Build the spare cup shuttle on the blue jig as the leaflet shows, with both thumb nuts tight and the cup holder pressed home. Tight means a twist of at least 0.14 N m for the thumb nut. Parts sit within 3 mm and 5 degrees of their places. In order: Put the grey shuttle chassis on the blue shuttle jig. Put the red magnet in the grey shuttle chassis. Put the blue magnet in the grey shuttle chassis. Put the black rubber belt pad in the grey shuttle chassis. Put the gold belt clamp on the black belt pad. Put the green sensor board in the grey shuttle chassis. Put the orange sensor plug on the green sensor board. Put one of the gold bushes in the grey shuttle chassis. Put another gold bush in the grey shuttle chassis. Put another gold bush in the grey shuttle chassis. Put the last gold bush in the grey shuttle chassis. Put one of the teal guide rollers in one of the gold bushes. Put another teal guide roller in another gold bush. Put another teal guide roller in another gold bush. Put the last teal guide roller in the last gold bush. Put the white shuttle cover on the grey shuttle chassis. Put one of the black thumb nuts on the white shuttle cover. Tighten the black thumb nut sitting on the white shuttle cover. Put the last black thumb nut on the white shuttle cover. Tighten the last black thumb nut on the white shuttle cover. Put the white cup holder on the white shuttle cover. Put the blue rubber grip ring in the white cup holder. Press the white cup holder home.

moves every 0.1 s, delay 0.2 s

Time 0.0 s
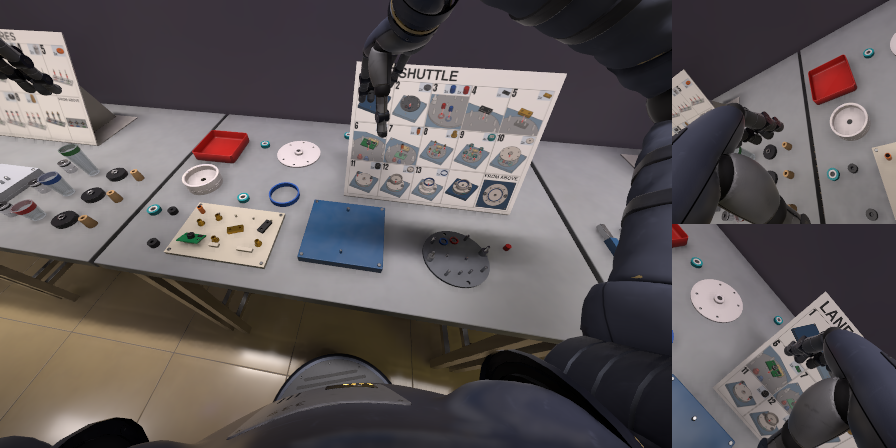C553 R516547343500600500485500599096t515488623i521606624m504606625r487607622l472604602e596524308 L395536325500600500514500401096t515512623i521394624m504394625r487393622l472396602e366536246

hold
B495500500
B482500500
B467500500
B457500500
B457500500
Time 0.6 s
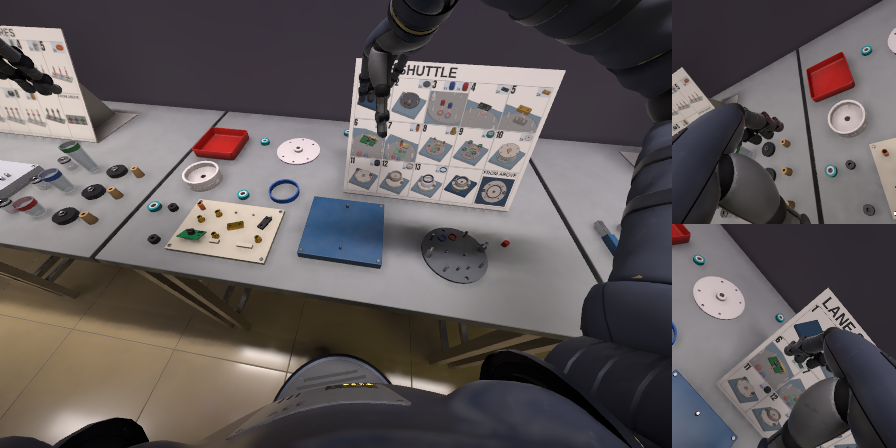C553 R516548343500600499486501599096t515488623i521606624m504606625r487607622l472604602e597523306 L395537325500600499514499401096t515512623i521394624m504394625r487393622l472396602e366536244

B466500500
B481500500
hold
hold
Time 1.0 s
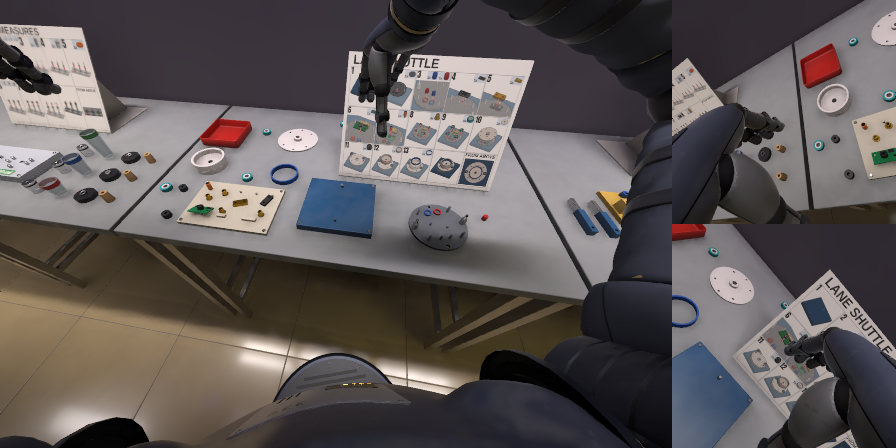C553 R516546343500600501485499599096t515488623i521606624m504606625r487607622l472604602e596524311 L395535325500600501515501401096t515512623i521394624m504394625r487393622l472396602e365536249

hold
hold
hold
hold
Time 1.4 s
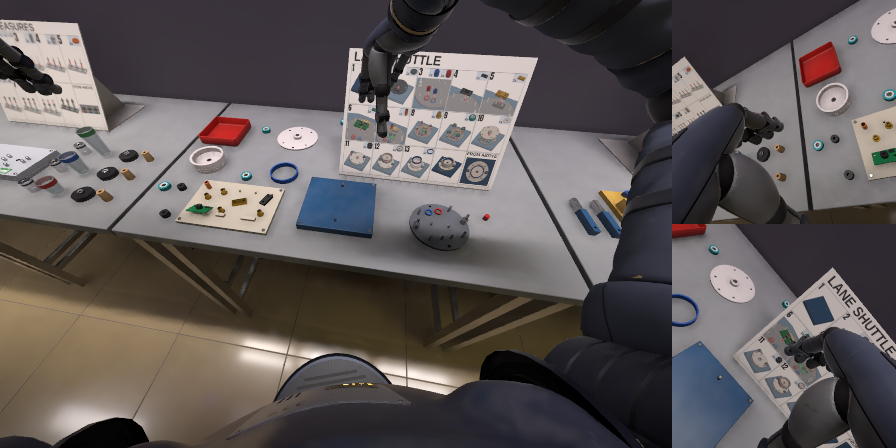C553 R516547343500600500486500599096t515488623i521606624m504606625r487607622l472604602e596524307 L395536325500600500514500401096t515512623i521394624m504394625r487393622l472396602e366536245

Ri501500500r500489501l500498501
Ri502500500m501500500r500458494l502476507
Ri502500500m502500500r502437467l506446496
Rm502500500r503449447l507439468
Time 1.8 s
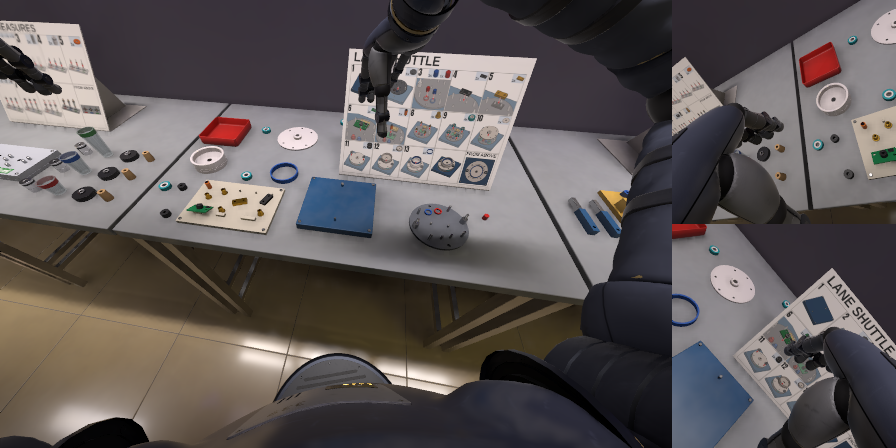C553 R516547343500600500486500599096t515488623i522605624m504606625r487590622l472598605e596524308 L395536325500600500514500401096t515512623i521394624m504394625r487393622l472396602e366536245

Rr502476456l505461455
Rl501489465
Rr500500496l500501484
Rr500500498l500501494
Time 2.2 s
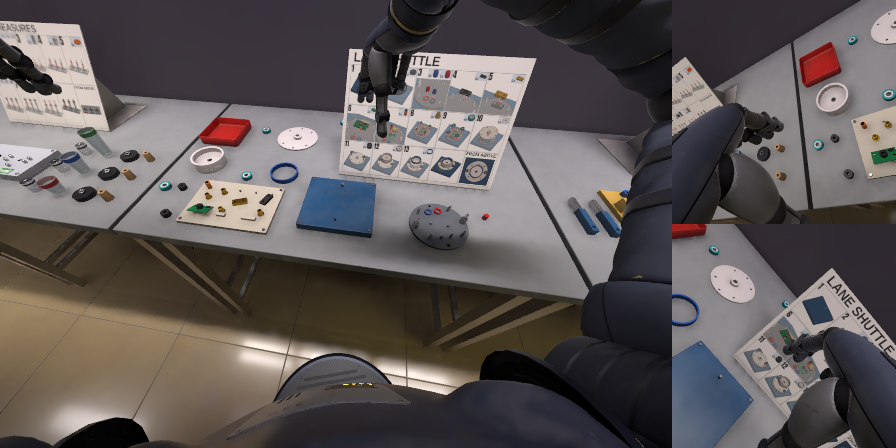C553 R516547343500600500486500599096t515488623i523606624m506606625r490539571l478538566e596524308 L395536325500600500514500401096t515512623i521394624m504394625r487393622l472396602e366536246

Rr500501496l501500497
R499501499499500501500
R496502499498501504500r500500498
R493503498497502506500r500500499e502500499
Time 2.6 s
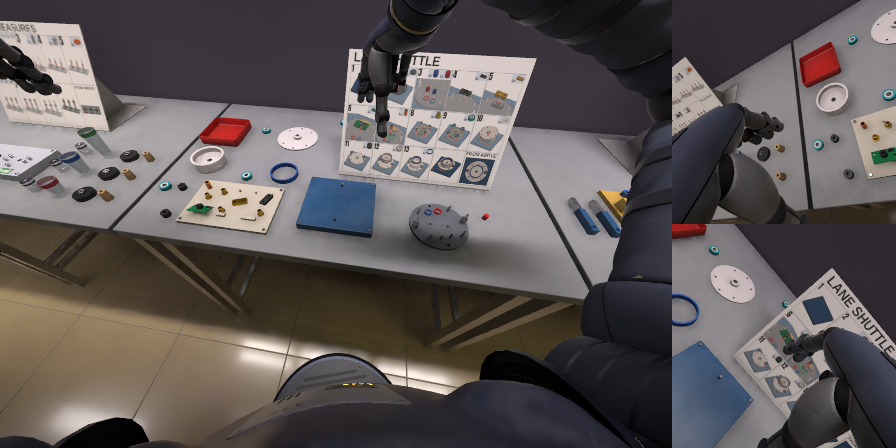C553 R516547343499600499485500599096t515488623i523606624m506606625r490540567l479539560e596524308 L395536325500600500514500401096t515512623i521394624m504394625r487393622l472396602e366536246

R491505497496503508500e502497497
R489505496494504510500e503498497
R486505494492505513500e503500498
R484506494491506515500e504500498
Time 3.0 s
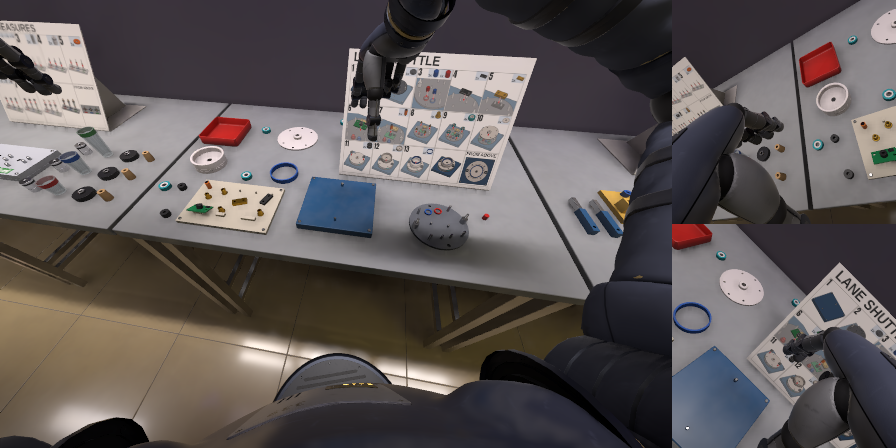C553 R511549341487599493490506599096t515488623i523606624m506606625r490540566l479539560e597523307 L395536325500600500515500401096t515512623i521394624m504394625r487393622l472396602e366536246

R482506493489508517500e505500497
R481504492487509520500e506500496
R480502491484511521500e506500496
R479500491481513523500e506500496
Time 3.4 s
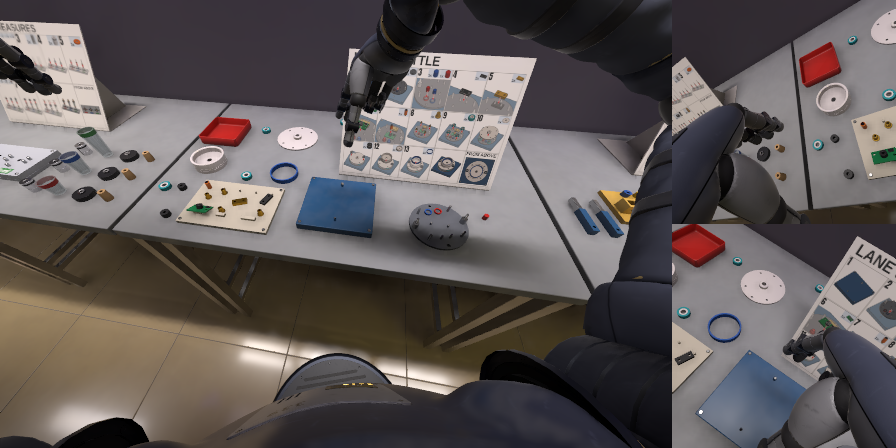C553 R503551338465592482497518598096t515488623i523606624m506606625r490540566l479539560e598523306 L395536325500600500515500401096t515512623i521394624m504394625r487393622l472396602e366536246

R478497493479515525500e506501496
R479494494476518526500e507501495
R481490497473520526500e507500495
R483487500470521527500e507500495
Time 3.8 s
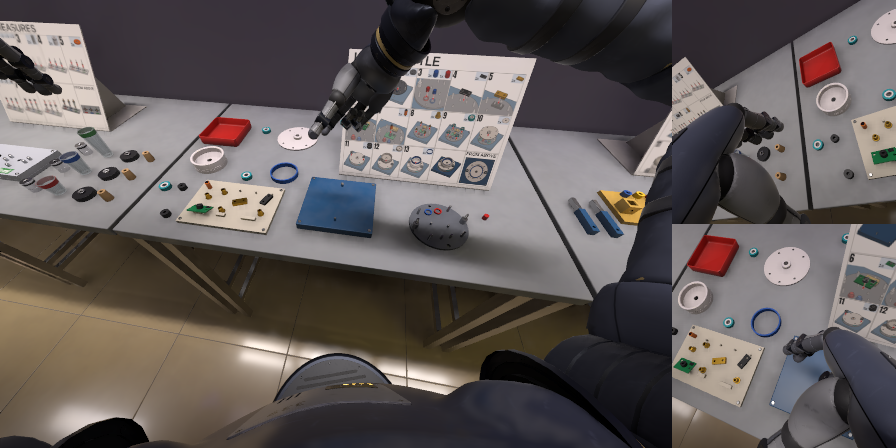C553 R491549334426560469506552585096t515488623i523606624m506606625r490540566l479539560e602523304 L395536325500600500515500401096t515512623i521394624m504394625r487393622l472396602e366536246

R485484505467523529500e508500494
R489481509464524530500e508501494
R493479514461525530500e506501495
R496478518458525530500e506501495
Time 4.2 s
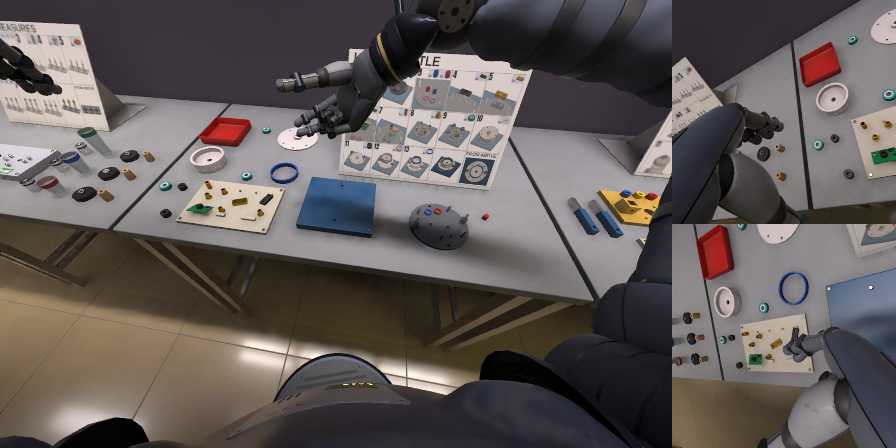C553 R483540336402508483499588547096t515488623i523606624m506606625r490540566l479539560e605523302 L395536325500600500514500401096t515512623i521394624m504394625r487393622l472396602e366536246

R500478521456525531500e505500495
R504480524454524532500e505500496
R506482524452523532500e502499498
R508485524451521532500
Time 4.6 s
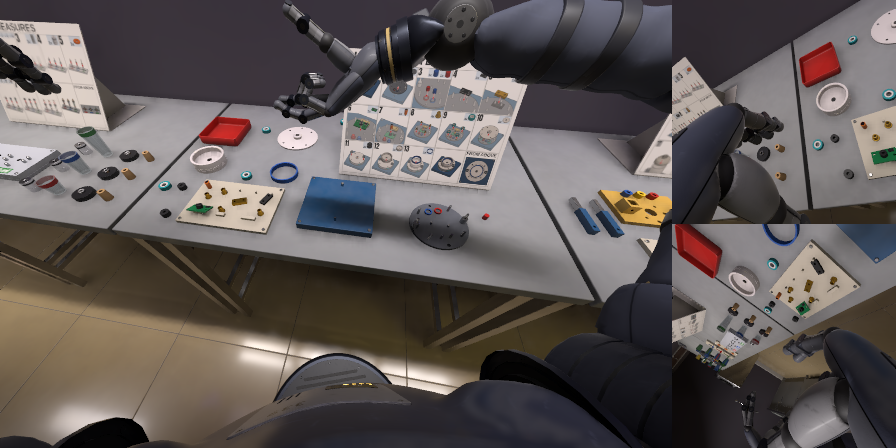C553 R483529347411466531461591490096t515488623i523606624m506606625r490540566l479539560e607523300 L395536325500600500514500401096t515512623i521394624m504394625r487393622l472396602e366536246

R508489522450520533500
R508494520449518533500
R508499517449517534500
R508503515450517534500e496496501
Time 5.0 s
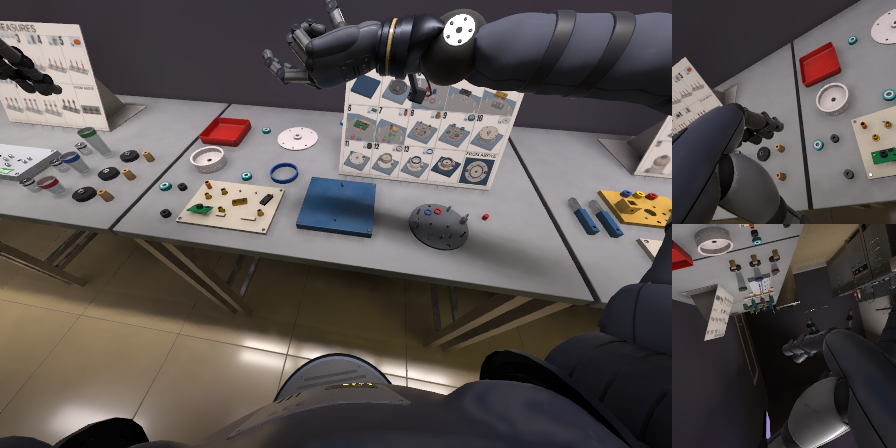C553 R488524360446475581418536456096t515488623i523606624m506606625r490540566l479539560e606522299 L395536325500600500515500401096t515512623i521394624m504394625r487393622l472396602e366536246

R507508512450516534500e495493501
R507512508451516534500e495494501
R508516506453518533500e495495502
R511520505455520532500e495495501
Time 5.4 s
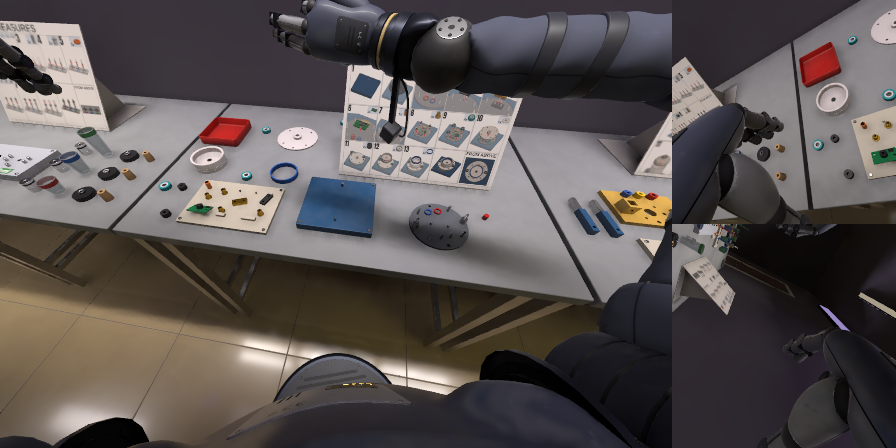C553 R492528365469517593408468475096t515488623i523606624m506606625r490540566l479539560e605520300 L395536325500600500514500401096t515512623i521394624m504394625r487393622l472396602e366536246

R515523504457522532500e496494500
R521525504459526531500e498494498
R528527503461529529500e501494496
R536530501464533527500e503495495
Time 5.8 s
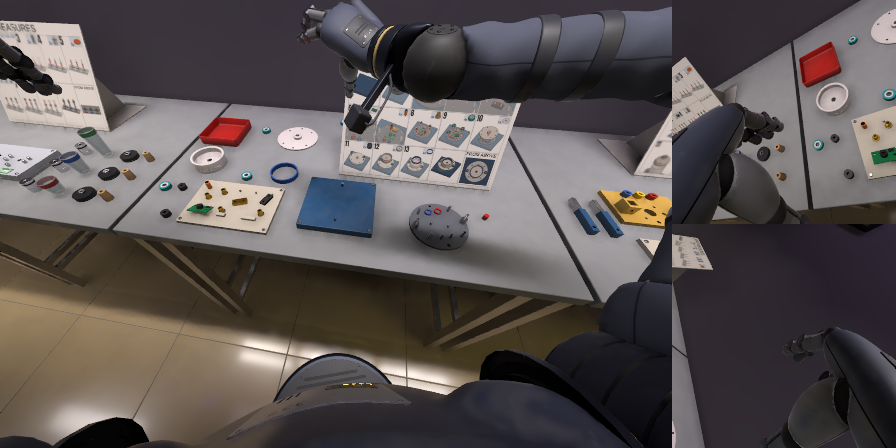C553 R500541367475568569445431547096t515488623i523606624m506606625r490540566l479539560e603517300 L395536325500600500515500401096t515512623i521394624m504394625r487393622l472396602e366536246

R546530499467537524500e506495492
R554530496470539521500e509497489
R559530492474540518500e512499488
R562529487477540514500e514499486
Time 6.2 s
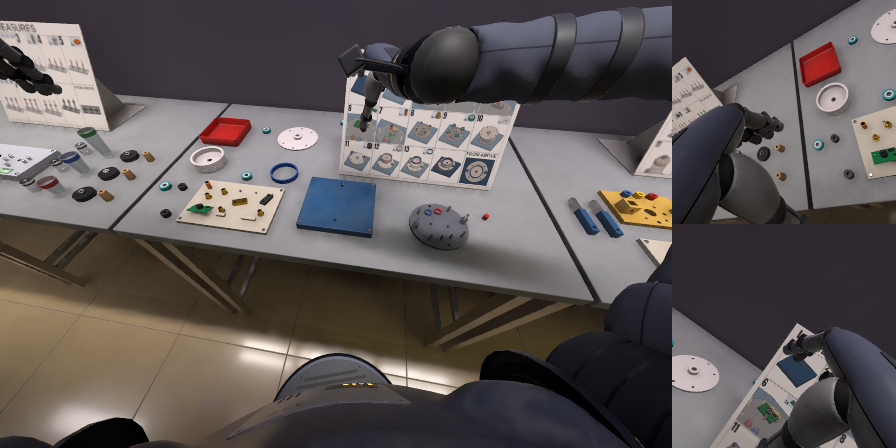C553 R519555365475587542508459591096t515488623i523606624m506606625r490540566l479539560e606516296 L395536325500600500515500401096t515512623i521394624m504394625r487393622l472396602e366536246

R563527482478539511500e515501485
R560525476480537508500e516503484
R556522472481535505500e516503484
R551520469483532504500e514505485
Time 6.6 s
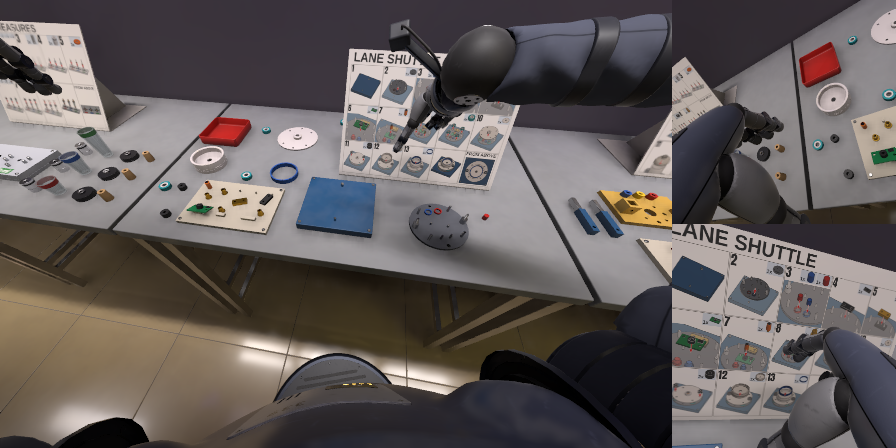C553 R543567358477593527559491580096t515488623i523606624m506606625r490540566l479539560e611517292 L395536325500600500514500401096t515512623i521394624m504394625r487393622l472396602e366536246

R544517468484528503500e514507486
R537514469485524502500e512507487
R530511471487521501500e510506489
R524509474488517500500e508506491
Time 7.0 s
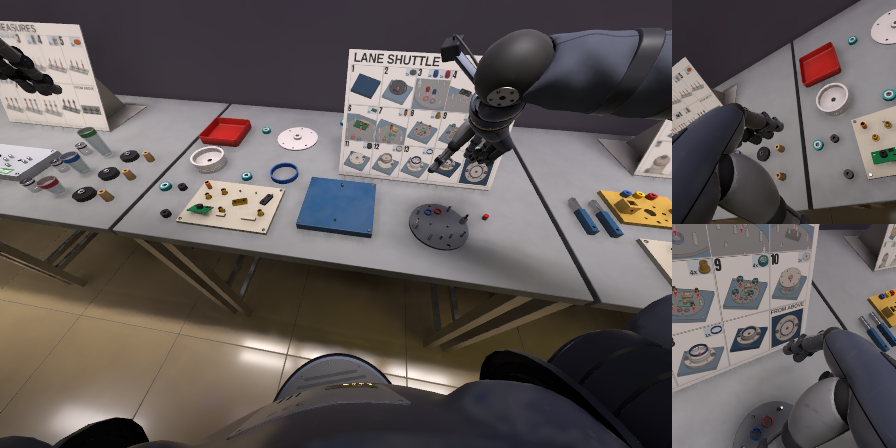C553 R566576342480597511590514540096t515488623i523606624m506606625r490540566l479539560e620521283 L395536325500600500514500401096t515512623i521394624m504394625r487393622l472396602e365536246

R519507477490514500500e507505492
R515505482492511500500e506505493
R510503487494507500500e504503495
R506502491496504500500
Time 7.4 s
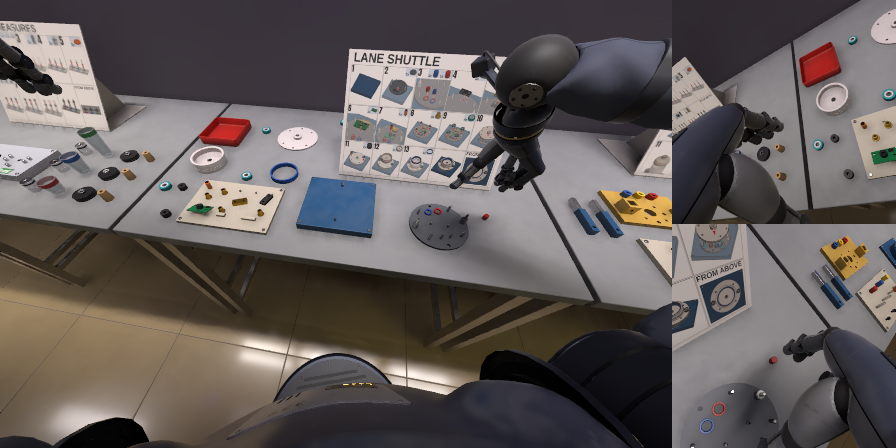C553 R575579331481598501597519516096t515488623i523606624m506606625r490540566l479539560e624523279 L395536325500600500514500401096t515512623i521394624m504394625r487393622l472396602e366536246

R503501496498502500500
hold
hold
R500500502t500503501i500494501m500497500
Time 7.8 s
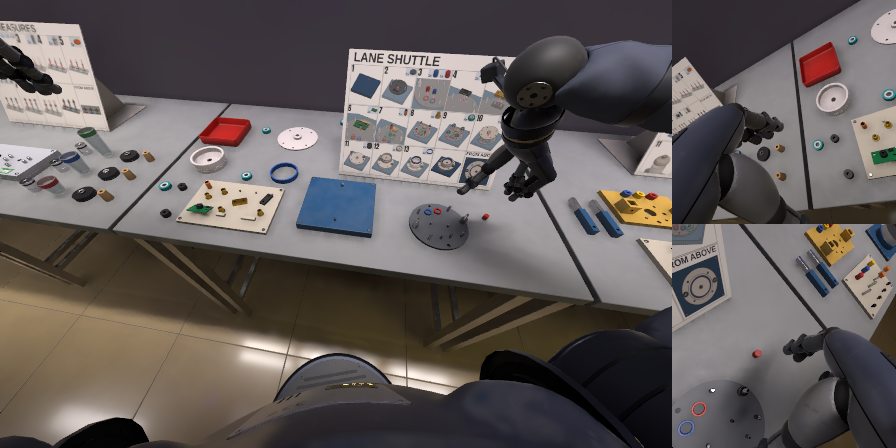C553 R577580329481598498597519512096t515488623i523606624m506606625r490540566l479539560e624524278 L395536325500600500514500401096t515512623i521394624m504394625r487393622l472396602e366536246

R500501504t500511501i500485501m500488500
R501502506t500512501i500486501m500488500
R501504507t500512500i501489500m500488500
R500507505t500511500i501489500m500488500
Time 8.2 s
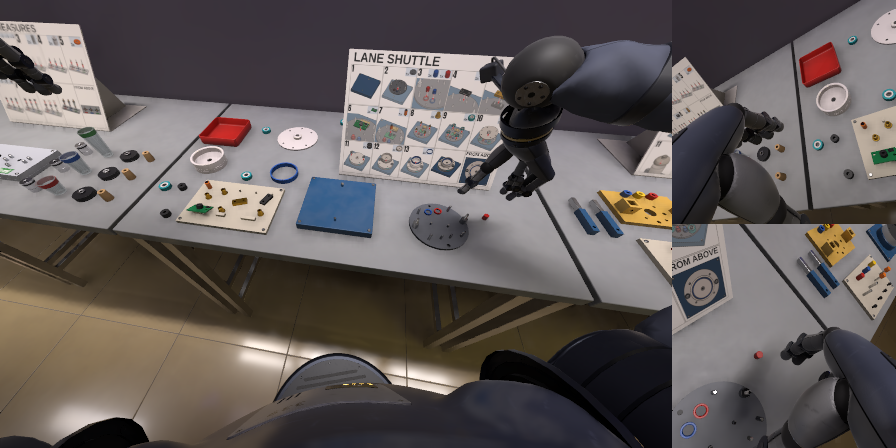C553 R577580330481598498597519512082t515497625i523592626m506596625r490540566l479539560e624524279 L395536325500600500514500401096t515512623i521394624m504394625r487393622l472396602e366536246

R500509503t500513500i500489500m500488500
R501512501500500499500t500514500i500489500m500488500
R501514500t500512500i500488500m500488500
R500514500t500510500i500488500m500488500
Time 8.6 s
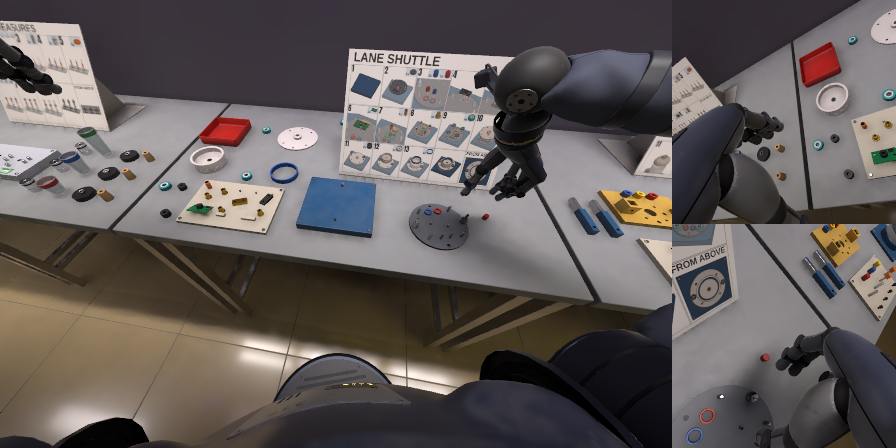C553 R577585332481598498598519512054t515512624i524579626m506582625r490540566l479539560e623525280 L395536325500600500514500401096t515512623i521394624m504394625r487393622l472396602e366536246

R500514500t500509500i500494500m500489500
R500514500t500504500i500496500m500495500
R500513500499500500500t500503500m500497500
R500511500i500497499m500498499
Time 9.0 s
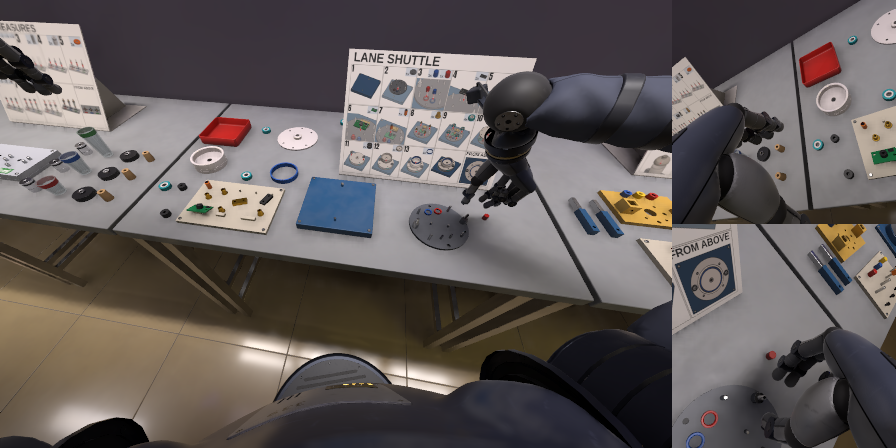C553 R577591332482598498598518512031t515523624i524569626m506569625r490540566l479539560e624527281 L395536325500600500514500401096t515512623i521394624m504394625r487393622l472396602e366536246

R500510500t501511497i499494498m500493498r500501498l500500498e502508502
R500509499t500503499i500499499m500498499r500501500l500500499e502509502
R500507500t500500501i500502501m500502501
R500506500t499496501r500500501l500500501
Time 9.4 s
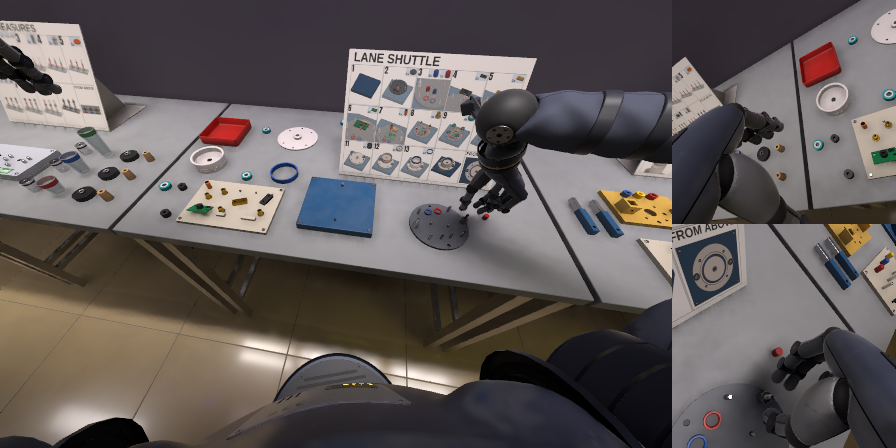C553 R577596332482598497598518511019t516530623i523564624m506564624r490540565l479539559e624530283 L395536325500600500515500401096t515512623i521394624m504394625r487393622l472396602e366536246

R500504500m500502501
R500502500
hold
hold
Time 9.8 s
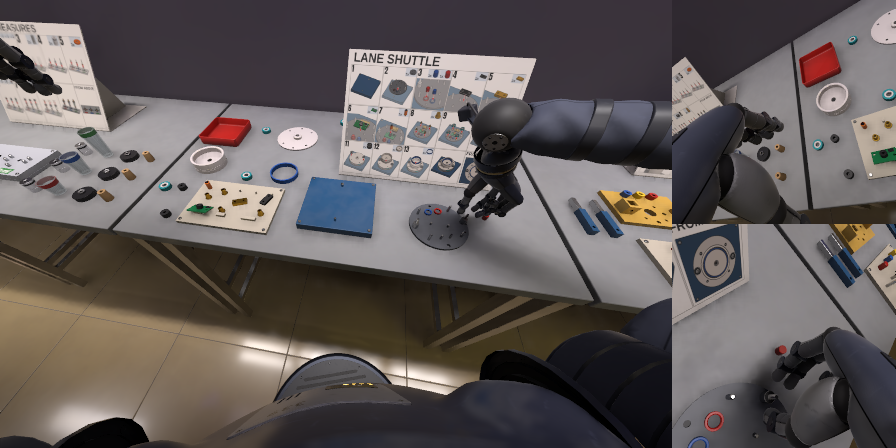C553 R577598332482598497598519511027t515526624i524568626m506568625r490540566l478539560e624530283 L395536325500600500514500401096t515512623i521394624m504394625r487393622l472396602e366536246

R500510498
R500519497e503514502
R501519498
R501514500
R500507500
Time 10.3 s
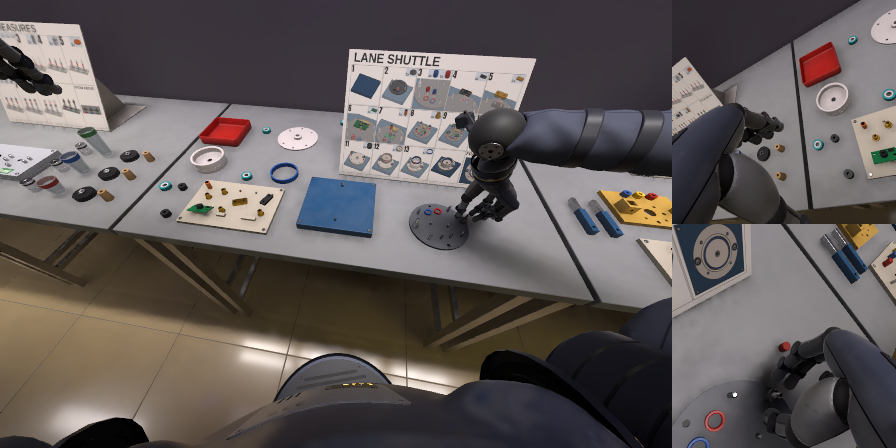C553 R577602331482598497598519512027t515526624i524568626m506568625r490540566l478539560e624533284 L395536325500600500515500401096t515512623i521394624m504394625r487393622l472396602e366536246

hold
hold
Rt500504501i500494500m500495500
hold
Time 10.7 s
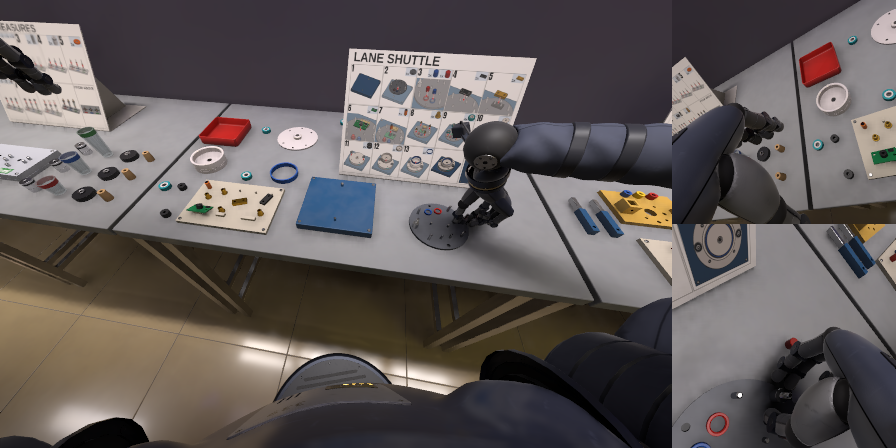C553 R577605331482598497598518511027t515526624i524567626m506568625r490540566l478539560e624535284 L395536325500600500514500401096t515512623i521394624m504394625r487393622l472396602e366536246

R500500500t500505500i500494500m500495500
Rt500506500i500494500m500495500
Rt500506500i500499500m500495500
Rt500505500m500495500
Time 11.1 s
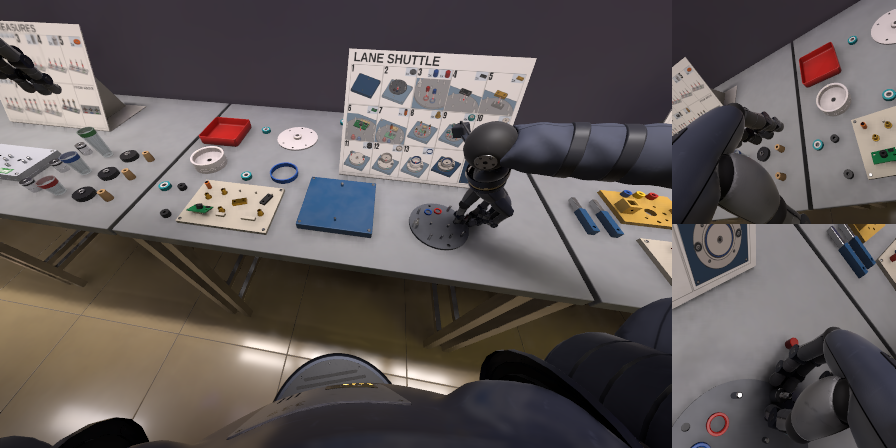C553 R577606331482598497598519511015t515531625i524561626m506562626r490540566l478539560e624535284 L395536325500600500514500401096t515512623i521394624m504394625r487393622l472396602e366536246

Rt500504499i499495499m500498499
Rt501511496i499490497m500495497r500500498l501500498
Rt502518493i498488496m500491495r500500497
Rt502515494i499492497m500493497l501500497
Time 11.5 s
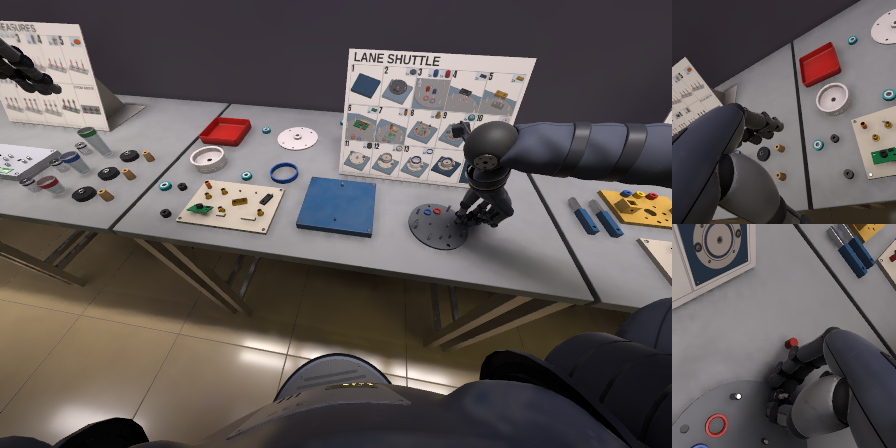C553 R577605331482598497598518511011t515533625i524559626m506559625r490540566l479539559e624535284 L395536325500600500514500401096t515512623i521394624m504394625r487393622l472396602e366536246

Rt502517494i499495499m499492497r500500497l501500497
Rr500500497
Rt502518494r500500497l501500498
Rt502520493i499494498m500491496r500500497l500500498
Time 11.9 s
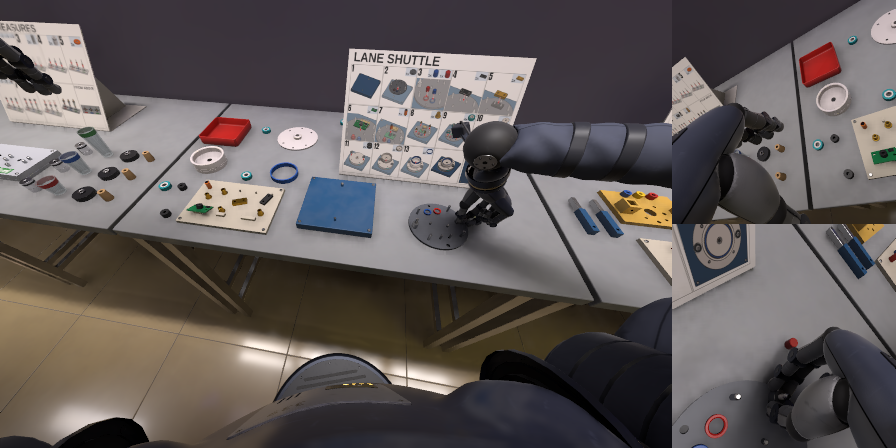C553 R577605331482598497598518511009t515533624i523556625m506559625r490540562l479539556e624535284 L395536325500600500514500401096t515512623i521394624m504394625r487393622l472396602e366536246

Rt503522492i499493497m500490495l500500498
Rr500501497l500500498 Lm500501500
Rl500501498 Li498500500m500515500r500508501l500501501
Rr500501498 Li496500500m500547485r500538496l502520507
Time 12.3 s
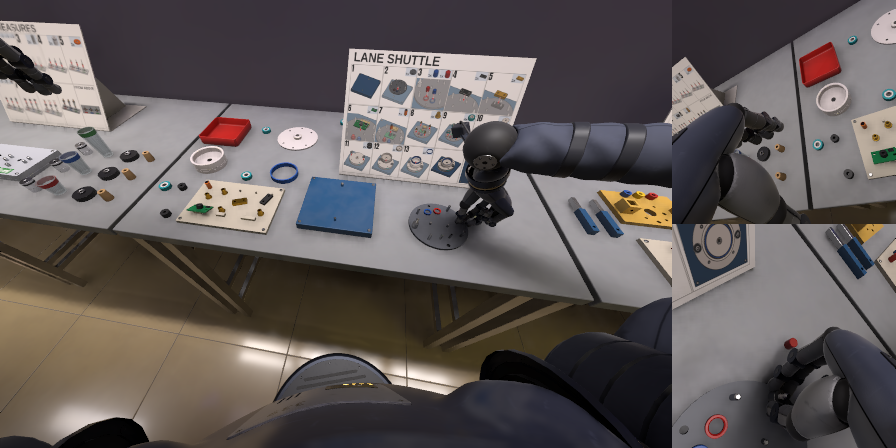C553 R577605331482598497598518511009t515534624i524556625m506559625r490540559l479539553e624535285 L395536325500600500515500401096t515512623i521394624m504394625r487393622l472396602e366536246

Li495500500m501555465r502563471l505552498
Lm502542453r502554450l507562471
Rr499501499l500501499 Li498500500m502518464r502527451l505541452
Lr501505473l502514464
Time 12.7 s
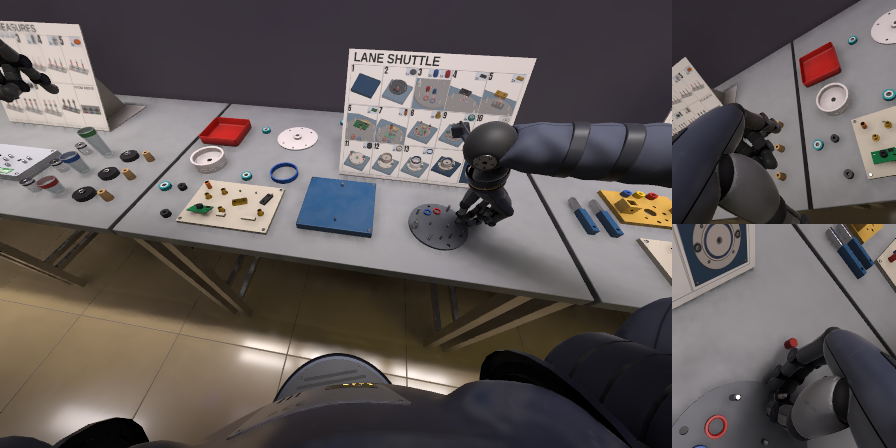C553 R577605331482598497598518511009t515534624i524556625m506559625r490541557l479540552e624535285 L395536325500600500515500401073t515512623i516395624m505451592r489455594l477448600e366536246

Ll500501485
Rr500501499l500501500 Lr500499497l501500498
R500496500500499501500 Lt500492501i500508501l501499496
R500487500500497501500 Lt500488501i500511501
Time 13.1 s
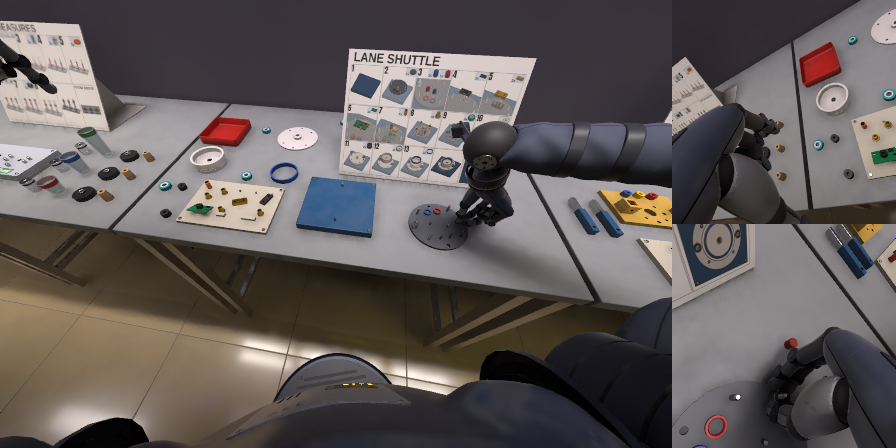C553 R577605331482598497598518511009t515534624i524556625m506559625r490542556l478541551e624535285 L395536325500600500515500401072t515512623i515395624m506457575r490460567l479462563e366536246

R499480501500492500500 Lt500487501i500513501
R497476501500486500500 Lt500489497i500513491l500500499
R496477501500483501500 Lt500489491i500514486
R494480501500482501500 Lt500487483i500512484
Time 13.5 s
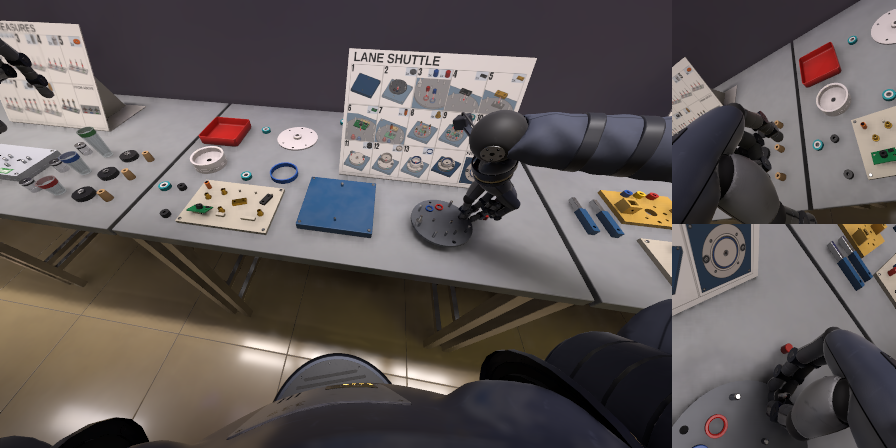C553 R577600331483598495596518520009t515534624i524556625m506559625r490543556l478542551e625534283 L395536325500600500514500401052t515499624i516408625m506457575r490459566l479461560e365536246

R491484502501482500500 Li501510490
R489486502501482500500 Lt501489491i501510496
R487488503500482501500e498493499 Lt501489497i501509499
R484490503500482501500 Lt502490499i501505500
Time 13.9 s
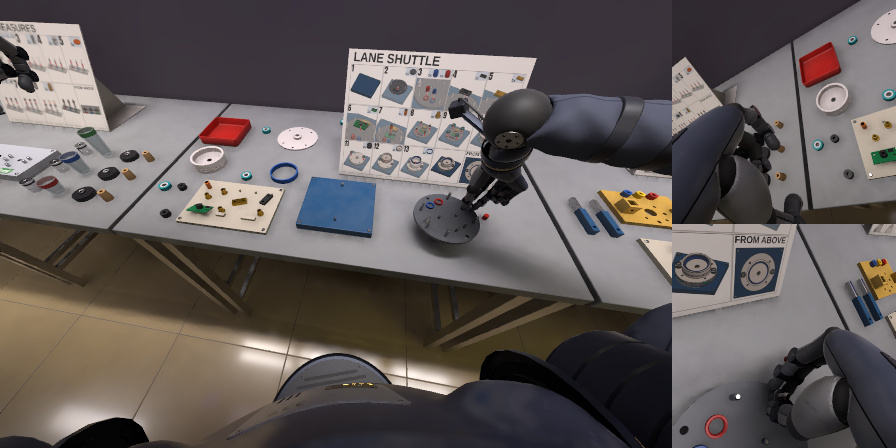C553 R573591332485598491585517549009t515534624i524556625m506559625r490543556l478542551e626533280 L395536325500600500514500401027t516484608i516427608m506457575r490459566l479461560e365536246

R482492503500482501500 Lt500500499i501502499
R480495504500482501500 Lt500494497i501509496m500500497r500500498l500500498
R478497504500483500500 Lt500501500i500501500m500499500r501500500l501500500
R476499504500483500500 Lt500498500r500500501
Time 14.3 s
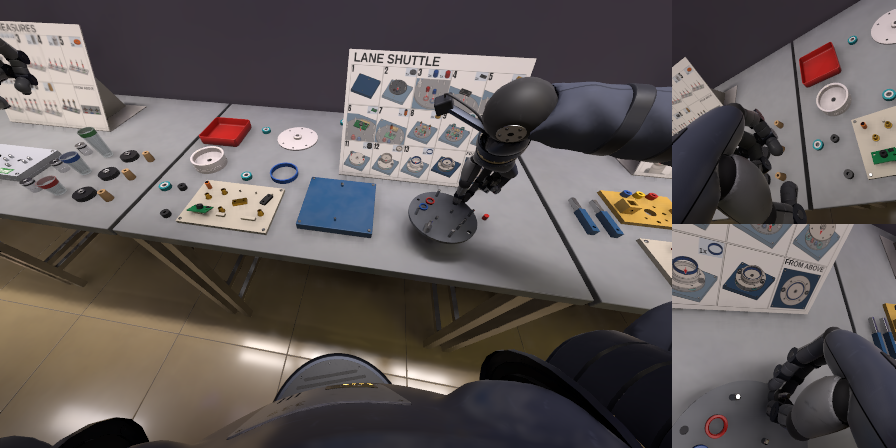C553 R566588334488598487568518571009t515534624i524556625m506559625r490543556l478542551e624530282 L395536325500600500515500401016t517476606i518434606m506457574r490459566l478461560e366536246

R475499504500482501500 Lt500497499i500502500m500500501r500500501l501500500
R476499505500482501500 Lt501489496i502511495m500500497r500500497l500500498
R476499505500482501500e489492510 Lt501500501i500499501m500501500r500501500l499500500
R476499504500482501500 Lt500503502m500500501r500500501l500500501
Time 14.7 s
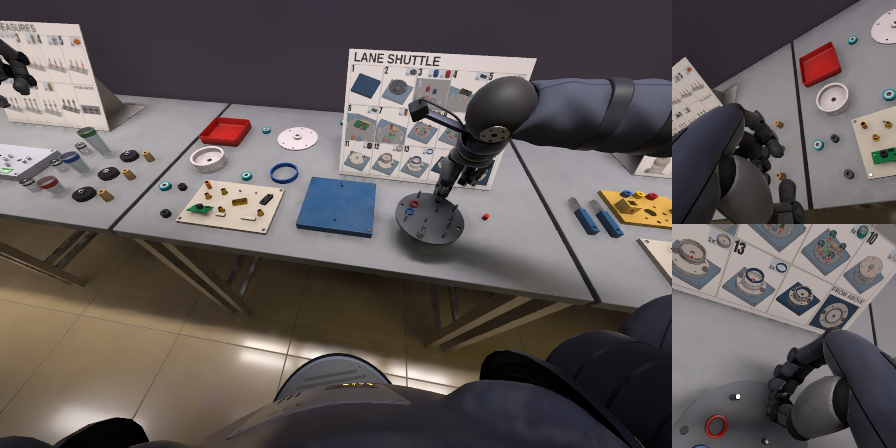C553 R555588335492598485547517587009t515534624i524556625m506559625r490543556l478542551e620527287 L395536325500600500515500401008t517470605i518438605m506456573r490460565l479461559e366536246

R476498504500482501500
R475499504500482501500
R475499504500483501500
R476499504500483500500
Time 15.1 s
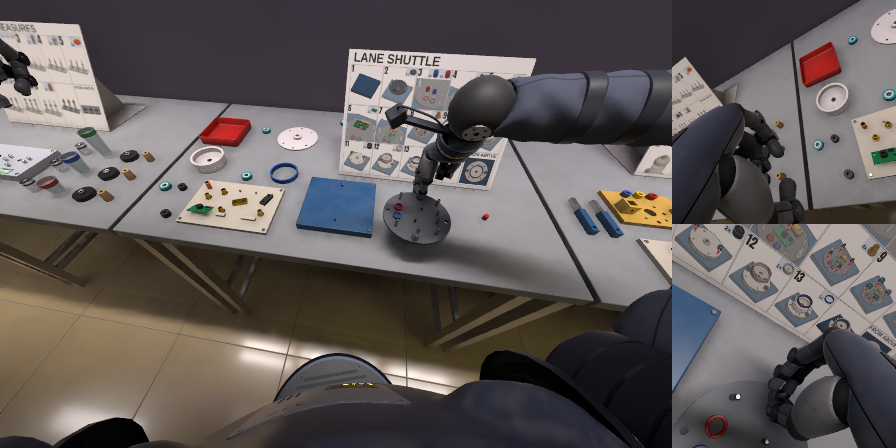C553 R544588337496599483521517596009t515534624i524556625m506559625r490543556l478542551e616525291 L395536325500600500514500401013t517473606i518433608m506457574r490460566l479461560e366536246

R476499504500482500500
R476499504500482501500e489496509
R476499504500482501500
R476499504500482501500
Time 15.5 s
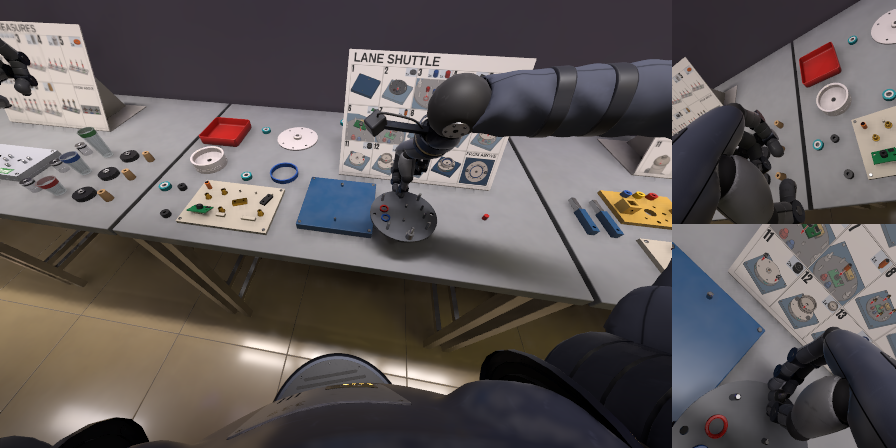C553 R533588339501599483494517598009t515534624i524556625m506559625r490543556l478542551e611523296 L395536325500600500515500401013t517473606i518433608m506456574r490460566l479461560e366536245

R476499504500482501500
R475499504500482500500
R476499504500483500500
R476498504500483501500
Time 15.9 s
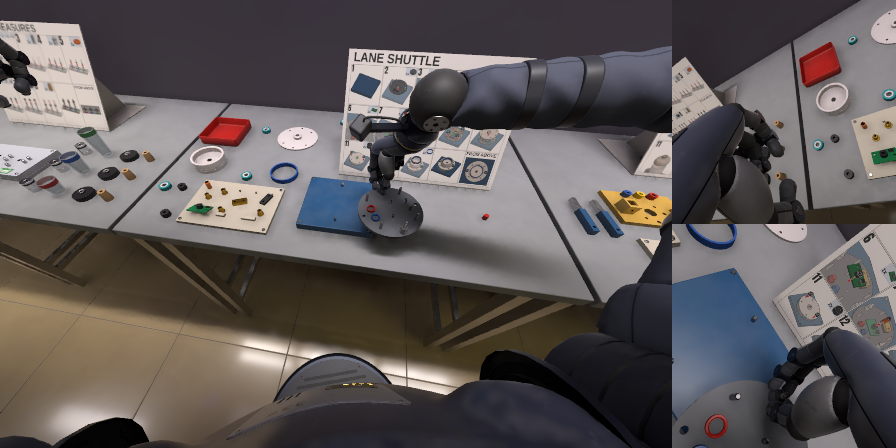C553 R523588341505599485467516593009t515534624i524556625m506559625r490543556l478542551e605523301 L395536325500600500515500401013t517473606i518433608m506456574r490460566l479461560e365536246

R476499503500482501500e484500511
R476499503500482500500e483499511
R476499504500482500500i498494498m499489495e483502512
R476499504499482501500e483503512
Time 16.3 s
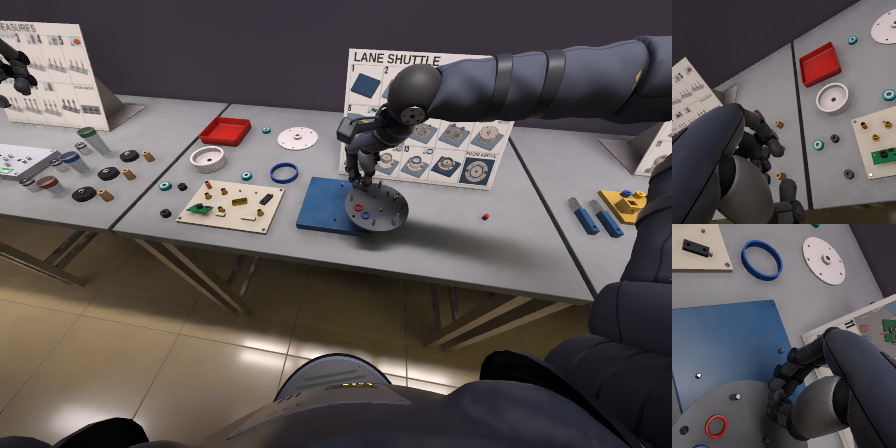C553 R513588343508599487445516582009t515534624i524556625m506559625r490543556l478542551e600523305 L395536325500600500514500401013t517473606i518433608m506456574r490460566l479461560e366536246

R476499504499482501500
R476499504500482500500
R476499504500483500500
R476499503500483500500
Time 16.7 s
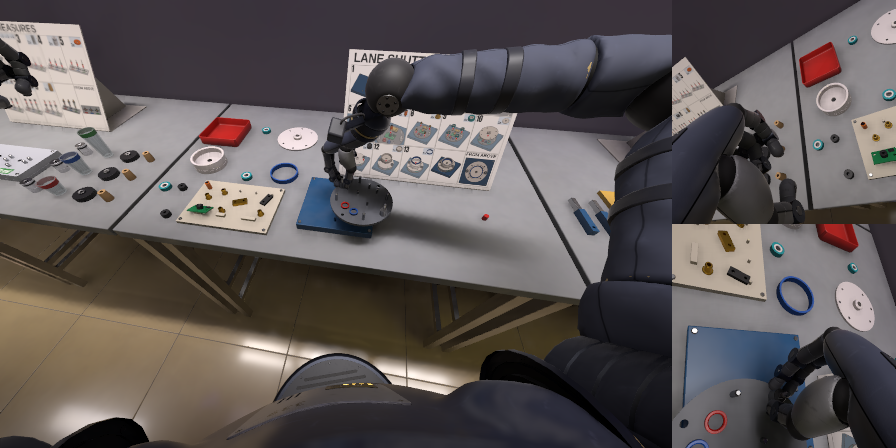C553 R501588345512599490422516561008t515535624i523557625m506559625r490543556l478542551e591526312 L395536325500600500515500401013t517473606i518433608m506456574r490460566l479461560e365536245

R477500503500482500500
R478501503500482500500
R481504503500482500500
R486509502500482500500
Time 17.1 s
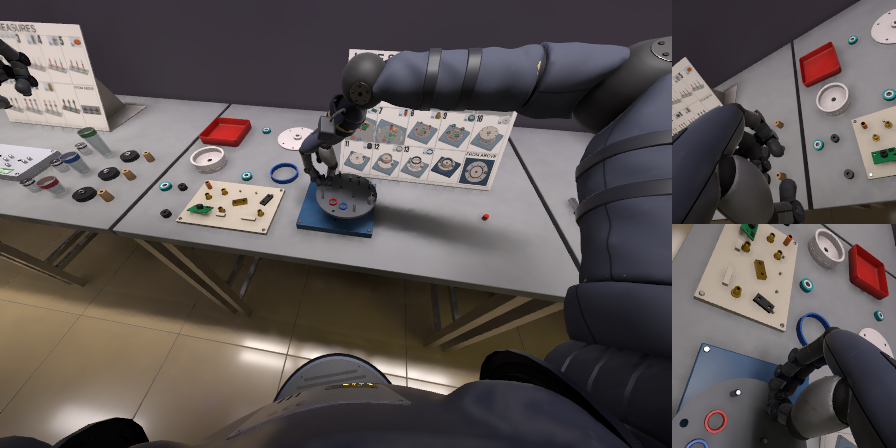C553 R492588347514599493410516541008t515535624i523557625m506559625r490543556l478542551e584529316 L395536325500600500515500401013t517473606i518433608m506456574r490460566l479461560e366536245

R493514501500485500500e490513506
R498517500500490500500e494510504
R500514499500495500500
R500506499500498500500t501520492i499492497m500488494
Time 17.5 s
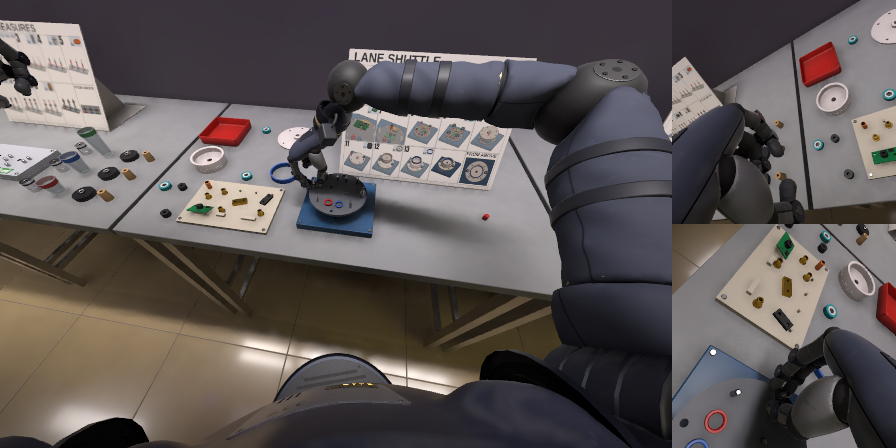C553 R487594348515599496403515517008t515535624i523557626m506560625r490543556l478542551e578536320 L395536325500600500514500401013t517473606i518433608m506456574r490460566l479461560e366536245

hold
R500498500500500499500
hold
hold
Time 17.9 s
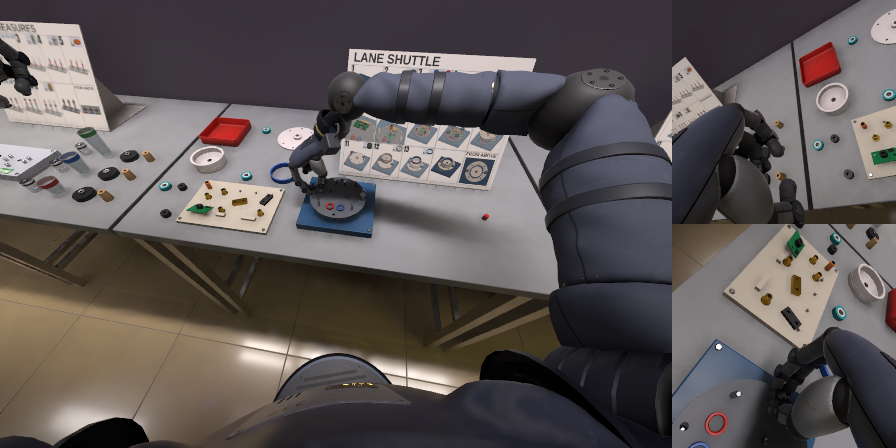C553 R487596348515599497402515515008t515535624i524557625m506560625r490543556l478542551e578537320 L395536325500600500514500401013t517473606i518433608m506456574r490460566l479461560e366536245

hold
R501500500500499499500
R502501500
R501502499
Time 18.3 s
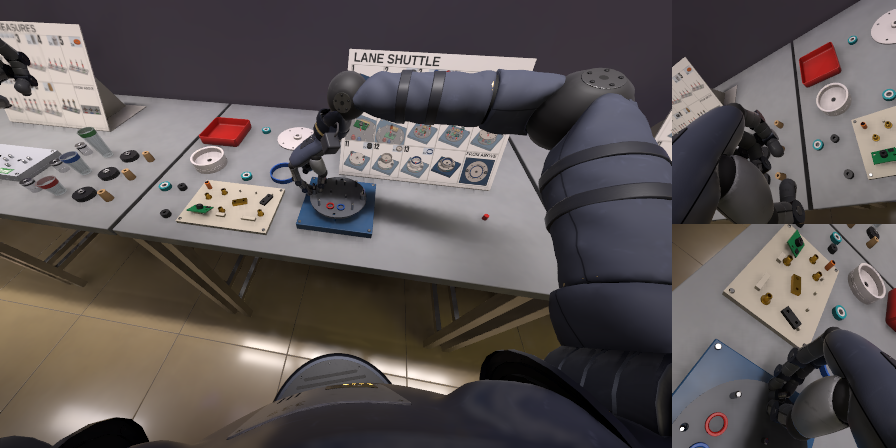C553 R487596348515599497402515514008t515535624i524557625m506560625r490543556l478542551e577537320 L395536325500600500514500401013t517473606i518433608m506456574r490460566l479461560e366536245

R501503499
R500503500
R500502500
R500502499
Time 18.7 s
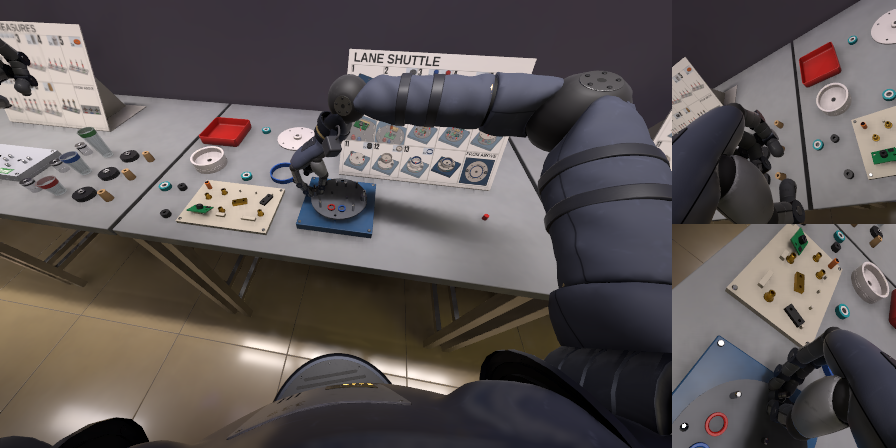C553 R487598348515599497402516514008t515535624i524557625m506560625r490543556l478542551e578538320 L395536325500600500515500401013t517473606i518433608m506456574r490460566l479461560e366536245

R500503499
R500504500
R500503500
R500502499
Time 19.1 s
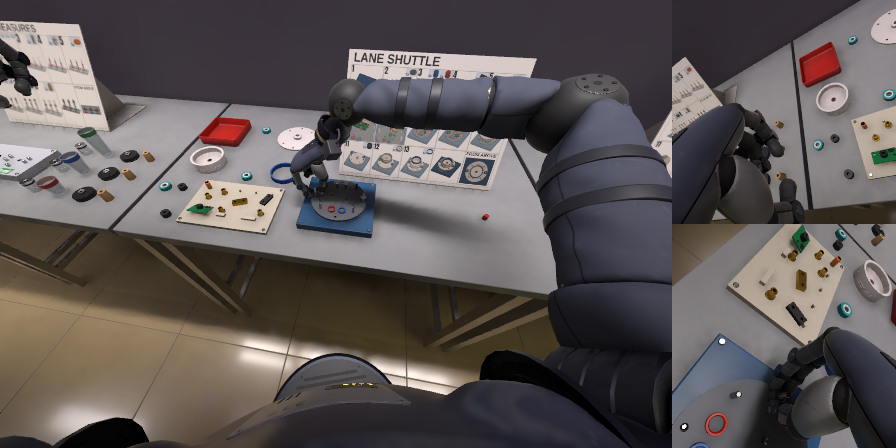C553 R487600348515599497402516514008t515535624i524557625m506560625r490543556l478542551e578539320 L395536325500600500514500401013t517473606i518433608m506456574r490460566l479461560e366536245

hold
hold
hold
R500500500500500500500t500510497i499497499m500494497
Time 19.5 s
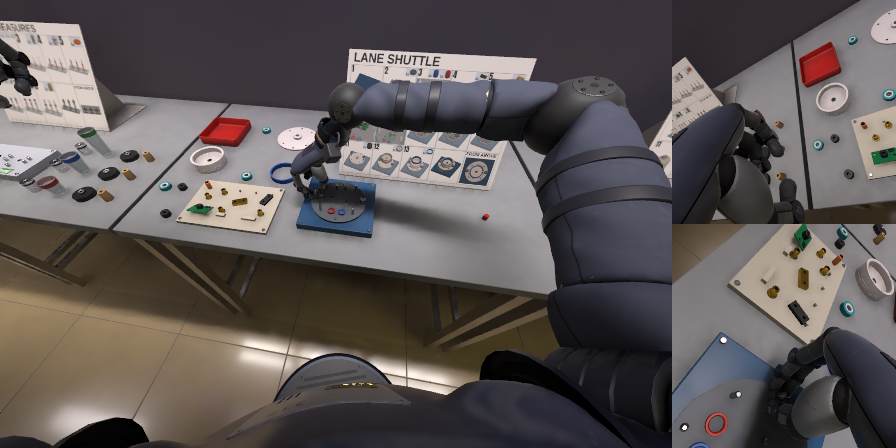C553 R487600348515599497402516514008t515535624i524557625m506560625r490543556l478542551e578539320 L395536325500600500514500401013t517473606i518433608m506456574r490460566l479461560e366536245

Rt500499500i500501500m500499500
Rt500499500i500502500m500502500
Rt500498500i500503500m500503500
Rt500497500i500504500m500505500
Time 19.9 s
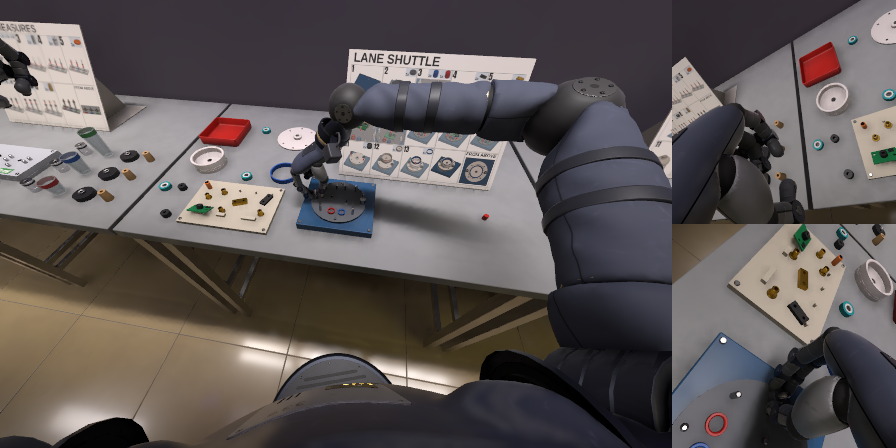C553 R487600348515599497402515514011t515533624i524557625m506560625r490543556l478542551e578539321 L395536325500600500514500401013t517473606i518433608m506456574r490460566l479461560e366536246

Rt500493500i500509500m500506500r500499502l500499501
Rt500495500i500509500r500497503l500500503
Ri500505500r500498506l500499503
Rr500499504l501498506
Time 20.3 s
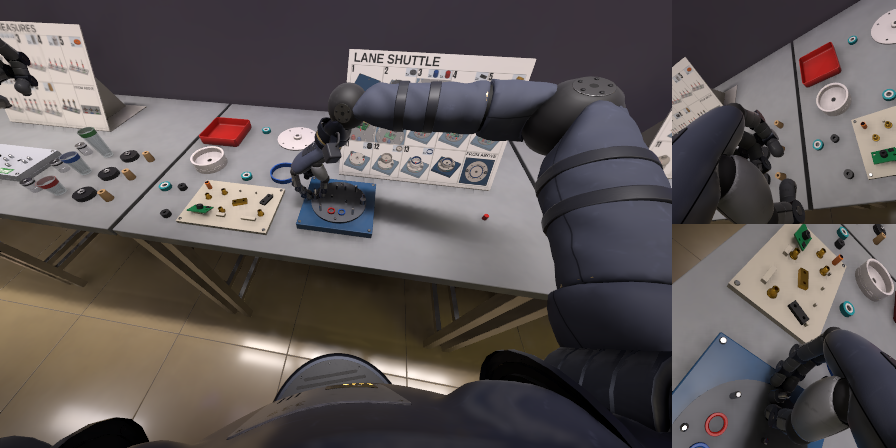C553 R487600348515599497402516514023t515527624i524565625m506566625r490541558l478541552e578539321 L395536325500600500514500401013t517473606i518433608m506456574r490460566l479461560e366536246

Rr500500503
R501495500r500500502l500500503
R501486500r500500502l500500502
R500479500r500500502
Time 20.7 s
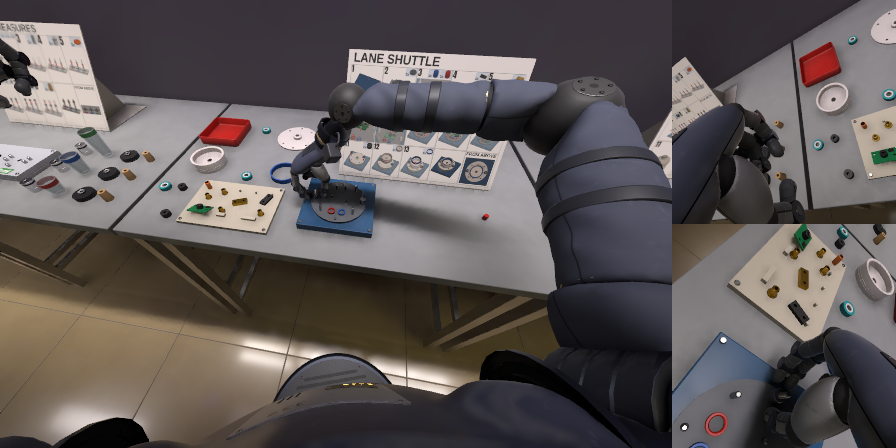C553 R487600348515599497402516514025t515527624i523567625m506567625r490540562l478539558e578539320 L395536325500600500515500401013t517473606i518433608m506456574r490460566l479461560e366536245

R500477500r500500502
R501475500r500500502l501500501e500486497
R503473500e502485496
R512476498r500500501e510489494
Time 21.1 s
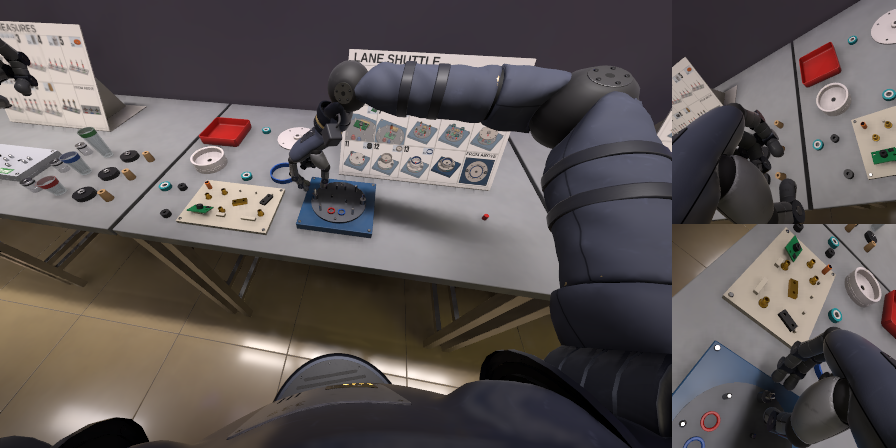C553 R487591348515599497402515514025t515527624i523567625m506567625r490540565l478539559e578536320 L395536325500600500515500401013t517473606i518433608m506456574r490460566l479461560e366536246

R527484496e524494490
R534492496
R530497497
R519499498
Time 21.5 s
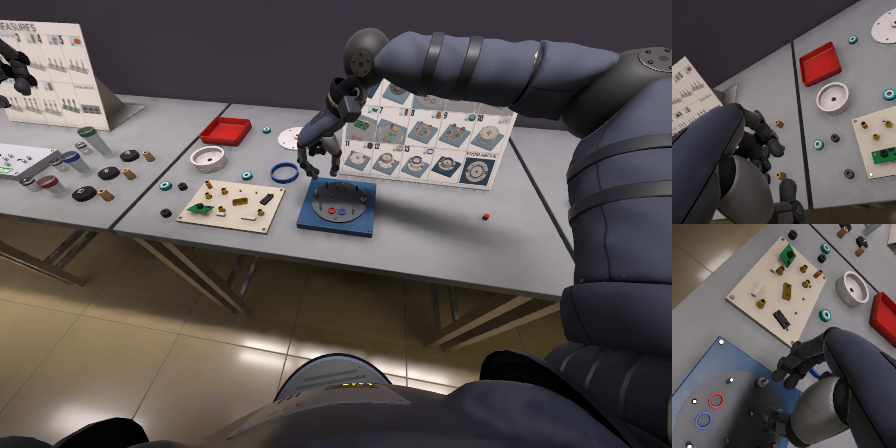C553 R497582347515599497402515514025t515527624i523567625m506567625r490540566l479539560e587531316 L395536325500600500514500401013t517473606i518433608m506456574r490460566l479461560e366536246

R507500499
hold
hold
hold
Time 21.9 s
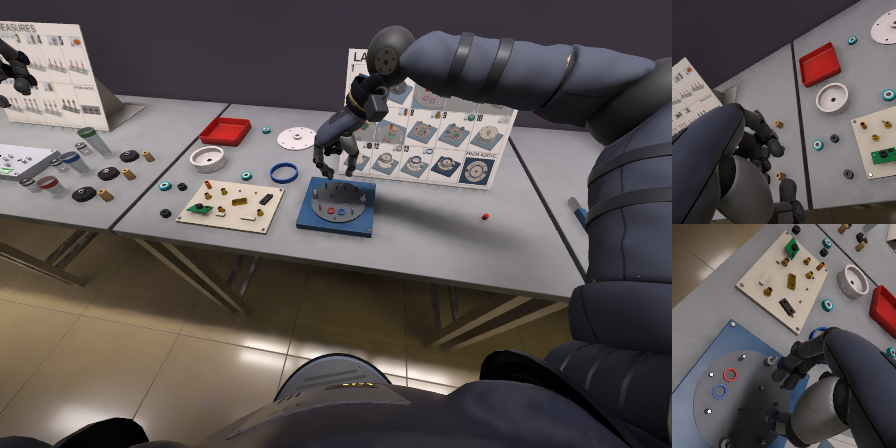C553 R502582346515599497402515514025t515527624i523567625m506567625r490540566l479539560e591532314 L395536325500600500514500401013t517473606i518433608m506456574r490460566l479461560e366536246

Rt500499500i500502501m500499500
Rt500491502i499512503m499491494
Rt500477502i497525502m499481478
Rt500467499i493532498m500480462
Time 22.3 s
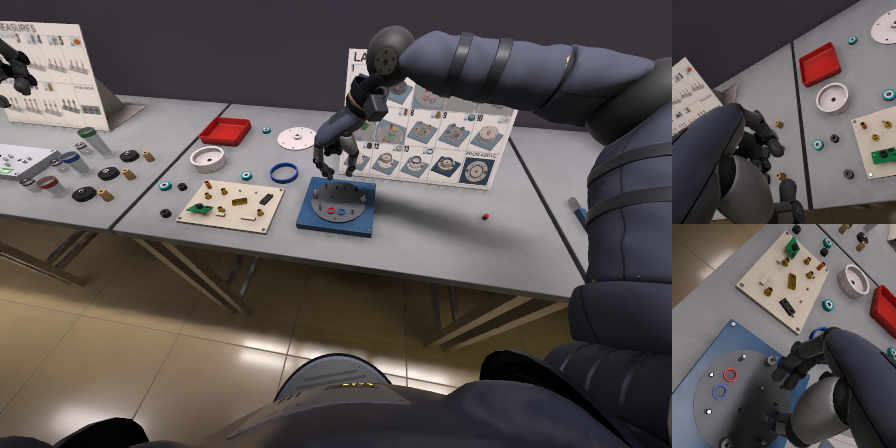C553 R502582346515599497402516514028t515525625i523571627m506564624r490540566l479539560e591532314 L395536325500600500514500401013t517473606i518433608m506456574r490460566l479461560e366536246

Rt500470497i493526496m500486462
Ri496515496m501496473
Ri498506498m501499490
Rm500500495
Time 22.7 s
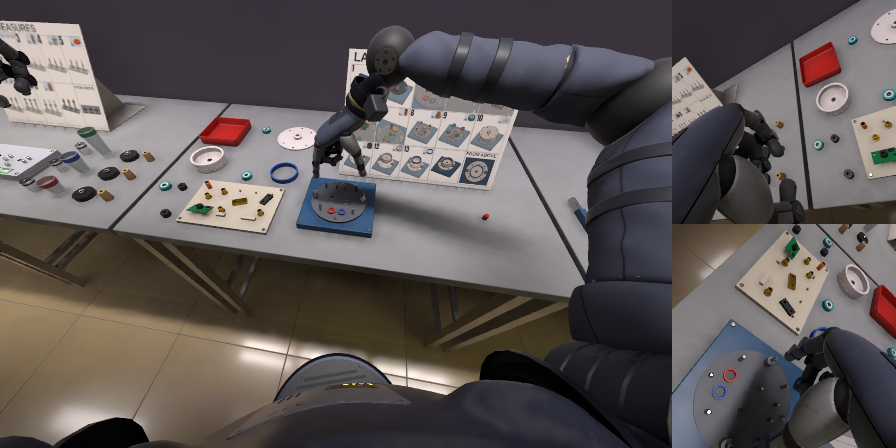C553 R502582346515599497402516514066t515492624i517603625m506543584r490540566l479539560e591532314 L395536325500600500514500401013t517473606i518433608m506456574r490460566l479461560e366536246

Ri499500500m500500497
R503500499t500510502i499495502
R515500498500503501500t500517502i499488502
R529499497500505502500
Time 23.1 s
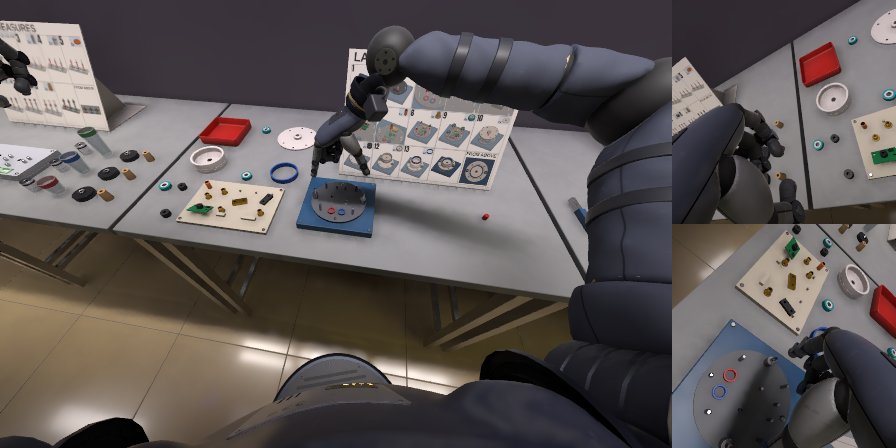C553 R503582346515599497402516514070t515490623i515605624m506544575r490540566l479539560e591532314 L395536325500600500514500401013t517473606i518433608m506456574r490460566l479461560e366536246

R541499495501507502500t500511500i500487500e537501477
R549500494501509502500t500509500i500490500
R551500494500510502500t500511500i500489500
R550500494500509501500t500511500i500489500
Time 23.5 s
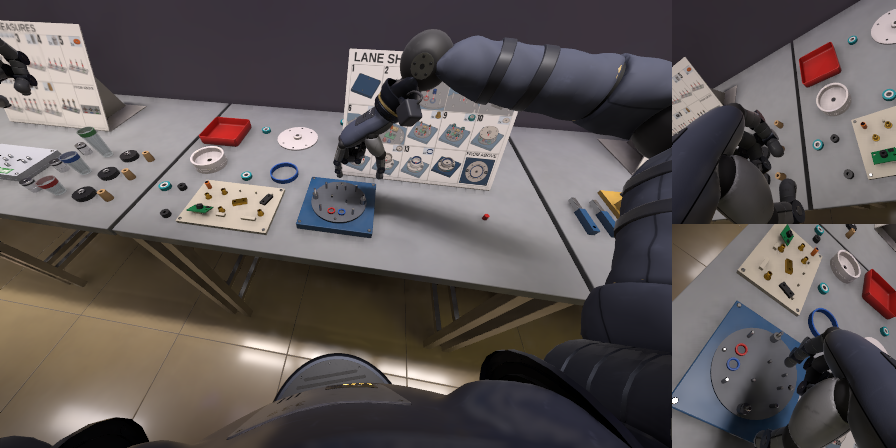C553 R519582344512599497404512524044t515507625i515588626m506544574r490540566l479539560e607534304 L395536325500600500514500401013t517473606i518433608m506456574r490460566l479461560e366536246

R550500494501509501500t500509500i500489500
R550500494501509502500t500508500i500488500
R551500494500509502500t500509500i500488500e529511460
R551500494500509501500t500509500i500494500
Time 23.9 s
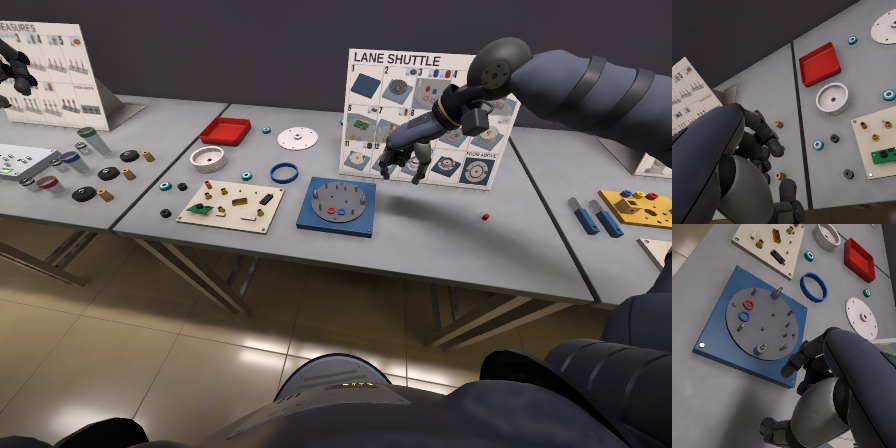C553 R541582341508600497408509538025t515519625i515575626m506543574r490540566l479539560e623540288 L395536325500600500514500401013t517473606i518433608m506456574r490460566l479461560e366536246

R550499494501509501500t500504500i500495500
R550500494501509501500t500502499i500496499
R550500494501509501500t501508498i501489498m500500498r500500499l500500499
R550501494501510501500t500501500i500499500m500500501r500500501l500499500
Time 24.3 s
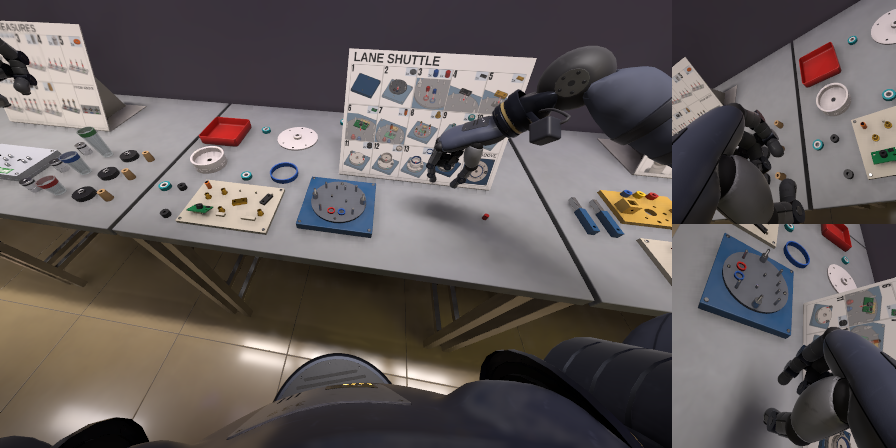C553 R561582339505600497413506549014t515526625i515568626m506543574r490540566l479539560e631544274 L395536325500600500514500401013t517473606i518433608m506456574r490460566l479461560e366536246

R550503494501510502500m500500501
R547509495501510502500m500500501r500500501
R537523496502511501500t500499500
R526534497502511501500
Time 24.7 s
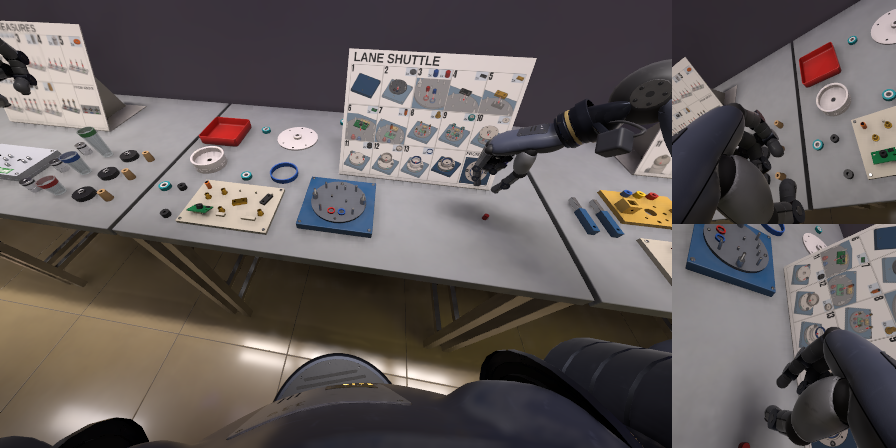C553 R586584336501600498423502564011t515528625i515565626m506543575r490540566l479539560e637553254 L395536325500600500514500401013t517473606i518433608m506456574r490460566l479461560e366536246

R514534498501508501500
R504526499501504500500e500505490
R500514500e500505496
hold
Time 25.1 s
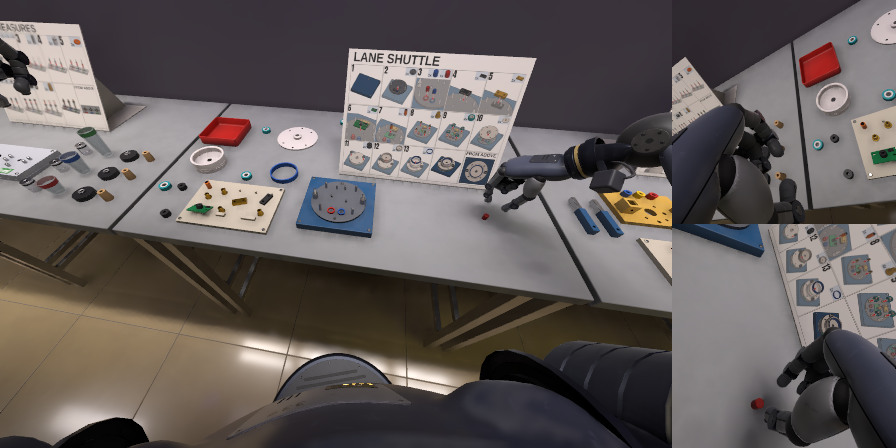C553 R593598335500600500431500573011t515528624i515565626m506543574r490540566l479539560e638556245 L395536325500600500514500401013t517473606i518433608m506456574r490460566l479461560e365536246

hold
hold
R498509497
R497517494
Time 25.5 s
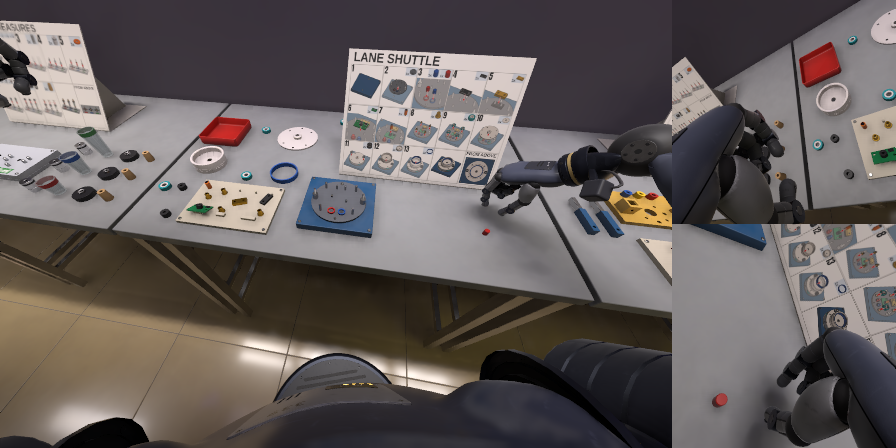C553 R593598335500600501431500573011t515528624i515565626m506543574r490540566l479539560e638557245 L395536325500600500514500401013t517473606i518433608m506456574r490460566l479461560e366536246

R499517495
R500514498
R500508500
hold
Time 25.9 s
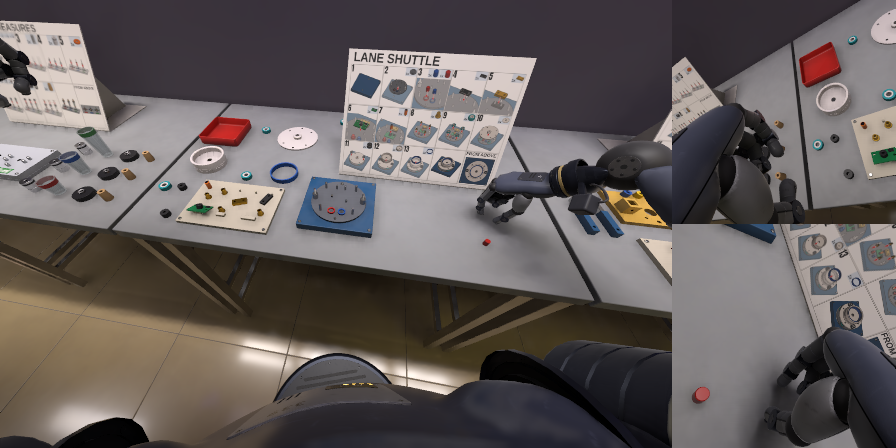C553 R592605334500600501431500573011t515528624i515565626m506543574r490540566l479539560e638557243 L395536325500600500514500401013t517473606i518433608m506456574r490460566l479461560e366536246

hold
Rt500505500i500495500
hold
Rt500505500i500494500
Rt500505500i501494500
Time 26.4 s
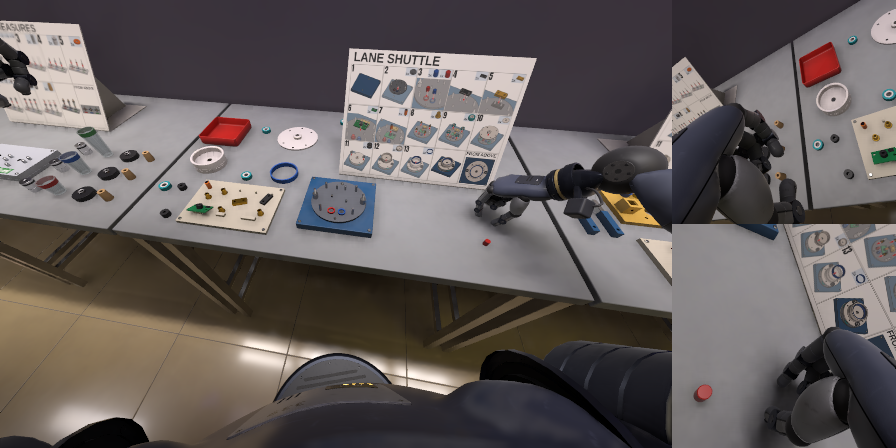C553 R592606334500600501431500573010t515529624i515565626m506543574r490540566l479539560e638557244 L395536325500600500514500401013t517473606i518433608m506456574r490460566l479461560e366536246

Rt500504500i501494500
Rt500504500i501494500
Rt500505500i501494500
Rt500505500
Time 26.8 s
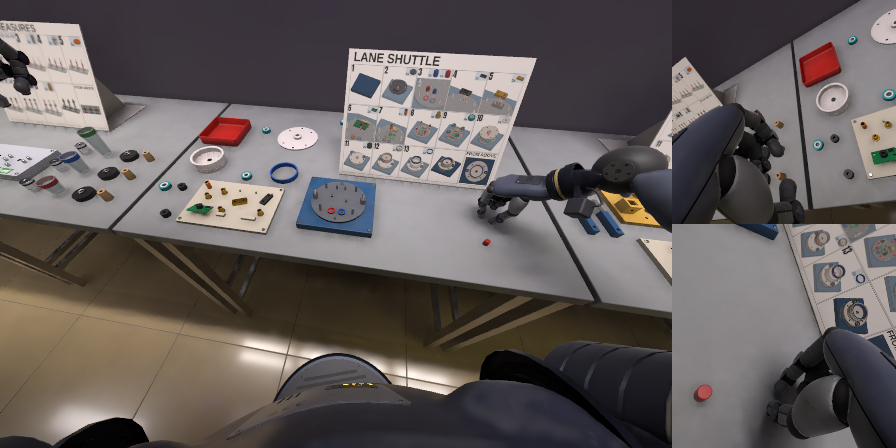C553 R592606334500600501431500573000t515536624i516556626m506543574r490540566l479539560e638557243 L395536325500600500514500401013t517473606i518433608m506456574r490460566l479461560e366536246

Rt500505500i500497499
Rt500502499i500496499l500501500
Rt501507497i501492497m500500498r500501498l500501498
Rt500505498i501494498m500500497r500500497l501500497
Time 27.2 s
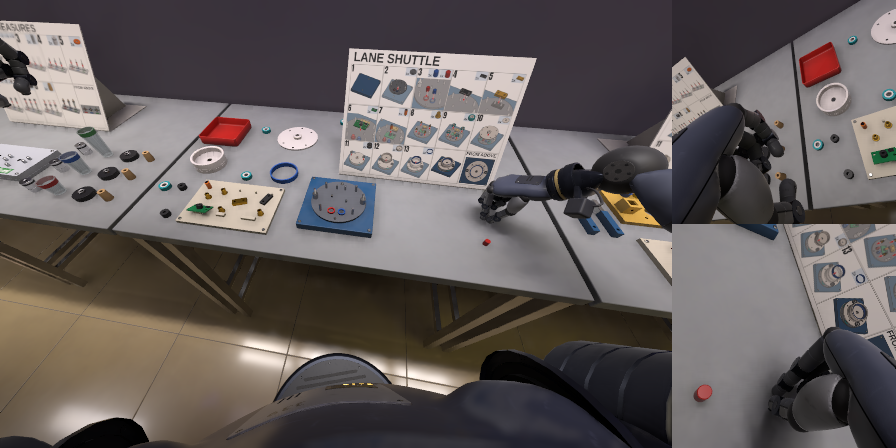C553 R592606334500600501431500573000t515540625i516552626m506543574r490540566l479539560e638557243 L395536325500600500515500401013t517473606i518433608m506456574r490460566l479461560e366536246

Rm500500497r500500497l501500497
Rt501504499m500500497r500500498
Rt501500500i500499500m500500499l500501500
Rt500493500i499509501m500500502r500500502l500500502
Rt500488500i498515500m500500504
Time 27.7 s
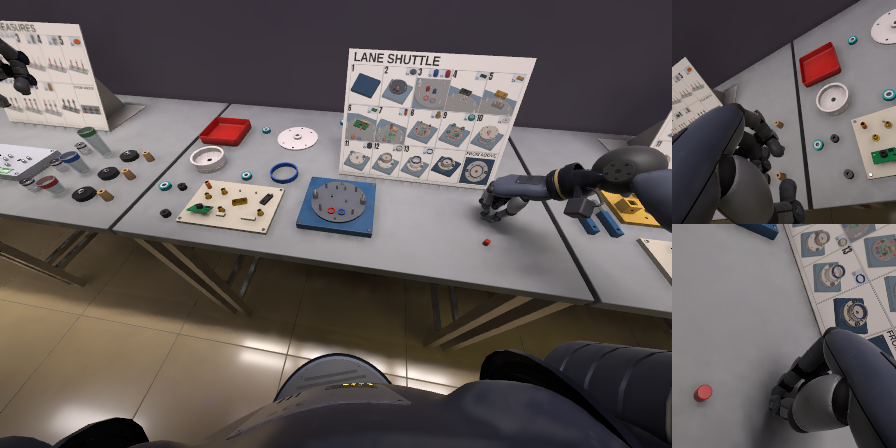C553 R592606334500600501431500573000t515540624i517551625m506543570r490540563l479539557e638557243 L395536325500600500514500401013t517473606i518433608m506456574r490460566l479461560e366536246

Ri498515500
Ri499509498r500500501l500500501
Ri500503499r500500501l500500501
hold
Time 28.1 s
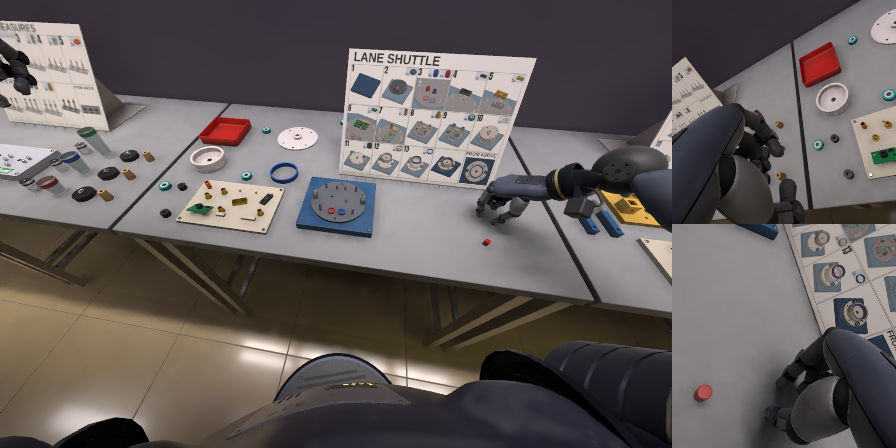C553 R592606334500600501431500573011t515529624i515566626m506544574r490540565l479539559e638557243 L395536325500600500514500401013t517473606i518433608m506456574r490460566l479461560e366536246

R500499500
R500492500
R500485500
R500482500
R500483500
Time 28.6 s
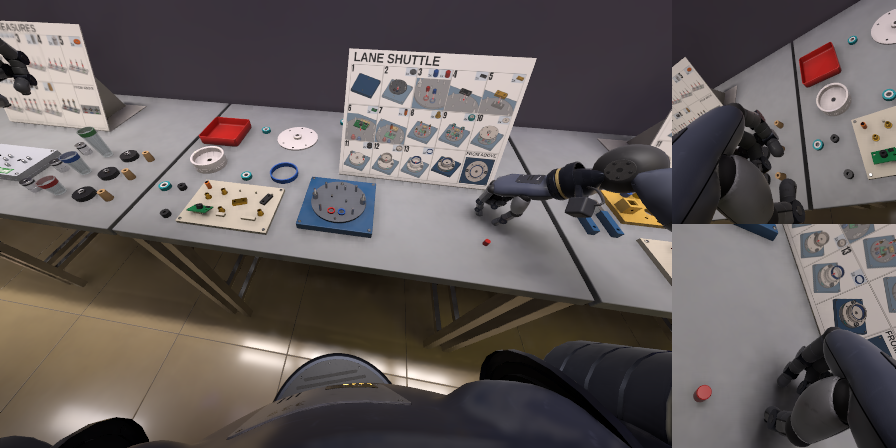C553 R592604334500600501431500573011t515528624i515565625m506544574r490540566l479539559e638557243 L395536325500600500514500401013t517473606i518433608m506456574r490460566l479461560e366536246

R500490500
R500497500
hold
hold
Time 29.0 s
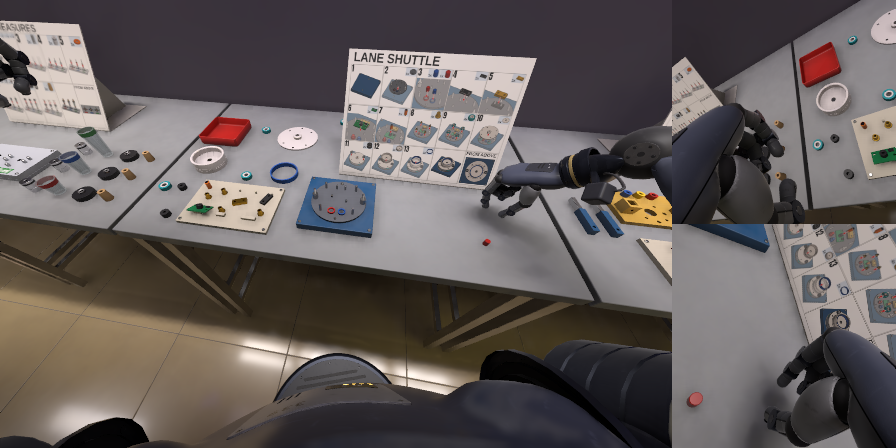C553 R592598334500600501431500573011t515528624i515565625m506544574r490540566l479539559e638557244 L395536325500600500514500401013t517473606i518433608m506456574r490460566l479461560e366536246

R497491493500499500500
R493484484500497500500
R488488470500495500500
R485498460500494500500e497513473
R488509467500495500500
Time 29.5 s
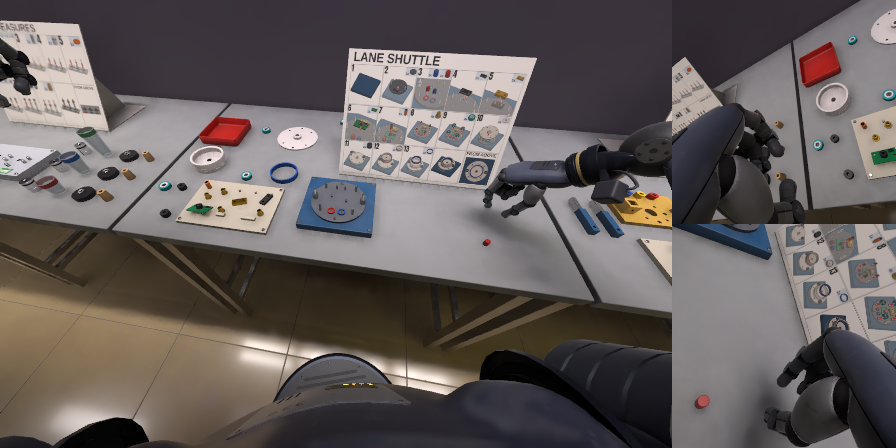C553 R590594329500600501429500570011t515528624i515565625m506544574r490540566l479539559e638558239 L395536325500600500514500401013t517473606i518433608m506456574r490460566l479461560e366536245

R493515482500496501500
R497512493
hold
hold
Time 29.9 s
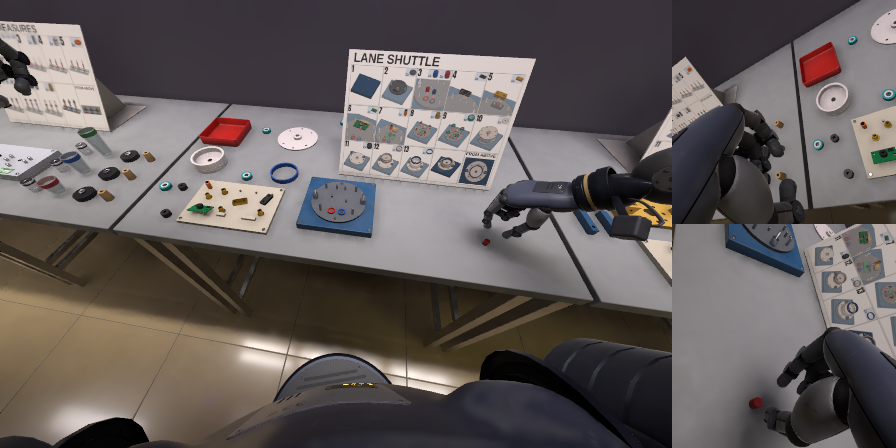C553 R586598317500600501424499565011t515528624i515565625m506544574r490540566l479539559e637562231 L395536325500600500514500401013t517473606i518433608m506456574r490460566l479461560e366536246

hold
R501504499500496500500
R501509500500492500500
R501513500499493500500
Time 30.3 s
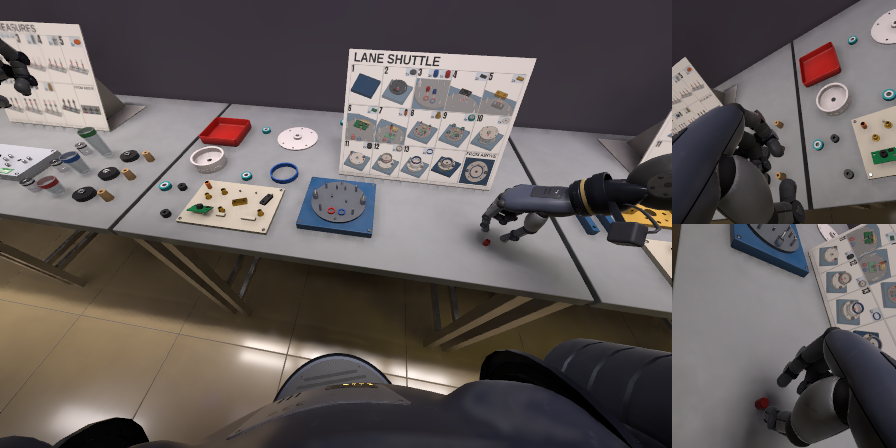C553 R586598317500600501424499565011t515528624i515565625m506544574r490540566l479539559e637562231 L395536325500600500514500401013t517473606i518433608m506456574r490460566l479461560e366536246

R500514500500495500500
R500513500
R500510499
R500506499
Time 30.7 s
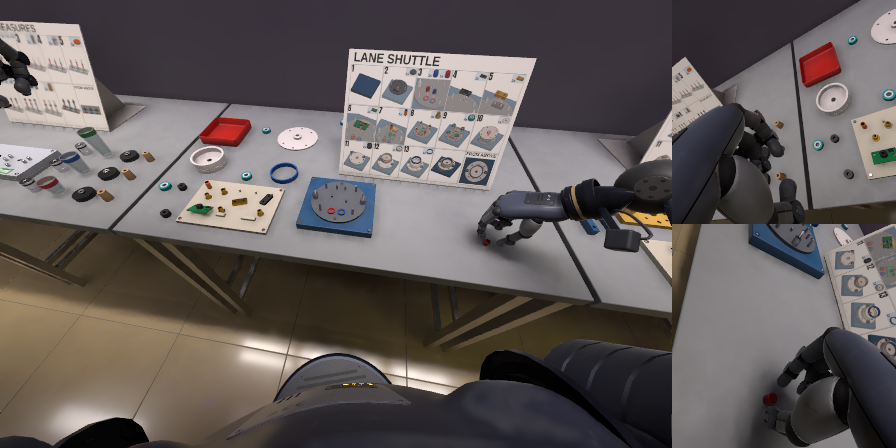C553 R586604317499600501418499557011t515528624i515565625m506544574r490540566l479539559e637561232 L395536325500600500514500401013t517473606i518433608m506456574r490460566l479461560e366536245

hold
hold
Rt500505500i500497500
Rt500506500i500496500
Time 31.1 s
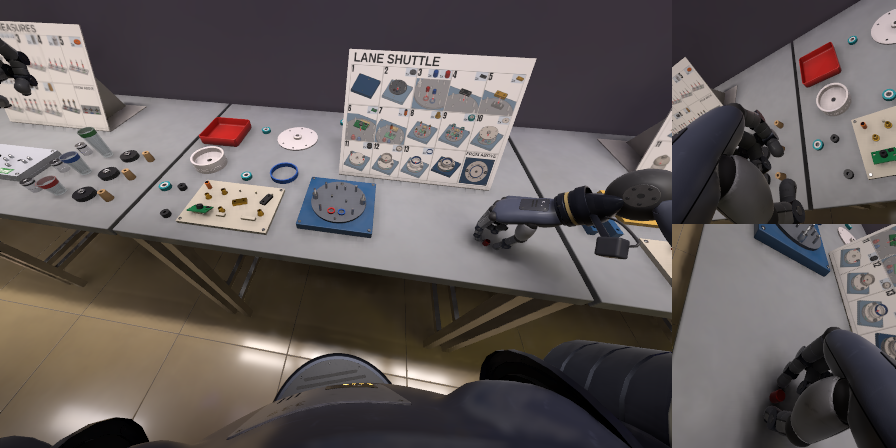C553 R586606316499600501418499557011t515528624i515565625m506544574r490540566l479539559e637561231 L395536325500600500515500401013t517473606i518433608m506456574r490460566l479461560e366536246

Ri500496500
Rt500504500i500495500
Rt500504500i501495500
Rt500504500i501495500
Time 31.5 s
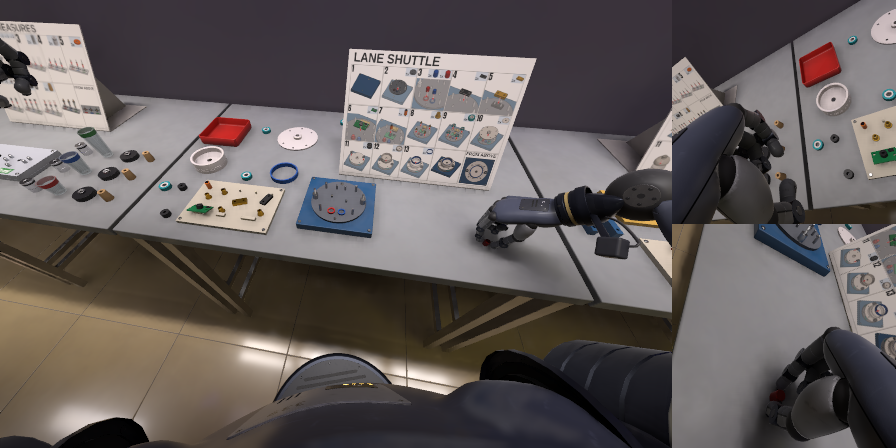C553 R586606316500600501418499557004t515533624i515562625m506543574r490540566l479539559e637561231 L395536325500600500514500401013t517473606i518433608m506456574r490460566l479461560e366536246

Rt500501500i500498500
Rt500505498i500495498m500500499r500500499l500500499
Rt501507497i501493497m500500497r500500497l501500497
Rt501509497i502492497
Ri501492498m500500497r500500497
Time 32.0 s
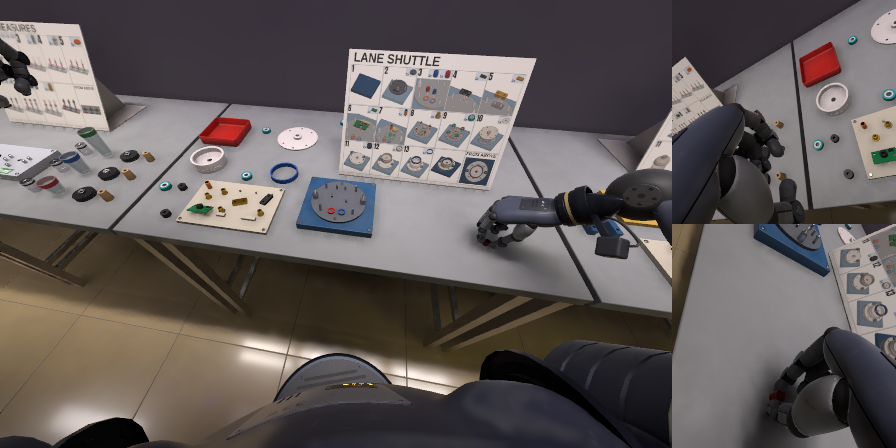C553 R586606316500600501418499557001t515535624i516558626m506544574r490540565l478539559e637561231 L395536325500600500514500401013t517473606i518433608m506456574r490460566l479461560e366536246

Rm500500497r500500497l500500498
Rm500500497l500500498
R500498500m500500497r500500497l500500498
R500487500500502500500m500500497l500501498
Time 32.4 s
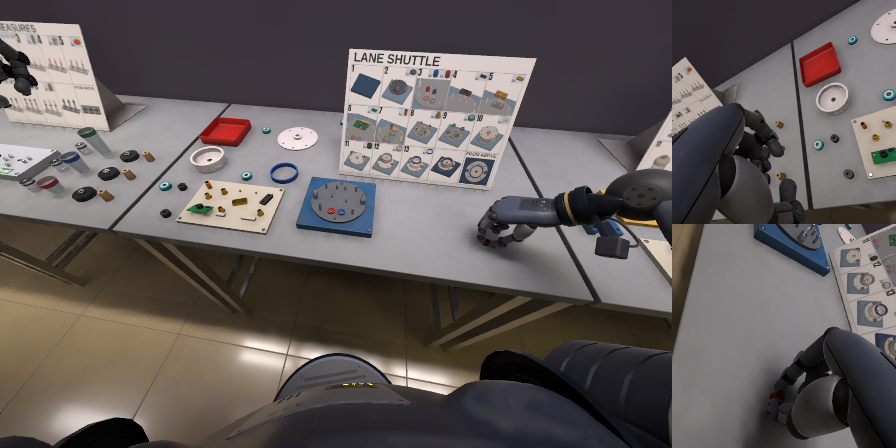C553 R586606316500600501418499557000t515536624i516558626m506544570r490540562l479539556e637561231 L395536325500600500514500401013t517473606i518433608m506456574r490460566l479461560e366536246

R497474501500505500500e500502502
R487465503500510500500m500500497r500501498l500501499e501501508
R475463505499515500500e502496518
R462474508499516500500
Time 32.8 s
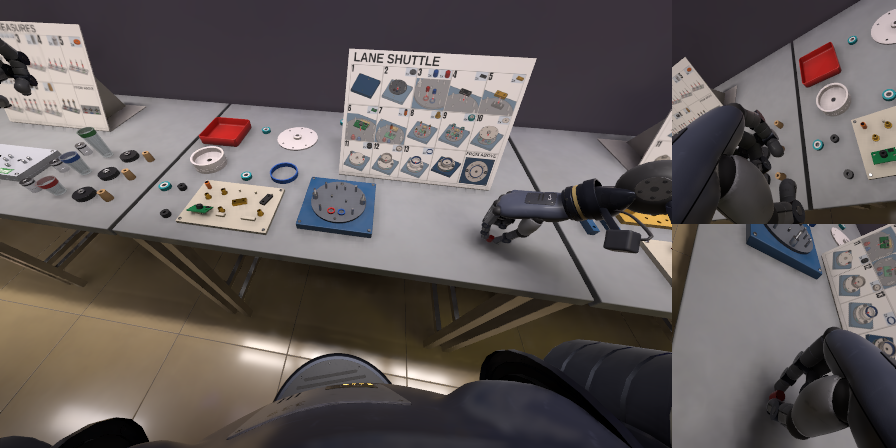C553 R585600317500600501420499560000t515536624i516558626m506544567r490540559l479540553e637561232 L395536325500600500515500401013t517473606i518433608m506456574r490460566l479461560e365536246

R453488512500515500500m500501499r499501499l500501499
R450497517500515500500
R452499521500514500500
R459500518500511501500
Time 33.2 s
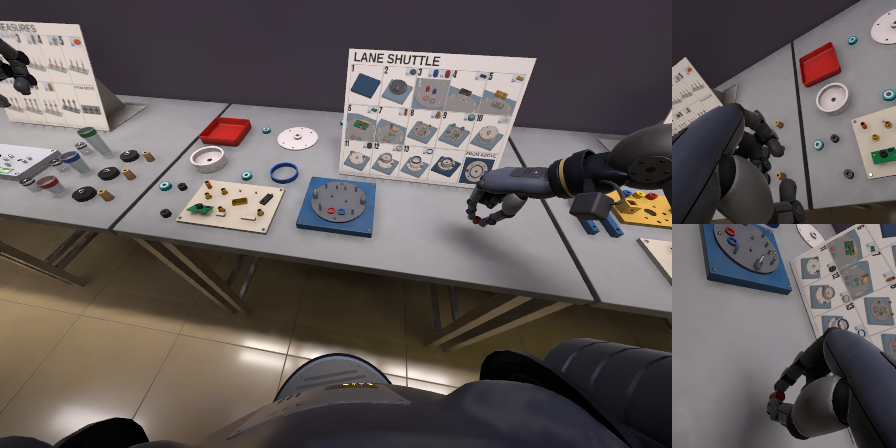C553 R567589321500600501438500578001t515536624i516558626m506545564r490541558l478541553e638554250 L395536325500600500515500401013t517473606i518433608m506456574r490460566l479461560e366536246

R468500513500509501500
R473500509500508500500
R473500508501507500500e484484536
R472500506501507500500e484484534
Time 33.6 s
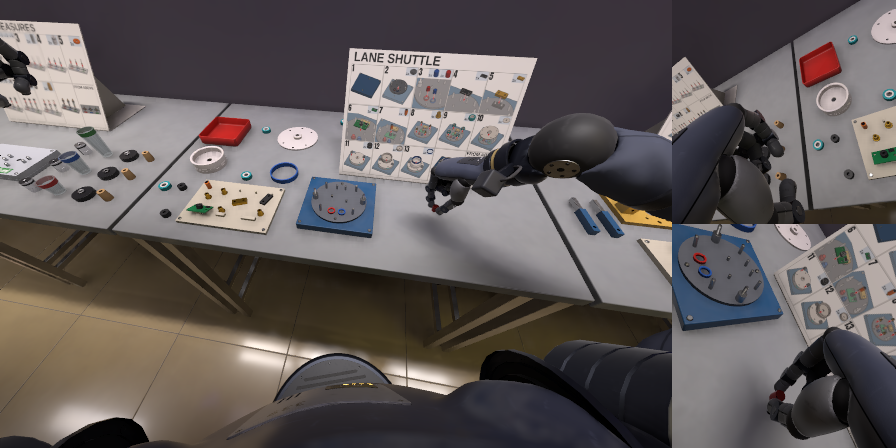C553 R551589328500600500451500587001t515536624i516558626m507545564r490541557l478541552e633547271 L395536325500600500515500401013t517473606i518433608m506456574r490460566l479461560e366536246

R472499504500507500500
R472500502500507501500
R471500501500508501500
R463500499500510500500
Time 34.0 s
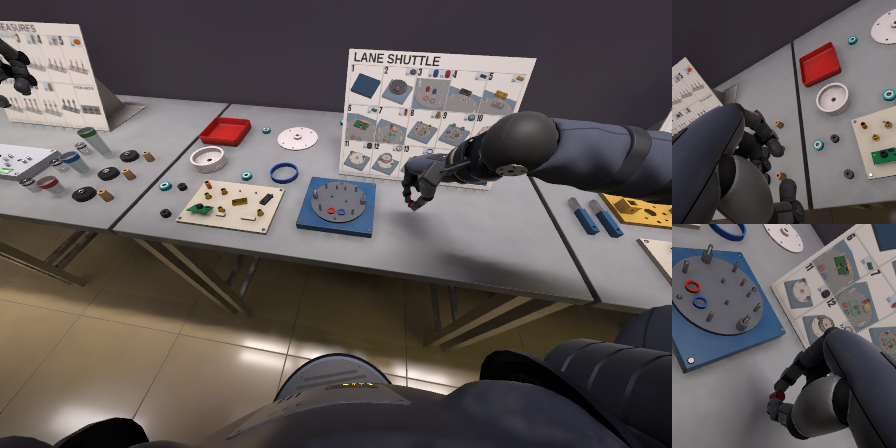C553 R538589331501600500461500592001t515536624i516558626m507545564r490541557l478541552e624541286 L395536325500600500515500401013t517473606i518433608m506456574r490460566l479461560e366536246

R453500500500513500500
R447500504500514500500e439481550
R447500509500514500500
R449503511501515500500
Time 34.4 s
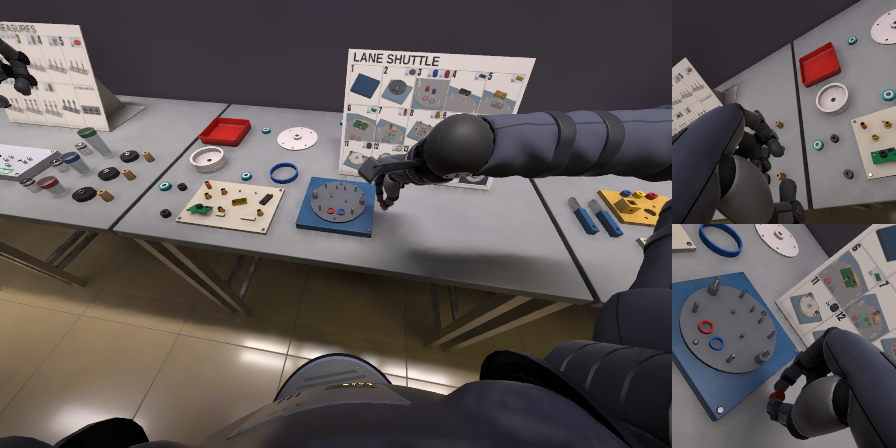C553 R520589331500600500477500597001t515536624i516558626m507545564r490541557l478541552e603534307 L395536325500600500515500401013t517473606i518433608m506456574r490460566l479461560e365536246

R454508509500514500500
R470517506500511500500
R488523502500507500500e479509509
R498516500e491504503
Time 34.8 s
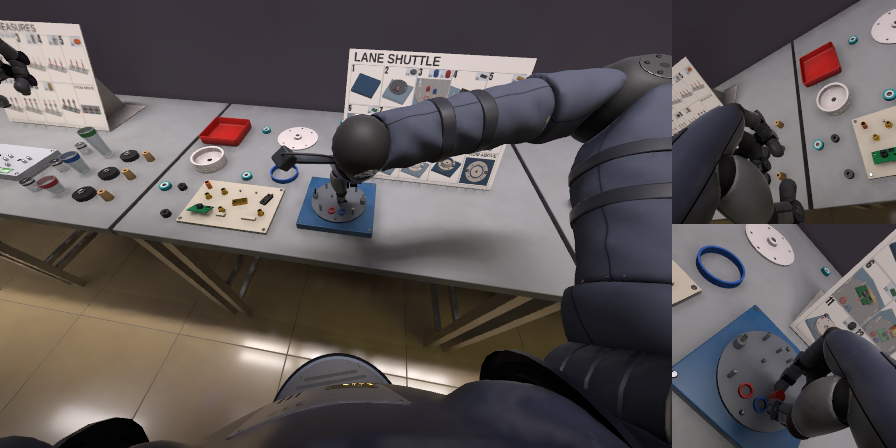C553 R499592335501600500498500600001t515536624i516558626m507545564r490541557l478541552e578534319 L395536325500600500515500401013t517473606i518433608m506456574r490460566l479461560e366536246

Re499502501
R501500500501500500500
hold
hold
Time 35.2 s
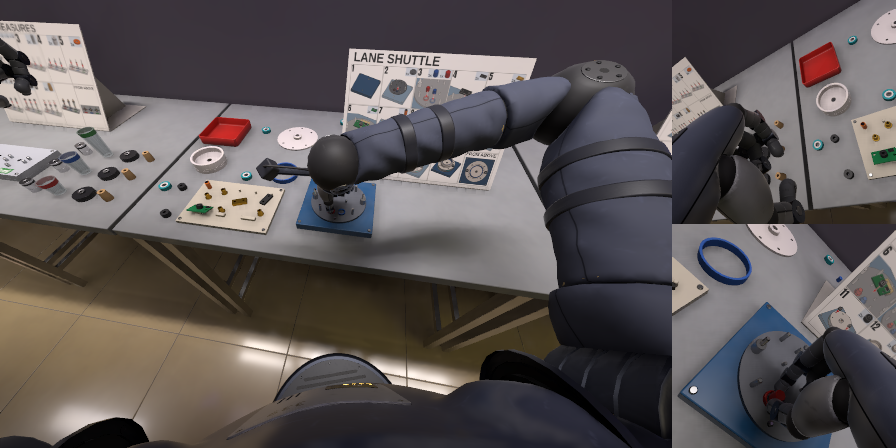C553 R497598336501600500503500600001t515536624i516558626m507545564r490541557l478541552e576536320 L395536325500600500514500401013t517473606i518433608m506456574r490460566l479461560e365536246

hold
hold
R500501500
R500502500
R500503500t501507498r500501500
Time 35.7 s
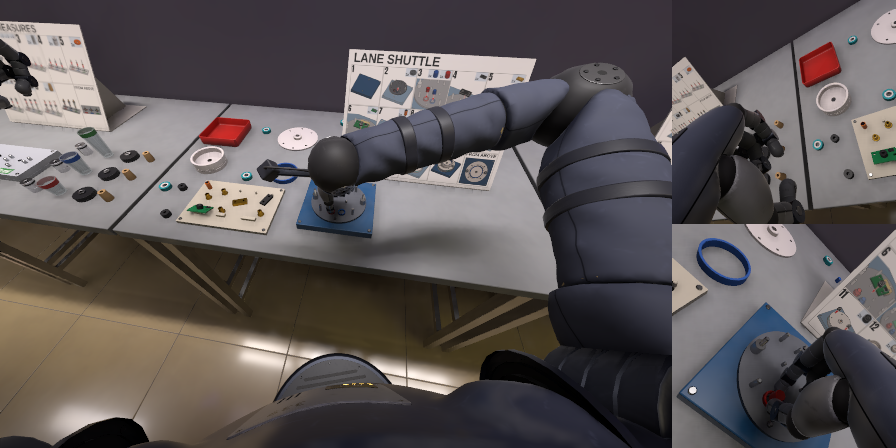C553 R497598336501600501503499600001t515536624i516558626m507545564r490541557l478541552e576536320 L395536325500600500515500401013t517473606i518433608m506456574r490460566l479461560e365536245

R500504500
R500504500
hold
R500502500
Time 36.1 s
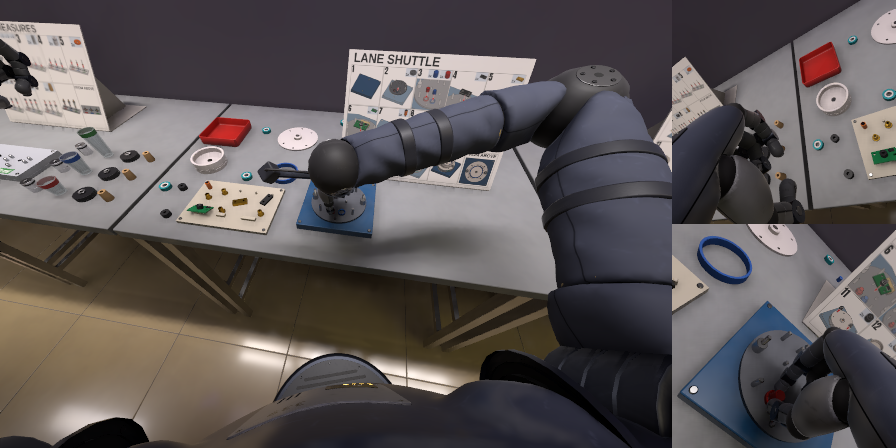C553 R497599336501600501503499600001t515536624i516558626m507545564r490542557l478541552e576537321 L395536325500600500515500401013t517473606i518433608m506456574r490460566l479461560e366536245

hold
hold
Rt501505499i501494498
Rt500502500i500498500
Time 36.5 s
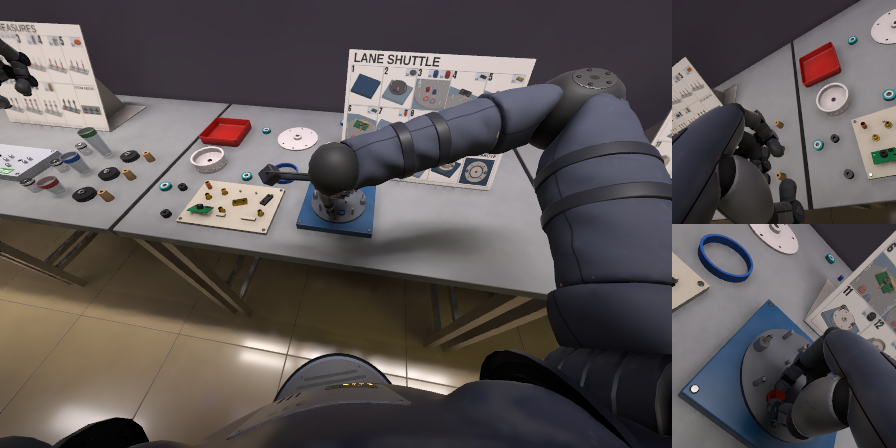C553 R497600336501600501503499600001t515536624i516558626m507545564r490542557l478541552e576537321 L395536325500600500514500401013t517473606i518433608m506456574r490460566l479461560e366536246

Rt500499500i500501500
Rt500498500i500502500
Rt500497500i500503500
Rt500496500i499505500
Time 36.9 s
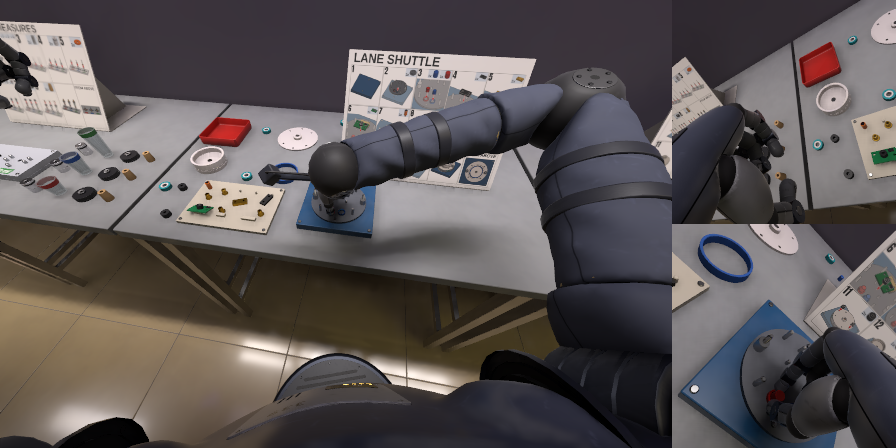C553 R497600336501600501503499600002t515535625i516559626m507545564r490542557l478541552e576537321 L395536325500600500514500401013t517473606i518433608m506456574r490460566l479461560e366536246

hold
Rt500499500
Rt500499500m500500502r500498503l500499502
Rm500497505r500497504l501497503
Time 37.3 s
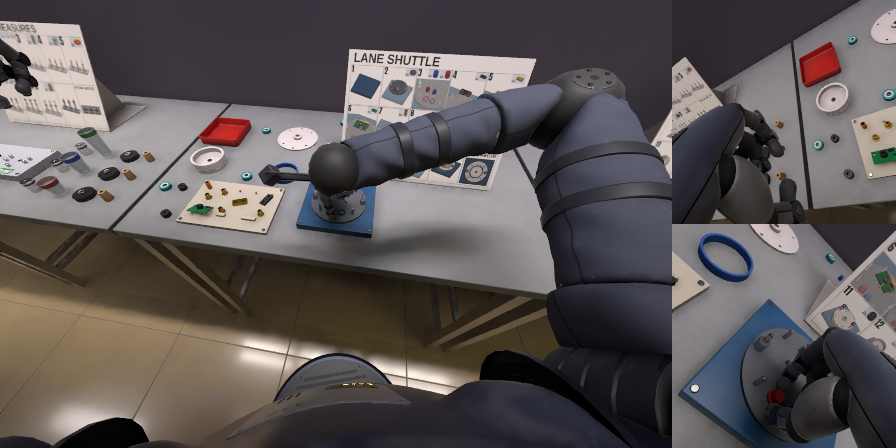C553 R497600336501600501503499600008t515531624i515563626m507545564r490542557l478541552e575537321 L395536325500600500515500401013t517473606i518433608m506456574r490460566l479461560e366536245

R500498500m500499504r500499506l501498504
R500489500r500500505
R501478500500501501500m500500502
R503469501499505505500m500500502r500500502l500500502e509486494
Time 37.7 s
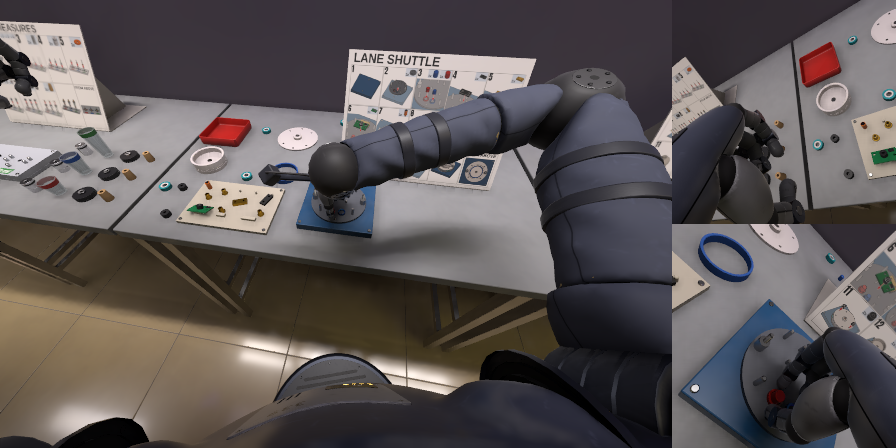C553 R497599336501600501503499600009t515530624i515564626m507543568r490540562l479539556e576536320 L395536325500600500515500401013t517473606i518433608m506456574r490460566l479461560e366536245

R506464502498510508500m500500502r500500502e513484492
R512463506498513510500m500500502l500500502e519487490
R518464510498513510500m500500502l500500502
R524466514498513511500m500500502
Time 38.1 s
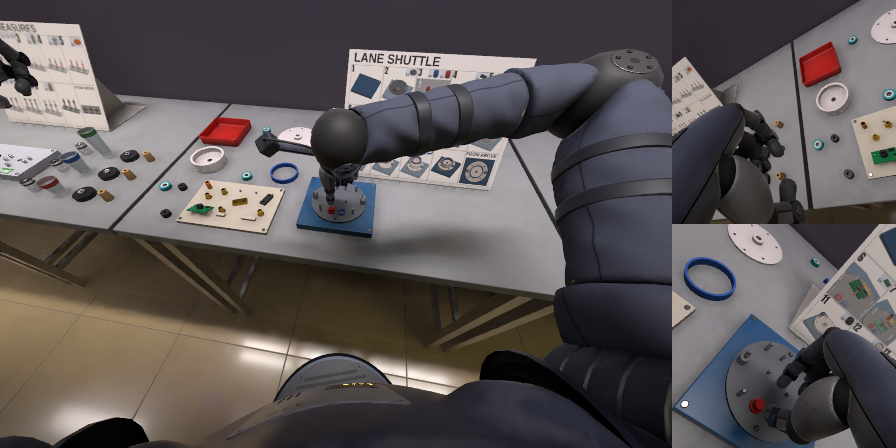C553 R498587336494600500511501599009t515530624i515564626m507543570r490540565l478539558e579531318 L395536325500600500515500401013t517473606i518433608m506456574r490460566l479461560e366536246

R528468516499514511500m499500502
R530469517499514511500m499500502
R530470517498513511500
R530470517498513510500m500501501e525497483
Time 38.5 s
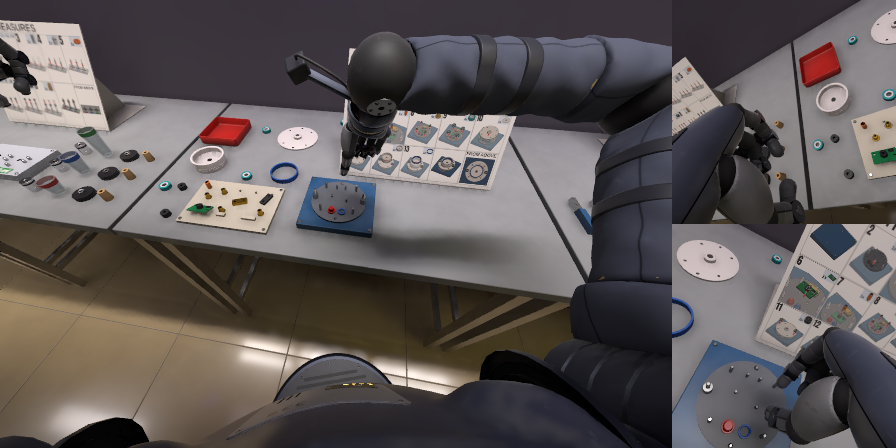C553 R509570343475597501533508594009t515530624i515564626m506543573r490540566l478539560e595529311 L395536325500600500514500401013t517473606i518433608m506456574r490460566l479461560e366536246

R530470517499513510500
R529470517499514511500
R530471517498514511500
R531473518498513511500
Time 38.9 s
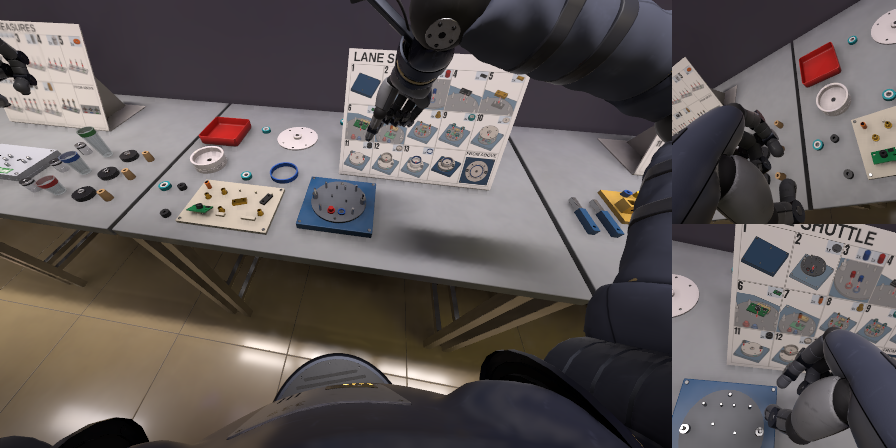C553 R522556351460591505549517585009t515530624i515564626m506544574r490540566l478539560e605528304 L395536325500600500514500401013t517473606i518433608m506456574r490460566l479461560e366536246

R531474519499513511500
R531474519499514510500
R531475519498514510500e508497491
R531477520498513511500e508497491
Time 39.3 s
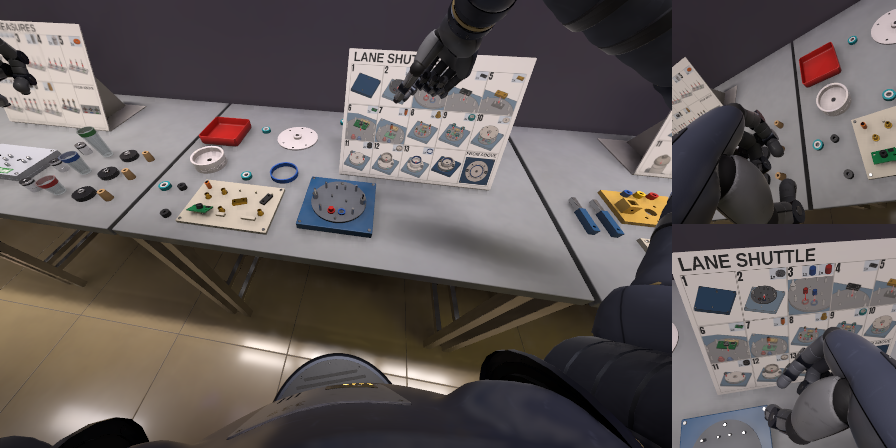C553 R535543359447584513562529573009t515530624i515564626m506544574r490540566l478539560e611529299 L395536325500600500514500401013t517473606i518433608m506456574r490460566l479461560e366536246

R532478520499513511500
R533479520499514510500
R534481521499514510500
R533481522499514511500
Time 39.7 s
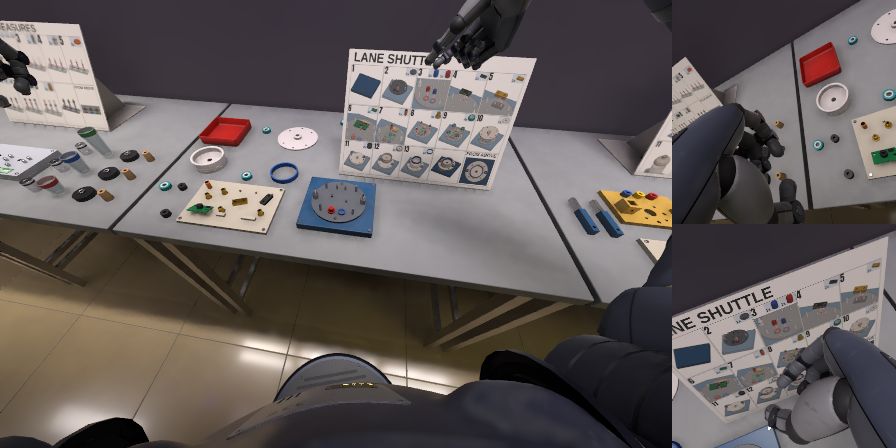C553 R549533369437574522570542558009t515530624i515564626m506544574r490540566l478539560e613528296 L395536325500600500515500401013t517473606i518433608m506456574r490460566l479461560e366536246

R533482522499514511500
R533483522499513511500
R534484523499513511500
R534485523498514511500e493491503
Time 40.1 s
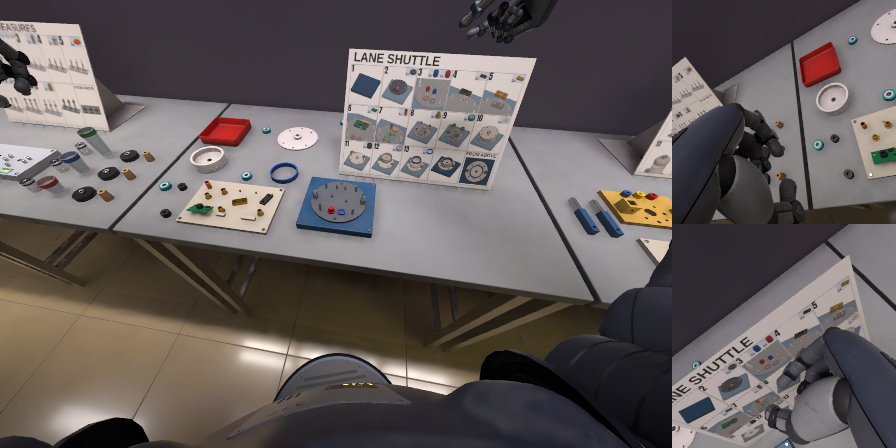C553 R564524379431564535572555542009t515530624i515564626m506544574r490540566l478539560e613527296 L395536325500600500515500401013t517473606i518433608m506456574r490460566l479461560e366536246

R533485523498514510500
R528487519499512508500
R520491514500509506500
R511495507
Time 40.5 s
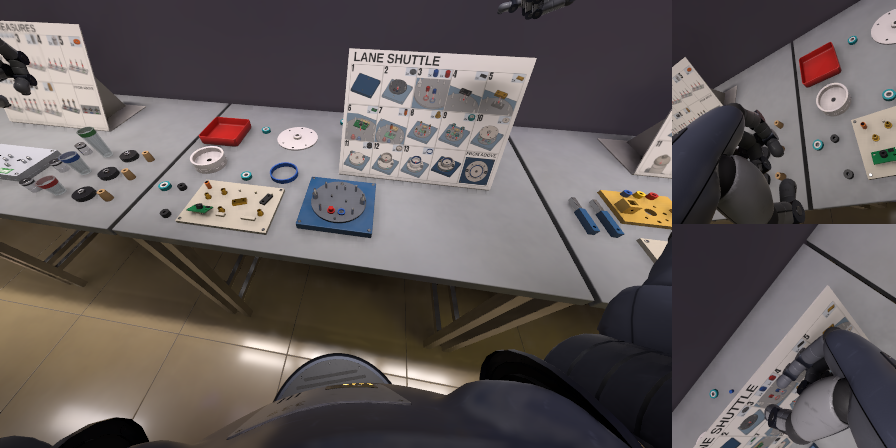C553 R578517389430554547569567526009t515530624i515564626m506544574r490540566l478539560e609523298 L395536325500600500515500401013t517473606i518433608m506456574r490460566l479461560e366536246

R503498502500501501500
hold
hold
B500500499
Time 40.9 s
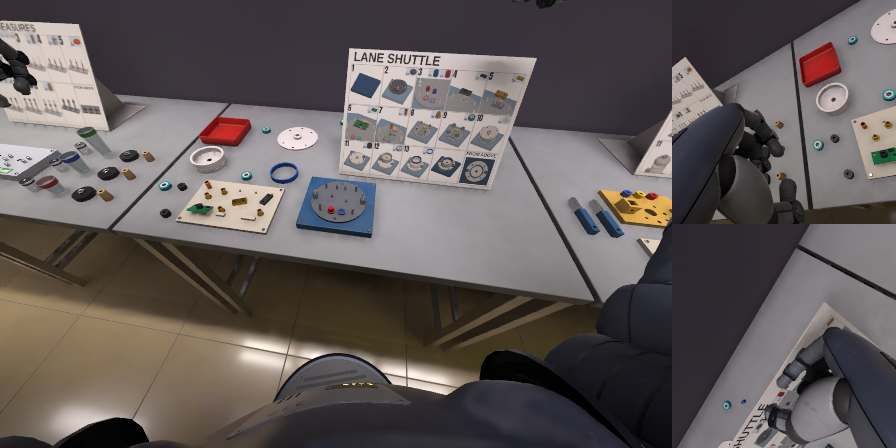C553 R583515392430551550567571522009t515530624i515564626m506544574r490540566l478539560e607523299 L395536325500600500514500401013t517473606i518433608m506456574r490460566l479461560e366536246

B504500493
B510500480
R502501501 B516500466
R503502502500501500500 L502501504 B522499454
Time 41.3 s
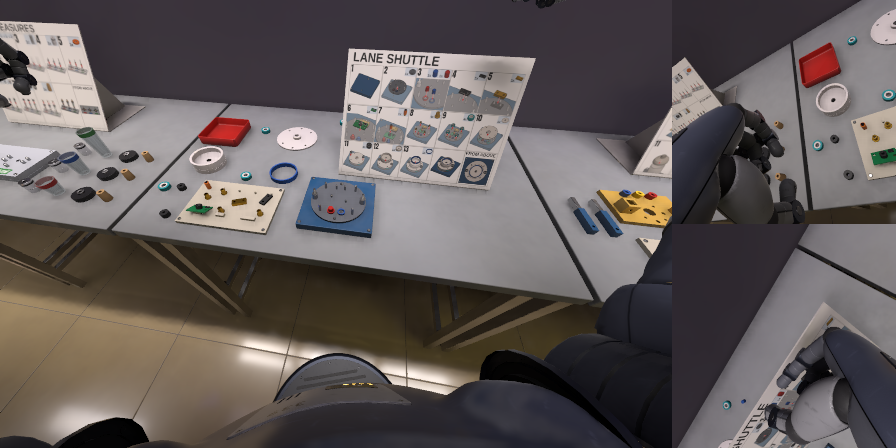C553 R582515392430551551567570522009t515530624i515564626m506544574r490540566l478539560e608523299 L395536325500600500515500401013t517473606i518433608m506456574r490460566l479461560e366536249

B527499443
R503501501 L502500502 B531498435
B534498430
L502500501 B535498428
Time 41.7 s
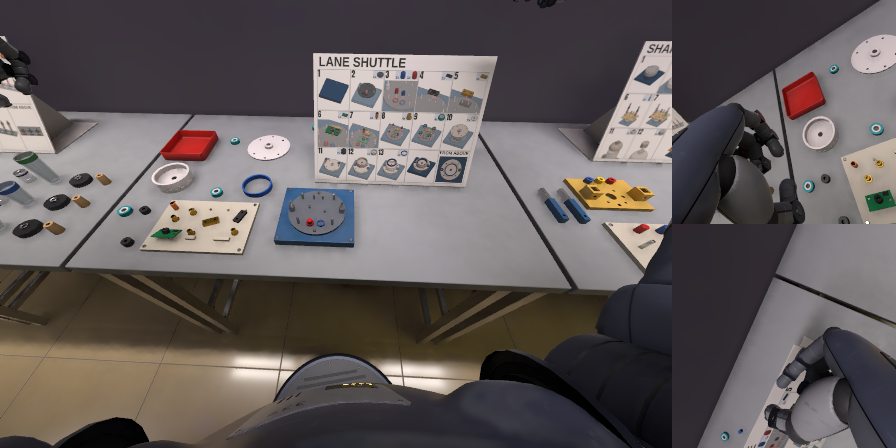C553 R583515392431551551568570521009t515530624i515564626m506544574r490540566l478539560e610523298 L395536325500600500514500401013t517473606i518433608m506456574r490460566l479461560e366536252

B535498428
B534498430
B531498436
L500499498 B527498444
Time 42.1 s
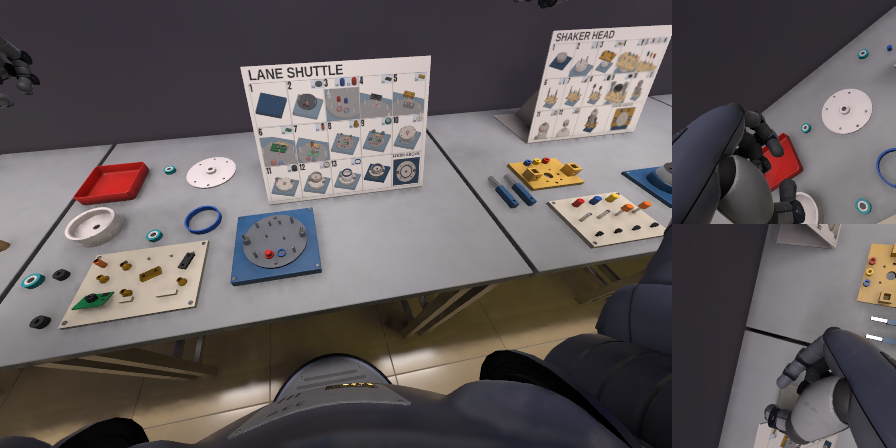C553 R583515392431551551568570521009t515530624i515564626m506544574r490540566l478539560e610523298 L395536325500600500514500401013t517473606i518433608m506456574r490460566l479461560e366536251

B522499455
R499498498 B516499468
R497498498 L498499497 B509499481
hold
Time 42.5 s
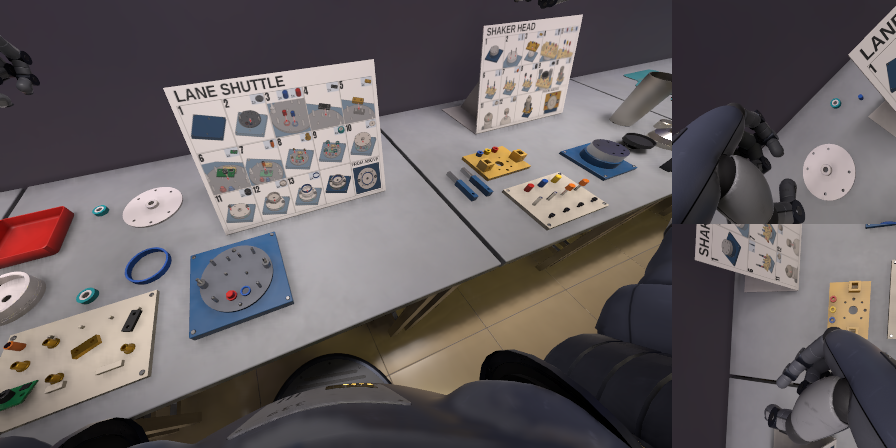C553 R583516392431551551568571521009t515530624i515564626m506544574r490540566l478539560e608523298 L395536325500600500514500401013t517473606i518433608m506456574r490460566l479461560e365536246

R498499498 L498499497
hold
hold
hold
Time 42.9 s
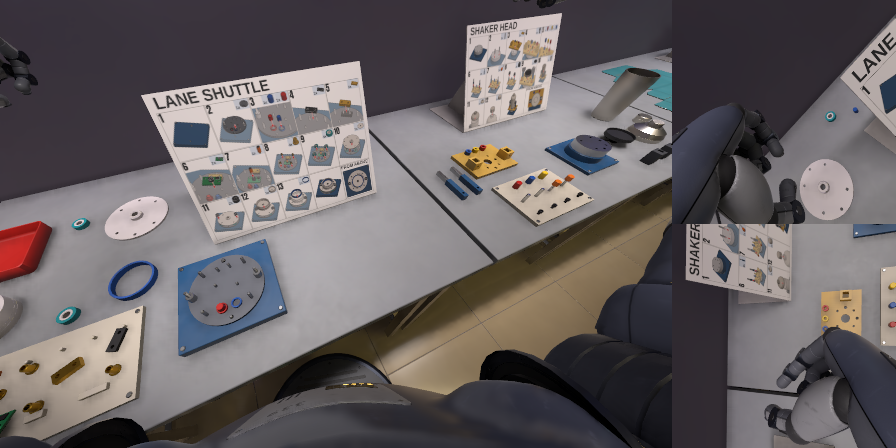C553 R583515392431551551568570522009t515530624i515564626m506544574r490540566l478539560e608523299 L395536325500600500515500401013t517473606i518433608m506456574r490460566l479461560e366536246

hold
hold
hold
hold
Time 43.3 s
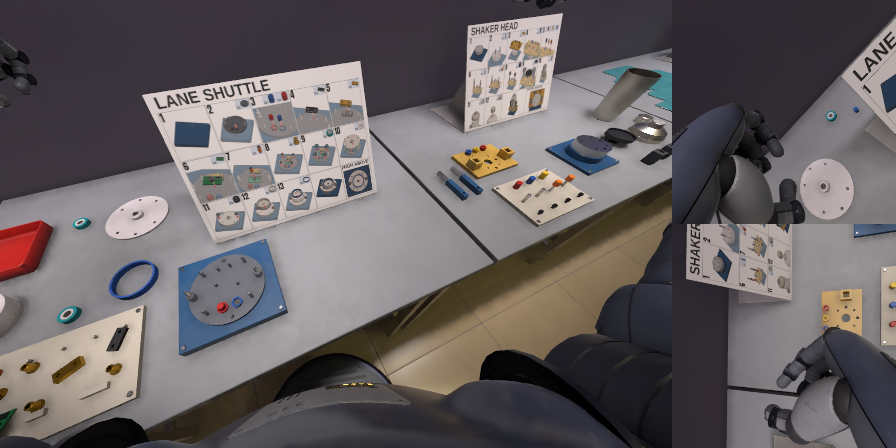C553 R583515392431551551568570521009t515530624i515564626m506544574r490540566l478539560e608523299 L395536325500600500515500401013t517473606i518433608m506456574r490460566l479461560e366536246

hold
B500500500
Lt501504506i499494508
Lt500516515i497481516
Lt501529517i497469515
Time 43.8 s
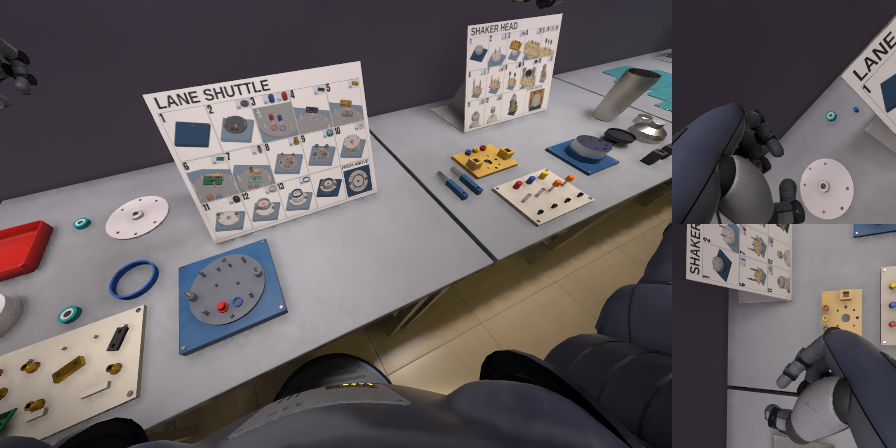C553 R583515392431551551568570521009t515530624i515564626m506544574r490540566l478539560e608523299 L395536325500600500514500401013t517473607i517433608m506456574r490460566l479461560e366536246

Lt499532510i499470506
Lt498524502i501482500
Li501492499
Lt498505499
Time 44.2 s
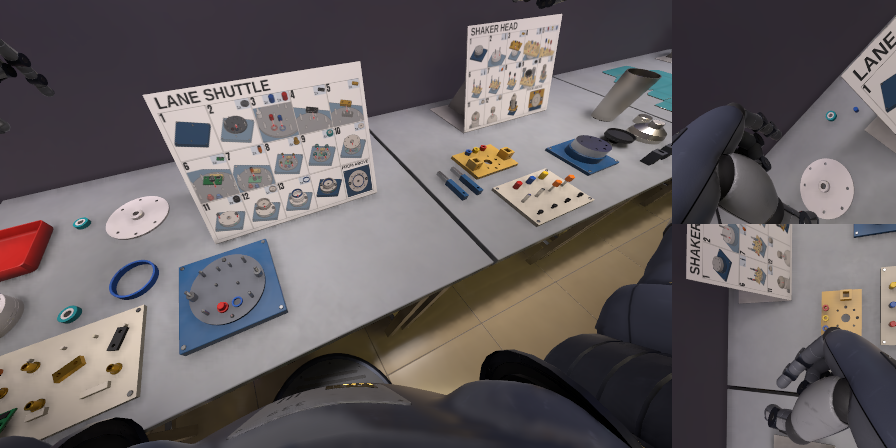C553 R583515392431551551568570521009t515530624i515564626m506544574r490540566l478539560e608523299 L395536325500600500514500401066t517508624i515397624m506456574r490460566l479461560e366536246

hold
R500501498500499499500 L501500502500501500500t500490501i500505501
R500505493499495497500 L504500509500503500500t500487501i500512501
R501510488497491494500 L507500517500505500500t500485501i500512500
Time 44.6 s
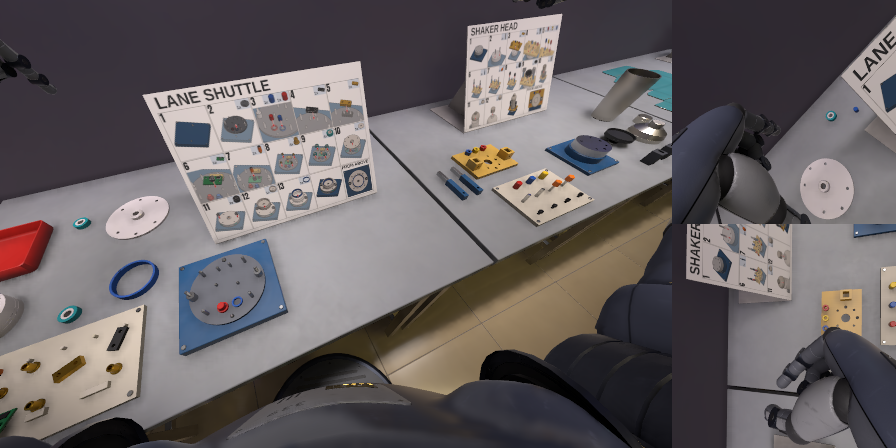C553 R583515392431551551568570522009t515530624i515564626m506544574r490540566l478539560e608523299 L395536325500600500514500401071t515513623i515396624m506456574r490460566l479461560e366536246

R502513484496487492500 L510500525500508500500i500508499
R502515482496485491500 L513500530500510500500t500496499i500509499
R501516481497485491500 L514500532500510500500t500497498i500513500
R500516481497485491500 L514500533501510500500t500491499i500513500
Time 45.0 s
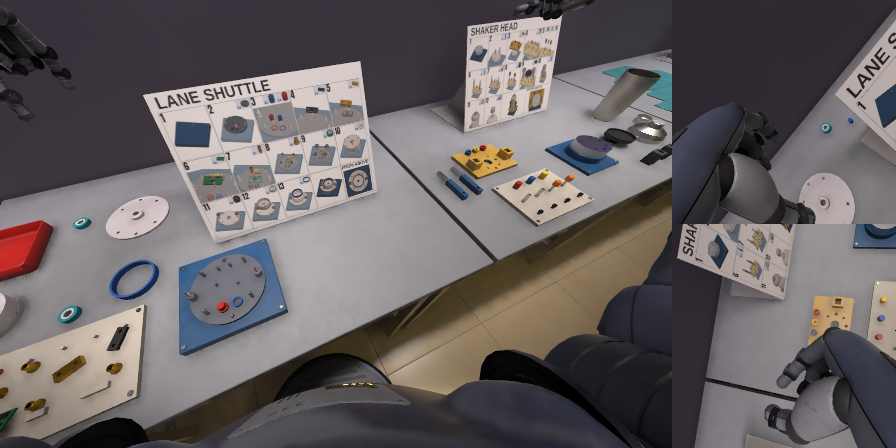C553 R583520386429560538571564530009t515530624i515564626m506544574r490540566l478539560e610524297 L398536334500600500504500400047t515496625i515410625m506456574r490460566l479461560e368535251

R500516480497485490500 L514500533501511500500t500489500i500512500
R500515480498485490500 L513500533501511500500t500489500i500512500
R501515480498485490500 L513501533500511500500t500490500i500510500e517494525
R500515480499485490500 L514502532500511500500t500491500i500504500e518494524
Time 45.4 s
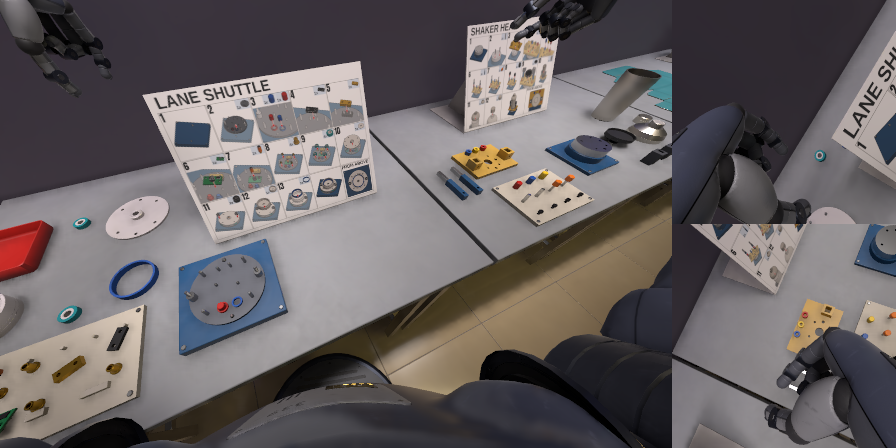C553 R583529375433573518571554545009t515530624i515564626m506544574r490540566l478539560e616529293 L405536350500600500486500401028t515485624i515428625m506456574r490460566l479461560e375533266

R500516480500485490500 L513505531501511500500t500490500i500503500
R500516480500485490500 L512509528501512500500t500496499i500507498r500500499l500500499
R500515480500485490500 L510513525501512500500t500501500i499500500r500501500
R499515480500485490500e511506486 L508518522501512500500t500496499i500503499r500501500
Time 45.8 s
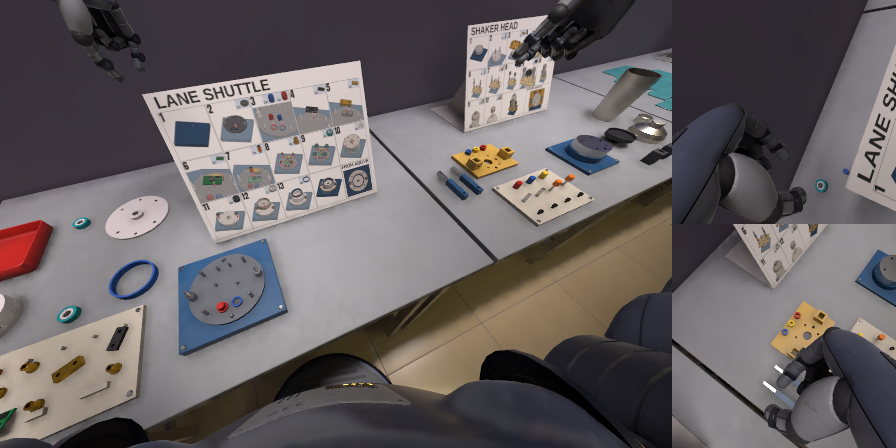C553 R584536366443582503566543561009t515530624i515564626m506544574r490540566l478539560e621533288 L411538364500600499468500405014t515475624i515435625m506456574r490460566l479461560e383531277

R499515480501485490500 L507522517501512500500t502480495i503516495m500500498r500500498l500500498
R499515479502485490500 L506525513500512500500t500497500i500499500m499500500r500499500l500500501
R499516479502485490500 L504529509500512500500t500492498i501507498m500500499r500499499l501500500
R500516479502485490500 L502533506501512500500t499509503i498489503m500500501r500500501l501500501
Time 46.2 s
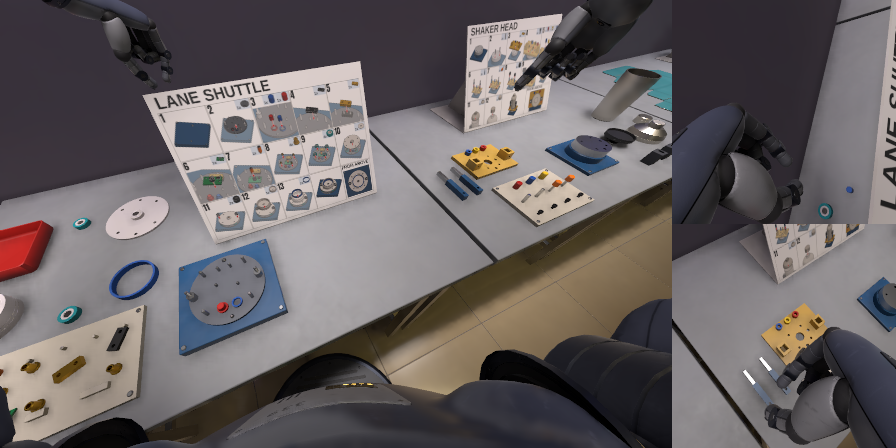C553 R584544356458590493556532576009t515530624i515564626m506544574r490540566l478539560e626536282 L414548372500600499451500413000t516464622i517445622m506456573r490460565l478461558e388535284

R499515479503485491500 L501535503500512500500r500500501
R499515479504486491500 L500535501500511500500
R499516478504486491500 L500535500501510500500e496516500
R499516478504485491500 L500536499500511500500e497516498
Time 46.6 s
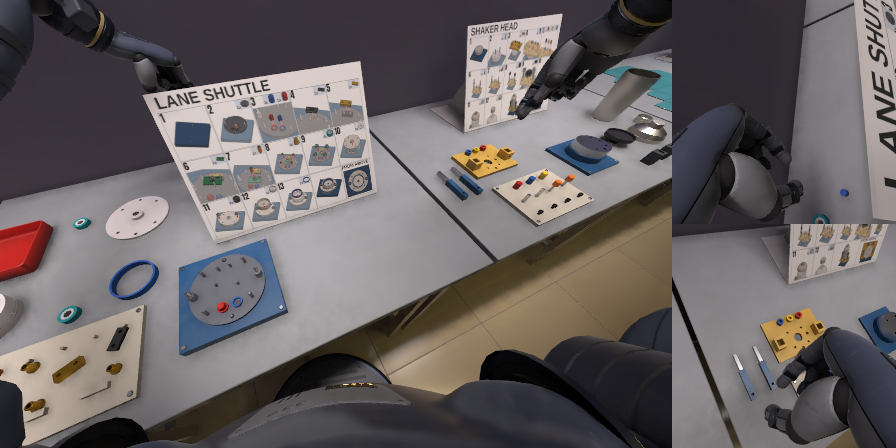C553 R585551347474596490542520588009t515530624i515564626m506544574r490540566l478539560e630541275 L415563374500600500436500423011t515472624i515435625m506456574r490460566l479461559e388544285

R500516478504485491500 L500536499500511500500e499516501
R500516478505485492500 L500536500500510500500
R499517478505485492500 L500536500500510500500
R499516479505486493500 L500536500500511500500
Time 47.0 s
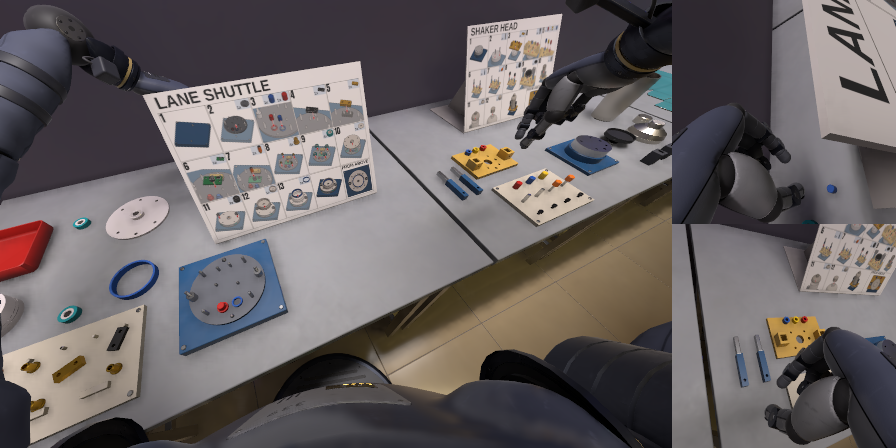C553 R585558337489599493522509597009t515530624i515564626m506544574r490540566l478539560e635546265 L415579374500600500424500435012t515473625i515435625m506456574r490460566l479461559e387551285

R500513482505488494500 L500534500500511500500
R500509487504491496500 L500530500500509500500
R500505493502495498500 L500523500500505500500
L500516500
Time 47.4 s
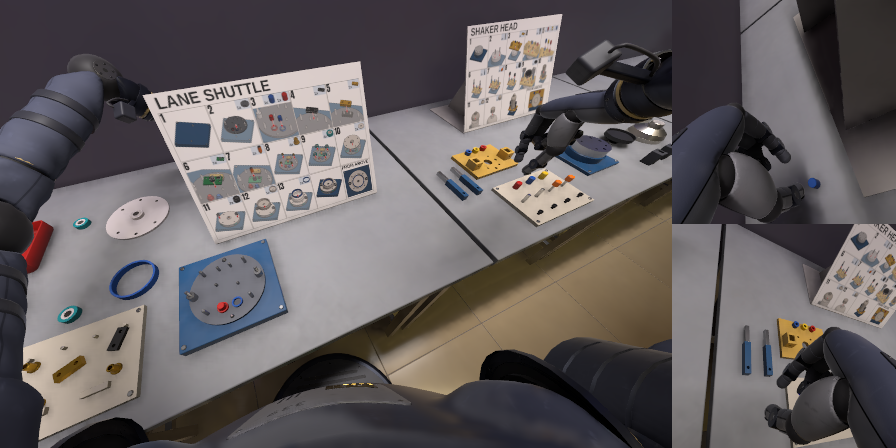C553 R585564330500600500505500600009t515530624i515564626m506544574r490540566l478539560e637551255 L415594374500600500415500447012t515473625i515435625m506456574r490460566l479461559e389558287

hold
L499502500
hold
hold
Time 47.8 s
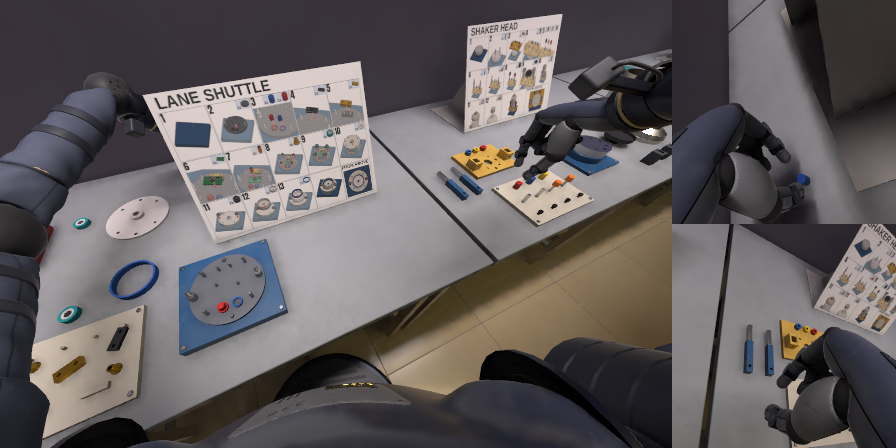C553 R585565329500600500503500600009t515530624i515564626m506544574r490540566l478539560e637551254 L415598374500600500414500449012t515473625i515435625m506456574r490460566l479461559e389561287

L499509501
L498518502
L499519502
L500514501
hold
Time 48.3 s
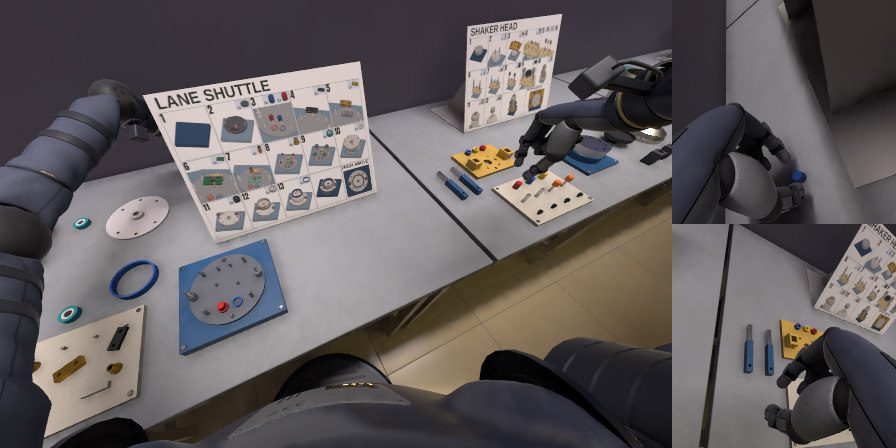C553 R585565329500600500503500600009t515530624i515564626m506544574r490540566l478539560e637551254 L414603375500600500414500448012t515473625i515435625m506456574r490460566l479461559e390563287

L500501499
Lt500494500i500503501
Lt500493500i500504501
Li501505500
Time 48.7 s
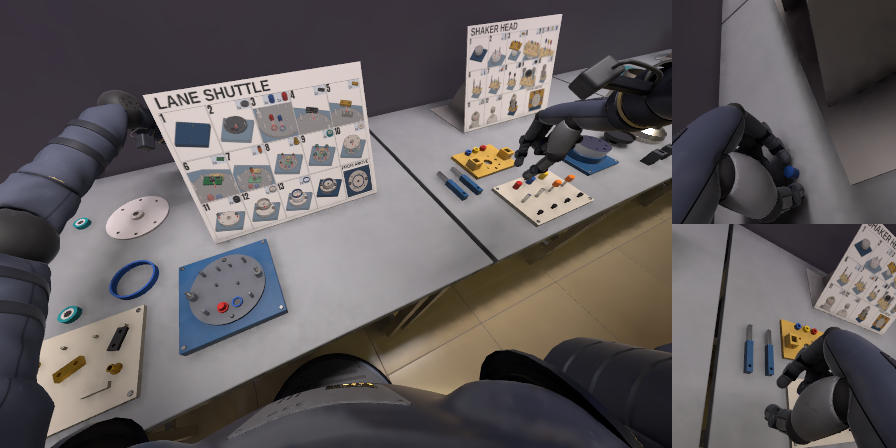C553 R585565329500600500503500600009t515530624i515564626m506544574r490540566l478539560e637551254 L415606375500600500414500448012t515473625i515435625m506456574r490460566l479461559e390564287

Lt500494500i501508500
Lt500495500i501507500
Lt500495500i501507500
Lt500496498i500505498r500500499
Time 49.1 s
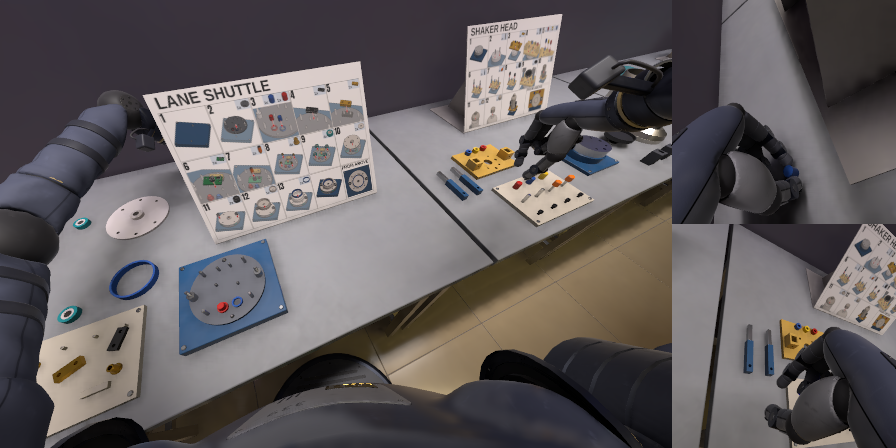C553 R585565329500600500503500600009t515530624i515564626m506544574r490540566l478539560e637551254 L415606375500600500414500448002t515465625i516441626m506456574r490460566l479461559e390564287

Lt501492497i501509496m500500497r500500497l500500498
Li501508496
Lt501489497i502510497m500500497r500500497l500500497
Lm500500497r500500497
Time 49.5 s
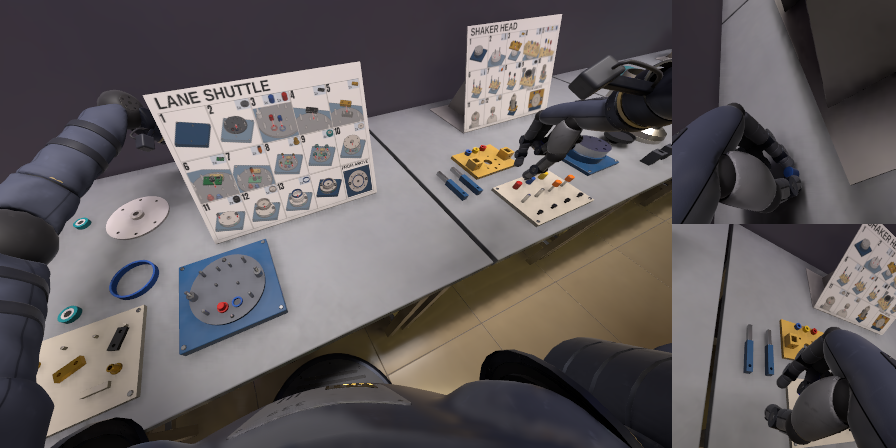C553 R585565329500600500503500600009t515530624i515564626m506544574r490540566l478539560e637551254 L415606375500600500414500448000t515465625i516442626m506456573r490460564l479461558e390564287

Lm500500497r500500497l501499498
Lm500500497r500500497l501499498
L500499500
L500491500m500500497r500499498l500500498
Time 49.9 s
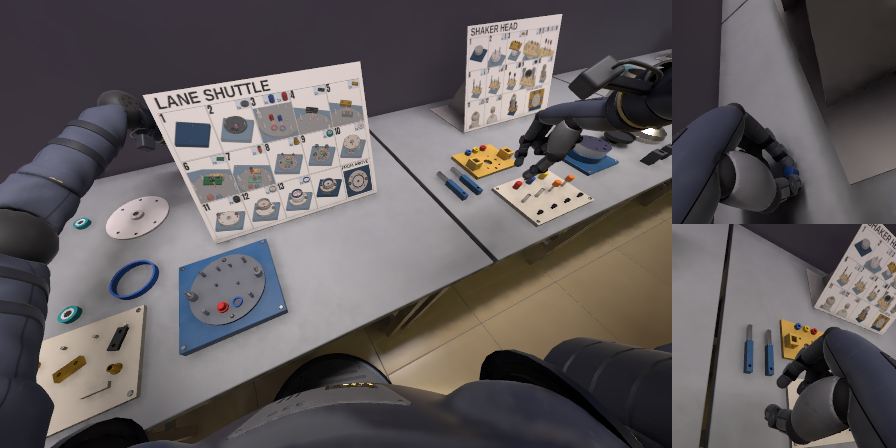C553 R585565329500600500503500600009t515530624i515564626m506544574r490540566l478539560e637551254 L415606375500600500414500448000t515464625i516442626m506456569r490460561l479460555e390564287

L500481500e499489502
L500470500e499483502
L500463500m500499498r499499499l500499499e501482503
L501460500e503481505
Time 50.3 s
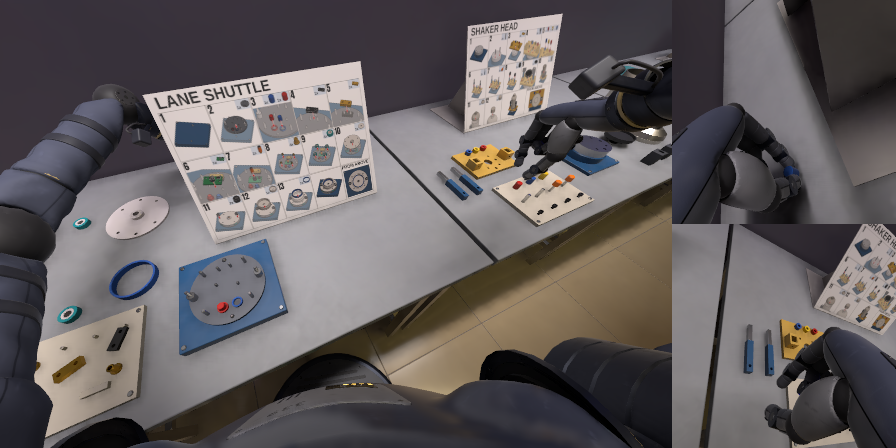C553 R585565329500600500503500600009t515530624i515564626m506544574r490540566l478539560e637551254 L415600375500600500414500448000t515464625i516442626m506456566r491459559l479460553e390560287

L501461500e504481504
L500467500e505483504
L499475499e503486503
L500487499
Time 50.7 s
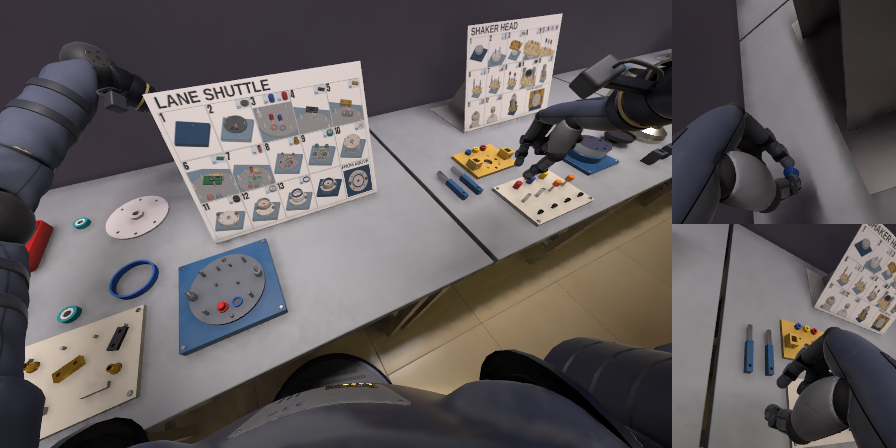C553 R585565329500600500503500600009t515530624i515564626m506544574r490540566l478539560e637551254 L415585375500600500414500448000t515464625i516442626m506455564r490458558l478459553e391554289

L500496500
hold
hold
B500500501
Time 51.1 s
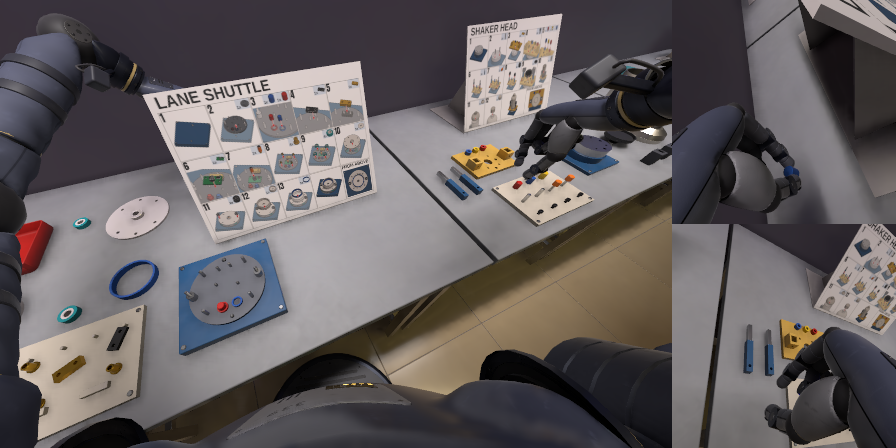C553 R585565329500600500503500600009t515530624i515564626m506544574r490540566l478539560e637551254 L415578375500600500414500448000t515464625i516442626m506455564r490458558l478459553e392550290

B496500507
B490500520
L498499498 B483499534
R498498498 B477499546
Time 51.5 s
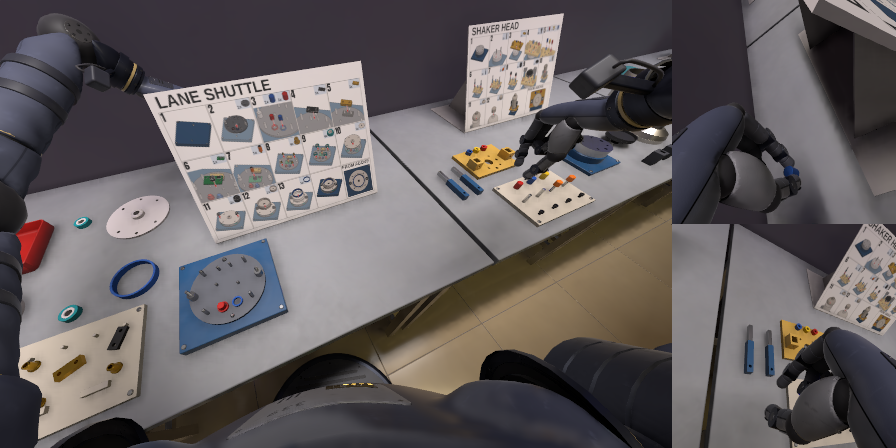C553 R585565329500600500503500600009t515530624i515564626m506544574r490540566l478539560e637551254 L415579375500600500414500449000t515464625i516442626m506455564r490458558l478459553e391550287

L497499497 B472499555
R499499499 B468498563
B465498570
B463498571
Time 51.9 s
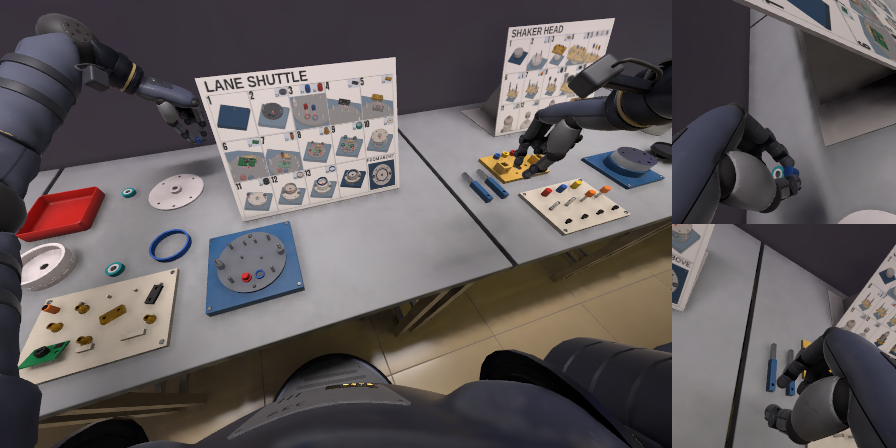C553 R585565329500600500503500600009t515530624i515564626m506544574r490540566l478539560e637551256 L414578374500600500414500448000t515464625i516442626m506455564r490458558l478459553e390550284

R500500499 B464498570
B466498568
B469498562
B473498553
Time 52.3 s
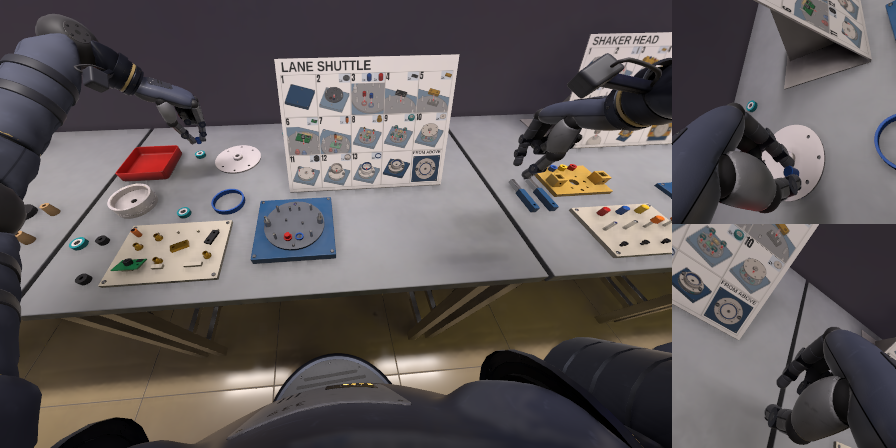C553 R585564329500600500503500600009t515530624i515564626m506544574r490540566l478539560e637551255 L414578375500600500414500448000t515464625i516442626m506455564r490458558l478459553e392550290

B479499541
L501500501 B485499527
R502501501 B492500515
R503501501 L503501502
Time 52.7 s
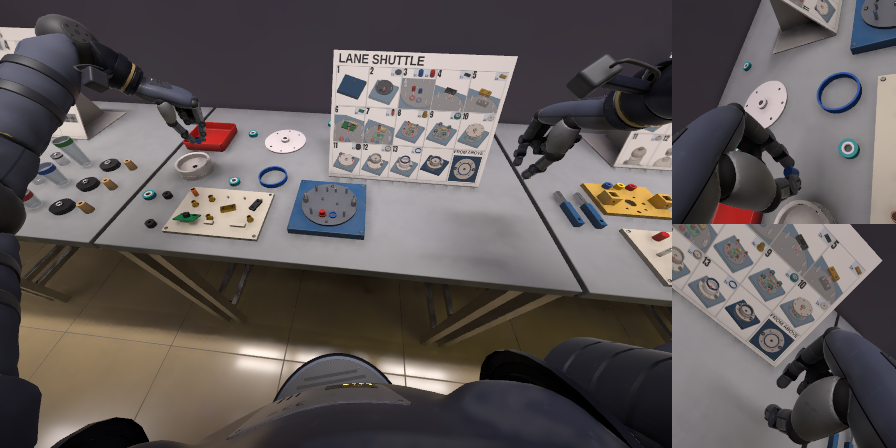C553 R585564330500600500503500600009t515530624i515564626m506544574r490540566l478539560e637551255 L414578375500600500414500448000t515464625i516442626m506455564r490458558l478459553e392550290

hold
hold
hold
hold
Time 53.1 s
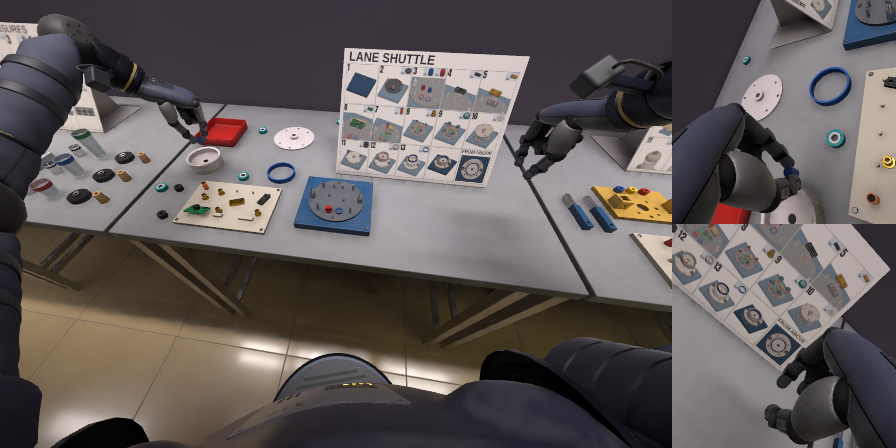C553 R585565329500600500503500600009t515530624i515564626m506544574r490540566l478539560e637551254 L415579375500600500414500448000t515464625i516442626m506455564r490458558l478459553e391550289

L500499500
R500500500
Lt502490498r500499499
hold
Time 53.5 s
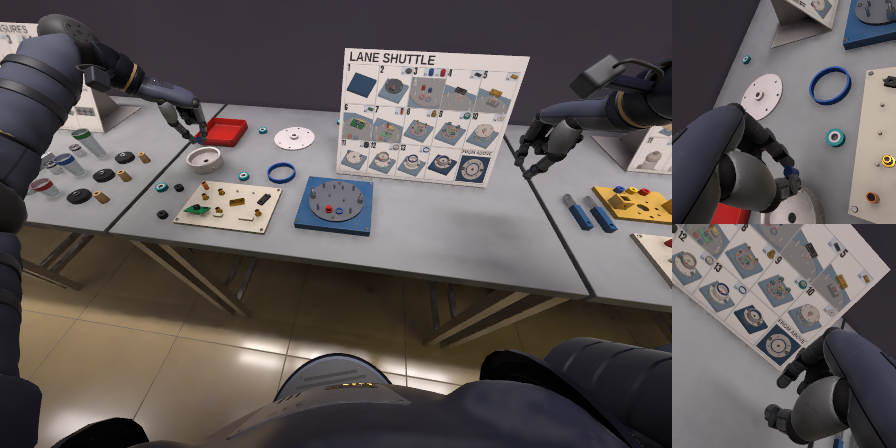C553 R585565329500600500503500600009t515530624i515564626m506544574r490540566l478539560e637551254 L415578375500600500414500448000t515464625i516442626m506455564r490458558l478459553e392550290

hold
L513500494500497500500
L528500488500494500500
L538500482500492500500
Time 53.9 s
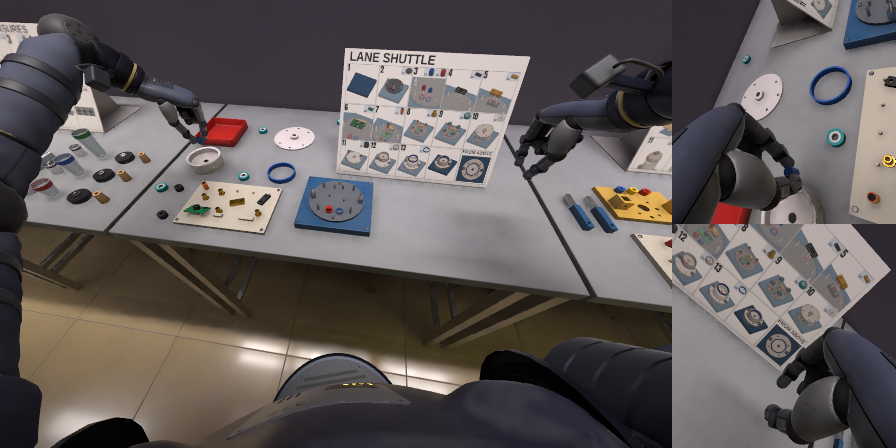C553 R585565329500600500503500600009t515530624i515564626m506544574r490540566l478539560e637551254 L415578375500600500415500448000t516464625i516442626m506455564r490458557l478459552e390551288

L545499478500490500500
L549500477500490500500
L549500478500490499500e494497495
L549500478500490499500
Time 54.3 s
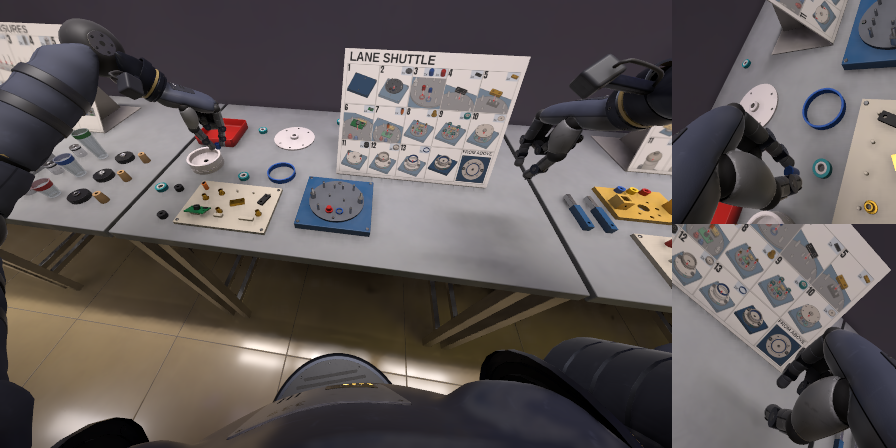C553 R585565329500600500503500600009t515530624i515564626m506544574r490540566l478539560e637551254 L433578366499600500422499437000t516464625i516442626m506455564r490458557l478459552e385553283

L549499477500490499500
L549499477500490499500
L548499478500490500500
L548500478499489500500
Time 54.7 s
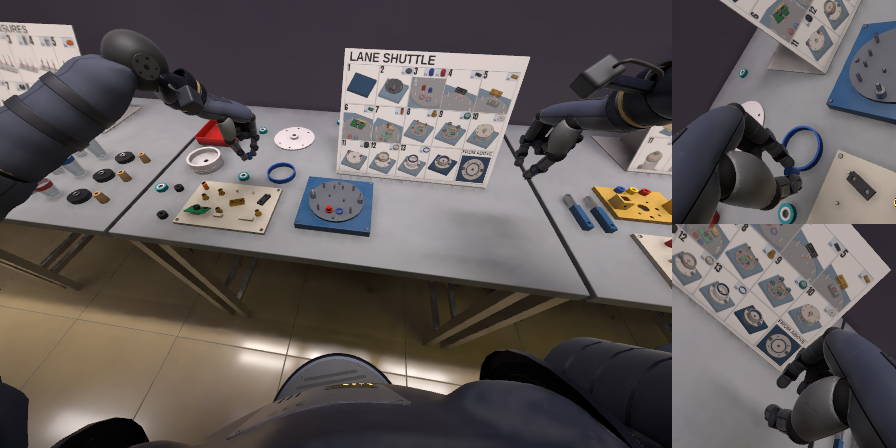C553 R585565329500600500503500600009t515530624i515564626m506544574r490540566l478539560e637551254 L452578358500600500431500427000t516464625i516442626m506455564r490458557l478459552e385551283

L549500478499489499500e520490517
L549500478500490499500e525487519
L548500478500490500500
L548504478500489500500
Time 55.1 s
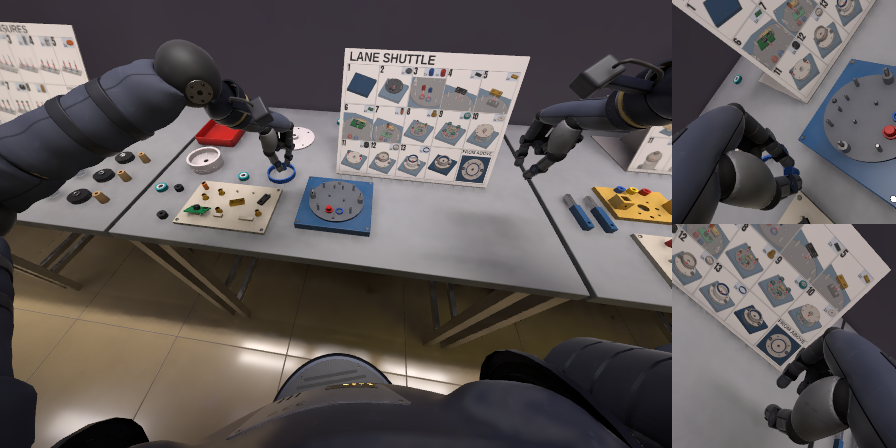C553 R585565329500600500503500600009t515530624i515564626m506544574r490540566l478539560e637551254 L477578347500600500446500416000t516464625i516442626m506455564r490458557l478459552e394547292

L546511479500488500500
L537524483500487500500
L526536488500487500500
L513537494500491499500e517516508
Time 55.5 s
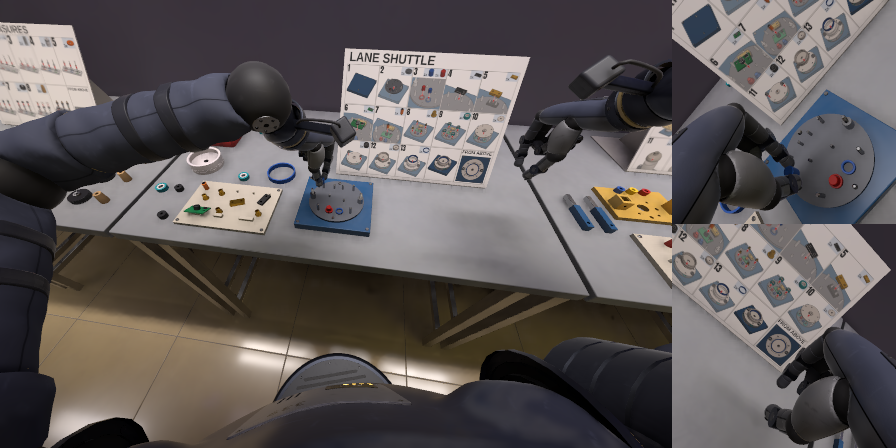C553 R585565329500600500503500600009t515530624i515564626m506544574r490540566l478539560e637551254 L497582337500600500461500408000t516464625i516442626m506455564r490458557l478459552e410546301

Re500501500 L504530498500495499500e506512503
L500517499
hold
hold
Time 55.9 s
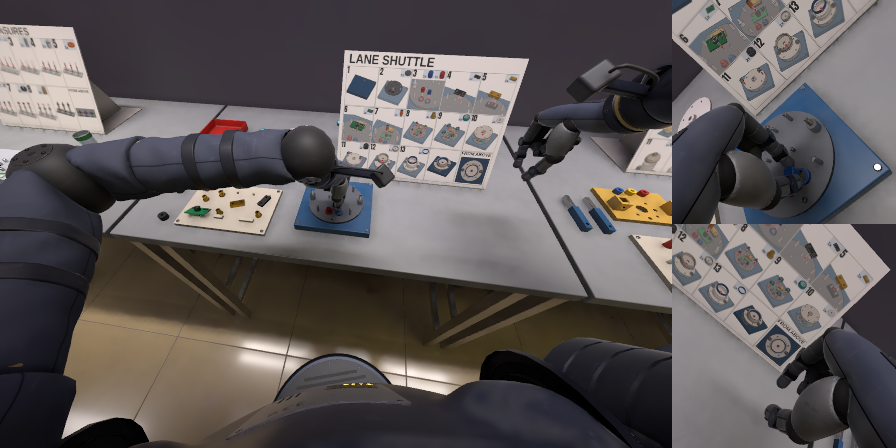C553 R585565329500600500503500600009t515530624i515564626m506544574r490540566l478539560e637551254 L502597335500600500472500404000t516464625i516442626m506455564r490458557l478459552e414551303

hold
hold
L499501501
L499502501
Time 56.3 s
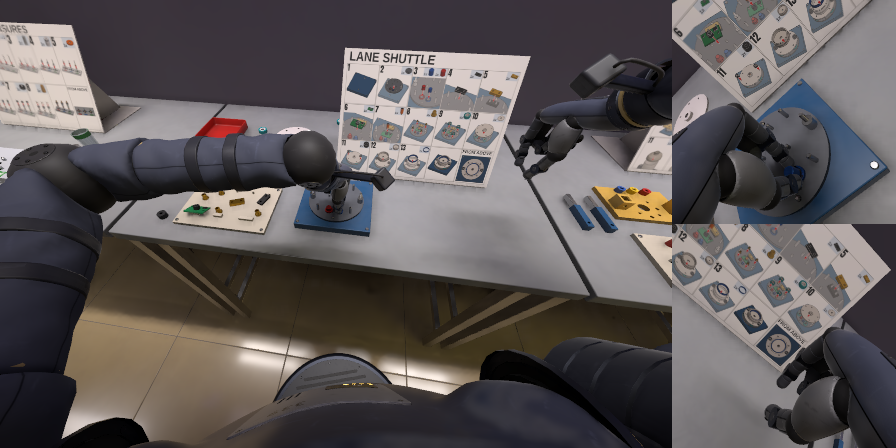C553 R585565329500600500503500600009t515530624i515564626m506544574r490540566l478539560e637551254 L502597335500600500472500404000t516464625i516442626m506455564r490458557l478459552e414551303

L500503501
L500503500
L500503499
L500503500
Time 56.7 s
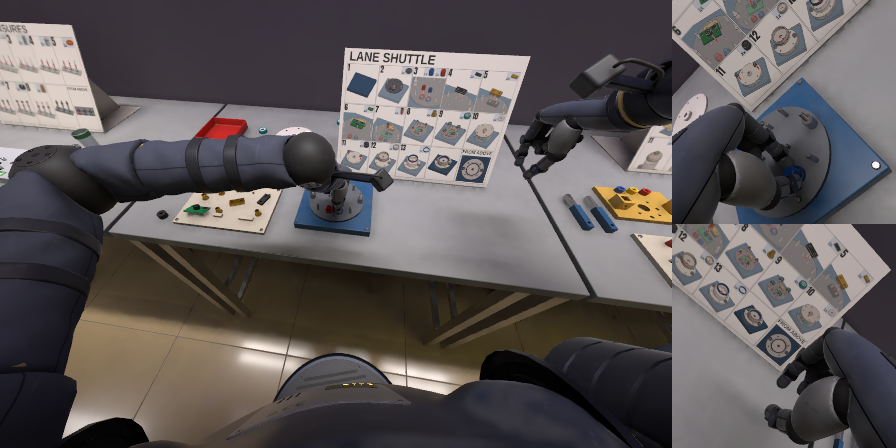C553 R585565329500600500503500600009t515530624i515564626m506544574r490540566l478539560e637551254 L502598335500600500472500404000t516464625i516442626m506455564r490458557l478459552e414552303

L500503500
L500503500
hold
hold
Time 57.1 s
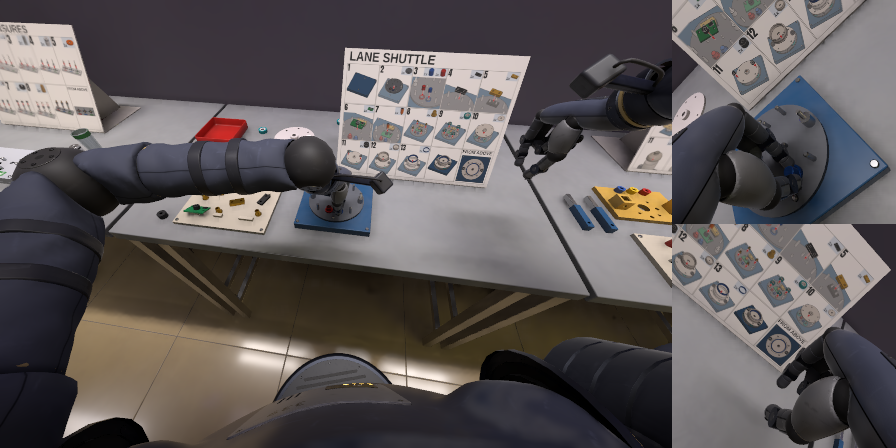C553 R585565329500600500503500600009t515530624i515564626m506544574r490540566l478539560e637551254 L502599335500600500472500404000t516464625i516442626m506455564r490458557l478459552e414552303

Lt501492498i501508498
Lt500497499i500503499
Lt500501500i500499500
Lt500502500i500498500
Lt500503500i500497500
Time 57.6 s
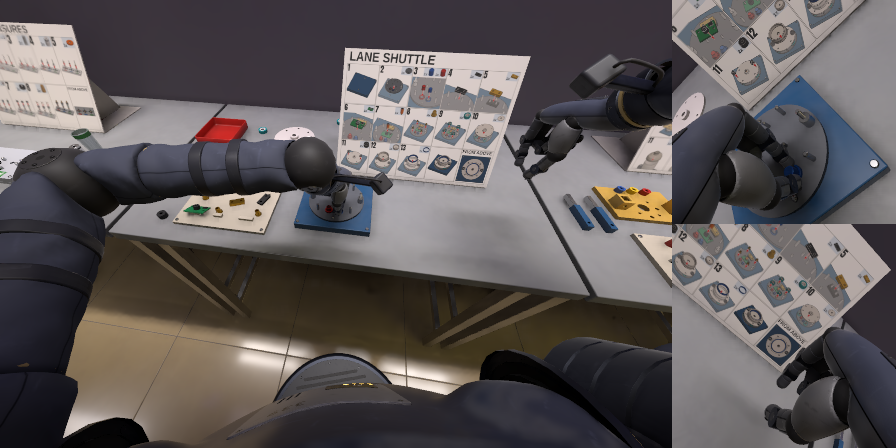C553 R585565329500600500503500600009t515530624i515564626m506544574r490540566l478539560e637551254 L502599335500600500472500404001t516465625i516441626m506455564r490458557l478459552e414552303

Lt500504500i499496500
Lt500506499i499493499m500500502r500502503l500502502
Lt500504499i499494499m500503505r500503504l501502503
Lt500502499i500498499m500501504r500501507l500501505
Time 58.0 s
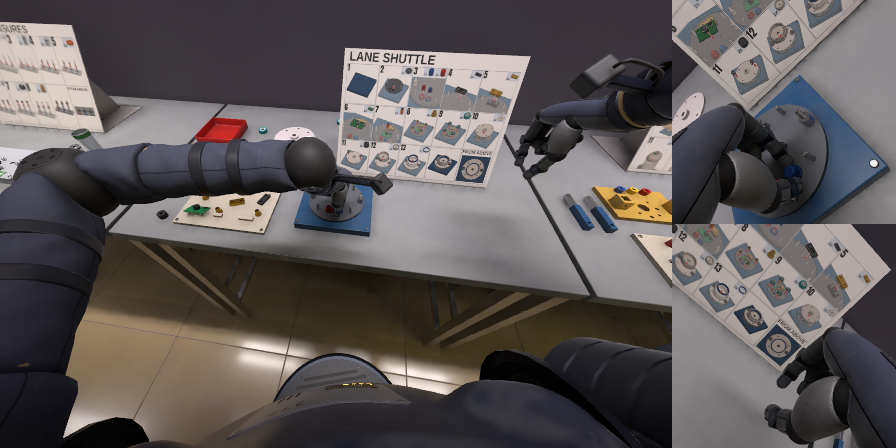C553 R585565329500600500503500600009t515530624i515564626m506544574r490540566l478539560e637551254 L502599335500600500472500404007t515468625i516438626m506455564r490458557l478459552e414552303

Li500501500r500500505
L499498500t500499500m500500502l500500503
L499491500m500500502r500500502
L499481500m500500502l501500501
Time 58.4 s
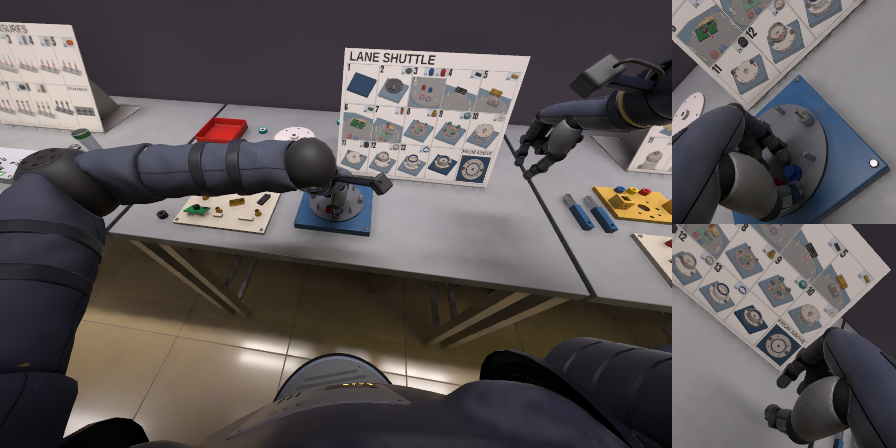C553 R585565329500600500503500600009t515530624i515564626m506544574r490540566l478539560e637551254 L502599335500600500472500404010t515471624i516435625m506456568r490460564l478461558e414552303

L496472501m500500502l501500501
L491467502m500500502
L481470505m500500502l500500501
L471477509m500500502
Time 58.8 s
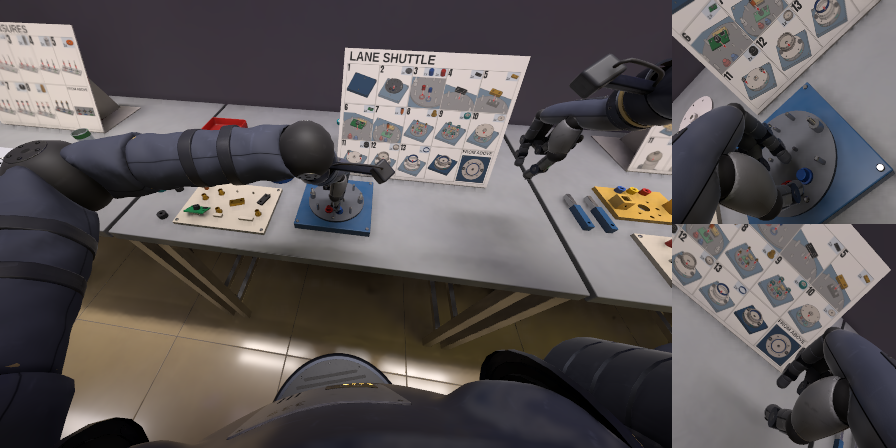C553 R585565329500600500503500600009t515530624i515564626m506544574r490540566l478539560e637551254 L501590336500600500472500404009t516470625i516435626m507457571r490460566l479461559e412547302

L471488509m500500502
L477496507e482497490
L488499504
L497499501
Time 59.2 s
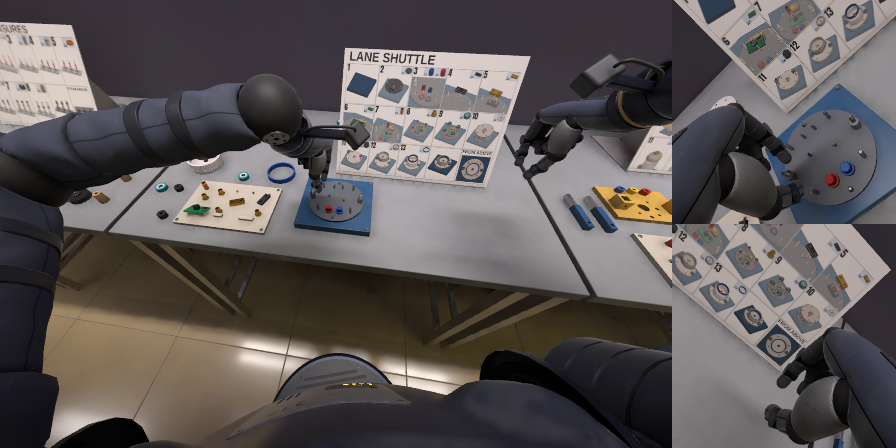C553 R585565329500600500503500600009t515530624i515564626m506544574r490540566l478539560e637551254 L491582339500600500472500404009t515470625i516435626m507457573r490460566l479461560e405545298

hold
hold
hold
Lt499504501i499494501
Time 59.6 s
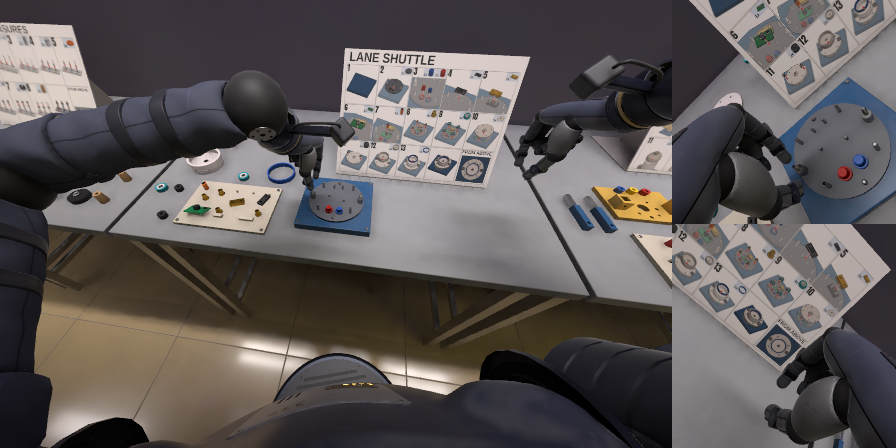C553 R585565329500600500503500600009t515530624i515564626m506544574r490540566l478539560e637551254 L488582340500600500472500404009t515470625i516435626m507457574r490460566l479461560e402544297

Lt499517502i498481502
Lt499531501i499468500
Lt500535498i500467497
Lt500526496i501478496
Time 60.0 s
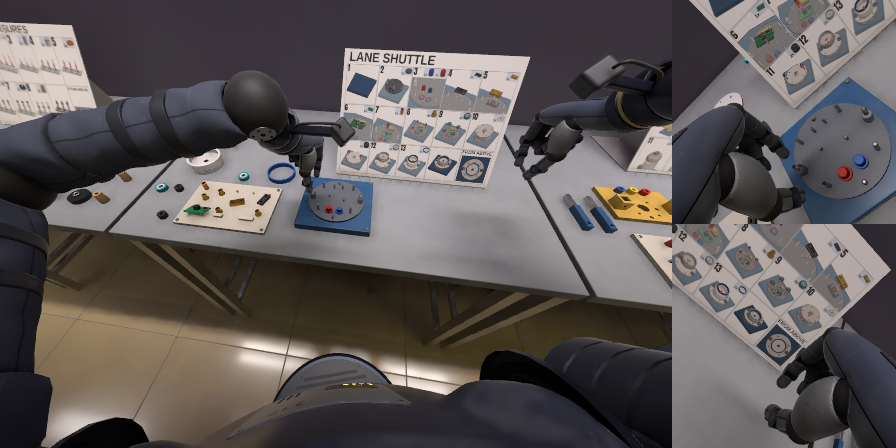C553 R585565329500600500503500600009t515530624i515564626m506544574r490540566l478539560e637551254 L488582340500600500472500404034t514486627i514417628m507457574r490460566l479461560e402544297

Lt501514497
hold
hold
L492500502500495500500t500494501i500505501
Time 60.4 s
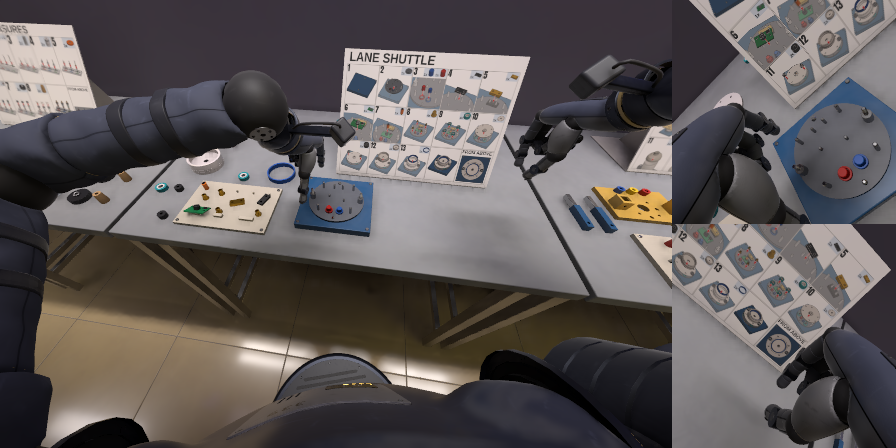C553 R585565329500600500503500600009t515530624i515564626m506544574r490540566l478539560e637551254 L488582340500600500472500404071t515512623i515395624m507457574r490460566l479461560e403544297

L483500505500489500500t500484501i500516500
L476500507500486500500t500484499i500517497
L473500508500484500500t500488494i500514491
L472500509500482500500t500489488i501513484
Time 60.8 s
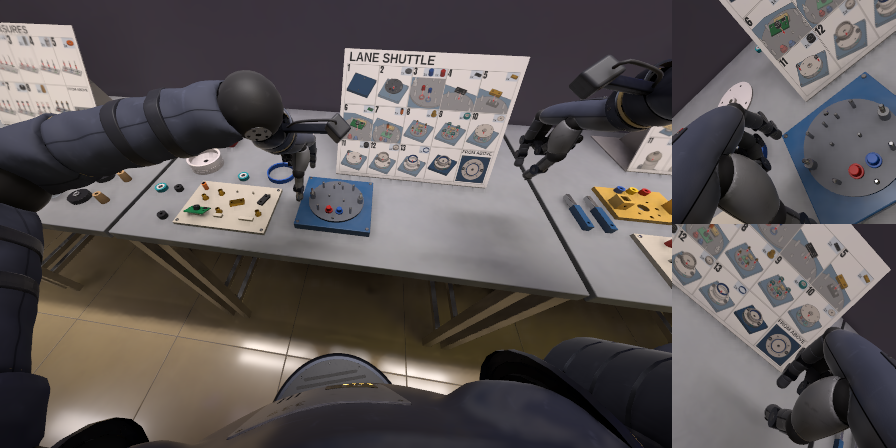C553 R585565329500600500503500600009t515530624i515564626m506544574r490540566l478539560e637551254 L482582341500600500486500401050t515498624i515410624m507457574r490460566l479461560e400544295

L471500509500482501500t500489485i501511487
L472501508500483501500t501488488i502510492
L473501508500483500500t501488493i501509498
L475504508500482500500i501505500e497497497
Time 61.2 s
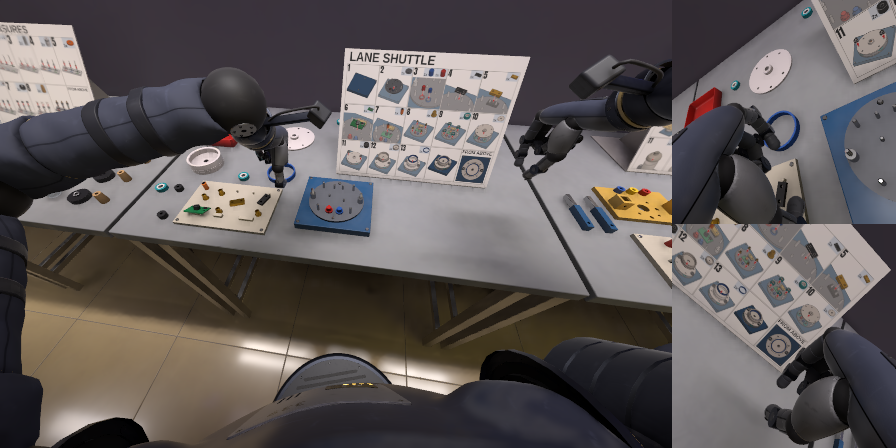C553 R585565329500600500503500600009t515530624i515564626m506544574r490540566l478539560e637551254 L469582345500600500513500401028t516484609i516425608m507457574r490460566l479461560e396544293

L478507507500482500500t500497499i500504500
L482509506500483500500
L484513505500483501500
L487516504500483501500t501497500
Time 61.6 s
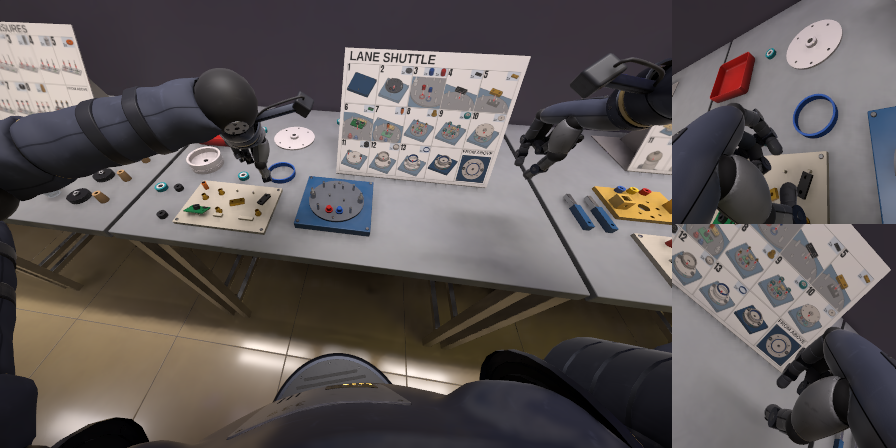C553 R585564329500600500503500600009t515530624i515564626m506544574r490540566l478539560e637551254 L460584348501600500536500407017t517476606i517431608m507457574r490460566l479461560e395544292

L490519503500483500500t500499500i500502499l500500499
L493522502500482500500t500499500i500501500l501500500
L496524501500483500500i500501500
L498522501500488501500t501499500i500499500
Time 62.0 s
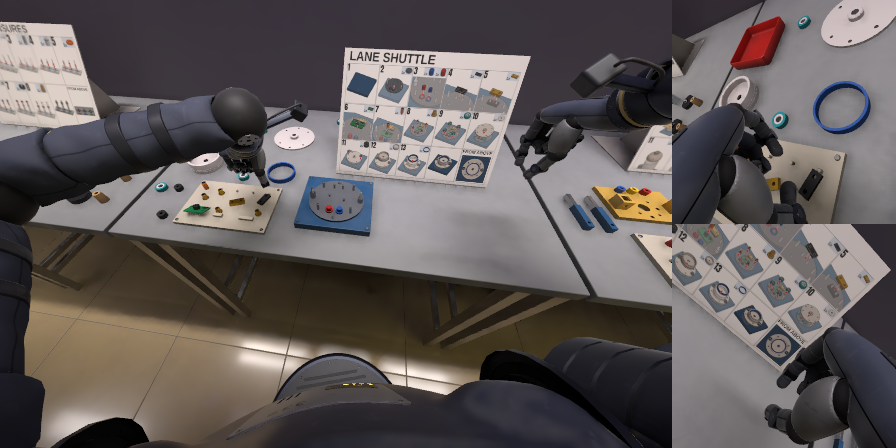C553 R585564329500600500503500600009t515530624i515564626m506544574r490540566l478539560e637551254 L455593350500600500562500422015t517475606i517433607m507457574r490460566l479461559e398549294

L499520500500493501500i500499500e505507504
L500512499500497500500t500499500
hold
L500500500
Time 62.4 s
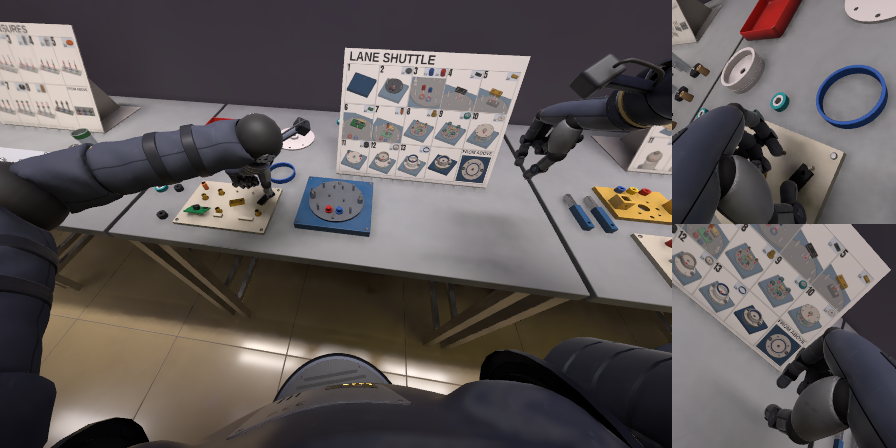C553 R585565329500600500503500600009t515530624i515564626m506544574r490540566l478539560e637551254 L454601350500600500572500430015t517474606i517432607m507457574r490460566l479461560e400552295

hold
hold
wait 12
L500509501
L501518501
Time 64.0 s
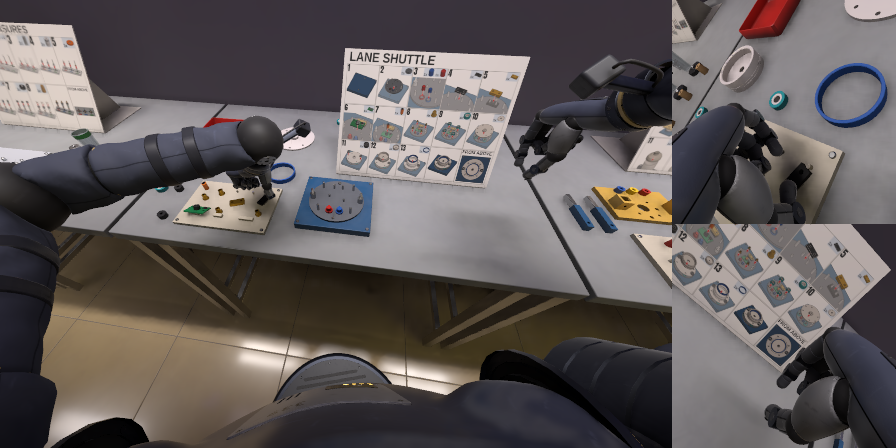C553 R585565329500600500503500600009t515530624i515564626m506544574r490540566l478539560e637551254 L454601350500600500572500430015t517474606i517432607m507457574r490460566l479461560e400552296

L501519500
L500515500
L500508500
hold
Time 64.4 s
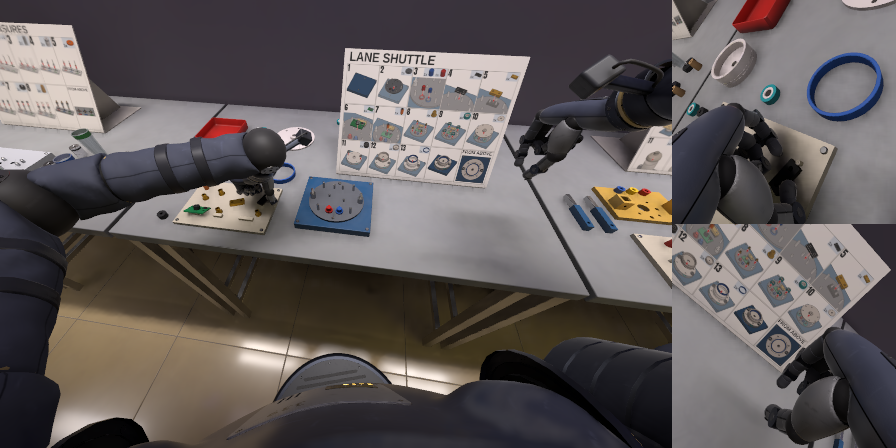C553 R585565329500600500503500600009t515530624i515564626m506544574r490540566l478539560e637551254 L454608350500600500572500430015t517474606i517432607m507457574r490460566l479461560e400556296

hold
Lt500495500i500505500
hold
hold
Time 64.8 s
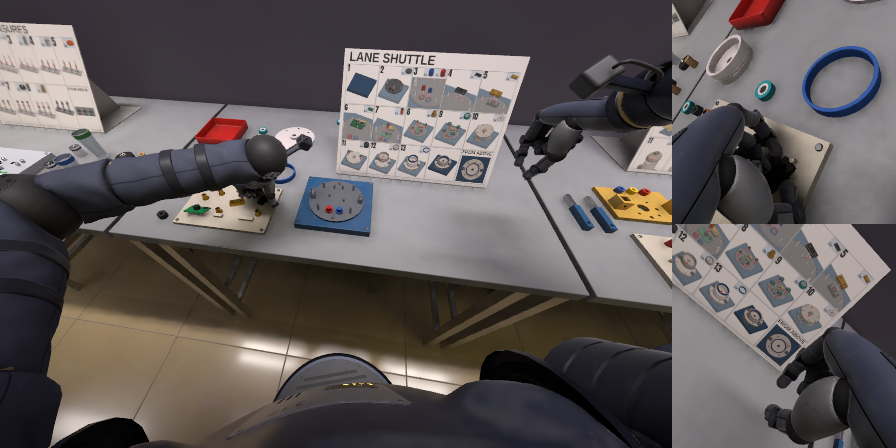C553 R585565329500600500503500600009t515530624i515564626m506544574r490540566l478539560e637551254 L454609350500600500572500430013t517473606i517433607m507457574r490460566l479461560e400557296

Li501504500
Li500504500
Lt500498500i500504500
Lt501497500i500499500
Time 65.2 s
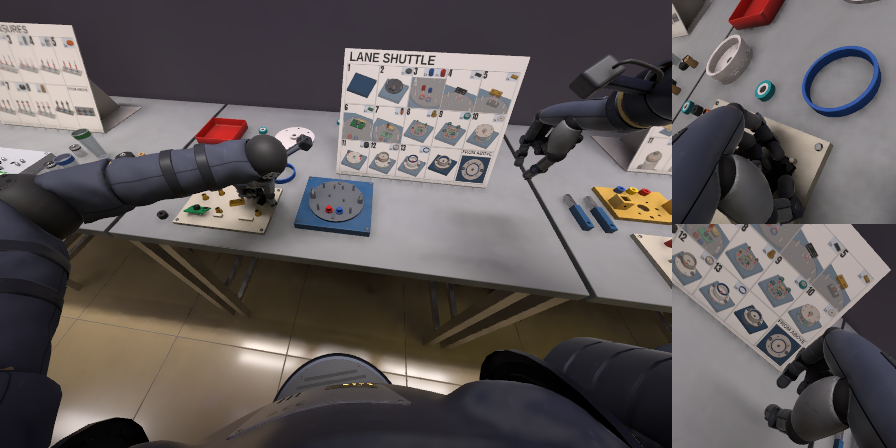C553 R585565329500600500503500600009t515530624i515564626m506544574r490540566l478539560e637551254 L454609350500600500572500430007t517469606i518438607m507457574r490460566l479461560e400557296

Lt501499499i500501499
Lt501498498i501503498m500500497r500500497l500500498
Ll500500497
Lt500497499i501504499m500500497r500500497
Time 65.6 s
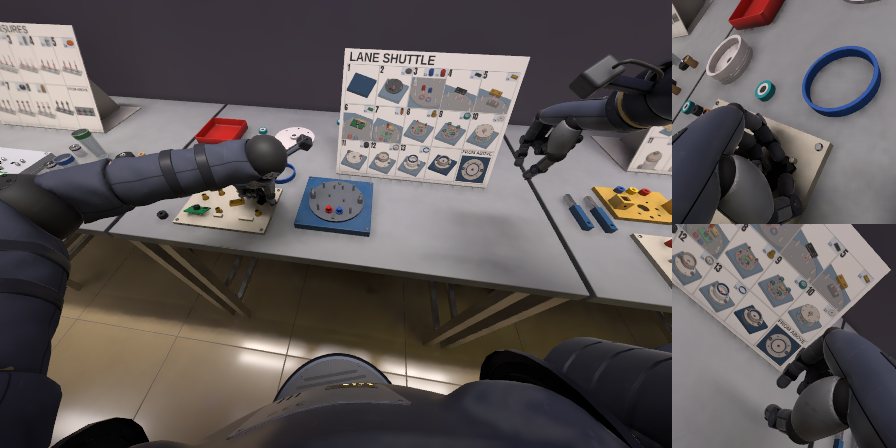C553 R585565329500600500503500600009t515530624i515564626m506544574r490540566l478539560e637551254 L454609350500600500572500430005t518468606i518439607m507457573r490460565l479461559e400557296

Lm500500497r500500497l500500497
Lm500500497r500500497
Li500504499m500500497l501499498
Lm500500497r500499497l501499498
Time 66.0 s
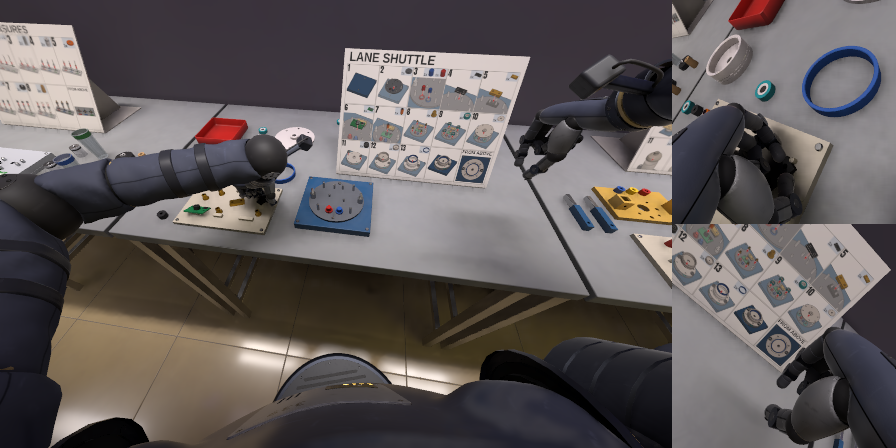C553 R585565329500600500503500600009t515530624i515564626m506544574r490540566l478539560e637551254 L454609350500600500572500430004t518467606i519440607m507457569r490460561l479461555e400557296

L500495500
L500486500500502500500
L501479500500507500500m500499498r500499499l500499499
L504476500500512500500e493484496
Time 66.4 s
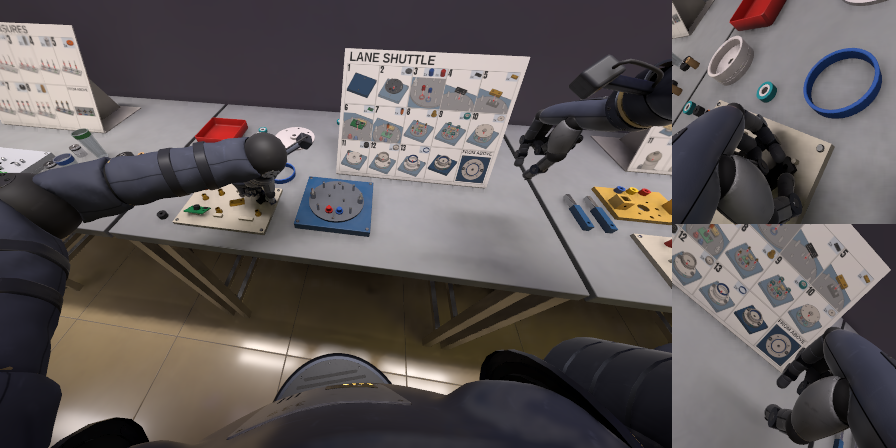C553 R585565329500600500503500600009t515530624i515564626m506544574r490540566l478539560e637551254 L454606350500600500571500429004t517467606i518440608m507457566r490459559l479460553e400556295

L507478501500516500500
L512482501500517500500
L517487501500516500500
L522490502500517500500
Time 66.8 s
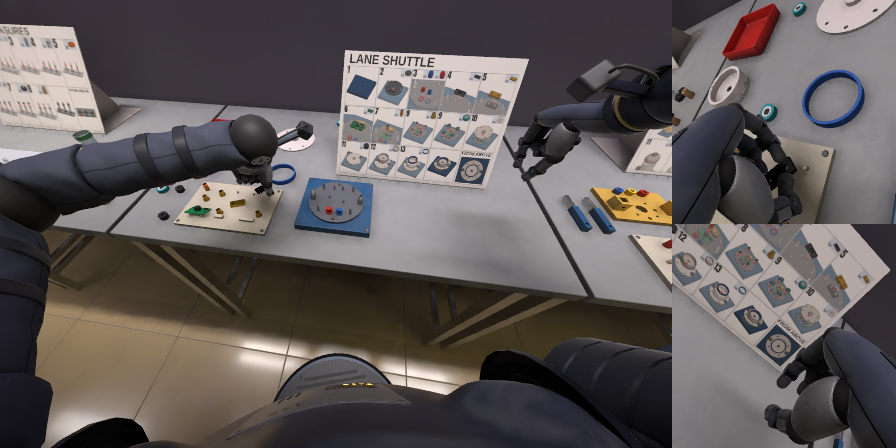C553 R585566329500600500503500600009t515530624i515564626m506544574r490540566l478539560e637551254 L458598351500600500553500415004t517467606i518440608m507456564r490458558l479459553e398551294

L526494503500517500500
L529498503500516499500
L530500503500516499500
L530500503500517500500e513497507
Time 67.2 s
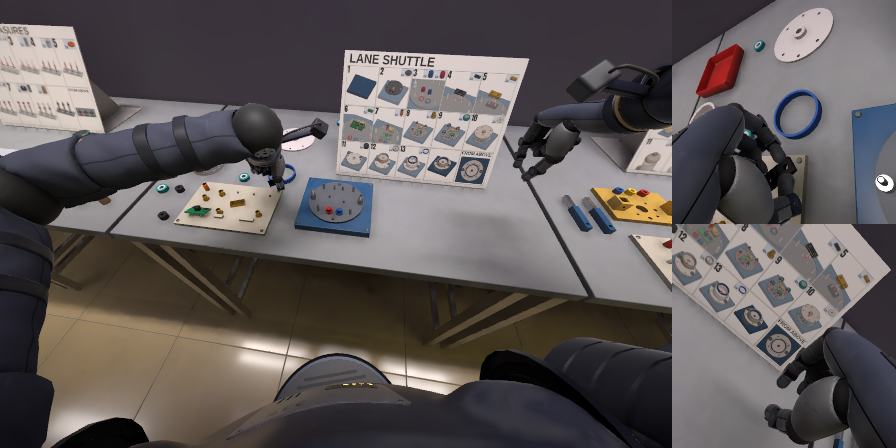C553 R585566329500600500503500600009t515530624i515564626m506544574r490540566l478539560e637551254 L469595352500600500530500405004t517467606i518440608m507456564r490458558l479459553e401550296

L530500503500517500500
L530499502500517499500
L531499503501516499500
L530500503501516500500
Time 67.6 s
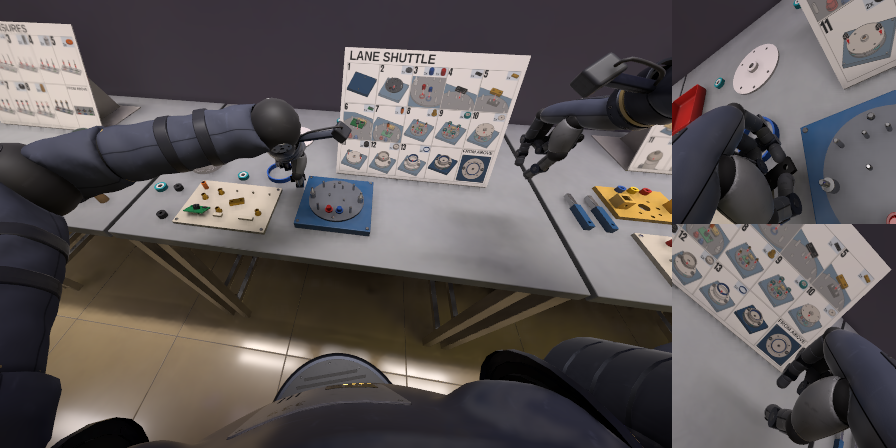C553 R585564329500600500503500600009t515530624i515564626m506544574r490540566l478539560e637551254 L482594353500600500504500400004t517467606i518440608m507456564r490458558l479459553e407548299

L530500503500517500500
L531500502500517499500
L529502502500516499500e513501505
L524505502500516500500
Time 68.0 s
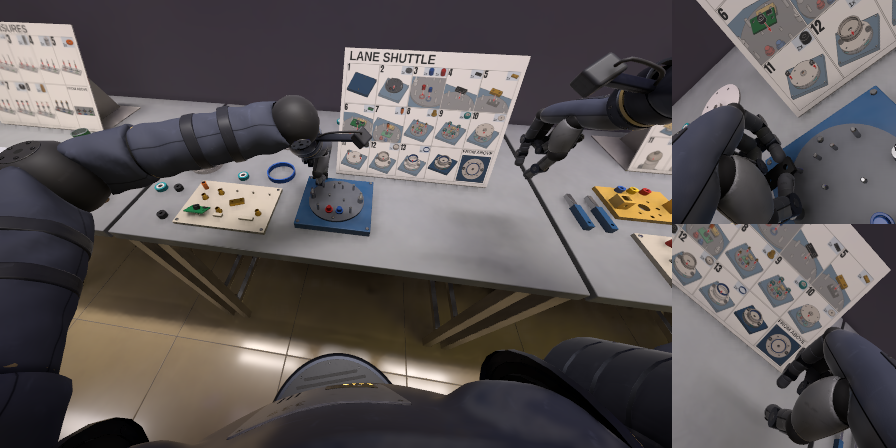C553 R585564329500600500503500600009t515530624i515564626m506544574r490540566l478539560e637551254 L496594354500600500479500402004t517467606i518440608m507456564r490458558l479459553e414550303

L517510502500514500500
L508515501500509499500
L501514500500504499500
hold
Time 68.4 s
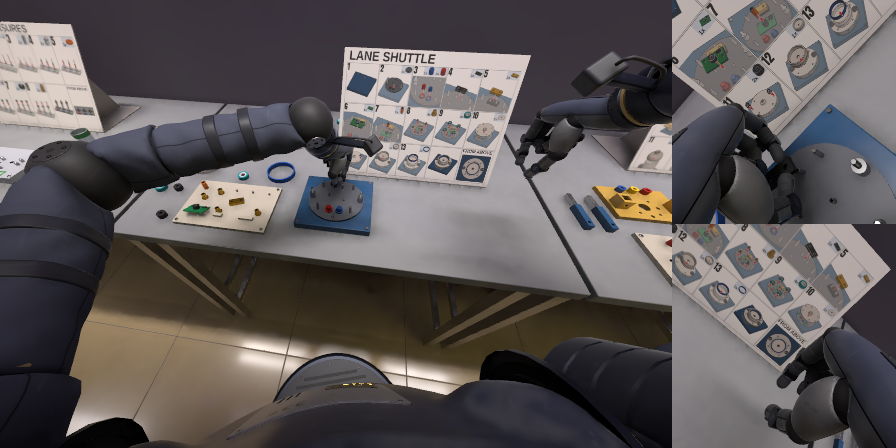C553 R585564329500600500503500600009t515530624i515564626m506544574r490540566l478539560e637551254 L504598355500600500460500408004t517467606i518440608m507456564r490458558l479459553e418552304

hold
L500500500501500500500
hold
hold
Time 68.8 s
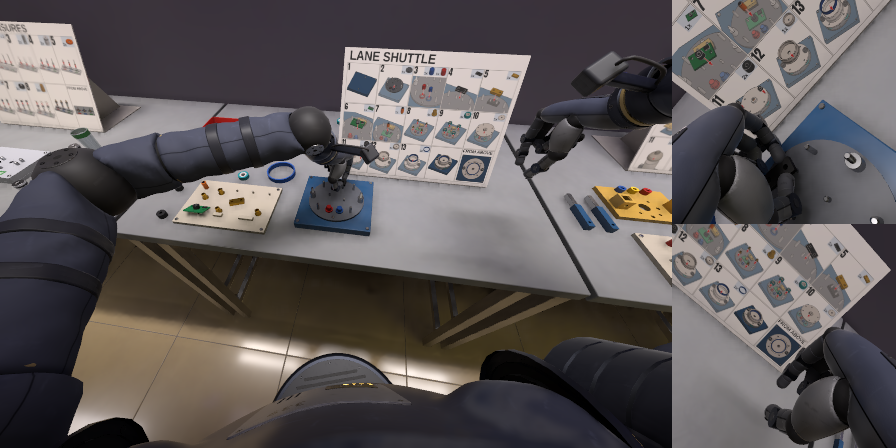C553 R585564329500600500503500600009t515530624i515564626m506544574r490540566l478539560e637551254 L504599355500600500459500409004t517467606i518440608m507456564r490458558l479459553e417553304

L500500500499499500500
L500500500499496500500
L500500500499494500500
L500501500498493500500
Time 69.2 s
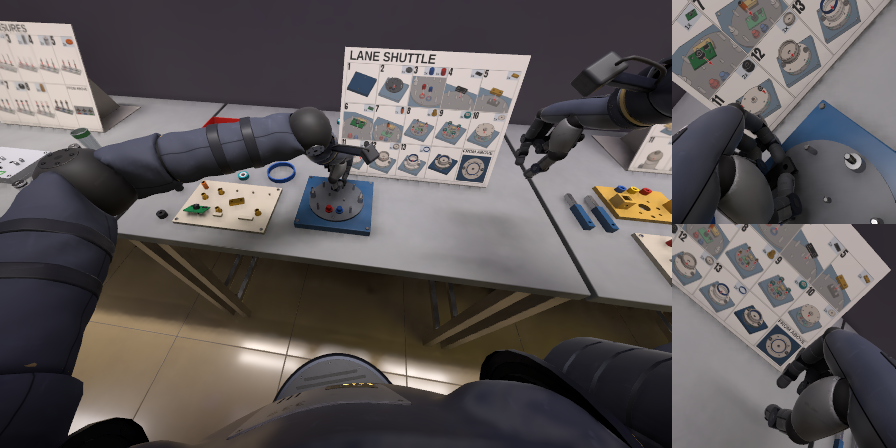C553 R585564329500600500503500600009t515530624i515564626m506544574r490540566l478539560e637551254 L504600355500600499461500408004t517467606i518440608m507456564r490458558l479459553e418553304

L500501500498493499500
L500500501498494499500
L500501500499495500500
L500502500
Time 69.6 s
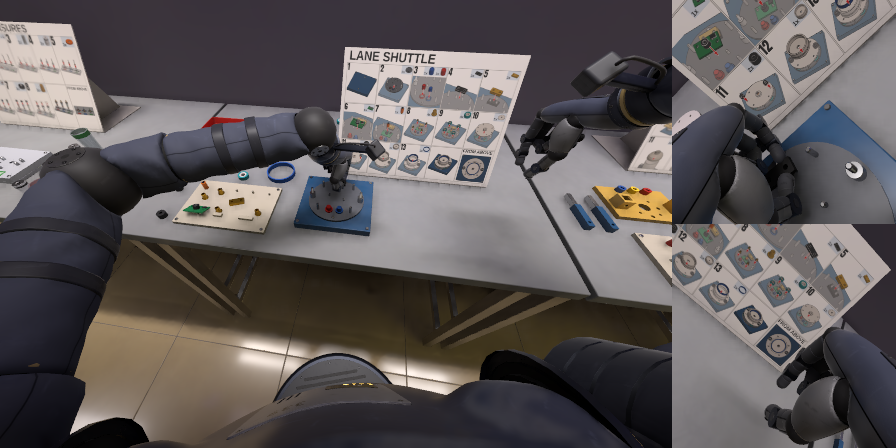C553 R585564329500600500503500600009t515530624i515564626m506544574r490540566l478539560e637551254 L504600355501600497471497404004t517467606i518440608m507456564r490458558l479459553e420553305

L500503500
L499504500
L499504500
L500505500
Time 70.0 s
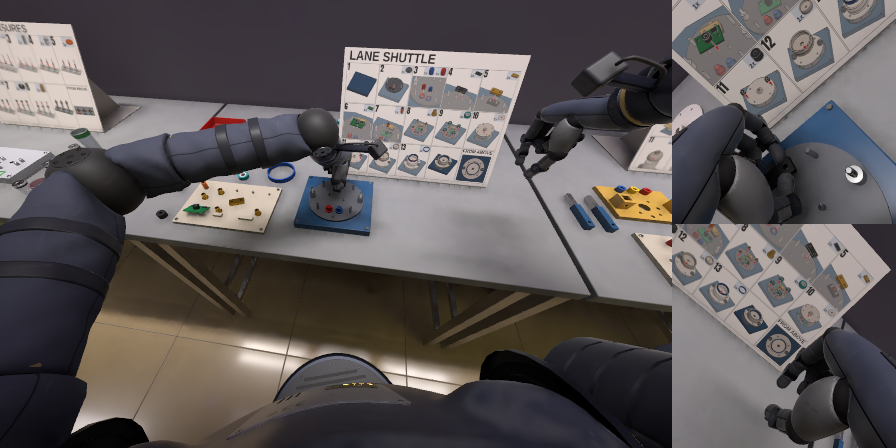C553 R585564329500600500503500600009t515530624i515564626m506544574r490540566l478539560e637551255 L504601356501600497473497404004t517467606i518440608m507456564r490458558l479459553e420554305

L500505500
L500504500
L500504500
hold
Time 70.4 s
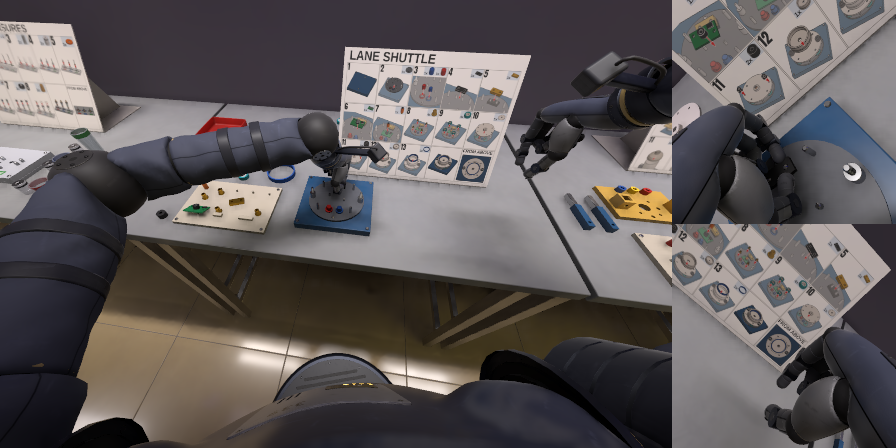C553 R585564329500600500503500600009t515530624i515564626m506544574r490540566l478539560e637551254 L504603355501600497473497404004t517467606i518440608m507456564r490458558l479459553e420555305

L500500500
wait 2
Lt500499499i501502499
Lt500500499i500501500
Lt500502500i500498500
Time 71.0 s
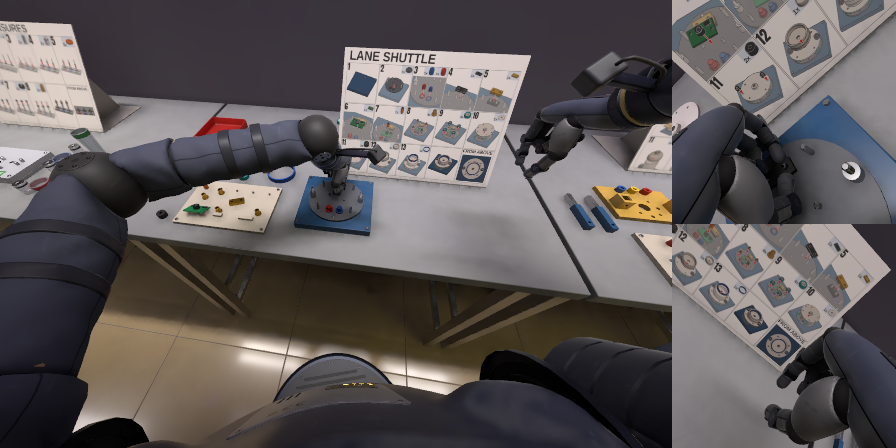C553 R585564329500600500503500600009t515530624i515564626m506544574r490540566l478539560e637551254 L504603356501600497473497404004t517467606i518440608m507456564r490458558l479459553e420555305

Lt500503500i499497500
Lt500504501i499496500
Lt500503500i499496500m500500501r500500501l500500501
Lm500501505r500502503l500501503
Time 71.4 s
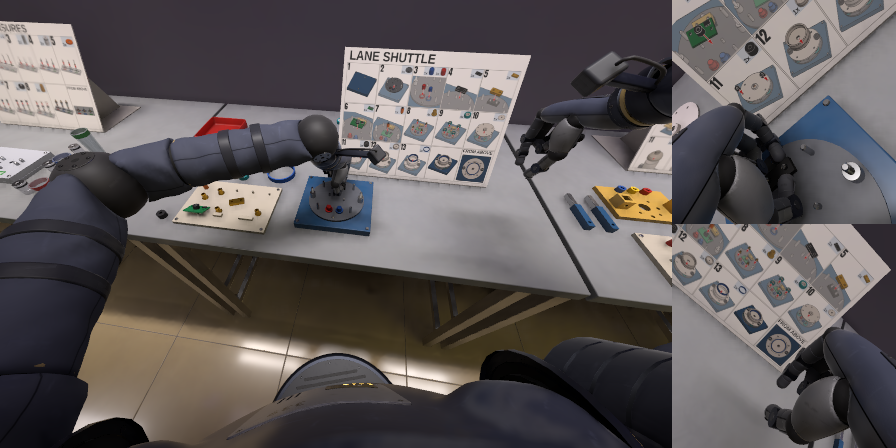C553 R585564329500600500503500600009t515530624i515564626m506544574r490540566l478539560e637551254 L504603356501600497473497404008t517470606i518438608m507456564r490458558l479459553e420555305

Lm500501507l500501504
L499493500m500500506r500502503l500500503
L499481499500499500500m500500505r500500502l500500502e500486501
L490473498500496500500t500502500i500498500r500500502l500500502
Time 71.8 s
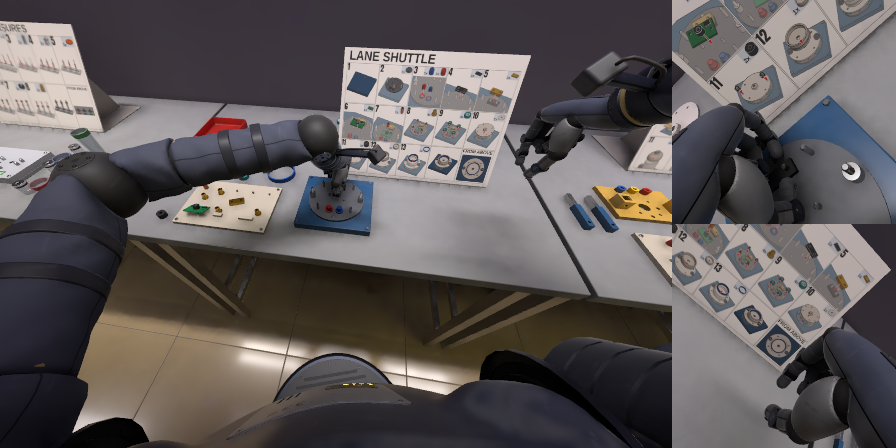C553 R585564329500600500503500600009t515530624i515564626m506544574r490540566l478539560e637551254 L504603355501600496473497404011t518472606i517435608m507457570r490460561l479460556e420555305

L475472496500493500500r500500502
L460479495501492500500r500500502
L451490494501492500500r500500502l500501501
L448498493500493500500e460498480
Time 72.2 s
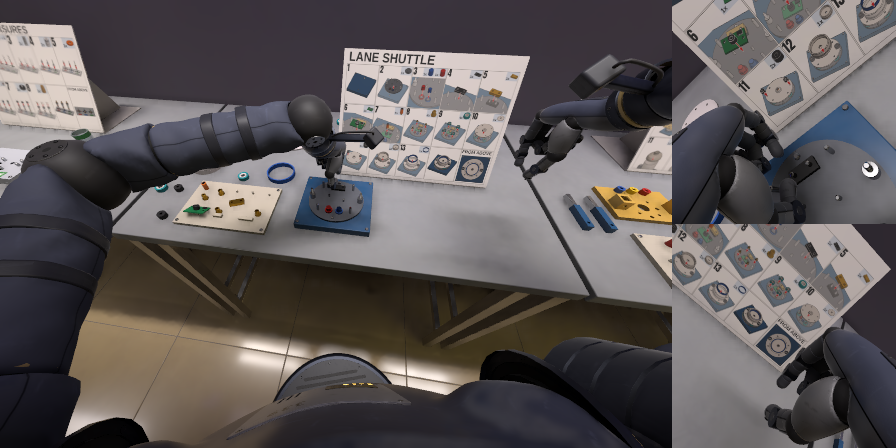C553 R585565329500600500503500600009t515530624i515564626m506544574r490540566l478539560e637551254 L496592354501600497480498402014t518474606i517433608m507457574r491461564l478460558e412549302

L449500493500493501500r500499502l501501501e462497478
L449500493500493501500e464499476
L449500493500493501500e464501473
L449500493500493501500e467500472
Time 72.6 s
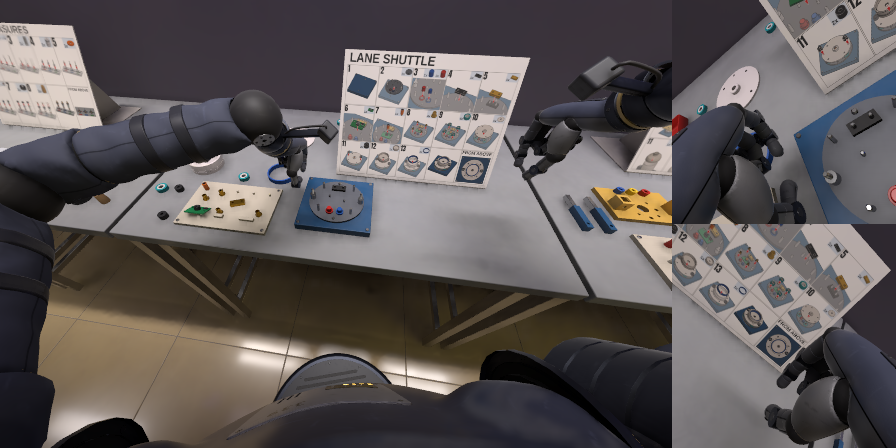C553 R585565329500600500503500600009t515530624i515564626m506544574r490540566l478539560e637551254 L474591351501600499491499400014t518474606i517433608m507457574r491460566l479461559e395549292

L449500493500493501500
L450503493500493500500
L453511493500493500500
L465518495501494501500
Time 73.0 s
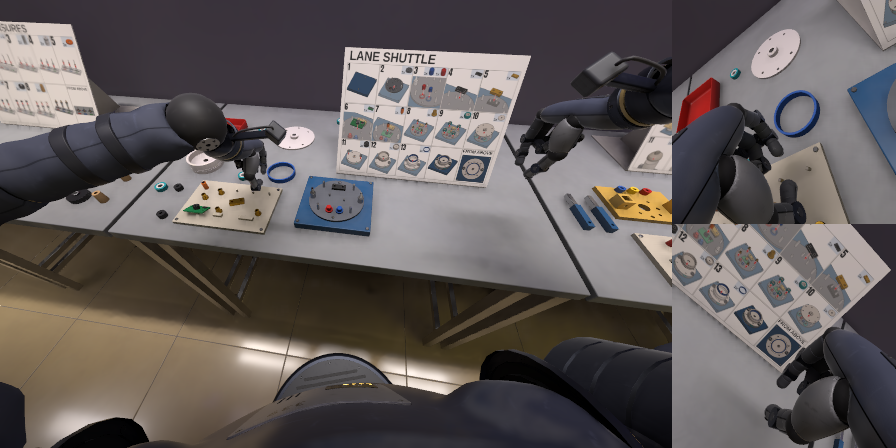C553 R585564329500600500503500600009t515530624i515564626m506544574r490540566l478539560e637551254 L451591348501600499502499400014t518474606i517433608m507457574r491460566l479461559e381549279

L483524498501495501500
L496521500
L500510500
hold
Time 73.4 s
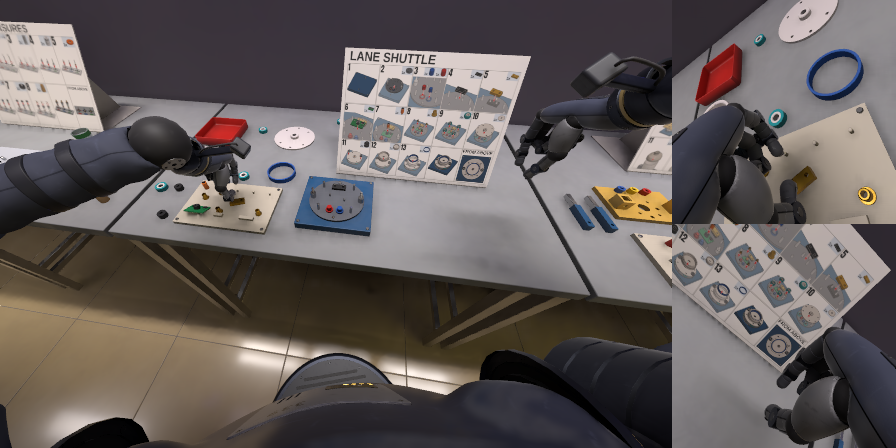C553 R585564329500600500503500600009t515530624i515564626m506544574r490540566l478539560e637551254 L439600347500600500511500401014t518474606i517433608m507457574r491460566l479461559e376554273

hold
hold
L501509501
L501518501e501504501
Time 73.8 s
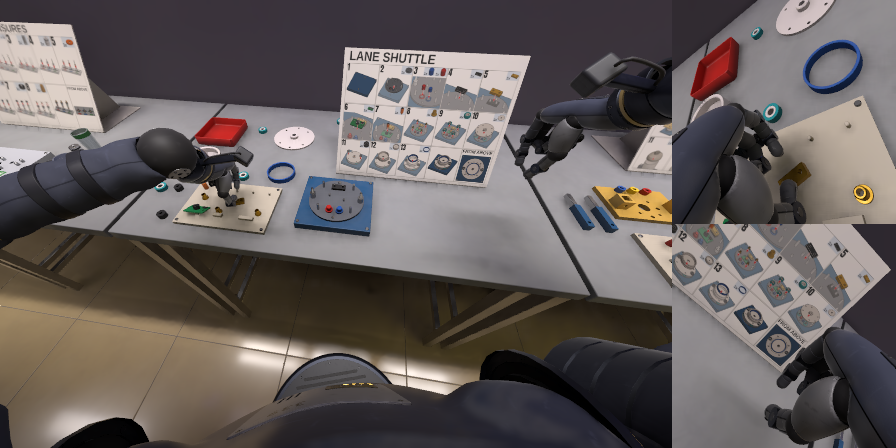C553 R585564329500600500503500600009t515530624i515564626m506544574r490540566l478539560e637551254 L438601347500600500511500401014t518474606i517433608m507457574r491460566l479461559e376554273

L500519500
L500514499
L500508499
hold
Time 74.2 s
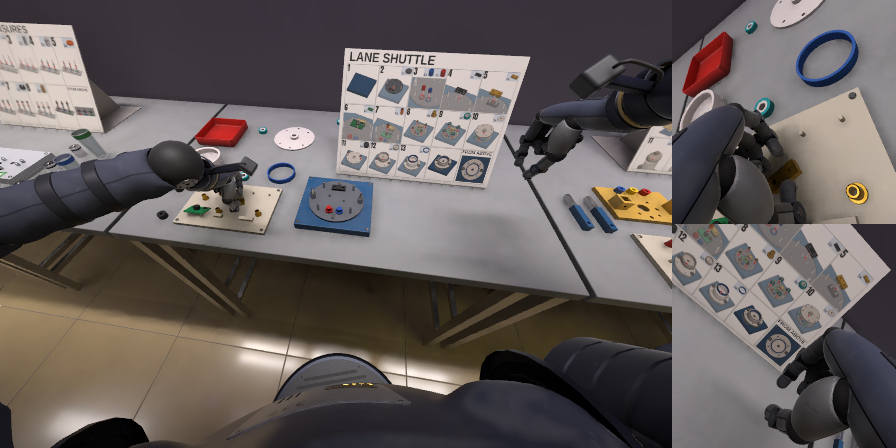C553 R585565329500600500503500600009t515530624i515564626m506544574r490540566l478539560e637551254 L438608347500600500511500401014t518474606i517433608m507457574r491460566l479461559e376557273

hold
L500500500t500496500i500504500
Lt500495500i500505500
hold
Lt500497500i501505500
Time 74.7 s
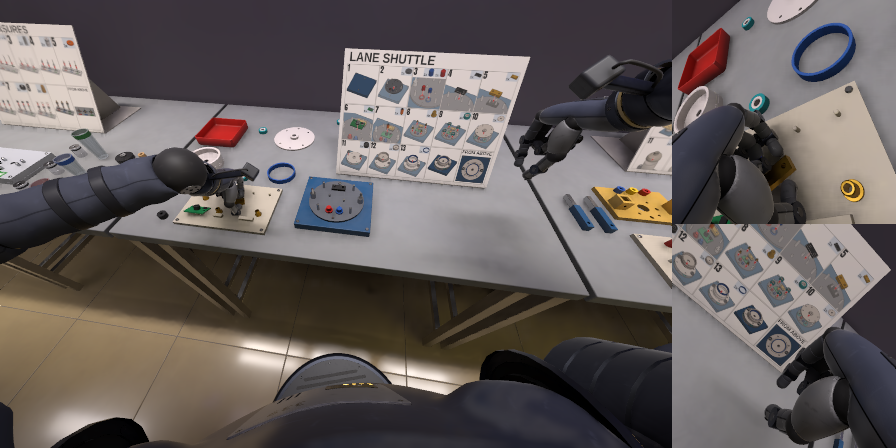C553 R585565329500600500503500600009t515530624i515564626m506544574r490540566l478539560e637551254 L439609347500600500511500401012t518472606i517435608m507457574r491460566l479461559e376557273

Li501505500
Lt500498500i501505500
Lt500501499i500501499
Lt500498498i500502498m500500499r499500498l500500499
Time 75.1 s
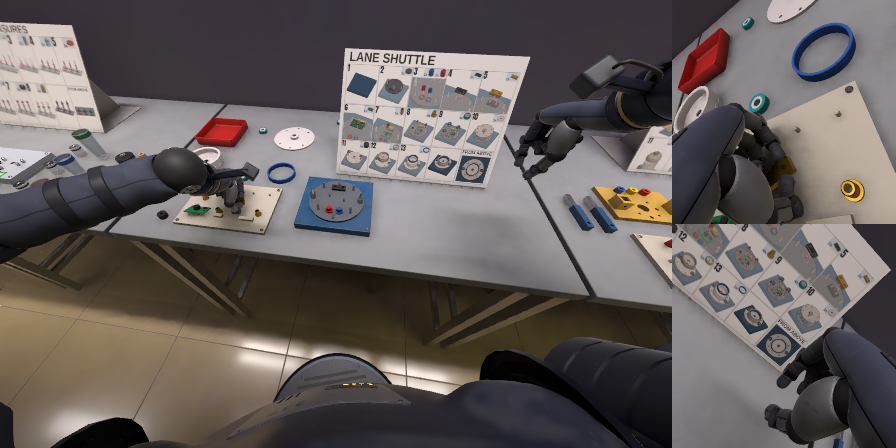C553 R585565329500600500503500600009t515530624i515564626m506544574r490540566l478539560e637551254 L439609347500600500511500401005t518469607i518440608m507457574r491460566l479461559e376557273

Lt500497498i500503498m500500497r499500497l500500497
hold
Lt501496499i501505499m500500497r500500497l501500497
Lm500500497r500500497
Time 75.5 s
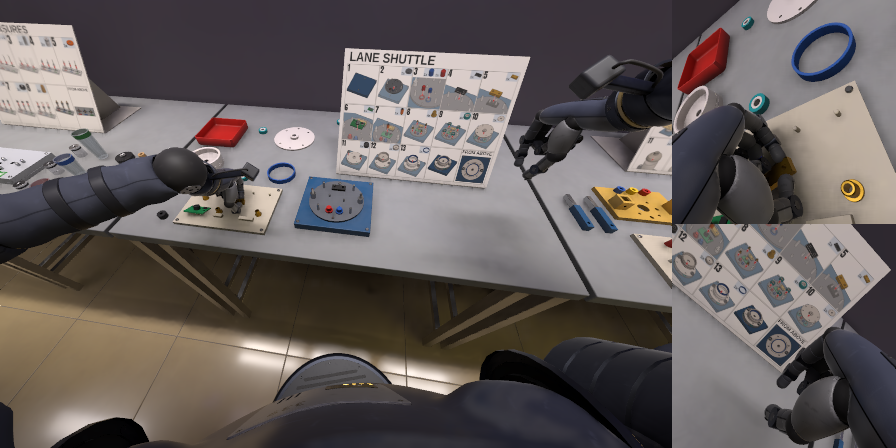C553 R585565329500600500503500600009t515530624i515564626m506544574r490540566l478539560e637551254 L439609347500600500511500401004t518468606i518440607m507457572r490460564l479461558e376557273

Li501505498m500500497l501499498
L500498500m500500497r500500497l500500498
L500488500
L503475501500502500500m500500497r500499497l500500498
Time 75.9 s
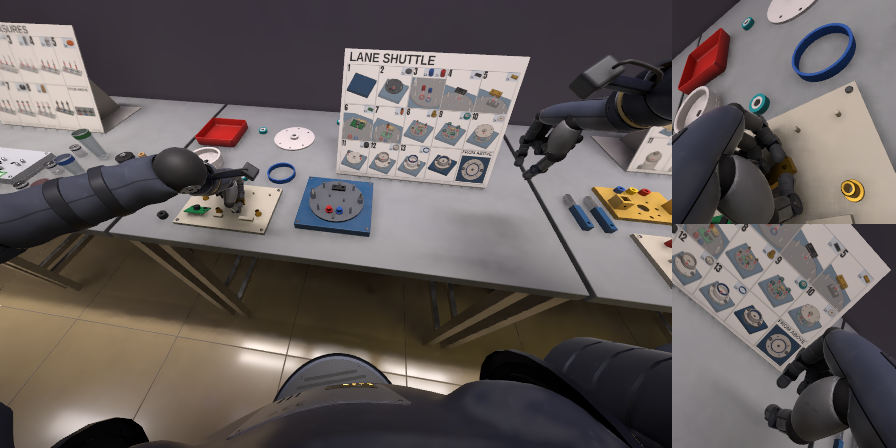C553 R585565329500600500503500600009t515530624i515564626m506544574r490540566l478539560e637551254 L439609347500600500511500401004t518468606i518441608m507457568r490460561l479460555e376557273

L513466502500506500500
L526465503500508500500
Re500500501 L539476505500508500500t500497498m500499498r500499498l500499499e519486524
L548490506499508500500
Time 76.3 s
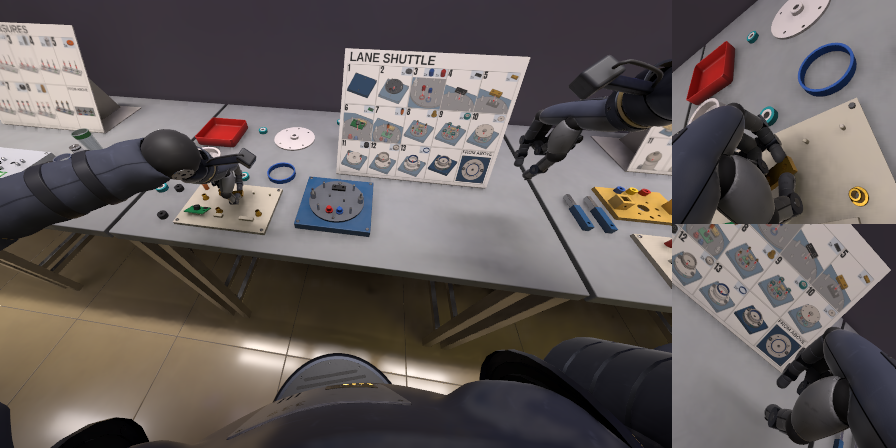C553 R585565329500600500503500600009t515530624i515564626m506544574r490540566l478539560e637551254 L443598347500600501505501400004t518468606i518441608m507457565r490459558l479460553e379552276

L552497507499508500500
L552499507500507500500m500499499r500499499l500499499
L552500506501507500500e535497528
L552500506501507500500
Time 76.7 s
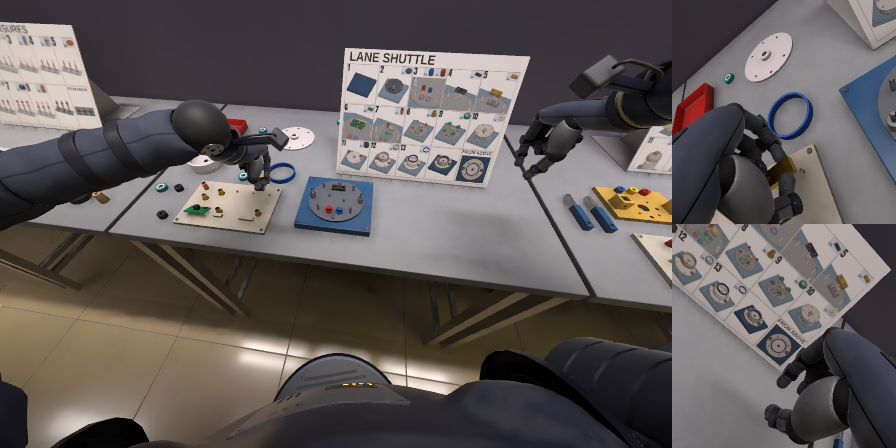C553 R585565329500600500503500600009t515530624i515564626m506544574r490540566l478539560e637551254 L464593350500600499493499400004t518467606i518441608m507456563r490458557l478459552e392550289

L552499506500507500500
L552499507500507500500
L551502507500507499500
L547506506501507499500e535502514
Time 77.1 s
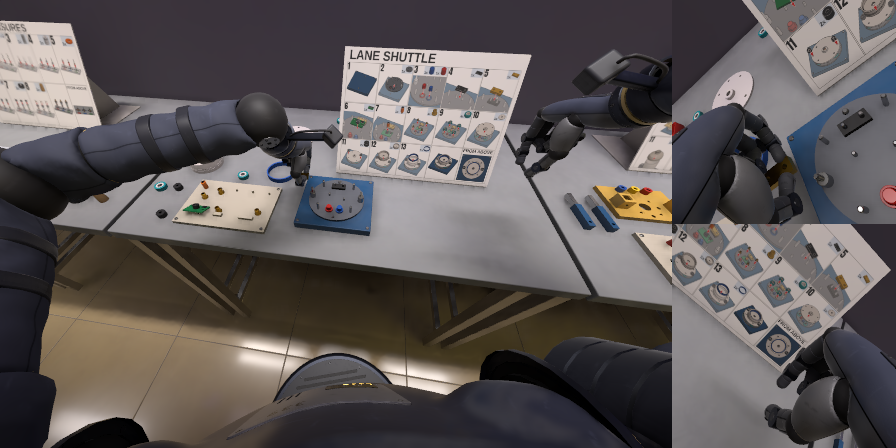C553 R585564329500600500503500600009t515530624i515564626m506544574r490540566l478539560e637551255 L487592353500600499482499402005t518467606i518441608m507455563r490458556l478458551e409548301

L530515503501506500500
L512521501501504500500
L502515500
hold
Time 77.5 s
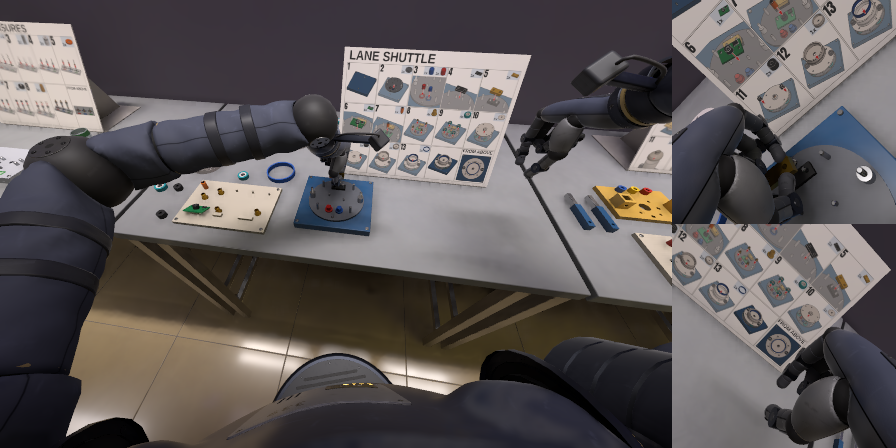C553 R585564329500600500503500600009t515530624i515564626m506544574r490540566l478539560e637551254 L503596355499600500473500404005t518467606i518441608m507455563r490458556l478458551e419550305

hold
L500500500
hold
L499500500500499500500
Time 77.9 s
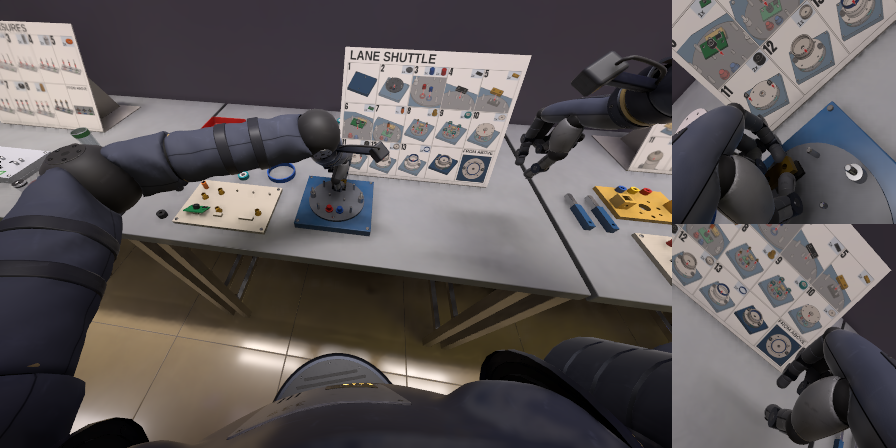C553 R585564329500600500503500600009t515530624i515564626m506544574r490540566l478539560e637551255 L504599355500600500472500404005t518467606i518441608m507455563r490458556l478458551e420552305

L499501500500497500500
L499501500500497500500
L500501501500498500500
L500501501500498500500
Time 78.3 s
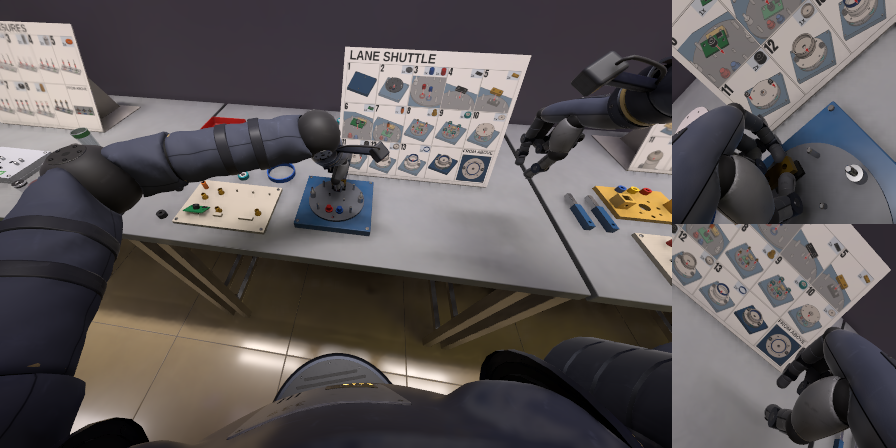C553 R585564329500600500503500600009t515530624i515564626m506544574r490540566l478539560e637551254 L504600355500600500474500403005t518467606i518441608m507455563r490458556l478458551e420553305

L499503500
L499503499
L500503499
L500504500
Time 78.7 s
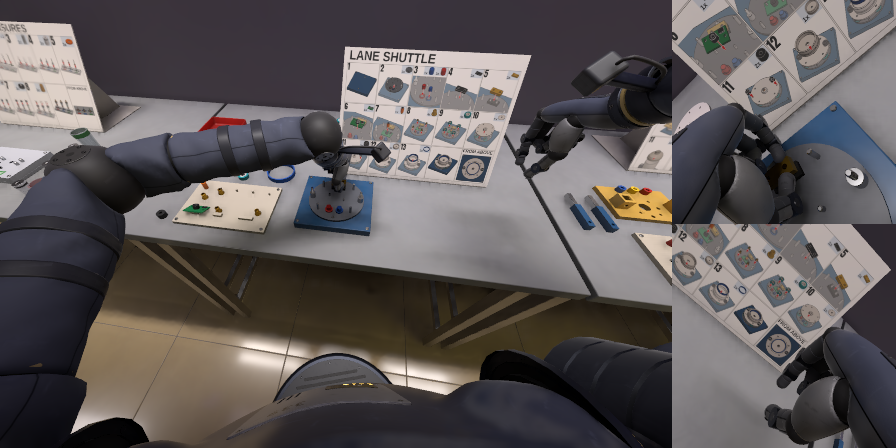C553 R585564329500600500503500600009t515530624i515564626m506544574r490540566l478539560e637551254 L504601356500600500477500403005t518467606i518441608m507455563r490458556l478458551e421553305

L500504500
hold
hold
hold
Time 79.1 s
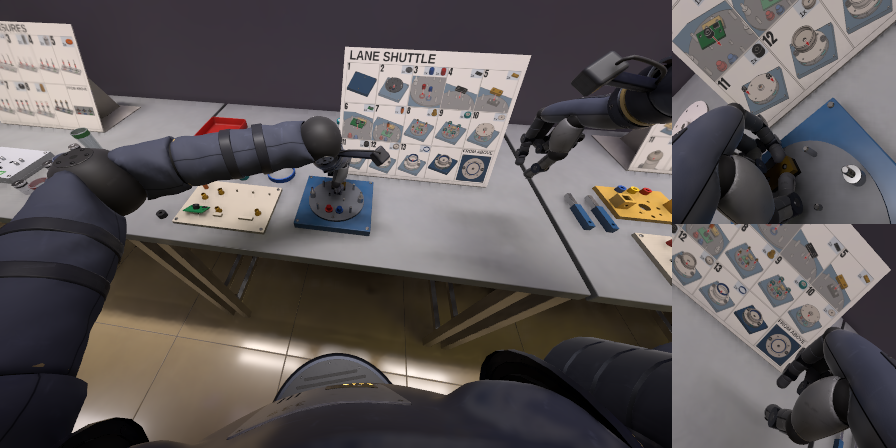C553 R585564329500600500503500600009t515530624i515564626m506544574r490540566l478539560e637551254 L504602355500600500476500403005t518467606i518441608m507455563r490458556l478458551e421554305

Lt499498499i500504498
L500500500t500499500i500501500
Lt500501500i500499500
Lt500503500i500498500
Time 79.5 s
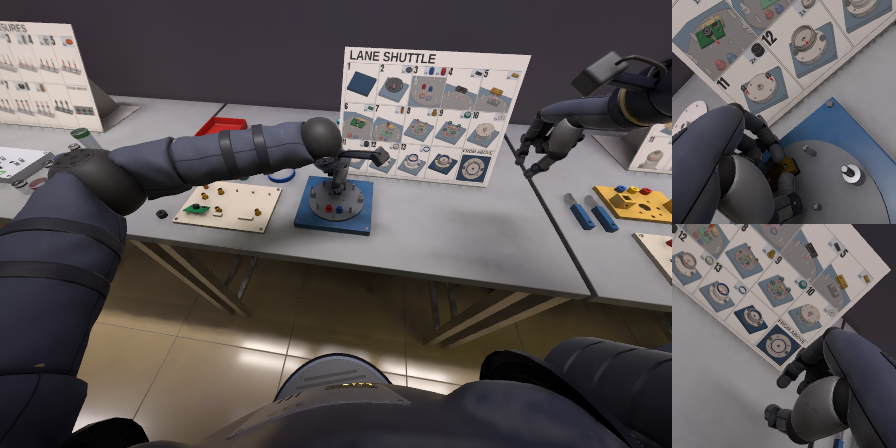C553 R585564329500600500503500600009t515530624i515564626m506544574r490540566l478539560e637551254 L504602355500600500476500403005t518468607i518440608m507455563r490458556l478458551e421554305

Lt500504500i500497500
Lt500505501i500496500
Lt500502500i499496500m500501502r500501502l500501501
Lm500501506r500501504l501502503
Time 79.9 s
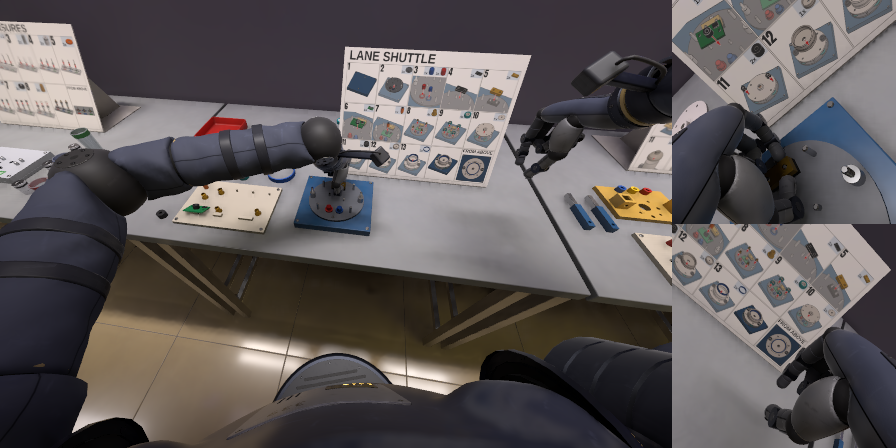C553 R585564329500600500503500600009t515530624i515564626m506544574r490540566l478539560e637551254 L504602355500600500476500403011t518472607i518437608m507455563r490458556l478458551e421554305

L500497500l501502505
L500489500m500500506r500501506l500501503
L499478500m499500506l500500502
L497466499r500501505l500500502e498479499
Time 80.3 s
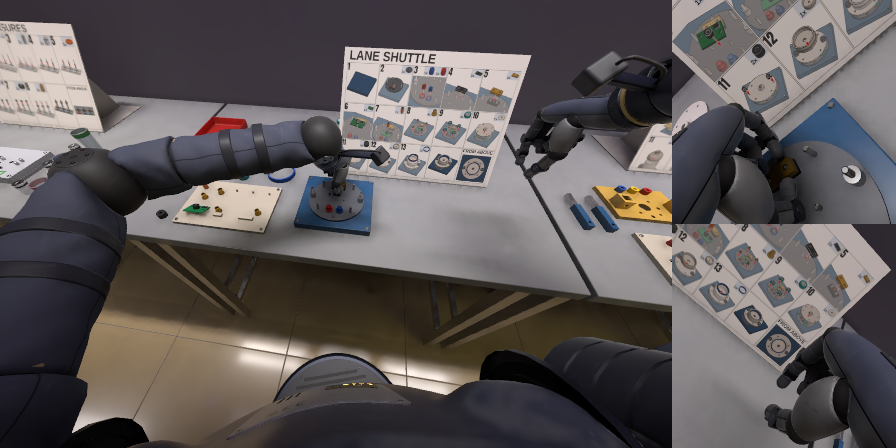C553 R585564329500600500503500600009t515530624i515564626m506544574r490540566l478539560e637551254 L504600356500600500477500403012t518472607i517434608m507456569r490459561l479461555e421553305

L491460498r500500502
L480464496r500500502l500500502
L470473495m500500501l500500502
L469485495i500500499
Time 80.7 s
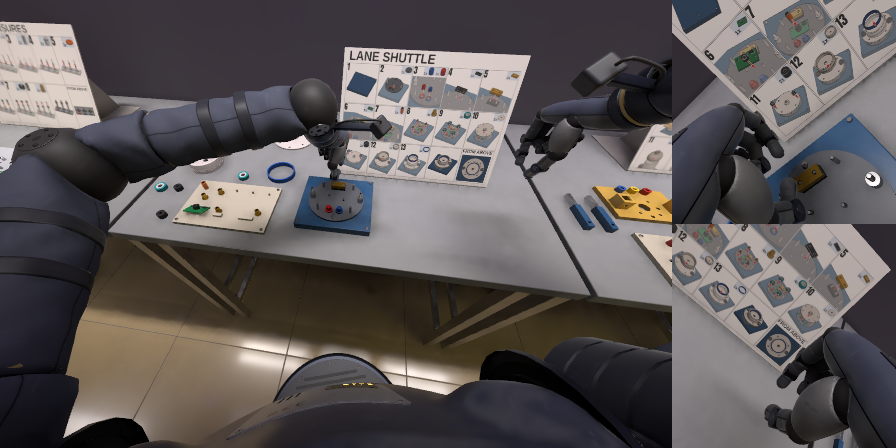C553 R585564329500600500503500600009t515530624i515564626m506544574r490540566l478539560e637551254 L499585355500600500476500403012t518472607i517434608m506456573r490460565l478461557e416545303

L476494496
L488499498l501500501
L497501499
hold
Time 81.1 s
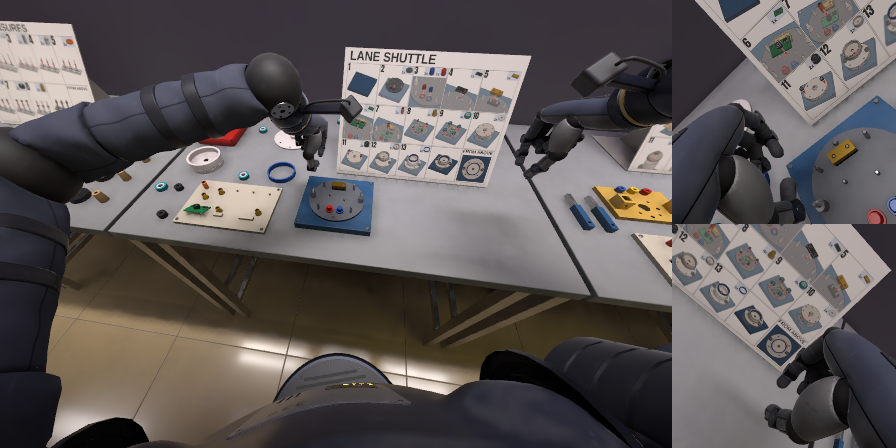C553 R585564329500600500503500600009t515530624i515564626m506544574r490540566l478539560e637551254 L489581353500600501476501403012t518472607i517434608m506456574r490460566l478461559e409544300

L500500500
Li500500501
Lt500503505i499496507
Lt500514514i498483515
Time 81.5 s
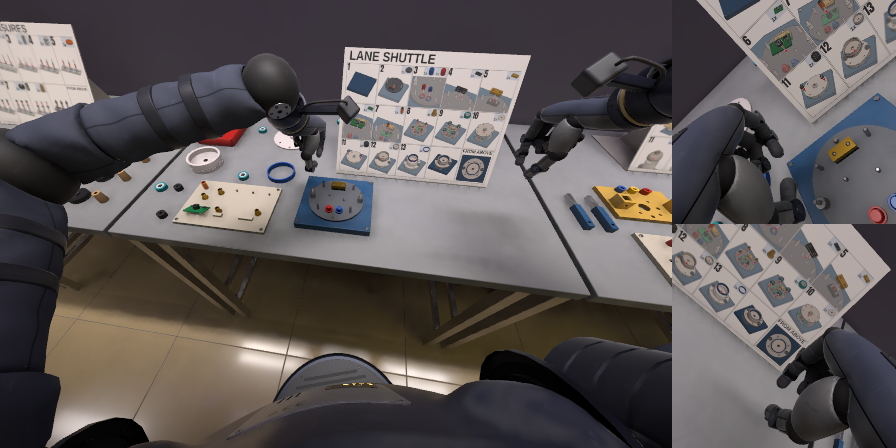C553 R585564329500600500503500600009t515530624i515564626m506544574r490540566l478539560e637551254 L489581353500600500476500403012t518472607i517434608m506456574r490460566l479461559e408544300

Lt500528517i497469515
Lt499532511i499470508
Lt499526503
Lt497514499i501491499
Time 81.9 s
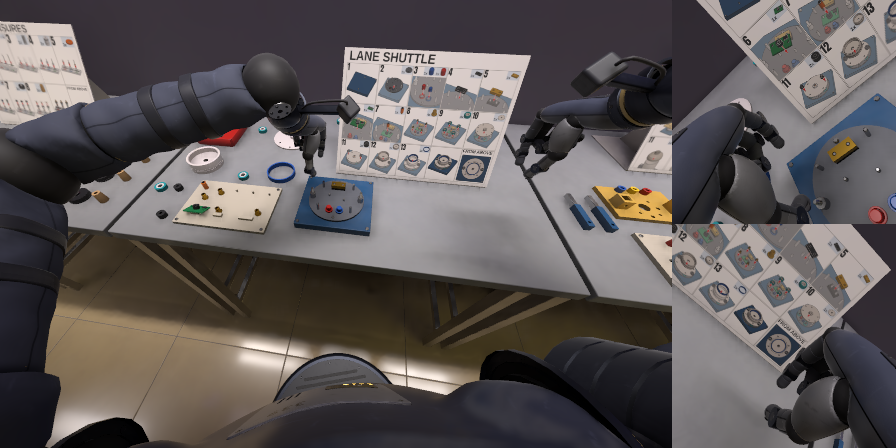C553 R585564329500600500503500600009t515530624i515564626m506544574r490540566l478539560e637551254 L489581353500600500476500403053t518498624i514403625m506456574r490460566l479461559e408544300

hold
hold
L485500498498501500500t500496501i500509502
L470500496496502500500t500489501i500511501e476499487
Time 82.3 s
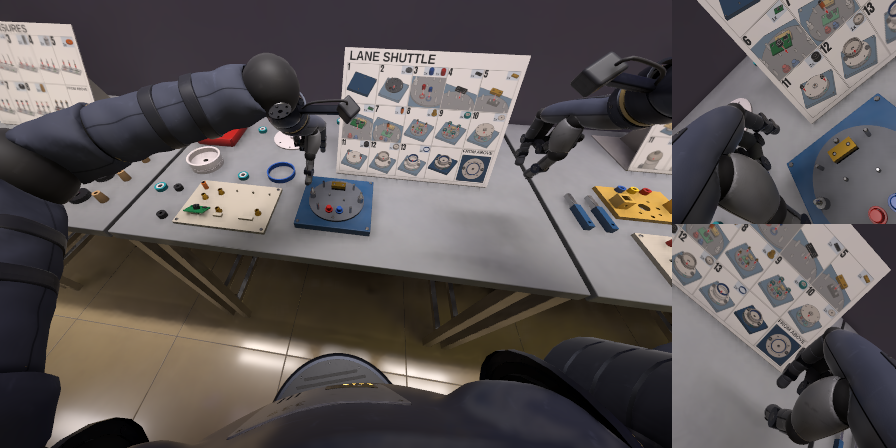C553 R585564329500600500503500600009t515530624i515564626m506544574r490540566l478539560e637551254 L489581353500600500476500403072t515512623i515394624m506456574r490460566l479461559e408544300

L457499494494503500500t500488501i500512501
L450499492493503500500t500487500i500512500
L448500491493503500500t500488500i500513500
L448499492493504501500t500487500i500512500
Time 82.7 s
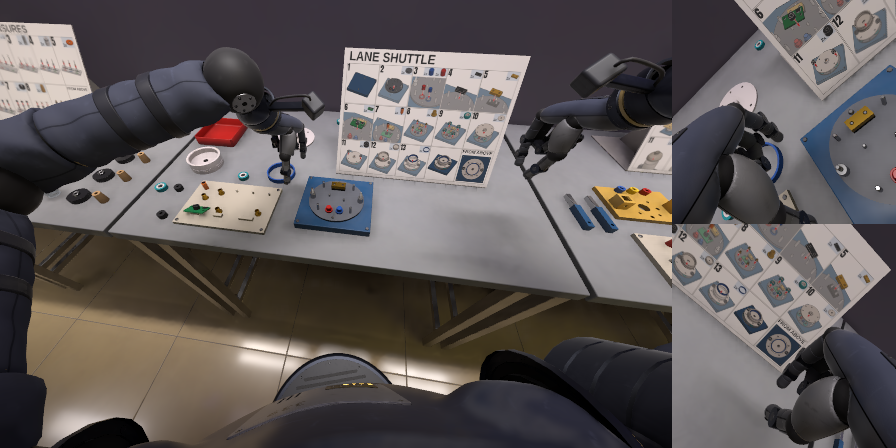C553 R585564329500600500503500600009t515530624i515564626m506544574r490540566l478539560e637551254 L472581350500600492473492404051t515499624i515409625m506456574r490460566l479461559e395545292

L448499492493504501500t500487500i500512500e472501474
L448500492492503501500t500489500i500512500e475499474
L447500492492503501500t500491500i500512500
L447499492493503501500t500491500i500505500
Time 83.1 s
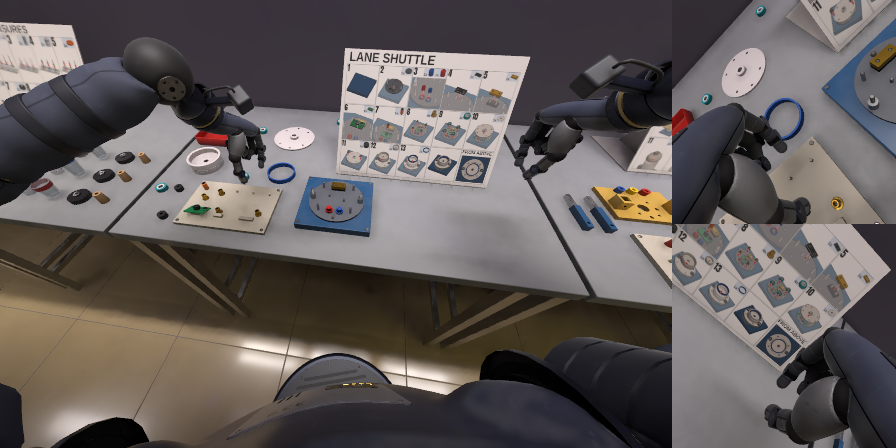C553 R585565329500600500503500600009t515530624i515564626m506544574r490540566l478539560e637551254 L448581346498598482468482407028t515484624i515425626m506456574r490460566l479461559e382546280

L448499493493503501500t500495500i500502500
L450502493493503501500t500497499i500506499m500500499r500500499l500500499
L455514493492504502500t500498500i500503500m500500501r499500500l500501500
L463526494491504502500t500498500i500503500m501500500
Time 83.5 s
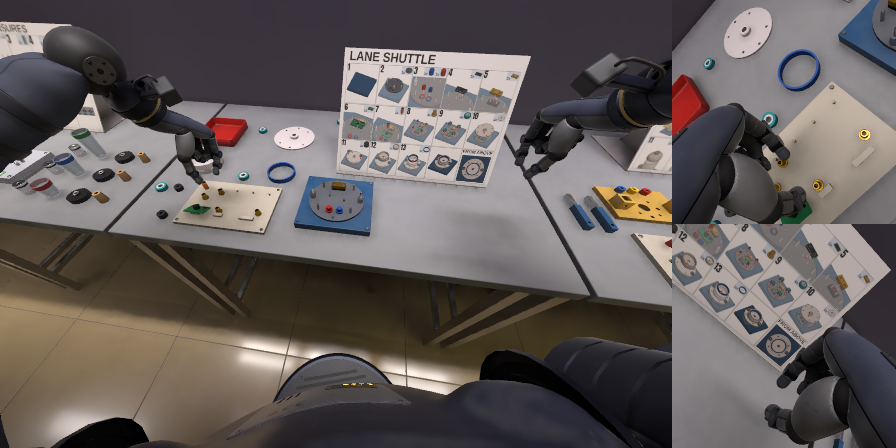C553 R585564329500600500503500600009t515530624i515564626m506544574r490540566l478539560e637551254 L425581342496596471464472411017t515476624i515432625m506456574r490460566l479461559e375548271

L479530498493503502500t500493499i500505499m500500498r500500498l500500499e497508495
L493528500t500499500i500501500m500500501r500499500l500499500e500504500
L500516500499501501500t499500500i499498500m500500501r500500501l500500501e500504501
L500505499r500500501l500500501
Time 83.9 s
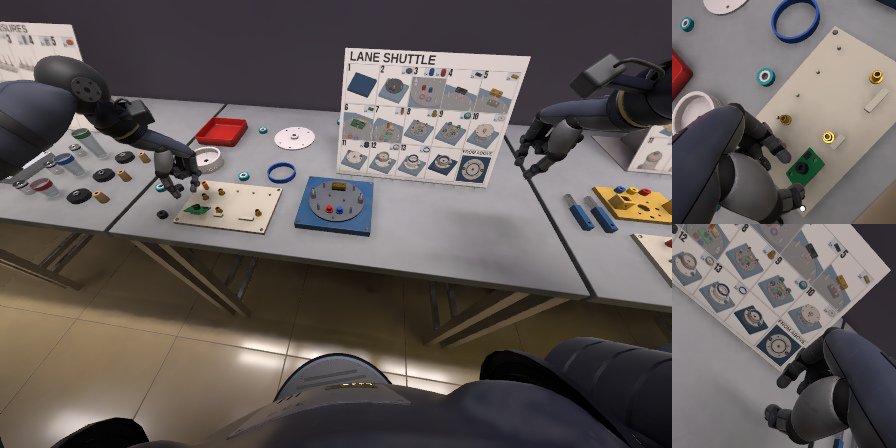C553 R585565329500600500503500600009t515530624i515564626m506544574r490540566l478539560e637551254 L415593340492592462461463416010t515471624i516437625m506457573r490460565l479461559e373551268

L500500500t500501500
hold
hold
hold
L501509500501499500500
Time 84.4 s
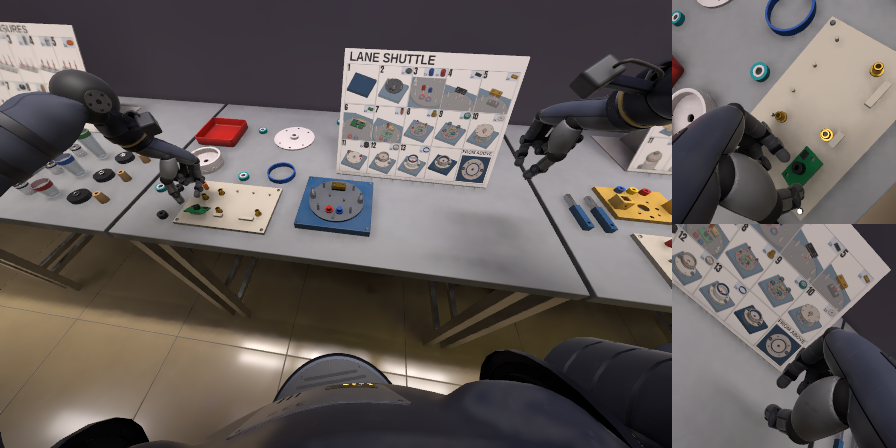C553 R585565329500600500503500600009t515530624i515564626m506544574r490540566l478539560e637551254 L415595340492592462460462416014t515473624i515433625m507456575r490460566l478461560e373552268

L501518500502498499500
L500519500502499499500
L500514500
L500508499
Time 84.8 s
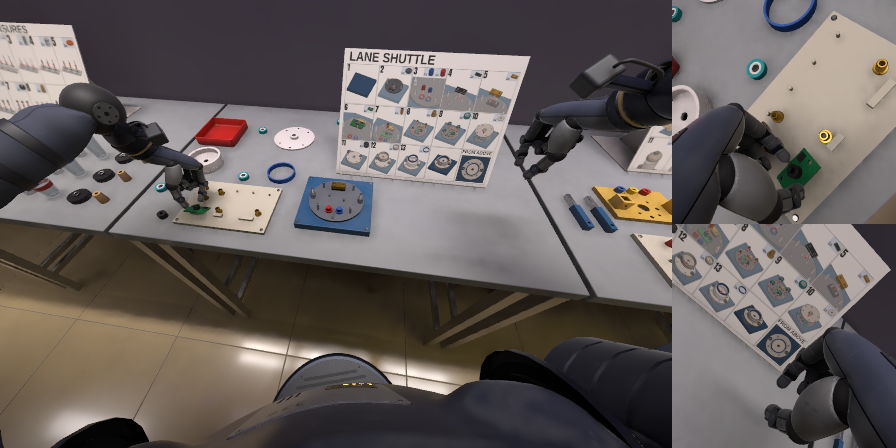C553 R585565329500600500503500600009t515530624i515564626m506544574r490540566l478539560e637551254 L415600341493593464461464415014t515474624i515433625m507456575r490460566l478461559e373555267

hold
L500500500
Lt500497500i501504500
Lt500496500
Lt500496500i500505500
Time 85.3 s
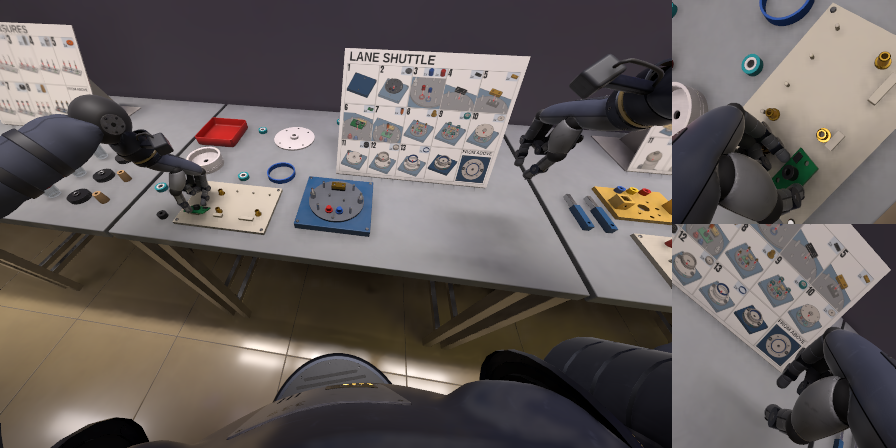C553 R585565329500600500503500600009t515530624i515564626m506544574r490540566l478539560e637551254 L415602340493593464461465415014t515473624i515433625m507456575r490460566l478461559e372555267

Lt500496500i500504500
Li500505500
Lt500501500i500501500
Lt500497499i501505498m500500499r500500499
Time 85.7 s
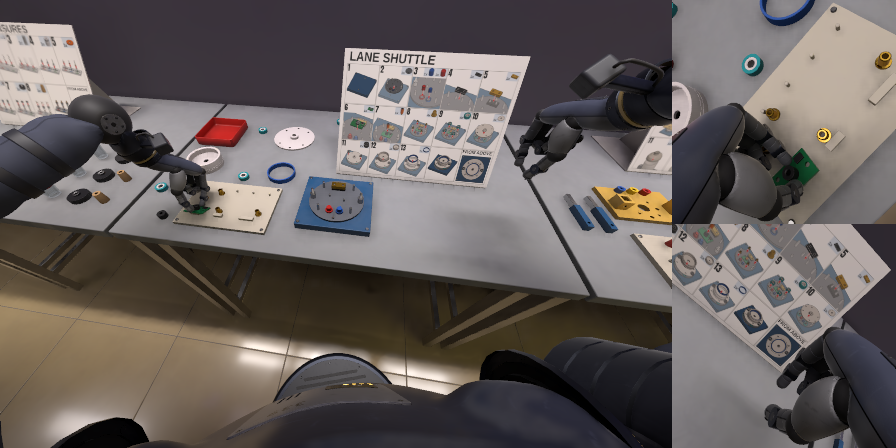C553 R585565329500600500503500600009t515530624i515564626m506544574r490540566l478539560e637551254 L415602340493593464461465415007t515470624i515438625m507456574r490460566l478461559e372555267

Lt501492498i502508497m500500497r500500497l501500497
Lt501491498i502509498
Lm500500497r500500497
Lm500500497r500500497l501500498
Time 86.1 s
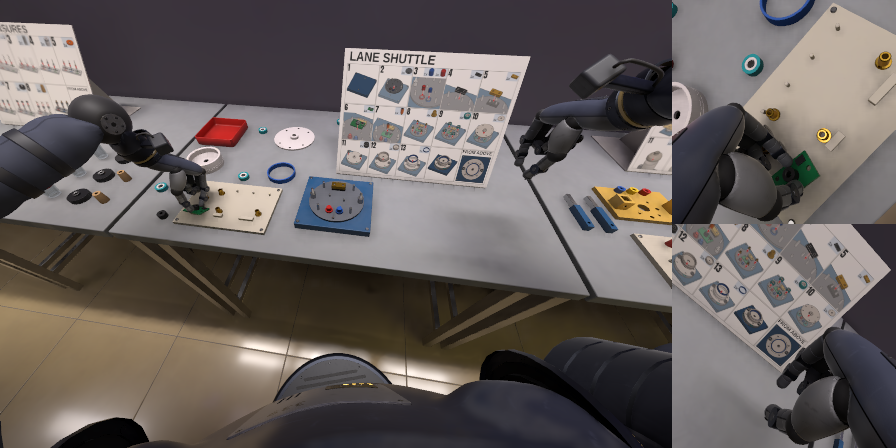C553 R585565329500600500503500600009t515530624i515564626m506544574r490540566l478539560e637551254 L415602340493593464461465415007t515470624i516440625m507456573r490460564l479461558e372555267

Lm500500497l501499498
Lm500500497r500500497l500500498
L500499500m500500497r500500497l500500498
L501488500
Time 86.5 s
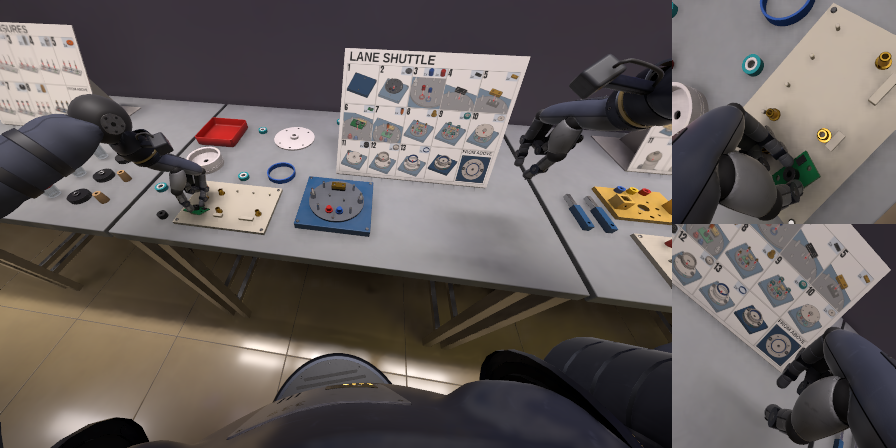C553 R585565329500600500503500600009t515530624i515564626m506544574r490540566l478539560e637551254 L415602341493593464461465415006t515470624i517440626m507456569r490460561l479460555e372555267

L503476500502500500500m500500497r500499497l500499498
L514468500505500499500
L526468500506500498500m500500497l500499498
L539479501506500499500e507490511
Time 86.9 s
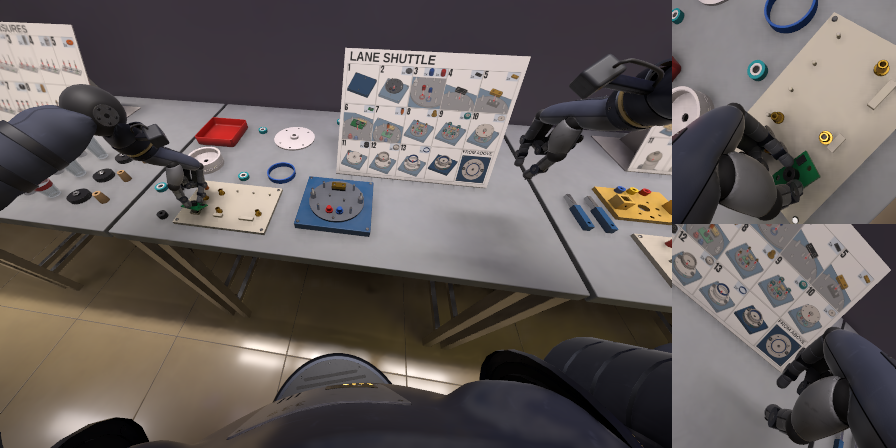C553 R585565329500600500503500600009t515530624i515564626m506544574r490540566l478539560e637551254 L416595341493594467461467414006t515470624i517440626m507456566r490460558l479460553e373553267

L547492502506500499500m500499498r499499499l500499499e510494516
L551498503506500498500e512498518
L551500502506500498500e515500521
L551500501505500499500r500498499e517498522
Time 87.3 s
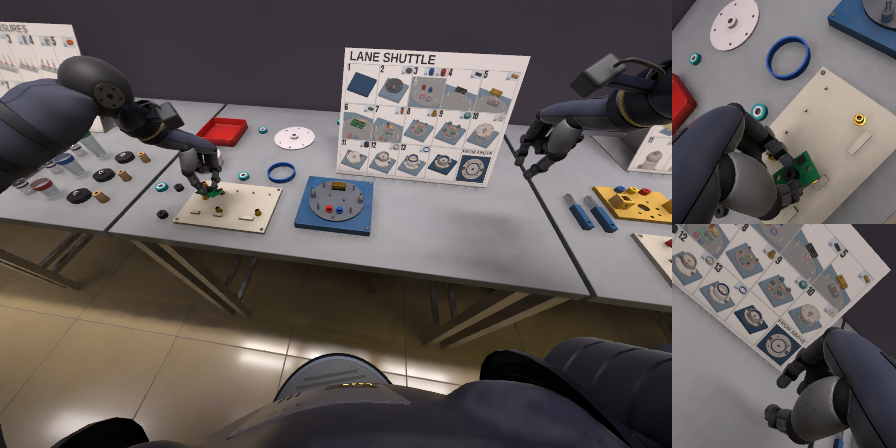C553 R585565329500600500503500600009t515530624i515564626m506544574r490540566l478539560e637551254 L434588342495597476461476411007t515470624i517440626m507455563r490459556l478459551e376550273

L551500502505500499500
L551500503506500499500
L551499502506500498500
L550500501506500498500
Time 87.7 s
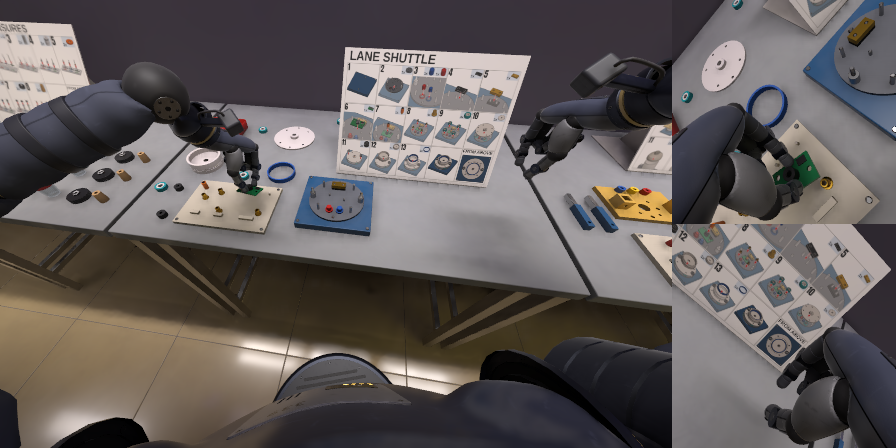C553 R585564329500600500503500600009t515530624i515564626m506544574r490540566l478539560e637551254 L454587343497598483460483410007t515470624i517440626m507455563r490457556l478458551e383549281

L550500502506500499500
L550500502506500499500e533497524
L550501502506500498500e535495522
L549505502506500498500
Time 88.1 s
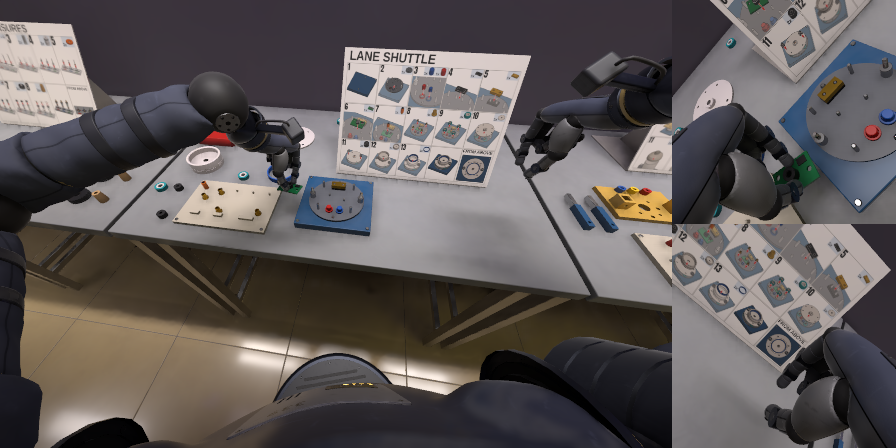C553 R585564329500600500503500600009t515530624i515564626m506544574r490540566l478539560e637551254 L480588344499600493460493409007t515470624i517440626m507455563r490457556l478458551e399549295

L543510501506500498500
L527518501505500499500
L510522500503500499500
L501515499
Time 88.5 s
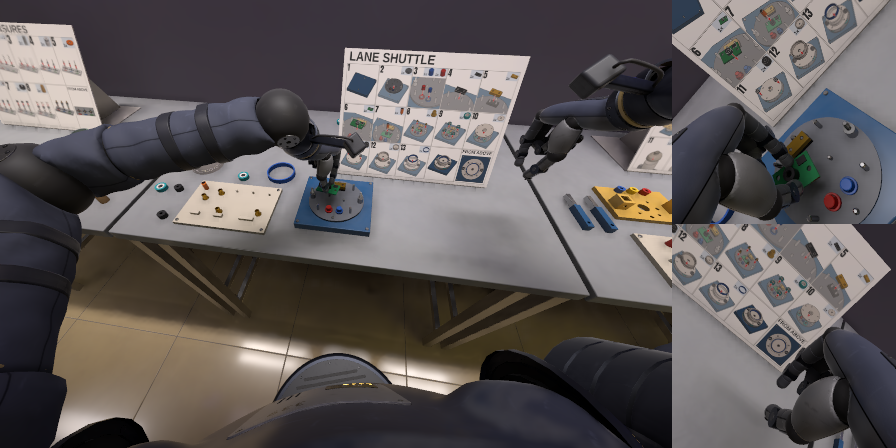C553 R585565329500600500503500600009t515530624i515564626m506544574r490540566l478539560e637551254 L500591345501600501460501408007t515470624i517440626m507455563r490457556l478458551e411551302

hold
L499500500501500500500
L500500500
hold
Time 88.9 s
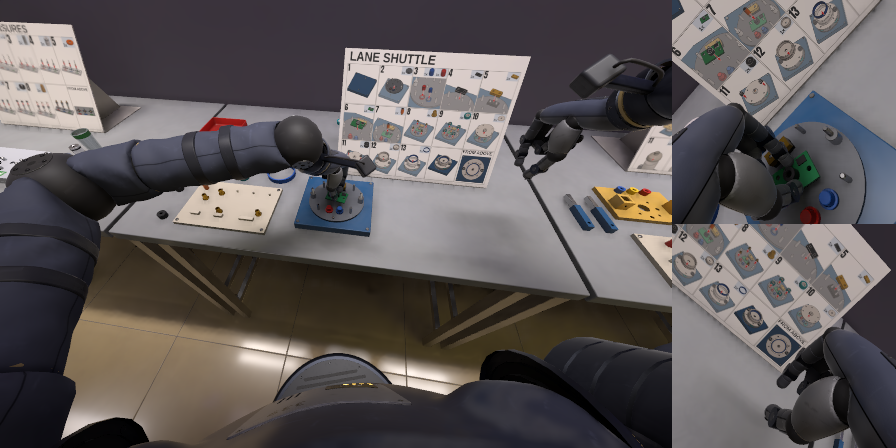C553 R585565329500600500503500600009t515530624i515564626m506544574r490540566l478539560e637551254 L501596345502600503460503408007t515470624i517440626m507455563r490457556l478458551e412554302

hold
L499500500499498500500
L500500500499495500500
L501500501499493500500
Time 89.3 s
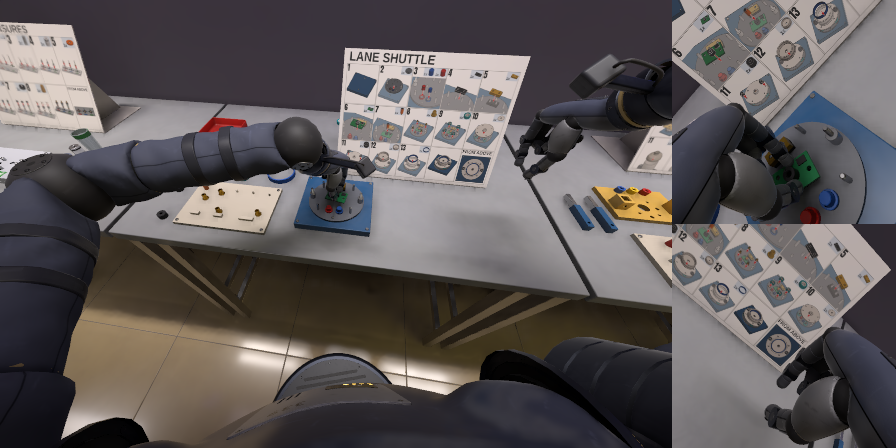C553 R585565329500600500503500600009t515530624i515564626m506544574r490540566l478539560e637551254 L501597345501600503460504408007t515470624i517440626m507455563r490457556l478458551e412554302

L500500501499493501500
L500500500499493501500
L500501500499493500500
L500501500499494500500
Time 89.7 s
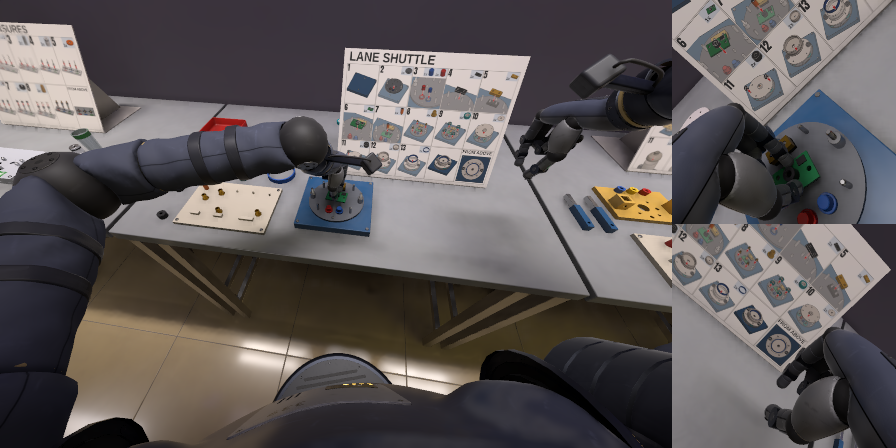C553 R585565329500600500503500600009t515530624i515564626m506544574r490540566l478539560e637551254 L501597346501600502470502405007t515470624i517440626m507455563r490457556l478458551e414553303

L500501500499495500500
L500501501499497500500
L500502501
L500503500
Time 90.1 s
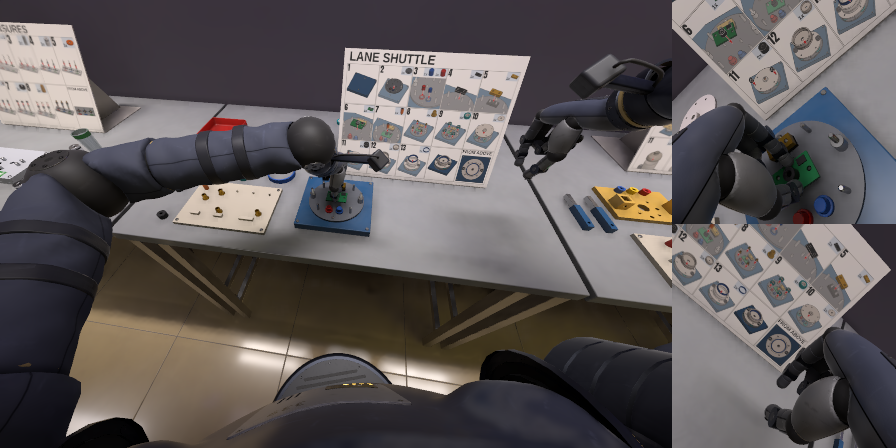C553 R585565329500600500503500600009t515530624i515564626m506544574r490540566l478539560e637551254 L501597346501600500478500402007t515470624i517440626m507455563r490457556l478458551e416553303

L500504499
L500504499t500492498i500508497
L500503500t500493499i500506498
Lt500496499i500503499m500500502r500500501l501500501
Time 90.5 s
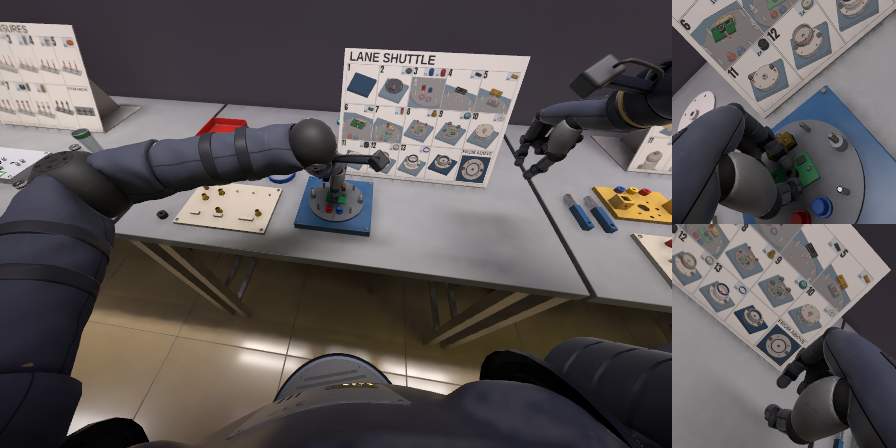C553 R585565329500600500503500600009t515530624i515564626m506544574r490540566l478539560e637551254 L501598346501600500478500402004t515468624i517442625m507455563r490457556l478458551e416554304

Lm500501503r500501503l501501502
Lm500501504r500501503l501501503
Lr500501503
Lt500497499i500503499
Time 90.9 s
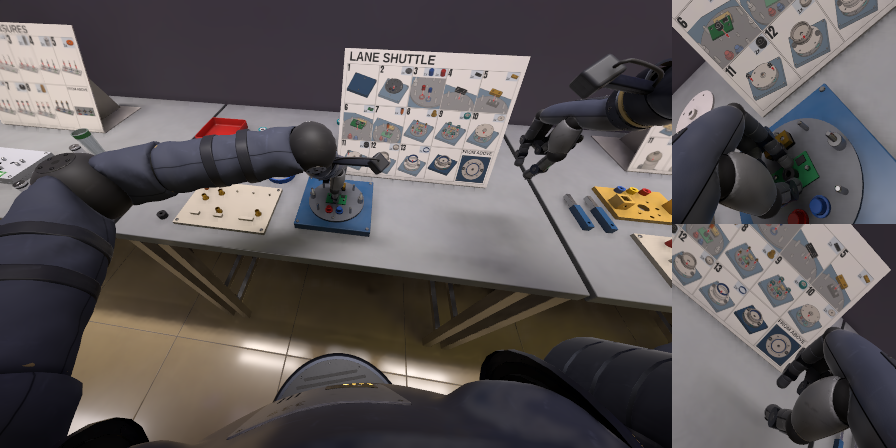C553 R585565329500600500503500600009t515530624i515564626m506544574r490540566l478539560e637551254 L501599346501600500478500402004t515468624i516442625m507456565r490458558l479459552e416555303

Lt500499500i500501500m500500499r500500499l500500499
Lt500501500i500499500
Lt500502500i500498500
Lt500503500i500496500m500500499
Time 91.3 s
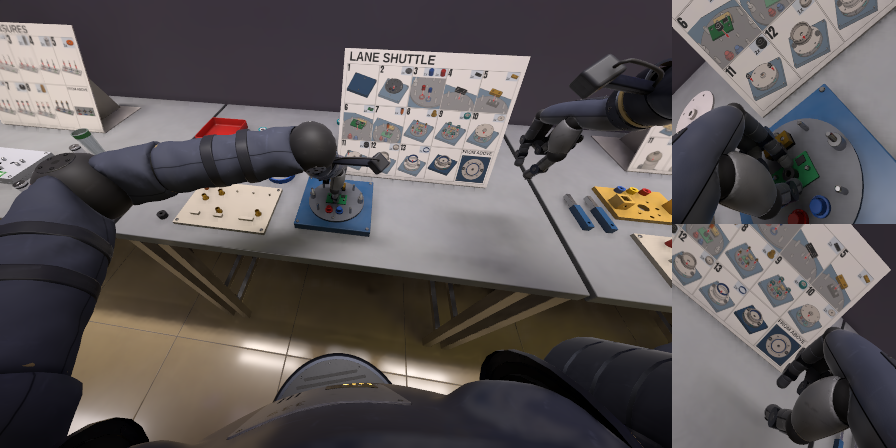C553 R585565329500600500503500600009t515530624i515564626m506544574r490540566l478539560e637551254 L501599346501600500478500402005t515468624i516441625m507456566r490458558l478459553e416555303

Lt500504500
Lt500502500i499496500
Li499497500m500500502r500500502l500500501
L500498500r500502503l501502503
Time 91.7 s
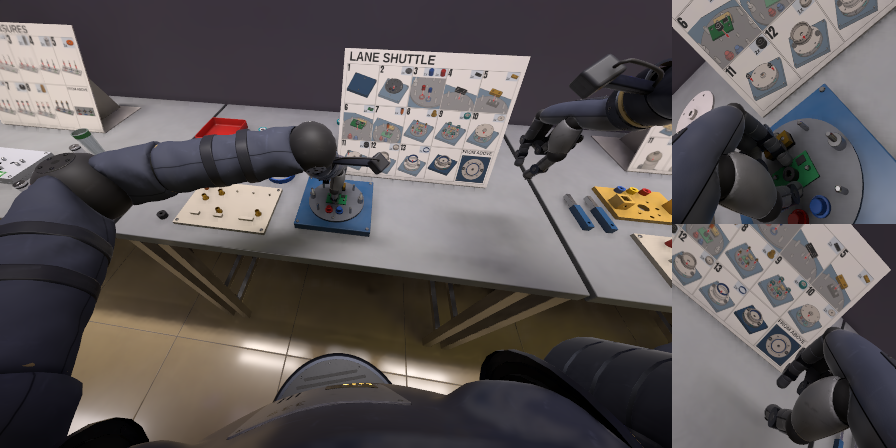C553 R585565329500600500503500600009t515530624i515564626m506544574r490540566l478539560e637551254 L501599346501600500478500402010t515472624i516437625m507456565r490458558l478459553e416555303

L499489500m499500507r500503504e500490501
L498478500i500499500r500502503l501502503
L490469501500499500500r500500502l500500502
L479466503m500500502r500500502l500500502
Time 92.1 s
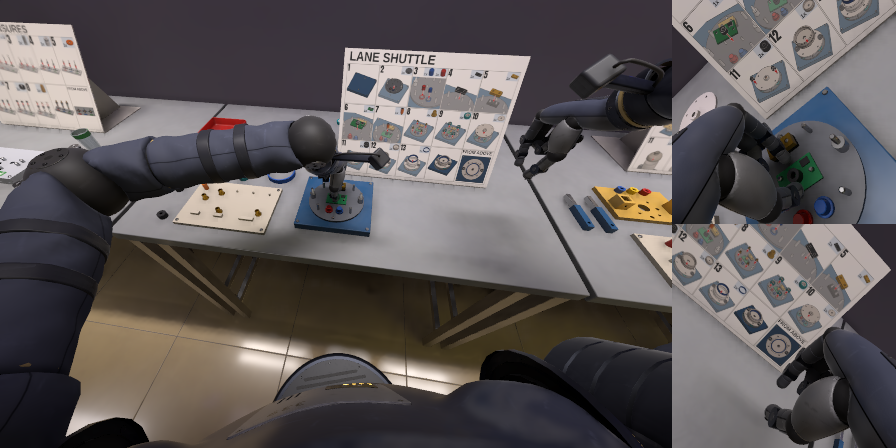C553 R585565329500600500503500600009t515530624i515564626m506544574r490540566l478539560e637551254 L501594346501600500478500402011t515472624i515435625m506457571r490461562l479462556e416551303

L466476506500499500500m500500502r500500502
L456490507500499500500m500500502r500500502l500500502
L451497507500499500500e464499480
L451499508500499500500r500499501
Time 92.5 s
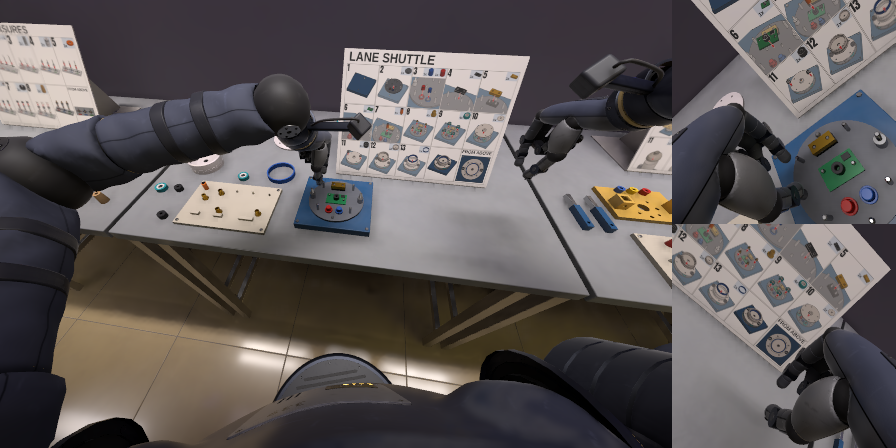C553 R585565329500600500503500600009t515530624i515564626m506544574r490540566l478539560e637551254 L487584348501600500480500402011t515472624i515434625m506457573r490461564l479462558e405547299

L452500508r500499501l500499501
L452500508500499500500
L451500507
L451500507500499501500e476501477
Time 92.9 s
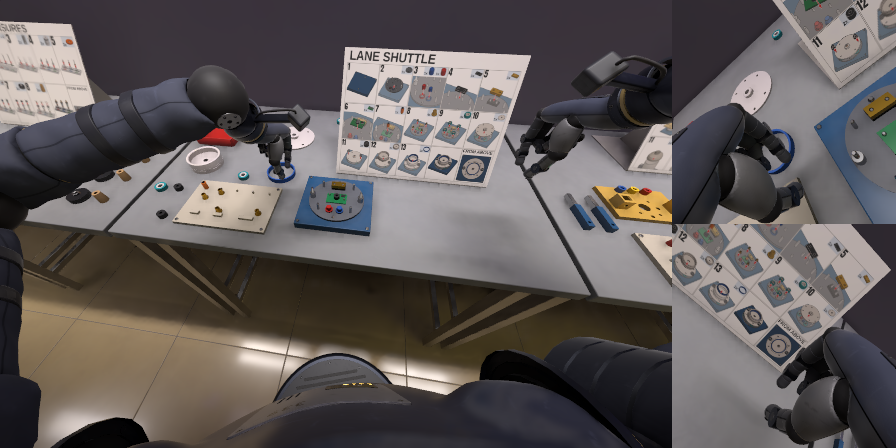C553 R585564329500600500503500600009t515530624i515564626m506544574r490540566l478539560e637551254 L465583352501600500481500402011t515472624i515434625m506457574r490460566l478461560e390548288

L452500508e478501477
L452500508500499500500e480501477
L452500508
L452499508500499500500
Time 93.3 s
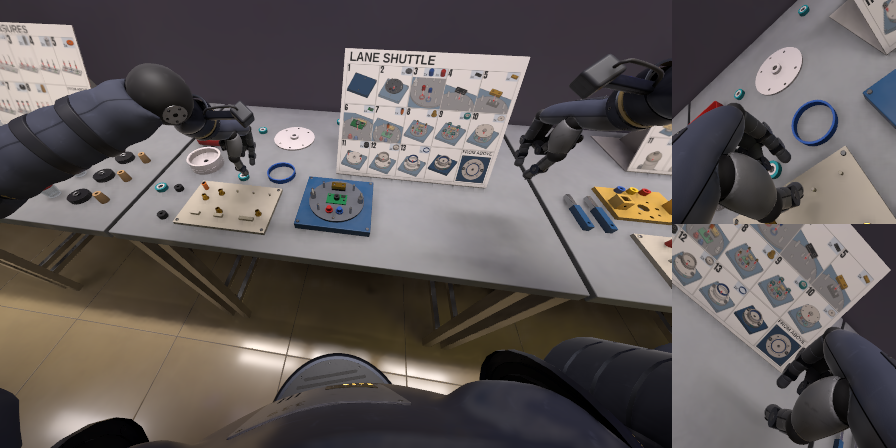C553 R585565329500600500503500600009t515530624i515564626m506544574r490540566l478539560e637551254 L444584355500600500483500402011t515472624i515434625m506457574r490460566l478461560e380550278

L451500507
L452502507500499500500
L457511507500498500500
L465521506
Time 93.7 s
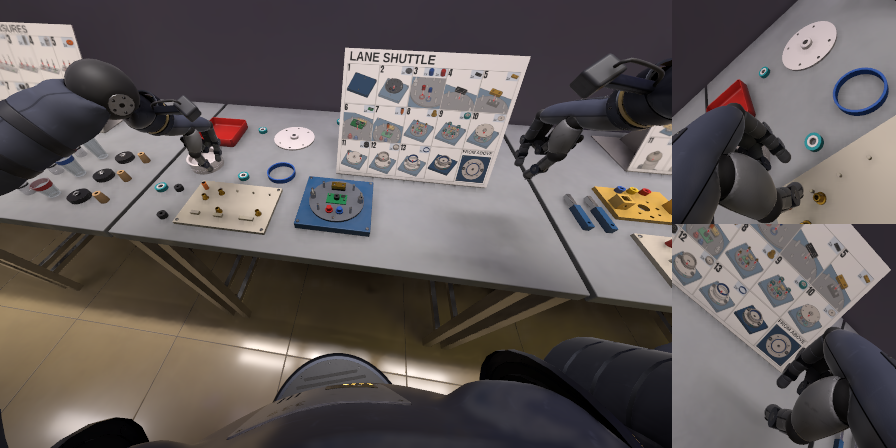C553 R585565329500600500503500600009t515530624i515564626m506544574r490540566l478539560e637551254 L425584358500600500484500401011t515472624i515434625m506457574r490460566l478461560e375551271

L479526503500499501500
L492524501e498506496
L500514500e499501498
hold
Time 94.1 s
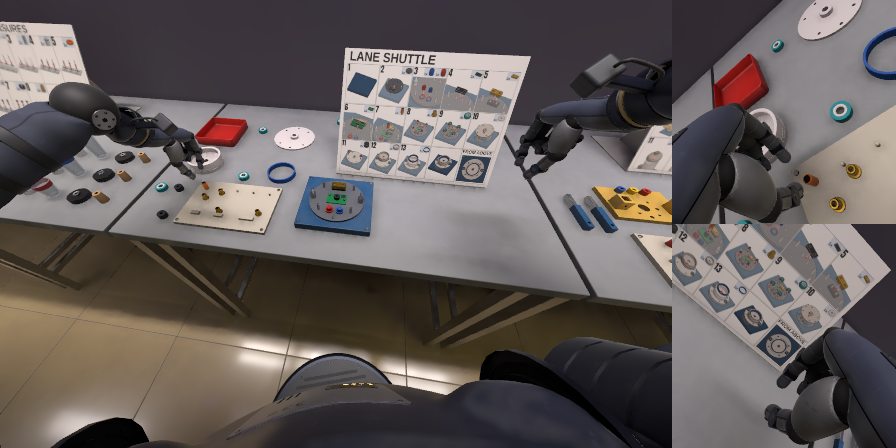C553 R585564329500600500503500600009t515530624i515564626m506544574r490540566l478539560e637551254 L412593360500600500485500401011t515472624i515434625m506457574r490460566l478461560e372555265

hold
hold
L500509500
L501518499
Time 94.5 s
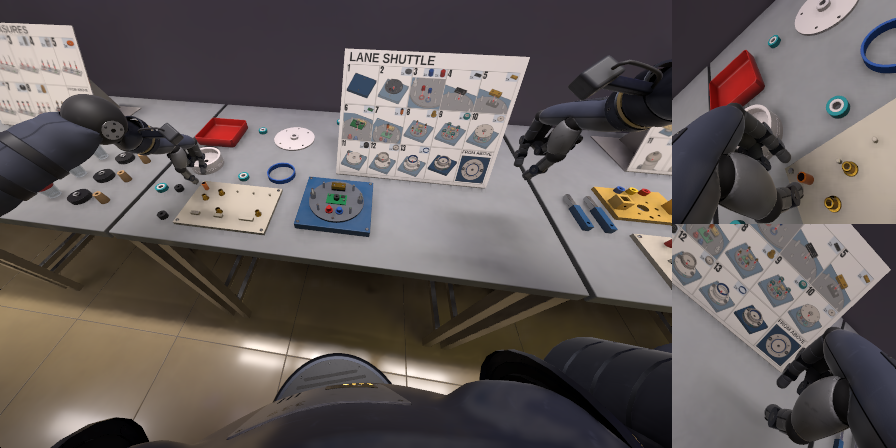C553 R585565329500600500503500600009t515530624i515564626m506544574r490540566l478539560e637551254 L412596360500600500486500401011t515472624i515434625m506457574r490460566l478461560e371555265

L501519499
L500514500
L500508500
hold
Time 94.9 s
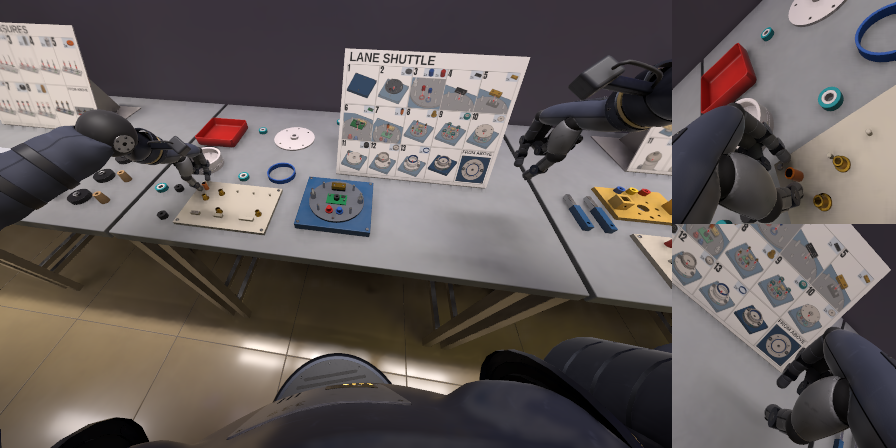C553 R585565329500600500503500600009t515530624i515564626m506544574r490540566l478539560e637551254 L413603360500600500486500401011t515472624i515434625m506457574r490460566l478461560e372558265

hold
Lt500496500i500504500
Li500505500
Lt500496500i500505500
Lt500496500i500506500
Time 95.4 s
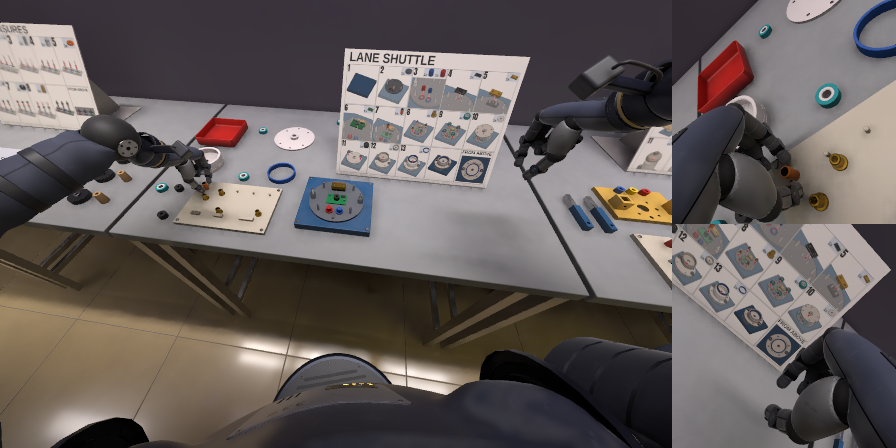C553 R585565329500600500503500600009t515530624i515564626m506544574r490540566l478539560e637551254 L413603360500600500486500401007t515469624i515437626m506457574r490460566l478461560e371558265

Lt500496500i500505500
Lt500496500i501506500
Lt500499500i500502499
Lt501496499i501506498m500500499r500500499l500500499
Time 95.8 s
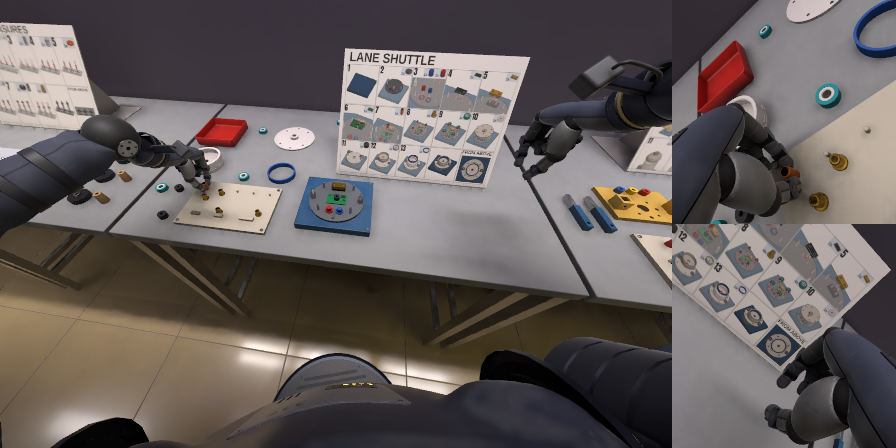C553 R585565329500600500503500600009t515530624i515564626m506544574r490540566l478539560e637551254 L413603360500600500486500401002t515466625i516442626m506457574r490460566l478461560e371558265

Lt501491497i502510496m500500497r500500497l501500497
Lt501488496i502511496
Lt501489496m500500497r500500497l501499497
Lt501489496i501511496m500500497r500500497l501500498
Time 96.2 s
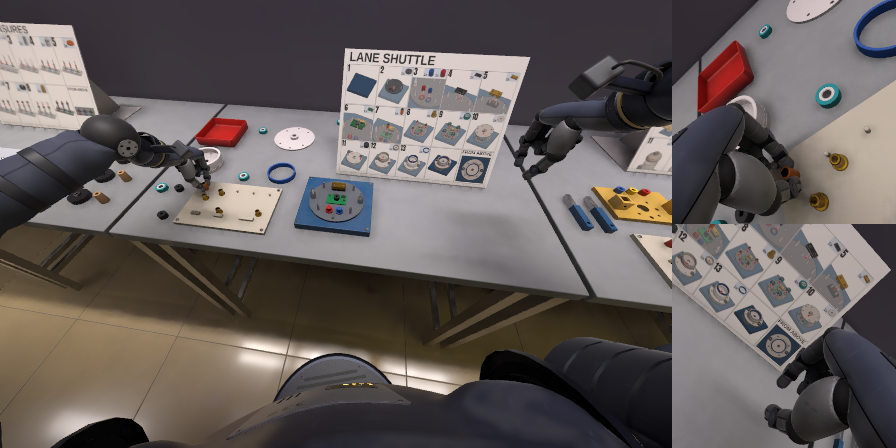C553 R585565329500600500503500600009t515530624i515564626m506544574r490540566l478539560e637551254 L413603360500600500486500401000t515465624i516443625m506456572r490460563l479461557e371558265

Lm500500497l500500498
Li502511496m500500497r500500497l500500498
hold
L500498499m500500497r500500497l500499498
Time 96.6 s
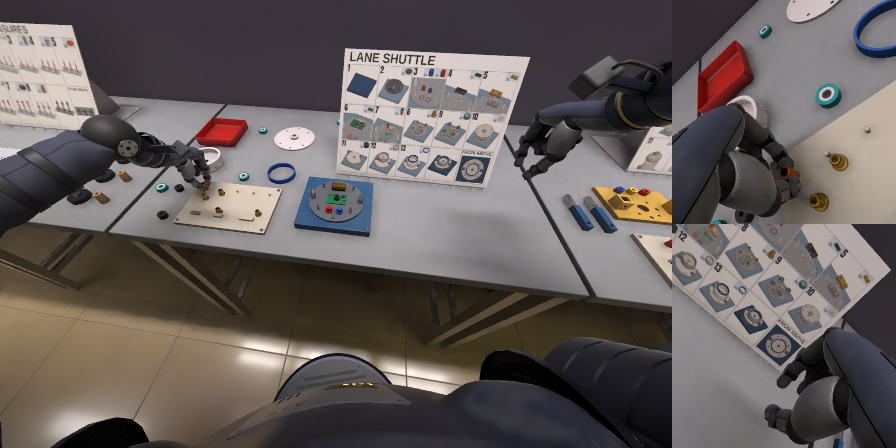C553 R585565329500600500503500600009t515530624i515564626m506544574r490540566l478539560e637551254 L413603360500600500486500401000t515465624i516444625m506456568r490460560l479460555e371558265

L500489499
L501478500t502489497m500500497r500499498l500499498
L506467499
L514462497m500499498r499499499l500499498
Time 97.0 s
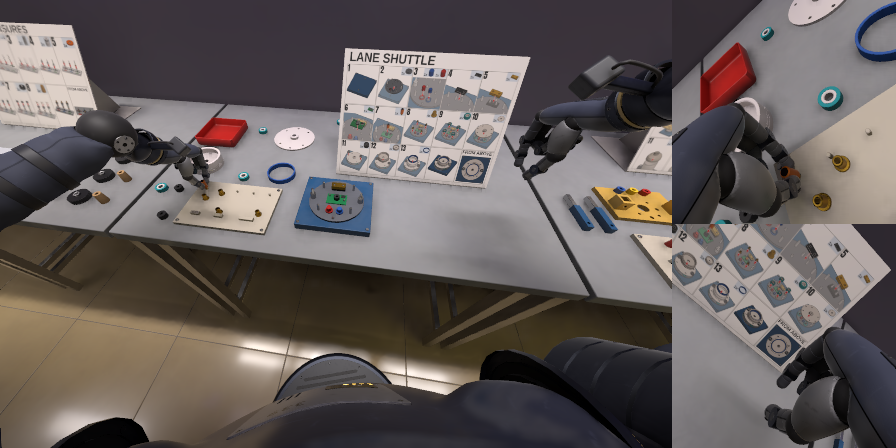C553 R585565329500600500503500600009t515530624i515564626m506544574r490540566l478539560e637551254 L413599360500600500486500401000t515465624i516444625m506456565r491460558l479459553e372557265

L527468496
Re500501500 L540478494e509488515
L546489493m500500499r500498499e510490516
L548496493
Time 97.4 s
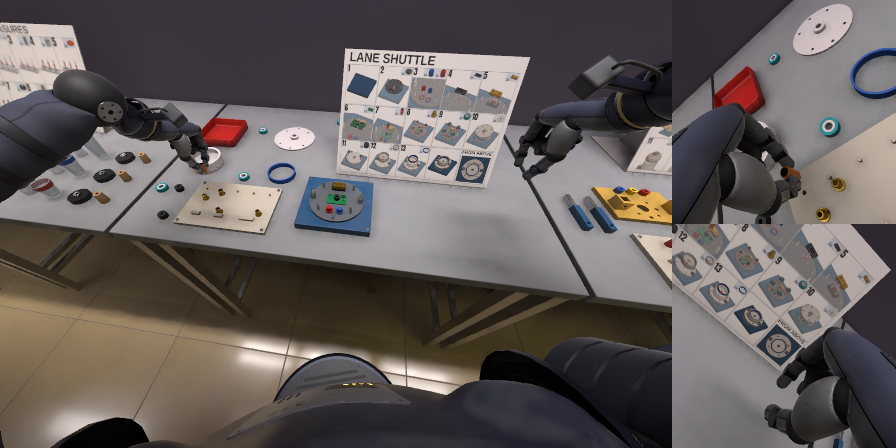C553 R585565329500600500503500600009t515530624i515564626m506544574r490540566l478539560e637551254 L424585358500600500486500401001t515465624i516444625m506455564r490459557l478458551e374551269

L549500492
L549500492
L548500492
L549500492e521495523
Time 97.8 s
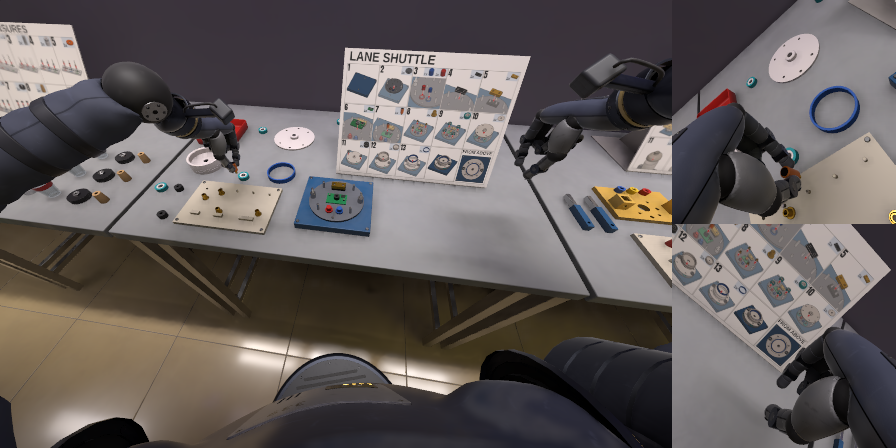C553 R585565329500600500503500600009t515530624i515564626m506544574r490540566l478539560e637551254 L443584355500600500486500401001t515465624i516444625m506455563r490457556l478458551e379550276

L549500492e526494525
L548500492e529495525
L548501492e531495524
L548500492
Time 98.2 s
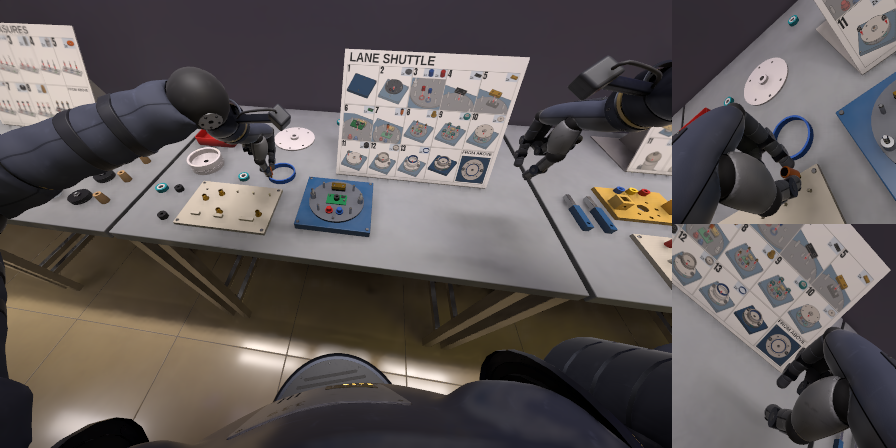C553 R585565329500600500503500600009t515530624i515564626m506544574r490540566l478539560e637551254 L467584351500600500486500401001t515465624i516444625m506455563r490457556l478458551e392548290

L549499492
L549500492
L546505492
L541511493
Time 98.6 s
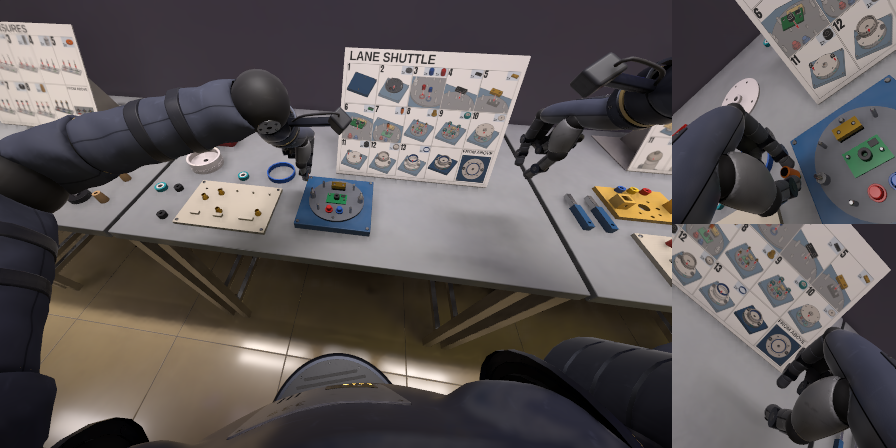C553 R585564329500600500503500600009t515530624i515564626m506544574r490540566l478539560e637551254 L489584347500600500486500401001t515465624i516444625m506455563r490457556l478458551e408546300

L525518496e520504508
L509521499e507508503
L501513499
L499505499
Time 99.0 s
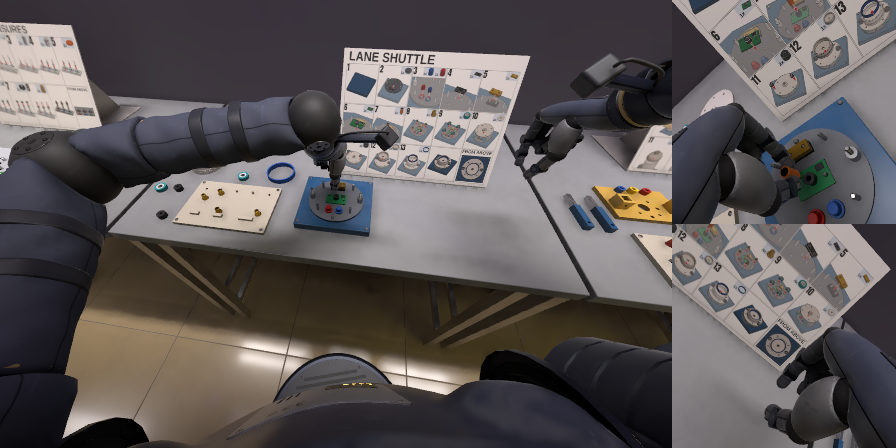C553 R585565329500600500503500600009t515530624i515564626m506544574r490540566l478539560e637551254 L501591346499600500486500401001t515465624i516444625m506455563r490457556l478458551e418549304

hold
hold
hold
hold
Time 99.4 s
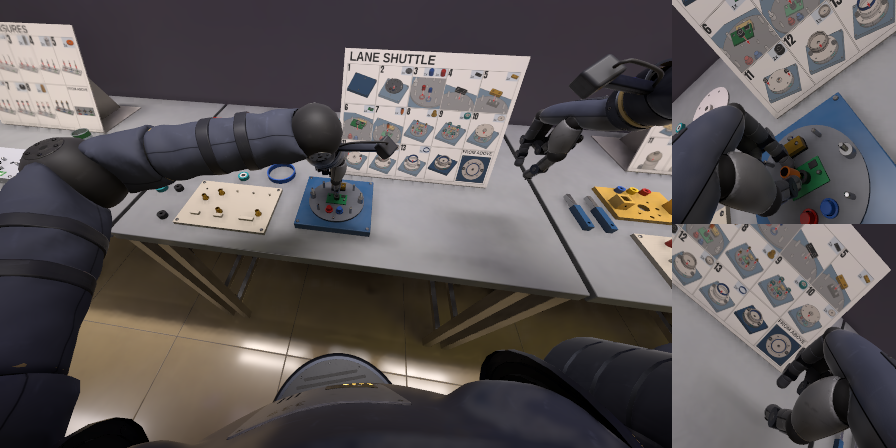C553 R585565329500600500503500600009t515530624i515564626m506544574r490540566l478539560e637551254 L501592345500600500486500401001t515465624i516444625m506455563r490457556l478458551e418549304

L500501501
L500503501
L500504500
L500503500
L500503500
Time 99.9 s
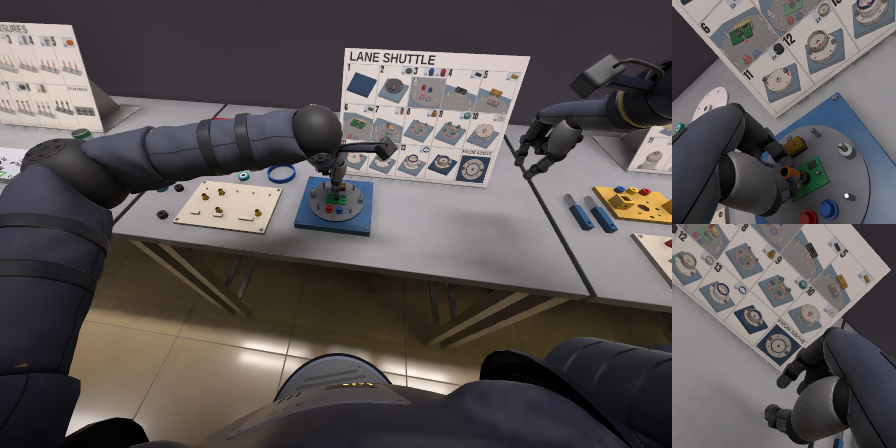C553 R585565329500600500503500600009t515530624i515564626m506544574r490540566l478539560e637551254 L501593346500600500486500401001t515465624i516444625m506455563r490457556l478458551e418550304

L500504499
L500504499
L500504500
hold
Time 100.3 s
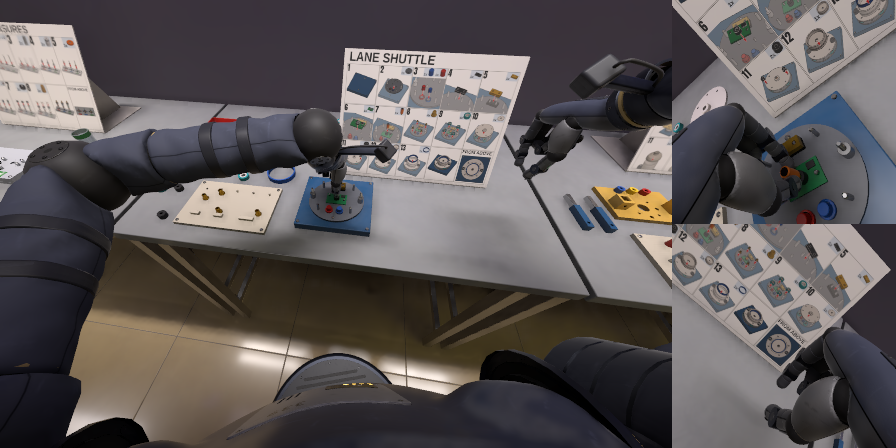C553 R585565329500600500503500600009t515530624i515564626m506544574r490540566l478539560e637551254 L501594346500600500486500401001t515465624i516444625m506455563r490457556l478458551e418551304

L499504500
hold
hold
hold
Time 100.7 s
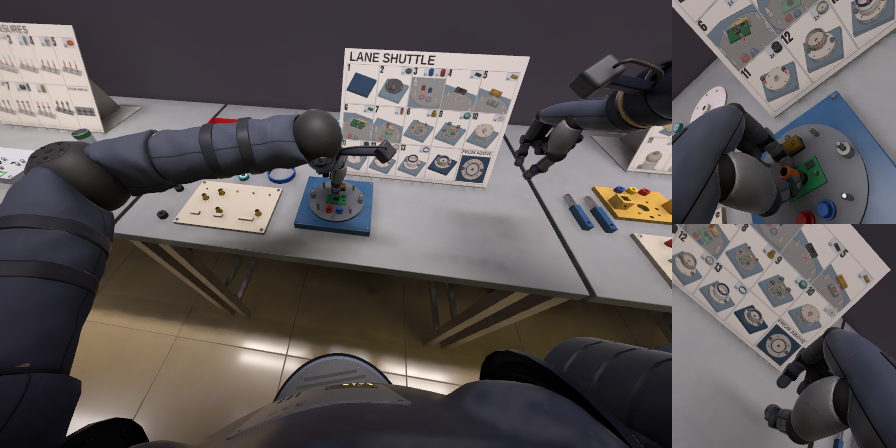C553 R585565329500600500503500600009t515530624i515564626m506544574r490540566l478539560e637551254 L501594346500600500486500401001t515465624i516444625m506455563r490457556l478458551e418551304

L500506499t503483494i502515494
L500508499t504480493i503518493
L499509500
L499510500
Li503519492
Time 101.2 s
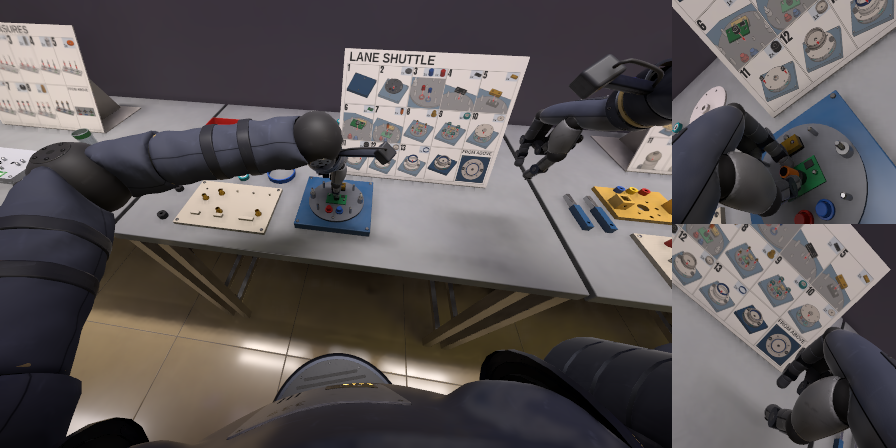C553 R585565329500600500503500600009t515530624i515564626m506544574r490540566l478539560e637551255 L501595346500600501486501401000t515464624i516444625m506455563r490457556l478458551e418552304

Lt502486495i502515494
Lt501495499i500505499
Lt500501500i499499500
Lt500502500i499498500
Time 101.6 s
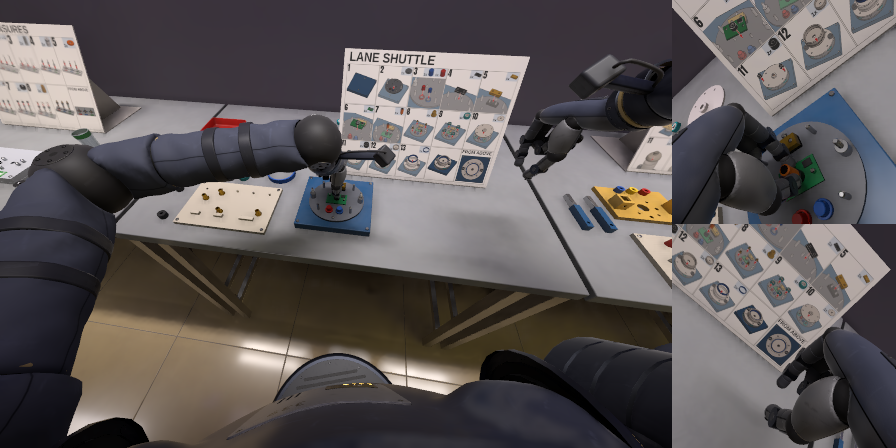C553 R585565329500600500503500600009t515530624i515564626m506544574r490540566l478539560e637551254 L501596346500600501486501401000t516464624i518443626m506455563r490457556l478458551e418552304

Lt500503500i499497500
Lt500504500i499496500
Lt500506500i499494500m500501505r500502504l500501504
Lt499504500m500501504r500501503l500501503
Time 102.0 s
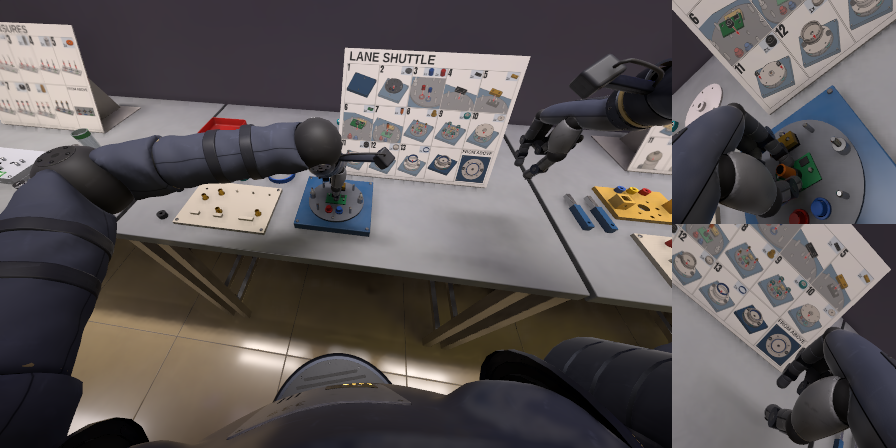C553 R585565329500600500503500600009t515530624i515564626m506544574r490540566l478539560e637551254 L501597346500600500486500401003t516466624i516441626m506455563r490457556l478458551e418552304

L500500500m500501508r500502507l501502506
Lr500500504l500500503
Lm500499504r500500504l500500503
Lm500500502r500500502l500500502
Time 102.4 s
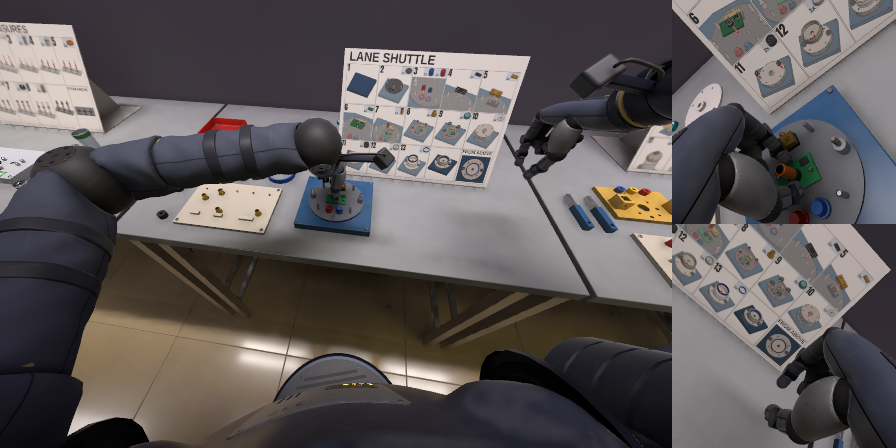C553 R585565329500600500503500600009t515530624i515564626m506544574r490540566l478539560e637551254 L501598346500600500486500401010t515471624i516435626m506457569r490459561l479460555e418553304

Lm500500502r500500502
hold
Lm500500502r500501501l500500501
L500498500r500501501
L500489500r500501501
L499478499500499500500t500501500i499502499l501501501
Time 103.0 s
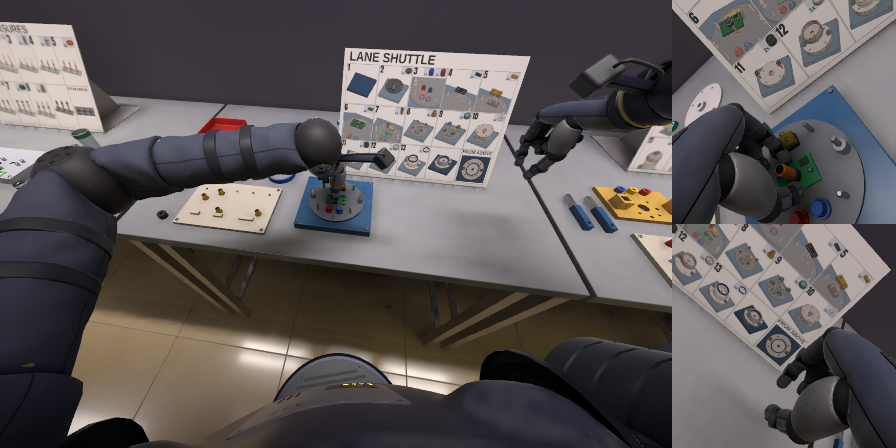C553 R585565329500600500503500600009t515530624i515564626m506544574r490540566l478539560e637551254 L501598346500600500486500401011t515471624i516435626m507457574r490459565l478460559e418552304

L492473498500496500500t500499500
L483474497500492500500i500501500e491484496
L467484494500489500500e479487491
L454495492500488500500e465496485
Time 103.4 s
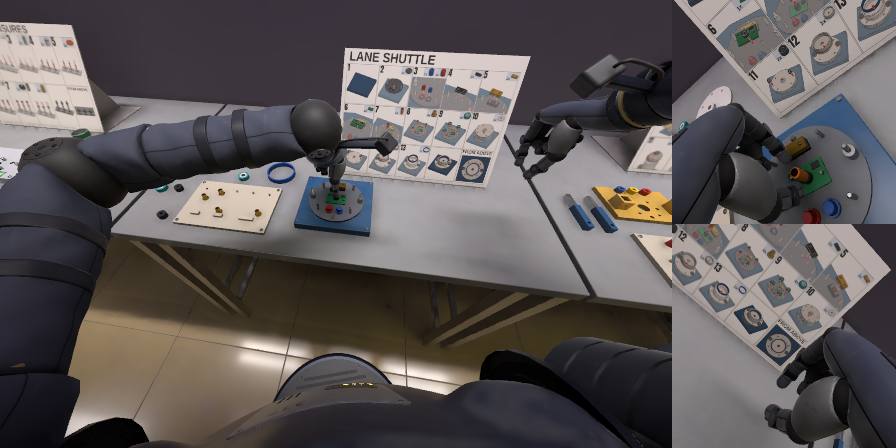C553 R585565329500600500503500600009t515530624i515564626m506544574r490540566l478539560e637551254 L498588345500600500490500400010t515471624i515436625m507457574r490460566l479461560e416547303

L448500491500488500500e463501482
L447500490499488500500e463500479
L448500490499487500500
L449502491500487500500
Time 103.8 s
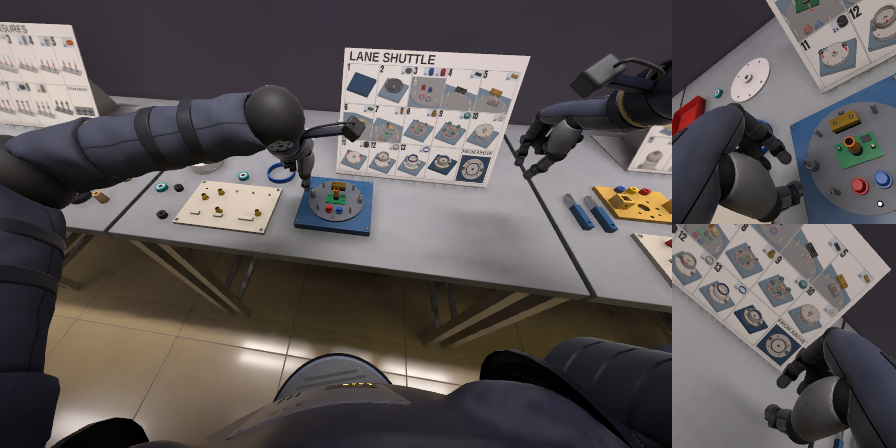C553 R585565329500600500503500600009t515530624i515564626m506544574r490540566l478539560e637551254 L479585342500600501508501400009t515470624i515436626m507457574r490460566l479461560e400546295

L452508492500486501500
L458516493499486501500
L474523495499490501500
L491525498500494500500
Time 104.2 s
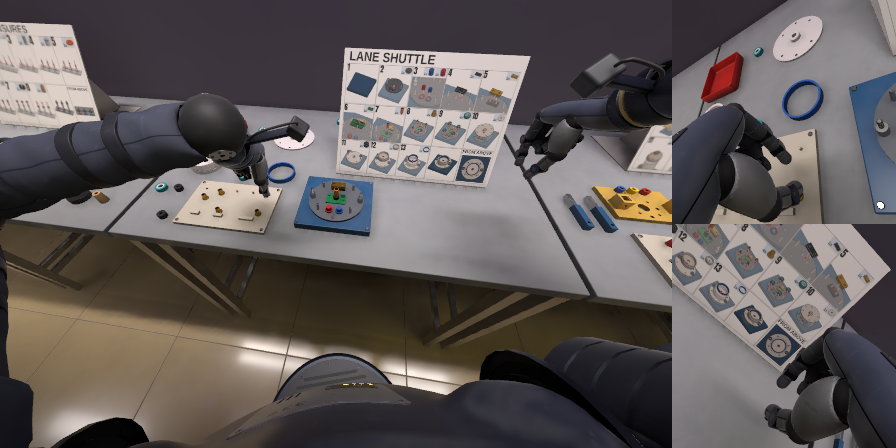C553 R585564329500600500503500600009t515530624i515564626m506544574r490540566l478539560e637551254 L459587338501600501526501404009t515470624i515436626m507457574r490460566l479461560e389547287

L499516500500497500500
hold
hold
hold
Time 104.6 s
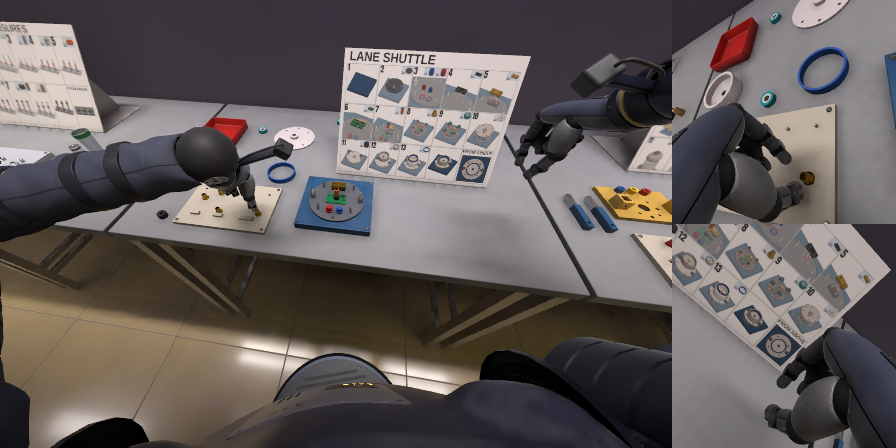C553 R585564329500600500503500600009t515530624i515564626m506544574r490540566l478539560e637551254 L452596337500600500537500407009t515470624i515436626m507457574r490460566l479461560e385552284

L501509500e502501501
L502518501e501505501
L502519500
L501515500
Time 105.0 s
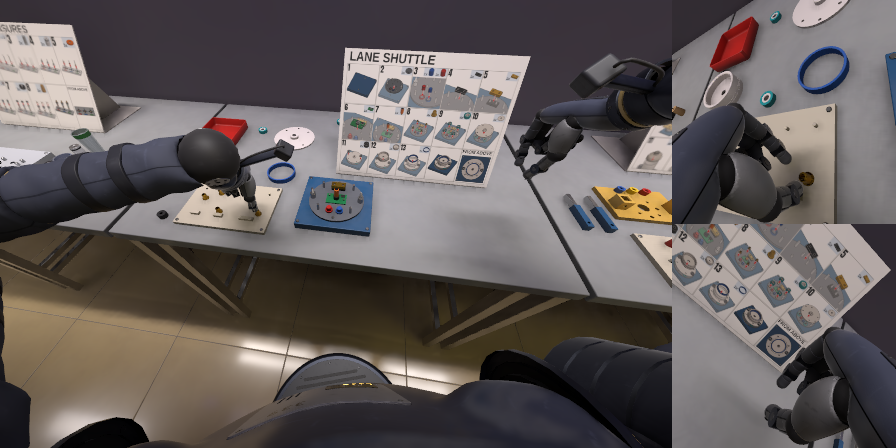C553 R585565329500600500503500600009t515530624i515564626m506544574r490540566l478539560e637551254 L452599337500600500537500407009t515470624i515436626m507457574r490460566l479461560e386554284

L500508500
hold
hold
Lt500497501i500505500
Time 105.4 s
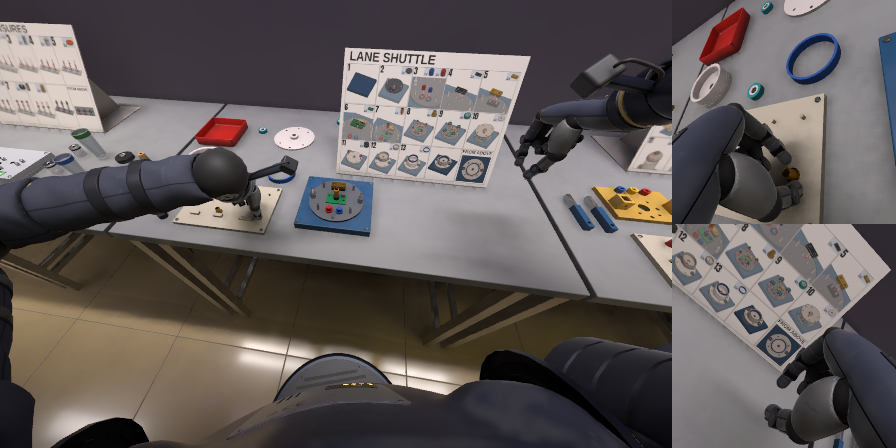C553 R585565329500600500503500600009t515530624i515564626m506544574r490540566l478539560e637551254 L453604337500600500537500407009t515470624i515436626m507457574r490460566l479461560e386556284

Li500506500
Lt500496500i500506500
Lt500494500i501506500
Lt500494500i501506500
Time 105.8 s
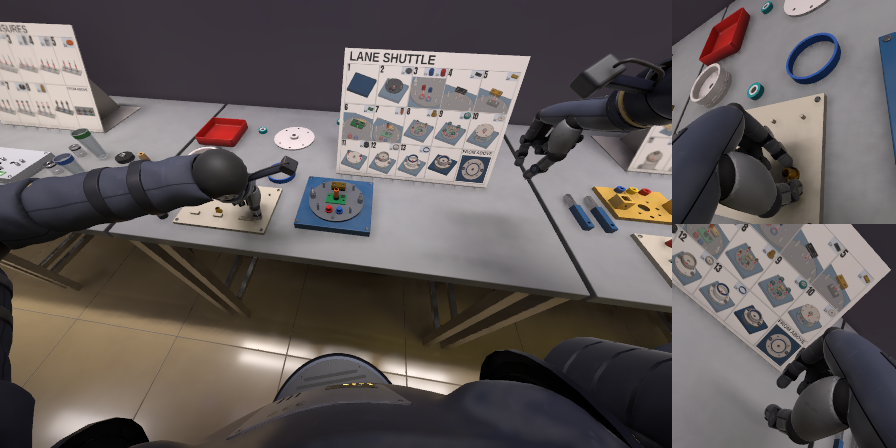C553 R585565329500600500503500600009t515530624i515564626m506544574r490540566l478539560e637551254 L453604337500600500537500407004t515468625i516441626m507457574r490460566l479461560e386556284

Lt500497500
Lt501496498i501506498m500500499r500500499l500500499
Lt501494497i501507497m500500497r500500497l500500498
Lt501491497i501507497l500500497
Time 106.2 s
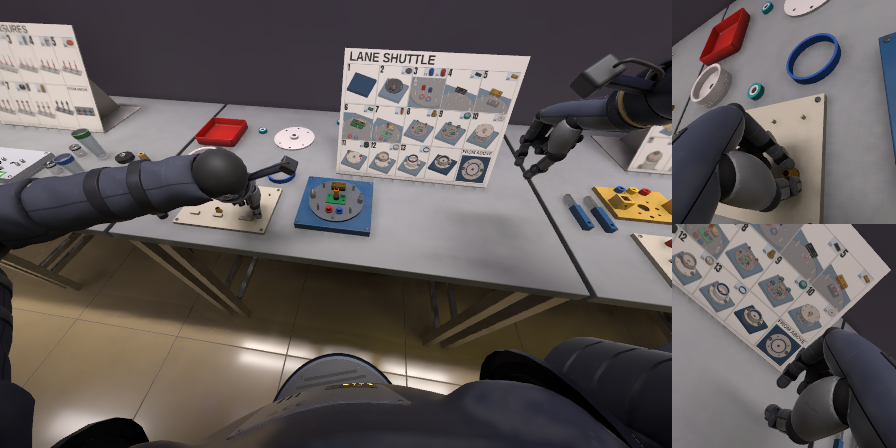C553 R585565329500600500503500600009t515530624i515564626m506544574r490540566l478539560e637551254 L453604337500600500537500407000t515466625i516444626m507457574r490460566l479461559e386556284

Li501508498m500500497r500500497
Lm500500497r500500497l501499497
hold
Lm500500497r500499498
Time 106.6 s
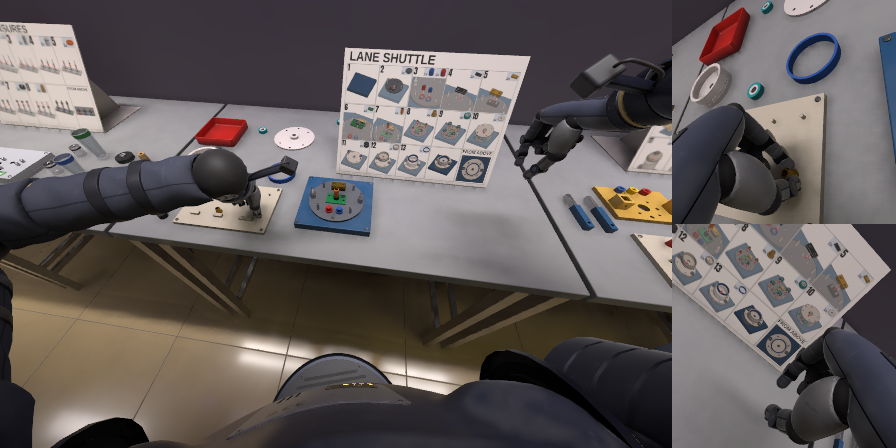C553 R585565329500600500503500600009t515530624i515564626m506544574r490540566l478539560e637551254 L453604337500600500537500407000t515465624i516444626m507457570r490460562l479461556e386556284

L500498500l500499499
L500487500500501500500
L503475501500502500500m500499499r499499499l500499499
L513466506500505500500
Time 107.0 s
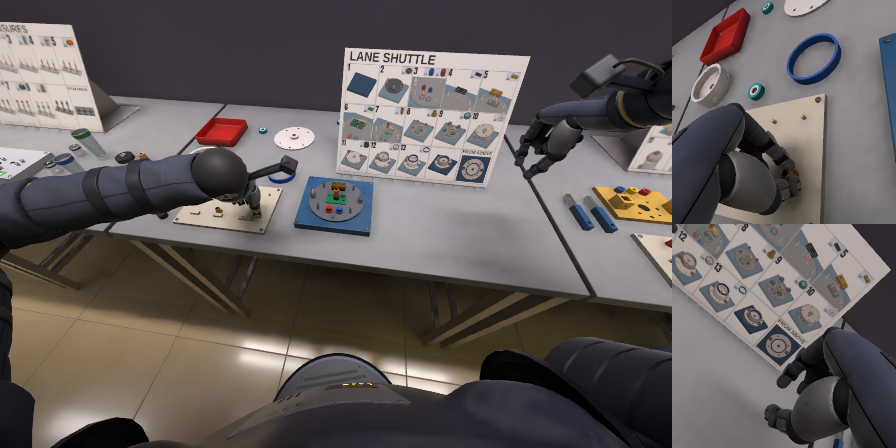C553 R585565329500600500503500600009t515530624i515564626m506544574r490540566l478539560e637551254 L453602337500600500536500407000t515465624i516445626m507456567r490459560l479459554e386555284

L524465512500507500500
L536476518500508500500e529484523
L545490522500507500500e536491527
L547498524500507500500e539496526
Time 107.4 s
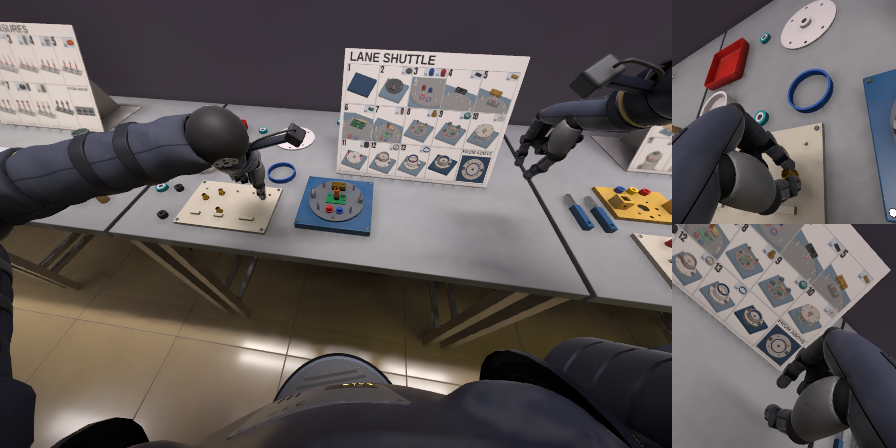C553 R585565329500600500503500600009t515530624i515564626m506544574r490540566l478539560e637551254 L463588342500600500527500404000t515465624i516445626m507456567r490459560l479459554e393548291

L547500524501507500500e540497523
L547500523501506500500
L545502522501506500500
L531511515501505500500
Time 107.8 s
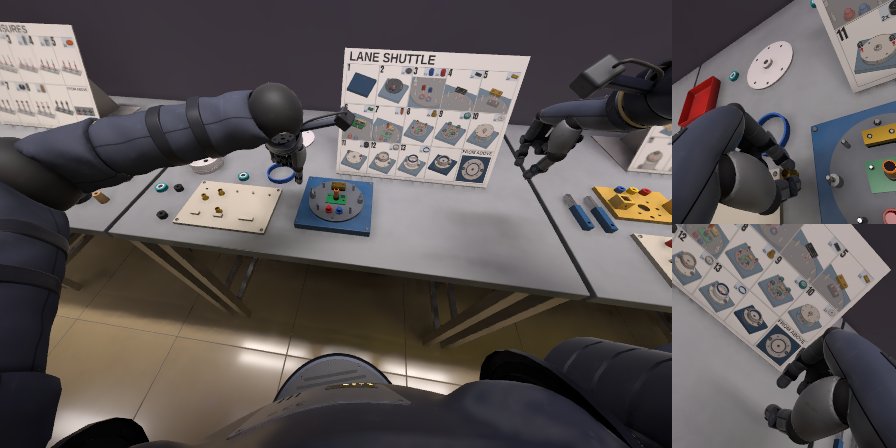C553 R585565329500600500503500600009t515530624i515564626m506544574r490540566l478539560e637551254 L481588351500600500518500402000t515465624i516445626m507456567r490459560l479459554e407547299

L514519507500503499500
L503514502500502499500
L499505500
L499501500501500500500
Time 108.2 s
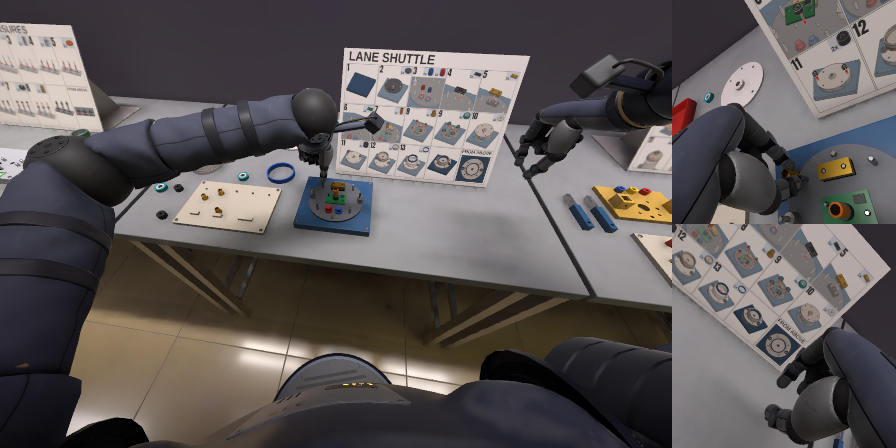C553 R585565329500600500503500600009t515530624i515564626m506544574r490540566l478539560e637551254 L493593357500600499512499401000t515465624i516445626m507456567r490459560l479459554e419550304

L500500500
hold
L500500500502500499500
L500501500503500499500
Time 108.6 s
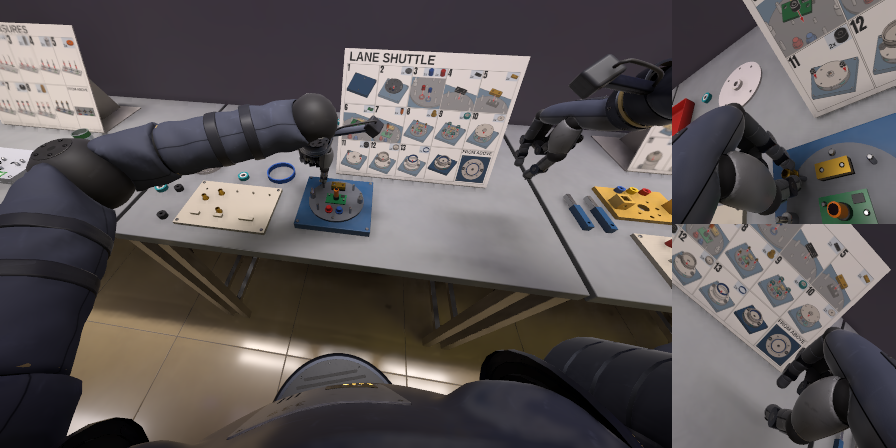C553 R585565329500600500503500600009t515530624i515564626m506544574r490540566l478539560e637551254 L493594357500600500512500401000t515465624i516445626m507456567r490459560l479459554e419550304

L500501499503500499500
L501501499
L500502500501500500500
L500503500
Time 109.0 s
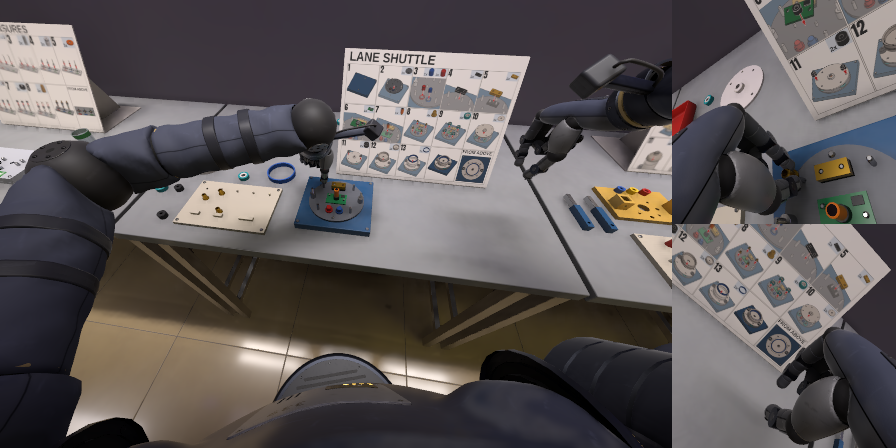C553 R585565329500600500503500600009t515530624i515564626m506544574r490540566l478539560e637551254 L493594357501600504512504401000t515465624i516445626m507456567r490459560l479459554e418551304

L500504500
L500504500
L500503500t502492498i501509497r500499499
L500503500
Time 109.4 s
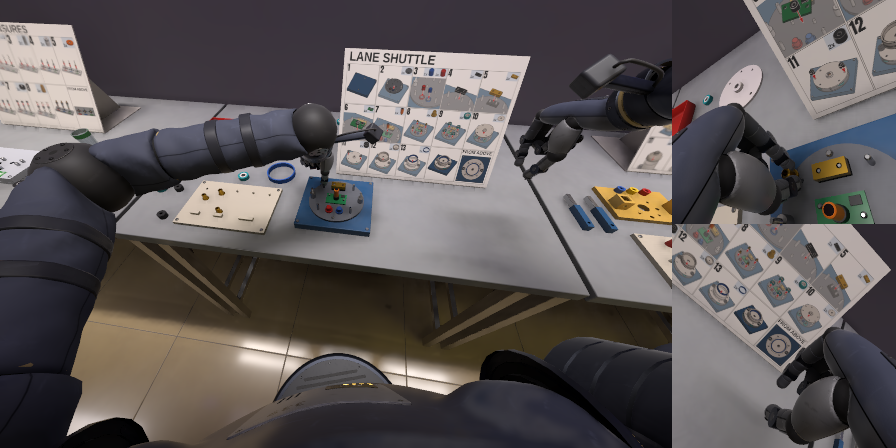C553 R585565329500600500503500600009t515530624i515564626m506544574r490540566l478539560e637551254 L493596357501600504512504401000t515465624i516445626m507456567r490459560l479459554e418552304

L500504500
L500505500
L500505500
L499505499
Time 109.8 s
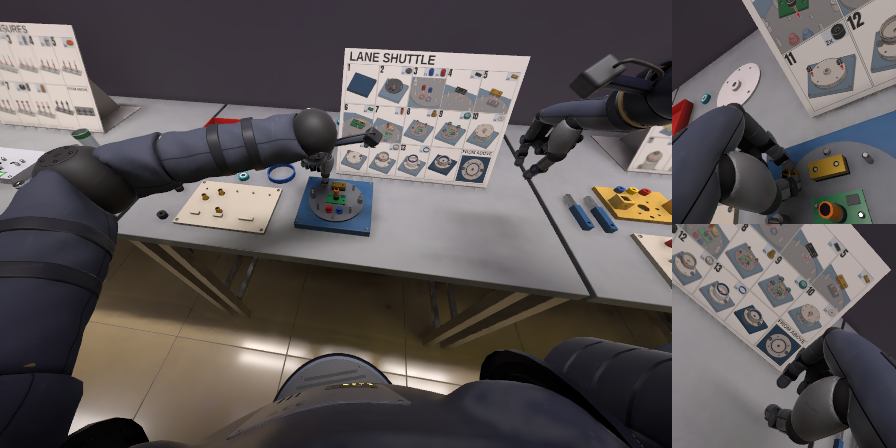C553 R585565329500600500503500600009t515530624i515564626m506544574r490540566l478539560e637551254 L493597357501600504512504401000t515465625i516445626m507456567r490458559l479459554e418553304

L499505499
L500504500
hold
hold
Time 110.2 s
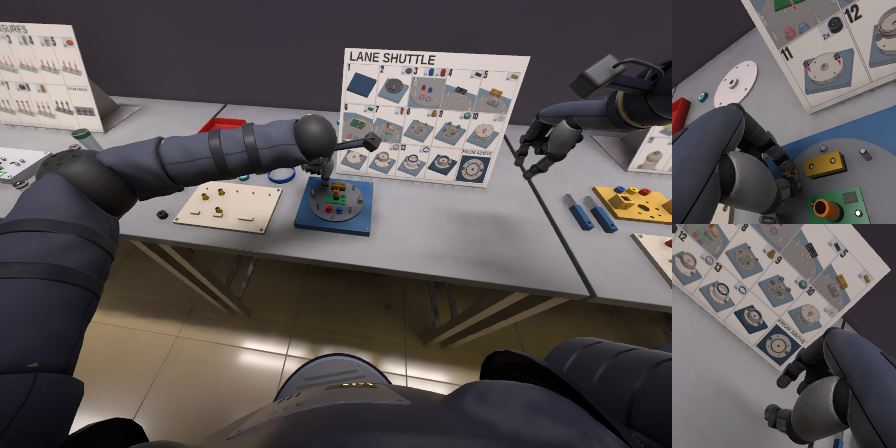C553 R585565329500600500503500600009t515530624i515564626m506544574r490540566l478539560e637551254 L493600357501600504512504401000t516465625i516445626m507456567r490458559l479459554e418554304

hold
Lt501495499i501505498
Lt500499500i500501500
Lt500501500i500499500
Lt500502500i500498500
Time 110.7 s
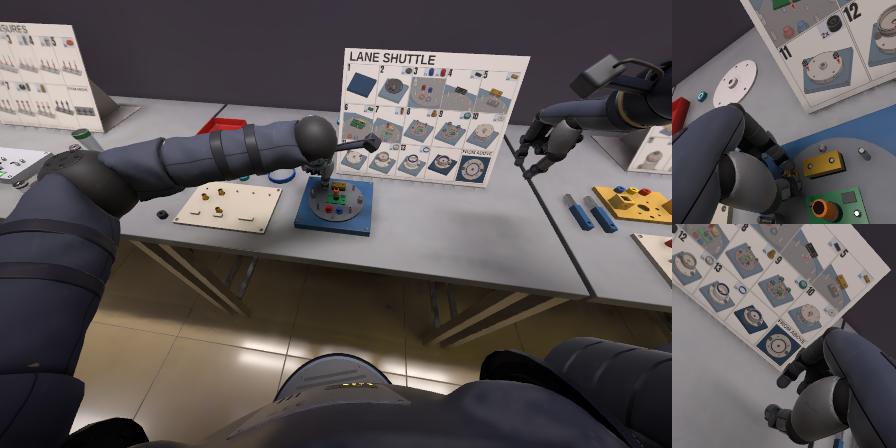C553 R585565329500600500503500600009t515530624i515564626m506544574r490540566l478539560e637551254 L493600357501600504512504401000t516466625i516445626m507456567r490458559l479459554e418554304

Lt500504500i500497500
Lt500506499i499492499m500500501r500500501l500500501
Lt500504499i499494499m500500502r500500502l500502503
Lt500502500r500499503l500501504
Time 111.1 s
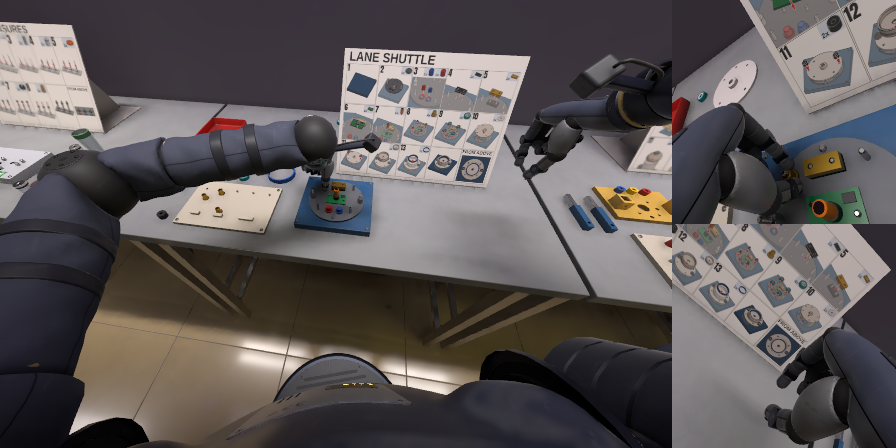C553 R585565329500600500503500600009t515530624i515564626m506544574r490540566l478539560e637551254 L493600357501600504512504401005t515468625i516442626m507455567r490458559l479459554e418554304

Lt500498500m500500502r500499503l500501503
Lm500500502r500500502l501501503
L499496500r500500502e499493500
L499487500m499500502
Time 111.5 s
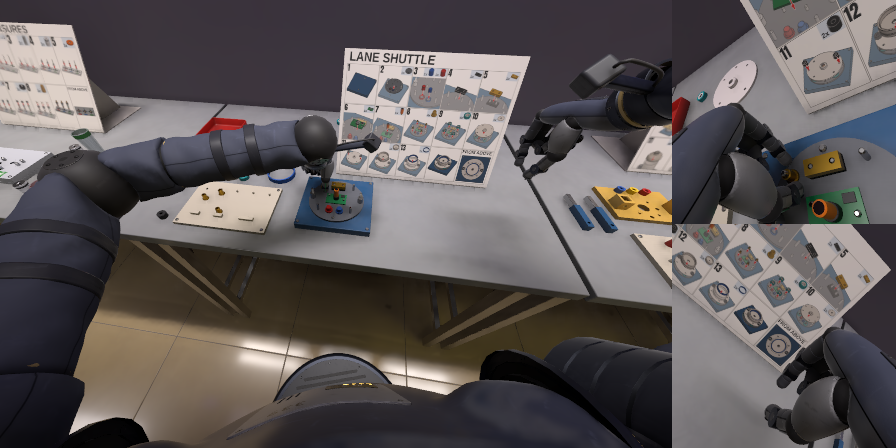C553 R585565329500600500503500600009t515530624i515564626m506544574r490540566l478539560e637551254 L493600357501600504512504401010t515471624i515437625m507455569r490457562l478460557e418554304

L497476499t500501500i500499500m499500502r500501501l500500501
L490466499m500500502r500501501
L478467498m500500502
L464479497499500500500r500501501
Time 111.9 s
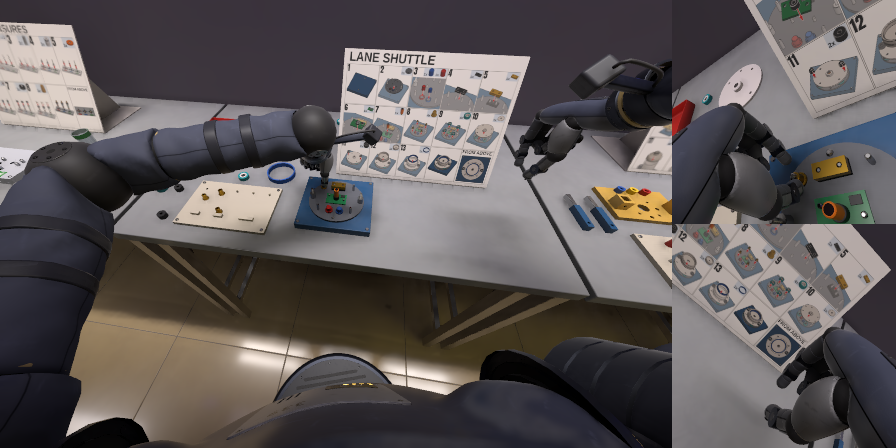C553 R585565329500600500503500600009t515530624i515564626m506544574r490540566l478539560e637551254 L492592357501600504512504401009t515470624i515436625m506456571r490458564l479461559e416548303

L454490496m500500502e462497482
L450497496499500500500r500501501e460497478
L450499496m500501501
L451500496499500500500
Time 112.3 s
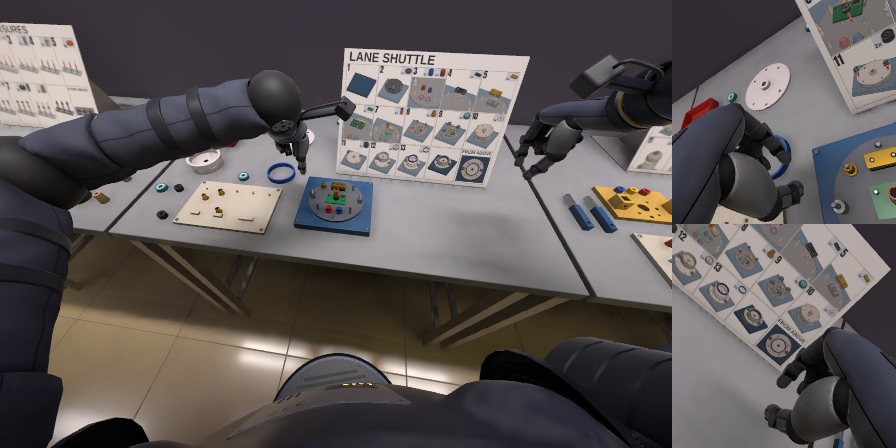C553 R585565329500600500503500600009t515530624i515564626m506544574r490540566l478539560e637551254 L475584356501600504512504401010t515470624i515436625m506456574r490459565l479461560e401546296

L451500496
L451501496499500501500
L451500496
L451499496499500500500e473500469
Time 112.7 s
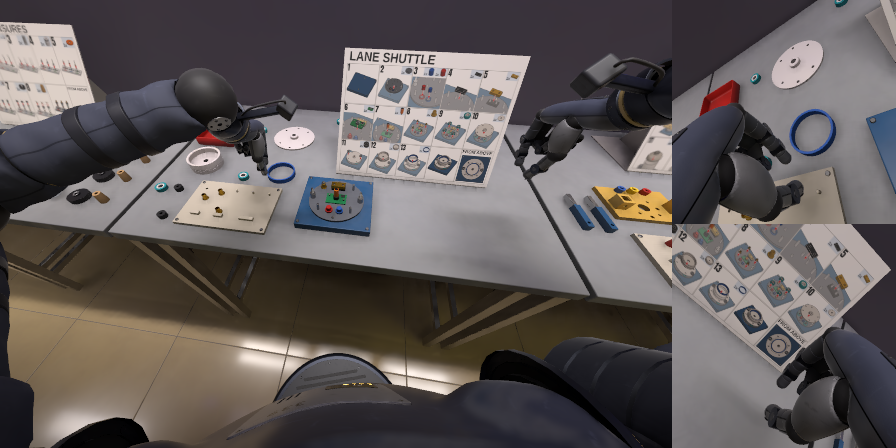C553 R585565329500600500503500600009t515530624i515564626m506544574r490540566l478539560e637551254 L453584354501600503512503401009t515470624i515436625m506457574r490460566l479461560e385548284

L451500496
L450500496499500500500
L453505496
L459516497499500500500
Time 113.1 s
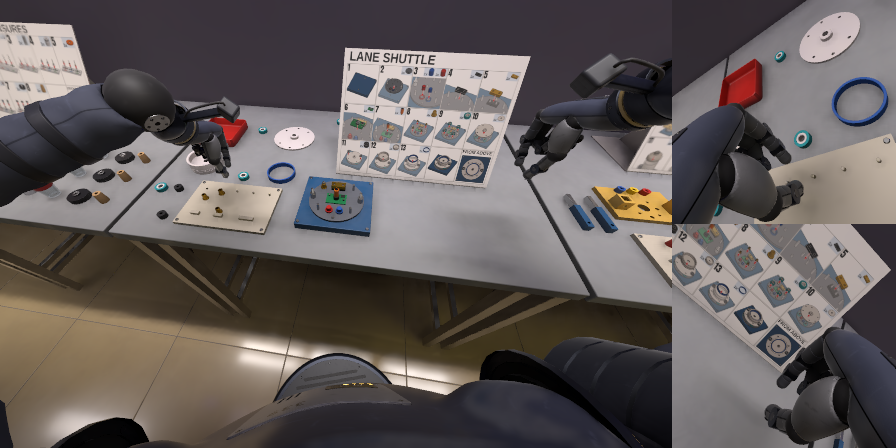C553 R585565329500600500503500600009t515530624i515564626m506544574r490540566l478539560e637551254 L431584352500600502512502401009t515470624i515436625m506457574r490460566l479461560e374549270

L469524497
L484527499499500501500
L496522500
L500511500
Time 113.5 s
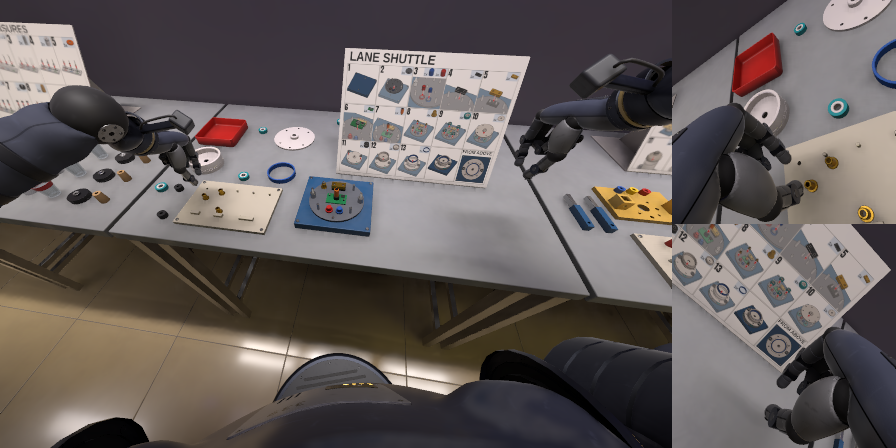C553 R585565329500600500503500600009t515530624i515564626m506544574r490540566l478539560e637551254 L415591350501600500512500401009t515470624i515436625m506457574r490460566l479461560e370553261

hold
hold
L501509500e500501500
L502519500e500503500
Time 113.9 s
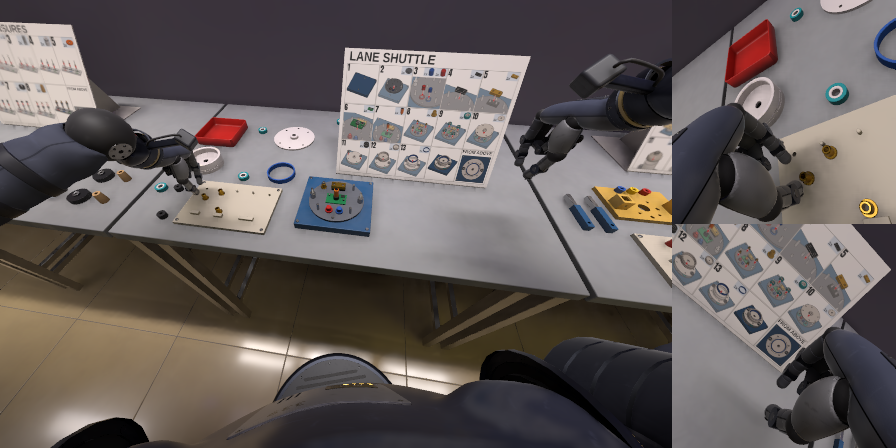C553 R585565329500600500503500600009t515530624i515564626m506544574r490540566l478539560e637551254 L415596350500600500512500401009t515470624i515436625m506457574r490460566l479461560e369554261

L502520500
L501514500
L500507500
L500502499
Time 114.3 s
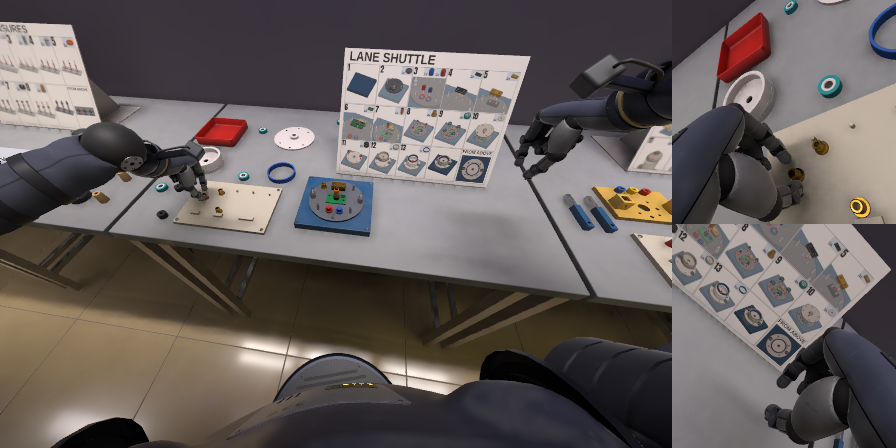C553 R585565329500600500503500600009t515530624i515564626m506544574r490540566l478539560e637551254 L415603350500600500512500401009t515470624i515436625m506457574r490460566l479461560e370556261

hold
L500500500t499496500i500504500
Li500505500
Lt500496500
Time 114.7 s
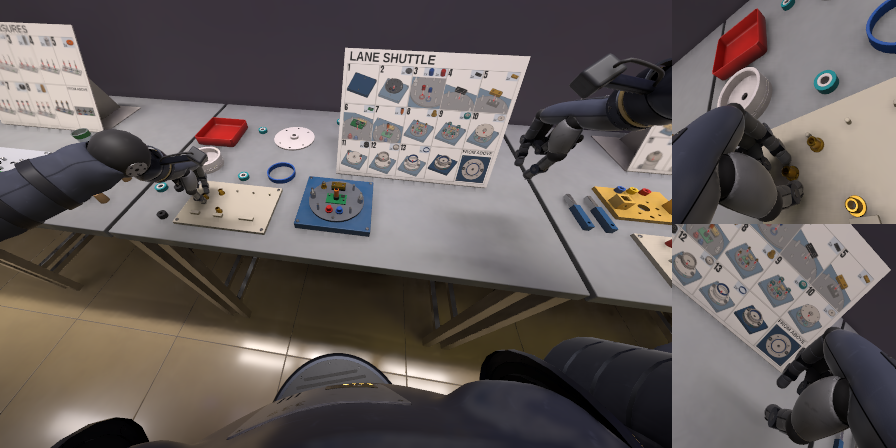C553 R585565329500600500503500600009t515530624i515564626m506544574r490540566l478539560e637551254 L415604350500600500512500401009t515470624i515436625m506457574r490460566l479461560e369556261

Lt500496500i500505500
Lt500496500i500505500
Lt500496500i501505500
Lt500498499i500503499
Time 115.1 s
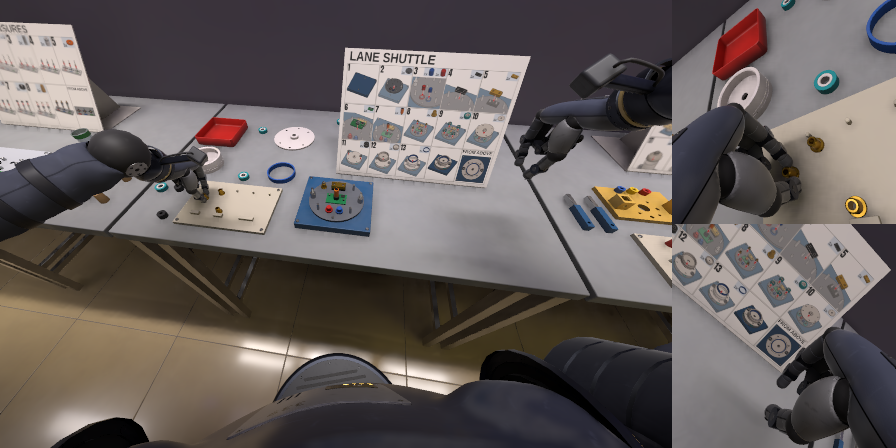C553 R585565329500600500503500600009t515530624i515564626m506544574r490540566l478539560e637551254 L415604350500600500512500401001t515465624i516441626m506457574r490460566l479461560e370556261

Lt501495498i501506497m500500498r500500498l500499498
Lm500500497r500500497l501500497
Lt501493498i501506498m500500497l501500497
Lm500500497r500500497l501500498
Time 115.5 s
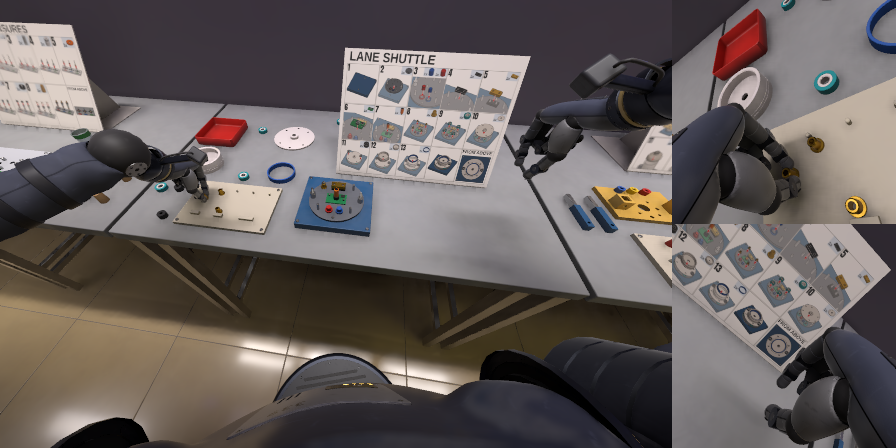C553 R585565329500600500503500600009t515530624i515564626m506544574r490540566l478539560e637551254 L415604350500600500512500401000t515465624i516443625m506457573r490460565l478461559e370556261

Lm500500497r500500497l500500498
Lm500500497l500499498
L500498500
L500488500m500500497r500499499l500499499
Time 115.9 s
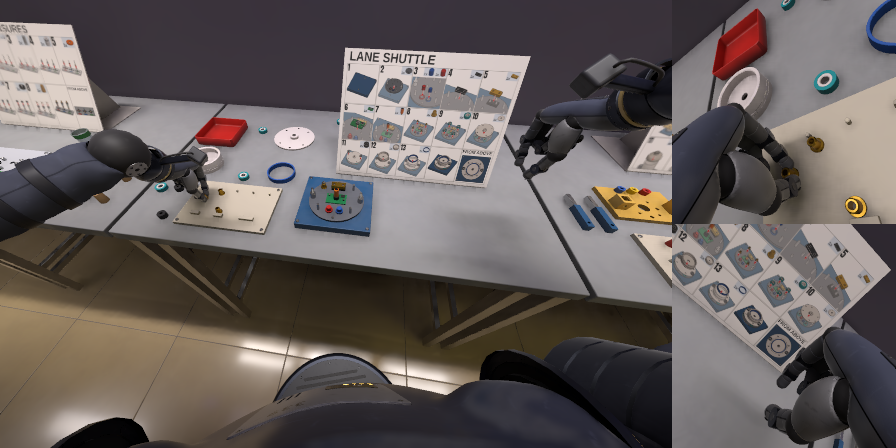C553 R585565329500600500503500600009t515530624i515564626m506544574r490540566l478539560e637551254 L415604350500600500512500401000t515464624i516443625m506456569r490460561l479461556e370556261

L502475500500501500500
L510465500500503500500
L521461501500504500500
L535471501500504500500e511486520
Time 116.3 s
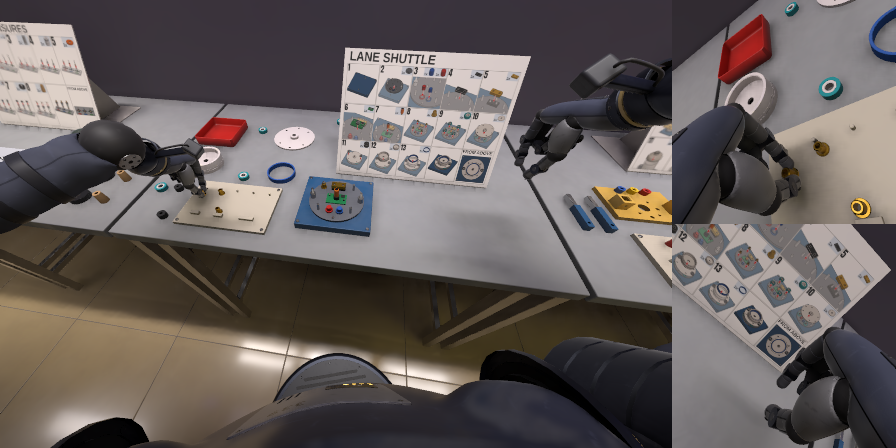C553 R585565329500600500503500600009t515530624i515564626m506544574r490540566l478539560e637551254 L416597350500600500511500401000t515464624i516443625m506456566r490459560l478460554e370553262

L545484502500504500500
L550493502500504500500
L552498502500503500500
L552500502500503500500
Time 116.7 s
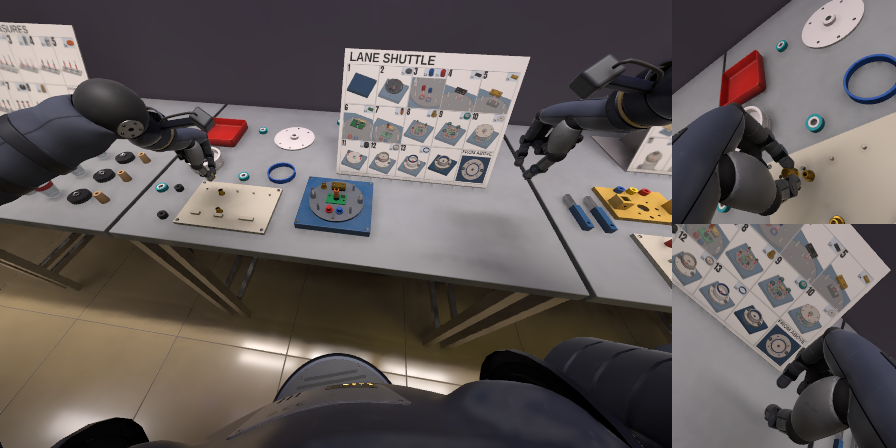C553 R585565329500600500503500600009t515530624i515564626m506544574r490540566l478539560e637551254 L430586351500600500505500400000t515464624i516443625m506456566r490459560l478460554e374550270

L551500502500503500500e527494530
L551500501500503500500
L552500501500504499500
L552500502500504499500
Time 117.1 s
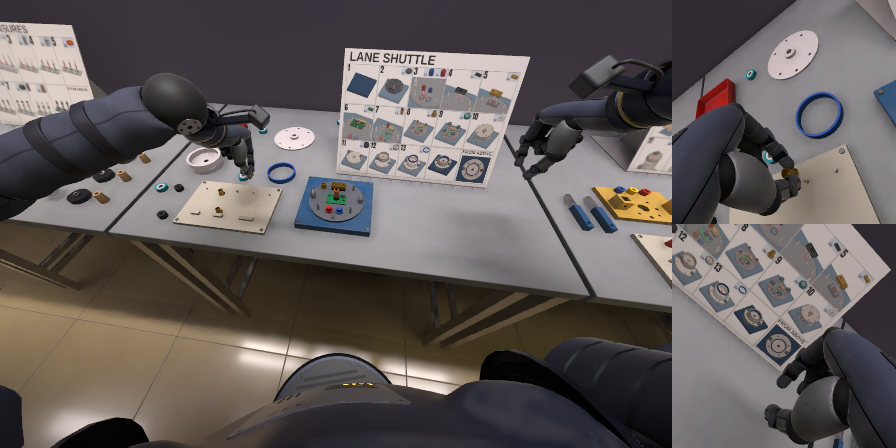C553 R585565329500600500503500600009t515530624i515564626m506544574r490540566l478539560e637551254 L456586352500600500500500400000t515464624i516443625m506456566r490459560l478460554e389548287

L551500502500503500500
L551500501500503500500e538495523
L552500501501503500500e540495521
L552499502501503500500e543495519
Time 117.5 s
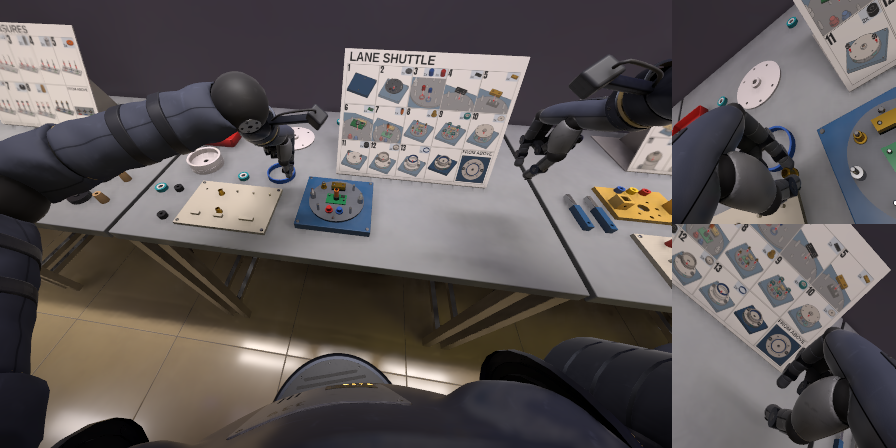C553 R585565329500600500503500600009t515530624i515564626m506544574r490540566l478539560e637551254 L479586353500600500494500400000t515464624i516443625m506456566r490459560l478460554e405547298

L551500502500504500500
L549504501500504499500
L545509501500503499500
L528517501500502500500
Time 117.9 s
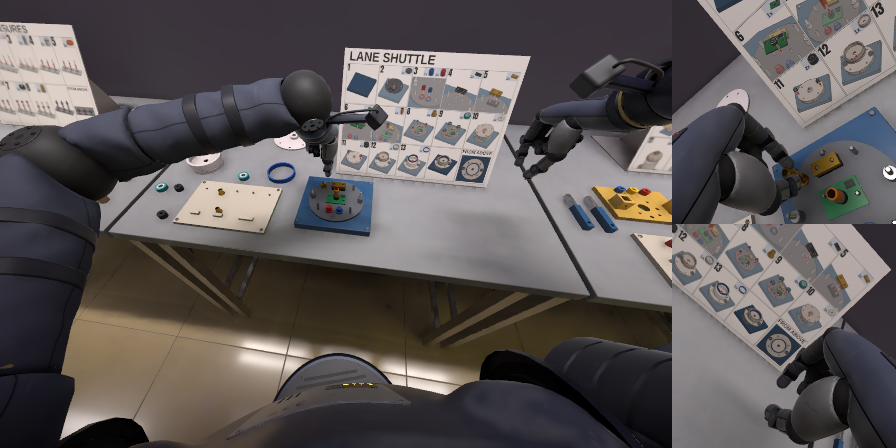C553 R585565329500600500503500600009t515530624i515564626m506544574r490540566l478539560e637551254 L502586354500600500489500401000t515464624i516443625m506456566r490459560l478460554e424546306

L510522500501502500500
L501515500
hold
hold
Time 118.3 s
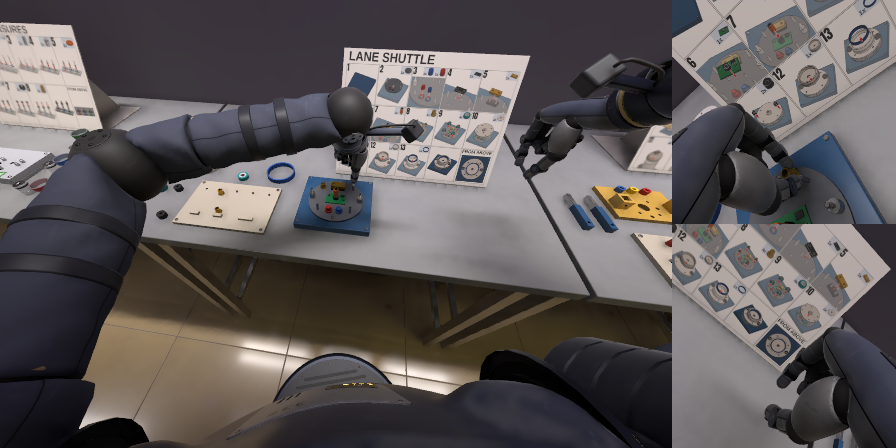C553 R585565329500600500503500600009t515530624i515564626m506544574r490540566l478539560e637551254 L512592354499600500486500401000t515464624i516443625m506456566r490459560l478460554e430549307

L500500499
hold
L499501500
L500502501
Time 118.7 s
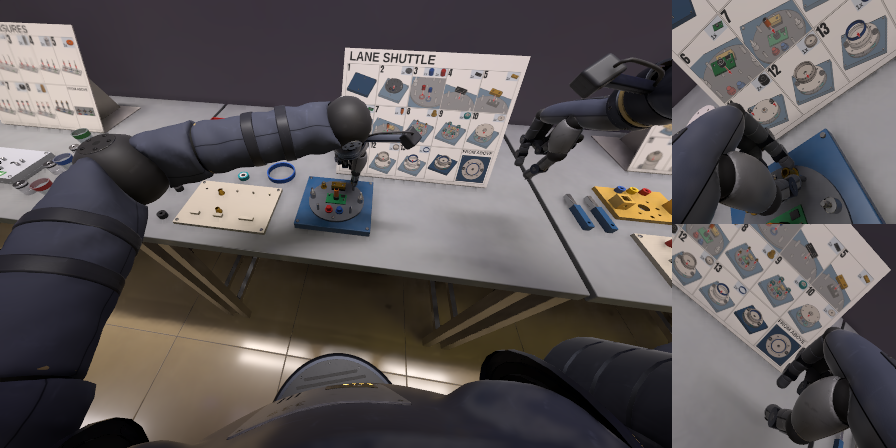C553 R585565329500600500503500600009t515530624i515564626m506544574r490540566l478539560e637551254 L512594354500600500485500401000t515464624i516443625m506456566r490459560l478460554e430550307

L500503501
L500503500
L500503500e500498500
L500503500
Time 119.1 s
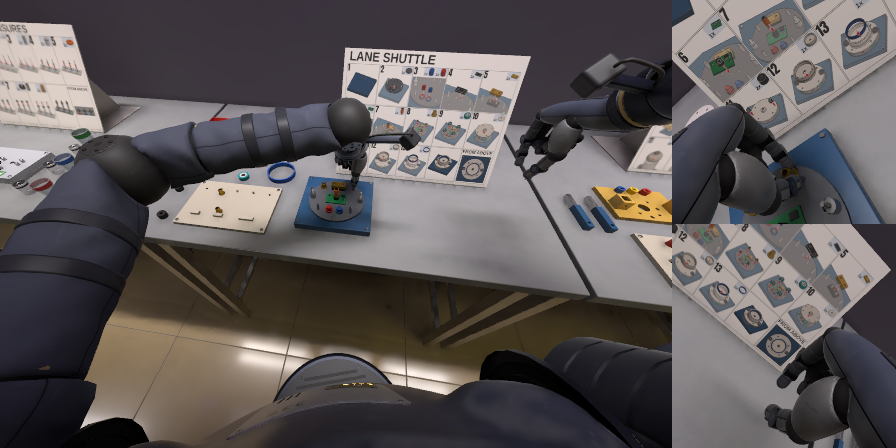C553 R585565329500600500503500600009t515530624i515564626m506544574r490540566l478539560e637551254 L512595354500600500485500401000t515464624i516443625m506456566r490459560l478460554e430551307

L500503499
L500504499
L500505500
L499505501
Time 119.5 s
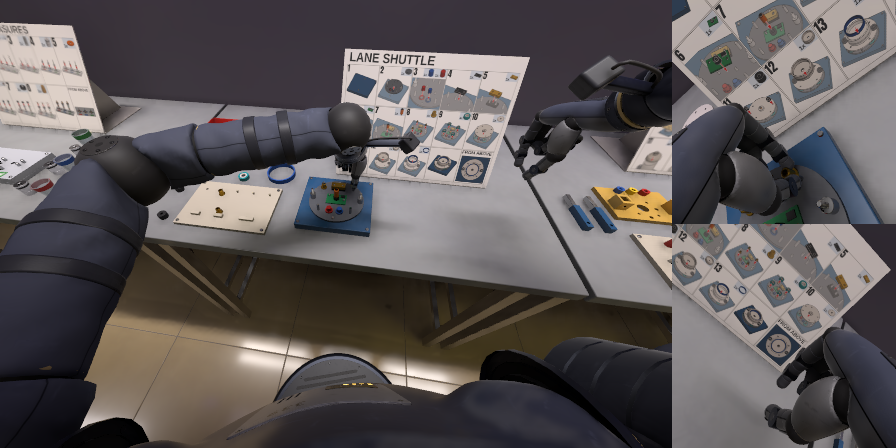C553 R585565329500600500503500600009t515530624i515564626m506544574r490540566l478539560e637551254 L512596354500600500485500401000t515464624i516443625m506456566r490459560l478460554e430551307

L499505500
L500505500
L500505500
L500504500
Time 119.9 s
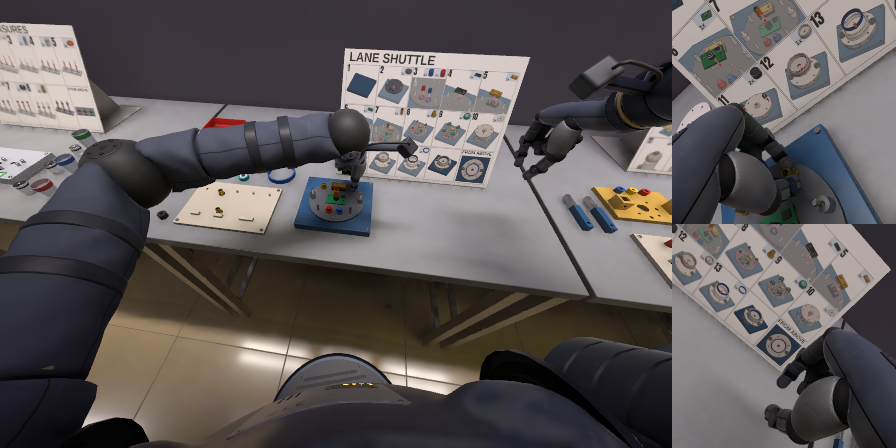C553 R585565329500600500503500600009t515530624i515564626m506544574r490540566l478539560e637551254 L512599354500600500486500401000t515464624i516443625m506456566r490459560l478460554e430553307

hold
hold
hold
Lt500497499i500503499
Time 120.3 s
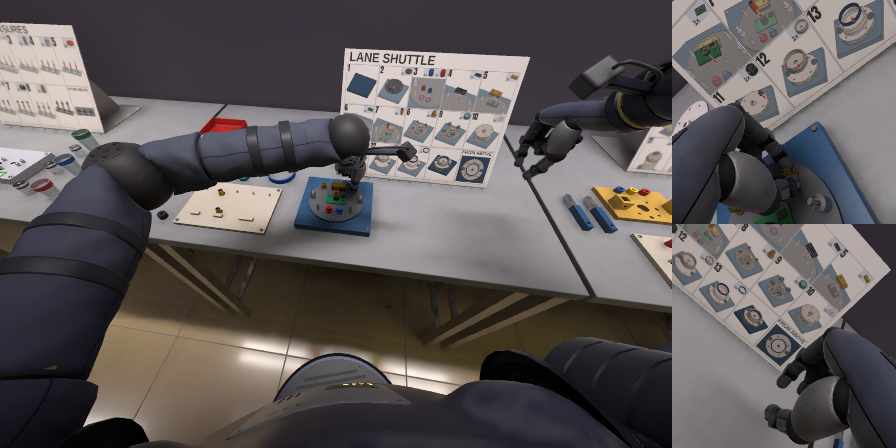C553 R585565329500600500503500600009t515530624i515564626m506544574r490540566l478539560e637551254 L512600354500600500486500401000t515464624i516444625m506456566r490459560l478460554e430553307

Lt500499500i500501500
Lt500502500i500498500
Lt500503500i500497500
Lt500503500i499496500
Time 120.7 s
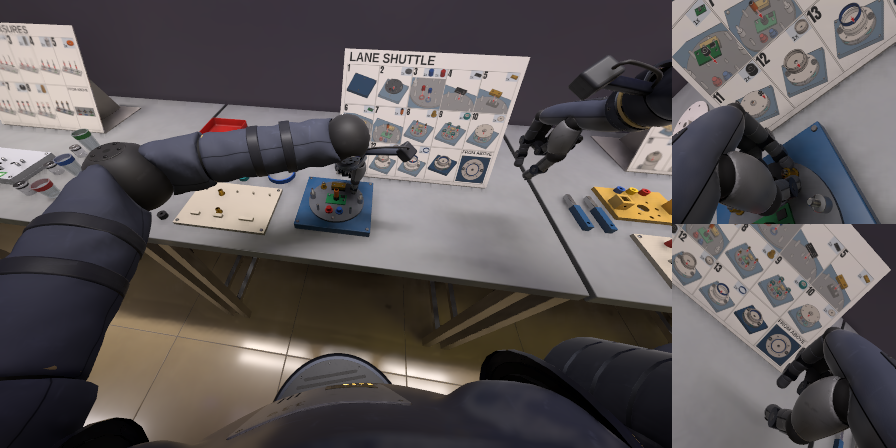C553 R585565329500600500503500600009t515530624i515564626m506544574r490540566l478539560e637551254 L512600354500600500486500401001t515466624i516443626m506456566r490459560l478460554e430553307

hold
Li499497500m500500502r500500502l500500502
Li500498500r500500503l501502503
L500495500m500500502r500500504
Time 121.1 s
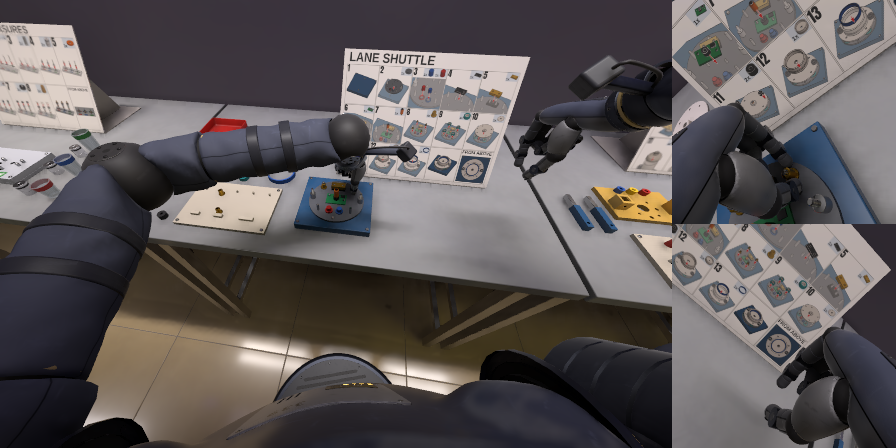C553 R585565329500600500503500600009t515530624i515564626m506544574r490540566l478539560e637551254 L512600354500600500486500401006t515468624i515439626m506456566r490459560l478460555e430553307

L500484500m500500502l500501503
L495473500500503500500t500502500i500498500m500500502r500500502l500500502
L488466500500507500500m500500502r500500502
L476469500500509500500m500500502l500500501e473485493
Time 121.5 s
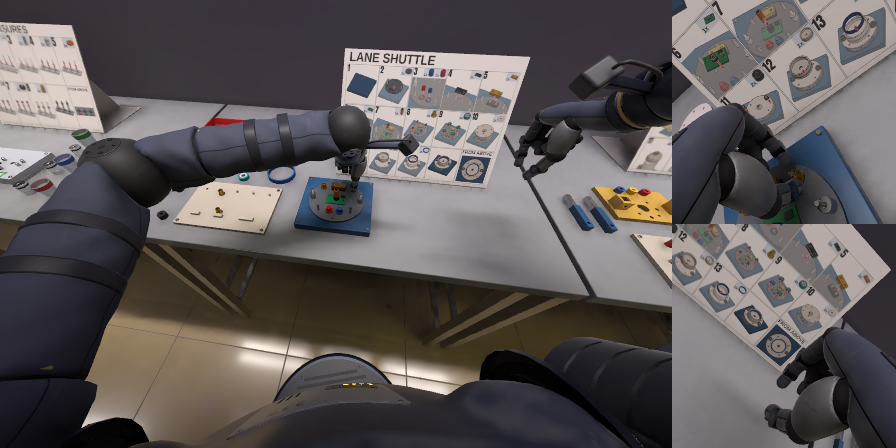C553 R585565329500600500503500600009t515530624i515564626m506544574r490540566l478539560e637551254 L511593354500600500484500401007t515469624i516437626m507456569r490459564l479461558e429550307

L462481500500510500500m500500502e462491489
L453492500499509500500m500500502e455500485
L450497500499509500500m500500502e455504482
L450500500500509500500m500500502e456507479
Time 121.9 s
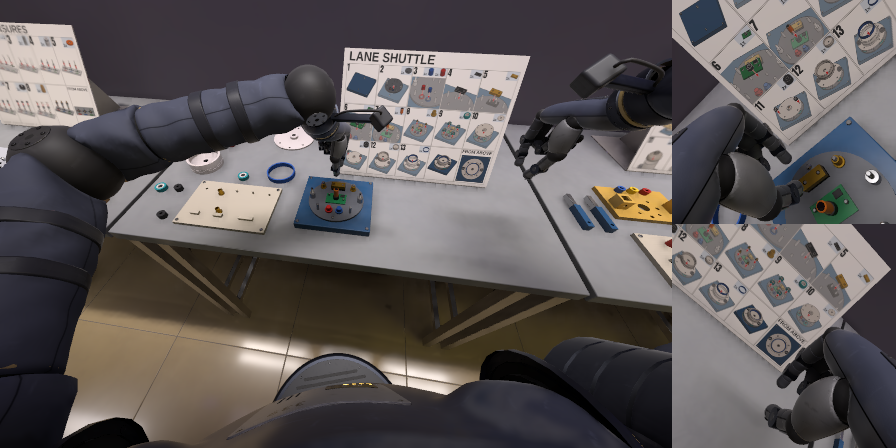C553 R585565329500600500503500600009t515530624i515564626m506544574r490540566l478539560e637551254 L497584354500600500470500405009t515470624i516436626m507456572r490459565l478461559e413546302

L451500500500508500500e459507477
L452500501499508500500e463506476
L451500501499509500500e466506475
L451500500500509500500e469506474
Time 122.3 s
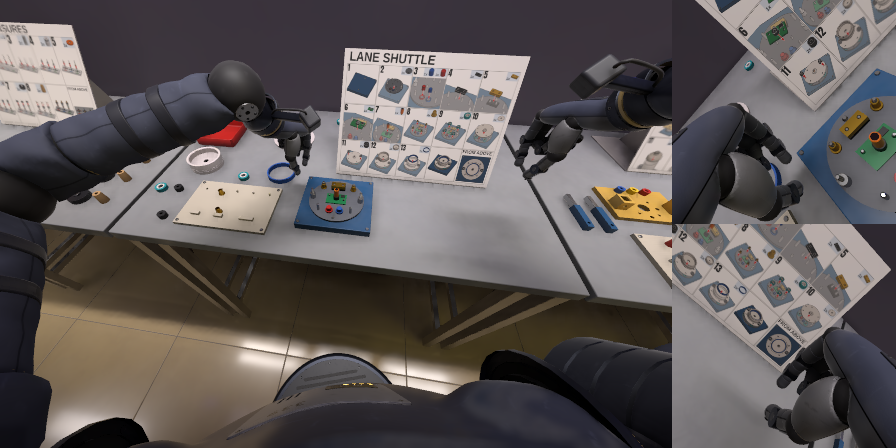C553 R585564329500600500503500600009t515530624i515564626m506544574r490540566l478539560e637551254 L475584354500600500458500409009t515470624i516436626m507457574r490459566l478461559e395549292

L451500500500508500500e471504473
L451500500500508500500
L451500501500508500500
L451501500500509500500
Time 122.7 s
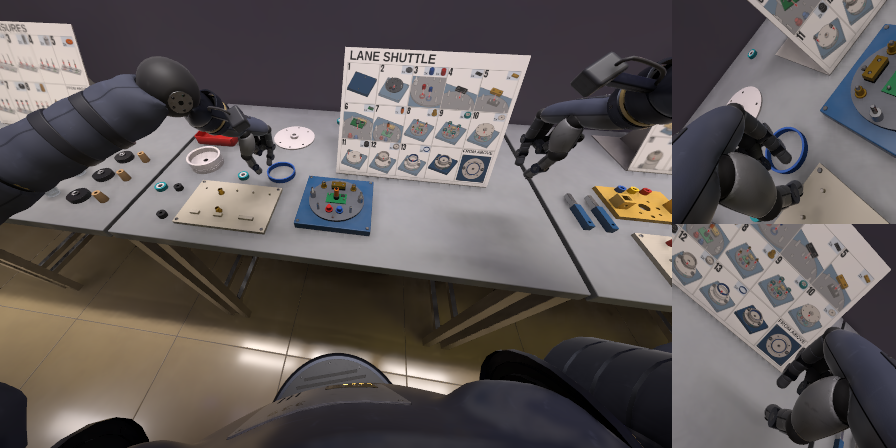C553 R585564329500600500503500600009t515530624i515564626m506544574r490540566l478539560e637551254 L456584354500600500448500415009t515470624i516436626m507457574r490459566l478461559e385551283

L451500500500509500500
L454507500499509500500
L461518501499510500500
L473526501500509500500
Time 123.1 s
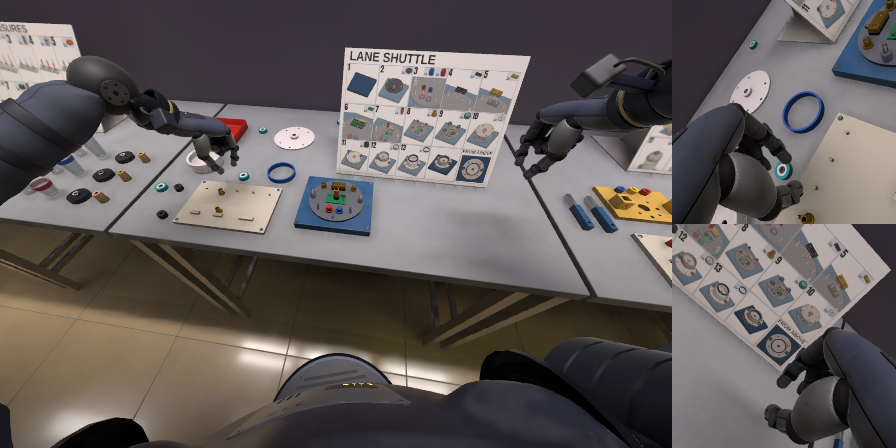C553 R585564329500600500503500600009t515530624i515564626m506544574r490540566l478539560e637551254 L432585354500600500435500424009t515470624i516436626m507457574r490459566l478461559e375554271

L487526500500505500500e497509494
L497520500500502501500e499503498
L500509500e500501500
hold
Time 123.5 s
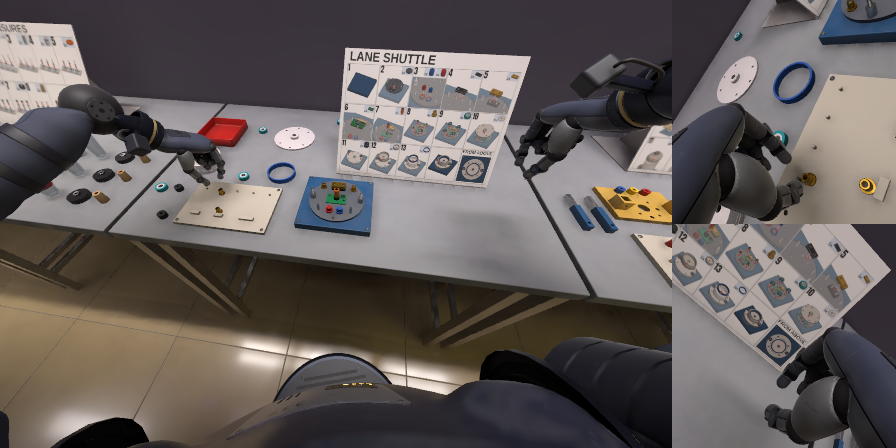C553 R585565329500600500503500600009t515530624i515564626m506544574r490540566l478539560e637551254 L424596355500600500429500430009t515470624i516436626m507457574r490459566l478461559e374558268

hold
hold
L501509499
L502518499
L501519500
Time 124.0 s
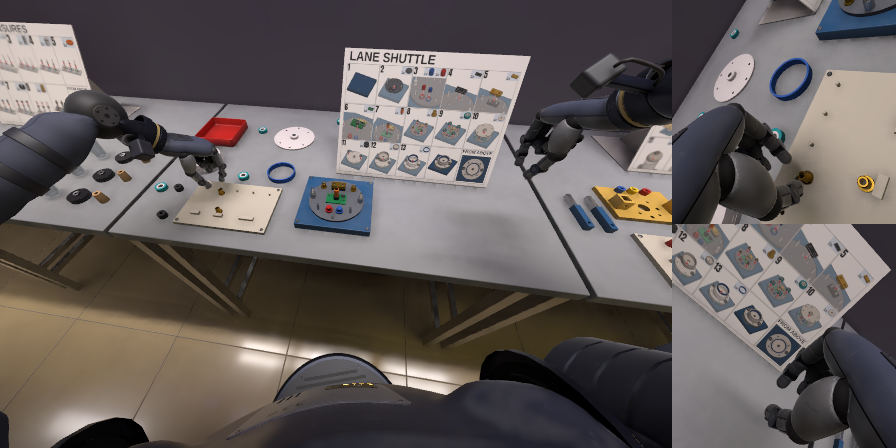C553 R585564329500600500503500600009t515530624i515564626m506544574r490540566l478539560e637551254 L424596355500600500429500430009t515470624i516436626m507457574r490459566l478461559e373559268

L500514500
L500508500
hold
hold
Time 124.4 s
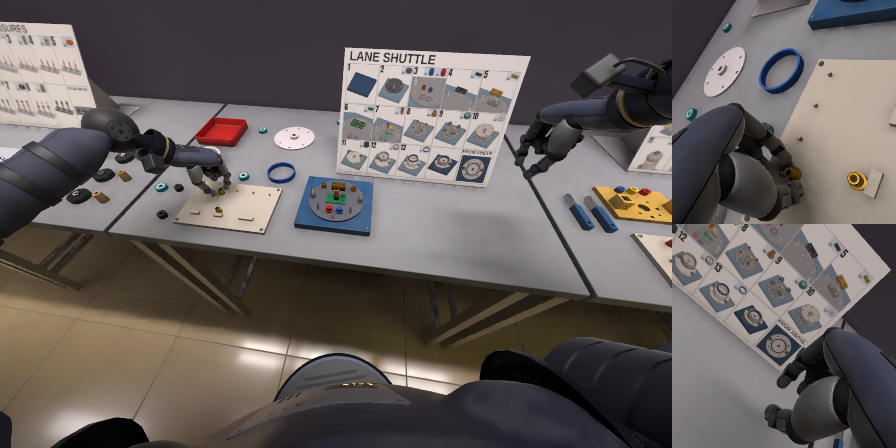C553 R585564329500600500503500600009t515530624i515564626m506544574r490540566l478539560e637551254 L424604354500600500429500430009t515470624i516436626m507457574r490459566l478461559e373562267

Lt500496500i500504500
Lt500495500i500505500
Li500505500
Lt500496500i500506500
Lt500496500i501506500
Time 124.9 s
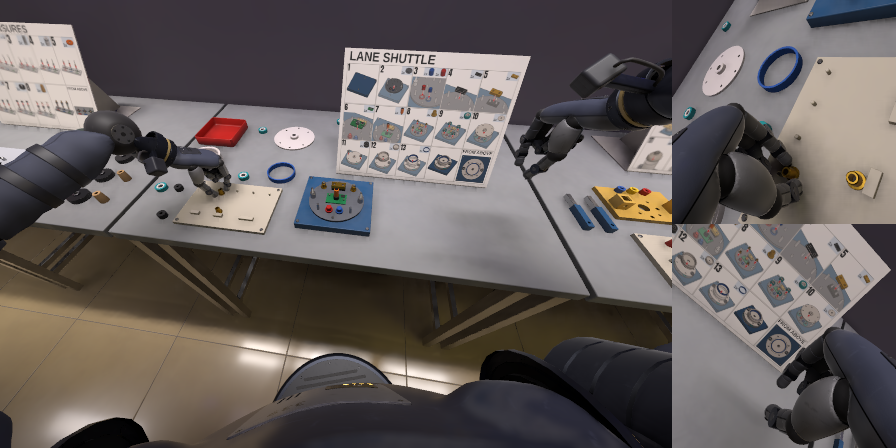C553 R585564329500600500503500600009t515530624i515564626m506544574r490540566l478539560e637551254 L424604354500600500429500430003t515467624i516439626m507457574r490459566l478461559e373562267

Lt500496500
Lt500497499i501504498
Lt501494498i501506497m500500497r500500497l501499498
hold
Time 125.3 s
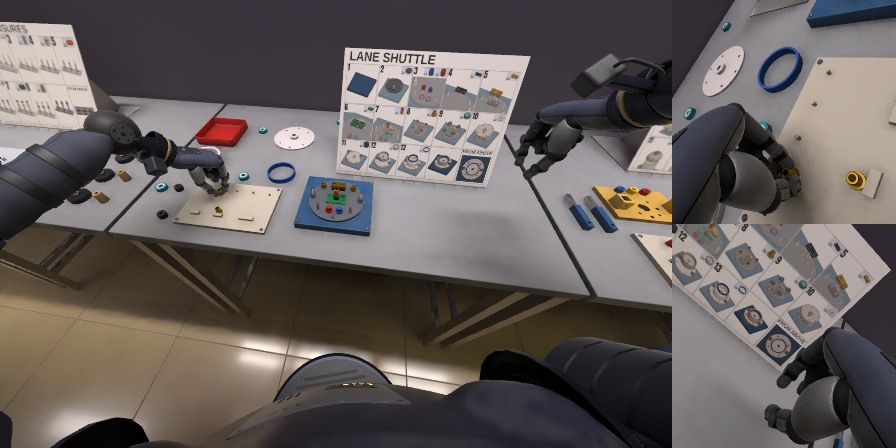C553 R585564329500600500503500600009t515530624i515564626m506544574r490540566l478539560e637551254 L424604355500600500429500430000t515465625i516443626m507457574r490459566l478461559e373562268

Lt501492498i501507499m500500497l501500497
Li501507499m500500497r500500497l500500498
hold
Li501508497m500500497r499500497l500499498
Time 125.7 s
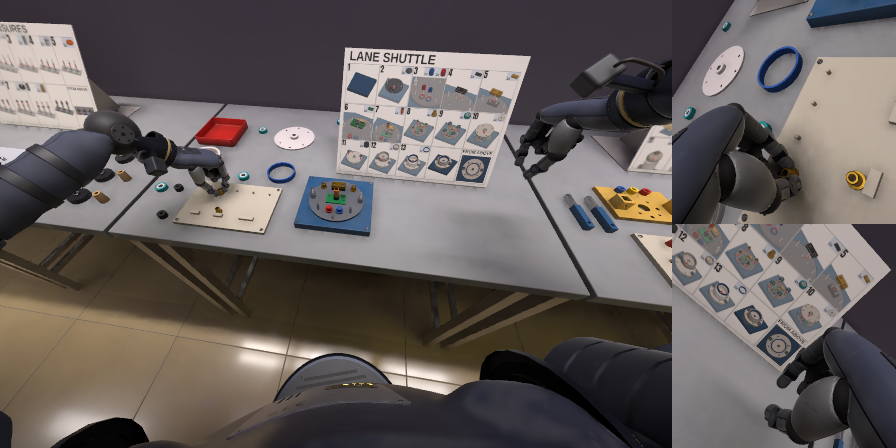C553 R585564329500600500503500600009t515530624i515564626m506544574r490540566l478539560e637551254 L424604354500600500429500430000t515464624i516443626m507456570r490459563l479461557e373562267

L500499500
L500489500
L502477500500499500500
L509467498500497500500
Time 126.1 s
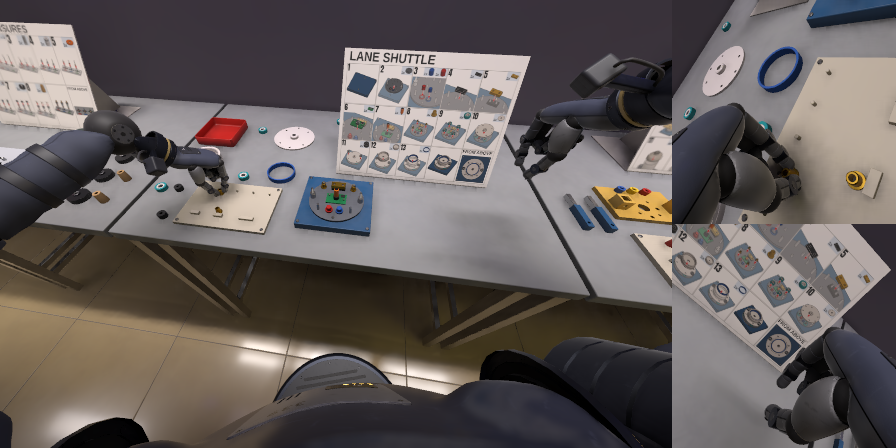C553 R585564329500600500503500600009t515530624i515564626m506544574r490540566l478539560e637551254 L424603354500600500429500430000t515464625i516444626m507456567r490459560l479460555e373561268

L517464495500496500500
L529471492500495500500e502485505
L540482489500495500500
L545492488500496500500
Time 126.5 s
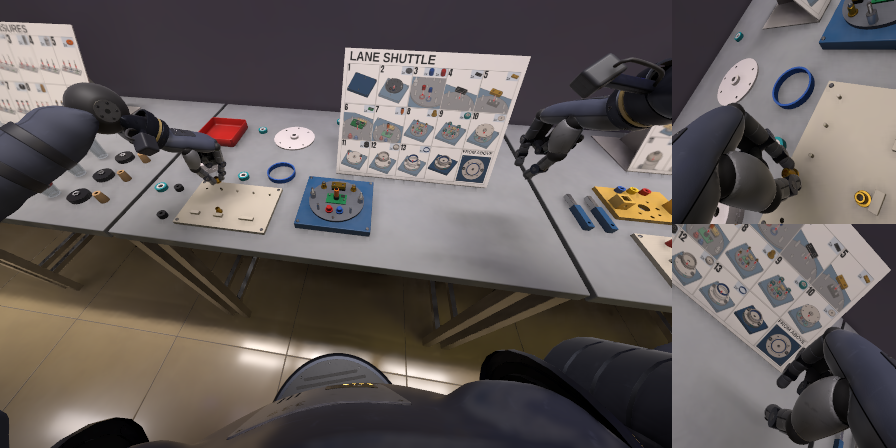C553 R585564329500600500503500600009t515530624i515564626m506544574r490540566l478539560e637551254 L430589353500600500432500427000t515464625i516444626m507456567r490459559l479460554e374555270

L546498488500496500500
L546500488500496500500
L546500488500496500500
L547500487500496499500
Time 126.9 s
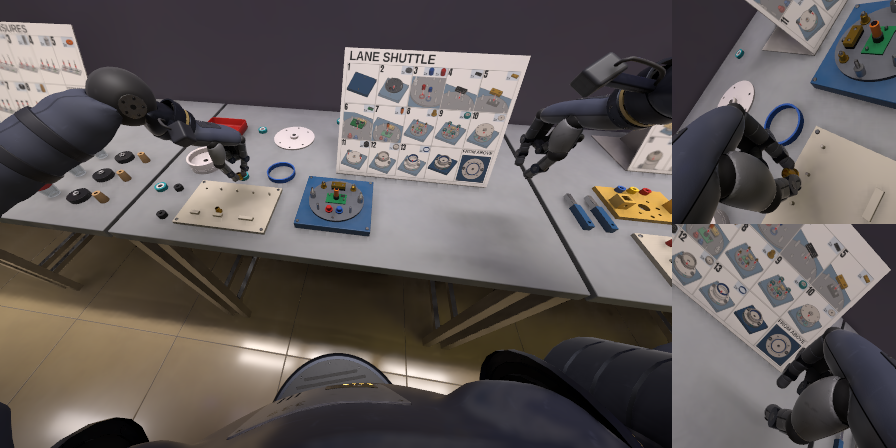C553 R585564329500600500503500600009t515530624i515564626m506544574r490540566l478539560e637551254 L450586348500600500437500422000t515464625i516444626m507456567r490459559l479460554e379553276

L547500487500496499500e520493522
L547500487500496500500
L546500488500496500500
L544504488500495500500
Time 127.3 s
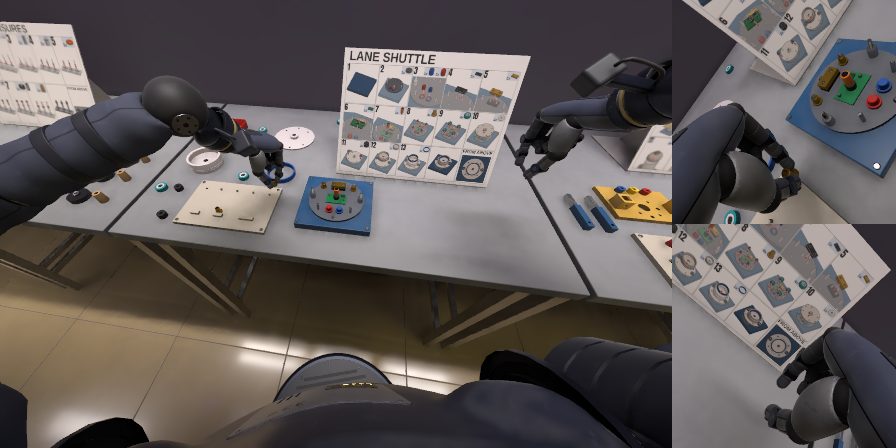C553 R585565329500600500503500600009t515530624i515564626m506544574r490540566l478539560e637551254 L471586342500600500442500418000t515464625i516444626m507456567r490459559l479460554e388551286

L540508489500495500500
L525515493
L509520497500499500500
L501514499
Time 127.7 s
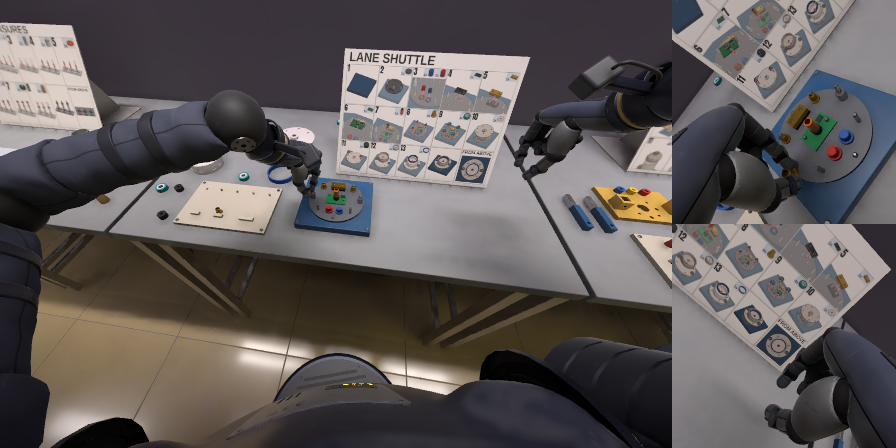C553 R585565329500600500503500600009t515530624i515564626m506544574r490540566l478539560e637551254 L489589337500600500448500415000t515464625i516444626m507456567r490459559l479460554e399552295

hold
hold
hold
L500500500
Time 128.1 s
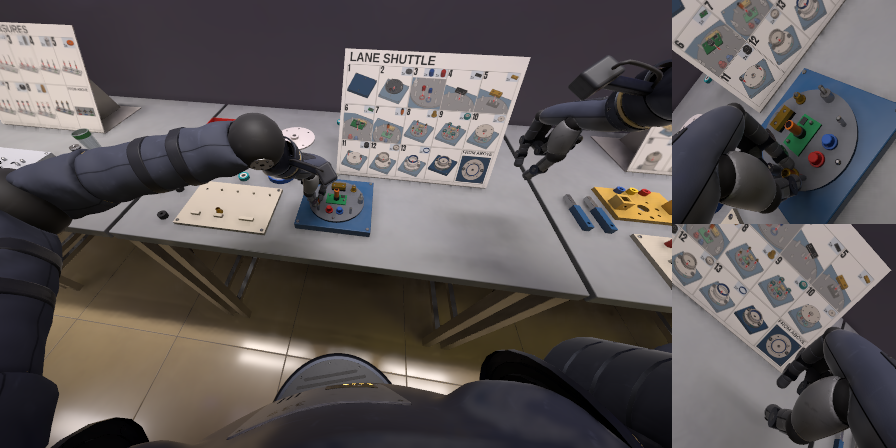C553 R585565329500600500503500600009t515530624i515564626m506544574r490540566l478539560e637551254 L490594337500600500448500414000t515464625i516444626m507456567r490459559l479460554e400554295

L500501500
L501502500i501506498m500500499r500499499l500500499
L501503500500499500500
L500504500
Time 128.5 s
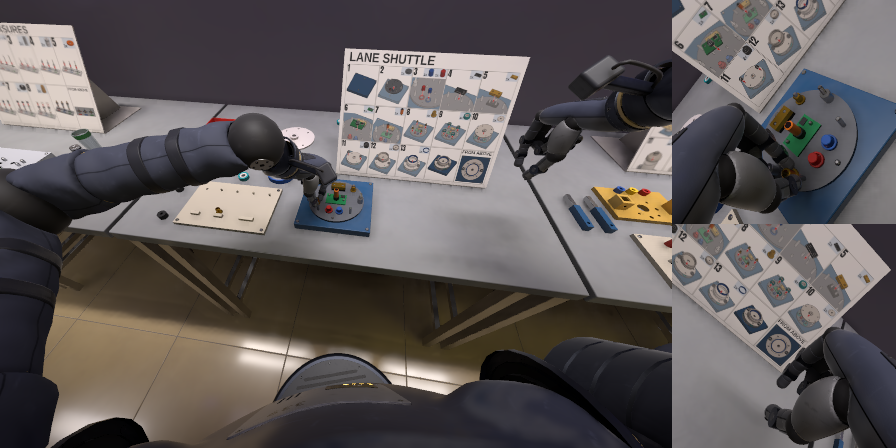C553 R585565329500600500503500600009t515530624i515564626m506544574r490540566l478539560e637551254 L490594337500600500448500414000t515464625i516444626m507456567r490459559l479460554e400555295

L500504500
L500503500
L500503500
L500504500e500499500
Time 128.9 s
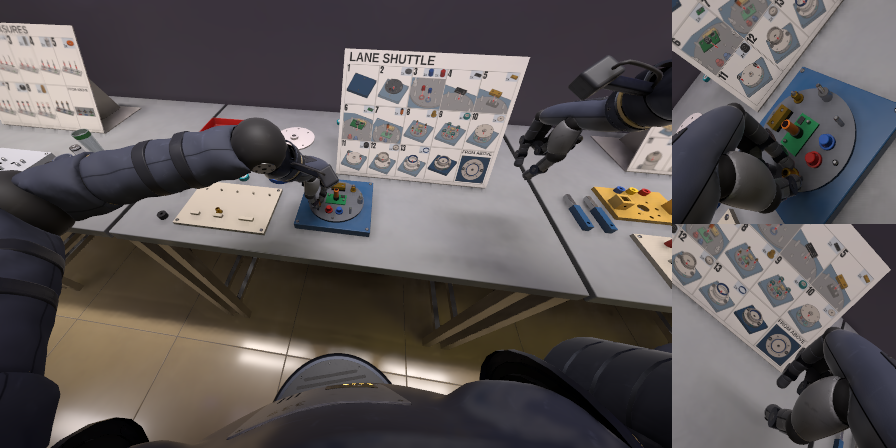C553 R585565329500600500503500600009t515530624i515564626m506544574r490540566l478539560e637551254 L490596337500600500449500414000t515464625i516444626m507456566r490459559l478460554e400556295

L500505500e500499500
L500505500
L500505500
L500505500
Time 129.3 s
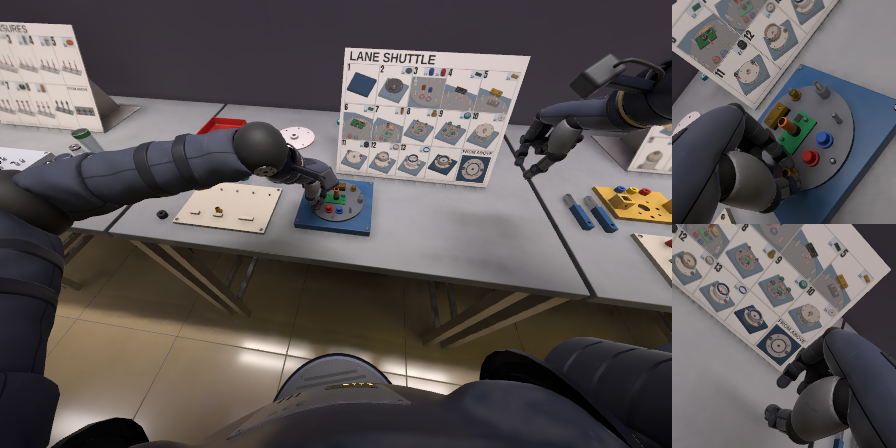C553 R585564329500600500503500600009t515530624i515564626m506544574r490540566l478539560e637551254 L490597337500600500449500414000t515464625i516444626m507456566r490459559l478460554e400555295

L500504500
L500503500
hold
hold
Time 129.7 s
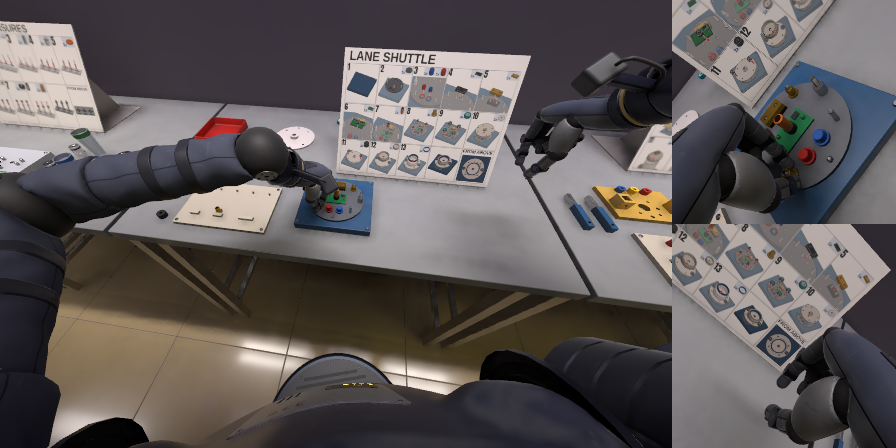C553 R585564329500600500503500600009t515530624i515564626m506544574r490540566l478539560e637551254 L490599337500600500449500414000t515464625i516444626m507456566r490459559l478460554e399556295

hold
Lt501496499i500503499
Lt500499500i500501500
Lt500502500i500499500
Lt500503500i500497500
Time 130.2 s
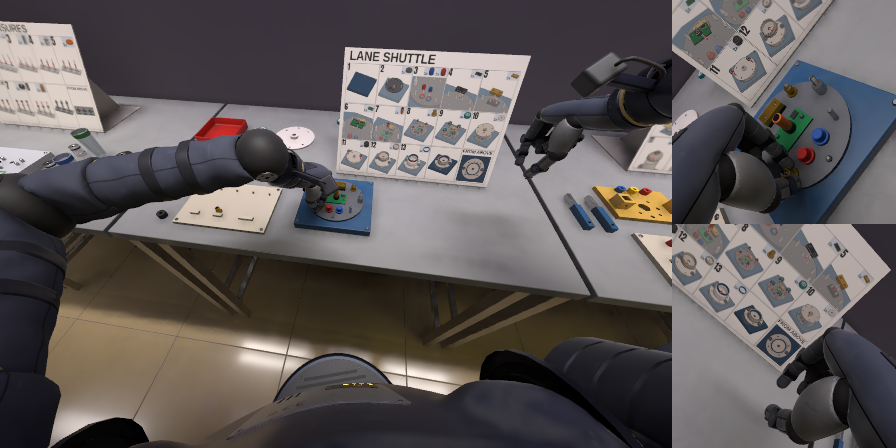C553 R585564329500600500503500600009t515530624i515564626m506544574r490540566l478539560e637551254 L490599337500600500449500414000t515464625i516443626m507456566r490459559l478460554e399556295

Lt500504500i500496500
Lt500504500i499495500m500500502r500500502l500500501
Lt500502500m500501503r500500503l501501503
Lm500502504r500500504l501502503
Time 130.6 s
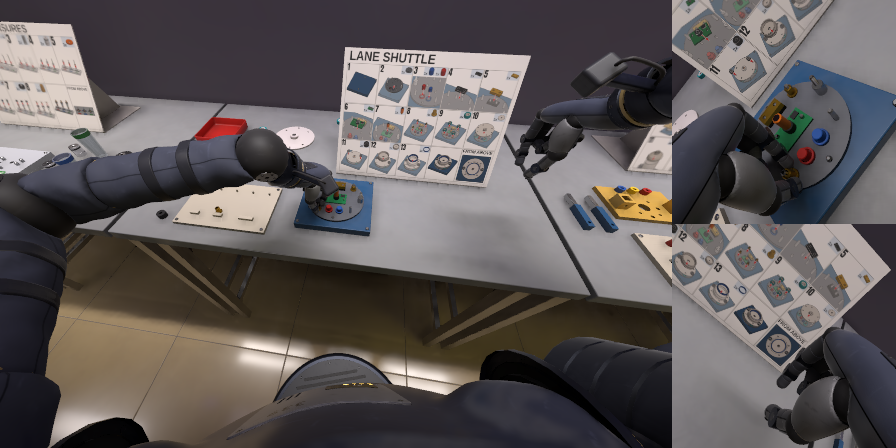C553 R585564329500600500503500600009t515530624i515564626m506544574r490540566l478539560e637551254 L490599337500600500449500414005t515468625i516440626m507456566r490459559l478460554e399556295

Lm500501504r500499503l501501503
Lr500500502
L499494500500501500500r500500502l500500502
L499483500500502500500m499499502
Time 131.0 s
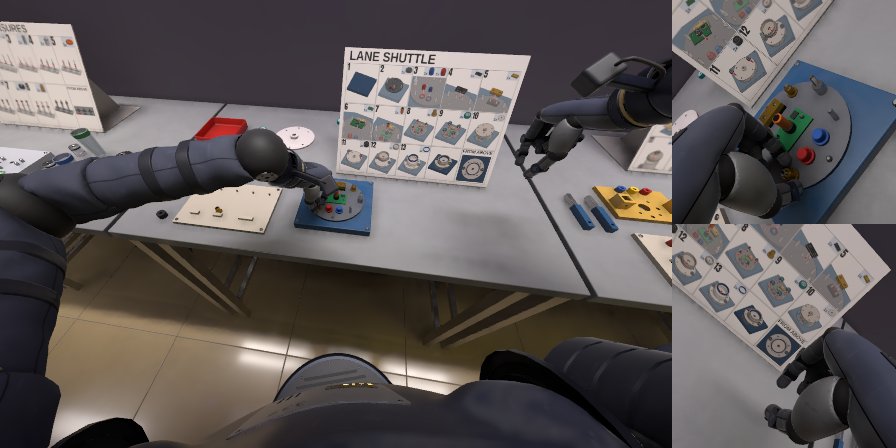C553 R585564329500600500503500600009t515530624i515564626m506544574r490540566l478539560e637551254 L490599337500600500449500414007t515469625i515437626m507458571r490458563l479461557e399556295

L496474500500506500500t500501500i500499500r500500502l500500502
L490470500500512500500r500501501
L479475500500516500500m500499501r500501501
L466485501500518500500r500501501
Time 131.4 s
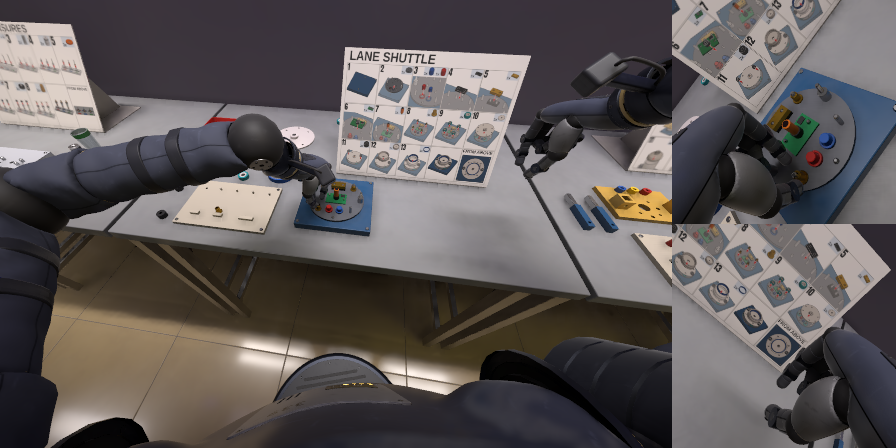C553 R585564329500600500503500600009t515530624i515564626m506544574r490540566l478539560e637551254 L489591337500600500443500418008t515470625i515436626m506457573r490459565l478461559e397552294

L457494501500519499500i500500499
L452499501499518499500e469505471
L451500501499518500500
L452500501500519500500
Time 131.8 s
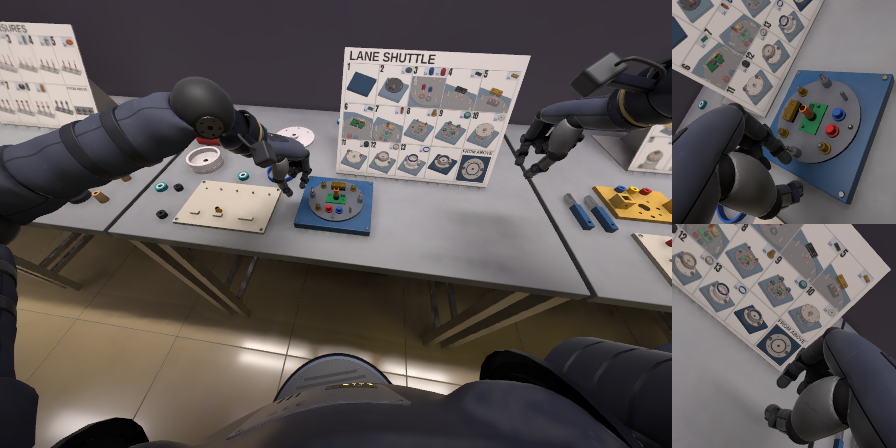C553 R585564329500600500503500600009t515530624i515564626m506544574r490540566l478539560e637551254 L473585337500600500423500436009t515470625i515436625m506456574r490460566l478461560e384553283

L452500501500519500500
L452501502500518501500
L452500502500518501500
L452500501500519501500
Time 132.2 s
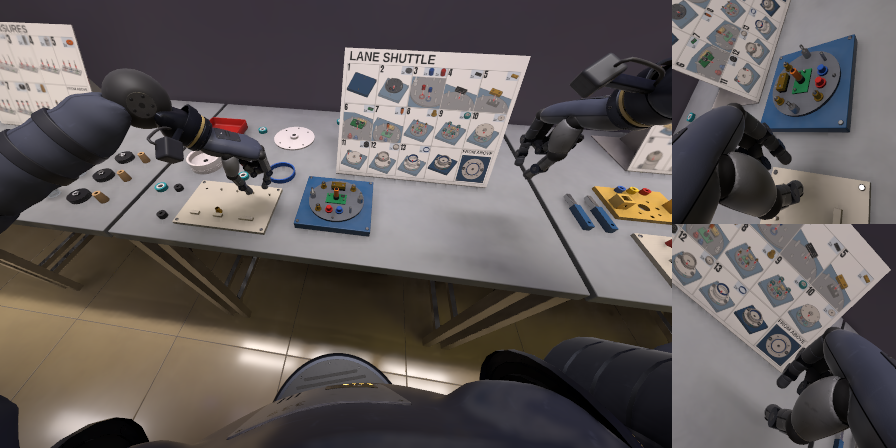C553 R585564329500600500503500600009t515530624i515564626m506544574r490540566l478539560e637551254 L452585338501600500408501460009t515470625i516436625m506456574r490460566l478461560e376556273

L457505501500519500500e496500494
L465513501500518500500e499502498
L476520501500516501500
L489525500500511501500
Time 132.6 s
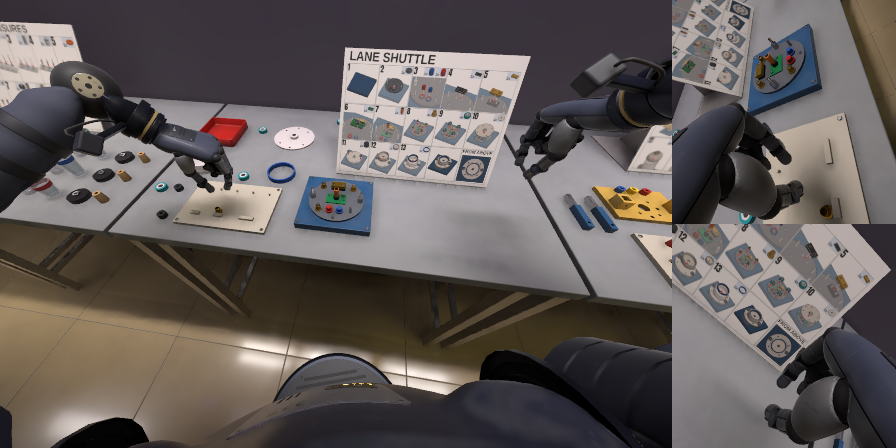C553 R585565329500600500503500600009t515530624i515564626m506544574r490540566l478539560e637551254 L432587339501600500401501487009t515470625i516436625m506456574r490460566l478461560e375558270

L498520500500506501500
L500509500
hold
hold
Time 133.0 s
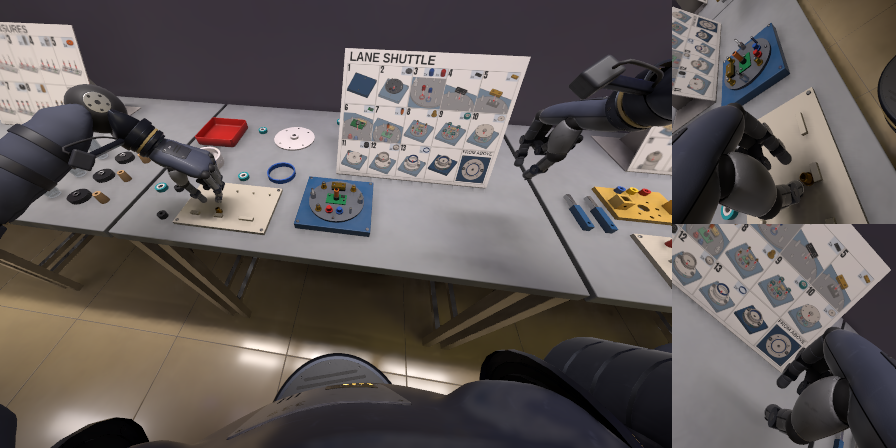C553 R585565329500600500503500600009t515530624i515564626m506544574r490540566l478539560e637551254 L428596339500600500400500502009t515470625i516436625m506456574r490460566l478461560e375561271

L501509500
L501518500
L501519500
L500514500
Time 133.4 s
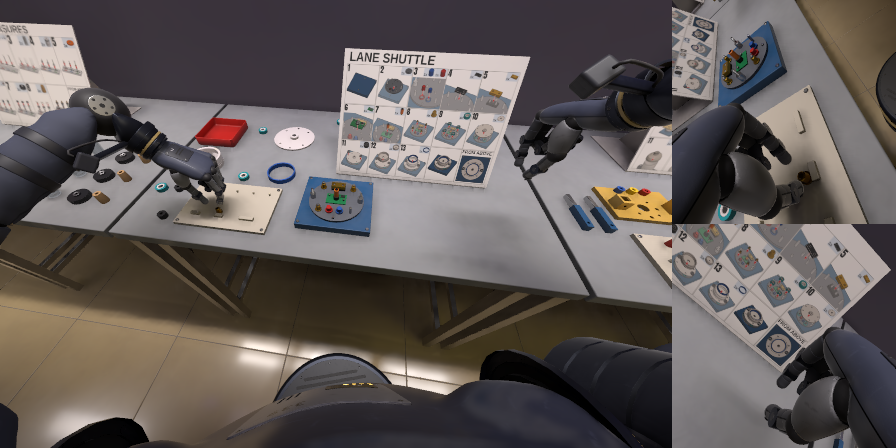C553 R585565329500600500503500600009t515530624i515564626m506544574r490540566l478539560e637551254 L428599339500600500400500502009t515470625i516436625m506456574r490460566l478461560e375563270

L500508500
hold
hold
Lt500494500i500502501
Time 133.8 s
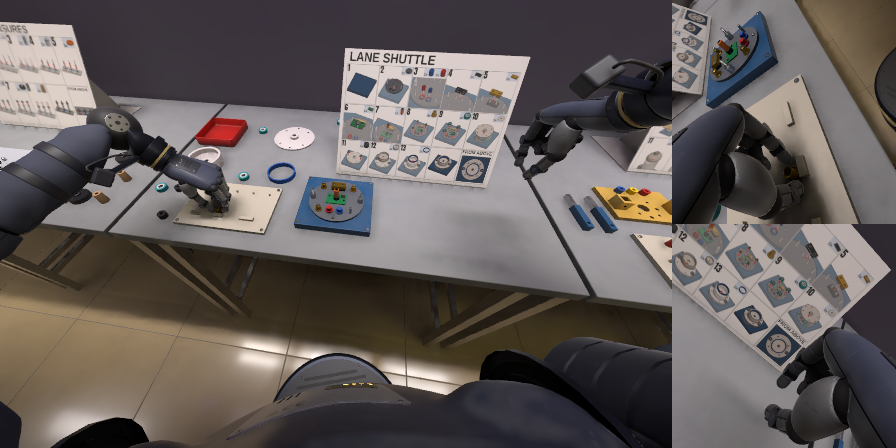C553 R585565329500600500503500600009t515530624i515564626m506544574r490540566l478539560e637551254 L428604339500600500400500501009t515470625i516436625m506456574r490460566l478461560e375564270

Li500503501
Lt500493499i500504500
Lt500494500i501507500
L500500500t500495500i501507500
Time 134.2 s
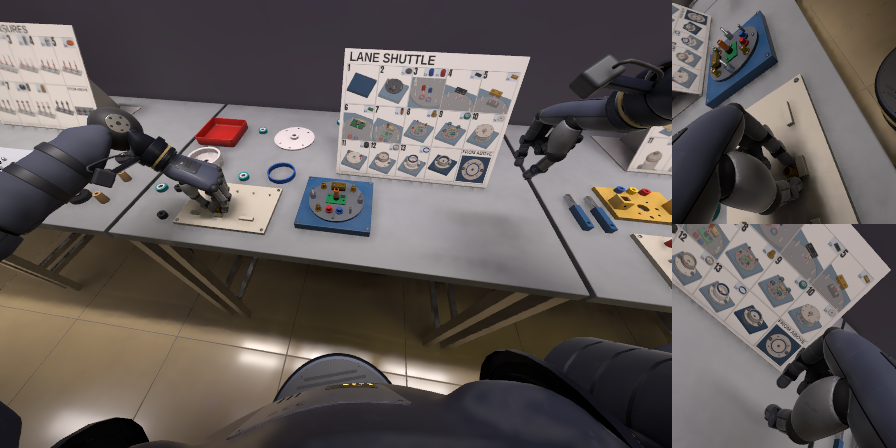C553 R585565329500600500503500600009t515530624i515564626m506544574r490540566l478539560e637551254 L428604339500600500400500501002t515465625i516439626m506456574r490460566l478461560e375564270

Lt500499499i500503499
Lt501494497i501506497m500500498r500500498l501499498
Lt501495498i501504498m500500497r500500497l501500497
Lt501493499i501505499m500500497
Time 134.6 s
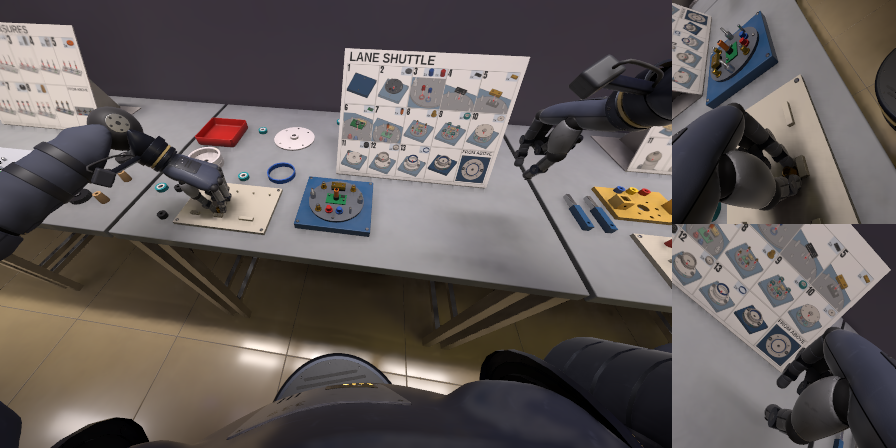C553 R585565329500600500503500600009t515530624i515564626m506544574r490540566l478539560e637551254 L428604339500600500400500501000t515464625i516441626m506456574r490460566l478461560e375564270

Lm500500497r500500497l500500498
Lm500500497r500499498l500499498
hold
hold
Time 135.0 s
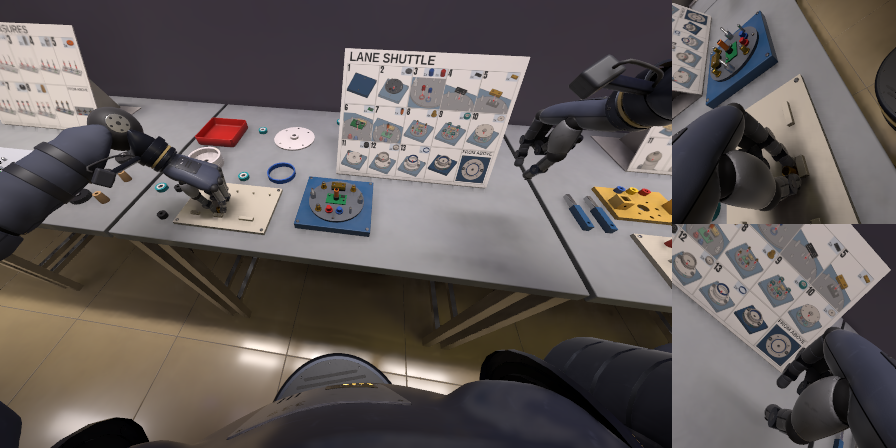C553 R585565329500600500503500600009t515530624i515564626m506544574r490540566l478539560e637551254 L428604339500600500400500501000t515463625i516441626m506456569r490459562l479460556e375564270

L500489500500499500500
L502476500500497500500
L509465499500493500500
L518461499500490500500e499482502
L531470498500489500500
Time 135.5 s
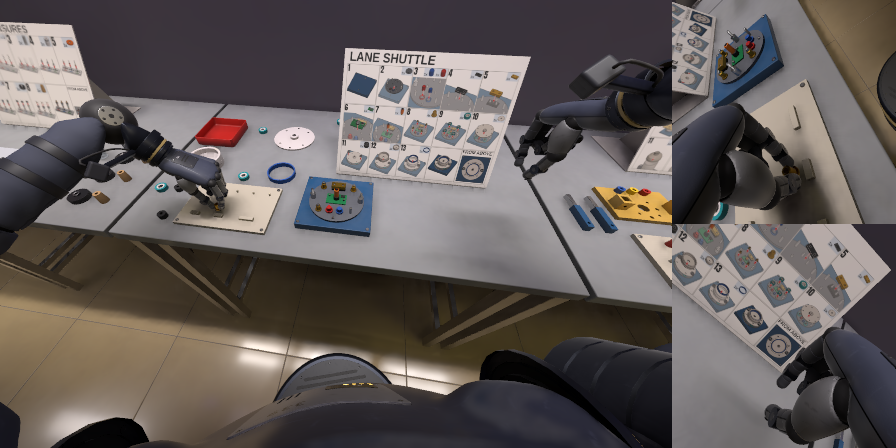C553 R585565329500600500503500600009t515530624i515564626m506544574r490540566l478539560e637551254 L429597339500600500400500498000t515463625i516441626m506456569r490459561l479460555e375561270

L543482497500489500500
L548492497500490500500
L549498497500491499500
L550500497500491499500
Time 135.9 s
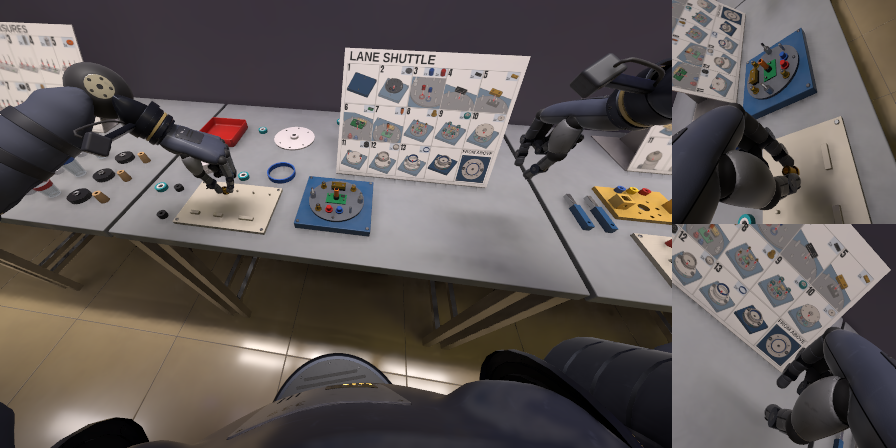C553 R585564329500600500503500600009t515530624i515564626m506544574r490540566l478539560e637551254 L444585338499600500402499481000t515463625i516441626m506456569r490459561l479460555e378557275

L550499497500490500500e515492519
Re500499499 L549499497500490500500
L549500497500491499500
L550500497501491499500
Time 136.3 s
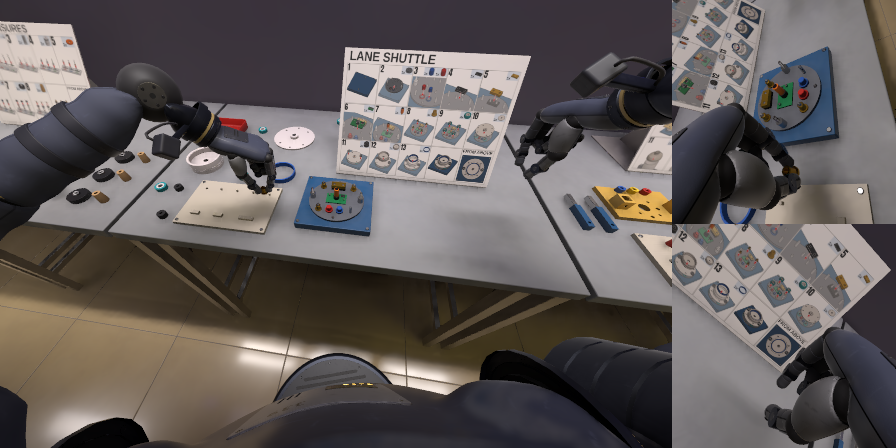C553 R585564329500600500503500600009t515530624i515564626m506544574r490540566l478539560e637550255 L466584336499600500405499467000t515463625i516441626m506456569r490459561l479460555e385553283

L550501496500491500500
L550500497500491500500t502494498i501507498m500500499r500500499l500500499
L549500497501490500500i500506498
L547504497501490499500t501495498
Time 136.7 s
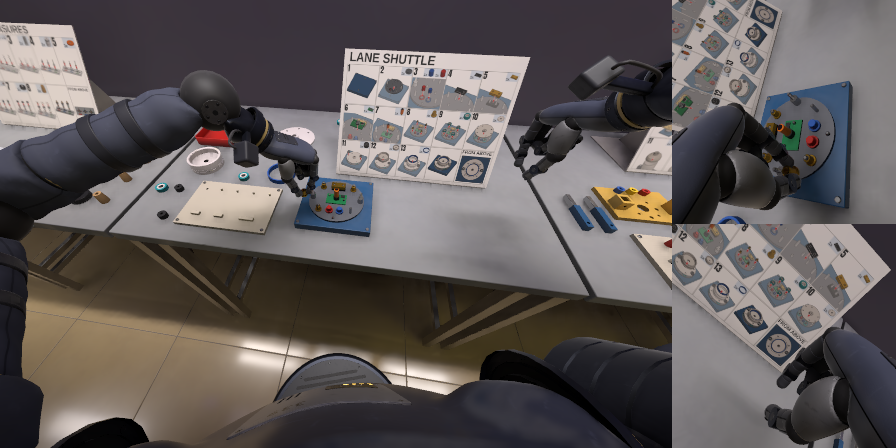C553 R585565329500600500503500600009t515530624i515564626m506544574r490540566l478539560e637551254 L488586335500600499411499455000t515463625i516441626m506456569r490459561l479460555e397551294

L542509497500490499500t500494498
L526517498500493500500t500494498
L509521499500496500500
L501515499
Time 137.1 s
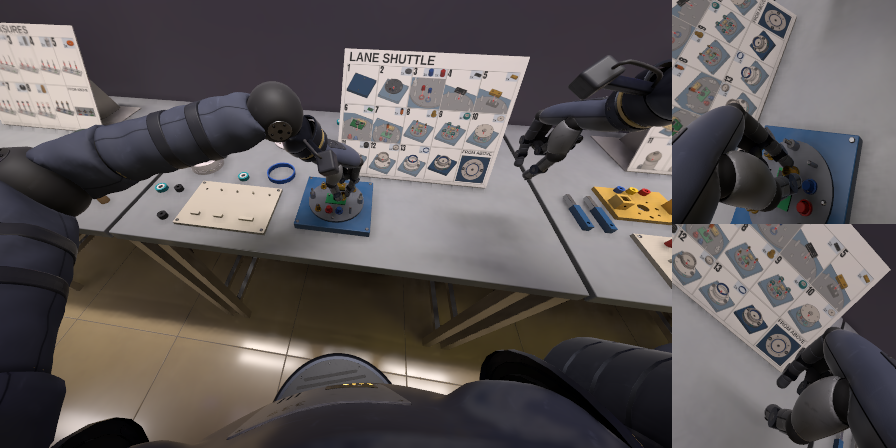C553 R585565329500600500503500600009t515530624i515564626m506544574r490540566l478539560e637551254 L508589334500600500418500442000t516463625i516442626m506456568r490459561l478460555e411551301

hold
hold
hold
hold
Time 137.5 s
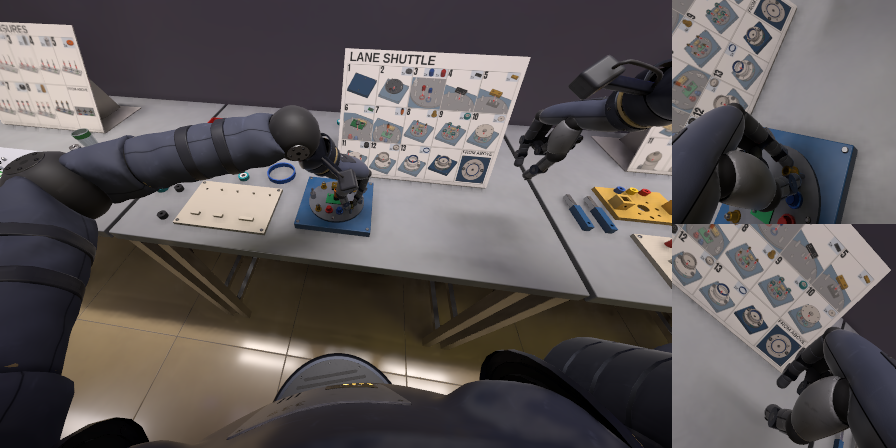C553 R585565329500600500503500600009t515530624i515564626m506544574r490540566l478539560e637551254 L509594334500600500420500440000t515463625i516442626m506456568r490459561l478460555e411553301

L499501501
L500502501
L500503501
L500503500
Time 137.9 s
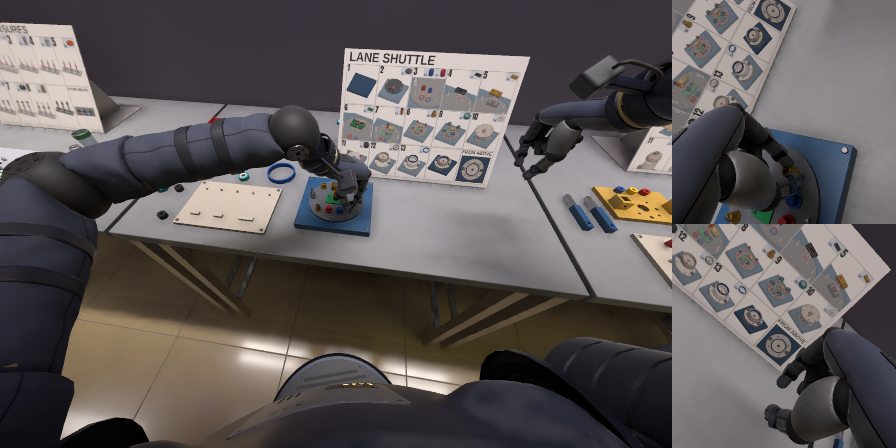C553 R585565329500600500503500600009t515530624i515564626m506544574r490540566l478539560e637551254 L509594334500600500420500441000t515463625i516442626m506456568r490459561l478460555e411553301

L500503500
L500503500
L500503500
L500504499
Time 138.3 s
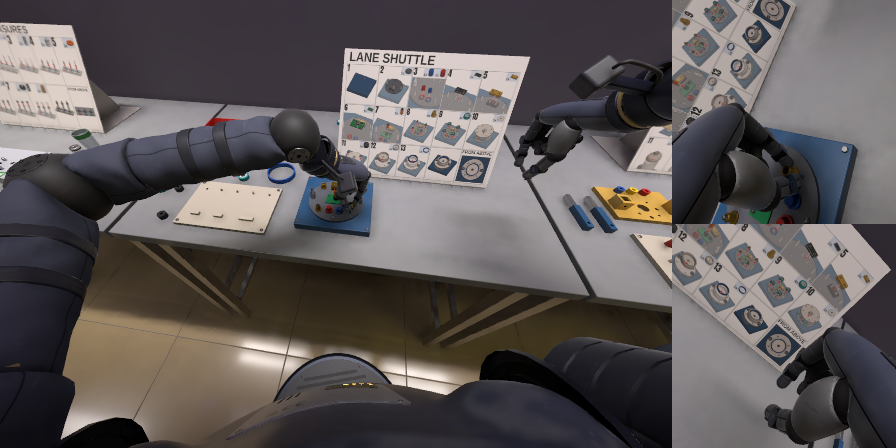C553 R585565329500600500503500600009t515530624i515564626m506544574r490540566l478539560e637551254 L509595334500600500420500440000t515463625i516442626m506456568r490459561l478460555e411554301

L500505499
L499505500
L499505500
L500505500
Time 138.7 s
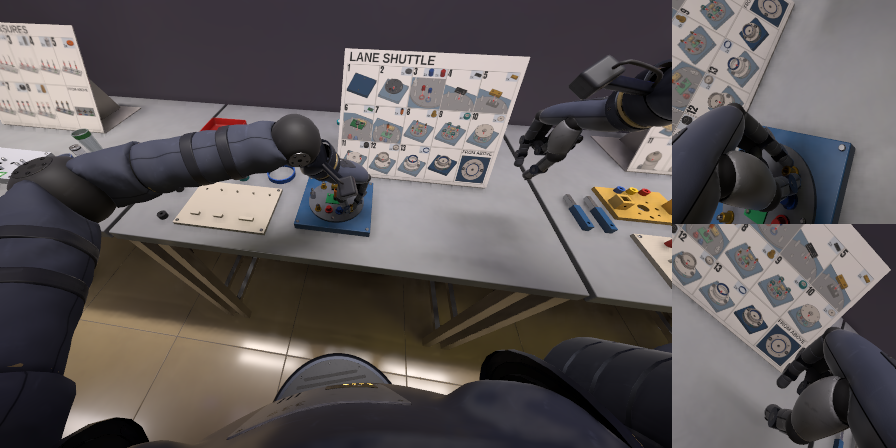C553 R585565329500600500503500600009t515530624i515564626m506544574r490540566l478539560e637551254 L509597334500600500420500440000t515463625i516442626m506456568r490459561l478460555e411555301

L500504500
L500503500
hold
hold
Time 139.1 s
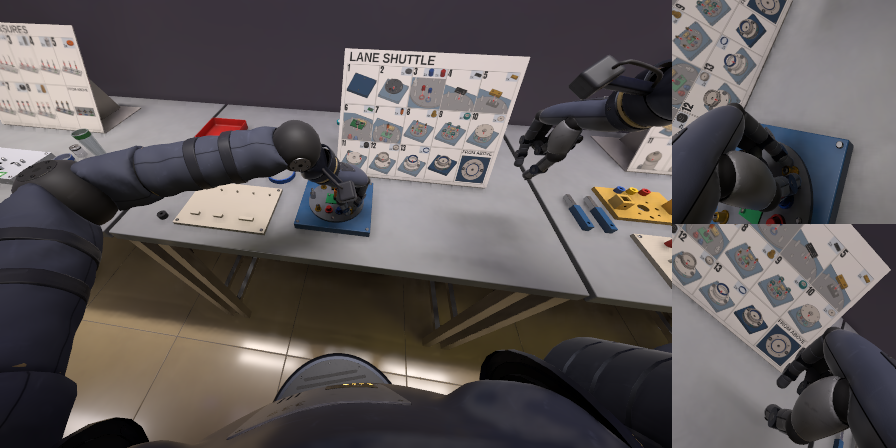C553 R585565329500600500503500600009t515530624i515564626m506544574r490540566l478539560e637551254 L509599334500600500420500441000t515463625i516441626m506456568r490459561l478460555e411556301

L500500500
hold
Lt500496499i501504499
Lt500499500i500501500
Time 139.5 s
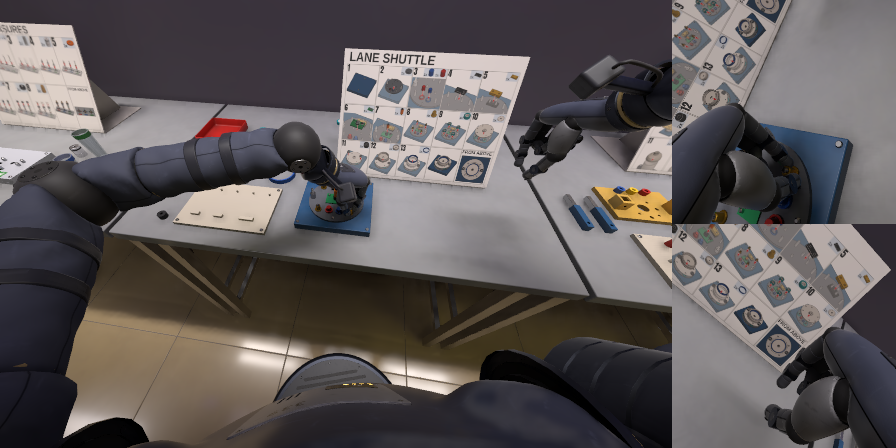C553 R585565329500600500503500600009t515530624i515564626m506544574r490540566l478539560e637551254 L509600334500600500420500440000t515463625i516441626m506456568r490459561l478460555e411556301

Lt500501500i500499500
Lt500502500i499498500
Lt500503500i499497500
Lt500504500i499496500
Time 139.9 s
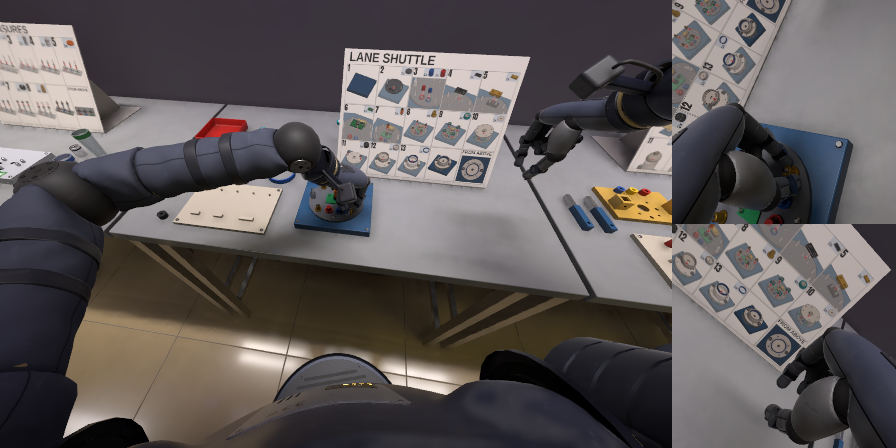C553 R585565329500600500503500600009t515530624i515564626m506544574r490540566l478539560e637551254 L509600334500600500420500440001t515464625i516441626m506456568r490459561l478460555e411556301

Lt500504500m500500502r500500502l500500502
Li500499499m500501504l501501503
hold
Lm500501503r500500502l500501502
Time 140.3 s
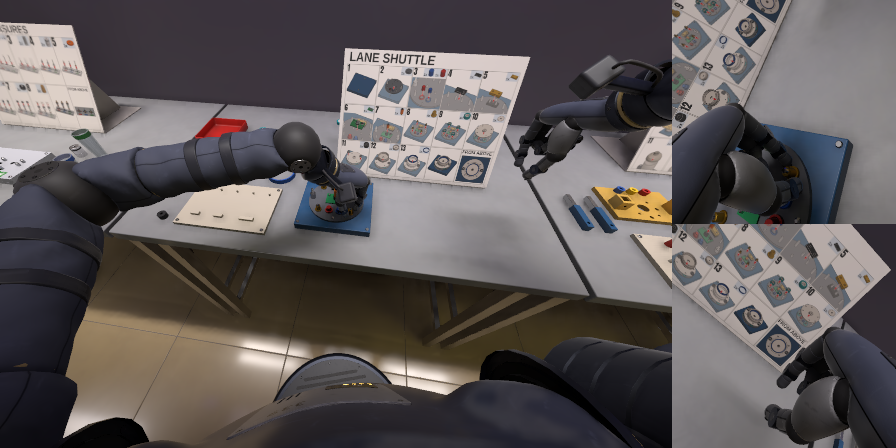C553 R585565329500600500503500600009t515530624i515564626m506544574r490540566l478539560e637551254 L509600334500600500420500440007t515468625i515437626m506456569r490459562l478460556e411556301

L500498500m500500502r500500502l500500502
L500488500501499500500m500500502r500500502
L498477500501498500500t500504499i500496500r500500502e498484500
L488468502500496500500t500511499i500489500e491479496
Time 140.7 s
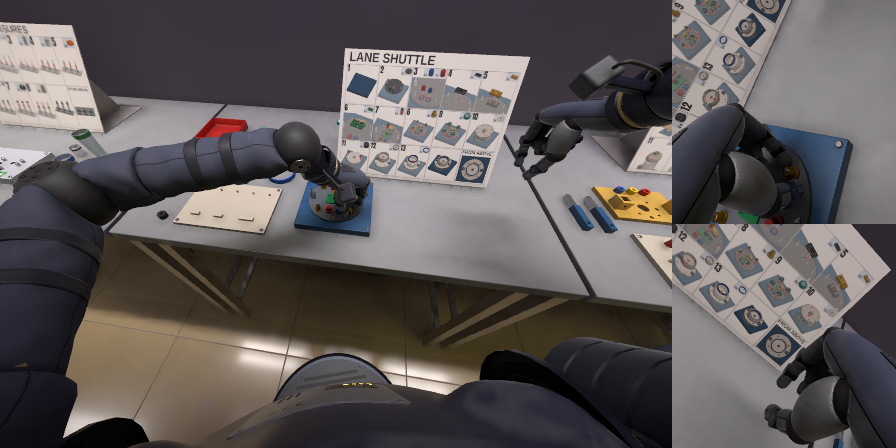C553 R585565329500600500503500600009t515530624i515564626m506544574r490540566l478539560e637551254 L509599334500600500420500440007t515469625i515437625m506457573r490459564l479461559e411555301

L476466504499494500500t500511500e484481492
L463477507499493500500e474488486
L452491510500493500500
L448498511500493500500
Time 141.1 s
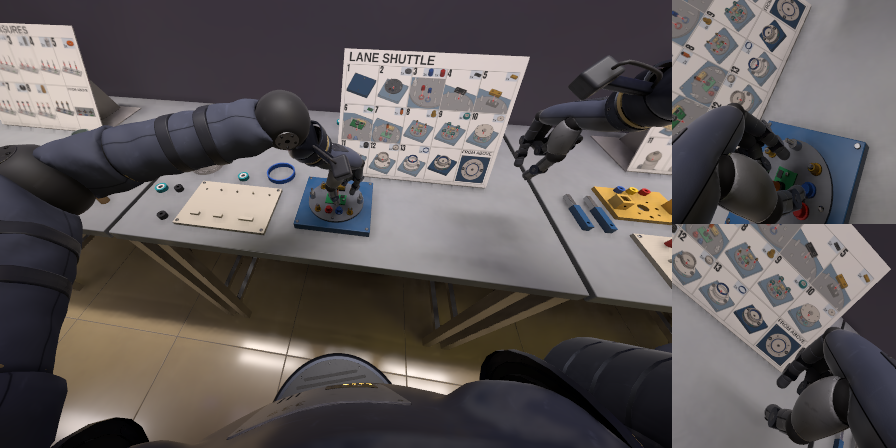C553 R585565329500600500503500600009t515530624i515564626m506544574r490540566l478539560e637551254 L502586336500600500424500435021t515479624i515428625m506457574r490459566l479461559e404548298

L448500511500494500500
L449500511500494500500
L449500511500493500500
L448500511500493501500e474501474
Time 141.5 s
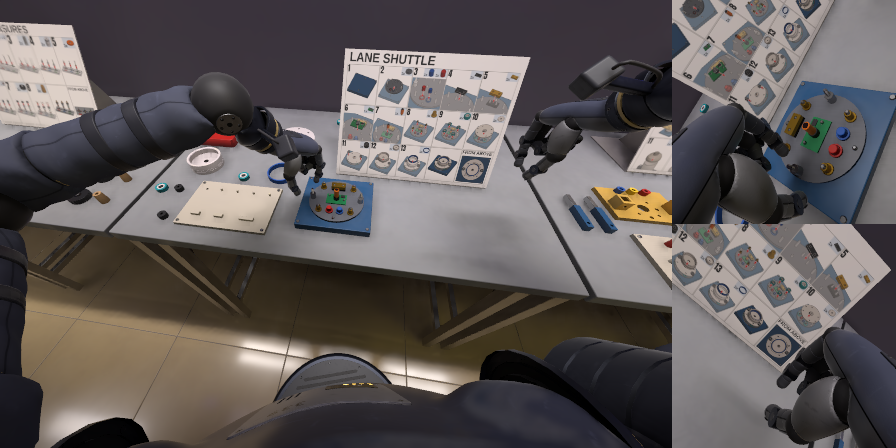C553 R585565329500600500503500600009t515530624i515564626m506544574r490540566l478539560e637551254 L479585340500600500431500427024t515481625i515426625m506457574r490459566l479461559e389550287

Re500499499 L448500511499494501500e477499475
L448500511499494500500
L449500511500494500500
L449500512500493500500
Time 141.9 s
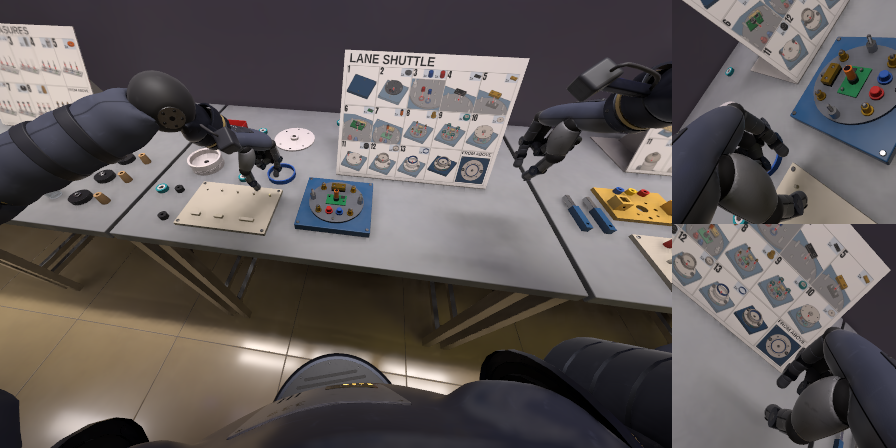C553 R585565329500600500503500600009t515530624i515564626m506544574r490540566l478539560e637551254 L456585345500600500439500421024t515481625i515426625m506457574r490459566l479461559e378551276

L448500512500493500500
L448500511500494501500
L449500510500494501500
Re500501500 L448500511500493500500e492498486
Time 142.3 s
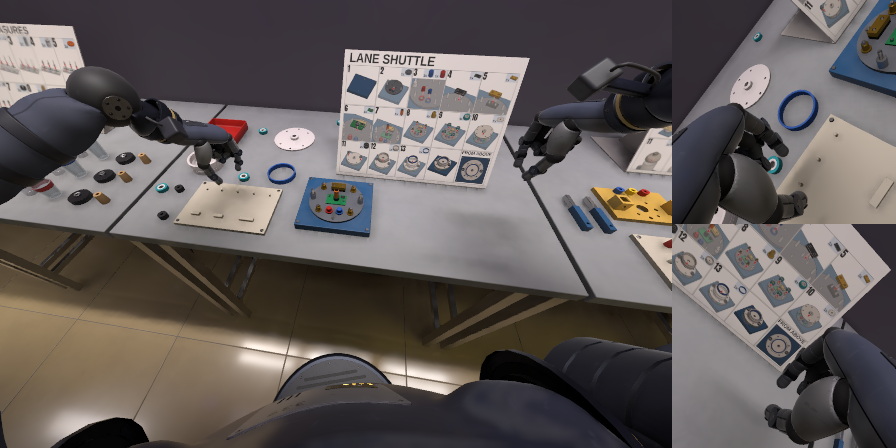C553 R585565329500600500503500600009t515530624i515564626m506544574r490540566l478539560e637551254 L433585350501600500447500415024t515481625i515426625m506457574r490459566l479461559e372553267

L448500511500493500500
L449499511501494501500
L449500511500494501500
L449500511500493500500
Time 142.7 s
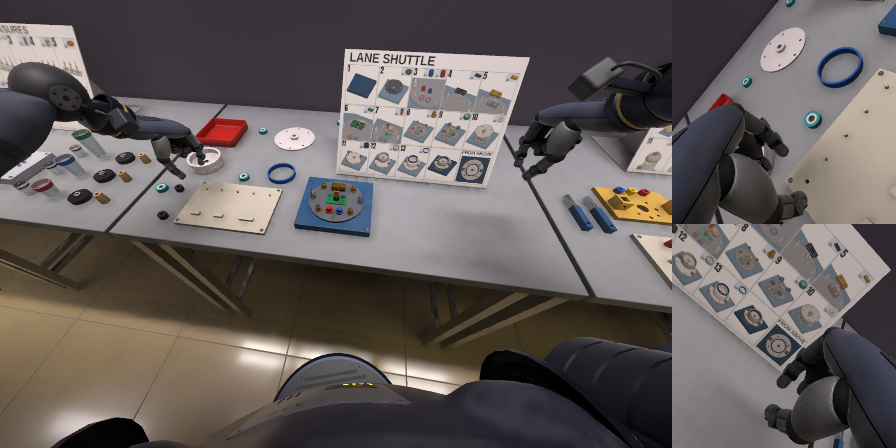C553 R585565329500600500503500600009t515530624i515564626m506544574r490540566l478539560e637551254 L410585355500600500456500410024t515481625i515426625m506457574r490459566l479461559e370552261

L450503511500493500500
L455515510500493500500
L465527508500493501500e500506499
L480532504500494501500e499507498
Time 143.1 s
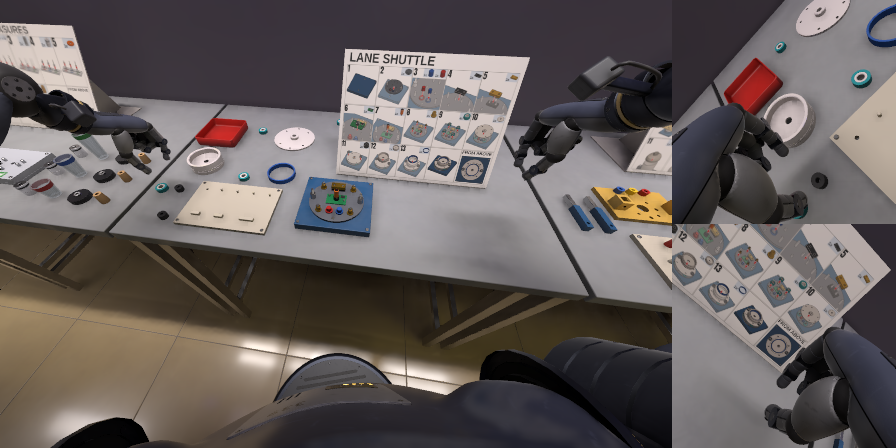C553 R585565329500600500503500600009t515530624i515564626m506544574r490540566l478539560e637551254 L387586360501600500466500406024t515481625i515426625m506457574r490459566l479461559e370554261

L493527501501496501500e498506496
L499516500e499506498
Le500503500
L501500500500500500500
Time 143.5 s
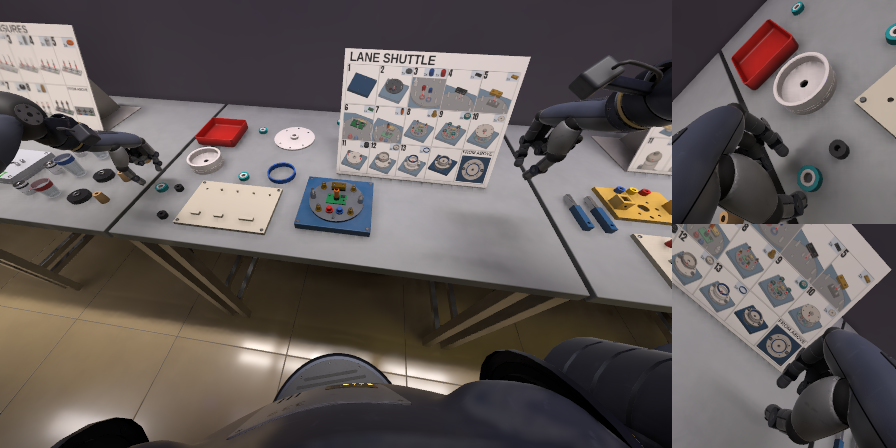C553 R585565329500600500503500600009t515530624i515564626m506544574r490540566l478539560e637551254 L380598362500600500473500404024t515481625i515426625m506457574r490459566l479461559e369556260

hold
L500502500
L501509500
L502517499
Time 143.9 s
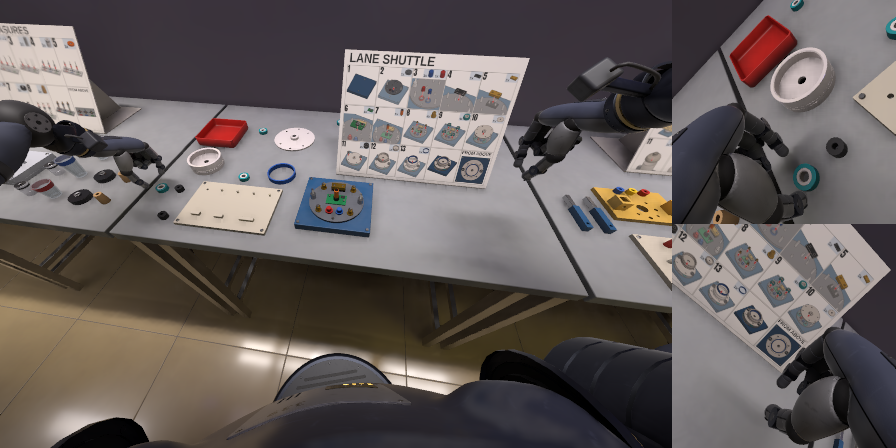C553 R585565329500600500503500600009t515530624i515564626m506544574r490540566l478539560e637551254 L380599362500600500473500404024t515481625i515426625m506457574r490459566l479461559e369557260

L502518499
L500514500
L500508500
hold
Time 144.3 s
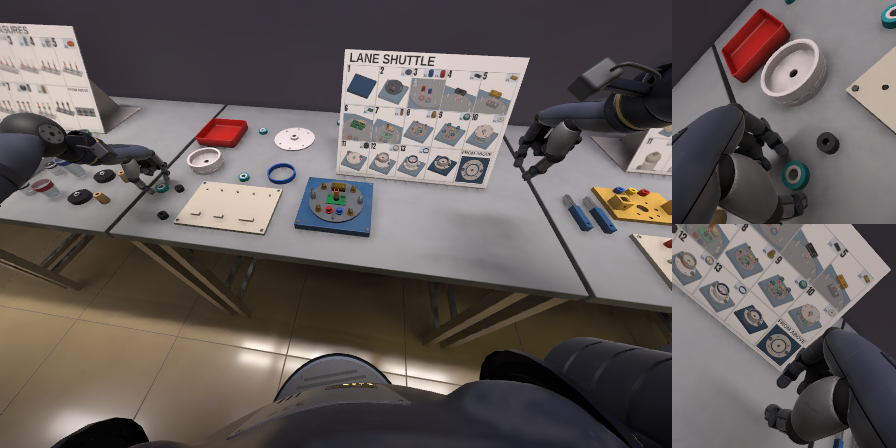C553 R585565329500600500503500600009t515530624i515564626m506544574r490540566l478539560e637551254 L380606362500600500473500404024t515481625i515426625m506457574r490459566l479461559e369560260

hold
Lt500494500i500503500
Lt500493500i500504500
hold
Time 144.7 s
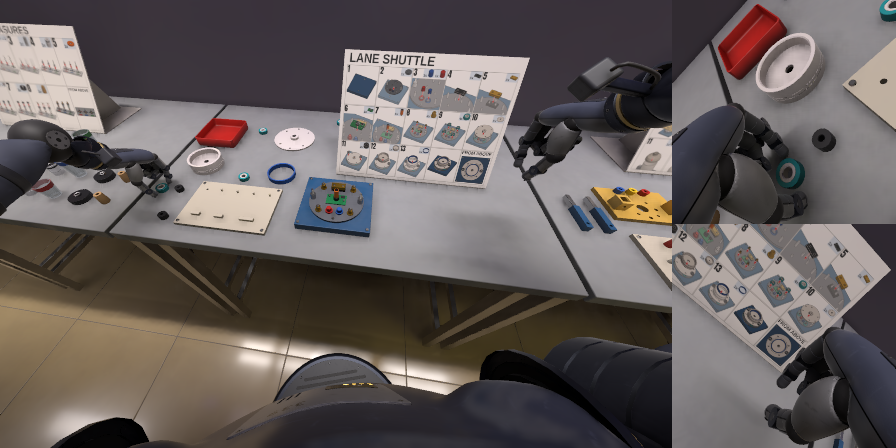C553 R585565329500600500503500600009t515530624i515564626m506544574r490540566l478539560e637551254 L380607362500600500473500404023t515480625i515427625m506457574r490459566l479461559e369560260

Lt500494500i500504500
Lt500495500i500504500
Lt500495500i500504500
Lt500497499i500502499
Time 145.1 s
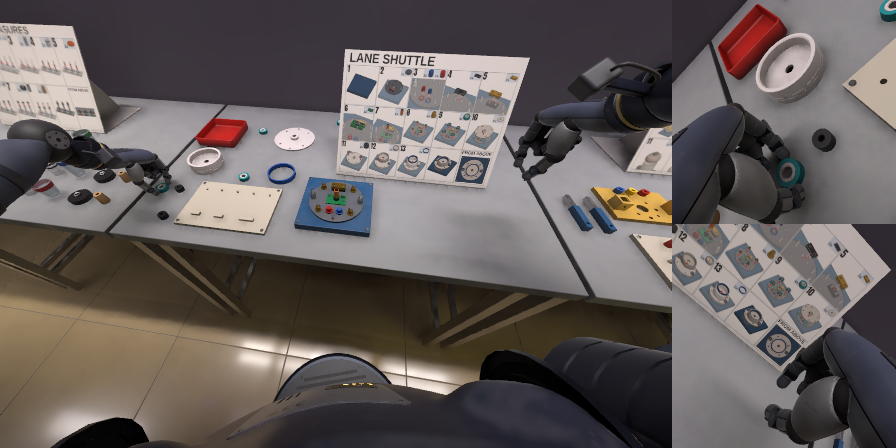C553 R585565329500600500503500600009t515530624i515564626m506544574r490540566l478539560e637551254 L380607362500600500473500404014t515473625i515431625m506457574r490459566l479461559e369560260

Lt501493498i501507498m500500498r500500498l500500498
Lm500500497r500500497
Lt500493498m500500497l501500497
Li500507499m500500497r500500497
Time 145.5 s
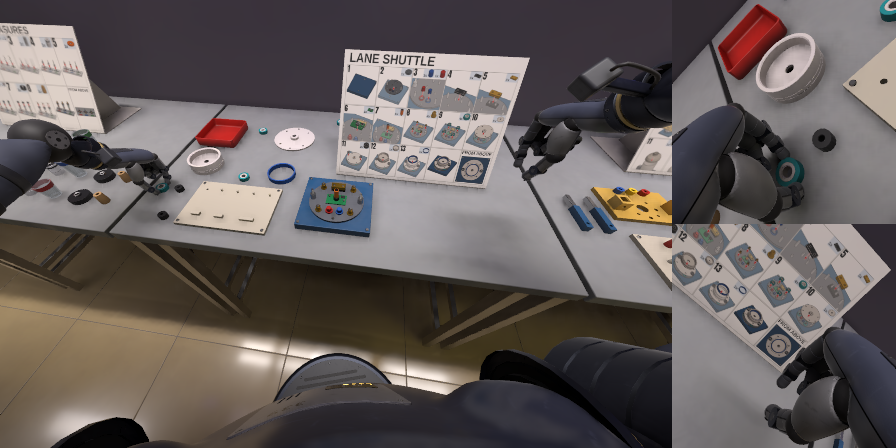C553 R585565329500600500503500600009t515530624i515564626m506544574r490540566l478539560e637551254 L380607362500600500473500404013t515472624i516432625m506457572r490459564l479461558e369560260

Lm500500497r500500497l501499498
Lm500500497l500500498
L500498500m500500497r500500497l500500498
L500488500
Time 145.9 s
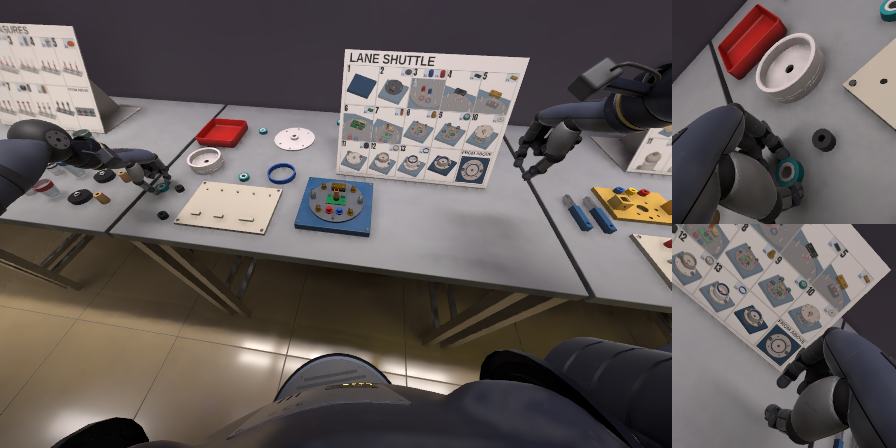C553 R585565329500600500503500600009t515530624i515564626m506544574r490540566l478539560e637551254 L380607362500600500473500404012t515472624i515432625m507457568r491459561l479460555e369560260

L501476500m500500497r499499498l500499498
L506465499e499485500
L513459499
L527465499m500499499r500499499l500499499
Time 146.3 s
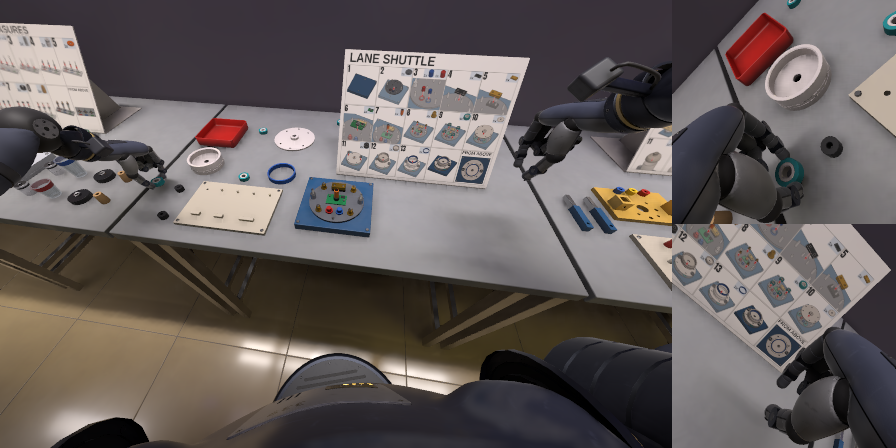C553 R585565329500600500503500600009t515530624i515564626m506544574r490540566l478539560e637551254 L381600362500600500473500404013t515472624i515432625m507457566r490459558l479460553e369558260

L540476498
L546488498
L549496498
L550501497
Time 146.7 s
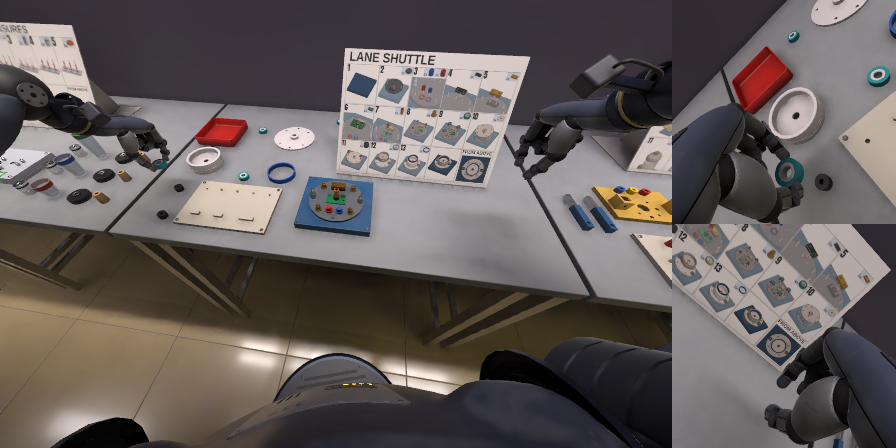C553 R585565329500600500503500600009t515530624i515564626m506544574r490540566l478539560e637551254 L394586361500600500473500404013t515472624i515432625m507456564r490458557l478459552e370552261

L550501497e507496512
L550500497e508495514
L550499498e511495518
L549500498
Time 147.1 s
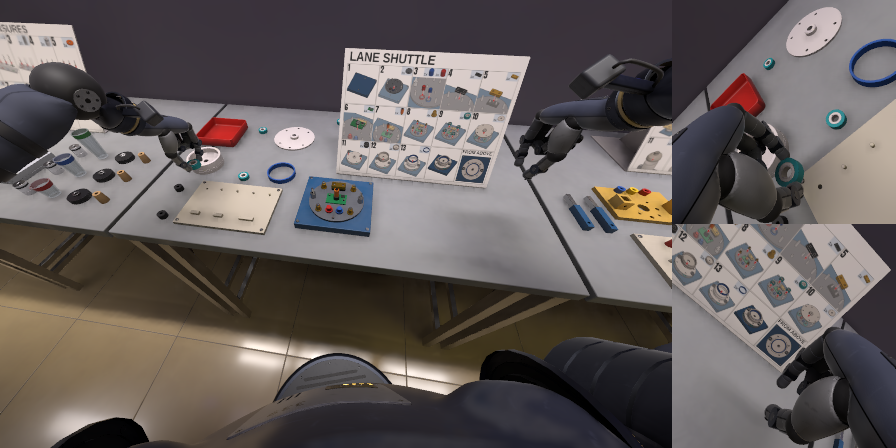C553 R585565329500600500503500600009t515530624i515564626m506544574r490540566l478539560e637551254 L419585360500600500473500404013t515472624i515432625m507456564r490458557l478459552e373551268

L549500497
L550500497
L550500498
L550500497
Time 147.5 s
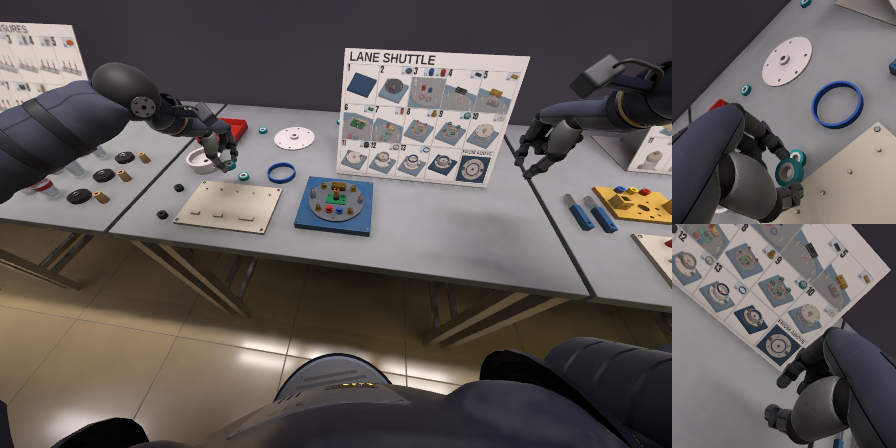C553 R585565329500600500503500600009t515530624i515564626m506544574r490540566l478539560e637551254 L441586359500600500473500404013t515472624i515432625m507456564r490458557l478459552e380550277

L549500497e525494525
L549499497e526494524
L550499497e529494524
L550500497
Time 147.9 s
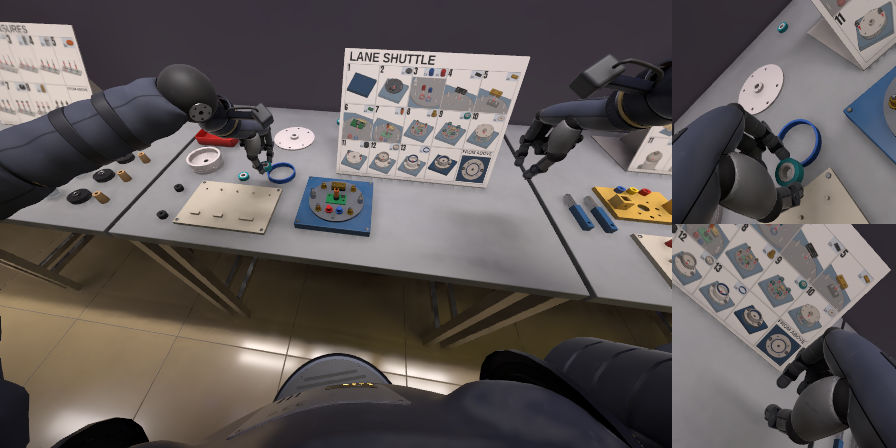C553 R585565329500600500503500600009t515530624i515564626m506544574r490540566l478539560e637551254 L463586357500600500473500404013t515472624i515432625m507456564r490458557l478459552e390548288

L549501498
L547505498
L542510498
L526517498
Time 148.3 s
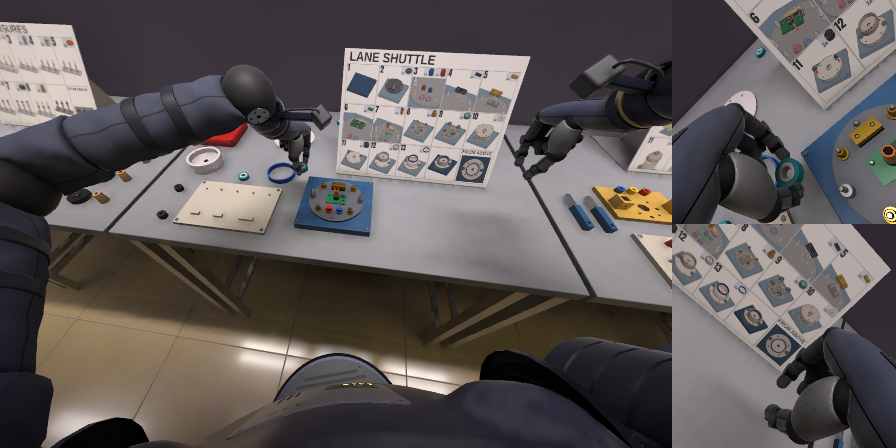C553 R585565329500600500503500600009t515530624i515564626m506544574r490540566l478539560e637551254 L485587356500600500473500404013t515472624i515432625m507456564r490458557l478459552e405547299

L510521499e506507503
L501515499
hold
hold
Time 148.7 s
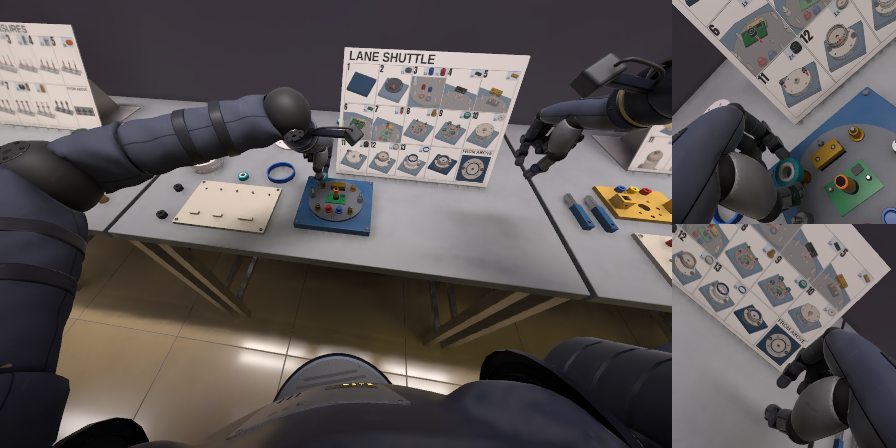C553 R585564329500600500503500600009t515530624i515564626m506544574r490540566l478539560e637551254 L493593356500600500473500404013t515472624i515432625m507456564r490458557l478459552e411549301

hold
hold
L501501501
L502502501
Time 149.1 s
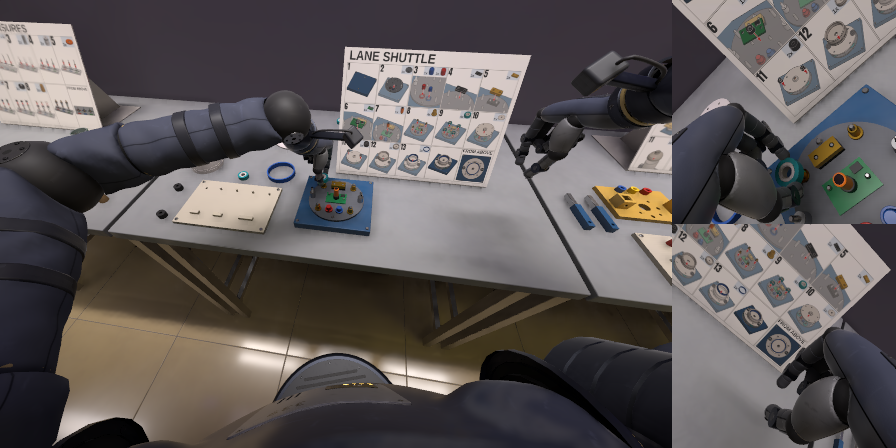C553 R585564329500600500503500600009t515530624i515564626m506544574r490540566l478539560e637551255 L492593356500600500473500404013t515472624i515432625m507456564r490458557l478459552e410549301

L502502500
L500503500
L500503500
L500503500
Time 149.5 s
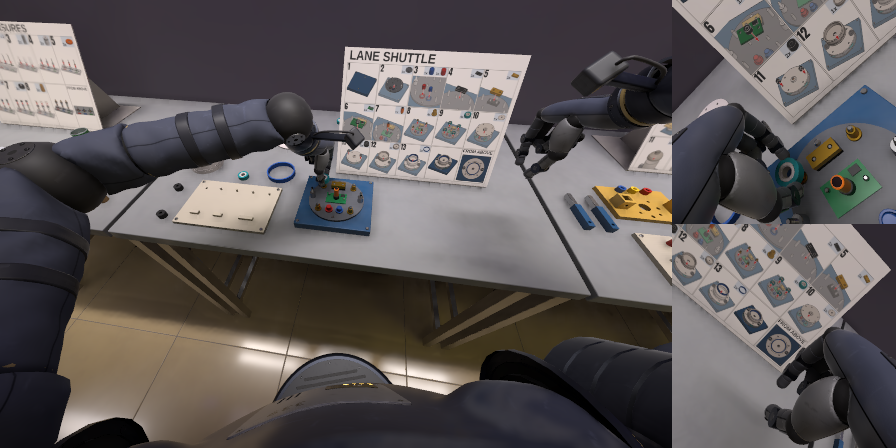C553 R585564329500600500503500600009t515530624i515564626m506544574r490540566l478539560e637551254 L493594356500600500473500404013t515472624i515432625m507456564r490458557l478459552e411550301

L500503500
L500503500
L500504500
L499505500
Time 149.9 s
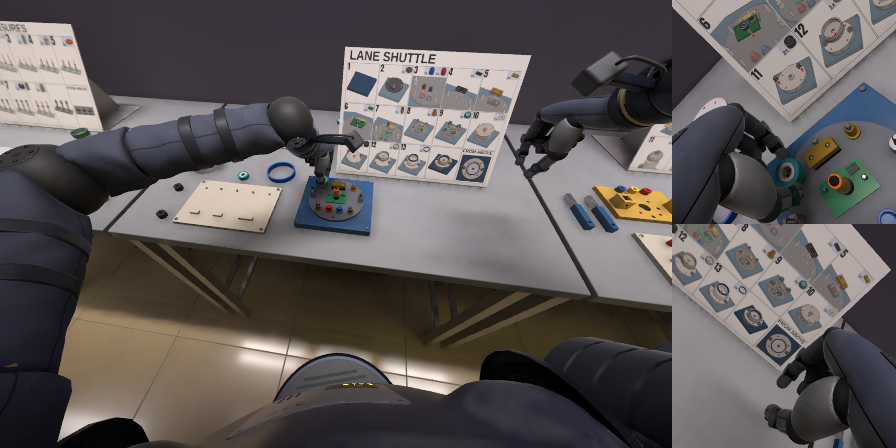C553 R585564329500600500503500600009t515530624i515564626m506544574r490540566l478539560e637551254 L493596356500600500473500404013t515472624i515432625m507456564r490458557l478459552e411550302

L499506500
L500506500
hold
L500501499
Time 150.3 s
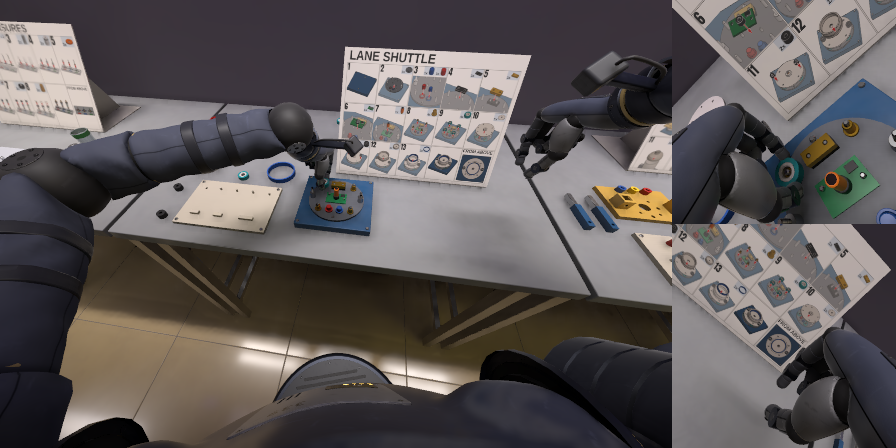C553 R585564329500600500503500600009t515530624i515564626m506544574r490540566l478539560e637551254 L493598356500600500473500404013t515472624i515432625m507456564r490458557l478459552e411551301

Lt500494499i502508498
hold
Lt500495499i501506499
Lt500497500i499502500
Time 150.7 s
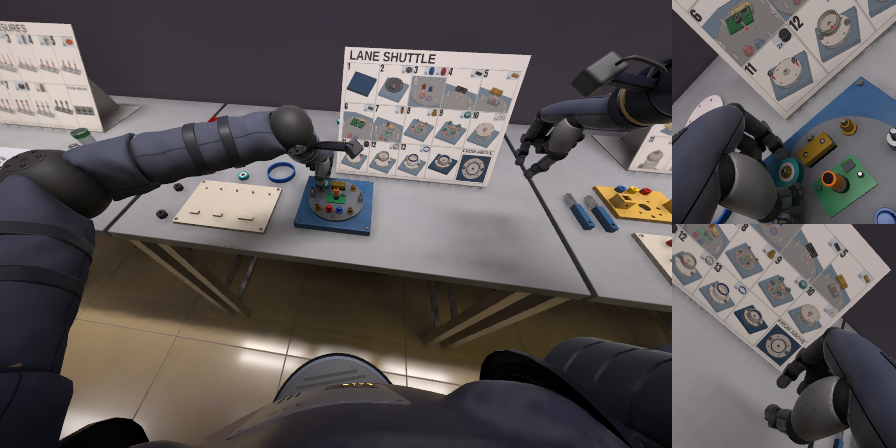C553 R585564329500600500503500600009t515530624i515564626m506544574r490540566l478539560e637551254 L493599356500600500473500404013t514472624i516432625m507456564r490458557l478459552e411552302

Lt501500500i499499500
Lt500501500i499497500
Lt500503500i500496500
Lt500503500i500496500
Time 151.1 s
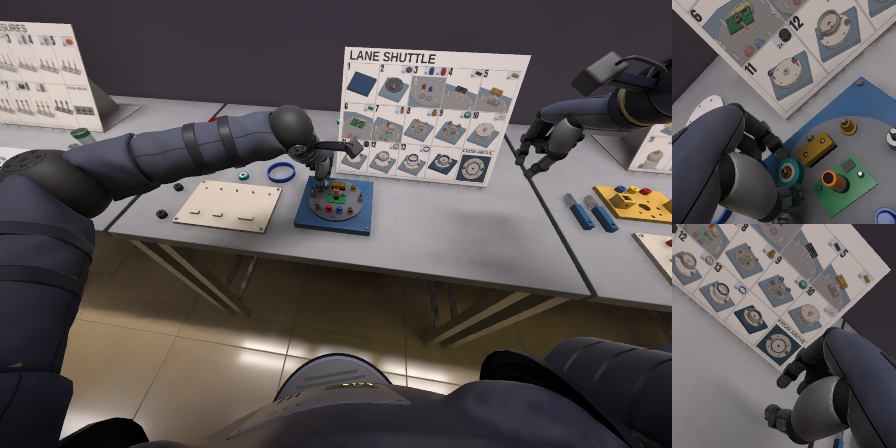C553 R585564329500600500503500600009t515530624i515564626m506544574r490540566l478539560e637551255 L493599356500600500473500404015t515473625i515430625m507456564r490458557l478459552e411552301

Lt500504500i500499500m500500502r500501502l500501501
Lm500501506r500501504l500500503
L500498500m500501507l500501503
L500489500m500500506
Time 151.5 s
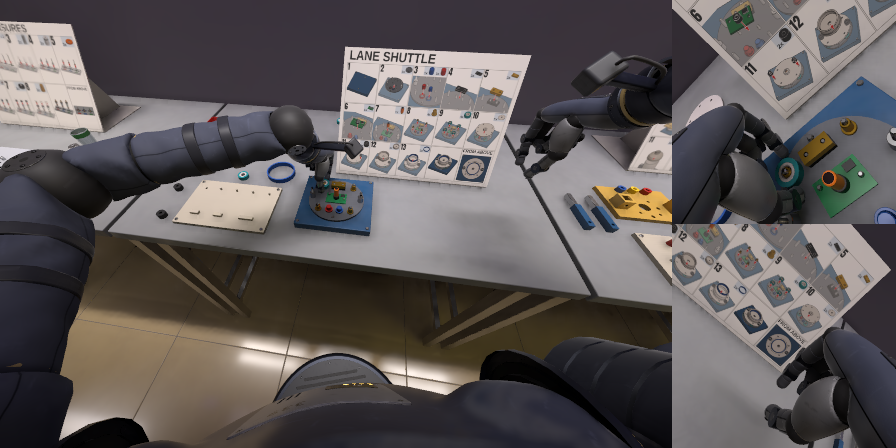C553 R585564329500600500503500600009t515530624i515564626m506544574r490540566l478539560e637551255 L493599356500600500473500404020t514477625i515428625m507456566r490459559l478459553e411552301

L498479501500502500500t500503500i500498500m500500504r500500502l500500502
L487473504500506500500r500500502l500500502
L473471507500510500500m500500502r500500502
L461481510500511499500t501501500r500500502l500500502
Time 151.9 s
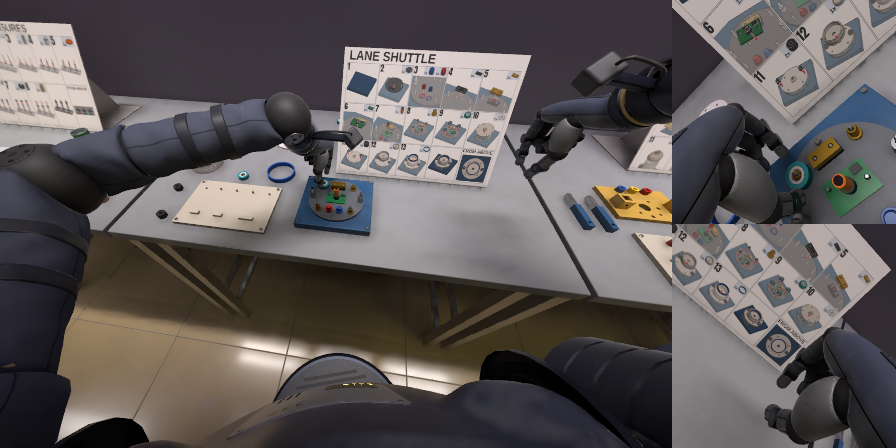C553 R585564329500600500503500600009t515530624i515564626m506544574r490540566l478539560e637551254 L492592356500600500470500405022t514479625i515427625m507457573r490459562l478460556e411550301

L453493513500510499500r500500502e469501482
L451500514500510500500r500500502l501500501e472503482
L451501514500510500500e476505483
Re500499500 L451501514500509500500r500501501l501501501
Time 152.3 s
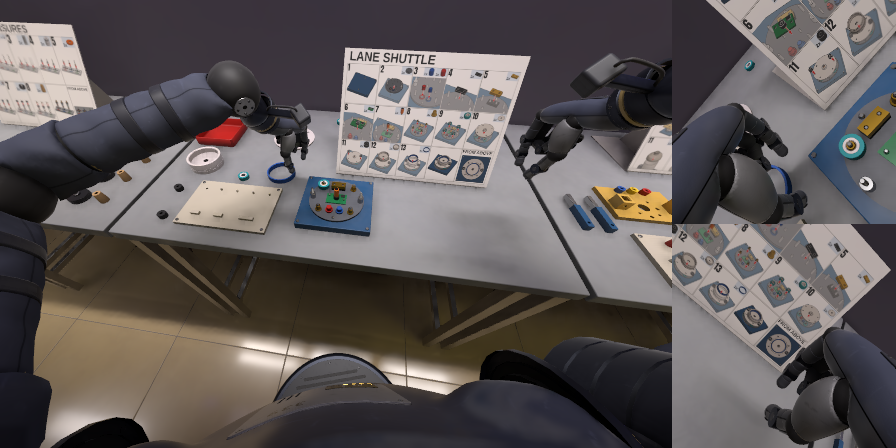C553 R585565329500600500503500600009t515530624i515564626m506544574r490540566l478539560e637551254 L474586362500600500456500410024t515480625i515426625m507457574r490459565l478460558e399549295

L451499514500509500500
L450500514500510500500
L451502514500510500500
L456510513500511500500l500500501
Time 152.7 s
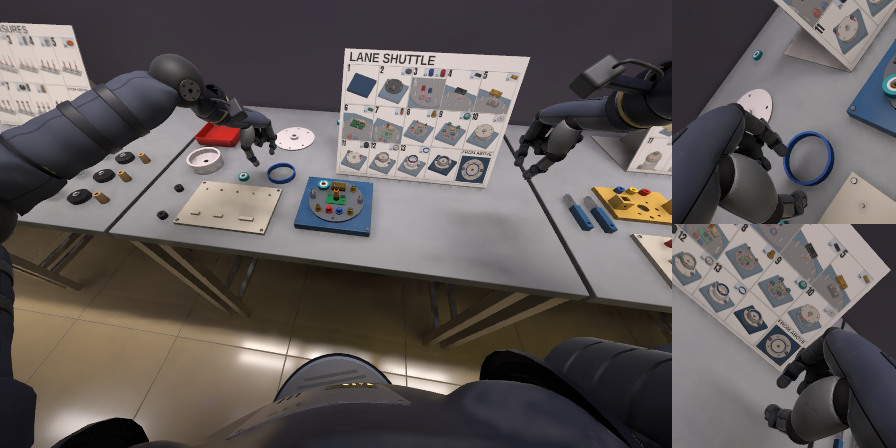C553 R585565329500600500503500600009t515530624i515564626m506544574r490540566l478539560e637551254 L450587369500600500441500419024t515480625i515426625m507457574r490460566l479461559e388552287

L463521511500511501500
L477527506500509501500
L492526502500505500500
L499516500
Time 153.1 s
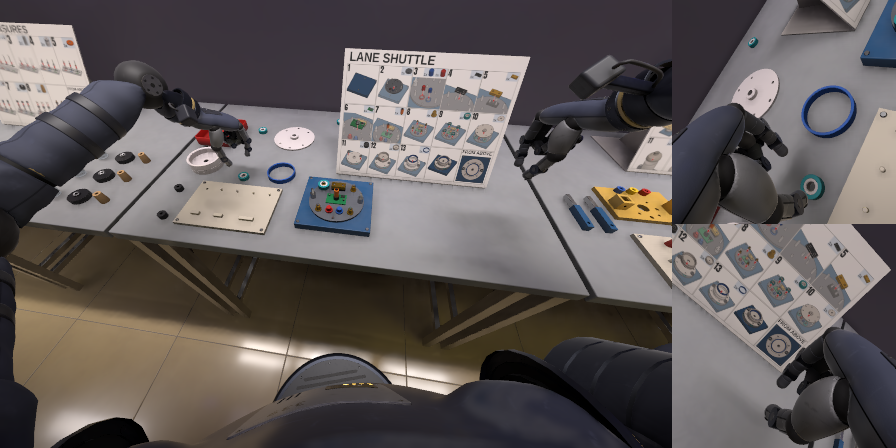C553 R585565329500600500503500600009t515530624i515564626m506544574r490540566l478539560e637551254 L434594373500600500430500429024t515480625i515426625m507457574r490460566l479461560e387557285

L500505500
hold
hold
L501509500500501500500
L502518500
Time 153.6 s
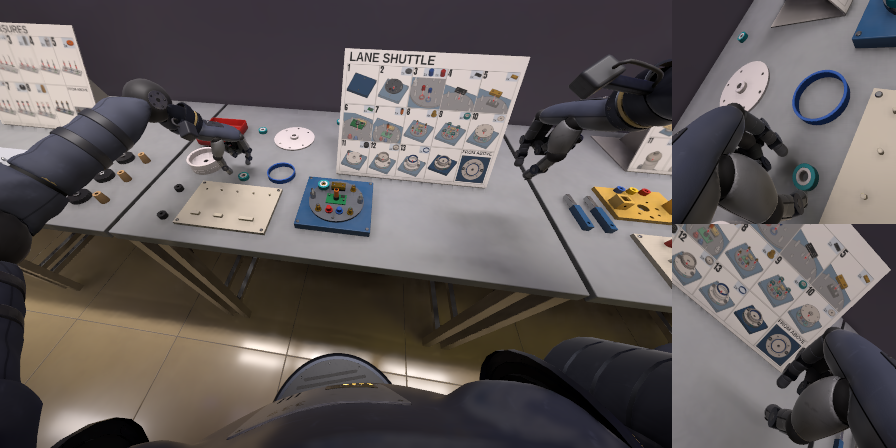C553 R585565329500600500503500600009t515530624i515564626m506544574r490540566l478539560e637551254 L433599373500600500429500430024t515480625i515426625m507457574r490460566l479461560e387559285

L502519500
L501514500
L500508499
hold
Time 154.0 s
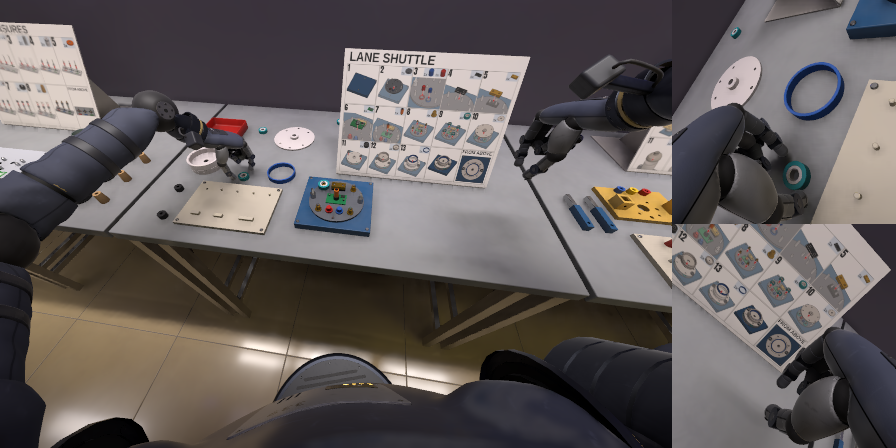C553 R585565329500600500503500600009t515530624i515564626m506544574r490540566l478539560e637551254 L434605373500600500428500431024t515480625i515426625m507457574r490460566l479461560e387563285

hold
Lt500495500i501505500
Lt500494500
Li500505500
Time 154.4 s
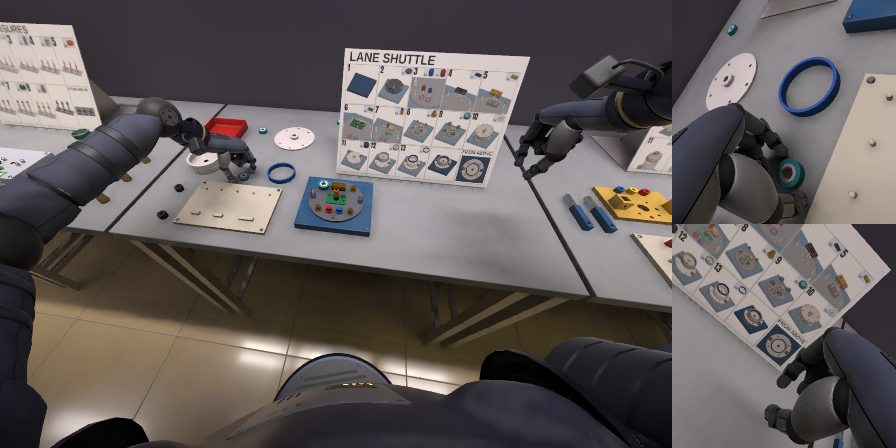C553 R585565329500600500503500600009t515530624i515564626m506544574r490540566l478539560e637551254 L434606373500600500428500431023t515480625i515426625m507457574r490460566l479461560e387563285

Lt500495500i500505500
Lt500495500i500505500
Lt500495500i500505500
Lt500497499i500504499l500500499
Lt500493498i501508498m500500498r500499498l500500498
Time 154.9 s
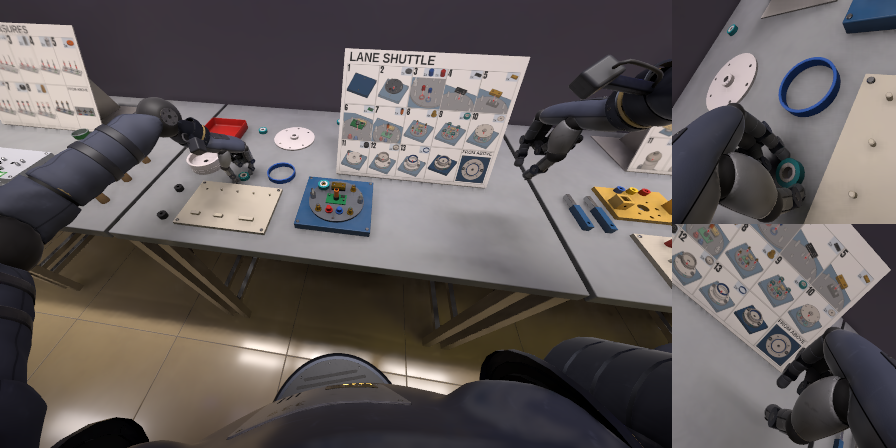C553 R585565329500600500503500600009t515530624i515564626m506544574r490540566l478539560e637551254 L434606373500600500428500431014t515474625i515432626m507457574r490460566l479461560e387563285

Lm500500497r500500497l501500497
Lt500491498i501508498m500500497r500500497
L500500500m500500497r500500497l501499497
Lm500500497r500500497
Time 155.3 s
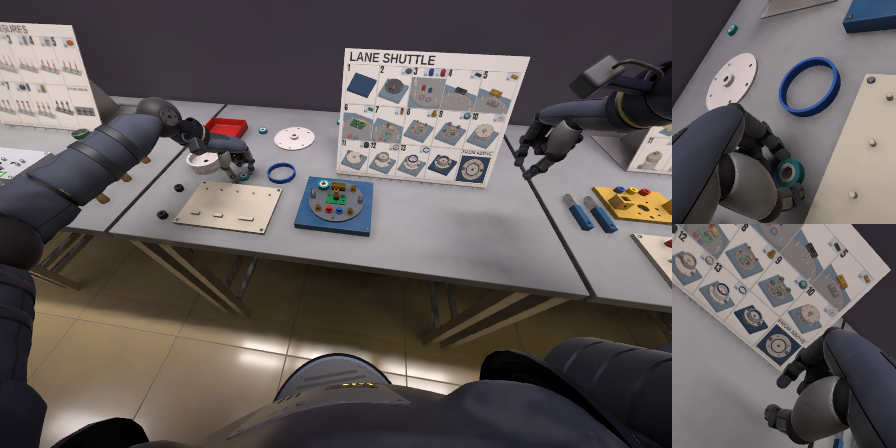C553 R585565329500600500503500600009t515530624i515564626m506544574r490540566l478539560e637551254 L434606373500600500428500431013t515473625i515433625m507457571r490460563l479461557e387563285

hold
L500498500m500500497r500500497l500500498
L500488500500499500500
L501476500500497500500m500500497r500499498l500500498e498486500
L506464498500495500500e498479501
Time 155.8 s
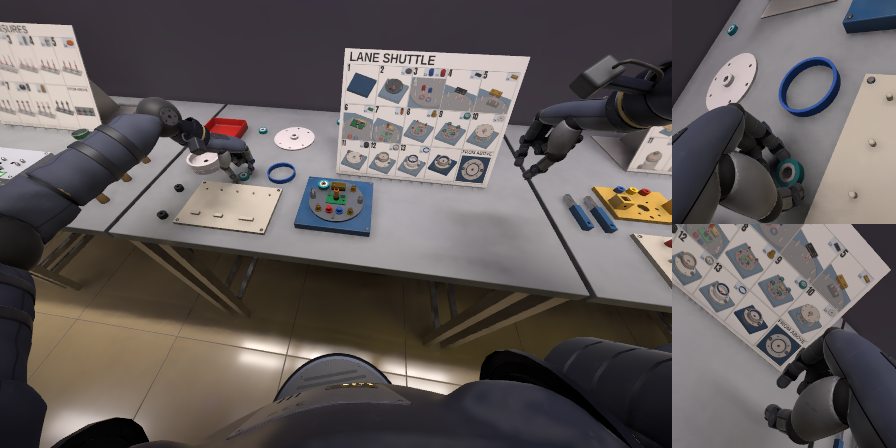C553 R585565329500600500503500600009t515530624i515564626m506544574r490540566l478539560e637551254 L434606373500600499428500430013t515473625i515433625m507456567r490460560l479460554e387562285

L514458496500493500500
L527465493500491500500t501492498m500499499r499499499l500499499
L539477490500491501500
L546489489500491501500
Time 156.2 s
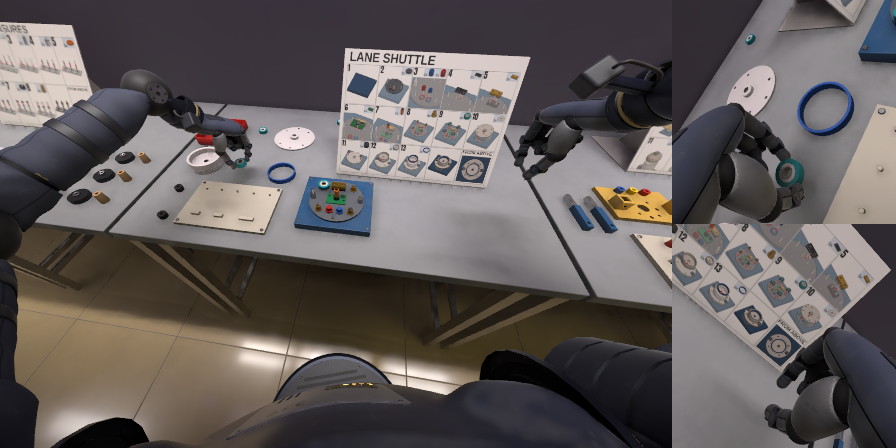C553 R585565329500600500503500600009t515530624i515564626m506544574r490540566l478539560e637551254 L439590372500600500435500424013t515473625i515433625m507456565r490459558l479460553e387554285

L548496488500492500500
L549499487500493499500e515493513
Re500500500 L549500487500493500500e518491514
L549500487500493500500e521492515
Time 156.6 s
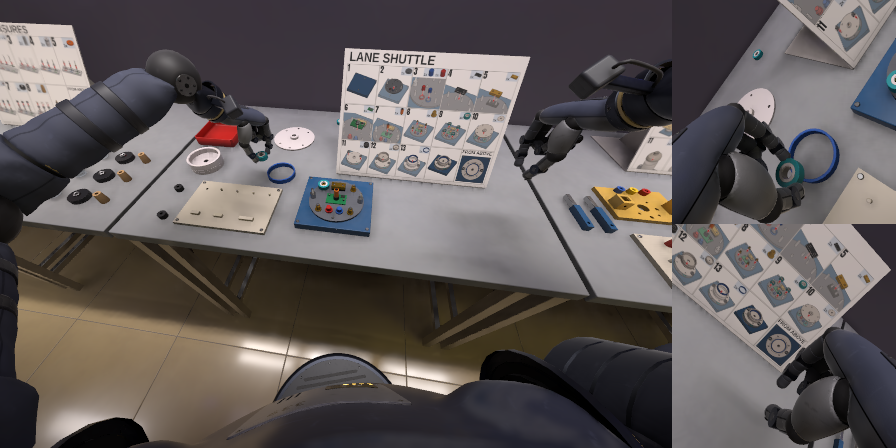C553 R585565329500600500503500600009t515530624i515564626m506544574r490540566l478539560e637551254 L459586367500600500445500416013t515473624i515433625m507456564r490458558l478459552e392550290

L549501488500493500500e526493517
L549499488500492500500
L549500487500492500500
L549500487500493499500
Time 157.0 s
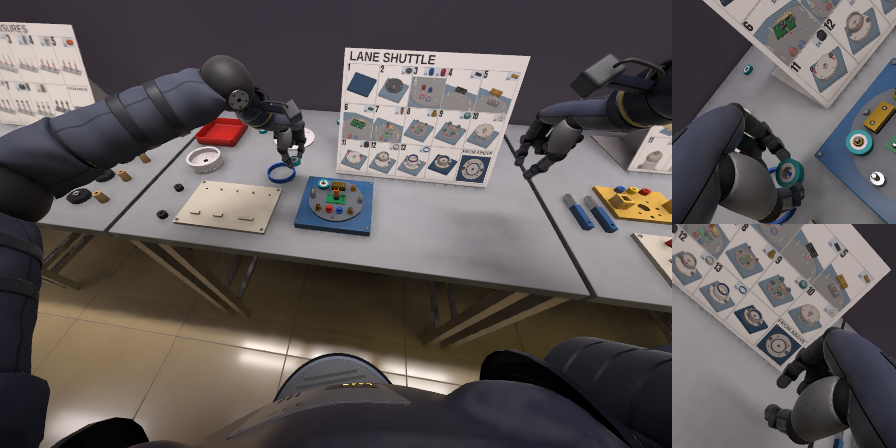C553 R585564329500600500503500600009t515530624i515564626m506544574r490540566l478539560e637551254 L481585361500600500455500411013t515473624i515433625m507456564r490458558l478459552e404546297

L548501487500493499500
L546504488500492500500
L542509490500492500500e540497512
L527517493500494500500e526501507
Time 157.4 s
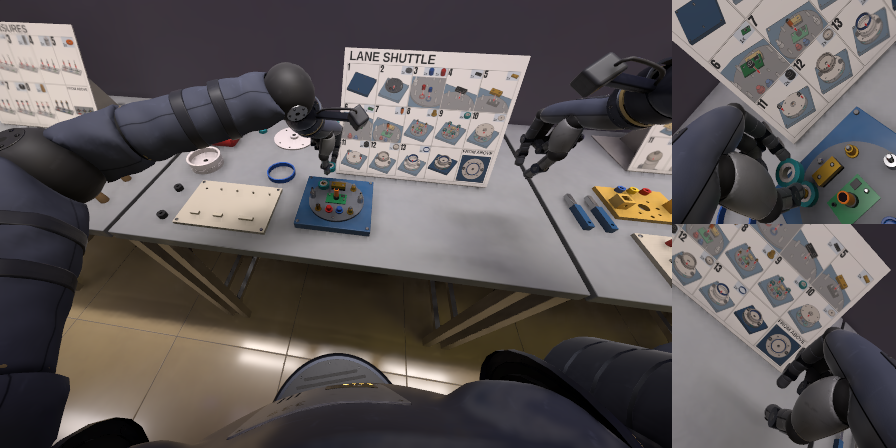C553 R585564329500600500503500600009t515530624i515564626m506544574r490540566l478539560e637551254 L502586356500600500465500406013t515473624i515433625m507456564r490458558l478459552e420545305

L510521497500497500500
L500515499
L499505500
L500500500
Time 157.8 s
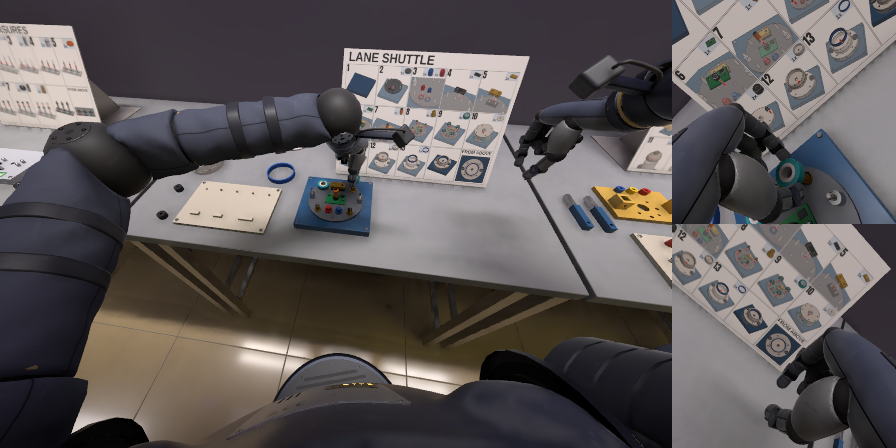C553 R585565329500600500503500600009t515530624i515564626m506544574r490540566l478539560e637551254 L512593353500600500473500404013t515473624i515433625m507456564r490458558l478459552e427547306

hold
hold
hold
hold
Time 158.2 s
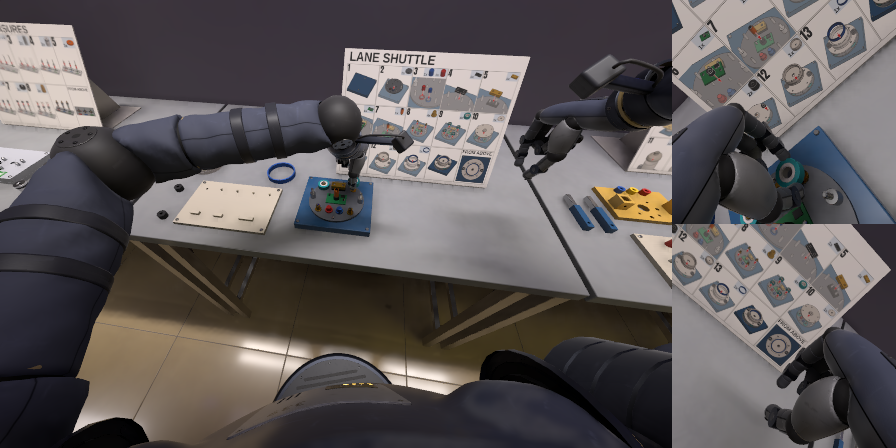C553 R585565329500600500503500600009t515530624i515564626m506544574r490540566l478539560e637551254 L512594353500600500473500404013t515473624i515433625m507456564r490458558l478459552e427547307

L501501501
L502502501
L501503500
L499503500
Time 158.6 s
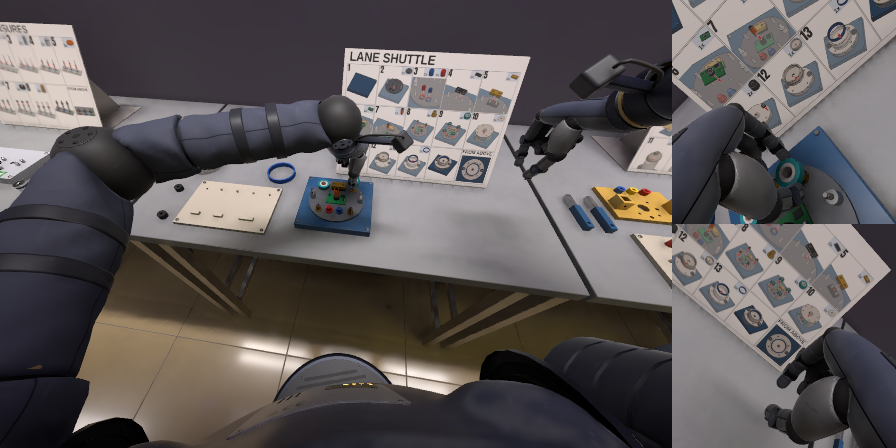C553 R585565329500600500503500600009t515530624i515564626m506544574r490540566l478539560e637551254 L512594354500600500473500404013t515473624i515433625m507456564r490458558l478459552e428548307

L499504500
L500504500
L500503499
L500503499
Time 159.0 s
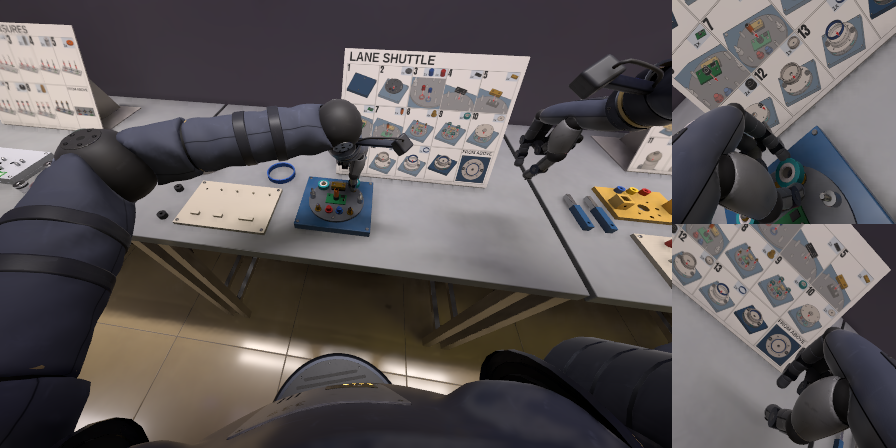C553 R585565329500600500503500600009t515530624i515564626m506544574r490540566l478539560e637551254 L512596354500600500473500404013t515473624i515433625m507456564r490458558l478459552e427549307

L500505500
L500506500
L499506500
L499504500
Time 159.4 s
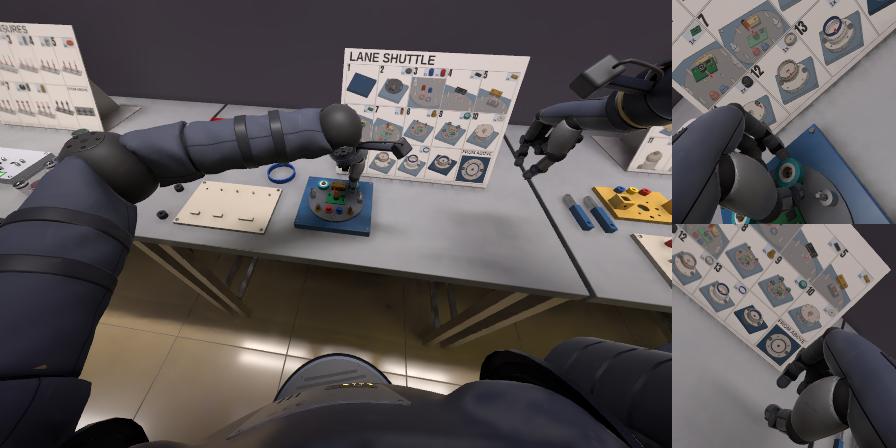C553 R585565329500600500503500600009t515530624i515564626m506544574r490540566l478539560e637551254 L513598354500600500473500404013t515473624i515433625m507456564r490458558l478459552e427550307

hold
hold
hold
R501500485
R503500471
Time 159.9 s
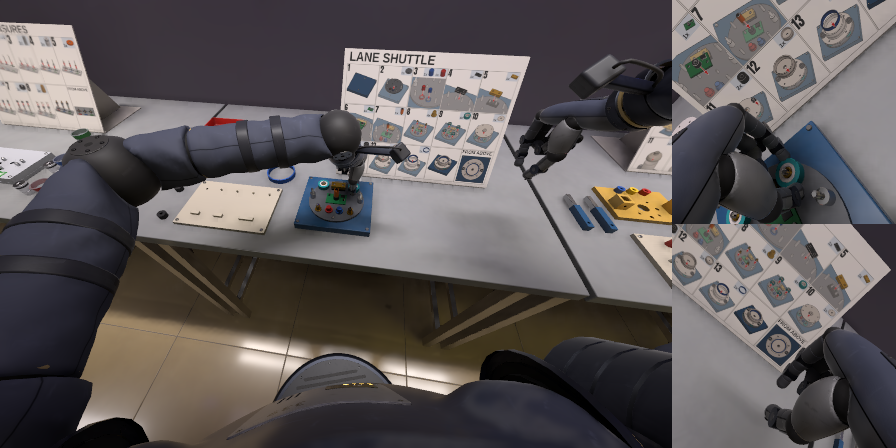C553 R585565329500600500503500600009t515530624i515564626m506544574r490540566l478539560e637551254 L512599354500600500473500404013t515473624i515433625m507456564r490458558l478459552e427550307

R504499466
R503500469
R501500482
R500500495
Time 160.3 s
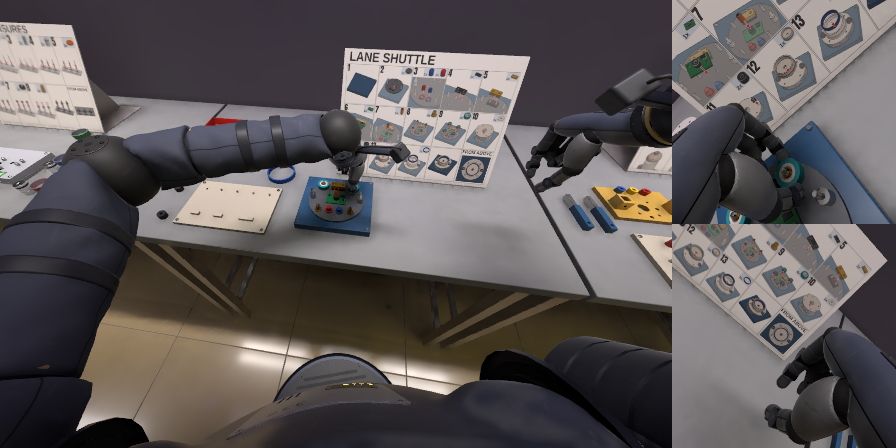C553 R586565318500600501504499600009t515530624i515564626m506544574r490540566l478539560e638556244 L512599354500600500473500404013t515473624i515433625m507456564r490458558l478459552e427550307

hold
hold
Lt501494499i501506499r500499500
Lt500498500i500502500r500499500
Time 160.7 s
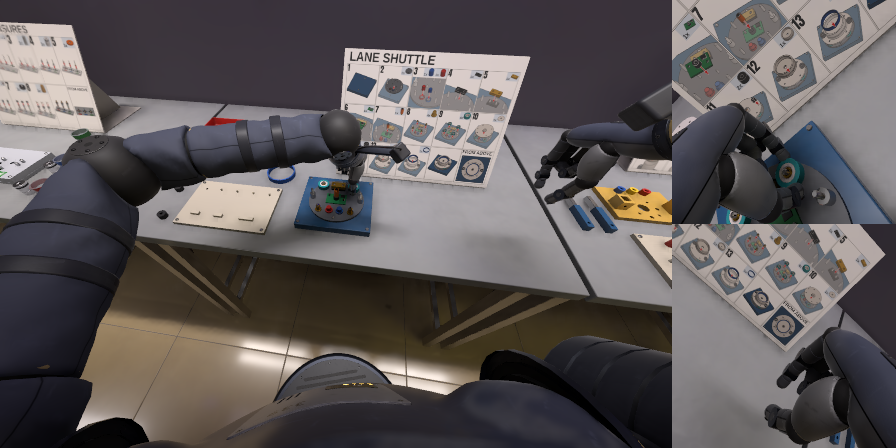C553 R587565315500600500503500600009t515530624i515564626m506544574r490540566l478539560e638556243 L512599354500600500473500404013t515473624i515433625m507456564r490458558l478459552e427550306

Lt500501500i500499500r500501500
L500500500t500502500i500498500r500501500
Lt500503500i500497500
Lt500504500i500496500
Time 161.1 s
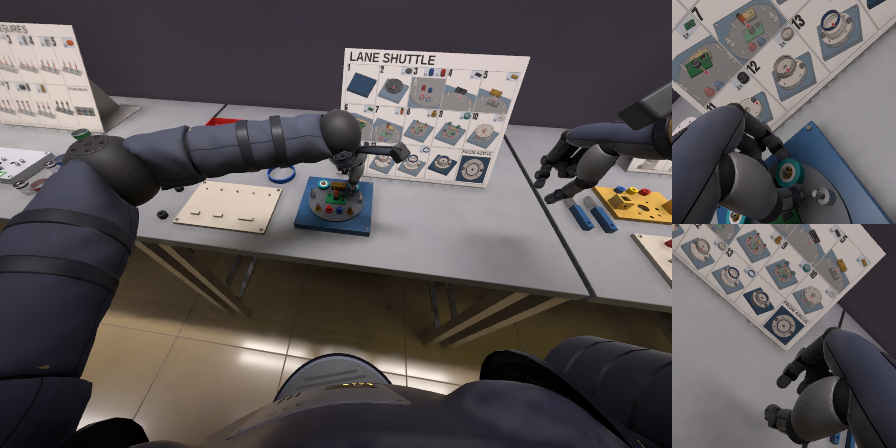C553 R587565315500600500503500600009t515530624i515564626m506544574r490540566l478539560e638556243 L512599354500600500473500404016t515475625i515431626m507456564r490459558l478459552e427550307

Li500497500m500501502r500500502l500500502
Lm500501505r500501504l501502503
Lm499501507l501502503
Lm499500506l500501502
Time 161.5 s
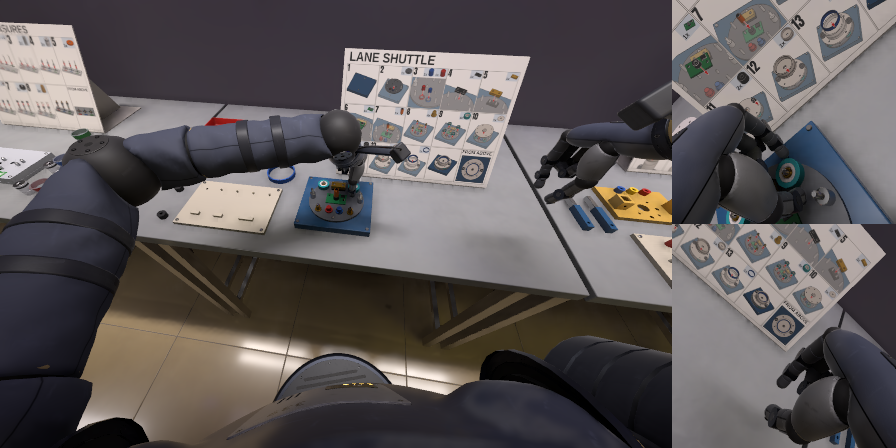C553 R587565315500600500503500600009t515530624i515564626m506544574r490540566l478539560e638556243 L512599354500600500473500404021t515478625i515428626m507456566r490459559l478459553e427550307

L500498500m500500505r500500502l500500502
L500488500500499500500m500500502r500500502l500500502
L498476499500498500500m500500502r500500502
L490465497500495500500r500500502l500500502
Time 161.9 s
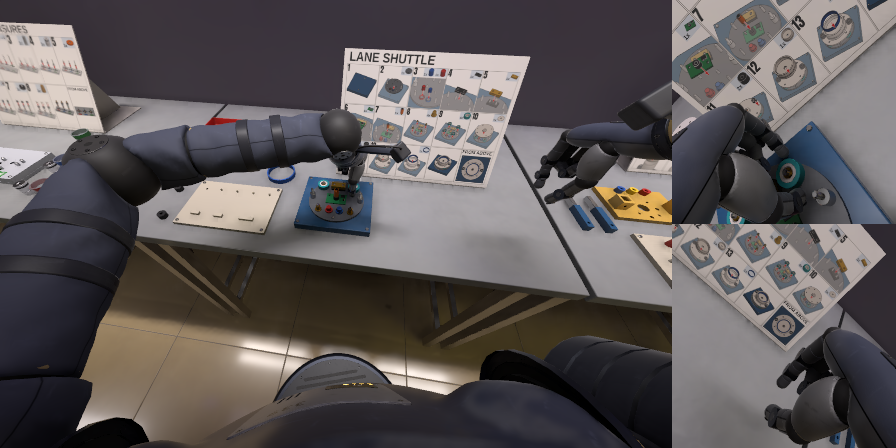C553 R587565315500600500503500600009t515530624i515564626m506544574r490540566l478539560e638556243 L512597354500600500473500404021t515478625i515427626m506457573r490460563l478460557e427549307

L479462493500493500500r500500502e487477495
L466472489500493500500r500500502l500500502e473483491
L455486487500493500500l501500501e462491487
L450495486500493500500r500500501e456497483
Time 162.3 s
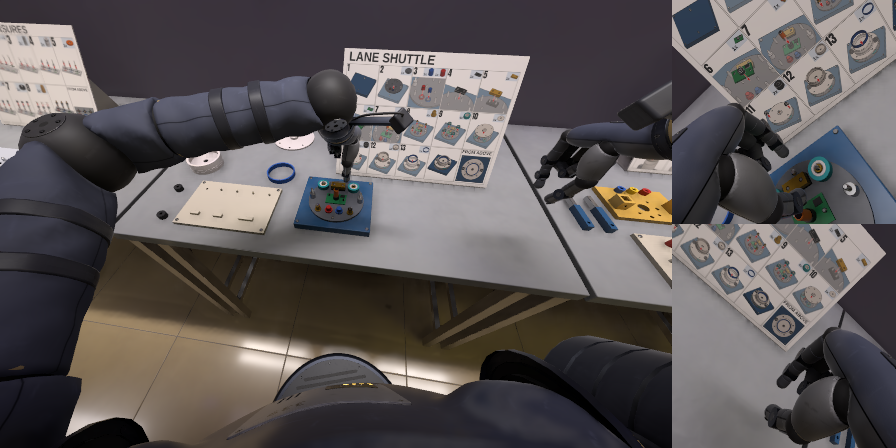C553 R587565315500600500503500600009t515530624i515564626m506544574r490540566l478539560e638556243 L503583351500600500482500402021t515478625i515427626m506457574r490460565l478461559e420541304

L449499485500494500500e456500480
L449500484499494501500
L450500484499494501500
L450501485499494500500
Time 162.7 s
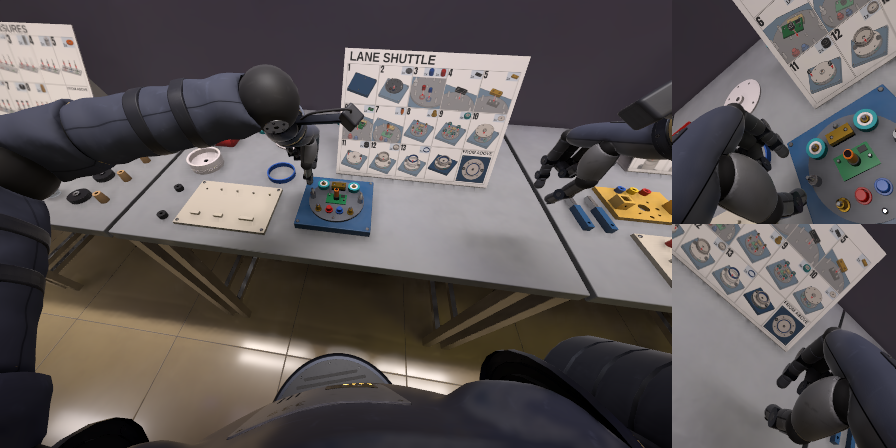C553 R587565315500600500503500600009t515530624i515564626m506544574r490540566l478539560e638556243 L481581344500600501492501400021t515478625i515427626m506457574r490460566l479461559e401541296

L449501485499493500500
L449501485500494500500e465502466
L450500485500494501500e467501464
L451499485499494501500e469502462
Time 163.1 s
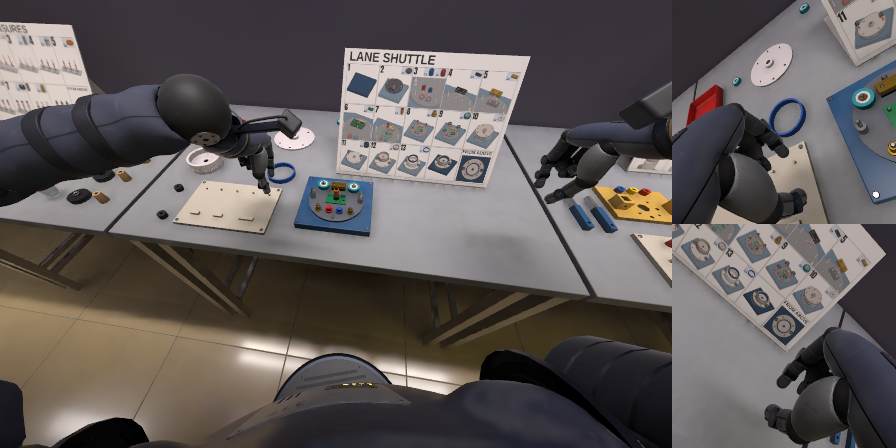C553 R587565315500600500503500600009t515530624i515564626m506544574r490540566l478539560e638556243 L459582337501600501502501400021t515478625i515427626m506457574r490460566l479461559e384543282

L450500485499494500500e471503458
L450500485500494500500
L450500484500494500500
L450500485500493500500
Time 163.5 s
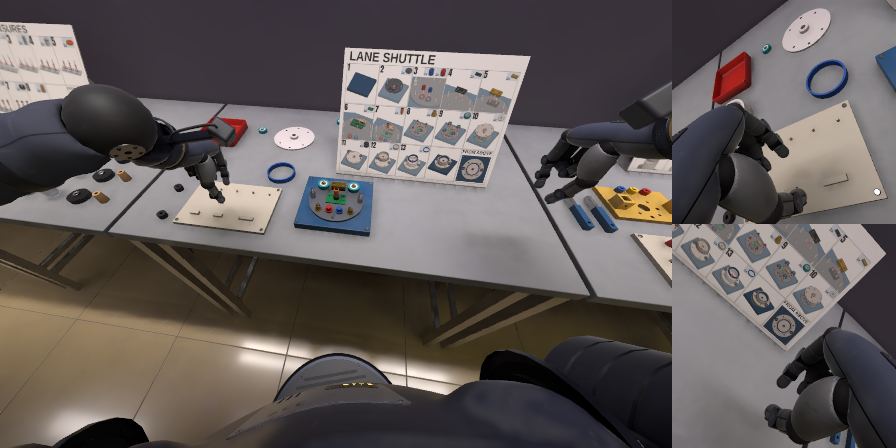C553 R587564315500600500503500600009t515530624i515564626m506544574r490540566l478539560e638556243 L437581331500600500511500401021t515478625i515427626m506457574r490460566l479461559e371544263

L450500485500493501500
L450500485499494501500
L450500485499494500500
L450500485500494500500
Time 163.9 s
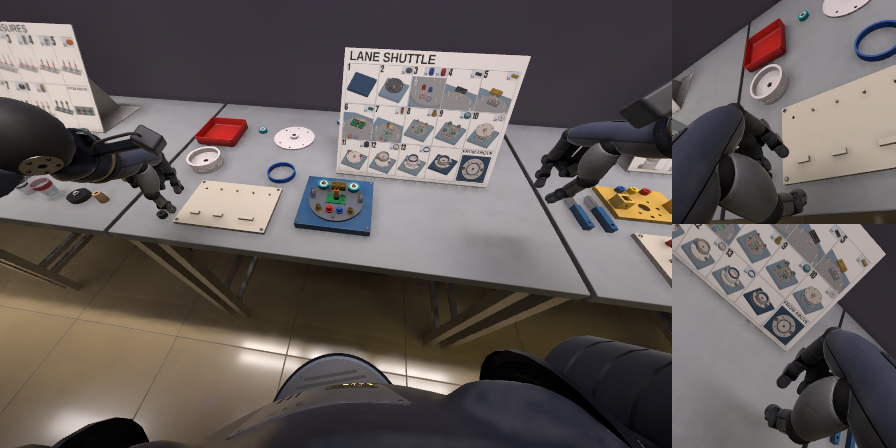C553 R587564315500600500503500600009t515530624i515564626m506544574r490540566l478539560e638556243 L414581324500600500521500402021t515478625i515427626m506457574r490460566l479461559e363548242

L451500485500494500500
L459500488500495500500
L470500491500496500500
L484500495
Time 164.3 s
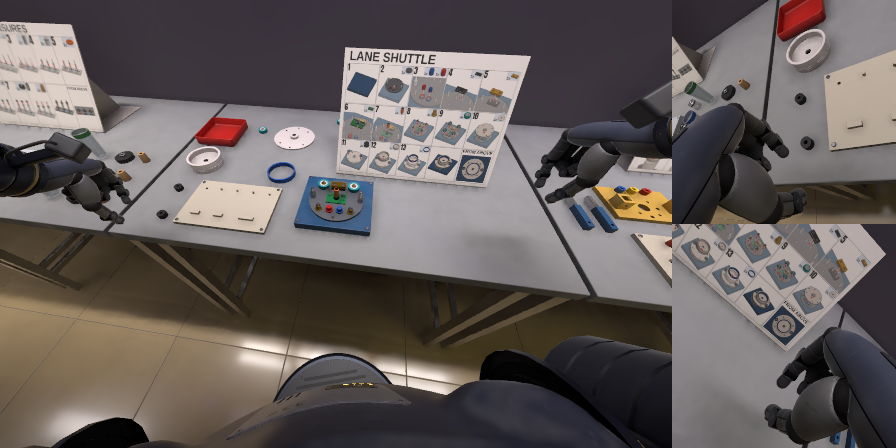C553 R587564315500600500503500600009t515530624i515564626m506544574r490540566l478539560e638556243 L393581318501600500529500404021t515478625i515427626m506457574r490460566l479461559e362550225

L495500499500499501500
hold
hold
B500500501
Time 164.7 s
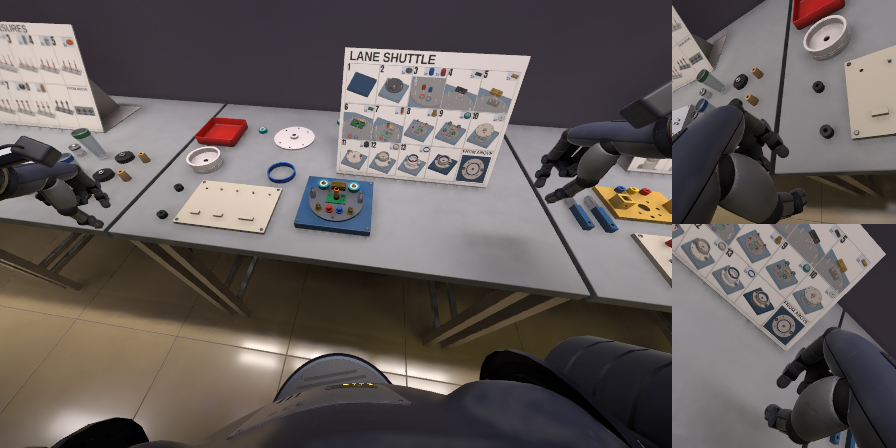C553 R587564315500600500503500600009t515530624i515564626m506544574r490540566l478539560e638556243 L389581316500600500531500405021t515478625i515427626m506457574r490460566l479461559e362551222

B500500511
B500500529
R499500500 L499500499 B500500545
R498499500500499500500 L498500498 B500500553
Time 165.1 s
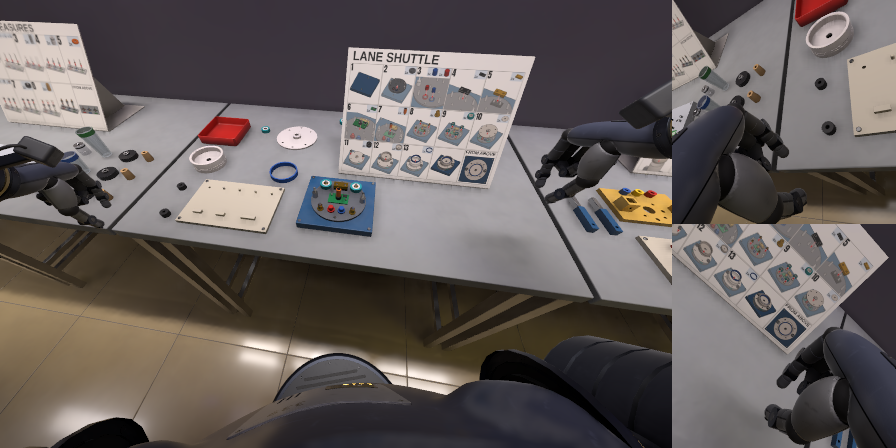C553 R587565315500600500503500600009t515530624i515564626m506544574r490540566l478539560e638556243 L389581316500600500531500405021t515478625i515427626m506457574r490460566l479461559e361551222

R498499500 B500500550
B500500539
B500500520
R502501500 L502500501 B505500505
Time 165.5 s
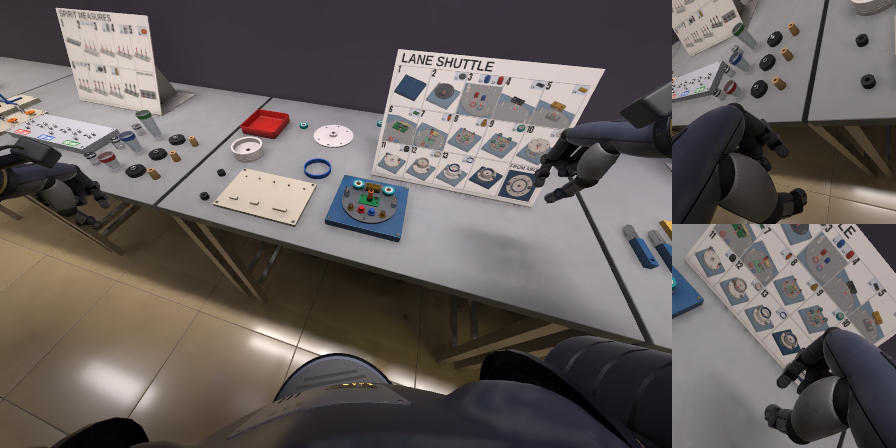C553 R586564315500600500503500600009t515530624i515564626m506544574r490540566l478539560e638556243 L389581316500600500531500405021t515478625i515427626m506457574r490460566l479461559e362551221

L502500502 B517500498
R501501502 B531500498
B543500498
B552500498
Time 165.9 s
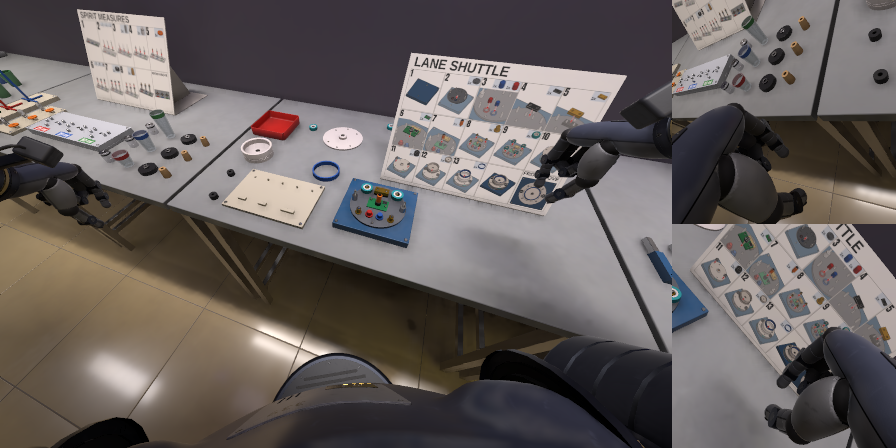C553 R586564315500600501503499600009t515530624i515564626m506544574r490540566l478539560e638556244 L389581317500600501531501405021t515478625i515427626m506457574r490460566l479461559e361551223

B556500499
B556500499
L500499499 B551500500
B541500500
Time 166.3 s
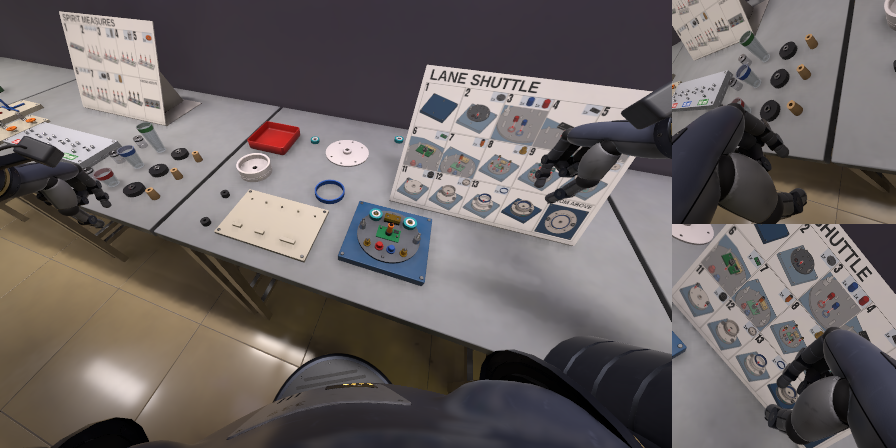C553 R587564315500600500503500600009t515530624i515564626m506544574r490540566l478539560e638556243 L389581316500600500531500405021t515478625i515427626m506457574r490460566l479461559e362550222

B529500500
B514500500
B503500496
B499500488
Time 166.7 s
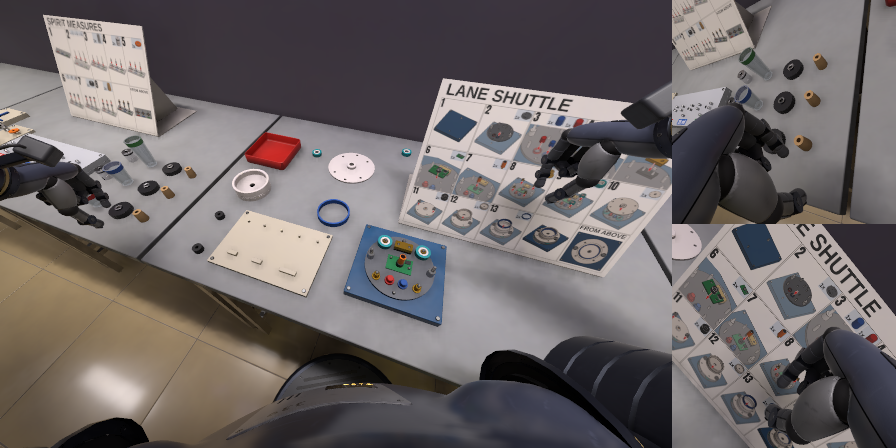C553 R587565314500600499503501600009t515530624i515564626m506544574r490540566l478539560e638556242 L389582316500600500531500405021t515478625i515427626m506457574r490460566l479461559e362550221

B500500476
R500501501500501500500 L501501502 B500500464
R501501501 L501501503 B500500453
B500500445
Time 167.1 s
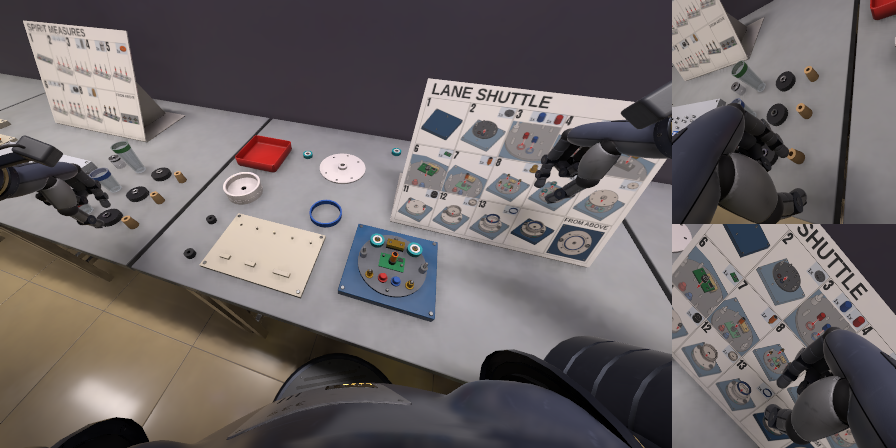C553 R587564315500600500503500600009t515530624i515564626m506544574r490540566l478539560e638556243 L389581316500600500531500405021t515478625i515427626m506457574r490460566l479461559e362551222

L501499499 B500500437
B500500431
B500500426
B500500424
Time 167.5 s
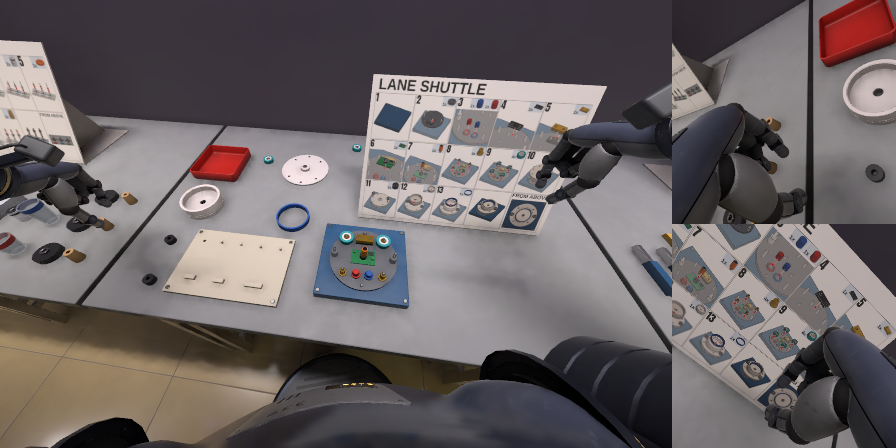C553 R587564314500600500503500600009t515530624i515564626m506544574r490540566l478539560e638556243 L389581317500600500531500405021t515478625i515427626m506457574r490460566l479461559e362551222

L501499500 B500500424
B500500426
B500500429
B500500434
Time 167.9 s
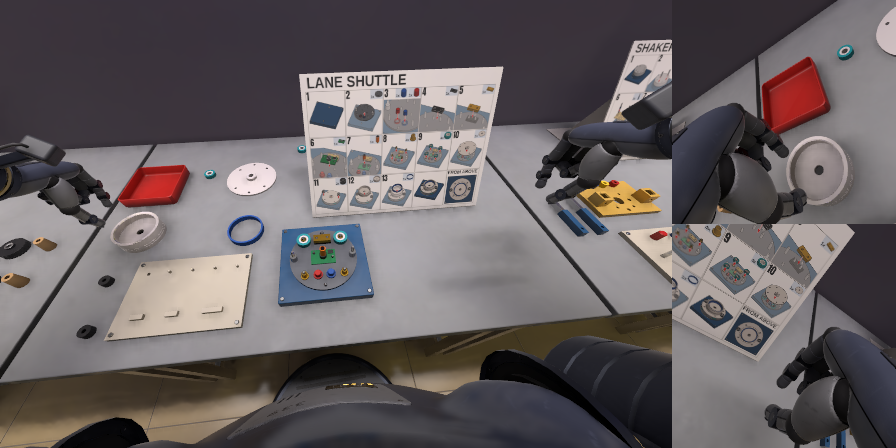C553 R587564314500600500503500600009t515530624i515564626m506544574r490540566l478539560e638556242 L390581317500600500531500405021t515478625i515427626m506457574r490460566l479461559e361550223

B500500441
L499500499 B500500450
B500500460
B500500471
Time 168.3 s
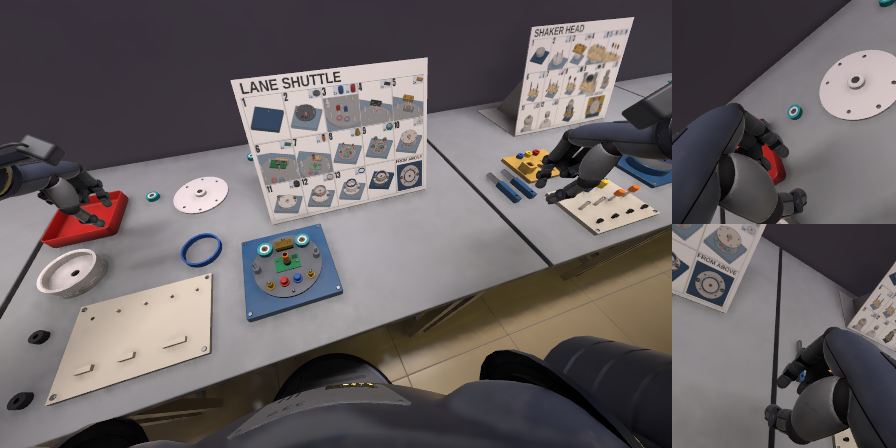C553 R587564314500600500503500600009t515530624i515564626m506544574r490540566l478539560e638556242 L390581317500600500531500405021t515478625i515427626m506457574r490460566l479461559e361550222

B500500482
R498500501 L498500499
hold
hold
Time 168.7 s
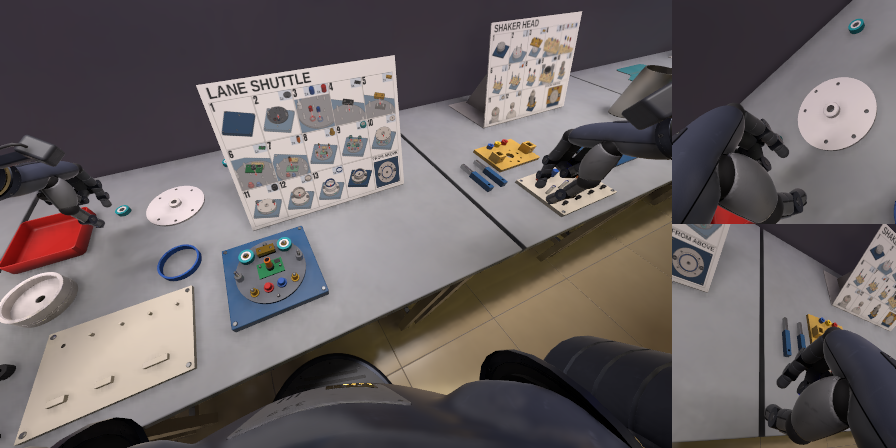C553 R587564314500600500503500600009t515530624i515564626m506544574r490540566l478539560e638556243 L389581317500600500531500405021t515478625i515427626m506457574r490460566l479461559e361550222

hold
R501500500 L501500500
hold
hold
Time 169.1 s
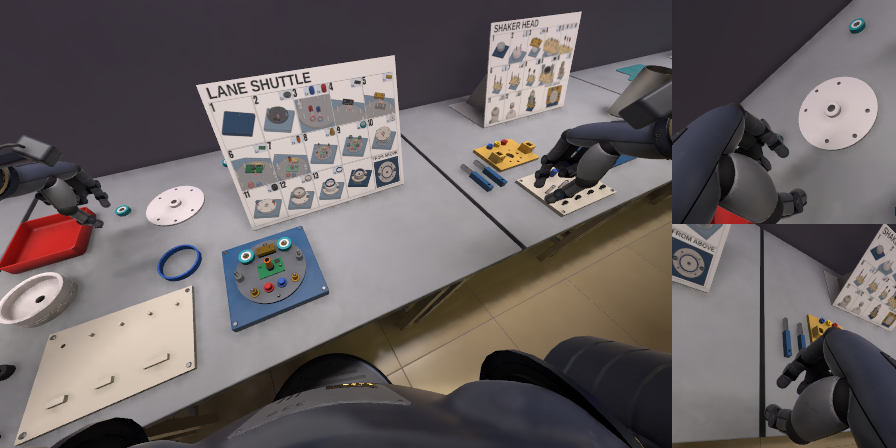C553 R587565315500600500503500600009t515530624i515564626m506544574r490540566l478539560e638556243 L389581316500600500531500405021t515478625i515427626m506457574r490460566l479461559e362551222

L499500501
L492500508500504500500t500502500i500499500
L484500517500508500500
L477500525500511500500
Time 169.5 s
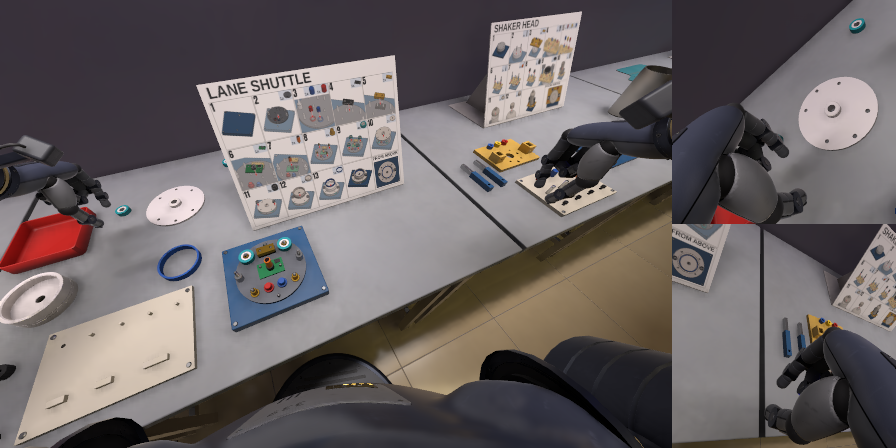C553 R587564315500600500503500600009t515530624i515564626m506544574r490540566l478539560e638556243 L388581318500600500529500404022t515479625i515427626m506457574r490460566l479461559e362551222

L472500530500514500500
L470502531500515500500
L471504530501515500500
L476509526501516500500
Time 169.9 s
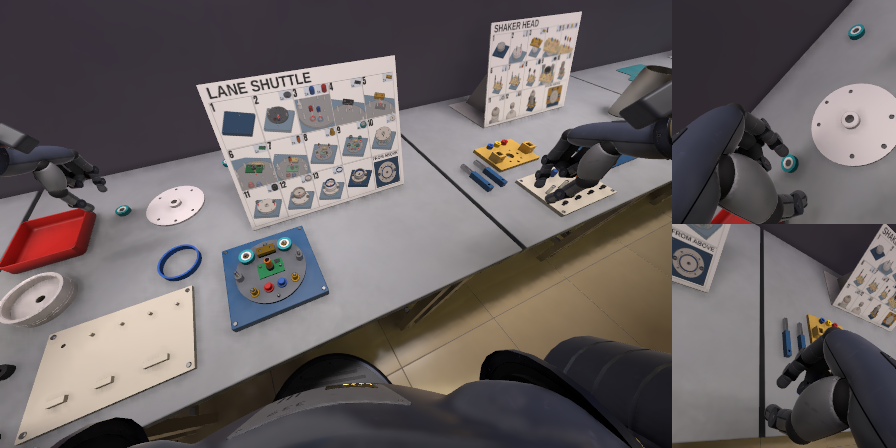C553 R587564315500600500503500600009t515530624i515564626m506544574r490540566l478539560e638556243 L376582330500600499509499400023t515480625i515426626m506457574r490460566l479461559e362551230

L481516521500516500500
L486524514500515500500
L491529508501514501500
L495528504501510501500
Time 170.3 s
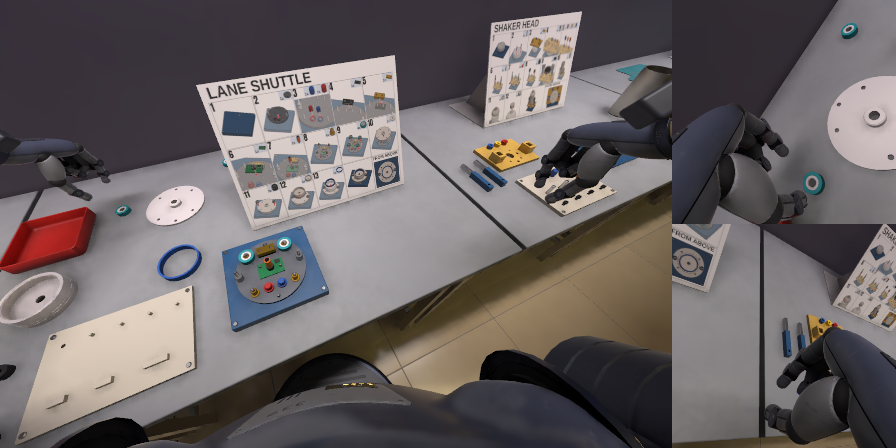C553 R587565315500600500503500600009t515530624i515564626m506544574r490540566l478539560e638556243 L367589340501600499485499401023t515480625i515426626m506457574r490460566l479461559e362552238

L499523501500505500500
L501513500500502500500
hold
hold
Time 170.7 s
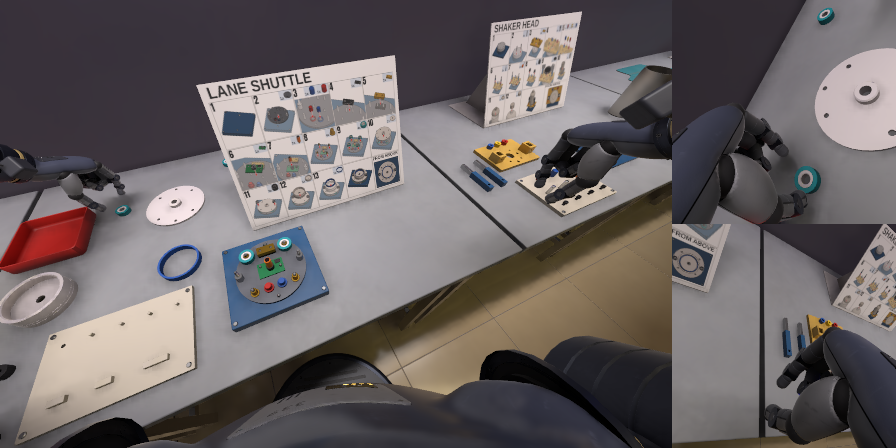C553 R587564315500600500503500600009t515530624i515564626m506544574r490540566l478539560e638556243 L366598341500600500475500403023t515480625i515426626m506457574r490460566l479461559e363554239

hold
L500506498
L500512498
L500514498
L500512499
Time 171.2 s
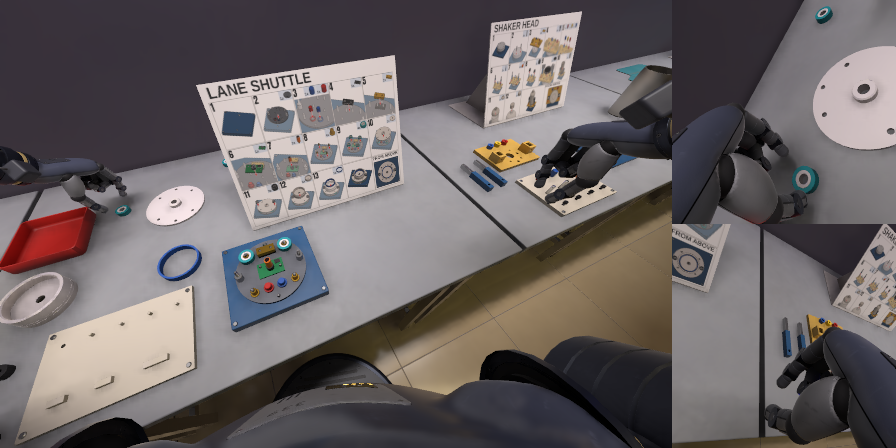C553 R587565315500600500503500600009t515530624i515564626m506544574r490540566l478539560e638556243 L366599340500600500475500403023t515480625i515426626m506457574r490460566l479461559e363554239

L500510500
L500508500
hold
L500501500
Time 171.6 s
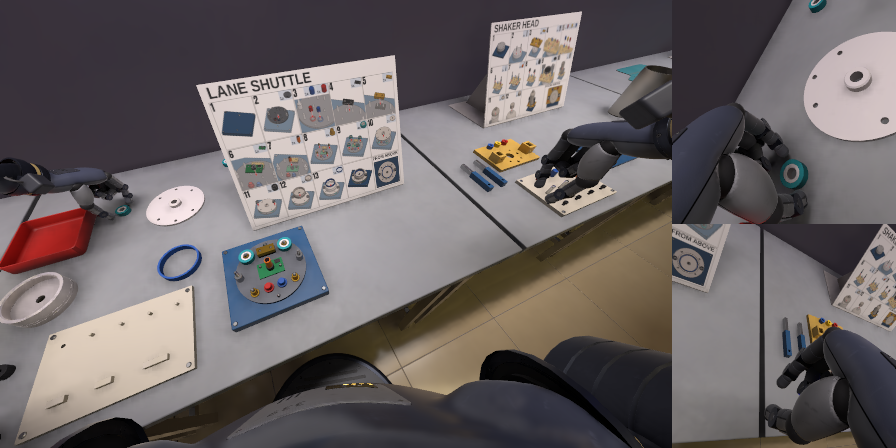C553 R587564315500600500503500600009t515530624i515564626m506544574r490540566l478539560e638556243 L366605340500600500475500403023t515480625i515426626m506457574r490460566l479461559e363556238

hold
Lt500494500i500506500
hold
Lt500494500i500506500
Lt500495500i500507500
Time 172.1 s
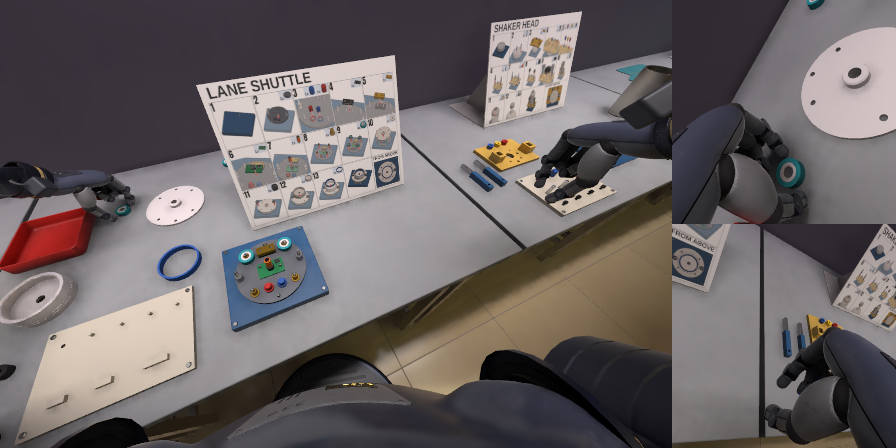C553 R587564315500600500503500600009t515530624i515564626m506544574r490540566l478539560e638556243 L366606340500600500475500403020t515478625i515429626m506457574r490460566l479461559e363556238

Lt500495500i500507500
Lt500497499i500504499
Lt500492498i501508497m500500497r500500498l500500498
Lr500500497
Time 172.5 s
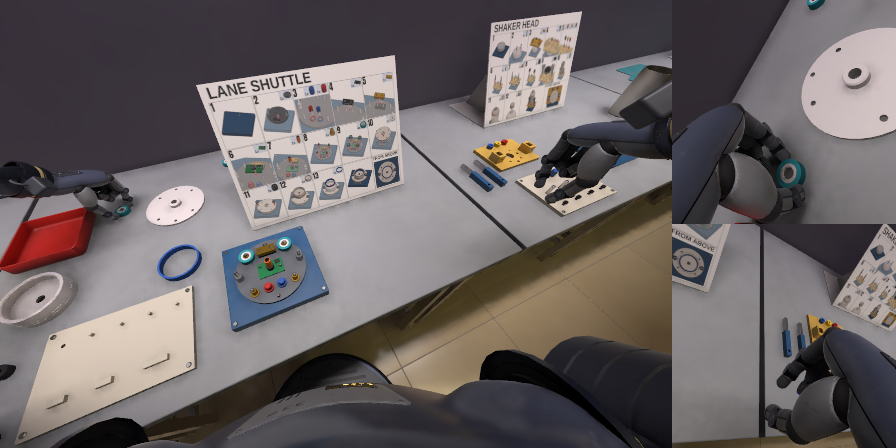C553 R587565315500600500503500600009t515530624i515564626m506544574r490540566l478539560e638556243 L366606340500600500475500403014t515474625i515433626m506457574r490460566l479461559e363556238

Lt501490498i501509498m500500497l500500497
Lm500500497r500500497
Lm500500497r500500497l501499498
Lm500500497l501499498
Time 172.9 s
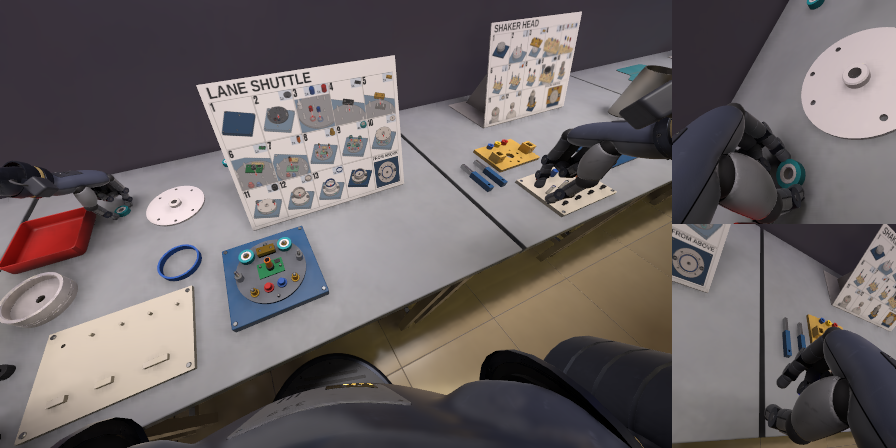C553 R587564315500600500503500600009t515530624i515564626m506544574r490540566l478539560e638556243 L366606340500600500475500403013t515474625i515434626m506457571r490460563l479460557e363556238

Lm500500497r500500497l500499498
L500493500500501500500
L500481500500503500500m500500497r500499498l500500498e499492501
L503470499500508500500
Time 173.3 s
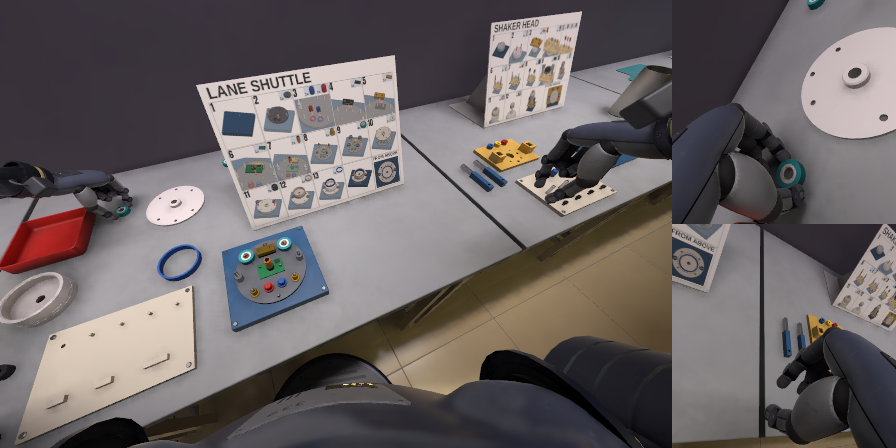C553 R587564315500600500503500600009t515530624i515564626m506544574r490540566l478539560e638556243 L366606340500600500475500403013t515474625i515434626m506457568r490460560l479459555e363556238

L507463497500513500500
L515465494500517500500m500499499r500499499l500499499
L523472491500518500500
L533482487500518500500
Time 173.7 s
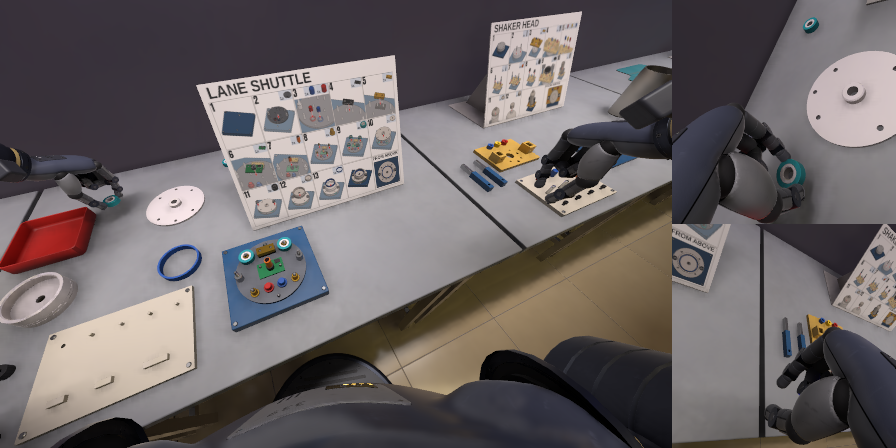C553 R587564315500600500503500600009t515530624i515564626m506544574r490540566l478539560e638556243 L369592339500600500461500408013t515474625i515434626m507457565r490459558l479459553e363552240

L541491483500517500500
L546497481499517499500
L547500480499518499500
L548500480500517500500
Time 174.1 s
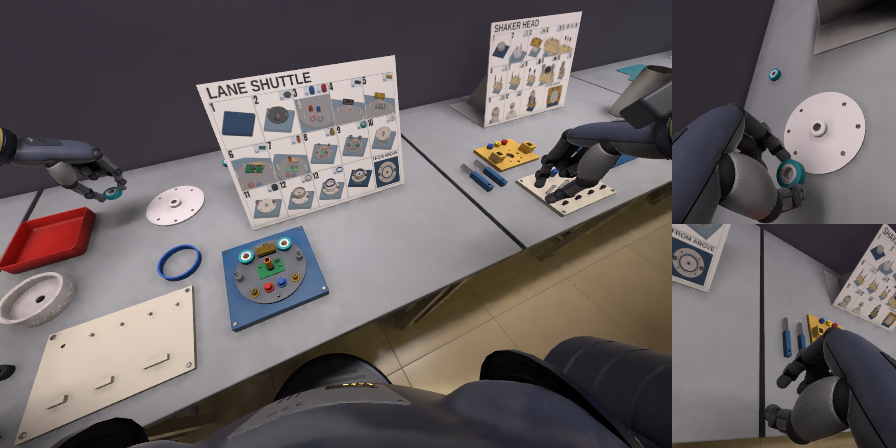C553 R587564315500600500503500600009t515530624i515564626m506544574r490540566l478539560e638556243 L384585333499600501438500422014t515474625i515434626m507456564r490458558l478458552e362552238

L548500480500517500500
L548500480499517499500
L549500480499517499500e500499508
L549500480500518499500e501498510
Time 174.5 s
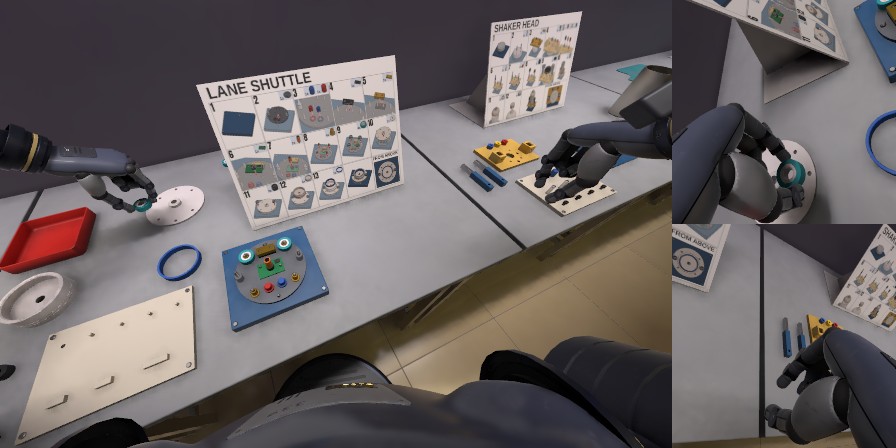C553 R587564315500600500503500600009t515530624i515564626m506544574r490540566l478539560e638556243 L406585324499600500419500441014t515474625i515434626m507456564r490458558l478458552e363552239

L548500481500518499500e502499514
L548500481499517500500e504500519
L548500480499517500500e505500523
L548500480500517499500e507500525
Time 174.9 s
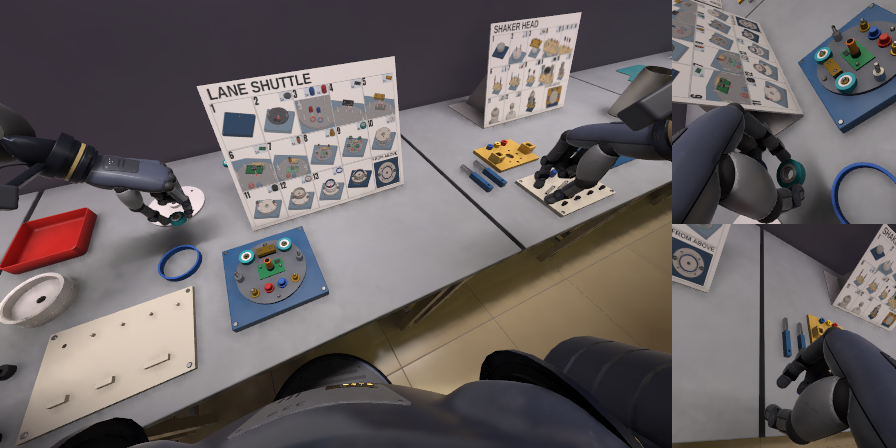C553 R587565315500600500503500600009t515530624i515564626m506544574r490540566l478539560e638556243 L427586315500600500406500465014t515474625i515434626m507456564r490458558l478458552e364552245

L548500480500517499500e509500529
L548500480500517500500e513499532
L548500480500517500500e515498535
L548500481500517499500e519499538
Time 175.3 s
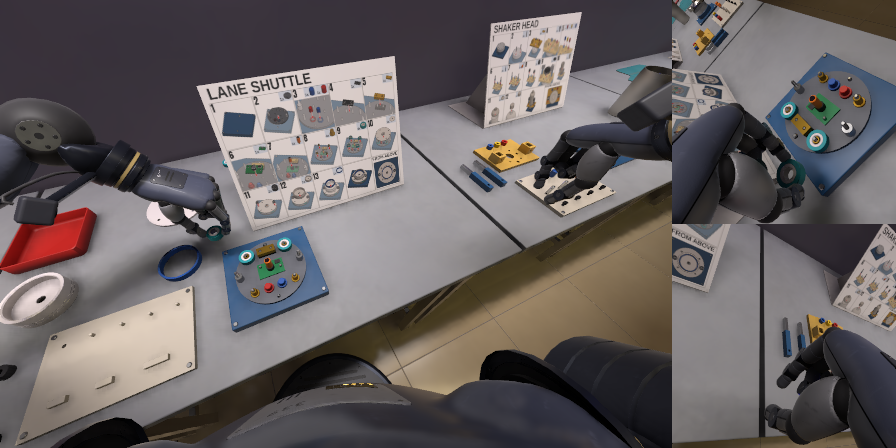C553 R587565315500600500503500600009t515530624i515564626m506544574r490540566l478539560e638556243 L449586306499600500400499491014t515474625i515434626m507456564r490458558l478458552e368552258

L548500481500517499500e523500540
L546502481499517499500e526501540
L542507482499518499500e529502538
L531514487500515500500
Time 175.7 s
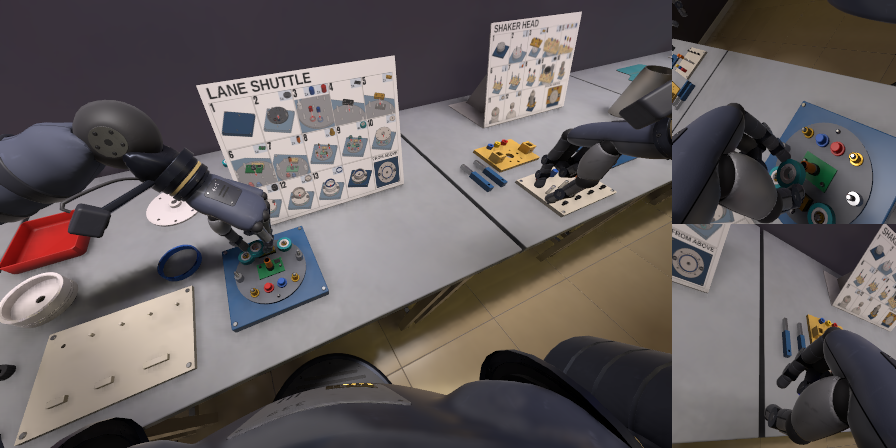C553 R587564315500600500503500600009t515530624i515564626m506544574r490540566l478539560e638556243 L468585299500600500401499514014t515474625i515434626m507456564r490458558l478458552e375551271

L515520494500509500500
L503518498500505499500
L499509499
hold
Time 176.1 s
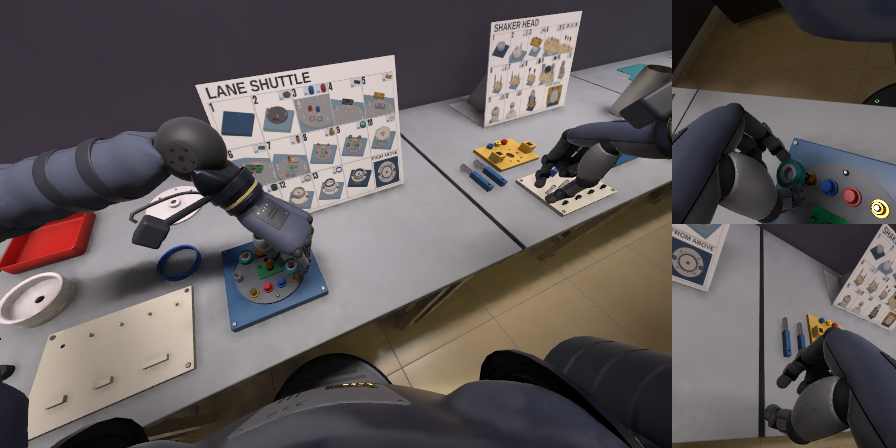C553 R587565315500600500503500600009t515530624i515564626m506544574r490540566l478539560e638556243 L481592293499600499407499536014t515474625i515434626m507456564r490458558l478458552e385555283

hold
hold
L499501500
L499502499
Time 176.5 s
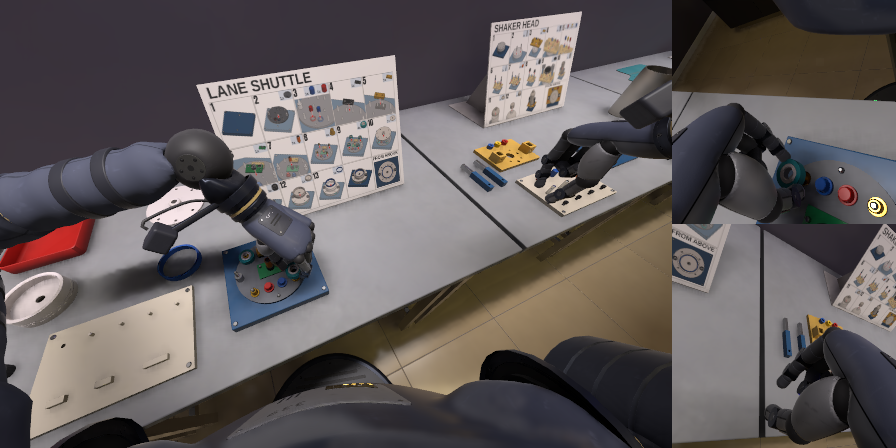C553 R587564315500600500503500600009t515530624i515564626m506544574r490540566l478539560e638556243 L481593293500600500407500537014t515474625i515434626m507456564r490458558l478458552e385555283

L499502499
L500502499
L500503500
L500504500
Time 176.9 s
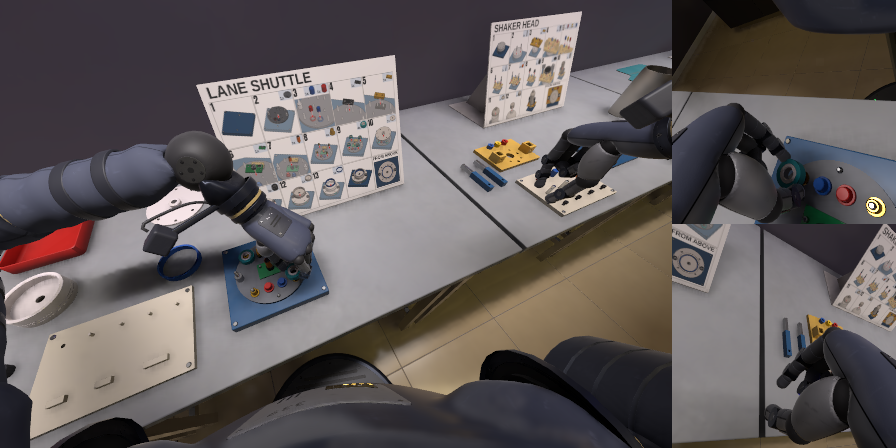C553 R587564315500600500503500600009t515530624i515564626m506544574r490540566l478539560e638556243 L481594293500600500407500537014t515474625i515434626m507456564r490458558l478458552e384555283

L500503500
L500503499
L500504499
L500505500
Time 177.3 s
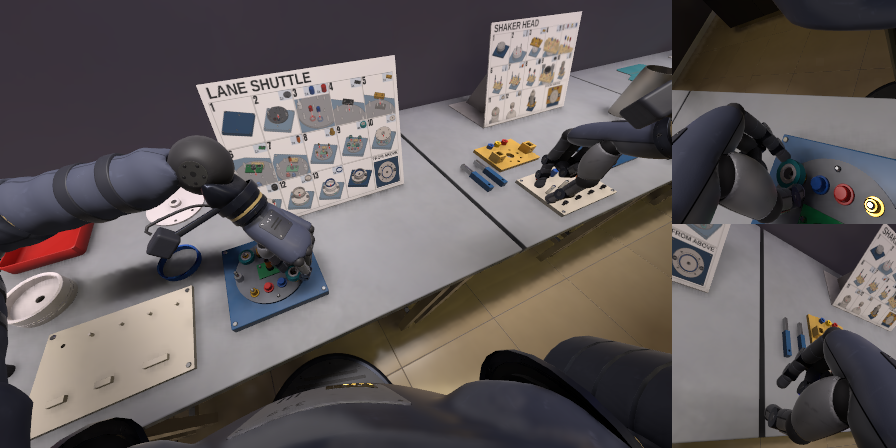C553 R587564315500600500503500600009t515530624i515564626m506544574r490540566l478539560e638556243 L481596293500600500407500537014t515474625i515434626m507456564r490458558l478458552e384556283

L500505500
L500505500
L500504500
hold
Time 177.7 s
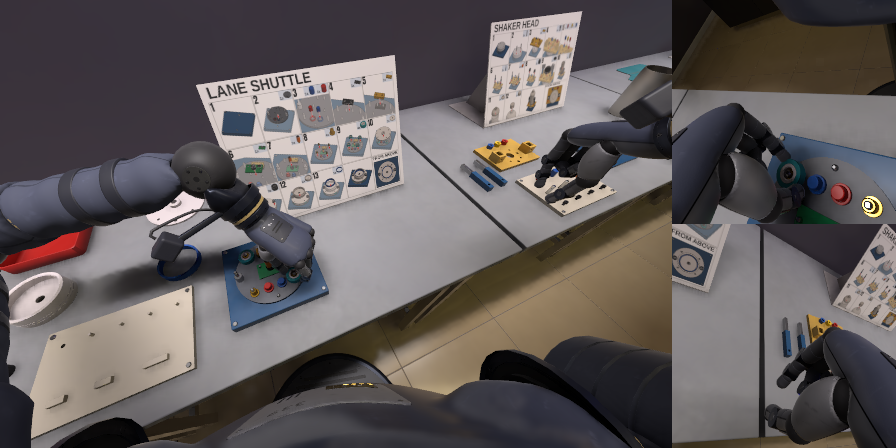C553 R587564315500600500503500600009t515530624i515564626m506544574r490540566l478539560e638556243 L481598292500600500407500537014t515474625i515434626m507456564r490458558l478458552e384557283

hold
hold
Lt501495499i501504499
Lt500499500i500501500
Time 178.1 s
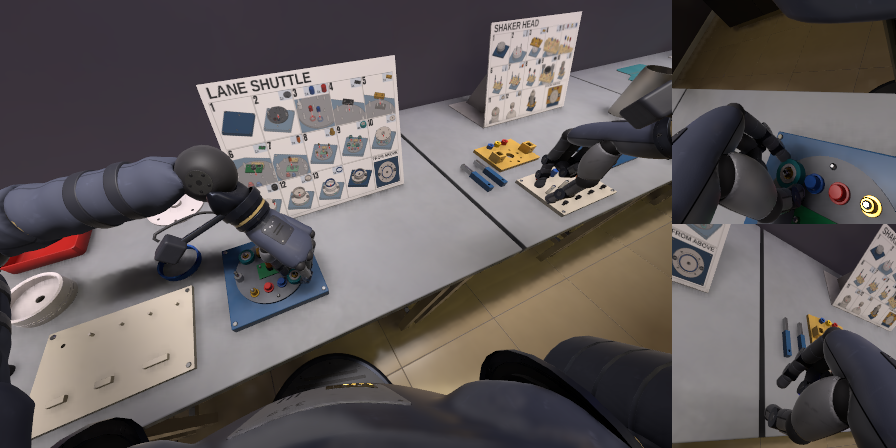C553 R587564315500600500503500600009t515530624i515564626m506544574r490540566l478539560e638556243 L481599292500600500407500537014t515474625i515434626m507456564r490458558l478458552e384558282

Lt500502500i500498500
Lt500503500i500498500
Lt500504500i500496500
Lt500504500i500495500m500501502r500500502l500500502
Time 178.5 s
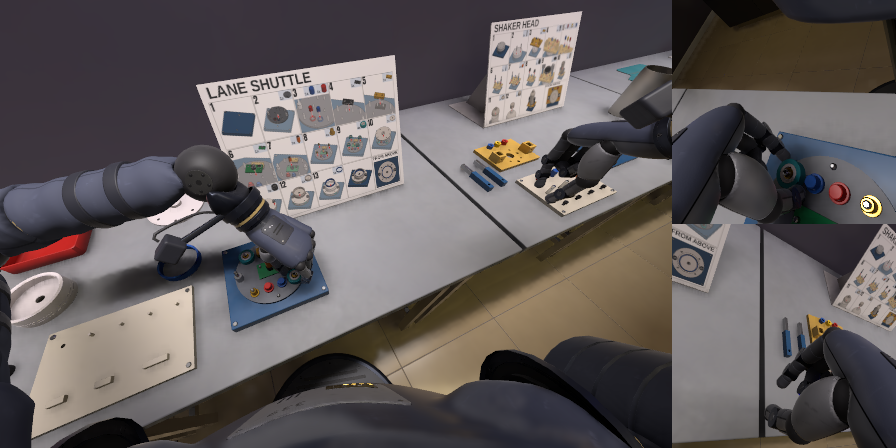C553 R587564315500600500503500600009t515530624i515564626m506544574r490540566l478539560e638556243 L481599292500600500407500537017t515476625i515432626m507456564r490458558l478458552e384558282

Lt500502500i500497500m500501506r500502503l500502504
Lm500501507r500501506l500501503
Lm500500506l501502504
Lm500500504r500500504l501501504
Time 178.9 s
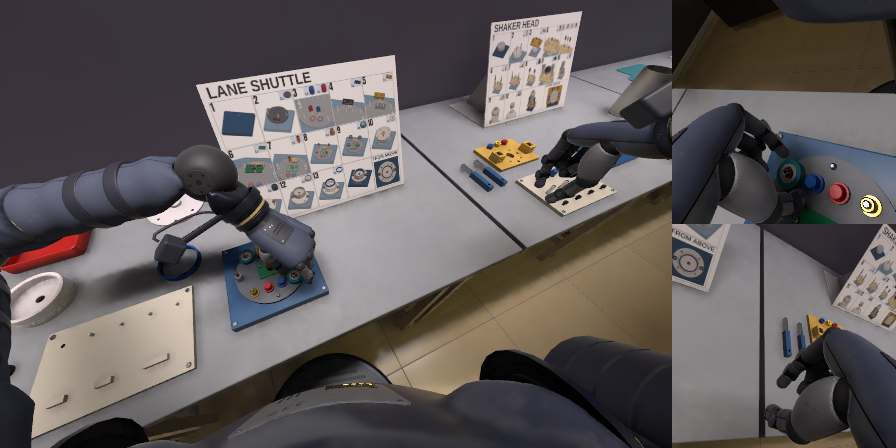C553 R587564315500600500503500600009t515530624i515564626m506544574r490540566l478539560e638556243 L481599292500600500407500537021t515479625i515428626m507457569r490460561l478460555e384558282

L500494500l501501503
L500483500500499500500m500500502r500500502l500500502
L494473503500495500500t500502500i500499500
L483467507500489500500e485481485
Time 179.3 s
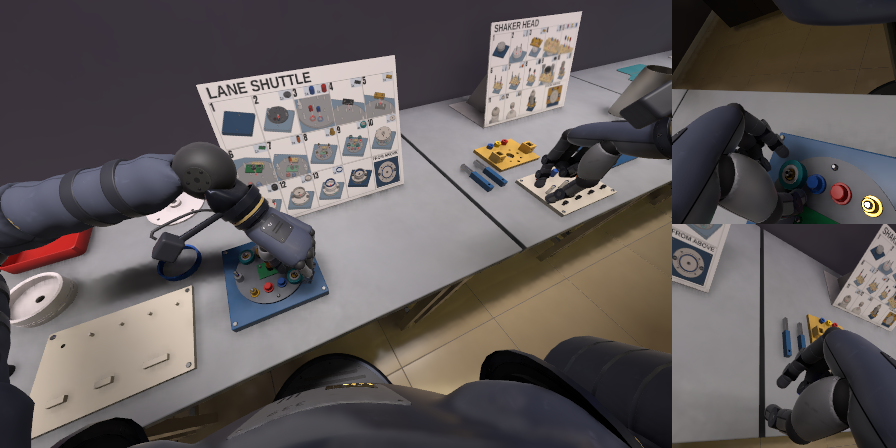C553 R587564315500600500503500600009t515530624i515564626m506544574r490540566l478539560e638556243 L481595293500600500407500536021t515479625i515428626m507457573r490460565l479461559e384556283

L471473513500487500500e478484474
L461486518500487500500
L456496521500488500500
L454499522500488500500
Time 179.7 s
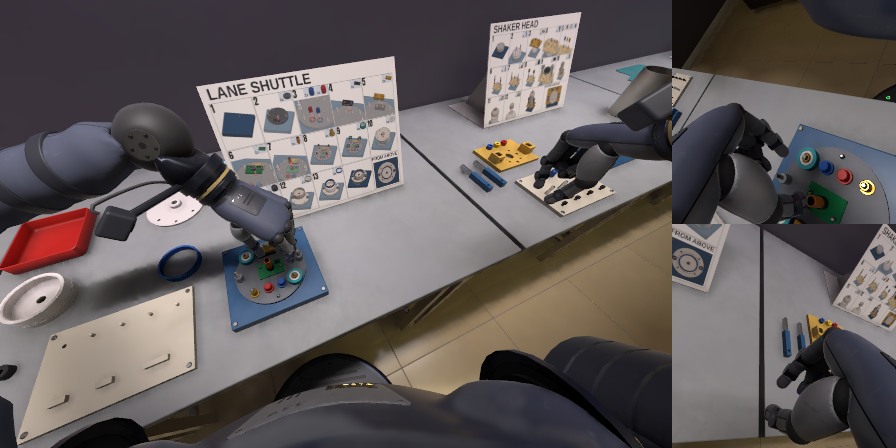C553 R587565315500600500503500600009t515530624i515564626m506544574r490540566l478539560e638556243 L469585298500600500402500519024t515480625i515427626m507457574r490460566l479461560e376551273

L455500522500488501500
L455501522500489501500
L456500525500489500500
L458500528500488500500e493498486
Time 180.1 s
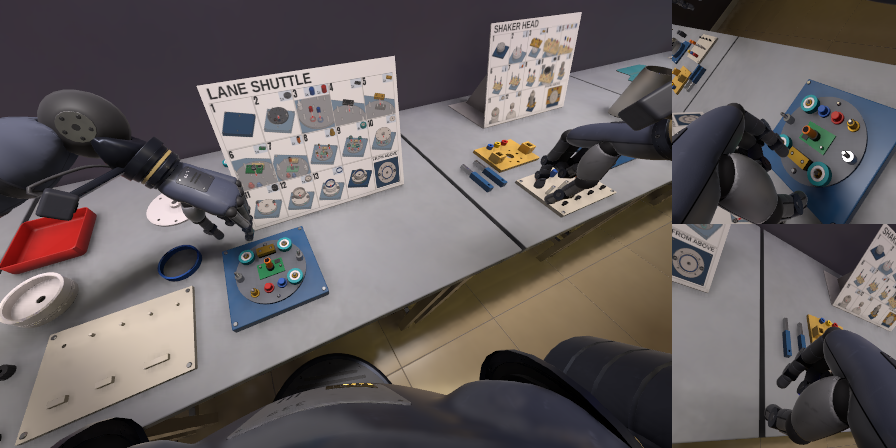C553 R587565315500600500503500600009t515530624i515564626m506544574r490540566l478539560e638556243 L449585308500600500400500501024t515481625i515427626m507457574r490460566l479461560e368553259

L461500531500488501500e497498493
L464500534500488501500e499499499
L466500537500487501500e501500505
L469500539500488501500e504500511
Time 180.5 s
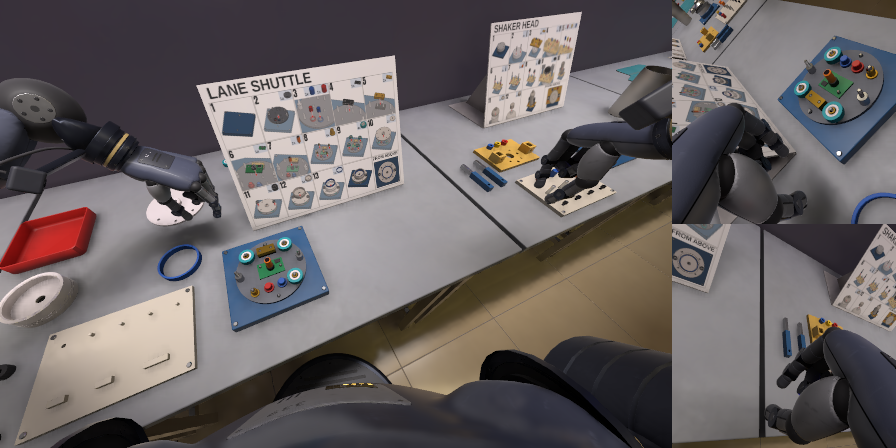C553 R587565315500600500503500600009t515530624i515564626m506544574r490540566l478539560e638556243 L433584319501600500401501485024t515481625i515427626m507457574r490460566l479461560e367552255

L472500541500488500500e506499516
L475500543501488500500e509498520
L478500545501488501500e512498523
L480500546501488501500e515497526
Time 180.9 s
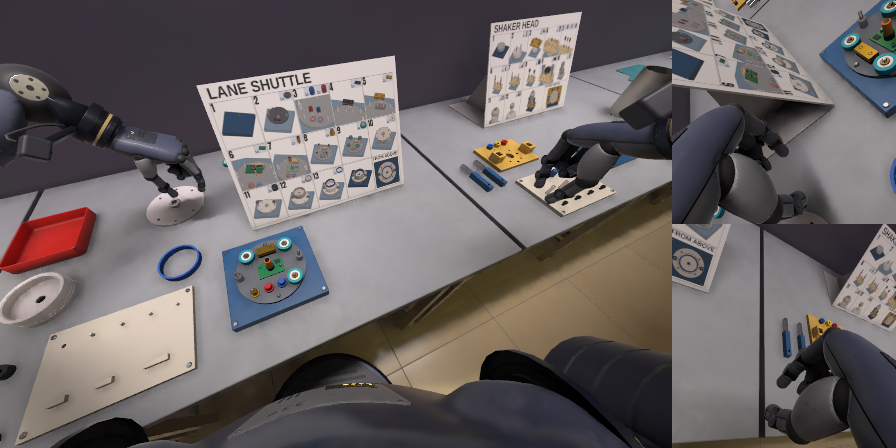C553 R587565315500600500503500600009t515530624i515564626m506544574r490540566l478539560e638556243 L418585340501600499407501464024t515481625i515427626m507457574r490460566l479461560e370552261

L481500547501488501500e517496529
L482500547500489501500e521497531
L485499548501488500500e524495533
L490499549501487500500
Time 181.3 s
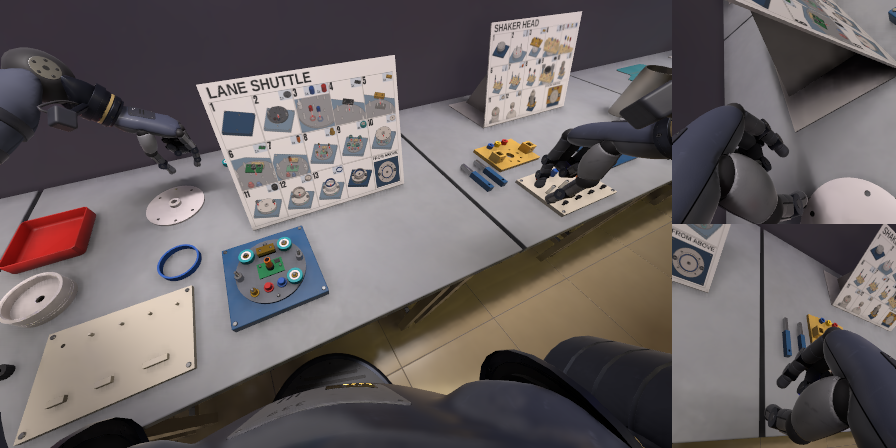C553 R587564315500600500503500600009t515530624i515564626m506544574r490540566l478539560e638556243 L409584360500600499414500448024t515481625i515427626m507457574r490460566l479461560e377550274

L501500547501487501500
L518501544501488501500
L527508538501487501500
L526522529501486501500
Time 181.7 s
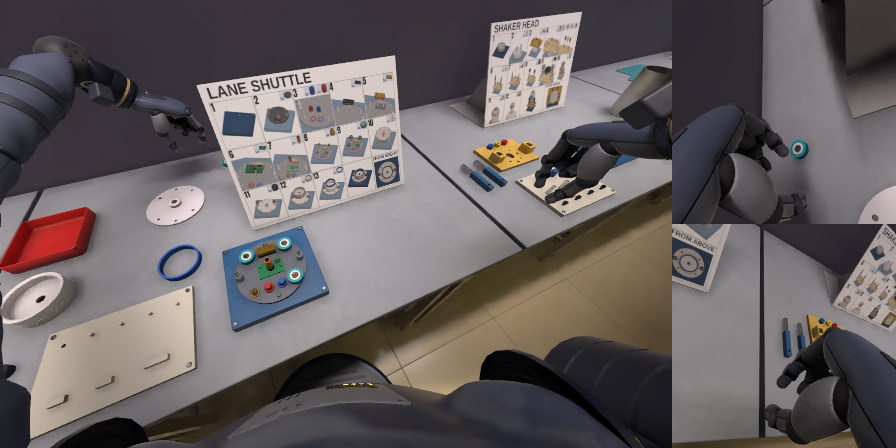C553 R587565315500600500503500600009t515530624i515564626m506544574r490540566l478539560e638556243 L409585380501600499426500433024t515481625i515427626m507457574r490460566l479461560e392549289

L518531518501488501500
L509530508501492500500
L503521502501496500500e496507498
L501509500
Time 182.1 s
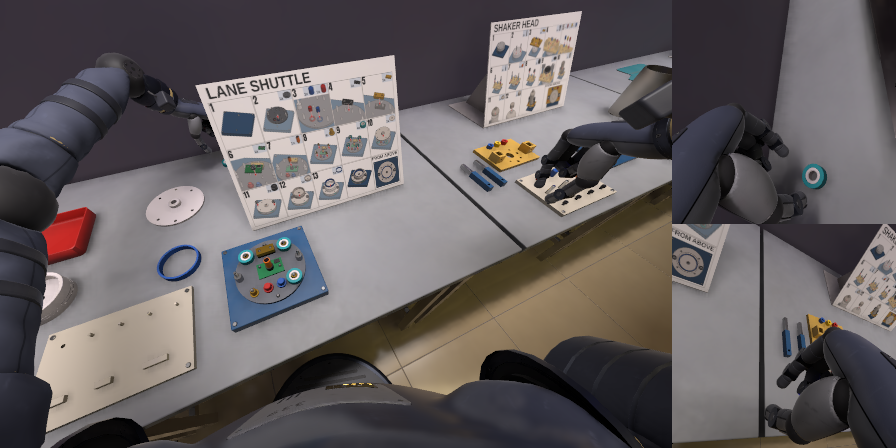C553 R587565315500600500503500600009t515530624i515564626m506544574r490540566l478539560e638556243 L417596389500600499438500421024t515481625i515427626m507457574r490460566l479461560e397553293

hold
hold
hold
L502507500
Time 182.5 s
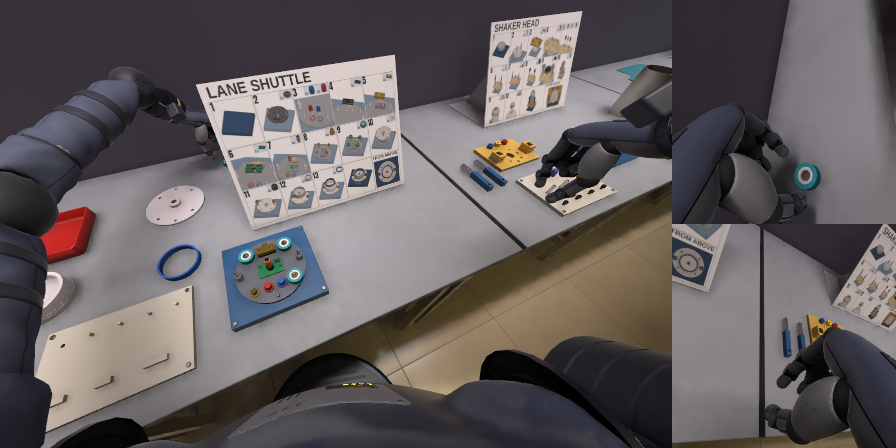C553 R587564315500600500503500600009t515530624i515564626m506544574r490540566l478539560e638556243 L417598389500600500439500420024t515481625i515427626m507457574r490460566l479461560e396553293

L504513499
L503514499
L501512500
L500511500
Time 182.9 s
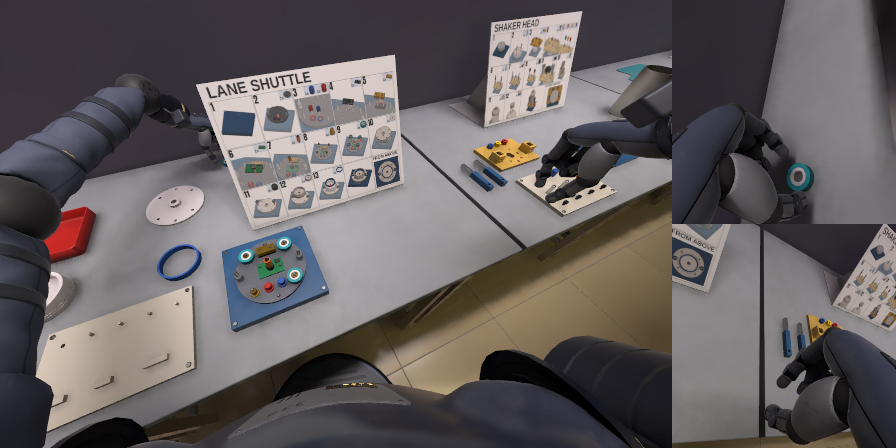C553 R587564315500600500503500600009t515530624i515564626m506544574r490540566l478539560e638556243 L418602389500600500439500420024t515481625i515427626m507457574r490460566l479461560e396555293

L500509500
hold
hold
Lt501494500i500506500
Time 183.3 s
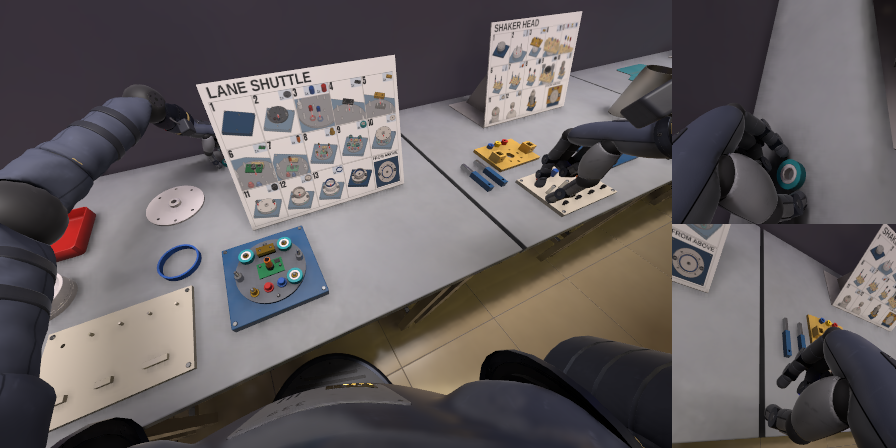C553 R587564315500600500503500600009t515530624i515564626m506544574r490540566l478539560e638556243 L418606389500600500439500420024t515481625i515427626m507457574r490460566l479461560e396557293

Li500507500
Lt500493499i500508499
Lt500494499i500508499
Lt500499500i500503500
Lt501496499i501506499m500500499r500500499l500500499
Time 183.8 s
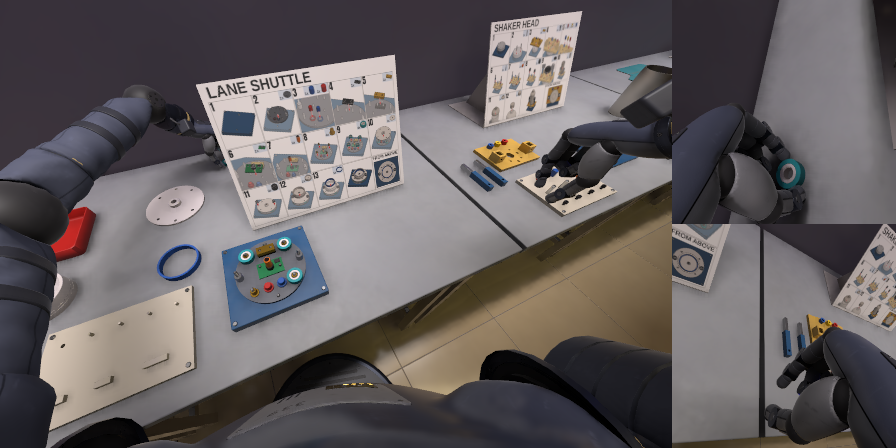C553 R587564315500600500503500600009t515530624i515564626m506544574r490540566l478539560e638556243 L418606389500600500439500420015t515475624i515433626m507457574r490460566l479461560e396557293

Lt501493499i501508498m500500497r500500497l501500497
Lt500491498i501509498
Lm500500497r500500497
Lm500500497r500500497l500500498
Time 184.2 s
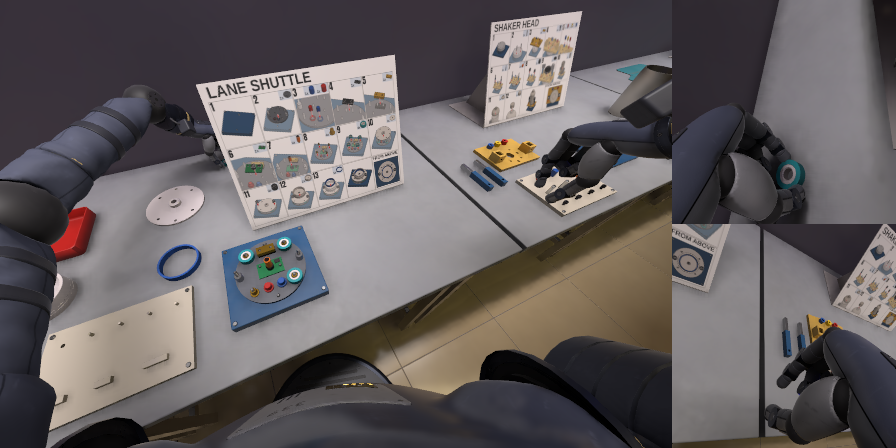C553 R587564315500600500503500600009t515530624i515564626m506544574r490540566l478539560e638556243 L418606389500600500439500420014t515475624i515435626m507457572r490460564l479461558e396557293

Lt501492498m500500497l500500498
Lm500500497r500500497l500500498
Rt500495501i500506501 Lm500500497l500499498
Rt499483502i499519502 Lm500500497r500499498
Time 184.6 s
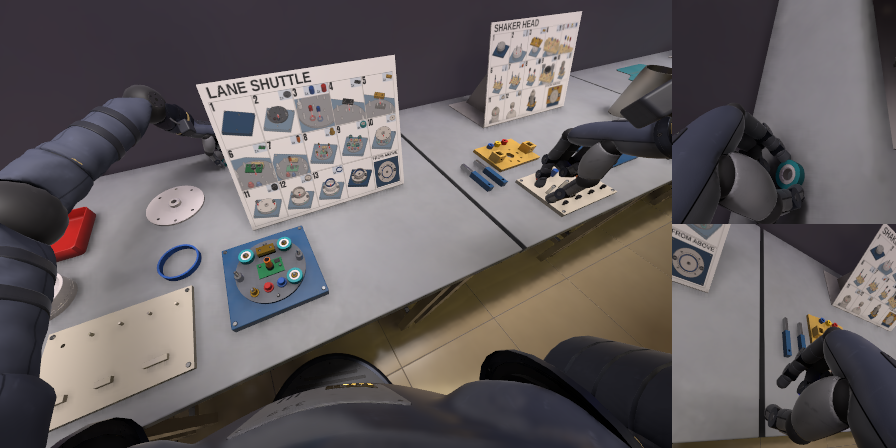C553 R587564315500600500503500600009t515530624i515564626m506544574r490540566l478539560e638556243 L418606389500600500439500420013t515474624i515435626m507457568r490460561l479461555e396557293

Rt500469501i500532500
Rt500465498i500534497 Lm500499498r499499499l500499499
Rt501474497
hold
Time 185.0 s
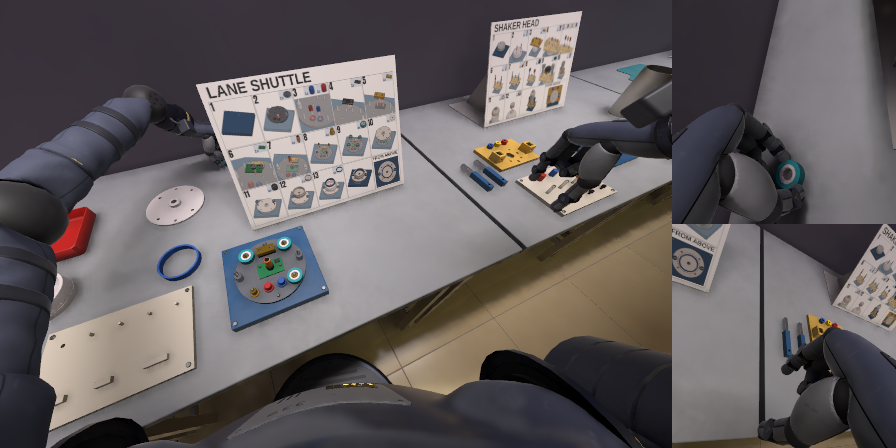C553 R587564315500600500503500600053t515501626i515595627m506544574r490540566l478539560e638556243 L418606389500600500439500420013t515474624i515435626m507456565r490459559l479460553e396557293

Lr500499499
hold
hold
L500492500
L500482500
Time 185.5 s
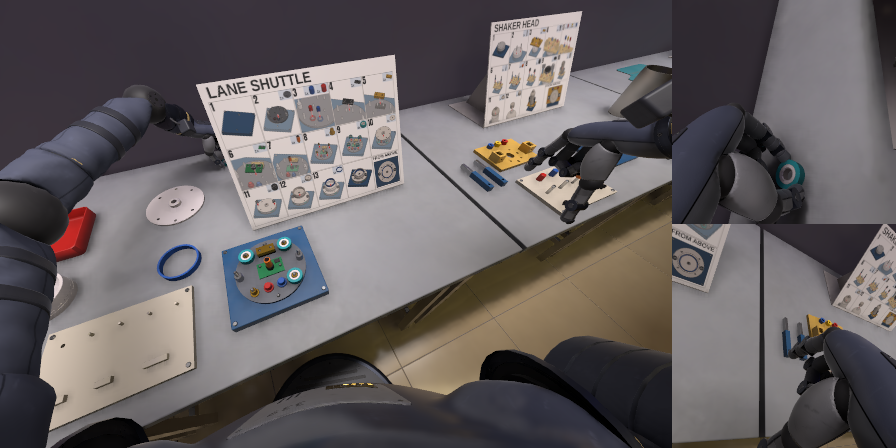C553 R587564315500600500503500600071t515488623i515605624m506544574r490540566l478539560e638556243 L418606389500600500439500420014t515474624i515435626m507456564r490458558l478459553e396557293

L500471500
L500463499
L500459499e502477502
L500459500
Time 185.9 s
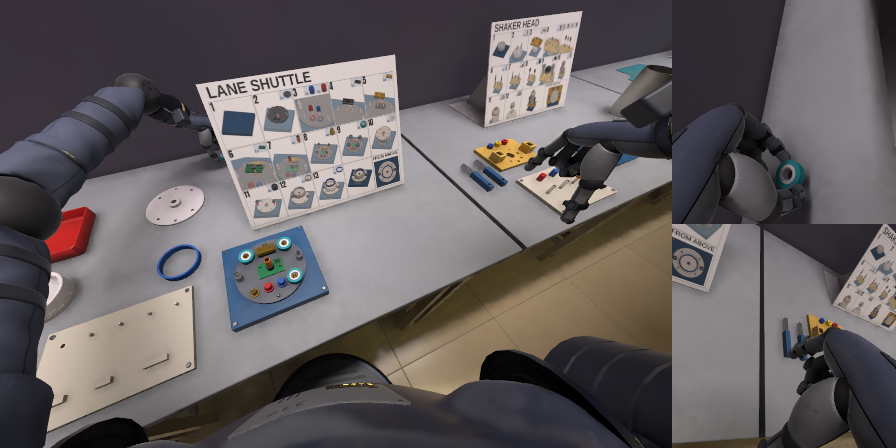C553 R587564315500600500503500600071t515488623i515605624m506544574r490540566l478539560e638556243 L418597389500600500439500420014t515474624i515434626m507456564r490458558l478459553e396552293

L500465500
L500475500
L500486500
hold
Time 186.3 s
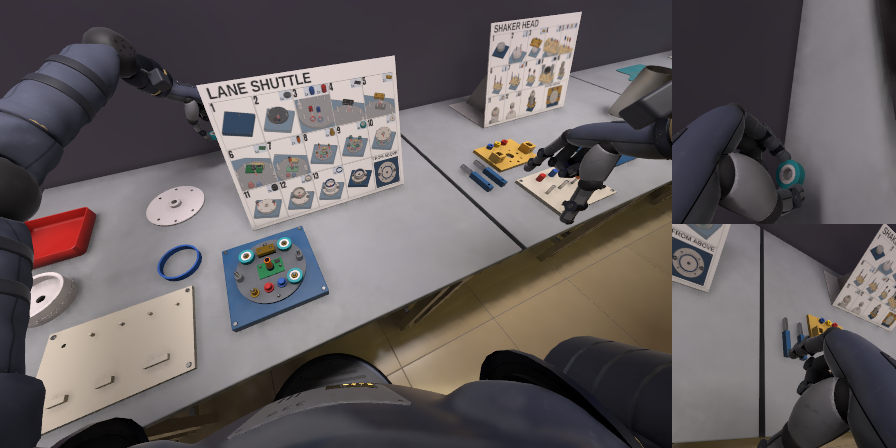C553 R587565315500600500503500600071t515488623i515605624m506544574r490540566l478539560e638556243 L418580389500600500439500420014t515474624i515434626m507456564r490458558l478459553e398545294

hold
hold
B499500502
B496500511
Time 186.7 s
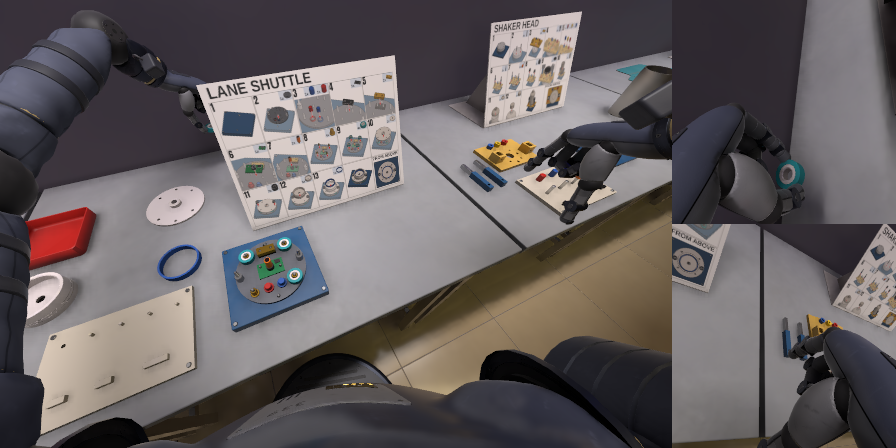C553 R587565315500600500503500600071t515488623i515605624m506544574r490540566l478539560e638556243 L418578389500600500439500420014t515474624i515434626m507456564r490458558l478459553e398544294

B492500525
R498499499 L498499498 B488500540
L497499498 B484499552
L497499498 B481499562
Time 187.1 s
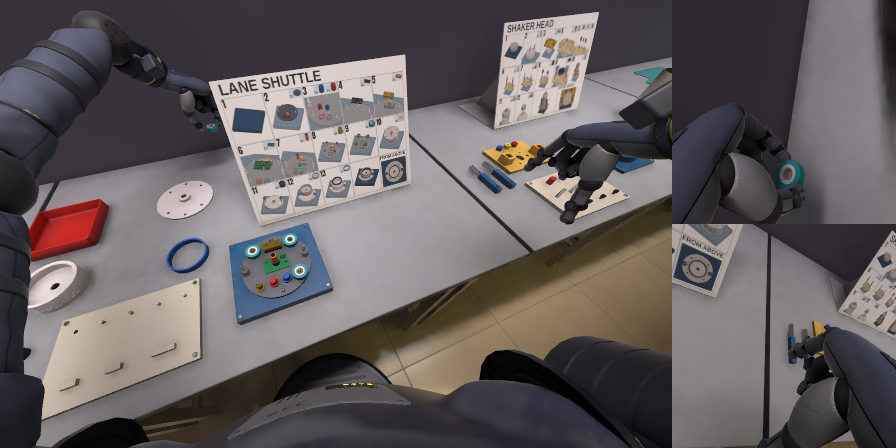C553 R586565315500600500503500600071t515488623i515605624m506544574r490540566l478539560e638556243 L418578389500600500439500420014t515474624i515434626m507456564r490458558l478459553e398544294

L498499498500499499500 B479499567
R500500500 B477499570
B477498571
B479499568
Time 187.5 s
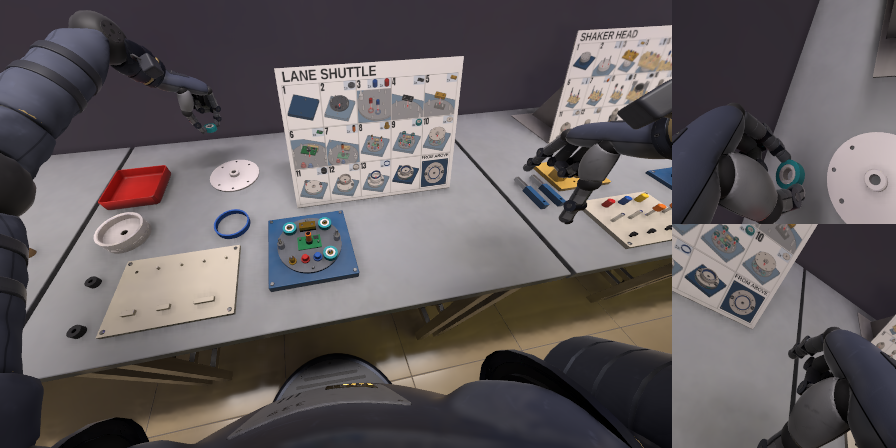C553 R586565315500600500503500600071t515488623i515605624m506544574r490540566l478539560e638556243 L418578388501600500440500420014t515474624i515434626m507456564r490458558l478459553e398544293

B481499560
B483499551
L502500501500500501500 B487499541
R501500499 B491500526
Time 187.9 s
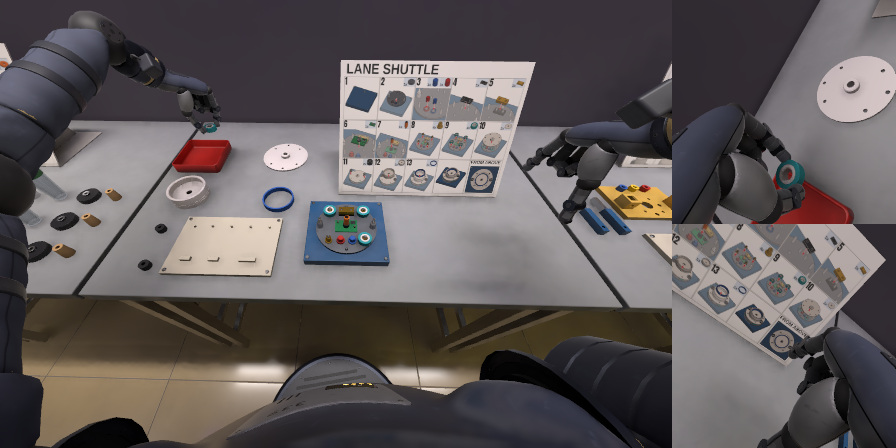C553 R586565315500600500503500600071t515488623i515605624m506544574r490540566l478539560e638556243 L418578388501600500440501420014t515474624i515434626m507456564r490458558l478459553e398544294

R501500500 B496500511
R502500500 L503501502
hold
hold
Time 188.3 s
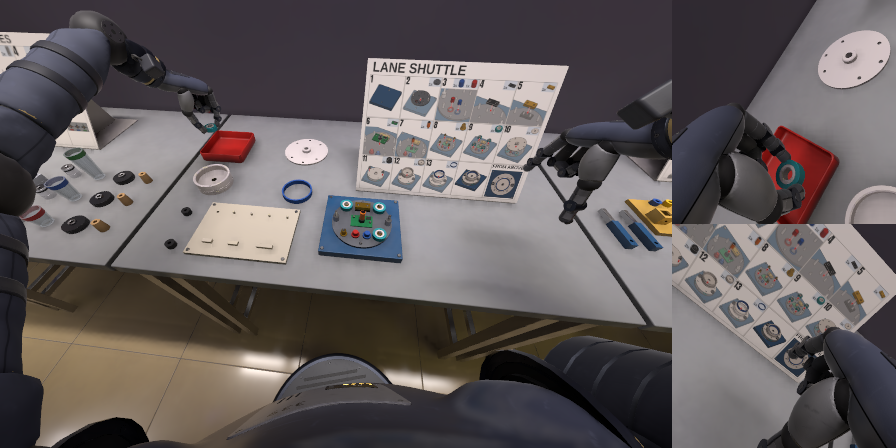C553 R587564315500600500503500600071t515488623i515605624m506544574r490540566l478539560e638556243 L418578389500600500440500420014t515474624i515434626m507456564r490458558l478459553e398544294

hold
hold
Rt499502501i500498501 L502500499
Rt499513501i500485501 L512500491500499500500
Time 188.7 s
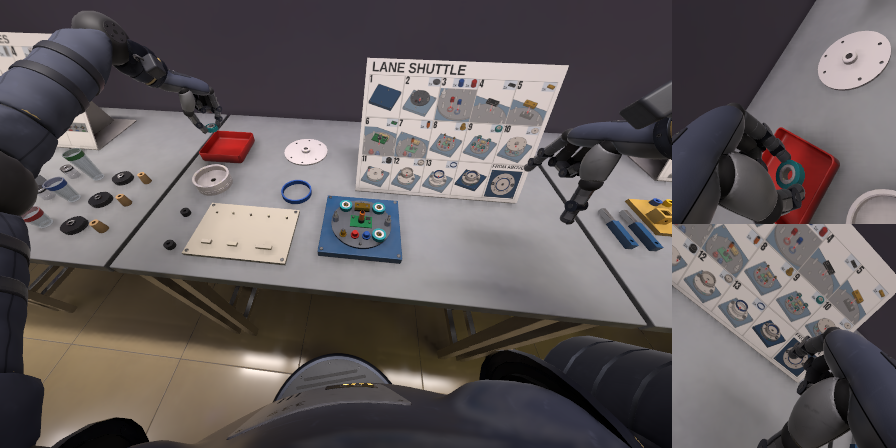C553 R587564315500600500503500600071t515488623i515605624m506544574r490540566l478539560e638556243 L418578389500600500440500420014t515474624i515434626m507456564r490458558l478459553e398544294

Rt500515500i500483498 L522500482500497500500
Rt500512501i500487496 L531499473500496500500
Ri501489485 L539499467500495500500
Ri501489485 L542500465500495500500e483493483
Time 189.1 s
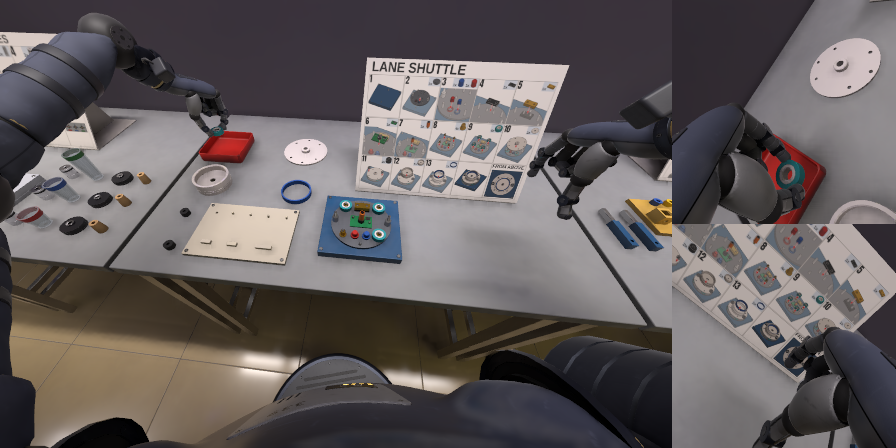C553 R587564315500600500503500600049t515502625i515588623m506544574r490540566l478539560e638556243 L427578382500600500443500418014t515474624i515434626m507456564r490458558l478459553e391544288

Rt500499497i501490488 L542500465500495499500e488491487
Rt500504494i501492496 L542500466499495499500i501509498
Rt500509487i500497499 L542500466499495499500
Rt501512483i501497500 L542500466499495500500
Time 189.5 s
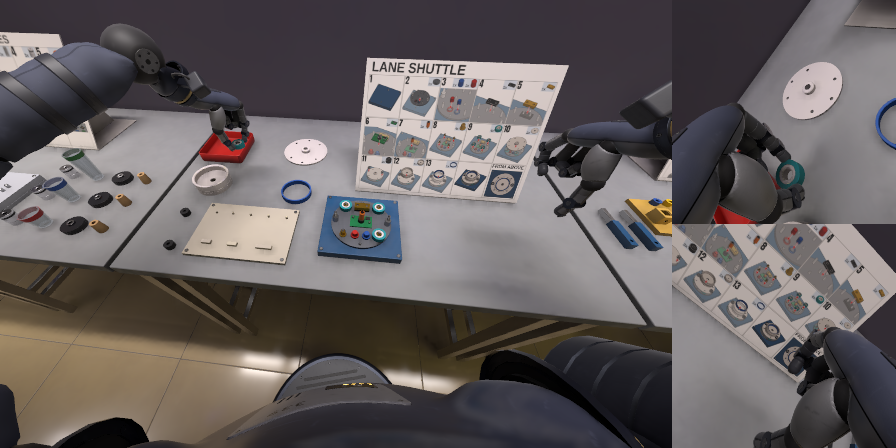C553 R587564315500600500503500600039t515505623i516575608m506544574r490540566l478539560e638556243 L446578366500600501450500413014t515474624i515434626m507456564r490458558l478459553e385541283

Rt501510487 L542499466500495500500
Rt501509493i500498500 L542500466500495500500e508488505
Rt499499501i500497499r500500499l501500499 L541500466499495499500e512487508
Rt500502499i499500500r501500500l501500500 L541499466499495499500e516488511
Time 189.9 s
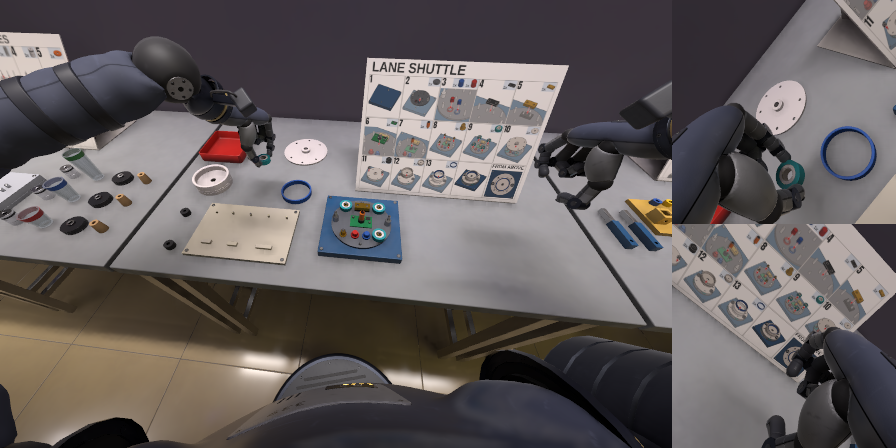C553 R587564315500600500503500600024t516518607i517572608m506544574r490540566l478539560e638556243 L464578351500600501457501410014t515474624i515435626m507456564r490458558l478459553e387537284

Rt500500499i500499500r500500499 L542500466500495500500e520488514
Rt501505497i501497499m500500498r500500498l500500498 L542500466500495500500e525487516
Rt500500499i500499500m500499500r499500500l500500501 L542500466499495500500
Rt500503500i500498500m500500499r500500499l500500499 L541501466499495500500
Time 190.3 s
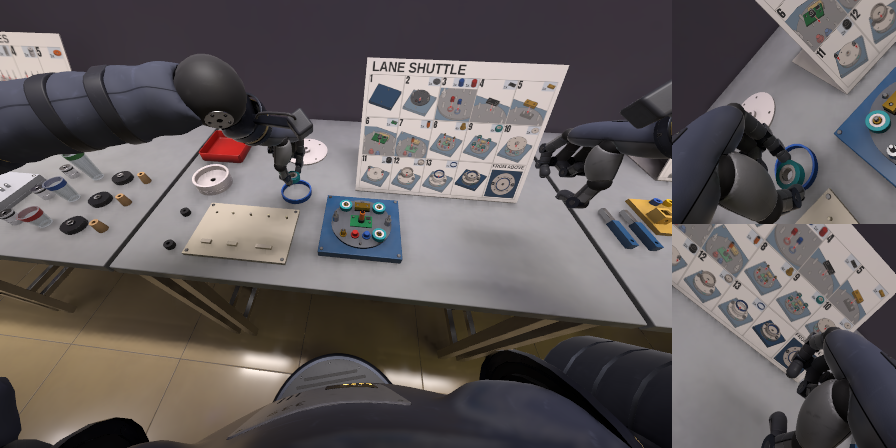C553 R587564315500600500503500600022t516520606i517570607m506544574r490540566l479539559e638556243 L481578338500600501463501407014t515474624i515435626m507456564r490458558l478459553e393533288

Rt500501501i499503501m500500501r500500501l500500501 L540504467499495500500
Rm500500501 L535517472499494500500
Rt501500500r500500501 L527530478500494500500
L515533487500496500500e522509512
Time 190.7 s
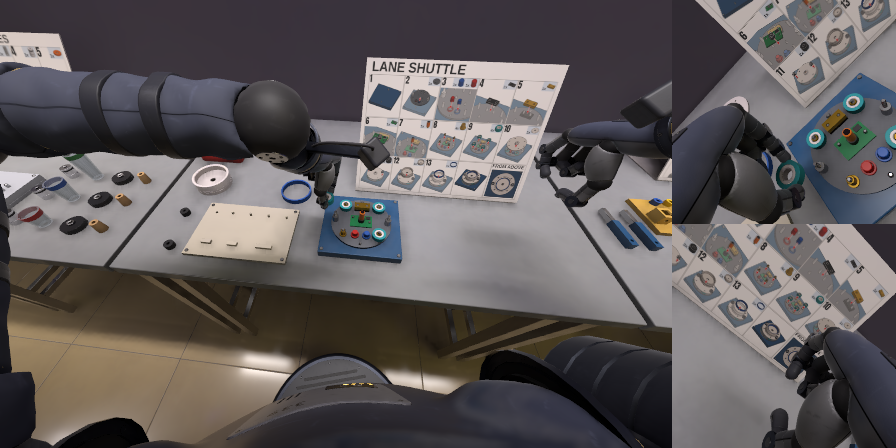C553 R587564315500600500503500600019t516522607i517571608m506544574r490540565l479539559e638556243 L500581322500600500472500404014t515474624i515435626m507456564r490458558l478459553e412527298

L505528496500498499500
L500517499
hold
hold
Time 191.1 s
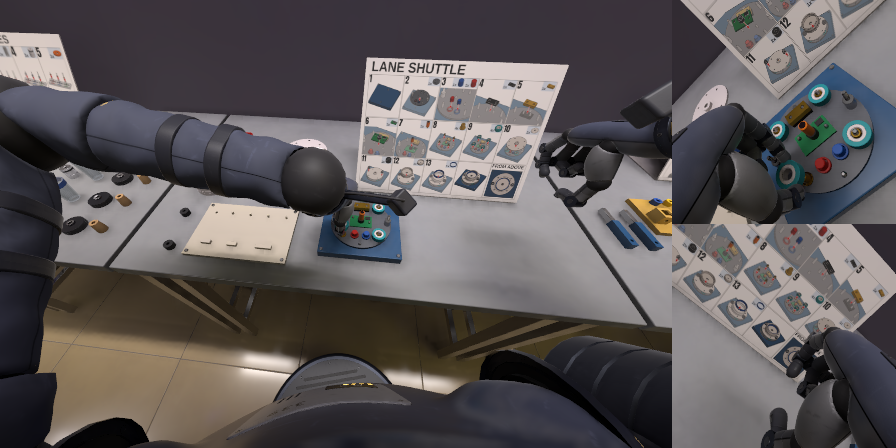C553 R587564315500600500503500600020t517522606i517571608m506543574r490540566l479539559e638556243 L504593319500600500476500403014t515474624i515435626m507456564r490458558l478459553e418531301

hold
L500500500501500500500
L500500500502500499500
L501501499503500498500
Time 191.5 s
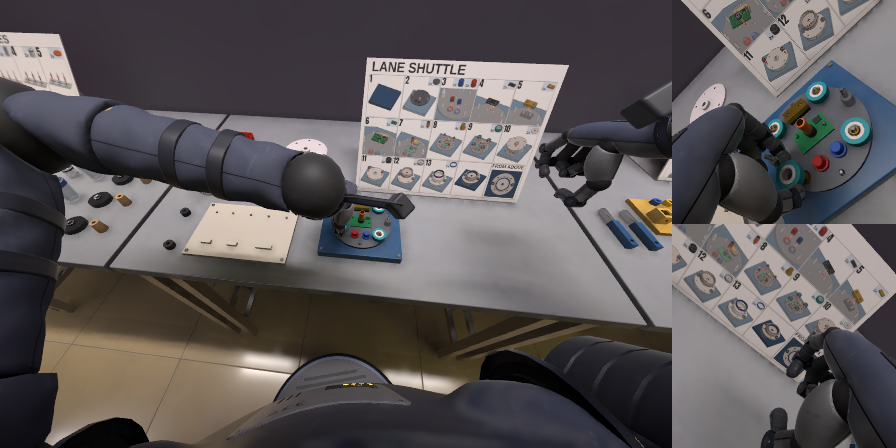C553 R587564315500600500503500600020t517522606i517571608m506543574r490540566l479539559e638556243 L504593319500600501476501403014t515474624i515435626m507456564r490458558l478459553e418532301

L501501499504499498500
L501502499503500498500
L500503500
L499503500501500500500
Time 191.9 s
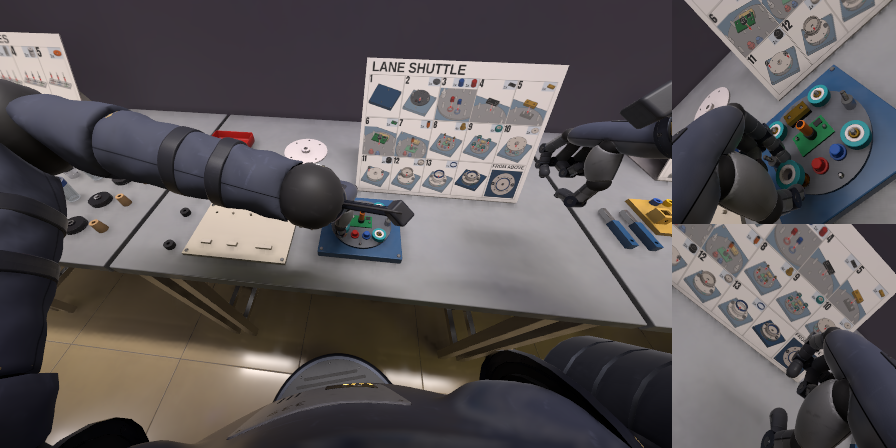C553 R587564315500600500503500600020t517522606i517571608m506543574r490540566l479539559e638556243 L505594318503600505476506403014t515474624i515435626m507456564r490458558l478459553e418533302

L500503500
L501503500
L500503500
L500504500
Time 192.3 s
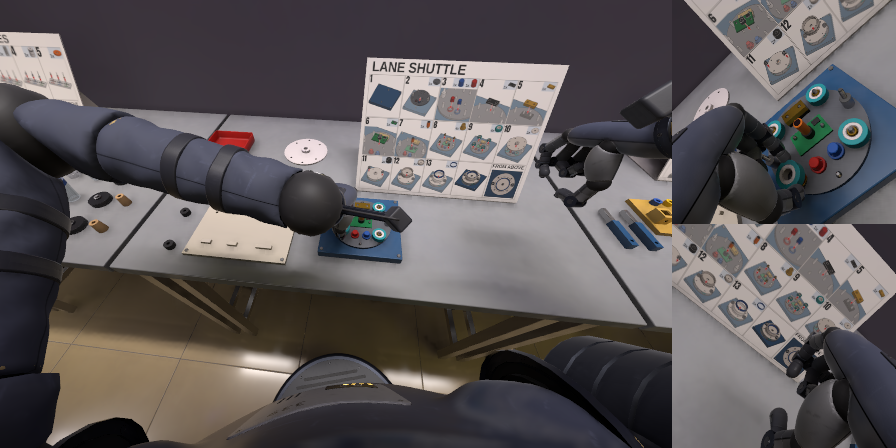C553 R587564315500600500503500600020t517522606i517571608m506543574r490540566l479539559e638556243 L505595319503600506476507403014t515474624i515435626m507456564r490458558l478459553e418534302

L500505500
L500505500
L500505500
L499504500
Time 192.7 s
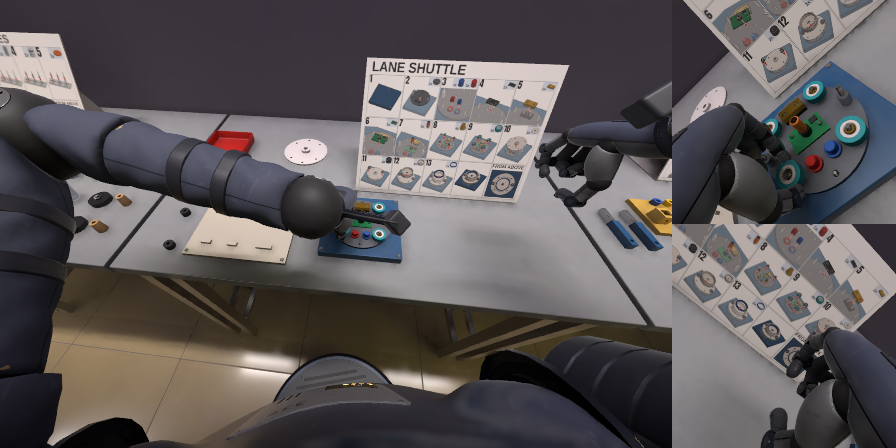C553 R587564315500600500503500600020t517522606i517571608m506543574r490540566l479539559e638556243 L505597319503600506476507403014t515474624i515435626m507456564r490458558l478459553e418535302

L499502500
hold
L500500499
hold
L500500500t500496500i501505499
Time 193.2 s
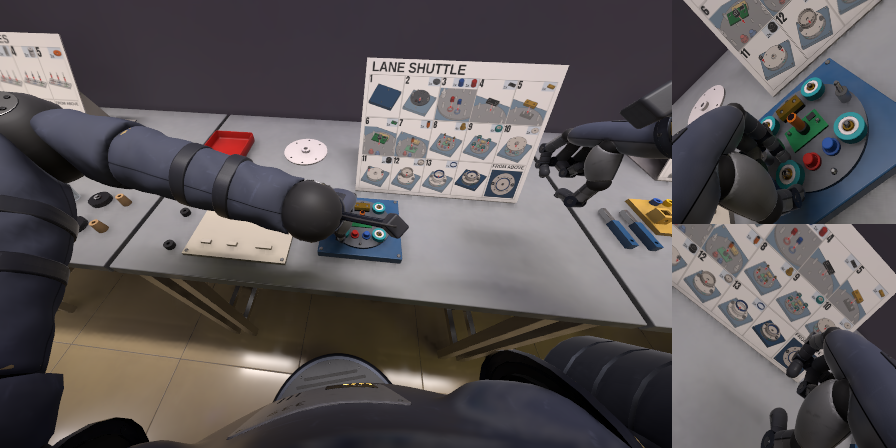C553 R587564315500600500503500600020t517522606i517571608m506543574r490540566l479539559e638556243 L505599319503600506476507403014t515474624i515435626m507456564r490458558l478459553e418536302

Lt500501500i500501500
Lt500501500i500498500
Lt500502500i500497500
Lt500503500i500496500
Lt500505500i500494500m500500502r500500502l500500502
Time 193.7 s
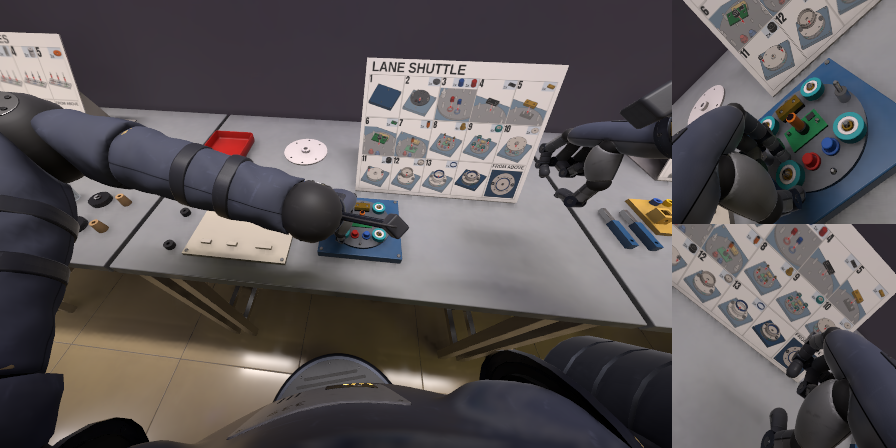C553 R587564315500600500503500600020t517522606i517571608m506543574r490540566l479539559e638556243 L505599319503600506476507403016t515476624i515433626m507456564r490458558l478459553e418536303

Lt500502500m500501506r500500503
Li500498499m499501507r500501504l501502503
Lt500499500m499500506r500500504l501502503
Lm500500504r500500502l500501504
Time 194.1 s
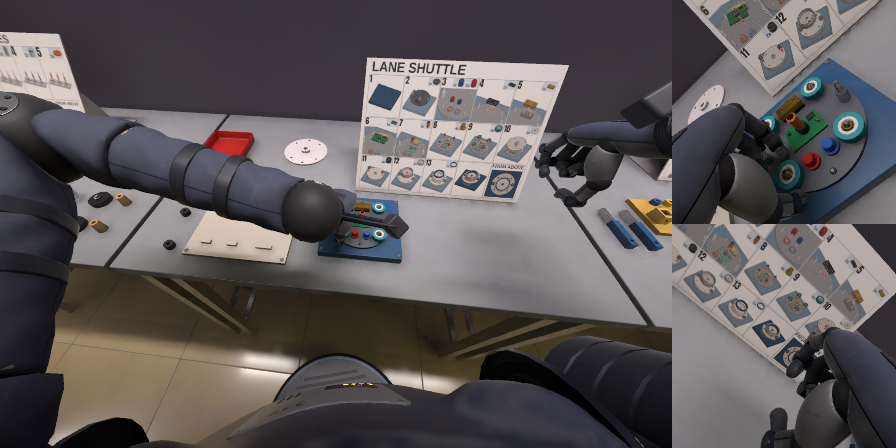C553 R587564315500600500503500600020t517522606i517571608m506543574r490540566l479539559e638556243 L505599319503600506476507403023t515480624i515428626m507456567r490458559l478459554e418536303

Lm500500502r500500502l500500503
Lm500500502r500500502
R493499503 Ll501500501
R480499510500499500500 Lr500500502
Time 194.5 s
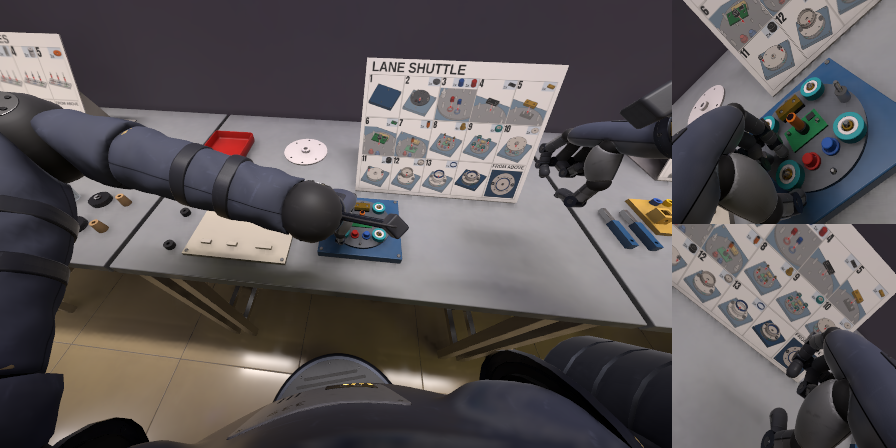C553 R587564315500600500503500600020t517522606i517571608m506543574r490540566l479539559e638556243 L505599319503600506476507403021t515479624i515427625m506457573r490459563l478461559e418536303

R467498517 Lr500501501
R457498521500499500500 Lr500501501
R451498522500498500500 L499493500
R450497522500498500500 L500481500499499500500e499487497
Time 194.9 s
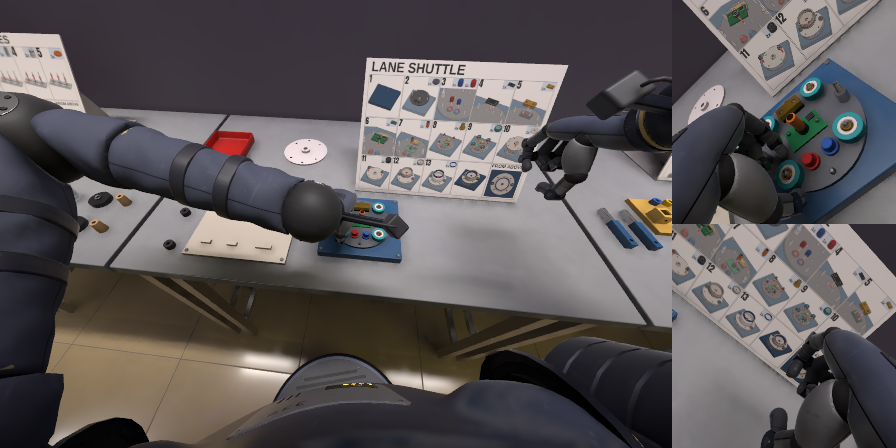C553 R576564320500600500502500600020t517522606i517571608m506543574r490540566l479539559e636549259 L505599319503600506476507403022t515479624i515427625m506457574r490459565l479461559e418536303

R452497523 L500468500499497500500e499479495
R452498523500498500500 L500456500500495500500e501472492
R452498524e468481546 L497450499500494500500e500470490
R454497526501498501500 L493448498499494501500e496471488
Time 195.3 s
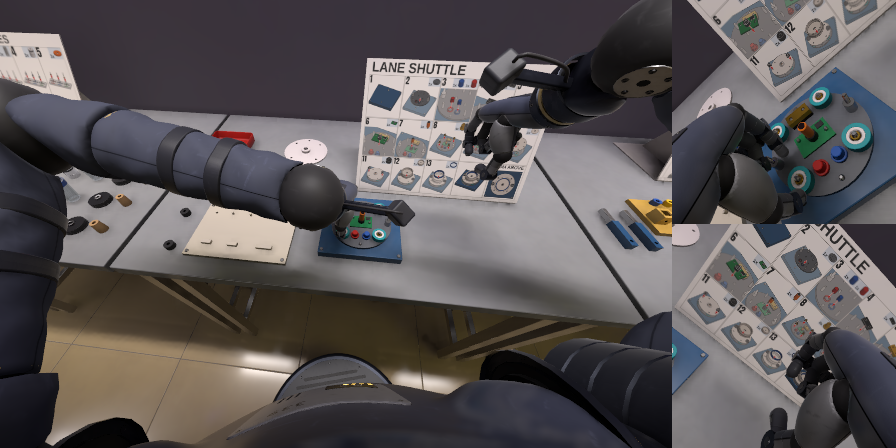C553 R554563330500600500500500600020t517522606i517571608m506543574r490540566l479539559e625540284 L505588319503600506479506402022t515479624i515427625m506457574r490460566l479461559e418528300

R455497528 L481455497499493501500e486477485
R456498531501498500500 L466468494499493500500e472486481
R457499533 L455481493499493500500e461495478
R457499534500498500500 L449492493499494500500e457502475
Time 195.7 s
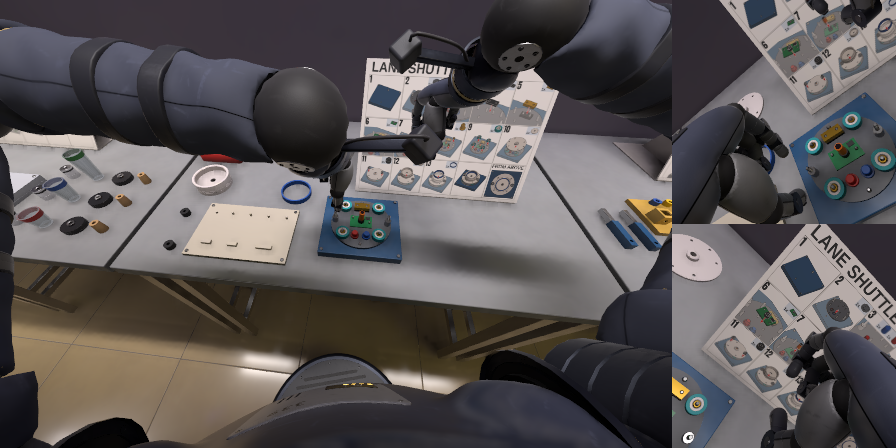C553 R534562342500600500497500600020t517522606i517571608m506543574r490540566l479539559e609533302 L498567318502600505489506401021t515479624i515427625m506457574r490460566l479461559e411518293

R460499536 L447499492499494501500
R463499538501498501500 L447500492499494501500
R465500540 L448500492499494501500
R466500541501499500500 L448500492499494501500
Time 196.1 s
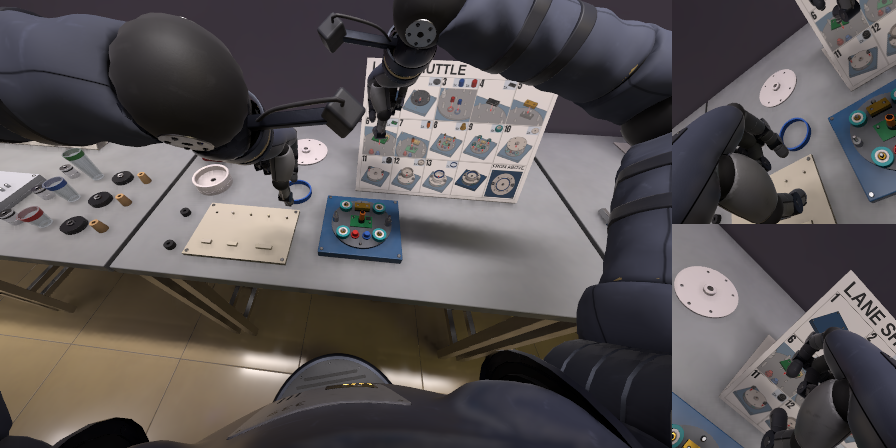C553 R516561358501600499494501600020t517522606i517571608m506543574r490540566l479539559e591531313 L476564314501600504499504400021t515479624i515427625m506457574r490460566l479461559e392521281

R466499542501498500500 L448500494499494500500
R467499542e458499511 L447500496499494500500e465517455
R468500542501498501500e455498509 L447500497499494501500
R468501542 L447500495499495501500
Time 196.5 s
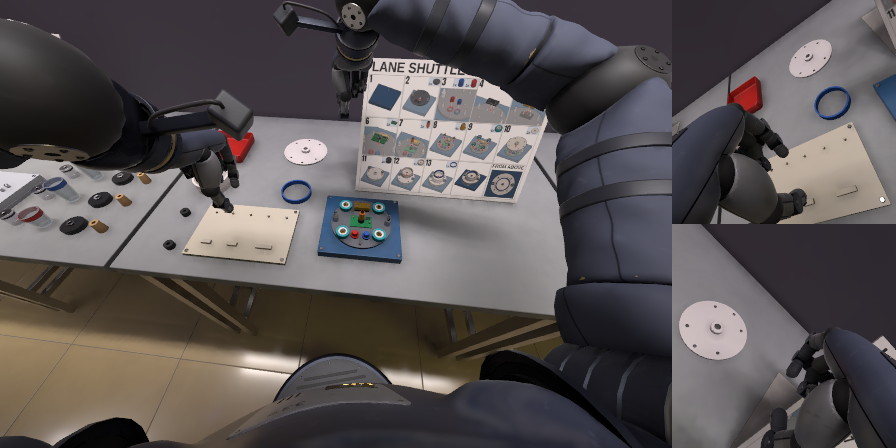C553 R500561376501600499492501600020t517522606i517571608m506543574r490540566l479539559e572531320 L453564311501600503508503400021t515479624i515427625m506457574r490460566l479461559e374529263

R468506541502498500500 L447500492499495500500
R468514540502498500500 L448500488499494500500
R473526534501498501500 L448500487499494501500
R481538526501498501500 L449499489499494501500
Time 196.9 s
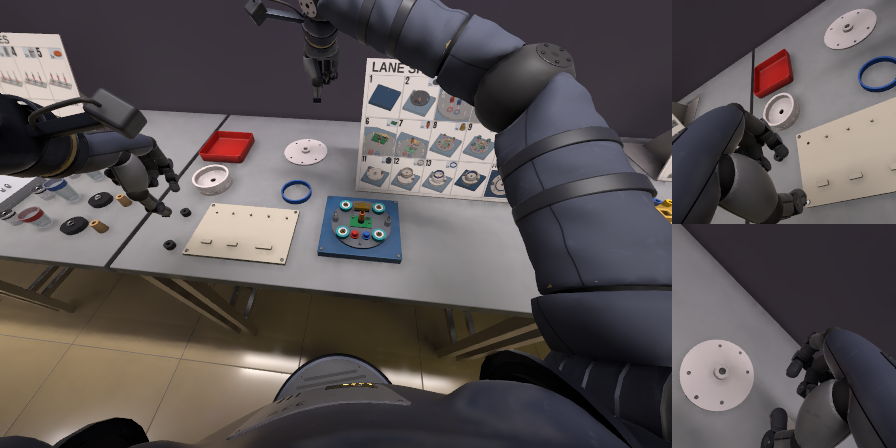C553 R485564394501600499489501599020t517522606i517571608m506543574r490540566l479539559e547533322 L429564308501600502517502401021t515479624i515427625m506457574r490460566l479461559e364539240

R490547518502498500500 L449499491499494501500
R497551510502498500500 L449500492499494501500
R500547504e506522504 L454500493499494500500
R501539501500499501500 L462499494500495500500
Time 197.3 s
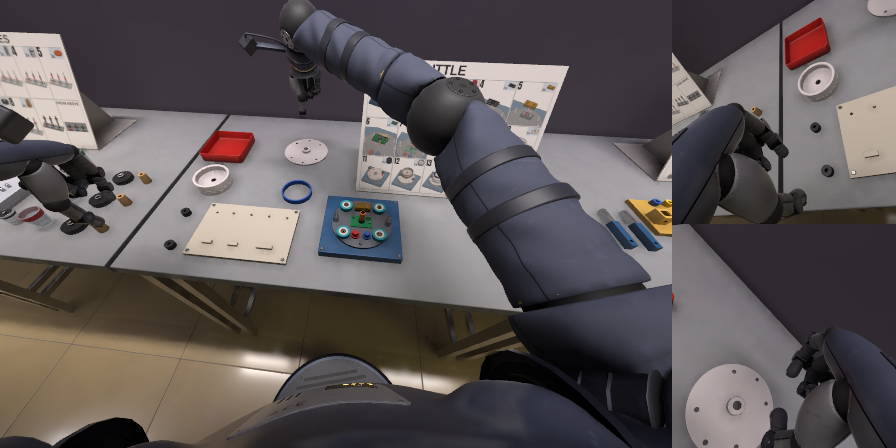C553 R477581404501600500486500599020t517522606i517571608m506543574r490540566l479539559e537544322 L406564303500600501526501403021t515479624i515427625m506457574r490460566l479461559e362548221

R501532500 L475499496500497501500
R501528500 L490500498
R501520501
R501509501
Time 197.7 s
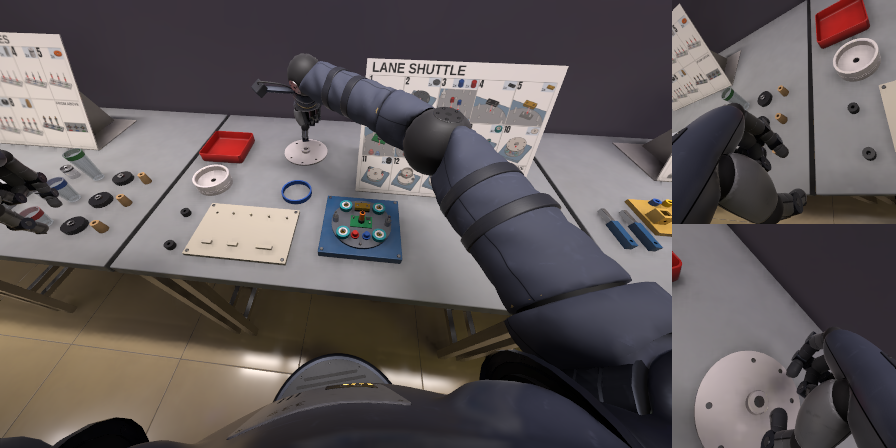C553 R477597404500600500485500599020t517522606i517571608m506543574r490540566l479539559e538550323 L392564301500600500531500405021t515479624i515427625m506457574r490460566l479461559e362551215

hold
R500499499
hold
hold
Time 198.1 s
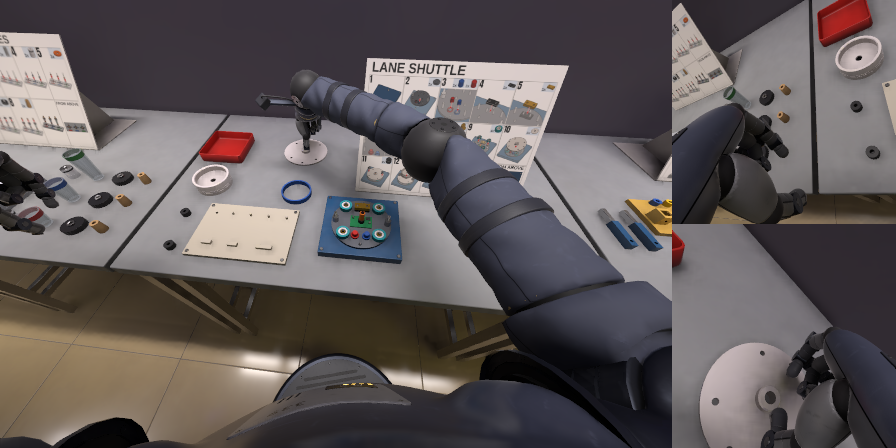C553 R477602404500600500485500599020t517522606i517571608m506543574r490540566l479539559e538553323 L391564301500600500531500405021t515479624i515427625m506457574r490460566l479461559e362551214

R501509501
R500518500
R500519500
R500515500
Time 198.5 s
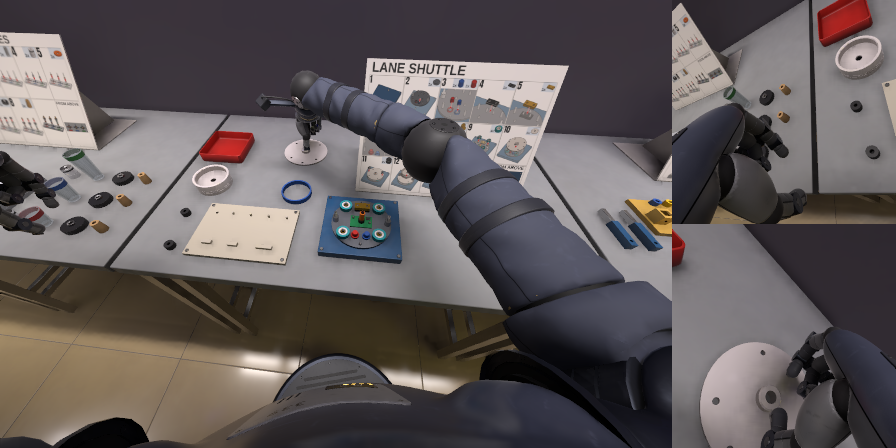C553 R477605404500600500485500599020t517522606i517571608m506543574r490540566l479539559e538555323 L391564301500600500531500405021t515479624i515427625m506457574r490460566l479461559e362551215

R500508500
hold
hold
Rt500505500i500495500
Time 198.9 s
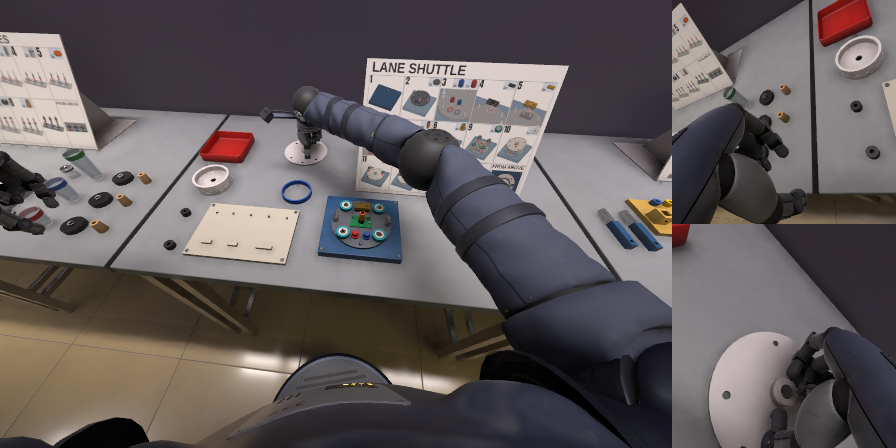C553 R477610404500600500485500599020t517522606i517571608m506543574r490540566l479539559e538557323 L391564301500600500531500405021t515479624i515427625m506457574r490460566l479461559e362551215

hold
hold
Ri500495500
Rt500497500i501495500
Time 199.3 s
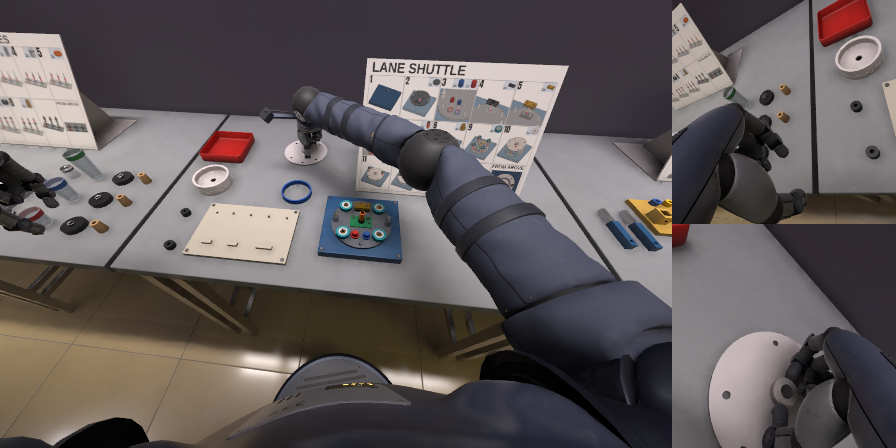C553 R477610404500600500485500599014t517526606i517567608m506543574r490540566l479539559e538557322 L391564301500600500531500405021t515479624i515427625m506457574r490460566l479461559e362551215

Rt500498500i500499500
Rt500503498i500498498m500500498r500500498l500500499
Rt501507497i501496497m500500497r500500497l501500497
Ri501494497m500500497
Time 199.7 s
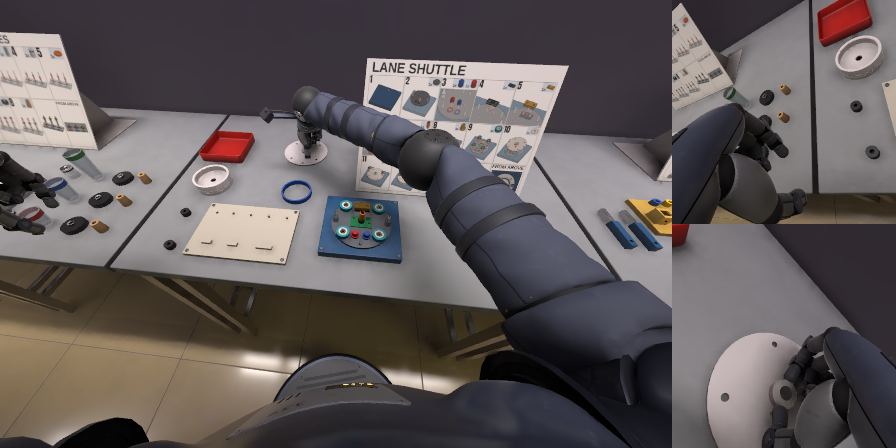C553 R477610404500600500485500599014t517525606i517565607m506543574r490540566l478539559e538557322 L391564301500600500531500405021t515479624i515427625m506457574r490460566l479461559e362551215

Rt500506498i501492497m500500497r500500497l501501497
Rm500500497r500500497l501501497
Rm500500497
Rt500506498m500500497r500500497l500500498
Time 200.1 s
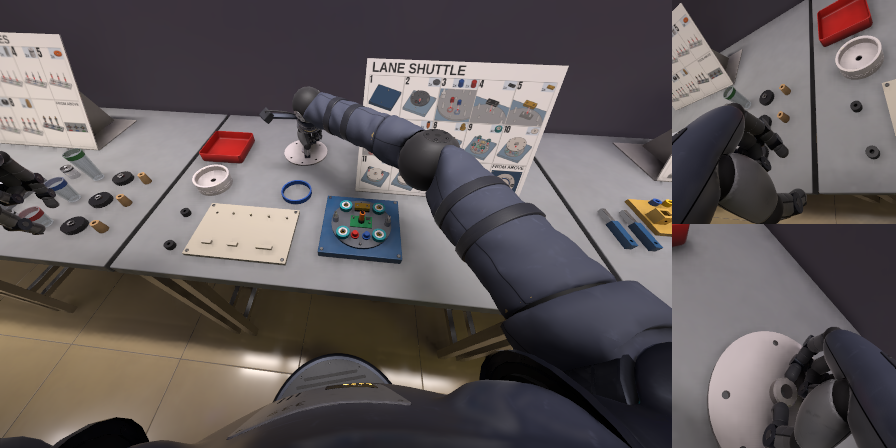C553 R477610404500600500485500599012t517527606i517565607m506543570r490540562l479540555e538557323 L391564301500600500531500405021t515479624i515427625m506457574r490460566l479461559e362551215

Lt500501500i500499501m500500501
Rm500500497r500501497l500500498 Lt500508502i501491502m499499512
Lt500520501i502483501m498487533
Rm500500497l500501498 Lt500528499i505475499m498458546
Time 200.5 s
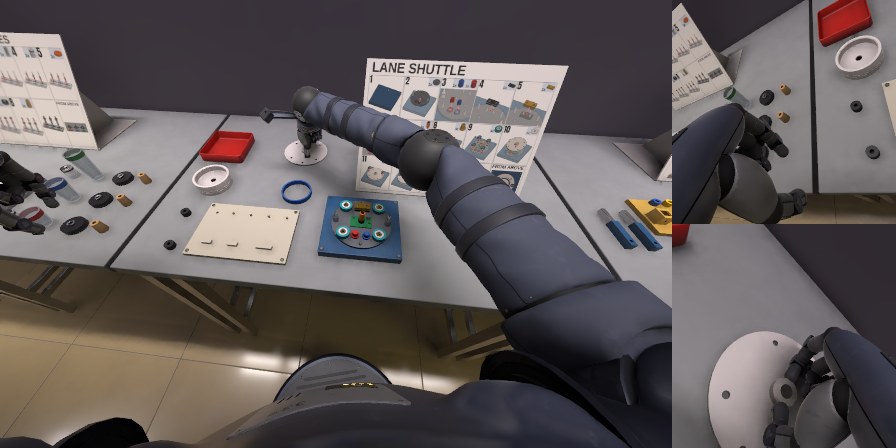C553 R477610404500600500485500599012t517528606i517565608m506543566r490540559l479540553e538557322 L391564301500600500531500405025t515481625i515424626m506457577r490460566l479461559e362551215

Lt500525497i506477498m500445538
Ri502491497m500501498r500501499 Li506486498m502451517
Li504493498
Lm501489499
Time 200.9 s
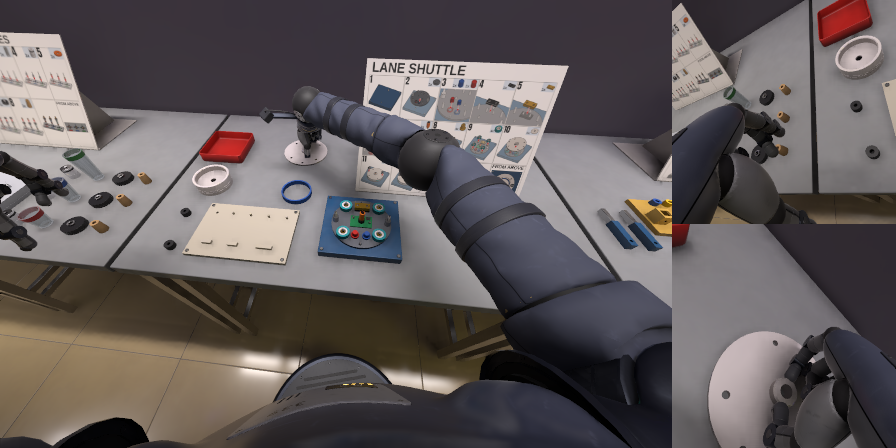C553 R477610404500600500485500599012t517528606i517565608m506544563r490541557l478541551e538557322 L391564301500600500531500405094t515510624i522397625m505405626r490460566l479461559e362551215

Ri501491496m500501500r499501499l500501500
R500497500 Lt500491501i500510501m500506500
R500487500 Lt500484501i500517501m500512500
R500475500500498500500 Li500515501m500512500
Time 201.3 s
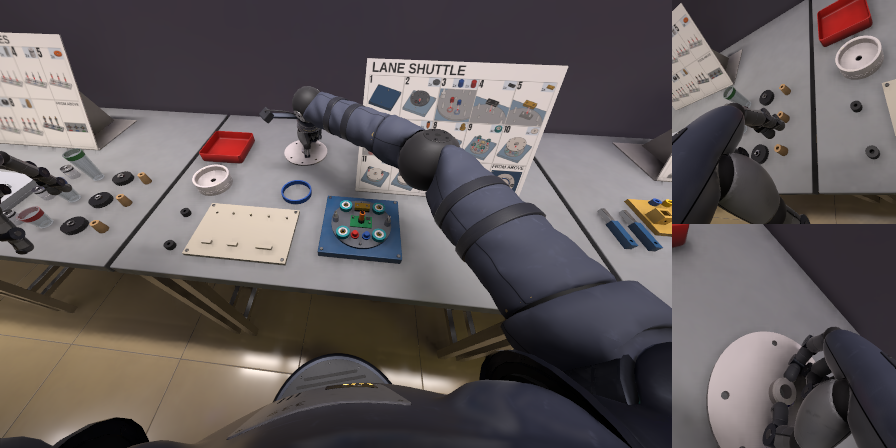C553 R477609404500600500485500599012t517527607i518565608m506545563r490542556l478542551e538557322 L391565301500600500531500405096t515510624i523397624m506395625r490460566l479461559e362551214

R500465499500493500500e506481502 Lt500488500i500513500m500512500e500501500
R500459499500489500500e507478501 Lt500487500i500513500m500512500
R501454499500485500500 Lt500486500i500512500m500512500
R502454497500483500500 Lt500488500i500512500m500512500
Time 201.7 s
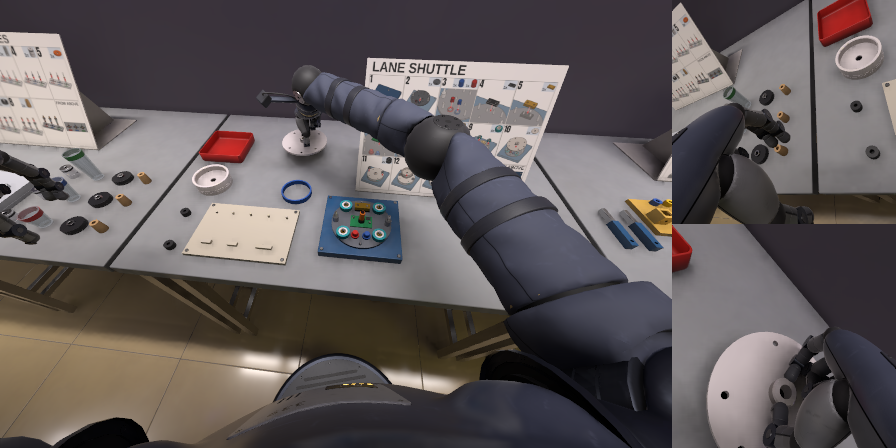C553 R477596404500600500475500597012t517527607i517565608m506545563r490542556l478542551e540550323 L391565301500600500531500405062t515492624i523417625m506412625r490460566l479461559e362551214

R505459492500482500500 Lt500490500i500505500m500512500
R508467485500482500500 Lt500498500i500505500m500507500
R513476476500482500500 Lt500498500i500503500m500505500
R516484468500482500500e545497501 Lt500501500i500501500m500501500
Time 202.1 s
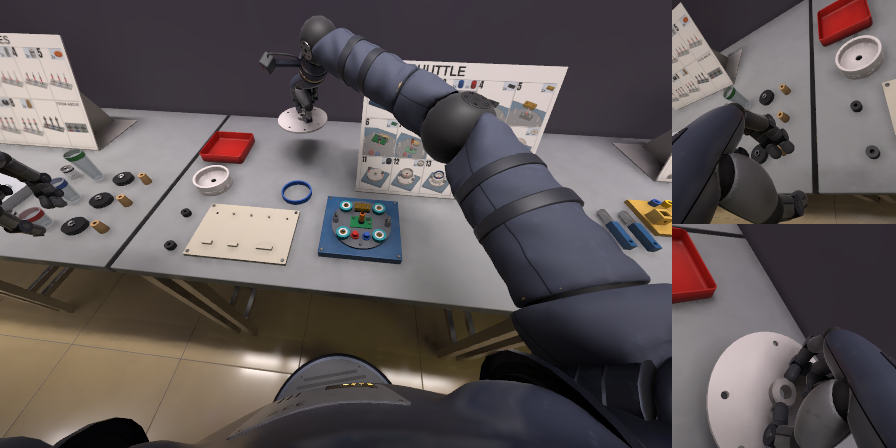C553 R479578400500600500450500587012t517527607i517565608m506545563r490542556l478542551e547544324 L391565301500600500531500405037t515479624i523427625m506426625r490460566l479461559e363551214

R520493461499482500500e550501498 Lt500494499i500502500m500503499r500500499l500500499
R522498456499482500500e550506496 Lt501500500i501500500m500501500r500500501l500500501
R522500455499482501500e548508493 Lt500496500i500502500m500503500r500500499l500500499
R522501454499482501500 Lt500501500i500501500m500499500r500500501l500500501
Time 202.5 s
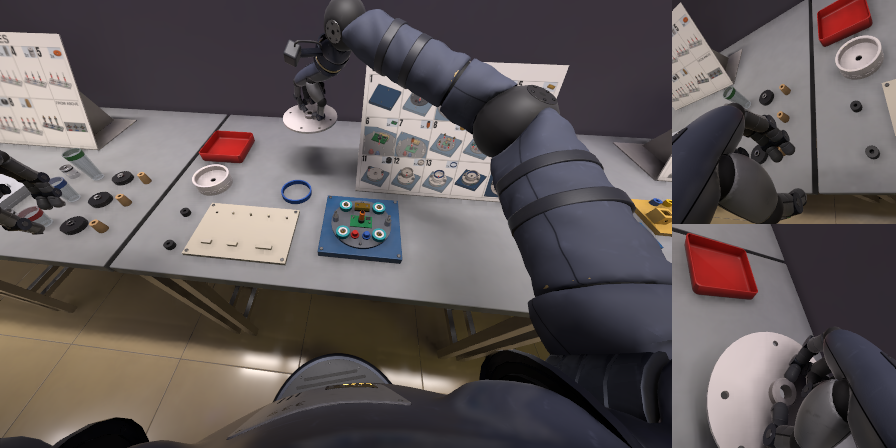C553 R487573384500600501428499570012t517527607i517565608m506545563r490542556l478542551e568544323 L391564301500600500531500405032t515477624i524430625m506429625r490460565l479461559e362551214

R522501454499482500500 Lt500499500i499500500m500501500
R522501454498482499500 Li500499500
R522501454498482500500
R523500455499483500500
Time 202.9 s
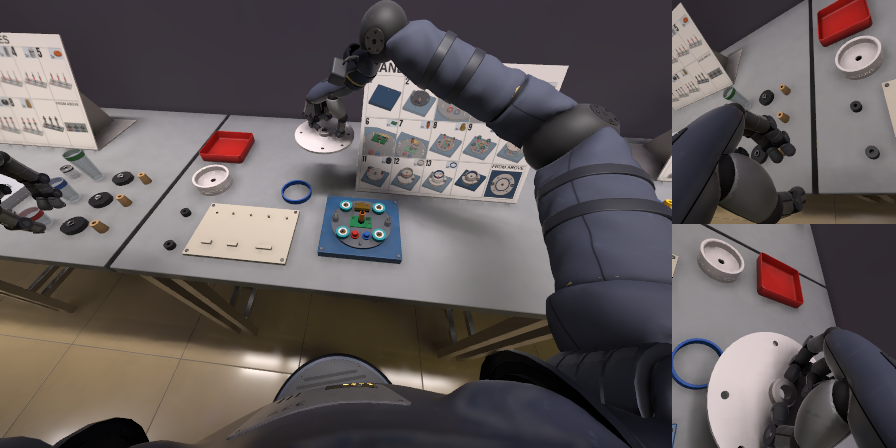C553 R497573364500600501412499547012t517527607i517565608m506545563r490542556l478542551e586548318 L391565301500600500531500405031t515476624i523430625m506430625r490460566l479461560e362551214

R523501455499483500500e530503484
R522501454498482500500
R521502456498482500500
R519506460499482499500
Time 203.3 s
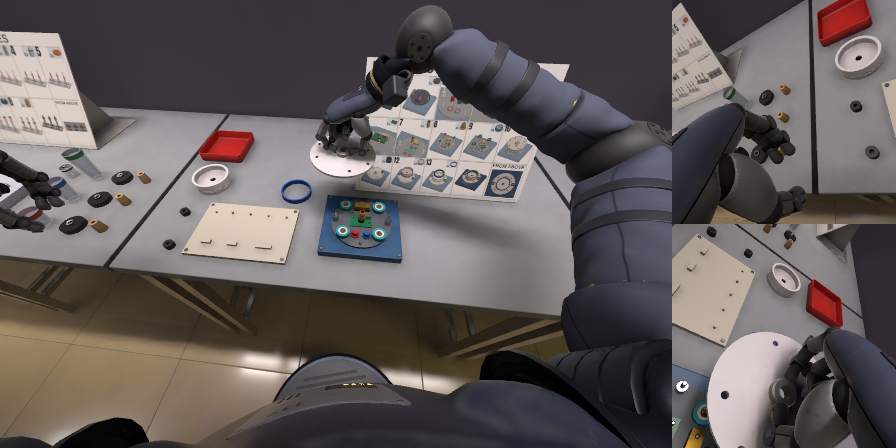C553 R506572344499600501402499522012t517527607i517565608m506545563r490542556l478542551e600549311 L391563301500600500531500405031t515476624i524430625m506430625r490460566l479461560e362551215

R516514466499482499500
R512523475499482500500
R507531485498484500500
R503534493498488500500
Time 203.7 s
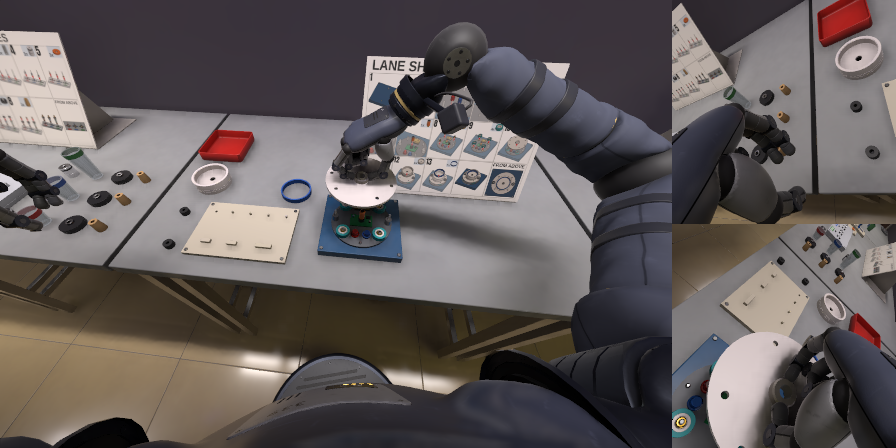C553 R514578329500600501400500494012t517527607i517565608m506545563r490542556l478542551e608554306 L391563301500600500531500405031t515476624i524430625m506430625r490460566l479461560e362551215

R501531498499494500500e502510497
R500523500e502507497
R500511499
R500503499500500500500
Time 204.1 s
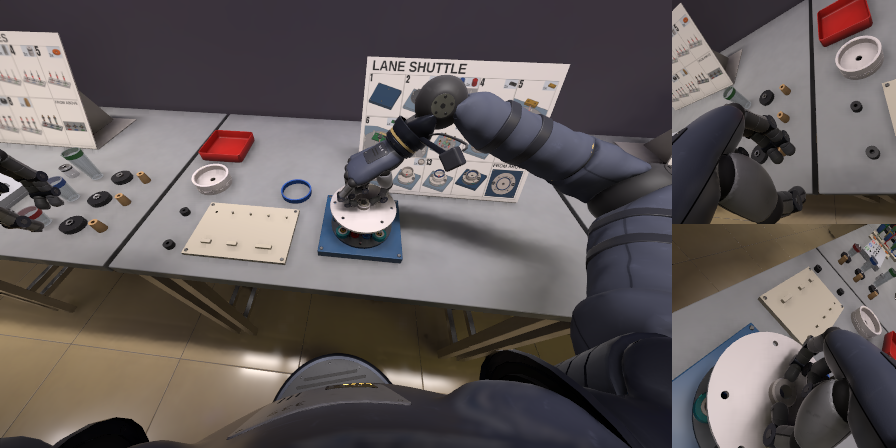C553 R515592328499600500401499483012t517527607i517565608m506545563r490542556l478542551e609561304 L391564301500600500531500405031t515476624i524430625m506430625r490460566l479461560e362551215

hold
hold
hold
R501500501500500499500
R501501501499499498500
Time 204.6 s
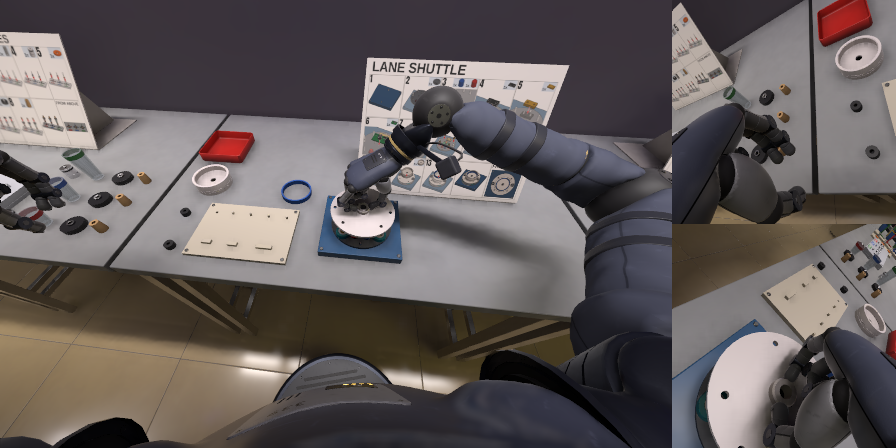C553 R515593327499600500401499483012t517527607i517565608m506545563r490542556l478542551e609561304 L391564301500600500531500405031t515476624i524430625m506430625r490460566l479461560e362551215

R500501501498499498500
R500501501499499498500t499506497r500501500
R500502501
R500502500
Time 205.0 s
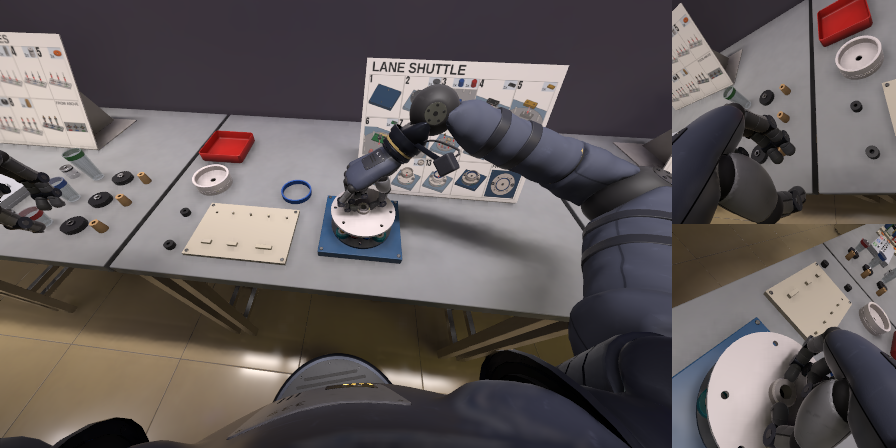C553 R515593328502600498402502482012t517527607i517565608m506545563r490542556l478542551e608561305 L391564301500600500532500405031t515476624i524430625m506430625r490460566l479461560e362551215

R500503499
R500503500
R500503500
R500503500
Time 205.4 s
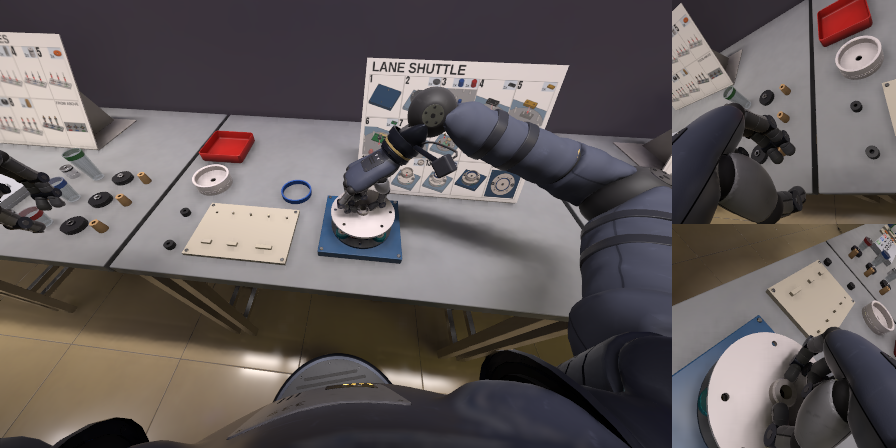C553 R515595328503600498402502482012t517528607i517565608m506545563r490543556l478542551e608562305 L391564301500600500531500405031t515476624i524430625m506430625r490460566l479461560e362551215

R501504500
R501506500
R500506499
R500506499
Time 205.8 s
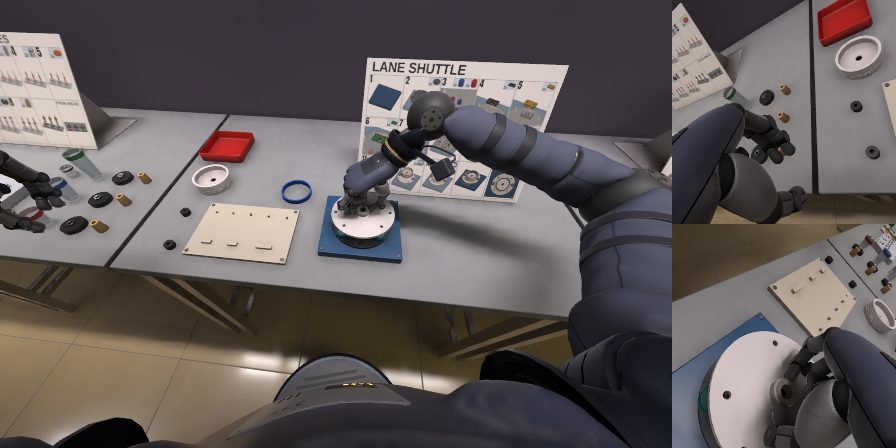C553 R515597328503600498402502482012t517528606i517565608m506545563r490543556l478542551e608562305 L391564301500600500531500405031t515476624i524430625m506430625r490460566l479461560e362551215

R500506499
R500499500
hold
R500500500
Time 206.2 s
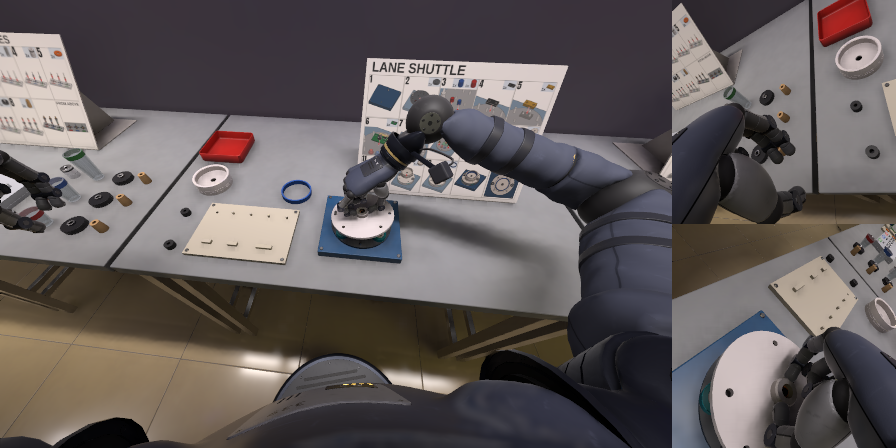C553 R515597328503600498402503482012t517528606i517565608m506545563r490543556l478542551e608563305 L391564301500600500531500405031t515476624i524430625m506430625r490460566l479461560e362551215

hold
hold
hold
R500496499
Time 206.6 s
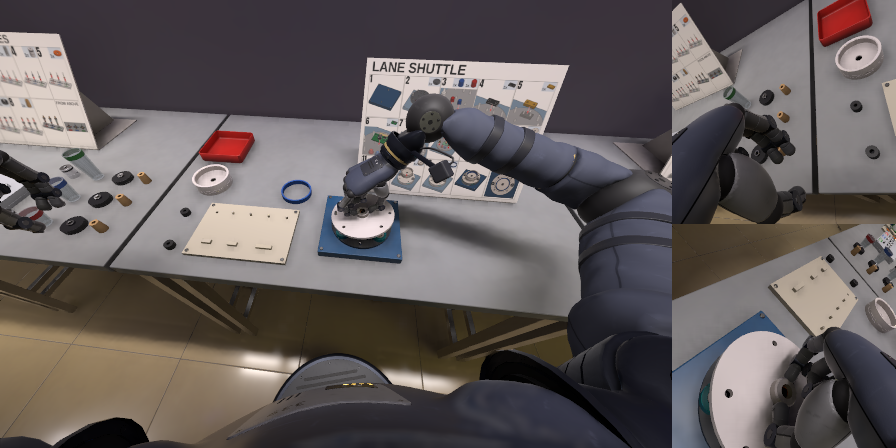C553 R515597328503600498402503482012t517528606i517565608m506545563r490543556l478542551e608563305 L391564301500600500532500405031t515476624i524430625m506430625r490460566l479461560e362551215

R500492499
R500491500
R500491500
R500494500
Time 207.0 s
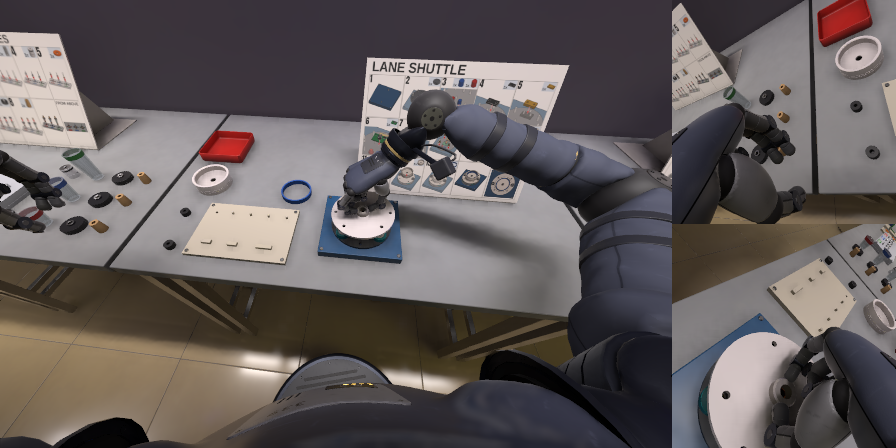C553 R515595328503600498402502482012t517528607i517565608m506545563r490543556l478542551e608562305 L391564301500600500531500405031t515476624i524430625m506430625r490460566l479461560e362551215

hold
hold
hold
R500500499501501502500
R500500499502502503500
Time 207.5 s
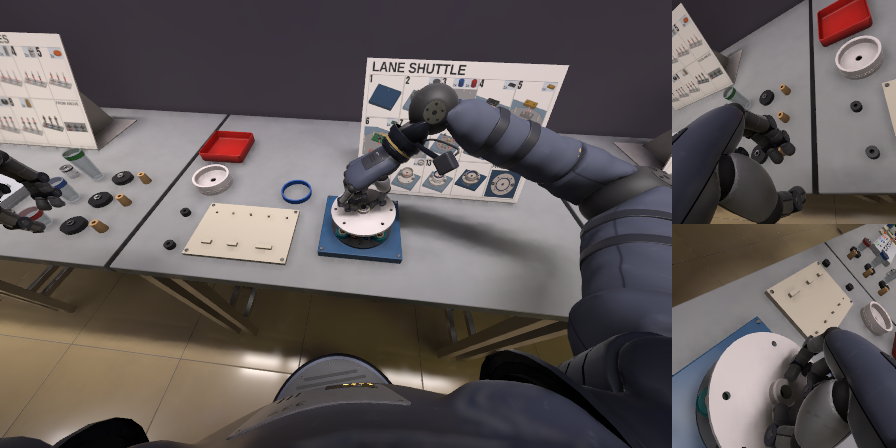C553 R515593328503600498402502482012t517528607i517565608m506545563r490543556l478542551e607561306 L391564301500600500531500405031t515476624i524430625m506430625r490460566l479461560e362551215

R501500499502502503500
R501501499502501503500
R500502500
R500502500500500501500
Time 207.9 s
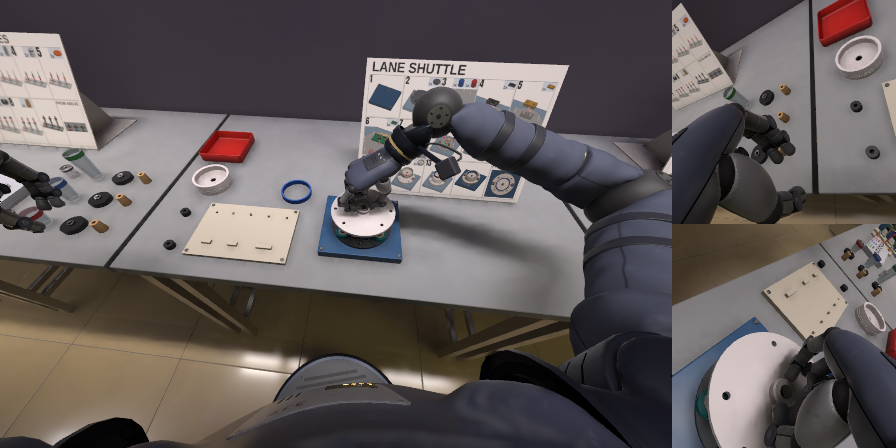C553 R515593328499600501401499484012t517528607i517565608m506545563r490543556l478542551e610562303 L391564301500600500531500405031t515476624i524430625m506430625r490460566l479461560e362551215

R500502500500499501500
R500501501500498500500
R500500500500501500500
R499500499500505500500
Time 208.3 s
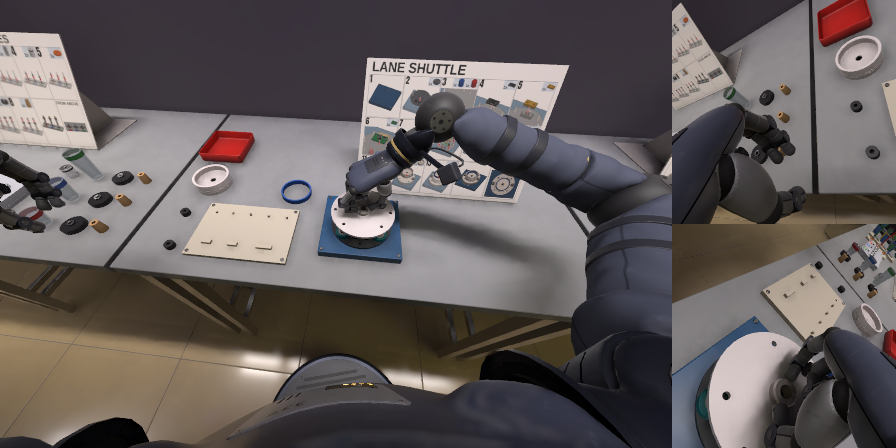C553 R515595328497600501401497483012t517528607i517565608m506545563r490543556l478542551e610563303 L391564301500600500531500405031t515476624i524430625m506430625r490460566l479461560e362551215

R500500498500503500500
R501500498500498500500
R501500499500496500500
R501500501500497500500
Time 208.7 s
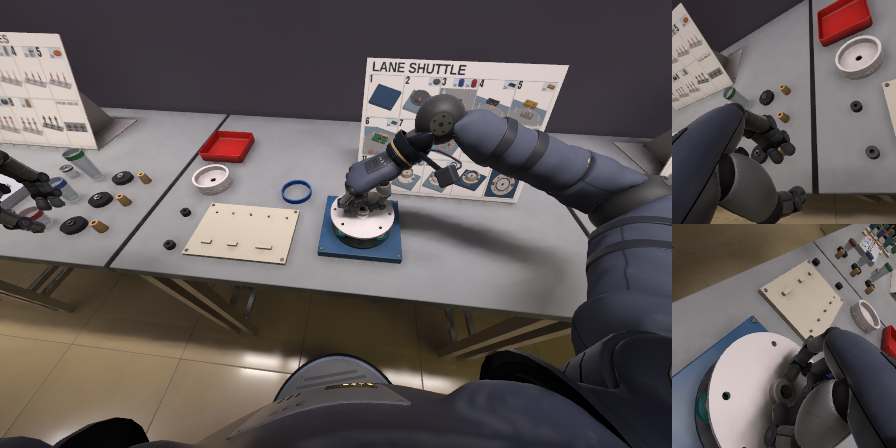C553 R515595328497600501401497486012t517528607i517565608m506545563r490543556l478542551e611563303 L391564301500600500531500405031t515476624i524430625m506430625r490460566l479461560e362551215

R501500501500501500500
R501501501500505500500
R500501501500503500500
R499500500500498500500
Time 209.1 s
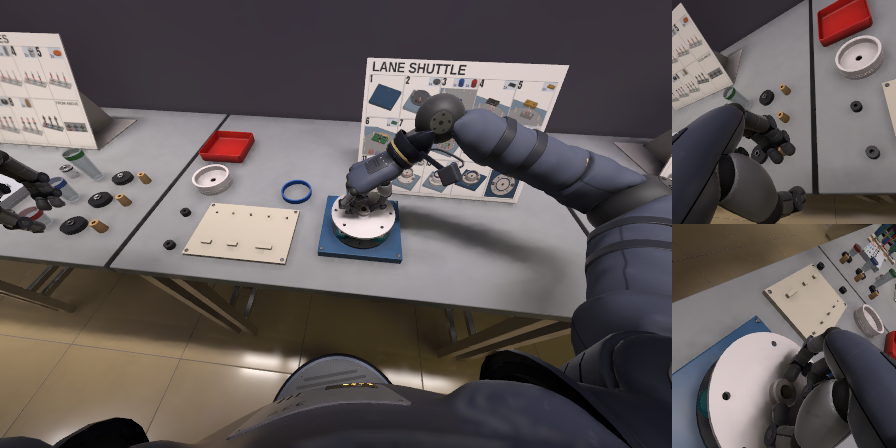C553 R515595328497600501401497485012t517528607i517565608m506545563r490543556l478542551e611563302 L391564301500600500531500405031t515476624i524430625m506430625r490460566l479461560e362551215

R498500500500496500500
R499501500500496500500
R500501499500499500500
R501500499500502500500
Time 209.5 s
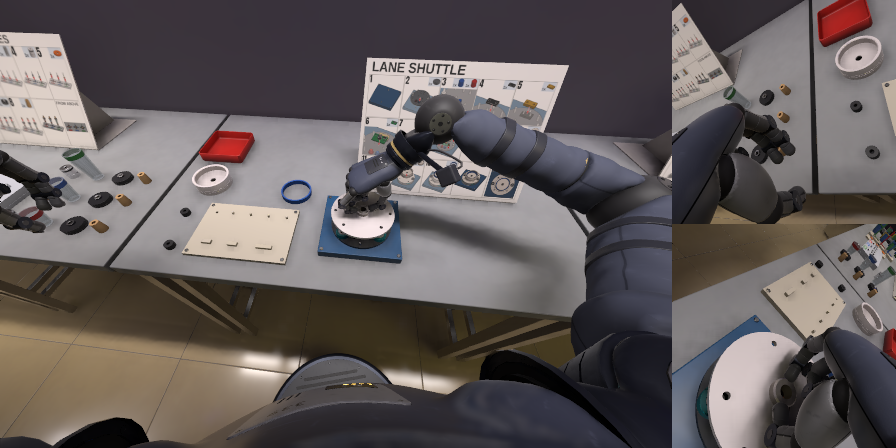C553 R515595328497600501402497483012t517528607i517565608m506545563r490543556l478542551e610563303 L391564301500600500531500405031t515476624i524430625m506430625r490460566l479461560e362551215

R501502499500502500500
R500504500
R500506500
R500506500
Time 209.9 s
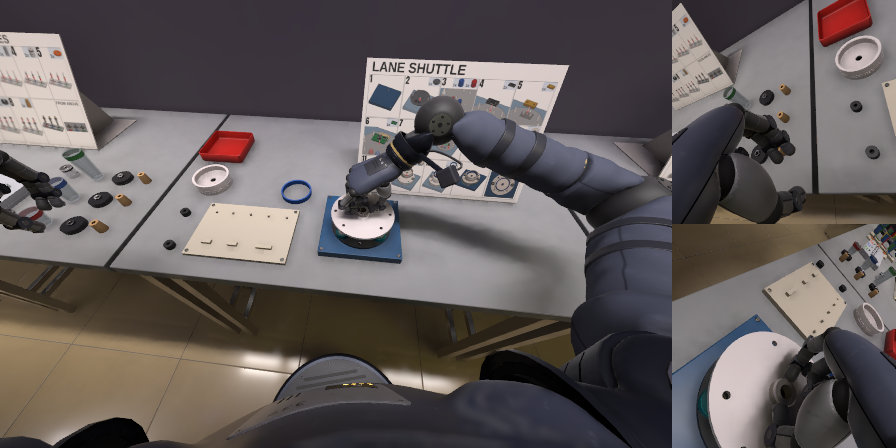C553 R515596328497600501401497484012t517528607i517565608m506545563r490543556l478542551e610564303 L391564301500600500531500405031t515476624i524430625m506430625r490460566l479461560e362551215

R501505500
R500504500
hold
hold
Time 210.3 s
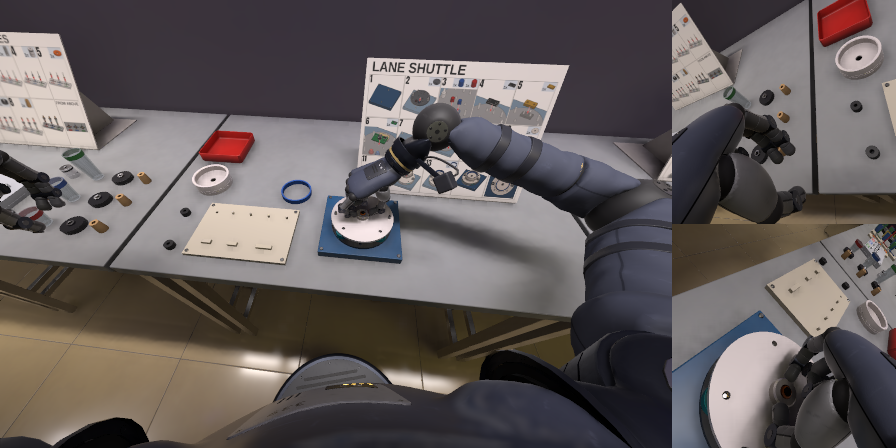C553 R515599328497600501401497484012t517528607i517565608m506545563r490543556l478542551e611565302 L391564301500600500531500405031t515476624i524430625m506430625r490460566l479461560e362551215

hold
R500501500t500503499i501495498 L509501508500505500500
Rt500501500i500499500 L519502516500510500500
Rt500498500i500502500 L524506520500514500500
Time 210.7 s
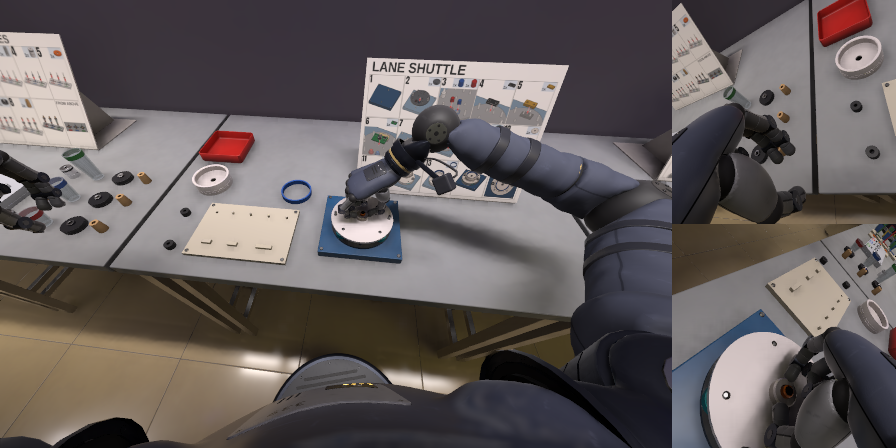C553 R515599328497600502401497484012t517528607i517565608m506545563r490543556l478542551e611565303 L393564303500600500529500404031t515476624i524430625m506430625r490460566l479461560e362550216

Rt500497500i500503500 L525512521500517500500
Rt499496500i499503500 L522518519500518500500
L518524515500518500500
Ri500502500 L513531510501518499500
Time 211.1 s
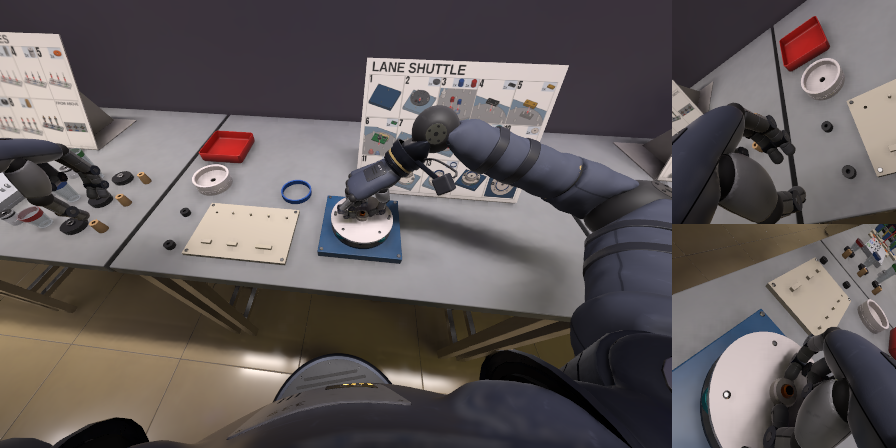C553 R515599328497600501401497484017t516525607i517568608m506545563r490543556l478542551e610565302 L403569311499600500505500400031t515476624i524430625m506430625r490460566l479461560e362548224

R500498499500501500500t500499500i500502500 L508537506501518499500
R500490499500502500500t500499500 L503541503501518500500
R500480500500504500500t501500500m500499503r500499502l500499502e503489500 L501543501500517500500
R501474500500510500500t501501500m500500506r500498504l501498503e504484499 L500538499500512500500
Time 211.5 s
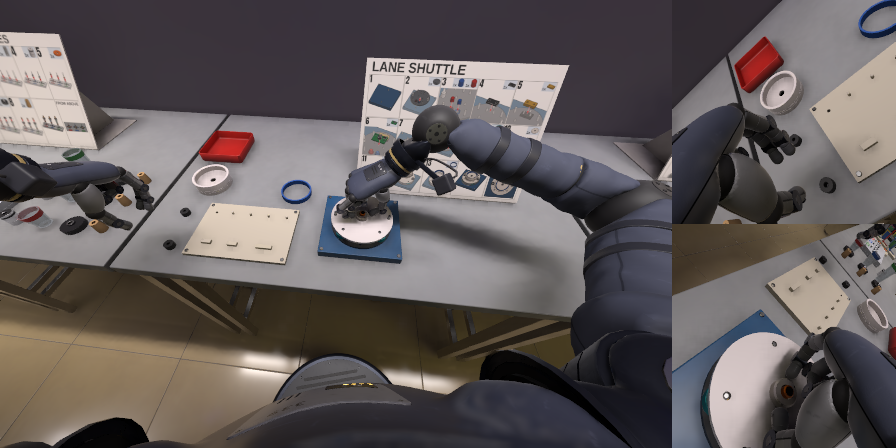C553 R515597328497600501401497486020t516523607i517570608m506545563r490543556l478542551e611564302 L407585315500600500477500403031t515476624i524430625m506430625r490460566l479461560e362550223

R501472500500515500500m500500506r500497504l501498506 L499529499501507500500
R504473500500517500500m500500506r500499505l500500504 L500515499
R507475500500518500500i500499500m500499505r500500504l500500503 L500504499500501500500
R510479500500518500500m500499504r500500504l500500502
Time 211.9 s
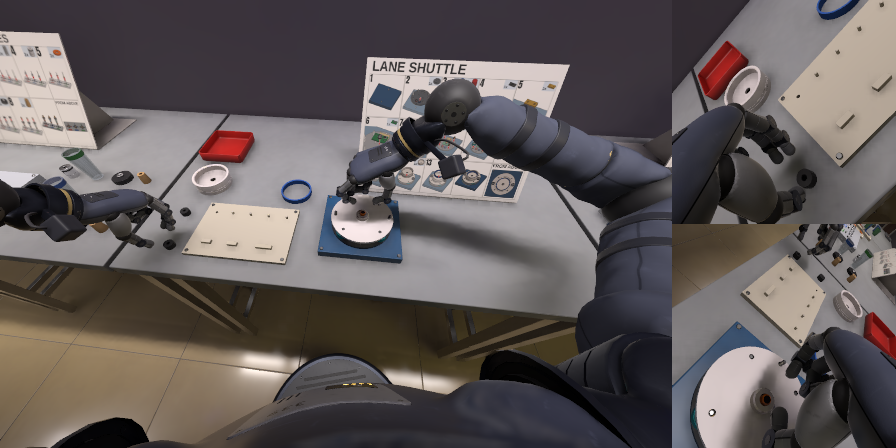C553 R516585328497600502400497506019t517524607i517570608m506545570r490540561l478540556e613558301 L407598315500600501464500407031t515476624i524430625m506430625r490460566l479461560e362552221

R514482500499517500500r500500502
R518486500499517499500r500500502
R521490500500518499500m500500501l501500501
R524494501500518500500
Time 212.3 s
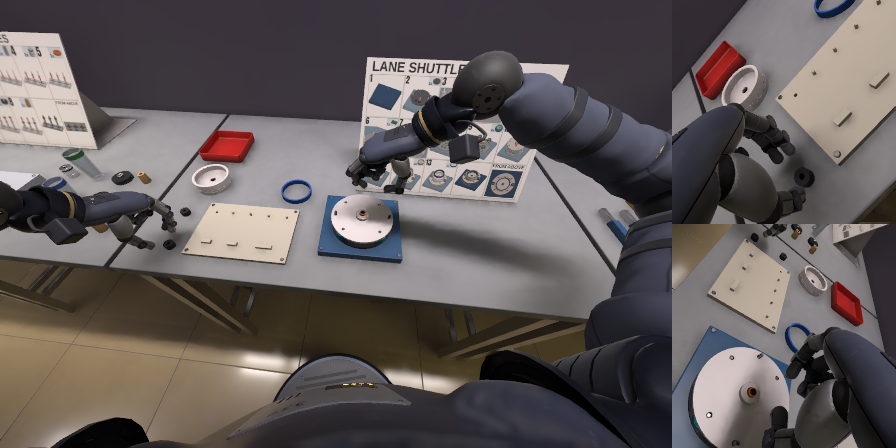C553 R522577328498600502405498532017t517524607i517570608m506544574r490540565l478540558e618553296 L407598314500600500464500407031t515476624i524430625m506430625r490460566l479461560e362552221

R528497501500517500500l500499501
R530498500500517500500l500499501
R531499500499518500500
R531500501499518499500
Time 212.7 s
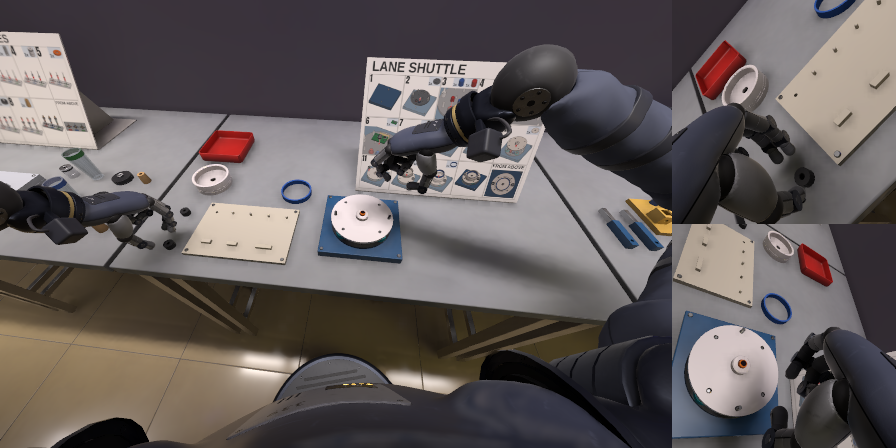C553 R532576328499600502416498554017t517524607i517570608m506544574r490540566l479539559e623552289 L407598314500600500464500407031t515476624i524430625m506430625r490460566l479461560e362552221

R531500501500517499500
R531500501500517500500
R531500500499517500500
R531500501499518500500
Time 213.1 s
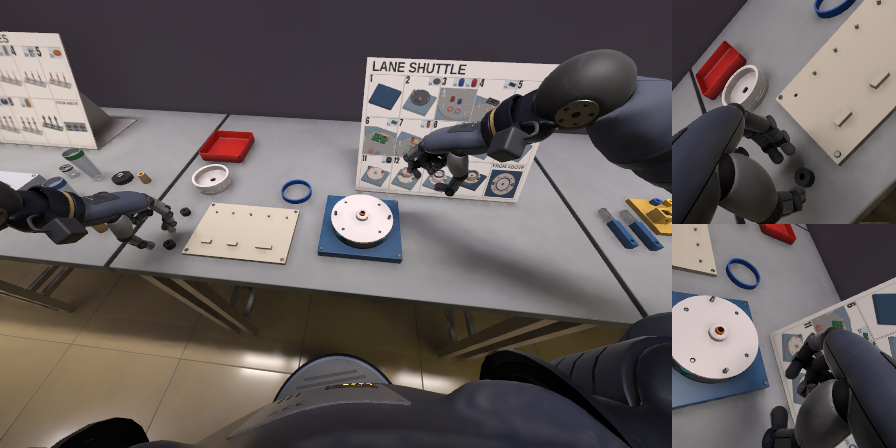C553 R548575329499600502436498577017t517524607i517570608m506544574r490540566l479539560e632551274 L407598314500600500464500407031t515476624i524430625m506430625r490460566l479461560e362552221

R531500501500518499500
R531500500500517499500
R531500500499517500500
R531500501499518500500
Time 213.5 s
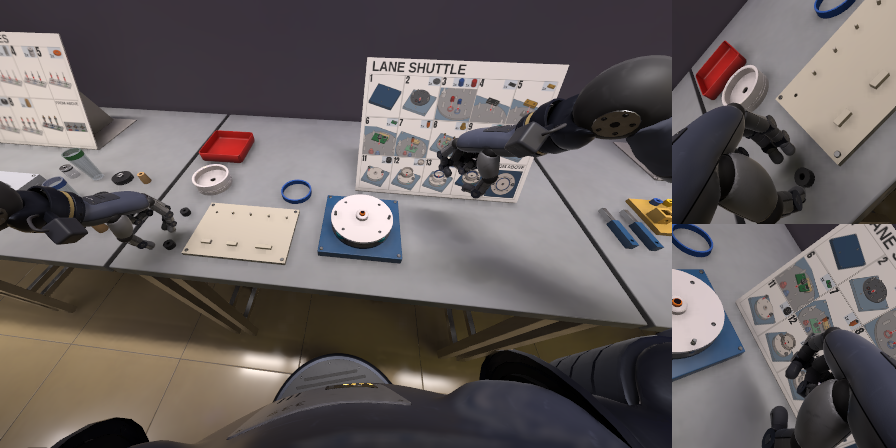C553 R562575329500600501459499591017t517524607i517570608m506544574r490540566l479539560e636550262 L407598314500600500464500407031t515476624i524430625m506430625r490460566l479461560e362552221

R531500501500518500500
R531500501500517500500
R530500501500517500500
R526500501500515499500
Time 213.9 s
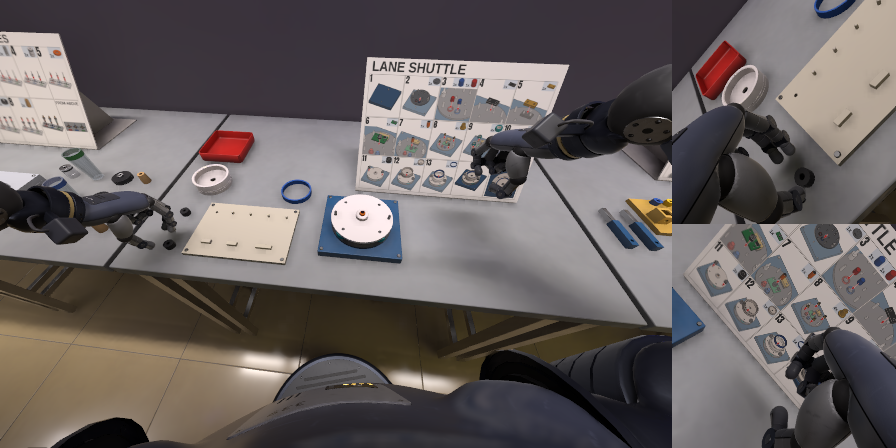C553 R575576329499600501486499599017t517524607i517570608m506544574r490540566l479539560e637550253 L407598314500600500464500407031t515476624i524430625m506430625r490460566l479461560e362552221

R520500500499511499500
R511500500500506500500
R503500500500502500500
R500500500
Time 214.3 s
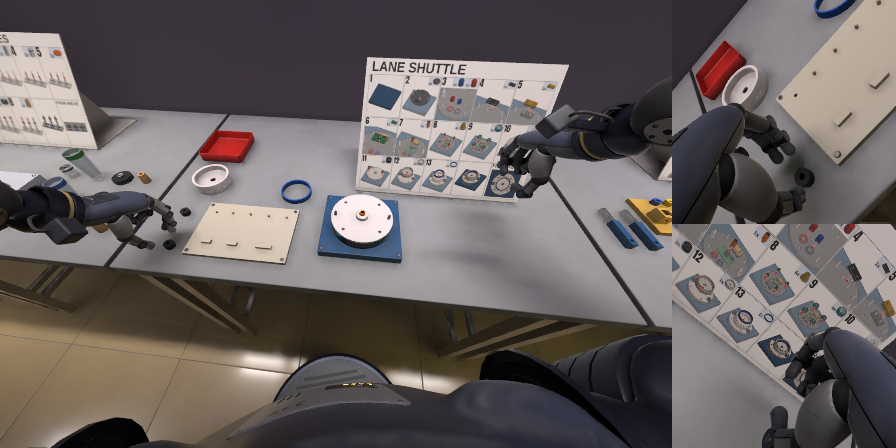C553 R584576329500600500502500600017t517524607i517570608m506544574r490540566l479539560e638549249 L407598314500600500464500407031t515476624i524430625m506430625r490460566l479461560e362552221

hold
L500502501
L500510501
L501517501
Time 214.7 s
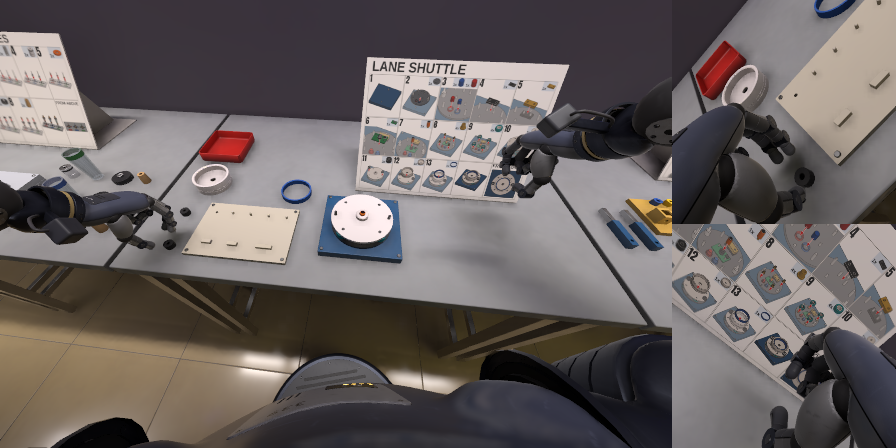C553 R584576329500600500503500600017t517524607i517570608m506544574r490540566l479539560e638549248 L407598315500600500464500407031t515476624i524430625m506430625r490460566l479461560e362552221

L501518500
L500515500
L500508500
hold
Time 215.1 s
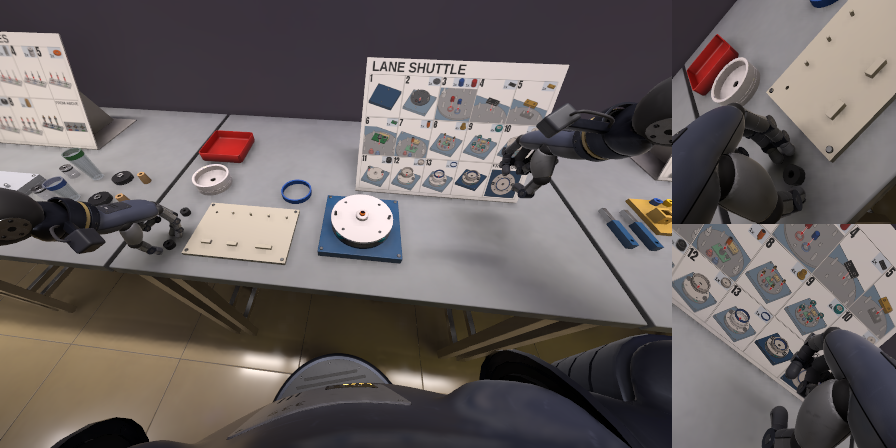C553 R584576329500600500503500600017t517524607i517570608m506544574r490540566l479539560e638549248 L408605315500600500464500407031t515476624i524430625m506430625r490460566l479461560e362552222

hold
Lt500496500i500504500m500504500
Li500505500m500505500
Lt500496500m500505500
Lt500496500i500505500m500505500
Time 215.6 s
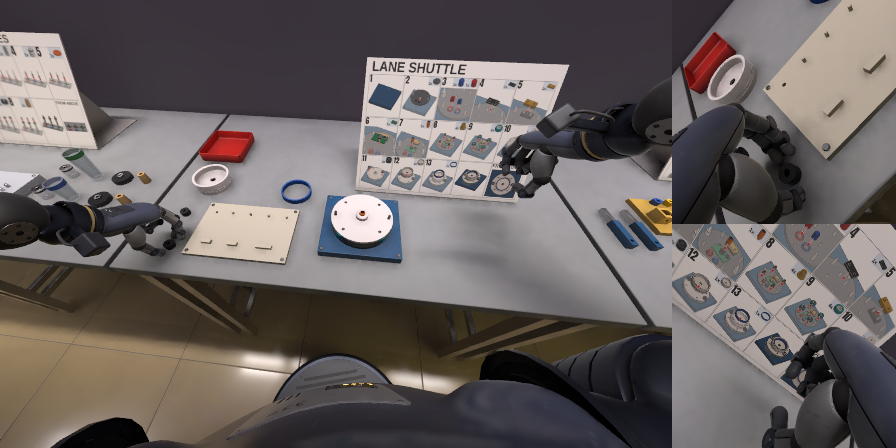C553 R584576329500600500503500600017t517524607i517570608m506544574r490540566l479539560e638549249 L408606315500600500464500407026t515474624i524433625m506433625r490460566l479461560e362552222

Lt500496500i500505500m500505500
Lt500496500i500505500m500505500
Lt500496500i500505500m500502500
Lt499501500i500505500m500500499
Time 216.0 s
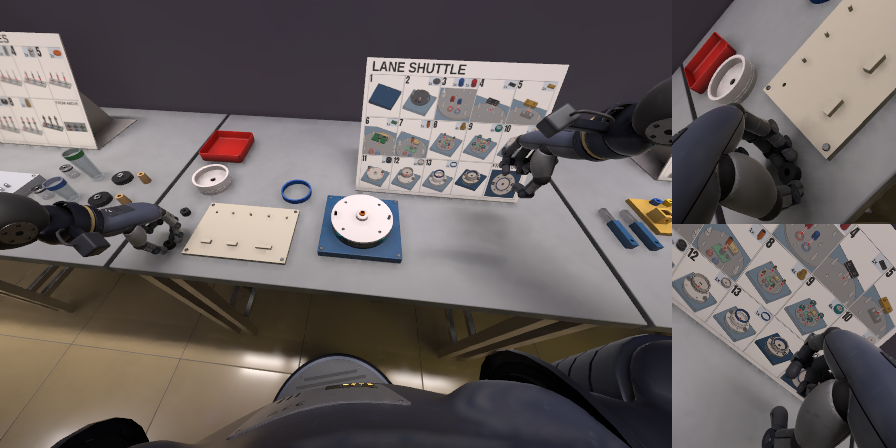C553 R584576329500600500503500600017t517524607i517570608m506544574r490540566l479539560e638549249 L408606315500600500464500407017t516470624i524438625m506438626r490460566l479461560e362552222

Li500505500
Lt500495499i500501499m500503499
Lt501489498i499501499m500505499r500500497l500500498
Lt501492498i500499499m500503499l501500497
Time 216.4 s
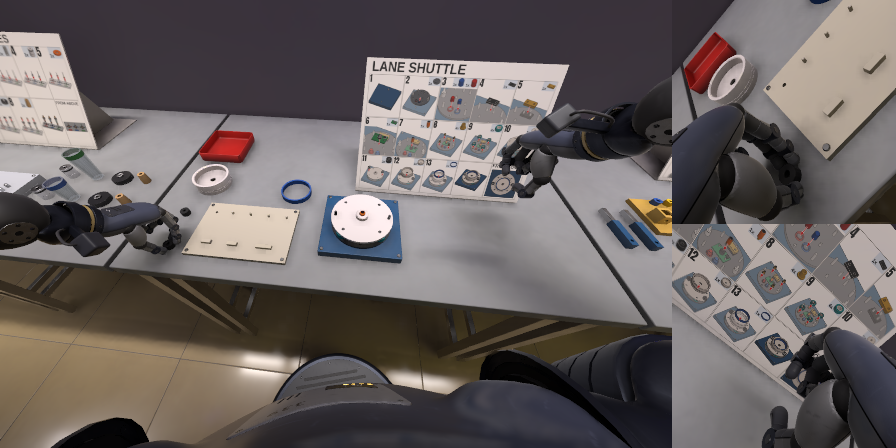C553 R584576329500600500503500600017t517524607i517570608m506544574r490540566l479539560e638549249 L408606315500600500464500407015t515471625i524442626m506439625r490460566l479461560e362552222

Lt501493498i499502499m500504499r500500497
Lr500500497l501500497
Lr500500497
Lm500505498r500500497l500500498
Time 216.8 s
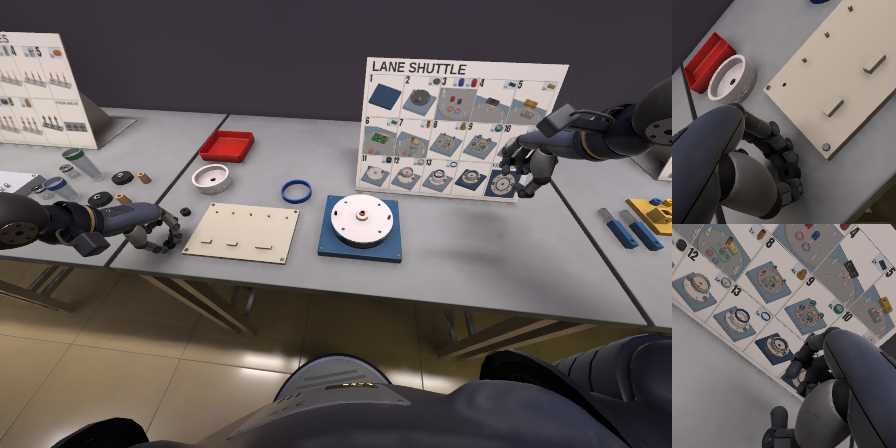C553 R584576329500600500503500600017t517524607i517570608m506544574r490540566l479539560e638549249 L408606315500600500464500407014t516468624i523441625m506438626r490460563l479461557e362552222

Lr500499498l500499498
L501499499r500499498
L510492498t500493498
L521483497500499500500r499499498l500499499
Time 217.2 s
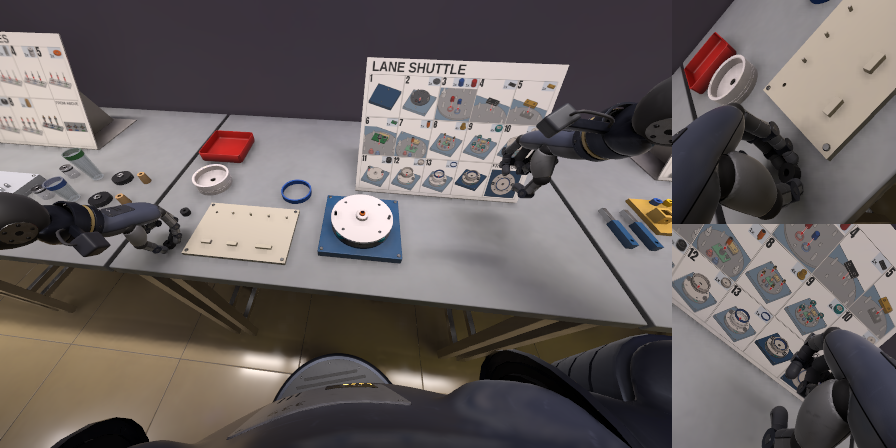C553 R584576329500600500503500600017t517524607i517570608m506544574r490540566l479539560e638549249 L408606315500600500464500407014t516469624i523441625m506439625r490459560l479460554e362552222

L531475495500498500500l500499499
L537470494500498500500t500492498i500503499m500505498l500499499
L540468494500498500500m500506498r500499499l500500499e501490525
Re500502501 L540468495t500491498r500499498l500500499e502486531
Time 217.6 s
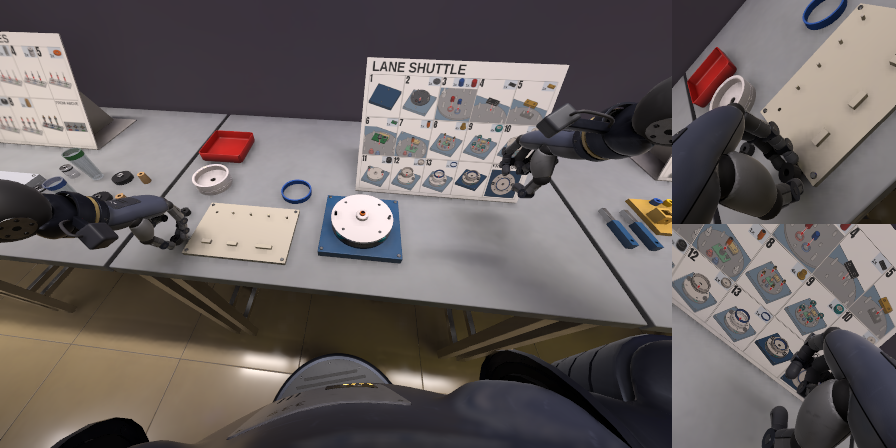C553 R584576329500600500503500600017t517524607i517570608m506544574r490540566l479539560e638549249 L420596313500600500466500406014t516469624i523441625m506439625r490458558l478459553e362551227

L539469498500498500500l500500499e505484537
L538469501e508483541
L539469501499498500500e512478544
L541470498e516475544
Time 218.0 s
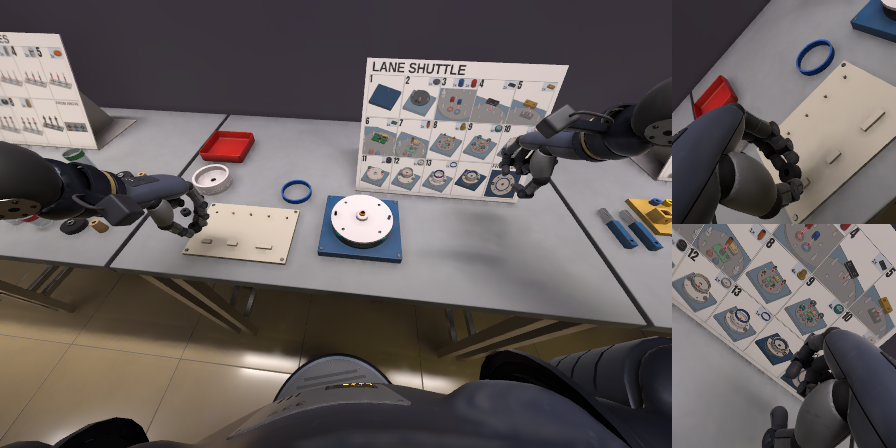C553 R584576329500600500503500600017t517524607i517570608m506544574r490540566l479539560e638550249 L438582312500600501469501405013t516468624i524441625m507439626r490457556l478459552e364545243

L544472494500498499500e521473543
L546474493500498499500e526470543
L546479500500498500500e533470545
L547484509500498500500e538473545
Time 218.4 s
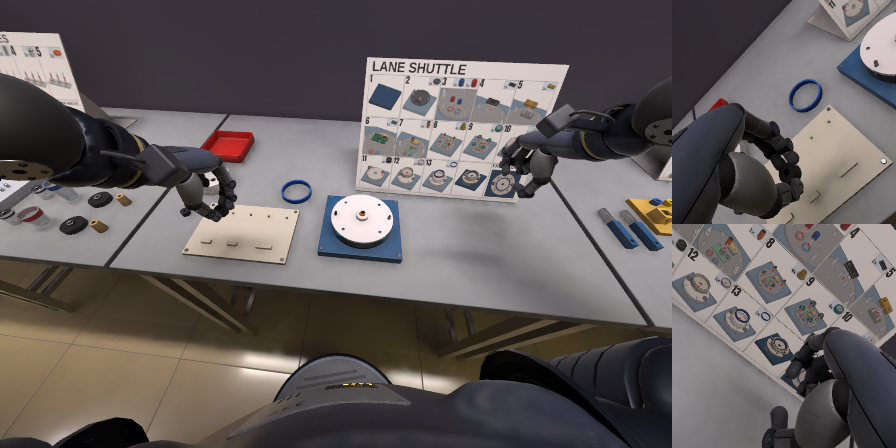C553 R584576329500600500503500600017t517524607i517570608m506544574r490540566l479539560e638550249 L457569310500600500472500404013t516468624i524441625m507439626r490457556l478459552e373532262

L547489516500498500500e541477542
L546493521500498500500e543482538
L545496523500498499500m499507497l500500499e543487534
L543501524500498499500
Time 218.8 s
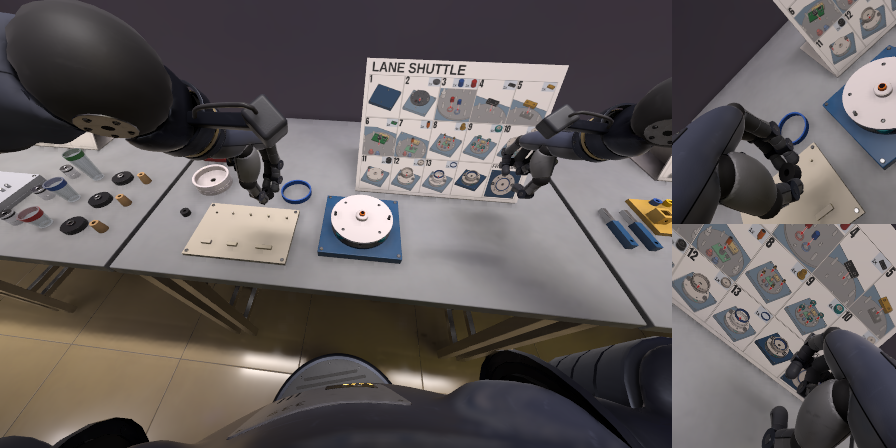C553 R584576329500600500503500600017t517524607i517570608m506544574r490540566l479539560e638550249 L478564316499600500475500403013t516468624i524441625m507439626r490457556l478459552e391522281

L541510524500498500500
L537520523501498500500
L527532517501498499500
L515541510501498499500e516516514
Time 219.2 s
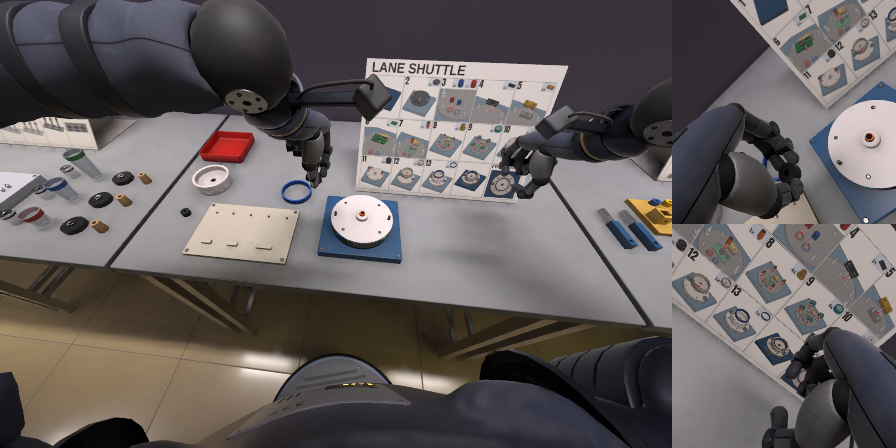C553 R584576329500600500503500600017t517524607i517570608m506544574r490540566l479539560e638550249 L496568326499600500478499402013t516468624i524441625m506439625r490457556l478459551e410521294

L505539504
L500532500
L499527499500499500500
L500523500
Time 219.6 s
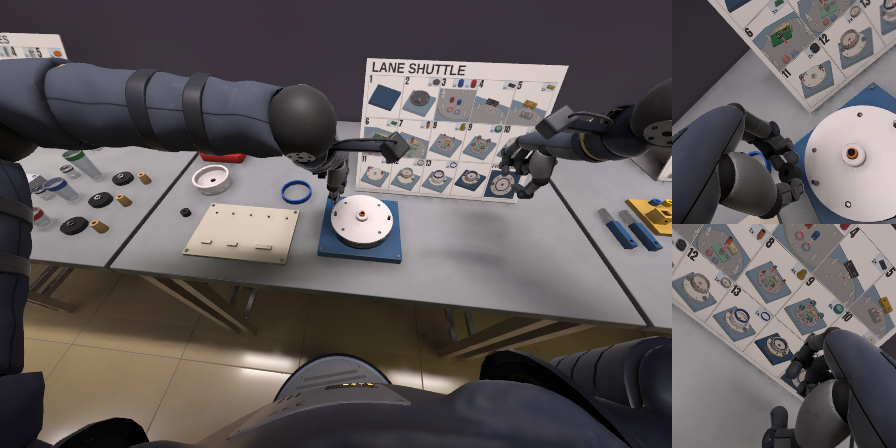C553 R584576329500600500503500600017t517524607i517570608m506544574r490540566l479539560e638550249 L500584329500600500480500402013t516468624i524441625m506439625r490457556l478459551e414528299

L500513500
L500504500
hold
hold
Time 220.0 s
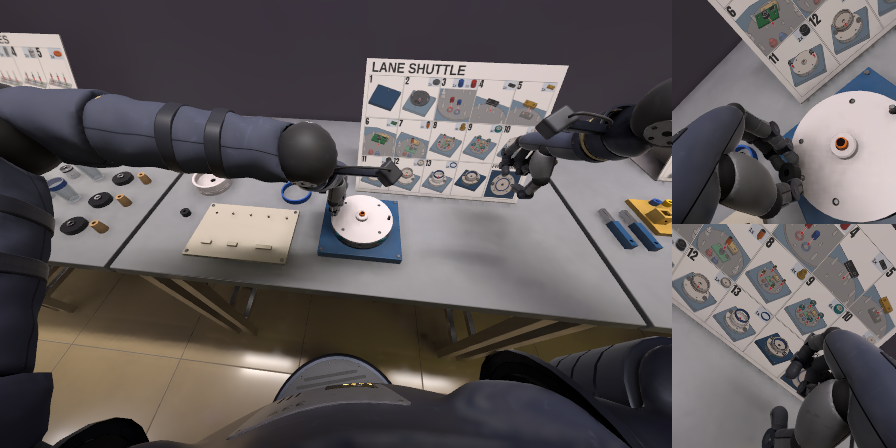C553 R584576329500600500503500600017t517524607i517570608m506544574r490540566l479539560e638550249 L500591329500600500481500402013t516468624i524441625m506439625r490457556l478459551e415532300

hold
L500501500
L500502500
L500503500
L500503500
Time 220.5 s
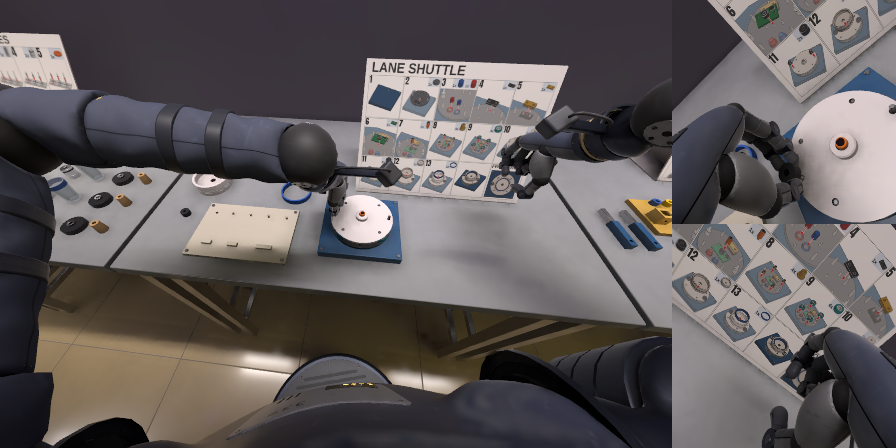C553 R584576329500600500503500600017t517524607i517570608m506544574r490540566l479539560e638550249 L500591329500600500481500402013t516468624i524441625m506439625r490457556l478459551e415532300

L500503500
L500503500
L500503500
L500504500
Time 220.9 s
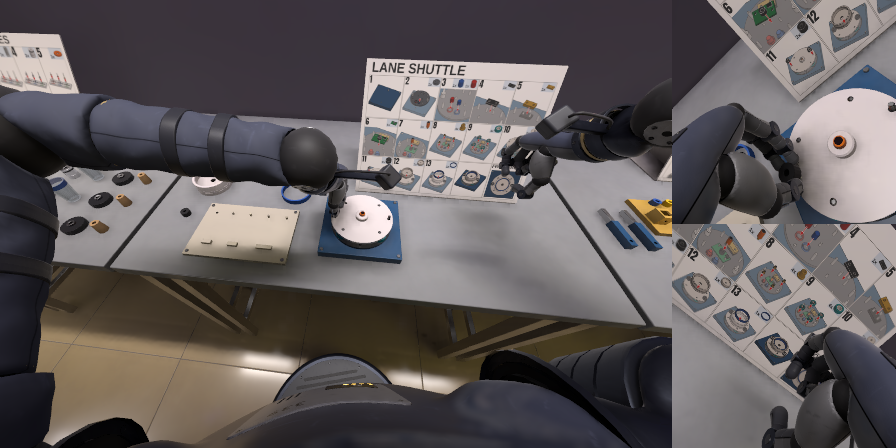C553 R584576329500600500503500600017t517524607i517570608m506544574r490540566l479539560e638550249 L500592329500600500481500402013t516468624i524441625m506439625r490457556l478459551e415533301

L500505500
L499505500t499492498i500501500
L499502501
hold
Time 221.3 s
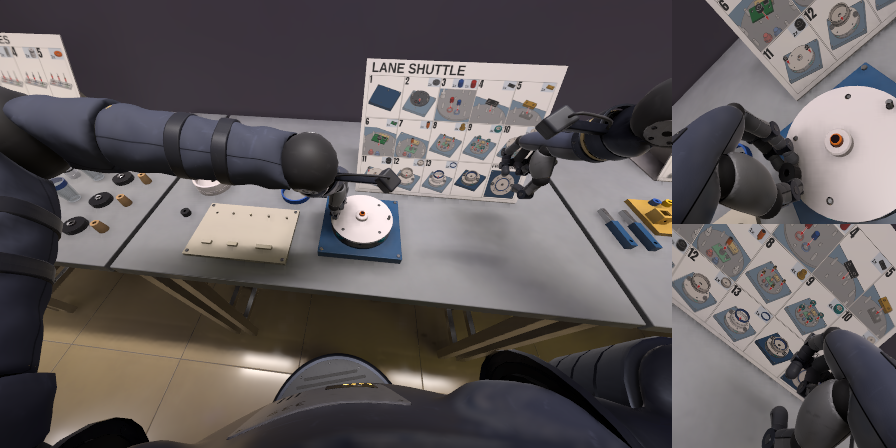C553 R584576329500600500503500600017t517524607i517570608m506544574r490540566l479539560e638550249 L501594329500600500481500402013t516469625i524441625m506440625r490457556l478459551e415534301

hold
hold
L499501500500512500500e491501496
L499502500500525500500
L499501500500529500500
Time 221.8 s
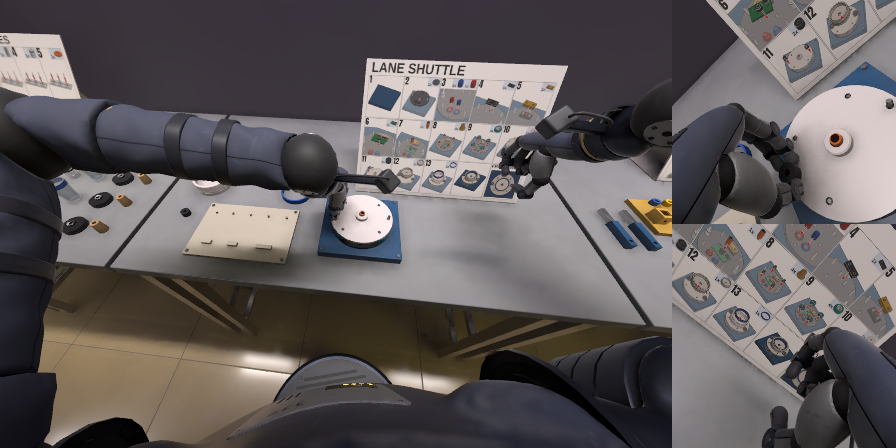C553 R584576329500600500503500600017t517524607i517570608m506544574r490540566l479539560e638550249 L501594329500600500479500402013t516469625i524441625m506440625r490457556l478459551e413534300

L499501501500527499500t498493498m500504498
L499501501500517499500t499498500i500501500m500501500e489504495
Lt500501500i500499500m500499500
Lt500502500i500498500m500498500
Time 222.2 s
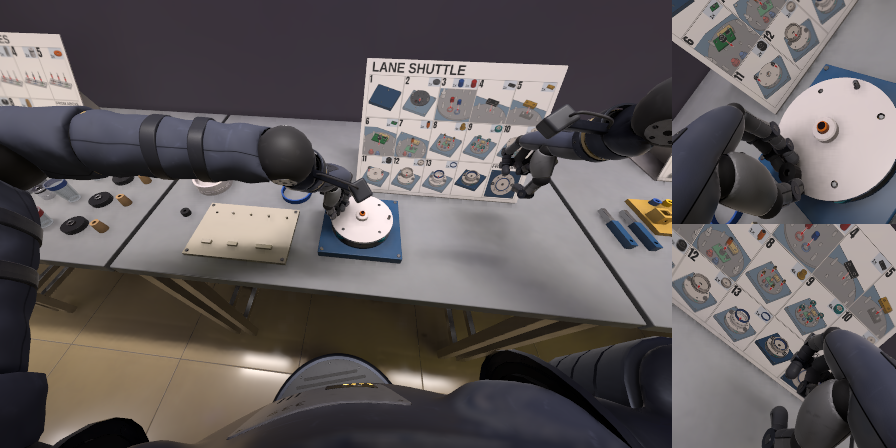C553 R584576329500600500503500600017t517524607i517570608m506544574r490540566l479539560e638550249 L501594329500600500443500418014t517469625i524441625m506440625r490457556l478459551e406536298

Lt499503500i500496500m500496500
Lt499504500i500495500m500495500
L500500500t499510499i500488500m500489500r500500503l501501504
Lt499508499r500501504l501501503
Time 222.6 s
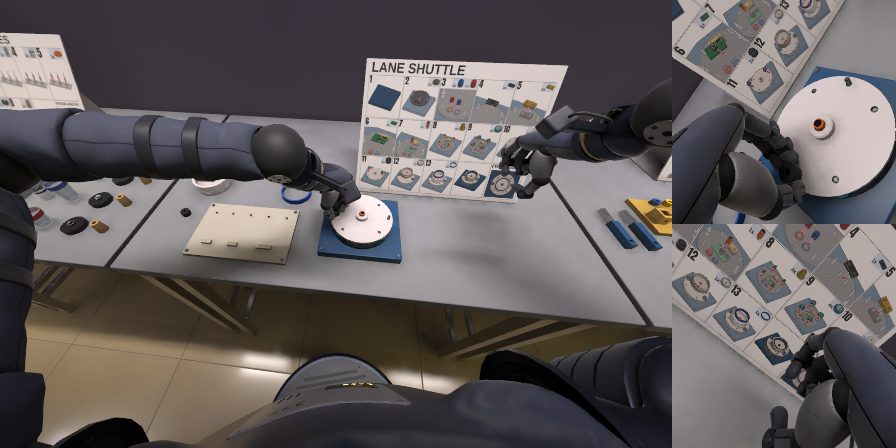C553 R584576329500600500503500600017t517524607i517570608m506544574r490540566l479539560e638550249 L500594329500600500441500419020t517472625i524438625m506437625r490457556l478459551e406536297

Lr500502507l501502506
Lt499501500r500501504l500501503
Lr500499503
L497500495r500500502l500500502
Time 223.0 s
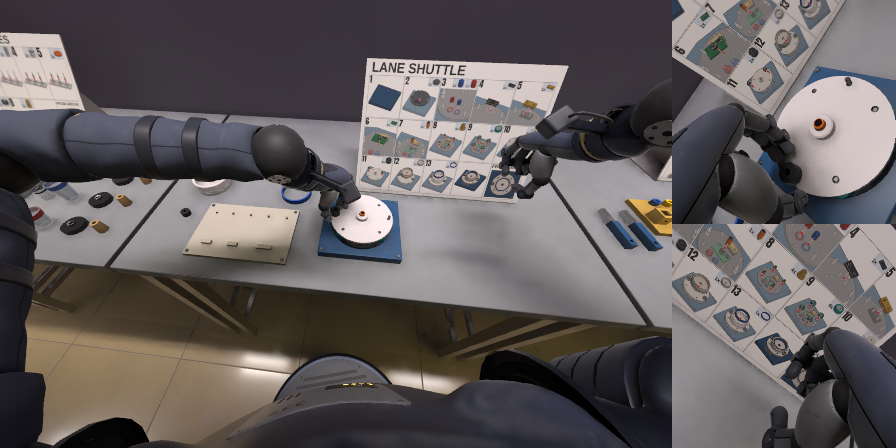C553 R584576329500600500503500600017t517524607i517570608m506544574r490540566l479539560e638550249 L500594329500600500441500419038t516480624i524427625m506427625r490459562l478461556e406536297

L494500491r500500502l501501502
L493500491l501501502
L494500492r500501501l501500502
L500500494r500501501
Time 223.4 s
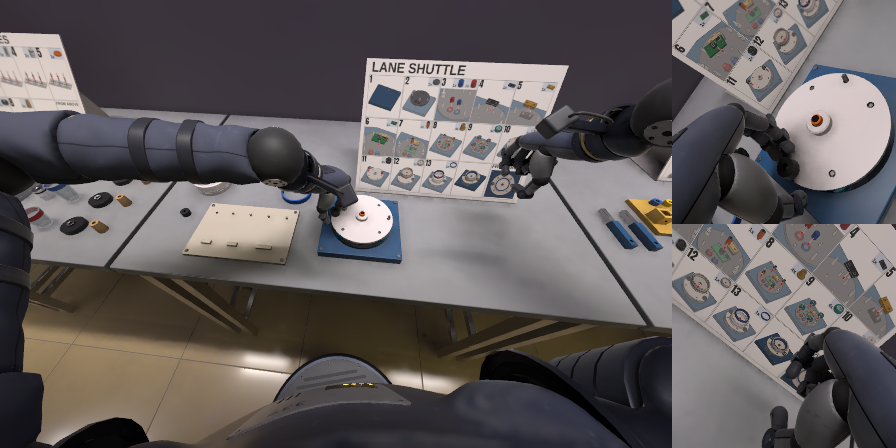C553 R584576329500600500503500600017t517524607i517570608m506544574r490540566l479539560e638550249 L499594327500600500441500419038t515480624i524427625m506427625r490459564l478461558e404536296

L506500496
L507500494i499502500m501503500r500500501
L507500492
L505500490m501505500
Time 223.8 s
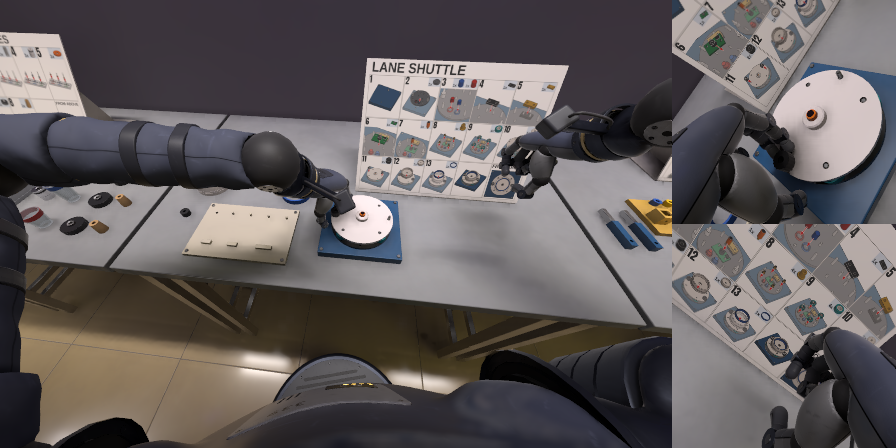C553 R584576329500600500503500600017t517524607i517570608m506544574r490540566l479539560e638550248 L499594325500600500441500419040t515480624i524427625m505424625r490460566l479461560e405536296

L502500489
L498501490m500507499
L494501491m500509498
L491501493m499510497e494496495
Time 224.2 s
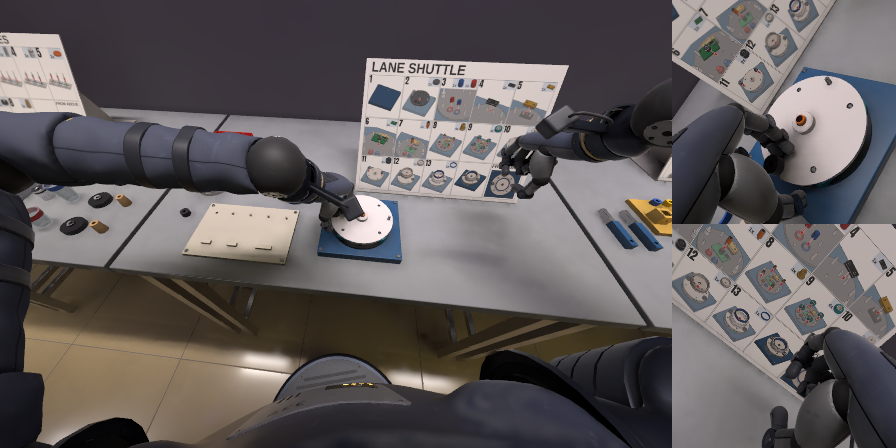C553 R584576329500600500503500600017t517524607i517570608m506544574r490540566l479539560e638550248 L501594321500600500441501419041t515480624i524427625m507422627r490460566l479461560e405536297

L489500497m498511497
L488500501
L488500505m498507498
L490502508m498502500
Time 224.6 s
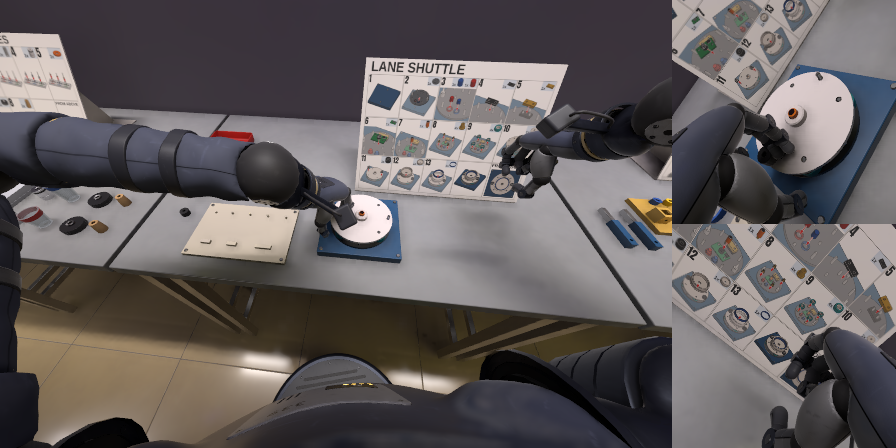C553 R584576330500600500503500600017t517524607i517570608m506544574r490540566l479539560e637550249 L498594319500600500440501420037t515480624i524427625m508429624r490459566l479461560e401535295

L492503510m499497501
L493503507m499494502
L492503505i500498500m500492503
L491503507m500492503
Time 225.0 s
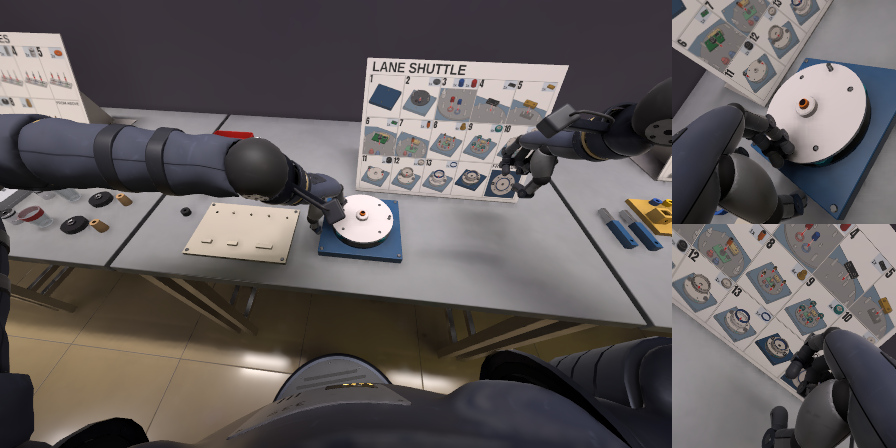C553 R584576330500600500503500600017t517524607i517570608m506544574r490540566l479539560e638550249 L495593321501600501440501420033t515480624i524429625m506435623r490459566l479461560e399535293

L491503509i499495500m500493502
L494502511i499493501
L498502512i499491501m501499500
L503502511i500490502
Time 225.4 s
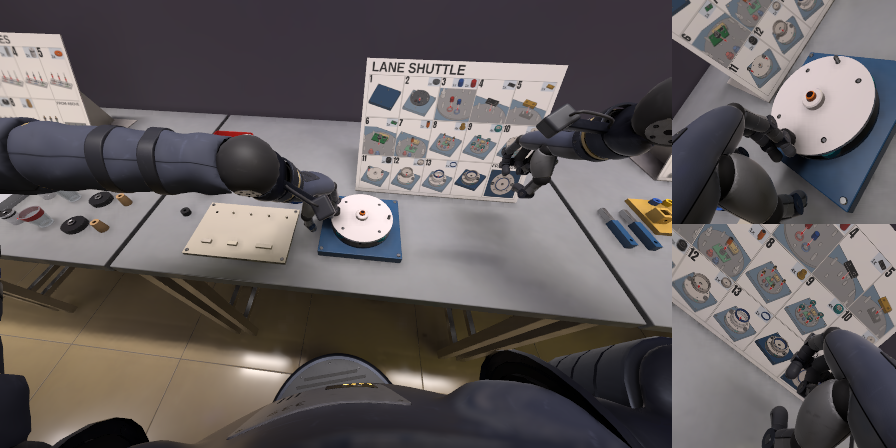C553 R584576330500600500503500600017t517524607i517570608m506544574r490540566l479539560e638550249 L492594323501600501440501420036t515480624i524432624m506426626r490459566l479461560e397536292

L507502509i501489502
L510501506i502488502m500501500
L512501503i502490501
L511500499
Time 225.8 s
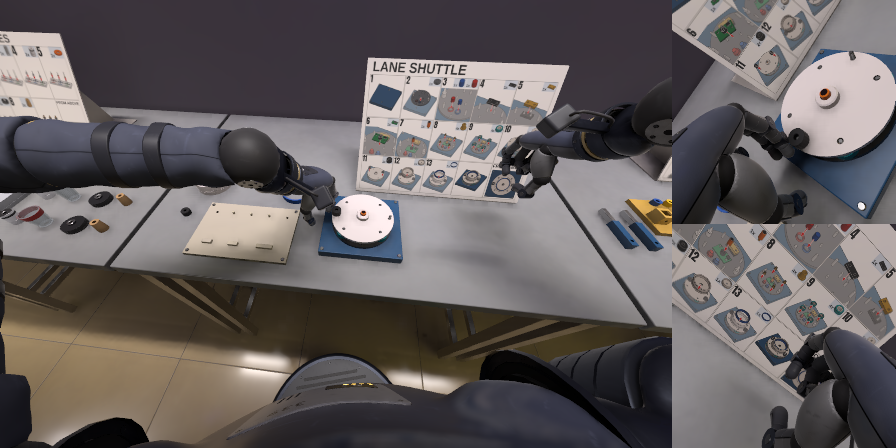C553 R584576329500600500503500600017t517524607i517570608m506544574r490540566l479539560e638550249 L493594327500600500441500419039t515480624i522427626m507426626r490459566l479461560e399536293

L509500496i502498500
L507500494i500505499
L505500493i500507499
L506500495
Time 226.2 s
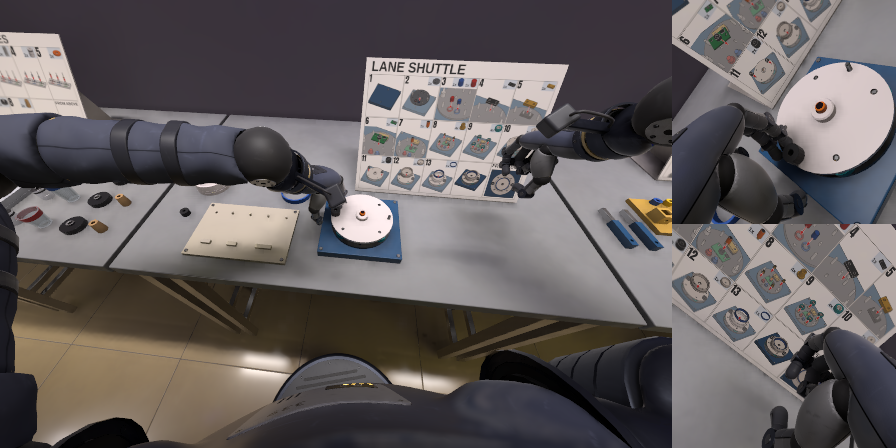C553 R584576329500600500503500600017t517524607i517570608m506544574r490540566l479539560e638550249 L497594327500600500441500419042t515480624i524419626m506426626r490459566l479461560e402536295

L508500496i499506499
L509500494i499505500m500501499
L507500491i500502500m501502499
L504500490m501504498e504495501
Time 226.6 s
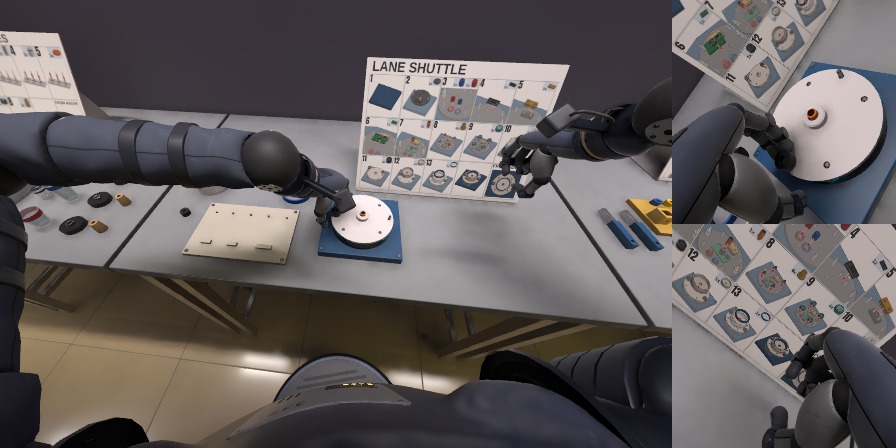C553 R584576329500600500503500600017t517524607i517570608m506544574r490540566l479539560e638550249 L499594325500600500441500419040t515480624i524427625m506424626r490459566l479461560e405536296

L501500490i500499500
L498500490m500507498
L495500491m499509498
L492500493m499510498
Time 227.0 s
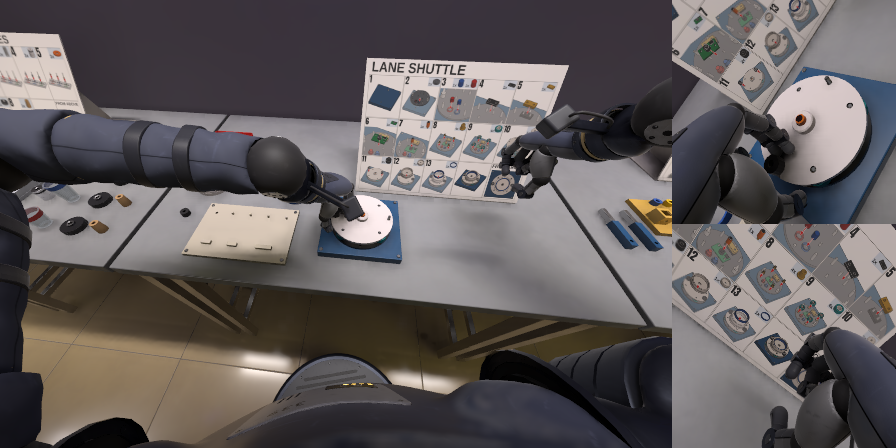C553 R584576329500600500503500600017t517524607i517570608m506544574r490540566l479539560e638550248 L501594321500600500441500419041t515480624i524427625m507421626r490459566l479461560e405535296

L489500497m499511498
L487500501m498509498
L487500505
L489501509
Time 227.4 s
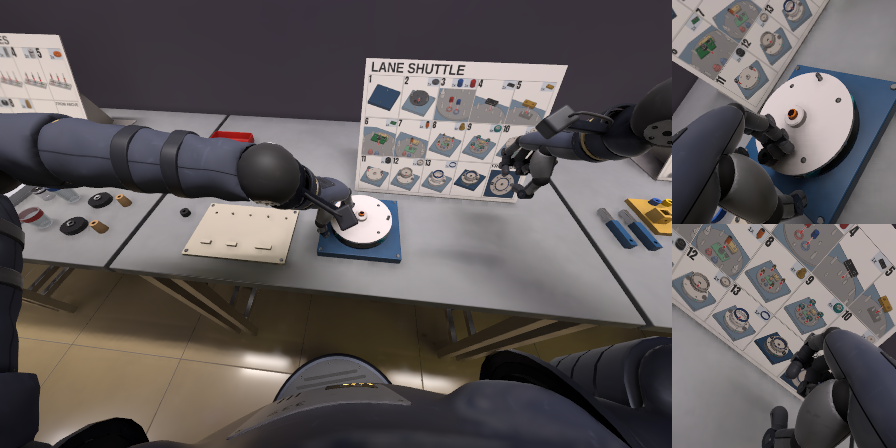C553 R584576329500600500503500600017t517524607i517570608m506544574r490540566l479539560e637550249 L498594319501600500440501420038t515480624i524427625m508427625r490459566l479461560e402535295

L491502510m499498501
L492503507m499494503
L492503505m500493503
L491503507m500492503
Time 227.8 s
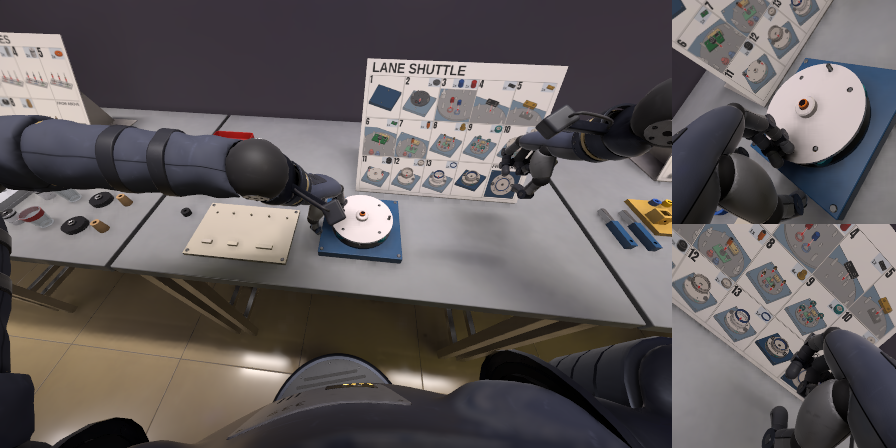C553 R584576329500600500503500600017t517524607i517570608m506544574r490540566l479539560e638550249 L495594321501600501440501420033t515480624i524428625m506435622r490459566l479461560e399536293

L491502509i499496501m500493502
L494502511i499494501m500496501
L498502512i500492501m501499500
L502502511i500490501
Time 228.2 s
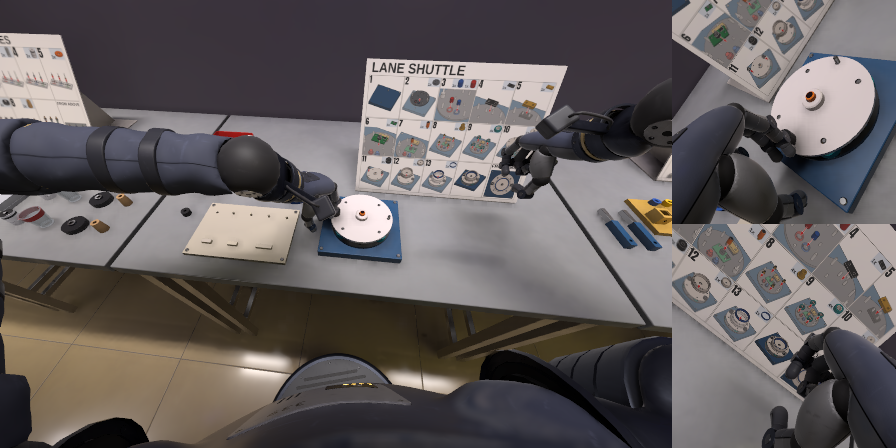C553 R584576330500600500503500600017t517524607i517570608m506544574r490540566l479539560e638550249 L492594323501600500440501420036t515480624i523432625m506426626r490459566l479461560e397536292

L506502509i501488501
L509501507i502486502
L512501503i503486502
L512501499i503491501
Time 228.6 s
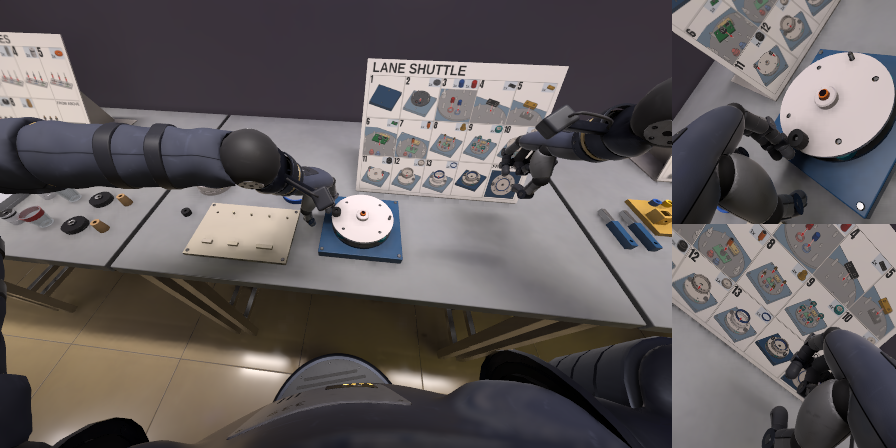C553 R584576330500600500503500600017t517524607i517570608m506544574r490540566l479539560e638550249 L492594327500600500441500419035t515480624i522433624m507426626r490459566l479461560e398537293

L510500496
L506499494i500504500
L503500494i499507500
L502500496i499507499
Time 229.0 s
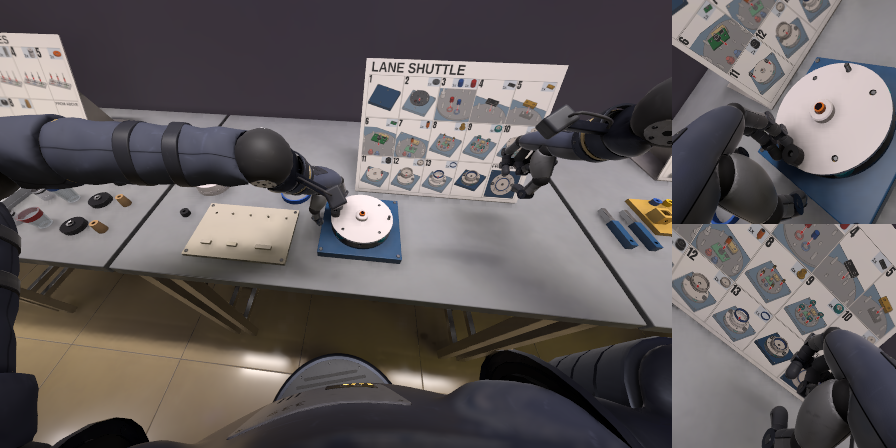C553 R584576329500600500503500600017t517524607i517570608m506544574r490540566l479539560e638550249 L497594327500600500441500419043t515480624i525419626m507426626r490459566l479461560e402537295

Li499506499m500501499
Li499506499m500502499
Li499507499
hold
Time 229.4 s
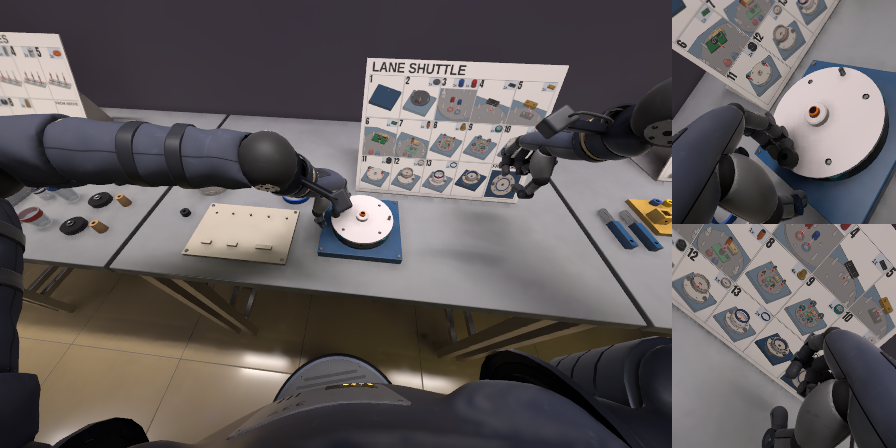C553 R584576329500600500503500600017t517524607i517570608m506544574r490540566l479539560e638550248 L497594325500600500441500419041t515480624i524423626m506425625r490459566l479461560e403537295

L502500497i499508499e501496500
L506500497
L508500495i499508499
L507500492m501503499
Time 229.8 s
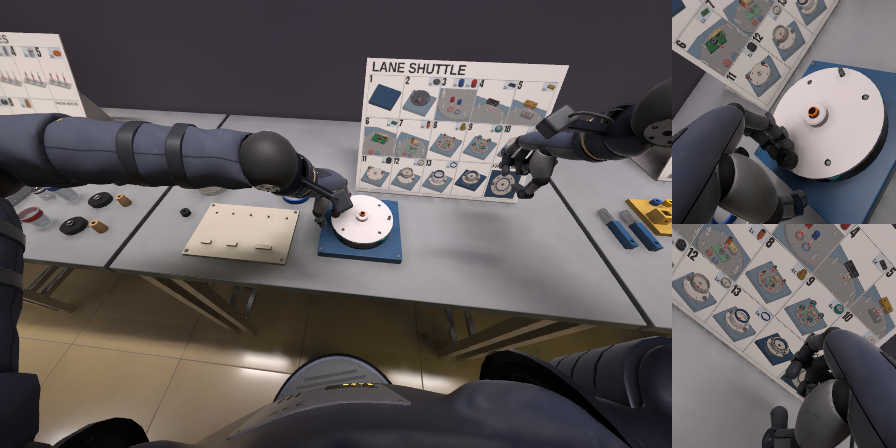C553 R584576329500600500503500600017t517524607i517570608m506544574r490540566l479539560e638550248 L498594325500600500441500419040t515480624i524425625m506425625r490459566l479461560e404535296

L505500491i500499500m501504499
L502500490i500496501m501506499
L499500489i500495501
L495500490m500508499
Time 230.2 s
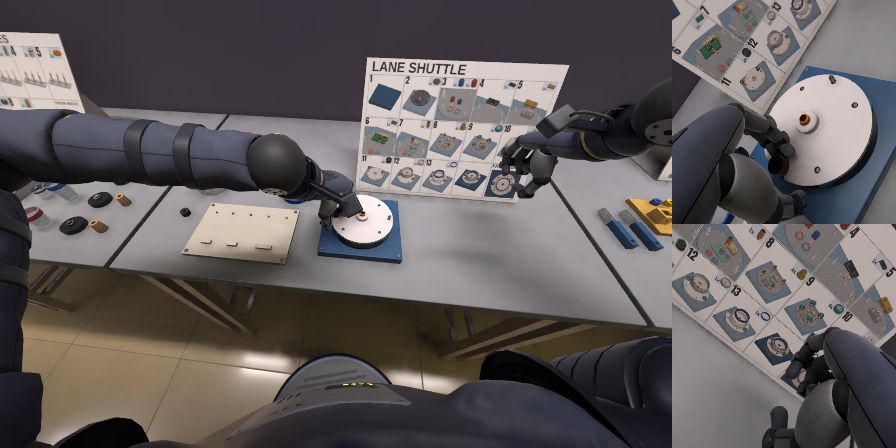C553 R584576329500600500503500600017t517524607i517570608m506544574r490540566l479539560e638550249 L501594323500600500441500419038t515480624i523431625m506423626r490459566l479461560e406535297

L492500493m499509498
L490500496m499510498
L488500499m498508498
L487501503
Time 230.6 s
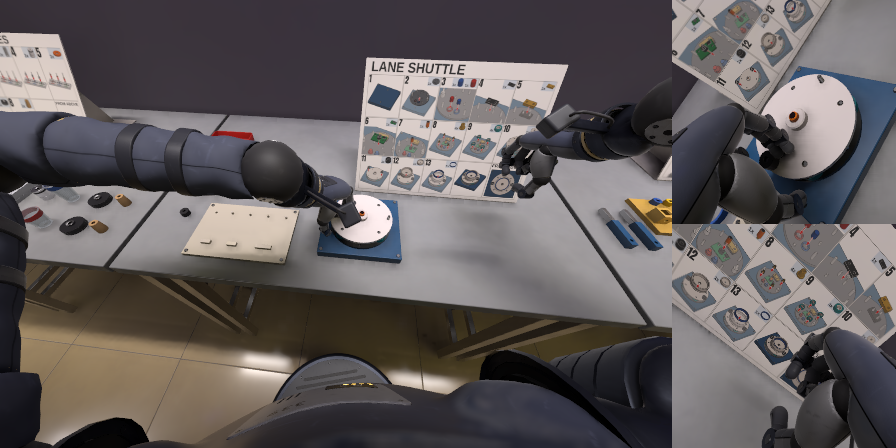C553 R584576329500600500503500600017t517524607i517570608m506544574r490540566l479539560e637550249 L500594319500600500440501420039t515480624i523427625m508425626r490459566l479461560e403535296

L488501507m498504499
L491502510m498499501
L493502509m499495502
L492502505m499493502
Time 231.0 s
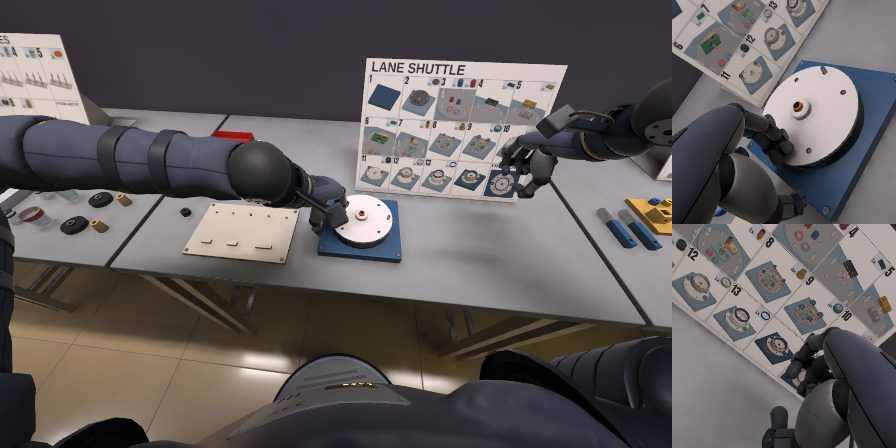C553 R584576330500600500503500600017t517524607i517570608m506544574r490540566l479539560e638550249 L496594320500600501441501420034t515480624i523427625m506435623r490459566l479461560e400536294

L490502506i500498500m500492502
L490502509m500493502
L493502511i499495501
L497502511m501499500
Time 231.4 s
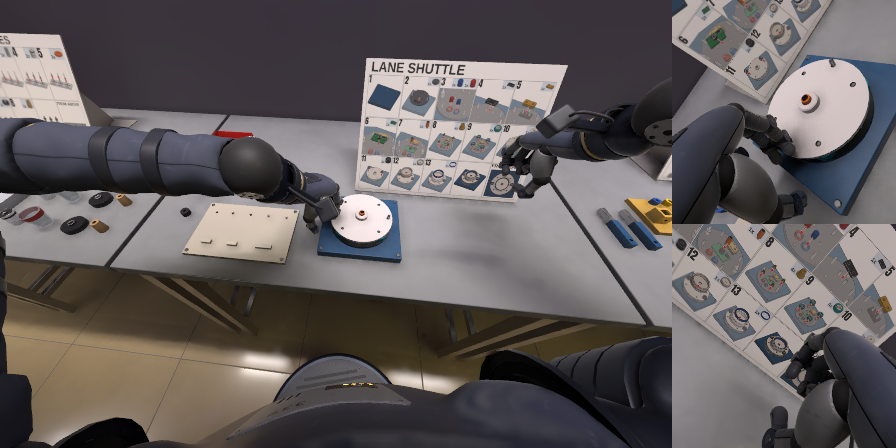C553 R584576330500600500503500600017t517524607i517570608m506544574r490540566l479539560e638550249 L493594322500600500440501420035t515480624i524431625m505428625r490459566l479461560e397536293

L501502511i500491501e504498502
L504501510i501490501
L507501508i501487502
L510501505i502485502
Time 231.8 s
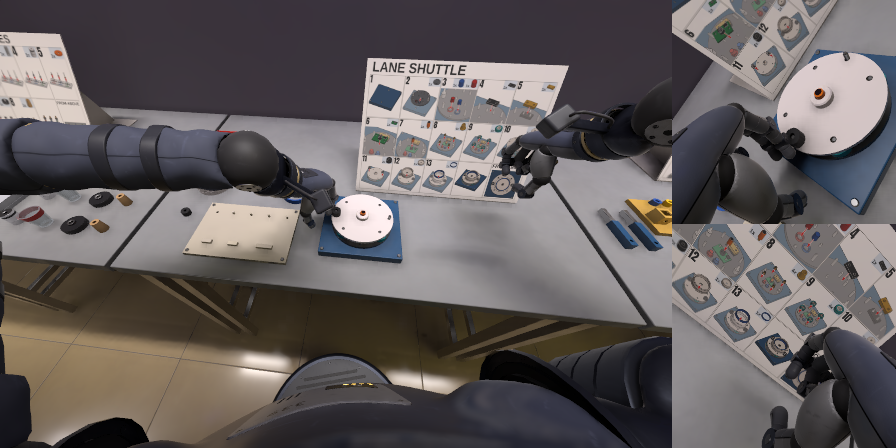C553 R584576330500600500503500600017t517524607i517570608m506544574r490540566l479539560e638550249 L492594326500600500441500419035t515480624i522434624m506426625r490459566l479461560e398536293

L512501501i502485502
L512501497i503491500
L509500495
L505499493i500506500
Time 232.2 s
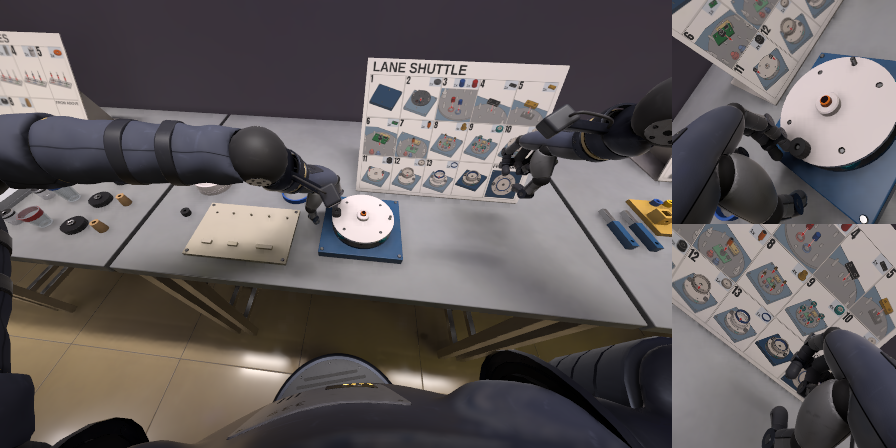C553 R584576329500600500503500600017t517524607i517570608m506544574r490540566l479539560e638550248 L495594327500600500441500419042t515480624i524419626m506426625r490459566l479461560e401536294

L504500494i499508500
L507500496
L509500495i499506499
L509500492m501502500
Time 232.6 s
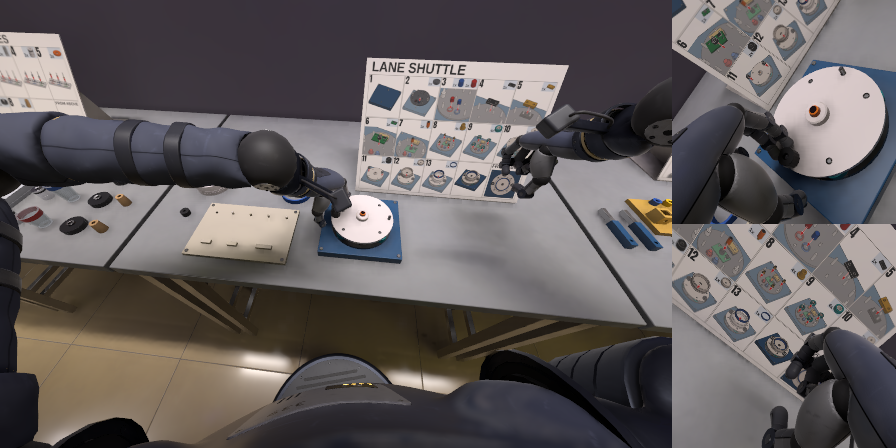C553 R584576329500600500503500600017t517524607i517570608m506544574r490540566l479539560e638550249 L498594325500600500441500419041t515480624i524423626m506425625r490459566l479461560e404536296

L506500490i500501500m501504500
L502500490m500505499
L498501490m500507498
L495501491
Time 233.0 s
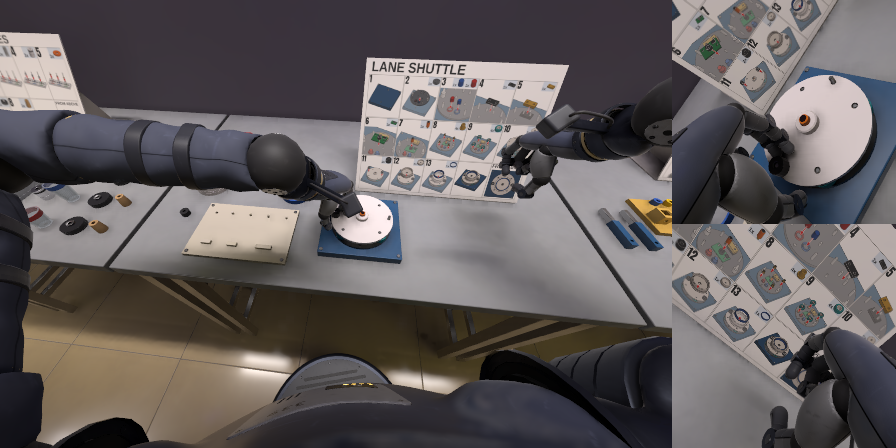C553 R584576329500600500503500600017t517524607i517570608m506544574r490540566l479539560e638550249 L501594323500600500441500419040t515480624i524427625m507422626r490459566l479461560e405536297

L492500493m499509498
L490500495m499510498
L488500499m498509498
L487501503m498508498e491497494
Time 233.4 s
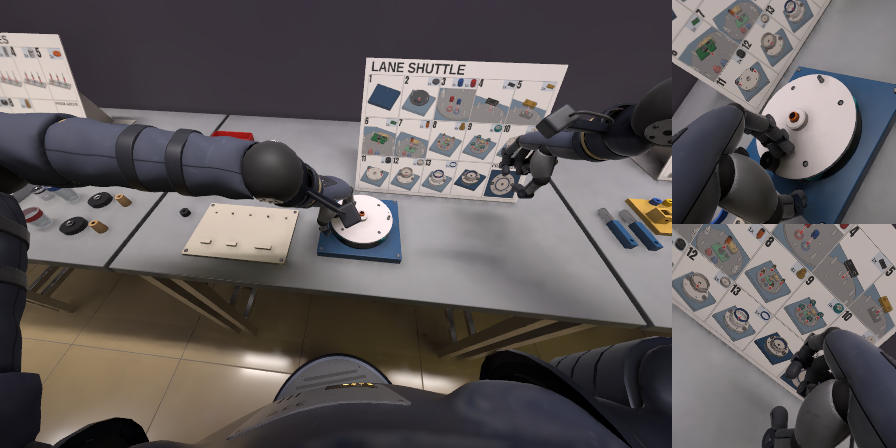C553 R584576329500600500503500600017t517524607i517570608m506544574r490540566l479539560e637550249 L499594319501600500440501420040t515480624i524427626m508424626r490459566l479461560e403536296

L490501507
L493502509m499498501
L493502508m499495502
L492502505m499493502
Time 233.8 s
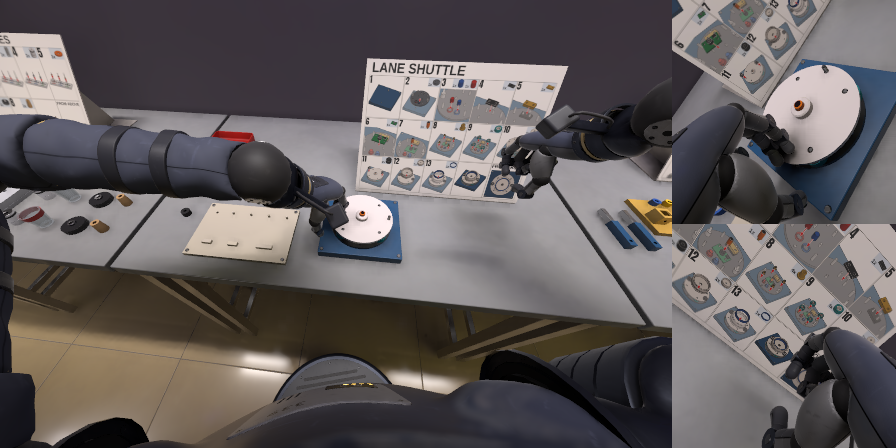C553 R584576330500600500503500600017t517524607i517570608m506544574r490540566l479539560e638550249 L496594321500600501441501419034t515480624i524427626m506435623r490459566l479461560e400535294

L490502506m500492502
L490502508i499498500m500493502
L491502511i498497500
L494501514m501499500
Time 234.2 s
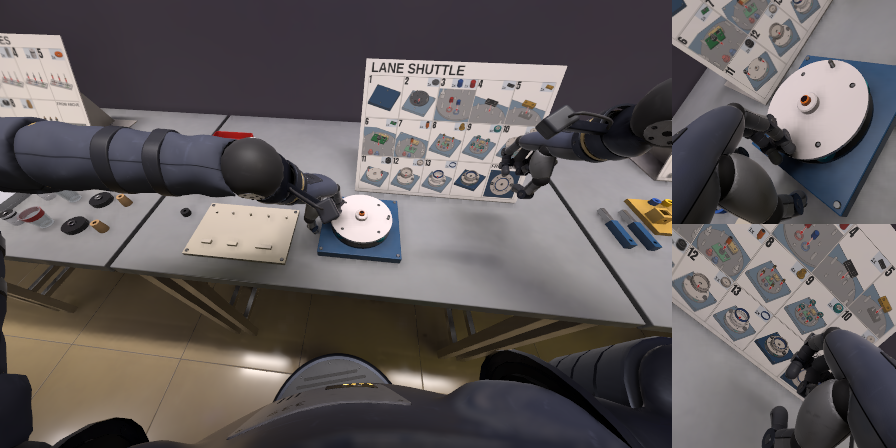C553 R584576330500600500503500600017t517524607i517570608m506544574r490540566l479539560e638550249 L493594322501600500440501420036t515480624i525429625m505428625r490459566l479461560e397536293

L496501515i498494501
L502502512i499490502
L505501508i499488502
Li500487501
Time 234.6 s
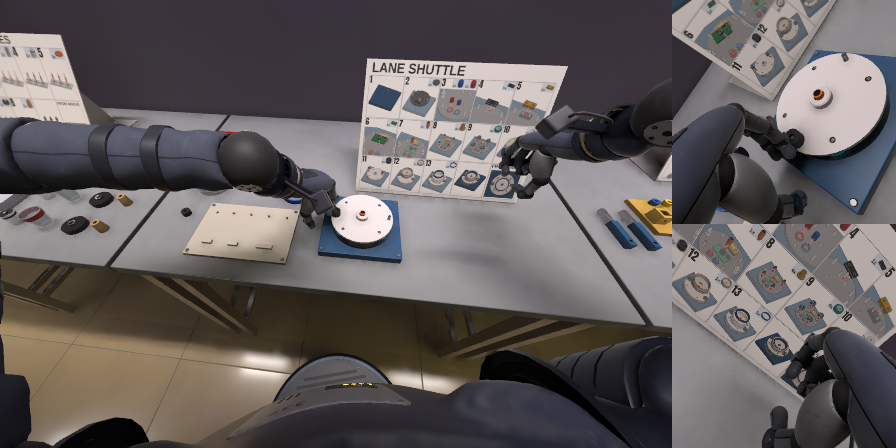C553 R584576329500600500503500600017t517524607i517570608m506544574r490540566l479539560e638550249 L492594326500600500441500420035t515480624i523434624m506426625r490459566l479461560e398536293

Li501486501
Li501489501
hold
L504500501i502494501
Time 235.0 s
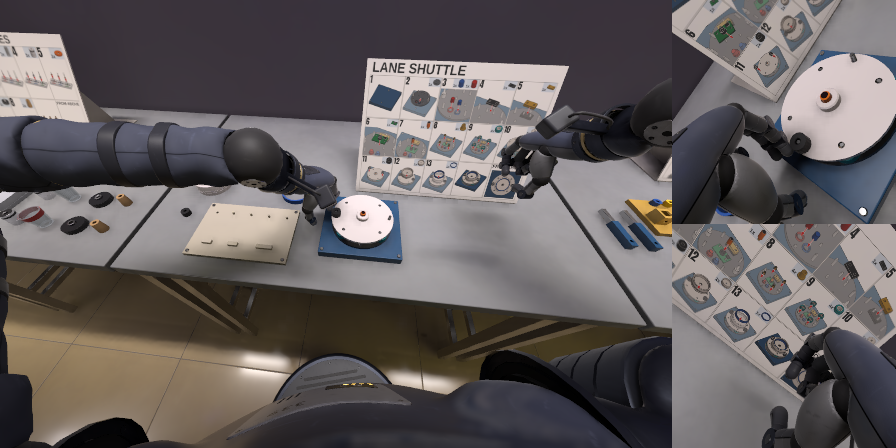C553 R584576329500600500503500600017t517524607i517570608m506544574r490540566l479539560e638550249 L493594327500600500441500419038t515480624i521427625m506426625r490459566l479461560e399537293

L506500502i502499500
L507500500i502504500
L508500498i501507499
L507500496i500507499
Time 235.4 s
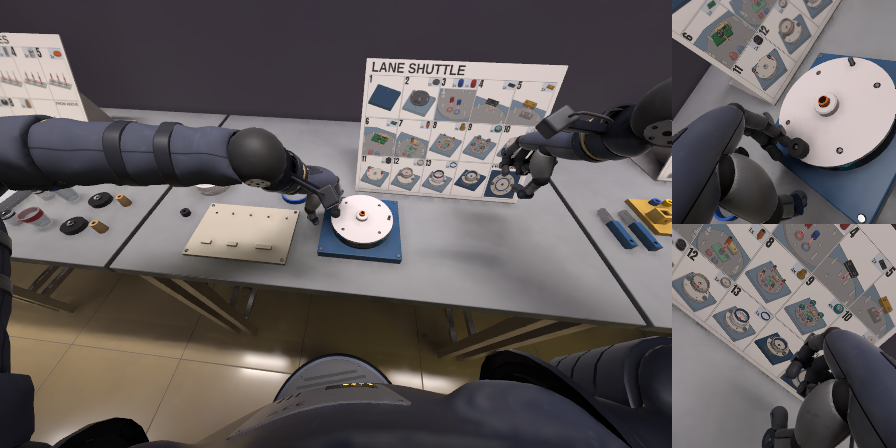C553 R584576329500600500503500600017t517524607i517570608m506544574r490540566l479539560e638550249 L495594328500600500441500419043t515480624i523418626m506426625r490459566l479461560e401537294

L505500493i500507499
L505500493i500506499
L507500495i500507499
L508500494i499507500m500501500
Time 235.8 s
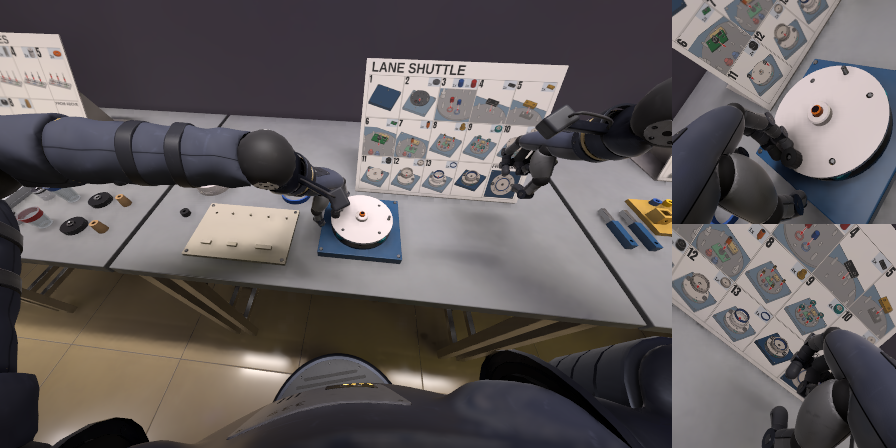C553 R584576329500600500503500600017t517524607i517570608m506544574r490540566l479539560e638550248 L497594326500600500441500419041t515480624i524423625m506426625r490459566l479461560e403536295

L508500493m500503500
L506500491i500500501e504494501
L502500490i500497500m501505499e503496500
L498500490m501506499e499500499
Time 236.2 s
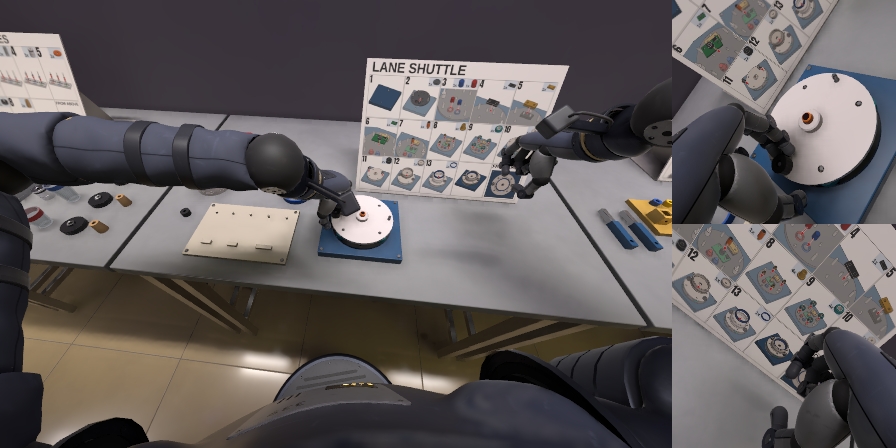C553 R584576329500600500503500600017t517524607i517570608m506544574r490540566l479539560e638550249 L501594324500600500441500419039t515480624i523430625m506423626r490459566l479461560e406535297

L495500491m500508498e495498497
L492500493i500499500e493499496
L490500495m499510498
L488501498m498513497
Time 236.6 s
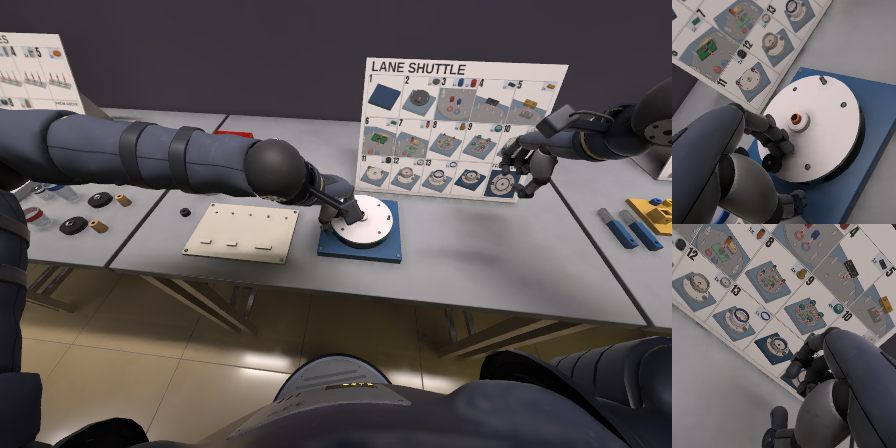C553 R584576329500600500503500600017t517524607i517570608m506544574r490540566l479539560e638550249 L500594320501600500441501420041t515480624i524427625m508421626r490459566l479461560e404535296

L486501501m498516496
L486501504m497519496
L486501507m496522495
L484501508m494524494
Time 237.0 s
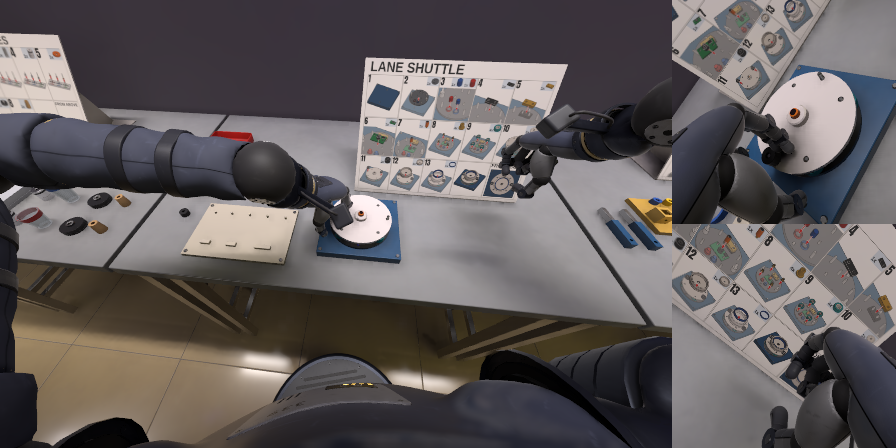C553 R584576329500600500503500600017t517524607i517570608m506544574r490540566l479539560e637550249 L498594320501600500439501421044t515480624i524427625m511416627r490459566l479461560e400535294

R496498501 L481502507m493526493
R495498501 L479502509m492528492
L477502512m491530491
L477502514m490533490
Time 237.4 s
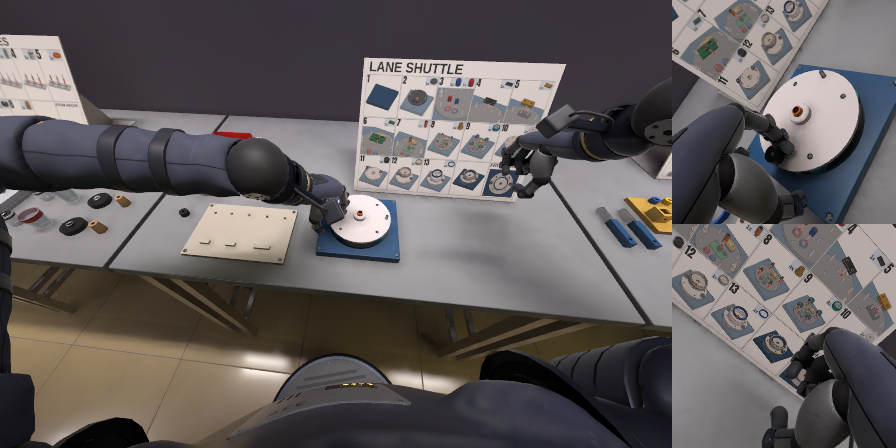C553 R584576330499600500503500600017t517524607i517570608m506544574r490540566l479539560e636550249 L496594321502600500437501422044t515480624i524427625m513415627r490459566l479461560e397536294

L477502517m490535488
L479502520m490537487
L481503520m490538486
L491503510m499526489
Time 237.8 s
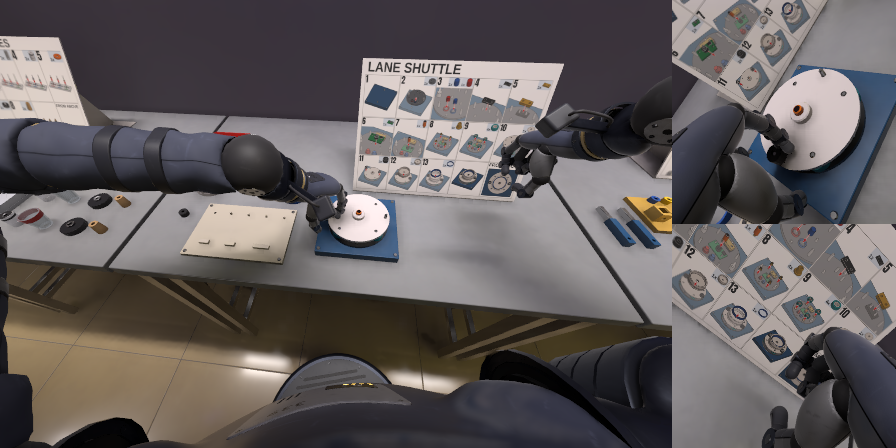C553 R584576330499600500503500600017t517524607i517570608m506544574r490540566l479539560e636550250 L494593324502600500436501423045t515480624i524427625m512414627r490460566l479461560e396537293

R500500498 L506500503m500487507
R506501498 L514500500m501478510
R505501499 L513501499500500501500m502479509
L507501497
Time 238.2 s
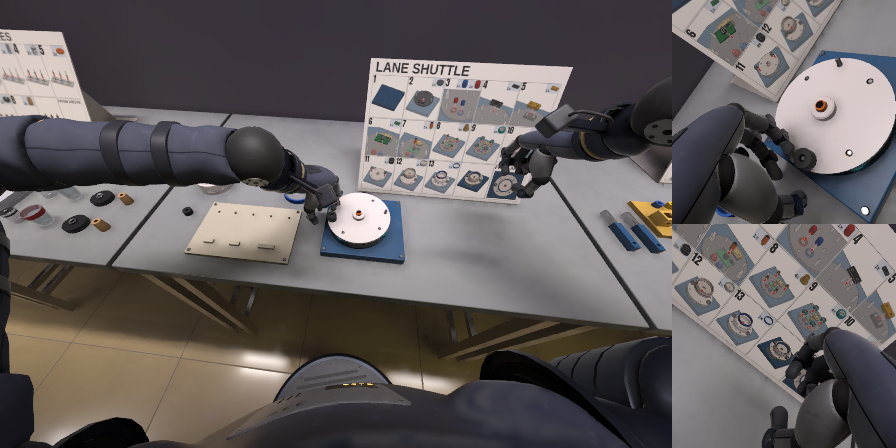C553 R584576329500600500503500600017t517524607i517570608m506544574r490540566l479539560e638550249 L495594327501600500441501420030t515480624i523428625m504442620r490460566l479461560e401537295

L503502493i500498501e505496502
L503502496i501498501
R500500500 L506502502t500498500m500501500
L507502506i501500500
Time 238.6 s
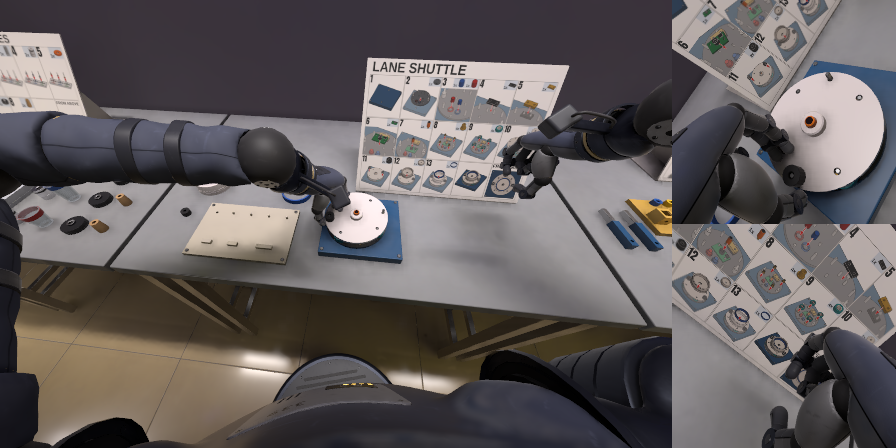C553 R585576329500600500503500600017t517524607i517570608m506544574r490540566l479539560e638550248 L498594326501600501441501420038t515480624i523427625m506427625r490460566l479461560e403535295

R499500502 L506503508t501491499i500502500m500504499r500500499l500500499
L504503507500486500500t501482496i499506499m500508498r500500497l500500497e513510509
R500501501 L502503505500464501500t502472493i499509498m500511497l501500497e526509515
L501503503500451501500r500500497e539499517
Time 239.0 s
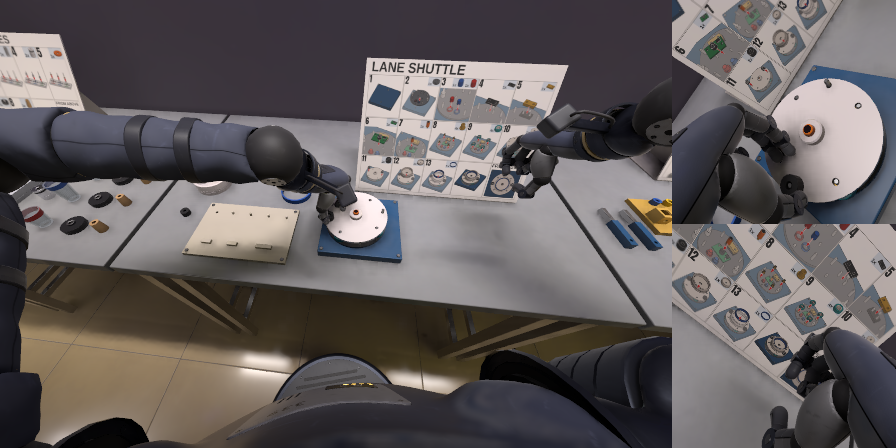C553 R584575330500600500503500600017t517524607i517570608m506544574r490540566l479539560e638550249 L500594328500600500443500418034t515480625i524432625m506430625r490460566l479461559e407537298

L502502502500448500500t500505502i501494502m500495502r500500502l500500502
L501499501501461500500t500512503i501493502r500500502l500500502
L500500501501482501500t501513503i501492502m500492503
L499500501500495501500t500506500i500498500m500498500r500500501l500500501
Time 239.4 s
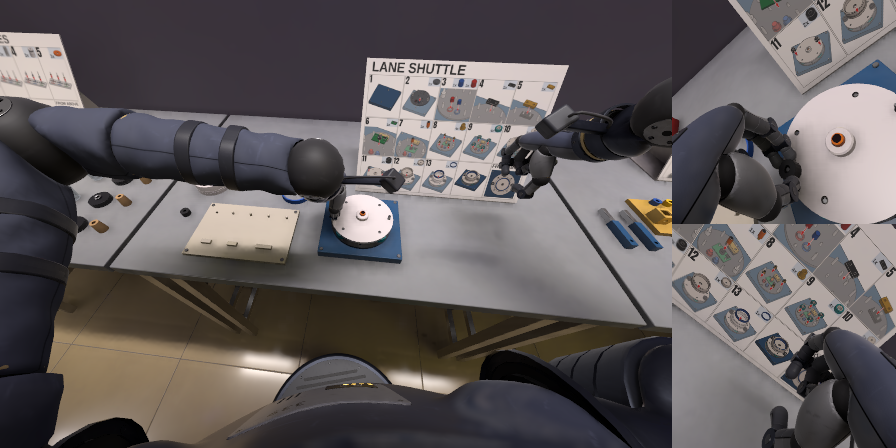C553 R584576329500600500503500600017t517524607i517570608m506544574r490540566l479539560e637550249 L500595329501600500508500400020t515469623i523434625m506434624r490460564l479461558e422537304

Lt500497500i500502500m500501500
Lt500491499i500507499m500506499
L500500499t500493500i500506500m500505500
Lt500494500i500506500m500505500
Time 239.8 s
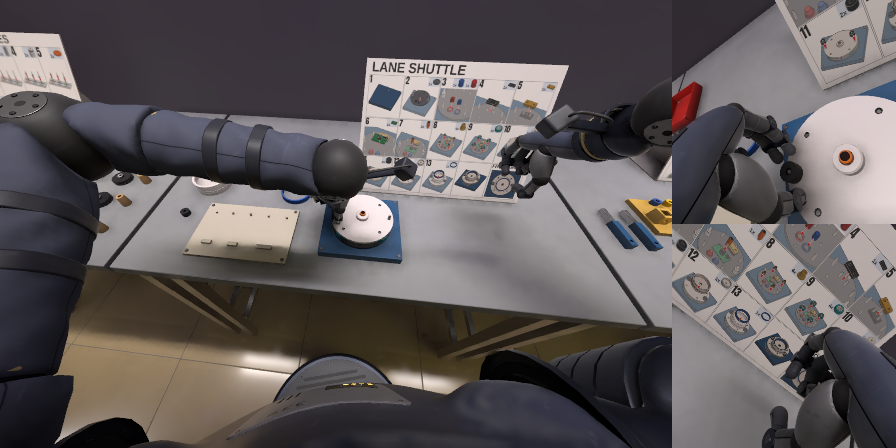C553 R584576329500600500503500600017t517524607i517570608m506544574r490540566l479539560e638550249 L500595329500600500517500402030t515476625i524431626m506431625r490460566l479461559e424537304

Lt500496500i500505500m500505500
Lt500496500i500506500m500505500
Lt500500499i500501500m500505500
Lt500498499i499502499m500501499
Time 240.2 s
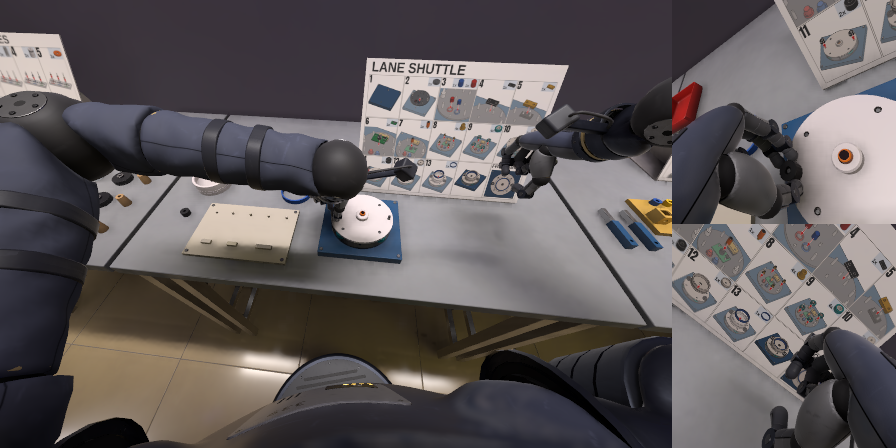C553 R584576329500600500503500600017t517524607i517570608m506544574r490540566l479539560e638550249 L500595329500600500517500401016t515469625i524438626m506438625r490460566l479461559e424537304

Lt501488496i498506497m500504497r500500499l500500499
Lt502479493i498510496m500508496r500500497l501500497
Lt501481494i499509497m500507497
L500499500500504500500r500500497l501499497
L500499500500511500500i498509497r500500497l501500497
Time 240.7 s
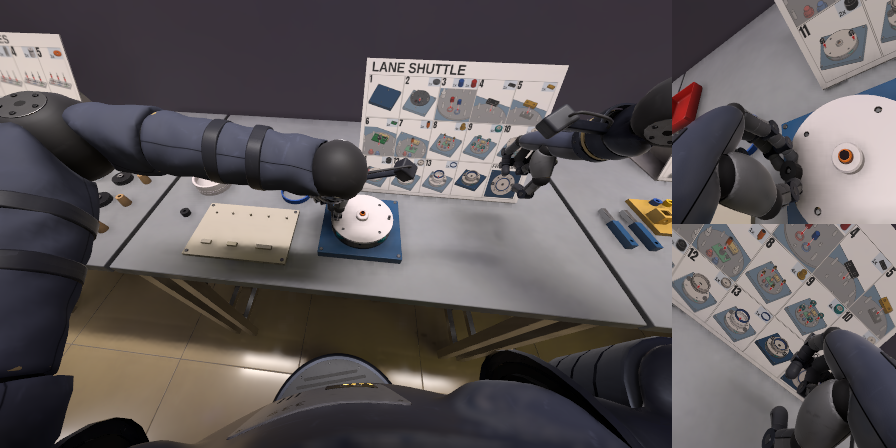C553 R584576329500600500503500600017t517524607i517570608m506544574r490540566l479539560e638550249 L500595329500600500517500401013t515468624i524439625m506439624r490460565l479461558e424537304

L500499500500515500500e486499496
L500499500500516500500r500500497l500500498
L500500500500516500500
L500500500500516499500r500499497l500499498
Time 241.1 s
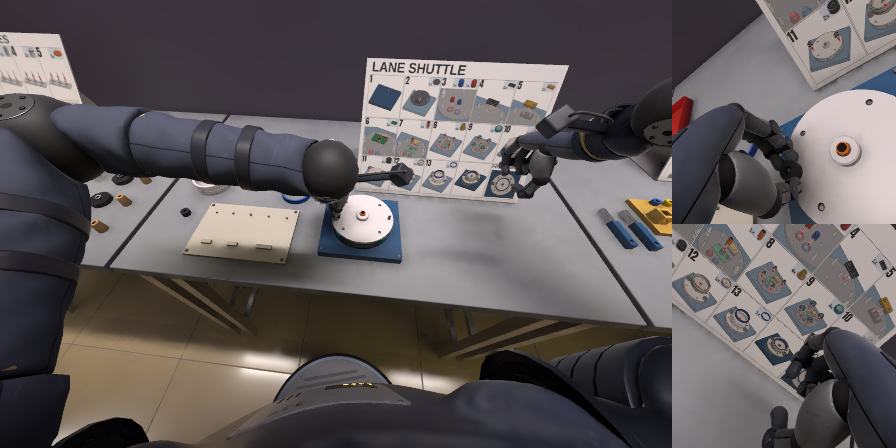C553 R584576329500600500503500600017t517524607i517570608m506544574r490540566l479539560e638550249 L500595329499600500500500400013t515467624i524439625m506439625r490460561l480461554e419537303

L500499500500512499500
hold
Lr499499498l500499499
hold
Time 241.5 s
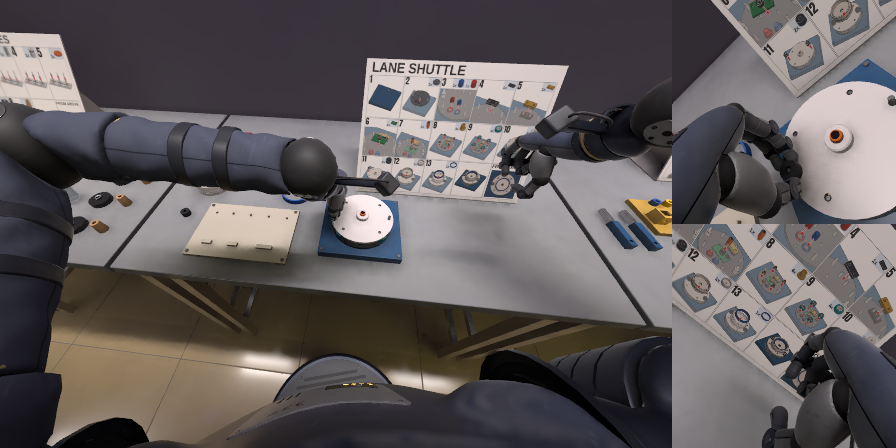C553 R584576329500600500503500600017t517524607i517570608m506544574r490540566l479539560e638550249 L500595329500600500480500402013t515467624i524439625m506439625r490459558l479460552e414538302

Lt502483494
L500500500500504500500t503480493i498511497m499509497r500498499l500499499
L500500500500511500500t502483494i498509497m499507497e492498496
L500499500500515500500
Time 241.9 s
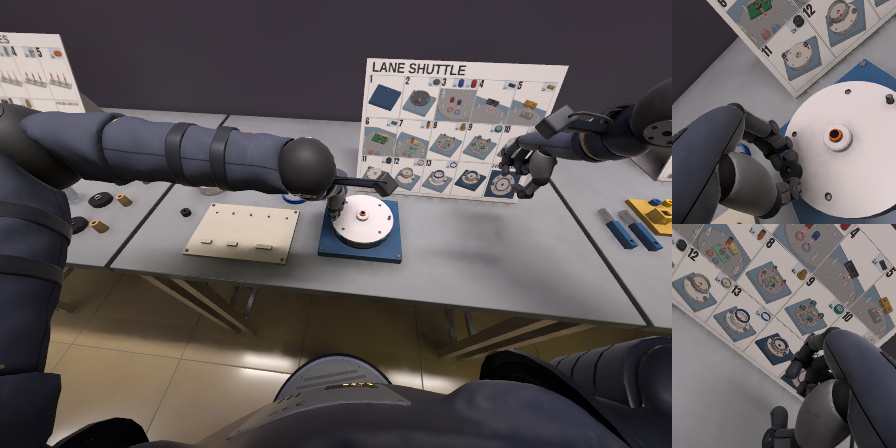C553 R584576329500600500503500600017t517524607i517570608m506544574r490540566l479539560e638550249 L500595329500600500478500402012t515467624i524439625m506440625r490458556l478459551e414538301

L500499500500516500500
L500500500500516500500
L500500500500516500500
L501499500500515500500
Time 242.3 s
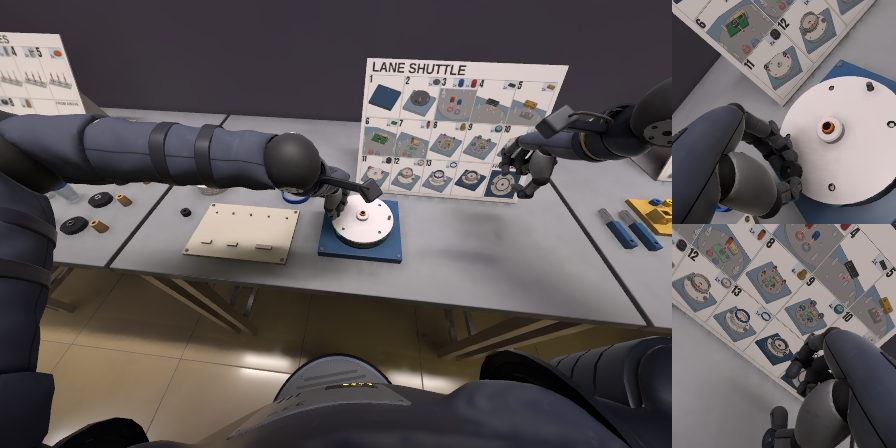C553 R584576329500600500503500600017t517524607i517570608m506544574r490540566l479539560e638550249 L500595329500600500456500410012t516467624i523439625m505440624r490457556l478458551e408539299

L501499500500515500500
L500499499500516499500
L500499500500516499500t500483495m501505498
L501499500500512500500
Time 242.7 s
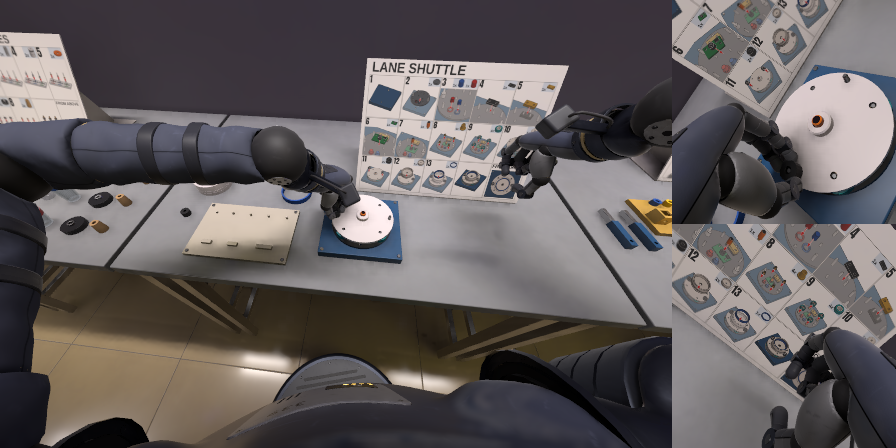C553 R584576329500600500503500600017t517524607i517570608m506544574r490540566l479539560e638550249 L500595329500600501435500424012t516467624i523439625m505440624r490457556l478458551e404541297

hold
hold
Lt500483494m500506497
Lt500492498i500504499m500503499
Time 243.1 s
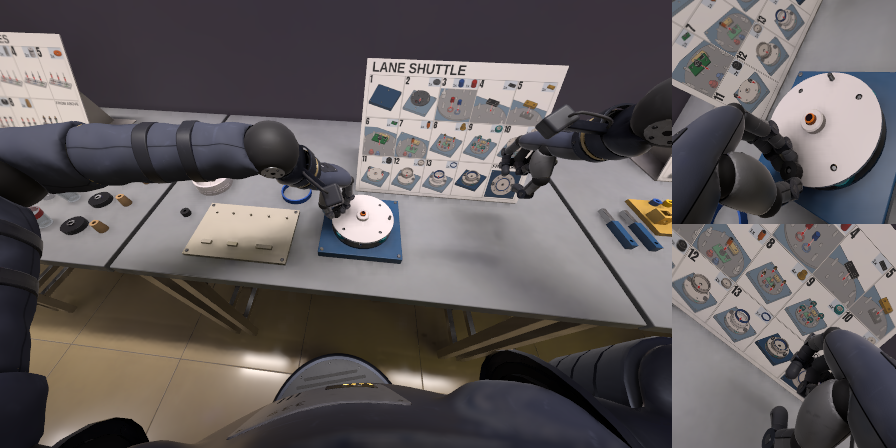C553 R584576329500600500503500600017t517524607i517570608m506544574r490540566l479539560e638550249 L500595329500600501428500431013t516467624i523439625m506440625r490457556l478458551e403542297

Lt501500500i500499500m500499500
Lt500502500i500498500m500498500
Lt500503500i500497500m500497500
Lt500503500i500496500m500496500
Lt500506500i500494500m500494500r500502502l500501502
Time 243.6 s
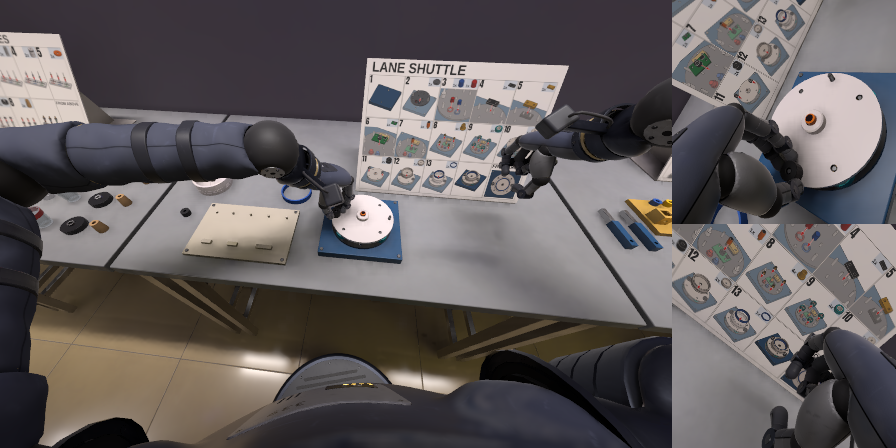C553 R584576329500600500503500600017t517524607i517570608m506544574r490540566l479539560e638550249 L500594329500600501428500431017t516470625i524437625m506438625r490457556l478458551e403542297

Lr500501504l500501503
Lr500502507l501503504
Ll501502505
Lm500499500r500500504l500500503
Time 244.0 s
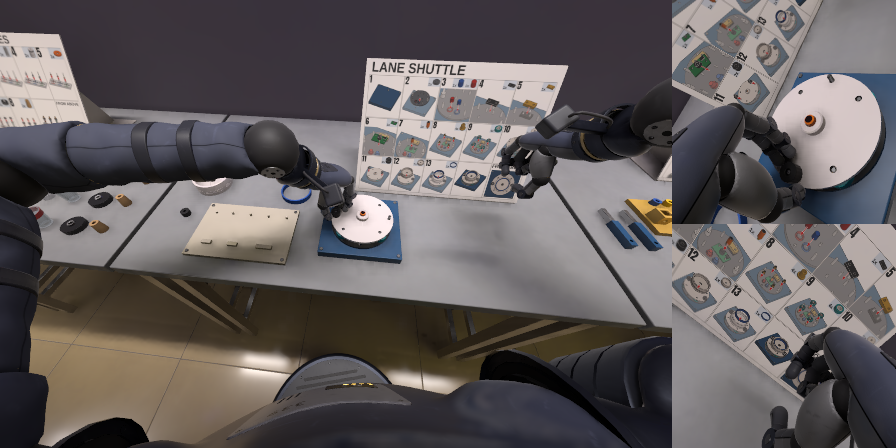C553 R584576329500600500503500600017t517524607i517570608m506544574r490540566l479539560e638550249 L500594329500600501428500431029t515475625i524431625m506432625r490458559l478459553e403542297

L499501500500488500500r500500502l500500503
L500501500500470500500r500500502e516490507
L501500500500460500500
L501499500500457500500r500500502l500500502
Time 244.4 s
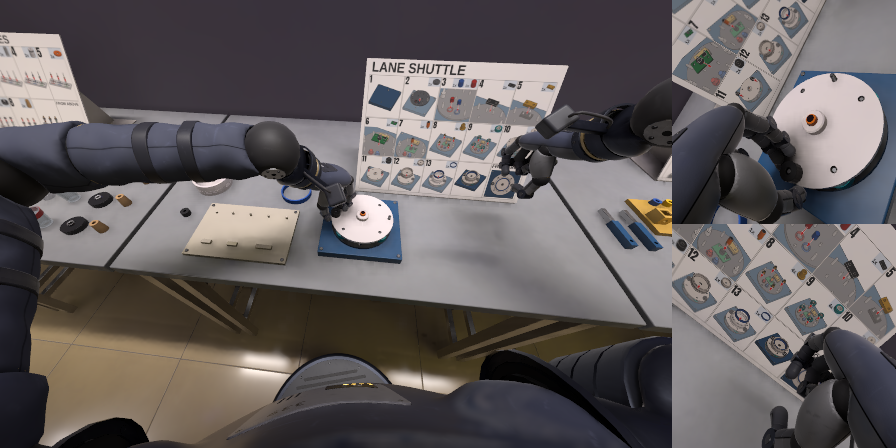C553 R584576329500600500503500600017t517524607i517570608m506544574r490540566l479539560e638550249 L500595329500600500438500421030t515476625i524431625m506431625r490459564l478461557e406540298

L501500500500456500500r500501501e537490513
L500500501500456501500
L500500500500468501500
L500500500500486501500t500499499
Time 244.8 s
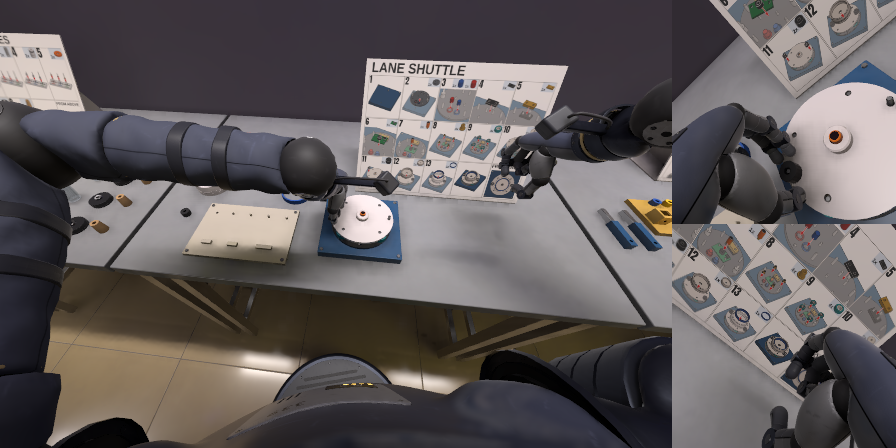C553 R584576329500600500503500600017t517524607i517570608m506544574r490540566l479539560e638550249 L500595329501600500499500400030t515476625i524431625m506431625r490460566l478461559e421536303

L499500500
Lt500499500
Lt500496500i500504500m500504500
hold
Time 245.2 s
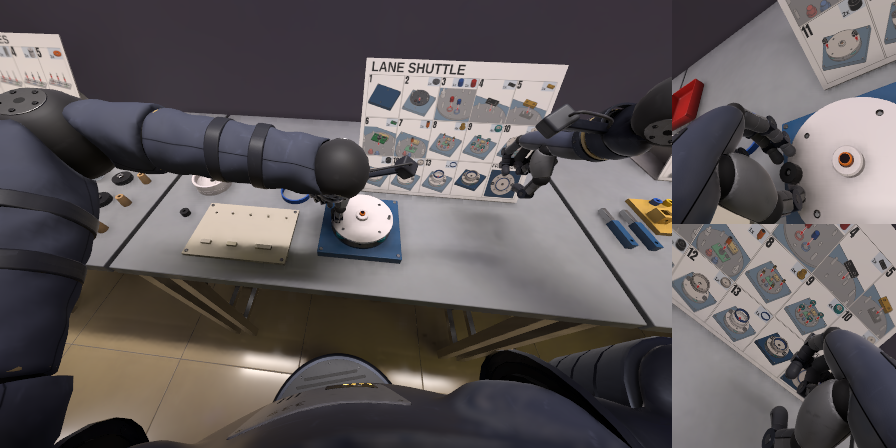C553 R584576329500600500503500600017t517524607i517570608m506544574r490540566l479539560e638550249 L500594329500600500520500402029t515475624i524431625m506431625r490460566l478461560e425536304

Lt500496500i500504500m500504500
Lt500496500i500504500m500505500
Li500504500
Lt499496500i500505500m500505500
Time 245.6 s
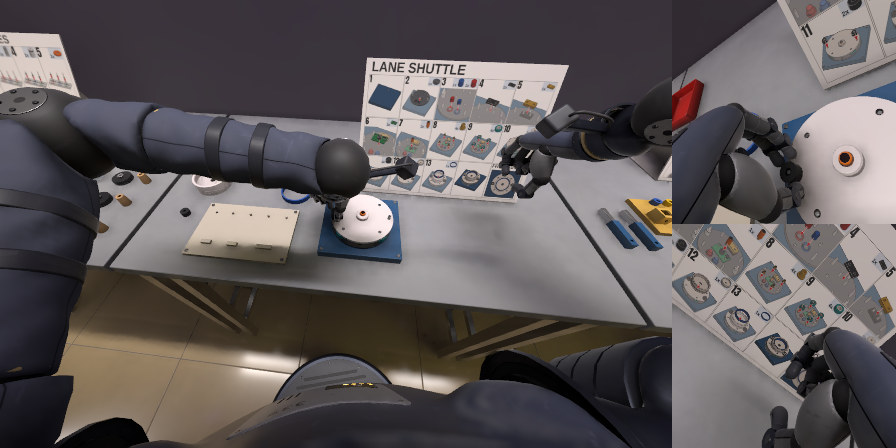C553 R584576329500600500503500600017t517524607i517570608m506544574r490540566l479539560e638550249 L500594329500600500519500402021t516471624i524435625m506435625r490460566l478461560e425536304

Lt499501500i500505500m500505500
Li500505500m500502500
Lt501493498i499502499m500502499
L500500499t502482495i499505498m500506497r500500498l501500497
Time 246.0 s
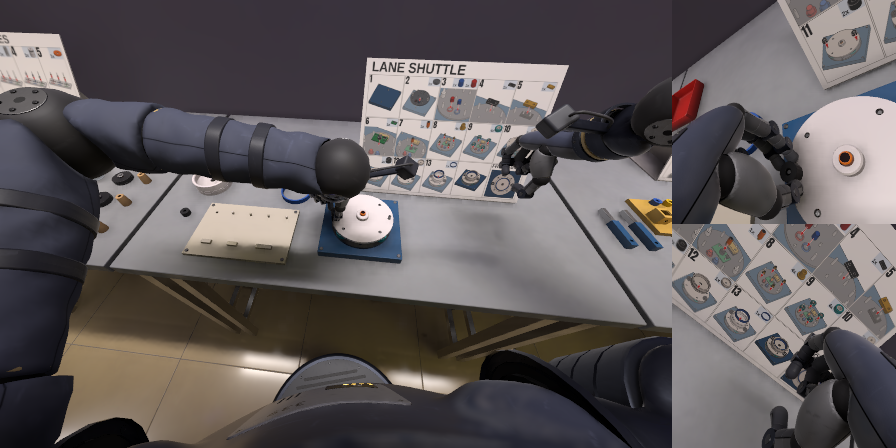C553 R584576329500600500503500600017t517524607i517570608m506544574r490540566l479539560e638550249 L500594329500600500519500402016t515471625i524440626m506440626r490460566l478461560e425536304

Lt502475491i498510495m499510494r500500497
Li498512495m499511494r500500497
L500500500500504500500t502477491i498513495m499512494r500500497l501499497
L500499500500511500500t503477492r500500497
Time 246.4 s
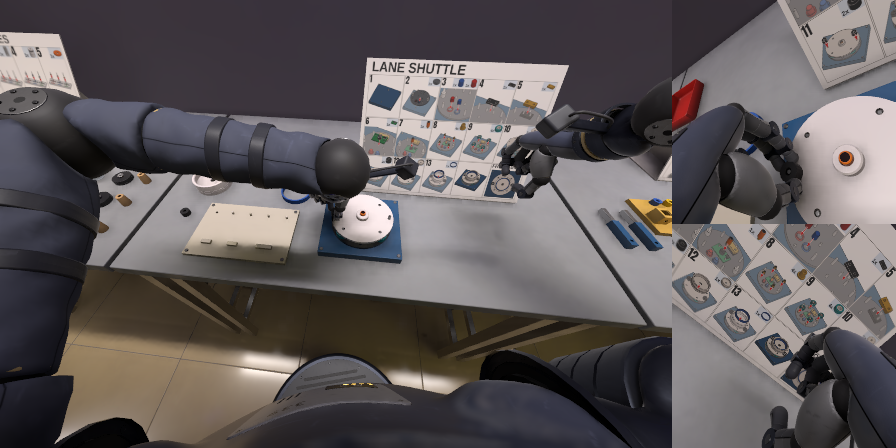C553 R584576329500600500503500600017t517524607i517570608m506544574r490540566l479539560e638550249 L500595329500600500519500402012t515468624i524440625m506440625r490460563l479461557e425536305

L500499500500515500500i498512496r500500497
L500500500500515499500r500500497l500500498
L500499500500516499500
L500499500500516500500t501477491m500510495r500499497l500500498e485500495
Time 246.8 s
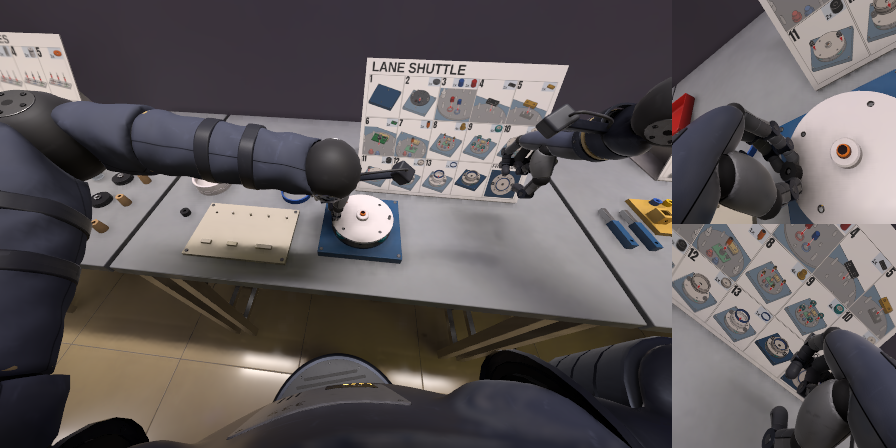C553 R584576329500600500503500600017t517524607i517570608m506544574r490540566l479539560e638550249 L500595329499600500503500400011t516467624i524441625m505441624r490460560l479460554e420537303

L500500500501512500500
hold
Lm500510496r499499499l500499499
hold
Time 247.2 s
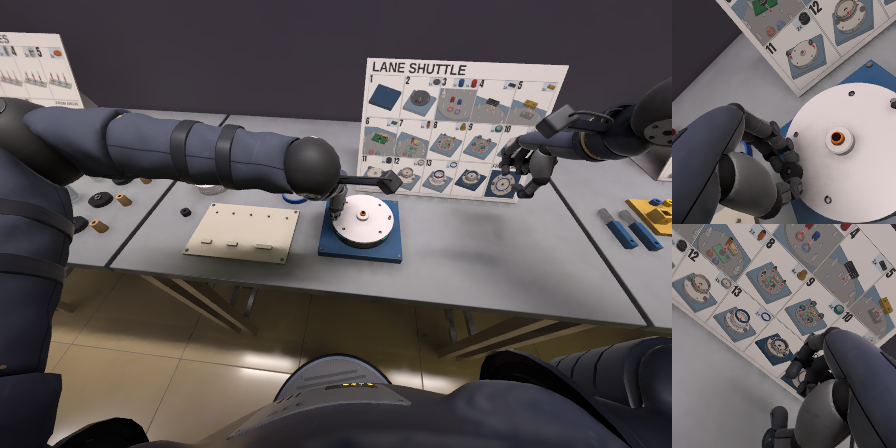C553 R584576329500600500503500600017t517524607i517570608m506544574r490540566l479539560e638550249 L500595329500600501483501401011t516467624i524441625m505441624r490459557l479460552e415537302

hold
L500500500500504500500r500498499l500499499
L500500500500511500500
L501500500500515500500
L500500500500516500500
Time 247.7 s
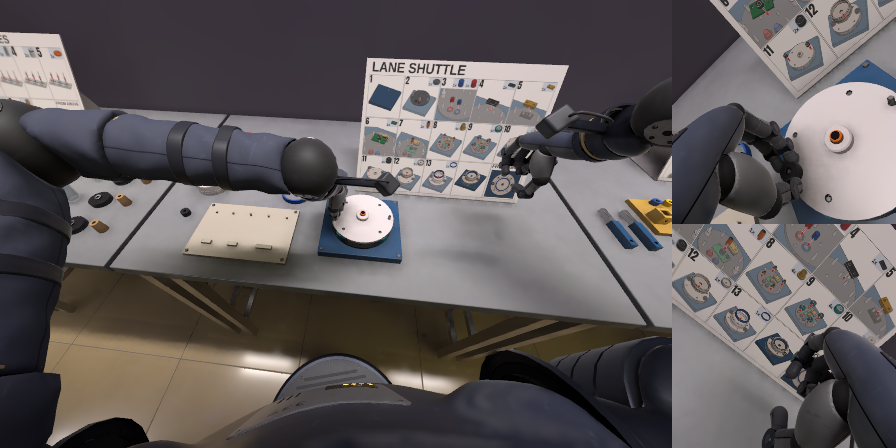C553 R584576329500600500503500600017t517524607i517570608m506544574r490540566l479539560e638550249 L500595329500600501481501402011t516467624i524440625m506441625r490458556l478459551e414537301

L500499500500516500500
L500500500500516500500
L501500500500516500500t499477491i497513495e490500495
L500499500499516500500
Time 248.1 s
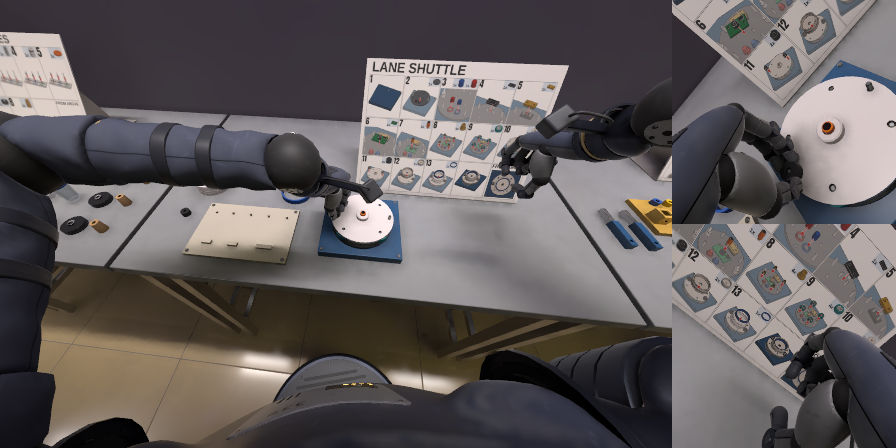C553 R584576329500600500503500600017t517524607i517570608m506544574r490540566l479539560e638550249 L500595329500600501455501411011t516467624i524440625m506441625r490457556l478458551e408540299

L500500500499516500500
L500500500500515499500
L500499500500511499500
L500499500500505500500
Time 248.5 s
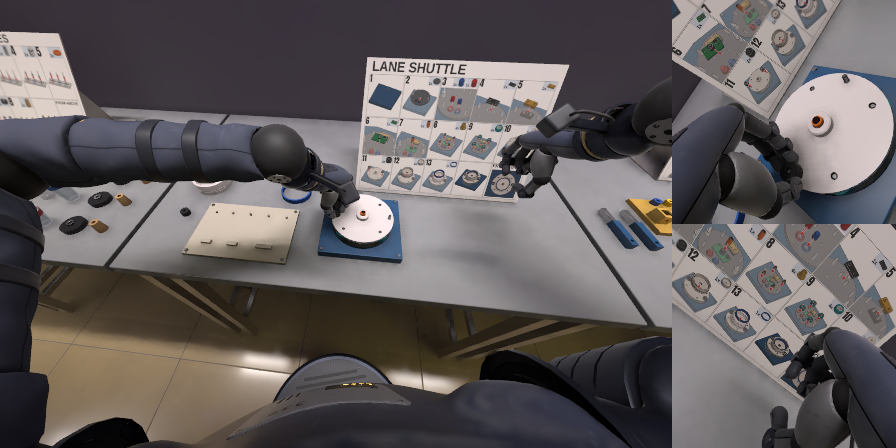C553 R584576329500600500503500600017t517524607i517570608m506544574r490540566l479539560e638550249 L500594329500600500435500424011t516467624i524440625m506441625r490457556l478458551e404540297

hold
Lt497477491
Lt497478492m500509496
Lt498489497i499506498m500504498
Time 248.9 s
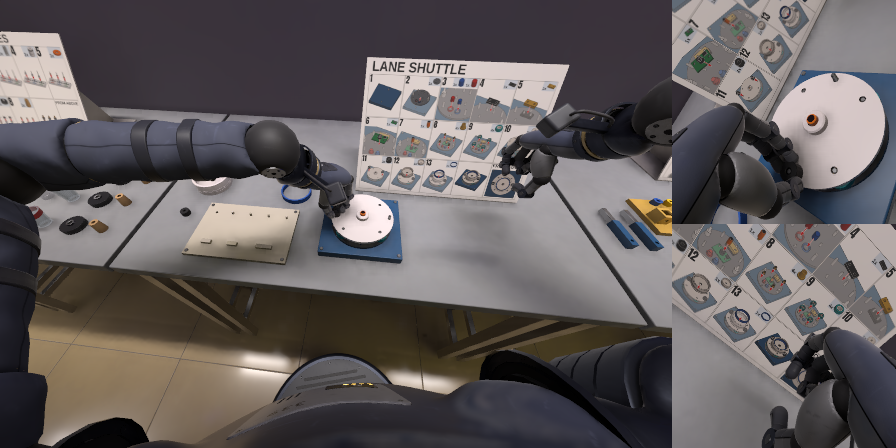C553 R584576329500600500503500600017t517524607i517570608m506544574r490540566l479539560e638550249 L500594329500600500430500429012t516467624i524440625m505441625r490457556l478458551e403540297

Lt500501500i500499500m500500499
Lt500501500i500498500m500498500
Lt500502500i500497500m500497500
Lt500503500i500497500m500496500
Lt499508500i500492500m500490500r500501502l500501502
Lt499510500i500490500m500489500r500501504l500501503
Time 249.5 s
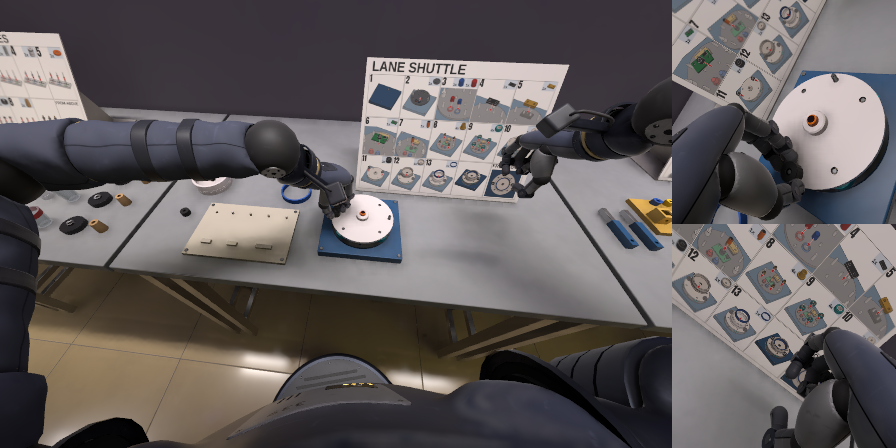C553 R584576329500600500503500600017t517524607i517570608m506544574r490540566l479539560e638550249 L500594329500600500430500429017t517470624i524437625m505439625r490457556l478458551e403540297

Lt499507500r500503505l501502506
Lr500501506l500501504
Lt499501500m501499501r500500504l500500503
Lr500499503l500500502
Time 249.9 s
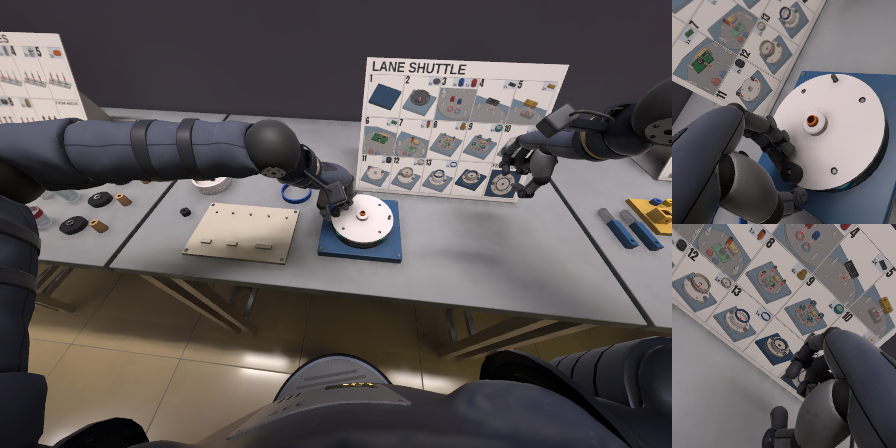C553 R584576329500600500503500600017t517524607i517570608m506544574r490540566l479539560e638550249 L500594329500600500430500429037t516479624i524427625m505428625r490459560l478460555e403540297

Lr500500502
L498500498r500500502
L495500494l501500501
L493499492r500501501
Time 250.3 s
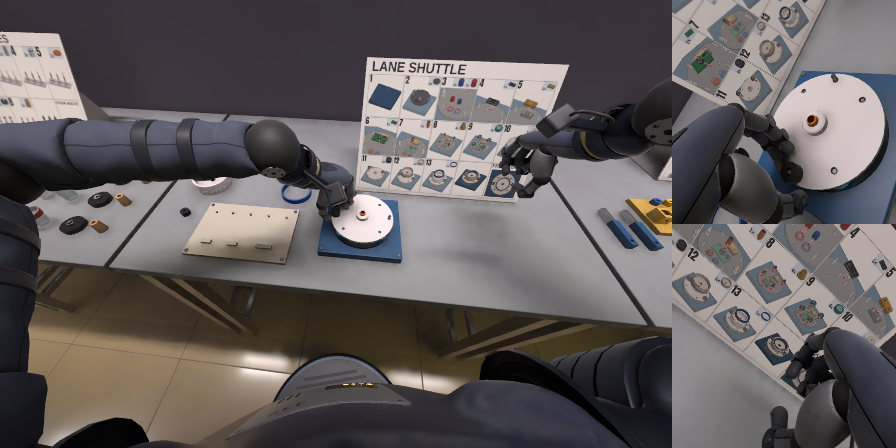C553 R584576329500600500503500600017t517524607i517570608m506544574r490540566l479539560e638550249 L500594329500600500430500429038t515480624i524427625m506427626r490459565l478460558e403540297

L493499493r500501501
L497500494l500501501
L503500495m500501499
L507500494
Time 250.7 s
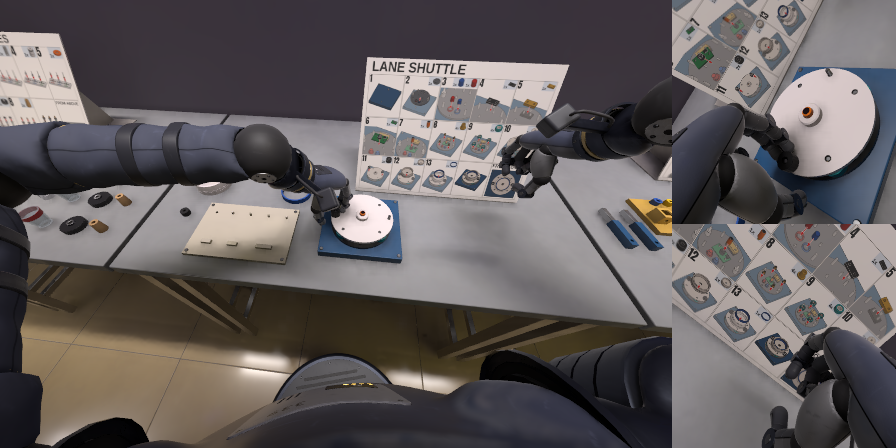C553 R584576329500600500503500600017t517524607i517570608m506544574r490540566l479539560e638550249 L498594326500600501430501429040t515480624i524425626m506425626r490460566l479460559e400540295

L507500492
L504500490m500504499
L501500490
L497500491m500506498
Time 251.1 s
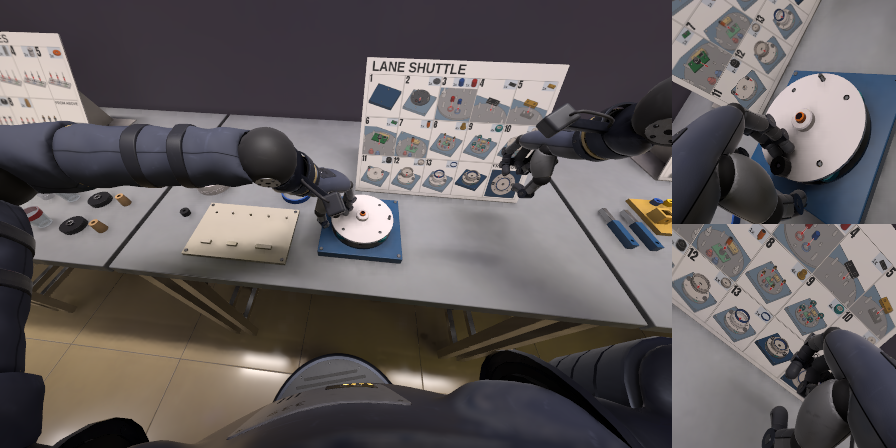C553 R584576329500600500503500600017t517524607i517570608m506544574r490540566l479539560e638550249 L500594323500600500430500429040t515480624i524427625m506423626r490460566l479461559e402540296

L494500491m500507498
L492500493m499508498
L490501497m499510498e493497495
L488501500m499514497
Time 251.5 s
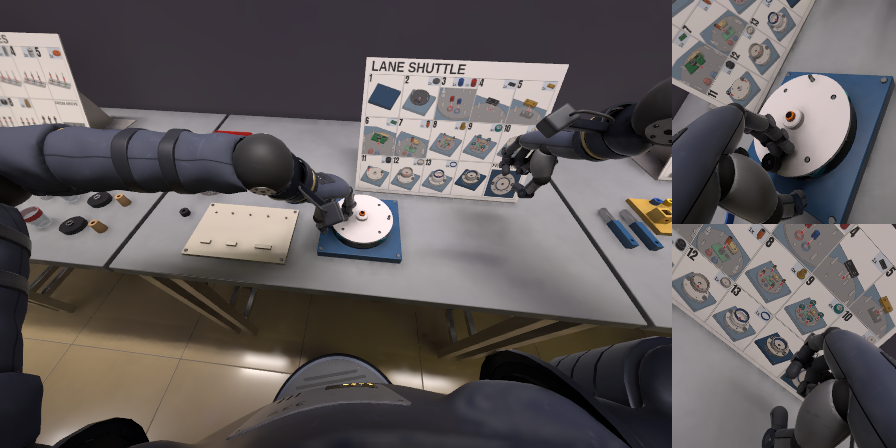C553 R584576329500600500503500600017t517524607i517570608m506544574r490540566l479539560e637550249 L499594320500600501430501429042t515480624i524427625m507420626r490460566l479461559e401540295

L487501502m498517496
L487501505m497520496
L487502509m496523495
L485502510m495526494
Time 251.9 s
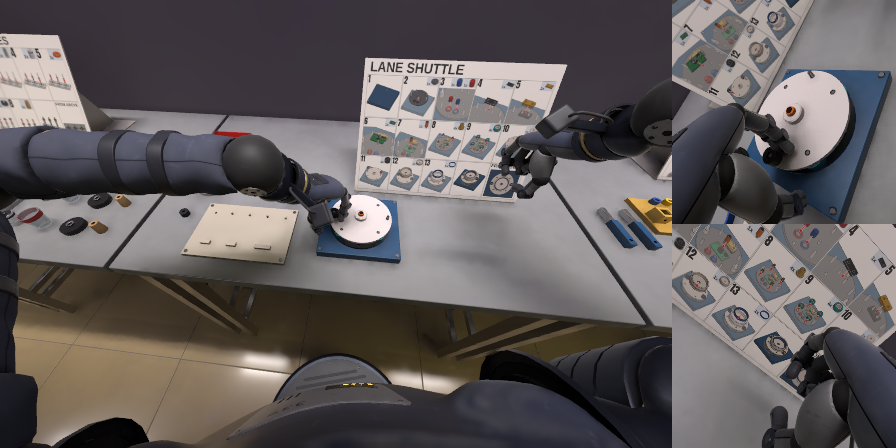C553 R584576329500600500503500600017t517524607i517570608m506544574r490540566l479539560e637550249 L496594320501600500428501430044t515480624i524427625m510415627r490460566l479461559e397540293

L482502509m494527493
L480502511m493529492
L479502513m492532491
R494498502 L480502516m491535490
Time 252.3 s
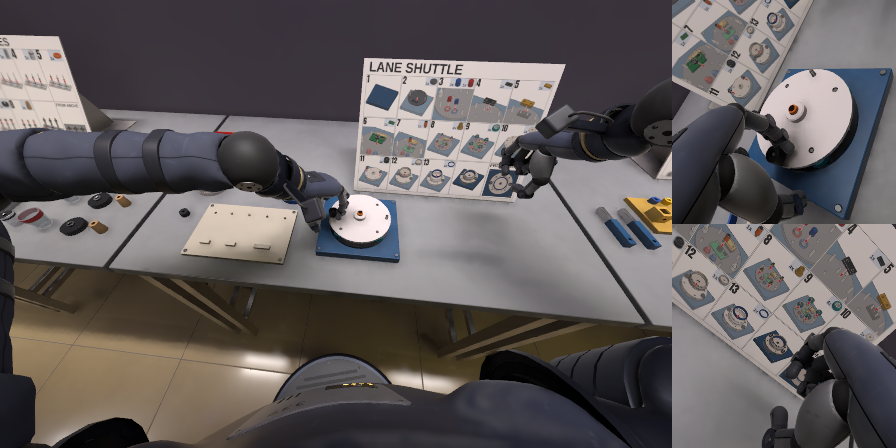C553 R584576330499600500503500600017t517524607i517570608m506544574r490540566l479539560e636550249 L495594322501600500427501432045t515480624i524427625m514414627r490460566l479461559e395541293

L481502519m490537488
L483503520m490539486
L488504512m498537485
L500503505i496514499m500493504
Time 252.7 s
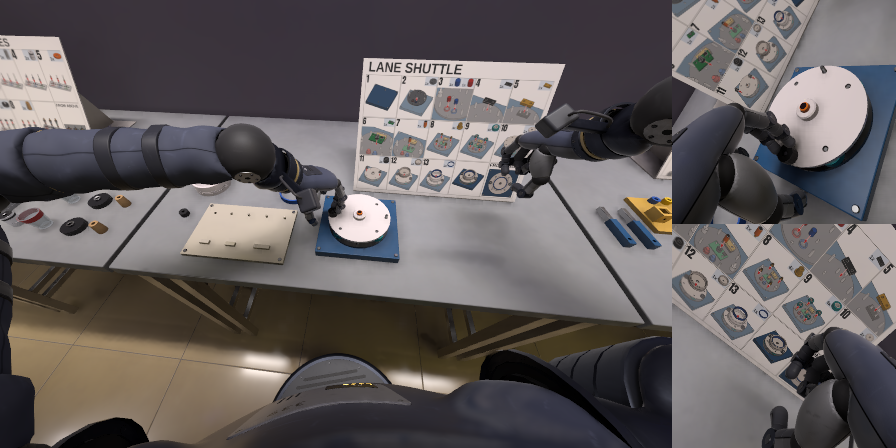C553 R584576330500600500503500600017t517524607i517570608m506544574r490540566l479539560e637550249 L493594327501600500428501431035t515480624i527415626m504444618r490460566l479461559e395541292

R502500497 L509500501i498512499m500479510
R504501498 L512499498500500501500i499508499m501477510
R502500499 L511500495i500505499m502487504
R500499499 L509500492
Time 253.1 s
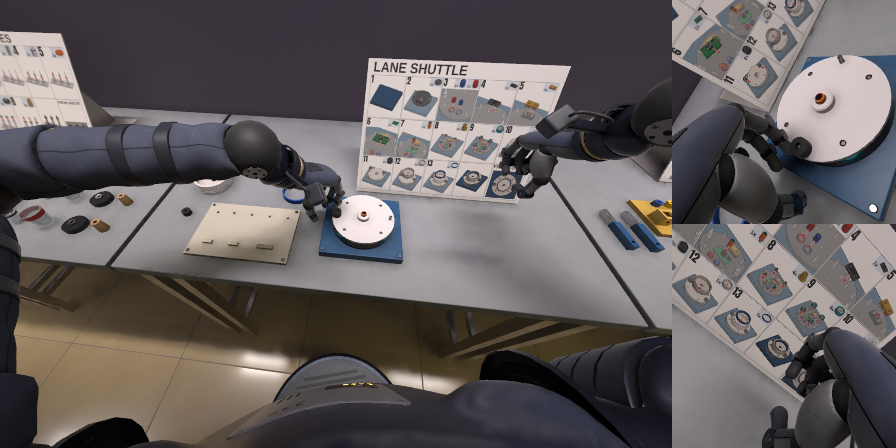C553 R584576329500600500503500600017t517524607i517570608m506544574r490540566l479539560e638550248 L495594329500600500430500429035t515480624i522428625m504432624r490460566l479461559e398541294

L506499489
L505499492i501506499
R499500499 L505500499t500498500i501504499
R498500500 L506501505t500495500i501502500m500501500e505496503
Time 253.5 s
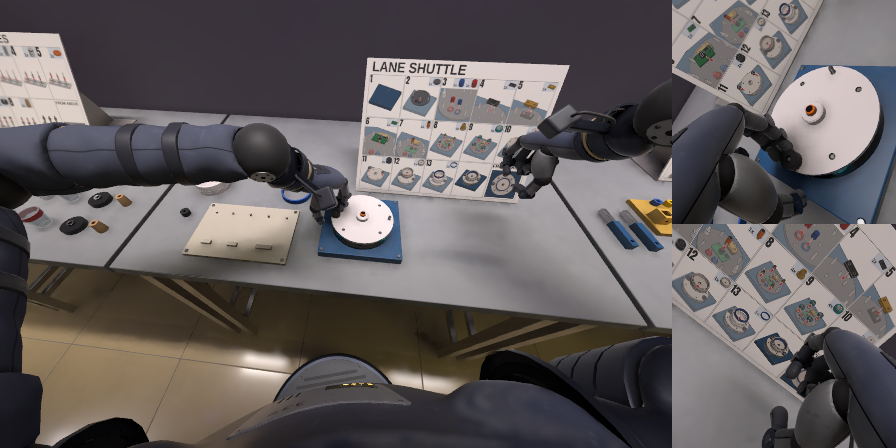C553 R585576329500600500503500600017t517524607i517570608m506544574r490540566l479539560e638550248 L498594326500600500430500429038t515480624i523426625m506427625r490460566l479461559e401541295

L507501507t501487498i500502500m500505499r500499498l500500499e507497504
L505501505500488500500t502479495i499506499m500509498r500500497l501500497
L502501502500470500500t502476493i499511498m500512497r500500497
L501500500500460500500t500502501i500500501m500499501r500500501l500500501
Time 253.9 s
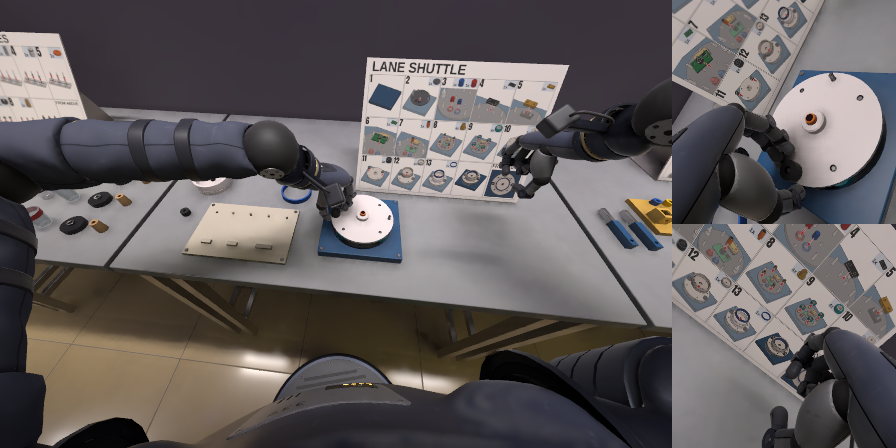C553 R584576329500600500503500600017t517524607i517570608m506544574r490540566l479539560e638550249 L500595329500600500435500424023t515469623i523430625m506432624r490460564l479461558e405540297

L502499501501457500500t500511502r500500502l500500502
L502499502501456500500t501514502i501495501m500494502e539489513
L501500501500456501500i501499500m500498501r500500501l500500501
L500500500500467501500t500502500
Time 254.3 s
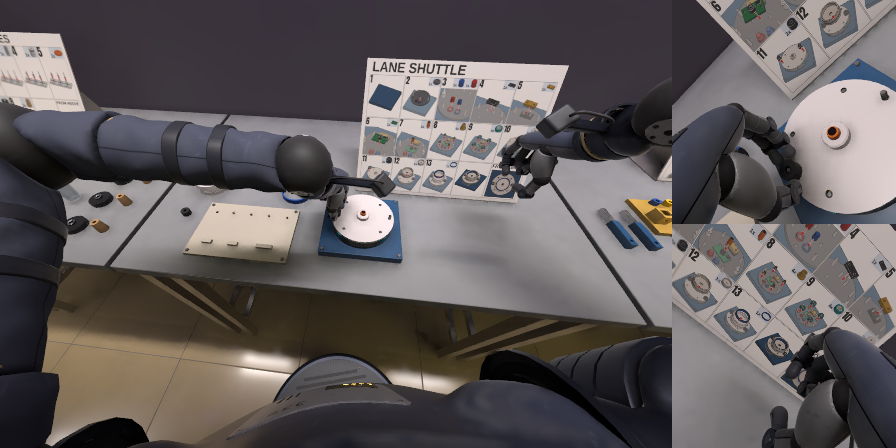C553 R584576329500600500503500600017t517524607i517570608m506544574r490540566l479539560e638550249 L500594329501600500492500400029t515475624i523431626m506431625r490460565l479461559e417536302

L499499499501485501500t500498500
R499499500
L499500500500500500500i500501500m500501500
Lt500495500i500505500m500505500
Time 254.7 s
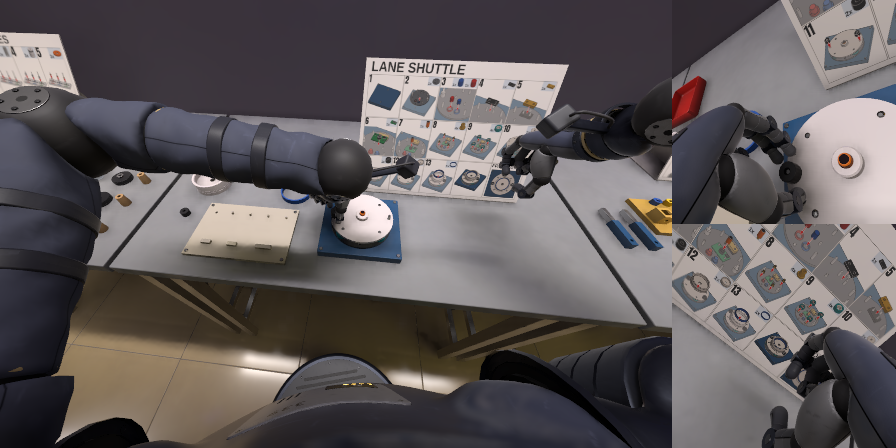C553 R584576329500600500503500600017t517524607i517570608m506544574r490540566l479539560e638550249 L500594329500600501522501402031t515476624i524431625m506430626r490460566l478461559e426536305

Lm500505500
Lt500495500i500505500m500505500
Lt500496500i500505500m500506500
Lt500496500i500505500m500505500
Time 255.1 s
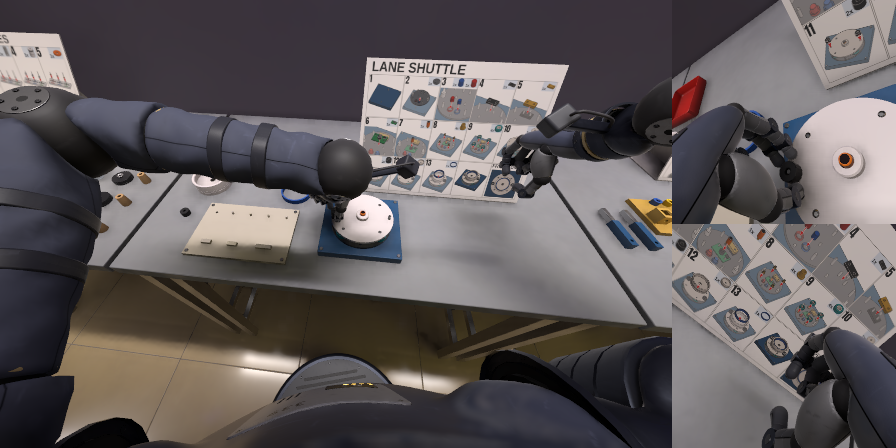C553 R584576329500600500503500600017t517524607i517570608m506544574r490540566l479539560e638550249 L500594329500600500522500402021t515472624i524436625m506435626r490460566l478461559e425536305

Lt500496500i500505500m500506500
Lt500499499i499501499m500501499
Lt501489497i499505498m500505497r500500499l501500499
Lt502480493i498509497m500509495r500500497l501500497
Lt502476491i498512496m500512495
L500499500500504500500r500500497l501500497
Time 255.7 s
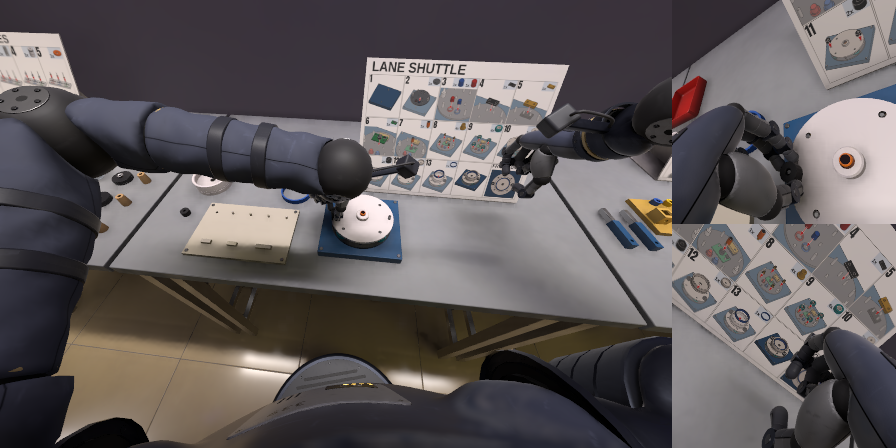C553 R584576329500600500503500600017t517524607i517570608m506544574r490540566l479539560e638550249 L500594329500600500522500402015t516469624i524439625m506439625r490460566l479461559e426536305

L500499500500511500500i498512496m499512495r500500497l501499497
L500500500500515500500t501477492
L500500500500516500500t501477491r500500497l500500498
L500499500500516500500r500500497l500500498e484498495
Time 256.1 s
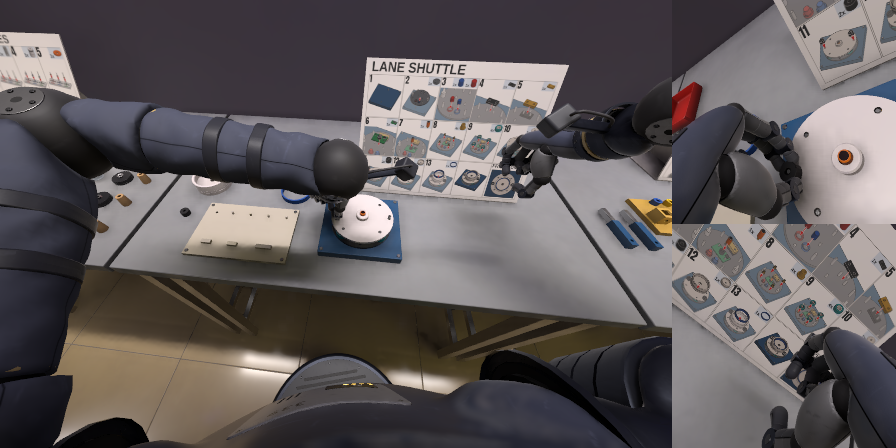C553 R584576329500600500503500600017t517524607i517570608m506544574r490540566l479539560e638550249 L500594329500600500511500401012t516467624i524441625m506440625r490460561l479461555e422536304

L500499500500516500500t500484495i498507498m500508497l500500498
L500500500500511500500r500499498l500499498
L500500500500505499500i498507497m500508496
Li498508497r499499499l500499499
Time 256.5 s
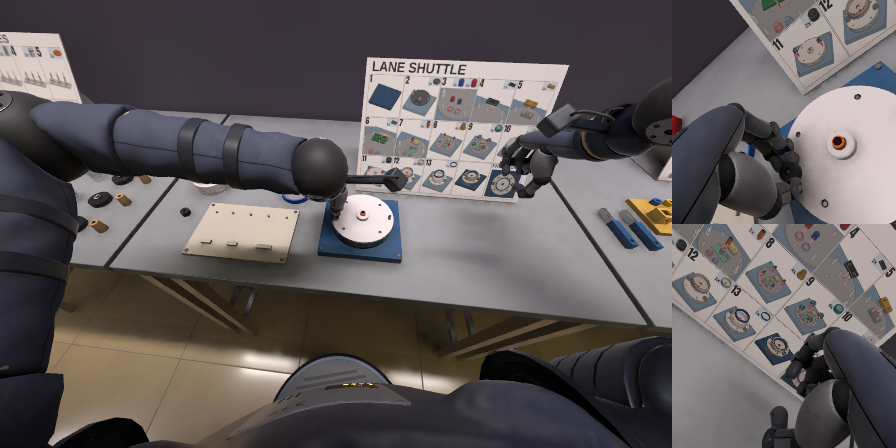C553 R584576329500600500503500600017t517524607i517570608m506544574r490540566l479539560e638550249 L501594329499600501488500401012t516468624i524441625m506440625r491460558l479460552e417536302

hold
hold
L499499500500504500500r500499499l500499499
L499499500500510500500
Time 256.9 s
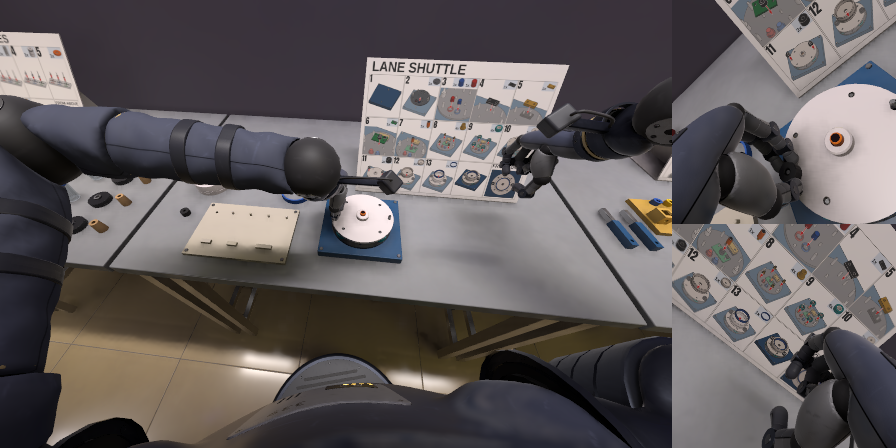C553 R584576329500600500503500600017t517524607i517570608m506544574r490540566l479539560e638550249 L501594329500600501485501401012t516468624i524441625m506441625r490459557l479459551e416536302

L499500500500515500500
L499500500500516500500t500482494r500498499
L499499500500516500500
L499500500500516500500t501480493i498509497m500509496
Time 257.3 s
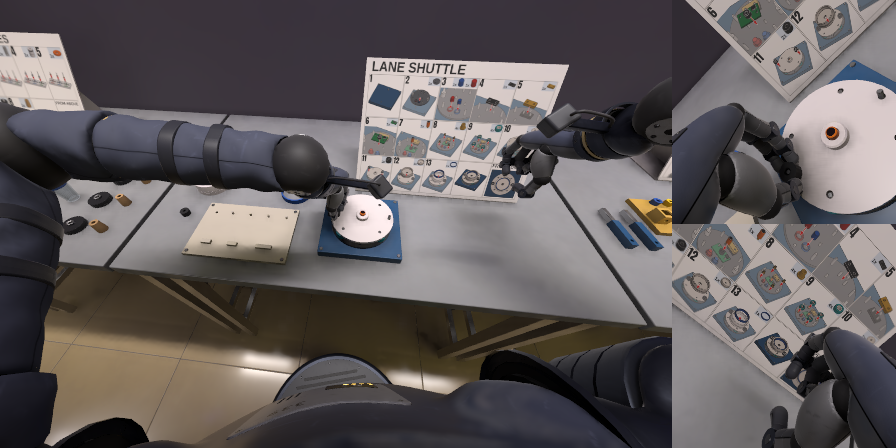C553 R584576329500600500503500600017t517524607i517570608m506544574r490540566l479539560e638550249 L500594329500600501466501406012t516468624i524441625m506441625r490458556l478458551e411538300

L499500500500516500500t501479492i498510496m500510495
L499499500500515500500t501478491i498511496e490500495
L500499501500515500500t501477491m500511495
L500499501500516500500
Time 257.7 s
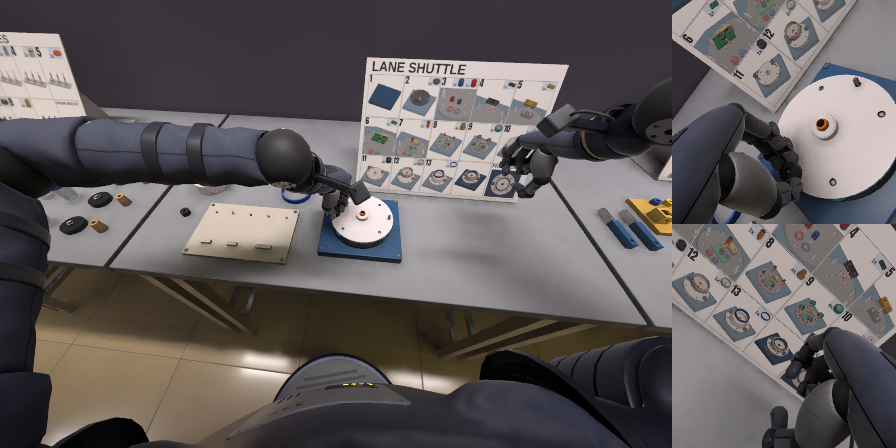C553 R584576329500600500503500600017t517524607i517570608m506544574r490540566l479539560e638550249 L500594329500600501445500417012t516467624i524440625m506440625r490457556l478458550e406539298

L500499501500512499500
hold
hold
Lt500478492
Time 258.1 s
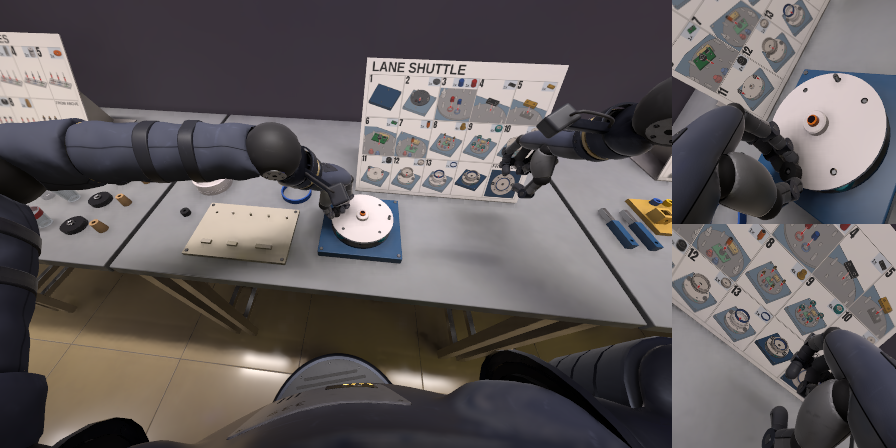C553 R584576329500600500503500600017t517524607i517570608m506544574r490540566l479539560e638550249 L500594329500600501431501427012t516468624i524441625m506440625r490457556l478458550e404540297

Lt500489497i499505498m500505498
Lt500501500i500499500m500499500
Lt500501500i500498500m500498500
Lt500502500i500497500m500497500
Lt500503500i500496500m500496500
Lt500508500i500491500m500491500r500502502l500501502
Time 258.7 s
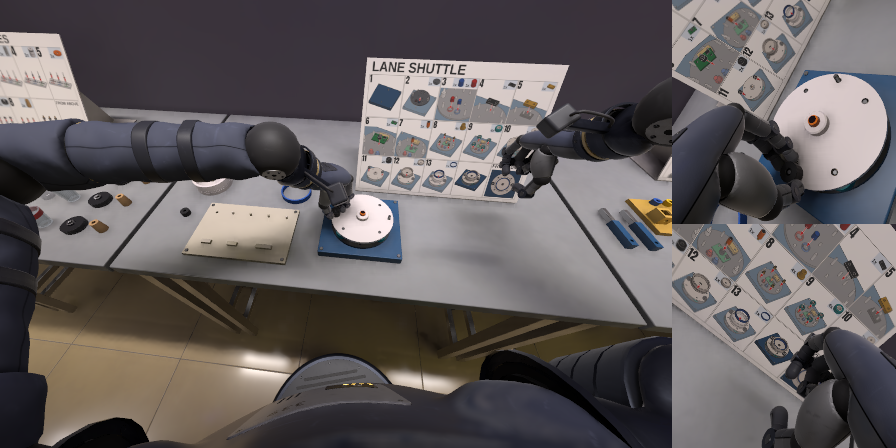C553 R584576329500600500503500600017t517524607i517570608m506544574r490540566l479539560e638550249 L500594329501600501432501427017t516471624i524438625m506438625r490457556l478458550e404540297

Lt499510500i500490500m500490500r500501504l500502505
Lt499507500m500492500r500502507l500501504
Ll501501506
Lr500500504
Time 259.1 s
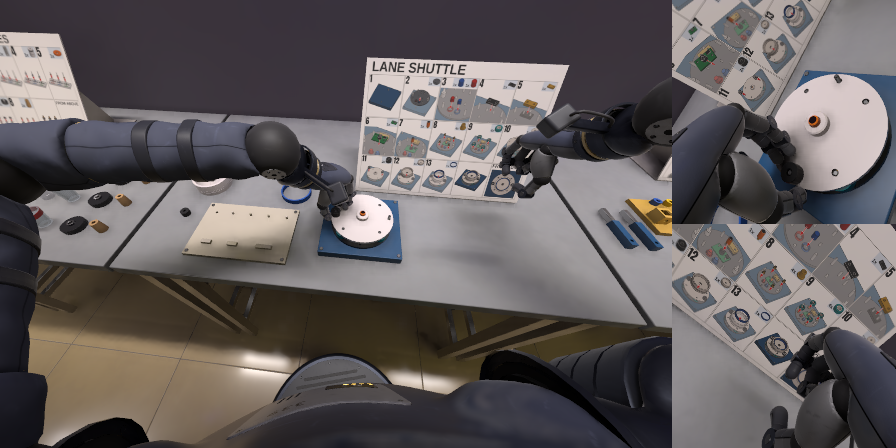C553 R584576329500600500503500600017t517524607i517570608m506544574r490540566l479539560e638550249 L500594329501600501432501427036t515480624i524428625m506428625r490458560l478460554e404540297

Lr500500502l501501504
Lr500500502
L498500497
L495499494r500501501
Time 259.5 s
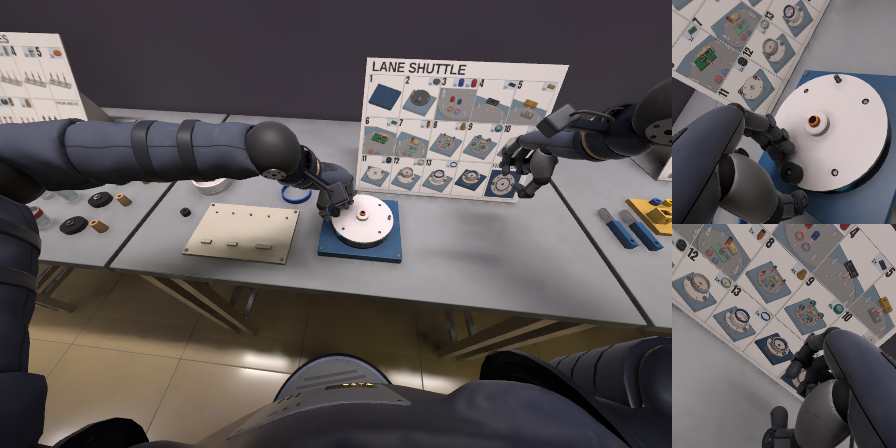C553 R584576329500600500503500600017t517524607i517570608m506544574r490540566l479539560e638550249 L500594329501600501432501427038t515480624i524427625m506427625r490459564l479461559e404540297

L493499492r500501501
L493499492
L497500494
L503500496
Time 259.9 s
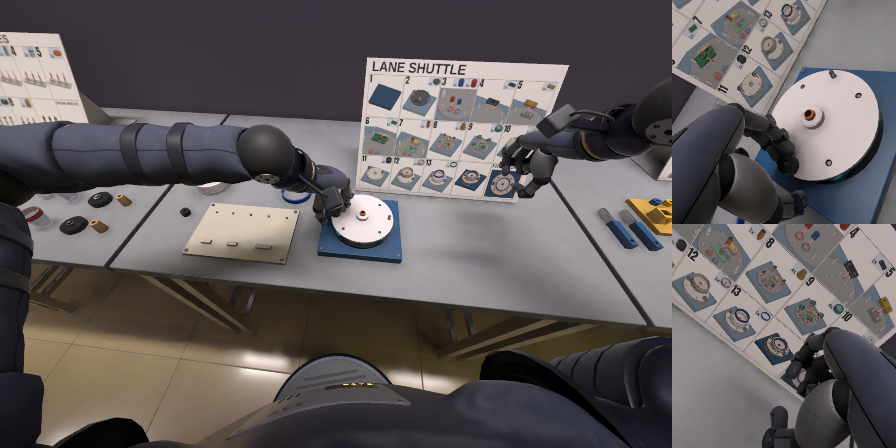C553 R584576329500600500503500600017t517524607i517570608m506544574r490540566l479539560e638550249 L498594326501600501432501427040t515480624i524426625m506425626r490460566l479461559e401540295

L506500495
L506500492m501503499
L504500490m501504499
L502500489
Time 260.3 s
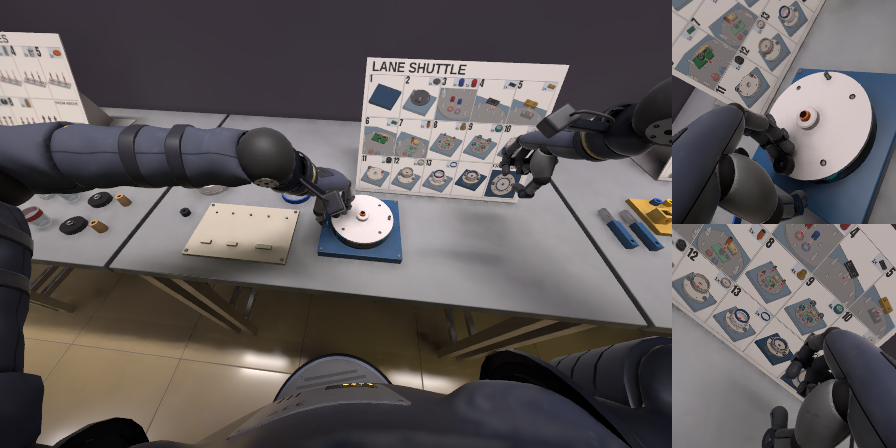C553 R584576329500600500503500600017t517524607i517570608m506544574r490540566l479539560e638550248 L500594324501600501432501427040t515480624i524427625m506423626r490460566l479461559e402540296

L499500490m500507499e500496499
L495500491m500508498
L492500494m499508498
L489501497m499510498
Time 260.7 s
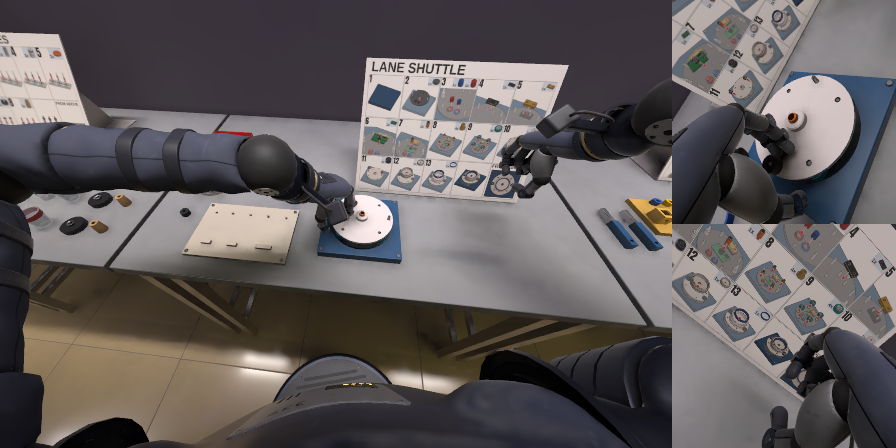C553 R584576329500600500503500600017t517524607i517570608m506544574r490540566l479539560e637550249 L500594320501600501431501427041t515480624i524427625m507422626r490460566l479461559e401539295

L488501500m498511498
L487501503m498513497
L487501507m497515496
L487501511m496517496
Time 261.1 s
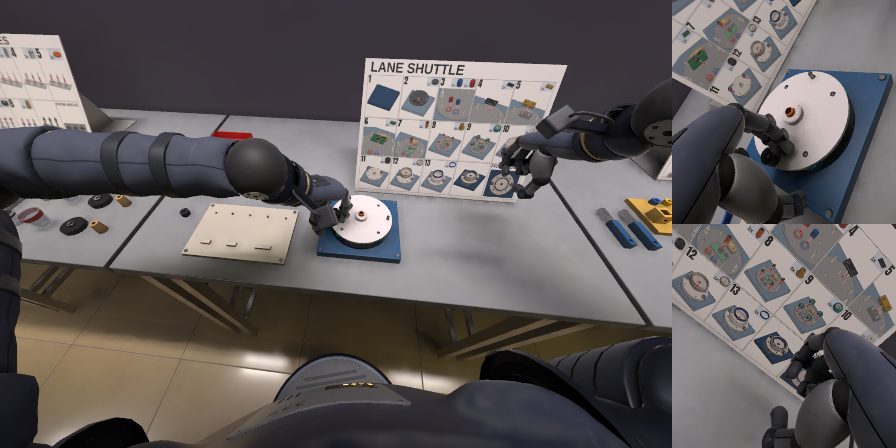C553 R584576329500600500503500600017t517524607i517570608m506544574r490540566l479539560e637550249 L497594320501600501430501428042t515480624i524427625m510419627r490460566l479461559e398540294

L485501512m494519495
R496499502 L482501512m493520495
L481502513m492521494
L479502517m492523493
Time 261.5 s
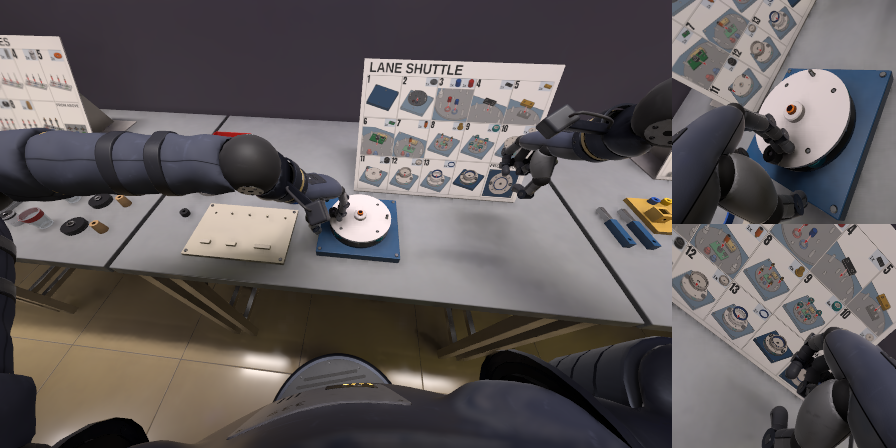C553 R584576330499600500503500600017t517524607i517570608m506544574r490540566l479539560e636550250 L495594321502600500429501430042t515480624i524427625m513419627r490460566l479461559e395541293

L480502521m491522493
L482503524m490523492
L484503527m489524492
R495501505 L486503528m489523491
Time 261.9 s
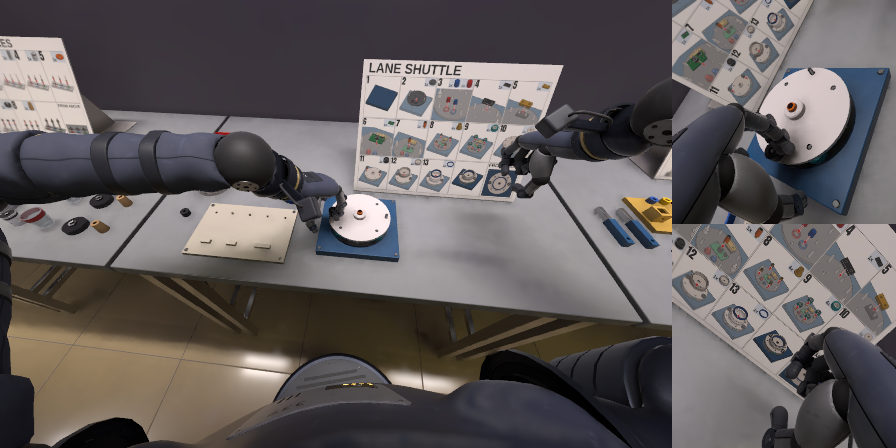C553 R584576330499600501503499600017t517524607i517570608m506544574r490540566l479539560e636550251 L494594322502600499427501432039t515480624i524429625m514423626r490460566l479461559e394541294

L488502528
L490502527502492503500m489519492
L491502525
L491501522m490513494
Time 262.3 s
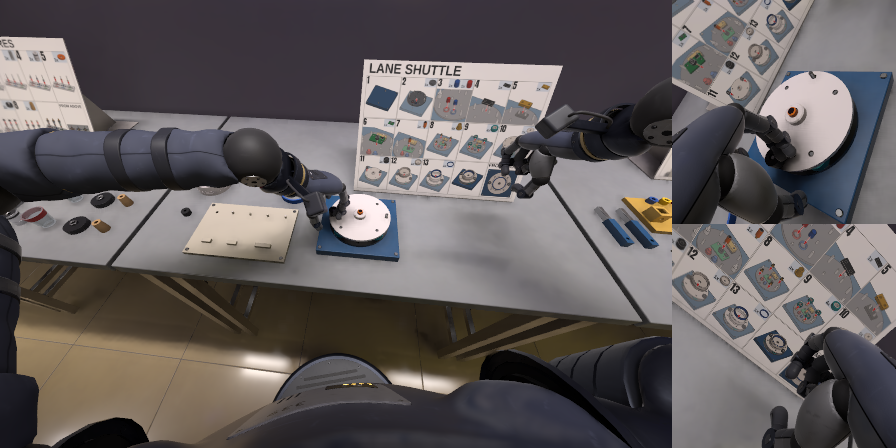C553 R584576330499600501503499600017t517524607i517570608m506544574r490540566l479539560e636550251 L497594324502600498427500432033t515480624i524431625m512433623r490460566l479461559e397542296

R496501505 L489501518m491508495
L488501515m493504496e500494499
L488500517m494502498
L489500521t500498500m496501499
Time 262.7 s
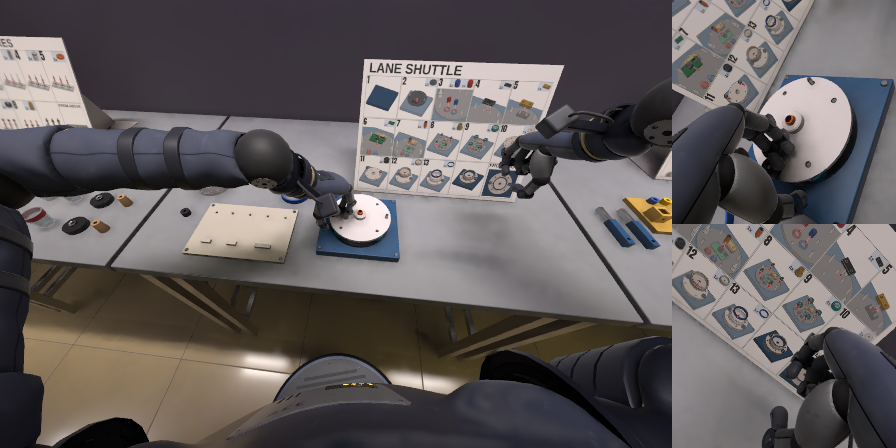C553 R584576330499600501503499600017t517524607i517570608m506544574r490540566l479539560e636550250 L500594323501600499428500431032t515480624i524427625m505439621r490460566l479461559e400541297

L491500524t500496500i500501500m500495503
L492500526t501488498i499505499m502495503r500500499l500500499
L491500525502484501500t501479495i499510498m502495503r500500497l500500497
L491500522502467501500t499500500i500502500m501484506r500500501l500500501
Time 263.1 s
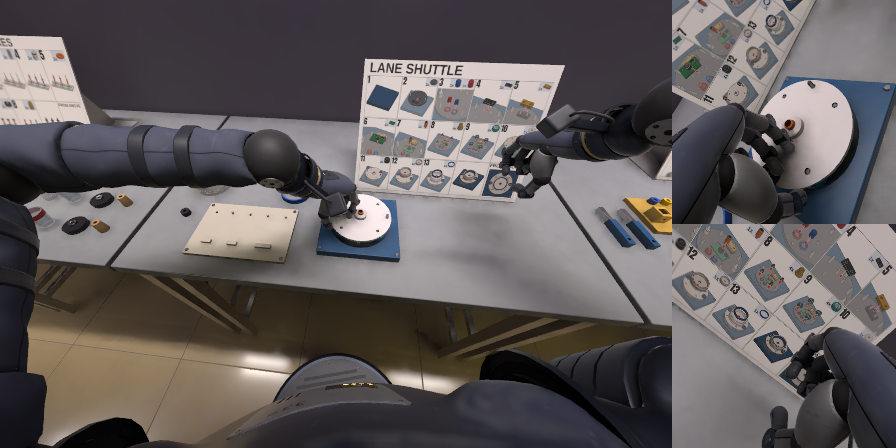C553 R584576330500600501503499600017t517524607i517570608m506544574r490540566l479539560e637550250 L502595325501600499429500430023t515476624i524429625m506446619r490460565l479461559e403540299

L490500521502456502500t499507502m501481507l500500501e525488510
L489500520501452502500m500478508r500500502e530486511
L487501518501452502500m500475508
L484502516501453502500t500498500m498476508
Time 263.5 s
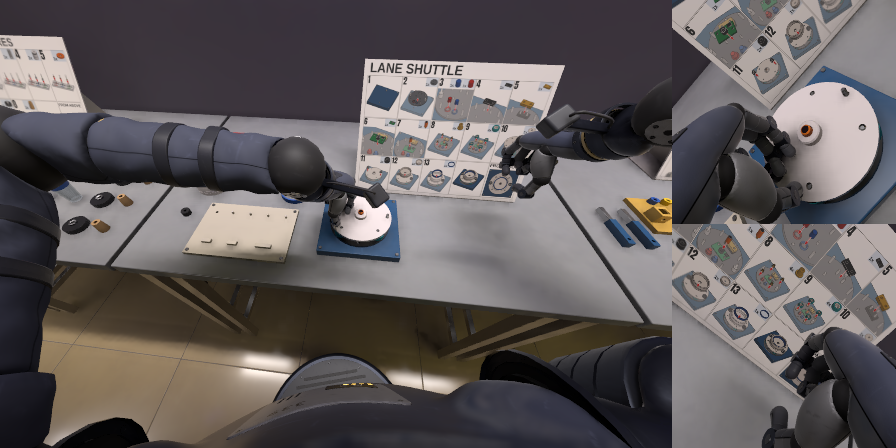C553 R584576330499600501503499600017t517524607i517570608m506544574r490540566l479539560e636550250 L503594326501600499476499403021t515474624i524431625m507446620r490460566l479461559e414536303

L482503514501464502500t500492499i500504500m499495505
R493499503 L486504506500483501500t500492500m498501500
R497499499 Lm500504498
Lt499500500i500504501
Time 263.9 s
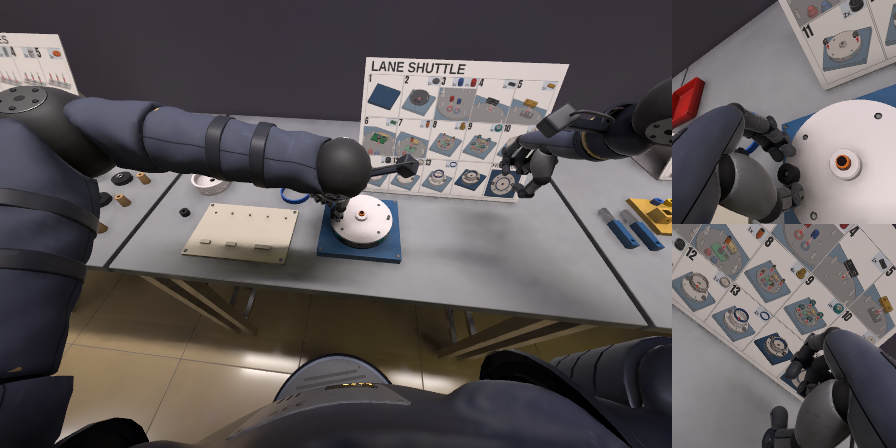C553 R584575329500600500503500600017t517524607i517570608m506544574r490540566l479539560e639550248 L501594329500600500524500403023t516472625i524434625m507433627r490460566l479461559e427535304

R504500499 L503500500i500504500
L501500501500501500500i500505500
Li500506500
L499500499
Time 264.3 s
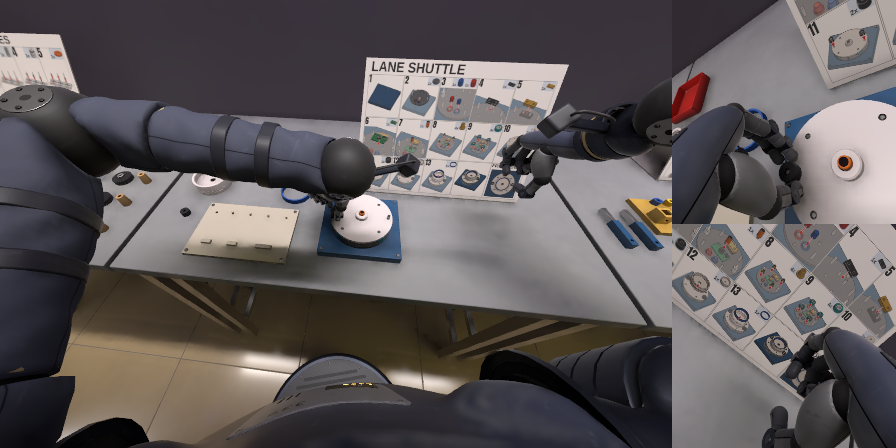C553 R585576329500600500503500600017t517524607i517570608m506544574r490540566l479539560e638550248 L500594329499600500524500403021t515471625i524438625m507431626r490460566l479461559e426535305

R499500500
Lt501491498i499504498m500505499r500500499
Lt502482495i498508497m499509497r500500497l500500498
Lt503475491i497512495m499512495l501500497
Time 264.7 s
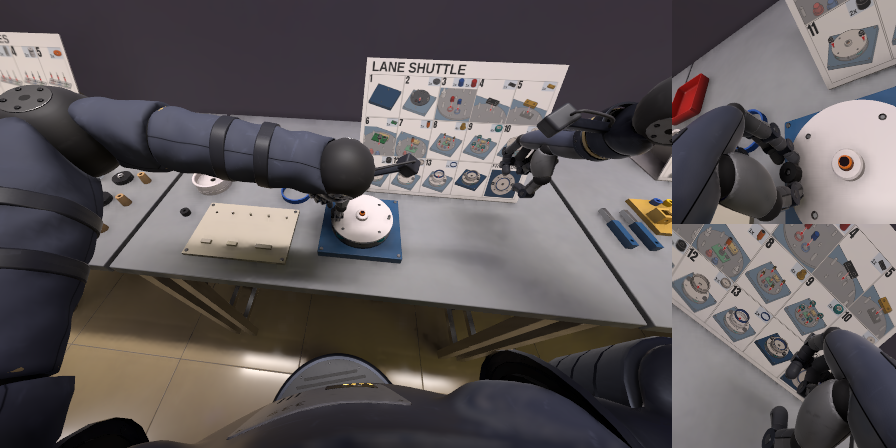C553 R584576330500600500503500600017t517524607i517570608m506544574r490540566l479539560e638550249 L500594329499600500524501403020t515471625i524440626m507431626r490460566l479461559e426535305

Lt501485495i498509497m500505498r500500497
Lt501489497m500501500r500500497l501499497
R500500500 L498499501500504500500t502487495i498510496m500502499r500500497
L498500500500510500500t502486495r500500497l500500498
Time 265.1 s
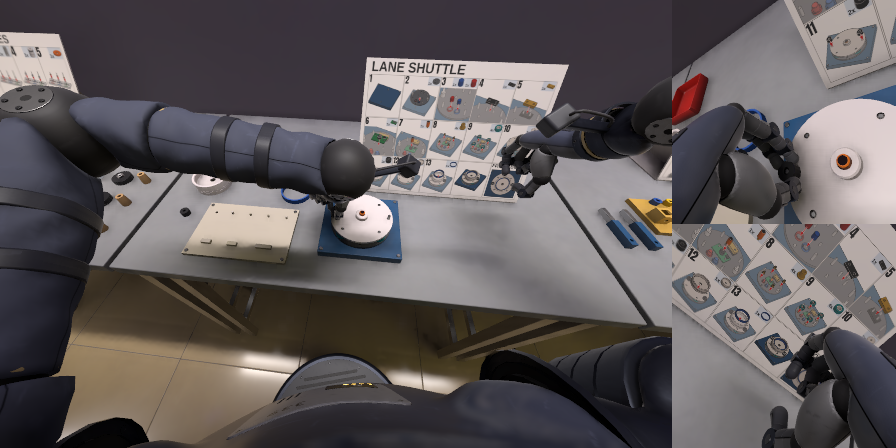C553 R584576329500600500503500600017t517524607i517570608m506544574r490540566l479539560e638550249 L500594329499600500524500403013t515467624i524441626m506438623r490460563l479461557e426536305

L499500500500514500500t502483494i498512496m500505498r500500497l500500498e486497496
L499499500500516500500t501480493i498513495m500506498l500500498
L499499501500516500500t501478492i498515495m500507498r500499498l500499498
L499500501500516499500t501477492
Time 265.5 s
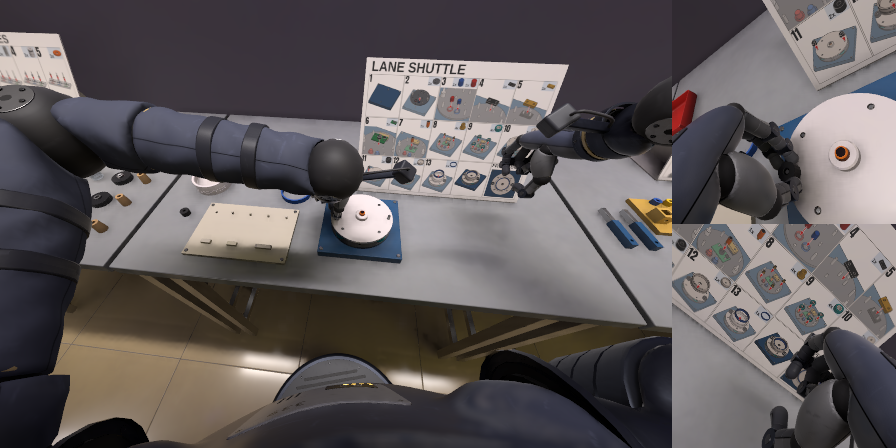C553 R584576329500600500503500600017t517524607i517570608m506544574r490540566l479539560e638550249 L500594329499600500505500400012t515467624i524441626m506439623r491460559l479460553e421535303

L499499500500512499500r499499499l500499499
Lr499499499l500499499
L499500501
hold
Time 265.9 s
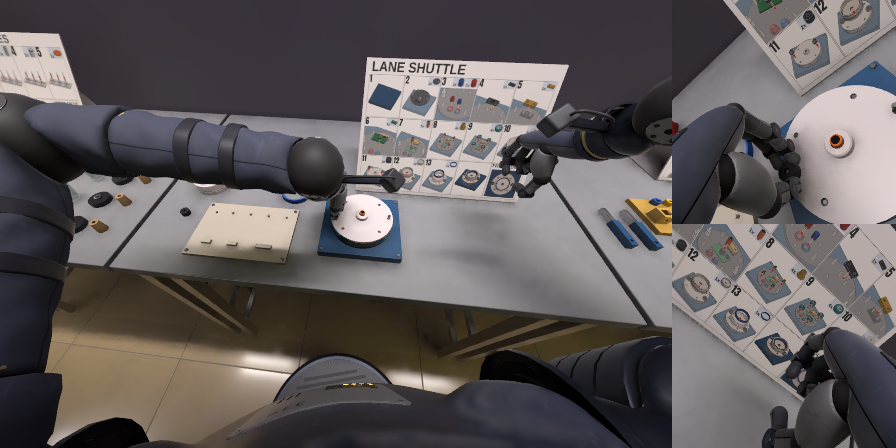C553 R584575329500600500503500600017t517524607i517570608m506544574r490540566l479539560e638550249 L501594329500600500488500401011t515467624i525442626m506439624r490459557l479459552e417536302

Lt502477491m500507497r500499499
L499500501500504500500
L499500501500511500500
L499500501500515500500
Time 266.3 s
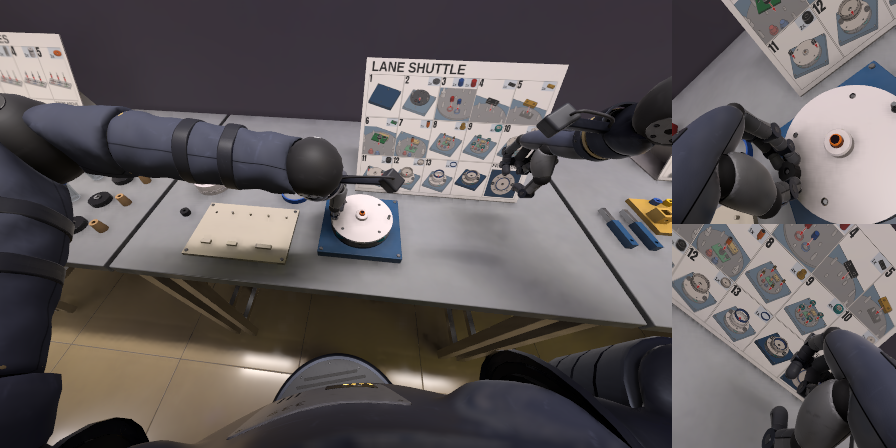C553 R584576329500600500503500600017t517524607i517570608m506544574r490540566l479539560e638550249 L500594329500600500488500401011t515467624i525442626m506439624r490458556l478459551e416536302

L499500501500516500500
L498500501500516500500
L498500501500516500500e486500494
L499500502500516500500
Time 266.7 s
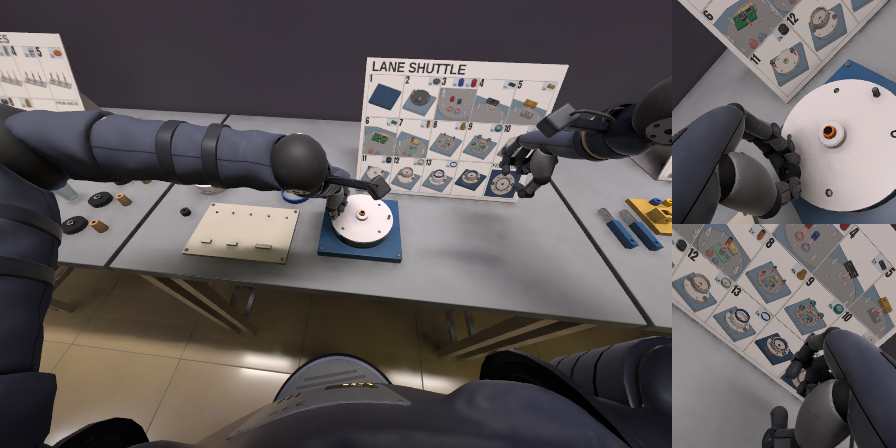C553 R584576329500600500503500600017t517524607i517570608m506544574r490540566l479539560e638550249 L500594329500600500463500407011t515467624i525442626m506439624r490458556l478459551e410538300

L499500502500516500500
L498499502500516499500
L499500502500516499500
L499500502500512500500
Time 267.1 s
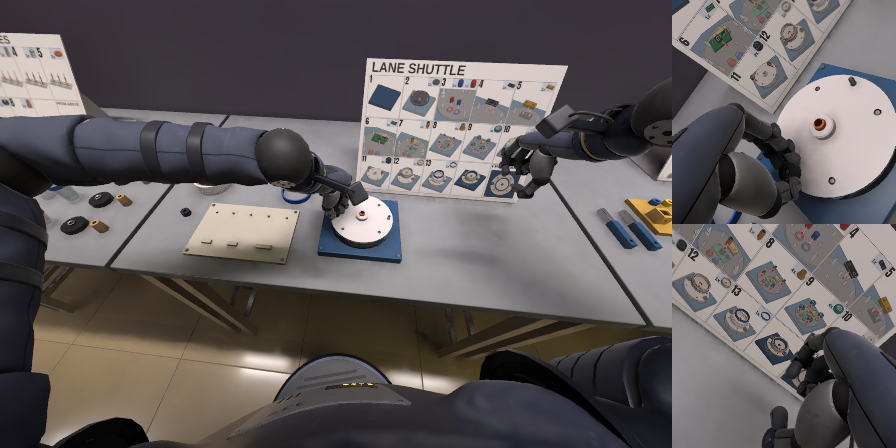C553 R584576330500600500503500600017t517524607i517570608m506544574r490540566l479539560e638550249 L500595329500600500442500419011t515467624i525442626m506439624r490458556l478459551e405539298

hold
hold
L500500500
hold
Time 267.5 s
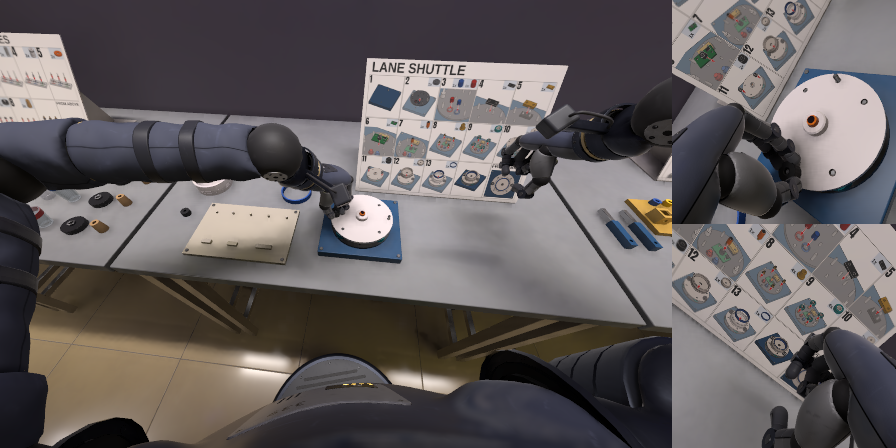C553 R584576330500600500503500600017t517524607i517570608m506544574r490540566l479539560e638550249 L500595329500600500433500425011t515467624i525442626m506439624r490458556l478459551e404540297

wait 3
Lt501487496i498507497m500504498
Lt500499500i500501500m500501500
Lt500501500i500499500m500499500
Lt500502500i500498500m500497500
Lt500503500i500497500m500496500
Lt500506499i500490499m500492500r500501502l500501502
Lt500511500i501484499m500489501r500501504
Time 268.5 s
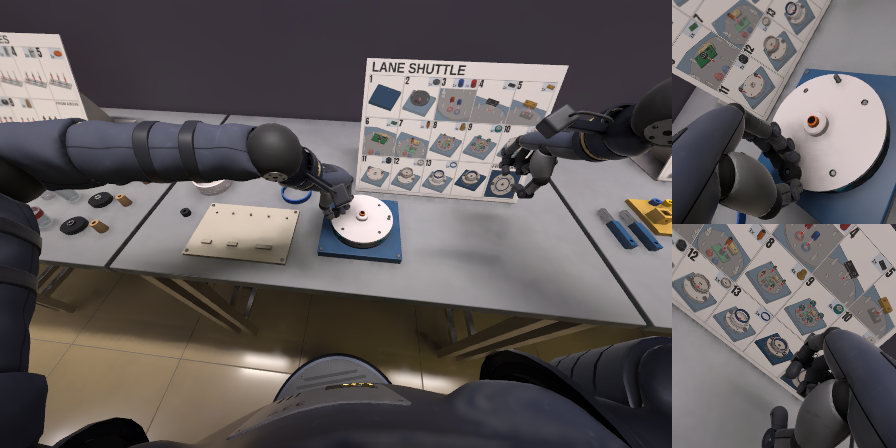C553 R584576329500600500503500600017t517524607i517570608m506544574r490540566l479539560e638550249 L500595329500600500434500425016t515469624i525440626m506436624r490458556l478459551e404540297

Lt500509500i499487499m500493501l500502505
L500500500i498495500r500501506
hold
L499500499r500500504l501500502
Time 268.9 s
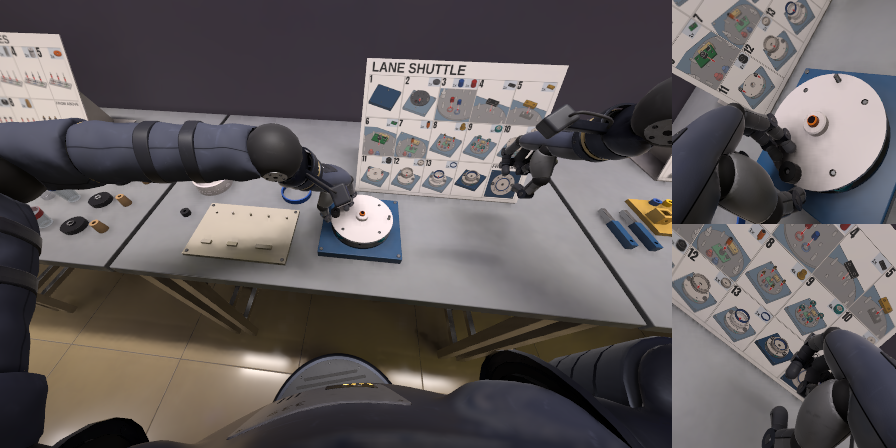C553 R584576329500600500503500600017t517524607i517570608m506544574r490540566l479539560e638550249 L500595329500600500434500425038t515479624i525425625m506426625r490459560l478460555e404540297

L496499496r500500502l501500502
L493498493r500500502
L493498492l500500502
L496500493
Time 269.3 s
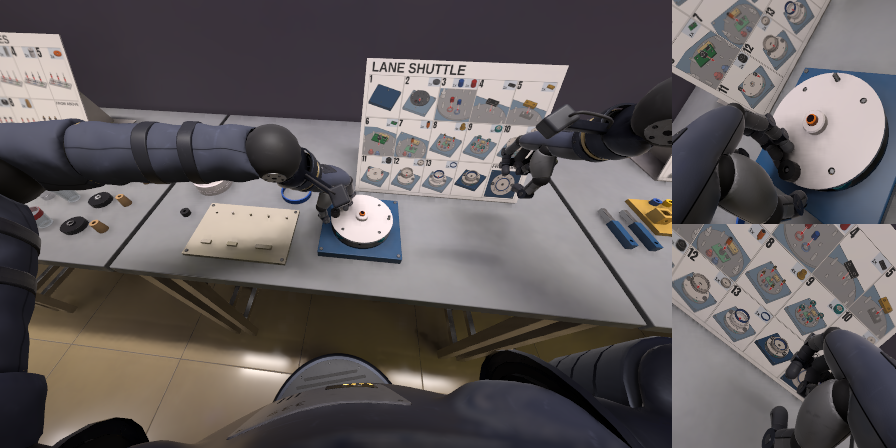C553 R584576329500600500503500600017t517524607i517570608m506544574r490540566l479539560e638550249 L499594328500600500434500425039t515480624i524426625m506426625r490460565l479461558e402540296

L502500496i500501500
L506500495m500503500
L507500493i500502500
L506500491m500504500
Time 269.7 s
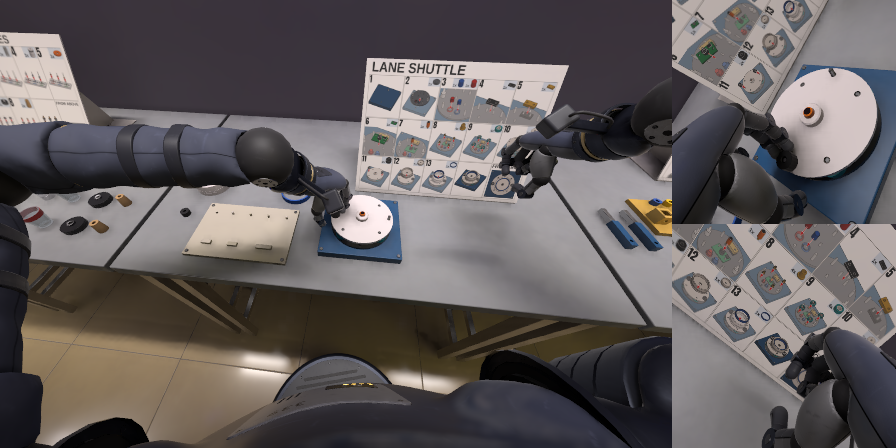C553 R584576329500600500503500600017t517524607i517570608m506544574r490540566l479539560e638550249 L498594325500600500434500425040t515480624i524426625m506424625r490460566l478461559e402540296

L503500489
L500500489m501506498
L496500491m500508498
L493500492
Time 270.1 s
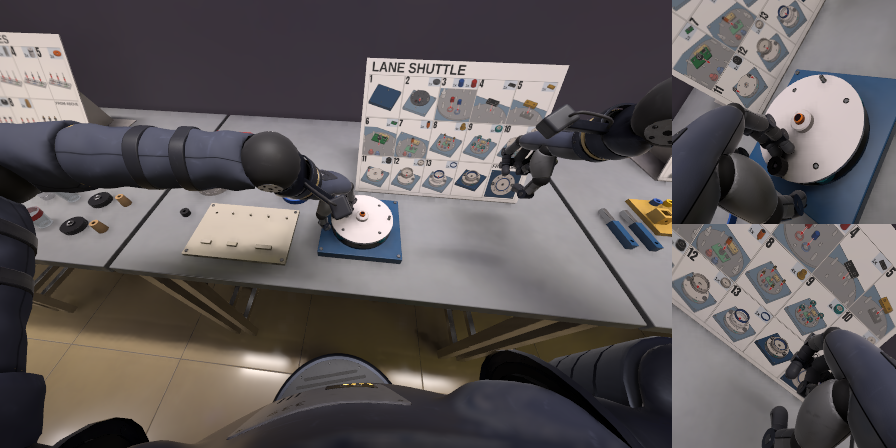C553 R584576329500600500503500600017t517524607i517570608m506544574r490540566l479539560e638550248 L500594323500600500434500425041t515480624i524427625m506422627r490460566l478461559e403540296

L490500495m499511497
L488501498m499513497
L487501502m498515496
L487501506m497516496
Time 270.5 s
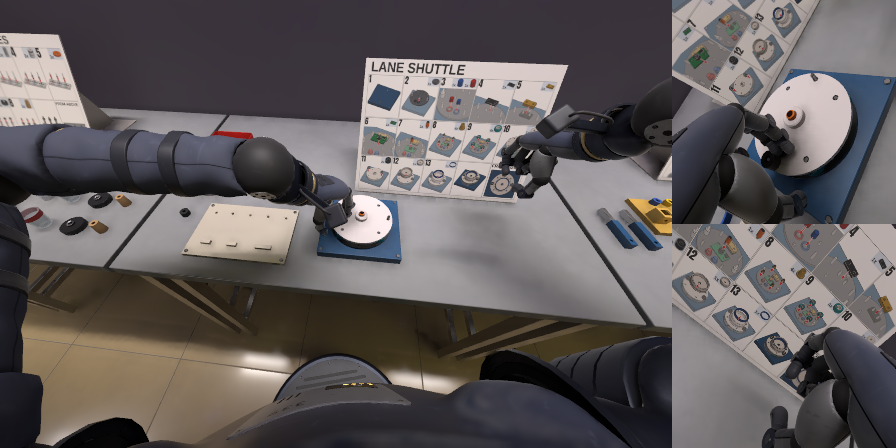C553 R584576329500600500503500600017t517524607i517570608m506544574r490540566l479539560e637550249 L498594320500600500433501426042t515480624i524427625m509419627r490460566l478461559e400540295

L487501509m496518495
L485501511m494519495
R496499501 L482501511m493520494
L480501512m492522494
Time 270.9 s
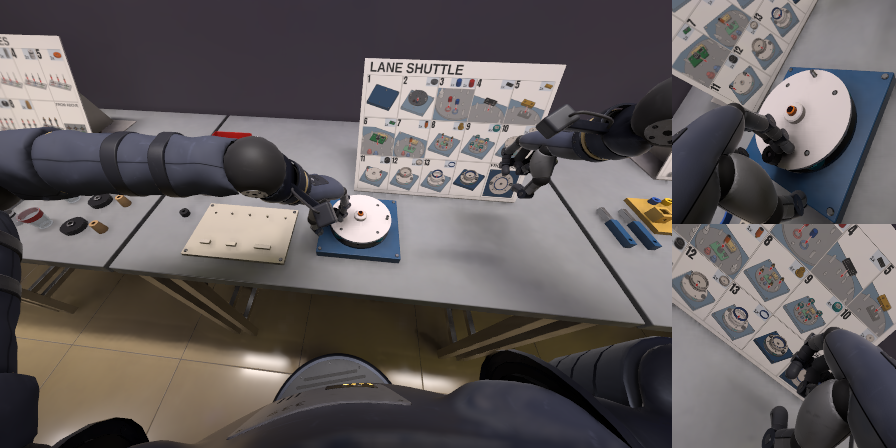C553 R584576330500600500503500600017t517524607i517570608m506544574r490540566l479539560e637550249 L496594320501600500431500428042t515480624i524427625m512419626r490460566l478461559e397541294

L479501516m492524493e493496494
L479502519m492526492
L480502522m491527491
R494500504 L481502525m490528490
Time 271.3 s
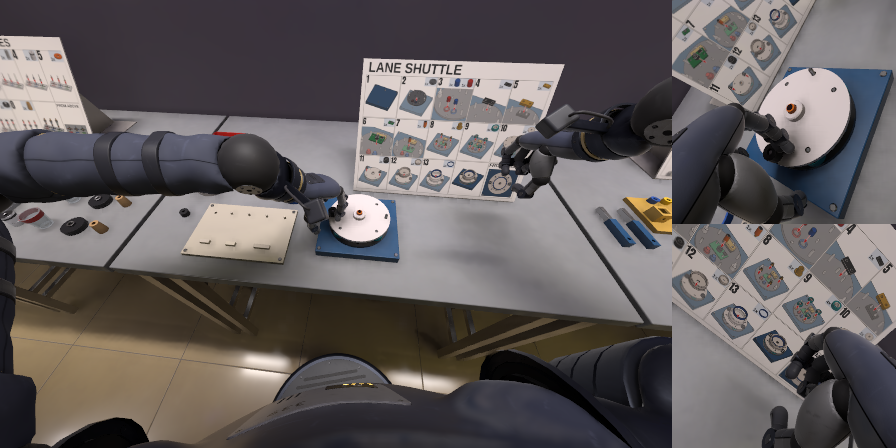C553 R584576330499600501503500600017t517524607i517570608m506544574r490540566l479539560e636550250 L495594321501600499429500430043t515480624i524427625m513418627r490460566l478461559e395540293

L484502526i500499500m489529490
L486501526m489528489
L487501525m489527489
R495501505 L489501524m489525488
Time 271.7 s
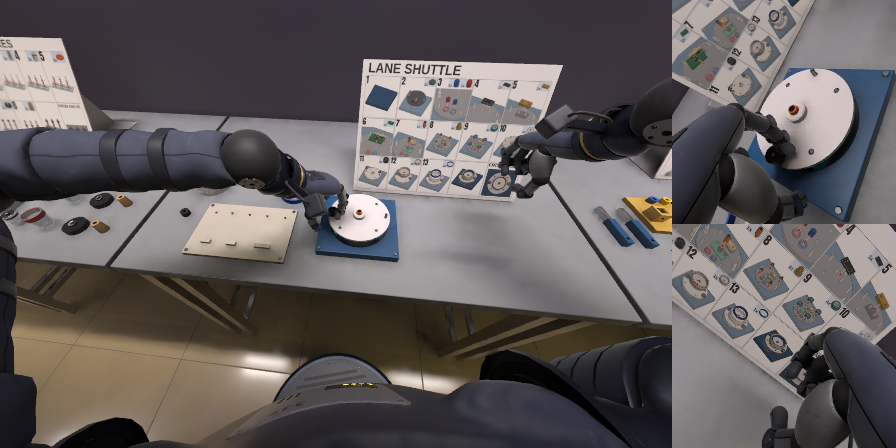C553 R584576330499600501503499600017t517524607i517570608m506544574r490540566l479539560e636550251 L496594324501600498428500430038t515480624i524431625m514424626r490460566l478461559e397541295

L490501521m490523489
L489500517
L488499513
L487499514m495515491
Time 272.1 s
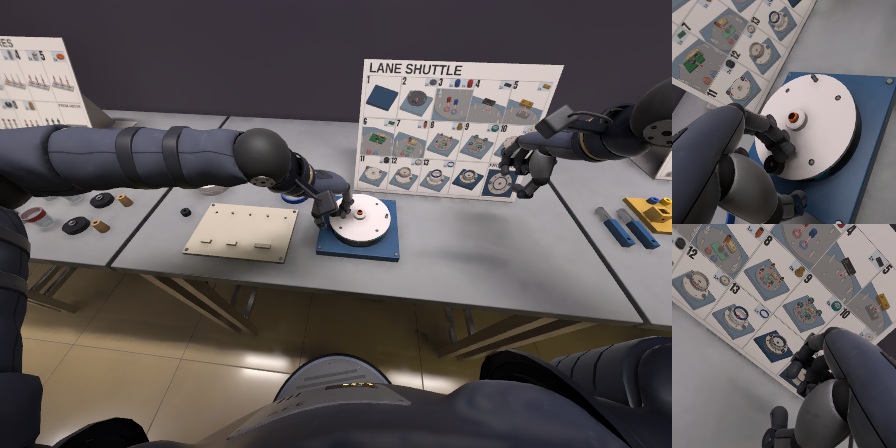C553 R584576330499600501503499600017t517524607i517570608m506544574r490540566l479539560e636550250 L499595324501600498429500429035t515480624i524428625m510432624r490460566l478461559e399541297

R495499503 L488499518
L489499521t500499500m499503499
L491499523t500493499i499502500m501499501r500500499l501500499
L491499523503487502500t501484497i499506499m501499501r500500497l501500497
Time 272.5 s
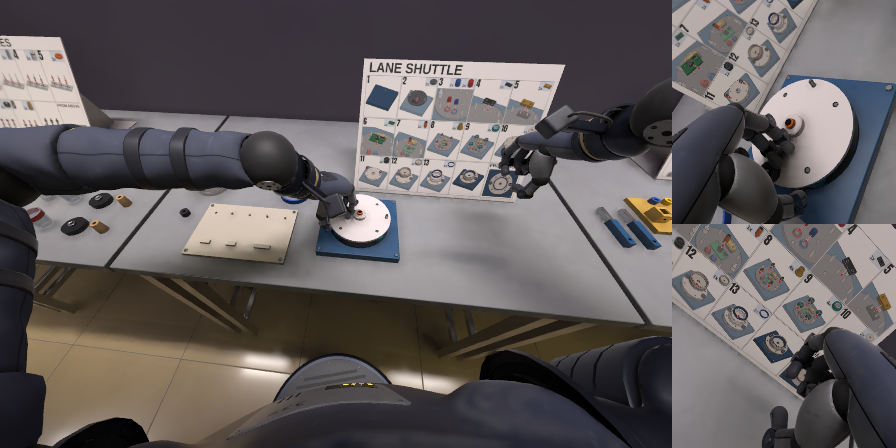C553 R584576330499600500503500600017t517524607i517570608m506544574r490540566l479539560e636550250 L501595324501600498430500428032t515480624i524428625m505438622r490460566l478461559e402541298

L490499521502470502500t502476494i499511498m500501500e515490506
L489499519502457502500t500502501i501500501m500488504r500500501l500500501e523486509
L490502512501454501500m499493502l500500502e530488511
L495501503501455501500t496514503m499492501
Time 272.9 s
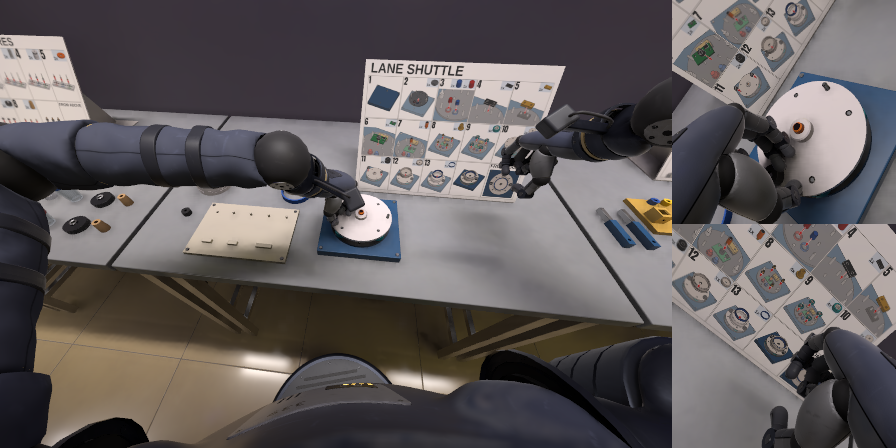C553 R584576330500600500503500600017t517524607i517570608m506544574r490540566l479539560e637550250 L501594328500600499453500411012t517462621i523436624m507435624r490460563l479461557e409538300

R501499497 L501499499501456501500t497507501m499498500l500500501
L503499499501464501500t499502501
L502500500500481501500t500499500m500502500
hold
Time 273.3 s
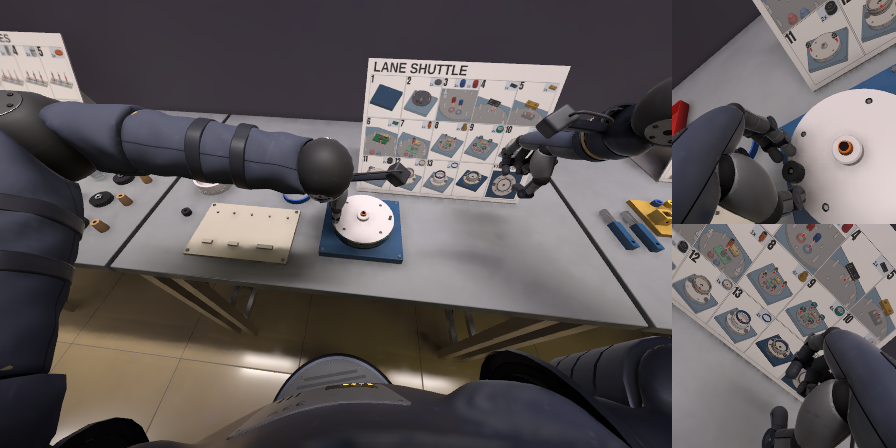C553 R585576329500600500503500600017t517524607i517570608m506544574r490540566l479539560e638550248 L500594329500600500517500401032t515477624i524431626m506429626r490460566l479461559e425536305

hold
R498499500 L499500499t500495500i500506500m500505500
hold
L500500500t500495500i500506500m500506500
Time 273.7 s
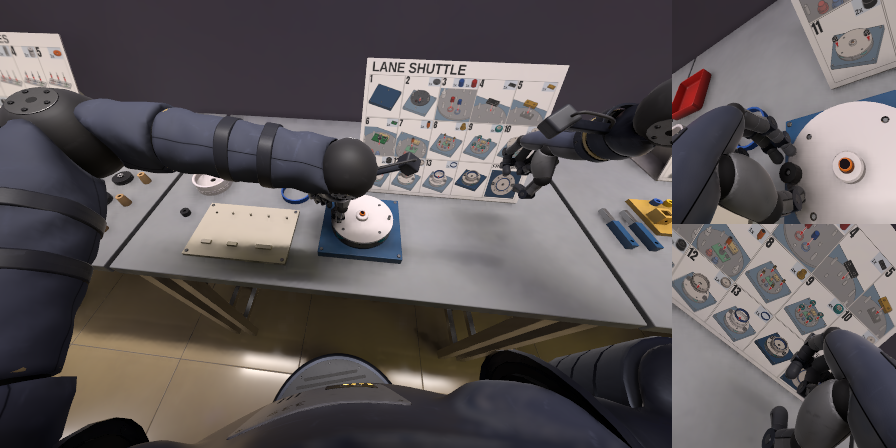C553 R585576329500600500503500600017t517524607i517570608m506544574r490540566l479539560e638550248 L501594329500600500527500404030t515476624i524431626m506430626r490460566l479461559e427536305

Lt500495500i499506500m500506500
R499500500 Lt500496500i500506500m500506500
Lt500496500i500507500m500506500
Lt500497499i500503499m500502499
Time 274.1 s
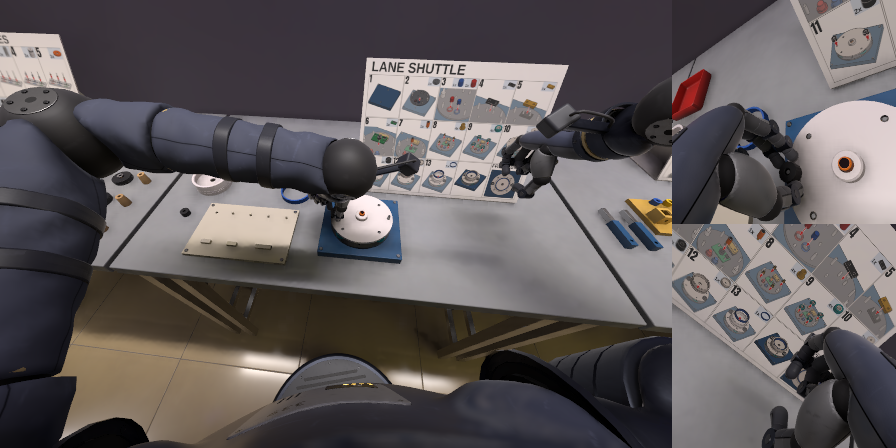C553 R584576329500600500503500600017t517524607i517570608m506544574r490540566l479539560e638550249 L500594329500600500527500404016t515470625i524439626m506438626r490460566l479461559e427536305

Lt501487496i498507497m500506497r500500498l500500499
Lt502478492i497511495m500509495r500500497l501500497
Lt502475490i497513495m500511494
L500500500500503500500i498514495m499512494r500500497l501499497
L500500500500509500500r500500497l501500498
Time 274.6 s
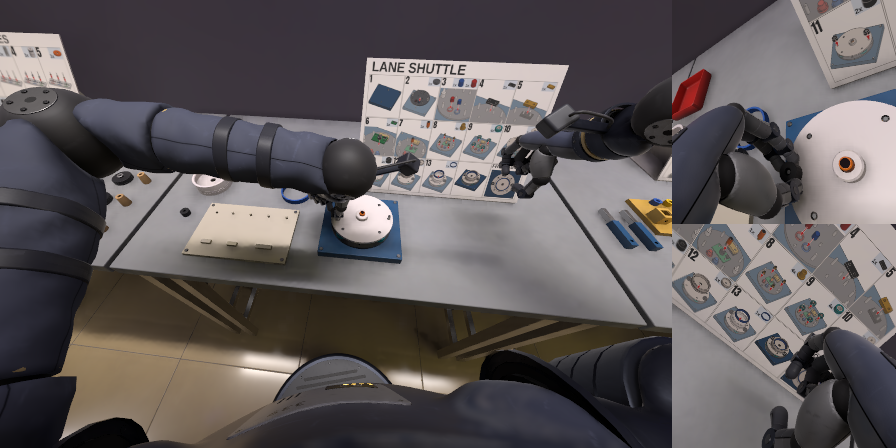C553 R584576329500600500503500600017t517524607i517570608m506544574r490540566l479539560e638550249 L500595329500600500527500404012t515468624i524441626m506440625r490460564l479461558e427536305

L500499500500514500500t502482494i498510496m499509496l500500498e487496496
L500499500500516500500t501484495m500508497r500500497l500500498
L500499500500516500500t501483495l500500498
L500499500500516499500t501482494r500499497l500499498
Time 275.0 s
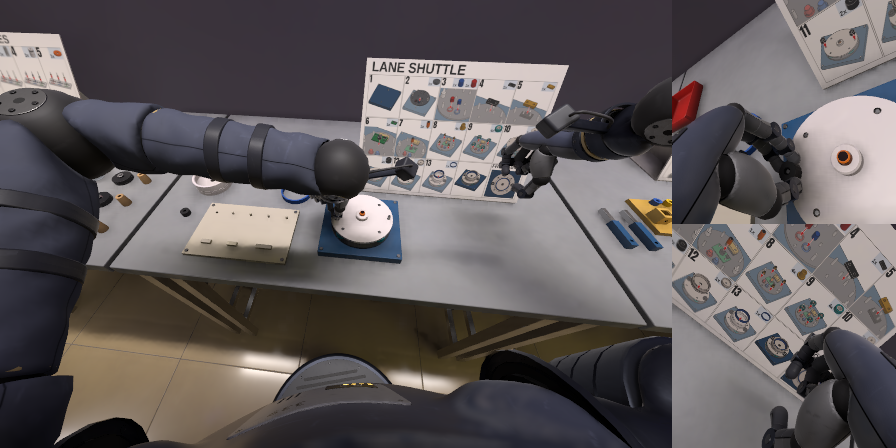C553 R584576329500600500503500600017t517524607i517570608m506544574r490540566l479539560e638550249 L500594329499600500512500401011t516467624i525441625m505441625r490460561l479461555e422535304

L500500500500513499500
hold
Lt501480493i498511496m500509496r499499499l500499499
L500500500500500500500
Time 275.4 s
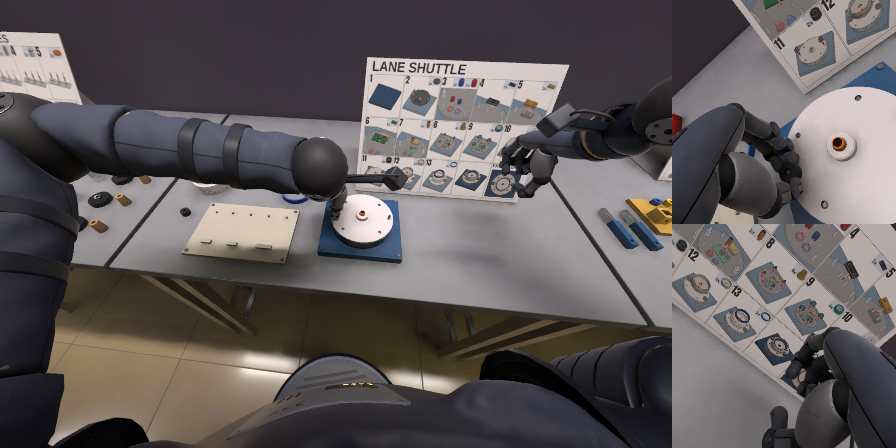C553 R584575329500600500503500600017t517524607i517570608m506544574r490540566l479539560e638550249 L501594329500600500491500400012t516468624i524441625m505441625r490459558l479460552e417536302

Ll500499499
R500500500 L500499500500503500500r500499499
L500499500500510500500
L500500500500515500500
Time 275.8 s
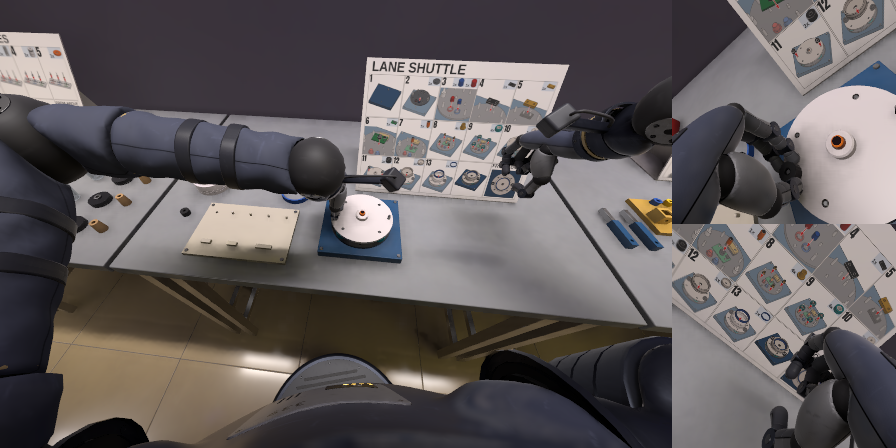C553 R584576329500600500503500600017t517524607i517570608m506544574r490540566l479539560e638550249 L500594329500600500490500400012t516468624i525441625m505441625r490459557l478459552e417536302

L499500500500516500500t501479492i497511496r500499499
L499499500500516500500t501478492i497512496m500510495e488501495
L499499500500515500500t501477491
L499500500500515499500t501476491i497514495m500511495
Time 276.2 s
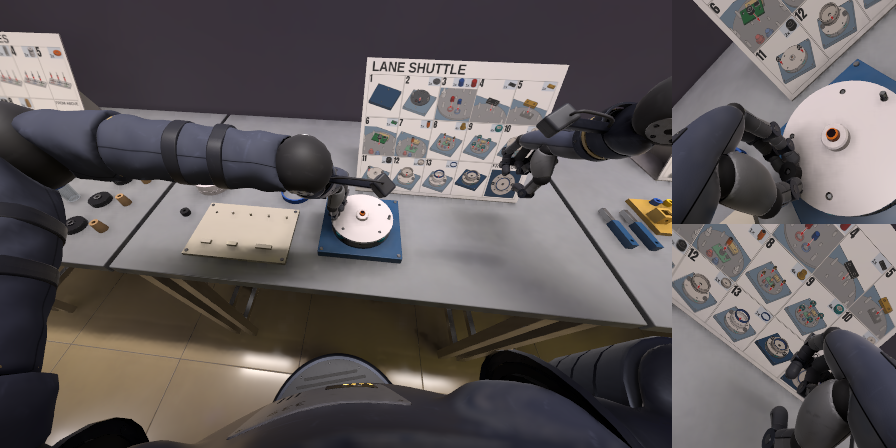C553 R584576329500600500503500600017t517524607i517570608m506544574r490540566l479539560e638550249 L500594329500600500472500404011t516467624i525441625m505441625r490458556l478458551e412538301

L499500500500516499500
L500499501500516500500
L500500500500516500500
L499500500500513500500
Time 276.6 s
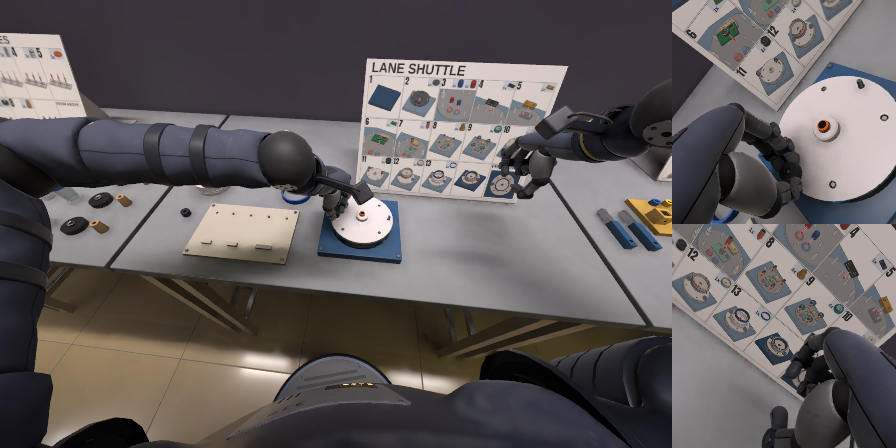C553 R584576329500600500503500600017t517524607i517570608m506544574r490540566l479539560e638550249 L500595329500600500447500415011t516467624i525441626m506441625r490457556l478458551e406540298

hold
hold
hold
Lt500486495i498507497m500506497
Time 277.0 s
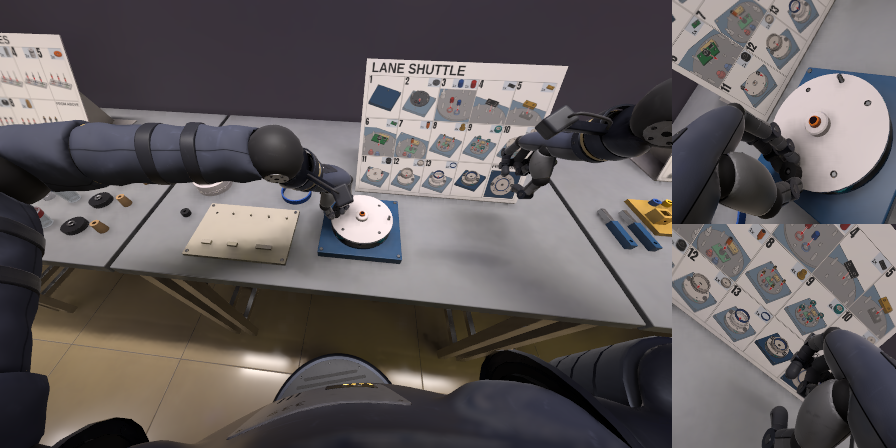C553 R584576329500600500503500600017t517524607i517570608m506544574r490540566l479539560e638550249 L500595329500600500435500424011t516467624i525442626m506441625r490457556l478458551e404541297

Lt500499500i500501500m500501500
Lt500501500i500499500m500499500
L500499500t500503500i500498500m500497500
L500500500t500503500i500497500m500496500
Lt499506500i500492500m500493500r500501502l500501501e499496499
L500500500t499510500i499487500m500489500r500501504l501502503
Lt499508500l501502506
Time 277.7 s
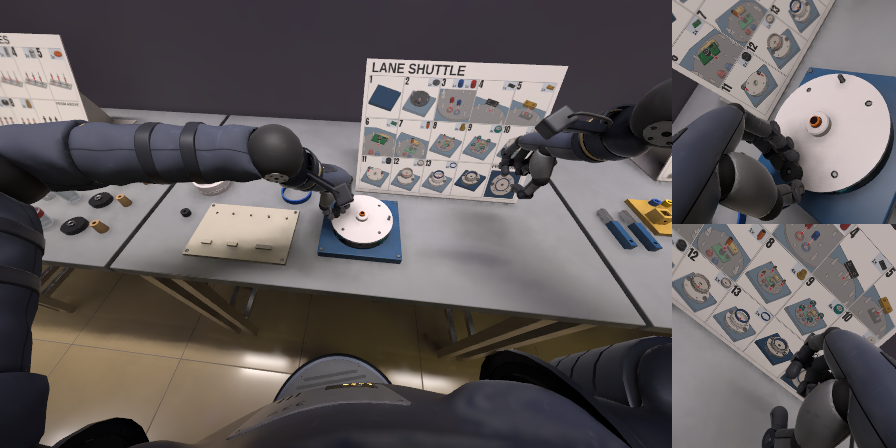C553 R584576329500600500503500600017t517524607i517570608m506544574r490540566l479539560e638550249 L500595329500600500436500423019t516471624i525438626m506437625r490457556l478458551e404540297

Li499494500r500501506
hold
Li500501500r500500503l500500502
Lr500500502l500500502
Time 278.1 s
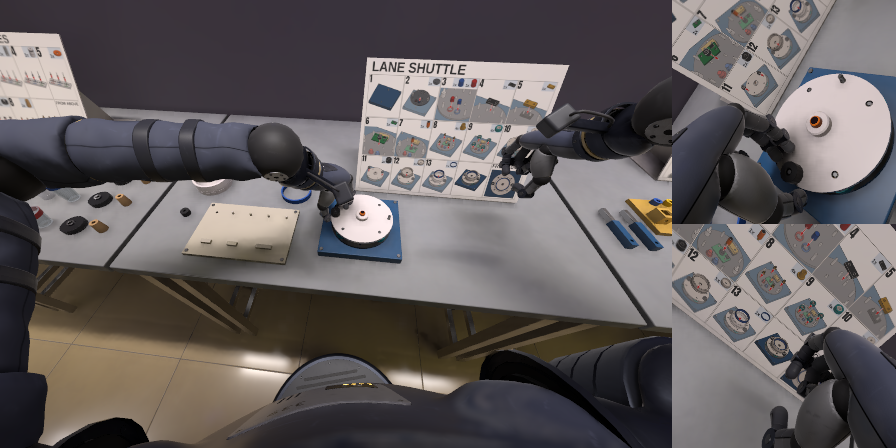C553 R584576329500600500503500600017t517524607i517570608m506544574r490540566l479539560e638550249 L500594329500600500436500423038t515480624i524426626m506427625r490459562l479461557e404539297

L499500498r500500502
L496499494
L494499492r500501501
L493499492m501500500r500501501
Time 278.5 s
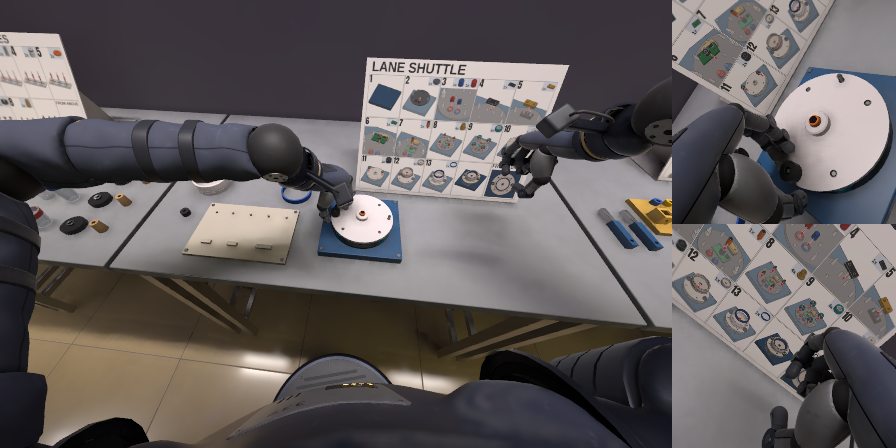C553 R584576329500600500503500600017t517524607i517570608m506544574r490540566l479539560e638550249 L499594328500600500436500424038t515480624i524427626m506427625r490459565l479461559e403539297

L496499493
L502500495
L506500495i499502499
L507500493m500503499
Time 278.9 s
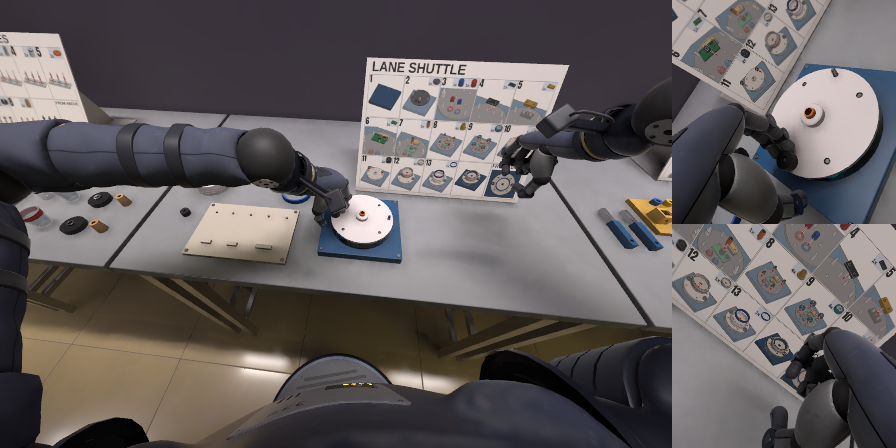C553 R584576329500600500503500600017t517524607i517570608m506544574r490540566l479539560e638550249 L498594325500600500436500423041t515480624i524425626m506424626r490460566l479461559e402539295

L506500491m500504499
L503500490m500506499
L500500490m500507498
L496500490m500508498
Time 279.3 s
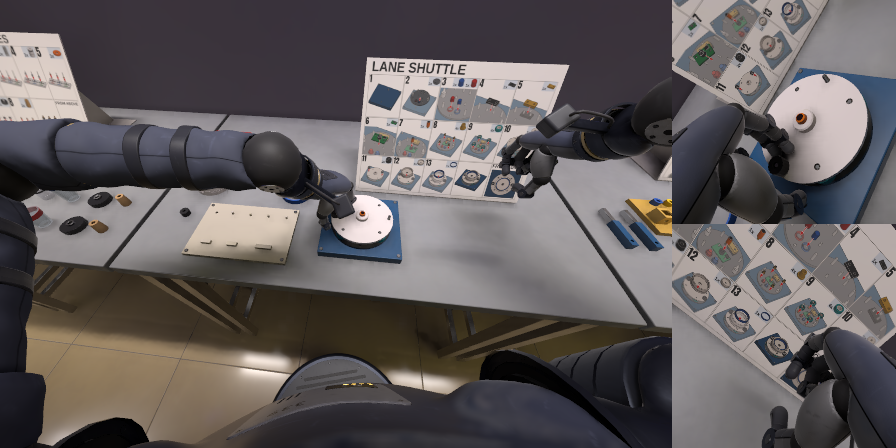C553 R584576329500600500503500600017t517524607i517570608m506544574r490540566l479539560e638550249 L500594323500600500436500423040t515480624i524427625m506422626r490460566l479461559e403539296

L493500492m500509498
L490500495m499511497
L488500498
L487500502m498513497
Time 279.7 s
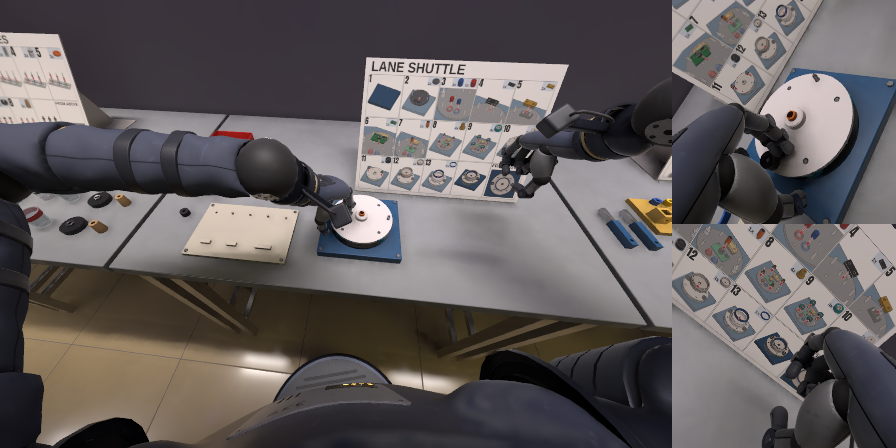C553 R584576329500600500503500600017t517524607i517570608m506544574r490540566l479539560e637550249 L499594319500600500435500424041t515480624i523427625m508421626r490460566l479461559e401539295

L487500506m497515496
L487501510m496517496
L486501512m495518496
L484501512m495510497
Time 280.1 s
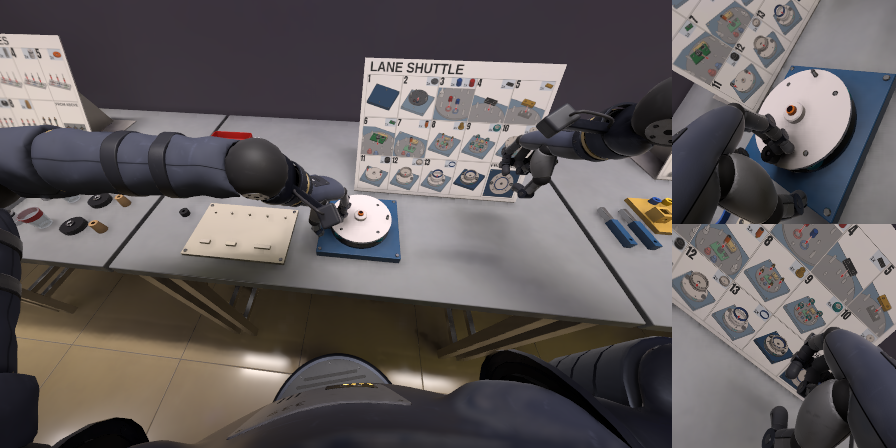C553 R584576330500600500503500600017t517524607i517570608m506544574r490540566l479539560e637550249 L496594320501600500434500425037t515480624i524427625m510429624r490460566l479461559e398540294

L490501507m499498501
L492501509m500491503
L492501512m501490503
L492501515i496499501m501493502e499497499
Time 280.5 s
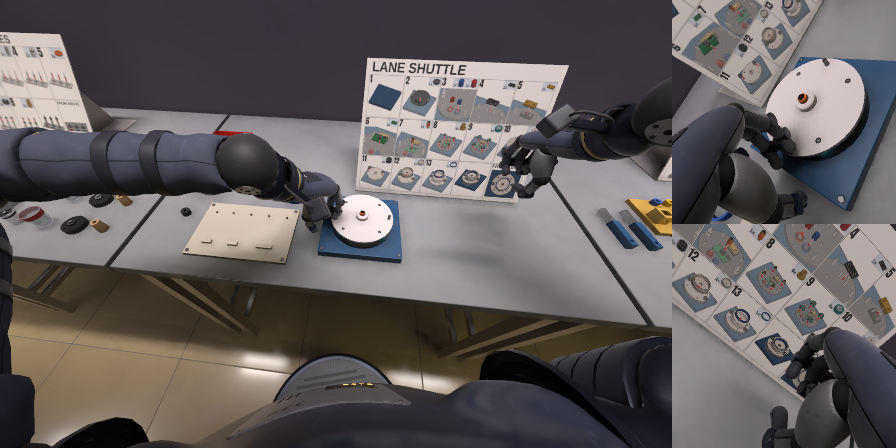C553 R584576330500600500503500600017t517524607i517570608m506544574r490540566l479539560e637550249 L493594322500600500434500425034t515480624i527427625m505434623r490460566l479461559e396540293

L494501517m501495501
L497501519i494497501m501495501
L499501520i493495500m501494501
L502502519i493492500m501492502
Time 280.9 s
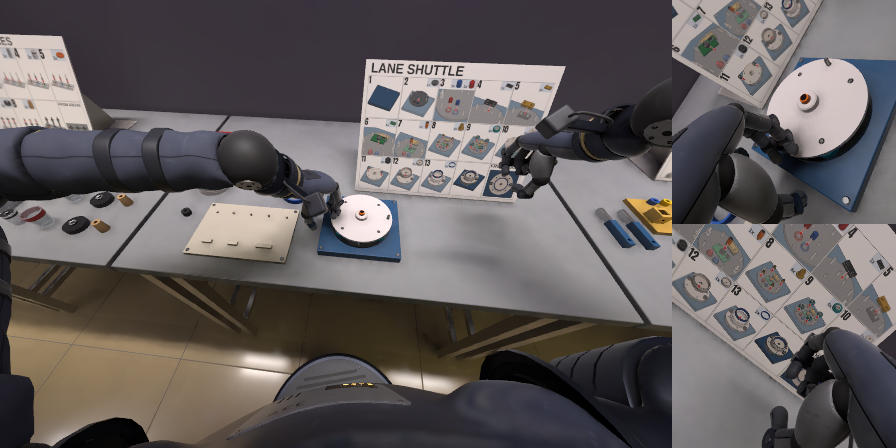C553 R584576330500600501503499600017t517524607i517570608m506544574r490540566l479539560e638550250 L493594324501600499433500426033t515480624i528432625m506431624r490460566l479461559e396540294

L506502513i496484502
L510501504i498477504m500500501
L512500498i498473505m500502500
R504501500 L512500496i500468505
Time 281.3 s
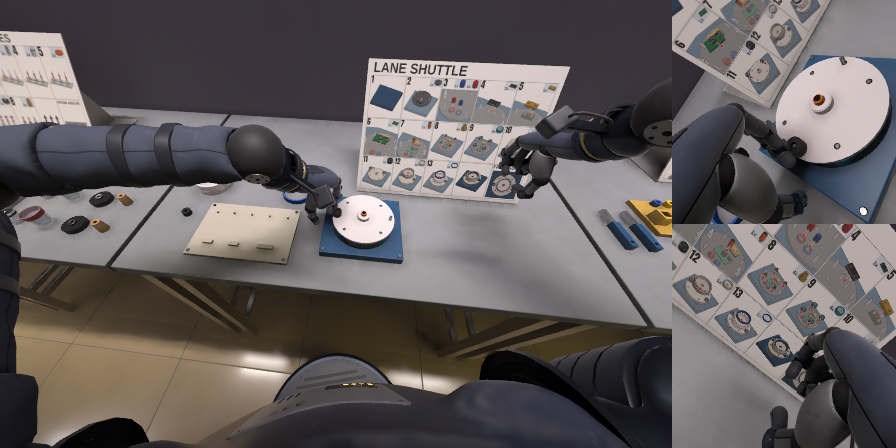C553 R584576329500600500503500600017t517524607i517570608m506544574r490540566l479539560e639550249 L495594327500600500435500424031t515480624i520444621m507424626r490460566l479461559e400540294

L514500497500501499500i501465505
L516500501i503462504
L519501505t500497500i506482505m500501500
L522501507t501489499i505489504m500505499r500499499l500500499
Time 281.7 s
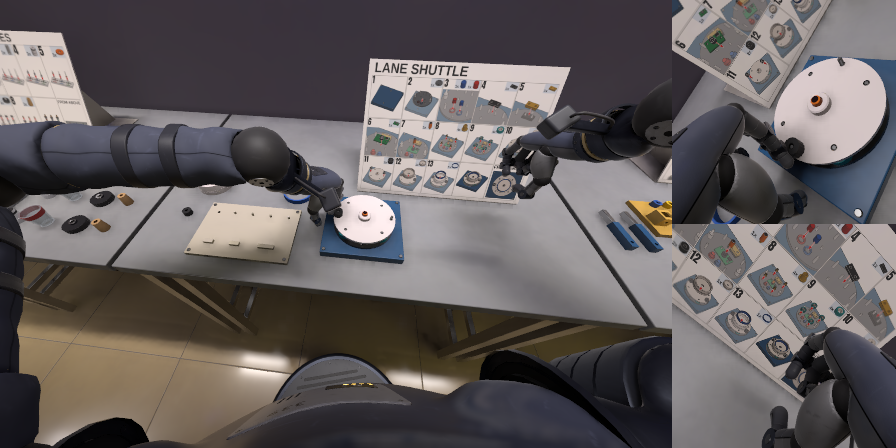C553 R585575329501600500503500600017t517524607i517570608m506544574r490540566l479539560e640550249 L496594327499600500436500423030t515480624i518444621m507426626r490460566l479461559e402540295

L522501506500493499500t501480495i504492503m499510497r500500497l500500497
L520500501500476499500t500499500i503480506m500503500r500500501l500500501
L517499498500463499500i503474509e534489515
R504501499 L517498497501458499500i505468512r500500502l500500502e541489517
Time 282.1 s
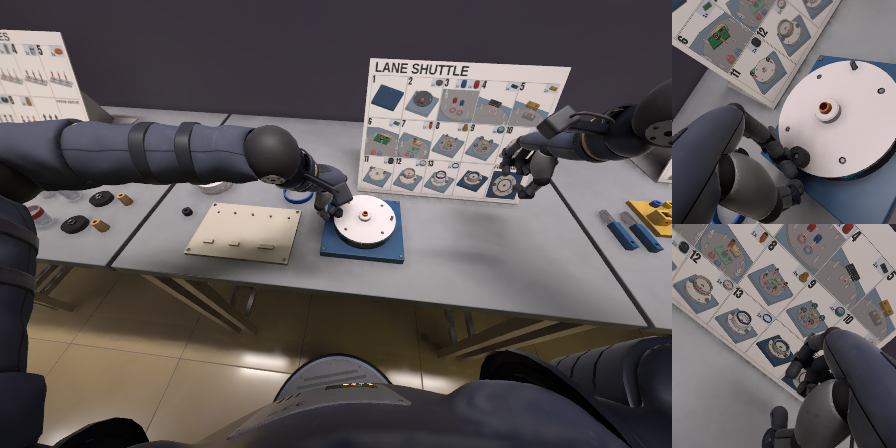C553 R585576329500600500503500600017t517524607i517570608m506544574r490540566l479539560e639550248 L498595329499600500451499413007t516468623i520458615m506434624r490460564l478461557e407539297

L517498499501457499500i505464512e546490516
L517498502501457499500i506460511
L518499504501465499500t500492500i505480510m500505500
L517500507501482499500i504485508
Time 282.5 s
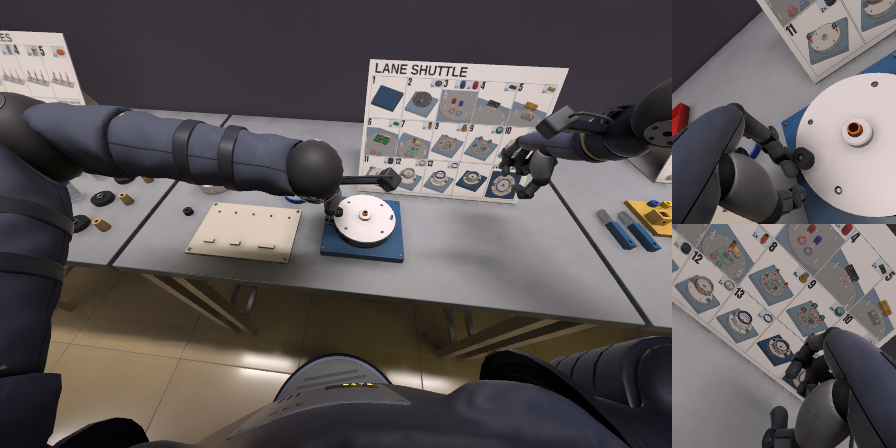C553 R585575330501600500503500600017t517524607i517570608m506544574r490540566l479539560e640550250 L498595328499600500514500401017t515475624i520455617m507431625r490460566l478461560e423535304

Lt500492500i503488507m500505500
Lt500494500i503490506m500505500
Lt500495500i503489507m500505500
Lt500494500i503489507m500505500
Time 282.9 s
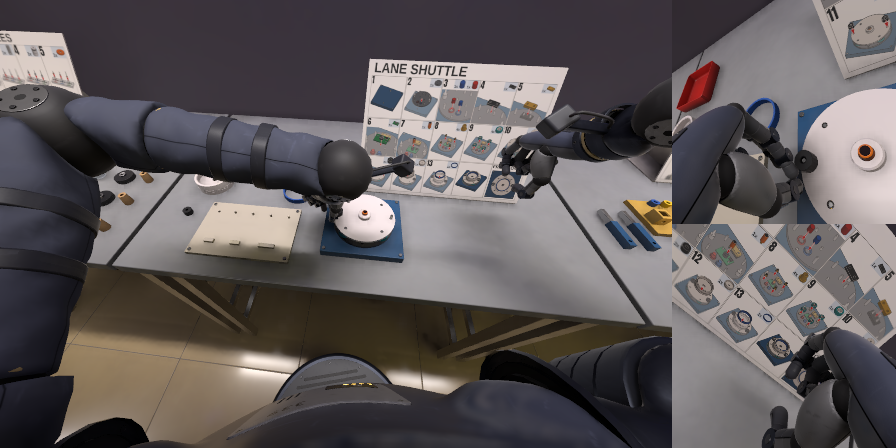C553 R585575330501600500503500600017t517524607i517570608m506544574r490540566l479539560e640550249 L498594328498600500530500405005t515468625i520458618m507437625r490460566l478461560e428535305

Lt500492500i503490507m500505500
Lt500491499i503491506m500505500
Lt501490499m500506500
Lm500506500
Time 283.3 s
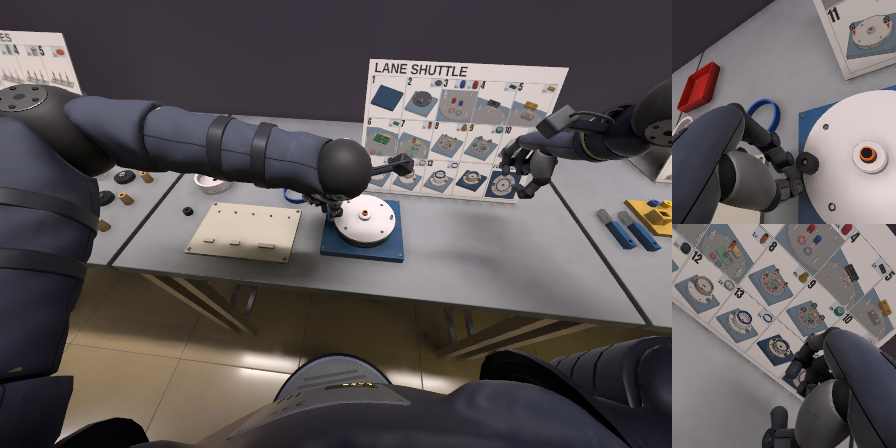C553 R585575330501600500503500600017t517524607i517570608m506544574r490540566l479539560e640550249 L498594328498600500530500405001t514467626i520460621m507443626r490460566l478461560e427535305

L518502505501504498500t502490497m500501499
L518502505500510498500t502486496i503491504m500501499r500499498l501500498
L518502505500515498500r500500497
L519502504501517499500t502487497i504490504r500500497l501500497
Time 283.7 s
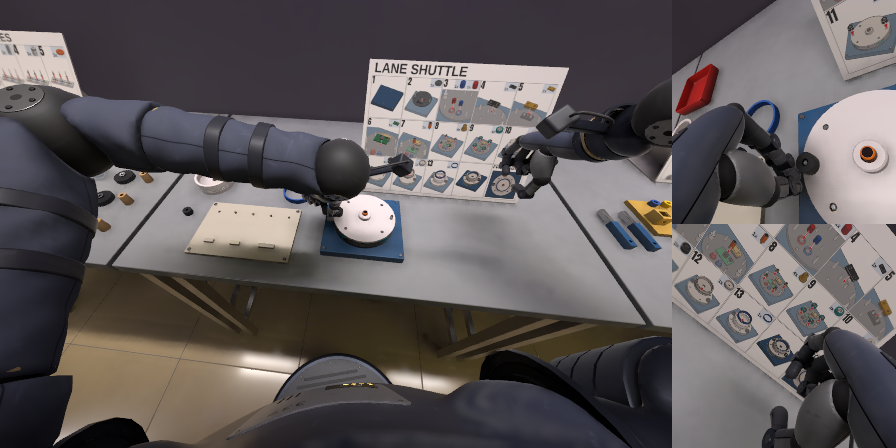C553 R585575330501600500503500600017t517524607i517570608m506544574r490540566l479539560e640550250 L497594329499600500524500403000t513466626i520460621m507447625r490460566l478461559e426535305

L519501503501517499500t502488497r500500497
R506503502 L519501502500518498500l500499498
L519501502500515498500t502489497i504489505r500499498
Li504488505
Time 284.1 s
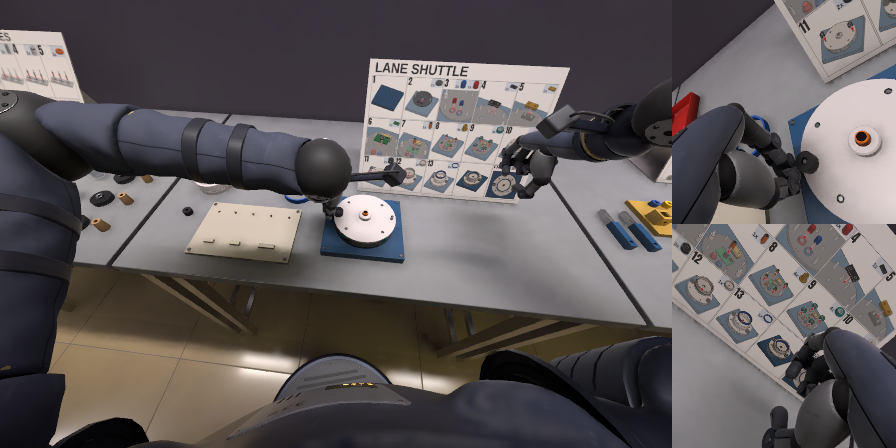C553 R585575329501600500503500600017t517524607i517570608m506544574r490540566l479539560e640550249 L498594329498600500504500400000t512466626i520461620m507448625r490460562l479461556e421536303

Lt502489497
Li505487505
hold
L502500504500499502500t502489498
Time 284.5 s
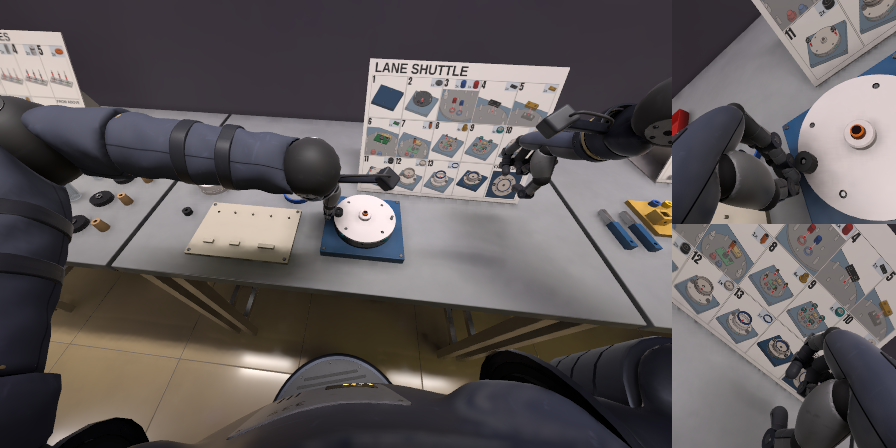C553 R585575329501600500503500600017t517524607i517570608m506544574r490540566l479539560e640550249 L498594329499600500495500400000t511467626i520462618m507448625r490459561l479460555e418537302

Lt503490498i505486506
R498501504 L496501507t502492498
L497501507i505487506
Li505487506
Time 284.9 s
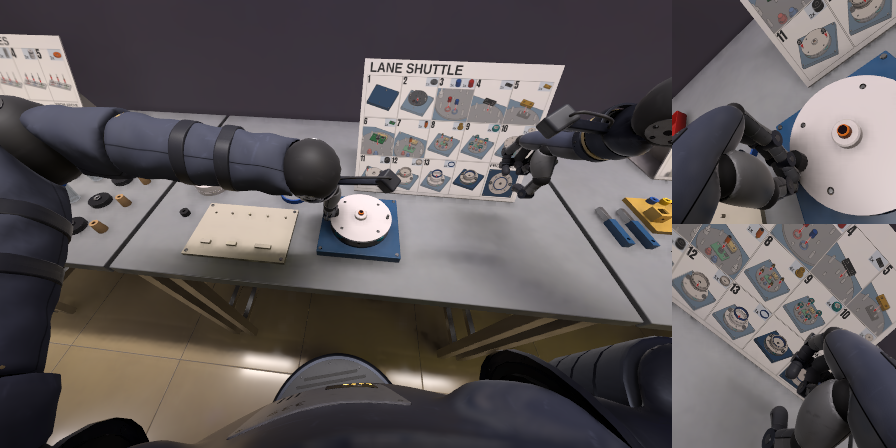C553 R584576330500600500503500600017t517524607i517570608m506544574r490540566l479539560e638550249 L497594328497600500494499400000t511464625i521460618m507448625r490459561l479460555e416537303

hold
hold
L500501502500500500500i505487506
hold
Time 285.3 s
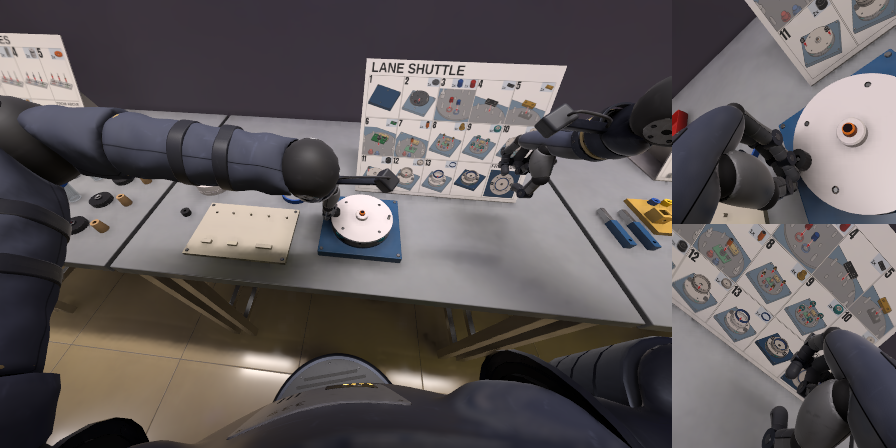C553 R584576330500600500503500600017t517524607i517570608m506544574r490540566l479539560e638550250 L496594328497600500494500400000t510463625i521460618m507448625r490459561l479460555e415537302

hold
hold
L500500501500500500500
R501501501
L501501502
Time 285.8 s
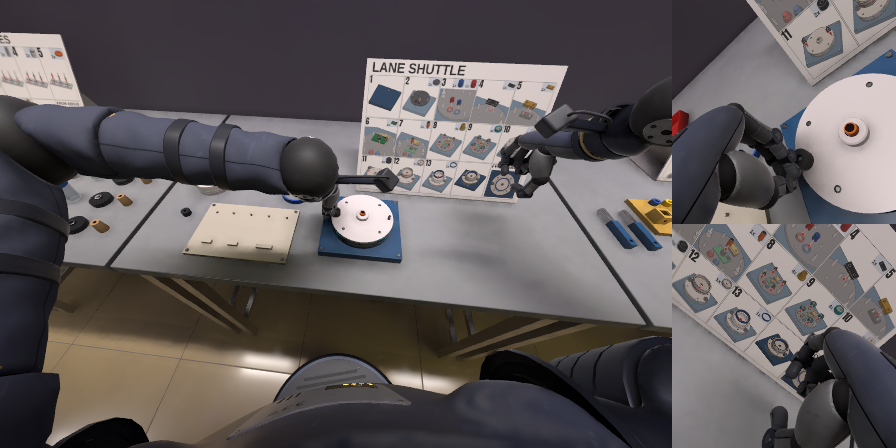C553 R584576330500600500503500600017t517524607i517570608m506544574r490540566l479539560e638550250 L496594328498600500494500400000t511461624i522456620m507448625r490459561l479460555e415536302

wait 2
Lt501500500i504489504m500498500
Lt501510501i505480505m500490500r500500502l500500502
Lt501519501i504472505m500484501r499500503l500502503
Lt501519500i504472505m500484500
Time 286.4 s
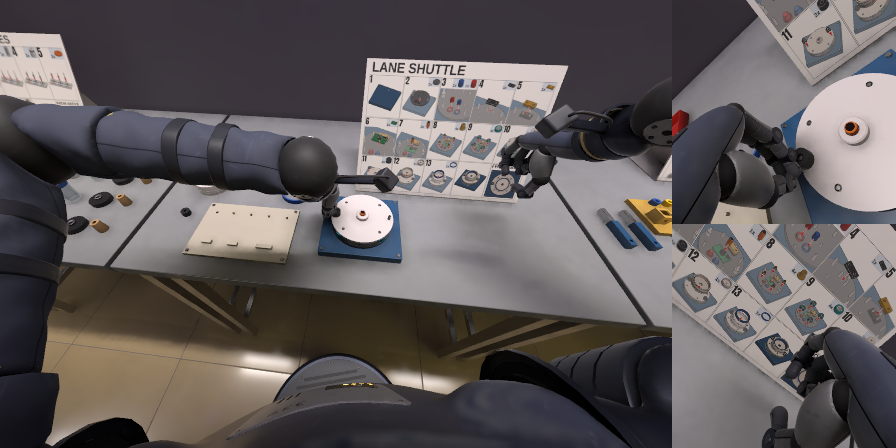C553 R584576330500600500503500600017t517524607i517570608m506544574r490540566l479539560e638550249 L496594328498600500494500400000t511461624i523455620m507446625r490459561l479460555e415536302

Lt501512499i503471505m500490500r500500502l500501503
Lt501504500i502473505r500500502
Lt501500500i501475504
Lt501499500i499476504r500501501
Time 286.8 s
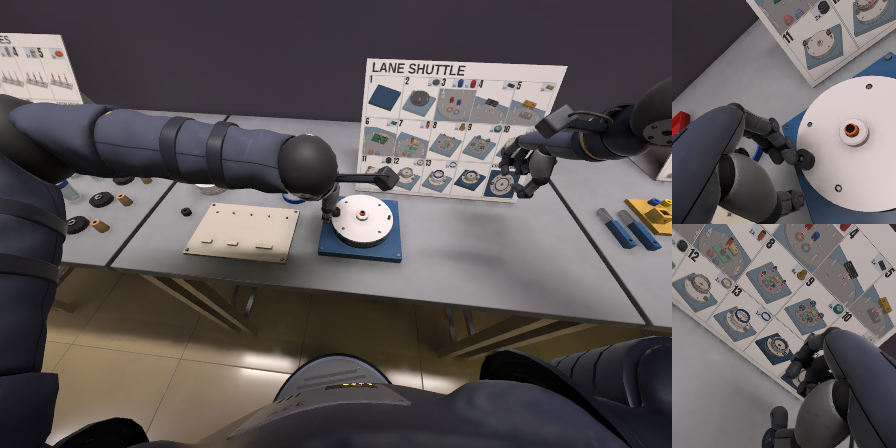C553 R584576330500600500503500600017t517524607i517570608m506544574r490540566l479539560e638550249 L496593328498600500493500400031t513480625i524439621m507429625r490459565l478461559e415536302

L505504504499500500500i499477504
L513498505500500498500t501499500i499501501
L512492502i501512500
L505490499t501499500i501513499
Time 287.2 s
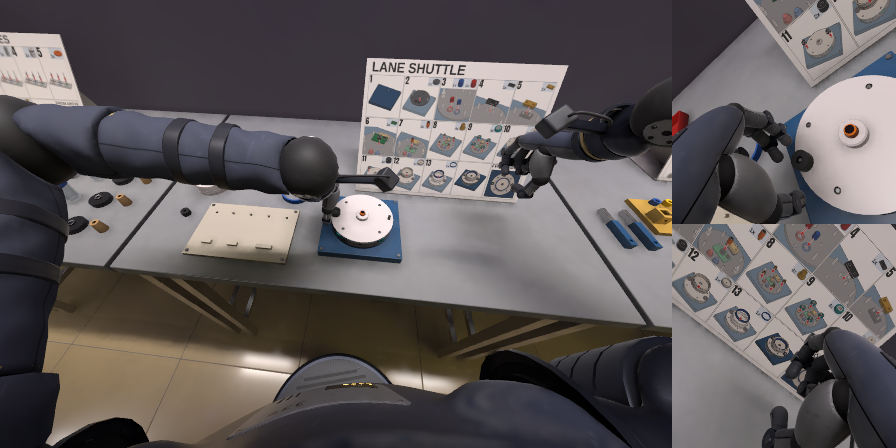C553 R584576329500600500503500600017t517524607i517570608m506544574r490540566l479539560e638550249 L498593328499600500493500400043t514479625i523413626m507429625r490460566l478461560e417536302

L500492500t501499500i500508499
hold
hold
Li500501500
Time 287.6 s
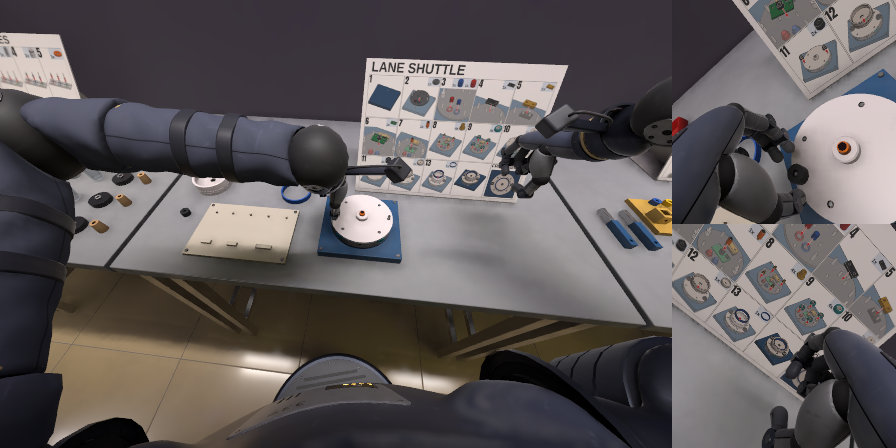C553 R584576330500600500503500600017t517524607i517570608m506544574r490540566l479539560e638550249 L500590329500600500494500400035t515478625i524428625m507429625r490460566l478461560e418535302

hold
L500500499
hold
hold
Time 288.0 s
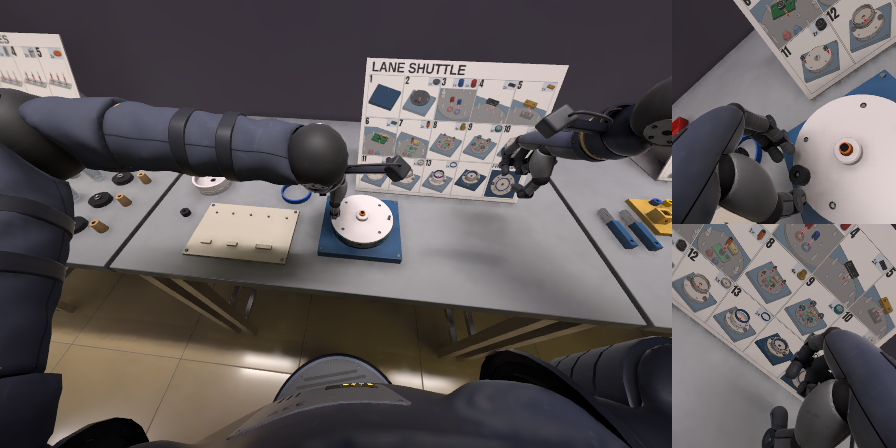C553 R584576330500600500503500600017t517524607i517570608m506544574r490540566l479539560e638550249 L500590329500600500494500400034t515478625i524429625m507429625r490460566l478461560e418535302

L500504500
L500508500
L500510500
L500510500
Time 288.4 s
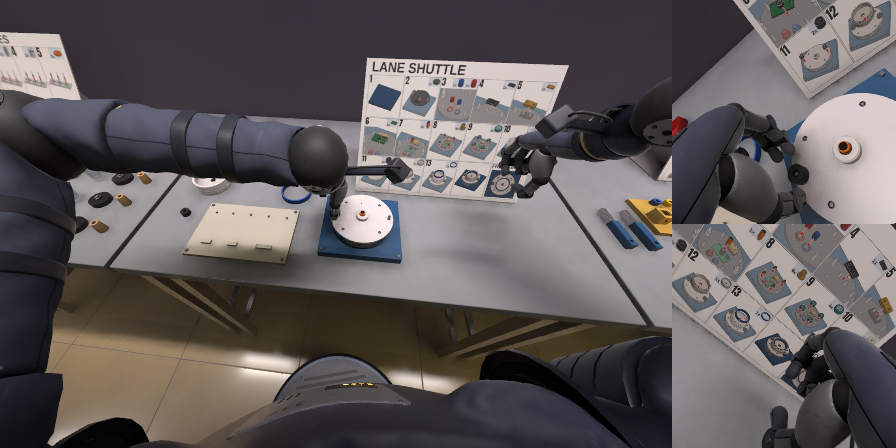C553 R584576330500600500503500600017t517524607i517570608m506544574r490540566l479539560e638550249 L500592329500600500494500400034t515478625i524429625m507429625r490460566l478461560e418536302

L500506499
hold
L500500500
hold
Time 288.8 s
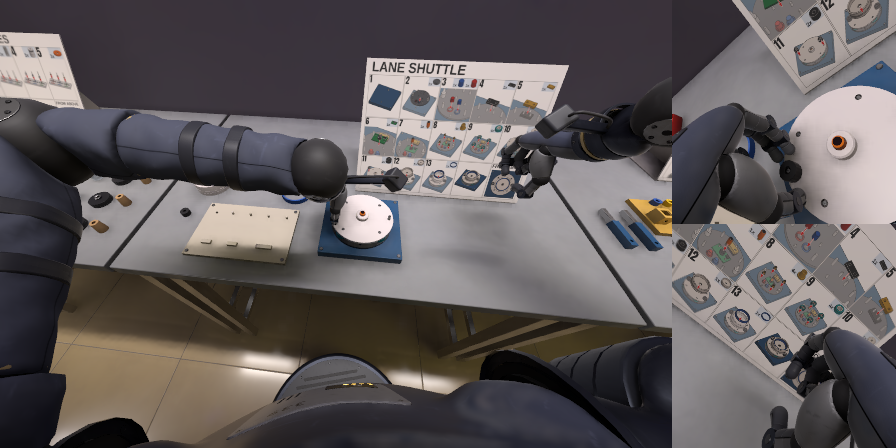C553 R584576330500600500503500600017t517524607i517570608m506544574r490540566l479539560e638550249 L500595329500600500494500400034t515478625i524429625m507429625r490460566l478461560e418538303

Lt500502500i500498500m500498500
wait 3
L499500499
L499499496
L499498492
L499499490
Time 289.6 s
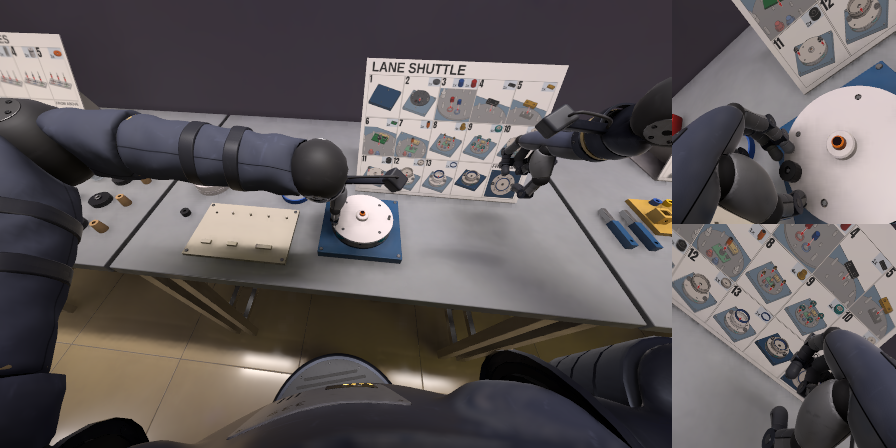C553 R584576330500600500503500600017t517524607i517570608m506544574r490540566l479539560e638550249 L500595328500600500494500400038t515480625i524427625m507427625r490460566l478461560e418538303

L500500491
L503500495
L507500499e507497502
L510500499m500502500e509498503
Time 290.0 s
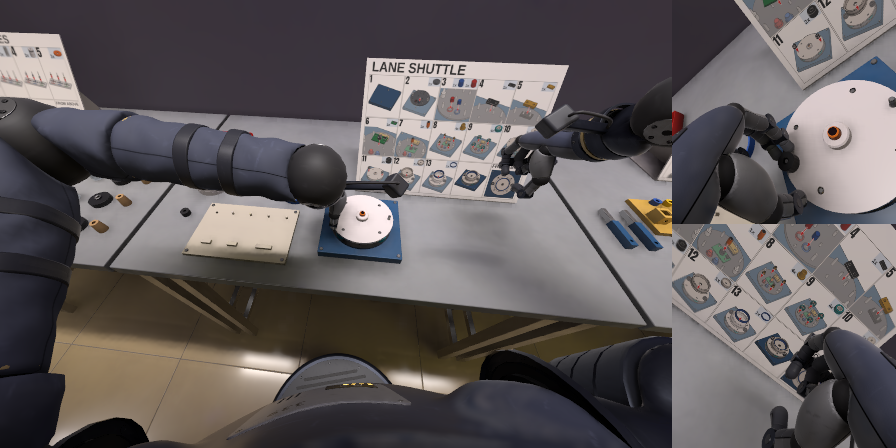C553 R584576330500600500503500600017t517524607i517570608m506544574r490540566l479539560e638550249 L500594325500600501494501400040t515480625i524425626m507425625r490460566l478461560e418537303

L510500497e509500503
L509500494m500504500e508499502
L506500492m500505499e506497501
L503500490m500506499
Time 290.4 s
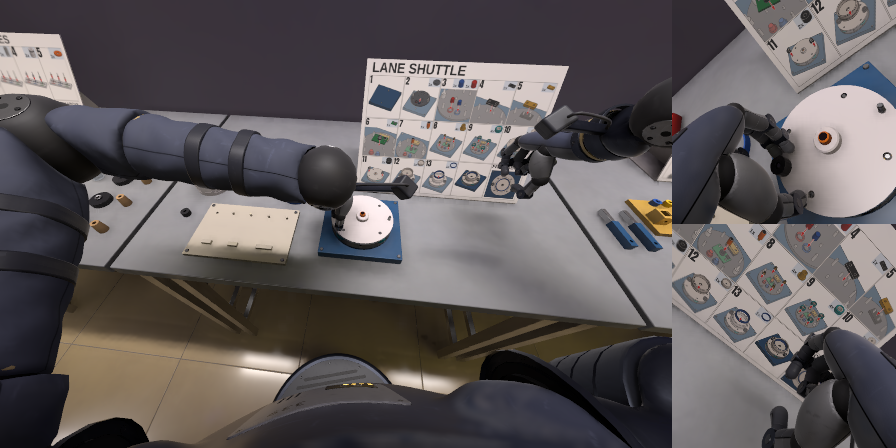C553 R584576330500600500503500600017t517524607i517570608m506544574r490540566l479539560e638550249 L503594325500600501494500400040t515480625i524427625m506423626r490460566l478461560e422537304

L500500490m499508498
L497500490
L494501490m499513497
L491501491m499516496
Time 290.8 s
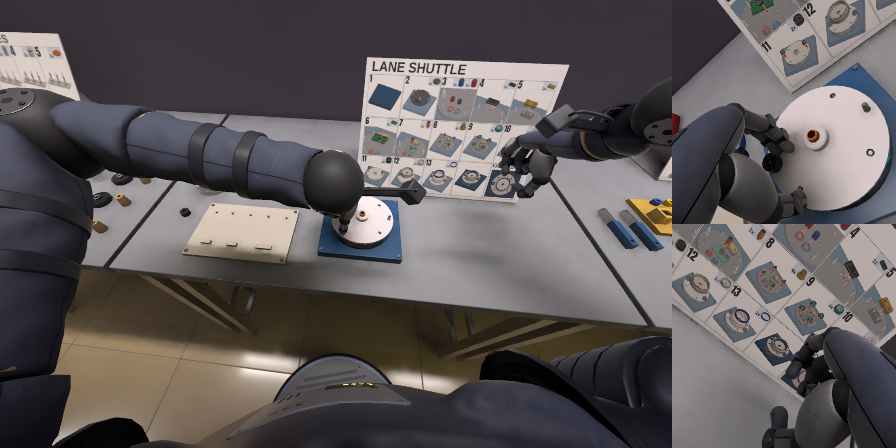C553 R584576329500600500503500600017t517524607i517570608m506544574r490540566l479539560e638550249 L505594321500600501493501400042t515480625i524427625m507418627r490460566l478461560e422536303

L488501493m498520495
L487501496m496524495
R497498498 L485501498m495527494
L483501496m494529493
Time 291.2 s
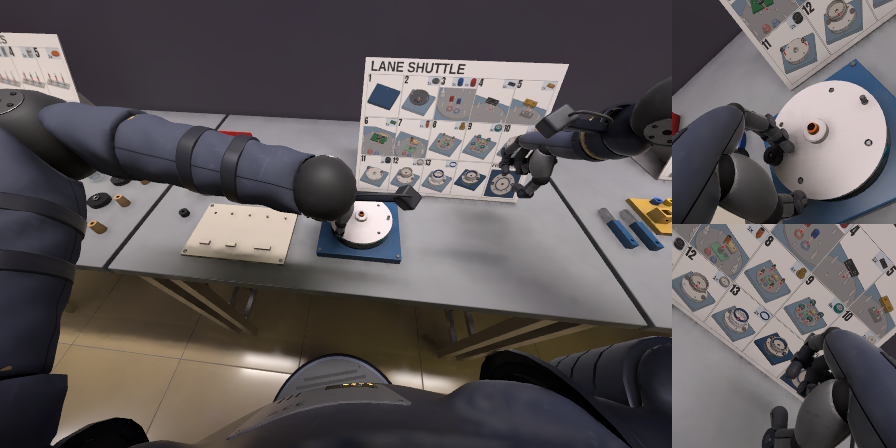C553 R584576329500600500503500600017t517524607i517570608m506544574r490540566l479539560e637550248 L502594320500600501492501400045t515480625i524427625m511413627r490460566l478461560e419536302

L481502494m493532491
R495497498 L480502494m493536490
L483502493m497538488
L488501496i495514499m501519492
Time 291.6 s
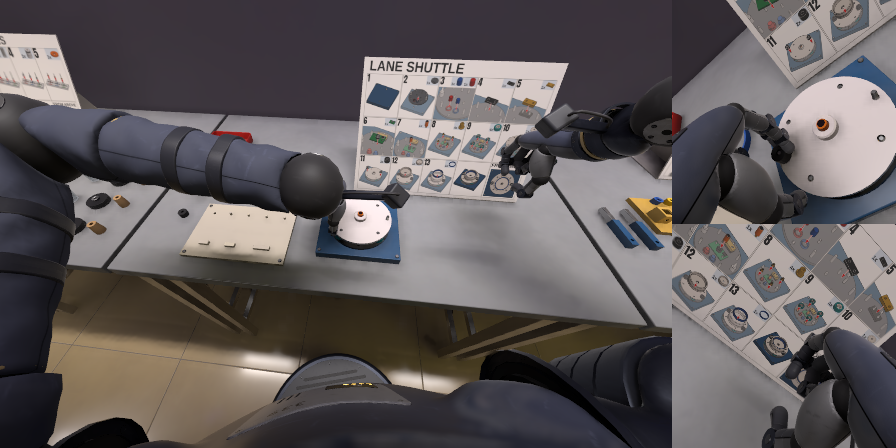C553 R584576329500600500503500600017t517524607i517570608m506544574r490540566l479539560e637550248 L498594321500600501492501400046t515480625i528420626m505417627r490460566l478461560e414536300

R500499498 L491502502i493522499m501489505
R500499499 L495502505i494526499m501480509
L500501505i497523497m501482507
R501499498 L505500505i499516497m501490503
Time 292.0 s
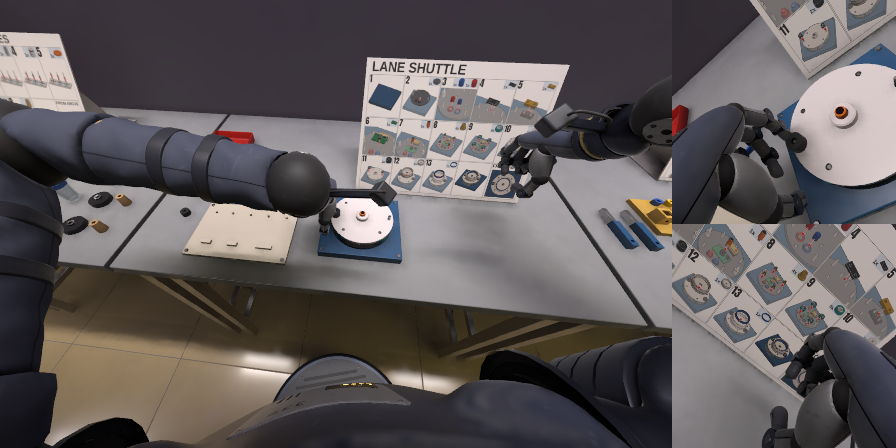C553 R584576330500600500503500600017t517524607i517570608m506544574r490540566l479539560e638550249 L495594322500600501494501400035t515480625i524419626m505441621r490460566l478461560e412537300

R502500499 L508500505i500508498
L510500504i500503499
L512500502i501496501
L514500498i502493502
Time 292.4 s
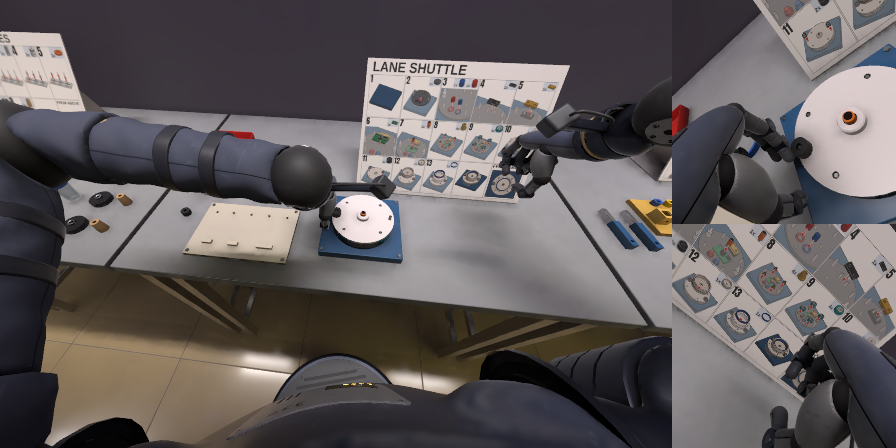C553 R585575329500600500503500600017t517524607i517570608m506544574r490540566l479539560e638550249 L496594325499600500495500400032t515480625i521440622m506427625r490460566l478461560e415537301

L516500497i503490503
L516500501i504488503
L516501506t500496500i505492503m500504500
L517501510t501492499i505494502m500503499l501500499e504499502
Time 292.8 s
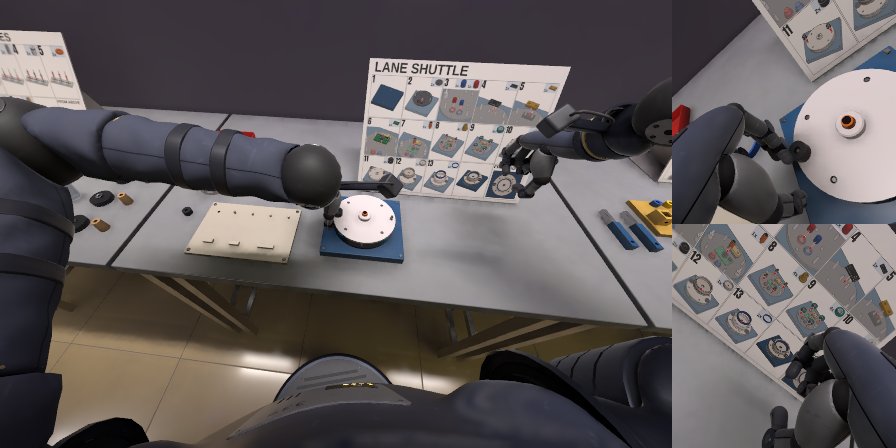C553 R585575330500600500503500600017t517524607i517570608m506544574r490540566l479539560e639550249 L498594325498600501496501400032t515480625i519439623m506426626r490460566l478461560e418537302

L511503509499501500500t501484497i502507499m500507498r500500498l501500497
R499500500 L500501506500490500500t500499500i500501500m500502500r500499500l501500500
R496498499 L496500501500481499500r500500501l500500501
R497499500 L497499500501485499500t499507501
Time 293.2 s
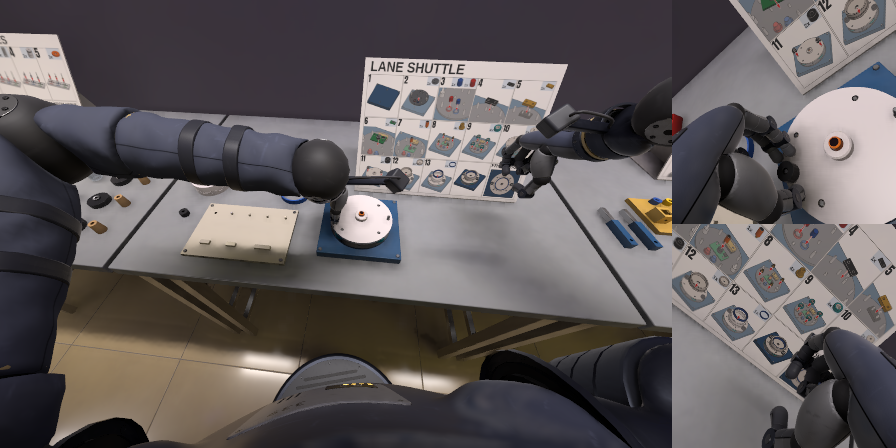C553 R584576329500600500503500600017t517524607i517570608m506544574r490540566l479539560e637550248 L500594328499600500494500400025t516472624i523433625m506430625r490460565l479461559e418537303

hold
Lt500501500
L500500500t500495500i500504500m500504500
Li500505500m500505500
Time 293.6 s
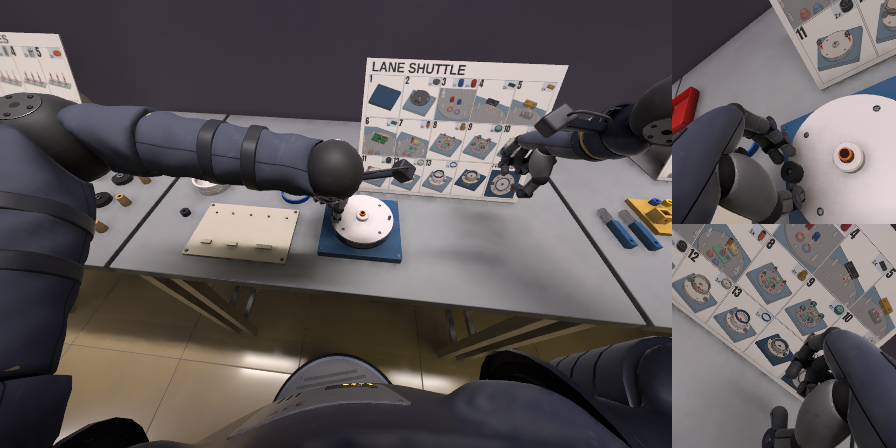C553 R584576330500600500503500600017t517524607i517570608m506544574r490540566l479539560e637550249 L500594329500600501514501401030t515476624i523431625m506431625r490460566l479461560e422537304

R501500499 Lt500495500i500505500m500505500
L501500500t500496500i500505500m500505500
R500500500 Lt500496500i500505500m500505500
Lt500501500i500505500m500505500
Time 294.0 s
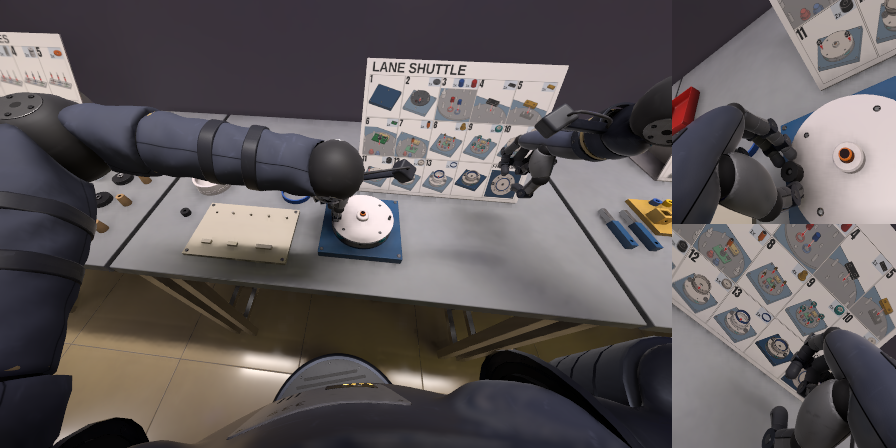C553 R584576329500600500503500600017t517524607i517570608m506544574r490540566l479539560e638550249 L500594329500600501514501401020t515471624i523436625m506436625r490460566l479461560e423537304

Lm500501500
Lt501490497i499504498m500504498r500500499l500500499
Lt502480494i499508497m499508496r500500497l501500497
Lt503474490i498512495m499511494
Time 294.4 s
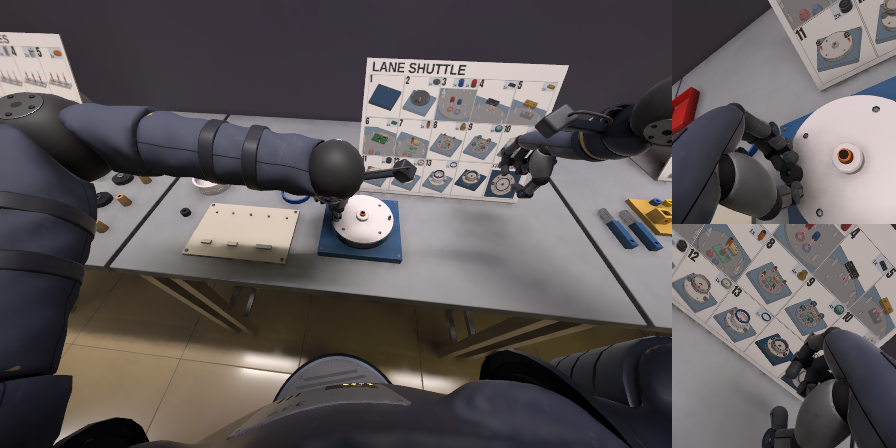C553 R584576330500600500503500600017t517524607i517570608m506544574r490540566l479539560e638550249 L500594329500600501514501401017t515471625i524440626m506439626r490460566l479461560e423537304

L500500500500501500500t502476491r500500497l501499497
L499500500500507500500m500511495r500500497l501500497
L499499500500513500500t501484495i498508497m500508497r500500497
L500499500500515500500r500500497l500500498
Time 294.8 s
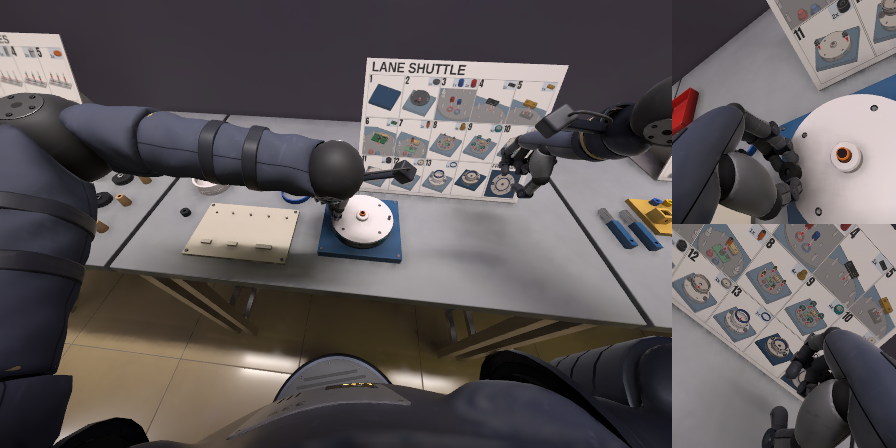C553 R584576330500600500503500600017t517524607i517570608m506544574r490540566l479539560e638550249 L500595329500600501509501400012t516468624i524441625m506440625r490460562l479461556e422537304

L500500500500516500500r500500497l500500498
L500500500500516500500t500484495l500500498e485499495
L500500500500515500500r500499498l500499498
L500500500500509500500
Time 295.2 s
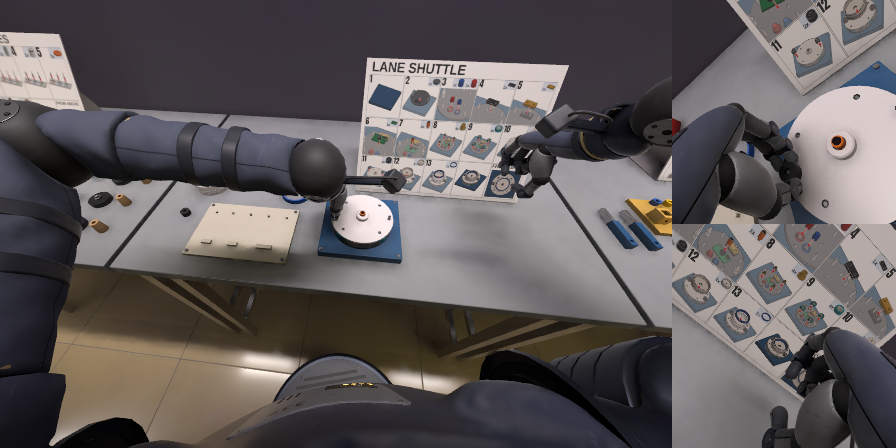C553 R584576330500600500503500600017t517524607i517570608m506544574r490540566l479539560e638550249 L500595329500600501485501401013t515468624i523440625m506440625r490460559l479461553e416538302

Lr500499499
hold
Lr499499499l500499499
L499500500500501500500
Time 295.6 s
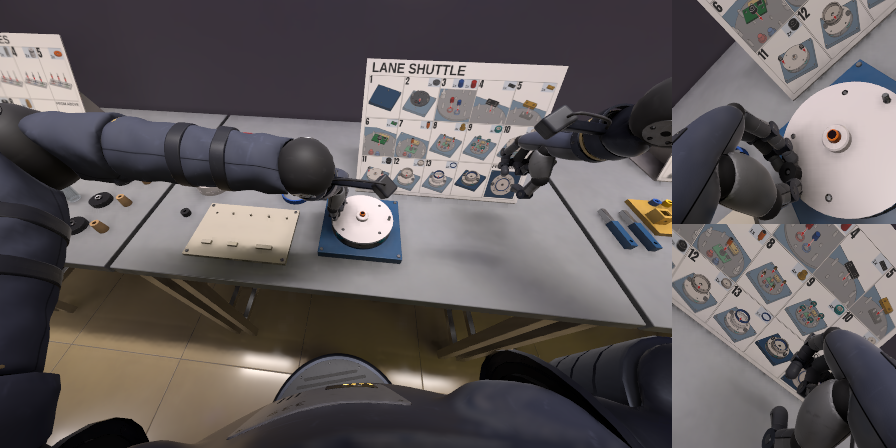C553 R584576330500600500503500600017t517524607i517570608m506544574r490540566l479539560e638550249 L500595329500600501477501403013t515468624i523440625m506440625r491459558l479460552e414538301

L499500500500507500500
L500500500500513500500r500499499l500499499
L499500500500515500500
L499499500500516499500
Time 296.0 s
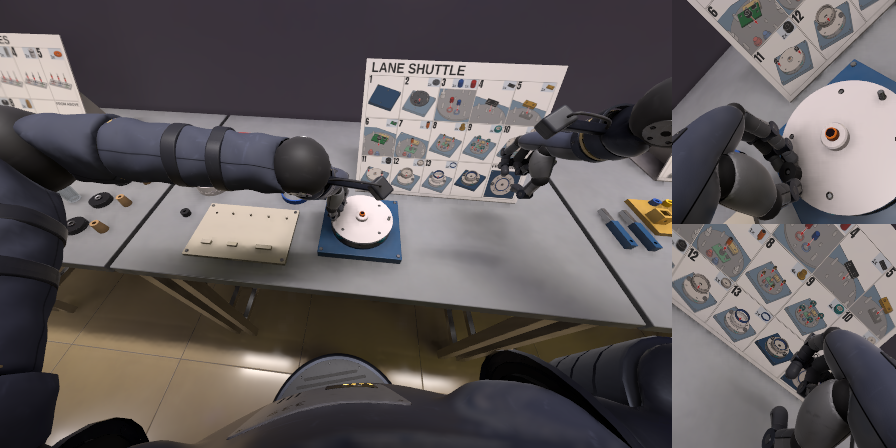C553 R584576330500600500503500600017t517524607i517570608m506544574r490540566l479539560e638550249 L500595329499600501467501406013t515468624i523440625m506440625r490459557l478459551e411539300

L499500500499516499500t500482494i499509497r500499499
L499500500500516500500t500480493i499510497m500509496
L499499500500516500500t501479492i498511496m500510495
L500500500500516500500t501477492i498512496m500511495
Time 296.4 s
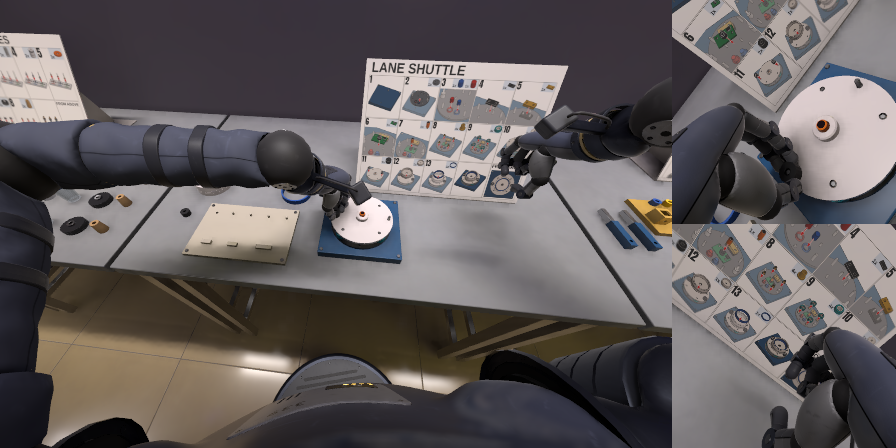C553 R584576330500600500503500600017t517524607i517570608m506544574r490540566l479539560e638550249 L500595329500600500445500416012t515468624i524441625m506440625r490457556l478458550e406541298

L500500500500515500500e493499496
L500499500500514500500t501480493i498509497m500510496
L500499501500509500500
Lt501479492i498510496m499510495
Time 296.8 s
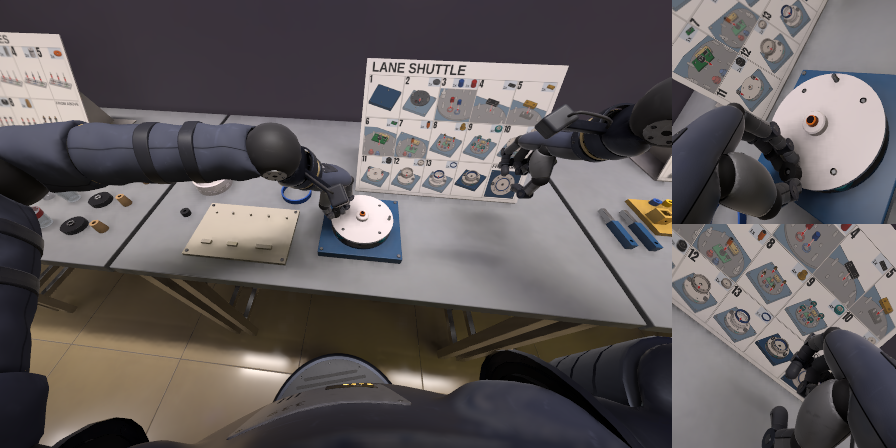C553 R584576330500600500503500600017t517524607i517570608m506544574r490540566l479539560e638550249 L500594329500600501427500431012t515468624i524441625m507440625r490457555l478458550e403541297

Li498510496
L500500500
Lt501483494i498508497m500508496
R500500500 Lt500494498i499502499m500503499
Lt500501500i500499500m500499500
Lt500502500i500498500m500498500
Lt500503500i500497500m500497500
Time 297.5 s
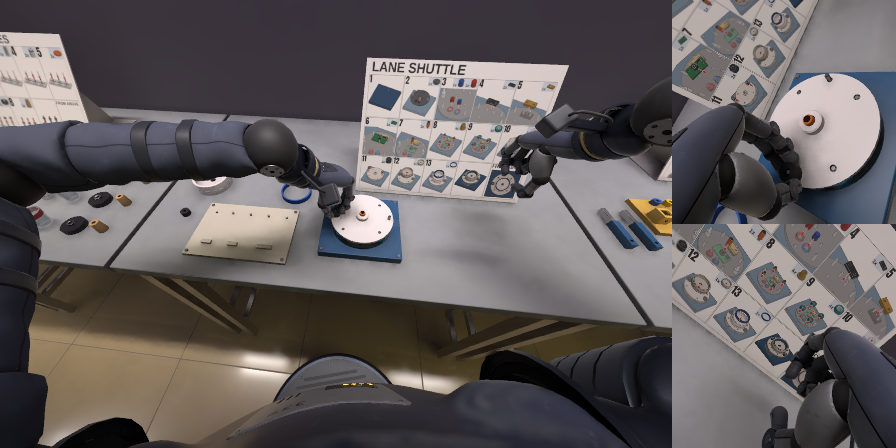C553 R584576330500600500503500600017t517524607i517570608m506544574r490540566l479539560e638550249 L500594329500600501426500433015t514470624i524440625m506439625r490457555l478458550e403541297

Lt500504500i500496500m500496500
Lt500511500i500488500m500488500r500501504l500502504
Lt501508500m500490500l500501503
Lr500502507l501502506
Lr500501504l500501502
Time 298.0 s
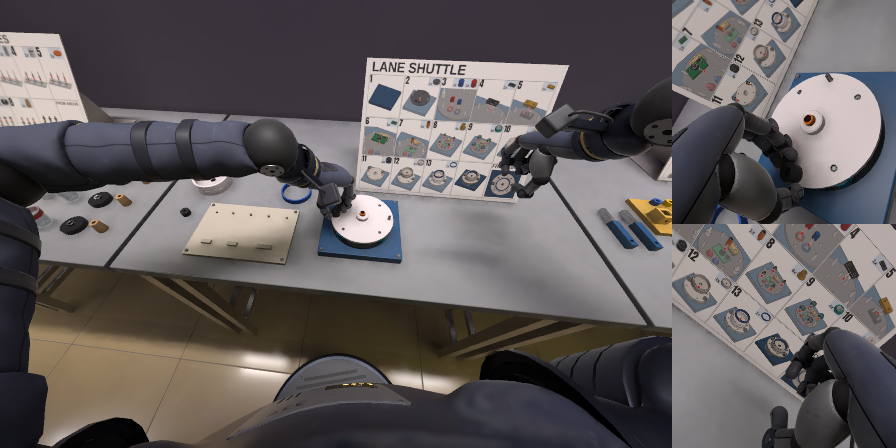C553 R584576330500600500503500600017t517524607i517570608m506544574r490540566l479539560e638550249 L500594329500600501426500433031t514477624i524431625m506431625r490458558l478459552e403541297

L499500499r500500502l501502503
L496499497r500500502l501501503
L494499494r500501503
L493499492
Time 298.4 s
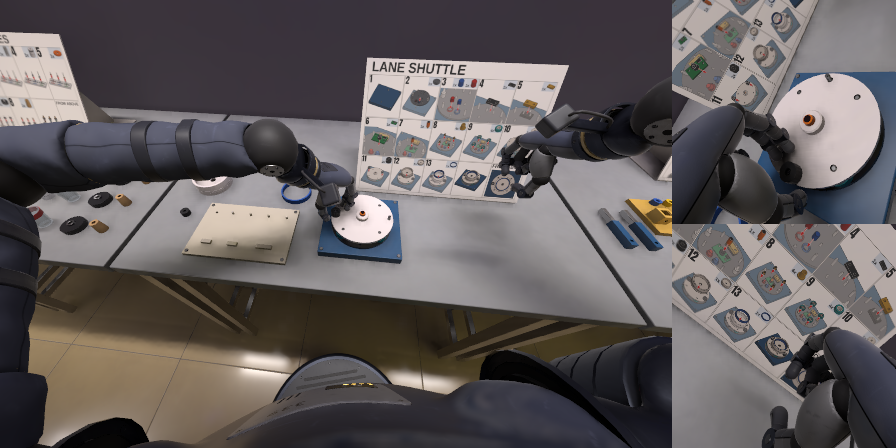C553 R584576330500600500503500600017t517524607i517570608m506544574r490540566l479539560e638550249 L500594329500600500426500433038t515480624i524427625m506427625r490459562l478461556e403541296

L493499493r500500502l500500501
L499500495
L504500495i499501500
L506500493m501503499
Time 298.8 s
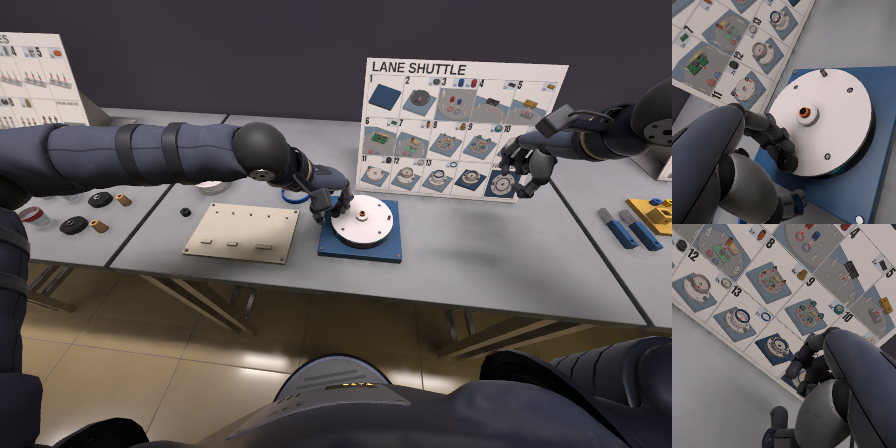C553 R584576330500600500503500600017t517524607i517570608m506544574r490540566l479539560e638550249 L498594326500600501426501433040t515480624i524425625m506424626r490460565l479461559e400541295

L505500491m501504499
L502500490m501505499
L499500489m500506499
L496500491m500507499
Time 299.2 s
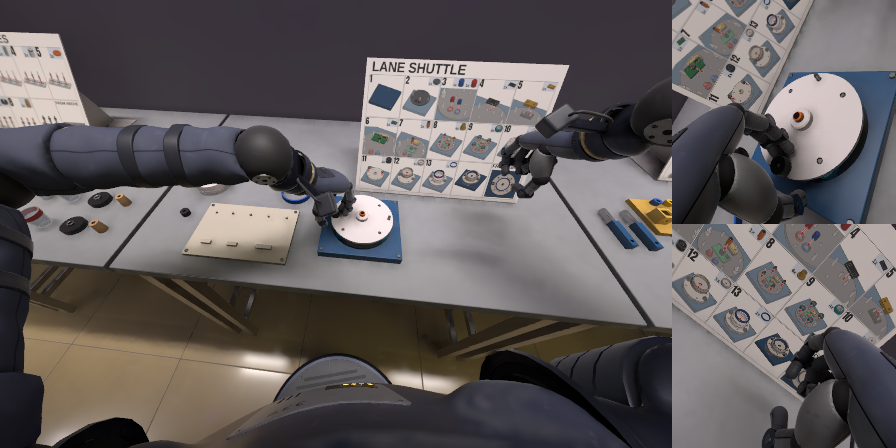C553 R584576329500600500503500600017t517524607i517570608m506544574r490540566l479539560e638550249 L499594323500600501426500433040t515480624i523426625m507423626r490460566l479461559e401541295

L493501493m499508498
L491501495m499510498
L489501498
L487501502m498513497
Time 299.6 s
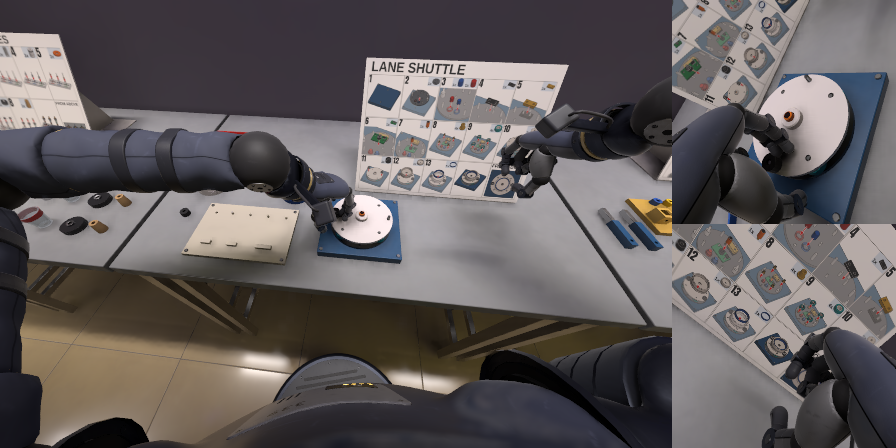C553 R584576330500600500503500600017t517524607i517570608m506544574r490540566l479539560e637550249 L499594320500600501425501434041t515480624i523426625m507421626r490460566l479461559e399541294

L487501505m497515496
L488501509m497518495
R497499501 L487502512m496520495
L484502512m494521494
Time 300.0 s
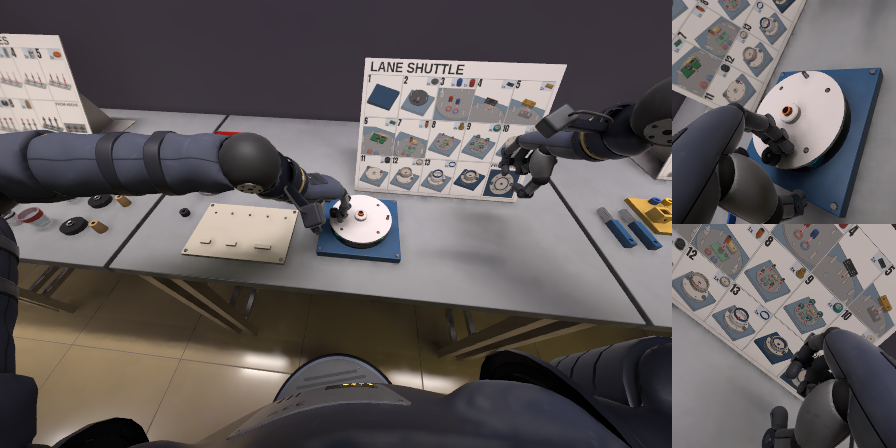C553 R584576330500600500503500600017t517524607i517570608m506544574r490540566l479539560e637550249 L496594320501600501424501435043t515480624i523426625m510418627r490460566l479461559e396542293

L481501512m493522494
L480502515m492524493
L480502519m492527492
L481502521m491529491
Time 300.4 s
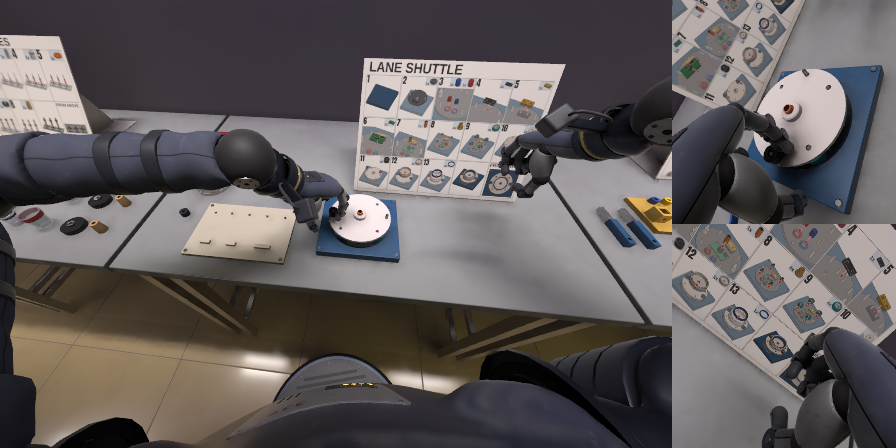C553 R584576330499600500503500600017t517524607i517570608m506544574r490540566l479539560e636550250 L494594322501600500422501437043t515480624i523426625m513416627r490460566l479461559e394542292

L482502524m490531490e498496498
R494500504 L485502525m490532489
L487502526m489533488
L490504516m494537486
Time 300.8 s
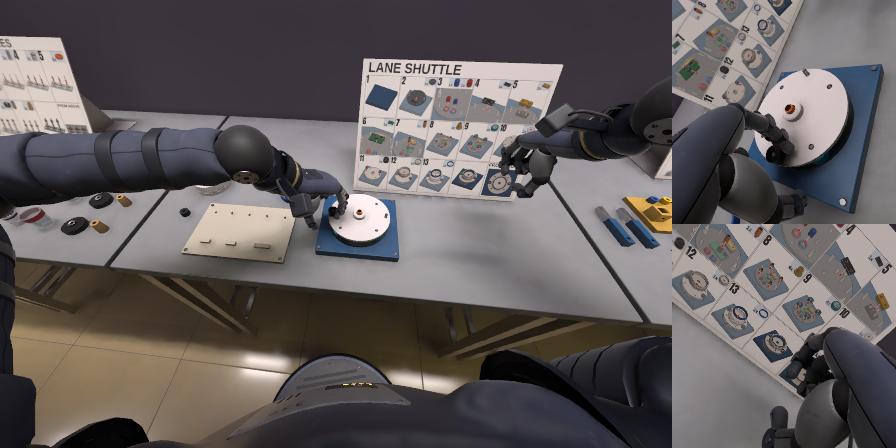C553 R584576330499600501503499600017t517524607i517570608m506544574r490540566l479539560e636550251 L494594324501600499421501438042t515480624i524427625m515418627r490460566l479461559e394542293

R497499499 L500503502i498509499m500501500
L509499495i499507500m501482509
R504500497 L512499494i499507500m501478510
L509500492m502485505
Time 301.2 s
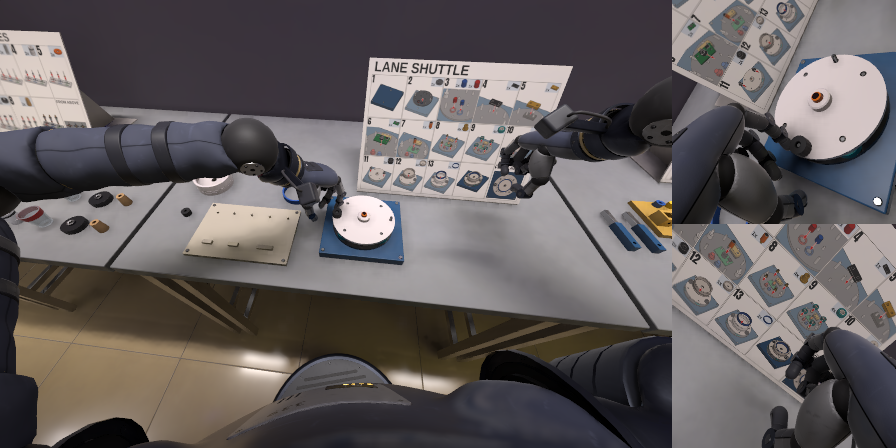C553 R584576329500600500503500600017t517524607i517570608m506544574r490540566l479539560e639550248 L495594329500600500425501434030t515480624i523424625m503446617r490460566l479461559e399542293

R499499500 L504500491i501506499m502493502
L503500495i501506499
L505500501t500496500i501505499m501503500
R499500500 L507501505t500494499i500505499m501503499l500499500
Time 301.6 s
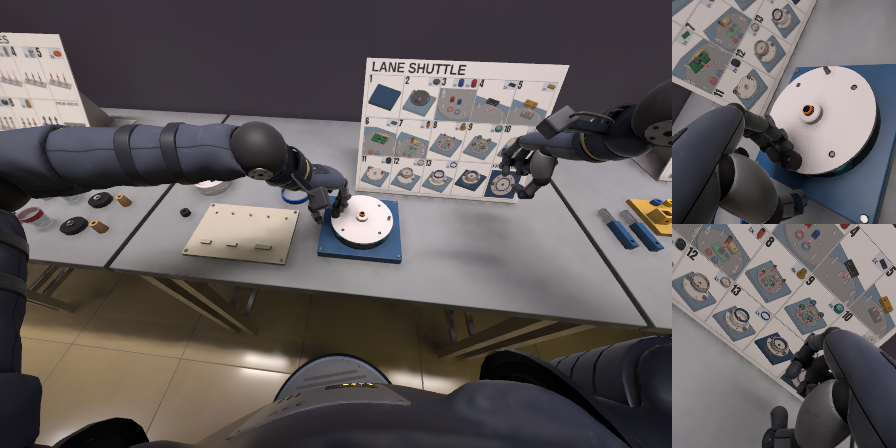C553 R584576329500600500503500600017t517524607i517570608m506544574r490540566l479539560e638550248 L498594326500600501426500433039t515480624i523425626m505427625r490460566l479461559e400542295

L507501506500497500500t501486498i499506499m500506498r500500497l500499498
L504501504500482500500t502478494i499510498m500510497l501500497
L501500501500466500500t499502501i500500501m500500501r500500501l500500501e520491509
L501499500500458500500t499508502r500500502l500500502
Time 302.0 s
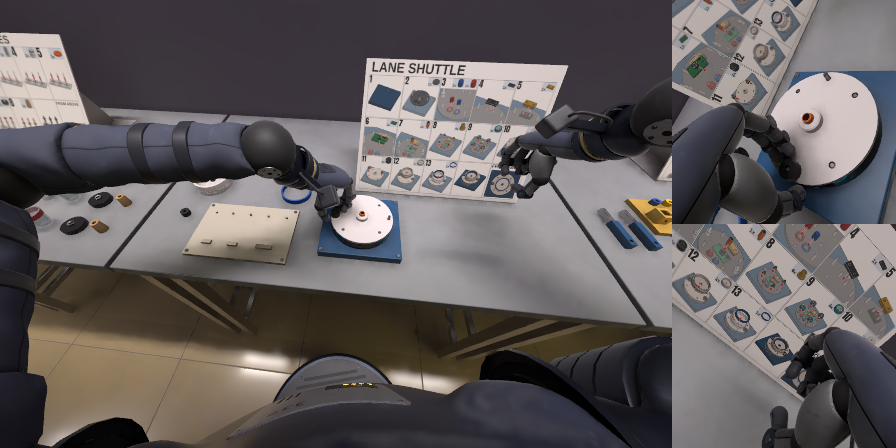C553 R584576329500600500503500600017t517524607i517570608m506544574r490540566l479539560e638550249 L500595329500600500430500429023t516470623i523432625m506432624r490460564l479461558e404541297

L502499501500456500500t500511503i501495501m500495502l500500502e533488513
L501500501500456500500t500505501i500498500
L500500500501459501500t500501500
L500499499501474501500
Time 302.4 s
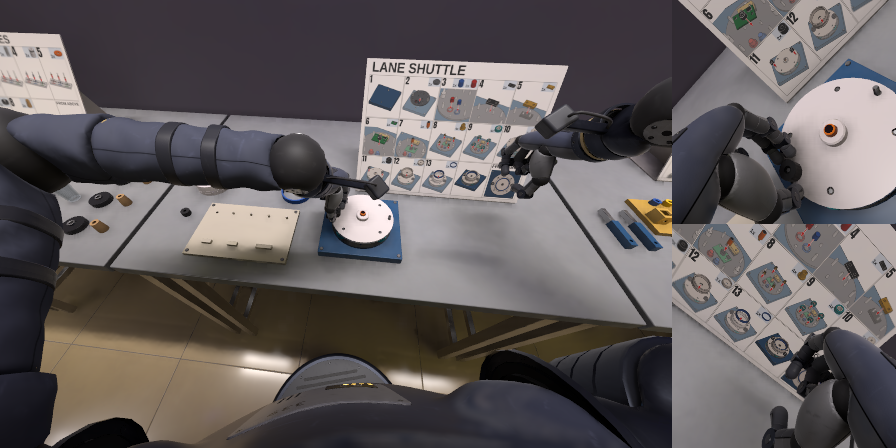C553 R584576329500600500503500600017t517524607i517570608m506544574r490540566l479539560e638550249 L500594329500600500485500401030t515476625i524431626m506431625r490460566l479461559e417537302

hold
hold
Lt500495500i500504500m500504500
Li500505500m500505500
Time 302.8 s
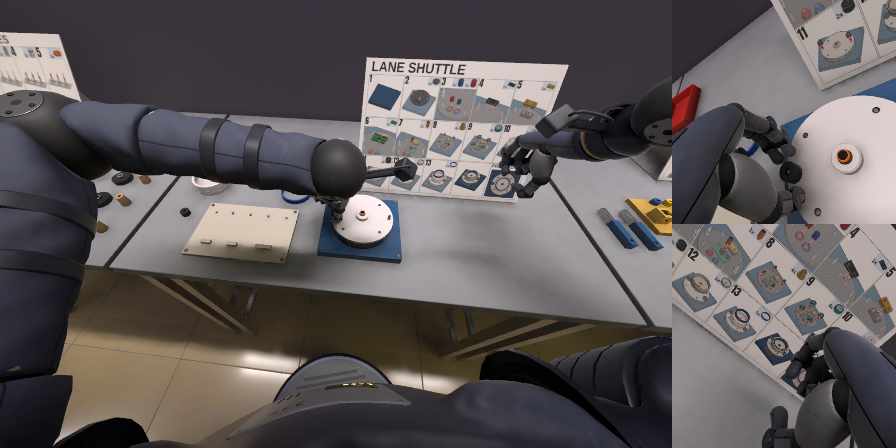C553 R584576329500600500503500600017t517524607i517570608m506544574r490540566l479539560e638550249 L500594329500600501516501401030t515476624i524431625m506431625r490460566l479461559e424536304

Lt500495500i500505500m500505500
Lt500495500i500505500m500505500
Lt500496500i500505500m500505500
Lt500496500i500505500m500505500
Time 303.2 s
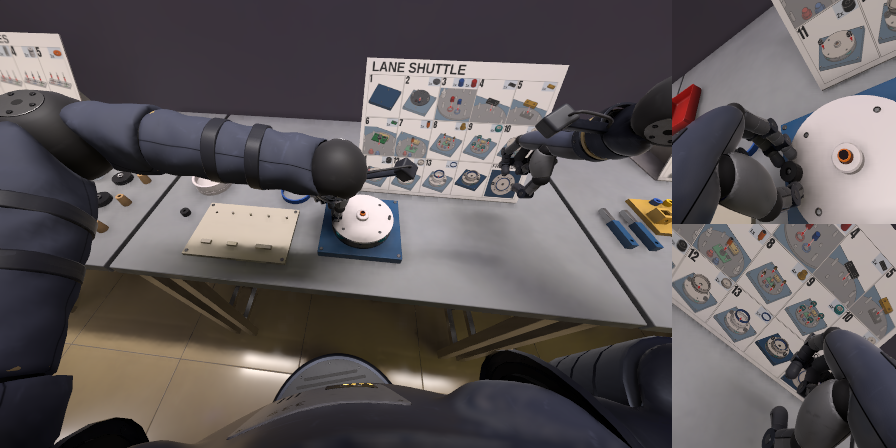C553 R584576329500600500503500600017t517524607i517570608m506544574r490540566l479539560e638550249 L500594329500600500516501401020t515471624i524436626m506436625r490460566l479461559e424536304

Lt500499500i500501500m500501500
Lt501490497i499505498m500504498r500500499l500500499
Lt502480493i498509496m500508495r500500497l500500497
Lt502475490i498512495m499511494l501500497
L500500500500501500500r500500497
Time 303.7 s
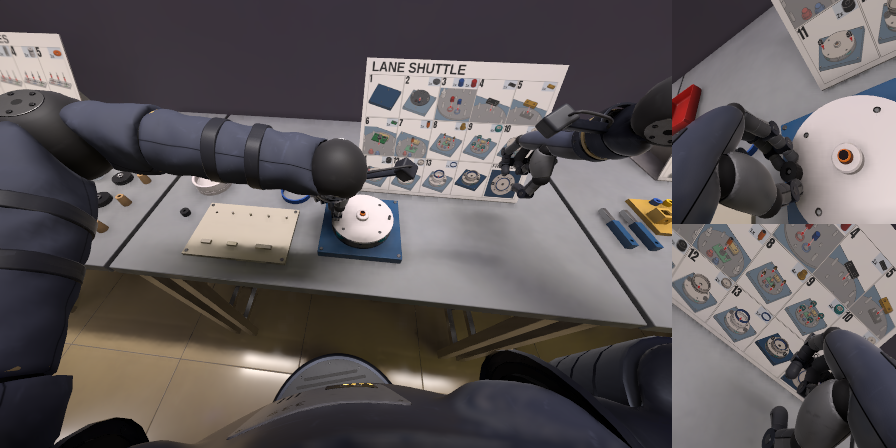C553 R584576329500600500503500600017t517524607i517570608m506544574r490540566l479539560e638550249 L500594329500600500516500401013t515468624i524439625m506439625r490460564l479461558e424536304

L499500500500506500500i498512496m499511495r500500497l501499498
L499500500500512500500l501499498
L499500501500515500500i498512496r500500497l500500498
L499500500500516500500r500500497l500500498e484499495
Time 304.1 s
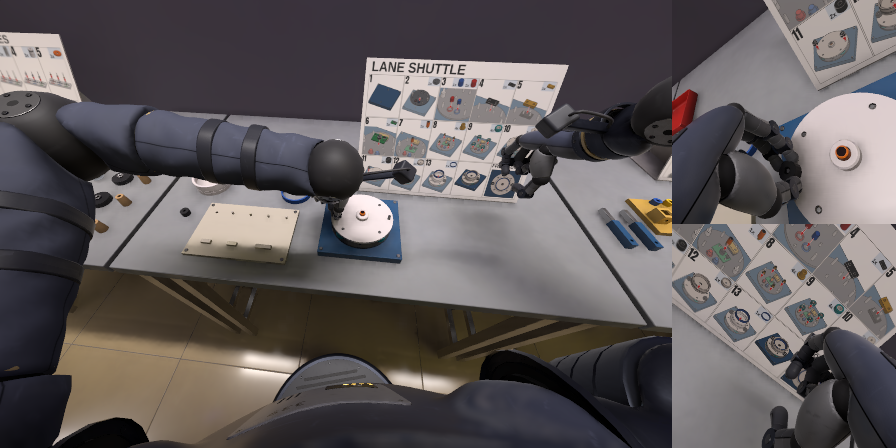C553 R584576329500600500503500600017t517524607i517570608m506544574r490540566l479539560e638550249 L500594329499600500506500400012t516466624i524439625m505440625r490460561l479460555e421537304

L500500500500516499500t501480492i498511496m501510496l500500498
L500500500500515500500t501477491i498512495m500511495r499499498l500499498
L500500500500510500500t501480493i498510497m500510496
Lr500499498l500499499
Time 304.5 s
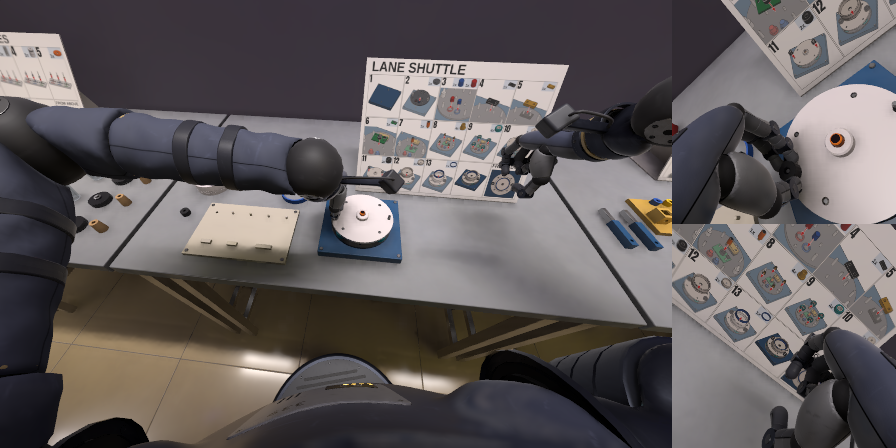C553 R584576329500600500503500600017t517524607i517570608m506544574r490540566l479539560e638550249 L500594329500600501483501402012t515467624i524440625m506439625r490460558l479460553e415537302

Lt501484495i498508498m500508497r500499499l500499499
hold
L500500500500501500500r500498499l500499499
L500500500500507500500
L500500500500513500500
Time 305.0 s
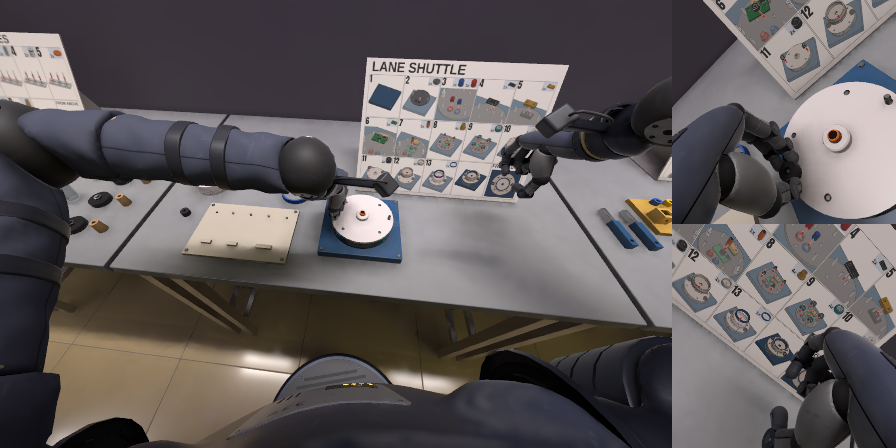C553 R584576329500600500503500600017t517524607i517570608m506544574r490540566l479539560e638550249 L500594329500600501479501402012t515467624i524440625m506440625r490458557l478459551e414537301

L500500500500515500500
L500500500500515500500
L500500500499516500500
L500500500499516500500e489501495
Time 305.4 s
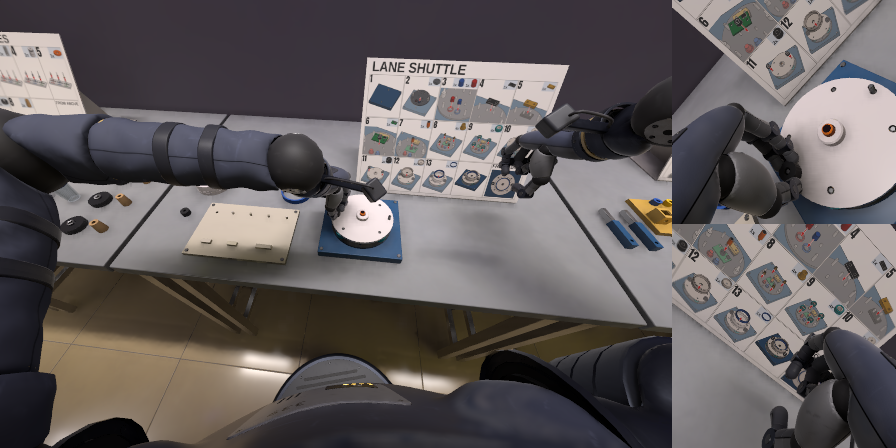C553 R584576329500600500503500600017t517524607i517570608m506544574r490540566l479539560e638550249 L500594329499600501461501408012t515467624i524440625m506440625r490457556l478458551e411539300

L500500500500516499500
L500500500500516499500
L500500500500515500500
L500500500500514500500
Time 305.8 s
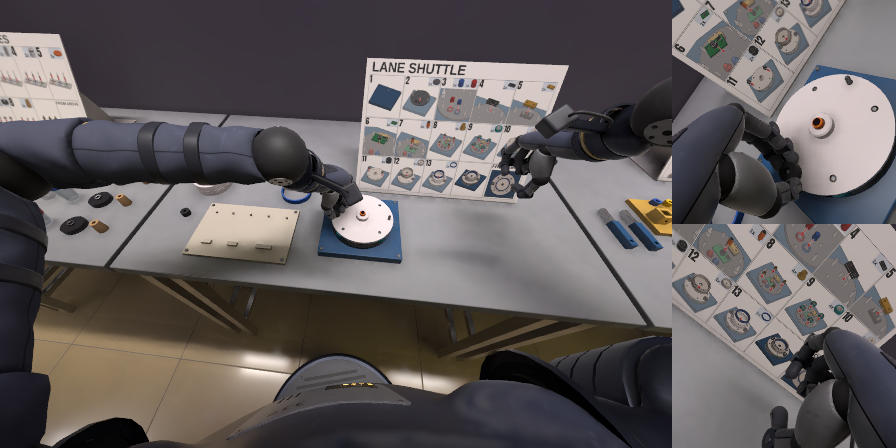C553 R584576329500600500503500600017t517524607i517570608m506544574r490540566l479539560e638550249 L500595329500600500437500422012t515467624i524440625m506440625r490457556l478458551e405540297

L500500500500509500500
hold
hold
Lt500487496i499506498m500505498
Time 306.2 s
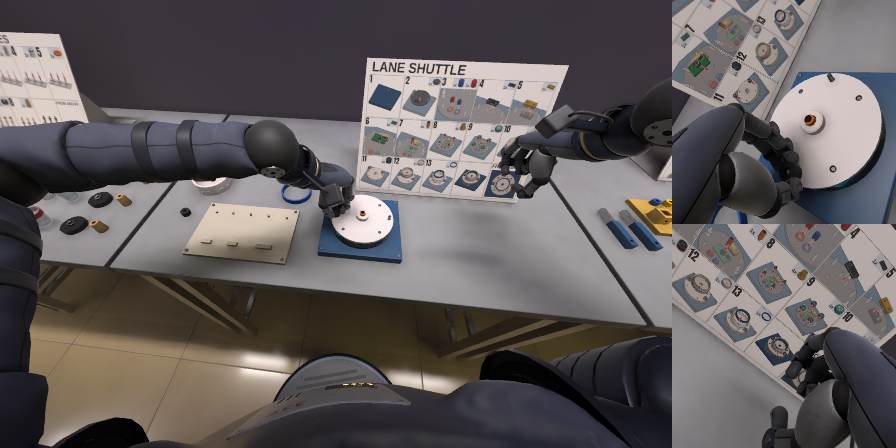C553 R584576329500600500503500600017t517524607i517570608m506544574r490540566l479539560e638550249 L500594329500600500427500431012t515468624i524440625m506440625r490457556l478458551e403541297

Lt500496499i500502499m500502499
Lt500501500i500499500m500499500
Lt500502500i500498500m500498500
Lt500503500i500497500m500497500
Lt500504500i500496500m500496500
Lt500510500i500489500m500488500r500502504l500502504
Lm500490500r500501504l500501503
Lt500506500m501493500r500502507l501502506
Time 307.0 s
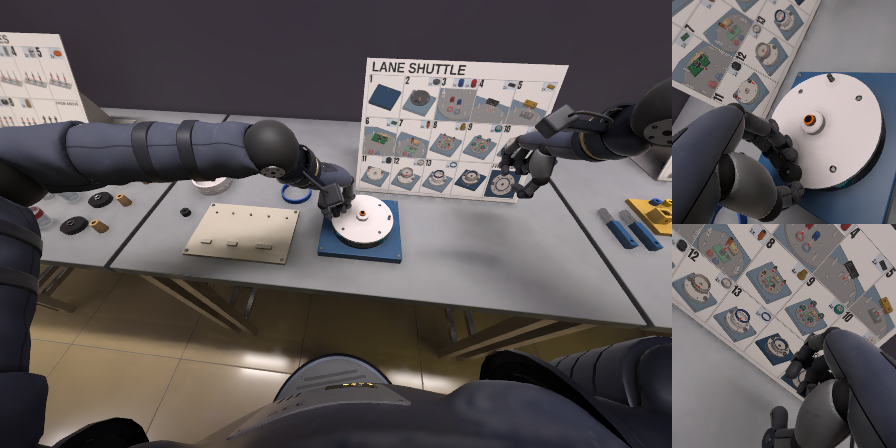C553 R584576329500600500503500600017t517524607i517570608m506544574r490540566l479539560e638550249 L500595329500600500427500431025t515474625i524434625m506433625r490457557l478459551e403541297

Lr500500504l500501503
Lr499500503l500500503
Lr500500502l500500502
L499499499r500500502
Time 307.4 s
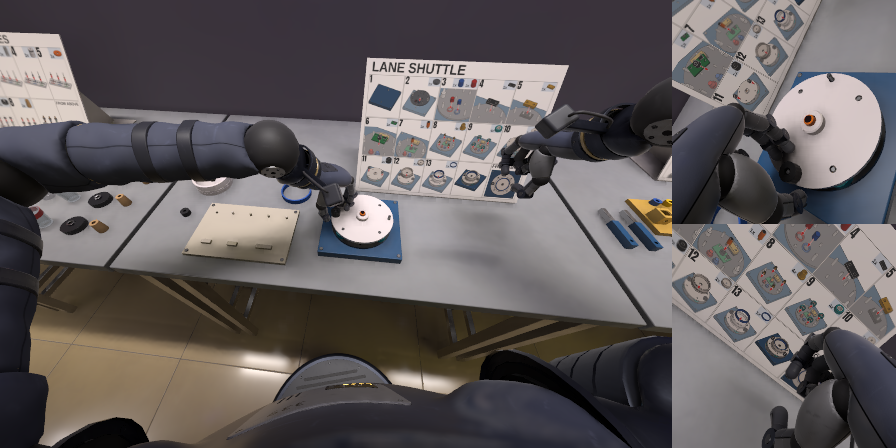C553 R584576329500600500503500600017t517524607i517570608m506544574r490540566l479539560e638550249 L500595329500600500427500431038t515480625i524427625m506426625r490459563l478460557e403541297

L497499497
L494499494r500500502l501500501
L493499493r500501501
L493499493r500501501
L499500494l500501501
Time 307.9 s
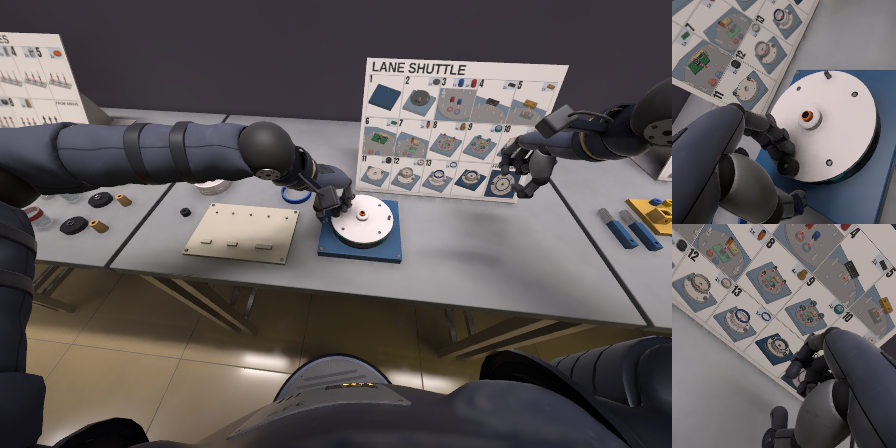C553 R584576329500600500503500600017t517524607i517570608m506544574r490540566l479539560e638550249 L499594327500600500427500431038t515480625i524427625m506426625r490459565l479460559e402541296

L505500495i499501500m500503500e504496502
L507500493e505497503
L505500491m500505499e504498502
L502501490e500498500
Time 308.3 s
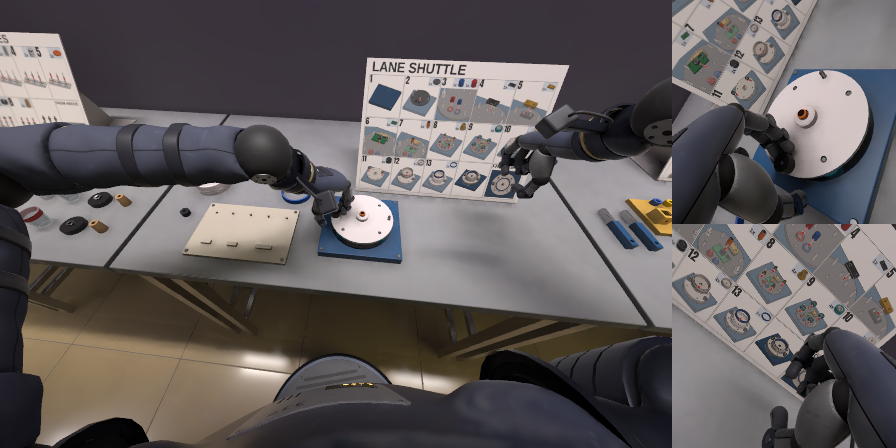C553 R584576329500600500503500600017t517524607i517570608m506544574r490540566l479539560e638550249 L499594325500600501428500431040t515480625i524427626m506423626r490460566l479461560e401540295

L499501490m500506499
L496500491m500507498
L493500493m500508498
L491500495m499510498
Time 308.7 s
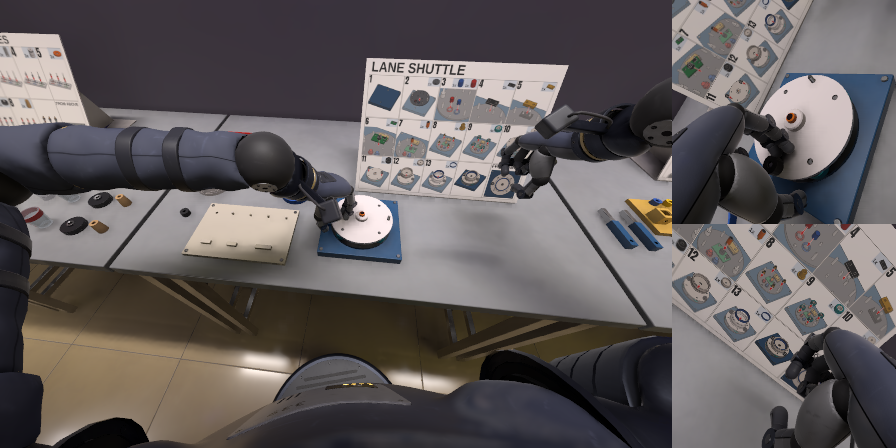C553 R584576329500600500503500600017t517524607i517570608m506544574r490540566l479539560e638550249 L499594321500600501427500431041t515480625i524427626m507422626r490460566l479461560e401540295

R499499500 L489500498m498511497
L488501502m498513497
L487501505m497515496
L488501509m497518496
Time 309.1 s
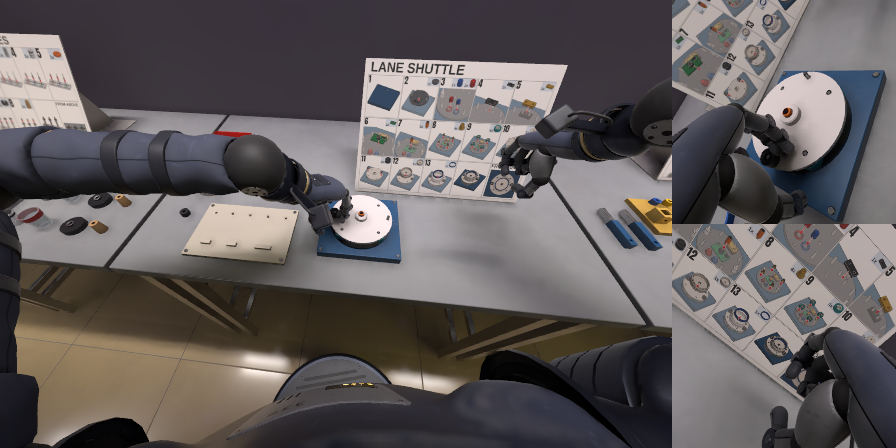C553 R584576330500600500503500600017t517524607i517570608m506544574r490540566l479539560e637550249 L497594320500600500426501432042t515480625i524427626m509419627r490460566l479461560e397540294

L487501512m496519495
L484501513m495520495
L482501513m494521494
L480501515m493523493
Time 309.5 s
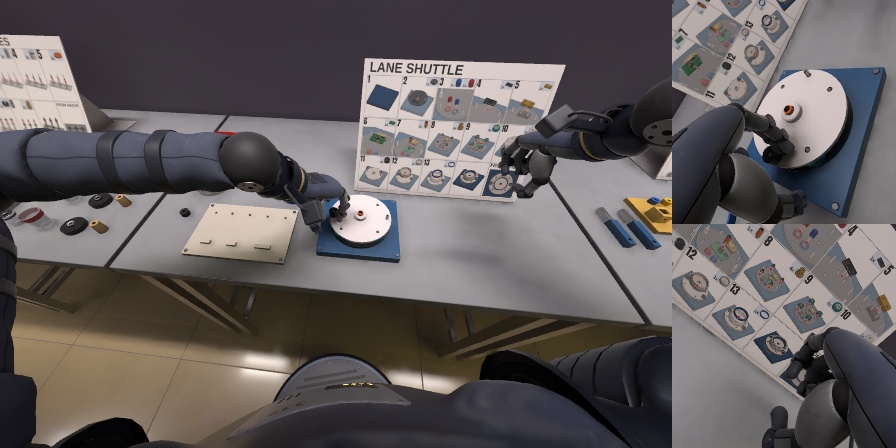C553 R584576330499600500503500600017t517524607i517570608m506544574r490540566l479539560e636550250 L495594321501600500425500434042t515480625i524427626m512419627r490460566l479461560e395541293

L480502518m492525492
L482502521m490526492
L483501524m490527491
L485501526m490528490
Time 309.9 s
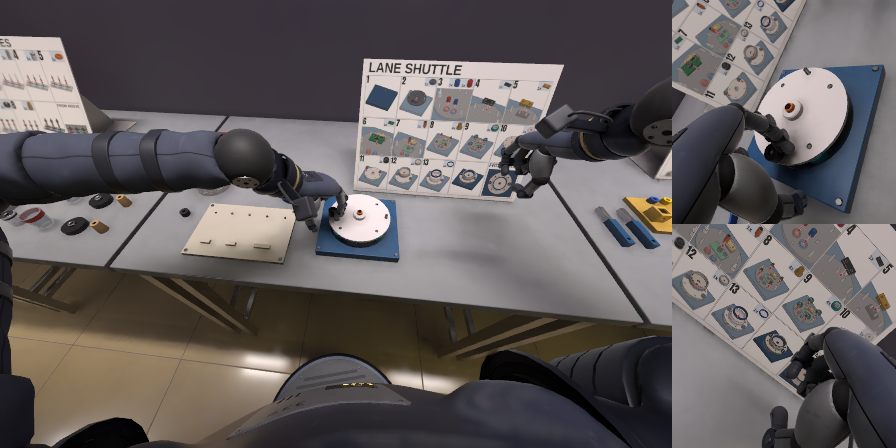C553 R584576330499600501503499600017t517524607i517570608m506544574r490540566l479539560e636550250 L494594323501600499423500436042t515480625i524427625m514419626r490460566l479461560e394542293

L487502527m489529489
L489502526m490528489
L490501525m490526489
L490501522m491523489
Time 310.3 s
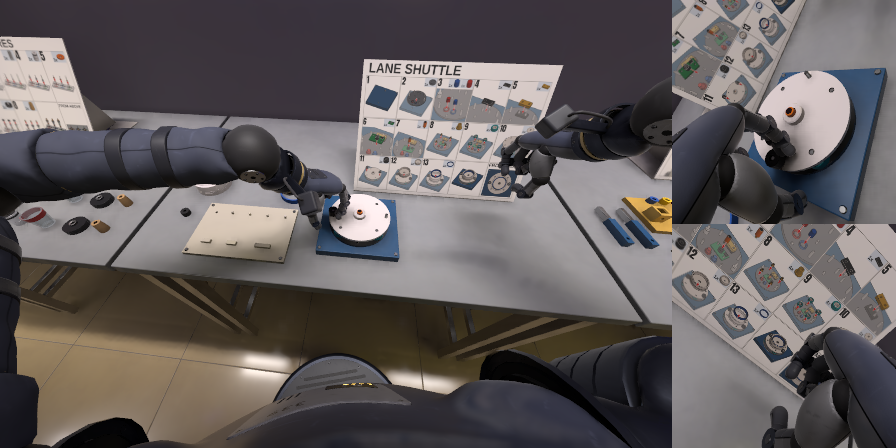C553 R584576330499600501503499600017t517524607i517570608m506544574r490540566l479539560e636550251 L497594324501600498423500436036t515480625i524431625m513427625r490460566l479461560e397542295

L490500519
L488500515m493518490
L489502505
L499500496m500508496
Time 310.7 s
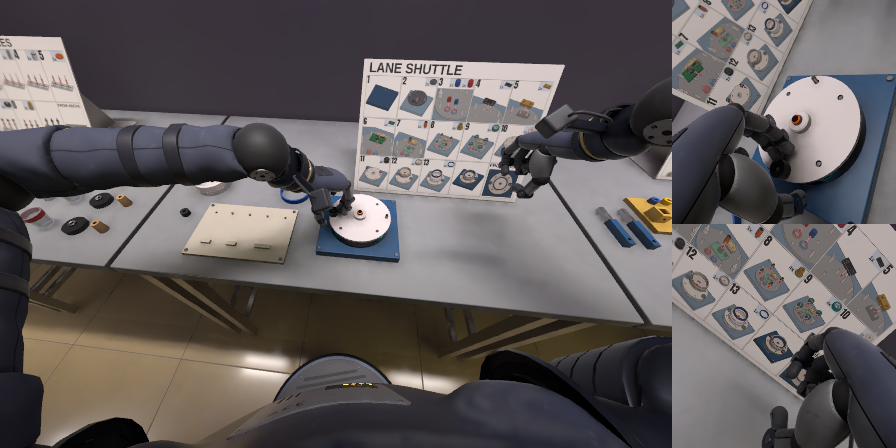C553 R584576329500600500503500600017t517524607i517570608m506544574r490540566l479539560e637550249 L497594327500600500426500433032t515480625i524427626m502440620r490460566l479461560e399542294

R502499496 L507499501t500496500i500502500m501490507e507496504
R504500498 L511501506t500493499i499506499m503488509l500499499
L509501507500497500500t501484496i499509498m503491506r500500497l501499498
L507502502499483499500t500499500i500505500m501485507r499500500l501500500
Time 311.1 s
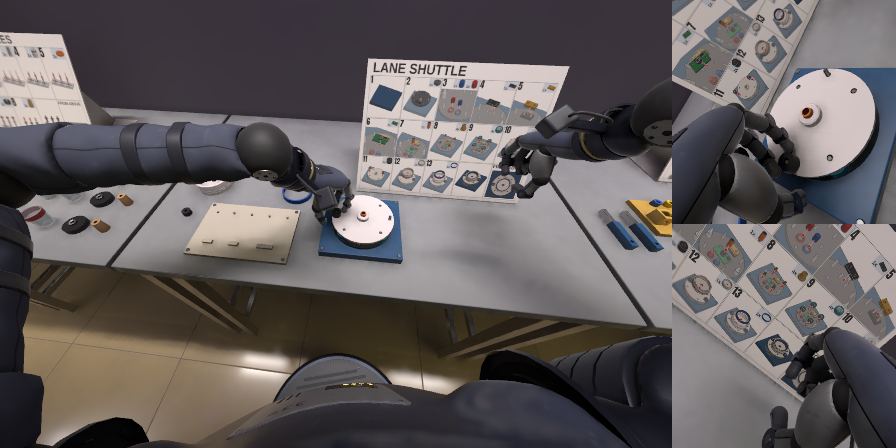C553 R584576329500600500503500600017t517524607i517570608m506544574r490540566l479539560e638550249 L499594328499600501428500431026t515477624i524426626m504446618r490460566l479461559e402540296

L504502499500466500500m502485505r500500501l500500501
R501500499 L502499500501457500500t499507502m501492502
L500500500500456500500t500503501m501499500e535489513
R498500501 L499500501500456500500
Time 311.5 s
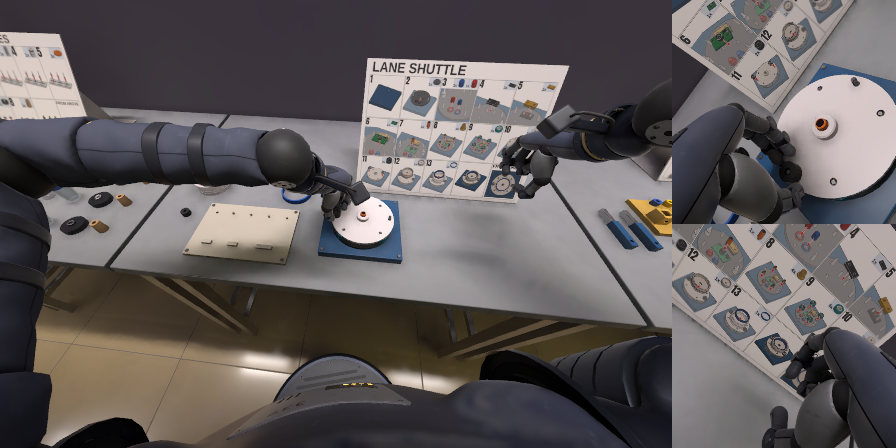C553 R584576329500600500503500600017t517524607i517570608m506544574r490540566l479539560e638550249 L501595329500600500463500407030t515475624i524431626m506429626r490460566l479461560e410539300

L499500501500459501500
L500500500500474501500
hold
hold
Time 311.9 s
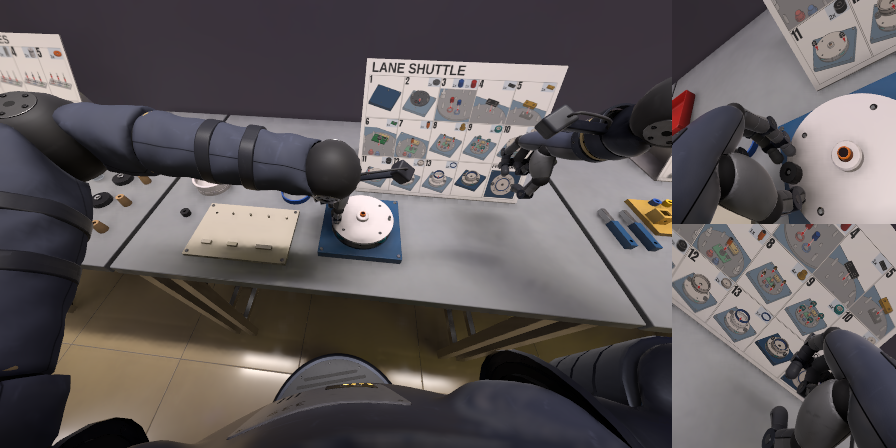C553 R584576329500600500503500600017t517524607i517570608m506544574r490540566l479539560e638550249 L500595329500600500517500402030t515476625i524431626m506431625r490460566l478461560e424537304

Lt500494500i500505500m500504500
Lt500493500i500506500m500505500
Lt500493500i500506500m500505500
Lt500494500i500506500m500505500
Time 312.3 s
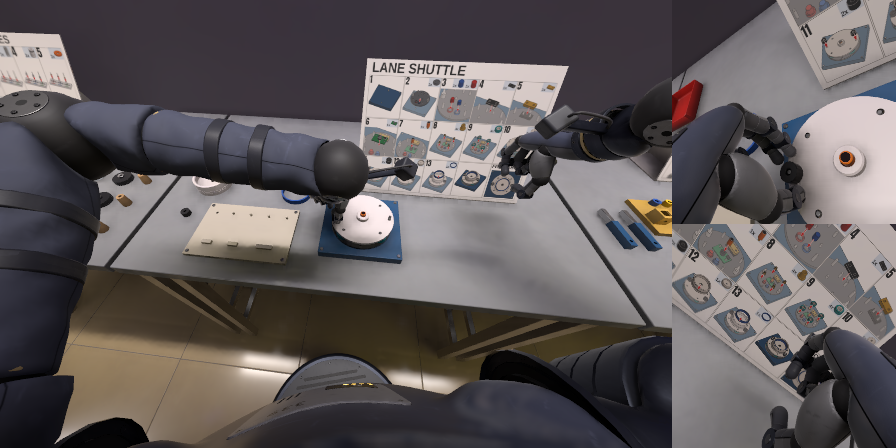C553 R584576329500600500503500600017t517524607i517570608m506544574r490540566l479539560e638550249 L500595329500600500518500402023t515472625i524434626m506434625r490460566l478461560e425537305

Lt500499500i500506500m500505500
Li500506499m500505500
L500500500t500500499i500501499m500502500
Lt501487496i499505498m500503498r500500499l500500499
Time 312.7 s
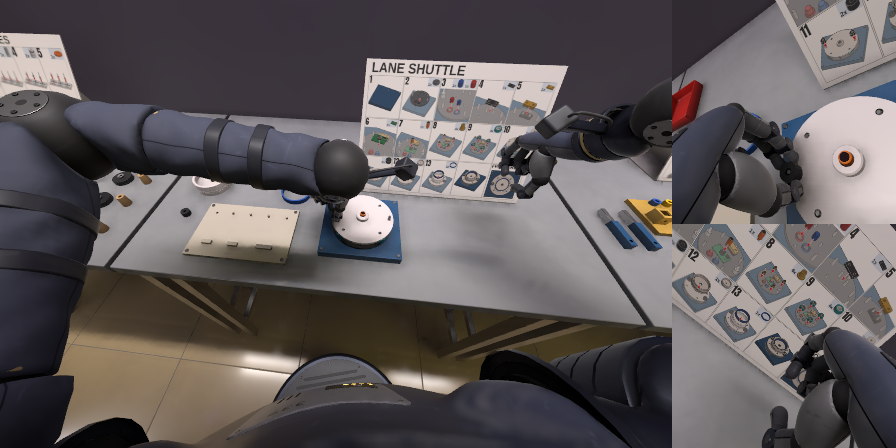C553 R584576329500600500503500600017t517524607i517570608m506544574r490540566l479539560e638550249 L500595329500600500518500402016t515470625i524439626m506438625r490460566l478461560e424537305

Lt502477493i498509497m500507496r500500497l501500497
Lt502475492i498511497m499509496
L500500500500501500500t502477492i498511496r500500497
L500500501500507500500i497512496m499510496r500500497l501500498
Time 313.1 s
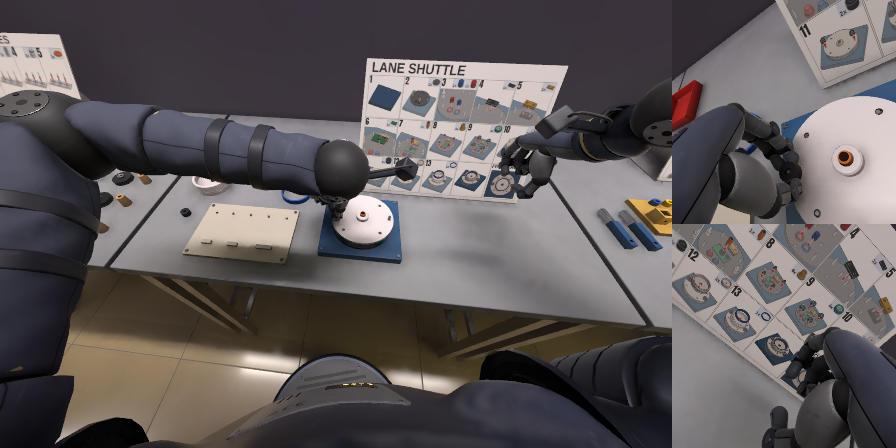C553 R584576329500600500503500600017t517524607i517570608m506544574r490540566l479539560e638550249 L500595329500600500518500402012t515467624i524440626m506439625r490460564l479461557e425537305

L499500501500513500500m500510495r500500497l500500498
L499500500500515500500t502477492r500500497l500500498e486497495
L499500500500515500500t502477491i498513495r500500497l500500498
L499499500500516500500t502475490m500511495l500499498
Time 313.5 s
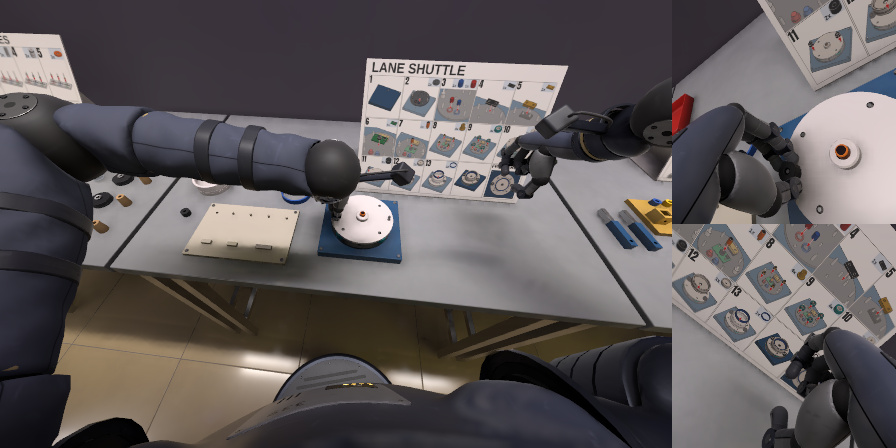C553 R584576329500600500503500600017t517524607i517570608m506544574r490540566l479539560e638550249 L501595329500600500502500400012t515467624i523440626m505440625r490460561l479461555e421536303

L500500500500515500500r500499497l500499498
L500500500500509499500l500499498
hold
Lr499499499l500499499
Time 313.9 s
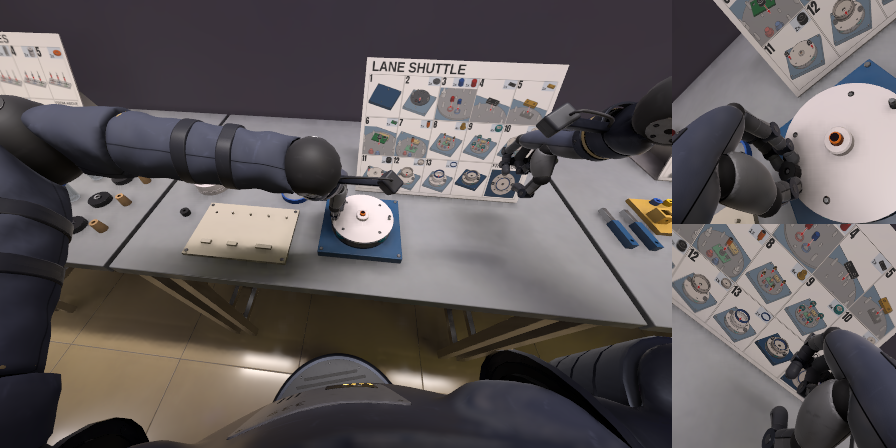C553 R584575329500600500503500600017t517524607i517570608m506544574r490540566l479539560e638550249 L501594329500600500483500401011t515467624i524441625m506439625r491460558l479460553e416536302

hold
L500499500500501500500
L500499500500507500500t501476490r500498499
L500500500500513500500
R500500500 L499500500500515500500
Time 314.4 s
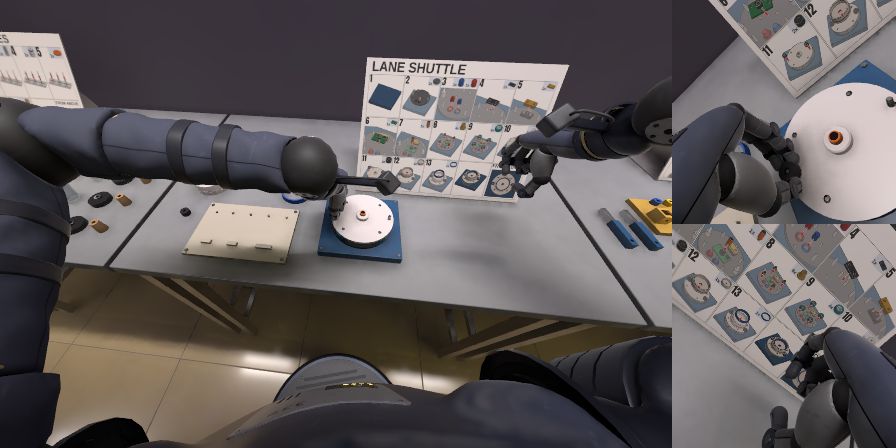C553 R584575329500600500503500600017t517524607i517570608m506544574r490540566l479539560e638550249 L500594329500600500480500402011t515467624i524441625m506439625r490458557l478459551e414537301

L499499501500516500500
L500499501500516500500
L499499501500516500500e490500495
L499499501500516500500
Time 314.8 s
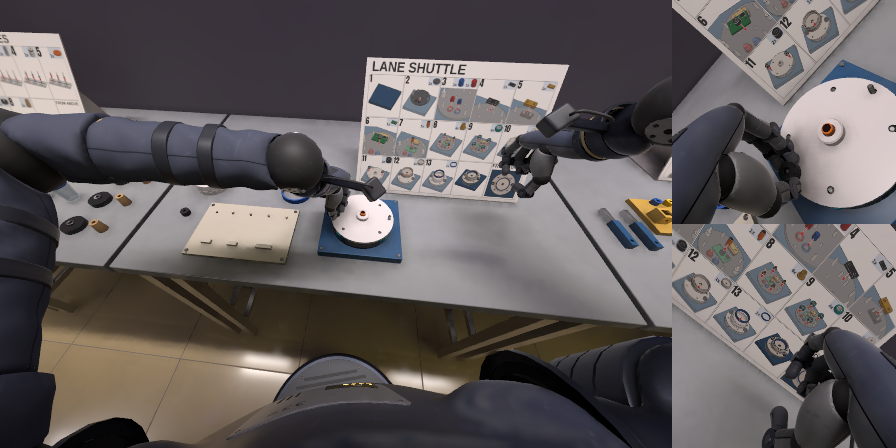C553 R584576330500600500503500600017t517524607i517570608m506544574r490540566l479539560e638550249 L500594329500600500458500409011t515467624i524441625m506439625r490457556l478459551e408539299

L500500501501516500500
L500499500500515499500
L500499501500514499500
L500499501500509500500
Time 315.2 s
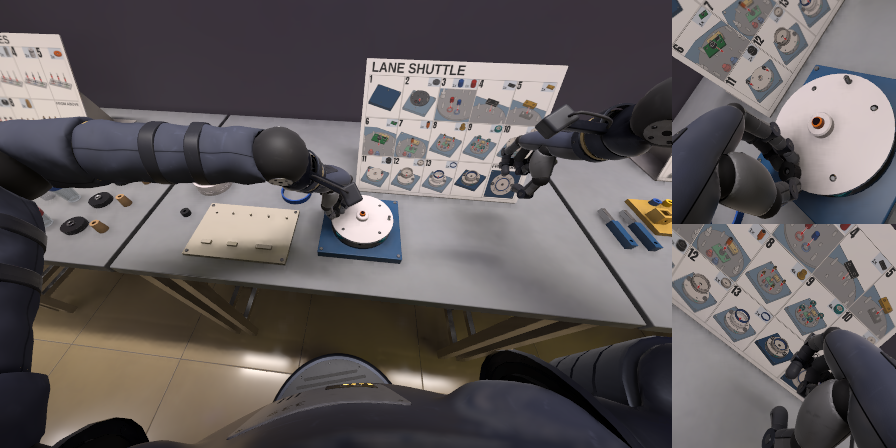C553 R584576330500600500503500600017t517524607i517570608m506544574r490540566l479539560e638550249 L500595329500600501437500422011t515467624i524441625m506439625r490457556l478459551e404540297

hold
hold
hold
L500499500500507500500
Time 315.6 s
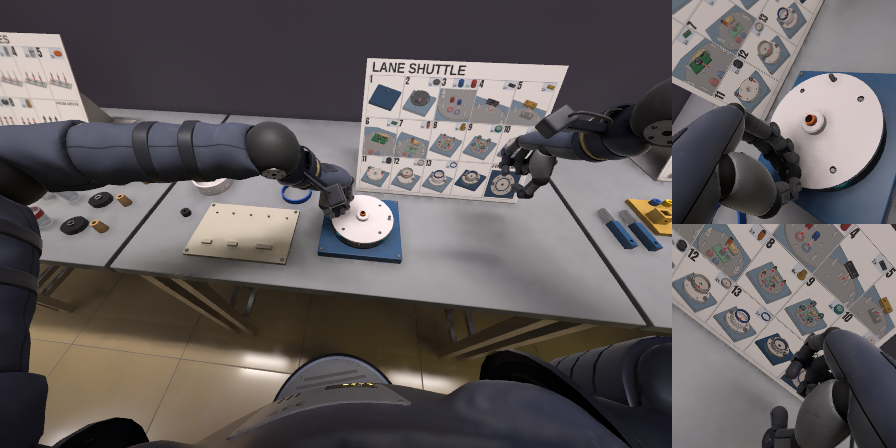C553 R584576330500600500503500600017t517524607i517570608m506544574r490540566l479539560e638550249 L500595329500600500429500430011t515467624i524441625m506440625r490457556l478459551e403541297

L500499500500515500500
L500499501500517500500
L500499500500516500500e498502499
L500499500500510499500
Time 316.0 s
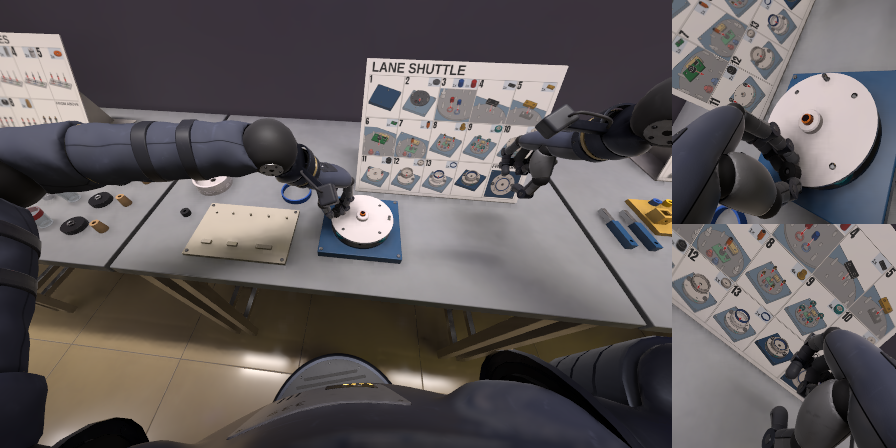C553 R584576330500600500503500600017t517524607i517570608m506544574r490540566l479539560e638550249 L500595329500600500420500440011t515467624i524441625m506440625r490457556l478459551e402542296

hold
hold
L500500500500508501500
L500500500500516501500
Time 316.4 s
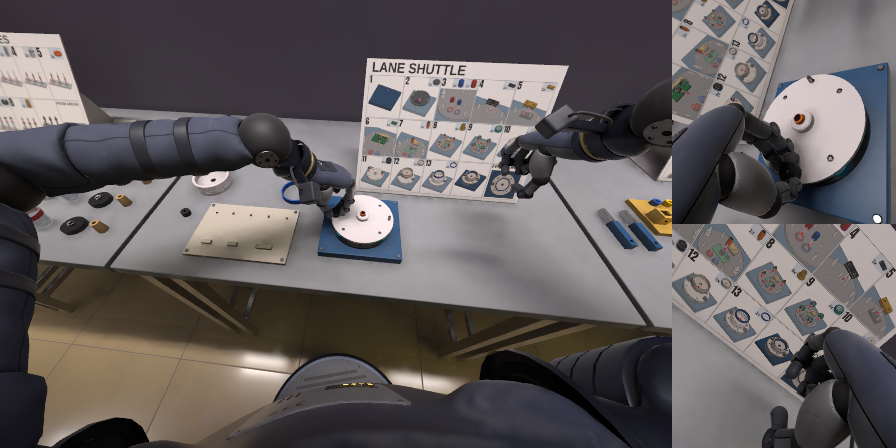C553 R584576330500600500503500600017t517524607i517570608m506544574r490540566l479539560e638550249 L500595329501600500413501450011t515467624i524441625m506440625r490457556l478459551e401543296

L500499501500519500500
L500499501500519500500
L501500500500519500500
L501500500500519500500
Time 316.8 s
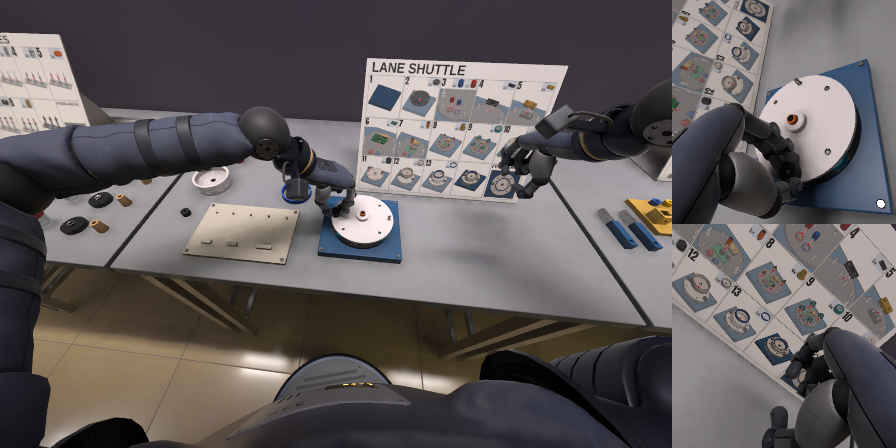C553 R584576330500600500503500600017t517524607i517570608m506544574r490540566l479539560e638550249 L500595329500600500404500472011t516467624i524441625m506440625r490457556l478459551e402547297

L501499500500519500500
L501500500500517500500
L501499499500511500500t500475491i497514495m500509496
hold
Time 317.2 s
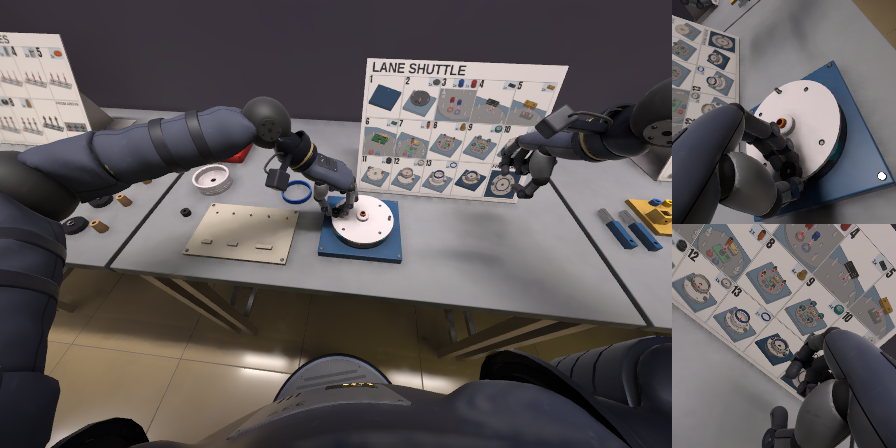C553 R584576329500600500503500600017t517524607i517570608m506544574r490540566l479539560e638550249 L500595329500600500400500499011t517467624i524441626m506441624r490457556l478459551e405551298

hold
Lt498475491
L501500500500501500500e502498501
L501500500500508500500e505501503
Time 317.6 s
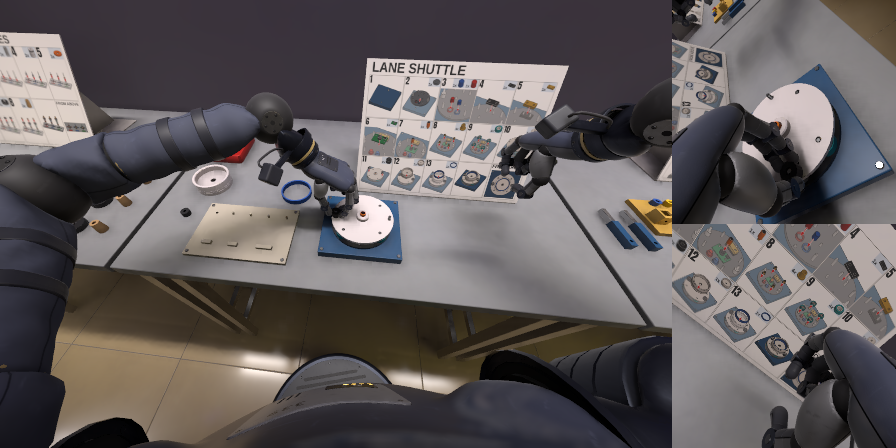C553 R584576329500600500503500600017t517524607i517570608m506544574r490540566l479539560e638550249 L500595329500600500400500506012t517467625i524440626m506441625r490457556l478459551e405552299

L501500500500515500500t497475490
L501500500500519500500
L501500499500520500500
L501500499500519500500
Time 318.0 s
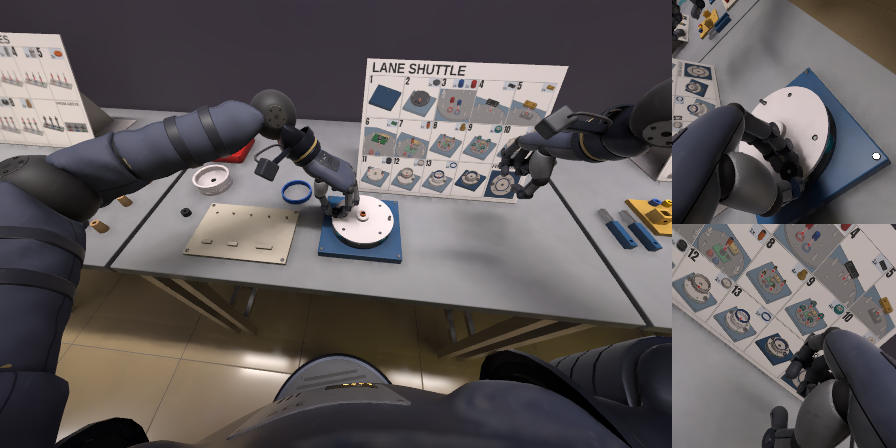C553 R584576329500600500503500600017t517524607i517570608m506544574r490540566l479539560e638550249 L501595329500600500402500520012t517467625i524440626m506441624r490457556l478459551e408553300

L501500499500519500500
L501500499500519500500t495475490e517501507
L501500499499518500500
L501500499500512500500
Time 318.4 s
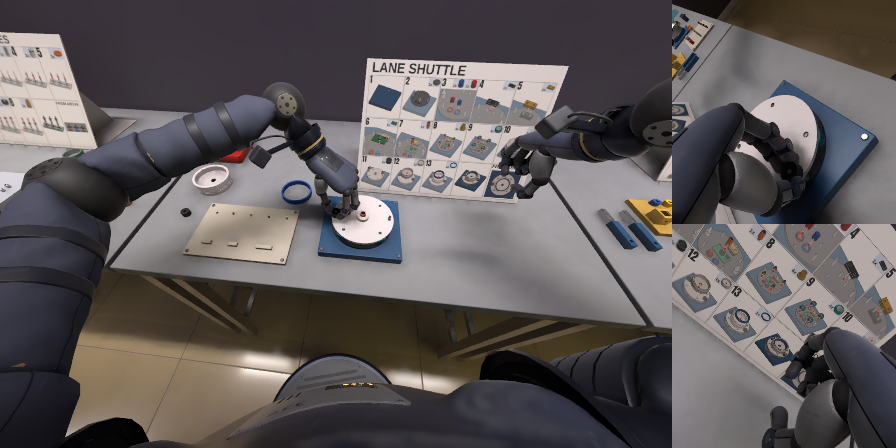C553 R584576329500600500503500600017t517524607i517570608m506544574r490540566l479539560e638550249 L501595329501600500414500550011t518467625i524440626m506442624r490457556l478459551e415555303

hold
Lt493475490m500506497
hold
L500500499500502501500
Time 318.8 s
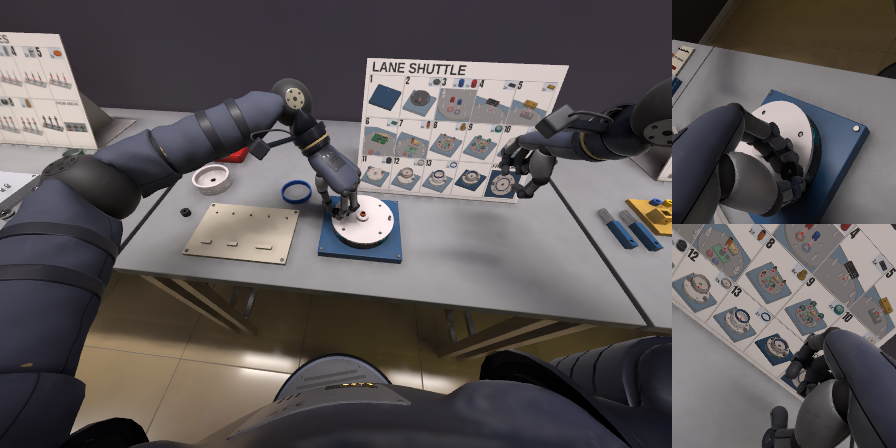C553 R584576329500600500503500600017t517524607i517570608m506544574r490540566l479539560e638550249 L501595329501600500419501559011t518467625i524440626m505442624r490457556l478459551e418556304

L500500499500509501500t492475490
L500500499500515500500
L501500499499518500500
L501500499499518500500t491475490e518497505
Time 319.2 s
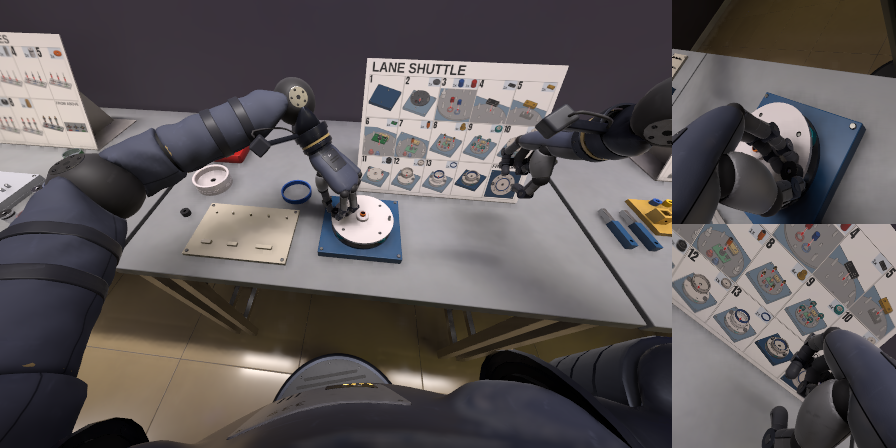C553 R584576329500600500503500600017t517524607i517570608m506544574r490540566l479539560e638550249 L500595329501600500426500567011t518467625i524440626m505442624r490457556l478459551e420556305

L501500499500512500500
Lt490476489
hold
hold
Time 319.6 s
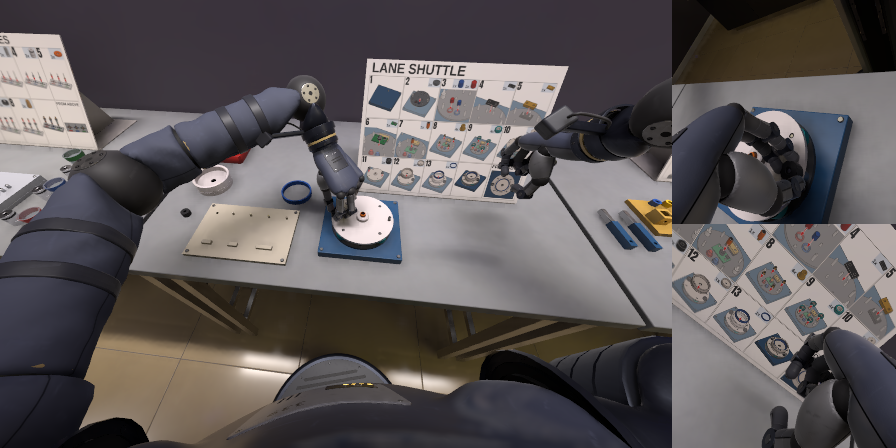C553 R584576329500600500503500600017t517524607i517570608m506544574r490540566l479539560e638550249 L501595329501600500438501579011t518467624i524440626m505442624r490457556l478459551e425555306

Lt494488496i499508497m501503498
Lt500500501i500501500m500501500
Lt500501500i500498500m500498500
Lt499502500i499497500m500497500
L500500499t498503499i500496500m500495500
Lt497507500i500492500m500491501r500501502l500501502
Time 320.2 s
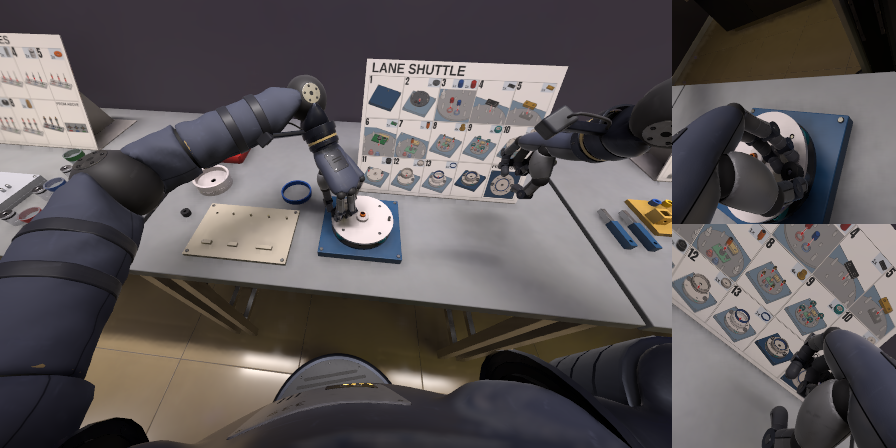C553 R584576330500600500503500600017t517524607i517570608m506544574r490540566l479539560e638550249 L501595329501600500439501579015t520470625i524438626m505440624r490457556l478459551e425555306

Lt496507500m501492501r500503503l500501504
Lt497504500r500501505l500501503
Lr500501503l501501505
Lt499499499r500500502l501501504
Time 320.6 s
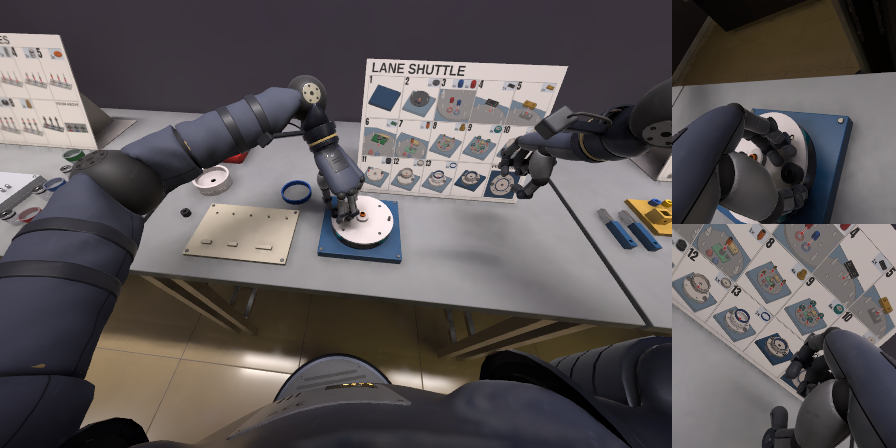C553 R584576330500600500503500600017t517524607i517570608m506544574r490540566l479539560e638550249 L501595329501600500439501579030t516477625i524431626m506432625r490459559l478460554e425555306

L499500500500489500500t499499500r500500502l501501504
L499500500500469500500i500501499r500500502l500500502
L498500500500456500500r500500502e460497487
L498500499500452500500r500500502
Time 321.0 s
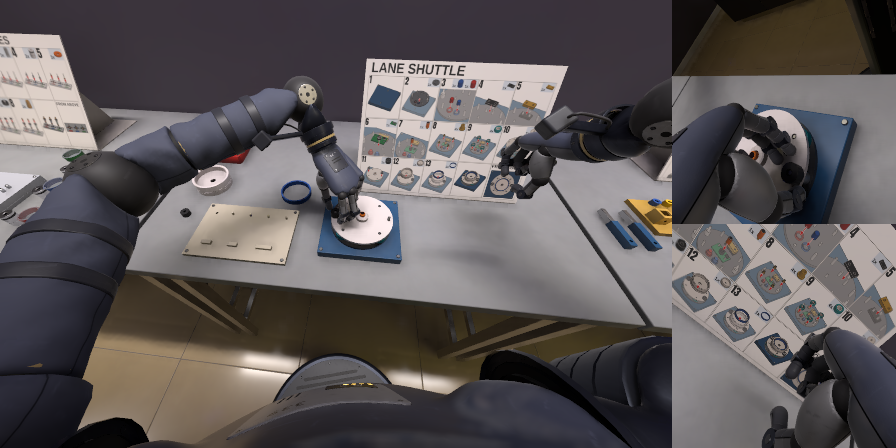C553 R584576329500600500503500600017t517524607i517570608m506544574r490540566l479539560e637550249 L500595329500600500423500564030t515476625i524431626m506431625r490459562l479461559e419556304

L500499499500453500500r500500502
L501499500501455500500r500500502e472481486
L501500500501457499500
L500500499500459499500r500501501
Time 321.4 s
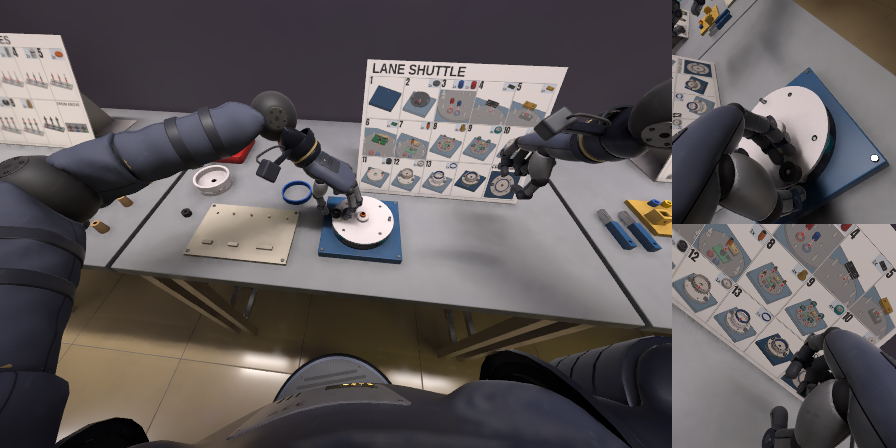C553 R584576329500600500503500600017t517524607i517570608m506544574r490540566l479539560e638550249 L500595329499600500400499498029t515476625i524431625m506431625r490459565l478461559e405550298

L499499499500461499500
L500500499500460500500e501501501
L501500500500457500500e510511507
L501500501500454500500
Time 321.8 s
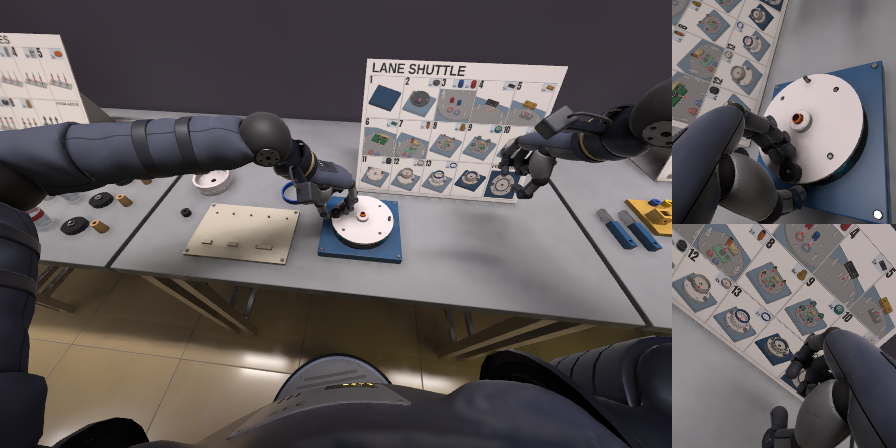C553 R584576330500600500503500600017t517524607i517570608m506544574r490540566l479539560e638550249 L500595329500600501415500448029t515476625i524431625m506431625r490460566l478461559e402543296

L500499501500453500500
L500500501500452500500
L501500500500451500500e542488515
L500500500500464501500
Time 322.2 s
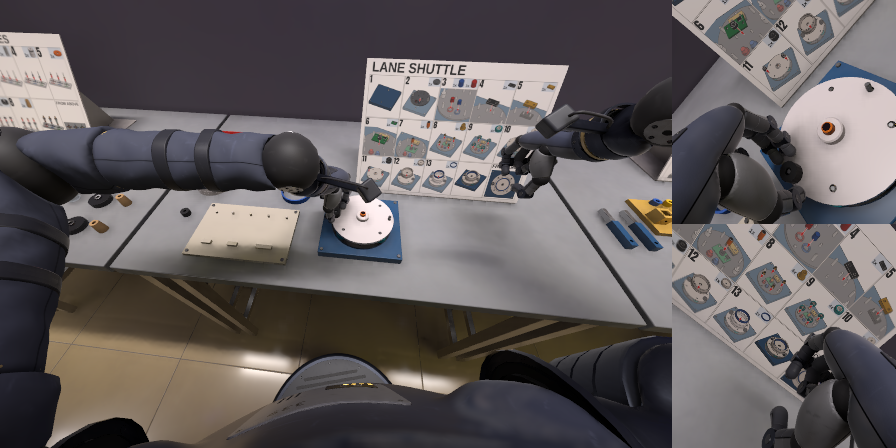C553 R584576330500600500503500600017t517524607i517570608m506544574r490540566l479539560e638550249 L500595329501600500477500403029t515476625i524431625m506431625r490460566l478461559e413543302

L500500500500484502500e518493505
hold
Lt500498499
Lt500494499i500504500m500505500
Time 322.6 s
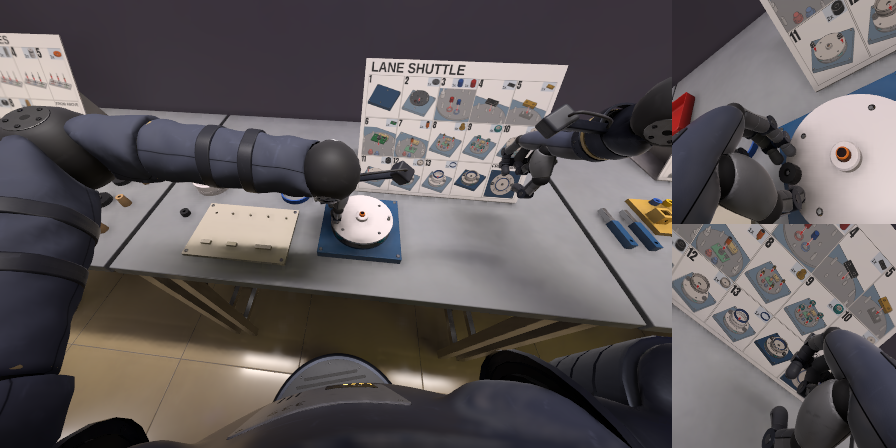C553 R584576330500600500503500600017t517524607i517570608m506544574r490540566l479539560e638550249 L500595329500600501510501400029t515476625i524431625m506431625r490460566l478461559e422540304

L500500500500500500500t500495500
Lm500505500
Lt500497500i500504500m500505500
Lt500496500m500505500
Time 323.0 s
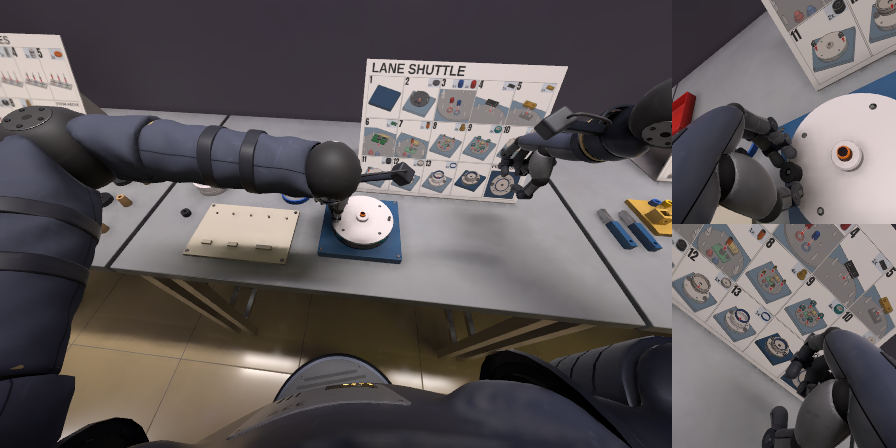C553 R584576329500600500503500600017t517524607i517570608m506544574r490540566l479539560e638550249 L500595329500600500510501400020t515471624i524435625m506436625r490460566l478461559e422540304

Lt500496500i500504500m500505500
Lt500501500i500504500m501500500
Li500504501
Lt500498499i499500500m500501499
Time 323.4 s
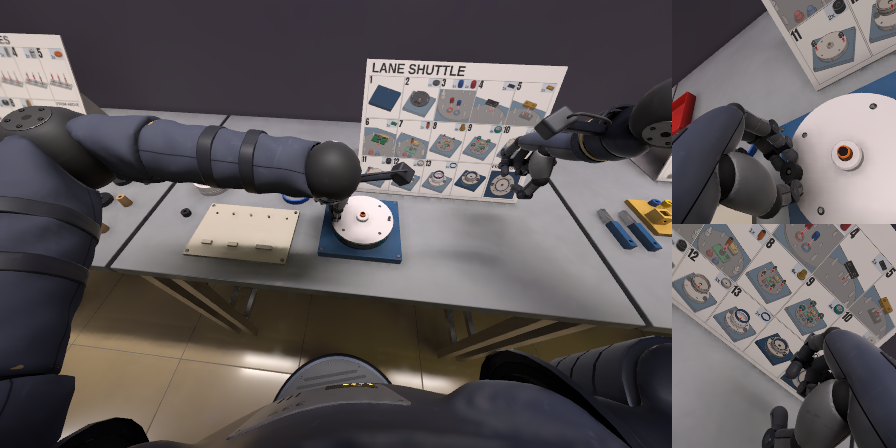C553 R584576330500600500503500600017t517524607i517570608m506544574r490540566l479539560e638550249 L500595329500600500510501400016t515470625i524439625m506439626r490460566l478461559e422540304

Lt501487497i499503498m499506498r500499499l501500499
Lt502481494i498507496m499510496r500500497l501500497
Lt502481494i499508497
L500500500500504500500r500500497
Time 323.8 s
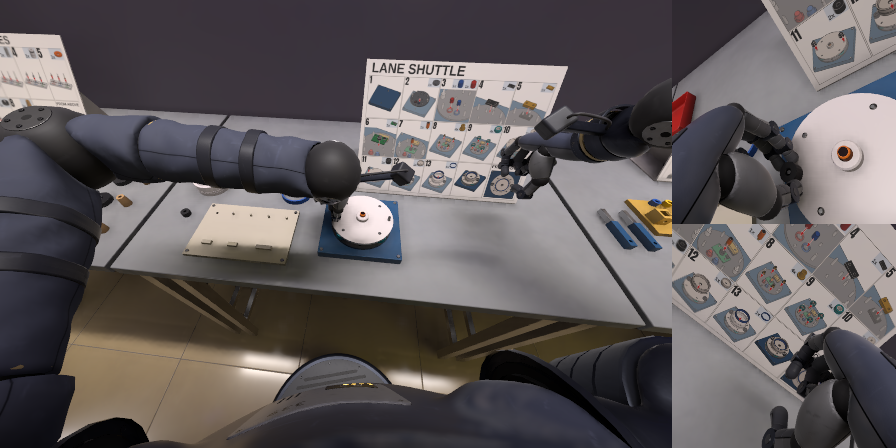C553 R584576330500600500503500600017t517524607i517570608m506544574r490540566l479539560e638550249 L500595329500600500510500400013t515468624i524440625m506440625r490460565l479461558e422540305

L500499500500511500500r500500497l500500498
L500499500500515500500m500509496l500500498
L500500500500516500500t501482494r500500497l500499498
L501500500500516500500
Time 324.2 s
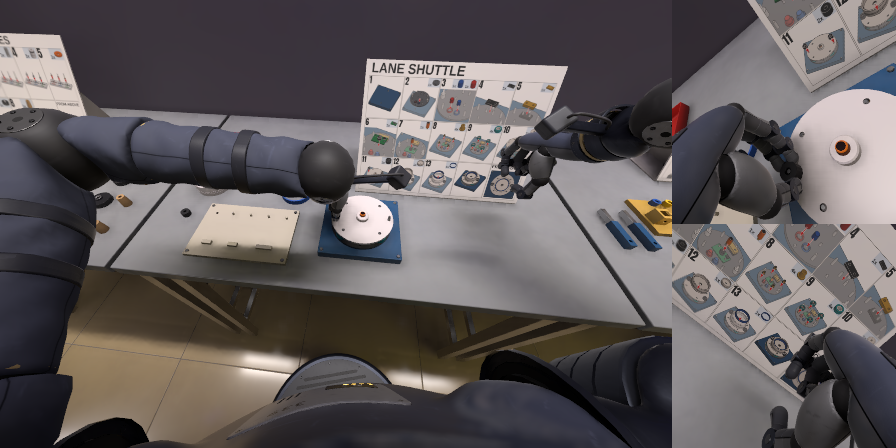C553 R584576330500600500503500600017t517524607i517570608m506544574r490540566l479539560e638550249 L500595329499600500496500400012t516468624i524440625m506441625r490460561l479460555e418541303

L501499500500515499500t499482494i498508497r500499497l500499498e485499494
L501499499500511499500t498479493i498510497m500509496l500499498
L501499499500506500500t497477491i498511496l500499498
Lt496476491i498512496m499510495r499499499l500499498
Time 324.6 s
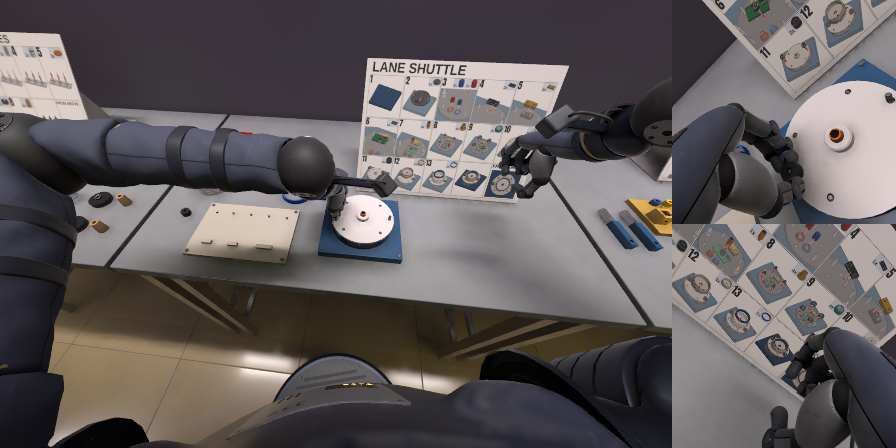C553 R584575329500600500503500600017t517524607i517570608m506544574r490540566l479539560e638550249 L500594329500600501475501403012t519467624i524439625m506442625r490459558l478459553e413540301

Lr499499499
hold
L501500500500505500500t496477491r500499499
L501500500500512500500
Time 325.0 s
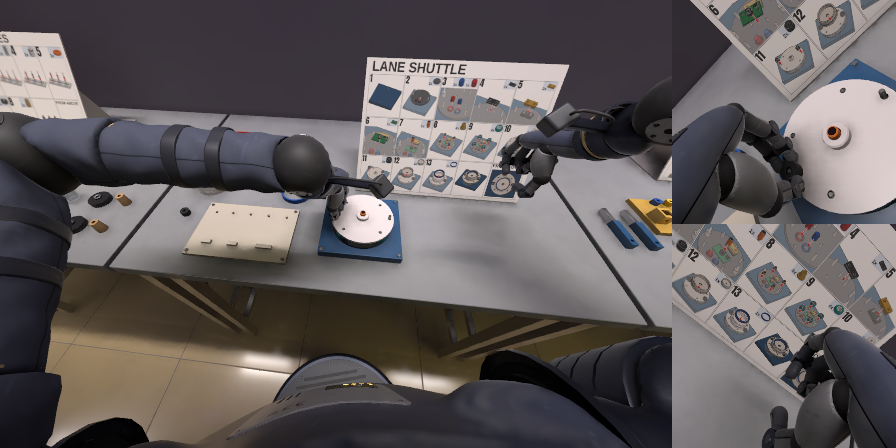C553 R584575330500600500503500600017t517524607i517570608m506544574r490540566l479539560e638550249 L500594329500600501473500404011t518467624i524439625m505441625r490459557l478458551e412540301

L501499500500517500500
L501499500500519499500t494477491m501510495r500499499
L501499500500519499500
L502499499500518500500t491477491
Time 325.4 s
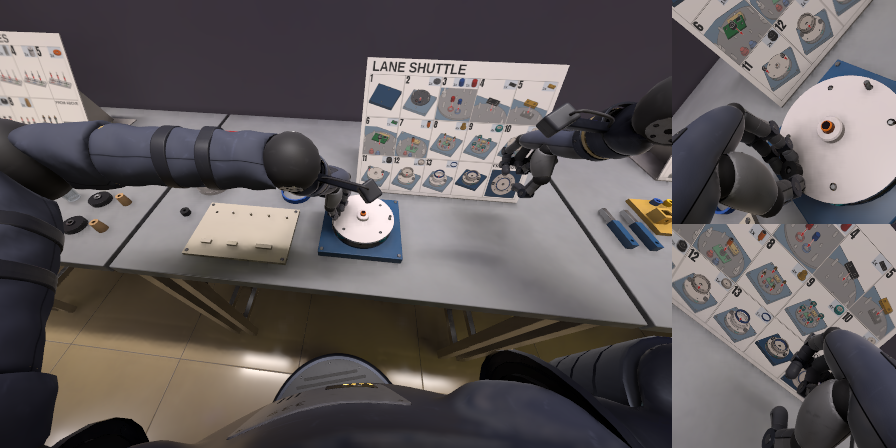C553 R584575329500600500503500600017t517524607i517570608m506544574r490540566l479539560e638550249 L500594329500600501453500412010t520466624i524439625m505443624r490458556l478458551e408542299

L502499499500514500500
L503499499
Lt494477490i498514495m501507496
hold
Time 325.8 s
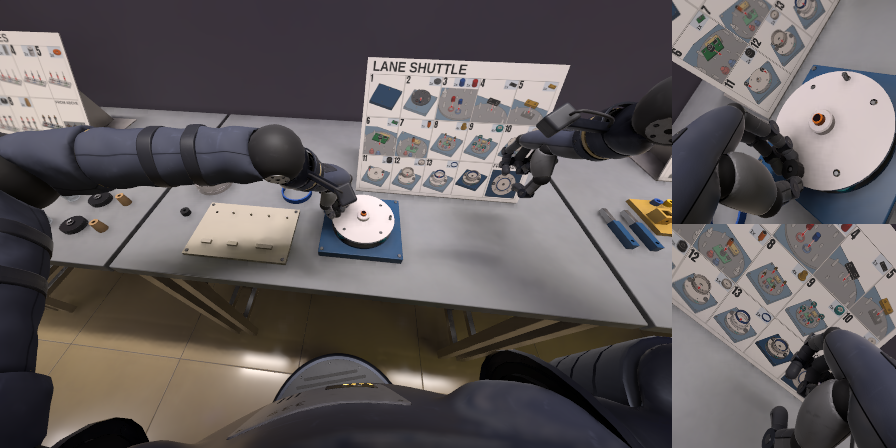C553 R584575329500600500503500600017t517524607i517570608m506544574r490540566l479539560e638550249 L500594329500600501437500422011t517467624i524438625m505444624r490457556l478458551e405543298

L501500500500500500500
hold
hold
Lt503480493i497514495m499506498
Lt512483494i497512496m499507497
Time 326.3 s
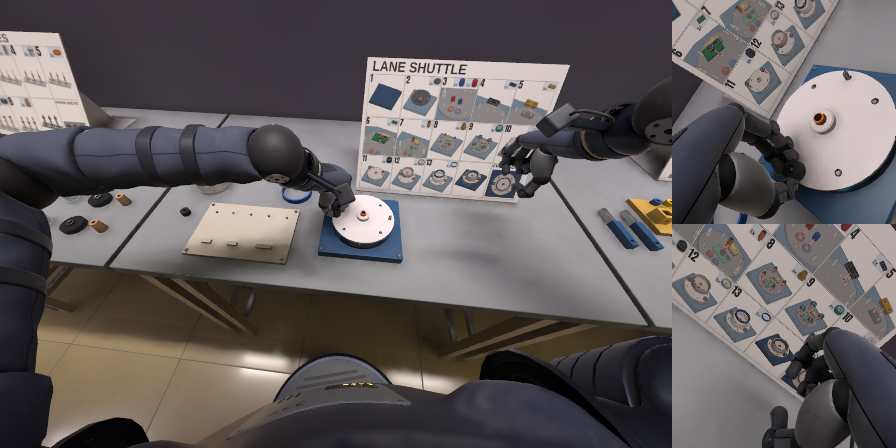C553 R584575329500600500503500600017t517524607i517570608m506544574r490540566l479539560e638550249 L500594329500600501438501422003t506461621i525440625m507446623r490457556l478458551e404544297

Lt512489497
Lt512489496i497511496
Lt511493498i498509497m499504498r500500501l500500501
Lt510506501i499501499m500495500r500501502l501502503
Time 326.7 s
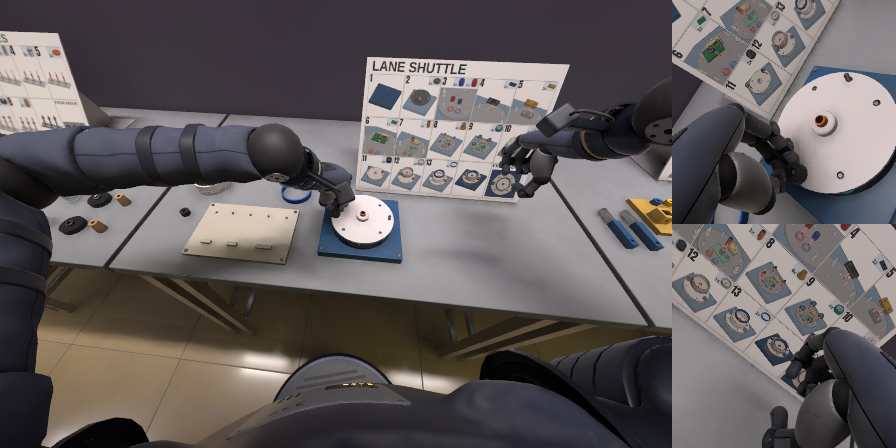C553 R584576329500600500503500600017t517524607i517570608m506544574r490540566l479539560e638550249 L500594330500600501438501422000t505454619i524441625m506446624r490457556l478458551e404543297

Lt507519504i500493500m500486502r500502505l501503505
Lt507522504i500490500m501485502r500502508l500502504
L501501496t509523505i500490501l500501503
Lt511517503i500495500m500496500
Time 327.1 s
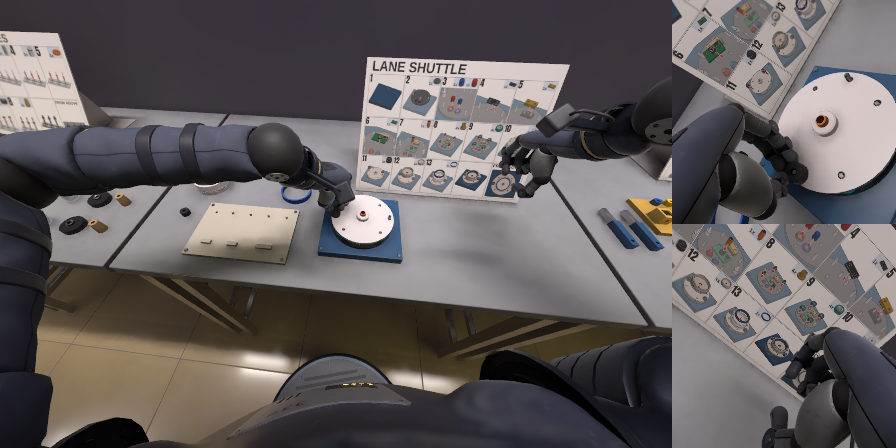C553 R584576329500600500503500600017t517524607i517570608m506544574r490540566l479539560e638550249 L500594330500600502437501422009t506461620i524437625m506437625r490459559l479461554e404543297

Lt504504501i500499500r500500502l501500502
Lt500498500r500500502
L500500500499487500500t498495500l500500502
L501500499499466500500m500501500l500500502
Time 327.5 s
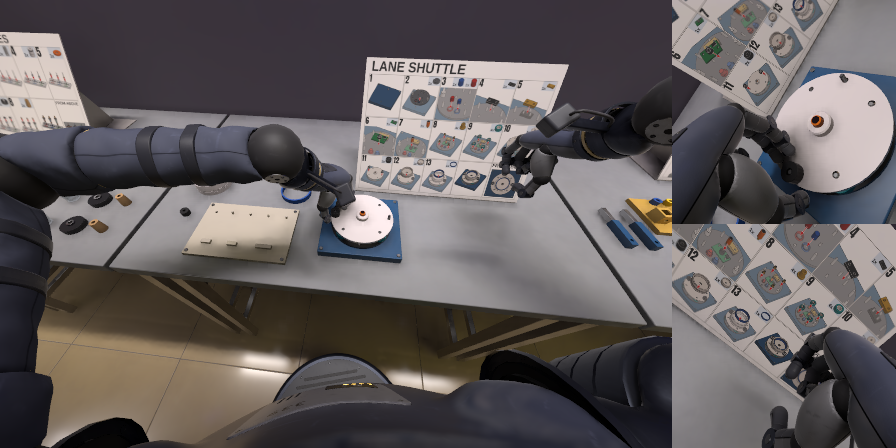C553 R584576330500600500503500600017t517524607i517570608m506544574r490540566l479539560e638550249 L500594329500600501437501422035t517481624i524430625m506430626r490460565l479461557e404543298

L502500499500453500500t500498500
L502500500500449500500e544491516
L500500500501462500500t500499500
L499499500501483501500
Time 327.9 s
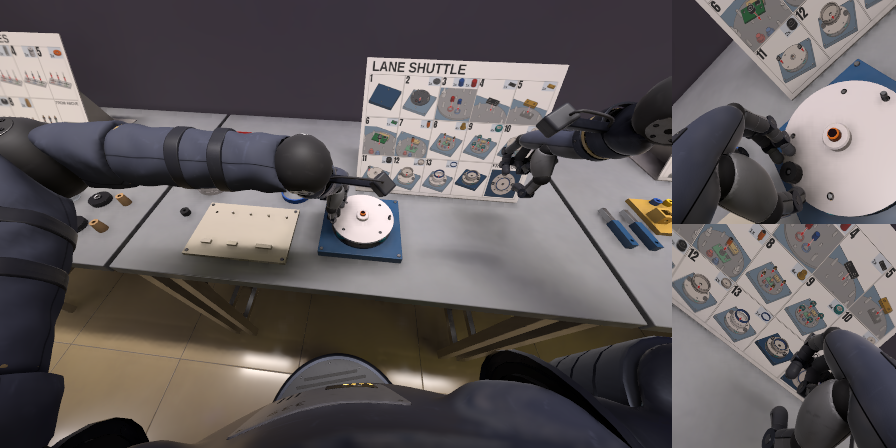C553 R584576330500600500503500600017t517524607i517570608m506544574r490540566l479539560e638550249 L500594329501600500495500400031t515476624i524431625m506431626r490460566l479461559e418541303

L499499500
Lm500502499
Lt500496500i500504500m500506499
Lm500506500
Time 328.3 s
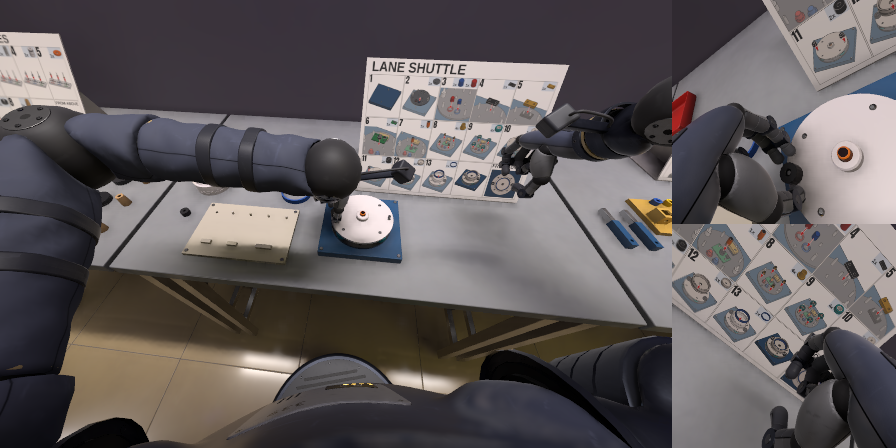C553 R584576330500600500503500600017t517524607i517570608m506544574r490540566l479539560e638550249 L500594329500600500510500401030t515476624i524431625m506431626r490460566l479461559e422540305

Lt500496500i500504500
Lt500496500i500505500m500505500
Lm500505500
Lt500496500i500505500m500505500
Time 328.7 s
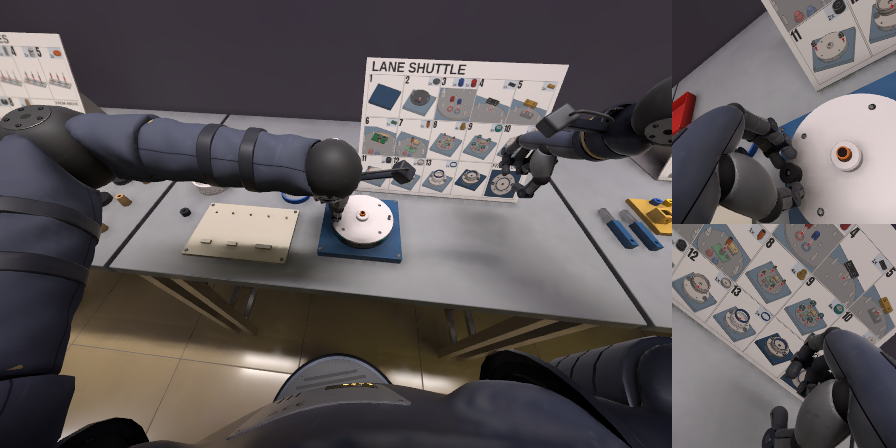C553 R584576330500600500503500600017t517524607i517570608m506544574r490540566l479539560e638550249 L500594329500600500510500401020t515471624i524436625m506437625r490460566l479461559e422540304

Lt500501500i500505500m500501500
Li500505500m500500499
Li500505500
Lt500492498i499503499m500505498r500500499
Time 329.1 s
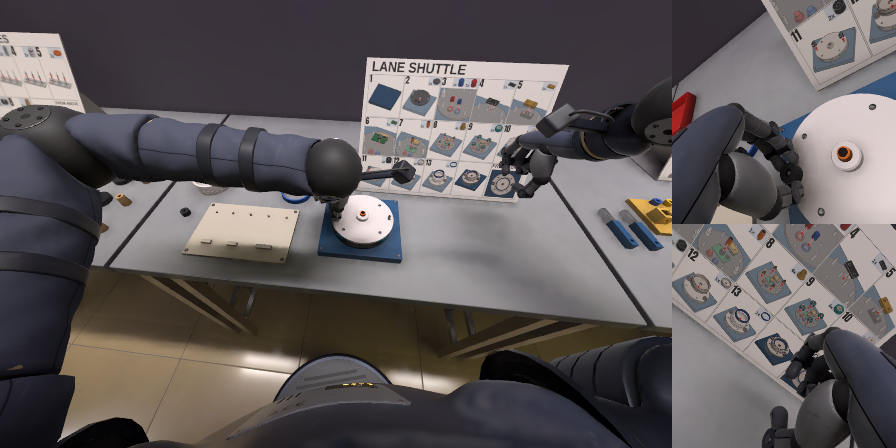C553 R584576330500600500503500600017t517524607i517570608m506544574r490540566l479539560e638550249 L500594329500600500510500400016t515471625i524440626m506439626r490460566l479461559e422540304

Lt501484496i498505497m500509497r500500497l500500498
Lt501483496i498506497l501500497
L500500499500504500500t502482495i499508497m499509497r500500497
L500500500500511500500m499510496r500500497l501499497
L500500500500515500500r500500497
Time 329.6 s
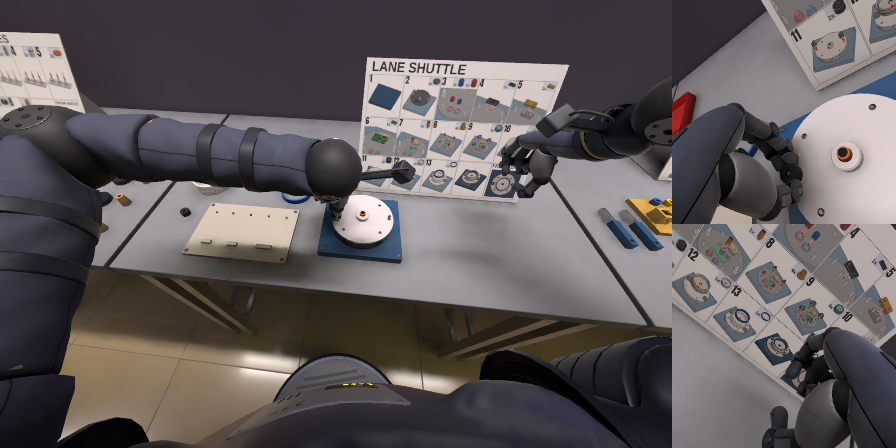C553 R584576330500600500503500600017t517524607i517570608m506544574r490540566l479539560e638550249 L500594329500600500509500400013t515469624i523441625m507440625r490460564l479461557e421540304

L500500500500516500500t501482494r500500497l500500498
L500500499500516499500i498509497r500500497l500500498
L500500499500516499500t499481494l500500498
L500500499500511500500t498480493i497510496m499510495r500499497l500499498
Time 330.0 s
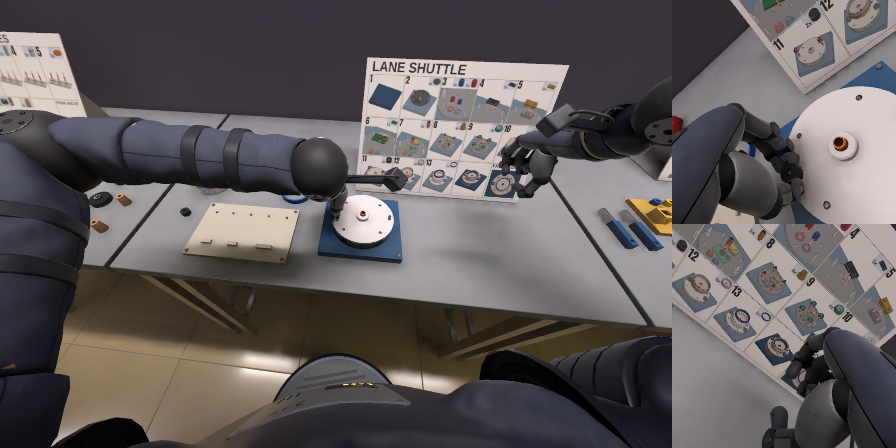C553 R584576330500600500503500600017t517524607i517570608m506544574r490540566l479539560e638550249 L500594329499600501487500401012t518469624i524441625m506442625r490460560l479460554e415542302

L500500499500505500500t497478492i497512495m499510495
Lt496477491i497513494m500511494l500499499
Li498514495r499499499l500499499
hold
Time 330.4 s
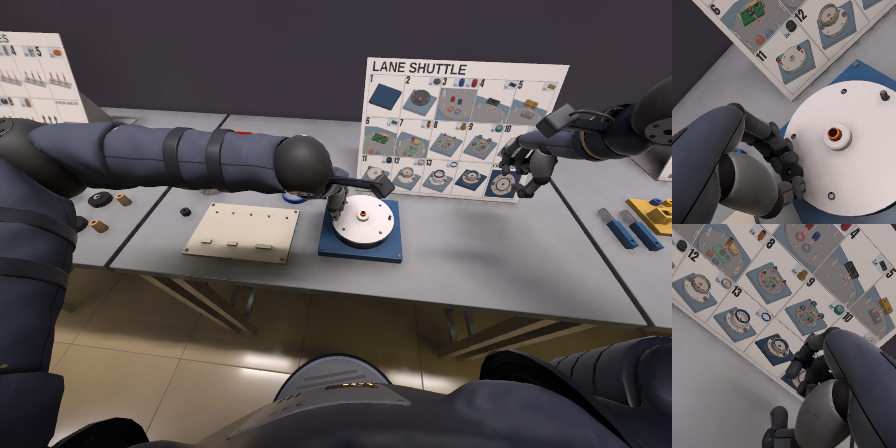C553 R584576329500600500503500600017t517524607i517570608m506544574r490540566l479539560e638550249 L500594329500600501474501404011t519468624i523440625m505442625r490459557l479459552e412542301

L501500499500505500500t495478491i498513495m499511495r500499499l500499499e496496498
L501500499500513500500
L501500499499517500500
L500500500499518500500t493478492r499499500
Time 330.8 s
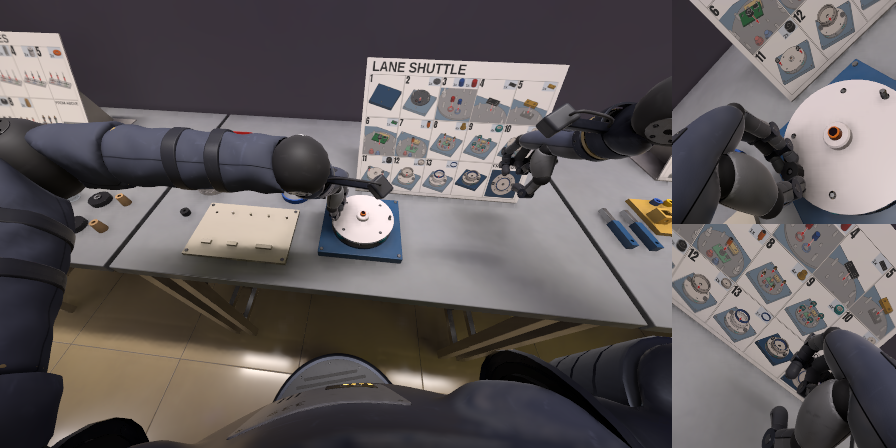C553 R584576329500600500503500600017t517524607i517570608m506544574r490540566l479539560e638550249 L500594329500600501471501404011t519468624i523440625m506442625r490458556l478458551e412541301

L500500500500519499500
L501500499500519499500
L501499499500514500500t489478491m501508495
Lt487479491
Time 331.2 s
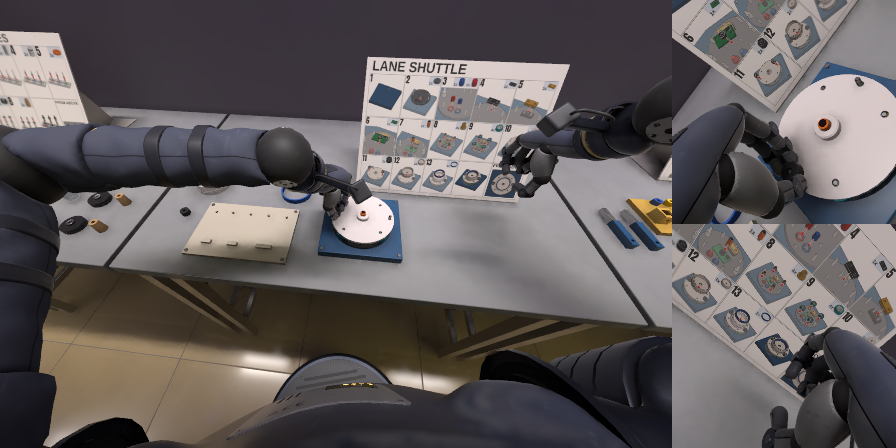C553 R584575330500600500503500600017t517524607i517570608m506544574r490540566l479539560e638550249 L500594329500600501444500417010t522467624i523440625m505444625r490457556l478458551e405544298

Lt485480491i498515494
hold
L500500499500500500500
L501500499t497479492m500508496
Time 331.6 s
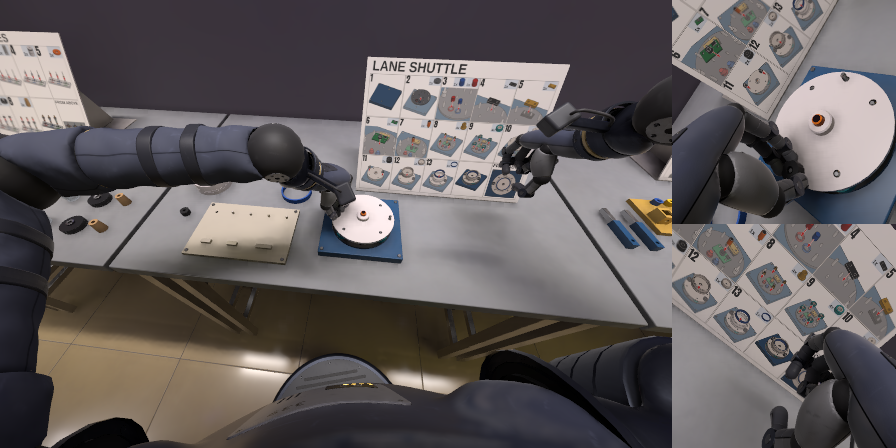C553 R584575329500600500503500600017t517524607i517570608m506544574r490540566l479539560e638550249 L500594329500600501437500422010t521467624i523439625m505444624r489457556l478458551e405544298

Lt507486496i498516495
Lt513489497i498512496m500506497
Li498512496m500507497
L500500496t513489497i498513496m499508497
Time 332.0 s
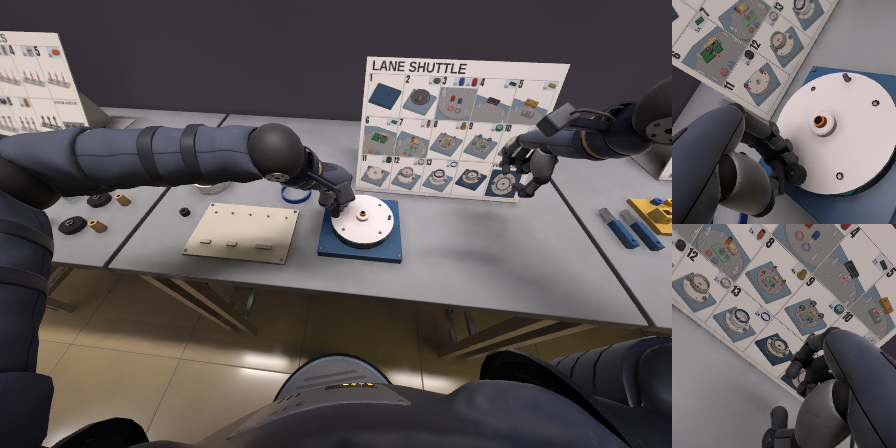C553 R584575329500600500503500600017t517524607i517570608m506544574r490540566l479539560e638550249 L500594329500600501437501422000t503454618i523442625m506448623r489457556l478458551e404544297

Lm499509496
hold
Lt511497499i498507497m500503497r500500502l500501501
Lt508511503i499496499m500492500r501502506l501502505
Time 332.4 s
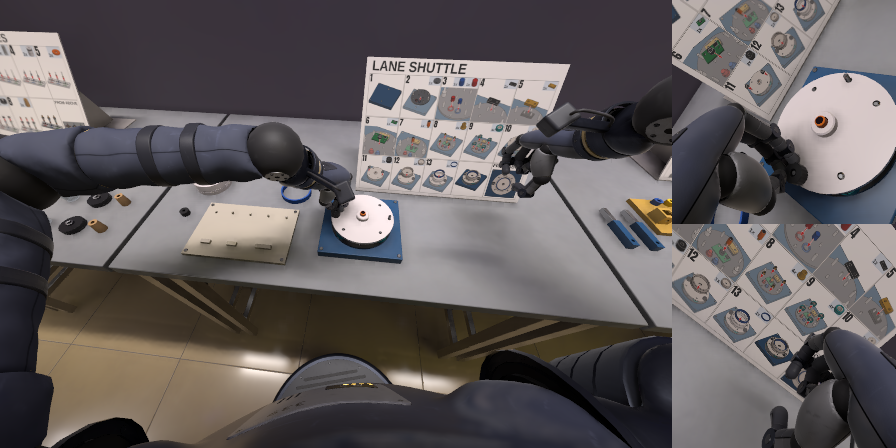C553 R584575329500600500503500600017t517524607i517570608m506544574r490540566l479539560e638550249 L500594330500600501437501422000t505454619i525443626m507446625r489457556l478458551e404544297

Lt507521504i499489499m500484501l501501506
Lt507523505i500488500m500484502r500502507l501502507
Lt510523505i500491500
Lt508511502i500497500m500497500
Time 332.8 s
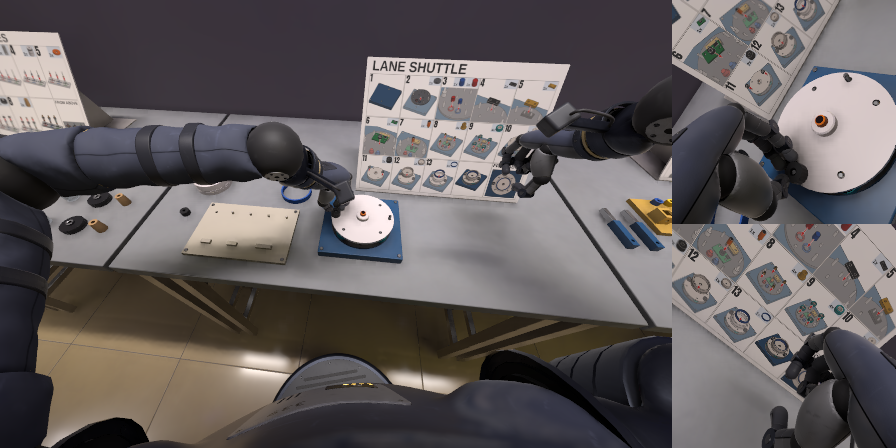C553 R584575329500600500503500600017t517524607i517570608m506544574r490540566l479539560e638550249 L500594329500600501437500423023t509470622i524433625m507432626r490459563l479460557e404544298

Lt503501501r500500502l500500501
R501500500 L499498501t500497500m500501500r500500501
R509500498500502500500 L500488500t499496500m500501500
R520500496500505500500 L498478499500499500500
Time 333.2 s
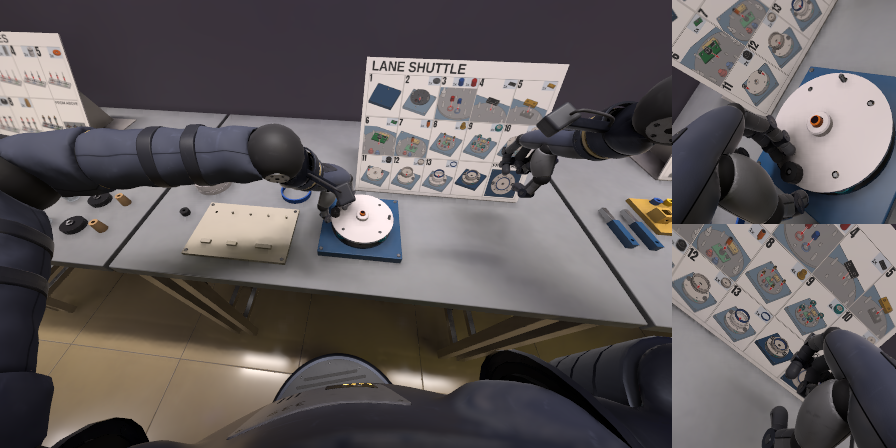C553 R584575329500600500503500600017t517524607i517570608m506544574r490540566l479539560e638550249 L500594329500600501437500422034t516479625i524430625m507429626r490460566l479461559e404544298

R530499493500507500500 L485476501500496500500
R534499492500508500500 L469479503500493500500
R529499494500507500500 L457487504500492500500
R521500496500506500500 L451496504499492500500e464499473
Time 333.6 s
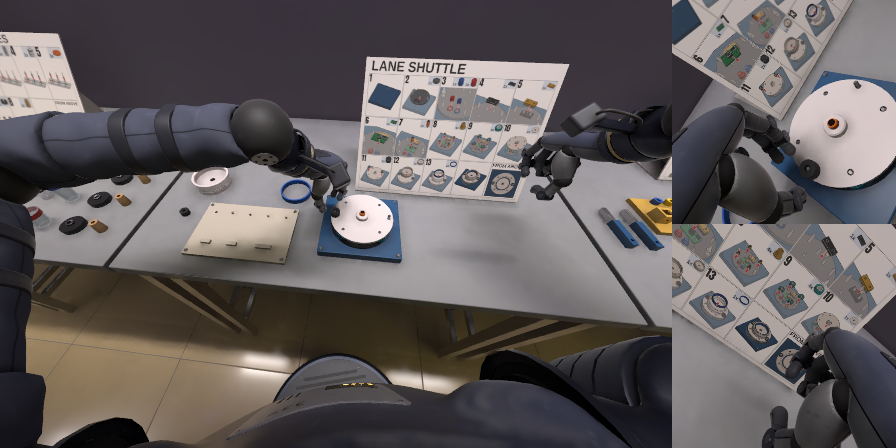C553 R594575327500600500511500599017t517524607i517570608m506544574r490540566l479539560e638549242 L495586329500600501440500420032t515477624i524430625m507430626r490460566l479461560e402540296

R511500498 L449500506499492500500e464502470
R504500500 L450500506500493500500e467505469
L450501505500493500500e470506468
L450500505500493500500e474505468
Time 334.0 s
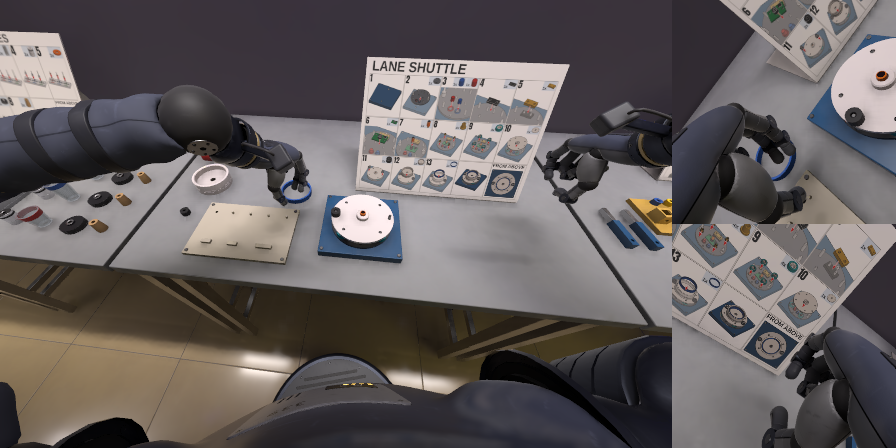C553 R602575326499600500518500598017t517524607i517570608m506544574r490540566l479539560e638549235 L471583332500600500452500412031t515477624i524430625m507430626r490460566l479461560e384541281

L450500505500493501500e476506468
L449500506500492501500e479505468
L449500506500492500500
L450500505500493500500
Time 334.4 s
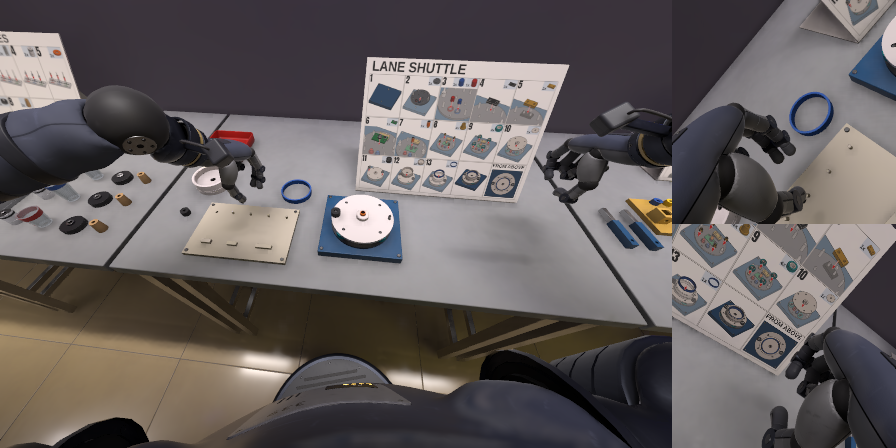C553 R602575326500600500518500598017t517524607i517570608m506544574r490540566l479539560e638549235 L449584334500600501462501407031t515477624i524430625m507430626r490460566l479461560e373543266

L450500505500493500500
L450500505500492500500
L450500506500492501500
L452503506500492501500
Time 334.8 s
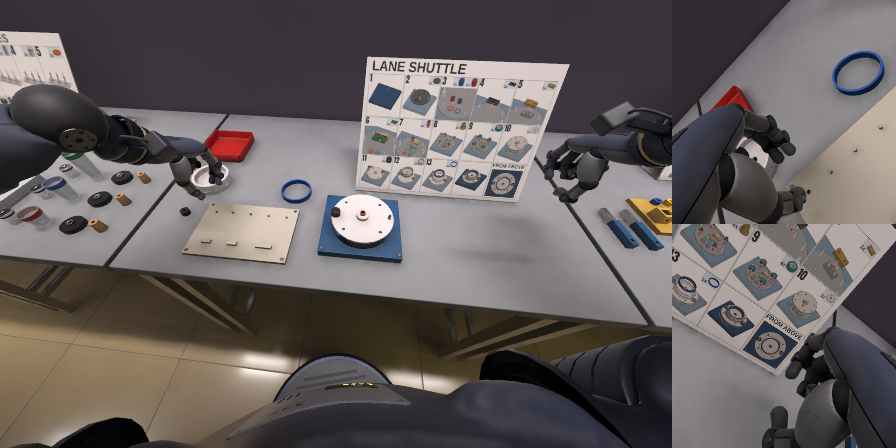C553 R602575326500600500518500598017t517524607i517570608m506544574r490540566l479539560e638549235 L426584336501600501473501404031t515477624i524430625m507430626r490460566l479461560e366546253

L459516504500492500500e495504482
L468529503500492500500
L481530502500493500500
L493526501
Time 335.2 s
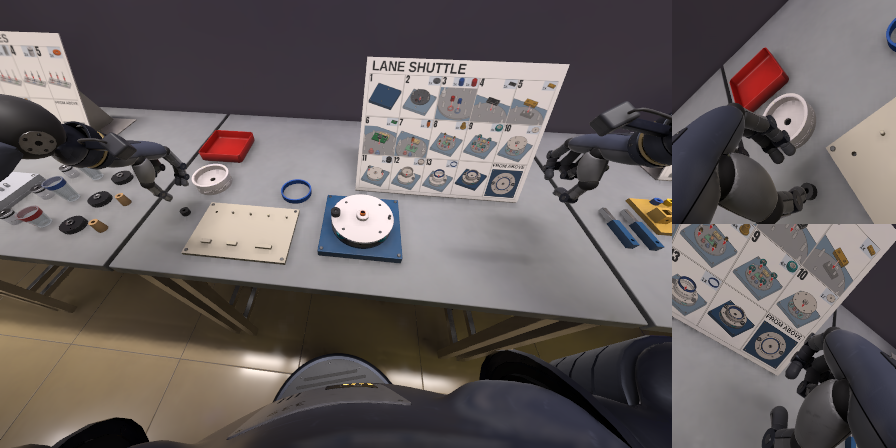C553 R602575326500600500518500598017t517524607i517570608m506544574r490540566l479539560e638549235 L410588338500600500484501401031t515477624i524430625m507430626r490460566l479461560e364548246

L500515500500499501500
hold
hold
L500500500
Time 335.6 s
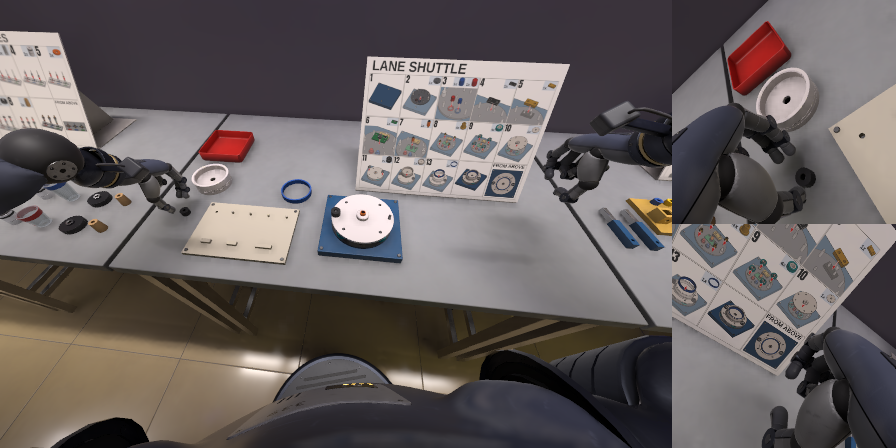C553 R602575326500600500518500598017t517524607i517570608m506544574r490540566l479539560e638549235 L406597339500600500489500401031t515477624i524430625m507430626r490460566l479461560e364550244

L500502500
L501510501
L501518501
L500518500
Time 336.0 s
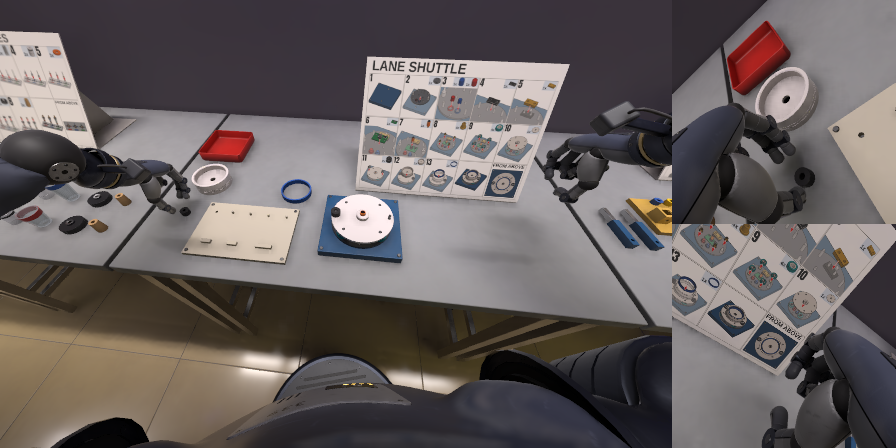C553 R602575326500600500518500598017t517524607i517570608m506544574r490540566l479539560e638549235 L407599339500600500488500401031t515477624i524430625m507430626r490460566l479461560e364551245

L500514500
L500508500
hold
hold
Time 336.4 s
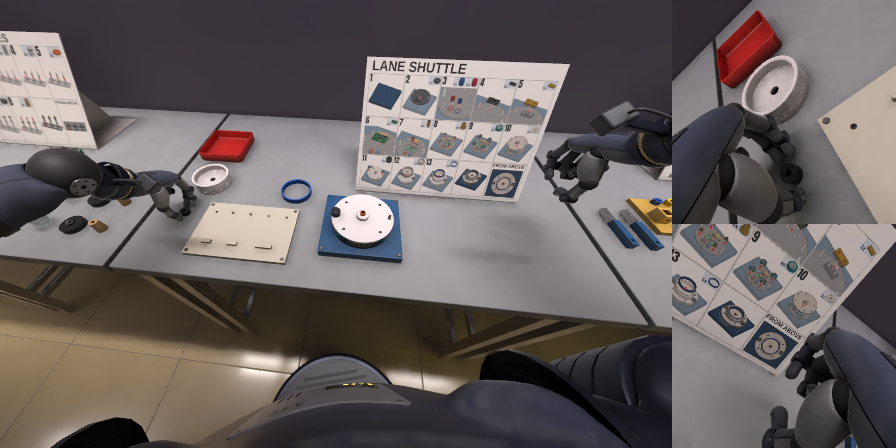C553 R602575326500600500518500598017t517524607i517570608m506544574r490540566l479539560e638549235 L407606339500600500488500401031t515477624i524430625m507430626r490460566l479461560e364553245

Lt500496500i500503500m500505500
Lt500495500i500504500m500506500
Lm500506500
Lt500495500i500504501m500506500
Lt500496500i500504501m500506500
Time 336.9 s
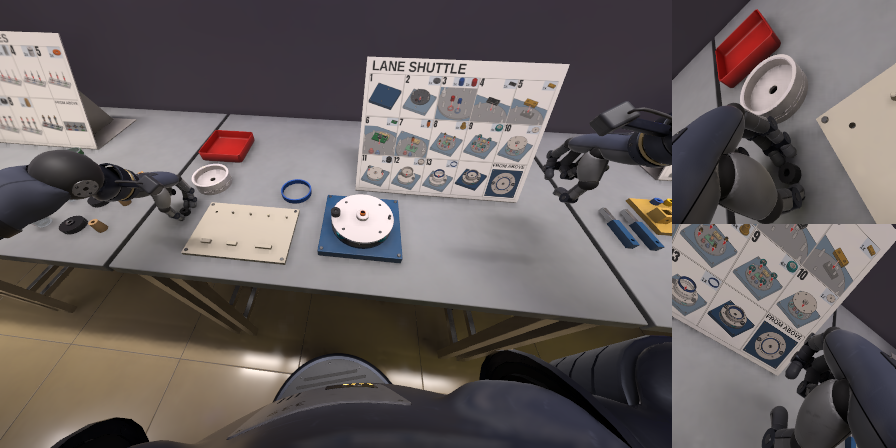C553 R602575326500600500518500598017t517524607i517570608m506544574r490540566l479539560e638549235 L407606339500600500488500401024t515473624i524433625m507435626r490460566l479461560e364553245

Lt500496500i500505500m500506500
Lt499500499i500507499m500501499
Lt499500500i500507500
hold
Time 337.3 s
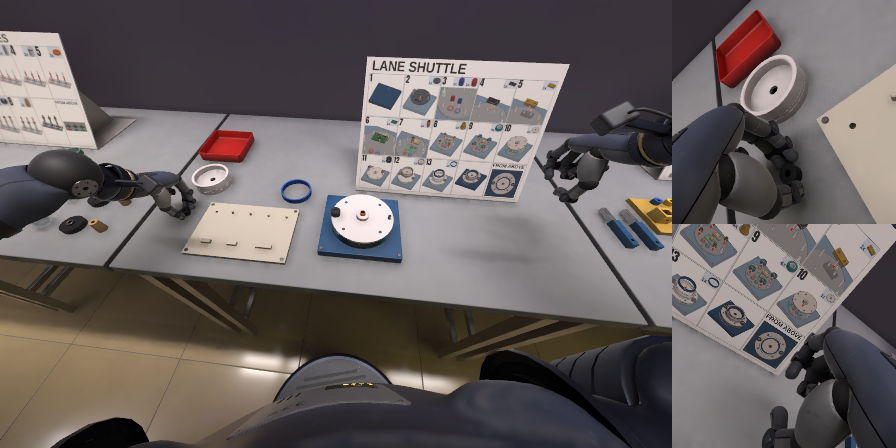C553 R602575326500600500518500598017t517524607i517570608m506544574r490540566l479539560e638549235 L407605339500600500488500401016t515471625i524439626m507440626r490460566l479461560e364553245

Li500504500
Lt501494498i499502498m499503499r500500499
Lt502489497i499503498m499505498r500500497l501500497
Lt501492498i499501499m500503499
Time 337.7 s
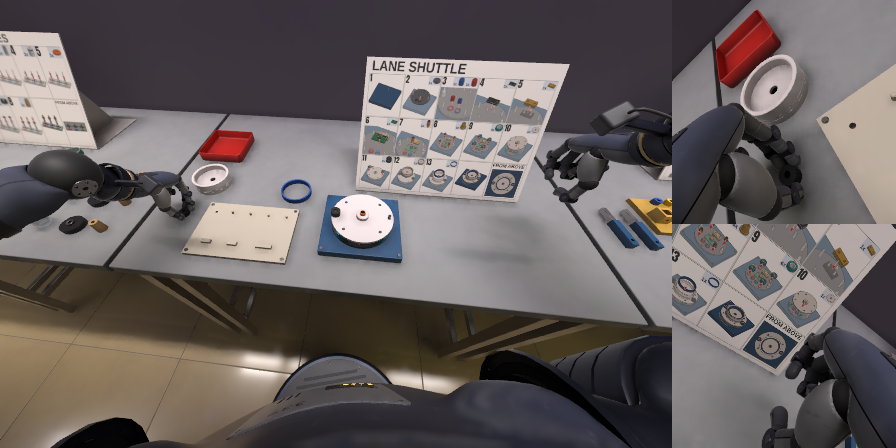C553 R602575326500600500518500598017t517524607i517570608m506544574r490540566l479539560e638549235 L407605339500600500489500401015t515472625i524443626m506439625r490460566l479461560e364553245

Li499502499m500503499r500500497
Li499503499r500500497l500500497
hold
Lr500500497
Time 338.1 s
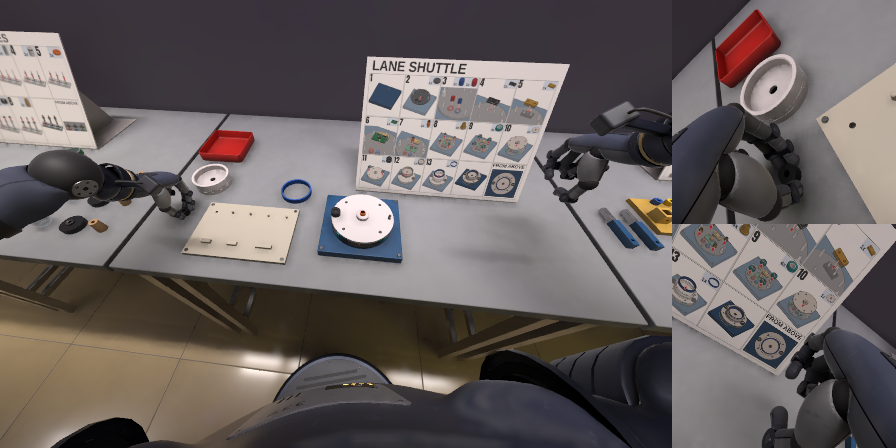C553 R602575326500600500518500598017t517524607i517570608m506544574r490540566l479539560e638549235 L407606339500600500489500401014t515470624i524442625m506440625r490460562l479461556e364553245

L502499499m500504499r500499498l500499498
L512494495r500499498
L525488491
L536483488t500493498r500499499l500499499
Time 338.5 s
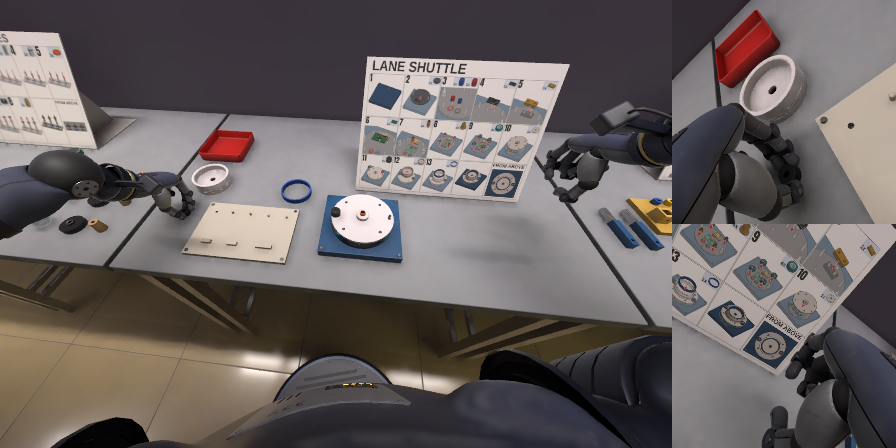C553 R602575326500600500518500598017t517524607i517570608m506544574r490540566l479539560e638549235 L409605338500600500488500401014t515470624i524442625m506440625r490460559l479460553e364552245

L544481485500501500500t500492498i499504499m500504498r500499499e505491515
L546480484r500499498l500499499
L546479484500501500500l500499499
L546480484t500492498r500499498l500499499
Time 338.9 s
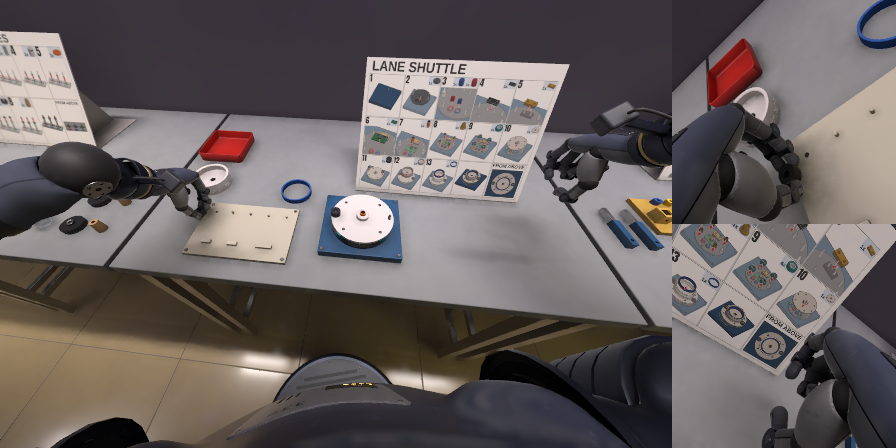C553 R602575326500600500518500598017t517524607i517570608m506544574r490540566l479539560e638549235 L427597332500600501488501401014t515470624i523443625m506440625r490458558l478459552e365550251

L546479484499501500500
L547480484499502500500e517484533
L547480485e521481535
L548482487e525481538
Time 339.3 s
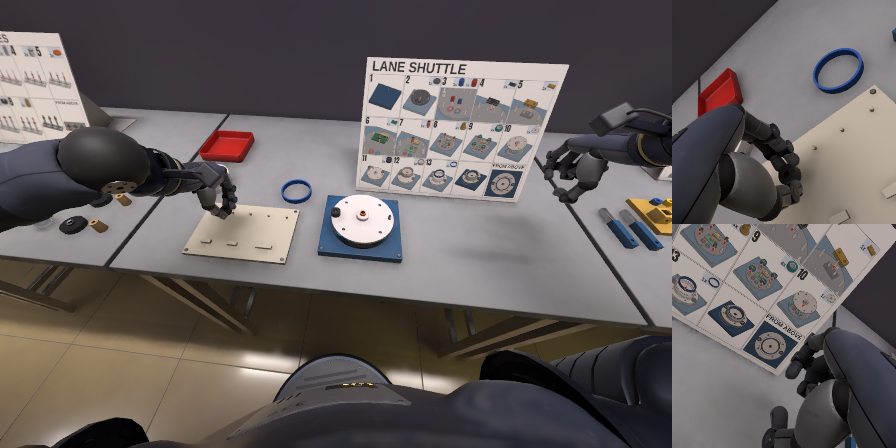C553 R602575326500600500518500598017t517524607i517570608m506544574r490540566l479539560e638549235 L448587325500600501486501401014t515470624i523443626m506440625r490458556l478458551e371544264

L549483489500501500500e532481540
L550486492e537482540
L551487495499502499500e541482537
L552489497
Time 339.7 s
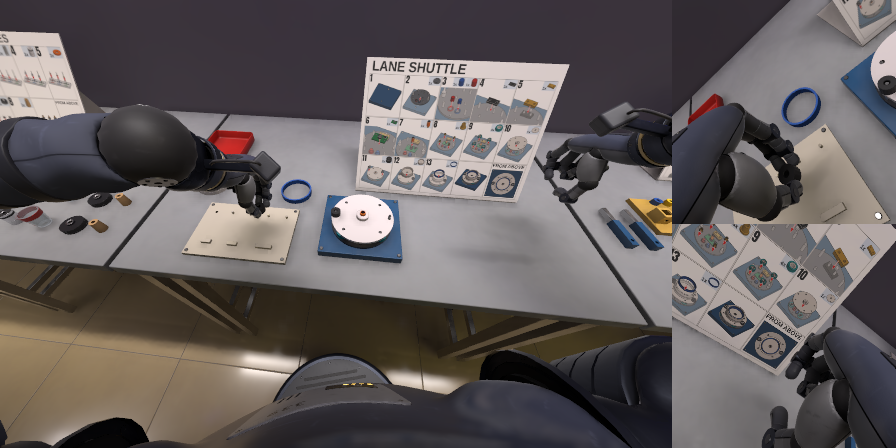C553 R602575326500600500518500598017t517524607i517570608m506544574r490540566l479539560e638549235 L469580320499600501485501401014t515470624i523443626m506440625r490458556l478458551e385536282

L553492500500501500500
L553495503
L553497505500501499500
L552498508500502499500e550492518
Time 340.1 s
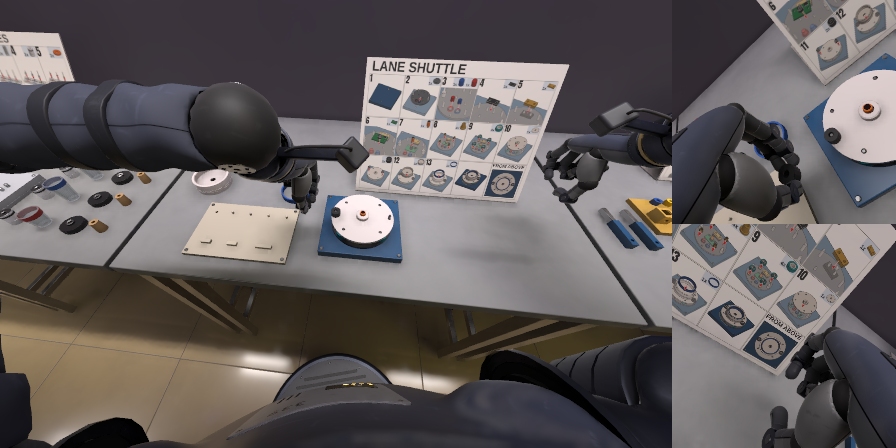C553 R602575326500600500518500598017t517524607i517570608m506544574r490540566l479539560e638549235 L493576320499600500483500401013t515470624i523443626m506440625r490458556l478458551e407530296

L551499509
L551500509501501500500
L550504509501501500500
L542517508
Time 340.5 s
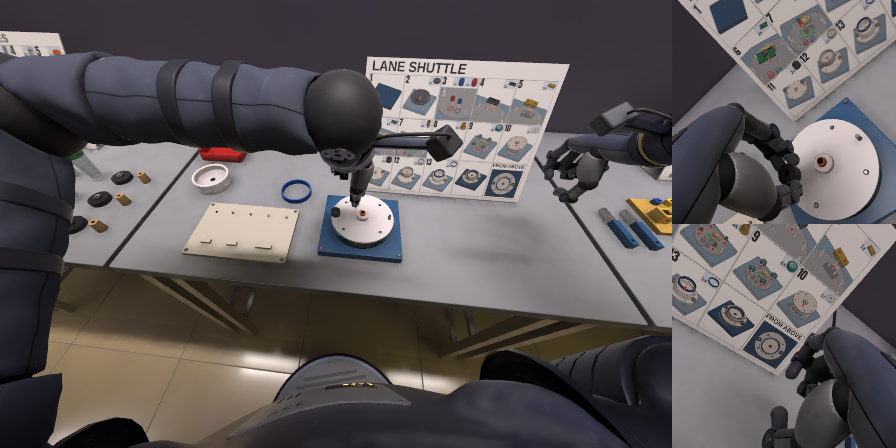C553 R602575326500600500518500598017t517524607i517570608m506544574r490540566l479539560e638549235 L516576323500600500481500402014t515470624i523443626m506440625r490458556l478458551e430527303

L531529506500502499500
L515531503
L503527501e503512503
L499516500
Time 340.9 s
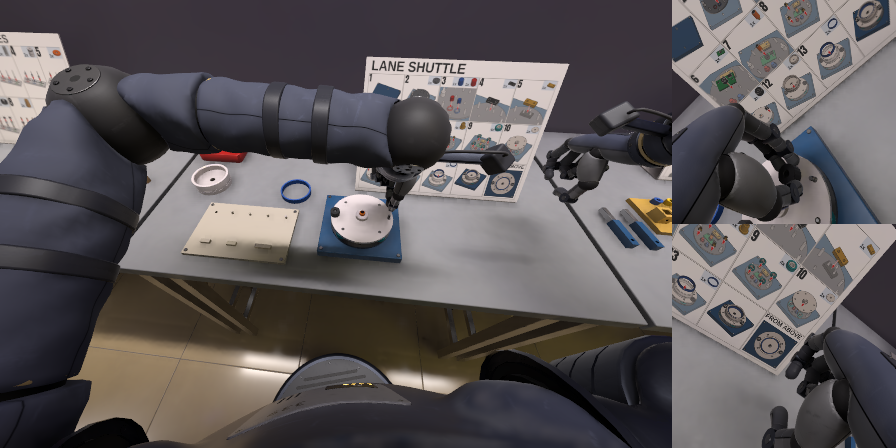C553 R602575326500600500518500598017t517524607i517570608m506544574r490540566l479539560e637549235 L530584326499600499479499402014t515470624i523443626m506440625r490458556l478458551e442532306

hold
hold
hold
hold
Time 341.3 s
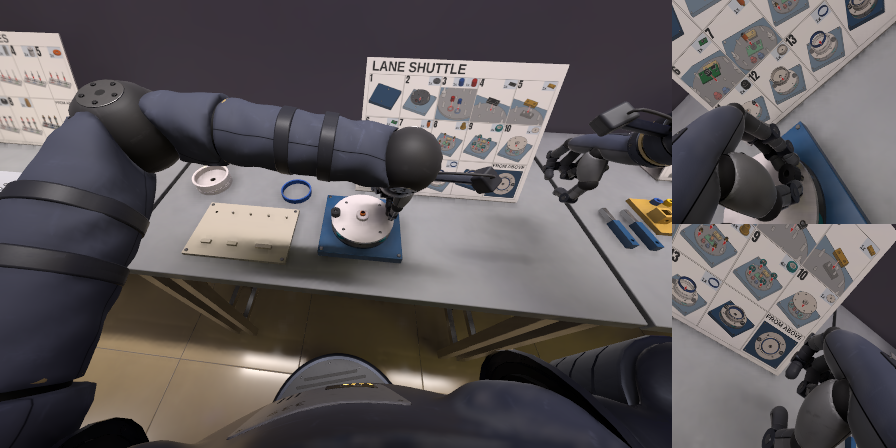C553 R602575326500600500518500598017t517524607i517570608m506544574r490540566l479539560e638549235 L530590326500600500479500402014t515470624i523443626m506440625r490458556l478458551e444535307

hold
hold
L499499501
hold
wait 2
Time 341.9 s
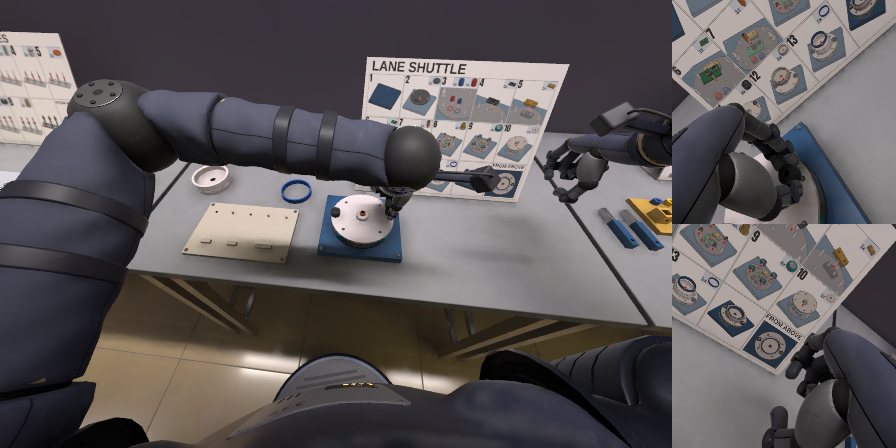C553 R602575326500600500518500598017t517524607i517570608m506544574r490540566l479539560e638549235 L530590326500600500479500402014t515470624i523443626m506440625r490458556l478458551e443535307

L500501499
L501502498
L501502498
L500503499
L500503500
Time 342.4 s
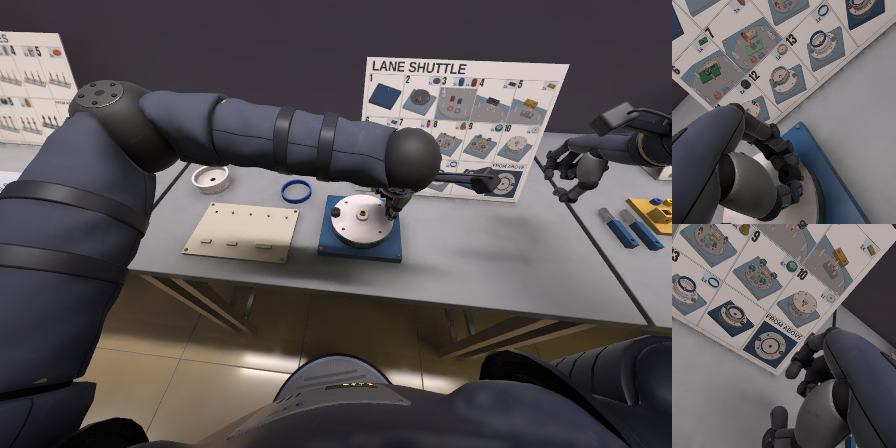C553 R602575326500600500518500598017t517524607i517570608m506544574r490540566l479539560e638549235 L530590326500600500479500402014t515470624i523443626m506440625r490458556l478458551e444535307

L500503500
L500503500
L500504499
L499503499
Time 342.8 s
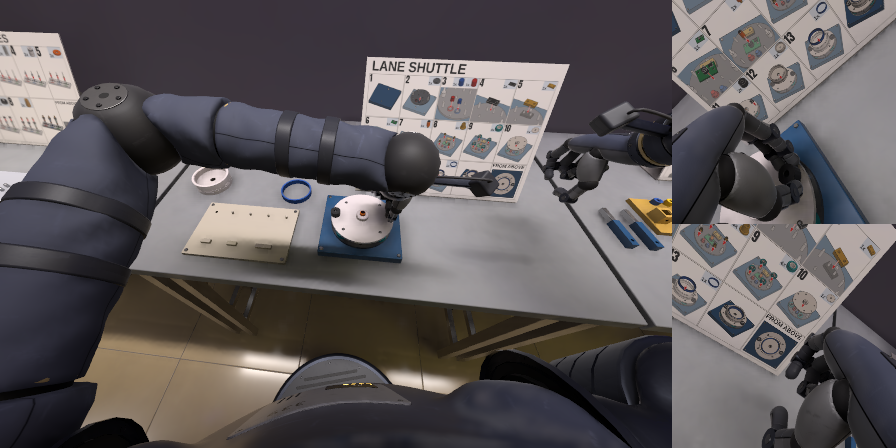C553 R602575326500600500518500598017t517524607i517570608m506544574r490540566l479539560e638549235 L530592326500600500479500402013t515470624i523443626m506440625r490458556l478458551e444536307

L499502500t499492498m500505498r499499500
L500502500
hold
hold
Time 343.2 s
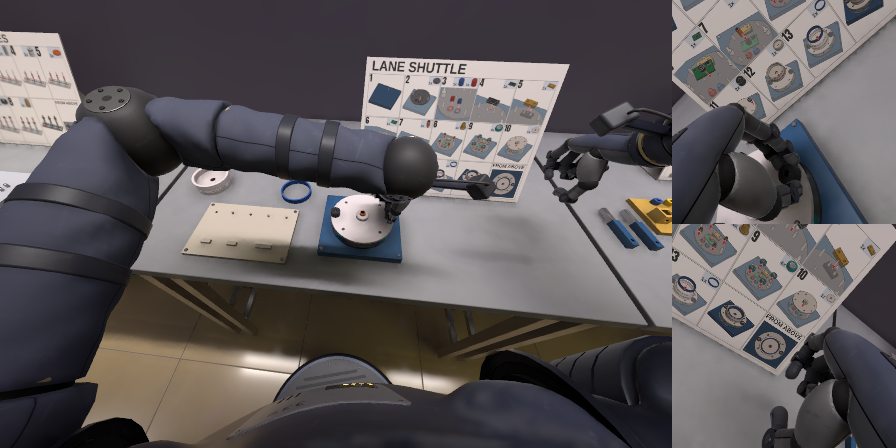C553 R602575326500600500518500598017t517524607i517570608m506544574r490540566l479539560e638549235 L530593326500600500479500402013t514470624i523442626m506440625r490457556l478458551e444537307

L499500499500511500500
L499501499500523500500
L499501500500528500500t500494499i500503499e477503499
L499500500500526500500t500495499m500504498
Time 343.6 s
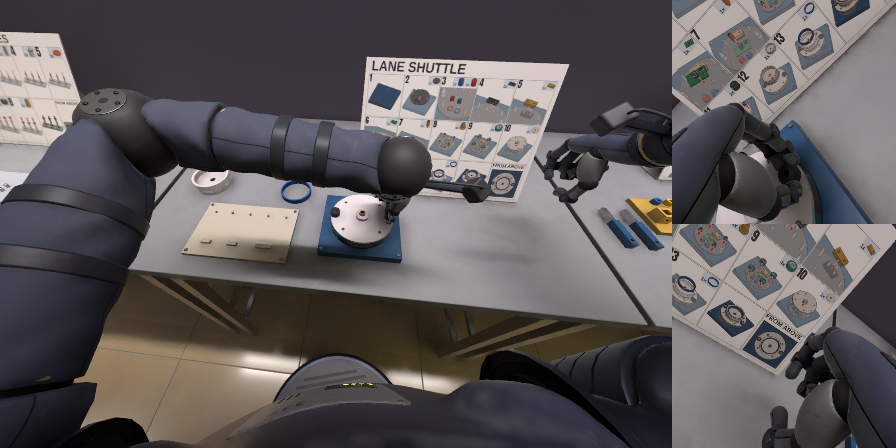C553 R602575326500600500518500598017t517524607i517570608m506544574r490540566l479539560e637549235 L530593326500600500463500407013t514470624i523443626m506440625r489457556l478458551e440538307

L499500500500516500500t500498500i500501500m500501500
R500500500 Lt499500500i499499500m500499500
Lt499502500i499498500m500497500
Lt499503500i500496500m500496500
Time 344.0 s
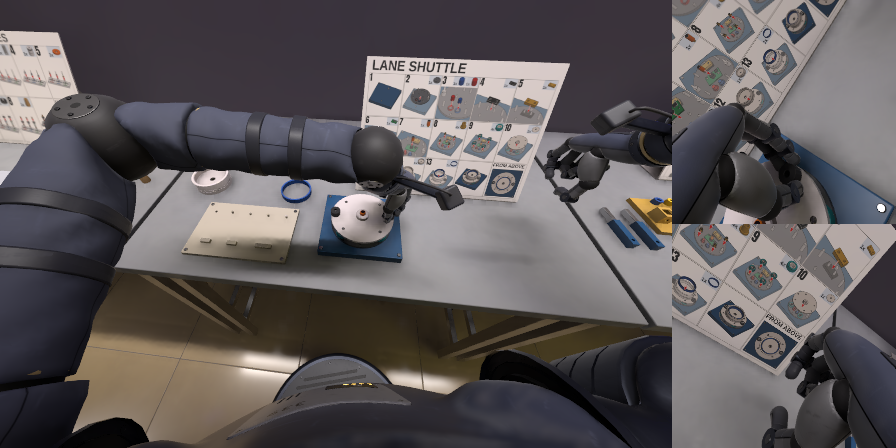C553 R602575326500600500518500598017t517524607i517570608m506544574r490540566l479539560e638549235 L530593326500600500441500419015t515471625i524442626m507439625r489457556l478458551e434538307

Lt499504499i500496500m500495500
Lt500510499i500485499m500489500r500502503l501502503
Lt500506500i500487500r500501503l500501503
Li500491500r500502506l501502505
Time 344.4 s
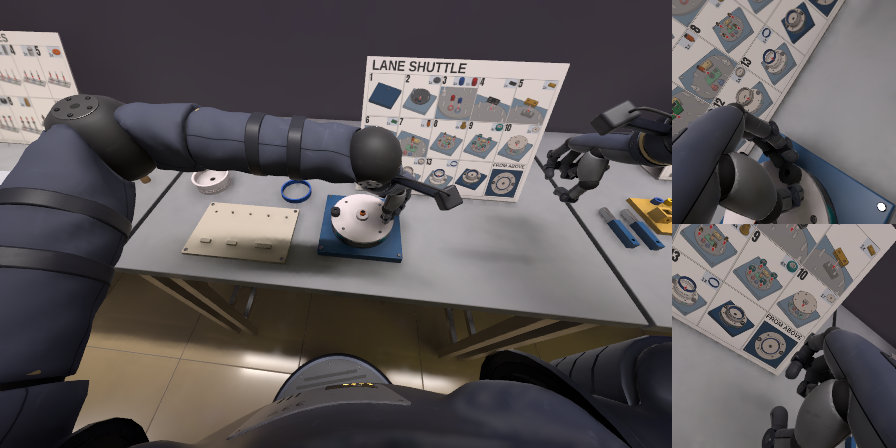C553 R602575326500600500518500598017t517524607i517570608m506544574r490540566l479539560e638549235 L530593326500600500441500419027t514476624i523435626m507433625r490457557l478459552e434539307

Lr500500504
L499500499t501500500r500500504l500500503
L496501496r500500502l500500502
L493501493r500500502
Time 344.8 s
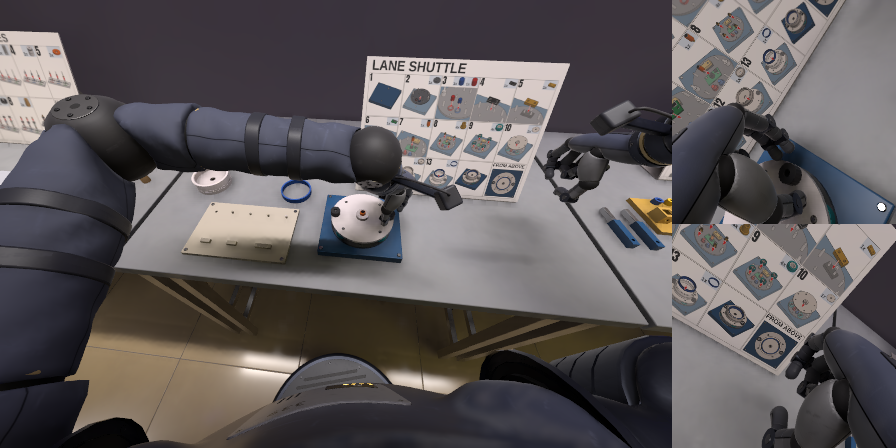C553 R602575326500600500518500598017t517524607i517570608m506544574r490540566l479539560e638549235 L530593326500600500441500419038t514480624i524426626m507426625r490459563l478460557e434539307

L493500491r500500502l501500501
L494500492l501500501
L500500495r500501501
L506500496l500501501
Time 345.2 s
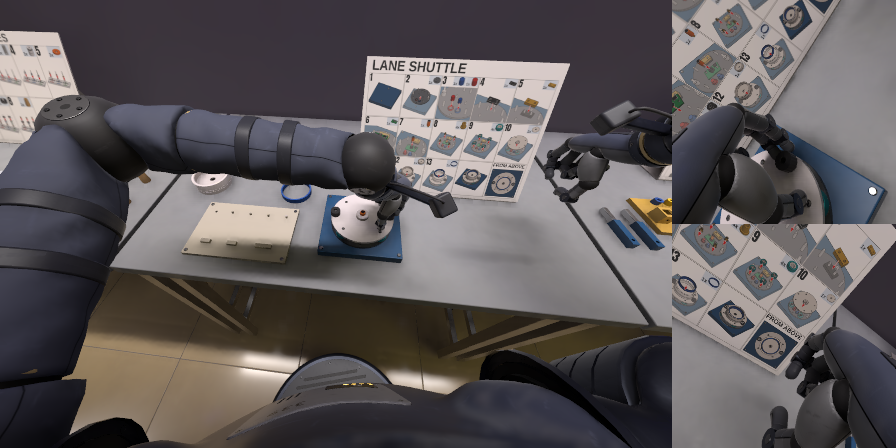C553 R602575326500600500518500598017t517524607i517570608m506544574r490540566l479539560e638549235 L527593322500600500441500419040t515480624i524424626m507424626r490459565l479460559e432538306

L508500494500501500500i500503499m500504499r500501501
L507500492
L504500490m500505499
L501500489m500506499
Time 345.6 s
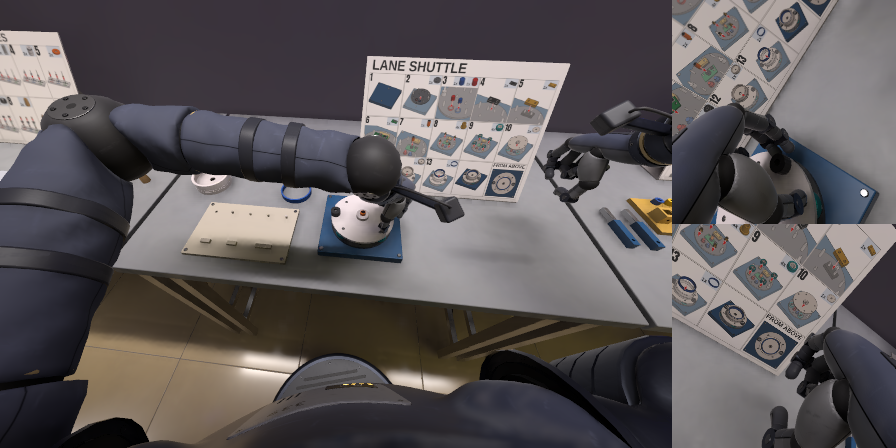C553 R602575326500600500518500598017t517524607i517570608m506544574r490540566l479539560e638549235 L530593321500600500441500419039t515480624i524427625m506423626r490460566l478461560e434538306

L498500489
L495500490m500509498
L491500493m499510498
L489500497m499511498
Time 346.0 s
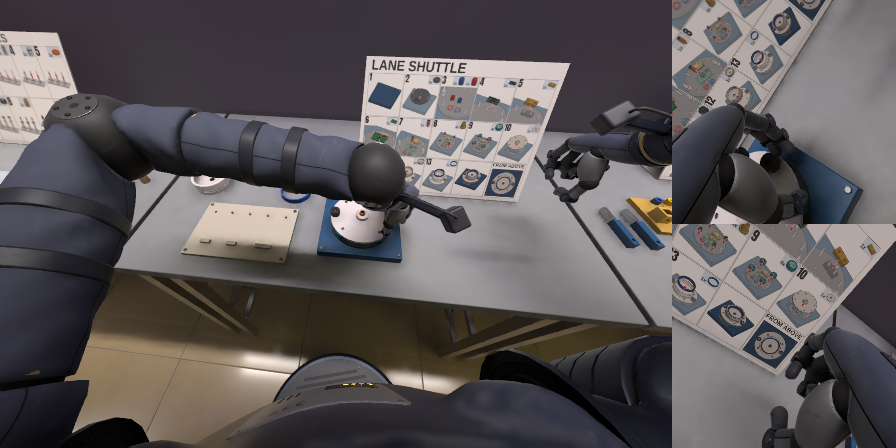C553 R602575326499600500518500598017t517524607i517570608m506544574r490540566l479539560e637549235 L530593317500600500440500420040t515480624i524427625m507422626r490460566l478461560e434538307

L488500502m498509498
L488500506
L490502508
L492503510m499496501
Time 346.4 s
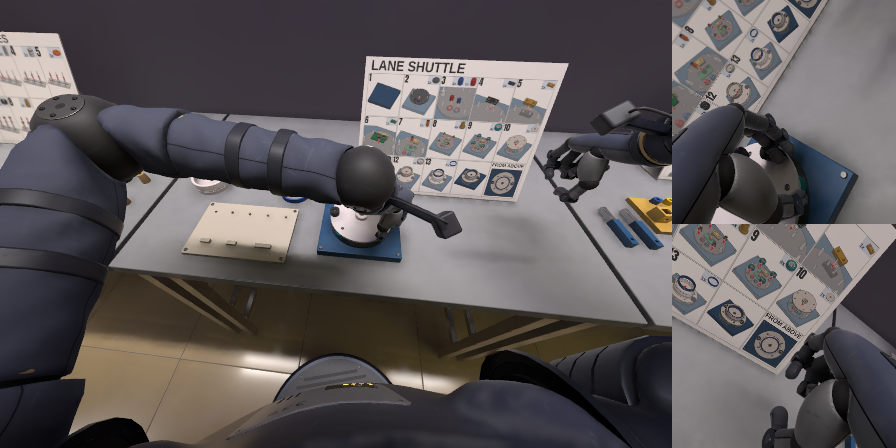C553 R602575326499600500518500598017t517524607i517570608m506544574r490540566l479539560e637549235 L527593316500600501440501420034t515480624i524427625m507434623r490460566l478461560e431538307

L492503508m499493502
L492503505m499491503
L491503507i499497501m499491503
L492503509m500492503e494499499
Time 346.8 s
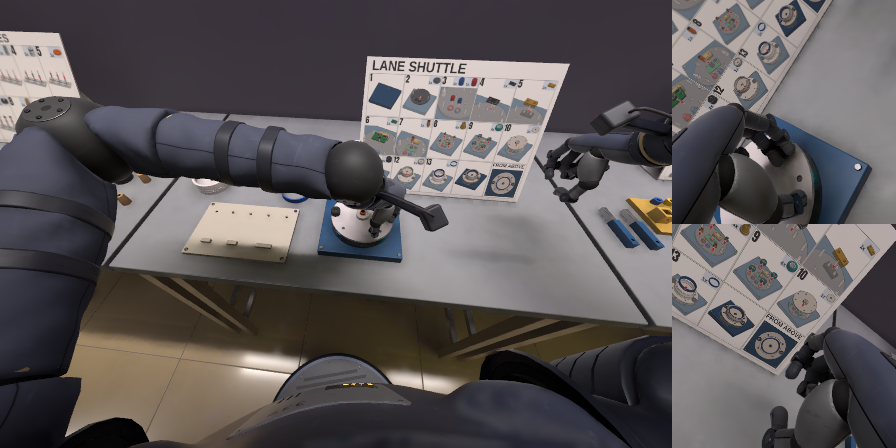C553 R602575326500600500518500598017t517524607i517570608m506544574r490540566l479539560e638549235 L523593318500600501440501420034t515480624i524430624m505432624r490460566l478461560e427539306

L494503511i499494502m501497501e496498499
L498502512i500492502m501500500
L502502511i500490502
L506502510i501488501
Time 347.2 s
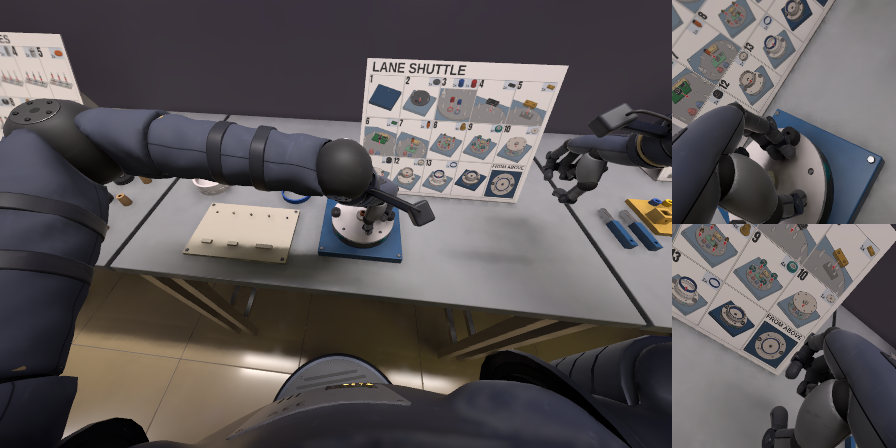C553 R602575326500600500518500598017t517524607i517570608m506544574r490540566l479539560e638549235 L521593322500600500440501420035t515480624i523434625m506425626r490460566l478461560e425539305

L509502507i501486501
L512501504i502485501
L512501500i502489500
L511500496i503494500
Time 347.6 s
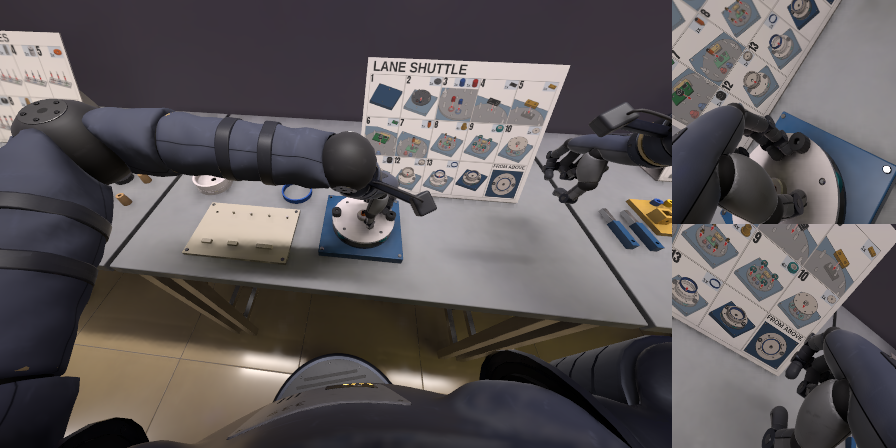C553 R602575326500600500518500598017t517524607i517570608m506544574r490540566l479539560e638549234 L524594324500600500441500419040t515480624i522424626m506426626r490460566l478461560e428539306

L507500494i501502500
L505500493i500507500
L505500495i499508500
L508499496m501502499
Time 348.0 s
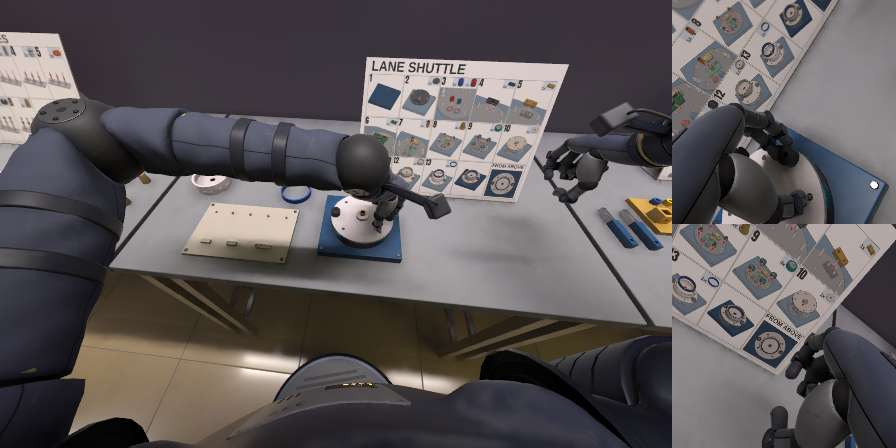C553 R602575326500600500518500598017t517524607i517570608m506544574r490540566l479539560e638549235 L527594323500600500441500420042t515480624i525420626m506425626r490460566l478461560e430539306

L509499494i499505499
L508500491
L505500490i500501500m501504499
L501500489m501506499
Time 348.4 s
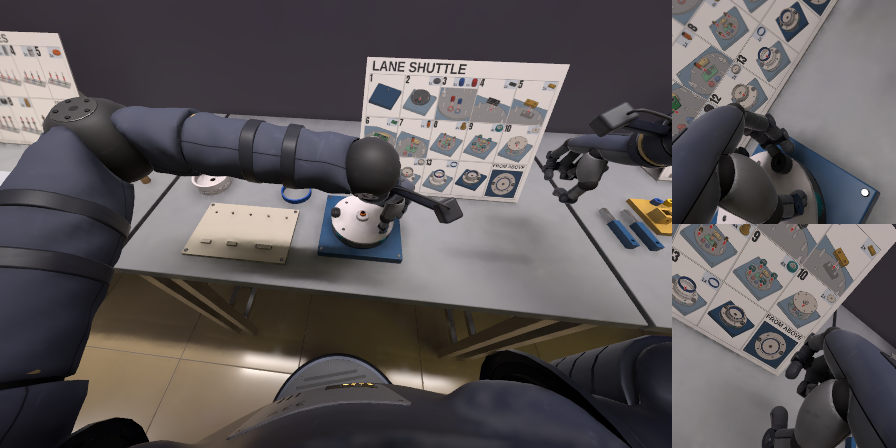C553 R602575326500600500518500598017t517524607i517570608m506544574r490540566l479539560e638549234 L530594321500600500441500419040t515480624i523427625m506423626r490460566l478461560e434539307

L497500489
L494500491m500508498
L492500494i500499500m499509498
L490500497m498509498
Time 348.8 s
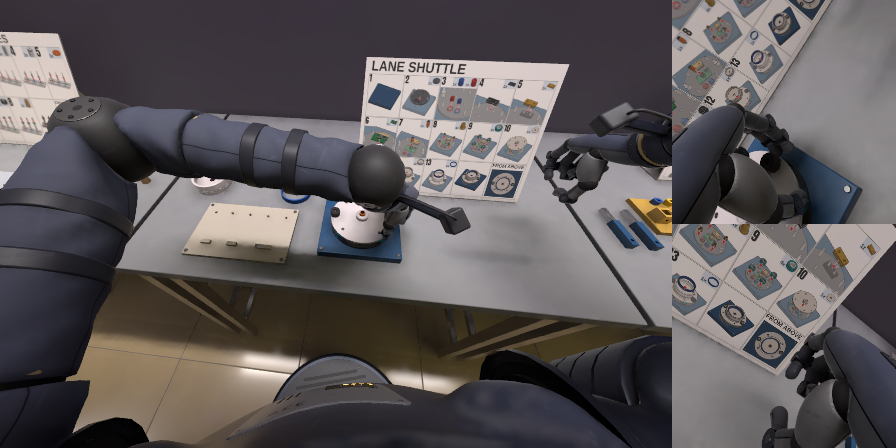C553 R602576326499600500518500598017t517524607i517570608m506544574r490540566l479539560e637549235 L530594317500600500440500420040t515480624i524427625m508423626r490460566l478461560e434539307

L488500501m498507498e490497498
L488500505m498507498e489497498
L488501509e491498498
L490502511m498499501
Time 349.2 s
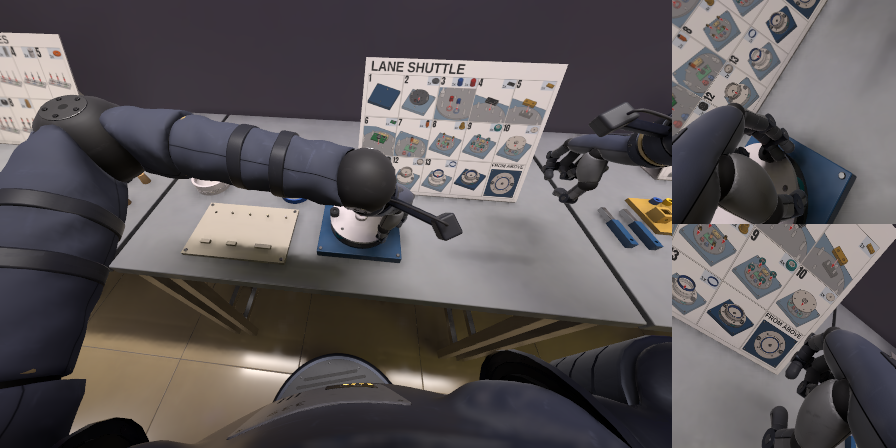C553 R602575326499600500518500598017t517524607i517570608m506544574r490540566l479539560e637549235 L526593316500600501439501420035t515480624i524426625m507433623r490460566l478461560e430538307

L491502509m498495502
L492502505m498492503
L491502507m499492503
L491502510m500493502
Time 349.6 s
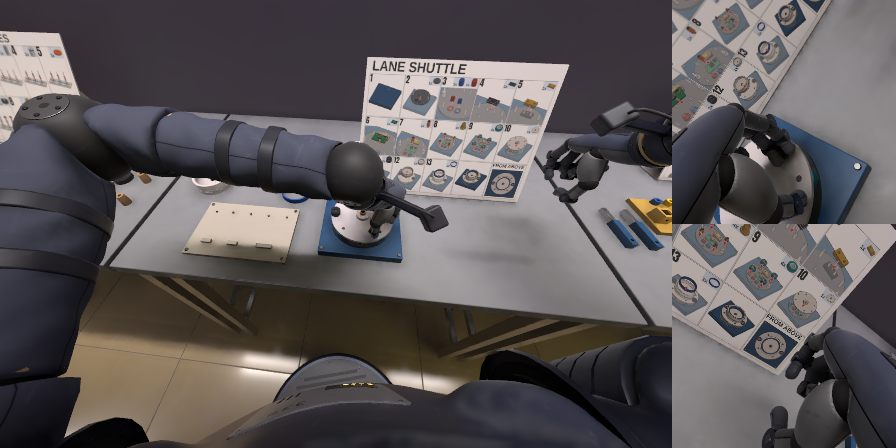C553 R602575326500600500518500598017t517524607i517570608m506544574r490540566l479539560e638549235 L523593318500600501440501420034t515480624i524429625m505432624r490460566l478461560e427538306

L494502512i499495501m501497501
L498502512i499493501
L502502511i500491501
L505502510i500489501m501501499
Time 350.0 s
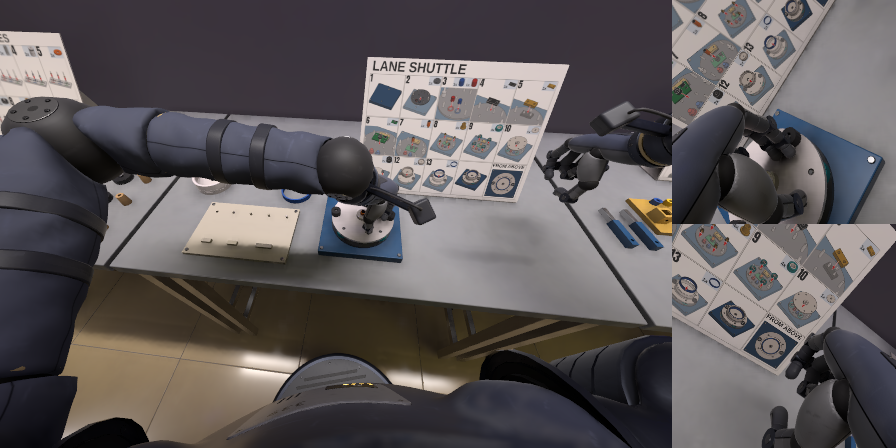C553 R602575326500600500518500598017t517524607i517570608m506544574r490540566l479539560e638549235 L522593322500600500440501420035t515480624i523433624m506426626r490460566l478461560e426539305

L508502507i501486502
L511502504i502484502
L512501500i502487502
L511500496i502494500
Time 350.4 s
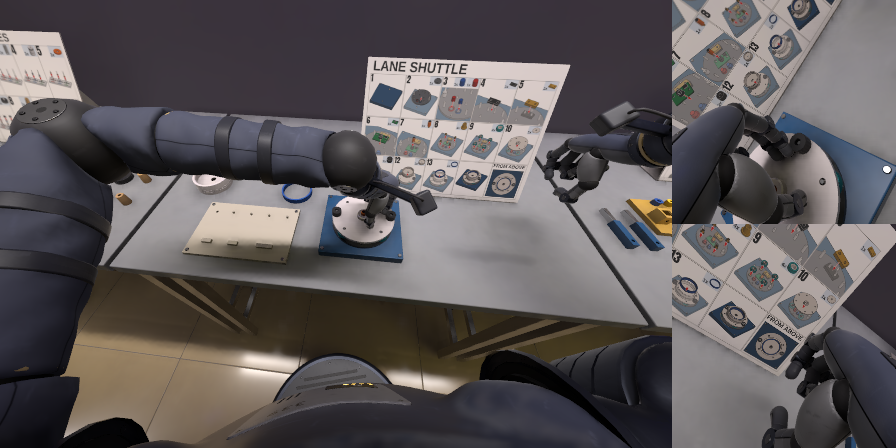C553 R602575326500600500518500598017t517524607i517570608m506544574r490540566l479539560e638549235 L523593324500600500441500419038t515480624i522427625m506427625r490460566l478461560e427539305

L507500494i501502500
L504500493i500507499
L501500495i500508499
Lm500501500
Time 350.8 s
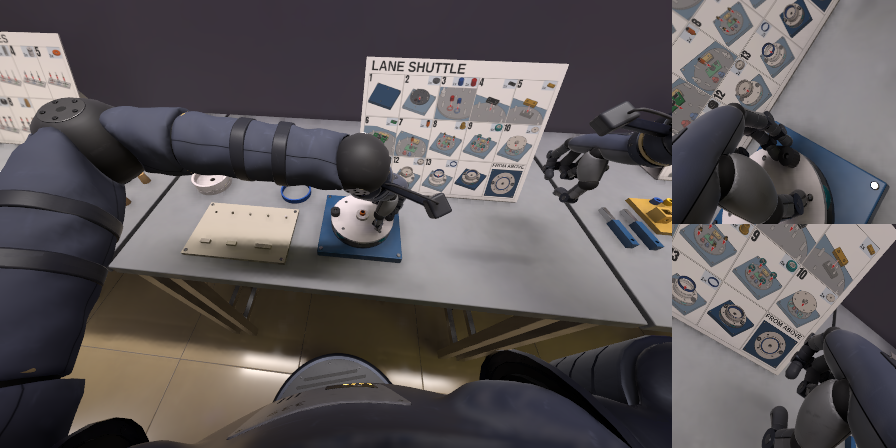C553 R602575326500600500518500598017t517524607i517570608m506544574r490540566l479539560e638549235 L527594323500600500441500419041t515480624i524421626m506426625r490460566l478461560e431539306

Li499506500
Li499507500
Li499507500m501502500
L502500498i499508499
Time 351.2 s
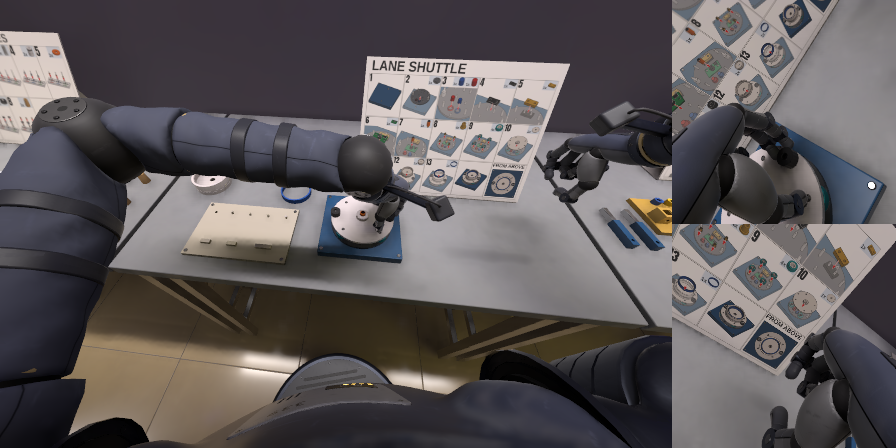C553 R602575326500600500518500598017t517524607i517570608m506544574r490540566l479539560e638549235 L527594322500600501441500419041t515480624i524422626m506425625r490460566l478461560e431539306

L505500497i499508499
L507500495i499508499m501502500
L508500492m501503500
L506500491
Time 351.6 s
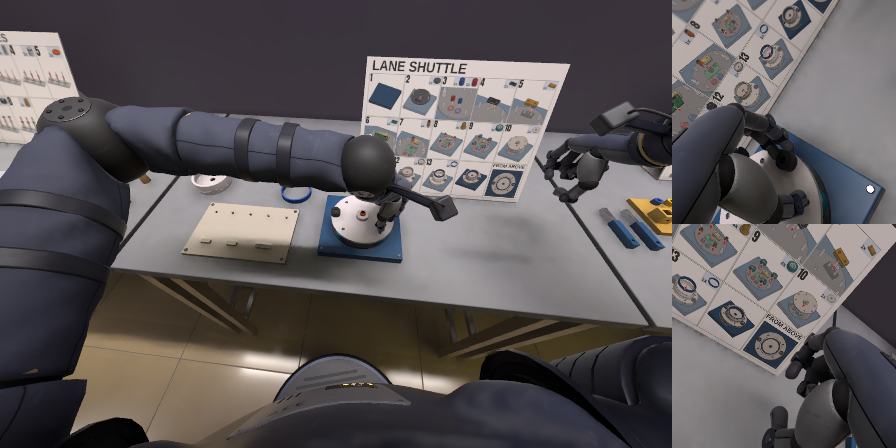C553 R602575326500600500518500598017t517524607i517570608m506544574r490540566l479539560e638549234 L529594322500600500441500419038t515480624i524428625m506425626r490460566l478461560e433539306

L503500490i500498500
L500500489i501496500m500506499
L496500489i501496500m500507498
L493500492i500497500m499508498
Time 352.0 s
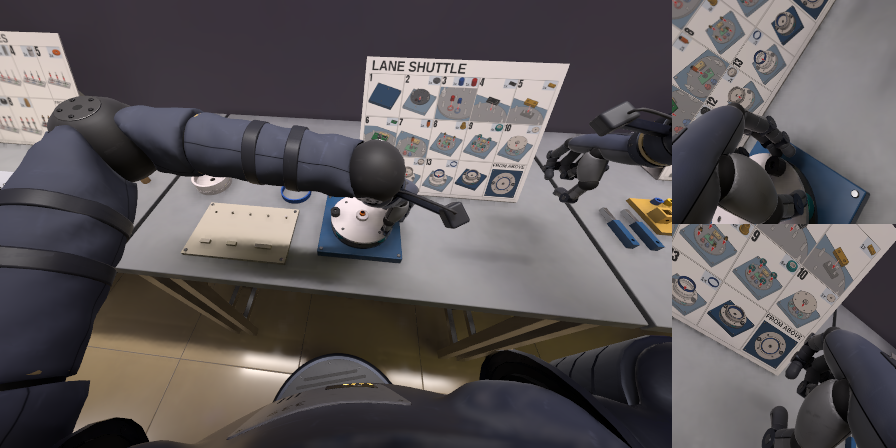C553 R602575326500600500518500598017t517524607i517570608m506544574r490540566l479539560e637549235 L530594318500600500440500420039t515480624i523429625m507423627r490460566l478461560e434539307

L490501495m498509497e493495498
L489501498m498508498e492495498
L488500502e489500499
L488500507e489502499
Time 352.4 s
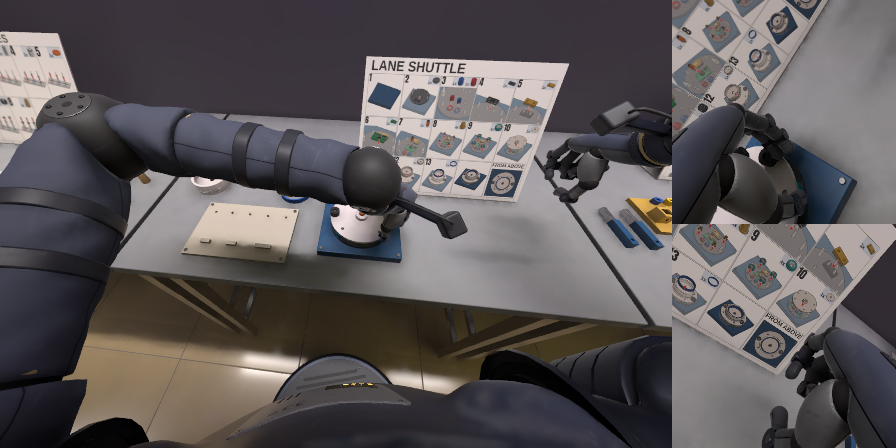C553 R602575326499600500518500598017t517524607i517570608m506544574r490540566l479539560e637549235 L528594315500600500439501420038t515480624i523427625m508427625r490460566l478461560e432538306

L490501510e491502499
L492502509m498496501e492501499
L492502506m499493502e492499498
L491502505m499492502e492499498
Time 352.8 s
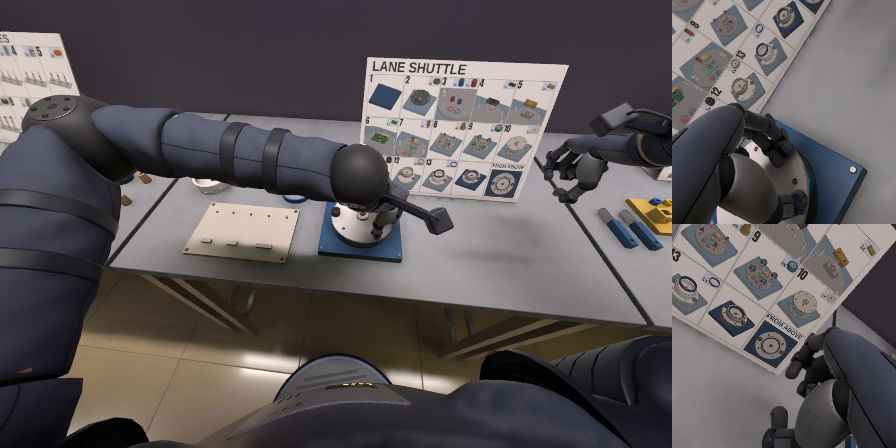C553 R602575326500600500518500598017t517524607i517570608m506544574r490540566l479539560e638549235 L525593318501600501440501420033t515480624i524427625m506435623r490460566l478461560e429538306

L490502508m500492502e492503499
L491502511i499497501m500494502e493502499
L495502512m501498500
L499502511i500492502
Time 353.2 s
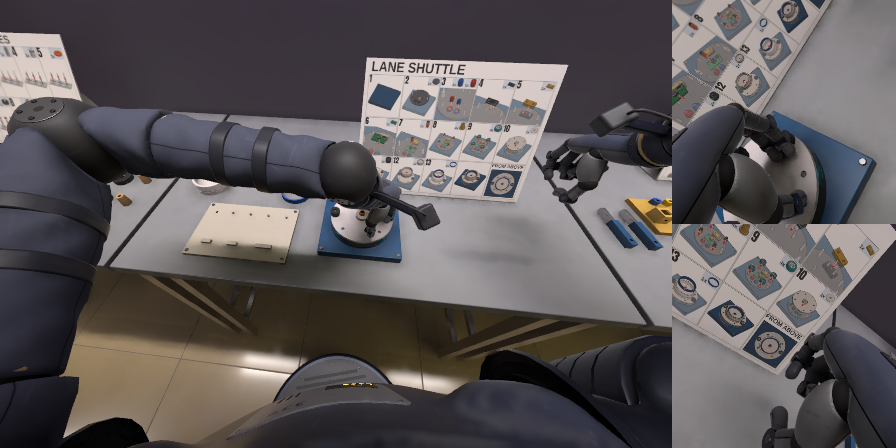C553 R602575326500600500518500598017t517524607i517570608m506544574r490540566l479539560e638549235 L522594320500600500440501420036t515480624i523432624m505426625r490460566l478461560e426539305

L503502510i501491502m501501500
L506501509i501488502
L509501507i502486502
L512501504i502483502
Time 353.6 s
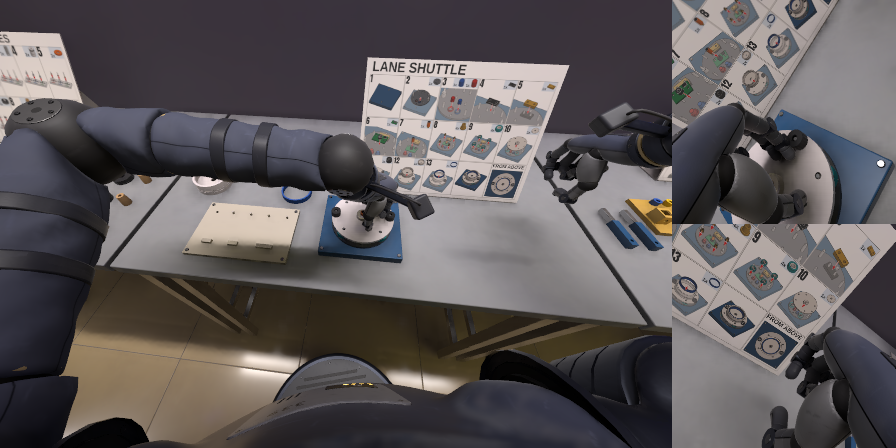C553 R602575326500600500518500598017t517524607i517570608m506544574r490540566l479539560e638549235 L522594323500600500440500420034t515480624i522435624m506426625r490460566l478461560e426539305

L513502498i503484501
L511501494i503491500
L506500493i501500500
L504499494i499507500
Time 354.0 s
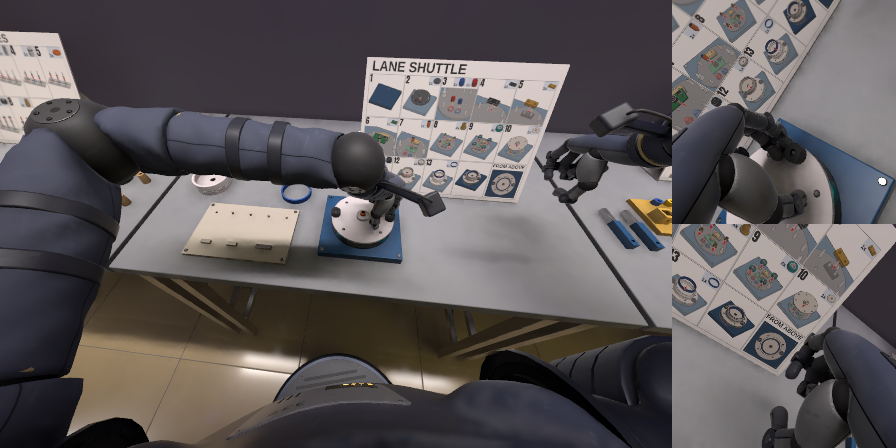C553 R602576326500600500518500598017t517524607i517570608m506544574r490540566l479539560e637549234 L526594323500600500441500420043t515480624i525418626m506426626r490460566l478461560e430539306

L506500496i499509499
L509500495
L509500493i499505499m501502499
L507500491
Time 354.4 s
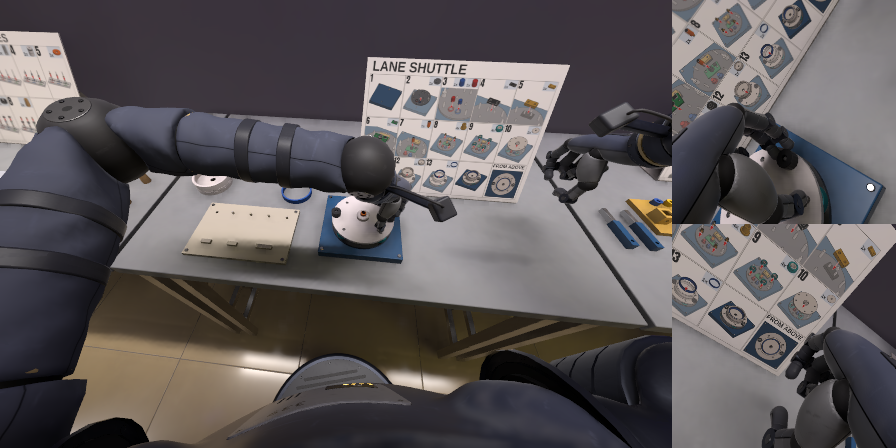C553 R602575326500600500518500598017t517524607i517570608m506544574r490540566l479539560e638549234 L529594322500600500441500419040t515480624i524425625m506424626r490460566l478461560e433539306

L503500490i500501500m501505498
L500500489m500506498
L497500490m500507498
L493500492i500499500m499509498
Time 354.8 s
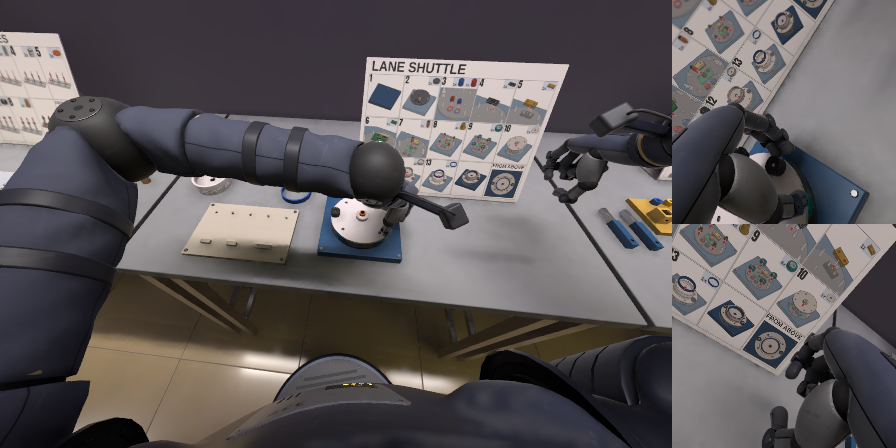C553 R602576326500600500518500598017t517524607i517570608m506544574r490540566l479539560e638549234 L530594318500600500441500420040t515480624i524427625m507422626r490460566l478461560e435539307

L490500494m499510498
L488500498
L487500502m498510498
L488501506e491497498
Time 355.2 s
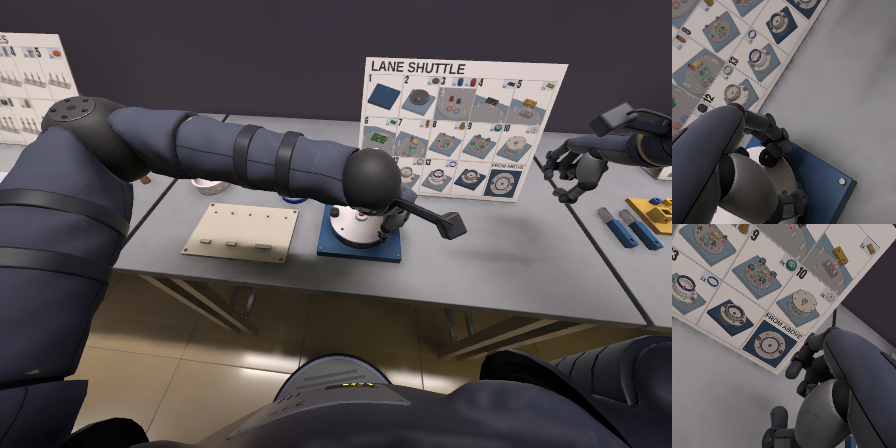C553 R602576326499600500518500598017t517524607i517570608m506544574r490540566l479539560e637549235 L528594316500600500440501420038t515480624i524426625m508428624r490460566l478461560e432539307

L492502508m499500501
L494502508m499497502
L493502506m499494503
L490501505m500492503
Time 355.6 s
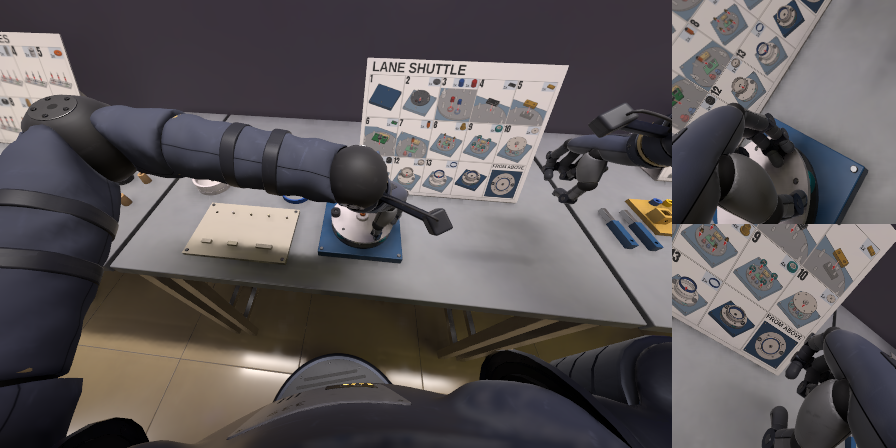C553 R602576326500600500518500598017t517524607i517570608m506544574r490540566l479539560e638549235 L525594318500600501440501420034t515480624i524426625m506435623r490460566l478461560e429538306

L489502508m500492502
L491502511m500493501
L492502514i497499501m500494501
L494502517i497498501m501495501
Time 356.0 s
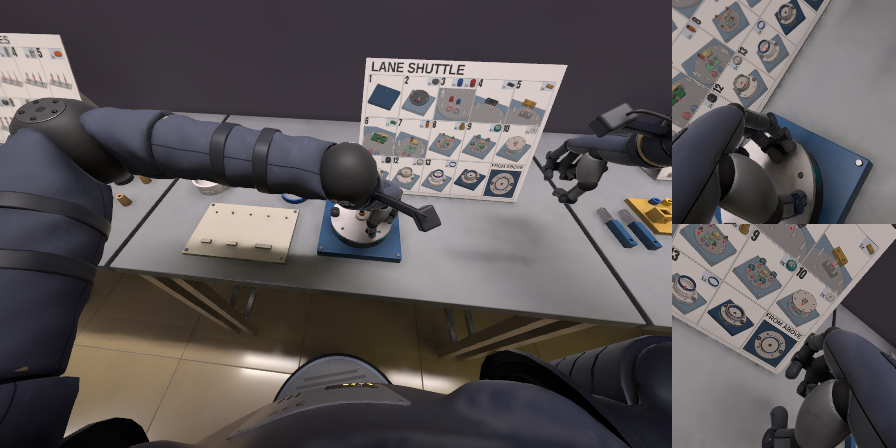C553 R602576326499600500518500598017t517524607i517570608m506544574r490540566l479539560e637549235 L523594319501600500439501421036t515480624i526428625m506429625r490460566l478461560e426539306

L497502518
L499502518i496493502
L502502517i496489502
L503502516i496485502m501493501
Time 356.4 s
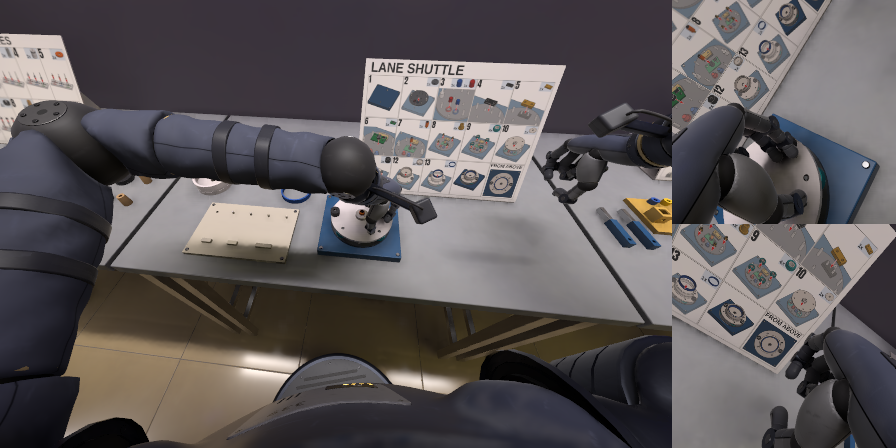C553 R602575326500600501518500598017t517524607i517570608m506544574r490540566l479539560e638549236 L523594322501600500438500421031t515480624i526437624m506430625r490460566l478461560e427540307

Li496481502m502490502
Li496477503m502488503
Li497472504m501497501
Li498468504m500503499
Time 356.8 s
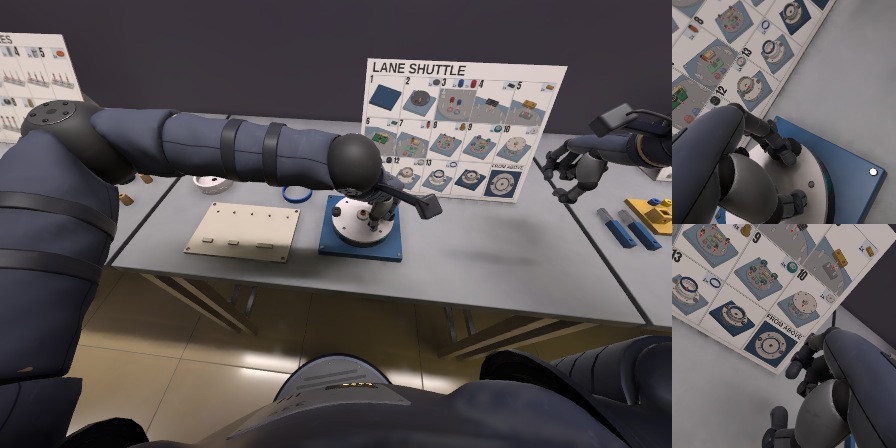C553 R602575326500600500518500598017t517524607i517570608m506544574r490540566l479539560e638549235 L525594323500600500439500421032t515480624i521443622m507422626r490460566l478461560e428540307

L501502509i498464503m500505499
L504502508i500461503m499505499
L507502506i501458502
L509502503i502455502m500504499
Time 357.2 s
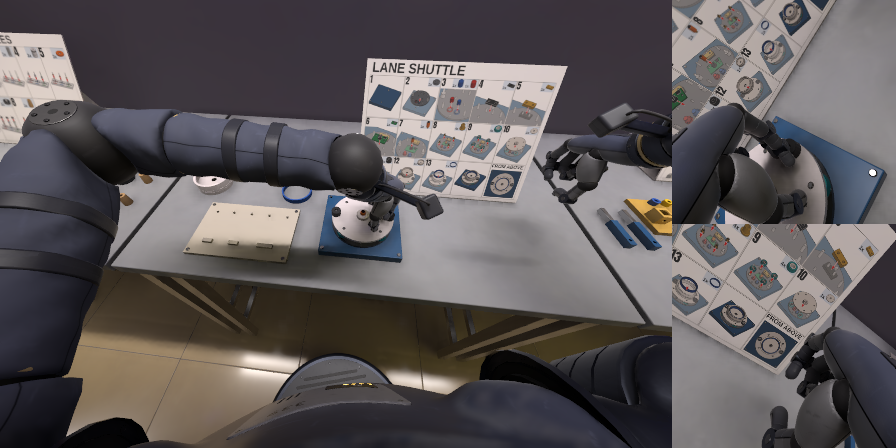C553 R602575326500600500518500598017t517524607i517570608m506544574r490540566l479539560e638549236 L525594323500600500439500420031t515480624i520442622m506425626r490460566l478461560e429540307

L511502501i503452501
L515502501i504453501
L518502500i505453500
R505503501 L520502498i506453501
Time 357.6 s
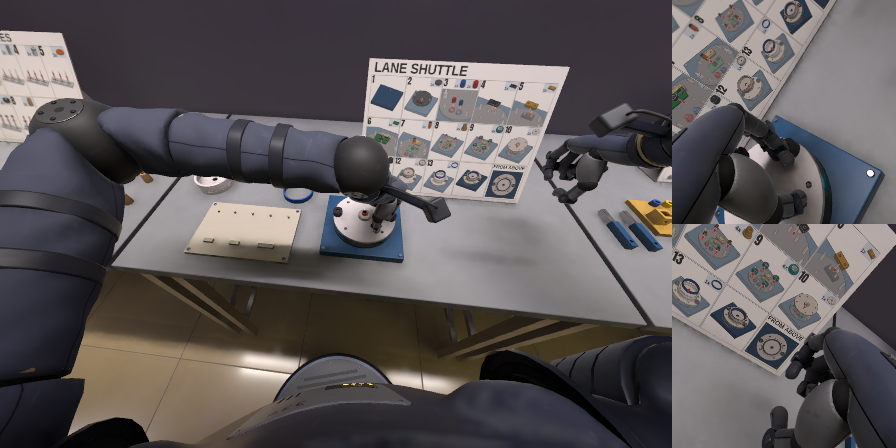C553 R603575326500600500518500598017t517524607i517570608m506544574r490540566l479539560e639549235 L526594322499600500441500419031t515480624i520441622m506427625r490460566l478461560e432539307

L521502495i507453501
R507503501 L521502492i508453501m502500500e511498501
L519502490i509454500
L517502488i509455500m504500500
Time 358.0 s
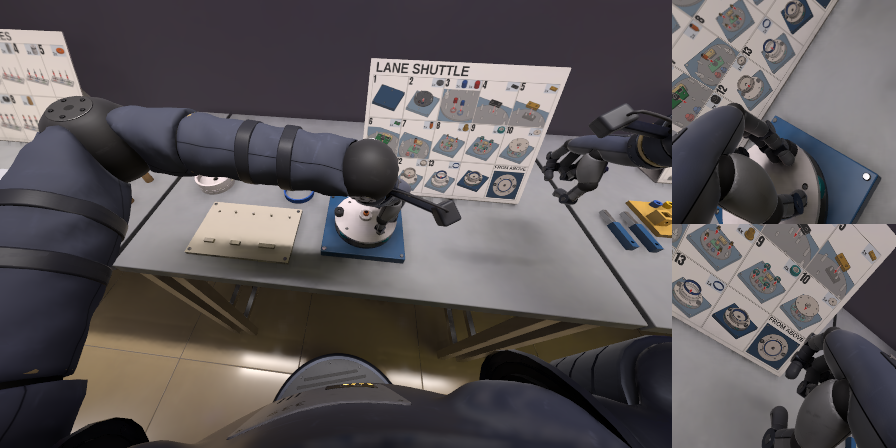C553 R603575326500600500518500598017t517524607i517570608m506544574r490540566l479539560e640549235 L528593320499600501443500418031t515480624i520440623m503427625r490460566l478461560e435538307

R507503501 L514503489i510457499m506501500
L510503492m507500501
R503502502 L497504499i498510501m504493503
R496500502 L488501503i495526503m502495502
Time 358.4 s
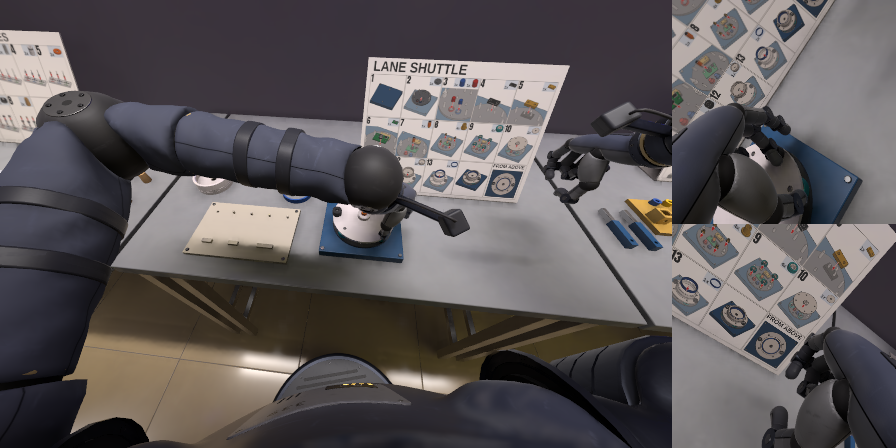C553 R602575326499600500518500598017t517524607i517570608m506544574r490540566l479539560e637549235 L528593316500600501441501419051t515480624i530397623m507431624r490460566l478461560e433538307

R494498502 L486500505i495526502
L489501508500499500500i497515500m499497501
R500501502 L492502511m498496501
R500502502 L492503509
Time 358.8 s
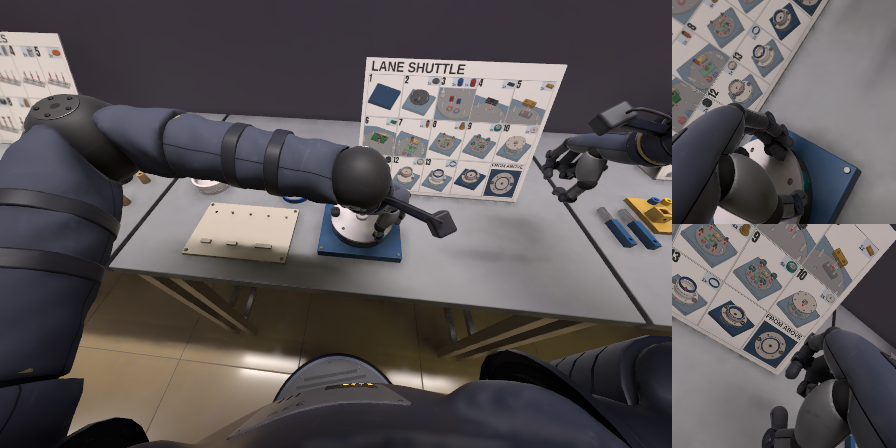C553 R602575327500600500518500598017t517524607i517570608m506544574r490540566l479539560e638549236 L525593317501600501440501420038t515480624i525424626m510430625r490460566l478461560e429538307

R500501501 L491503507m498492502
L490503509m498491502
R500500500 L491503511i498501500m498492502
L493503514m498494501
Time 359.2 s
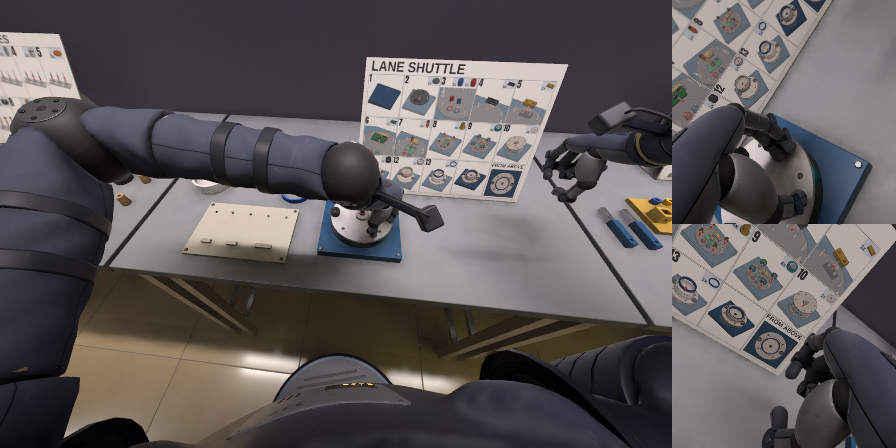C553 R602575327500600500518500598017t517524607i517570608m506544574r490540566l479539560e637549236 L523593319501600501439501420037t515480624i526427626m507427625r490460566l478461560e426539306

L495503517i497498500
L497503518i496496500
L499503518i496493500
L501502517i496489501m500497501
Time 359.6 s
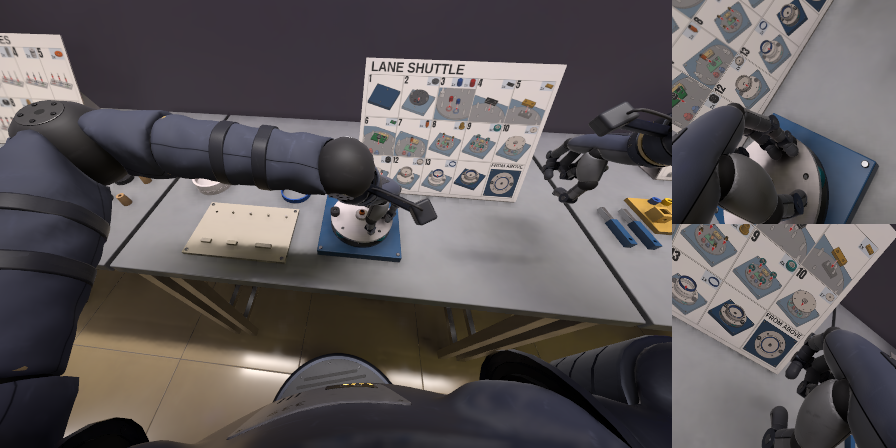C553 R602575326500600501518500598017t517524607i517570608m506544574r490540566l479539560e637549236 L523593321501600500438501421035t515480624i526435624m505425626r490460566l478461560e426540307

L503502515i496484502m500497501
L505501513i496481503m501496501e509496501
L506501510i496477504m502495502e509496501
L507501507i496473504m503494502e507498501
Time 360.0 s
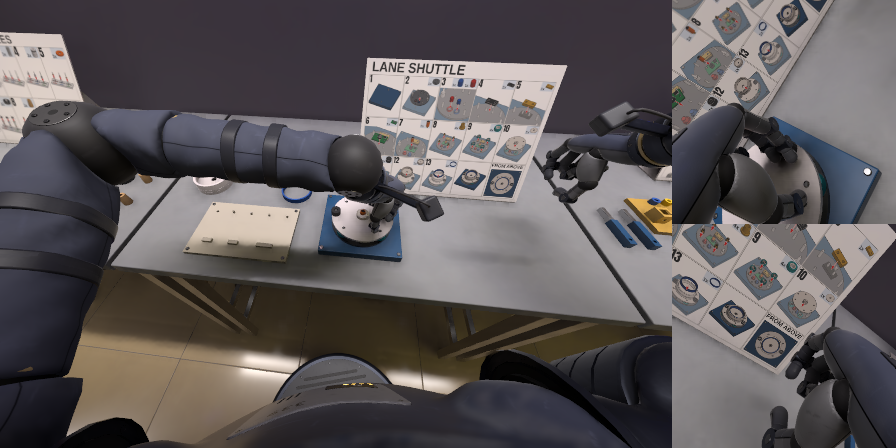C553 R602575326500600501518499598017t517524607i517570608m506544574r490540566l479539560e638549236 L525594322500600500439500421030t515480624i524441622m504428624r490460566l478461560e429540307

L508501507i496469503m504493502
R503503502 L510501510500500500500i496466503m505493502
L512501514t500499500i501483504m504498501
R504503503 L515502517t500493499i502490503m504500500r500500499l501500499
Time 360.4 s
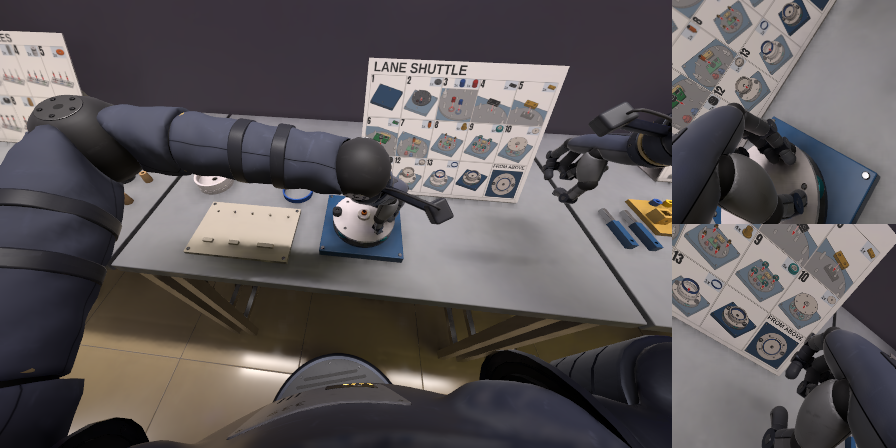C553 R603575326500600500518500598017t517524607i517570608m506544574r490540566l479539560e639549236 L527594321500600500441500419030t515480624i522441622m502428624r490460566l478461560e432539307

L516502518500494499500t501484497i501493503m503502500r500500497l501499498
L513501513500478499500t500498500i502483506m503495503r501500500l501500500
L510500510501465500500i503473508m503491505r500500501l500500501e532503503
L509499509501460500500i503469509m503489506e536509503
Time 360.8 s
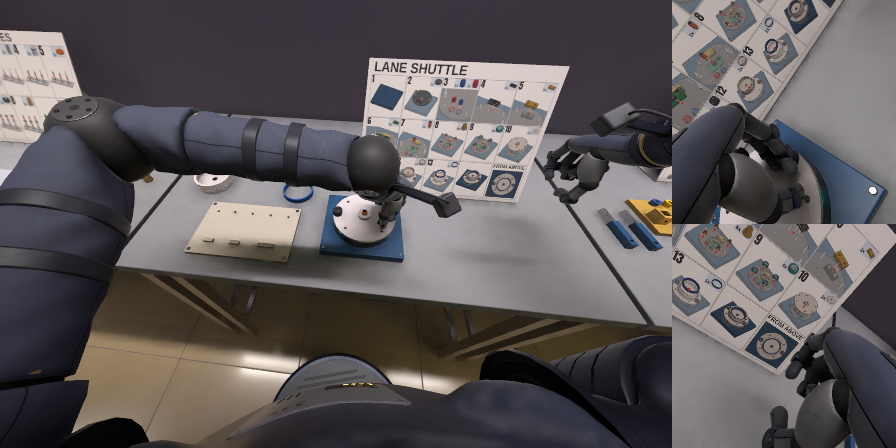C553 R603575326500600500518500598017t517524607i517570608m506544574r490540566l479539560e639549235 L529594324500600500454500411006t516469623i521455617m504440620r490460564l479461558e438539308

R502503504 L507499509500459499500i504462510m503487506e540504500
L506500510500459499500i504460509m503488504e540496497
L506500510501465500500t500493500i504479510m501499500e533495496
L502505507500480501500i503487507m499503499e520498497
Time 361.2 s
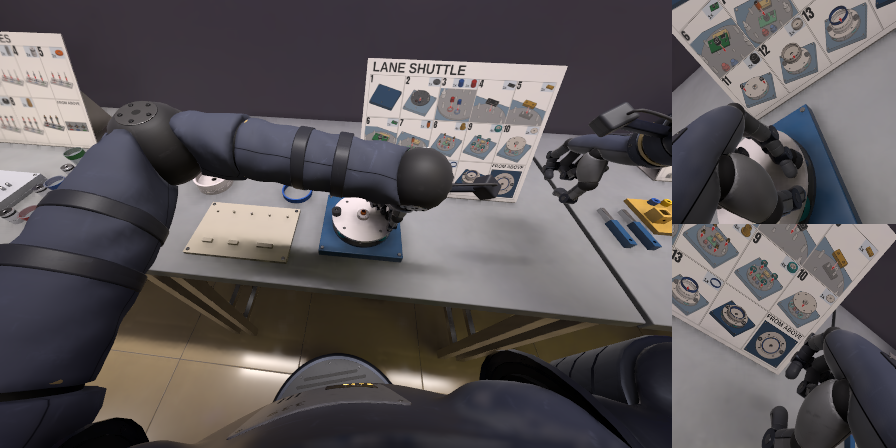C553 R602575326500600500518500598017t517524607i517570608m506544574r490540566l479539560e638549236 L530593325501600500513500401022t515476624i521450619m508427627r490460566l479461560e453540308

R499501503 L499508504t500493500i502494504
Lt500495500i502495503m499502499
Lt500496500i502495503
Lt500496500i501495504
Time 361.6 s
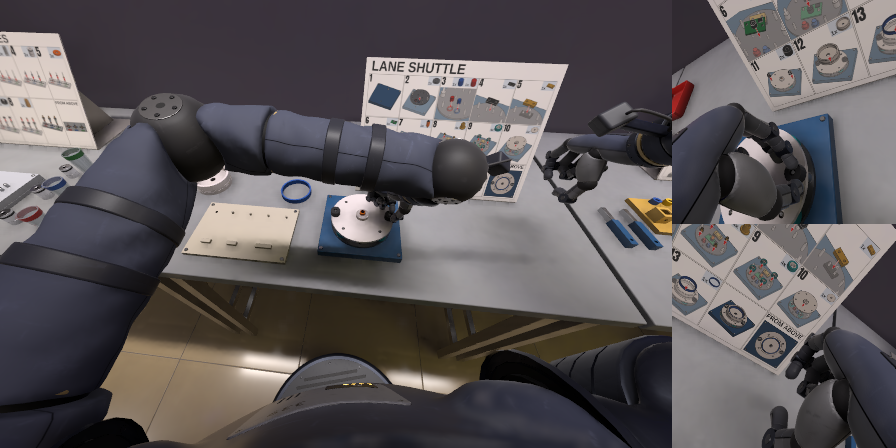C553 R602575326500600500518500598017t517524607i517570608m506544574r490540566l479539560e638549235 L530592326501600501530501405015t515468624i522447622m507430626r490460566l479461560e457538307

Lt500501500
R501500501 L500508499i501495504
Li501497503
L500509499i502498503
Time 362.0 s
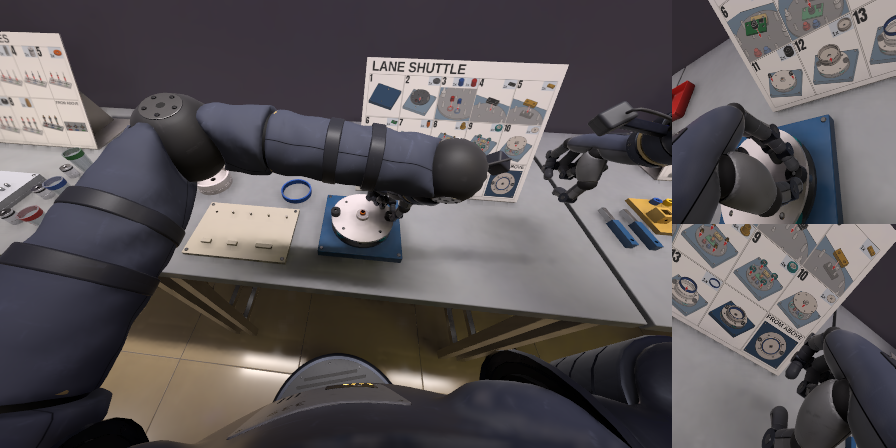C553 R602575326500600500518500598017t517524607i517570608m506544574r490540566l479539560e638549235 L530592326501600502530501405013t515468625i522448623m506431625r490460566l479461560e457538307

Li502498502
Li501499502
Lt500496499i501496501m500502499
Lt501487496i499500500m500506498r500500498l500500498
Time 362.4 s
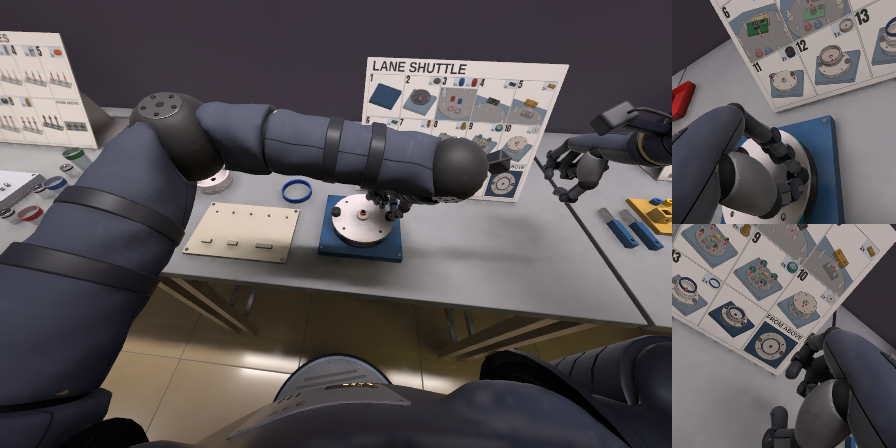C553 R602575326500600500518500598017t517524607i517570608m506544574r490540566l479539560e638549235 L530591326501600502531502405012t515468624i523451624m506431625r490460566l479461560e457538307

Lt502478492i499504498m499510497r500500497l501500497
Lt502478492i499506498m499510497
L501510498498503501500t502480492r500500497l501499497
L501510499498509501500r500500497
L501510499498514501500l500500498
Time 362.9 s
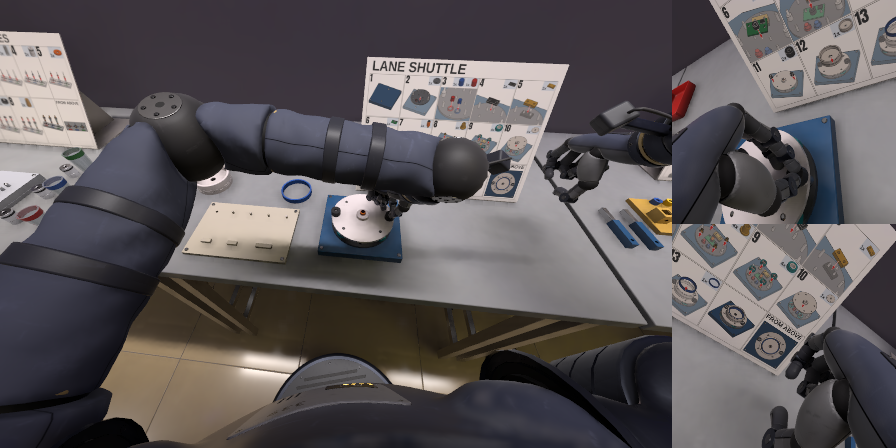C553 R602575326500600500518500598017t517524607i517570608m506544574r490540566l479539560e638549235 L530592326500600502530502405001t516462623i523451623m506441622r490460563l479461557e457538307

L500510500499516501500r500500497l500500498
R500501501 L500509500499517501500m500499500l500500498
L500509500499517501500r500499497l500499498
L500510500498514500500l500499498
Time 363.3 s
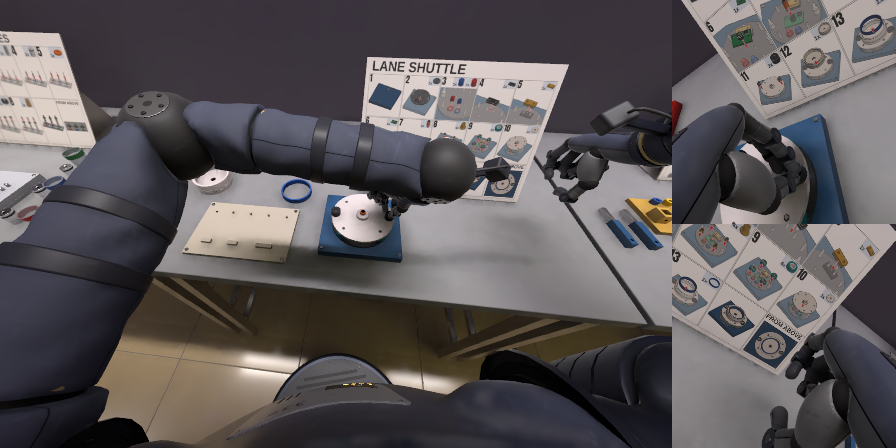C553 R602575326500600500518500598017t517524607i517570608m506544574r490540566l479539560e638549235 L530592326500600502514502401000t516460623i523452623m505443621r490460560l479460555e453538307

L500510500498508500500r500499498
L500509500499503501500r500499499l500499499
Lr500499499l500499499
Lr500499499
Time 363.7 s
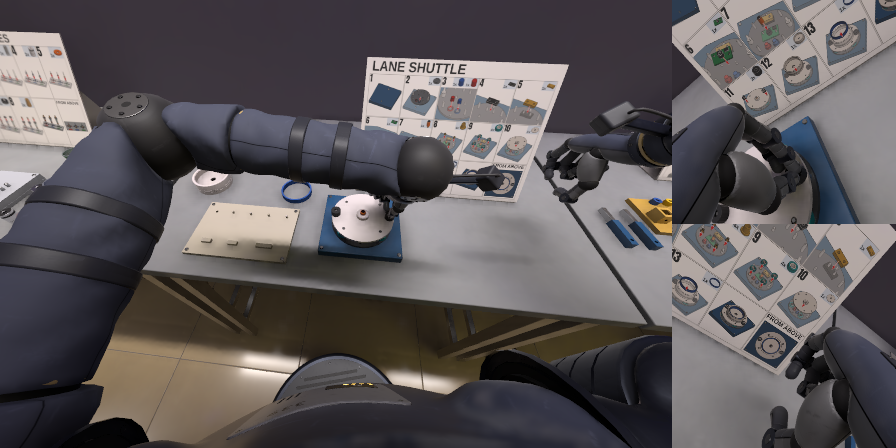C553 R602575326500600500518500598017t517524607i517570608m506544574r490540566l479539560e638549235 L530592326501600501495501400000t516460623i523452623m505442621r490459557l478459552e448538308

L500501501500500500500r500499499
Lr500499499
Lt503485494i498508497m500502500
Lt504487495m500503500
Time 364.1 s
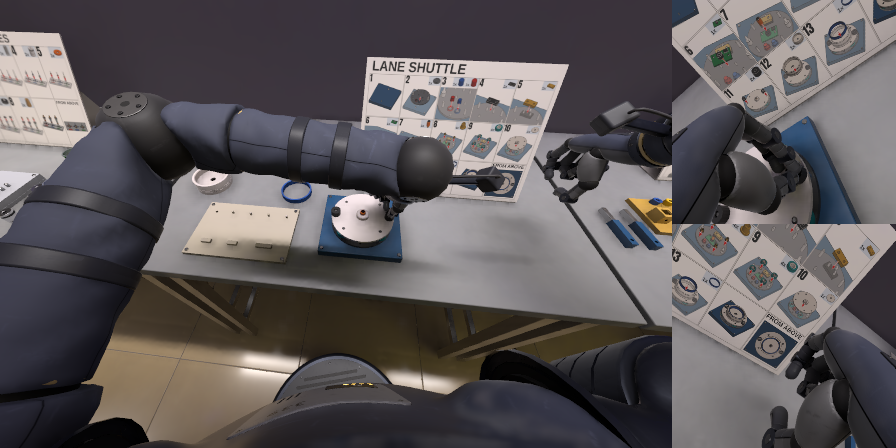C553 R602575326500600500518500598017t517524607i517570608m506544574r490540566l479539560e638549235 L530591326501600502495502400000t514455621i523451624m505442621r490458556l478458551e447538307

R500500500 Li498509497
Lt504487494m500504499
L500500500
Lt504487495i497508497r499499500
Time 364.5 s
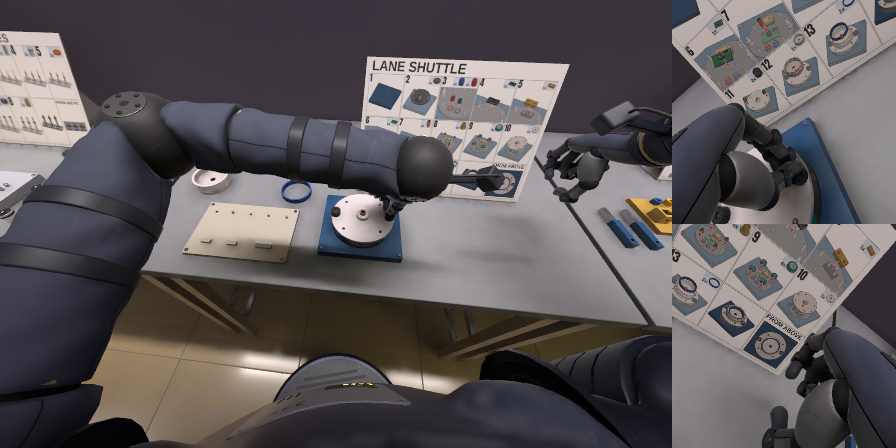C553 R602575326500600500518500598017t517524607i517570608m506544574r490540566l479539560e638549235 L530591326501600502495502400000t513452620i524453624m506443622r490458556l478458551e447538307

Lm500504499
Lt504488494i497507497
Lm500506498
Lt503492495i498504498m500504498
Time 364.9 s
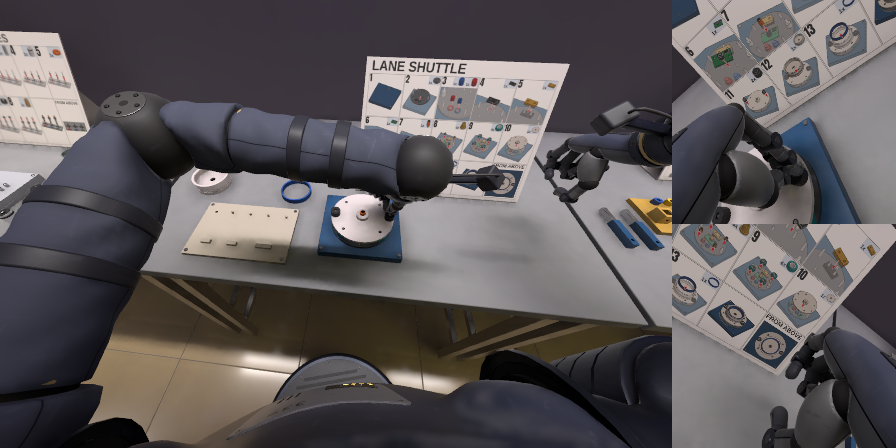C553 R602575326500600500518500598017t517524607i517570608m506544574r490540566l479539560e638549235 L530591326501600501494501400000t513450620i524454624m506442623r490457556l478458551e447538307

Lt501506500i501493501m500496500r500500503l501502502
Lt501522503i502480502m500488502r501504506l501502506
Lt500527504i502476503m500486503r501503509l501502508
Li502480502
Lt500511501i500489500
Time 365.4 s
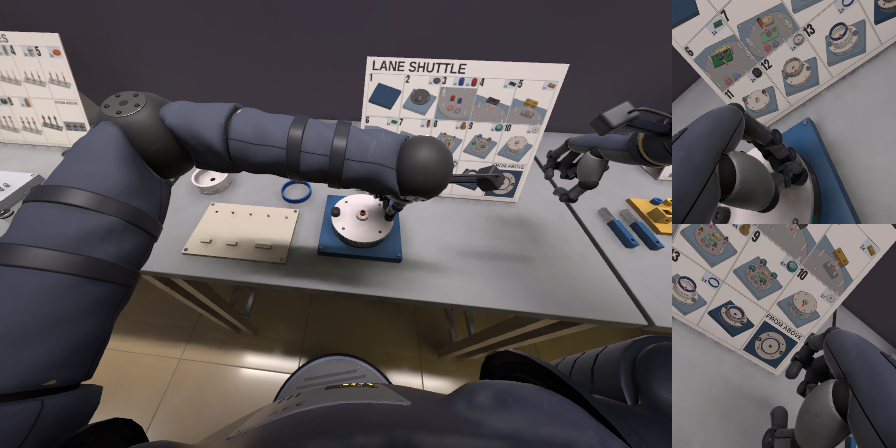C553 R602575326500600500518500598017t517524607i517570608m506544574r490540566l479539560e638549235 L530591326501600501494501400007t514462621i525444625m506435624r490459560l479460555e447538307

Li499497499
L500500500t501501501
Lt501500501m501500500
Li499500500
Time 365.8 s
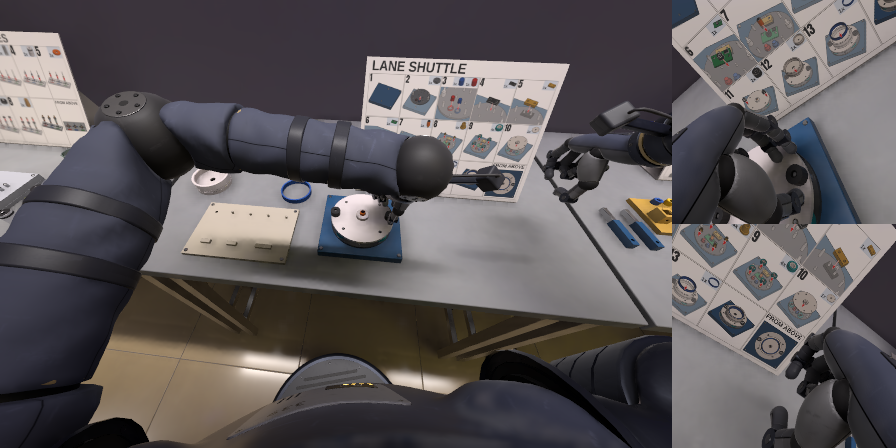C553 R602575326500600500518500598017t517524607i517570608m506544574r490540566l479539560e638549235 L530591326500600501494501400035t514478623i525428626m506428625r491460565l479461559e447538307

Lt501499500
L500501499499500500500
L500499498499500501500
L500494499
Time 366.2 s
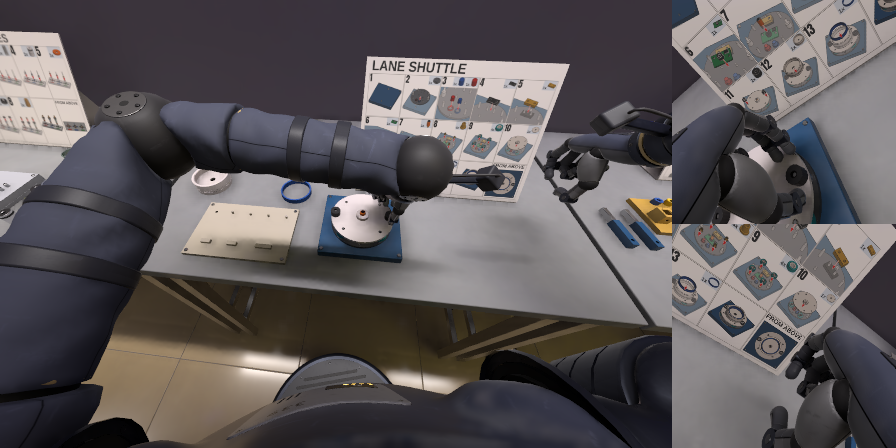C553 R602575326500600500518500598017t517524607i517570608m506544574r490540566l479539560e638549235 L530592326500600501494501400034t515478624i524428626m507428625r491460565l479461559e447538307

L500493500
L499496500
hold
hold
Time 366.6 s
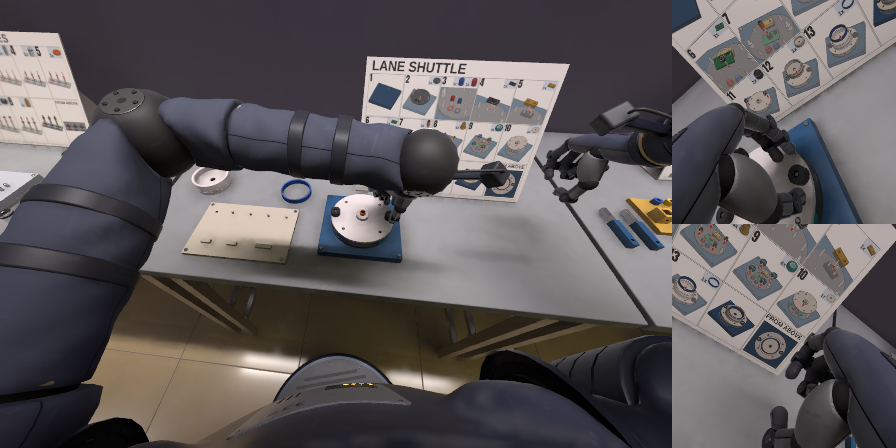C553 R602575326500600500518500598017t517524607i517570608m506544574r490540566l479539560e638549235 L530590326500600500494500400034t515478624i524428626m507428625r491460565l479461559e448537307

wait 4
L500501499
hold
hold
hold
L500504500
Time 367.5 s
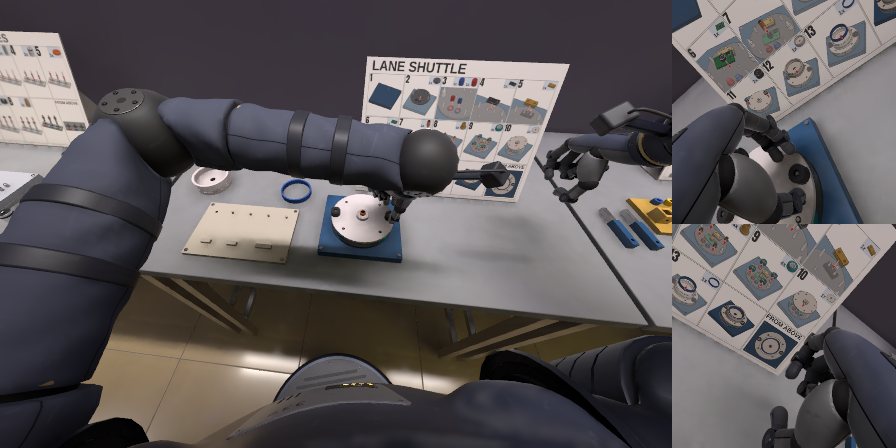C553 R602575326500600500518500598017t517524607i517570608m506544574r490540566l479539560e638549235 L530590325500600500494500400034t515478624i524428626m507428625r491460565l479461559e447537307

L500508500
L500510500
L500509500
L500506499
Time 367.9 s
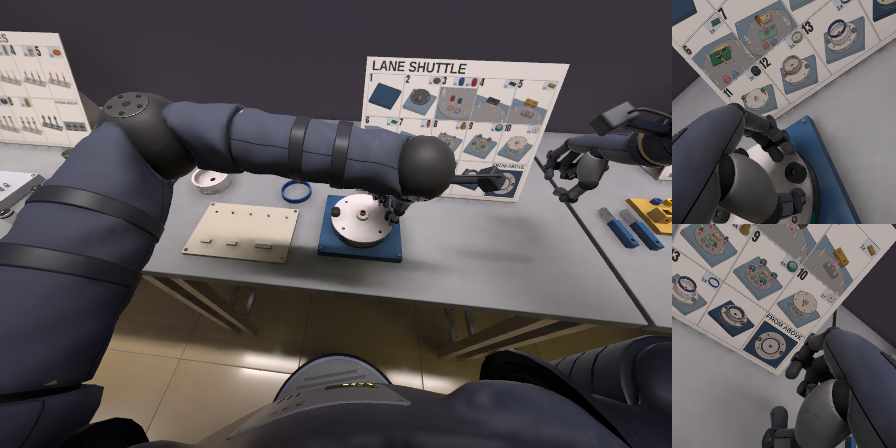C553 R602575326500600500518500598017t517524607i517570608m506544574r490540566l479539560e638549235 L530592325500600500494500400034t515478624i524428626m507428625r491460565l479461559e448538307

hold
hold
hold
L500500500500508500500
L500500500500517500500
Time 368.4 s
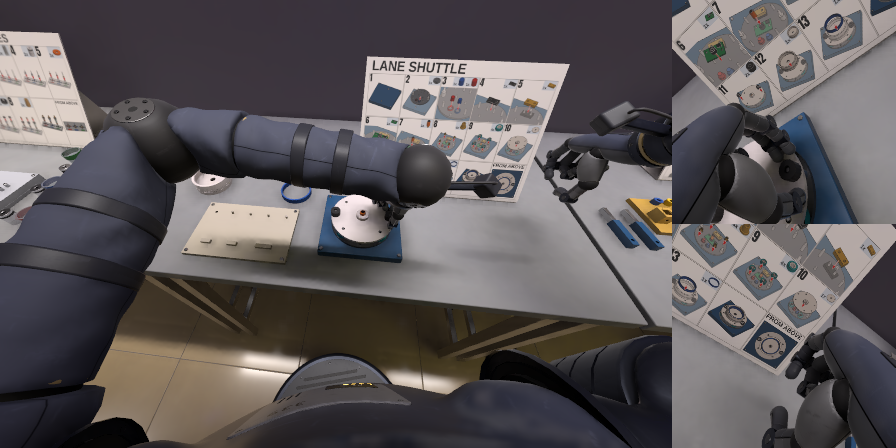C553 R602575326500600500518500598017t517524607i517570608m506544574r490540566l479539560e638549235 L530594325500600500494500400034t515478624i524428626m507428625r491460565l479461559e448540307

L499500500500519500500
L498500501500519500500
L499500501500519499500e483500499
L500500500500519499500
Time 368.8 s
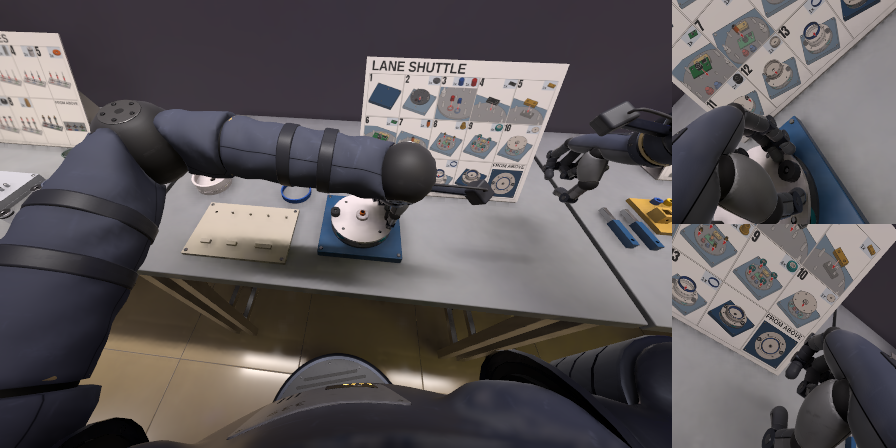C553 R602575326500600500518500598017t517524607i517570608m506544574r490540566l479539560e638549235 L530594325499600501471500404034t515478624i524428626m507428625r491460565l479461559e441541308

L500500500500519500500
L499500500500519500500
L499500500500519500500
L500500500499517500500
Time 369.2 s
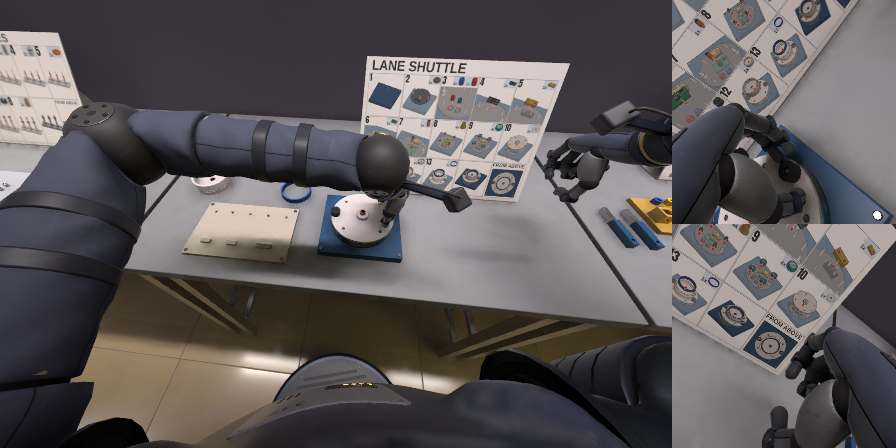C553 R602575326500600500518500598017t517524607i517570608m506544574r490540566l479539560e638549235 L530594325500600501448500415034t515478624i524428626m507428625r491460565l479461559e436541307

L500500500500510499500
L500500500
hold
hold
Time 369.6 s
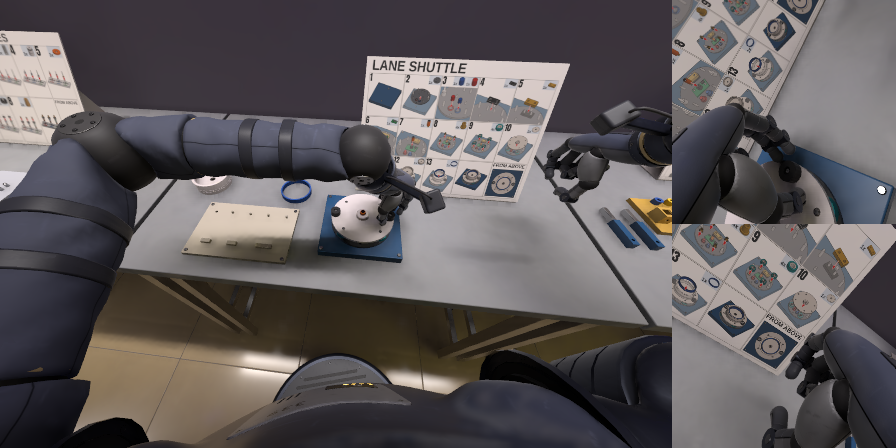C553 R602575326500600500518500598017t517524607i517570608m506544574r490540566l479539560e638549235 L530594325500600501429501430034t515477624i524428626m507429625r491460565l479461559e431543307

L500500500500508500500
L500500500500516500500
L499500500500519500500
L499500500500519500500
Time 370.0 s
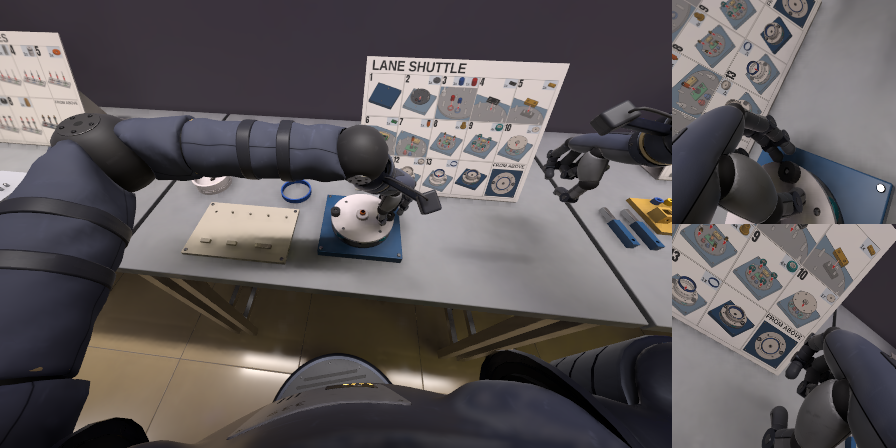C553 R602575326500600500518500598017t517524607i517570608m506544574r490540566l479539560e638549235 L530594325500600501423501436034t515477624i524428626m507429625r491460565l479461559e429545307

L500500500500518500500
L500500501500518500500
L500500500500519500500
L500500500500518500500
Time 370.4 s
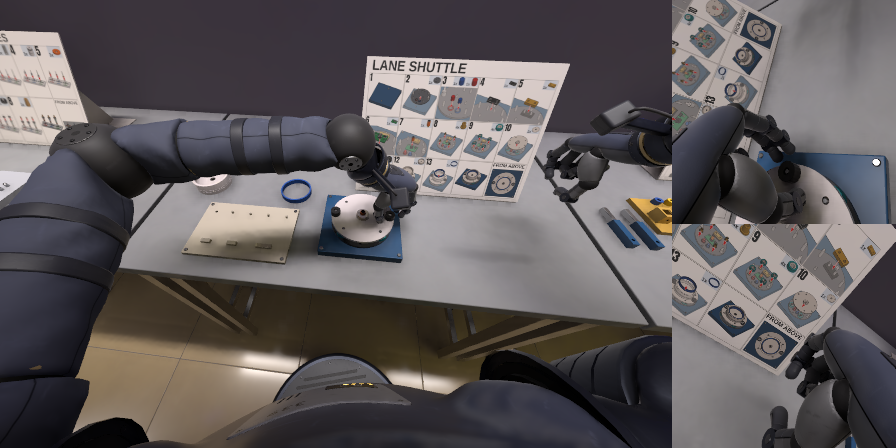C553 R602575326500600500518500598017t517524607i517570608m506544574r490540566l479539560e638549235 L530594325500600501408500460034t515477624i524428626m507429625r491460565l479461559e427548307

L500500500500511500500
hold
hold
L499500500500508500500
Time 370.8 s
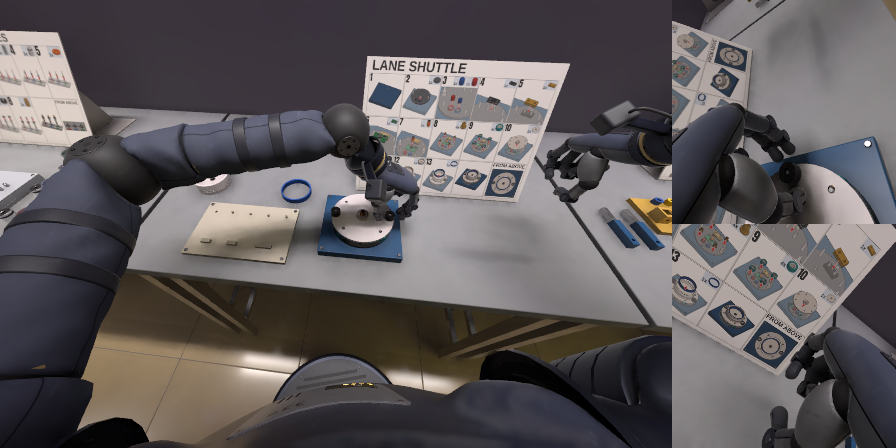C553 R602575326500600500518500598017t517524607i517570608m506544574r490540566l479539560e638549235 L530594325500600501402500480034t515477624i524428626m507429625r491460565l479461559e428550307

L499500500500516500500e504506502
L500500500499518500500
L500500500500519500500
L500500500500519500500
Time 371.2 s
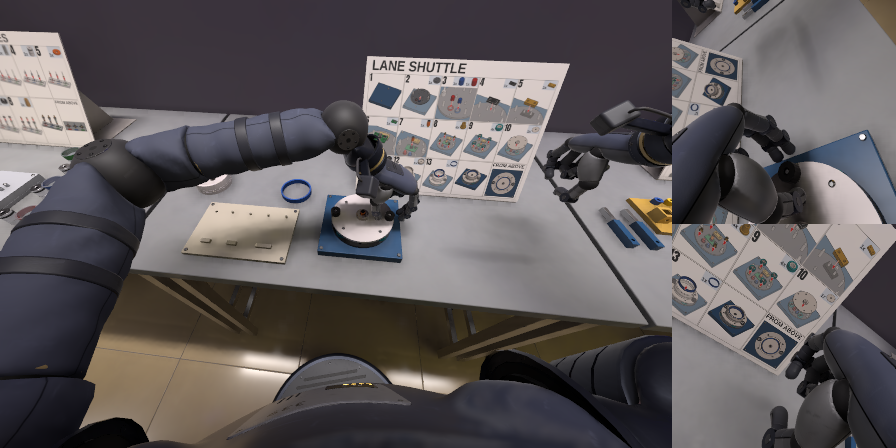C553 R602575326500600500518500598017t517524607i517570608m506544574r490540566l479539560e638549235 L530594325500600500400500496034t515477624i524428626m507429625r491460565l479461559e429553307

L500500500500517500500
L500500500500511500500
hold
hold
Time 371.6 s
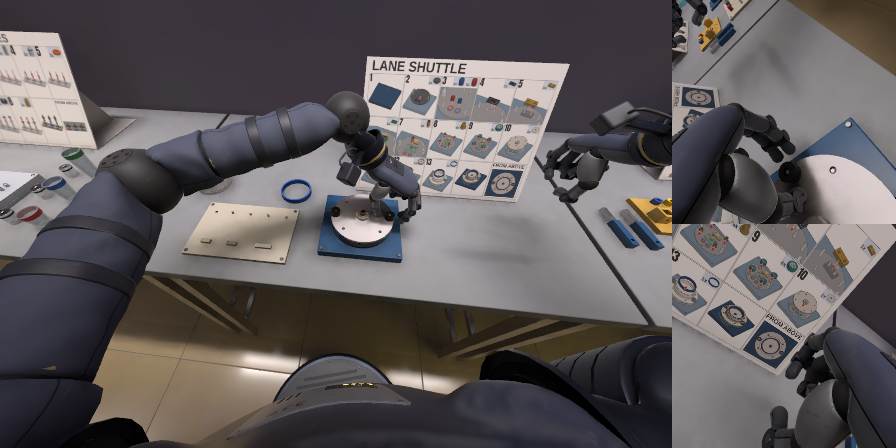C553 R602575326500600500518500598017t517524607i517570608m506544574r490540566l479539560e638549235 L530594325500600500402500522034t515477624i524428626m507429625r491460565l479461559e433556308

L500500500t500498500i500502500m500502500
Lt500495499i500504499m500503499
Lt501486497i499508498m499507498r499499498l500500498
Lt502478494i499512497m499511496r500500497
L500500500500497500500t502483495i499509498m499509497r500500497l501500497
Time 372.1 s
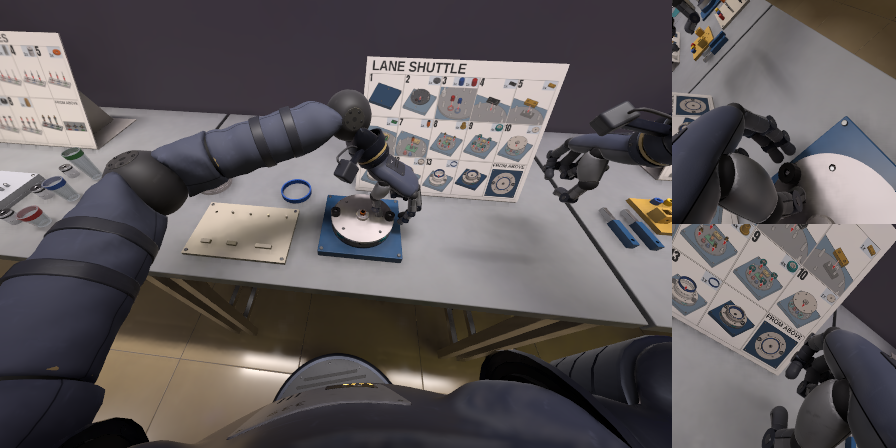C553 R602575326500600500518500598017t517524607i517570608m506544574r490540566l479539560e638549235 L530594325500600500403500523028t515474624i524431625m507431625r491460565l479461559e433556308

L500499500500481500500t499509502i501494502m500495502r500500502l500500502
L501499500500465500500t499512503i501491502m501492503r500500502l500500502e484479498
L501499500500459500500t499513503i501491502m501492503
L500500500500459500500t500505501i500497500m500497501r500500501l500500501e492481498
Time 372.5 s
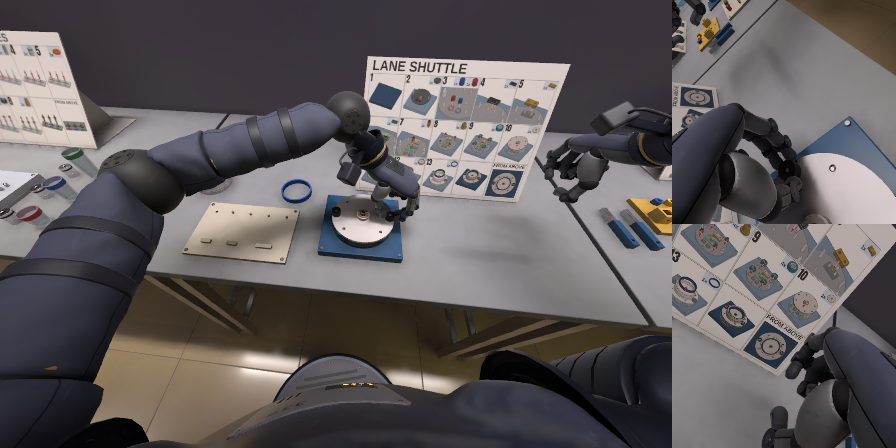C553 R602575326500600500518500598017t517524607i517570608m506544574r490540566l479539560e638549235 L530594326500600500401500511015t515467622i523437624m506437623r490460563l479461557e431555307

L500500500500459499500i500501500m500501500e502493500
L500500500500457499500t501498500
L500500500500456500500t501498500
L501500499500455501500
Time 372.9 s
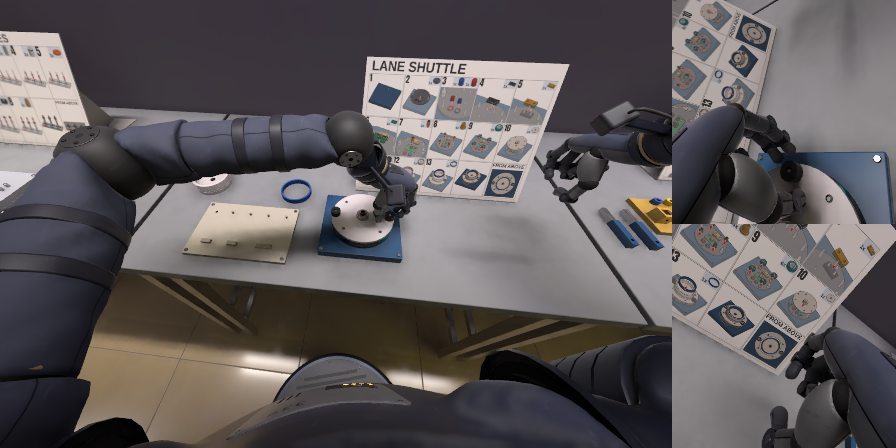C553 R602575326500600500518500598017t517524607i517570608m506544574r490540566l479539560e638549235 L530594326500600500417500444033t514478625i524430626m506430626r490460566l479461560e430546307

L501500499500454501500t501498499
L500500500500453500500
L499500500500453501500e542492499
L499500500500454501500e545489496
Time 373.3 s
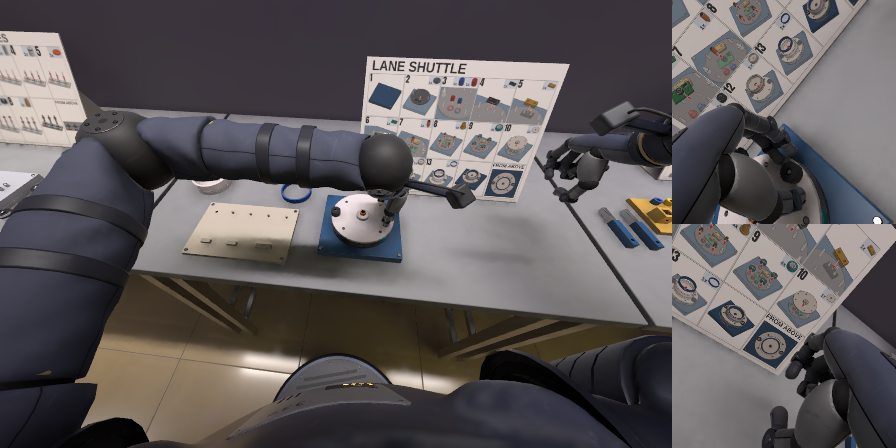C553 R602575326500600500518500598017t517524607i517570608m506544574r490540566l479539560e638549235 L530594326501600500472500404029t515476624i524431626m506431626r490460566l479461560e443543308

L500500499500464501500
L500500499500483501500
L499500499500496501500
hold
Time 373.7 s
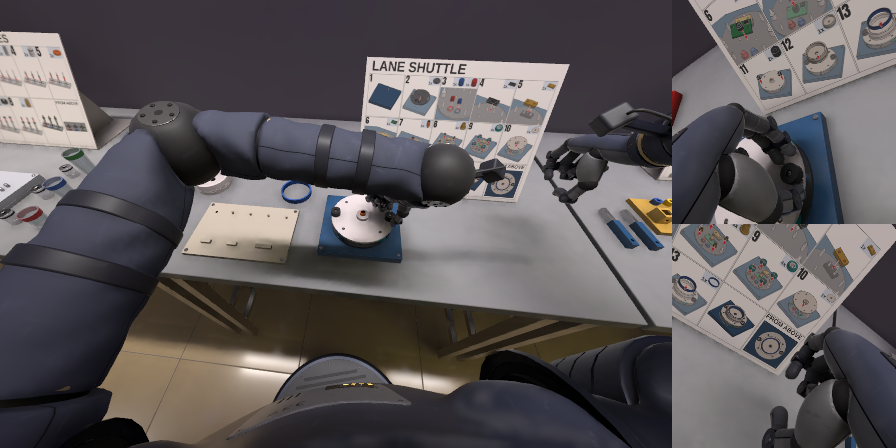C553 R602575326500600500518500598017t517524607i517570608m506544574r490540566l479539560e637549235 L530594326501600500529500404029t515475624i524431626m506431626r490460566l479461560e456541307

Lt500497501i500506500m500506500
hold
Lt500496500i500506500m500506500
L500500500t500494500i500506500m500506500
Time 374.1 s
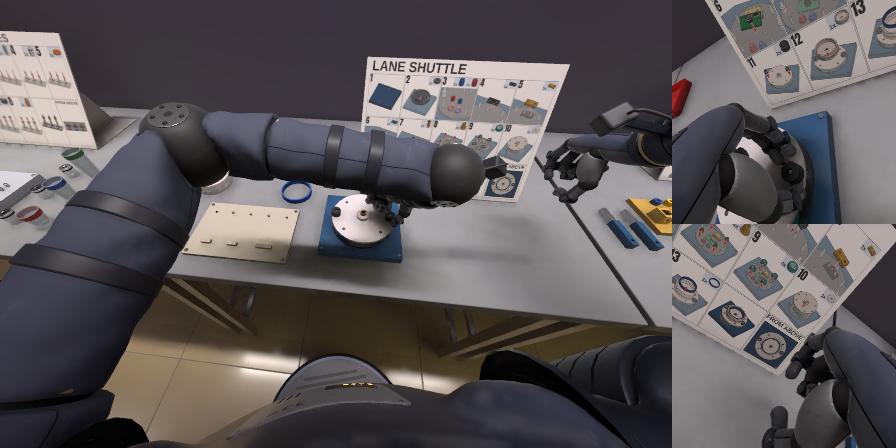C553 R602575326500600500518500598017t517524607i517570608m506544574r490540566l479539560e638549235 L530594326500600500530500405025t515474625i524434626m506434626r490460566l479461560e457541307

Li500506500m500506500
Lt500495500i499506500m500506500
Lt500495499i499503499m500503499
Lt501485495i498507497m499506496r500500498l500500498
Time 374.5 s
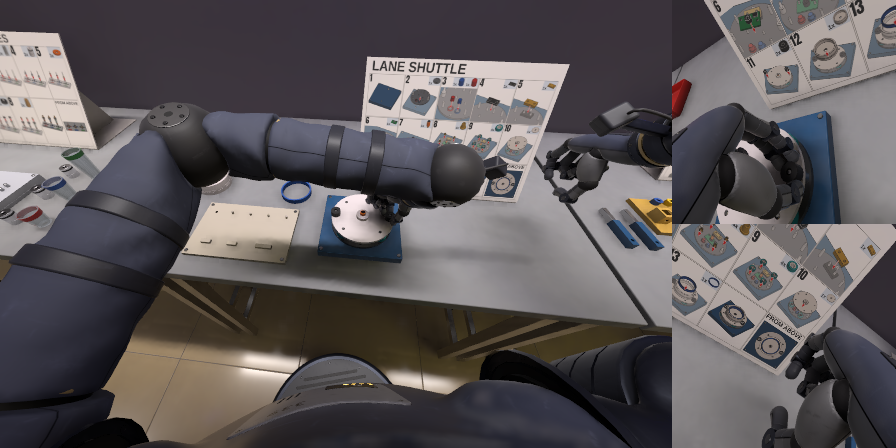C553 R602575326500600500518500598017t517524607i517570608m506544574r490540566l479539560e638549235 L530594326500600500530500405015t515470625i524440626m506440626r490460566l479461560e457540307

Lt502476491i498511495m499510494r500500497l501500497
Lt502474490i498513495m499512494
L500500500500503500500i498514495m500513494r500500497l501499497
L500500500500510500500r500500497
L499500500500515500500l500500498
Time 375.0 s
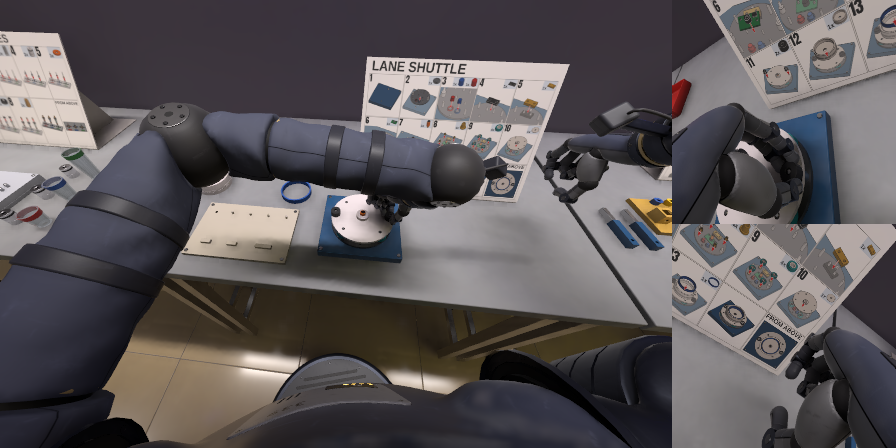C553 R602575326500600500518500598017t517524607i517570608m506544574r490540566l479539560e638549235 L530594326500600500529500404011t515468624i525441625m506441625r490460563l479461557e456541307

L500500500500516500500r500500497l500500498
L501500500500516500500
L501500500500516500500m499510495r500499497l500499498
L501500500500513500500
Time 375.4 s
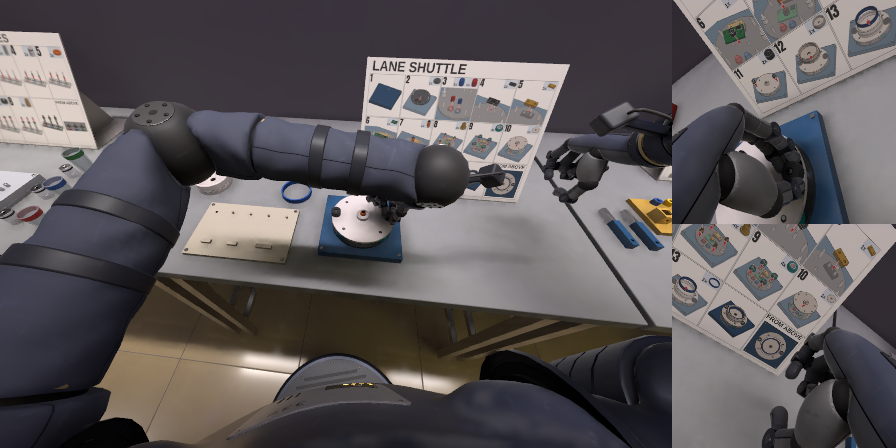C553 R602575326500600500518500598017t517524607i517570608m506544574r490540566l479539560e638549235 L530594326499600500509501400011t519468625i525441626m507443625r490460559l479460554e451540307

Lt496475490i496514495l500499498
Lt495475490r499499499
hold
hold
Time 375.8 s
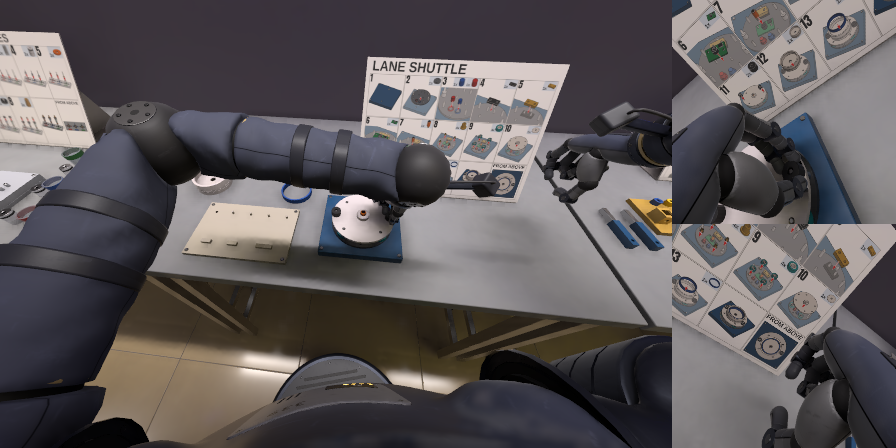C553 R602575326500600500518500598017t517524607i517570608m506544574r490540566l479539560e638549235 L530594326499600501494501400011t521468624i525440626m506443625r490459557l478459552e448541308

L502500500499508499500t493475490m499509496r500499499l500499499e493499500
L502500500499516499500
L502500499500519500500
L502500499500519500500
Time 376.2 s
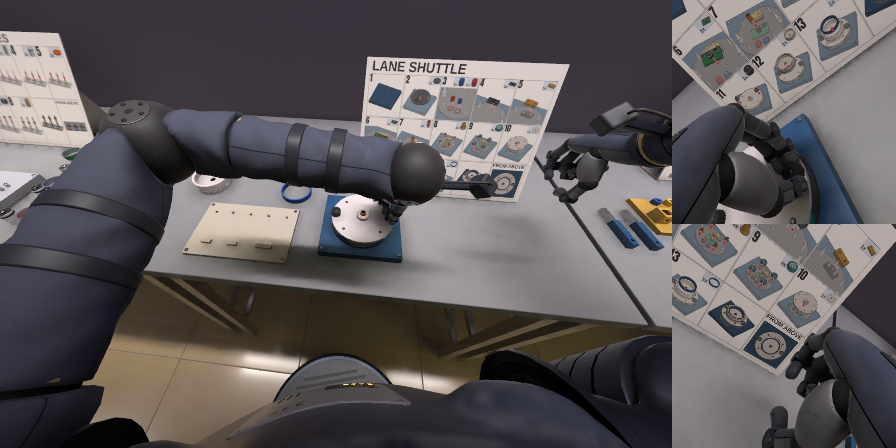C553 R602575326500600500518500598017t517524607i517570608m506544574r490540566l479539560e638549235 L530594326500600500483500401011t521468624i524440626m505444625r490458556l478458551e445540308

L503500499500518500500t491475490i497515494r500499500
L503500499500517499500
L503500499499512499500
Li497516494m501505497
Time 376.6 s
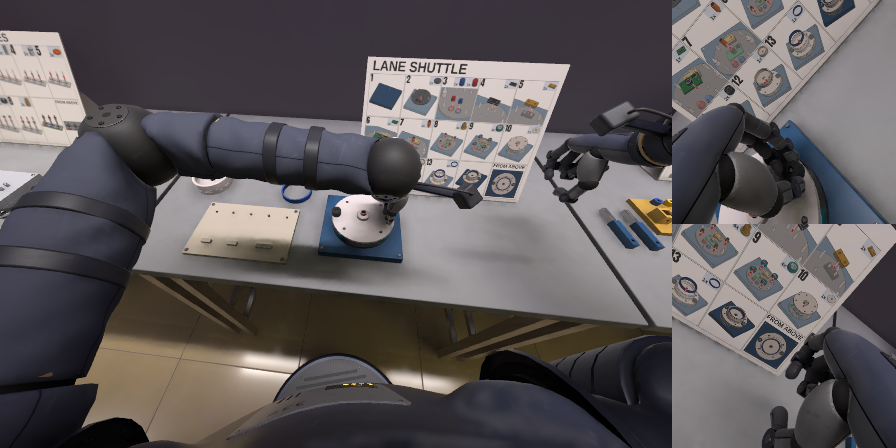C553 R602575326500600500518500598017t517524607i517570608m506544574r490540566l479539560e638549235 L530594326500600501458501409010t518468624i524439626m505446625r490457556l478458551e438542308

hold
hold
L501500500500500500500t491476490i498515494
hold
hold
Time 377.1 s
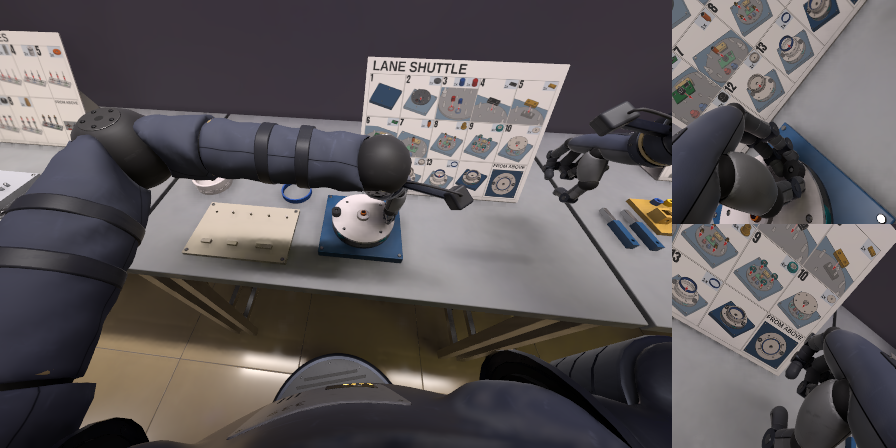C553 R602575326500600500518500598017t517524607i517570608m506544574r490540566l479539560e638549235 L529594326500600501455501411010t518468624i524439626m506446625r490457556l478458551e437542307

Lt504480493i497518494
Lt512485495i497514496m499507497
Lt512485495m499508496
Lt512484494i496514495m499509496
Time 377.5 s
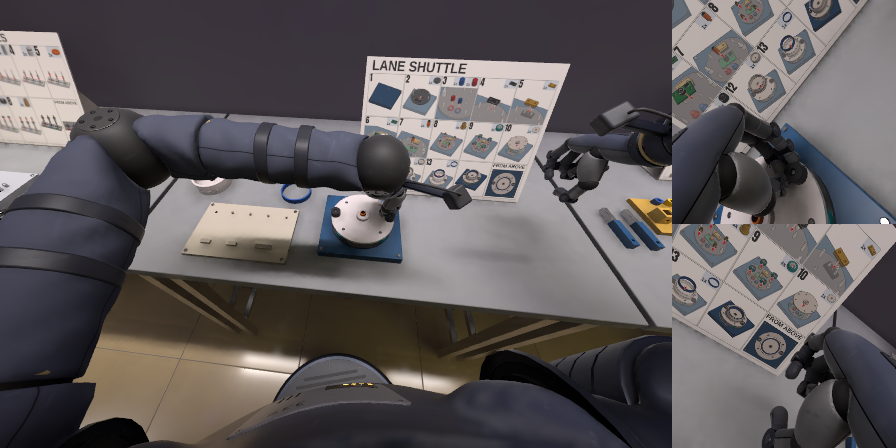C553 R602575326500600500518500598017t517524607i517570608m506544574r490540566l479539560e638549234 L529594326500600501455501411000t505458620i525443625m506447623r490457556l478458551e437542307

Lt512483494
Lt511488496i498511496m500504498r500501501l501501501
Lt510502500i499501498m501494500r500500503l501502503
Lt509515503i500491500m501484502r500503509l501503506
Lt508518503i500489499m500483502r500502508l500501505
Lt510519504i500489500l500501503
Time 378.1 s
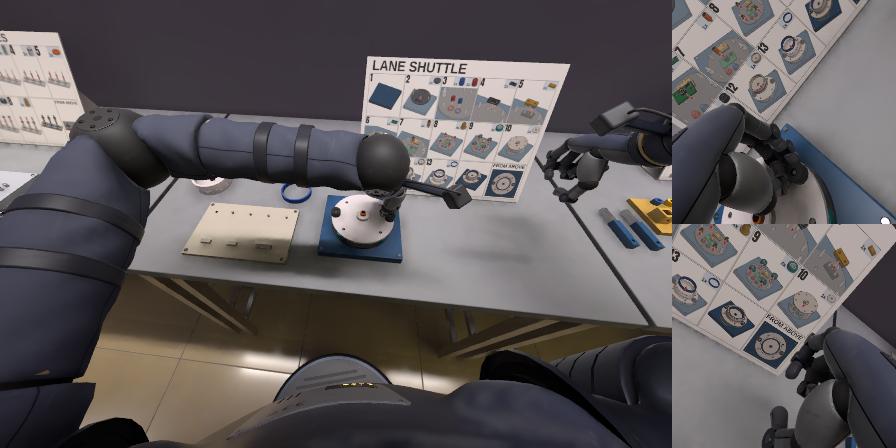C553 R602575326500600500518500598017t517524607i517570608m506544574r490540566l479539560e638549234 L529594327500600501455501411002t506459621i524441626m506445624r490458558l479459553e437542307

Lt508512502i500495500r500500502l500500502
Lt502503500i500499500m500499500r500500501l500500502
L499500500500499500500t499498500m500501500r500500501
L500500500500486500500t498496500i500501500l500500502
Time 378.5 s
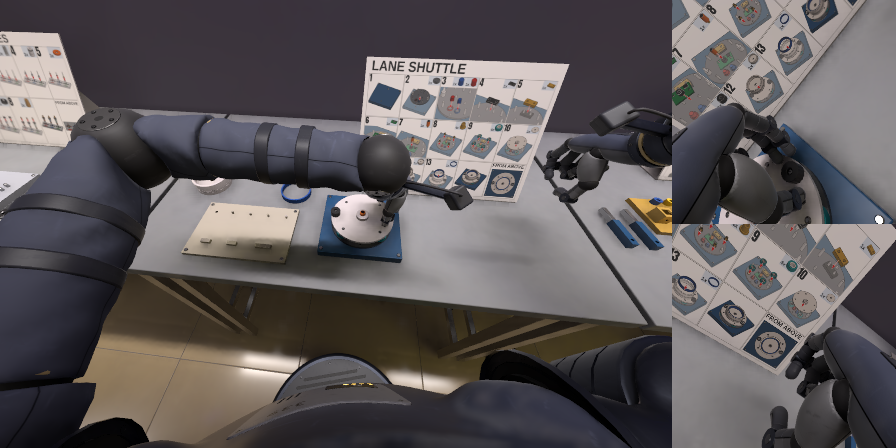C553 R602575326500600500518500598017t517524607i517570608m506544574r490540566l479539560e638549235 L529594326500600501454500411034t516478625i524430625m506430626r490460565l479461557e437542308

L502500499500468500500t499496500m500502499
L503500499500457500500t500498500m501500500e542494499
L502500500500454500500
L500500500500467500500
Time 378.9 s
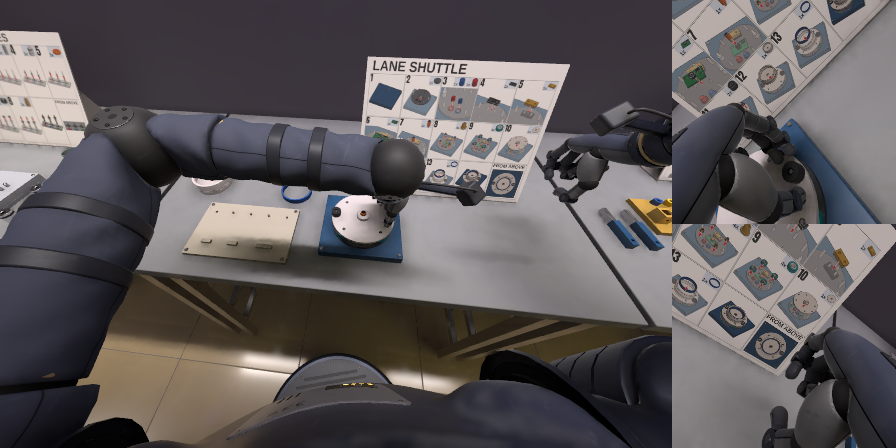C553 R602575326500600500518500598017t517524607i517570608m506544574r490540566l479539560e638549235 L530594326500600500476500403030t515476625i524431625m506431625r490460566l478461559e443542308

L499500500500486501500
hold
L499500500500499500500t500498500i500502500m499502500
Lt500495500i500505500m499506500
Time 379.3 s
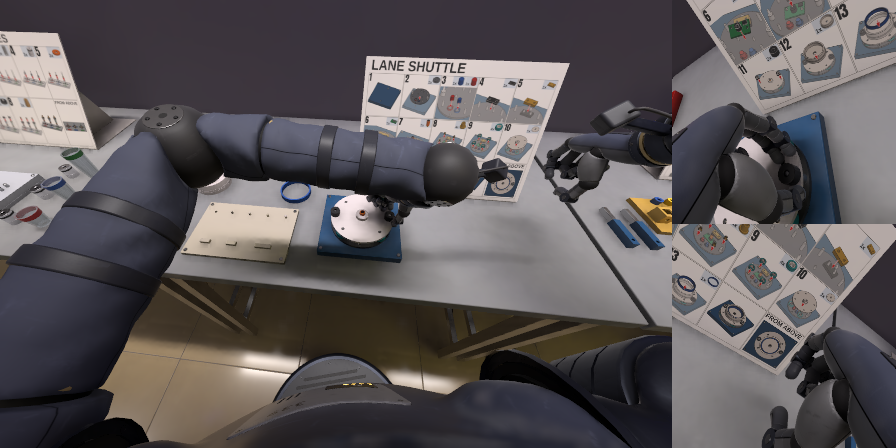C553 R602575326500600500518500598017t517524607i517570608m506544574r490540566l479539560e637549235 L530594326500600500523500403029t515475625i524431625m507431626r490460566l478461560e455541307

Lt500495500i500505500m500506500
Lt500495500i500505500m500506500
Lt500495500i500505500m500506500
Lt500501500i500505500m500506500
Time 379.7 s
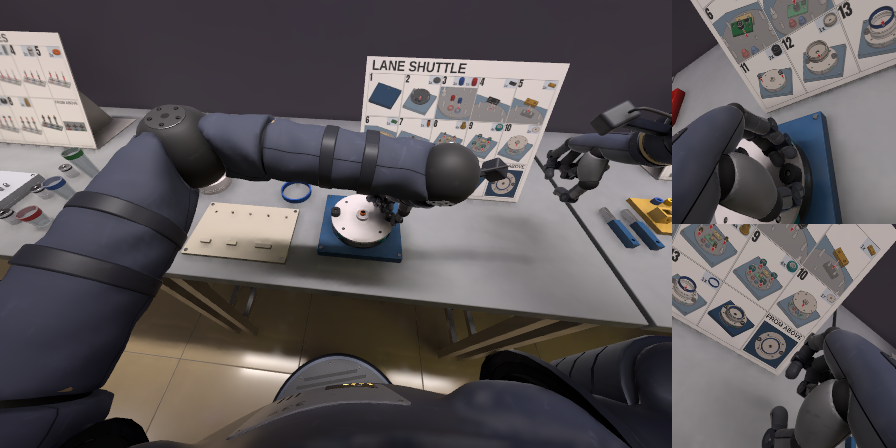C553 R602575326500600500518500598017t517524607i517570608m506544574r490540566l479539560e638549235 L530594326500600500524500403020t515471625i524435625m506436626r490460566l478461560e455541307

Li500505500m500506500
Lt500501499i500505500m500501499
Li500506500
Lt500497500i500503500m500502499
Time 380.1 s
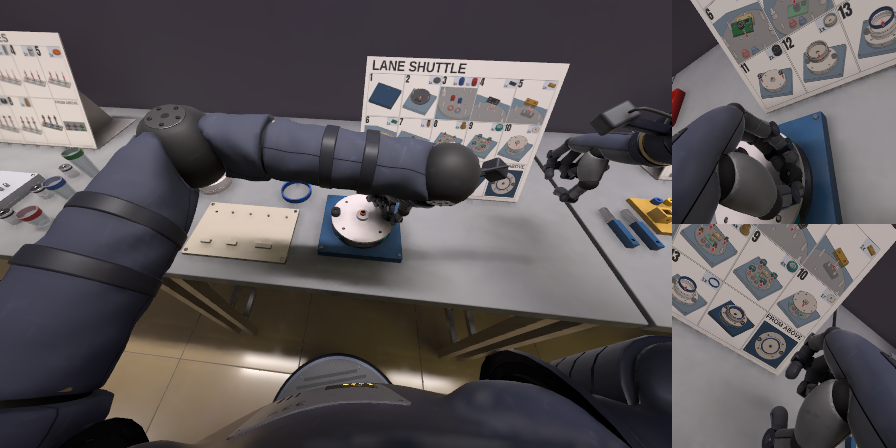C553 R602575326500600500518500598017t517524607i517570608m506544574r490540566l479539560e638549235 L530594326500600500524500403016t515472625i524441626m506441626r490460566l478461560e455541307

Lt501488498i499504498m500508498r500500499l501500499
Lt501480494i498508496m499511496r500500497l501500497
L500500499500501500500t502475491i497512495m499513494
L500500499500505500500t501482494i498509496m499510495r500500497l501500497
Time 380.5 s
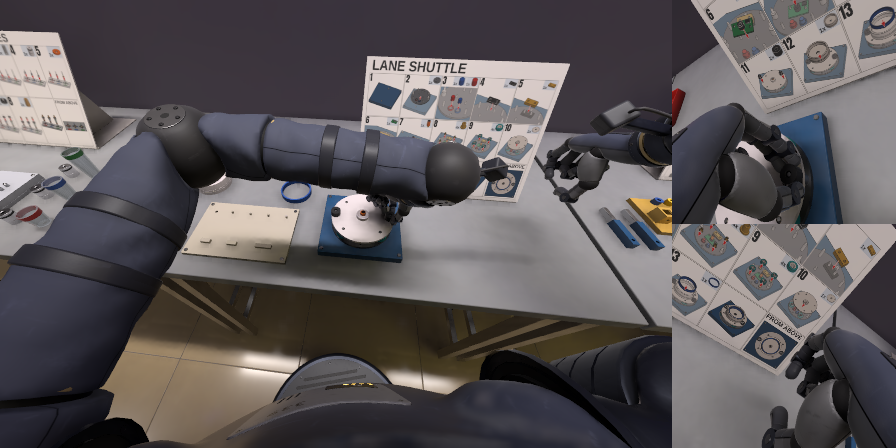C553 R602575326500600500518500598017t517524607i517570608m506544574r490540566l479539560e638549235 L530594326500600500524500403013t515471625i524443626m506442626r490460565l479461559e455541307

L500500499500511500500r500500497l501500498
L500500500500515500500l500500498
L499500500500516500500r500500497l500500498
L500499499500516500500l500500498
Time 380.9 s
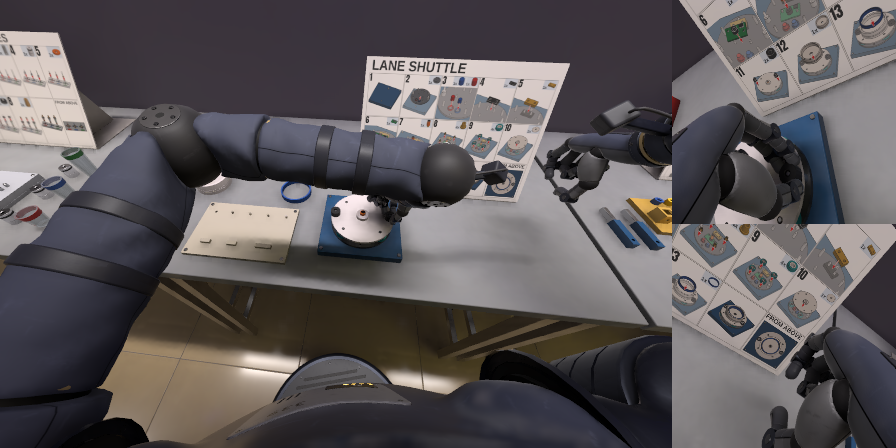C553 R602575326500600500518500598017t517524607i517570608m506544574r490540566l479539560e638549235 L530594326500600500512500401011t516469624i524443625m505442625r490460562l479461556e452541307

L500499499500516500500t498483495r500500497l500499498
L500500499500511499500t497481493i497511496m500510495l500499498e490497500
Lt496478492i497512495m500511495r500499498
L500499499500501500500t496477491i497513495l500499499
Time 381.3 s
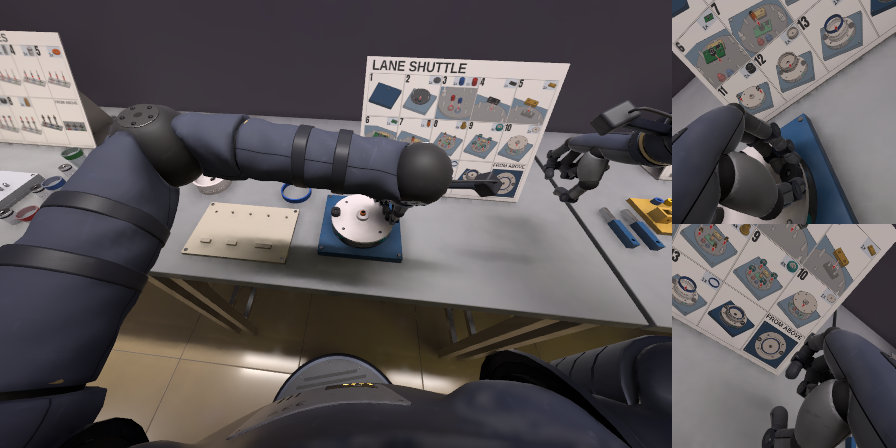C553 R602575326500600500518500598017t517524607i517570608m506544574r490540566l479539560e638549235 L530594326500600500489500401011t519469624i524443625m505443625r491460559l479460553e446541307

Lt495477492l500499499
L500500500t495478492m501512494r499499499
L500500500500505500500t494478492l500499499
L500500500500511500500
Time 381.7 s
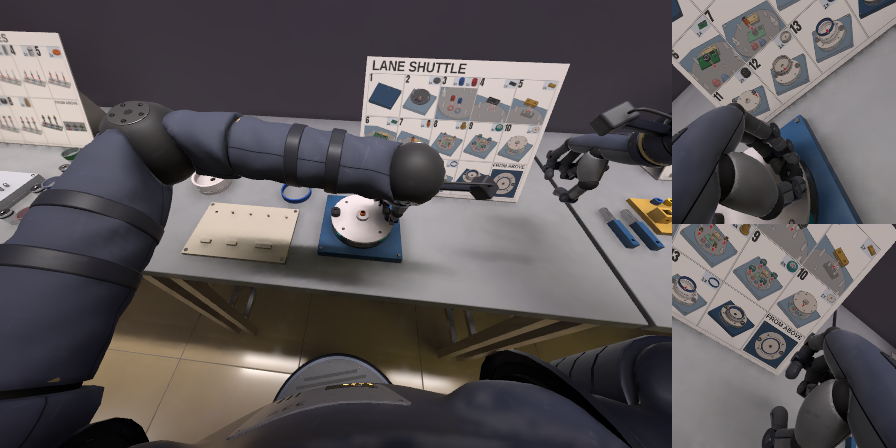C553 R602575326500600500518500598017t517524607i517570608m506544574r490540566l479539560e638549235 L530594326500600501487500401011t519468624i524442625m505443625r491459557l478459552e446541307

L500500499500515500500t493477491r500498499
L499500499500516500500
L499500499499515500500
L500500499499515500500t490477491m499511495
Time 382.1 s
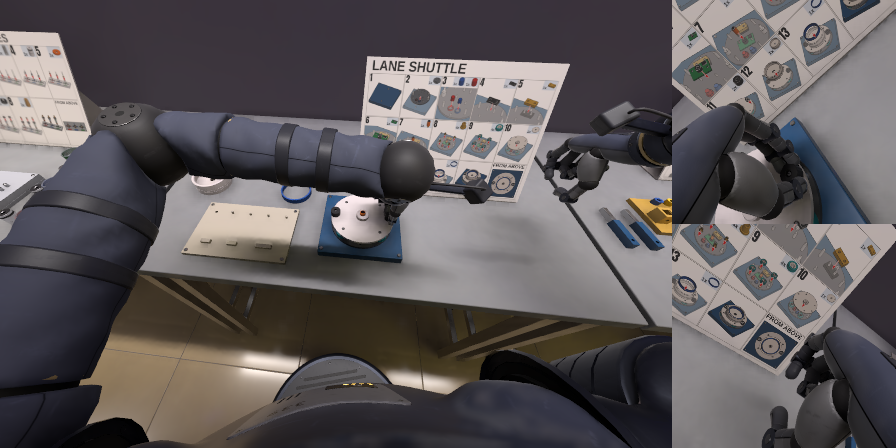C553 R602575326500600500518500598017t517524607i517570608m506544574r490540566l479539560e638549235 L530594326499600501471501404011t521469624i524443625m507443625r490458556l478458551e441542308

L500500499500511499500
L500500499500505499500
hold
hold
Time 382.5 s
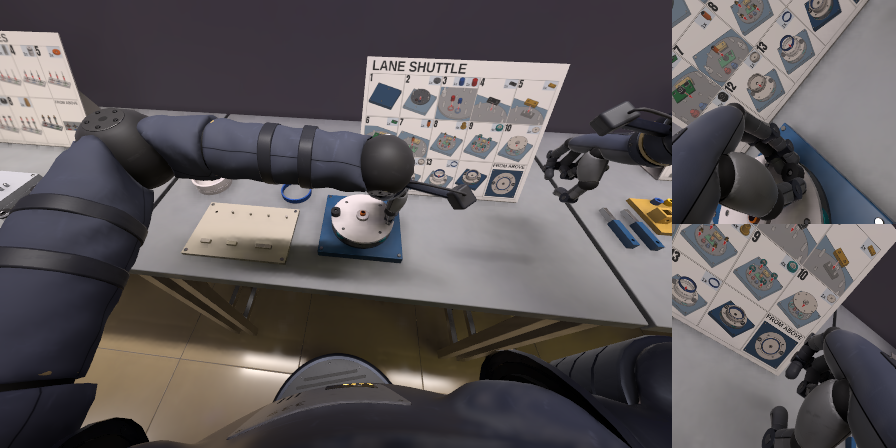C553 R602575326500600500518500598017t517524607i517570608m506544574r490540566l479539560e638549235 L530594326500600501455501411012t519469624i524442626m507444625r490457556l478458551e437543307

Lt496480493i498513496m499509496
Lt496490497i499506498m500504498
Lt500501500i500499500m500499500
Lt500502500i500498500m500498500
Lt499503500i500497500m500496500
Lt499504500i500497500m500496500
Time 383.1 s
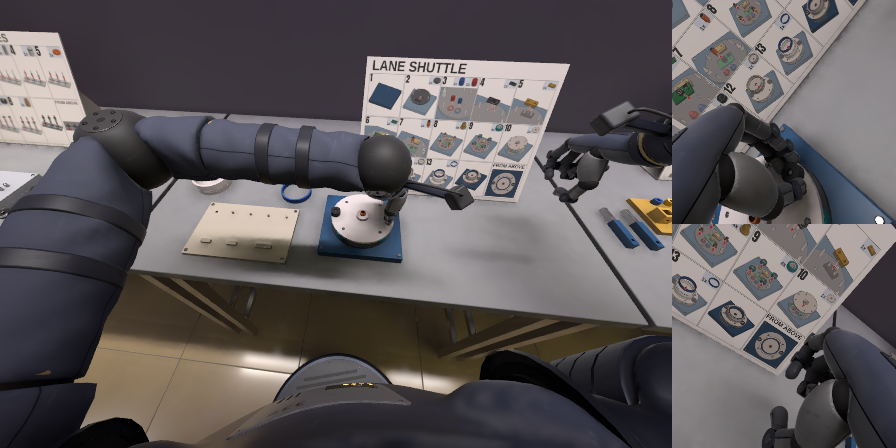C553 R602575326500600500518500598017t517524607i517570608m506544574r490540566l479539560e638549235 L530594326500600500454500411014t520471624i524440626m506443625r490457556l478458551e437543307

Lt498509500i499491500m500488500r500501502l500501501
Lt497509500m500488500r500502506l501502505
Lt496507500m500492500r500501504l500502504
Lt497501500i500498499m500498500r500503504l501502504
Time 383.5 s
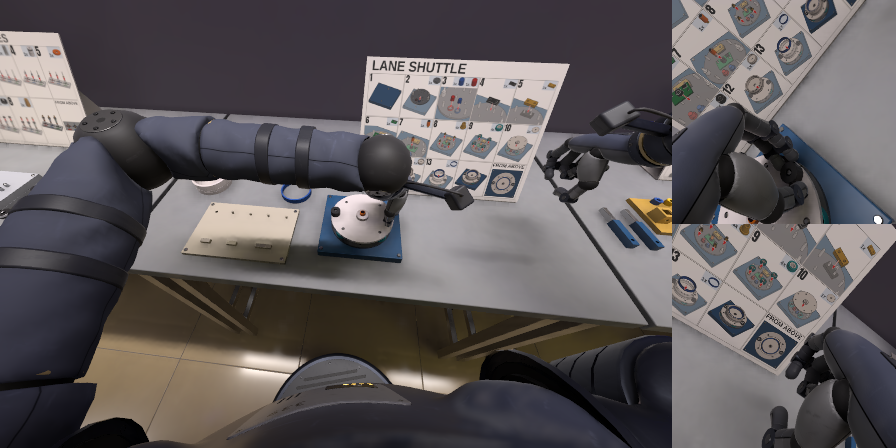C553 R602575326500600500518500598017t517524607i517570608m506544574r490540566l479539560e638549235 L530594326500600500454500411028t518477624i524434626m506434625r490458557l478459551e437543308

L500499500t499498500m500501500r500502504l501502503
L500491500
L499479500t500501500i500497500m500498500l500500502
L491470503t500510500i500489500m500489500r500500502
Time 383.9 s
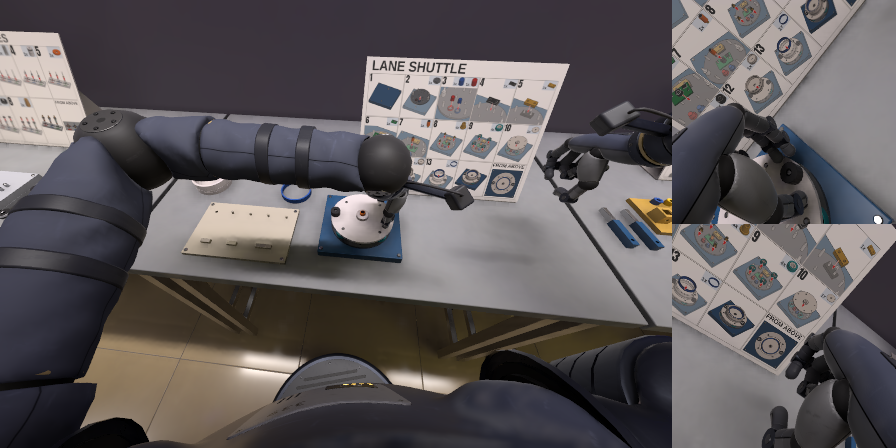C553 R602575326500600500518500598017t517524607i517570608m506544574r490540566l479539560e638549235 L530594326500600500454500411034t515479624i523430625m506430625r490461563l479462557e437542307

L480465507500499500500t500519500i500481500m500481500l500500501e481479494
L466472512500498500500t500525500i500476500m500475500r500499501l500500501
L455487516t500524498i500478500m500474500r500499501
L450497518500499500500t500516498l500499501
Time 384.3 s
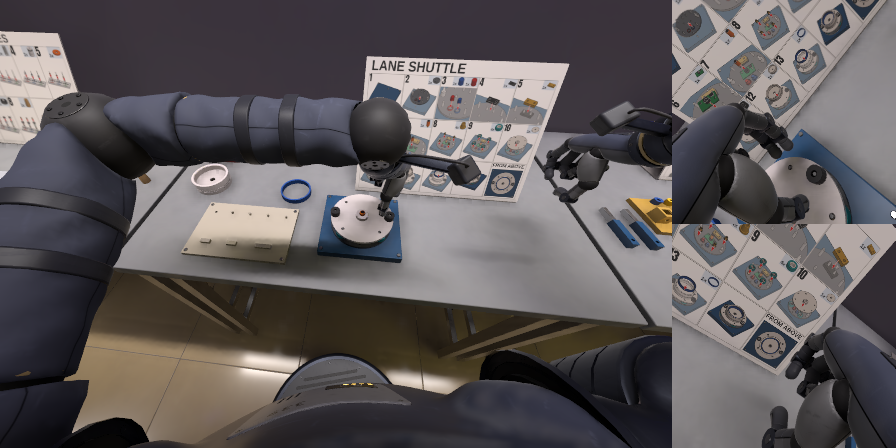C553 R602575326499600500518500598017t517524607i517570608m506544574r490540566l479539560e637549235 L526582327500600500455500411053t515488625i523420625m506420626r490461565l479461558e432536306

L449500518i500493499
L450500518499499500500i500496499
L450500518e459505481
L450500518500499500500
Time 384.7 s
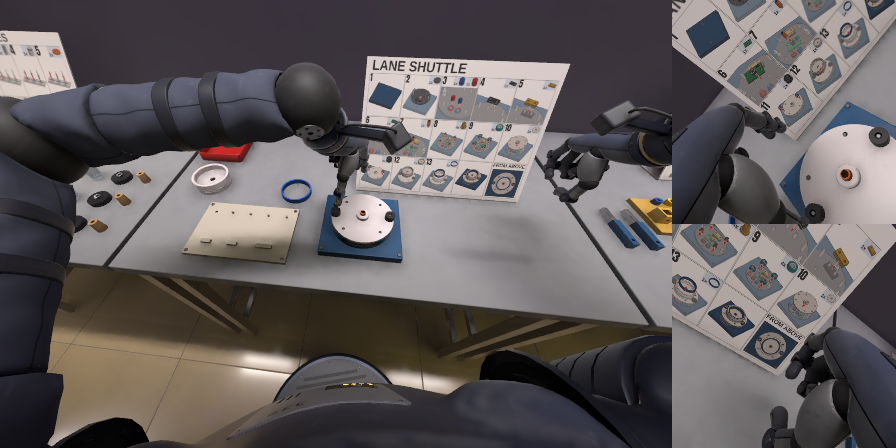C553 R602575326500600500518500598017t517524607i517570608m506544574r490540566l479539560e638549235 L502578336500600501456501410096t515512623i523397625m506394626r490460566l478461560e409539299

L450500518500498501500
L450500518
L450499518500499500500
L450500518
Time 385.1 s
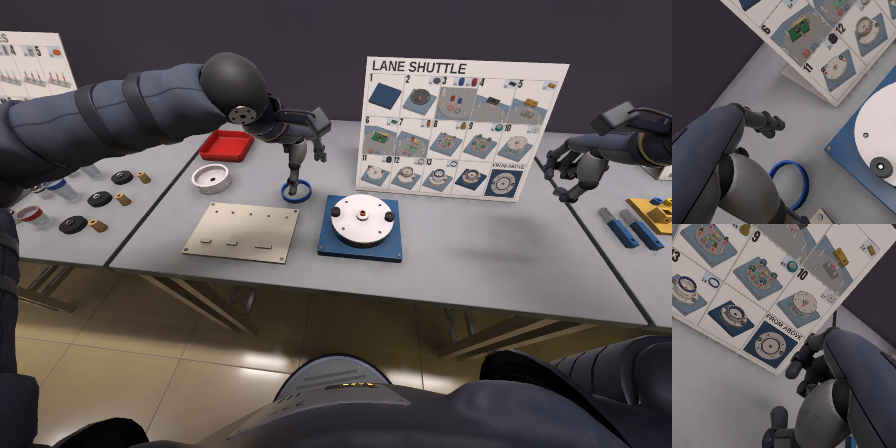C553 R602575326500600500518500598017t517524607i517570608m506544574r490540566l479539560e638549235 L482579343500600500458500409096t515512623i524394624m506394626r490460566l478461560e397541292

L450501518500499500500e478503479
L450500518500498500500
L450499518
L450500518500499500500
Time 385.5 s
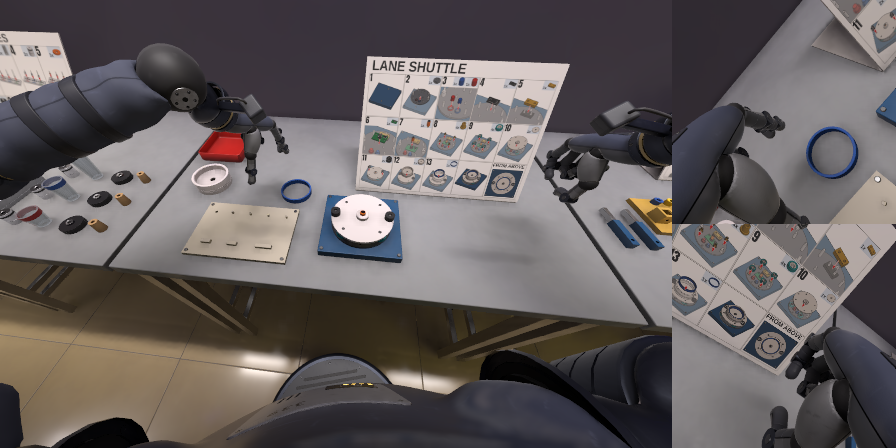C553 R602575326500600500518500598017t517524607i517570608m506544574r490540566l479539560e638549235 L457578352500600500460500409096t515512623i524394624m506394626r490460566l478461560e383544280

L450500518
L450500518501498501500
L450501518e492501489
L455510516500499500500
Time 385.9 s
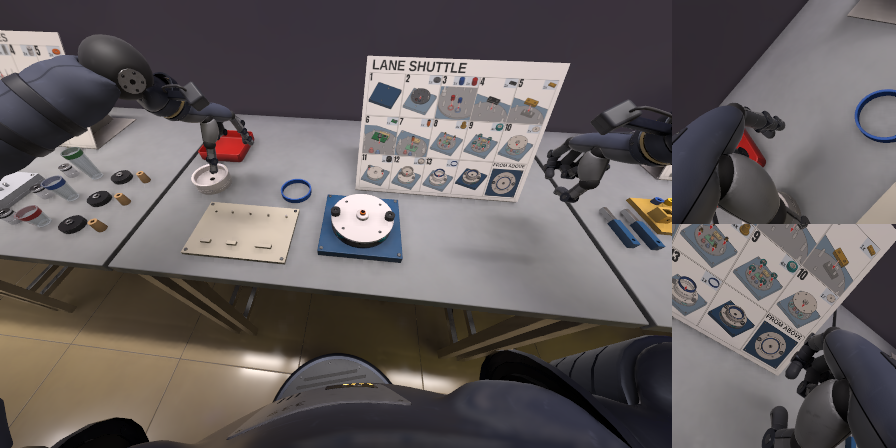C553 R602575326500600500518500598017t517524607i517570608m506544574r490540566l479539560e638549235 L435578360500600500461500408096t515512623i524394624m506394626r490460566l478461560e378547274

L462523513500498500500
L475531509
L490530504
L498520500
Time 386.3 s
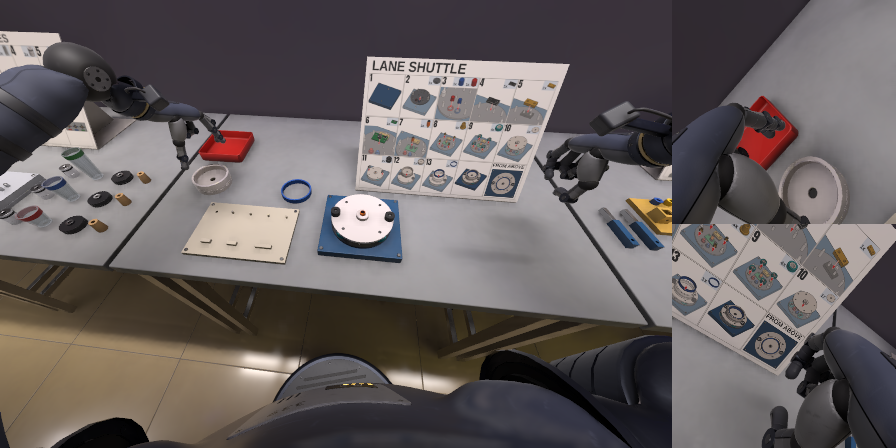C553 R602575326500600500518500598017t517524607i517570608m506544574r490540566l479539560e638549235 L417585366500600500464500407096t515512623i523394624m506394626r490460566l478461560e376551272

hold
hold
L500500500
hold
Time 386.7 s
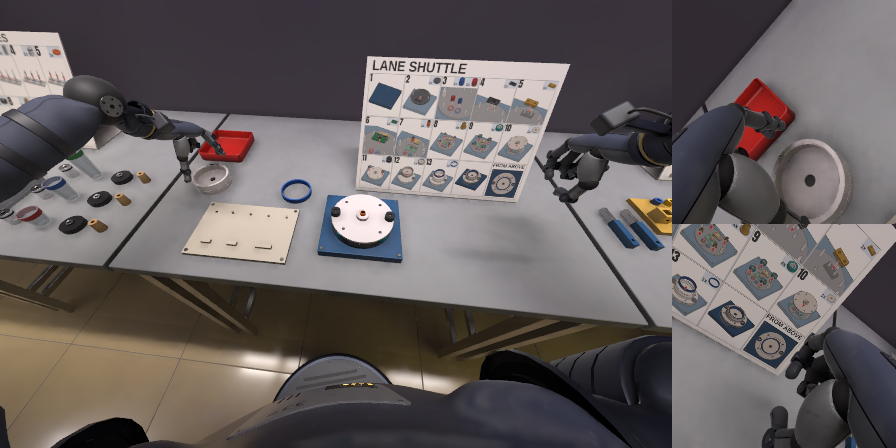C553 R602575326500600500518500598017t517524607i517570608m506544574r490540566l479539560e638549235 L415592367500600500463500407096t515512623i523394624m506394626r490460566l478461560e375553271

L500506500
L500513499
L500516499
L500516500
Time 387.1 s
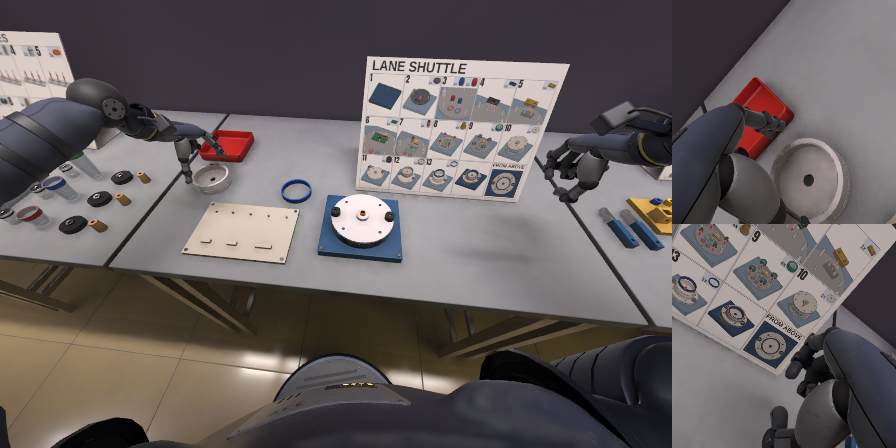C553 R602575326500600500518500598017t517524607i517570608m506544574r490540566l479539560e638549235 L415595367500600500464500407096t515512623i523394624m506394626r490460566l478461560e375554271

L500514500
L500511500
L500506499
L500502500
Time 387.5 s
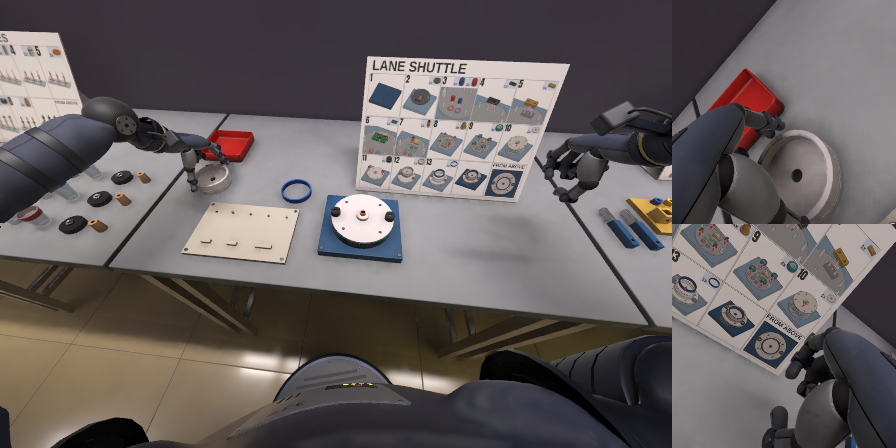C553 R602575326500600500518500598017t517524607i517570608m506544574r490540566l479539560e638549235 L415601367500600500464500407096t515512623i523394624m506394626r490460566l478461560e375557271

L500500500
Lt500490501i500505501m500505499
hold
Lt500492501i500506501m500505500
Lt500500501i500501500m500506500
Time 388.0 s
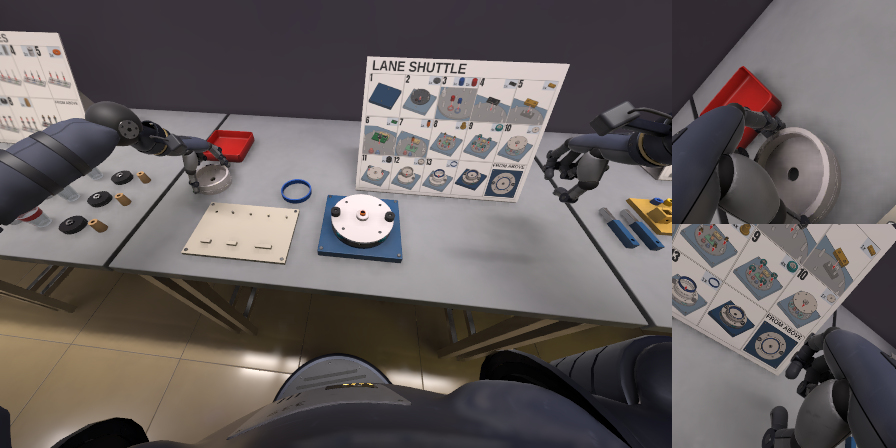C553 R602575326500600500518500598017t517524607i517570608m506544574r490540566l479539560e638549235 L415602367500600500464500407092t515505624i523398625m506398625r490460566l478461560e375557271

Lt500498501i500502501m500502501
Lt500485501i500505501m500505500r500500499l500500499
Lt501474501i500510502m500508501r500500497l501500497
Lt501470500i499513502m500513500
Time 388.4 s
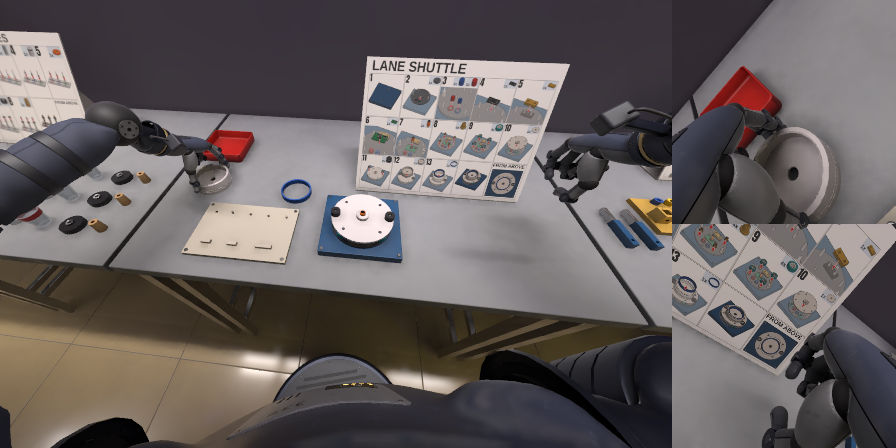C553 R602575326500600500518500598017t517524607i517570608m506544574r490540566l479539560e638549235 L415602367500600500464500407090t515505624i524399625m506400625r490460566l478461559e375557271

Lt501473500i499514502m500514500r500500497l501499497
Lr500500497l501500498
Lr500500497l500500498
Lr500500497l500500498
hold
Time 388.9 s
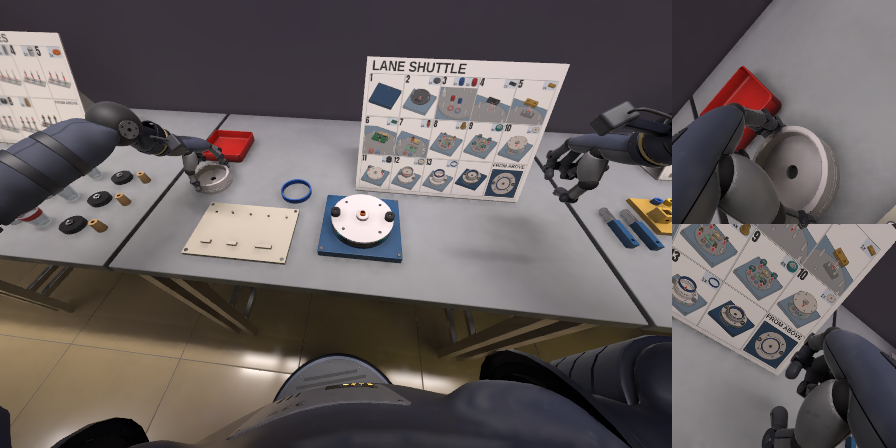C553 R602575326500600500518500598017t517524607i517570608m506544574r490540566l479539560e638549235 L415602367500600500464500407087t515502624i524400625m506400625r490460561l479460555e375557271

L500496500r500499497l500499498
L500484500e500491501
L501470500e500485501
L504457498r499499498l500499498
L511452495
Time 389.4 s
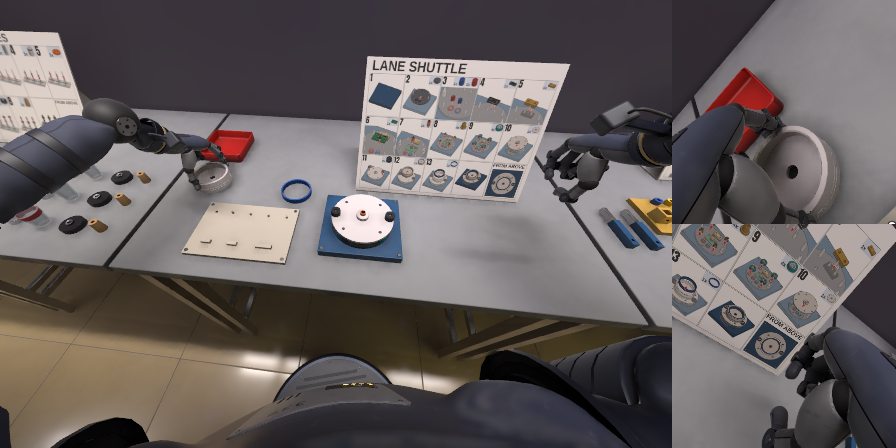C553 R602575326500600500518500598017t517524607i517570608m506544574r490540566l479539560e638549235 L415597367500600501464500407087t515502624i524400625m506400625r491459558l479459553e375553271

L525459490
L537471485r500498499
L545485482
L549495480e506491507
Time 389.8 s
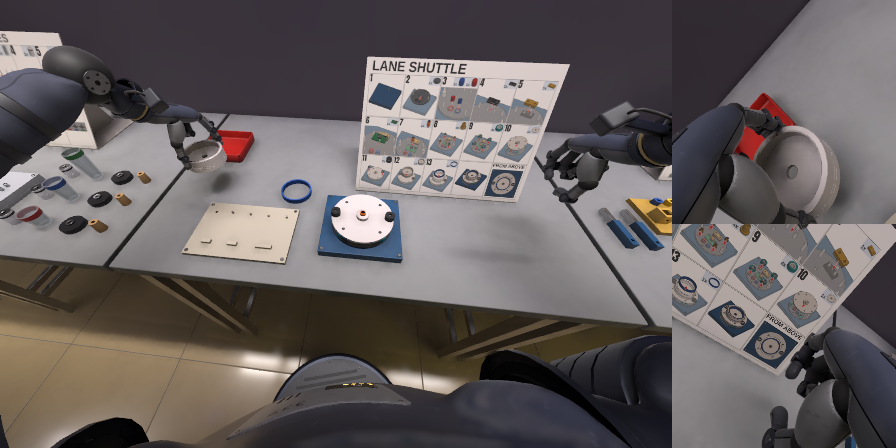C553 R602575326500600500518500598017t517524607i517570608m506544574r490540566l479539560e638549235 L423579363500600501464501407087t515502624i524400625m506400625r490458556l478458551e376547273

L550499480
L550500480
L550500480
L550500479
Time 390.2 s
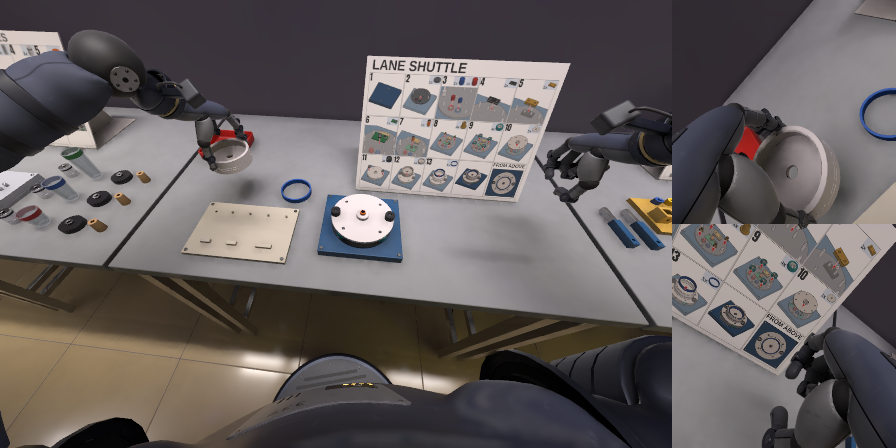C553 R602575326500600500518500598017t517524607i517570608m506544574r490540566l479539560e638549235 L445577355500600501464501407087t515502624i524400625m506400625r490457556l478458551e380544277

L550499479
L550499480e523489521
L549500480
L549500480
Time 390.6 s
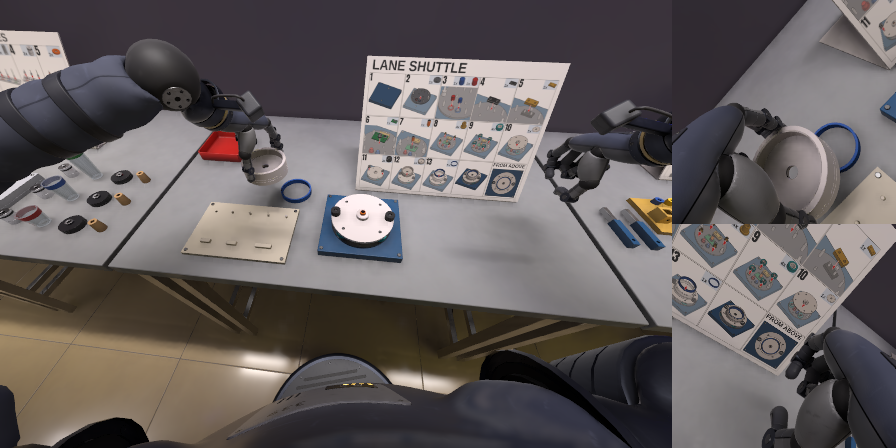C553 R602575326500600500518500598017t517524607i517570608m506544574r490540566l479539560e638549235 L464577347500600501464500407087t515502624i524400625m506400625r490457556l478458551e386542284

L550500480
L550499479
L550499480e539489520
L549500480e542489518
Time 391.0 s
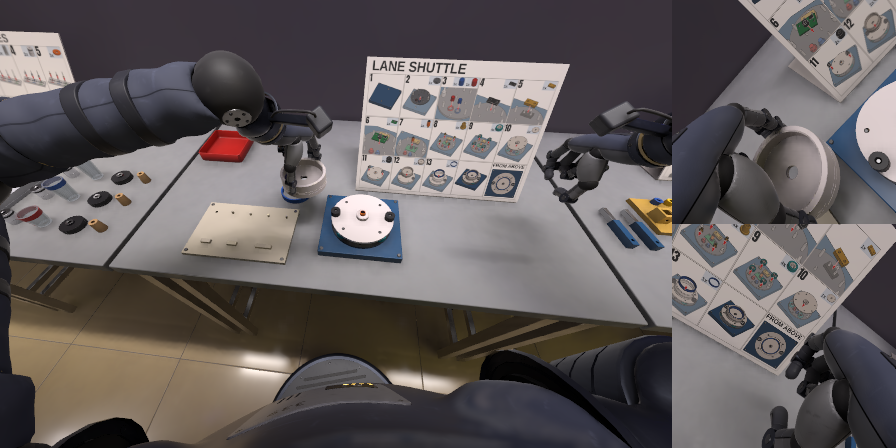C553 R602575326500600500518500598017t517524607i517570608m506544574r490540566l479539560e638549235 L489577337500600500464500407087t515502624i524400625m506400625r490457556l478458551e404538296

L548503480e543493516
L542509483e539498513
L525518490
L508522496
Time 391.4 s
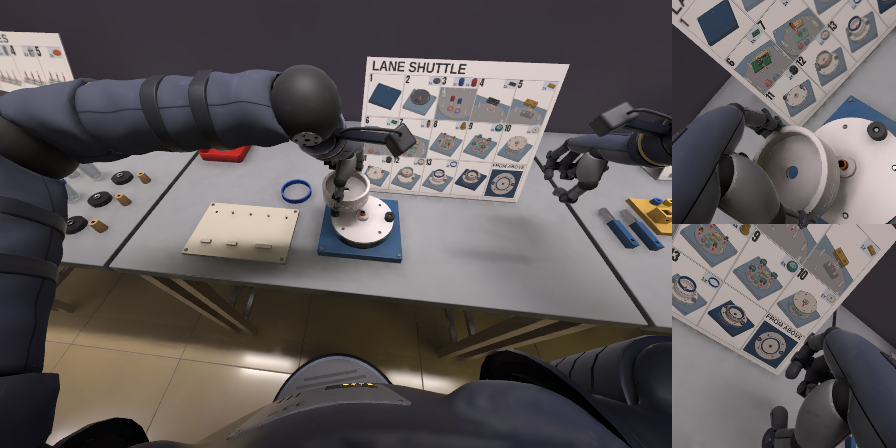C553 R602575326500600500518500598017t517524607i517570608m506544574r490540566l479539560e638549235 L508578329500600500464500407087t515502624i524400625m506400625r490457556l478458551e418534302

L500514499
hold
hold
hold
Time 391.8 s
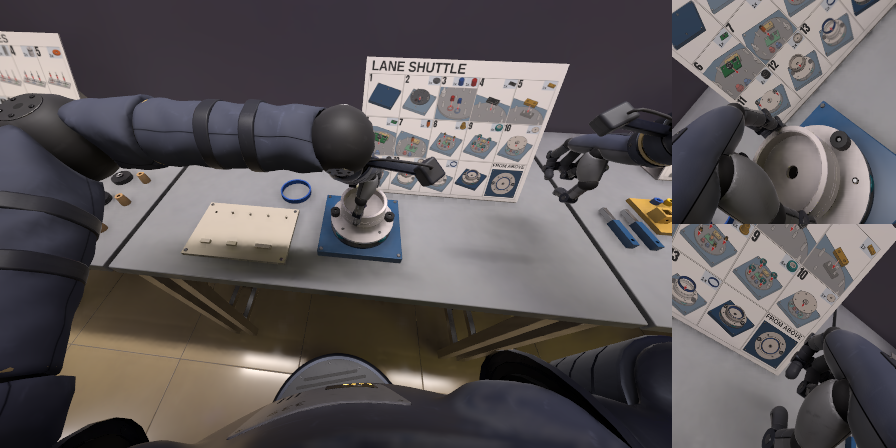C553 R602575326500600500518500598017t517524607i517570608m506544574r490540566l479539560e638549234 L515585326500600500464500407087t515502624i524400625m506400625r490457556l478458551e425538305

hold
hold
L499499500
hold
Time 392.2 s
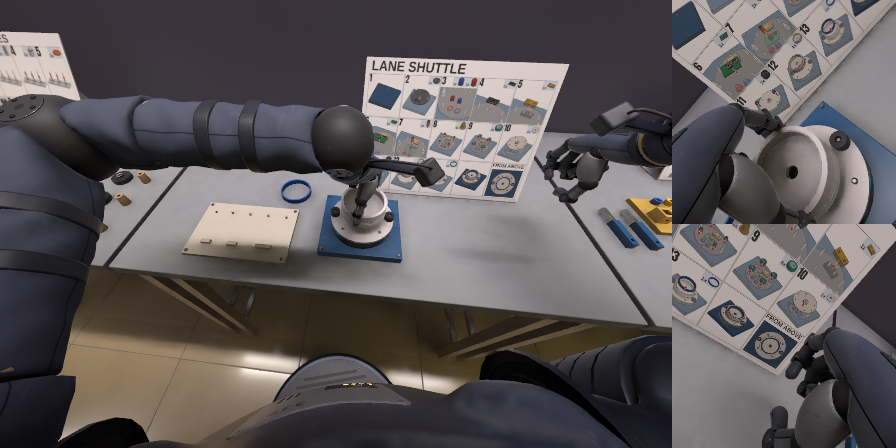C553 R602575326500600500518500598017t517524607i517570608m506544574r490540566l479539560e638549235 L515585326500600500464500407087t515502624i524400625m506400625r490457556l478458551e424538305

hold
hold
L499500500
L500502501
L500503501
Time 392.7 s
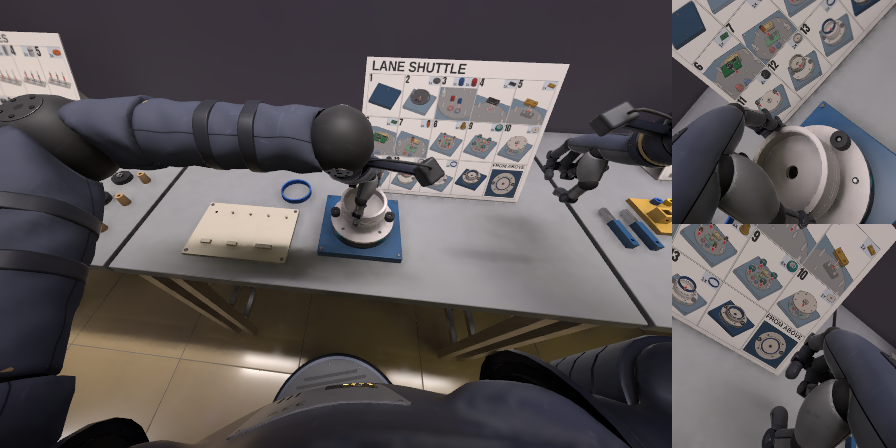C553 R602575326500600500518500598017t517524607i517570608m506544574r490540566l479539560e638549235 L515585326500600500464500407087t515502624i524400625m506400625r490457556l478458551e424538305

L500503500
L500503499i498514502m501514500
L500503499
L500503500
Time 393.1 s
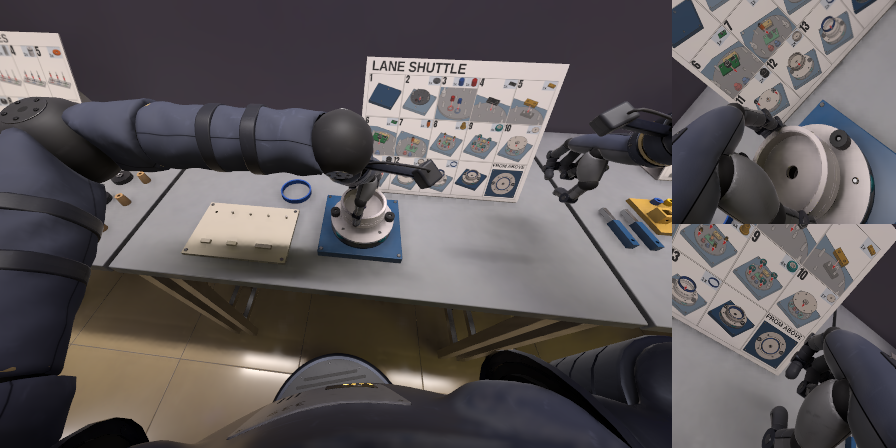C553 R602575326500600500518500598017t517524607i517570608m506544574r490540566l479539560e638549235 L515587327500600500464500407087t515502624i524400625m506400625r490457556l478458551e424538305

L500503500
L500503500
L500504499
L500505499
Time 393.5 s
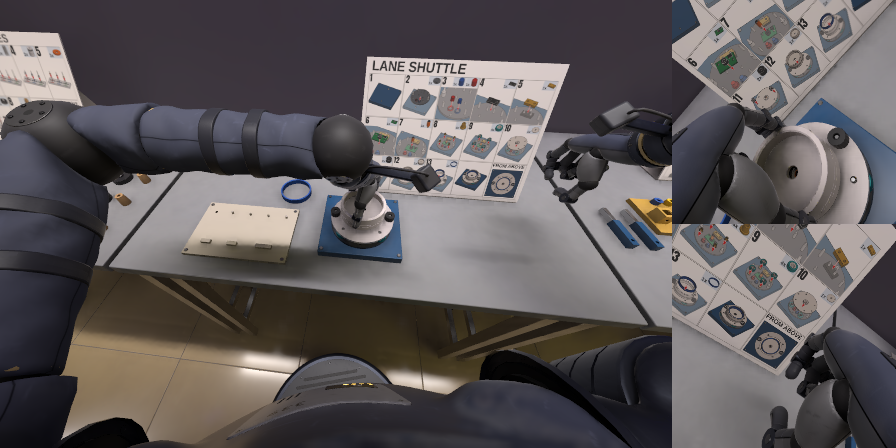C553 R602575326500600500518500598017t517524607i517570608m506544574r490540566l479539560e638549235 L515588327500600500464500407087t515502624i524400625m507400625r490457556l478458551e424539305

L499505500
L499507500
L499509500
L499510500
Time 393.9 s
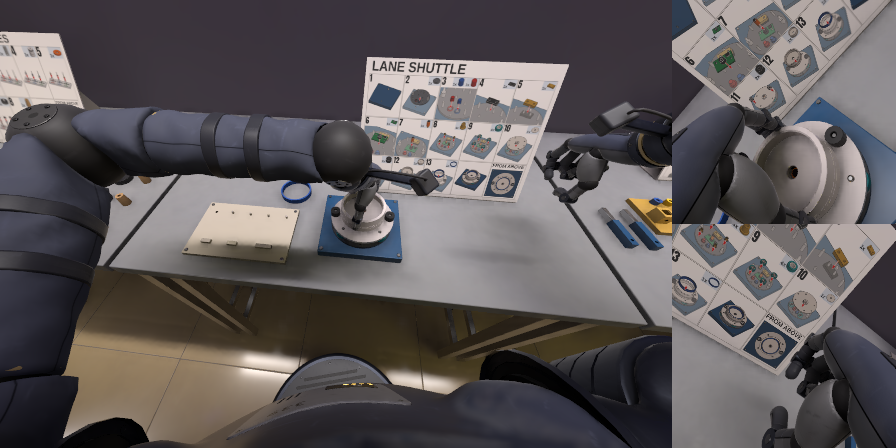C553 R602575326500600500518500598017t517524607i517570608m506544574r490540566l479539560e638549235 L515589327500600501464501407087t515503624i524400625m507400625r490457556l478458551e424540305

L499512500
L499513500
L499514500t501472500i499512502m499512500
hold
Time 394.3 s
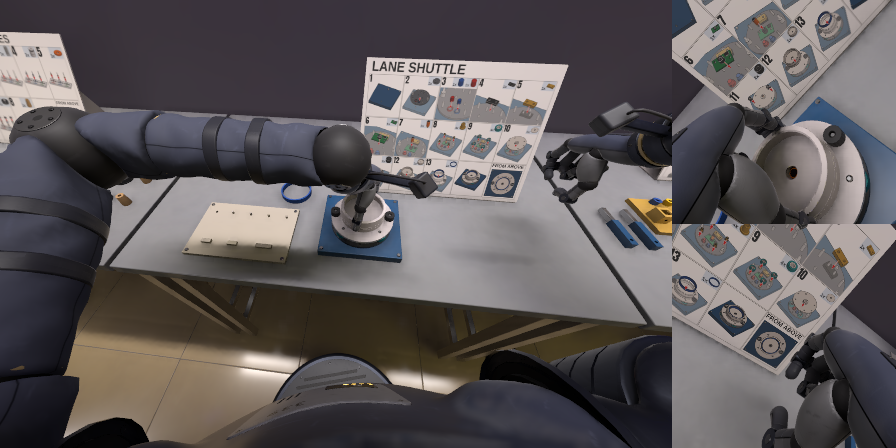C553 R602575326500600500518500598017t517524607i517570608m506544574r490540566l479539560e638549235 L515591327501600501464501407087t515503624i524400625m507400625r490457556l478458551e424541306

hold
L498508501
L498506501
L498504501
L498502501
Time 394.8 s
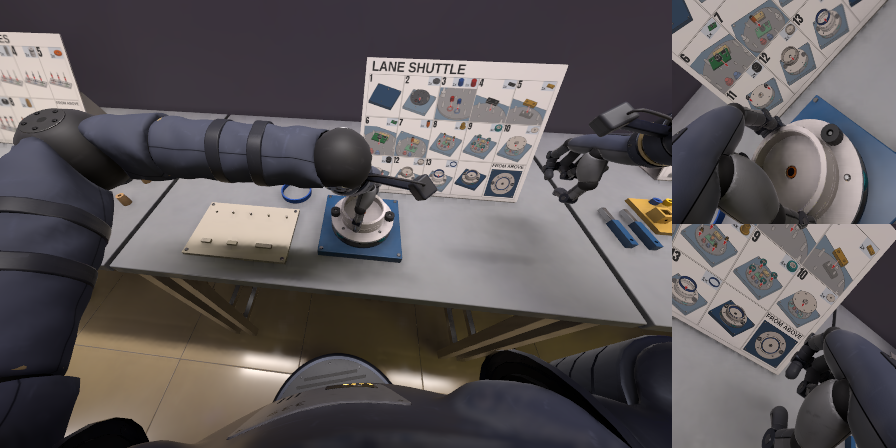C553 R602575326500600500518500598017t517524607i517570608m506544574r490540566l479539560e638549235 L515591327500600501463501407087t515502624i524400625m506400624r490457556l478458551e424541306

L498500501
L498499501
hold
hold
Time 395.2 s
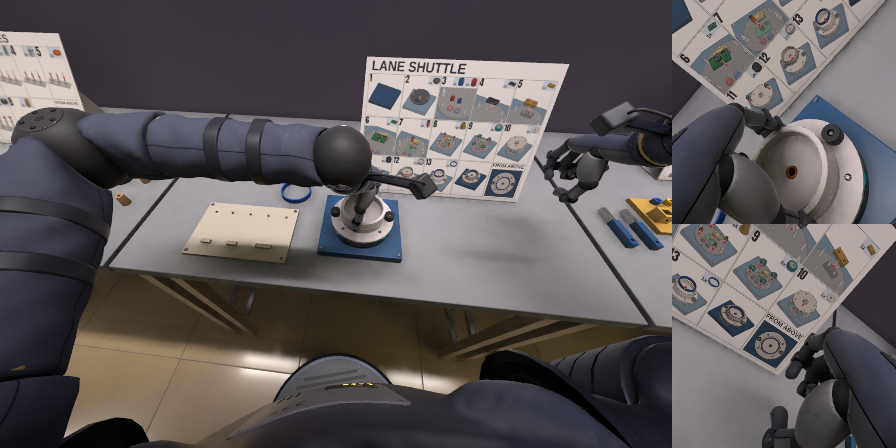C553 R602575326500600500518500598017t517524607i517570608m506544574r490540566l479539560e638549235 L515591327500600500463500407087t516502624i524400625m506400625r490457556l478458551e424541305

L499500500t499475501i499512503m500512501
Lt500489501i500505501m500505500
Lt500501500i500500499m500499500
Lt500502500i500499500m500499500
Lt500503500i500498500m500497500
Lt500503500i499499501m500496500
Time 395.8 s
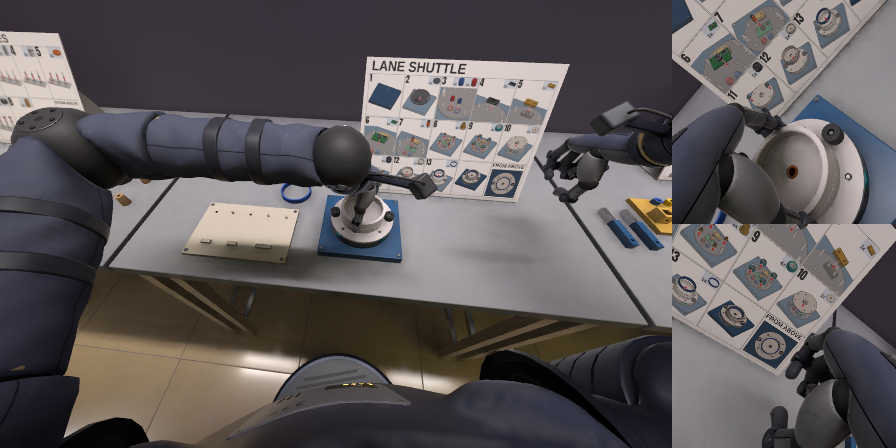C553 R602575326500600500518500598017t517524607i517570608m506544574r490540566l479539560e638549235 L515591327500600501464500407090t516504624i524399625m506398625r490457556l478458551e424541305

Lt500508498i499496499m500495500r500501502l500501502
Lt499506499m500497500r500502506l500502505
L500500500r500501504l500501504
Lr500503504
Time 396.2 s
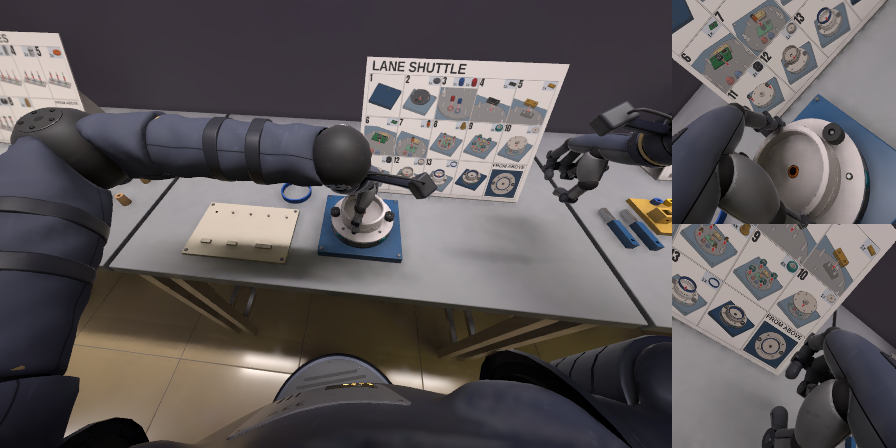C553 R602575326500600500518500598017t517524607i517570608m506544574r490540566l479539560e638549235 L515591327500600500464500407096t516510623i524394624m506394625r490457557l478459552e424541305

Lr500502504l500500502
Li500499500m500500501
hold
L500492500i501500500r500500502l501500502e501493499
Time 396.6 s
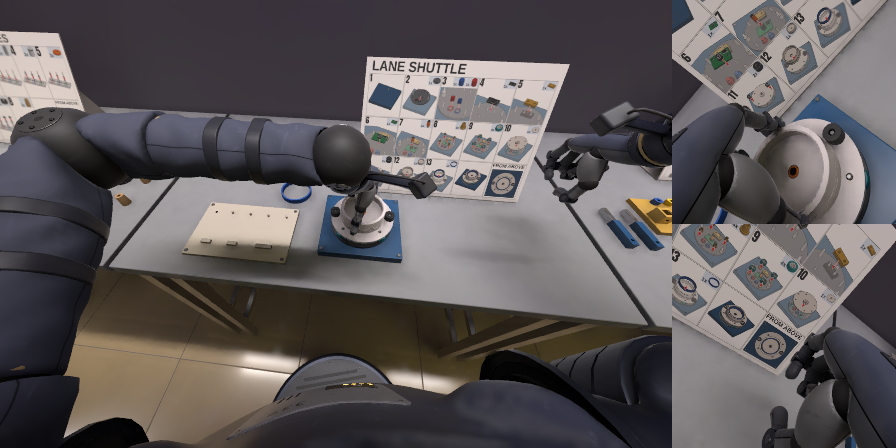C553 R602575326500600500518500598017t517524607i517570608m506544574r490540566l479539560e638549235 L515591327500600500464500407096t515512623i524394624m506393625r490461564l478460556e424541305

L499481500t500498501i500504502m500502500r500499502l501501503e499485497
L490478507t500495501i500507501m500506499e490487495
L477483517t500496501i500504501m500505500
L465490525t500495501i500502500m500505500
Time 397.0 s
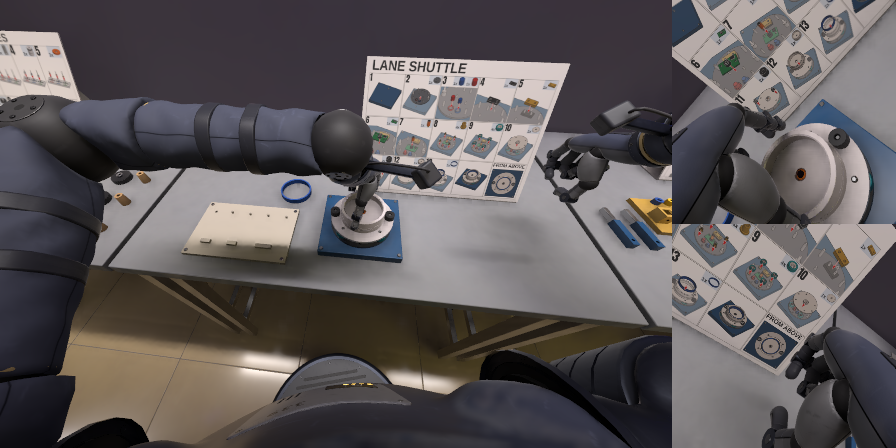C553 R602575326499600500518500598017t517524607i517570608m506544574r490540566l479539560e637549235 L513584328500600501464500407096t515510624i524398626m506396625r490460566l479461559e422537304

L459497530
L458500531m500502500
L458500531
L458501530i500496498
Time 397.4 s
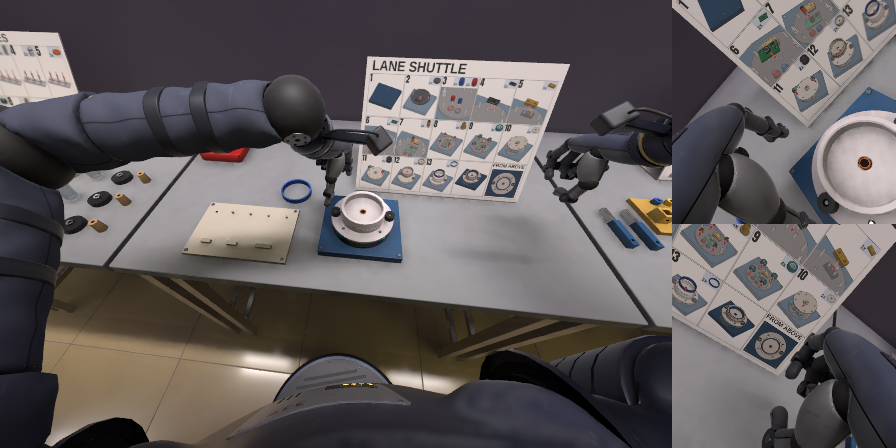C553 R602575326500600500518500598017t517524607i517570608m506544574r490540566l479539560e638549235 L499582338500600500464500407088t515506625i523404627m506400625r490460566l479461560e412538300

L458502530i500495498e477505487
L463512527t500495501i500494498m500503500
L470526522t500501500i501492498m500501500
L481533514t500501500i501497498
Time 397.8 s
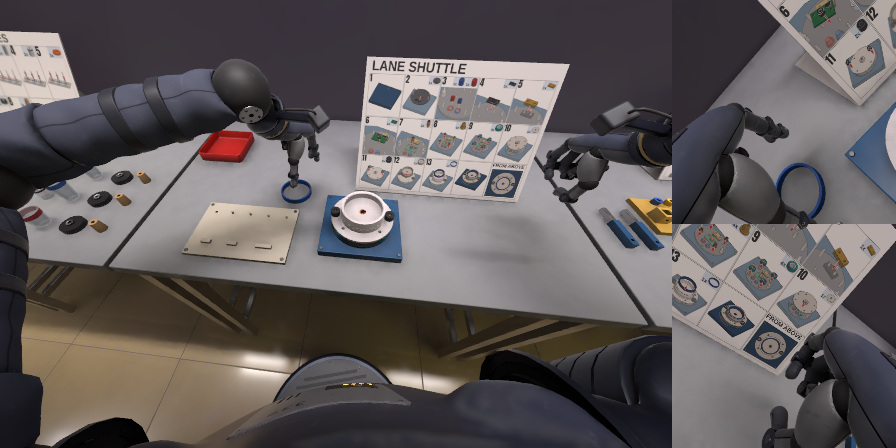C553 R602575326500600500518500598017t517524607i517570608m506544574r490540566l479539560e638549235 L479584353500600500463500407087t515504625i523404627m506401625r490460566l479461560e398543294

L492530506m500499500
L499520501i500500499
Li500497500
Li499500500
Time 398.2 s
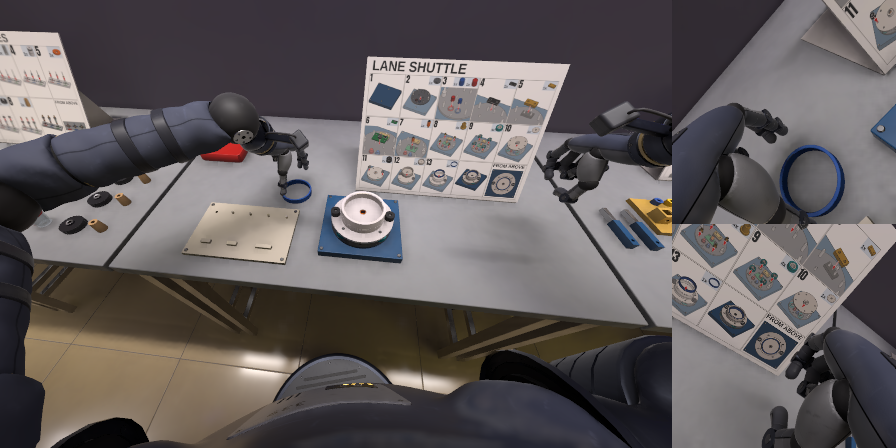C553 R602575326500600500518500598017t517524607i517570608m506544574r490540566l479539560e638549235 L474597357500600500464500407089t515505625i524401625m506402625r490460566l479461560e395550292

Li500502500
L500500500i500502500
L500507500
L501516500
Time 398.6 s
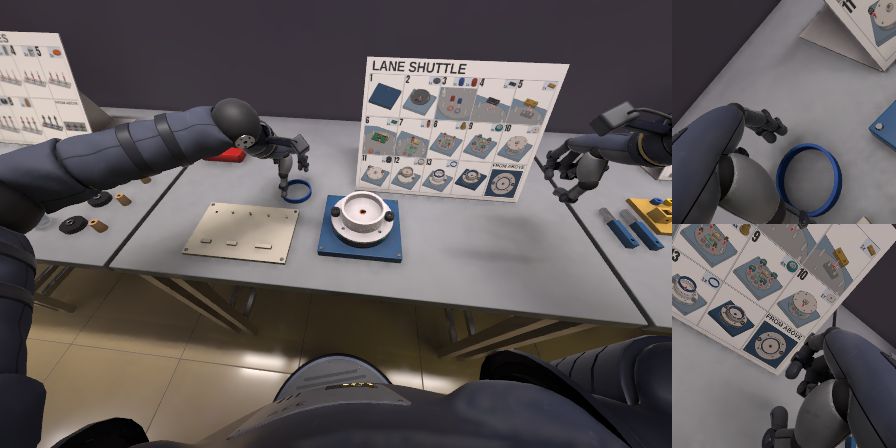C553 R602575326500600500518500598017t517524607i517570608m506544574r490540566l479539560e638549235 L474597357500600500464500407089t515505625i524401625m506401625r490460566l479461560e395550292

L501519500e501506501
L500517500
L500510500
hold
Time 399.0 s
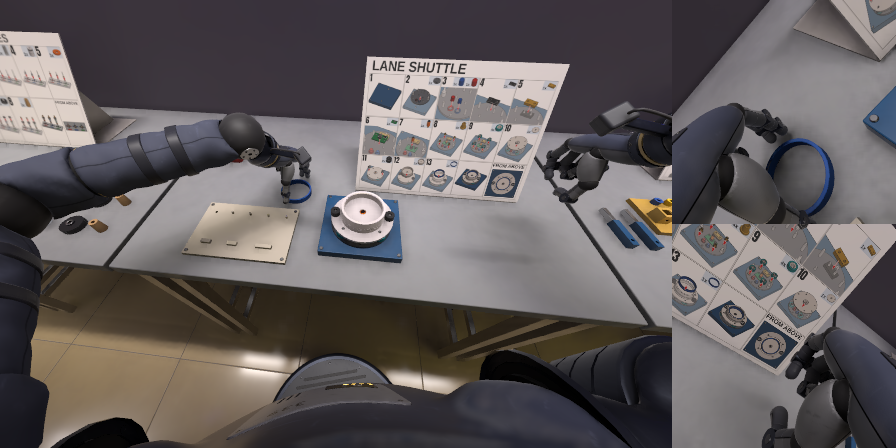C553 R602575326500600500518500598017t517524607i517570608m506544574r490540566l479539560e638549235 L474604357500600500464500407089t515505625i524401626m506401625r490460566l479461560e395553292

hold
Lt500496500i500504500m500505500
Lt500491500
Li500504500m500505500
Lt500498499i500504500m500505500
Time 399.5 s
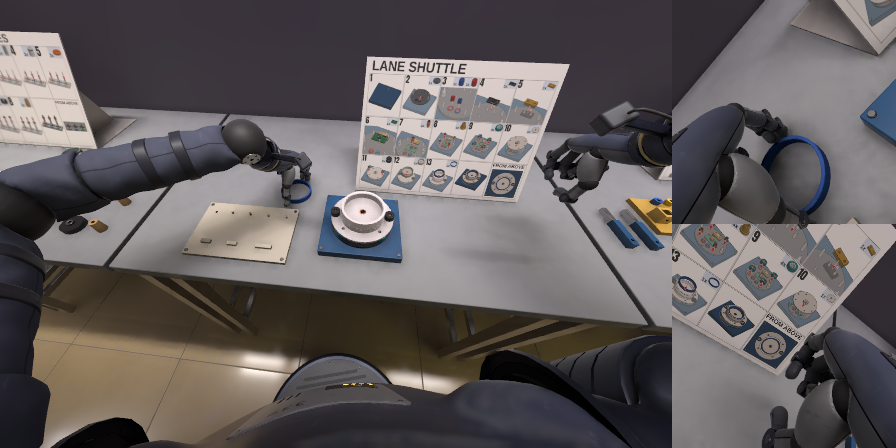C553 R602575326500600500518500598017t517524607i517570608m506544574r490540566l479539560e638549235 L474605357500600500464500407084t515503625i524404626m506404625r490460566l479461560e395553293

Lt500503500i500504500m500501500
Lt500503500i500504500m500499500
Lt500494500i500501500m500502500r500500499l500500499
Lt500489500i500501500m500504500r500500497l500500497
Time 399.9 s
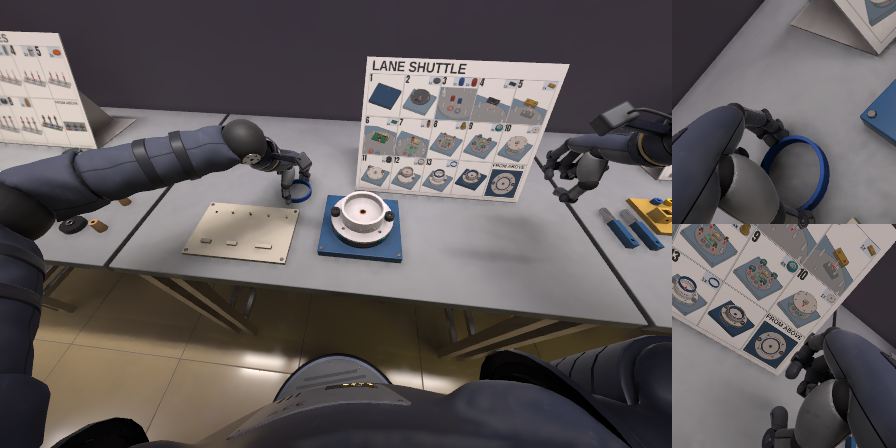C553 R602575326500600500518500598017t517524607i517570608m506544574r490540566l479539560e638549235 L474605357500600500464500407077t515500625i524408626m506408625r490460566l479461560e395553293

Lt500491500l501500497
Lt500494500i500504500m500505500r500500497
Li500503500r500500497l501499497
hold
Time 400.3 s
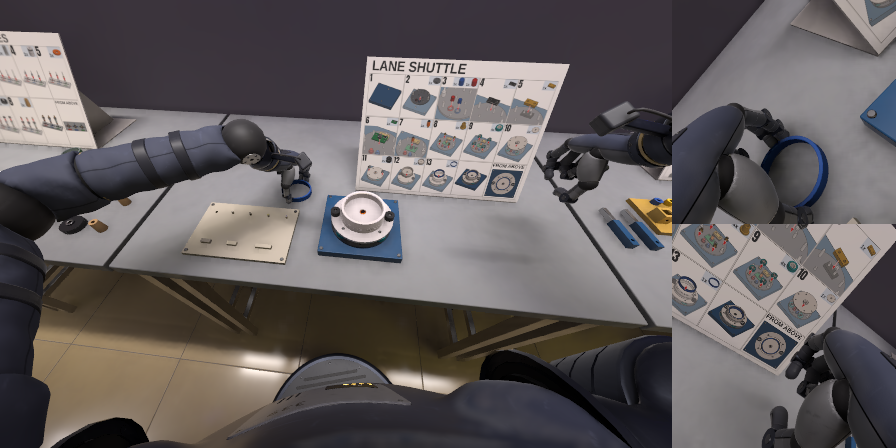C553 R602575326500600500518500598017t517524607i517570608m506544574r490540566l479539560e638549235 L474605357500600500464500407070t515494625i524409626m506409625r490460564l479461557e395553293

Li500501500m500503500r500499498
L500496499t500499500
L500486499r500499501l500500501
L500474500i500501500l500500502
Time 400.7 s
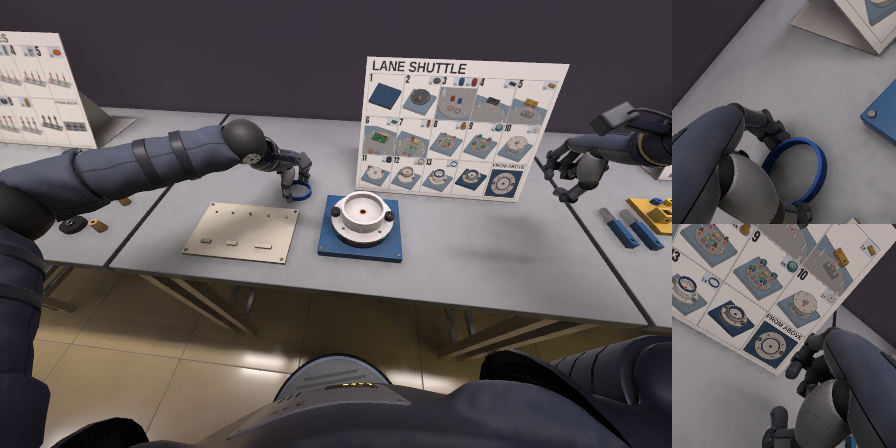C553 R602575326500600500518500598017t517524607i517570608m506544574r490540566l479539560e638549235 L474605357500600500464500407064t515492625i524412626m506413625r490459561l479460554e395553292

L501461500r500500502
L504455497r500501502l500500502
L512456491e506476502
L521463484e512476505
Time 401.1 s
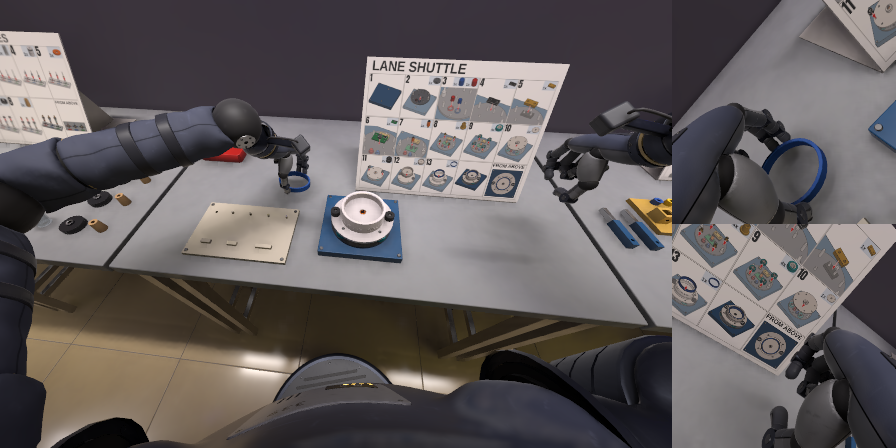C553 R602575326500600500518500598017t517524607i517570608m506544574r490540566l479539560e638549235 L474591357500600501464501407063t515492625i524413625m506414625r491459562l479460556e396546293

L530476477r499500501l500501501e517481508
L537489472e520487510
L539496471
L539499471
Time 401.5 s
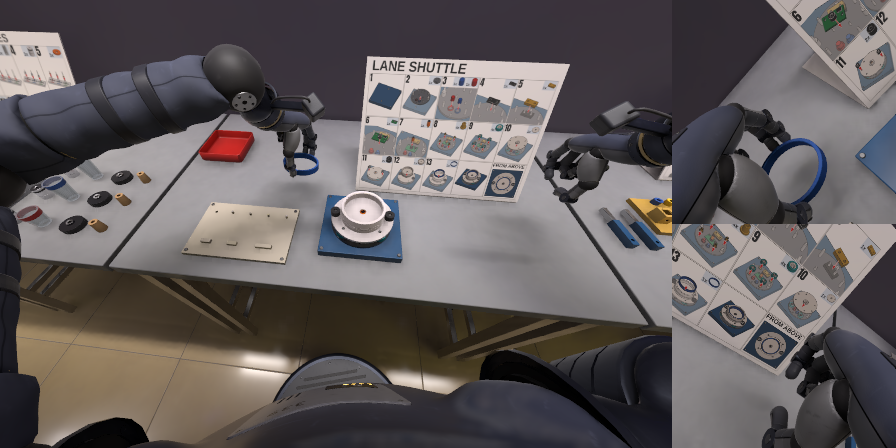C553 R602575326500600500518500598017t517524607i517570608m506544574r490540566l479539560e638549235 L483578350500600501464501407063t515491625i524413625m506414625r490460563l479460557e400539295

L540500470
L540501470r500500501
L539502470
L534505474e531494509
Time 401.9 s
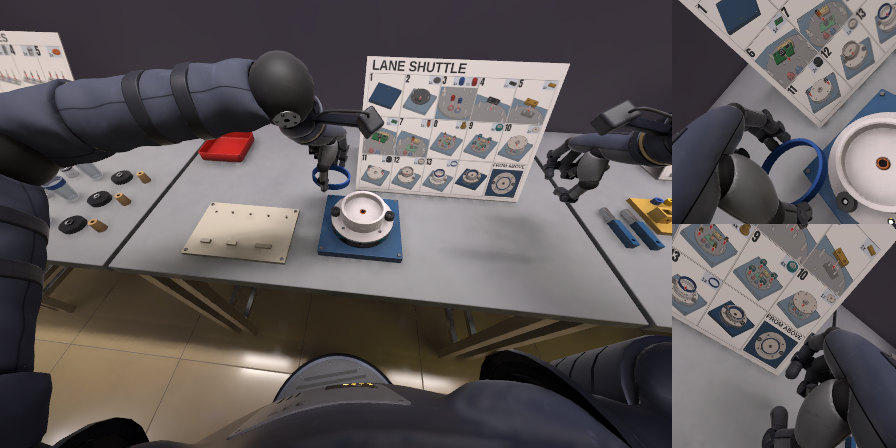C553 R602575326500600500518500598017t517524607i517570608m506544574r490540566l479539560e638549235 L503577336500600501464500407063t515491625i524413625m506414625r490460564l478461558e415535301

L520513485e520501506
L507518494e506505503
L500513499e501504501
Le501504501
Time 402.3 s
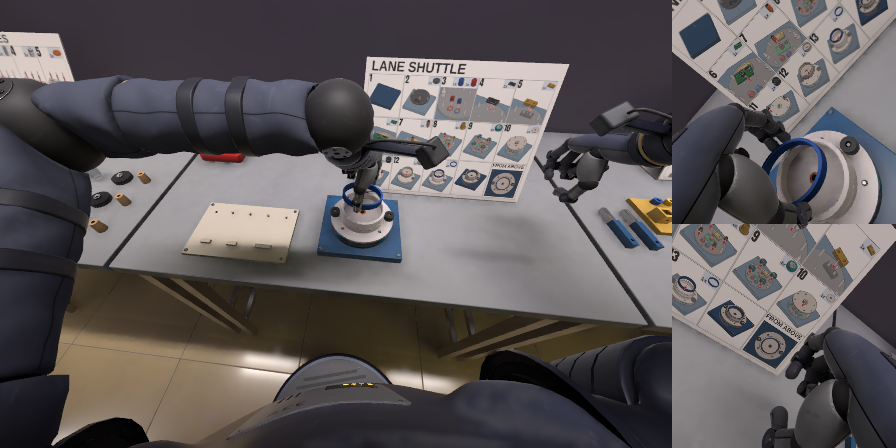C553 R602575326500600500518500598017t517524607i517570608m506544574r490540566l479539560e637549235 L514582327500600501464500407063t515491625i524413625m506414625r490460565l478461558e424535304

hold
hold
hold
L500502500
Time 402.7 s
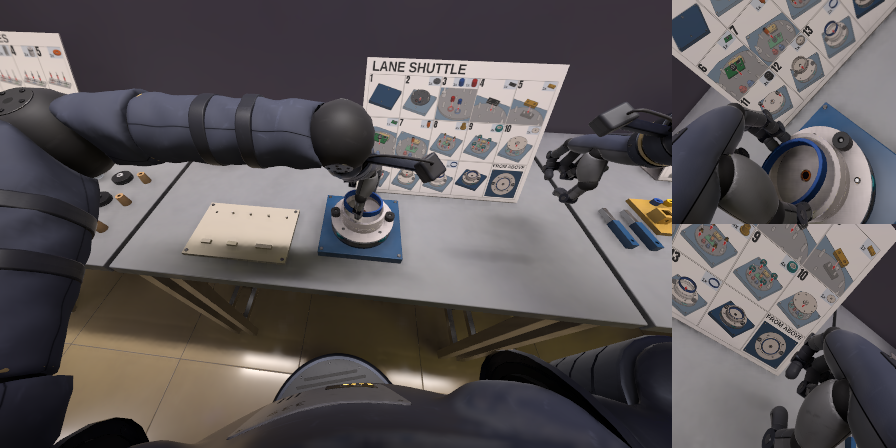C553 R602575326500600500518500598017t517524607i517570608m506544574r490540566l479539560e638549235 L515584327500600500464500407063t515491625i524413625m506414625r490460565l478461558e424536304

L500504501
L500505501
L500504500l500500501
L500502500t500502500i500498500m500498500
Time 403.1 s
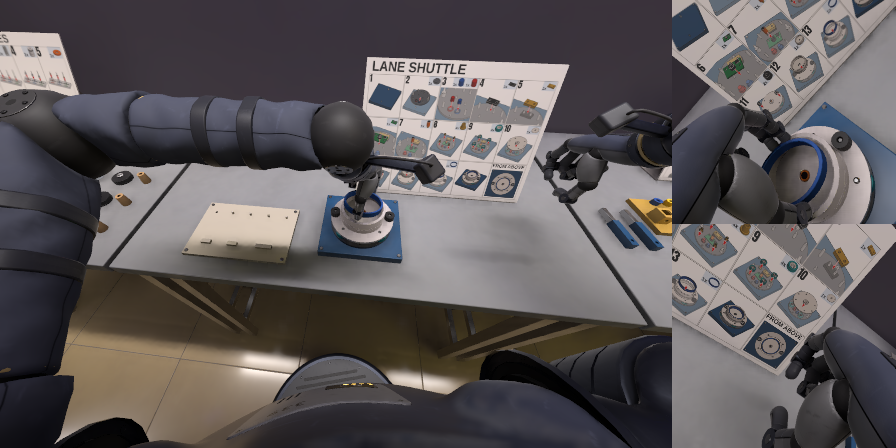C553 R602575326500600500518500598017t517524607i517570608m506544574r490540566l479539560e638549235 L515585327500600500464500407063t515491625i524413625m506414625r490460565l478461558e424537304

L500501500t500507500i500494500m500493500r500500501
Lt500510500i500492500m500491500l501500501
Lt500509500m500492500
Li500497500m500496500
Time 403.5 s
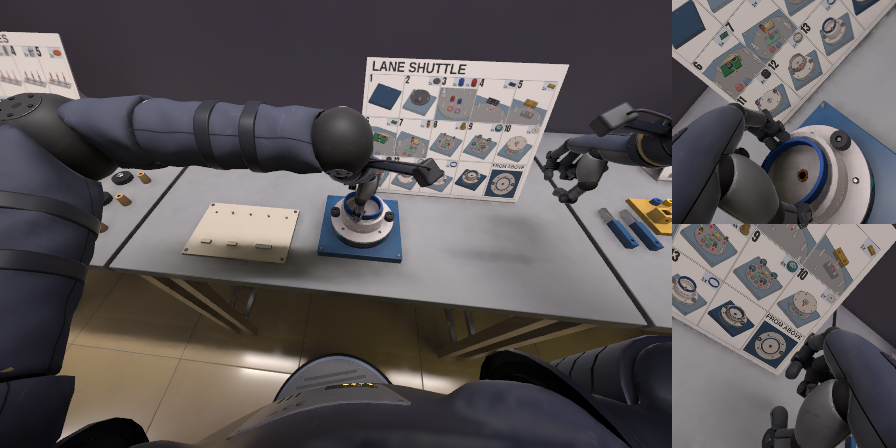C553 R602575326500600500518500598017t517524607i517570608m506544574r490540566l479539560e638549235 L515586327500600500464500407071t515495625i524409626m506409626r490460565l478461559e424537305

L500499500
L500497500
L500496500t500497500i500504500m500504500
L500496500t500489500i500511500m500511500
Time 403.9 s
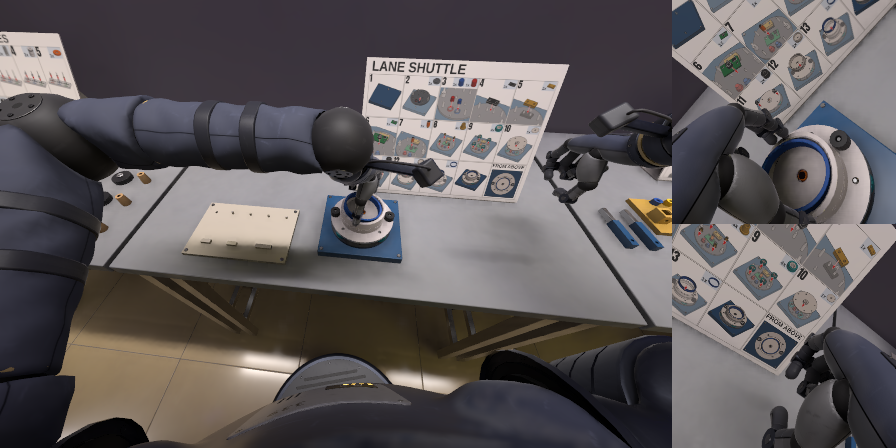C553 R602575326500600500518500598017t517524607i517570608m506544574r490540566l479539560e638549235 L515586327500600500464500407084t515503625i524404626m506404626r490460566l479461559e424537305

L500496500t500489500i500511500m500511500
L500497499t500498500i500501500m500501500
Lt500493500i500502500m500503499r500499498l500499498
L500502500t500501500i500499500m500501500r501500500l500499500
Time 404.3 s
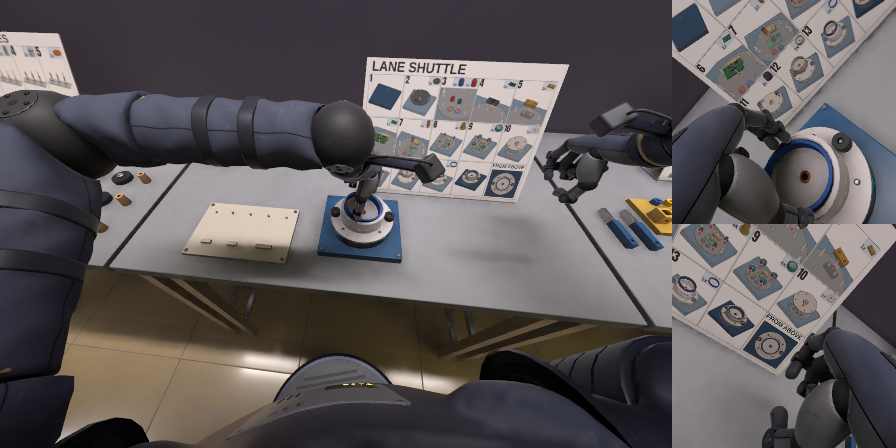C553 R602575326500600500518500598017t517524607i517570608m506544574r490540566l479539560e638549235 L515584327500600500464500407064t515493625i524414626m506414626r490460566l479461559e424536304

L500505500t500496500i500504500m500504500r500500499l500500499
L499505500t500500499i500502500r500500501l500501501
L499505500t500497500i500501500
L500504500t500501500r500500501
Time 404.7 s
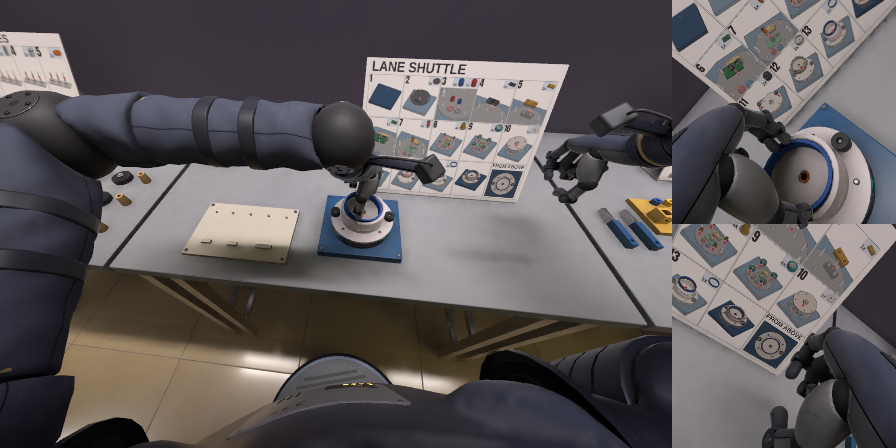C553 R602575326500600500518500598017t517524607i517570608m506544574r490540566l479539560e638549235 L515585327500600500464500407061t515491625i524415626m506415625r490460565l479461559e424537305

L500504500t500501500
Lt500501500
hold
L500499500
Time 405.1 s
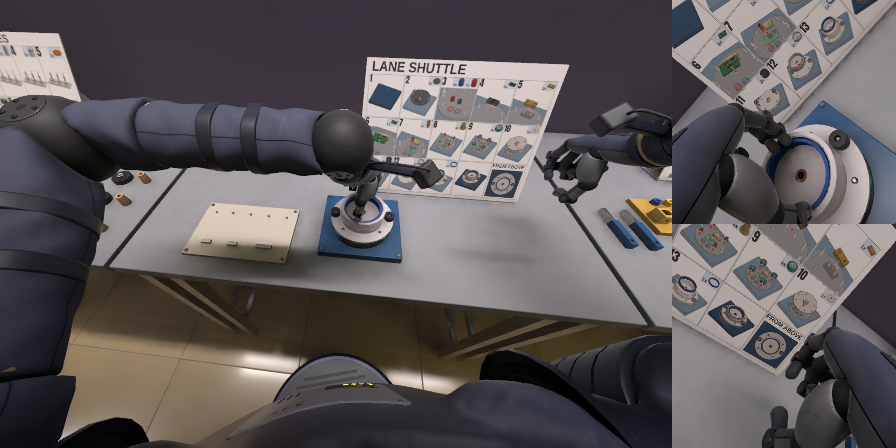C553 R602575326500600500518500598017t517524607i517570608m506544574r490540566l479539560e638549235 L515587327500600500464500407060t515491624i524415626m506416625r490460566l478461559e424538305

L500495500m500499500
L500491500
L499490499
L499493499
L500497500
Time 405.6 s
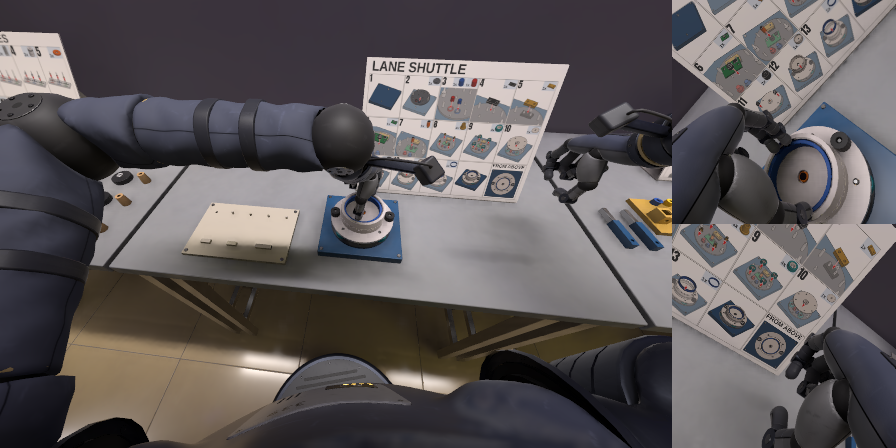C553 R602575326500600500518500598017t517524607i517570608m506544574r490540566l479539560e638549235 L515584327500600500464500407061t515491624i524415626m506415625r490460566l478461559e424536304

hold
hold
L500489500t500505500i500496500m500495500e501491498
L500476500t500513500i500487500m500487500e500484496
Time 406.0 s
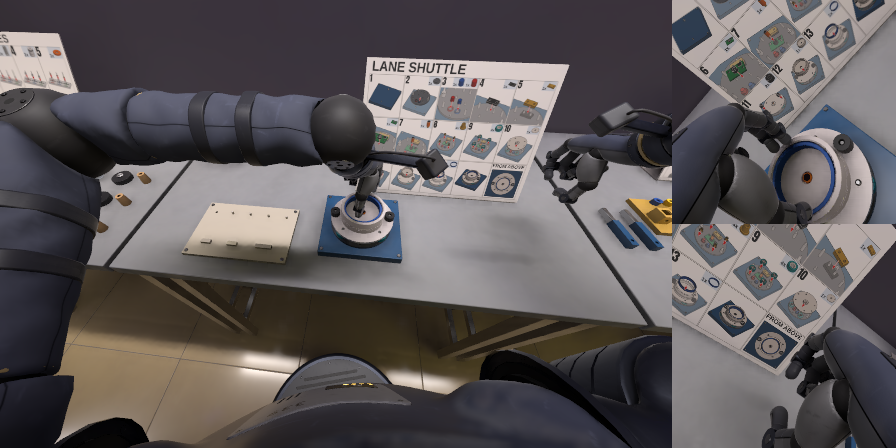C553 R602575326500600500518500598017t517524607i517570608m506544574r490540566l479539560e638549235 L515583327500600500464500407061t515491624i524415626m506415625r490460566l478461559e424536304

L500464500t500520499i500480499m500480500e501480495
L498457499t500516498e501479494
L494455497m500491499e497478492
L487457494e491480490
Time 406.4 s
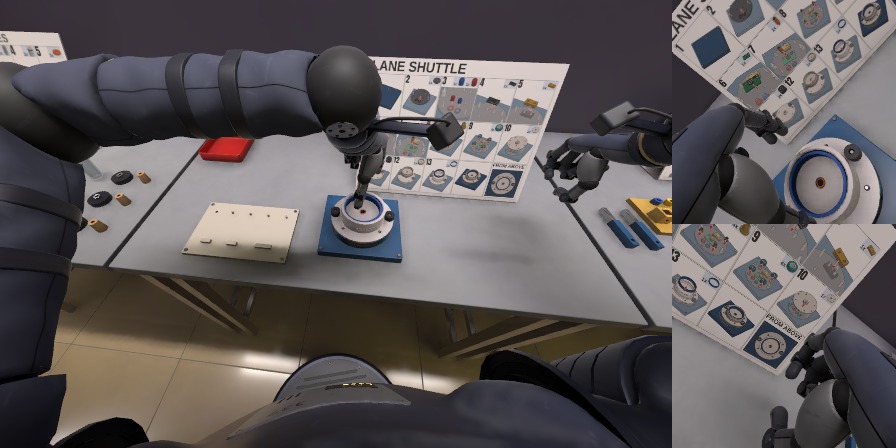C553 R602575326500600500518500598017t517524607i517570608m506544574r490540566l479539560e638549235 L515568327500600500464500407096t515510624i524396625m506397626r490460566l478461559e424528302

L476466490m500499500e480485488
L465478486
L459489483
L459496483
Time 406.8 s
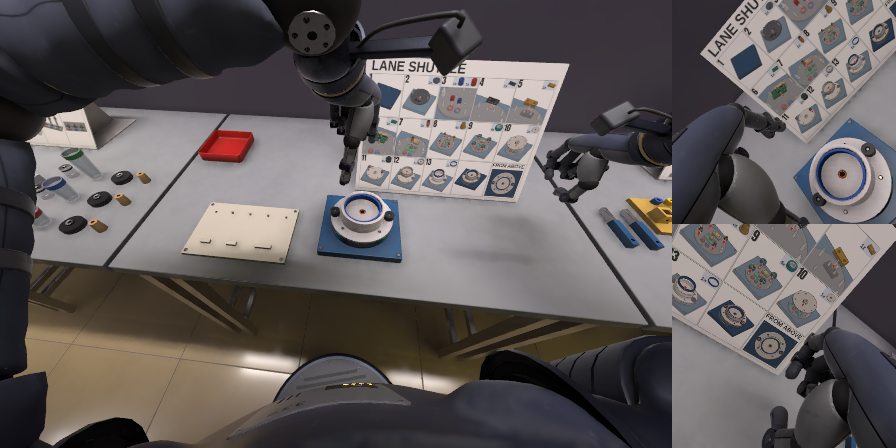C553 R602575326499600500518500598017t517524607i517570608m506544574r490540566l479539560e637549235 L507554323500600501464501407096t515512623i524396625m506394625r490460566l478461559e419522299

L466500485
L475501489
L487501494
hold
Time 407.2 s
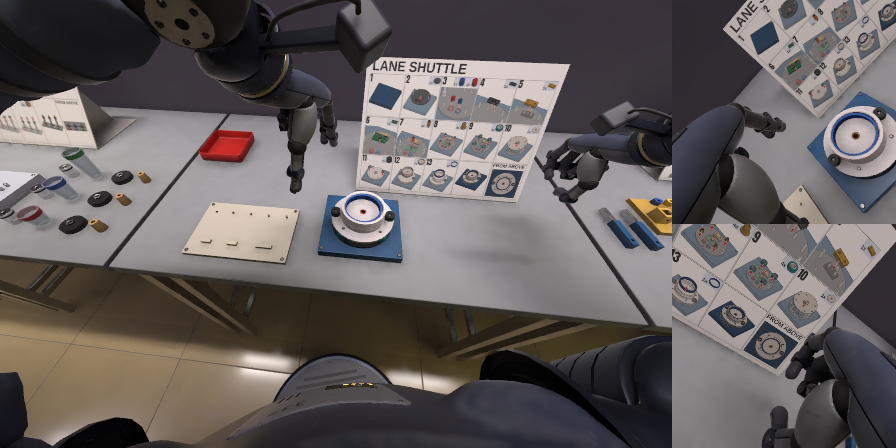C553 R602575326500600500518500598017t517524607i517570608m506544574r490540566l479539560e638549235 L490552316500600501464501407096t515512623i524396625m506394625r490460566l478461559e402524291

L500500500
hold
hold
hold
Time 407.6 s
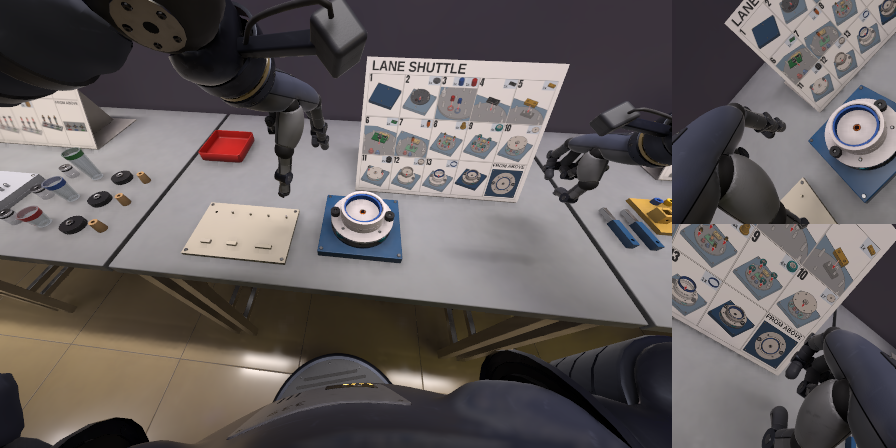C553 R602575326500600500518500598017t517524607i517570608m506544574r490540566l479539560e638549235 L489552315500600500464500407096t515512623i524396625m506394625r490460566l478461559e401524290

hold
hold
hold
hold
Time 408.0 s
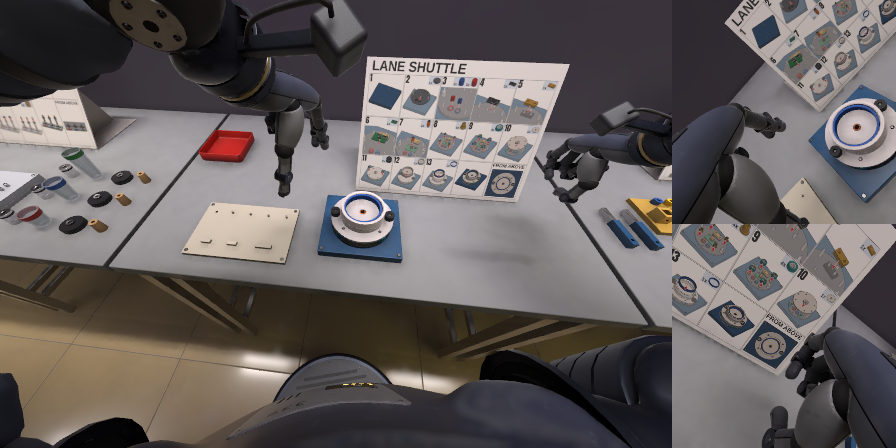C553 R602575326500600500518500598017t517524607i517570608m506544574r490540566l479539560e638549235 L489552316500600500464500407096t515512623i524396625m506394625r490460566l478461559e401524290

hold
hold
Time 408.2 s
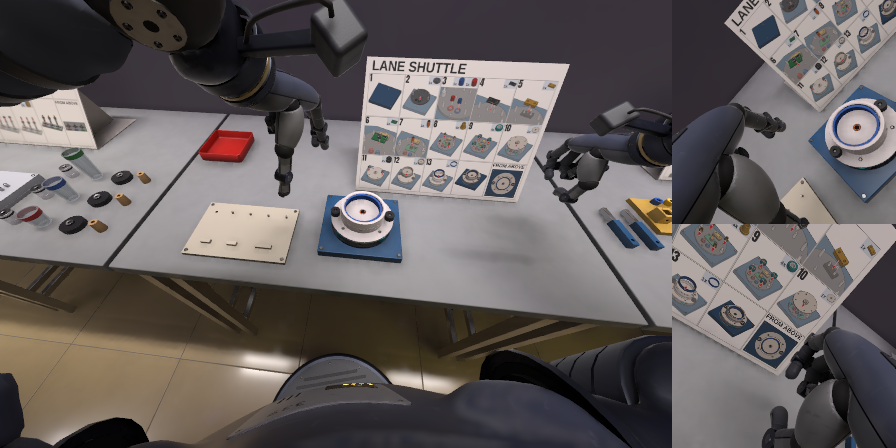C553 R602575326500600500518500598017t517524607i517570608m506544574r490540566l479539560e638549235 L489552316500600500464500407096t515512623i524396625m506394625r490460566l478461559e401524290

hold
hold
hold
hold
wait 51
done
